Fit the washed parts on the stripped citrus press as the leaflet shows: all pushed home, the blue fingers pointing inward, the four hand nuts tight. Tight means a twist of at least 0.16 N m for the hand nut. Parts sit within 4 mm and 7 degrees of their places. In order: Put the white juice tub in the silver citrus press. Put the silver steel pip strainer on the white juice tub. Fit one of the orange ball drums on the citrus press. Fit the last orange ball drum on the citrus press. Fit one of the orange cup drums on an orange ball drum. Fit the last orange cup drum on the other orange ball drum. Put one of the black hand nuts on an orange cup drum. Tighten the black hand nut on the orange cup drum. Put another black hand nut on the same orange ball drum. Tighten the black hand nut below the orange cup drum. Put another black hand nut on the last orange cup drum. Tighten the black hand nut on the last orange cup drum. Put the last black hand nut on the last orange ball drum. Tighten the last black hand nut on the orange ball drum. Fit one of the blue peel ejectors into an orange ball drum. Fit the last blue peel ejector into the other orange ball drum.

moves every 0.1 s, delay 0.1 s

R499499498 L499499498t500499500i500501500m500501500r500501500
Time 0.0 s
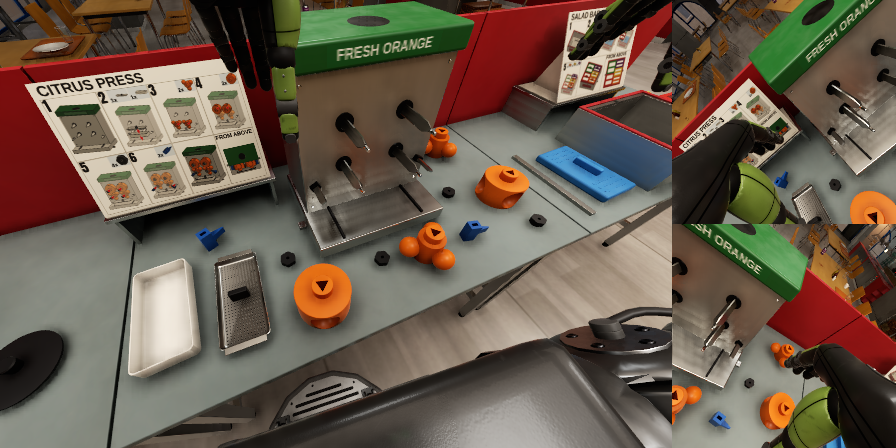C551 R596533346500600499473501596096t515488623i521606624m504606625r487607622l472604602e624524262 L486530315500600500527500404096t515512623i521394624m504394625r487393622l472396602e420506280 E484551

L494502500e496499497
L487507503501499500500t500498501i500502501m500502500r500502500l500502501e489497493
R499498499 L477514507503498501500r500502500e479496486
L467520510504498501500t500498501i500502501m500503500r500503500l500502501e472494479
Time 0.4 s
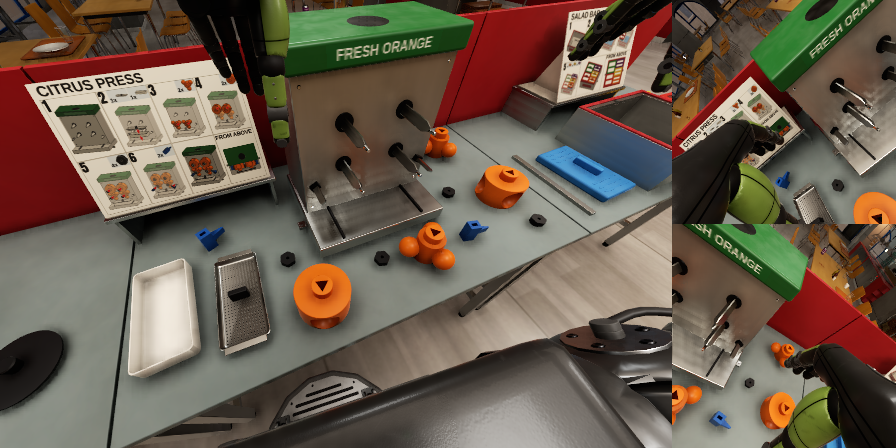C551 R596533346500600499473501596096t515488623i521606624m504606625r487607622l472604602e624524262 L482533316499600501528501404096t515510623i521396625m504395625r487395622l472397603e417505278 E484551

L462523512503498501500e470500480
L463522512503498501500t500498500l500498499
L464523512503498501500t500495501i500501500r500502500l500502501
L464524513504497501500t500484503i500507502m500504500r500504500l500504502
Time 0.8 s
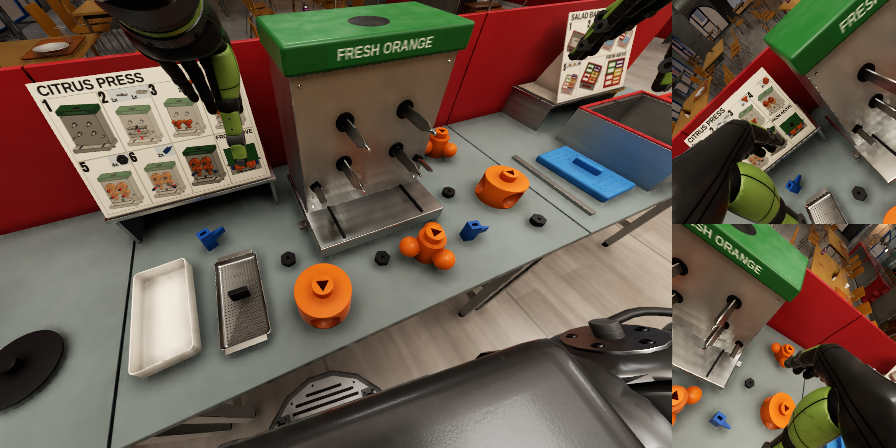C551 R596532346500600499473501596096t515488623i521606624m504606625r487607622l472604602e624524263 L467543322497600506531506405096t515509624i521398625m504398625r488398622l472397603e405506271 E484551

L463525514504497501500t500497500i500503500m500501500l500502501
L463525513504498502500t500490502i500505502m500504501r500503500l500503502
L462525512503498502500t500504499i500499499m500503500r500502500l500499500e477518489
L463523512503497501500m500504500r500503500l500501500
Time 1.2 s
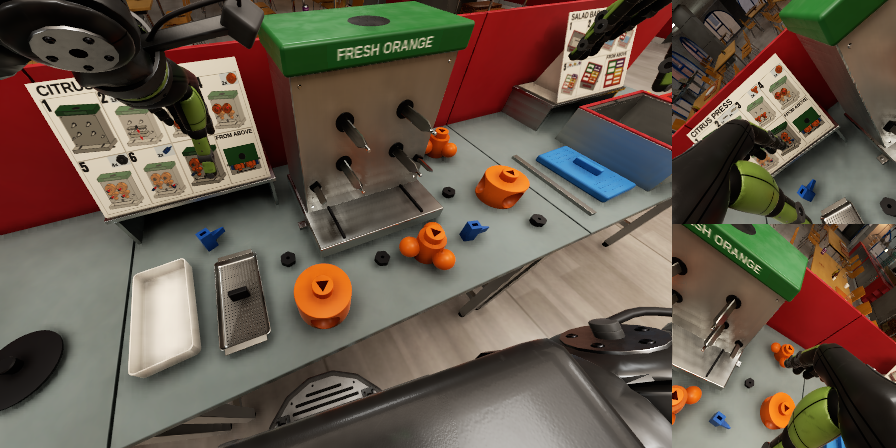C551 R597533346500600499473501596096t515488623i521606624m504606625r487607622l472604602e624524262 L451554329495599511534512407080t515498626i521404627m504401626r488402622l472401605e393516268 E484551

L463523513504497501500i500499499m500503500l501503501
L464524513504498501500t500502499i500502500m500503500r500503500l500504502
L464524513504498501500t500498499i500503499m500503499
L462524513504497502500i500503499m500503499r500503500l499500500
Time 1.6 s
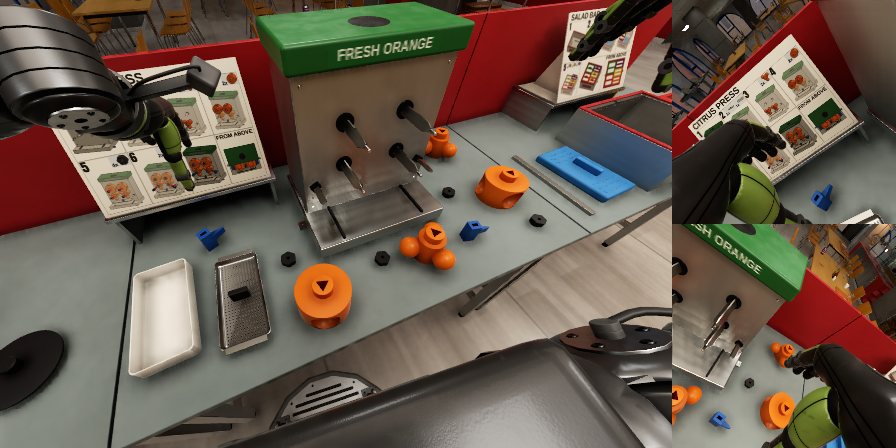C551 R597533346500600499473501596096t515488623i521606624m504606625r487607622l472604602e625524262 L435565335493599516538517409083t515502625i521404626m504405625r488405621l473406607e384524263 E484551

L462524512504497502500t500497499i500503499m500503500r500503500l500501500e486517487
L463523512504498501500t500496500i500503500r500503500l500502501
L466520511503498501500t500484501i500509501m500506500
L469518510503498501500t500491501i500506501m500503500r500502500l500502501
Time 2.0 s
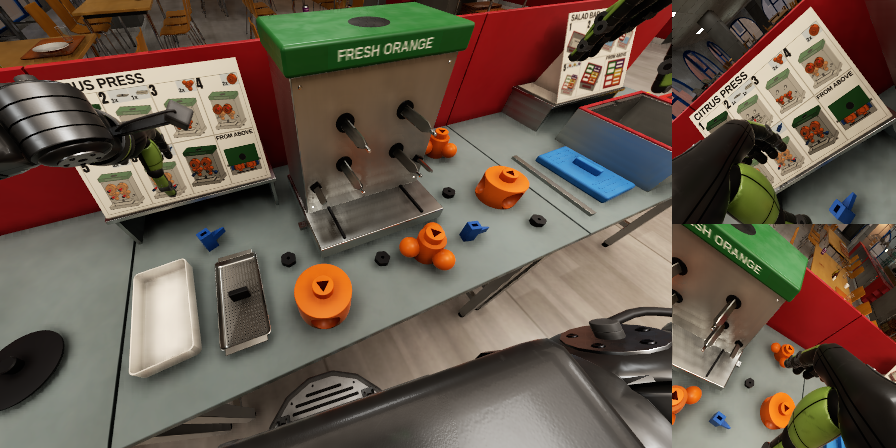C551 R597533346500600499473501596096t515488623i521606624m504606625r487607622l472604602e625524263 L419576342491597520540523411074t515497624i521408625m504409625r488409621l472407608e378533257 E484551

L476514508503498501500t500489500i500507500m500504500
L482510505t500507499i500497499m500499500
L490505502m500498500
L496501499i500496500
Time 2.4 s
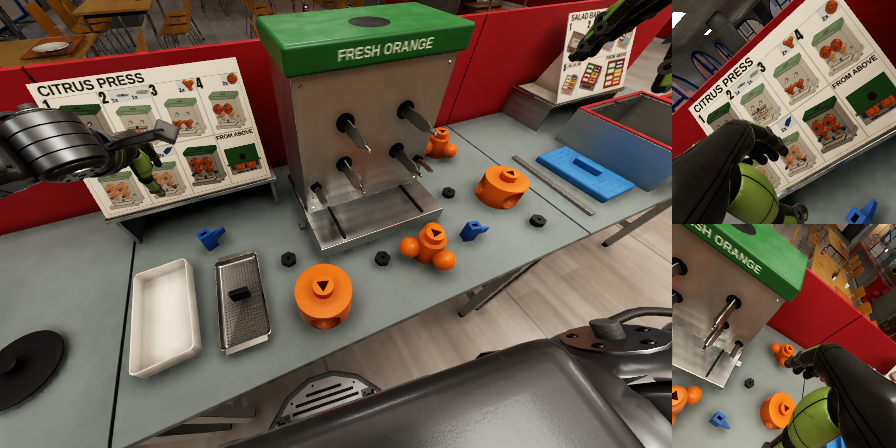C551 R597533346500600499473501596096t515488623i521606624m504606625r487607622l472604602e625524262 L410582345489597523542525413063t515491625i521413625m504412625r488410621l472409609e375538254 E484551

L499499499
hold
L500499499501500500500
hold
L499500497
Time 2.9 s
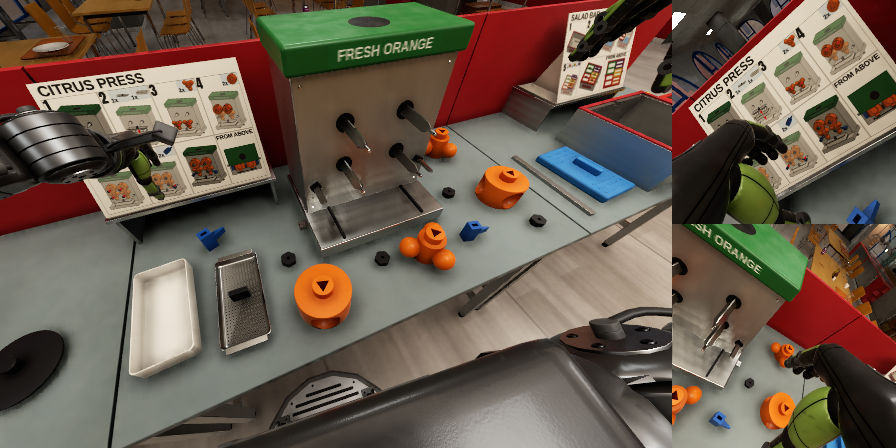C551 R597533346500600499473501596096t515488623i521606624m504606625r487607622l472604602e625524263 L410582346489597523542526413070t515496624i521411625m504411625r488410621l472409609e375539254 E484551

L497502494499503500500
L496506490498508501500t500497500i500501500r500501500l500501500
L494510484498512501500t500499500m500501500
L493512481498515500500t500498500r500502500l500501500
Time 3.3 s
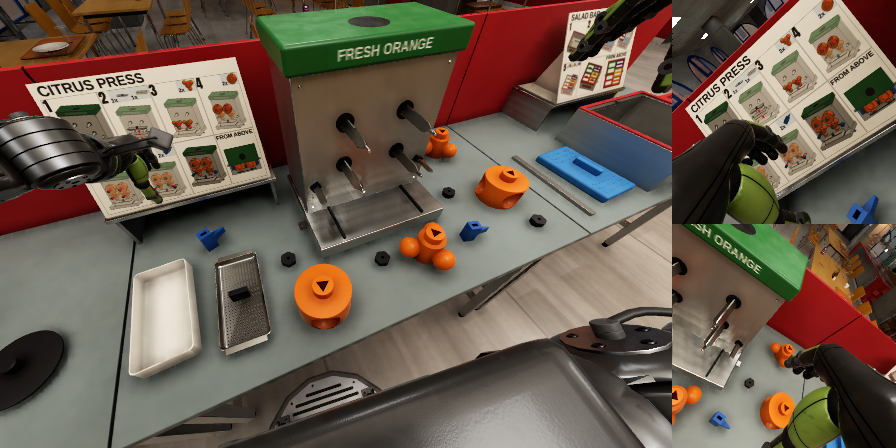C551 R597533346500600499473501596096t515488623i521606624m504606625r487607622l472604602e625524262 L409583344489597523537525410069t515495624i521411625m504411625r488410621l472409609e373540250 E484551

L492513479498516500500i500502500m500502500
L491514479497516501500t500498500i500501500m500500501r500502500l500501501e492506470
L491514480497516501500t500493500i500503500m500502500
L491513481497516501500t500499500i500501500m499500500r500502500l500502500
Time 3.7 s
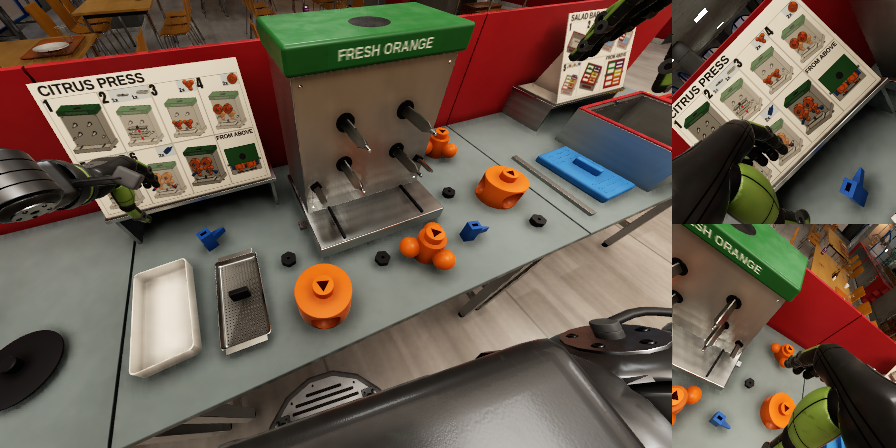C551 R597532346500600499473501596096t515488623i521606624m504606625r487607622l472604602e625524263 L406589335493598521515522403066t515493624i521413625m504412625r488412621l472410609e369543238 E484551

L491513480497516501500t500492500i500505500m500503500
L491514480497516501500t499500500i500501500m500501500r500502500l500502500
L492514480497516500500t500496500i500502500m500502500
L492514480497516500500t500502500m500501500r500502500
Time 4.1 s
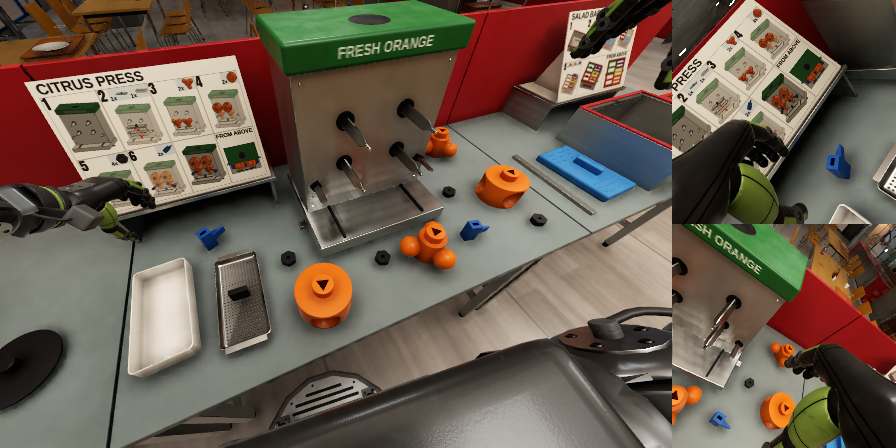C551 R597532346500600499473501596096t515488623i521606624m504606625r487607622l472604602e624523263 L402595327496598518491517402057t515487624i521416625m504414625r488414621l472413609e367546227 E484551

L492513480497516501500t500502500m500503500
L492513481497517501500t500501500m500501500r500502500l500502500
L492513481497517501500i500501500m500502500
L492513481497516501500m500501500r500502500
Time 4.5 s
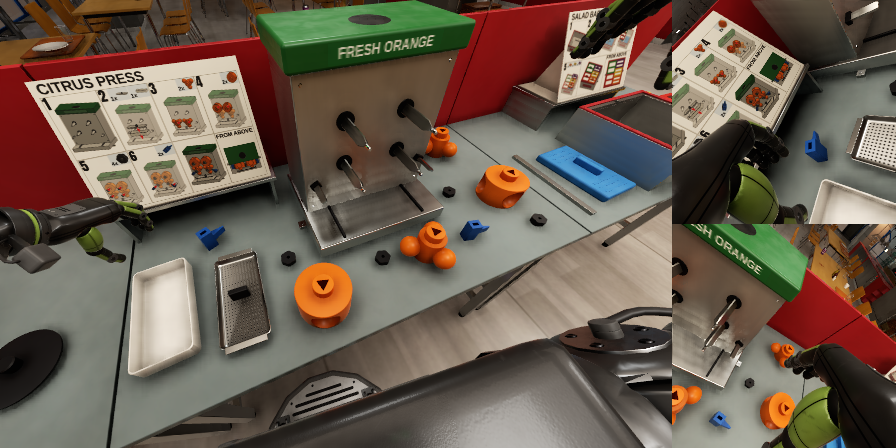C551 R597532346500600499473501596096t515488623i521606624m504606625r487607622l472604602e625523263 L399601319500599514467513407057t515489624i521417625m504416625r488416621l472414609e367549219 E484551

L492514481498516501500t500494500i500503500m500502500
L492514481498517501500t500499500i500501500m500501500r500502500l500501500
L492514480497517501500t500491500i500505500m500503500
L493514481497516501500t500501500i500501500m500501500r500502500l500502500
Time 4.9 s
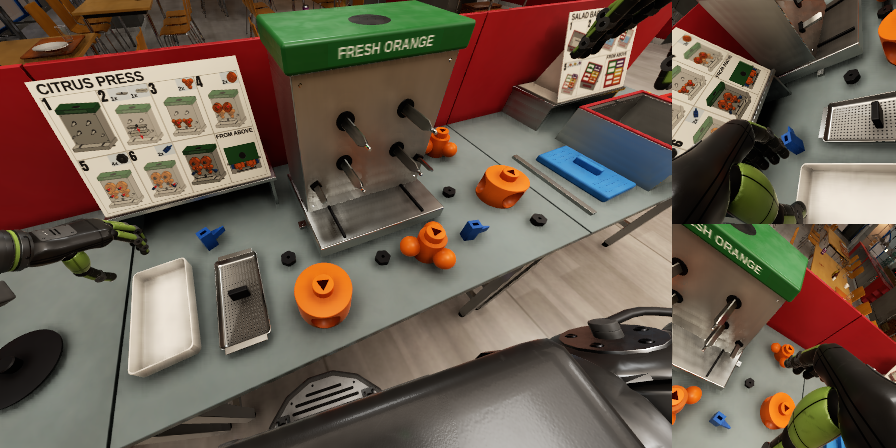C551 R597532346500600499473501596096t515488623i521606624m504606625r487607622l472604602e625523263 L396607310501599510445509417052t515485624i521419625m504418625r488418621l472416609e367551214 E484551

L493514481497516501500t500495500i500503500m500502500e500498498
L492513481497516502500t500503500i500501500m500502500l500502500
L493513481497517501500t500502500r500501500
L493516480497517501500t500501500r500502500l500501500
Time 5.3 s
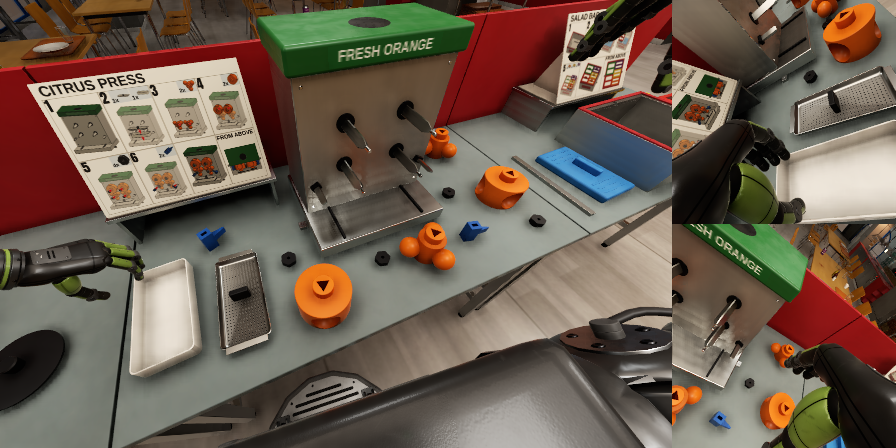C551 R597533346500600499473501596096t515488623i521606624m504606625r487607622l472604602e625524263 L393615302501600506426505433046t515482624i521422625m504420625r488420622l472418609e367552213 E484551

L492519481497516501500t500501500m500502500
L492524483497514501500t500499500i500501500m500501500l500501500
L494528489498510501500m500501500
L497529493499506501500
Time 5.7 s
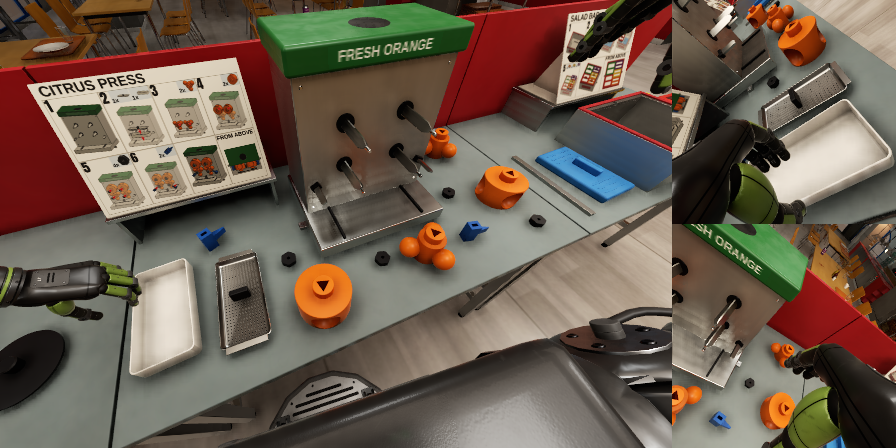C551 R597533346500600499473501596096t515488623i521606624m504606625r487607622l472604602e625524263 L390623294501600501412501452047t515484624i521422625m504422625r488422622l472419609e367553214 E484551

L499528496
L499526499
L500522500500500500500
L500518500
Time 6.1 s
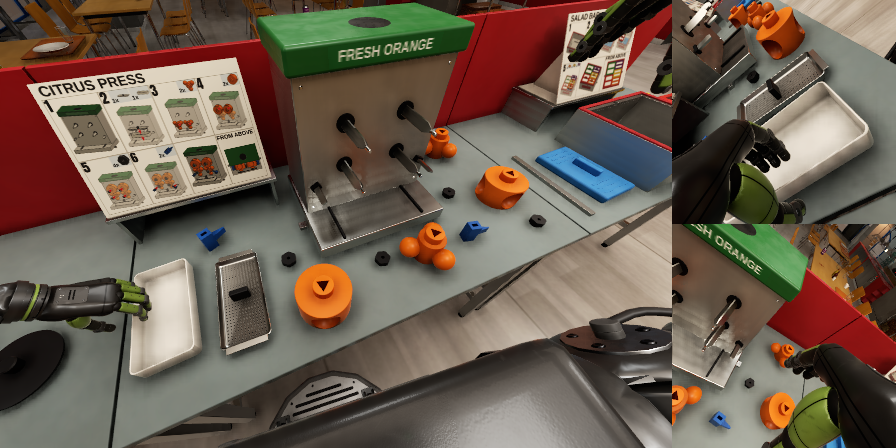C551 R597533346500600499473501596096t515488623i521606624m504606625r487607622l472604602e625524263 L389636292500600500410500457046t515483624i521423625m504422625r488422622l472420609e367556218 E484551

L500513499
L500509499e499499505
L500504499
L500500500
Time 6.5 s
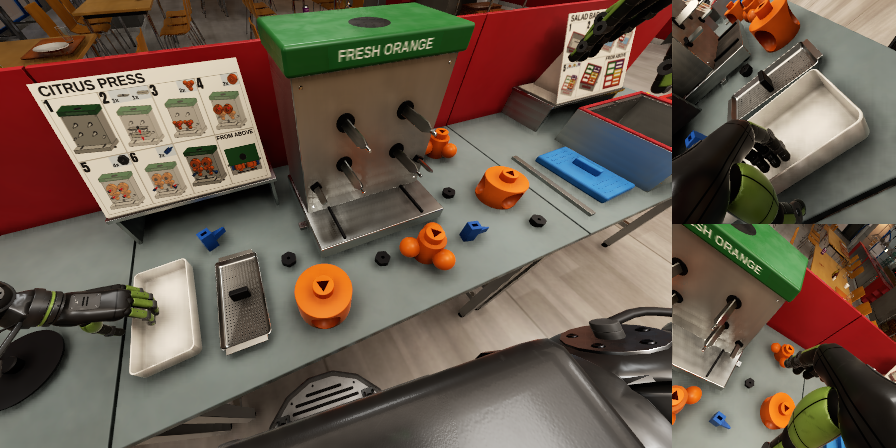C551 R597533346500600499473501596096t515488623i521606624m504606625r487607622l472604602e625524263 L389642292501600500410500457046t515483624i521423625m504422625r488422622l472420609e367556221 E484551

hold
hold
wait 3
L500498499
hold
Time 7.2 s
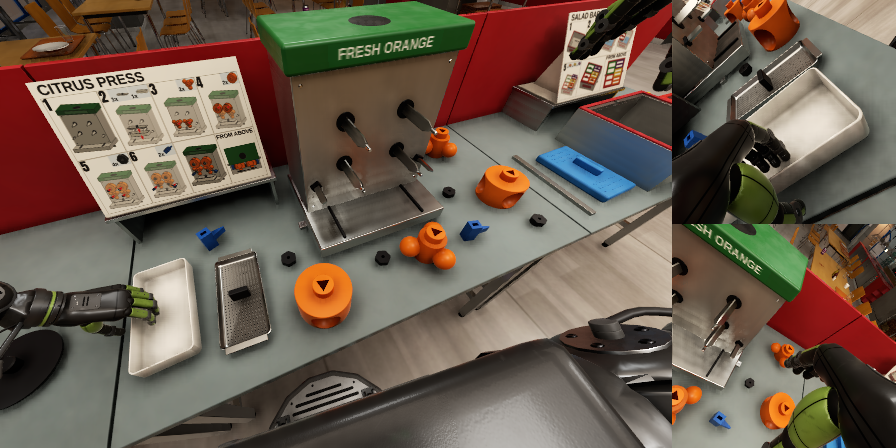C551 R597532346500600499473501596096t515488623i521606624m504606625r487607622l472604602e625524263 L389642292500600500410500457046t515483624i521423625m504422625r488422622l472420609e367556221 E484551

hold
Lt500499500i500501500m500501500r500501500
Lt500495500i500505500m500505500r500505500l500504500
Lm500505500
Lt500496500i500505500m500505500r500505500l501504500
Lt500496500i500505500m500505500r500505500l501505500
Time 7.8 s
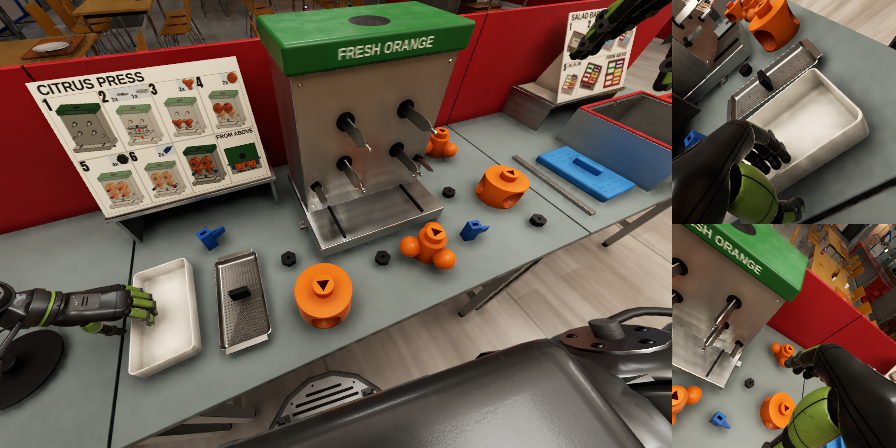C551 R597532346500600499473501596096t515488623i521606624m504606625r487607622l472604602e625524263 L389642292500600500410500457038t515480624i521427625m504426625r488426622l472423609e367556221 E484551

Lt500496500i500505500m500505500r500505500
Lt500496500i500505500m500505500r500505500l500504500
Lt500496500i500505500m500505500r500505500l500504500
Lt500496500i500505500m500505500r500505500l500505500
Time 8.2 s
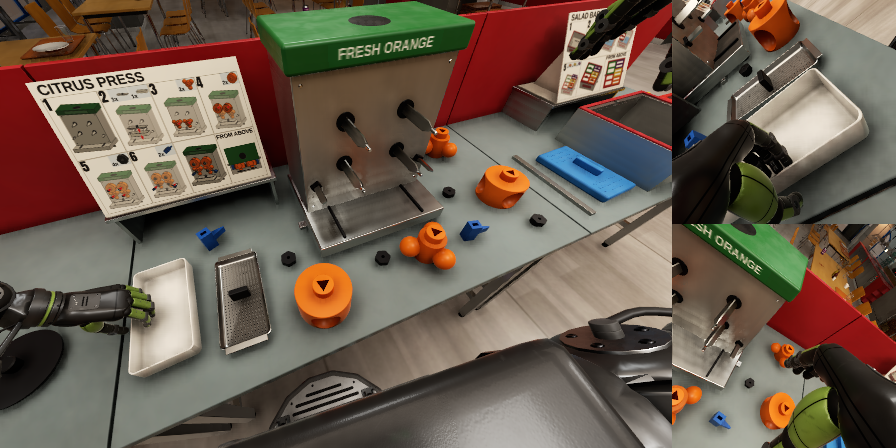C551 R597532346500600499473501596096t515488623i521606624m504606625r487607622l472604602e625524263 L389642292500600500410500457028t515475624i521433625m504432625r488432622l473428609e367556221 E484551

Lt500495500i500506500m500505500r500505500l500505500
Lt500495500i500506500m500505500r500505500l500505500
Lt500495500i500506500m500506500r500505500l500505500
Lt500495500i500506500m500506500r500505500l500505500
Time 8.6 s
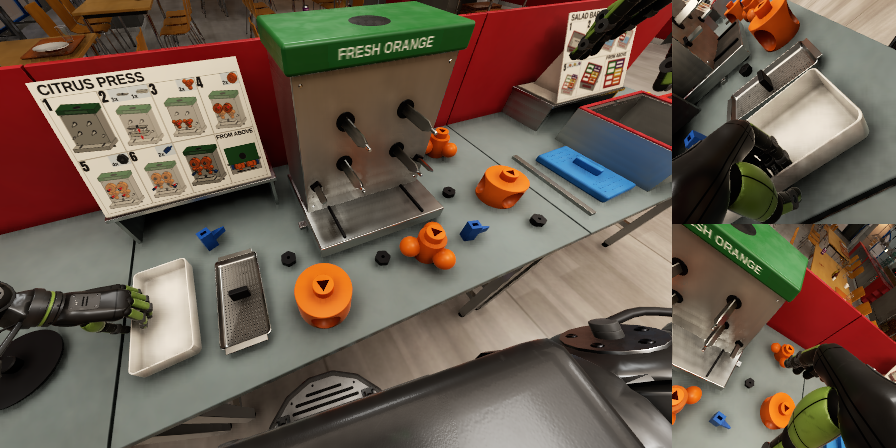C551 R597532346500600499473501596096t515488623i521606624m504606625r487607622l472604602e625524263 L389642292500600500410500457015t515470625i521440626m504439626r488439622l473435609e367556221 E484551

Lt500495500i500506500m500506500r500505500l500506500
Lt499495500i500501500m500506500r500505500l500506500
Lt499495500m500505500r500505500l500506500
Lt500495500m500501500r500504500l500505500
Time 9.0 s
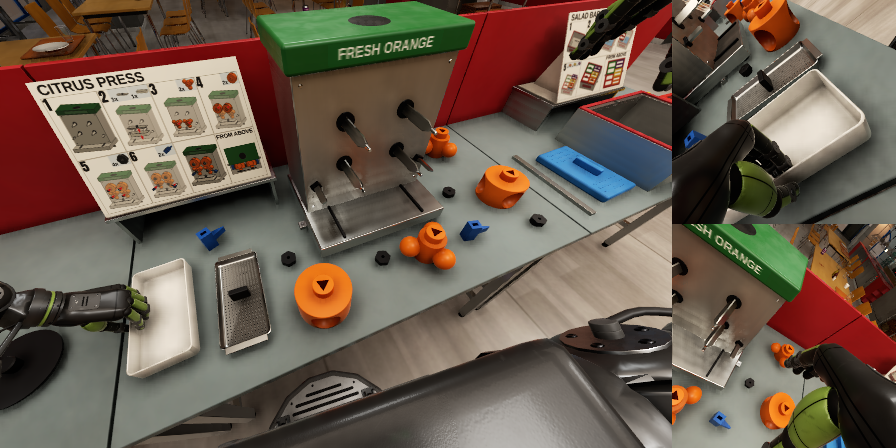C551 R597532346500600499473501596096t515488623i521606624m504606625r487607622l472604602e625524263 L389642292500600500410500457003t515464625i521446626m504446626r488445622l472442610e367556221 E484551

Lt501492497i500506498m500504498r500507500l500507500
Lt503477490i499514495m501508496r500504498
Lt505465481i499520491m501512494r501507497
Lt505463478i499520490m501511493r501506497
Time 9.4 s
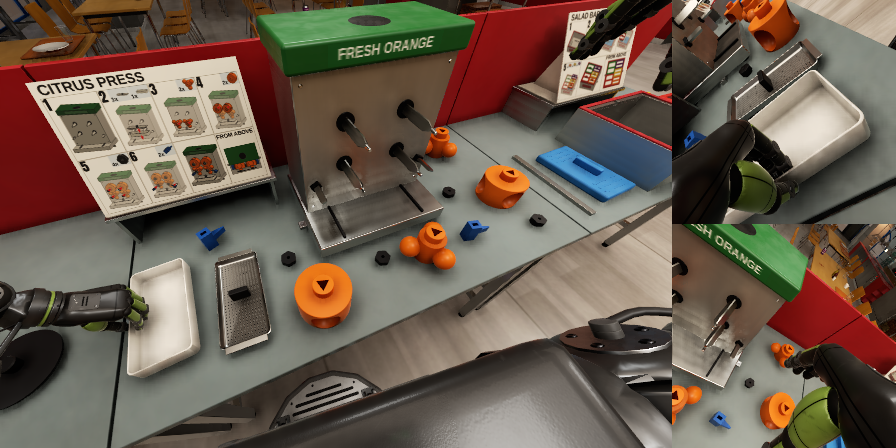C551 R597532346500600499473501596096t515488623i521606624m504606625r487607622l472604602e625524263 L389642292500600500410500457000t515461624i521448625m504448626r487449622l472449610e367556221 E484551

Lt505463479i499521489m500512493r501504498
L500495500i500522489
L500489499m501511494
L500480499t504464479
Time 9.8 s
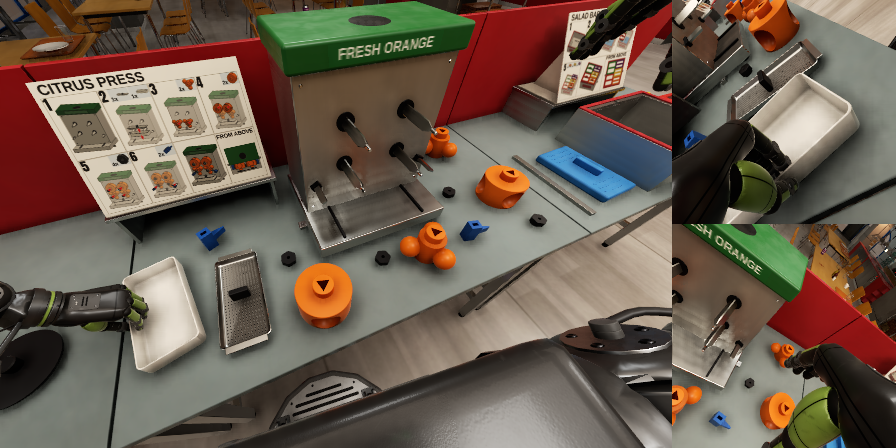C551 R597532346500600499473501596096t515488623i521606624m504606625r487607622l472604602e625524263 L389641292500600500410500457000t516460624i521447625m501450625r488451621l472451610e367556221 E484551

L501471499
L501466500
R500499499 L500466500t502466481i498524488
L500466500
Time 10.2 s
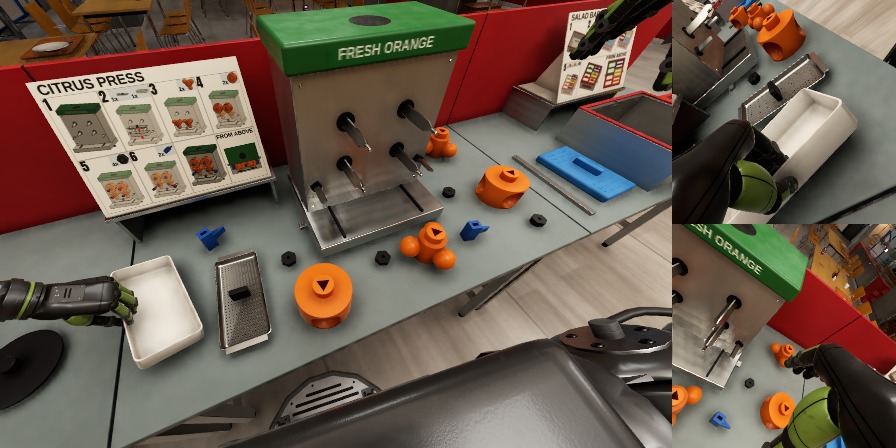C551 R597532346500600499473501596096t515488623i521606624m504606625r487607622l472604602e625524263 L389630292500600500410500457000t517458623i521446626m503449625r488451621l472451610e367554216 E484551

L500467500
L501469500
L500473500
L500479500
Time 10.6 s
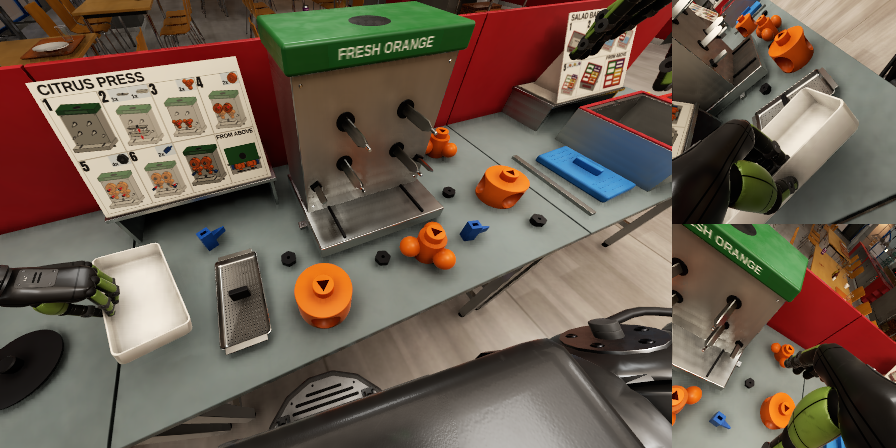C551 R597532346500600499473501596096t515488623i521606624m504606625r487607622l472604602e625524263 L389616292500600500410500457000t517458623i522446626m503449625r488451621l472451610e367552212 E484551

L500484500t501466481i497525487
L500490499
hold
hold
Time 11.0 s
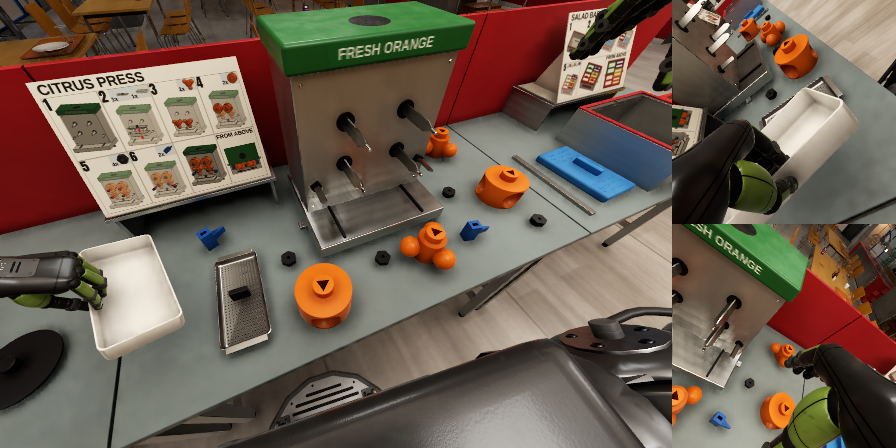C551 R597532346500600499473501596096t515488623i521606624m504606625r487607622l472604602e625524263 L389610292500600500410500457000t517458623i521446626m503449625r488451621l472451610e367552211 E484551

L501498500t500467481i498526487
L502495501502497498500
L503490501504494497500
L505485502505491496500
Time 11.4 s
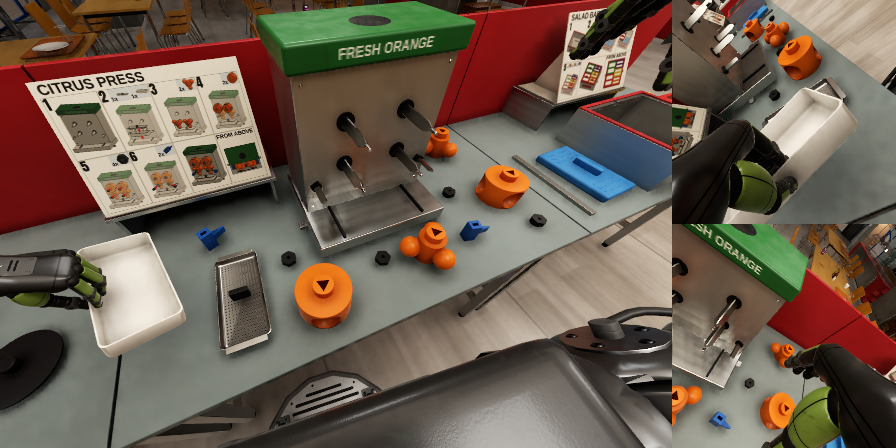C551 R597532346500600499473501596096t515488623i521606624m504606625r487607622l472604602e625523263 L390608292502600502411502454000t517458623i520446626m503449625r488451621l472451610e367552211 E484551

L507482503506488494500
L508480504507487494500
L508480504507487494500
L507480505507487494500t499467482i498526486
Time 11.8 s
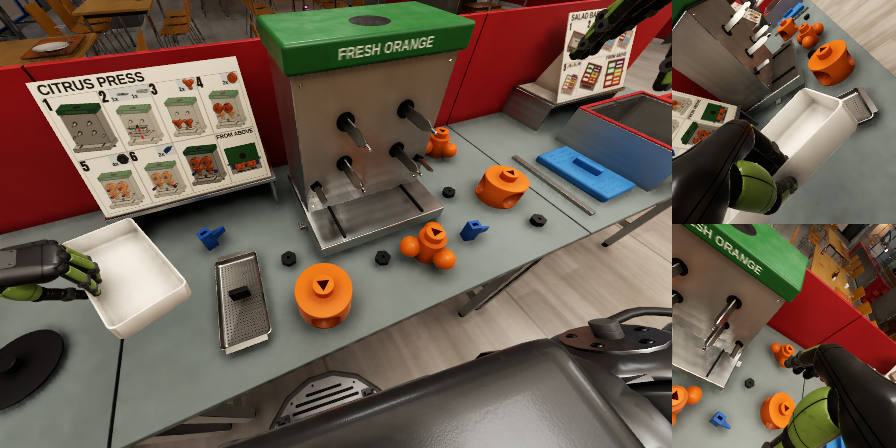C551 R597532346500600499473501596096t515488623i521606624m504606625r487607622l472604602e625524263 L393601295508599511421513440000t517458623i520446626m503449625r488451621l472451610e369553204 E484551

L507480505507487494500
L507482504507488494500
L506485503506490495500l501502499
L505489502504493496500
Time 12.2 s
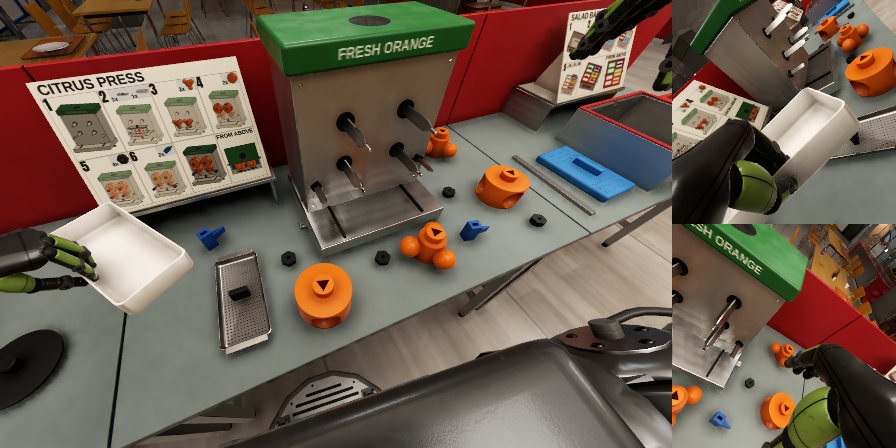C551 R597532346500600499473501596096t515488623i521606624m504606625r487607622l472604602e625524263 L396593297513596523435526428000t516459623i522446626m503449625r488451621l472450610e370554197 E484551

L504492501503495498500
L502495501502497499500
hold
hold
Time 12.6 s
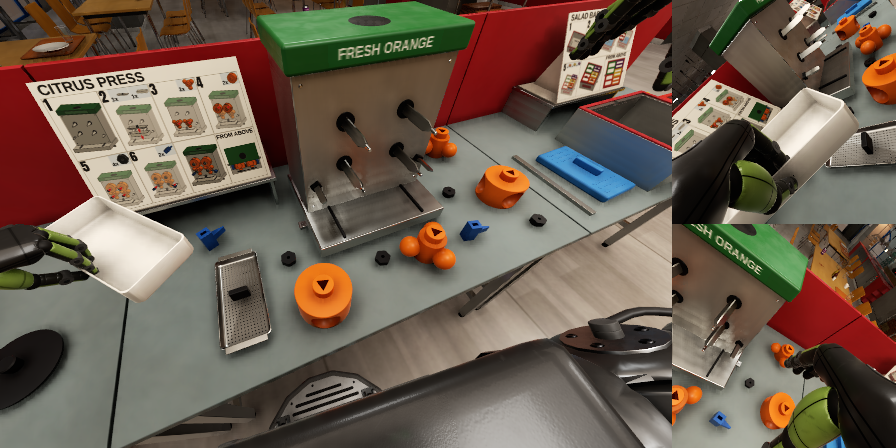C551 R597532346500600499473501596096t515488623i521606624m504606625r487607622l472604602e625524263 L397591298514595527441530425000t517459623i522446626m503450625r488451621l472451609e371555195 E484551

hold
L500499499
hold
L500499499
Lt498467481i497526485r500502499
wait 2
B499498500
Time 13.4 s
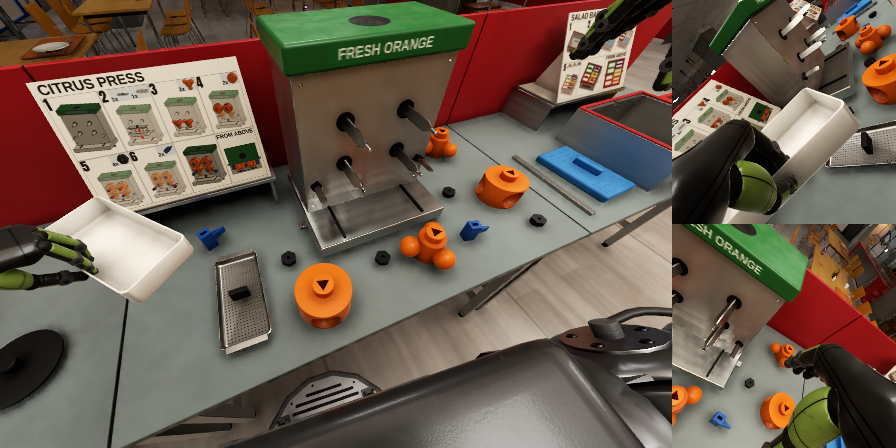C551 R597532346500600499473501596096t515488623i521606624m504606625r487607622l472604602e625524263 L397591298514595527441530425000t516459623i521446626m503450625r488451621l472451609e371555194 E484551

B497491502
L501499499 B493482504
Lt497467482i497527485 B489472506
B486463507
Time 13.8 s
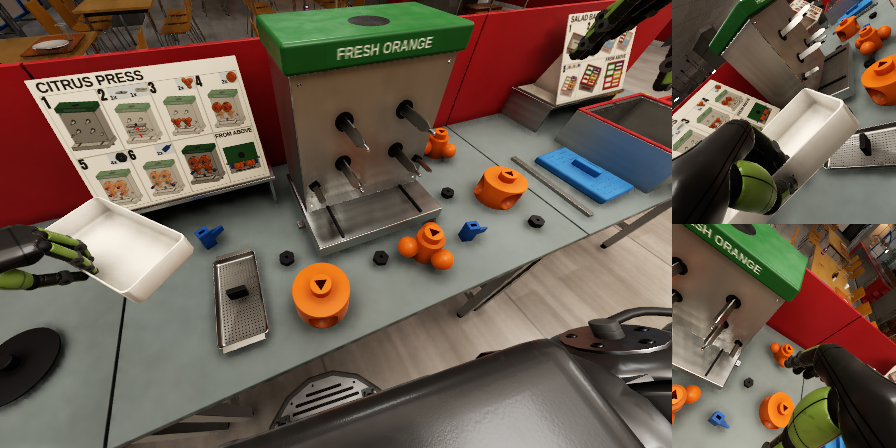C551 R597532346501600499473501596096t515488623i521606624m504606625r487607622l472604602e627524263 L398591298515595527441530425000t516459623i521446626m503450625r488451621l472451609e374555194 E484551

B483456509
B480450510
B478445511
B478441512
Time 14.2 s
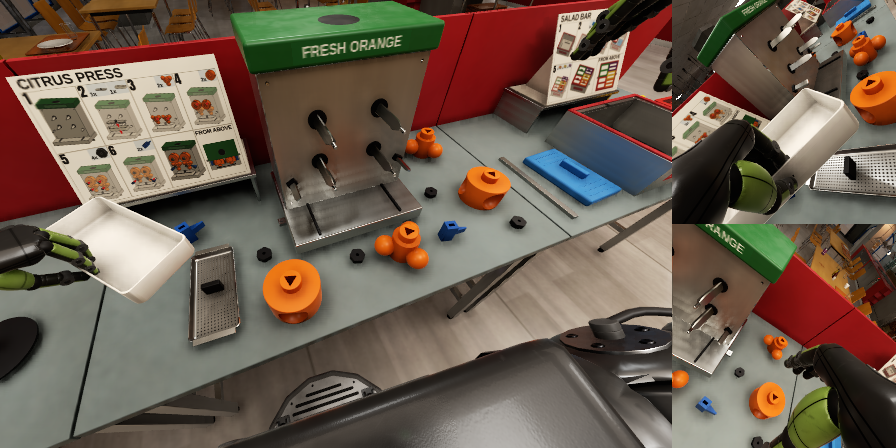C551 R597532346500600499473501596096t515488623i521606624m504606625r487607622l472604602e625524263 L398591298514595527441530425000t516459623i521446626m503450625r488451621l472451609e372555194 E484551

B477439513
B477438513
B477439512
B478442511
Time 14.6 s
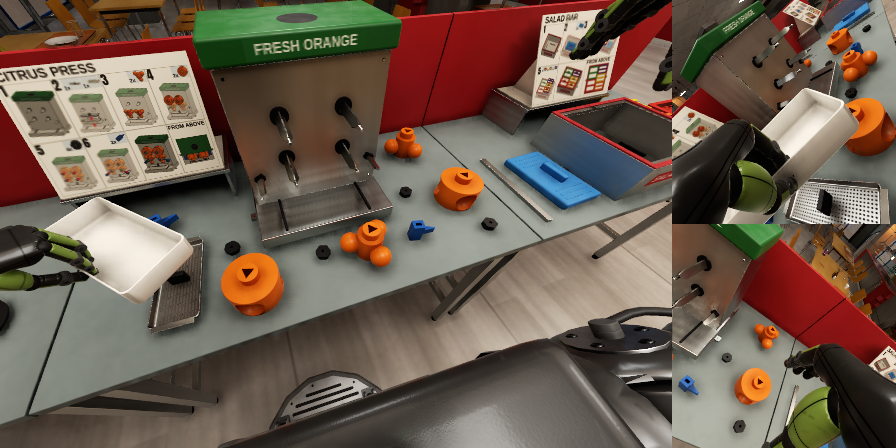C551 R597532346500600499473501596096t515488623i521606624m504606625r487607622l472604602e625523263 L397591298514595527441530425000t516459623i521446626m503450625r488451621l472451609e372555194 E484551

Lt496467482l502502499 B479446511
B481452510
B484459508
B487466507
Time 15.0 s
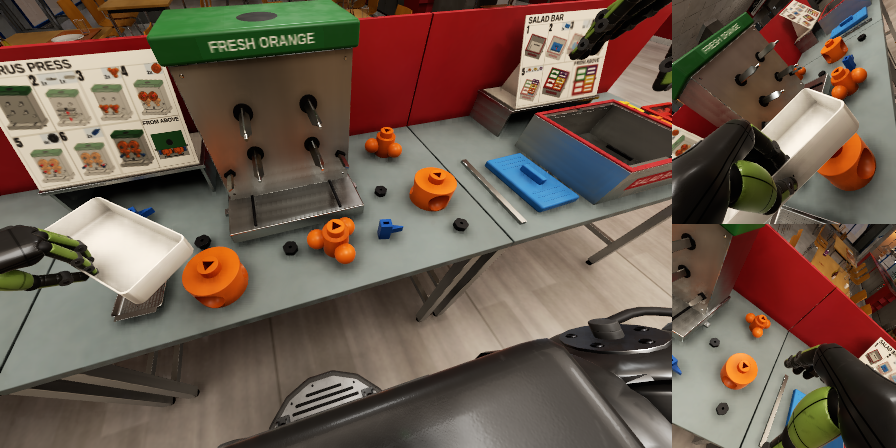C551 R597532346500600499473501596096t515488623i521606624m504606625r487607622l472604602e624524263 L397591298514595527441530425000t516459623i521446626m503450625r488451621l473451609e370555194 E484551

B490475505
B494485503
B498494501
hold
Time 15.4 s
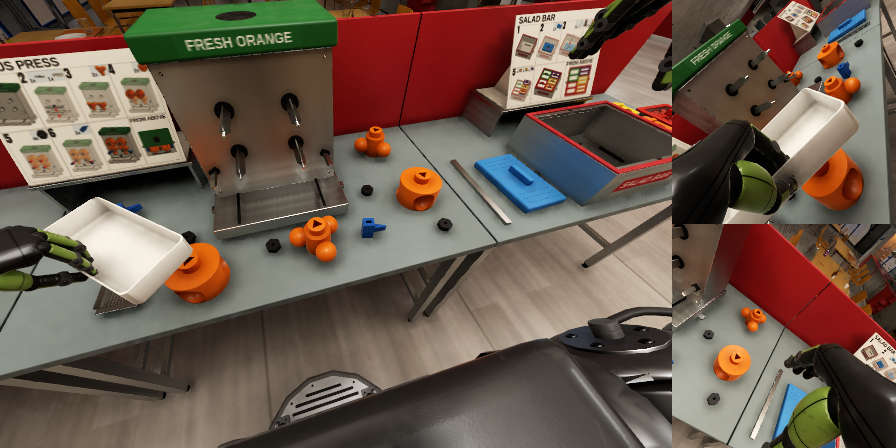C551 R596532346500600499473501596096t515488623i521606624m504606625r487607622l472604602e623523263 L396590298514595527441530425000t516459623i521446626m503450625r488451621l473451609e370555194 E484551

hold
hold
hold
Lt495468482i497528484l501501500
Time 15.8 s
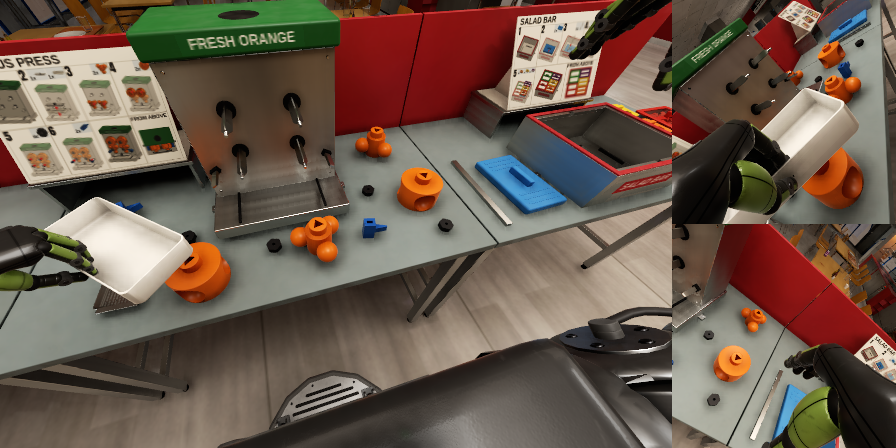C551 R597532346500600499473501596096t515488623i521606624m504606625r487607622l472604602e625523263 L397591298515595527441530425000t516459623i521446626m503450625r488451621l473451609e372555194 E484551

hold
hold
L499499500
hold
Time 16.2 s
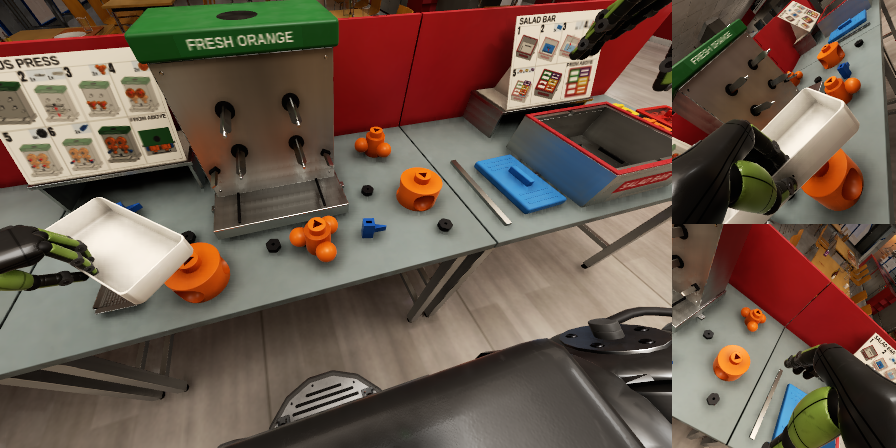C551 R597532346500600499473501596096t515488623i521606624m504606625r487607622l472604602e624524263 L397591298514595527441530425000t516459623i521446625m503449625r488451621l472451610e371555194 E484551

E502499
E517492
E541482
E560473
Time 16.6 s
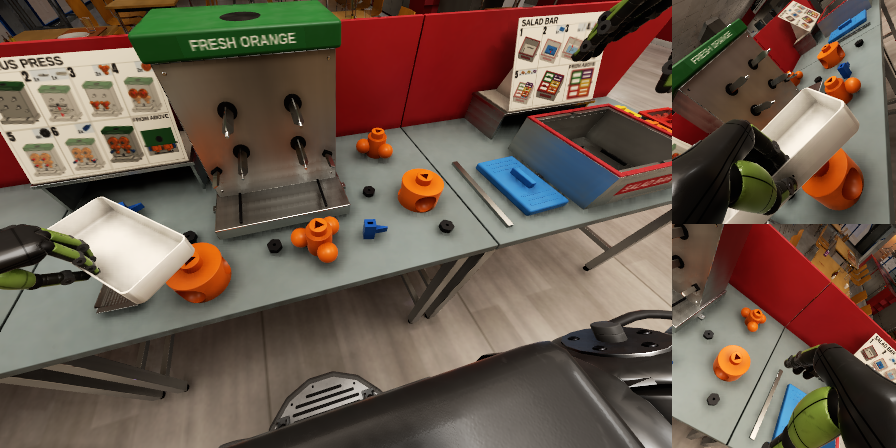C550 R599532344500600499475501597096t515488623i521606624m504606625r487607622l472604602e625524261 L398591299515595527440530426000t516459623i521446625m503449625r488451621l472451610e371555196 E485551

E559474
E540482
hold
hold
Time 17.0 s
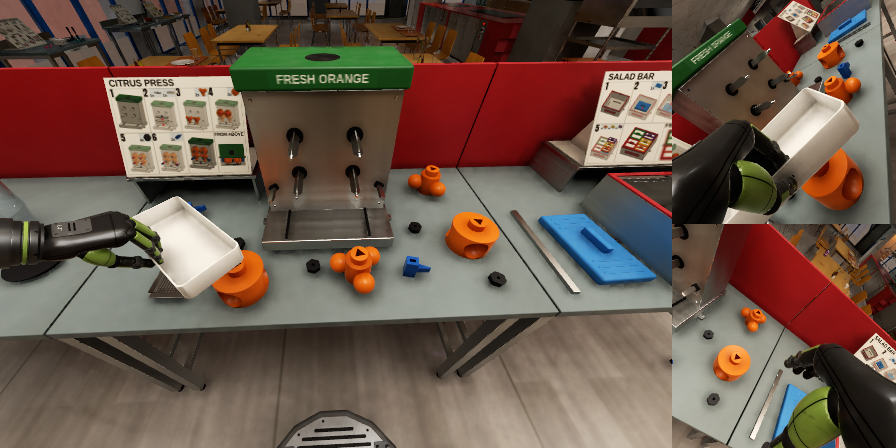C544 R622534317500600499498501600096t515488623i521606624m504606625r487607622l472604602e629526230 L417593320521595522424530442000t516459623i521446625m503449625r488451621l472451610e366557226 E499545

hold
hold
hold
hold
L509501501500498500500
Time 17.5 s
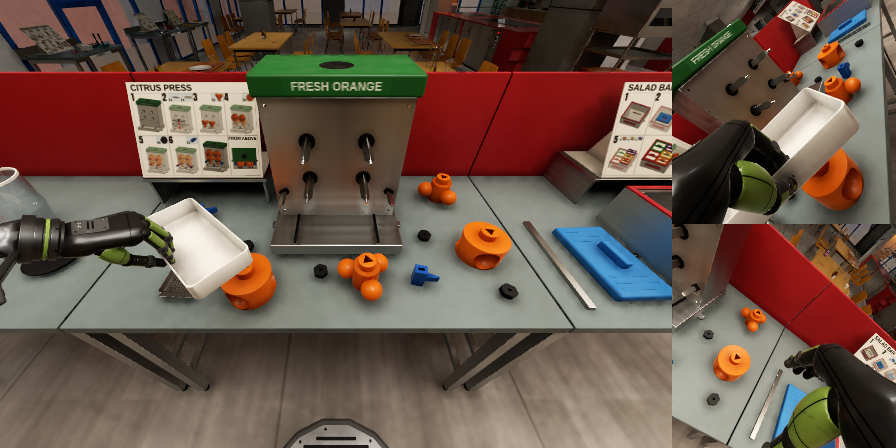C544 R624534314500600499500501600096t515488623i521606624m504606625r487607622l472604602e629526227 L419593322521595522423530444000t516459623i521446625m503449625r488451621l472451610e366557229 E500544

L520504503500495500500
L532507505500491500500
L542508507501489500500
L545508507501489500500
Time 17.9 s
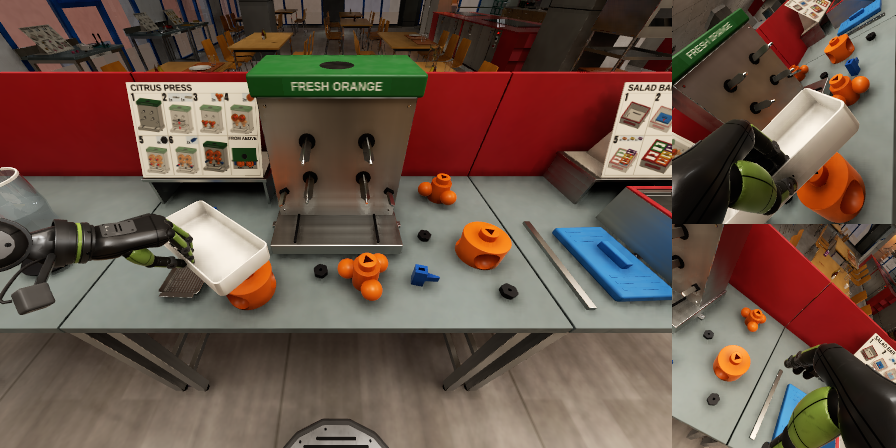C544 R624534314500600499500501600096t515488623i521606624m504606625r487607622l472604602e629526227 L429596324518596523429529436000t515459623i521447625m503449625r488451621l472451610e366556232 E500544

L545508507501489500500t495468483i497529483m502510495l502502499
L544508507501489499500
L543509507501490499500m501509496
L543509507501489500500m498506497l501502499
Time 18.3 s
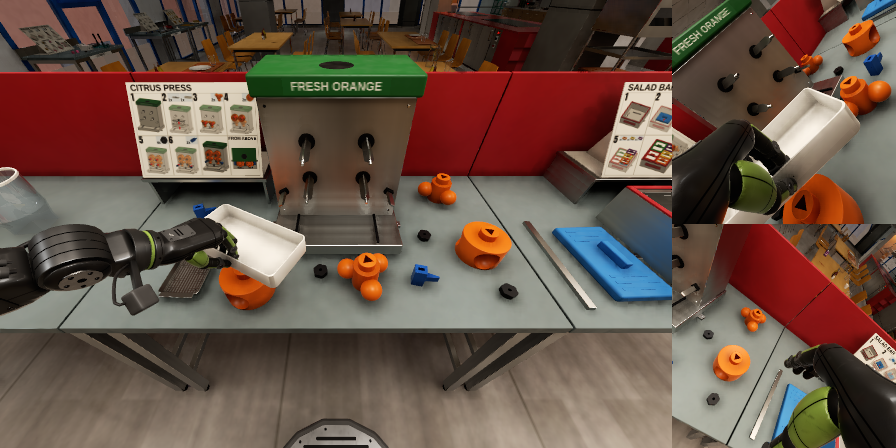C544 R624535314500600499500501600096t515488623i521606624m504606625r487607622l472604602e628526227 L448600327514595526439529426000t515459624i521447625m507449626r488451621l473451609e367555247 E500544

L544509508501488500500e520502561
L545508508501488499500m499508496l502502499
L545507507501488499500m501509495
L546507506501488499500
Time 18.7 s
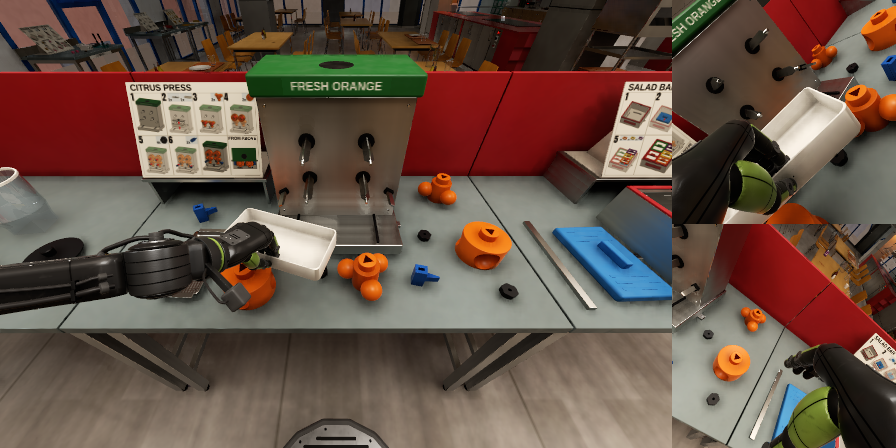C544 R624535314500600499500501600096t515488623i521606624m504606625r487607622l472604602e628526226 L468605330510595528453529417000t515460624i521447625m504449626r488451621l472451609e375556272 E500544

L546509505501488500500e551514558
L544510506501489500500
L541510509501489500500
L536512513500490500500e550514531
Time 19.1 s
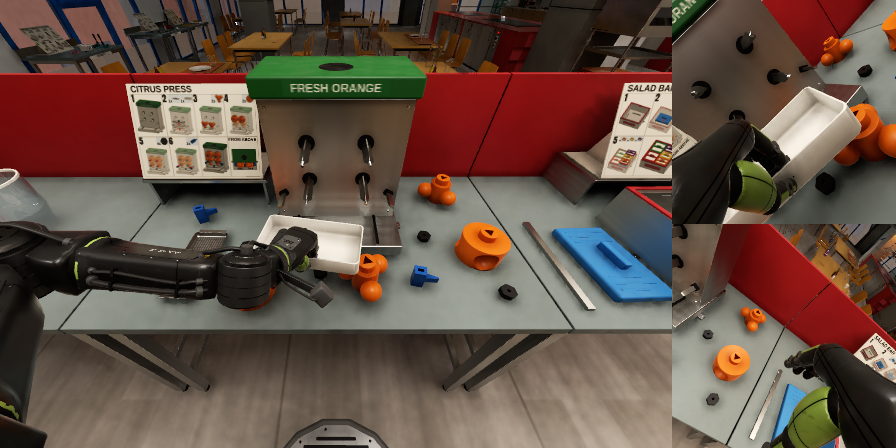C544 R624536314500600499500501600096t515488623i521606624m504606625r487607622l472604602e628527226 L487610333505595530468530410000t515460624i521447625m505449626r488451621l472451609e396563297 E500544

L530513519501493500500
L520514525501496500500
L511513528501498500500
L505513529e510504503
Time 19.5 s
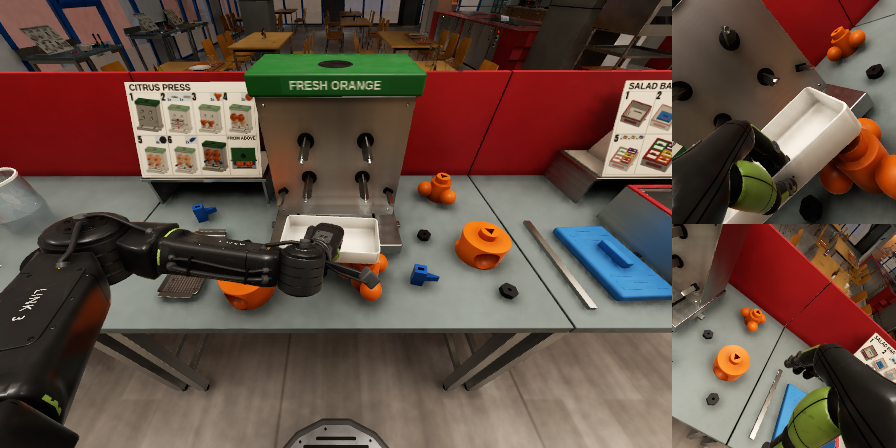C544 R624534314500600499500501600096t515488623i521606624m504606625r487607622l472604602e628525226 L499616343502595530477530407000t515460624i521447625m505449626r488451621l472451609e414568307 E500544

L503513529
L501513529501500499500
L500514529500500500500
L500513527e509503503
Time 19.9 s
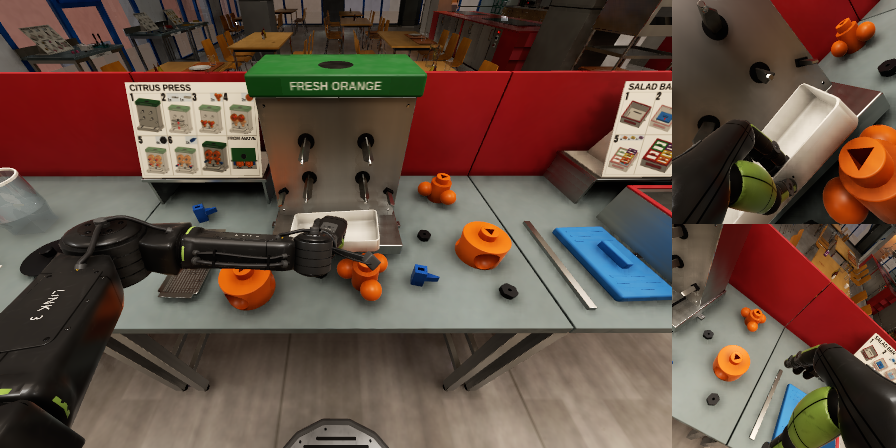C544 R624535314500600499500501600096t515488623i521606624m504606625r487607622l472604602e628526226 L501622356502595530478530407000t515460624i521447625m505450626r488451621l473451609e418571308 E500544

L501510523
L500506518
L500503512
L500501507t497467482m500508495r500502500
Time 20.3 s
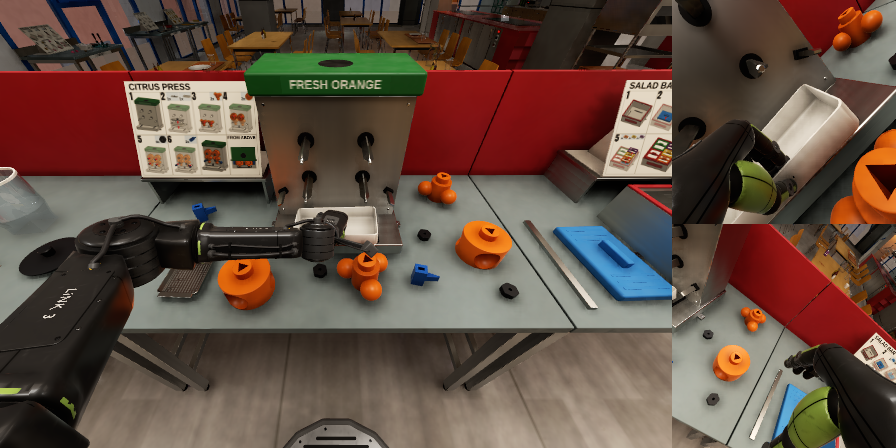C544 R624534314500600499500501600096t515488623i521606624m504606625r487607622l472604602e628525226 L502626366501595530477529407000t514460624i521447625m505450626r488451621l473451609e421572308 E500544

hold
hold
Lr501504499
hold
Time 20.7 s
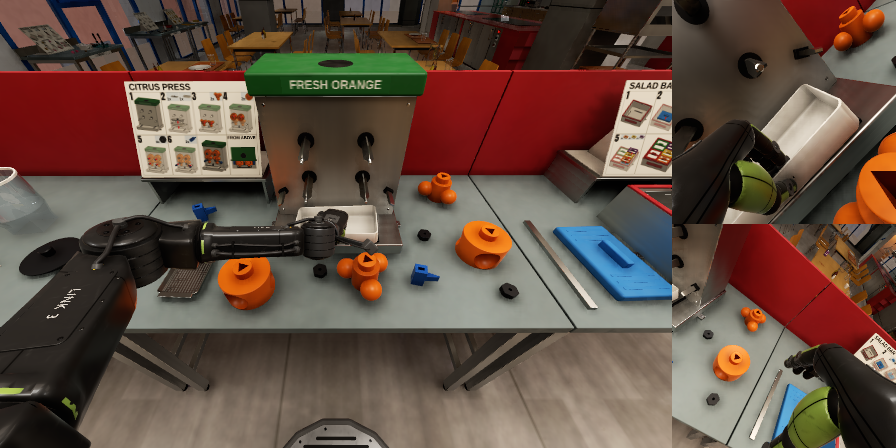C544 R624534314500600499500501600096t515488623i521606624m504606625r487607622l472604602e628525226 L502627367502595530477529407000t515460624i521447625m505450626r488451622l473451609e422572309 E500544

L498498499
hold
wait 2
L499499501501499501500
L500500503501498502500
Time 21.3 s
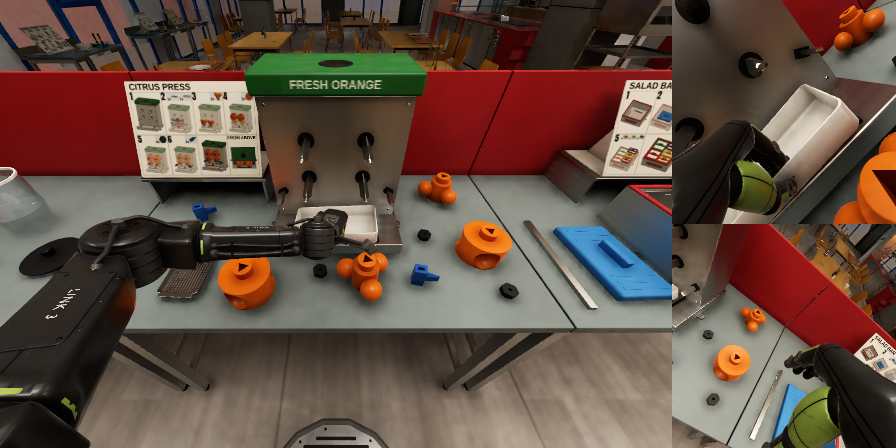C544 R624534314500600499500501600096t515488623i521606624m504606625r487607622l472604602e628525226 L502627367502595530477530407000t515460624i521447625m505450626r488451622l473451609e422572308 E500544

L502502505500497503500
L502503507500497504500t498467483m500508496r500504498l500502499
L501504508500497505500
L501505507500498504500e514498503
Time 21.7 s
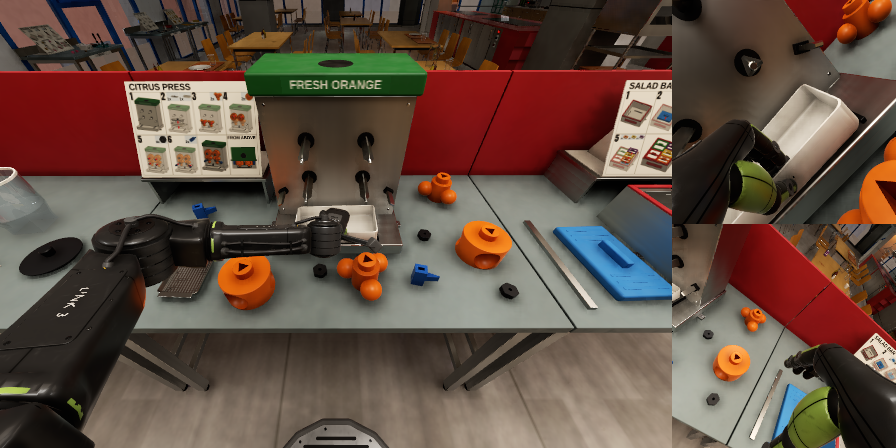C544 R624534314500600499500501600096t515488623i521606624m504606625r487607622l472604602e628525226 L502628370496595530479528406000t515460624i521447625m504450626r488452622l472451609e426573310 E500544

L500505505m501508495r501505498
L499504504
L499504503
L499504504
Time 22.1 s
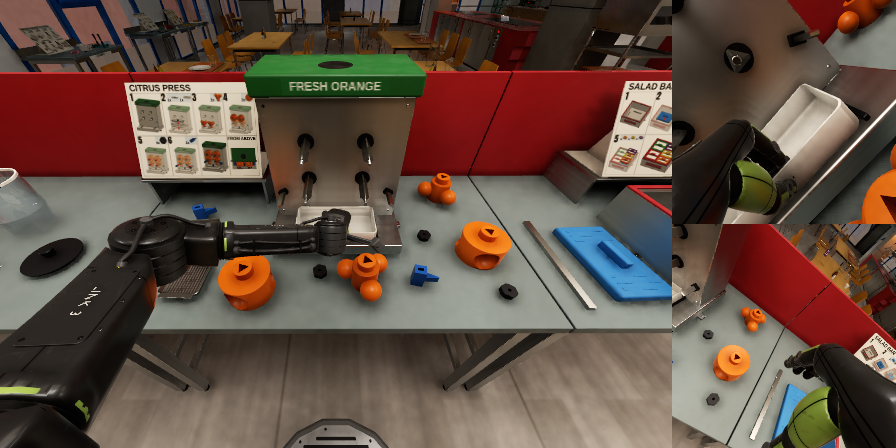C544 R624535314500600499500501600096t515488623i521606624m504606625r487607622l472604602e628526226 L502631373492595529480527406000t515460624i521448625m504450626r487452622l472451609e430573310 E500544

L499504505
L499504505
L498504504
L498505505t499466482i498527484m500506497l502501499
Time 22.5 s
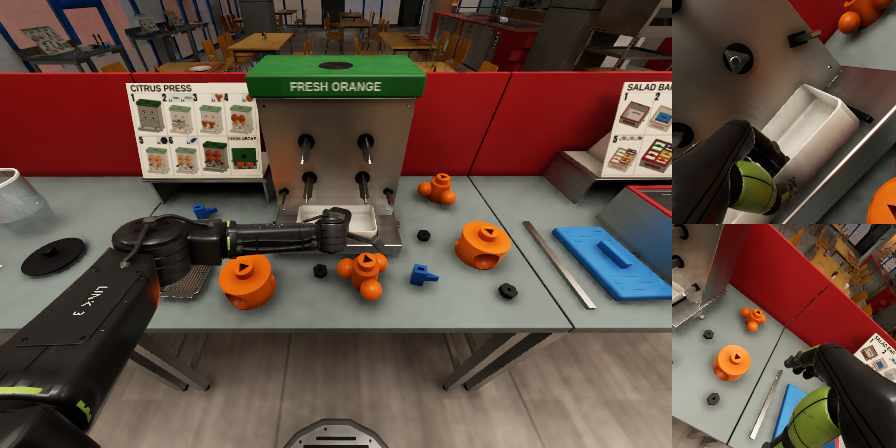C544 R624535314500600499500501600096t515488623i521606624m504606625r487607622l472604602e628526227 L503632375492595529480527406000t514461624i521449625m504450625r487453622l472452609e431574311 E500544

hold
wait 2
L498504504i499526485m501506497l500500501
L498503504
L498501504
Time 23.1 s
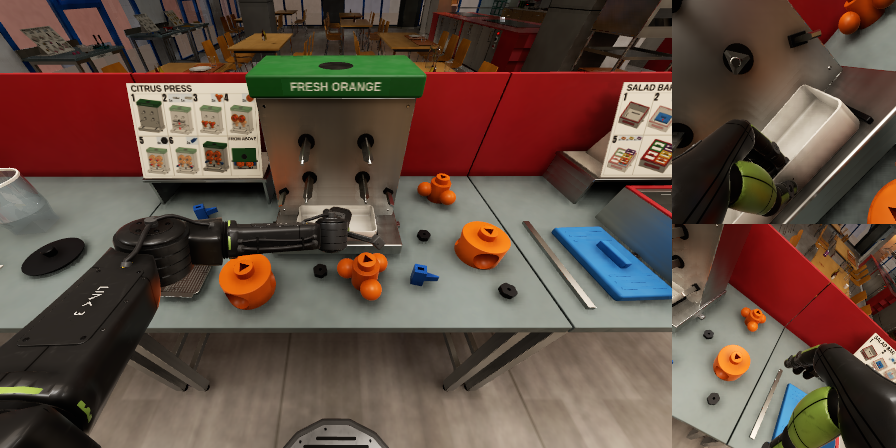C544 R624534314500600499500501600096t515488623i521606624m504606625r487607622l472604602e628526227 L503632375492595529480527406000t514462624i520449625m504451625r487453622l472451609e431574312 E500544

L499500504
L499499504
L499498503
hold
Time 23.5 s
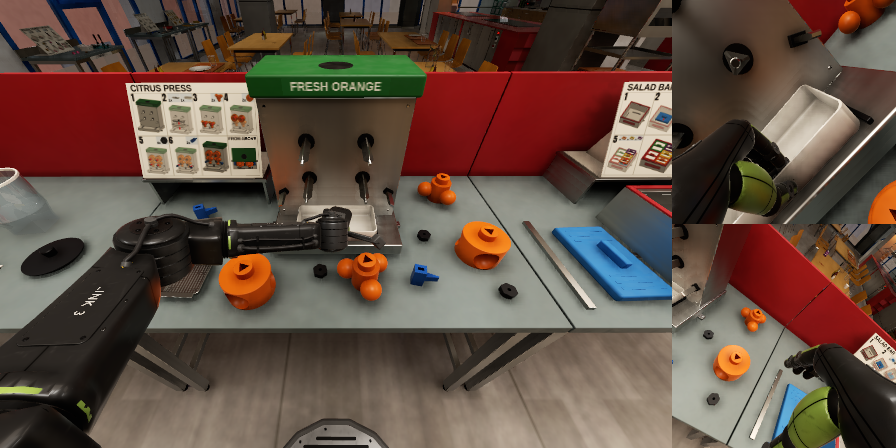C544 R624535314500600499500501600096t515488623i521606624m504606625r487607622l472604602e628526227 L503631375492595529480527406000t514462624i520449625m504451625r487453622l472452609e431573311 E500544

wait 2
L498498502t499472488i499519490m501504498l501501499
L498497500t499490497i500507497m500501499r500501499l500501500
Lt500501500i500499500m500499500r500499500l500499500
Lt500503500i500497500m500497500r500497500l500497500
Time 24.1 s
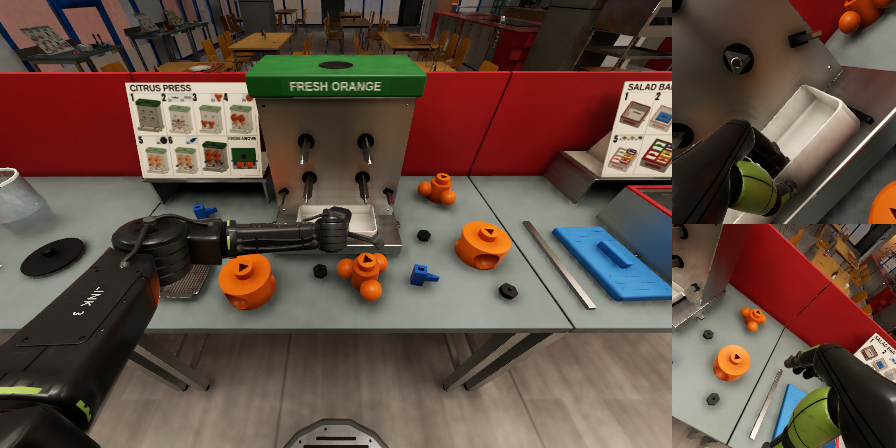C544 R624535314500600499500501600096t515488623i521606624m504606625r487607622l472604602e628526226 L503631374492595529480527406000t514463624i521449625m504451626r487453622l472452609e431573311 E500544

Lt500504500i500495500m500495500r500495500l500495500
Lt500514499i500483500m500485500r499478500l499478501
Lt500519498i500482500m500481500r500480500l500477500
Lt500511499i500487500m500484500r501487500l501484500
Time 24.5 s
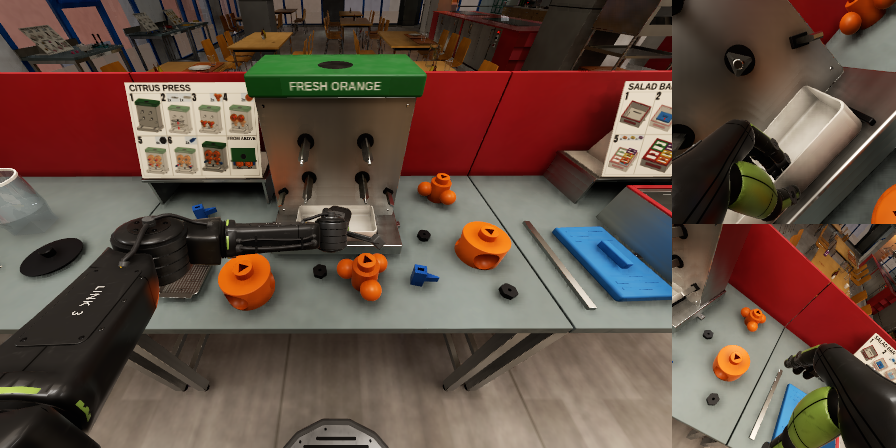C544 R624535314500600499500501600096t515488623i521606624m504606625r487607622l472604602e628526226 L503631375492595530480528406013t514470625i521441625m504443625r487444622l472443610e430573311 E500544

Lt500502500r501493500l501493499
hold
Lt500498501
hold
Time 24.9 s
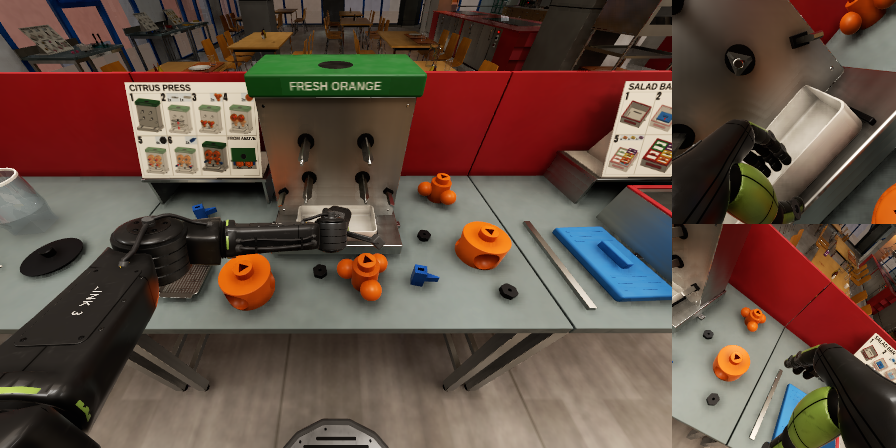C544 R624535314500600499500501600096t515488623i521606624m504606625r487607622l472604602e628526226 L503631375492595530480528406037t515480624i521428625m504428625r487428622l473426609e430573310 E500544

hold
L499493498
L499487497
L499480496e498487502
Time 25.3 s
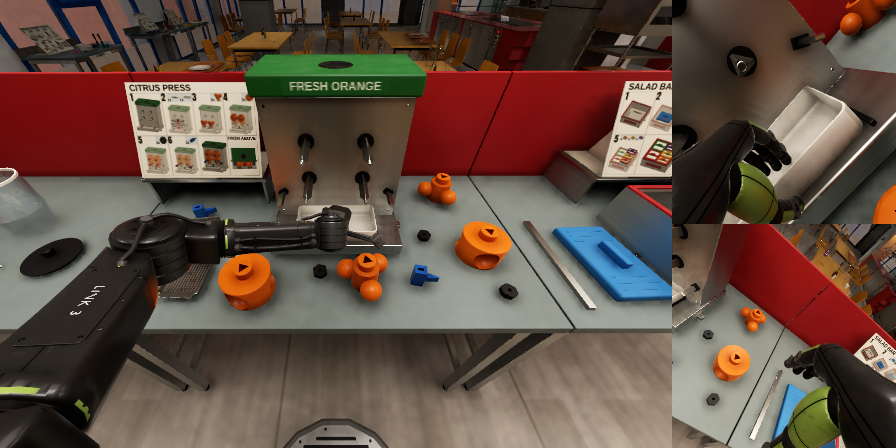C544 R624535314500600499500501600096t515488623i521606624m504606625r487607622l472604602e628526226 L503629374492595530480528406036t515479625i521428625m504428625r487427622l473425609e430573310 E500544

L498476494499499500500t500502500i500497501m500498500r500497500l500497500
L493473491498496498500
L486474486496492497500t500505500i500494500m500495500r500495500l500495500
L479478482494489497500l500496500
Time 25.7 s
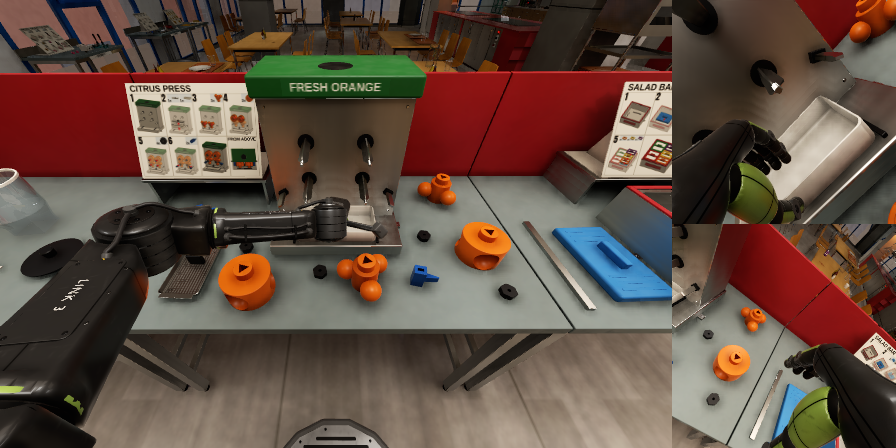C544 R624535314500600499500501600096t515488623i521606624m504606625r487607622l472604602e628526226 L501620371493596527485526405040t514481625i521425626m504426625r487425622l473423609e428568311 E500544

L476483479493487496500t501504500i500496500m500496500r500496500l500496500e486490498
L474486478492486496500t501505500i500496500m500495500r500495500l500495500
L473485479492486496500t500505500i500496500m500495500r500495500
L473485481493485496500t500506500i500495500m500495500r500495500l500495500
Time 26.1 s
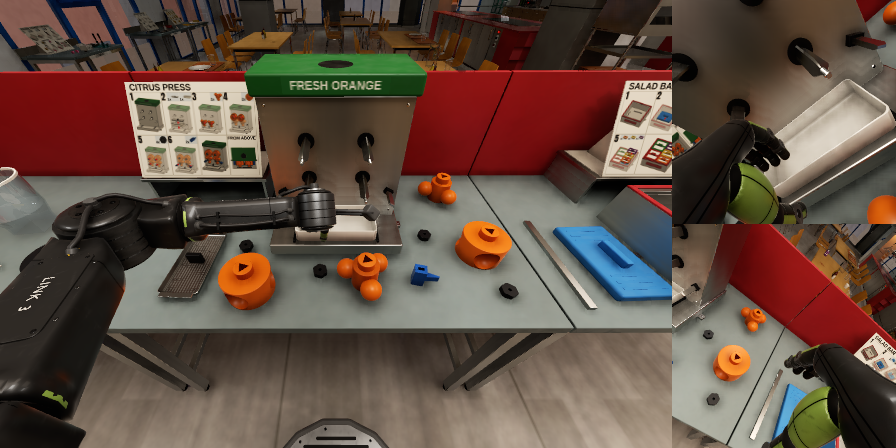C544 R624534314500600499500501600096t515488623i521606624m504606625r487607622l472604602e628526226 L491612362494599516505516401052t515487625i521420626m504419625r487419622l472416609e421563310 E500544

L472488482493485496500t500505500i500495500m500496500r500496500l500496500
L471490484494485497500t500504500i500495500m500496500r500496500l500496500
L471490486494485497500t500504500i500496500m500495500r500496500l501499500e485494494
L469491489495484497500l500498499
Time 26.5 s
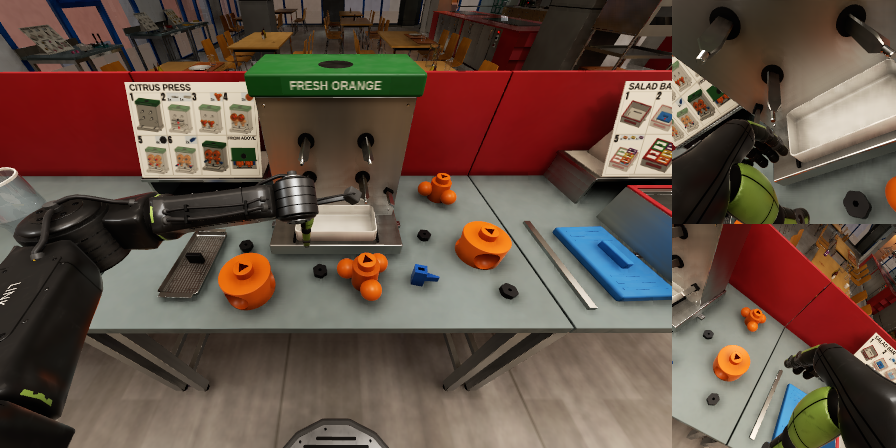C544 R624534314500600499500501600096t515488623i521606624m504606625r487607622l472604602e628526226 L479607355498600506527507404064t515493625i521413626m504414625r487413622l472410609e413562307 E500544

L466493493497484498500t500502500i500498500r500498500l500498499
L464496497498484499500
L462498500498484499500r500499500l500499500
L461500503499484499500e484498490
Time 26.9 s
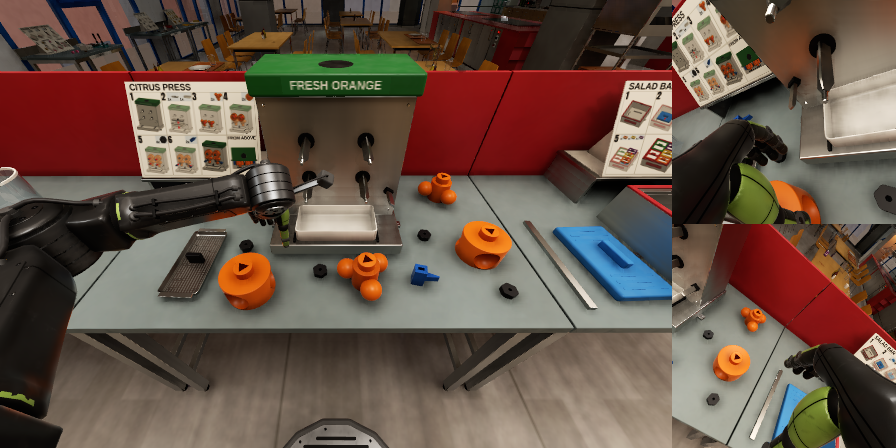C544 R624534314500600499500501600096t515488623i521606624m504606625r487607622l472604602e628525226 L465604352500600502550501413069t515495625i521411626m504411625r487411622l472409608e405561303 E500544

L460499504499484500500
L460499504500484500500
L460500504500483500500
L460499504500483500500
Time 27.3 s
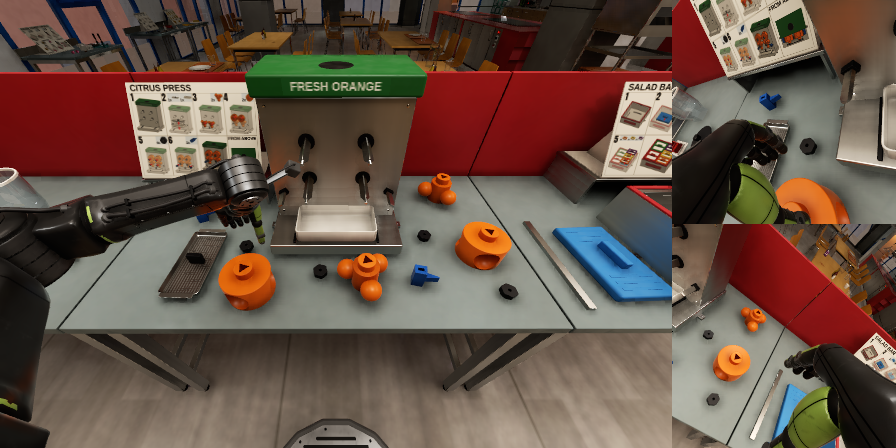C544 R624535314500600499500501600096t515488623i521606624m504606625r487607622l472604602e628526226 L448605354501600501569500428069t515495625i521411626m504411625r487410622l473409608e398561298 E500544

L460498504500484500500
L460499504500484501500e489497491
L460501504500484500500
L460506504500484500500
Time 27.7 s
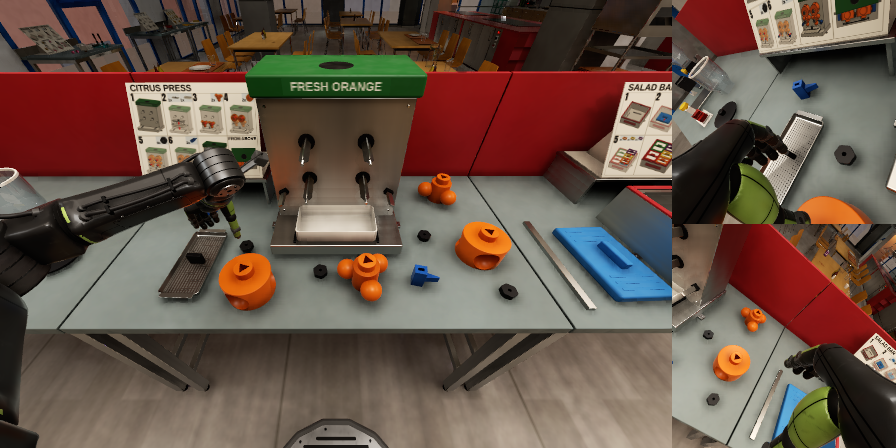C544 R624535314500600499500501600096t515488623i521606624m504606625r487607622l472604602e628526226 L431605357500600501585500447069t515495625i521411626m504411625r487410622l473409608e393561294 E500544

L461511504500484500500
L462514504500484500500
L462518505500484500500
L463523507500484501500e500506499
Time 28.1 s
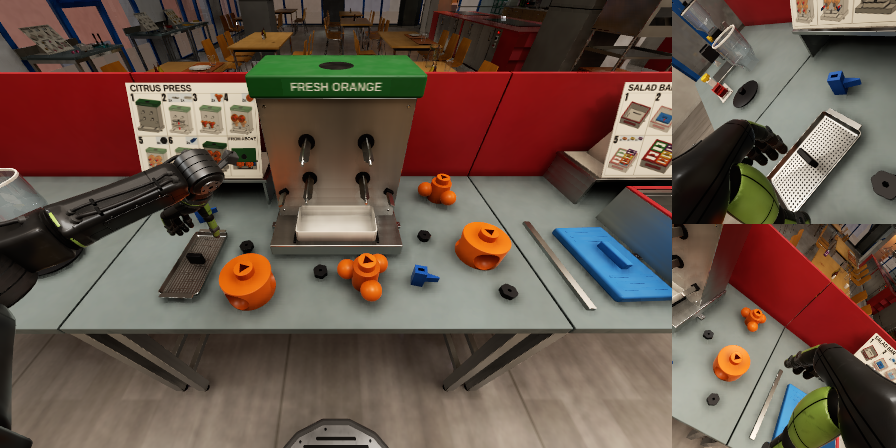C544 R624535314500600499500501600096t515488623i521606624m504606625r487607622l472604602e629526226 L414611359501600500595499470069t515495625i521411626m504411625r487410622l473409608e390563291 E500544

L466524509501485501500
L471522509501487500500
L475519507500489500500
L482515505500492500500
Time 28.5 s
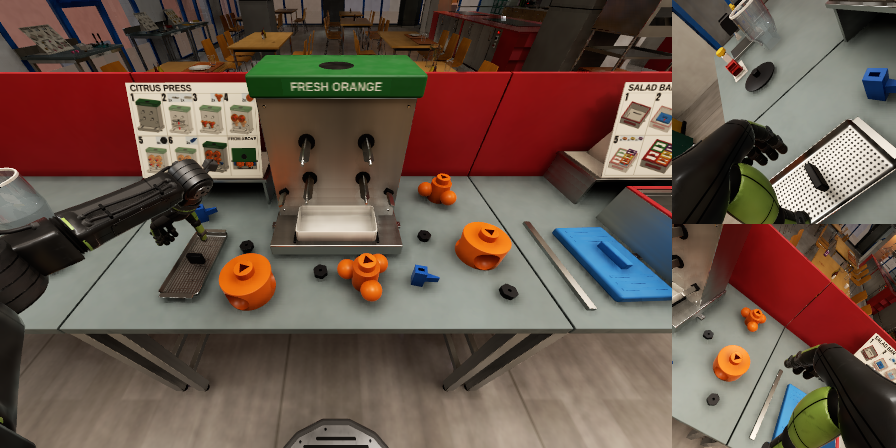C544 R624535314500600499500501600096t515488623i521606624m504606625r487607622l472604602e629526226 L400621363500600500600500491069t515495625i521411626m504411625r487410622l473409608e391566291 E500544

L487511503500494500500
L493505501
hold
hold
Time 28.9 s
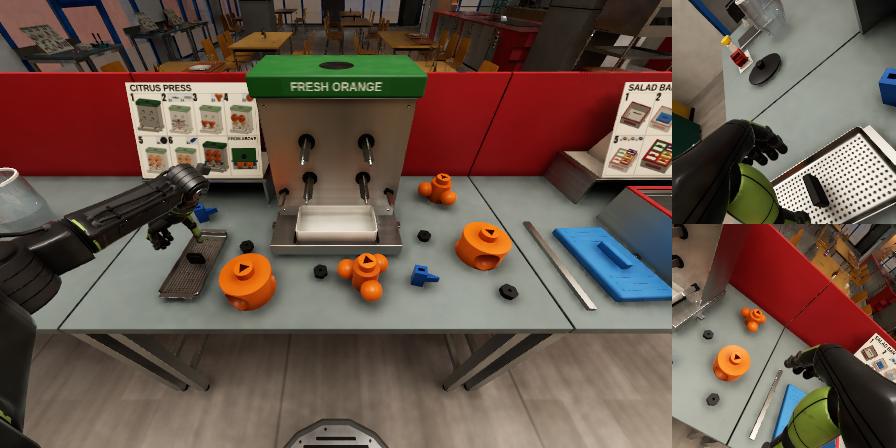C544 R624535314500600499500501600096t515488623i521606624m504606625r487607622l472604602e629526226 L395625364501600500600499498069t515495625i521411626m504411625r487410622l473409608e392568292 E500544

L499499499
hold
Lt500502500i499497500m500505499r500501500
Lt500507500i498492500m500522491r500516496l501508502
Lt500513499i496487499m501537473r501541479l504534498
Lt500514498i495488498m502536460r503545456l507551478
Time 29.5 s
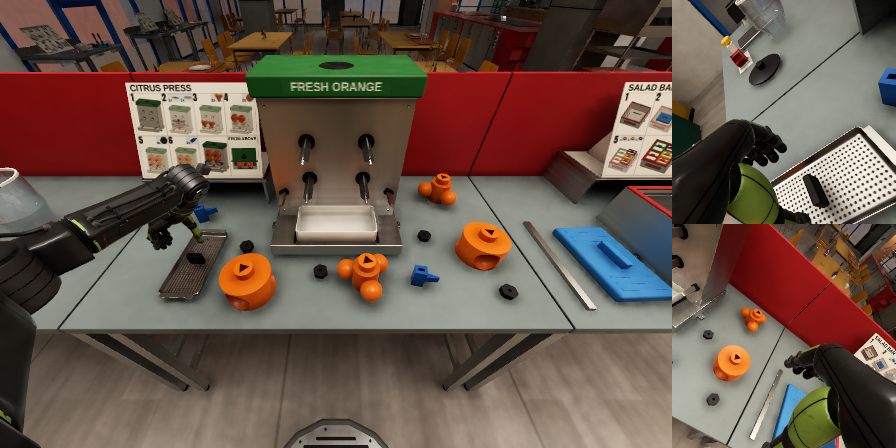C544 R624535314500600499500501600096t515488623i521606624m504606625r487607622l472604602e629526226 L395625364500600500600500498069t515498625i520407626m504420623r487416621l473411609e392568292 E500544

Li497493498m502520462r503527453l505540455
Lr502508473l502515459
Lr500501492l499498477
Lm500501497r500500498l500498492
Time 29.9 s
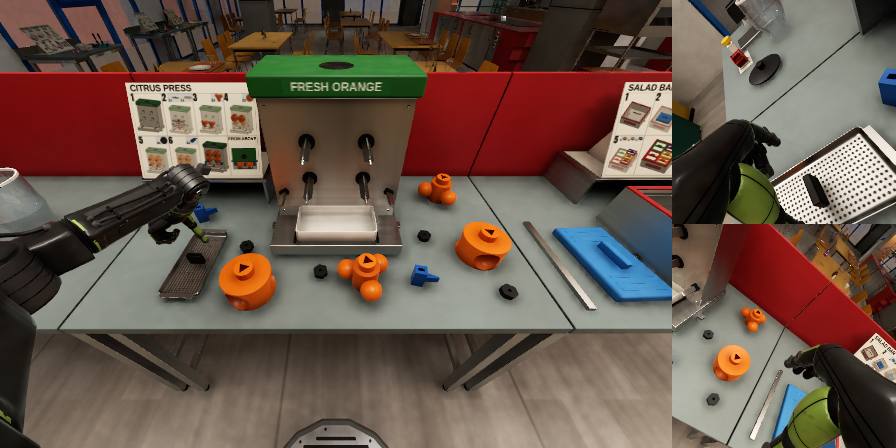C544 R624535314500600499500501600096t515488623i521606624m504606625r487607622l472604602e629526226 L395625364500600500600500498071t515511623i515395624m506456577r490460571l479463569e392568292 E500544

Lr500499495l501500496
hold
Lr500500498l500500499
hold
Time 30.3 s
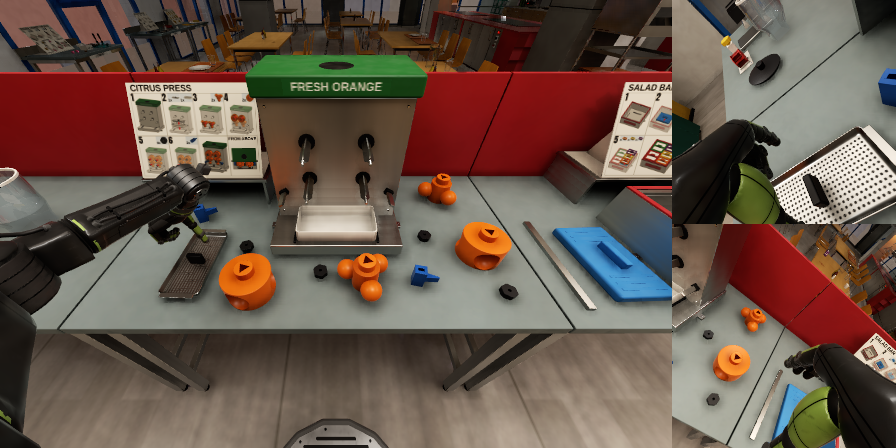C544 R624535314500600499500501600096t515488623i521606624m504606625r487607622l472604602e629526226 L395625364500600500600500498071t515512623i515395624m506457574r490459567l479461560e392568292 E500544

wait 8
L500505499498500502500t500496502i500505502
L500513499495500504500t500490502i499511502
L500522500492500506500t500486501
L500526500491500507500t500488500i500512500
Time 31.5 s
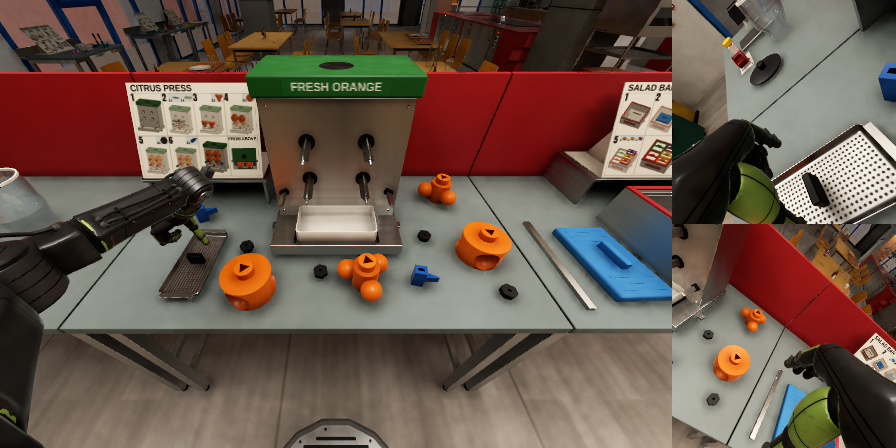C544 R624535314500600499500501600096t515488623i521606624m504606625r487607622l472604602e629526226 L395628364497600496600502498065t515508624i515400625m506457574r490460566l479461560e395570294 E500544

L500525500493500506500i500503500
L500521500496500504500i500503500
L500516499498500502500i500499500
L499512499t500496501i501513500m500500499r500500499l500500499e506503503
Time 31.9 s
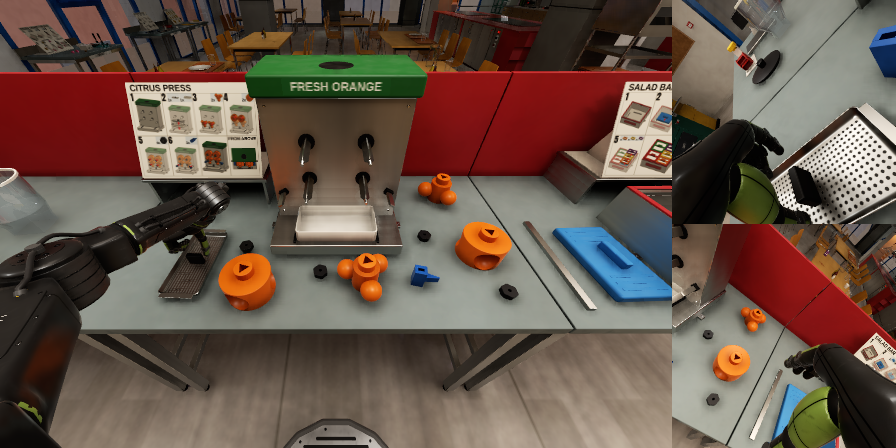C544 R624535314500600499500501600096t515488623i521606624m504606625r487607622l472604602e628526226 L395639364489598486599510497048t515496625i515409626m506457574r490460566l479461560e403575299 E500544

L499508500t500498500i500503500m500499500l501500500
L500505500t501485500i501511500m500500499r500500499l500500499
Lt500500499i500496499m500500501r500500501l500500501
hold
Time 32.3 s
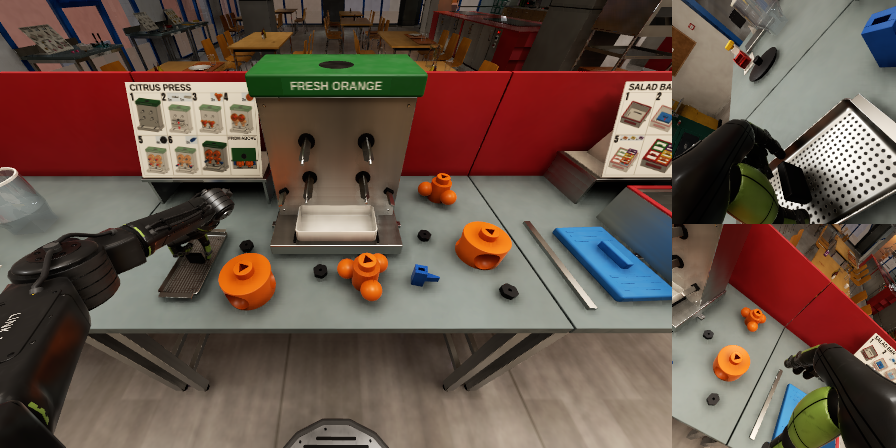C544 R624534314500600499500501600096t515488623i521606624m504606625r487607622l472604602e628526226 L395643364488598485599511497039t515490625i515417626m506456574r490460566l479461559e405576300 E500544

hold
Lt500503500i500498500
Lt500494500i500506500r500500499
Lt500494500
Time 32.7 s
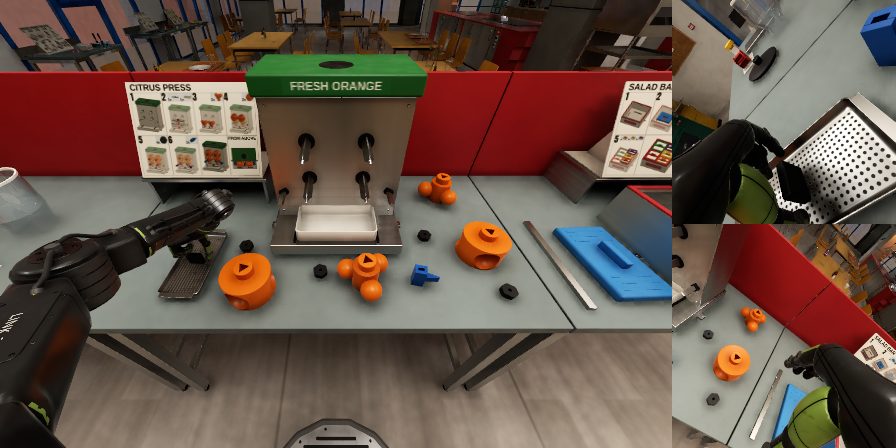C544 R624535314500600499500501600096t515488623i521606624m504606625r487607622l472604602e628526226 L395643364488598485599511497043t515493624i515413625m506457574r490460567l479461560e405576300 E500544

Li500506500
Lt500496500i500505500
Li500505500
Lt500497500i500505500
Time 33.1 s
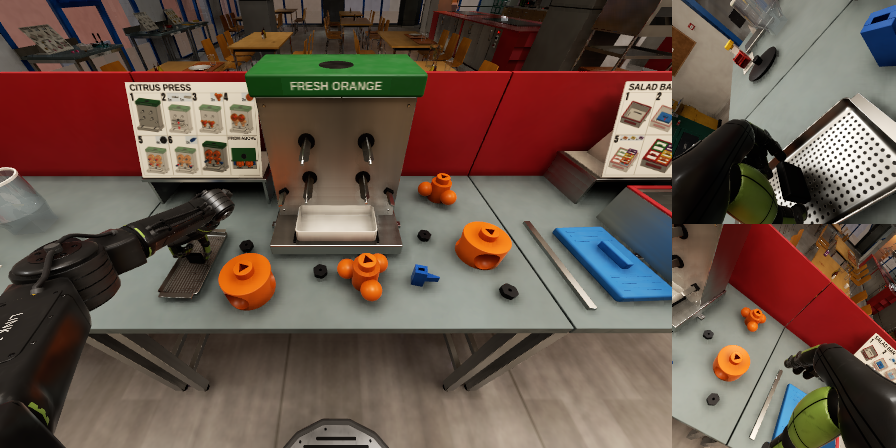C544 R624535314500600499500501600096t515488623i521606624m504606625r487607622l472604602e628526226 L395643364488598485599511497033t515487624i515421625m506457575r490460566l479461560e405576300 E500544

Lt500496500i500504500
Lt500496500i500504500
Lt500496500i499504500
Li500504500l500500499
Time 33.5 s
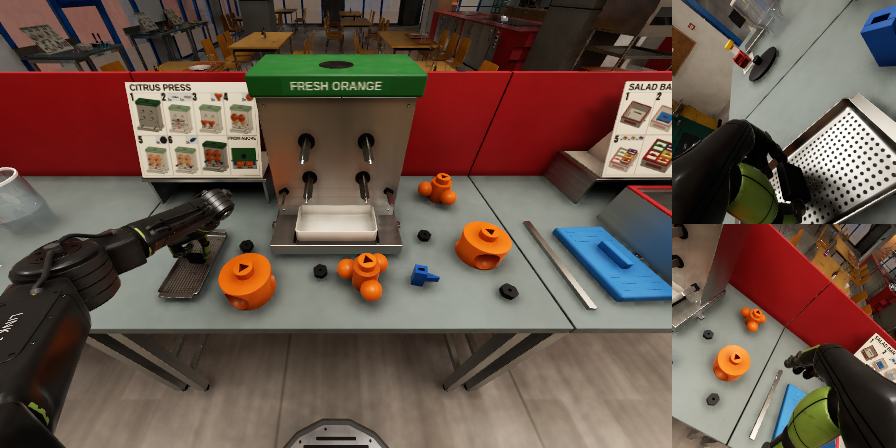C544 R624535314500600499500501600096t515488623i521606624m504606625r487607622l472604602e628526226 L395643364488598485599511497026t515483624i515426625m506457574r490460566l479461560e405576300 E500544

Lt501485497i501514497m500500497r500500498l501500498
Lt502475494i503524493r500500497l501500497
Lt503472493i504527492m500500497r500500497
Lt503471492i504528491m500500497r500500497l501500497
Lm500500497r500500497
Lm500500497r500500497l501499498
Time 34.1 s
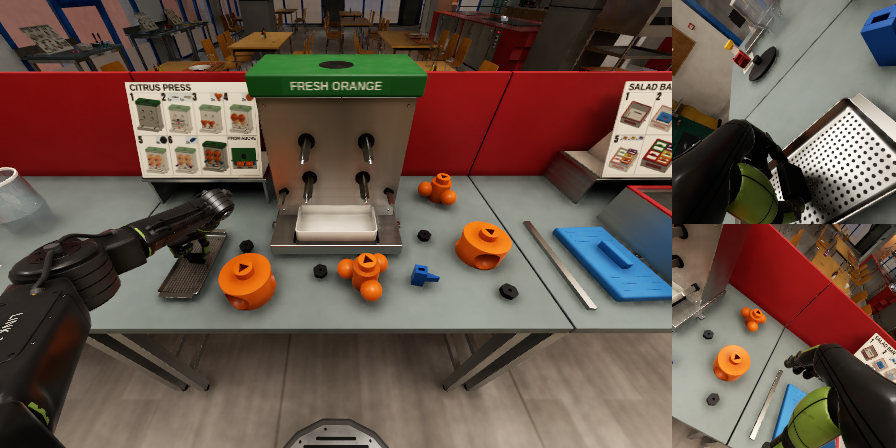C544 R624535314500600499500501600096t515488623i521606624m504606625r487607622l472604602e628526226 L395643364489598485599511497023t515481624i516428625m506457570r490460562l479461557e405576300 E500544

Lm500500497r500500497l500500498
L499498499
L499492499t502472492m500500497r500499497l500500498
L499484498
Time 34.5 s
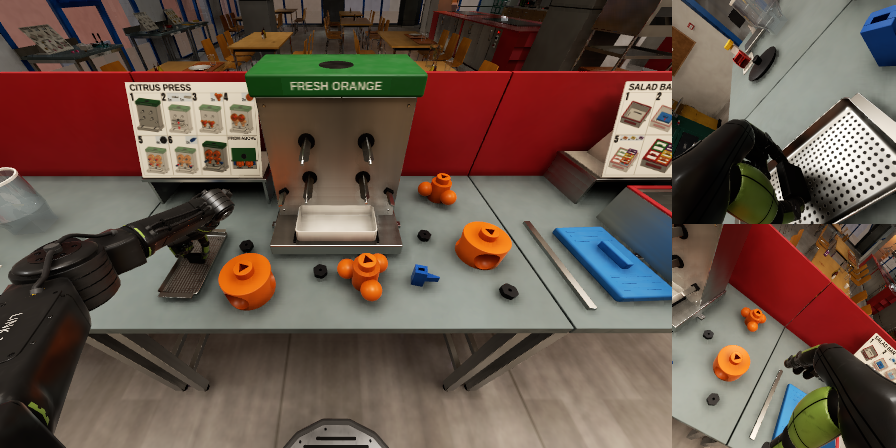C544 R624535314500600499500501600096t515488623i521606624m504606625r487607622l472604602e628526226 L395643364489598485599511497023t515480624i515428625m506457567r491460559l479461554e405576300 E500544

L500474498
L500467498m500499498r499499499l500499499
L501464498
L502465497500501500500
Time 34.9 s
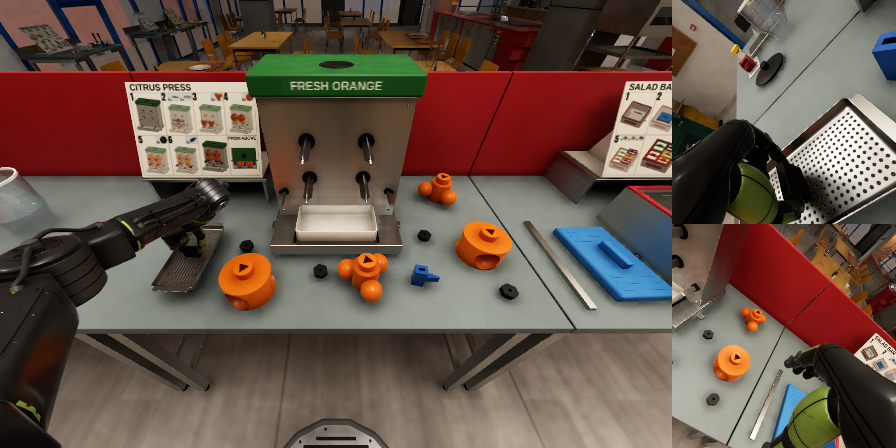C544 R624534314500600499500501600096t515488623i521606624m504606625r487607622l472604602e628526226 L396633364489598485599511497024t515480624i515428625m506456564r490459557l479460552e402572299 E500544

L507466496500504500500m500499499r500498499l500499499
L514468494500508500500e491484497
L522476491500512500500
L528486489500514500500
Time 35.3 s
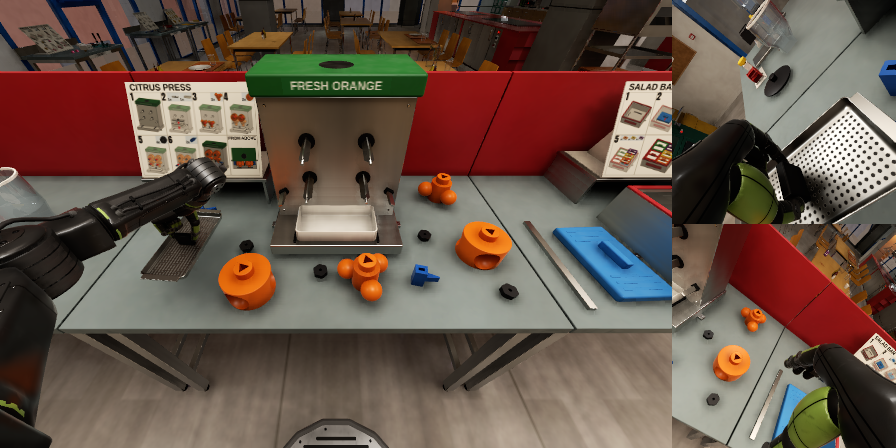C544 R624534314500600499500501600096t515488623i521606624m504606625r487607622l472604602e628526226 L399619363487598486599511491024t515480624i515428625m506455562r490457556l478459551e398565297 E500544

L531493489500515500500
L532496490499515500500
L532497490499516500500
L531497490500516500500e500497500
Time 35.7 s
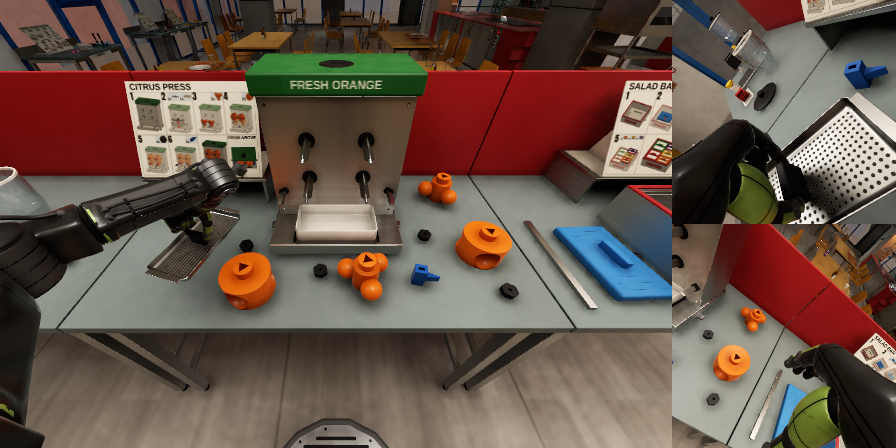C544 R624534314500600499500501600096t515488623i521606624m504606625r487607622l472604602e628525226 L412614359484598489594512469024t515480624i515428625m506455562r490457556l478459551e395563296 E500544

L530497488500516500500
L531497488500515499500
L531497489499515499500
L531496490500516500500
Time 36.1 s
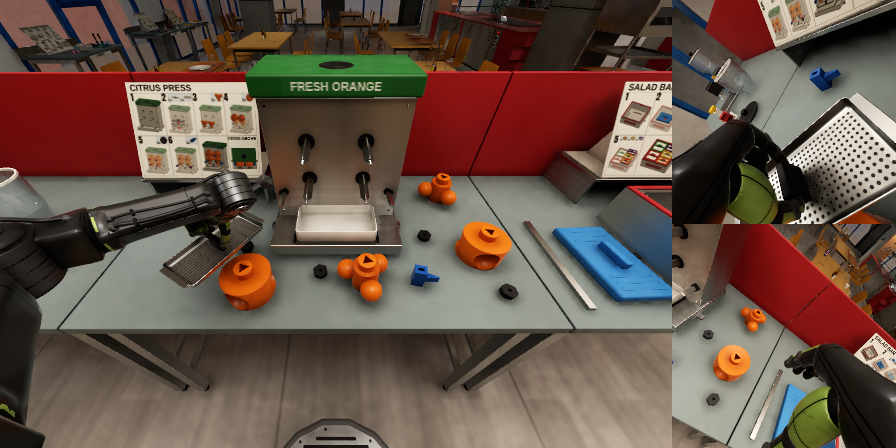C544 R624535314500600499500501600096t515488623i521606624m504606625r487607622l472604602e628526226 L426614354482598494584512447024t515480624i515428625m506455562r490457556l478459551e396564296 E500544

L531496489500516500500e506497505
L531497489500516500500
L532497490500516499500
L534498491500515499500
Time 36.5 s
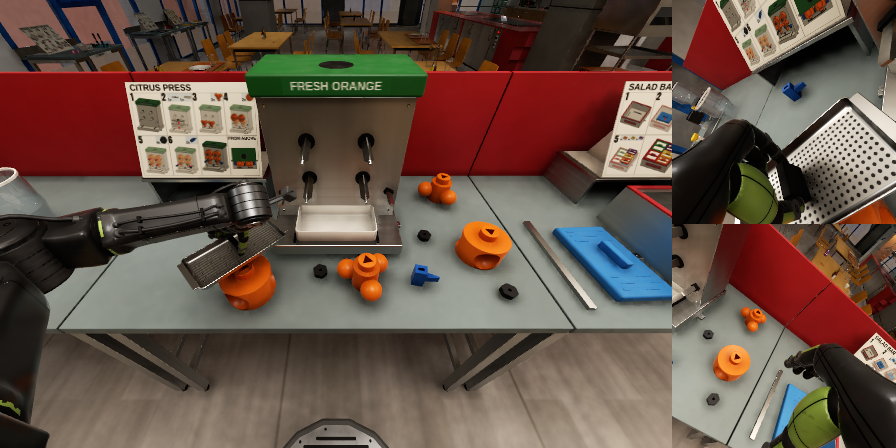C544 R624535314500600499500501600096t515488623i521606624m504606625r487607622l472604602e628526226 L440613350480598498569512428024t515480624i515428625m506455562r490457556l478459551e398563298 E500544

L536498493500515500500e516498511
L538499496500516500500
L539499498500516500500
L540501500499515500500
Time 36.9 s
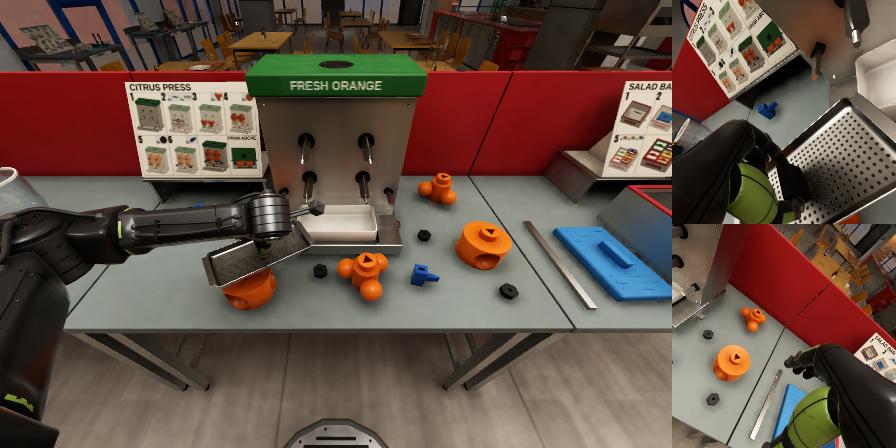C544 R624534314500600499500501600096t515488623i521606624m504606625r487607622l472604602e628526226 L456613348481598503550512414024t515480624i515428625m506455562r490457556l478459551e404563302 E500544

L540501503500514499500e525499512
L540500506500514499500
L540499507500514500500
L541500505500513500500
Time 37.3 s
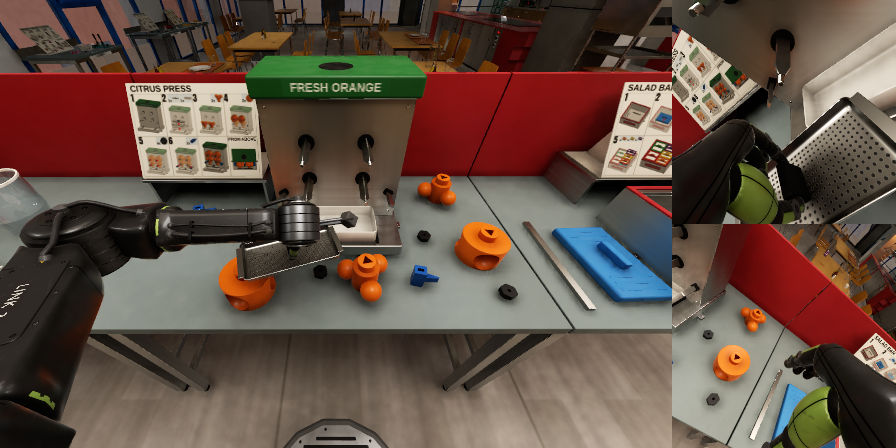C544 R624535314500600499500501600096t515488623i521606624m504606625r487607622l472604602e628527226 L474614349482598506530512405024t515480624i515428625m506455562r490457556l478459551e415564307 E500544

L541499506501513499500e527499509
L539500508500513499500
L533501515500511500500t501472492l500499500
L526501522501509499500
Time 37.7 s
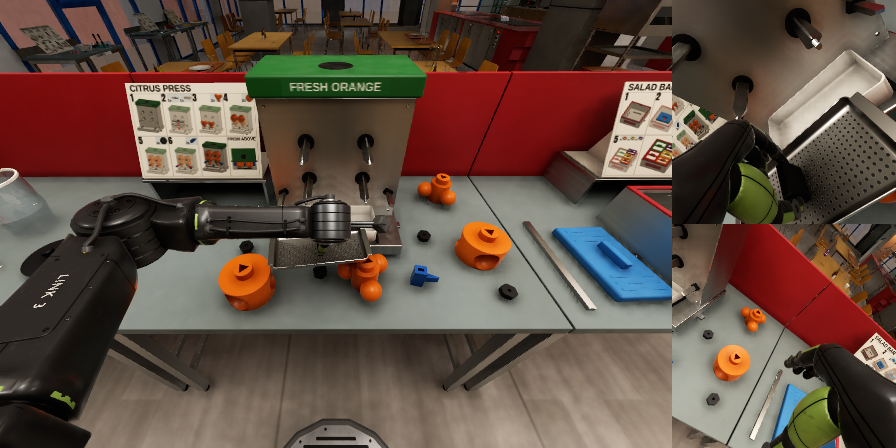C544 R624535314500600499500501600096t515488623i521606624m504606625r487607622l472604602e628526226 L492615353483598509510511401024t515480624i515428625m506455562r490457556l478459551e426563311 E500544

L516502528501506499500
L507502531e513499502
L501502532
L499501532
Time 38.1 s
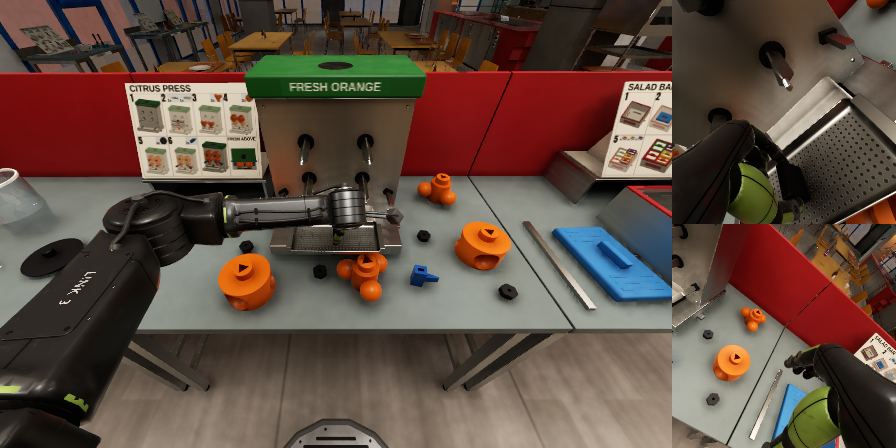C544 R624535314500600499500501600096t515488623i521606624m504606625r487607622l472604602e628526226 L501616365484598511501511401024t514480624i515428625m506455562r490457556l478458551e434564313 E500544

L498501528
L498501523
L498500517
L498498512
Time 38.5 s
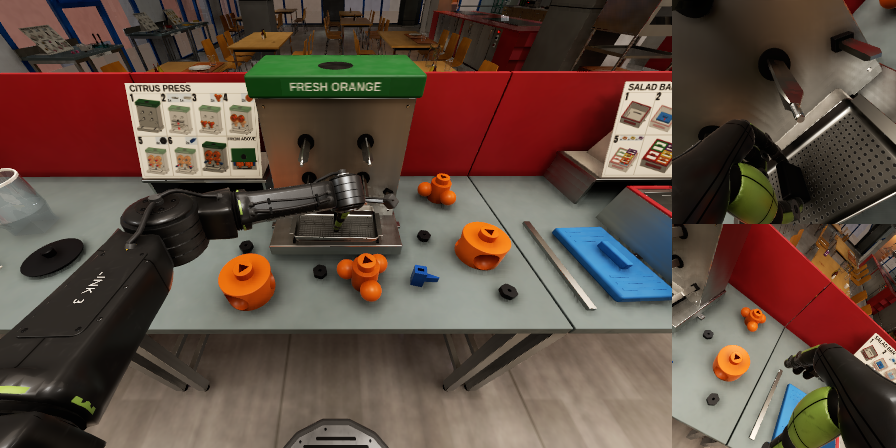C544 R624535314500600499500501600096t515488623i521606624m504606625r487607622l472604602e628526226 L501618377484598511501511401024t514480624i515428625m506455562r490457556l478458551e439565313 E500544

L498498506
L498498501500501500500
hold
hold
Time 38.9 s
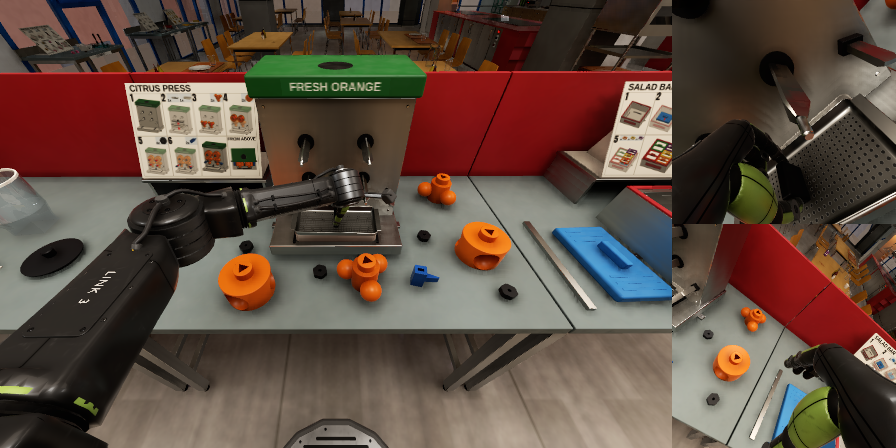C544 R624535314500600499500501600096t515488623i521606624m504606625r487607622l472604602e628526226 L501618381484598511501511401024t514480624i515428625m506455562r490457556l478458551e440565313 E500544

L499498502
L499498505
L499499509500499499500
L498499511
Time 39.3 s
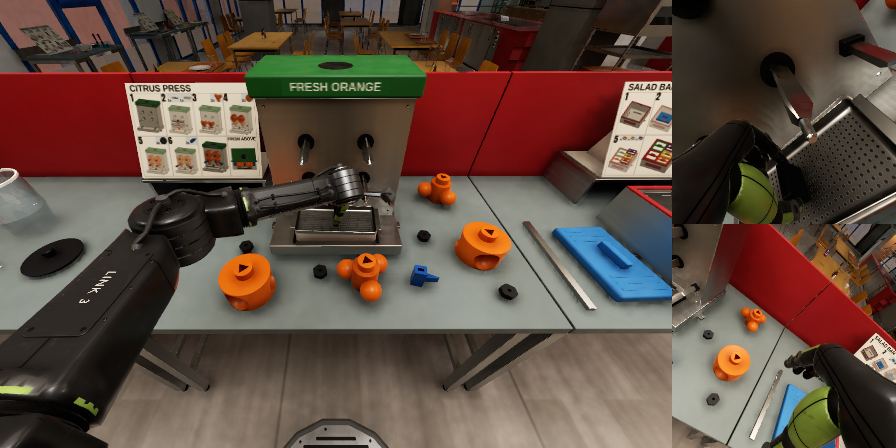C544 R624535314500600499500501600096t515488623i521606624m504606625r487607622l472604602e628526226 L501618382484598511501511401024t514480624i515428625m506455562r490457556l478458551e441565313 E500544

L497499512500499499500
L498499511e508497500
L498501507500500499500
L498503503
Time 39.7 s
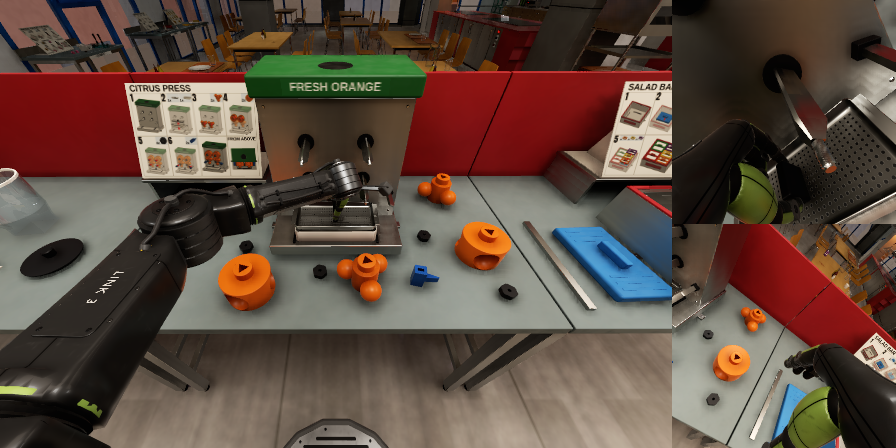C544 R624535314500600499500501600096t515488623i521606624m504606625r487607622l472604602e628526226 L500618387485598510502511401024t514480624i515428625m506455562r490457556l478458551e444565313 E500544

L499506500
L500506499
L500505499
L499504499
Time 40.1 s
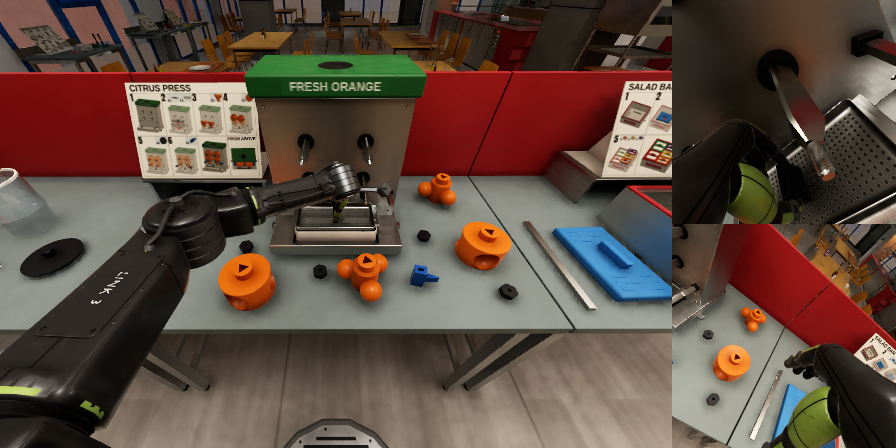C544 R624535314500600499500501600096t515488623i521606624m504606625r487607622l472604602e628526226 L500621388486598510502510401024t514480624i515428625m506455562r490457556l478458551e445566313 E500544

L499504499
L499504499
L498503499
hold
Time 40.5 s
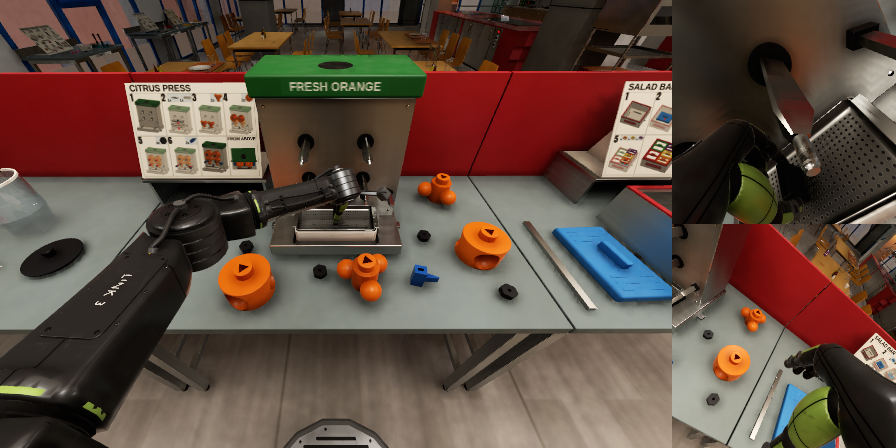C544 R624535314500600499500501600096t515488623i521606624m504606625r487607622l472604602e628526226 L500623389486598510502511401024t513480624i515428625m506455562r490457556l478458551e445567313 E500544

L498500499
Lt503472492
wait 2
L498500500t502485497i502515497
L498499500t499500500i500501500
Lt500502500i500498500
Lt500503500i500496500
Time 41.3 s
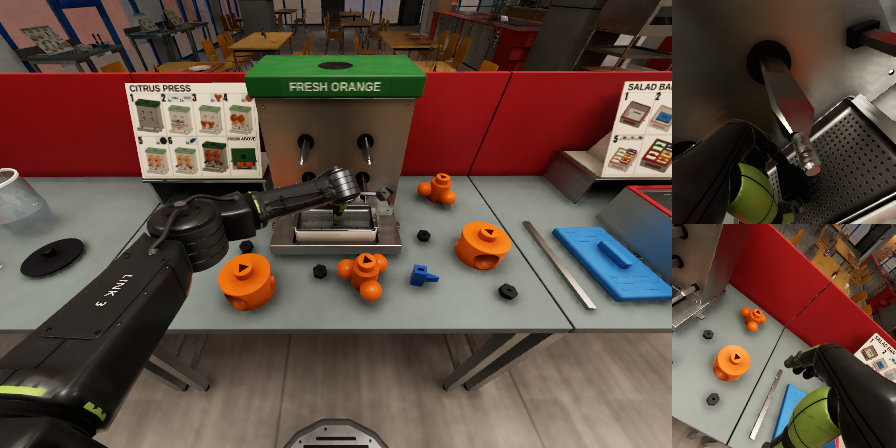C544 R624535314500600499500501600096t515488623i521606624m504606625r487607622l472604602e628526226 L500623389486598510502510401026t514482624i515427625m506455562r490457556l478458551e445567313 E500544

Lt500509500i500490500m500501503r500501502l500501501
Lt501509500m500501506r500503504l501503503
L500498499t501505500i500495500r500501505l500501503
Lm500500506r500501503l500500504
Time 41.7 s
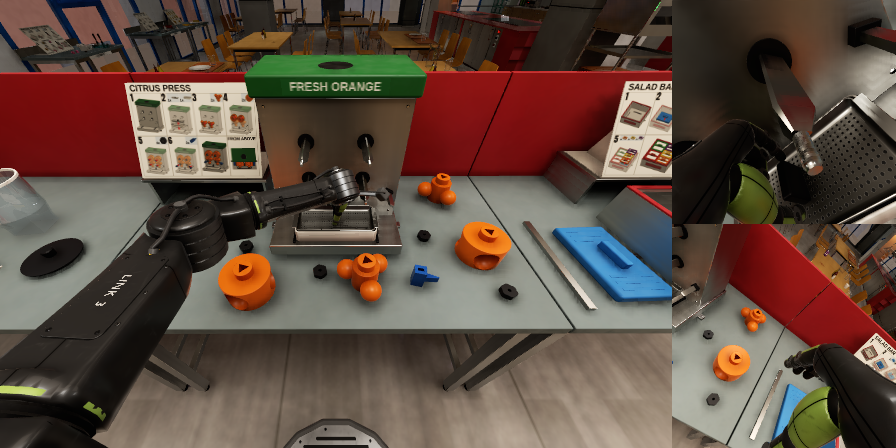C544 R624535314500600499500501600096t515488623i521606624m504606625r487607622l472604602e628526226 L500624389486598510502511401038t514490624i515418625m506456565r490458558l478459552e445567313 E500544

Lt501499500m500500506r500499504l501501505
Lm500501505l501500503
Lr500500503l500500502
Lm500500501l500500502
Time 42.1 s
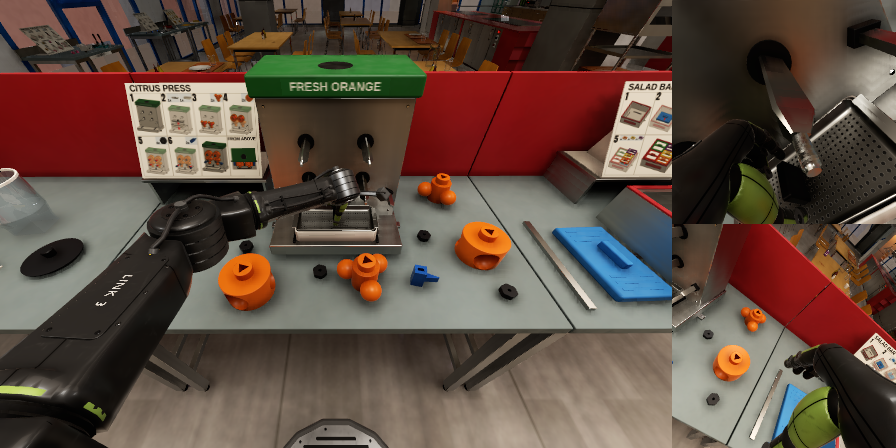C544 R624535314500600499500501600096t515488623i521606624m504606625r487607622l472604602e628526226 L500623389486598510502511401039t515490624i515417625m506456573r490458563l479460558e445567313 E500544

hold
Lr500501501
Lr500501501
L499496499r500501501
L499492498r500500501
L499487498
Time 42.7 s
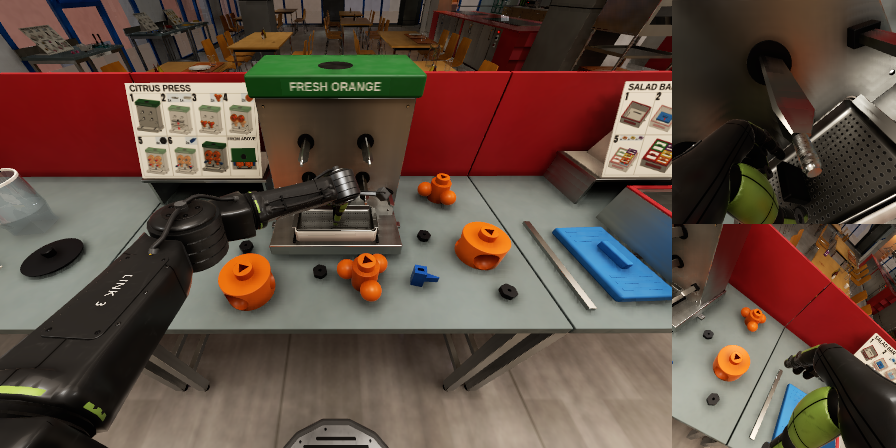C544 R624535314500600499500501600096t515488623i521606624m504606625r487607622l472604602e628526226 L500623389486598510502511401039t515490624i515417625m506456574r490460565l478461559e445567313 E500544

L500484495
L502485482
L504488468e486493501
L506493460500499499500
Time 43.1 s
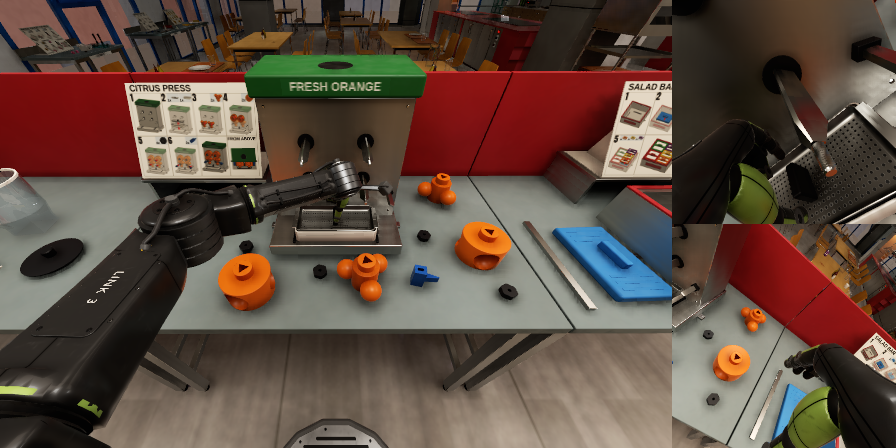C544 R624535314500600499500501600096t515488623i521606624m504606625r487607622l472604602e628526226 L501617386486598510502511401039t515490624i515417625m506456574r490460566l478460559e443565313 E500544

L508496457
L513495458499497498500
L516496460497495496500e506500500
L521498462496493495500
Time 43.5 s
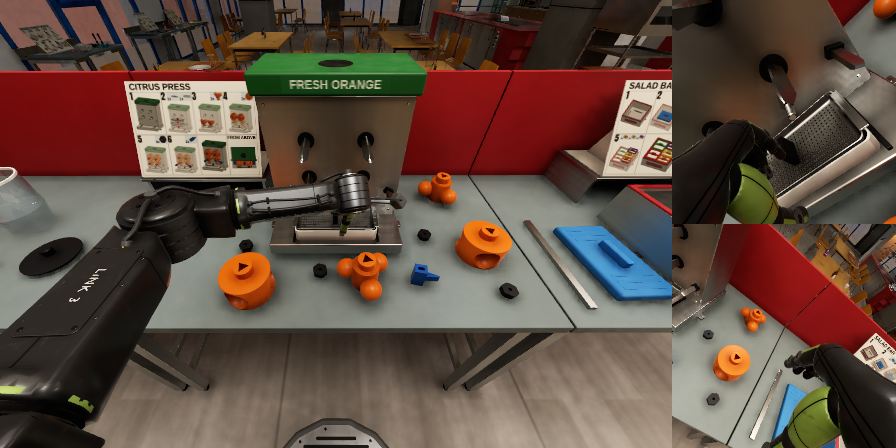C544 R624534314500600499500501600096t515488623i521606624m504606625r487607622l472604602e628525226 L505614369488599510504511401039t515490624i515417625m506456574r490460566l478460559e438563313 E500544

L523499464496492494500
L522500468496492494500
L518499475496493495500
L514499482497495496500
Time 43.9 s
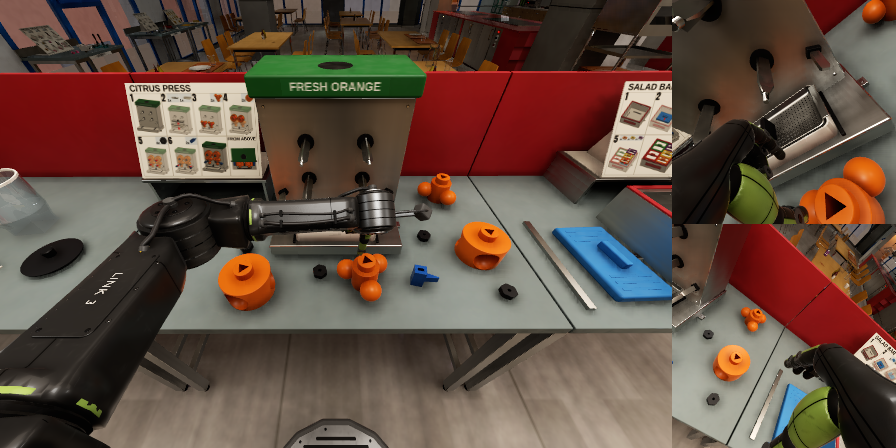C544 R624535314500600499500501600096t515488623i521606624m504606625r487607622l472604602e628526226 L515615353495600504516505401039t515490624i515417625m506456574r490460566l478460559e444566313 E500544

L510499487498496497500e510500500
L505498493499498498500
L501498497
hold
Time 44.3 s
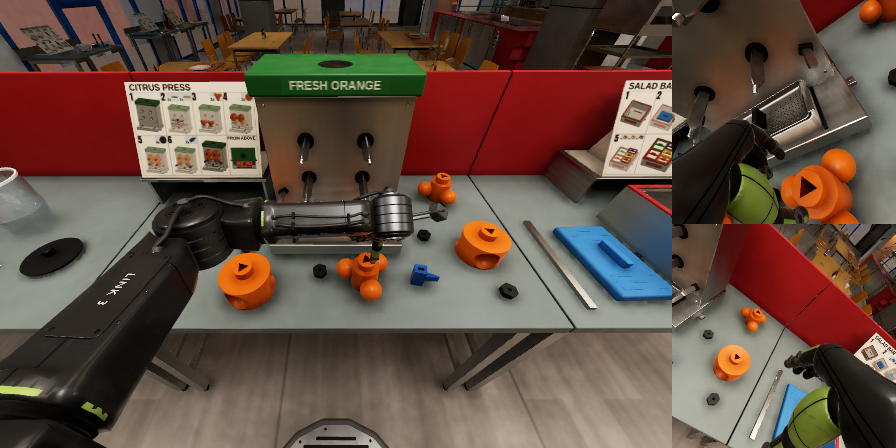C544 R624534314500600499500501600096t515488623i521606624m504606625r487607622l472604602e627525226 L520614347500600501522501402039t515490624i515417625m506456574r490460566l478460559e448566313 E500544

hold
hold
Lt500502501i501496501m500500505
Lt500509501i504489501m499495523
Lt500516500i505484500m499472543
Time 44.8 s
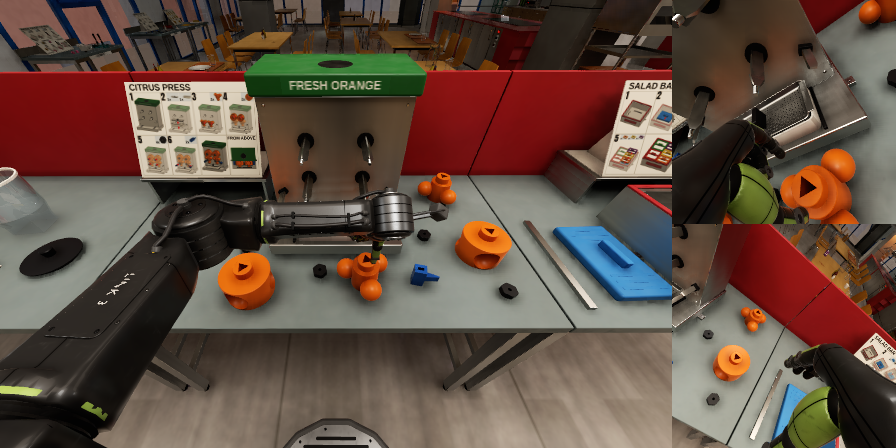C544 R624534314500600499500501600096t515488623i521606624m504606625r487607622l472604602e628525226 L520614347500600501522501402042t515492625i515414626m506457578r490460566l478460559e448566313 E500544

Lt500518498i506486499m500449542
Li505490498m501447524
Li504494498m501468505
Li502497499m501485500
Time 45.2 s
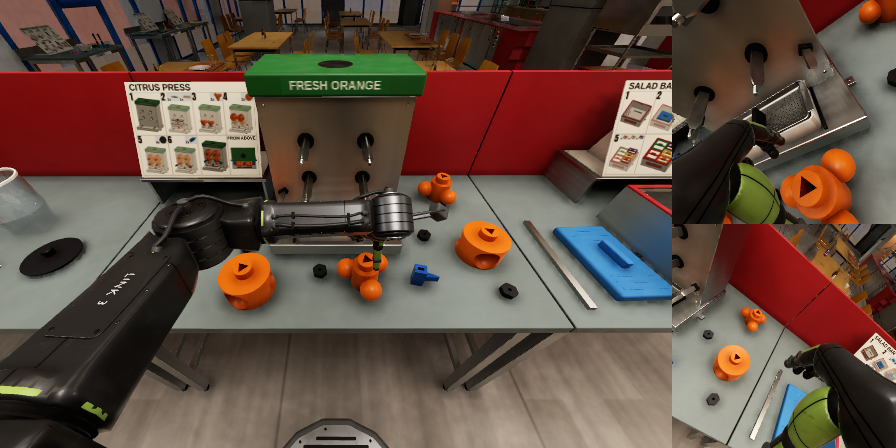C544 R624534314500600499500501600096t515488623i521606624m504606625r487607622l472604602e628525226 L520614347500600501522501402096t515511623i523397625m506403626r490460566l478460559e448566313 E500544

hold
Lt500501500
Lm500499500
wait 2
L499504499t500495501i500506502m500502500
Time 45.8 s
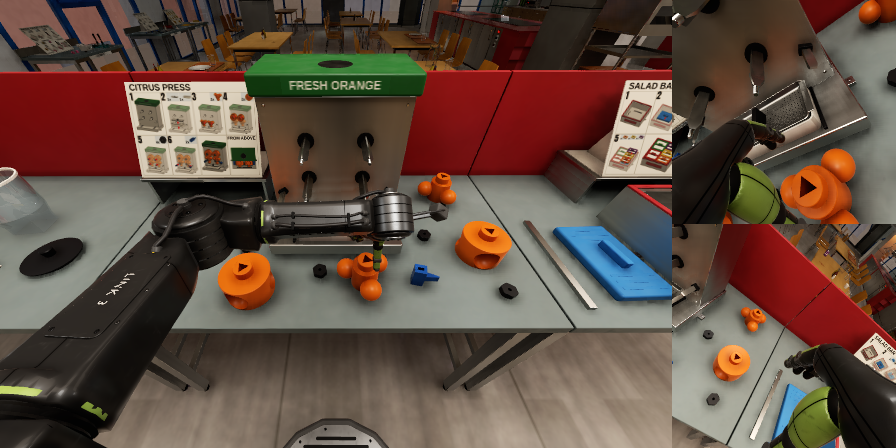C544 R624534314500600499500501600096t515488623i521606624m504606625r487607622l472604602e628525226 L520614347500600501522501402096t515512623i524394624m506394625r490460566l478460559e448566313 E500544

L499510499t500485504i499511503m500507501r500500498l501500498
L499516499t500489501i500507501m500510500r499500500l500501500
L499519499t500491500i500509500m500511500r500500501
L499519499t500497499i500503499m500499499r500500501l500500501
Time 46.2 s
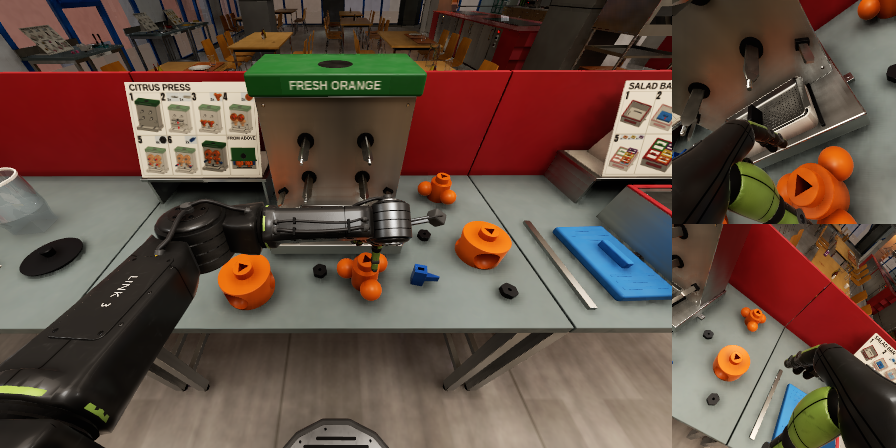C544 R624534314500600499500501600096t515488623i521606624m504606625r487607622l472604602e628525226 L520618348500600501522501402083t515500626i523404627m506401626r490460565l479461559e448569313 E500544

L499516499t500491501i500505500m500505500r500500499l501499499
L499512499t500499500i500502500r500500499l501500500
L499509499t500501499m500505500r500500501
L499506499t500497500i500502500m500503500r500500501
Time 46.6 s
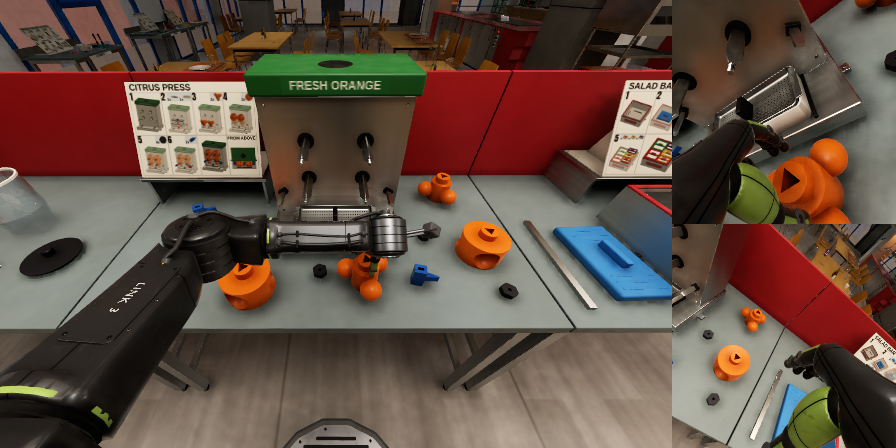C544 R624534314500600499500501600096t515488623i521606624m504606625r487607622l472604602e628525226 L520626347500600501522501402070t515494626i523410626m506408626r490460565l479461559e448573312 E500544

L499504499t501478499i499511500m500511499r500500498l500500498
Lt500496500i500501500m500503500r500500499l500499500
Lt500509499i501496499m500497500r500500501l500500501
L499499499t499515499m500494500r500500501
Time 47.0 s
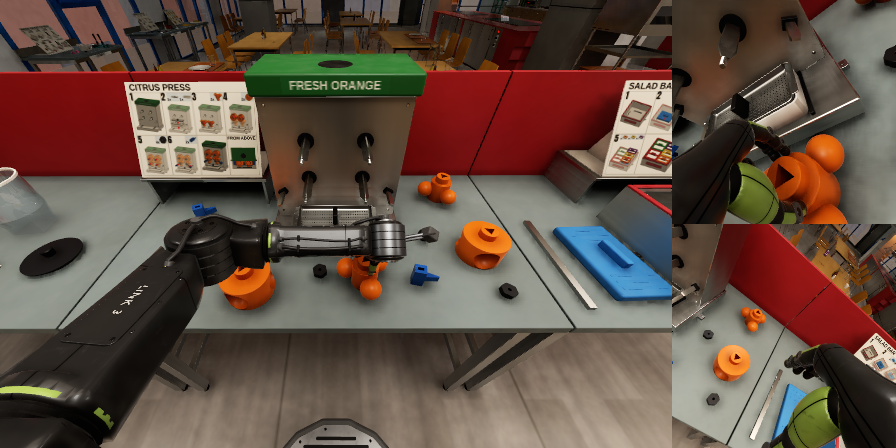C544 R624534314500600499500501600096t515488623i521606624m504606625r487607622l472604602e628525226 L520628348500600501522501402053t516484625i523416626m506415625r490460565l479461558e448574312 E500544

Lm500497500
Lt500497500i500505500m500505500
Lt500495500m500505500
Lt500495500i500506500m500505500
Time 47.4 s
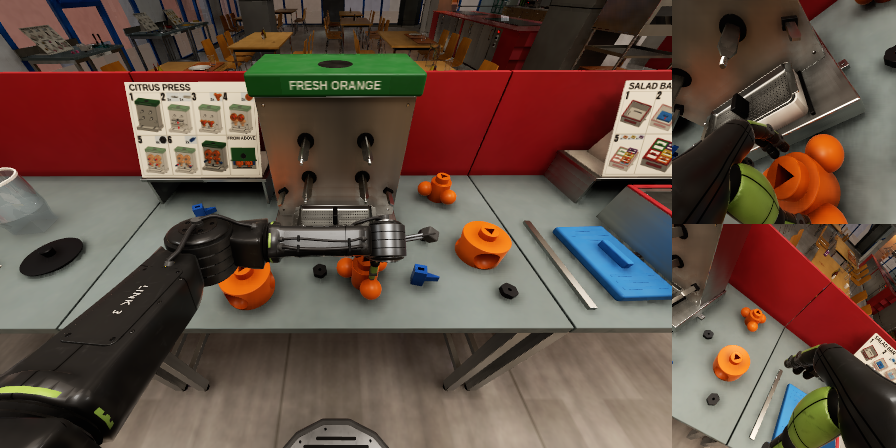C544 R624534314500600499500501600096t515488623i521606624m504606625r487607622l472604602e628525226 L520628348500600501522501402071t515497624i524411625m506411625r490460566l479461560e448574311 E500544

Lt500496500i500505500m500505500
Lt500496500i500505500m500505500
Lt500496500i500505500m500500499
Lt500496500i500505500m500499500
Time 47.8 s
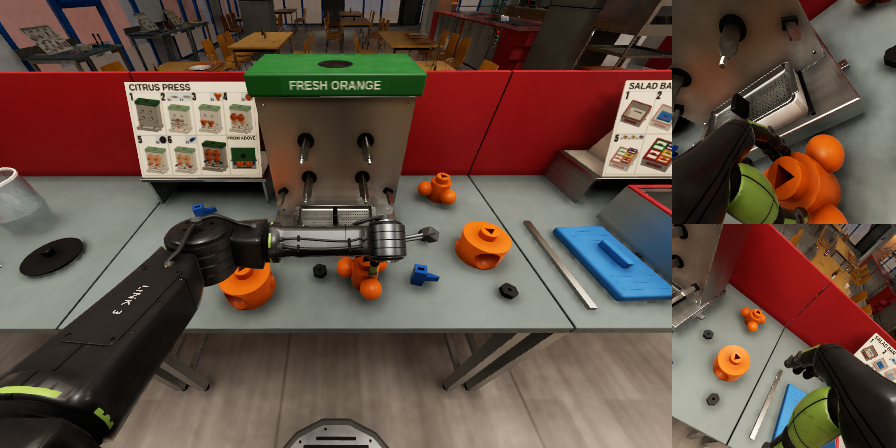C544 R624534314500600499500501600096t515488623i521606624m504606625r487607622l472604602e628525226 L520628348500600501522501402058t515490624i524419625m506417626r490460566l479461560e448574311 E500544

Lt500496500i499500500
Lt500496500i499500500
Lt500496500
Lt501500500
Lt501492499i500505500m500505499r500500499l500500499
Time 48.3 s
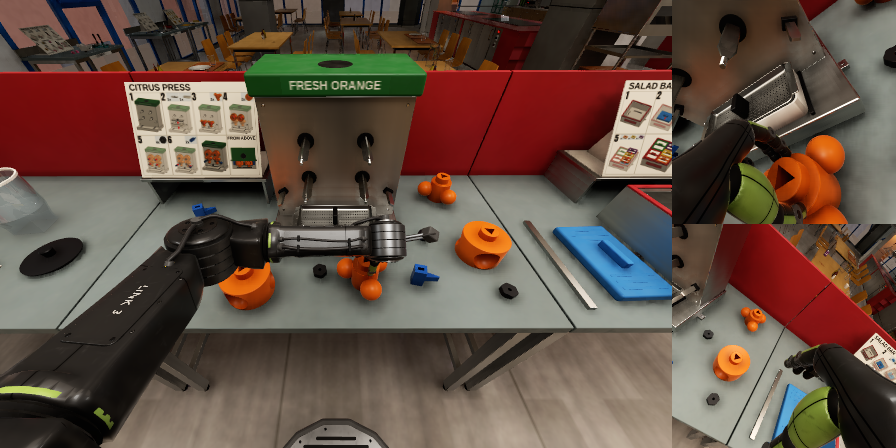C544 R624534314500600499500501600096t515488623i521606624m504606625r487607622l472604602e628525226 L520628347500600501522501402052t515486624i523420625m506417625r490460566l479461559e448574312 E500544

Lt501491499r500500498l500500498
L499498499t501489498i500506499m500505499r500500497
L498494498t501488498i500506499l500499498
L498488497t501487498i499507499m500506499r500499498l500499498e500491502
L497481497t500488498i499508499m500506499r500499498
L497476497t500488498i499510499m500506499
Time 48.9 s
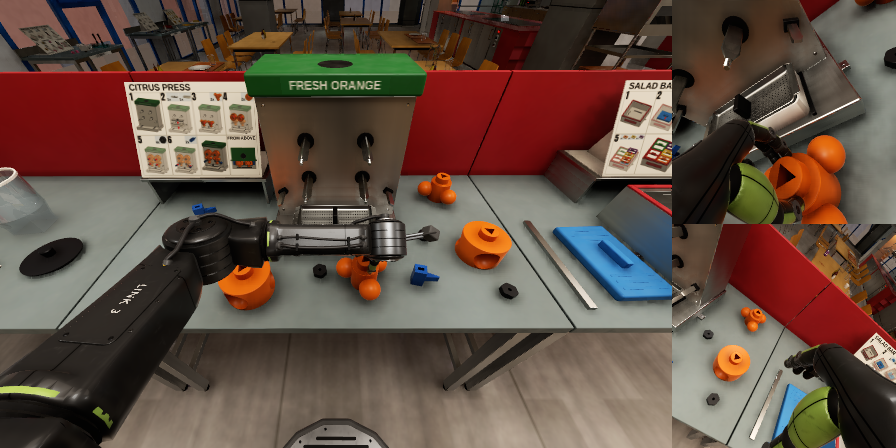C544 R624534314500600499500501600096t515488623i521606624m504606625r487607622l472604602e627525226 L520626347500600501522501402043t516480624i524423625m506421624r490460563l478460557e448573312 E500544

L495473495501501500500t500487498i500510499m500507499l501500499
L494475494503501501500t500491499i500506500m500506500r500500499
L491479493508502501500t501492499i500506500m500506500l500500499
L489482492511503502500t499505503i501501501m500502502r500501505l500501504
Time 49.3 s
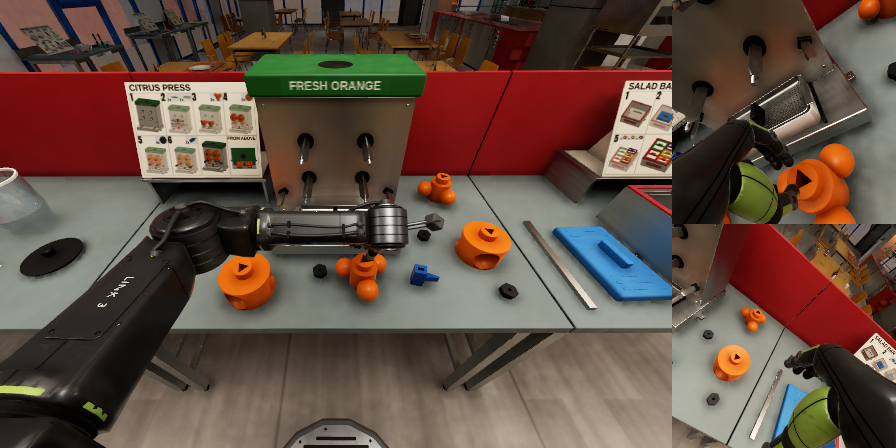C544 R624534314500600499500501600096t515488623i521606624m504606625r487607622l472604602e628526226 L518616345499600503521503402020t516466622i523434624m506429624r490459561l479460555e446568313 E500544

L488487492513503502500t499506503i501501501m500502502
L489491493513503502500t499503502i500502501m500503501
L489493493513503502500t500498500i500504500m500505500e493492501
L488494493513503502500t500496500i500505500m500505500
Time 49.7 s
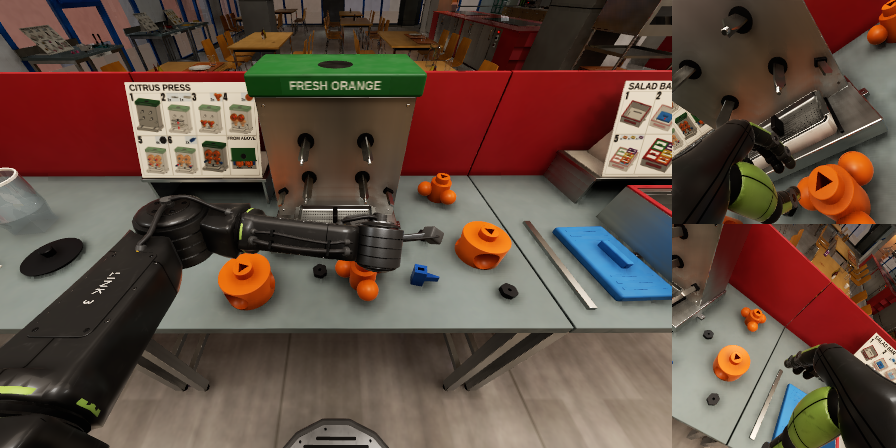C544 R624534314500600499500501600096t515488623i521606624m504606625r487607622l472604602e628526226 L514610343498598522516522404020t515469624i524436625m506433625r490460566l479461559e441565313 E500544

L488495493511503502500t500496500i500505500m500505500
L490495494509502502500i500505500m500505500
L493496495507501501500t500497500i500505500m500505500
L495497497505501501500t500497500i500505500m500505500
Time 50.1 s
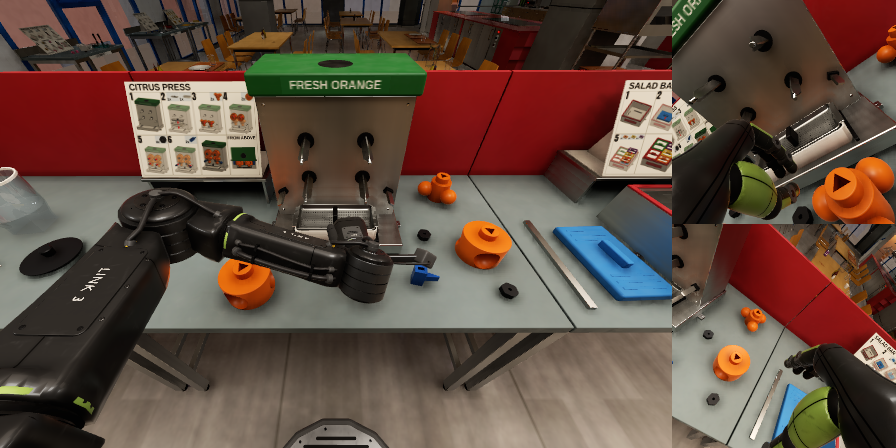C544 R624534314500600499500501600096t515488623i521606624m504606625r487607622l472604602e628525226 L509608342496592538511538408009t515465624i524443626m506439625r490460566l479461559e438563313 E500544

L497498498t500496500i500506500m500505500
Lt500496500m500506500
Lt500496500m500506499
Lt500496500m500502499
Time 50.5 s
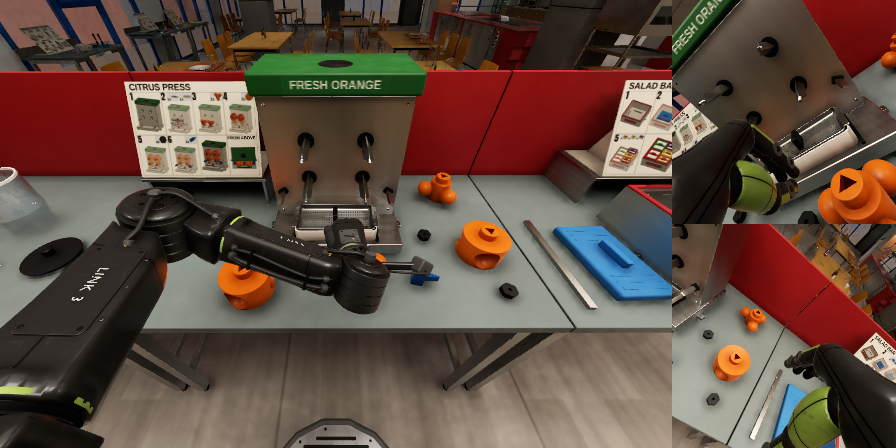C544 R624534314500600499500501600096t515488623i521606624m504606625r487607622l472604602e628525226 L508607341496591542510542410000t515460624i524449626m506446626r490460566l479461559e438562313 E500544

Lt501492497i498505498m500503498r500500499
L502502501497499499500t500496498i499501499m500500499
L506505504493499499500t500502499i500496500m500497500
L510508507489498498500t500516500i502481501m500485500r500500501
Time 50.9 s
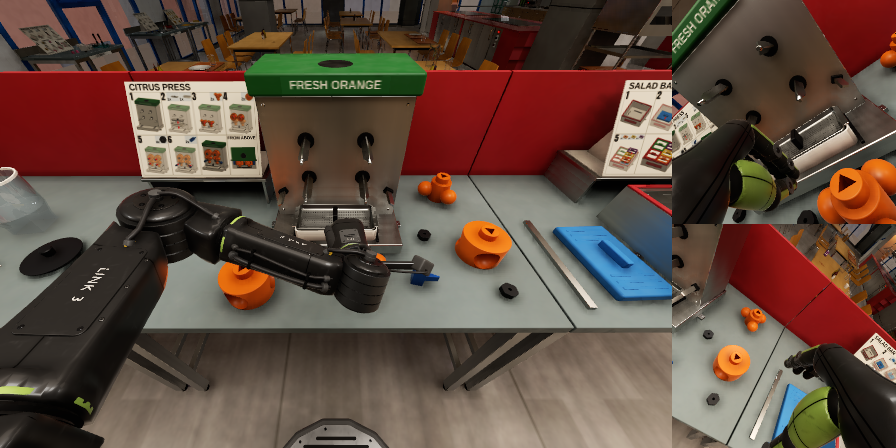C544 R624534314500600499500501600096t515488623i521606624m504606625r487607622l472604602e628525226 L508607341496591540511541409000t515458624i523449626m506448624r490460566l479461559e438563313 E500544

L512511508486496498500t500507501i501493500m500493501
L514512509485496497500t500515501i500486500m500486501
L514512510485497497500t500505500i499496499m500495500e514505499
L513514510485497497500t500516500i499485499m500485500
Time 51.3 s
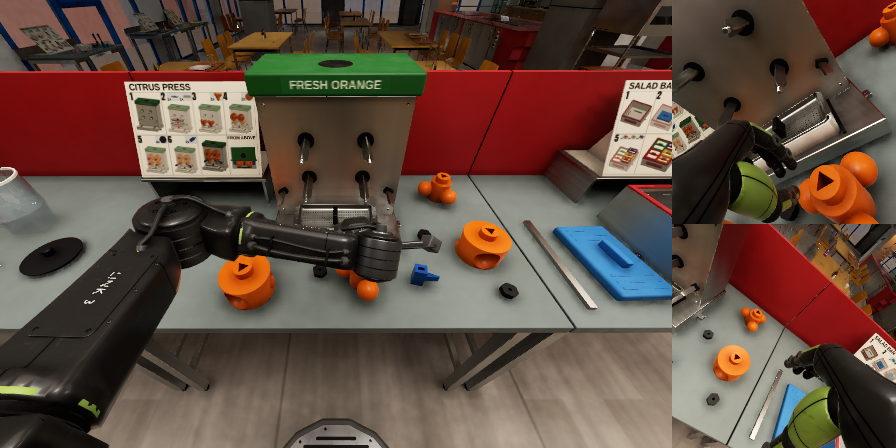C544 R624534314500600499500501600096t515488623i521606624m504606625r487607622l472604602e628525226 L514613344497598521516522404018t515469624i525437626m506437625r490460566l479461559e442566313 E500544

L512517509486496497500t500503500i500497500m500497500
L508519505491497498500t500513500i500488500m500488500
L503516502496499499500t500515500i500485500m500485500
L500513500
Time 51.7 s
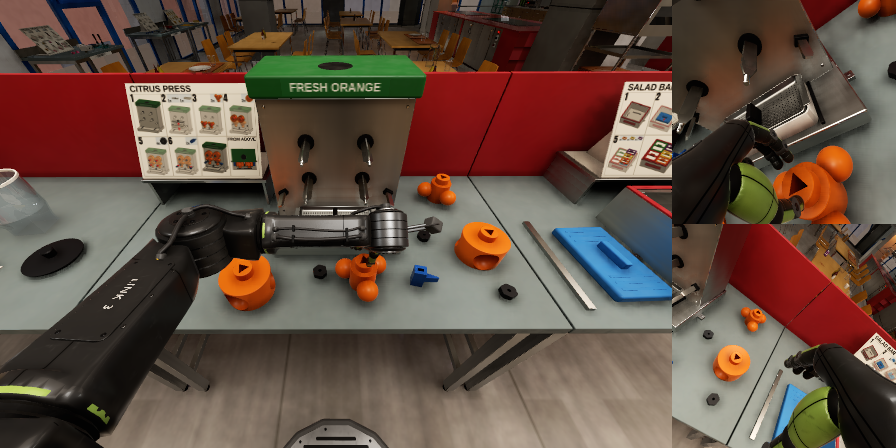C544 R624535314500600499500501600096t515488623i521606624m504606625r487607622l472604602e628526226 L519622347500600502522502402040t515481625i524425626m506425625r490460566l479461559e447571312 E500544

L499511500m500493500
L499508500
L499505499
L499503499
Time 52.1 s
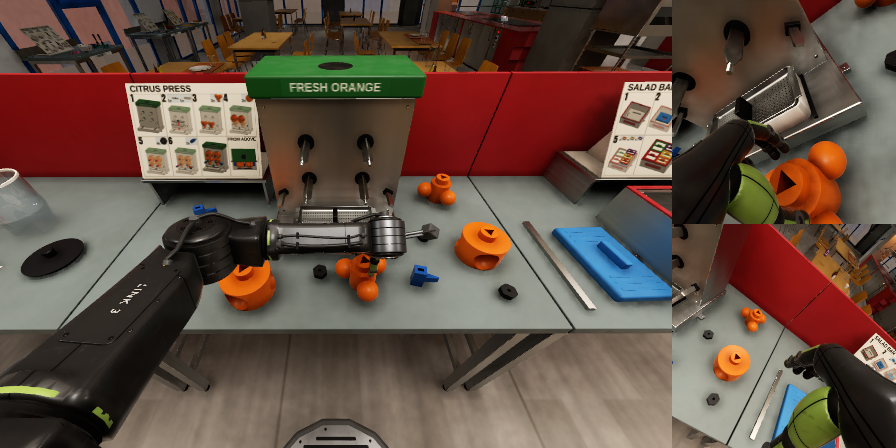C544 R624535314500600499500501600096t515488623i521606624m504606625r487607622l472604602e628526226 L520627348500600501521501402068t515494625i524412625m507412626r490460566l479461559e448574312 E500544

hold
hold
hold
Lt500495500i500505500m500505500
hold
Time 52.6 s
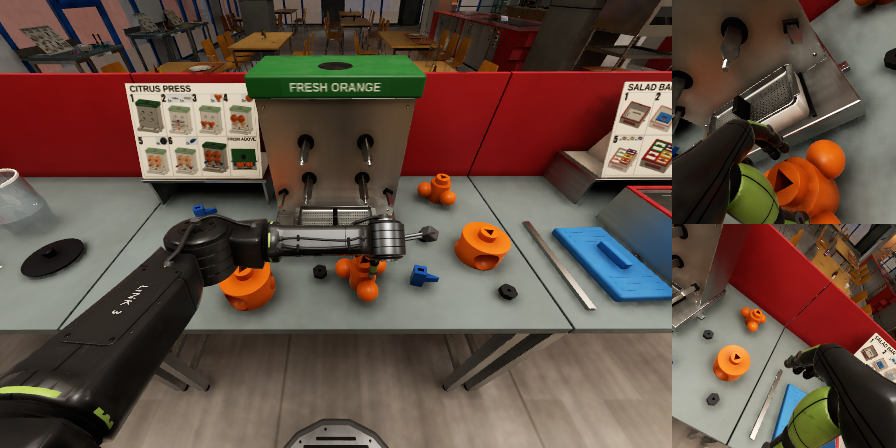C544 R624535314500600499500501600096t515488623i521606624m504606625r487607622l472604602e628526226 L520628348500600501521501402068t515495624i524412625m507412626r490460566l479461559e448574311 E500544

Lt500495500i500505500m500505500
Lt500496500i500505500m500505500
Lt500496500i500505500m500505500
Lt500496500i500505500m500505500
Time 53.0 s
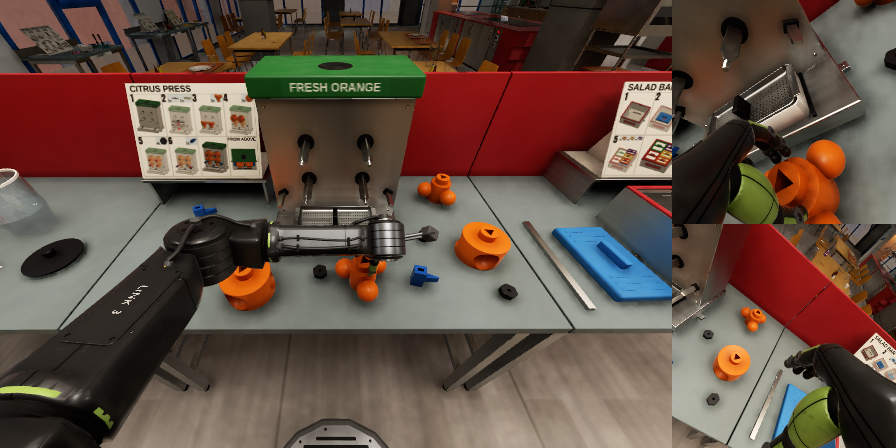C544 R624535314500600499500501600096t515488623i521606624m504606625r487607622l472604602e628526226 L520628348500600501521501402054t515488625i524419625m506419626r490460566l479461559e448574311 E500544

Lt500496500i500505500m500506500
Lt500496500i500505500m500506500
Lt500496500i500505500m500506500
Lt500501500i500505500m500501500
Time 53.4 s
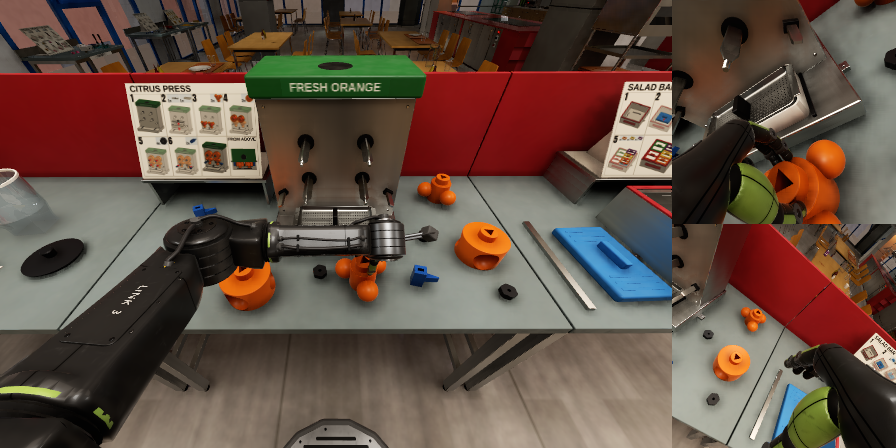C544 R624535314500600499500501600096t515488623i521606624m504606625r487607622l472604602e628526226 L520628348500600501521501402044t515485625i524425625m506425626r490460566l479461559e448574311 E500544

Li500505500
Li500505500m500500499
Lt500492499m500505498r500500499
Lt502476495i498510497m499512496r500500498l500499498
Lt503462489i498517494m499518494r500500497l501500497
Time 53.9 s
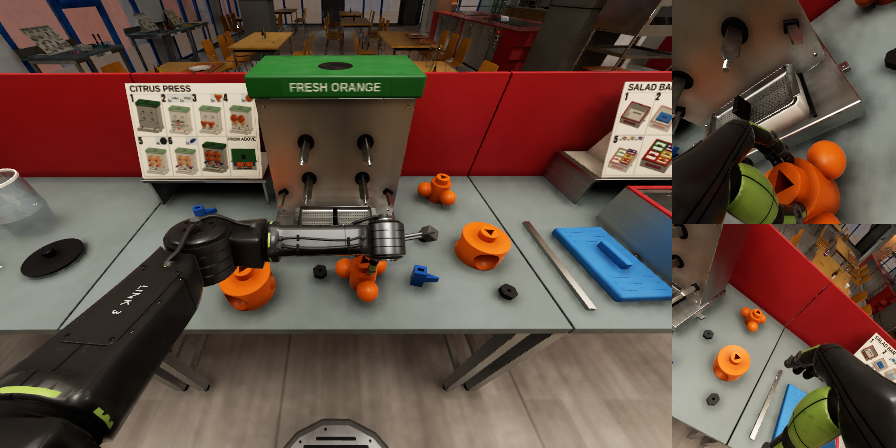C544 R624535314500600499500501600096t515488623i521606624m504606625r487607622l472604602e628526226 L520628348500600501522501402042t515485625i524430626m506426625r490460566l479461559e448574311 E500544

L499496498t503468491i498515495m499515495r500500497l501500497
L498490498t502472493i498513496m500514496r500500497l501500498e500492502
L497483498t502470492i498514496m500515495r500500497l500500498
L496478496t502466490i498516495m500517494r500500497l500500498
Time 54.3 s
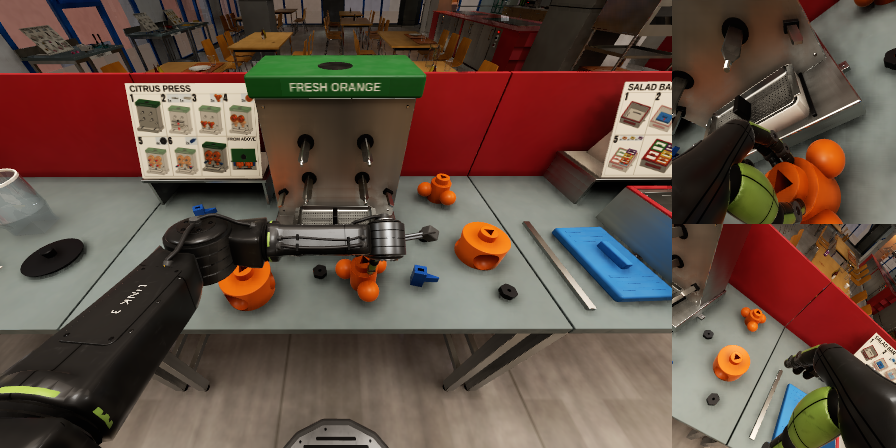C544 R624535314500600499500501600096t515488623i521606624m504606625r487607622l472604602e628526226 L520627348500600501521501402039t515483624i524431625m506427625r490460562l479461556e448573312 E500544

L496473495501500500500t503462488i498518494m500519493r500500497l500500498
L495471495502501501500t503461487i497519494m500520493r500500497l500499498
L493474494506502501500r500499498l500499498
L490479493510502501500i497518494l500499498
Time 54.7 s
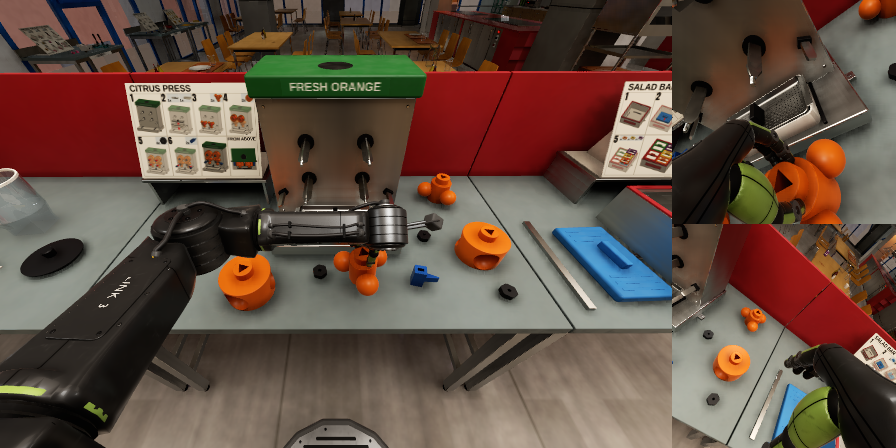C544 R624535314500600499500501600096t515488623i521606624m504606625r487607622l472604602e628526226 L518617346499600502521502402038t515483624i525431625m506427625r491460559l479460553e446568313 E500544

L488485492512503502500
L488490492512503502500m499520492r499499499l500499499e492492501
L488493492513503502500
L488493492513503502500
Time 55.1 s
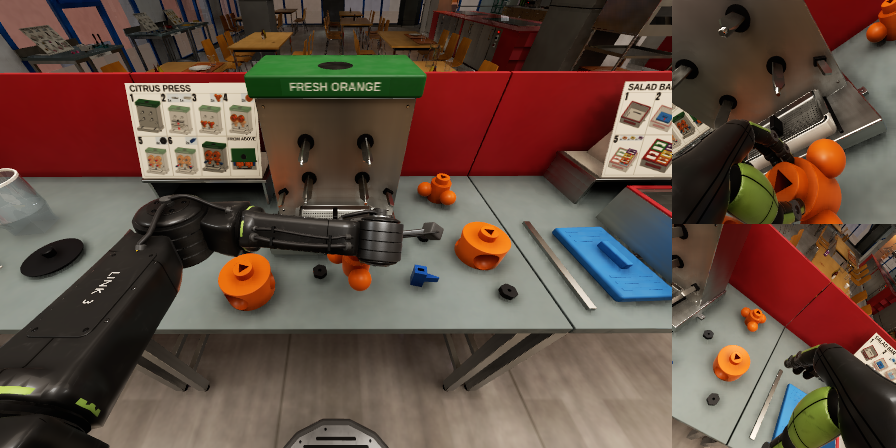C544 R624535314500600499500501600096t515488623i521606624m504606625r487607622l472604602e628526226 L514610344498598519517519403038t515482624i524431625m506427625r490459558l479459551e441565313 E500544

L489493493512503502500r500499499
L491494494511503502500
L492495495508502502500
L493496496506501501500r500498499
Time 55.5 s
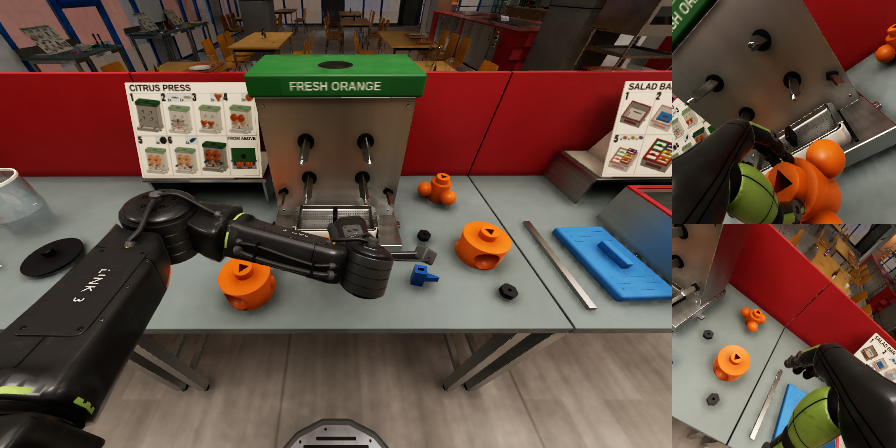C544 R624535314500600499500501600096t515488623i521606624m504606625r487607622l472604602e628526226 L509608342496593537511537408038t515482624i524431625m505427625r490458556l478459551e438563313 E500544

L495497497504501501500
hold
hold
hold
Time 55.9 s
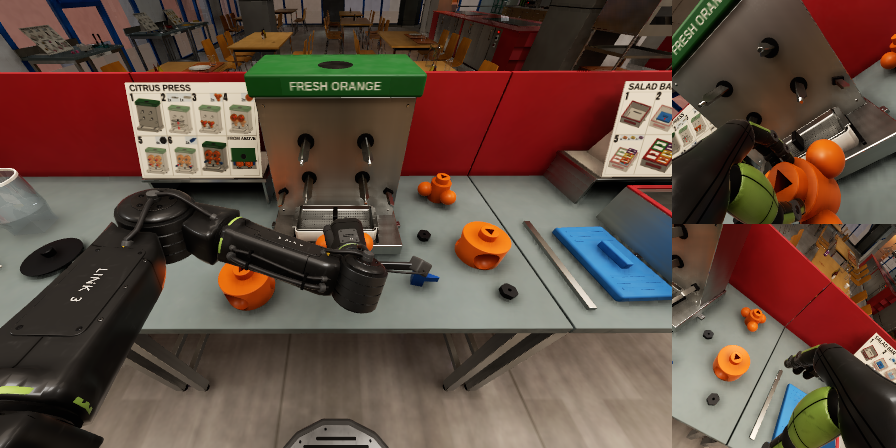C544 R624535314500600499500501600096t515488623i521606624m504606625r487607622l472604602e628526226 L508607341496591542509543410038t515482624i524431625m505427625r490457556l478459551e437563313 E500544

L496496498504500500500
L492495496508501500500e498496500
L488495495512502501500
L485494496515502501500
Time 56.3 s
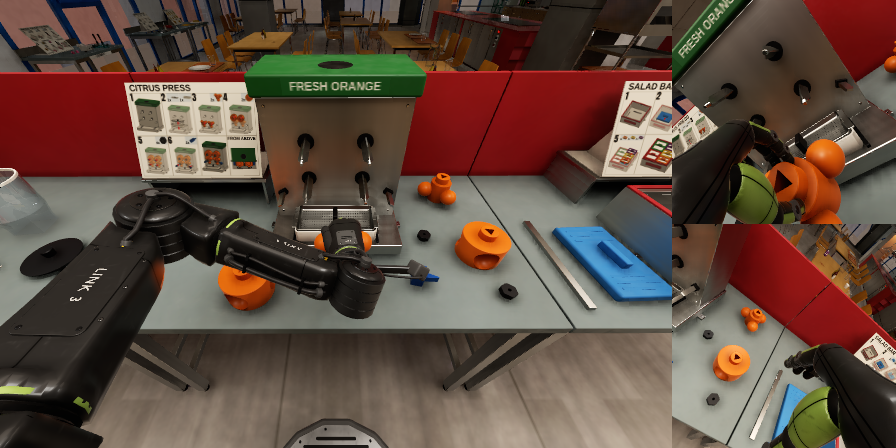C544 R624535314500600499500501600096t515488623i521606624m504606625r487607622l472604602e628526226 L506607341496588547509547412038t515482624i524431625m505427625r490457556l478459551e436562313 E500544

L483494496516502501500
L483494495516503501500
L484495495516503501500e496496500
L486495496515503500500e493504499
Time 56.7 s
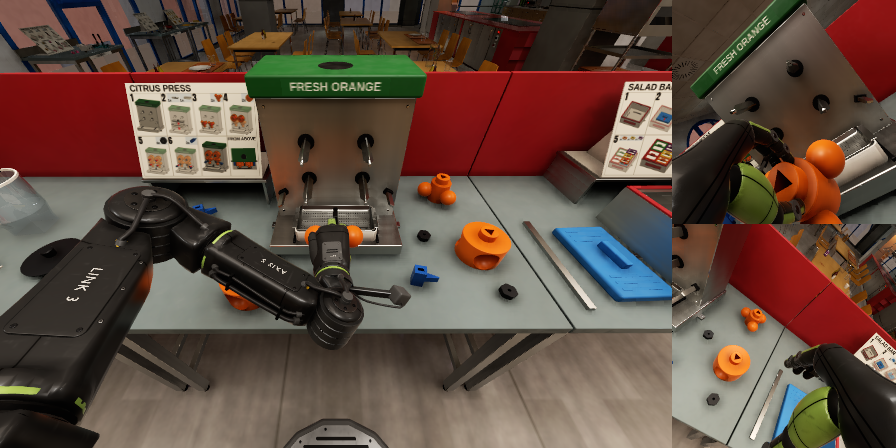C544 R624535314500600499500501600096t515488623i521606624m504606625r487607622l472604602e628526226 L500604340497575566505566425038t515482624i524432625m505427625r490457556l478459551e433562313 E500544

L488496496514503500500e476542489
L486497498514501500500e470553484
L483497500515499500500e479534486
L485497501516500500500e486519490
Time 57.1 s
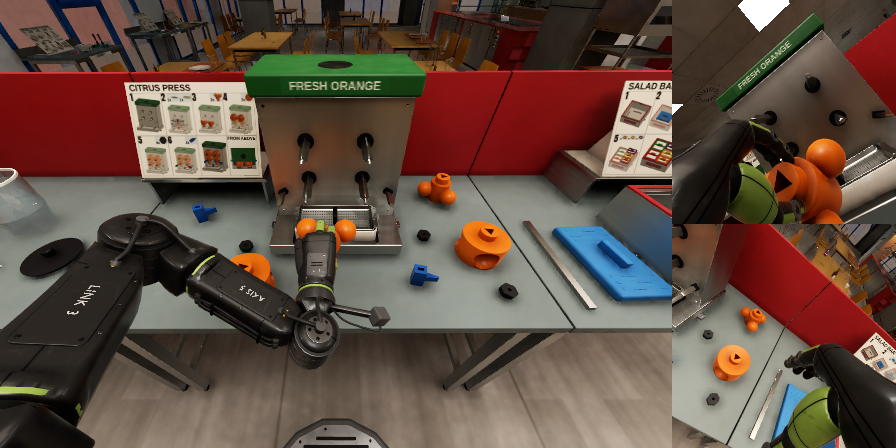C544 R624534314500600499500501600096t515488623i521606624m504606625r487607622l472604602e628526226 L494602340499560580502580440038t515482624i524432625m505427625r490457556l478459551e424574309 E500544

L487498501517501500500e488516491
L488499502517501500500e489517491
L489499503517500499500e491517490
L489499504517499499500e493517489
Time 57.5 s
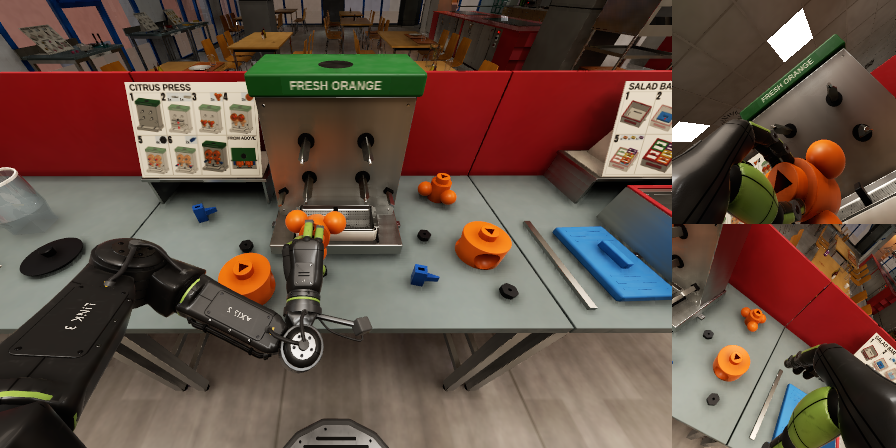C544 R624534314500600499500501600096t515488623i521606624m504606625r487607622l472604602e628525226 L489601342499539592502592461038t515482624i524432625m505427625r490457556l478459551e418581305 E500544

L491500505517499499500e496517490
L492501506517499499500e497518490
L492500505516499499500e498517490
L493499504514499499500e498515490
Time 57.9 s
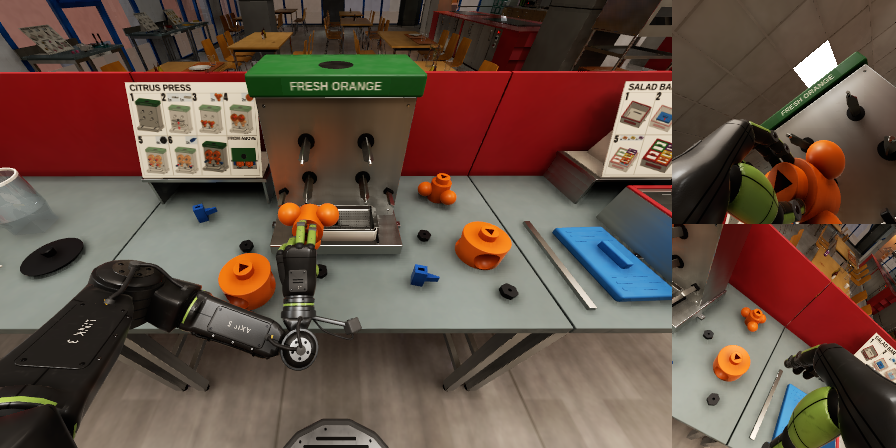C544 R624535314500600499500501600096t515488623i521606624m504606625r487607622l472604602e628526226 L485601344498516599503599485038t515482624i524432625m505427625r490457556l478459551e416589300 E500544

L495500503511500499500e499513492
L496500502508500499500t502461486
L497499500505500499500e500507496
L498498500503500500500
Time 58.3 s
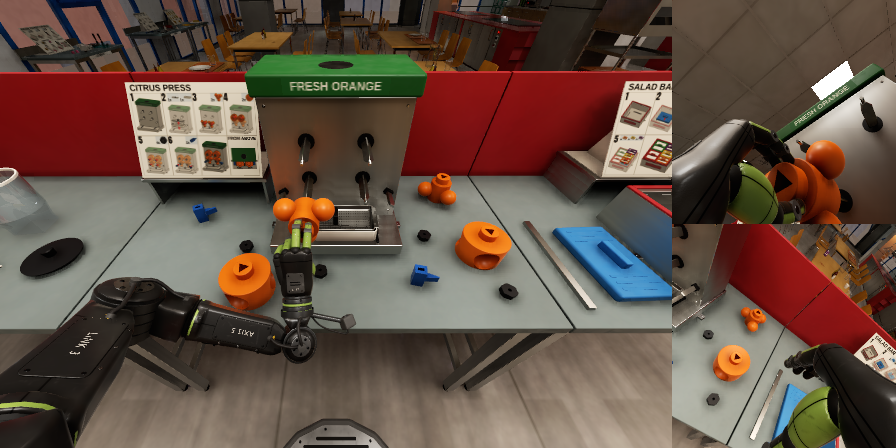C544 R624535314500600499500501600096t515488623i521606624m504606625r487607622l472604602e628526226 L483601346498500600505600501038t515482624i524432625m505427625r490457556l478459551e415594297 E500544

hold
L499498499501500500500
hold
hold
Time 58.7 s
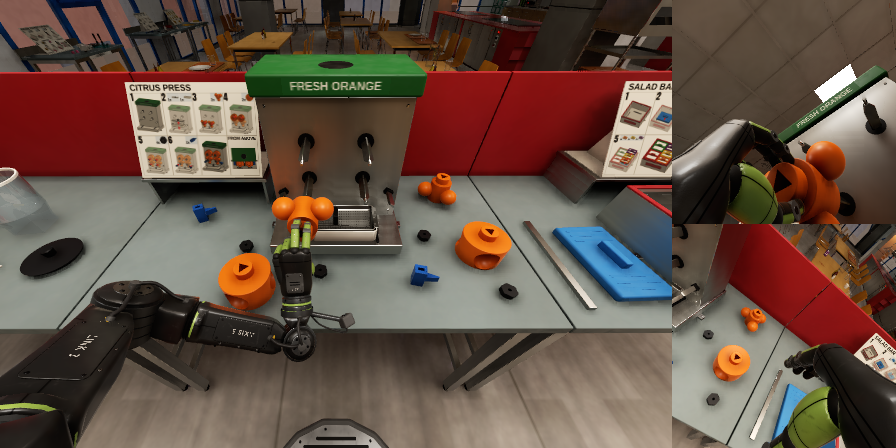C544 R624535314500600499500501600096t515488623i521606624m504606625r487607622l472604602e628526226 L482601347498497600505600503038t514482624i524432625m505427625r490457556l478459551e415595296 E500544

L499499500502500499500e501504498
L500499502
L500499504502500499500e502507496
L500499506502500499500
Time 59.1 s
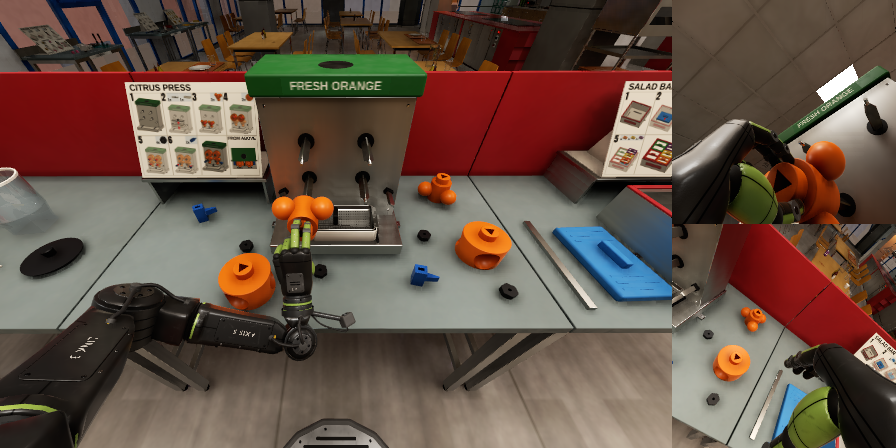C544 R624535314500600499500501600096t515488623i521606624m504606625r487607622l472604602e628526226 L483601347497496600506600504038t514482624i524432625m505427625r490457556l478459551e415597295 E500544

L499500507502499500500e502506496
L500498507
L499499507501500500500e500505497
L499499508
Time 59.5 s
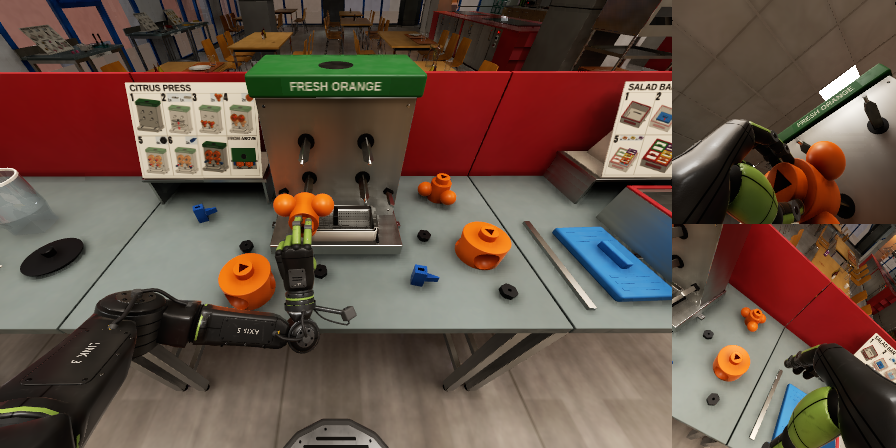C544 R624535314500600499500501600096t515488623i521606624m504606625r487607622l472604602e628526226 L483602351497495600506600506038t514482624i524432625m505427625r490457556l478459551e416599294 E500544

L499499508e500505496
L499497508
L499498507e501504497
L499498507
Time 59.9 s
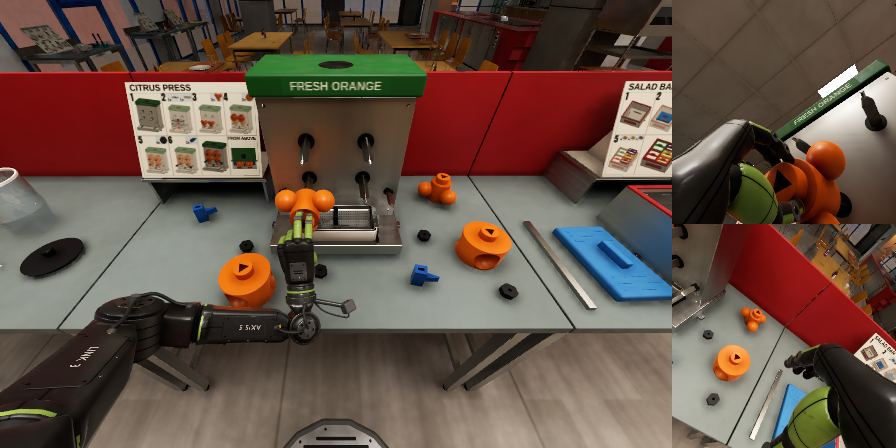C544 R624535314500600499500501600096t515488623i521606624m504606625r487607622l472604602e628526226 L483602355497495600506600505038t514482624i524432625m505427625r490457556l478459551e416601292 E500544

L499498507
L499498507
L499498506t504461487m501521492
L500498505
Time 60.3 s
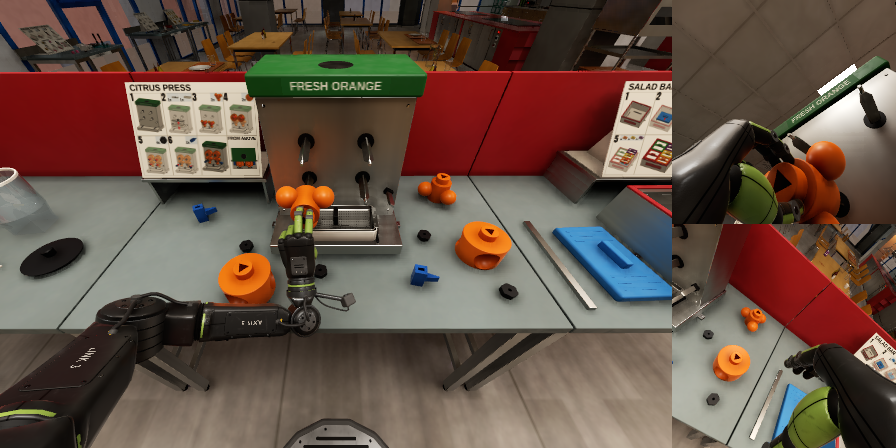C544 R624535314500600499500501600096t515488623i521606624m504606625r487607622l472604602e628526226 L483602358497495600506600506038t514482624i524432625m505427625r490457556l478459551e417601292 E500544

L499498503
L499499501
hold
L499498500
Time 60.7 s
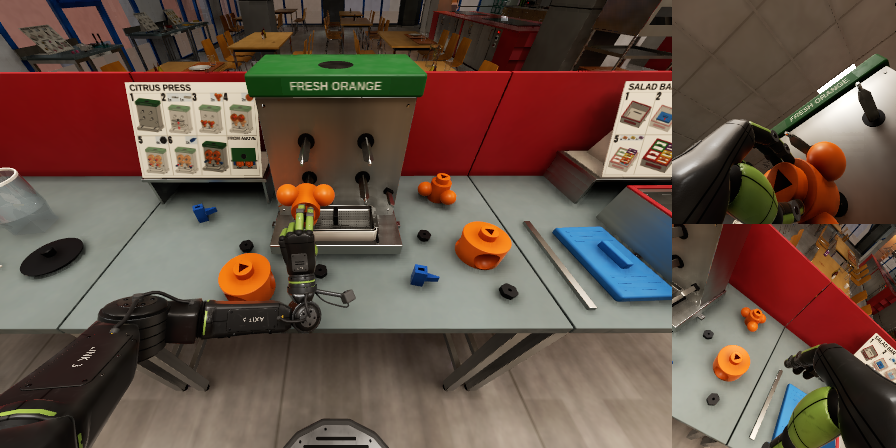C544 R624535314500600499500501600096t515488623i521606624m504606625r487607622l472604602e628526226 L483602360497494600506600506038t514483624i525432625m507427625r490457556l478459551e417601293 E500544

hold
Lt505460487m499520492
L499498501
L499498504
L499498507
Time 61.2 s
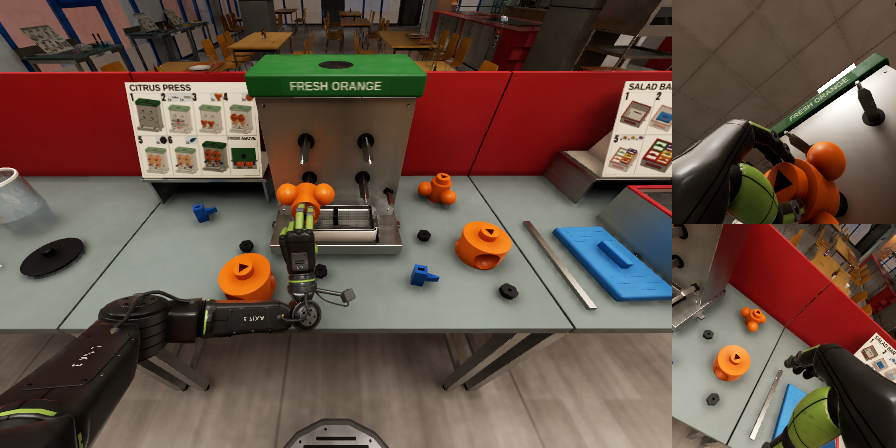C544 R624535314500600499500501600096t515488623i521606624m504606625r487607622l472604602e628526226 L483601361497495600506600506038t514483624i525432625m507427625r490457556l478459551e417601293 E500544

L499498510
L499499513
L499499514
L499499514
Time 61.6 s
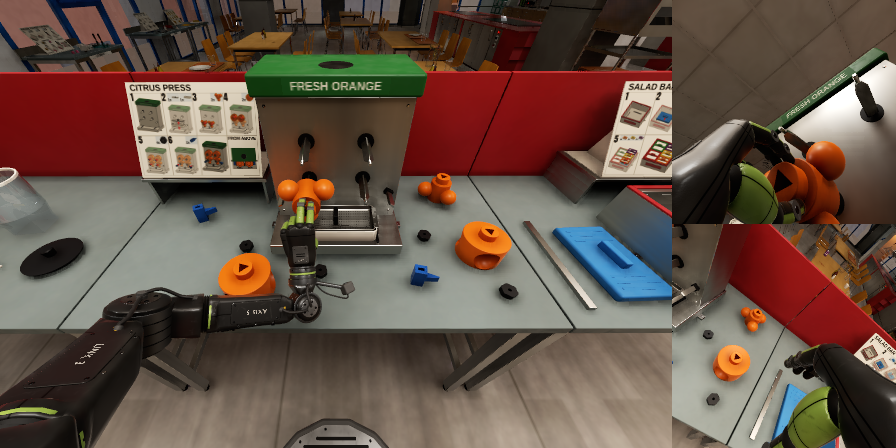C544 R624535314500600499500501600096t515488623i521606624m504606625r487607622l472604602e628526226 L483601366497494600506600506038t515483624i525432625m507427625r490457556l478459551e419601294 E500544

L499499515
L499499515
L500499515
L500498514
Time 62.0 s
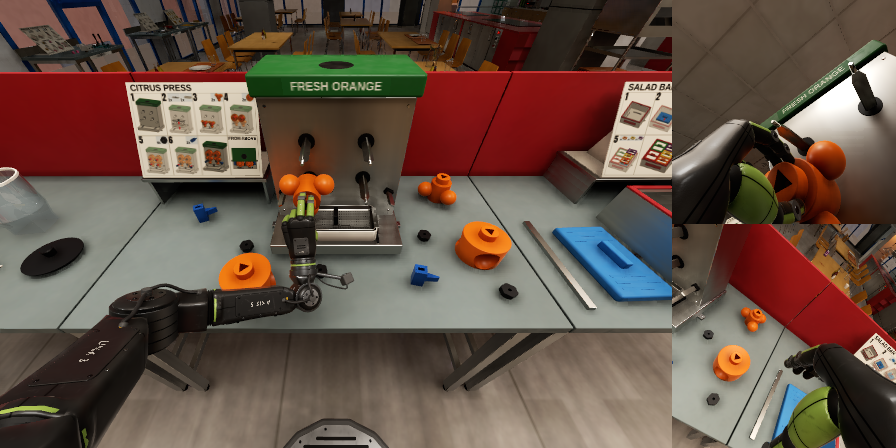C544 R624535314500600499500501600096t515488623i521606624m504606625r487607622l472604602e628526226 L483601372497494600507600506038t515482624i524432625m507427625r490457556l478459551e421600295 E500544

L500498512t505461487
L501498509
L501498506
L501498505
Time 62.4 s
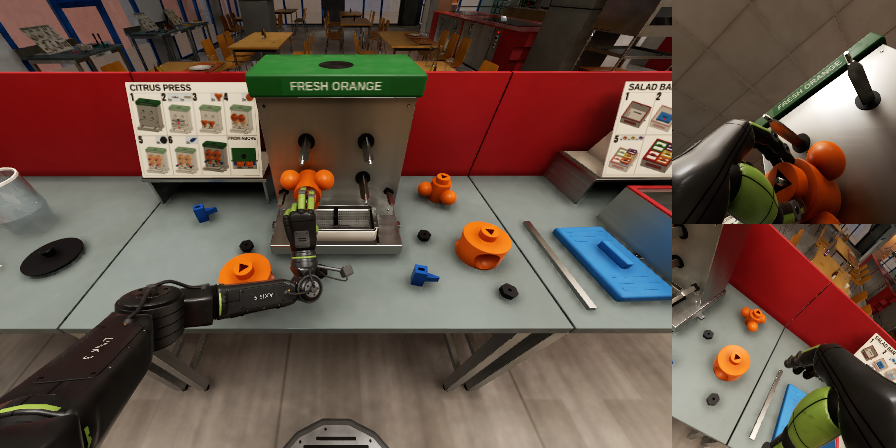C544 R624535314500600499500501600096t515488623i521606624m504606625r487607622l472604602e628526226 L483601377497495600506600506038t515483624i524432625m507427625r490457556l478459551e423600297 E500544

L501499505
L501499505
L501499504
L501499503
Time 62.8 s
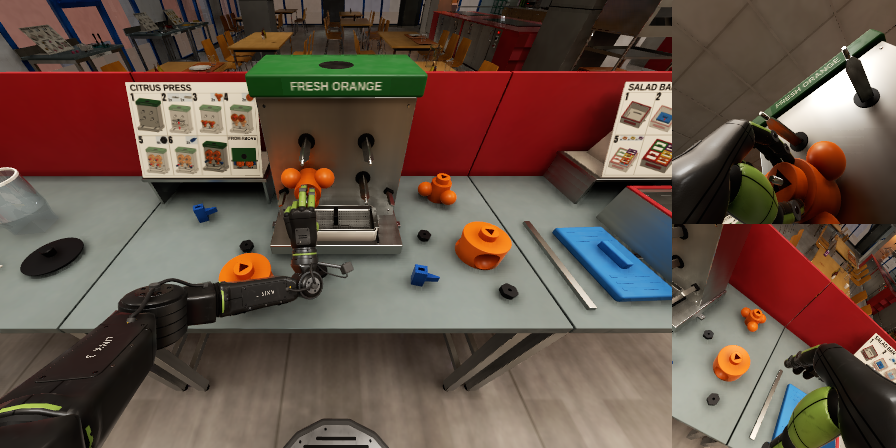C544 R624535314500600499500501600096t515488623i521606624m504606625r487607622l472604602e628526227 L483601379497495600506600506038t514483624i524432625m507427625r490457556l478459551e425599297 E500544

L501499504
Lt506460487e503496504
hold
hold
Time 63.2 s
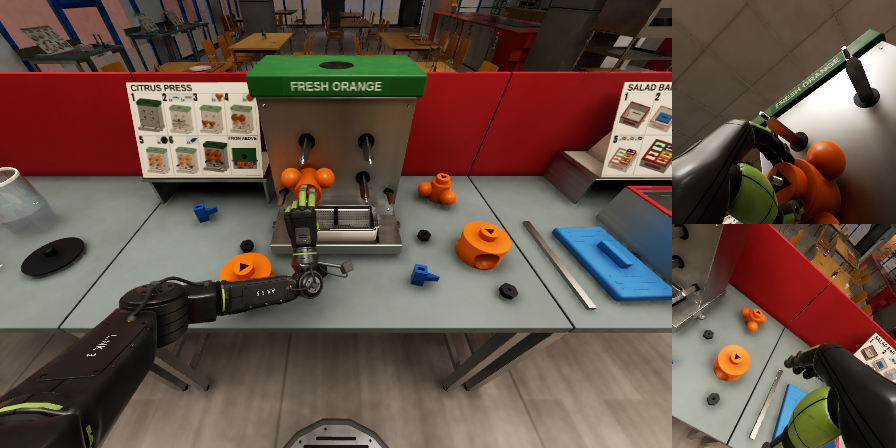C544 R624534314500600499500501600096t515488623i521606624m504606625r487607622l472604602e628526227 L483601379497495600506600506038t514482624i524432625m507427625r490457556l478459551e425599298 E500544

hold
L501499505
L500499505
L500499506
L500499507
hold
L500498507
hold
Lt504460487m499519493
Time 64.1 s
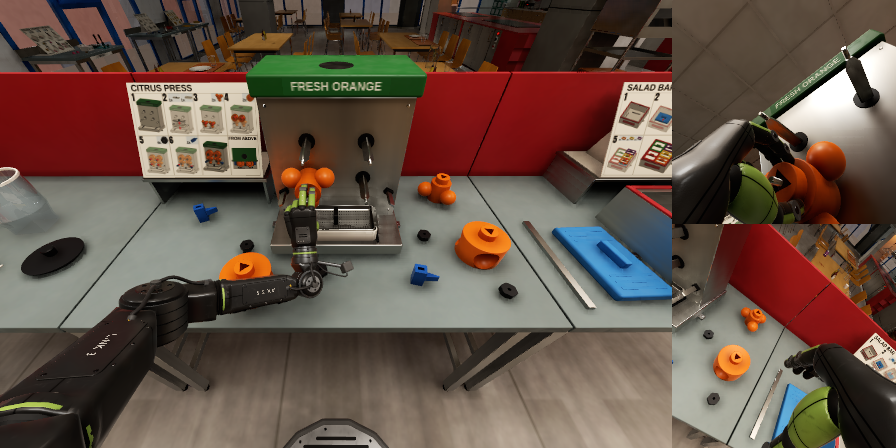C544 R624534314500600499500501600096t515488623i521606624m504606625r487607622l472604602e628526227 L483601380497495600506600505038t514483624i524432625m507427625r490457556l478459551e425598299 E500544

hold
L499499507
L499499507
L499499506
L499499504
L499499502
L499499500
L499499498
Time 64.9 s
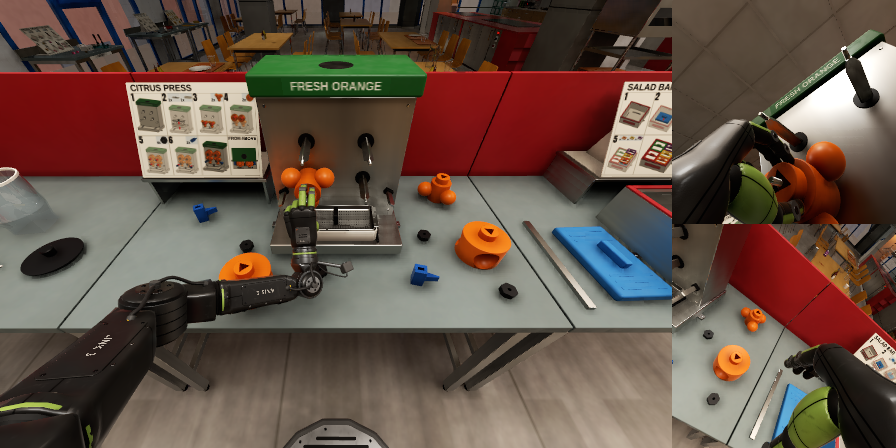C544 R624534314500600499500501600096t515488623i521606624m504606625r487607622l472604602e628526227 L483601379497495600507600505038t514482624i524432625m506427625r490457556l478459551e424598298 E500544

L499499496
L499499496
L499499496
hold
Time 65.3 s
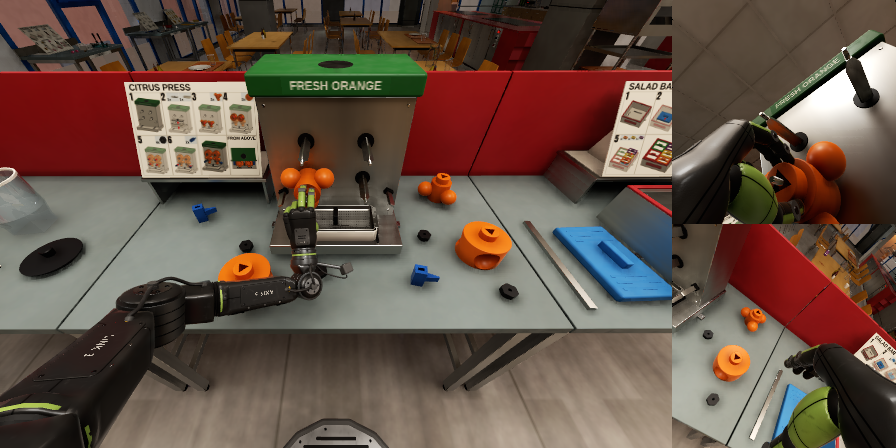C544 R624535314500600499500501600096t515488623i521606624m504606625r487607622l472604602e628526226 L483601378497495600506600505038t514482624i524432625m506427625r490457556l478459551e424599297 E500544

hold
hold
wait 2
L500498500
L500499502
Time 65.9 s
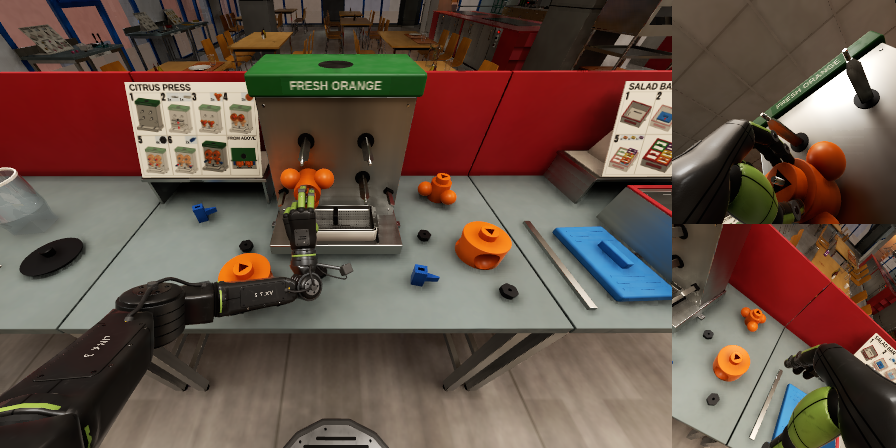C544 R624534314500600499500501600096t515488623i521606624m504606625r487607622l472604602e628526226 L483601378497495600506600506038t514482624i524432625m506427625r490457556l478459551e423599297 E500544

L500499503
L499498503
L499498503
L499498503
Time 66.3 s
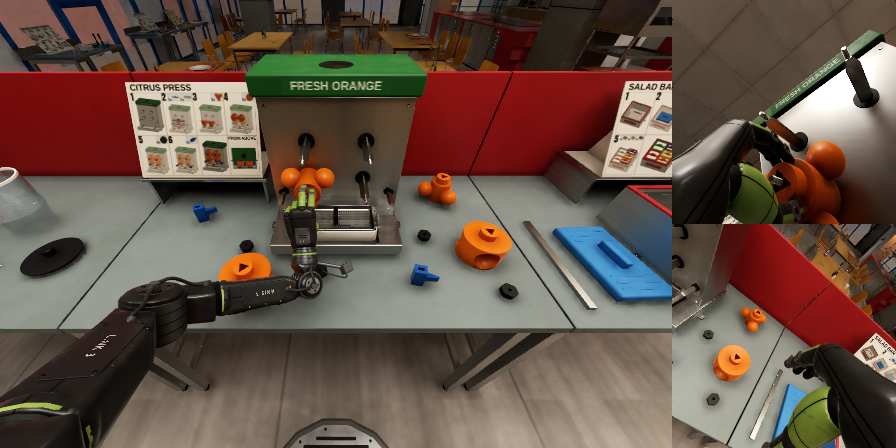C544 R624534314500600499500501600096t515488623i521606624m504606625r487607622l472604602e628526226 L483601379497494600506600506038t514482624i524432625m506427625r490457556l478459551e424599298 E500544

L499499504
hold
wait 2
L499499504500500500500t502479496i499509498m500511497
Lt501500500i500501500m500501500
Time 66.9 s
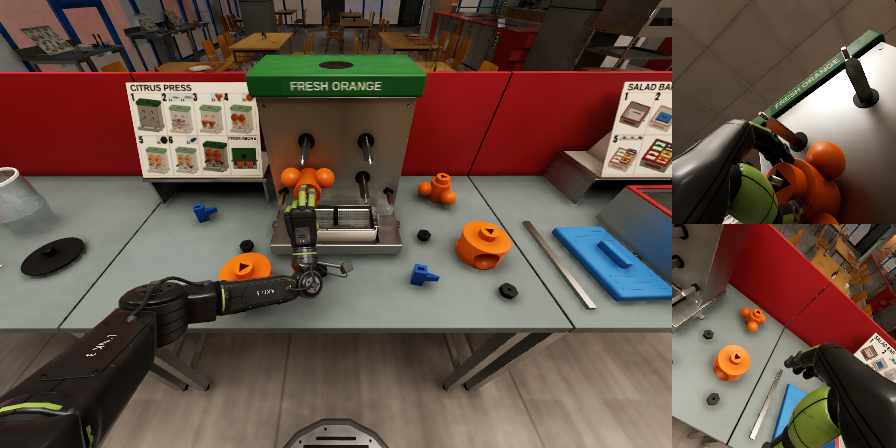C544 R624534314500600499500501600096t515488623i521606624m504606625r487607622l472604602e628526227 L483601379497494600506600506038t514482624i524432625m506427625r490457556l478459551e425599298 E500544

Lt500502500i500498500m500498500
Lt500503500i500496500m500496500
Lt500503500i500495500m500496500
hold
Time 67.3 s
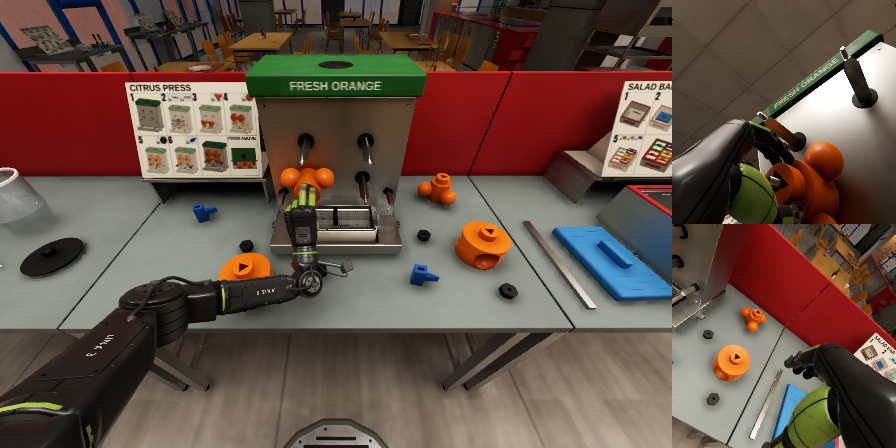C544 R624534314500600499500501600096t515488623i521606624m504606625r487607622l472604602e628526227 L483601380497495600506600505043t513485624i524429625m506424625r490457556l478459551e424599298 E500544

L498499501t502510500i500489500m500492500r500500503l501502502
L498499499t503510500i499489500m500494500r500502506l500502505
L498499498t503512500i499487500m500491500r500503507l500502505
L499499496t501506500i500491500m500493500r500501504l500500502
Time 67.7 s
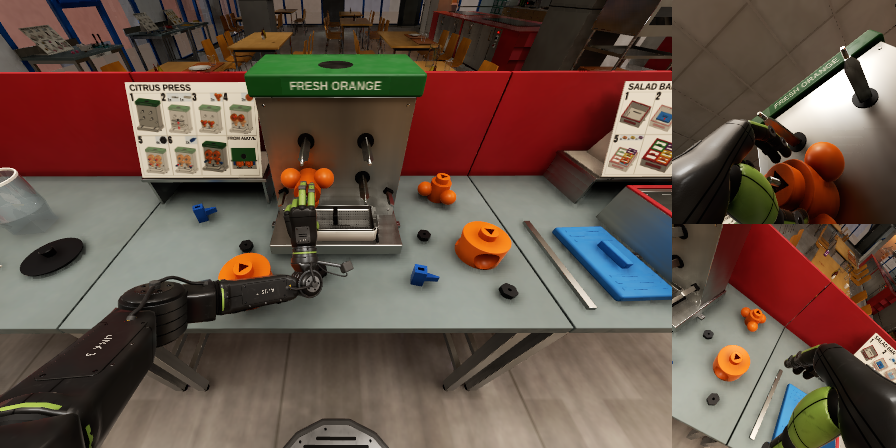C544 R624534314500600499500501600096t515488623i521606624m504606625r487607622l472604602e628526226 L483601379497495600506600506062t515494624i524418625m506416625r490458560l478461555e424598298 E500544

Lt500502501r500500502l501500502
Lr500500502
Lt500499500r500501503l500501502
Lt500499500r500500502l500500502
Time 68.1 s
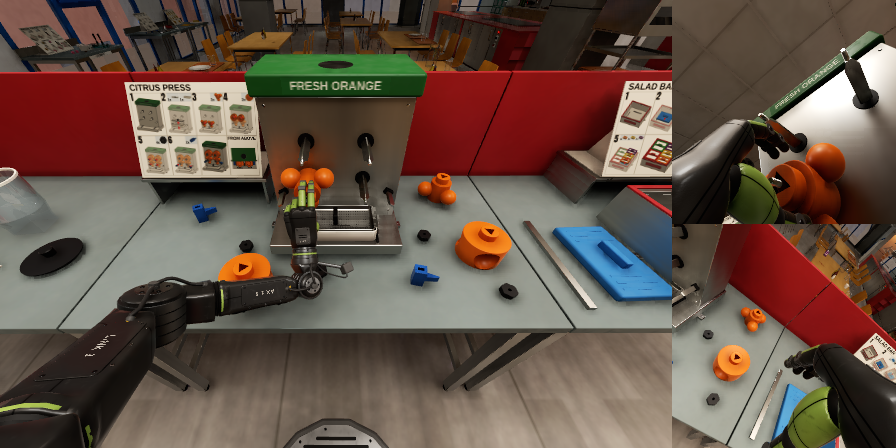C544 R624534314500600499500501600096t515488623i521606624m504606625r487607622l472604602e628526226 L483601379497494600506600506072t515497624i524410625m506410625r490459565l479461558e424599298 E500544

Lr500501501
L499499496
L499499489l500500501
L498499480
L499499473
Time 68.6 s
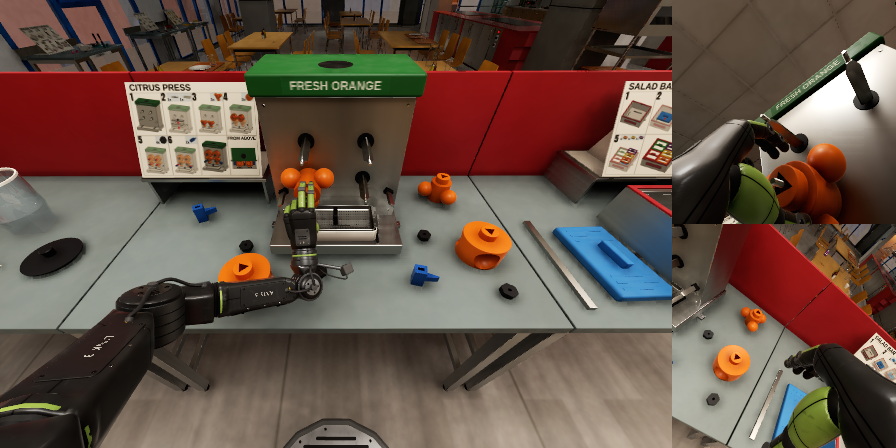C544 R624534314500600499500501600096t515488623i521606624m504606625r487607622l472604602e628526226 L483601377497495600506600506072t515497624i524410625m506410625r490460566l479461559e423599297 E500544

L499499471e491502494
L499499474
L499499480
L499500485
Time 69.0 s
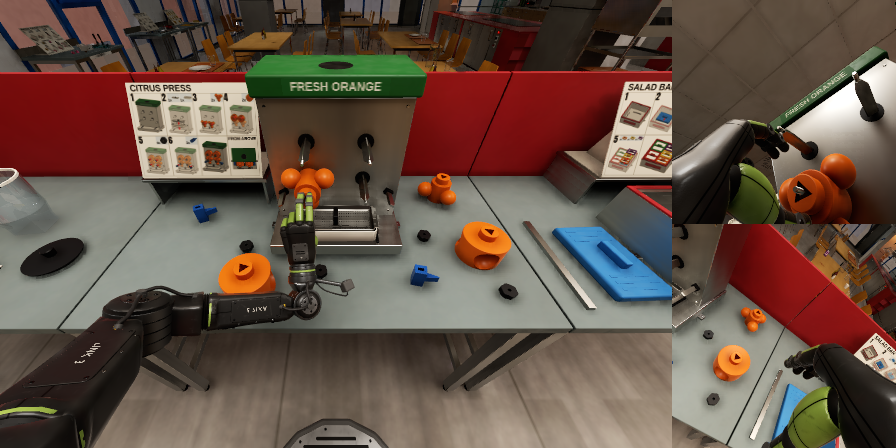C544 R624535314500600499500501600096t515488623i521606624m504606625r487607622l472604602e628526226 L483601365497495600506600506072t515497624i524410625m506410625r490460566l479461560e419600294 E500544

L499499490
hold
hold
hold
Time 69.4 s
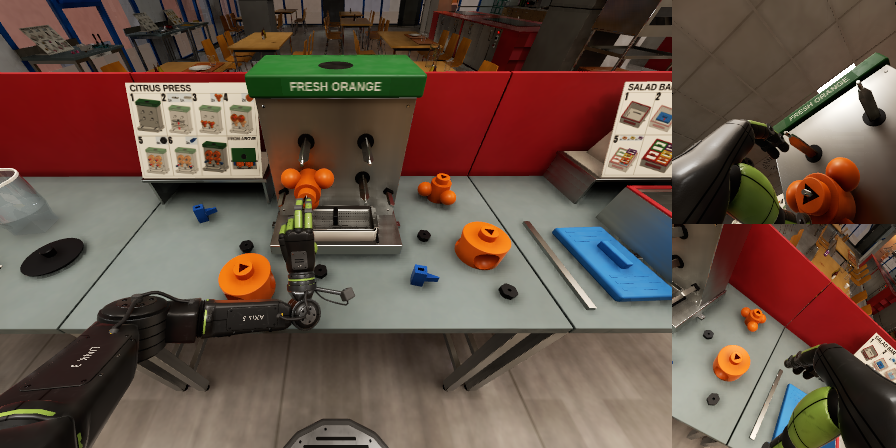C544 R624535314500600499500501600096t515488623i521606624m504606625r487607622l472604602e628526226 L483601361497495600506600506072t515497624i524410625m506410625r490460566l479461560e417601293 E500544

L500499499 B502497501
B507490505
B515480511
B523469516
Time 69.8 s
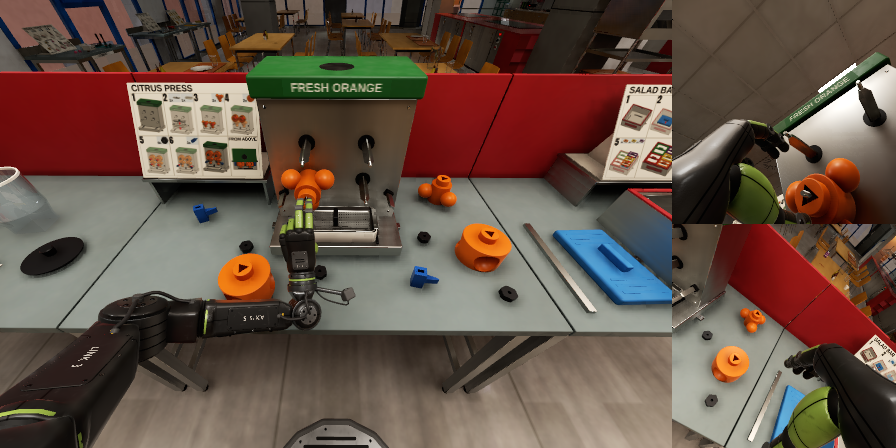C544 R624534314500600500500500600096t515488623i521606624m504606625r487607622l472604602e629526226 L484601362497494600507600506072t515497624i524410625m506410625r490460566l479461560e418601294 E500544

B529461520
B534455523
B537451525
B537450526
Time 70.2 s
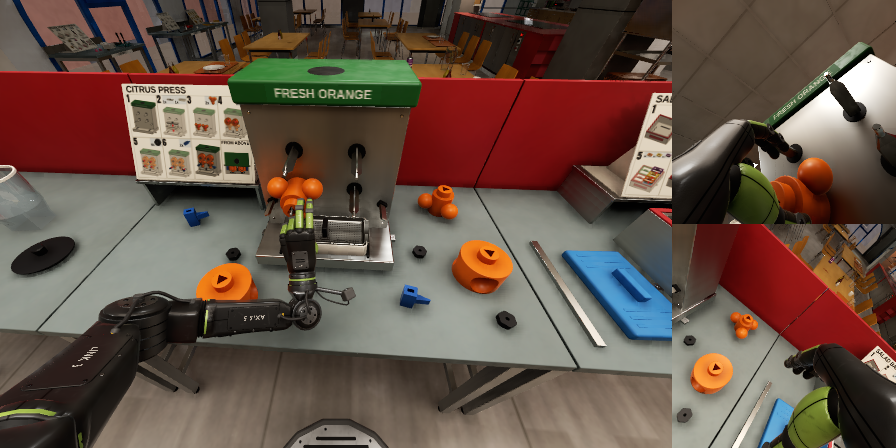C544 R624535314500600499500501600096t515488623i521606624m504606625r487607622l472604602e625526224 L483601361497494600506600506072t515497624i524410625m506410625r490460566l479461560e415601292 E500544

B536452525
B533456523
B528463519
B522471515
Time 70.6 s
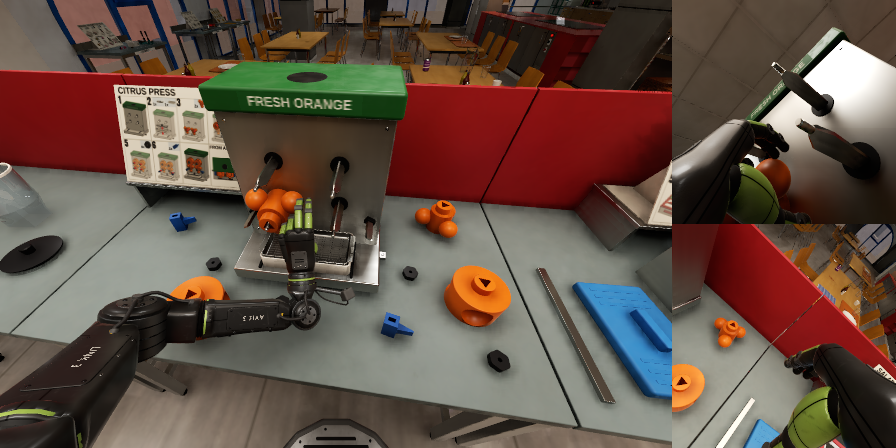C544 R623535314500600499500501600096t515488623i521606624m504606625r487607622l472604602e625526223 L482601361497495600506600506072t515497624i524410625m506410625r490460566l479461560e415601291 E500544

B515480510
B506491505
hold
hold
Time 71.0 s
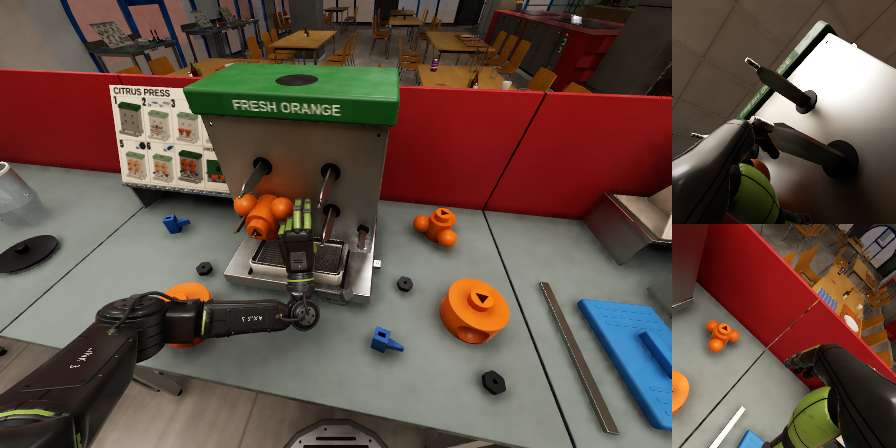C544 R623535313500600499500501600096t515488623i521606624m504606625r487607622l472604602e626526225 L482601360497495600506600506072t515497624i524410625m506410625r490460566l479461560e415601291 E500544

hold
hold
hold
hold
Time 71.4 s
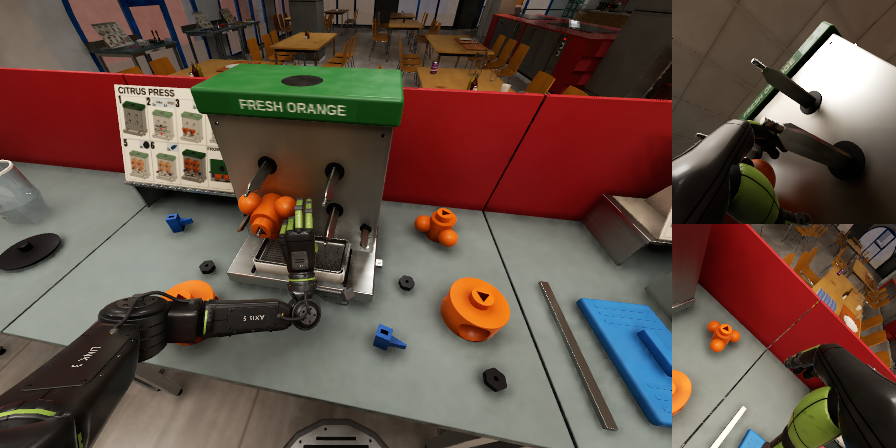C544 R624535314500600499500501600096t515488623i521606624m504606625r487607622l472604602e628526227 L483601361497494600506600506072t515497624i524410625m506410625r490460566l479461560e418601293 E500544

hold
hold
hold
L499499494
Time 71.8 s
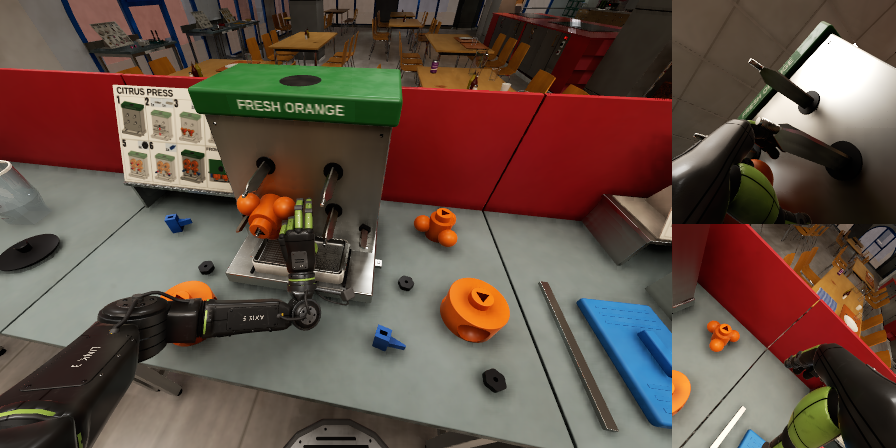C544 R624535314500600499500501600096t515488623i521606624m504606625r487607622l472604602e628526226 L483601361497494600506600506072t515497624i524410625m506410625r490460566l479461560e417601293 E500544

L500499489
L500499482
L499499478
L499500476
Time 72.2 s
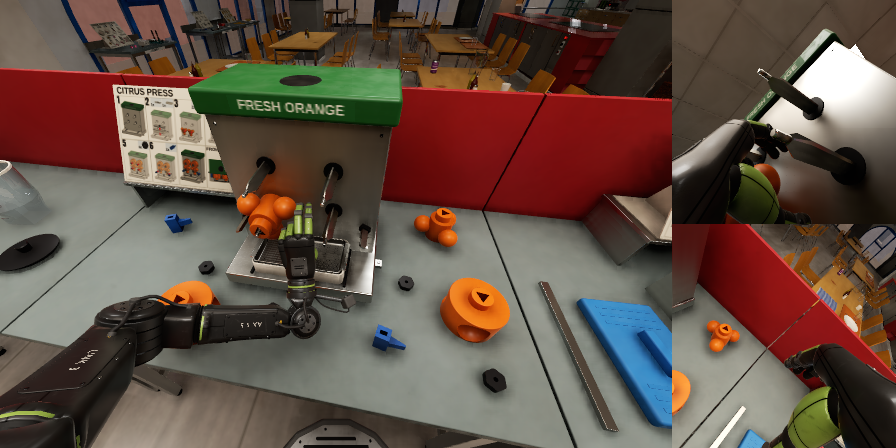C544 R624535314500600499500501600096t515488623i521606624m504606625r487607622l472604602e628526226 L483601356497495600506600506072t515497624i524410625m506410625r490460566l479461560e416602291 E500544

L500500476
L499500476e496511487
L499500476
L500500476e496512486
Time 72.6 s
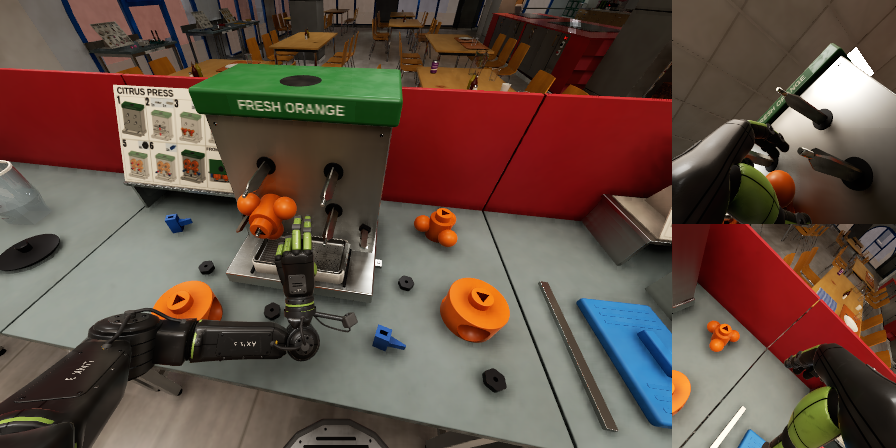C544 R624535314500600499500501600096t515488623i521606624m504606625r487607622l472604602e628526226 L483602345497495600506600505072t515497624i524410625m506410625r490460566l479461560e414606287 E500544

L500500476e497513484
L500499479
L500499482
L500500486
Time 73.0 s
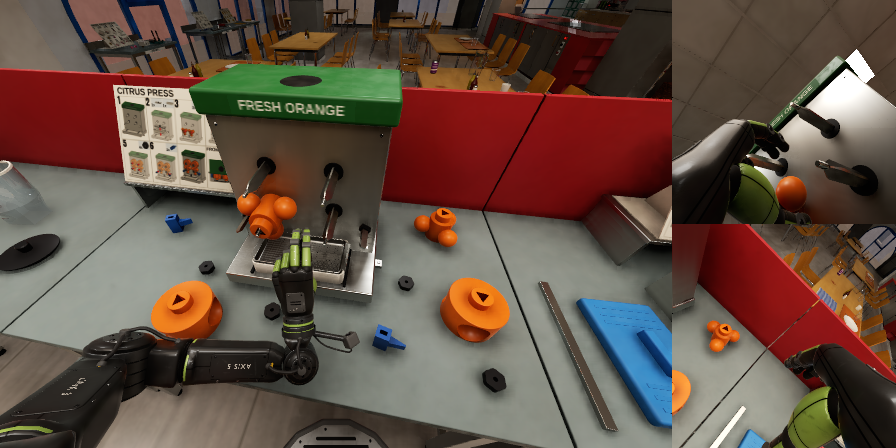C544 R624535314500600499500501600096t515488623i521606624m504606625r487607622l472604602e628526227 L484602336497495600506600506072t515497624i524410625m506410625r490460566l479461560e412610282 E500544

L499500490e499507492
L499499495
hold
hold
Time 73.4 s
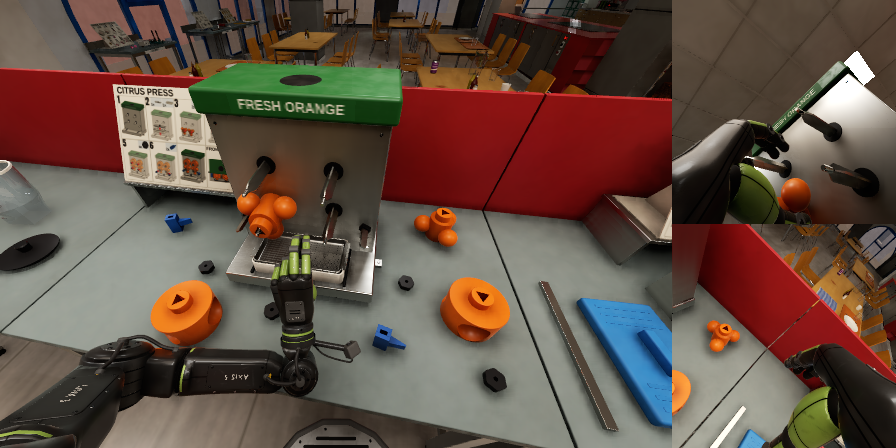C544 R624535314500600499500501600096t515488623i521606624m504606625r487607622l472604602e628526227 L484602333497495600506600506072t515497624i524410625m506410625r490460566l479461560e412612279 E500544

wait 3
R499499499
R502502501501501501500
R508507503501502502500
R514512506502502504500
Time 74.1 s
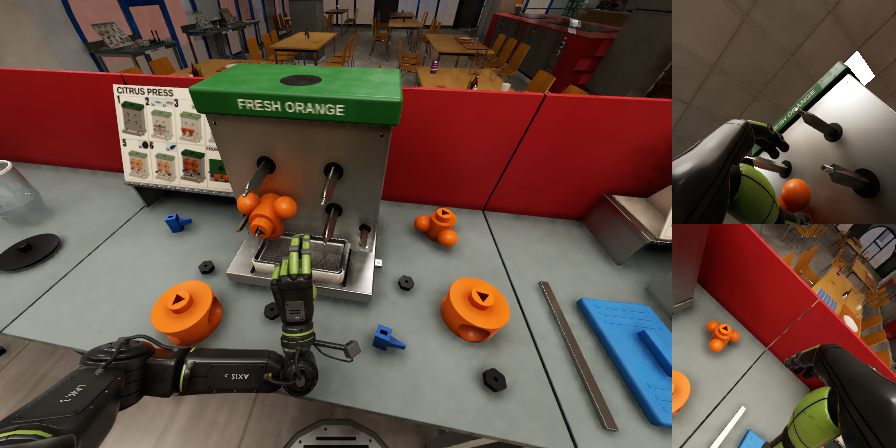C544 R625535315499600500501500600096t515488623i521606624m504606625r487607622l472604602e628527227 L484602333497494600506600506072t515497624i524410625m506410625r490460566l479461560e412612279 E500544

R518519510502503505500
R521526514502504506500
R522533518502504507500
R521540523502504508500
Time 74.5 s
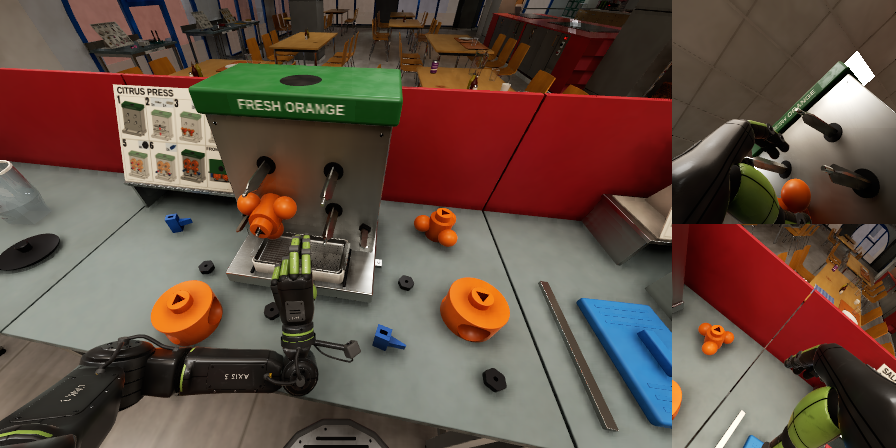C544 R632544319492600503505498600096t515488623i521606624m504606625r487607622l472604602e631535230 L484601333497494600506600506072t515497624i524410625m506410625r490460566l479461560e412612279 E500544

R517548528501504508500e506540522
R510553533501503507500e503544528
R501557539500501506500e500543532
R491558545499499504500e494540538
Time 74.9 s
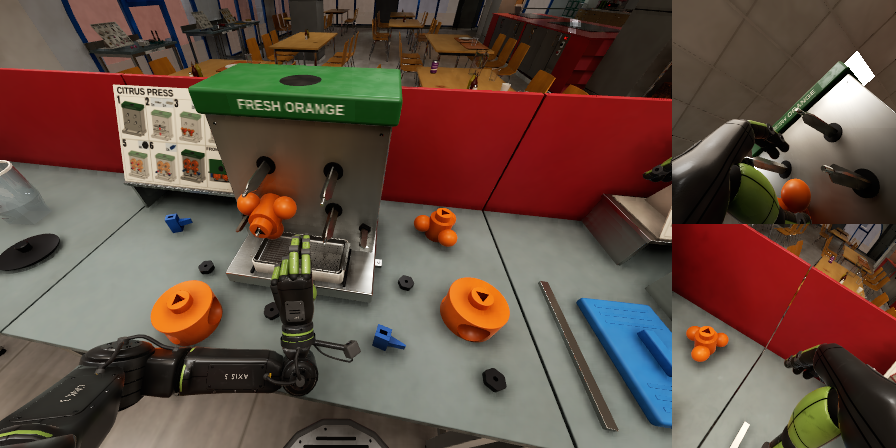C544 R639564331479598505511497599096t515488623i521606624m504606625r487607622l472604602e634552239 L484602333497494600506600506072t515497624i524410625m506410625r490460566l479461560e412612279 E500544

R480556549498498502500e490535543
R470554551498496501500
R461548551499494499500e481526546
R453542551499493496500
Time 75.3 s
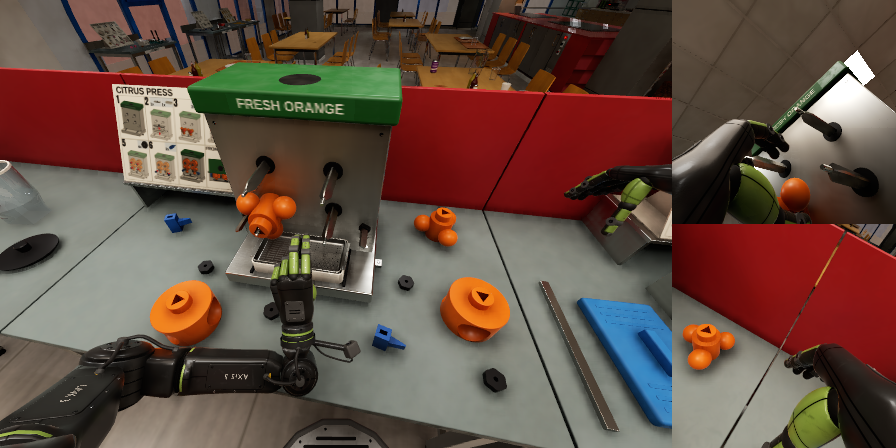C544 R632589352474597501508501600096t515488623i521606624m504606625r487607622l472604602e629568257 L484601333497495600506600506072t515497624i524410625m506410625r490460566l479461560e411612279 E500544

R449534548499492494500e475513544
R446527545500491493500
R448518540502491492500e472505539
R449512535502491491500
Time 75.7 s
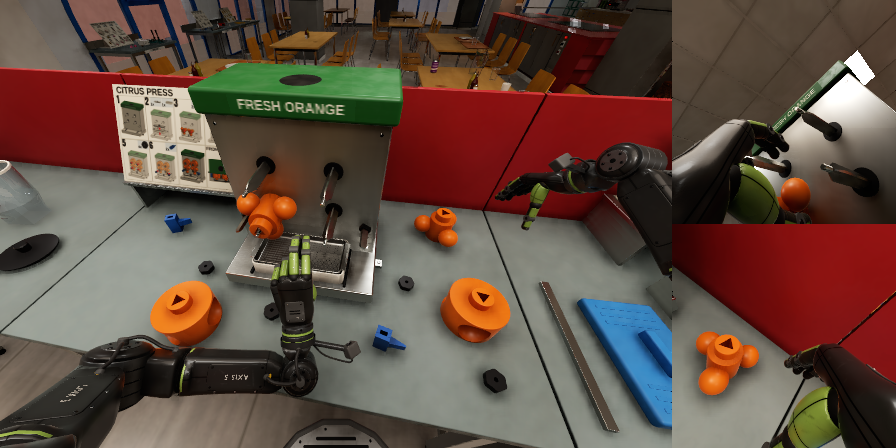C544 R611606373481598496495503600096t515488623i521606624m504606625r487607622l472604602e618575277 L484602332497495600506600506072t515497624i524410625m506410625r490460566l479461560e412612278 E500544

R455506529502492491500e475498530
R460503524503493492500
R468499518503494493500
R475498513502496494500
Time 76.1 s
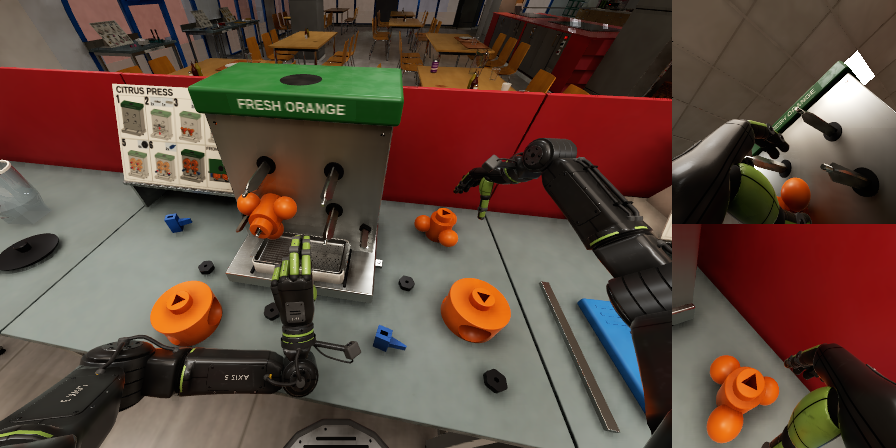C544 R592610387494600497483502598096t515488623i521606624m504606625r487607622l472604602e607575290 L484602332497495600506600506072t515497624i524410625m506410625r490460566l479461560e412612278 E500544

R484498508501497496500e490495509
R492498503
R498498500501500500500
hold
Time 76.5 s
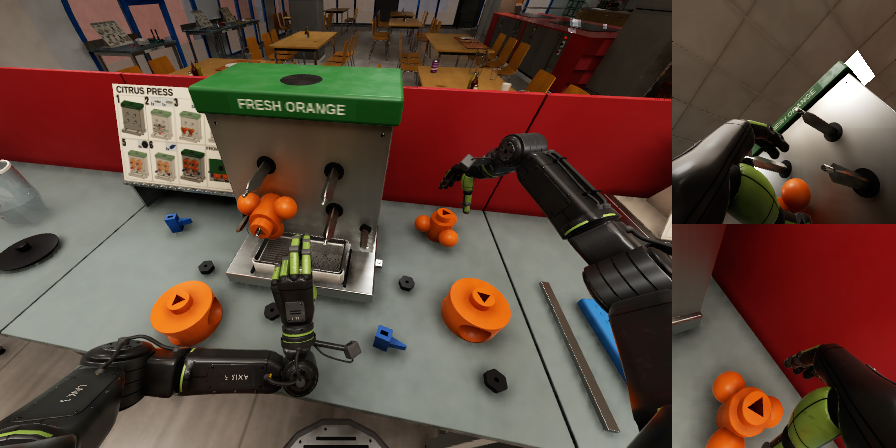C544 R585610391500600499478501598096t515488623i521606624m504606625r487607622l472604602e603574294 L484601332497494600506600506072t515497624i524410625m506410625r490460566l479461560e412612278 E500544

hold
hold
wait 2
R498497498
hold
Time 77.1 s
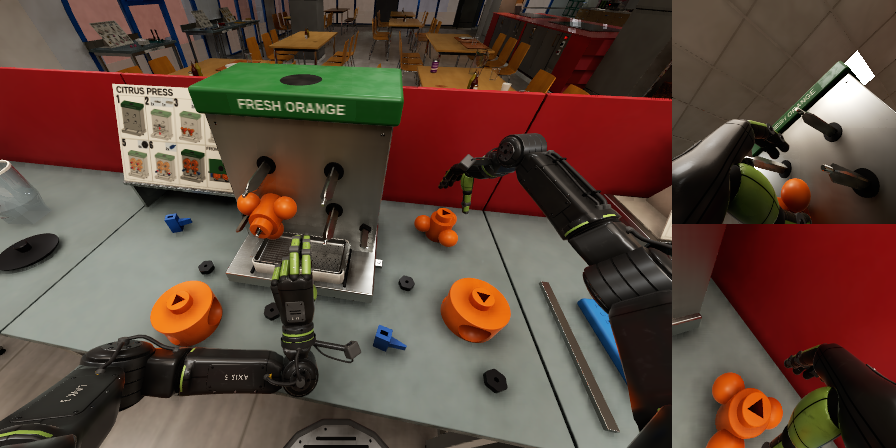C544 R585610392500600499478501598096t515488623i521606624m504606625r487607622l472604602e603574294 L484601332497494600506600506072t515497624i524410625m506410625r490460566l479461560e412612278 E500544

R499498498
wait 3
Rr500499500
Ri501500500m501500500r500480501l501492504
Ri502500500m502500500r501448487l503463506
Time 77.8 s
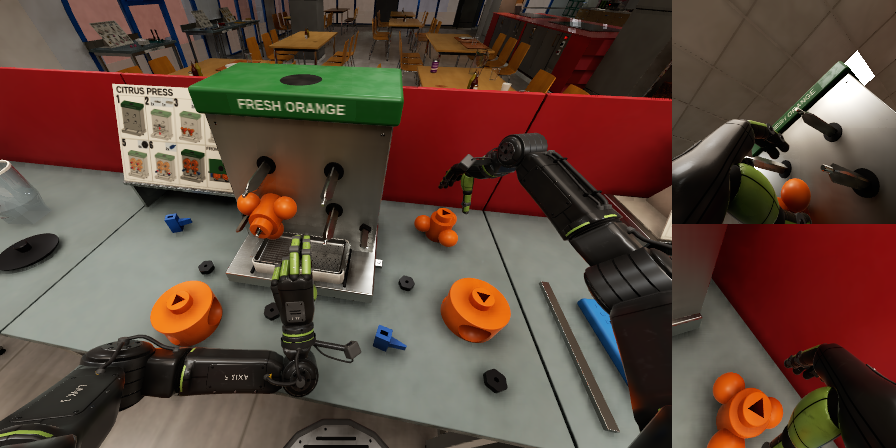C544 R585610391500600499478501598096t515488623i521606624m504606625r487606622l472604602e603574294 L484601332497494600506600506072t515497624i524410625m506410625r490460566l479461560e412612278 E500544

Ri502500500r502439457l507440486
Rr502461448l506449460
Rr502488463l506477456
Rr501499489l501496476
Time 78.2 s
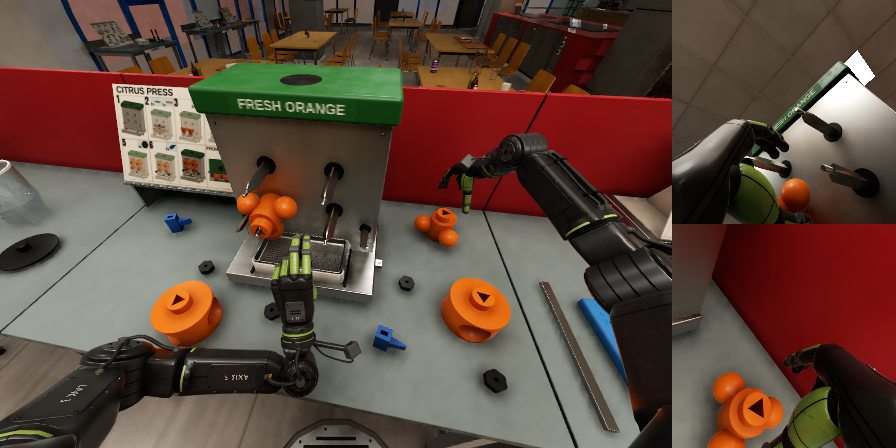C544 R585610391500600499478501598096t515488623i523605624m506606625r489541582l479542588e603574294 L484601332497494600506600506072t515497624i524410625m506410625r490460566l479461560e412612278 E500544

Rr500500498l500500492
Ri500497501r500500497l500501495
R499503499t500508502i500493502m500496500
R498508499t500504501i500493501m500495500
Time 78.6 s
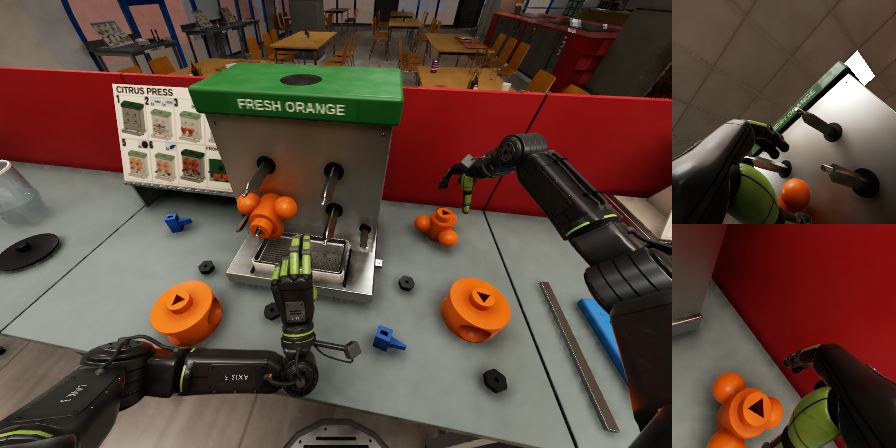C544 R585610391500600499478501598096t515488623i523605625m506606625r490540568l479539562e603574294 L484601332497494600506600506072t515497624i524410625m506410625r490460566l479461560e412612278 E500544

R498514500t500507501i500495500m500495500
R498518501t500510500i501492499m500490500
R498520501t500507501i500499500m500497500
R497519500t500517501i500493501m500491500r500500498l500500498
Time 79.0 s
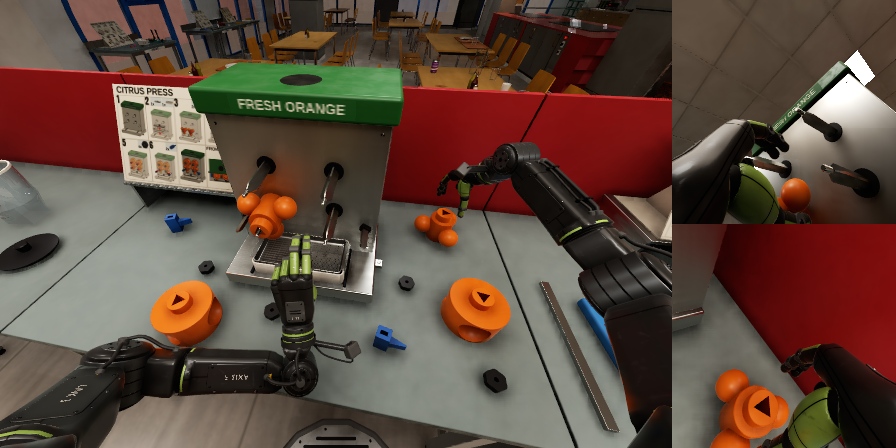C544 R584616392500600499478501598084t515498625i523595626m506598625r490540566l479539560e602576294 L484601332497494600506600506072t515497624i524410625m506410625r490460566l479461560e412612278 E500544

R498517500t500503500i500496500m500495500r500501500l500499500
R499513500t500499499i500498499m501495500l500500501
R499510500i500503499m501499500r500500501
R499508499t500512499i500495500m500492499r500500499l501500499
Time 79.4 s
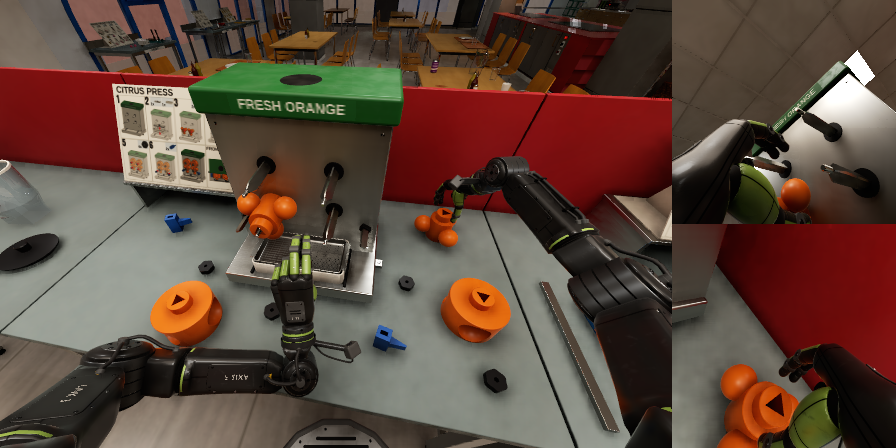C544 R584624392500600499478501598070t515505625i524590626m506591625r490540566l478539559e601580294 L484601332497494600506600506072t515497624i524410625m506410625r490460566l479461560e412612278 E500544

R499505499t500499500i500498500m500499500r499500500l501500500
R499503499t500498500
R499501499t500494500r500500501
hold
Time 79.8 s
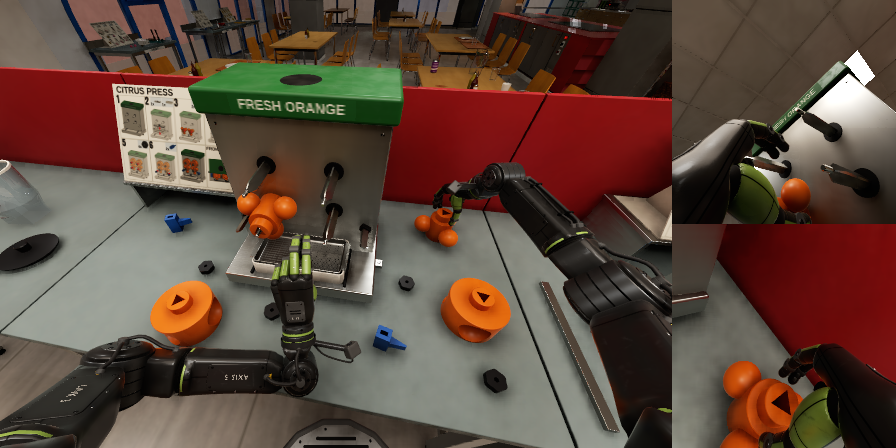C544 R584627392500600499478501598068t515506625i524588625m506589625r490540566l479539560e600581294 L484601332497494600506600506072t515497624i524410625m506410625r490460566l479461560e412612278 E500544

hold
R500499499t500503500i500497500m500498500
R500500499t500514499i500492500m500493499r500500497l500500498
Rt500504500i500494500m500495500r500500499l500500499
Rt500504500i500495500m500495500r500500501l500500501
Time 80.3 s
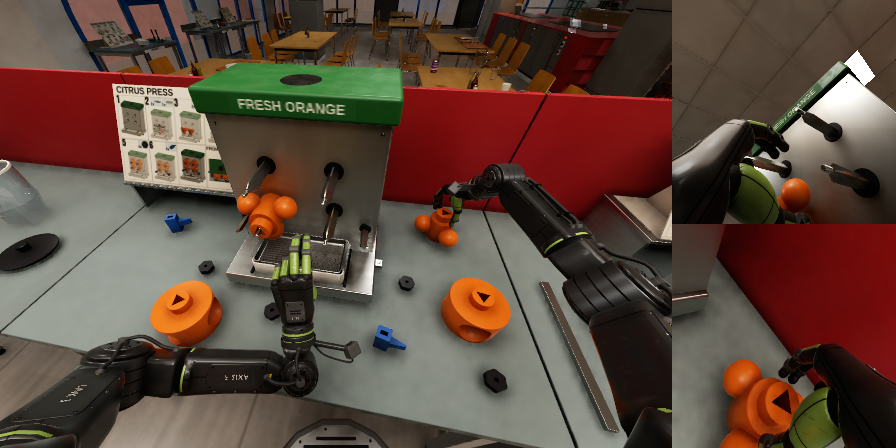C544 R584628393500600499478501598062t515509625i524585625m506587625r490540566l479539559e600581294 L484601332497494600506600506072t515497624i524410625m506410625r490460566l479461560e412612278 E500544

Rt500503500i500495500m500495500l500500501
Rt500503500i500495500m500495500r500500501
Rt500504500i500495500m500495500
Rt500504500i500495500m500495500
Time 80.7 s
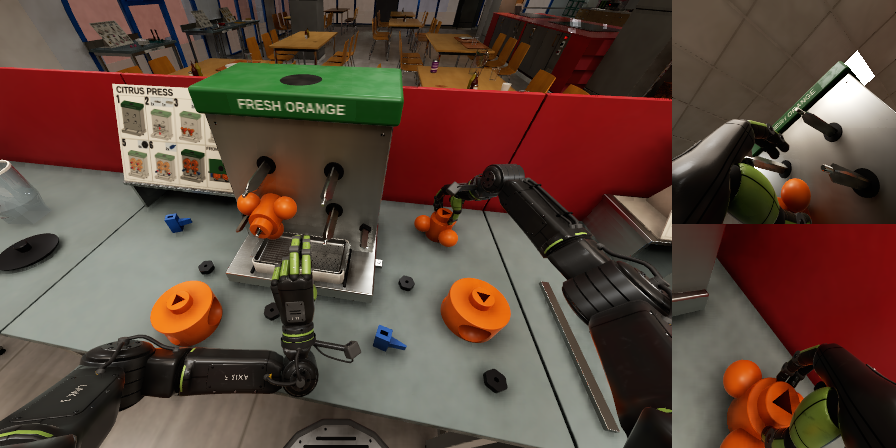C544 R584628393500600499478501598050t515515624i523578625m506580625r490540566l479539560e600581294 L484601332497494600506600506072t515497624i524410625m506410625r490460566l479461560e412612278 E500544

Rt500504500i500495500m500495500
Rt500499500i500501500m500499500
Rt501515497i499493499m500494498r500500498l500500499
Rt502531492i499486497m499487496r500500497l501500497
Rt504541486i498480495m499482494r500500497
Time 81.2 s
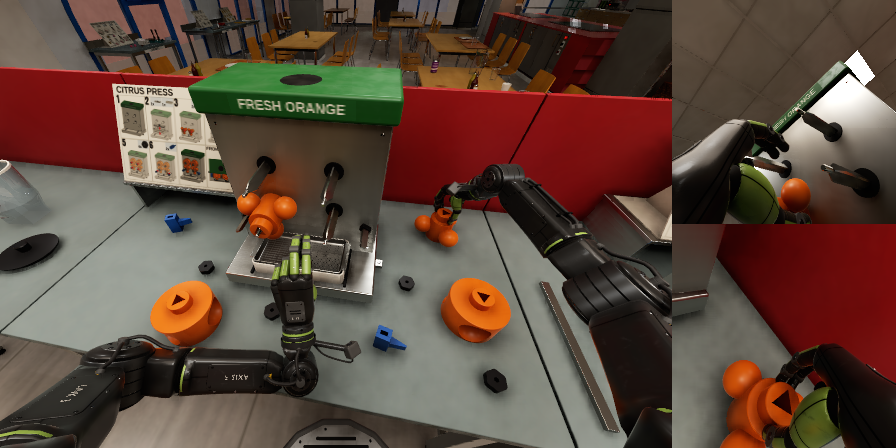C544 R584628393500600499478501598043t515517624i524575625m506576625r490540566l479539559e600581294 L484601332497494600506600506072t515497624i524410625m506410625r490460566l479461560e412612278 E500544

Rt504539486i498480495m499482494r500500497l501501497
Rt504540485i498478494m500479493r500500497
Rr500500497l500500498
Rr500500497l500500498
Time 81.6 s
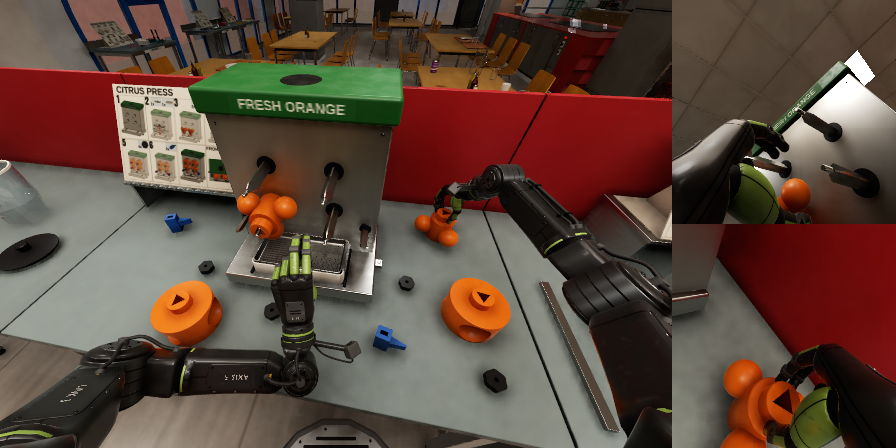C544 R584628393500600499478501598040t515520624i524575625m506575625r490540562l479540556e600581294 L484601332497494600506600506072t515497624i524410625m506410625r490460566l479461560e412612278 E500544

hold
Rr500501497l500501498
R499494499
R499488499
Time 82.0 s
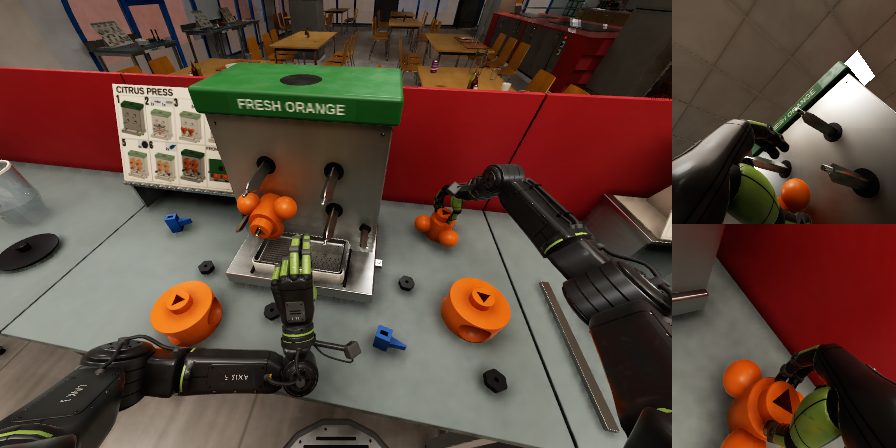C544 R584628392500600499478501598040t515520624i525574625m507575625r490541558l479541553e600581294 L484601332497494600506600506072t515497624i524410625m506410625r490460566l479461560e412612278 E500544

R499480499r499501499l500501498
R498475498
R498470495
R499468491r500502499
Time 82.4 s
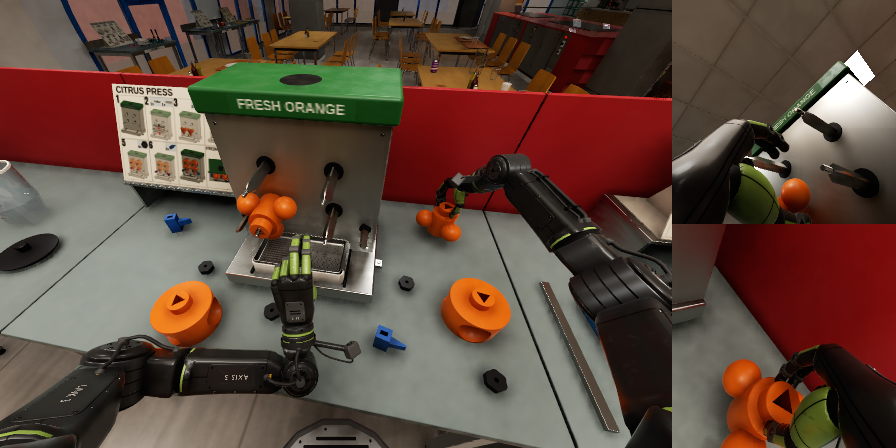C544 R584621392500600499478501598040t515520624i525574625m507575625r490542557l478542551e601579294 L484601332497494600506600506072t515497624i524410625m506410625r490460566l479461560e412612278 E500544

R500467487
R500468484
R501468482e514488491
R501468481
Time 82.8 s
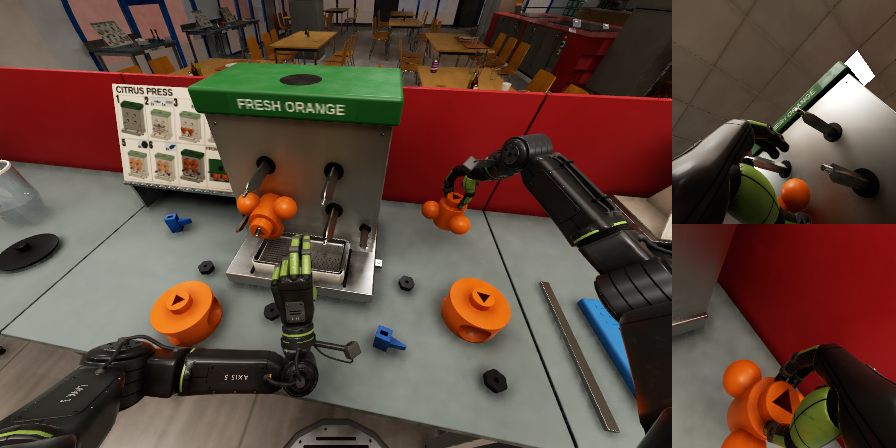C544 R584608387500600500478500598040t515520624i525574625m507575625r490543556l478542551e606575291 L484601332497494600506600506072t515497624i524410625m506410625r490460566l479461560e412612278 E500544

R500471483
R499477485
R499482488
R499486492
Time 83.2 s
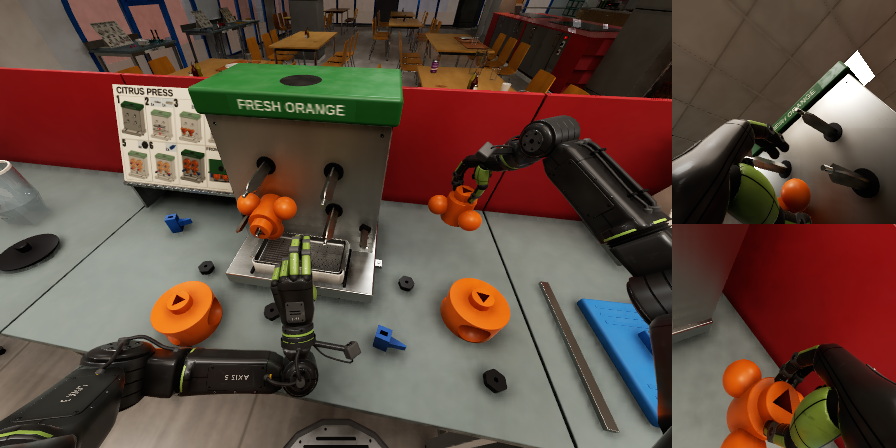C544 R585598380500600500478500598040t515520624i525574625m507575625r490543556l478542551e611571287 L484602332497494600506600506072t515497624i524410625m506410625r490460566l479461560e412612278 E500544

R499491495
hold
hold
hold
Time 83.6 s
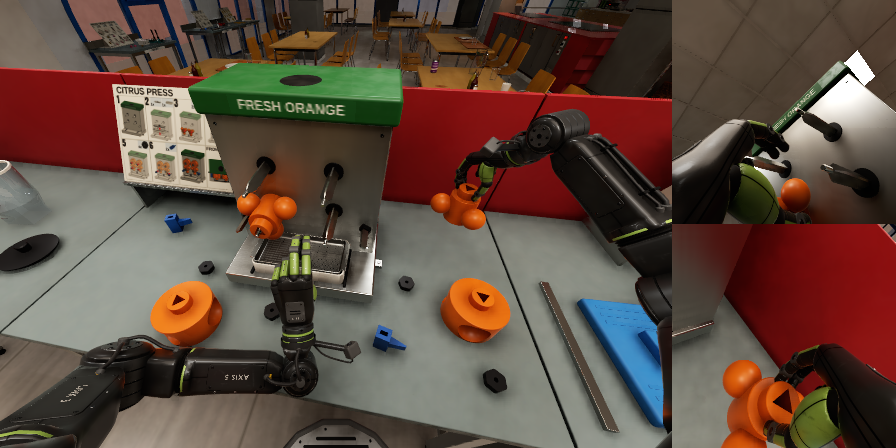C544 R585595379500600499478501598040t515520624i525574625m507575625r490543556l478542551e612570286 L484602332497494600506600506072t515497624i524410625m506410625r490460566l479461560e412612278 E500544

B498502499
B493510495
B485521490
B478531485
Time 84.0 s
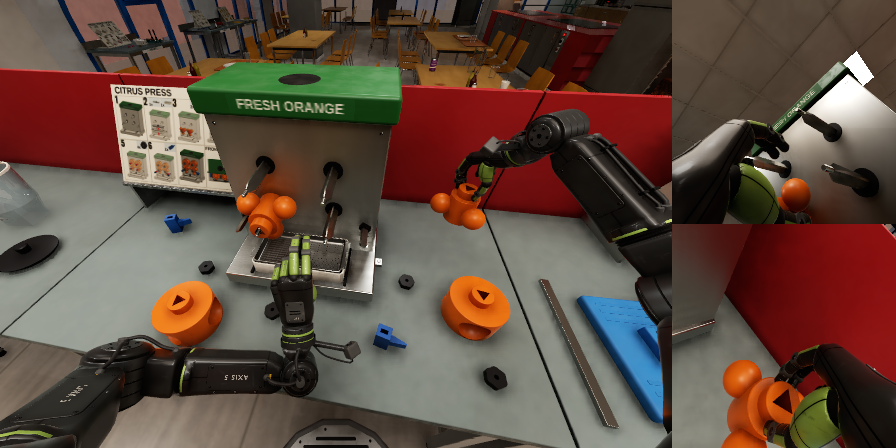C544 R584596378499600499478501598040t515520624i525574625m507575625r490543556l478542551e611570286 L483602332497495600506600505072t515497624i524410625m506410625r490460566l479461560e411612277 E500544

L494498495 B472539481
B467546477
B464550475
R500499500 B464550475
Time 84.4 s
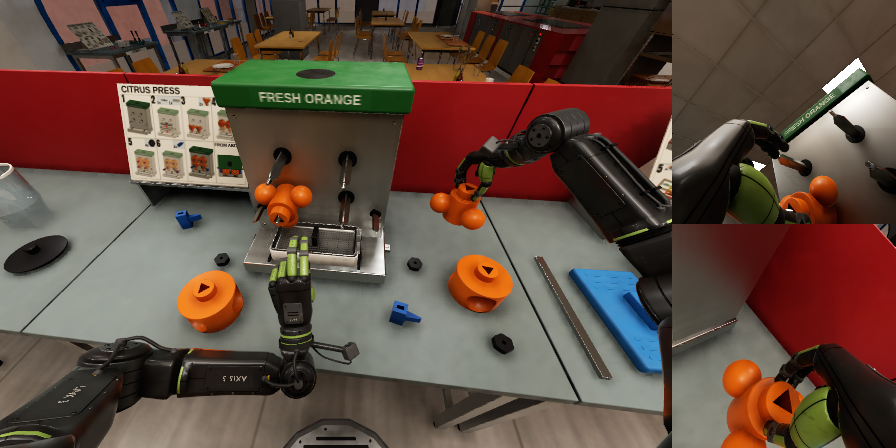C544 R584595378500600499478501598040t515520624i525574625m507575625r490543556l478542551e614570289 L483602332497494600506600506072t515497624i524410625m506410625r490460566l479461560e413612279 E500544

B466548476
B469545478
B473538481
B478530485
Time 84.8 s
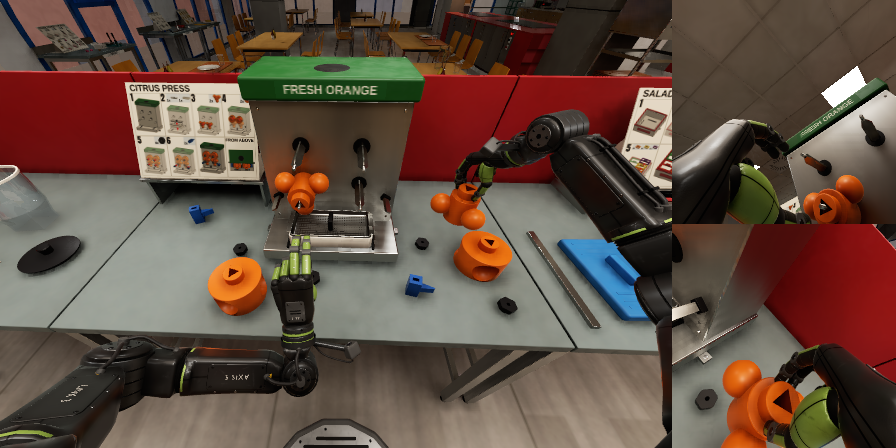C544 R585595379500600499478501598040t515520624i525574625m507575625r490543556l478542551e615571289 L484602333497494600506600506072t515497624i524410625m506410625r490460566l479461560e414612280 E500544

Rt505539485i496478494 B485520490
B493509496
hold
hold
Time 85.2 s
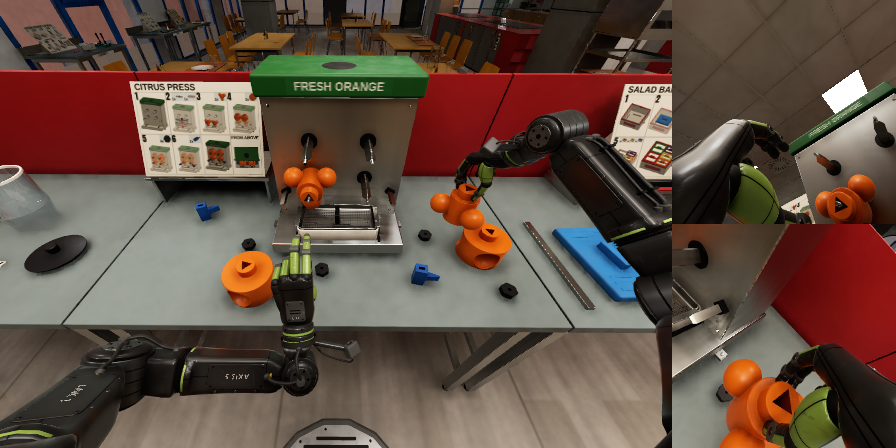C544 R585595379500600500478500598040t516520624i523574625m507575625r490543556l478542551e614571288 L485602333497494600507600506072t515497624i524410625m506410625r490460566l479461560e414612280 E500544

hold
hold
hold
hold
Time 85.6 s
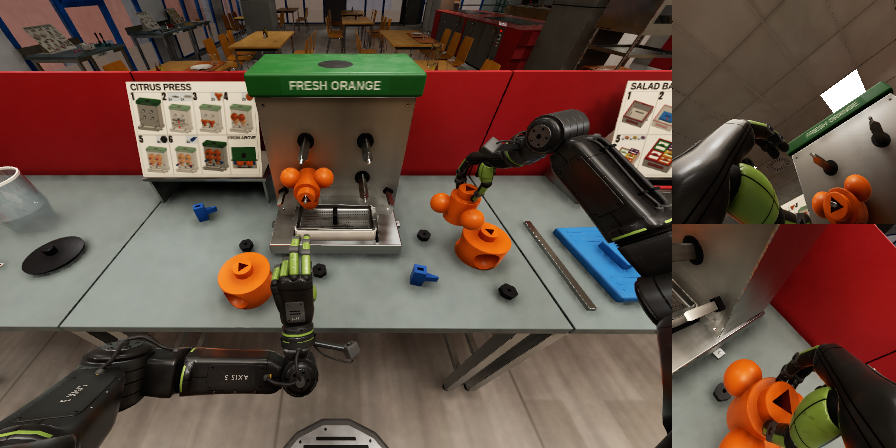C544 R585595378500600499478501598040t517520624i523575625m507575625r490543556l478542551e612570286 L484602332497494600506600506072t515497624i524410625m506410625r490460566l479461560e412612278 E500544

hold
hold
hold
R495497491502500500500t502540485m499480493 L496498501497499500500
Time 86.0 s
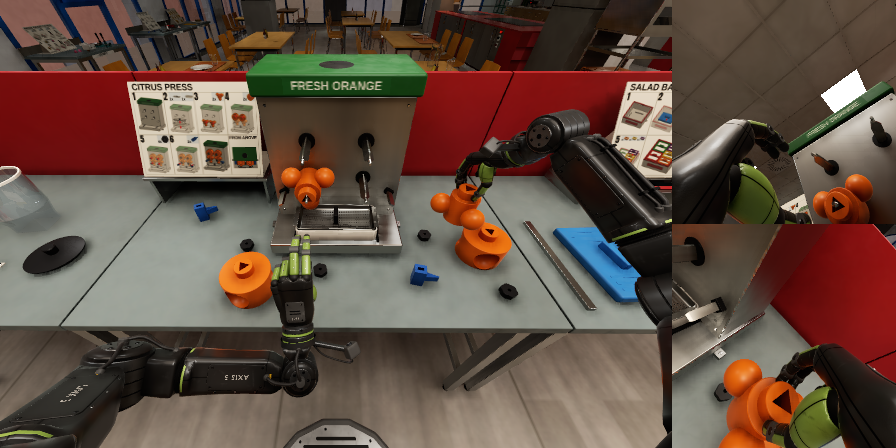C544 R585595379500600499478501598040t517520624i523575625m507575625r490543556l478542551e612570286 L484602332497495600506600506072t515497624i524410625m506410625r490460566l479461560e412612278 E500544

R490497482504501500500 L493497502492499500500
R487497473505501501500 L490496504488498500500
R484497467506501501500 L488496506485497499500
R482499465507501502500 L486495507484497499500
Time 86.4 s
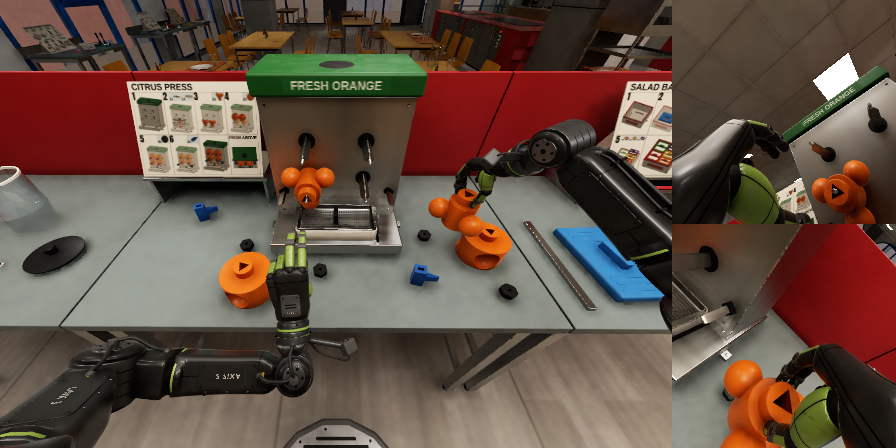C544 R581595371499600505479495598040t515520624i523574625m506575625r490543556l478542551e617572280 L481601334495508600506599492072t515497624i524410625m506410625r490460566l479461560e409611277 E500544

R482501465508502502500 L486495508483497500500
R481501466509502502500 L486495508483497500500e491491503
R478500467510502501500 L486495508483497499500
R476501469511502501500 L485496508484496499500
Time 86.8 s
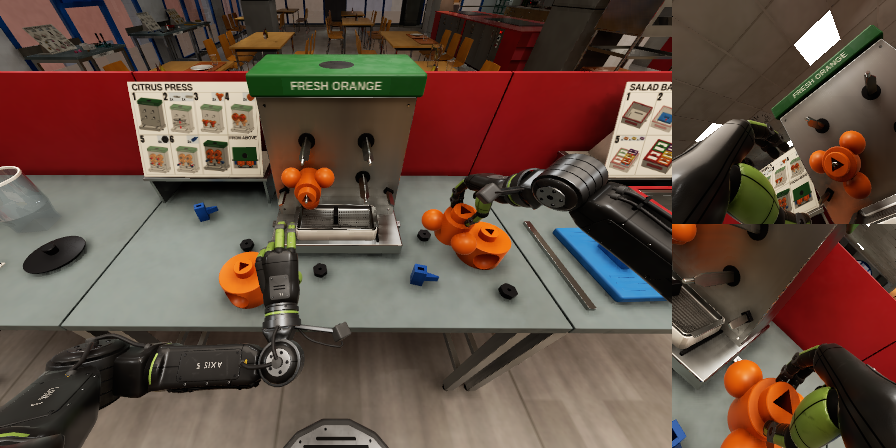C544 R573596357497598519483481597040t515520624i523574625m506575625r490543556l478542551e625573267 L475601338490533594508594467072t515497624i524410625m506410625r490460566l479461560e405608277 E500544

R474502473513502502500 L485497507484495498500
R475502478514502502500 L485498506484495497500
R476501483514503501500 L485499505484495496500
R477501487515503501500 L485500504485494496500e500494506
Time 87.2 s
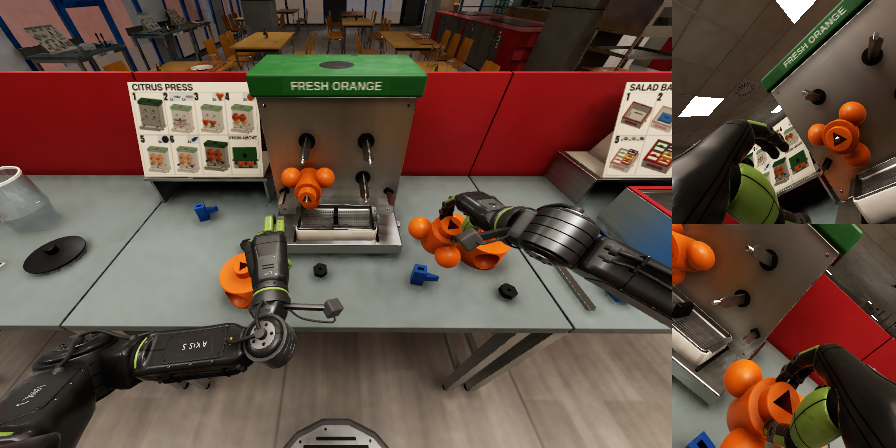C544 R563597347496592538487462591040t515520624i523574625m506575625r490543556l478542551e628574259 L469601341486556582514583446072t515497624i524410625m506410625r490460566l479461560e403606278 E500544

R476502490515503502500 L485500503485493495500
R477502492515503501500 L485500502486493494500
R478502494515503501500 L485501501486492494500
R479502495515503501500e485529503 L485502501486492494500
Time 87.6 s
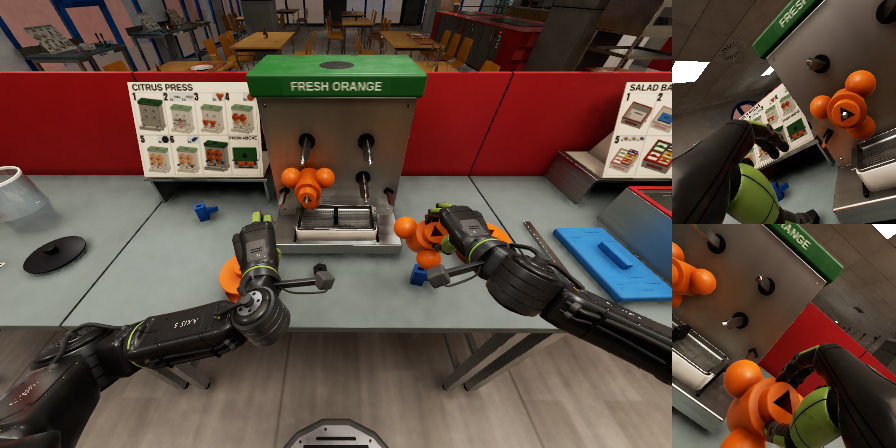C544 R553599344496582558492442581040t515520624i523574625m506575625r490543556l478542551e625584258 L463603342484574566526567431072t515497624i524410625m506410625r490460566l479461560e403604280 E500544

R479503495515503501500 L485503501487492494500
R479502495515503501500 L485504501487492493500
R479502495515503500500t502540485 L485504501487492493500
R480501496515503500500 L486502501488492494500
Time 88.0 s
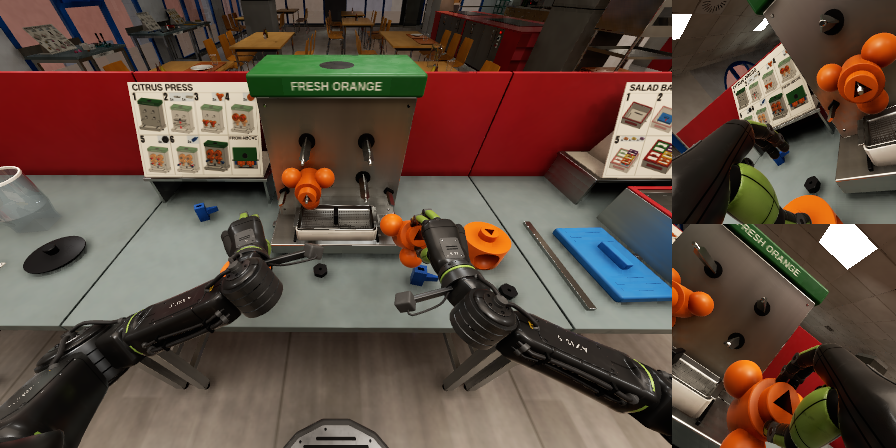C544 R544600343498567574497426567040t515520624i523574625m506575625r490543556l478542551e617598259 L456605342485587547541549423072t515497624i524410625m506410625r490460566l479461560e405605281 E500544

R482501496514502501500 L488500501489493495500e523521495
R483502498514501501500 L488501502489493494500e552547481
R482502499515502500500 L484505501487492494500e573550477
R482502500516502500500 L482506501487491495500e578535484
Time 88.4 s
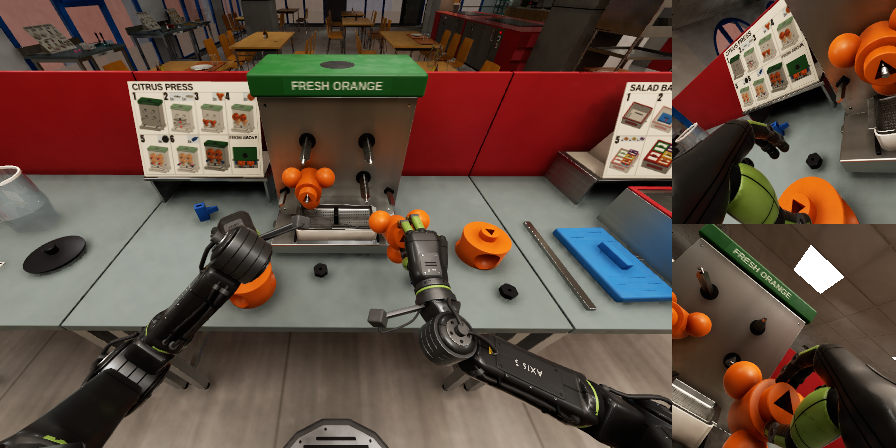C544 R536601343500551586499414551040t514520624i523574625m506575625r490543556l478542551e608609257 L451606343490595529553530421072t515497624i524410625m506410625r490460566l479461560e416614279 E500544

R482502500516501500500 L482506501487491495500e574517493
R483502501516501500500 L484506501488492495500e562504500
R483502502516501499500 L487505501489493496500e547496505
R483501503516500499500 L489503501492494497500e532493507
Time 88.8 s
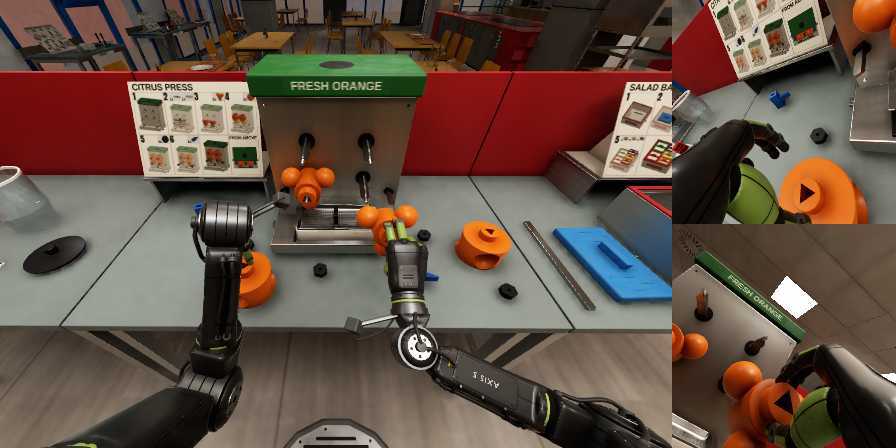C544 R529602344502530595500405530040t514520624i523574625m506575625r490543556l478542551e599617257 L444609343497600509564508424072t515497624i524410625m506410625r490460566l479461560e447623275 E500544

R483500503516500500500 L492501500494495498500e521493506
R484500503514500500500 L495500499497497499500
R487501503513500499500 L498499499499499500500
R490501502510500499500
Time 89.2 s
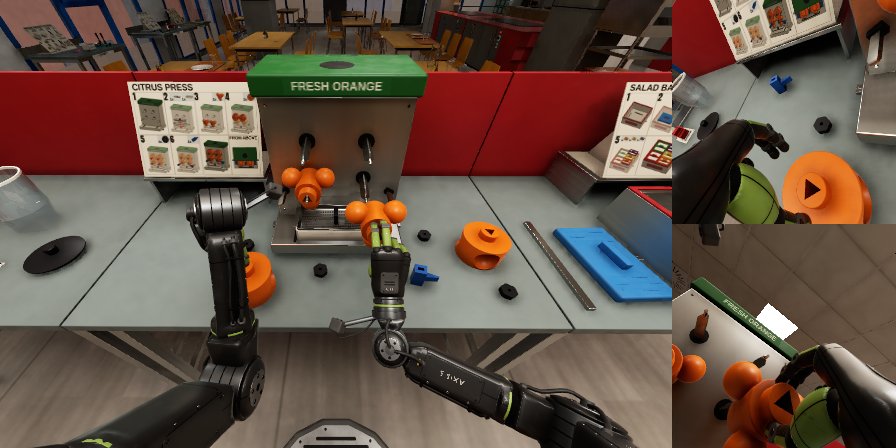C544 R522602346502509600500400509040t514520624i523573625m506575625r490543556l478542551e591621260 L442611343500600501569500427072t515497624i524410625m506410625r490460566l479461560e457621277 E500544

R493500501507500500500
R496499500505500500500
hold
hold
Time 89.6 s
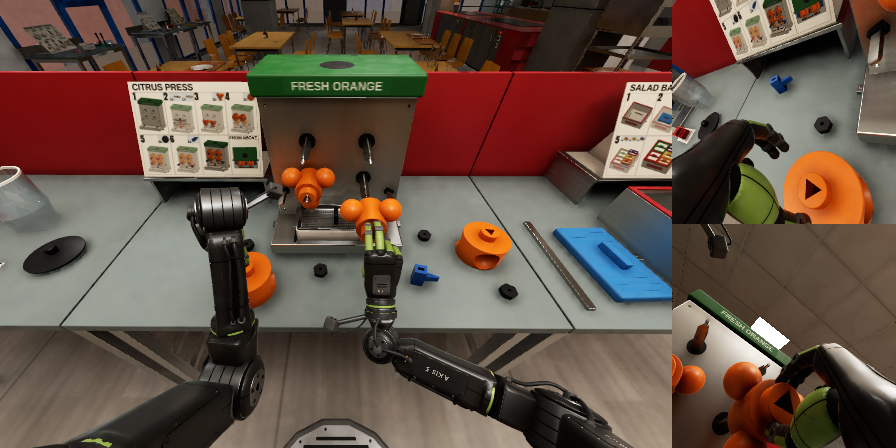C544 R519602347502499600499400499040t514520624i523573625m506575625r490543556l478542551e587622262 L442611343500600500569500427072t515497624i524410625m506410625r490460566l479461560e457621277 E500544

hold
hold
R499498500501501500500
R499498502502501501500
R499497504503500501500
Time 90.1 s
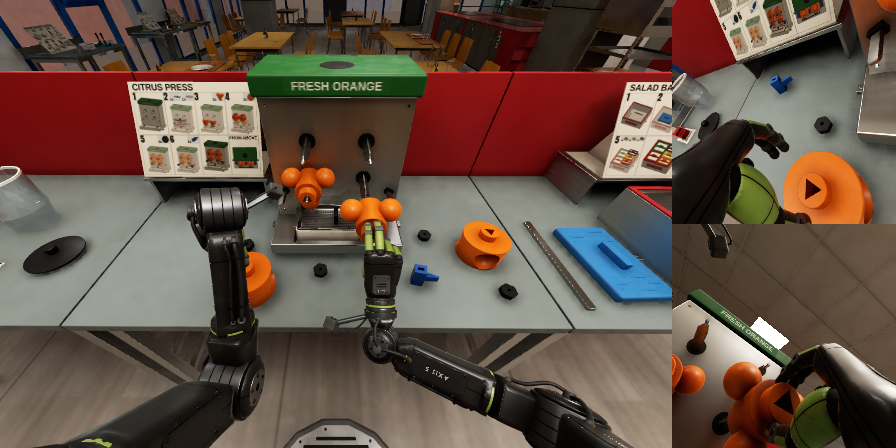C544 R519602347503499600499400499040t514520624i523573625m506575625r490543556l478542551e587622262 L442610343500600500569501427072t515497624i524410625m506410625r490460566l479461560e457621277 E500544

R499497505503500501500
R499498506
R498499507502500501500
R499499508t505540485
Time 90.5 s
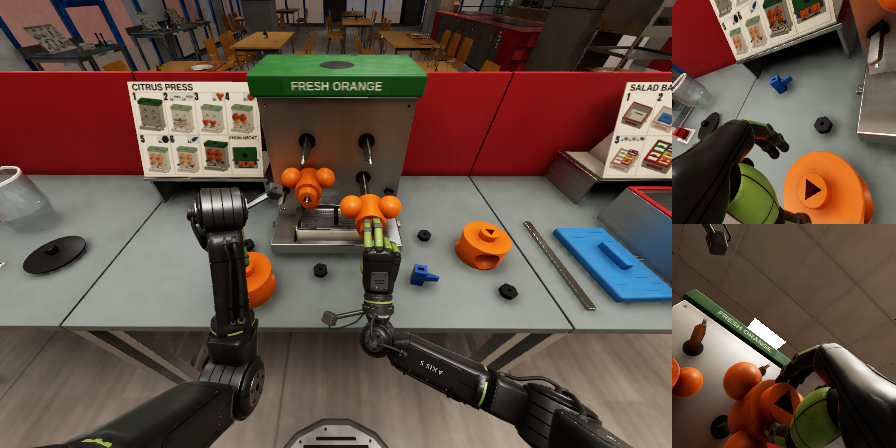C544 R519602349503497600501400497040t514520624i523573625m506575625r490543556l478542551e585622264 L442611343500600500569500427072t515497624i524410625m506410625r490460566l479461560e457621277 E500544

R499498508
R500498508
R500498508
R500498509
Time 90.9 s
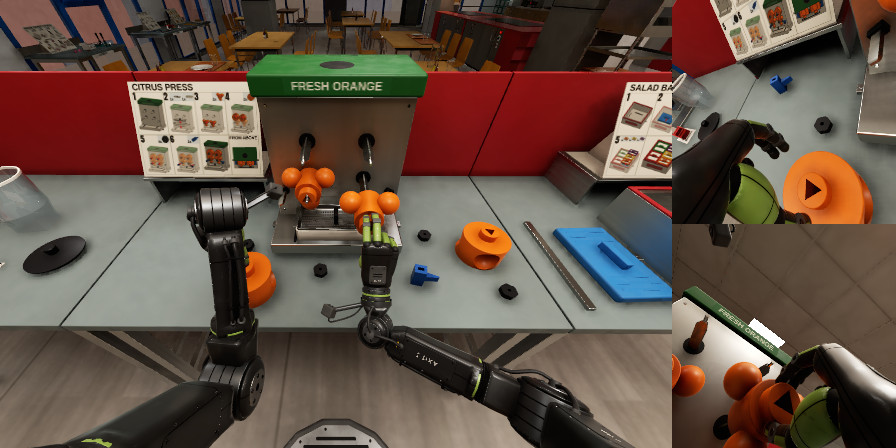C544 R519602353503496600502400496040t514519624i523573625m506575625r490543556l478542551e583622267 L442611343500600500569500427072t515497624i524410625m506410625r490460566l479461560e457621277 E500544

R500498509
R500498508
R500498507
R500497507
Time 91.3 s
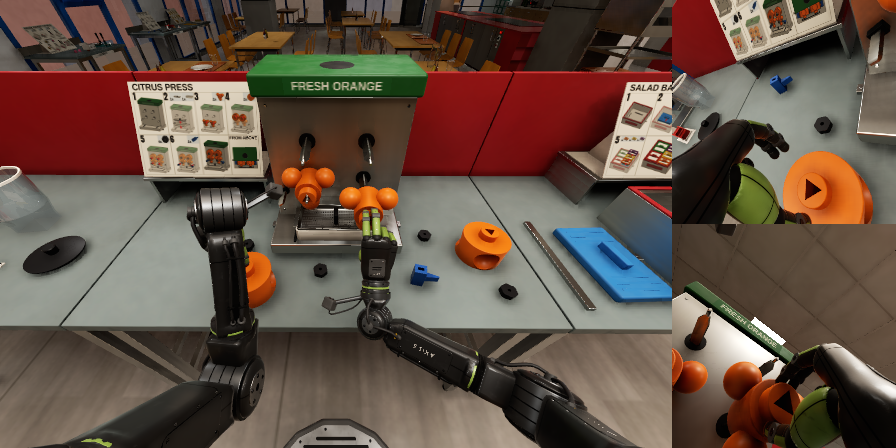C544 R519602358503496600501400496040t514519624i523573625m506574625r490543556l478542551e582621269 L442611343500600500569500427072t515497624i524410625m506410625r490460566l479461560e457621277 E500544

R500497506
R500498505
R500498503
hold
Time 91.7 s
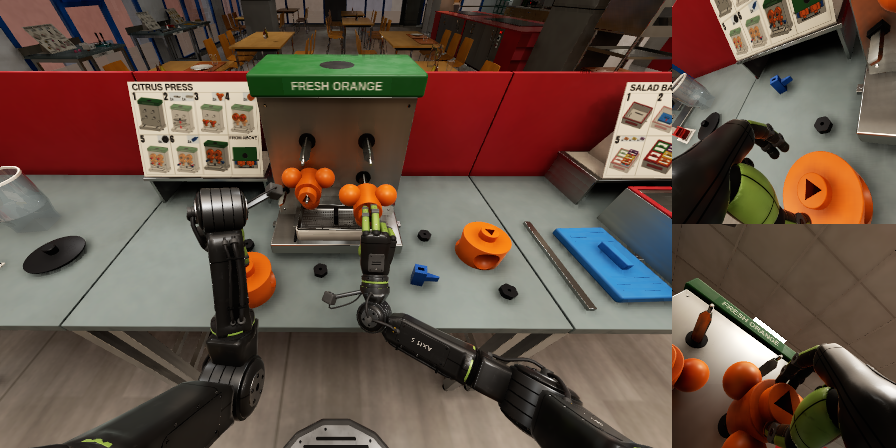C544 R519602361503496600502400496040t514519624i523573625m506574625r490543556l478542551e581620271 L442611343500600500569500427072t515497624i524410625m506410625r490460566l479461560e457621277 E500544

hold
hold
R500498502
R500498506
R500498510
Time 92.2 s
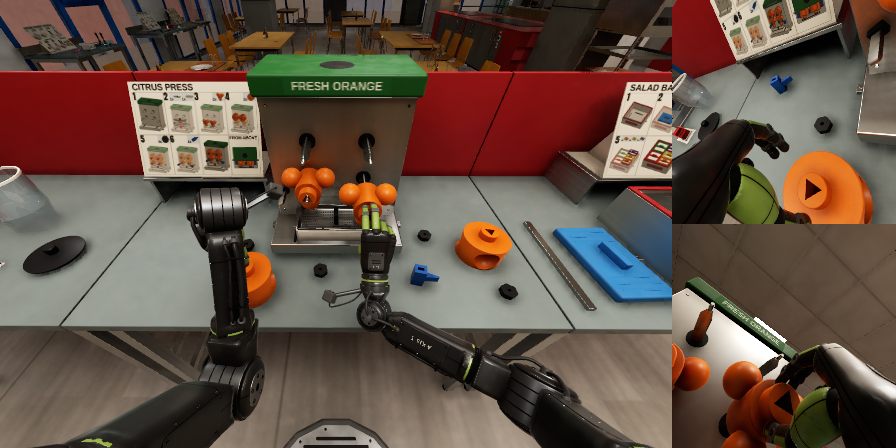C544 R519602362503496600501400496040t514519624i523573625m506574625r490543556l478542551e581620271 L442610343500600500569500427072t515497624i524410625m506410625r490460566l479461560e457621277 E500544

R499498512
R499498513
R500498513
R500498513
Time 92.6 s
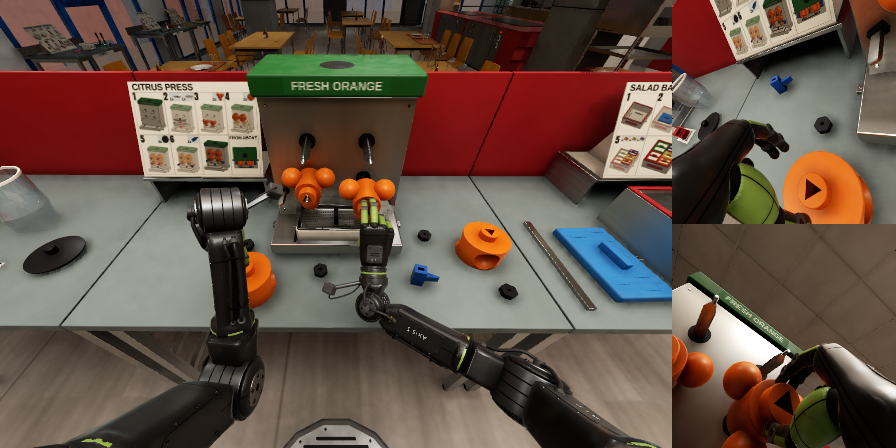C544 R519602367503496600501400496040t514519624i523573625m506574625r490543556l478542551e578619274 L442611343500600500569500427072t515497624i524410625m506410625r490460566l479461560e457621277 E500544

R499498514
R499498514
R500498513
R500498512
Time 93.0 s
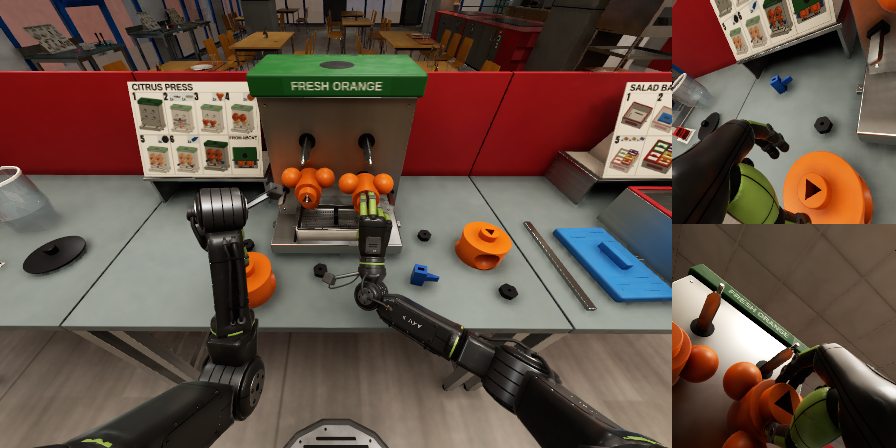C544 R519602374503496600501400496040t514519624i523573625m506574625r490543556l478542551e576618278 L442610343500600501569501427072t515497624i524410625m506410625r490460566l479461560e457621277 E500544

R500498510
R500498507
R500498505
R500498504
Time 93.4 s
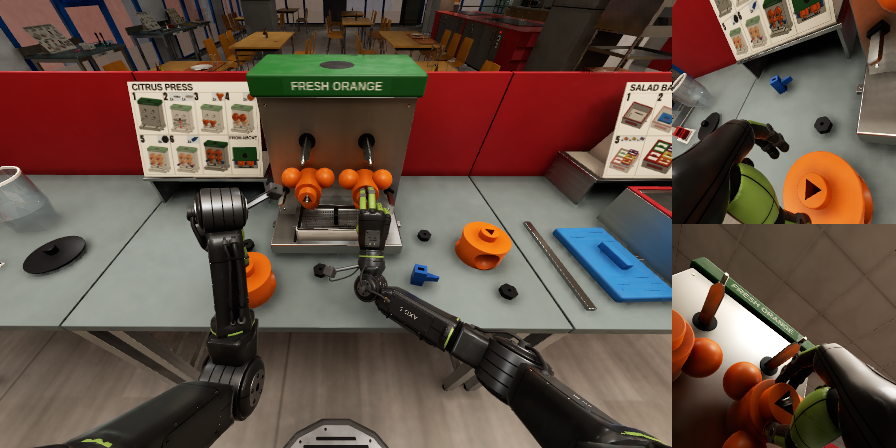C544 R519602378503496600501400496040t514519624i523573625m506574625r490543556l478542551e574616280 L442611343500600500569500427072t515497624i524410625m506410625r490460566l479461560e457621277 E500544

R500498504
R500498504
R500498504
R500498505
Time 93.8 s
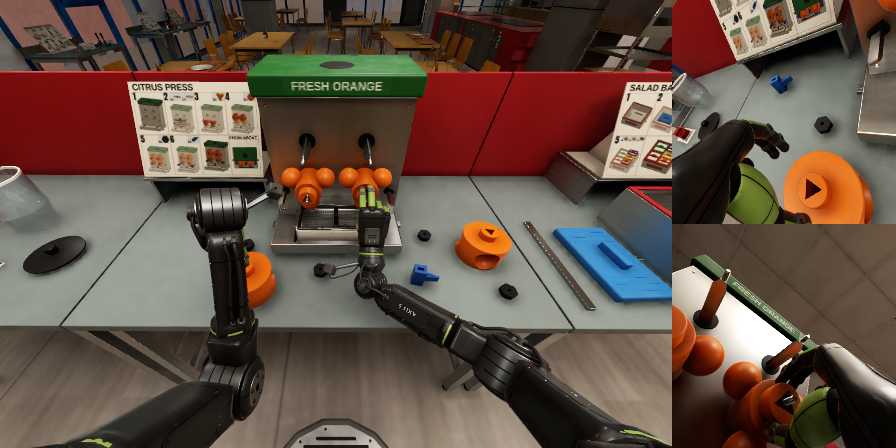C544 R519602380503496600501400496040t514519624i523573625m506574625r490543556l478542551e573616282 L442610343500600501569501427072t515497624i524410625m506410625r490460566l479461560e457621277 E500544

hold
hold
R500500503500500500500t502521495i499489498m500489497
R499500500t501500500i500500501m500499500
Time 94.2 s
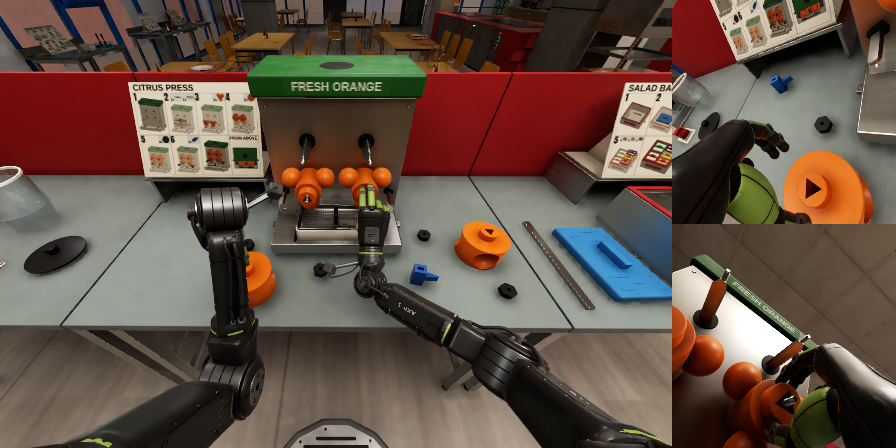C544 R519602381503496600502400496040t514519624i523573625m505575625r490543556l478542551e573616283 L442610343500600501569501427072t515497624i524410625m506410625r490460566l479461560e457621278 E500544

R499500499t500498500i500502500m500502500
R499500498t500499500m500501500
R499500497t500498500i500502500m500502500
Rt500493500i500505500m500505500r500499501l500500501
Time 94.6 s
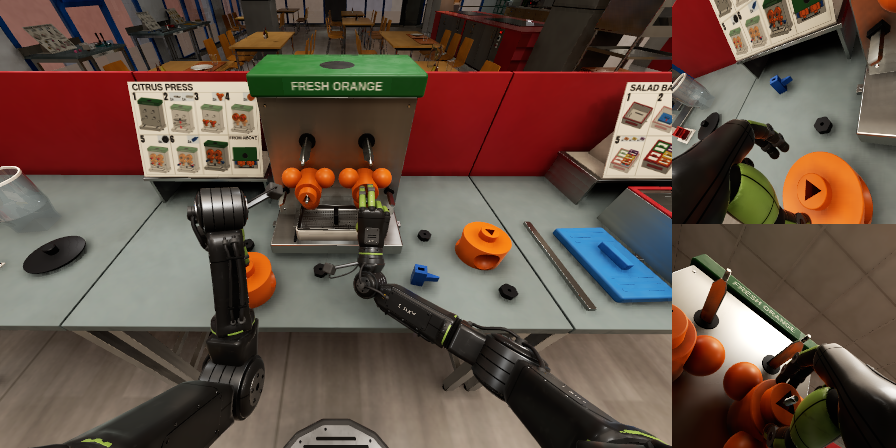C544 R519602380503496600502400496045t514517624i523576625m505577625r490543556l478542551e573616281 L442611343500600500569500427072t515497624i524410625m506410625r490460566l479461560e457621277 E500544

Rt501484500i500516500m501518500r500498503l500499504 L500499498
Rt501488500i500513500m501514500r500497504l501497504
Rm501506500r500499506l500499504
Rt500499500r500499504l500500503
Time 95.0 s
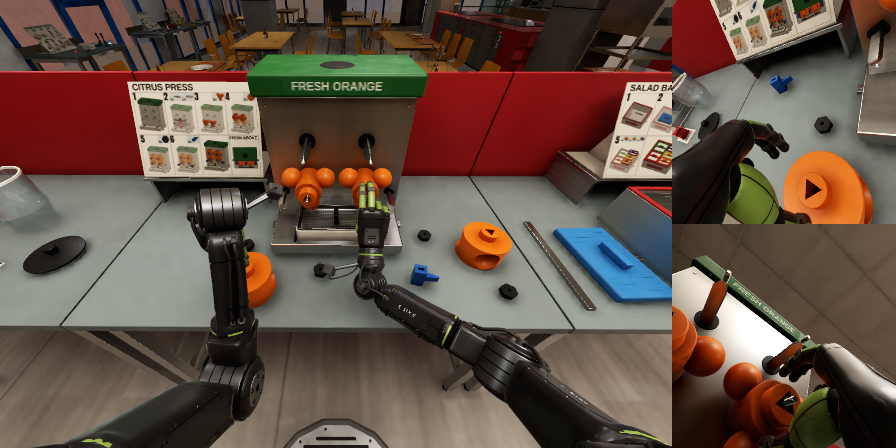C544 R518602379503496600502400496073t515503624i523590626m506592625r490540560l478539554e573616281 L442611343500600501569501427072t515497624i524410625m506410625r490460566l479461560e457621277 E500544

Rl500500503
Rr500500502
Rr500500502l500500502
Rr500500502l501500502
Rr500500502
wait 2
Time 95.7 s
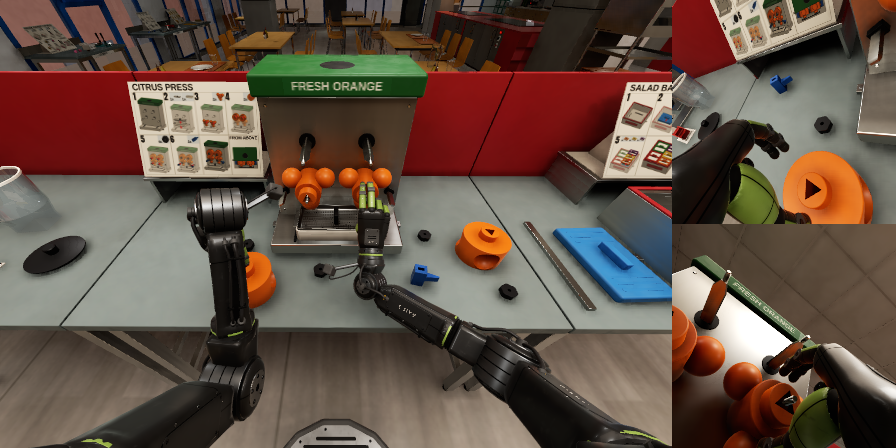C544 R519602379503496600502400496073t515503624i523590626m506591626r490540566l479539559e573616281 L442611343500600500569500427072t515497624i524410625m506410625r490460566l479461560e457621277 E500544

Re497504497
Re492510491
Re488513487
Re487512486
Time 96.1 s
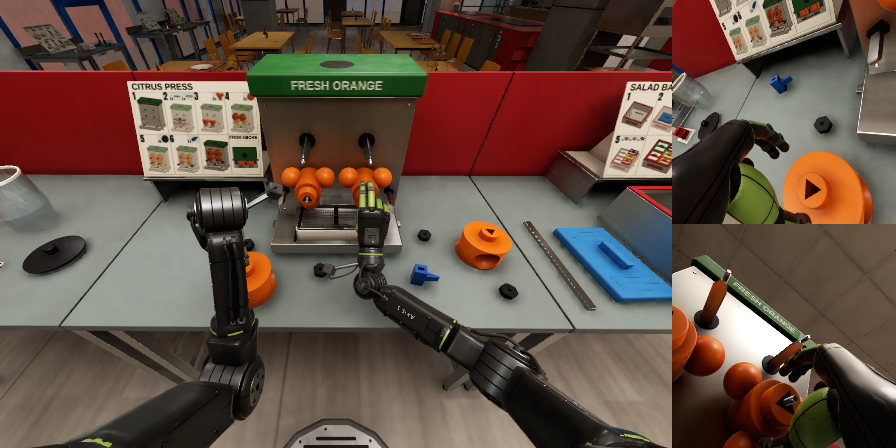C544 R518602379503496600501400496073t515503624i523590626m506591626r490540566l479539560e572618279 L442610343500600500569500427072t515497624i524410625m506410625r490460566l479461560e457621277 E500544

Re485511486
R500499497e487510487
R500499491
R500499483
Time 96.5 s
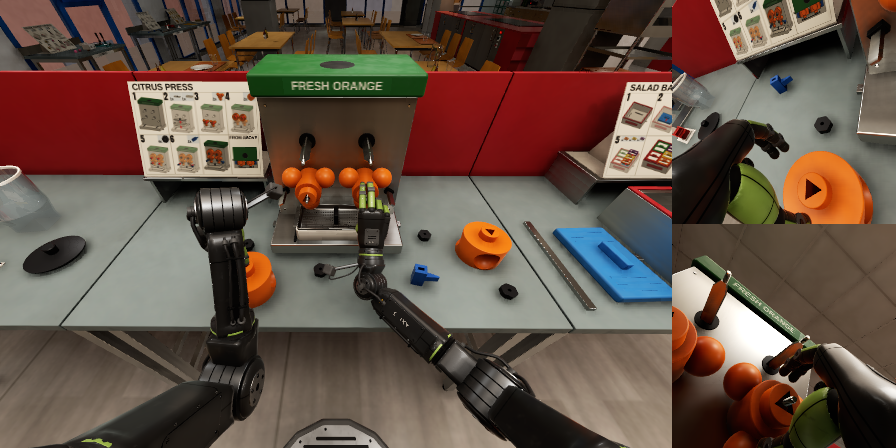C544 R518602379503496600502400496073t515503624i523590626m506591626r490540566l479539560e566623273 L442610343500600500569500427072t515497624i524410625m506410625r490460566l479461560e457621277 E500544

R500499474
R502499469499499500500
R510497469495498499500e518509469
R519496473491497499500
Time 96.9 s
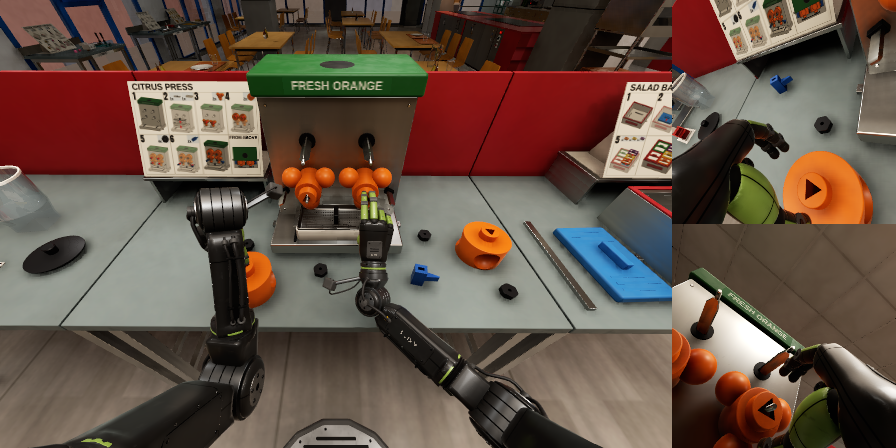C544 R519602368502498600501400498073t515503624i523590626m506591626r490540566l479539560e569627265 L442610343500600500569500427072t515497624i524410625m506410625r490460566l479461560e457621277 E500544

R526495481488496498500
R530494489486494498500
R530494492485494498500
R530494492485494498500
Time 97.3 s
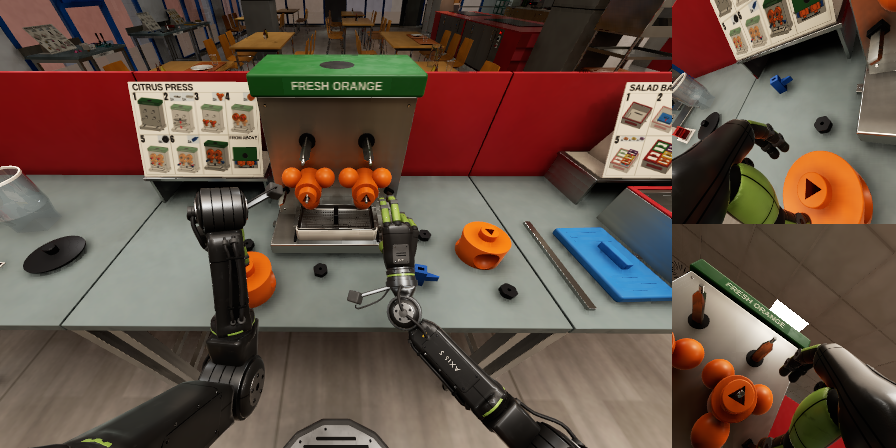C544 R530601361495518598498402518073t515503624i523590626m506591626r490540566l479539560e581628252 L442610343500600500569500427072t515497624i524410625m506410625r490460566l479461560e457621278 E500544

R529493492485494498500e534487488
R528493493485494498500
R528495495485494497500
R529496496485494497500
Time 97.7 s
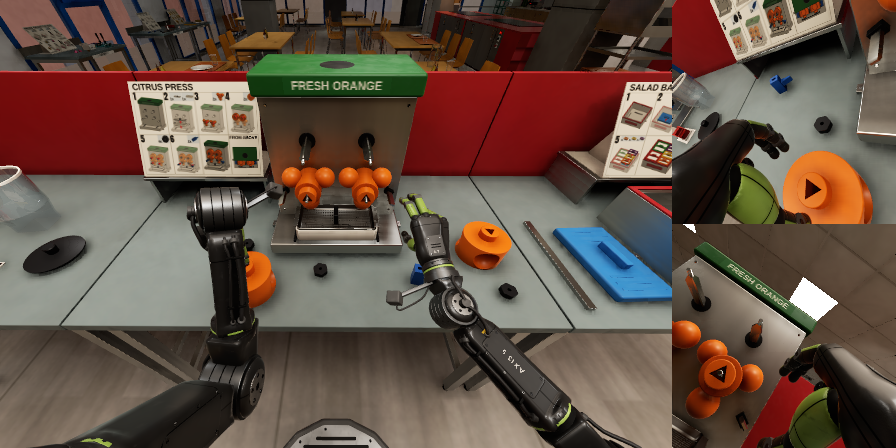C544 R543599358487540591492408539073t515503624i523590626m506591626r490540566l479539560e596622246 L442610343500600500569500427072t515497624i524410625m506410625r490460566l479461560e457621278 E500544

R528498497485494497500
R528498499485494496500
R529499501485493495500
R529499502485493495500
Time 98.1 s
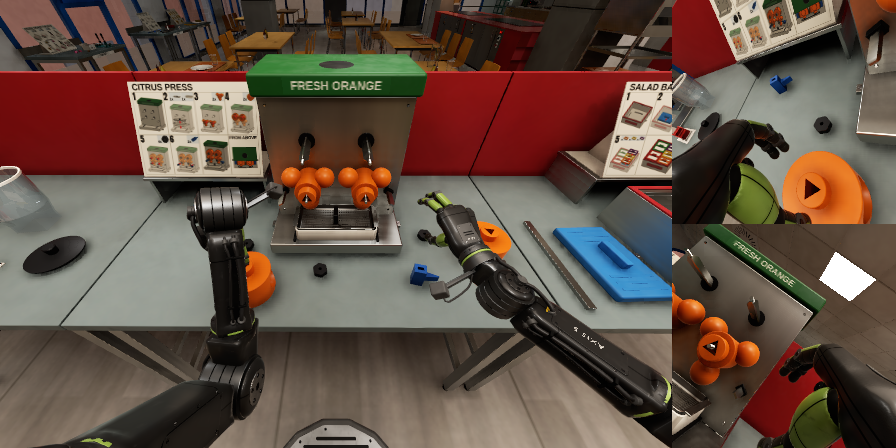C544 R555600357482560578482420557073t515503624i523590626m506591626r490540566l479539560e618600249 L442610343500600501569501427072t515497624i524410625m506410625r490460566l479461560e456621278 E500544

R529500503486492495500
R527501504487492495500
R523501505490494495500
R518500505492495495500
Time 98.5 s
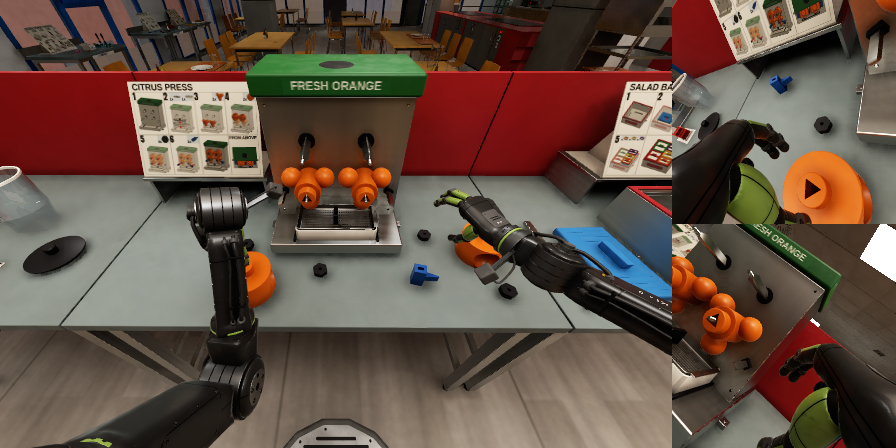C544 R567601358480575563469434569073t515503624i523590626m506591626r490540566l479539560e630576250 L442610343500600501569501427072t515497624i524410625m506410625r490460566l479461560e456621278 E500544

R515500505492495496500
R514500505493495497500
R512500504495496497500e500485506
R510500504495496497500
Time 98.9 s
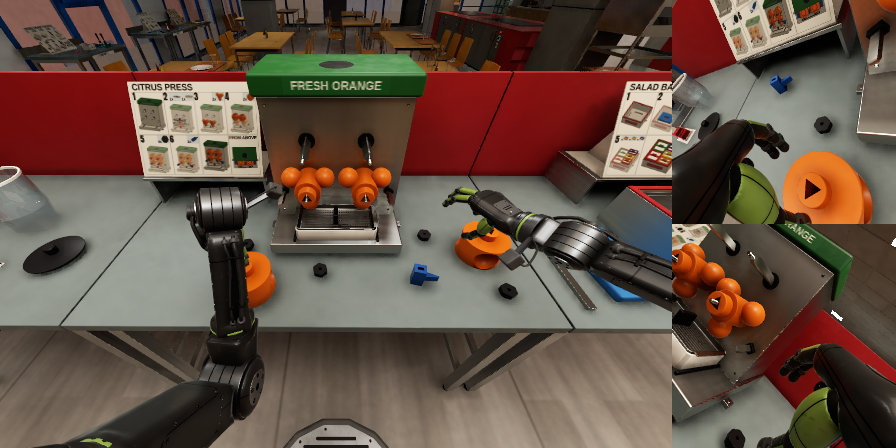C544 R575603360480583553460444573073t515503624i523590626m506591626r490540566l479539560e631564252 L442610343500600500569501427072t515497624i524410625m506410625r490460566l479461560e456621277 E500544

R510501504495496497500
R511500504496496496500
R514502505493495495500
R518503507491493494500
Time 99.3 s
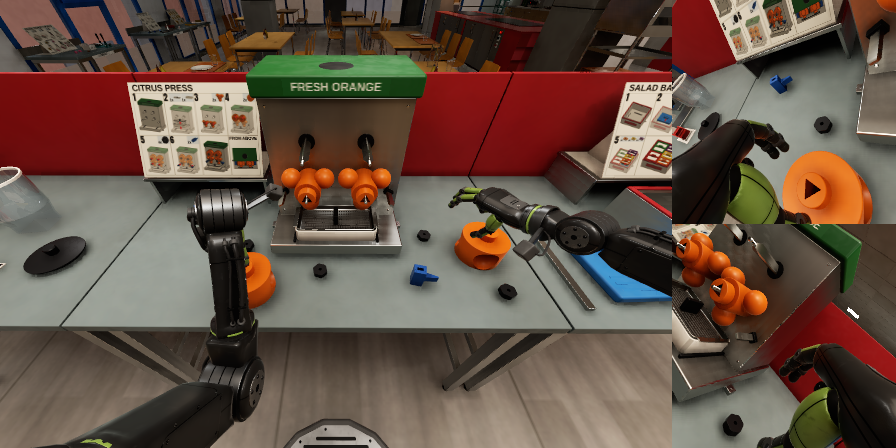C544 R580605362482587545453452574073t515503624i523590626m506591626r490540566l479539560e631560254 L442611343500600500569501427072t515497624i524410625m506410625r490460566l479461560e456621277 E500544

R522503509490491493500
R524504511489490493500
R525503511489491493500
R526503511489491492500
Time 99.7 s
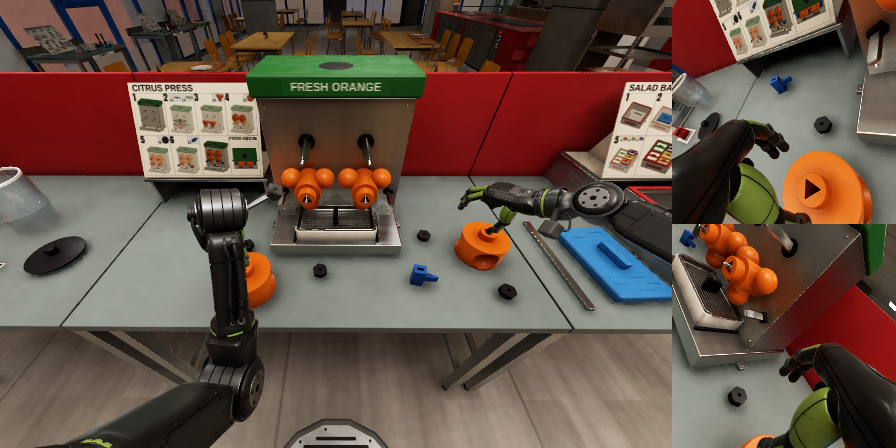C544 R591607366486595528440469573073t515503624i523590626m506591626r490540566l479539560e629561261 L442611343500600501569501427072t515497624i524410625m506410625r490460566l479461560e456621277 E500544

R527504510489491492500
R526505510488491492500
R524505509489491492500
R521504507491492493500
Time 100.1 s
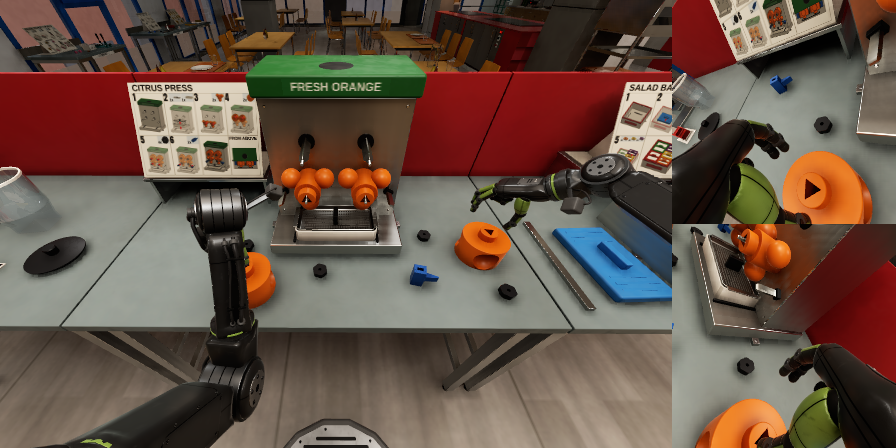C544 R603610370494599510427488568073t515503624i523590626m506591626r490540566l479539560e622562275 L442611343500600501569501427072t515497624i524410625m506410625r490460566l479461560e456621277 E500544

R517503505493495494500
R512501504495497496500
R507500501497498497500
hold
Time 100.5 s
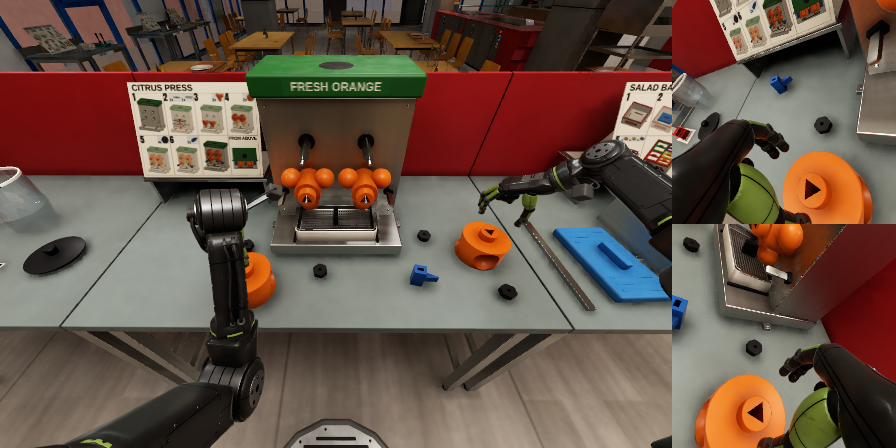C544 R610612372500600500422500562073t515503624i523590626m506591626r490540566l479539560e614561287 L442611343500600501569501427072t515497624i524410625m506410625r490460566l479461560e456621277 E500544

hold
R499499499500500500500 L499500499
L499505499
R498498499 L499511498t500499500e497506494
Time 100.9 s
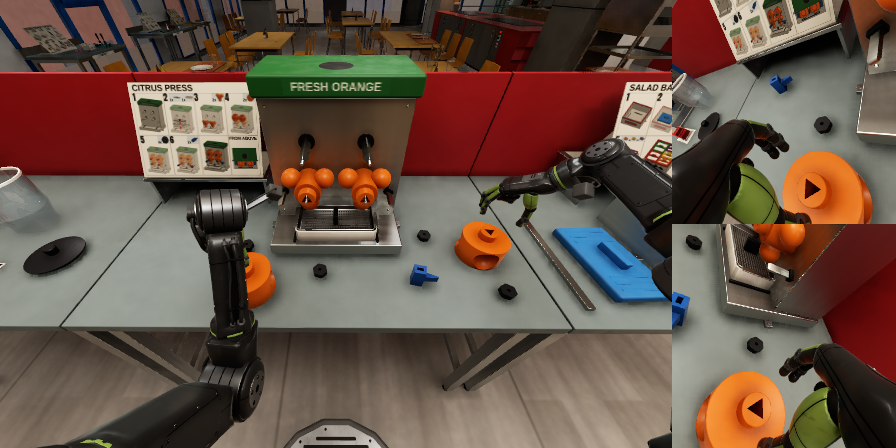C544 R611612372501600500421501562073t515503624i523590626m506591626r490540566l479539560e612561288 L442611343500600501569501427072t515497624i524410625m506410625r490460566l479461560e456621277 E500544

L500518497e490510489
L500523497e485511485
L499523499e483509486
L499521500e484507488
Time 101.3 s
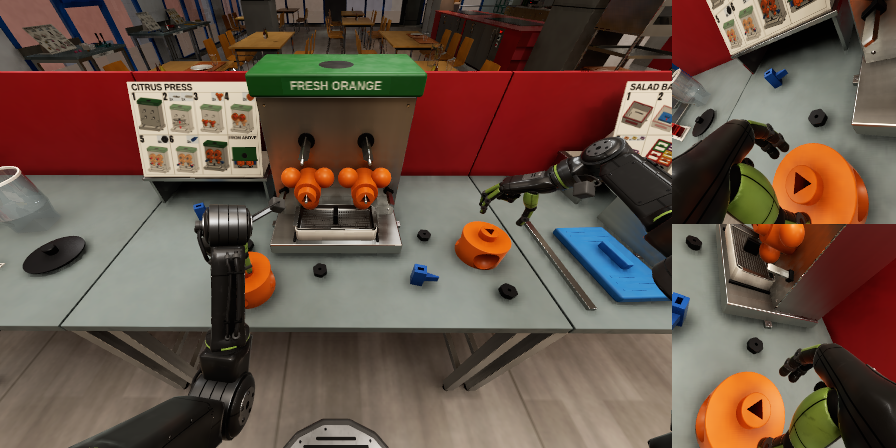C544 R611611372501600500422501562073t515503624i523590626m506591626r490540566l479539560e612560288 L442619342500600500569501427071t515496624i524410625m506410625r490460566l479461560e452625272 E500544

L499517499
L499512499
L499508499
L499505499
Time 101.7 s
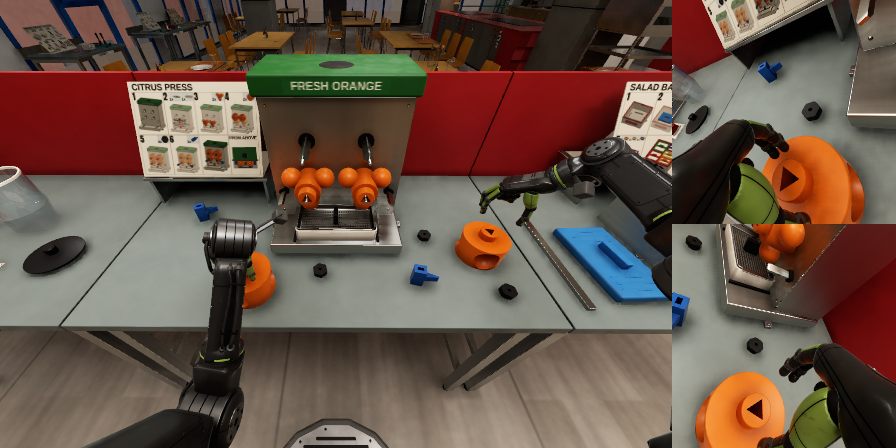C544 R611611372501600500422501562073t515503624i523590626m506591626r490540566l479539560e612560288 L442626342500600500569501427071t515496624i524410625m506410625r490460566l479461560e448627267 E500544

L499503498
hold
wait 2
Lt500496500i499504501m500502500
L499500500t500483499i499510500m500508499r500499498l500500498
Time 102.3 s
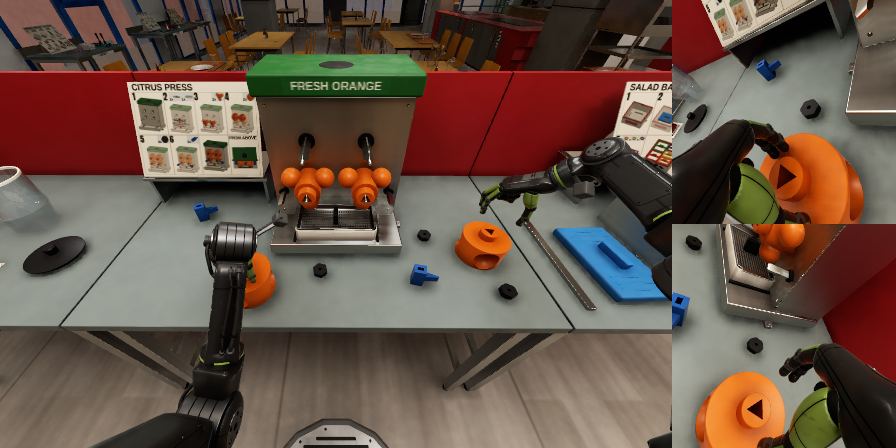C544 R611611372501600500422501562073t515503624i523590626m506591626r490540566l479539560e612560288 L442628342500600500569501427071t515496624i524410625m506410625r490460566l479461560e448628266 E500544

Lt500494500i500504500m500503500r500499500l501500500
Lt501480498i499510500m500511499r500500498l500500498
Lt500497500i500505500m500505500r500500501l500500501
Lt499503500i500505500m500505500
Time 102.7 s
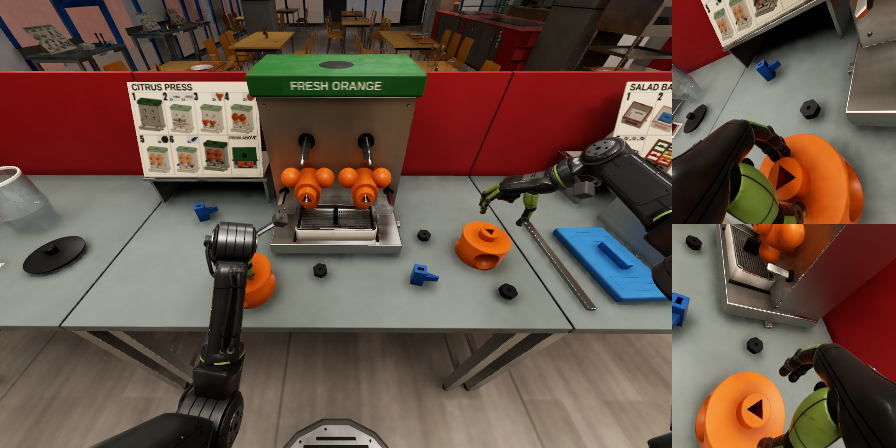C544 R611611372501600500422501562073t515503624i523590626m506591626r490540566l479539560e612560288 L442628342500600500569501427050t516483624i523419625m506417625r490460565l479461559e448628266 E500544

Lt499502501i501501500m500500501
Lt501485498i500508499m500507499r500500499l500500499
Lt503468492i499515498m500514497r500500497l501500497
Lt504461485i498520495m499518494
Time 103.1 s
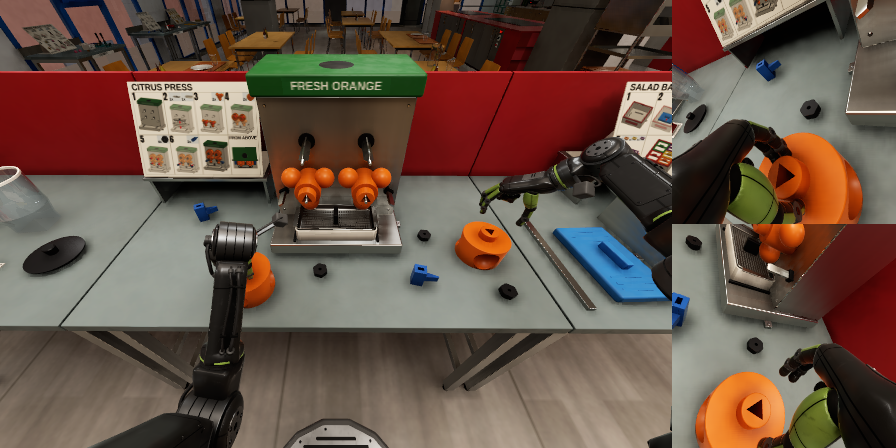C544 R611611372501600500422501562073t515503624i523590626m506591626r490540566l479539560e612560288 L442628342500600500569501427043t515480624i524422625m506422625r490460565l479461559e448628265 E500544

Lt503464486i498520495m499518494r500500497l501499497
Lt503463485i498523494m499521493r500500497
Ll500500498
Lr500500497l500500498
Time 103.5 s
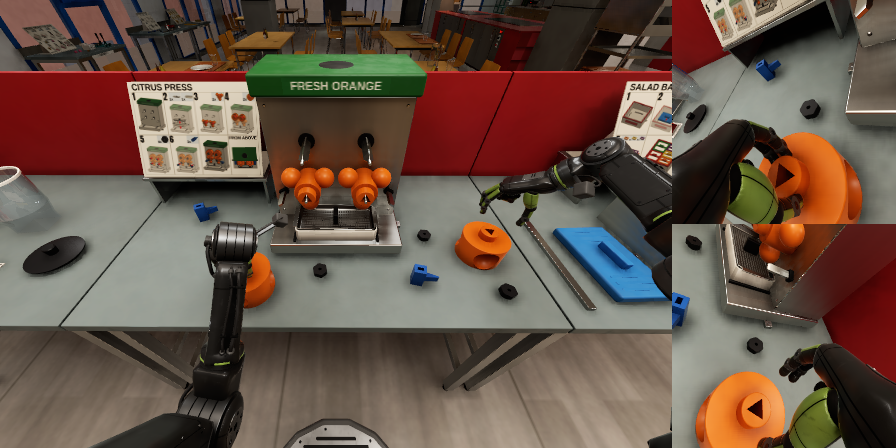C544 R611611372501600500422501562073t515503624i523590626m506591626r490540566l479539560e612560288 L442628342500600500569501427038t515477624i524424625m505423625r490460561l479460555e448628265 E500544

hold
L499498499m501520494r500499497l500499498
L499494499
L500489499
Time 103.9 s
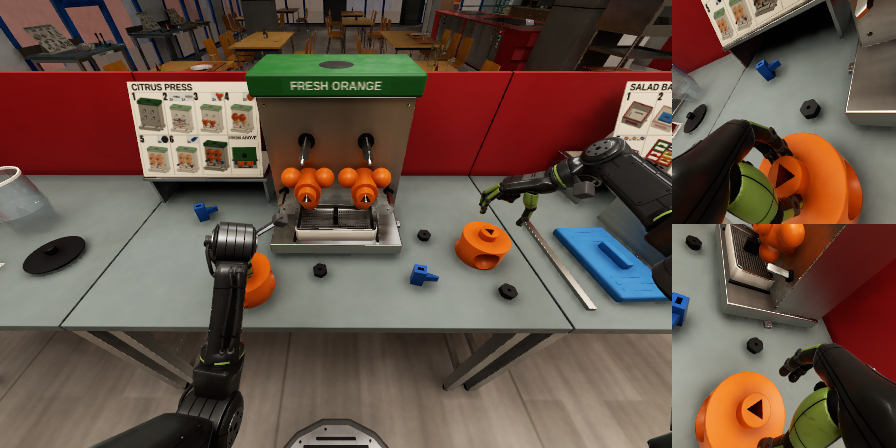C544 R611611372501600500422501562073t515503624i523590626m506591626r490540566l479539560e612560288 L442628342500600500569500427038t515477624i525424625m506424625r491459558l479460553e448628265 E500544

L500482499i497522495r499499499l500499499
L500476499
L502471499503501502500e497493516
L505470498505503504500t504462485r500499499
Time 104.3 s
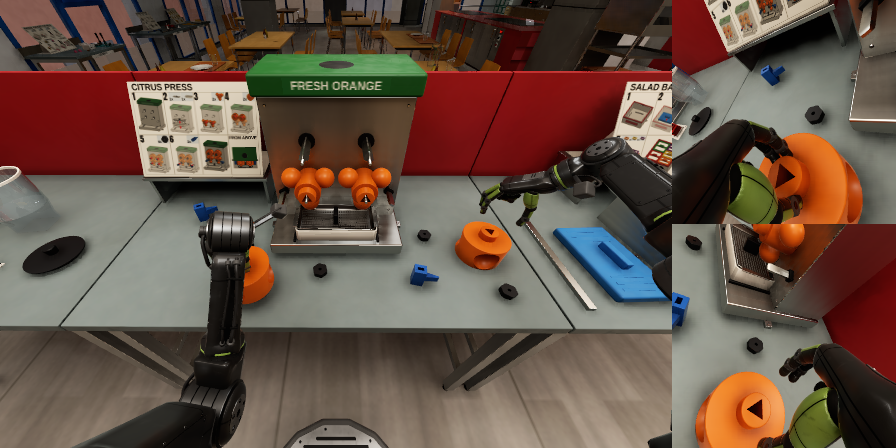C544 R611611372501600500422501562073t515503624i523590626m506591626r490540566l479539560e612560288 L442620342500600501569501427038t515477624i525424625m507424625r490458557l478459552e449626269 E500544

L507472495507505506500
L510475494509507507500
L511478494510507507500
L511479494510507507500
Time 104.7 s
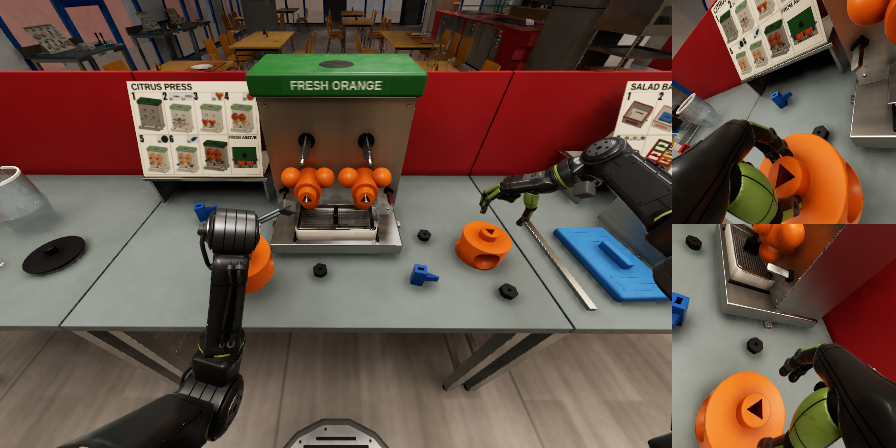C544 R611611372501600500422501562073t515503624i523590626m506591626r490540566l479539560e612560288 L446609341491599513561516423038t514477624i525424625m507424625r490457556l478459551e447625272 E500544

L510481495509507507500
L508484495508506506500
L505487496506504504500
L503491496504502502500t505462485
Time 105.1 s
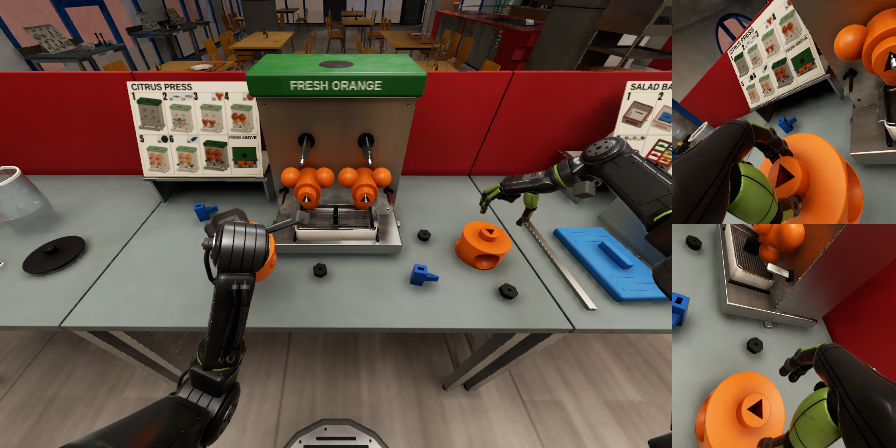C544 R611611372501600500422501562073t515503624i523590626m506591626r490540566l479539560e612560288 L450602340483595527552532421038t514478624i525425625m507424625r490457556l478459551e445625270 E500544

L502494497502501501500
hold
L499498499
hold
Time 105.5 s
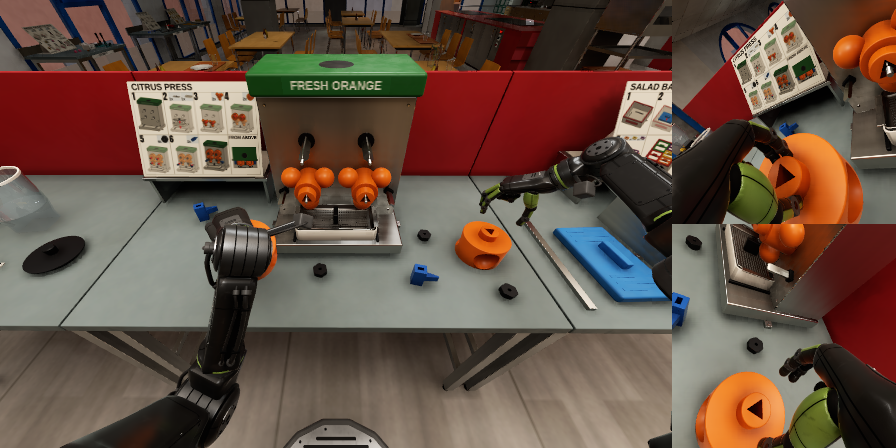C544 R611611372501600500422501562073t515503624i523590626m506591626r490540566l479539560e612560288 L451601340482594529550534421038t515478624i525425625m507424625r490457556l478459551e445625270 E500544

hold
hold
L501495498503502501500
L505492497506504502500
L508488497509506503500
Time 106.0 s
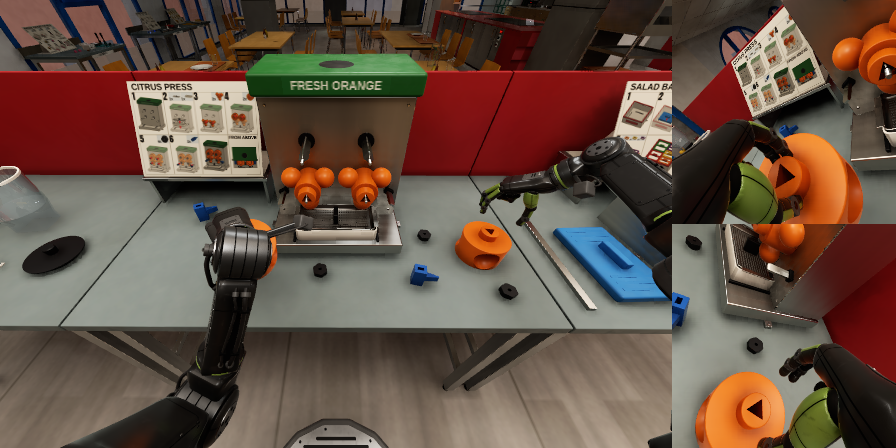C544 R611611372501600500422501562073t515503624i523590626m506591626r490540566l479539560e612560288 L451600340482593532548537420038t515478624i525425625m507424625r490457556l478459551e445626270 E500544

L511486496511507504500t506462485
L511486496512507504500
L511486496513507504500
L511486496513508504500e485502492
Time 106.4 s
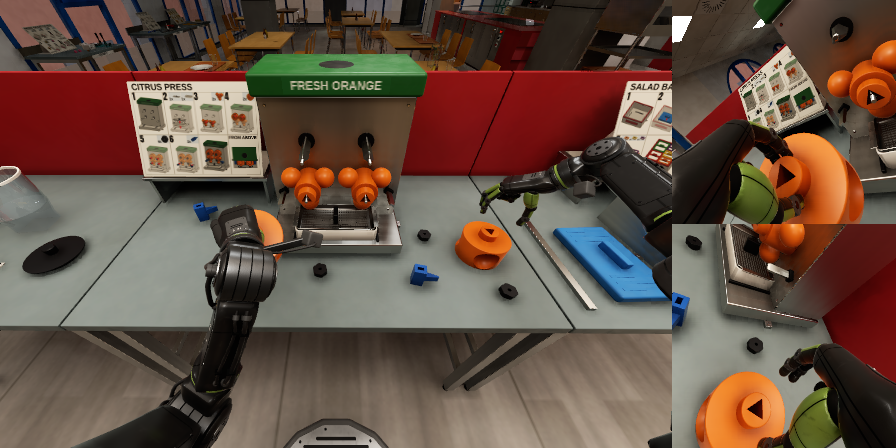C544 R611611372501600500422501562073t515503624i523590626m506591626r490540566l479539560e612560288 L456595339481586548538552423038t516478624i525425625m507424625r490457556l478459551e442627266 E500544

L511486496512508503500e478499497
L511486497512508503500e474496501
L511486497512507504500
L510486497512507504500
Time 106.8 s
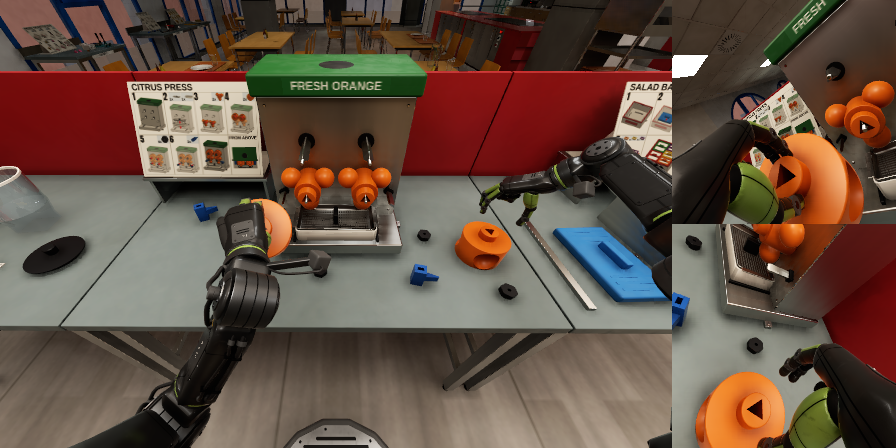C544 R611611372501600500422501562073t515503624i523590626m506591626r490540566l479539560e612560288 L462589339483574565526567430038t517478624i525425625m507424625r490457556l478459551e434627264 E500544

L510486497513507504500e489502490
L510486497513507503500
L510487497513507503500
L510488498513507503500
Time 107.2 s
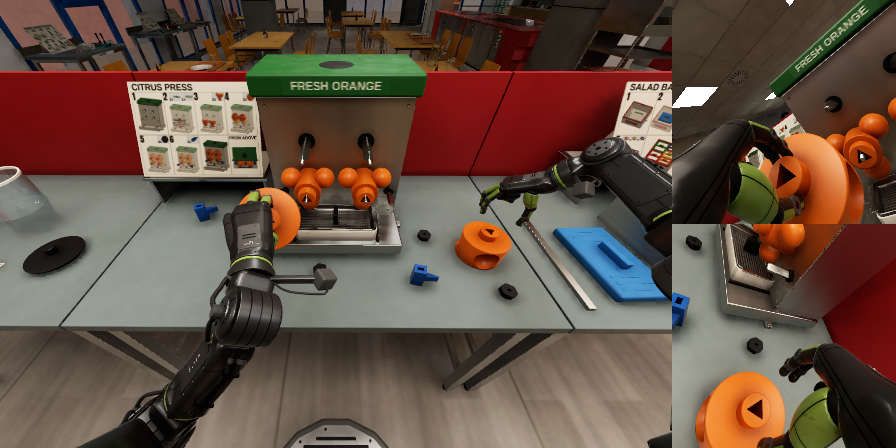C544 R611611372501600500422501562073t515503624i523590626m506591626r490540566l479539560e612560289 L467583339486560579515580441038t517478624i525425625m507425625r490457556l478459551e429628261 E500544

L510489500514506503500
L510490501514505502500
L510490502514505502500
L509492503515505502500t503461484
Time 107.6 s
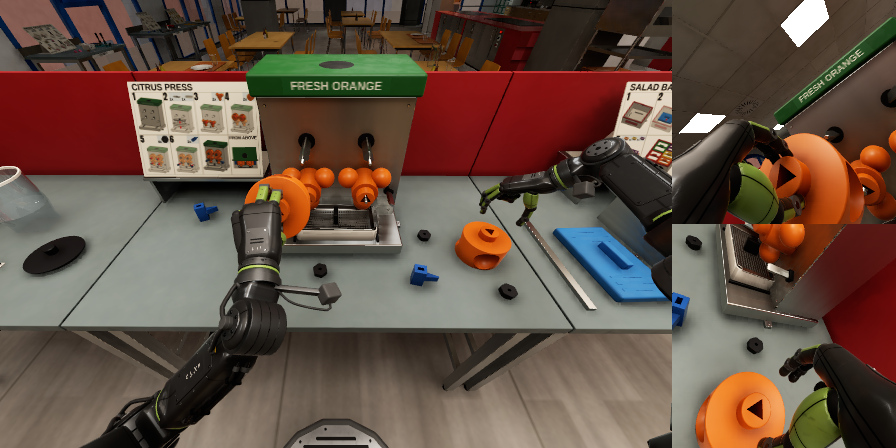C544 R611611372501600500422501562073t515503624i523590626m506591626r490540566l479539560e612560288 L472579340491543590507590457038t517478624i525425625m507425625r490457556l478459551e424627258 E500544

L508493504515504501500
L508495504515503500500
L509495505515502500500
L509496506515502500500
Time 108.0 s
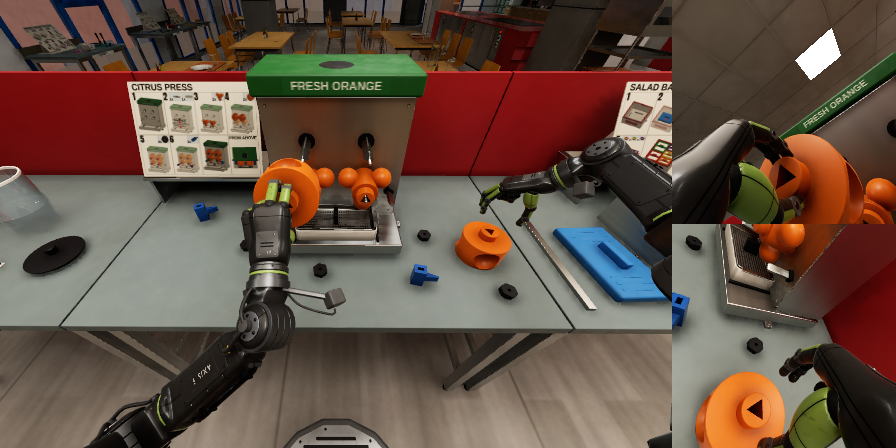C544 R611611372501600500422501562073t515503624i523590626m506591626r490540566l479539560e612560289 L476576343496523597504597477038t516479624i525425625m507425625r490457556l478459551e421627256 E500544

L508496506515502499500e499498506
L507497505514502500500
L505497503512502500500
L503497502509502500500
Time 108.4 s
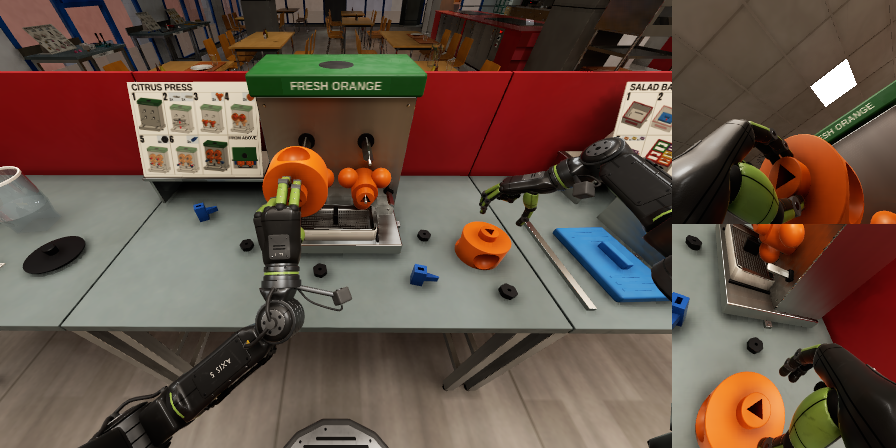C544 R611611372501600500422501562073t515503624i523590626m506591626r490540566l479539560e612560288 L480575346499503600503600497038t516479624i525425625m507425625r490457556l478459551e421627258 E500544

L501497501506501500500
L500497500504500499500
hold
L499498499501500500500
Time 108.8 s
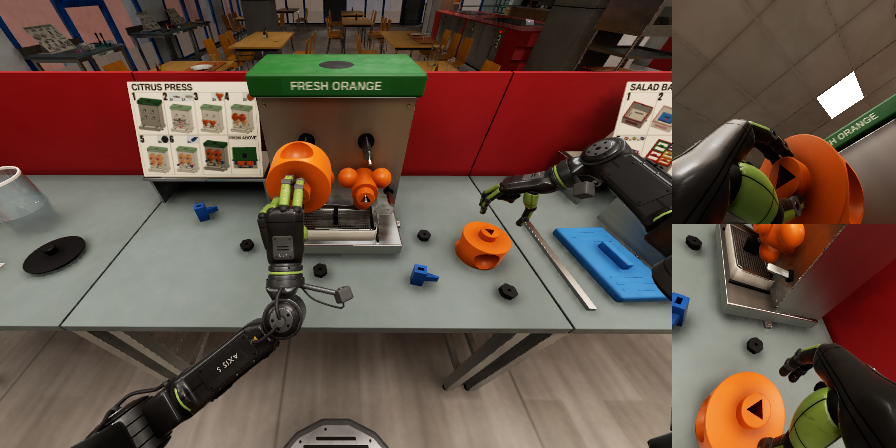C544 R611611372501600500422501562073t515503624i523590626m506591626r490540566l479539560e612560288 L482574346500496600504600504038t516479624i525426625m507425625r490457556l478459551e420626260 E500544

Lt502461485
hold
L498498500
L498498502501500501500
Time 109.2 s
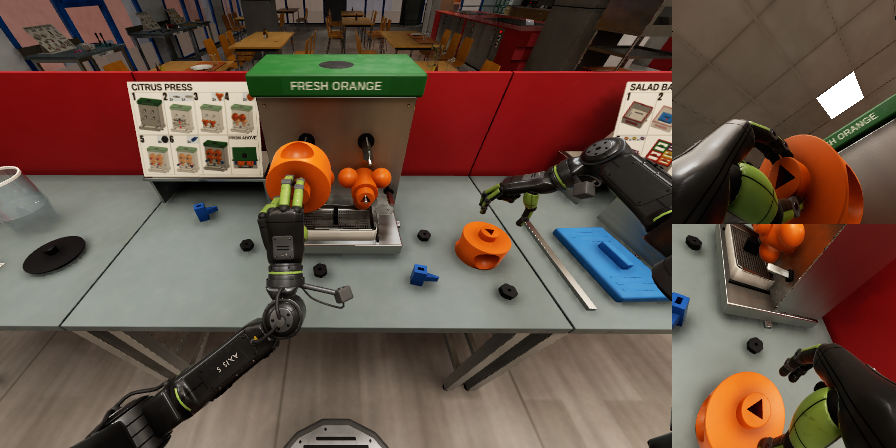C544 R611611372501600500422501562073t515503624i523590626m506591626r490540566l479539560e612560288 L482574347500496600504600504038t515479624i525426625m507425625r490457556l478459551e420626260 E500544

L498498504501501502500
L497498506502501502500
L497498507
L497498507501500501500
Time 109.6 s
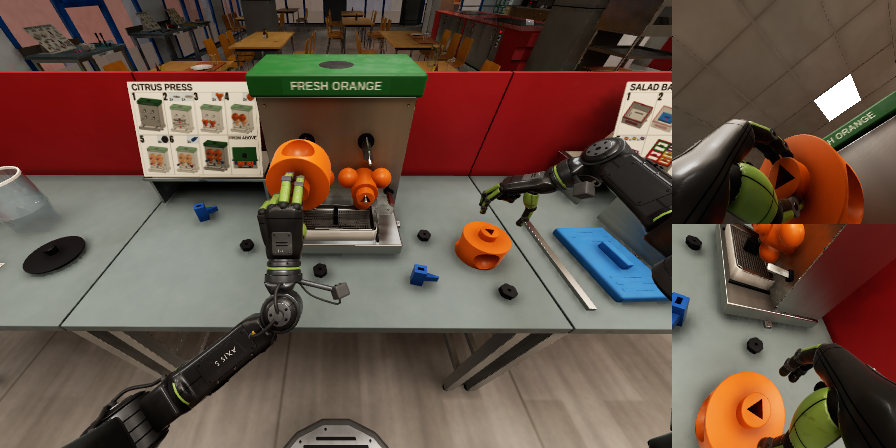C544 R611611372501600500422501562073t515503624i523590626m506591626r490540566l479539560e612560288 L481574349501495600501600505038t514479624i525426625m507425625r490457556l478459551e419625261 E500544

L498497507t505460485
L499497508
L500497508
L499498508
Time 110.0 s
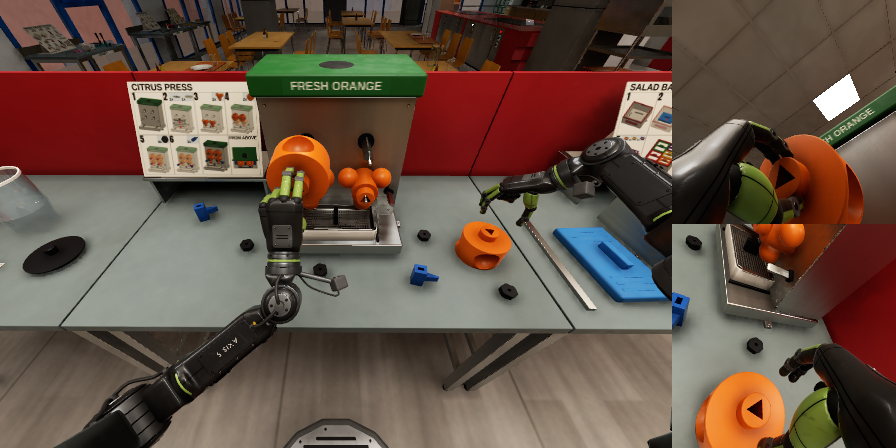C544 R611611372501600500422501562073t515503624i523590626m506591626r490540566l479539560e612560288 L481574353501495600500600505038t515479624i525426625m507425625r490457556l478459551e419624264 E500544

L499498509
L499497509
L499498508
L499498507
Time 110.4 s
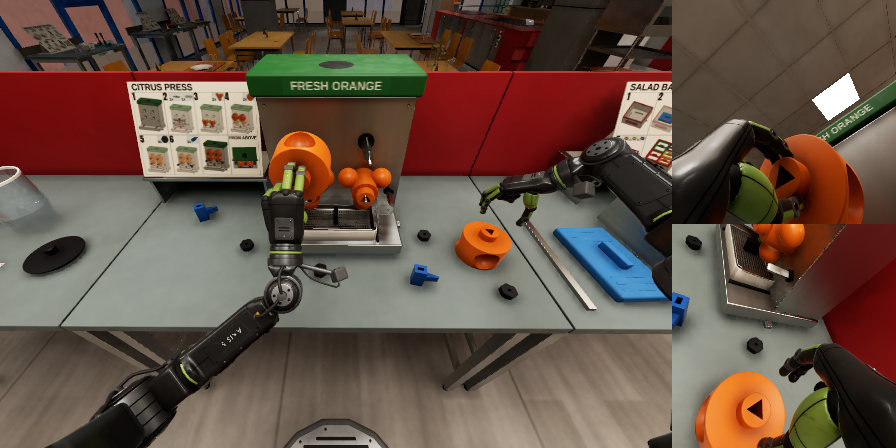C544 R611611372501600500422501562073t515503624i523590626m506591626r490540566l479539560e612560288 L481574358501496600500600504038t515479624i525426625m507425625r490457556l478459551e420623266 E500544

L498497507
L498497506
L499497504
L499497502
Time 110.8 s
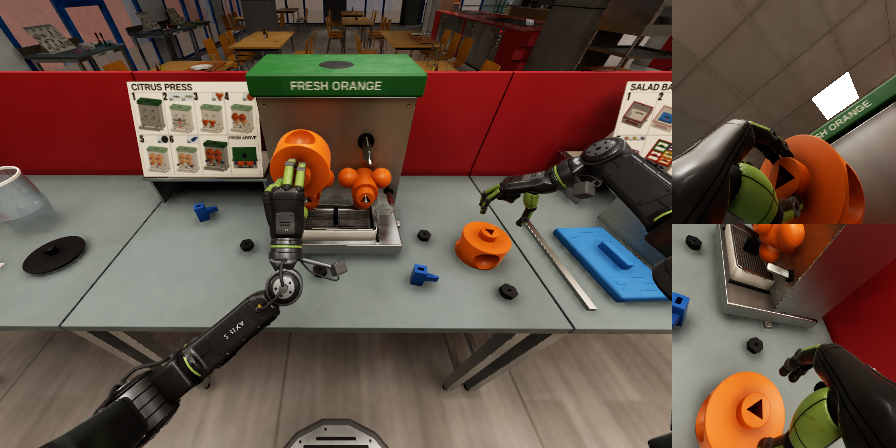C544 R611611372501600500422501562073t515503624i523590626m506591626r490540566l479539560e612560288 L481574361501496600501600504038t515479624i525426625m507425625r490457556l478459551e421622268 E500544

hold
L499497499
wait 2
L499497502
L499497505
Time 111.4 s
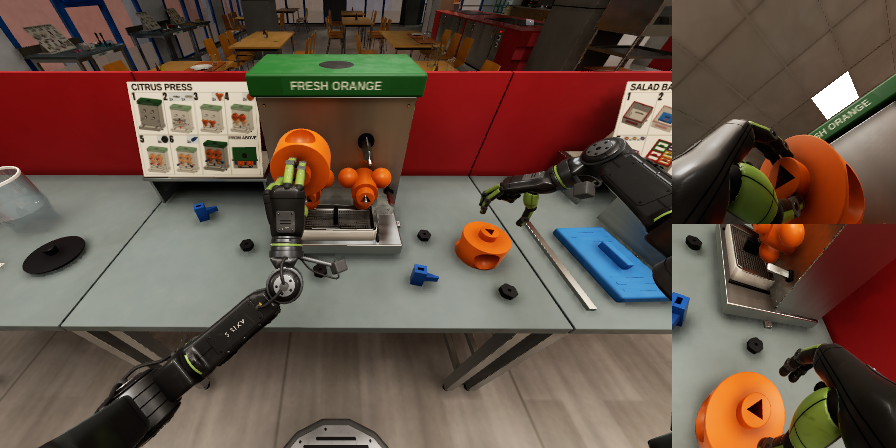C544 R611611372501600500422501562073t515503624i523590626m506591626r490540566l479539560e612560288 L481574362501496600501600504038t515479624i525426625m507425625r490457556l478459551e421622269 E500544

L498497509
L498497512
L499497513
L499497513
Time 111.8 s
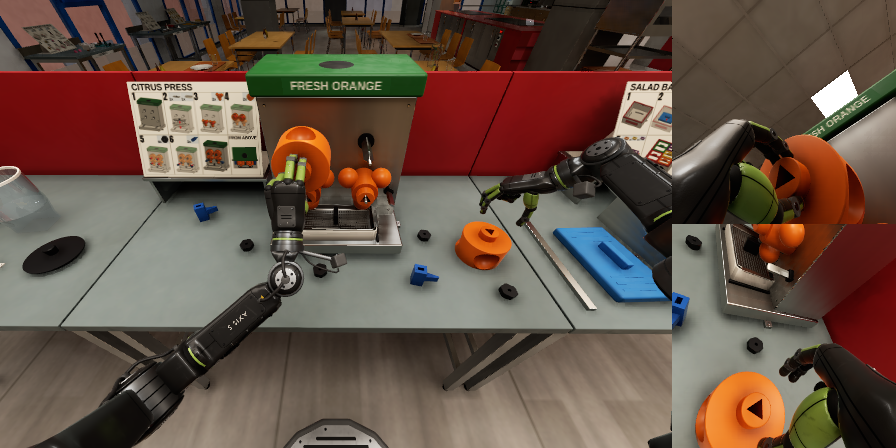C544 R611611372501600500422501562073t515503624i523590626m506591626r490540566l479539560e612560288 L481574366501496600501600504038t515479624i525426625m507425625r490457556l478459551e422621271 E500544

L499497512
L499496512
L499497513
L499497513
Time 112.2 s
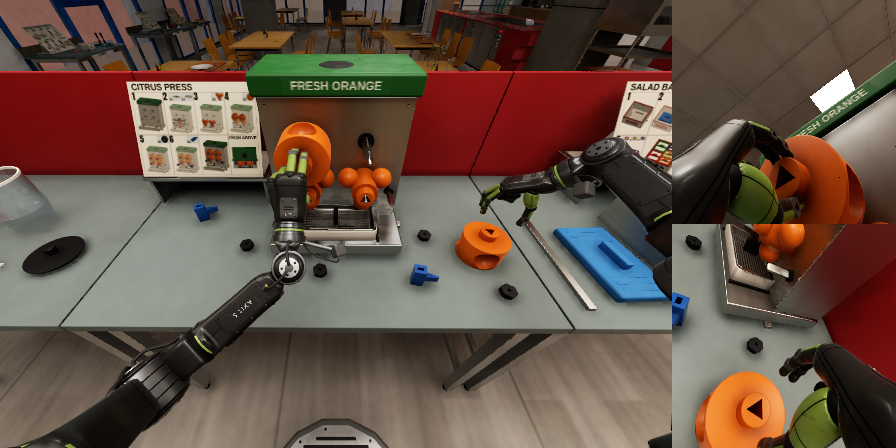C544 R611611372501600500422501562073t515503624i523590626m506591626r490540566l479539560e612560288 L481574372501496600501600504038t516479624i525426625m507426625r490457556l478459551e424619275 E500544

L500497512
L500497510
L499497507
L499497504
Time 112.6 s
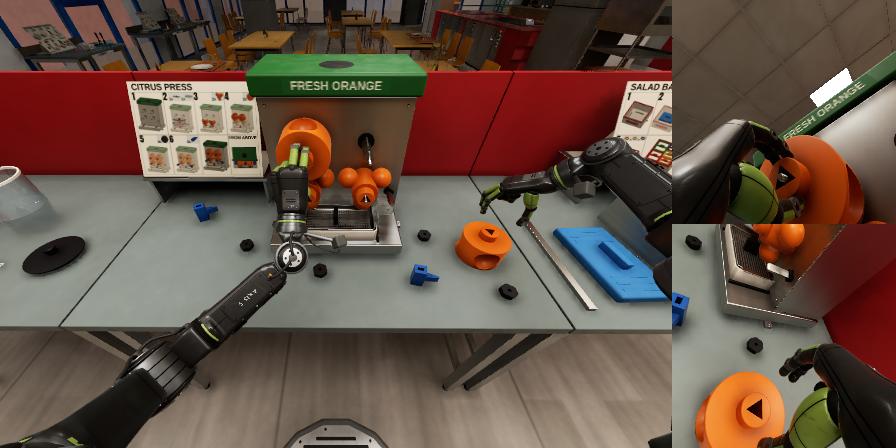C544 R611611372501600500422501562073t515503624i523590626m506591626r490540566l479539560e612560288 L481574378501496600501600504038t516480624i525427625m507426625r490457556l478459551e426617279 E500544

L499497503
L498497503
L498498504
L498498505
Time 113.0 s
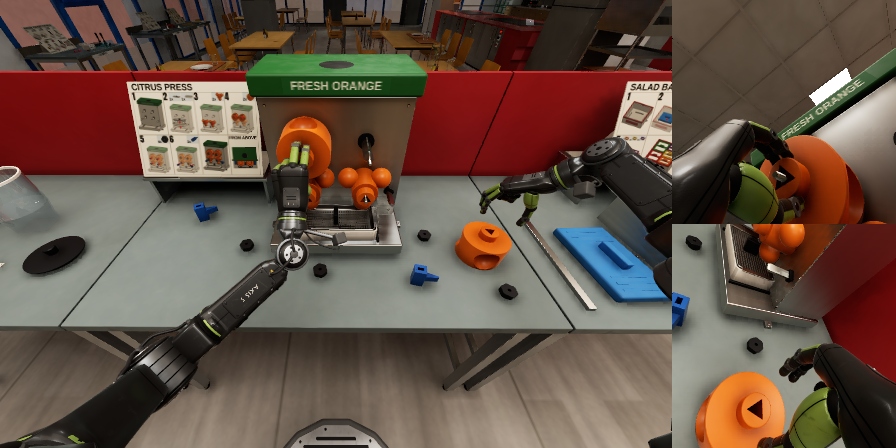C544 R611611372501600500422501562073t515503624i523590626m506591626r490540566l479539560e612560288 L481574380501495600501600504038t516480624i525427625m506426625r490457556l478459551e426617280 E500544

L498498506
L498497506
hold
L498498506
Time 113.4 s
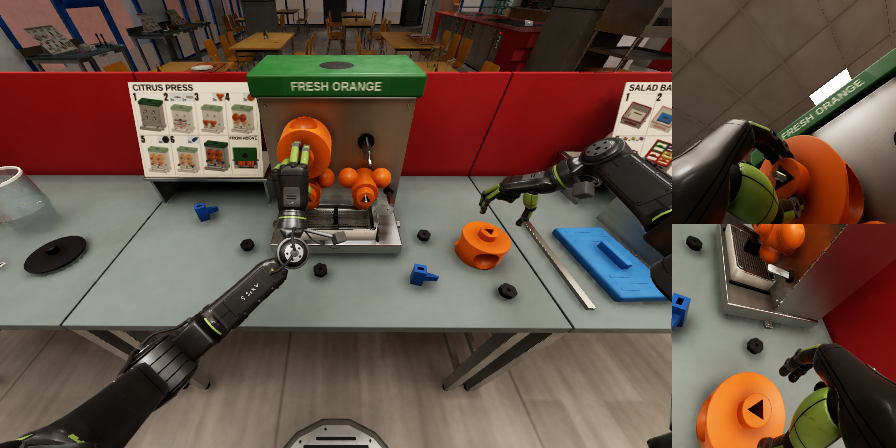C544 R611611373501600500422501562073t515503624i523590626m506591626r490540566l479539560e612561289 L481574381502495600500600505038t516480624i525427625m506426625r490457556l478459551e426616281 E500544

L498498506501500500500
hold
L498499505500500500500t503468490i498514497m499513496
L498499502t501489498i499505499m500505499
L498499498t500501500i500499500m500499500
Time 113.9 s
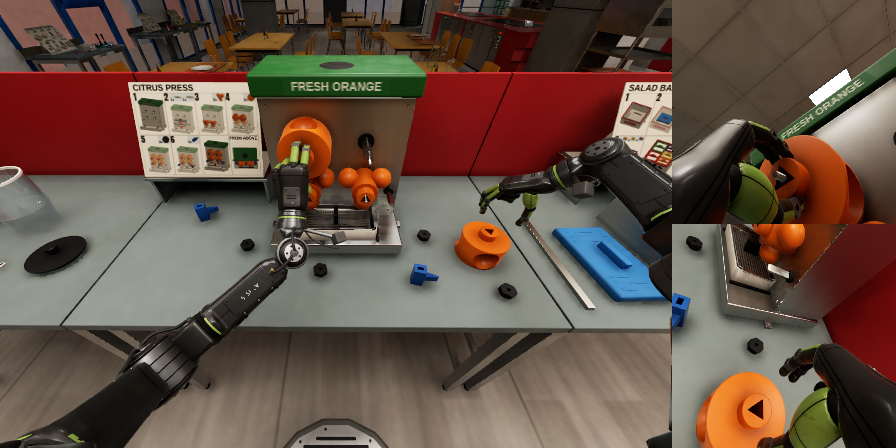C544 R611611373501600500422501562073t515503624i523590626m506591626r490540566l479539560e612561290 L481574381502495600501600504038t515480624i525427625m506426625r490457556l478459551e426616282 E500544

L499499497t500503500i500497500m501497500
L499499496t500499500i500498500m500498500
Lt500501500i500497500m500497500
Lt500509499i500490500m500490500r500501502l500501502
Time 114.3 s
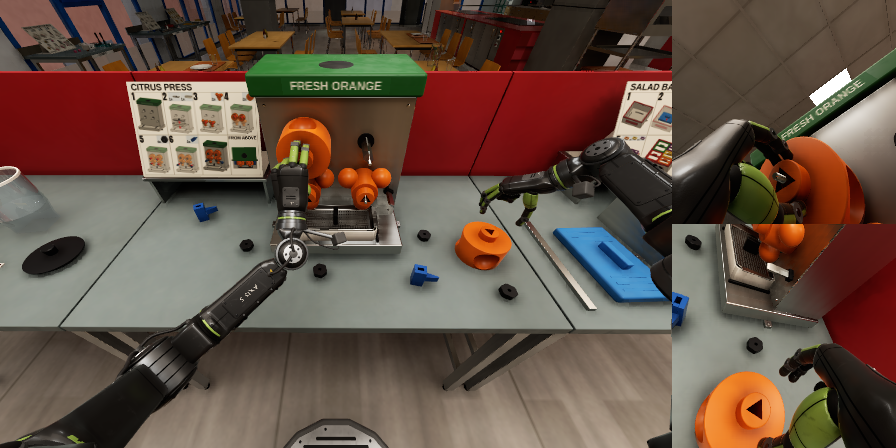C544 R611612372501600500422501562073t515503624i523590626m506591626r490540566l479539560e612560288 L481573379502495600501600505045t515485624i525425625m506424625r490457556l478459551e426617280 E500544

Lt500516499i500485500m500485500r500501504l501503503
Li499489500m500489500r500503505l500502505
Lt500505500r500501506
Lt500499500l500501503
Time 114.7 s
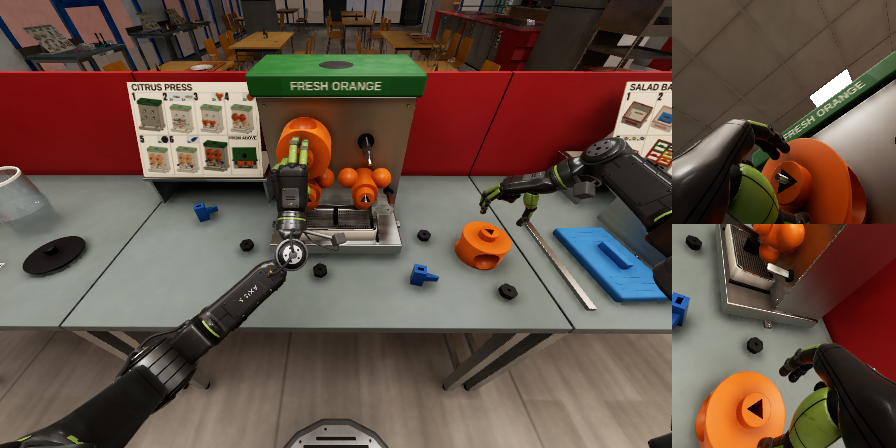C544 R611611372501600500422501562073t515503624i523590626m506591626r490540566l479539560e612560288 L481573379502495600501600505073t515498624i524411625m506410625r490459560l479461555e426617280 E500544

Li500499500r500499503l501500502
Lt500498500r500500502l501500502
Lr500500502
Ll500500501
L499499497
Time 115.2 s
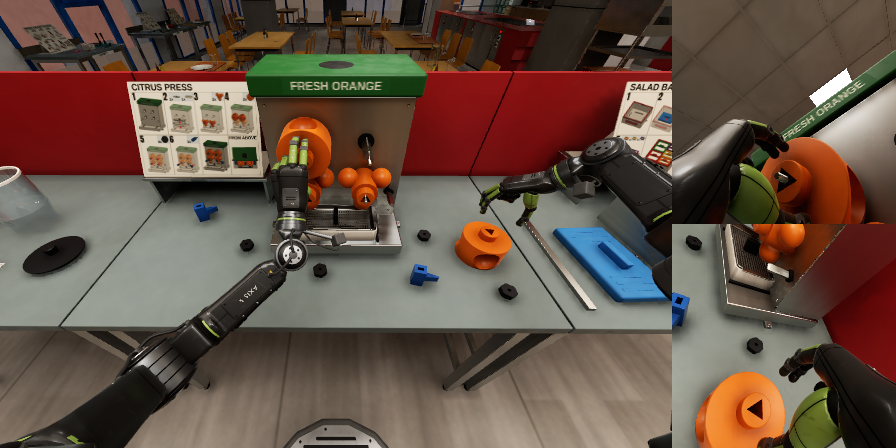C544 R611611372501600500422501562073t515503624i523590626m506591626r490540566l479539560e612560288 L481574379502495600500600505072t515497624i524410625m506410625r490460566l479461559e426617280 E500544

L499499492
L498499485
L498499476
L496500470499500500500i500501500m500501500
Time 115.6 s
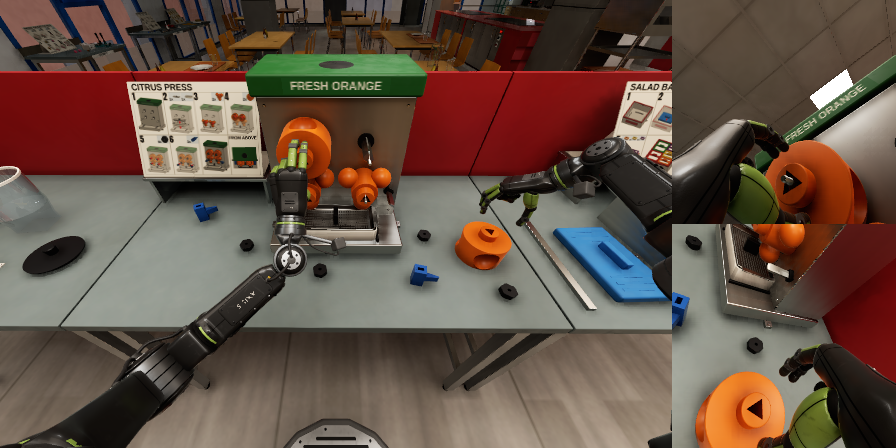C544 R611611372501600500422501562073t515503624i523590626m506591626r490540566l479539560e612560288 L481574374502495600500600505072t515497624i524410625m506410625r490460566l479461559e425618278 E500544

L491503469495499499500
L486506473491498499500t500499500e489509477
L481510484487497499500
L477512493484497499500t500497500i500501500m500501500
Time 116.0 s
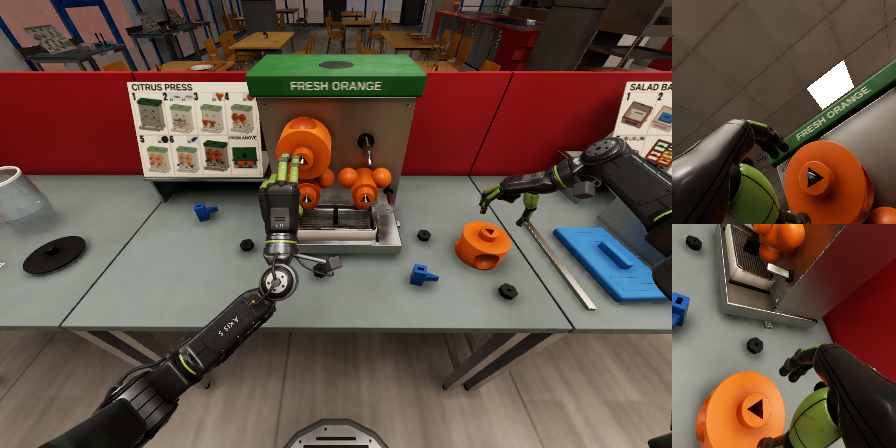C544 R611611372501600500422501562073t515503624i523590626m506591626r490540566l479539560e612560289 L477576363500505600501600495071t515496624i524410625m506410625r490460566l479461559e420622268 E500544

L476513497484497499500t500498500
L476513497484497499500t500497500e485496494
L476513497483497499500t499499500i500501500m500501500
L477513497483497499500t499498500
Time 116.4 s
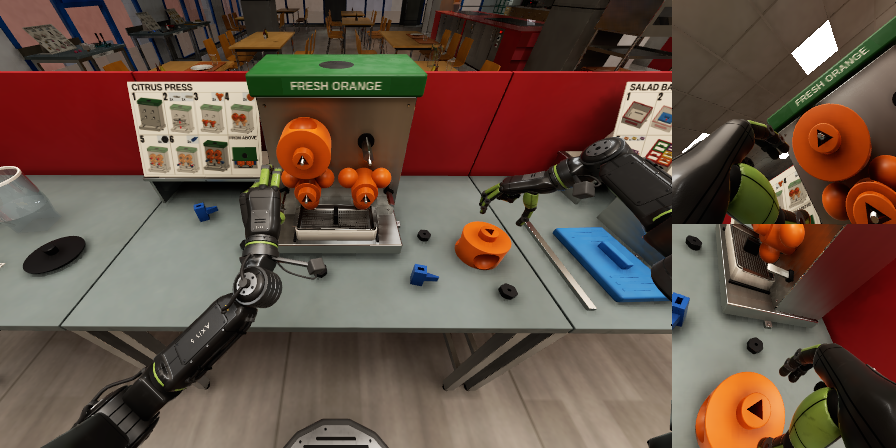C544 R611611372501600500422501562073t515503624i523590626m506591626r490540566l479539560e612560289 L467583362496530595503595470067t516494624i524411625m506411625r490460566l479461559e415623263 E500544

L476513497484497499500t500500501i500502500m500502500
L476512498484497498500t500498500i500501500m500501500
L477513500483497498500t500499500i500502500m500502500e483488505
L478515502483497499500i500501500m500501500
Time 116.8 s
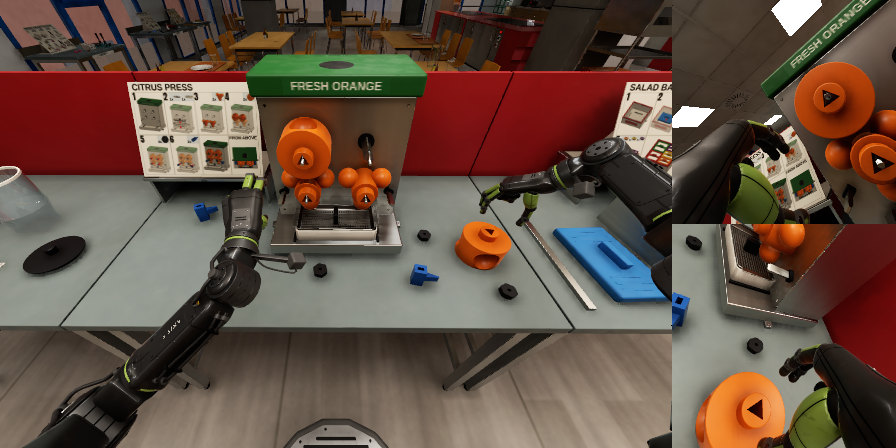C544 R611611372501600500422501562073t515503624i523590626m506591626r490540566l479539560e612560289 L457590361493553585507585448064t515492624i524413625m506413625r490460566l479461559e408619262 E500544

L479516504483497499500i500501500m500501500
L480517505484497498500i500501500m500501500
L481517507484497497500
L482518508483498497500
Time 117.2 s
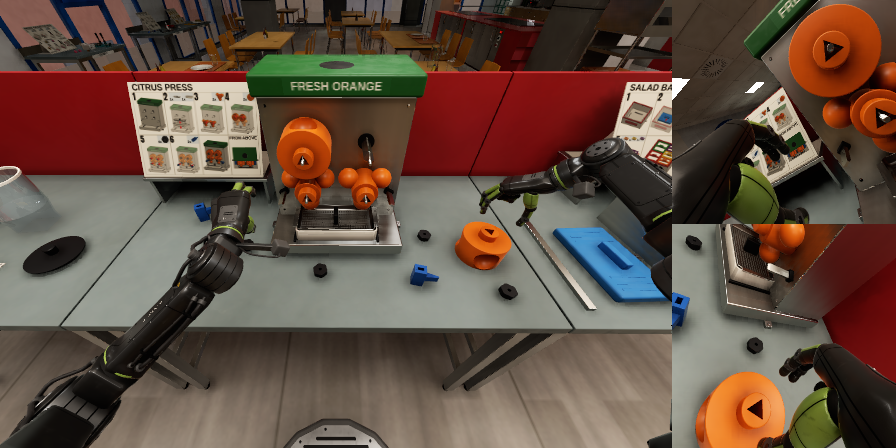C544 R611611372501600500422501562073t515503624i523590626m506591626r490540566l479539560e612560289 L448599362491572569512569429063t515492624i524414625m506414625r490460566l479461559e403615265 E500544

L482518510483498497500
L483519511484497497500
L485521513484497497500
L487523515484497497500
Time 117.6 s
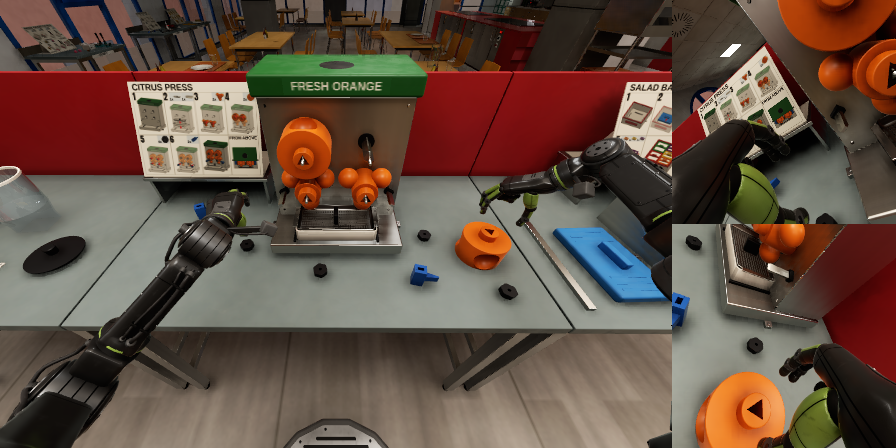C544 R611611372501600500422501562073t515503624i523590626m506591626r490540566l479539560e612560289 L441608366493587548517548414062t515492624i524415625m506414625r490460566l479461559e401611269 E500544

L487522515484497497500e504491518
L487522515484498497500
L486522515484498497500
L487522515485497496500
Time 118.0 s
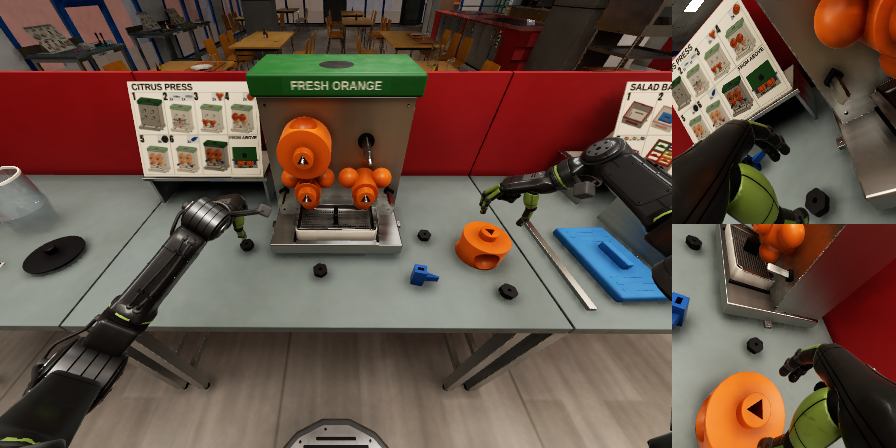C544 R611611372501600500422501562073t515503624i523590626m506591626r490540566l479539560e612560288 L435619373495597524522525406062t515492624i524415625m506414625r490460566l479461559e403607276 E500544

L488520513486497497500
L490518510488498498500
L492513507492499498500
L495508504495499499500
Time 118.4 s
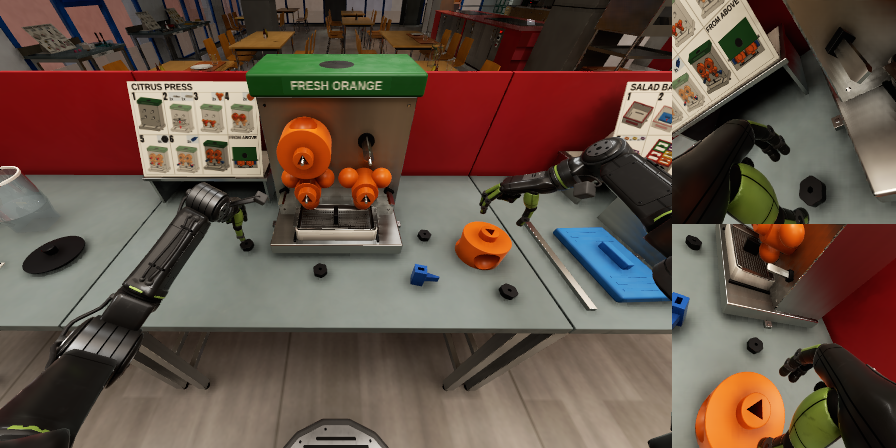C544 R611611372501600500422501562073t515503624i523590626m506591626r490540566l479539560e612560288 L431628377499600504526504404062t515492624i524415625m506414625r490460566l479461559e407604284 E500544

L496503501497499500500
L498500500
hold
hold
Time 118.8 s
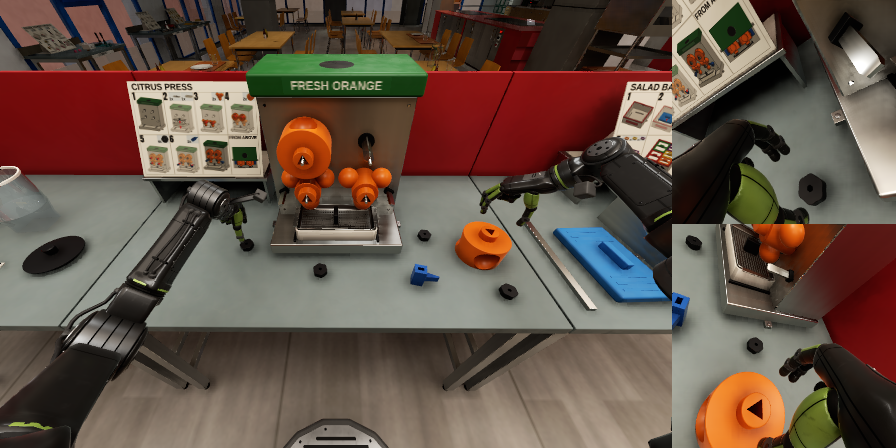C544 R611611372501600500422501562073t515503624i523590626m506591626r490540566l479539560e613560288 L430630378500600500527500404062t515492624i524415625m506414625r490460566l479461559e409603286 E500544

R498505499
R498512499500501500500t500501500
R497519499t501506500i500498500m500497499r500500499l500500499
R497523499500502500500t500501500i500501500m500500499r500500501l500499500e497508501
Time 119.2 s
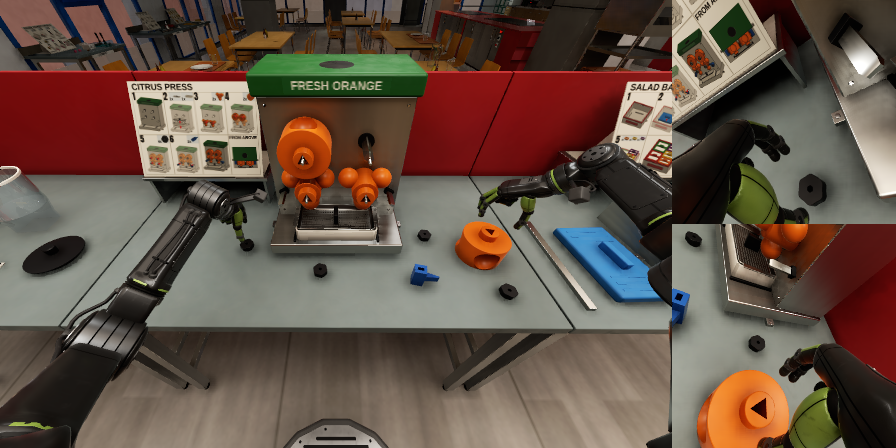C544 R611615372501600500422501563072t515503624i523590626m506591626r490540566l479539560e612562288 L430630378500600500527500404062t515492624i524415625m506414625r490460566l479461559e409603286 E500544

R497523499i501500500m500499500r500500501
R498519499t500498500
R498515499
R499511499r500500499
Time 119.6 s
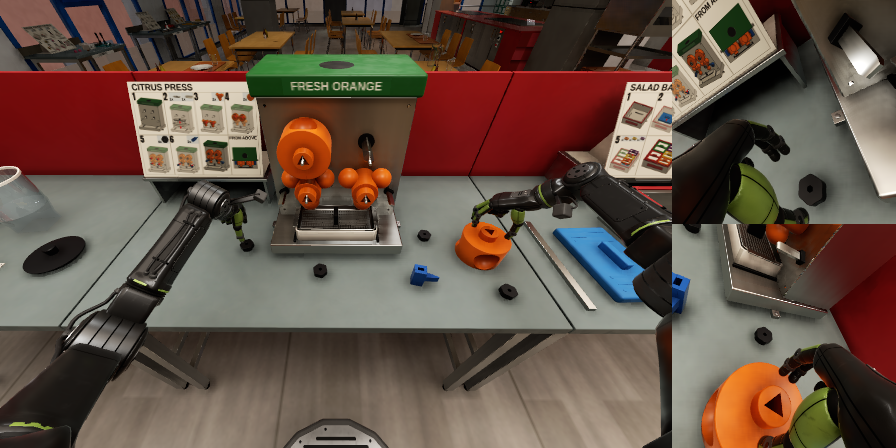C544 R610625372501600499423501564070t515504624i524590626m506589625r490540567l479539560e611566289 L430630378500600500527501404062t515492624i524415625m506414625r490460566l479461559e409603286 E500544

R499507498
R499504498m500501500
hold
hold
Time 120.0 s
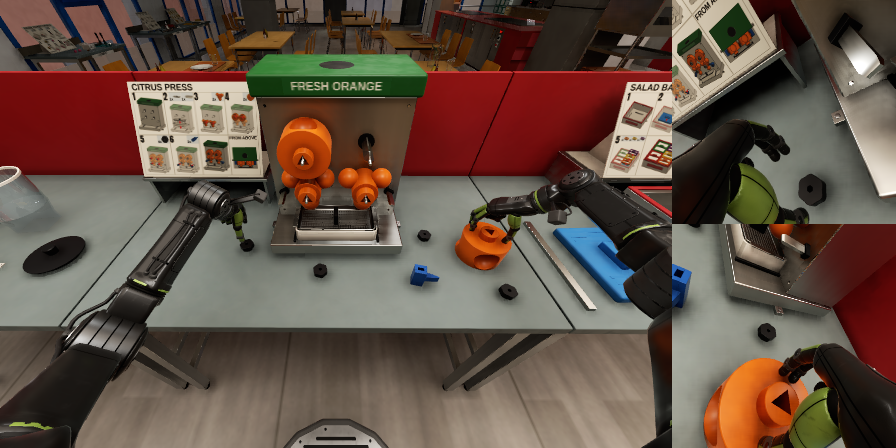C544 R610629372501600499423501564070t515504624i524590626m506589625r490540566l479539560e610568289 L430630378500600500527501404062t515492624i524415625m506414625r490460566l479461559e409603286 E500544

hold
Rt500504500i500496500m500496500
hold
R499497498t500504500i499499500m500498500l500501500
Rt501516499i499493500m500493499r500500498l500501498
Rt500505500i500496500m500495500r500500501l500501500
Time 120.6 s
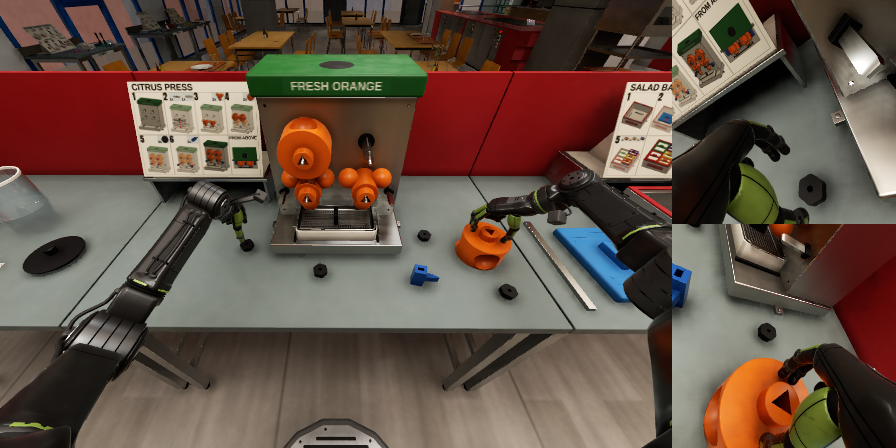C544 R610629372501600499423501564064t515508624i524586626m506586625r490540566l479539560e610568289 L430630378500600500527501404062t515492624i524415625m506414625r490460566l479461559e409603286 E500544

Rt500504500i500496500m500495500r500500501l500500501
Rt499497501i500495500m500496501
Rt500498500m500495500
Ri500495500m500495500
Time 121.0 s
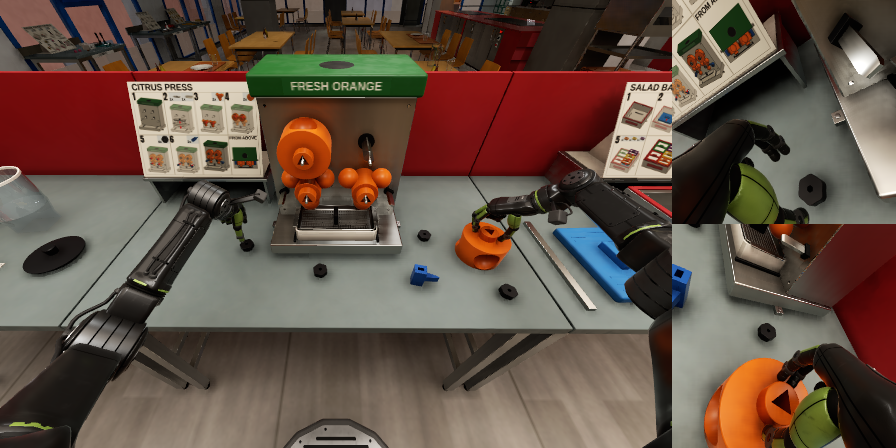C544 R610628372501600499423501564051t515515625i523580626m506580625r490540566l479539560e610568289 L430630378500600500527501404062t515492624i524415625m506414625r490460566l479461559e409603286 E500544

Ri500495500m500495500
Ri500495500m500495500
Rt500501500i500499500m500499500
Rt501514498i500494498m500495498r500500498l500500499
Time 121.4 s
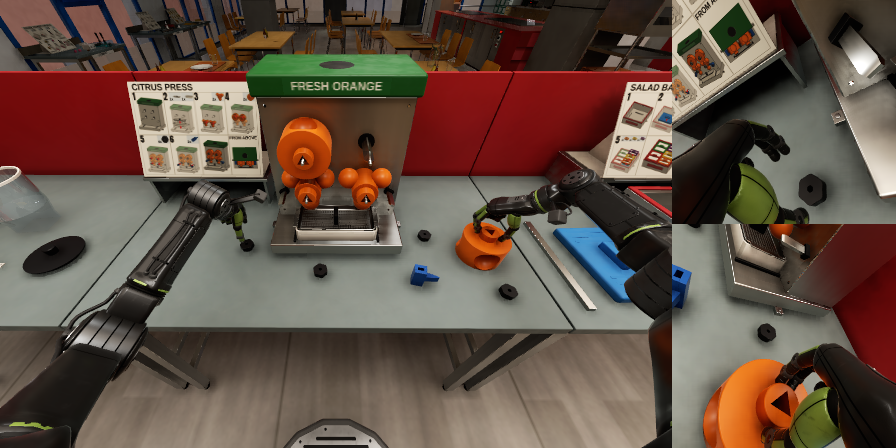C544 R610628372501600499423501564046t515513624i523574626m506574626r490540566l479539560e610568289 L430630378500600500527501404062t515492624i524415625m506414625r490460566l479461559e409603286 E500544

Rt502530494i499487497m500488496r500500497l501500497
Rt503541487i498480495m499481493r500500497
R498498499t503539488r500500497l501500497
Rt504540486i498478494m499479492r500500497
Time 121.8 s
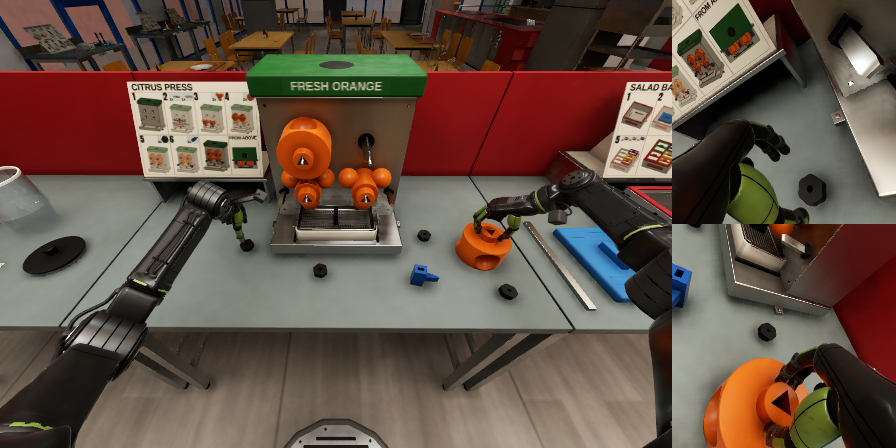C544 R610629372501600499423501564041t515518624i524573625m506573625r490540563l479539557e610568289 L430630378500600500527501404062t515492624i524415625m506414625r490460566l479461559e409603286 E500544

Rr500500497l500500498
Rr500500497l500500498
hold
Rr500501497l500501498
hold
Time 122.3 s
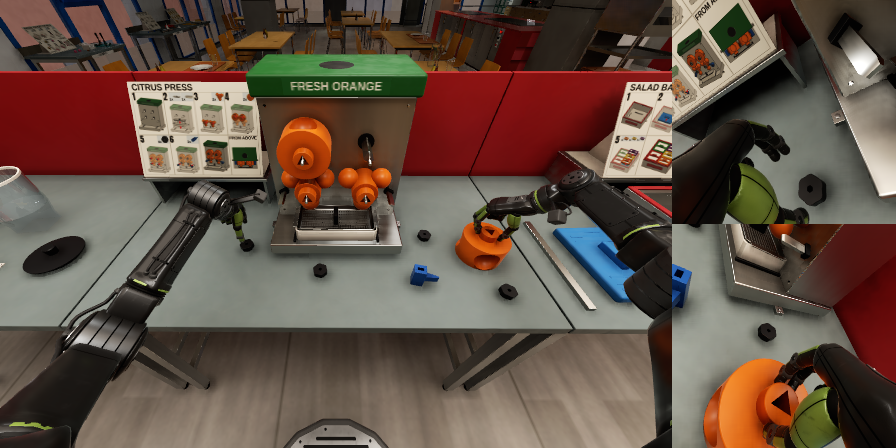C544 R610629372501600499423501564040t515518624i525572625m506573625r490540559l479539554e610568289 L430630378500600500527501404062t515492624i524415625m506414625r490460566l479461559e409603286 E500544

R498498499501501500500
Rm500480493r500501499l500501498
R498498498500500500500
hold
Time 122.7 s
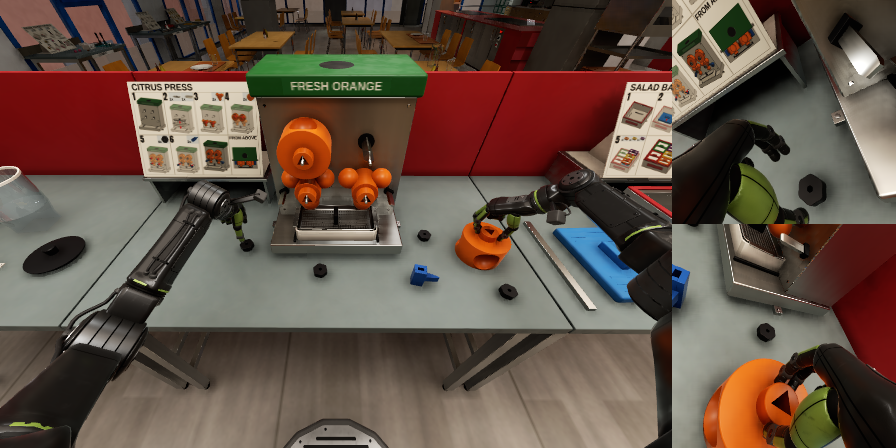C544 R610629373501600500424501564040t515518624i525572625m506573625r490541557l479541552e611568289 L430630378500600500527501404062t515492624i524415625m506414625r490460566l479461559e409603286 E500544

Rm499479492r499501499
hold
R499497498
R499493498
R499488499
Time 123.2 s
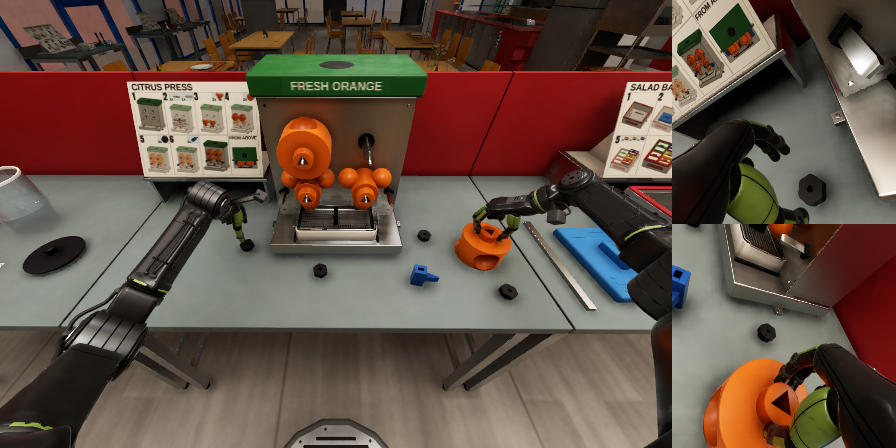C544 R610628372501600499423501564040t515518624i525572625m506573625r490542556l478541551e611568289 L430630378500600500527501404062t515492624i524415625m506414625r490460566l479461559e409603286 E500544

R499480499
R498474498501501500500
R495470496502503501500
R490471494503506502500
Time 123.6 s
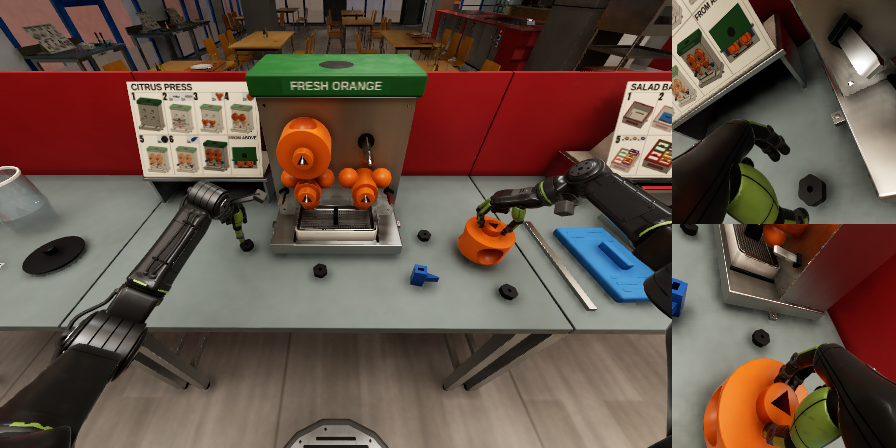C544 R610621372501600500424500565040t515518624i525572625m506573625r490542556l478541551e613565287 L430630378500600500527500404062t515492624i524415625m506414625r490460566l479461559e408603285 E500544

R486475491504509503500e520490475
R483480489506511504500
R483481488506512505500
R483482487506513505500
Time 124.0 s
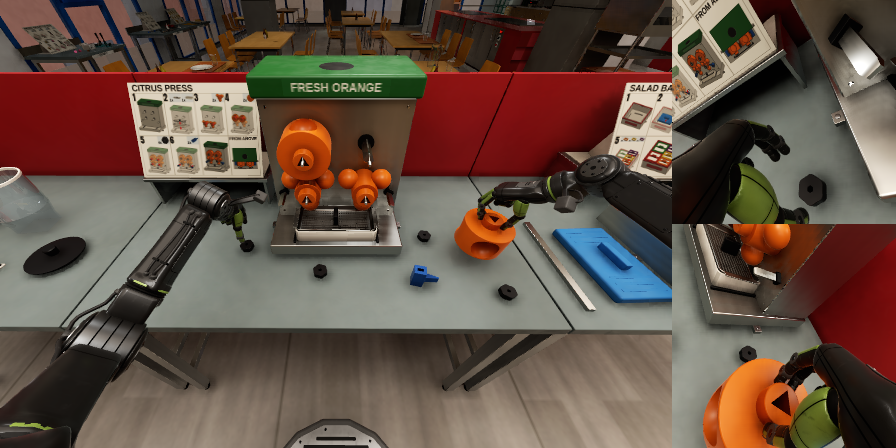C544 R603612369496600507434492575040t515518624i525572625m506573625r490542556l478541551e622562276 L430631378500600500527500404062t515492624i524415625m506414625r490460566l479461559e408603285 E500544

R483482488506513505500
R483483488506512505500
R484484490506510505500
R485486491505509504500
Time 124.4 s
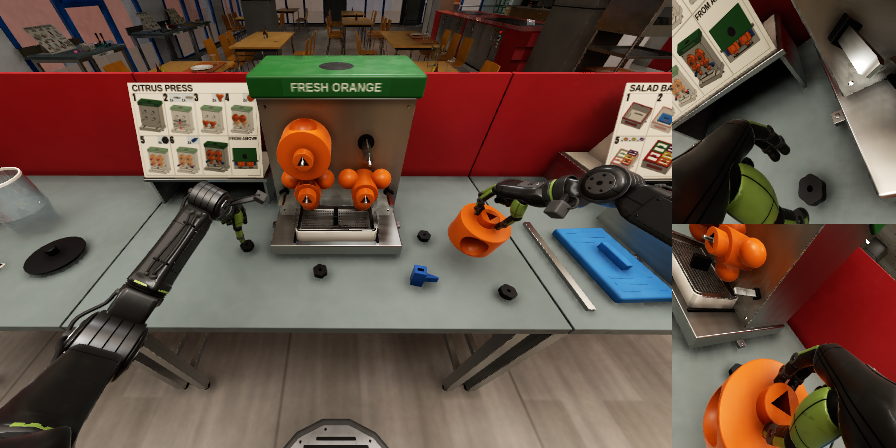C544 R596606365492598517450481585040t515518624i525572625m506573625r490542556l478541551e628559264 L430631378500600500527500404062t515492624i524415625m506414625r490460566l479461559e408603286 E500544

R488489493503507503500
R492491494502505502500
R496494496
R498496498
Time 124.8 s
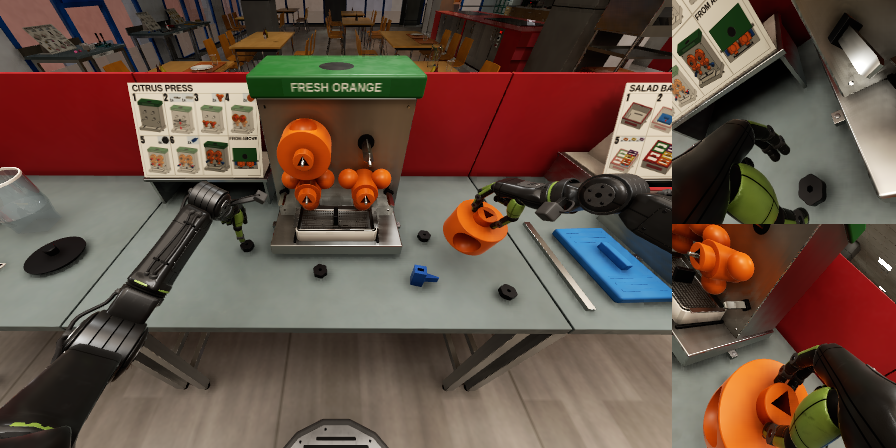C544 R592603363490597522459475588040t515518624i525572625m506573625r490542556l478541551e630558259 L430631378500600500527500404062t515492624i524415625m506414625r490460566l479461559e409603286 E500544

R498497499501500500500
hold
Rt505541486i496478494r500501500
R498497498
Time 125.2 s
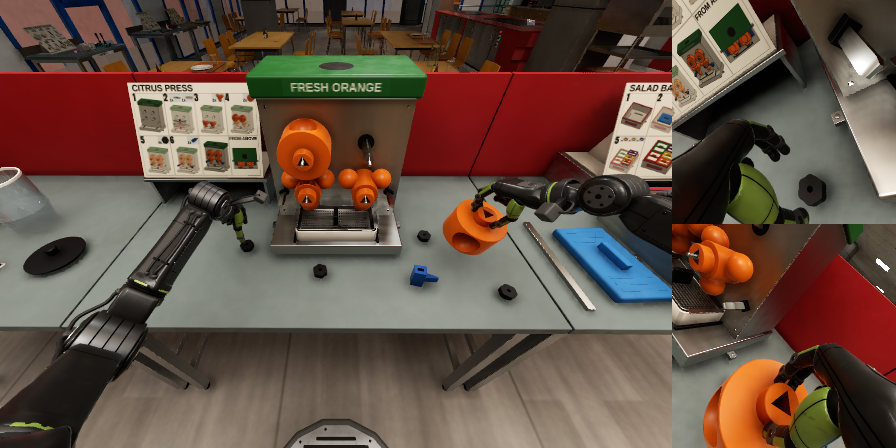C544 R592602363490597523459475588040t515518624i525572625m506573625r490542556l478541551e630558258 L430631378500600500527501404062t515492624i524415625m506414625r490460566l479461559e409603286 E500544

R494496496503501501500
R487495494506503501500
R480495491509504501500
R474494488511505502500
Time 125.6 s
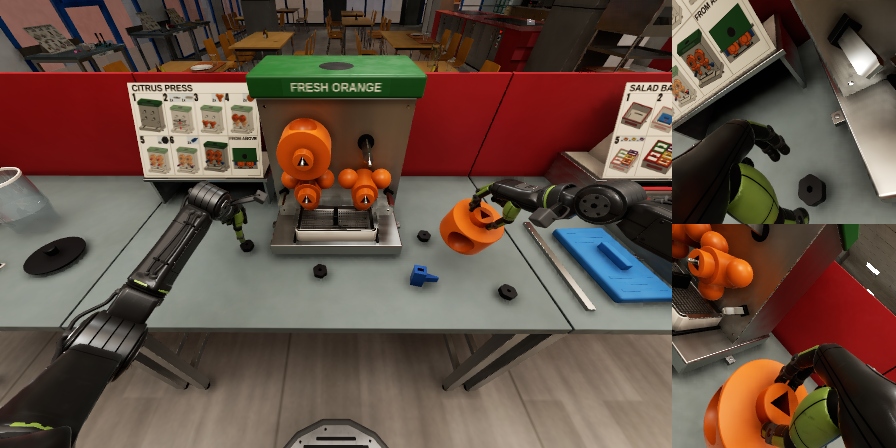C544 R589602362490595529462469587040t517517625i524572626m506572625r490543556l478541551e631558256 L430631378500600500527500404062t515492624i524415625m506414625r490460566l479461559e408603286 E500544

R472493487512505503500t503541485m500481493
R472493488512505503500
R471494489512506503500
R471494489512506503500e499516499
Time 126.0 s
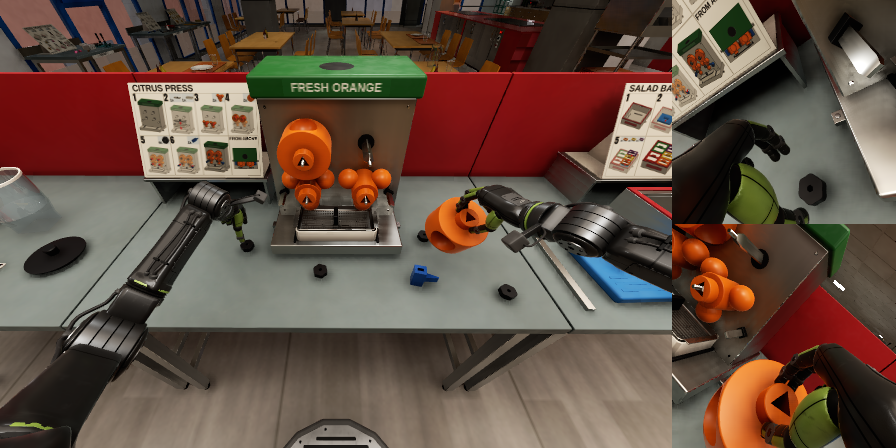C544 R577600358489588546470453583040t517517624i524572626m506572625r490543556l478541551e632559252 L430631379500600500527500404062t515492624i524415625m506414625r490460566l479461559e409603286 E500544

R471493488513506503500
R472493488513506503500t502541485
R471491489514506503500
R472494488513506502500
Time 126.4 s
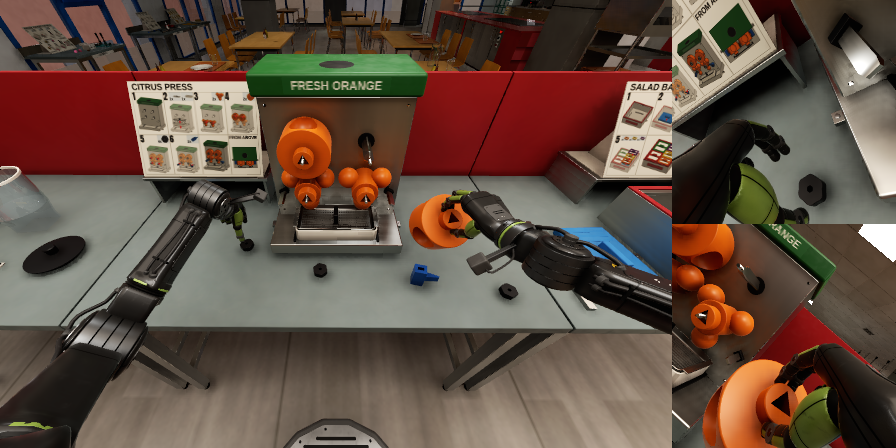C544 R565597354490578562480438576040t517517624i524572626m506572625r490543556l478541551e631565252 L430630379500600500527501404062t515492624i524415625m506414625r490460566l479461559e409603286 E500544

R472493488513505502500
R473493489513505503500
R473493489513506503500e486527520
R472494489513506502500t501541485
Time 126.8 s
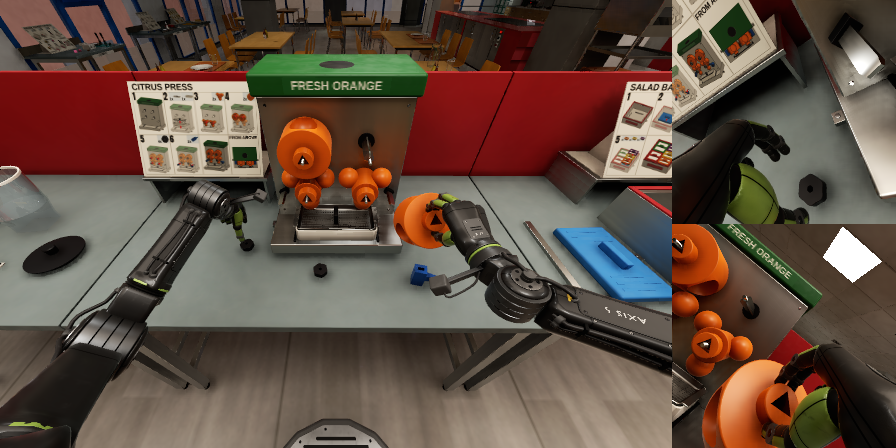C544 R553594350493565576489424564040t516517624i524572626m506572625r490543556l478541551e628575258 L430630379500600500527500404062t515492624i524415625m506414625r490460566l479461559e409602286 E500544

R472493491514505502500
R473492492514504502500
R474491493514504501500
R475489493514504501500e475526517
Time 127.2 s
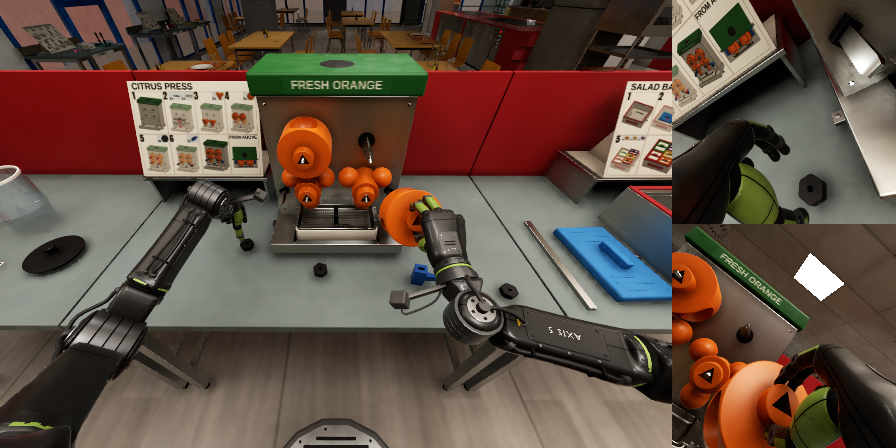C544 R542591347497549587496413549040t514517624i524571625m506572625r490543556l478541551e620588266 L430630379500600500527500404062t515492624i524415625m506414625r490460566l479461559e409602286 E500544

R476487494514503501500
R477485496515502501500
R478485497515501501500t506541486i497480494
R479483498515500500500
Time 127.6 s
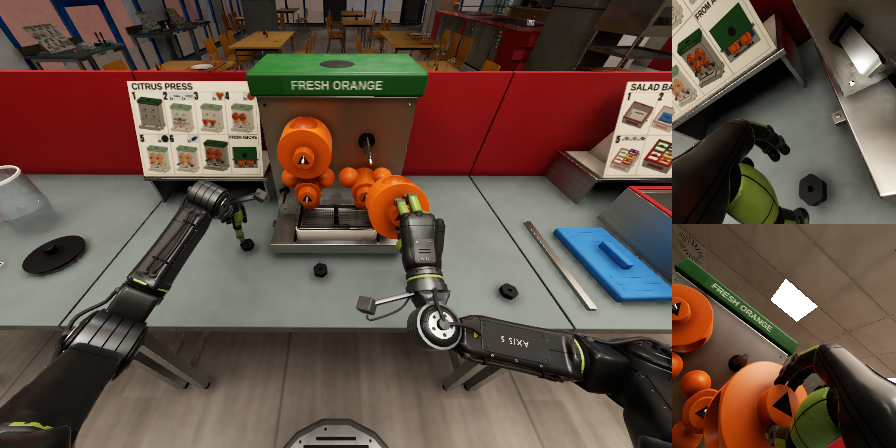C544 R532585346500530595499405530040t513517624i524571625m506572625r490543556l478541551e609598273 L430630379500600500527501404062t515492624i524415625m506414625r490460566l479461559e409602286 E500544

R480481499514500499500
R481481500514500499500e482504514
R483483500513500500500
R486485500512500500500
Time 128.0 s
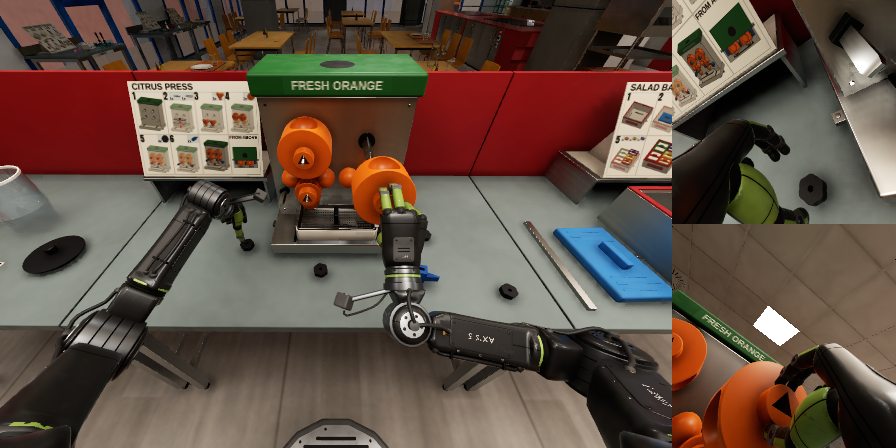C544 R524578346501510599499401510040t514517624i523571625m506572625r490543556l478541551e600603278 L430630379500600500527501404062t515492624i524415625m506414625r490460566l479461559e409603286 E500544

R489489500509500500500
R492491499507499500500
R496494499
R500496499502500500500
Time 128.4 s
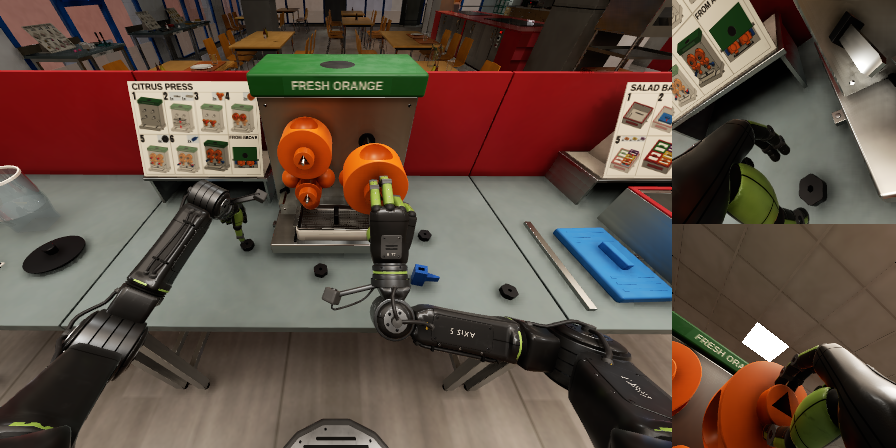C544 R519573346500499600499400499040t514517624i523571625m506572625r490543556l478541551e595604281 L430630378500600500527500404062t515492624i524415625m506414625r490460566l479461559e409603286 E500544

hold
R501498498
hold
hold
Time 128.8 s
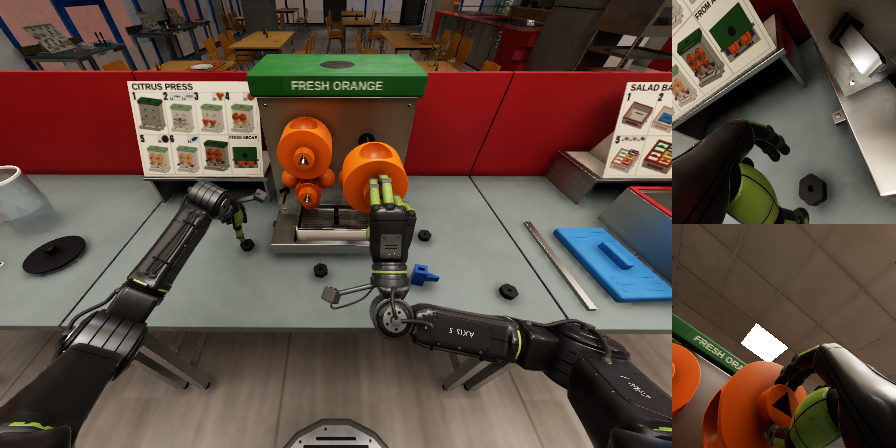C544 R519573346501499600499400499040t514517624i523571625m506572625r490543556l478541551e595604282 L430630378500600500527500404062t515492624i524415625m506414625r490460566l479461559e409603286 E500544

hold
R502499499
hold
hold
R501498498
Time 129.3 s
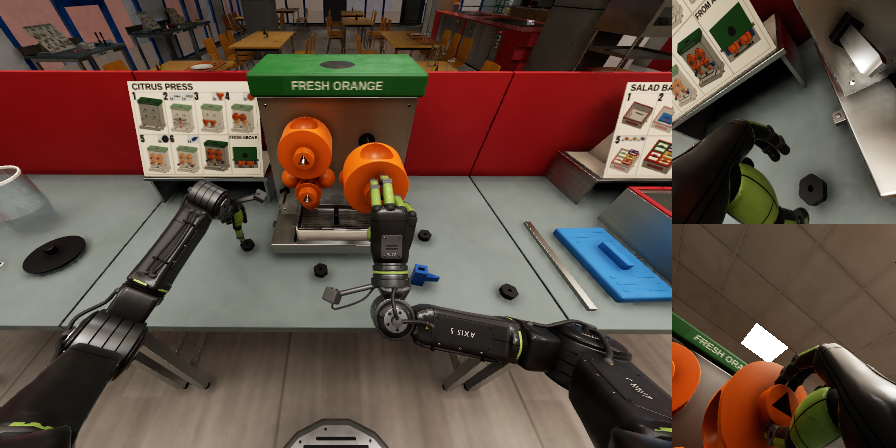C544 R519573346501499600499400499040t514517624i523571625m506572625r490543556l478541551e595604281 L430630378500600500527500404062t515492624i524415625m506414625r490460566l479461559e409603286 E500544

hold
hold
R500497500
R500497502502499500500
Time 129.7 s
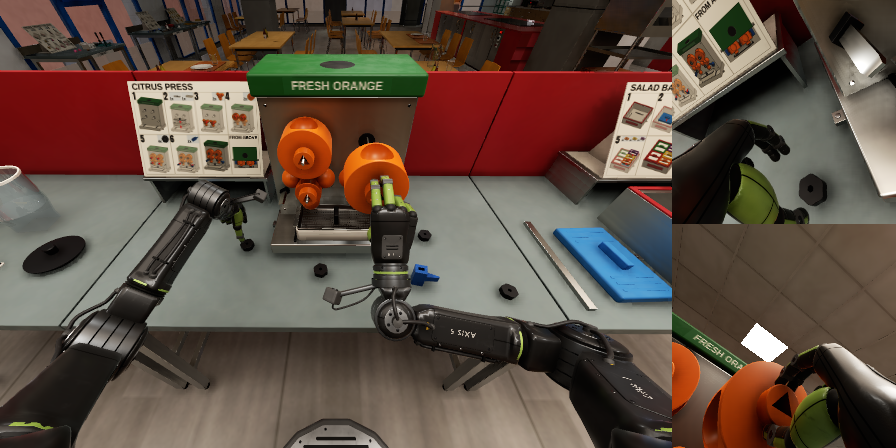C544 R520573346501499600499400499040t514517624i523571625m506572625r490543556l478541551e596604281 L430630378500600500527500404062t515492624i524415625m506414625r490460566l479461559e409603286 E500544

R500497504
R500497506502499501500
R500497507
R500498507
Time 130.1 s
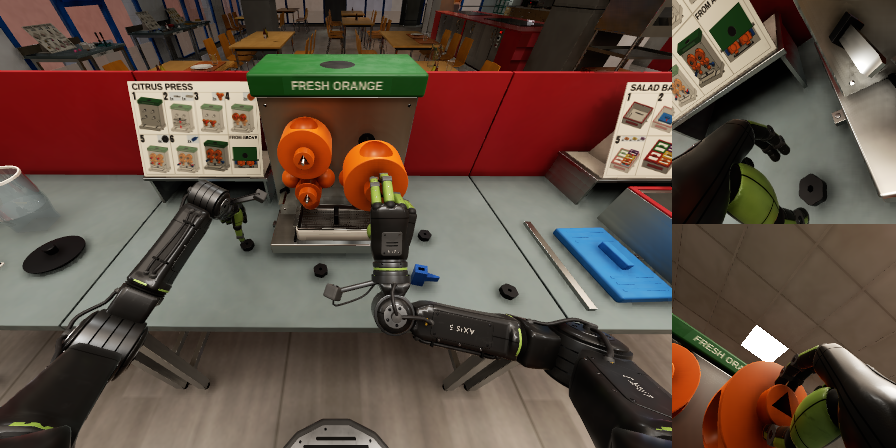C544 R519573348499498600499400497040t514517624i523571625m506572625r490543556l478541551e595604282 L430630378500600500527500404062t515492624i524415625m506414625r490460566l479461559e409603286 E500544

R501498507
R501498508e499495505
R501497508
R501497508
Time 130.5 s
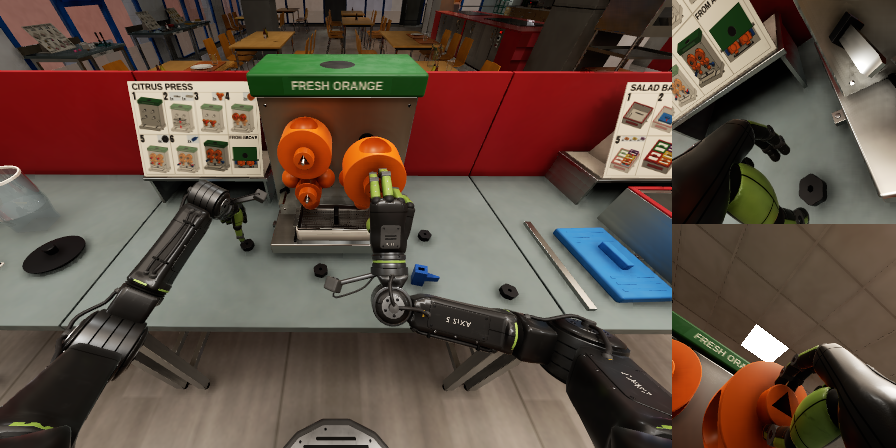C544 R519573352499497600500400497040t514517624i523571625m506572625r490543556l478541551e595603283 L430630378500600500527500404062t515492624i524415625m506414625r490460566l479461559e409603286 E500544

R501498507
R501498507
R500497508
R500497508
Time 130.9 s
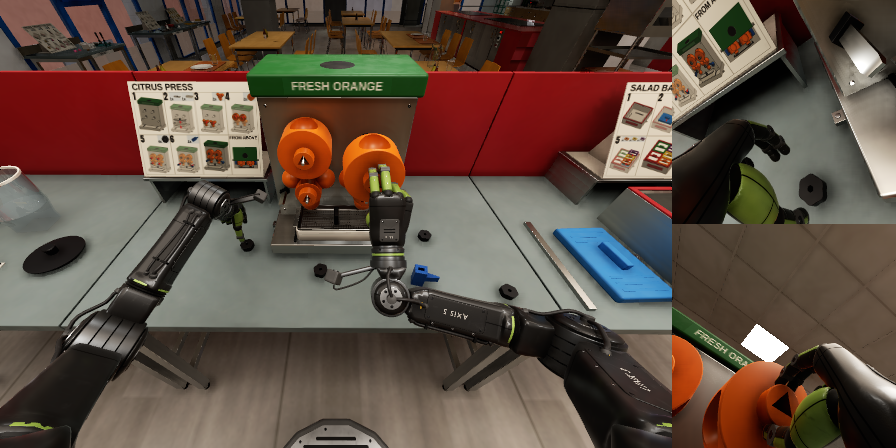C544 R520573356499497600500400497040t514517624i523571625m506572625r490543556l478541551e594602284 L430630378500600500527500404062t515492624i524415625m506414625r490460566l479461559e409603286 E500544

R500498507t506542485
R500498505
R500498503
R501498501
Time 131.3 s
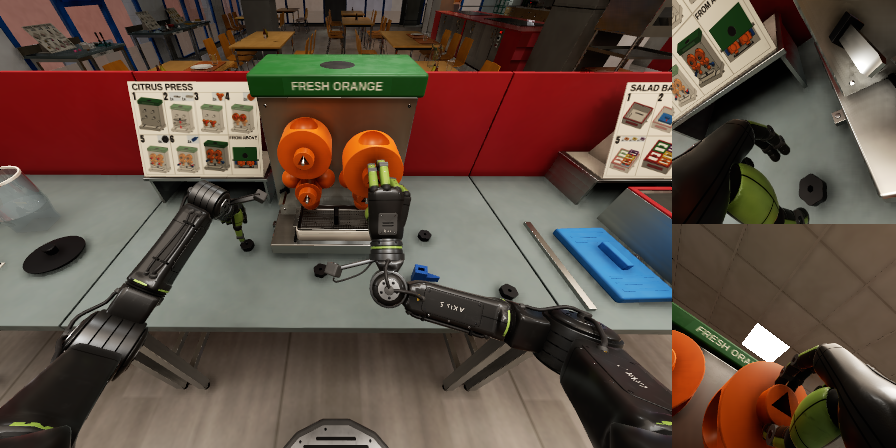C544 R519573360499497600500400497040t515517624i523571625m506572625r490543556l478541551e593601286 L430630378500600500527500404062t515492624i524415625m506414625r490460566l479461559e409603286 E500544

R501498500
hold
hold
R500498501
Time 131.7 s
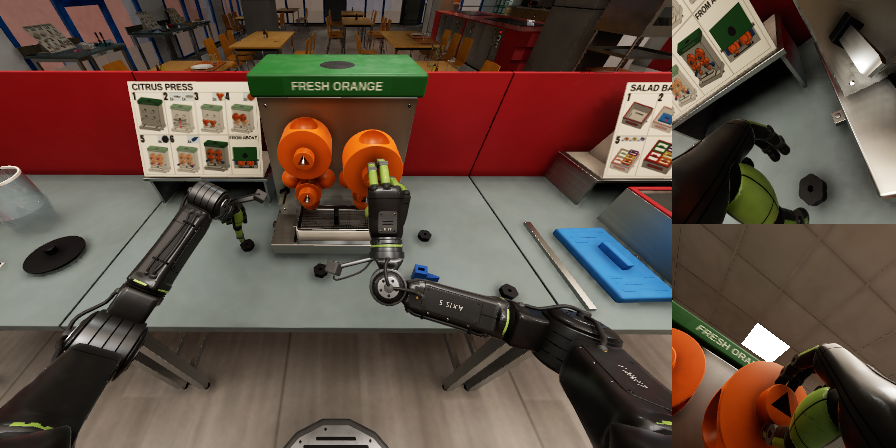C544 R520573361499497600500400497040t516517624i523571625m506571625r490543556l478541551e593601286 L430630378500600500527500404062t515492624i524415625m506414625r490460566l479461559e409603286 E500544

R500498505
R500497509
R500498512
R500498513t503542485e496495508
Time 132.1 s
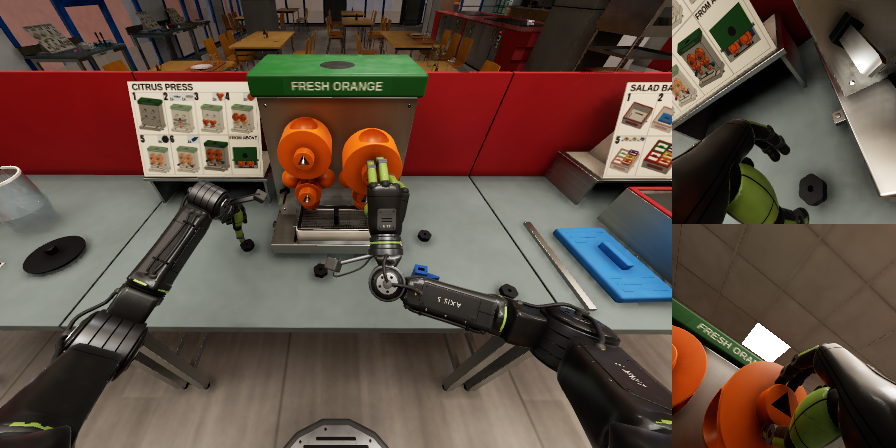C544 R519573363499497600500400497040t516517624i523571626m506571625r490543556l478541551e592601287 L430630378500600500527500404062t515492624i524415625m506414625r490460566l479461559e409603286 E500544

R500498513
R501498513
R501497513
R501498513
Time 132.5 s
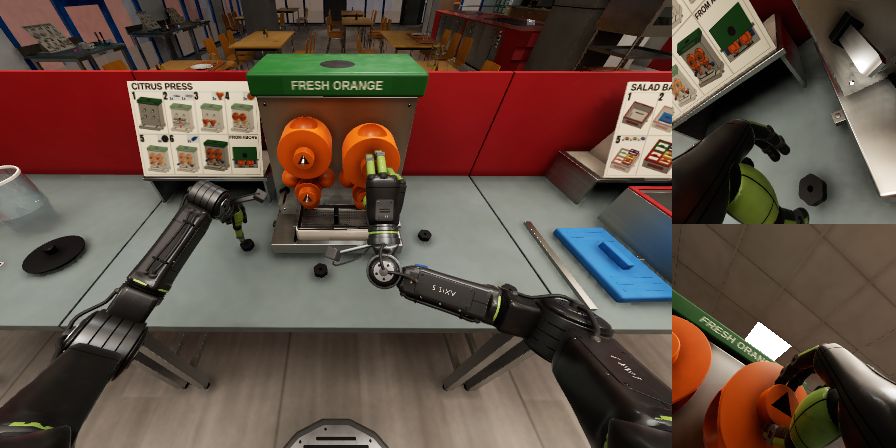C544 R519573370499497600500400497040t515517624i523571625m506572625r490543556l478541551e591599289 L430630378500600500527500404062t515492624i524415625m506414625r490460566l479461559e409603286 E500544

R501498512
R500498511
R500498509
R501498506
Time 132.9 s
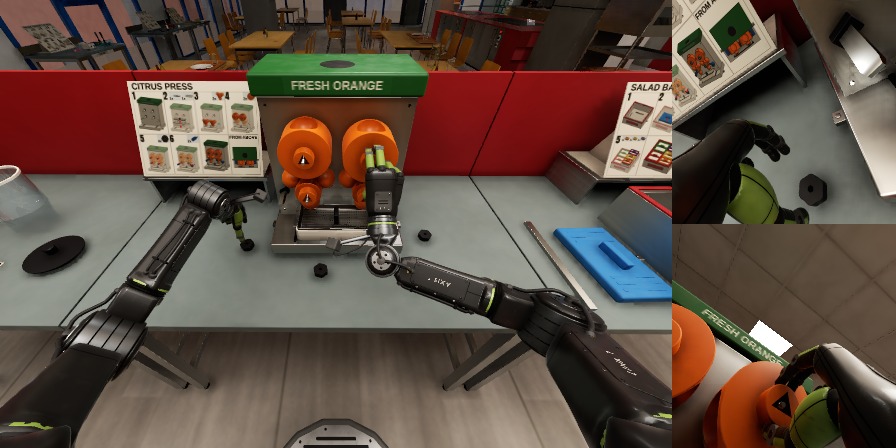C544 R519573376499497600500400497040t515517624i523571625m506572625r490543556l478541551e589598291 L430630378500600500527500404062t515492624i524415625m506414625r490460566l479461559e409603286 E500544

R501498504
R501498503
R500498503
R500498503
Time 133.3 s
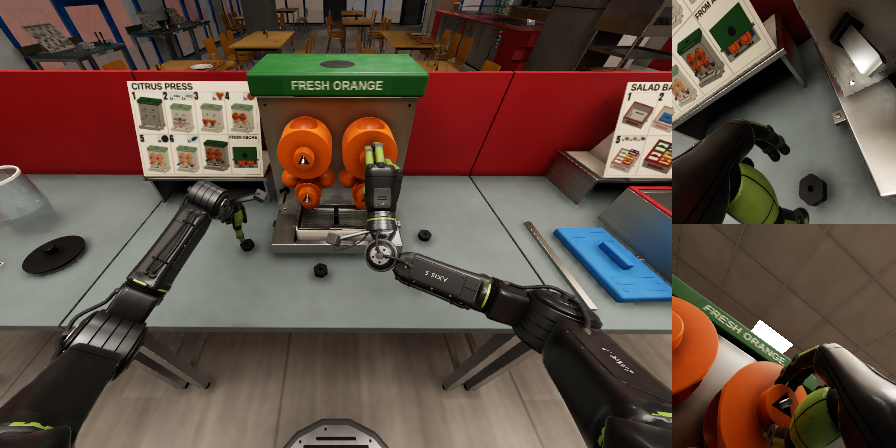C544 R520573379499497600500400497040t515517624i523571625m506572625r490543556l478541551e588598292 L430630378500600500527500404062t515492624i524415625m506414625r490460566l479461559e409603286 E500544

R501498503
R501498504
hold
R501497504
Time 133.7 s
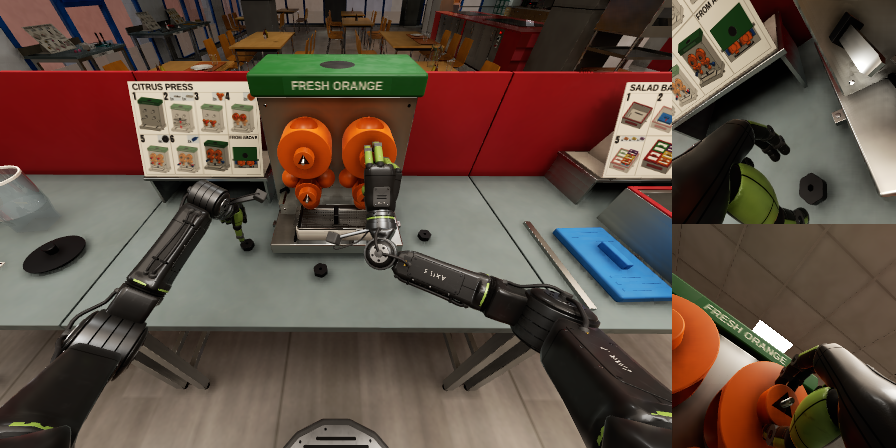C544 R519573380499497600500400497040t515517624i523571625m506571625r490543556l478541551e587598293 L430630379500600501527501404062t515492624i524415625m506414625r490460566l479461559e409603286 E500544

hold
R501498504
hold
R501499504500500500500t502533491i499485496m500486495
R500500503t501511499i500495499m500495499
R498501501t500499500i500501500m500501500
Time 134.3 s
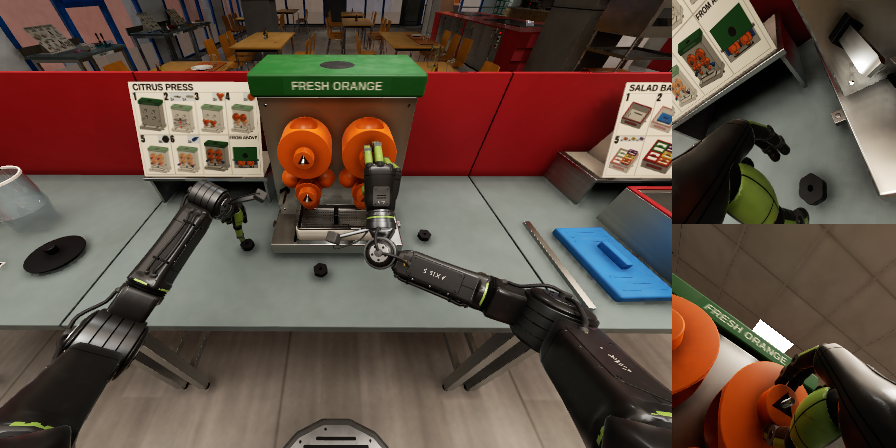C544 R519573380499498600500400498040t515516624i523571625m506571625r490543556l478541551e587598294 L430630379500600500527501404062t515492624i524415625m506414625r490460566l479461559e409603287 E500544

R498501500t500497500i499503500m500503500
R498501499t501500500i499501500m500501500 L500499499
R500500497t501498500i500503500m500502500
Rt500492500i500509500m500509500r500499502l500499501
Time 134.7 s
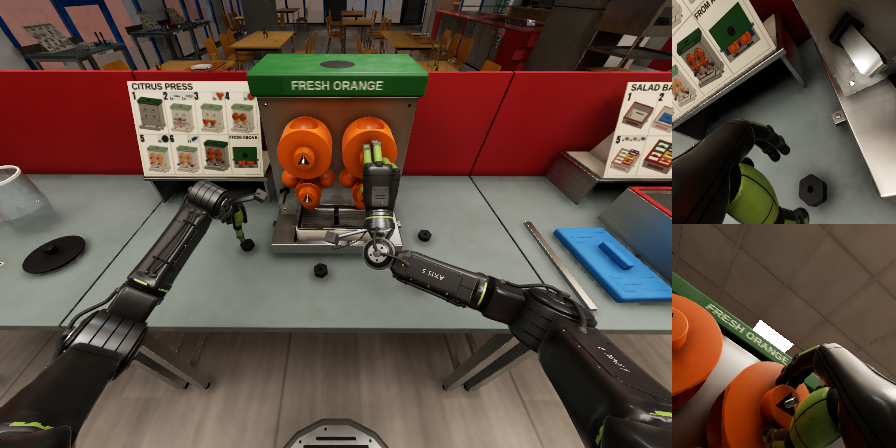C544 R519573380499497600500400497045t515514624i522573625m506575625r490543556l478541551e586598293 L430630378500600500527500404062t515492624i524415625m506414625r490460566l479461559e409603286 E500544

Rt500487500i501517500m500519499r500499504l500498505
Rt500491500m501514500l500499504
Rm501506500r500499506
Rl501500502
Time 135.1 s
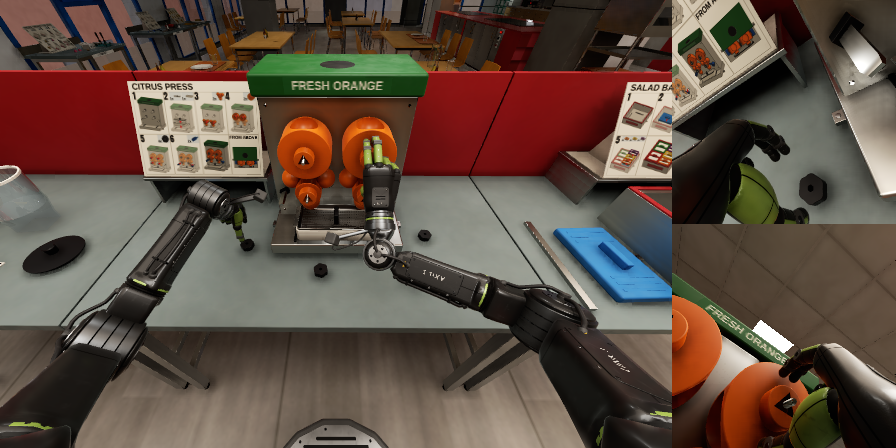C544 R519573379499497600500400497073t515503624i523589626m506591625r490542560l478540555e587598293 L430630378500600500527500404062t515492624i524415625m506414625r490460566l479461559e409603286 E500544

Rt500501500m500499500r500499504
Rr500500502l500500502
Rr500500502l500500502
hold
R500499498l500500502
R500498492e502498500
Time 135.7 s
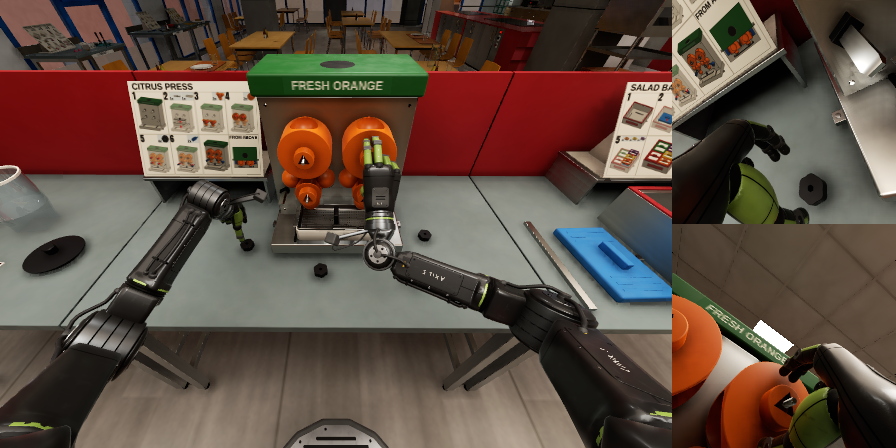C544 R519573379499497600500400497073t515503624i523590625m506590625r490541566l478540558e587598293 L430630378500600500527500404062t515492624i524415625m506414625r490460566l479461559e409603286 E500544

R500498484
R500499475l501499500
R502501469499500500500t500501500
R509504469495500500500i500499500
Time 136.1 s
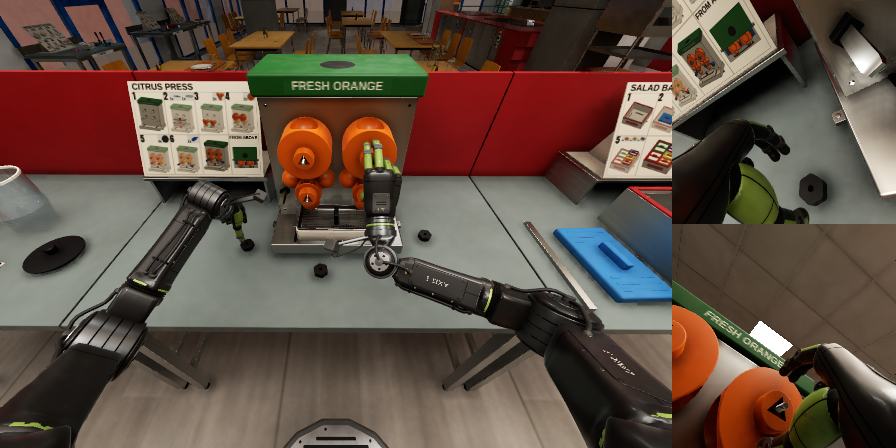C544 R518573373499497600500400497073t515503624i523590625m506590625r490541566l478539559e589599291 L430630378500600500527500404062t515492624i524415625m506414625r490460566l479461559e409603286 E500544

R516508474491500500500i501500500e522500485
R522511484487500500500t500506500i500498500m500497500r500500499
R526512493485501500500t500501500i500501500m500499500r500499500
R528513497484501500500t500507500i500496500m500496500r500500499
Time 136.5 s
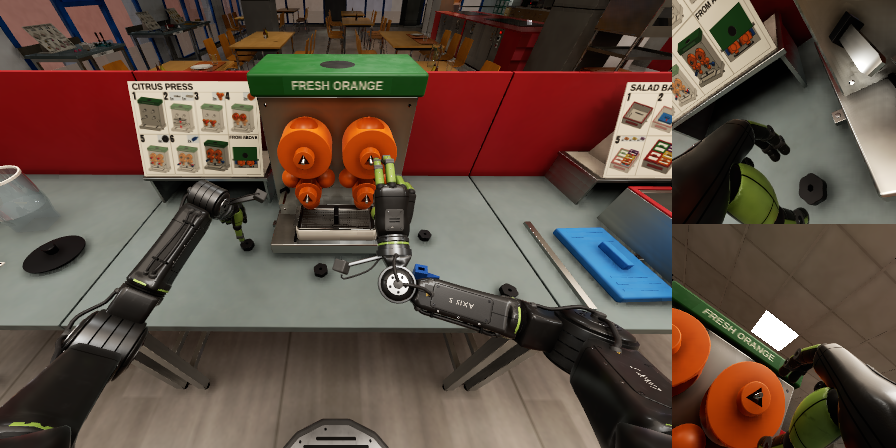C544 R524577363499510599500401510070t515505624i524590625m506590625r490541566l479539559e598599284 L430630378500600500527500404062t515492624i524415625m506414625r490460566l479461559e409603286 E500544

R527514498484500500500t500501500i501500500m500499500r500500501
R527513499484500500500t500499500i500498500e523484488
R527513500483501500500m500499500
R526513501483501500500m500499500
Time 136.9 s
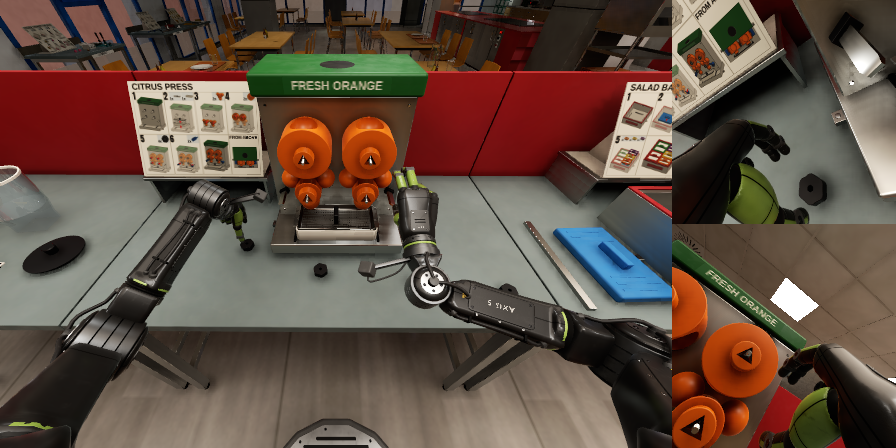C544 R536585362500534594500406534065t515508624i524588626m506587625r490540566l479539559e608594278 L430630379500600500527500404062t515492624i524415625m506414625r490460566l479461559e409603286 E500544

R525513502484500500500t500501500
R524513503484500500500t500501500i500499500
R523515504483501500500i500500499r500500499
R522516506483501500500t500505500i500498500m500497500l500501500e511481496
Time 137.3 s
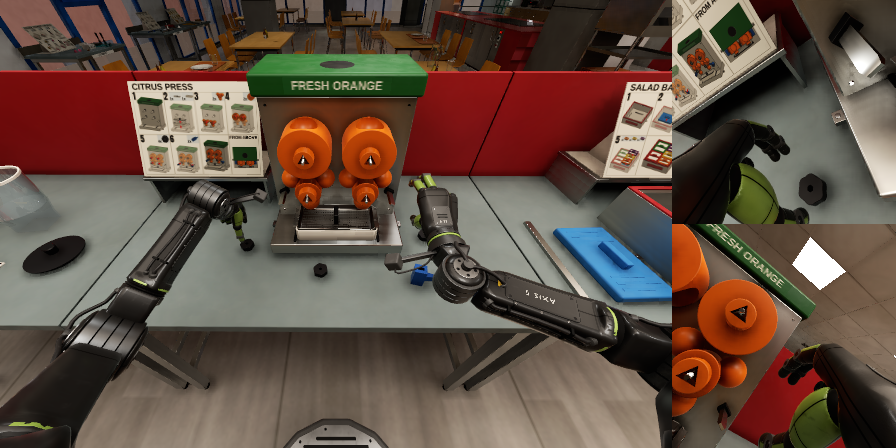C544 R547592363500557582500418557065t515507624i524587626m506587625r490540567l479539559e616587273 L430630379500600500527501404062t515492624i524415625m506414625r490460566l479461559e409603286 E500544

R521516509484501500500t500501500i500499500m500499500
R519516511484501500500
R517517512483501501500t500498500
R516517514483501501500
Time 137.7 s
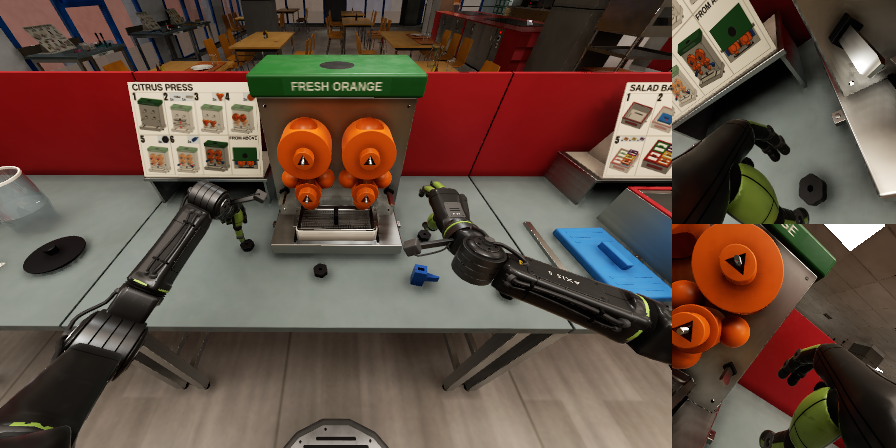C544 R556601367501575566501434575061t515509624i524586625m506585625r490540566l479539559e620581272 L430630379500600500527501404062t515492624i524415625m506414625r490460566l479461559e409603286 E500544

R514519517483501500500
R512521519484501500500
R512522520484501501500
R512522520484501501500
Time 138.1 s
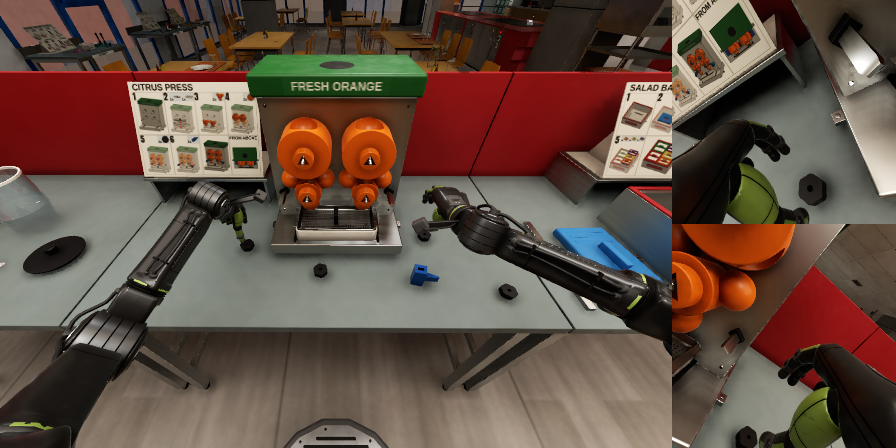C544 R563611374501589545503455589062t515508624i524586625m506585625r490540566l479539559e619577276 L430630379500600500527501404062t515492624i524415625m506414625r490460566l479461559e409603286 E500544

R512522521483501500500
R512522521483501500500e483493524
R512520521484502501500
R510518518487502501500
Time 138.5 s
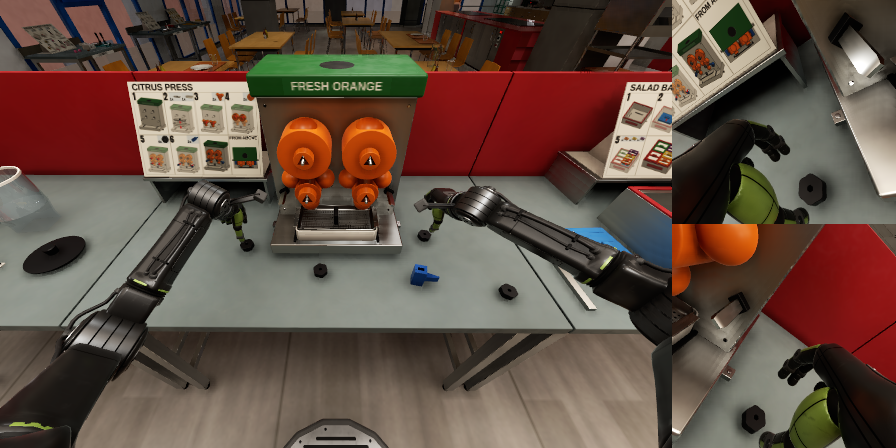C544 R568622382501598520504480598062t515508624i524586625m506585625r490540566l479539559e613575285 L430630378500600500527501404062t515492624i524415625m506414625r490460566l479461559e409603286 E500544

R508516515489501500500
R506513511491501500500
R504508507494501500500
R502503503
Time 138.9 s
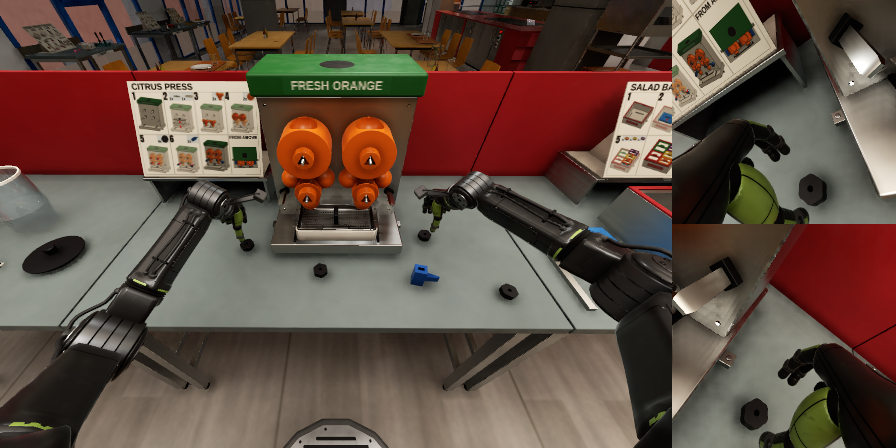C544 R572630389500600502506498600062t515508624i524586625m506585625r490540566l479539559e604575293 L430630378500600500527501404062t515492624i524415625m506414625r490460566l479461559e409603286 E500544

R501500500
R501499499500500500500
hold
hold
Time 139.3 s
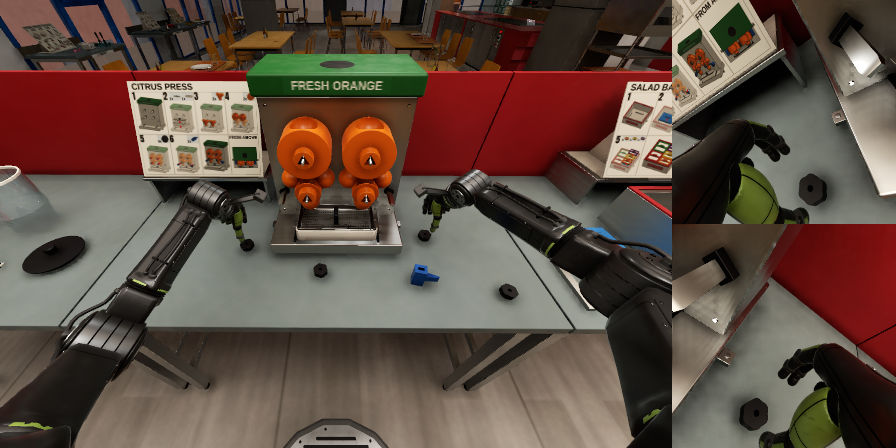C544 R573631390500600499507501600062t515508624i524586625m506585625r490540566l479539559e603575294 L430630378500600500527501404062t515492624i524415625m506414625r490460566l479461559e409603286 E500544

hold
hold
R499498499
hold
R499498499
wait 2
R499504498500501500500 L500505499
R499511497500503500500 L500511499
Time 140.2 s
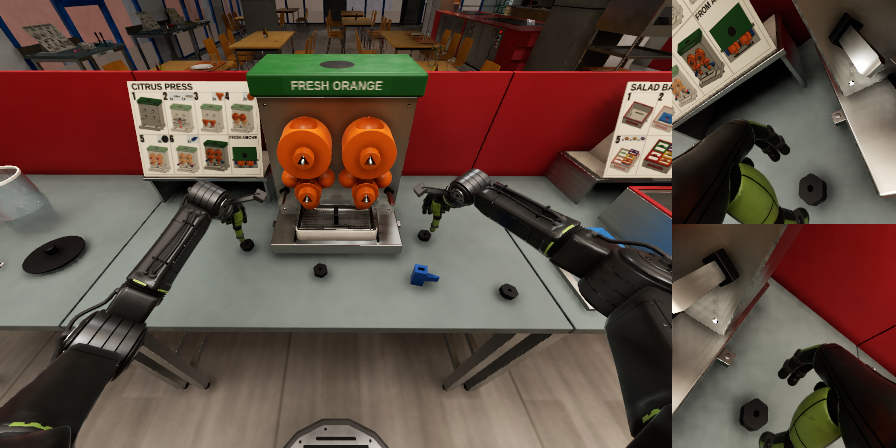C544 R573631390500600499507501600062t515508624i524586625m506585625r490540566l479539559e603575294 L430630378500600500527501404062t515492624i524415625m506414625r490460566l479461559e409603286 E500544

R500518496500505500500 L500518498
R500522497500506500500 L500522498
R500522498500505500500 L500523498500499499500
R500520498500503500500 L500520499
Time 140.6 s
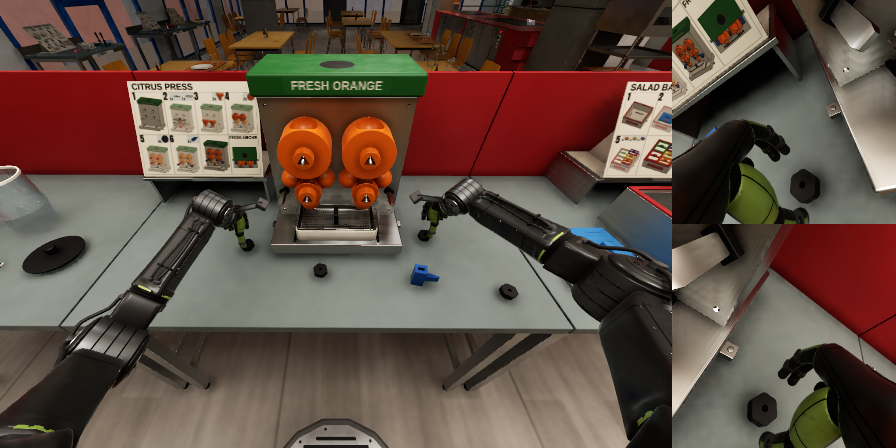C544 R573638389500600499513501599062t515508624i524586625m506585625r490540566l479539559e601578294 L430637378500600500527500404062t515492624i524415625m506414625r490460566l479461559e409605284 E500544

R501515498 L500515499
R500511498 L500511499
R500507499 L499507499
R499505499 L500504499
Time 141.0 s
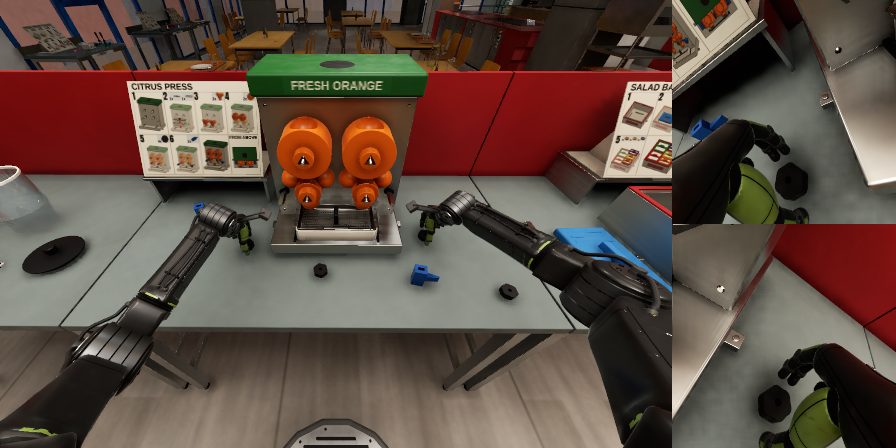C544 R573646389500600499516501599062t515508624i524586625m506585625r490540566l479539559e599582294 L430645378500600500528500404062t515492624i524415625m506414625r490460566l479461559e411607282 E500544

R499502499 L500502499
hold
hold
hold
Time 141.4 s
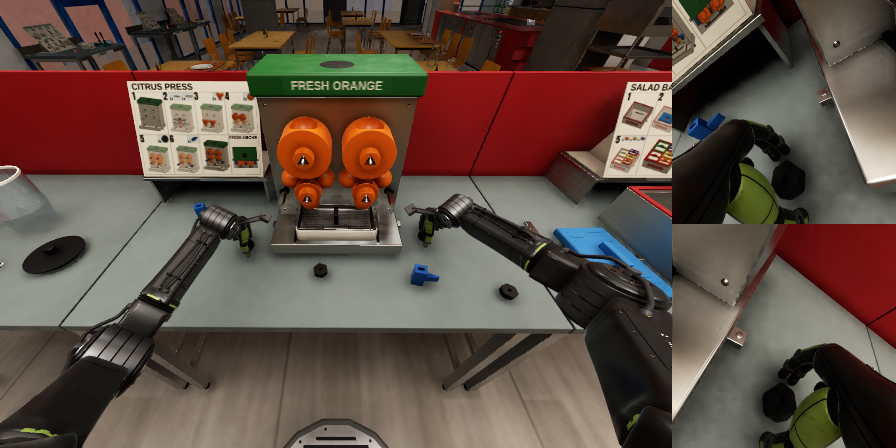C544 R573647389500600499516501599062t515508624i524586625m506585625r490540566l479539559e599582294 L430647378500600500528500404062t515492624i524415625m506414625r490460566l479461559e411608282 E500544

Rt500505500i500495500m500495500 Lt500494500i500505500m500505500
hold
Rt500505500i500495500m500495500 Li500505500m500505500
Rt500504500i500495500m500495500 Lt500496500i500505500m500505500
Rt500504500i500495500m500495500 Lt500496500i500505500m500505500
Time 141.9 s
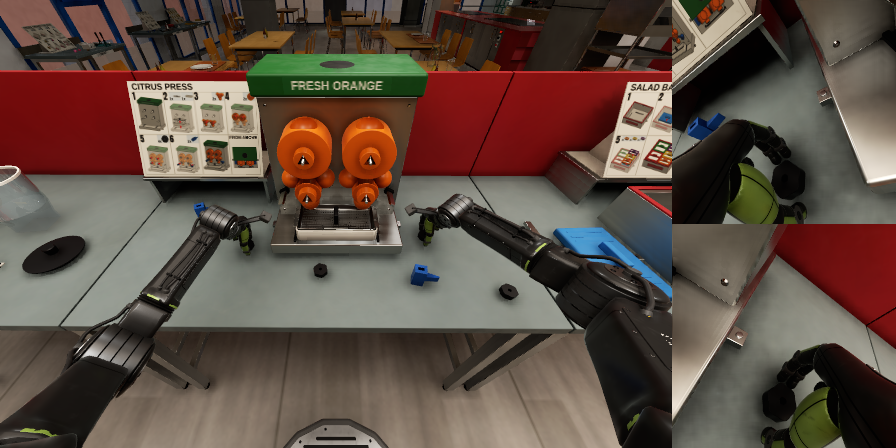C544 R573647389500600499516501599052t515513624i524580625m506580625r490540566l479539559e599582294 L430647378500600500528500404051t515486624i524420625m506420625r490460566l479461559e411608282 E500544

Rt500504500i500495500m500495500 Lt500496500i500505500m500505500
Rt500504500i500495500m500495500 Lt500496500i500505500m500505500
Rt500504500i500495500m500495500 Lt500496500i500505500m500505500
Rt500504500i500495500m500495500 Lt500496500i500505500m500505500
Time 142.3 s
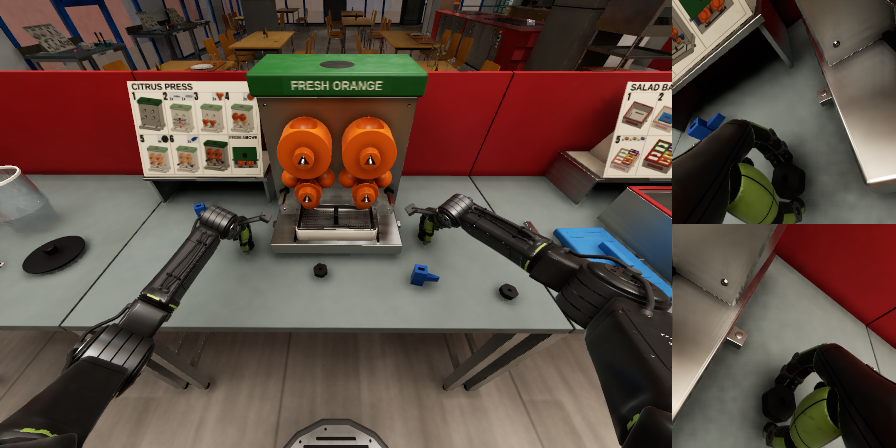C544 R573647389500600499516501599040t515518624i524573625m506573625r490540566l479539559e599582294 L430647378500600500528500404040t515481624i524427625m506427625r490460566l479461559e411608282 E500544

Rt500501500i500495500m500495500 Lt500501500i500505500m500501500
Rt500506499i500498500m500497499 Lt500495499i500502499m500502499
R500499498t501519496i499493498m500493497r500500498l500500498 Lt501482496i499507498m500507497r500500497l500499498
Rt503531491i498488496m499488495r500500497 Lt502476495i499509498m500510497l501500497
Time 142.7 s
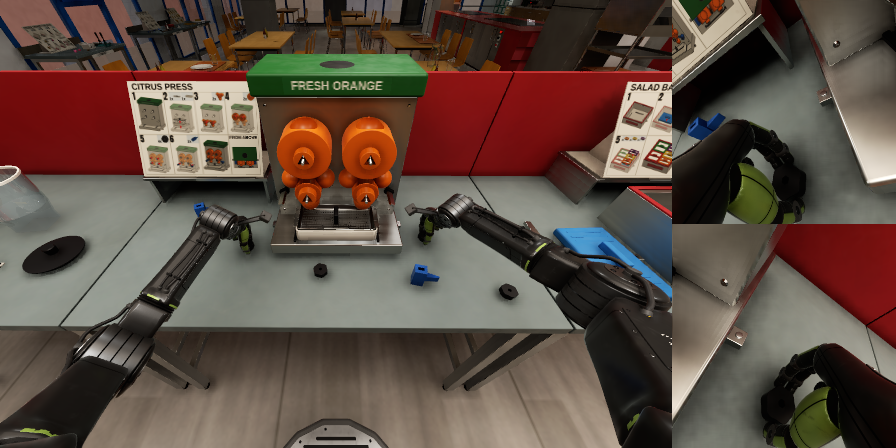C544 R573647389500600499516501599037t515519624i524571626m506570625r490540566l479540559e599582294 L430647378500600500528500404037t515481624i524430625m506429625r490460566l479461559e411608282 E500544

Rt503531490i498486496m499486495r500500497l501500497 Lr500500497l501499497
Rt503528492r500500497 Li499511498m499511497r500500497l501499498
Rt501521495i499488498m500489497r500500497l501501498 Lr500500497l500500498
Rr500500497l500500498 L500497499r500500497l500500498
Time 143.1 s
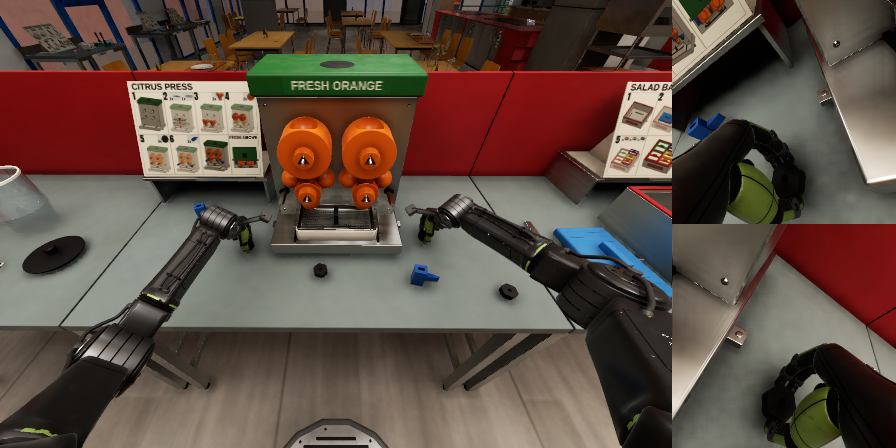C544 R573647388500600499516501599034t515522624i523571625m505570625r490540562l479540556e599582294 L430647378500600500528500404034t515478624i524430625m506429625r490459562l479460556e411608282 E500544

Ri499488497r500500497l500500498 L500488498
Rm500489496l500500498 L501477497501500501500r500499497l500499498
Rt501522494r500501498l500501498 L505467493506501501500
L509462488511502502500e487499490
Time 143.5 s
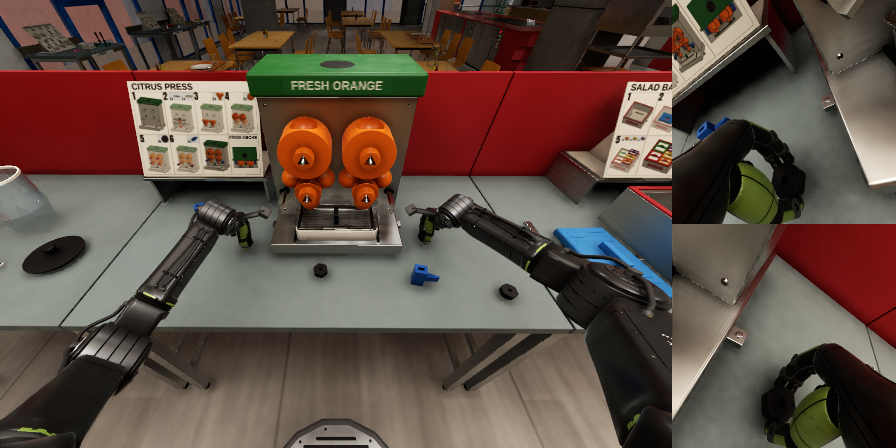C544 R573647388500600499516501599034t515521624i524570625m506570625r490540559l479540553e599582294 L431640377500600502528502404034t515479624i524430625m506429625r490459558l479460553e410607282 E500544

L512466483514503503500t502477494i498511497m500511496r499499498l500499498
Rr500501499l500501499 L514473481516504503500t502474493i498513497m500513496
L515477480517504503500t503471491i498514496m500514495r500499499
L515477480517504503500t503470491i498515496m500515495r500499499
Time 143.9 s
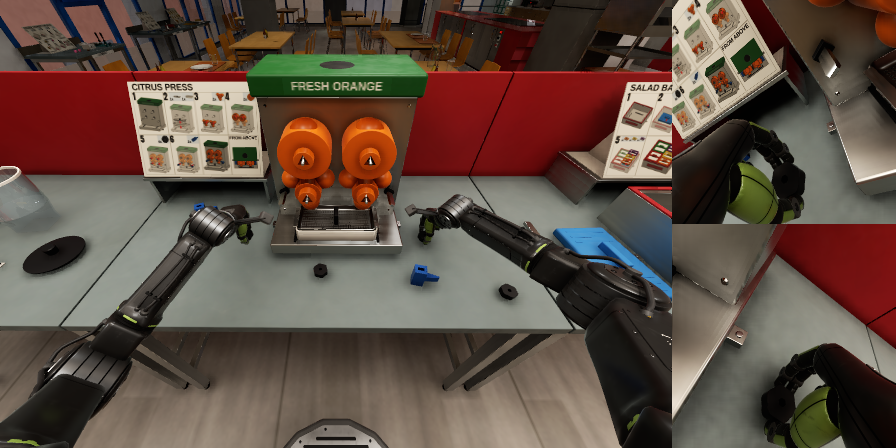C544 R573648388500600499516501599034t515521624i524570625m506569625r490541557l479541552e599582294 L436627371496597524522525406034t515479624i524430625m506429625r490458556l478459551e404609275 E500544

Rr499501499 L514478480517504503500
L514479480517503502500
L514479480517503503500
L515479480517504503500
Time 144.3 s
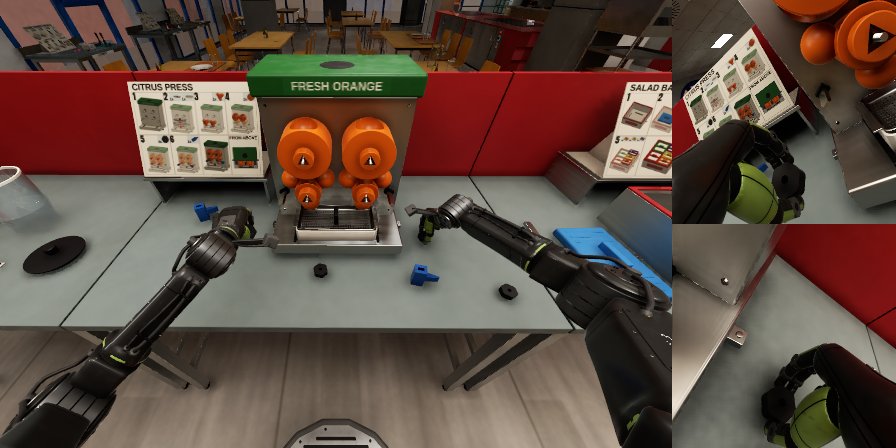C544 R573648389500600499516501599034t515521624i524570625m506569625r490542556l478542551e599582294 L442617364494587549516549414033t515479624i523431625m506430625r490457556l478458551e401613265 E500544

L515479481517504503500
L515479482517503503500
L518479485517503503500e504508488
L521478488517503502500
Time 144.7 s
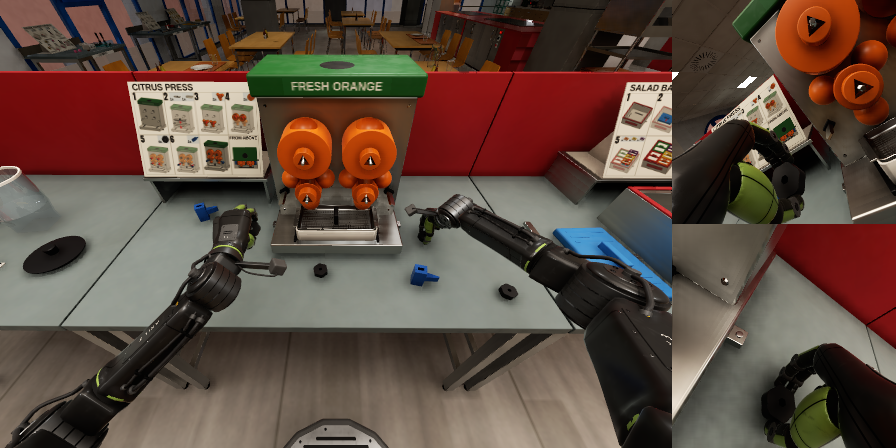C544 R573648389500600499516501599034t515521624i524570625m506569625r490542556l478542551e599582294 L449607357493571570509570429033t515479624i523431625m506430625r490457556l478458551e402617257 E500544

L523477492517503502500t503473492i499513497m500513496
L526477496517503502500t502479495i499510498m500510497
L528476498518503501500
L528477499518503501500
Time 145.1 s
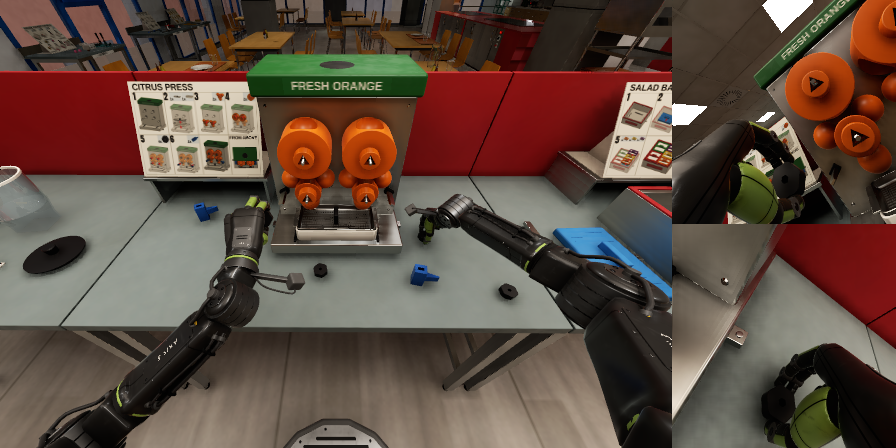C544 R573647389500600499516501599034t515521624i524570625m506569625r490542556l478542551e599582294 L460597355495551586504586449034t515479624i524430626m506429625r490457556l478458551e407621254 E500544

L528476501518503501500i499510497e524510506
Re500497502 L529475502518502500500
L528474503518502500500t502478494
L526474504518503501500e519501516
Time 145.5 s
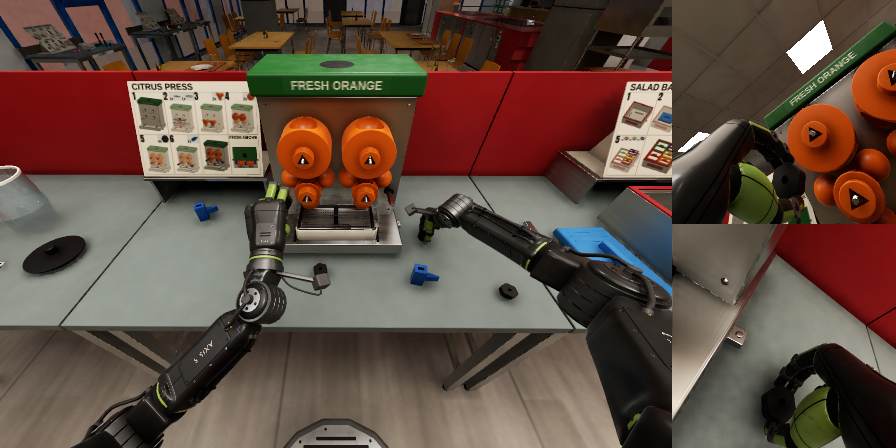C544 R573647389500600499516501599034t515521624i524570625m506569625r490542556l478542551e599582295 L473585356498526596502597474034t515479624i524431625m506429625r490457556l478458551e418626257 E500544

L520478506516502501500
L514482508513501500500
L507485509510501500500
L502489508507501500500
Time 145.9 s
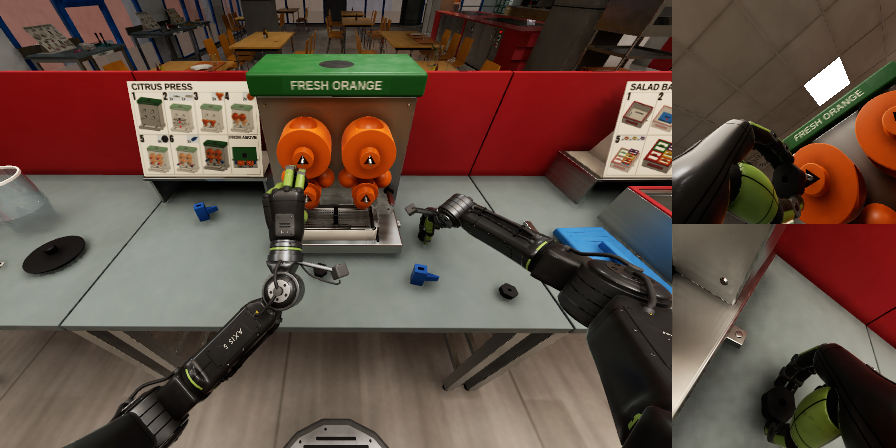C544 R573647389500600499516501599034t515521624i524570625m506569625r490542556l478542551e599581295 L481576360500505600501600495034t515479624i524430625m506429625r490457556l478458551e426626263 E500544

L499494505504501500500
hold
hold
hold
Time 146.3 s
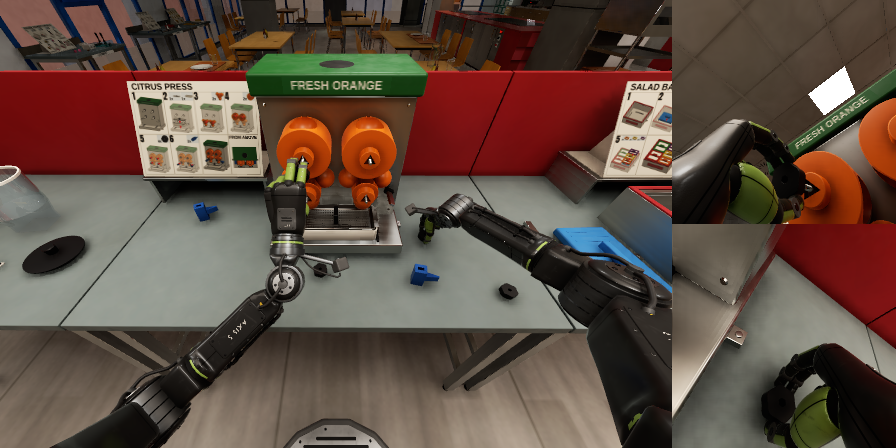C544 R573647389500600499516501599034t515521624i524570625m506569625r490542556l478542551e599581295 L481574362501499600500600501034t515479624i524430625m506429625r490457556l478458551e426625267 E500544

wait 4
L498499502
L498499505
L498499509
L499498511
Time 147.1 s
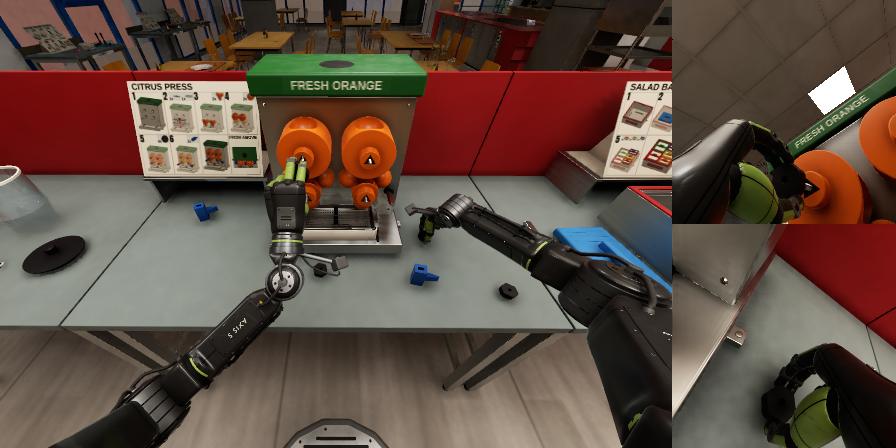C544 R573647389500600499516501599034t515521624i524570625m506569625r490542556l478542551e599581295 L481574363501500600500600500034t515479624i524430625m506429625r490457556l478458551e425624268 E500544

L499498510
L499500507
L499499505
L500499504
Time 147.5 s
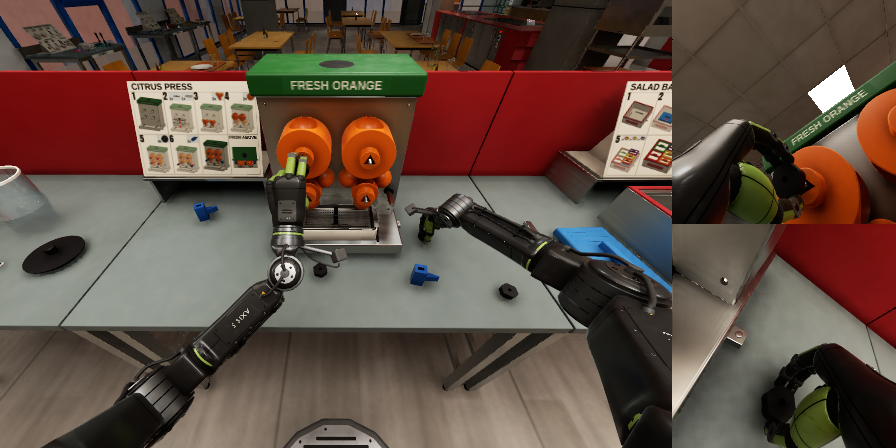C544 R573647389500600499516501599034t515521624i524570625m506569625r490542556l478542551e599581295 L481574368501500600500600500034t515479624i524430625m506429625r490457556l478458551e426623270 E500544

L499498503
L499499502
hold
L498499501500499500500
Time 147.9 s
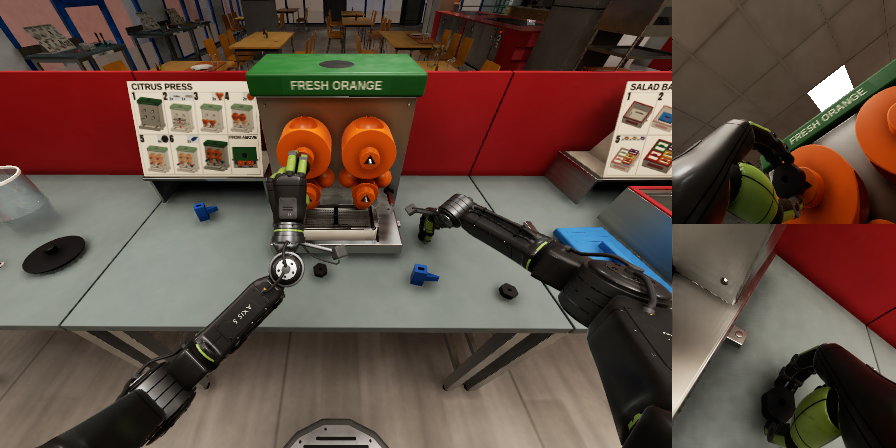C544 R573647389500600499516501599034t515521624i524570625m506569625r490542556l478542551e599581295 L481574370501500600500600500034t515479624i524430625m506429625r490457556l478458551e427622272 E500544

hold
hold
hold
L499499499500500511500
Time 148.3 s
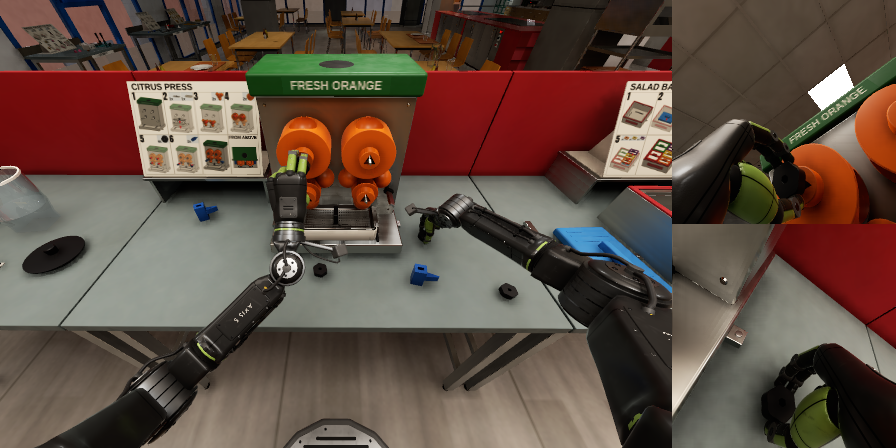C544 R573647389500600499516501599034t515521624i524570625m506569625r490542556l478542551e599581295 L481574370500500600500600500034t516479624i524430625m506429625r490457556l478458551e427622272 E500544

L499499500500500524500
L499500500500500536500t502477494i498511497m500511496
L499500499500500545500t503474493i498513497m500513496e455474508
L499499498501500549500t503471491i498514496m499514495
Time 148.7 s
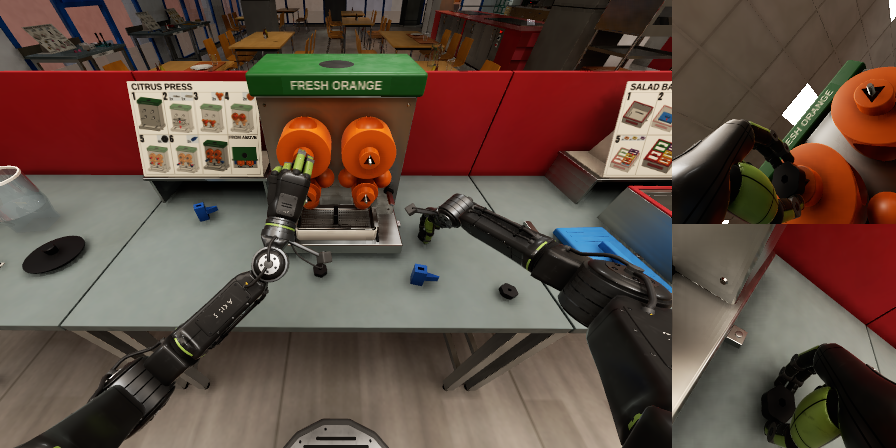C544 R573647389500600499516501599034t515521624i524570625m506569625r490542556l478542551e599581295 L481574371500500600460592500034t516478624i524430625m507429625r490457556l478458551e419619273 E500544

L500499498501501550500t503470490i498515496m499515494e443438524
L500499499500501548500
L498499499499500545500e462424525
L499499499499500544500e477431520
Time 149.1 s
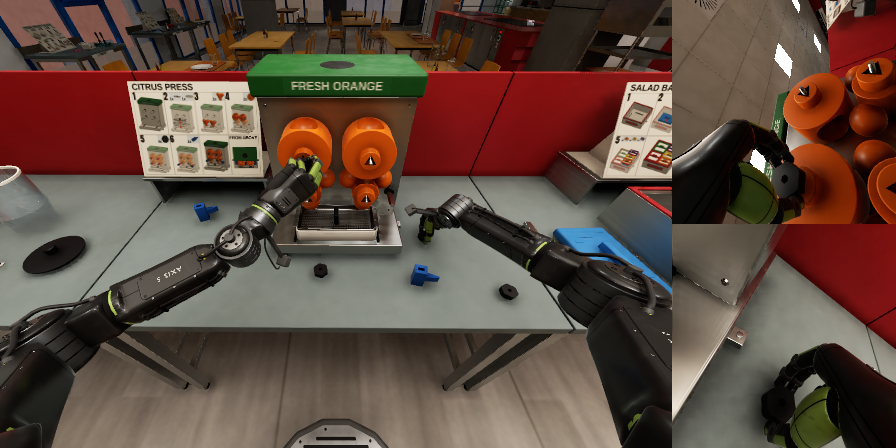C544 R573647389500600499516501599034t515521624i524570625m506569625r490542556l478542551e599581294 L481574371500499600409542501033t516478624i524430625m506430625r490457556l478458551e396595281 E500544

L500499499500500545500e488435518
L499499500500500546500e497440517
L499500500499500547500e505441517
L499499499499500548500
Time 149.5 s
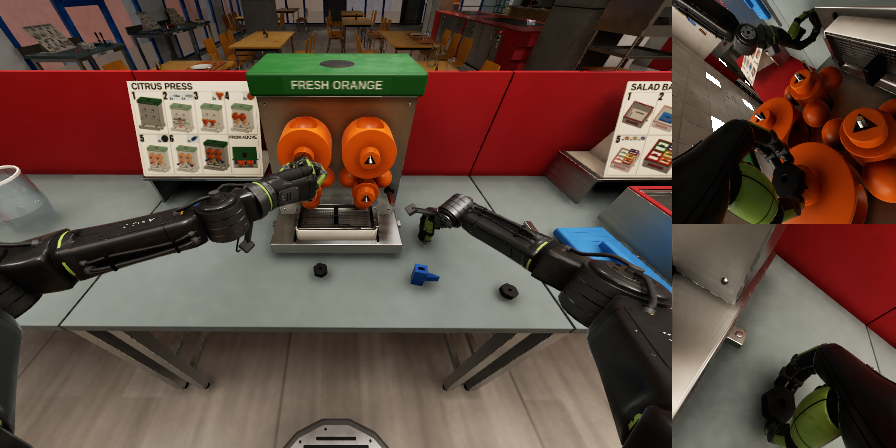C544 R573647389500600499516501599034t515521624i524570625m506569625r490542556l478542551e599581294 L481574371500499600403476500033t516478624i524430625m506430625r490457556l478458551e390567289 E500544

L500499499499500549500
R500500499 L500499499499500550500
L500499498499500550500
L500499499499499550500
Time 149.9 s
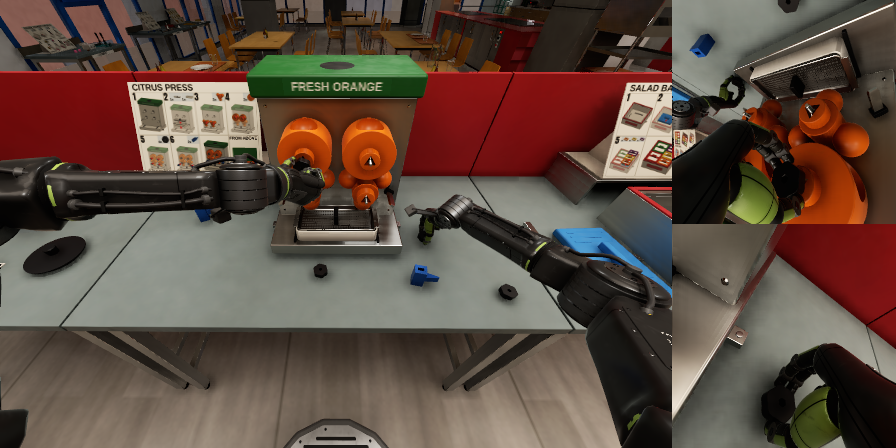C544 R573648389500600499516501599034t515521624i524570625m506569625r490542556l478542551e599582295 L481575371501499600445416500032t516478624i524431625m506430625r490457556l478458551e399541297 E500544

L500499499499499550500t501471491m500514495
L500499499500499550500
L500500499500499550500
L500500499500499549500e553491510
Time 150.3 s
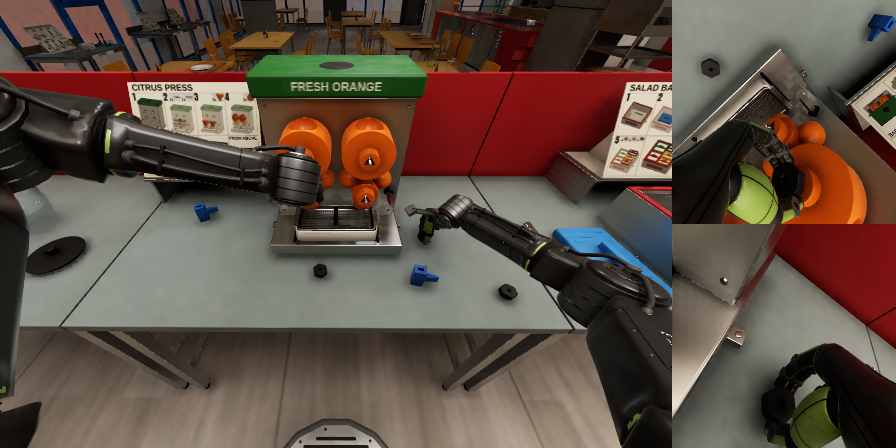C544 R573648389500600499516501599034t515521624i524570625m506569625r490542556l478542551e598582295 L480574371501499600518402499032t515478624i524431625m506430625r490457556l478458551e419524303 E500544

L500500499500499549500e543509512
L500500499499499545500
L500500500499499536500
L500500499500500524500
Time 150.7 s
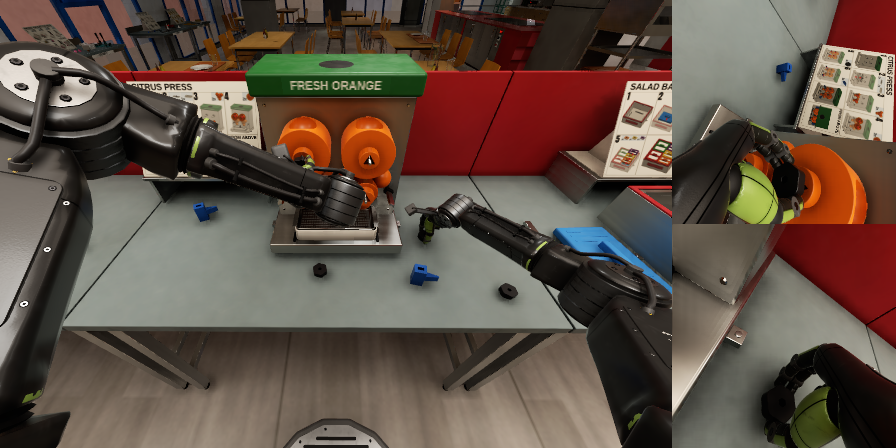C544 R573647389500600499516501599034t515521624i524570625m506569625r490542556l478542551e598581295 L480573371500500600578437500032t515478624i524432625m506430625r490457556l478458551e439522306 E500544

Rt500523494m501490497r500501499 L499501499501500511500
hold
hold
L499501499499500504500
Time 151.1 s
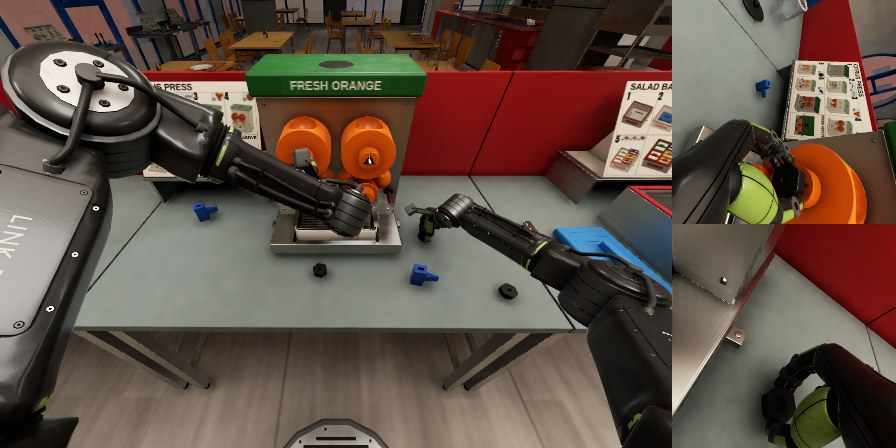C544 R573647389500600499516501599034t514521624i524570625m507570625r490543556l478542551e598581295 L480573371500499600587450499032t515478624i524432625m506430625r490457556l478458551e445522307 E500544

L499501499499500510500e508505502
L499500500500500516500e508511505
Rt503522494 L499501501500500519500
L499501501500500521500e512511504
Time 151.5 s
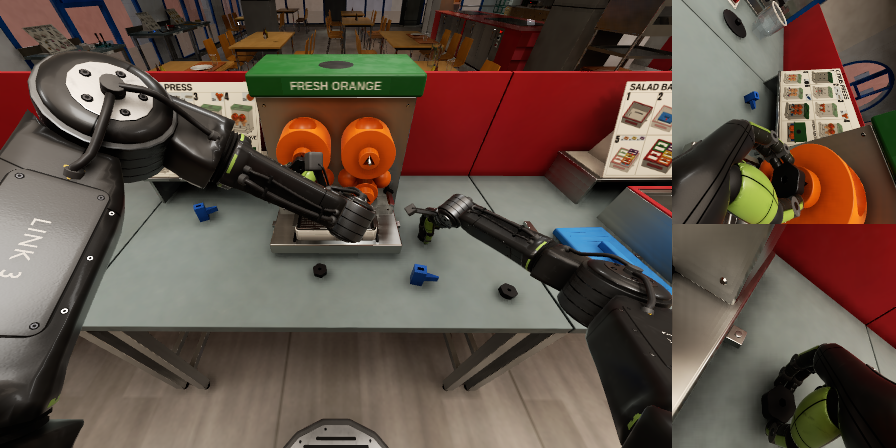C544 R572648389500600499516501599034t513521624i524570625m507570625r490543556l478542551e598582295 L480573371500500600594467500032t515478624i524432625m506430625r490457556l478458551e448524307 E500544

L499501500500500521500t503470490e507515505
L498501500500500518500e502516505
L498501500500500513500e500514505
L498501499500500507500
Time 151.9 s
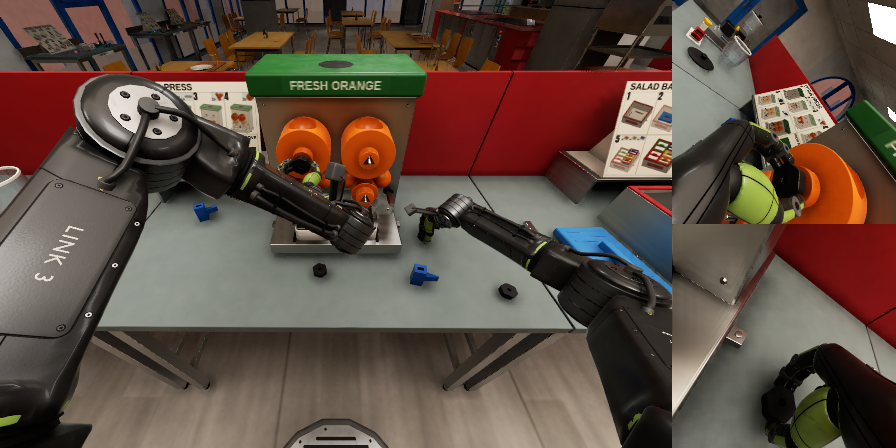C544 R572647389500600499516501599034t514521624i524570625m507570625r490543556l478542551e598581295 L480573372500500600600496500032t516479624i524432625m506431625r490457556l478458551e451528309 E500544

L498501499
Rt503523494
hold
hold
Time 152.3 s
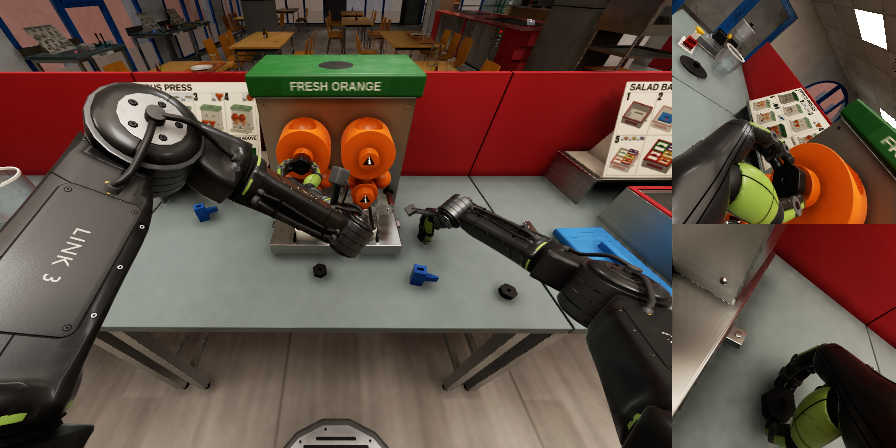C544 R572648389500600499516501599034t514521624i524570625m507570625r490543556l478542551e598581295 L480574372500500600600500500032t517479624i524432625m506431625r490457556l478458551e451530309 E500544

hold
L498501500
L498501501
L498501501t500469490m500512496
L498501502
L498501503
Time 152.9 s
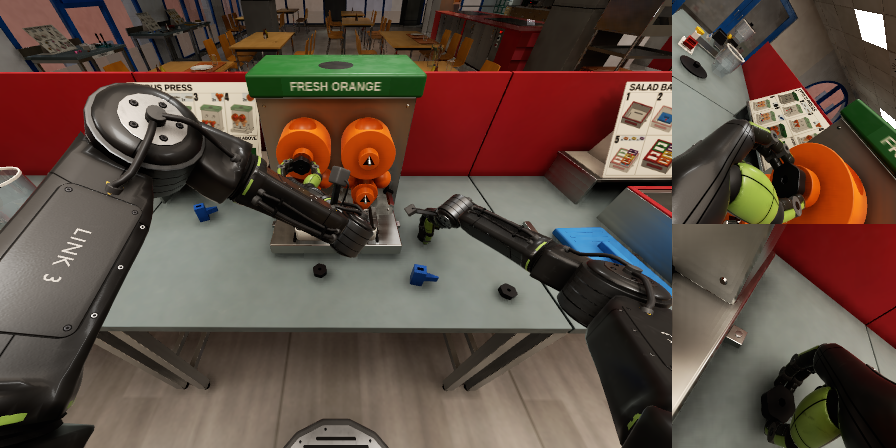C544 R572648389500600499516501599034t515521624i524570625m507570625r490543556l478542551e598582295 L480574372500500600600500500032t517479624i524432625m506431625r490457556l478458551e451530310 E500544

Rt503523495i498488497m499489496
hold
hold
L498501501t500484496i499507498m500507498
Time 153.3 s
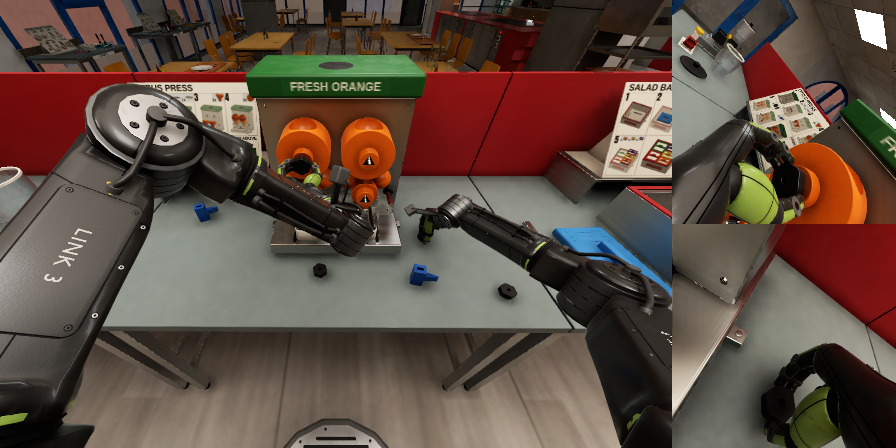C544 R572648389500600499516501599034t515521624i524570625m507569625r490543556l478542551e598582295 L480574373500500600600500500032t516478624i524432625m507431625r490457556l478458551e451530310 E500544

L498501499t499500500i500501500m500501500
L498501499t500502500i500498500m500498500
L499501499500500497500t500503500i500495500m500495500
L499501499500500488500t499508500i500489500m500489500r500501502l500501501
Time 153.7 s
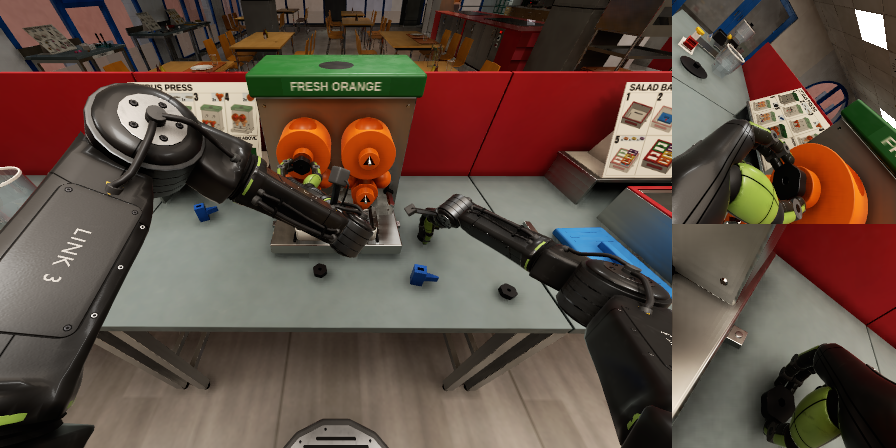C544 R572648389500600499516501599034t516521624i523570625m506569625r490543556l478542551e598582295 L480574372500500600600500500036t516482624i524431625m507430625r490457556l478458551e451530310 E500544

L499500498500500476500t499509499i500489500m500490500r500503503l500502505
L499499498500500463500t499505500r500502506l500501504
L499499499500501454500t499501500r500501504
L499499499500501451500t500499500l501501504
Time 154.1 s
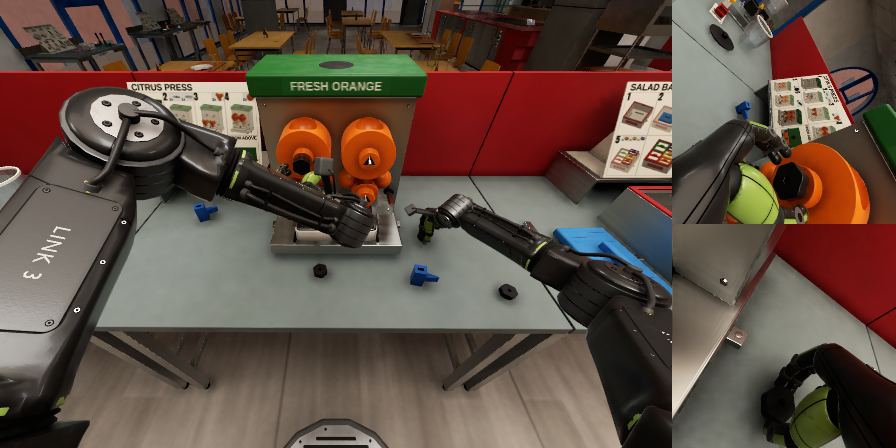C544 R573648389500600499516501599034t516521625i523570625m506569625r490543556l478542551e598581294 L480574372500500600594467500056t515490624i524419625m507419625r490460560l478460554e444531310 E500544

L499499499500500450500r500500502l501501504
L500499499500500450500t500499500r500500502l501501504
L499500499500501450500r500500502
L499500499500501451500r500500502l500500501
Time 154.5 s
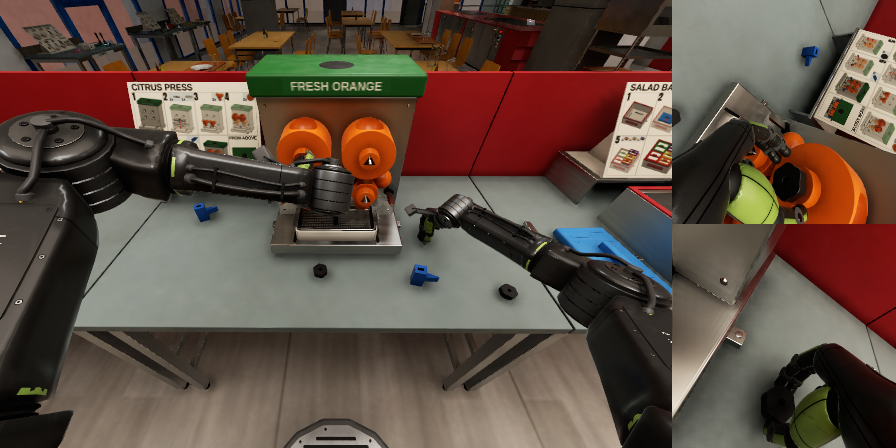C544 R573648389500600499516501599034t516521625i523570625m506569625r490543556l478542551e599581294 L480574372500500600546411500055t515489624i524418625m507418625r490460563l479461559e425537309 E500544

L499499499501501451500r500500502
L500499499501501450500
L500499499500501450500
L500499499500501450500
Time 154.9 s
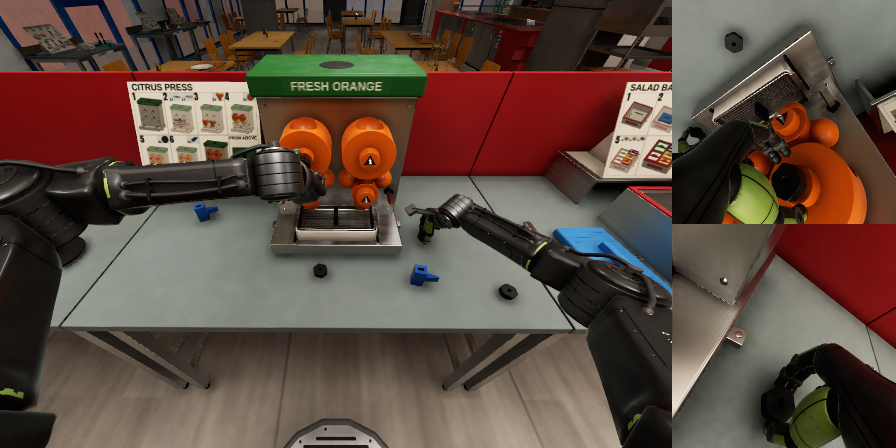C544 R573648389500600499516501599034t516521625i523570625m506569625r490543556l478542551e599581294 L481574372500500600473404500055t515488624i524418625m507418625r490460565l479461560e407549303 E500544

L500500498501501450500
L500500498501501450500
L500500499501501451500
Rt501523494m500490497 L501500499501501453500
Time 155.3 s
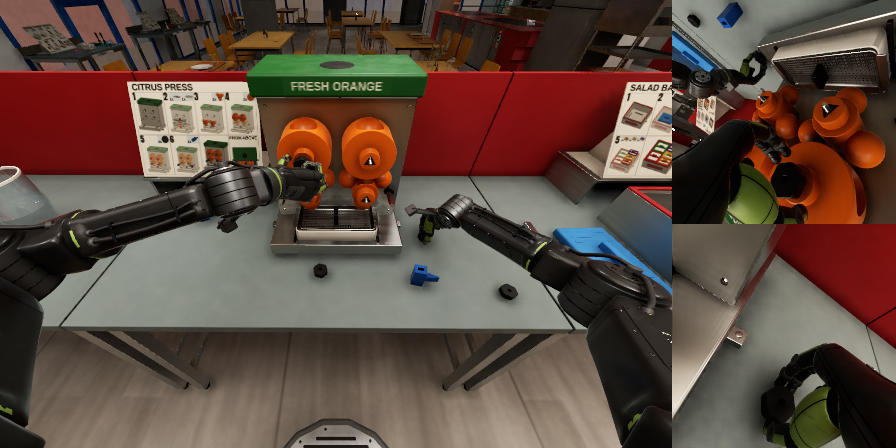C544 R573648389500600499516501599034t516521625i523570625m506569625r490543556l478542551e599582294 L481574372500500600414449500055t515488624i524418625m507418625r490460566l479461560e394568293 E500544

L501500498501501456500e507562476
L502500498501501456500
L502499498501500455500
L501500499501500454500
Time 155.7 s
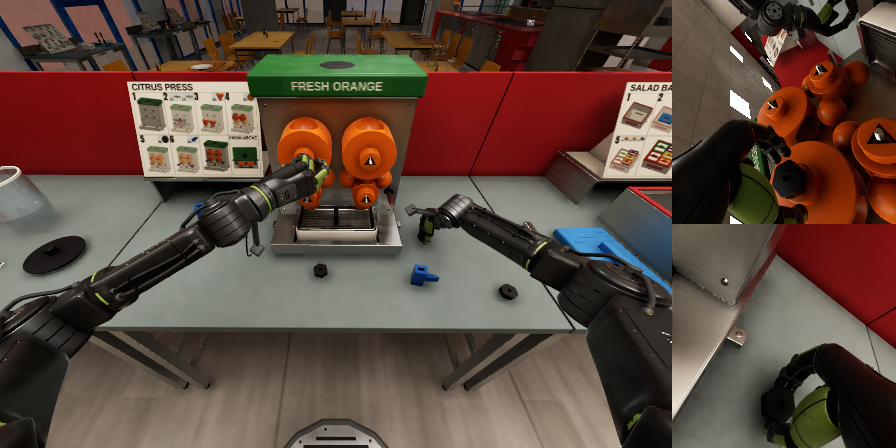C544 R573648389500600499516501599034t515521624i523570625m507569625r490543556l478542551e599581295 L481574372501500600401515501055t515488624i524418625m507418625r490460566l479461560e397594283 E500544

L500501499501499452500
L499503499500499456500
L499503499500499464500
L499501499500499476500
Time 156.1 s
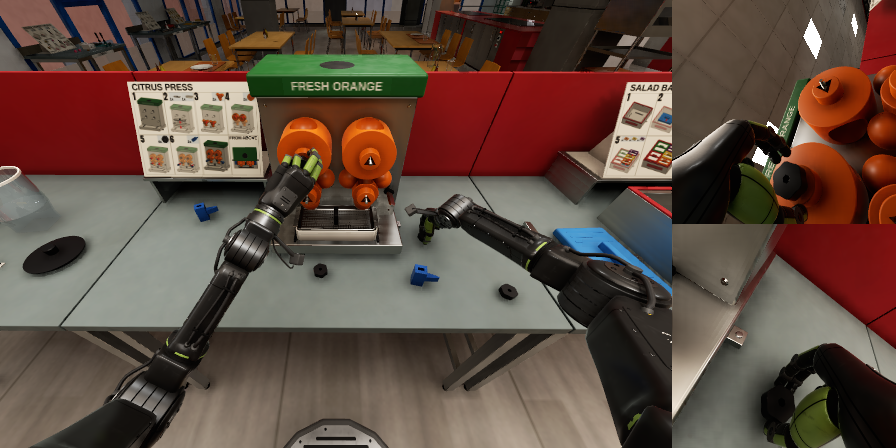C544 R573648389500600499516501599034t515521624i523570625m507569625r490543556l478542551e599581295 L481574372502500600433574501055t515488624i524418625m507418625r490460566l479461560e427625267 E500544

hold
L499499499501499498500
L499499499
hold
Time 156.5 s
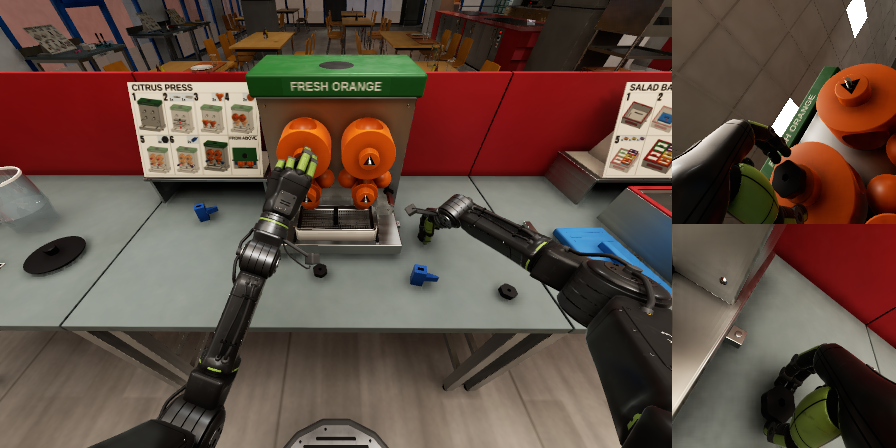C544 R573648389500600499516501599034t515521624i523570625m507569625r490543556l478542551e598582295 L481574372501499600450587501055t515488624i524418625m507418625r490460566l479461560e441629262 E500544

hold
hold
hold
L500499499
hold
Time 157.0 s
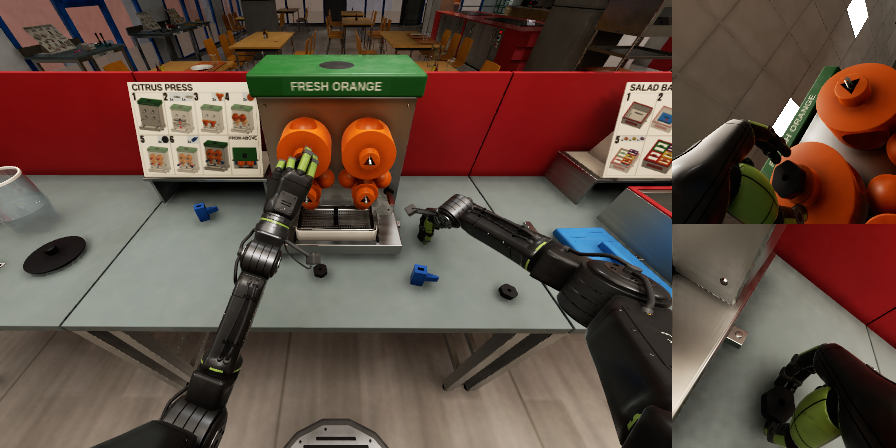C544 R573648389500600499516501599034t515521624i523570625m507569625r490543556l478542551e598582295 L481574372501499600450587501055t515488624i524418625m507418625r490460566l479461560e442629262 E500544

hold
hold
Lt500495500i500505500m500504500
hold
Lt500495500i500505500m500504500
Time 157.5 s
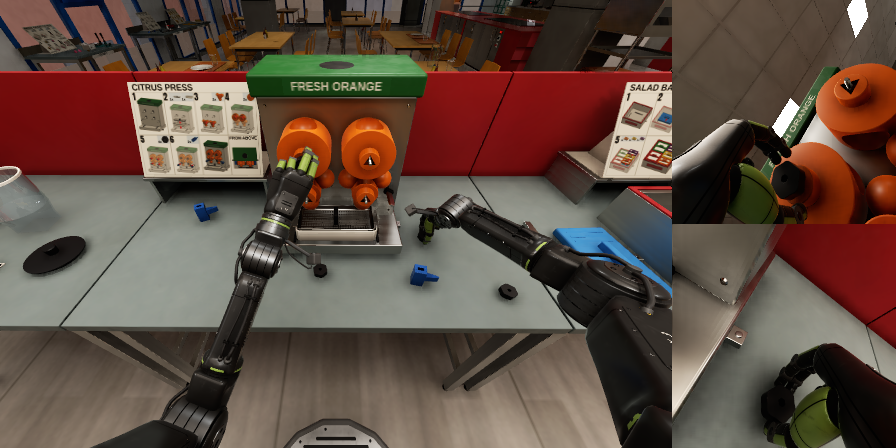C544 R573648389500600499516501599034t515521624i523570625m507569625r490543556l478542551e598582295 L481574372501499600450587501050t515486624i524421625m507421625r490460566l479461560e442629262 E500544

Lt500496500i500505500m500504500
Lt500496500i500505500m500504500
Li500504500m500504500
Lt500496500i500504500m500504500
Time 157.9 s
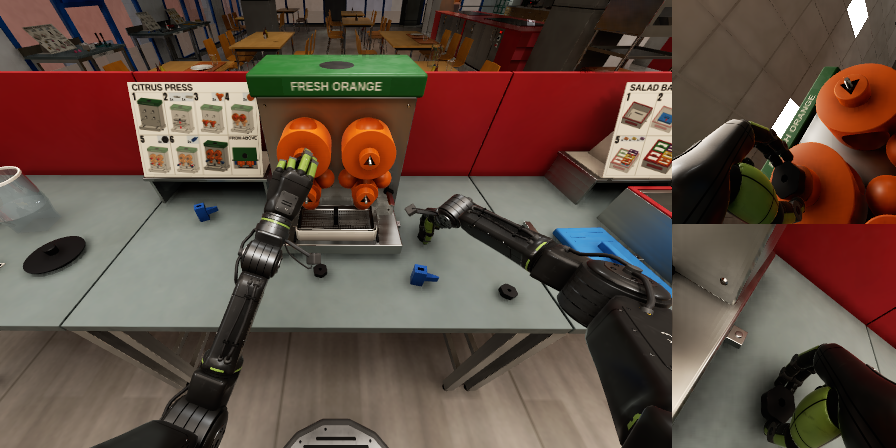C544 R573648389500600499516501599034t515521624i523570625m507569625r490543556l478542551e599582295 L481574372501499600450587501039t515481624i524427625m507426625r490460566l479461560e442629262 E500544

Li500504500m500504500
Lt499500500i499500500m499500500
L499499499t500492499i499503499m500503499r500500499l500500499
Lt501483496i499508498m500507497r500500497l501500497
Lt502478495i499511498m500510497
Lr500500497l501499497
L499498499500500503500t501478494i498512497m499511497r500500497l501500497
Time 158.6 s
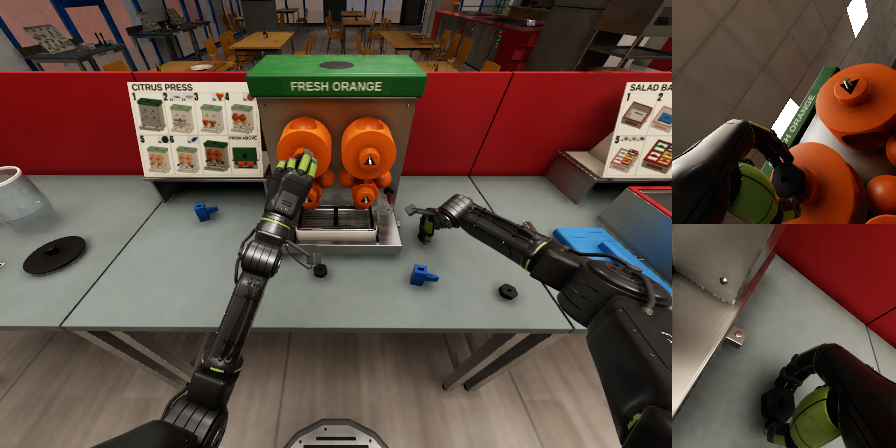C544 R573648389500600499516501599034t515521624i523570625m507569625r490543556l478542551e599582295 L481574372501499600450587501034t516478624i524429625m506428625r490460563l479461557e442629262 E500544

L499499501500500508500l500500498
L499499502500500514500r500500497l500500498
L499499502500500520500l500500498
L499498502500500528500
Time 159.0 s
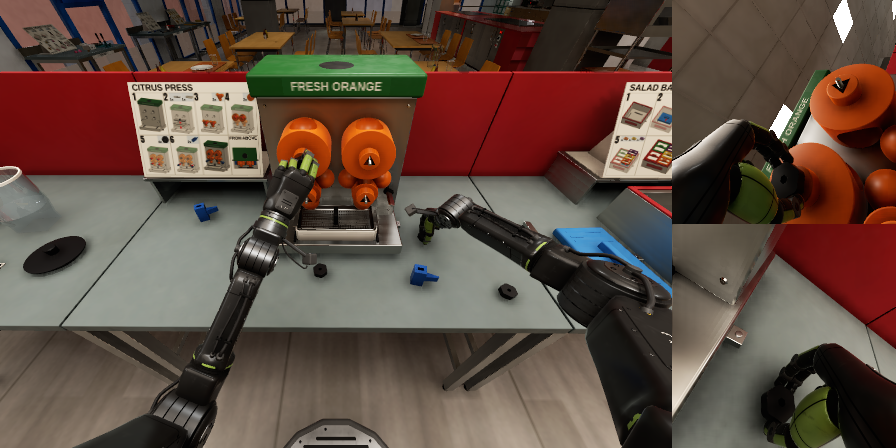C544 R573648389500600499516501599034t515521624i523570625m507569625r490543556l478542551e598582295 L481574373501499600441580501034t516478624i523430625m506429625r490460560l479461554e435627265 E500544

L500498501500500536500i499510498r500499498l500499498
L500498501501500542500
L500499501500500543500
L500499501500500544500m501507498r499499499l500499499e452416535
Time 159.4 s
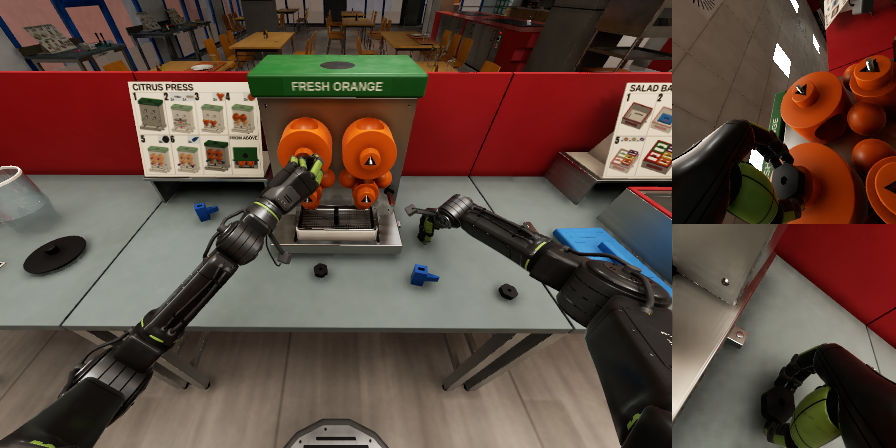C544 R573648389500600499516501599034t515521624i523570625m507569625r490543556l478542551e599582295 L482574373501499600409541501034t516480624i523432625m505431624r490460557l479460552e407610277 E500544

L500499502500500544500
L499499502499500544500
L499499502499500544500t500476494r500498499l500499500
L499499502499500544500
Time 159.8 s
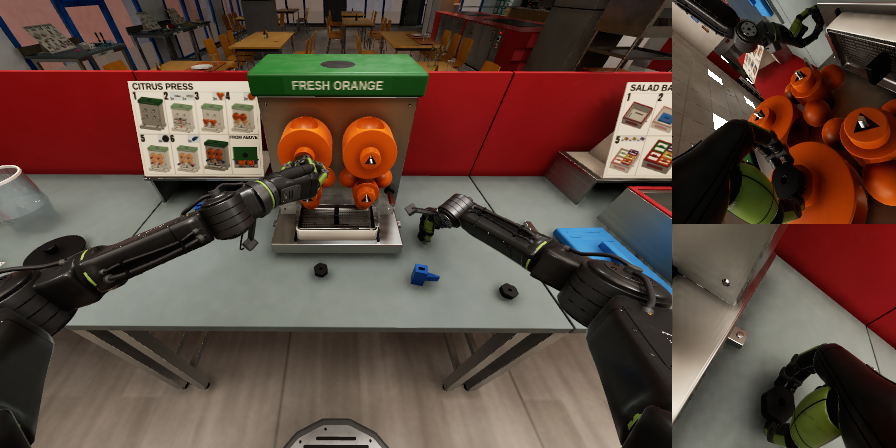C544 R573647389500600499516501599034t515521624i523570625m507569625r490543556l478542551e599581295 L482574373500499600402478500033t516479624i523431625m506430624r490459556l478459551e393575290 E500544

L500499502499500544500
L500499502499500540500
L500499502500500532500
L500499502500500521500
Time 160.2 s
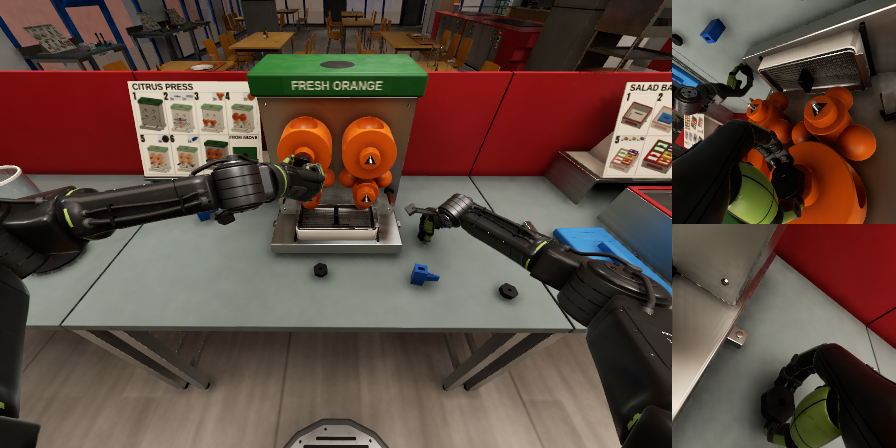C544 R573647389500600499516501599034t515521624i523570625m507569625r490543556l478542551e599581295 L481574373501499600434425500033t515479624i523431625m507430624r490457556l478458551e398553298 E500544

L501499502499500510500
hold
hold
Rt501523494i499489497
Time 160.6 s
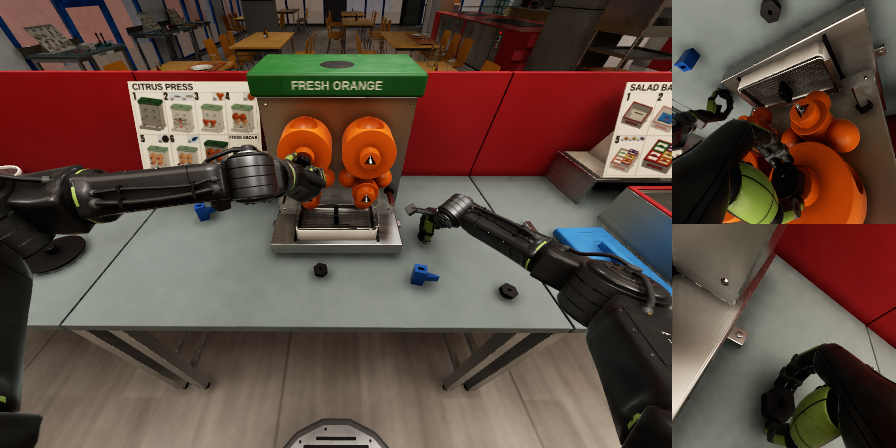C544 R573647389500600499516501599034t515521624i523570625m507569625r490543556l478542551e599581295 L481574373501500600449414500033t515479624i523431625m507430624r490457556l478458551e401548300 E500544

L501499502500500506500
L501499502500500516500
L501499502500500527500
L501499502500500538500
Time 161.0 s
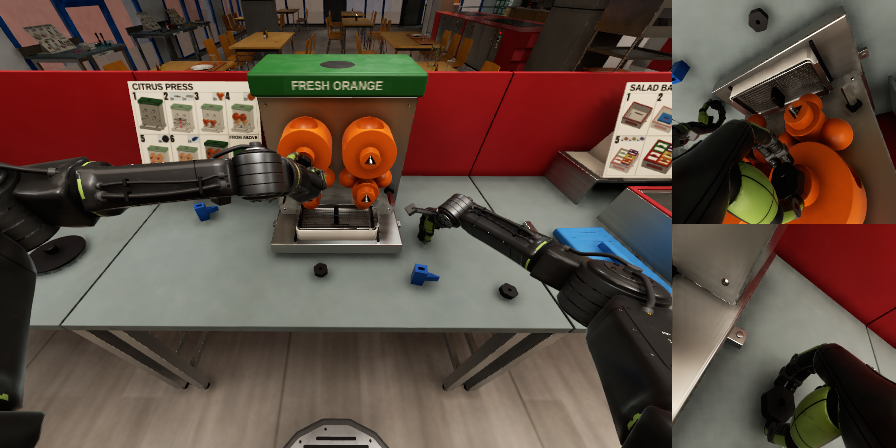C544 R573647389500600499516501599034t515521624i524570625m507570625r490543556l478542551e599581295 L481574373501500600464407500033t515479624i523431625m507430624r490457556l478458551e404545302 E500544

L501500502500500544500
L501500502500499546500
L501500502500499546500
L500500502500500547500
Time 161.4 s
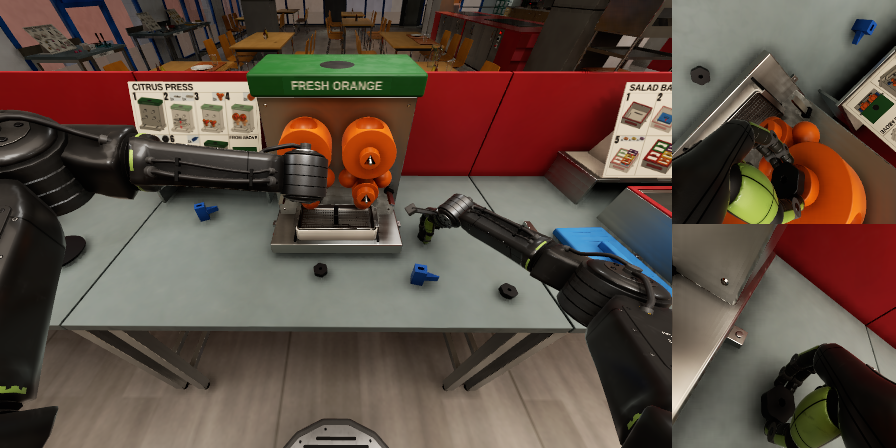C544 R573647389500600499516501599034t515521624i524570625m507570625r490543556l478542551e599581295 L481574373500500600527404499033t516479624i523431625m507430624r490457556l478458551e419535307 E500544

L500500502500500547500t499477494i500509498
L500500502500499546500
L500501502500499546500
L500500502500499546500e544495500
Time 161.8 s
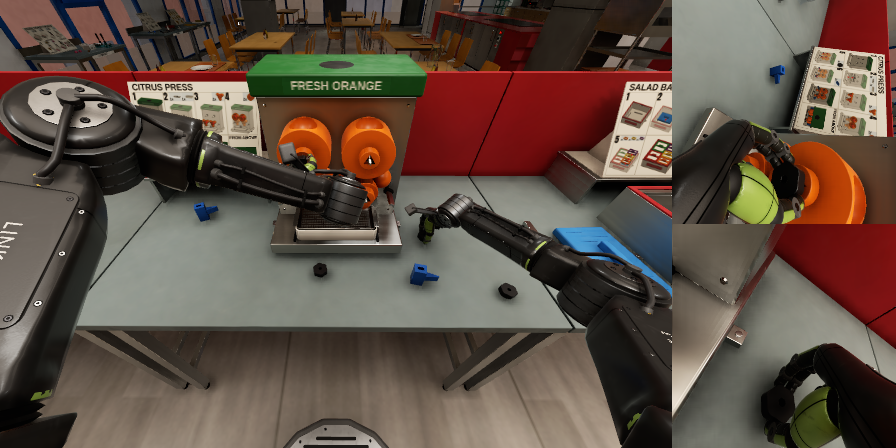C544 R573647389500600499516501599034t515521624i524570625m507570625r490543556l478542551e598581295 L480573373501499600582443499033t516479624i525432625m507430624r490457556l478458551e438529309 E500544

L500500502500499541500e535501500
L499500502500499533500e519511503
L499501502500500522500e507513504
L498501502500500510500
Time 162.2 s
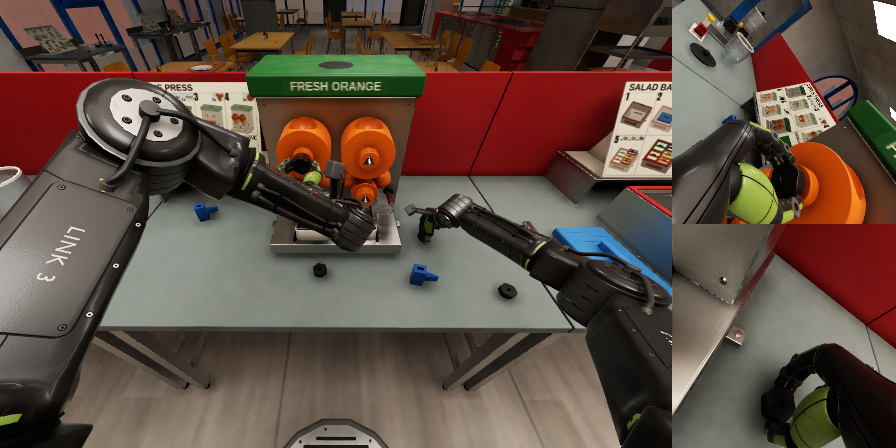C544 R573647389500600499516501599034t515521624i524570625m507570625r490543556l478542551e598582295 L481573373500499600600494500033t515478624i525431625m507429624r490457556l478458551e451529310 E500544

hold
hold
L498501502499500506500e500507502
L498501501499500512500e500511503
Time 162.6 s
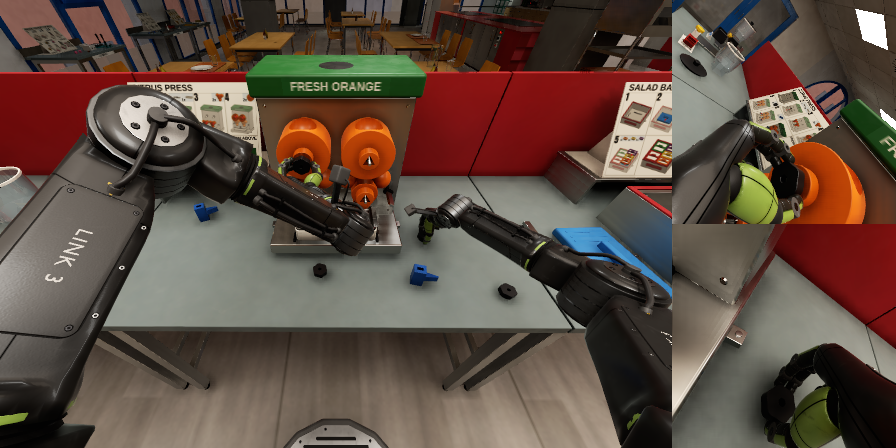C544 R572648389500600499516501599034t515521624i524570625m507570625r490543556l478542551e598582295 L481573373500499600600500500033t515478624i525431625m507429624r490457556l478458551e451531310 E500544

L498501501500500516500e501511503
L498501501500500517500
L498501501500499517500
L498501500500499514500
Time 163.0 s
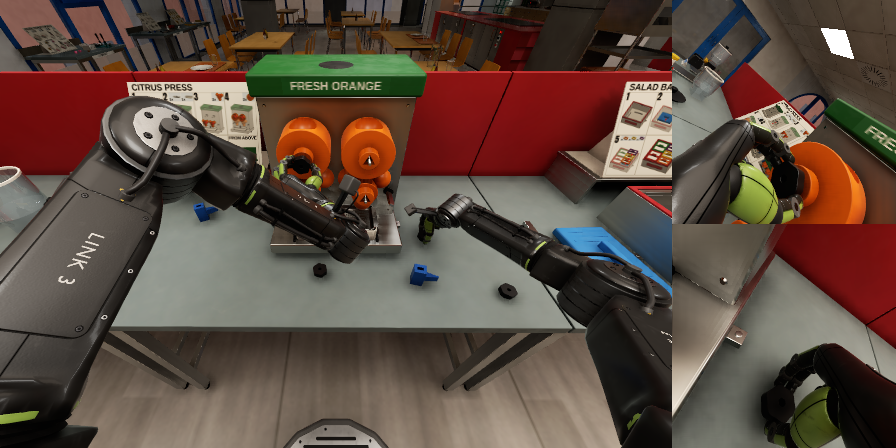C544 R572647389500600499516501599034t515521624i524570625m507570625r490543556l478542551e598581295 L481573373501500600597523500033t515478624i525431625m507429624r490457556l478458551e452533311 E500544

Rt503523494m499490496 L498501500500500508500t501477494i498509498m499509498
L498500501500500503500
hold
hold
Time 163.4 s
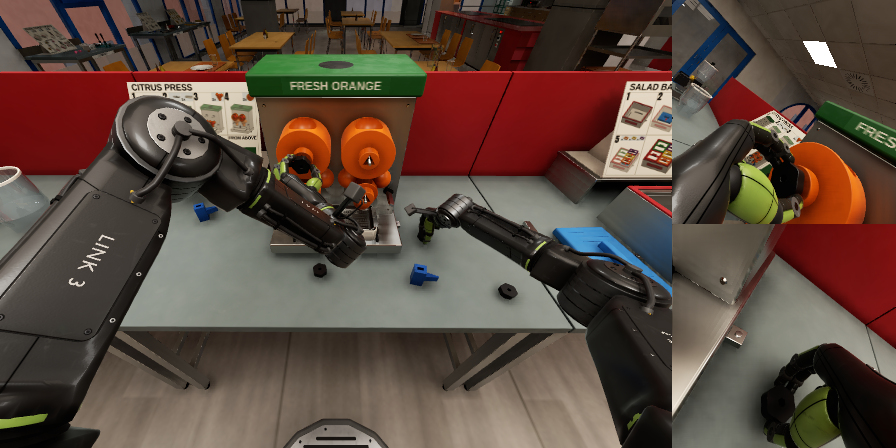C544 R572647389500600499516501599034t515521624i524570625m506569625r490543556l478542551e598581295 L481573373500499600594533500033t515478624i524431625m506429625r490457556l478458551e454533310 E500544

L498501499
L498501497e505497499
L497501496
hold
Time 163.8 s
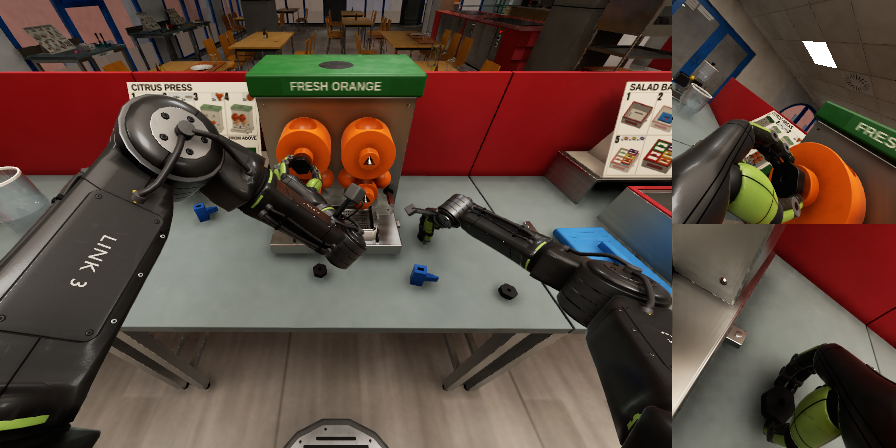C544 R572648389500600499516501599034t516521624i524570625m506569625r490543556l478542551e598582295 L481574372500499600594533500033t515478624i524431625m506429625r490457556l478458551e455533310 E500544

L497500496
hold
hold
Le508496497
L498501496e517490493
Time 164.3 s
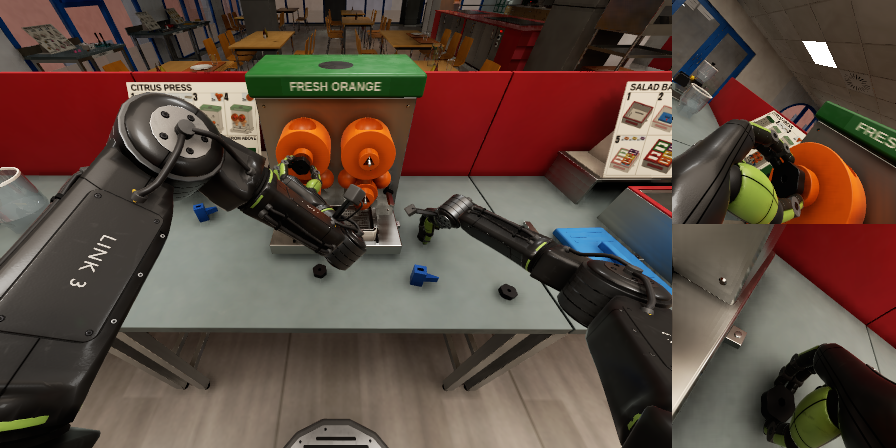C544 R572648388500600499516501599034t516521624i524570625m506569625r490543556l478542551e598581294 L481574372500499600594533500033t515478624i525431625m506429625r490457556l478458551e455532309 E500544

Le522487491
Rt501523494m500490497 Lt501479494e520489492
Lt501490498i499505499m500505499
L497501498t500501500i500499500m500499500
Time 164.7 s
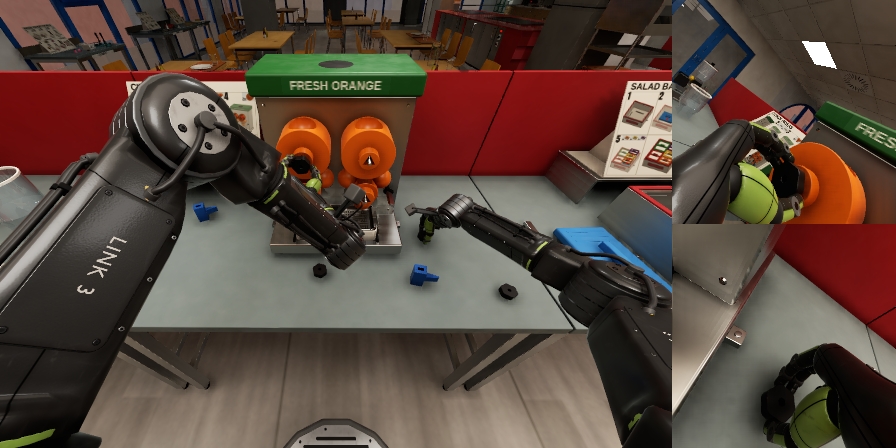C544 R572648388500600499516501599034t516521624i524570625m506569625r490543556l478542551e598581294 L481573372500499600594534500033t515478624i525431625m506429625r490457556l478458551e463527306 E500544

Lt500502500i500498500m500498500
Lt499504500i500496500m500496500
L499500499500500493500t499509500i500488500m500490500r500502502l500501502
L499499500500500482500t499509500i499490500r500501504
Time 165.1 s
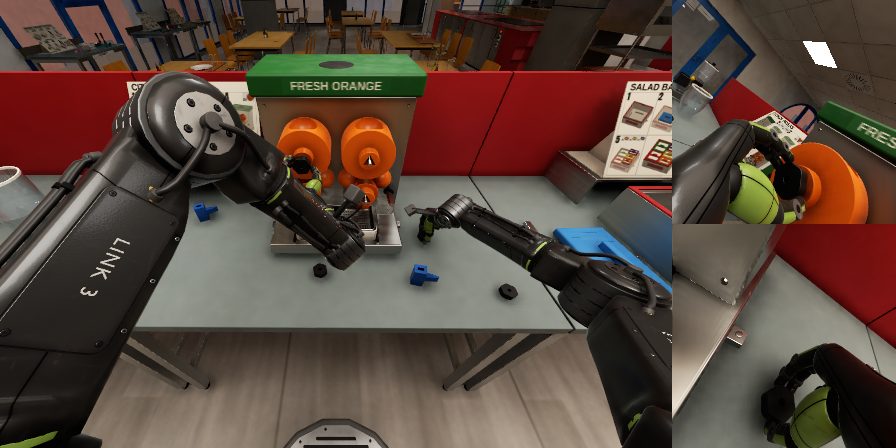C544 R572648388500600499516501599034t515521624i524570625m506570625r490543556l478542551e598581294 L481574372500499600594534500039t516482624i525428626m506427625r490457556l478458551e463527306 E500544

L499499500500500469500t499505500r500503505l501502505
L499499499500500458500t500501500r500501506l500501504
L499500498499501453500t500499500l500500503
L499499498500501451500r500499503l500500502e460498501
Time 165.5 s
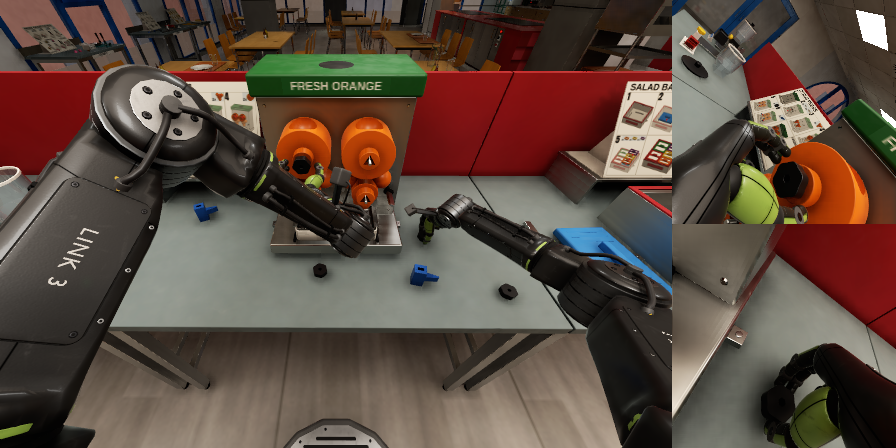C544 R572648389500600499516501599034t515521624i524570625m506570625r490543556l478542551e598581294 L481574372499499600600491500056t515489624i524418626m506418625r490460562l478460556e454526307 E500544

L498499499500500451500r500500502
L499499499500501452500r500500502l501500501
L499500499500501452500l501500501
L499500500500501451500
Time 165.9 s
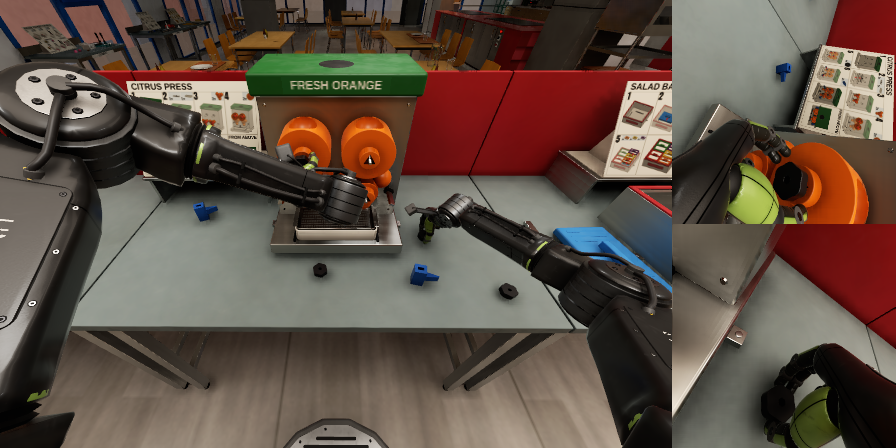C544 R573647389500600499516501599034t515521624i524570625m506570625r490543556l478542551e599581294 L481574372500500600567426500055t515488624i524418626m506418625r490460565l478460558e436526308 E500544

L499499499500501451500l500501501
L499499499500501451500e452523490
L500499499500501452500
L500499499500501452500
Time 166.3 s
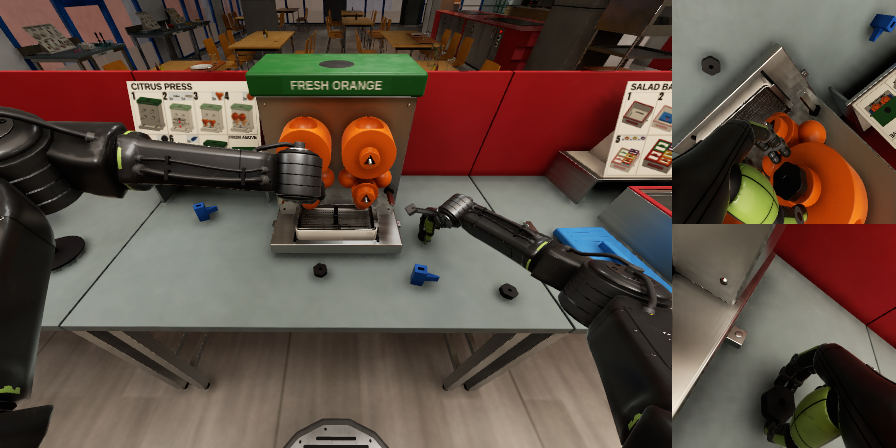C544 R573647389500600499516501599034t515521624i524570625m506570625r490543556l478542551e599581294 L481574372500500600499400500055t515488624i524418626m506418625r490460566l479461559e414535304 E500544

L499501499500501451500
L499500499501501451500
L499500499501501452500
L500500498501501452500
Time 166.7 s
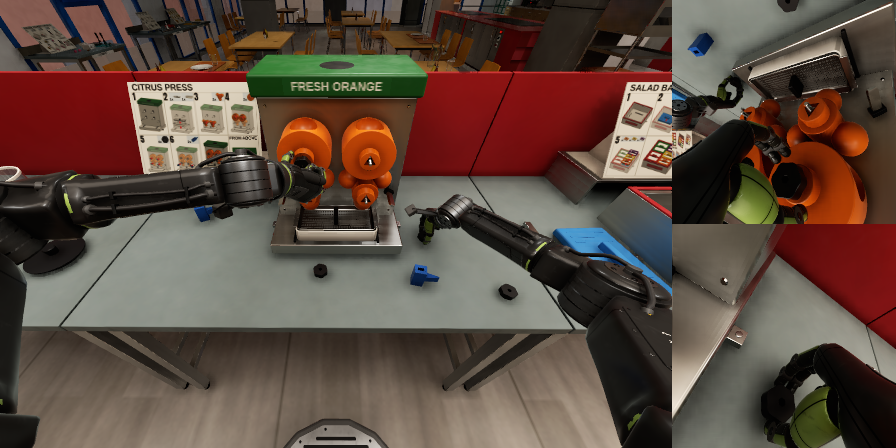C544 R573648389500600499516501599034t515521624i524570625m506570625r490543556l478542551e599582294 L481574372500500600432427500055t515488624i524418626m506418625r490460566l478461559e397552297 E500544

L500501498501501451500e487560479
L501501498501501451500e496561479
L501501498501501452500e506565479
L502500498501501453500e519571478
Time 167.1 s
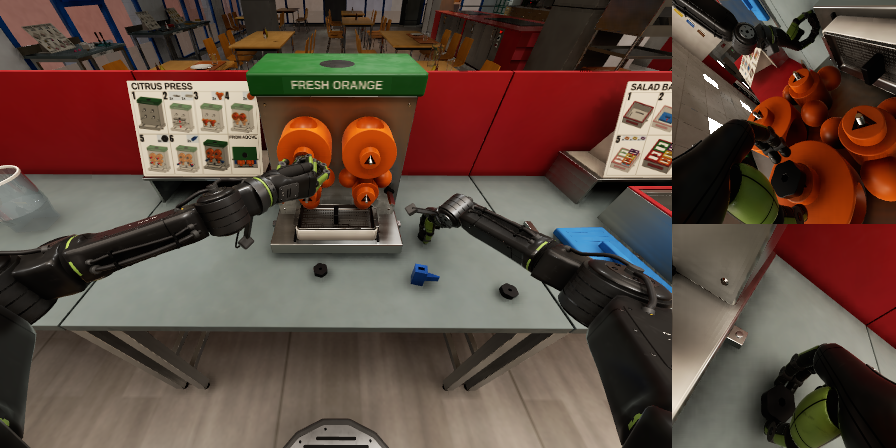C544 R573647389500600499516501599034t515521624i524570625m506570625r490543556l478542551e599581294 L481574372500501600400492500055t515488624i524418626m506418625r490460566l478461559e391575288 E500544

L502502498501500454500e533577475
L502500498501500456500e551581471
L501500499501500459500e567578467
L499502499500499467500e570561468
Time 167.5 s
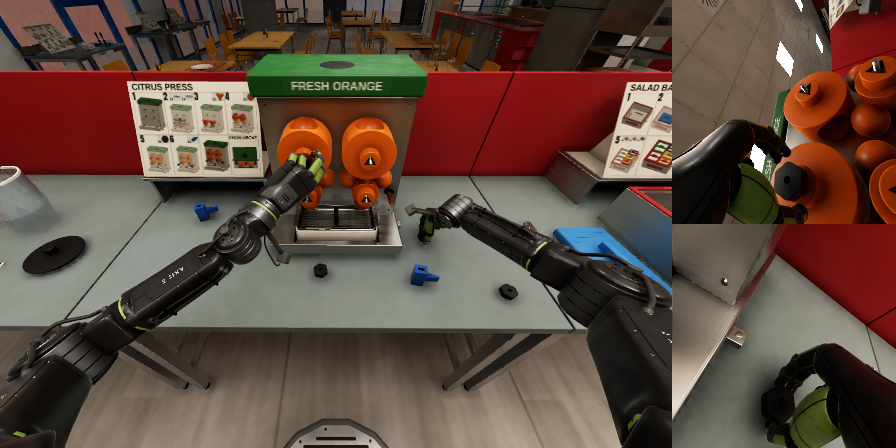C544 R573647389500600499516501599034t515521624i524570625m506570625r490543556l478542551e599581294 L482573372502500600418558502055t515488624i524418626m506418625r490460566l478461559e403606278 E500544

L499502499500498474500e566543473
L500501499500498476500e554527481
L500501499500499475500e527510494
L500498499500500466500e508498507
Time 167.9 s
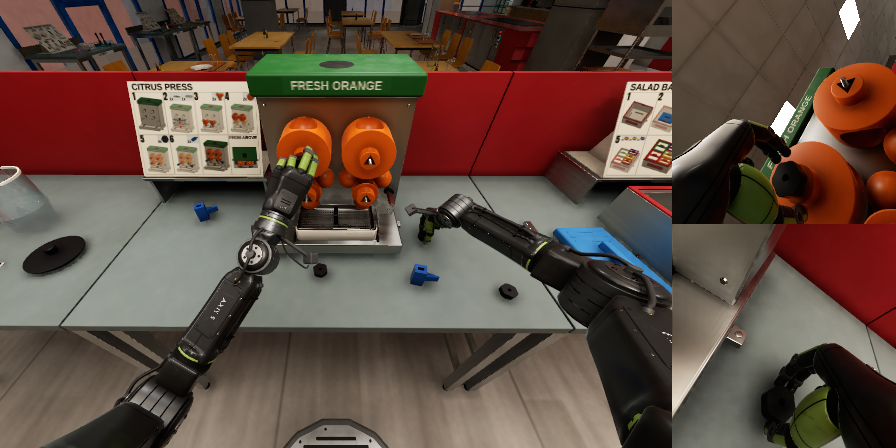C544 R573647389500600499516501599034t515521624i524570625m506570625r490543556l478542551e599581295 L481574372500500600450587500055t515488624i524418626m506418625r490460566l478461559e429625267 E500544

L500497498501500457500e503493516
L500498498501500460500e506493517
L500499498500500470500e508494514
L500499499500500484500
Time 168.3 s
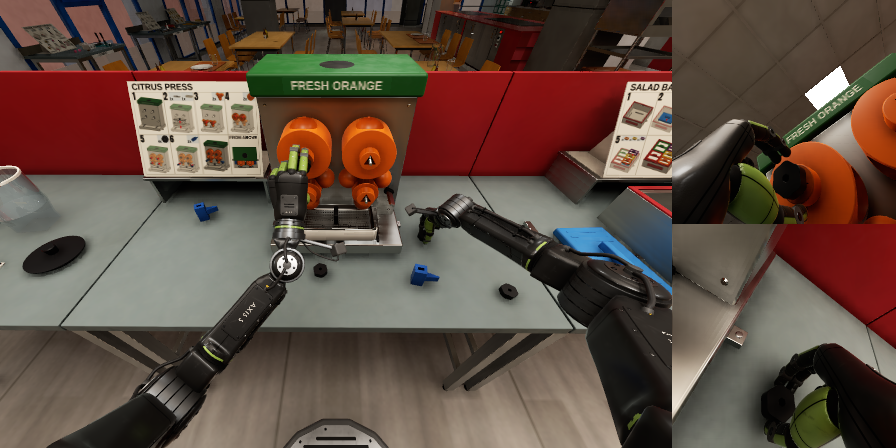C544 R573647389500600499516501599034t515521624i524570625m506570625r490543556l478542551e599581295 L481574372500499600503600501055t515488624i524418626m506418625r490460566l478461559e432624271 E500544

L499499499500500495500
hold
hold
Lt500495500i500505500m500505500
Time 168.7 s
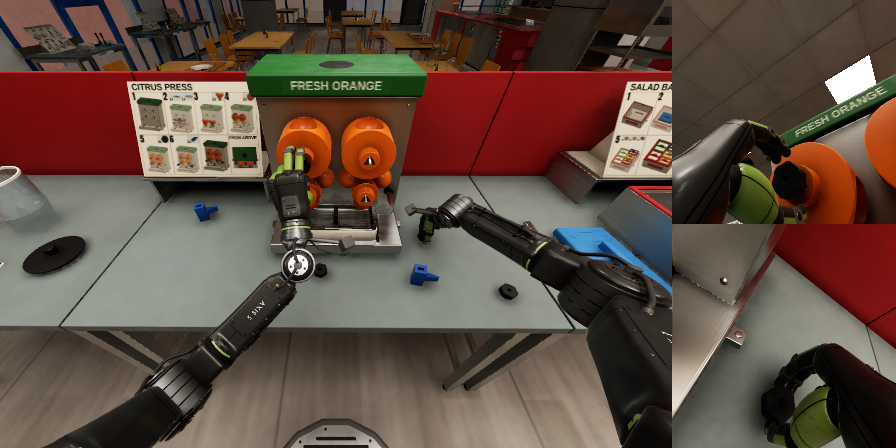C544 R573647389500600499516501599034t515521624i524570625m506570625r490543556l478542551e599581295 L481574372500499600518598501055t515488624i524418626m506418625r490460566l478461559e433623273 E500544

hold
Lt500495500i500505500m500505500
Lt500496500i500505500m500505500
Lt500496500i500505500m500505500
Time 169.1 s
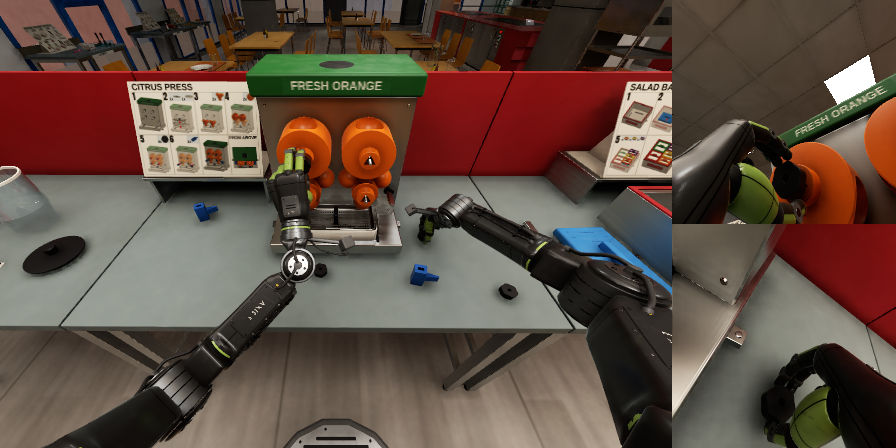C544 R573647389500600499516501599034t515521624i524570625m506570625r490543556l478542551e599581295 L481574372500499600518598501045t515483624i524423626m506423626r490460566l478461559e433623273 E500544

Lt500496500i500506500m500505500
Lt500496500i500506500m500506500
Lt500499500i500501500m500501500
Lt500492499i499504499m500504499r500500499
Lt501483496i499508498m500508497r500500497l501500498
L499499499500500501500t502477494i499512497m499512496
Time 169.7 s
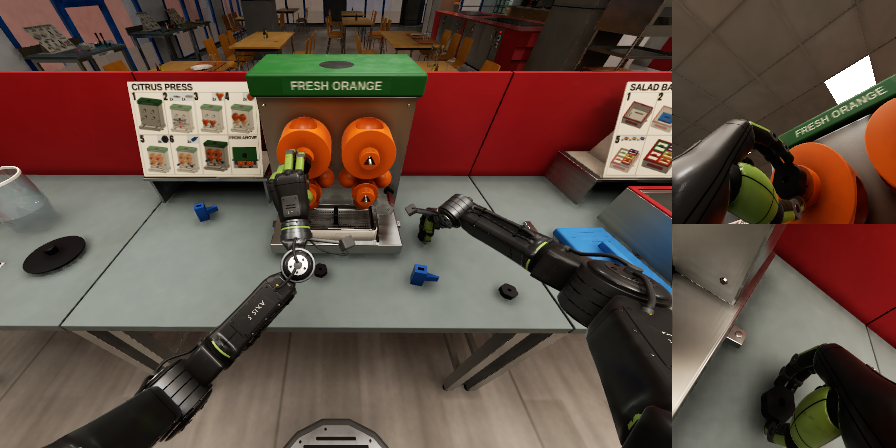C544 R573647389500600499516501599034t515521624i524570625m506570625r490543556l478542551e599581295 L481574372500499600518598501037t515480625i524429626m506428626r490460566l478461559e433623273 E500544

L499499499500500510500r500500497l501499497
L499499499500500521500t501477494i499513497m499513496r500500497
L499499499500500533500l500500498
L499499499500500541500r500500497l500500498e459483505
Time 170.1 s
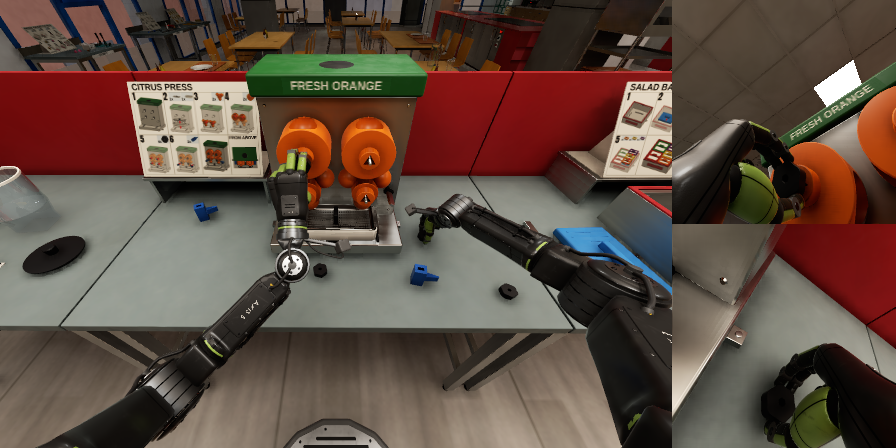C544 R573647389500600499516501599034t515521624i524570625m506570625r490543556l478542551e599581295 L481574372500500600502600500034t516478624i524430625m506429626r490460562l479460556e428622273 E500544

L499500499500500545500
L499500499501500546500i498512497r500499497l500499498e455470511
L500499499501501546500
L501498499500501545500r500499498l500499498
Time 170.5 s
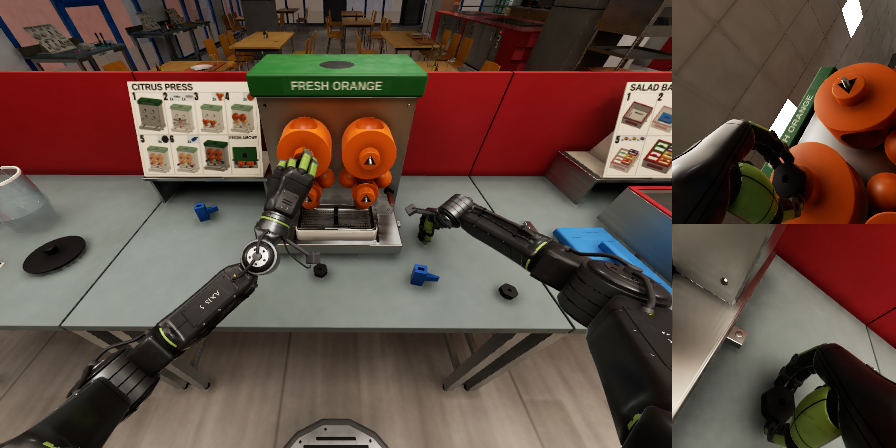C544 R573647389500600499516501599034t515521624i524570625m506570625r490543556l478542551e599581295 L481574372500499600441581501034t515478624i524430625m505429626r490459559l479460554e410613276 E500544

L500499499500500544500
L500499499500499544500e470425522
L500499500500500545500m501511496r499499499l500499499e483430519
L500499500500500545500e492434517
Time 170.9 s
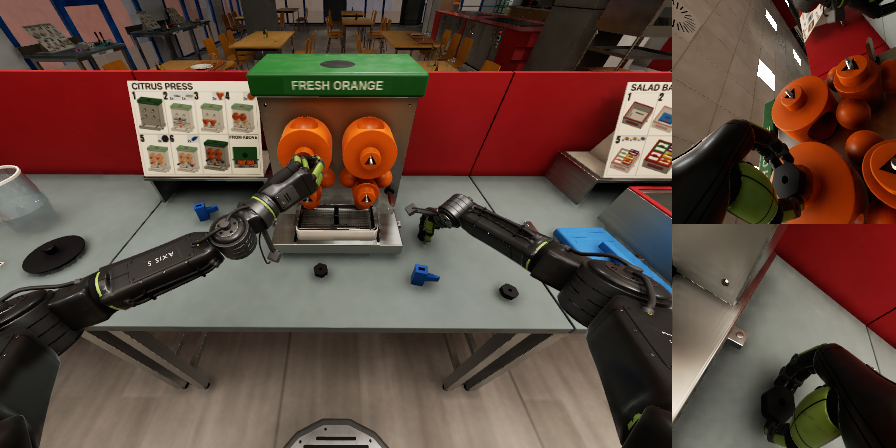C544 R573647389500600499516501599034t515521624i524570625m506570625r490543556l478542551e599581294 L482574372500499600404526500033t515479624i523431625m505430625r490459557l478459552e393583286 E500544

L499499500499500545500e502440517
L500499499499500545500
L500499499499500539500e513448514
L500499500499500529500
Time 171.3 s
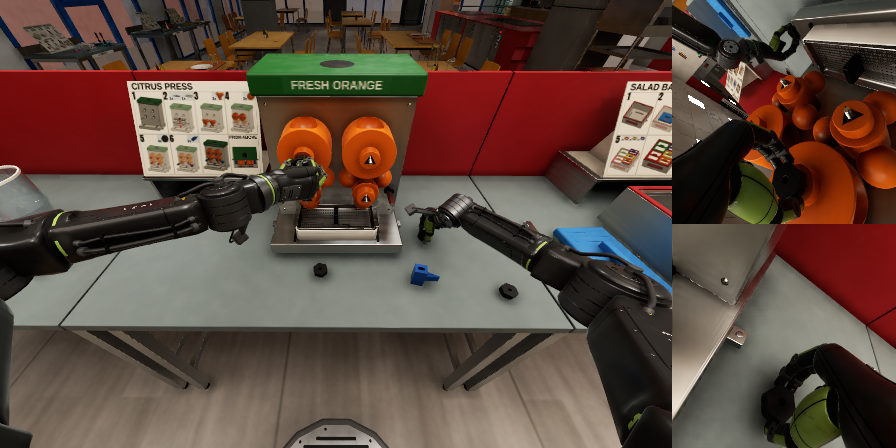C544 R573647389500600499516501599034t515521624i524570625m506570625r490543556l478542551e599581295 L481574372500499600408460500033t515479624i524431625m507430625r490458556l478458551e392556293 E500544

L500499499499500516500
L500499499500500506500
hold
hold
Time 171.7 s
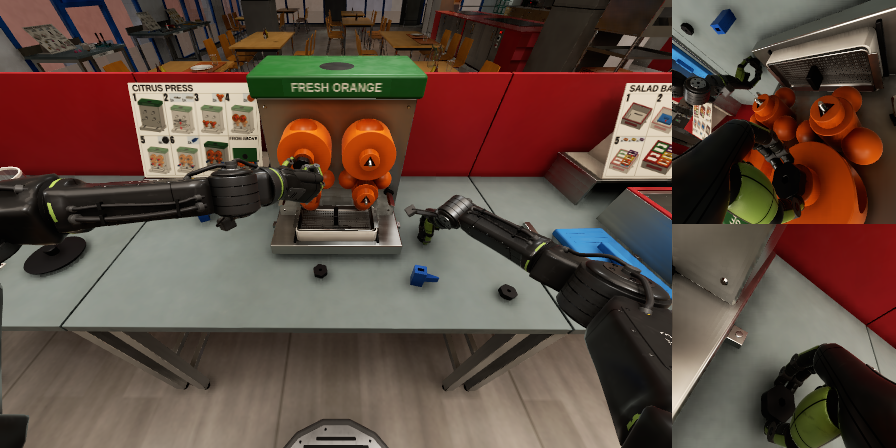C544 R573648389500600499516501599034t515521624i524570625m506570625r490543556l478542551e598582295 L481575372501499600423436500033t515479624i524431625m507430625r490458556l478458551e395547295 E500544

L500499499500500510500
L500499499500500522500
L500500499500500533500
L500500499500499541500e538457511
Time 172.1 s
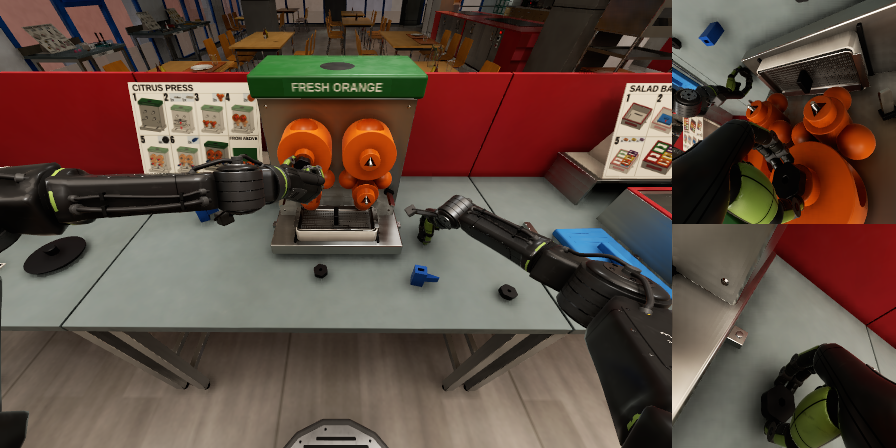C544 R573648389500600499516501599034t515521624i524570625m506570625r490543556l478542551e599582295 L481575372501499600434425500033t515479624i524431625m507430625r490458556l478458551e399542297 E500544

L500499499500499545500
L500499499499499546500
L500499500499499546500
L500499500500500546500
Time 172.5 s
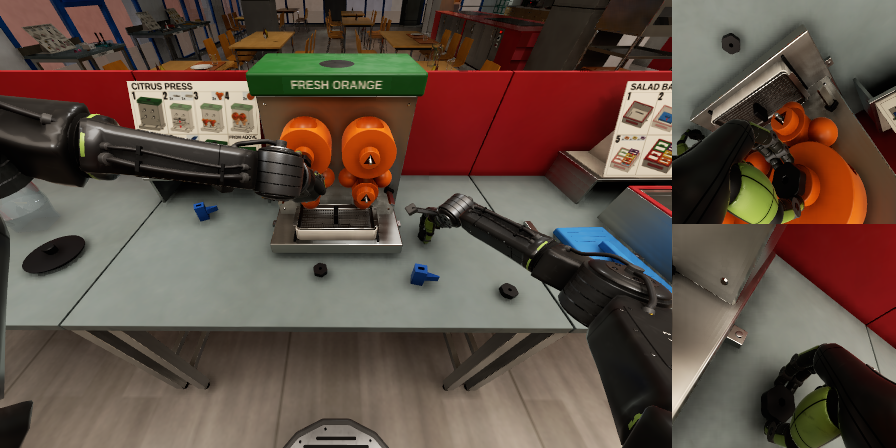C544 R573647389500600499516501599034t515521624i524570625m506570625r490543556l478542551e599581295 L481574372501500600493400500033t515479624i524431625m507430625r490458556l478458551e416524301 E500544

L500499500500500546500e549493509
L500499500500499546500e539512514
L500500500500499546500e533521515
L500500500500500545500
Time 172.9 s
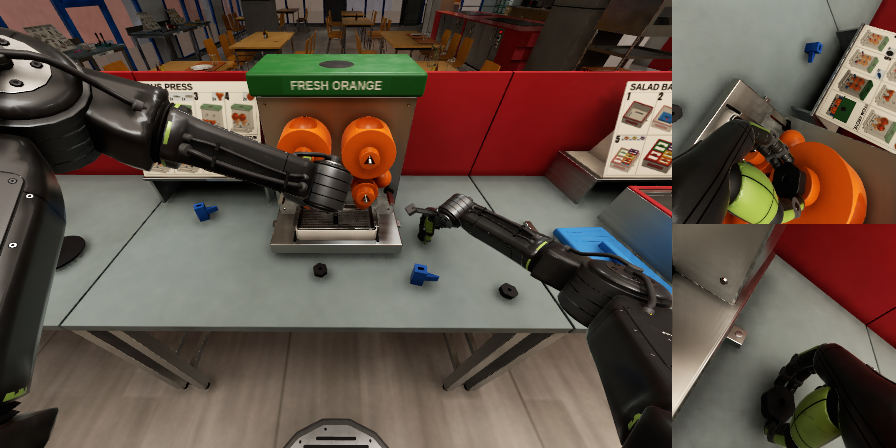C544 R573647389500600499516501599034t515521624i524570625m506570625r490543556l478542551e598581295 L480574373501500600559419500033t515479624i524431625m507430625r489458556l478458551e435521305 E500544

L500500500501500545500e538509504
L500500500501500544500e531515505
L500500500501499537500e519519506
L499501500500499528500e509518506
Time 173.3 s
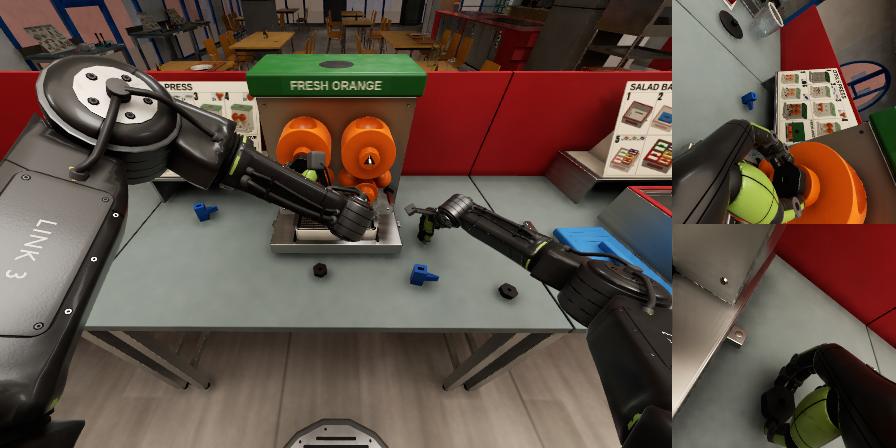C544 R573647389500600499516501599034t515521624i524570625m506570625r490543556l478542551e598581295 L480573373501500600596473499033t516479624i524431625m507430625r489458556l478458551e449525308 E500544

L499501500500500515500
hold
hold
L499501500500500500500t499482496i499508499m499507498r500499500
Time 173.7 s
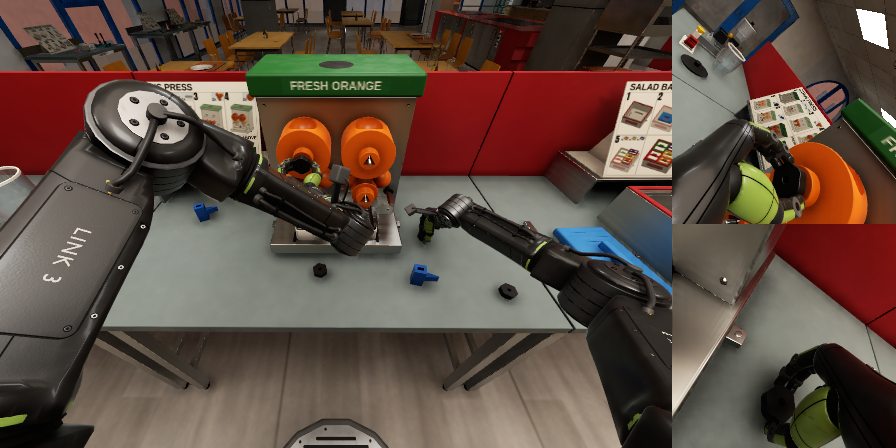C544 R573647389500600499516501599034t515521624i524570625m506570625r490543556l478542551e598581295 L480573372500500600600499500033t516479624i524431625m507430625r489458556l478458551e452529309 E500544

Lt500494499i500503499m500503499e498506502
Lt500501500i500499500m500499500r500501500
Lt500503500i500497500m500497500r500501500
Lt500505500i500495500m500495500
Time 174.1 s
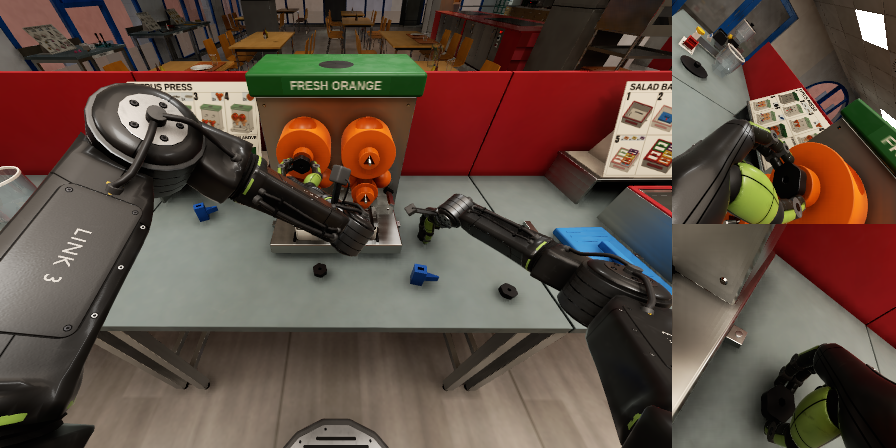C544 R573647389500600499516501599034t515521624i524570625m506570625r490543556l478542551e598581295 L480573373500500600600500500036t517480625i524430625m507429625r490458556l478458551e451530310 E500544

Lt499510500i500488500m500489500r500500503l501502502
Lt499508500i500491500m500491500r500501504l500501503
Lt499503500m500495500r500501507l501502506
Ll500501504
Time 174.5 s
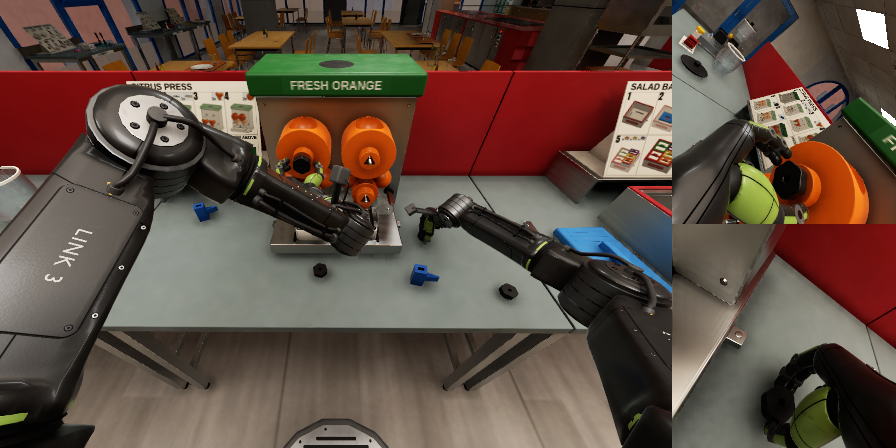C544 R573647389500600499516501599034t515521624i524570625m506570625r490543556l478542551e599581294 L481574373500500600600500500055t516489625i524419625m506419625r490459559l478459553e451530309 E500544

Lr500500504l500500502
Lr500500502l500500502
Lr500500502l501501503
L499499499500500498500
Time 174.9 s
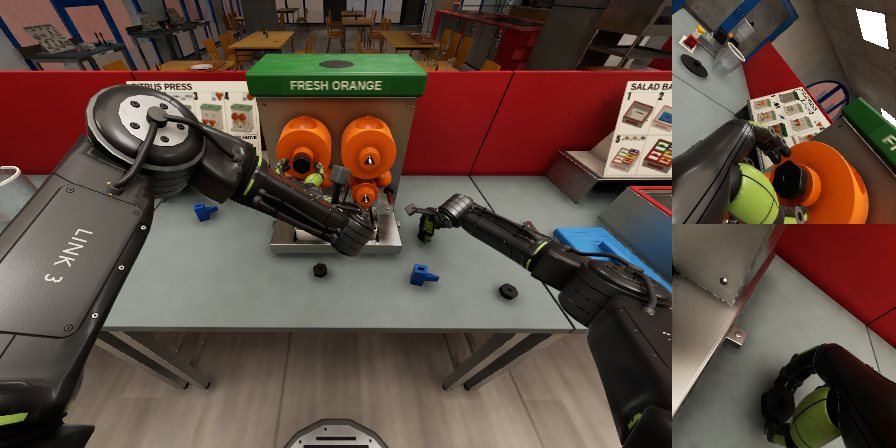C544 R573647389500600499516501599034t515521624i524570625m506570625r490543556l478542551e599581294 L481574373500500600600500500055t515489625i524419625m506418625r490459565l478460558e451530309 E500544

L499498499500500489500
L499499499500500477500
L498500499500500464500
L498500498500500455500
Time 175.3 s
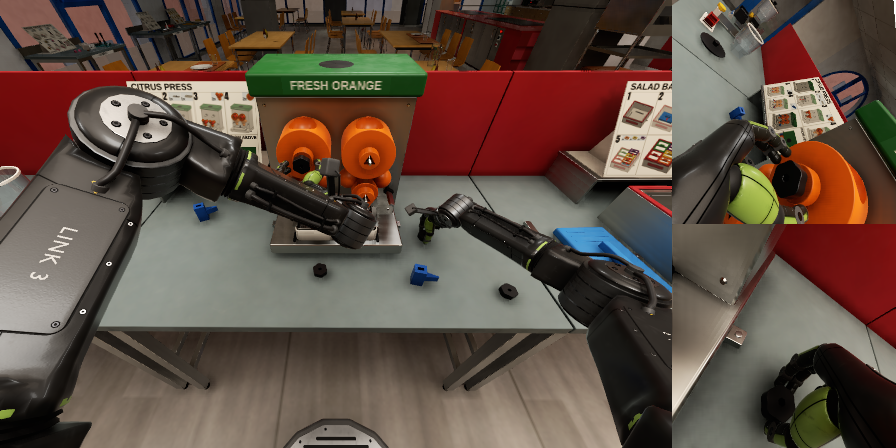C544 R573647389500600499516501599034t515521624i524570625m506570625r490543556l478542551e598581294 L481574373500500600597475500055t515489625i524419625m506418625r490459566l479461560e448531310 E500544

L498499499500501452500
L499499499500501451500
L499498499500500451500
L500499498500501451500e455528494
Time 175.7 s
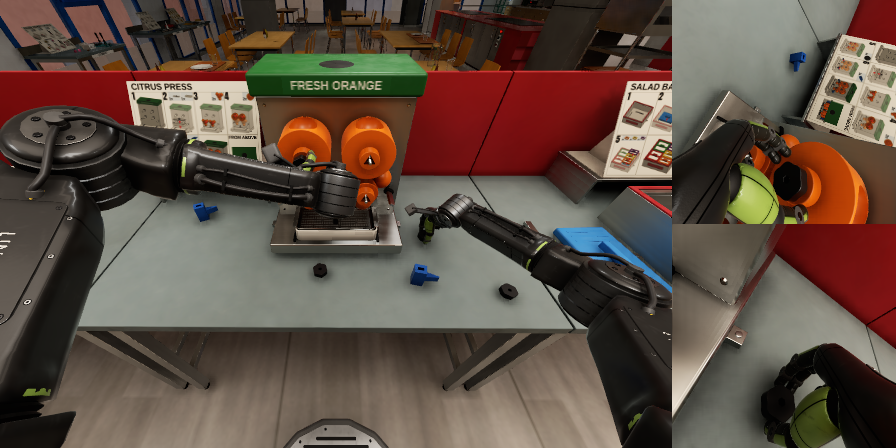C544 R573647389500600499516501599034t515521624i524570625m506570625r490543556l478542551e599581294 L481574372500500600556417500055t515489625i524419625m506418625r490459566l479461560e431535309 E500544

L499500498500501451500
L498500499500501451500
L499499499501501452500
L500499499501501452500
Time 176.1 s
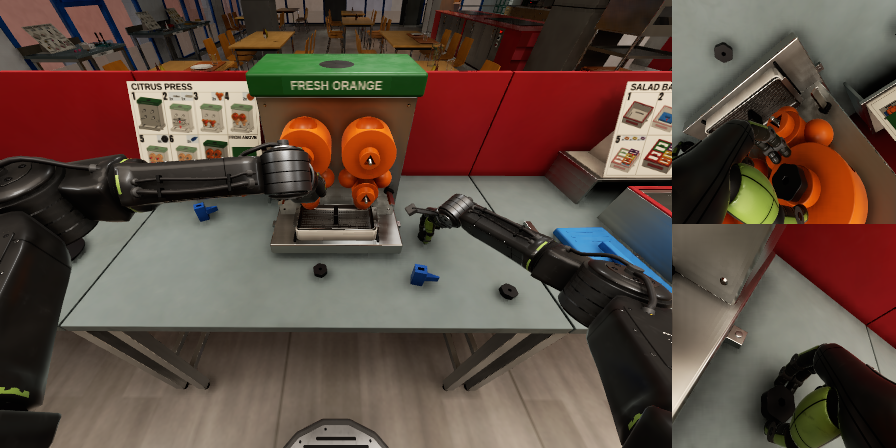C544 R573647389500600499516501599034t515521624i524570625m506570625r490543556l478542551e599581294 L481574372500500600485401500055t515489625i524419625m506418625r490459566l479461560e412547305 E500544

L500499499500501451500
L500500499500501451500
L500500499501501451500
L501500498501501451500
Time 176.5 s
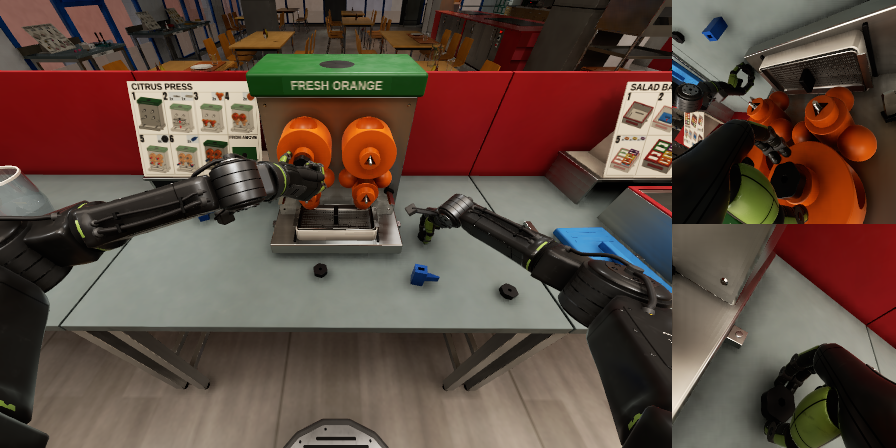C544 R573647389500600499516501599034t515521624i524570625m506570625r490543556l478542551e599581294 L481574373500500600422438500055t515489625i524419625m506418625r490459566l479461560e397563297 E500544

L501500498501501452500
L502500498501501453500
L502499498501501454500
L502499498501500454500
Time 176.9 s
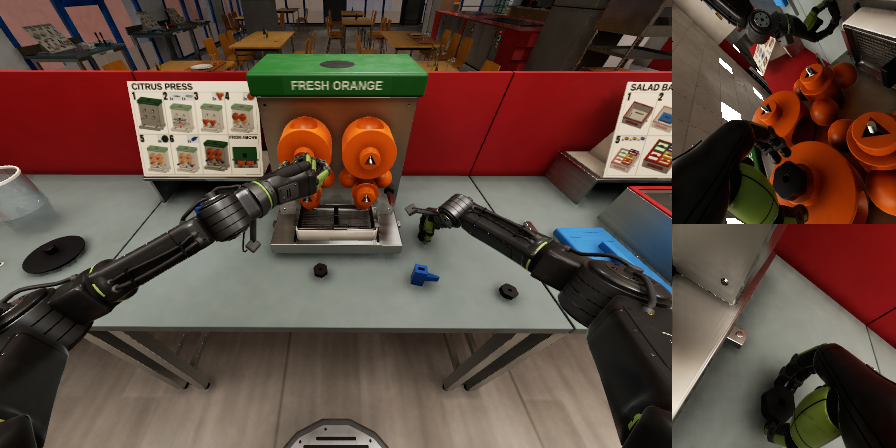C544 R573647389500600499516501599034t515521624i524570625m506570625r490543556l478542551e599581294 L482573372501500600400505501055t515489625i524419625m506418625r490459566l479461560e395587286 E500544

L501500499501500453500
L500501499500500452500
L499502499500499451500
L499501499500498451500
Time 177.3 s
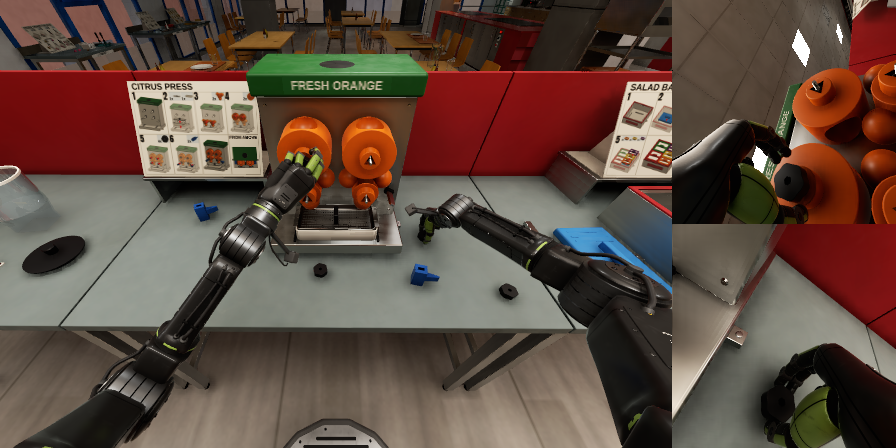C544 R573647389500600499516501599034t515521624i524570625m506570625r490543556l478542551e599581294 L481573372502500600428569502055t515489625i524419625m506418625r490459566l479461560e419620271 E500544

L500501499500499451500
L501501500500499463500e574503481
L501501500500499483500
hold
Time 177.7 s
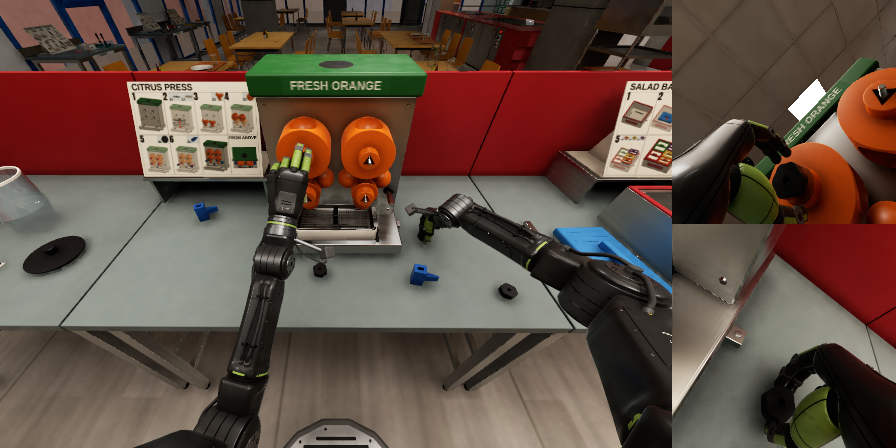C544 R573647389500600499516501599034t515521624i524570625m506570625r490543556l478542551e598581295 L481573373501499600480598501055t515489625i524419625m506418625r490459566l479461560e456629259 E500544

L499499499500499499500
hold
hold
hold
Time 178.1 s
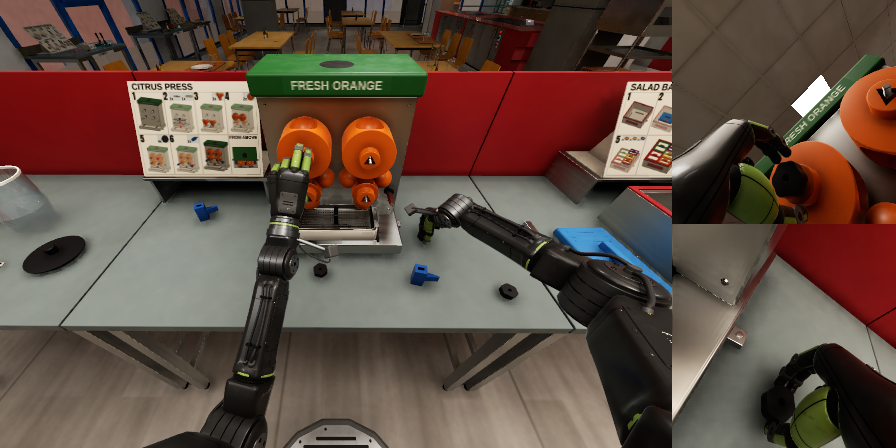C544 R573647389500600499516501599034t515521624i524570625m506570625r490543556l478542551e599581295 L481574373500499600481598501055t515489625i524419625m506418625r490459566l479461560e459629258 E500544

hold
Lt500495500i500505500m500505500
hold
Lt500495500i500505500m500505500
Lt500496500i500505500m500505500
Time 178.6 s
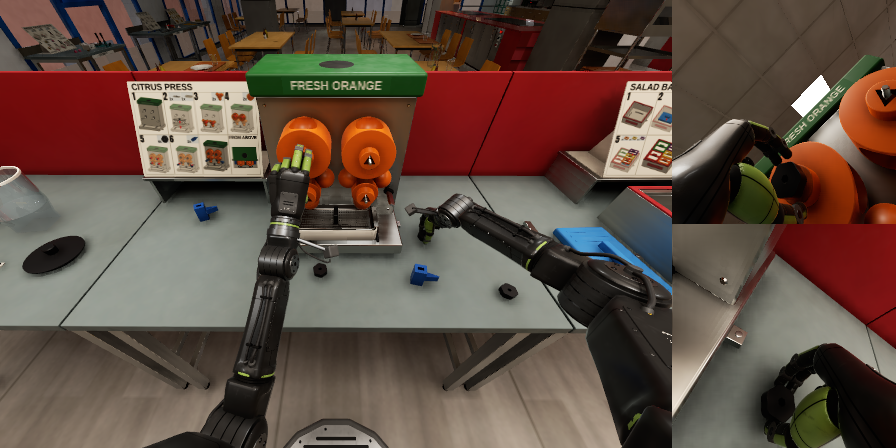C544 R573647389500600499516501599034t515521624i524570625m506570625r490543556l478542551e598581295 L481574373500499600481598501048t515485625i524422625m506422625r490459566l479461560e459629258 E500544

Lt500496500i500505500m500505500
Lt500496500i500505500m500505500
Lt499495500i500505500m500505500
Lt500499500i500501500m500501500
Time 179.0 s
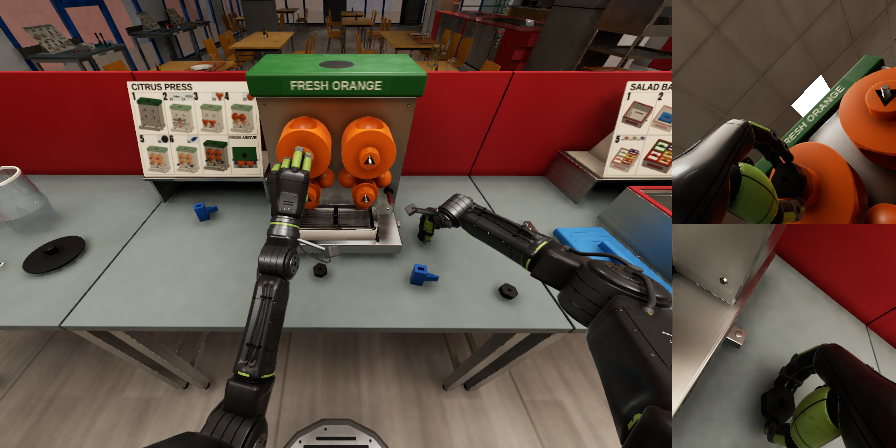C544 R573647389500600499516501599034t515521624i524570625m506570625r490543556l478542551e598581295 L481574373500499600481598501038t515481625i524428626m506428626r490459566l479461560e459629258 E500544

Lt500492498i499504499m500503498r500500499l500499499
Lt501483496i499508498m500507497r500500497l500500498
Lt502476494i498511497m499511496l501500497
Lt502478494r500500497l501500497
L499499498500500504500t502477494i498512497m500512497r500500497
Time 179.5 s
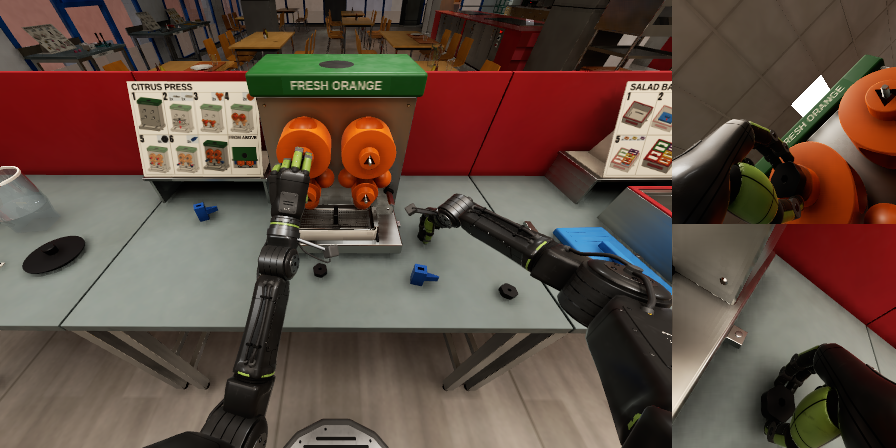C544 R573647389500600499516501599034t515521624i524570625m506570625r490543556l478542551e598581295 L481574373500500600481598501034t515479624i524430625m506429625r490460563l479461557e459629258 E500544

L498499498500500514500r500500497l500500498
L498499498500500525500r500500497l500500498
L499499498500500535500
L500499498501500542500r500499497l500499498e421482526
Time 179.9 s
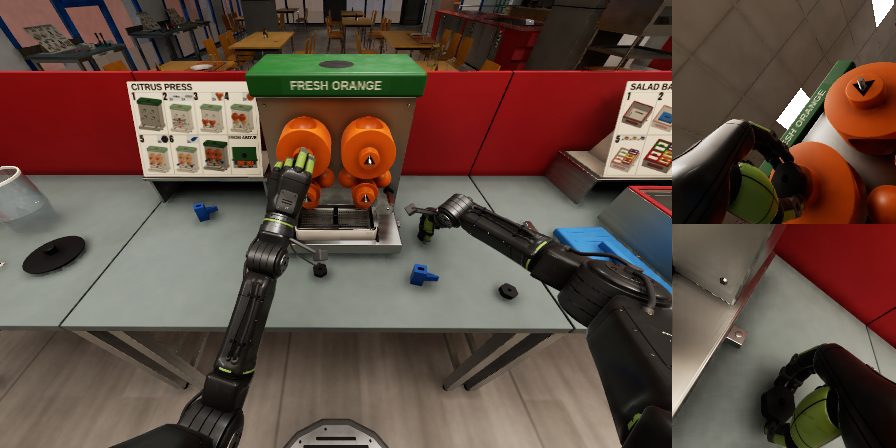C544 R573647389500600499516501599034t515521624i524570625m506570625r490543556l478542551e598581295 L481574373500500600455589500034t516479624i524430625m506430625r490460560l479461554e449630261 E500544

L500499498501501545500e418468531
L500499498500501546500
L500500498500500546500t500477494r500499498l500499499e431443535
L500500498500500546500
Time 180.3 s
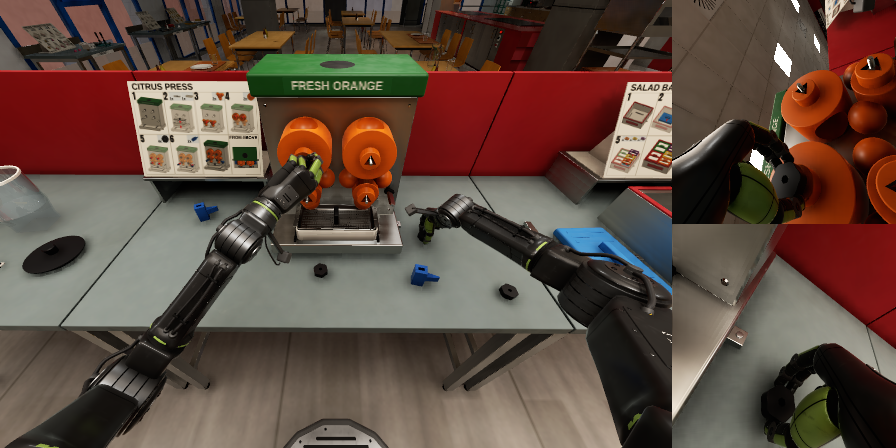C544 R573647389500600499516501599034t515521624i524570625m506570625r490543556l478542551e599581294 L482574373500499600409541501034t516479624i524430625m506430625r490459557l479460552e416617273 E500544

L500499499499500545500e458430533
L499499499499500545500r500499499l500499499
L499500499499500545500
L499500499500500545500
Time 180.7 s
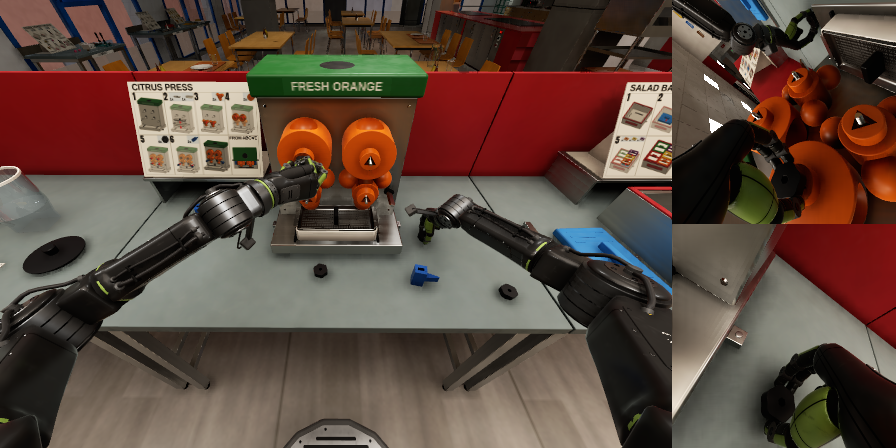C544 R573648389500600499516501599034t515521624i524570625m506570625r490543556l478542551e599581294 L481574373500499600403474500033t516479624i524431625m506430625r490458556l478458551e397589287 E500544

L500500499499500545500
L500499499499500542500
L500499499499500535500
L500499499499500524500
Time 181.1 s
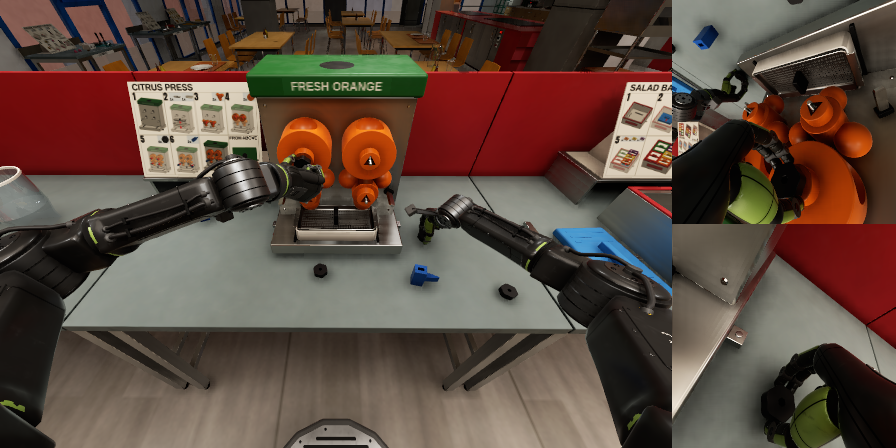C544 R573648389500600499516501599034t515521624i524570625m506570625r490543556l478542551e599582295 L481574373501499600439421500033t515479624i524431625m506430625r490457556l478458551e399568297 E500544

L500499499500500511500
hold
hold
L500499499500500511500
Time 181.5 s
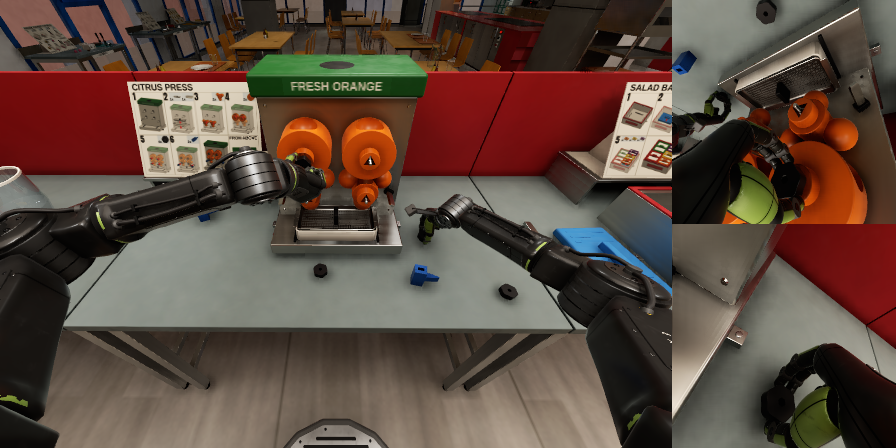C544 R573648389500600499516501599034t515521624i524570625m506570625r490543556l478542551e599582295 L481574373501499600452412500033t515479624i524431625m506430625r490457556l478458551e403563301 E500544

L500499499500500524500
L500499499500499535500
L500500499500499544500
L500500499500500548500
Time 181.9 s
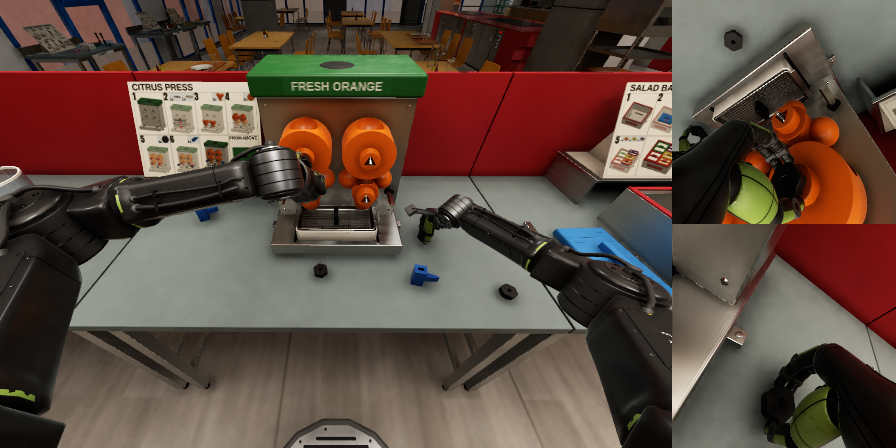C544 R573648389500600499516501599034t515521624i524570625m506570625r490543556l478542551e599582295 L481574373501500600490400500033t516479624i524431625m506431625r490457556l478458551e409557305 E500544

L500500499500500549500
L499500499500499549500
L499499499500499549500
L500500499500499549500
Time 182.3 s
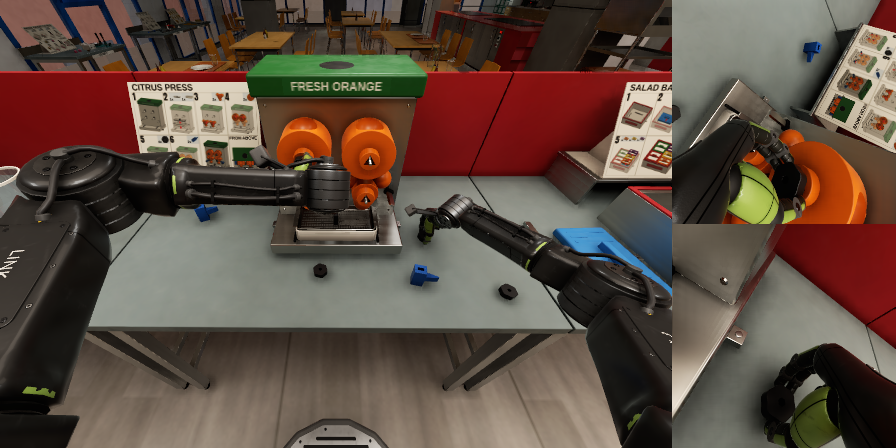C544 R573648389500600499516501599034t515521624i524570625m506570625r490543556l478542551e599582295 L481574373501500600560420499033t517479624i524431625m506431625r490457556l478458551e425546310 E500544

L500500499500499549500
L500500498500500548500t498476494i499510498m500509497
L500500498500500547500
L500499499500500540500
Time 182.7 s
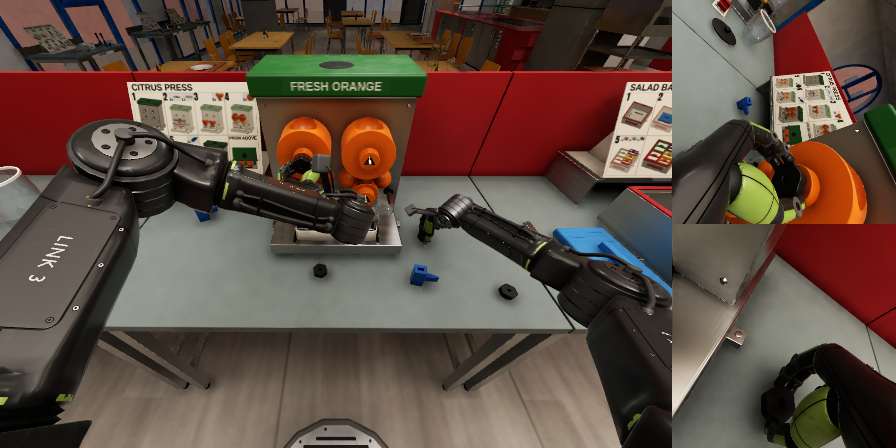C544 R573648389500600499516501599034t515521624i524570625m506570625r490543556l478542551e598582294 L481574373501500600598480499033t517479624i524431625m506431625r490457556l478458551e440539312 E500544

L499499499500500529500e523491497
L499500498500500516500
hold
hold
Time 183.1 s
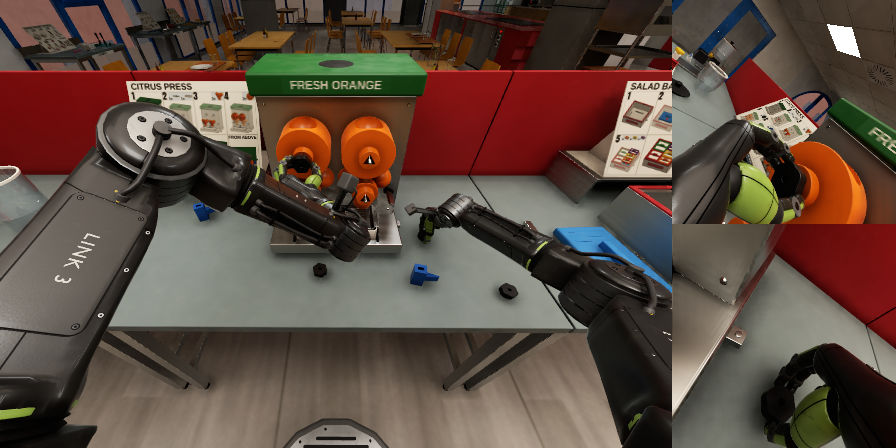C544 R573647389500600499516501599034t515521624i524570625m506570625r490543556l478542551e598581294 L481573373500499600599517500033t516478624i525431625m506430625r490457556l478458551e449535311 E500544

Lt499483496i499508498m500508497
Lt500494499i499503499m500503499
Lt500501500i500499500m500499500
Lt500503500i500497500m500497500
Lt500505500i500495500m500495500
L499499499t499511500i499488500m500489500r500500503l500502504
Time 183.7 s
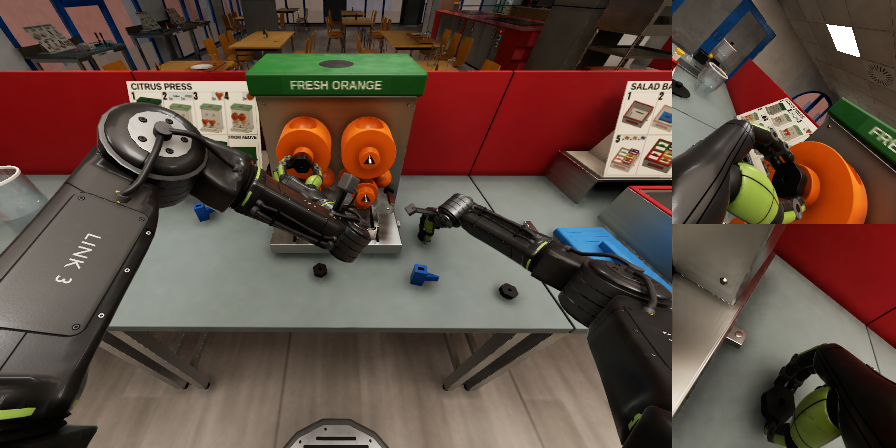C544 R573647389500600499516501599034t515521624i524570625m506570625r490543556l478542551e599581294 L481573373500500600599517500039t516481624i525427626m506427625r490457556l478458551e450535311 E500544

Lt499507500m500491500r500501504l500501503
Li499495500m500495500r500502507l501502505
Lr500501504l500500503
Lr500500503l500500503
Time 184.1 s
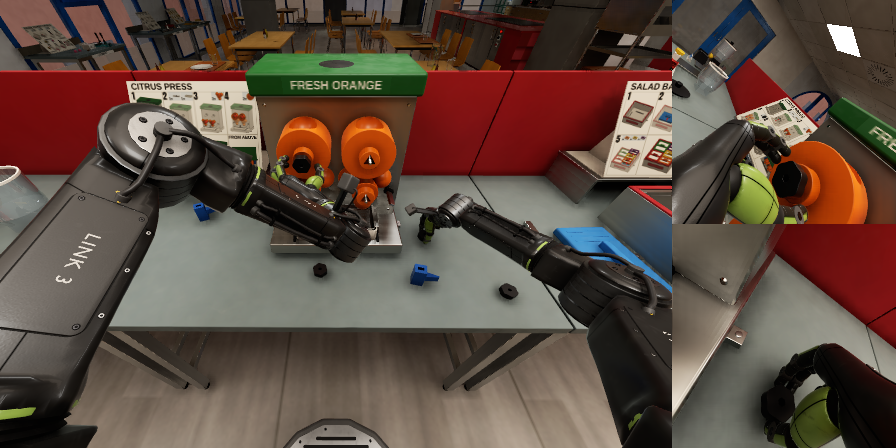C544 R573647389500600499516501599034t515521624i524570625m506570625r490543556l478542551e599581294 L481573373500500600599517500056t515489625i524417626m506418626r490459562l478460556e450535311 E500544

Lr500500502l500500502
Lt500499500
L499499499500500498500r500501503l501501502
L499499499500500488500
L498499499500500476500
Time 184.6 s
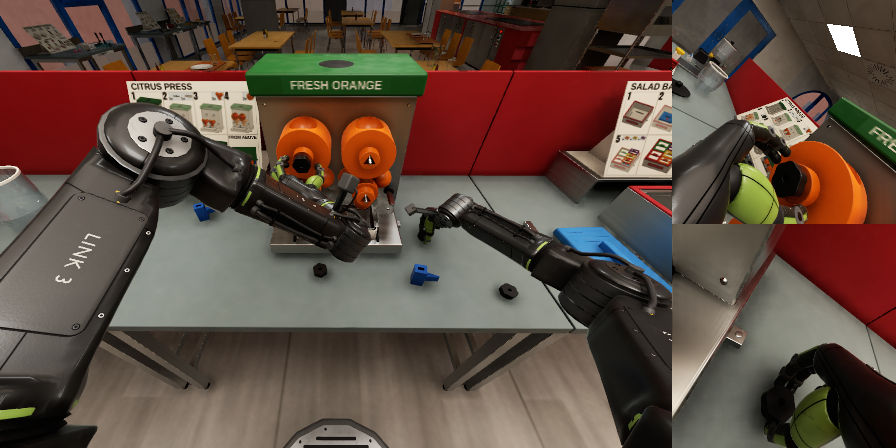C544 R573647389500600499516501599034t515521624i524570625m506570625r490543556l478542551e599581294 L481573373500500600599516500056t515488624i524418626m506418626r490459565l479461558e449535311 E500544

L498500499500500464500
L498499499500500454500
L498499499500500450500
L498499499500500450500
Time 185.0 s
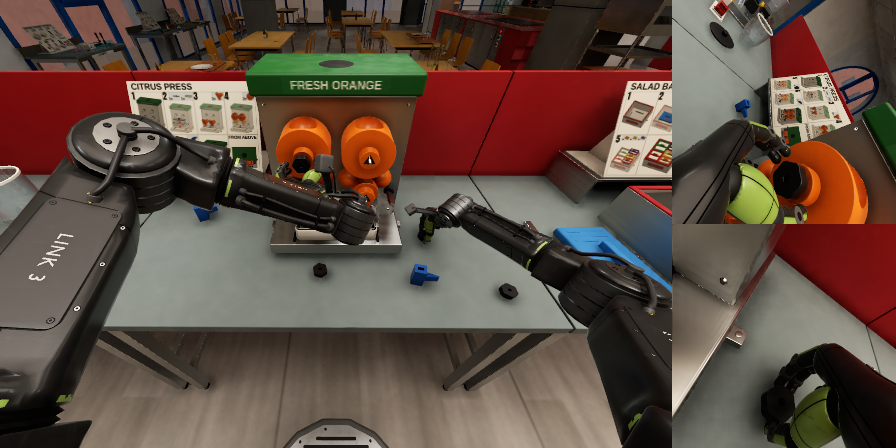C544 R573647389500600499516501599034t515521624i524570625m506570625r490543556l478542551e599581294 L481574373500500600594465500056t515488624i524418626m506418626r490460566l479461559e440538311 E500544

L499500499500501450500
L500500498500501449500
L500499498500501450500
L499499499500501450500
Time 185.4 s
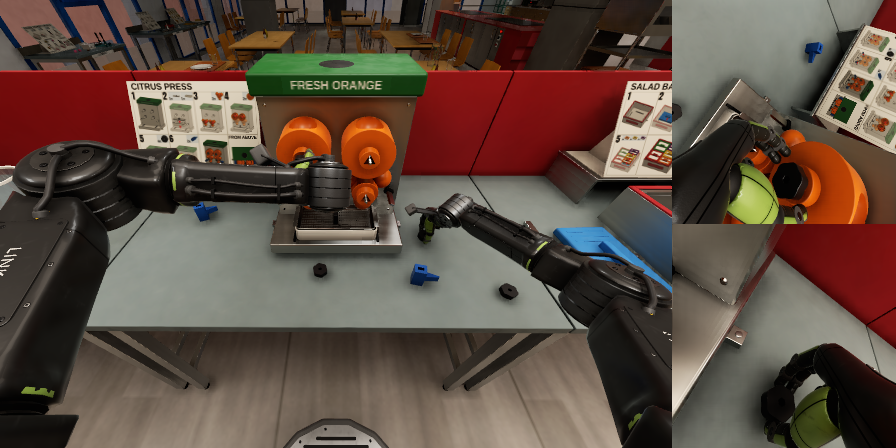C544 R573647389500600499516501599034t515521624i524570625m506570625r490543556l478542551e599581294 L481574373500500600543410500056t515488624i524418626m506418626r490460566l479461559e423545310 E500544

L499499499500501450500e459527485
L499500499500501450500
L500500499501501450500
L500500499501501450500
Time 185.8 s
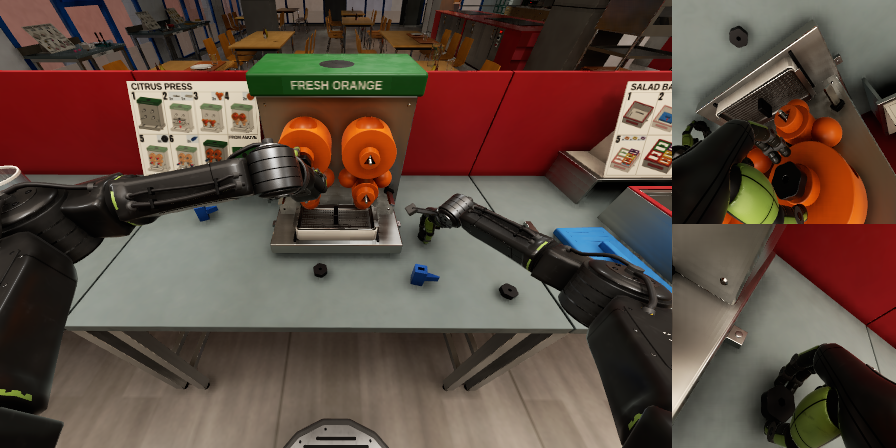C544 R573647389500600499516501599034t515521624i524570625m506570625r490543556l478542551e599581294 L481574373500501600468405501055t515488624i524418626m506418626r490460566l479461559e406557303 E500544

L500500498501501449500
L500500498501501449500
L501500498501501450500
L502500499501501450500
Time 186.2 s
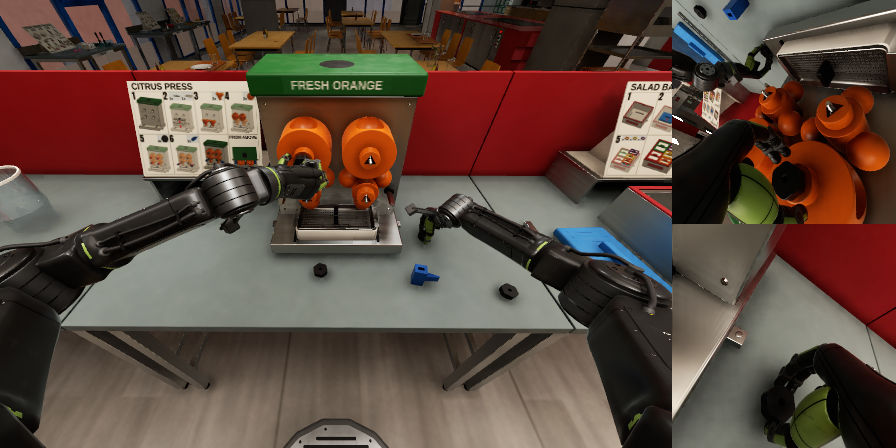C544 R573647389500600499516501599034t515521624i524570625m506570625r490543556l478542551e599581294 L481574373500500600411454500055t515488624i524418626m506418626r490460566l479461559e396576292 E500544

L502500499501501450500
L501500499501501451500
L500501498501500459500
L500502498500499470500
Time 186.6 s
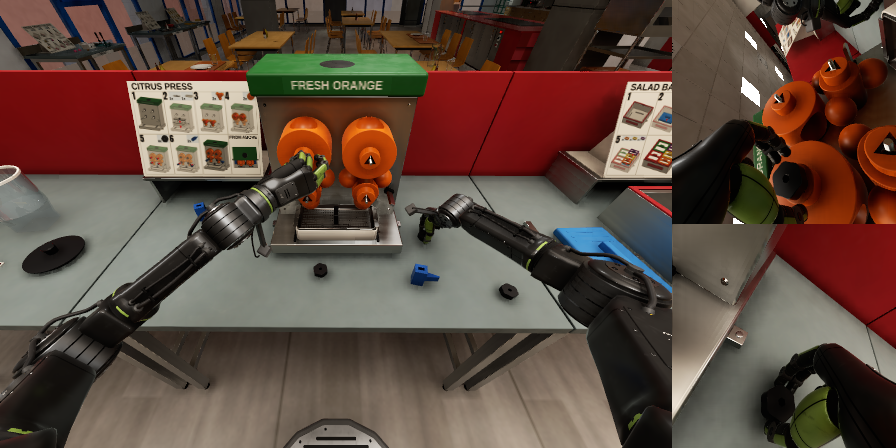C544 R573647389500600499516501599034t515521624i524570625m506570625r490543556l478542551e599581294 L482573373502500600404527501055t515488624i524418626m506418626r490460566l479461559e404605280 E500544

L501501499501499483500
L501500499
hold
Rt502523494m500491498
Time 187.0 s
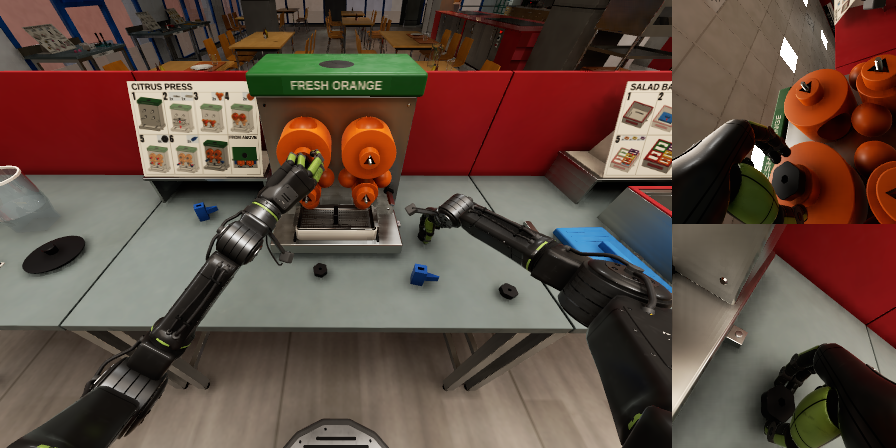C544 R573647389500600499516501599034t515521624i524570625m506570625r490543556l478542551e599581295 L481574373501499600416554501055t515488624i524418626m506418626r490460566l479461559e416618273 E500544

Lt500495500i500505500m500505500
hold
Lt500495500i500505500m500505500
Lt500496500i500506500m500506500
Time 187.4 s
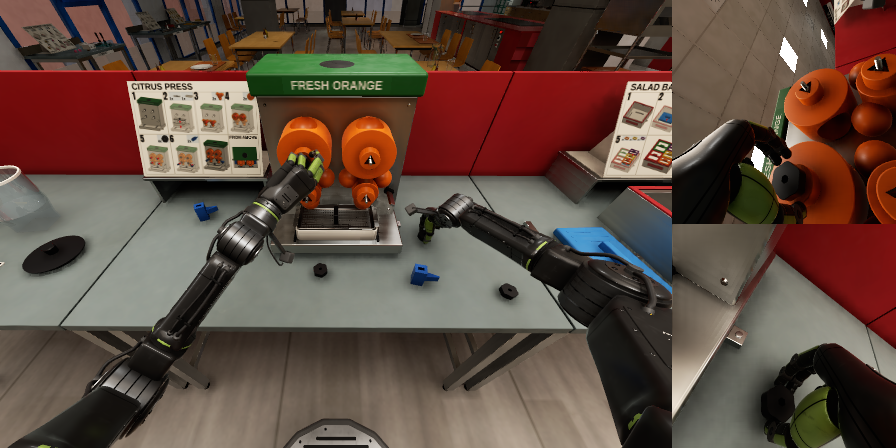C544 R573647389500600499516501599034t515521624i524570625m506570626r490543556l478542551e599581295 L481574373501499600416554501048t515485625i524422626m506422626r490460566l479461559e417618272 E500544

Lt500496500m500506500
L499499499t500496500i500506500m500506500
Lt500499500i500506500m500506500
Lt500501500i500506500m500501500
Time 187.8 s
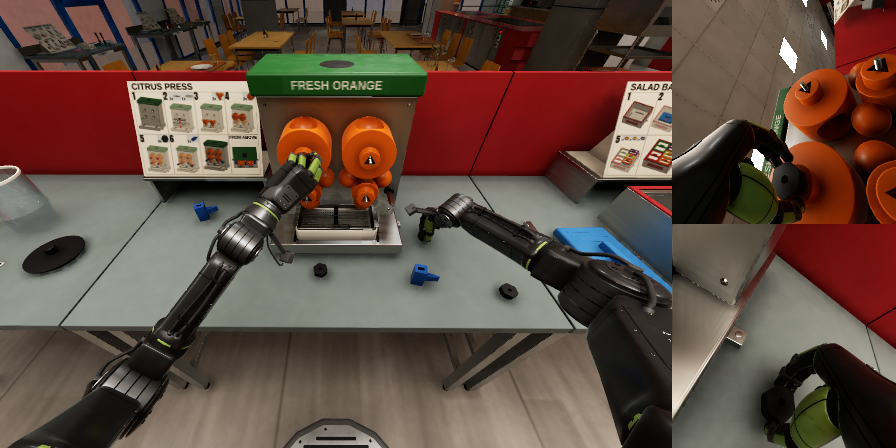C544 R573647389500600499516501599034t515521624i524570625m506570626r490543556l478542551e599581295 L481574373501499600416554501038t515481625i524428626m506428626r490460566l479461559e417618272 E500544

Lt500494499i500502499m500503498r500500499
Lt501484497i499505498m500507497r500500497l500500498
Lt502478495i499509498m500510497
Lt501483496i499508498m500508497r500500497l501500497
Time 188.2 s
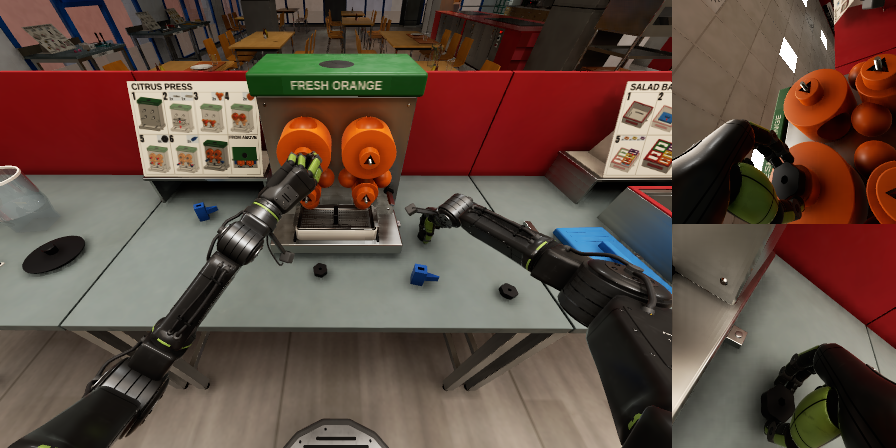C544 R573647389500600499516501599034t515521624i524570625m506570626r490543556l478542551e599581295 L481574373500499600416554501035t515480624i524430625m506429625r490460564l479461558e416618273 E500544

L499499498500500502500r500500497
L500499499500500510500t500485497r500500497l501499497
L500499499500500521500t500484496i499509498m499509497r500500497
L500499498500500533500t501484497i499507499m499508498r500500497l500500498e457450526
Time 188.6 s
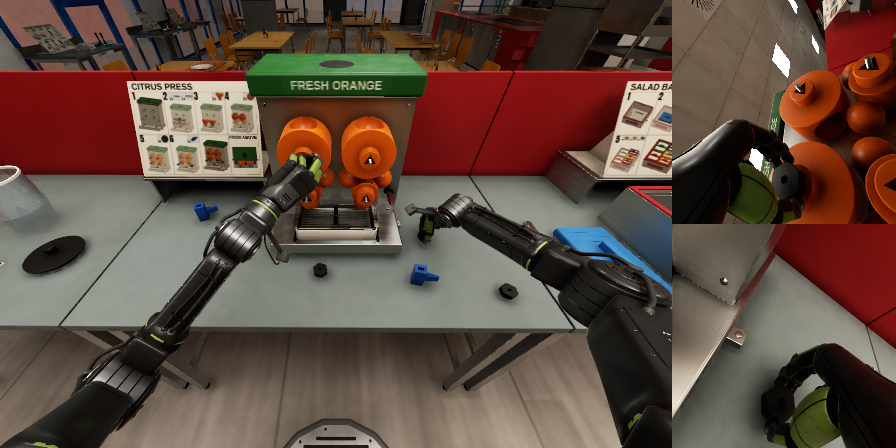C544 R573647389500600499516501599034t515521624i524570625m506570626r490543556l478542551e599581295 L481574373500499600410544501035t515479624i524431625m507429625r491460561l480460555e413616274 E500544

L500499498500500541500r500500497l500500498
L499499499500500544500l500500498
L499499499499500545500
L499499499499500545500t500484496i499507498r499499499l500499499e494438526
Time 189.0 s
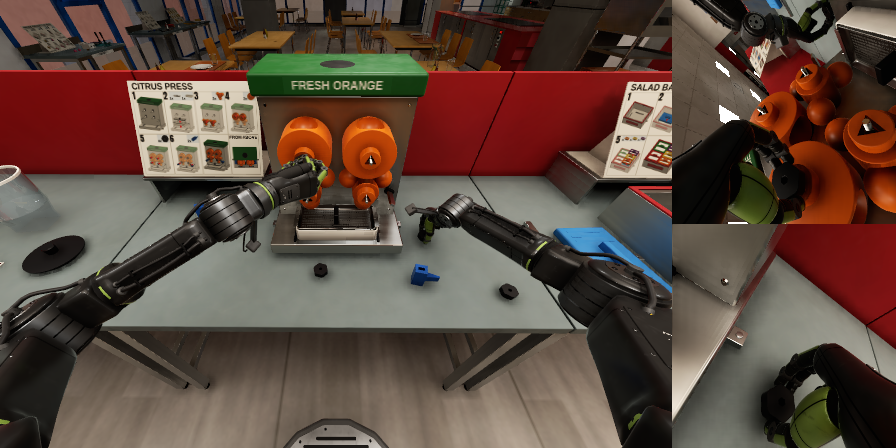C544 R573647389500600499516501599034t515521624i524570625m506570626r490543556l478542551e599581294 L481574373500499600401485500034t516479624i524431625m506430625r491460558l479460552e397590286 E500544

L499499499499500545500
L499498499499500545500t499484497r499499499
L499498499500500544500r500498499l500499499
Rt503523494i498488497m500490496 L500498499500500537500
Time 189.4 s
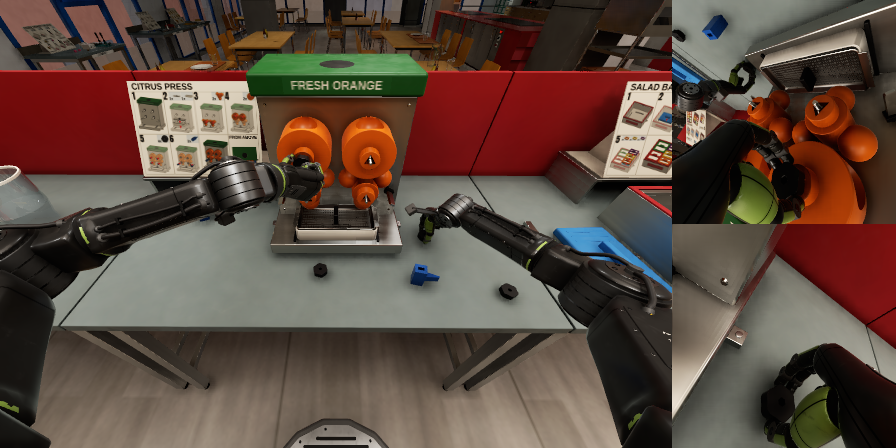C544 R573647389500600499516501599034t515521624i524570625m506570626r490543556l478542551e599581294 L481574373500499600433426500034t515479624i523431625m506430625r490459557l479459551e397566296 E500544

L500498499500500527500t500483496
L500498499499500515500t500480495i499509498m501509497r500499499
Lt501478495i499510498m500510497
Lt500484497i499507499m500507498
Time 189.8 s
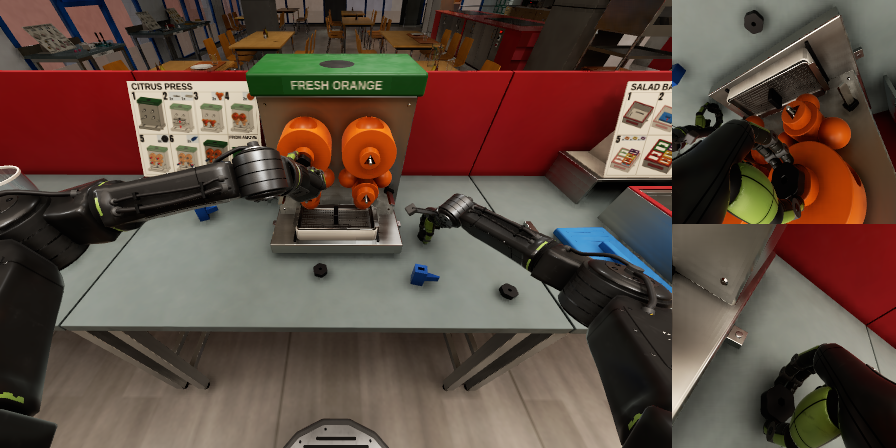C544 R573647389500600499516501599034t516521624i523570625m507569625r490543556l478542551e599581294 L481574373501500600462407500034t515479624i523431625m506430625r490457556l478458551e404556302 E500544

hold
Li499507498
hold
L501499499
hold
Rt501523493m500491497 L501499499t500483496
Lt500481495i499509498m500509497
Lt500478495i499510498m500510497
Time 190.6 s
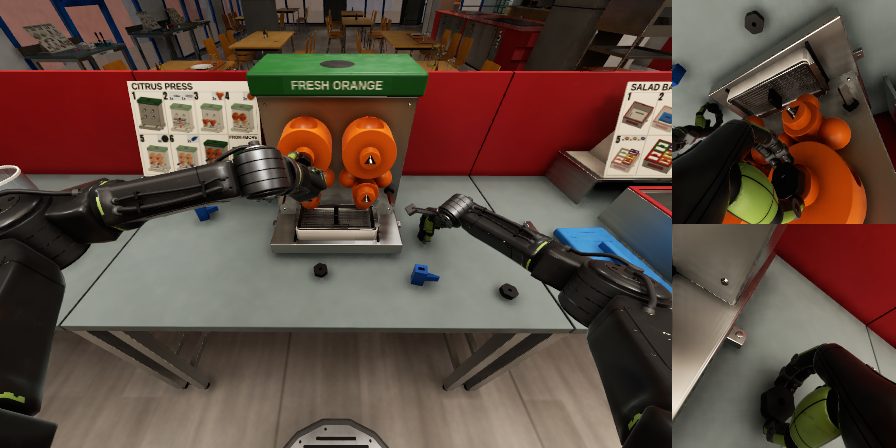C544 R573647389500600499516501599034t516521624i523570625m507569625r490543556l478542551e599581294 L481574373501500600462408500034t515479624i524431625m506430625r490457556l478458551e405556302 E500544

Lt501477494
L501499499501500506500
L501499499501500517500
L501499499500500530500
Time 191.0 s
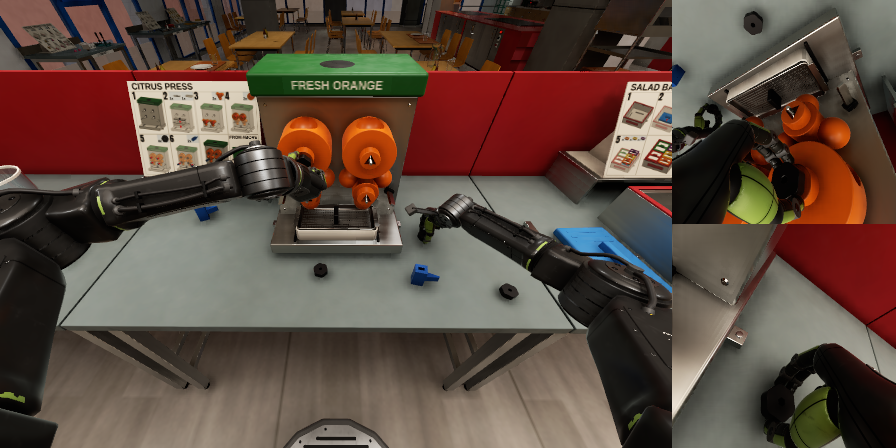C544 R573647389500600499516501599034t516521624i523570625m507569625r490543556l478542551e599581295 L481574373501500600465406500034t515479624i524431625m506430625r490457556l478458551e405556303 E500544

L501500499500500542500
Rt500523494 L501500499500500548500
L501500499500499550500
L501500499500499551500
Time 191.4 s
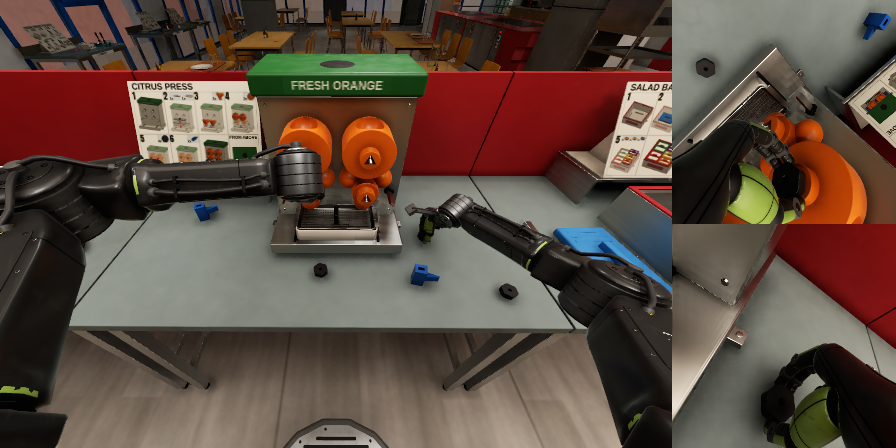C544 R573647389500600499516501599034t515521624i523570625m507569625r490543556l478542551e599581295 L481574373501499600521402499034t516479624i524431625m506430625r490457556l478458551e418546308 E500544

L501500499500499551500t498477494
L501500499500499550500
L501500499500500550500
L501500499500500546500
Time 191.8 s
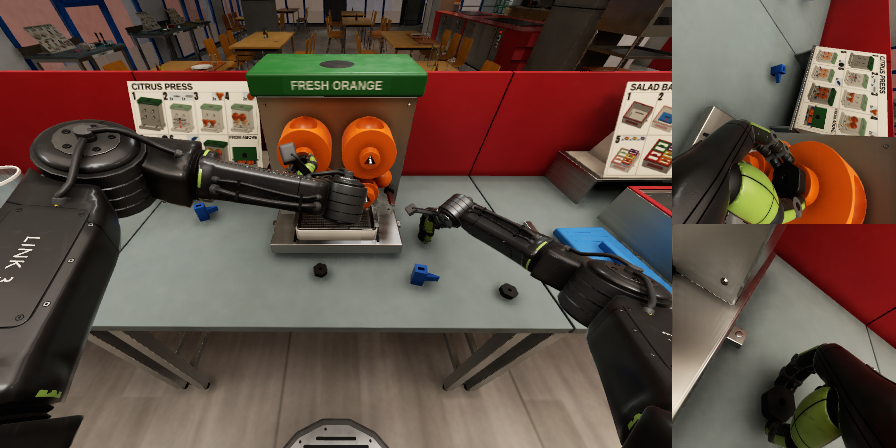C544 R573647389500600499516501599034t514521624i523570625m507570625r490543556l478542551e599581295 L481573373500499600582443499033t517479624i524431625m506430625r490457556l478458551e436538311 E500544

L500500499500499537500
L500500499500499524500
Rt503522495
L500501499499500503500
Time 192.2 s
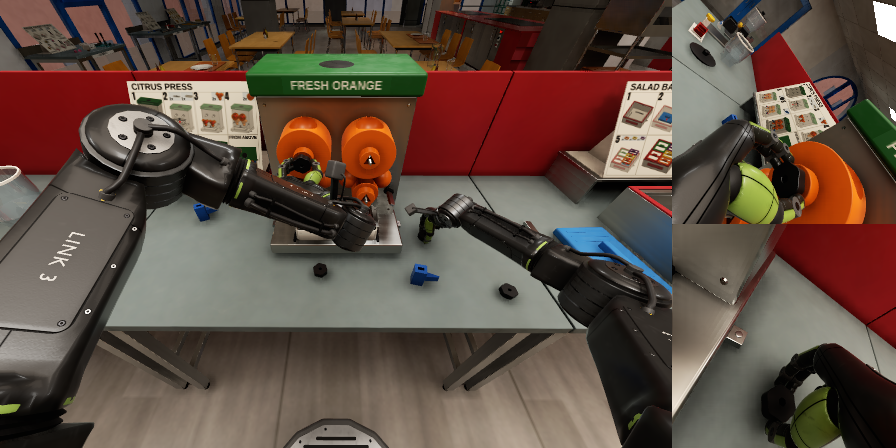C544 R573647389500600499516501599034t514521624i523570625m507570625r490543556l478542551e599581295 L481573373500499600600493500033t516478624i524430626m506430625r490457556l478458551e447535311 E500544

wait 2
Lt499489498i499506499m500506499
Lt501500500i500501500m500501500
Lt500502500i500498500m500498500
Lt500504500i500496500m500496500
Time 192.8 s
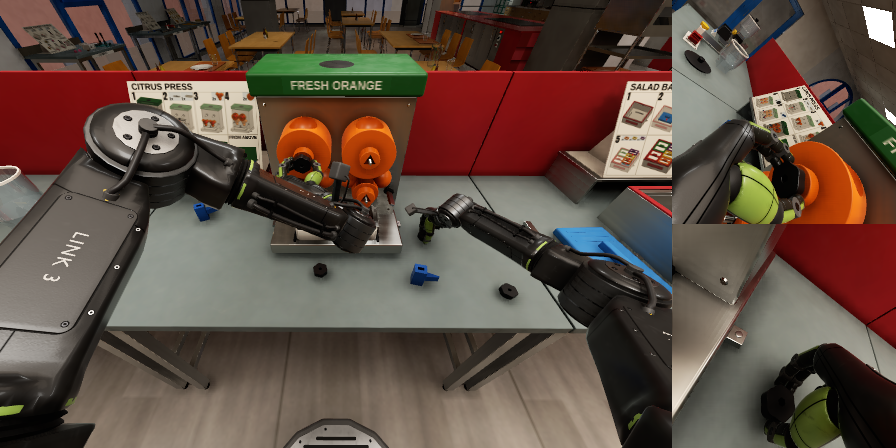C544 R573647389500600499516501599034t515521624i523570625m507570625r490543556l478542551e599581295 L481573373500500600600496500035t516479624i524430626m506429626r490457556l478458551e447535311 E500544

Lt499510499i499489499m500490499r500501502l500501501
Lt499509500i499488499m500490499r500502506l500502505
Lt499505500i499493499m500494499r500501504l500501504
Li500499500m500499500r500501502l500501502
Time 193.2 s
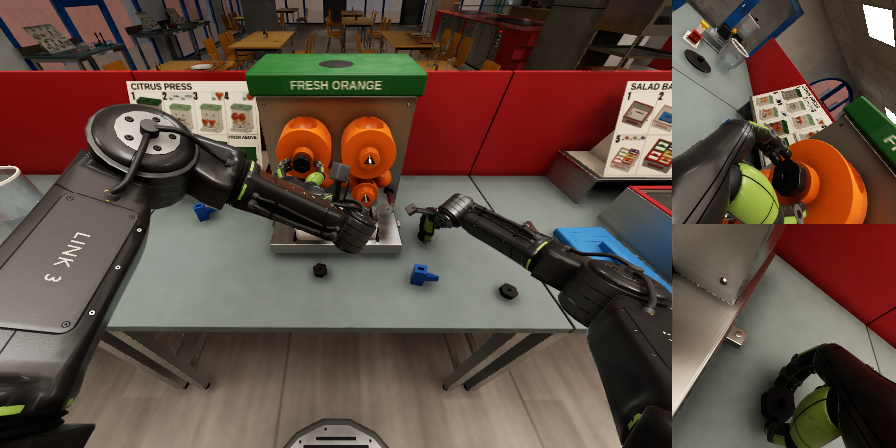C544 R573647389500600499516501599034t515521624i523570625m507570625r490543556l478542551e599581294 L481574373500500600600496500054t516488624i524419625m507419625r490459558l478460552e447535311 E500544

Lr500502503l501501504
Lr500502504
L498499499501500493500i500501500l500500504
L498499499500500482500r500500502l500500502
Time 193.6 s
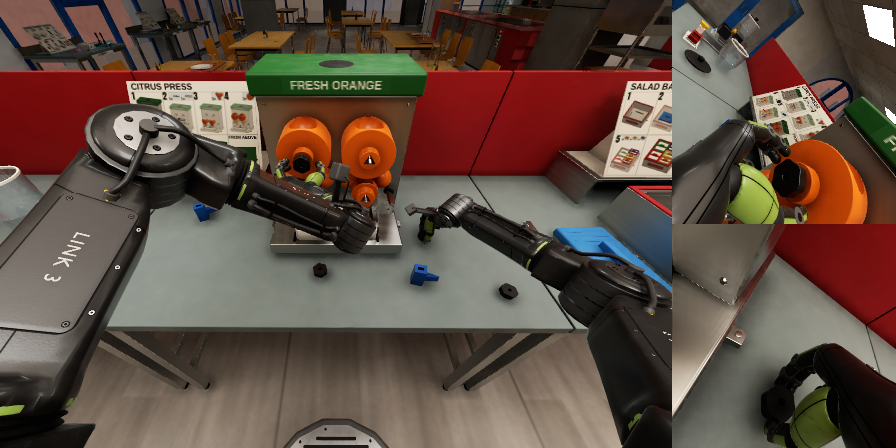C544 R573647389500600499516501599034t515521624i523570625m507570625r490543556l478542551e599581294 L481574373500500600600496500056t515489624i524418625m507418625r490461563l479461558e447535311 E500544

L498499499500500470500
L498499499500500459500r500499501e473505500
L499499499500501453500r500499501
L499499499500501451500
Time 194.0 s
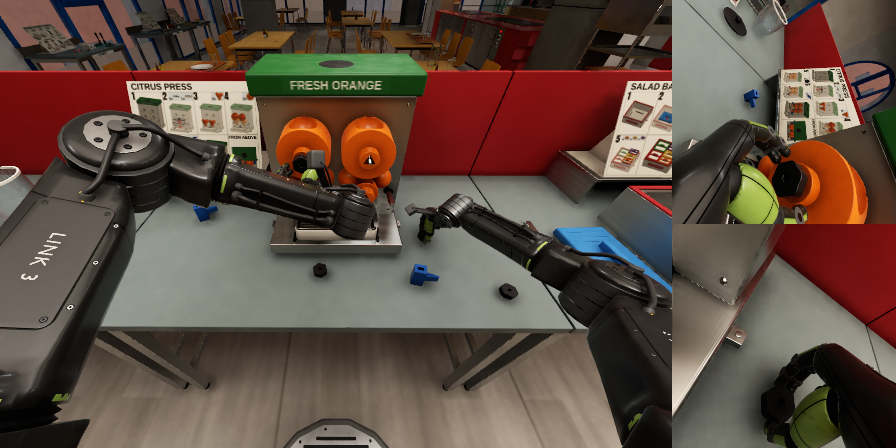C544 R573647389500600499516501599034t515521624i523570625m507570625r490543556l478542551e599581294 L481574373500500600589455500056t515489624i524418625m507418625r490461565l479461560e439537311 E500544

L498499498500500450500
L499499498500500450500
L499499499500501450500
L499500500500501451500
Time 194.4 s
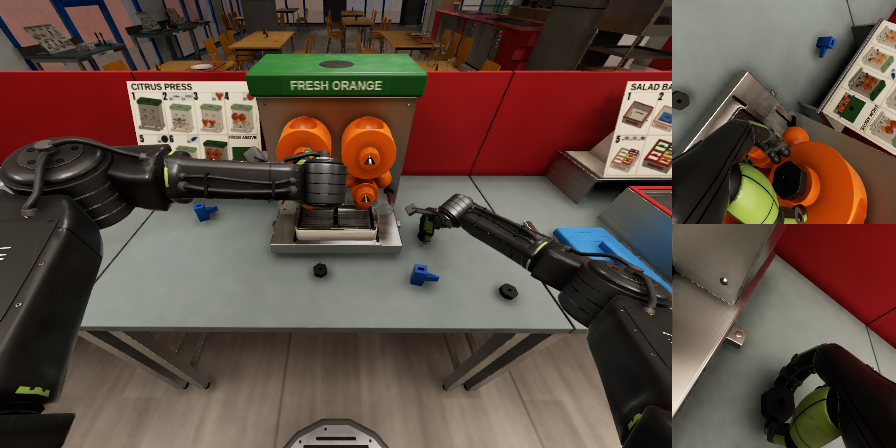C544 R573647389500600499516501599034t515521624i523570625m507570625r490543556l478542551e599581294 L481574373499500600534406500056t515489624i524418625m507418625r490460566l479461560e422544309 E500544

L499500499500501451500
L500499498501501450500
L500499498501501450500
L500500499500501451500
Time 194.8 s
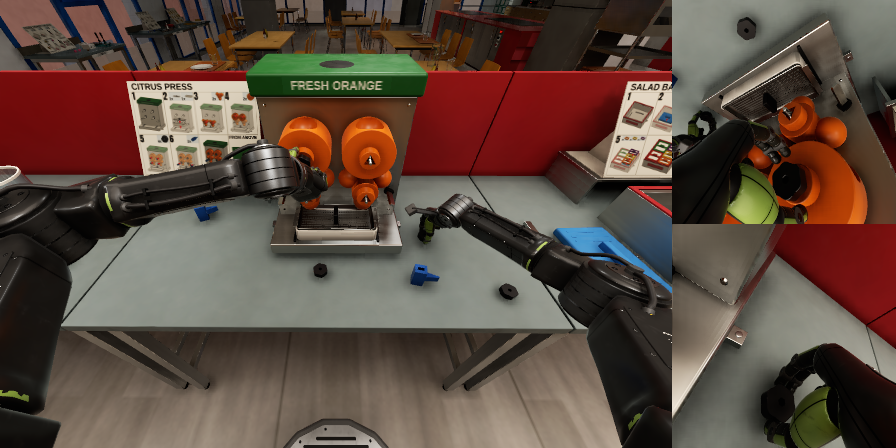C544 R573647389500600499516501599034t515521624i523570625m507570625r490543556l478542551e599581294 L481574373500500600460408500056t515489624i524418625m507418625r490460566l479461560e405557302 E500544

L500500499501501451500
L500500499501501450500
L501500498501501450500
L501499498501501450500
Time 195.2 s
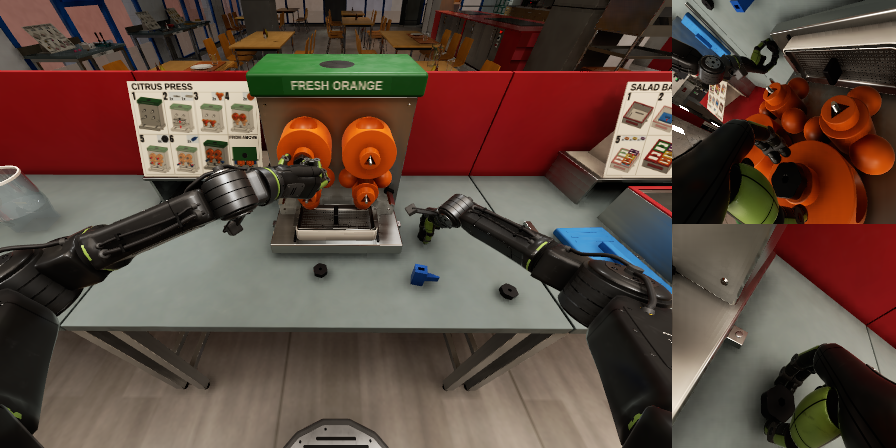C544 R573647389500600499516501599034t515521624i523570625m507570625r490543556l478542551e599581294 L481574373500500600408460500056t515489624i524418625m507418625r490460566l479461560e395576292 E500544

L502500499501501450500
L501500499501500451500
L500501499501500451500
L499501499501499450500
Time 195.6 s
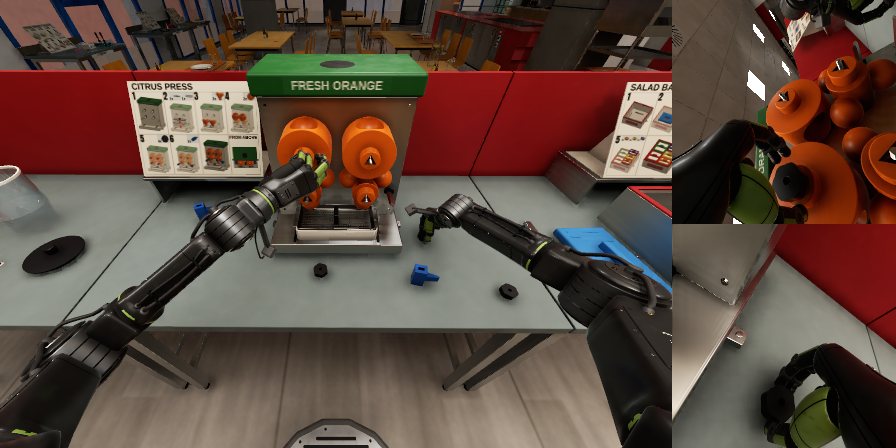C544 R573647389500600499516501599034t515521624i523570625m507570625r490543556l478542551e599581294 L482573373502500600406534501056t515489624i524418625m507418625r490460566l479461560e406607279 E500544

L499502499500499455500
L500502499500499464500
L500501499500499477500
L500501499500499490500
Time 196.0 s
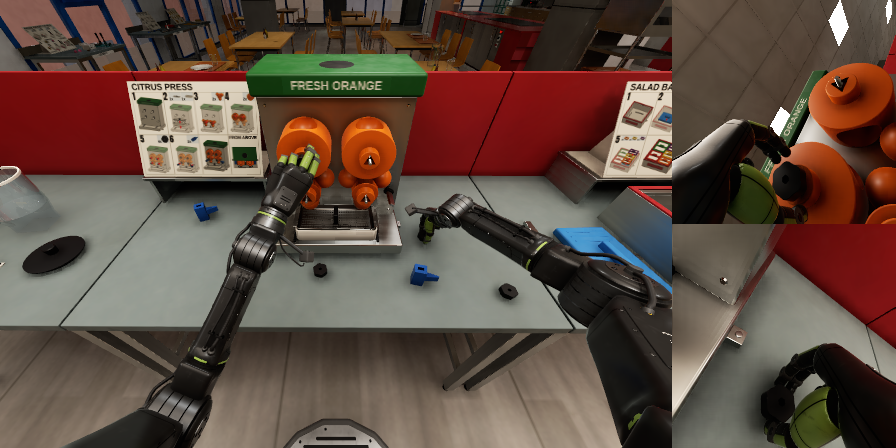C544 R573647389500600499516501599034t515521624i523570625m507570625r490543556l478542551e599581295 L481573373502500600446584501056t515489624i524418625m507418625r490460566l479461560e438628265 E500544

hold
L499499499
hold
hold
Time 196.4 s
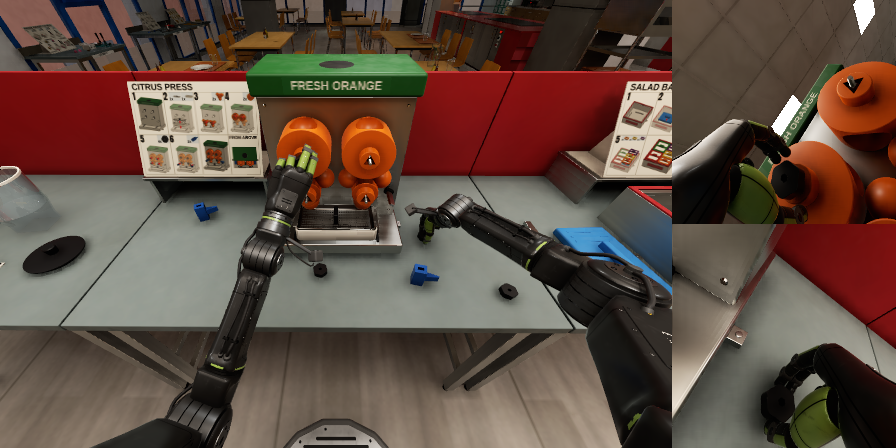C544 R573647389500600499516501599034t515521624i523570625m507570625r490543556l478542551e599581295 L481574373501500600454589501056t515489624i524418625m507418625r490460566l479461560e444629263 E500544

Lt500495500i500505500m500505500
hold
Lt500495500i500505500m500505500
Lt500496500i500505500m500505500
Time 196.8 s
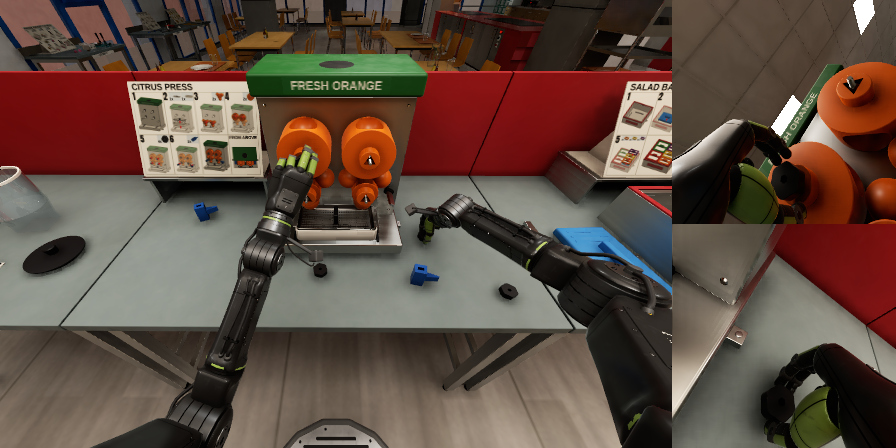C544 R573647389500600499516501599034t515521624i523570625m507570625r490543556l478542551e599581295 L481574373501500600453589501048t515485624i524422625m507422625r490460566l479461560e444629263 E500544

Lt500496500i500505500m500505500
Lt500496500i500504500m500505500
Lt500496500i500504500m500505500
Lt500501500i500504500m499500500
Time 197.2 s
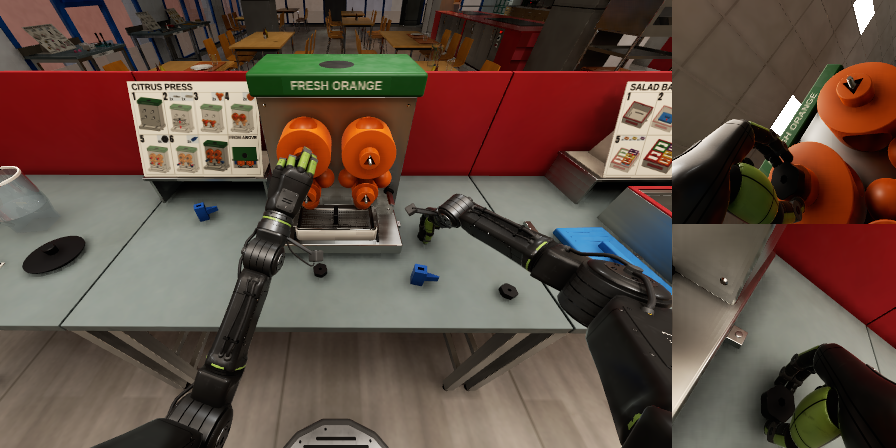C544 R573647389500600499516501599034t515521624i523570625m507570625r490543556l478542551e599581295 L481574373501500600453589501038t515481624i524428625m506428625r490460566l479461560e444629263 E500544

L499499499500500502500i500502500m500499500
L499499499500500511500t500491499i500503500m500505499l500500499
L499499499501500523500t501483497i499507498m500509497r500500497l501500497
L499498499501500536500t501483496
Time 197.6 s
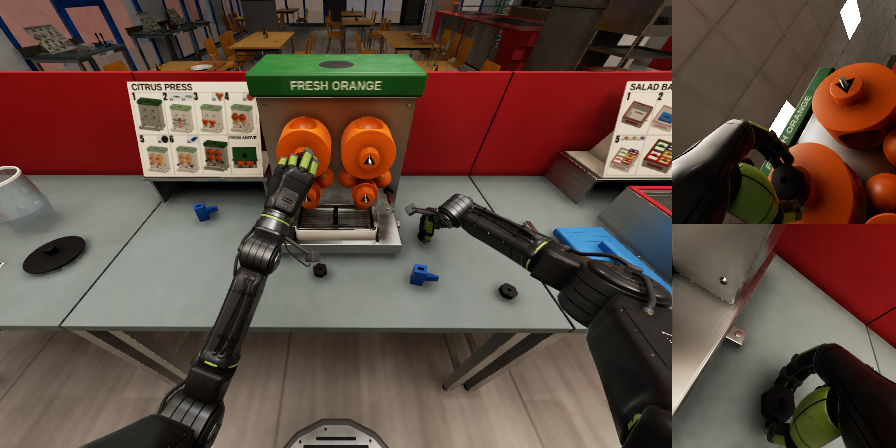C544 R573647389500600499516501599034t515521624i523570625m507570625r490543556l478542551e598581295 L481574373501500600443582501036t516480624i524430626m506429625r490460566l479461559e440628264 E500544

L500498499500500545500t500483496i499508498m500509497r500500497l501499497e419455534
L500498498500500548500i499507499m500508498r500500497l500500497
L500498498501501549500l500500498
L500498499500501549500t498482497i499506499r500500497l500500498
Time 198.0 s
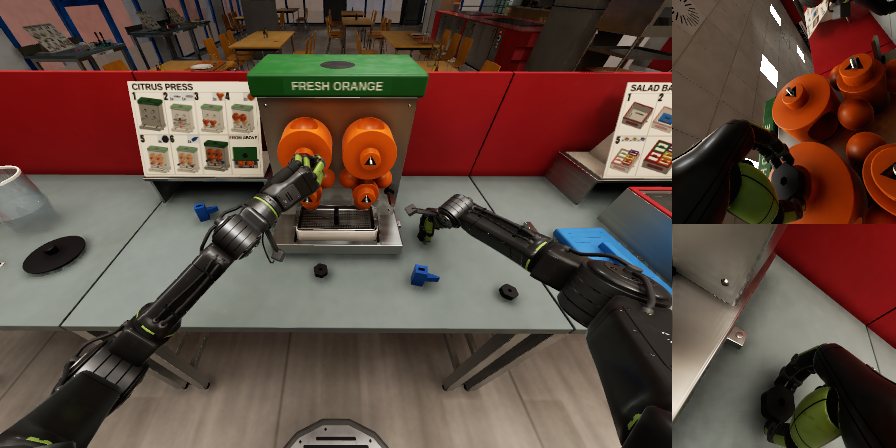C544 R573648389500600499516501599034t515521624i523570625m507570625r490543556l478542551e599581294 L482574373500499600404529500034t518480624i524432625m506431625r491460561l479461555e410611277 E500544

L499499499500500548500t496478495i499507498m500508498r500500497l500499498
L499499499500500548500t494476494i499509497m500509497l500499498e489429528
L500498499499500548500t496479495i499508498r499499498l500499498
L501497499499500541500t497482496i499506498m500508497
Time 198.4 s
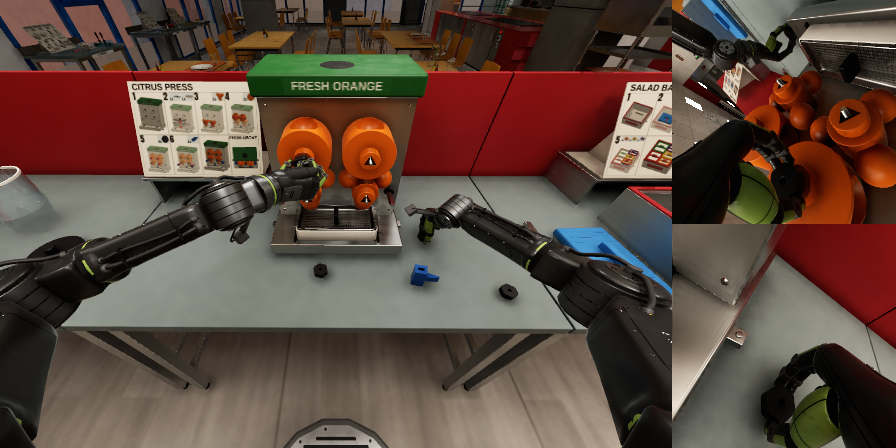C544 R573648389500600499516501599034t515521624i523570625m507570625r490543556l478542551e599581294 L481575373500499600409458500033t516479624i524432625m506430625r491460558l479460552e394578290 E500544

L502497499499501532500t499480495i499507498m500510497l500499499
L502497499500501518500t499478494i499508498m500511496r500499499
L503497499500500506500t499477494i499509498l500499499
Lr500498499
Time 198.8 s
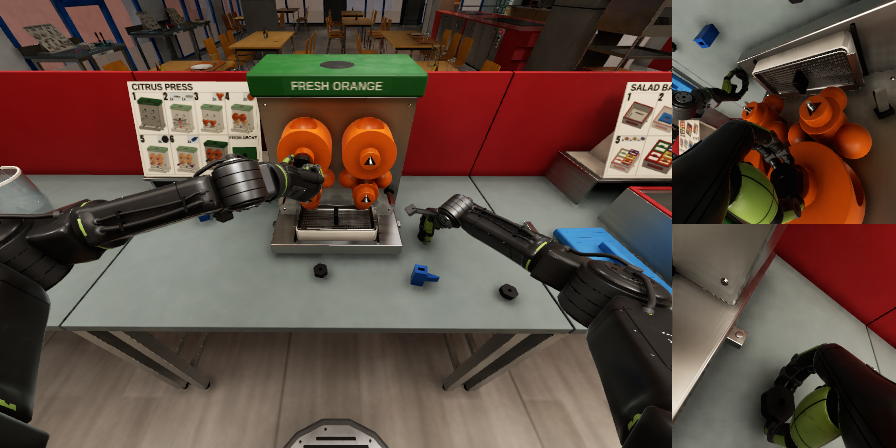C544 R573648389500600499516501599034t515521624i523570625m507570625r490543556l478542551e599581294 L481575373501499600433426500033t516479624i524432625m506430625r490459557l478459551e398562297 E500544

hold
hold
L503498498500501503500
L503498498500501507500
L503498498500500512500
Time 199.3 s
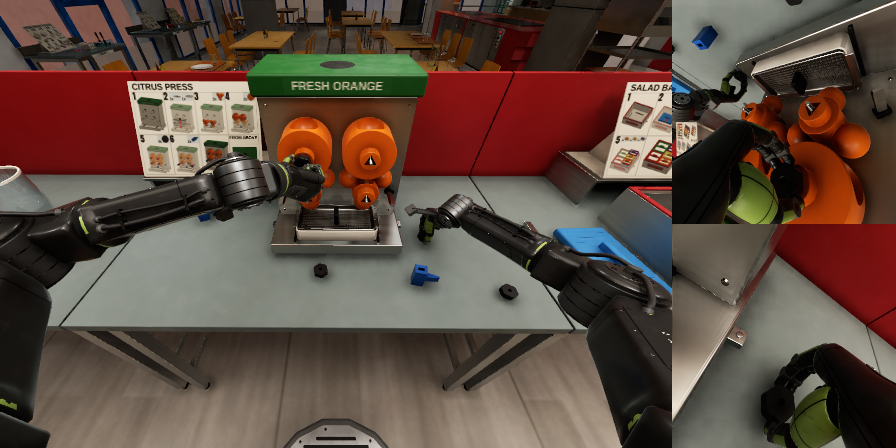C544 R573648389500600499516501599034t515521624i523570625m507570625r490543556l478542551e599581294 L481575373500500600435424500033t516479624i524432625m506430625r490457556l478458551e399561298 E500544

L503498498501500516500
L503498499501500518500
L503498499500500518500
L503498498500500515500
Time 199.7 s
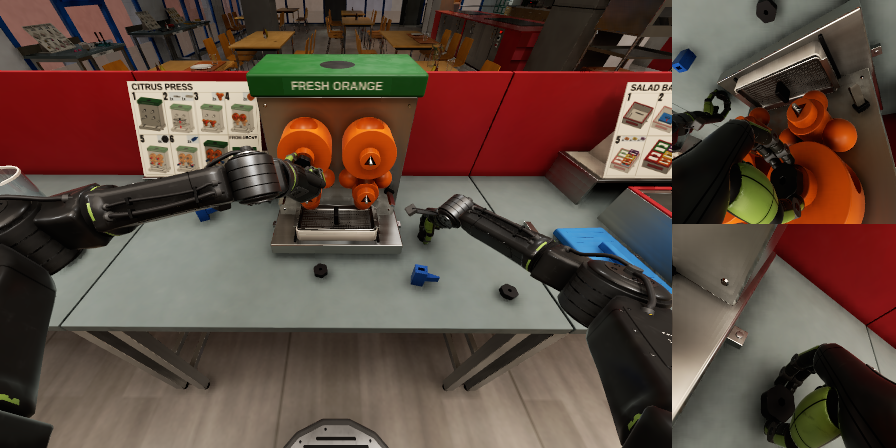C544 R573647389500600499516501599034t515521624i523570625m507570625r490543556l478542551e599581294 L480574373500499600454411500033t516479624i524432625m506430625r490457556l478458551e403556301 E500544

L503499498500501511500
L503499499500501506500
hold
hold
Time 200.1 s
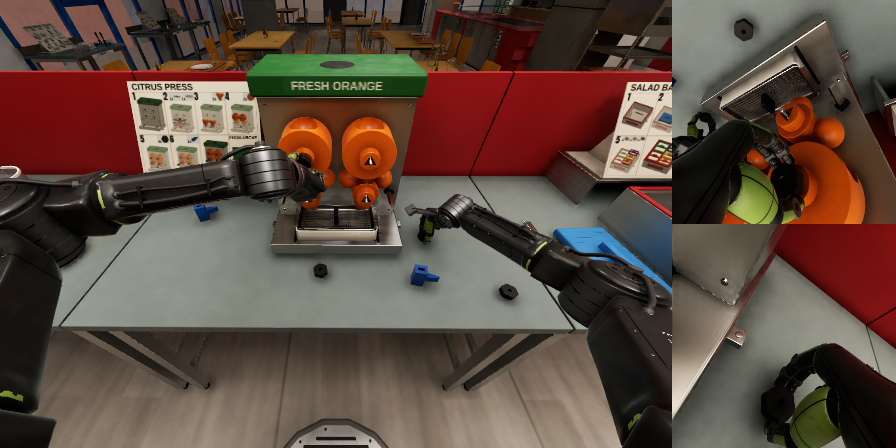C544 R573647389500600499516501599034t515521624i523570625m507570625r490543556l478542551e599581294 L480574373501500600471404500033t516479624i524432625m506430625r490457556l478458551e406553303 E500544

L503499498500500509500
L503499498500500522500
L503499499500500533500
L503499498500500541500
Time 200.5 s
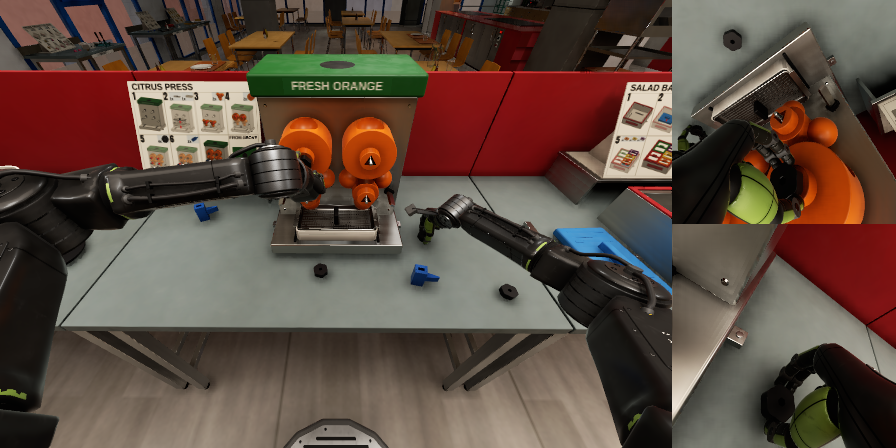C544 R573648389500600499516501599034t515521624i523570625m507570625r490543556l478542551e599581294 L480574373500500600487401500033t515479624i524432625m506430625r490457556l478458551e410549305 E500544

L503499498500500545500
L502499499500500547500t494477494
Rt501523494i499489498m499490496 L504500499500500547500
L505501498500500546500t490479493m501512496
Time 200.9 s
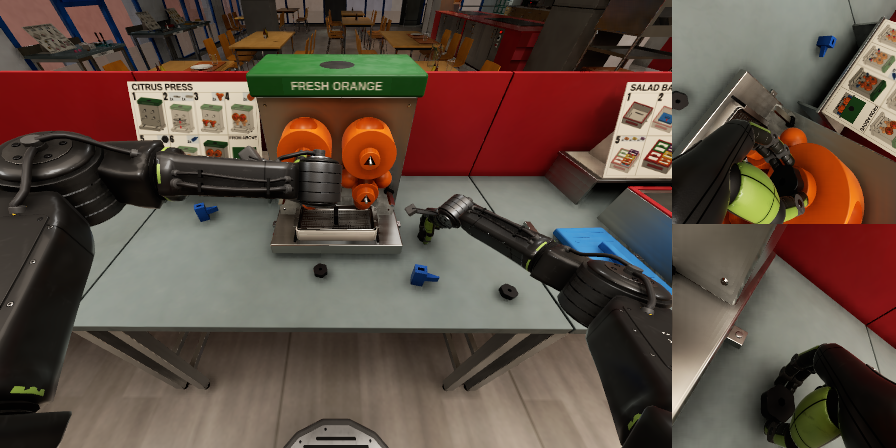C544 R573647389500600499516501599034t515521624i523570625m507570625r490543556l478542551e599581295 L480574373500500600550413500030t522477624i524434625m505430625r490457556l478458551e425540309 E500544

L506502498499501546500t488481494i499505499
L507504498499501545500t485483494i499503499m500512496e542491501
L507506497499500538500t493485496i499502499m499510497
L507507497498500529500
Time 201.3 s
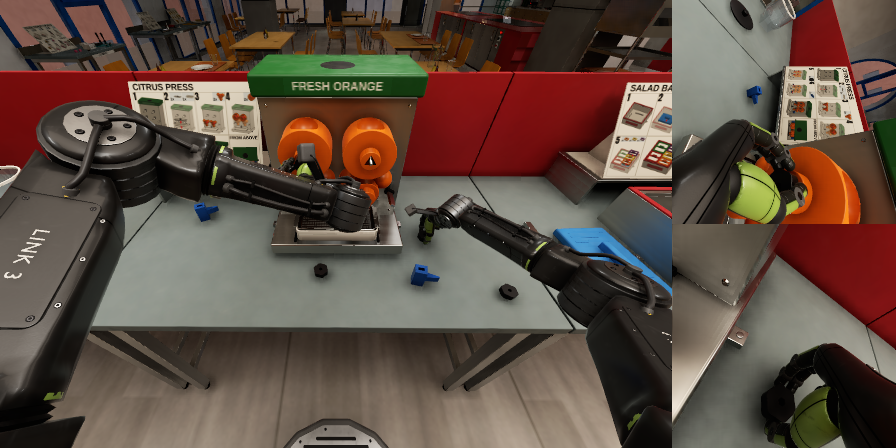C544 R573647389500600499516501599034t515521624i524570625m506570625r490543556l478542551e599581295 L479571374499498600593464500019t525469622i523439624m506432624r490457556l478458551e441533311 E500544

L506508497498501516500t491486496i500505499m500512497
L505507497i500506499m500513496
L505507497499502501500t488488496i499507499m500514496
hold
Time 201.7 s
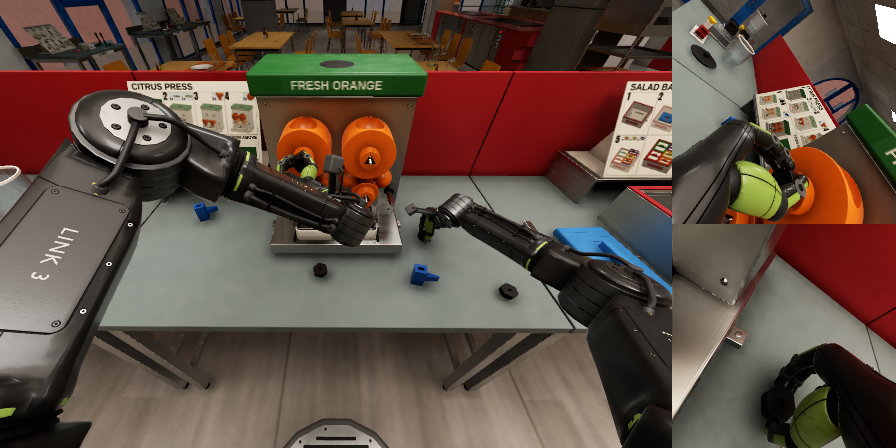C544 R573647389500600499516501599034t515521624i524570625m506570625r490543556l478542551e599581295 L480571374499499600600490501013t530464622i523440623m505433625r490457556l478458551e447532310 E500544

Lt491488496
Lt491496499i500499500m501506498r500501502l500501501
Lt489514503i501485502m501492500r500501504l501501503
Lt488526503i501480502m501483500r500501506l501502507
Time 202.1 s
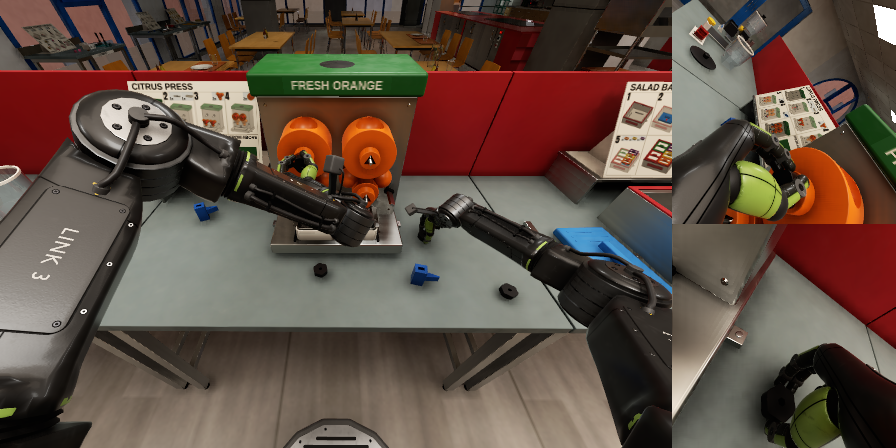C544 R573647389500600499516501599034t515521624i524570625m506570625r490543556l478542551e599581295 L480571374499499600600491501013t531464622i523440624m505433625r490458556l478459551e448532310 E500544

Lt487529502i501479501m500482500r500501504l500501505
Lt487522499m500489500
Lt493507499r500500502l500500502
Lt497499500r500500502
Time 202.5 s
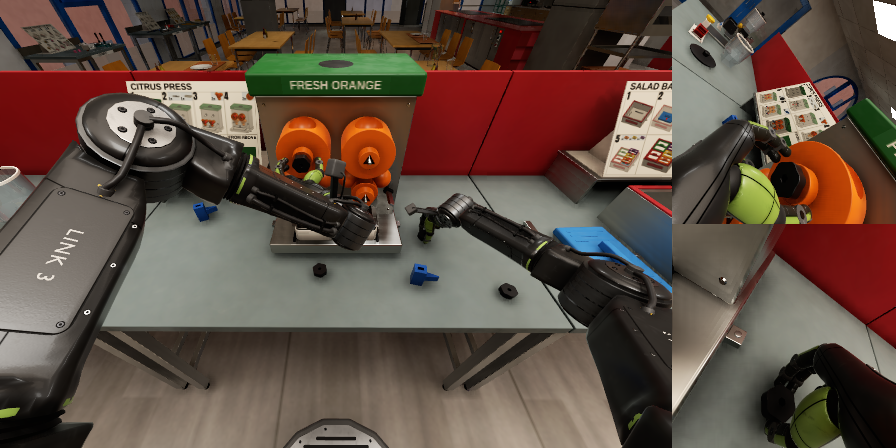C544 R573647389500600499516501599034t515521624i524570625m506569625r490543556l478542551e598581294 L481573373500500600600491500063t517493624i524416626m506415625r490459562l478460557e448533310 E500544

Lr500500502
Lr500500502l500500501
Lt501499500
Lr500501501
Lr500501501
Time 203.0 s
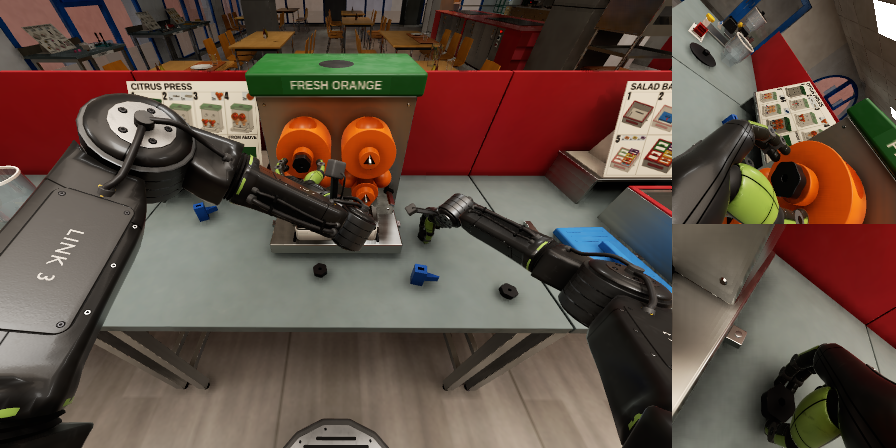C544 R573647389500600499516501599034t515521624i524570625m506570625r490543556l478542551e599581294 L481573373500500600600491500062t515492624i524415626m506414625r490460566l478460559e448533310 E500544

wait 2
Rt503523494i498488497m500490497 L498499499
hold
L498499498
L498499498
hold
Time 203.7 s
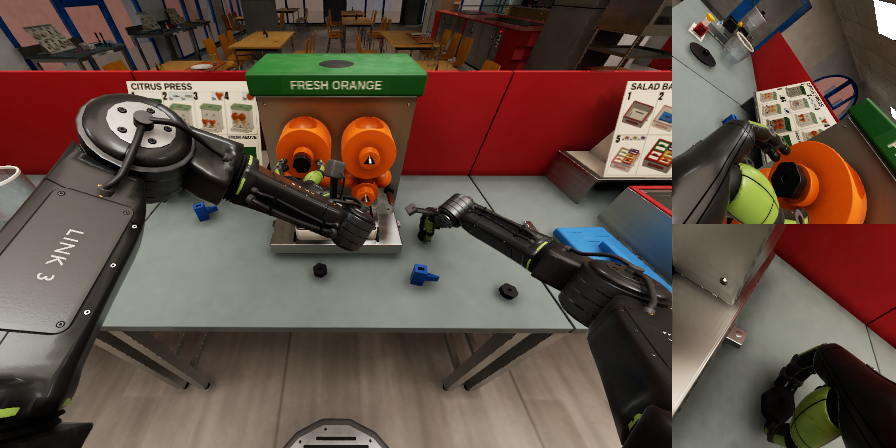C544 R573647389500600499516501599034t515521624i523571625m506569625r490543556l478542551e599581294 L481573373500500600600491500062t515492624i524415626m506414625r490460566l478460559e447533310 E500544

hold
L499499499500500495500
L499499499500500489500
L499500499500500483500
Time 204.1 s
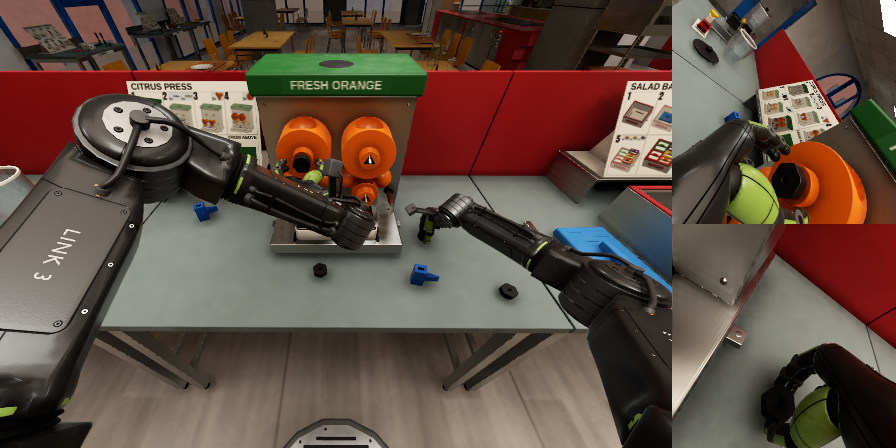C544 R573647389500600499516501599034t515521624i523571625m506569625r490543556l478542551e599581294 L480573373500500600599485500062t515492624i524415626m506414625r490460566l478460559e447533310 E500544

L499500499500500479500
L498499499500500478500
L498499499500500478500
L499499499500500481500
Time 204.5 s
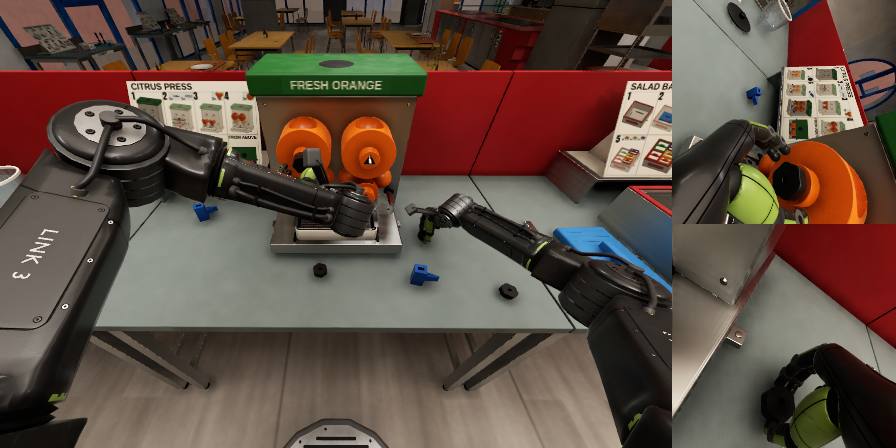C544 R573647389500600499516501599034t515521624i523571625m506569625r490543556l478542551e599581294 L480573373500500600590456500062t515492624i524415626m506414625r490460566l478460559e441534311 E500544

L499499499500501486500
L499499499500501493500
Rt501523494 L499499499500500498500
hold
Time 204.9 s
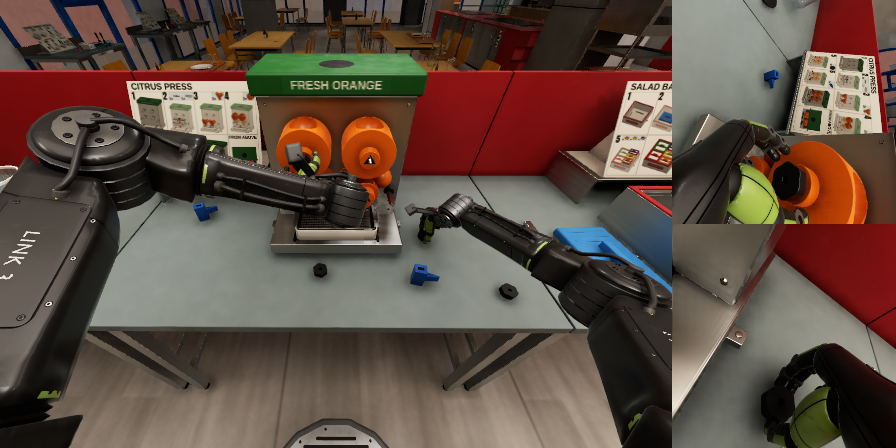C544 R573647389500600499516501599034t515521624i523571625m506569625r490543556l478542551e599581294 L481574373501500600581441500062t515492624i524415626m506414625r490460566l478460559e436535310 E500544

Lt500495500i500504500m500505500
hold
Lt500495500i500504500m500505500
Lt500496500i500504500m500505500
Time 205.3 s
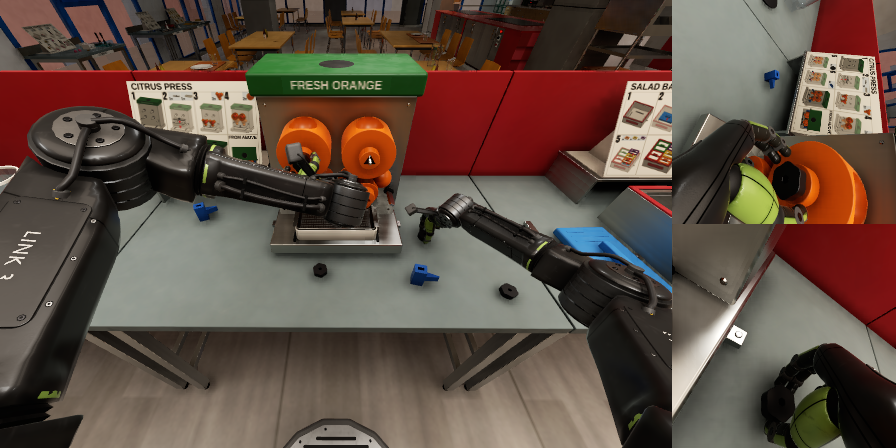C544 R573647389500600499516501599034t515521624i523570625m506569625r490543556l478542551e599581294 L480573373500500600581441500054t515488624i524418626m506419625r490460566l478460559e436535310 E500544

Lt500496500i500505500m500505500
Lt500496500i500506500m500505500
Lt500496500i500506500m500505500
Lt500496500i500506500m500505500
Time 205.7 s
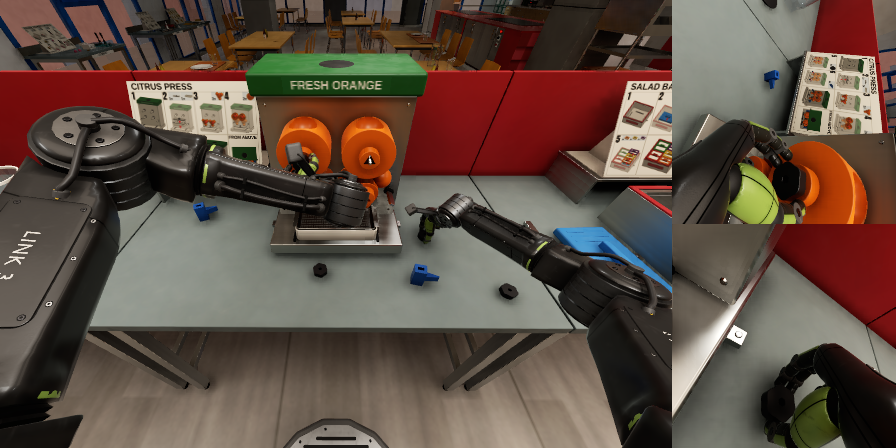C544 R573647389500600499516501599034t515521624i523570625m506569625r490543556l478542551e599581294 L480573373500500600581441500044t515483624i524425626m506425625r490460566l478460559e436535310 E500544

Lt500496500i500507500m500505500
Lt500501500i500507500m500505500
Lt500499500i500502500m500501500
Lt501490498i499505498m500504498r500500499
Lt501480496i498508497m500507497r500500497l501500498
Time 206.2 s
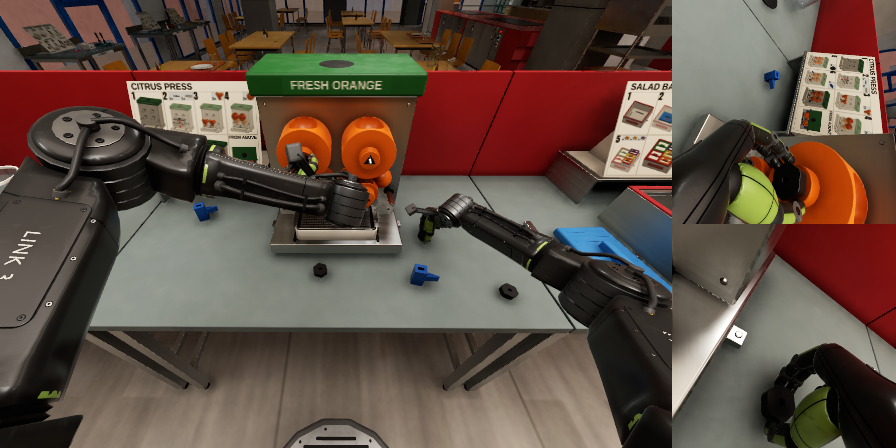C544 R573647389500600499516501599034t515521624i523570625m506570625r490543556l478542551e599581294 L480574373500500600581441500037t515483624i524431626m506430626r490460566l478460559e436535310 E500544

Lt502475494i498512496m500510496
Lr500500497l501499497
Li499513497m500511497r500500497
Lr500500497l500500498
Lr500500497l500500498
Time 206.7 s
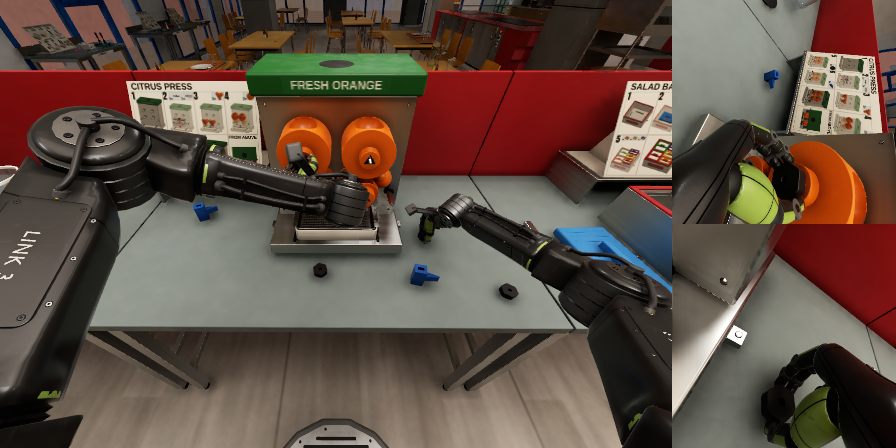C544 R573647389500600499516501599034t515521624i523570625m506570625r490543556l478542551e599581294 L481573373500500600581441500034t516480624i524431625m506430625r490460562l479460556e436535310 E500544

hold
Lt501477494i498512497r500499497l500499498
L499499499500500502500
L499499499500500505500
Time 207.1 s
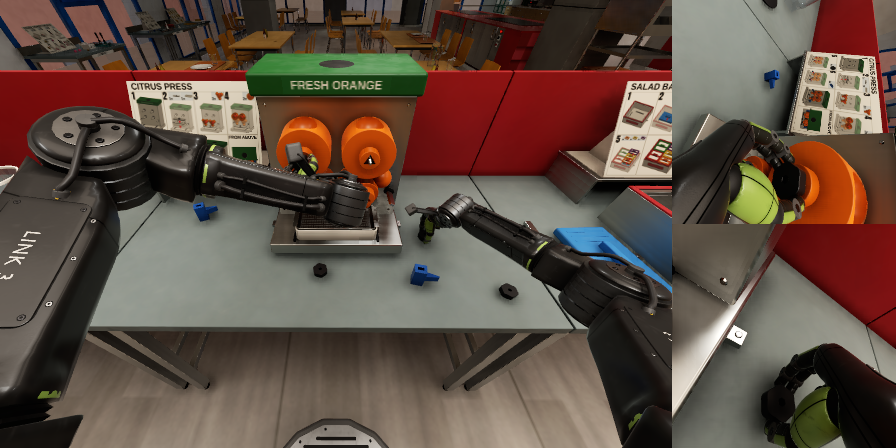C544 R573647389500600499516501599034t515521624i523570625m506570625r490543556l478542551e599581294 L480573373500500600581441500034t516480624i524431625m506431625r490460558l479459553e436535310 E500544

L499499499500500506500r500499499l500499498
L499499499500500506500
hold
Lt498477494r499499499
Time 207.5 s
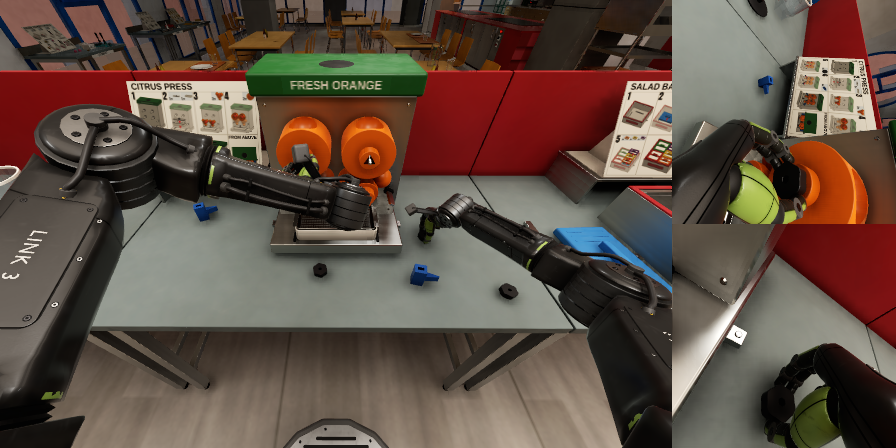C544 R573647389500600499516501599034t515521624i523570625m506570625r490543556l478542551e599581294 L481574373500500600586448500034t518480624i524431626m506431625r490459557l478458551e438535311 E500544

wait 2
L499499499501500504500
L499499499501500508500t497477494r500499500
L499498499500500509500
L498498499500500508500
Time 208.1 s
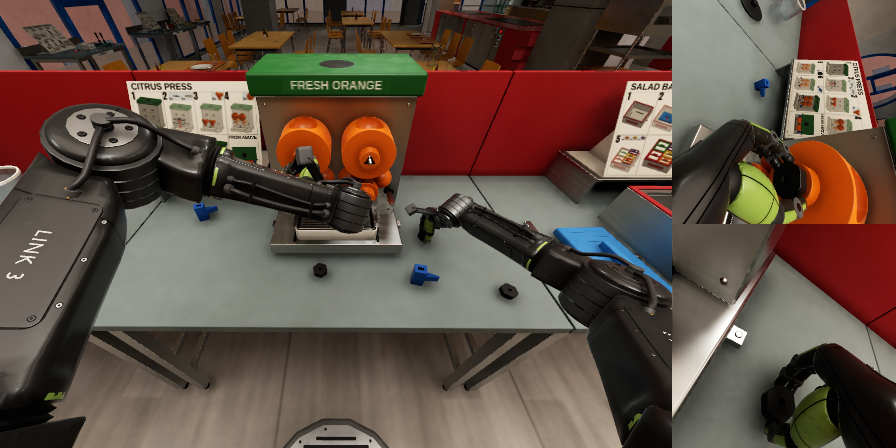C544 R573647389500600499516501599034t515521624i523570625m506570625r490543556l478542551e599581294 L481574373500500600588453500034t518480624i524431626m506431625r490458556l478458551e439535311 E500544

Lt495477494m500509496
hold
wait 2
Lt496482496i499510498m500506498
Lt499494499i500503499m500502499
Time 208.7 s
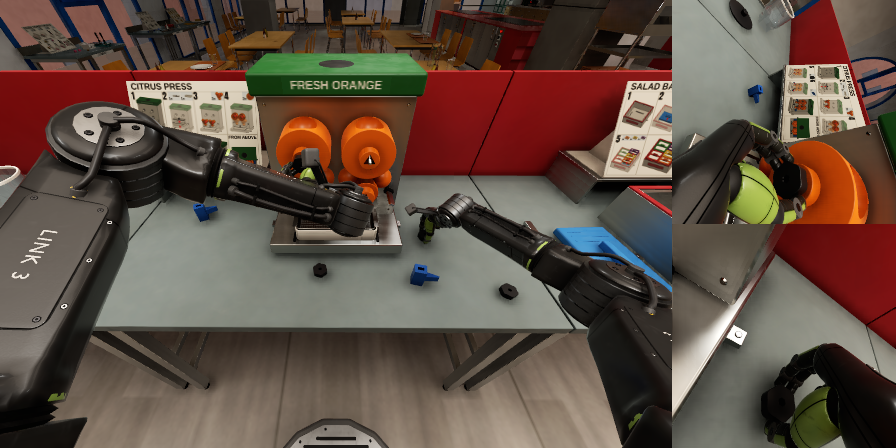C544 R573647388500600499516501599034t515521624i523570625m506570625r490543556l478542551e599581294 L480574373500500600591458500034t517480624i523430626m506432625r490457556l478458551e440534311 E500544

Lt500501500i500499500m500499500
Lt500503500i500497500m500497500
L499499498500500501500t501505500i500495500m500496500
Lt500514500i500485500m501484500r500501502l501502502
Lt499511500i500487500r500502506l500501503
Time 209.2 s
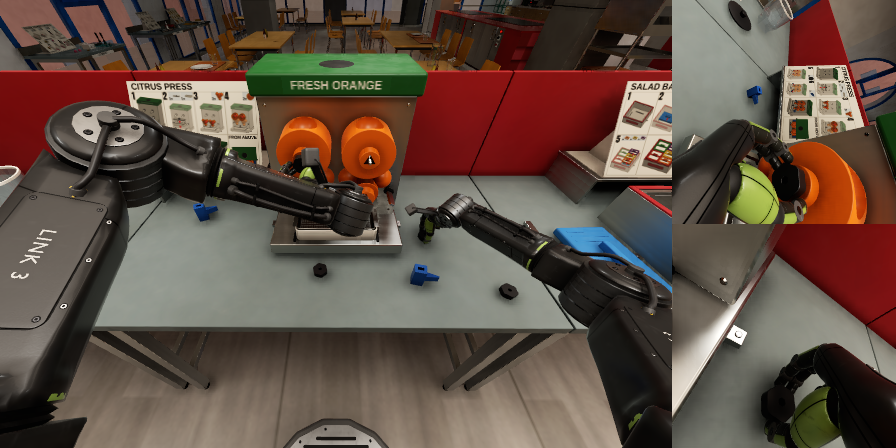C544 R573647389500600499516501599034t515521624i523570625m506570625r490543556l478542551e599581294 L480573373500500600591459500041t517484624i524427626m505428625r490457556l478458551e440534311 E500544

Lt498505500i500492499m501491500r500501504l501502506
Lt498499500m500498500l500501504
Lr500500502
Ll500500502
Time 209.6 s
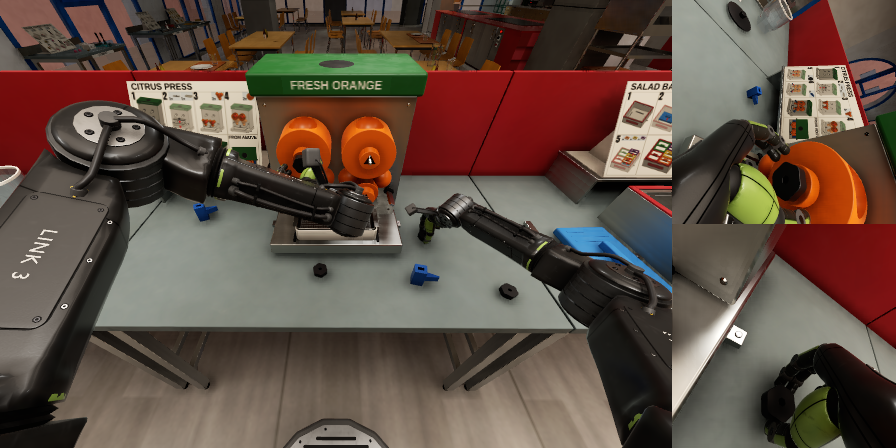C544 R573647389500600499516501599034t515521624i523570625m506570625r490543556l478542551e599581294 L480573373500500600591459500064t516493624i524414625m506415625r490459561l479460556e440534311 E500544

L499499497r500500502
L499499493r500500502l500500502
L499498486500500497500r500500502
L499498481500500493500r500500502
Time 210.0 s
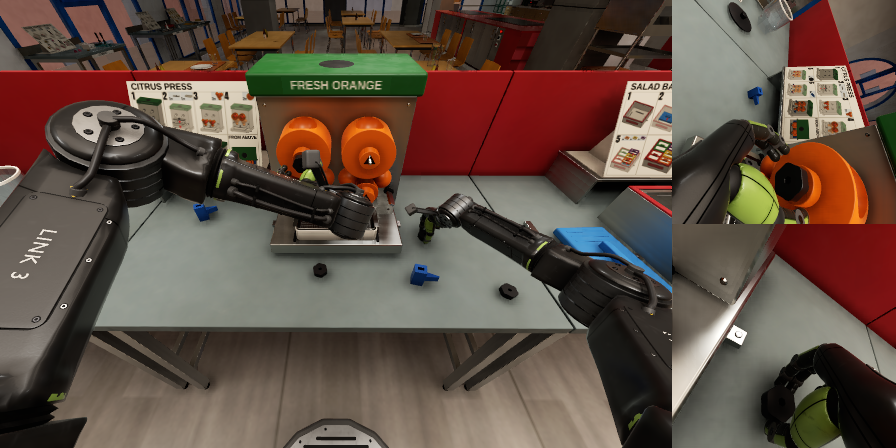C544 R573647389500600499516501599034t515521624i523570625m506570625r490543556l478542551e599581294 L480574371500500600591459500063t515492624i524414625m506415625r490459564l478460559e440534311 E500544

L499499481500500487500l501501501
L499500484500500483500r500501501
L499500491500500478500
L499499497500500474500e481500497
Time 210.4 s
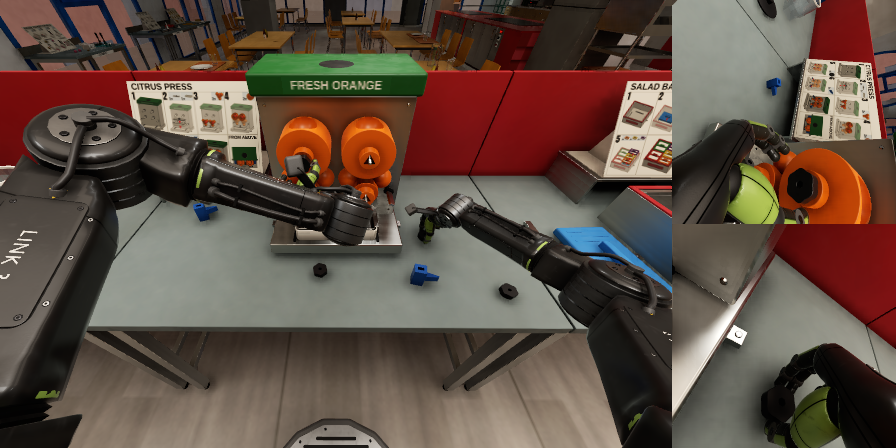C544 R573647389500600499516501599034t515521624i523570625m506570625r490543556l478542551e599581294 L481574364500500600580441500063t515492624i524414625m506415625r490460566l479461560e436535310 E500544

L499499499500500465500e474498495
L500499499500500456500
L499500499500501452500
L498501499500501452500e454532489
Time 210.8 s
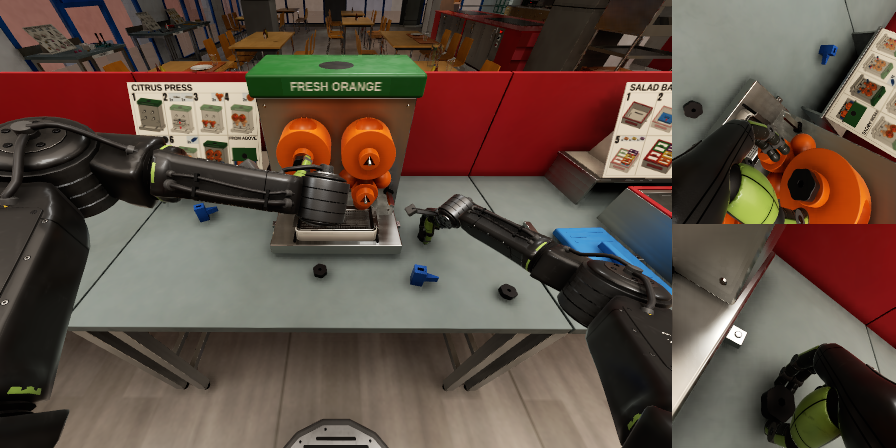C544 R573648389500600499516501599034t515521624i523570625m506570625r490543556l478542551e598581294 L481574364500500600535406500063t515492624i524414625m506415625r490460566l479461560e424537308 E500544

L498500499500501452500
L499499499500501452500
L500499499500501452500
L500499499501500452500
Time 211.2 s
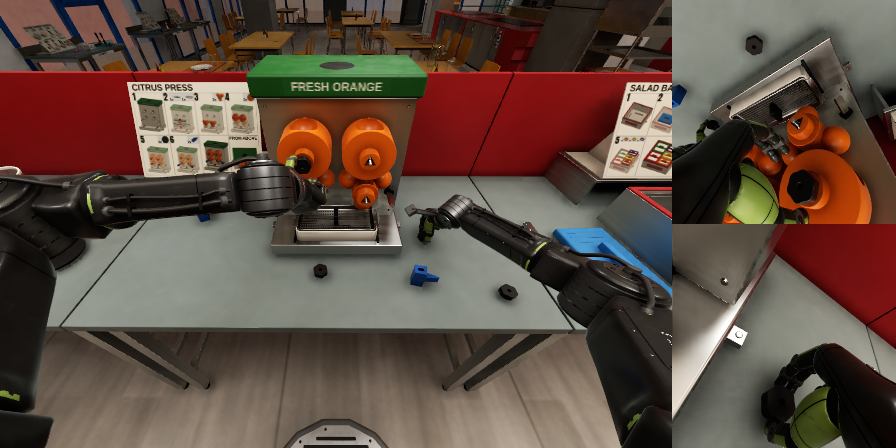C544 R573648389500600499516501599034t515521624i523570625m506570625r490543556l478542551e599582294 L481575364500500600464407501063t515492624i524414625m506415625r490460566l479461560e405551302 E500544

L500499499501500452500
L500500498501501452500
L499500498501501452500
L500499498501501452500
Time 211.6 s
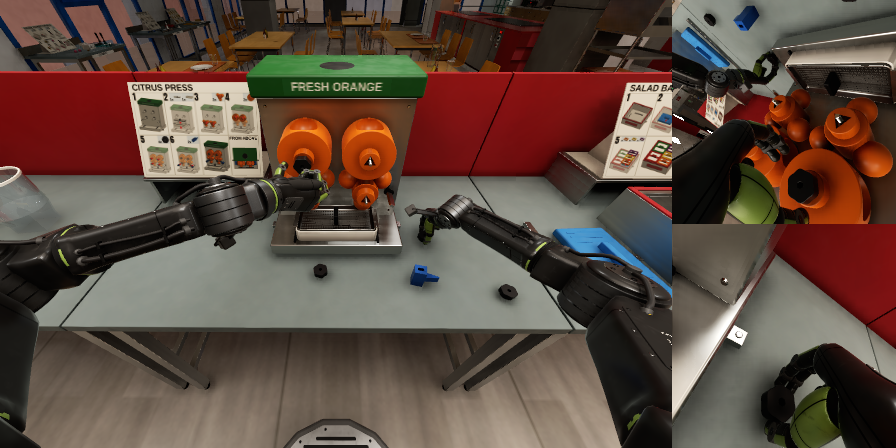C544 R573648389500600499516501599034t515521624i523570625m506570625r490543556l478542551e599582294 L481575364500500600411454500063t515492624i524414625m506415625r490460566l479461560e393568292 E500544

L501499499501501454500
L502500499501501456500
L501500499501500456500
L500500499501500455500
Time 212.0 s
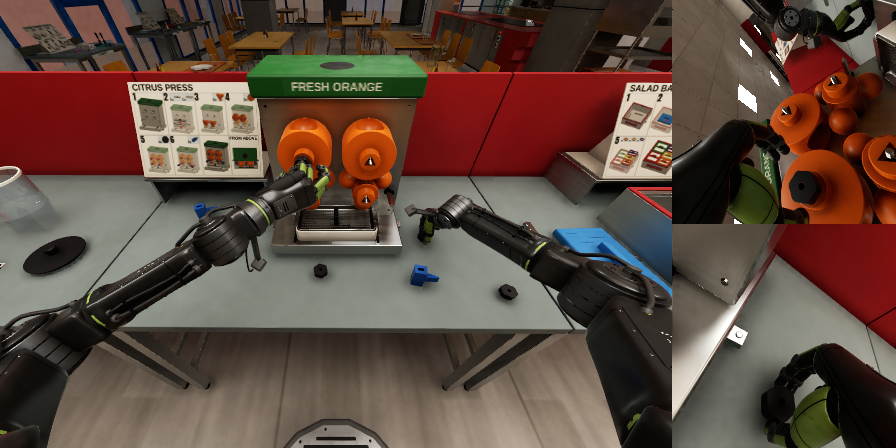C544 R573648389500600499516501599034t515521624i523570625m506570625r490543556l478542551e599582295 L482574364502500600402522501063t515492624i524414625m506415625r490460566l479461560e394595280 E500544

L498501499501499460500i500501500
L498502499500498468500
L499502499500499480500
L499501500501499492500
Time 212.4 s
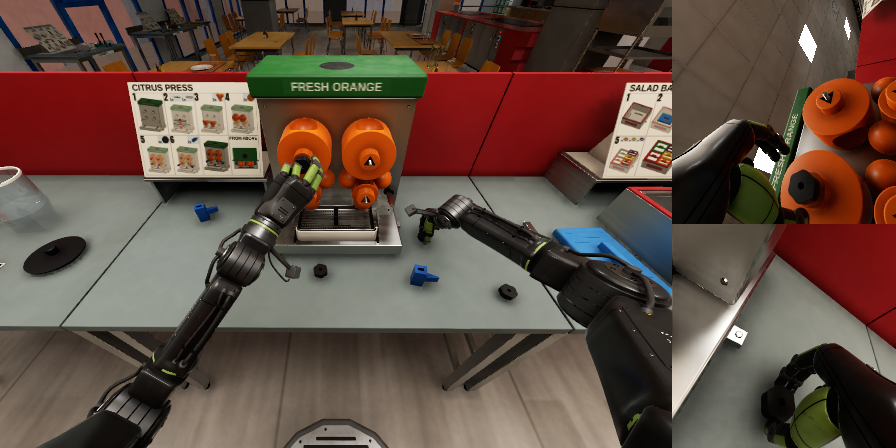C544 R573648389500600499516501599034t515521624i523570625m506570625r490543556l478542551e599582295 L481574364501500600428569501062t515492624i524415625m506415625r490460566l479461560e419623264 E500544

hold
L499500499
hold
L500501496498500498500
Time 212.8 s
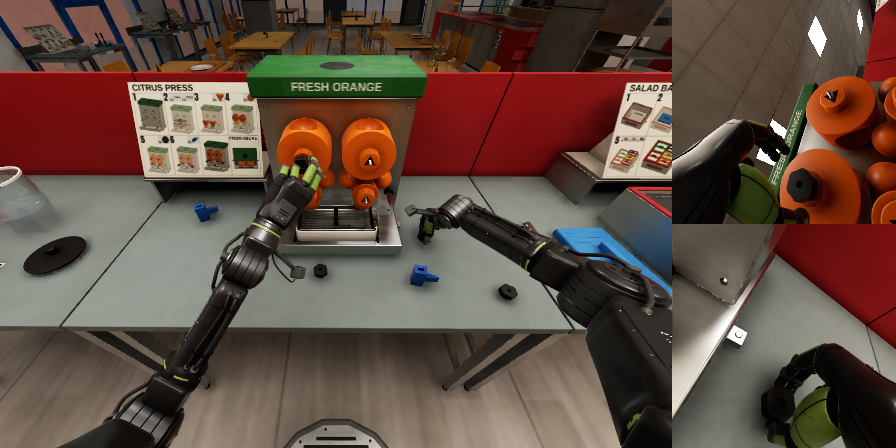C544 R573648389500600499516501599034t515521624i523570625m506570625r490543556l478542551e599582295 L481575364501499600430571501062t515492624i524415625m506415625r490460566l479461560e424626262 E500544

L500505492495500496500
L501511488491500493500
L501516484488501490500
L502519482487501489500
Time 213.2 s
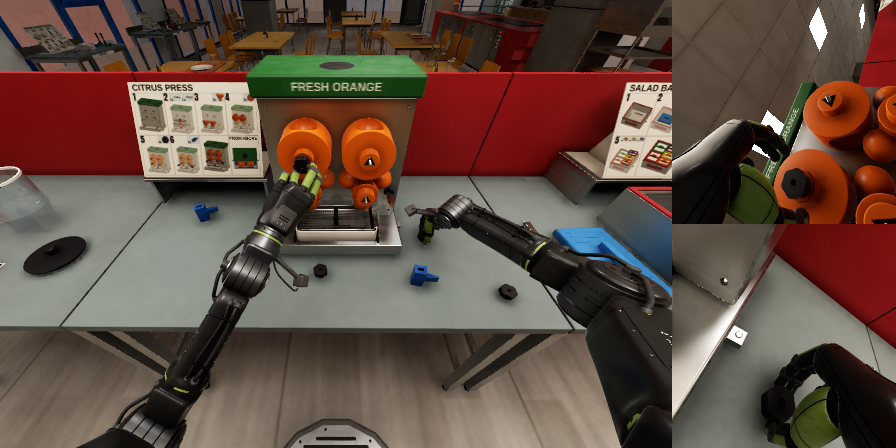C544 R573648389500600499516501599034t515521624i523570625m506570625r490543556l478542551e599582295 L482579361501509600436576494062t515492624i524415625m506415625r490460566l479461560e426628258 E500544

L502519483486501489500
L502519484486500489500
L501519485486500489500
L501519487485499491500
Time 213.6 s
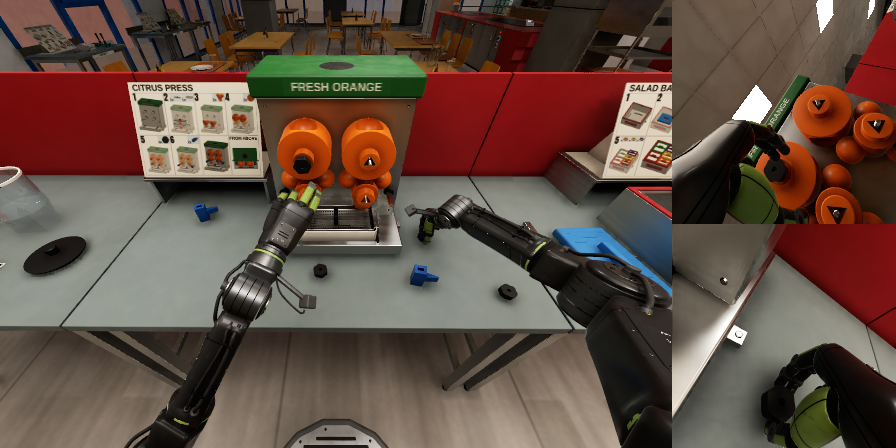C544 R573648389500600499516501599034t515521624i523570625m506570625r490543556l478542551e598582295 L483589354505529595449583477062t515492624i524415625m506415625r490460566l479461560e431632249 E500544

L501519490484498493500
L502519495484498494500
L502519498483497495500e506502506
L502519499483496497500e501501513
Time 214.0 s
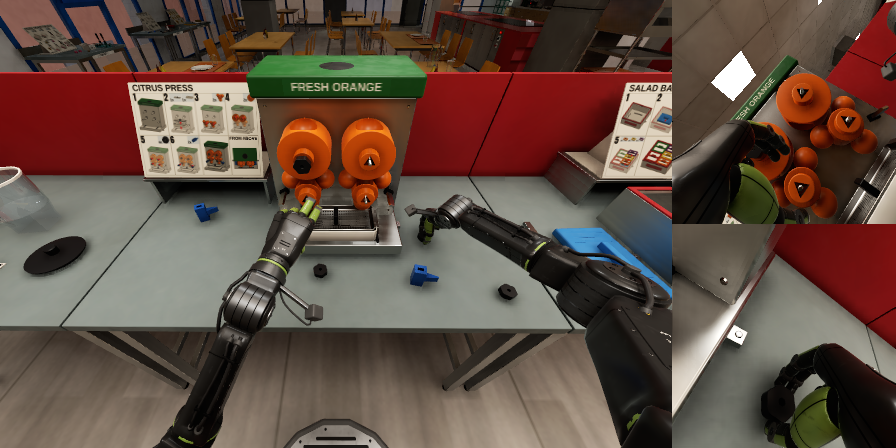C544 R573648389500600499516501599034t515521624i523570625m506570625r490543556l478542551e598582295 L484598350507550586459580456062t515492624i524415625m506415625r490460566l479461560e436633244 E500544

L502519499483497497500e499499515
L502518499483497497500e499497516
L503519499482497497500e498495517
L503520500482496497500e498495519
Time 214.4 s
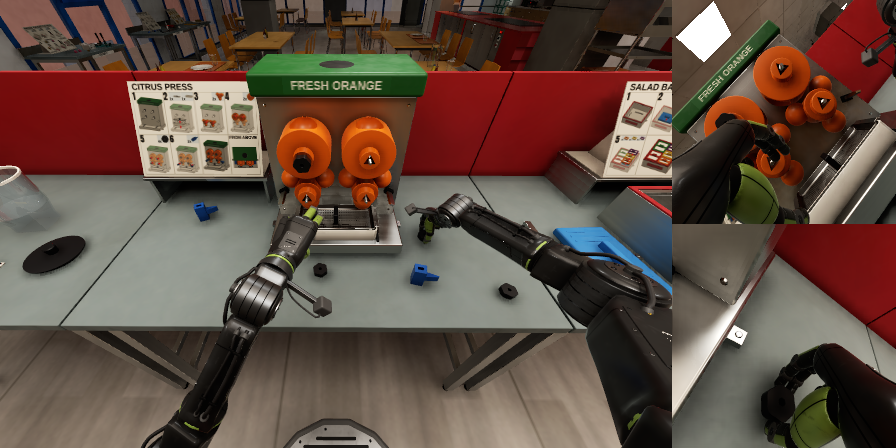C544 R573647389500600499516501599034t515521624i523570625m506570625r490543556l478542551e599581295 L485607350506571570465568435062t515492624i524415625m506415625r490460566l479461560e436632249 E500544

L503519500483496497500e498495520
L502519500483497497500e497494521
L502519500483497497500e496493521
L503520501483497498500e496491522
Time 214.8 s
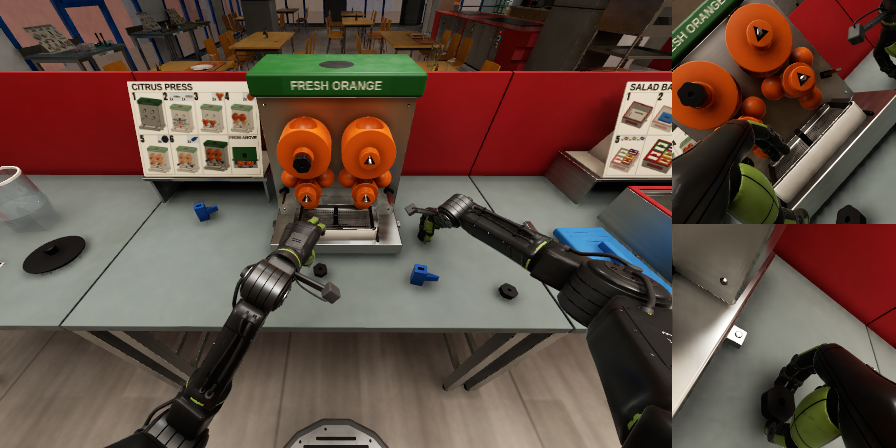C544 R573647389500600499516501599034t515521624i523570625m506570625r490543556l478542551e598581295 L487617349507586550472549418062t515492624i524415625m506415625r490460566l479461560e435630257 E500544

L503521503482497499500e496490524
L502521506482498500500e496488527
L502522508482500501500e495486528
L503523509483501503500e494483530
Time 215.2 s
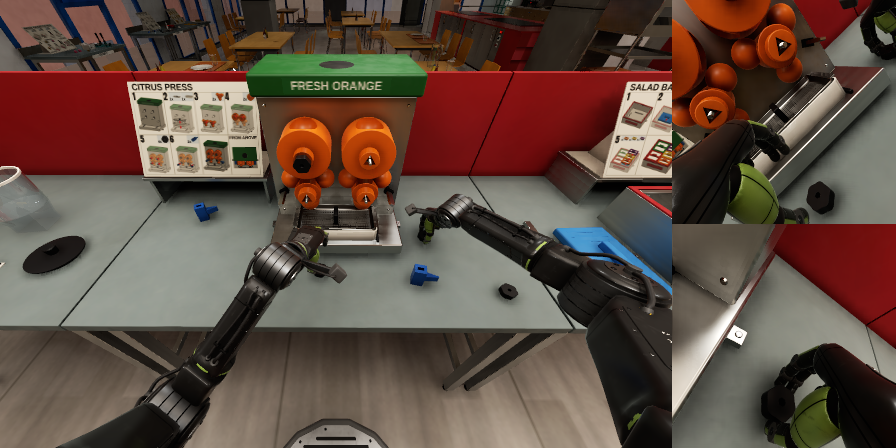C544 R573647389500600499516501599034t515521624i523570625m506570625r490543556l478542551e599581295 L488627350506597525476526407062t515492624i524415625m506415625r490460566l479461560e433626267 E500544

L502524510483501504500e496482529
L501524509487501504500
L501524505492501502500e500494510
L501521501496501501500e495496504
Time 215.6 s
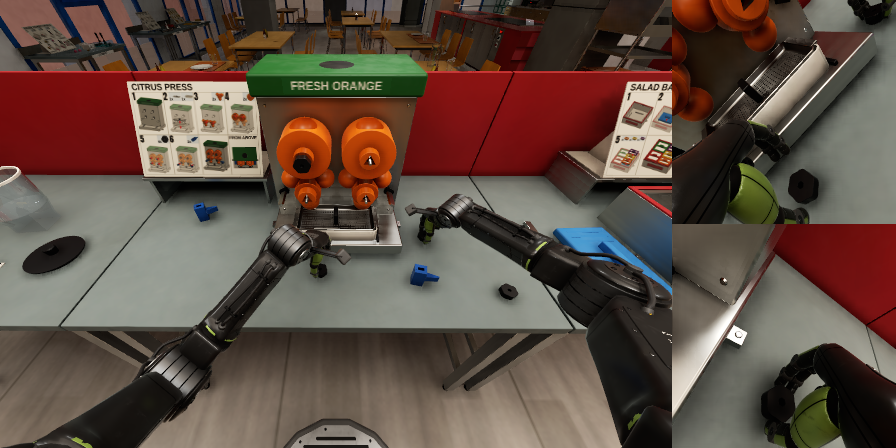C544 R573647389500600499516501599034t515521624i523570625m506569625r490543556l478542551e599581294 L490639353501600503473503404062t515492624i524415625m506415625r490460566l479461560e432620278 E500544

L498516500
Rt501522495i499487497 L499511500e496499499
L500508499
L500504499
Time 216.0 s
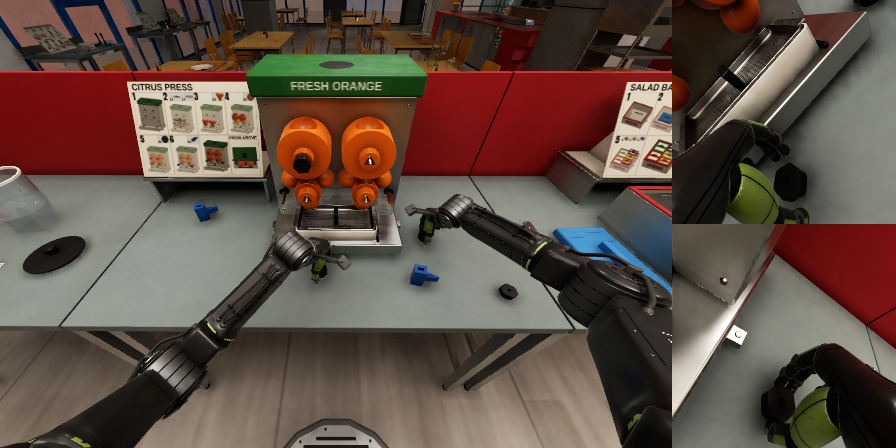C544 R573648389500600499516501599034t514521624i524570625m506569625r490543556l478542551e599581295 L490646354500600501473501404062t515492624i524415625m506415625r490460566l479461560e430619279 E500544

hold
L499499499
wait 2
L498499499
Rt503522494m500491497 L497499499t500498500i500503500m500502500
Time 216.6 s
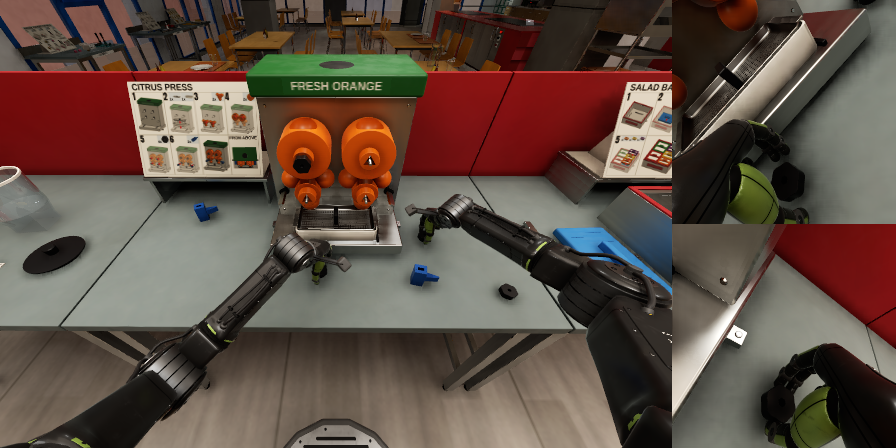C544 R573648389500600499516501599034t514521624i524570625m506569625r490543556l478542551e599581295 L490647354500600501473501404062t515492624i524415625m506415625r490460566l479461560e430619278 E500544

Lt500495500i500506500m500505500
hold
L499499499t500495500i500505500m500505500
Lt500496500i500505500m500505500
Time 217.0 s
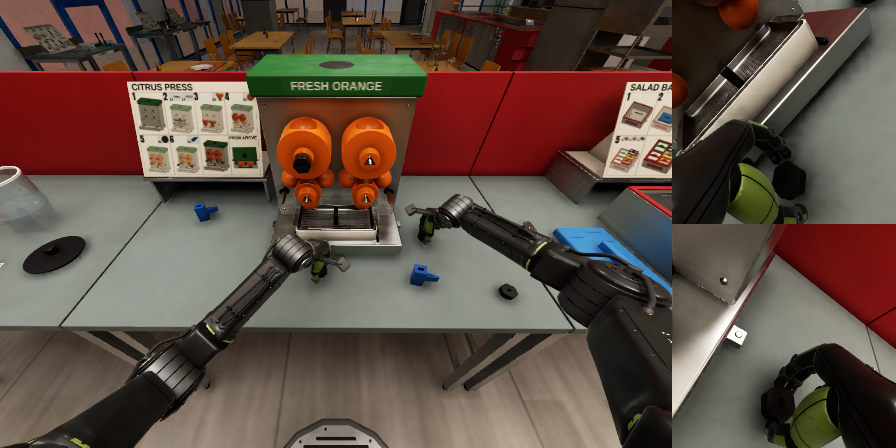C544 R573648389500600499516501599034t515521624i524570625m506569625r490543556l478542551e599581295 L489647354500600501473501404053t515488624i524421625m506419625r490460566l479461560e430619278 E500544

Lt500496500i500505500m500505500
Lt500496500i500504500m500505500
Lt500496500i500504500m500505500
Lt500496500i500504500m500505500
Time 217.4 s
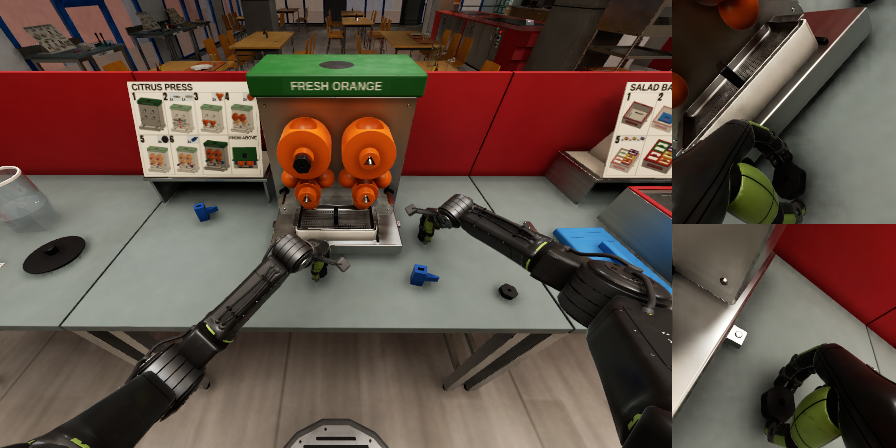C544 R573648389500600499516501599034t515521624i524570625m506569625r490543556l478542551e599581295 L489647354500600501473501404042t515483624i524426625m506426625r490460566l479461560e430619278 E500544

Lt500496500i500504500m500505500
Lt500501500i500504500m500502500
Lt500493499i500502500m500503499
Lt501481496i499506499m500507498r500500497l500500498
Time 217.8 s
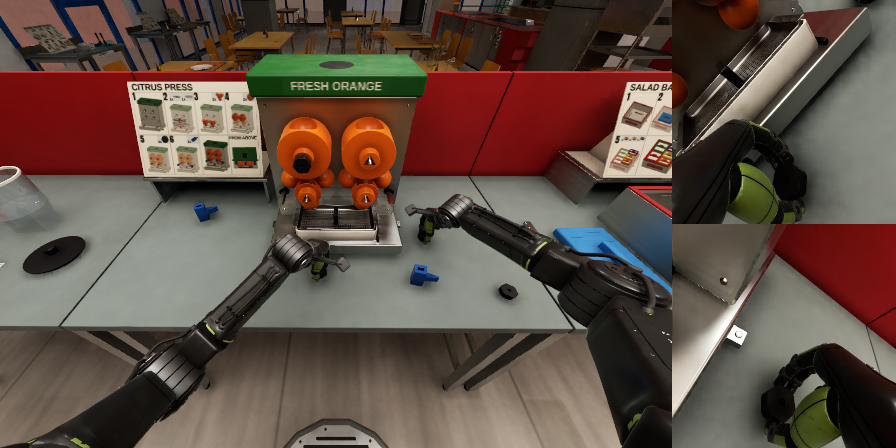C544 R573648389500600499516501599034t515521624i524570625m506569625r490543556l478542551e599581295 L489647354500600501473501404038t515482625i524430625m506429625r490460566l479461560e430619278 E500544

Lt502471492i498511497m500512496l501500497
Lt503472492i498512497r500500497
L499498499t503471492i499515496m499515495r500500497l501499497
Rt504522495 L499492499
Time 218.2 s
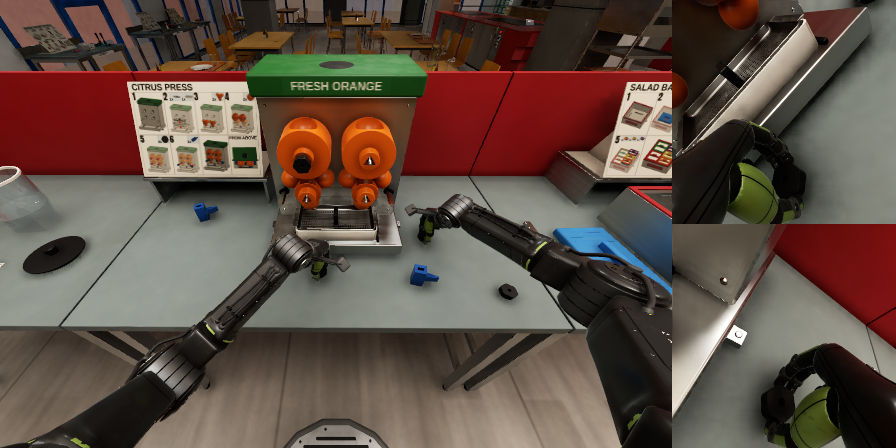C544 R573648389500600499516501599034t515521624i524570625m506569625r490543556l478542551e599581295 L489647354500600501473501404034t515478624i523430625m506429625r490460563l479461557e430619278 E500544

L499482499r500500497l500500498
L497474497505499499500i498514496r500499497l500500498
L496470495511498497500
L495474494514497497500m500515495r500499497l500499498
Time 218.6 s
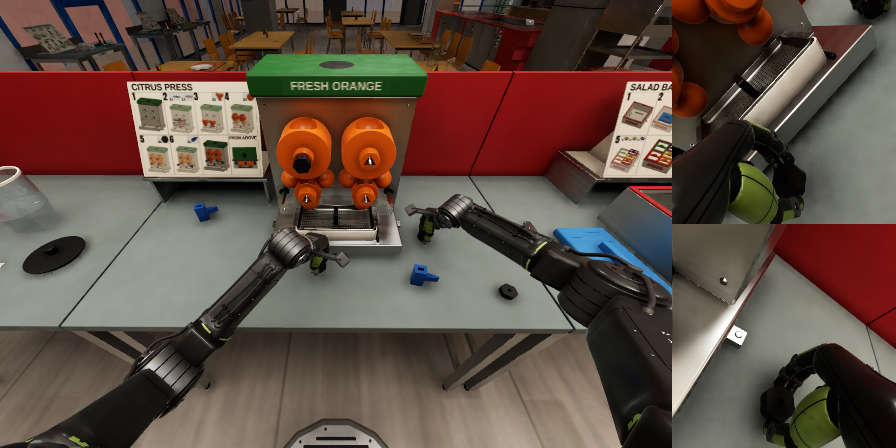C544 R573648389500600499516501599034t516521624i524570625m506569625r490543556l478542551e599581294 L488639353501600506474506404033t515479624i524431625m505430625r490459559l479461554e429618279 E500544

L495480494516496497500
Rt501523494i498487496 L495485495517496497500
L496486495517497496500r500499499l500499499
L496485495517497496500
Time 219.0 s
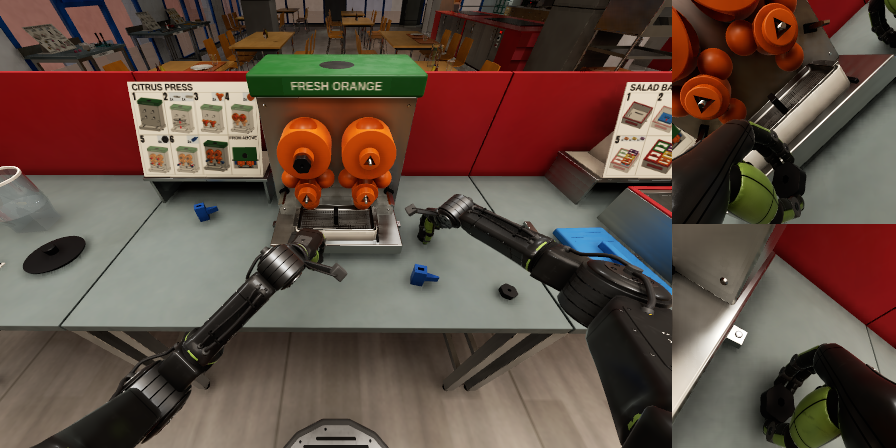C544 R573648389500600499516501599034t516521624i524570625m506569625r490543556l478542551e599581295 L487630352505595530480531407033t515479624i524431625m506430625r490459557l479460552e425622272 E500544

L497485495517496497500
L497485495517496497500r499499499l500499499e496507482
L497485494517497497500
L496485495517497497500
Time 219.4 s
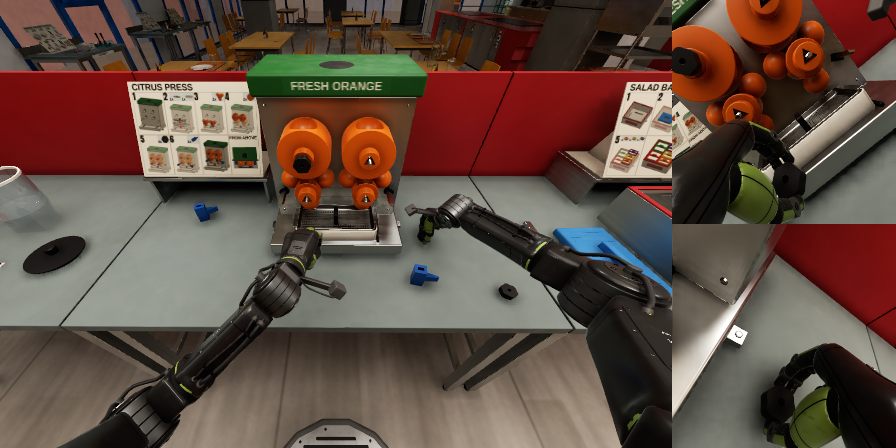C544 R573647389500600499516501599034t516521624i524570625m506569625r490543556l478542551e599581295 L486623352507584554487554417033t515479624i524431625m506430625r490458556l478458551e422625263 E500544

L496485496517496497500
L496487498517496497500
L497488499517497498500
L497488501518498498500
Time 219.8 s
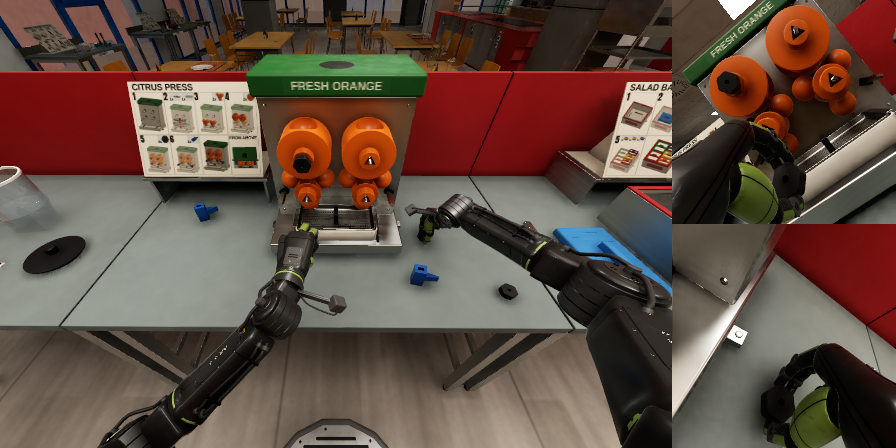C544 R573647389500600499516501599034t516521624i524570625m506569625r490543556l478542551e599581295 L484617351507567574494574433033t515479624i524431625m506430625r490457556l478458551e423629254 E500544

L496488503518497499500
L495489504517497499500e510505488
L496490503517497499500
L496490504518497499500
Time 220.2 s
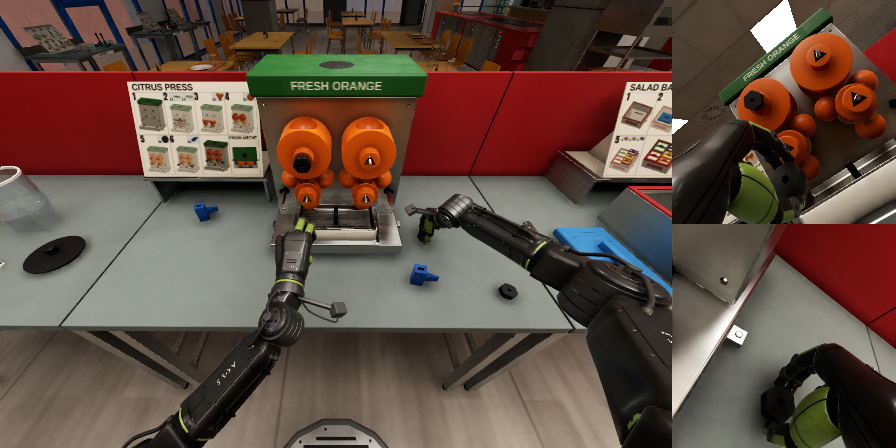C544 R573647389500600499516501599034t516521624i524570625m506569625r490543556l478542551e598581295 L483611354505546589497589454033t515479624i524431625m506430625r490457556l478458551e427631247 E500544

L498490504518498499500
L498488505518498499500
L497488506518497499500
L496490507516498499500
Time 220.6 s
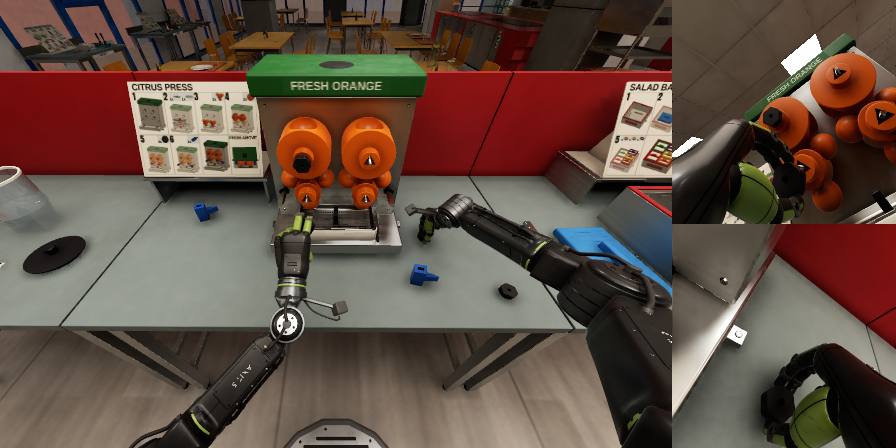C544 R573647389500600499516501599034t516521624i524570625m506569625r490543556l478542551e598581295 L482606356502521598500598479033t515479624i524431625m506430625r490457556l478458551e429632247 E500544

L497491508514499499500
Rt501522495m500492498 L498493508511499500500
L499495509508500500500
L499496506505500500500
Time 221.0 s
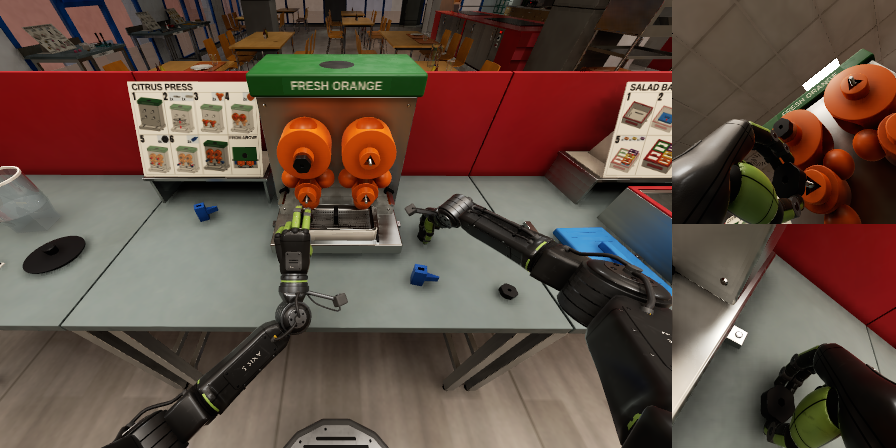C544 R573647389500600499516501599034t515521624i524570625m506569625r490543556l478542551e599581295 L481602360500502600500600498033t515479624i524431625m506430625r490457556l478458551e428629255 E500544

hold
L499499499
L499499499
hold
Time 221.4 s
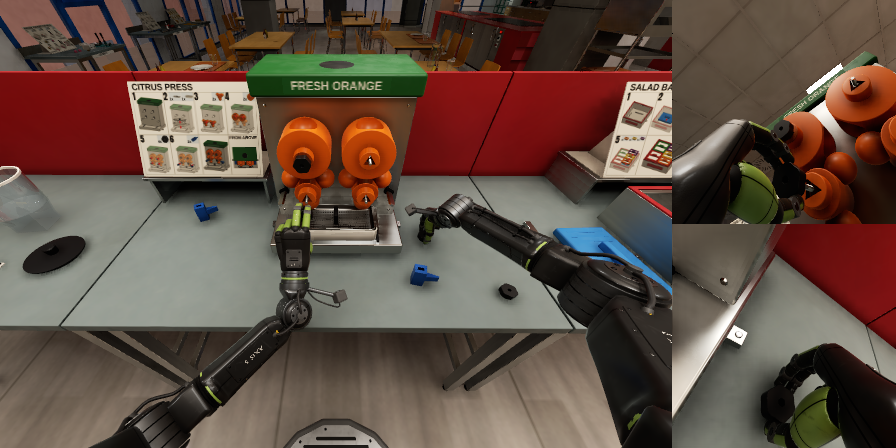C544 R573647389500600499516501599034t515521624i524570625m506569625r490543556l478542551e599581295 L481602361500499600500600501033t515479624i524431625m506430625r490457556l478458551e428628258 E500544

Le494496507
Le485490516
Le481486522
Le482484523
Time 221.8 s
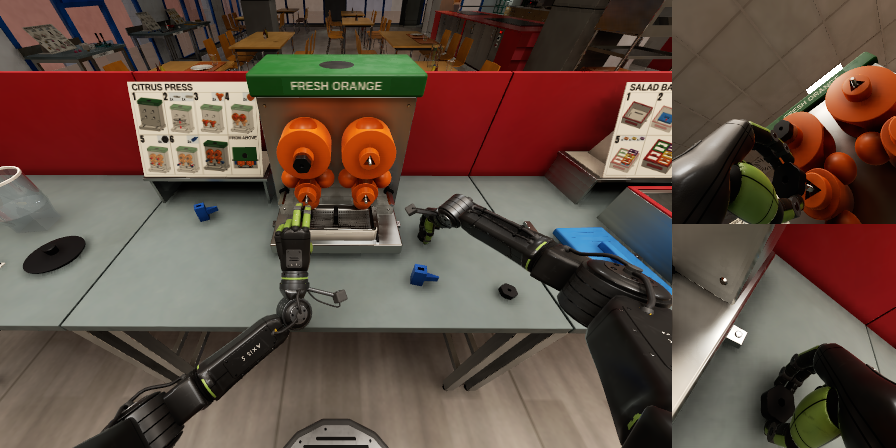C544 R573647389500600499516501599034t515521624i524570625m506569625r490543556l478542551e599581295 L481602362500499600500600501033t515479624i524431625m506430625r490457556l478458551e424626261 E500544

Le484483523
Le486482524
Le488481524
Le490480524
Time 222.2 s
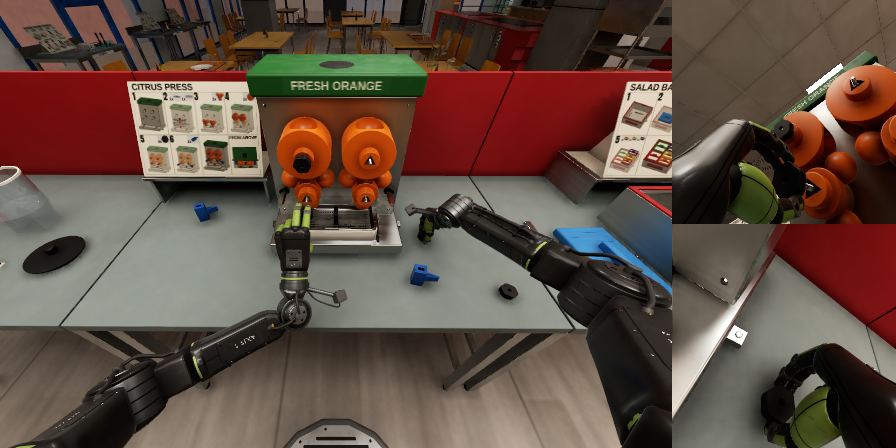C544 R573647389500600499516501599034t515521624i524570625m506569625r490543556l478542551e599581295 L481602361500499600501600501033t515479624i524431625m506430625r490457556l478458551e417619271 E500544

Le492479523
hold
Le499494507
hold
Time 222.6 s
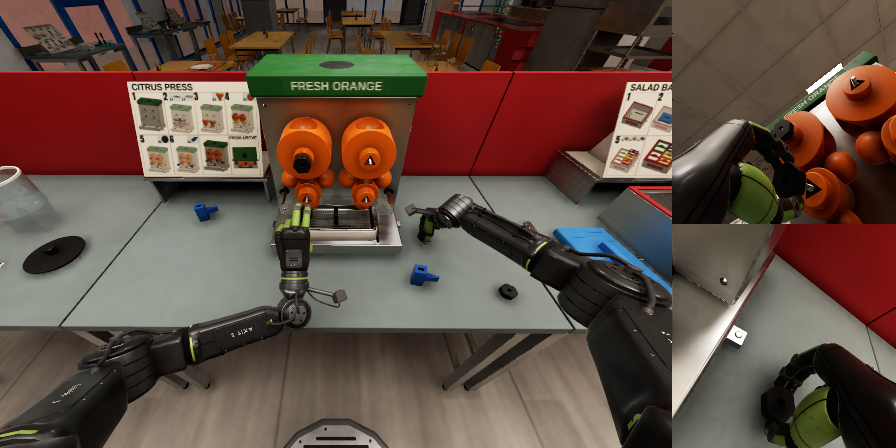C544 R573648389500600499516501599034t515521624i524570625m506569625r490543556l478542551e599581294 L481602361500499600500600501033t515479624i524431625m506430625r490457556l478458551e413612279 E500544

hold
hold
L499498502
L499498506
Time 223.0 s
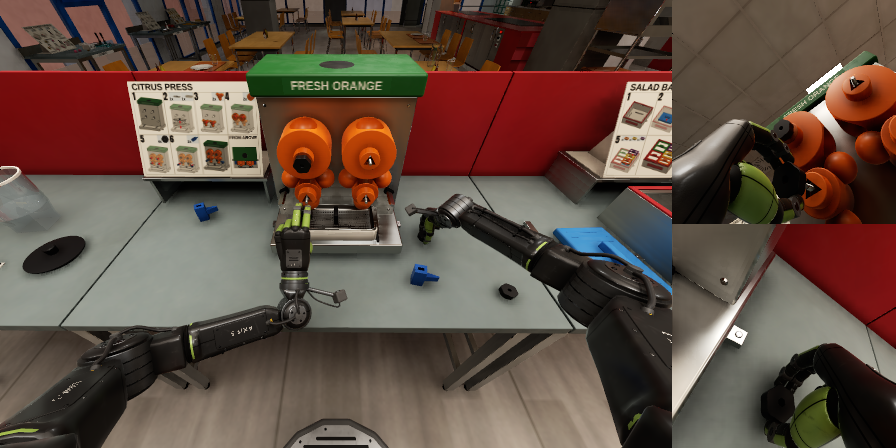C544 R573647389500600499516501599034t515521624i524570625m506569625r490543556l478542551e599581295 L481602362500499600500600501033t515479624i524431625m506430625r490457556l478458551e413611280 E500544

L499498510
L499499513
L500499512
L500499509
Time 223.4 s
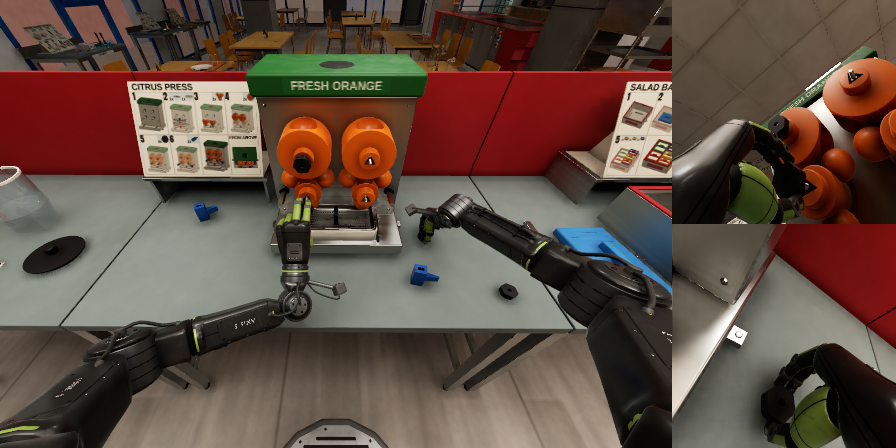C544 R573647389500600499516501599034t515521624i524570625m506569625r490543556l478542551e599581295 L481602367500499600500600501033t515479624i524431625m506430625r490457556l478458551e415610282 E500544

L500499506
L499499505
L499499506
L499499506
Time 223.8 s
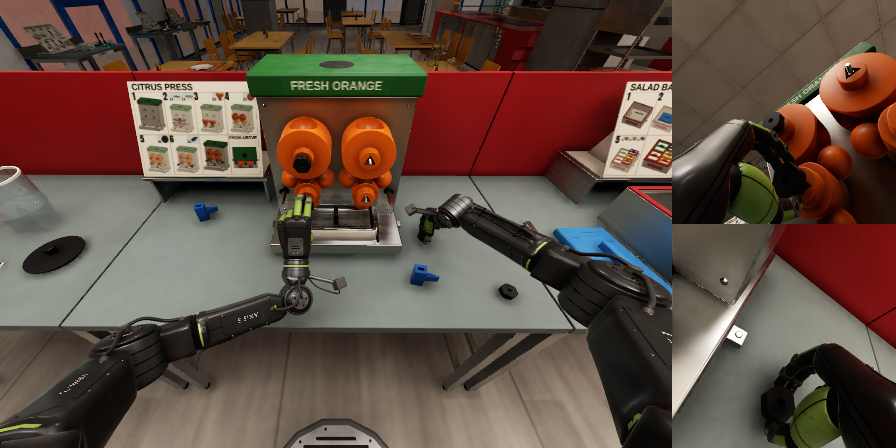C544 R573647389500600499516501599034t515521624i524570625m506569625r490543556l478542551e599581295 L481602370500499600500600501033t515478624i524431625m506430625r490457556l478458551e416610283 E500544

L499499505
L499499504
L498499503
L498499503
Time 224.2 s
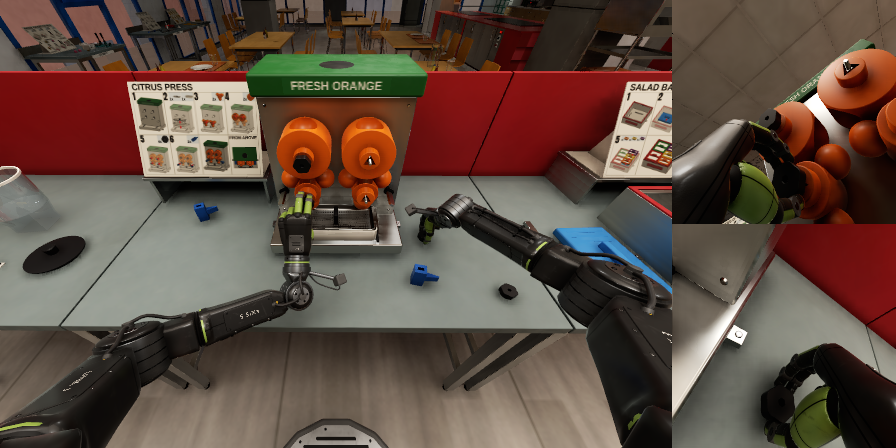C544 R573647389500600499516501599034t515521624i524570625m506569625r490543556l478542551e599581295 L481602372500499600500600501033t516478624i524431625m506430625r490457556l478458551e417609285 E500544

hold
hold
L498500502500500505500
Rt503523494m499491497 L498499502500500512500
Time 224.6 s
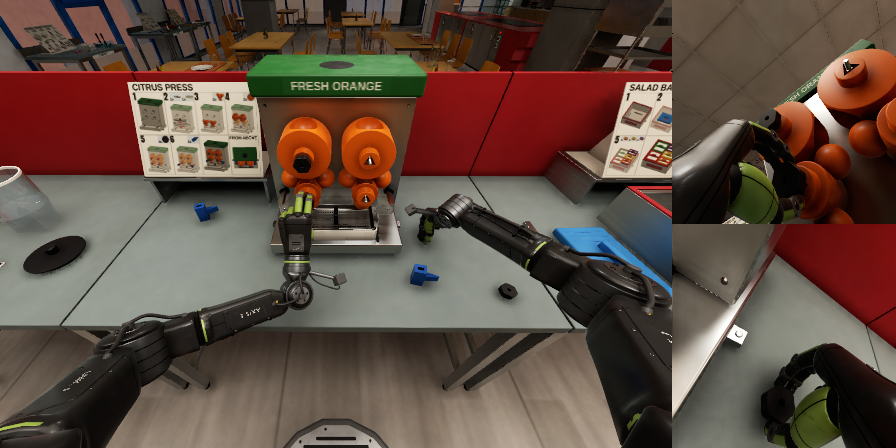C544 R573647389500600499516501599034t515521624i524570625m506569625r490543556l478542551e598582295 L481602373501499600500600501033t516478624i524431625m506430625r490457556l478458551e417609285 E500544

L499499502500500519500
L499499502500499526500
L499499502500499536500e473477504
L499499502500500544500
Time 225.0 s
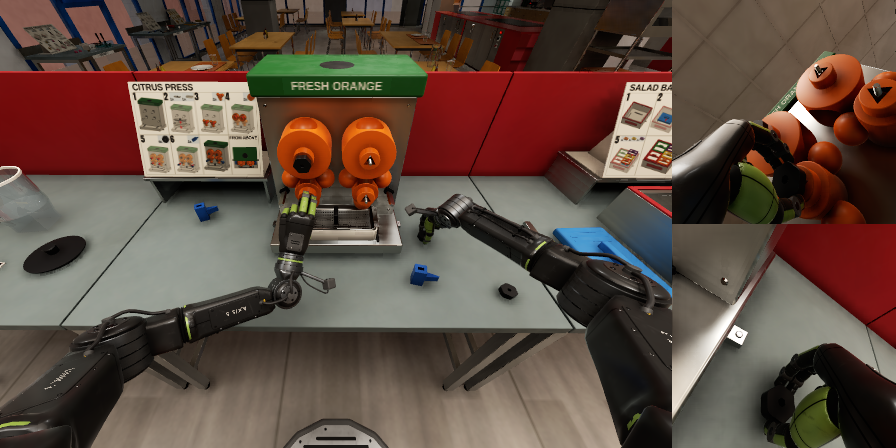C544 R573647389500600499516501599034t515521624i523570625m506569625r490543556l478542551e599581295 L482602373500499600467595501033t516479624i524431625m506430625r490457556l478458551e411606285 E500544

L498499502500500548500
L498499502500500549500e472466502
L498499502500500549500t501471491i497514496m501514495
L498499502500500547500e483462508
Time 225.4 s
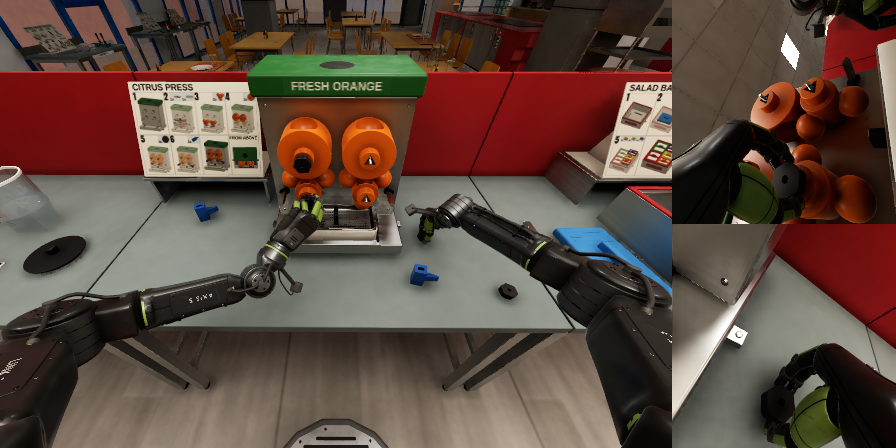C544 R573647389500600499516501599034t515521624i523570625m506569625r490543556l478542551e599582295 L481602373500499600414551500033t516479624i524431625m506430625r490457556l478458551e399593286 E500544

L499499502500500546500
L500499502500500545500e498443522
L500499502500500545500
L500499501500500546500e520423530
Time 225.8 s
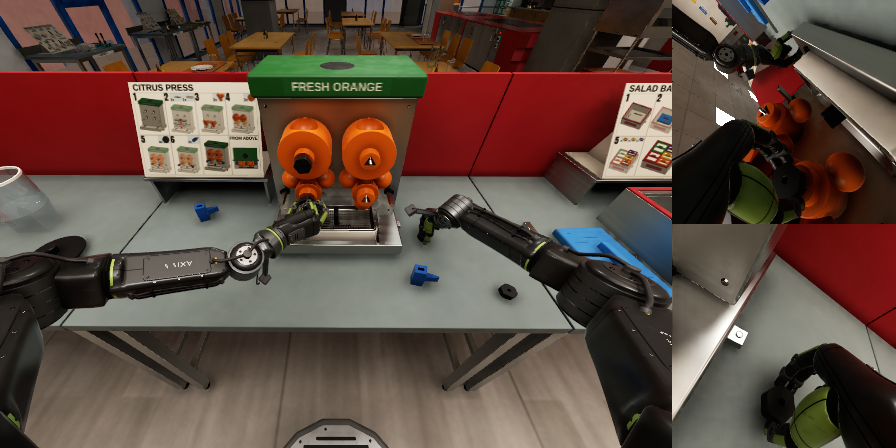C544 R573648389500600499516501599034t515521624i523570625m506569625r490543556l478542551e599582295 L482603373500499600401486500033t516479624i523431625m507431625r490457556l478458551e394575292 E500544

L500499501499500548500
L499499502499499550500e545428523
Rt501523494 L499499502500499550500e546449517
L498498502500499550500t500470491i499512497m499512496e543469514
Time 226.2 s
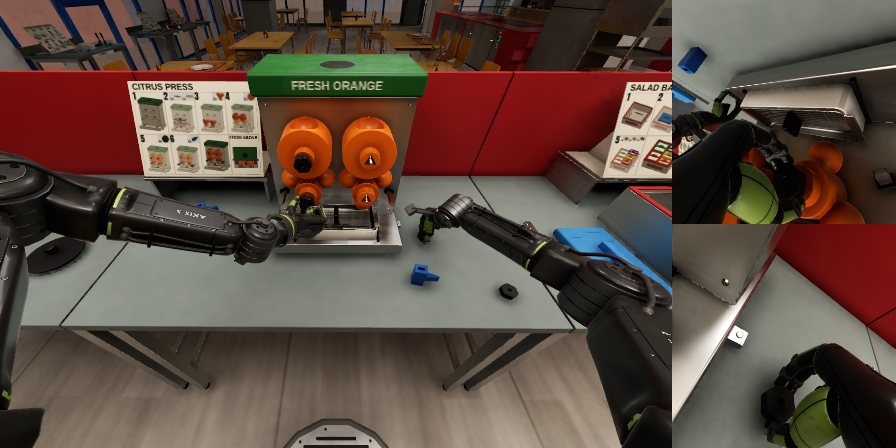C544 R573647389500600499516501599034t515521624i523570625m506569625r490543556l478542551e599581295 L481602373501499600434424500033t516480624i523432625m507431625r490457556l478458551e406543302 E500544

L498498502500499549500e540486514
L499499502500499549500e539500514
L499499502500500550500e542505513
L500499502499500550500e539515512
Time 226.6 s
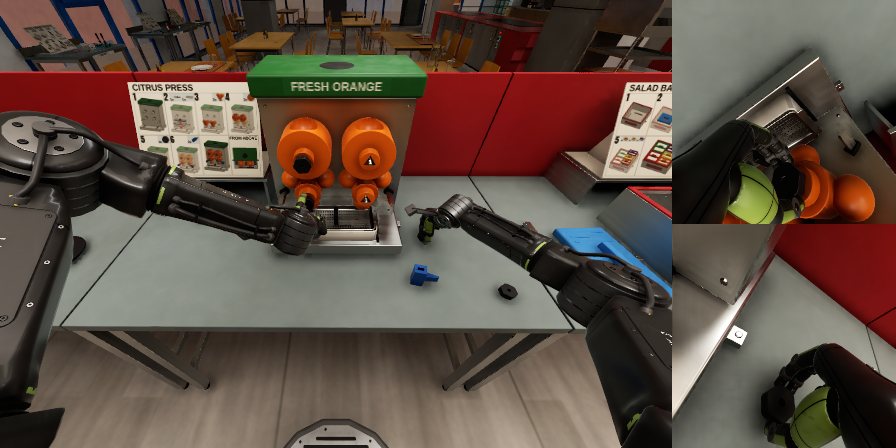C544 R573648389500600499516501599034t515521624i523570625m506569625r490543556l478542551e599581295 L481602373501499600502400499033t515479624i523432625m506431625r490457556l478458551e423536308 E500544

L500499502500499549500e534529512
L500499502500499549500e529538510
L500500501500499549500e530535507
L500500501500499549500
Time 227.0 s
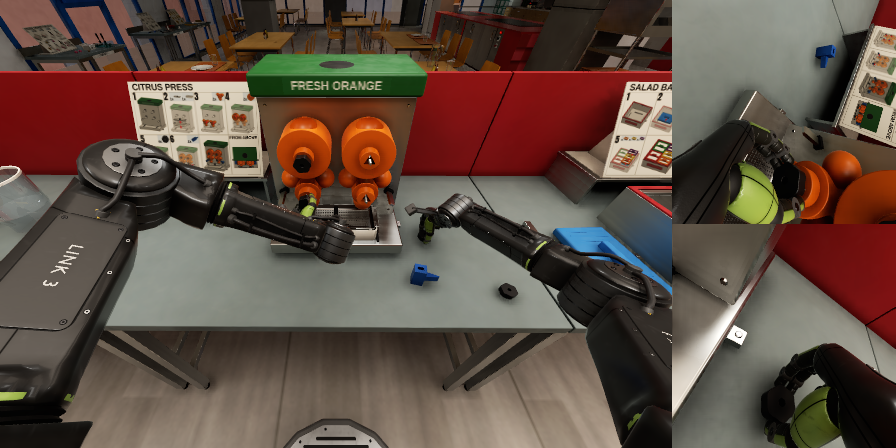C544 R573647389500600499516501599034t515521624i523570625m506569625r490543556l478542551e599581295 L480601373501500600568427500033t516479624i523432625m506431625r490457556l478458551e437545313 E500544

L500500502501500549500e538514501
Re499502500 L500500502501500549500e525525500
L499500502500500544500e511530499
Re499499501 L499501501500499535500
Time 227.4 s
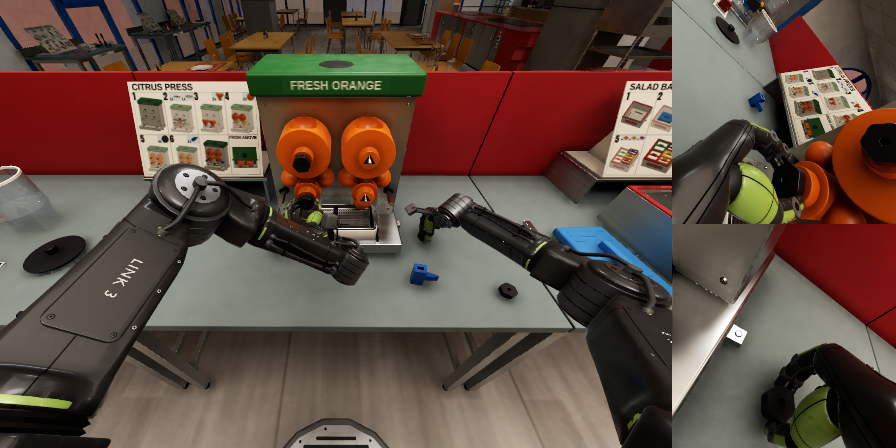C544 R573647389500600499516501599034t515521624i523570625m506569625r490543556l478542551e598582295 L480601373500500600599490500033t516479624i524431625m506430625r490457556l478458551e450554314 E500544

L499501501500499522500
L499501501500500510500
Rt502524494m501490497 Le504499500
Rt502522494m501491497e499500500
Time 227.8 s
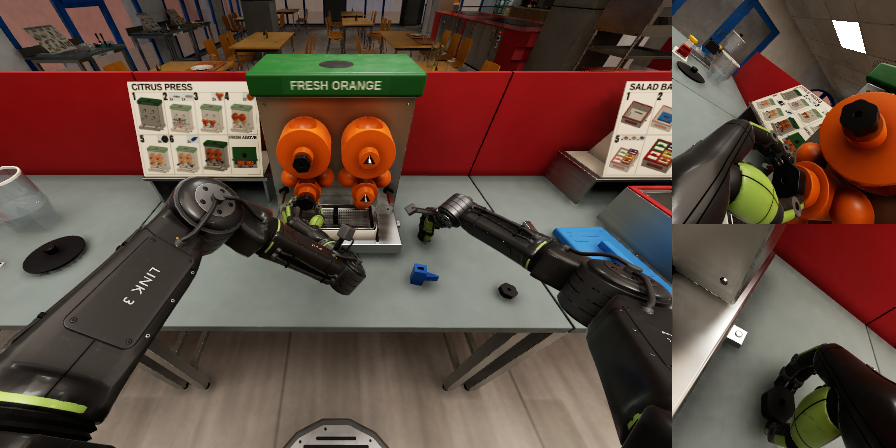C544 R573647389500600499516501599034t514521624i523570625m506569625r490543556l478542551e598581295 L481601373500499600599517500033t516479624i524431625m507430625r490457556l478458551e453559314 E500544

hold
Rt503526493i498486496m500490496
Rt502523494i498488497m499491497
hold
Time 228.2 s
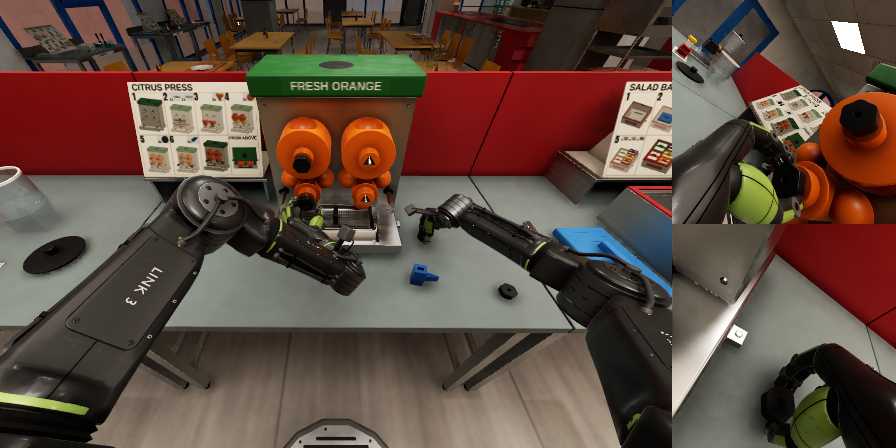C544 R572647389500600499516501599034t514521624i524570625m507569625r490543556l478542551e598582295 L481601373500499600599517500033t515479624i524431625m507430625r490457556l478458551e454558313 E500544

L498501499
L498501498e504498500
L498501496e507495499
hold
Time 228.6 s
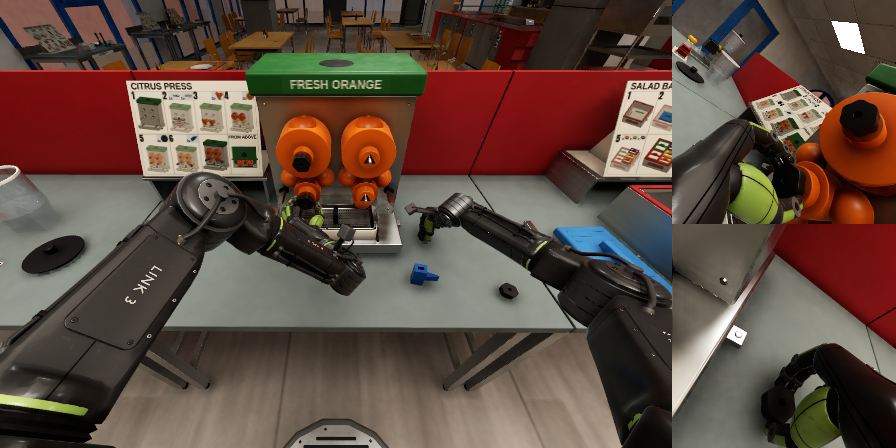C544 R573647389500600499516501599034t514521624i523570625m506569625r490543556l478542551e598581295 L481600372500499600599517500033t515479624i524431625m507430625r490457556l478458551e454556313 E500544

Rt503526493i499486496m500490496
Rt503522495i499488497m500491497 L498501496
Rt503524494i499487497
Rt502523494i498488497 Lt501473492
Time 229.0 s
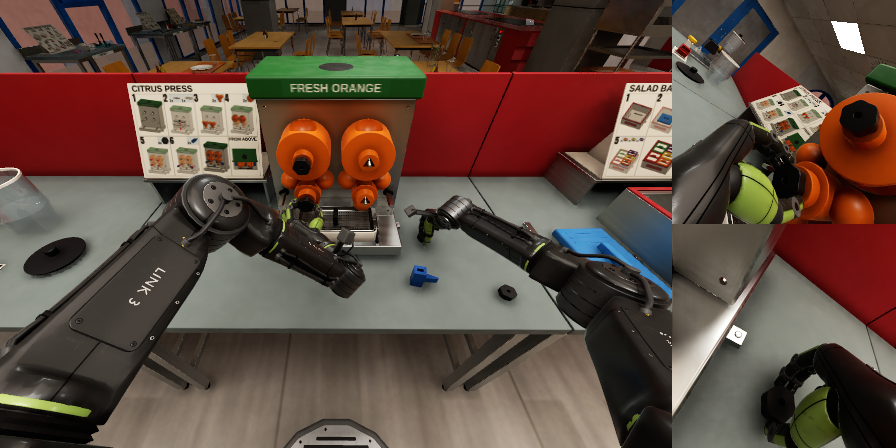C544 R572649388500600499516501599034t515521624i524570625m506569625r490543556l478542551e598582294 L480602372500499600599517500033t515479624i524431625m507430625r490457556l478458551e455557313 E500544

L498501497t500487498i499506499m500507498
L499501499t500501500i500499500m500499500
Lt500502500i500498500m500498500
L499501499t500503500i500496500m500496500e498505500
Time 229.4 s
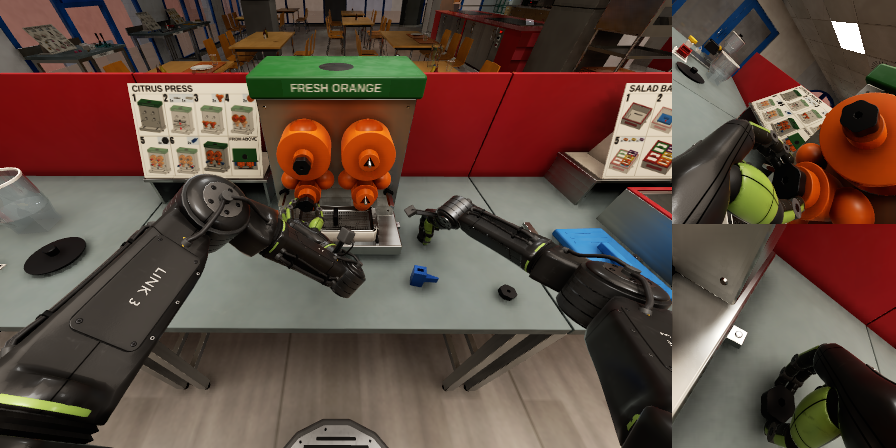C544 R573649388500600499516501599034t515521624i523570625m506569625r490543556l478542551e598582294 L481602372500499600599517500036t515481625i524430625m507429625r490457556l478458551e455557313 E500544

L499501499500500493500t499510500i500489500m500489500r500501502l500501502e490509501
L499500499500500481500t500508500i500488500r500501503l500501503e480511501
L499499499500500468500t500504500i500493500r500502507l501502506
Rt502526493i499486496m500490497 L498497499500500458500m500499500l501501504e468506500
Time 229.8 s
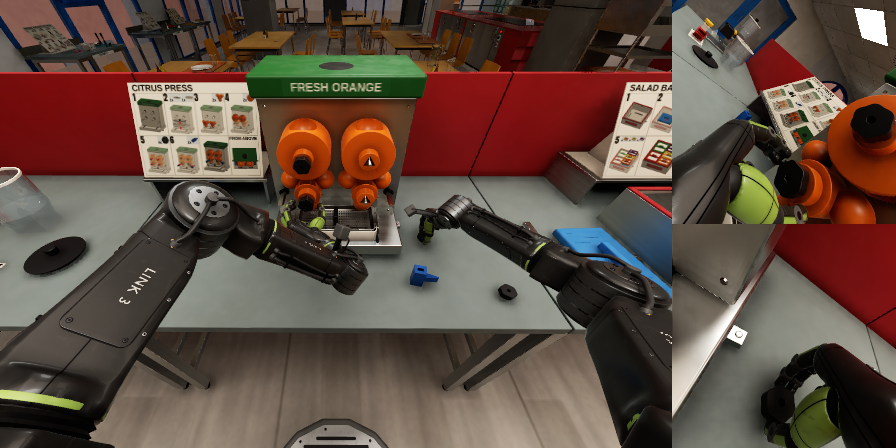C544 R573649389500600499516501599034t515521624i523570625m506569625r490543556l478542551e598583294 L481603372500500600600497500056t515489625i524418625m507418626r490459558l478459553e451561313 E500544

Rt502523495i499488497m500491498 L499500498500501452500r500500503l500500502
L499499499500501450500r500500502l500500502
Rm500491497 L499499500500501451500r500500502
L498500499500500451500
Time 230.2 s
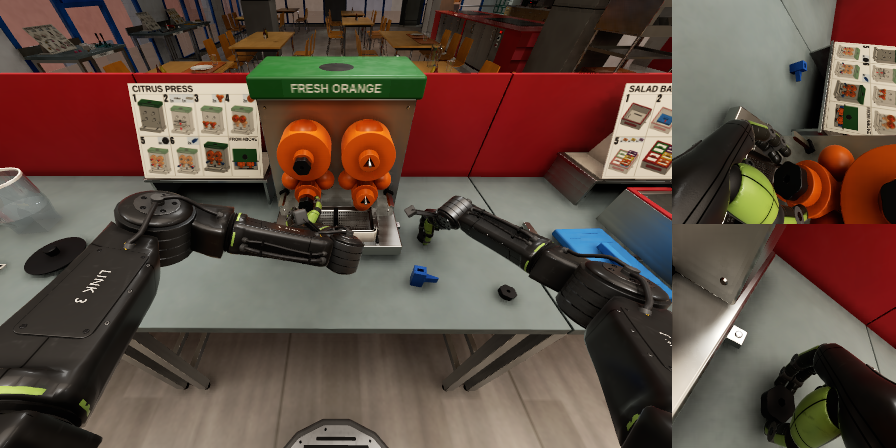C544 R573649389500600499516501599034t515521625i523570625m506569626r490543556l478542551e598582294 L481603372500500600573432500056t515489625i524418625m507418626r490460563l478460557e436564312 E500544

L499500499500500450500r500500502l500500501
Rt502523494 L499500499500501450500
L499500499500501451500
L500500498500501451500l501501501
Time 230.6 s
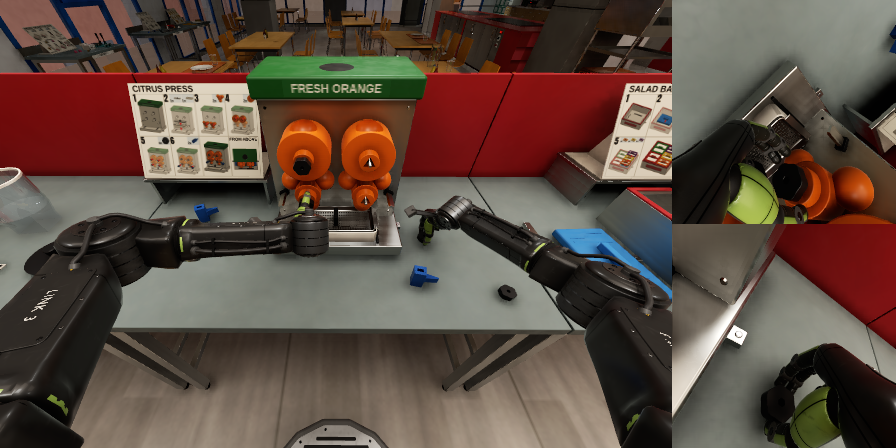C544 R573649389500600499516501599034t515521625i523570625m506569625r490543556l478542551e598582294 L481604372500500600507400500056t515489625i524418625m507418626r490460566l478460559e417570307 E500544

L501500498501501451500
L500499499501501450500
L500500499500501450500
L500500498501501451500
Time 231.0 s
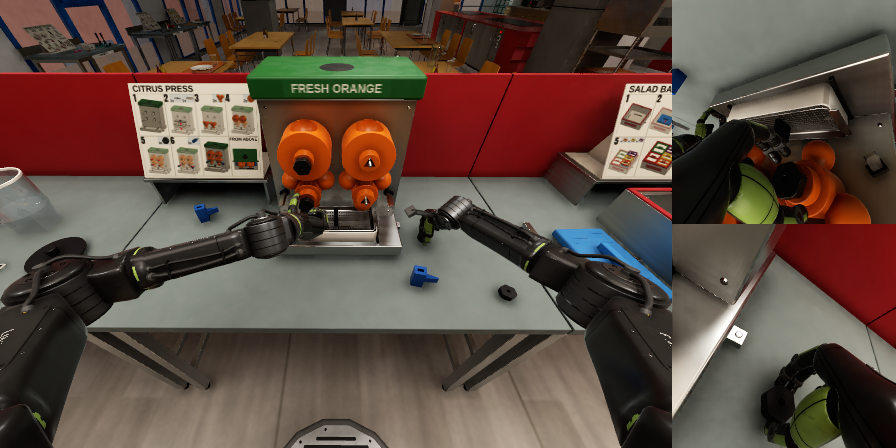C544 R573649389500600499516501599034t515521625i523570625m506569625r490543556l478542551e598582294 L481603372499500600436423500056t515489625i524418625m507418626r490460566l479461560e402581295 E500544

L501500498501501451500
L501500498501502450500
L502500498501502450500
L501502498500501451500
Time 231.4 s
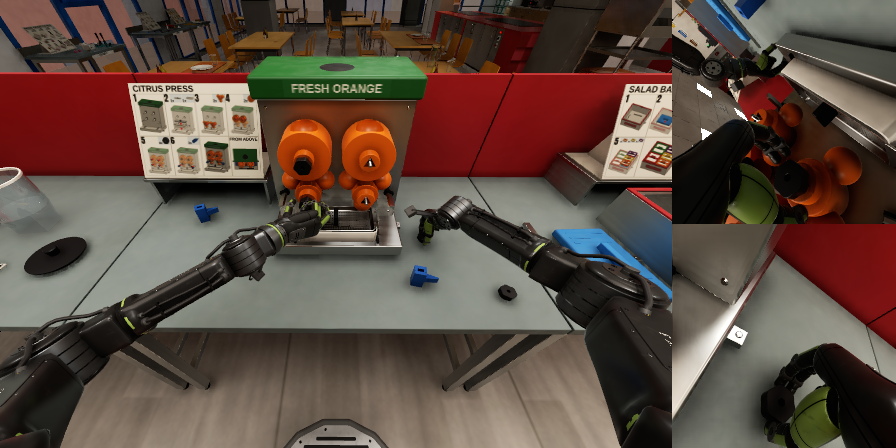C544 R573649389500600499516501599034t515521625i523570625m506569625r490543556l478542551e599582294 L481603372501500600401487501056t515489625i524418625m507418626r490460566l479461560e398600279 E500544

L500502499500500451500
L500502499501499450500
L500502498500499456500
L500502498500499465500
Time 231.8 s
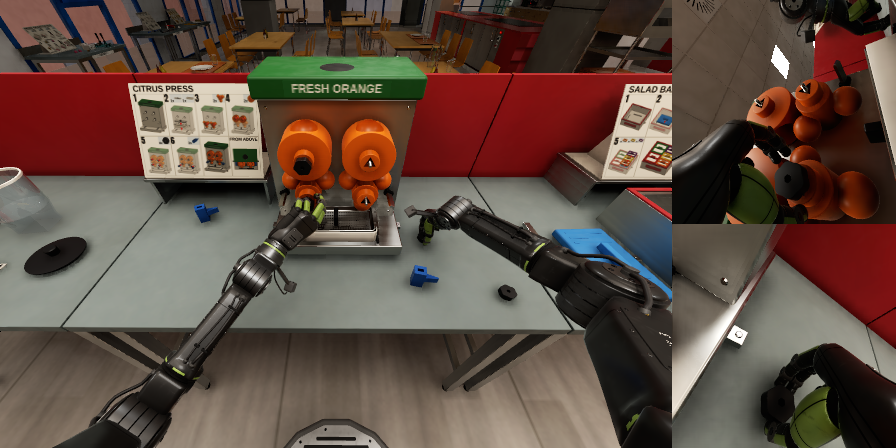C544 R573649389500600499516501599034t515521625i523570625m506569625r490543556l478542551e598582295 L481603372501500600418557501056t515489625i524418625m507418626r490460566l479461560e420625261 E500544

L500501499501499478500
L501501499501499491500
hold
L500499499
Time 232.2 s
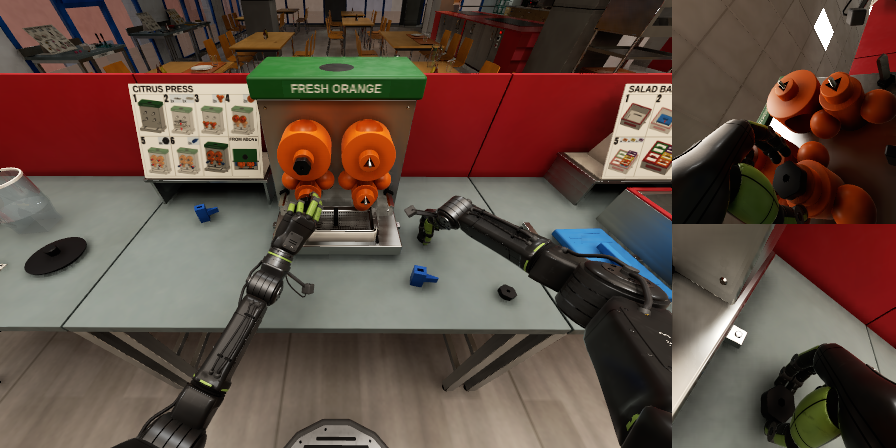C544 R573649389500600499516501599034t515521625i523570625m506569625r490543556l478542551e598582295 L481603372500499600436577501056t515489625i524418625m507418626r490460566l479461560e434631255 E500544

hold
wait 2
L501498499
hold
hold
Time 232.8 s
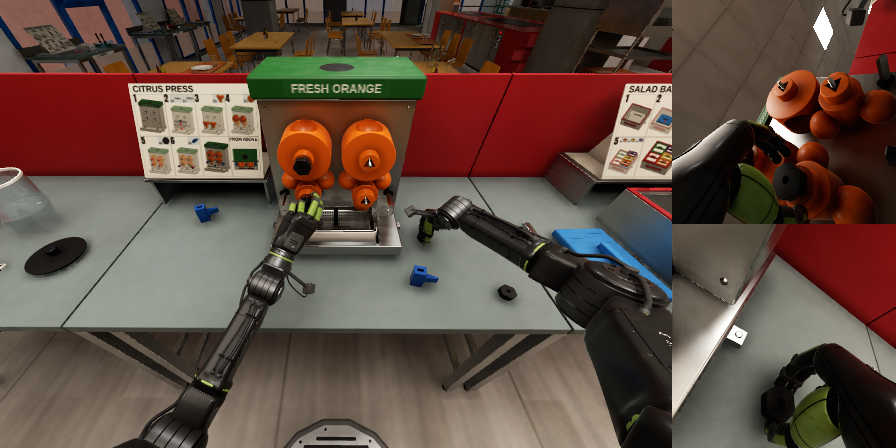C544 R573649389500600499516501599034t515521625i523570625m506569625r490543556l478542551e598582295 L481603372500499600436577501056t515489625i524418625m507418626r490460566l479461560e435631255 E500544

hold
Lt500493500i500507500m500508500
Lt500488500i500512500m500512500
Lt500489500i500511500m500507500
Lt500495499i500502500m499502499
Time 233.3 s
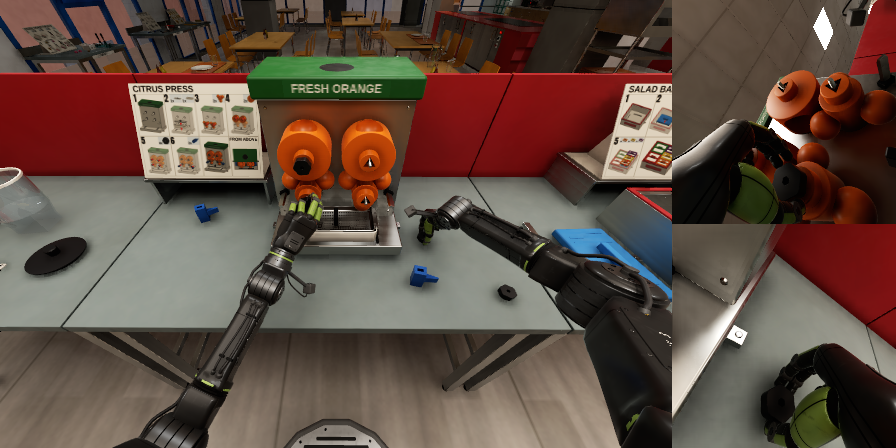C544 R573649389500600499516501599034t515521625i523570625m506569625r490543556l478542551e598582295 L482603372500499600436577501039t515482625i524427625m507427626r490460566l479461560e435631255 E500544

L499498499500500499500t501488497i499502499m499503498r500500497l500500498
Lt501480495i499506498m499508497
L500498498500500502500t501480495i499507498r500500497l501500497
L500498498500500513500t501478494i499510498m500511497r500500497
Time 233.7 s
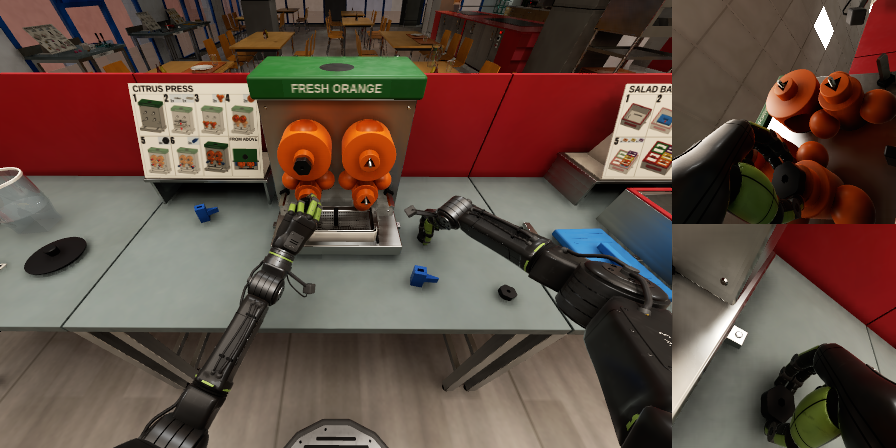C544 R573649389500600499516501599034t515521625i523570625m506569625r490543556l478542551e598582295 L481603372500500600436577500035t515479624i523429625m506429624r490460563l479461558e435631255 E500544

L501498498500500525500l501499497
L502498498500501537500r500500497
L502498498501501546500t501477494l500500498
L501499498501501549500i499507498r500499497l500500498e435449542
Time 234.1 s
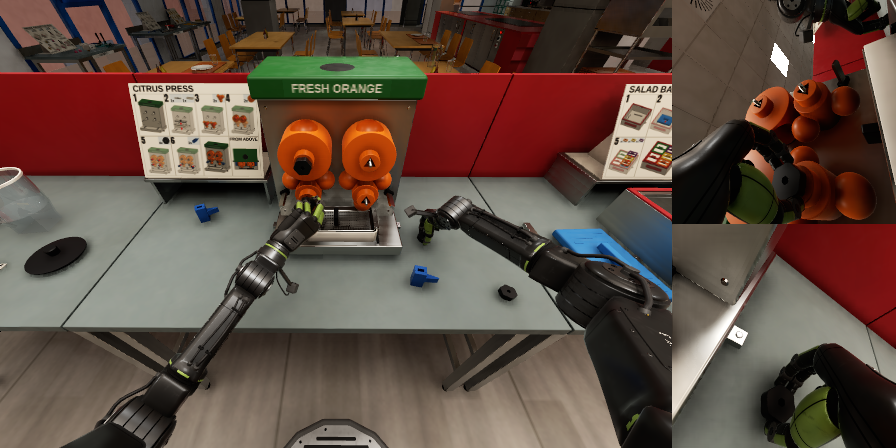C544 R573649389500600499516501599034t515521625i523570625m506569625r490543556l478542551e599582295 L482603372500500600410543501034t515480624i523431625m506431624r490460560l479460554e422626260 E500544

L501499498500500550500
L501499498500500550500
L501499499500500550500t500475494m500508498r500499498l500499499
L500499499499500550500e496439543
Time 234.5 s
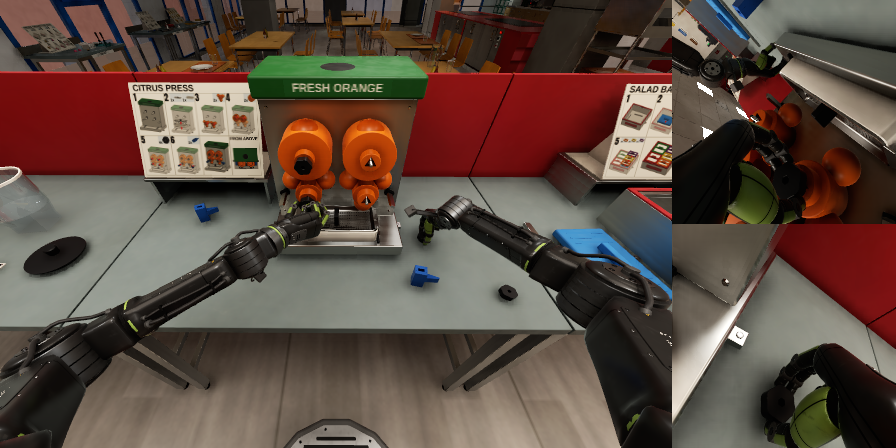C544 R573648389500600499516501599034t515521625i523570625m506569625r490543556l478542551e599582294 L482603372500498600405470500034t517479624i523431625m506431624r490459558l479460553e399601279 E500544

L501499499499500550500
L501500499499500550500t499477494m500509497r500499499l500499499
L501500499499500550500
L502500499499500550500
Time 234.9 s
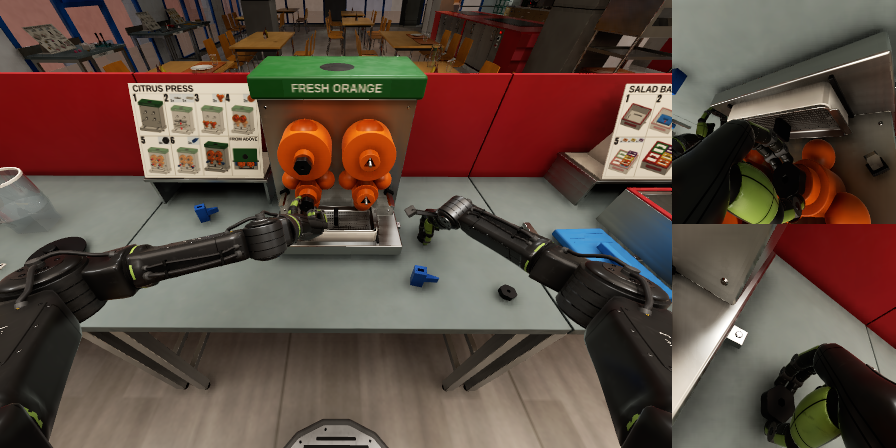C544 R573649389500600499516501599034t515521625i523570625m506569625r490543556l478542551e599582295 L481603372501498600451413499033t516479624i523430625m506430625r490458556l478459551e401579295 E500544

L502499499499499551500
L501500499499499550500
L501500499499499550500
L501500498499499550500
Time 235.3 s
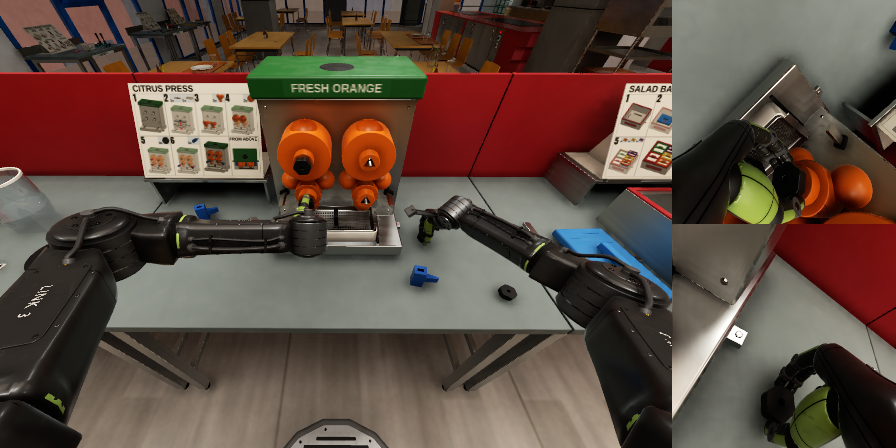C544 R573649389500600499516501599034t515521625i523570625m506569625r490543556l478542551e598582295 L481603372501499600525403499033t516478624i523430625m506430625r490458556l478458551e417567307 E500544

L501500498500499550500t498477494
L501500499500499550500
L501500499500499550500
L501501498500499550500
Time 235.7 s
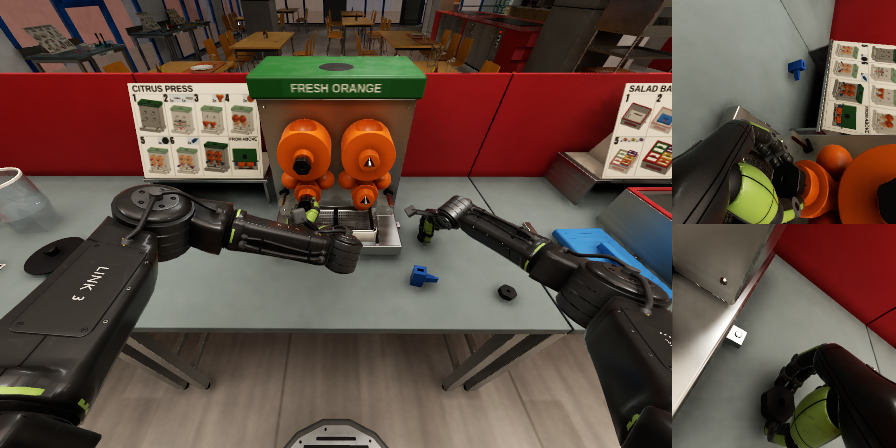C544 R573649389500600499516501599034t515521625i523570625m506569625r490543556l478542551e598582294 L480603372501499600585447499033t515478624i523430625m506430625r490458556l478458551e436561313 E500544

L500500499500499547500
L500500499500499539500
L500500498500499529500e526495498
L499500499500500515500
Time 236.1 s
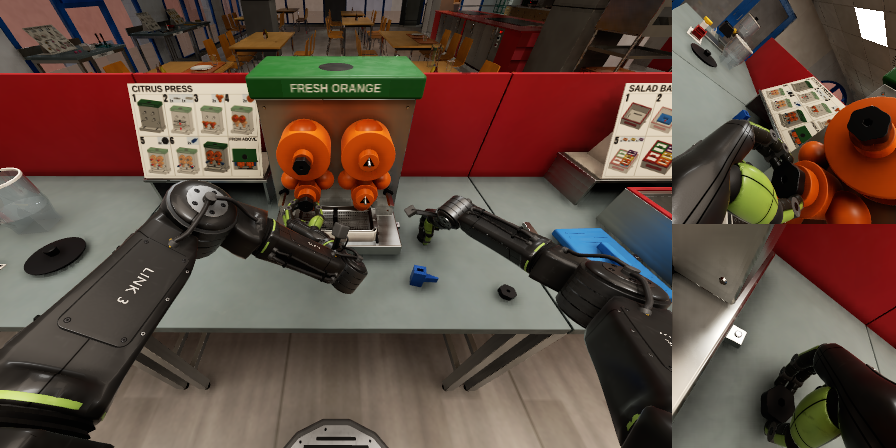C544 R572649389500600499516501599034t515521625i523570625m506569625r490543556l478542551e598582294 L481602372500499600600508500033t515478624i523430625m506430625r490458556l478458551e450560313 E500544

hold
L499500498499499500500
hold
hold
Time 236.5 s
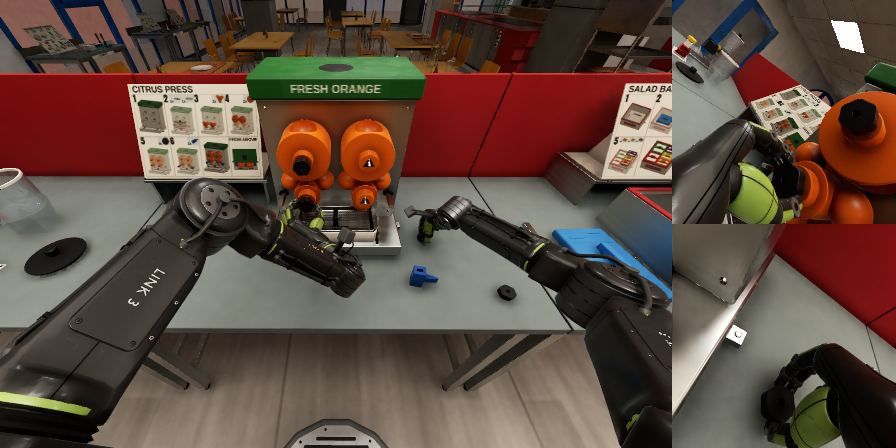C544 R572649389500600499516501599034t515521625i523570625m506569625r490543556l478542551e598582294 L481603372500500600599517500033t515478624i523430625m506430625r490458556l478458551e454559313 E500544

Lt500485496i500505499m500507497
L499501499t500496500i500502500m500502500
Lt500501500i500499500m500499500
Lt500503500i499497500m500497500
Lt499505500i500494500m500494500
Lt499509499i500488500m500490500r500502503l500501501
Li500492500r500502506l501502505
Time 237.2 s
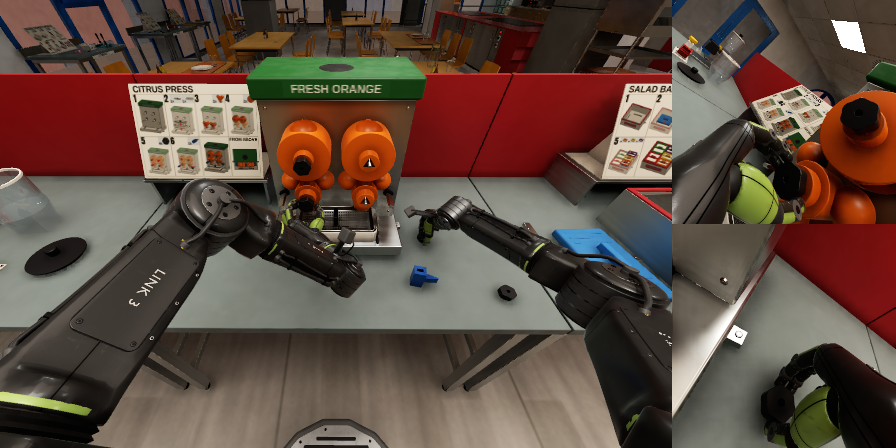C544 R573649389500600499516501599034t515521625i523570625m506569625r490543556l478542551e598582294 L481603372500500600599517500041t515482624i523427625m506426625r490458556l478458551e454559313 E500544

Lt500504500l500501504
Ll500501502
Lt501499500r500500502l500500502
Lt501499500r500500502
Lr500500502
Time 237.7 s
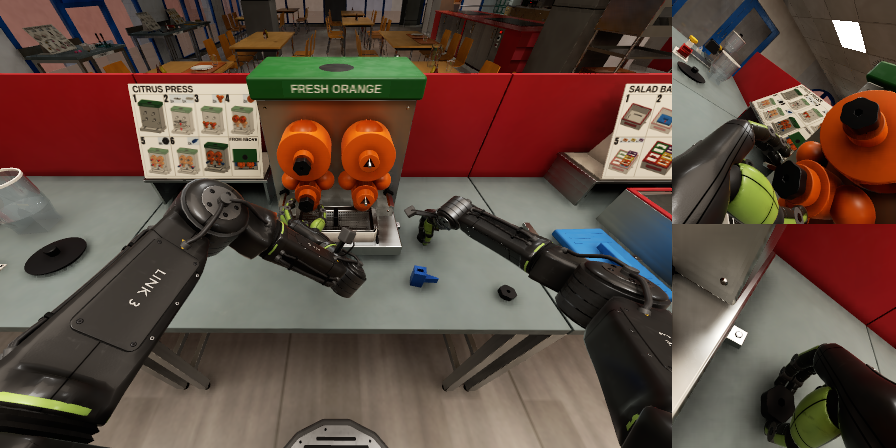C544 R573649389500600499516501599034t515521625i523570625m506569625r490543556l478542551e598582294 L481603372500500600599517500055t515489624i523419625m506418625r490460563l478460556e455559313 E500544

L499499499500500497500r500500502l500500502
L499499499500500487500r500500502e489505501
L499499499500500475500r500500502l501501502
L498500499500501463500
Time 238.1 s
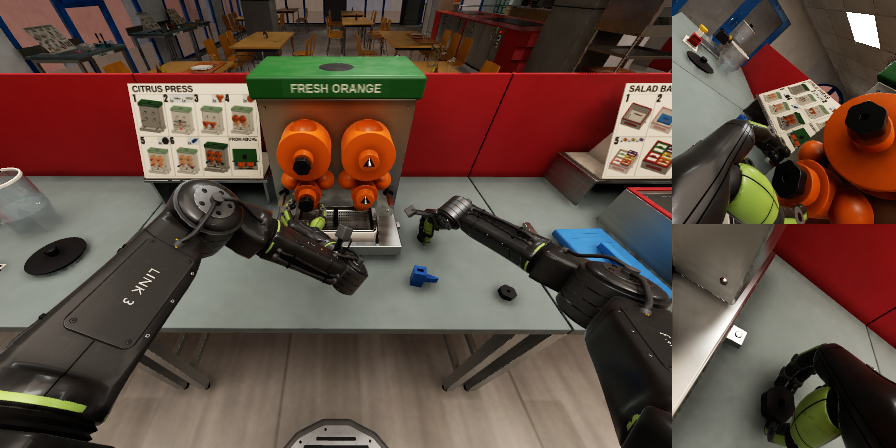C544 R573649389500600499516501599034t515521625i523570625m506569625r490543556l478542551e598582294 L481603372500500600600503500055t515488624i523419625m506418625r490460565l478460558e452559313 E500544

L498499499501501455500
L499500499500500451500
L500499499500500450500
L499499499500500450500
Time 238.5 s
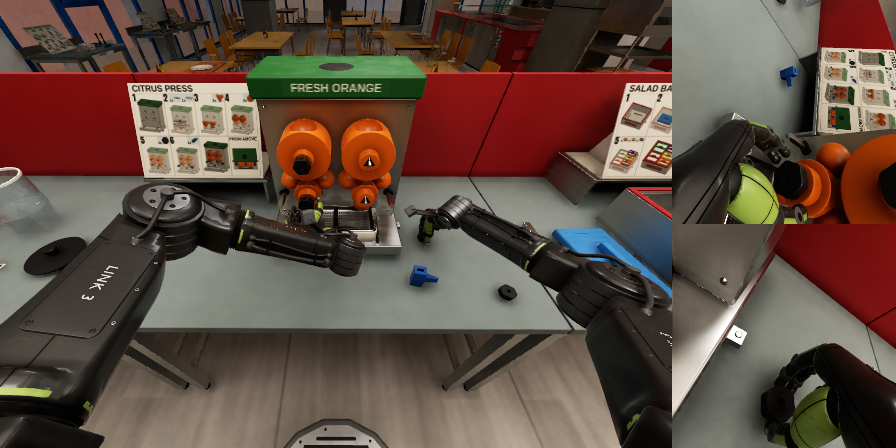C544 R573649388500600499516501599034t515521625i523570625m506569625r490543556l478542551e598582294 L481603372500500600579439500055t515488624i523419625m506418625r490460566l479461559e439561313 E500544

L499499499500501451500
L499499499500501451500
L499499499500501451500
L499500499500501451500
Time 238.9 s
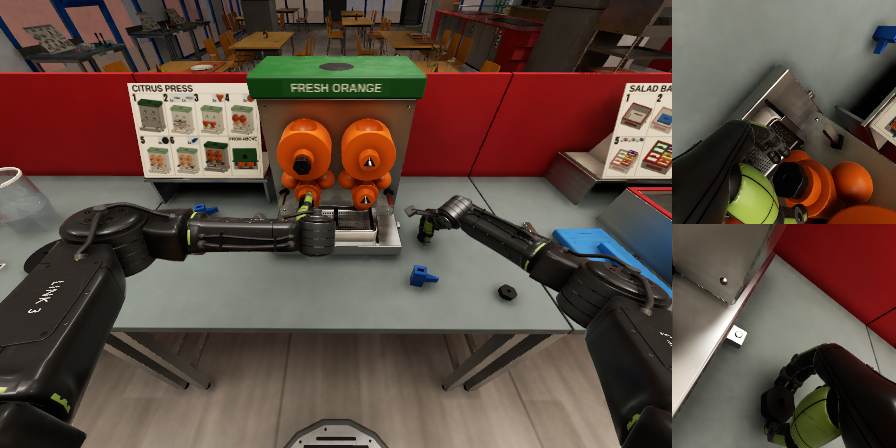C544 R573649389500600499516501599034t515521625i523570625m506569625r490543556l478542551e598582294 L481603372500500600516401500055t515488624i523419625m506418625r490460566l479461559e420566309 E500544

L500500499501501450500
L500500498501501450500
L500500498501501451500
L500500499501501451500
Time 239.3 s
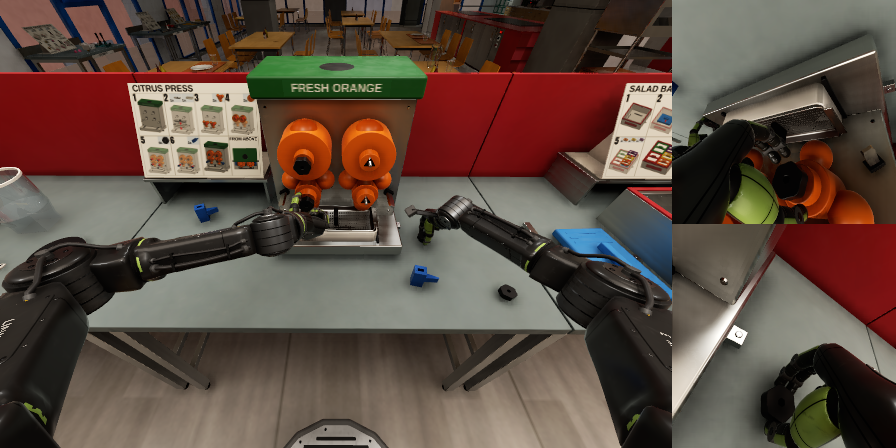C544 R573649389500600499516501599034t515521625i523570625m506569625r490543556l478542551e599582294 L481603373499500600444417500055t515488624i523419625m506418625r490460566l479461559e404577298 E500544

L500500499500502450500
L500500498501502450500
L501500497501501451500
L502501498500501451500
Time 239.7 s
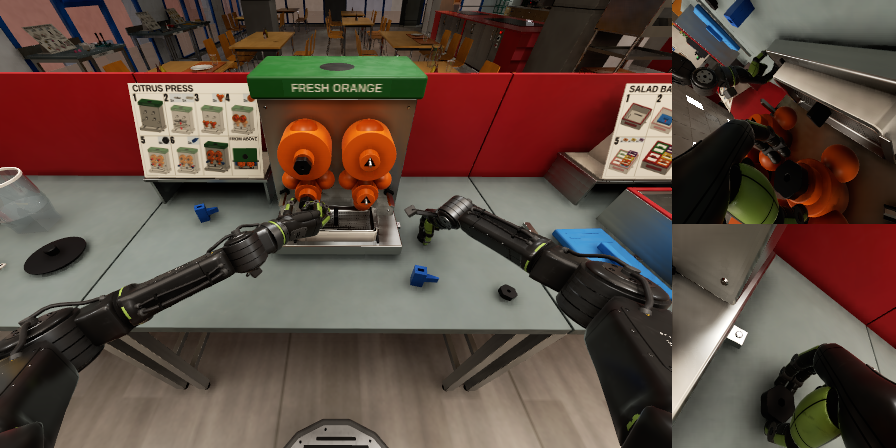C544 R573649389500600499516501599034t515521625i523570625m506569625r490543556l478542551e599582294 L482602373501500600402478501055t515488624i523419625m506418625r490460566l479461559e397595282 E500544

L502501499501500450500
L500502498501499450500
L499504498500499453500
L499503498500499461500
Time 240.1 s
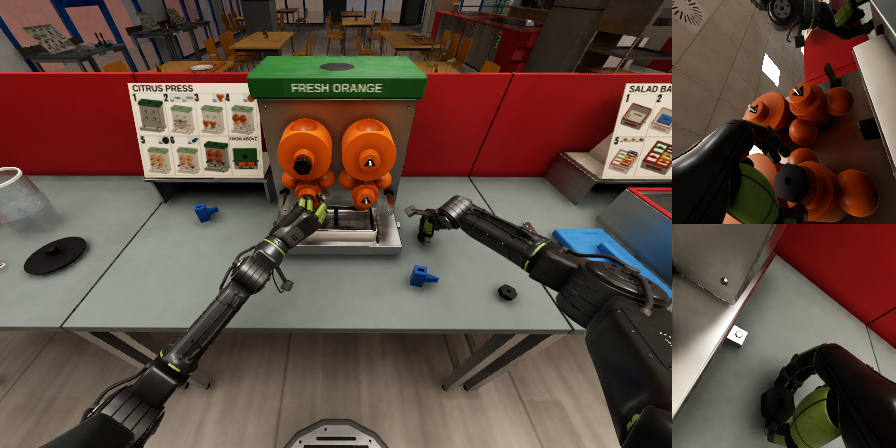C544 R573649389500600499516501599034t515521625i523570625m506569625r490543556l478542551e598582295 L482602372501500600414550501055t515488624i523419625m506418625r490460566l479461559e417623263 E500544

L500502499501499471500
L501501499501499485500
L501500499500500495500
hold
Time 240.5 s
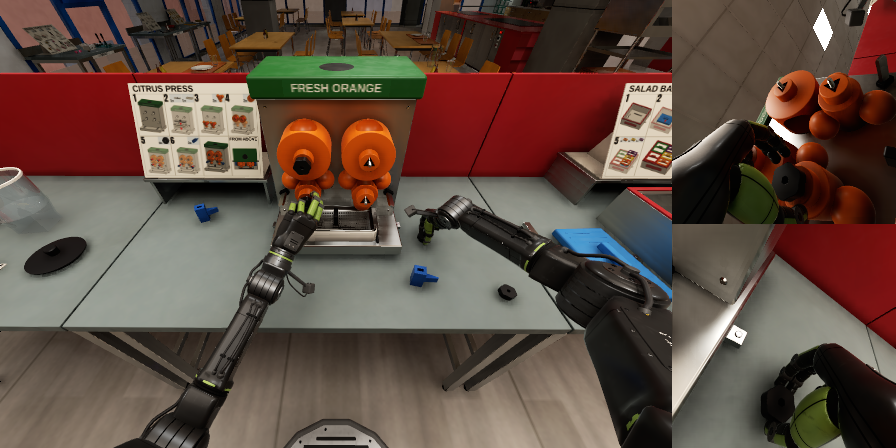C544 R573649389500600499516501599034t515521625i523570625m506569625r490543556l478542551e598582295 L481603372501499600436577501055t515488624i523419625m506418625r490460566l479461559e436631255 E500544

hold
Lt500493500i500507500m500507500
Lt500488500i500512500m500512500
Lt500493500i501507500m500508500
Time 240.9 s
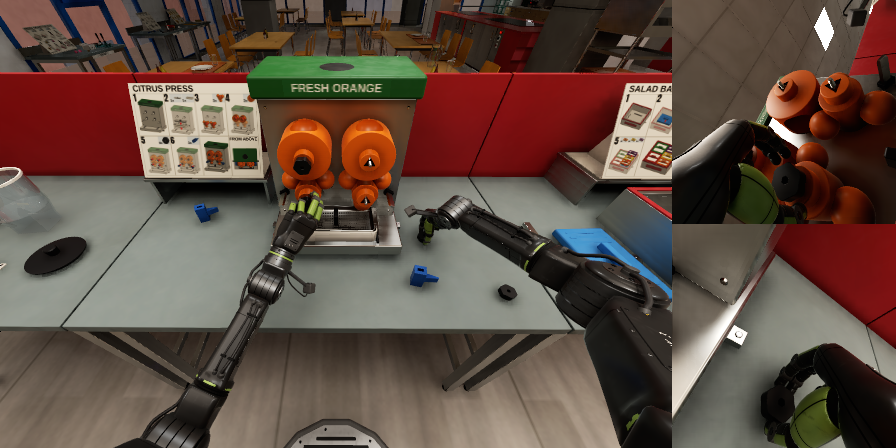C544 R573649389500600499516501599034t515521625i523570625m506569625r490543556l478542551e598582295 L482603372501499600436577501047t515485624i523423625m506422625r490460566l479461559e436631255 E500544

L499499499t500494499i500502500m500501499r500500499
Lt501488498i500503500m500502499r500500497l500500498
Lt501479496i499507499m500507498l500500497
L500498499500500503500t501480495i499507498r500500497
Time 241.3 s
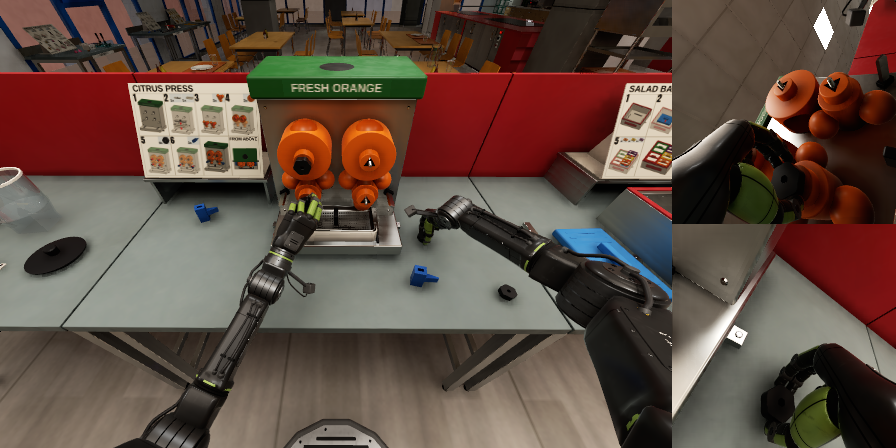C544 R573649389500600499516501599034t515521625i523570625m506569625r490543556l478542551e598582295 L481603373501500600436577501036t516479624i524429625m506427624r490460564l479461558e436631255 E500544

L500497499500500513500t501478494i499510498m500510497r500500497l501499497
L501497499501500524500t501478494m500511497r500500497
L501497499501500537500i499510498r500500497l500499498
L501497499501500546500t501477494m500509498r500500497l500500498
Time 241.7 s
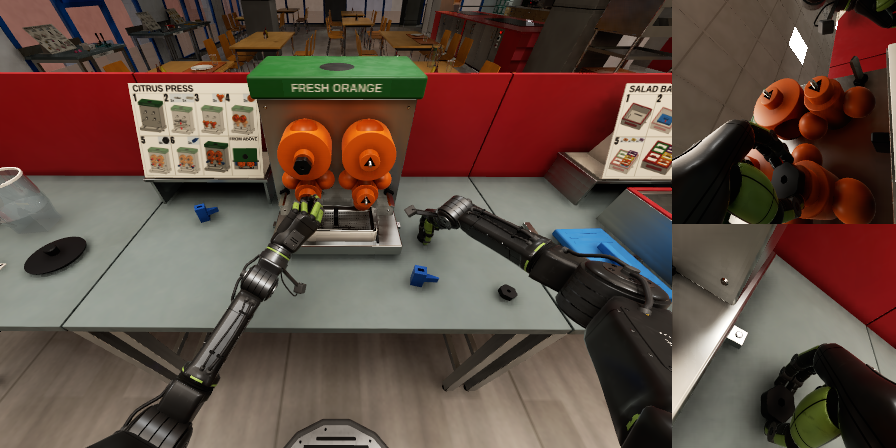C544 R573649389500600499516501599034t515521625i523570625m506569625r490543556l478542551e598582295 L482603373500500600419558501034t516479624i523431625m506429624r490460561l479460555e429629258 E500544

L501498499501501549500i499508498l500500498
L501498499500501549500t500476494m500507498r500499498l500499498e442431550
L501498499500500549500
L501499499500500549500
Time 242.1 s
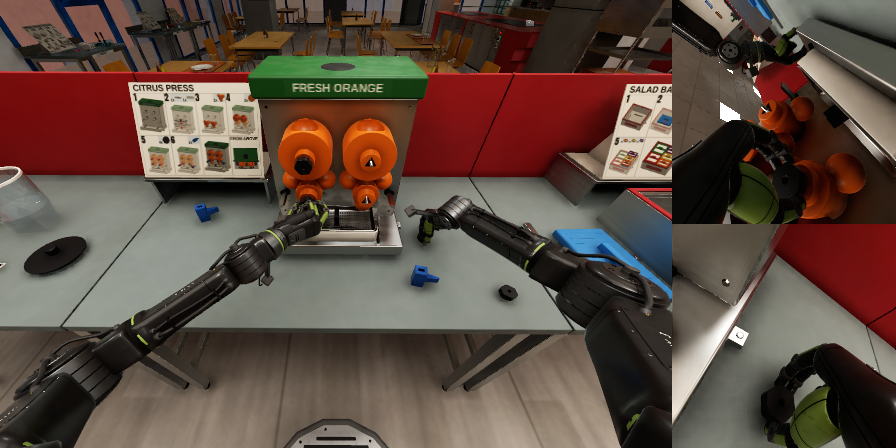C544 R573648389500600499516501599034t515521625i523570625m506569625r490543556l478542551e599582295 L482603372500499600401489500033t517479624i523431625m506430625r490459558l479459552e402608274 E500544

L500499499499500549500t498476494r499499499l500499499
L500499499499500550500
L501499499499500550500
L501499499499500550500m500509497r500499499
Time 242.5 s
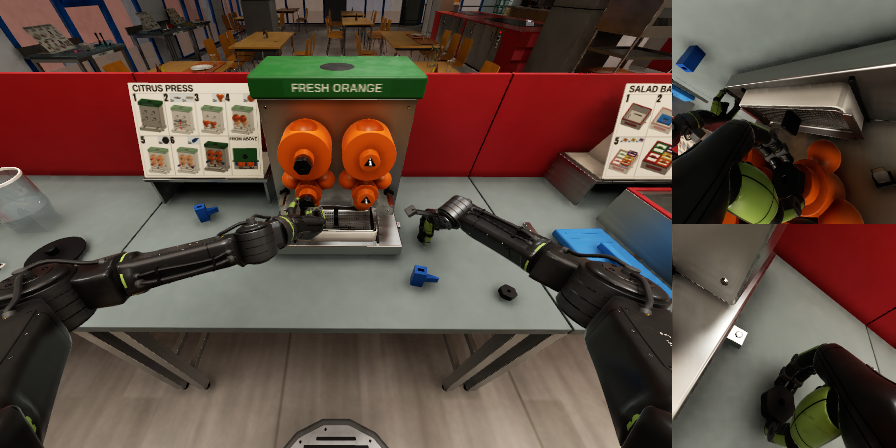C544 R573648389500600499516501599034t515521625i523570625m506569625r490543556l478542551e599582294 L481603372500498600434425499033t516478624i524431625m506429625r490458557l478458551e398580292 E500544

L502499499499500551500
L502499499499500551500
L502500499499499550500
L502500499499499550500
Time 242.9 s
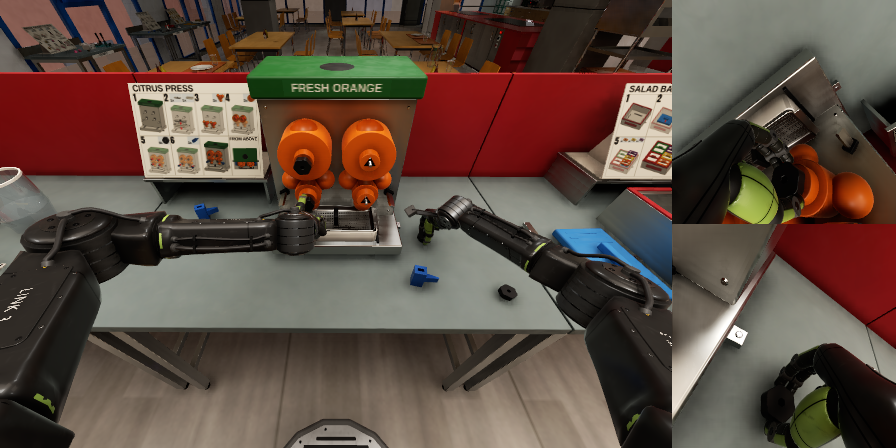C544 R573648389500600499516501599034t515521625i523570625m506569625r490543556l478542551e599582295 L480603373501499600504400499033t516478624i524431625m507429625r490458556l478458551e412566305 E500544

L502500499499499550500
L501501499499499550500
L501501499500499550500
L501501499500499550500
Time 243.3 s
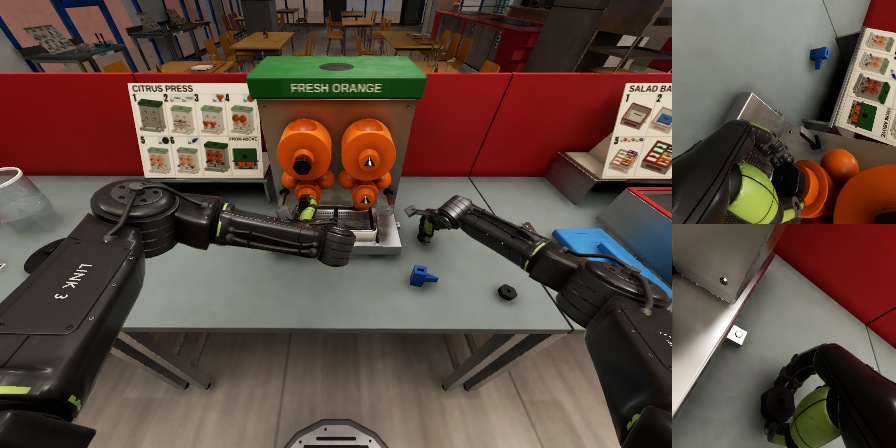C544 R573648389500600499516501599034t515521625i523570625m506569625r490543556l478542551e598582295 L480602373501499600572430499033t516478624i524431625m507429624r490458556l478458551e432559312 E500544

L500501499499499550500
L500501499499499549500e534506499
L500501499500499541500e523512498
L500501499500499530500e521505498
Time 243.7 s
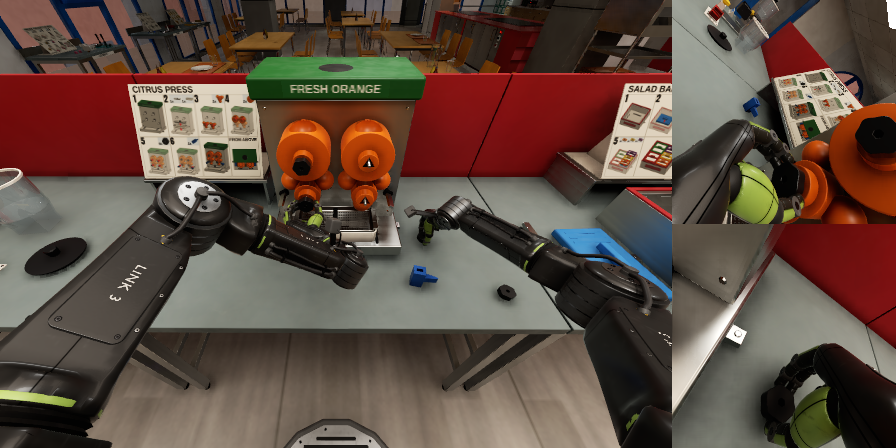C544 R573649389500600499516501599034t515521625i523570625m506569625r490543556l478542551e598583295 L480603373501500600600496499033t516478624i524431625m507429624r490458556l478458551e448559313 E500544

L499501499500499516500
Rt501524493i498487497m501490496 L499500499500500505500
Rt501523494i498488498m501491497 Lt499479494i499507499m499508498
Ri498488497
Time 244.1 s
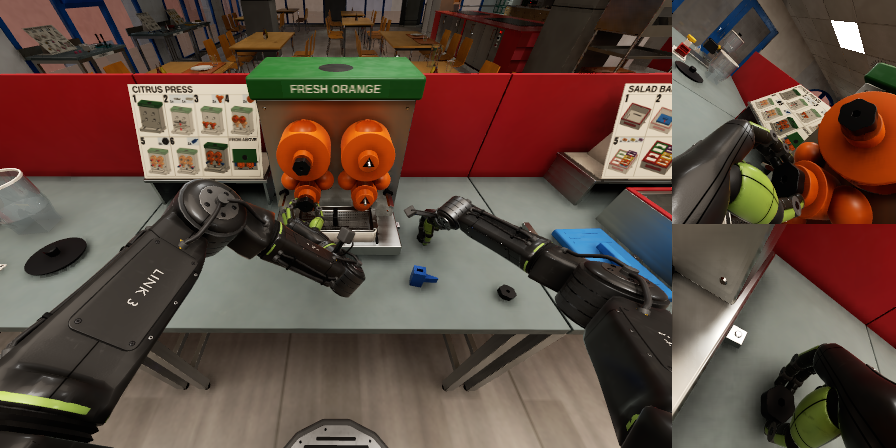C544 R572649389500600499516501599034t514521624i523570625m507569625r490543556l478542551e598582295 L481603373501499600599517500033t516478624i524431625m507429625r490458556l478458551e453560313 E500544

Lt499484496i499506499m500506498
Lt500495499i500502499m500502499
L499501499t500501500i500499500m501499500
Lt500503500i500497500m500497500
Lt500504500i500495500m500495500
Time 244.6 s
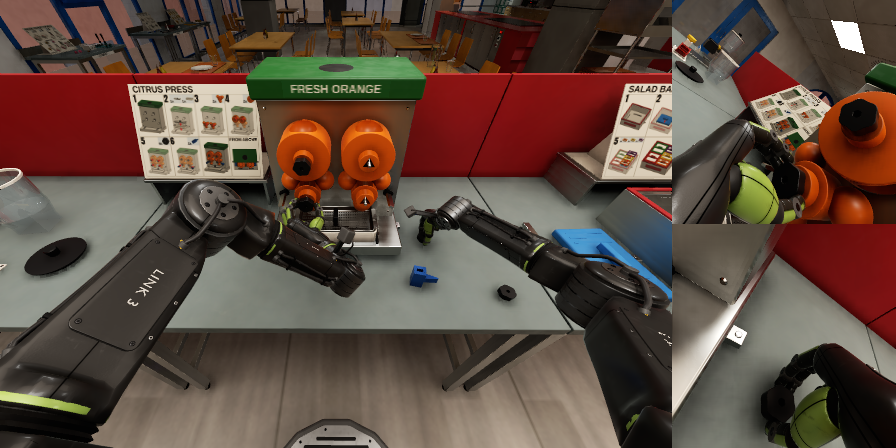C544 R572649389500600499516501599034t514521624i523570625m507569625r490543556l478542551e598582295 L481603373500499600599517500036t517480624i524429625m507428625r490458556l478458551e454560313 E500544

Lt499510500i500489500m500490500r500500503l500502504
Li500491500m500493500r500501504l500501503
Lt499505500r500500505l501502506
Lt499500500r500501505l501501504
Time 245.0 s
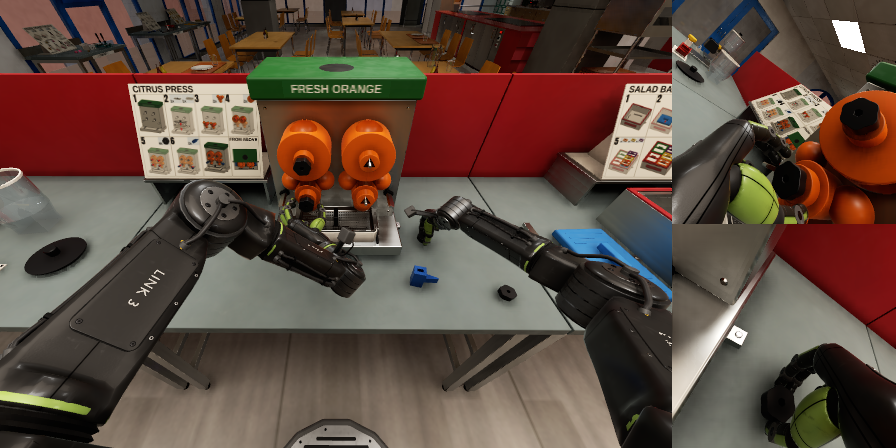C544 R573649389500600499516501599034t514521624i523570625m507569625r490543556l478542551e598582294 L481603373500499600599517500055t516489624i524419625m507419625r490458559l478460554e454560313 E500544

Rt503523494i499488497 Lr500500503l500500503
Lt500499500r500500502l500500502
Lr500500502
L499499499500500498500
L499499499500500489500r500501501l500500501e491505501
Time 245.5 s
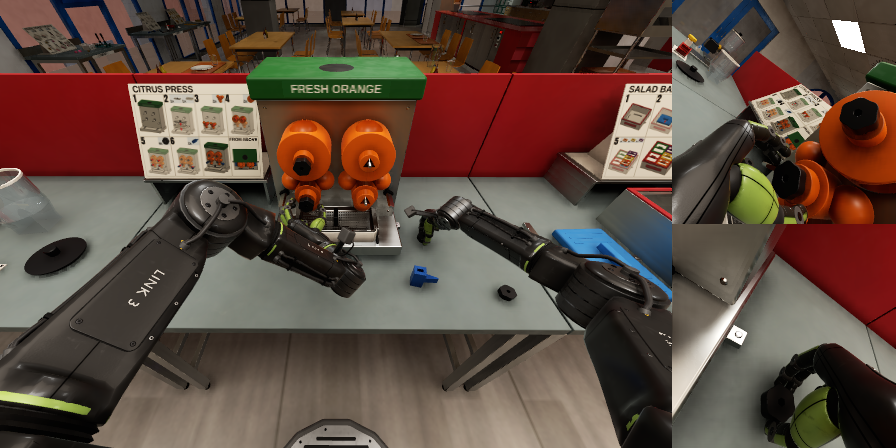C544 R573649389500600499516501599034t515521624i523570625m507569625r490543556l478542551e598582294 L481603372500499600599516500055t515488624i524418625m507419625r490459564l479461559e454560313 E500544

L499499499500500477500r500501501
L498499499500500464500
Rt503526493i498487497m499489496 L498498499500500455500m500499500
Rt503523494i498488497m499490496 L499500499500500452500
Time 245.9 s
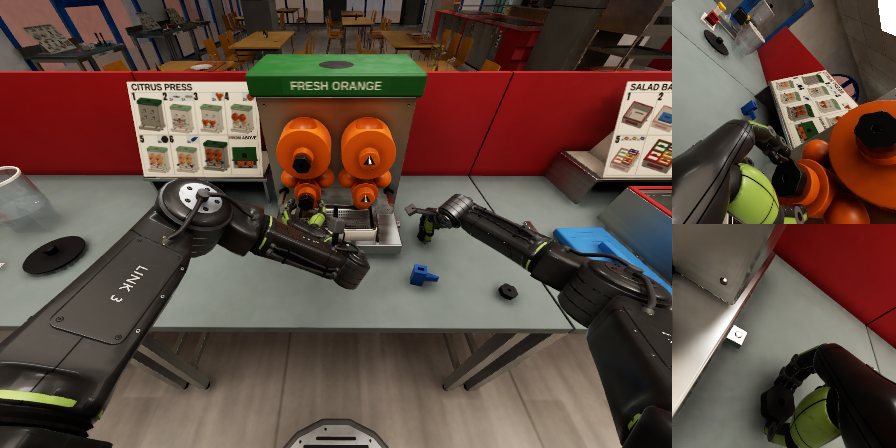C544 R573647389500600499516501599034t515521624i524570625m507569625r490543556l478542551e598582294 L481602373500500600599484500055t515488624i524418625m506419625r490460566l478461559e447560313 E500544

L499500499500501451500
L499499499500501451500
L499499498500501451500
L499499499500501451500
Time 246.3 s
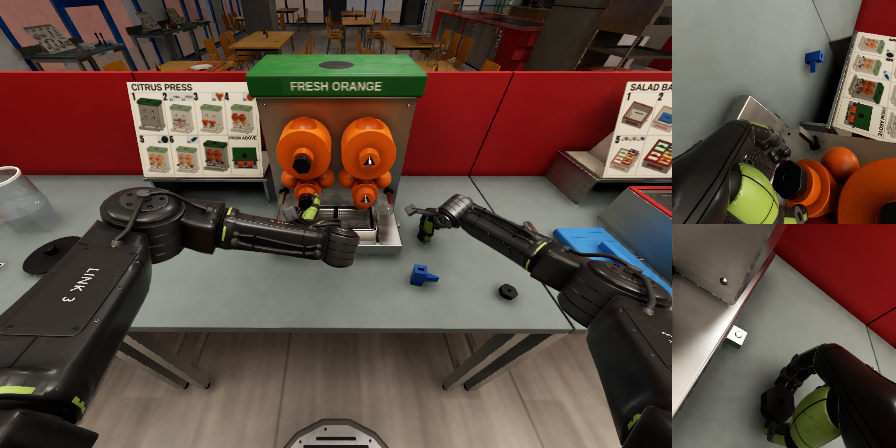C544 R573648389500600499516501599034t515521624i523570625m506569625r490543556l478542551e599582294 L481602372500500600562421500055t515488624i524418625m507418625r490460566l479461560e431562312 E500544

L499500499500501451500
L499500499500501451500
L499500499500501451500
L500499499500501452500
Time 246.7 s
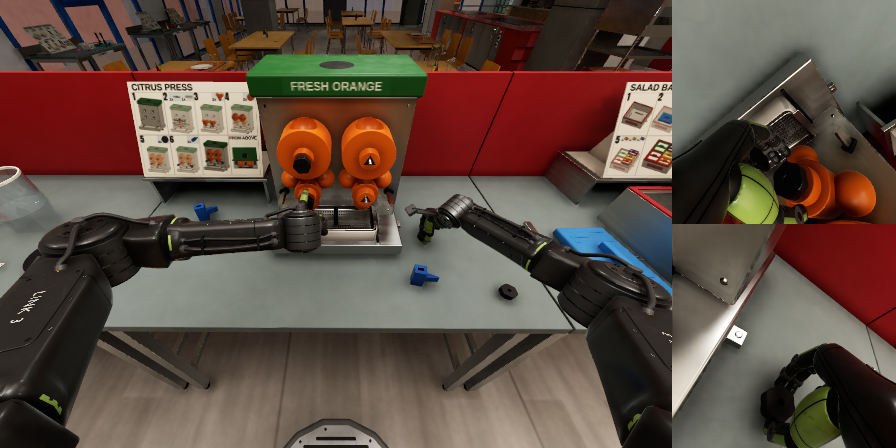C544 R573648389500600499516501599034t515521624i523570625m506569625r490543556l478542551e599582294 L481602373500500600492400500055t515488624i524418625m506418625r490460566l479461560e412570304 E500544

L500499498501501452500
L500500499501501451500
L500501499501501451500
L500500499501501451500
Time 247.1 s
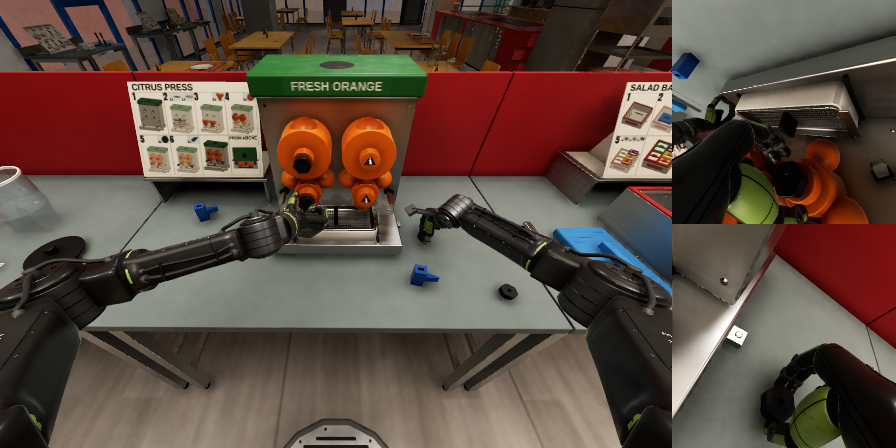C544 R573648389500600499516501599034t515521624i523570625m506569625r490543556l478542551e599582294 L481602373500500600427432500055t515488624i524418625m506418625r490460566l479461560e399583292 E500544

L502500498501502451500e511560457
L502501498501501451500
Rt501523494i499488497m500491497 L500502498500500451500
L500503498500500452500
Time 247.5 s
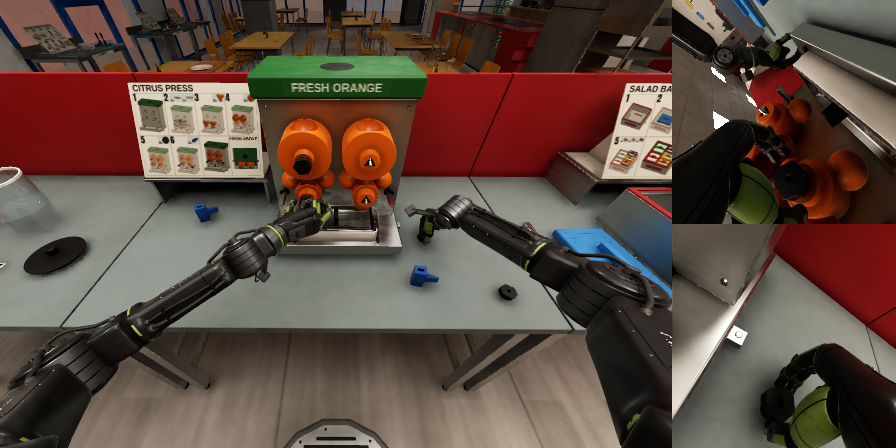C544 R573648389500600499516501599034t516521624i523570625m506569625r490543556l478542551e599582295 L482602373501500600400500501055t515488624i524418625m506418625r490460566l479461560e403608274 E500544

L500502499501500453500
L500502499501499460500
L500501499500499470500
L500501499500499484500
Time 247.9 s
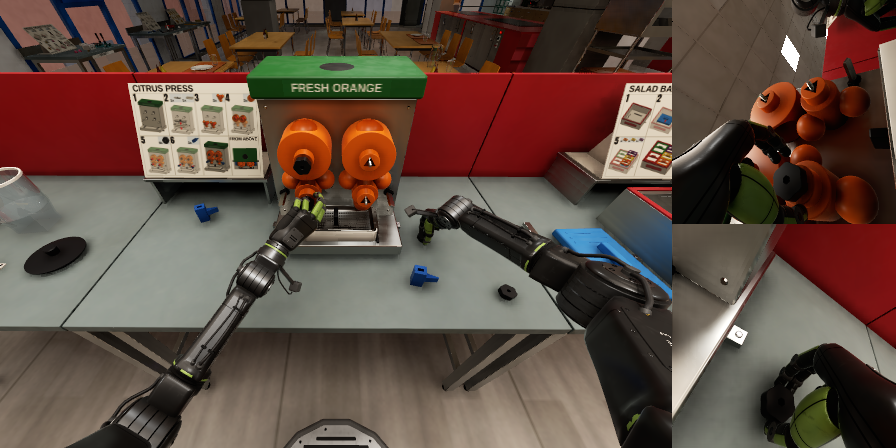C544 R573648389500600499516501599034t515521624i523570625m506569625r490543556l478542551e598582295 L481602373501500600422563501055t515488624i524418625m506418625r490460566l479461560e426628259 E500544

L500500499501499494500
hold
hold
Lt500494500i500506500m500505500
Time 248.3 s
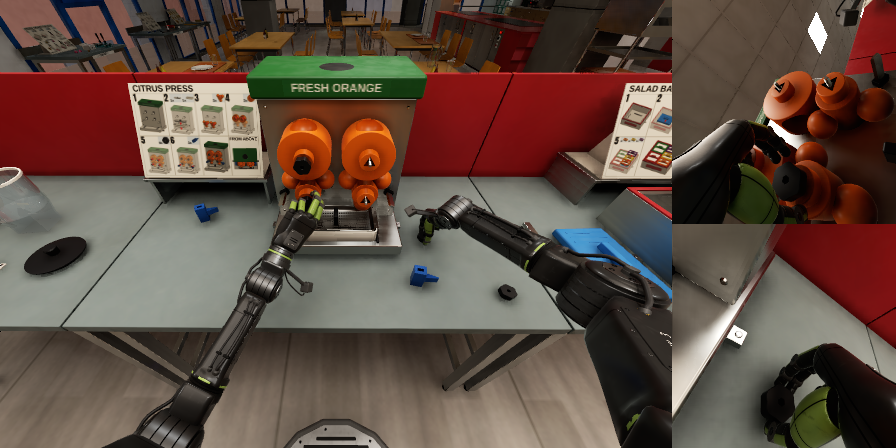C544 R573648389500600499516501599034t515521624i523570625m506569625r490543556l478542551e598582295 L481603373500499600433574501055t515488624i524418625m506418625r490460566l479461560e433630257 E500544

Lt500488500i500512500m500511500
Lt500489500i500511500m500511501
Lt500496499i500501500m500501500
Lt501489498i499501500m500501499r500500498l500500498
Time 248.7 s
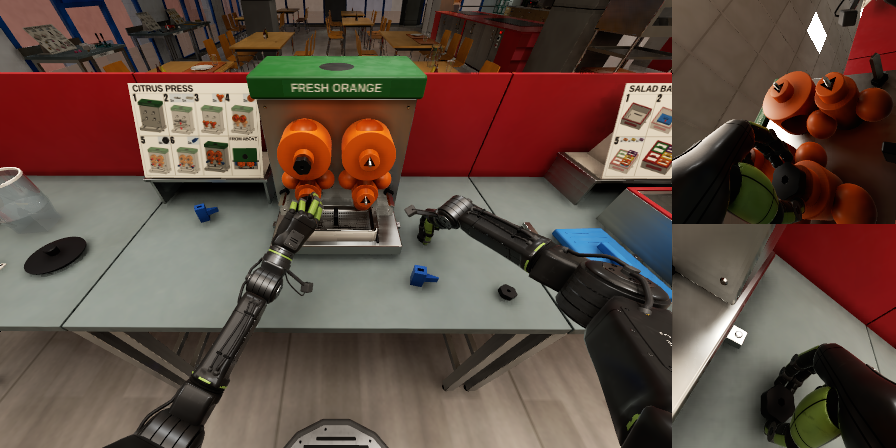C544 R573648389500600499516501599034t515521624i523570625m506569625r490543556l478542551e598582295 L481603373500499600433574501038t515481625i524429625m506428625r490460566l479461560e433630256 E500544

Lt502481495i499505498m499505497r500500497l501500497
L500498499500500502500t502480495i499507498m499507498r500500497
L501498498500500510500t501478495i499510498m500510498r500500497l501499497
L502498497500500521500r500500497
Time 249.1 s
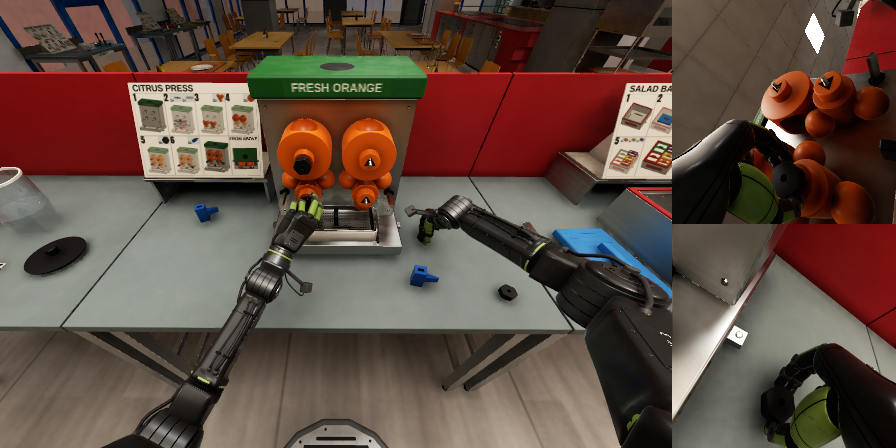C544 R573648389500600499516501599034t515521624i523570625m506569625r490543556l478542551e598582294 L481603373500500600430572500035t516478624i523428625m506428624r490460563l479461557e433630256 E500544

L502498498500501532500r500500497l500500498
L502498498500501540500t501477494r500500497l500500498
L502498498501501543500m500507498l500500498
L502498498501501544500r500499498l500499498e448445541
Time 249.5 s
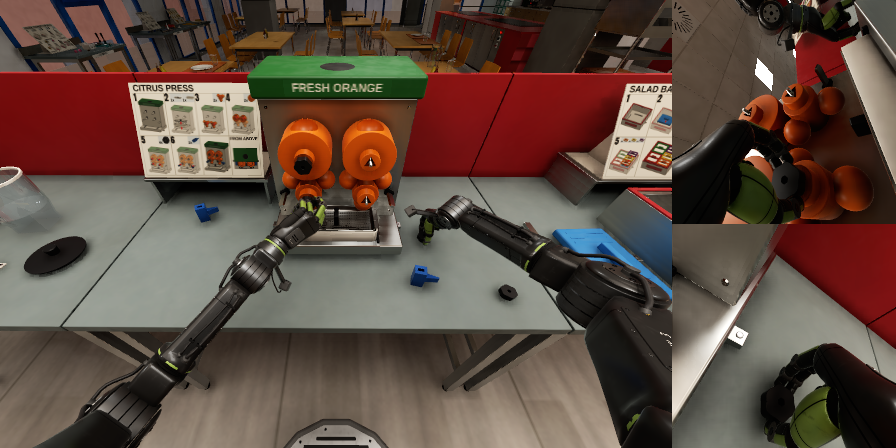C544 R573648389500600499516501599034t515521624i523570625m506569625r490543556l478542551e599582295 L482603373500500600404529500034t515479624i523431625m506430625r490460559l479460554e416622264 E500544

L502498498500500544500
L502498498500500544500
L501499498500500545500r500499499l500499499
L501499498499500545500
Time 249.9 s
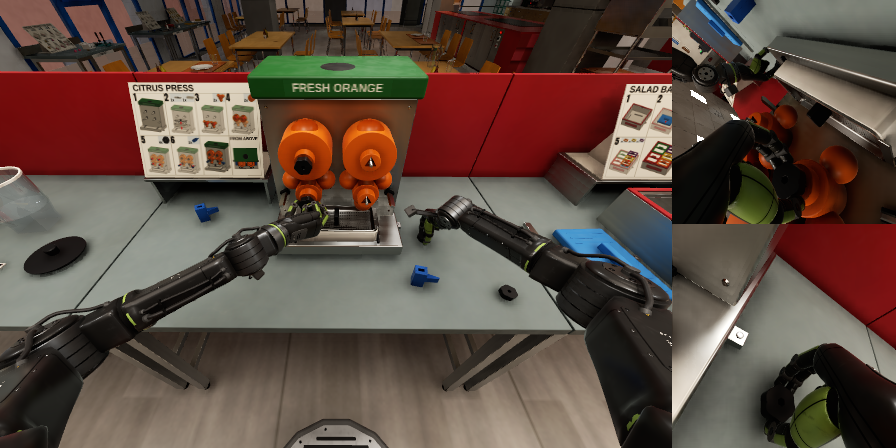C544 R573648389500600499516501599034t515521624i523570625m506569625r490543556l478542551e599582294 L482603373500499600406465499034t516479624i523430625m506430625r490459557l479459552e399598281 E500544

L501499498499500545500
L501499498499501545500r499499499
L501499498499500545500
L501500498499500543500
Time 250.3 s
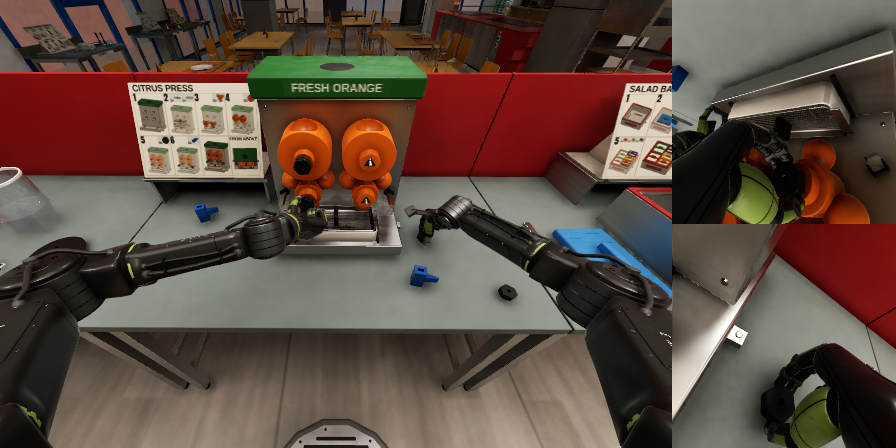C544 R573648389500600499516501599034t515521624i523570625m506569625r490543556l478542551e599582294 L481603373501499600448414499034t516479624i523430625m506430625r490458556l478458551e401578295 E500544

L501500498499500536500
L501499498499499527500
L501500499499499515500
hold
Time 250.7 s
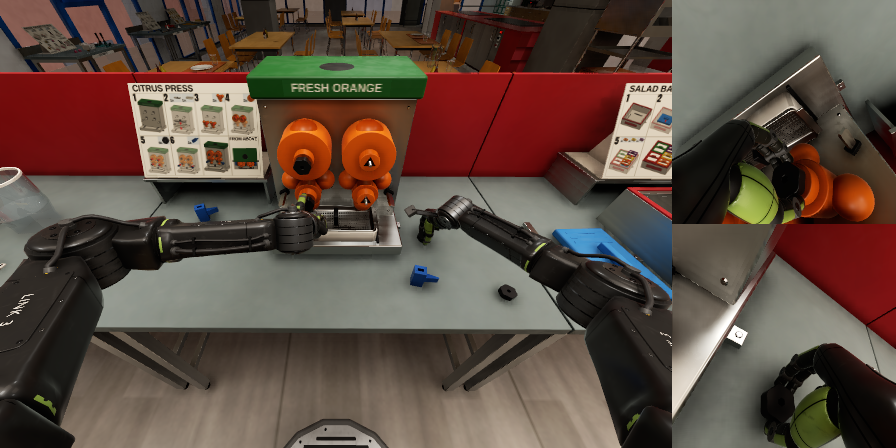C544 R573648389500600499516501599034t515521624i523570625m506569625r490543556l478542551e598582294 L481603373500499600493400499034t516479624i523430625m506430625r490457556l478458551e411569304 E500544

L501500498
hold
L501500498500500502500
L501500498500500511500
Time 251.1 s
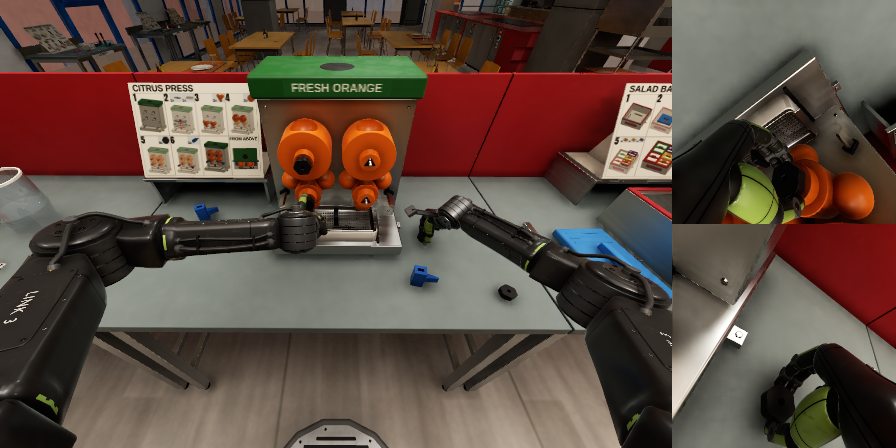C544 R573648389500600499516501599034t515521624i523570625m506569625r490543556l478542551e599582294 L481603373500500600495400500034t516478624i523430625m506430625r490457556l478458551e413568305 E500544

L501500498500500522500t499477494
L501500498500500534500
L501500498499500542500
L501500499499500546500
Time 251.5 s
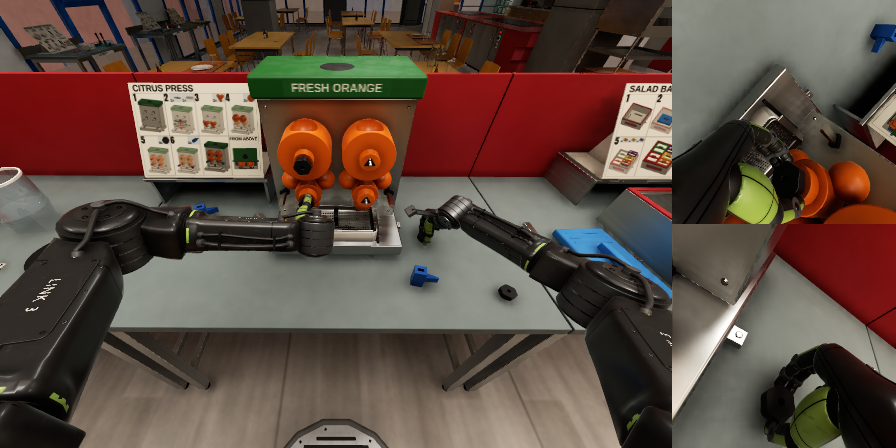C544 R573648389500600499516501599034t515521624i523570625m506569625r490543556l478542551e599582294 L481603373500499600534406499034t516478624i523430625m506429625r490457556l478458551e421565309 E500544

L500501499500500547500
L500501498500499547500
L500501498500499547500
L500500499500499547500
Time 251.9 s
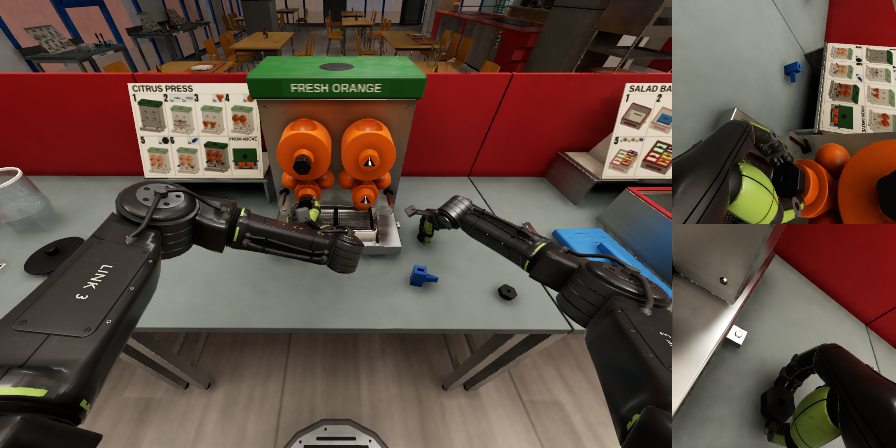C544 R573649389500600499516501599034t515521624i523570625m506569625r490543556l478542551e598582295 L481603373500499600586449499034t516478624i523430625m507429625r490457556l478458551e438560313 E500544

L499500499500499545500
L499500498500499538500e524505499
L499500498500499528500
L498500499499499515500e512500499
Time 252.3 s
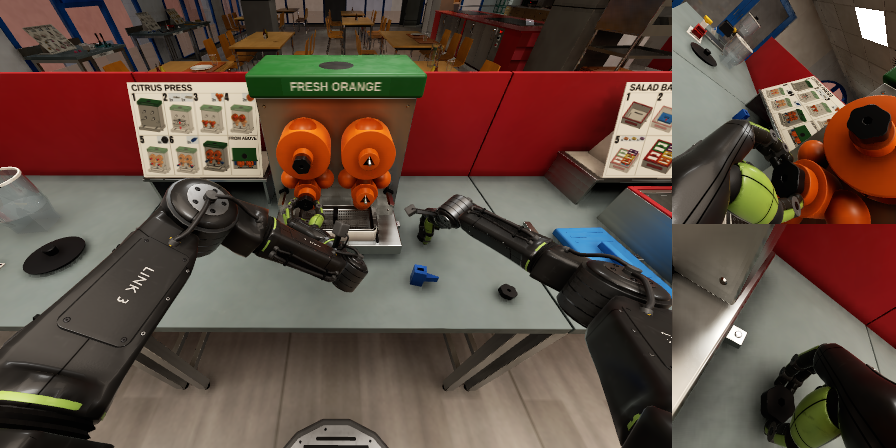C544 R572647389500600499516501599034t515521624i523570625m506569625r490543556l478542551e598581294 L481601373500499600600508500034t516478624i523429625m507429625r490457556l478458551e451559313 E500544

Rt502526493i499487497m500490497 L498500499499500505500
Rt502523494i499488497m500491497 L498500499500500501500
hold
Lt499484496i500507499m500507498
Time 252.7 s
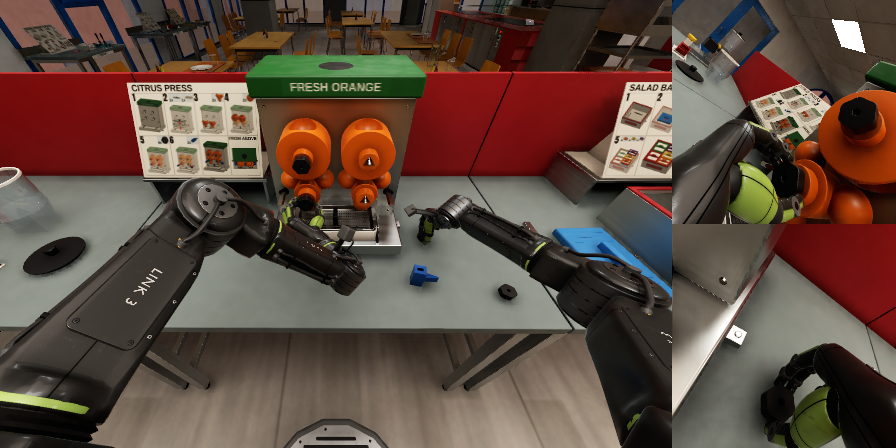C544 R572648389500600499516501599034t515521624i524570625m507569625r490543556l478542551e598582294 L481602373500499600599516500034t515477624i523429625m506429625r490457556l478458551e453559313 E500544

Lt500494499i500502499m500502499
Lt500501500i500499500m500499500
Lt500503500i499497500m500497500
Lt500504500i499495500m500495500
Lt499510500i500490500m500491500r500501502l501502502
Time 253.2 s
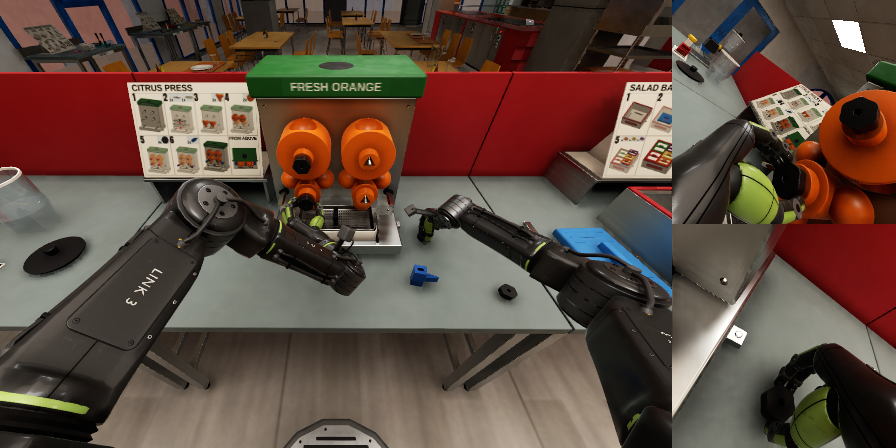C544 R573648389500600499516501599034t515521624i524570625m507569625r490543556l478542551e598582294 L481602373500500600599516500039t516481624i523427625m507426625r490457556l478458551e453559313 E500544

Li500492500r500502506l500501503
Lt499505500r500500505l500502506
Li500499500r500500503
Lt500499500r500500502l500500503
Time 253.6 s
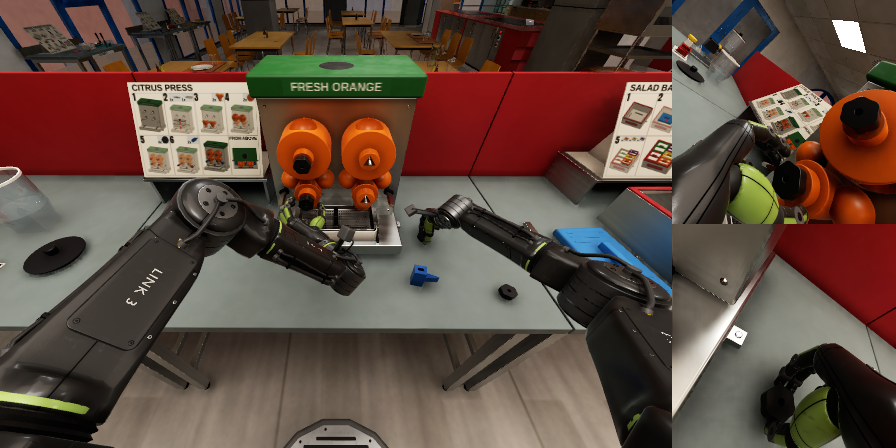C544 R573648389500600499516501599034t515521624i524570625m507569625r490543556l478542551e598582294 L481602373500500600599516500056t515489624i523418625m507418625r490459562l478460556e453559313 E500544

Lr500500502l501500502
Lr500500502
L499499498500500498500r500500502
L499499498500500489500l500500501e489506500
Rt503523494i498488497 L499499499500500477500
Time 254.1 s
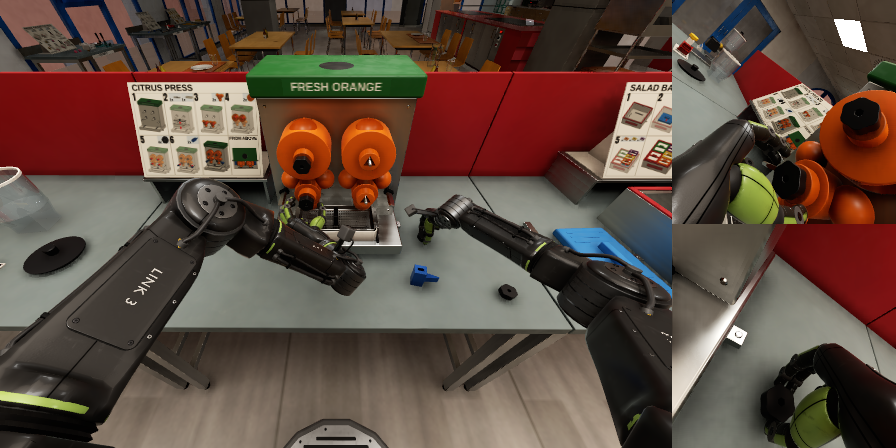C544 R573648389500600499516501599034t515521624i524570625m507569625r490543556l478542551e598582294 L481602373500500600599513500055t515488624i523418625m507418625r490459565l479461559e453559313 E500544

L498500499500500464500r500501501
L499501499500500455500
Rt503524493i498487497 L499499499500500451500
Rt503523494i498488497 L499499499500501450500
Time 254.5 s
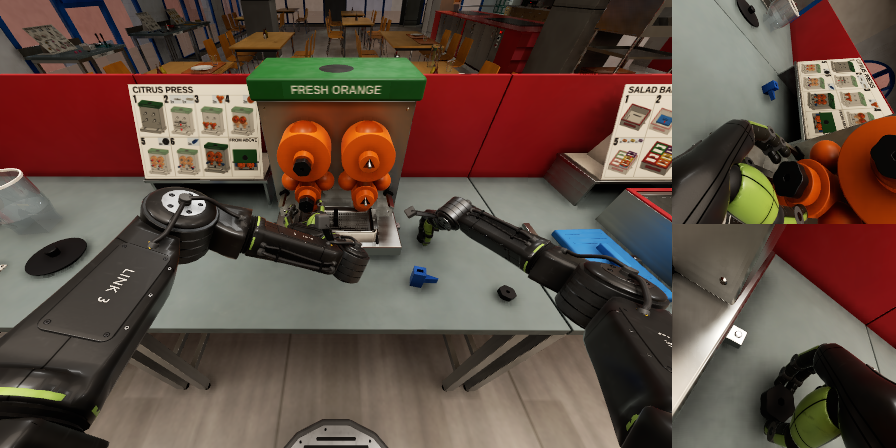C544 R573649389500600499516501599034t515521624i524570625m507569625r490543556l478542551e598582294 L481604373500500600590457500055t515488624i523418625m507418625r490460566l479461560e443563313 E500544

L499499499500501450500
L499499499500501450500
L499499499500501451500
L499499499500501451500
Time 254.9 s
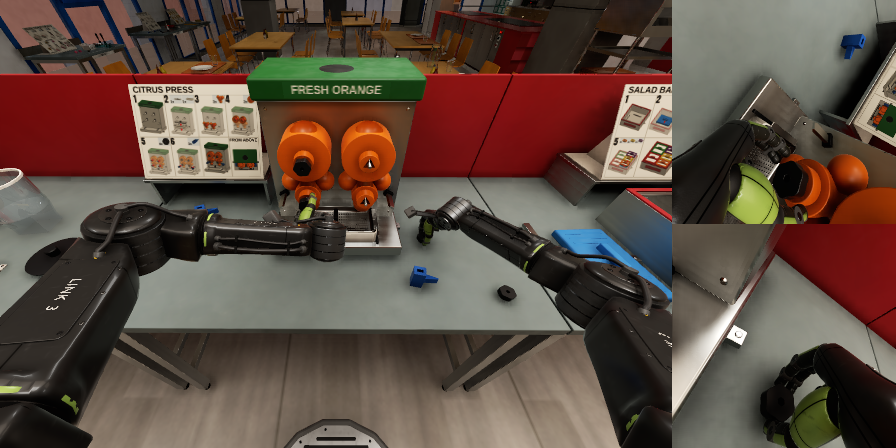C544 R573649389500600499516501599034t516521624i523571625m507569625r490543556l478542551e598582294 L481604373500500600536407500055t515488624i523418625m507418625r490460566l479461560e425567310 E500544

L500500498500501451500
L500500498500501450500
L499500499500501450500
L499500499501501451500
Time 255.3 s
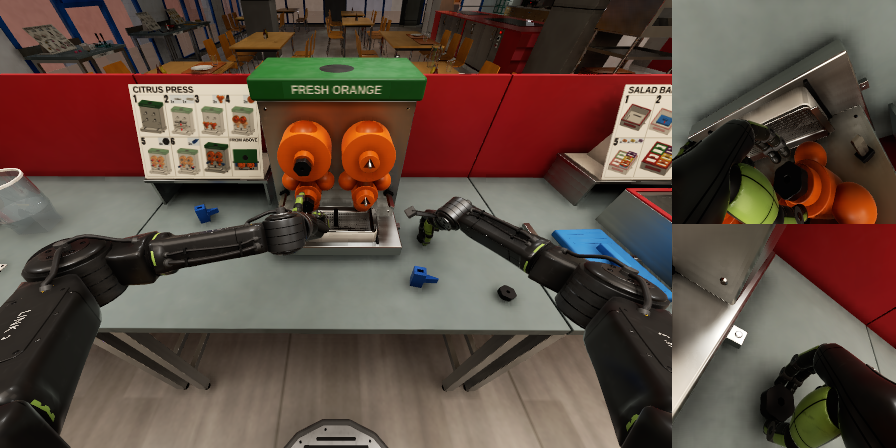C544 R573649389500600499516501599034t516521624i523571625m507569625r490543556l478542551e598582294 L481604373500500600462407500055t515488624i523418625m507418625r490460566l479461560e408576301 E500544

L500500499501501451500
L501500498501501450500
L501500498501501450500
L501500498501501451500
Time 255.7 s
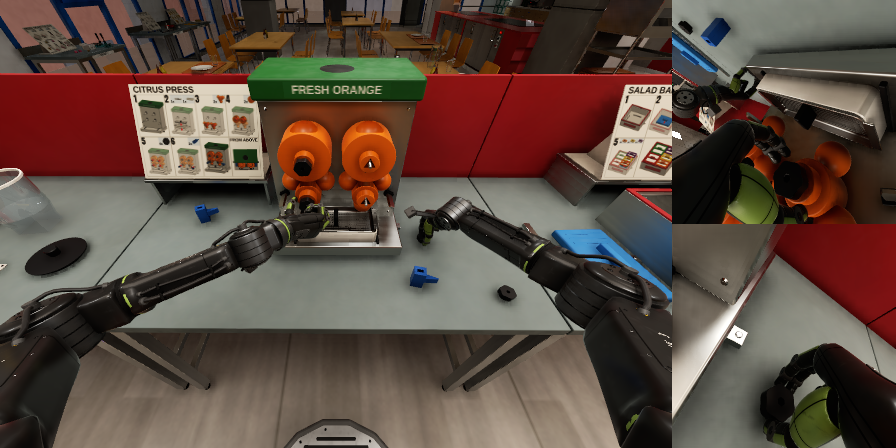C544 R573649389500600499516501599034t516521624i523571625m507569625r490543556l478542551e598582294 L482604373500500600409459500055t515488624i523418625m507418625r490460566l479461560e398591286 E500544

Rt501522494 L502500498501501451500
L501501499500501451500
L500502499500500451500
L499502499501499452500e567547465
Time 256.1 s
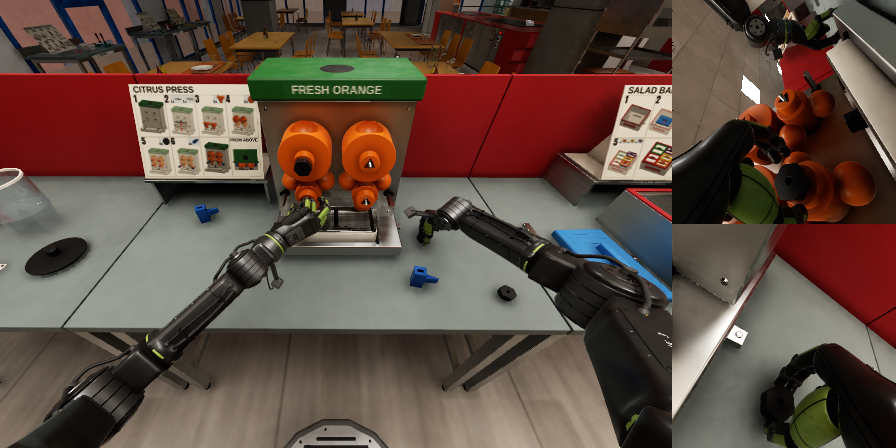C544 R573649389500600499516501599034t516521624i523571625m507569625r490543556l478542551e598582295 L482603373502500600405531501055t515488624i523418625m507418625r490460566l479461560e409617268 E500544

L499503498501499459500
L500502499500499470500
L501500499500499483500
hold
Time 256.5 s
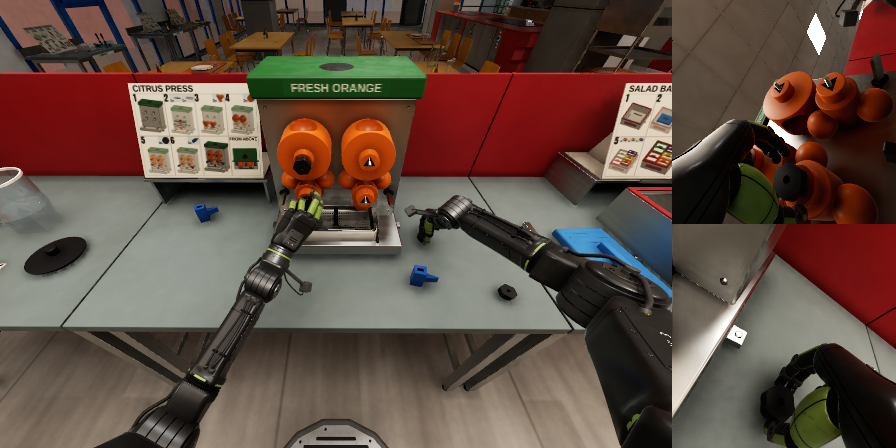C544 R573648389500600499516501599034t515521624i523571625m507569625r490543556l478542551e598582295 L481603373501500600435576501055t515488624i523418625m507418625r490460566l479461560e431630257 E500544

hold
hold
Lt500488500i500512500m500511500
hold
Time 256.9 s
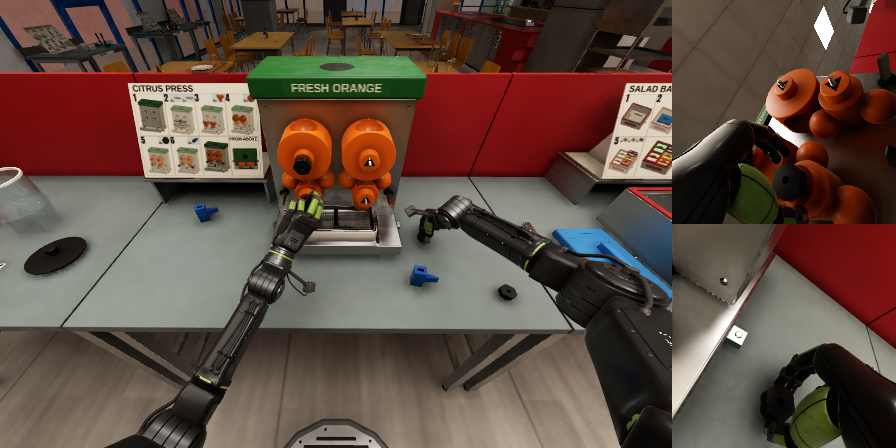C544 R573648389500600499516501599034t515521624i523571625m507569625r490543556l478542551e598582295 L481603373500499600436577501054t515488624i523419625m507419625r490460566l479461560e434630256 E500544

Lt500497500i500503500m500504500
Lt501496499i500499500m499500500l500500499
Lt501487497i500503499m499503498r500500497l500500497
Lt502478495i499509498m500508497
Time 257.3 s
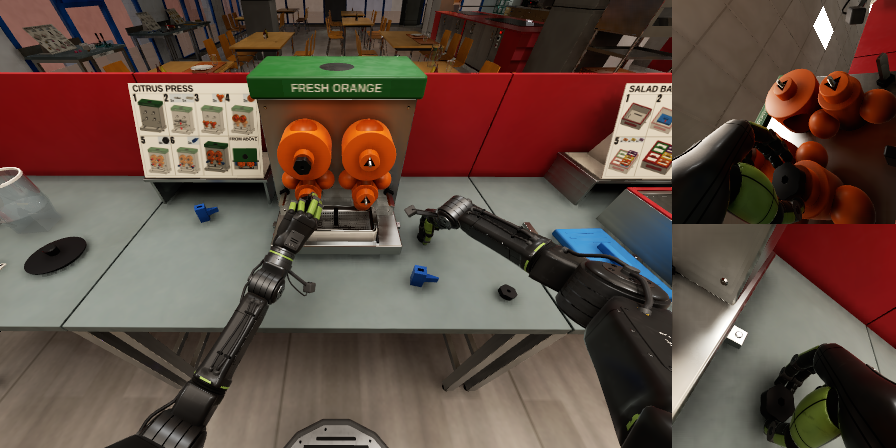C544 R573649389500600499516501599034t515521624i523571625m507569625r490543556l478542551e598582295 L481603373500500600436577500039t515481624i523426625m506426625r490460566l479461559e434630256 E500544

Lm500507498r500500497l501499497
Lt502478494i499510498m500510498r500500497l501499498
L500498498501500506500l501499498
L500498499501500516500r500500497l500500498
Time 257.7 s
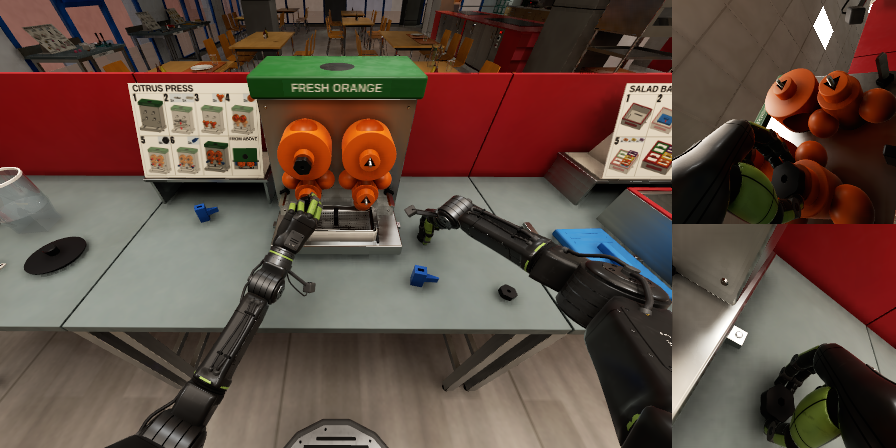C544 R573648389500600499516501599034t515521624i523571625m507569625r490543556l478542551e598582294 L481603373500500600436576500034t516478624i523429625m506429624r490460561l479460555e434630256 E500544

Rt500522494i499488497 L501498499500500527500l500500498
L501498499500500537500t501477494r500499497l500500498
L501498499500501543500
L501498499500501546500i499507499m500507498r500499498l500499498
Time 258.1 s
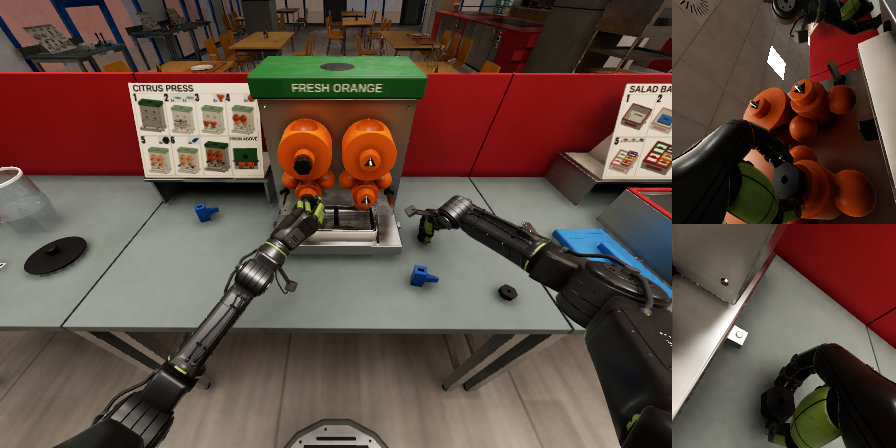C544 R573648389500600499516501599034t514521624i524570625m507569625r490543556l478542551e599582295 L482603373500499600409540500034t516479624i523430625m506430624r490459558l479460553e421625261 E500544

L502498498500500546500
L502499498500500545500
L501499499500501545500t499476494r500499499e479437543
Rt503522494 L501499499499501546500
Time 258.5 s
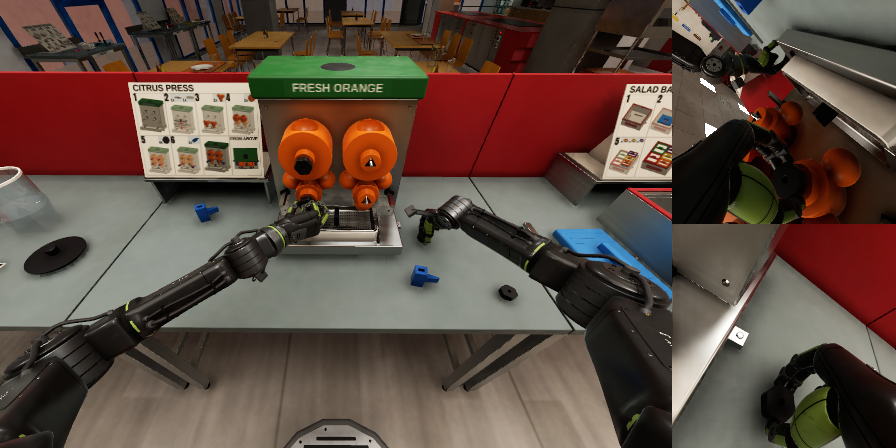C544 R573648389500600499516501599034t514521624i524570625m507569625r490543556l478542551e599582294 L482603373500499600404473500034t517479624i523430625m506430624r490459557l478459551e400602278 E500544

L501499499499500546500
L501499499499500546500
L501499499499500546500
L502499499499500546500
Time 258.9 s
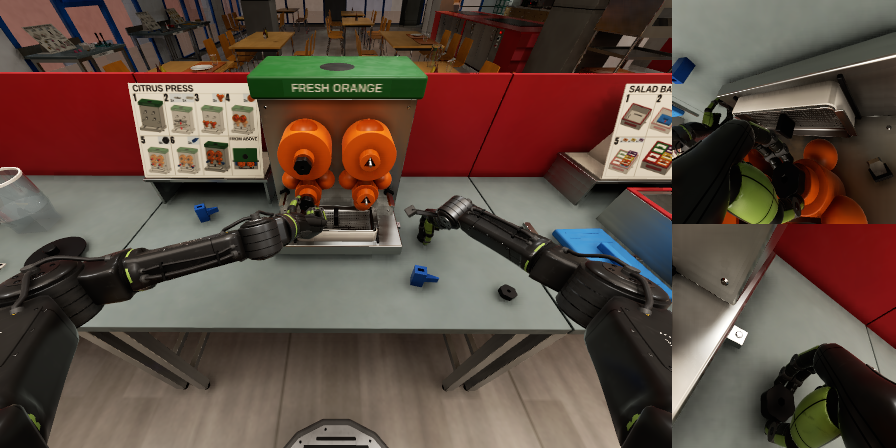C544 R573648389500600499516501599034t514521624i524570625m507569625r490543556l478542551e599582295 L481603373501499600443418500034t516478624i523430625m506429625r490458556l478459551e400580294 E500544

L502499499499500542500
L502500498499500533500
L501500498500499521500
L501500498500499510500
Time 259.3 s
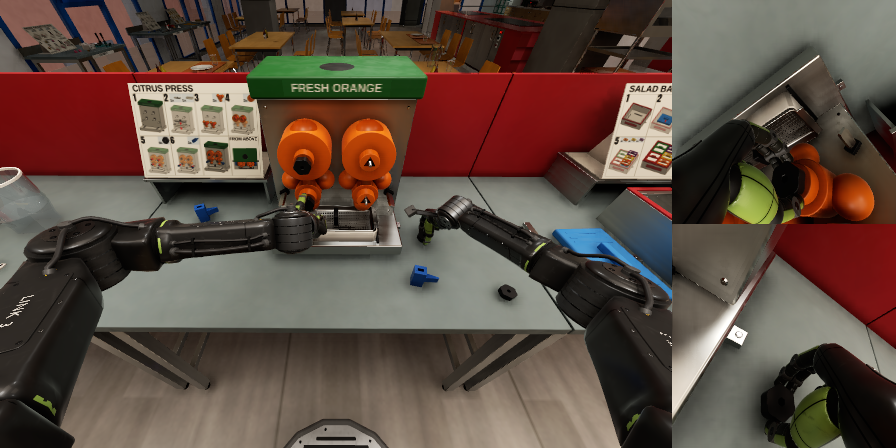C544 R573649389500600499516501599034t514521624i524570625m507569625r490543556l478542551e598582294 L481603373501499600494400500034t516478624i523430625m506429625r490458556l478459551e411570304 E500544

Lt498478494i500509498m500508497r500499499
hold
hold
L500501499500500505500t496479494
L500500499500500511500
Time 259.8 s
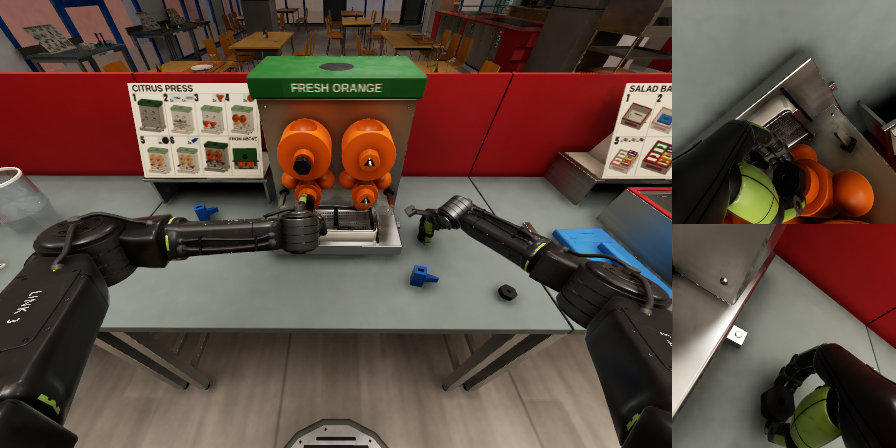C544 R573648389500600499516501599034t515521624i524570625m507569625r490543556l478542551e598582294 L481603373500499600499400499033t518478624i524429625m506429624r490457556l478459551e413569305 E500544

L501500499499500516500
L501500499499500520500t494478494
Rt503522494m499491497 L501500499500500522500
L500500499500500522500t492479494m501508498
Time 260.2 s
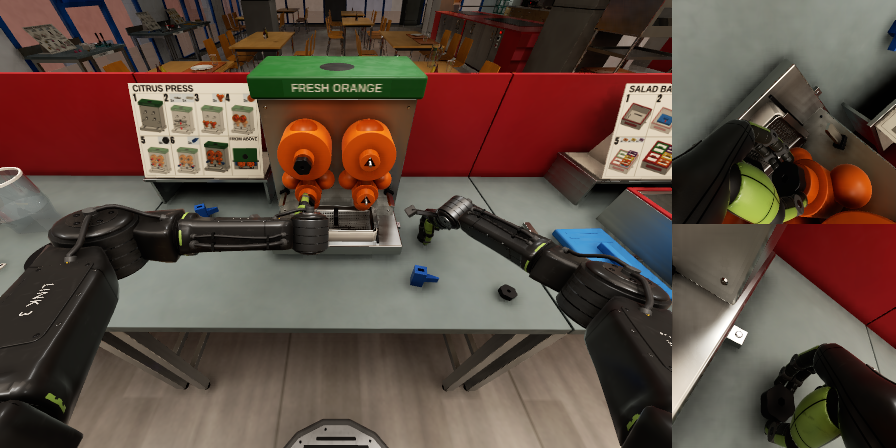C544 R573648389500600499516501599034t514521624i524570625m507569625r490543556l478542551e599582295 L481603373500500600520402500033t520478624i524430625m505429624r490457556l478459551e419566308 E500544

L499500499500500522500
L499500499500500522500
L500500499500500518500
L501500499500500514500t491479494
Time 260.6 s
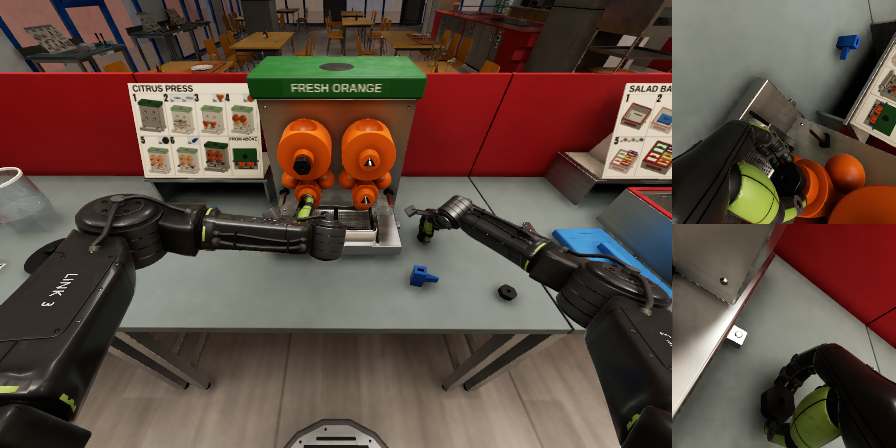C544 R573648389500600499516501599034t515521624i524571625m506569625r490543556l478542551e598582295 L481603373500499600550413499033t519478624i524430625m506429625r490457556l478459551e427563311 E500544

L502501499500500508500
Lt489479493i499507498m501509497
hold
Lt487480493
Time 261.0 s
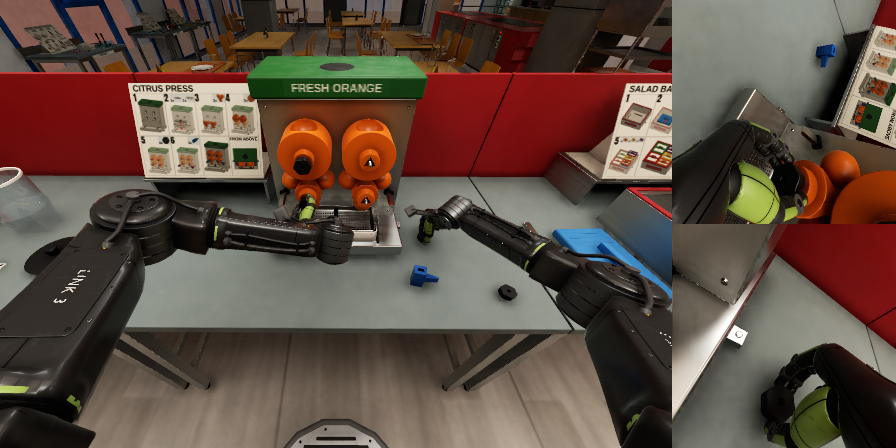C544 R573648389500600499516501599034t515521624i524571625m506569625r490543556l478542551e598582295 L480602373500499600560420499032t521477624i524431625m505429625r490457556l478459551e430562312 E500544

Lt494486497i499505499m501507498
Lt496495499i500502499m500502499
Lt500501500i500499500m500499500
Lt499503500i500497500m500497500
Lt499504500i500495500m500495500
Lt495513500i500485500m500487500r500501504l500500503
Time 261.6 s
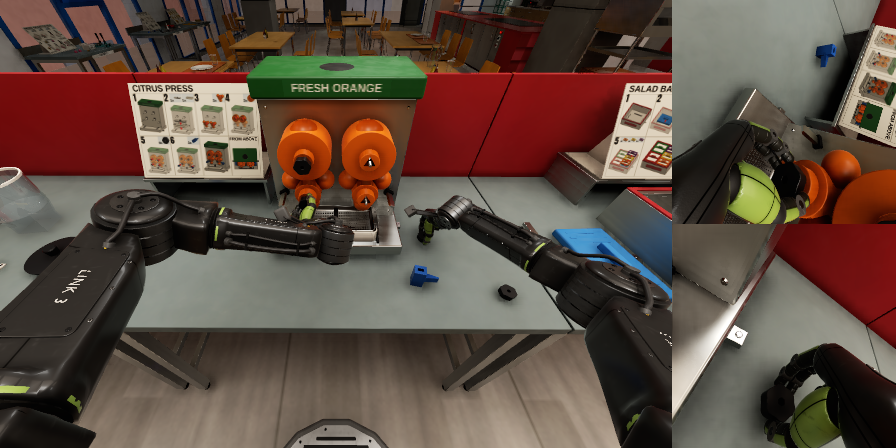C544 R573648389500600499516501599034t515521624i524571625m506569625r490543556l478542551e598582295 L481603373500499600561420499037t522480624i525429625m505427625r490457556l478459551e430562312 E500544

Lt493515500i499486501l500501503
Lt495509500i499492500m501493500r500502506l501502506
L499498499500500500500t498501500r500501503l500501503
Ll500500503
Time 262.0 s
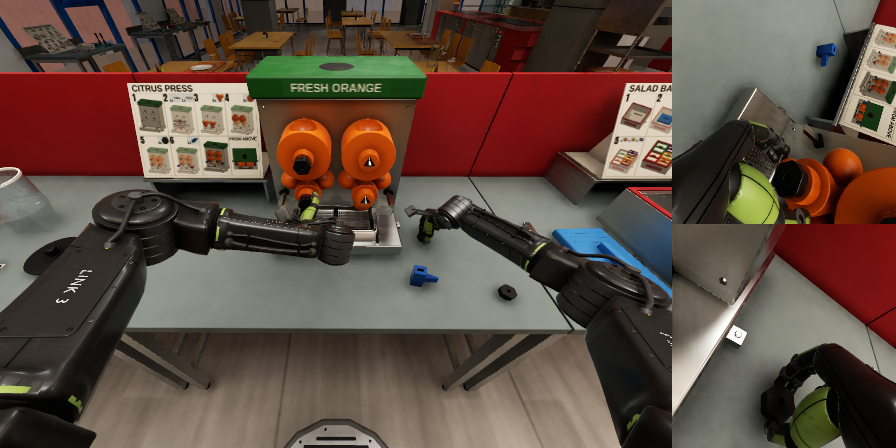C544 R573648389500600499516501599034t515521624i524571625m506569625r490543556l478542551e598582294 L481603373500500600561421499064t516493624i524414625m506415625r490459560l479460555e430563312 E500544

Lr500500502l500500502
hold
Lr500500502l500500501
Lr500500502l500500501
Lr500500502
Ll501501501
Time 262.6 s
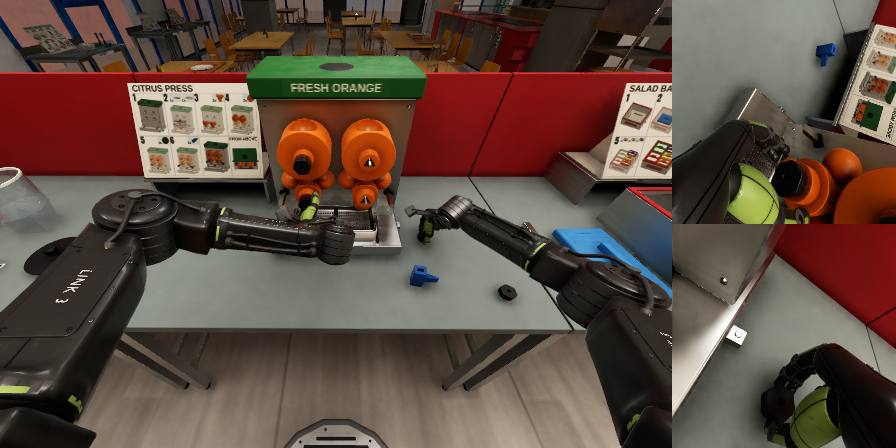C544 R573648389500600499516501599034t515521624i524571625m506569625r490543556l478542551e598582294 L481603373500500600561421499062t516492624i524415625m506415625r490459565l478460559e430562312 E500544

hold
L498500498
L497500498
hold
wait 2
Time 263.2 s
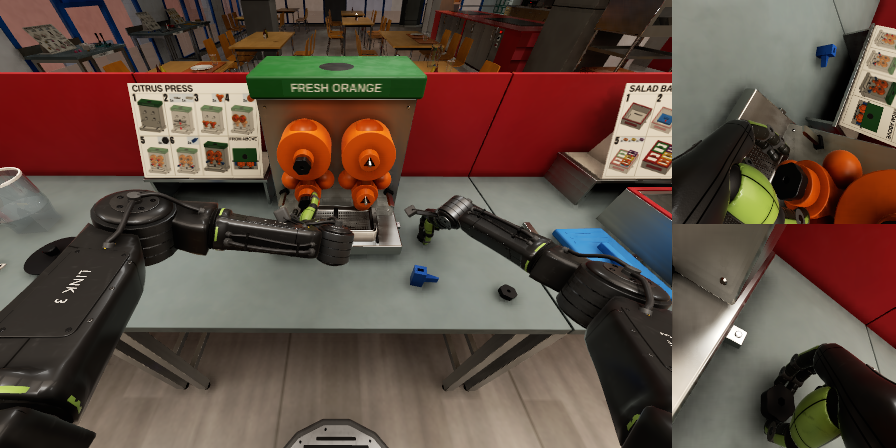C544 R573648389500600499516501599034t515521624i524571625m506569625r490543556l478542551e598582294 L481603373500500600561421499062t516492624i524415625m506415625r490459566l479461560e430562312 E500544

L499498496
L499498492
L499499486500500496500
L500499481500500492500
L499499481500500487500
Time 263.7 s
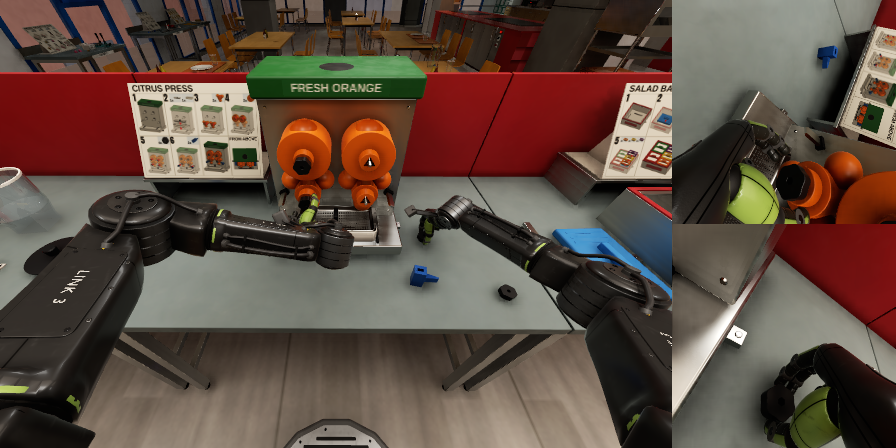C544 R573649389500600499516501599034t515521624i524571625m506569625r490543556l478542551e598582294 L481603370501500600559419499062t516492624i524415625m506415625r490459566l479461560e429563311 E500544

L499499485500500483500
L499499491500500479500
Rt501522494i498487496 L499500497500500475500
L499500499500500468500
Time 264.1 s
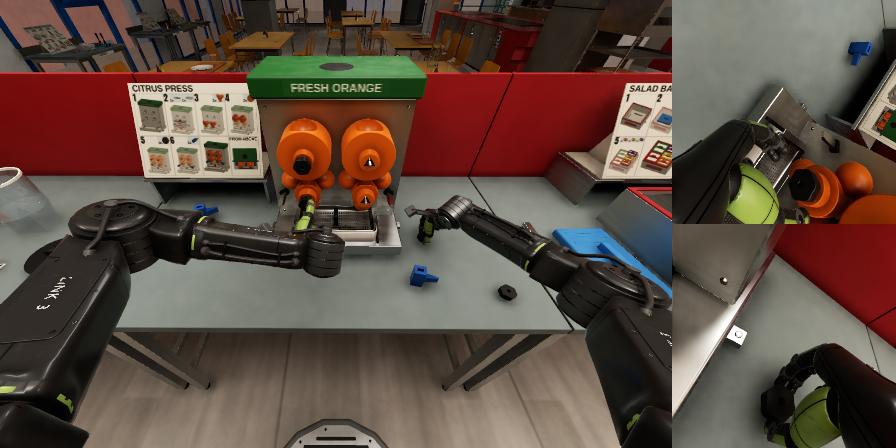C544 R573648389500600499516501599034t515521624i524571625m506569625r490543556l478542551e598582294 L481603364501500600538407500062t516492624i524415625m506415625r490459566l479461560e422565309 E500544

L499499499500500460500
L499499499500500456500
L499499499501501456500
L499499499501501456500
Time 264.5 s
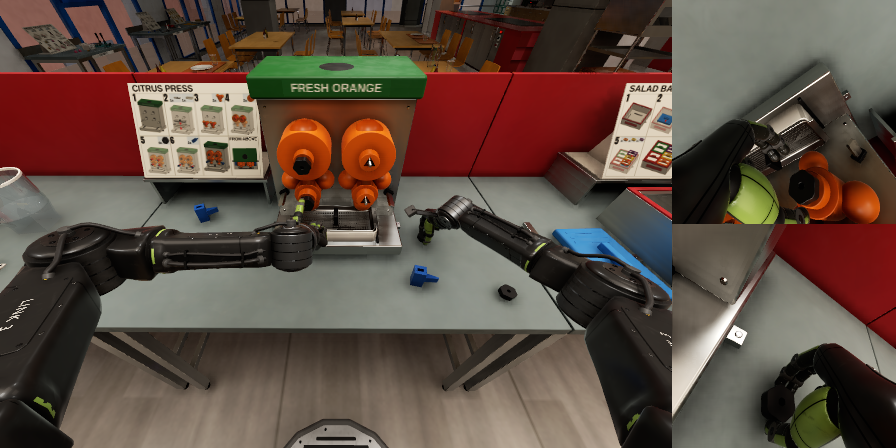C544 R573649389500600499516501599034t514521624i523571625m506569625r490543556l478542551e598582294 L481603364500500600482402500062t516492624i524415625m506415625r490459566l479461560e408572302 E500544

L499500499500501456500
L500499499500501456500
L500499499501501456500
L501499499501501456500
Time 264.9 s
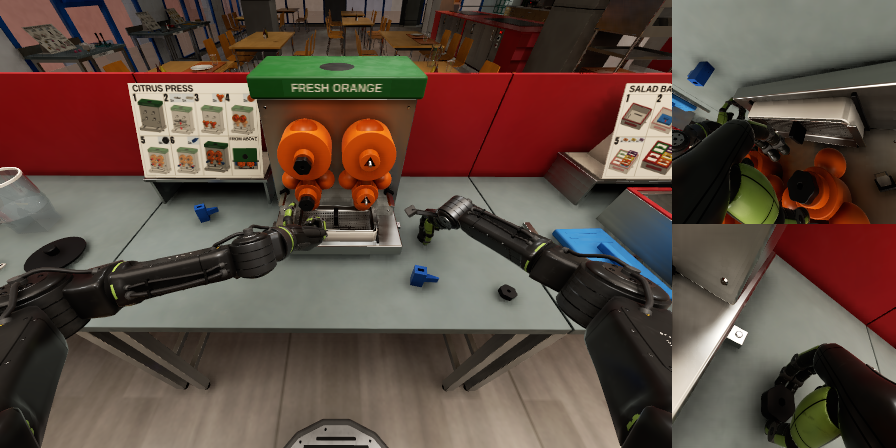C544 R573649389500600499516501599034t514521624i523571625m506569625r490543556l478542551e599582294 L481603364500501600425434500062t516492624i524415625m506415625r490459566l479461560e396584289 E500544

L501499499501501455500
L501499499501501455500
L500500498501500458500
L499501499500499465500
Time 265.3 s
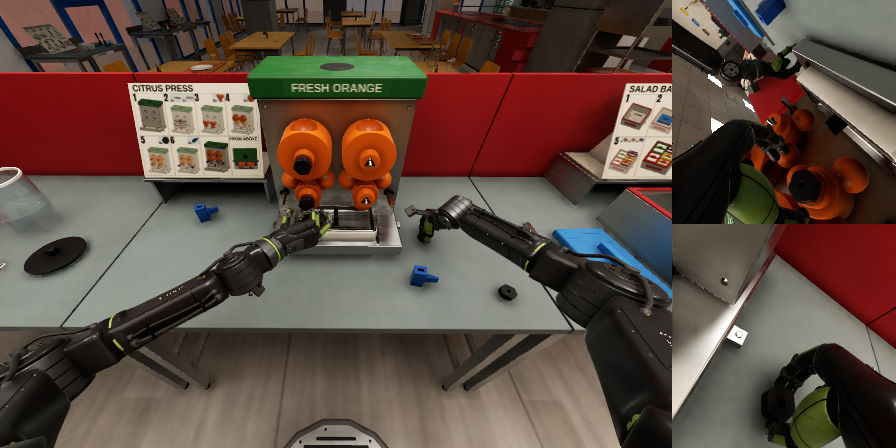C544 R573648389500600499516501599034t514521624i523571625m506569625r490543556l478542551e599582295 L482603364501500600400495501062t516492624i524415625m506415625r490459566l479461560e397605271 E500544

L499501499500499473500
L499501499501499485500
hold
hold
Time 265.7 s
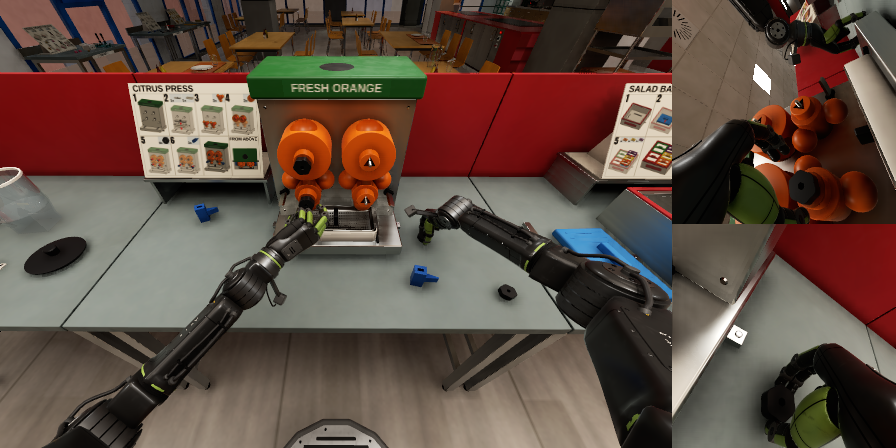C544 R573649389500600499516501599034t514521624i523571625m506569625r490543556l478542551e598582295 L481603364501500600406535501062t516492624i524415625m506415625r490459566l479461560e411623258 E500544

hold
hold
hold
hold
L501499499
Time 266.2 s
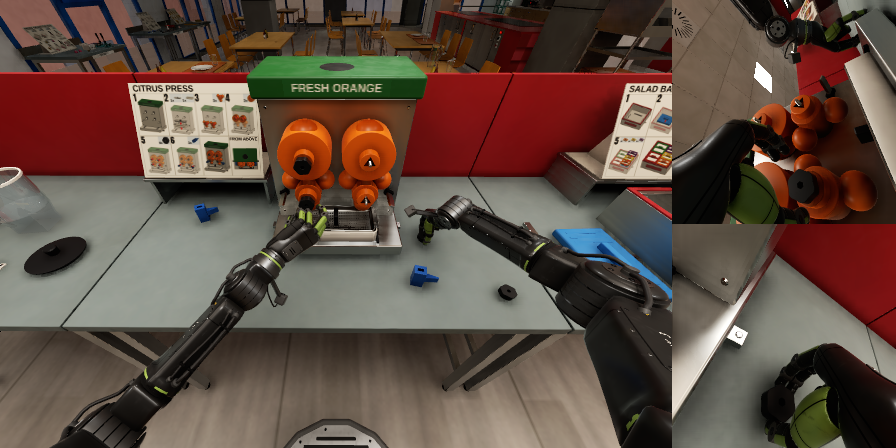C544 R573649389500600499516501599034t514521624i523571625m506569625r490543556l478542551e598582295 L481603364500499600406535500062t516492624i524415625m506415625r490459566l479461560e412623257 E500544

hold
hold
hold
R499488499 L493498497498499497500
R498476498501500499500t502521495i499488497 L486497495495498494500
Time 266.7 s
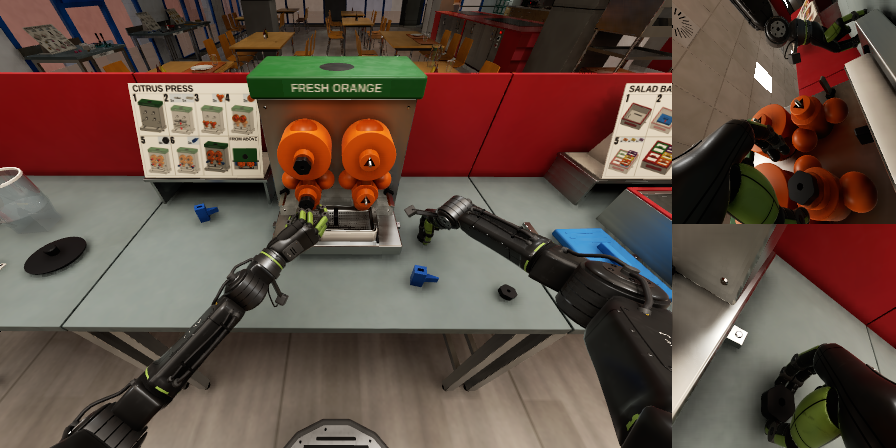C544 R573649389500600499516501599034t514521624i523571625m506569625r490543556l478542551e598582295 L482603364500499600406535500062t516492624i524415625m506415625r490459566l479461560e413623257 E500544

R494466493505497497500 L478497493492496491500
R489463487509493496500t502520495 L472497491491495488500
R488468482511491495500t502522495i499487497 L470497490490494486500
R488476479512490494500t502525494i498486497m500490497 L470497491489494486500
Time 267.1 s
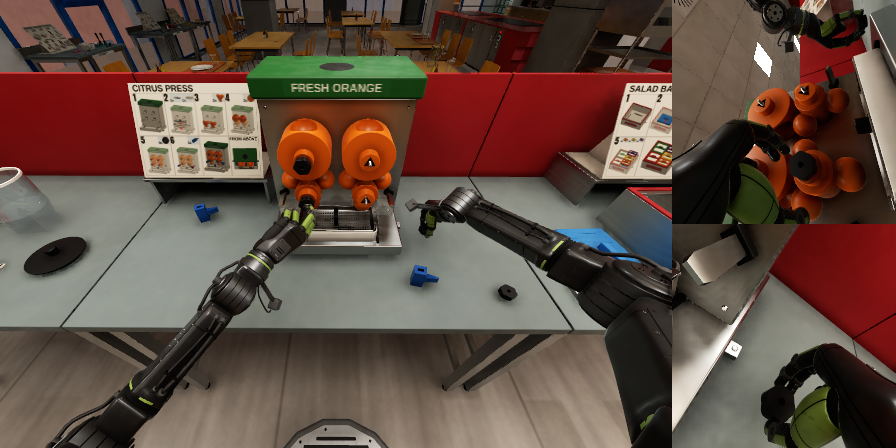C544 R571636386503600507511493599034t515521624i523570625m506569625r490543556l478542551e605578291 L473603361496511599412546491062t516492624i524415625m506415625r490459566l479461560e410623252 E500544

R488482478512490494500t502527492i498485496m500488496 L472499493489493487500
R488483478513490494500t503528492i498484496 L473500495490493488500
R487482479513489494500 L475500497490492488500
R487481479513489494500e514496483 L477499499490491488500
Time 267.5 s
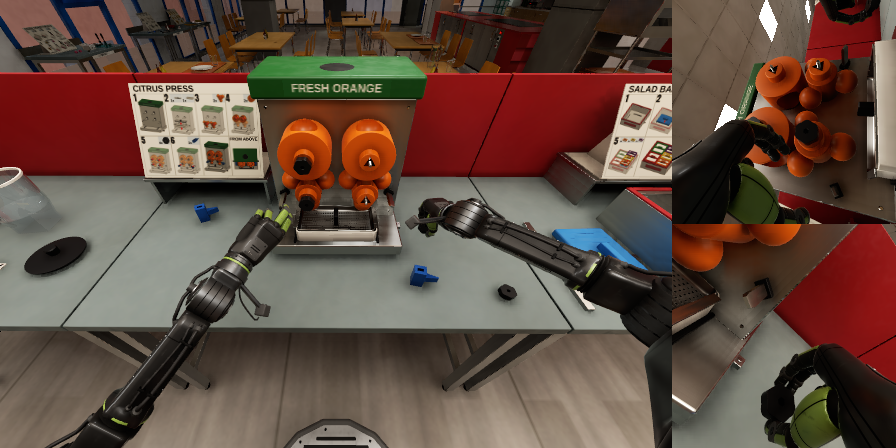C544 R566627378510596526495474596034t514522624i523570625m506569625r490543556l478542551e613578283 L460603359490528596424560475062t516492624i524415625m506415625r490459566l479461560e407624245 E500544

R488482478513489495500t502525493i498486496m500490497 L480500501490490488500
R488483478513490495500t502522494i499487496m500491497 L481501502490489489500
R488485478513490494500t502521495i499488497 L482503503490489489500
R487483479513489494500t502520495m500492497 L482502504490489489500
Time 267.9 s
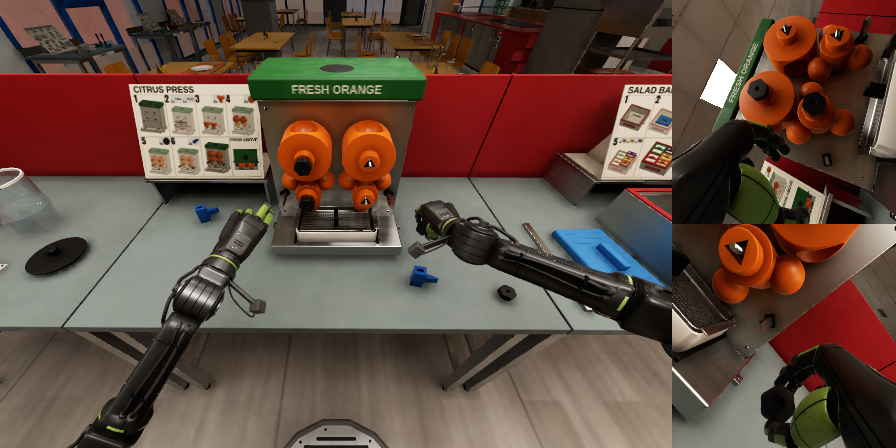C544 R560620370512588547477457587034t514521624i523570625m506569625r490543556l478542551e619577276 L451605359484545588441567455062t516492624i524415625m506415625r490459566l479461560e411626243 E500544

R487483478513489494500t502523494i498487497m500491497 L482502504490489489500
R487483478513490494500t502521495i498488497 L482502503491490489500
R488483480512490493500t503523494i498487497 L481502503491490489500
R488483483512490492500t502521495i498488497 L480502504490489489500
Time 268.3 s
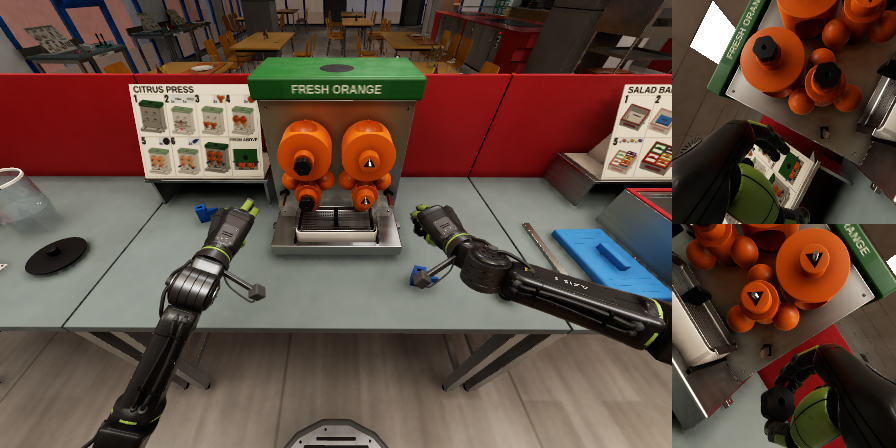C544 R555612361511575565459444572034t514521624i524570625m506569625r490543556l478542551e623578268 L443607360480560577461567437062t516492624i524415625m506415625r490459566l479461560e417628246 E500544

R486484487512490490500t502520495m500492498 L480503504490489489500
R484484490511491489500 L480503504490489489500
R483484495509492487500i499488497e499496507 L480504503490490489500
R482485498508492486500m500492497 L480503503490490489500
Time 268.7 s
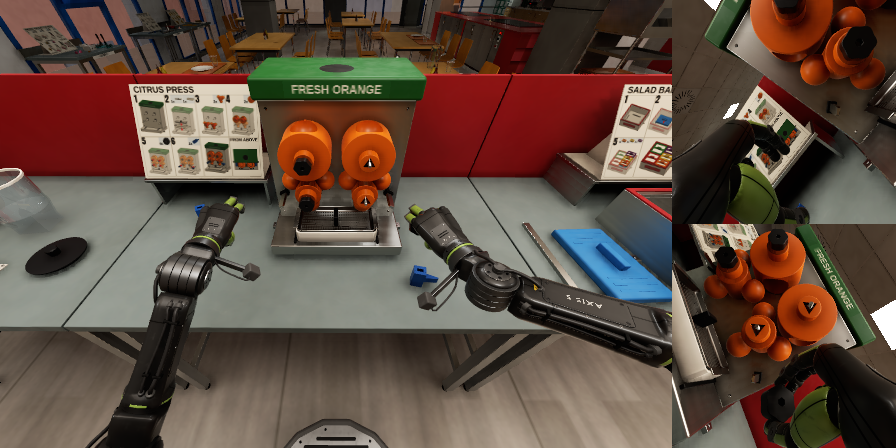C544 R549605356510561579441440554034t515521624i523571625m506569626r490543556l478542551e624578266 L434610362480575563484561423062t516492624i524415625m506415625r490459566l479461560e421629252 E500544

R482486500508492486500 L480503504490489490500
R482486500508493486500 L481502506490488490500
R482486501508493486500 L483503507490488491500
R483485501508493486500 L483504508489488492500
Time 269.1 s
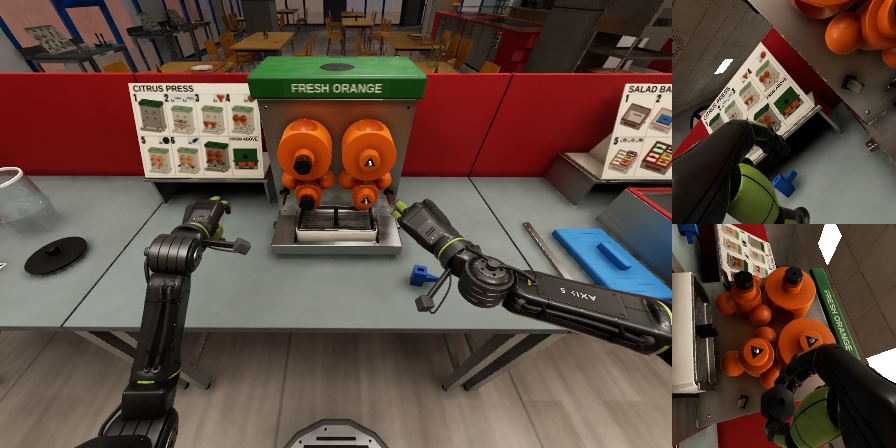C544 R542598356513548587424449540034t515521624i524570625m506569625r490543556l478542551e623576270 L426611364484586548506550413062t516492624i524415625m506415625r490459566l479461560e425627260 E500544

R483485500508493486500 L483505509489488492500
R482485499508493486500 L484505509489488493500
R482486499508492486500 L486504508491489494500
R482486499508492486500 L488503506492491495500
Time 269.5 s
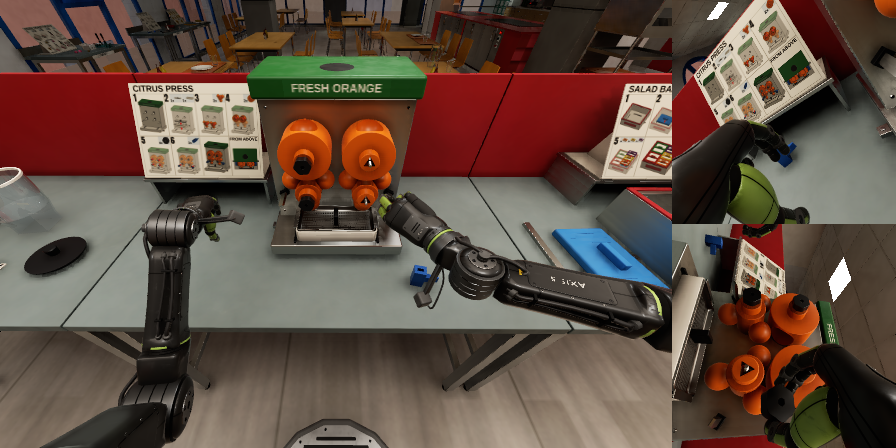C544 R534591357512535593411463526034t515521624i524570625m506569625r490543556l478542551e620573275 L419614367488595530528533410062t516492624i524415625m506415625r490459566l479461560e428623271 E500544

R483486500509493485500t502521495i498487497m500491497e493487514 L491502504494493496500e498491514
R482486500509493485500t502520495i498488497m500492497 L493501503496495497500
R483486500508493486500 Le495495505
R484486501507493486500
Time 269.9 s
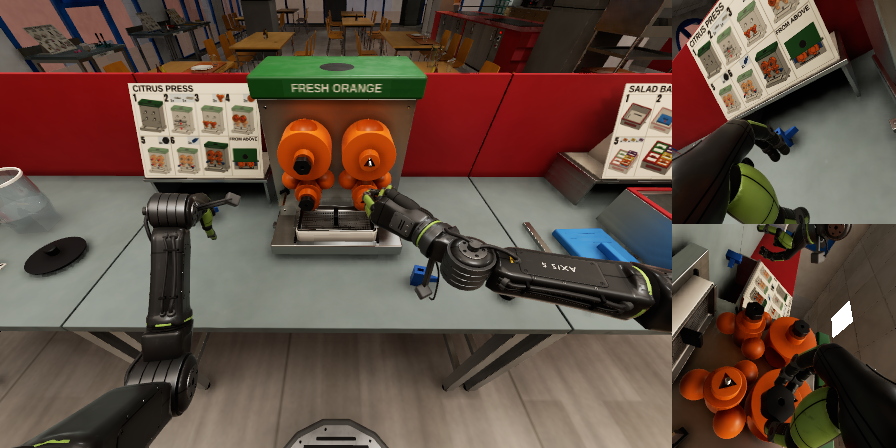C544 R526585358508520598402482511034t515521624i523571625m506569625r490543556l478542551e618568281 L415616369492598520539522411062t516492624i524415625m506415625r490459566l479461560e428620277 E500544

R487486502508494485500
R490487504508495485500
R495488506507497487500
R498490507506499489500
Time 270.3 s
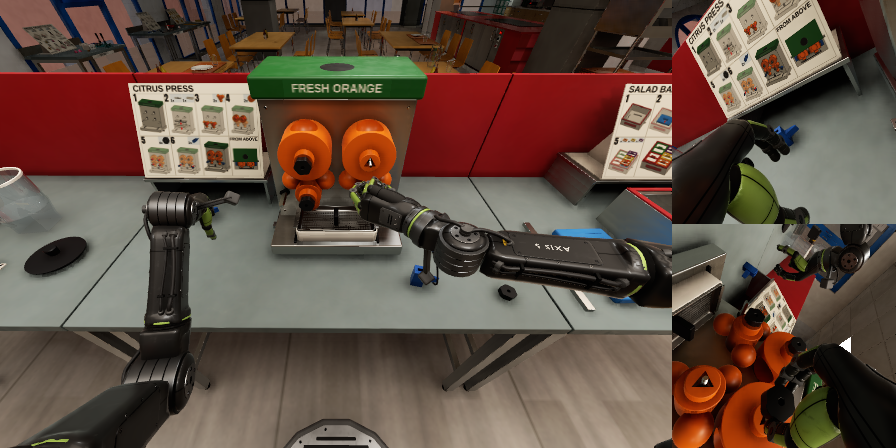C544 R520580359502507600400503502034t515521624i523571625m506569625r490543556l478542551e615562286 L415616369492598520540521411062t516492624i524415625m506415625r490459566l479461560e427619277 E500544

R499493506504500491500
R500495504503500494500
R500496501
R500498499500500499500
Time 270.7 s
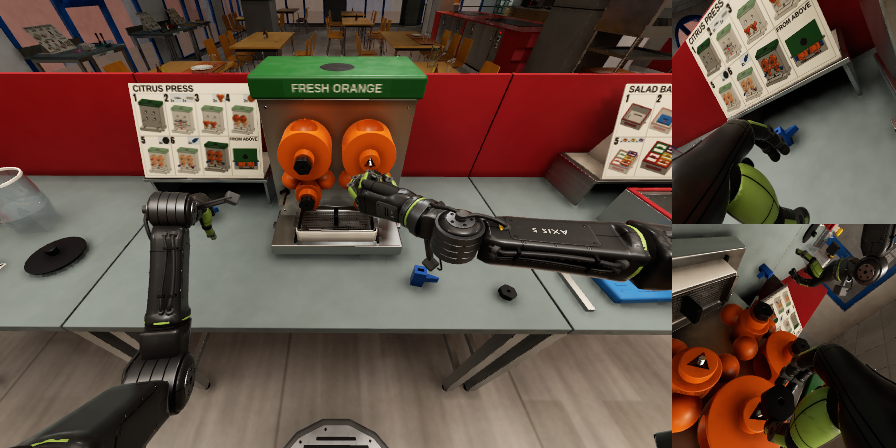C544 R520576362501500600401517501034t515521624i523571625m506569625r490543556l478542551e613557288 L415616369492598520540521411062t516492624i524415625m506415625r490459566l479461560e427619277 E500544

hold
R499499499
R499499499500500499500
R499498499500500493500
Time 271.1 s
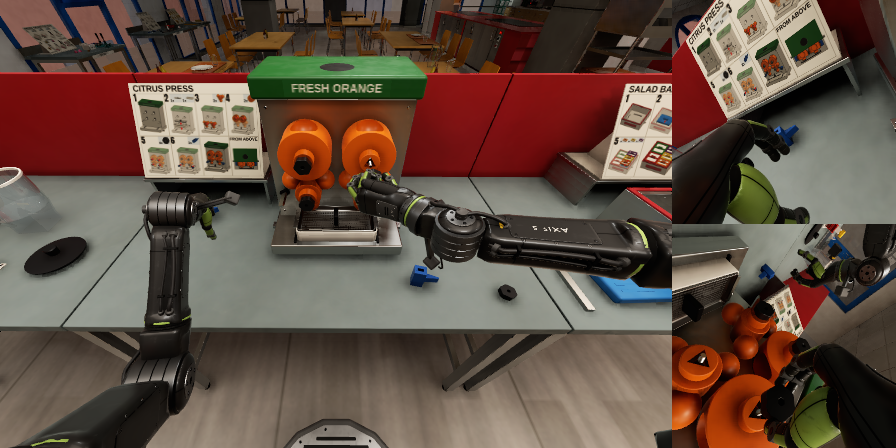C544 R520576362501500600402518501034t515521624i523571625m506569625r490543556l478542551e613556288 L415616369492598520540521411062t516492624i524415625m506415625r490459566l479461560e427619277 E500544

R499496499500500486500
R499496499500500480500t501521495i499487497
R499498499500500473500t502524493i499486496m500490497e484454508
R499499499500500463500t502527492i498484496m500489496
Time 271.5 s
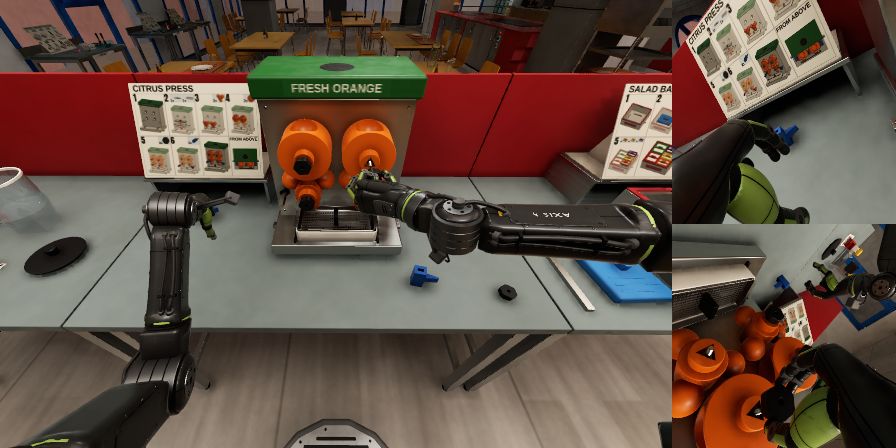C544 R520576363501499600407536501034t515521624i523571625m506569625r490543556l478542551e611547290 L415616369492598520540521411062t516492624i524415625m506415625r490459566l479461560e427619277 E500544

R500499499500500454500t502528492m500488496
R500499499499501450500e443427506
R501499499499501450500e440443506
R501498499499501450500e443465508
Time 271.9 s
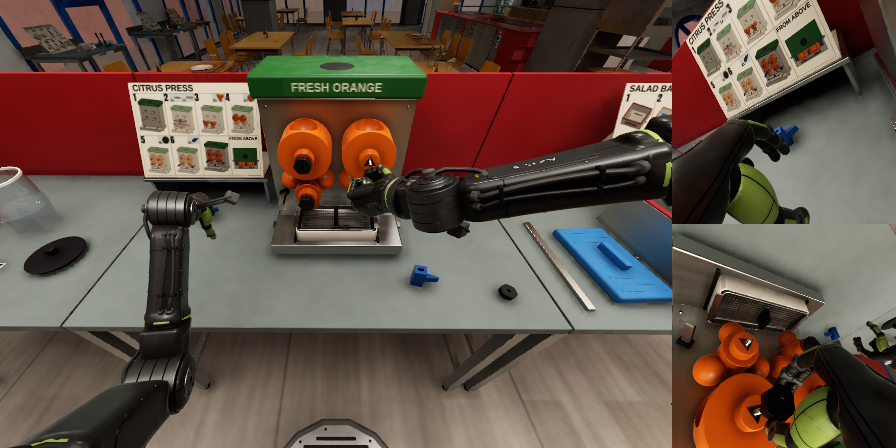C544 R520575363500499600447585501033t514522624i523570625m507569625r490543556l478542551e594519293 L415616369492598520540521411062t516492624i524415625m506415625r490459566l479461560e427619277 E500544

R501500499499501450500e442479509
R500500499500501450500e446494513
R500499499500501450500e457514519
R499500498499501450500e466528524
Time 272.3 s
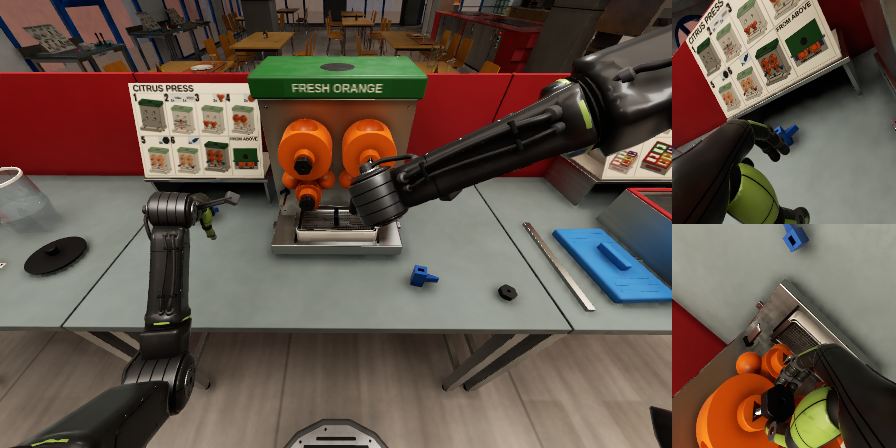C544 R521575363500498600520598502033t514522624i523570625m507569625r490543556l478542551e571509297 L416616369492598520540521411062t516492624i524415625m506415625r490459566l479461560e428619277 E500544

R500501498499501450500e465529521
R500500499500500450500
R500499499501500451500e461517508
R499497498501500459500t504528492e477523510
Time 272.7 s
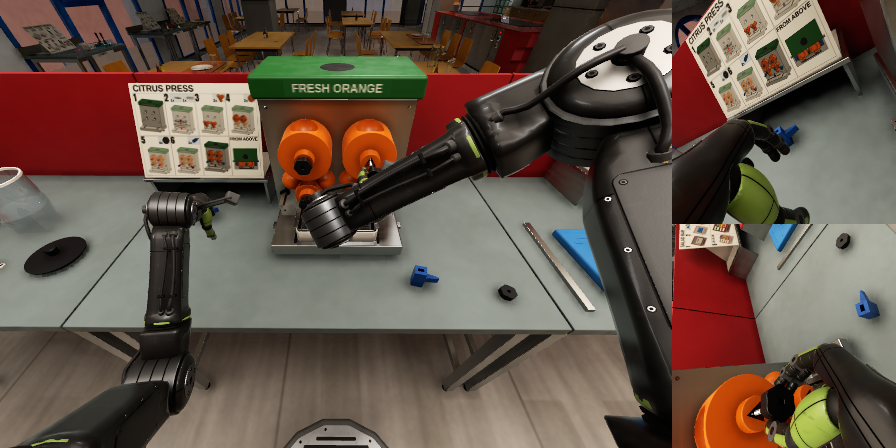C544 R521575363499500600582557500033t514522624i523570625m507569625r490543556l478542551e554517304 L415616369492598520540521411062t516492624i524415625m506415625r490459566l479461560e427619276 E500544

R500500498500501470500e489522509
R502500499501501484500
Rt503525493i499486496m499490497
Rt502520495i499488497m500492498
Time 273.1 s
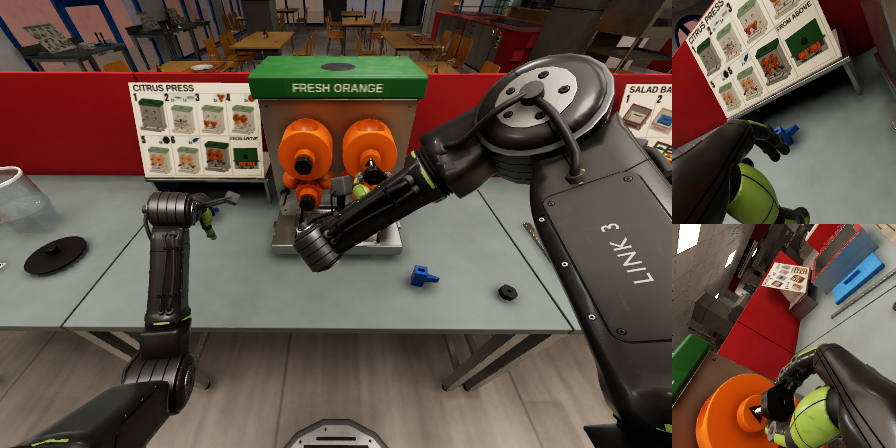C544 R521574362500500600599514500033t515522624i523570625m507569625r490543556l478542551e548524307 L416616369492598520540521411062t516492624i524415625m506415625r490459566l479461560e428619277 E500544

hold
hold
Rt503520495
R502500499
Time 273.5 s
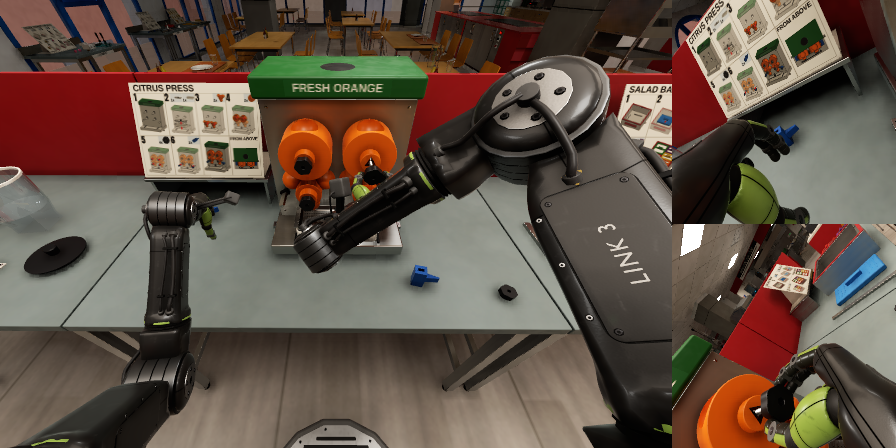C544 R521574362500499600599513500034t515521624i524570625m507569626r490543556l478542551e547525307 L416616369492598520540521411062t516492624i524415625m506415625r490459566l479461560e428619277 E500544

R503500499
R502500499
hold
hold
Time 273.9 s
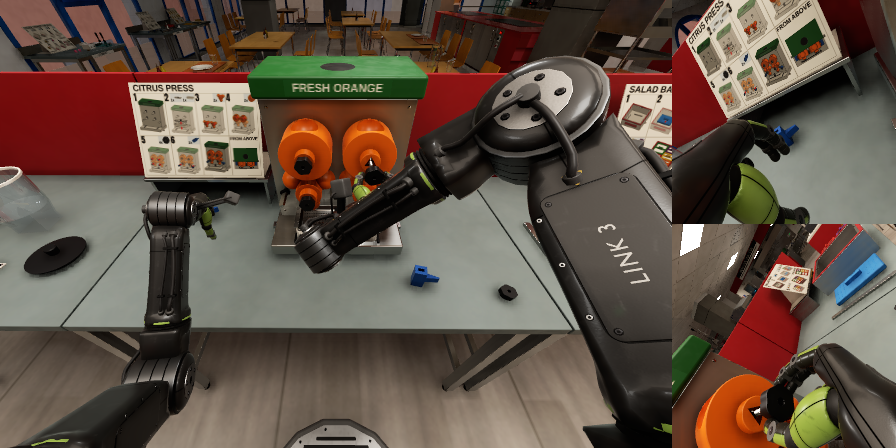C544 R521575363500499600599514500034t515521624i524570625m507569626r490543556l478542551e548525307 L416616369492598520540521411062t516492624i524415625m506415625r490459566l479461560e428619277 E500544

hold
R501499502e504504502
R501499506e507508504
R502500510e508510505
R501500512
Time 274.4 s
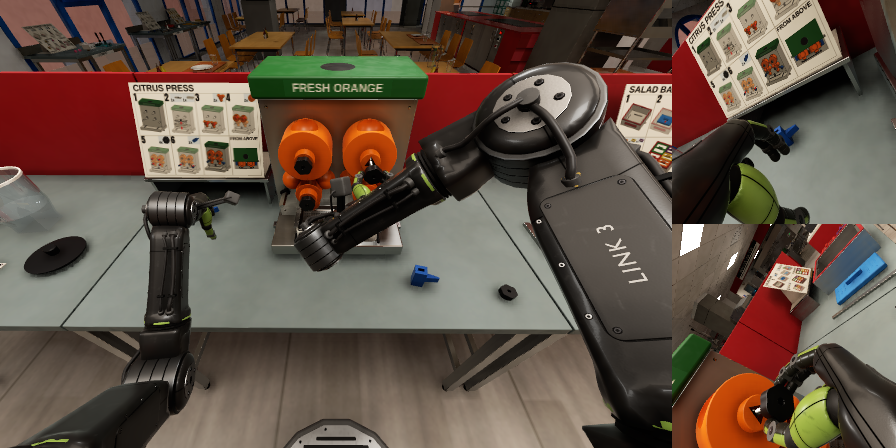C544 R521574364500499600599514500034t515521624i524570625m507569626r490543556l478542551e549526308 L416616369492598520540521411062t516492624i524415625m506415625r490459566l479461560e428619277 E500544

R501500511
R501499508
R500499505
R501499505 L501498499
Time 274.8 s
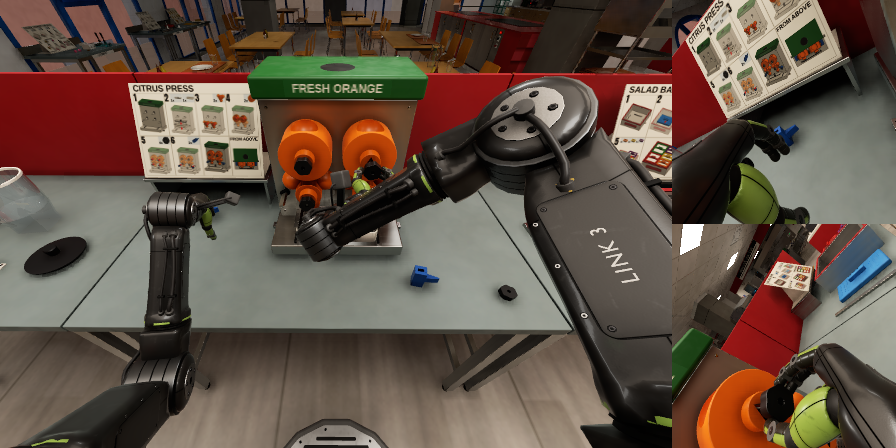C544 R521575369500499600599514500034t515521624i524570625m507569626r490543556l478542551e550529309 L416616369492598520540521411062t516492624i524415625m506415625r490459566l479461560e428619276 E500544

R501499505
R501498505
R501499504
R501499503
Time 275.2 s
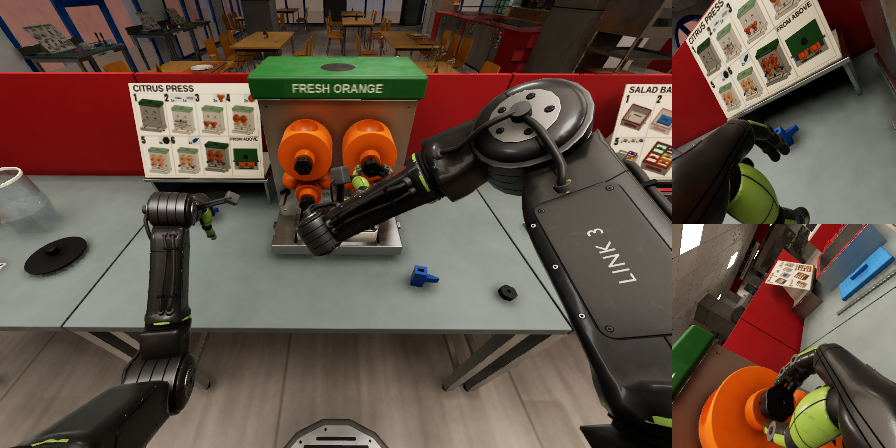C544 R521575372500499600599514500034t515521624i524570625m507569626r490543556l478542551e549529309 L416616369492598520540521411062t516492624i524415625m506415625r490459566l479461560e428619277 E500544

R501499502t502521495m499491497
R501499503t502524493i498486496m499490496
Rt502527492i498485496m499489496
Rt503528492i498484496m500489496
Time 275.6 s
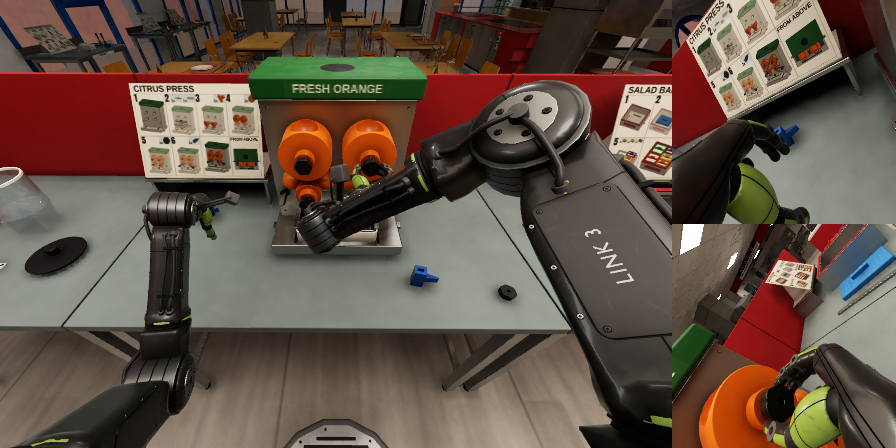C544 R521575373500499600599514500033t515521624i524570625m506569625r490543556l478542551e549530310 L416616369492598520540522411062t516492624i524415625m506415625r490459566l479461560e428619277 E500544

hold
hold
R501499502500499511500
R501499502500499524500
R502499502500500536500
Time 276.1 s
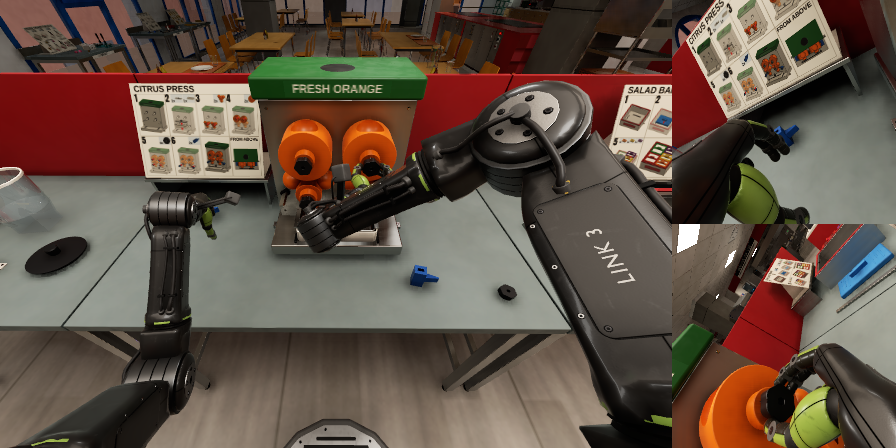C544 R521575373500499600598519500033t515522624i524570625m506569625r490543556l478542551e551530310 L416616370492598520540521411062t516492624i524415625m506415625r490459566l479461560e428619277 E500544

R502499502500500545500
R501499503500500549500
R502499503500499550500
R502499503500499550500
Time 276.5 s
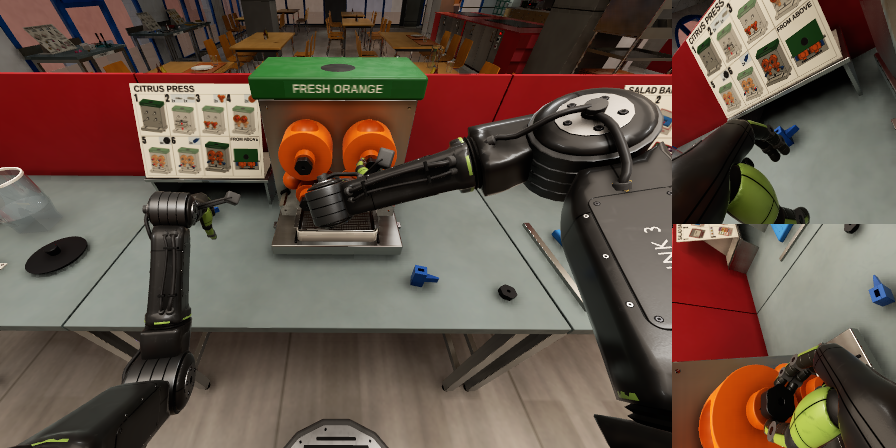C544 R521576373500499600569573500033t515521624i524570625m506568625r490543556l478542551e566532310 L416616370492598520540521411062t516492624i524415625m506415625r490459566l479461560e428619277 E500544

R502499503500500550500
R501499503501500549500
R502500502501500549500
R502500502500500550500
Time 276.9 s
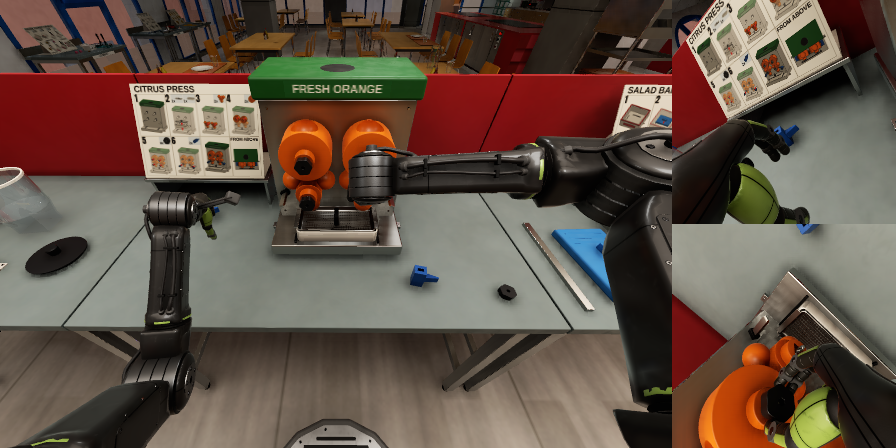C544 R521576374501499600502600501033t515521624i524569625m506568625r490543556l478542551e586540307 L415616370492598520540521411062t516492624i524415625m506415625r490459566l479461560e428619278 E500544

R502500502500499550500
R502500502501499549500e534538478 Le500500501
R501500502501500549500
R501500502500500550500
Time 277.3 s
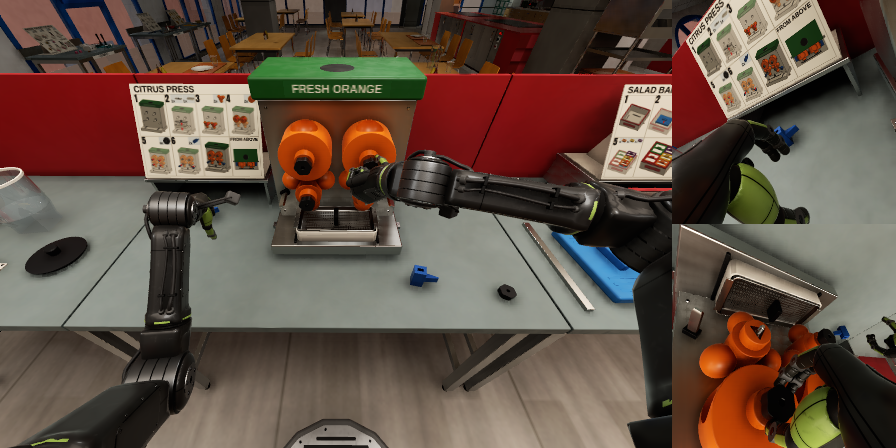C544 R520576374501499600434575501033t514521624i524569625m506568625r490543556l478542551e603556298 L415616370492598520540521411062t516492624i524415625m506415625r490459566l479461560e427619278 E500544

R501500502500499549500
R501500502501500546500
R500500502501500544500
R499500502501500543500
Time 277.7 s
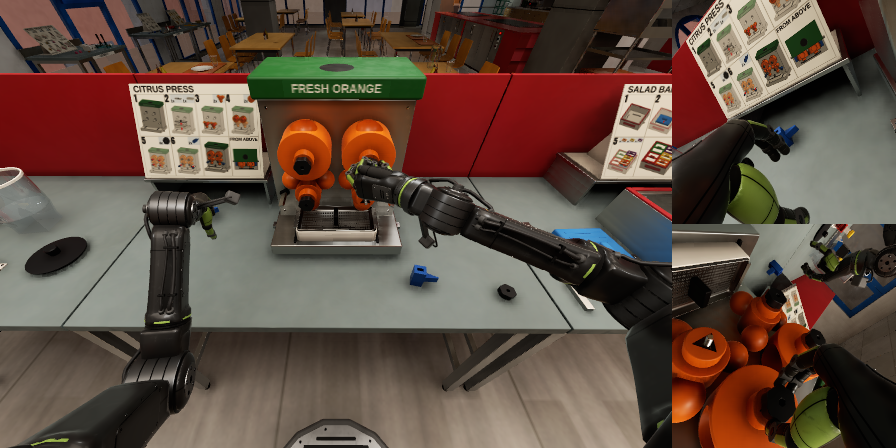C544 R519575374501500600401513501033t514521624i524569625m506568625r490543556l478542551e608580289 L415616370492598520540521411062t516492624i524415625m506415625r490459566l479461560e427619278 E500544

R499500501501500543500t506529492
R499500501501500544500
R500500502501500545500
R500500502500501543500
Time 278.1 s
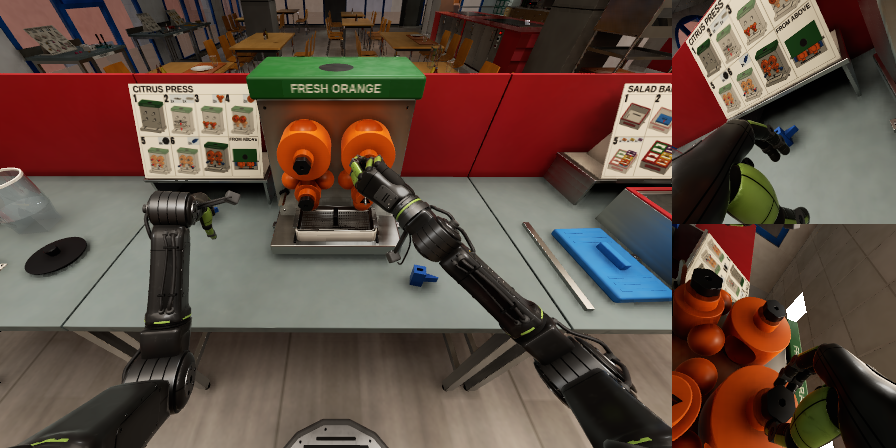C544 R519575374500500600413451500032t514521624i524568625m506567625r490543556l478542551e590613275 L415616370492598520540521411062t516492624i524415625m506415625r490459566l479461560e427619278 E500544

R500501502500501537500
R500501502500501526500
R500501501500501513500
hold
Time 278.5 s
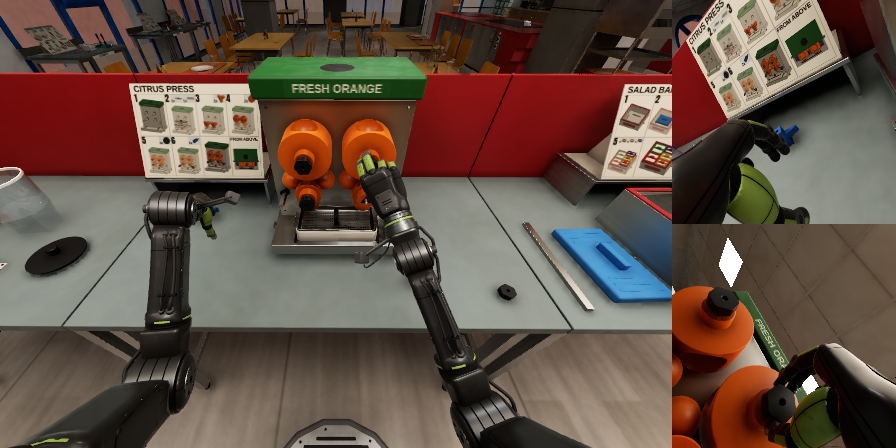C544 R520575374500501600449414501032t514521624i524568625m506567625r490543556l478542551e559629263 L415616370492598520540521411062t516492624i524415625m506415625r490459566l479461560e428619278 E500544

R500501502500500501500
hold
hold
R500500500
R500500499
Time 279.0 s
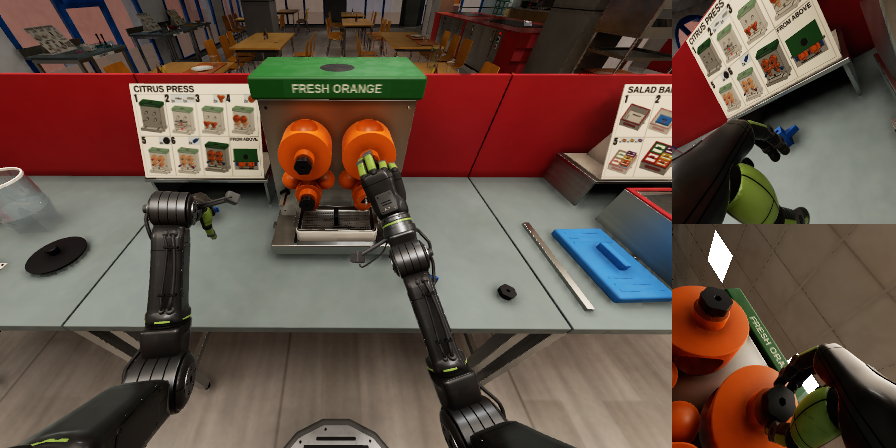C544 R520575374501500600453412501032t514521624i524569625m506568625r490543556l478542551e557629263 L415616370492598520540522411062t516492624i524415625m506415625r490459566l479461560e427619278 E500544

R500500497
R500500496
hold
hold
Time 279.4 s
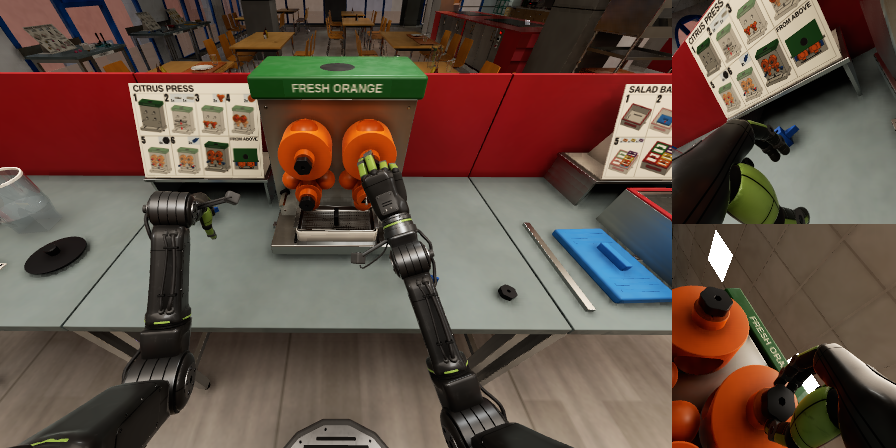C544 R520575373501501600453412501032t515522624i524569625m506568625r490543556l478542551e557629261 L415616369492598520540521411062t516492624i524415625m506415625r490459566l479461560e428619277 E500544

R499500498t503515497i499492498m500495499
R499500500t499500500i500499500m500499500
Rt500498500i500502500m500502500
R499500500500500498500t500496500i500504500m500504500
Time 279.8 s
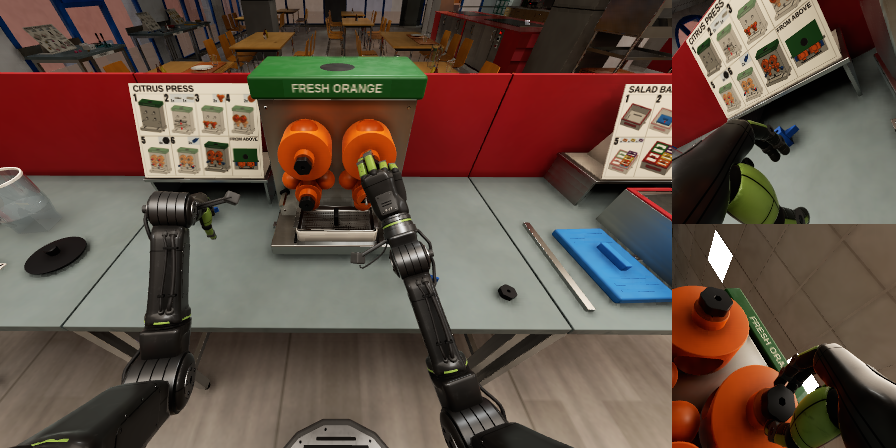C544 R520575373501500600453412501035t514520625i524570626m506569626r490543556l478542551e557629262 L415616369492598520540522411062t516492624i524415625m506415625r490459566l479461560e427619277 E500544

R500500500500500489500t501491500i500510500m500511500r500499502l500499501
R500499499500500477500t501490499i500511499m500513499r500497503l500500503
R501497498500500464500t501494500i500507500r500498506l500499503
R500497498500499455500t500499500m500503500r500499504l501497504e592446538
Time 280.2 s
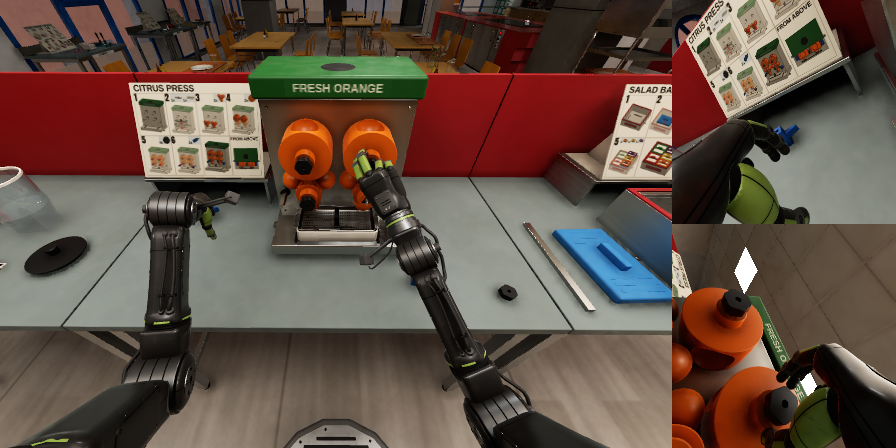C544 R519575373501500600432426501056t515511624i524581625m506582625r490541558l478541553e568627265 L416616369492598520540521411062t516492624i524415625m506415625r490459566l479461560e428619277 E500544

R501499498500499451500m500499500l501498504
R502500499500500450500r500500502l501499503e565419537
R503500500499501450500t500501500m500499500r500500502e540426532
R500500499499500450500r500500502l500500502
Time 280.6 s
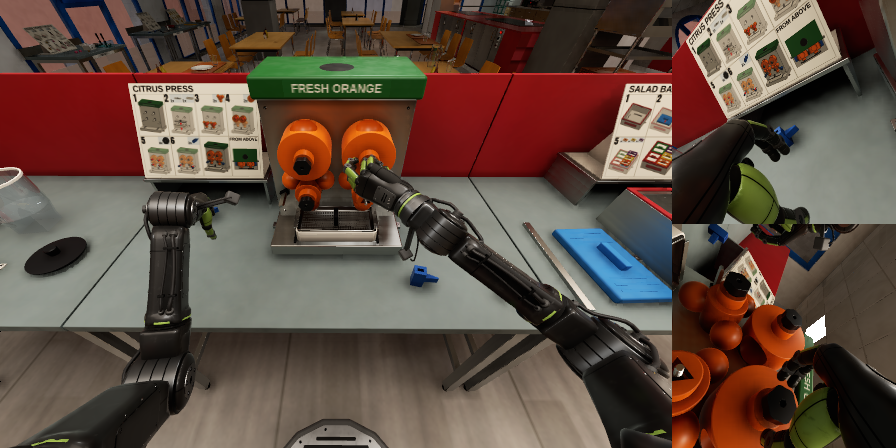C544 R519576373502499600400490502056t515511624i524582626m506582625r490540563l479539558e601599281 L415616369492598520540521411062t516492624i524415625m506415625r490459566l479461560e427619277 E500544

R500499498499499450500r500500502e509431529
R501499499499500450500r500500502
R500499498498500450500r500500502
R499498499499500450500
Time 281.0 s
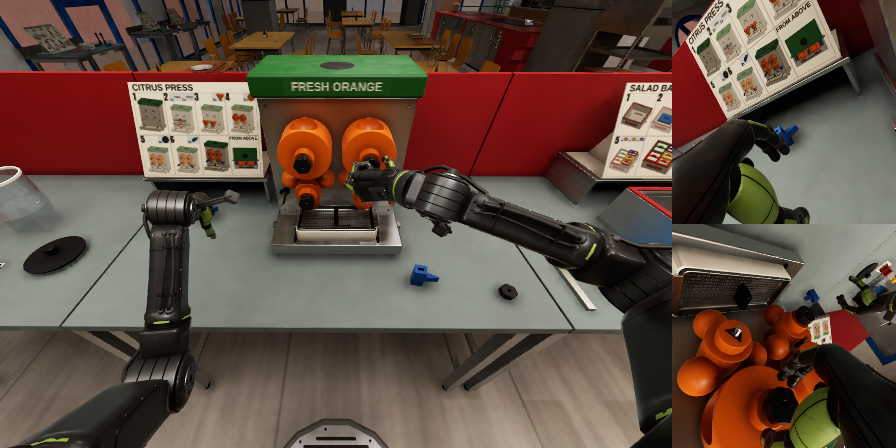C544 R520576373501498600421561502056t515512624i524582626m506582625r490540565l479539559e606571293 L415615369492598520540521411062t516492624i524415625m506415625r490459566l479461560e427619277 E500544

R499498499499500450500
R499498499499500451500
R500498499499501451500
R500499499500501450500
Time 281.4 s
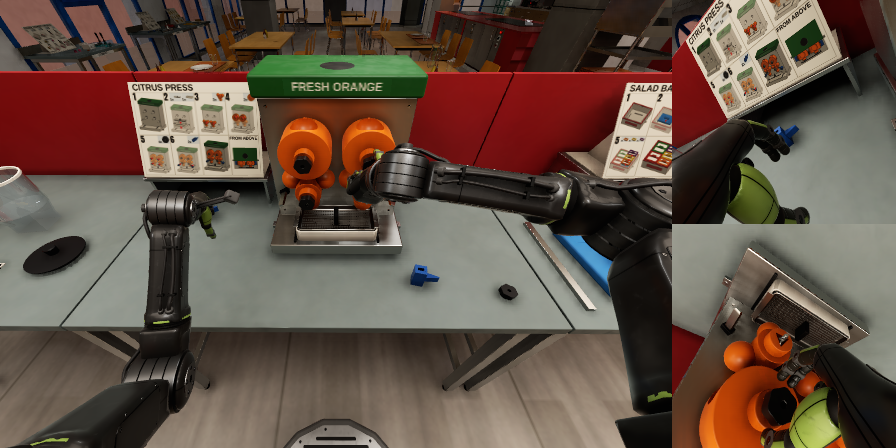C544 R521575373500499600485599501056t515512624i524582626m506582625r490540566l479539559e594552303 L415615369492598520540521411062t516492624i524415625m506415625r490459566l479461560e427619277 E500544

R499499499500500450500e454469514
R498498499500500451500
R499498498500501451500
R499499498500501451500
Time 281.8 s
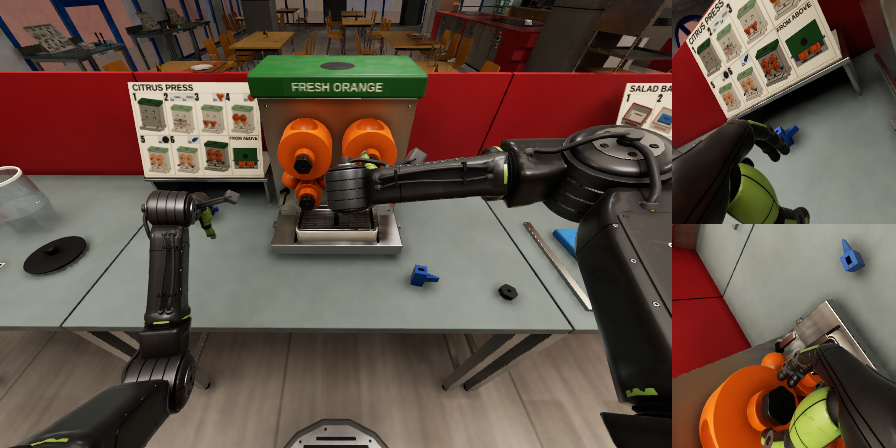C544 R522575373499499600557582501056t515512624i524582626m506582625r490540566l479539559e576539309 L415616369492598520540521411062t516492624i524415625m506415625r490459566l479461560e428619277 E500544

R499498499500500451500
R499499499500500453500
R500499499500501460500
R500500499500501470500
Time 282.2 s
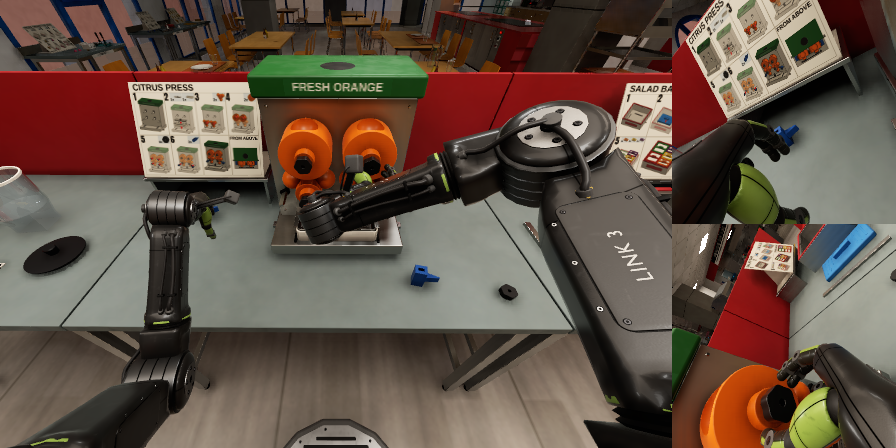C544 R521574373499500600597523501056t515512624i524582626m506582625r490540566l479539559e558534311 L416616369492598520540521411062t516492624i524415625m506415625r490459566l479461560e428619277 E500544

R501500499500500485500
R501499498500500496500
hold
hold
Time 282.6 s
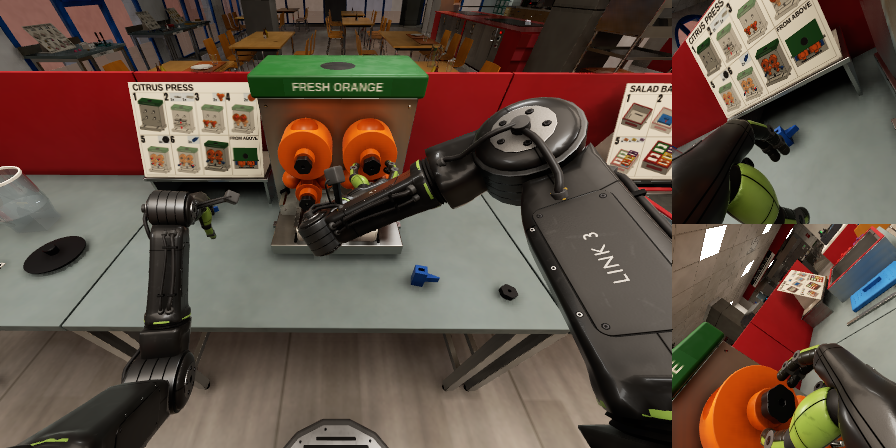C544 R521574373500500600600503500056t515512624i524582626m506582625r490540566l479539559e552534310 L416616369492598520540521411062t516492624i524415625m506415625r490459566l479461560e428619277 E500544

Rt500506500i500494500m500494500
Rt500512500i500488500m500488500
Rt500508500i500492500m500492500
Rt500506499i499497499m500498499r500500499
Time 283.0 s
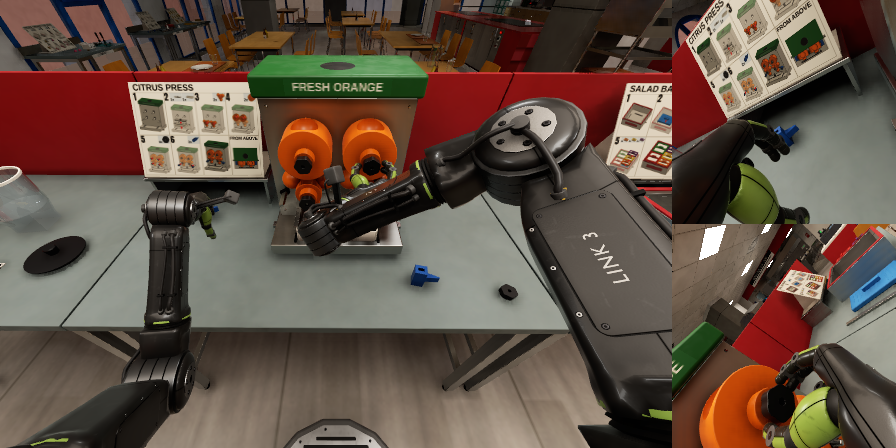C544 R521574373500500600600503500039t515519625i524574626m506573625r490540566l479539559e552534310 L416616369492598520540521411062t516492624i524415625m506415625r490459566l479461560e428619277 E500544

Rt501513497i499495498m500496498r500500497l500501498
Rt502521495i499491498m500492498l501500497
R502499499500500502500t502518496r500500497l501501497
R502499499500500511500t502519495i499491498m500493498r500500497l501501498
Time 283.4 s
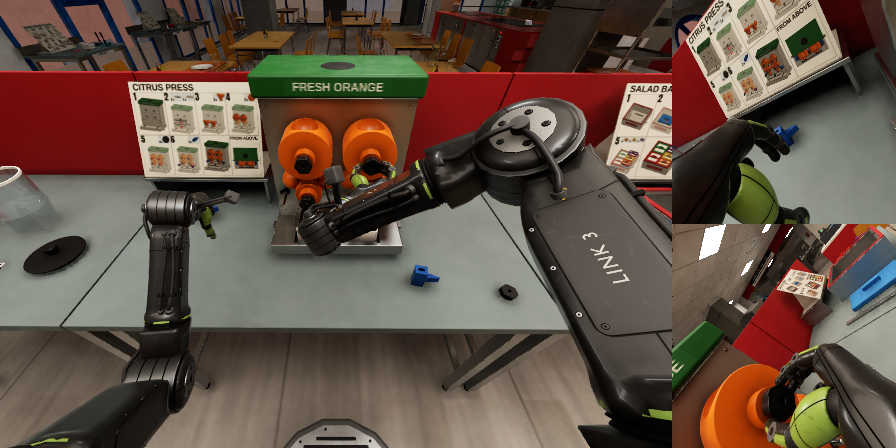C544 R521574373500500600600504500035t515522624i524572625m506571624r490540563l479539557e552534310 L416616369492598520540521411062t516492624i524415625m506415625r490459566l479461560e428619277 E500544

R502500499500500523500t502522495i499488498m500490498r500500497l500500498
R502500498501500536500t502522494m499490497r500500497l500500498
R502500498501500546500l500500498
R502500499500499550500r500501497l500501498
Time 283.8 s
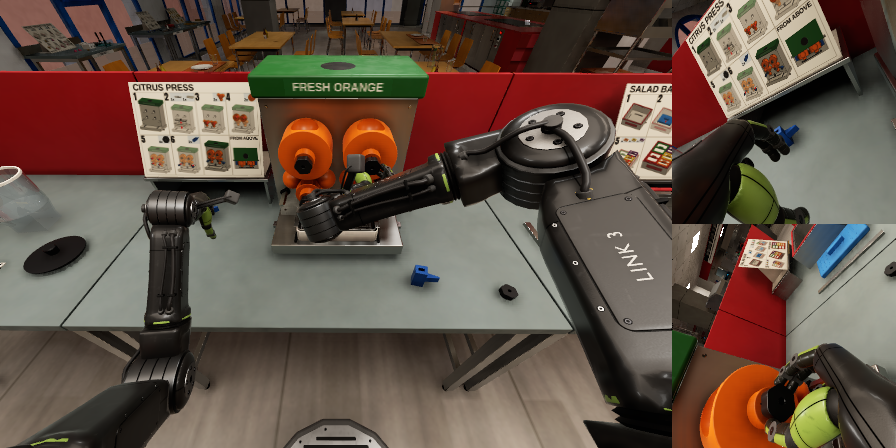C544 R521574373500499600590543500034t514522624i524571625m506570625r490540560l479540554e559535311 L416616369492598520540521411062t516492624i524415625m506415625r490459566l479461560e428619277 E500544

R502500499500499551500
R502500499500500551500
R501501499500500550500t503524494i499490498r500501498l500501498
R501501499500499550500
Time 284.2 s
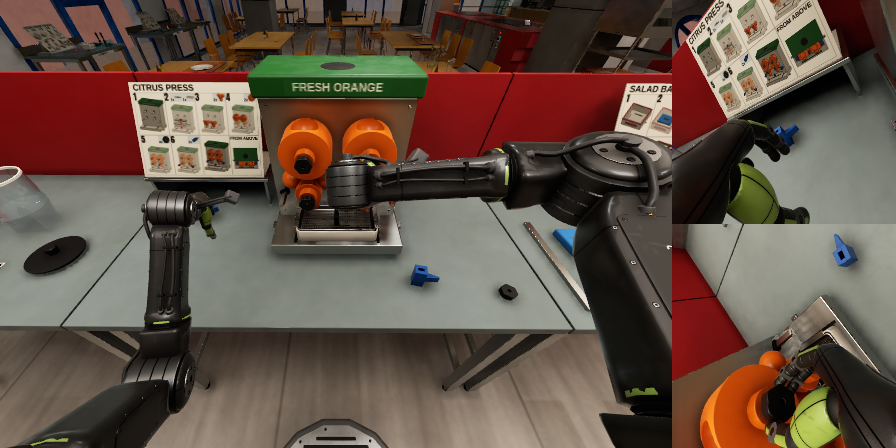C544 R521575373501499600536593500034t514521624i524570625m506570624r490541558l479541552e577541309 L416616369492598520540521411062t516492624i524415625m506415625r490459566l479461560e428619277 E500544

R501501499500499550500
R501501499501499551500t504523494i498491498m500492498r499502499
R501501499501499551500
R501501499500499550500
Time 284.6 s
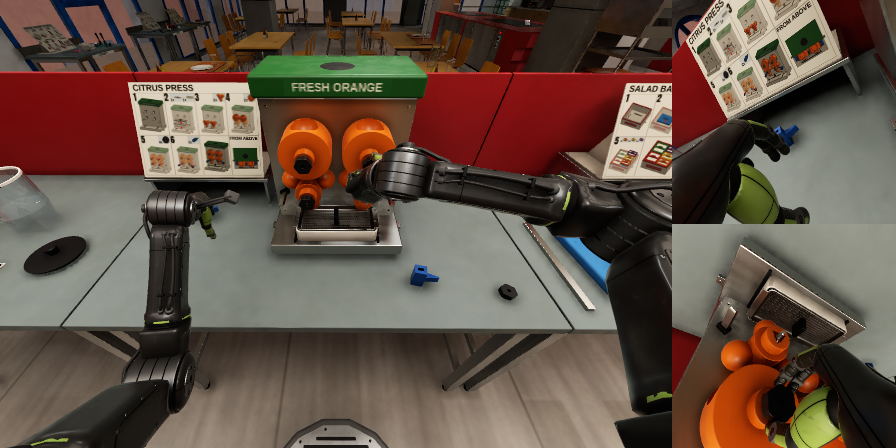C544 R521575373501499600462593502034t514521624i524570625m506570624r490543556l478542551e594554303 L415615369492598520540521411062t516492624i524415625m506415625r490459566l479461560e427619277 E500544

R500501499500500550500t504522495i499492498m500493498
R500501499500500550500
R500501499501499551500
R499500499501499551500
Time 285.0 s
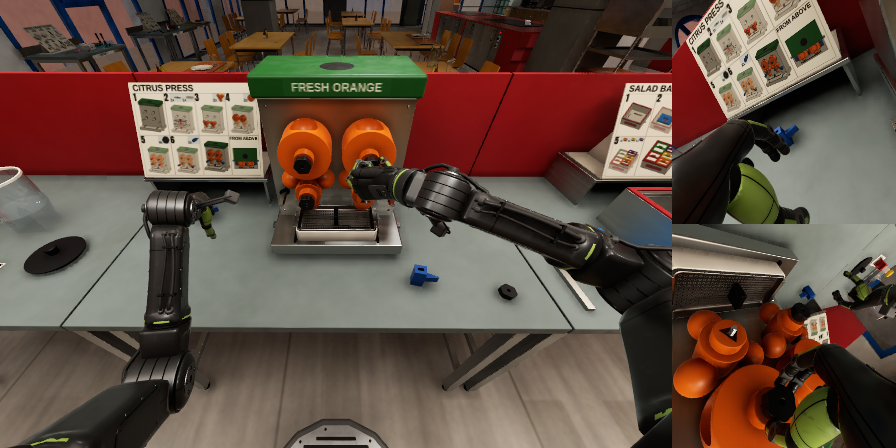C544 R520575373502500600409542501034t514522624i524571625m506570625r489543556l478542551e605572293 L415615369492598520540521411062t516492624i524415625m506415625r490459566l479461560e427619277 E500544

R498500499501499550500
R498500499501499550500
R498500499501500551500
R498499499501500551500
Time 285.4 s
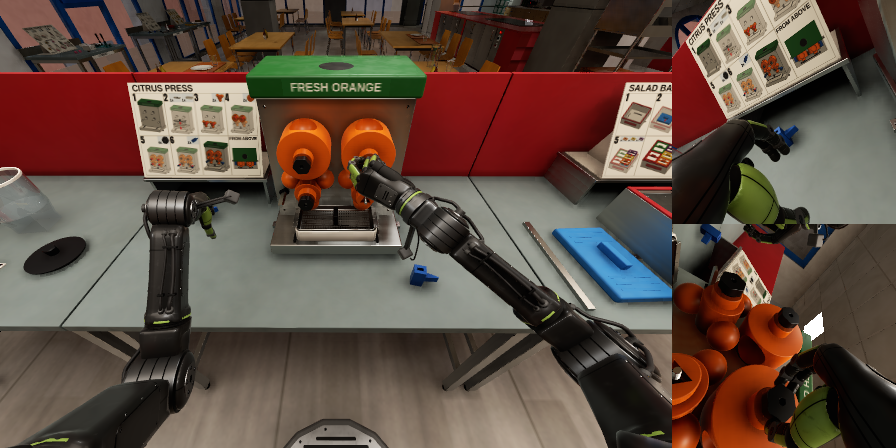C544 R519575373500501600405468500034t515522624i524571625m506570625r489543556l478542551e599601281 L415615369492598520540521411062t516492624i524415625m506415625r490459566l479461560e427619277 E500544

R499499499501501549500t503520495
R499500499501501541500
R499500499501501530500
R500499499501501517500t503521495
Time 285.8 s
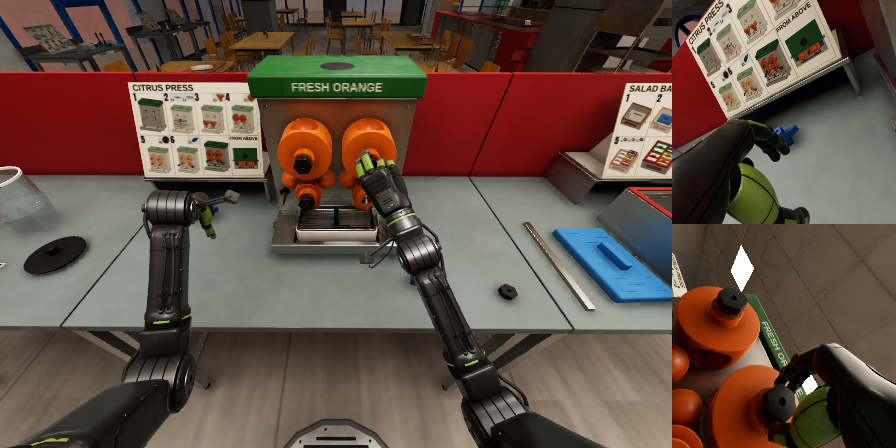C544 R520574373500501600444417501033t514522624i524571625m506570625r489543556l478542551e566627265 L415615369492598520540521411062t516492624i524415625m506415625r490459566l479461560e428619277 E500544

R500499499t504521495
Rm500493497
hold
Rt502516497i499493499m500494498
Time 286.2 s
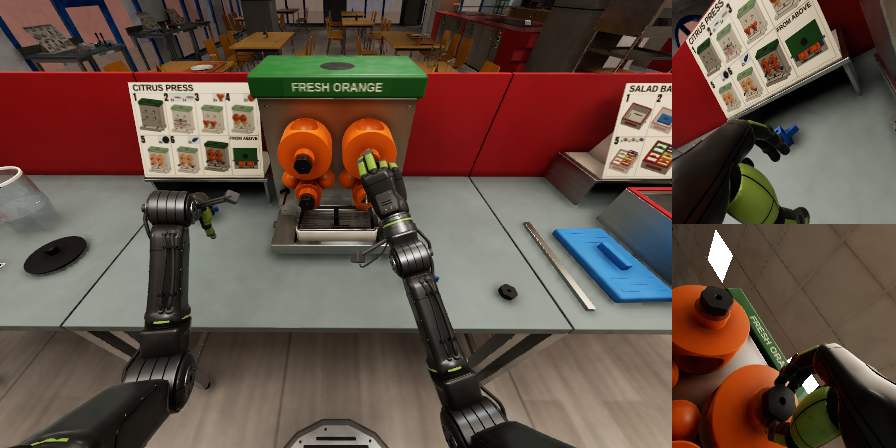C544 R520574373501500600452412501033t515522624i524571625m506570624r489543556l478542551e557629262 L415615369492598520540521411062t516492624i524415625m506415625r490459566l479461560e427619277 E500544

Rt501505499i500498500m500498500
Rt500499500i500501500m500501500
Rt500497500i500503500m500503500
Rt500495500i500505500m500505500
Rt501490500i500510500m500511501r500498504l500498504
Rt501492500i500507500m501508501l500499503
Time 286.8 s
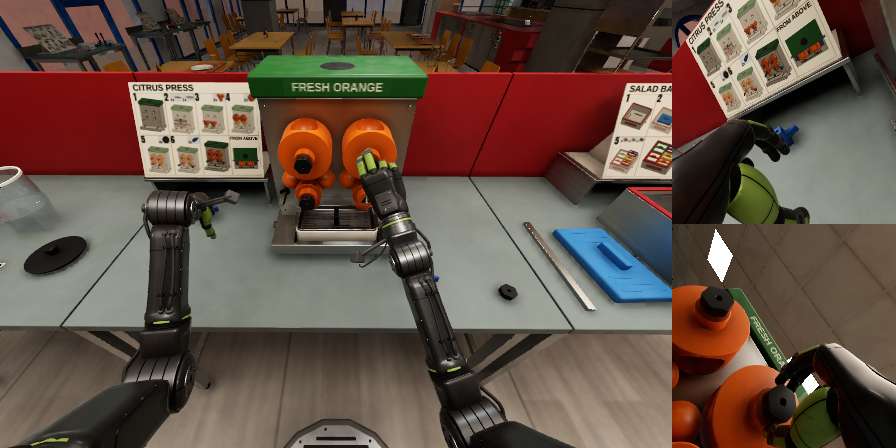C544 R520574373501500600453412501043t514517624i524576625m506575625r489543556l478542551e557629262 L415616369492598520540521411062t516492624i524415625m506415625r490459566l479461560e428619277 E500544

Rt500496500i500504500r500498506l501498505
Rl501499503
Rm500501500r500500504
Rl500500502
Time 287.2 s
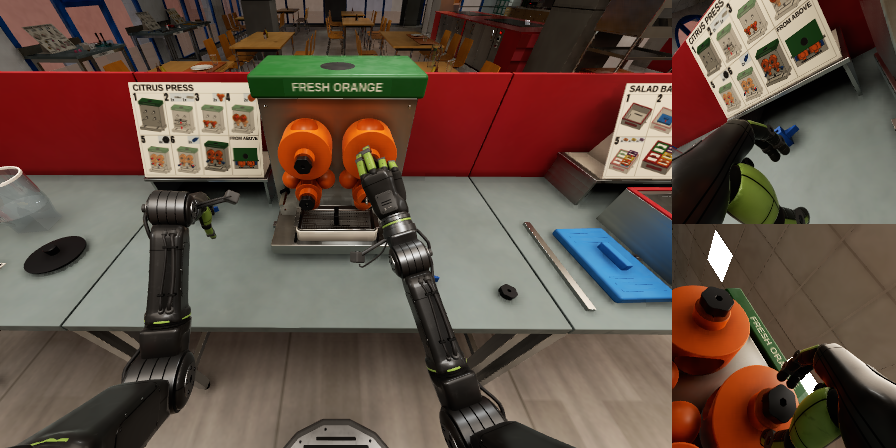C544 R520574373501500600453412501055t515511624i524581625m506581626r490541562l479539556e557629262 L415616369492598520540521411062t516492624i524415625m506415625r490459566l479461560e428619277 E500544

Rr500500502
R500499499500500498500r500500502l500500502
R500499499500500489500
R500499499500500477500l501500501
R501498499500500464500r500499501
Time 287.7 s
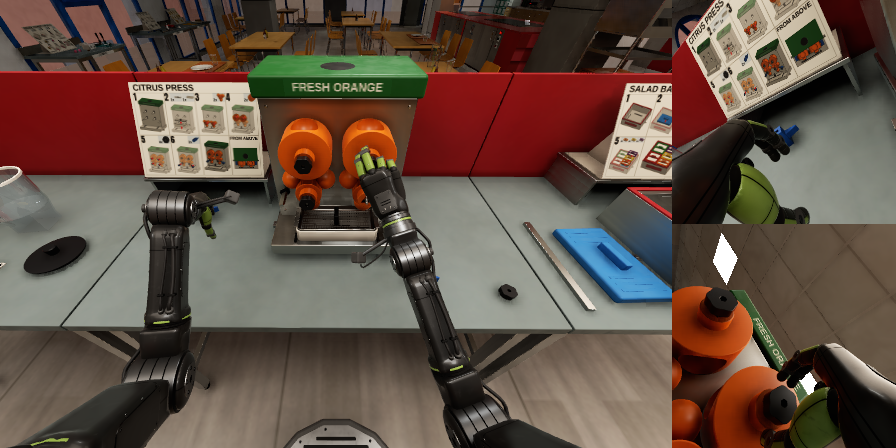C544 R519574373501500600446416501056t515511624i524581625m506582626r490541565l478539559e561629263 L416616369492598520540521411062t516492624i524415625m506415625r490459566l479461560e428619277 E500544

R500498499500499455500e586452534
R501499498499499452500
R501500498499500452500
R502501499499501451500e547421534
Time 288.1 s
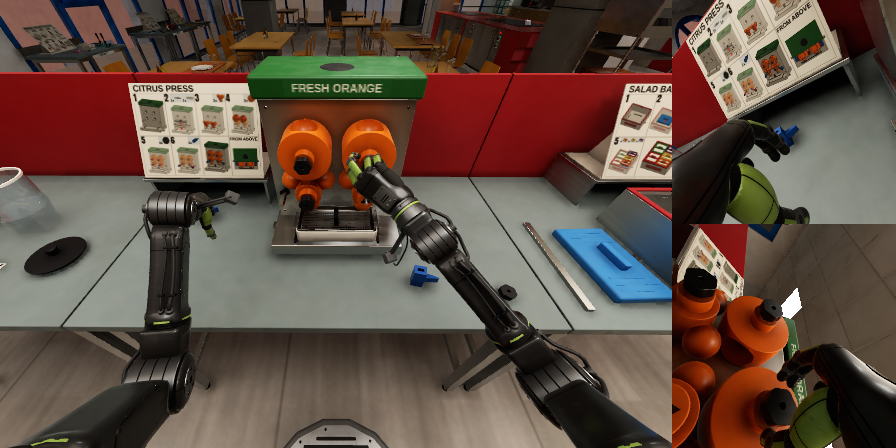C544 R518575373501499600407462500056t515511624i524581625m506582626r490540566l479539559e592611276 L415616369492598520540522411062t516492624i524415625m506415625r490459566l479461560e427619277 E500544

R502500499499500450500
R501500499499499450500
R501500499499500450500e498439528
R500499499499500451500
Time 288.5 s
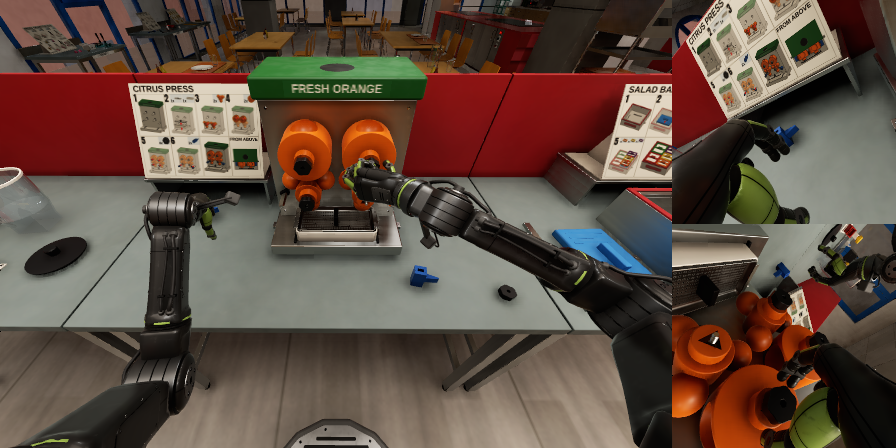C544 R520576373501498600407535502056t515511624i524581625m506582626r490540566l479539559e606578290 L415616369492598520540521411062t516492624i524415625m506415625r490459566l479461560e427619277 E500544

R499499499498500451500
R500497499499500450500
R499498498499500450500
R499498499499501450500
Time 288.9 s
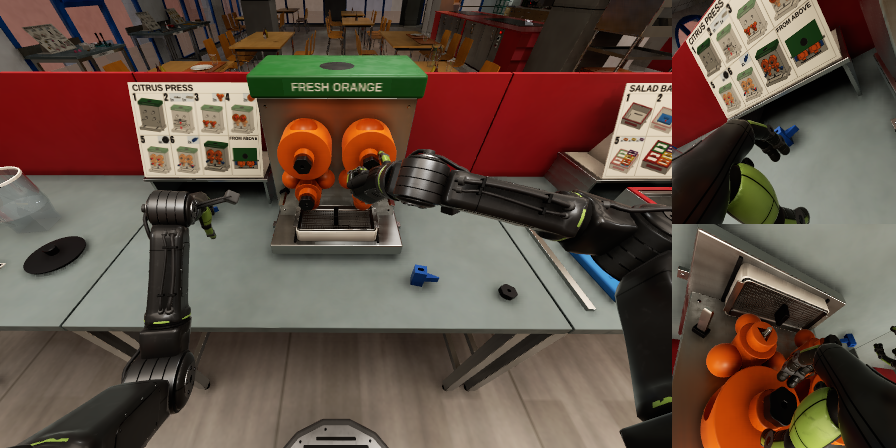C544 R521576373500499600456590501056t515511624i524581625m506582626r490540566l479539559e598557301 L415615369492598520540521411062t516492624i524415625m506415625r490459566l479461560e427619277 E500544

R499498499500501451500
R499498499500500451500e456468514
R499499499499500451500
R499498499500501451500
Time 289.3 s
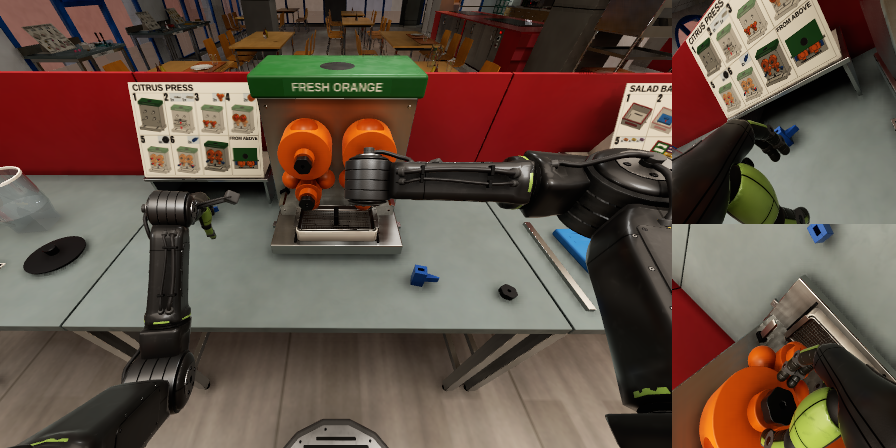C544 R521576373500499600530595501056t515511624i524581625m506582626r490540566l479539559e581543308 L415616369492598520540521411062t516492624i524415625m506415625r490459566l479461560e428619277 E500544

R499500499500501451500
R499499499500500451500
R500498499500500452500
R500498499500500459500
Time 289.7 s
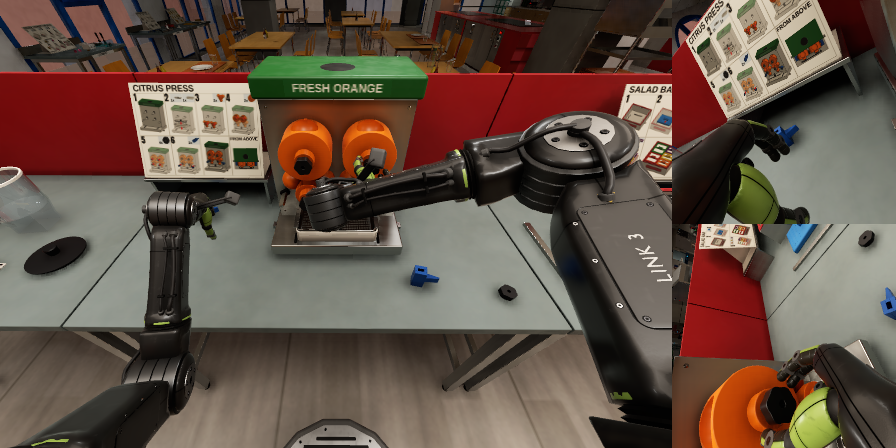C544 R522575373500500600587549500056t515511624i524581625m506582626r490540566l479539559e563536311 L416616369492598520540521411062t516492624i524415625m506415625r490459566l479461560e428619277 E500544

R500499498500500469500
R500500498500500483500
hold
R501499499
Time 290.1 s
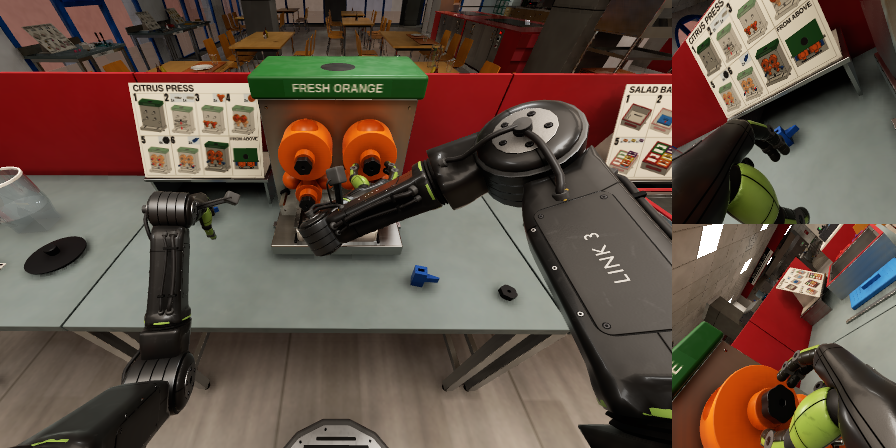C544 R521575373499500600600503501056t515511624i524581625m506582626r490540566l479539559e553534311 L416616369492598520540521411062t516492624i524415625m506415625r490459566l479461560e428619277 E500544

hold
Rt500505500i500495500m500495500
Rt500512500i500488500m500488500
Rt500512500m500489500
Rt500505499i500498499m500497499r500500499
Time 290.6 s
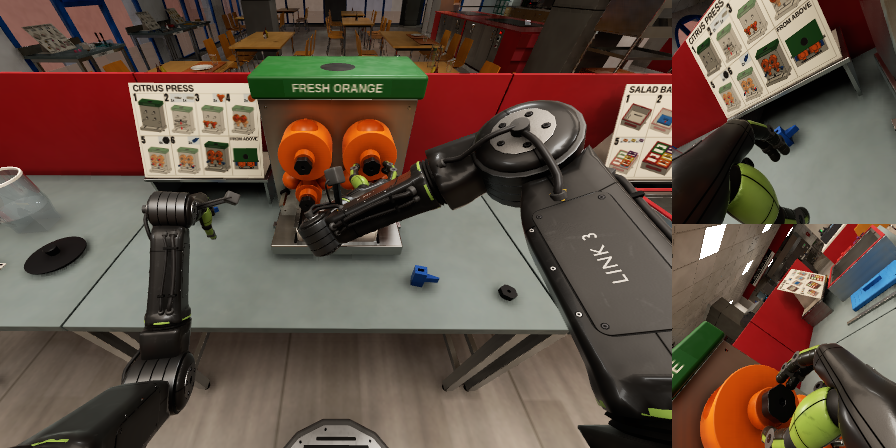C544 R521575373500500600600503500045t515516625i524576626m506576626r490540566l479539559e552534311 L416616369492598520540521411062t516492624i524415625m506415625r490459566l479461560e428619277 E500544

Rt501511498i499496499m500496498r500500497l500500498
Rt502520495i499491498m500492497
R502499499500500501500t502521495i499489498m500491497r500500497l501500497
R502499498500500510500t502522494i499488497m500489497r500500497
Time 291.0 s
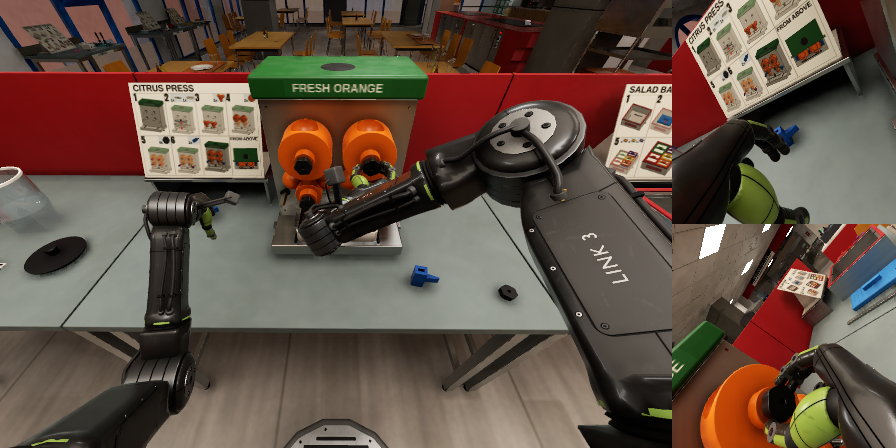C544 R521575373500500600600503500035t515522624i524572625m506571625r490540564l479539557e553534311 L416616369492598520540521411062t516492624i524415625m506415625r490459566l479461560e428619277 E500544

R502499498500500522500r500500497l501501498
R502499498501500535500t503522494m499490497r500500497l500500498
R501500498501500545500i498489498r500500497l500500498
R501500498500500550500
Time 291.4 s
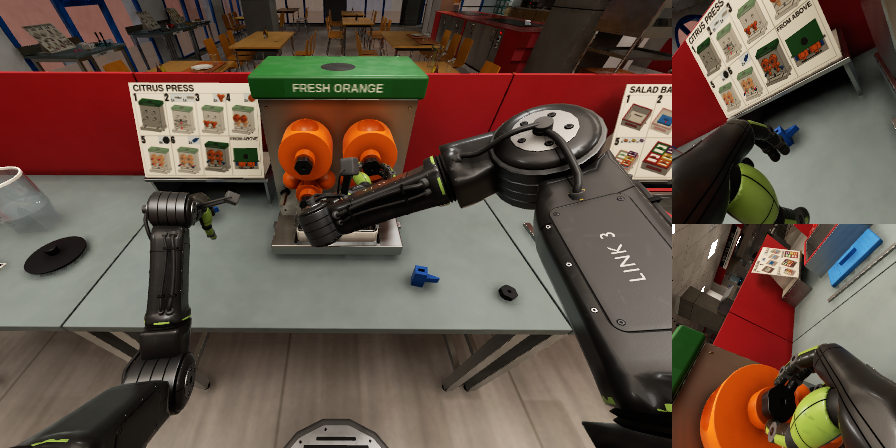C544 R521575373500500600594533500034t514522624i524571625m507570625r490540561l479540555e559536311 L416616369492598520540521411062t516492624i524415625m506415625r490459566l479461560e428619277 E500544

R501500498500500551500r500501498l500501498
R501500498500499550500
R501500498500499550500
R501500498500499551500t503523494r500501498l500501499
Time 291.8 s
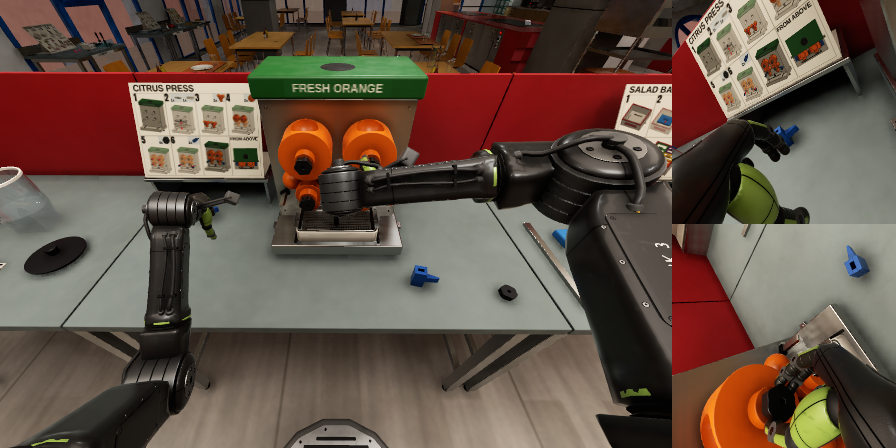C544 R521575373500499600546589501034t515521624i524571625m506570625r490540558l479540552e576542310 L416616369492598520540521411062t516492624i524415625m506415625r490459566l479461560e428619277 E500544

R501500498500500551500
R501501499500500550500
R501501499501499550500r500502499
R501500499501499550500
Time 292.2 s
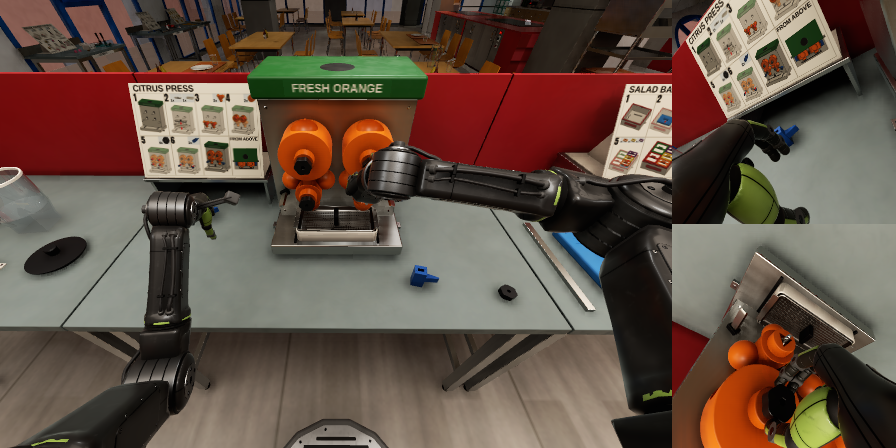C544 R521576373501500600473596501034t514521624i523570625m506570625r490541556l478541551e594554304 L415616369492598520540521411062t516492624i524415625m506415625r490459566l479461560e427619277 E500544

R500500499501499551500
R500500499501500551500
R500500499501499550500
R499500499501499550500
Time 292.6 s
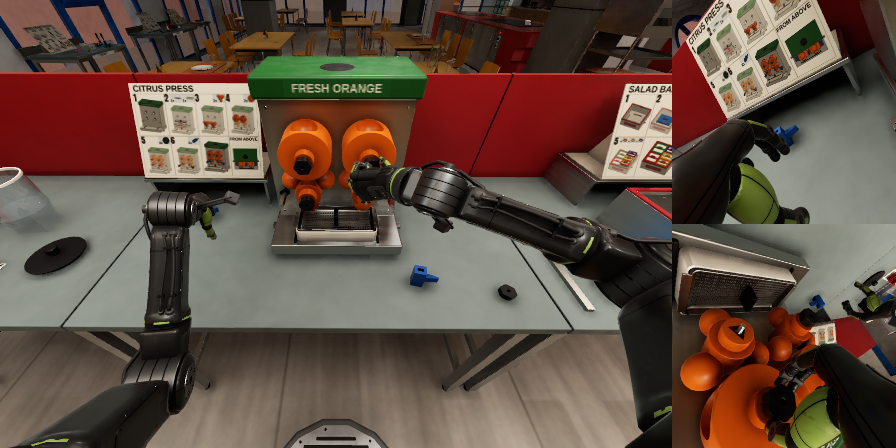C544 R520576374502500600414551502034t514522624i523571625m506570625r490543556l478541551e605572293 L415616369492598520540521411062t516492624i524415625m506415625r490459566l479461560e427619277 E500544

R498499498501499550500
R498499498501499551500t503522495m500492498
R498499498501500551500
R499500498501500550500
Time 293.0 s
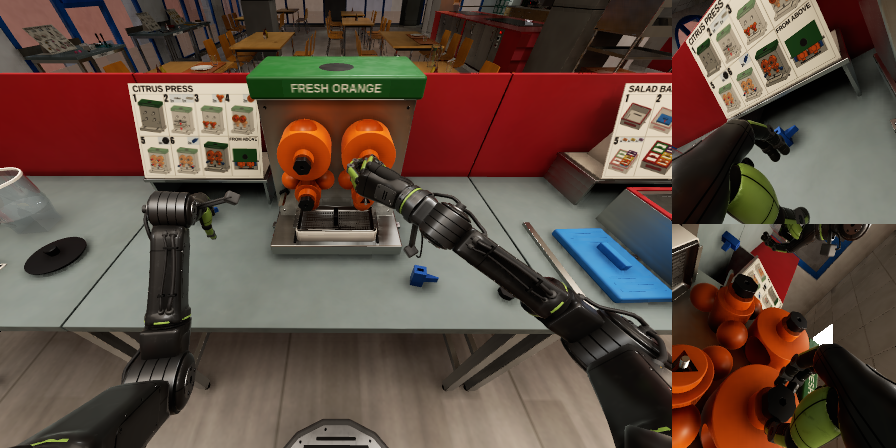C544 R519575374500501600402479501034t515521624i524570625m506569625r490543556l478541551e599601280 L415616369492598520540521411062t516492624i524415625m506415625r490459566l479461560e427619277 E500544

R499500498501501549500t502521495i499491498m500494498
R499500498501501542500t502520495
R499500499501501532500t503518496i499492498m500494498
R500499499501501519500t503517496m500494498
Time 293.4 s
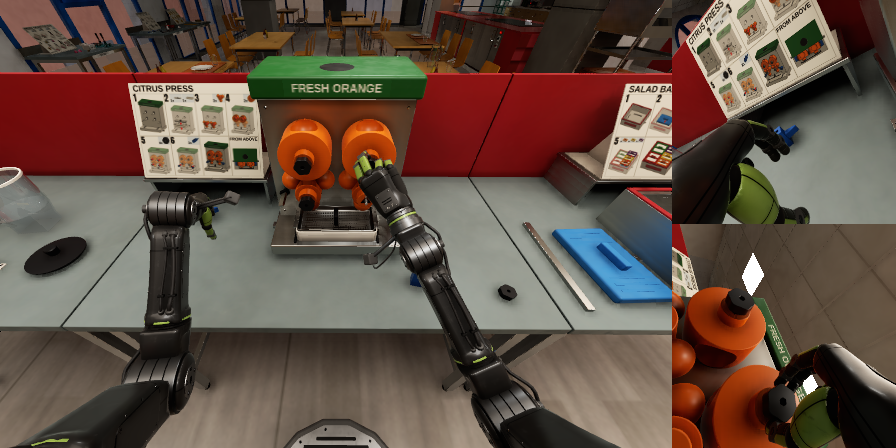C544 R520575374500501600439421501034t513522624i524570625m506570625r490543556l478541551e567627265 L415616369492598520540521411062t516492624i524415625m506415625r490459566l479461560e427619277 E500544

hold
Rt503516496i499492498
Rt503518496
hold
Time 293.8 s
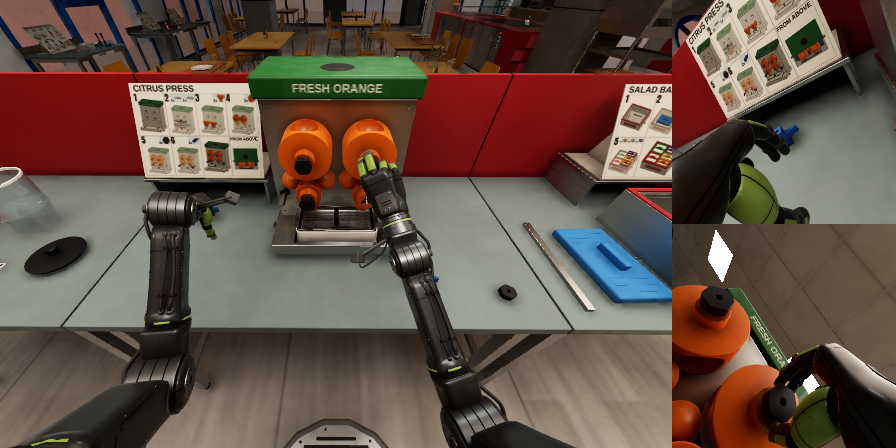C544 R520575374501500600453412501034t514522624i524570625m506570625r490543556l478541551e557629262 L415616369492598520540521411062t516492624i524415625m506415625r490459566l479461560e428619277 E500544

Rt504520495i499490498m500492498
R499499498t504521495
hold
R498498498t504520495
hold
Rt504518496i498491498m500493498
Rm500494498
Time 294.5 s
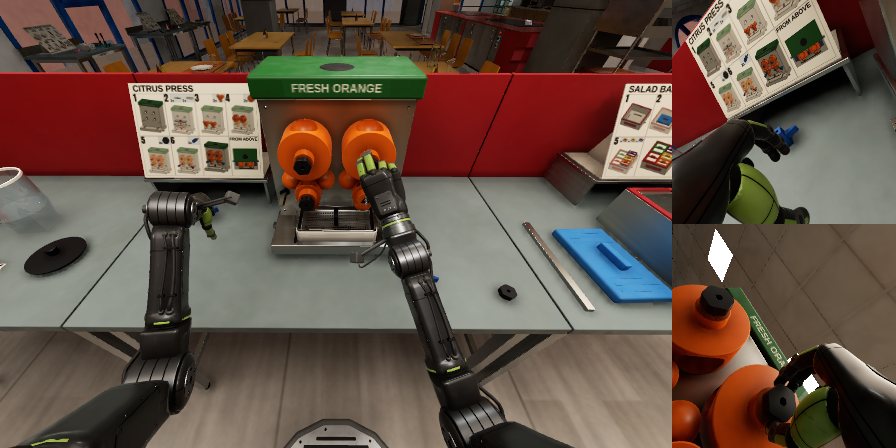C544 R520575373501500600453412501033t514522624i524570625m506570625r490543556l478541551e556629262 L415616369492598520540521411062t516492624i524415625m506415625r490459566l479461560e427619277 E500544

Rt502510498i499495499m500497499
Rt500501500i501499500m500499500
Rt500498500i501502500m500502500
Rt500497500i500504500m500504500
R500499499t501493500i500510500m500510500r500499502l500499501
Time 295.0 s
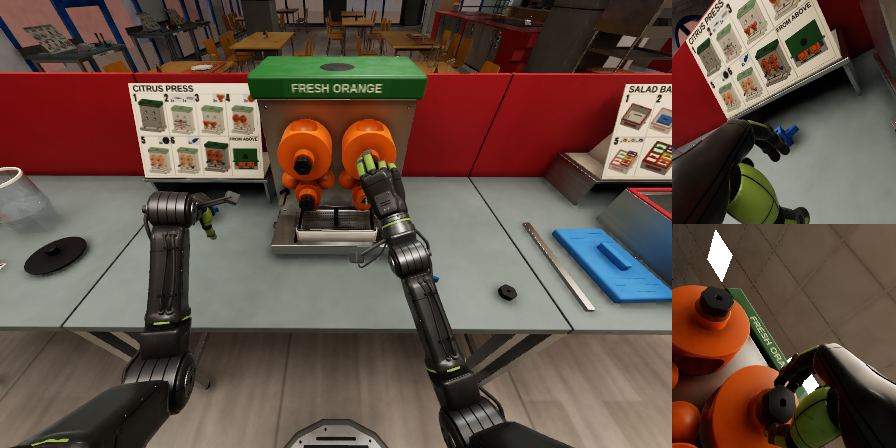C544 R519575373501500600453412501037t513519624i524571625m506571625r490543556l478541551e556629262 L415616369492598520540521411062t516492624i524415625m506415625r490459566l479461560e427619277 E500544

Rt502491500i500509500m500510500r500499504l500499503
Rt501494500r500499503
Rt501498500r500499506l501499505
Rt500501500
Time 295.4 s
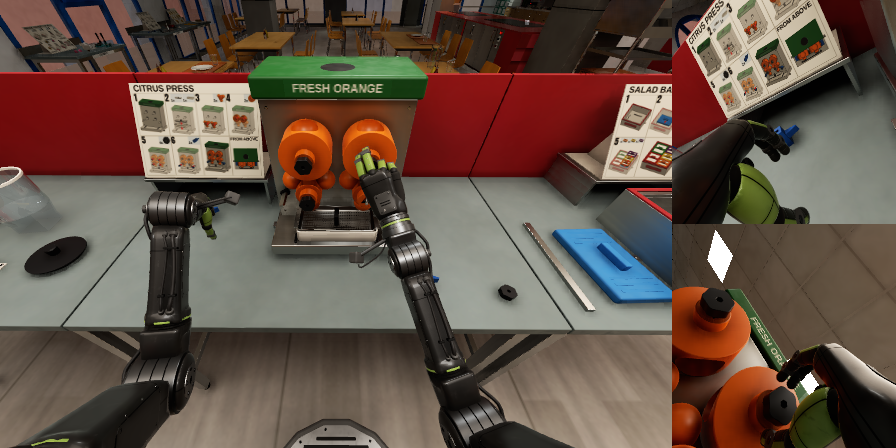C544 R519575373501500600453412501056t515511624i524581625m506581625r490542559l478540554e556629262 L415616369492598520540521411062t516492624i524415625m506415625r490459566l479461560e428619277 E500544

Rr500499505l500500503
Rl500500502
hold
R501499499500500495500l500499502
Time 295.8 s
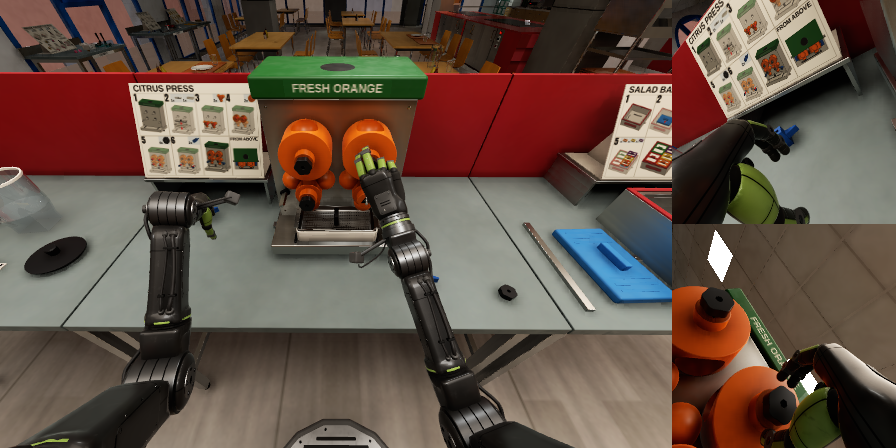C544 R519575374501500600453412501055t515512624i524581625m506582625r490540565l479540558e556629262 L415616369492598520540521411062t516492624i524415625m506415625r490459566l479461560e428619277 E500544

R500499499500500484500
R500498499500500472500
R501498498500500460500
R501499498500500453500e587445538
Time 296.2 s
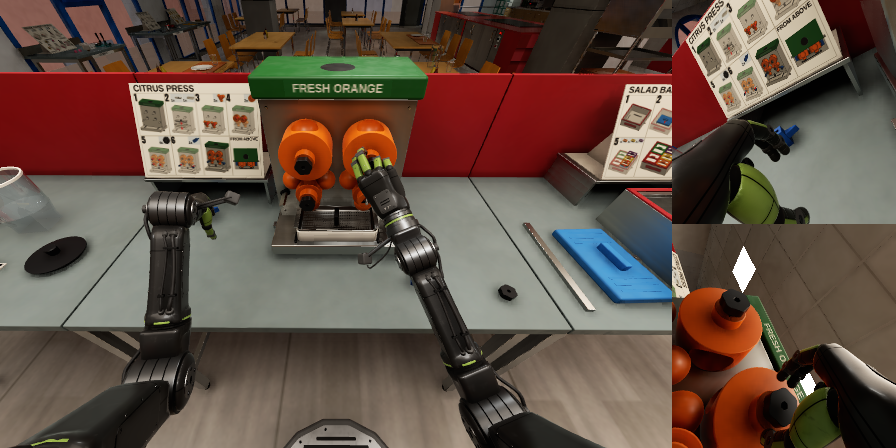C544 R519575374501500600434425501055t515512624i524581625m506582625r490540566l478539560e569626266 L416616369492598520540521411062t516492624i524415625m506415625r490459566l479461560e428619277 E500544

R501500499499500450500e579427540
R501500499499500450500
R501500499499500451500
R502501499499500452500
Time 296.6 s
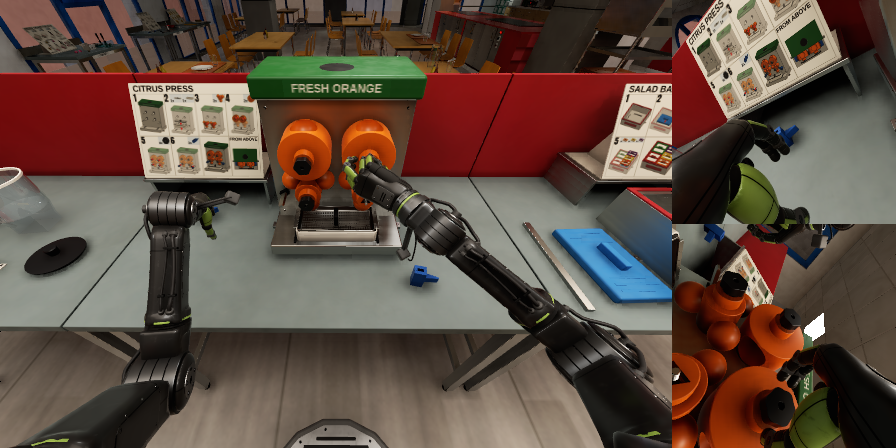C544 R518575373502499600401488501055t515512624i524581625m506582625r490540566l478539560e601598282 L415616369492598520540521411062t516492624i524415625m506415625r490459566l479461560e427619277 E500544

R502500499498500451500e506431527
R501499499498500450500
R499499499498499450500
R499498499499500450500
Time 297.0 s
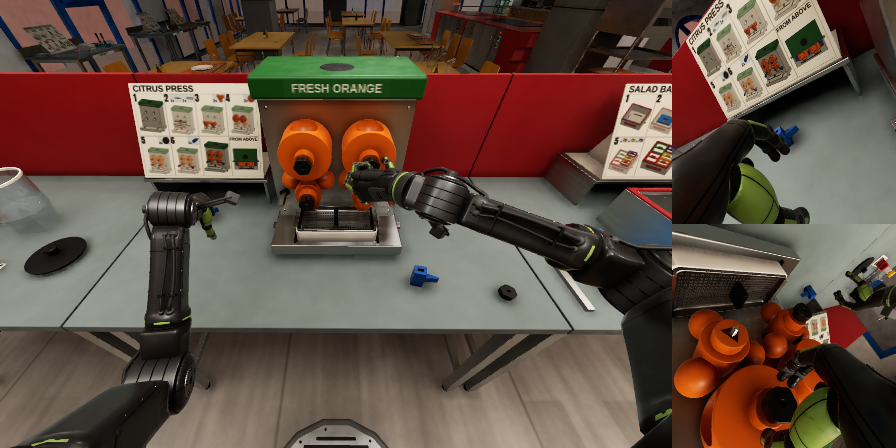C544 R520576373502499600419559502055t515512624i524581625m506582625r490540566l478539560e605568294 L415616369492598520540522411062t516492624i524415625m506415625r490459566l479461560e427619277 E500544

R500498499499500451500
R500498498499500451500
R500498498499500450500
R500498499500501450500
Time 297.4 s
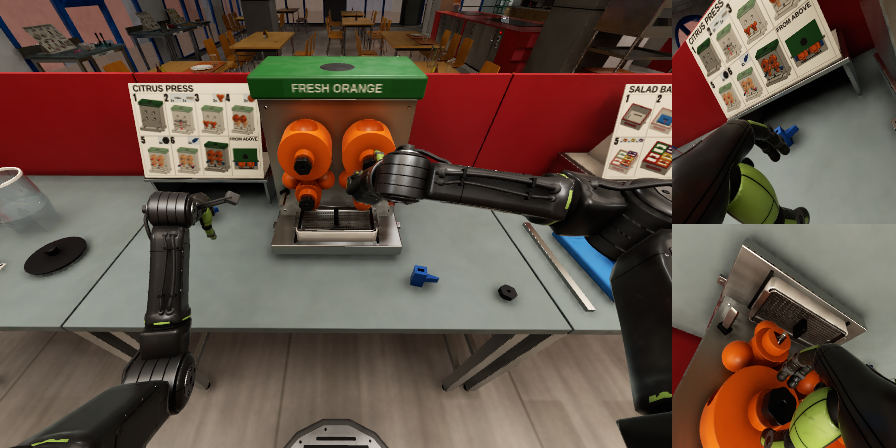C544 R521576373500499600481598501055t515512624i524581625m506582625r490540566l478539560e593550304 L415616369492598520540521411062t516492624i524415625m506415625r490459566l479461560e427619277 E500544

R499498499500501451500
R499498499500500451500
R499499499500500451500
R499499499500500451500
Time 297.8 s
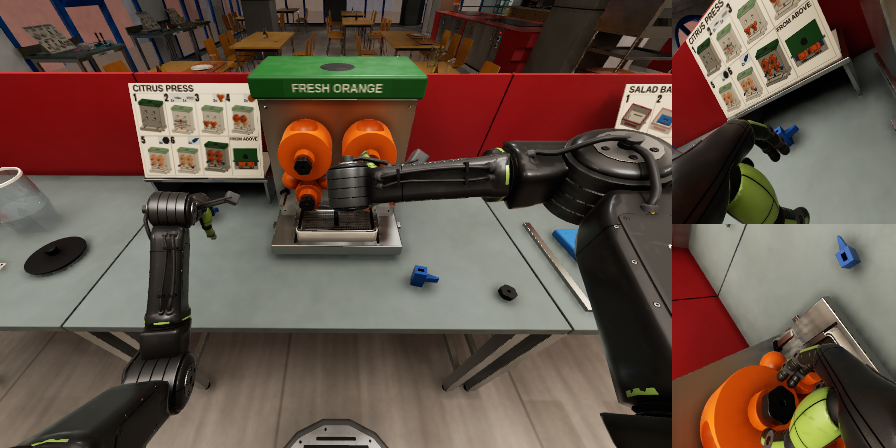C544 R522575373500500600554584501055t515512624i524581625m506582625r490540566l478539560e574539310 L416616369492598520540521411062t516492624i524415625m506415625r490459566l479461560e428619277 E500544

R499499499500500451500
R499499499500501454500
R499499499501501463500e468494499
R500499499500500475500
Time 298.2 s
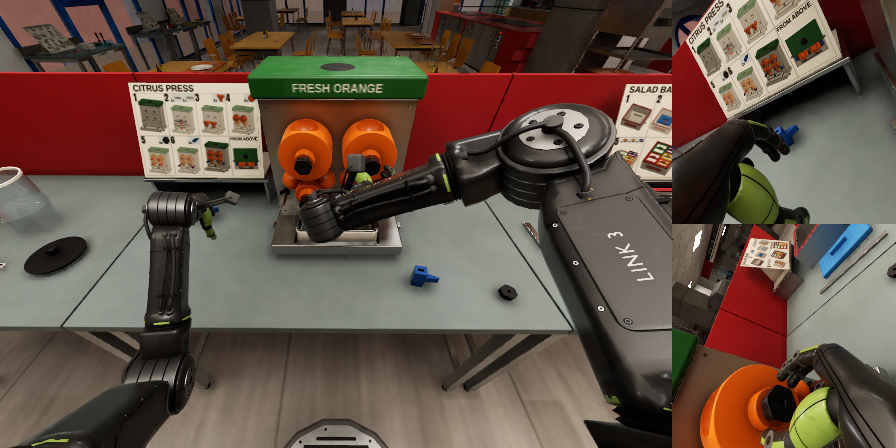C544 R521575373500500600597526500055t515512624i524581625m506582625r490540566l478539560e557535311 L416616369492598520540521411062t516492624i524415625m506415625r490459566l479461560e428619277 E500544

R501499499500500488500
hold
hold
hold
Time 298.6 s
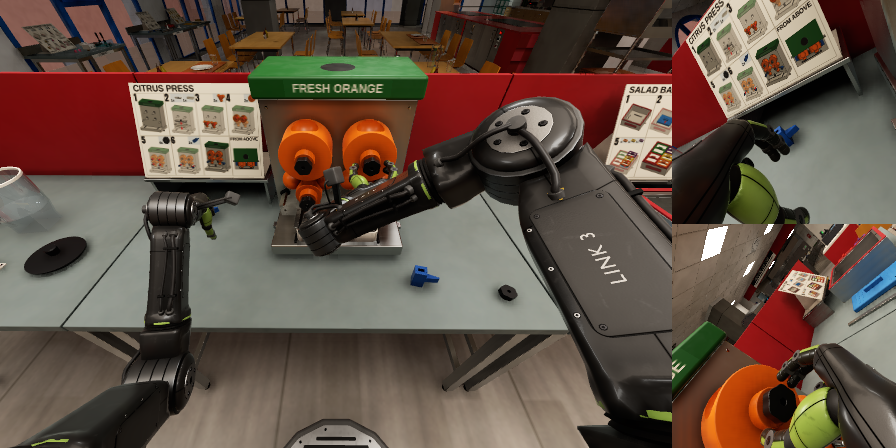C544 R521574373500500600600502500055t515512624i524581625m506582625r490540566l478539560e551533310 L416616369492598520540521411062t516492624i524415625m506415625r490459566l479461560e428619277 E500544

hold
hold
R501500498
hold
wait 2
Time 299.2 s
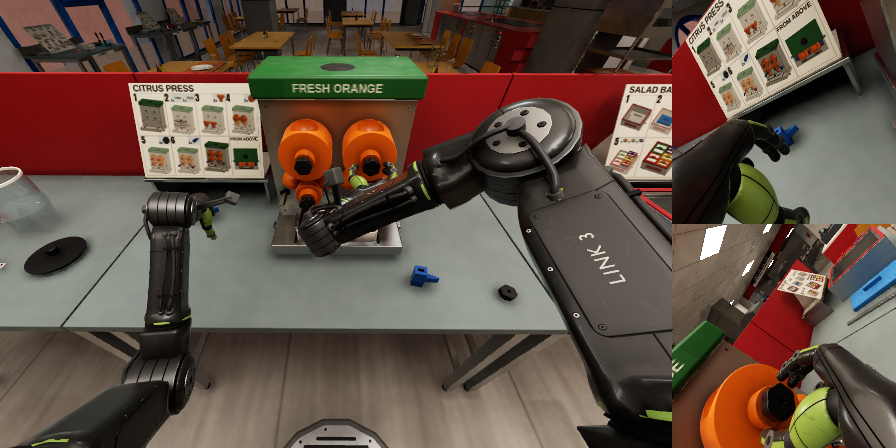C544 R521575373500500600600503500055t515512624i524581625m506582625r490540566l478539560e551534310 L416616369492598520540521411062t516492624i524415625m506415625r490459566l479461560e428619277 E500544

Rt500510500i500490500m500490500
Rt500512500i500488500m500488500
Rt500501500i500499500m500499500
Rt501507499i499497499m500498499r500500499l501501499
Rt501516496i499492498m500493497r500500497l501500497
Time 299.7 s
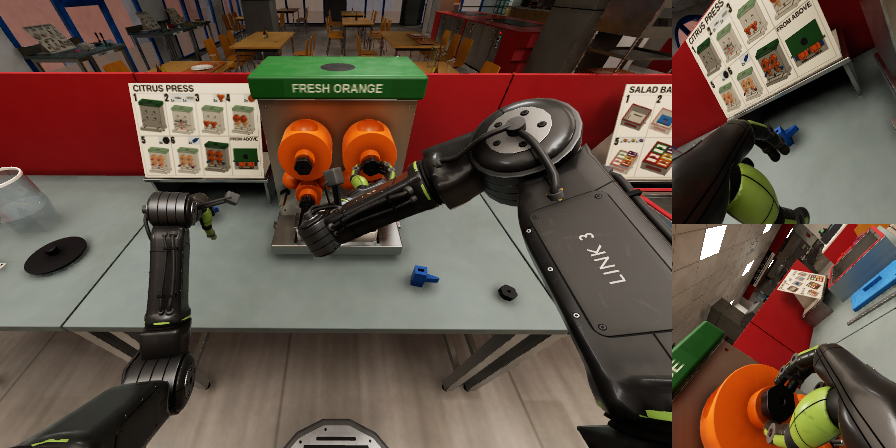C544 R521575373500500600600503500039t515520625i524573626m506573625r490540566l478539560e551534310 L416616369492598520540521411062t516492624i524415625m506415625r490459566l479461560e428619277 E500544

Rt502524494i499487498m500488497l501500497
Rr500500497
Rt502520495r500500497l501500497
R502498499500500505500t502514497i499491498m500494499
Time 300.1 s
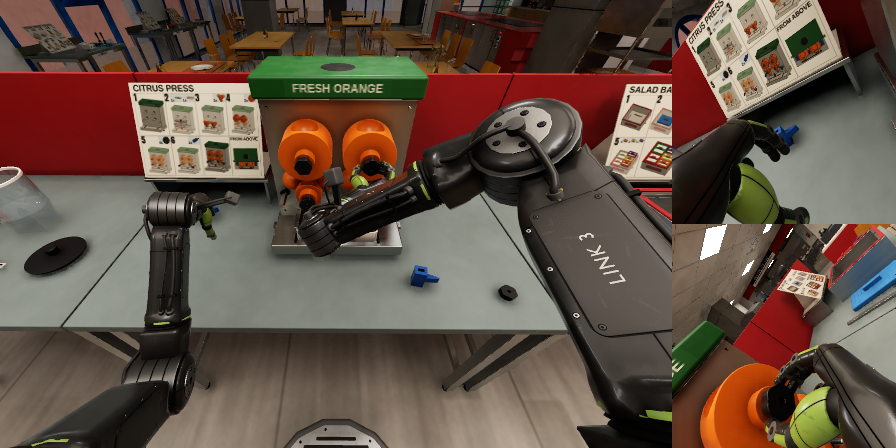C544 R521575373500500600600503500034t515523624i524572625m506571624r491540562l479539557e551534310 L416616369492598520540521411062t516492624i524415625m506415625r490459566l479461560e428619277 E500544

R502498499500500515500t502515497m500495499r500500497l500500498
R501499499500500527500r499500497l500500498
R501499499500500539500i499492499l500500498
R502499499500499547500r500501498l500501498
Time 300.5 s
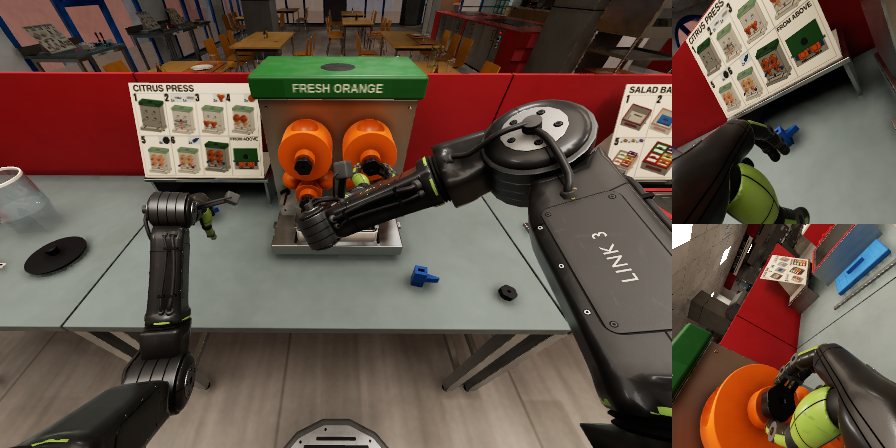C544 R521575373500500600597525500035t514522624i524572625m506571625r490540559l479539554e556534311 L416616369492598520540521411062t516492624i524415625m506415625r490459566l479461560e428619277 E500544

R502499499501499550500t503518496i498491498m500493498
R501499499501500550500t503520495i498490497m500492497l500501499
R501500500500500550500t504523494i498489497m500491497r499501499l500501499
R501500499500499550500
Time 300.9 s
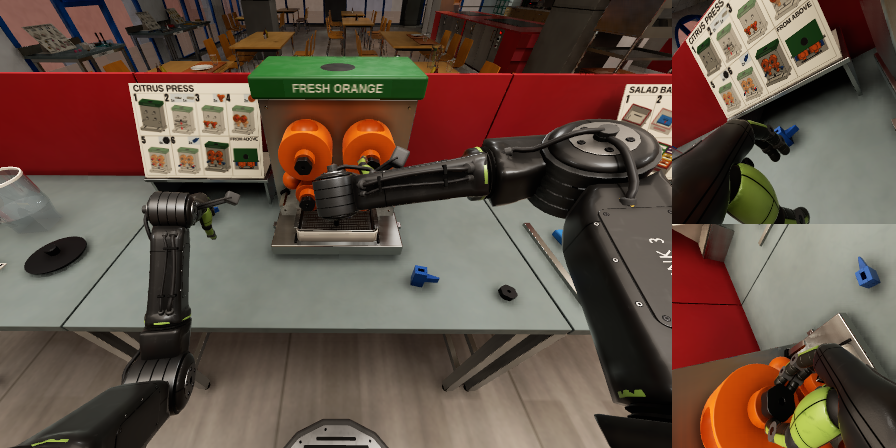C544 R521575373500499600556583500034t514522624i524571625m506571625r491541557l479540552e573539310 L416616369492598520540521411062t516492624i524415625m506415625r490459566l479461560e428619277 E500544

R501500499500499550500m500492498r500502499l500501499
R501500499500499550500
R501501499501499550500e540531481
R500501499501500550500
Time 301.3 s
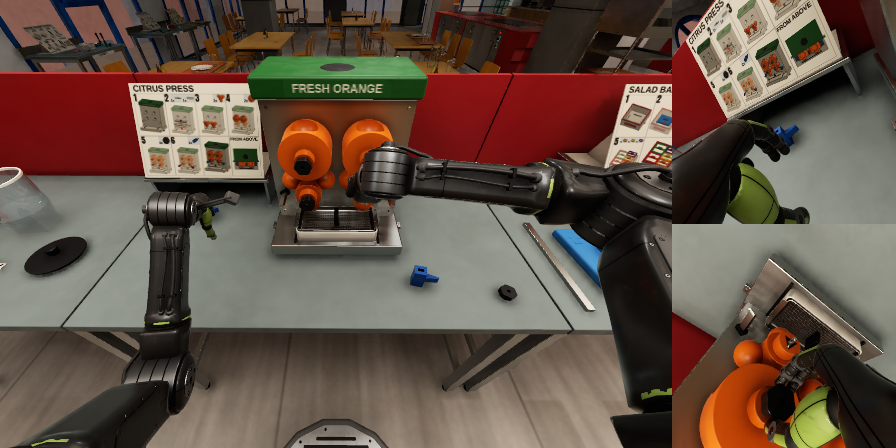C544 R521575374501500600483599501034t515522624i524571625m506570625r490542556l478541551e591550305 L415616369492598520540521411062t516492624i524415625m506415625r490459566l479461560e428619277 E500544

R500501499500499550500
R500501500500499550500
R500501500501499550500
R499501500501499549500
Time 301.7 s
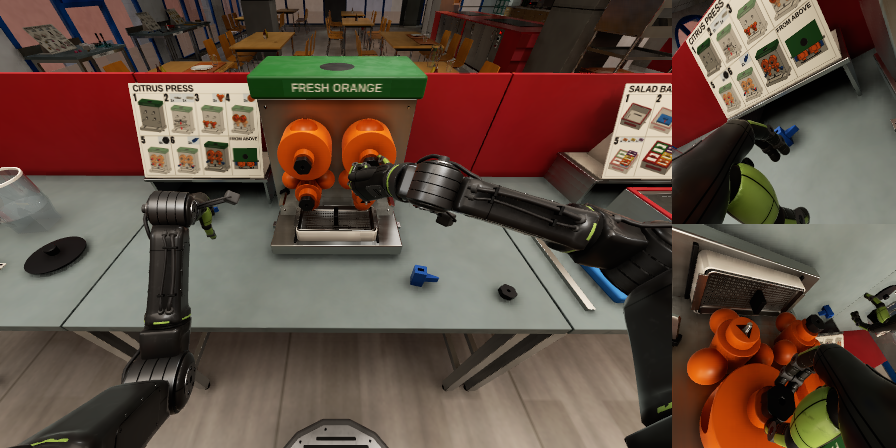C544 R520575374502500600420560501034t515522624i524571625m506570625r490543556l478541551e605566295 L415616369492598520540521411062t516492624i524415625m506415625r490459566l479461560e427619277 E500544

R498501499501499548500
R497501499501499548500
R497500499501500548500
R497500498501500548500
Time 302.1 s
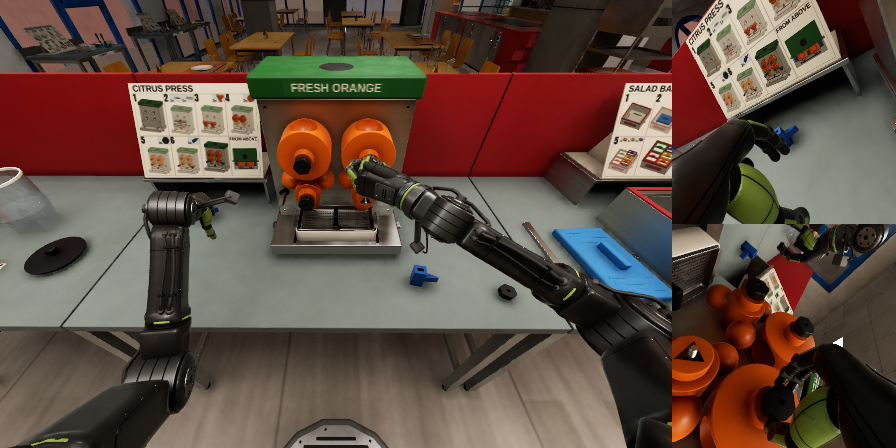C544 R519575374501500600400491501034t515522624i523571625m506570625r490543556l478541551e603594284 L415616369492598520540521411062t516492624i524415625m506415625r490459566l479461560e427619277 E500544

R497500499501500549500
R498500499501500547500
R498500499501501539500
R498500499501501529500
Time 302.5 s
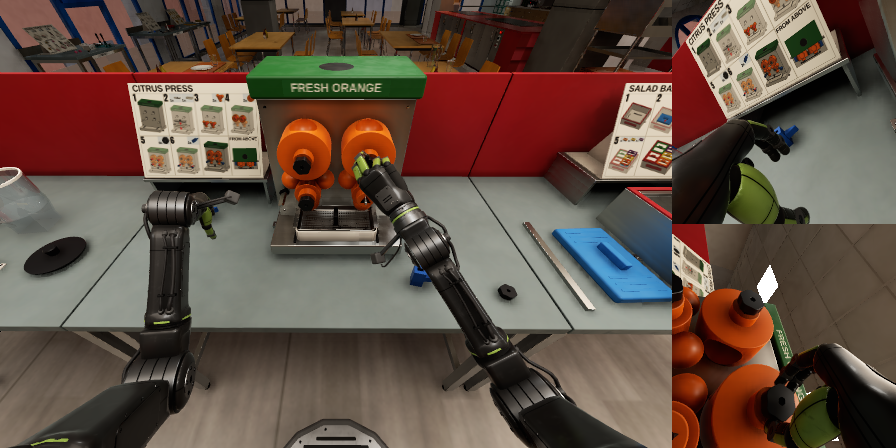C544 R520574374500501600431428501033t515522624i523571625m506569625r490543556l478541551e574624268 L415616369492598520540521411062t516492624i524415625m506415625r490459566l479461560e427619277 E500544

R498500499501501516500
hold
R498500499500500501500
hold
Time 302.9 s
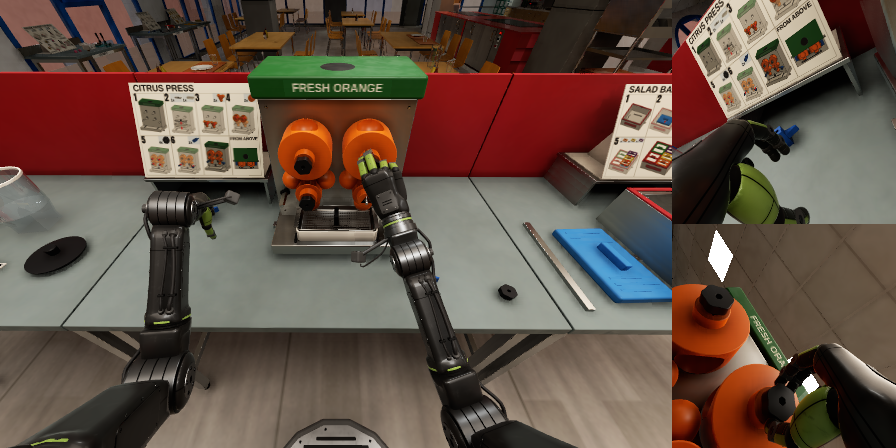C544 R520575374501500600452412501033t515522624i523571625m506570625r490543556l478541551e557629262 L415616369492598520540521411062t516492624i524415625m506415625r490459566l479461560e428619277 E500544

Rt503513497i499494499m500496499
Rt501504500i500498500m500499500
Rt500499500i500501500m500501500
Rt500497500i500503500m500503500
Rt501495500i500505500m500505500
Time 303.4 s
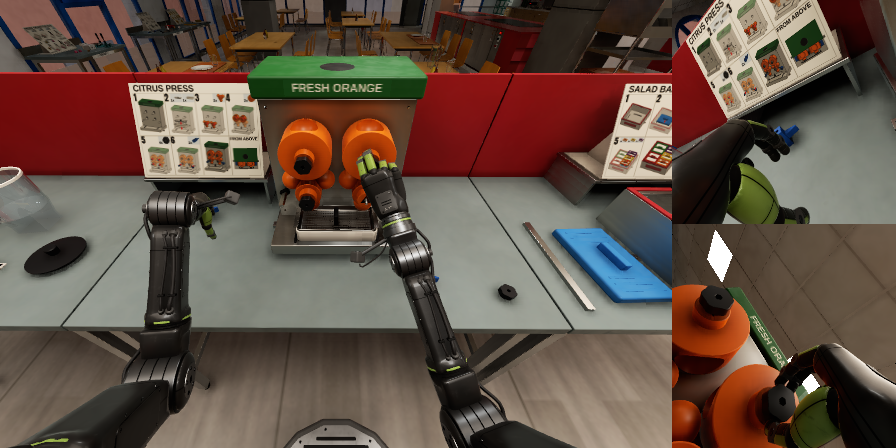C544 R520575374501500600453412501037t514520624i524572625m506572625r490543556l478541551e557629262 L415616370492598520540521411062t516492624i524415625m506415625r490459566l479461560e427619277 E500544

Rt501490500i500510500m500511500r500497503l500499501
Rt501492500i500507500m500509500r500498506l500498505
Rt500496500m500505500r500499505l500499504
Rr500500503l501499506
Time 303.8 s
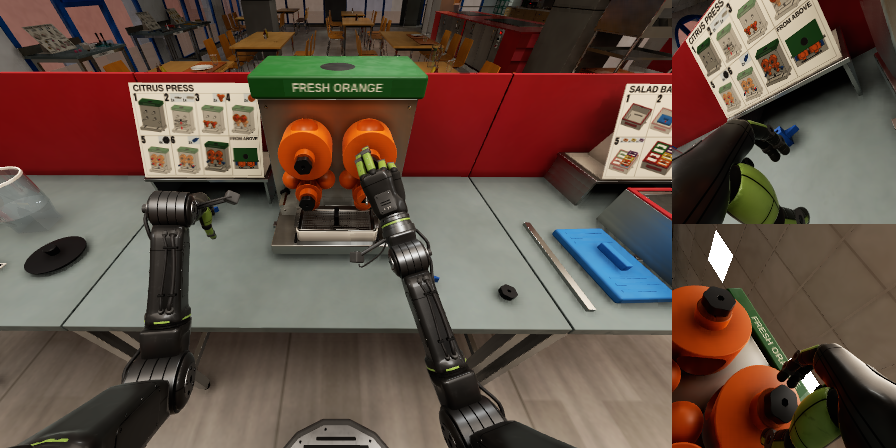C544 R520575374501501600453412501056t515511624i524581625m506582625r490540560l478540554e557629262 L416616369492598520540521411062t516492624i524415625m506415625r490459566l479461560e428619277 E500544

Rr500500502
Rr500500502l501499504
Rr500500502l500500502
R501498499500500498500r500500502
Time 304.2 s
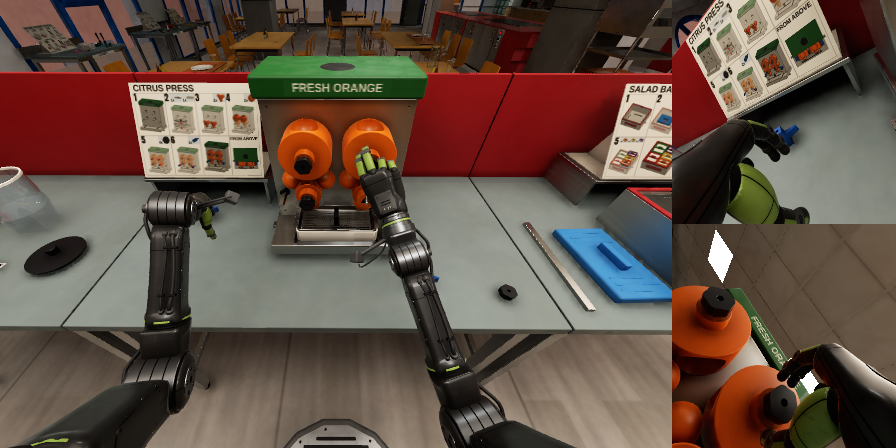C544 R519575374501501600453412501056t515511624i524581625m506582625r490540563l479539559e557629262 L415616369492598520540521411062t516492624i524415625m506415625r490459566l479461560e428619277 E500544

R501498499500500488500r500500502
R500498499500500475500
R501498499500500463500
R501499498500500455500e587449535
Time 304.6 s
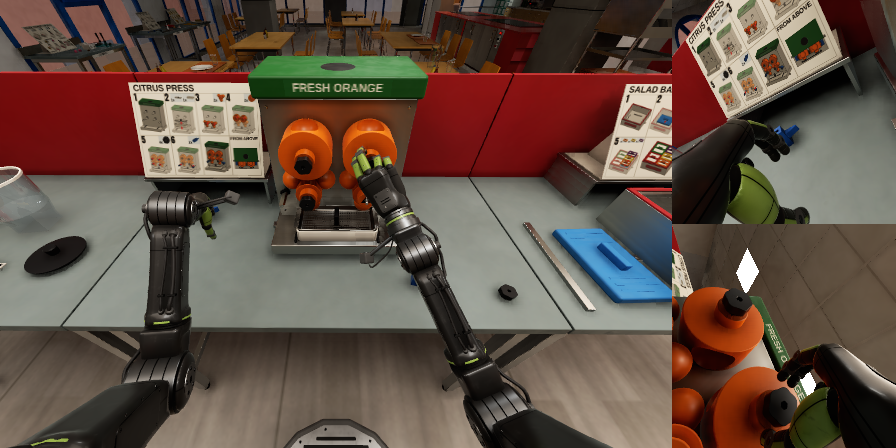C544 R519575374501500600431427501056t515511624i523581625m506582625r490540565l479539560e568627266 L416616369492598520540521411062t516492624i524415625m506415625r490459566l479461560e428619277 E500544

R501500498500500452500e582430538
R502500499499500452500e564422537
R502500500499500452500e544421534
R500500499499499452500
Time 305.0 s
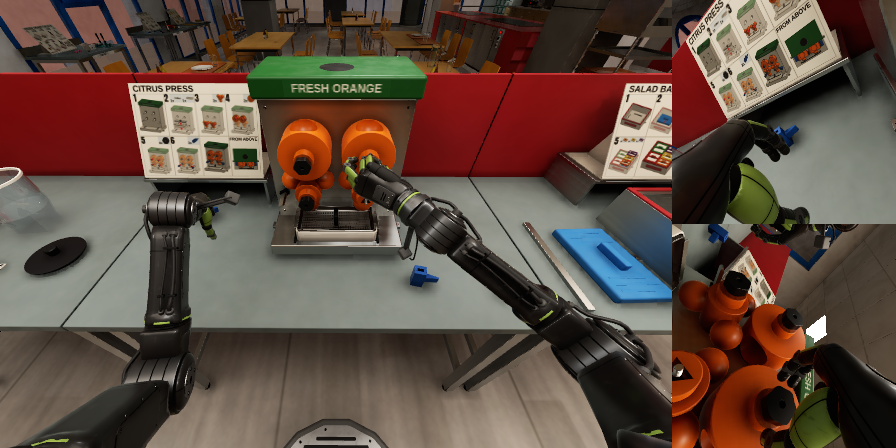C544 R519575374502499600401490502056t515511624i523581625m506582625r490540565l479539560e599601281 L415616369492598520540521411062t516492624i524415625m506415625r490459566l479461560e427619277 E500544

R501499498499500451500
R501499499499500451500e497437526
R500499499498500450500
R499499499498500450500
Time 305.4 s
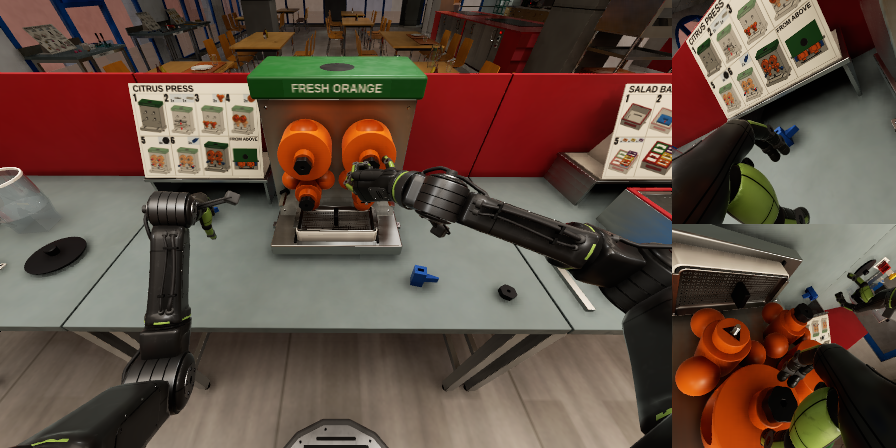C544 R520576374501498600420560502056t515511624i523581625m506582625r490540565l479539560e606571293 L415616369492598520540522411062t516492624i524415625m506415625r490459566l479461560e427619277 E500544

R499499499499500450500
R499498499499500451500
R499498498499500451500
R500498498500500450500
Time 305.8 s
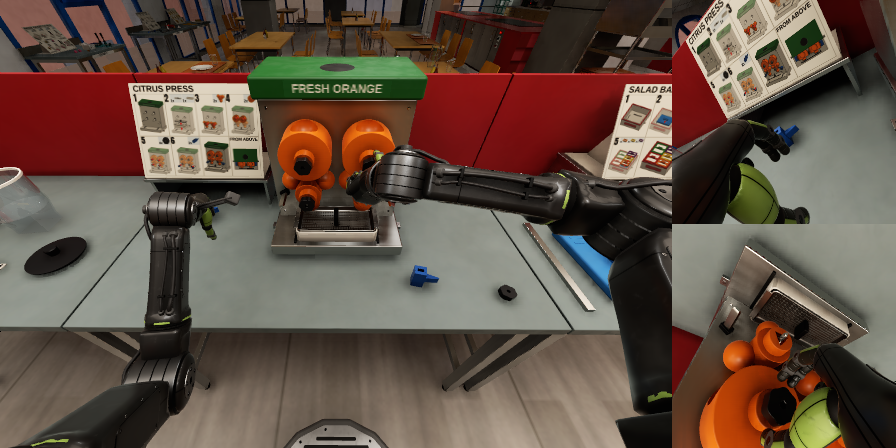C544 R521576374500499600483599501056t515511624i523581625m506582625r490540565l479539560e594552303 L415616369492598520540521411062t516492624i524415625m506415625r490459566l479461560e427619277 E500544

R499498499500501450500e454470514
R499498499500501451500
R499498499500501451500
R499499499500500451500e454484505
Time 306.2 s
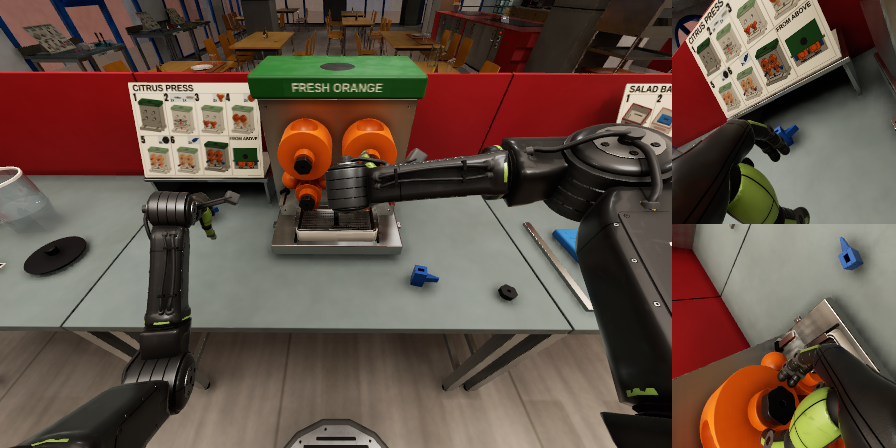C544 R522575373500499600556583501056t515511624i523581625m506582625r490540565l479539560e576539309 L416616369492598520540521411062t516492624i524415625m506415625r490459566l479461560e428619277 E500544

R499499499500500451500
R500499499500500452500e462498503
R499499499500500460500
R500500498500500470500
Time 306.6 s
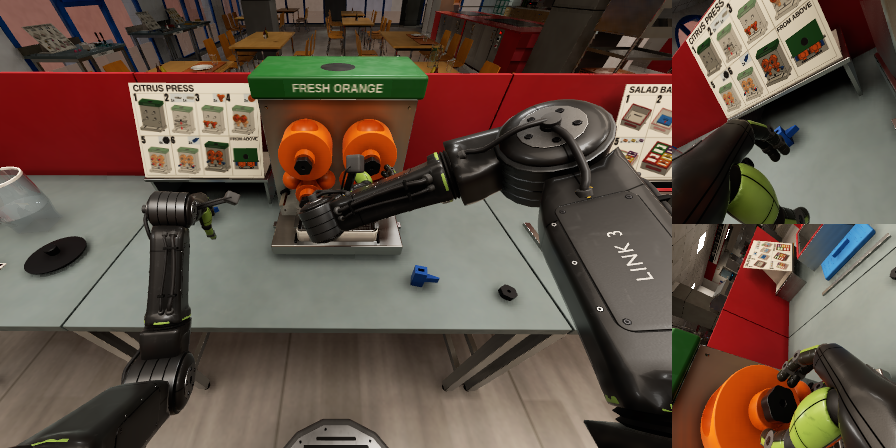C544 R522575374499500600597525501056t515511624i523581625m506582625r490540565l479539560e558534311 L416616369492598520540521411062t516492624i524415625m506415625r490459566l479461560e428620277 E500544

R500500498500500483500
hold
R501499499500501499500
hold
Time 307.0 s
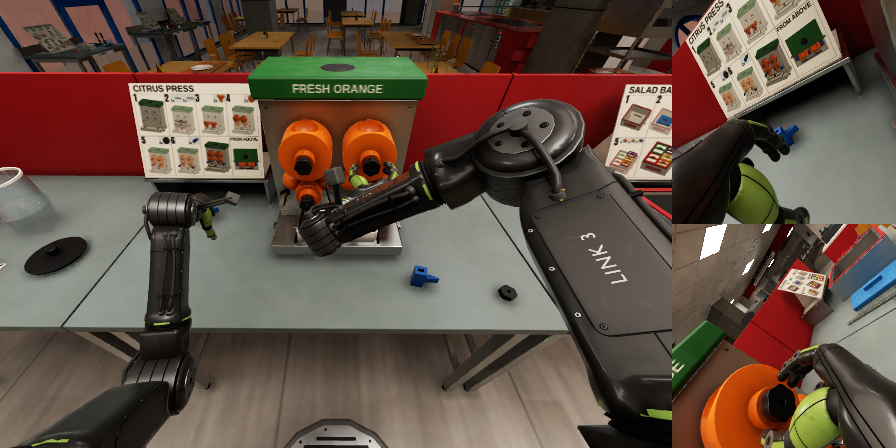C544 R521575373500500600600503500056t515511624i523581625m506582625r490540565l479539560e552534311 L416616369492598520540521411062t516492624i524415625m506415625r490459566l479461560e428619277 E500544

hold
Rt500505500i500495500m500495500
Rt500512500i500488500m500488500
Rt500512500m500488500
Rt500505500i500498500m500498500
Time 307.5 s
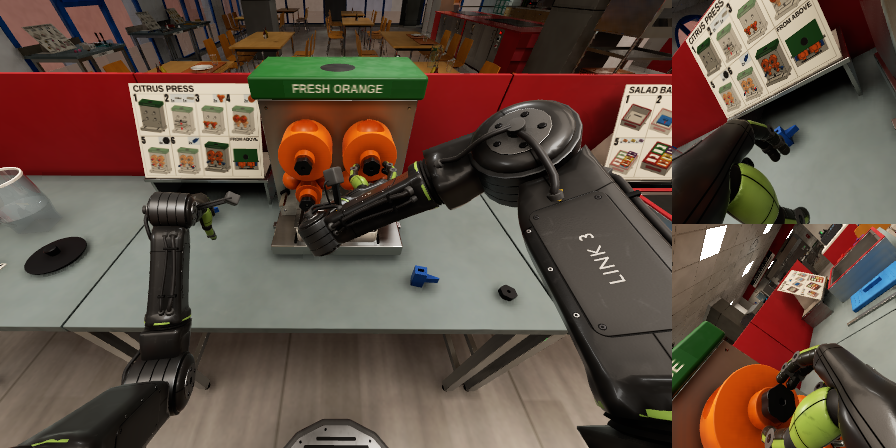C544 R521575373500500600600503500045t515516625i524576625m506577625r490540565l479539560e552534311 L416616369492598520540521411062t516492624i524415625m506415625r490459566l479461560e428619277 E500544

Rt501511498i499496499m500497499r500500498l500500498
Rt502520495i499491498m500493497r500500497l501500497
R501499499500500502500t502518495
R502499499501500511500t501512497i499493498m500495498r499500497l501501497
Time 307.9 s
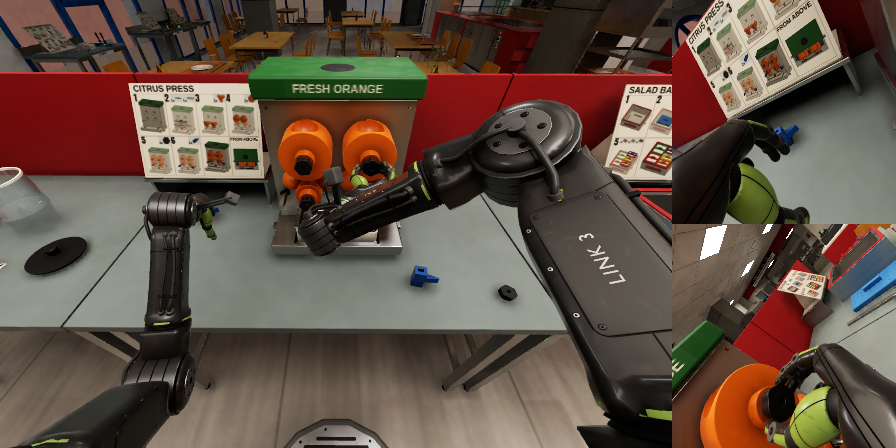C544 R521575373500500600600503500035t515522624i523572625m506572625r491540564l479539558e552534311 L416616369492598520540521411062t516492624i524415625m506415625r490459566l479461560e428619277 E500544

R502499498501500521500r499500497
R501499498500499533500i499493499l500500498
R501500499500499543500t502514497r500501497l500500498
R501500499500500547500t502516496i499492498m500494498l500500498
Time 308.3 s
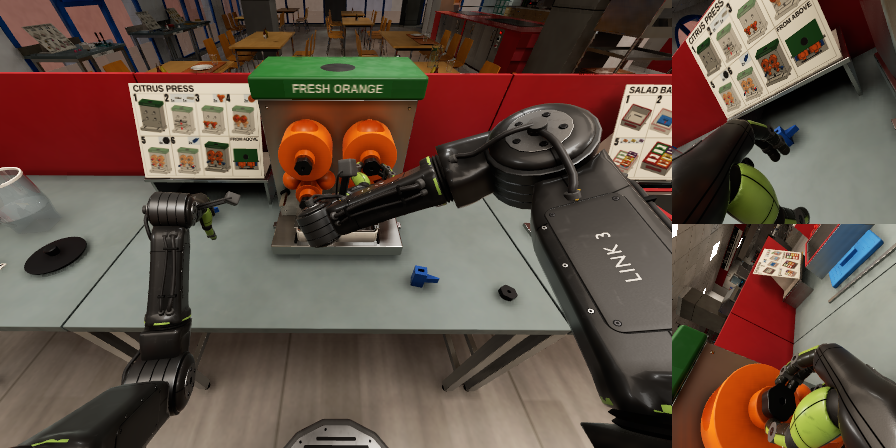C544 R521575373500500600595532500035t514522624i523572625m506572624r490540560l479540555e558535311 L416616369492598520540521411062t516492624i524415625m506415625r490459566l479461560e428619276 E500544

R501500499500500548500t502519495i499491498m499493498r500501497l500501498
R501500499500499548500t502520495i499490498r500501498l500501498
R502500499500499548500
R502501499500500548500r500501499l500501499
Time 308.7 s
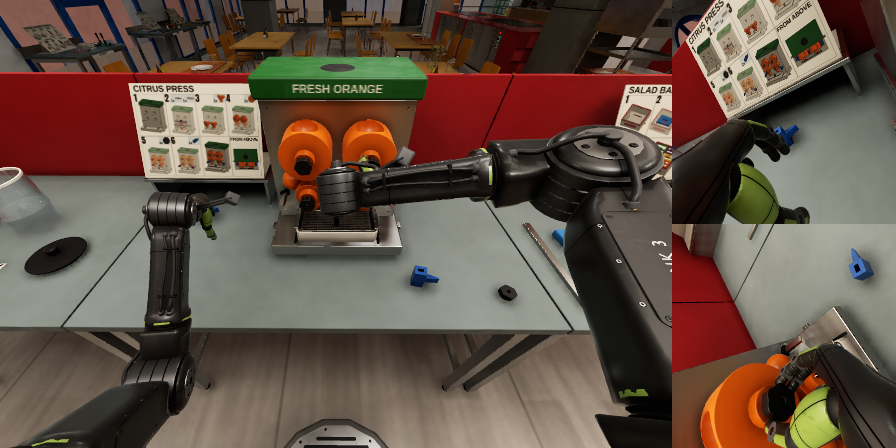C544 R521575374500499600550587501034t515522624i524572625m506571624r490542557l478541552e575541310 L416616369492598520540521411062t516492624i524415625m506415625r490459566l479461560e428619277 E500544

R501501499500500548500
R501501499501499548500
R501501499501499548500
R500501498500499548500e533533479
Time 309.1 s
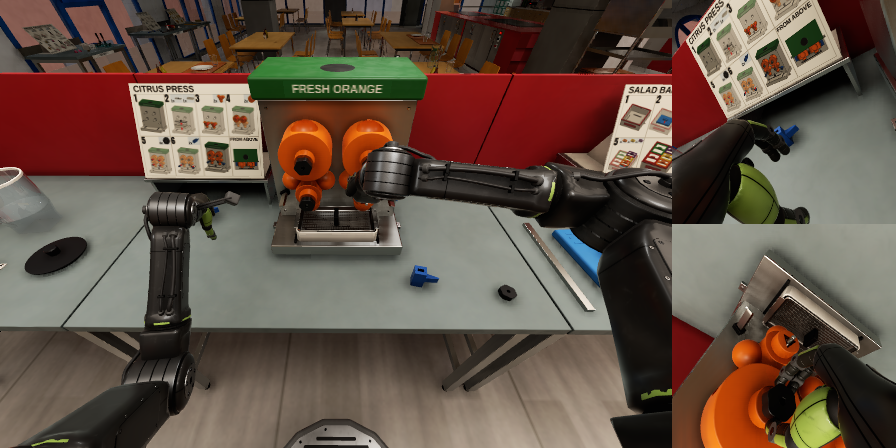C544 R521576374501499600480598501034t514522624i524571625m506571624r490542556l478542551e592552304 L415616369492598520540521411062t516492624i524415625m506415625r490459566l479461560e428619277 E500544

R500501498500499548500
R499501498501499548500
R499501498501499546500
R499501498501499539500
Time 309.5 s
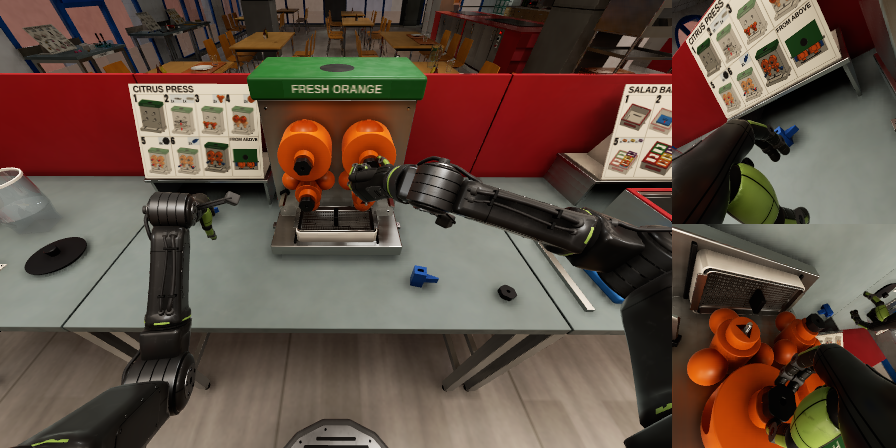C544 R520576374502500600420560501034t514522624i524571625m506571624r490542556l478542551e605568295 L415616369492598520540521411062t516492624i524415625m506415625r490459566l479461560e427619277 E500544

R499501498501500530500t505520495r500501499
R499501498501500517500
hold
R499501498500500501500
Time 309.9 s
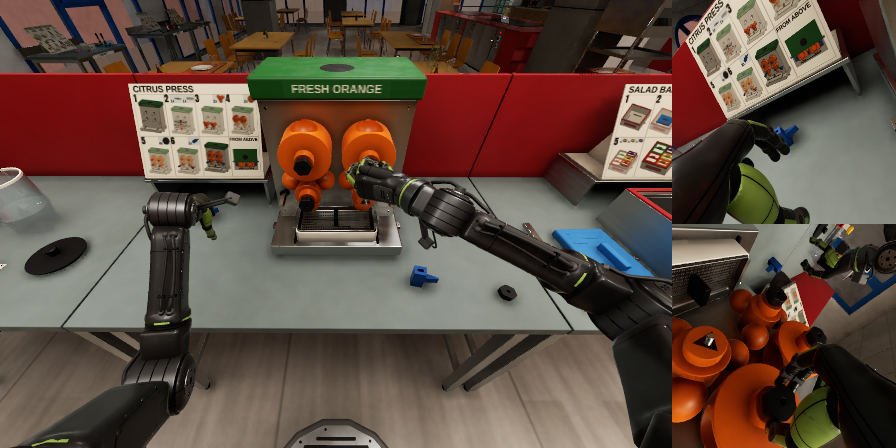C544 R520576374501500600402519501034t514522624i524571625m505571624r490543556l478542551e606583288 L415616369492598520540521411062t516492624i524415625m506415625r490459566l479461560e427619277 E500544

hold
hold
R499501498500500504500
R499501498500500509500
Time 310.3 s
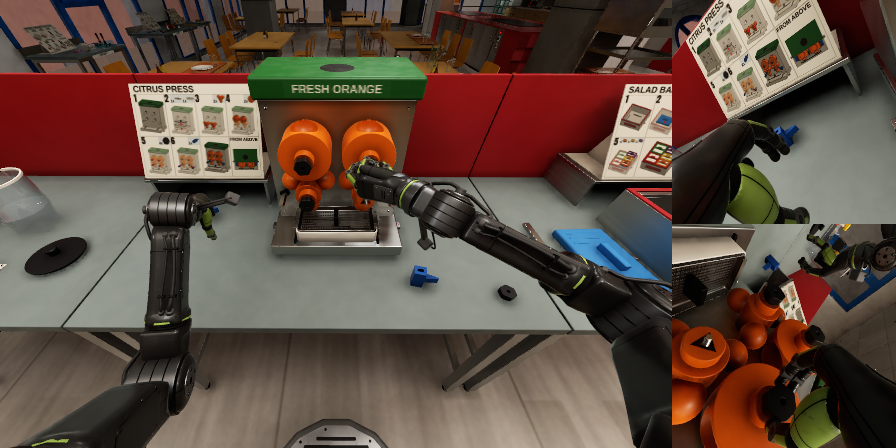C544 R520576374501500600401517502034t515522624i524571625m505571624r490543556l478542551e607583287 L415616369492598520540521411062t516492624i524415625m506415625r490459566l479461560e427619277 E500544

R499501498500500515500
R499500499500499519500
R499500499501500520500
R498500498501500520500
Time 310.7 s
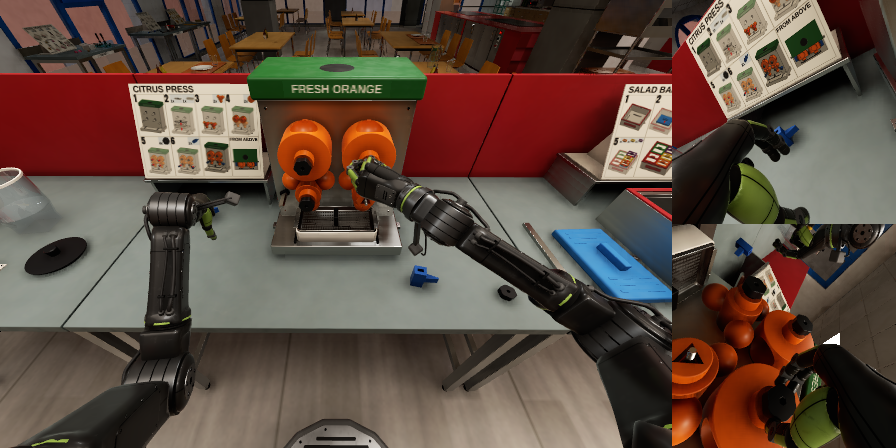C544 R520576374501500600400493501034t515522624i524572625m505571624r490543556l478542551e604592284 L415616369492598520540521411062t516492624i524415625m506415625r490459566l479461560e427619277 E500544

R498501498500500517500
R498500499500500513500
R498500499500500508500
hold
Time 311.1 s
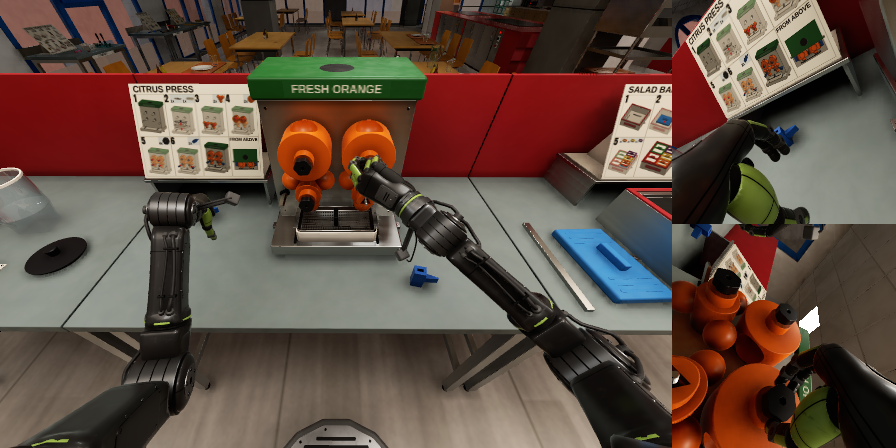C544 R520576374501500600404471501034t515522624i524572625m505571624r490543556l478542551e597605279 L415616369492598520540521411062t516492624i524415625m506415625r490459566l479461560e427619277 E500544

hold
R498500499501500505500
R498500499501500510500
R498500499500500515500
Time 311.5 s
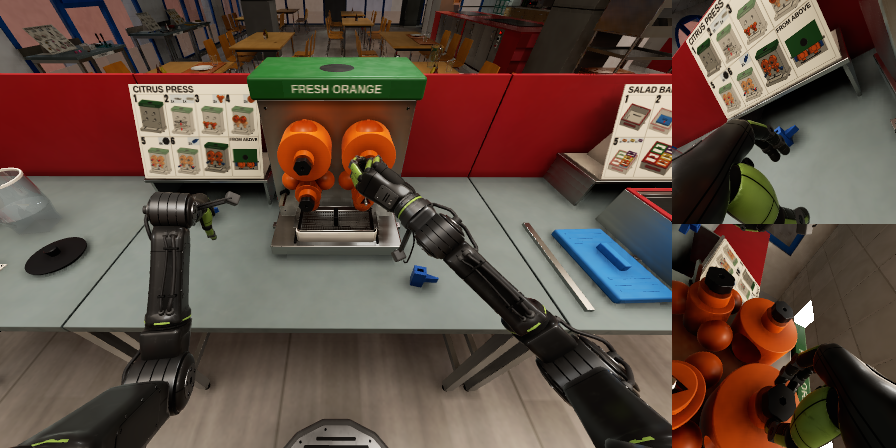C544 R520576374501500600407465501034t515522624i524571625m505571624r490543556l478542551e595608278 L415616369492598520540521411062t516492624i524415625m506415625r490459566l479461560e427619277 E500544

R498500499500500519500
R498499498500500521500
R498499498500500521500
R499499498500500518500
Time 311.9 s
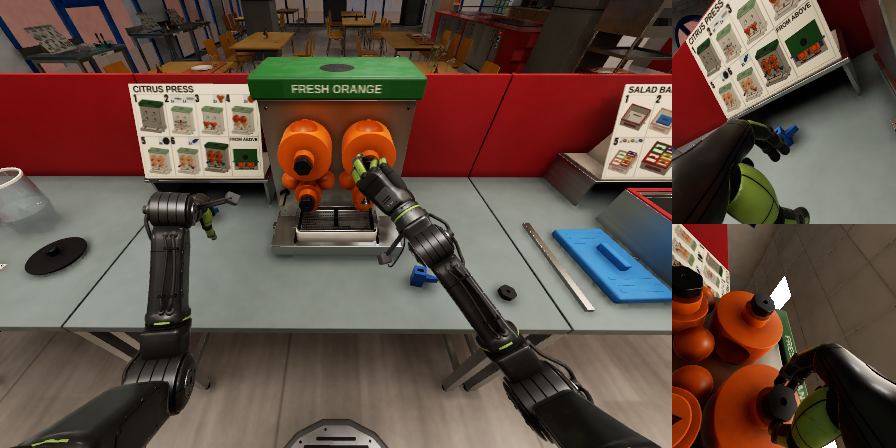C544 R520576374501501600420441501034t510522624i524571625m506572624r490543556l478542551e584619271 L415616369492598520540521411062t516492624i524415625m506415625r490459566l479461560e427619277 E500544

R499499498501501513500t511520495m501493498
R499498499501501507500
hold
hold
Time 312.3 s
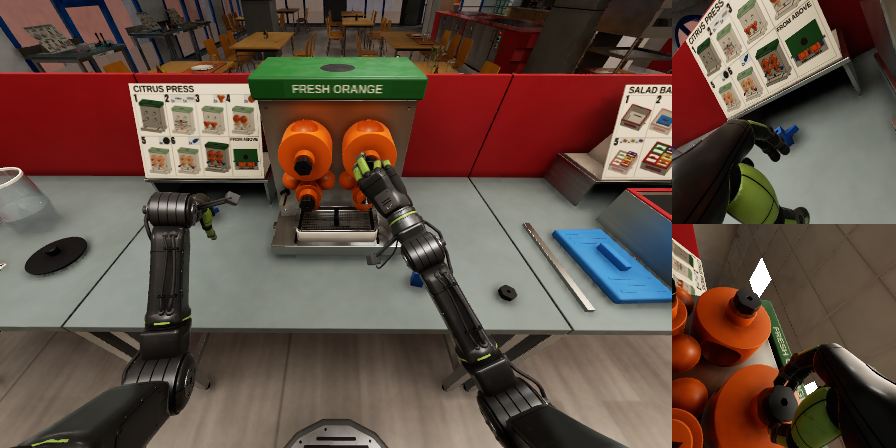C544 R520576374501500600429429501034t511523624i525570625m507572624r490543556l478542551e573625267 L415616369492598520540521411062t516492624i524415625m506415625r490459566l479461560e428619277 E500544

hold
Rt508515497i498493498m499494499
Rt503505499i499498499m500498499
Rt500499500i500501500m500501500
Rt500497500i500503500m500503500
R500499499500500501500t500496500i500505500m500505500
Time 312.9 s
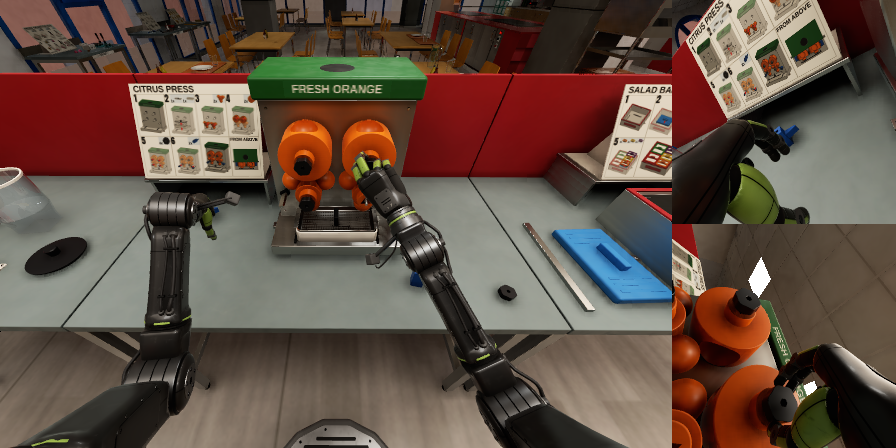C544 R519575374501500600430429501038t511520624i525572625m507573624r490543556l478542551e573625267 L415616369492598520540521411062t516492624i524415625m506415625r490459566l479461560e427619277 E500544

Rt502487500i500514500m500512500r500498504l501498502
Rt504487500i499511500l500499503
Rt503493500i499507500r500498507l501498506
Rr500500504
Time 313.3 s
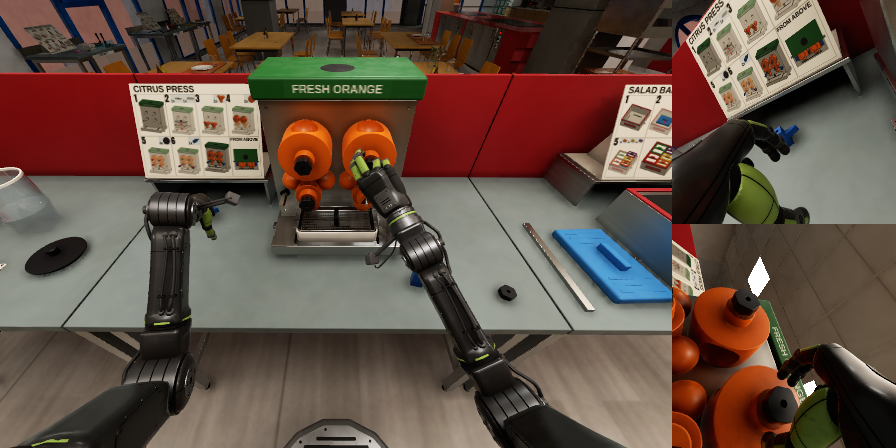C544 R519575374501500600430428501062t514508624i524584625m507584625r490541559l478540554e572625267 L415616369492598520540521411062t516492624i524415625m506415625r490459566l479461560e428619277 E500544

R501499498m500501501r500500502l500500503
Rm500500501r500500502l500500502
Rl500500502
Rr500500502
Rr500500502
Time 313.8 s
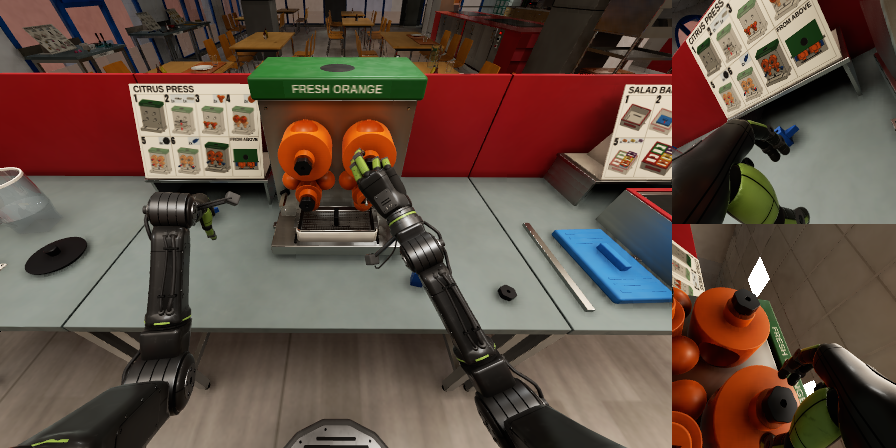C544 R519576374501500600430428501063t514508624i524585625m507585625r490541564l479539559e572625267 L415616369492598520540521411062t516492624i524415625m506415625r490459566l479461560e428619277 E500544

hold
R501499498
R501499489
R504499479499500501500
R516504473495503503500
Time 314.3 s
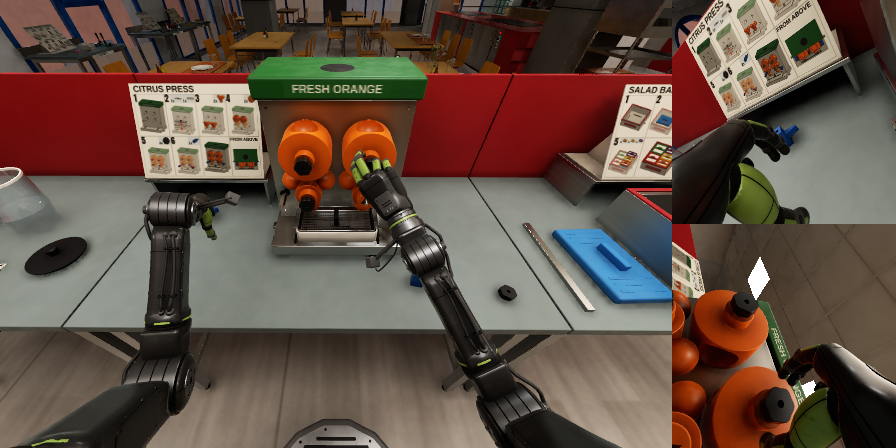C544 R520576371501501600430428501063t514508624i524585625m507585625r490541566l479539559e573626265 L415617369492598520540521411062t516492624i524415625m506415625r490459566l479461560e428619277 E500544

R529509473491505505500
R536512477488506507500
R539512481486507508500
R540513484486507508500
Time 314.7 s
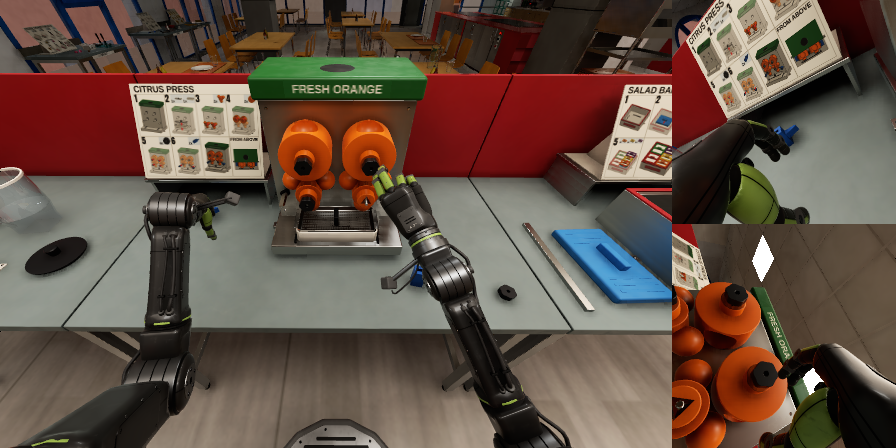C544 R532581361508516598437424517062t514508624i524585625m507585625r490541566l479539559e576629253 L415616369492598520540521411062t516492624i524415625m506415625r490459566l479461560e427619277 E500544

R540513485487507507500
R537513487487508508500
R534513488488510509500
R530514491489511509500
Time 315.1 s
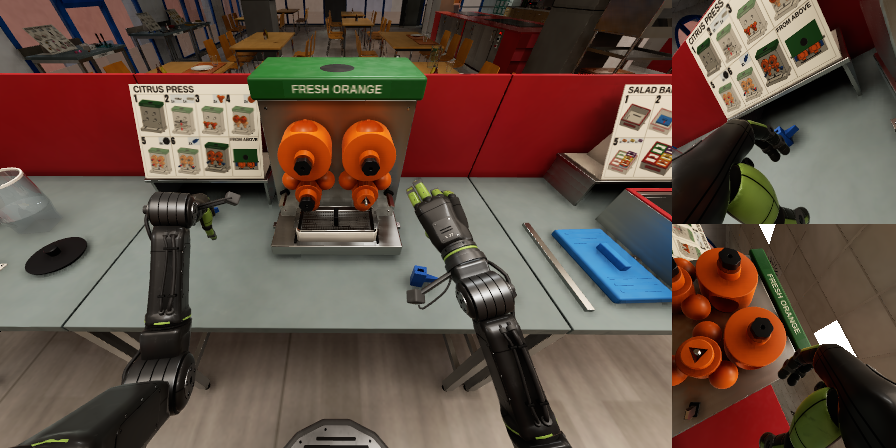C544 R549588355515537592450423539062t514508624i524585625m507585625r490541566l479539559e580630243 L415616370492598520540521411062t516492624i524415625m506415625r490459566l479461560e427619277 E500544

R528515493489511509500
R527515494490511509500
R526516494490510509500
R526515494489510509500e498502499
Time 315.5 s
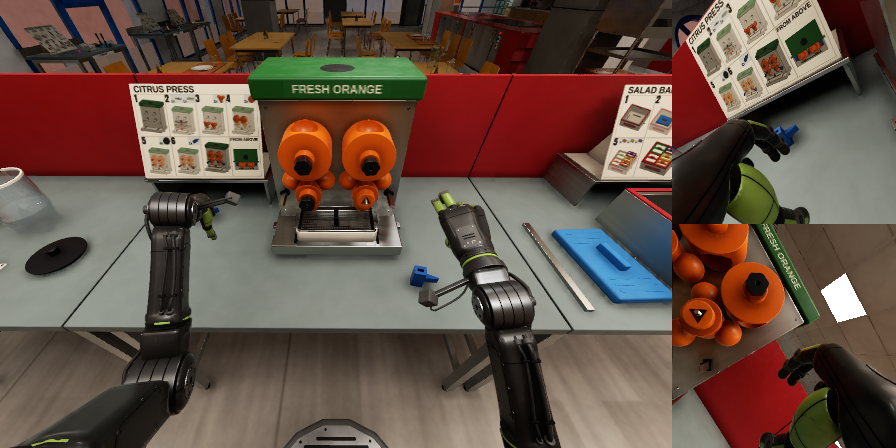C544 R562595351522553582468425558062t514508624i524585625m507585625r490541566l479539559e574632238 L415616370492598520540521411062t516492624i524415625m506415625r490459566l479461560e427619277 E500544

R528515494489511509500e503501502
R529515494490511509500
R528514494490511509500
R527514494490511510500
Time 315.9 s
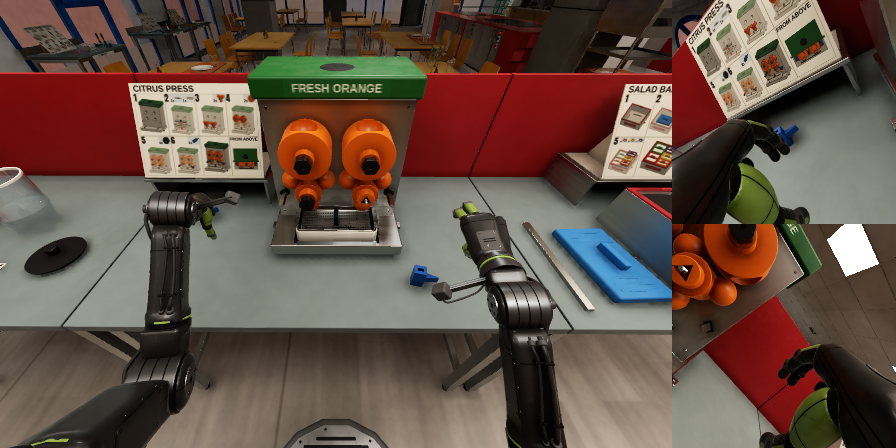C544 R574603349525569568489432573062t514508624i524585625m507585625r490541566l479539559e574632238 L415616370492598520540521411062t516492624i524415625m506415625r490459566l479461560e427619277 E500544

R528514495490511510500
R528515495489510509500
R528516494489510509500
R529515494490511509500
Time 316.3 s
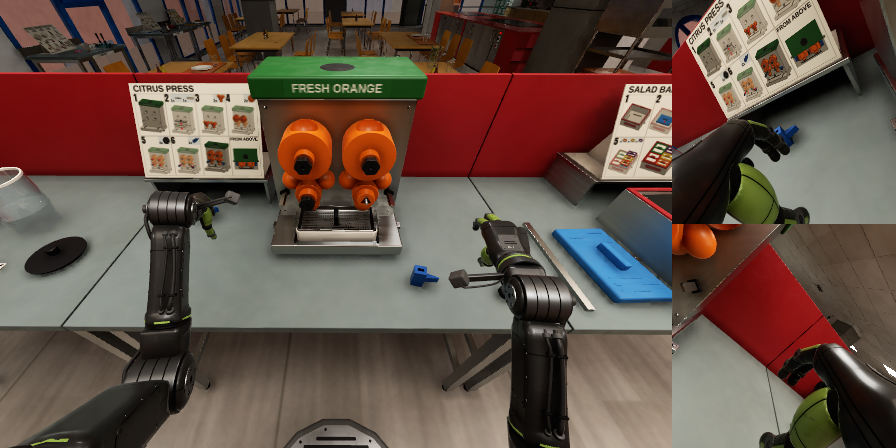C544 R587610346524582552510444583062t514508624i524585625m507585625r490541566l479539559e573632241 L415616370492598520540521411062t516492624i524415625m506415625r490459566l479461560e427619277 E500544

R529515494490511509500
R528516494490510509500
R528518494489510509500
R526519494488510509500
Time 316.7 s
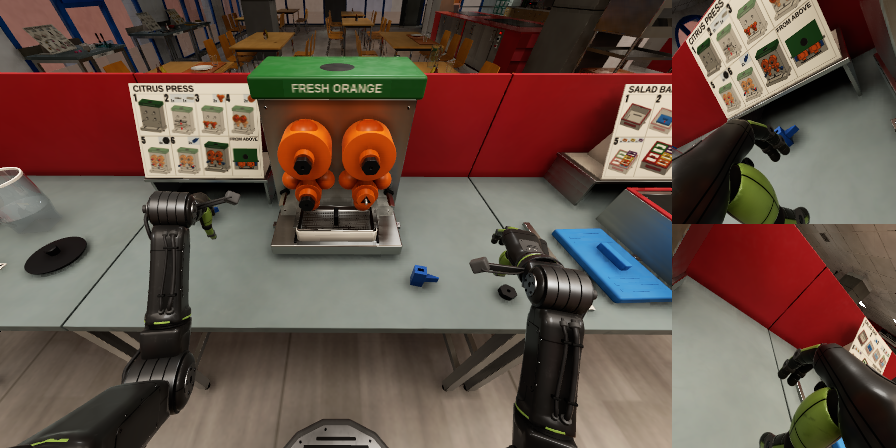C544 R599618343518592535530461587062t514508624i524585625m507585625r490541566l479539559e574631245 L415616370492598520540521411062t516492624i524415625m506415625r490459566l479461560e427619277 E500544

R524521494488509508500
R522524494488508508500
R521527494487508508500
R520528496487508508500
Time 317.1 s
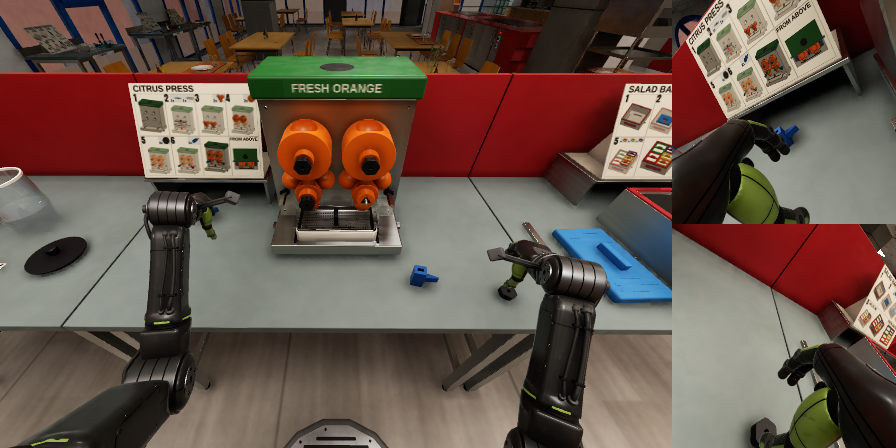C544 R609629340509598516546482587062t514508624i524585625m507585625r490541566l479539559e576630250 L415616370492598520540521411062t516492624i524415625m506415625r490459566l479461560e427619277 E500544

R519529496488507507500
R514526497492505505500
R508523498496503502500
R503518499
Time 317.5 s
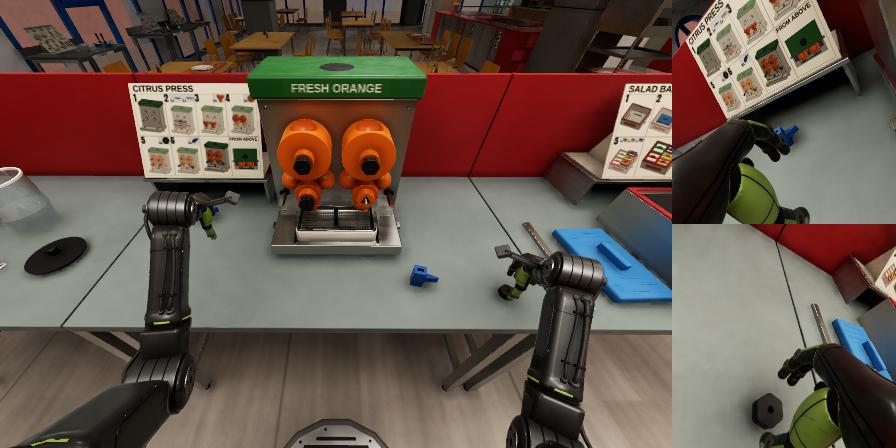C544 R616642338500600500555500584062t514508624i524585625m507585625r490541566l479539559e579628254 L415616369492598520540521411062t516492624i524415625m506415625r490459566l479461560e427619277 E500544

R500514499500500500500
R499509499
R499505499
R500502499
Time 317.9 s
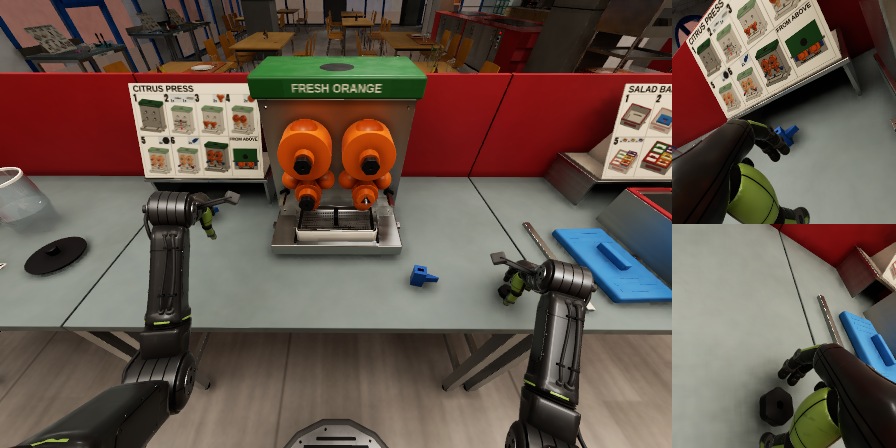C544 R616648338500600500555501584062t514508624i524585625m507585625r490541566l479539559e578629253 L415616369492598520540521411062t516492624i524415625m506415625r490459566l479461560e427619277 E500544

hold
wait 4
R499498500
hold
hold
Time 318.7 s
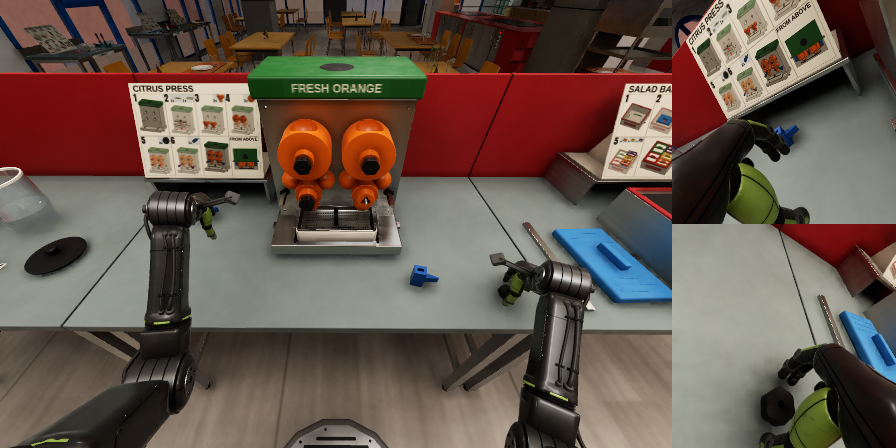C544 R616648338500600500555500584062t514508624i524585625m507585625r490541566l479539559e578629252 L415616370492598520540521411062t516492624i524415625m506415625r490459566l479461560e427619277 E500544

hold
R499499498500502500500
R498499496500503500500t501506501i500494501m500495500
R498499497500502500500
Rt500506500i500495500m500495500
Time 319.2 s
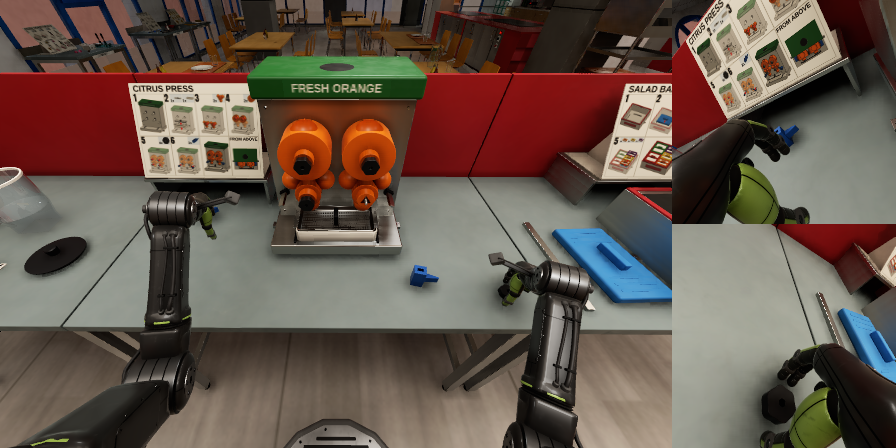C544 R616648338500600500557500582056t515511624i524582626m507582626r490541566l479539559e577629252 L415616369492598520540521411062t516492624i524415625m506415625r490459566l479461560e427619277 E500544

Rt500504500i500494500m500495500
Rt500504500i500495500m500495500
Rt500504500i500495500m500495500
Rt500504500i500494500m500495500
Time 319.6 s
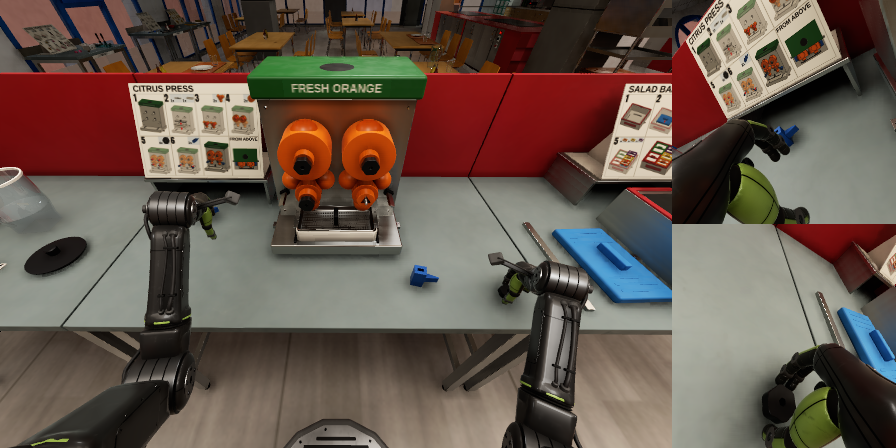C544 R616648338500600500557500582044t515516625i524575626m507576626r490541566l479539559e577629252 L415616369492598520540521411062t516492624i524415625m506415625r490459566l479461560e427619277 E500544

Rt500504500i500494500m500495500
Rt500504500i500494500m500494500
Rt500499500i500500499m500494500
Rt501507499i499496499m500497499
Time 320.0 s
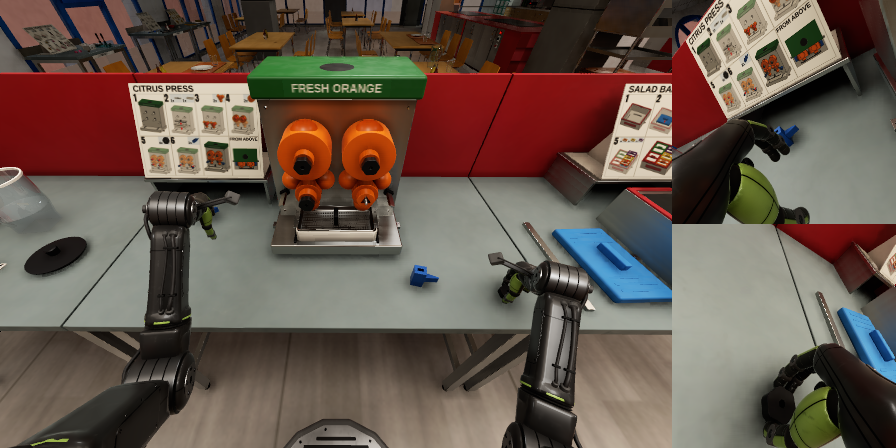C544 R616648338500600500557500582037t515518625i524570626m507571626r490541566l479539559e577629252 L415616369492598520540521411062t516492624i524415625m506415625r490459566l479461560e427619277 E500544

Rt501519496i499491498m499494497r500500498l500500498
Rt502530492i498486496m499490495r500500497l501500497
Rt503530491i498485496m499488495
Ri498484495m500486495r500500497l501501497
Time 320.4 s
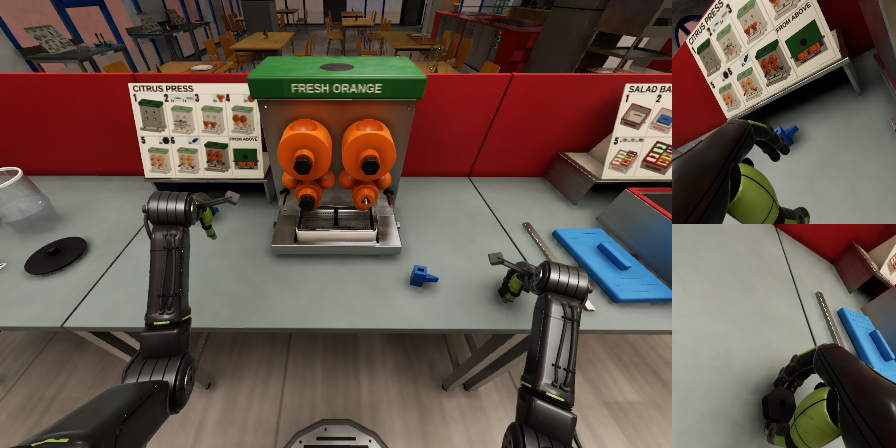C544 R616648338500600500557500582034t514520624i524569625m506570625r490541564l479539557e577629252 L415616369492598520540521411062t516492624i524415625m506415625r490459566l479461560e427619277 E500544

Ri498484496r500500497
Rl500500498
Rr500500497l500500498
hold
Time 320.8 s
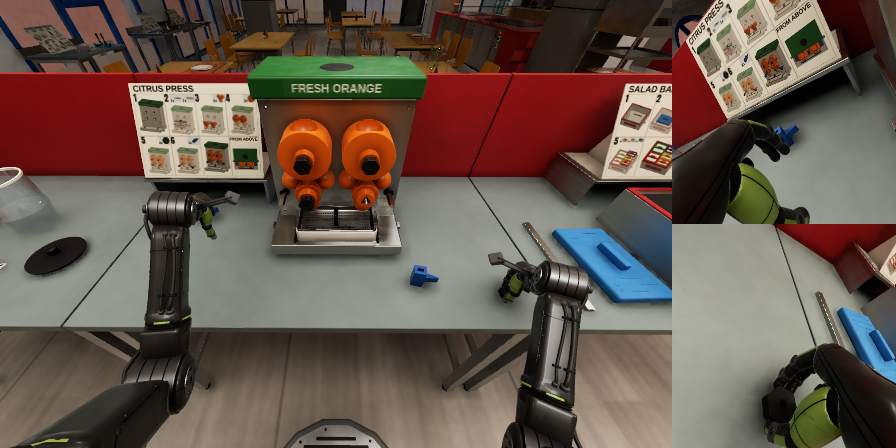C544 R616648338500600500557500582034t515521624i524569626m506570625r490541560l479540554e577629252 L415616370492598520540521411062t516492624i524415625m506415625r490459566l479461560e427619277 E500544

R500497499r500501497l500501498
R500489499
R498478499
R493469500503496497500i498484495r499501499l500501499
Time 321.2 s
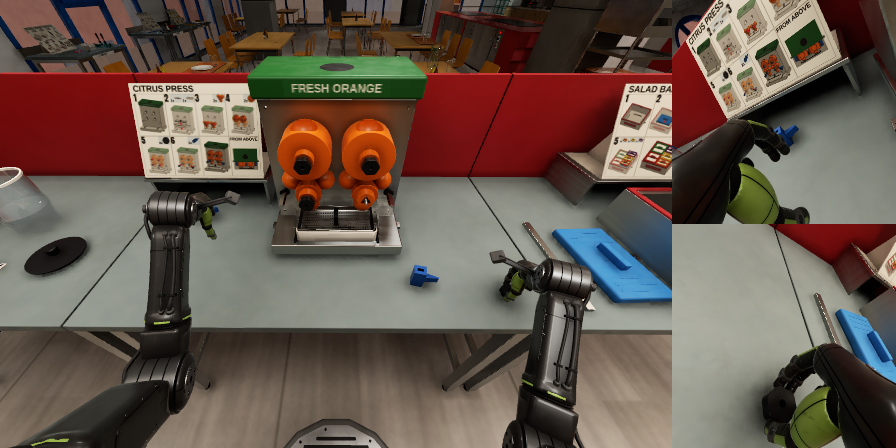C544 R616645338500600500557500582034t515521624i524569626m506570625r491541557l479541552e577629253 L415616369492598520540521411062t516492624i524415625m506415625r490459566l479461560e427619277 E500544

R487466501505492494500
R483472502507489493500
R480479502508487492500
R479484503508487492500
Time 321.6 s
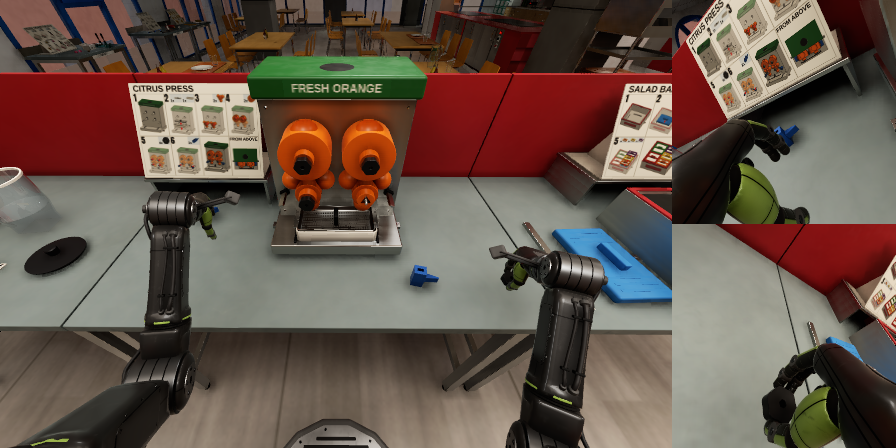C544 R610633339508599509546489588034t515521624i524568625m506570625r490542557l478542551e578629253 L415616369492598520540521411062t516492624i524415625m506415625r490459566l479461560e427619277 E500544

R479484504508487492500
R480485504509487492500
R481486503509487491500
R481486502508486492500
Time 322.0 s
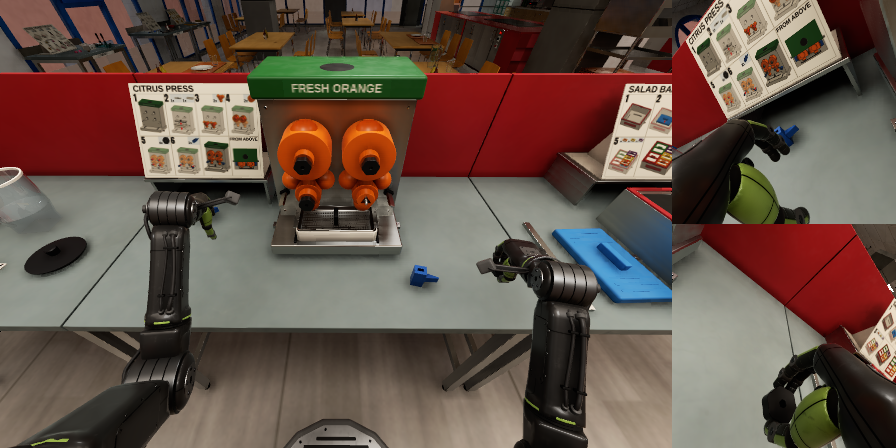C544 R602626342518596523525473593034t515521624i524568625m506570625r490542557l478542551e578630247 L415616370492598520540521411062t516492624i524415625m506415625r490459566l479461560e427619277 E500544

R480486502508486492500
R480485502509487492500
R480485503509487492500
R480486503508487491500
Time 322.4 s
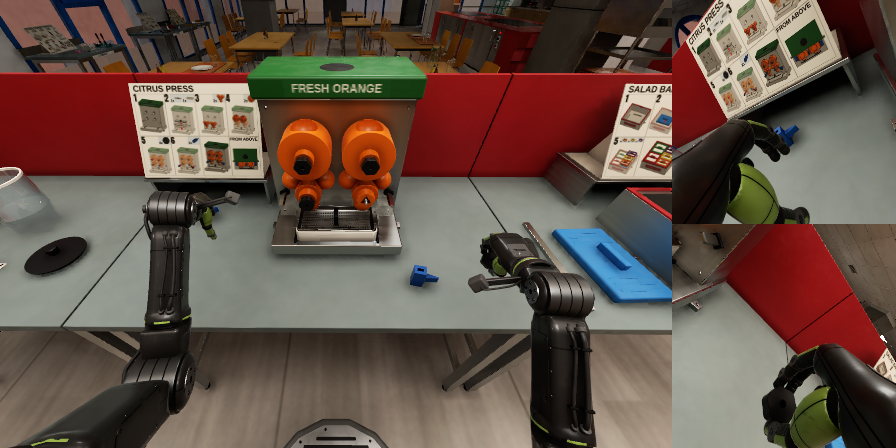C544 R593620344523589539502459591034t515521624i524568625m506570625r490542557l478542551e579630241 L415616370492598520540521411062t516492624i524415625m506415625r490459566l479461560e427619277 E500544

R480485503508487491500
R481485502509486492500
R482485502509486492500
R482487502508487492500
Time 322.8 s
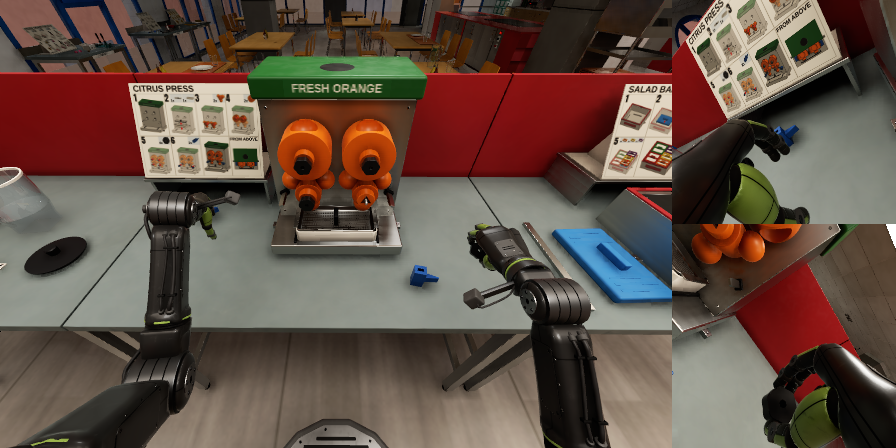C544 R585614346525580555478449583034t515521624i524568625m506570625r490542557l478542551e584629237 L415616370492598520540521411062t516492624i524415625m506415625r490459566l479461560e427619277 E500544

R481487503508487492500
R479488503508487491500
R479489503508488490500
R478492503508489489500
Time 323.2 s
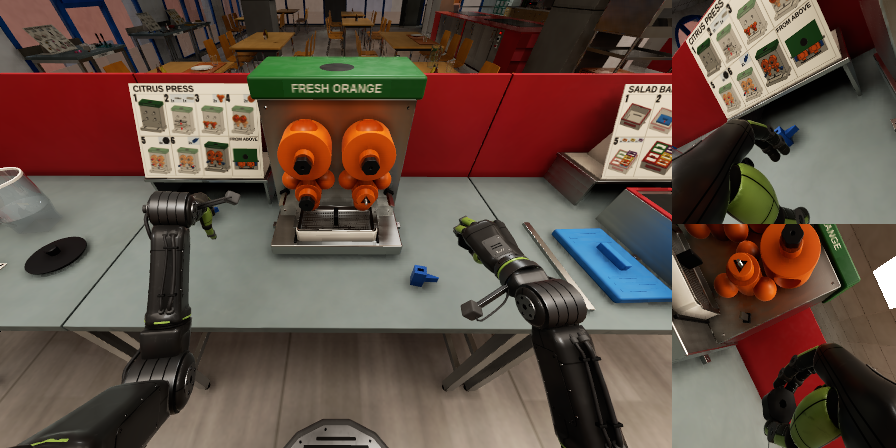C544 R576608348523569568456445571034t515521624i524568625m506570625r490542557l478542551e590626235 L415616370492598520540521411062t516492624i524415625m506415625r490459566l479461560e427619277 E500544

R477495504507489487500
R477497504506490486500
R477498503506491486500
R477499503507491486500e504498505
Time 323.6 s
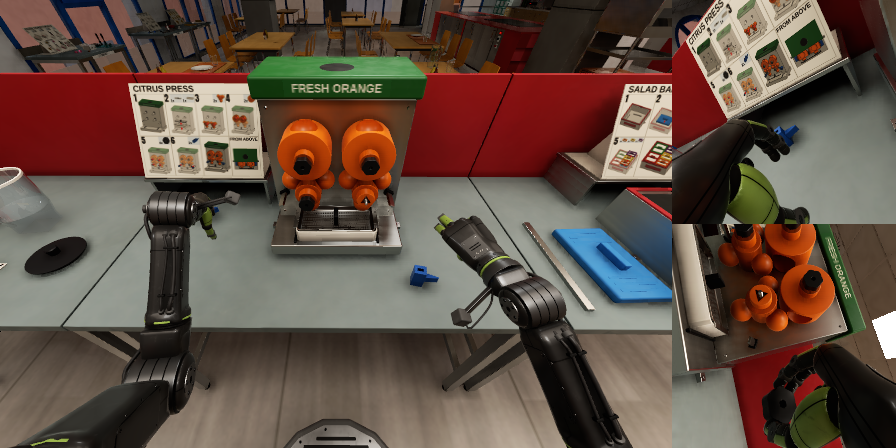C544 R566606350525557578435450557034t515521624i524568625m506570625r490542557l478542551e595624236 L415616370492598520540521411062t516492624i524415625m506415625r490459566l479461560e427619277 E500544

R477499503507491486500
R477499502506491486500
R478499502506491486500
R478499503506491486500
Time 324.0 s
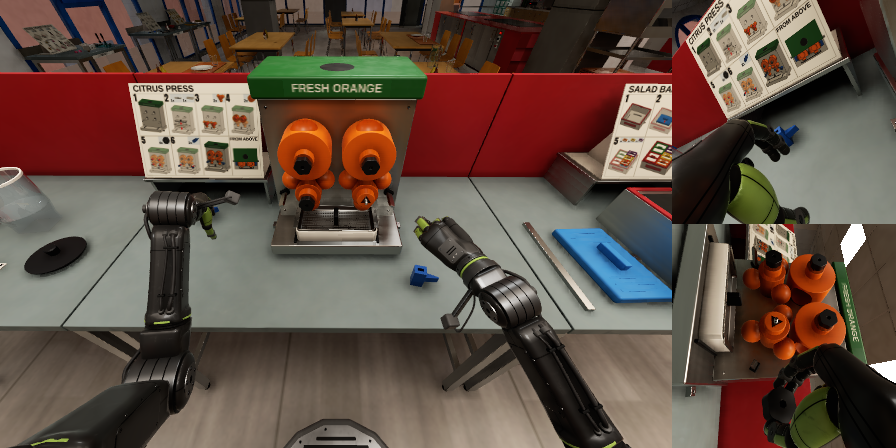C544 R556606352525544587419461543034t515521624i524568625m506570625r490542557l478542551e597622239 L415616370492598520540521411062t516492624i524415625m506415625r490459566l479461560e427619277 E500544

R478499503506491486500
R478498503506491486500
R478499502506491486500
R478499502506491486500
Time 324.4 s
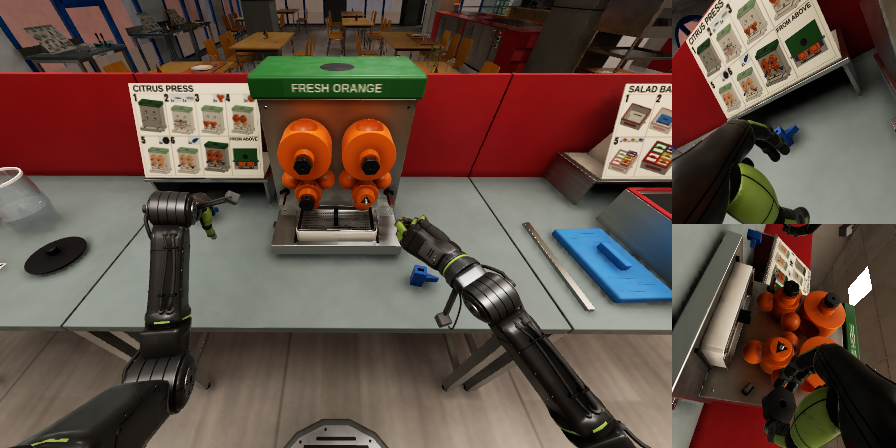C544 R546605354521530593407477528034t515521624i524568625m506570625r490542557l478542551e600619244 L415616370492598520540521411062t516492624i524415625m506415625r490459566l479461560e427619277 E500544

R478498503506490486500
R479498503506490486500
R479499503506491486500
R479499503506491486500
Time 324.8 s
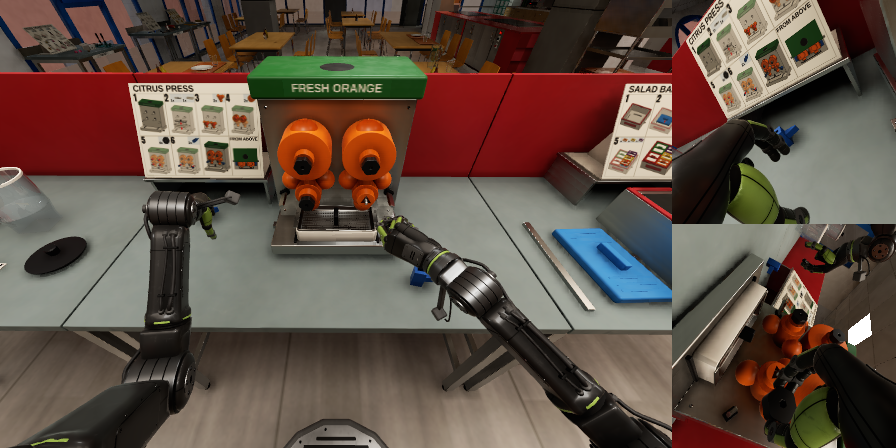C544 R537605356513518598401496514034t515521624i524568625m506570625r490542557l478542551e604615252 L415616370492598520540521411062t516492624i524415625m506415625r490459566l479461560e427619277 E500544

R478498503506491486500
R478498505506492486500
R479498507506494485500
R481498508505496486500
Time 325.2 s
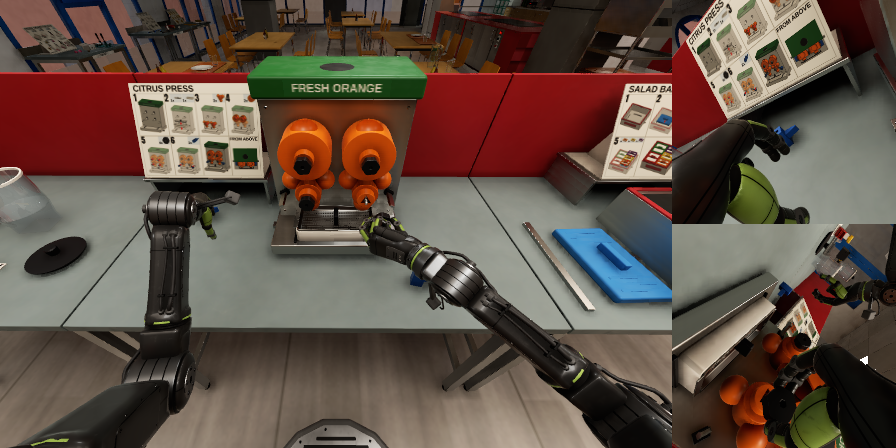C544 R527604358504507600401517502034t515521624i524568625m506570625r490542557l478542551e605611261 L415616369492598520540521411062t516492624i524415625m506415625r490459566l479461560e427619277 E500544

R484499509504498488500
R488498507503499491500
R492498505502499494500
R496499501501499497500
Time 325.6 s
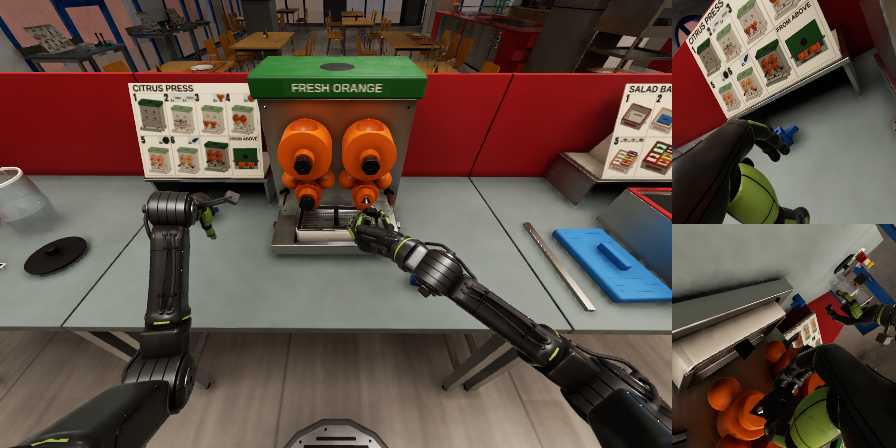C544 R521604362501500600406533501033t515521624i524568625m506570625r490542557l478542551e601609269 L415616369492598520540521411062t516492624i524415625m506415625r490459566l479461560e427619277 E500544

R499499499
R500499499
Rt504529492i498483495m499487496r500501499
R500499499500500499500
R500500499500500493500e498499503
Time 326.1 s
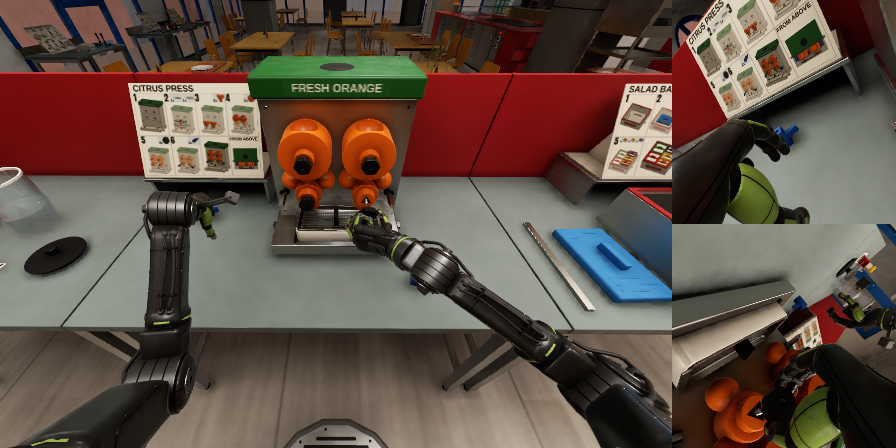C544 R520604363501500600406535501033t515521624i524568625m506570625r490542556l478542551e600609271 L415616369492598520540521411062t516492624i524415625m506415625r490459566l479461560e427619277 E500544

R500501499500500487500
R500500499501500481500
R501499499500500475500
R501499499500501465500
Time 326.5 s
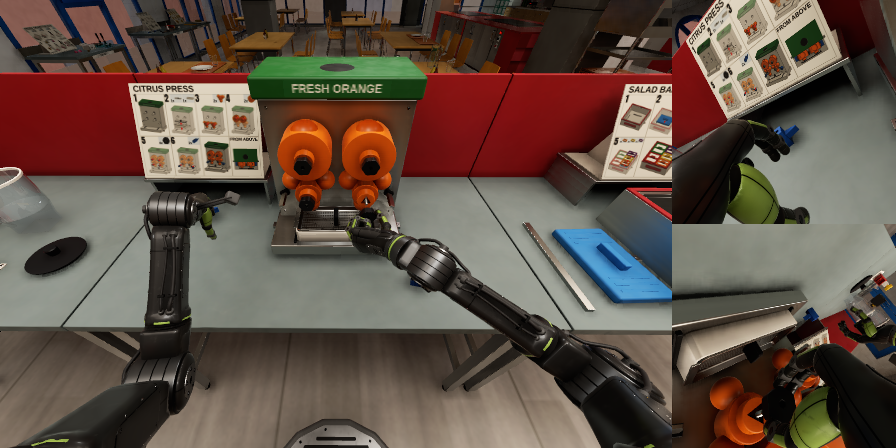C544 R520605363501499600414551501033t515521624i524568625m506569625r490543556l478542551e600607274 L415616369492598520540521411062t516492624i524415625m506415625r490459566l479461560e427619277 E500544

R500499499500501457500
R500498499499500454500
R501498499499500453500
R501498499499500453500
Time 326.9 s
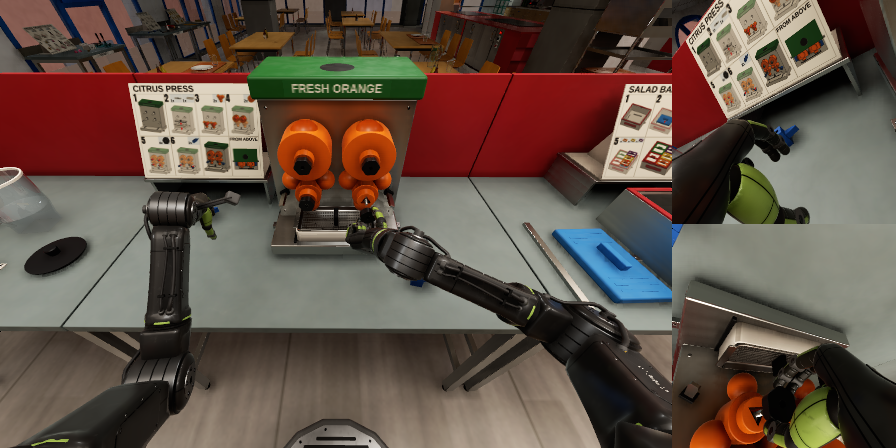C544 R521604363500499600458591501033t515521624i524568625m506569625r490543556l478542551e595597289 L415616369492598520540521411062t516492624i524415625m506415625r490459566l479461560e427619277 E500544

R501498499499501453500
R500497499500501453500
R499497499500501453500
R500498500500501454500
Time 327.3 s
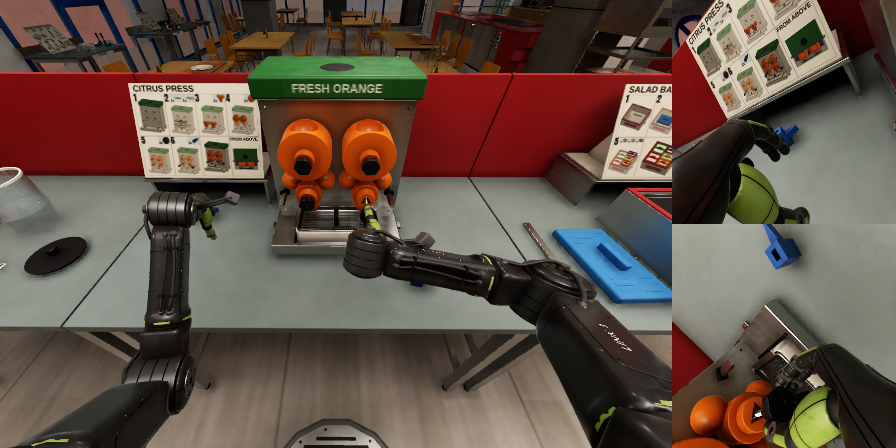C544 R521604362499499600528596501033t515521624i524568625m506569625r490543556l478542551e582587301 L415616369492598520540521411062t516492624i524415625m506415625r490459566l479461560e428619277 E500544

R499499499500500456500
R499499499499500464500e470459519
R500498499500501474500e469442520
R502497500500501478500e467447514
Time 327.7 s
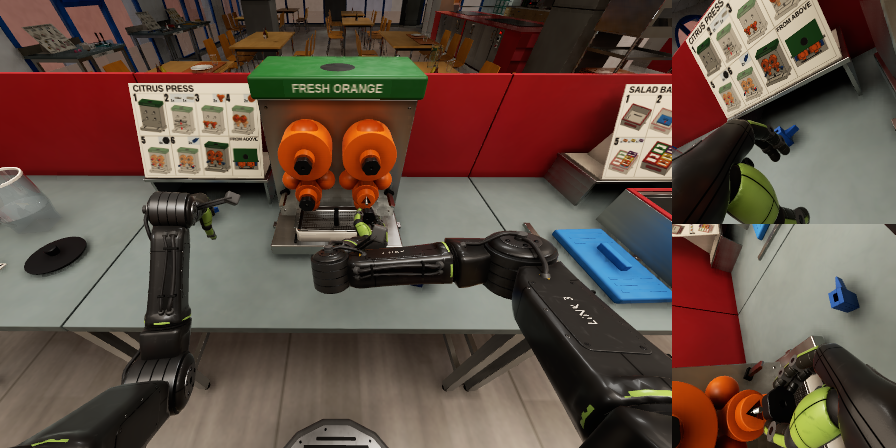C544 R521603362498500600580560501033t515521624i524568625m506569625r490543556l478542551e569575309 L415616369492598520540521411062t516492624i524415625m506415625r490459566l479461560e428619277 E500544

R502500499499501479500e467462507
R501499499499501478500e465469503
R501499499500501477500e462474500 Le500500500
R501499499500500482500e470484498
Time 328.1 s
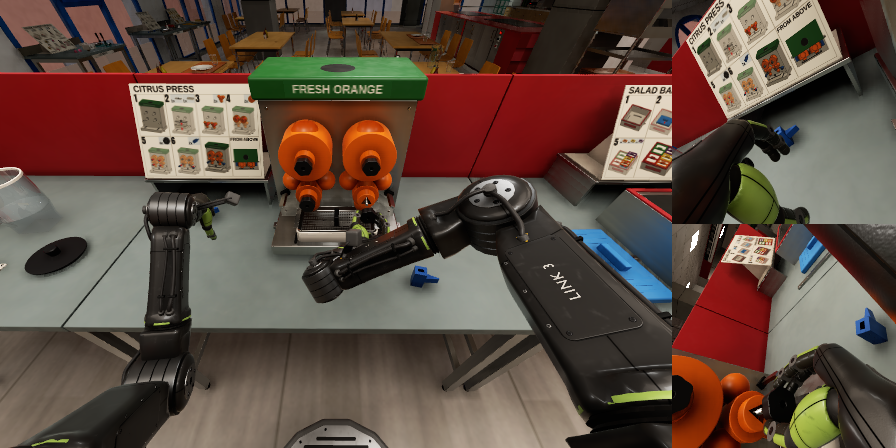C544 R521603363499499600596529501033t515521624i524568625m506569625r490543556l478542551e555557313 L416616369492598520540522411062t516492624i524415625m506415625r490459566l479461560e428619277 E500544

Le500500502
R501499498499501499500
hold
Rt502529492m500488496
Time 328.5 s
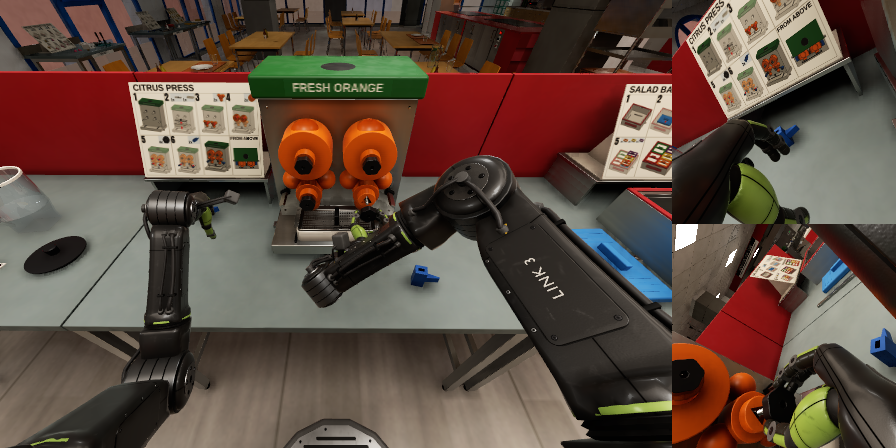C544 R521602363500499600599513500033t515521624i524568625m506569625r490543556l478542551e547551313 L416616369492598520540522411062t516492624i524415625m506415625r490459566l479461560e428619277 E500544

R501499501500500500500
R501498504500500499500e504505501
R502498508500500498500e507508501 Le500499501
R503499511500500498500e507509501
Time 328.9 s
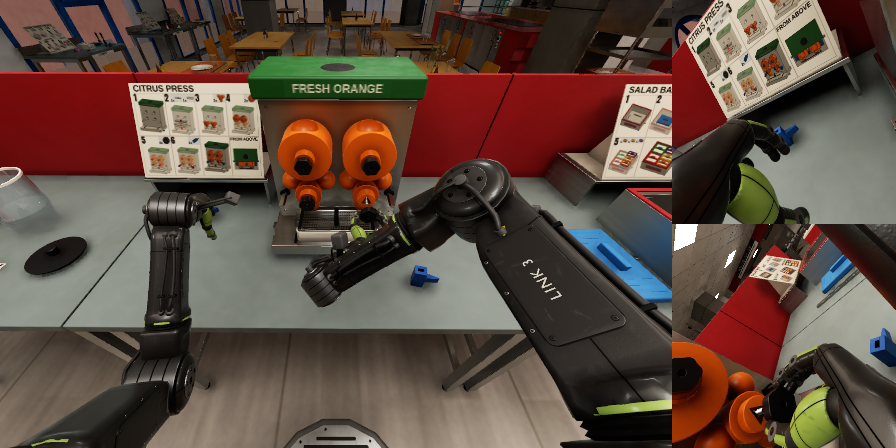C544 R521603364500500600599513500033t514521624i525568625m506569625r490543556l478542551e548553313 L416617369492598520540521411062t516492624i524415625m506415625r490459566l479461560e428620276 E500544

R502500511500499497500e506510501
R501497509501499496500
R502499507500500496500e501507500 Le500499501
R501498506500500496500
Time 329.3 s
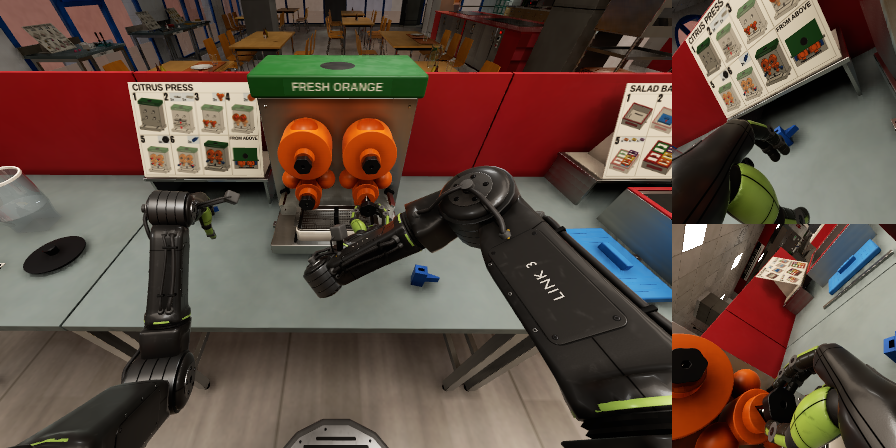C544 R522601368500500600600508500033t514521624i525568625m506569625r490543556l478542551e550555313 L416616369492598520540521411062t516492624i524415625m506415625r490459566l479461560e428619277 E500544

R501499505500500495500t505529491e501508500
R501499505500500495500
R502499505500500496500
R501499505500500497500
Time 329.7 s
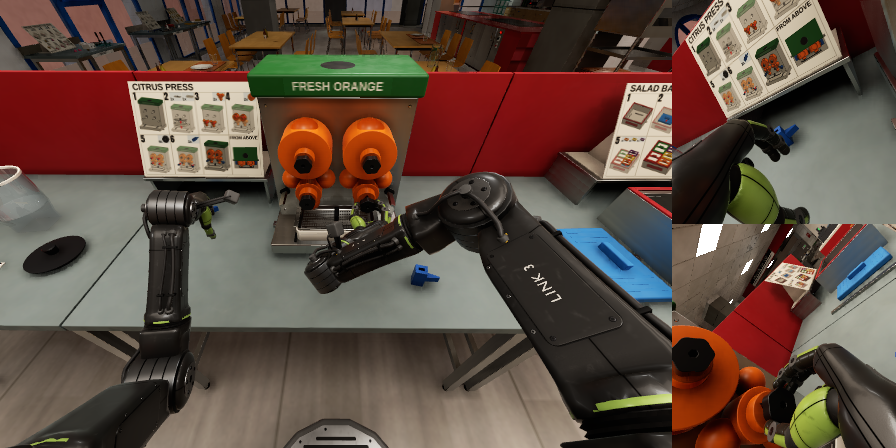C544 R522601371500500600600501500033t515521624i525568625m506569625r490543556l478542551e550557313 L416615369492598520540521411062t516492624i524415625m506415625r490459566l479461560e428619277 E500544

R501500503500500497500e500505499
R502499503 Le500497499
R502499504500500499500
hold
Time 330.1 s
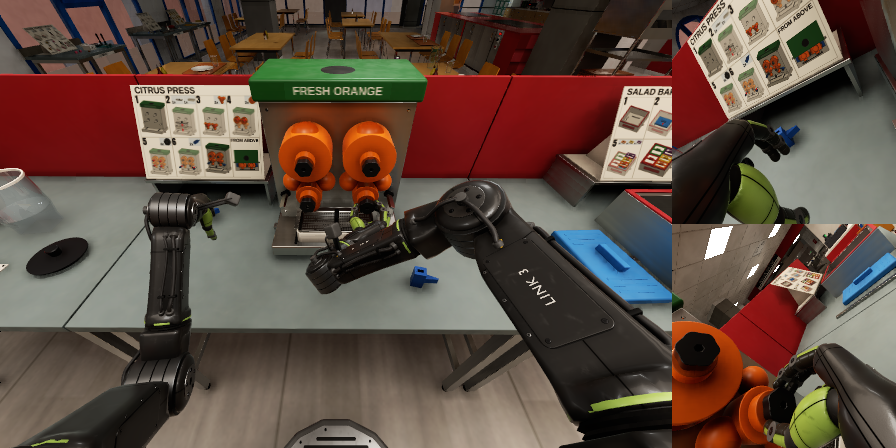C544 R521603373500500600600497500033t515520624i524567625m506569625r490543556l478542551e550560314 L416616370492598520540522411062t516492624i524415625m506415625r490459566l479461560e428620277 E500544

R501499503
hold
hold
R501499503501500504500
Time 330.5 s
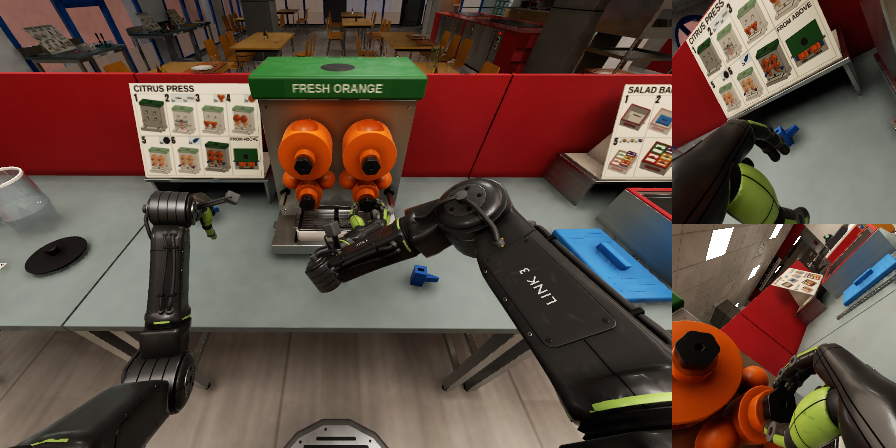C544 R521602373500500600600496500033t516520624i525567625m506569625r490543556l478542551e550560314 L416616370492598520540521411062t516492624i524415625m506415625r490459566l479461560e428619278 E500544

R501499503501500509500
R501499503500500514500
R501499503500499518500
R501499503500499523500t503529492
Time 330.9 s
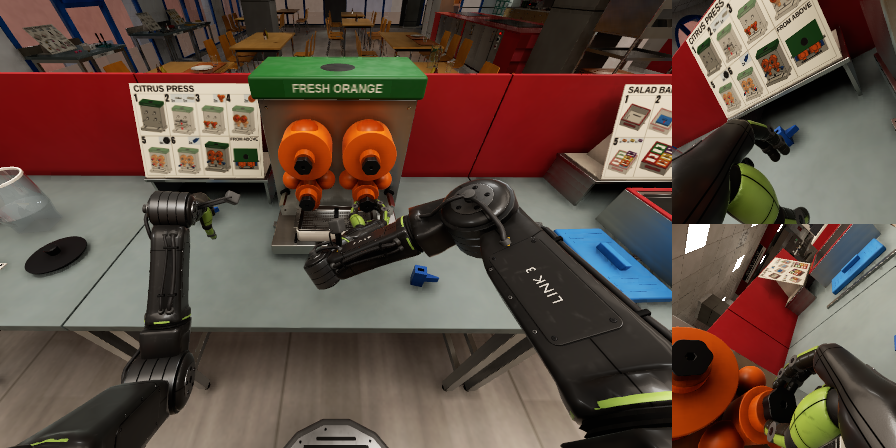C544 R521602373500500600599511500033t515521624i525567625m506569625r490543556l478542551e552560314 L416616370492598520540521411062t516492624i524415625m506415625r490459566l479461560e428619278 E500544

R501500503500500529500
R501500503500500533500i496483494
R501501503500499534500
R501501503500499535500
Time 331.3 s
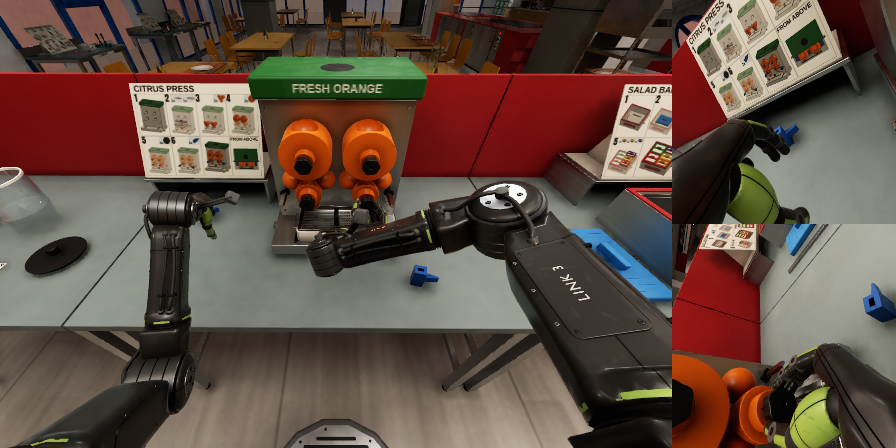C544 R522602373500500600586552500033t515520624i524567625m506569625r490543556l478542551e560560314 L415616370492598520540521411062t516492624i524415625m506415625r490459566l479461560e428619278 E500544

R501501503500500535500
R500501503500500534500
R500501503501499534500i498484495m501490497
R500501502501499535500
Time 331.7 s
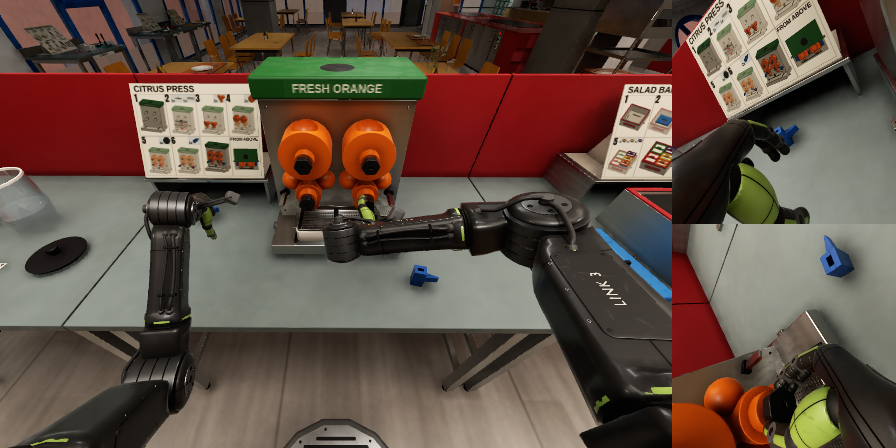C544 R522603373500500600550587500033t515520624i523567625m506569625r490543556l478542551e573563312 L415616370492598520540521411062t516492624i524415625m506415625r490459566l479461560e427619278 E500544

R500501502500500535500
R500501503500500534500
R500500503500500534500
R500500503500499535500
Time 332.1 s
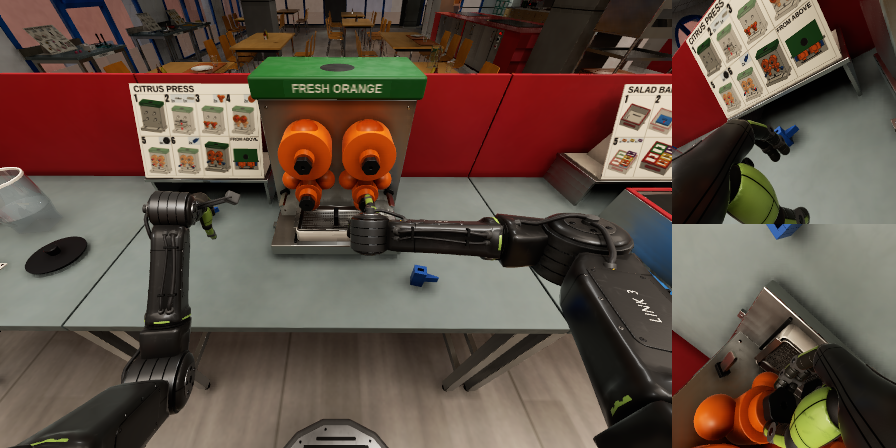C544 R522604373501499600501600501033t515520624i523567625m507569625r490543556l478542551e586568307 L415616370492598520540521411062t516492624i524415625m506415625r490459566l479461560e427619278 E500544

R500501503500499535500
R499501502500500534500
R499501502500500534500
R499501502500500534500
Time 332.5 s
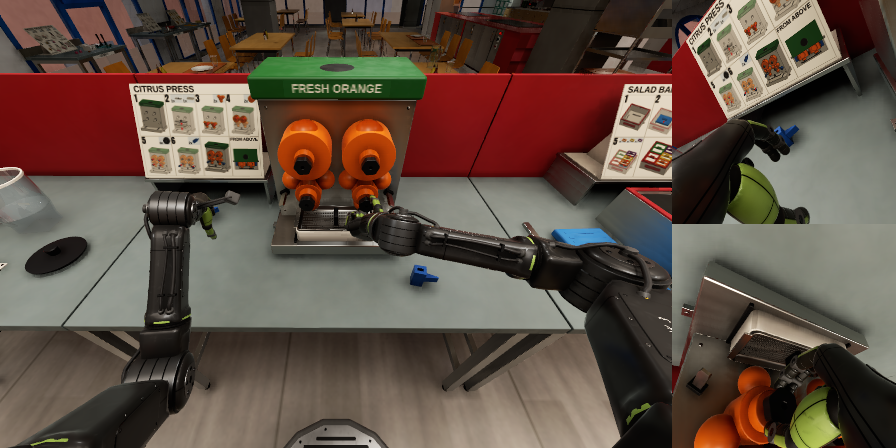C544 R521604374501499600452588501033t514520624i523567625m507569625r490543556l478542551e597576299 L415616370492598520540521411062t516492624i524415625m506415625r490459566l479461560e427619278 E500544

R499500502500500534500
R499500502501500534500
R499500502501499534500
R498499502500499535500
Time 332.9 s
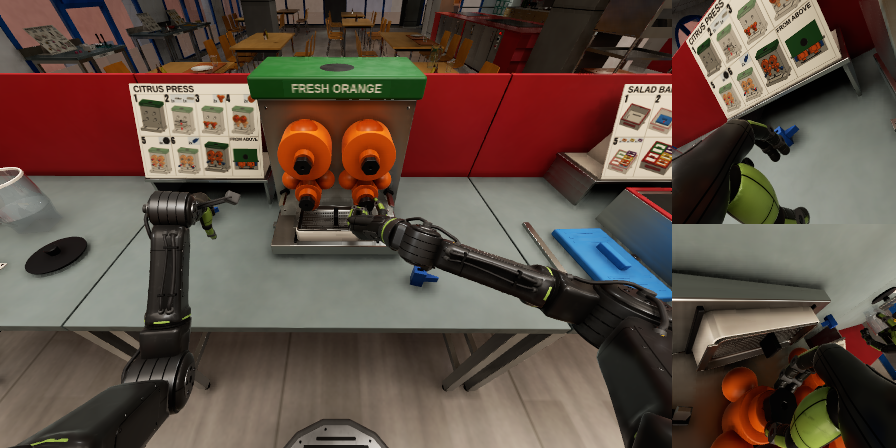C544 R520605373501499600416554502033t513520624i523567625m507569625r490543556l478542551e603587289 L415616370492598520540521411062t516492624i524415625m506415625r490459566l479461560e427619278 E500544

R498499502500500535500
R498499502501500534500
R498498502501500534500
R498498502501500534500
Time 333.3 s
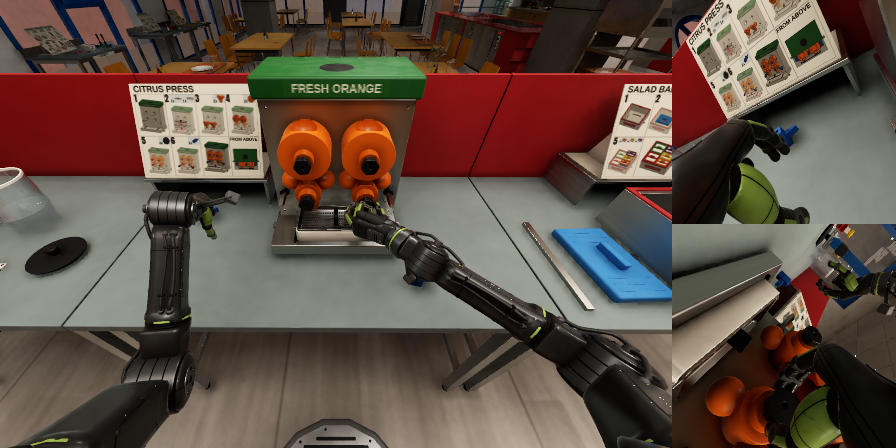C544 R519605373501500600400506501033t513520624i523567625m507569625r490543556l478542551e600604277 L415616370492598520540521411062t516492624i524415625m506415625r490459566l479461560e427619278 E500544

R498498502501500534500
R499498502500500534500t506530491m499490497
R499498502500500534500
R499498502501500535500
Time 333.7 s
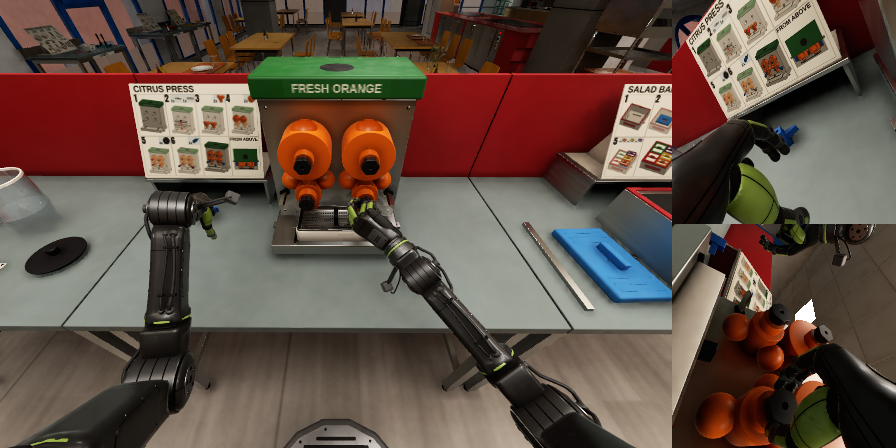C544 R519604374501501600410457501033t514520624i523567625m507569625r490543556l478542551e585623264 L415616370492598520540521411062t516492624i524415625m506415625r490459566l479461560e427619278 E500544

R499498502501501535500
R500499502500501530500
R500499502500500524500
R500499502500500516500
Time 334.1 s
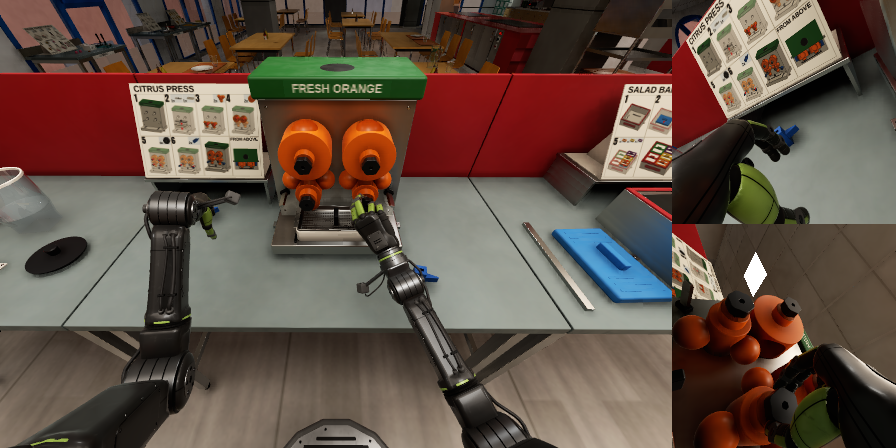C544 R519603374501500600438421501032t514521624i523567625m506569625r490543556l478542551e564631256 L415616370492598520540521411062t516492624i524415625m506415625r490459566l479461560e427619278 E500544

hold
hold
R500499500
R500499499
R500499498
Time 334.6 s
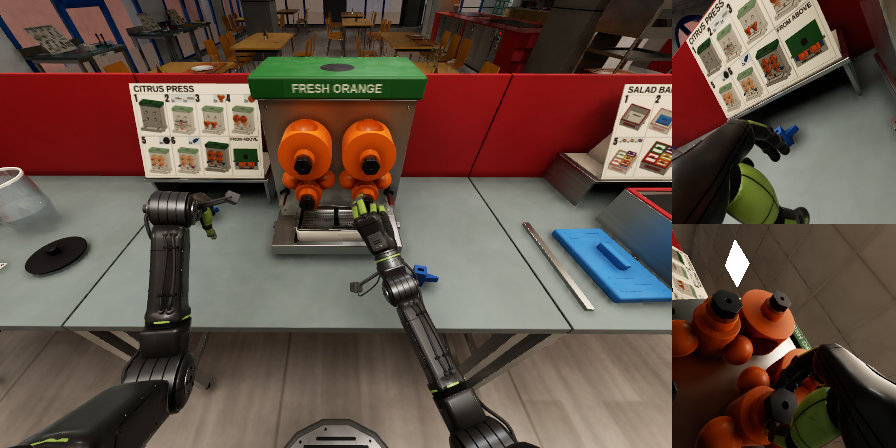C544 R519603373501500600446416501032t514521624i523567625m506569625r490543556l478542551e559632255 L415616370492598520540521411062t516492624i524415625m506415625r490459566l479461560e427619278 E500544

R500499497
R500499497
hold
hold
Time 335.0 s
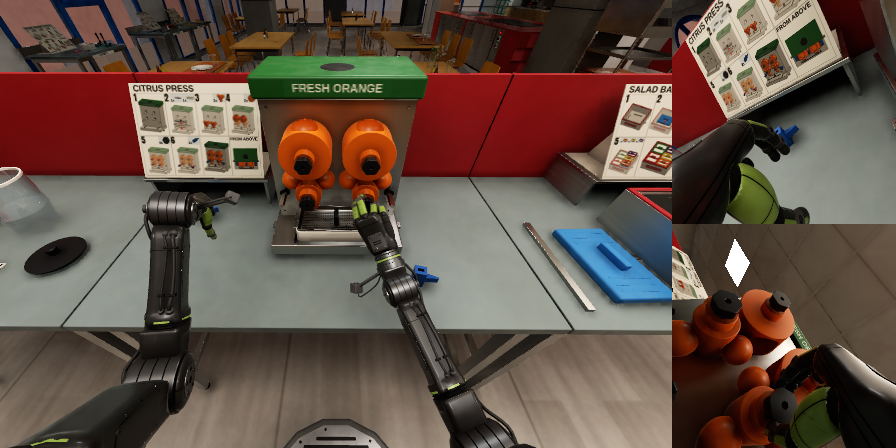C544 R519603373501501600446416501033t514521624i523567625m506569625r490543556l478542551e559632254 L415616369492598520540521411062t516492624i524415625m506415625r490459566l479461560e427619277 E500544

R502498498t503515497i500492498m500494498
R504498500t499500500i500499500m500499500
Rt500498500i500502500m500502500
R503499500500500499500t499496500i499504500m500504500
R502499500500500490500t500491500i499511500m500511500r500499502l500499501
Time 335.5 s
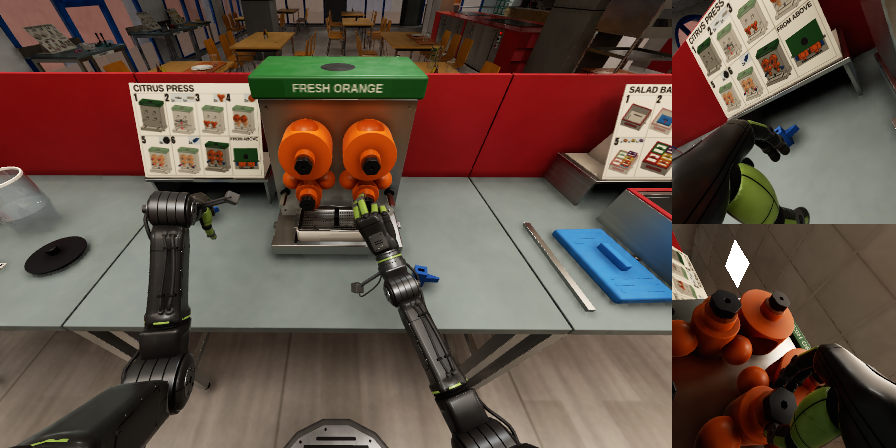C544 R519603373501501600446416501036t514519624i523569625m507570626r490543556l478542551e560632254 L416616369492598520540521411062t516492624i524415625m506415625r490459566l479461560e428619277 E500544

R501499499500500479500i500514500m500512500r500497503l500500503
R501498499500500466500t501496500i501509500m500507500r500498506l500499503
R500498499500500457500i501503500r500499504l501498506
R500499499500500454500r500500503
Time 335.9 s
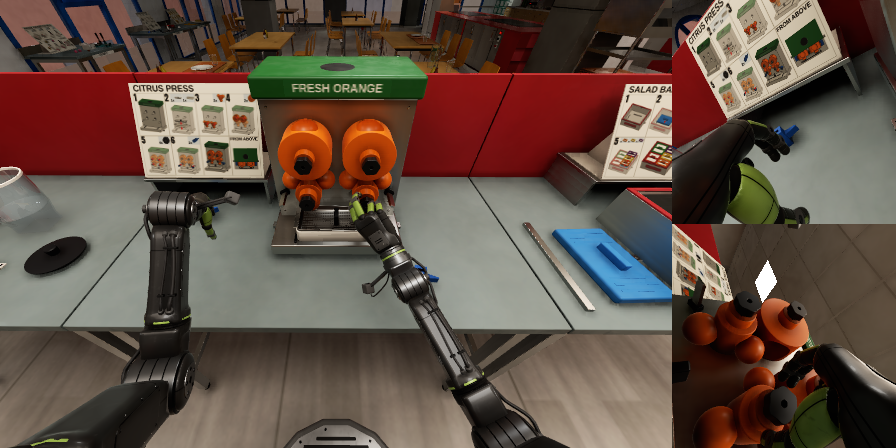C544 R519603373501500600423436501057t515511624i523583625m507582626r490540560l478541554e572629257 L415616369492598520540521411062t516492624i524415625m506415625r490459566l479461560e427619277 E500544

R500499499500499454500t500501500i500499500r500500502l500500503
R501499499500499454500r500500502l500500502e557437545
R502500499499500454500r500500502
R501500499499500453500r500500502
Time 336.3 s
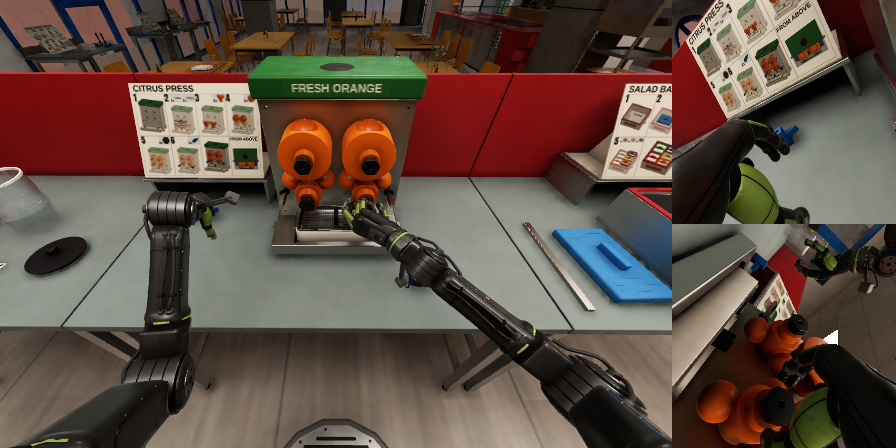C544 R519603373501499600400500501056t515512624i524582625m507582626r490540564l479540559e598609273 L415616369492598520540521411062t516492624i524415625m506415625r490459566l479461560e427619277 E500544

R502499499499500453500r500500502
R501500498499500453500
R500500498499500454500
R499499499499500454500
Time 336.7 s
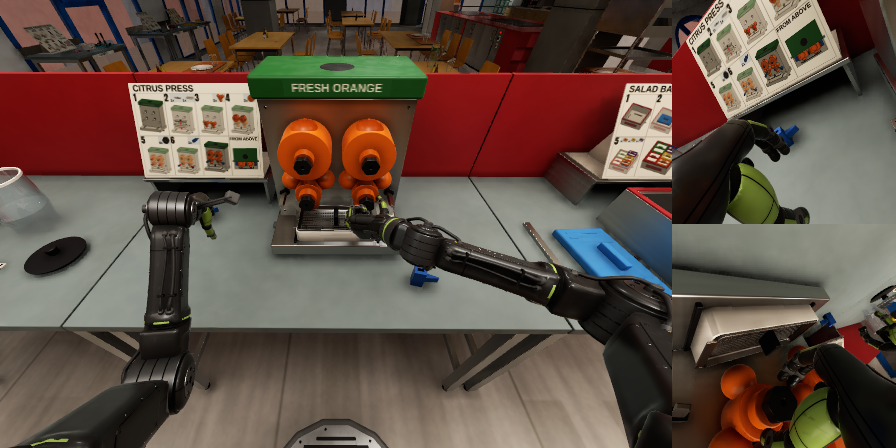C544 R520604373501498600424565502056t515512624i523582625m507582626r490540566l479539559e603582291 L415616369492598520540522411062t516492624i524415625m506415625r490459566l479461560e427619277 E500544

R500499499499501453500
R500499499499501453500
R499499500499501454500
R499498500499501454500
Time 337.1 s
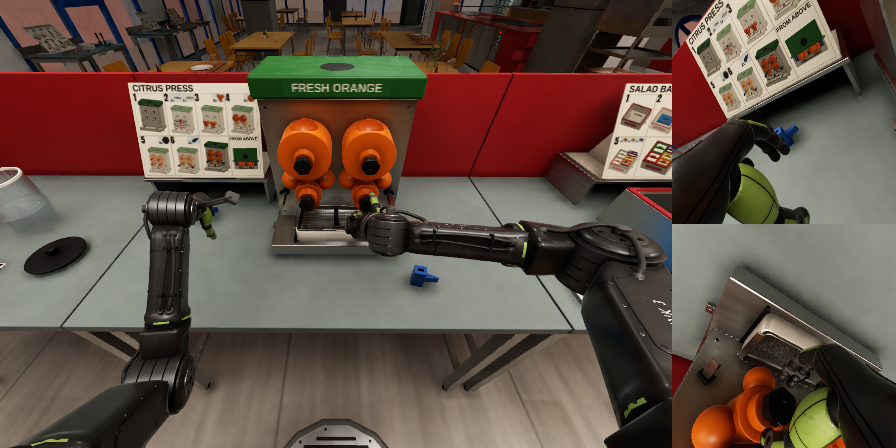C544 R521604373500498600485599502056t515512624i523582625m507582626r490540566l479539559e591568304 L415616369492598520540521411062t516492624i524415625m506415625r490459566l479461560e427619277 E500544

R499498499499501454500
R499498498500501454500
R499499498500500454500
R498499499500500454500
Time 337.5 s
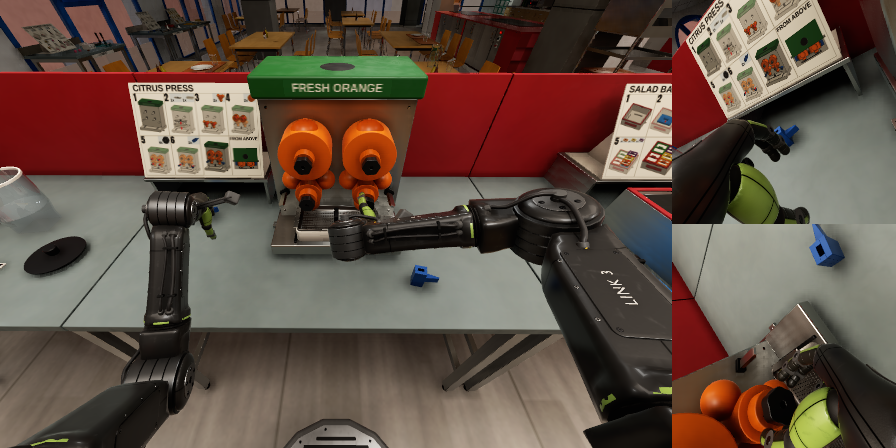C544 R522603373500499600553585501056t515512624i523582625m507582626r490540566l479539559e573560311 L415616369492598520540521411062t516492624i524415625m506415625r490459566l479461560e427619277 E500544

R498499499500501454500
R499500499500501454500
R500499499500500456500
R500499499500500463500e478509499
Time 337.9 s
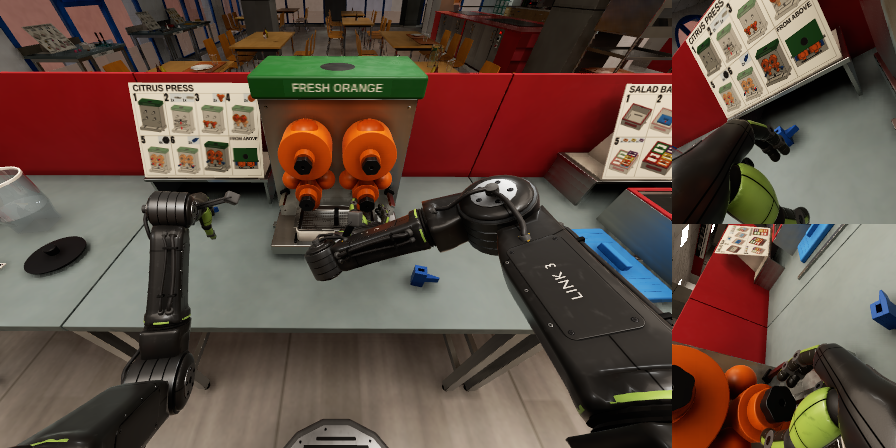C544 R521603373500500600596530500056t515512624i523582625m507582626r490540566l479539559e555558313 L416616369492598520540521411062t516492624i524415625m506415625r490459566l479461560e428619277 E500544

R500499498500500473500
R501500498500500486500
hold
hold
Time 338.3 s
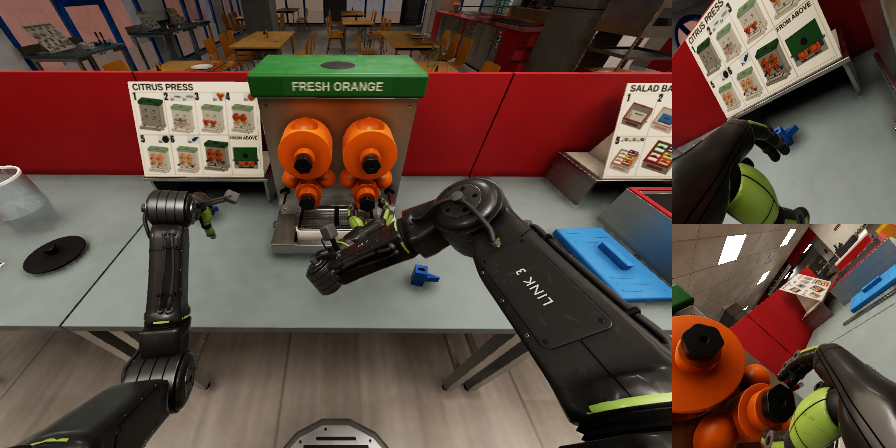C544 R521602373499500600599488501056t515512624i523582625m507582626r490540566l479539559e549559313 L416615369492598520540521411062t516492624i524415625m506415625r490459566l479461560e428619277 E500544

R500500499500500500500
hold
R501499499t500506500i500494500m500493500
Rt500512500i500488500m500487500
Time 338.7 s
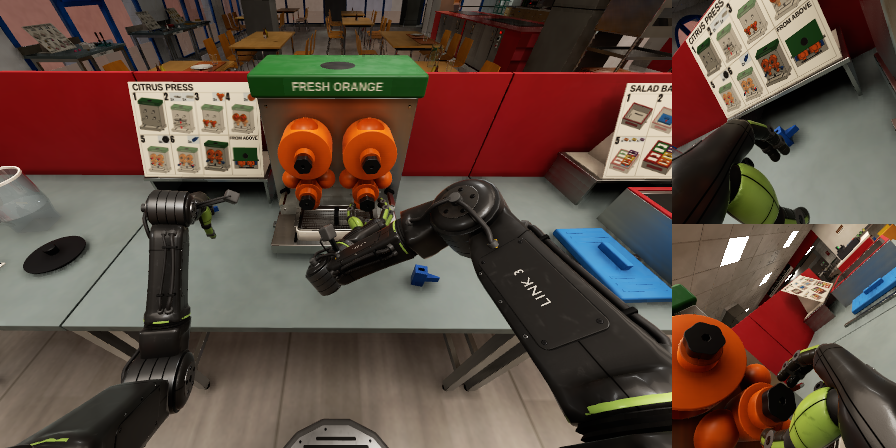C544 R521602373499500600599487501056t515512624i523582625m507582626r490540566l479539559e548560313 L416615369492598520540521411062t516492624i524415625m506415625r490459566l479461560e428619277 E500544

Rt500508500i500492500m500492500
Rt500506499i500497499m500497498r500500499
Rt501513498i499495499m499495498r500500497l500500498
Rt502521495i499491498m499491497
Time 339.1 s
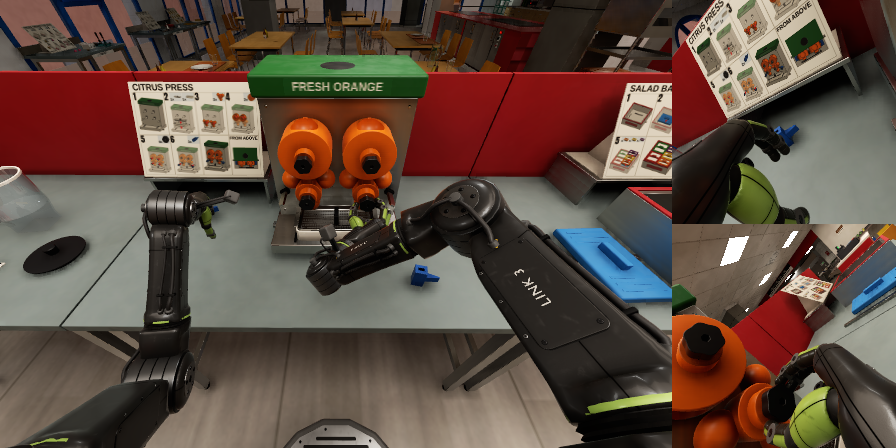C544 R521602373499500600599487501038t515520624i524573625m507573625r490540566l479539559e548559313 L416615369492598520540521411062t516492624i524415625m506415625r490459566l479461560e427619277 E500544

R501499499500500502500t502521495i499490498m499490497r500500497l501500497
R501499498500500512500t502518495i499489498r500500497e510505500
R502499498500500524500t502514497i499491499m500492498r500500497l501501498
R502500499500500536500t502515496m500491498r500500497l500500498
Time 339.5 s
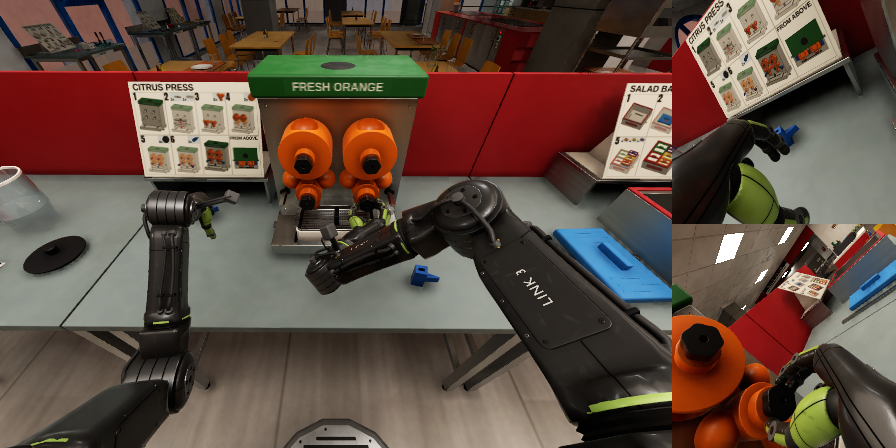C544 R521602373499500600600495501035t515523624i523573625m506572625r490540562l479539556e550561313 L416616369492598520540521411062t516492624i524415625m506415625r490459566l479461560e428619277 E500544

R501500498501500545500t502515497m500493499l500500498
R501499498500500549500t501517496m500493498r500501497l500500498
R501500499500500550500t501519495i499490497m500492497l500501498
R501500498500500550500t501522494i499489497m500491497r500501498l500501498
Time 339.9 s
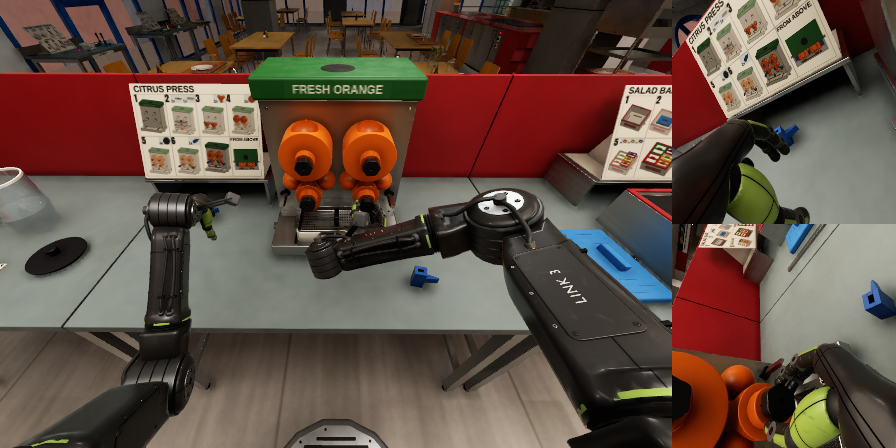C544 R521603373500500600584554500035t515522624i523572626m506571625r490540559l479540554e563563313 L416617369492598520540521411062t516492624i524415625m506415625r490459566l479461560e428620276 E500544

R501500498500499550500t502523494m500491497r500501498
R501500498501499550500l500501499
R501500498501499550500r499501499l500501499
R501500498500499550500
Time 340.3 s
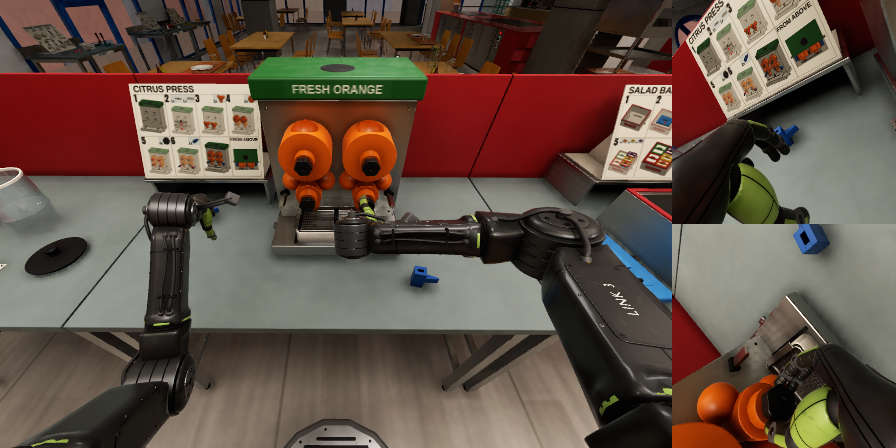C544 R521604373501499600523597501034t514522624i524571625m506571625r490542556l478541552e581569308 L415617369492598520540521411062t516492624i524415625m506415625r490459566l479461560e427620276 E500544

R500501498500499550500
R500501498500499550500
R500501498501499550500
R500501499501499549500
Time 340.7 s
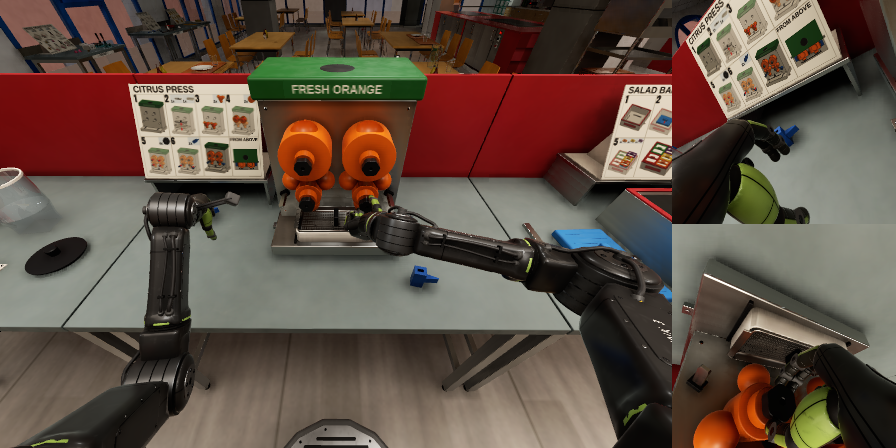C544 R520604373501500600450587501034t514522624i524571625m506571625r490542556l478542551e598580296 L415617369492598520540521411062t516492624i524415625m506415625r490459566l479461560e427620276 E500544

R499500499501499549500
R498500499501499550500
R498499499501499550500
R498499498501499550500
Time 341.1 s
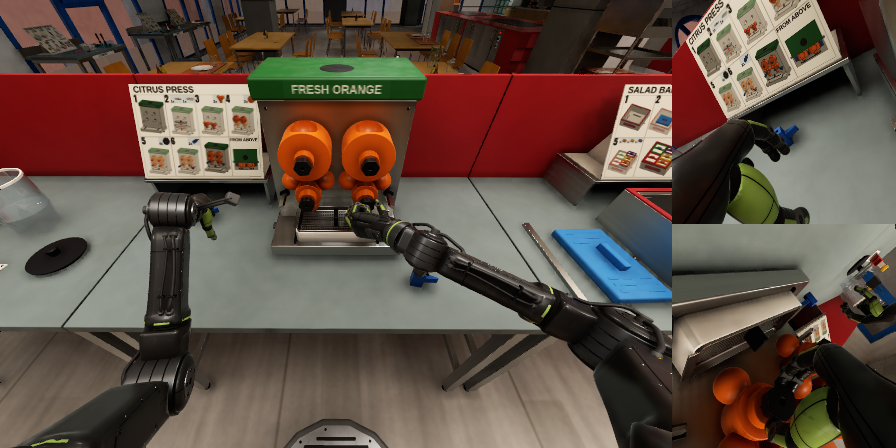C544 R520604373502500600404529501034t514522624i524571625m506570625r490542556l478542551e603598281 L415617369492598520540521411062t516492624i524415625m506415625r490459566l479461560e427619277 E500544

R498500499501500550500
R498500499501500550500
R499500498501501548500
R499500498501501541500e441527478
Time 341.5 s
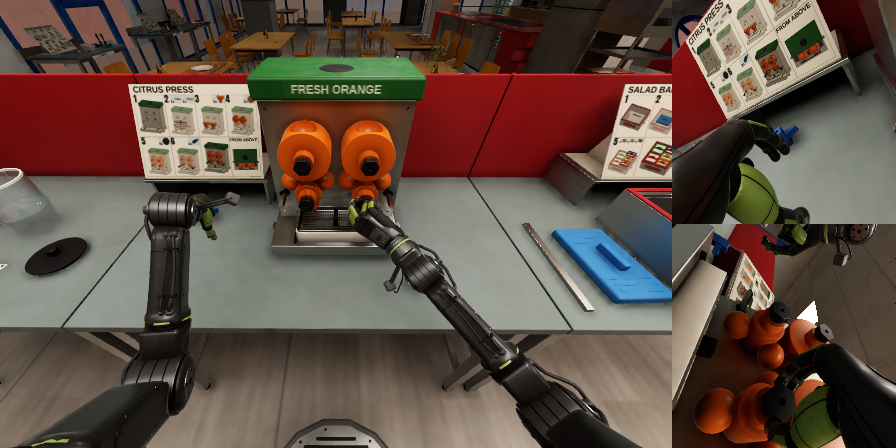C544 R520604373500501600410456501034t515522624i524571625m506570625r490542556l478542551e583624262 L415616369492598520540521411062t516492624i524415625m506415625r490459566l479461560e427619277 E500544

R498500499501501531500
R498499498501501517500
hold
hold
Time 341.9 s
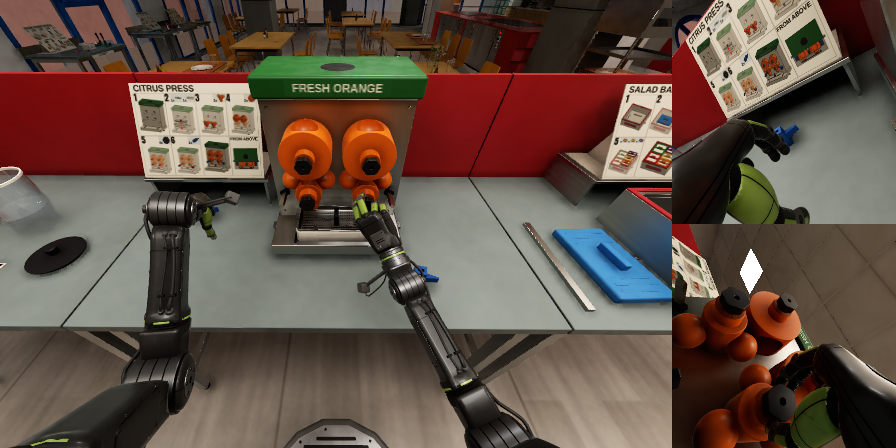C544 R520603373501501600439421501034t514522624i524571625m506570625r490542556l478542551e565631255 L416616369492598520540521411062t516492624i524415625m506415625r490459566l479461560e427619277 E500544

hold
Rt503515497i499494499m500495499r500501500
Rt501505500i500498500m500498500
Rt500499500i500501500m500501500r500499500
R499499499t500497500i500503500m500503500r500499500
Rt500496500i500505500m500505500
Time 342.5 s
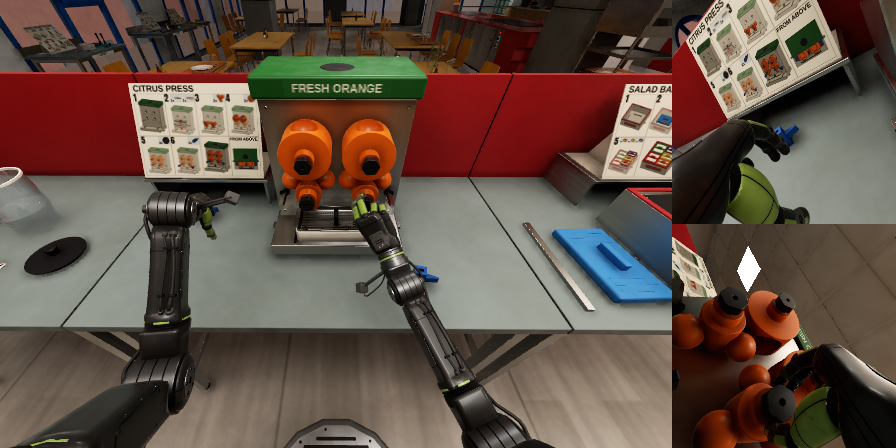C544 R520603373501501600439421501036t514520625i524571625m506571625r490542556l478542551e564631255 L415616369492598520540521411062t516492624i524415625m506415625r490459566l479461560e427619277 E500544

Rt501492500i500509500m500510500r500500503l500498504
Rr500499503l500499503
Rt501496500r500499507l501498506
Ri500502500l501499504
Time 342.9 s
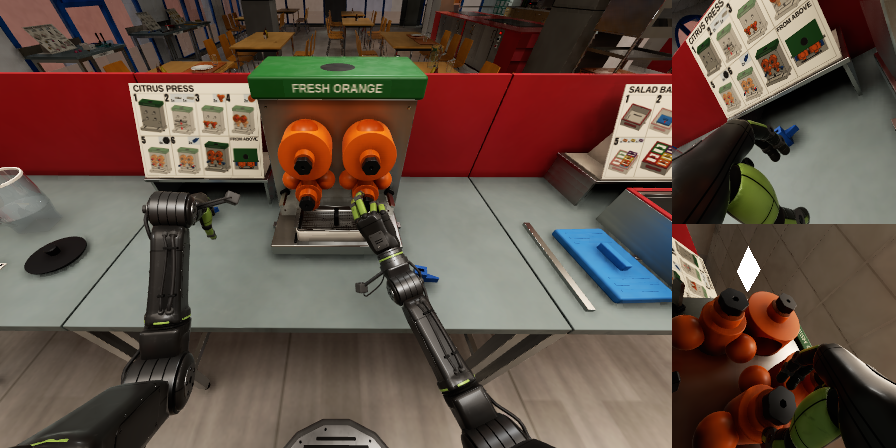C544 R519603373501501600439421501053t515512625i524580625m506580625r490541559l478540554e564631255 L415616369492598520540521411062t516492624i524415625m506415625r490459566l479461560e427619277 E500544

Rr500500504l501499504
Rr500500502
Rr500500502
R501499499500500499500l500500501
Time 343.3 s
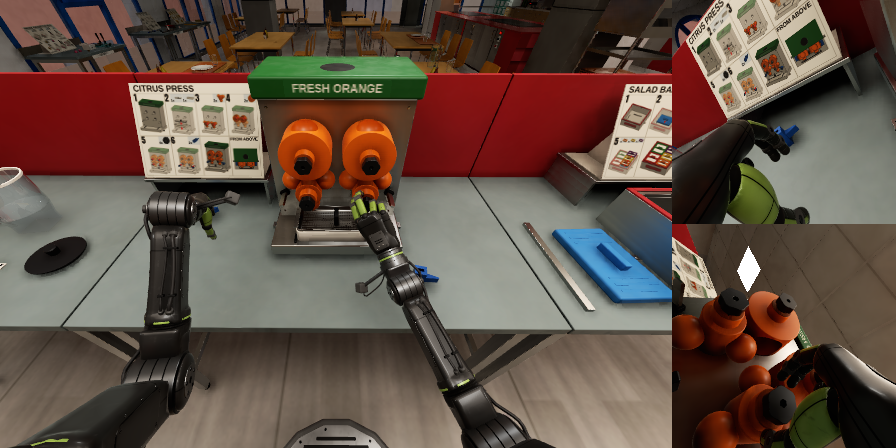C544 R519603373501501600439421501056t515511625i524582625m506582625r490540565l479539559e564631255 L415616369492598520540521411062t516492624i524415625m506415625r490459566l479461560e427619277 E500544

R501499499500500489500r500500501
R500499499500500477500
R500499499500499464500
R500499499500499455500
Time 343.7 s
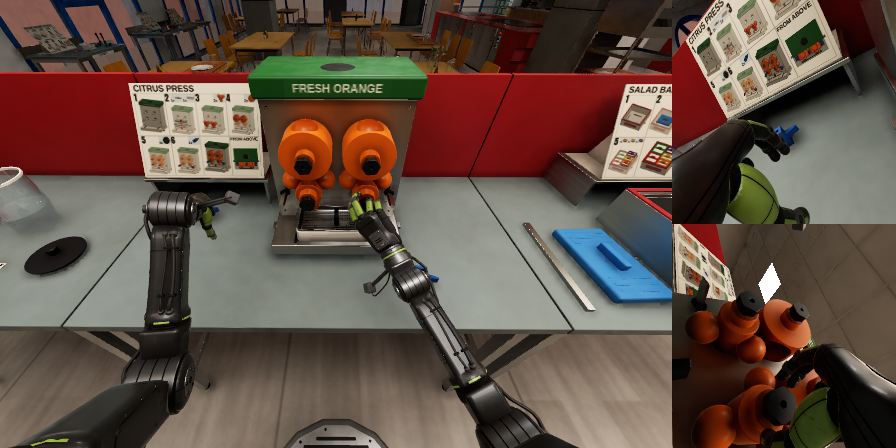C544 R519603373501501600422437501056t515511625i524582625m506582625r490540566l479539560e570629257 L416616369492598520540521411062t516492624i524415625m506415625r490459566l479461560e427619277 E500544

R501499499500500451500
R500499498500500450500
R501500499499500450500e546431548
R502501499499500450500
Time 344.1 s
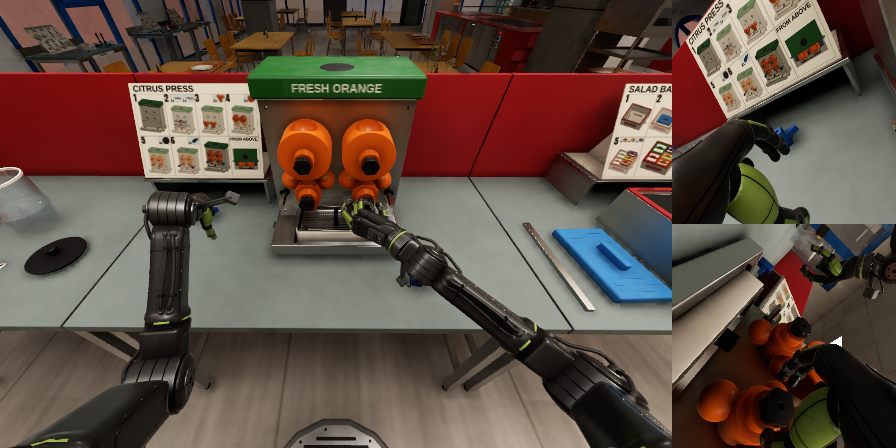C544 R519603373501499600400506502056t515511625i524582625m506582625r490540566l479539560e596611272 L415616369492598520540521411062t516492624i524415625m506415625r490459566l479461560e427619277 E500544

R502500499499500450500
R502499499499500450500
R500499499498500450500
R500499499498500451500
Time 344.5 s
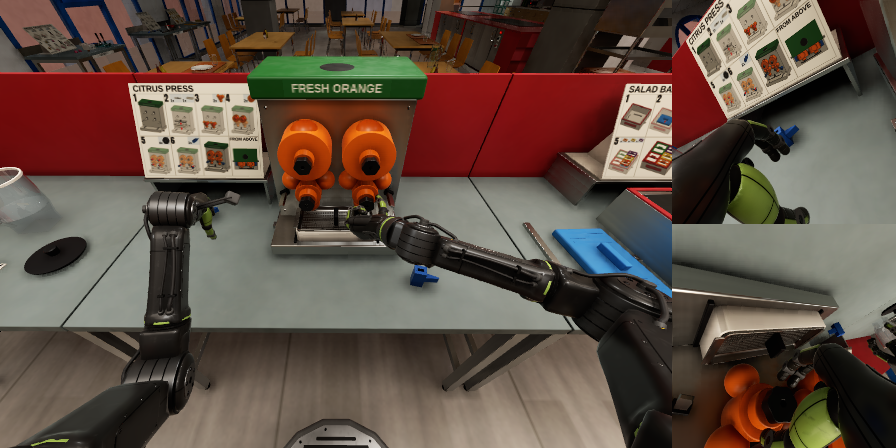C544 R520604373501498600432573502056t515511625i524582625m506582625r490540566l479539560e603584290 L415616369492598520540521411062t516492624i524415625m506415625r490459566l479461560e427619277 E500544

R500499499499500451500
R499499499499501450500
R499498499499501450500
R498498499500501451500
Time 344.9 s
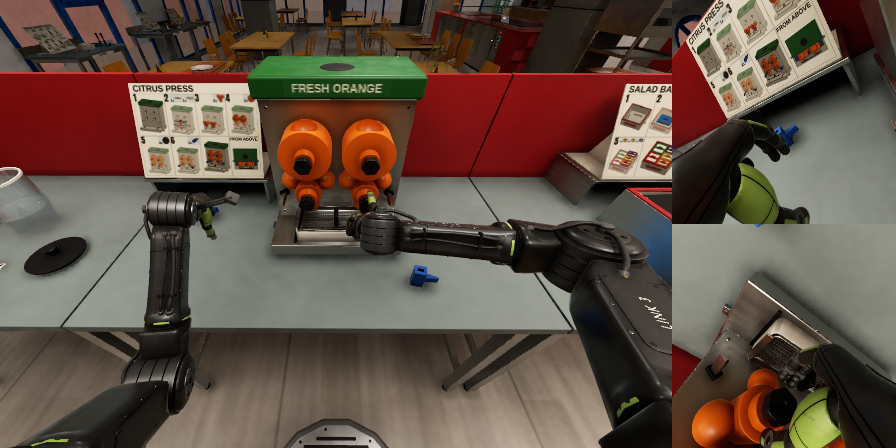C544 R521604373500499600501600501056t515511625i524582625m506582625r490540566l479539560e590570304 L415616369492598520540521411062t516492624i524415625m506415625r490459566l479461560e427619277 E500544

R498499499500501451500
R498499499500501451500
R499499499499501451500
R499499499499500451500
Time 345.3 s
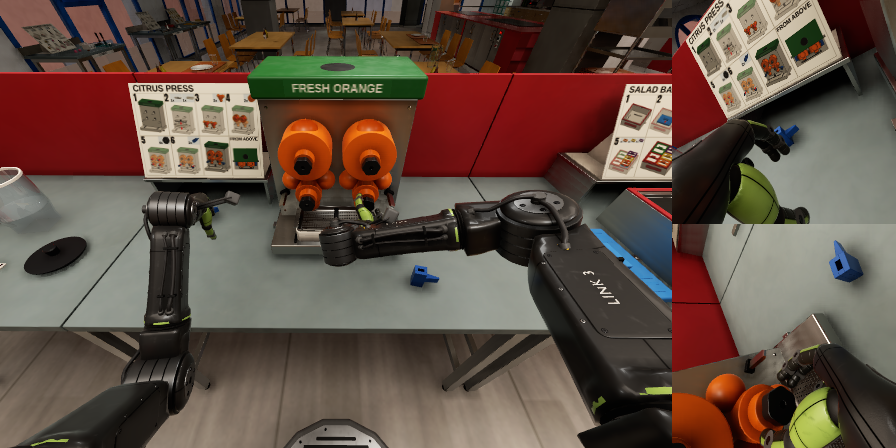C544 R522603373500499600569572501056t515511625i524582625m506582625r490540566l479539560e571563311 L416616369492598520540521411062t516492624i524415625m506415625r490459566l479461560e428619277 E500544

R498499499500500451500
R498499498500500453500
R499499498500501460500
R500499498501501471500
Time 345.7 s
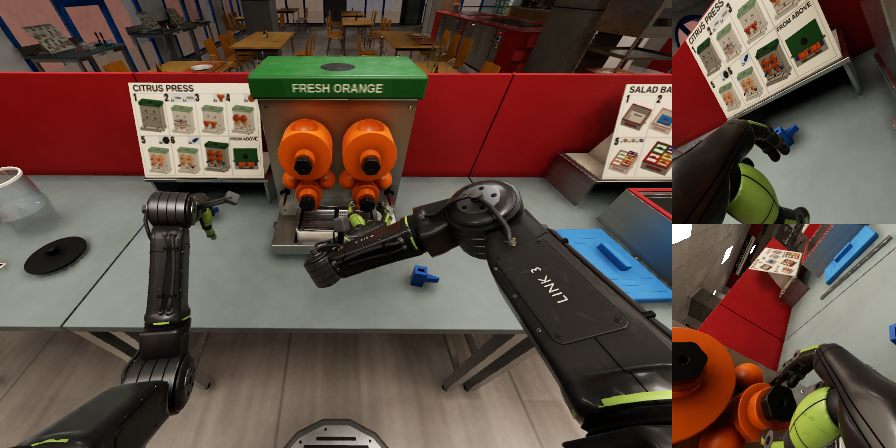C544 R521603373499500600600508501056t515511625i524582625m506582625r490540566l479539560e554560313 L416616369492598520540521411062t516492624i524415625m506415625r490459566l479461560e428619277 E500544

R501500499500500485500
R501500499500500495500
hold
hold
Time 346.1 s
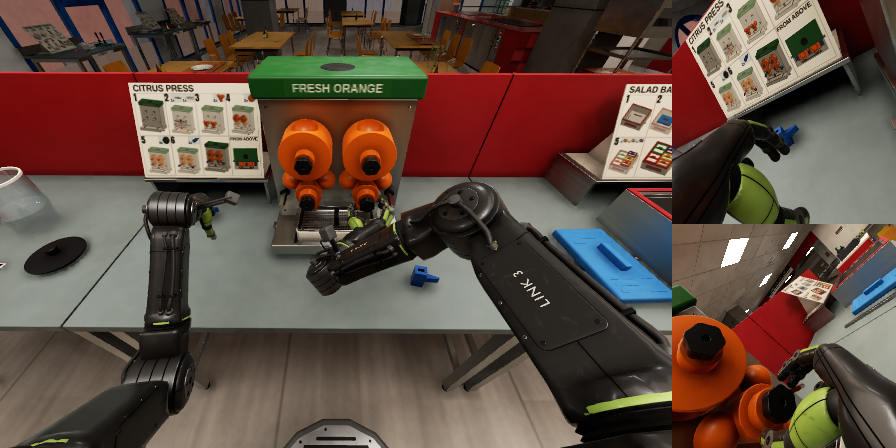C544 R521603373500500600599487500056t515511625i524582625m506582625r490540566l479539560e549561313 L416616369492598520540521411062t516492624i524415625m506415625r490459566l479461560e428619277 E500544

hold
hold
R502500499
R502500498
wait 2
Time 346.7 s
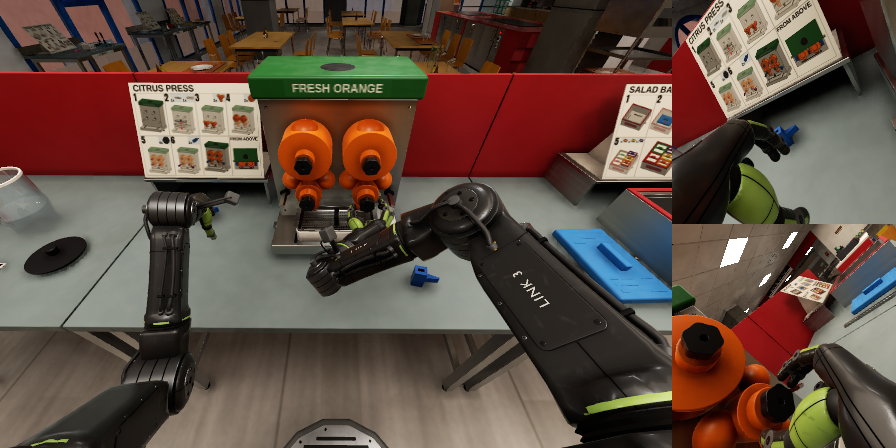C544 R521603373500500600599487500056t515511625i524582625m506582625r490540566l479539560e549561313 L416616369492598520540521411062t516492624i524415625m506415625r490459566l479461560e428619277 E500544

R501499499
hold
Rt500512500i500488500m500488500
hold
Rt500503500i500497500m500497500
Rt500506499i499498500m500499499r500500499l500500499
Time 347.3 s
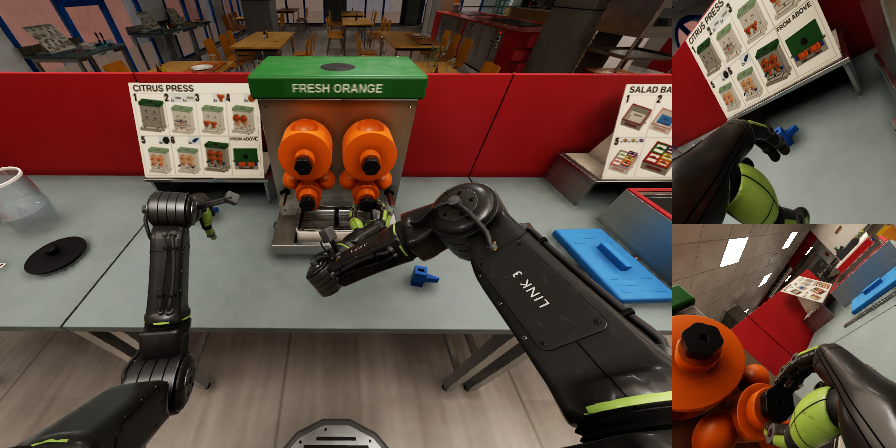C544 R521603373500500600599487500038t515520625i524572625m506572625r490540566l479539560e549561313 L416616369492598520540521411062t516492624i524415625m506415625r490459566l479461560e428619277 E500544

Rt501514497i499494499m500495498r500500497l501500498
Rt502523494i499489498m500489497l501500497
R502499499500500506500i499489497r500500497
R502499499500500517500t502522494i499487497m499490497r500500497l501500497e515506500
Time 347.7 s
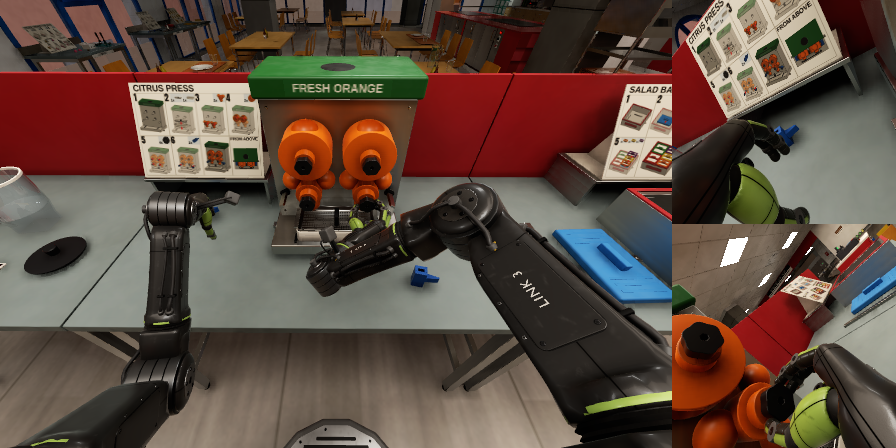C544 R521603373500500600599488500034t515522624i524572625m506571624r490540563l479539557e549561313 L416616369492598520540521411062t516492624i524415625m506415625r490459566l479461560e428619277 E500544

R502499498500500530500
R502499499500500542500r500500497l500500498
R502500499500499548500t503523494i498489498l500500498
R502500498501499550500r500501497l500501498
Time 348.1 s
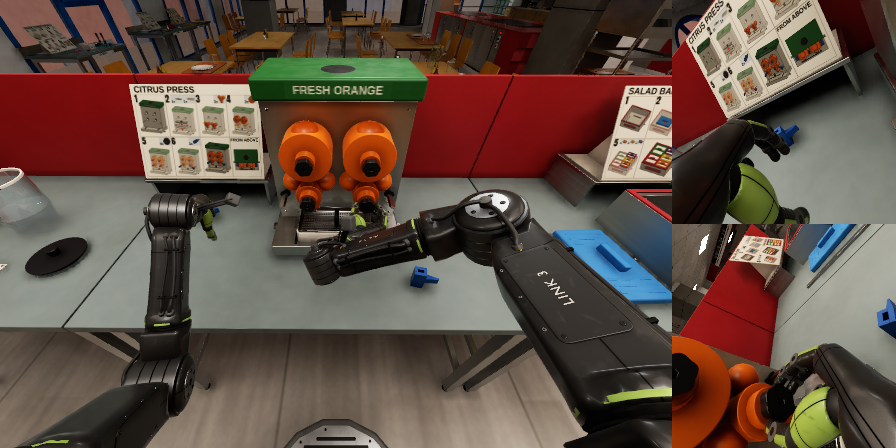C544 R521604373500500600593538500034t514522624i524571625m506570624r490540560l479539554e558564313 L416617369492598520540521411062t516492624i524415625m506415625r490459566l479461560e428620276 E500544

R502500499500500551500
R502500499500500551500
R502501499500500550500t504523494m500492498r500501499l500501499
R502501499500500550500
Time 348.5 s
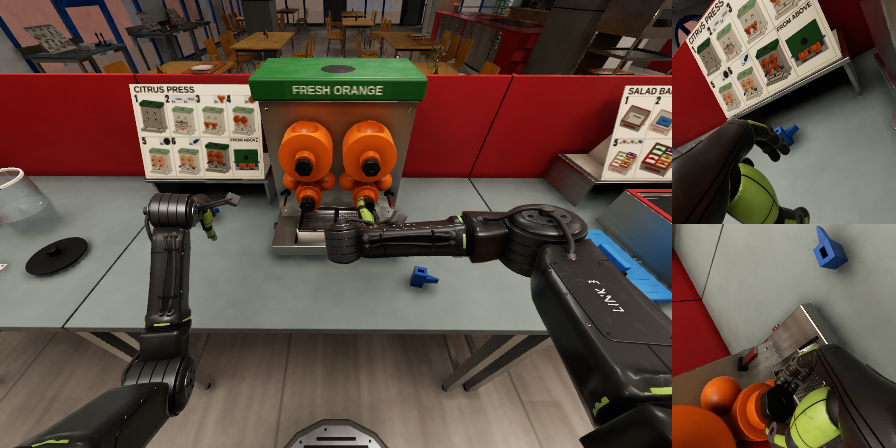C544 R521604373500499600542591501034t514521624i523571625m505570624r490541558l479540553e575568310 L416617369492598520540521411062t516492624i524415625m506415625r490459566l479461560e428620276 E500544

R502501499500499550500
R502501499500499550500t504522495i499490498m500493498r499501499l500501499
R502502499500500551500
R502502499500500551500t504521495i499491498r500501499
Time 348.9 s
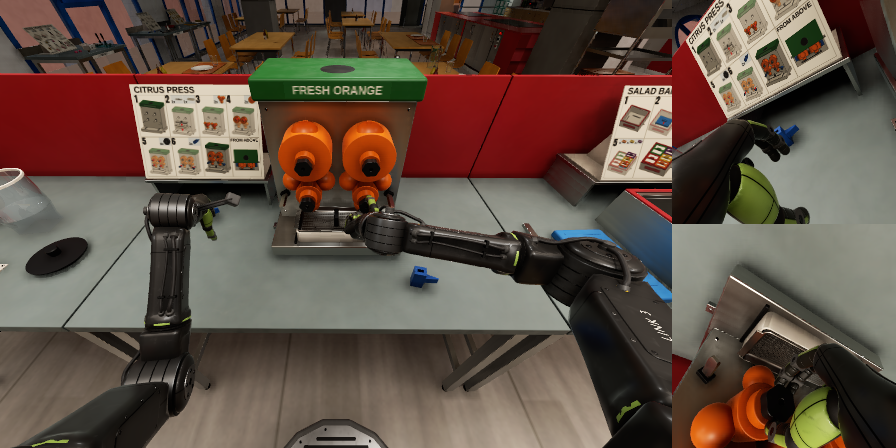C544 R521605373501499600468595501034t514521624i523570625m506569625r490542556l478541551e592576301 L415617369492598520540521411062t516492624i524415625m506415625r490459566l479461560e428620277 E500544

R502502499501499550500t504520495i499492498m500494498
R501502499501499550500
R501502499500499550500t504519496
R500501499500499550500t505521495i499491498
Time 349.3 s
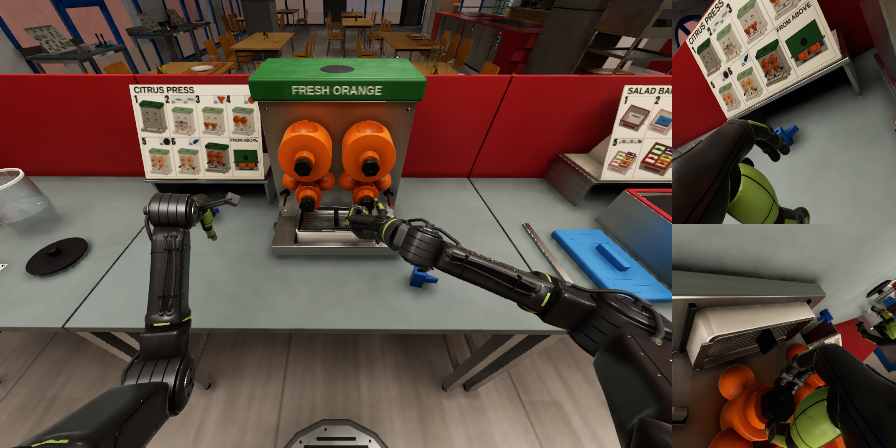C544 R520604373501499600412547501034t514521624i523571625m505570625r490543556l478542551e603590287 L415617370492598520540521411062t516492624i524415625m506415625r490459566l479461560e427620277 E500544

R499501499500500551500t505522495i499490498m500492498
R499501499501500551500t504523494
R499502499501500550500
R499502499501500550500t503522495e433550464
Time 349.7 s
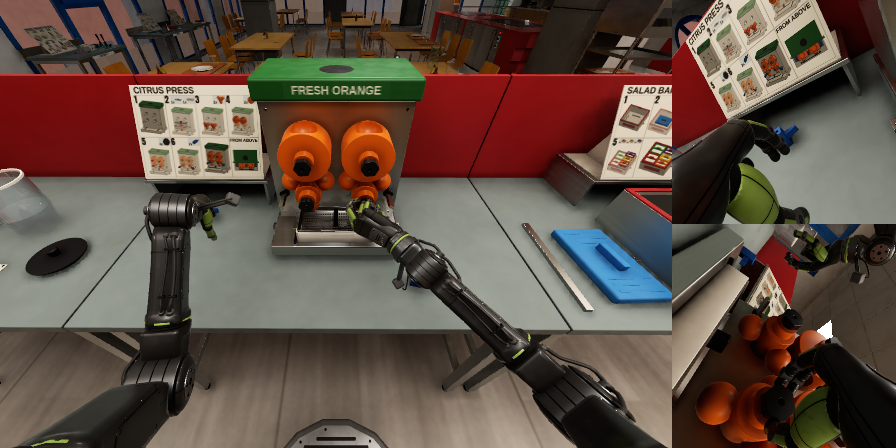C544 R519604373501500600403474501034t515522624i524571625m505569625r490543556l478542551e593616269 L415617370492598520540521411062t516492624i524415625m506415625r490459566l479461560e427620277 E500544

R499502499501501545500t504520495m501493498
R499501499500501537500
R499501499500500524500t504518496i499491498m500493498
R499501499500500511500t504517496m500494498
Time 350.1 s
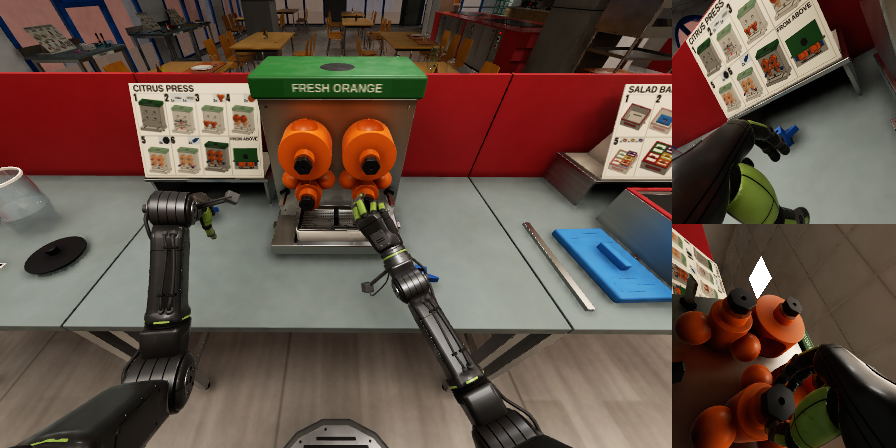C544 R520603373501500600435424501034t514522624i524571626m506570625r490543556l478542551e569630257 L415616370492598520540521411062t516492624i524415625m506415625r490459566l479461560e427619277 E500544

Rt503516496i499492498
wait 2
Rt502508499i499495499m500496499
Rt500499500i500499500m500499500
Rt500498500i500502500m500502500
Rt500496500i500504500m500504500
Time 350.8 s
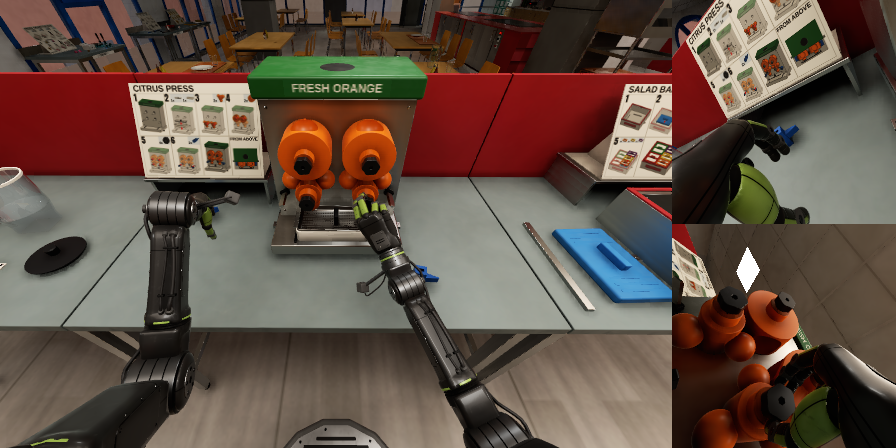C544 R520603373501500600439420501035t514521624i524572625m506571625r490543556l478542551e565631256 L415616370492598520540521411062t516492624i524415625m506415625r490459566l479461560e427619277 E500544

Rt501490500i500510500m500511500r500499502l500499501
Rt501491500m500511500r500497503l501497503
Rt500495500i500505500m500506500r500498506l501498505
Rt500499500m500501500r500499504l500499503
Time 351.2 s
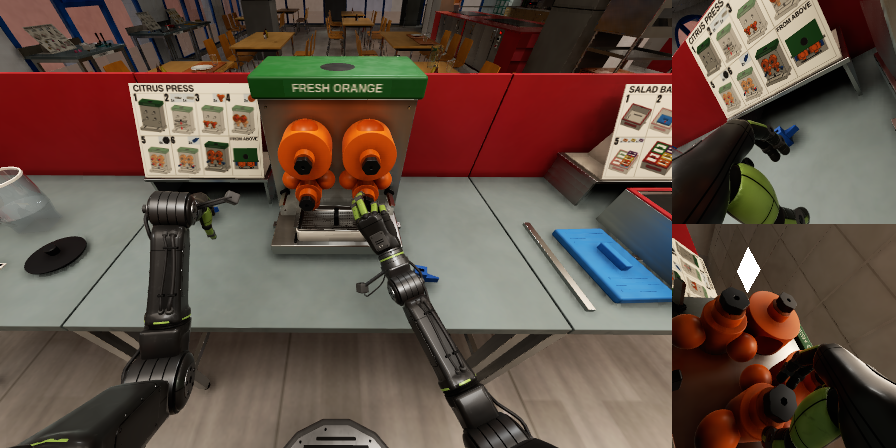C544 R520603373501501600439420501054t515513624i524581626m506581625r490541558l478540552e565631255 L415616369492598520540521411062t516492624i524415625m506415625r490459566l479461560e427619277 E500544

Rr500500503l500500502
Rr500500502l500500502
R500499499500500494500r500500502
R500499499500500483500r500500502l500500502
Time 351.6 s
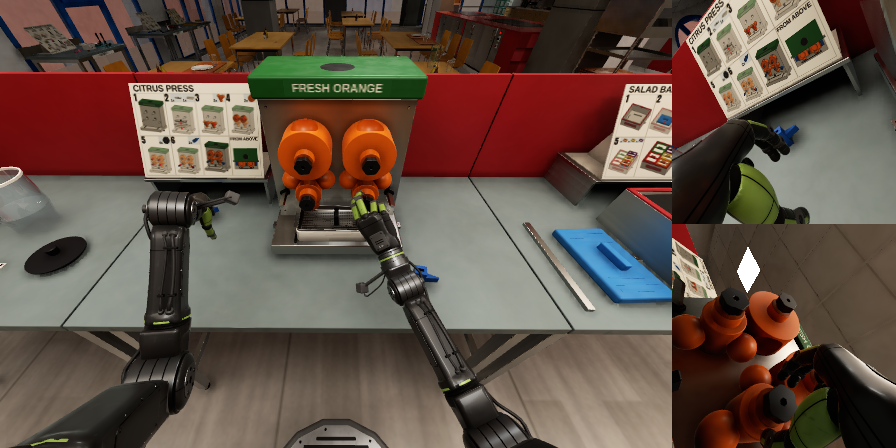C544 R520603373501501600439420501056t515511624i524582626m506582625r490540563l479539556e565631256 L415616369492598520540521411062t516492624i524415625m506415625r490459566l479461560e427619277 E500544

R500499499500500470500r500500502
R500498499500500459500r500500502l500500502
R501498499500500453500
R501499499500500451500
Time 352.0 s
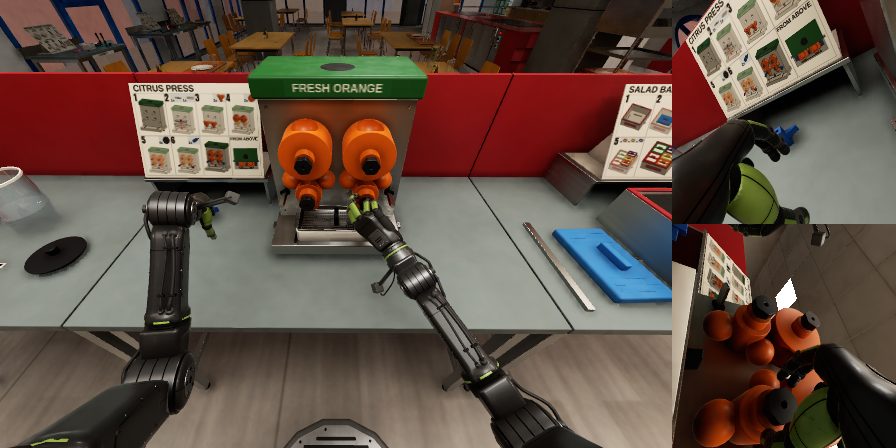C544 R519603373501500600412452501056t515511624i524582626m506582625r490540565l478539559e580625261 L415616369492598520540521411062t516492624i524415625m506415625r490459566l479461560e427619277 E500544

R501500499500499450500e554434547
R502501499499500450500
R502501499499500450500
R501500499498500450500
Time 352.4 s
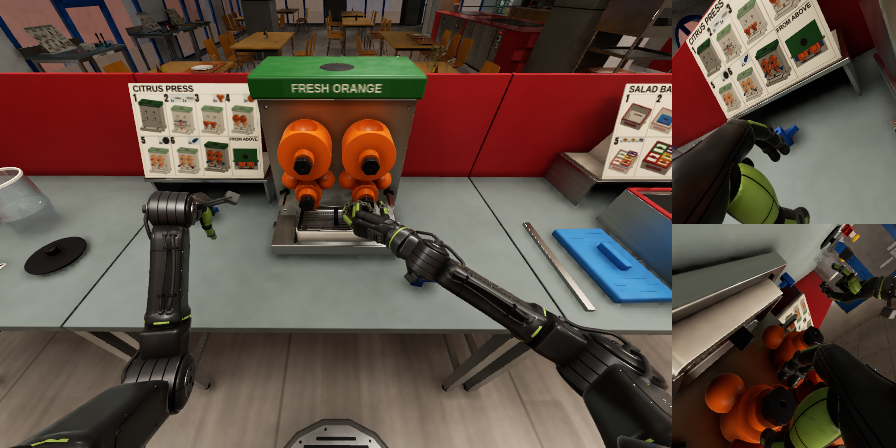C544 R519604373501498600403525502056t515511624i524582626m506582625r490540566l478539559e602600279 L415616369492598520540521411062t516492624i524415625m506415625r490459566l479461560e427619277 E500544

R501499499498500450500
R500499499499500450500
R500499499499500450500
R500499499499501451500
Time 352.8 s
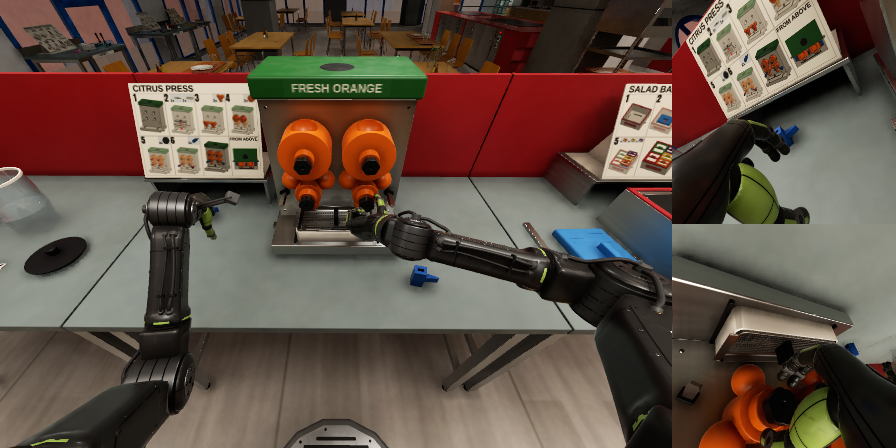C544 R521604373500498600447585502056t515511624i524582626m506582625r490540566l478539559e599578296 L415616369492598520540521411062t516492624i524415625m506415625r490459566l479461560e427619277 E500544

R499498499499501451500
R499498499499501451500
R499498499500501451500
R498499498500501451500
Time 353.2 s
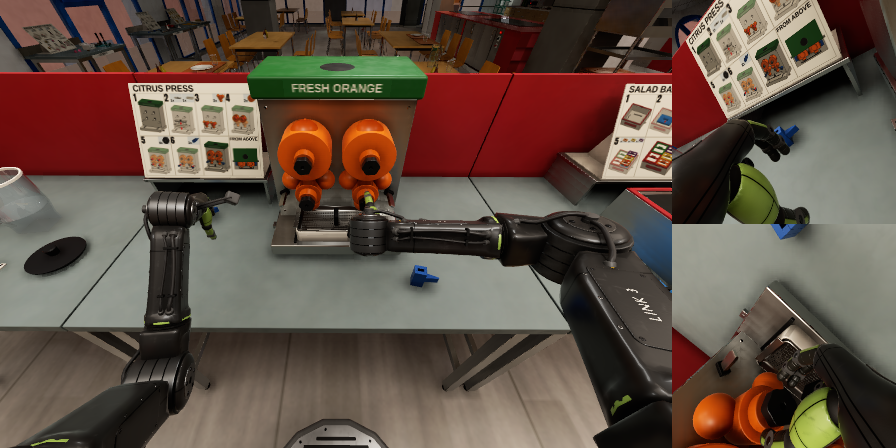C544 R522604373500499600519598501056t515511624i524582626m506582625r490540566l478539559e583567307 L415616369492598520540521411062t516492624i524415625m506415625r490459566l479461560e427619277 E500544

R498499498500501450500
R499499499500500450500
R499499499500500451500
R499499499500501452500
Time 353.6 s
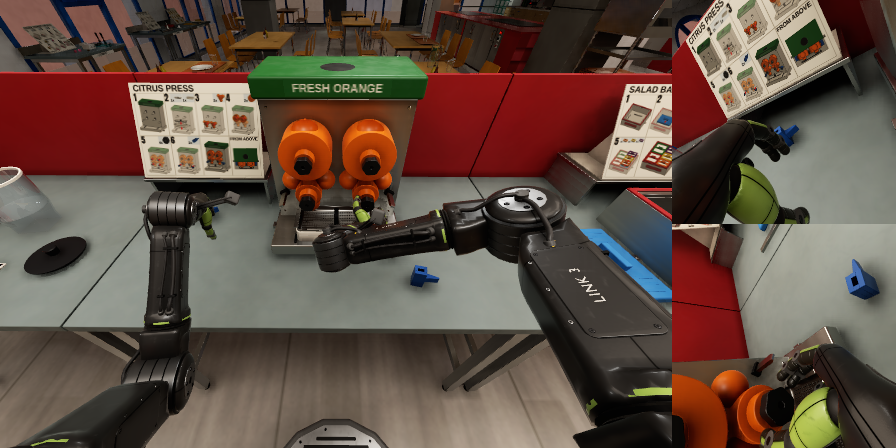C544 R522603373499499600582557501056t515511624i524582626m506582625r490540566l478539559e564561313 L416616369492598520540521411062t516492624i524415625m506415625r490459566l479461560e428619277 E500544

R499499499500501456500
R500499499500501465500
R501499499500500478500
R501499499500500491500
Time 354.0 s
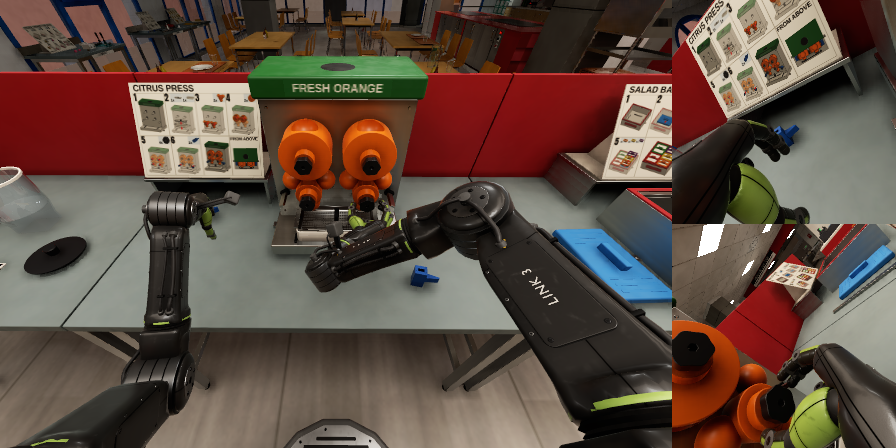C544 R521603373500500600600496500056t515511624i524582626m506582625r490540566l478539559e550561313 L416616369492598520540521411062t516492624i524415625m506415625r490459566l479461560e428619277 E500544

R501499499500500498500
R500500498
hold
Rt500512500i500488500m500488500
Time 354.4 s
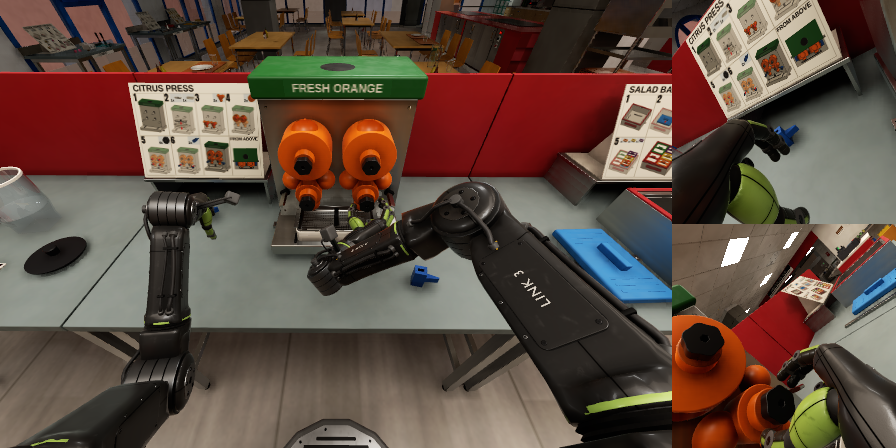C544 R521603373500500600599487500056t515511624i524582626m506582625r490540566l478539559e549561313 L416616369492598520540521411062t516492624i524415625m506415625r490459566l479461560e428619277 E500544

hold
Rt500501500i500499500m500499500
Rt501506499i499499499m500499499r500500499l501500499
Rt501515497i499494498m500495498r500500497l501500497
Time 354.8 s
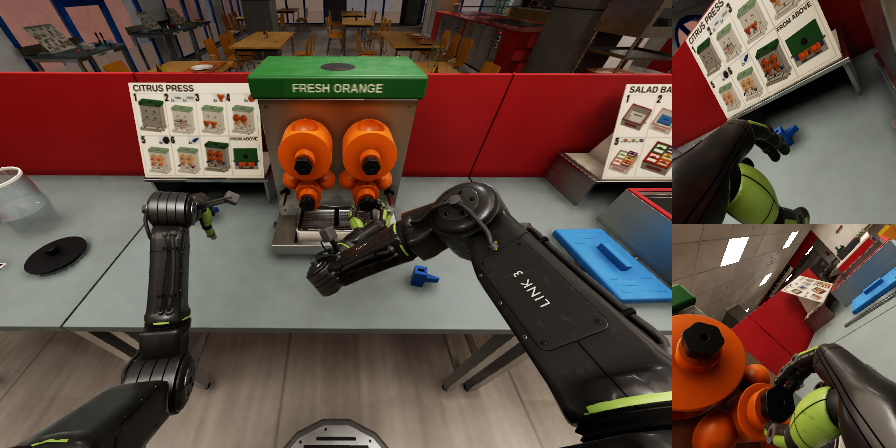C544 R521603373500500600599487500039t515519625i524573626m506573626r490540566l478539559e549561313 L416616369492598520540521411062t516492624i524415625m506415625r490459566l479461560e428619277 E500544

Rt502524494i499487497m500488496
Rm500491497r500500497l500500497
Rt502522495i499489498m500491498r500500497
R502499499500500506500r500500497l501501498
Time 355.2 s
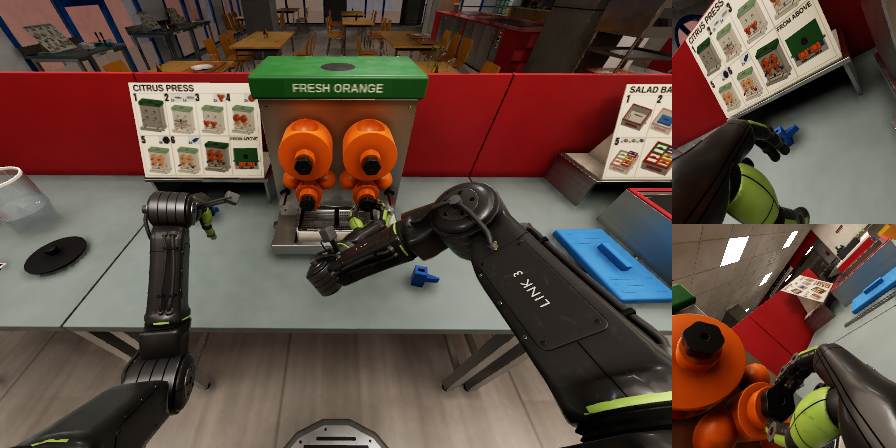C544 R521603373500500600599487500035t515522624i524572625m506571624r490540563l479539556e549561313 L416616369492598520540521411062t516492624i524415625m506415625r490459566l479461560e428619277 E500544

R502499499500500517500r500500497l501501498
R502499499500500531500t503522494r500500497l500501498
R502499499500500542500
R502499499500500548500r500501498l500501498
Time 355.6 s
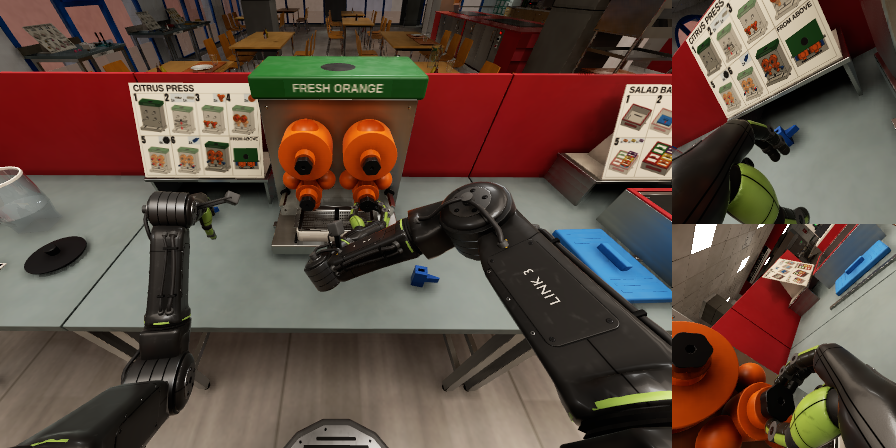C544 R521603373500500600599512500034t514522624i524571625m507571625r491540559l479540553e553561313 L416616369492598520540521411062t516492624i524415625m506415625r490459566l479461560e428619277 E500544

R503500499500500550500
R503500499500500551500
R502500499500500551500t504523494r499501499l499501499
R502500499500500550500
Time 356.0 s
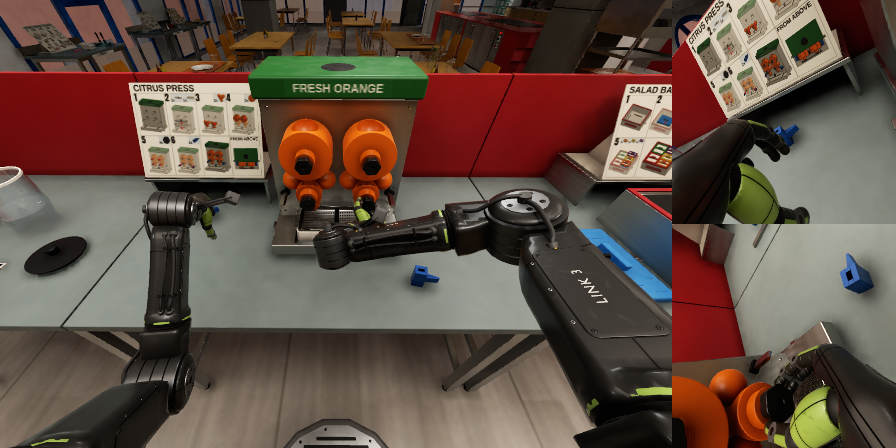C544 R521603373500500600565576500034t514521624i524571625m507570625r491541557l479541552e570563312 L416616369492598520540521411062t516492624i524415625m506415625r490459566l479461560e428619277 E500544

R502501499500500550500
R503501499500500551500r500502499e544518479
R503501499500500551500
R502501499500500550500
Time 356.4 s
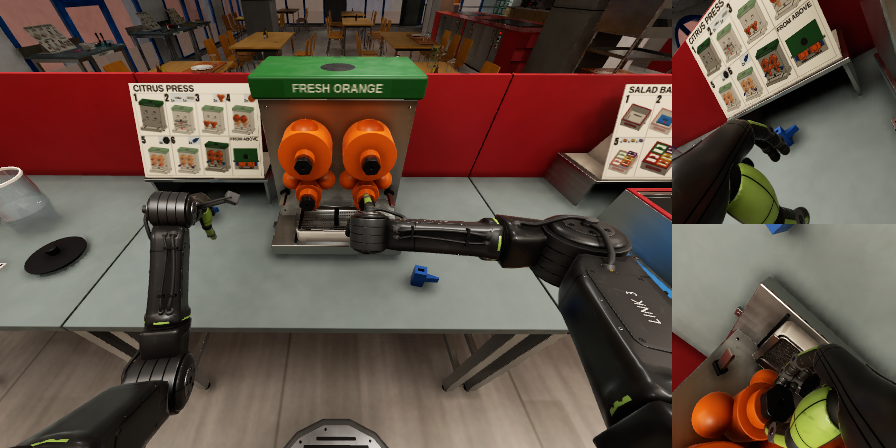C544 R521603373501499600496600501034t514521624i524571625m507570625r490542556l478542551e588570305 L416616369492598520540521411062t516492624i524415625m506415625r490459566l479461560e428619277 E500544

R502502499501500550500
R502502499501499550500
R501501499500499551500
R500501499500499551500
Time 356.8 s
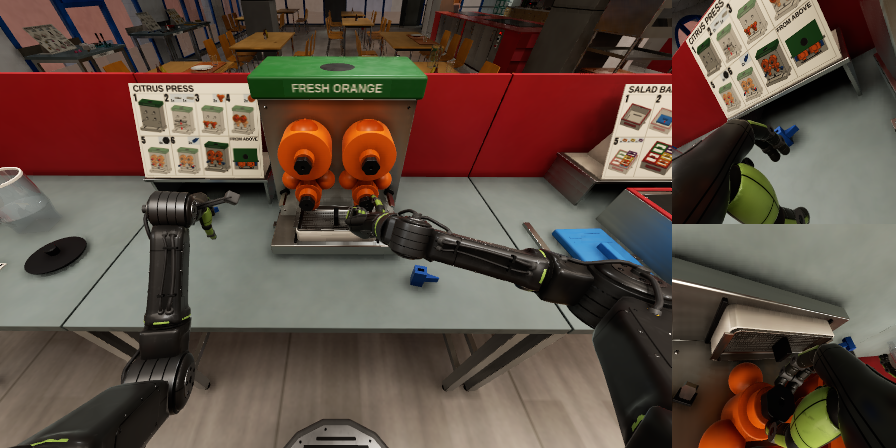C544 R520603374501499600429570502034t514521624i524571625m506570625r490543556l478542551e602583292 L415616369492598520540521411062t516492624i524415625m506415625r490459566l479461560e427619277 E500544

R500501499501499550500
R499501499501499550500
R499501499501500550500t505523494l501500500
R499502499501500550500
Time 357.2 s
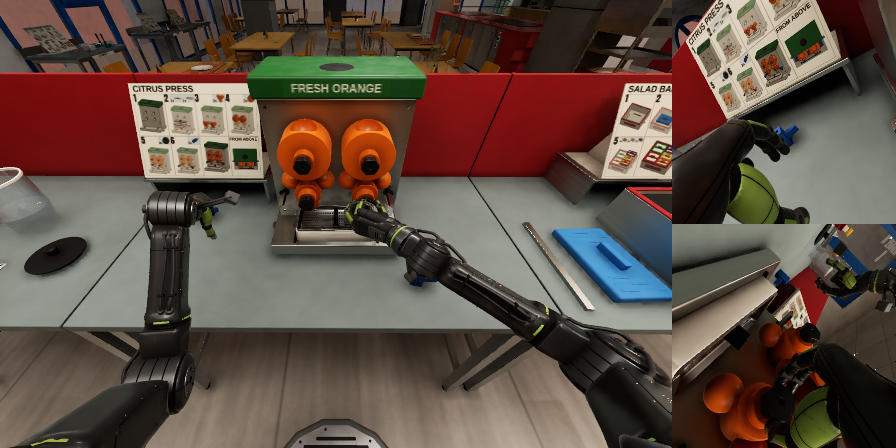C544 R519603374501500600400502501034t515521624i524571625m507570625r490543556l478542551e599607275 L415616370492598520540521411062t516492624i524415625m506415625r490459566l479461560e427619277 E500544

R499502499501500550500
R499502499500501545500
R499502499500501537500
R499502499501501525500e465509490
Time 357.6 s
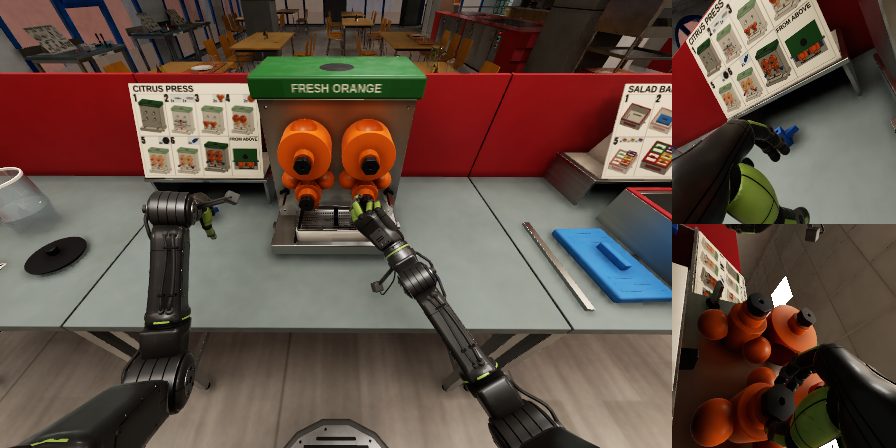C544 R520603374500501600423436501034t515522624i524571625m506570625r490543556l478542551e572629258 L415616370492598520540521411062t516492624i524415625m506415625r490459566l479461560e427619277 E500544

hold
R499501499
hold
hold
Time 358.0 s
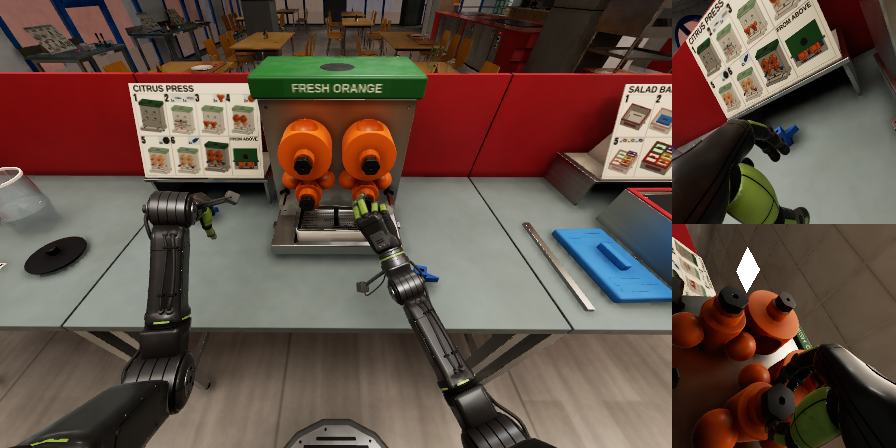C544 R520603374501500600439421501034t515523624i524571625m506571625r490543556l478542551e564631256 L415616370492598520540521411062t516492624i524415625m506415625r490459566l479461560e427619277 E500544

Rt502511498i499494499m500495499
Rt499500500i500499500m500499500
Rt500498500i500502500m500502500
Rt500496500i500504500m500504500
Rt501490500i500510500m500510500r500499502l500499501
Ri500509500m500510500r500496503l501497503
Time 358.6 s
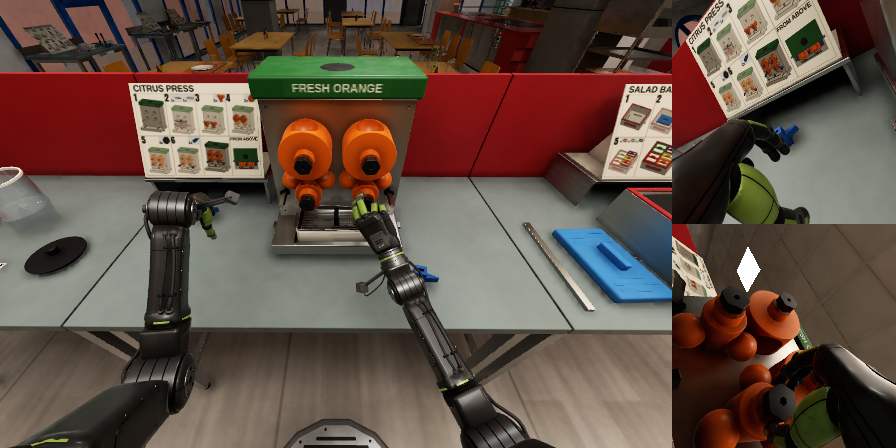C544 R520603374501500600439421501041t515519624i524575625m506575625r490543556l478542551e564631256 L415616370492598520540521411062t516492624i524415625m506415625r490459566l479461560e427619277 E500544

Rt500494500i500505500m500506500r500499505l500499504
R501498498500500501500t500499500r500499504l500499503
Rm500499500r500501505l500499505
hold
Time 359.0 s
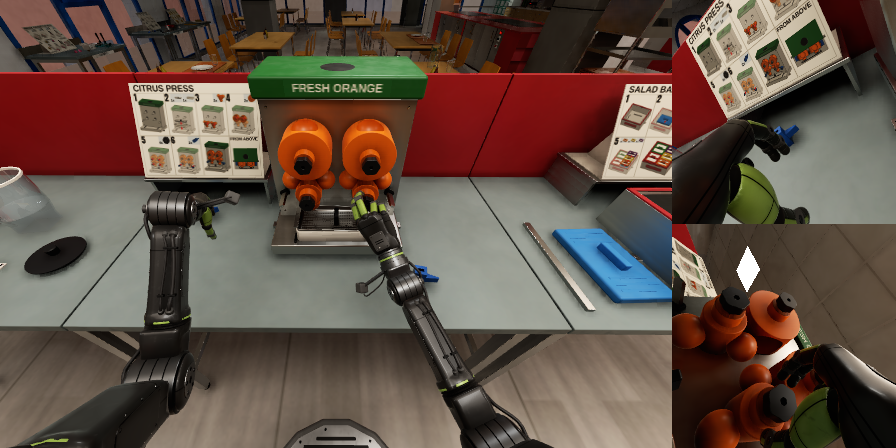C544 R520603373501500600440420501056t515512624i524582625m506582625r490541561l478540555e564631255 L415616369492598520540521411062t516492624i524415625m506415625r490459566l479461560e427619277 E500544

Rr500500503l501500503
Rl501500502
R500499499500500494500r500499501
R500499499500500483500r500499501
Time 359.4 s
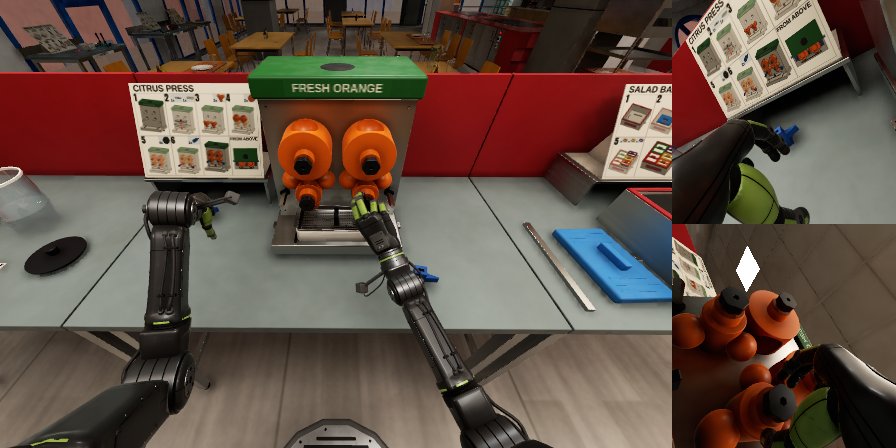C544 R520603373501500600439421501055t515512624i524582625m506582625r490541565l479539559e564631255 L415616369492598520540521411062t516492624i524415625m506415625r490459566l479461560e427619277 E500544

R500498499500499470500
R500498500500499458500r500500501
R501499500500500452500
R501500499500500451500
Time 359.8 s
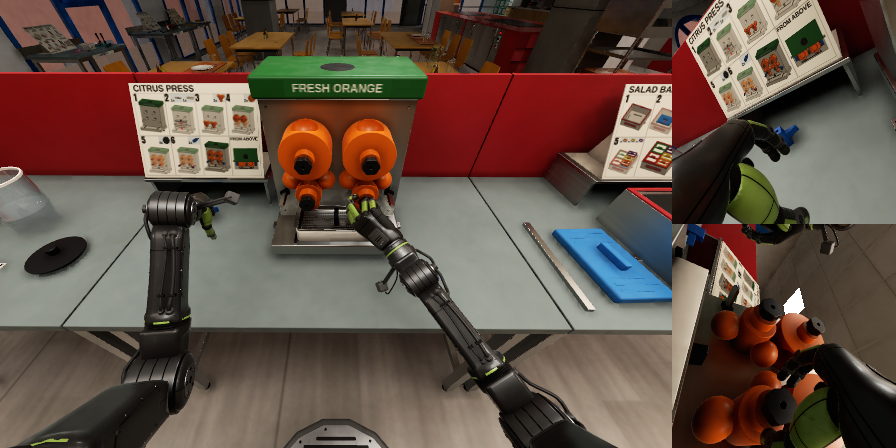C544 R519603374501500600408461501055t515512624i524582625m506582625r490540566l479539560e580625261 L415616369492598520540521411062t516492624i524415625m506415625r490459566l479461560e427619277 E500544

R501500498499500451500
R501500498499500452500
R502500499499500452500e519431545
R502500500499500451500
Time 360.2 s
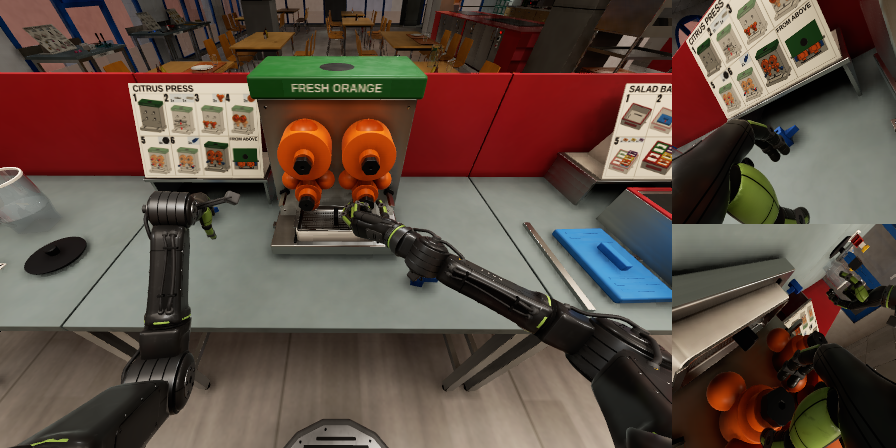C544 R520604373501498600405532502055t515512624i524582625m506582625r490540566l479539560e603598280 L415616369492598520540522411062t516492624i524415625m506415625r490459566l479461560e427619277 E500544

R500500499498500450500
R500499499498500450500
R500499499499500450500
R500499499499501450500
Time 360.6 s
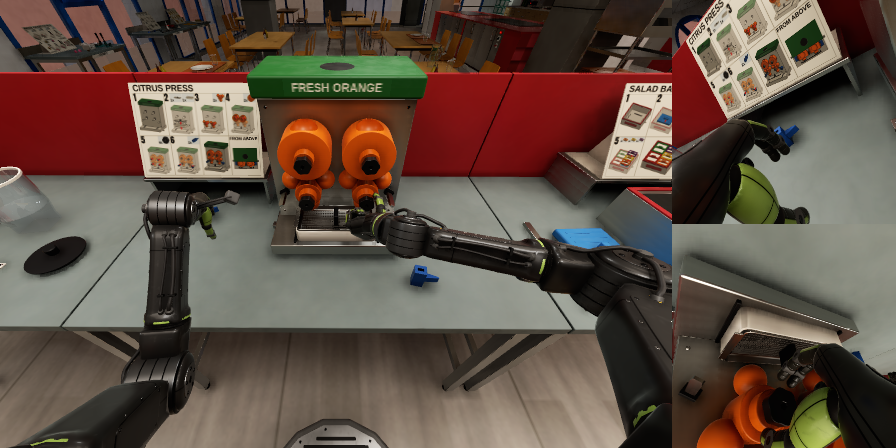C544 R521604373500499600453588501055t515512624i524582625m506582625r490540566l479539560e600576296 L415616369492598520540521411062t516492624i524415625m506415625r490459566l479461560e427619277 E500544

R499498499499501451500
R498498499499501451500
R499498499500501451500
R499498498500500451500
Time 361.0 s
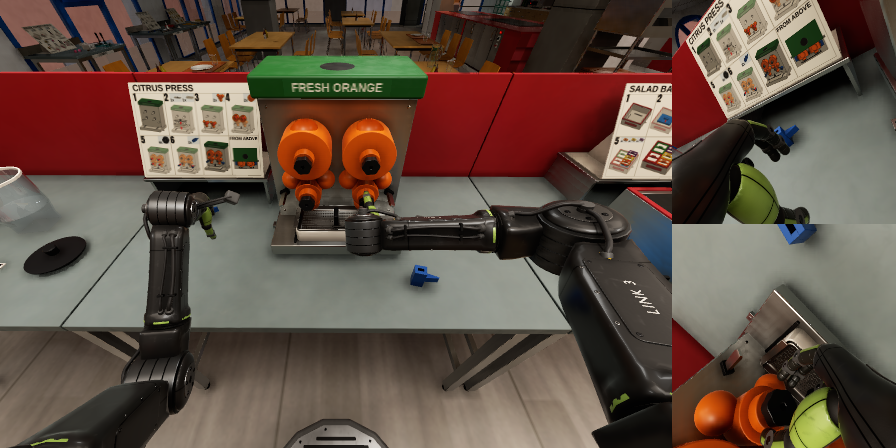C544 R522604373500499600527596501055t515512624i524582625m506582625r490540566l479539560e583564308 L415616369492598520540521411062t516492624i524415625m506415625r490459566l479461560e427619277 E500544

R498499498499500451500
R498499499500501451500
R498499499500501451500
R498499499500500451500
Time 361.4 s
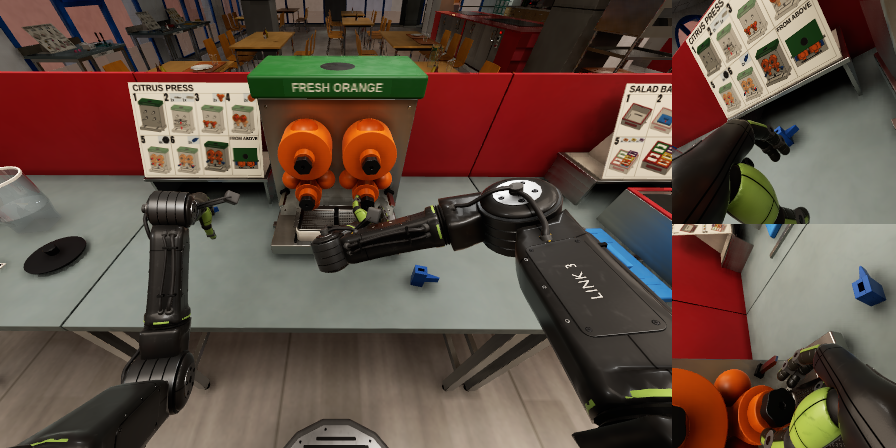C544 R522603373500500600586552501055t515512624i524582625m506582625r490540566l479539560e564559313 L416616369492598520540521411062t516492624i524415625m506415625r490459566l479461560e427619277 E500544

R498499499500500455500
R499499499500500464500e477510499
R500500498500500476500
R501500498500500489500
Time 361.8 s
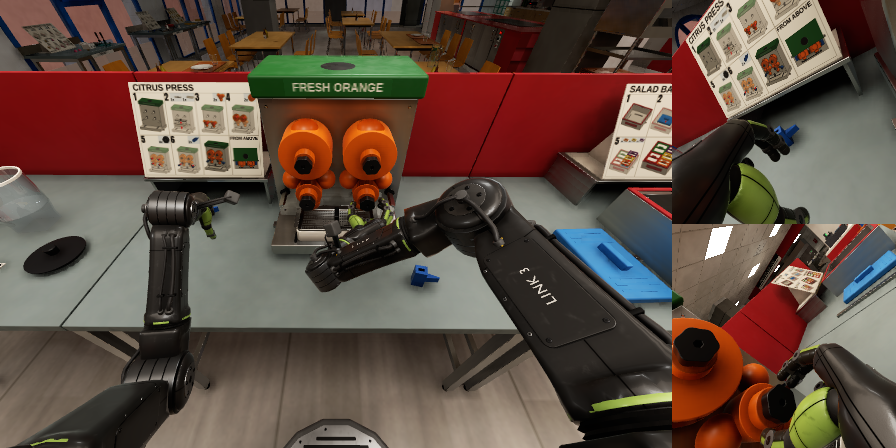C544 R521602373500500600600493501055t515512624i524582625m506582625r490540566l479539560e550559313 L416616369492598520540521411062t516492624i524415625m506415625r490459566l479461560e428619277 E500544

hold
hold
hold
Rt500511500i500489500m500489500
Rt500512500i500488500m500488500
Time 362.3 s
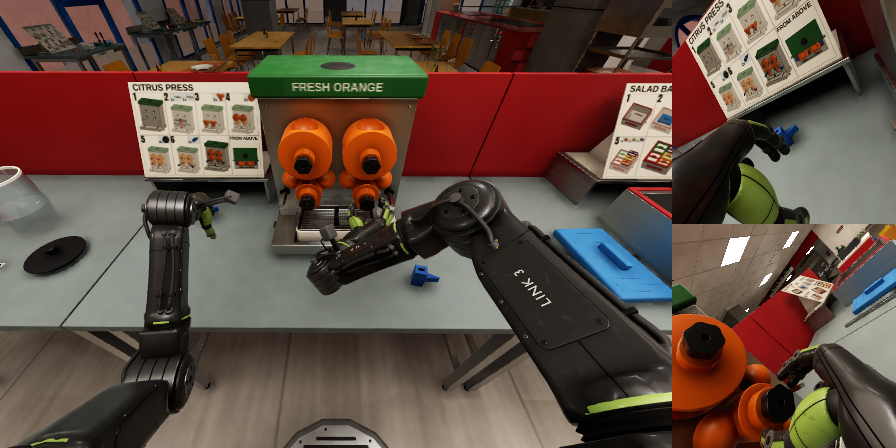C544 R521602373499500600599487501054t515512624i524582625m506581625r490540566l479539560e549560313 L416616369492598520540521411062t516492624i524415625m506415625r490459566l479461560e428619277 E500544

Rt500501500i500499500m500499500
Rt500507499i499498500m500498499r500500499l500500499
Rt501516497i499494499m500494498r500500497l500500497
Rt502524494i499488498m499488497
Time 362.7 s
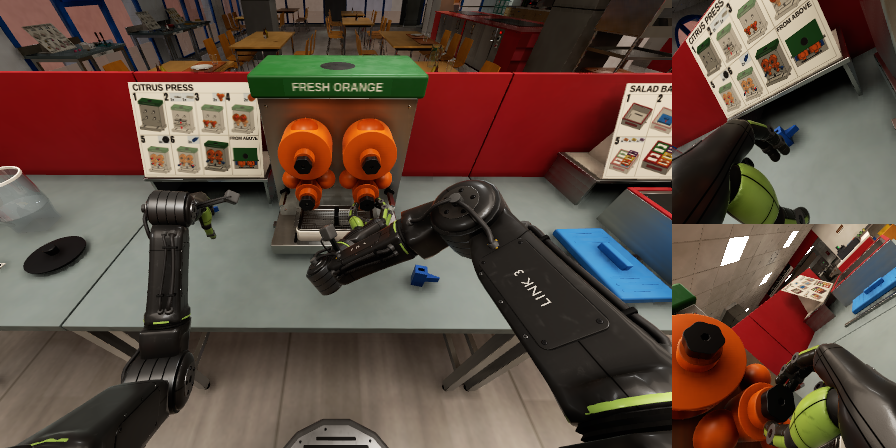C544 R521602373499500600599487501038t515521624i523574625m506573625r490540566l479539559e549560313 L416616369492598520540521411062t516492624i524415625m506415625r490459566l479461560e428619277 E500544

Rr500500497l501500497
Rt502523494i499488497m500489497r500500497l501501497
R502499499500500506500r500500497
R502499499500500516500r500500497l500500498
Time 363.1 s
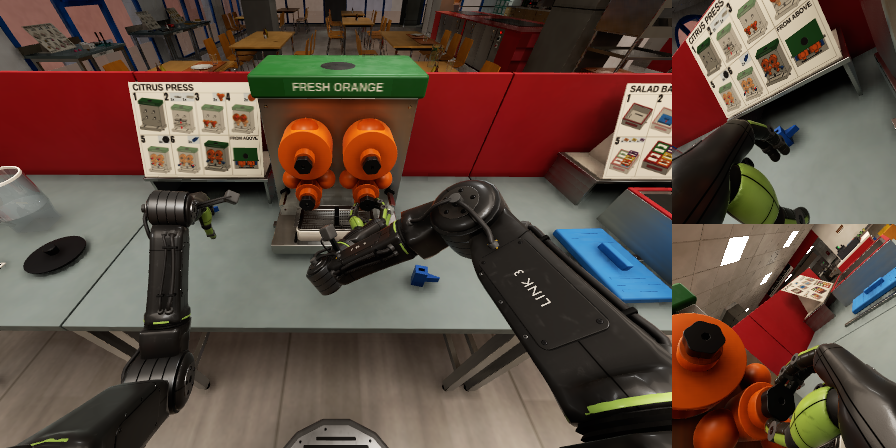C544 R521602373499500600599488501034t515522624i524572625m506571625r490540561l479540555e549560313 L416616369492598520540521411062t516492624i524415625m506415625r490459566l479461560e428619277 E500544

R502499499500500529500r500500497l500500498
R502500499501500541500
R502500499501500548500
R503500499500500550500t503523494m499490497r500501498l500501499
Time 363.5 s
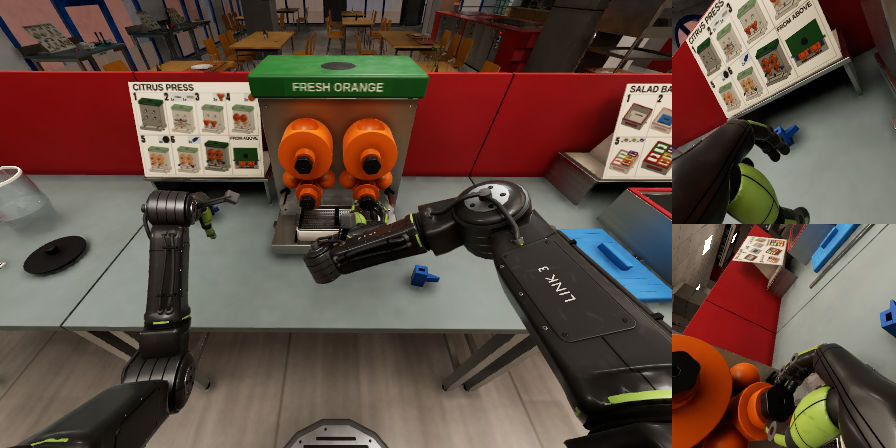C544 R521602373499499600593536501034t515522624i524571625m507571625r490540558l479540553e556560313 L416616369492598520540521411062t516492624i524415625m506415625r490459566l479461560e428619277 E500544

R503500499500500550500
R502500499500500550500
R502500499500500550500i499490498r499501499l500501499
R502501499500500550500
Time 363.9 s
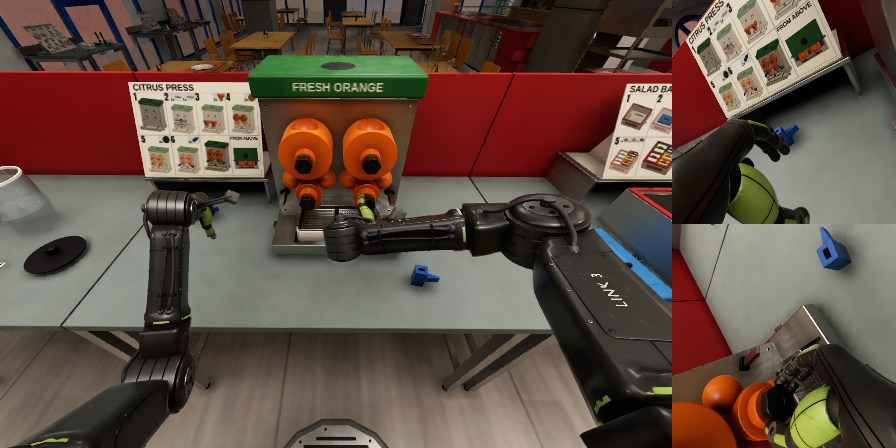C544 R521603373500499600544590501034t514522624i524571625m506570625r490541557l479541552e574563311 L416616369492598520540521411062t516492624i524415625m506415625r490459566l479461560e428619277 E500544

R502501499500499550500
R502501499500499551500m500491497r500502499
R502501499500500551500
R502501499500500550500
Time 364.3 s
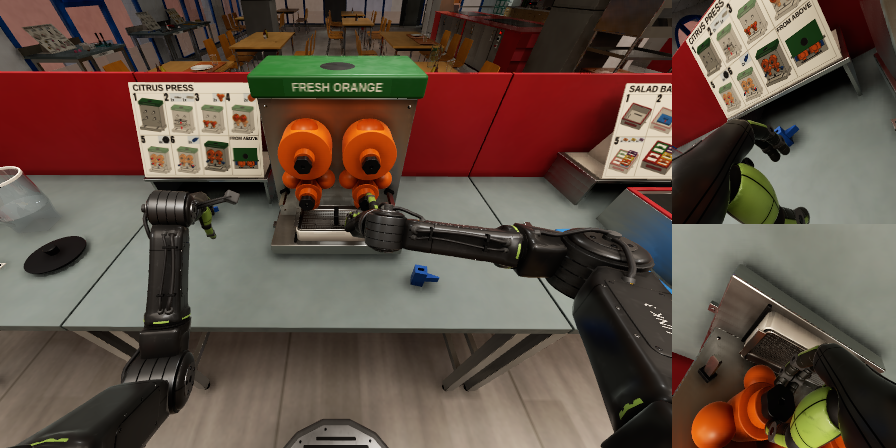C544 R521603374501499600470595501034t514522624i524571625m506570625r490543556l478542551e592572303 L415615369492598520540521411062t516492624i524415625m506415625r490459566l479461560e427619277 E500544

R502502499500499550500
R501502499501499550500t505522494i498491498m500491497
R501502499501499546500
R501502499500499537500
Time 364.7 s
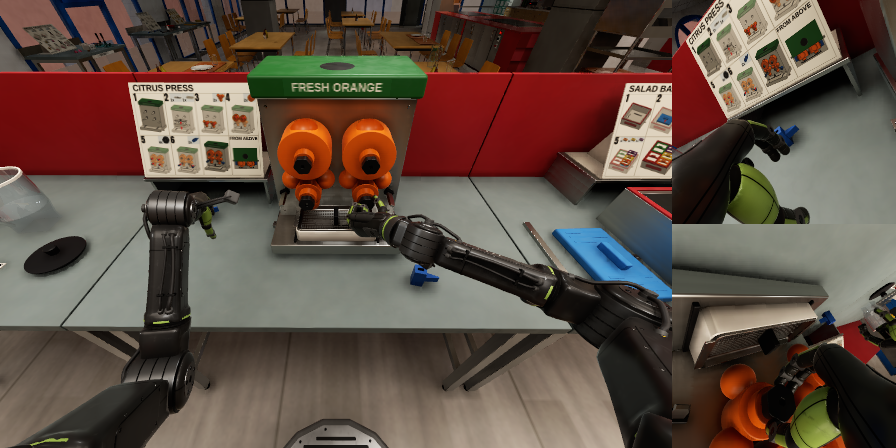C544 R520603374502499600413550502034t512522624i524571625m507571625r490543556l478542551e603587289 L415615369492598520540521411062t516492624i524415625m506415625r490459566l479461560e427619277 E500544

R500501499500499525500t510524494m499489497
R499499498501500512500
hold
Rt511522495i498493499m499487496
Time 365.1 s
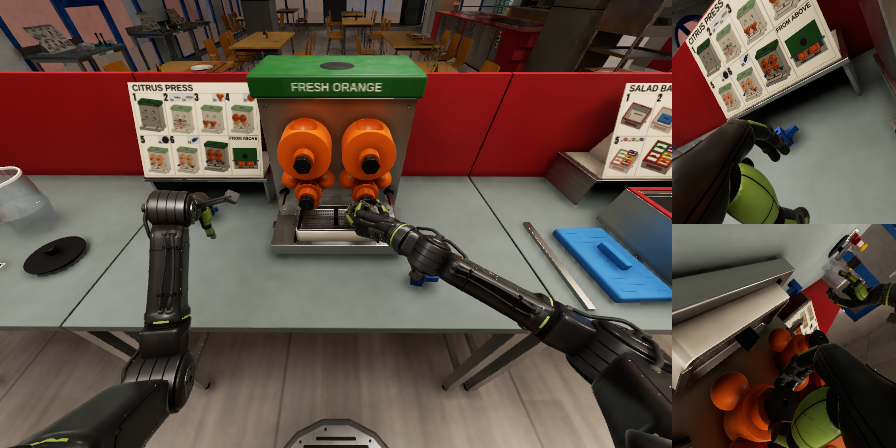C544 R520604373501500600403522501034t510523624i524569625m507573625r490543556l478542551e603599279 L415615369492598520540521411062t516492624i524415625m506415625r490459566l479461560e427619277 E500544

hold
Rt506512498i499496499m500493498
Rt500501500i500499500m500499500
Rt499498500i500502500m500502500
Rt500497500i500504500m500504500
Rt501492500i500509500m500509500r500499502l500499501
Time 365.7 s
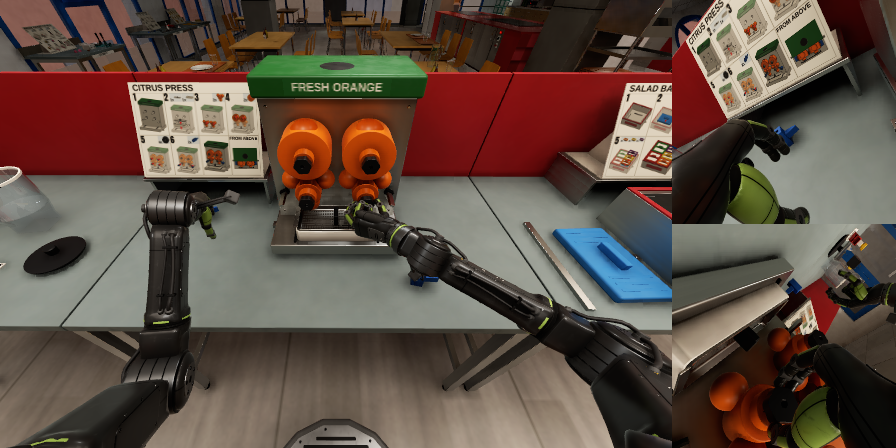C544 R520604373501500600402522501038t510520624i524571625m506574626r490543556l478542551e603600279 L415615369492598520540521411062t516492624i524415625m506415625r490459566l479461560e427619277 E500544

R500499499500500501500t504486500i500513500m500511500r500498504l500499503
Rt504490500r500497505l500499503
Rr500499506l501499505
Rt501500500i499502500l500499503
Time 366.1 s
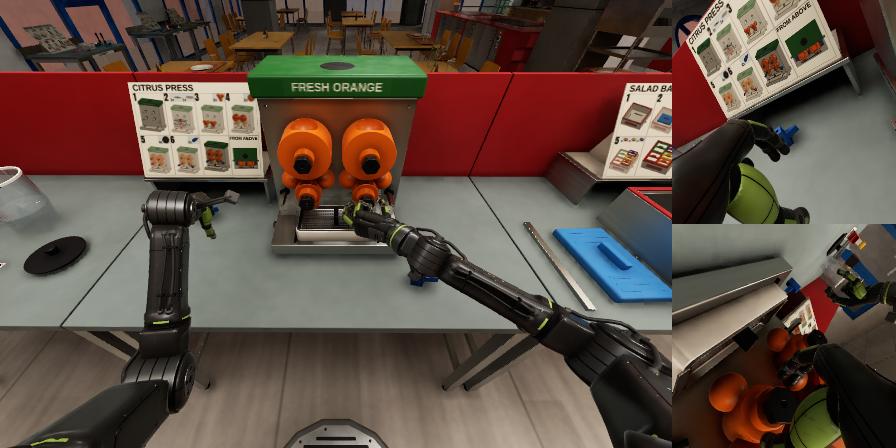C544 R520604373501500600402521501062t514508624i524584625m506585625r490540560l478540554e603600279 L415615369492598520540521411062t516492624i524415625m506415625r490459566l479461560e427619277 E500544

Rr500500504l500500503
Rl500500502
Rt501500500r500500502
Rr500500501l501499502
hold
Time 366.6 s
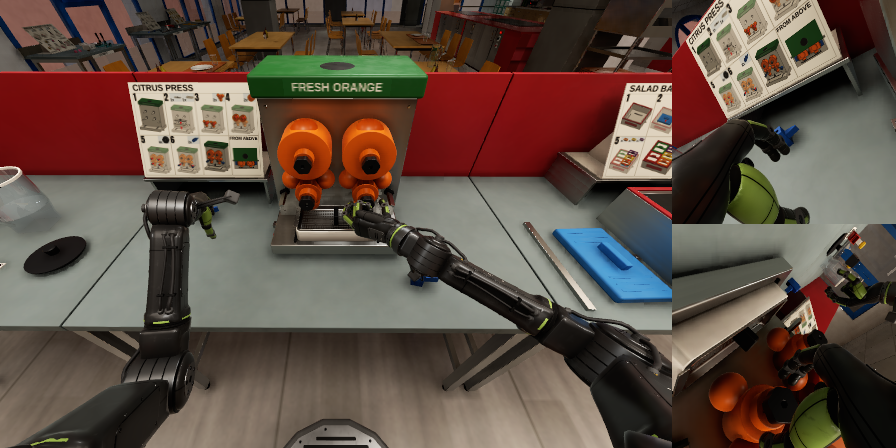C544 R520604373501500600402521501062t515508624i523585625m506585625r490540566l479539559e603600279 L415615369492598520540521411062t516492624i524415625m506415625r490459566l479461560e427619277 E500544

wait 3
R500498500
hold
R500498499
hold
hold
R500498488
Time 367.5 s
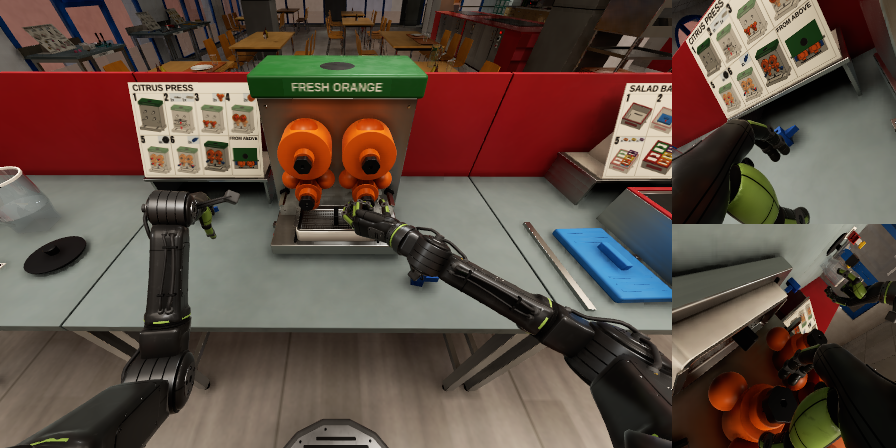C544 R520603374501500600402521501063t515508624i523585625m506585625r490540566l479539560e603600279 L415615369492598520540521411062t516492624i524415625m506415625r490459566l479461560e427619277 E500544

R501498477500500501500
R507498473496501506500
R513498475492503511500
R516497482490503513500
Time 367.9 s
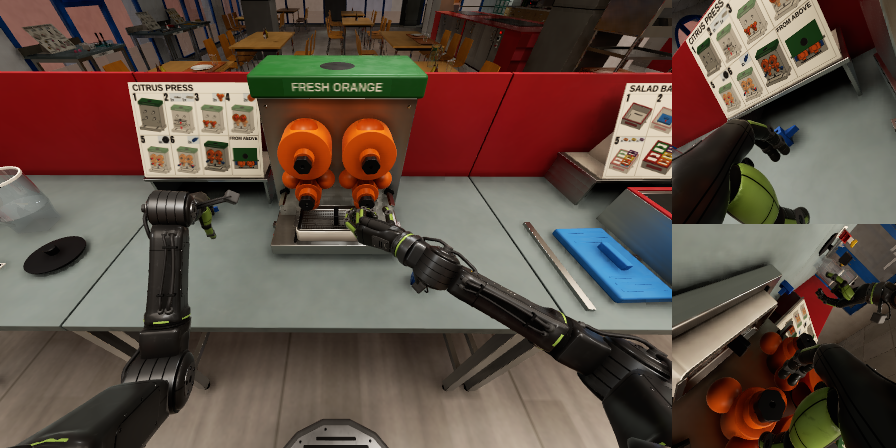C544 R522603365502504600401515501063t515508624i523585625m506585625r490540566l479539560e606601274 L415615369492598520540521411062t516492624i524415625m506415625r490459566l479461560e427619277 E500544

R516497488490503514500
R516498491490503515500
R516498491489503515500
R516497491489503514500
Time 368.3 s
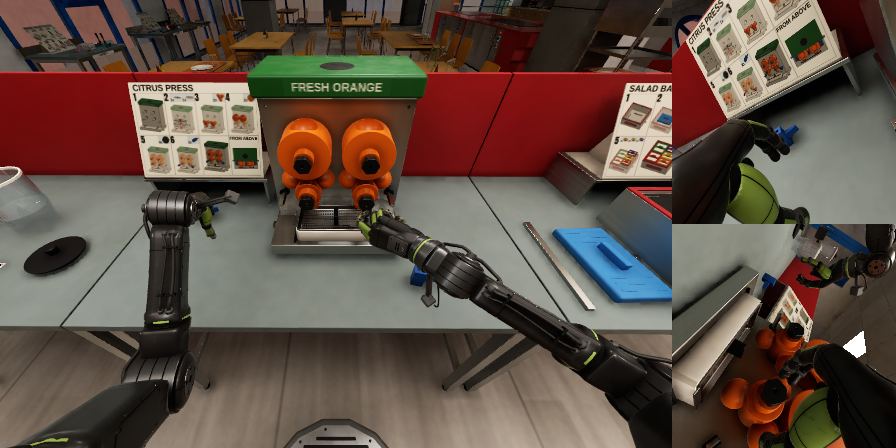C544 R529603359504521598400494505063t515508624i523585625m506585625r490540566l479539560e611601267 L415616369492598520540521411062t516492624i524415625m506415625r490459566l479461560e427619277 E500544

R517497490490504514500
R517498491490504514500
R515499491490505514500
R513501493490508513500
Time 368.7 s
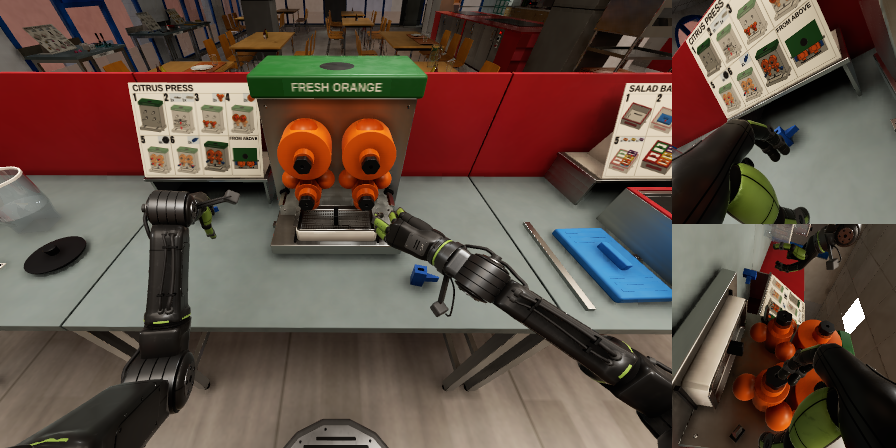C544 R536603356503537593404474513063t515508624i523585625m506585625r490540566l479539560e615600260 L415615369492598520540521411062t516492624i524415625m506415625r490459566l479461560e427619277 E500544

R509504495490510512500
R507505497491511511500
R507506497491511510500
R507505496491512510500
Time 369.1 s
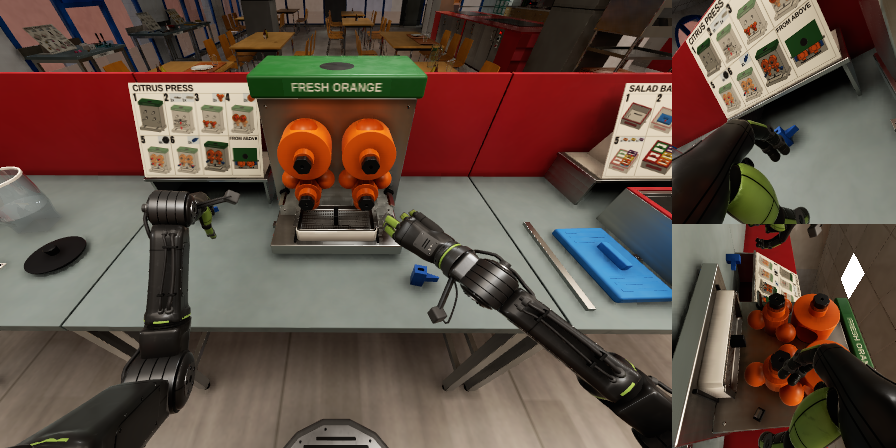C544 R541606354508551585414460532063t515508624i523585625m506585625r490540566l479539560e613604255 L415615370492598520540521411062t516492624i524415625m506415625r490459566l479461560e427619277 E500544

R507505497491512510500
R506505498490512509500
R506505498490512509500
R506505497491512510500
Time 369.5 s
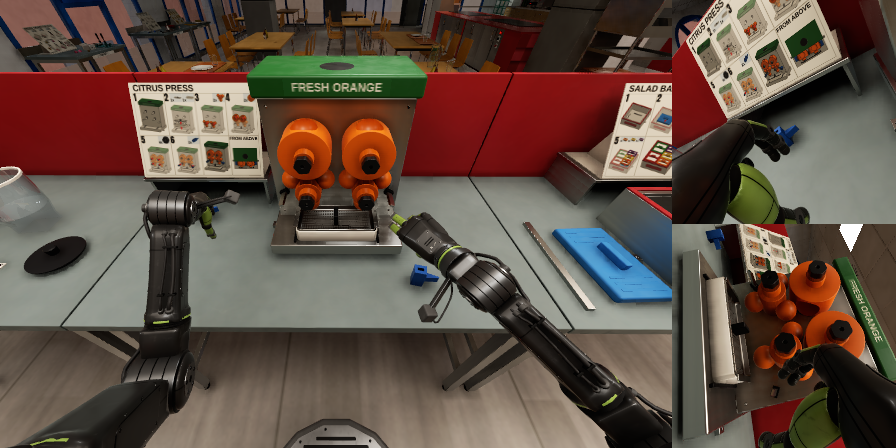C544 R544609352513565575428455552063t515508624i523585625m506585625r490540566l479539560e608611253 L415615370492598520540521411062t516492624i524415625m506415625r490459566l479461560e427619277 E500544

R507506497491512510500
R507505497491512510500
R507506497490512510500
R508506498490512510500
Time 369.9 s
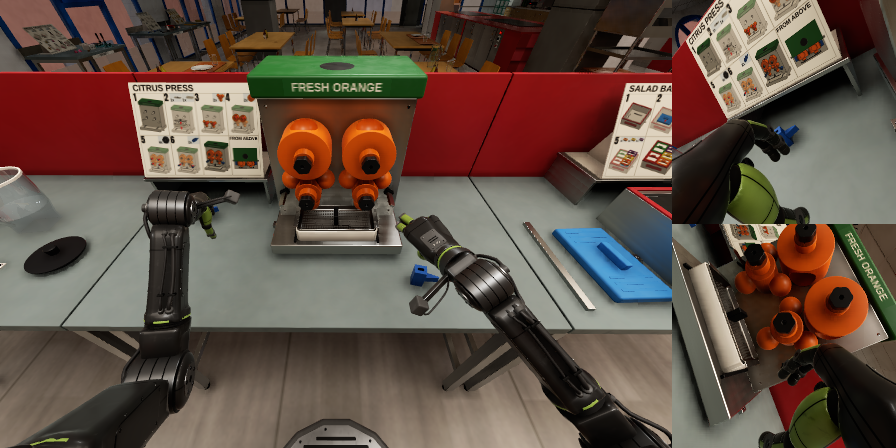C544 R547612351514577562446453570063t515508624i523585625m506585625r490540566l479539560e602617253 L415615370492598520540521411062t516492624i524415625m506415625r490459566l479461560e427619277 E500544

R508505498491512510500
R508505498491512509500
R508506498490512509500
R508506498491512510500
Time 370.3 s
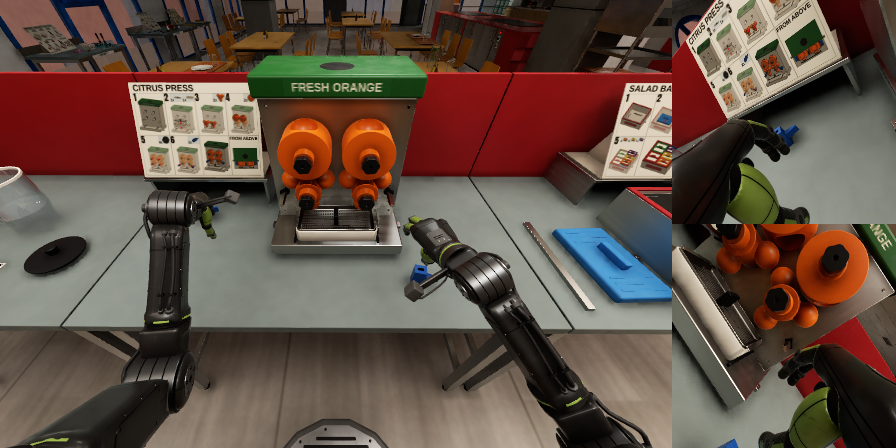C544 R550616350512587548467458585063t515508624i523585625m506585625r490540566l479539560e596620254 L415615370492598520540521411062t516492624i524415625m506415625r490459566l479461560e427619277 E500544

R508506497491512510500
R509506497490512510500
R509506498490512510500
R507508499490512508500
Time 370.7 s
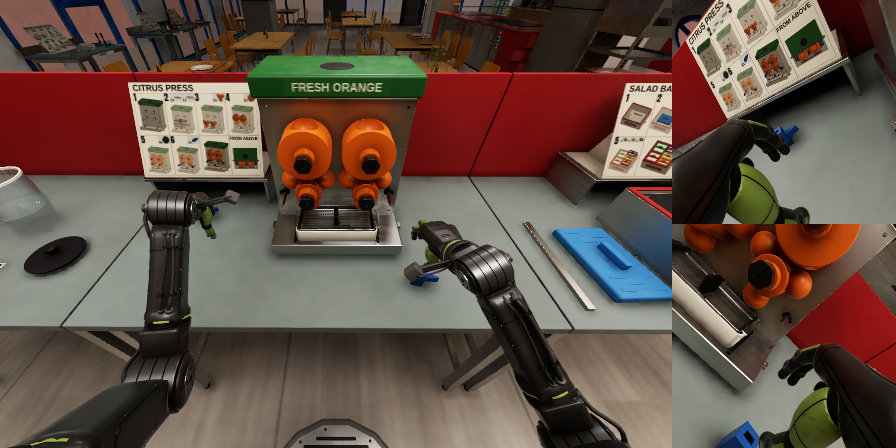C544 R554619349505594533489468594063t515508624i523585625m506585625r490540566l479539560e591623256 L415615370492598520540521411062t516492624i524415625m506415625r490459566l479461560e427619277 E500544

R506510499489512506500
R505512500488513504500
R503514501487513503500
R502517501487512502500
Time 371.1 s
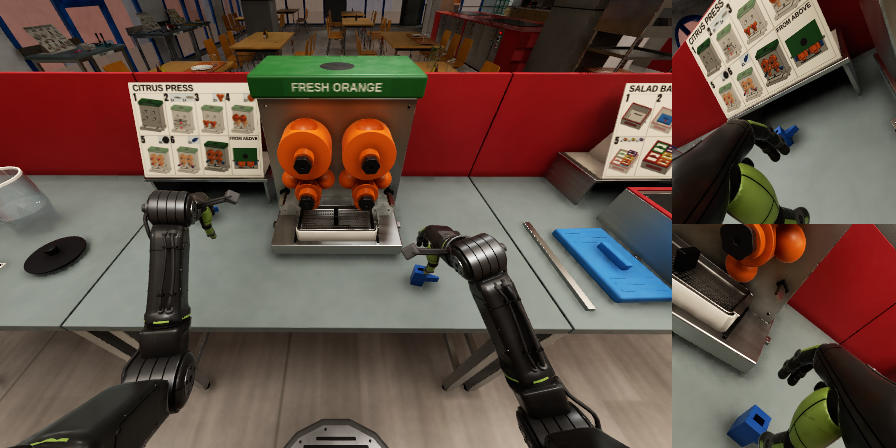C544 R556625348501599515510485598063t515508624i523585625m506585625r490540566l479539560e585624260 L415615369492598520540521411062t516492624i524415625m506415625r490459566l479461560e427619277 E500544

R502519500488511501500
R502520499492508500500
R501520499496504500500
R500517499
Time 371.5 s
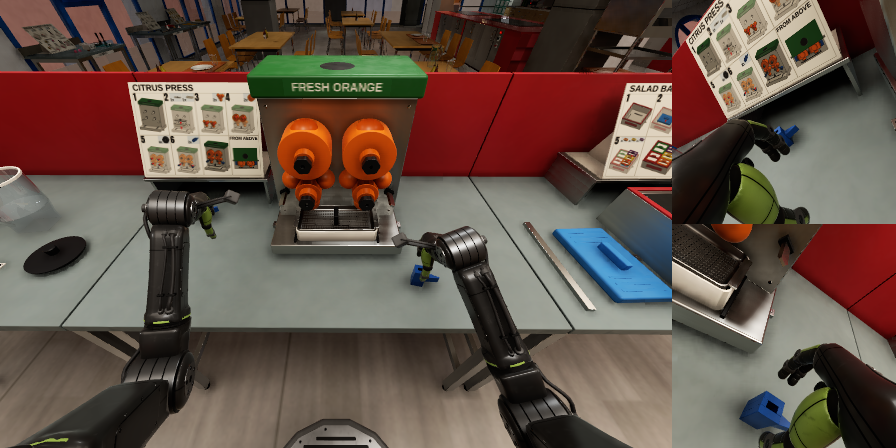C544 R557634348500600500524500597063t515508624i523585625m506585625r490540566l479539560e580624264 L415616369492598520540521411062t516492624i524415625m506415625r490459566l479461560e427619277 E500544

R500513499
R500510499
R500507499
R500503500
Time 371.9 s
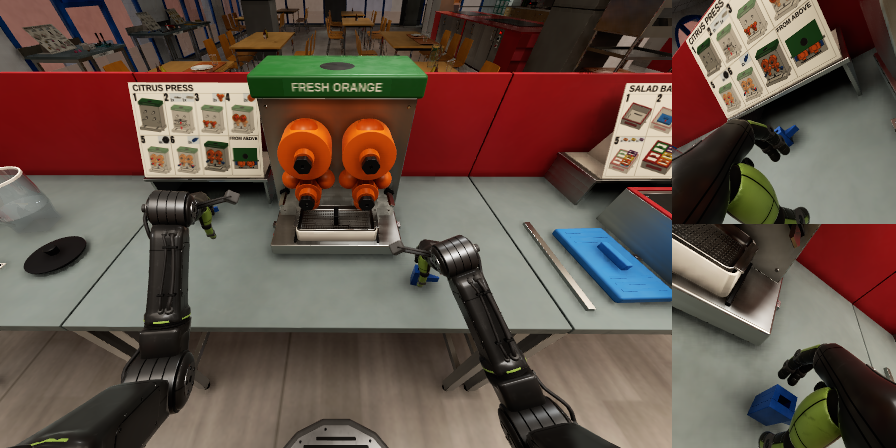C544 R557640348500600499524501597063t515508624i523585625m506585625r490540566l479539560e579625261 L415615369492598520540521411062t516492624i524415625m506415625r490459566l479461560e427619277 E500544

hold
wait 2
R501498499t500504500i500498500m500498500
Rt501514499i500494500m500493499r500500498l500501498
Rt500505500i500495500m500495500r500500501l500501500
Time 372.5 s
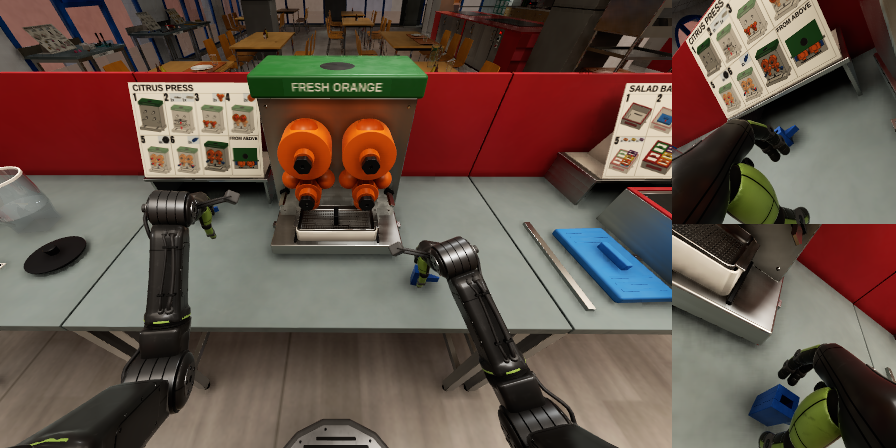C544 R557640348500600500524500597061t515509624i523585625m506585625r490540566l479539560e579626261 L415615369492598520540521411062t516492624i524415625m506415625r490459566l479461560e427619277 E500544

R501499499t500504500i500495500m500495500r500500501l500500501
Rt499503500i500495500m500495500r500500501
Rt499503500i500495500m500495500
Rt500503500i500495500m500495500
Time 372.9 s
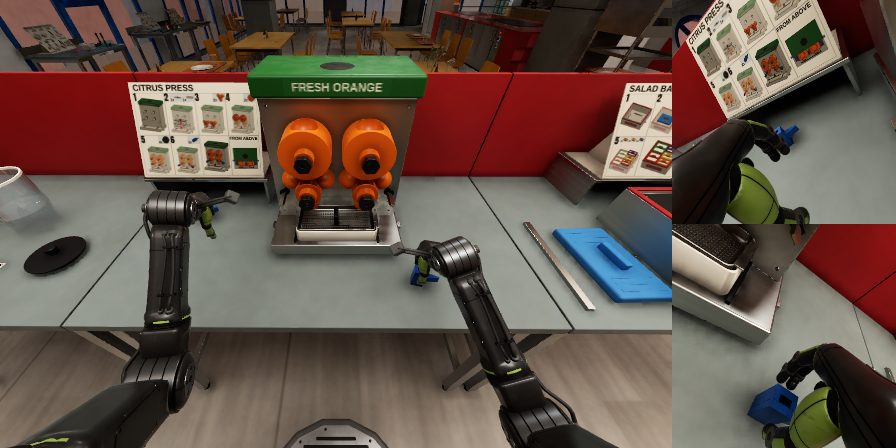C544 R558640348500600500524500597046t515517624i523578626m506578625r490540566l479539560e580626261 L415615369492598520540521411062t516492624i524415625m506415625r490459566l479461560e427619277 E500544

Rt500503500i500495500m500495500
Rt500503500i500495500m500495500
Rt500504500i500495500m500495500
Rt500504500i500495500m500495500
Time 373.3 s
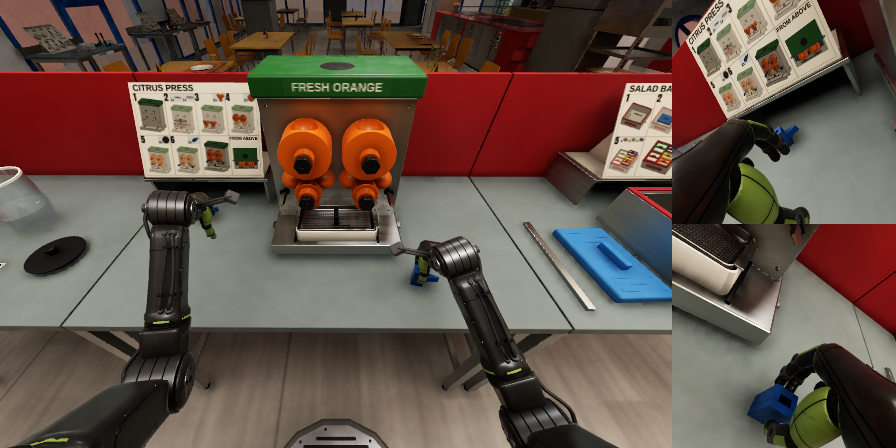C544 R558640348500600500524500597035t515521624i523571626m506571625r490540566l479539560e580626261 L415615369492598520540521411062t516492624i524415625m506415625r490459566l479461560e427619277 E500544

Rt500504500i500494500m500495500
Rt500504500i500494500m500495500
Rt500501500i500494500m500495500
Rt501509498i500495498m500496498r500500499l500500499
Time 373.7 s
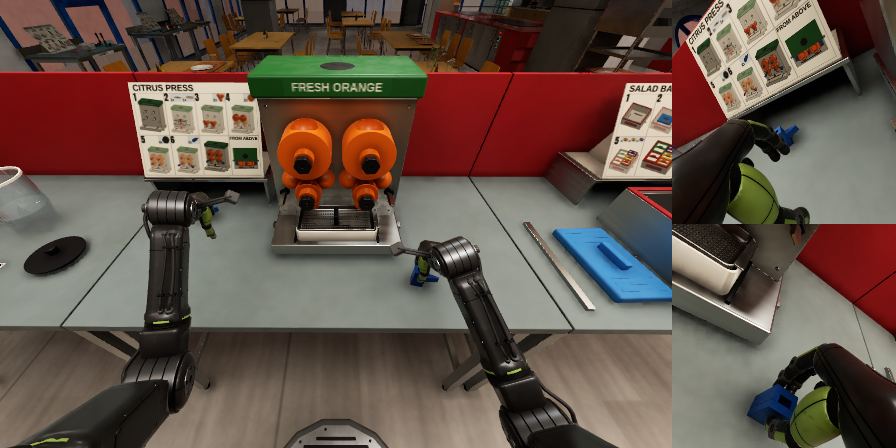C544 R558640348500600500524500597026t515525624i523565626m506565625r490540566l479539560e580626261 L415615369492598520540521411062t516492624i524415625m506415625r490459566l479461560e427619277 E500544

Rt502523493i499490496m499491496r500500497l500500497
Rt504536486i498485494m499487493
Rm499486493r500500497l501500497
Rt504534486i497483494m499484493r500500497
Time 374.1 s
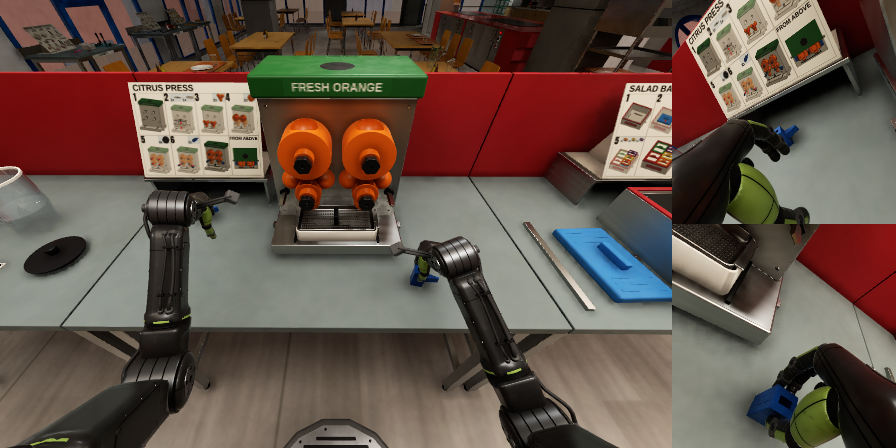C544 R558640348500600499524500597023t515526624i524564625m506564625r490540564l479539557e580626261 L415616369492598520540521411062t516492624i524415625m506415625r490459566l479461560e427619277 E500544

Rr500500497l501501498
Rm500484493r500500497l500500498
Rr500500497l500500498
R500497499
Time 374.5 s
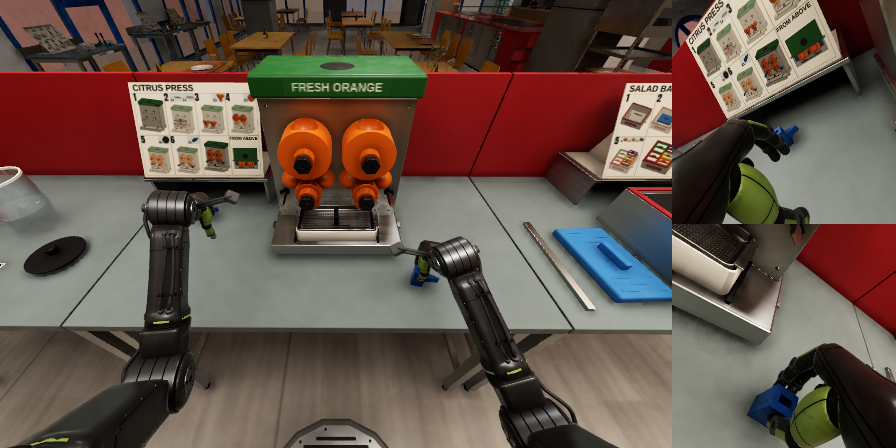C544 R558640348500600500524500597022t515527624i523564625m506564625r490540560l479540555e580626261 L415615369492598520540521411062t516492624i524415625m506415625r490459566l479461560e427619277 E500544

R500488499r500501498l500501498
R499479500501498499500
R498478499504493497500
R497482497508488495500r499501498l500501499
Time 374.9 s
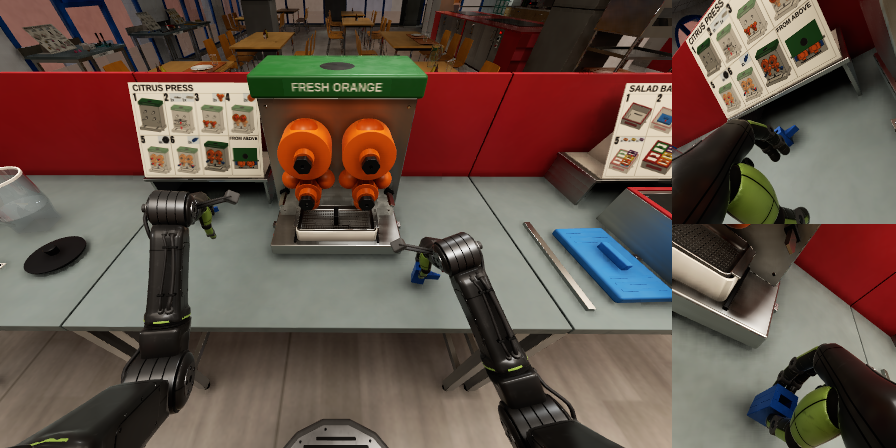C544 R557636348501600500523500597022t515527624i523564625m507564625r490541558l479540552e580625263 L415615369492598520540521411062t516492624i524415625m506415625r490459566l479461560e427619277 E500544

R497486496509486495500
R497490495509486494500
R497492496510486494500t503533487r500502499l500501499
R497493496510485494500
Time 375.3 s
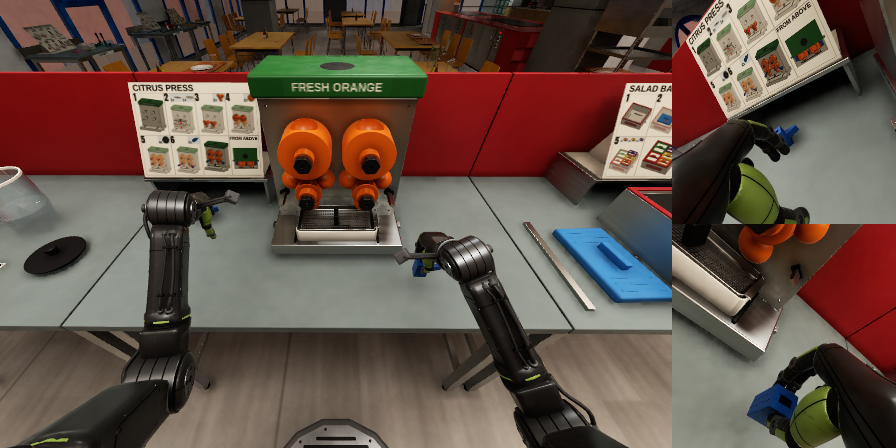C544 R556630348508599513503486599022t515527624i523564625m507564625r490542556l478541551e585624259 L415615369492598520540521411062t516492624i524415625m506415625r490459566l479461560e427619277 E500544

R497493496510485494500
R497493496510486495500
R497493496509486495500
R497493496509485494500
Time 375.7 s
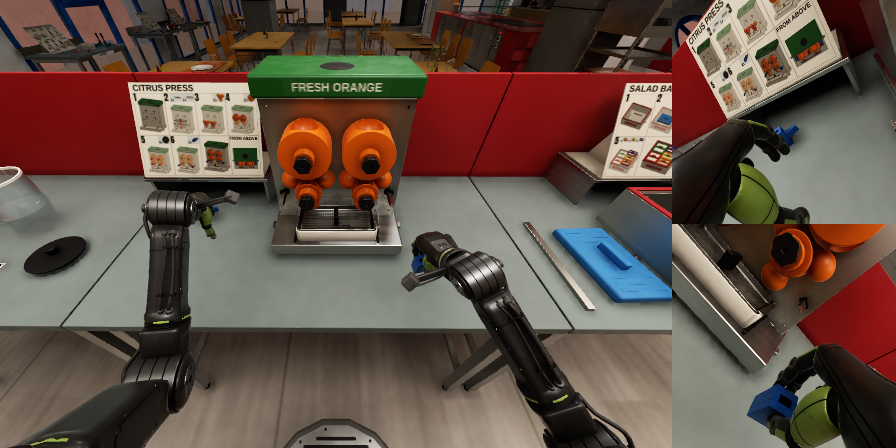C544 R555627347512595530480472594022t515527624i523564625m507564625r490543556l478542550e593622253 L415616369492598520540521411062t516492624i524415625m506415625r490459566l479461560e427619277 E500544

R497494496510485494500
R498494496510486495500
R498493496510486495500
R498494496510486494500
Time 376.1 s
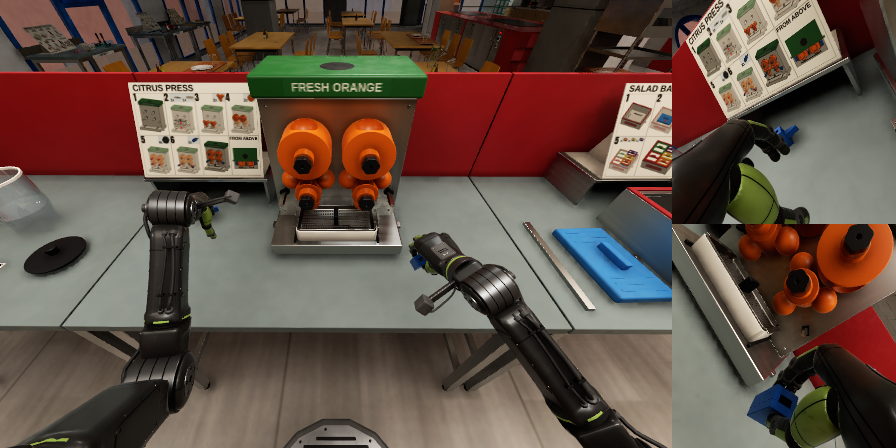C544 R554624346512588546458463582022t515527624i523564625m507564625r490543556l478542550e601618247 L415615370492598520540521411062t516492624i524415625m506415625r490459566l479461560e427619277 E500544

R498494496509486494500
R498494496509485494500
R498493496510485494500
R498493496510486494500
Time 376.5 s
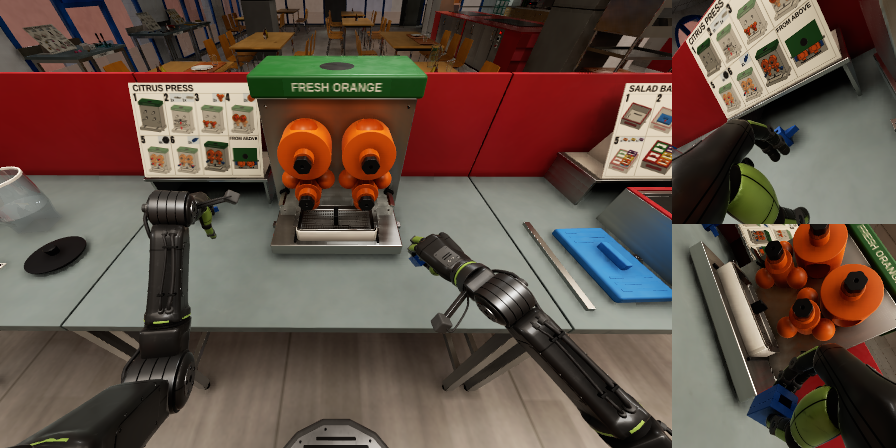C544 R552622345508580560437457565022t515527624i523564625m507564625r490543556l478542550e611611243 L415615370492598520540521411062t516492624i524415625m506415625r490459566l479461560e427619278 E500544

R497494497509487492500
R497495499508488489500
R496496500507490487500
R495497501506492485500
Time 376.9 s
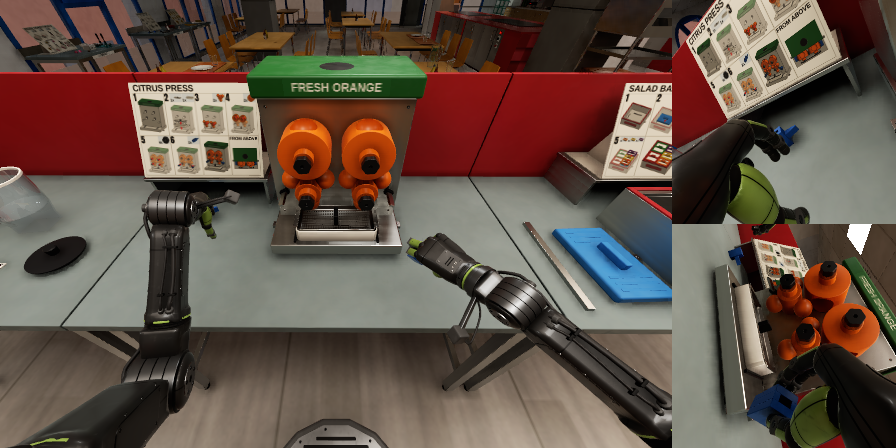C544 R551619345504570572421459545022t515527624i523564625m507564625r490543556l478542550e618602243 L415615370492598520540521411062t516492624i524415625m506415625r490459566l479461560e427619278 E500544

R494497501506492485500
R495497501506492485500
R496498501506493484500
R496499502506493484500
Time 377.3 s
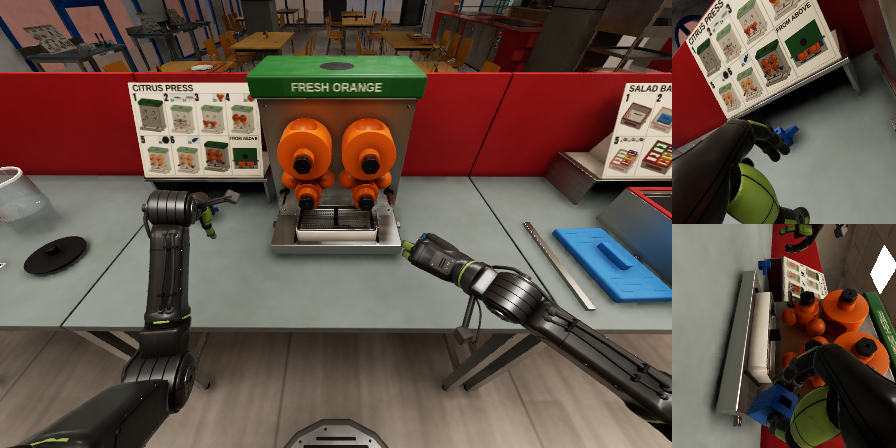C544 R550618346510561578408475531022t515527624i523564625m507564625r490543556l478542550e621597248 L415615370492598520540521411062t516492624i524415625m506415625r490459566l479461560e427619277 E500544

R495498502506493484500
R495498502506493484500
R495498501506493485500
R495498501506493485500
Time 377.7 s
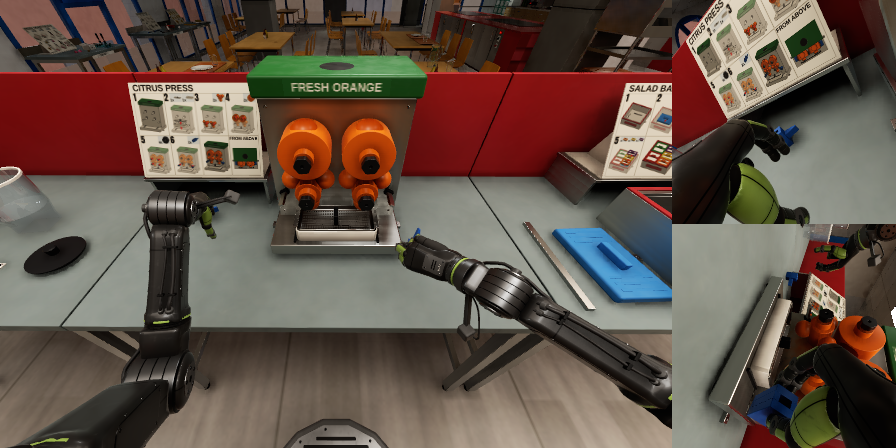C544 R548618348515550585402496520022t515527624i523564625m507564625r490543556l478542550e621594253 L415615370492598520540521411062t516492624i524415625m506415625r490459566l479461560e427619277 E500544

R495497501506492485500
R496498502506492484500
R497498502506493484500
R496498501506493484500
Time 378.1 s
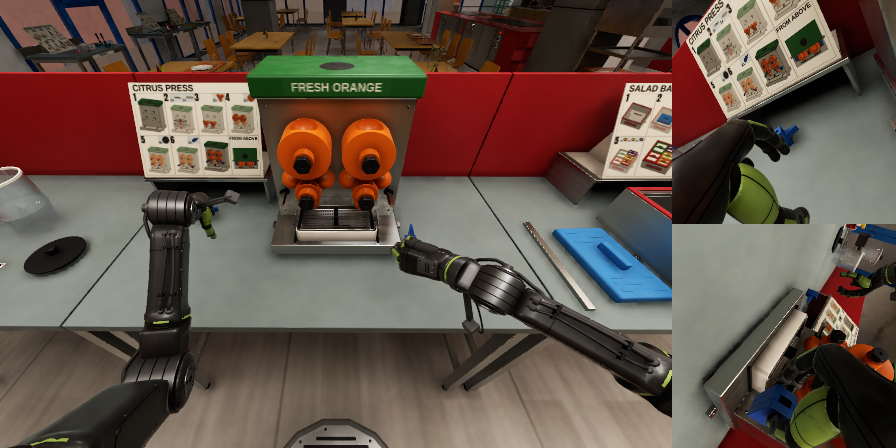C544 R547617349516539591402518509022t515527624i523564625m507564625r490543556l478542550e621592257 L415615369492598520540521411062t516492624i524415625m506415625r490459566l479461560e427619277 E500544

R495498501506493485500
R496498501506493485500
R497498502505493484500
R497498502506493484500
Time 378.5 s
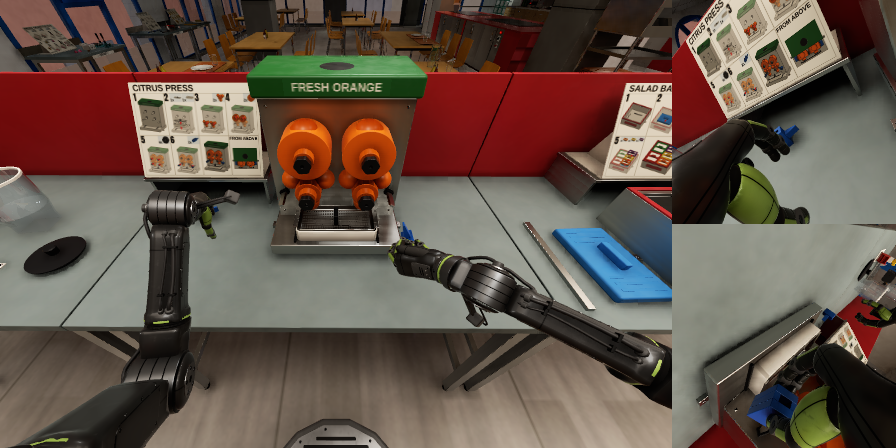C544 R545616350514527595408540502022t515527624i523564625m507564625r490543556l478542550e621591261 L415615369492598520540521411062t516492624i524415625m506415625r490459566l479461560e427619277 E500544

R497498502506493484500
R497498502506493484500
R497498502506493485500
R497499502506493485500
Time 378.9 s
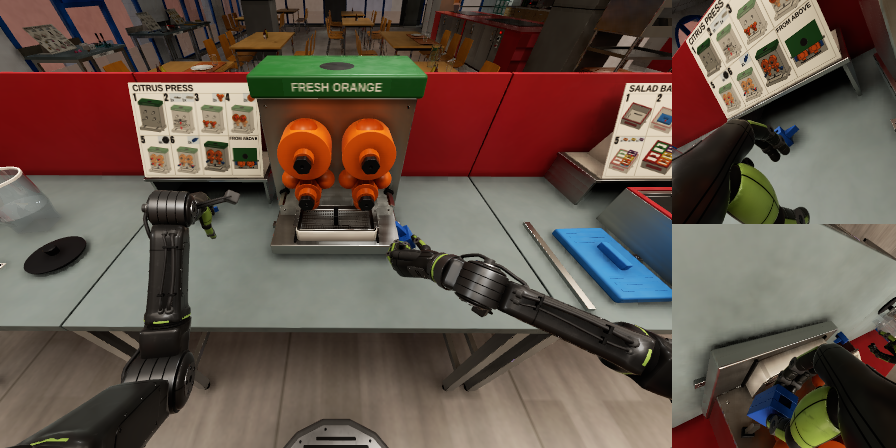C544 R544615352508515599421561497022t515527624i523564625m507564625r490543556l478542550e620589265 L415615369492598520540521411062t516492624i524415625m506415625r490459566l479461560e427619277 E500544

R496499505506494484500
R496499507505495484500
R496500510505497485500
R496500511505499487500
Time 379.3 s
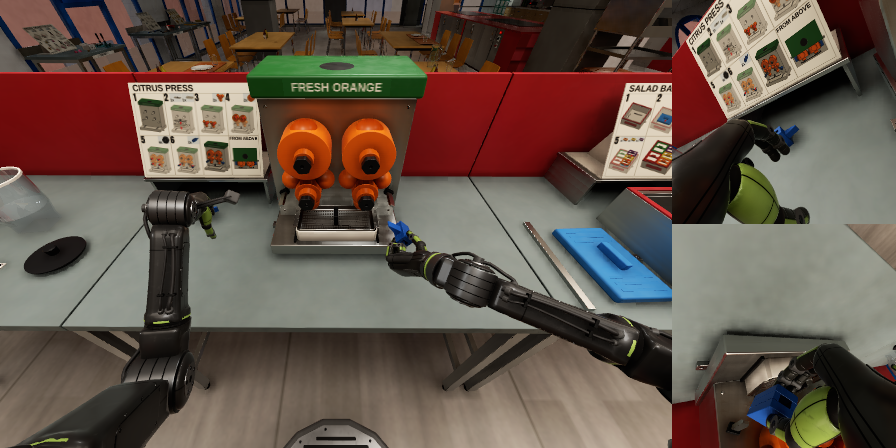C544 R542615354501506600438578496022t515527624i523564625m507564625r490543556l478542550e618589269 L415615369492598520540521411062t516492624i524415625m506415625r490459566l479461560e427619277 E500544

R497500508503500490500
R499499505502500493500
R499499502
hold
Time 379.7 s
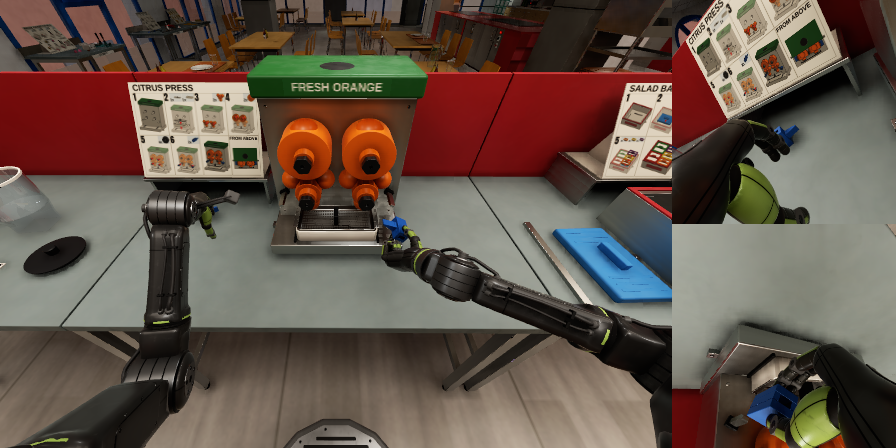C544 R542615358501500600451587500022t515527624i523564625m507564625r490543556l478542550e615590273 L415615369492598520540521411062t516492624i524415625m506415625r490459566l479461560e427619277 E500544

R500499499
hold
R500499500
R500499504
R500498509
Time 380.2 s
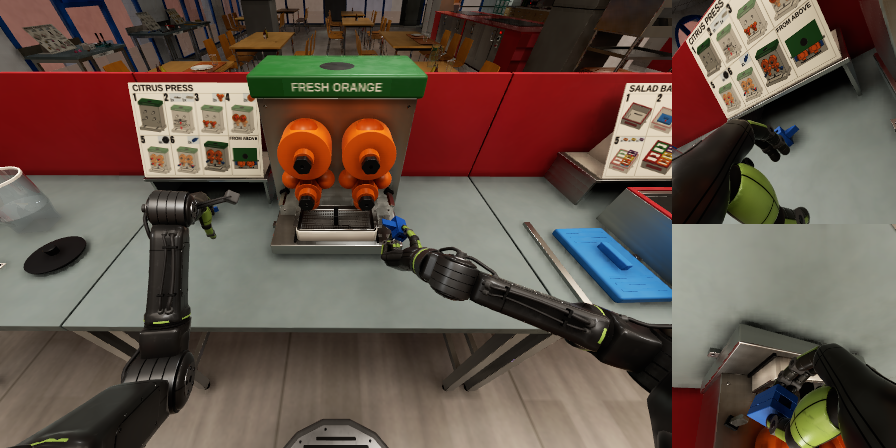C544 R541615359501500600452588500022t515527624i523564625m507564625r490543556l478542550e614590274 L415615369492598520540521411062t516492624i524415625m506415625r490459566l479461560e427619277 E500544

R499498514
R498498518
R499498519
R500498519
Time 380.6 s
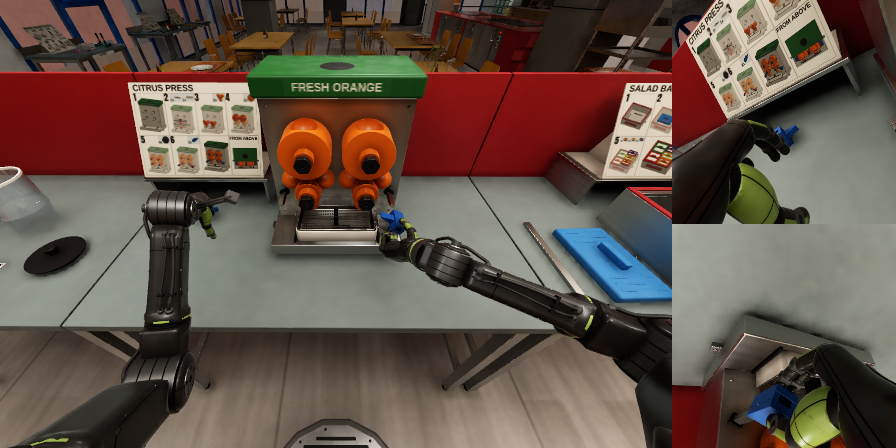C544 R541615366501500600452588500022t515527624i523564625m507564625r490543556l478542550e612590277 L415615369492598520540521411062t516492624i524415625m506415625r490459566l479461560e427619277 E500544

R500499516
R500499513
R500499509
R499499506
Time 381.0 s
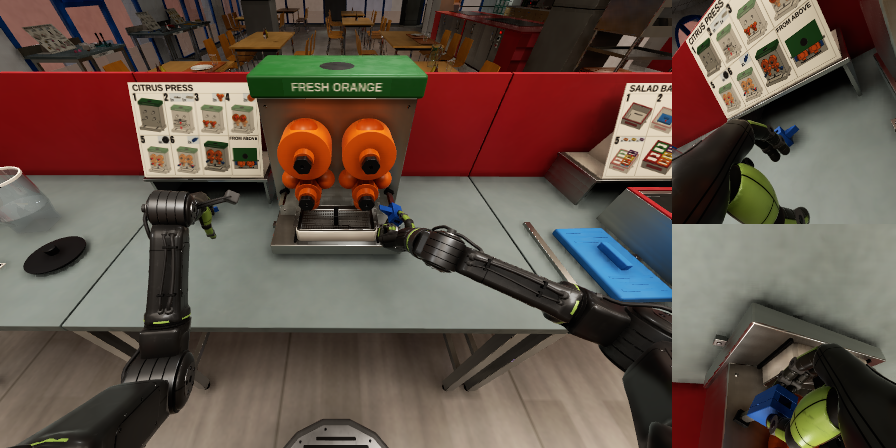C544 R541615373501500600452588500022t515527624i523564625m507564625r490543556l478542550e610589280 L415615369492598520540521411062t516492624i524415625m506415625r490459566l479461560e427619277 E500544

R499498505
R500498505
R500499504
R501499504
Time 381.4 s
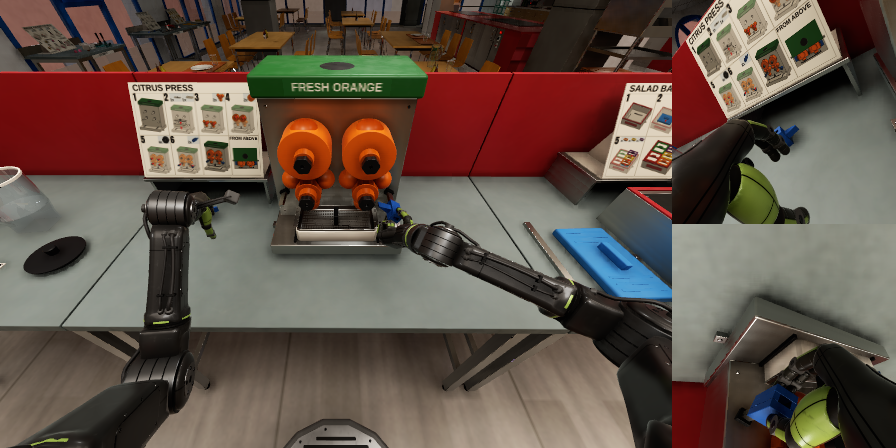C544 R541615376500500600452588500022t515527624i523564625m507564625r490543556l478542550e608589282 L415615369492598520540521411062t516492624i524415625m506415625r490459566l479461560e427619277 E500544

R501499503
R500499502
hold
hold
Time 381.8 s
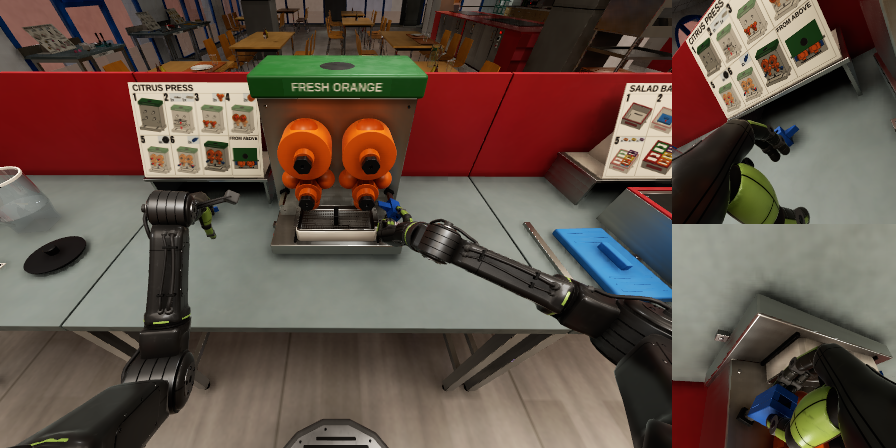C544 R541615377501500600452588500022t515527624i523564625m507564625r490543556l478542550e608589283 L415615369492598520540521411062t516492624i524415625m506415625r490459566l479461560e427619277 E500544

hold
R501498502
R501498505
R500499508t505533487
R500499510
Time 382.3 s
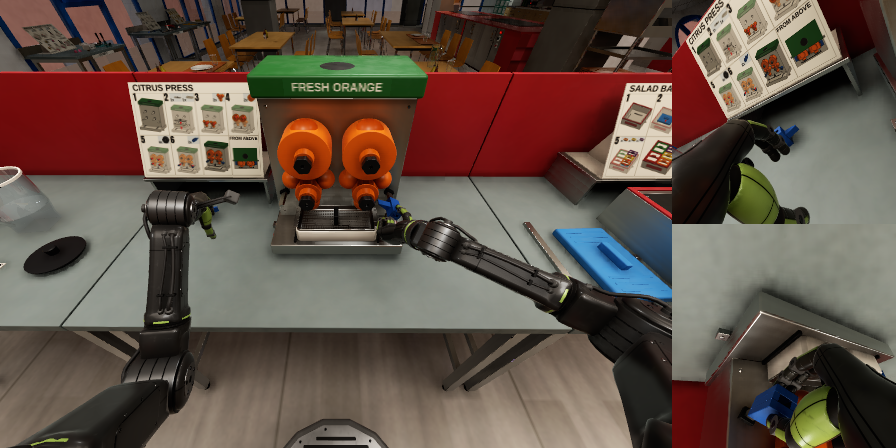C544 R541615379500500600452588500022t515527624i523564625m507564625r490543556l478542550e607589283 L415615369492598520540521411062t516492624i524415625m506415625r490459566l479461560e427619277 E500544

R501499511
R501499510
R500499510
R500498510
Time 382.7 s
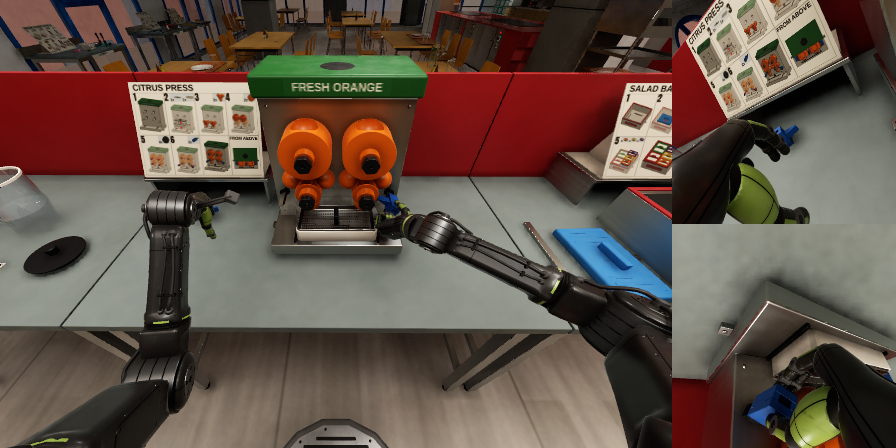C544 R541615384500500600452588500022t516527624i523564625m507564625r490543556l478542550e606588286 L415615369492598520540521411062t516492624i524415625m506415625r490459566l479461560e427619277 E500544

R500498508
R501499507
R501499506
R501499504
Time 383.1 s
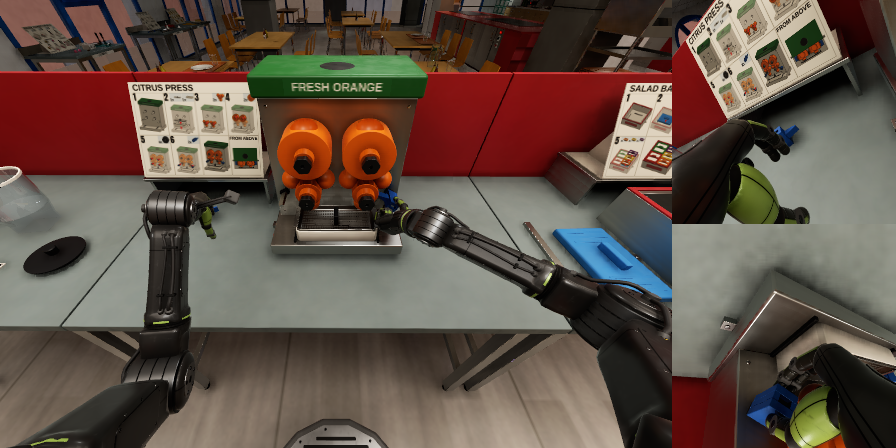C544 R541615388500500600452588500022t516527624i523564625m507564625r490543556l478542550e604588288 L415615369492598520540521411062t516492624i524415625m506415625r490459566l479461560e427619277 E500544

R501499503
R501499504
hold
R501499504
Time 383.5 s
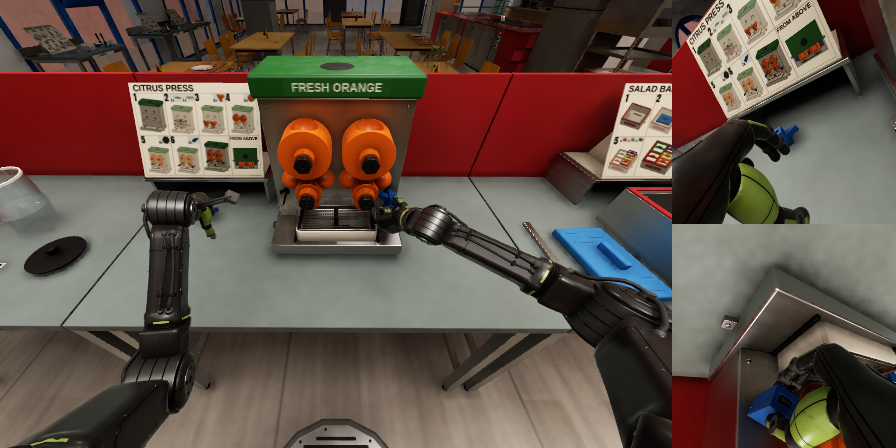C544 R541615390500500600452587500022t516527624i523564625m507564625r490543556l478542550e603587289 L415615370492598520540522411062t516492624i524415625m506415625r490459566l479461560e427619278 E500544

hold
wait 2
R501499502
R501499501
R501499500t503533486
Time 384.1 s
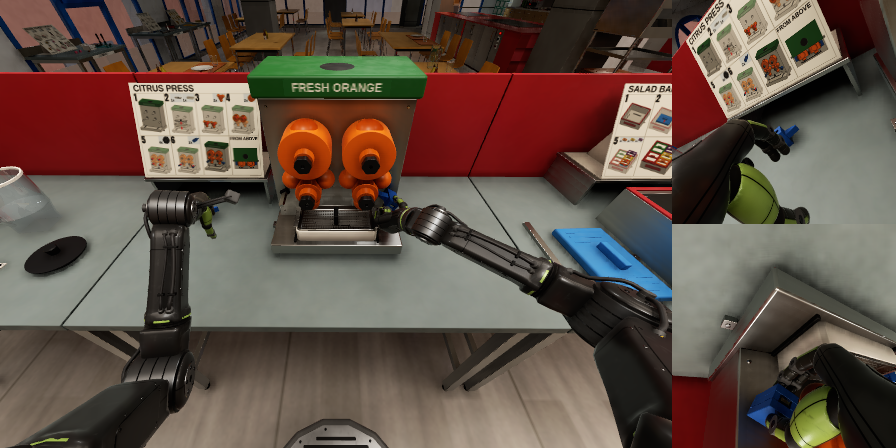C544 R541615390500500600452588500022t516527624i523564625m507564625r490543556l478542550e603587289 L415615370492598520540521411062t516492624i524415625m506415625r490459566l479461560e427619278 E500544

R501499498
hold
R500499497
hold
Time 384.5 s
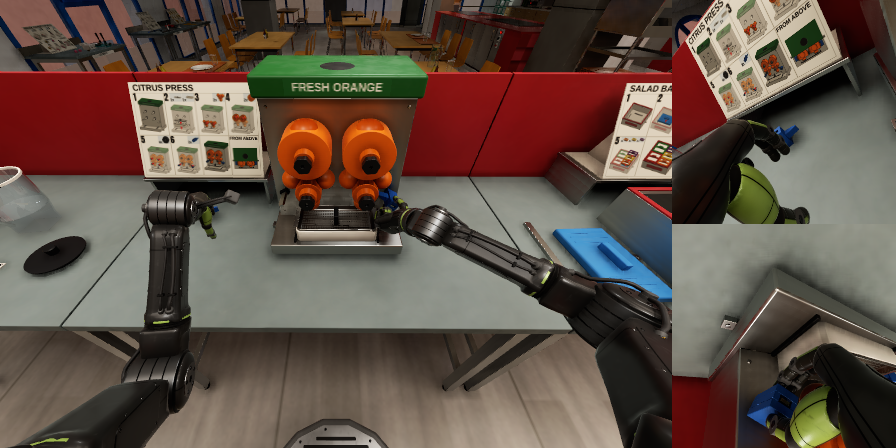C544 R541615389501500600452588500022t515527624i523564625m507564625r490543556l478542550e603587288 L415616369492598520540521411062t516492624i524415625m506415625r490459566l479461560e427619277 E500544

hold
hold
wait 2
R501499501
R501498502
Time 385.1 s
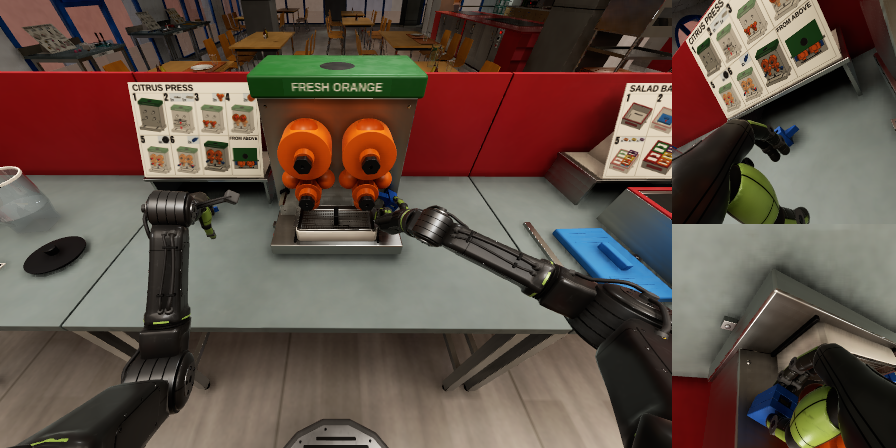C544 R541615388501500600452588500022t515527624i523564625m507564625r490543556l478542550e603588288 L415615369492598520540521411062t516492624i524415625m506415625r490459566l479461560e427619277 E500544

R501498503
R501498504
R501498505
R501499506
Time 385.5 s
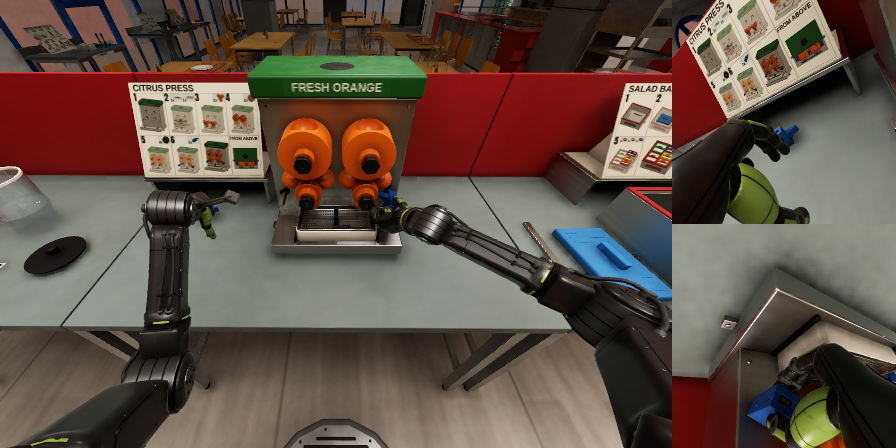C544 R541615389500500600452587500022t515527624i523564625m507564625r490543556l478542550e603587289 L415615370492598520540522411062t516492624i524415625m506415625r490459566l479461560e427619278 E500544

hold
R501498506
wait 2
R501498504
R501498501t502526491i498487495m499488495
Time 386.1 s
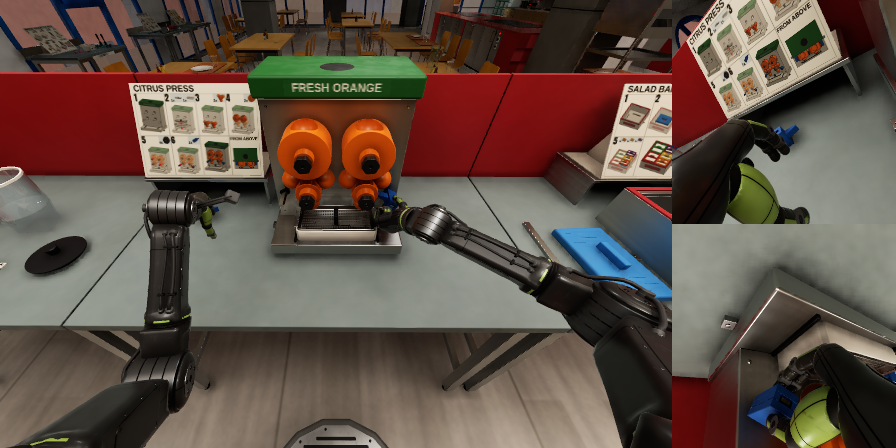C544 R541615390500500600452587500022t515527624i523564625m507564625r490543556l478542550e602587290 L415615370492598520540522411062t516492624i524415625m506415625r490459566l479461560e427619278 E500544

Rt501509498i500495499m500496499
R500498501t500499500i500501500m500501500
Rt500497500i500503500m500503500
Rt500496500i500505500m500505500
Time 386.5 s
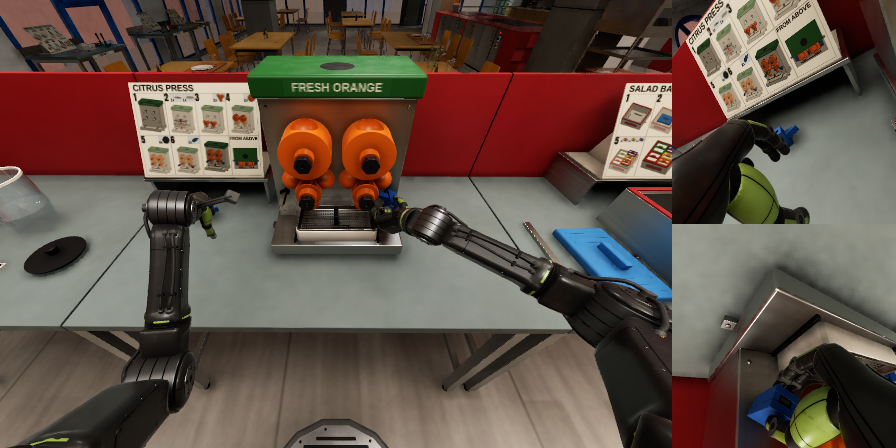C544 R541615389501500600452588500026t515525624i524565625m507565625r490543556l478542550e603587289 L415615370492598520540521411062t516492624i524415625m506415625r490459566l479461560e427619278 E500544

R500498500t500491500i500511500m500511500r500498504l500498504
Rt500494500i500509500m500508500l500499503
Ri500505500r500498507l501498505
Rr500500504l501499502
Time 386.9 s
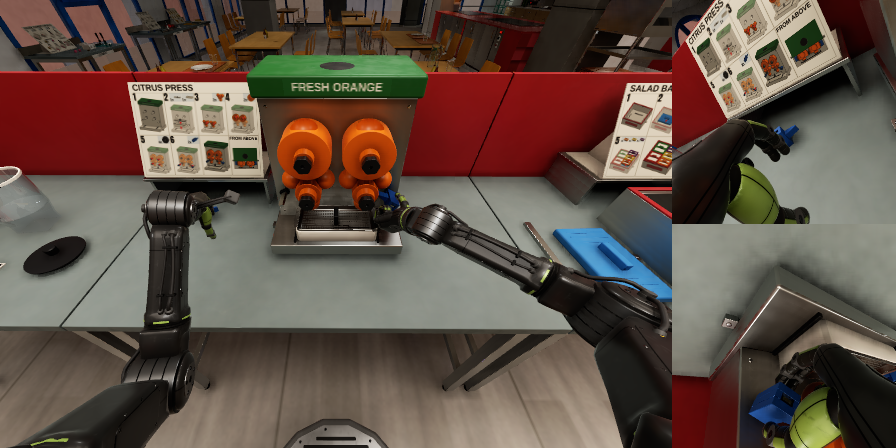C544 R541615389501500600452588500043t515518624i524576625m507575625r490541559l478541554e603587289 L415615369492598520540521411062t516492624i524415625m506415625r490459566l479461560e427619277 E500544

Rr500500504l500500502
Rl500500502
Rr500500502
Rt500501501r500500502l500500502
R500499498l500500502
R500499495r500499501
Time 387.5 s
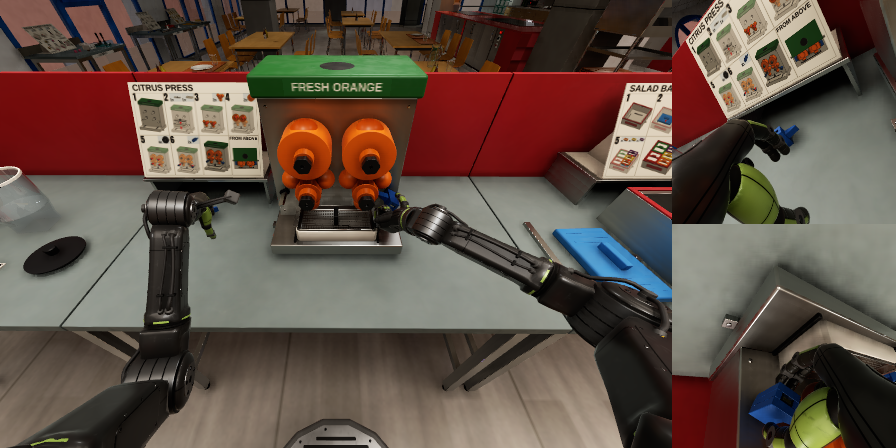C544 R541615389501500600452588500043t515518624i524576625m507575625r490541565l478540558e603587289 L415615369492598520540521411062t516492624i524415625m506415625r490459566l479461560e427619277 E500544

R500499491l501499501
R500499485
R500499480
R500498476
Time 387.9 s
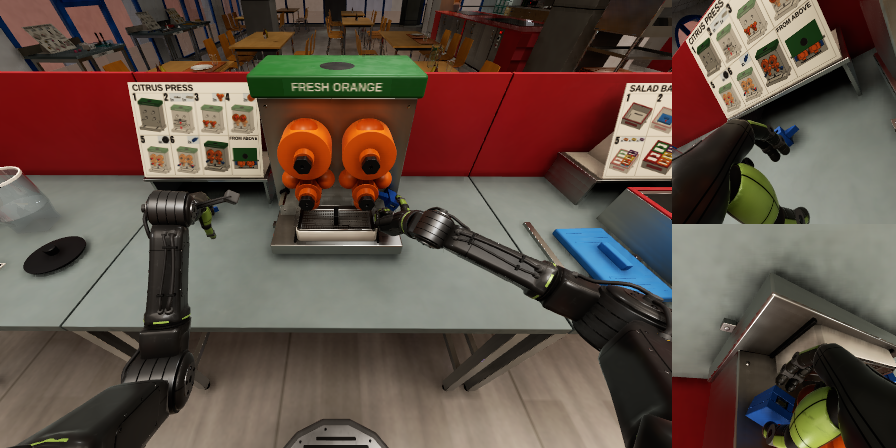C544 R541615386501500600452588500042t515518625i524576625m507575625r490540566l479539559e604588287 L415615369492598520540521411062t516492624i524415625m506415625r490459566l479461560e427619277 E500544

R500498472
R500498467
R501500462
R507499461
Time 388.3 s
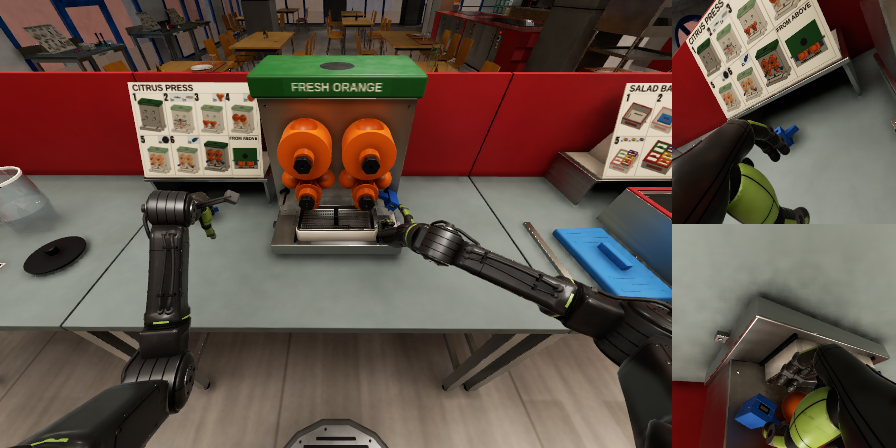C544 R541615374501500600452588500042t515518625i524576625m507575625r490540566l479539559e609589281 L415615369492598520540521411062t516492624i524415625m506415625r490459566l479461560e427619277 E500544

R516498464
R529498472
R538498480
R542498483
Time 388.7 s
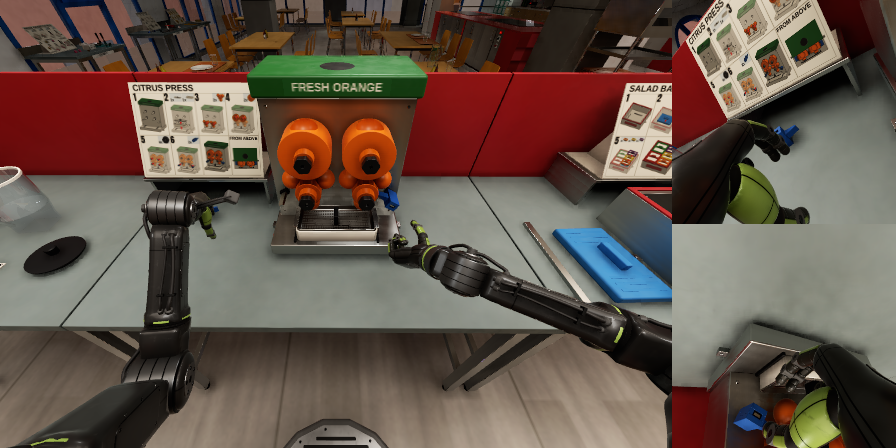C544 R548615359501500600452588500042t515518625i524576625m507575625r490540566l479539559e619586270 L415615369492598520540521411062t516492624i524415625m506415625r490459566l479461560e427619277 E500544

R542499483
R541498484
R541497485
R542498485
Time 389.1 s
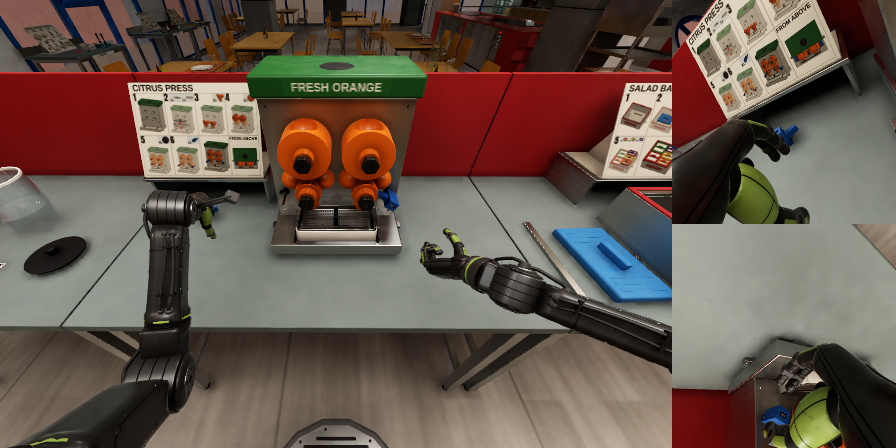C544 R566614352501500600452587500042t515518625i524576625m507575625r490540566l479539559e629574255 L415615369492598520540521411062t516492624i524415625m506415625r490459566l479461560e427619277 E500544

R542499485
R538498486
R532498488
R523498491
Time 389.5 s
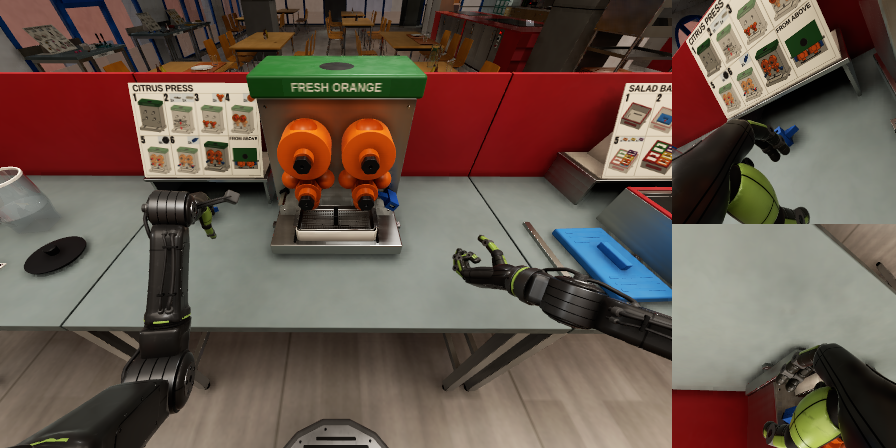C544 R584614346501500600451587500042t515518625i524576625m507575625r490540566l479539559e634561242 L415615370492598520540521411062t516492624i524415625m506415625r490459566l479461560e427619278 E500544

R515498493
R507498496
hold
hold
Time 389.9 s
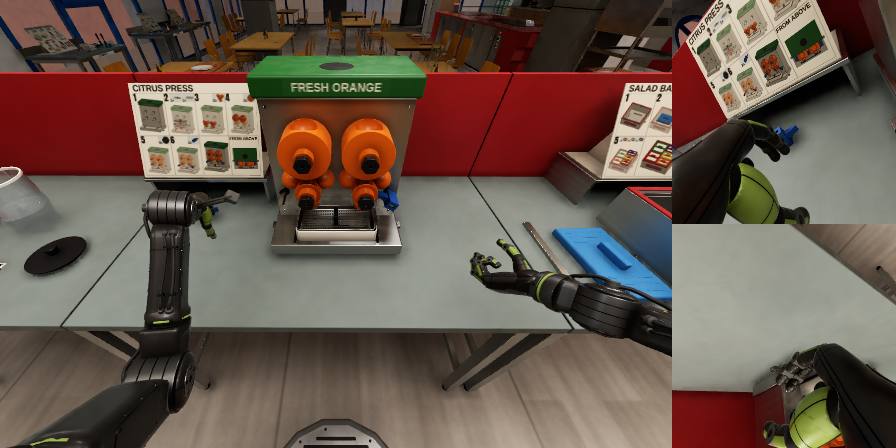C544 R592614343501500600451587500042t515518625i524576625m507575625r490540566l479539559e634555237 L415615370492598520540521411062t516492624i524415625m506415625r490459566l479461560e427619278 E500544

hold
hold
hold
R498498499
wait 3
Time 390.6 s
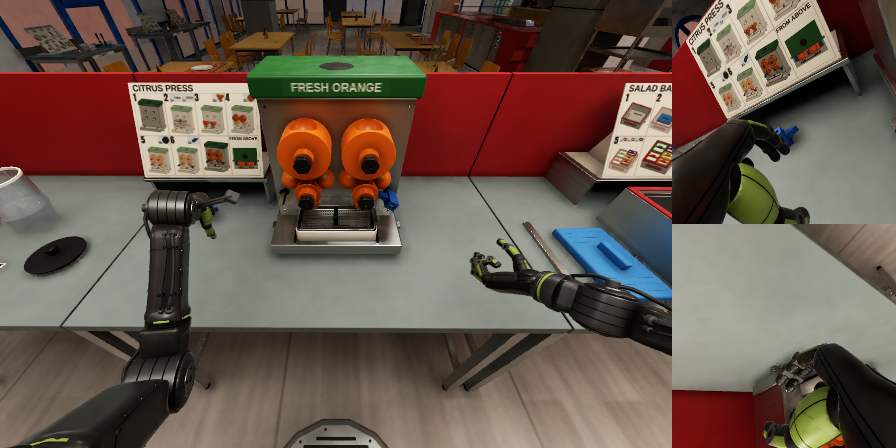C544 R592613343501500600452587500042t515518625i524576625m507575625r490540566l479539559e634555237 L415615370492598520540521411062t516492624i524415625m506415625r490459566l479461560e427619278 E500544

B503503500
B510512500
B520524500
B528534499
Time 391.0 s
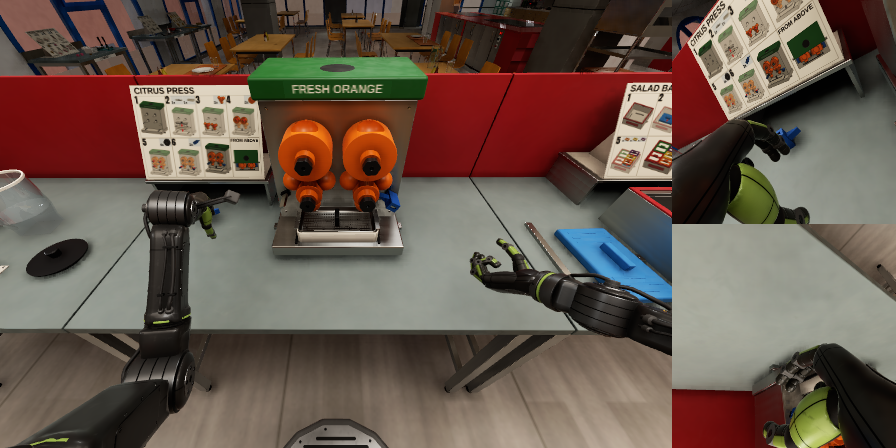C544 R591614344501499600451587501042t515518625i524576625m507575625r490540566l479539559e633556238 L414614370491598520540522411062t516492624i524415625m506415625r490459566l479461560e426619278 E500544

B534540499
R497500503 B535542500
B532539500
B526531500
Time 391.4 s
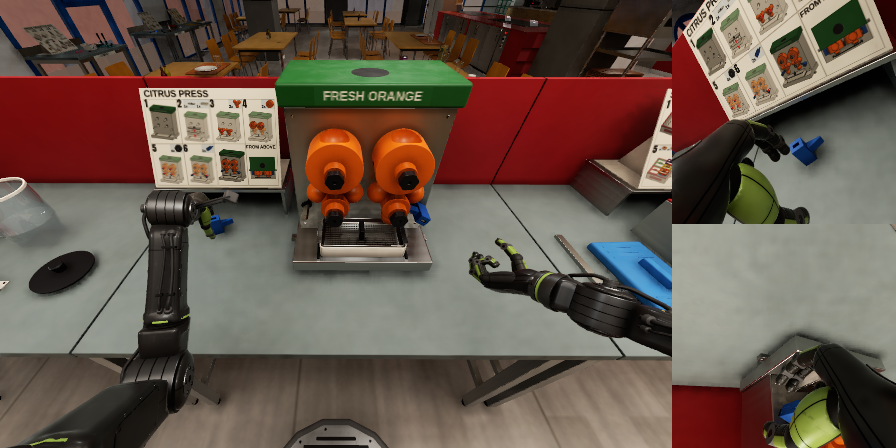C544 R591613343500500600452588500042t515518625i524576625m507575625r490540566l479539559e637556235 L415616369492598519540521411062t516492624i524415625m506415625r490459566l479461560e430619275 E500544

R504498495501500500500 B517520499
hold
hold
R503500496
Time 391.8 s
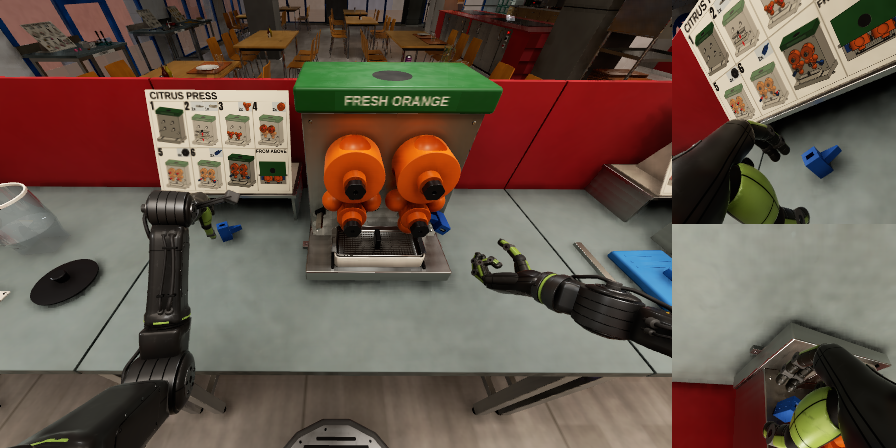C544 R593613342501500600452588501042t515518625i524576625m507575625r490540566l479539559e636555235 L416616368492598520540521411062t516492624i524415625m506415625r490459566l479461560e428619276 E500544

hold
hold
hold
hold
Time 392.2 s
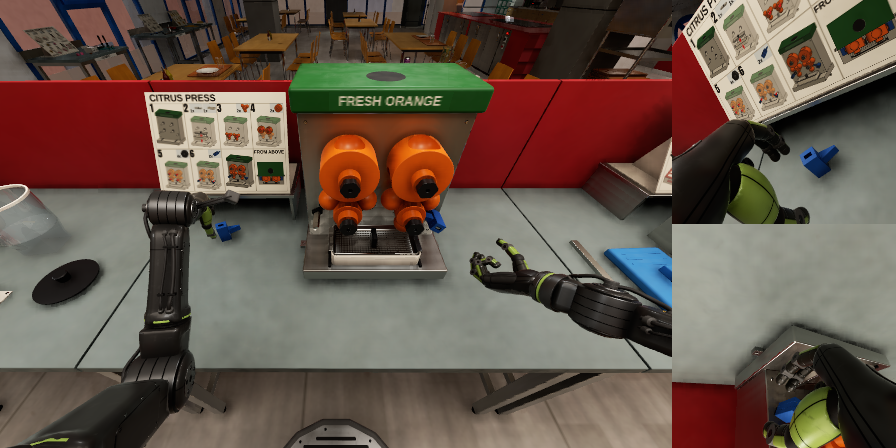C544 R592614343501499600452588501042t515518625i524576625m507575625r490540566l479539559e634556237 L415615370492598520540521411062t516492624i524415625m506415625r490459566l479461560e427619278 E500544

hold
hold
hold
L498504506497499501500i500501500m500501500
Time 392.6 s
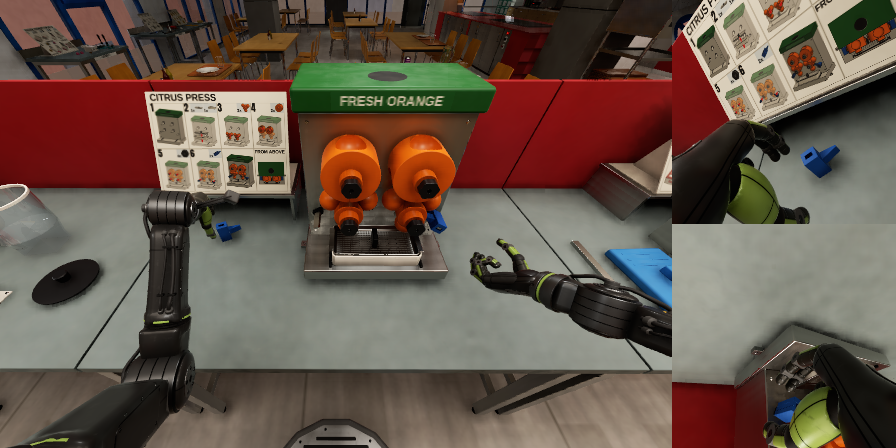C544 R592613343501499600452588501042t515518625i524576625m507575625r490540566l479539559e634555237 L415615370492598520540522411062t516492624i524415625m506415625r490459566l479461560e427619278 E500544

L495509514494498502500t499499500m500500501
L493514523491498504500t500493500i500504500m500503500l500500499
L493518529489498505500t500497500i500503500m500503500l500499500
L492519530488497505500t500491499i500505500m500505499r500500499l500500499
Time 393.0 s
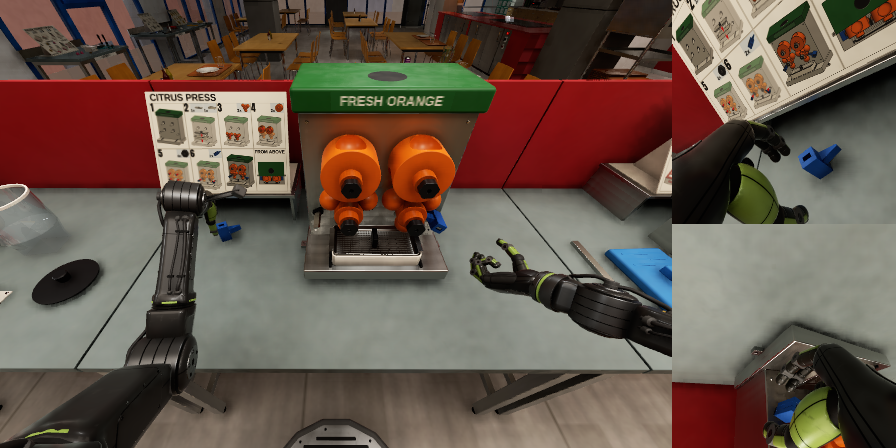C544 R592614343501499600452588501042t515518625i524576625m507575625r490540566l479539559e634556237 L413621377487599509541513410056t515488624i524417625m506416625r490459566l479461559e427615283 E500544

L493519528489497505500t500501500i500500501m500500501r500500501l500500501
L494520521491497504500t500502500i500500501m500500501r500500501
L495520514494498503500i500499500
L496518508
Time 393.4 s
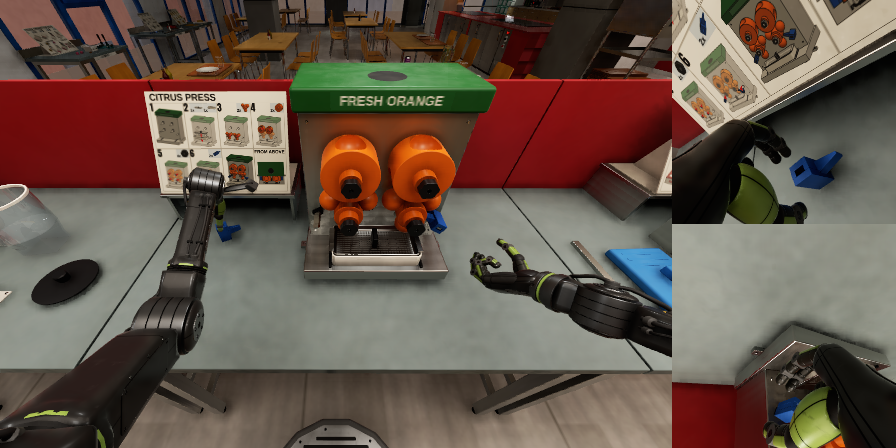C544 R592614343501500600452588501042t515518625i524576625m507575625r490540566l479539559e634555237 L410630387481598492545501411054t515487624i524418626m506418626r490459566l479461560e429604295 E500544

L497516504
L499514501
L500512500500500500500
L500509500
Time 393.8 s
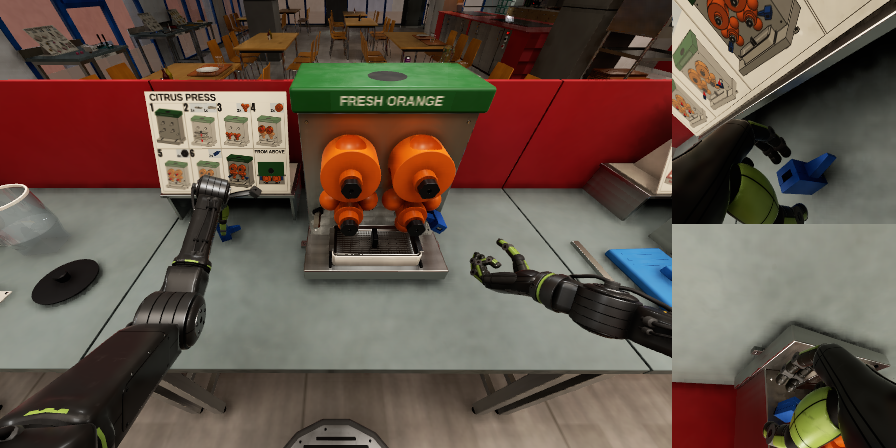C544 R592613343501499600452588501042t515518625i524576625m507575625r490540566l479539559e634555237 L410637389480598491545501411055t515488624i524419625m506418626r490459566l479461560e430602296 E500544

L499505500
L499502499
hold
hold
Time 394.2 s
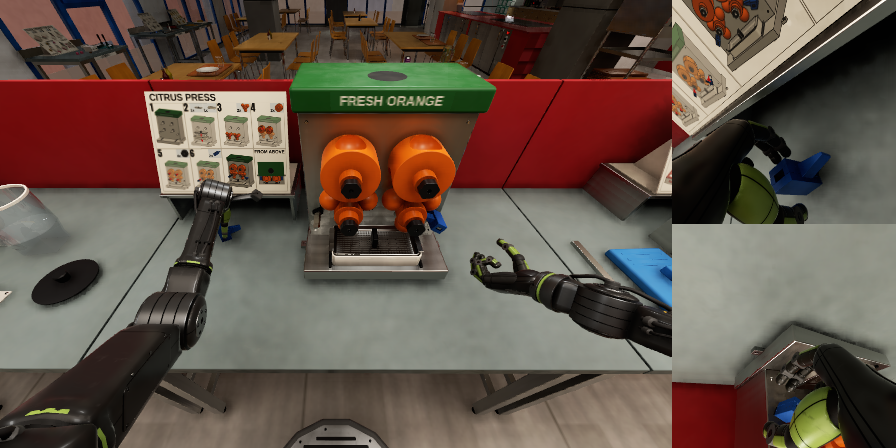C544 R592613343501499600452588501042t515518625i524576625m507575625r490540566l479539559e634555237 L410639389480597491545501411055t515488624i524419625m506418626r490459566l479461560e431602296 E500544

hold
hold
hold
L498499499
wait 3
L499499501t500496500i500502500m500502499l500500499
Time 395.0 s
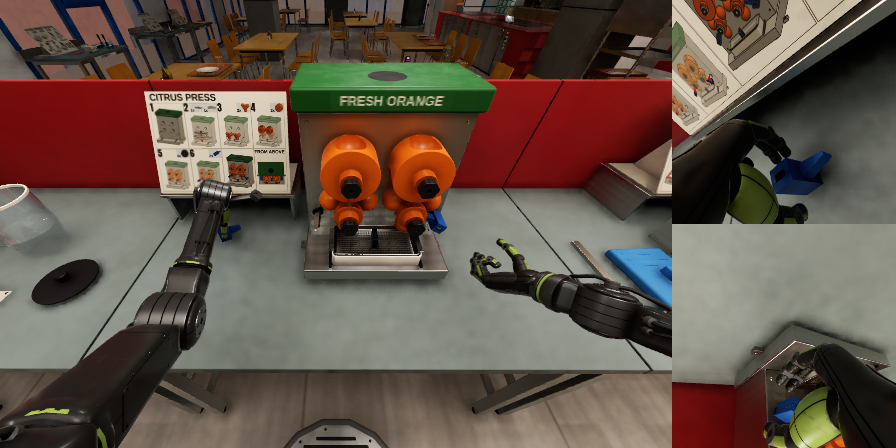C544 R592613343501499600452588501042t515518625i524576625m507575625r490540566l479539559e634555237 L409639389480598491545501411055t515488624i524419625m506418626r490459566l479461560e431603296 E500544

L498499502t500486499i500506500m500507499r500500497l500500498
L498499502t500495500i500505500m500505500r499500500l500500499
L498500500t500497500i500505500m500505500r500500501l500500501
Lt500496500r500500501l500500501
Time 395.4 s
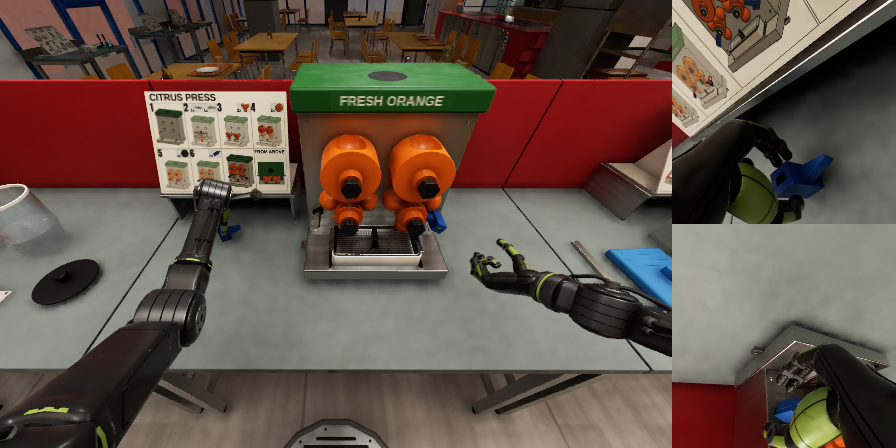C544 R592613343501499600452588501042t515518625i524576625m507575625r490540566l479539559e634555237 L409639390480598491545501411041t515480624i524424625m506424625r490460565l479461559e431601297 E500544

Lt501484497i499508499m500507498r500500497l500500498
Lt500501500i500501500m500501500r500501500l501500500
Lt500492498i500507499m500506499r500500499l500500499
Lt501486496i500509498m500509498r500500497l500500498
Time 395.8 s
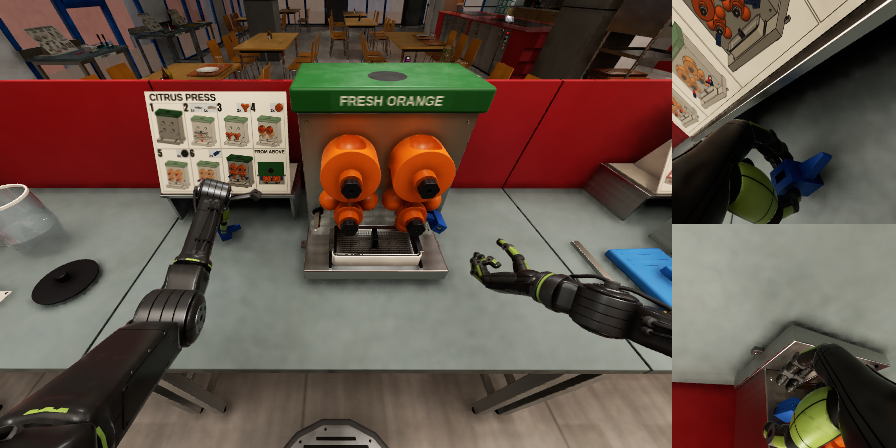C544 R592613343501499600452588501042t515518625i524576625m507575625r490540566l479539559e634555237 L409639390480598491545501411030t515474623i523429625m506428624r490460565l479461559e431601297 E500544

Lt502481495i499511498m499511497r500500497l501500497
Lt501487496i499507498m499507498r500500497l501499497
Lt501485496i499509498m500508498r500500497
Lt502474490i499515496m500513495l500500498
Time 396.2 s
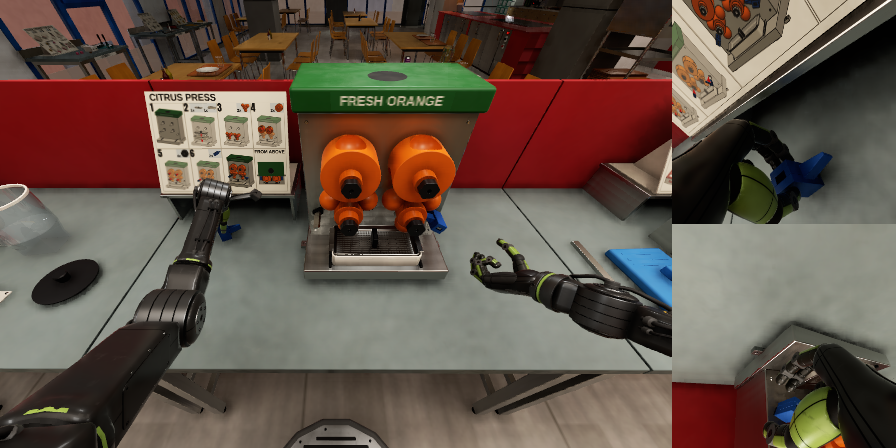C544 R592613343501499600452588501042t515518625i524576625m507575625r490540566l479539559e634555237 L409639390480598491545501411023t516470623i523432625m506432624r490460561l479460555e431601297 E500544

Lt503472489m500514495r500499497l500500498
Lt503471488i498516495m499516494l500500498
Lt503470488r500499498l500499498
Lr500499498
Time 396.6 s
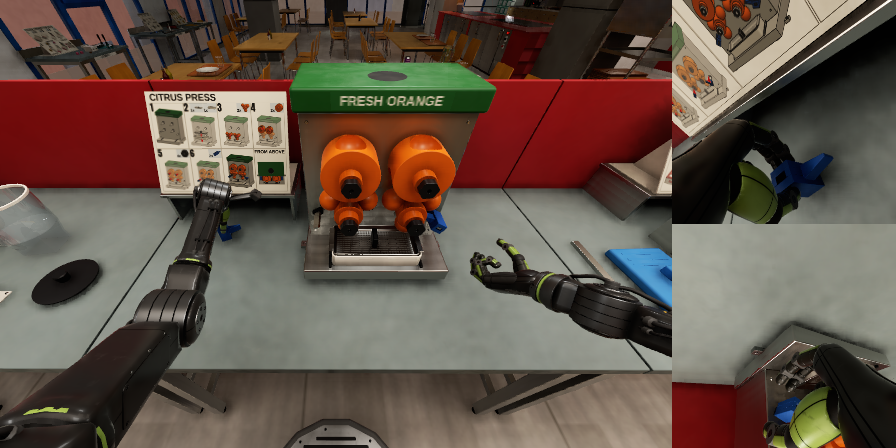C544 R592613343501499600452588501042t515518625i524576625m507575625r490540566l479539559e634555237 L409639390480598491545501411022t515470623i524433625m506433624r490459558l479460553e431601297 E500544

Li498516495l500499499
L499498499
L499494498r499499499l500499499
L500489497
L502482492502500500500e494505495
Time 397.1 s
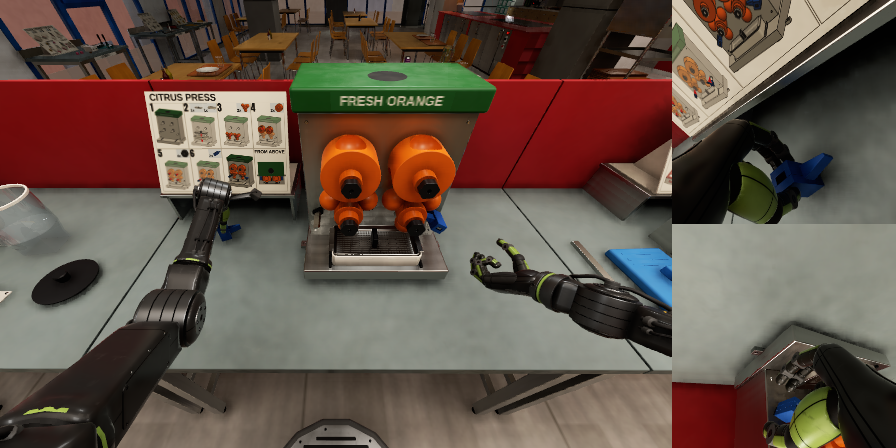C544 R592613343501499600452588501042t515518625i524576625m507575625r490540566l479539559e634555237 L409638390480598491545501411022t515470623i524433625m506433624r490458556l478459551e430601297 E500544

L506477487505500500500e489511489
L514480480509500500500
L521483475513500499500
L524486471516500499500
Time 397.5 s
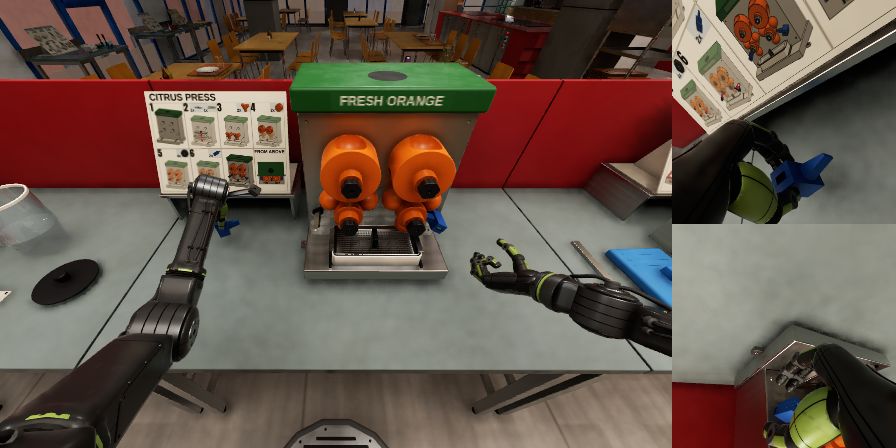C544 R592613343501499600452588501042t515518625i524576625m507575625r490540566l479539559e634555237 L413630385480598498545508411022t515470623i524433625m506433624r490458556l478458551e428607291 E500544

L524487469517500499500
L526488469517499499500
L527488470517499499500e505523464
L526489471517500499500e495518465
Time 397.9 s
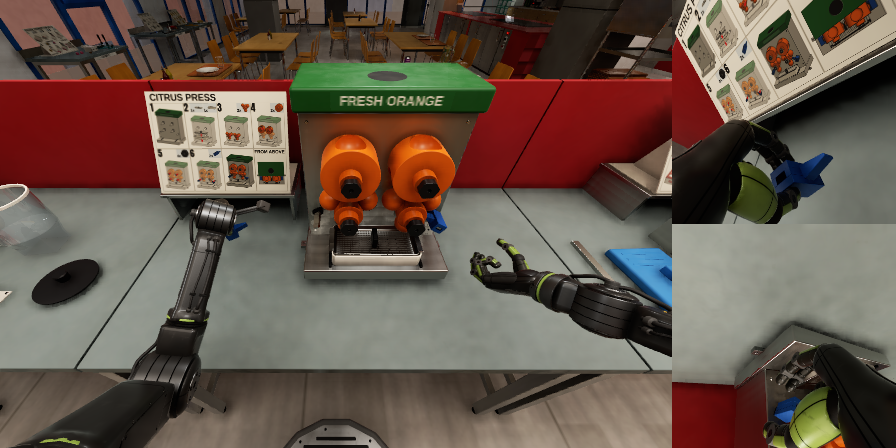C544 R592613343501499600452588501042t515518625i524576625m507575625r490540566l479539559e634555237 L424624374481595523545529416022t515470623i524433625m506433624r490458556l478458551e429621276 E500544

L524489471517500499500e493515465
L523489470517500499500
L524489470518500499500
L525489471518499499500e505511464
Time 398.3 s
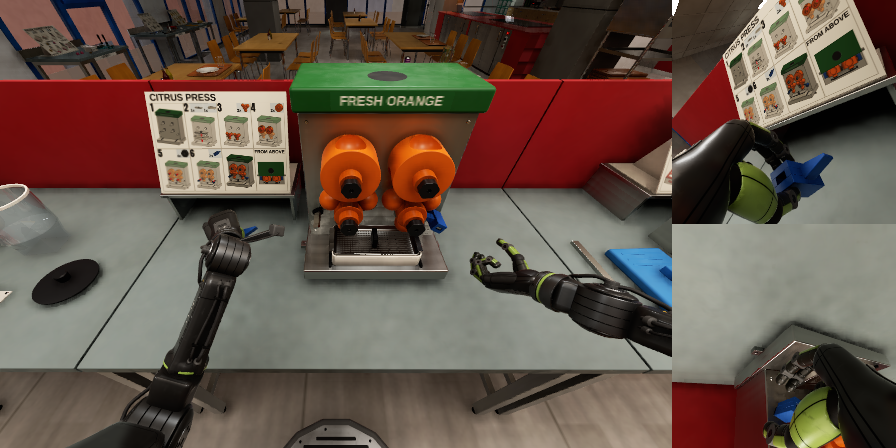C544 R592613343501499600452588501042t515518625i524576625m507575625r490540566l479539559e634556237 L435619362482586547546550426022t515470623i524433625m506433624r490458556l478458551e429628260 E500544

L526490472517499500500e497506470
L526493474517500500500
L526497477517500499500e506505471
L528498481517500499500e501502481
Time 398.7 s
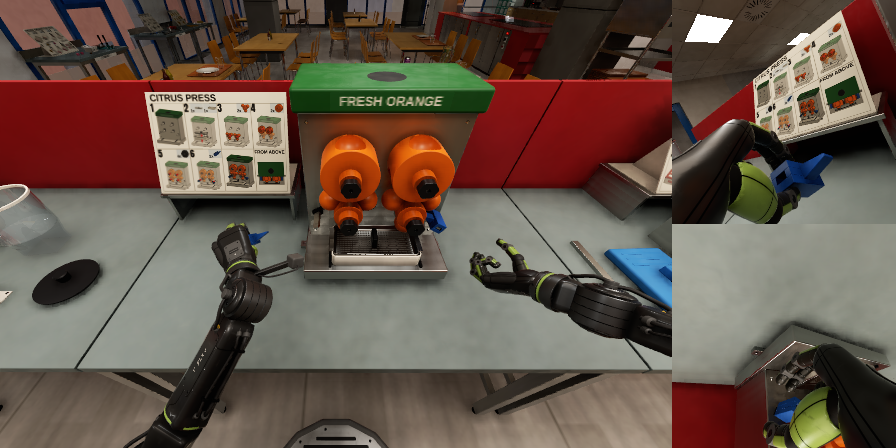C544 R592614343501499600452588501042t515518625i524576625m507575625r490540566l479539559e634556238 L446615351481571568547567442022t515470623i524433625m506433624r490458556l478458551e430632245 E500544

L528499483518500499500e499501487
L527499484518500499500
L528499485517500499500e504501496
L529499486517500500500e501500506
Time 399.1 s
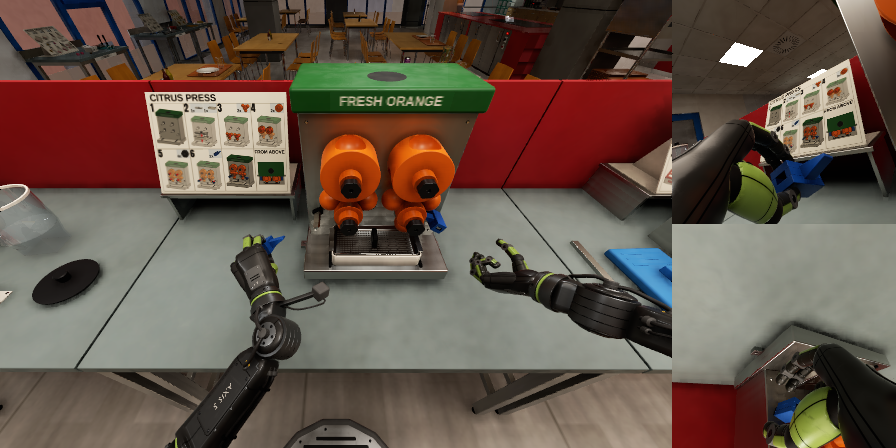C544 R591614343501499600452588501042t515518625i524576625m507575625r490540566l479539559e634556238 L459614344482551584548579462022t515470623i524433625m506433624r490458556l478458551e431633238 E500544

L528500487518499500500
L531502489518499499500
L534503491516500499500
L534503496513501499500
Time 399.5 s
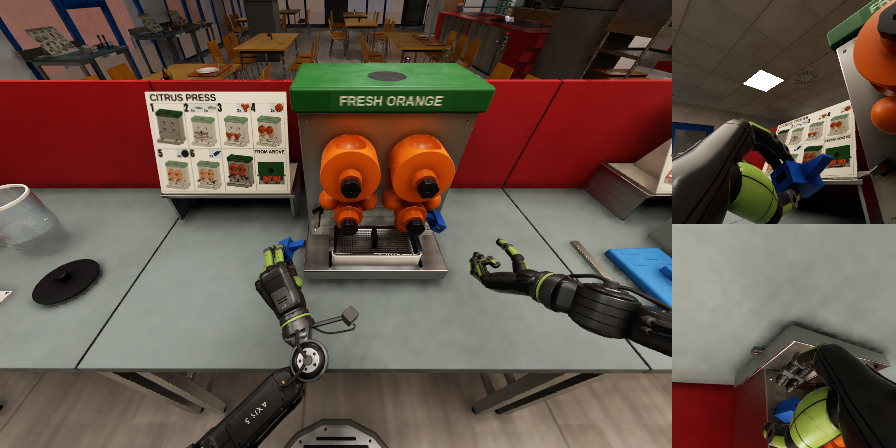C544 R591613343501499600452588501042t515518625i524576625m507575625r490540566l479539559e634556238 L472613339482527594548586484022t515470623i524433625m506433624r490458556l478458551e435634240 E500544

L530503501510500500500
L523503503506500500500
L516502503504500500500
L507500501
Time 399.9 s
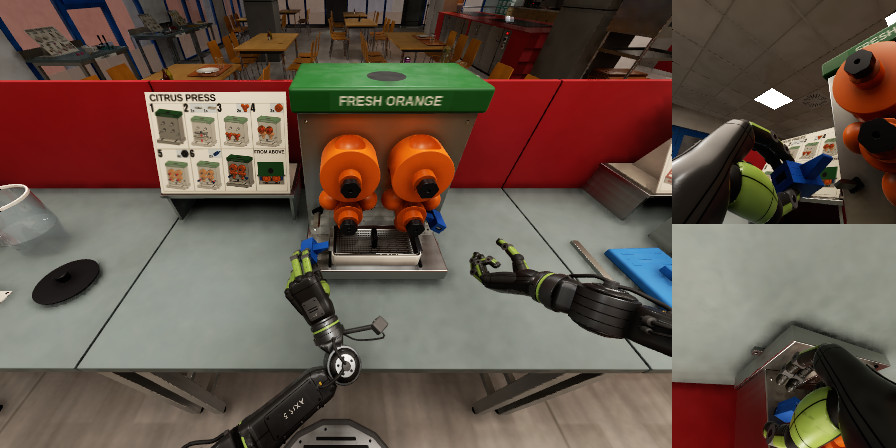C544 R591613343501499600452588501042t515518625i524576625m507575625r490540566l479539559e634556238 L486614338482512598549587498022t515470623i524433625m506433624r490458556l478458551e444634245 E500544

L501500500
hold
hold
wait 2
L498499505500500499500t504469487m499515495r500499500
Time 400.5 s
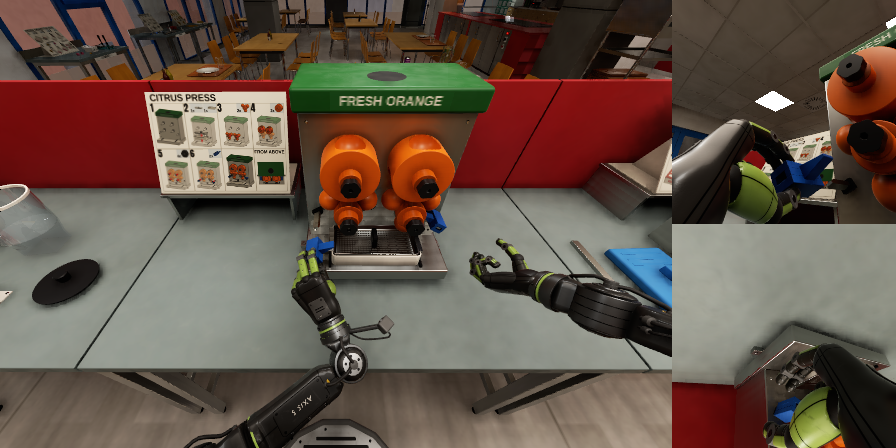C544 R591613343501499600452588501042t515518625i524576625m507575625r490540566l479539559e634556238 L488614339482511598548587500022t515470623i524433625m506433624r490458556l478458551e446633247 E500544

L497498511500500498500
L497498516
L498499518
L499499516
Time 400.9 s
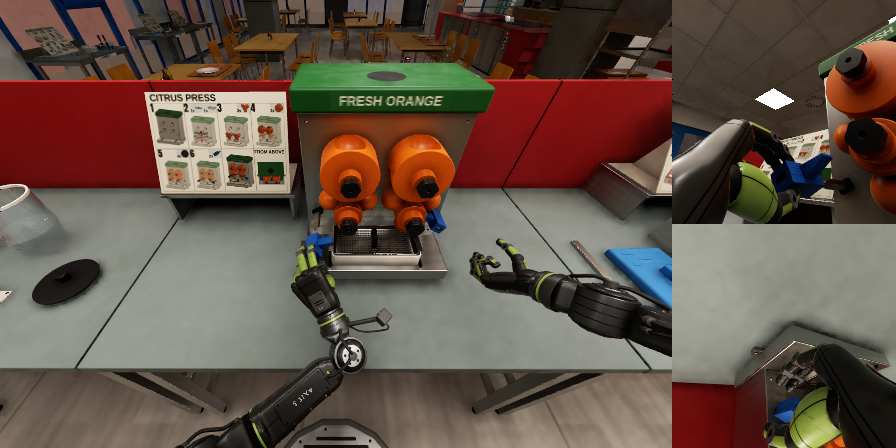C544 R591613343501499600452588501042t515518625i524576625m507575625r490540566l479539559e634556238 L487614343482511598550587500022t515470623i524433625m506433625r490457556l478458551e447633249 E500544

L499499513
L499499509
L499499507
L499499505
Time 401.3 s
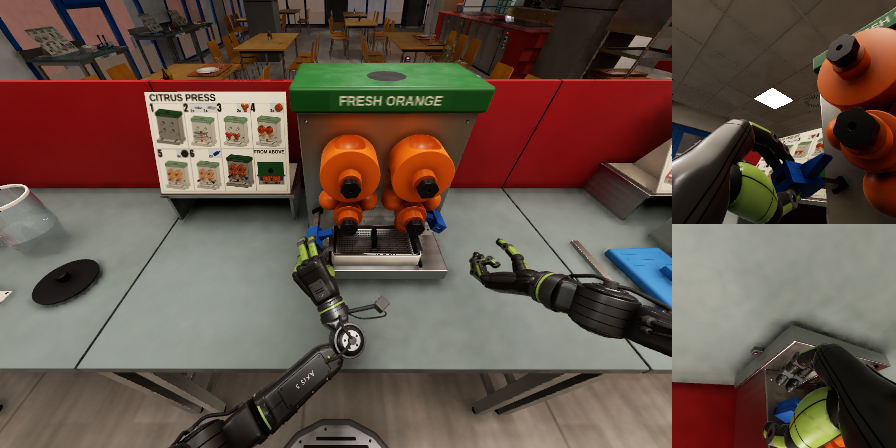C544 R591613343501499600452588501042t515518625i524576625m507575625r490540566l479539559e634556238 L487614349482511598550587500022t515470623i524433625m506433625r490457556l478458551e449632254 E500544

L499498505
L500498504
L500498504
L499499504
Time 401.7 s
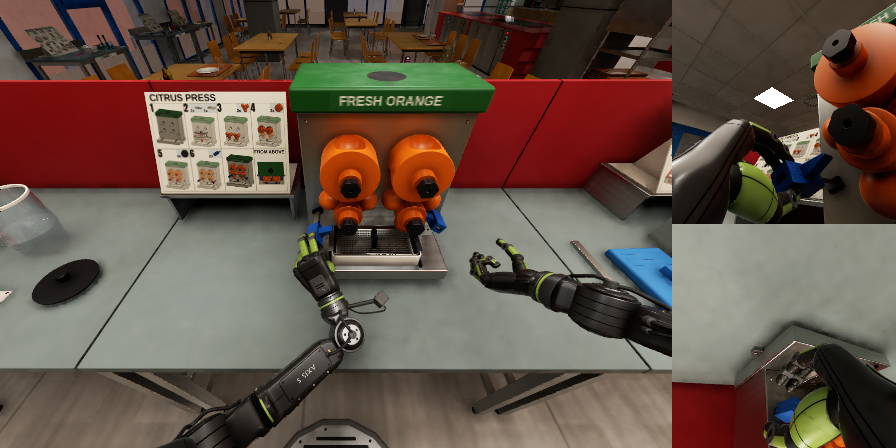C544 R591613343501499600452588501042t515518625i524576625m507575625r490540566l479539559e634556238 L487614352482511598550587500022t515470623i524433625m506433625r490457556l478458551e449631255 E500544

L499499503
L499499501
hold
hold
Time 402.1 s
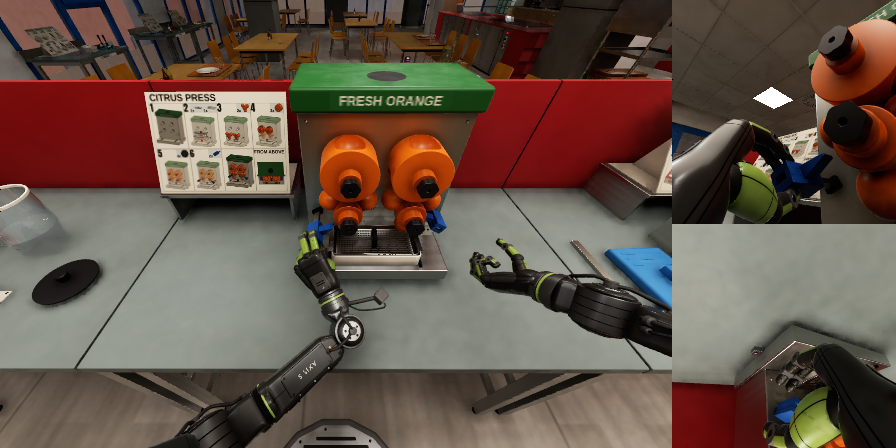C544 R591613343501499600452588501042t515518625i524576625m507575625r490540566l479539559e634556238 L487614353482511598550587499022t515470623i524433625m506433625r490457556l478458551e450631257 E500544

L499499503
L499499507
L499499510
L499499511
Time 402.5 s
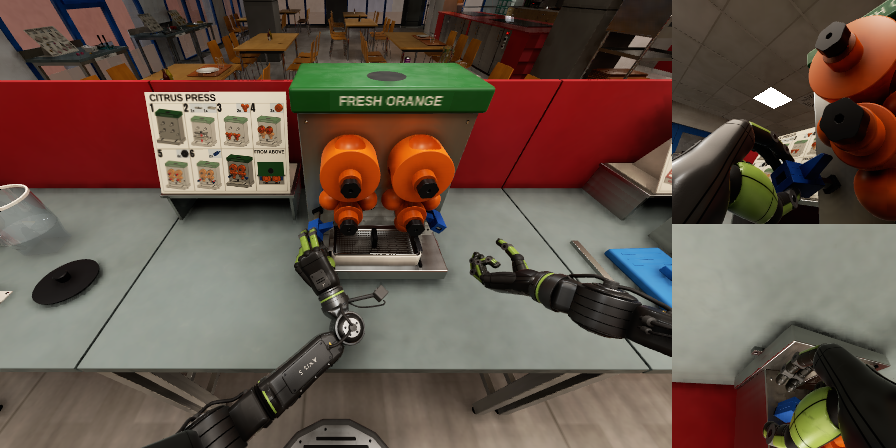C544 R591613343501499600452588501042t515518625i524576625m507575625r490540566l479539559e634556238 L487614356482511598550587499022t515470623i524433625m506433625r490457556l478458551e450631258 E500544

L499499511e501496512
L499499510
L498500510e499495513
L498499510
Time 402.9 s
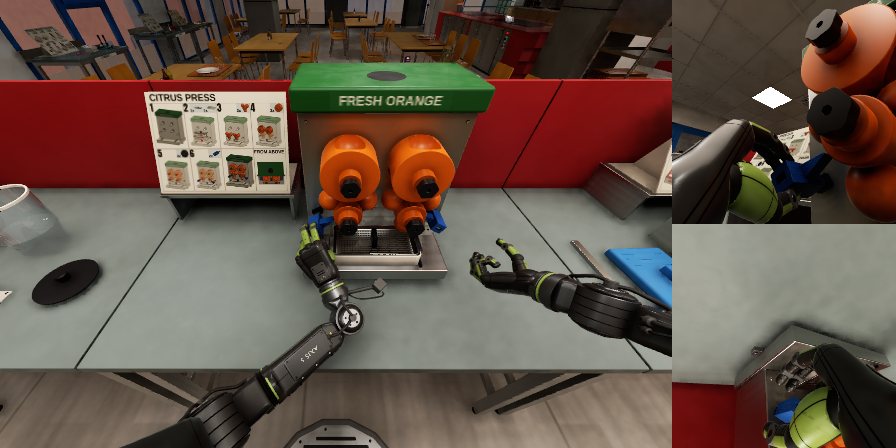C544 R591613343501499600452588501042t515518625i524576625m507575625r490540566l479539559e634556238 L488614361482511598550587500022t516470623i524433625m506433625r490457556l478458551e451629262 E500544

L498499509
L498499507e501496508
L498499506
L498499505e498496509
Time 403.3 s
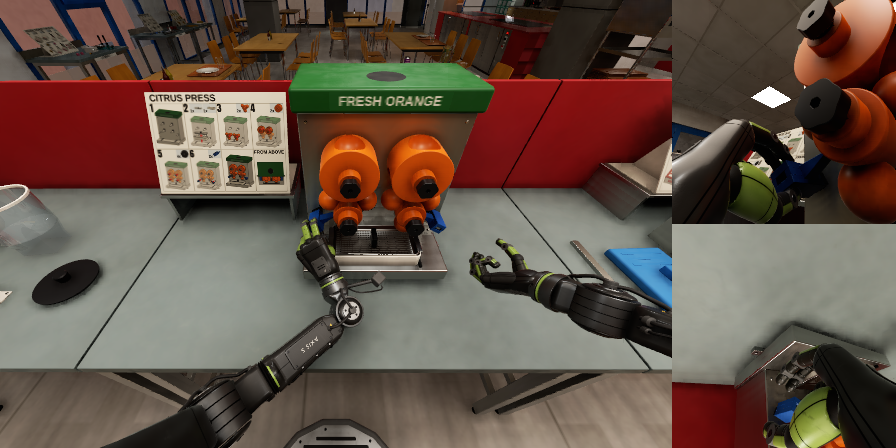C544 R591614343501499600452588501042t515518625i524576625m507575625r490540566l479539559e634556238 L487614364482511598550587499022t516470623i524433625m506433625r490457556l478458551e451627267 E500544

L498499504
L498499504e497497508
hold
L497499504
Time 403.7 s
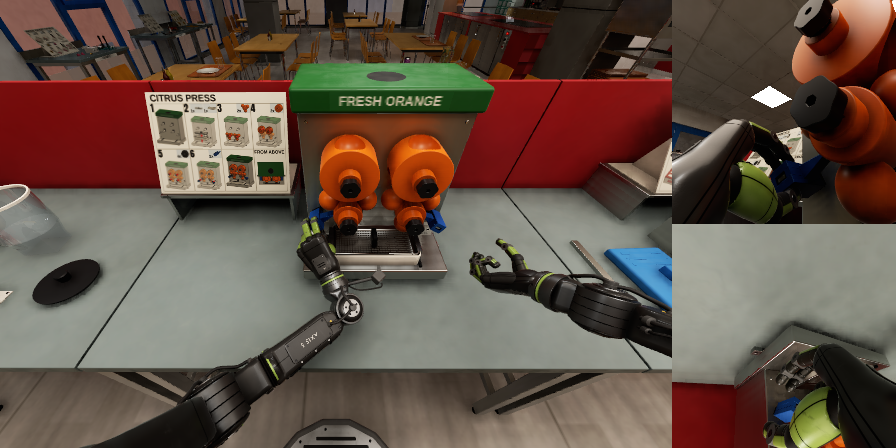C544 R591613344501499600452588501042t515518625i524576625m507575625r490540566l479539559e634556238 L488614366482511598550587500022t516470623i523433625m505434625r490457556l478458551e450626270 E500544

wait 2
L497499503
L497499502t502476491i498511497m500511495
L498499501t500492498i499504499m500504499
Lt500501500i500499500m500499500
L498499501t500503500i501497500m500497500
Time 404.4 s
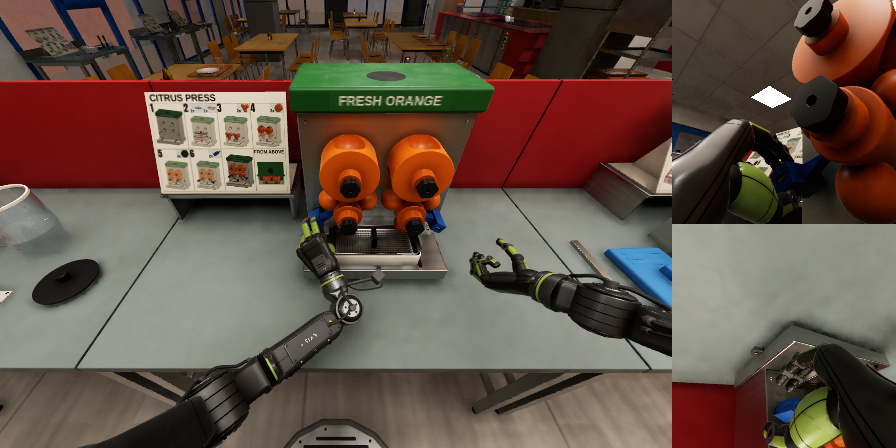C544 R591613343501499600452588501042t515518625i524576625m507575625r490540566l479539559e634556238 L487614365482511598550587499023t515471623i523433625m506434624r490457556l478458551e449626270 E500544

Lt500504500i501495500m500495500
Lt500508500i500492500m500492500r500502503l500502504
Lt500509501i500496501m500495501r500503504l500501503
Lt500505501r500502506l501502505
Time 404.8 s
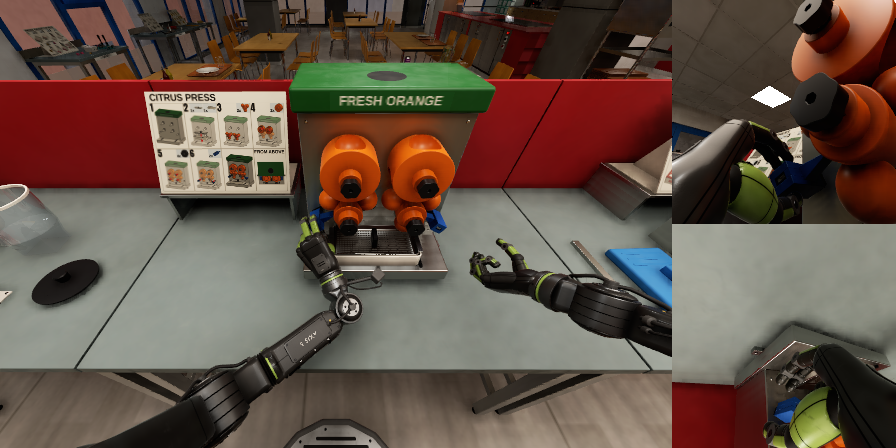C544 R591613343501499600452588501042t515518625i524576625m507575625r490540566l479539559e634556237 L487614366482511598550587499034t515477624i524427625m506428625r490458557l478459552e449626270 E500544

Lt500501500l501500503
Ll500500503
Lt500499500m501500500r500500502l500500502
L499499497r500500502
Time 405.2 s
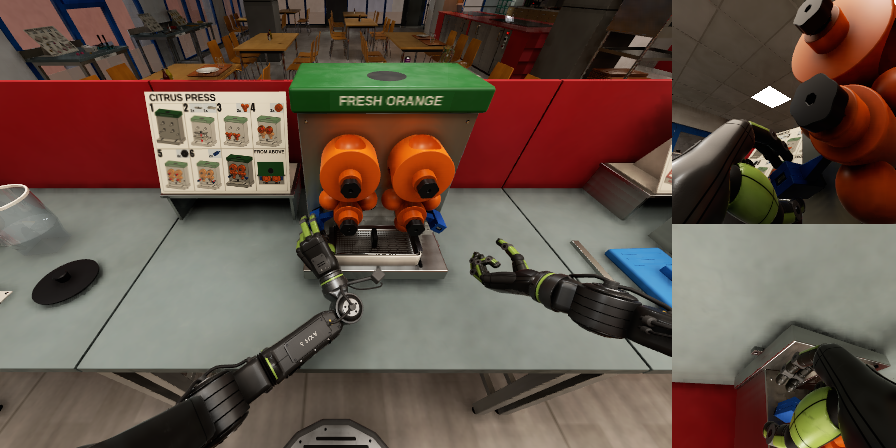C544 R591613343501499600452588501042t515518625i524576625m507575625r490540566l479539559e634556237 L487614366482511598550587499041t515481624i524426626m506425626r490460563l478460557e449626270 E500544

L499499493r500500502l500500501
L499499487r500500502l500500501
L499499482
L498500476l501501501
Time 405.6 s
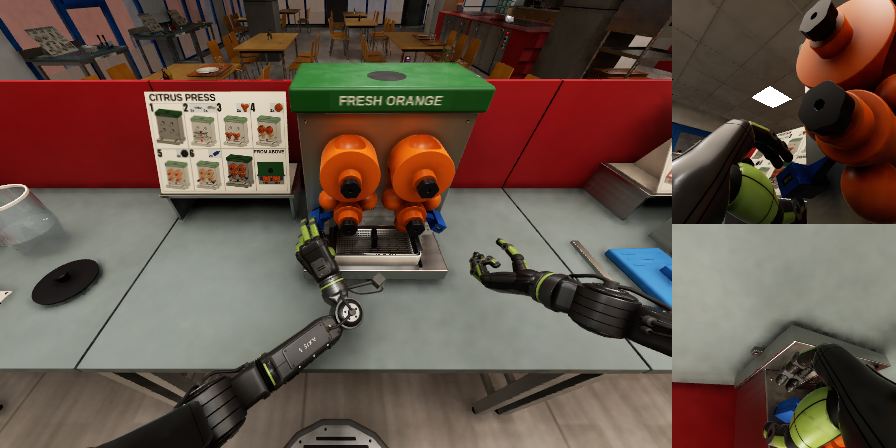C544 R591613343501499600452588501042t515518625i524576625m507575625r490540566l479539559e634556237 L487614362482511598550587499040t515481624i524426626m507425626r490460565l478460559e448627268 E500544

L498500470
R500499498t500496500i500503500m500503501 L497499465t500501500i500499500
R502499496 L497498461
R504498493t500490500i500509500m500509500 L490496463t500507500i500493500m500493500
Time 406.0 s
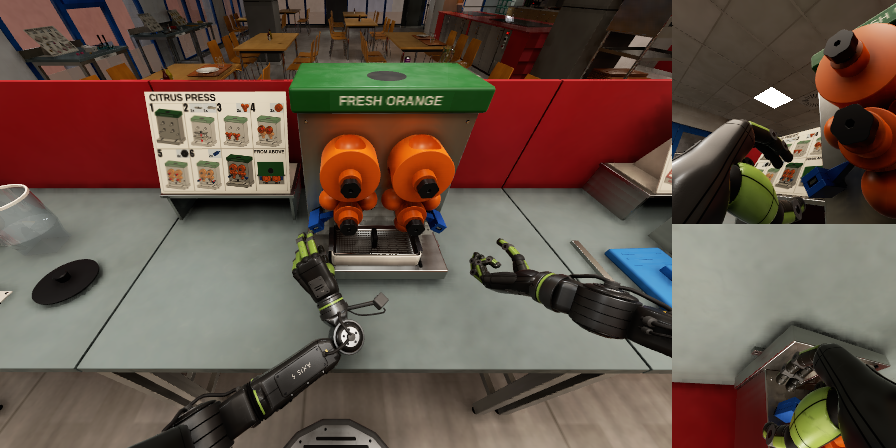C544 R592614343501499600452588501046t515517625i524577625m507577625r490540566l479539559e634555237 L487614349482511598550587499041t515481624i524426626m507425626r490460566l479461559e445630260 E500544

R506498491 L479495468
R507498490t500491500i500509500m500509500 L468493474t500510500i500490500m500490500
R507498490t500491500i500508500m500509500 L462490478t500510500i500490500m500490500
R508498490t500490500i500509500m500510500 L460488481t500509500i500491500m500492500e462494484
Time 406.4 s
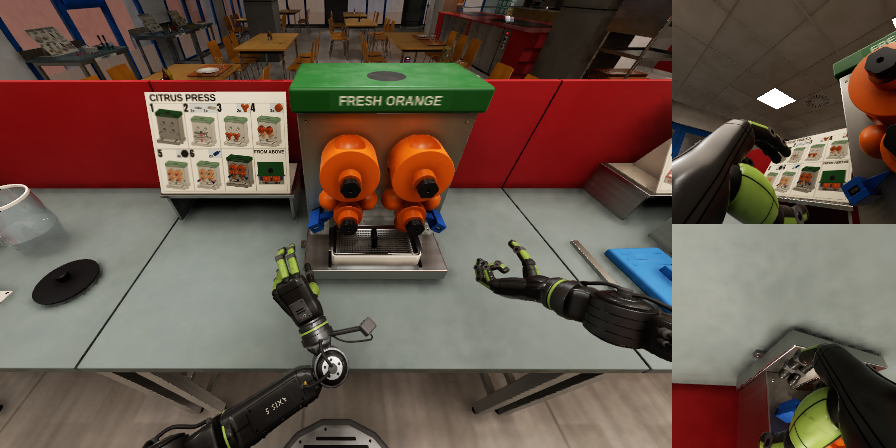C544 R595613339501499600452588501067t515506625i524588626m507587626r490540566l479539559e634552235 L477612336482511598550587499060t515490624i524416626m507416626r490460566l479461559e434632250 E500544

R508498490t500490500i500510500m500510500 L461489482t500512500i500488500m500488500
R508498491t500490499i500510500m500510500 L464491484
R506499491t500492499i500508500m500508500 L468493486t500511500i500492500m500489500
R505499493t500493499i500506499m500507500 L474494489t500509499i500493499m500491500
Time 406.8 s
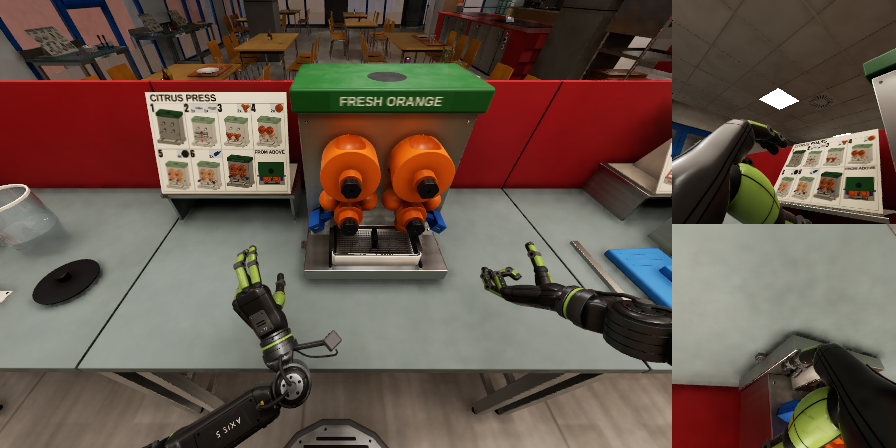C544 R599613335501499600452588501094t515493624i524602626m507601626r490540566l479539559e634549230 L461608328482511598550587499087t515504625i524402626m507402626r490460566l479461559e418629242 E500544

R504499495 L480495492t500506498i500493498m500493499
R503499497 L487497496t500503499
L494499498
Li500498499
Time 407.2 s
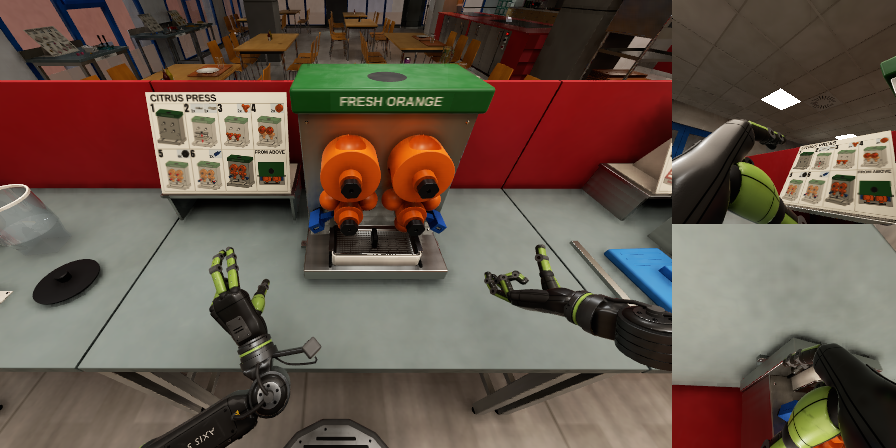C544 R601613333501499600452588501096t515488623i524606624m507606626r490540566l479539559e634548228 L454606325482511598550587499096t515512623i524396625m507394625r490460566l479461559e410626238 E500544

hold
hold
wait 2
R499499501 L499500501
hold
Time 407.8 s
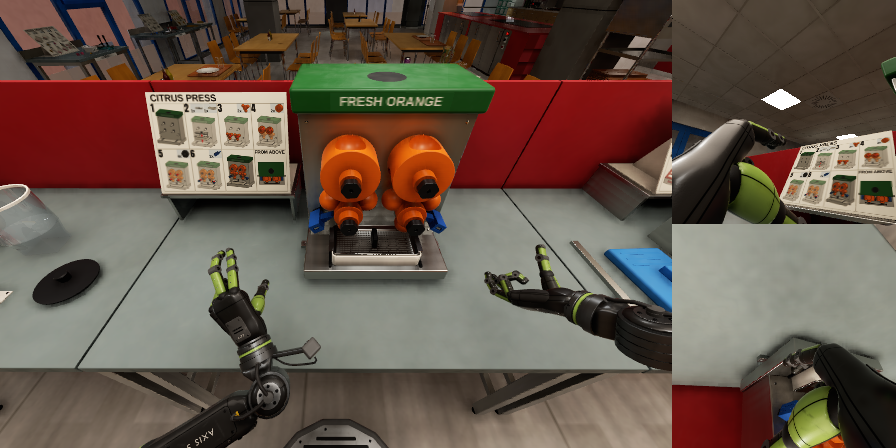C544 R600613333501499600452588501096t515488623i524606624m507606626r490540566l479539559e633548228 L454606325482511598550587500096t515512623i523399626m507394625r490460566l479461559e409626238 E500544

L499500501
hold
hold
hold
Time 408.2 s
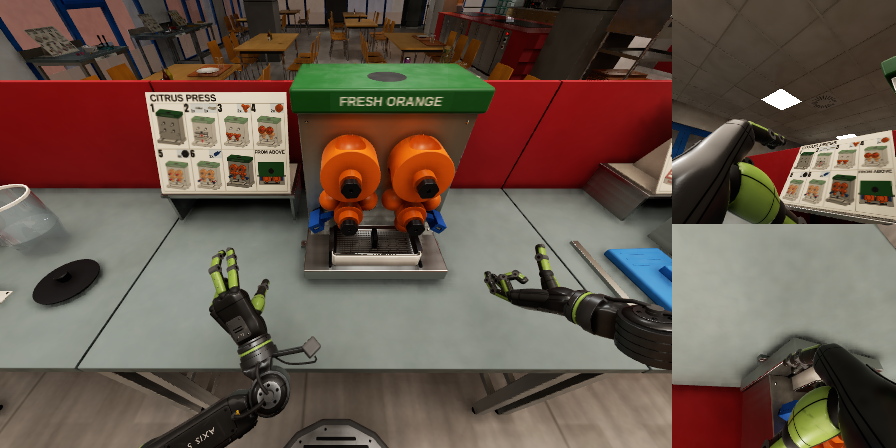C544 R600613334501499600452588501096t515488623i524606624m507606626r490540566l479539559e633548228 L454606325482511598550587500096t515512623i523399626m507394625r490460566l479461559e409626238 E500544

hold
hold
hold
hold
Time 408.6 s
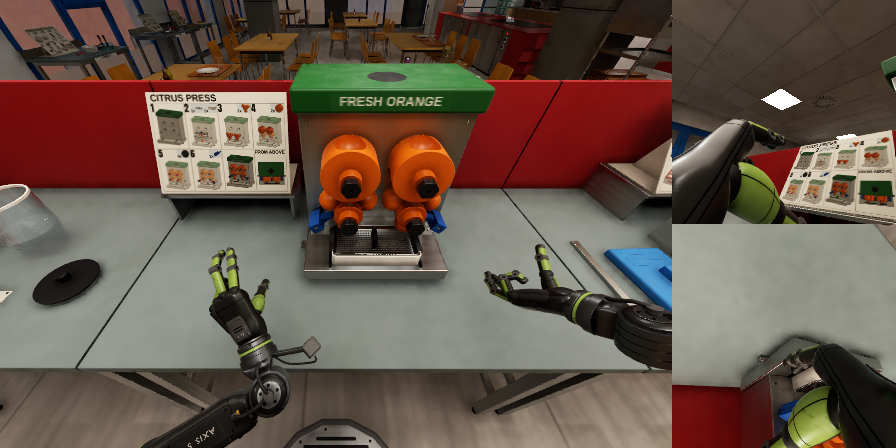C544 R601613334501499600452588501096t515488623i524606624m507606626r490540566l479539559e633548228 L454606325482511598550587500096t515512623i523399626m507394625r490460566l479461559e409626238 E500544

hold
hold
hold
hold
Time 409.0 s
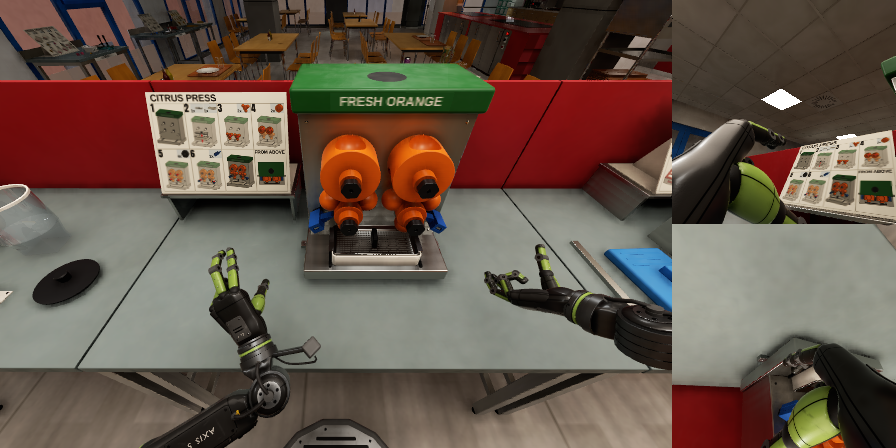C544 R601613334501499600452588501096t515488623i524606624m507606626r490540566l479539559e633548228 L454606325482511598550587500096t515512623i523399626m507394625r490460566l479461559e409626238 E500544

done
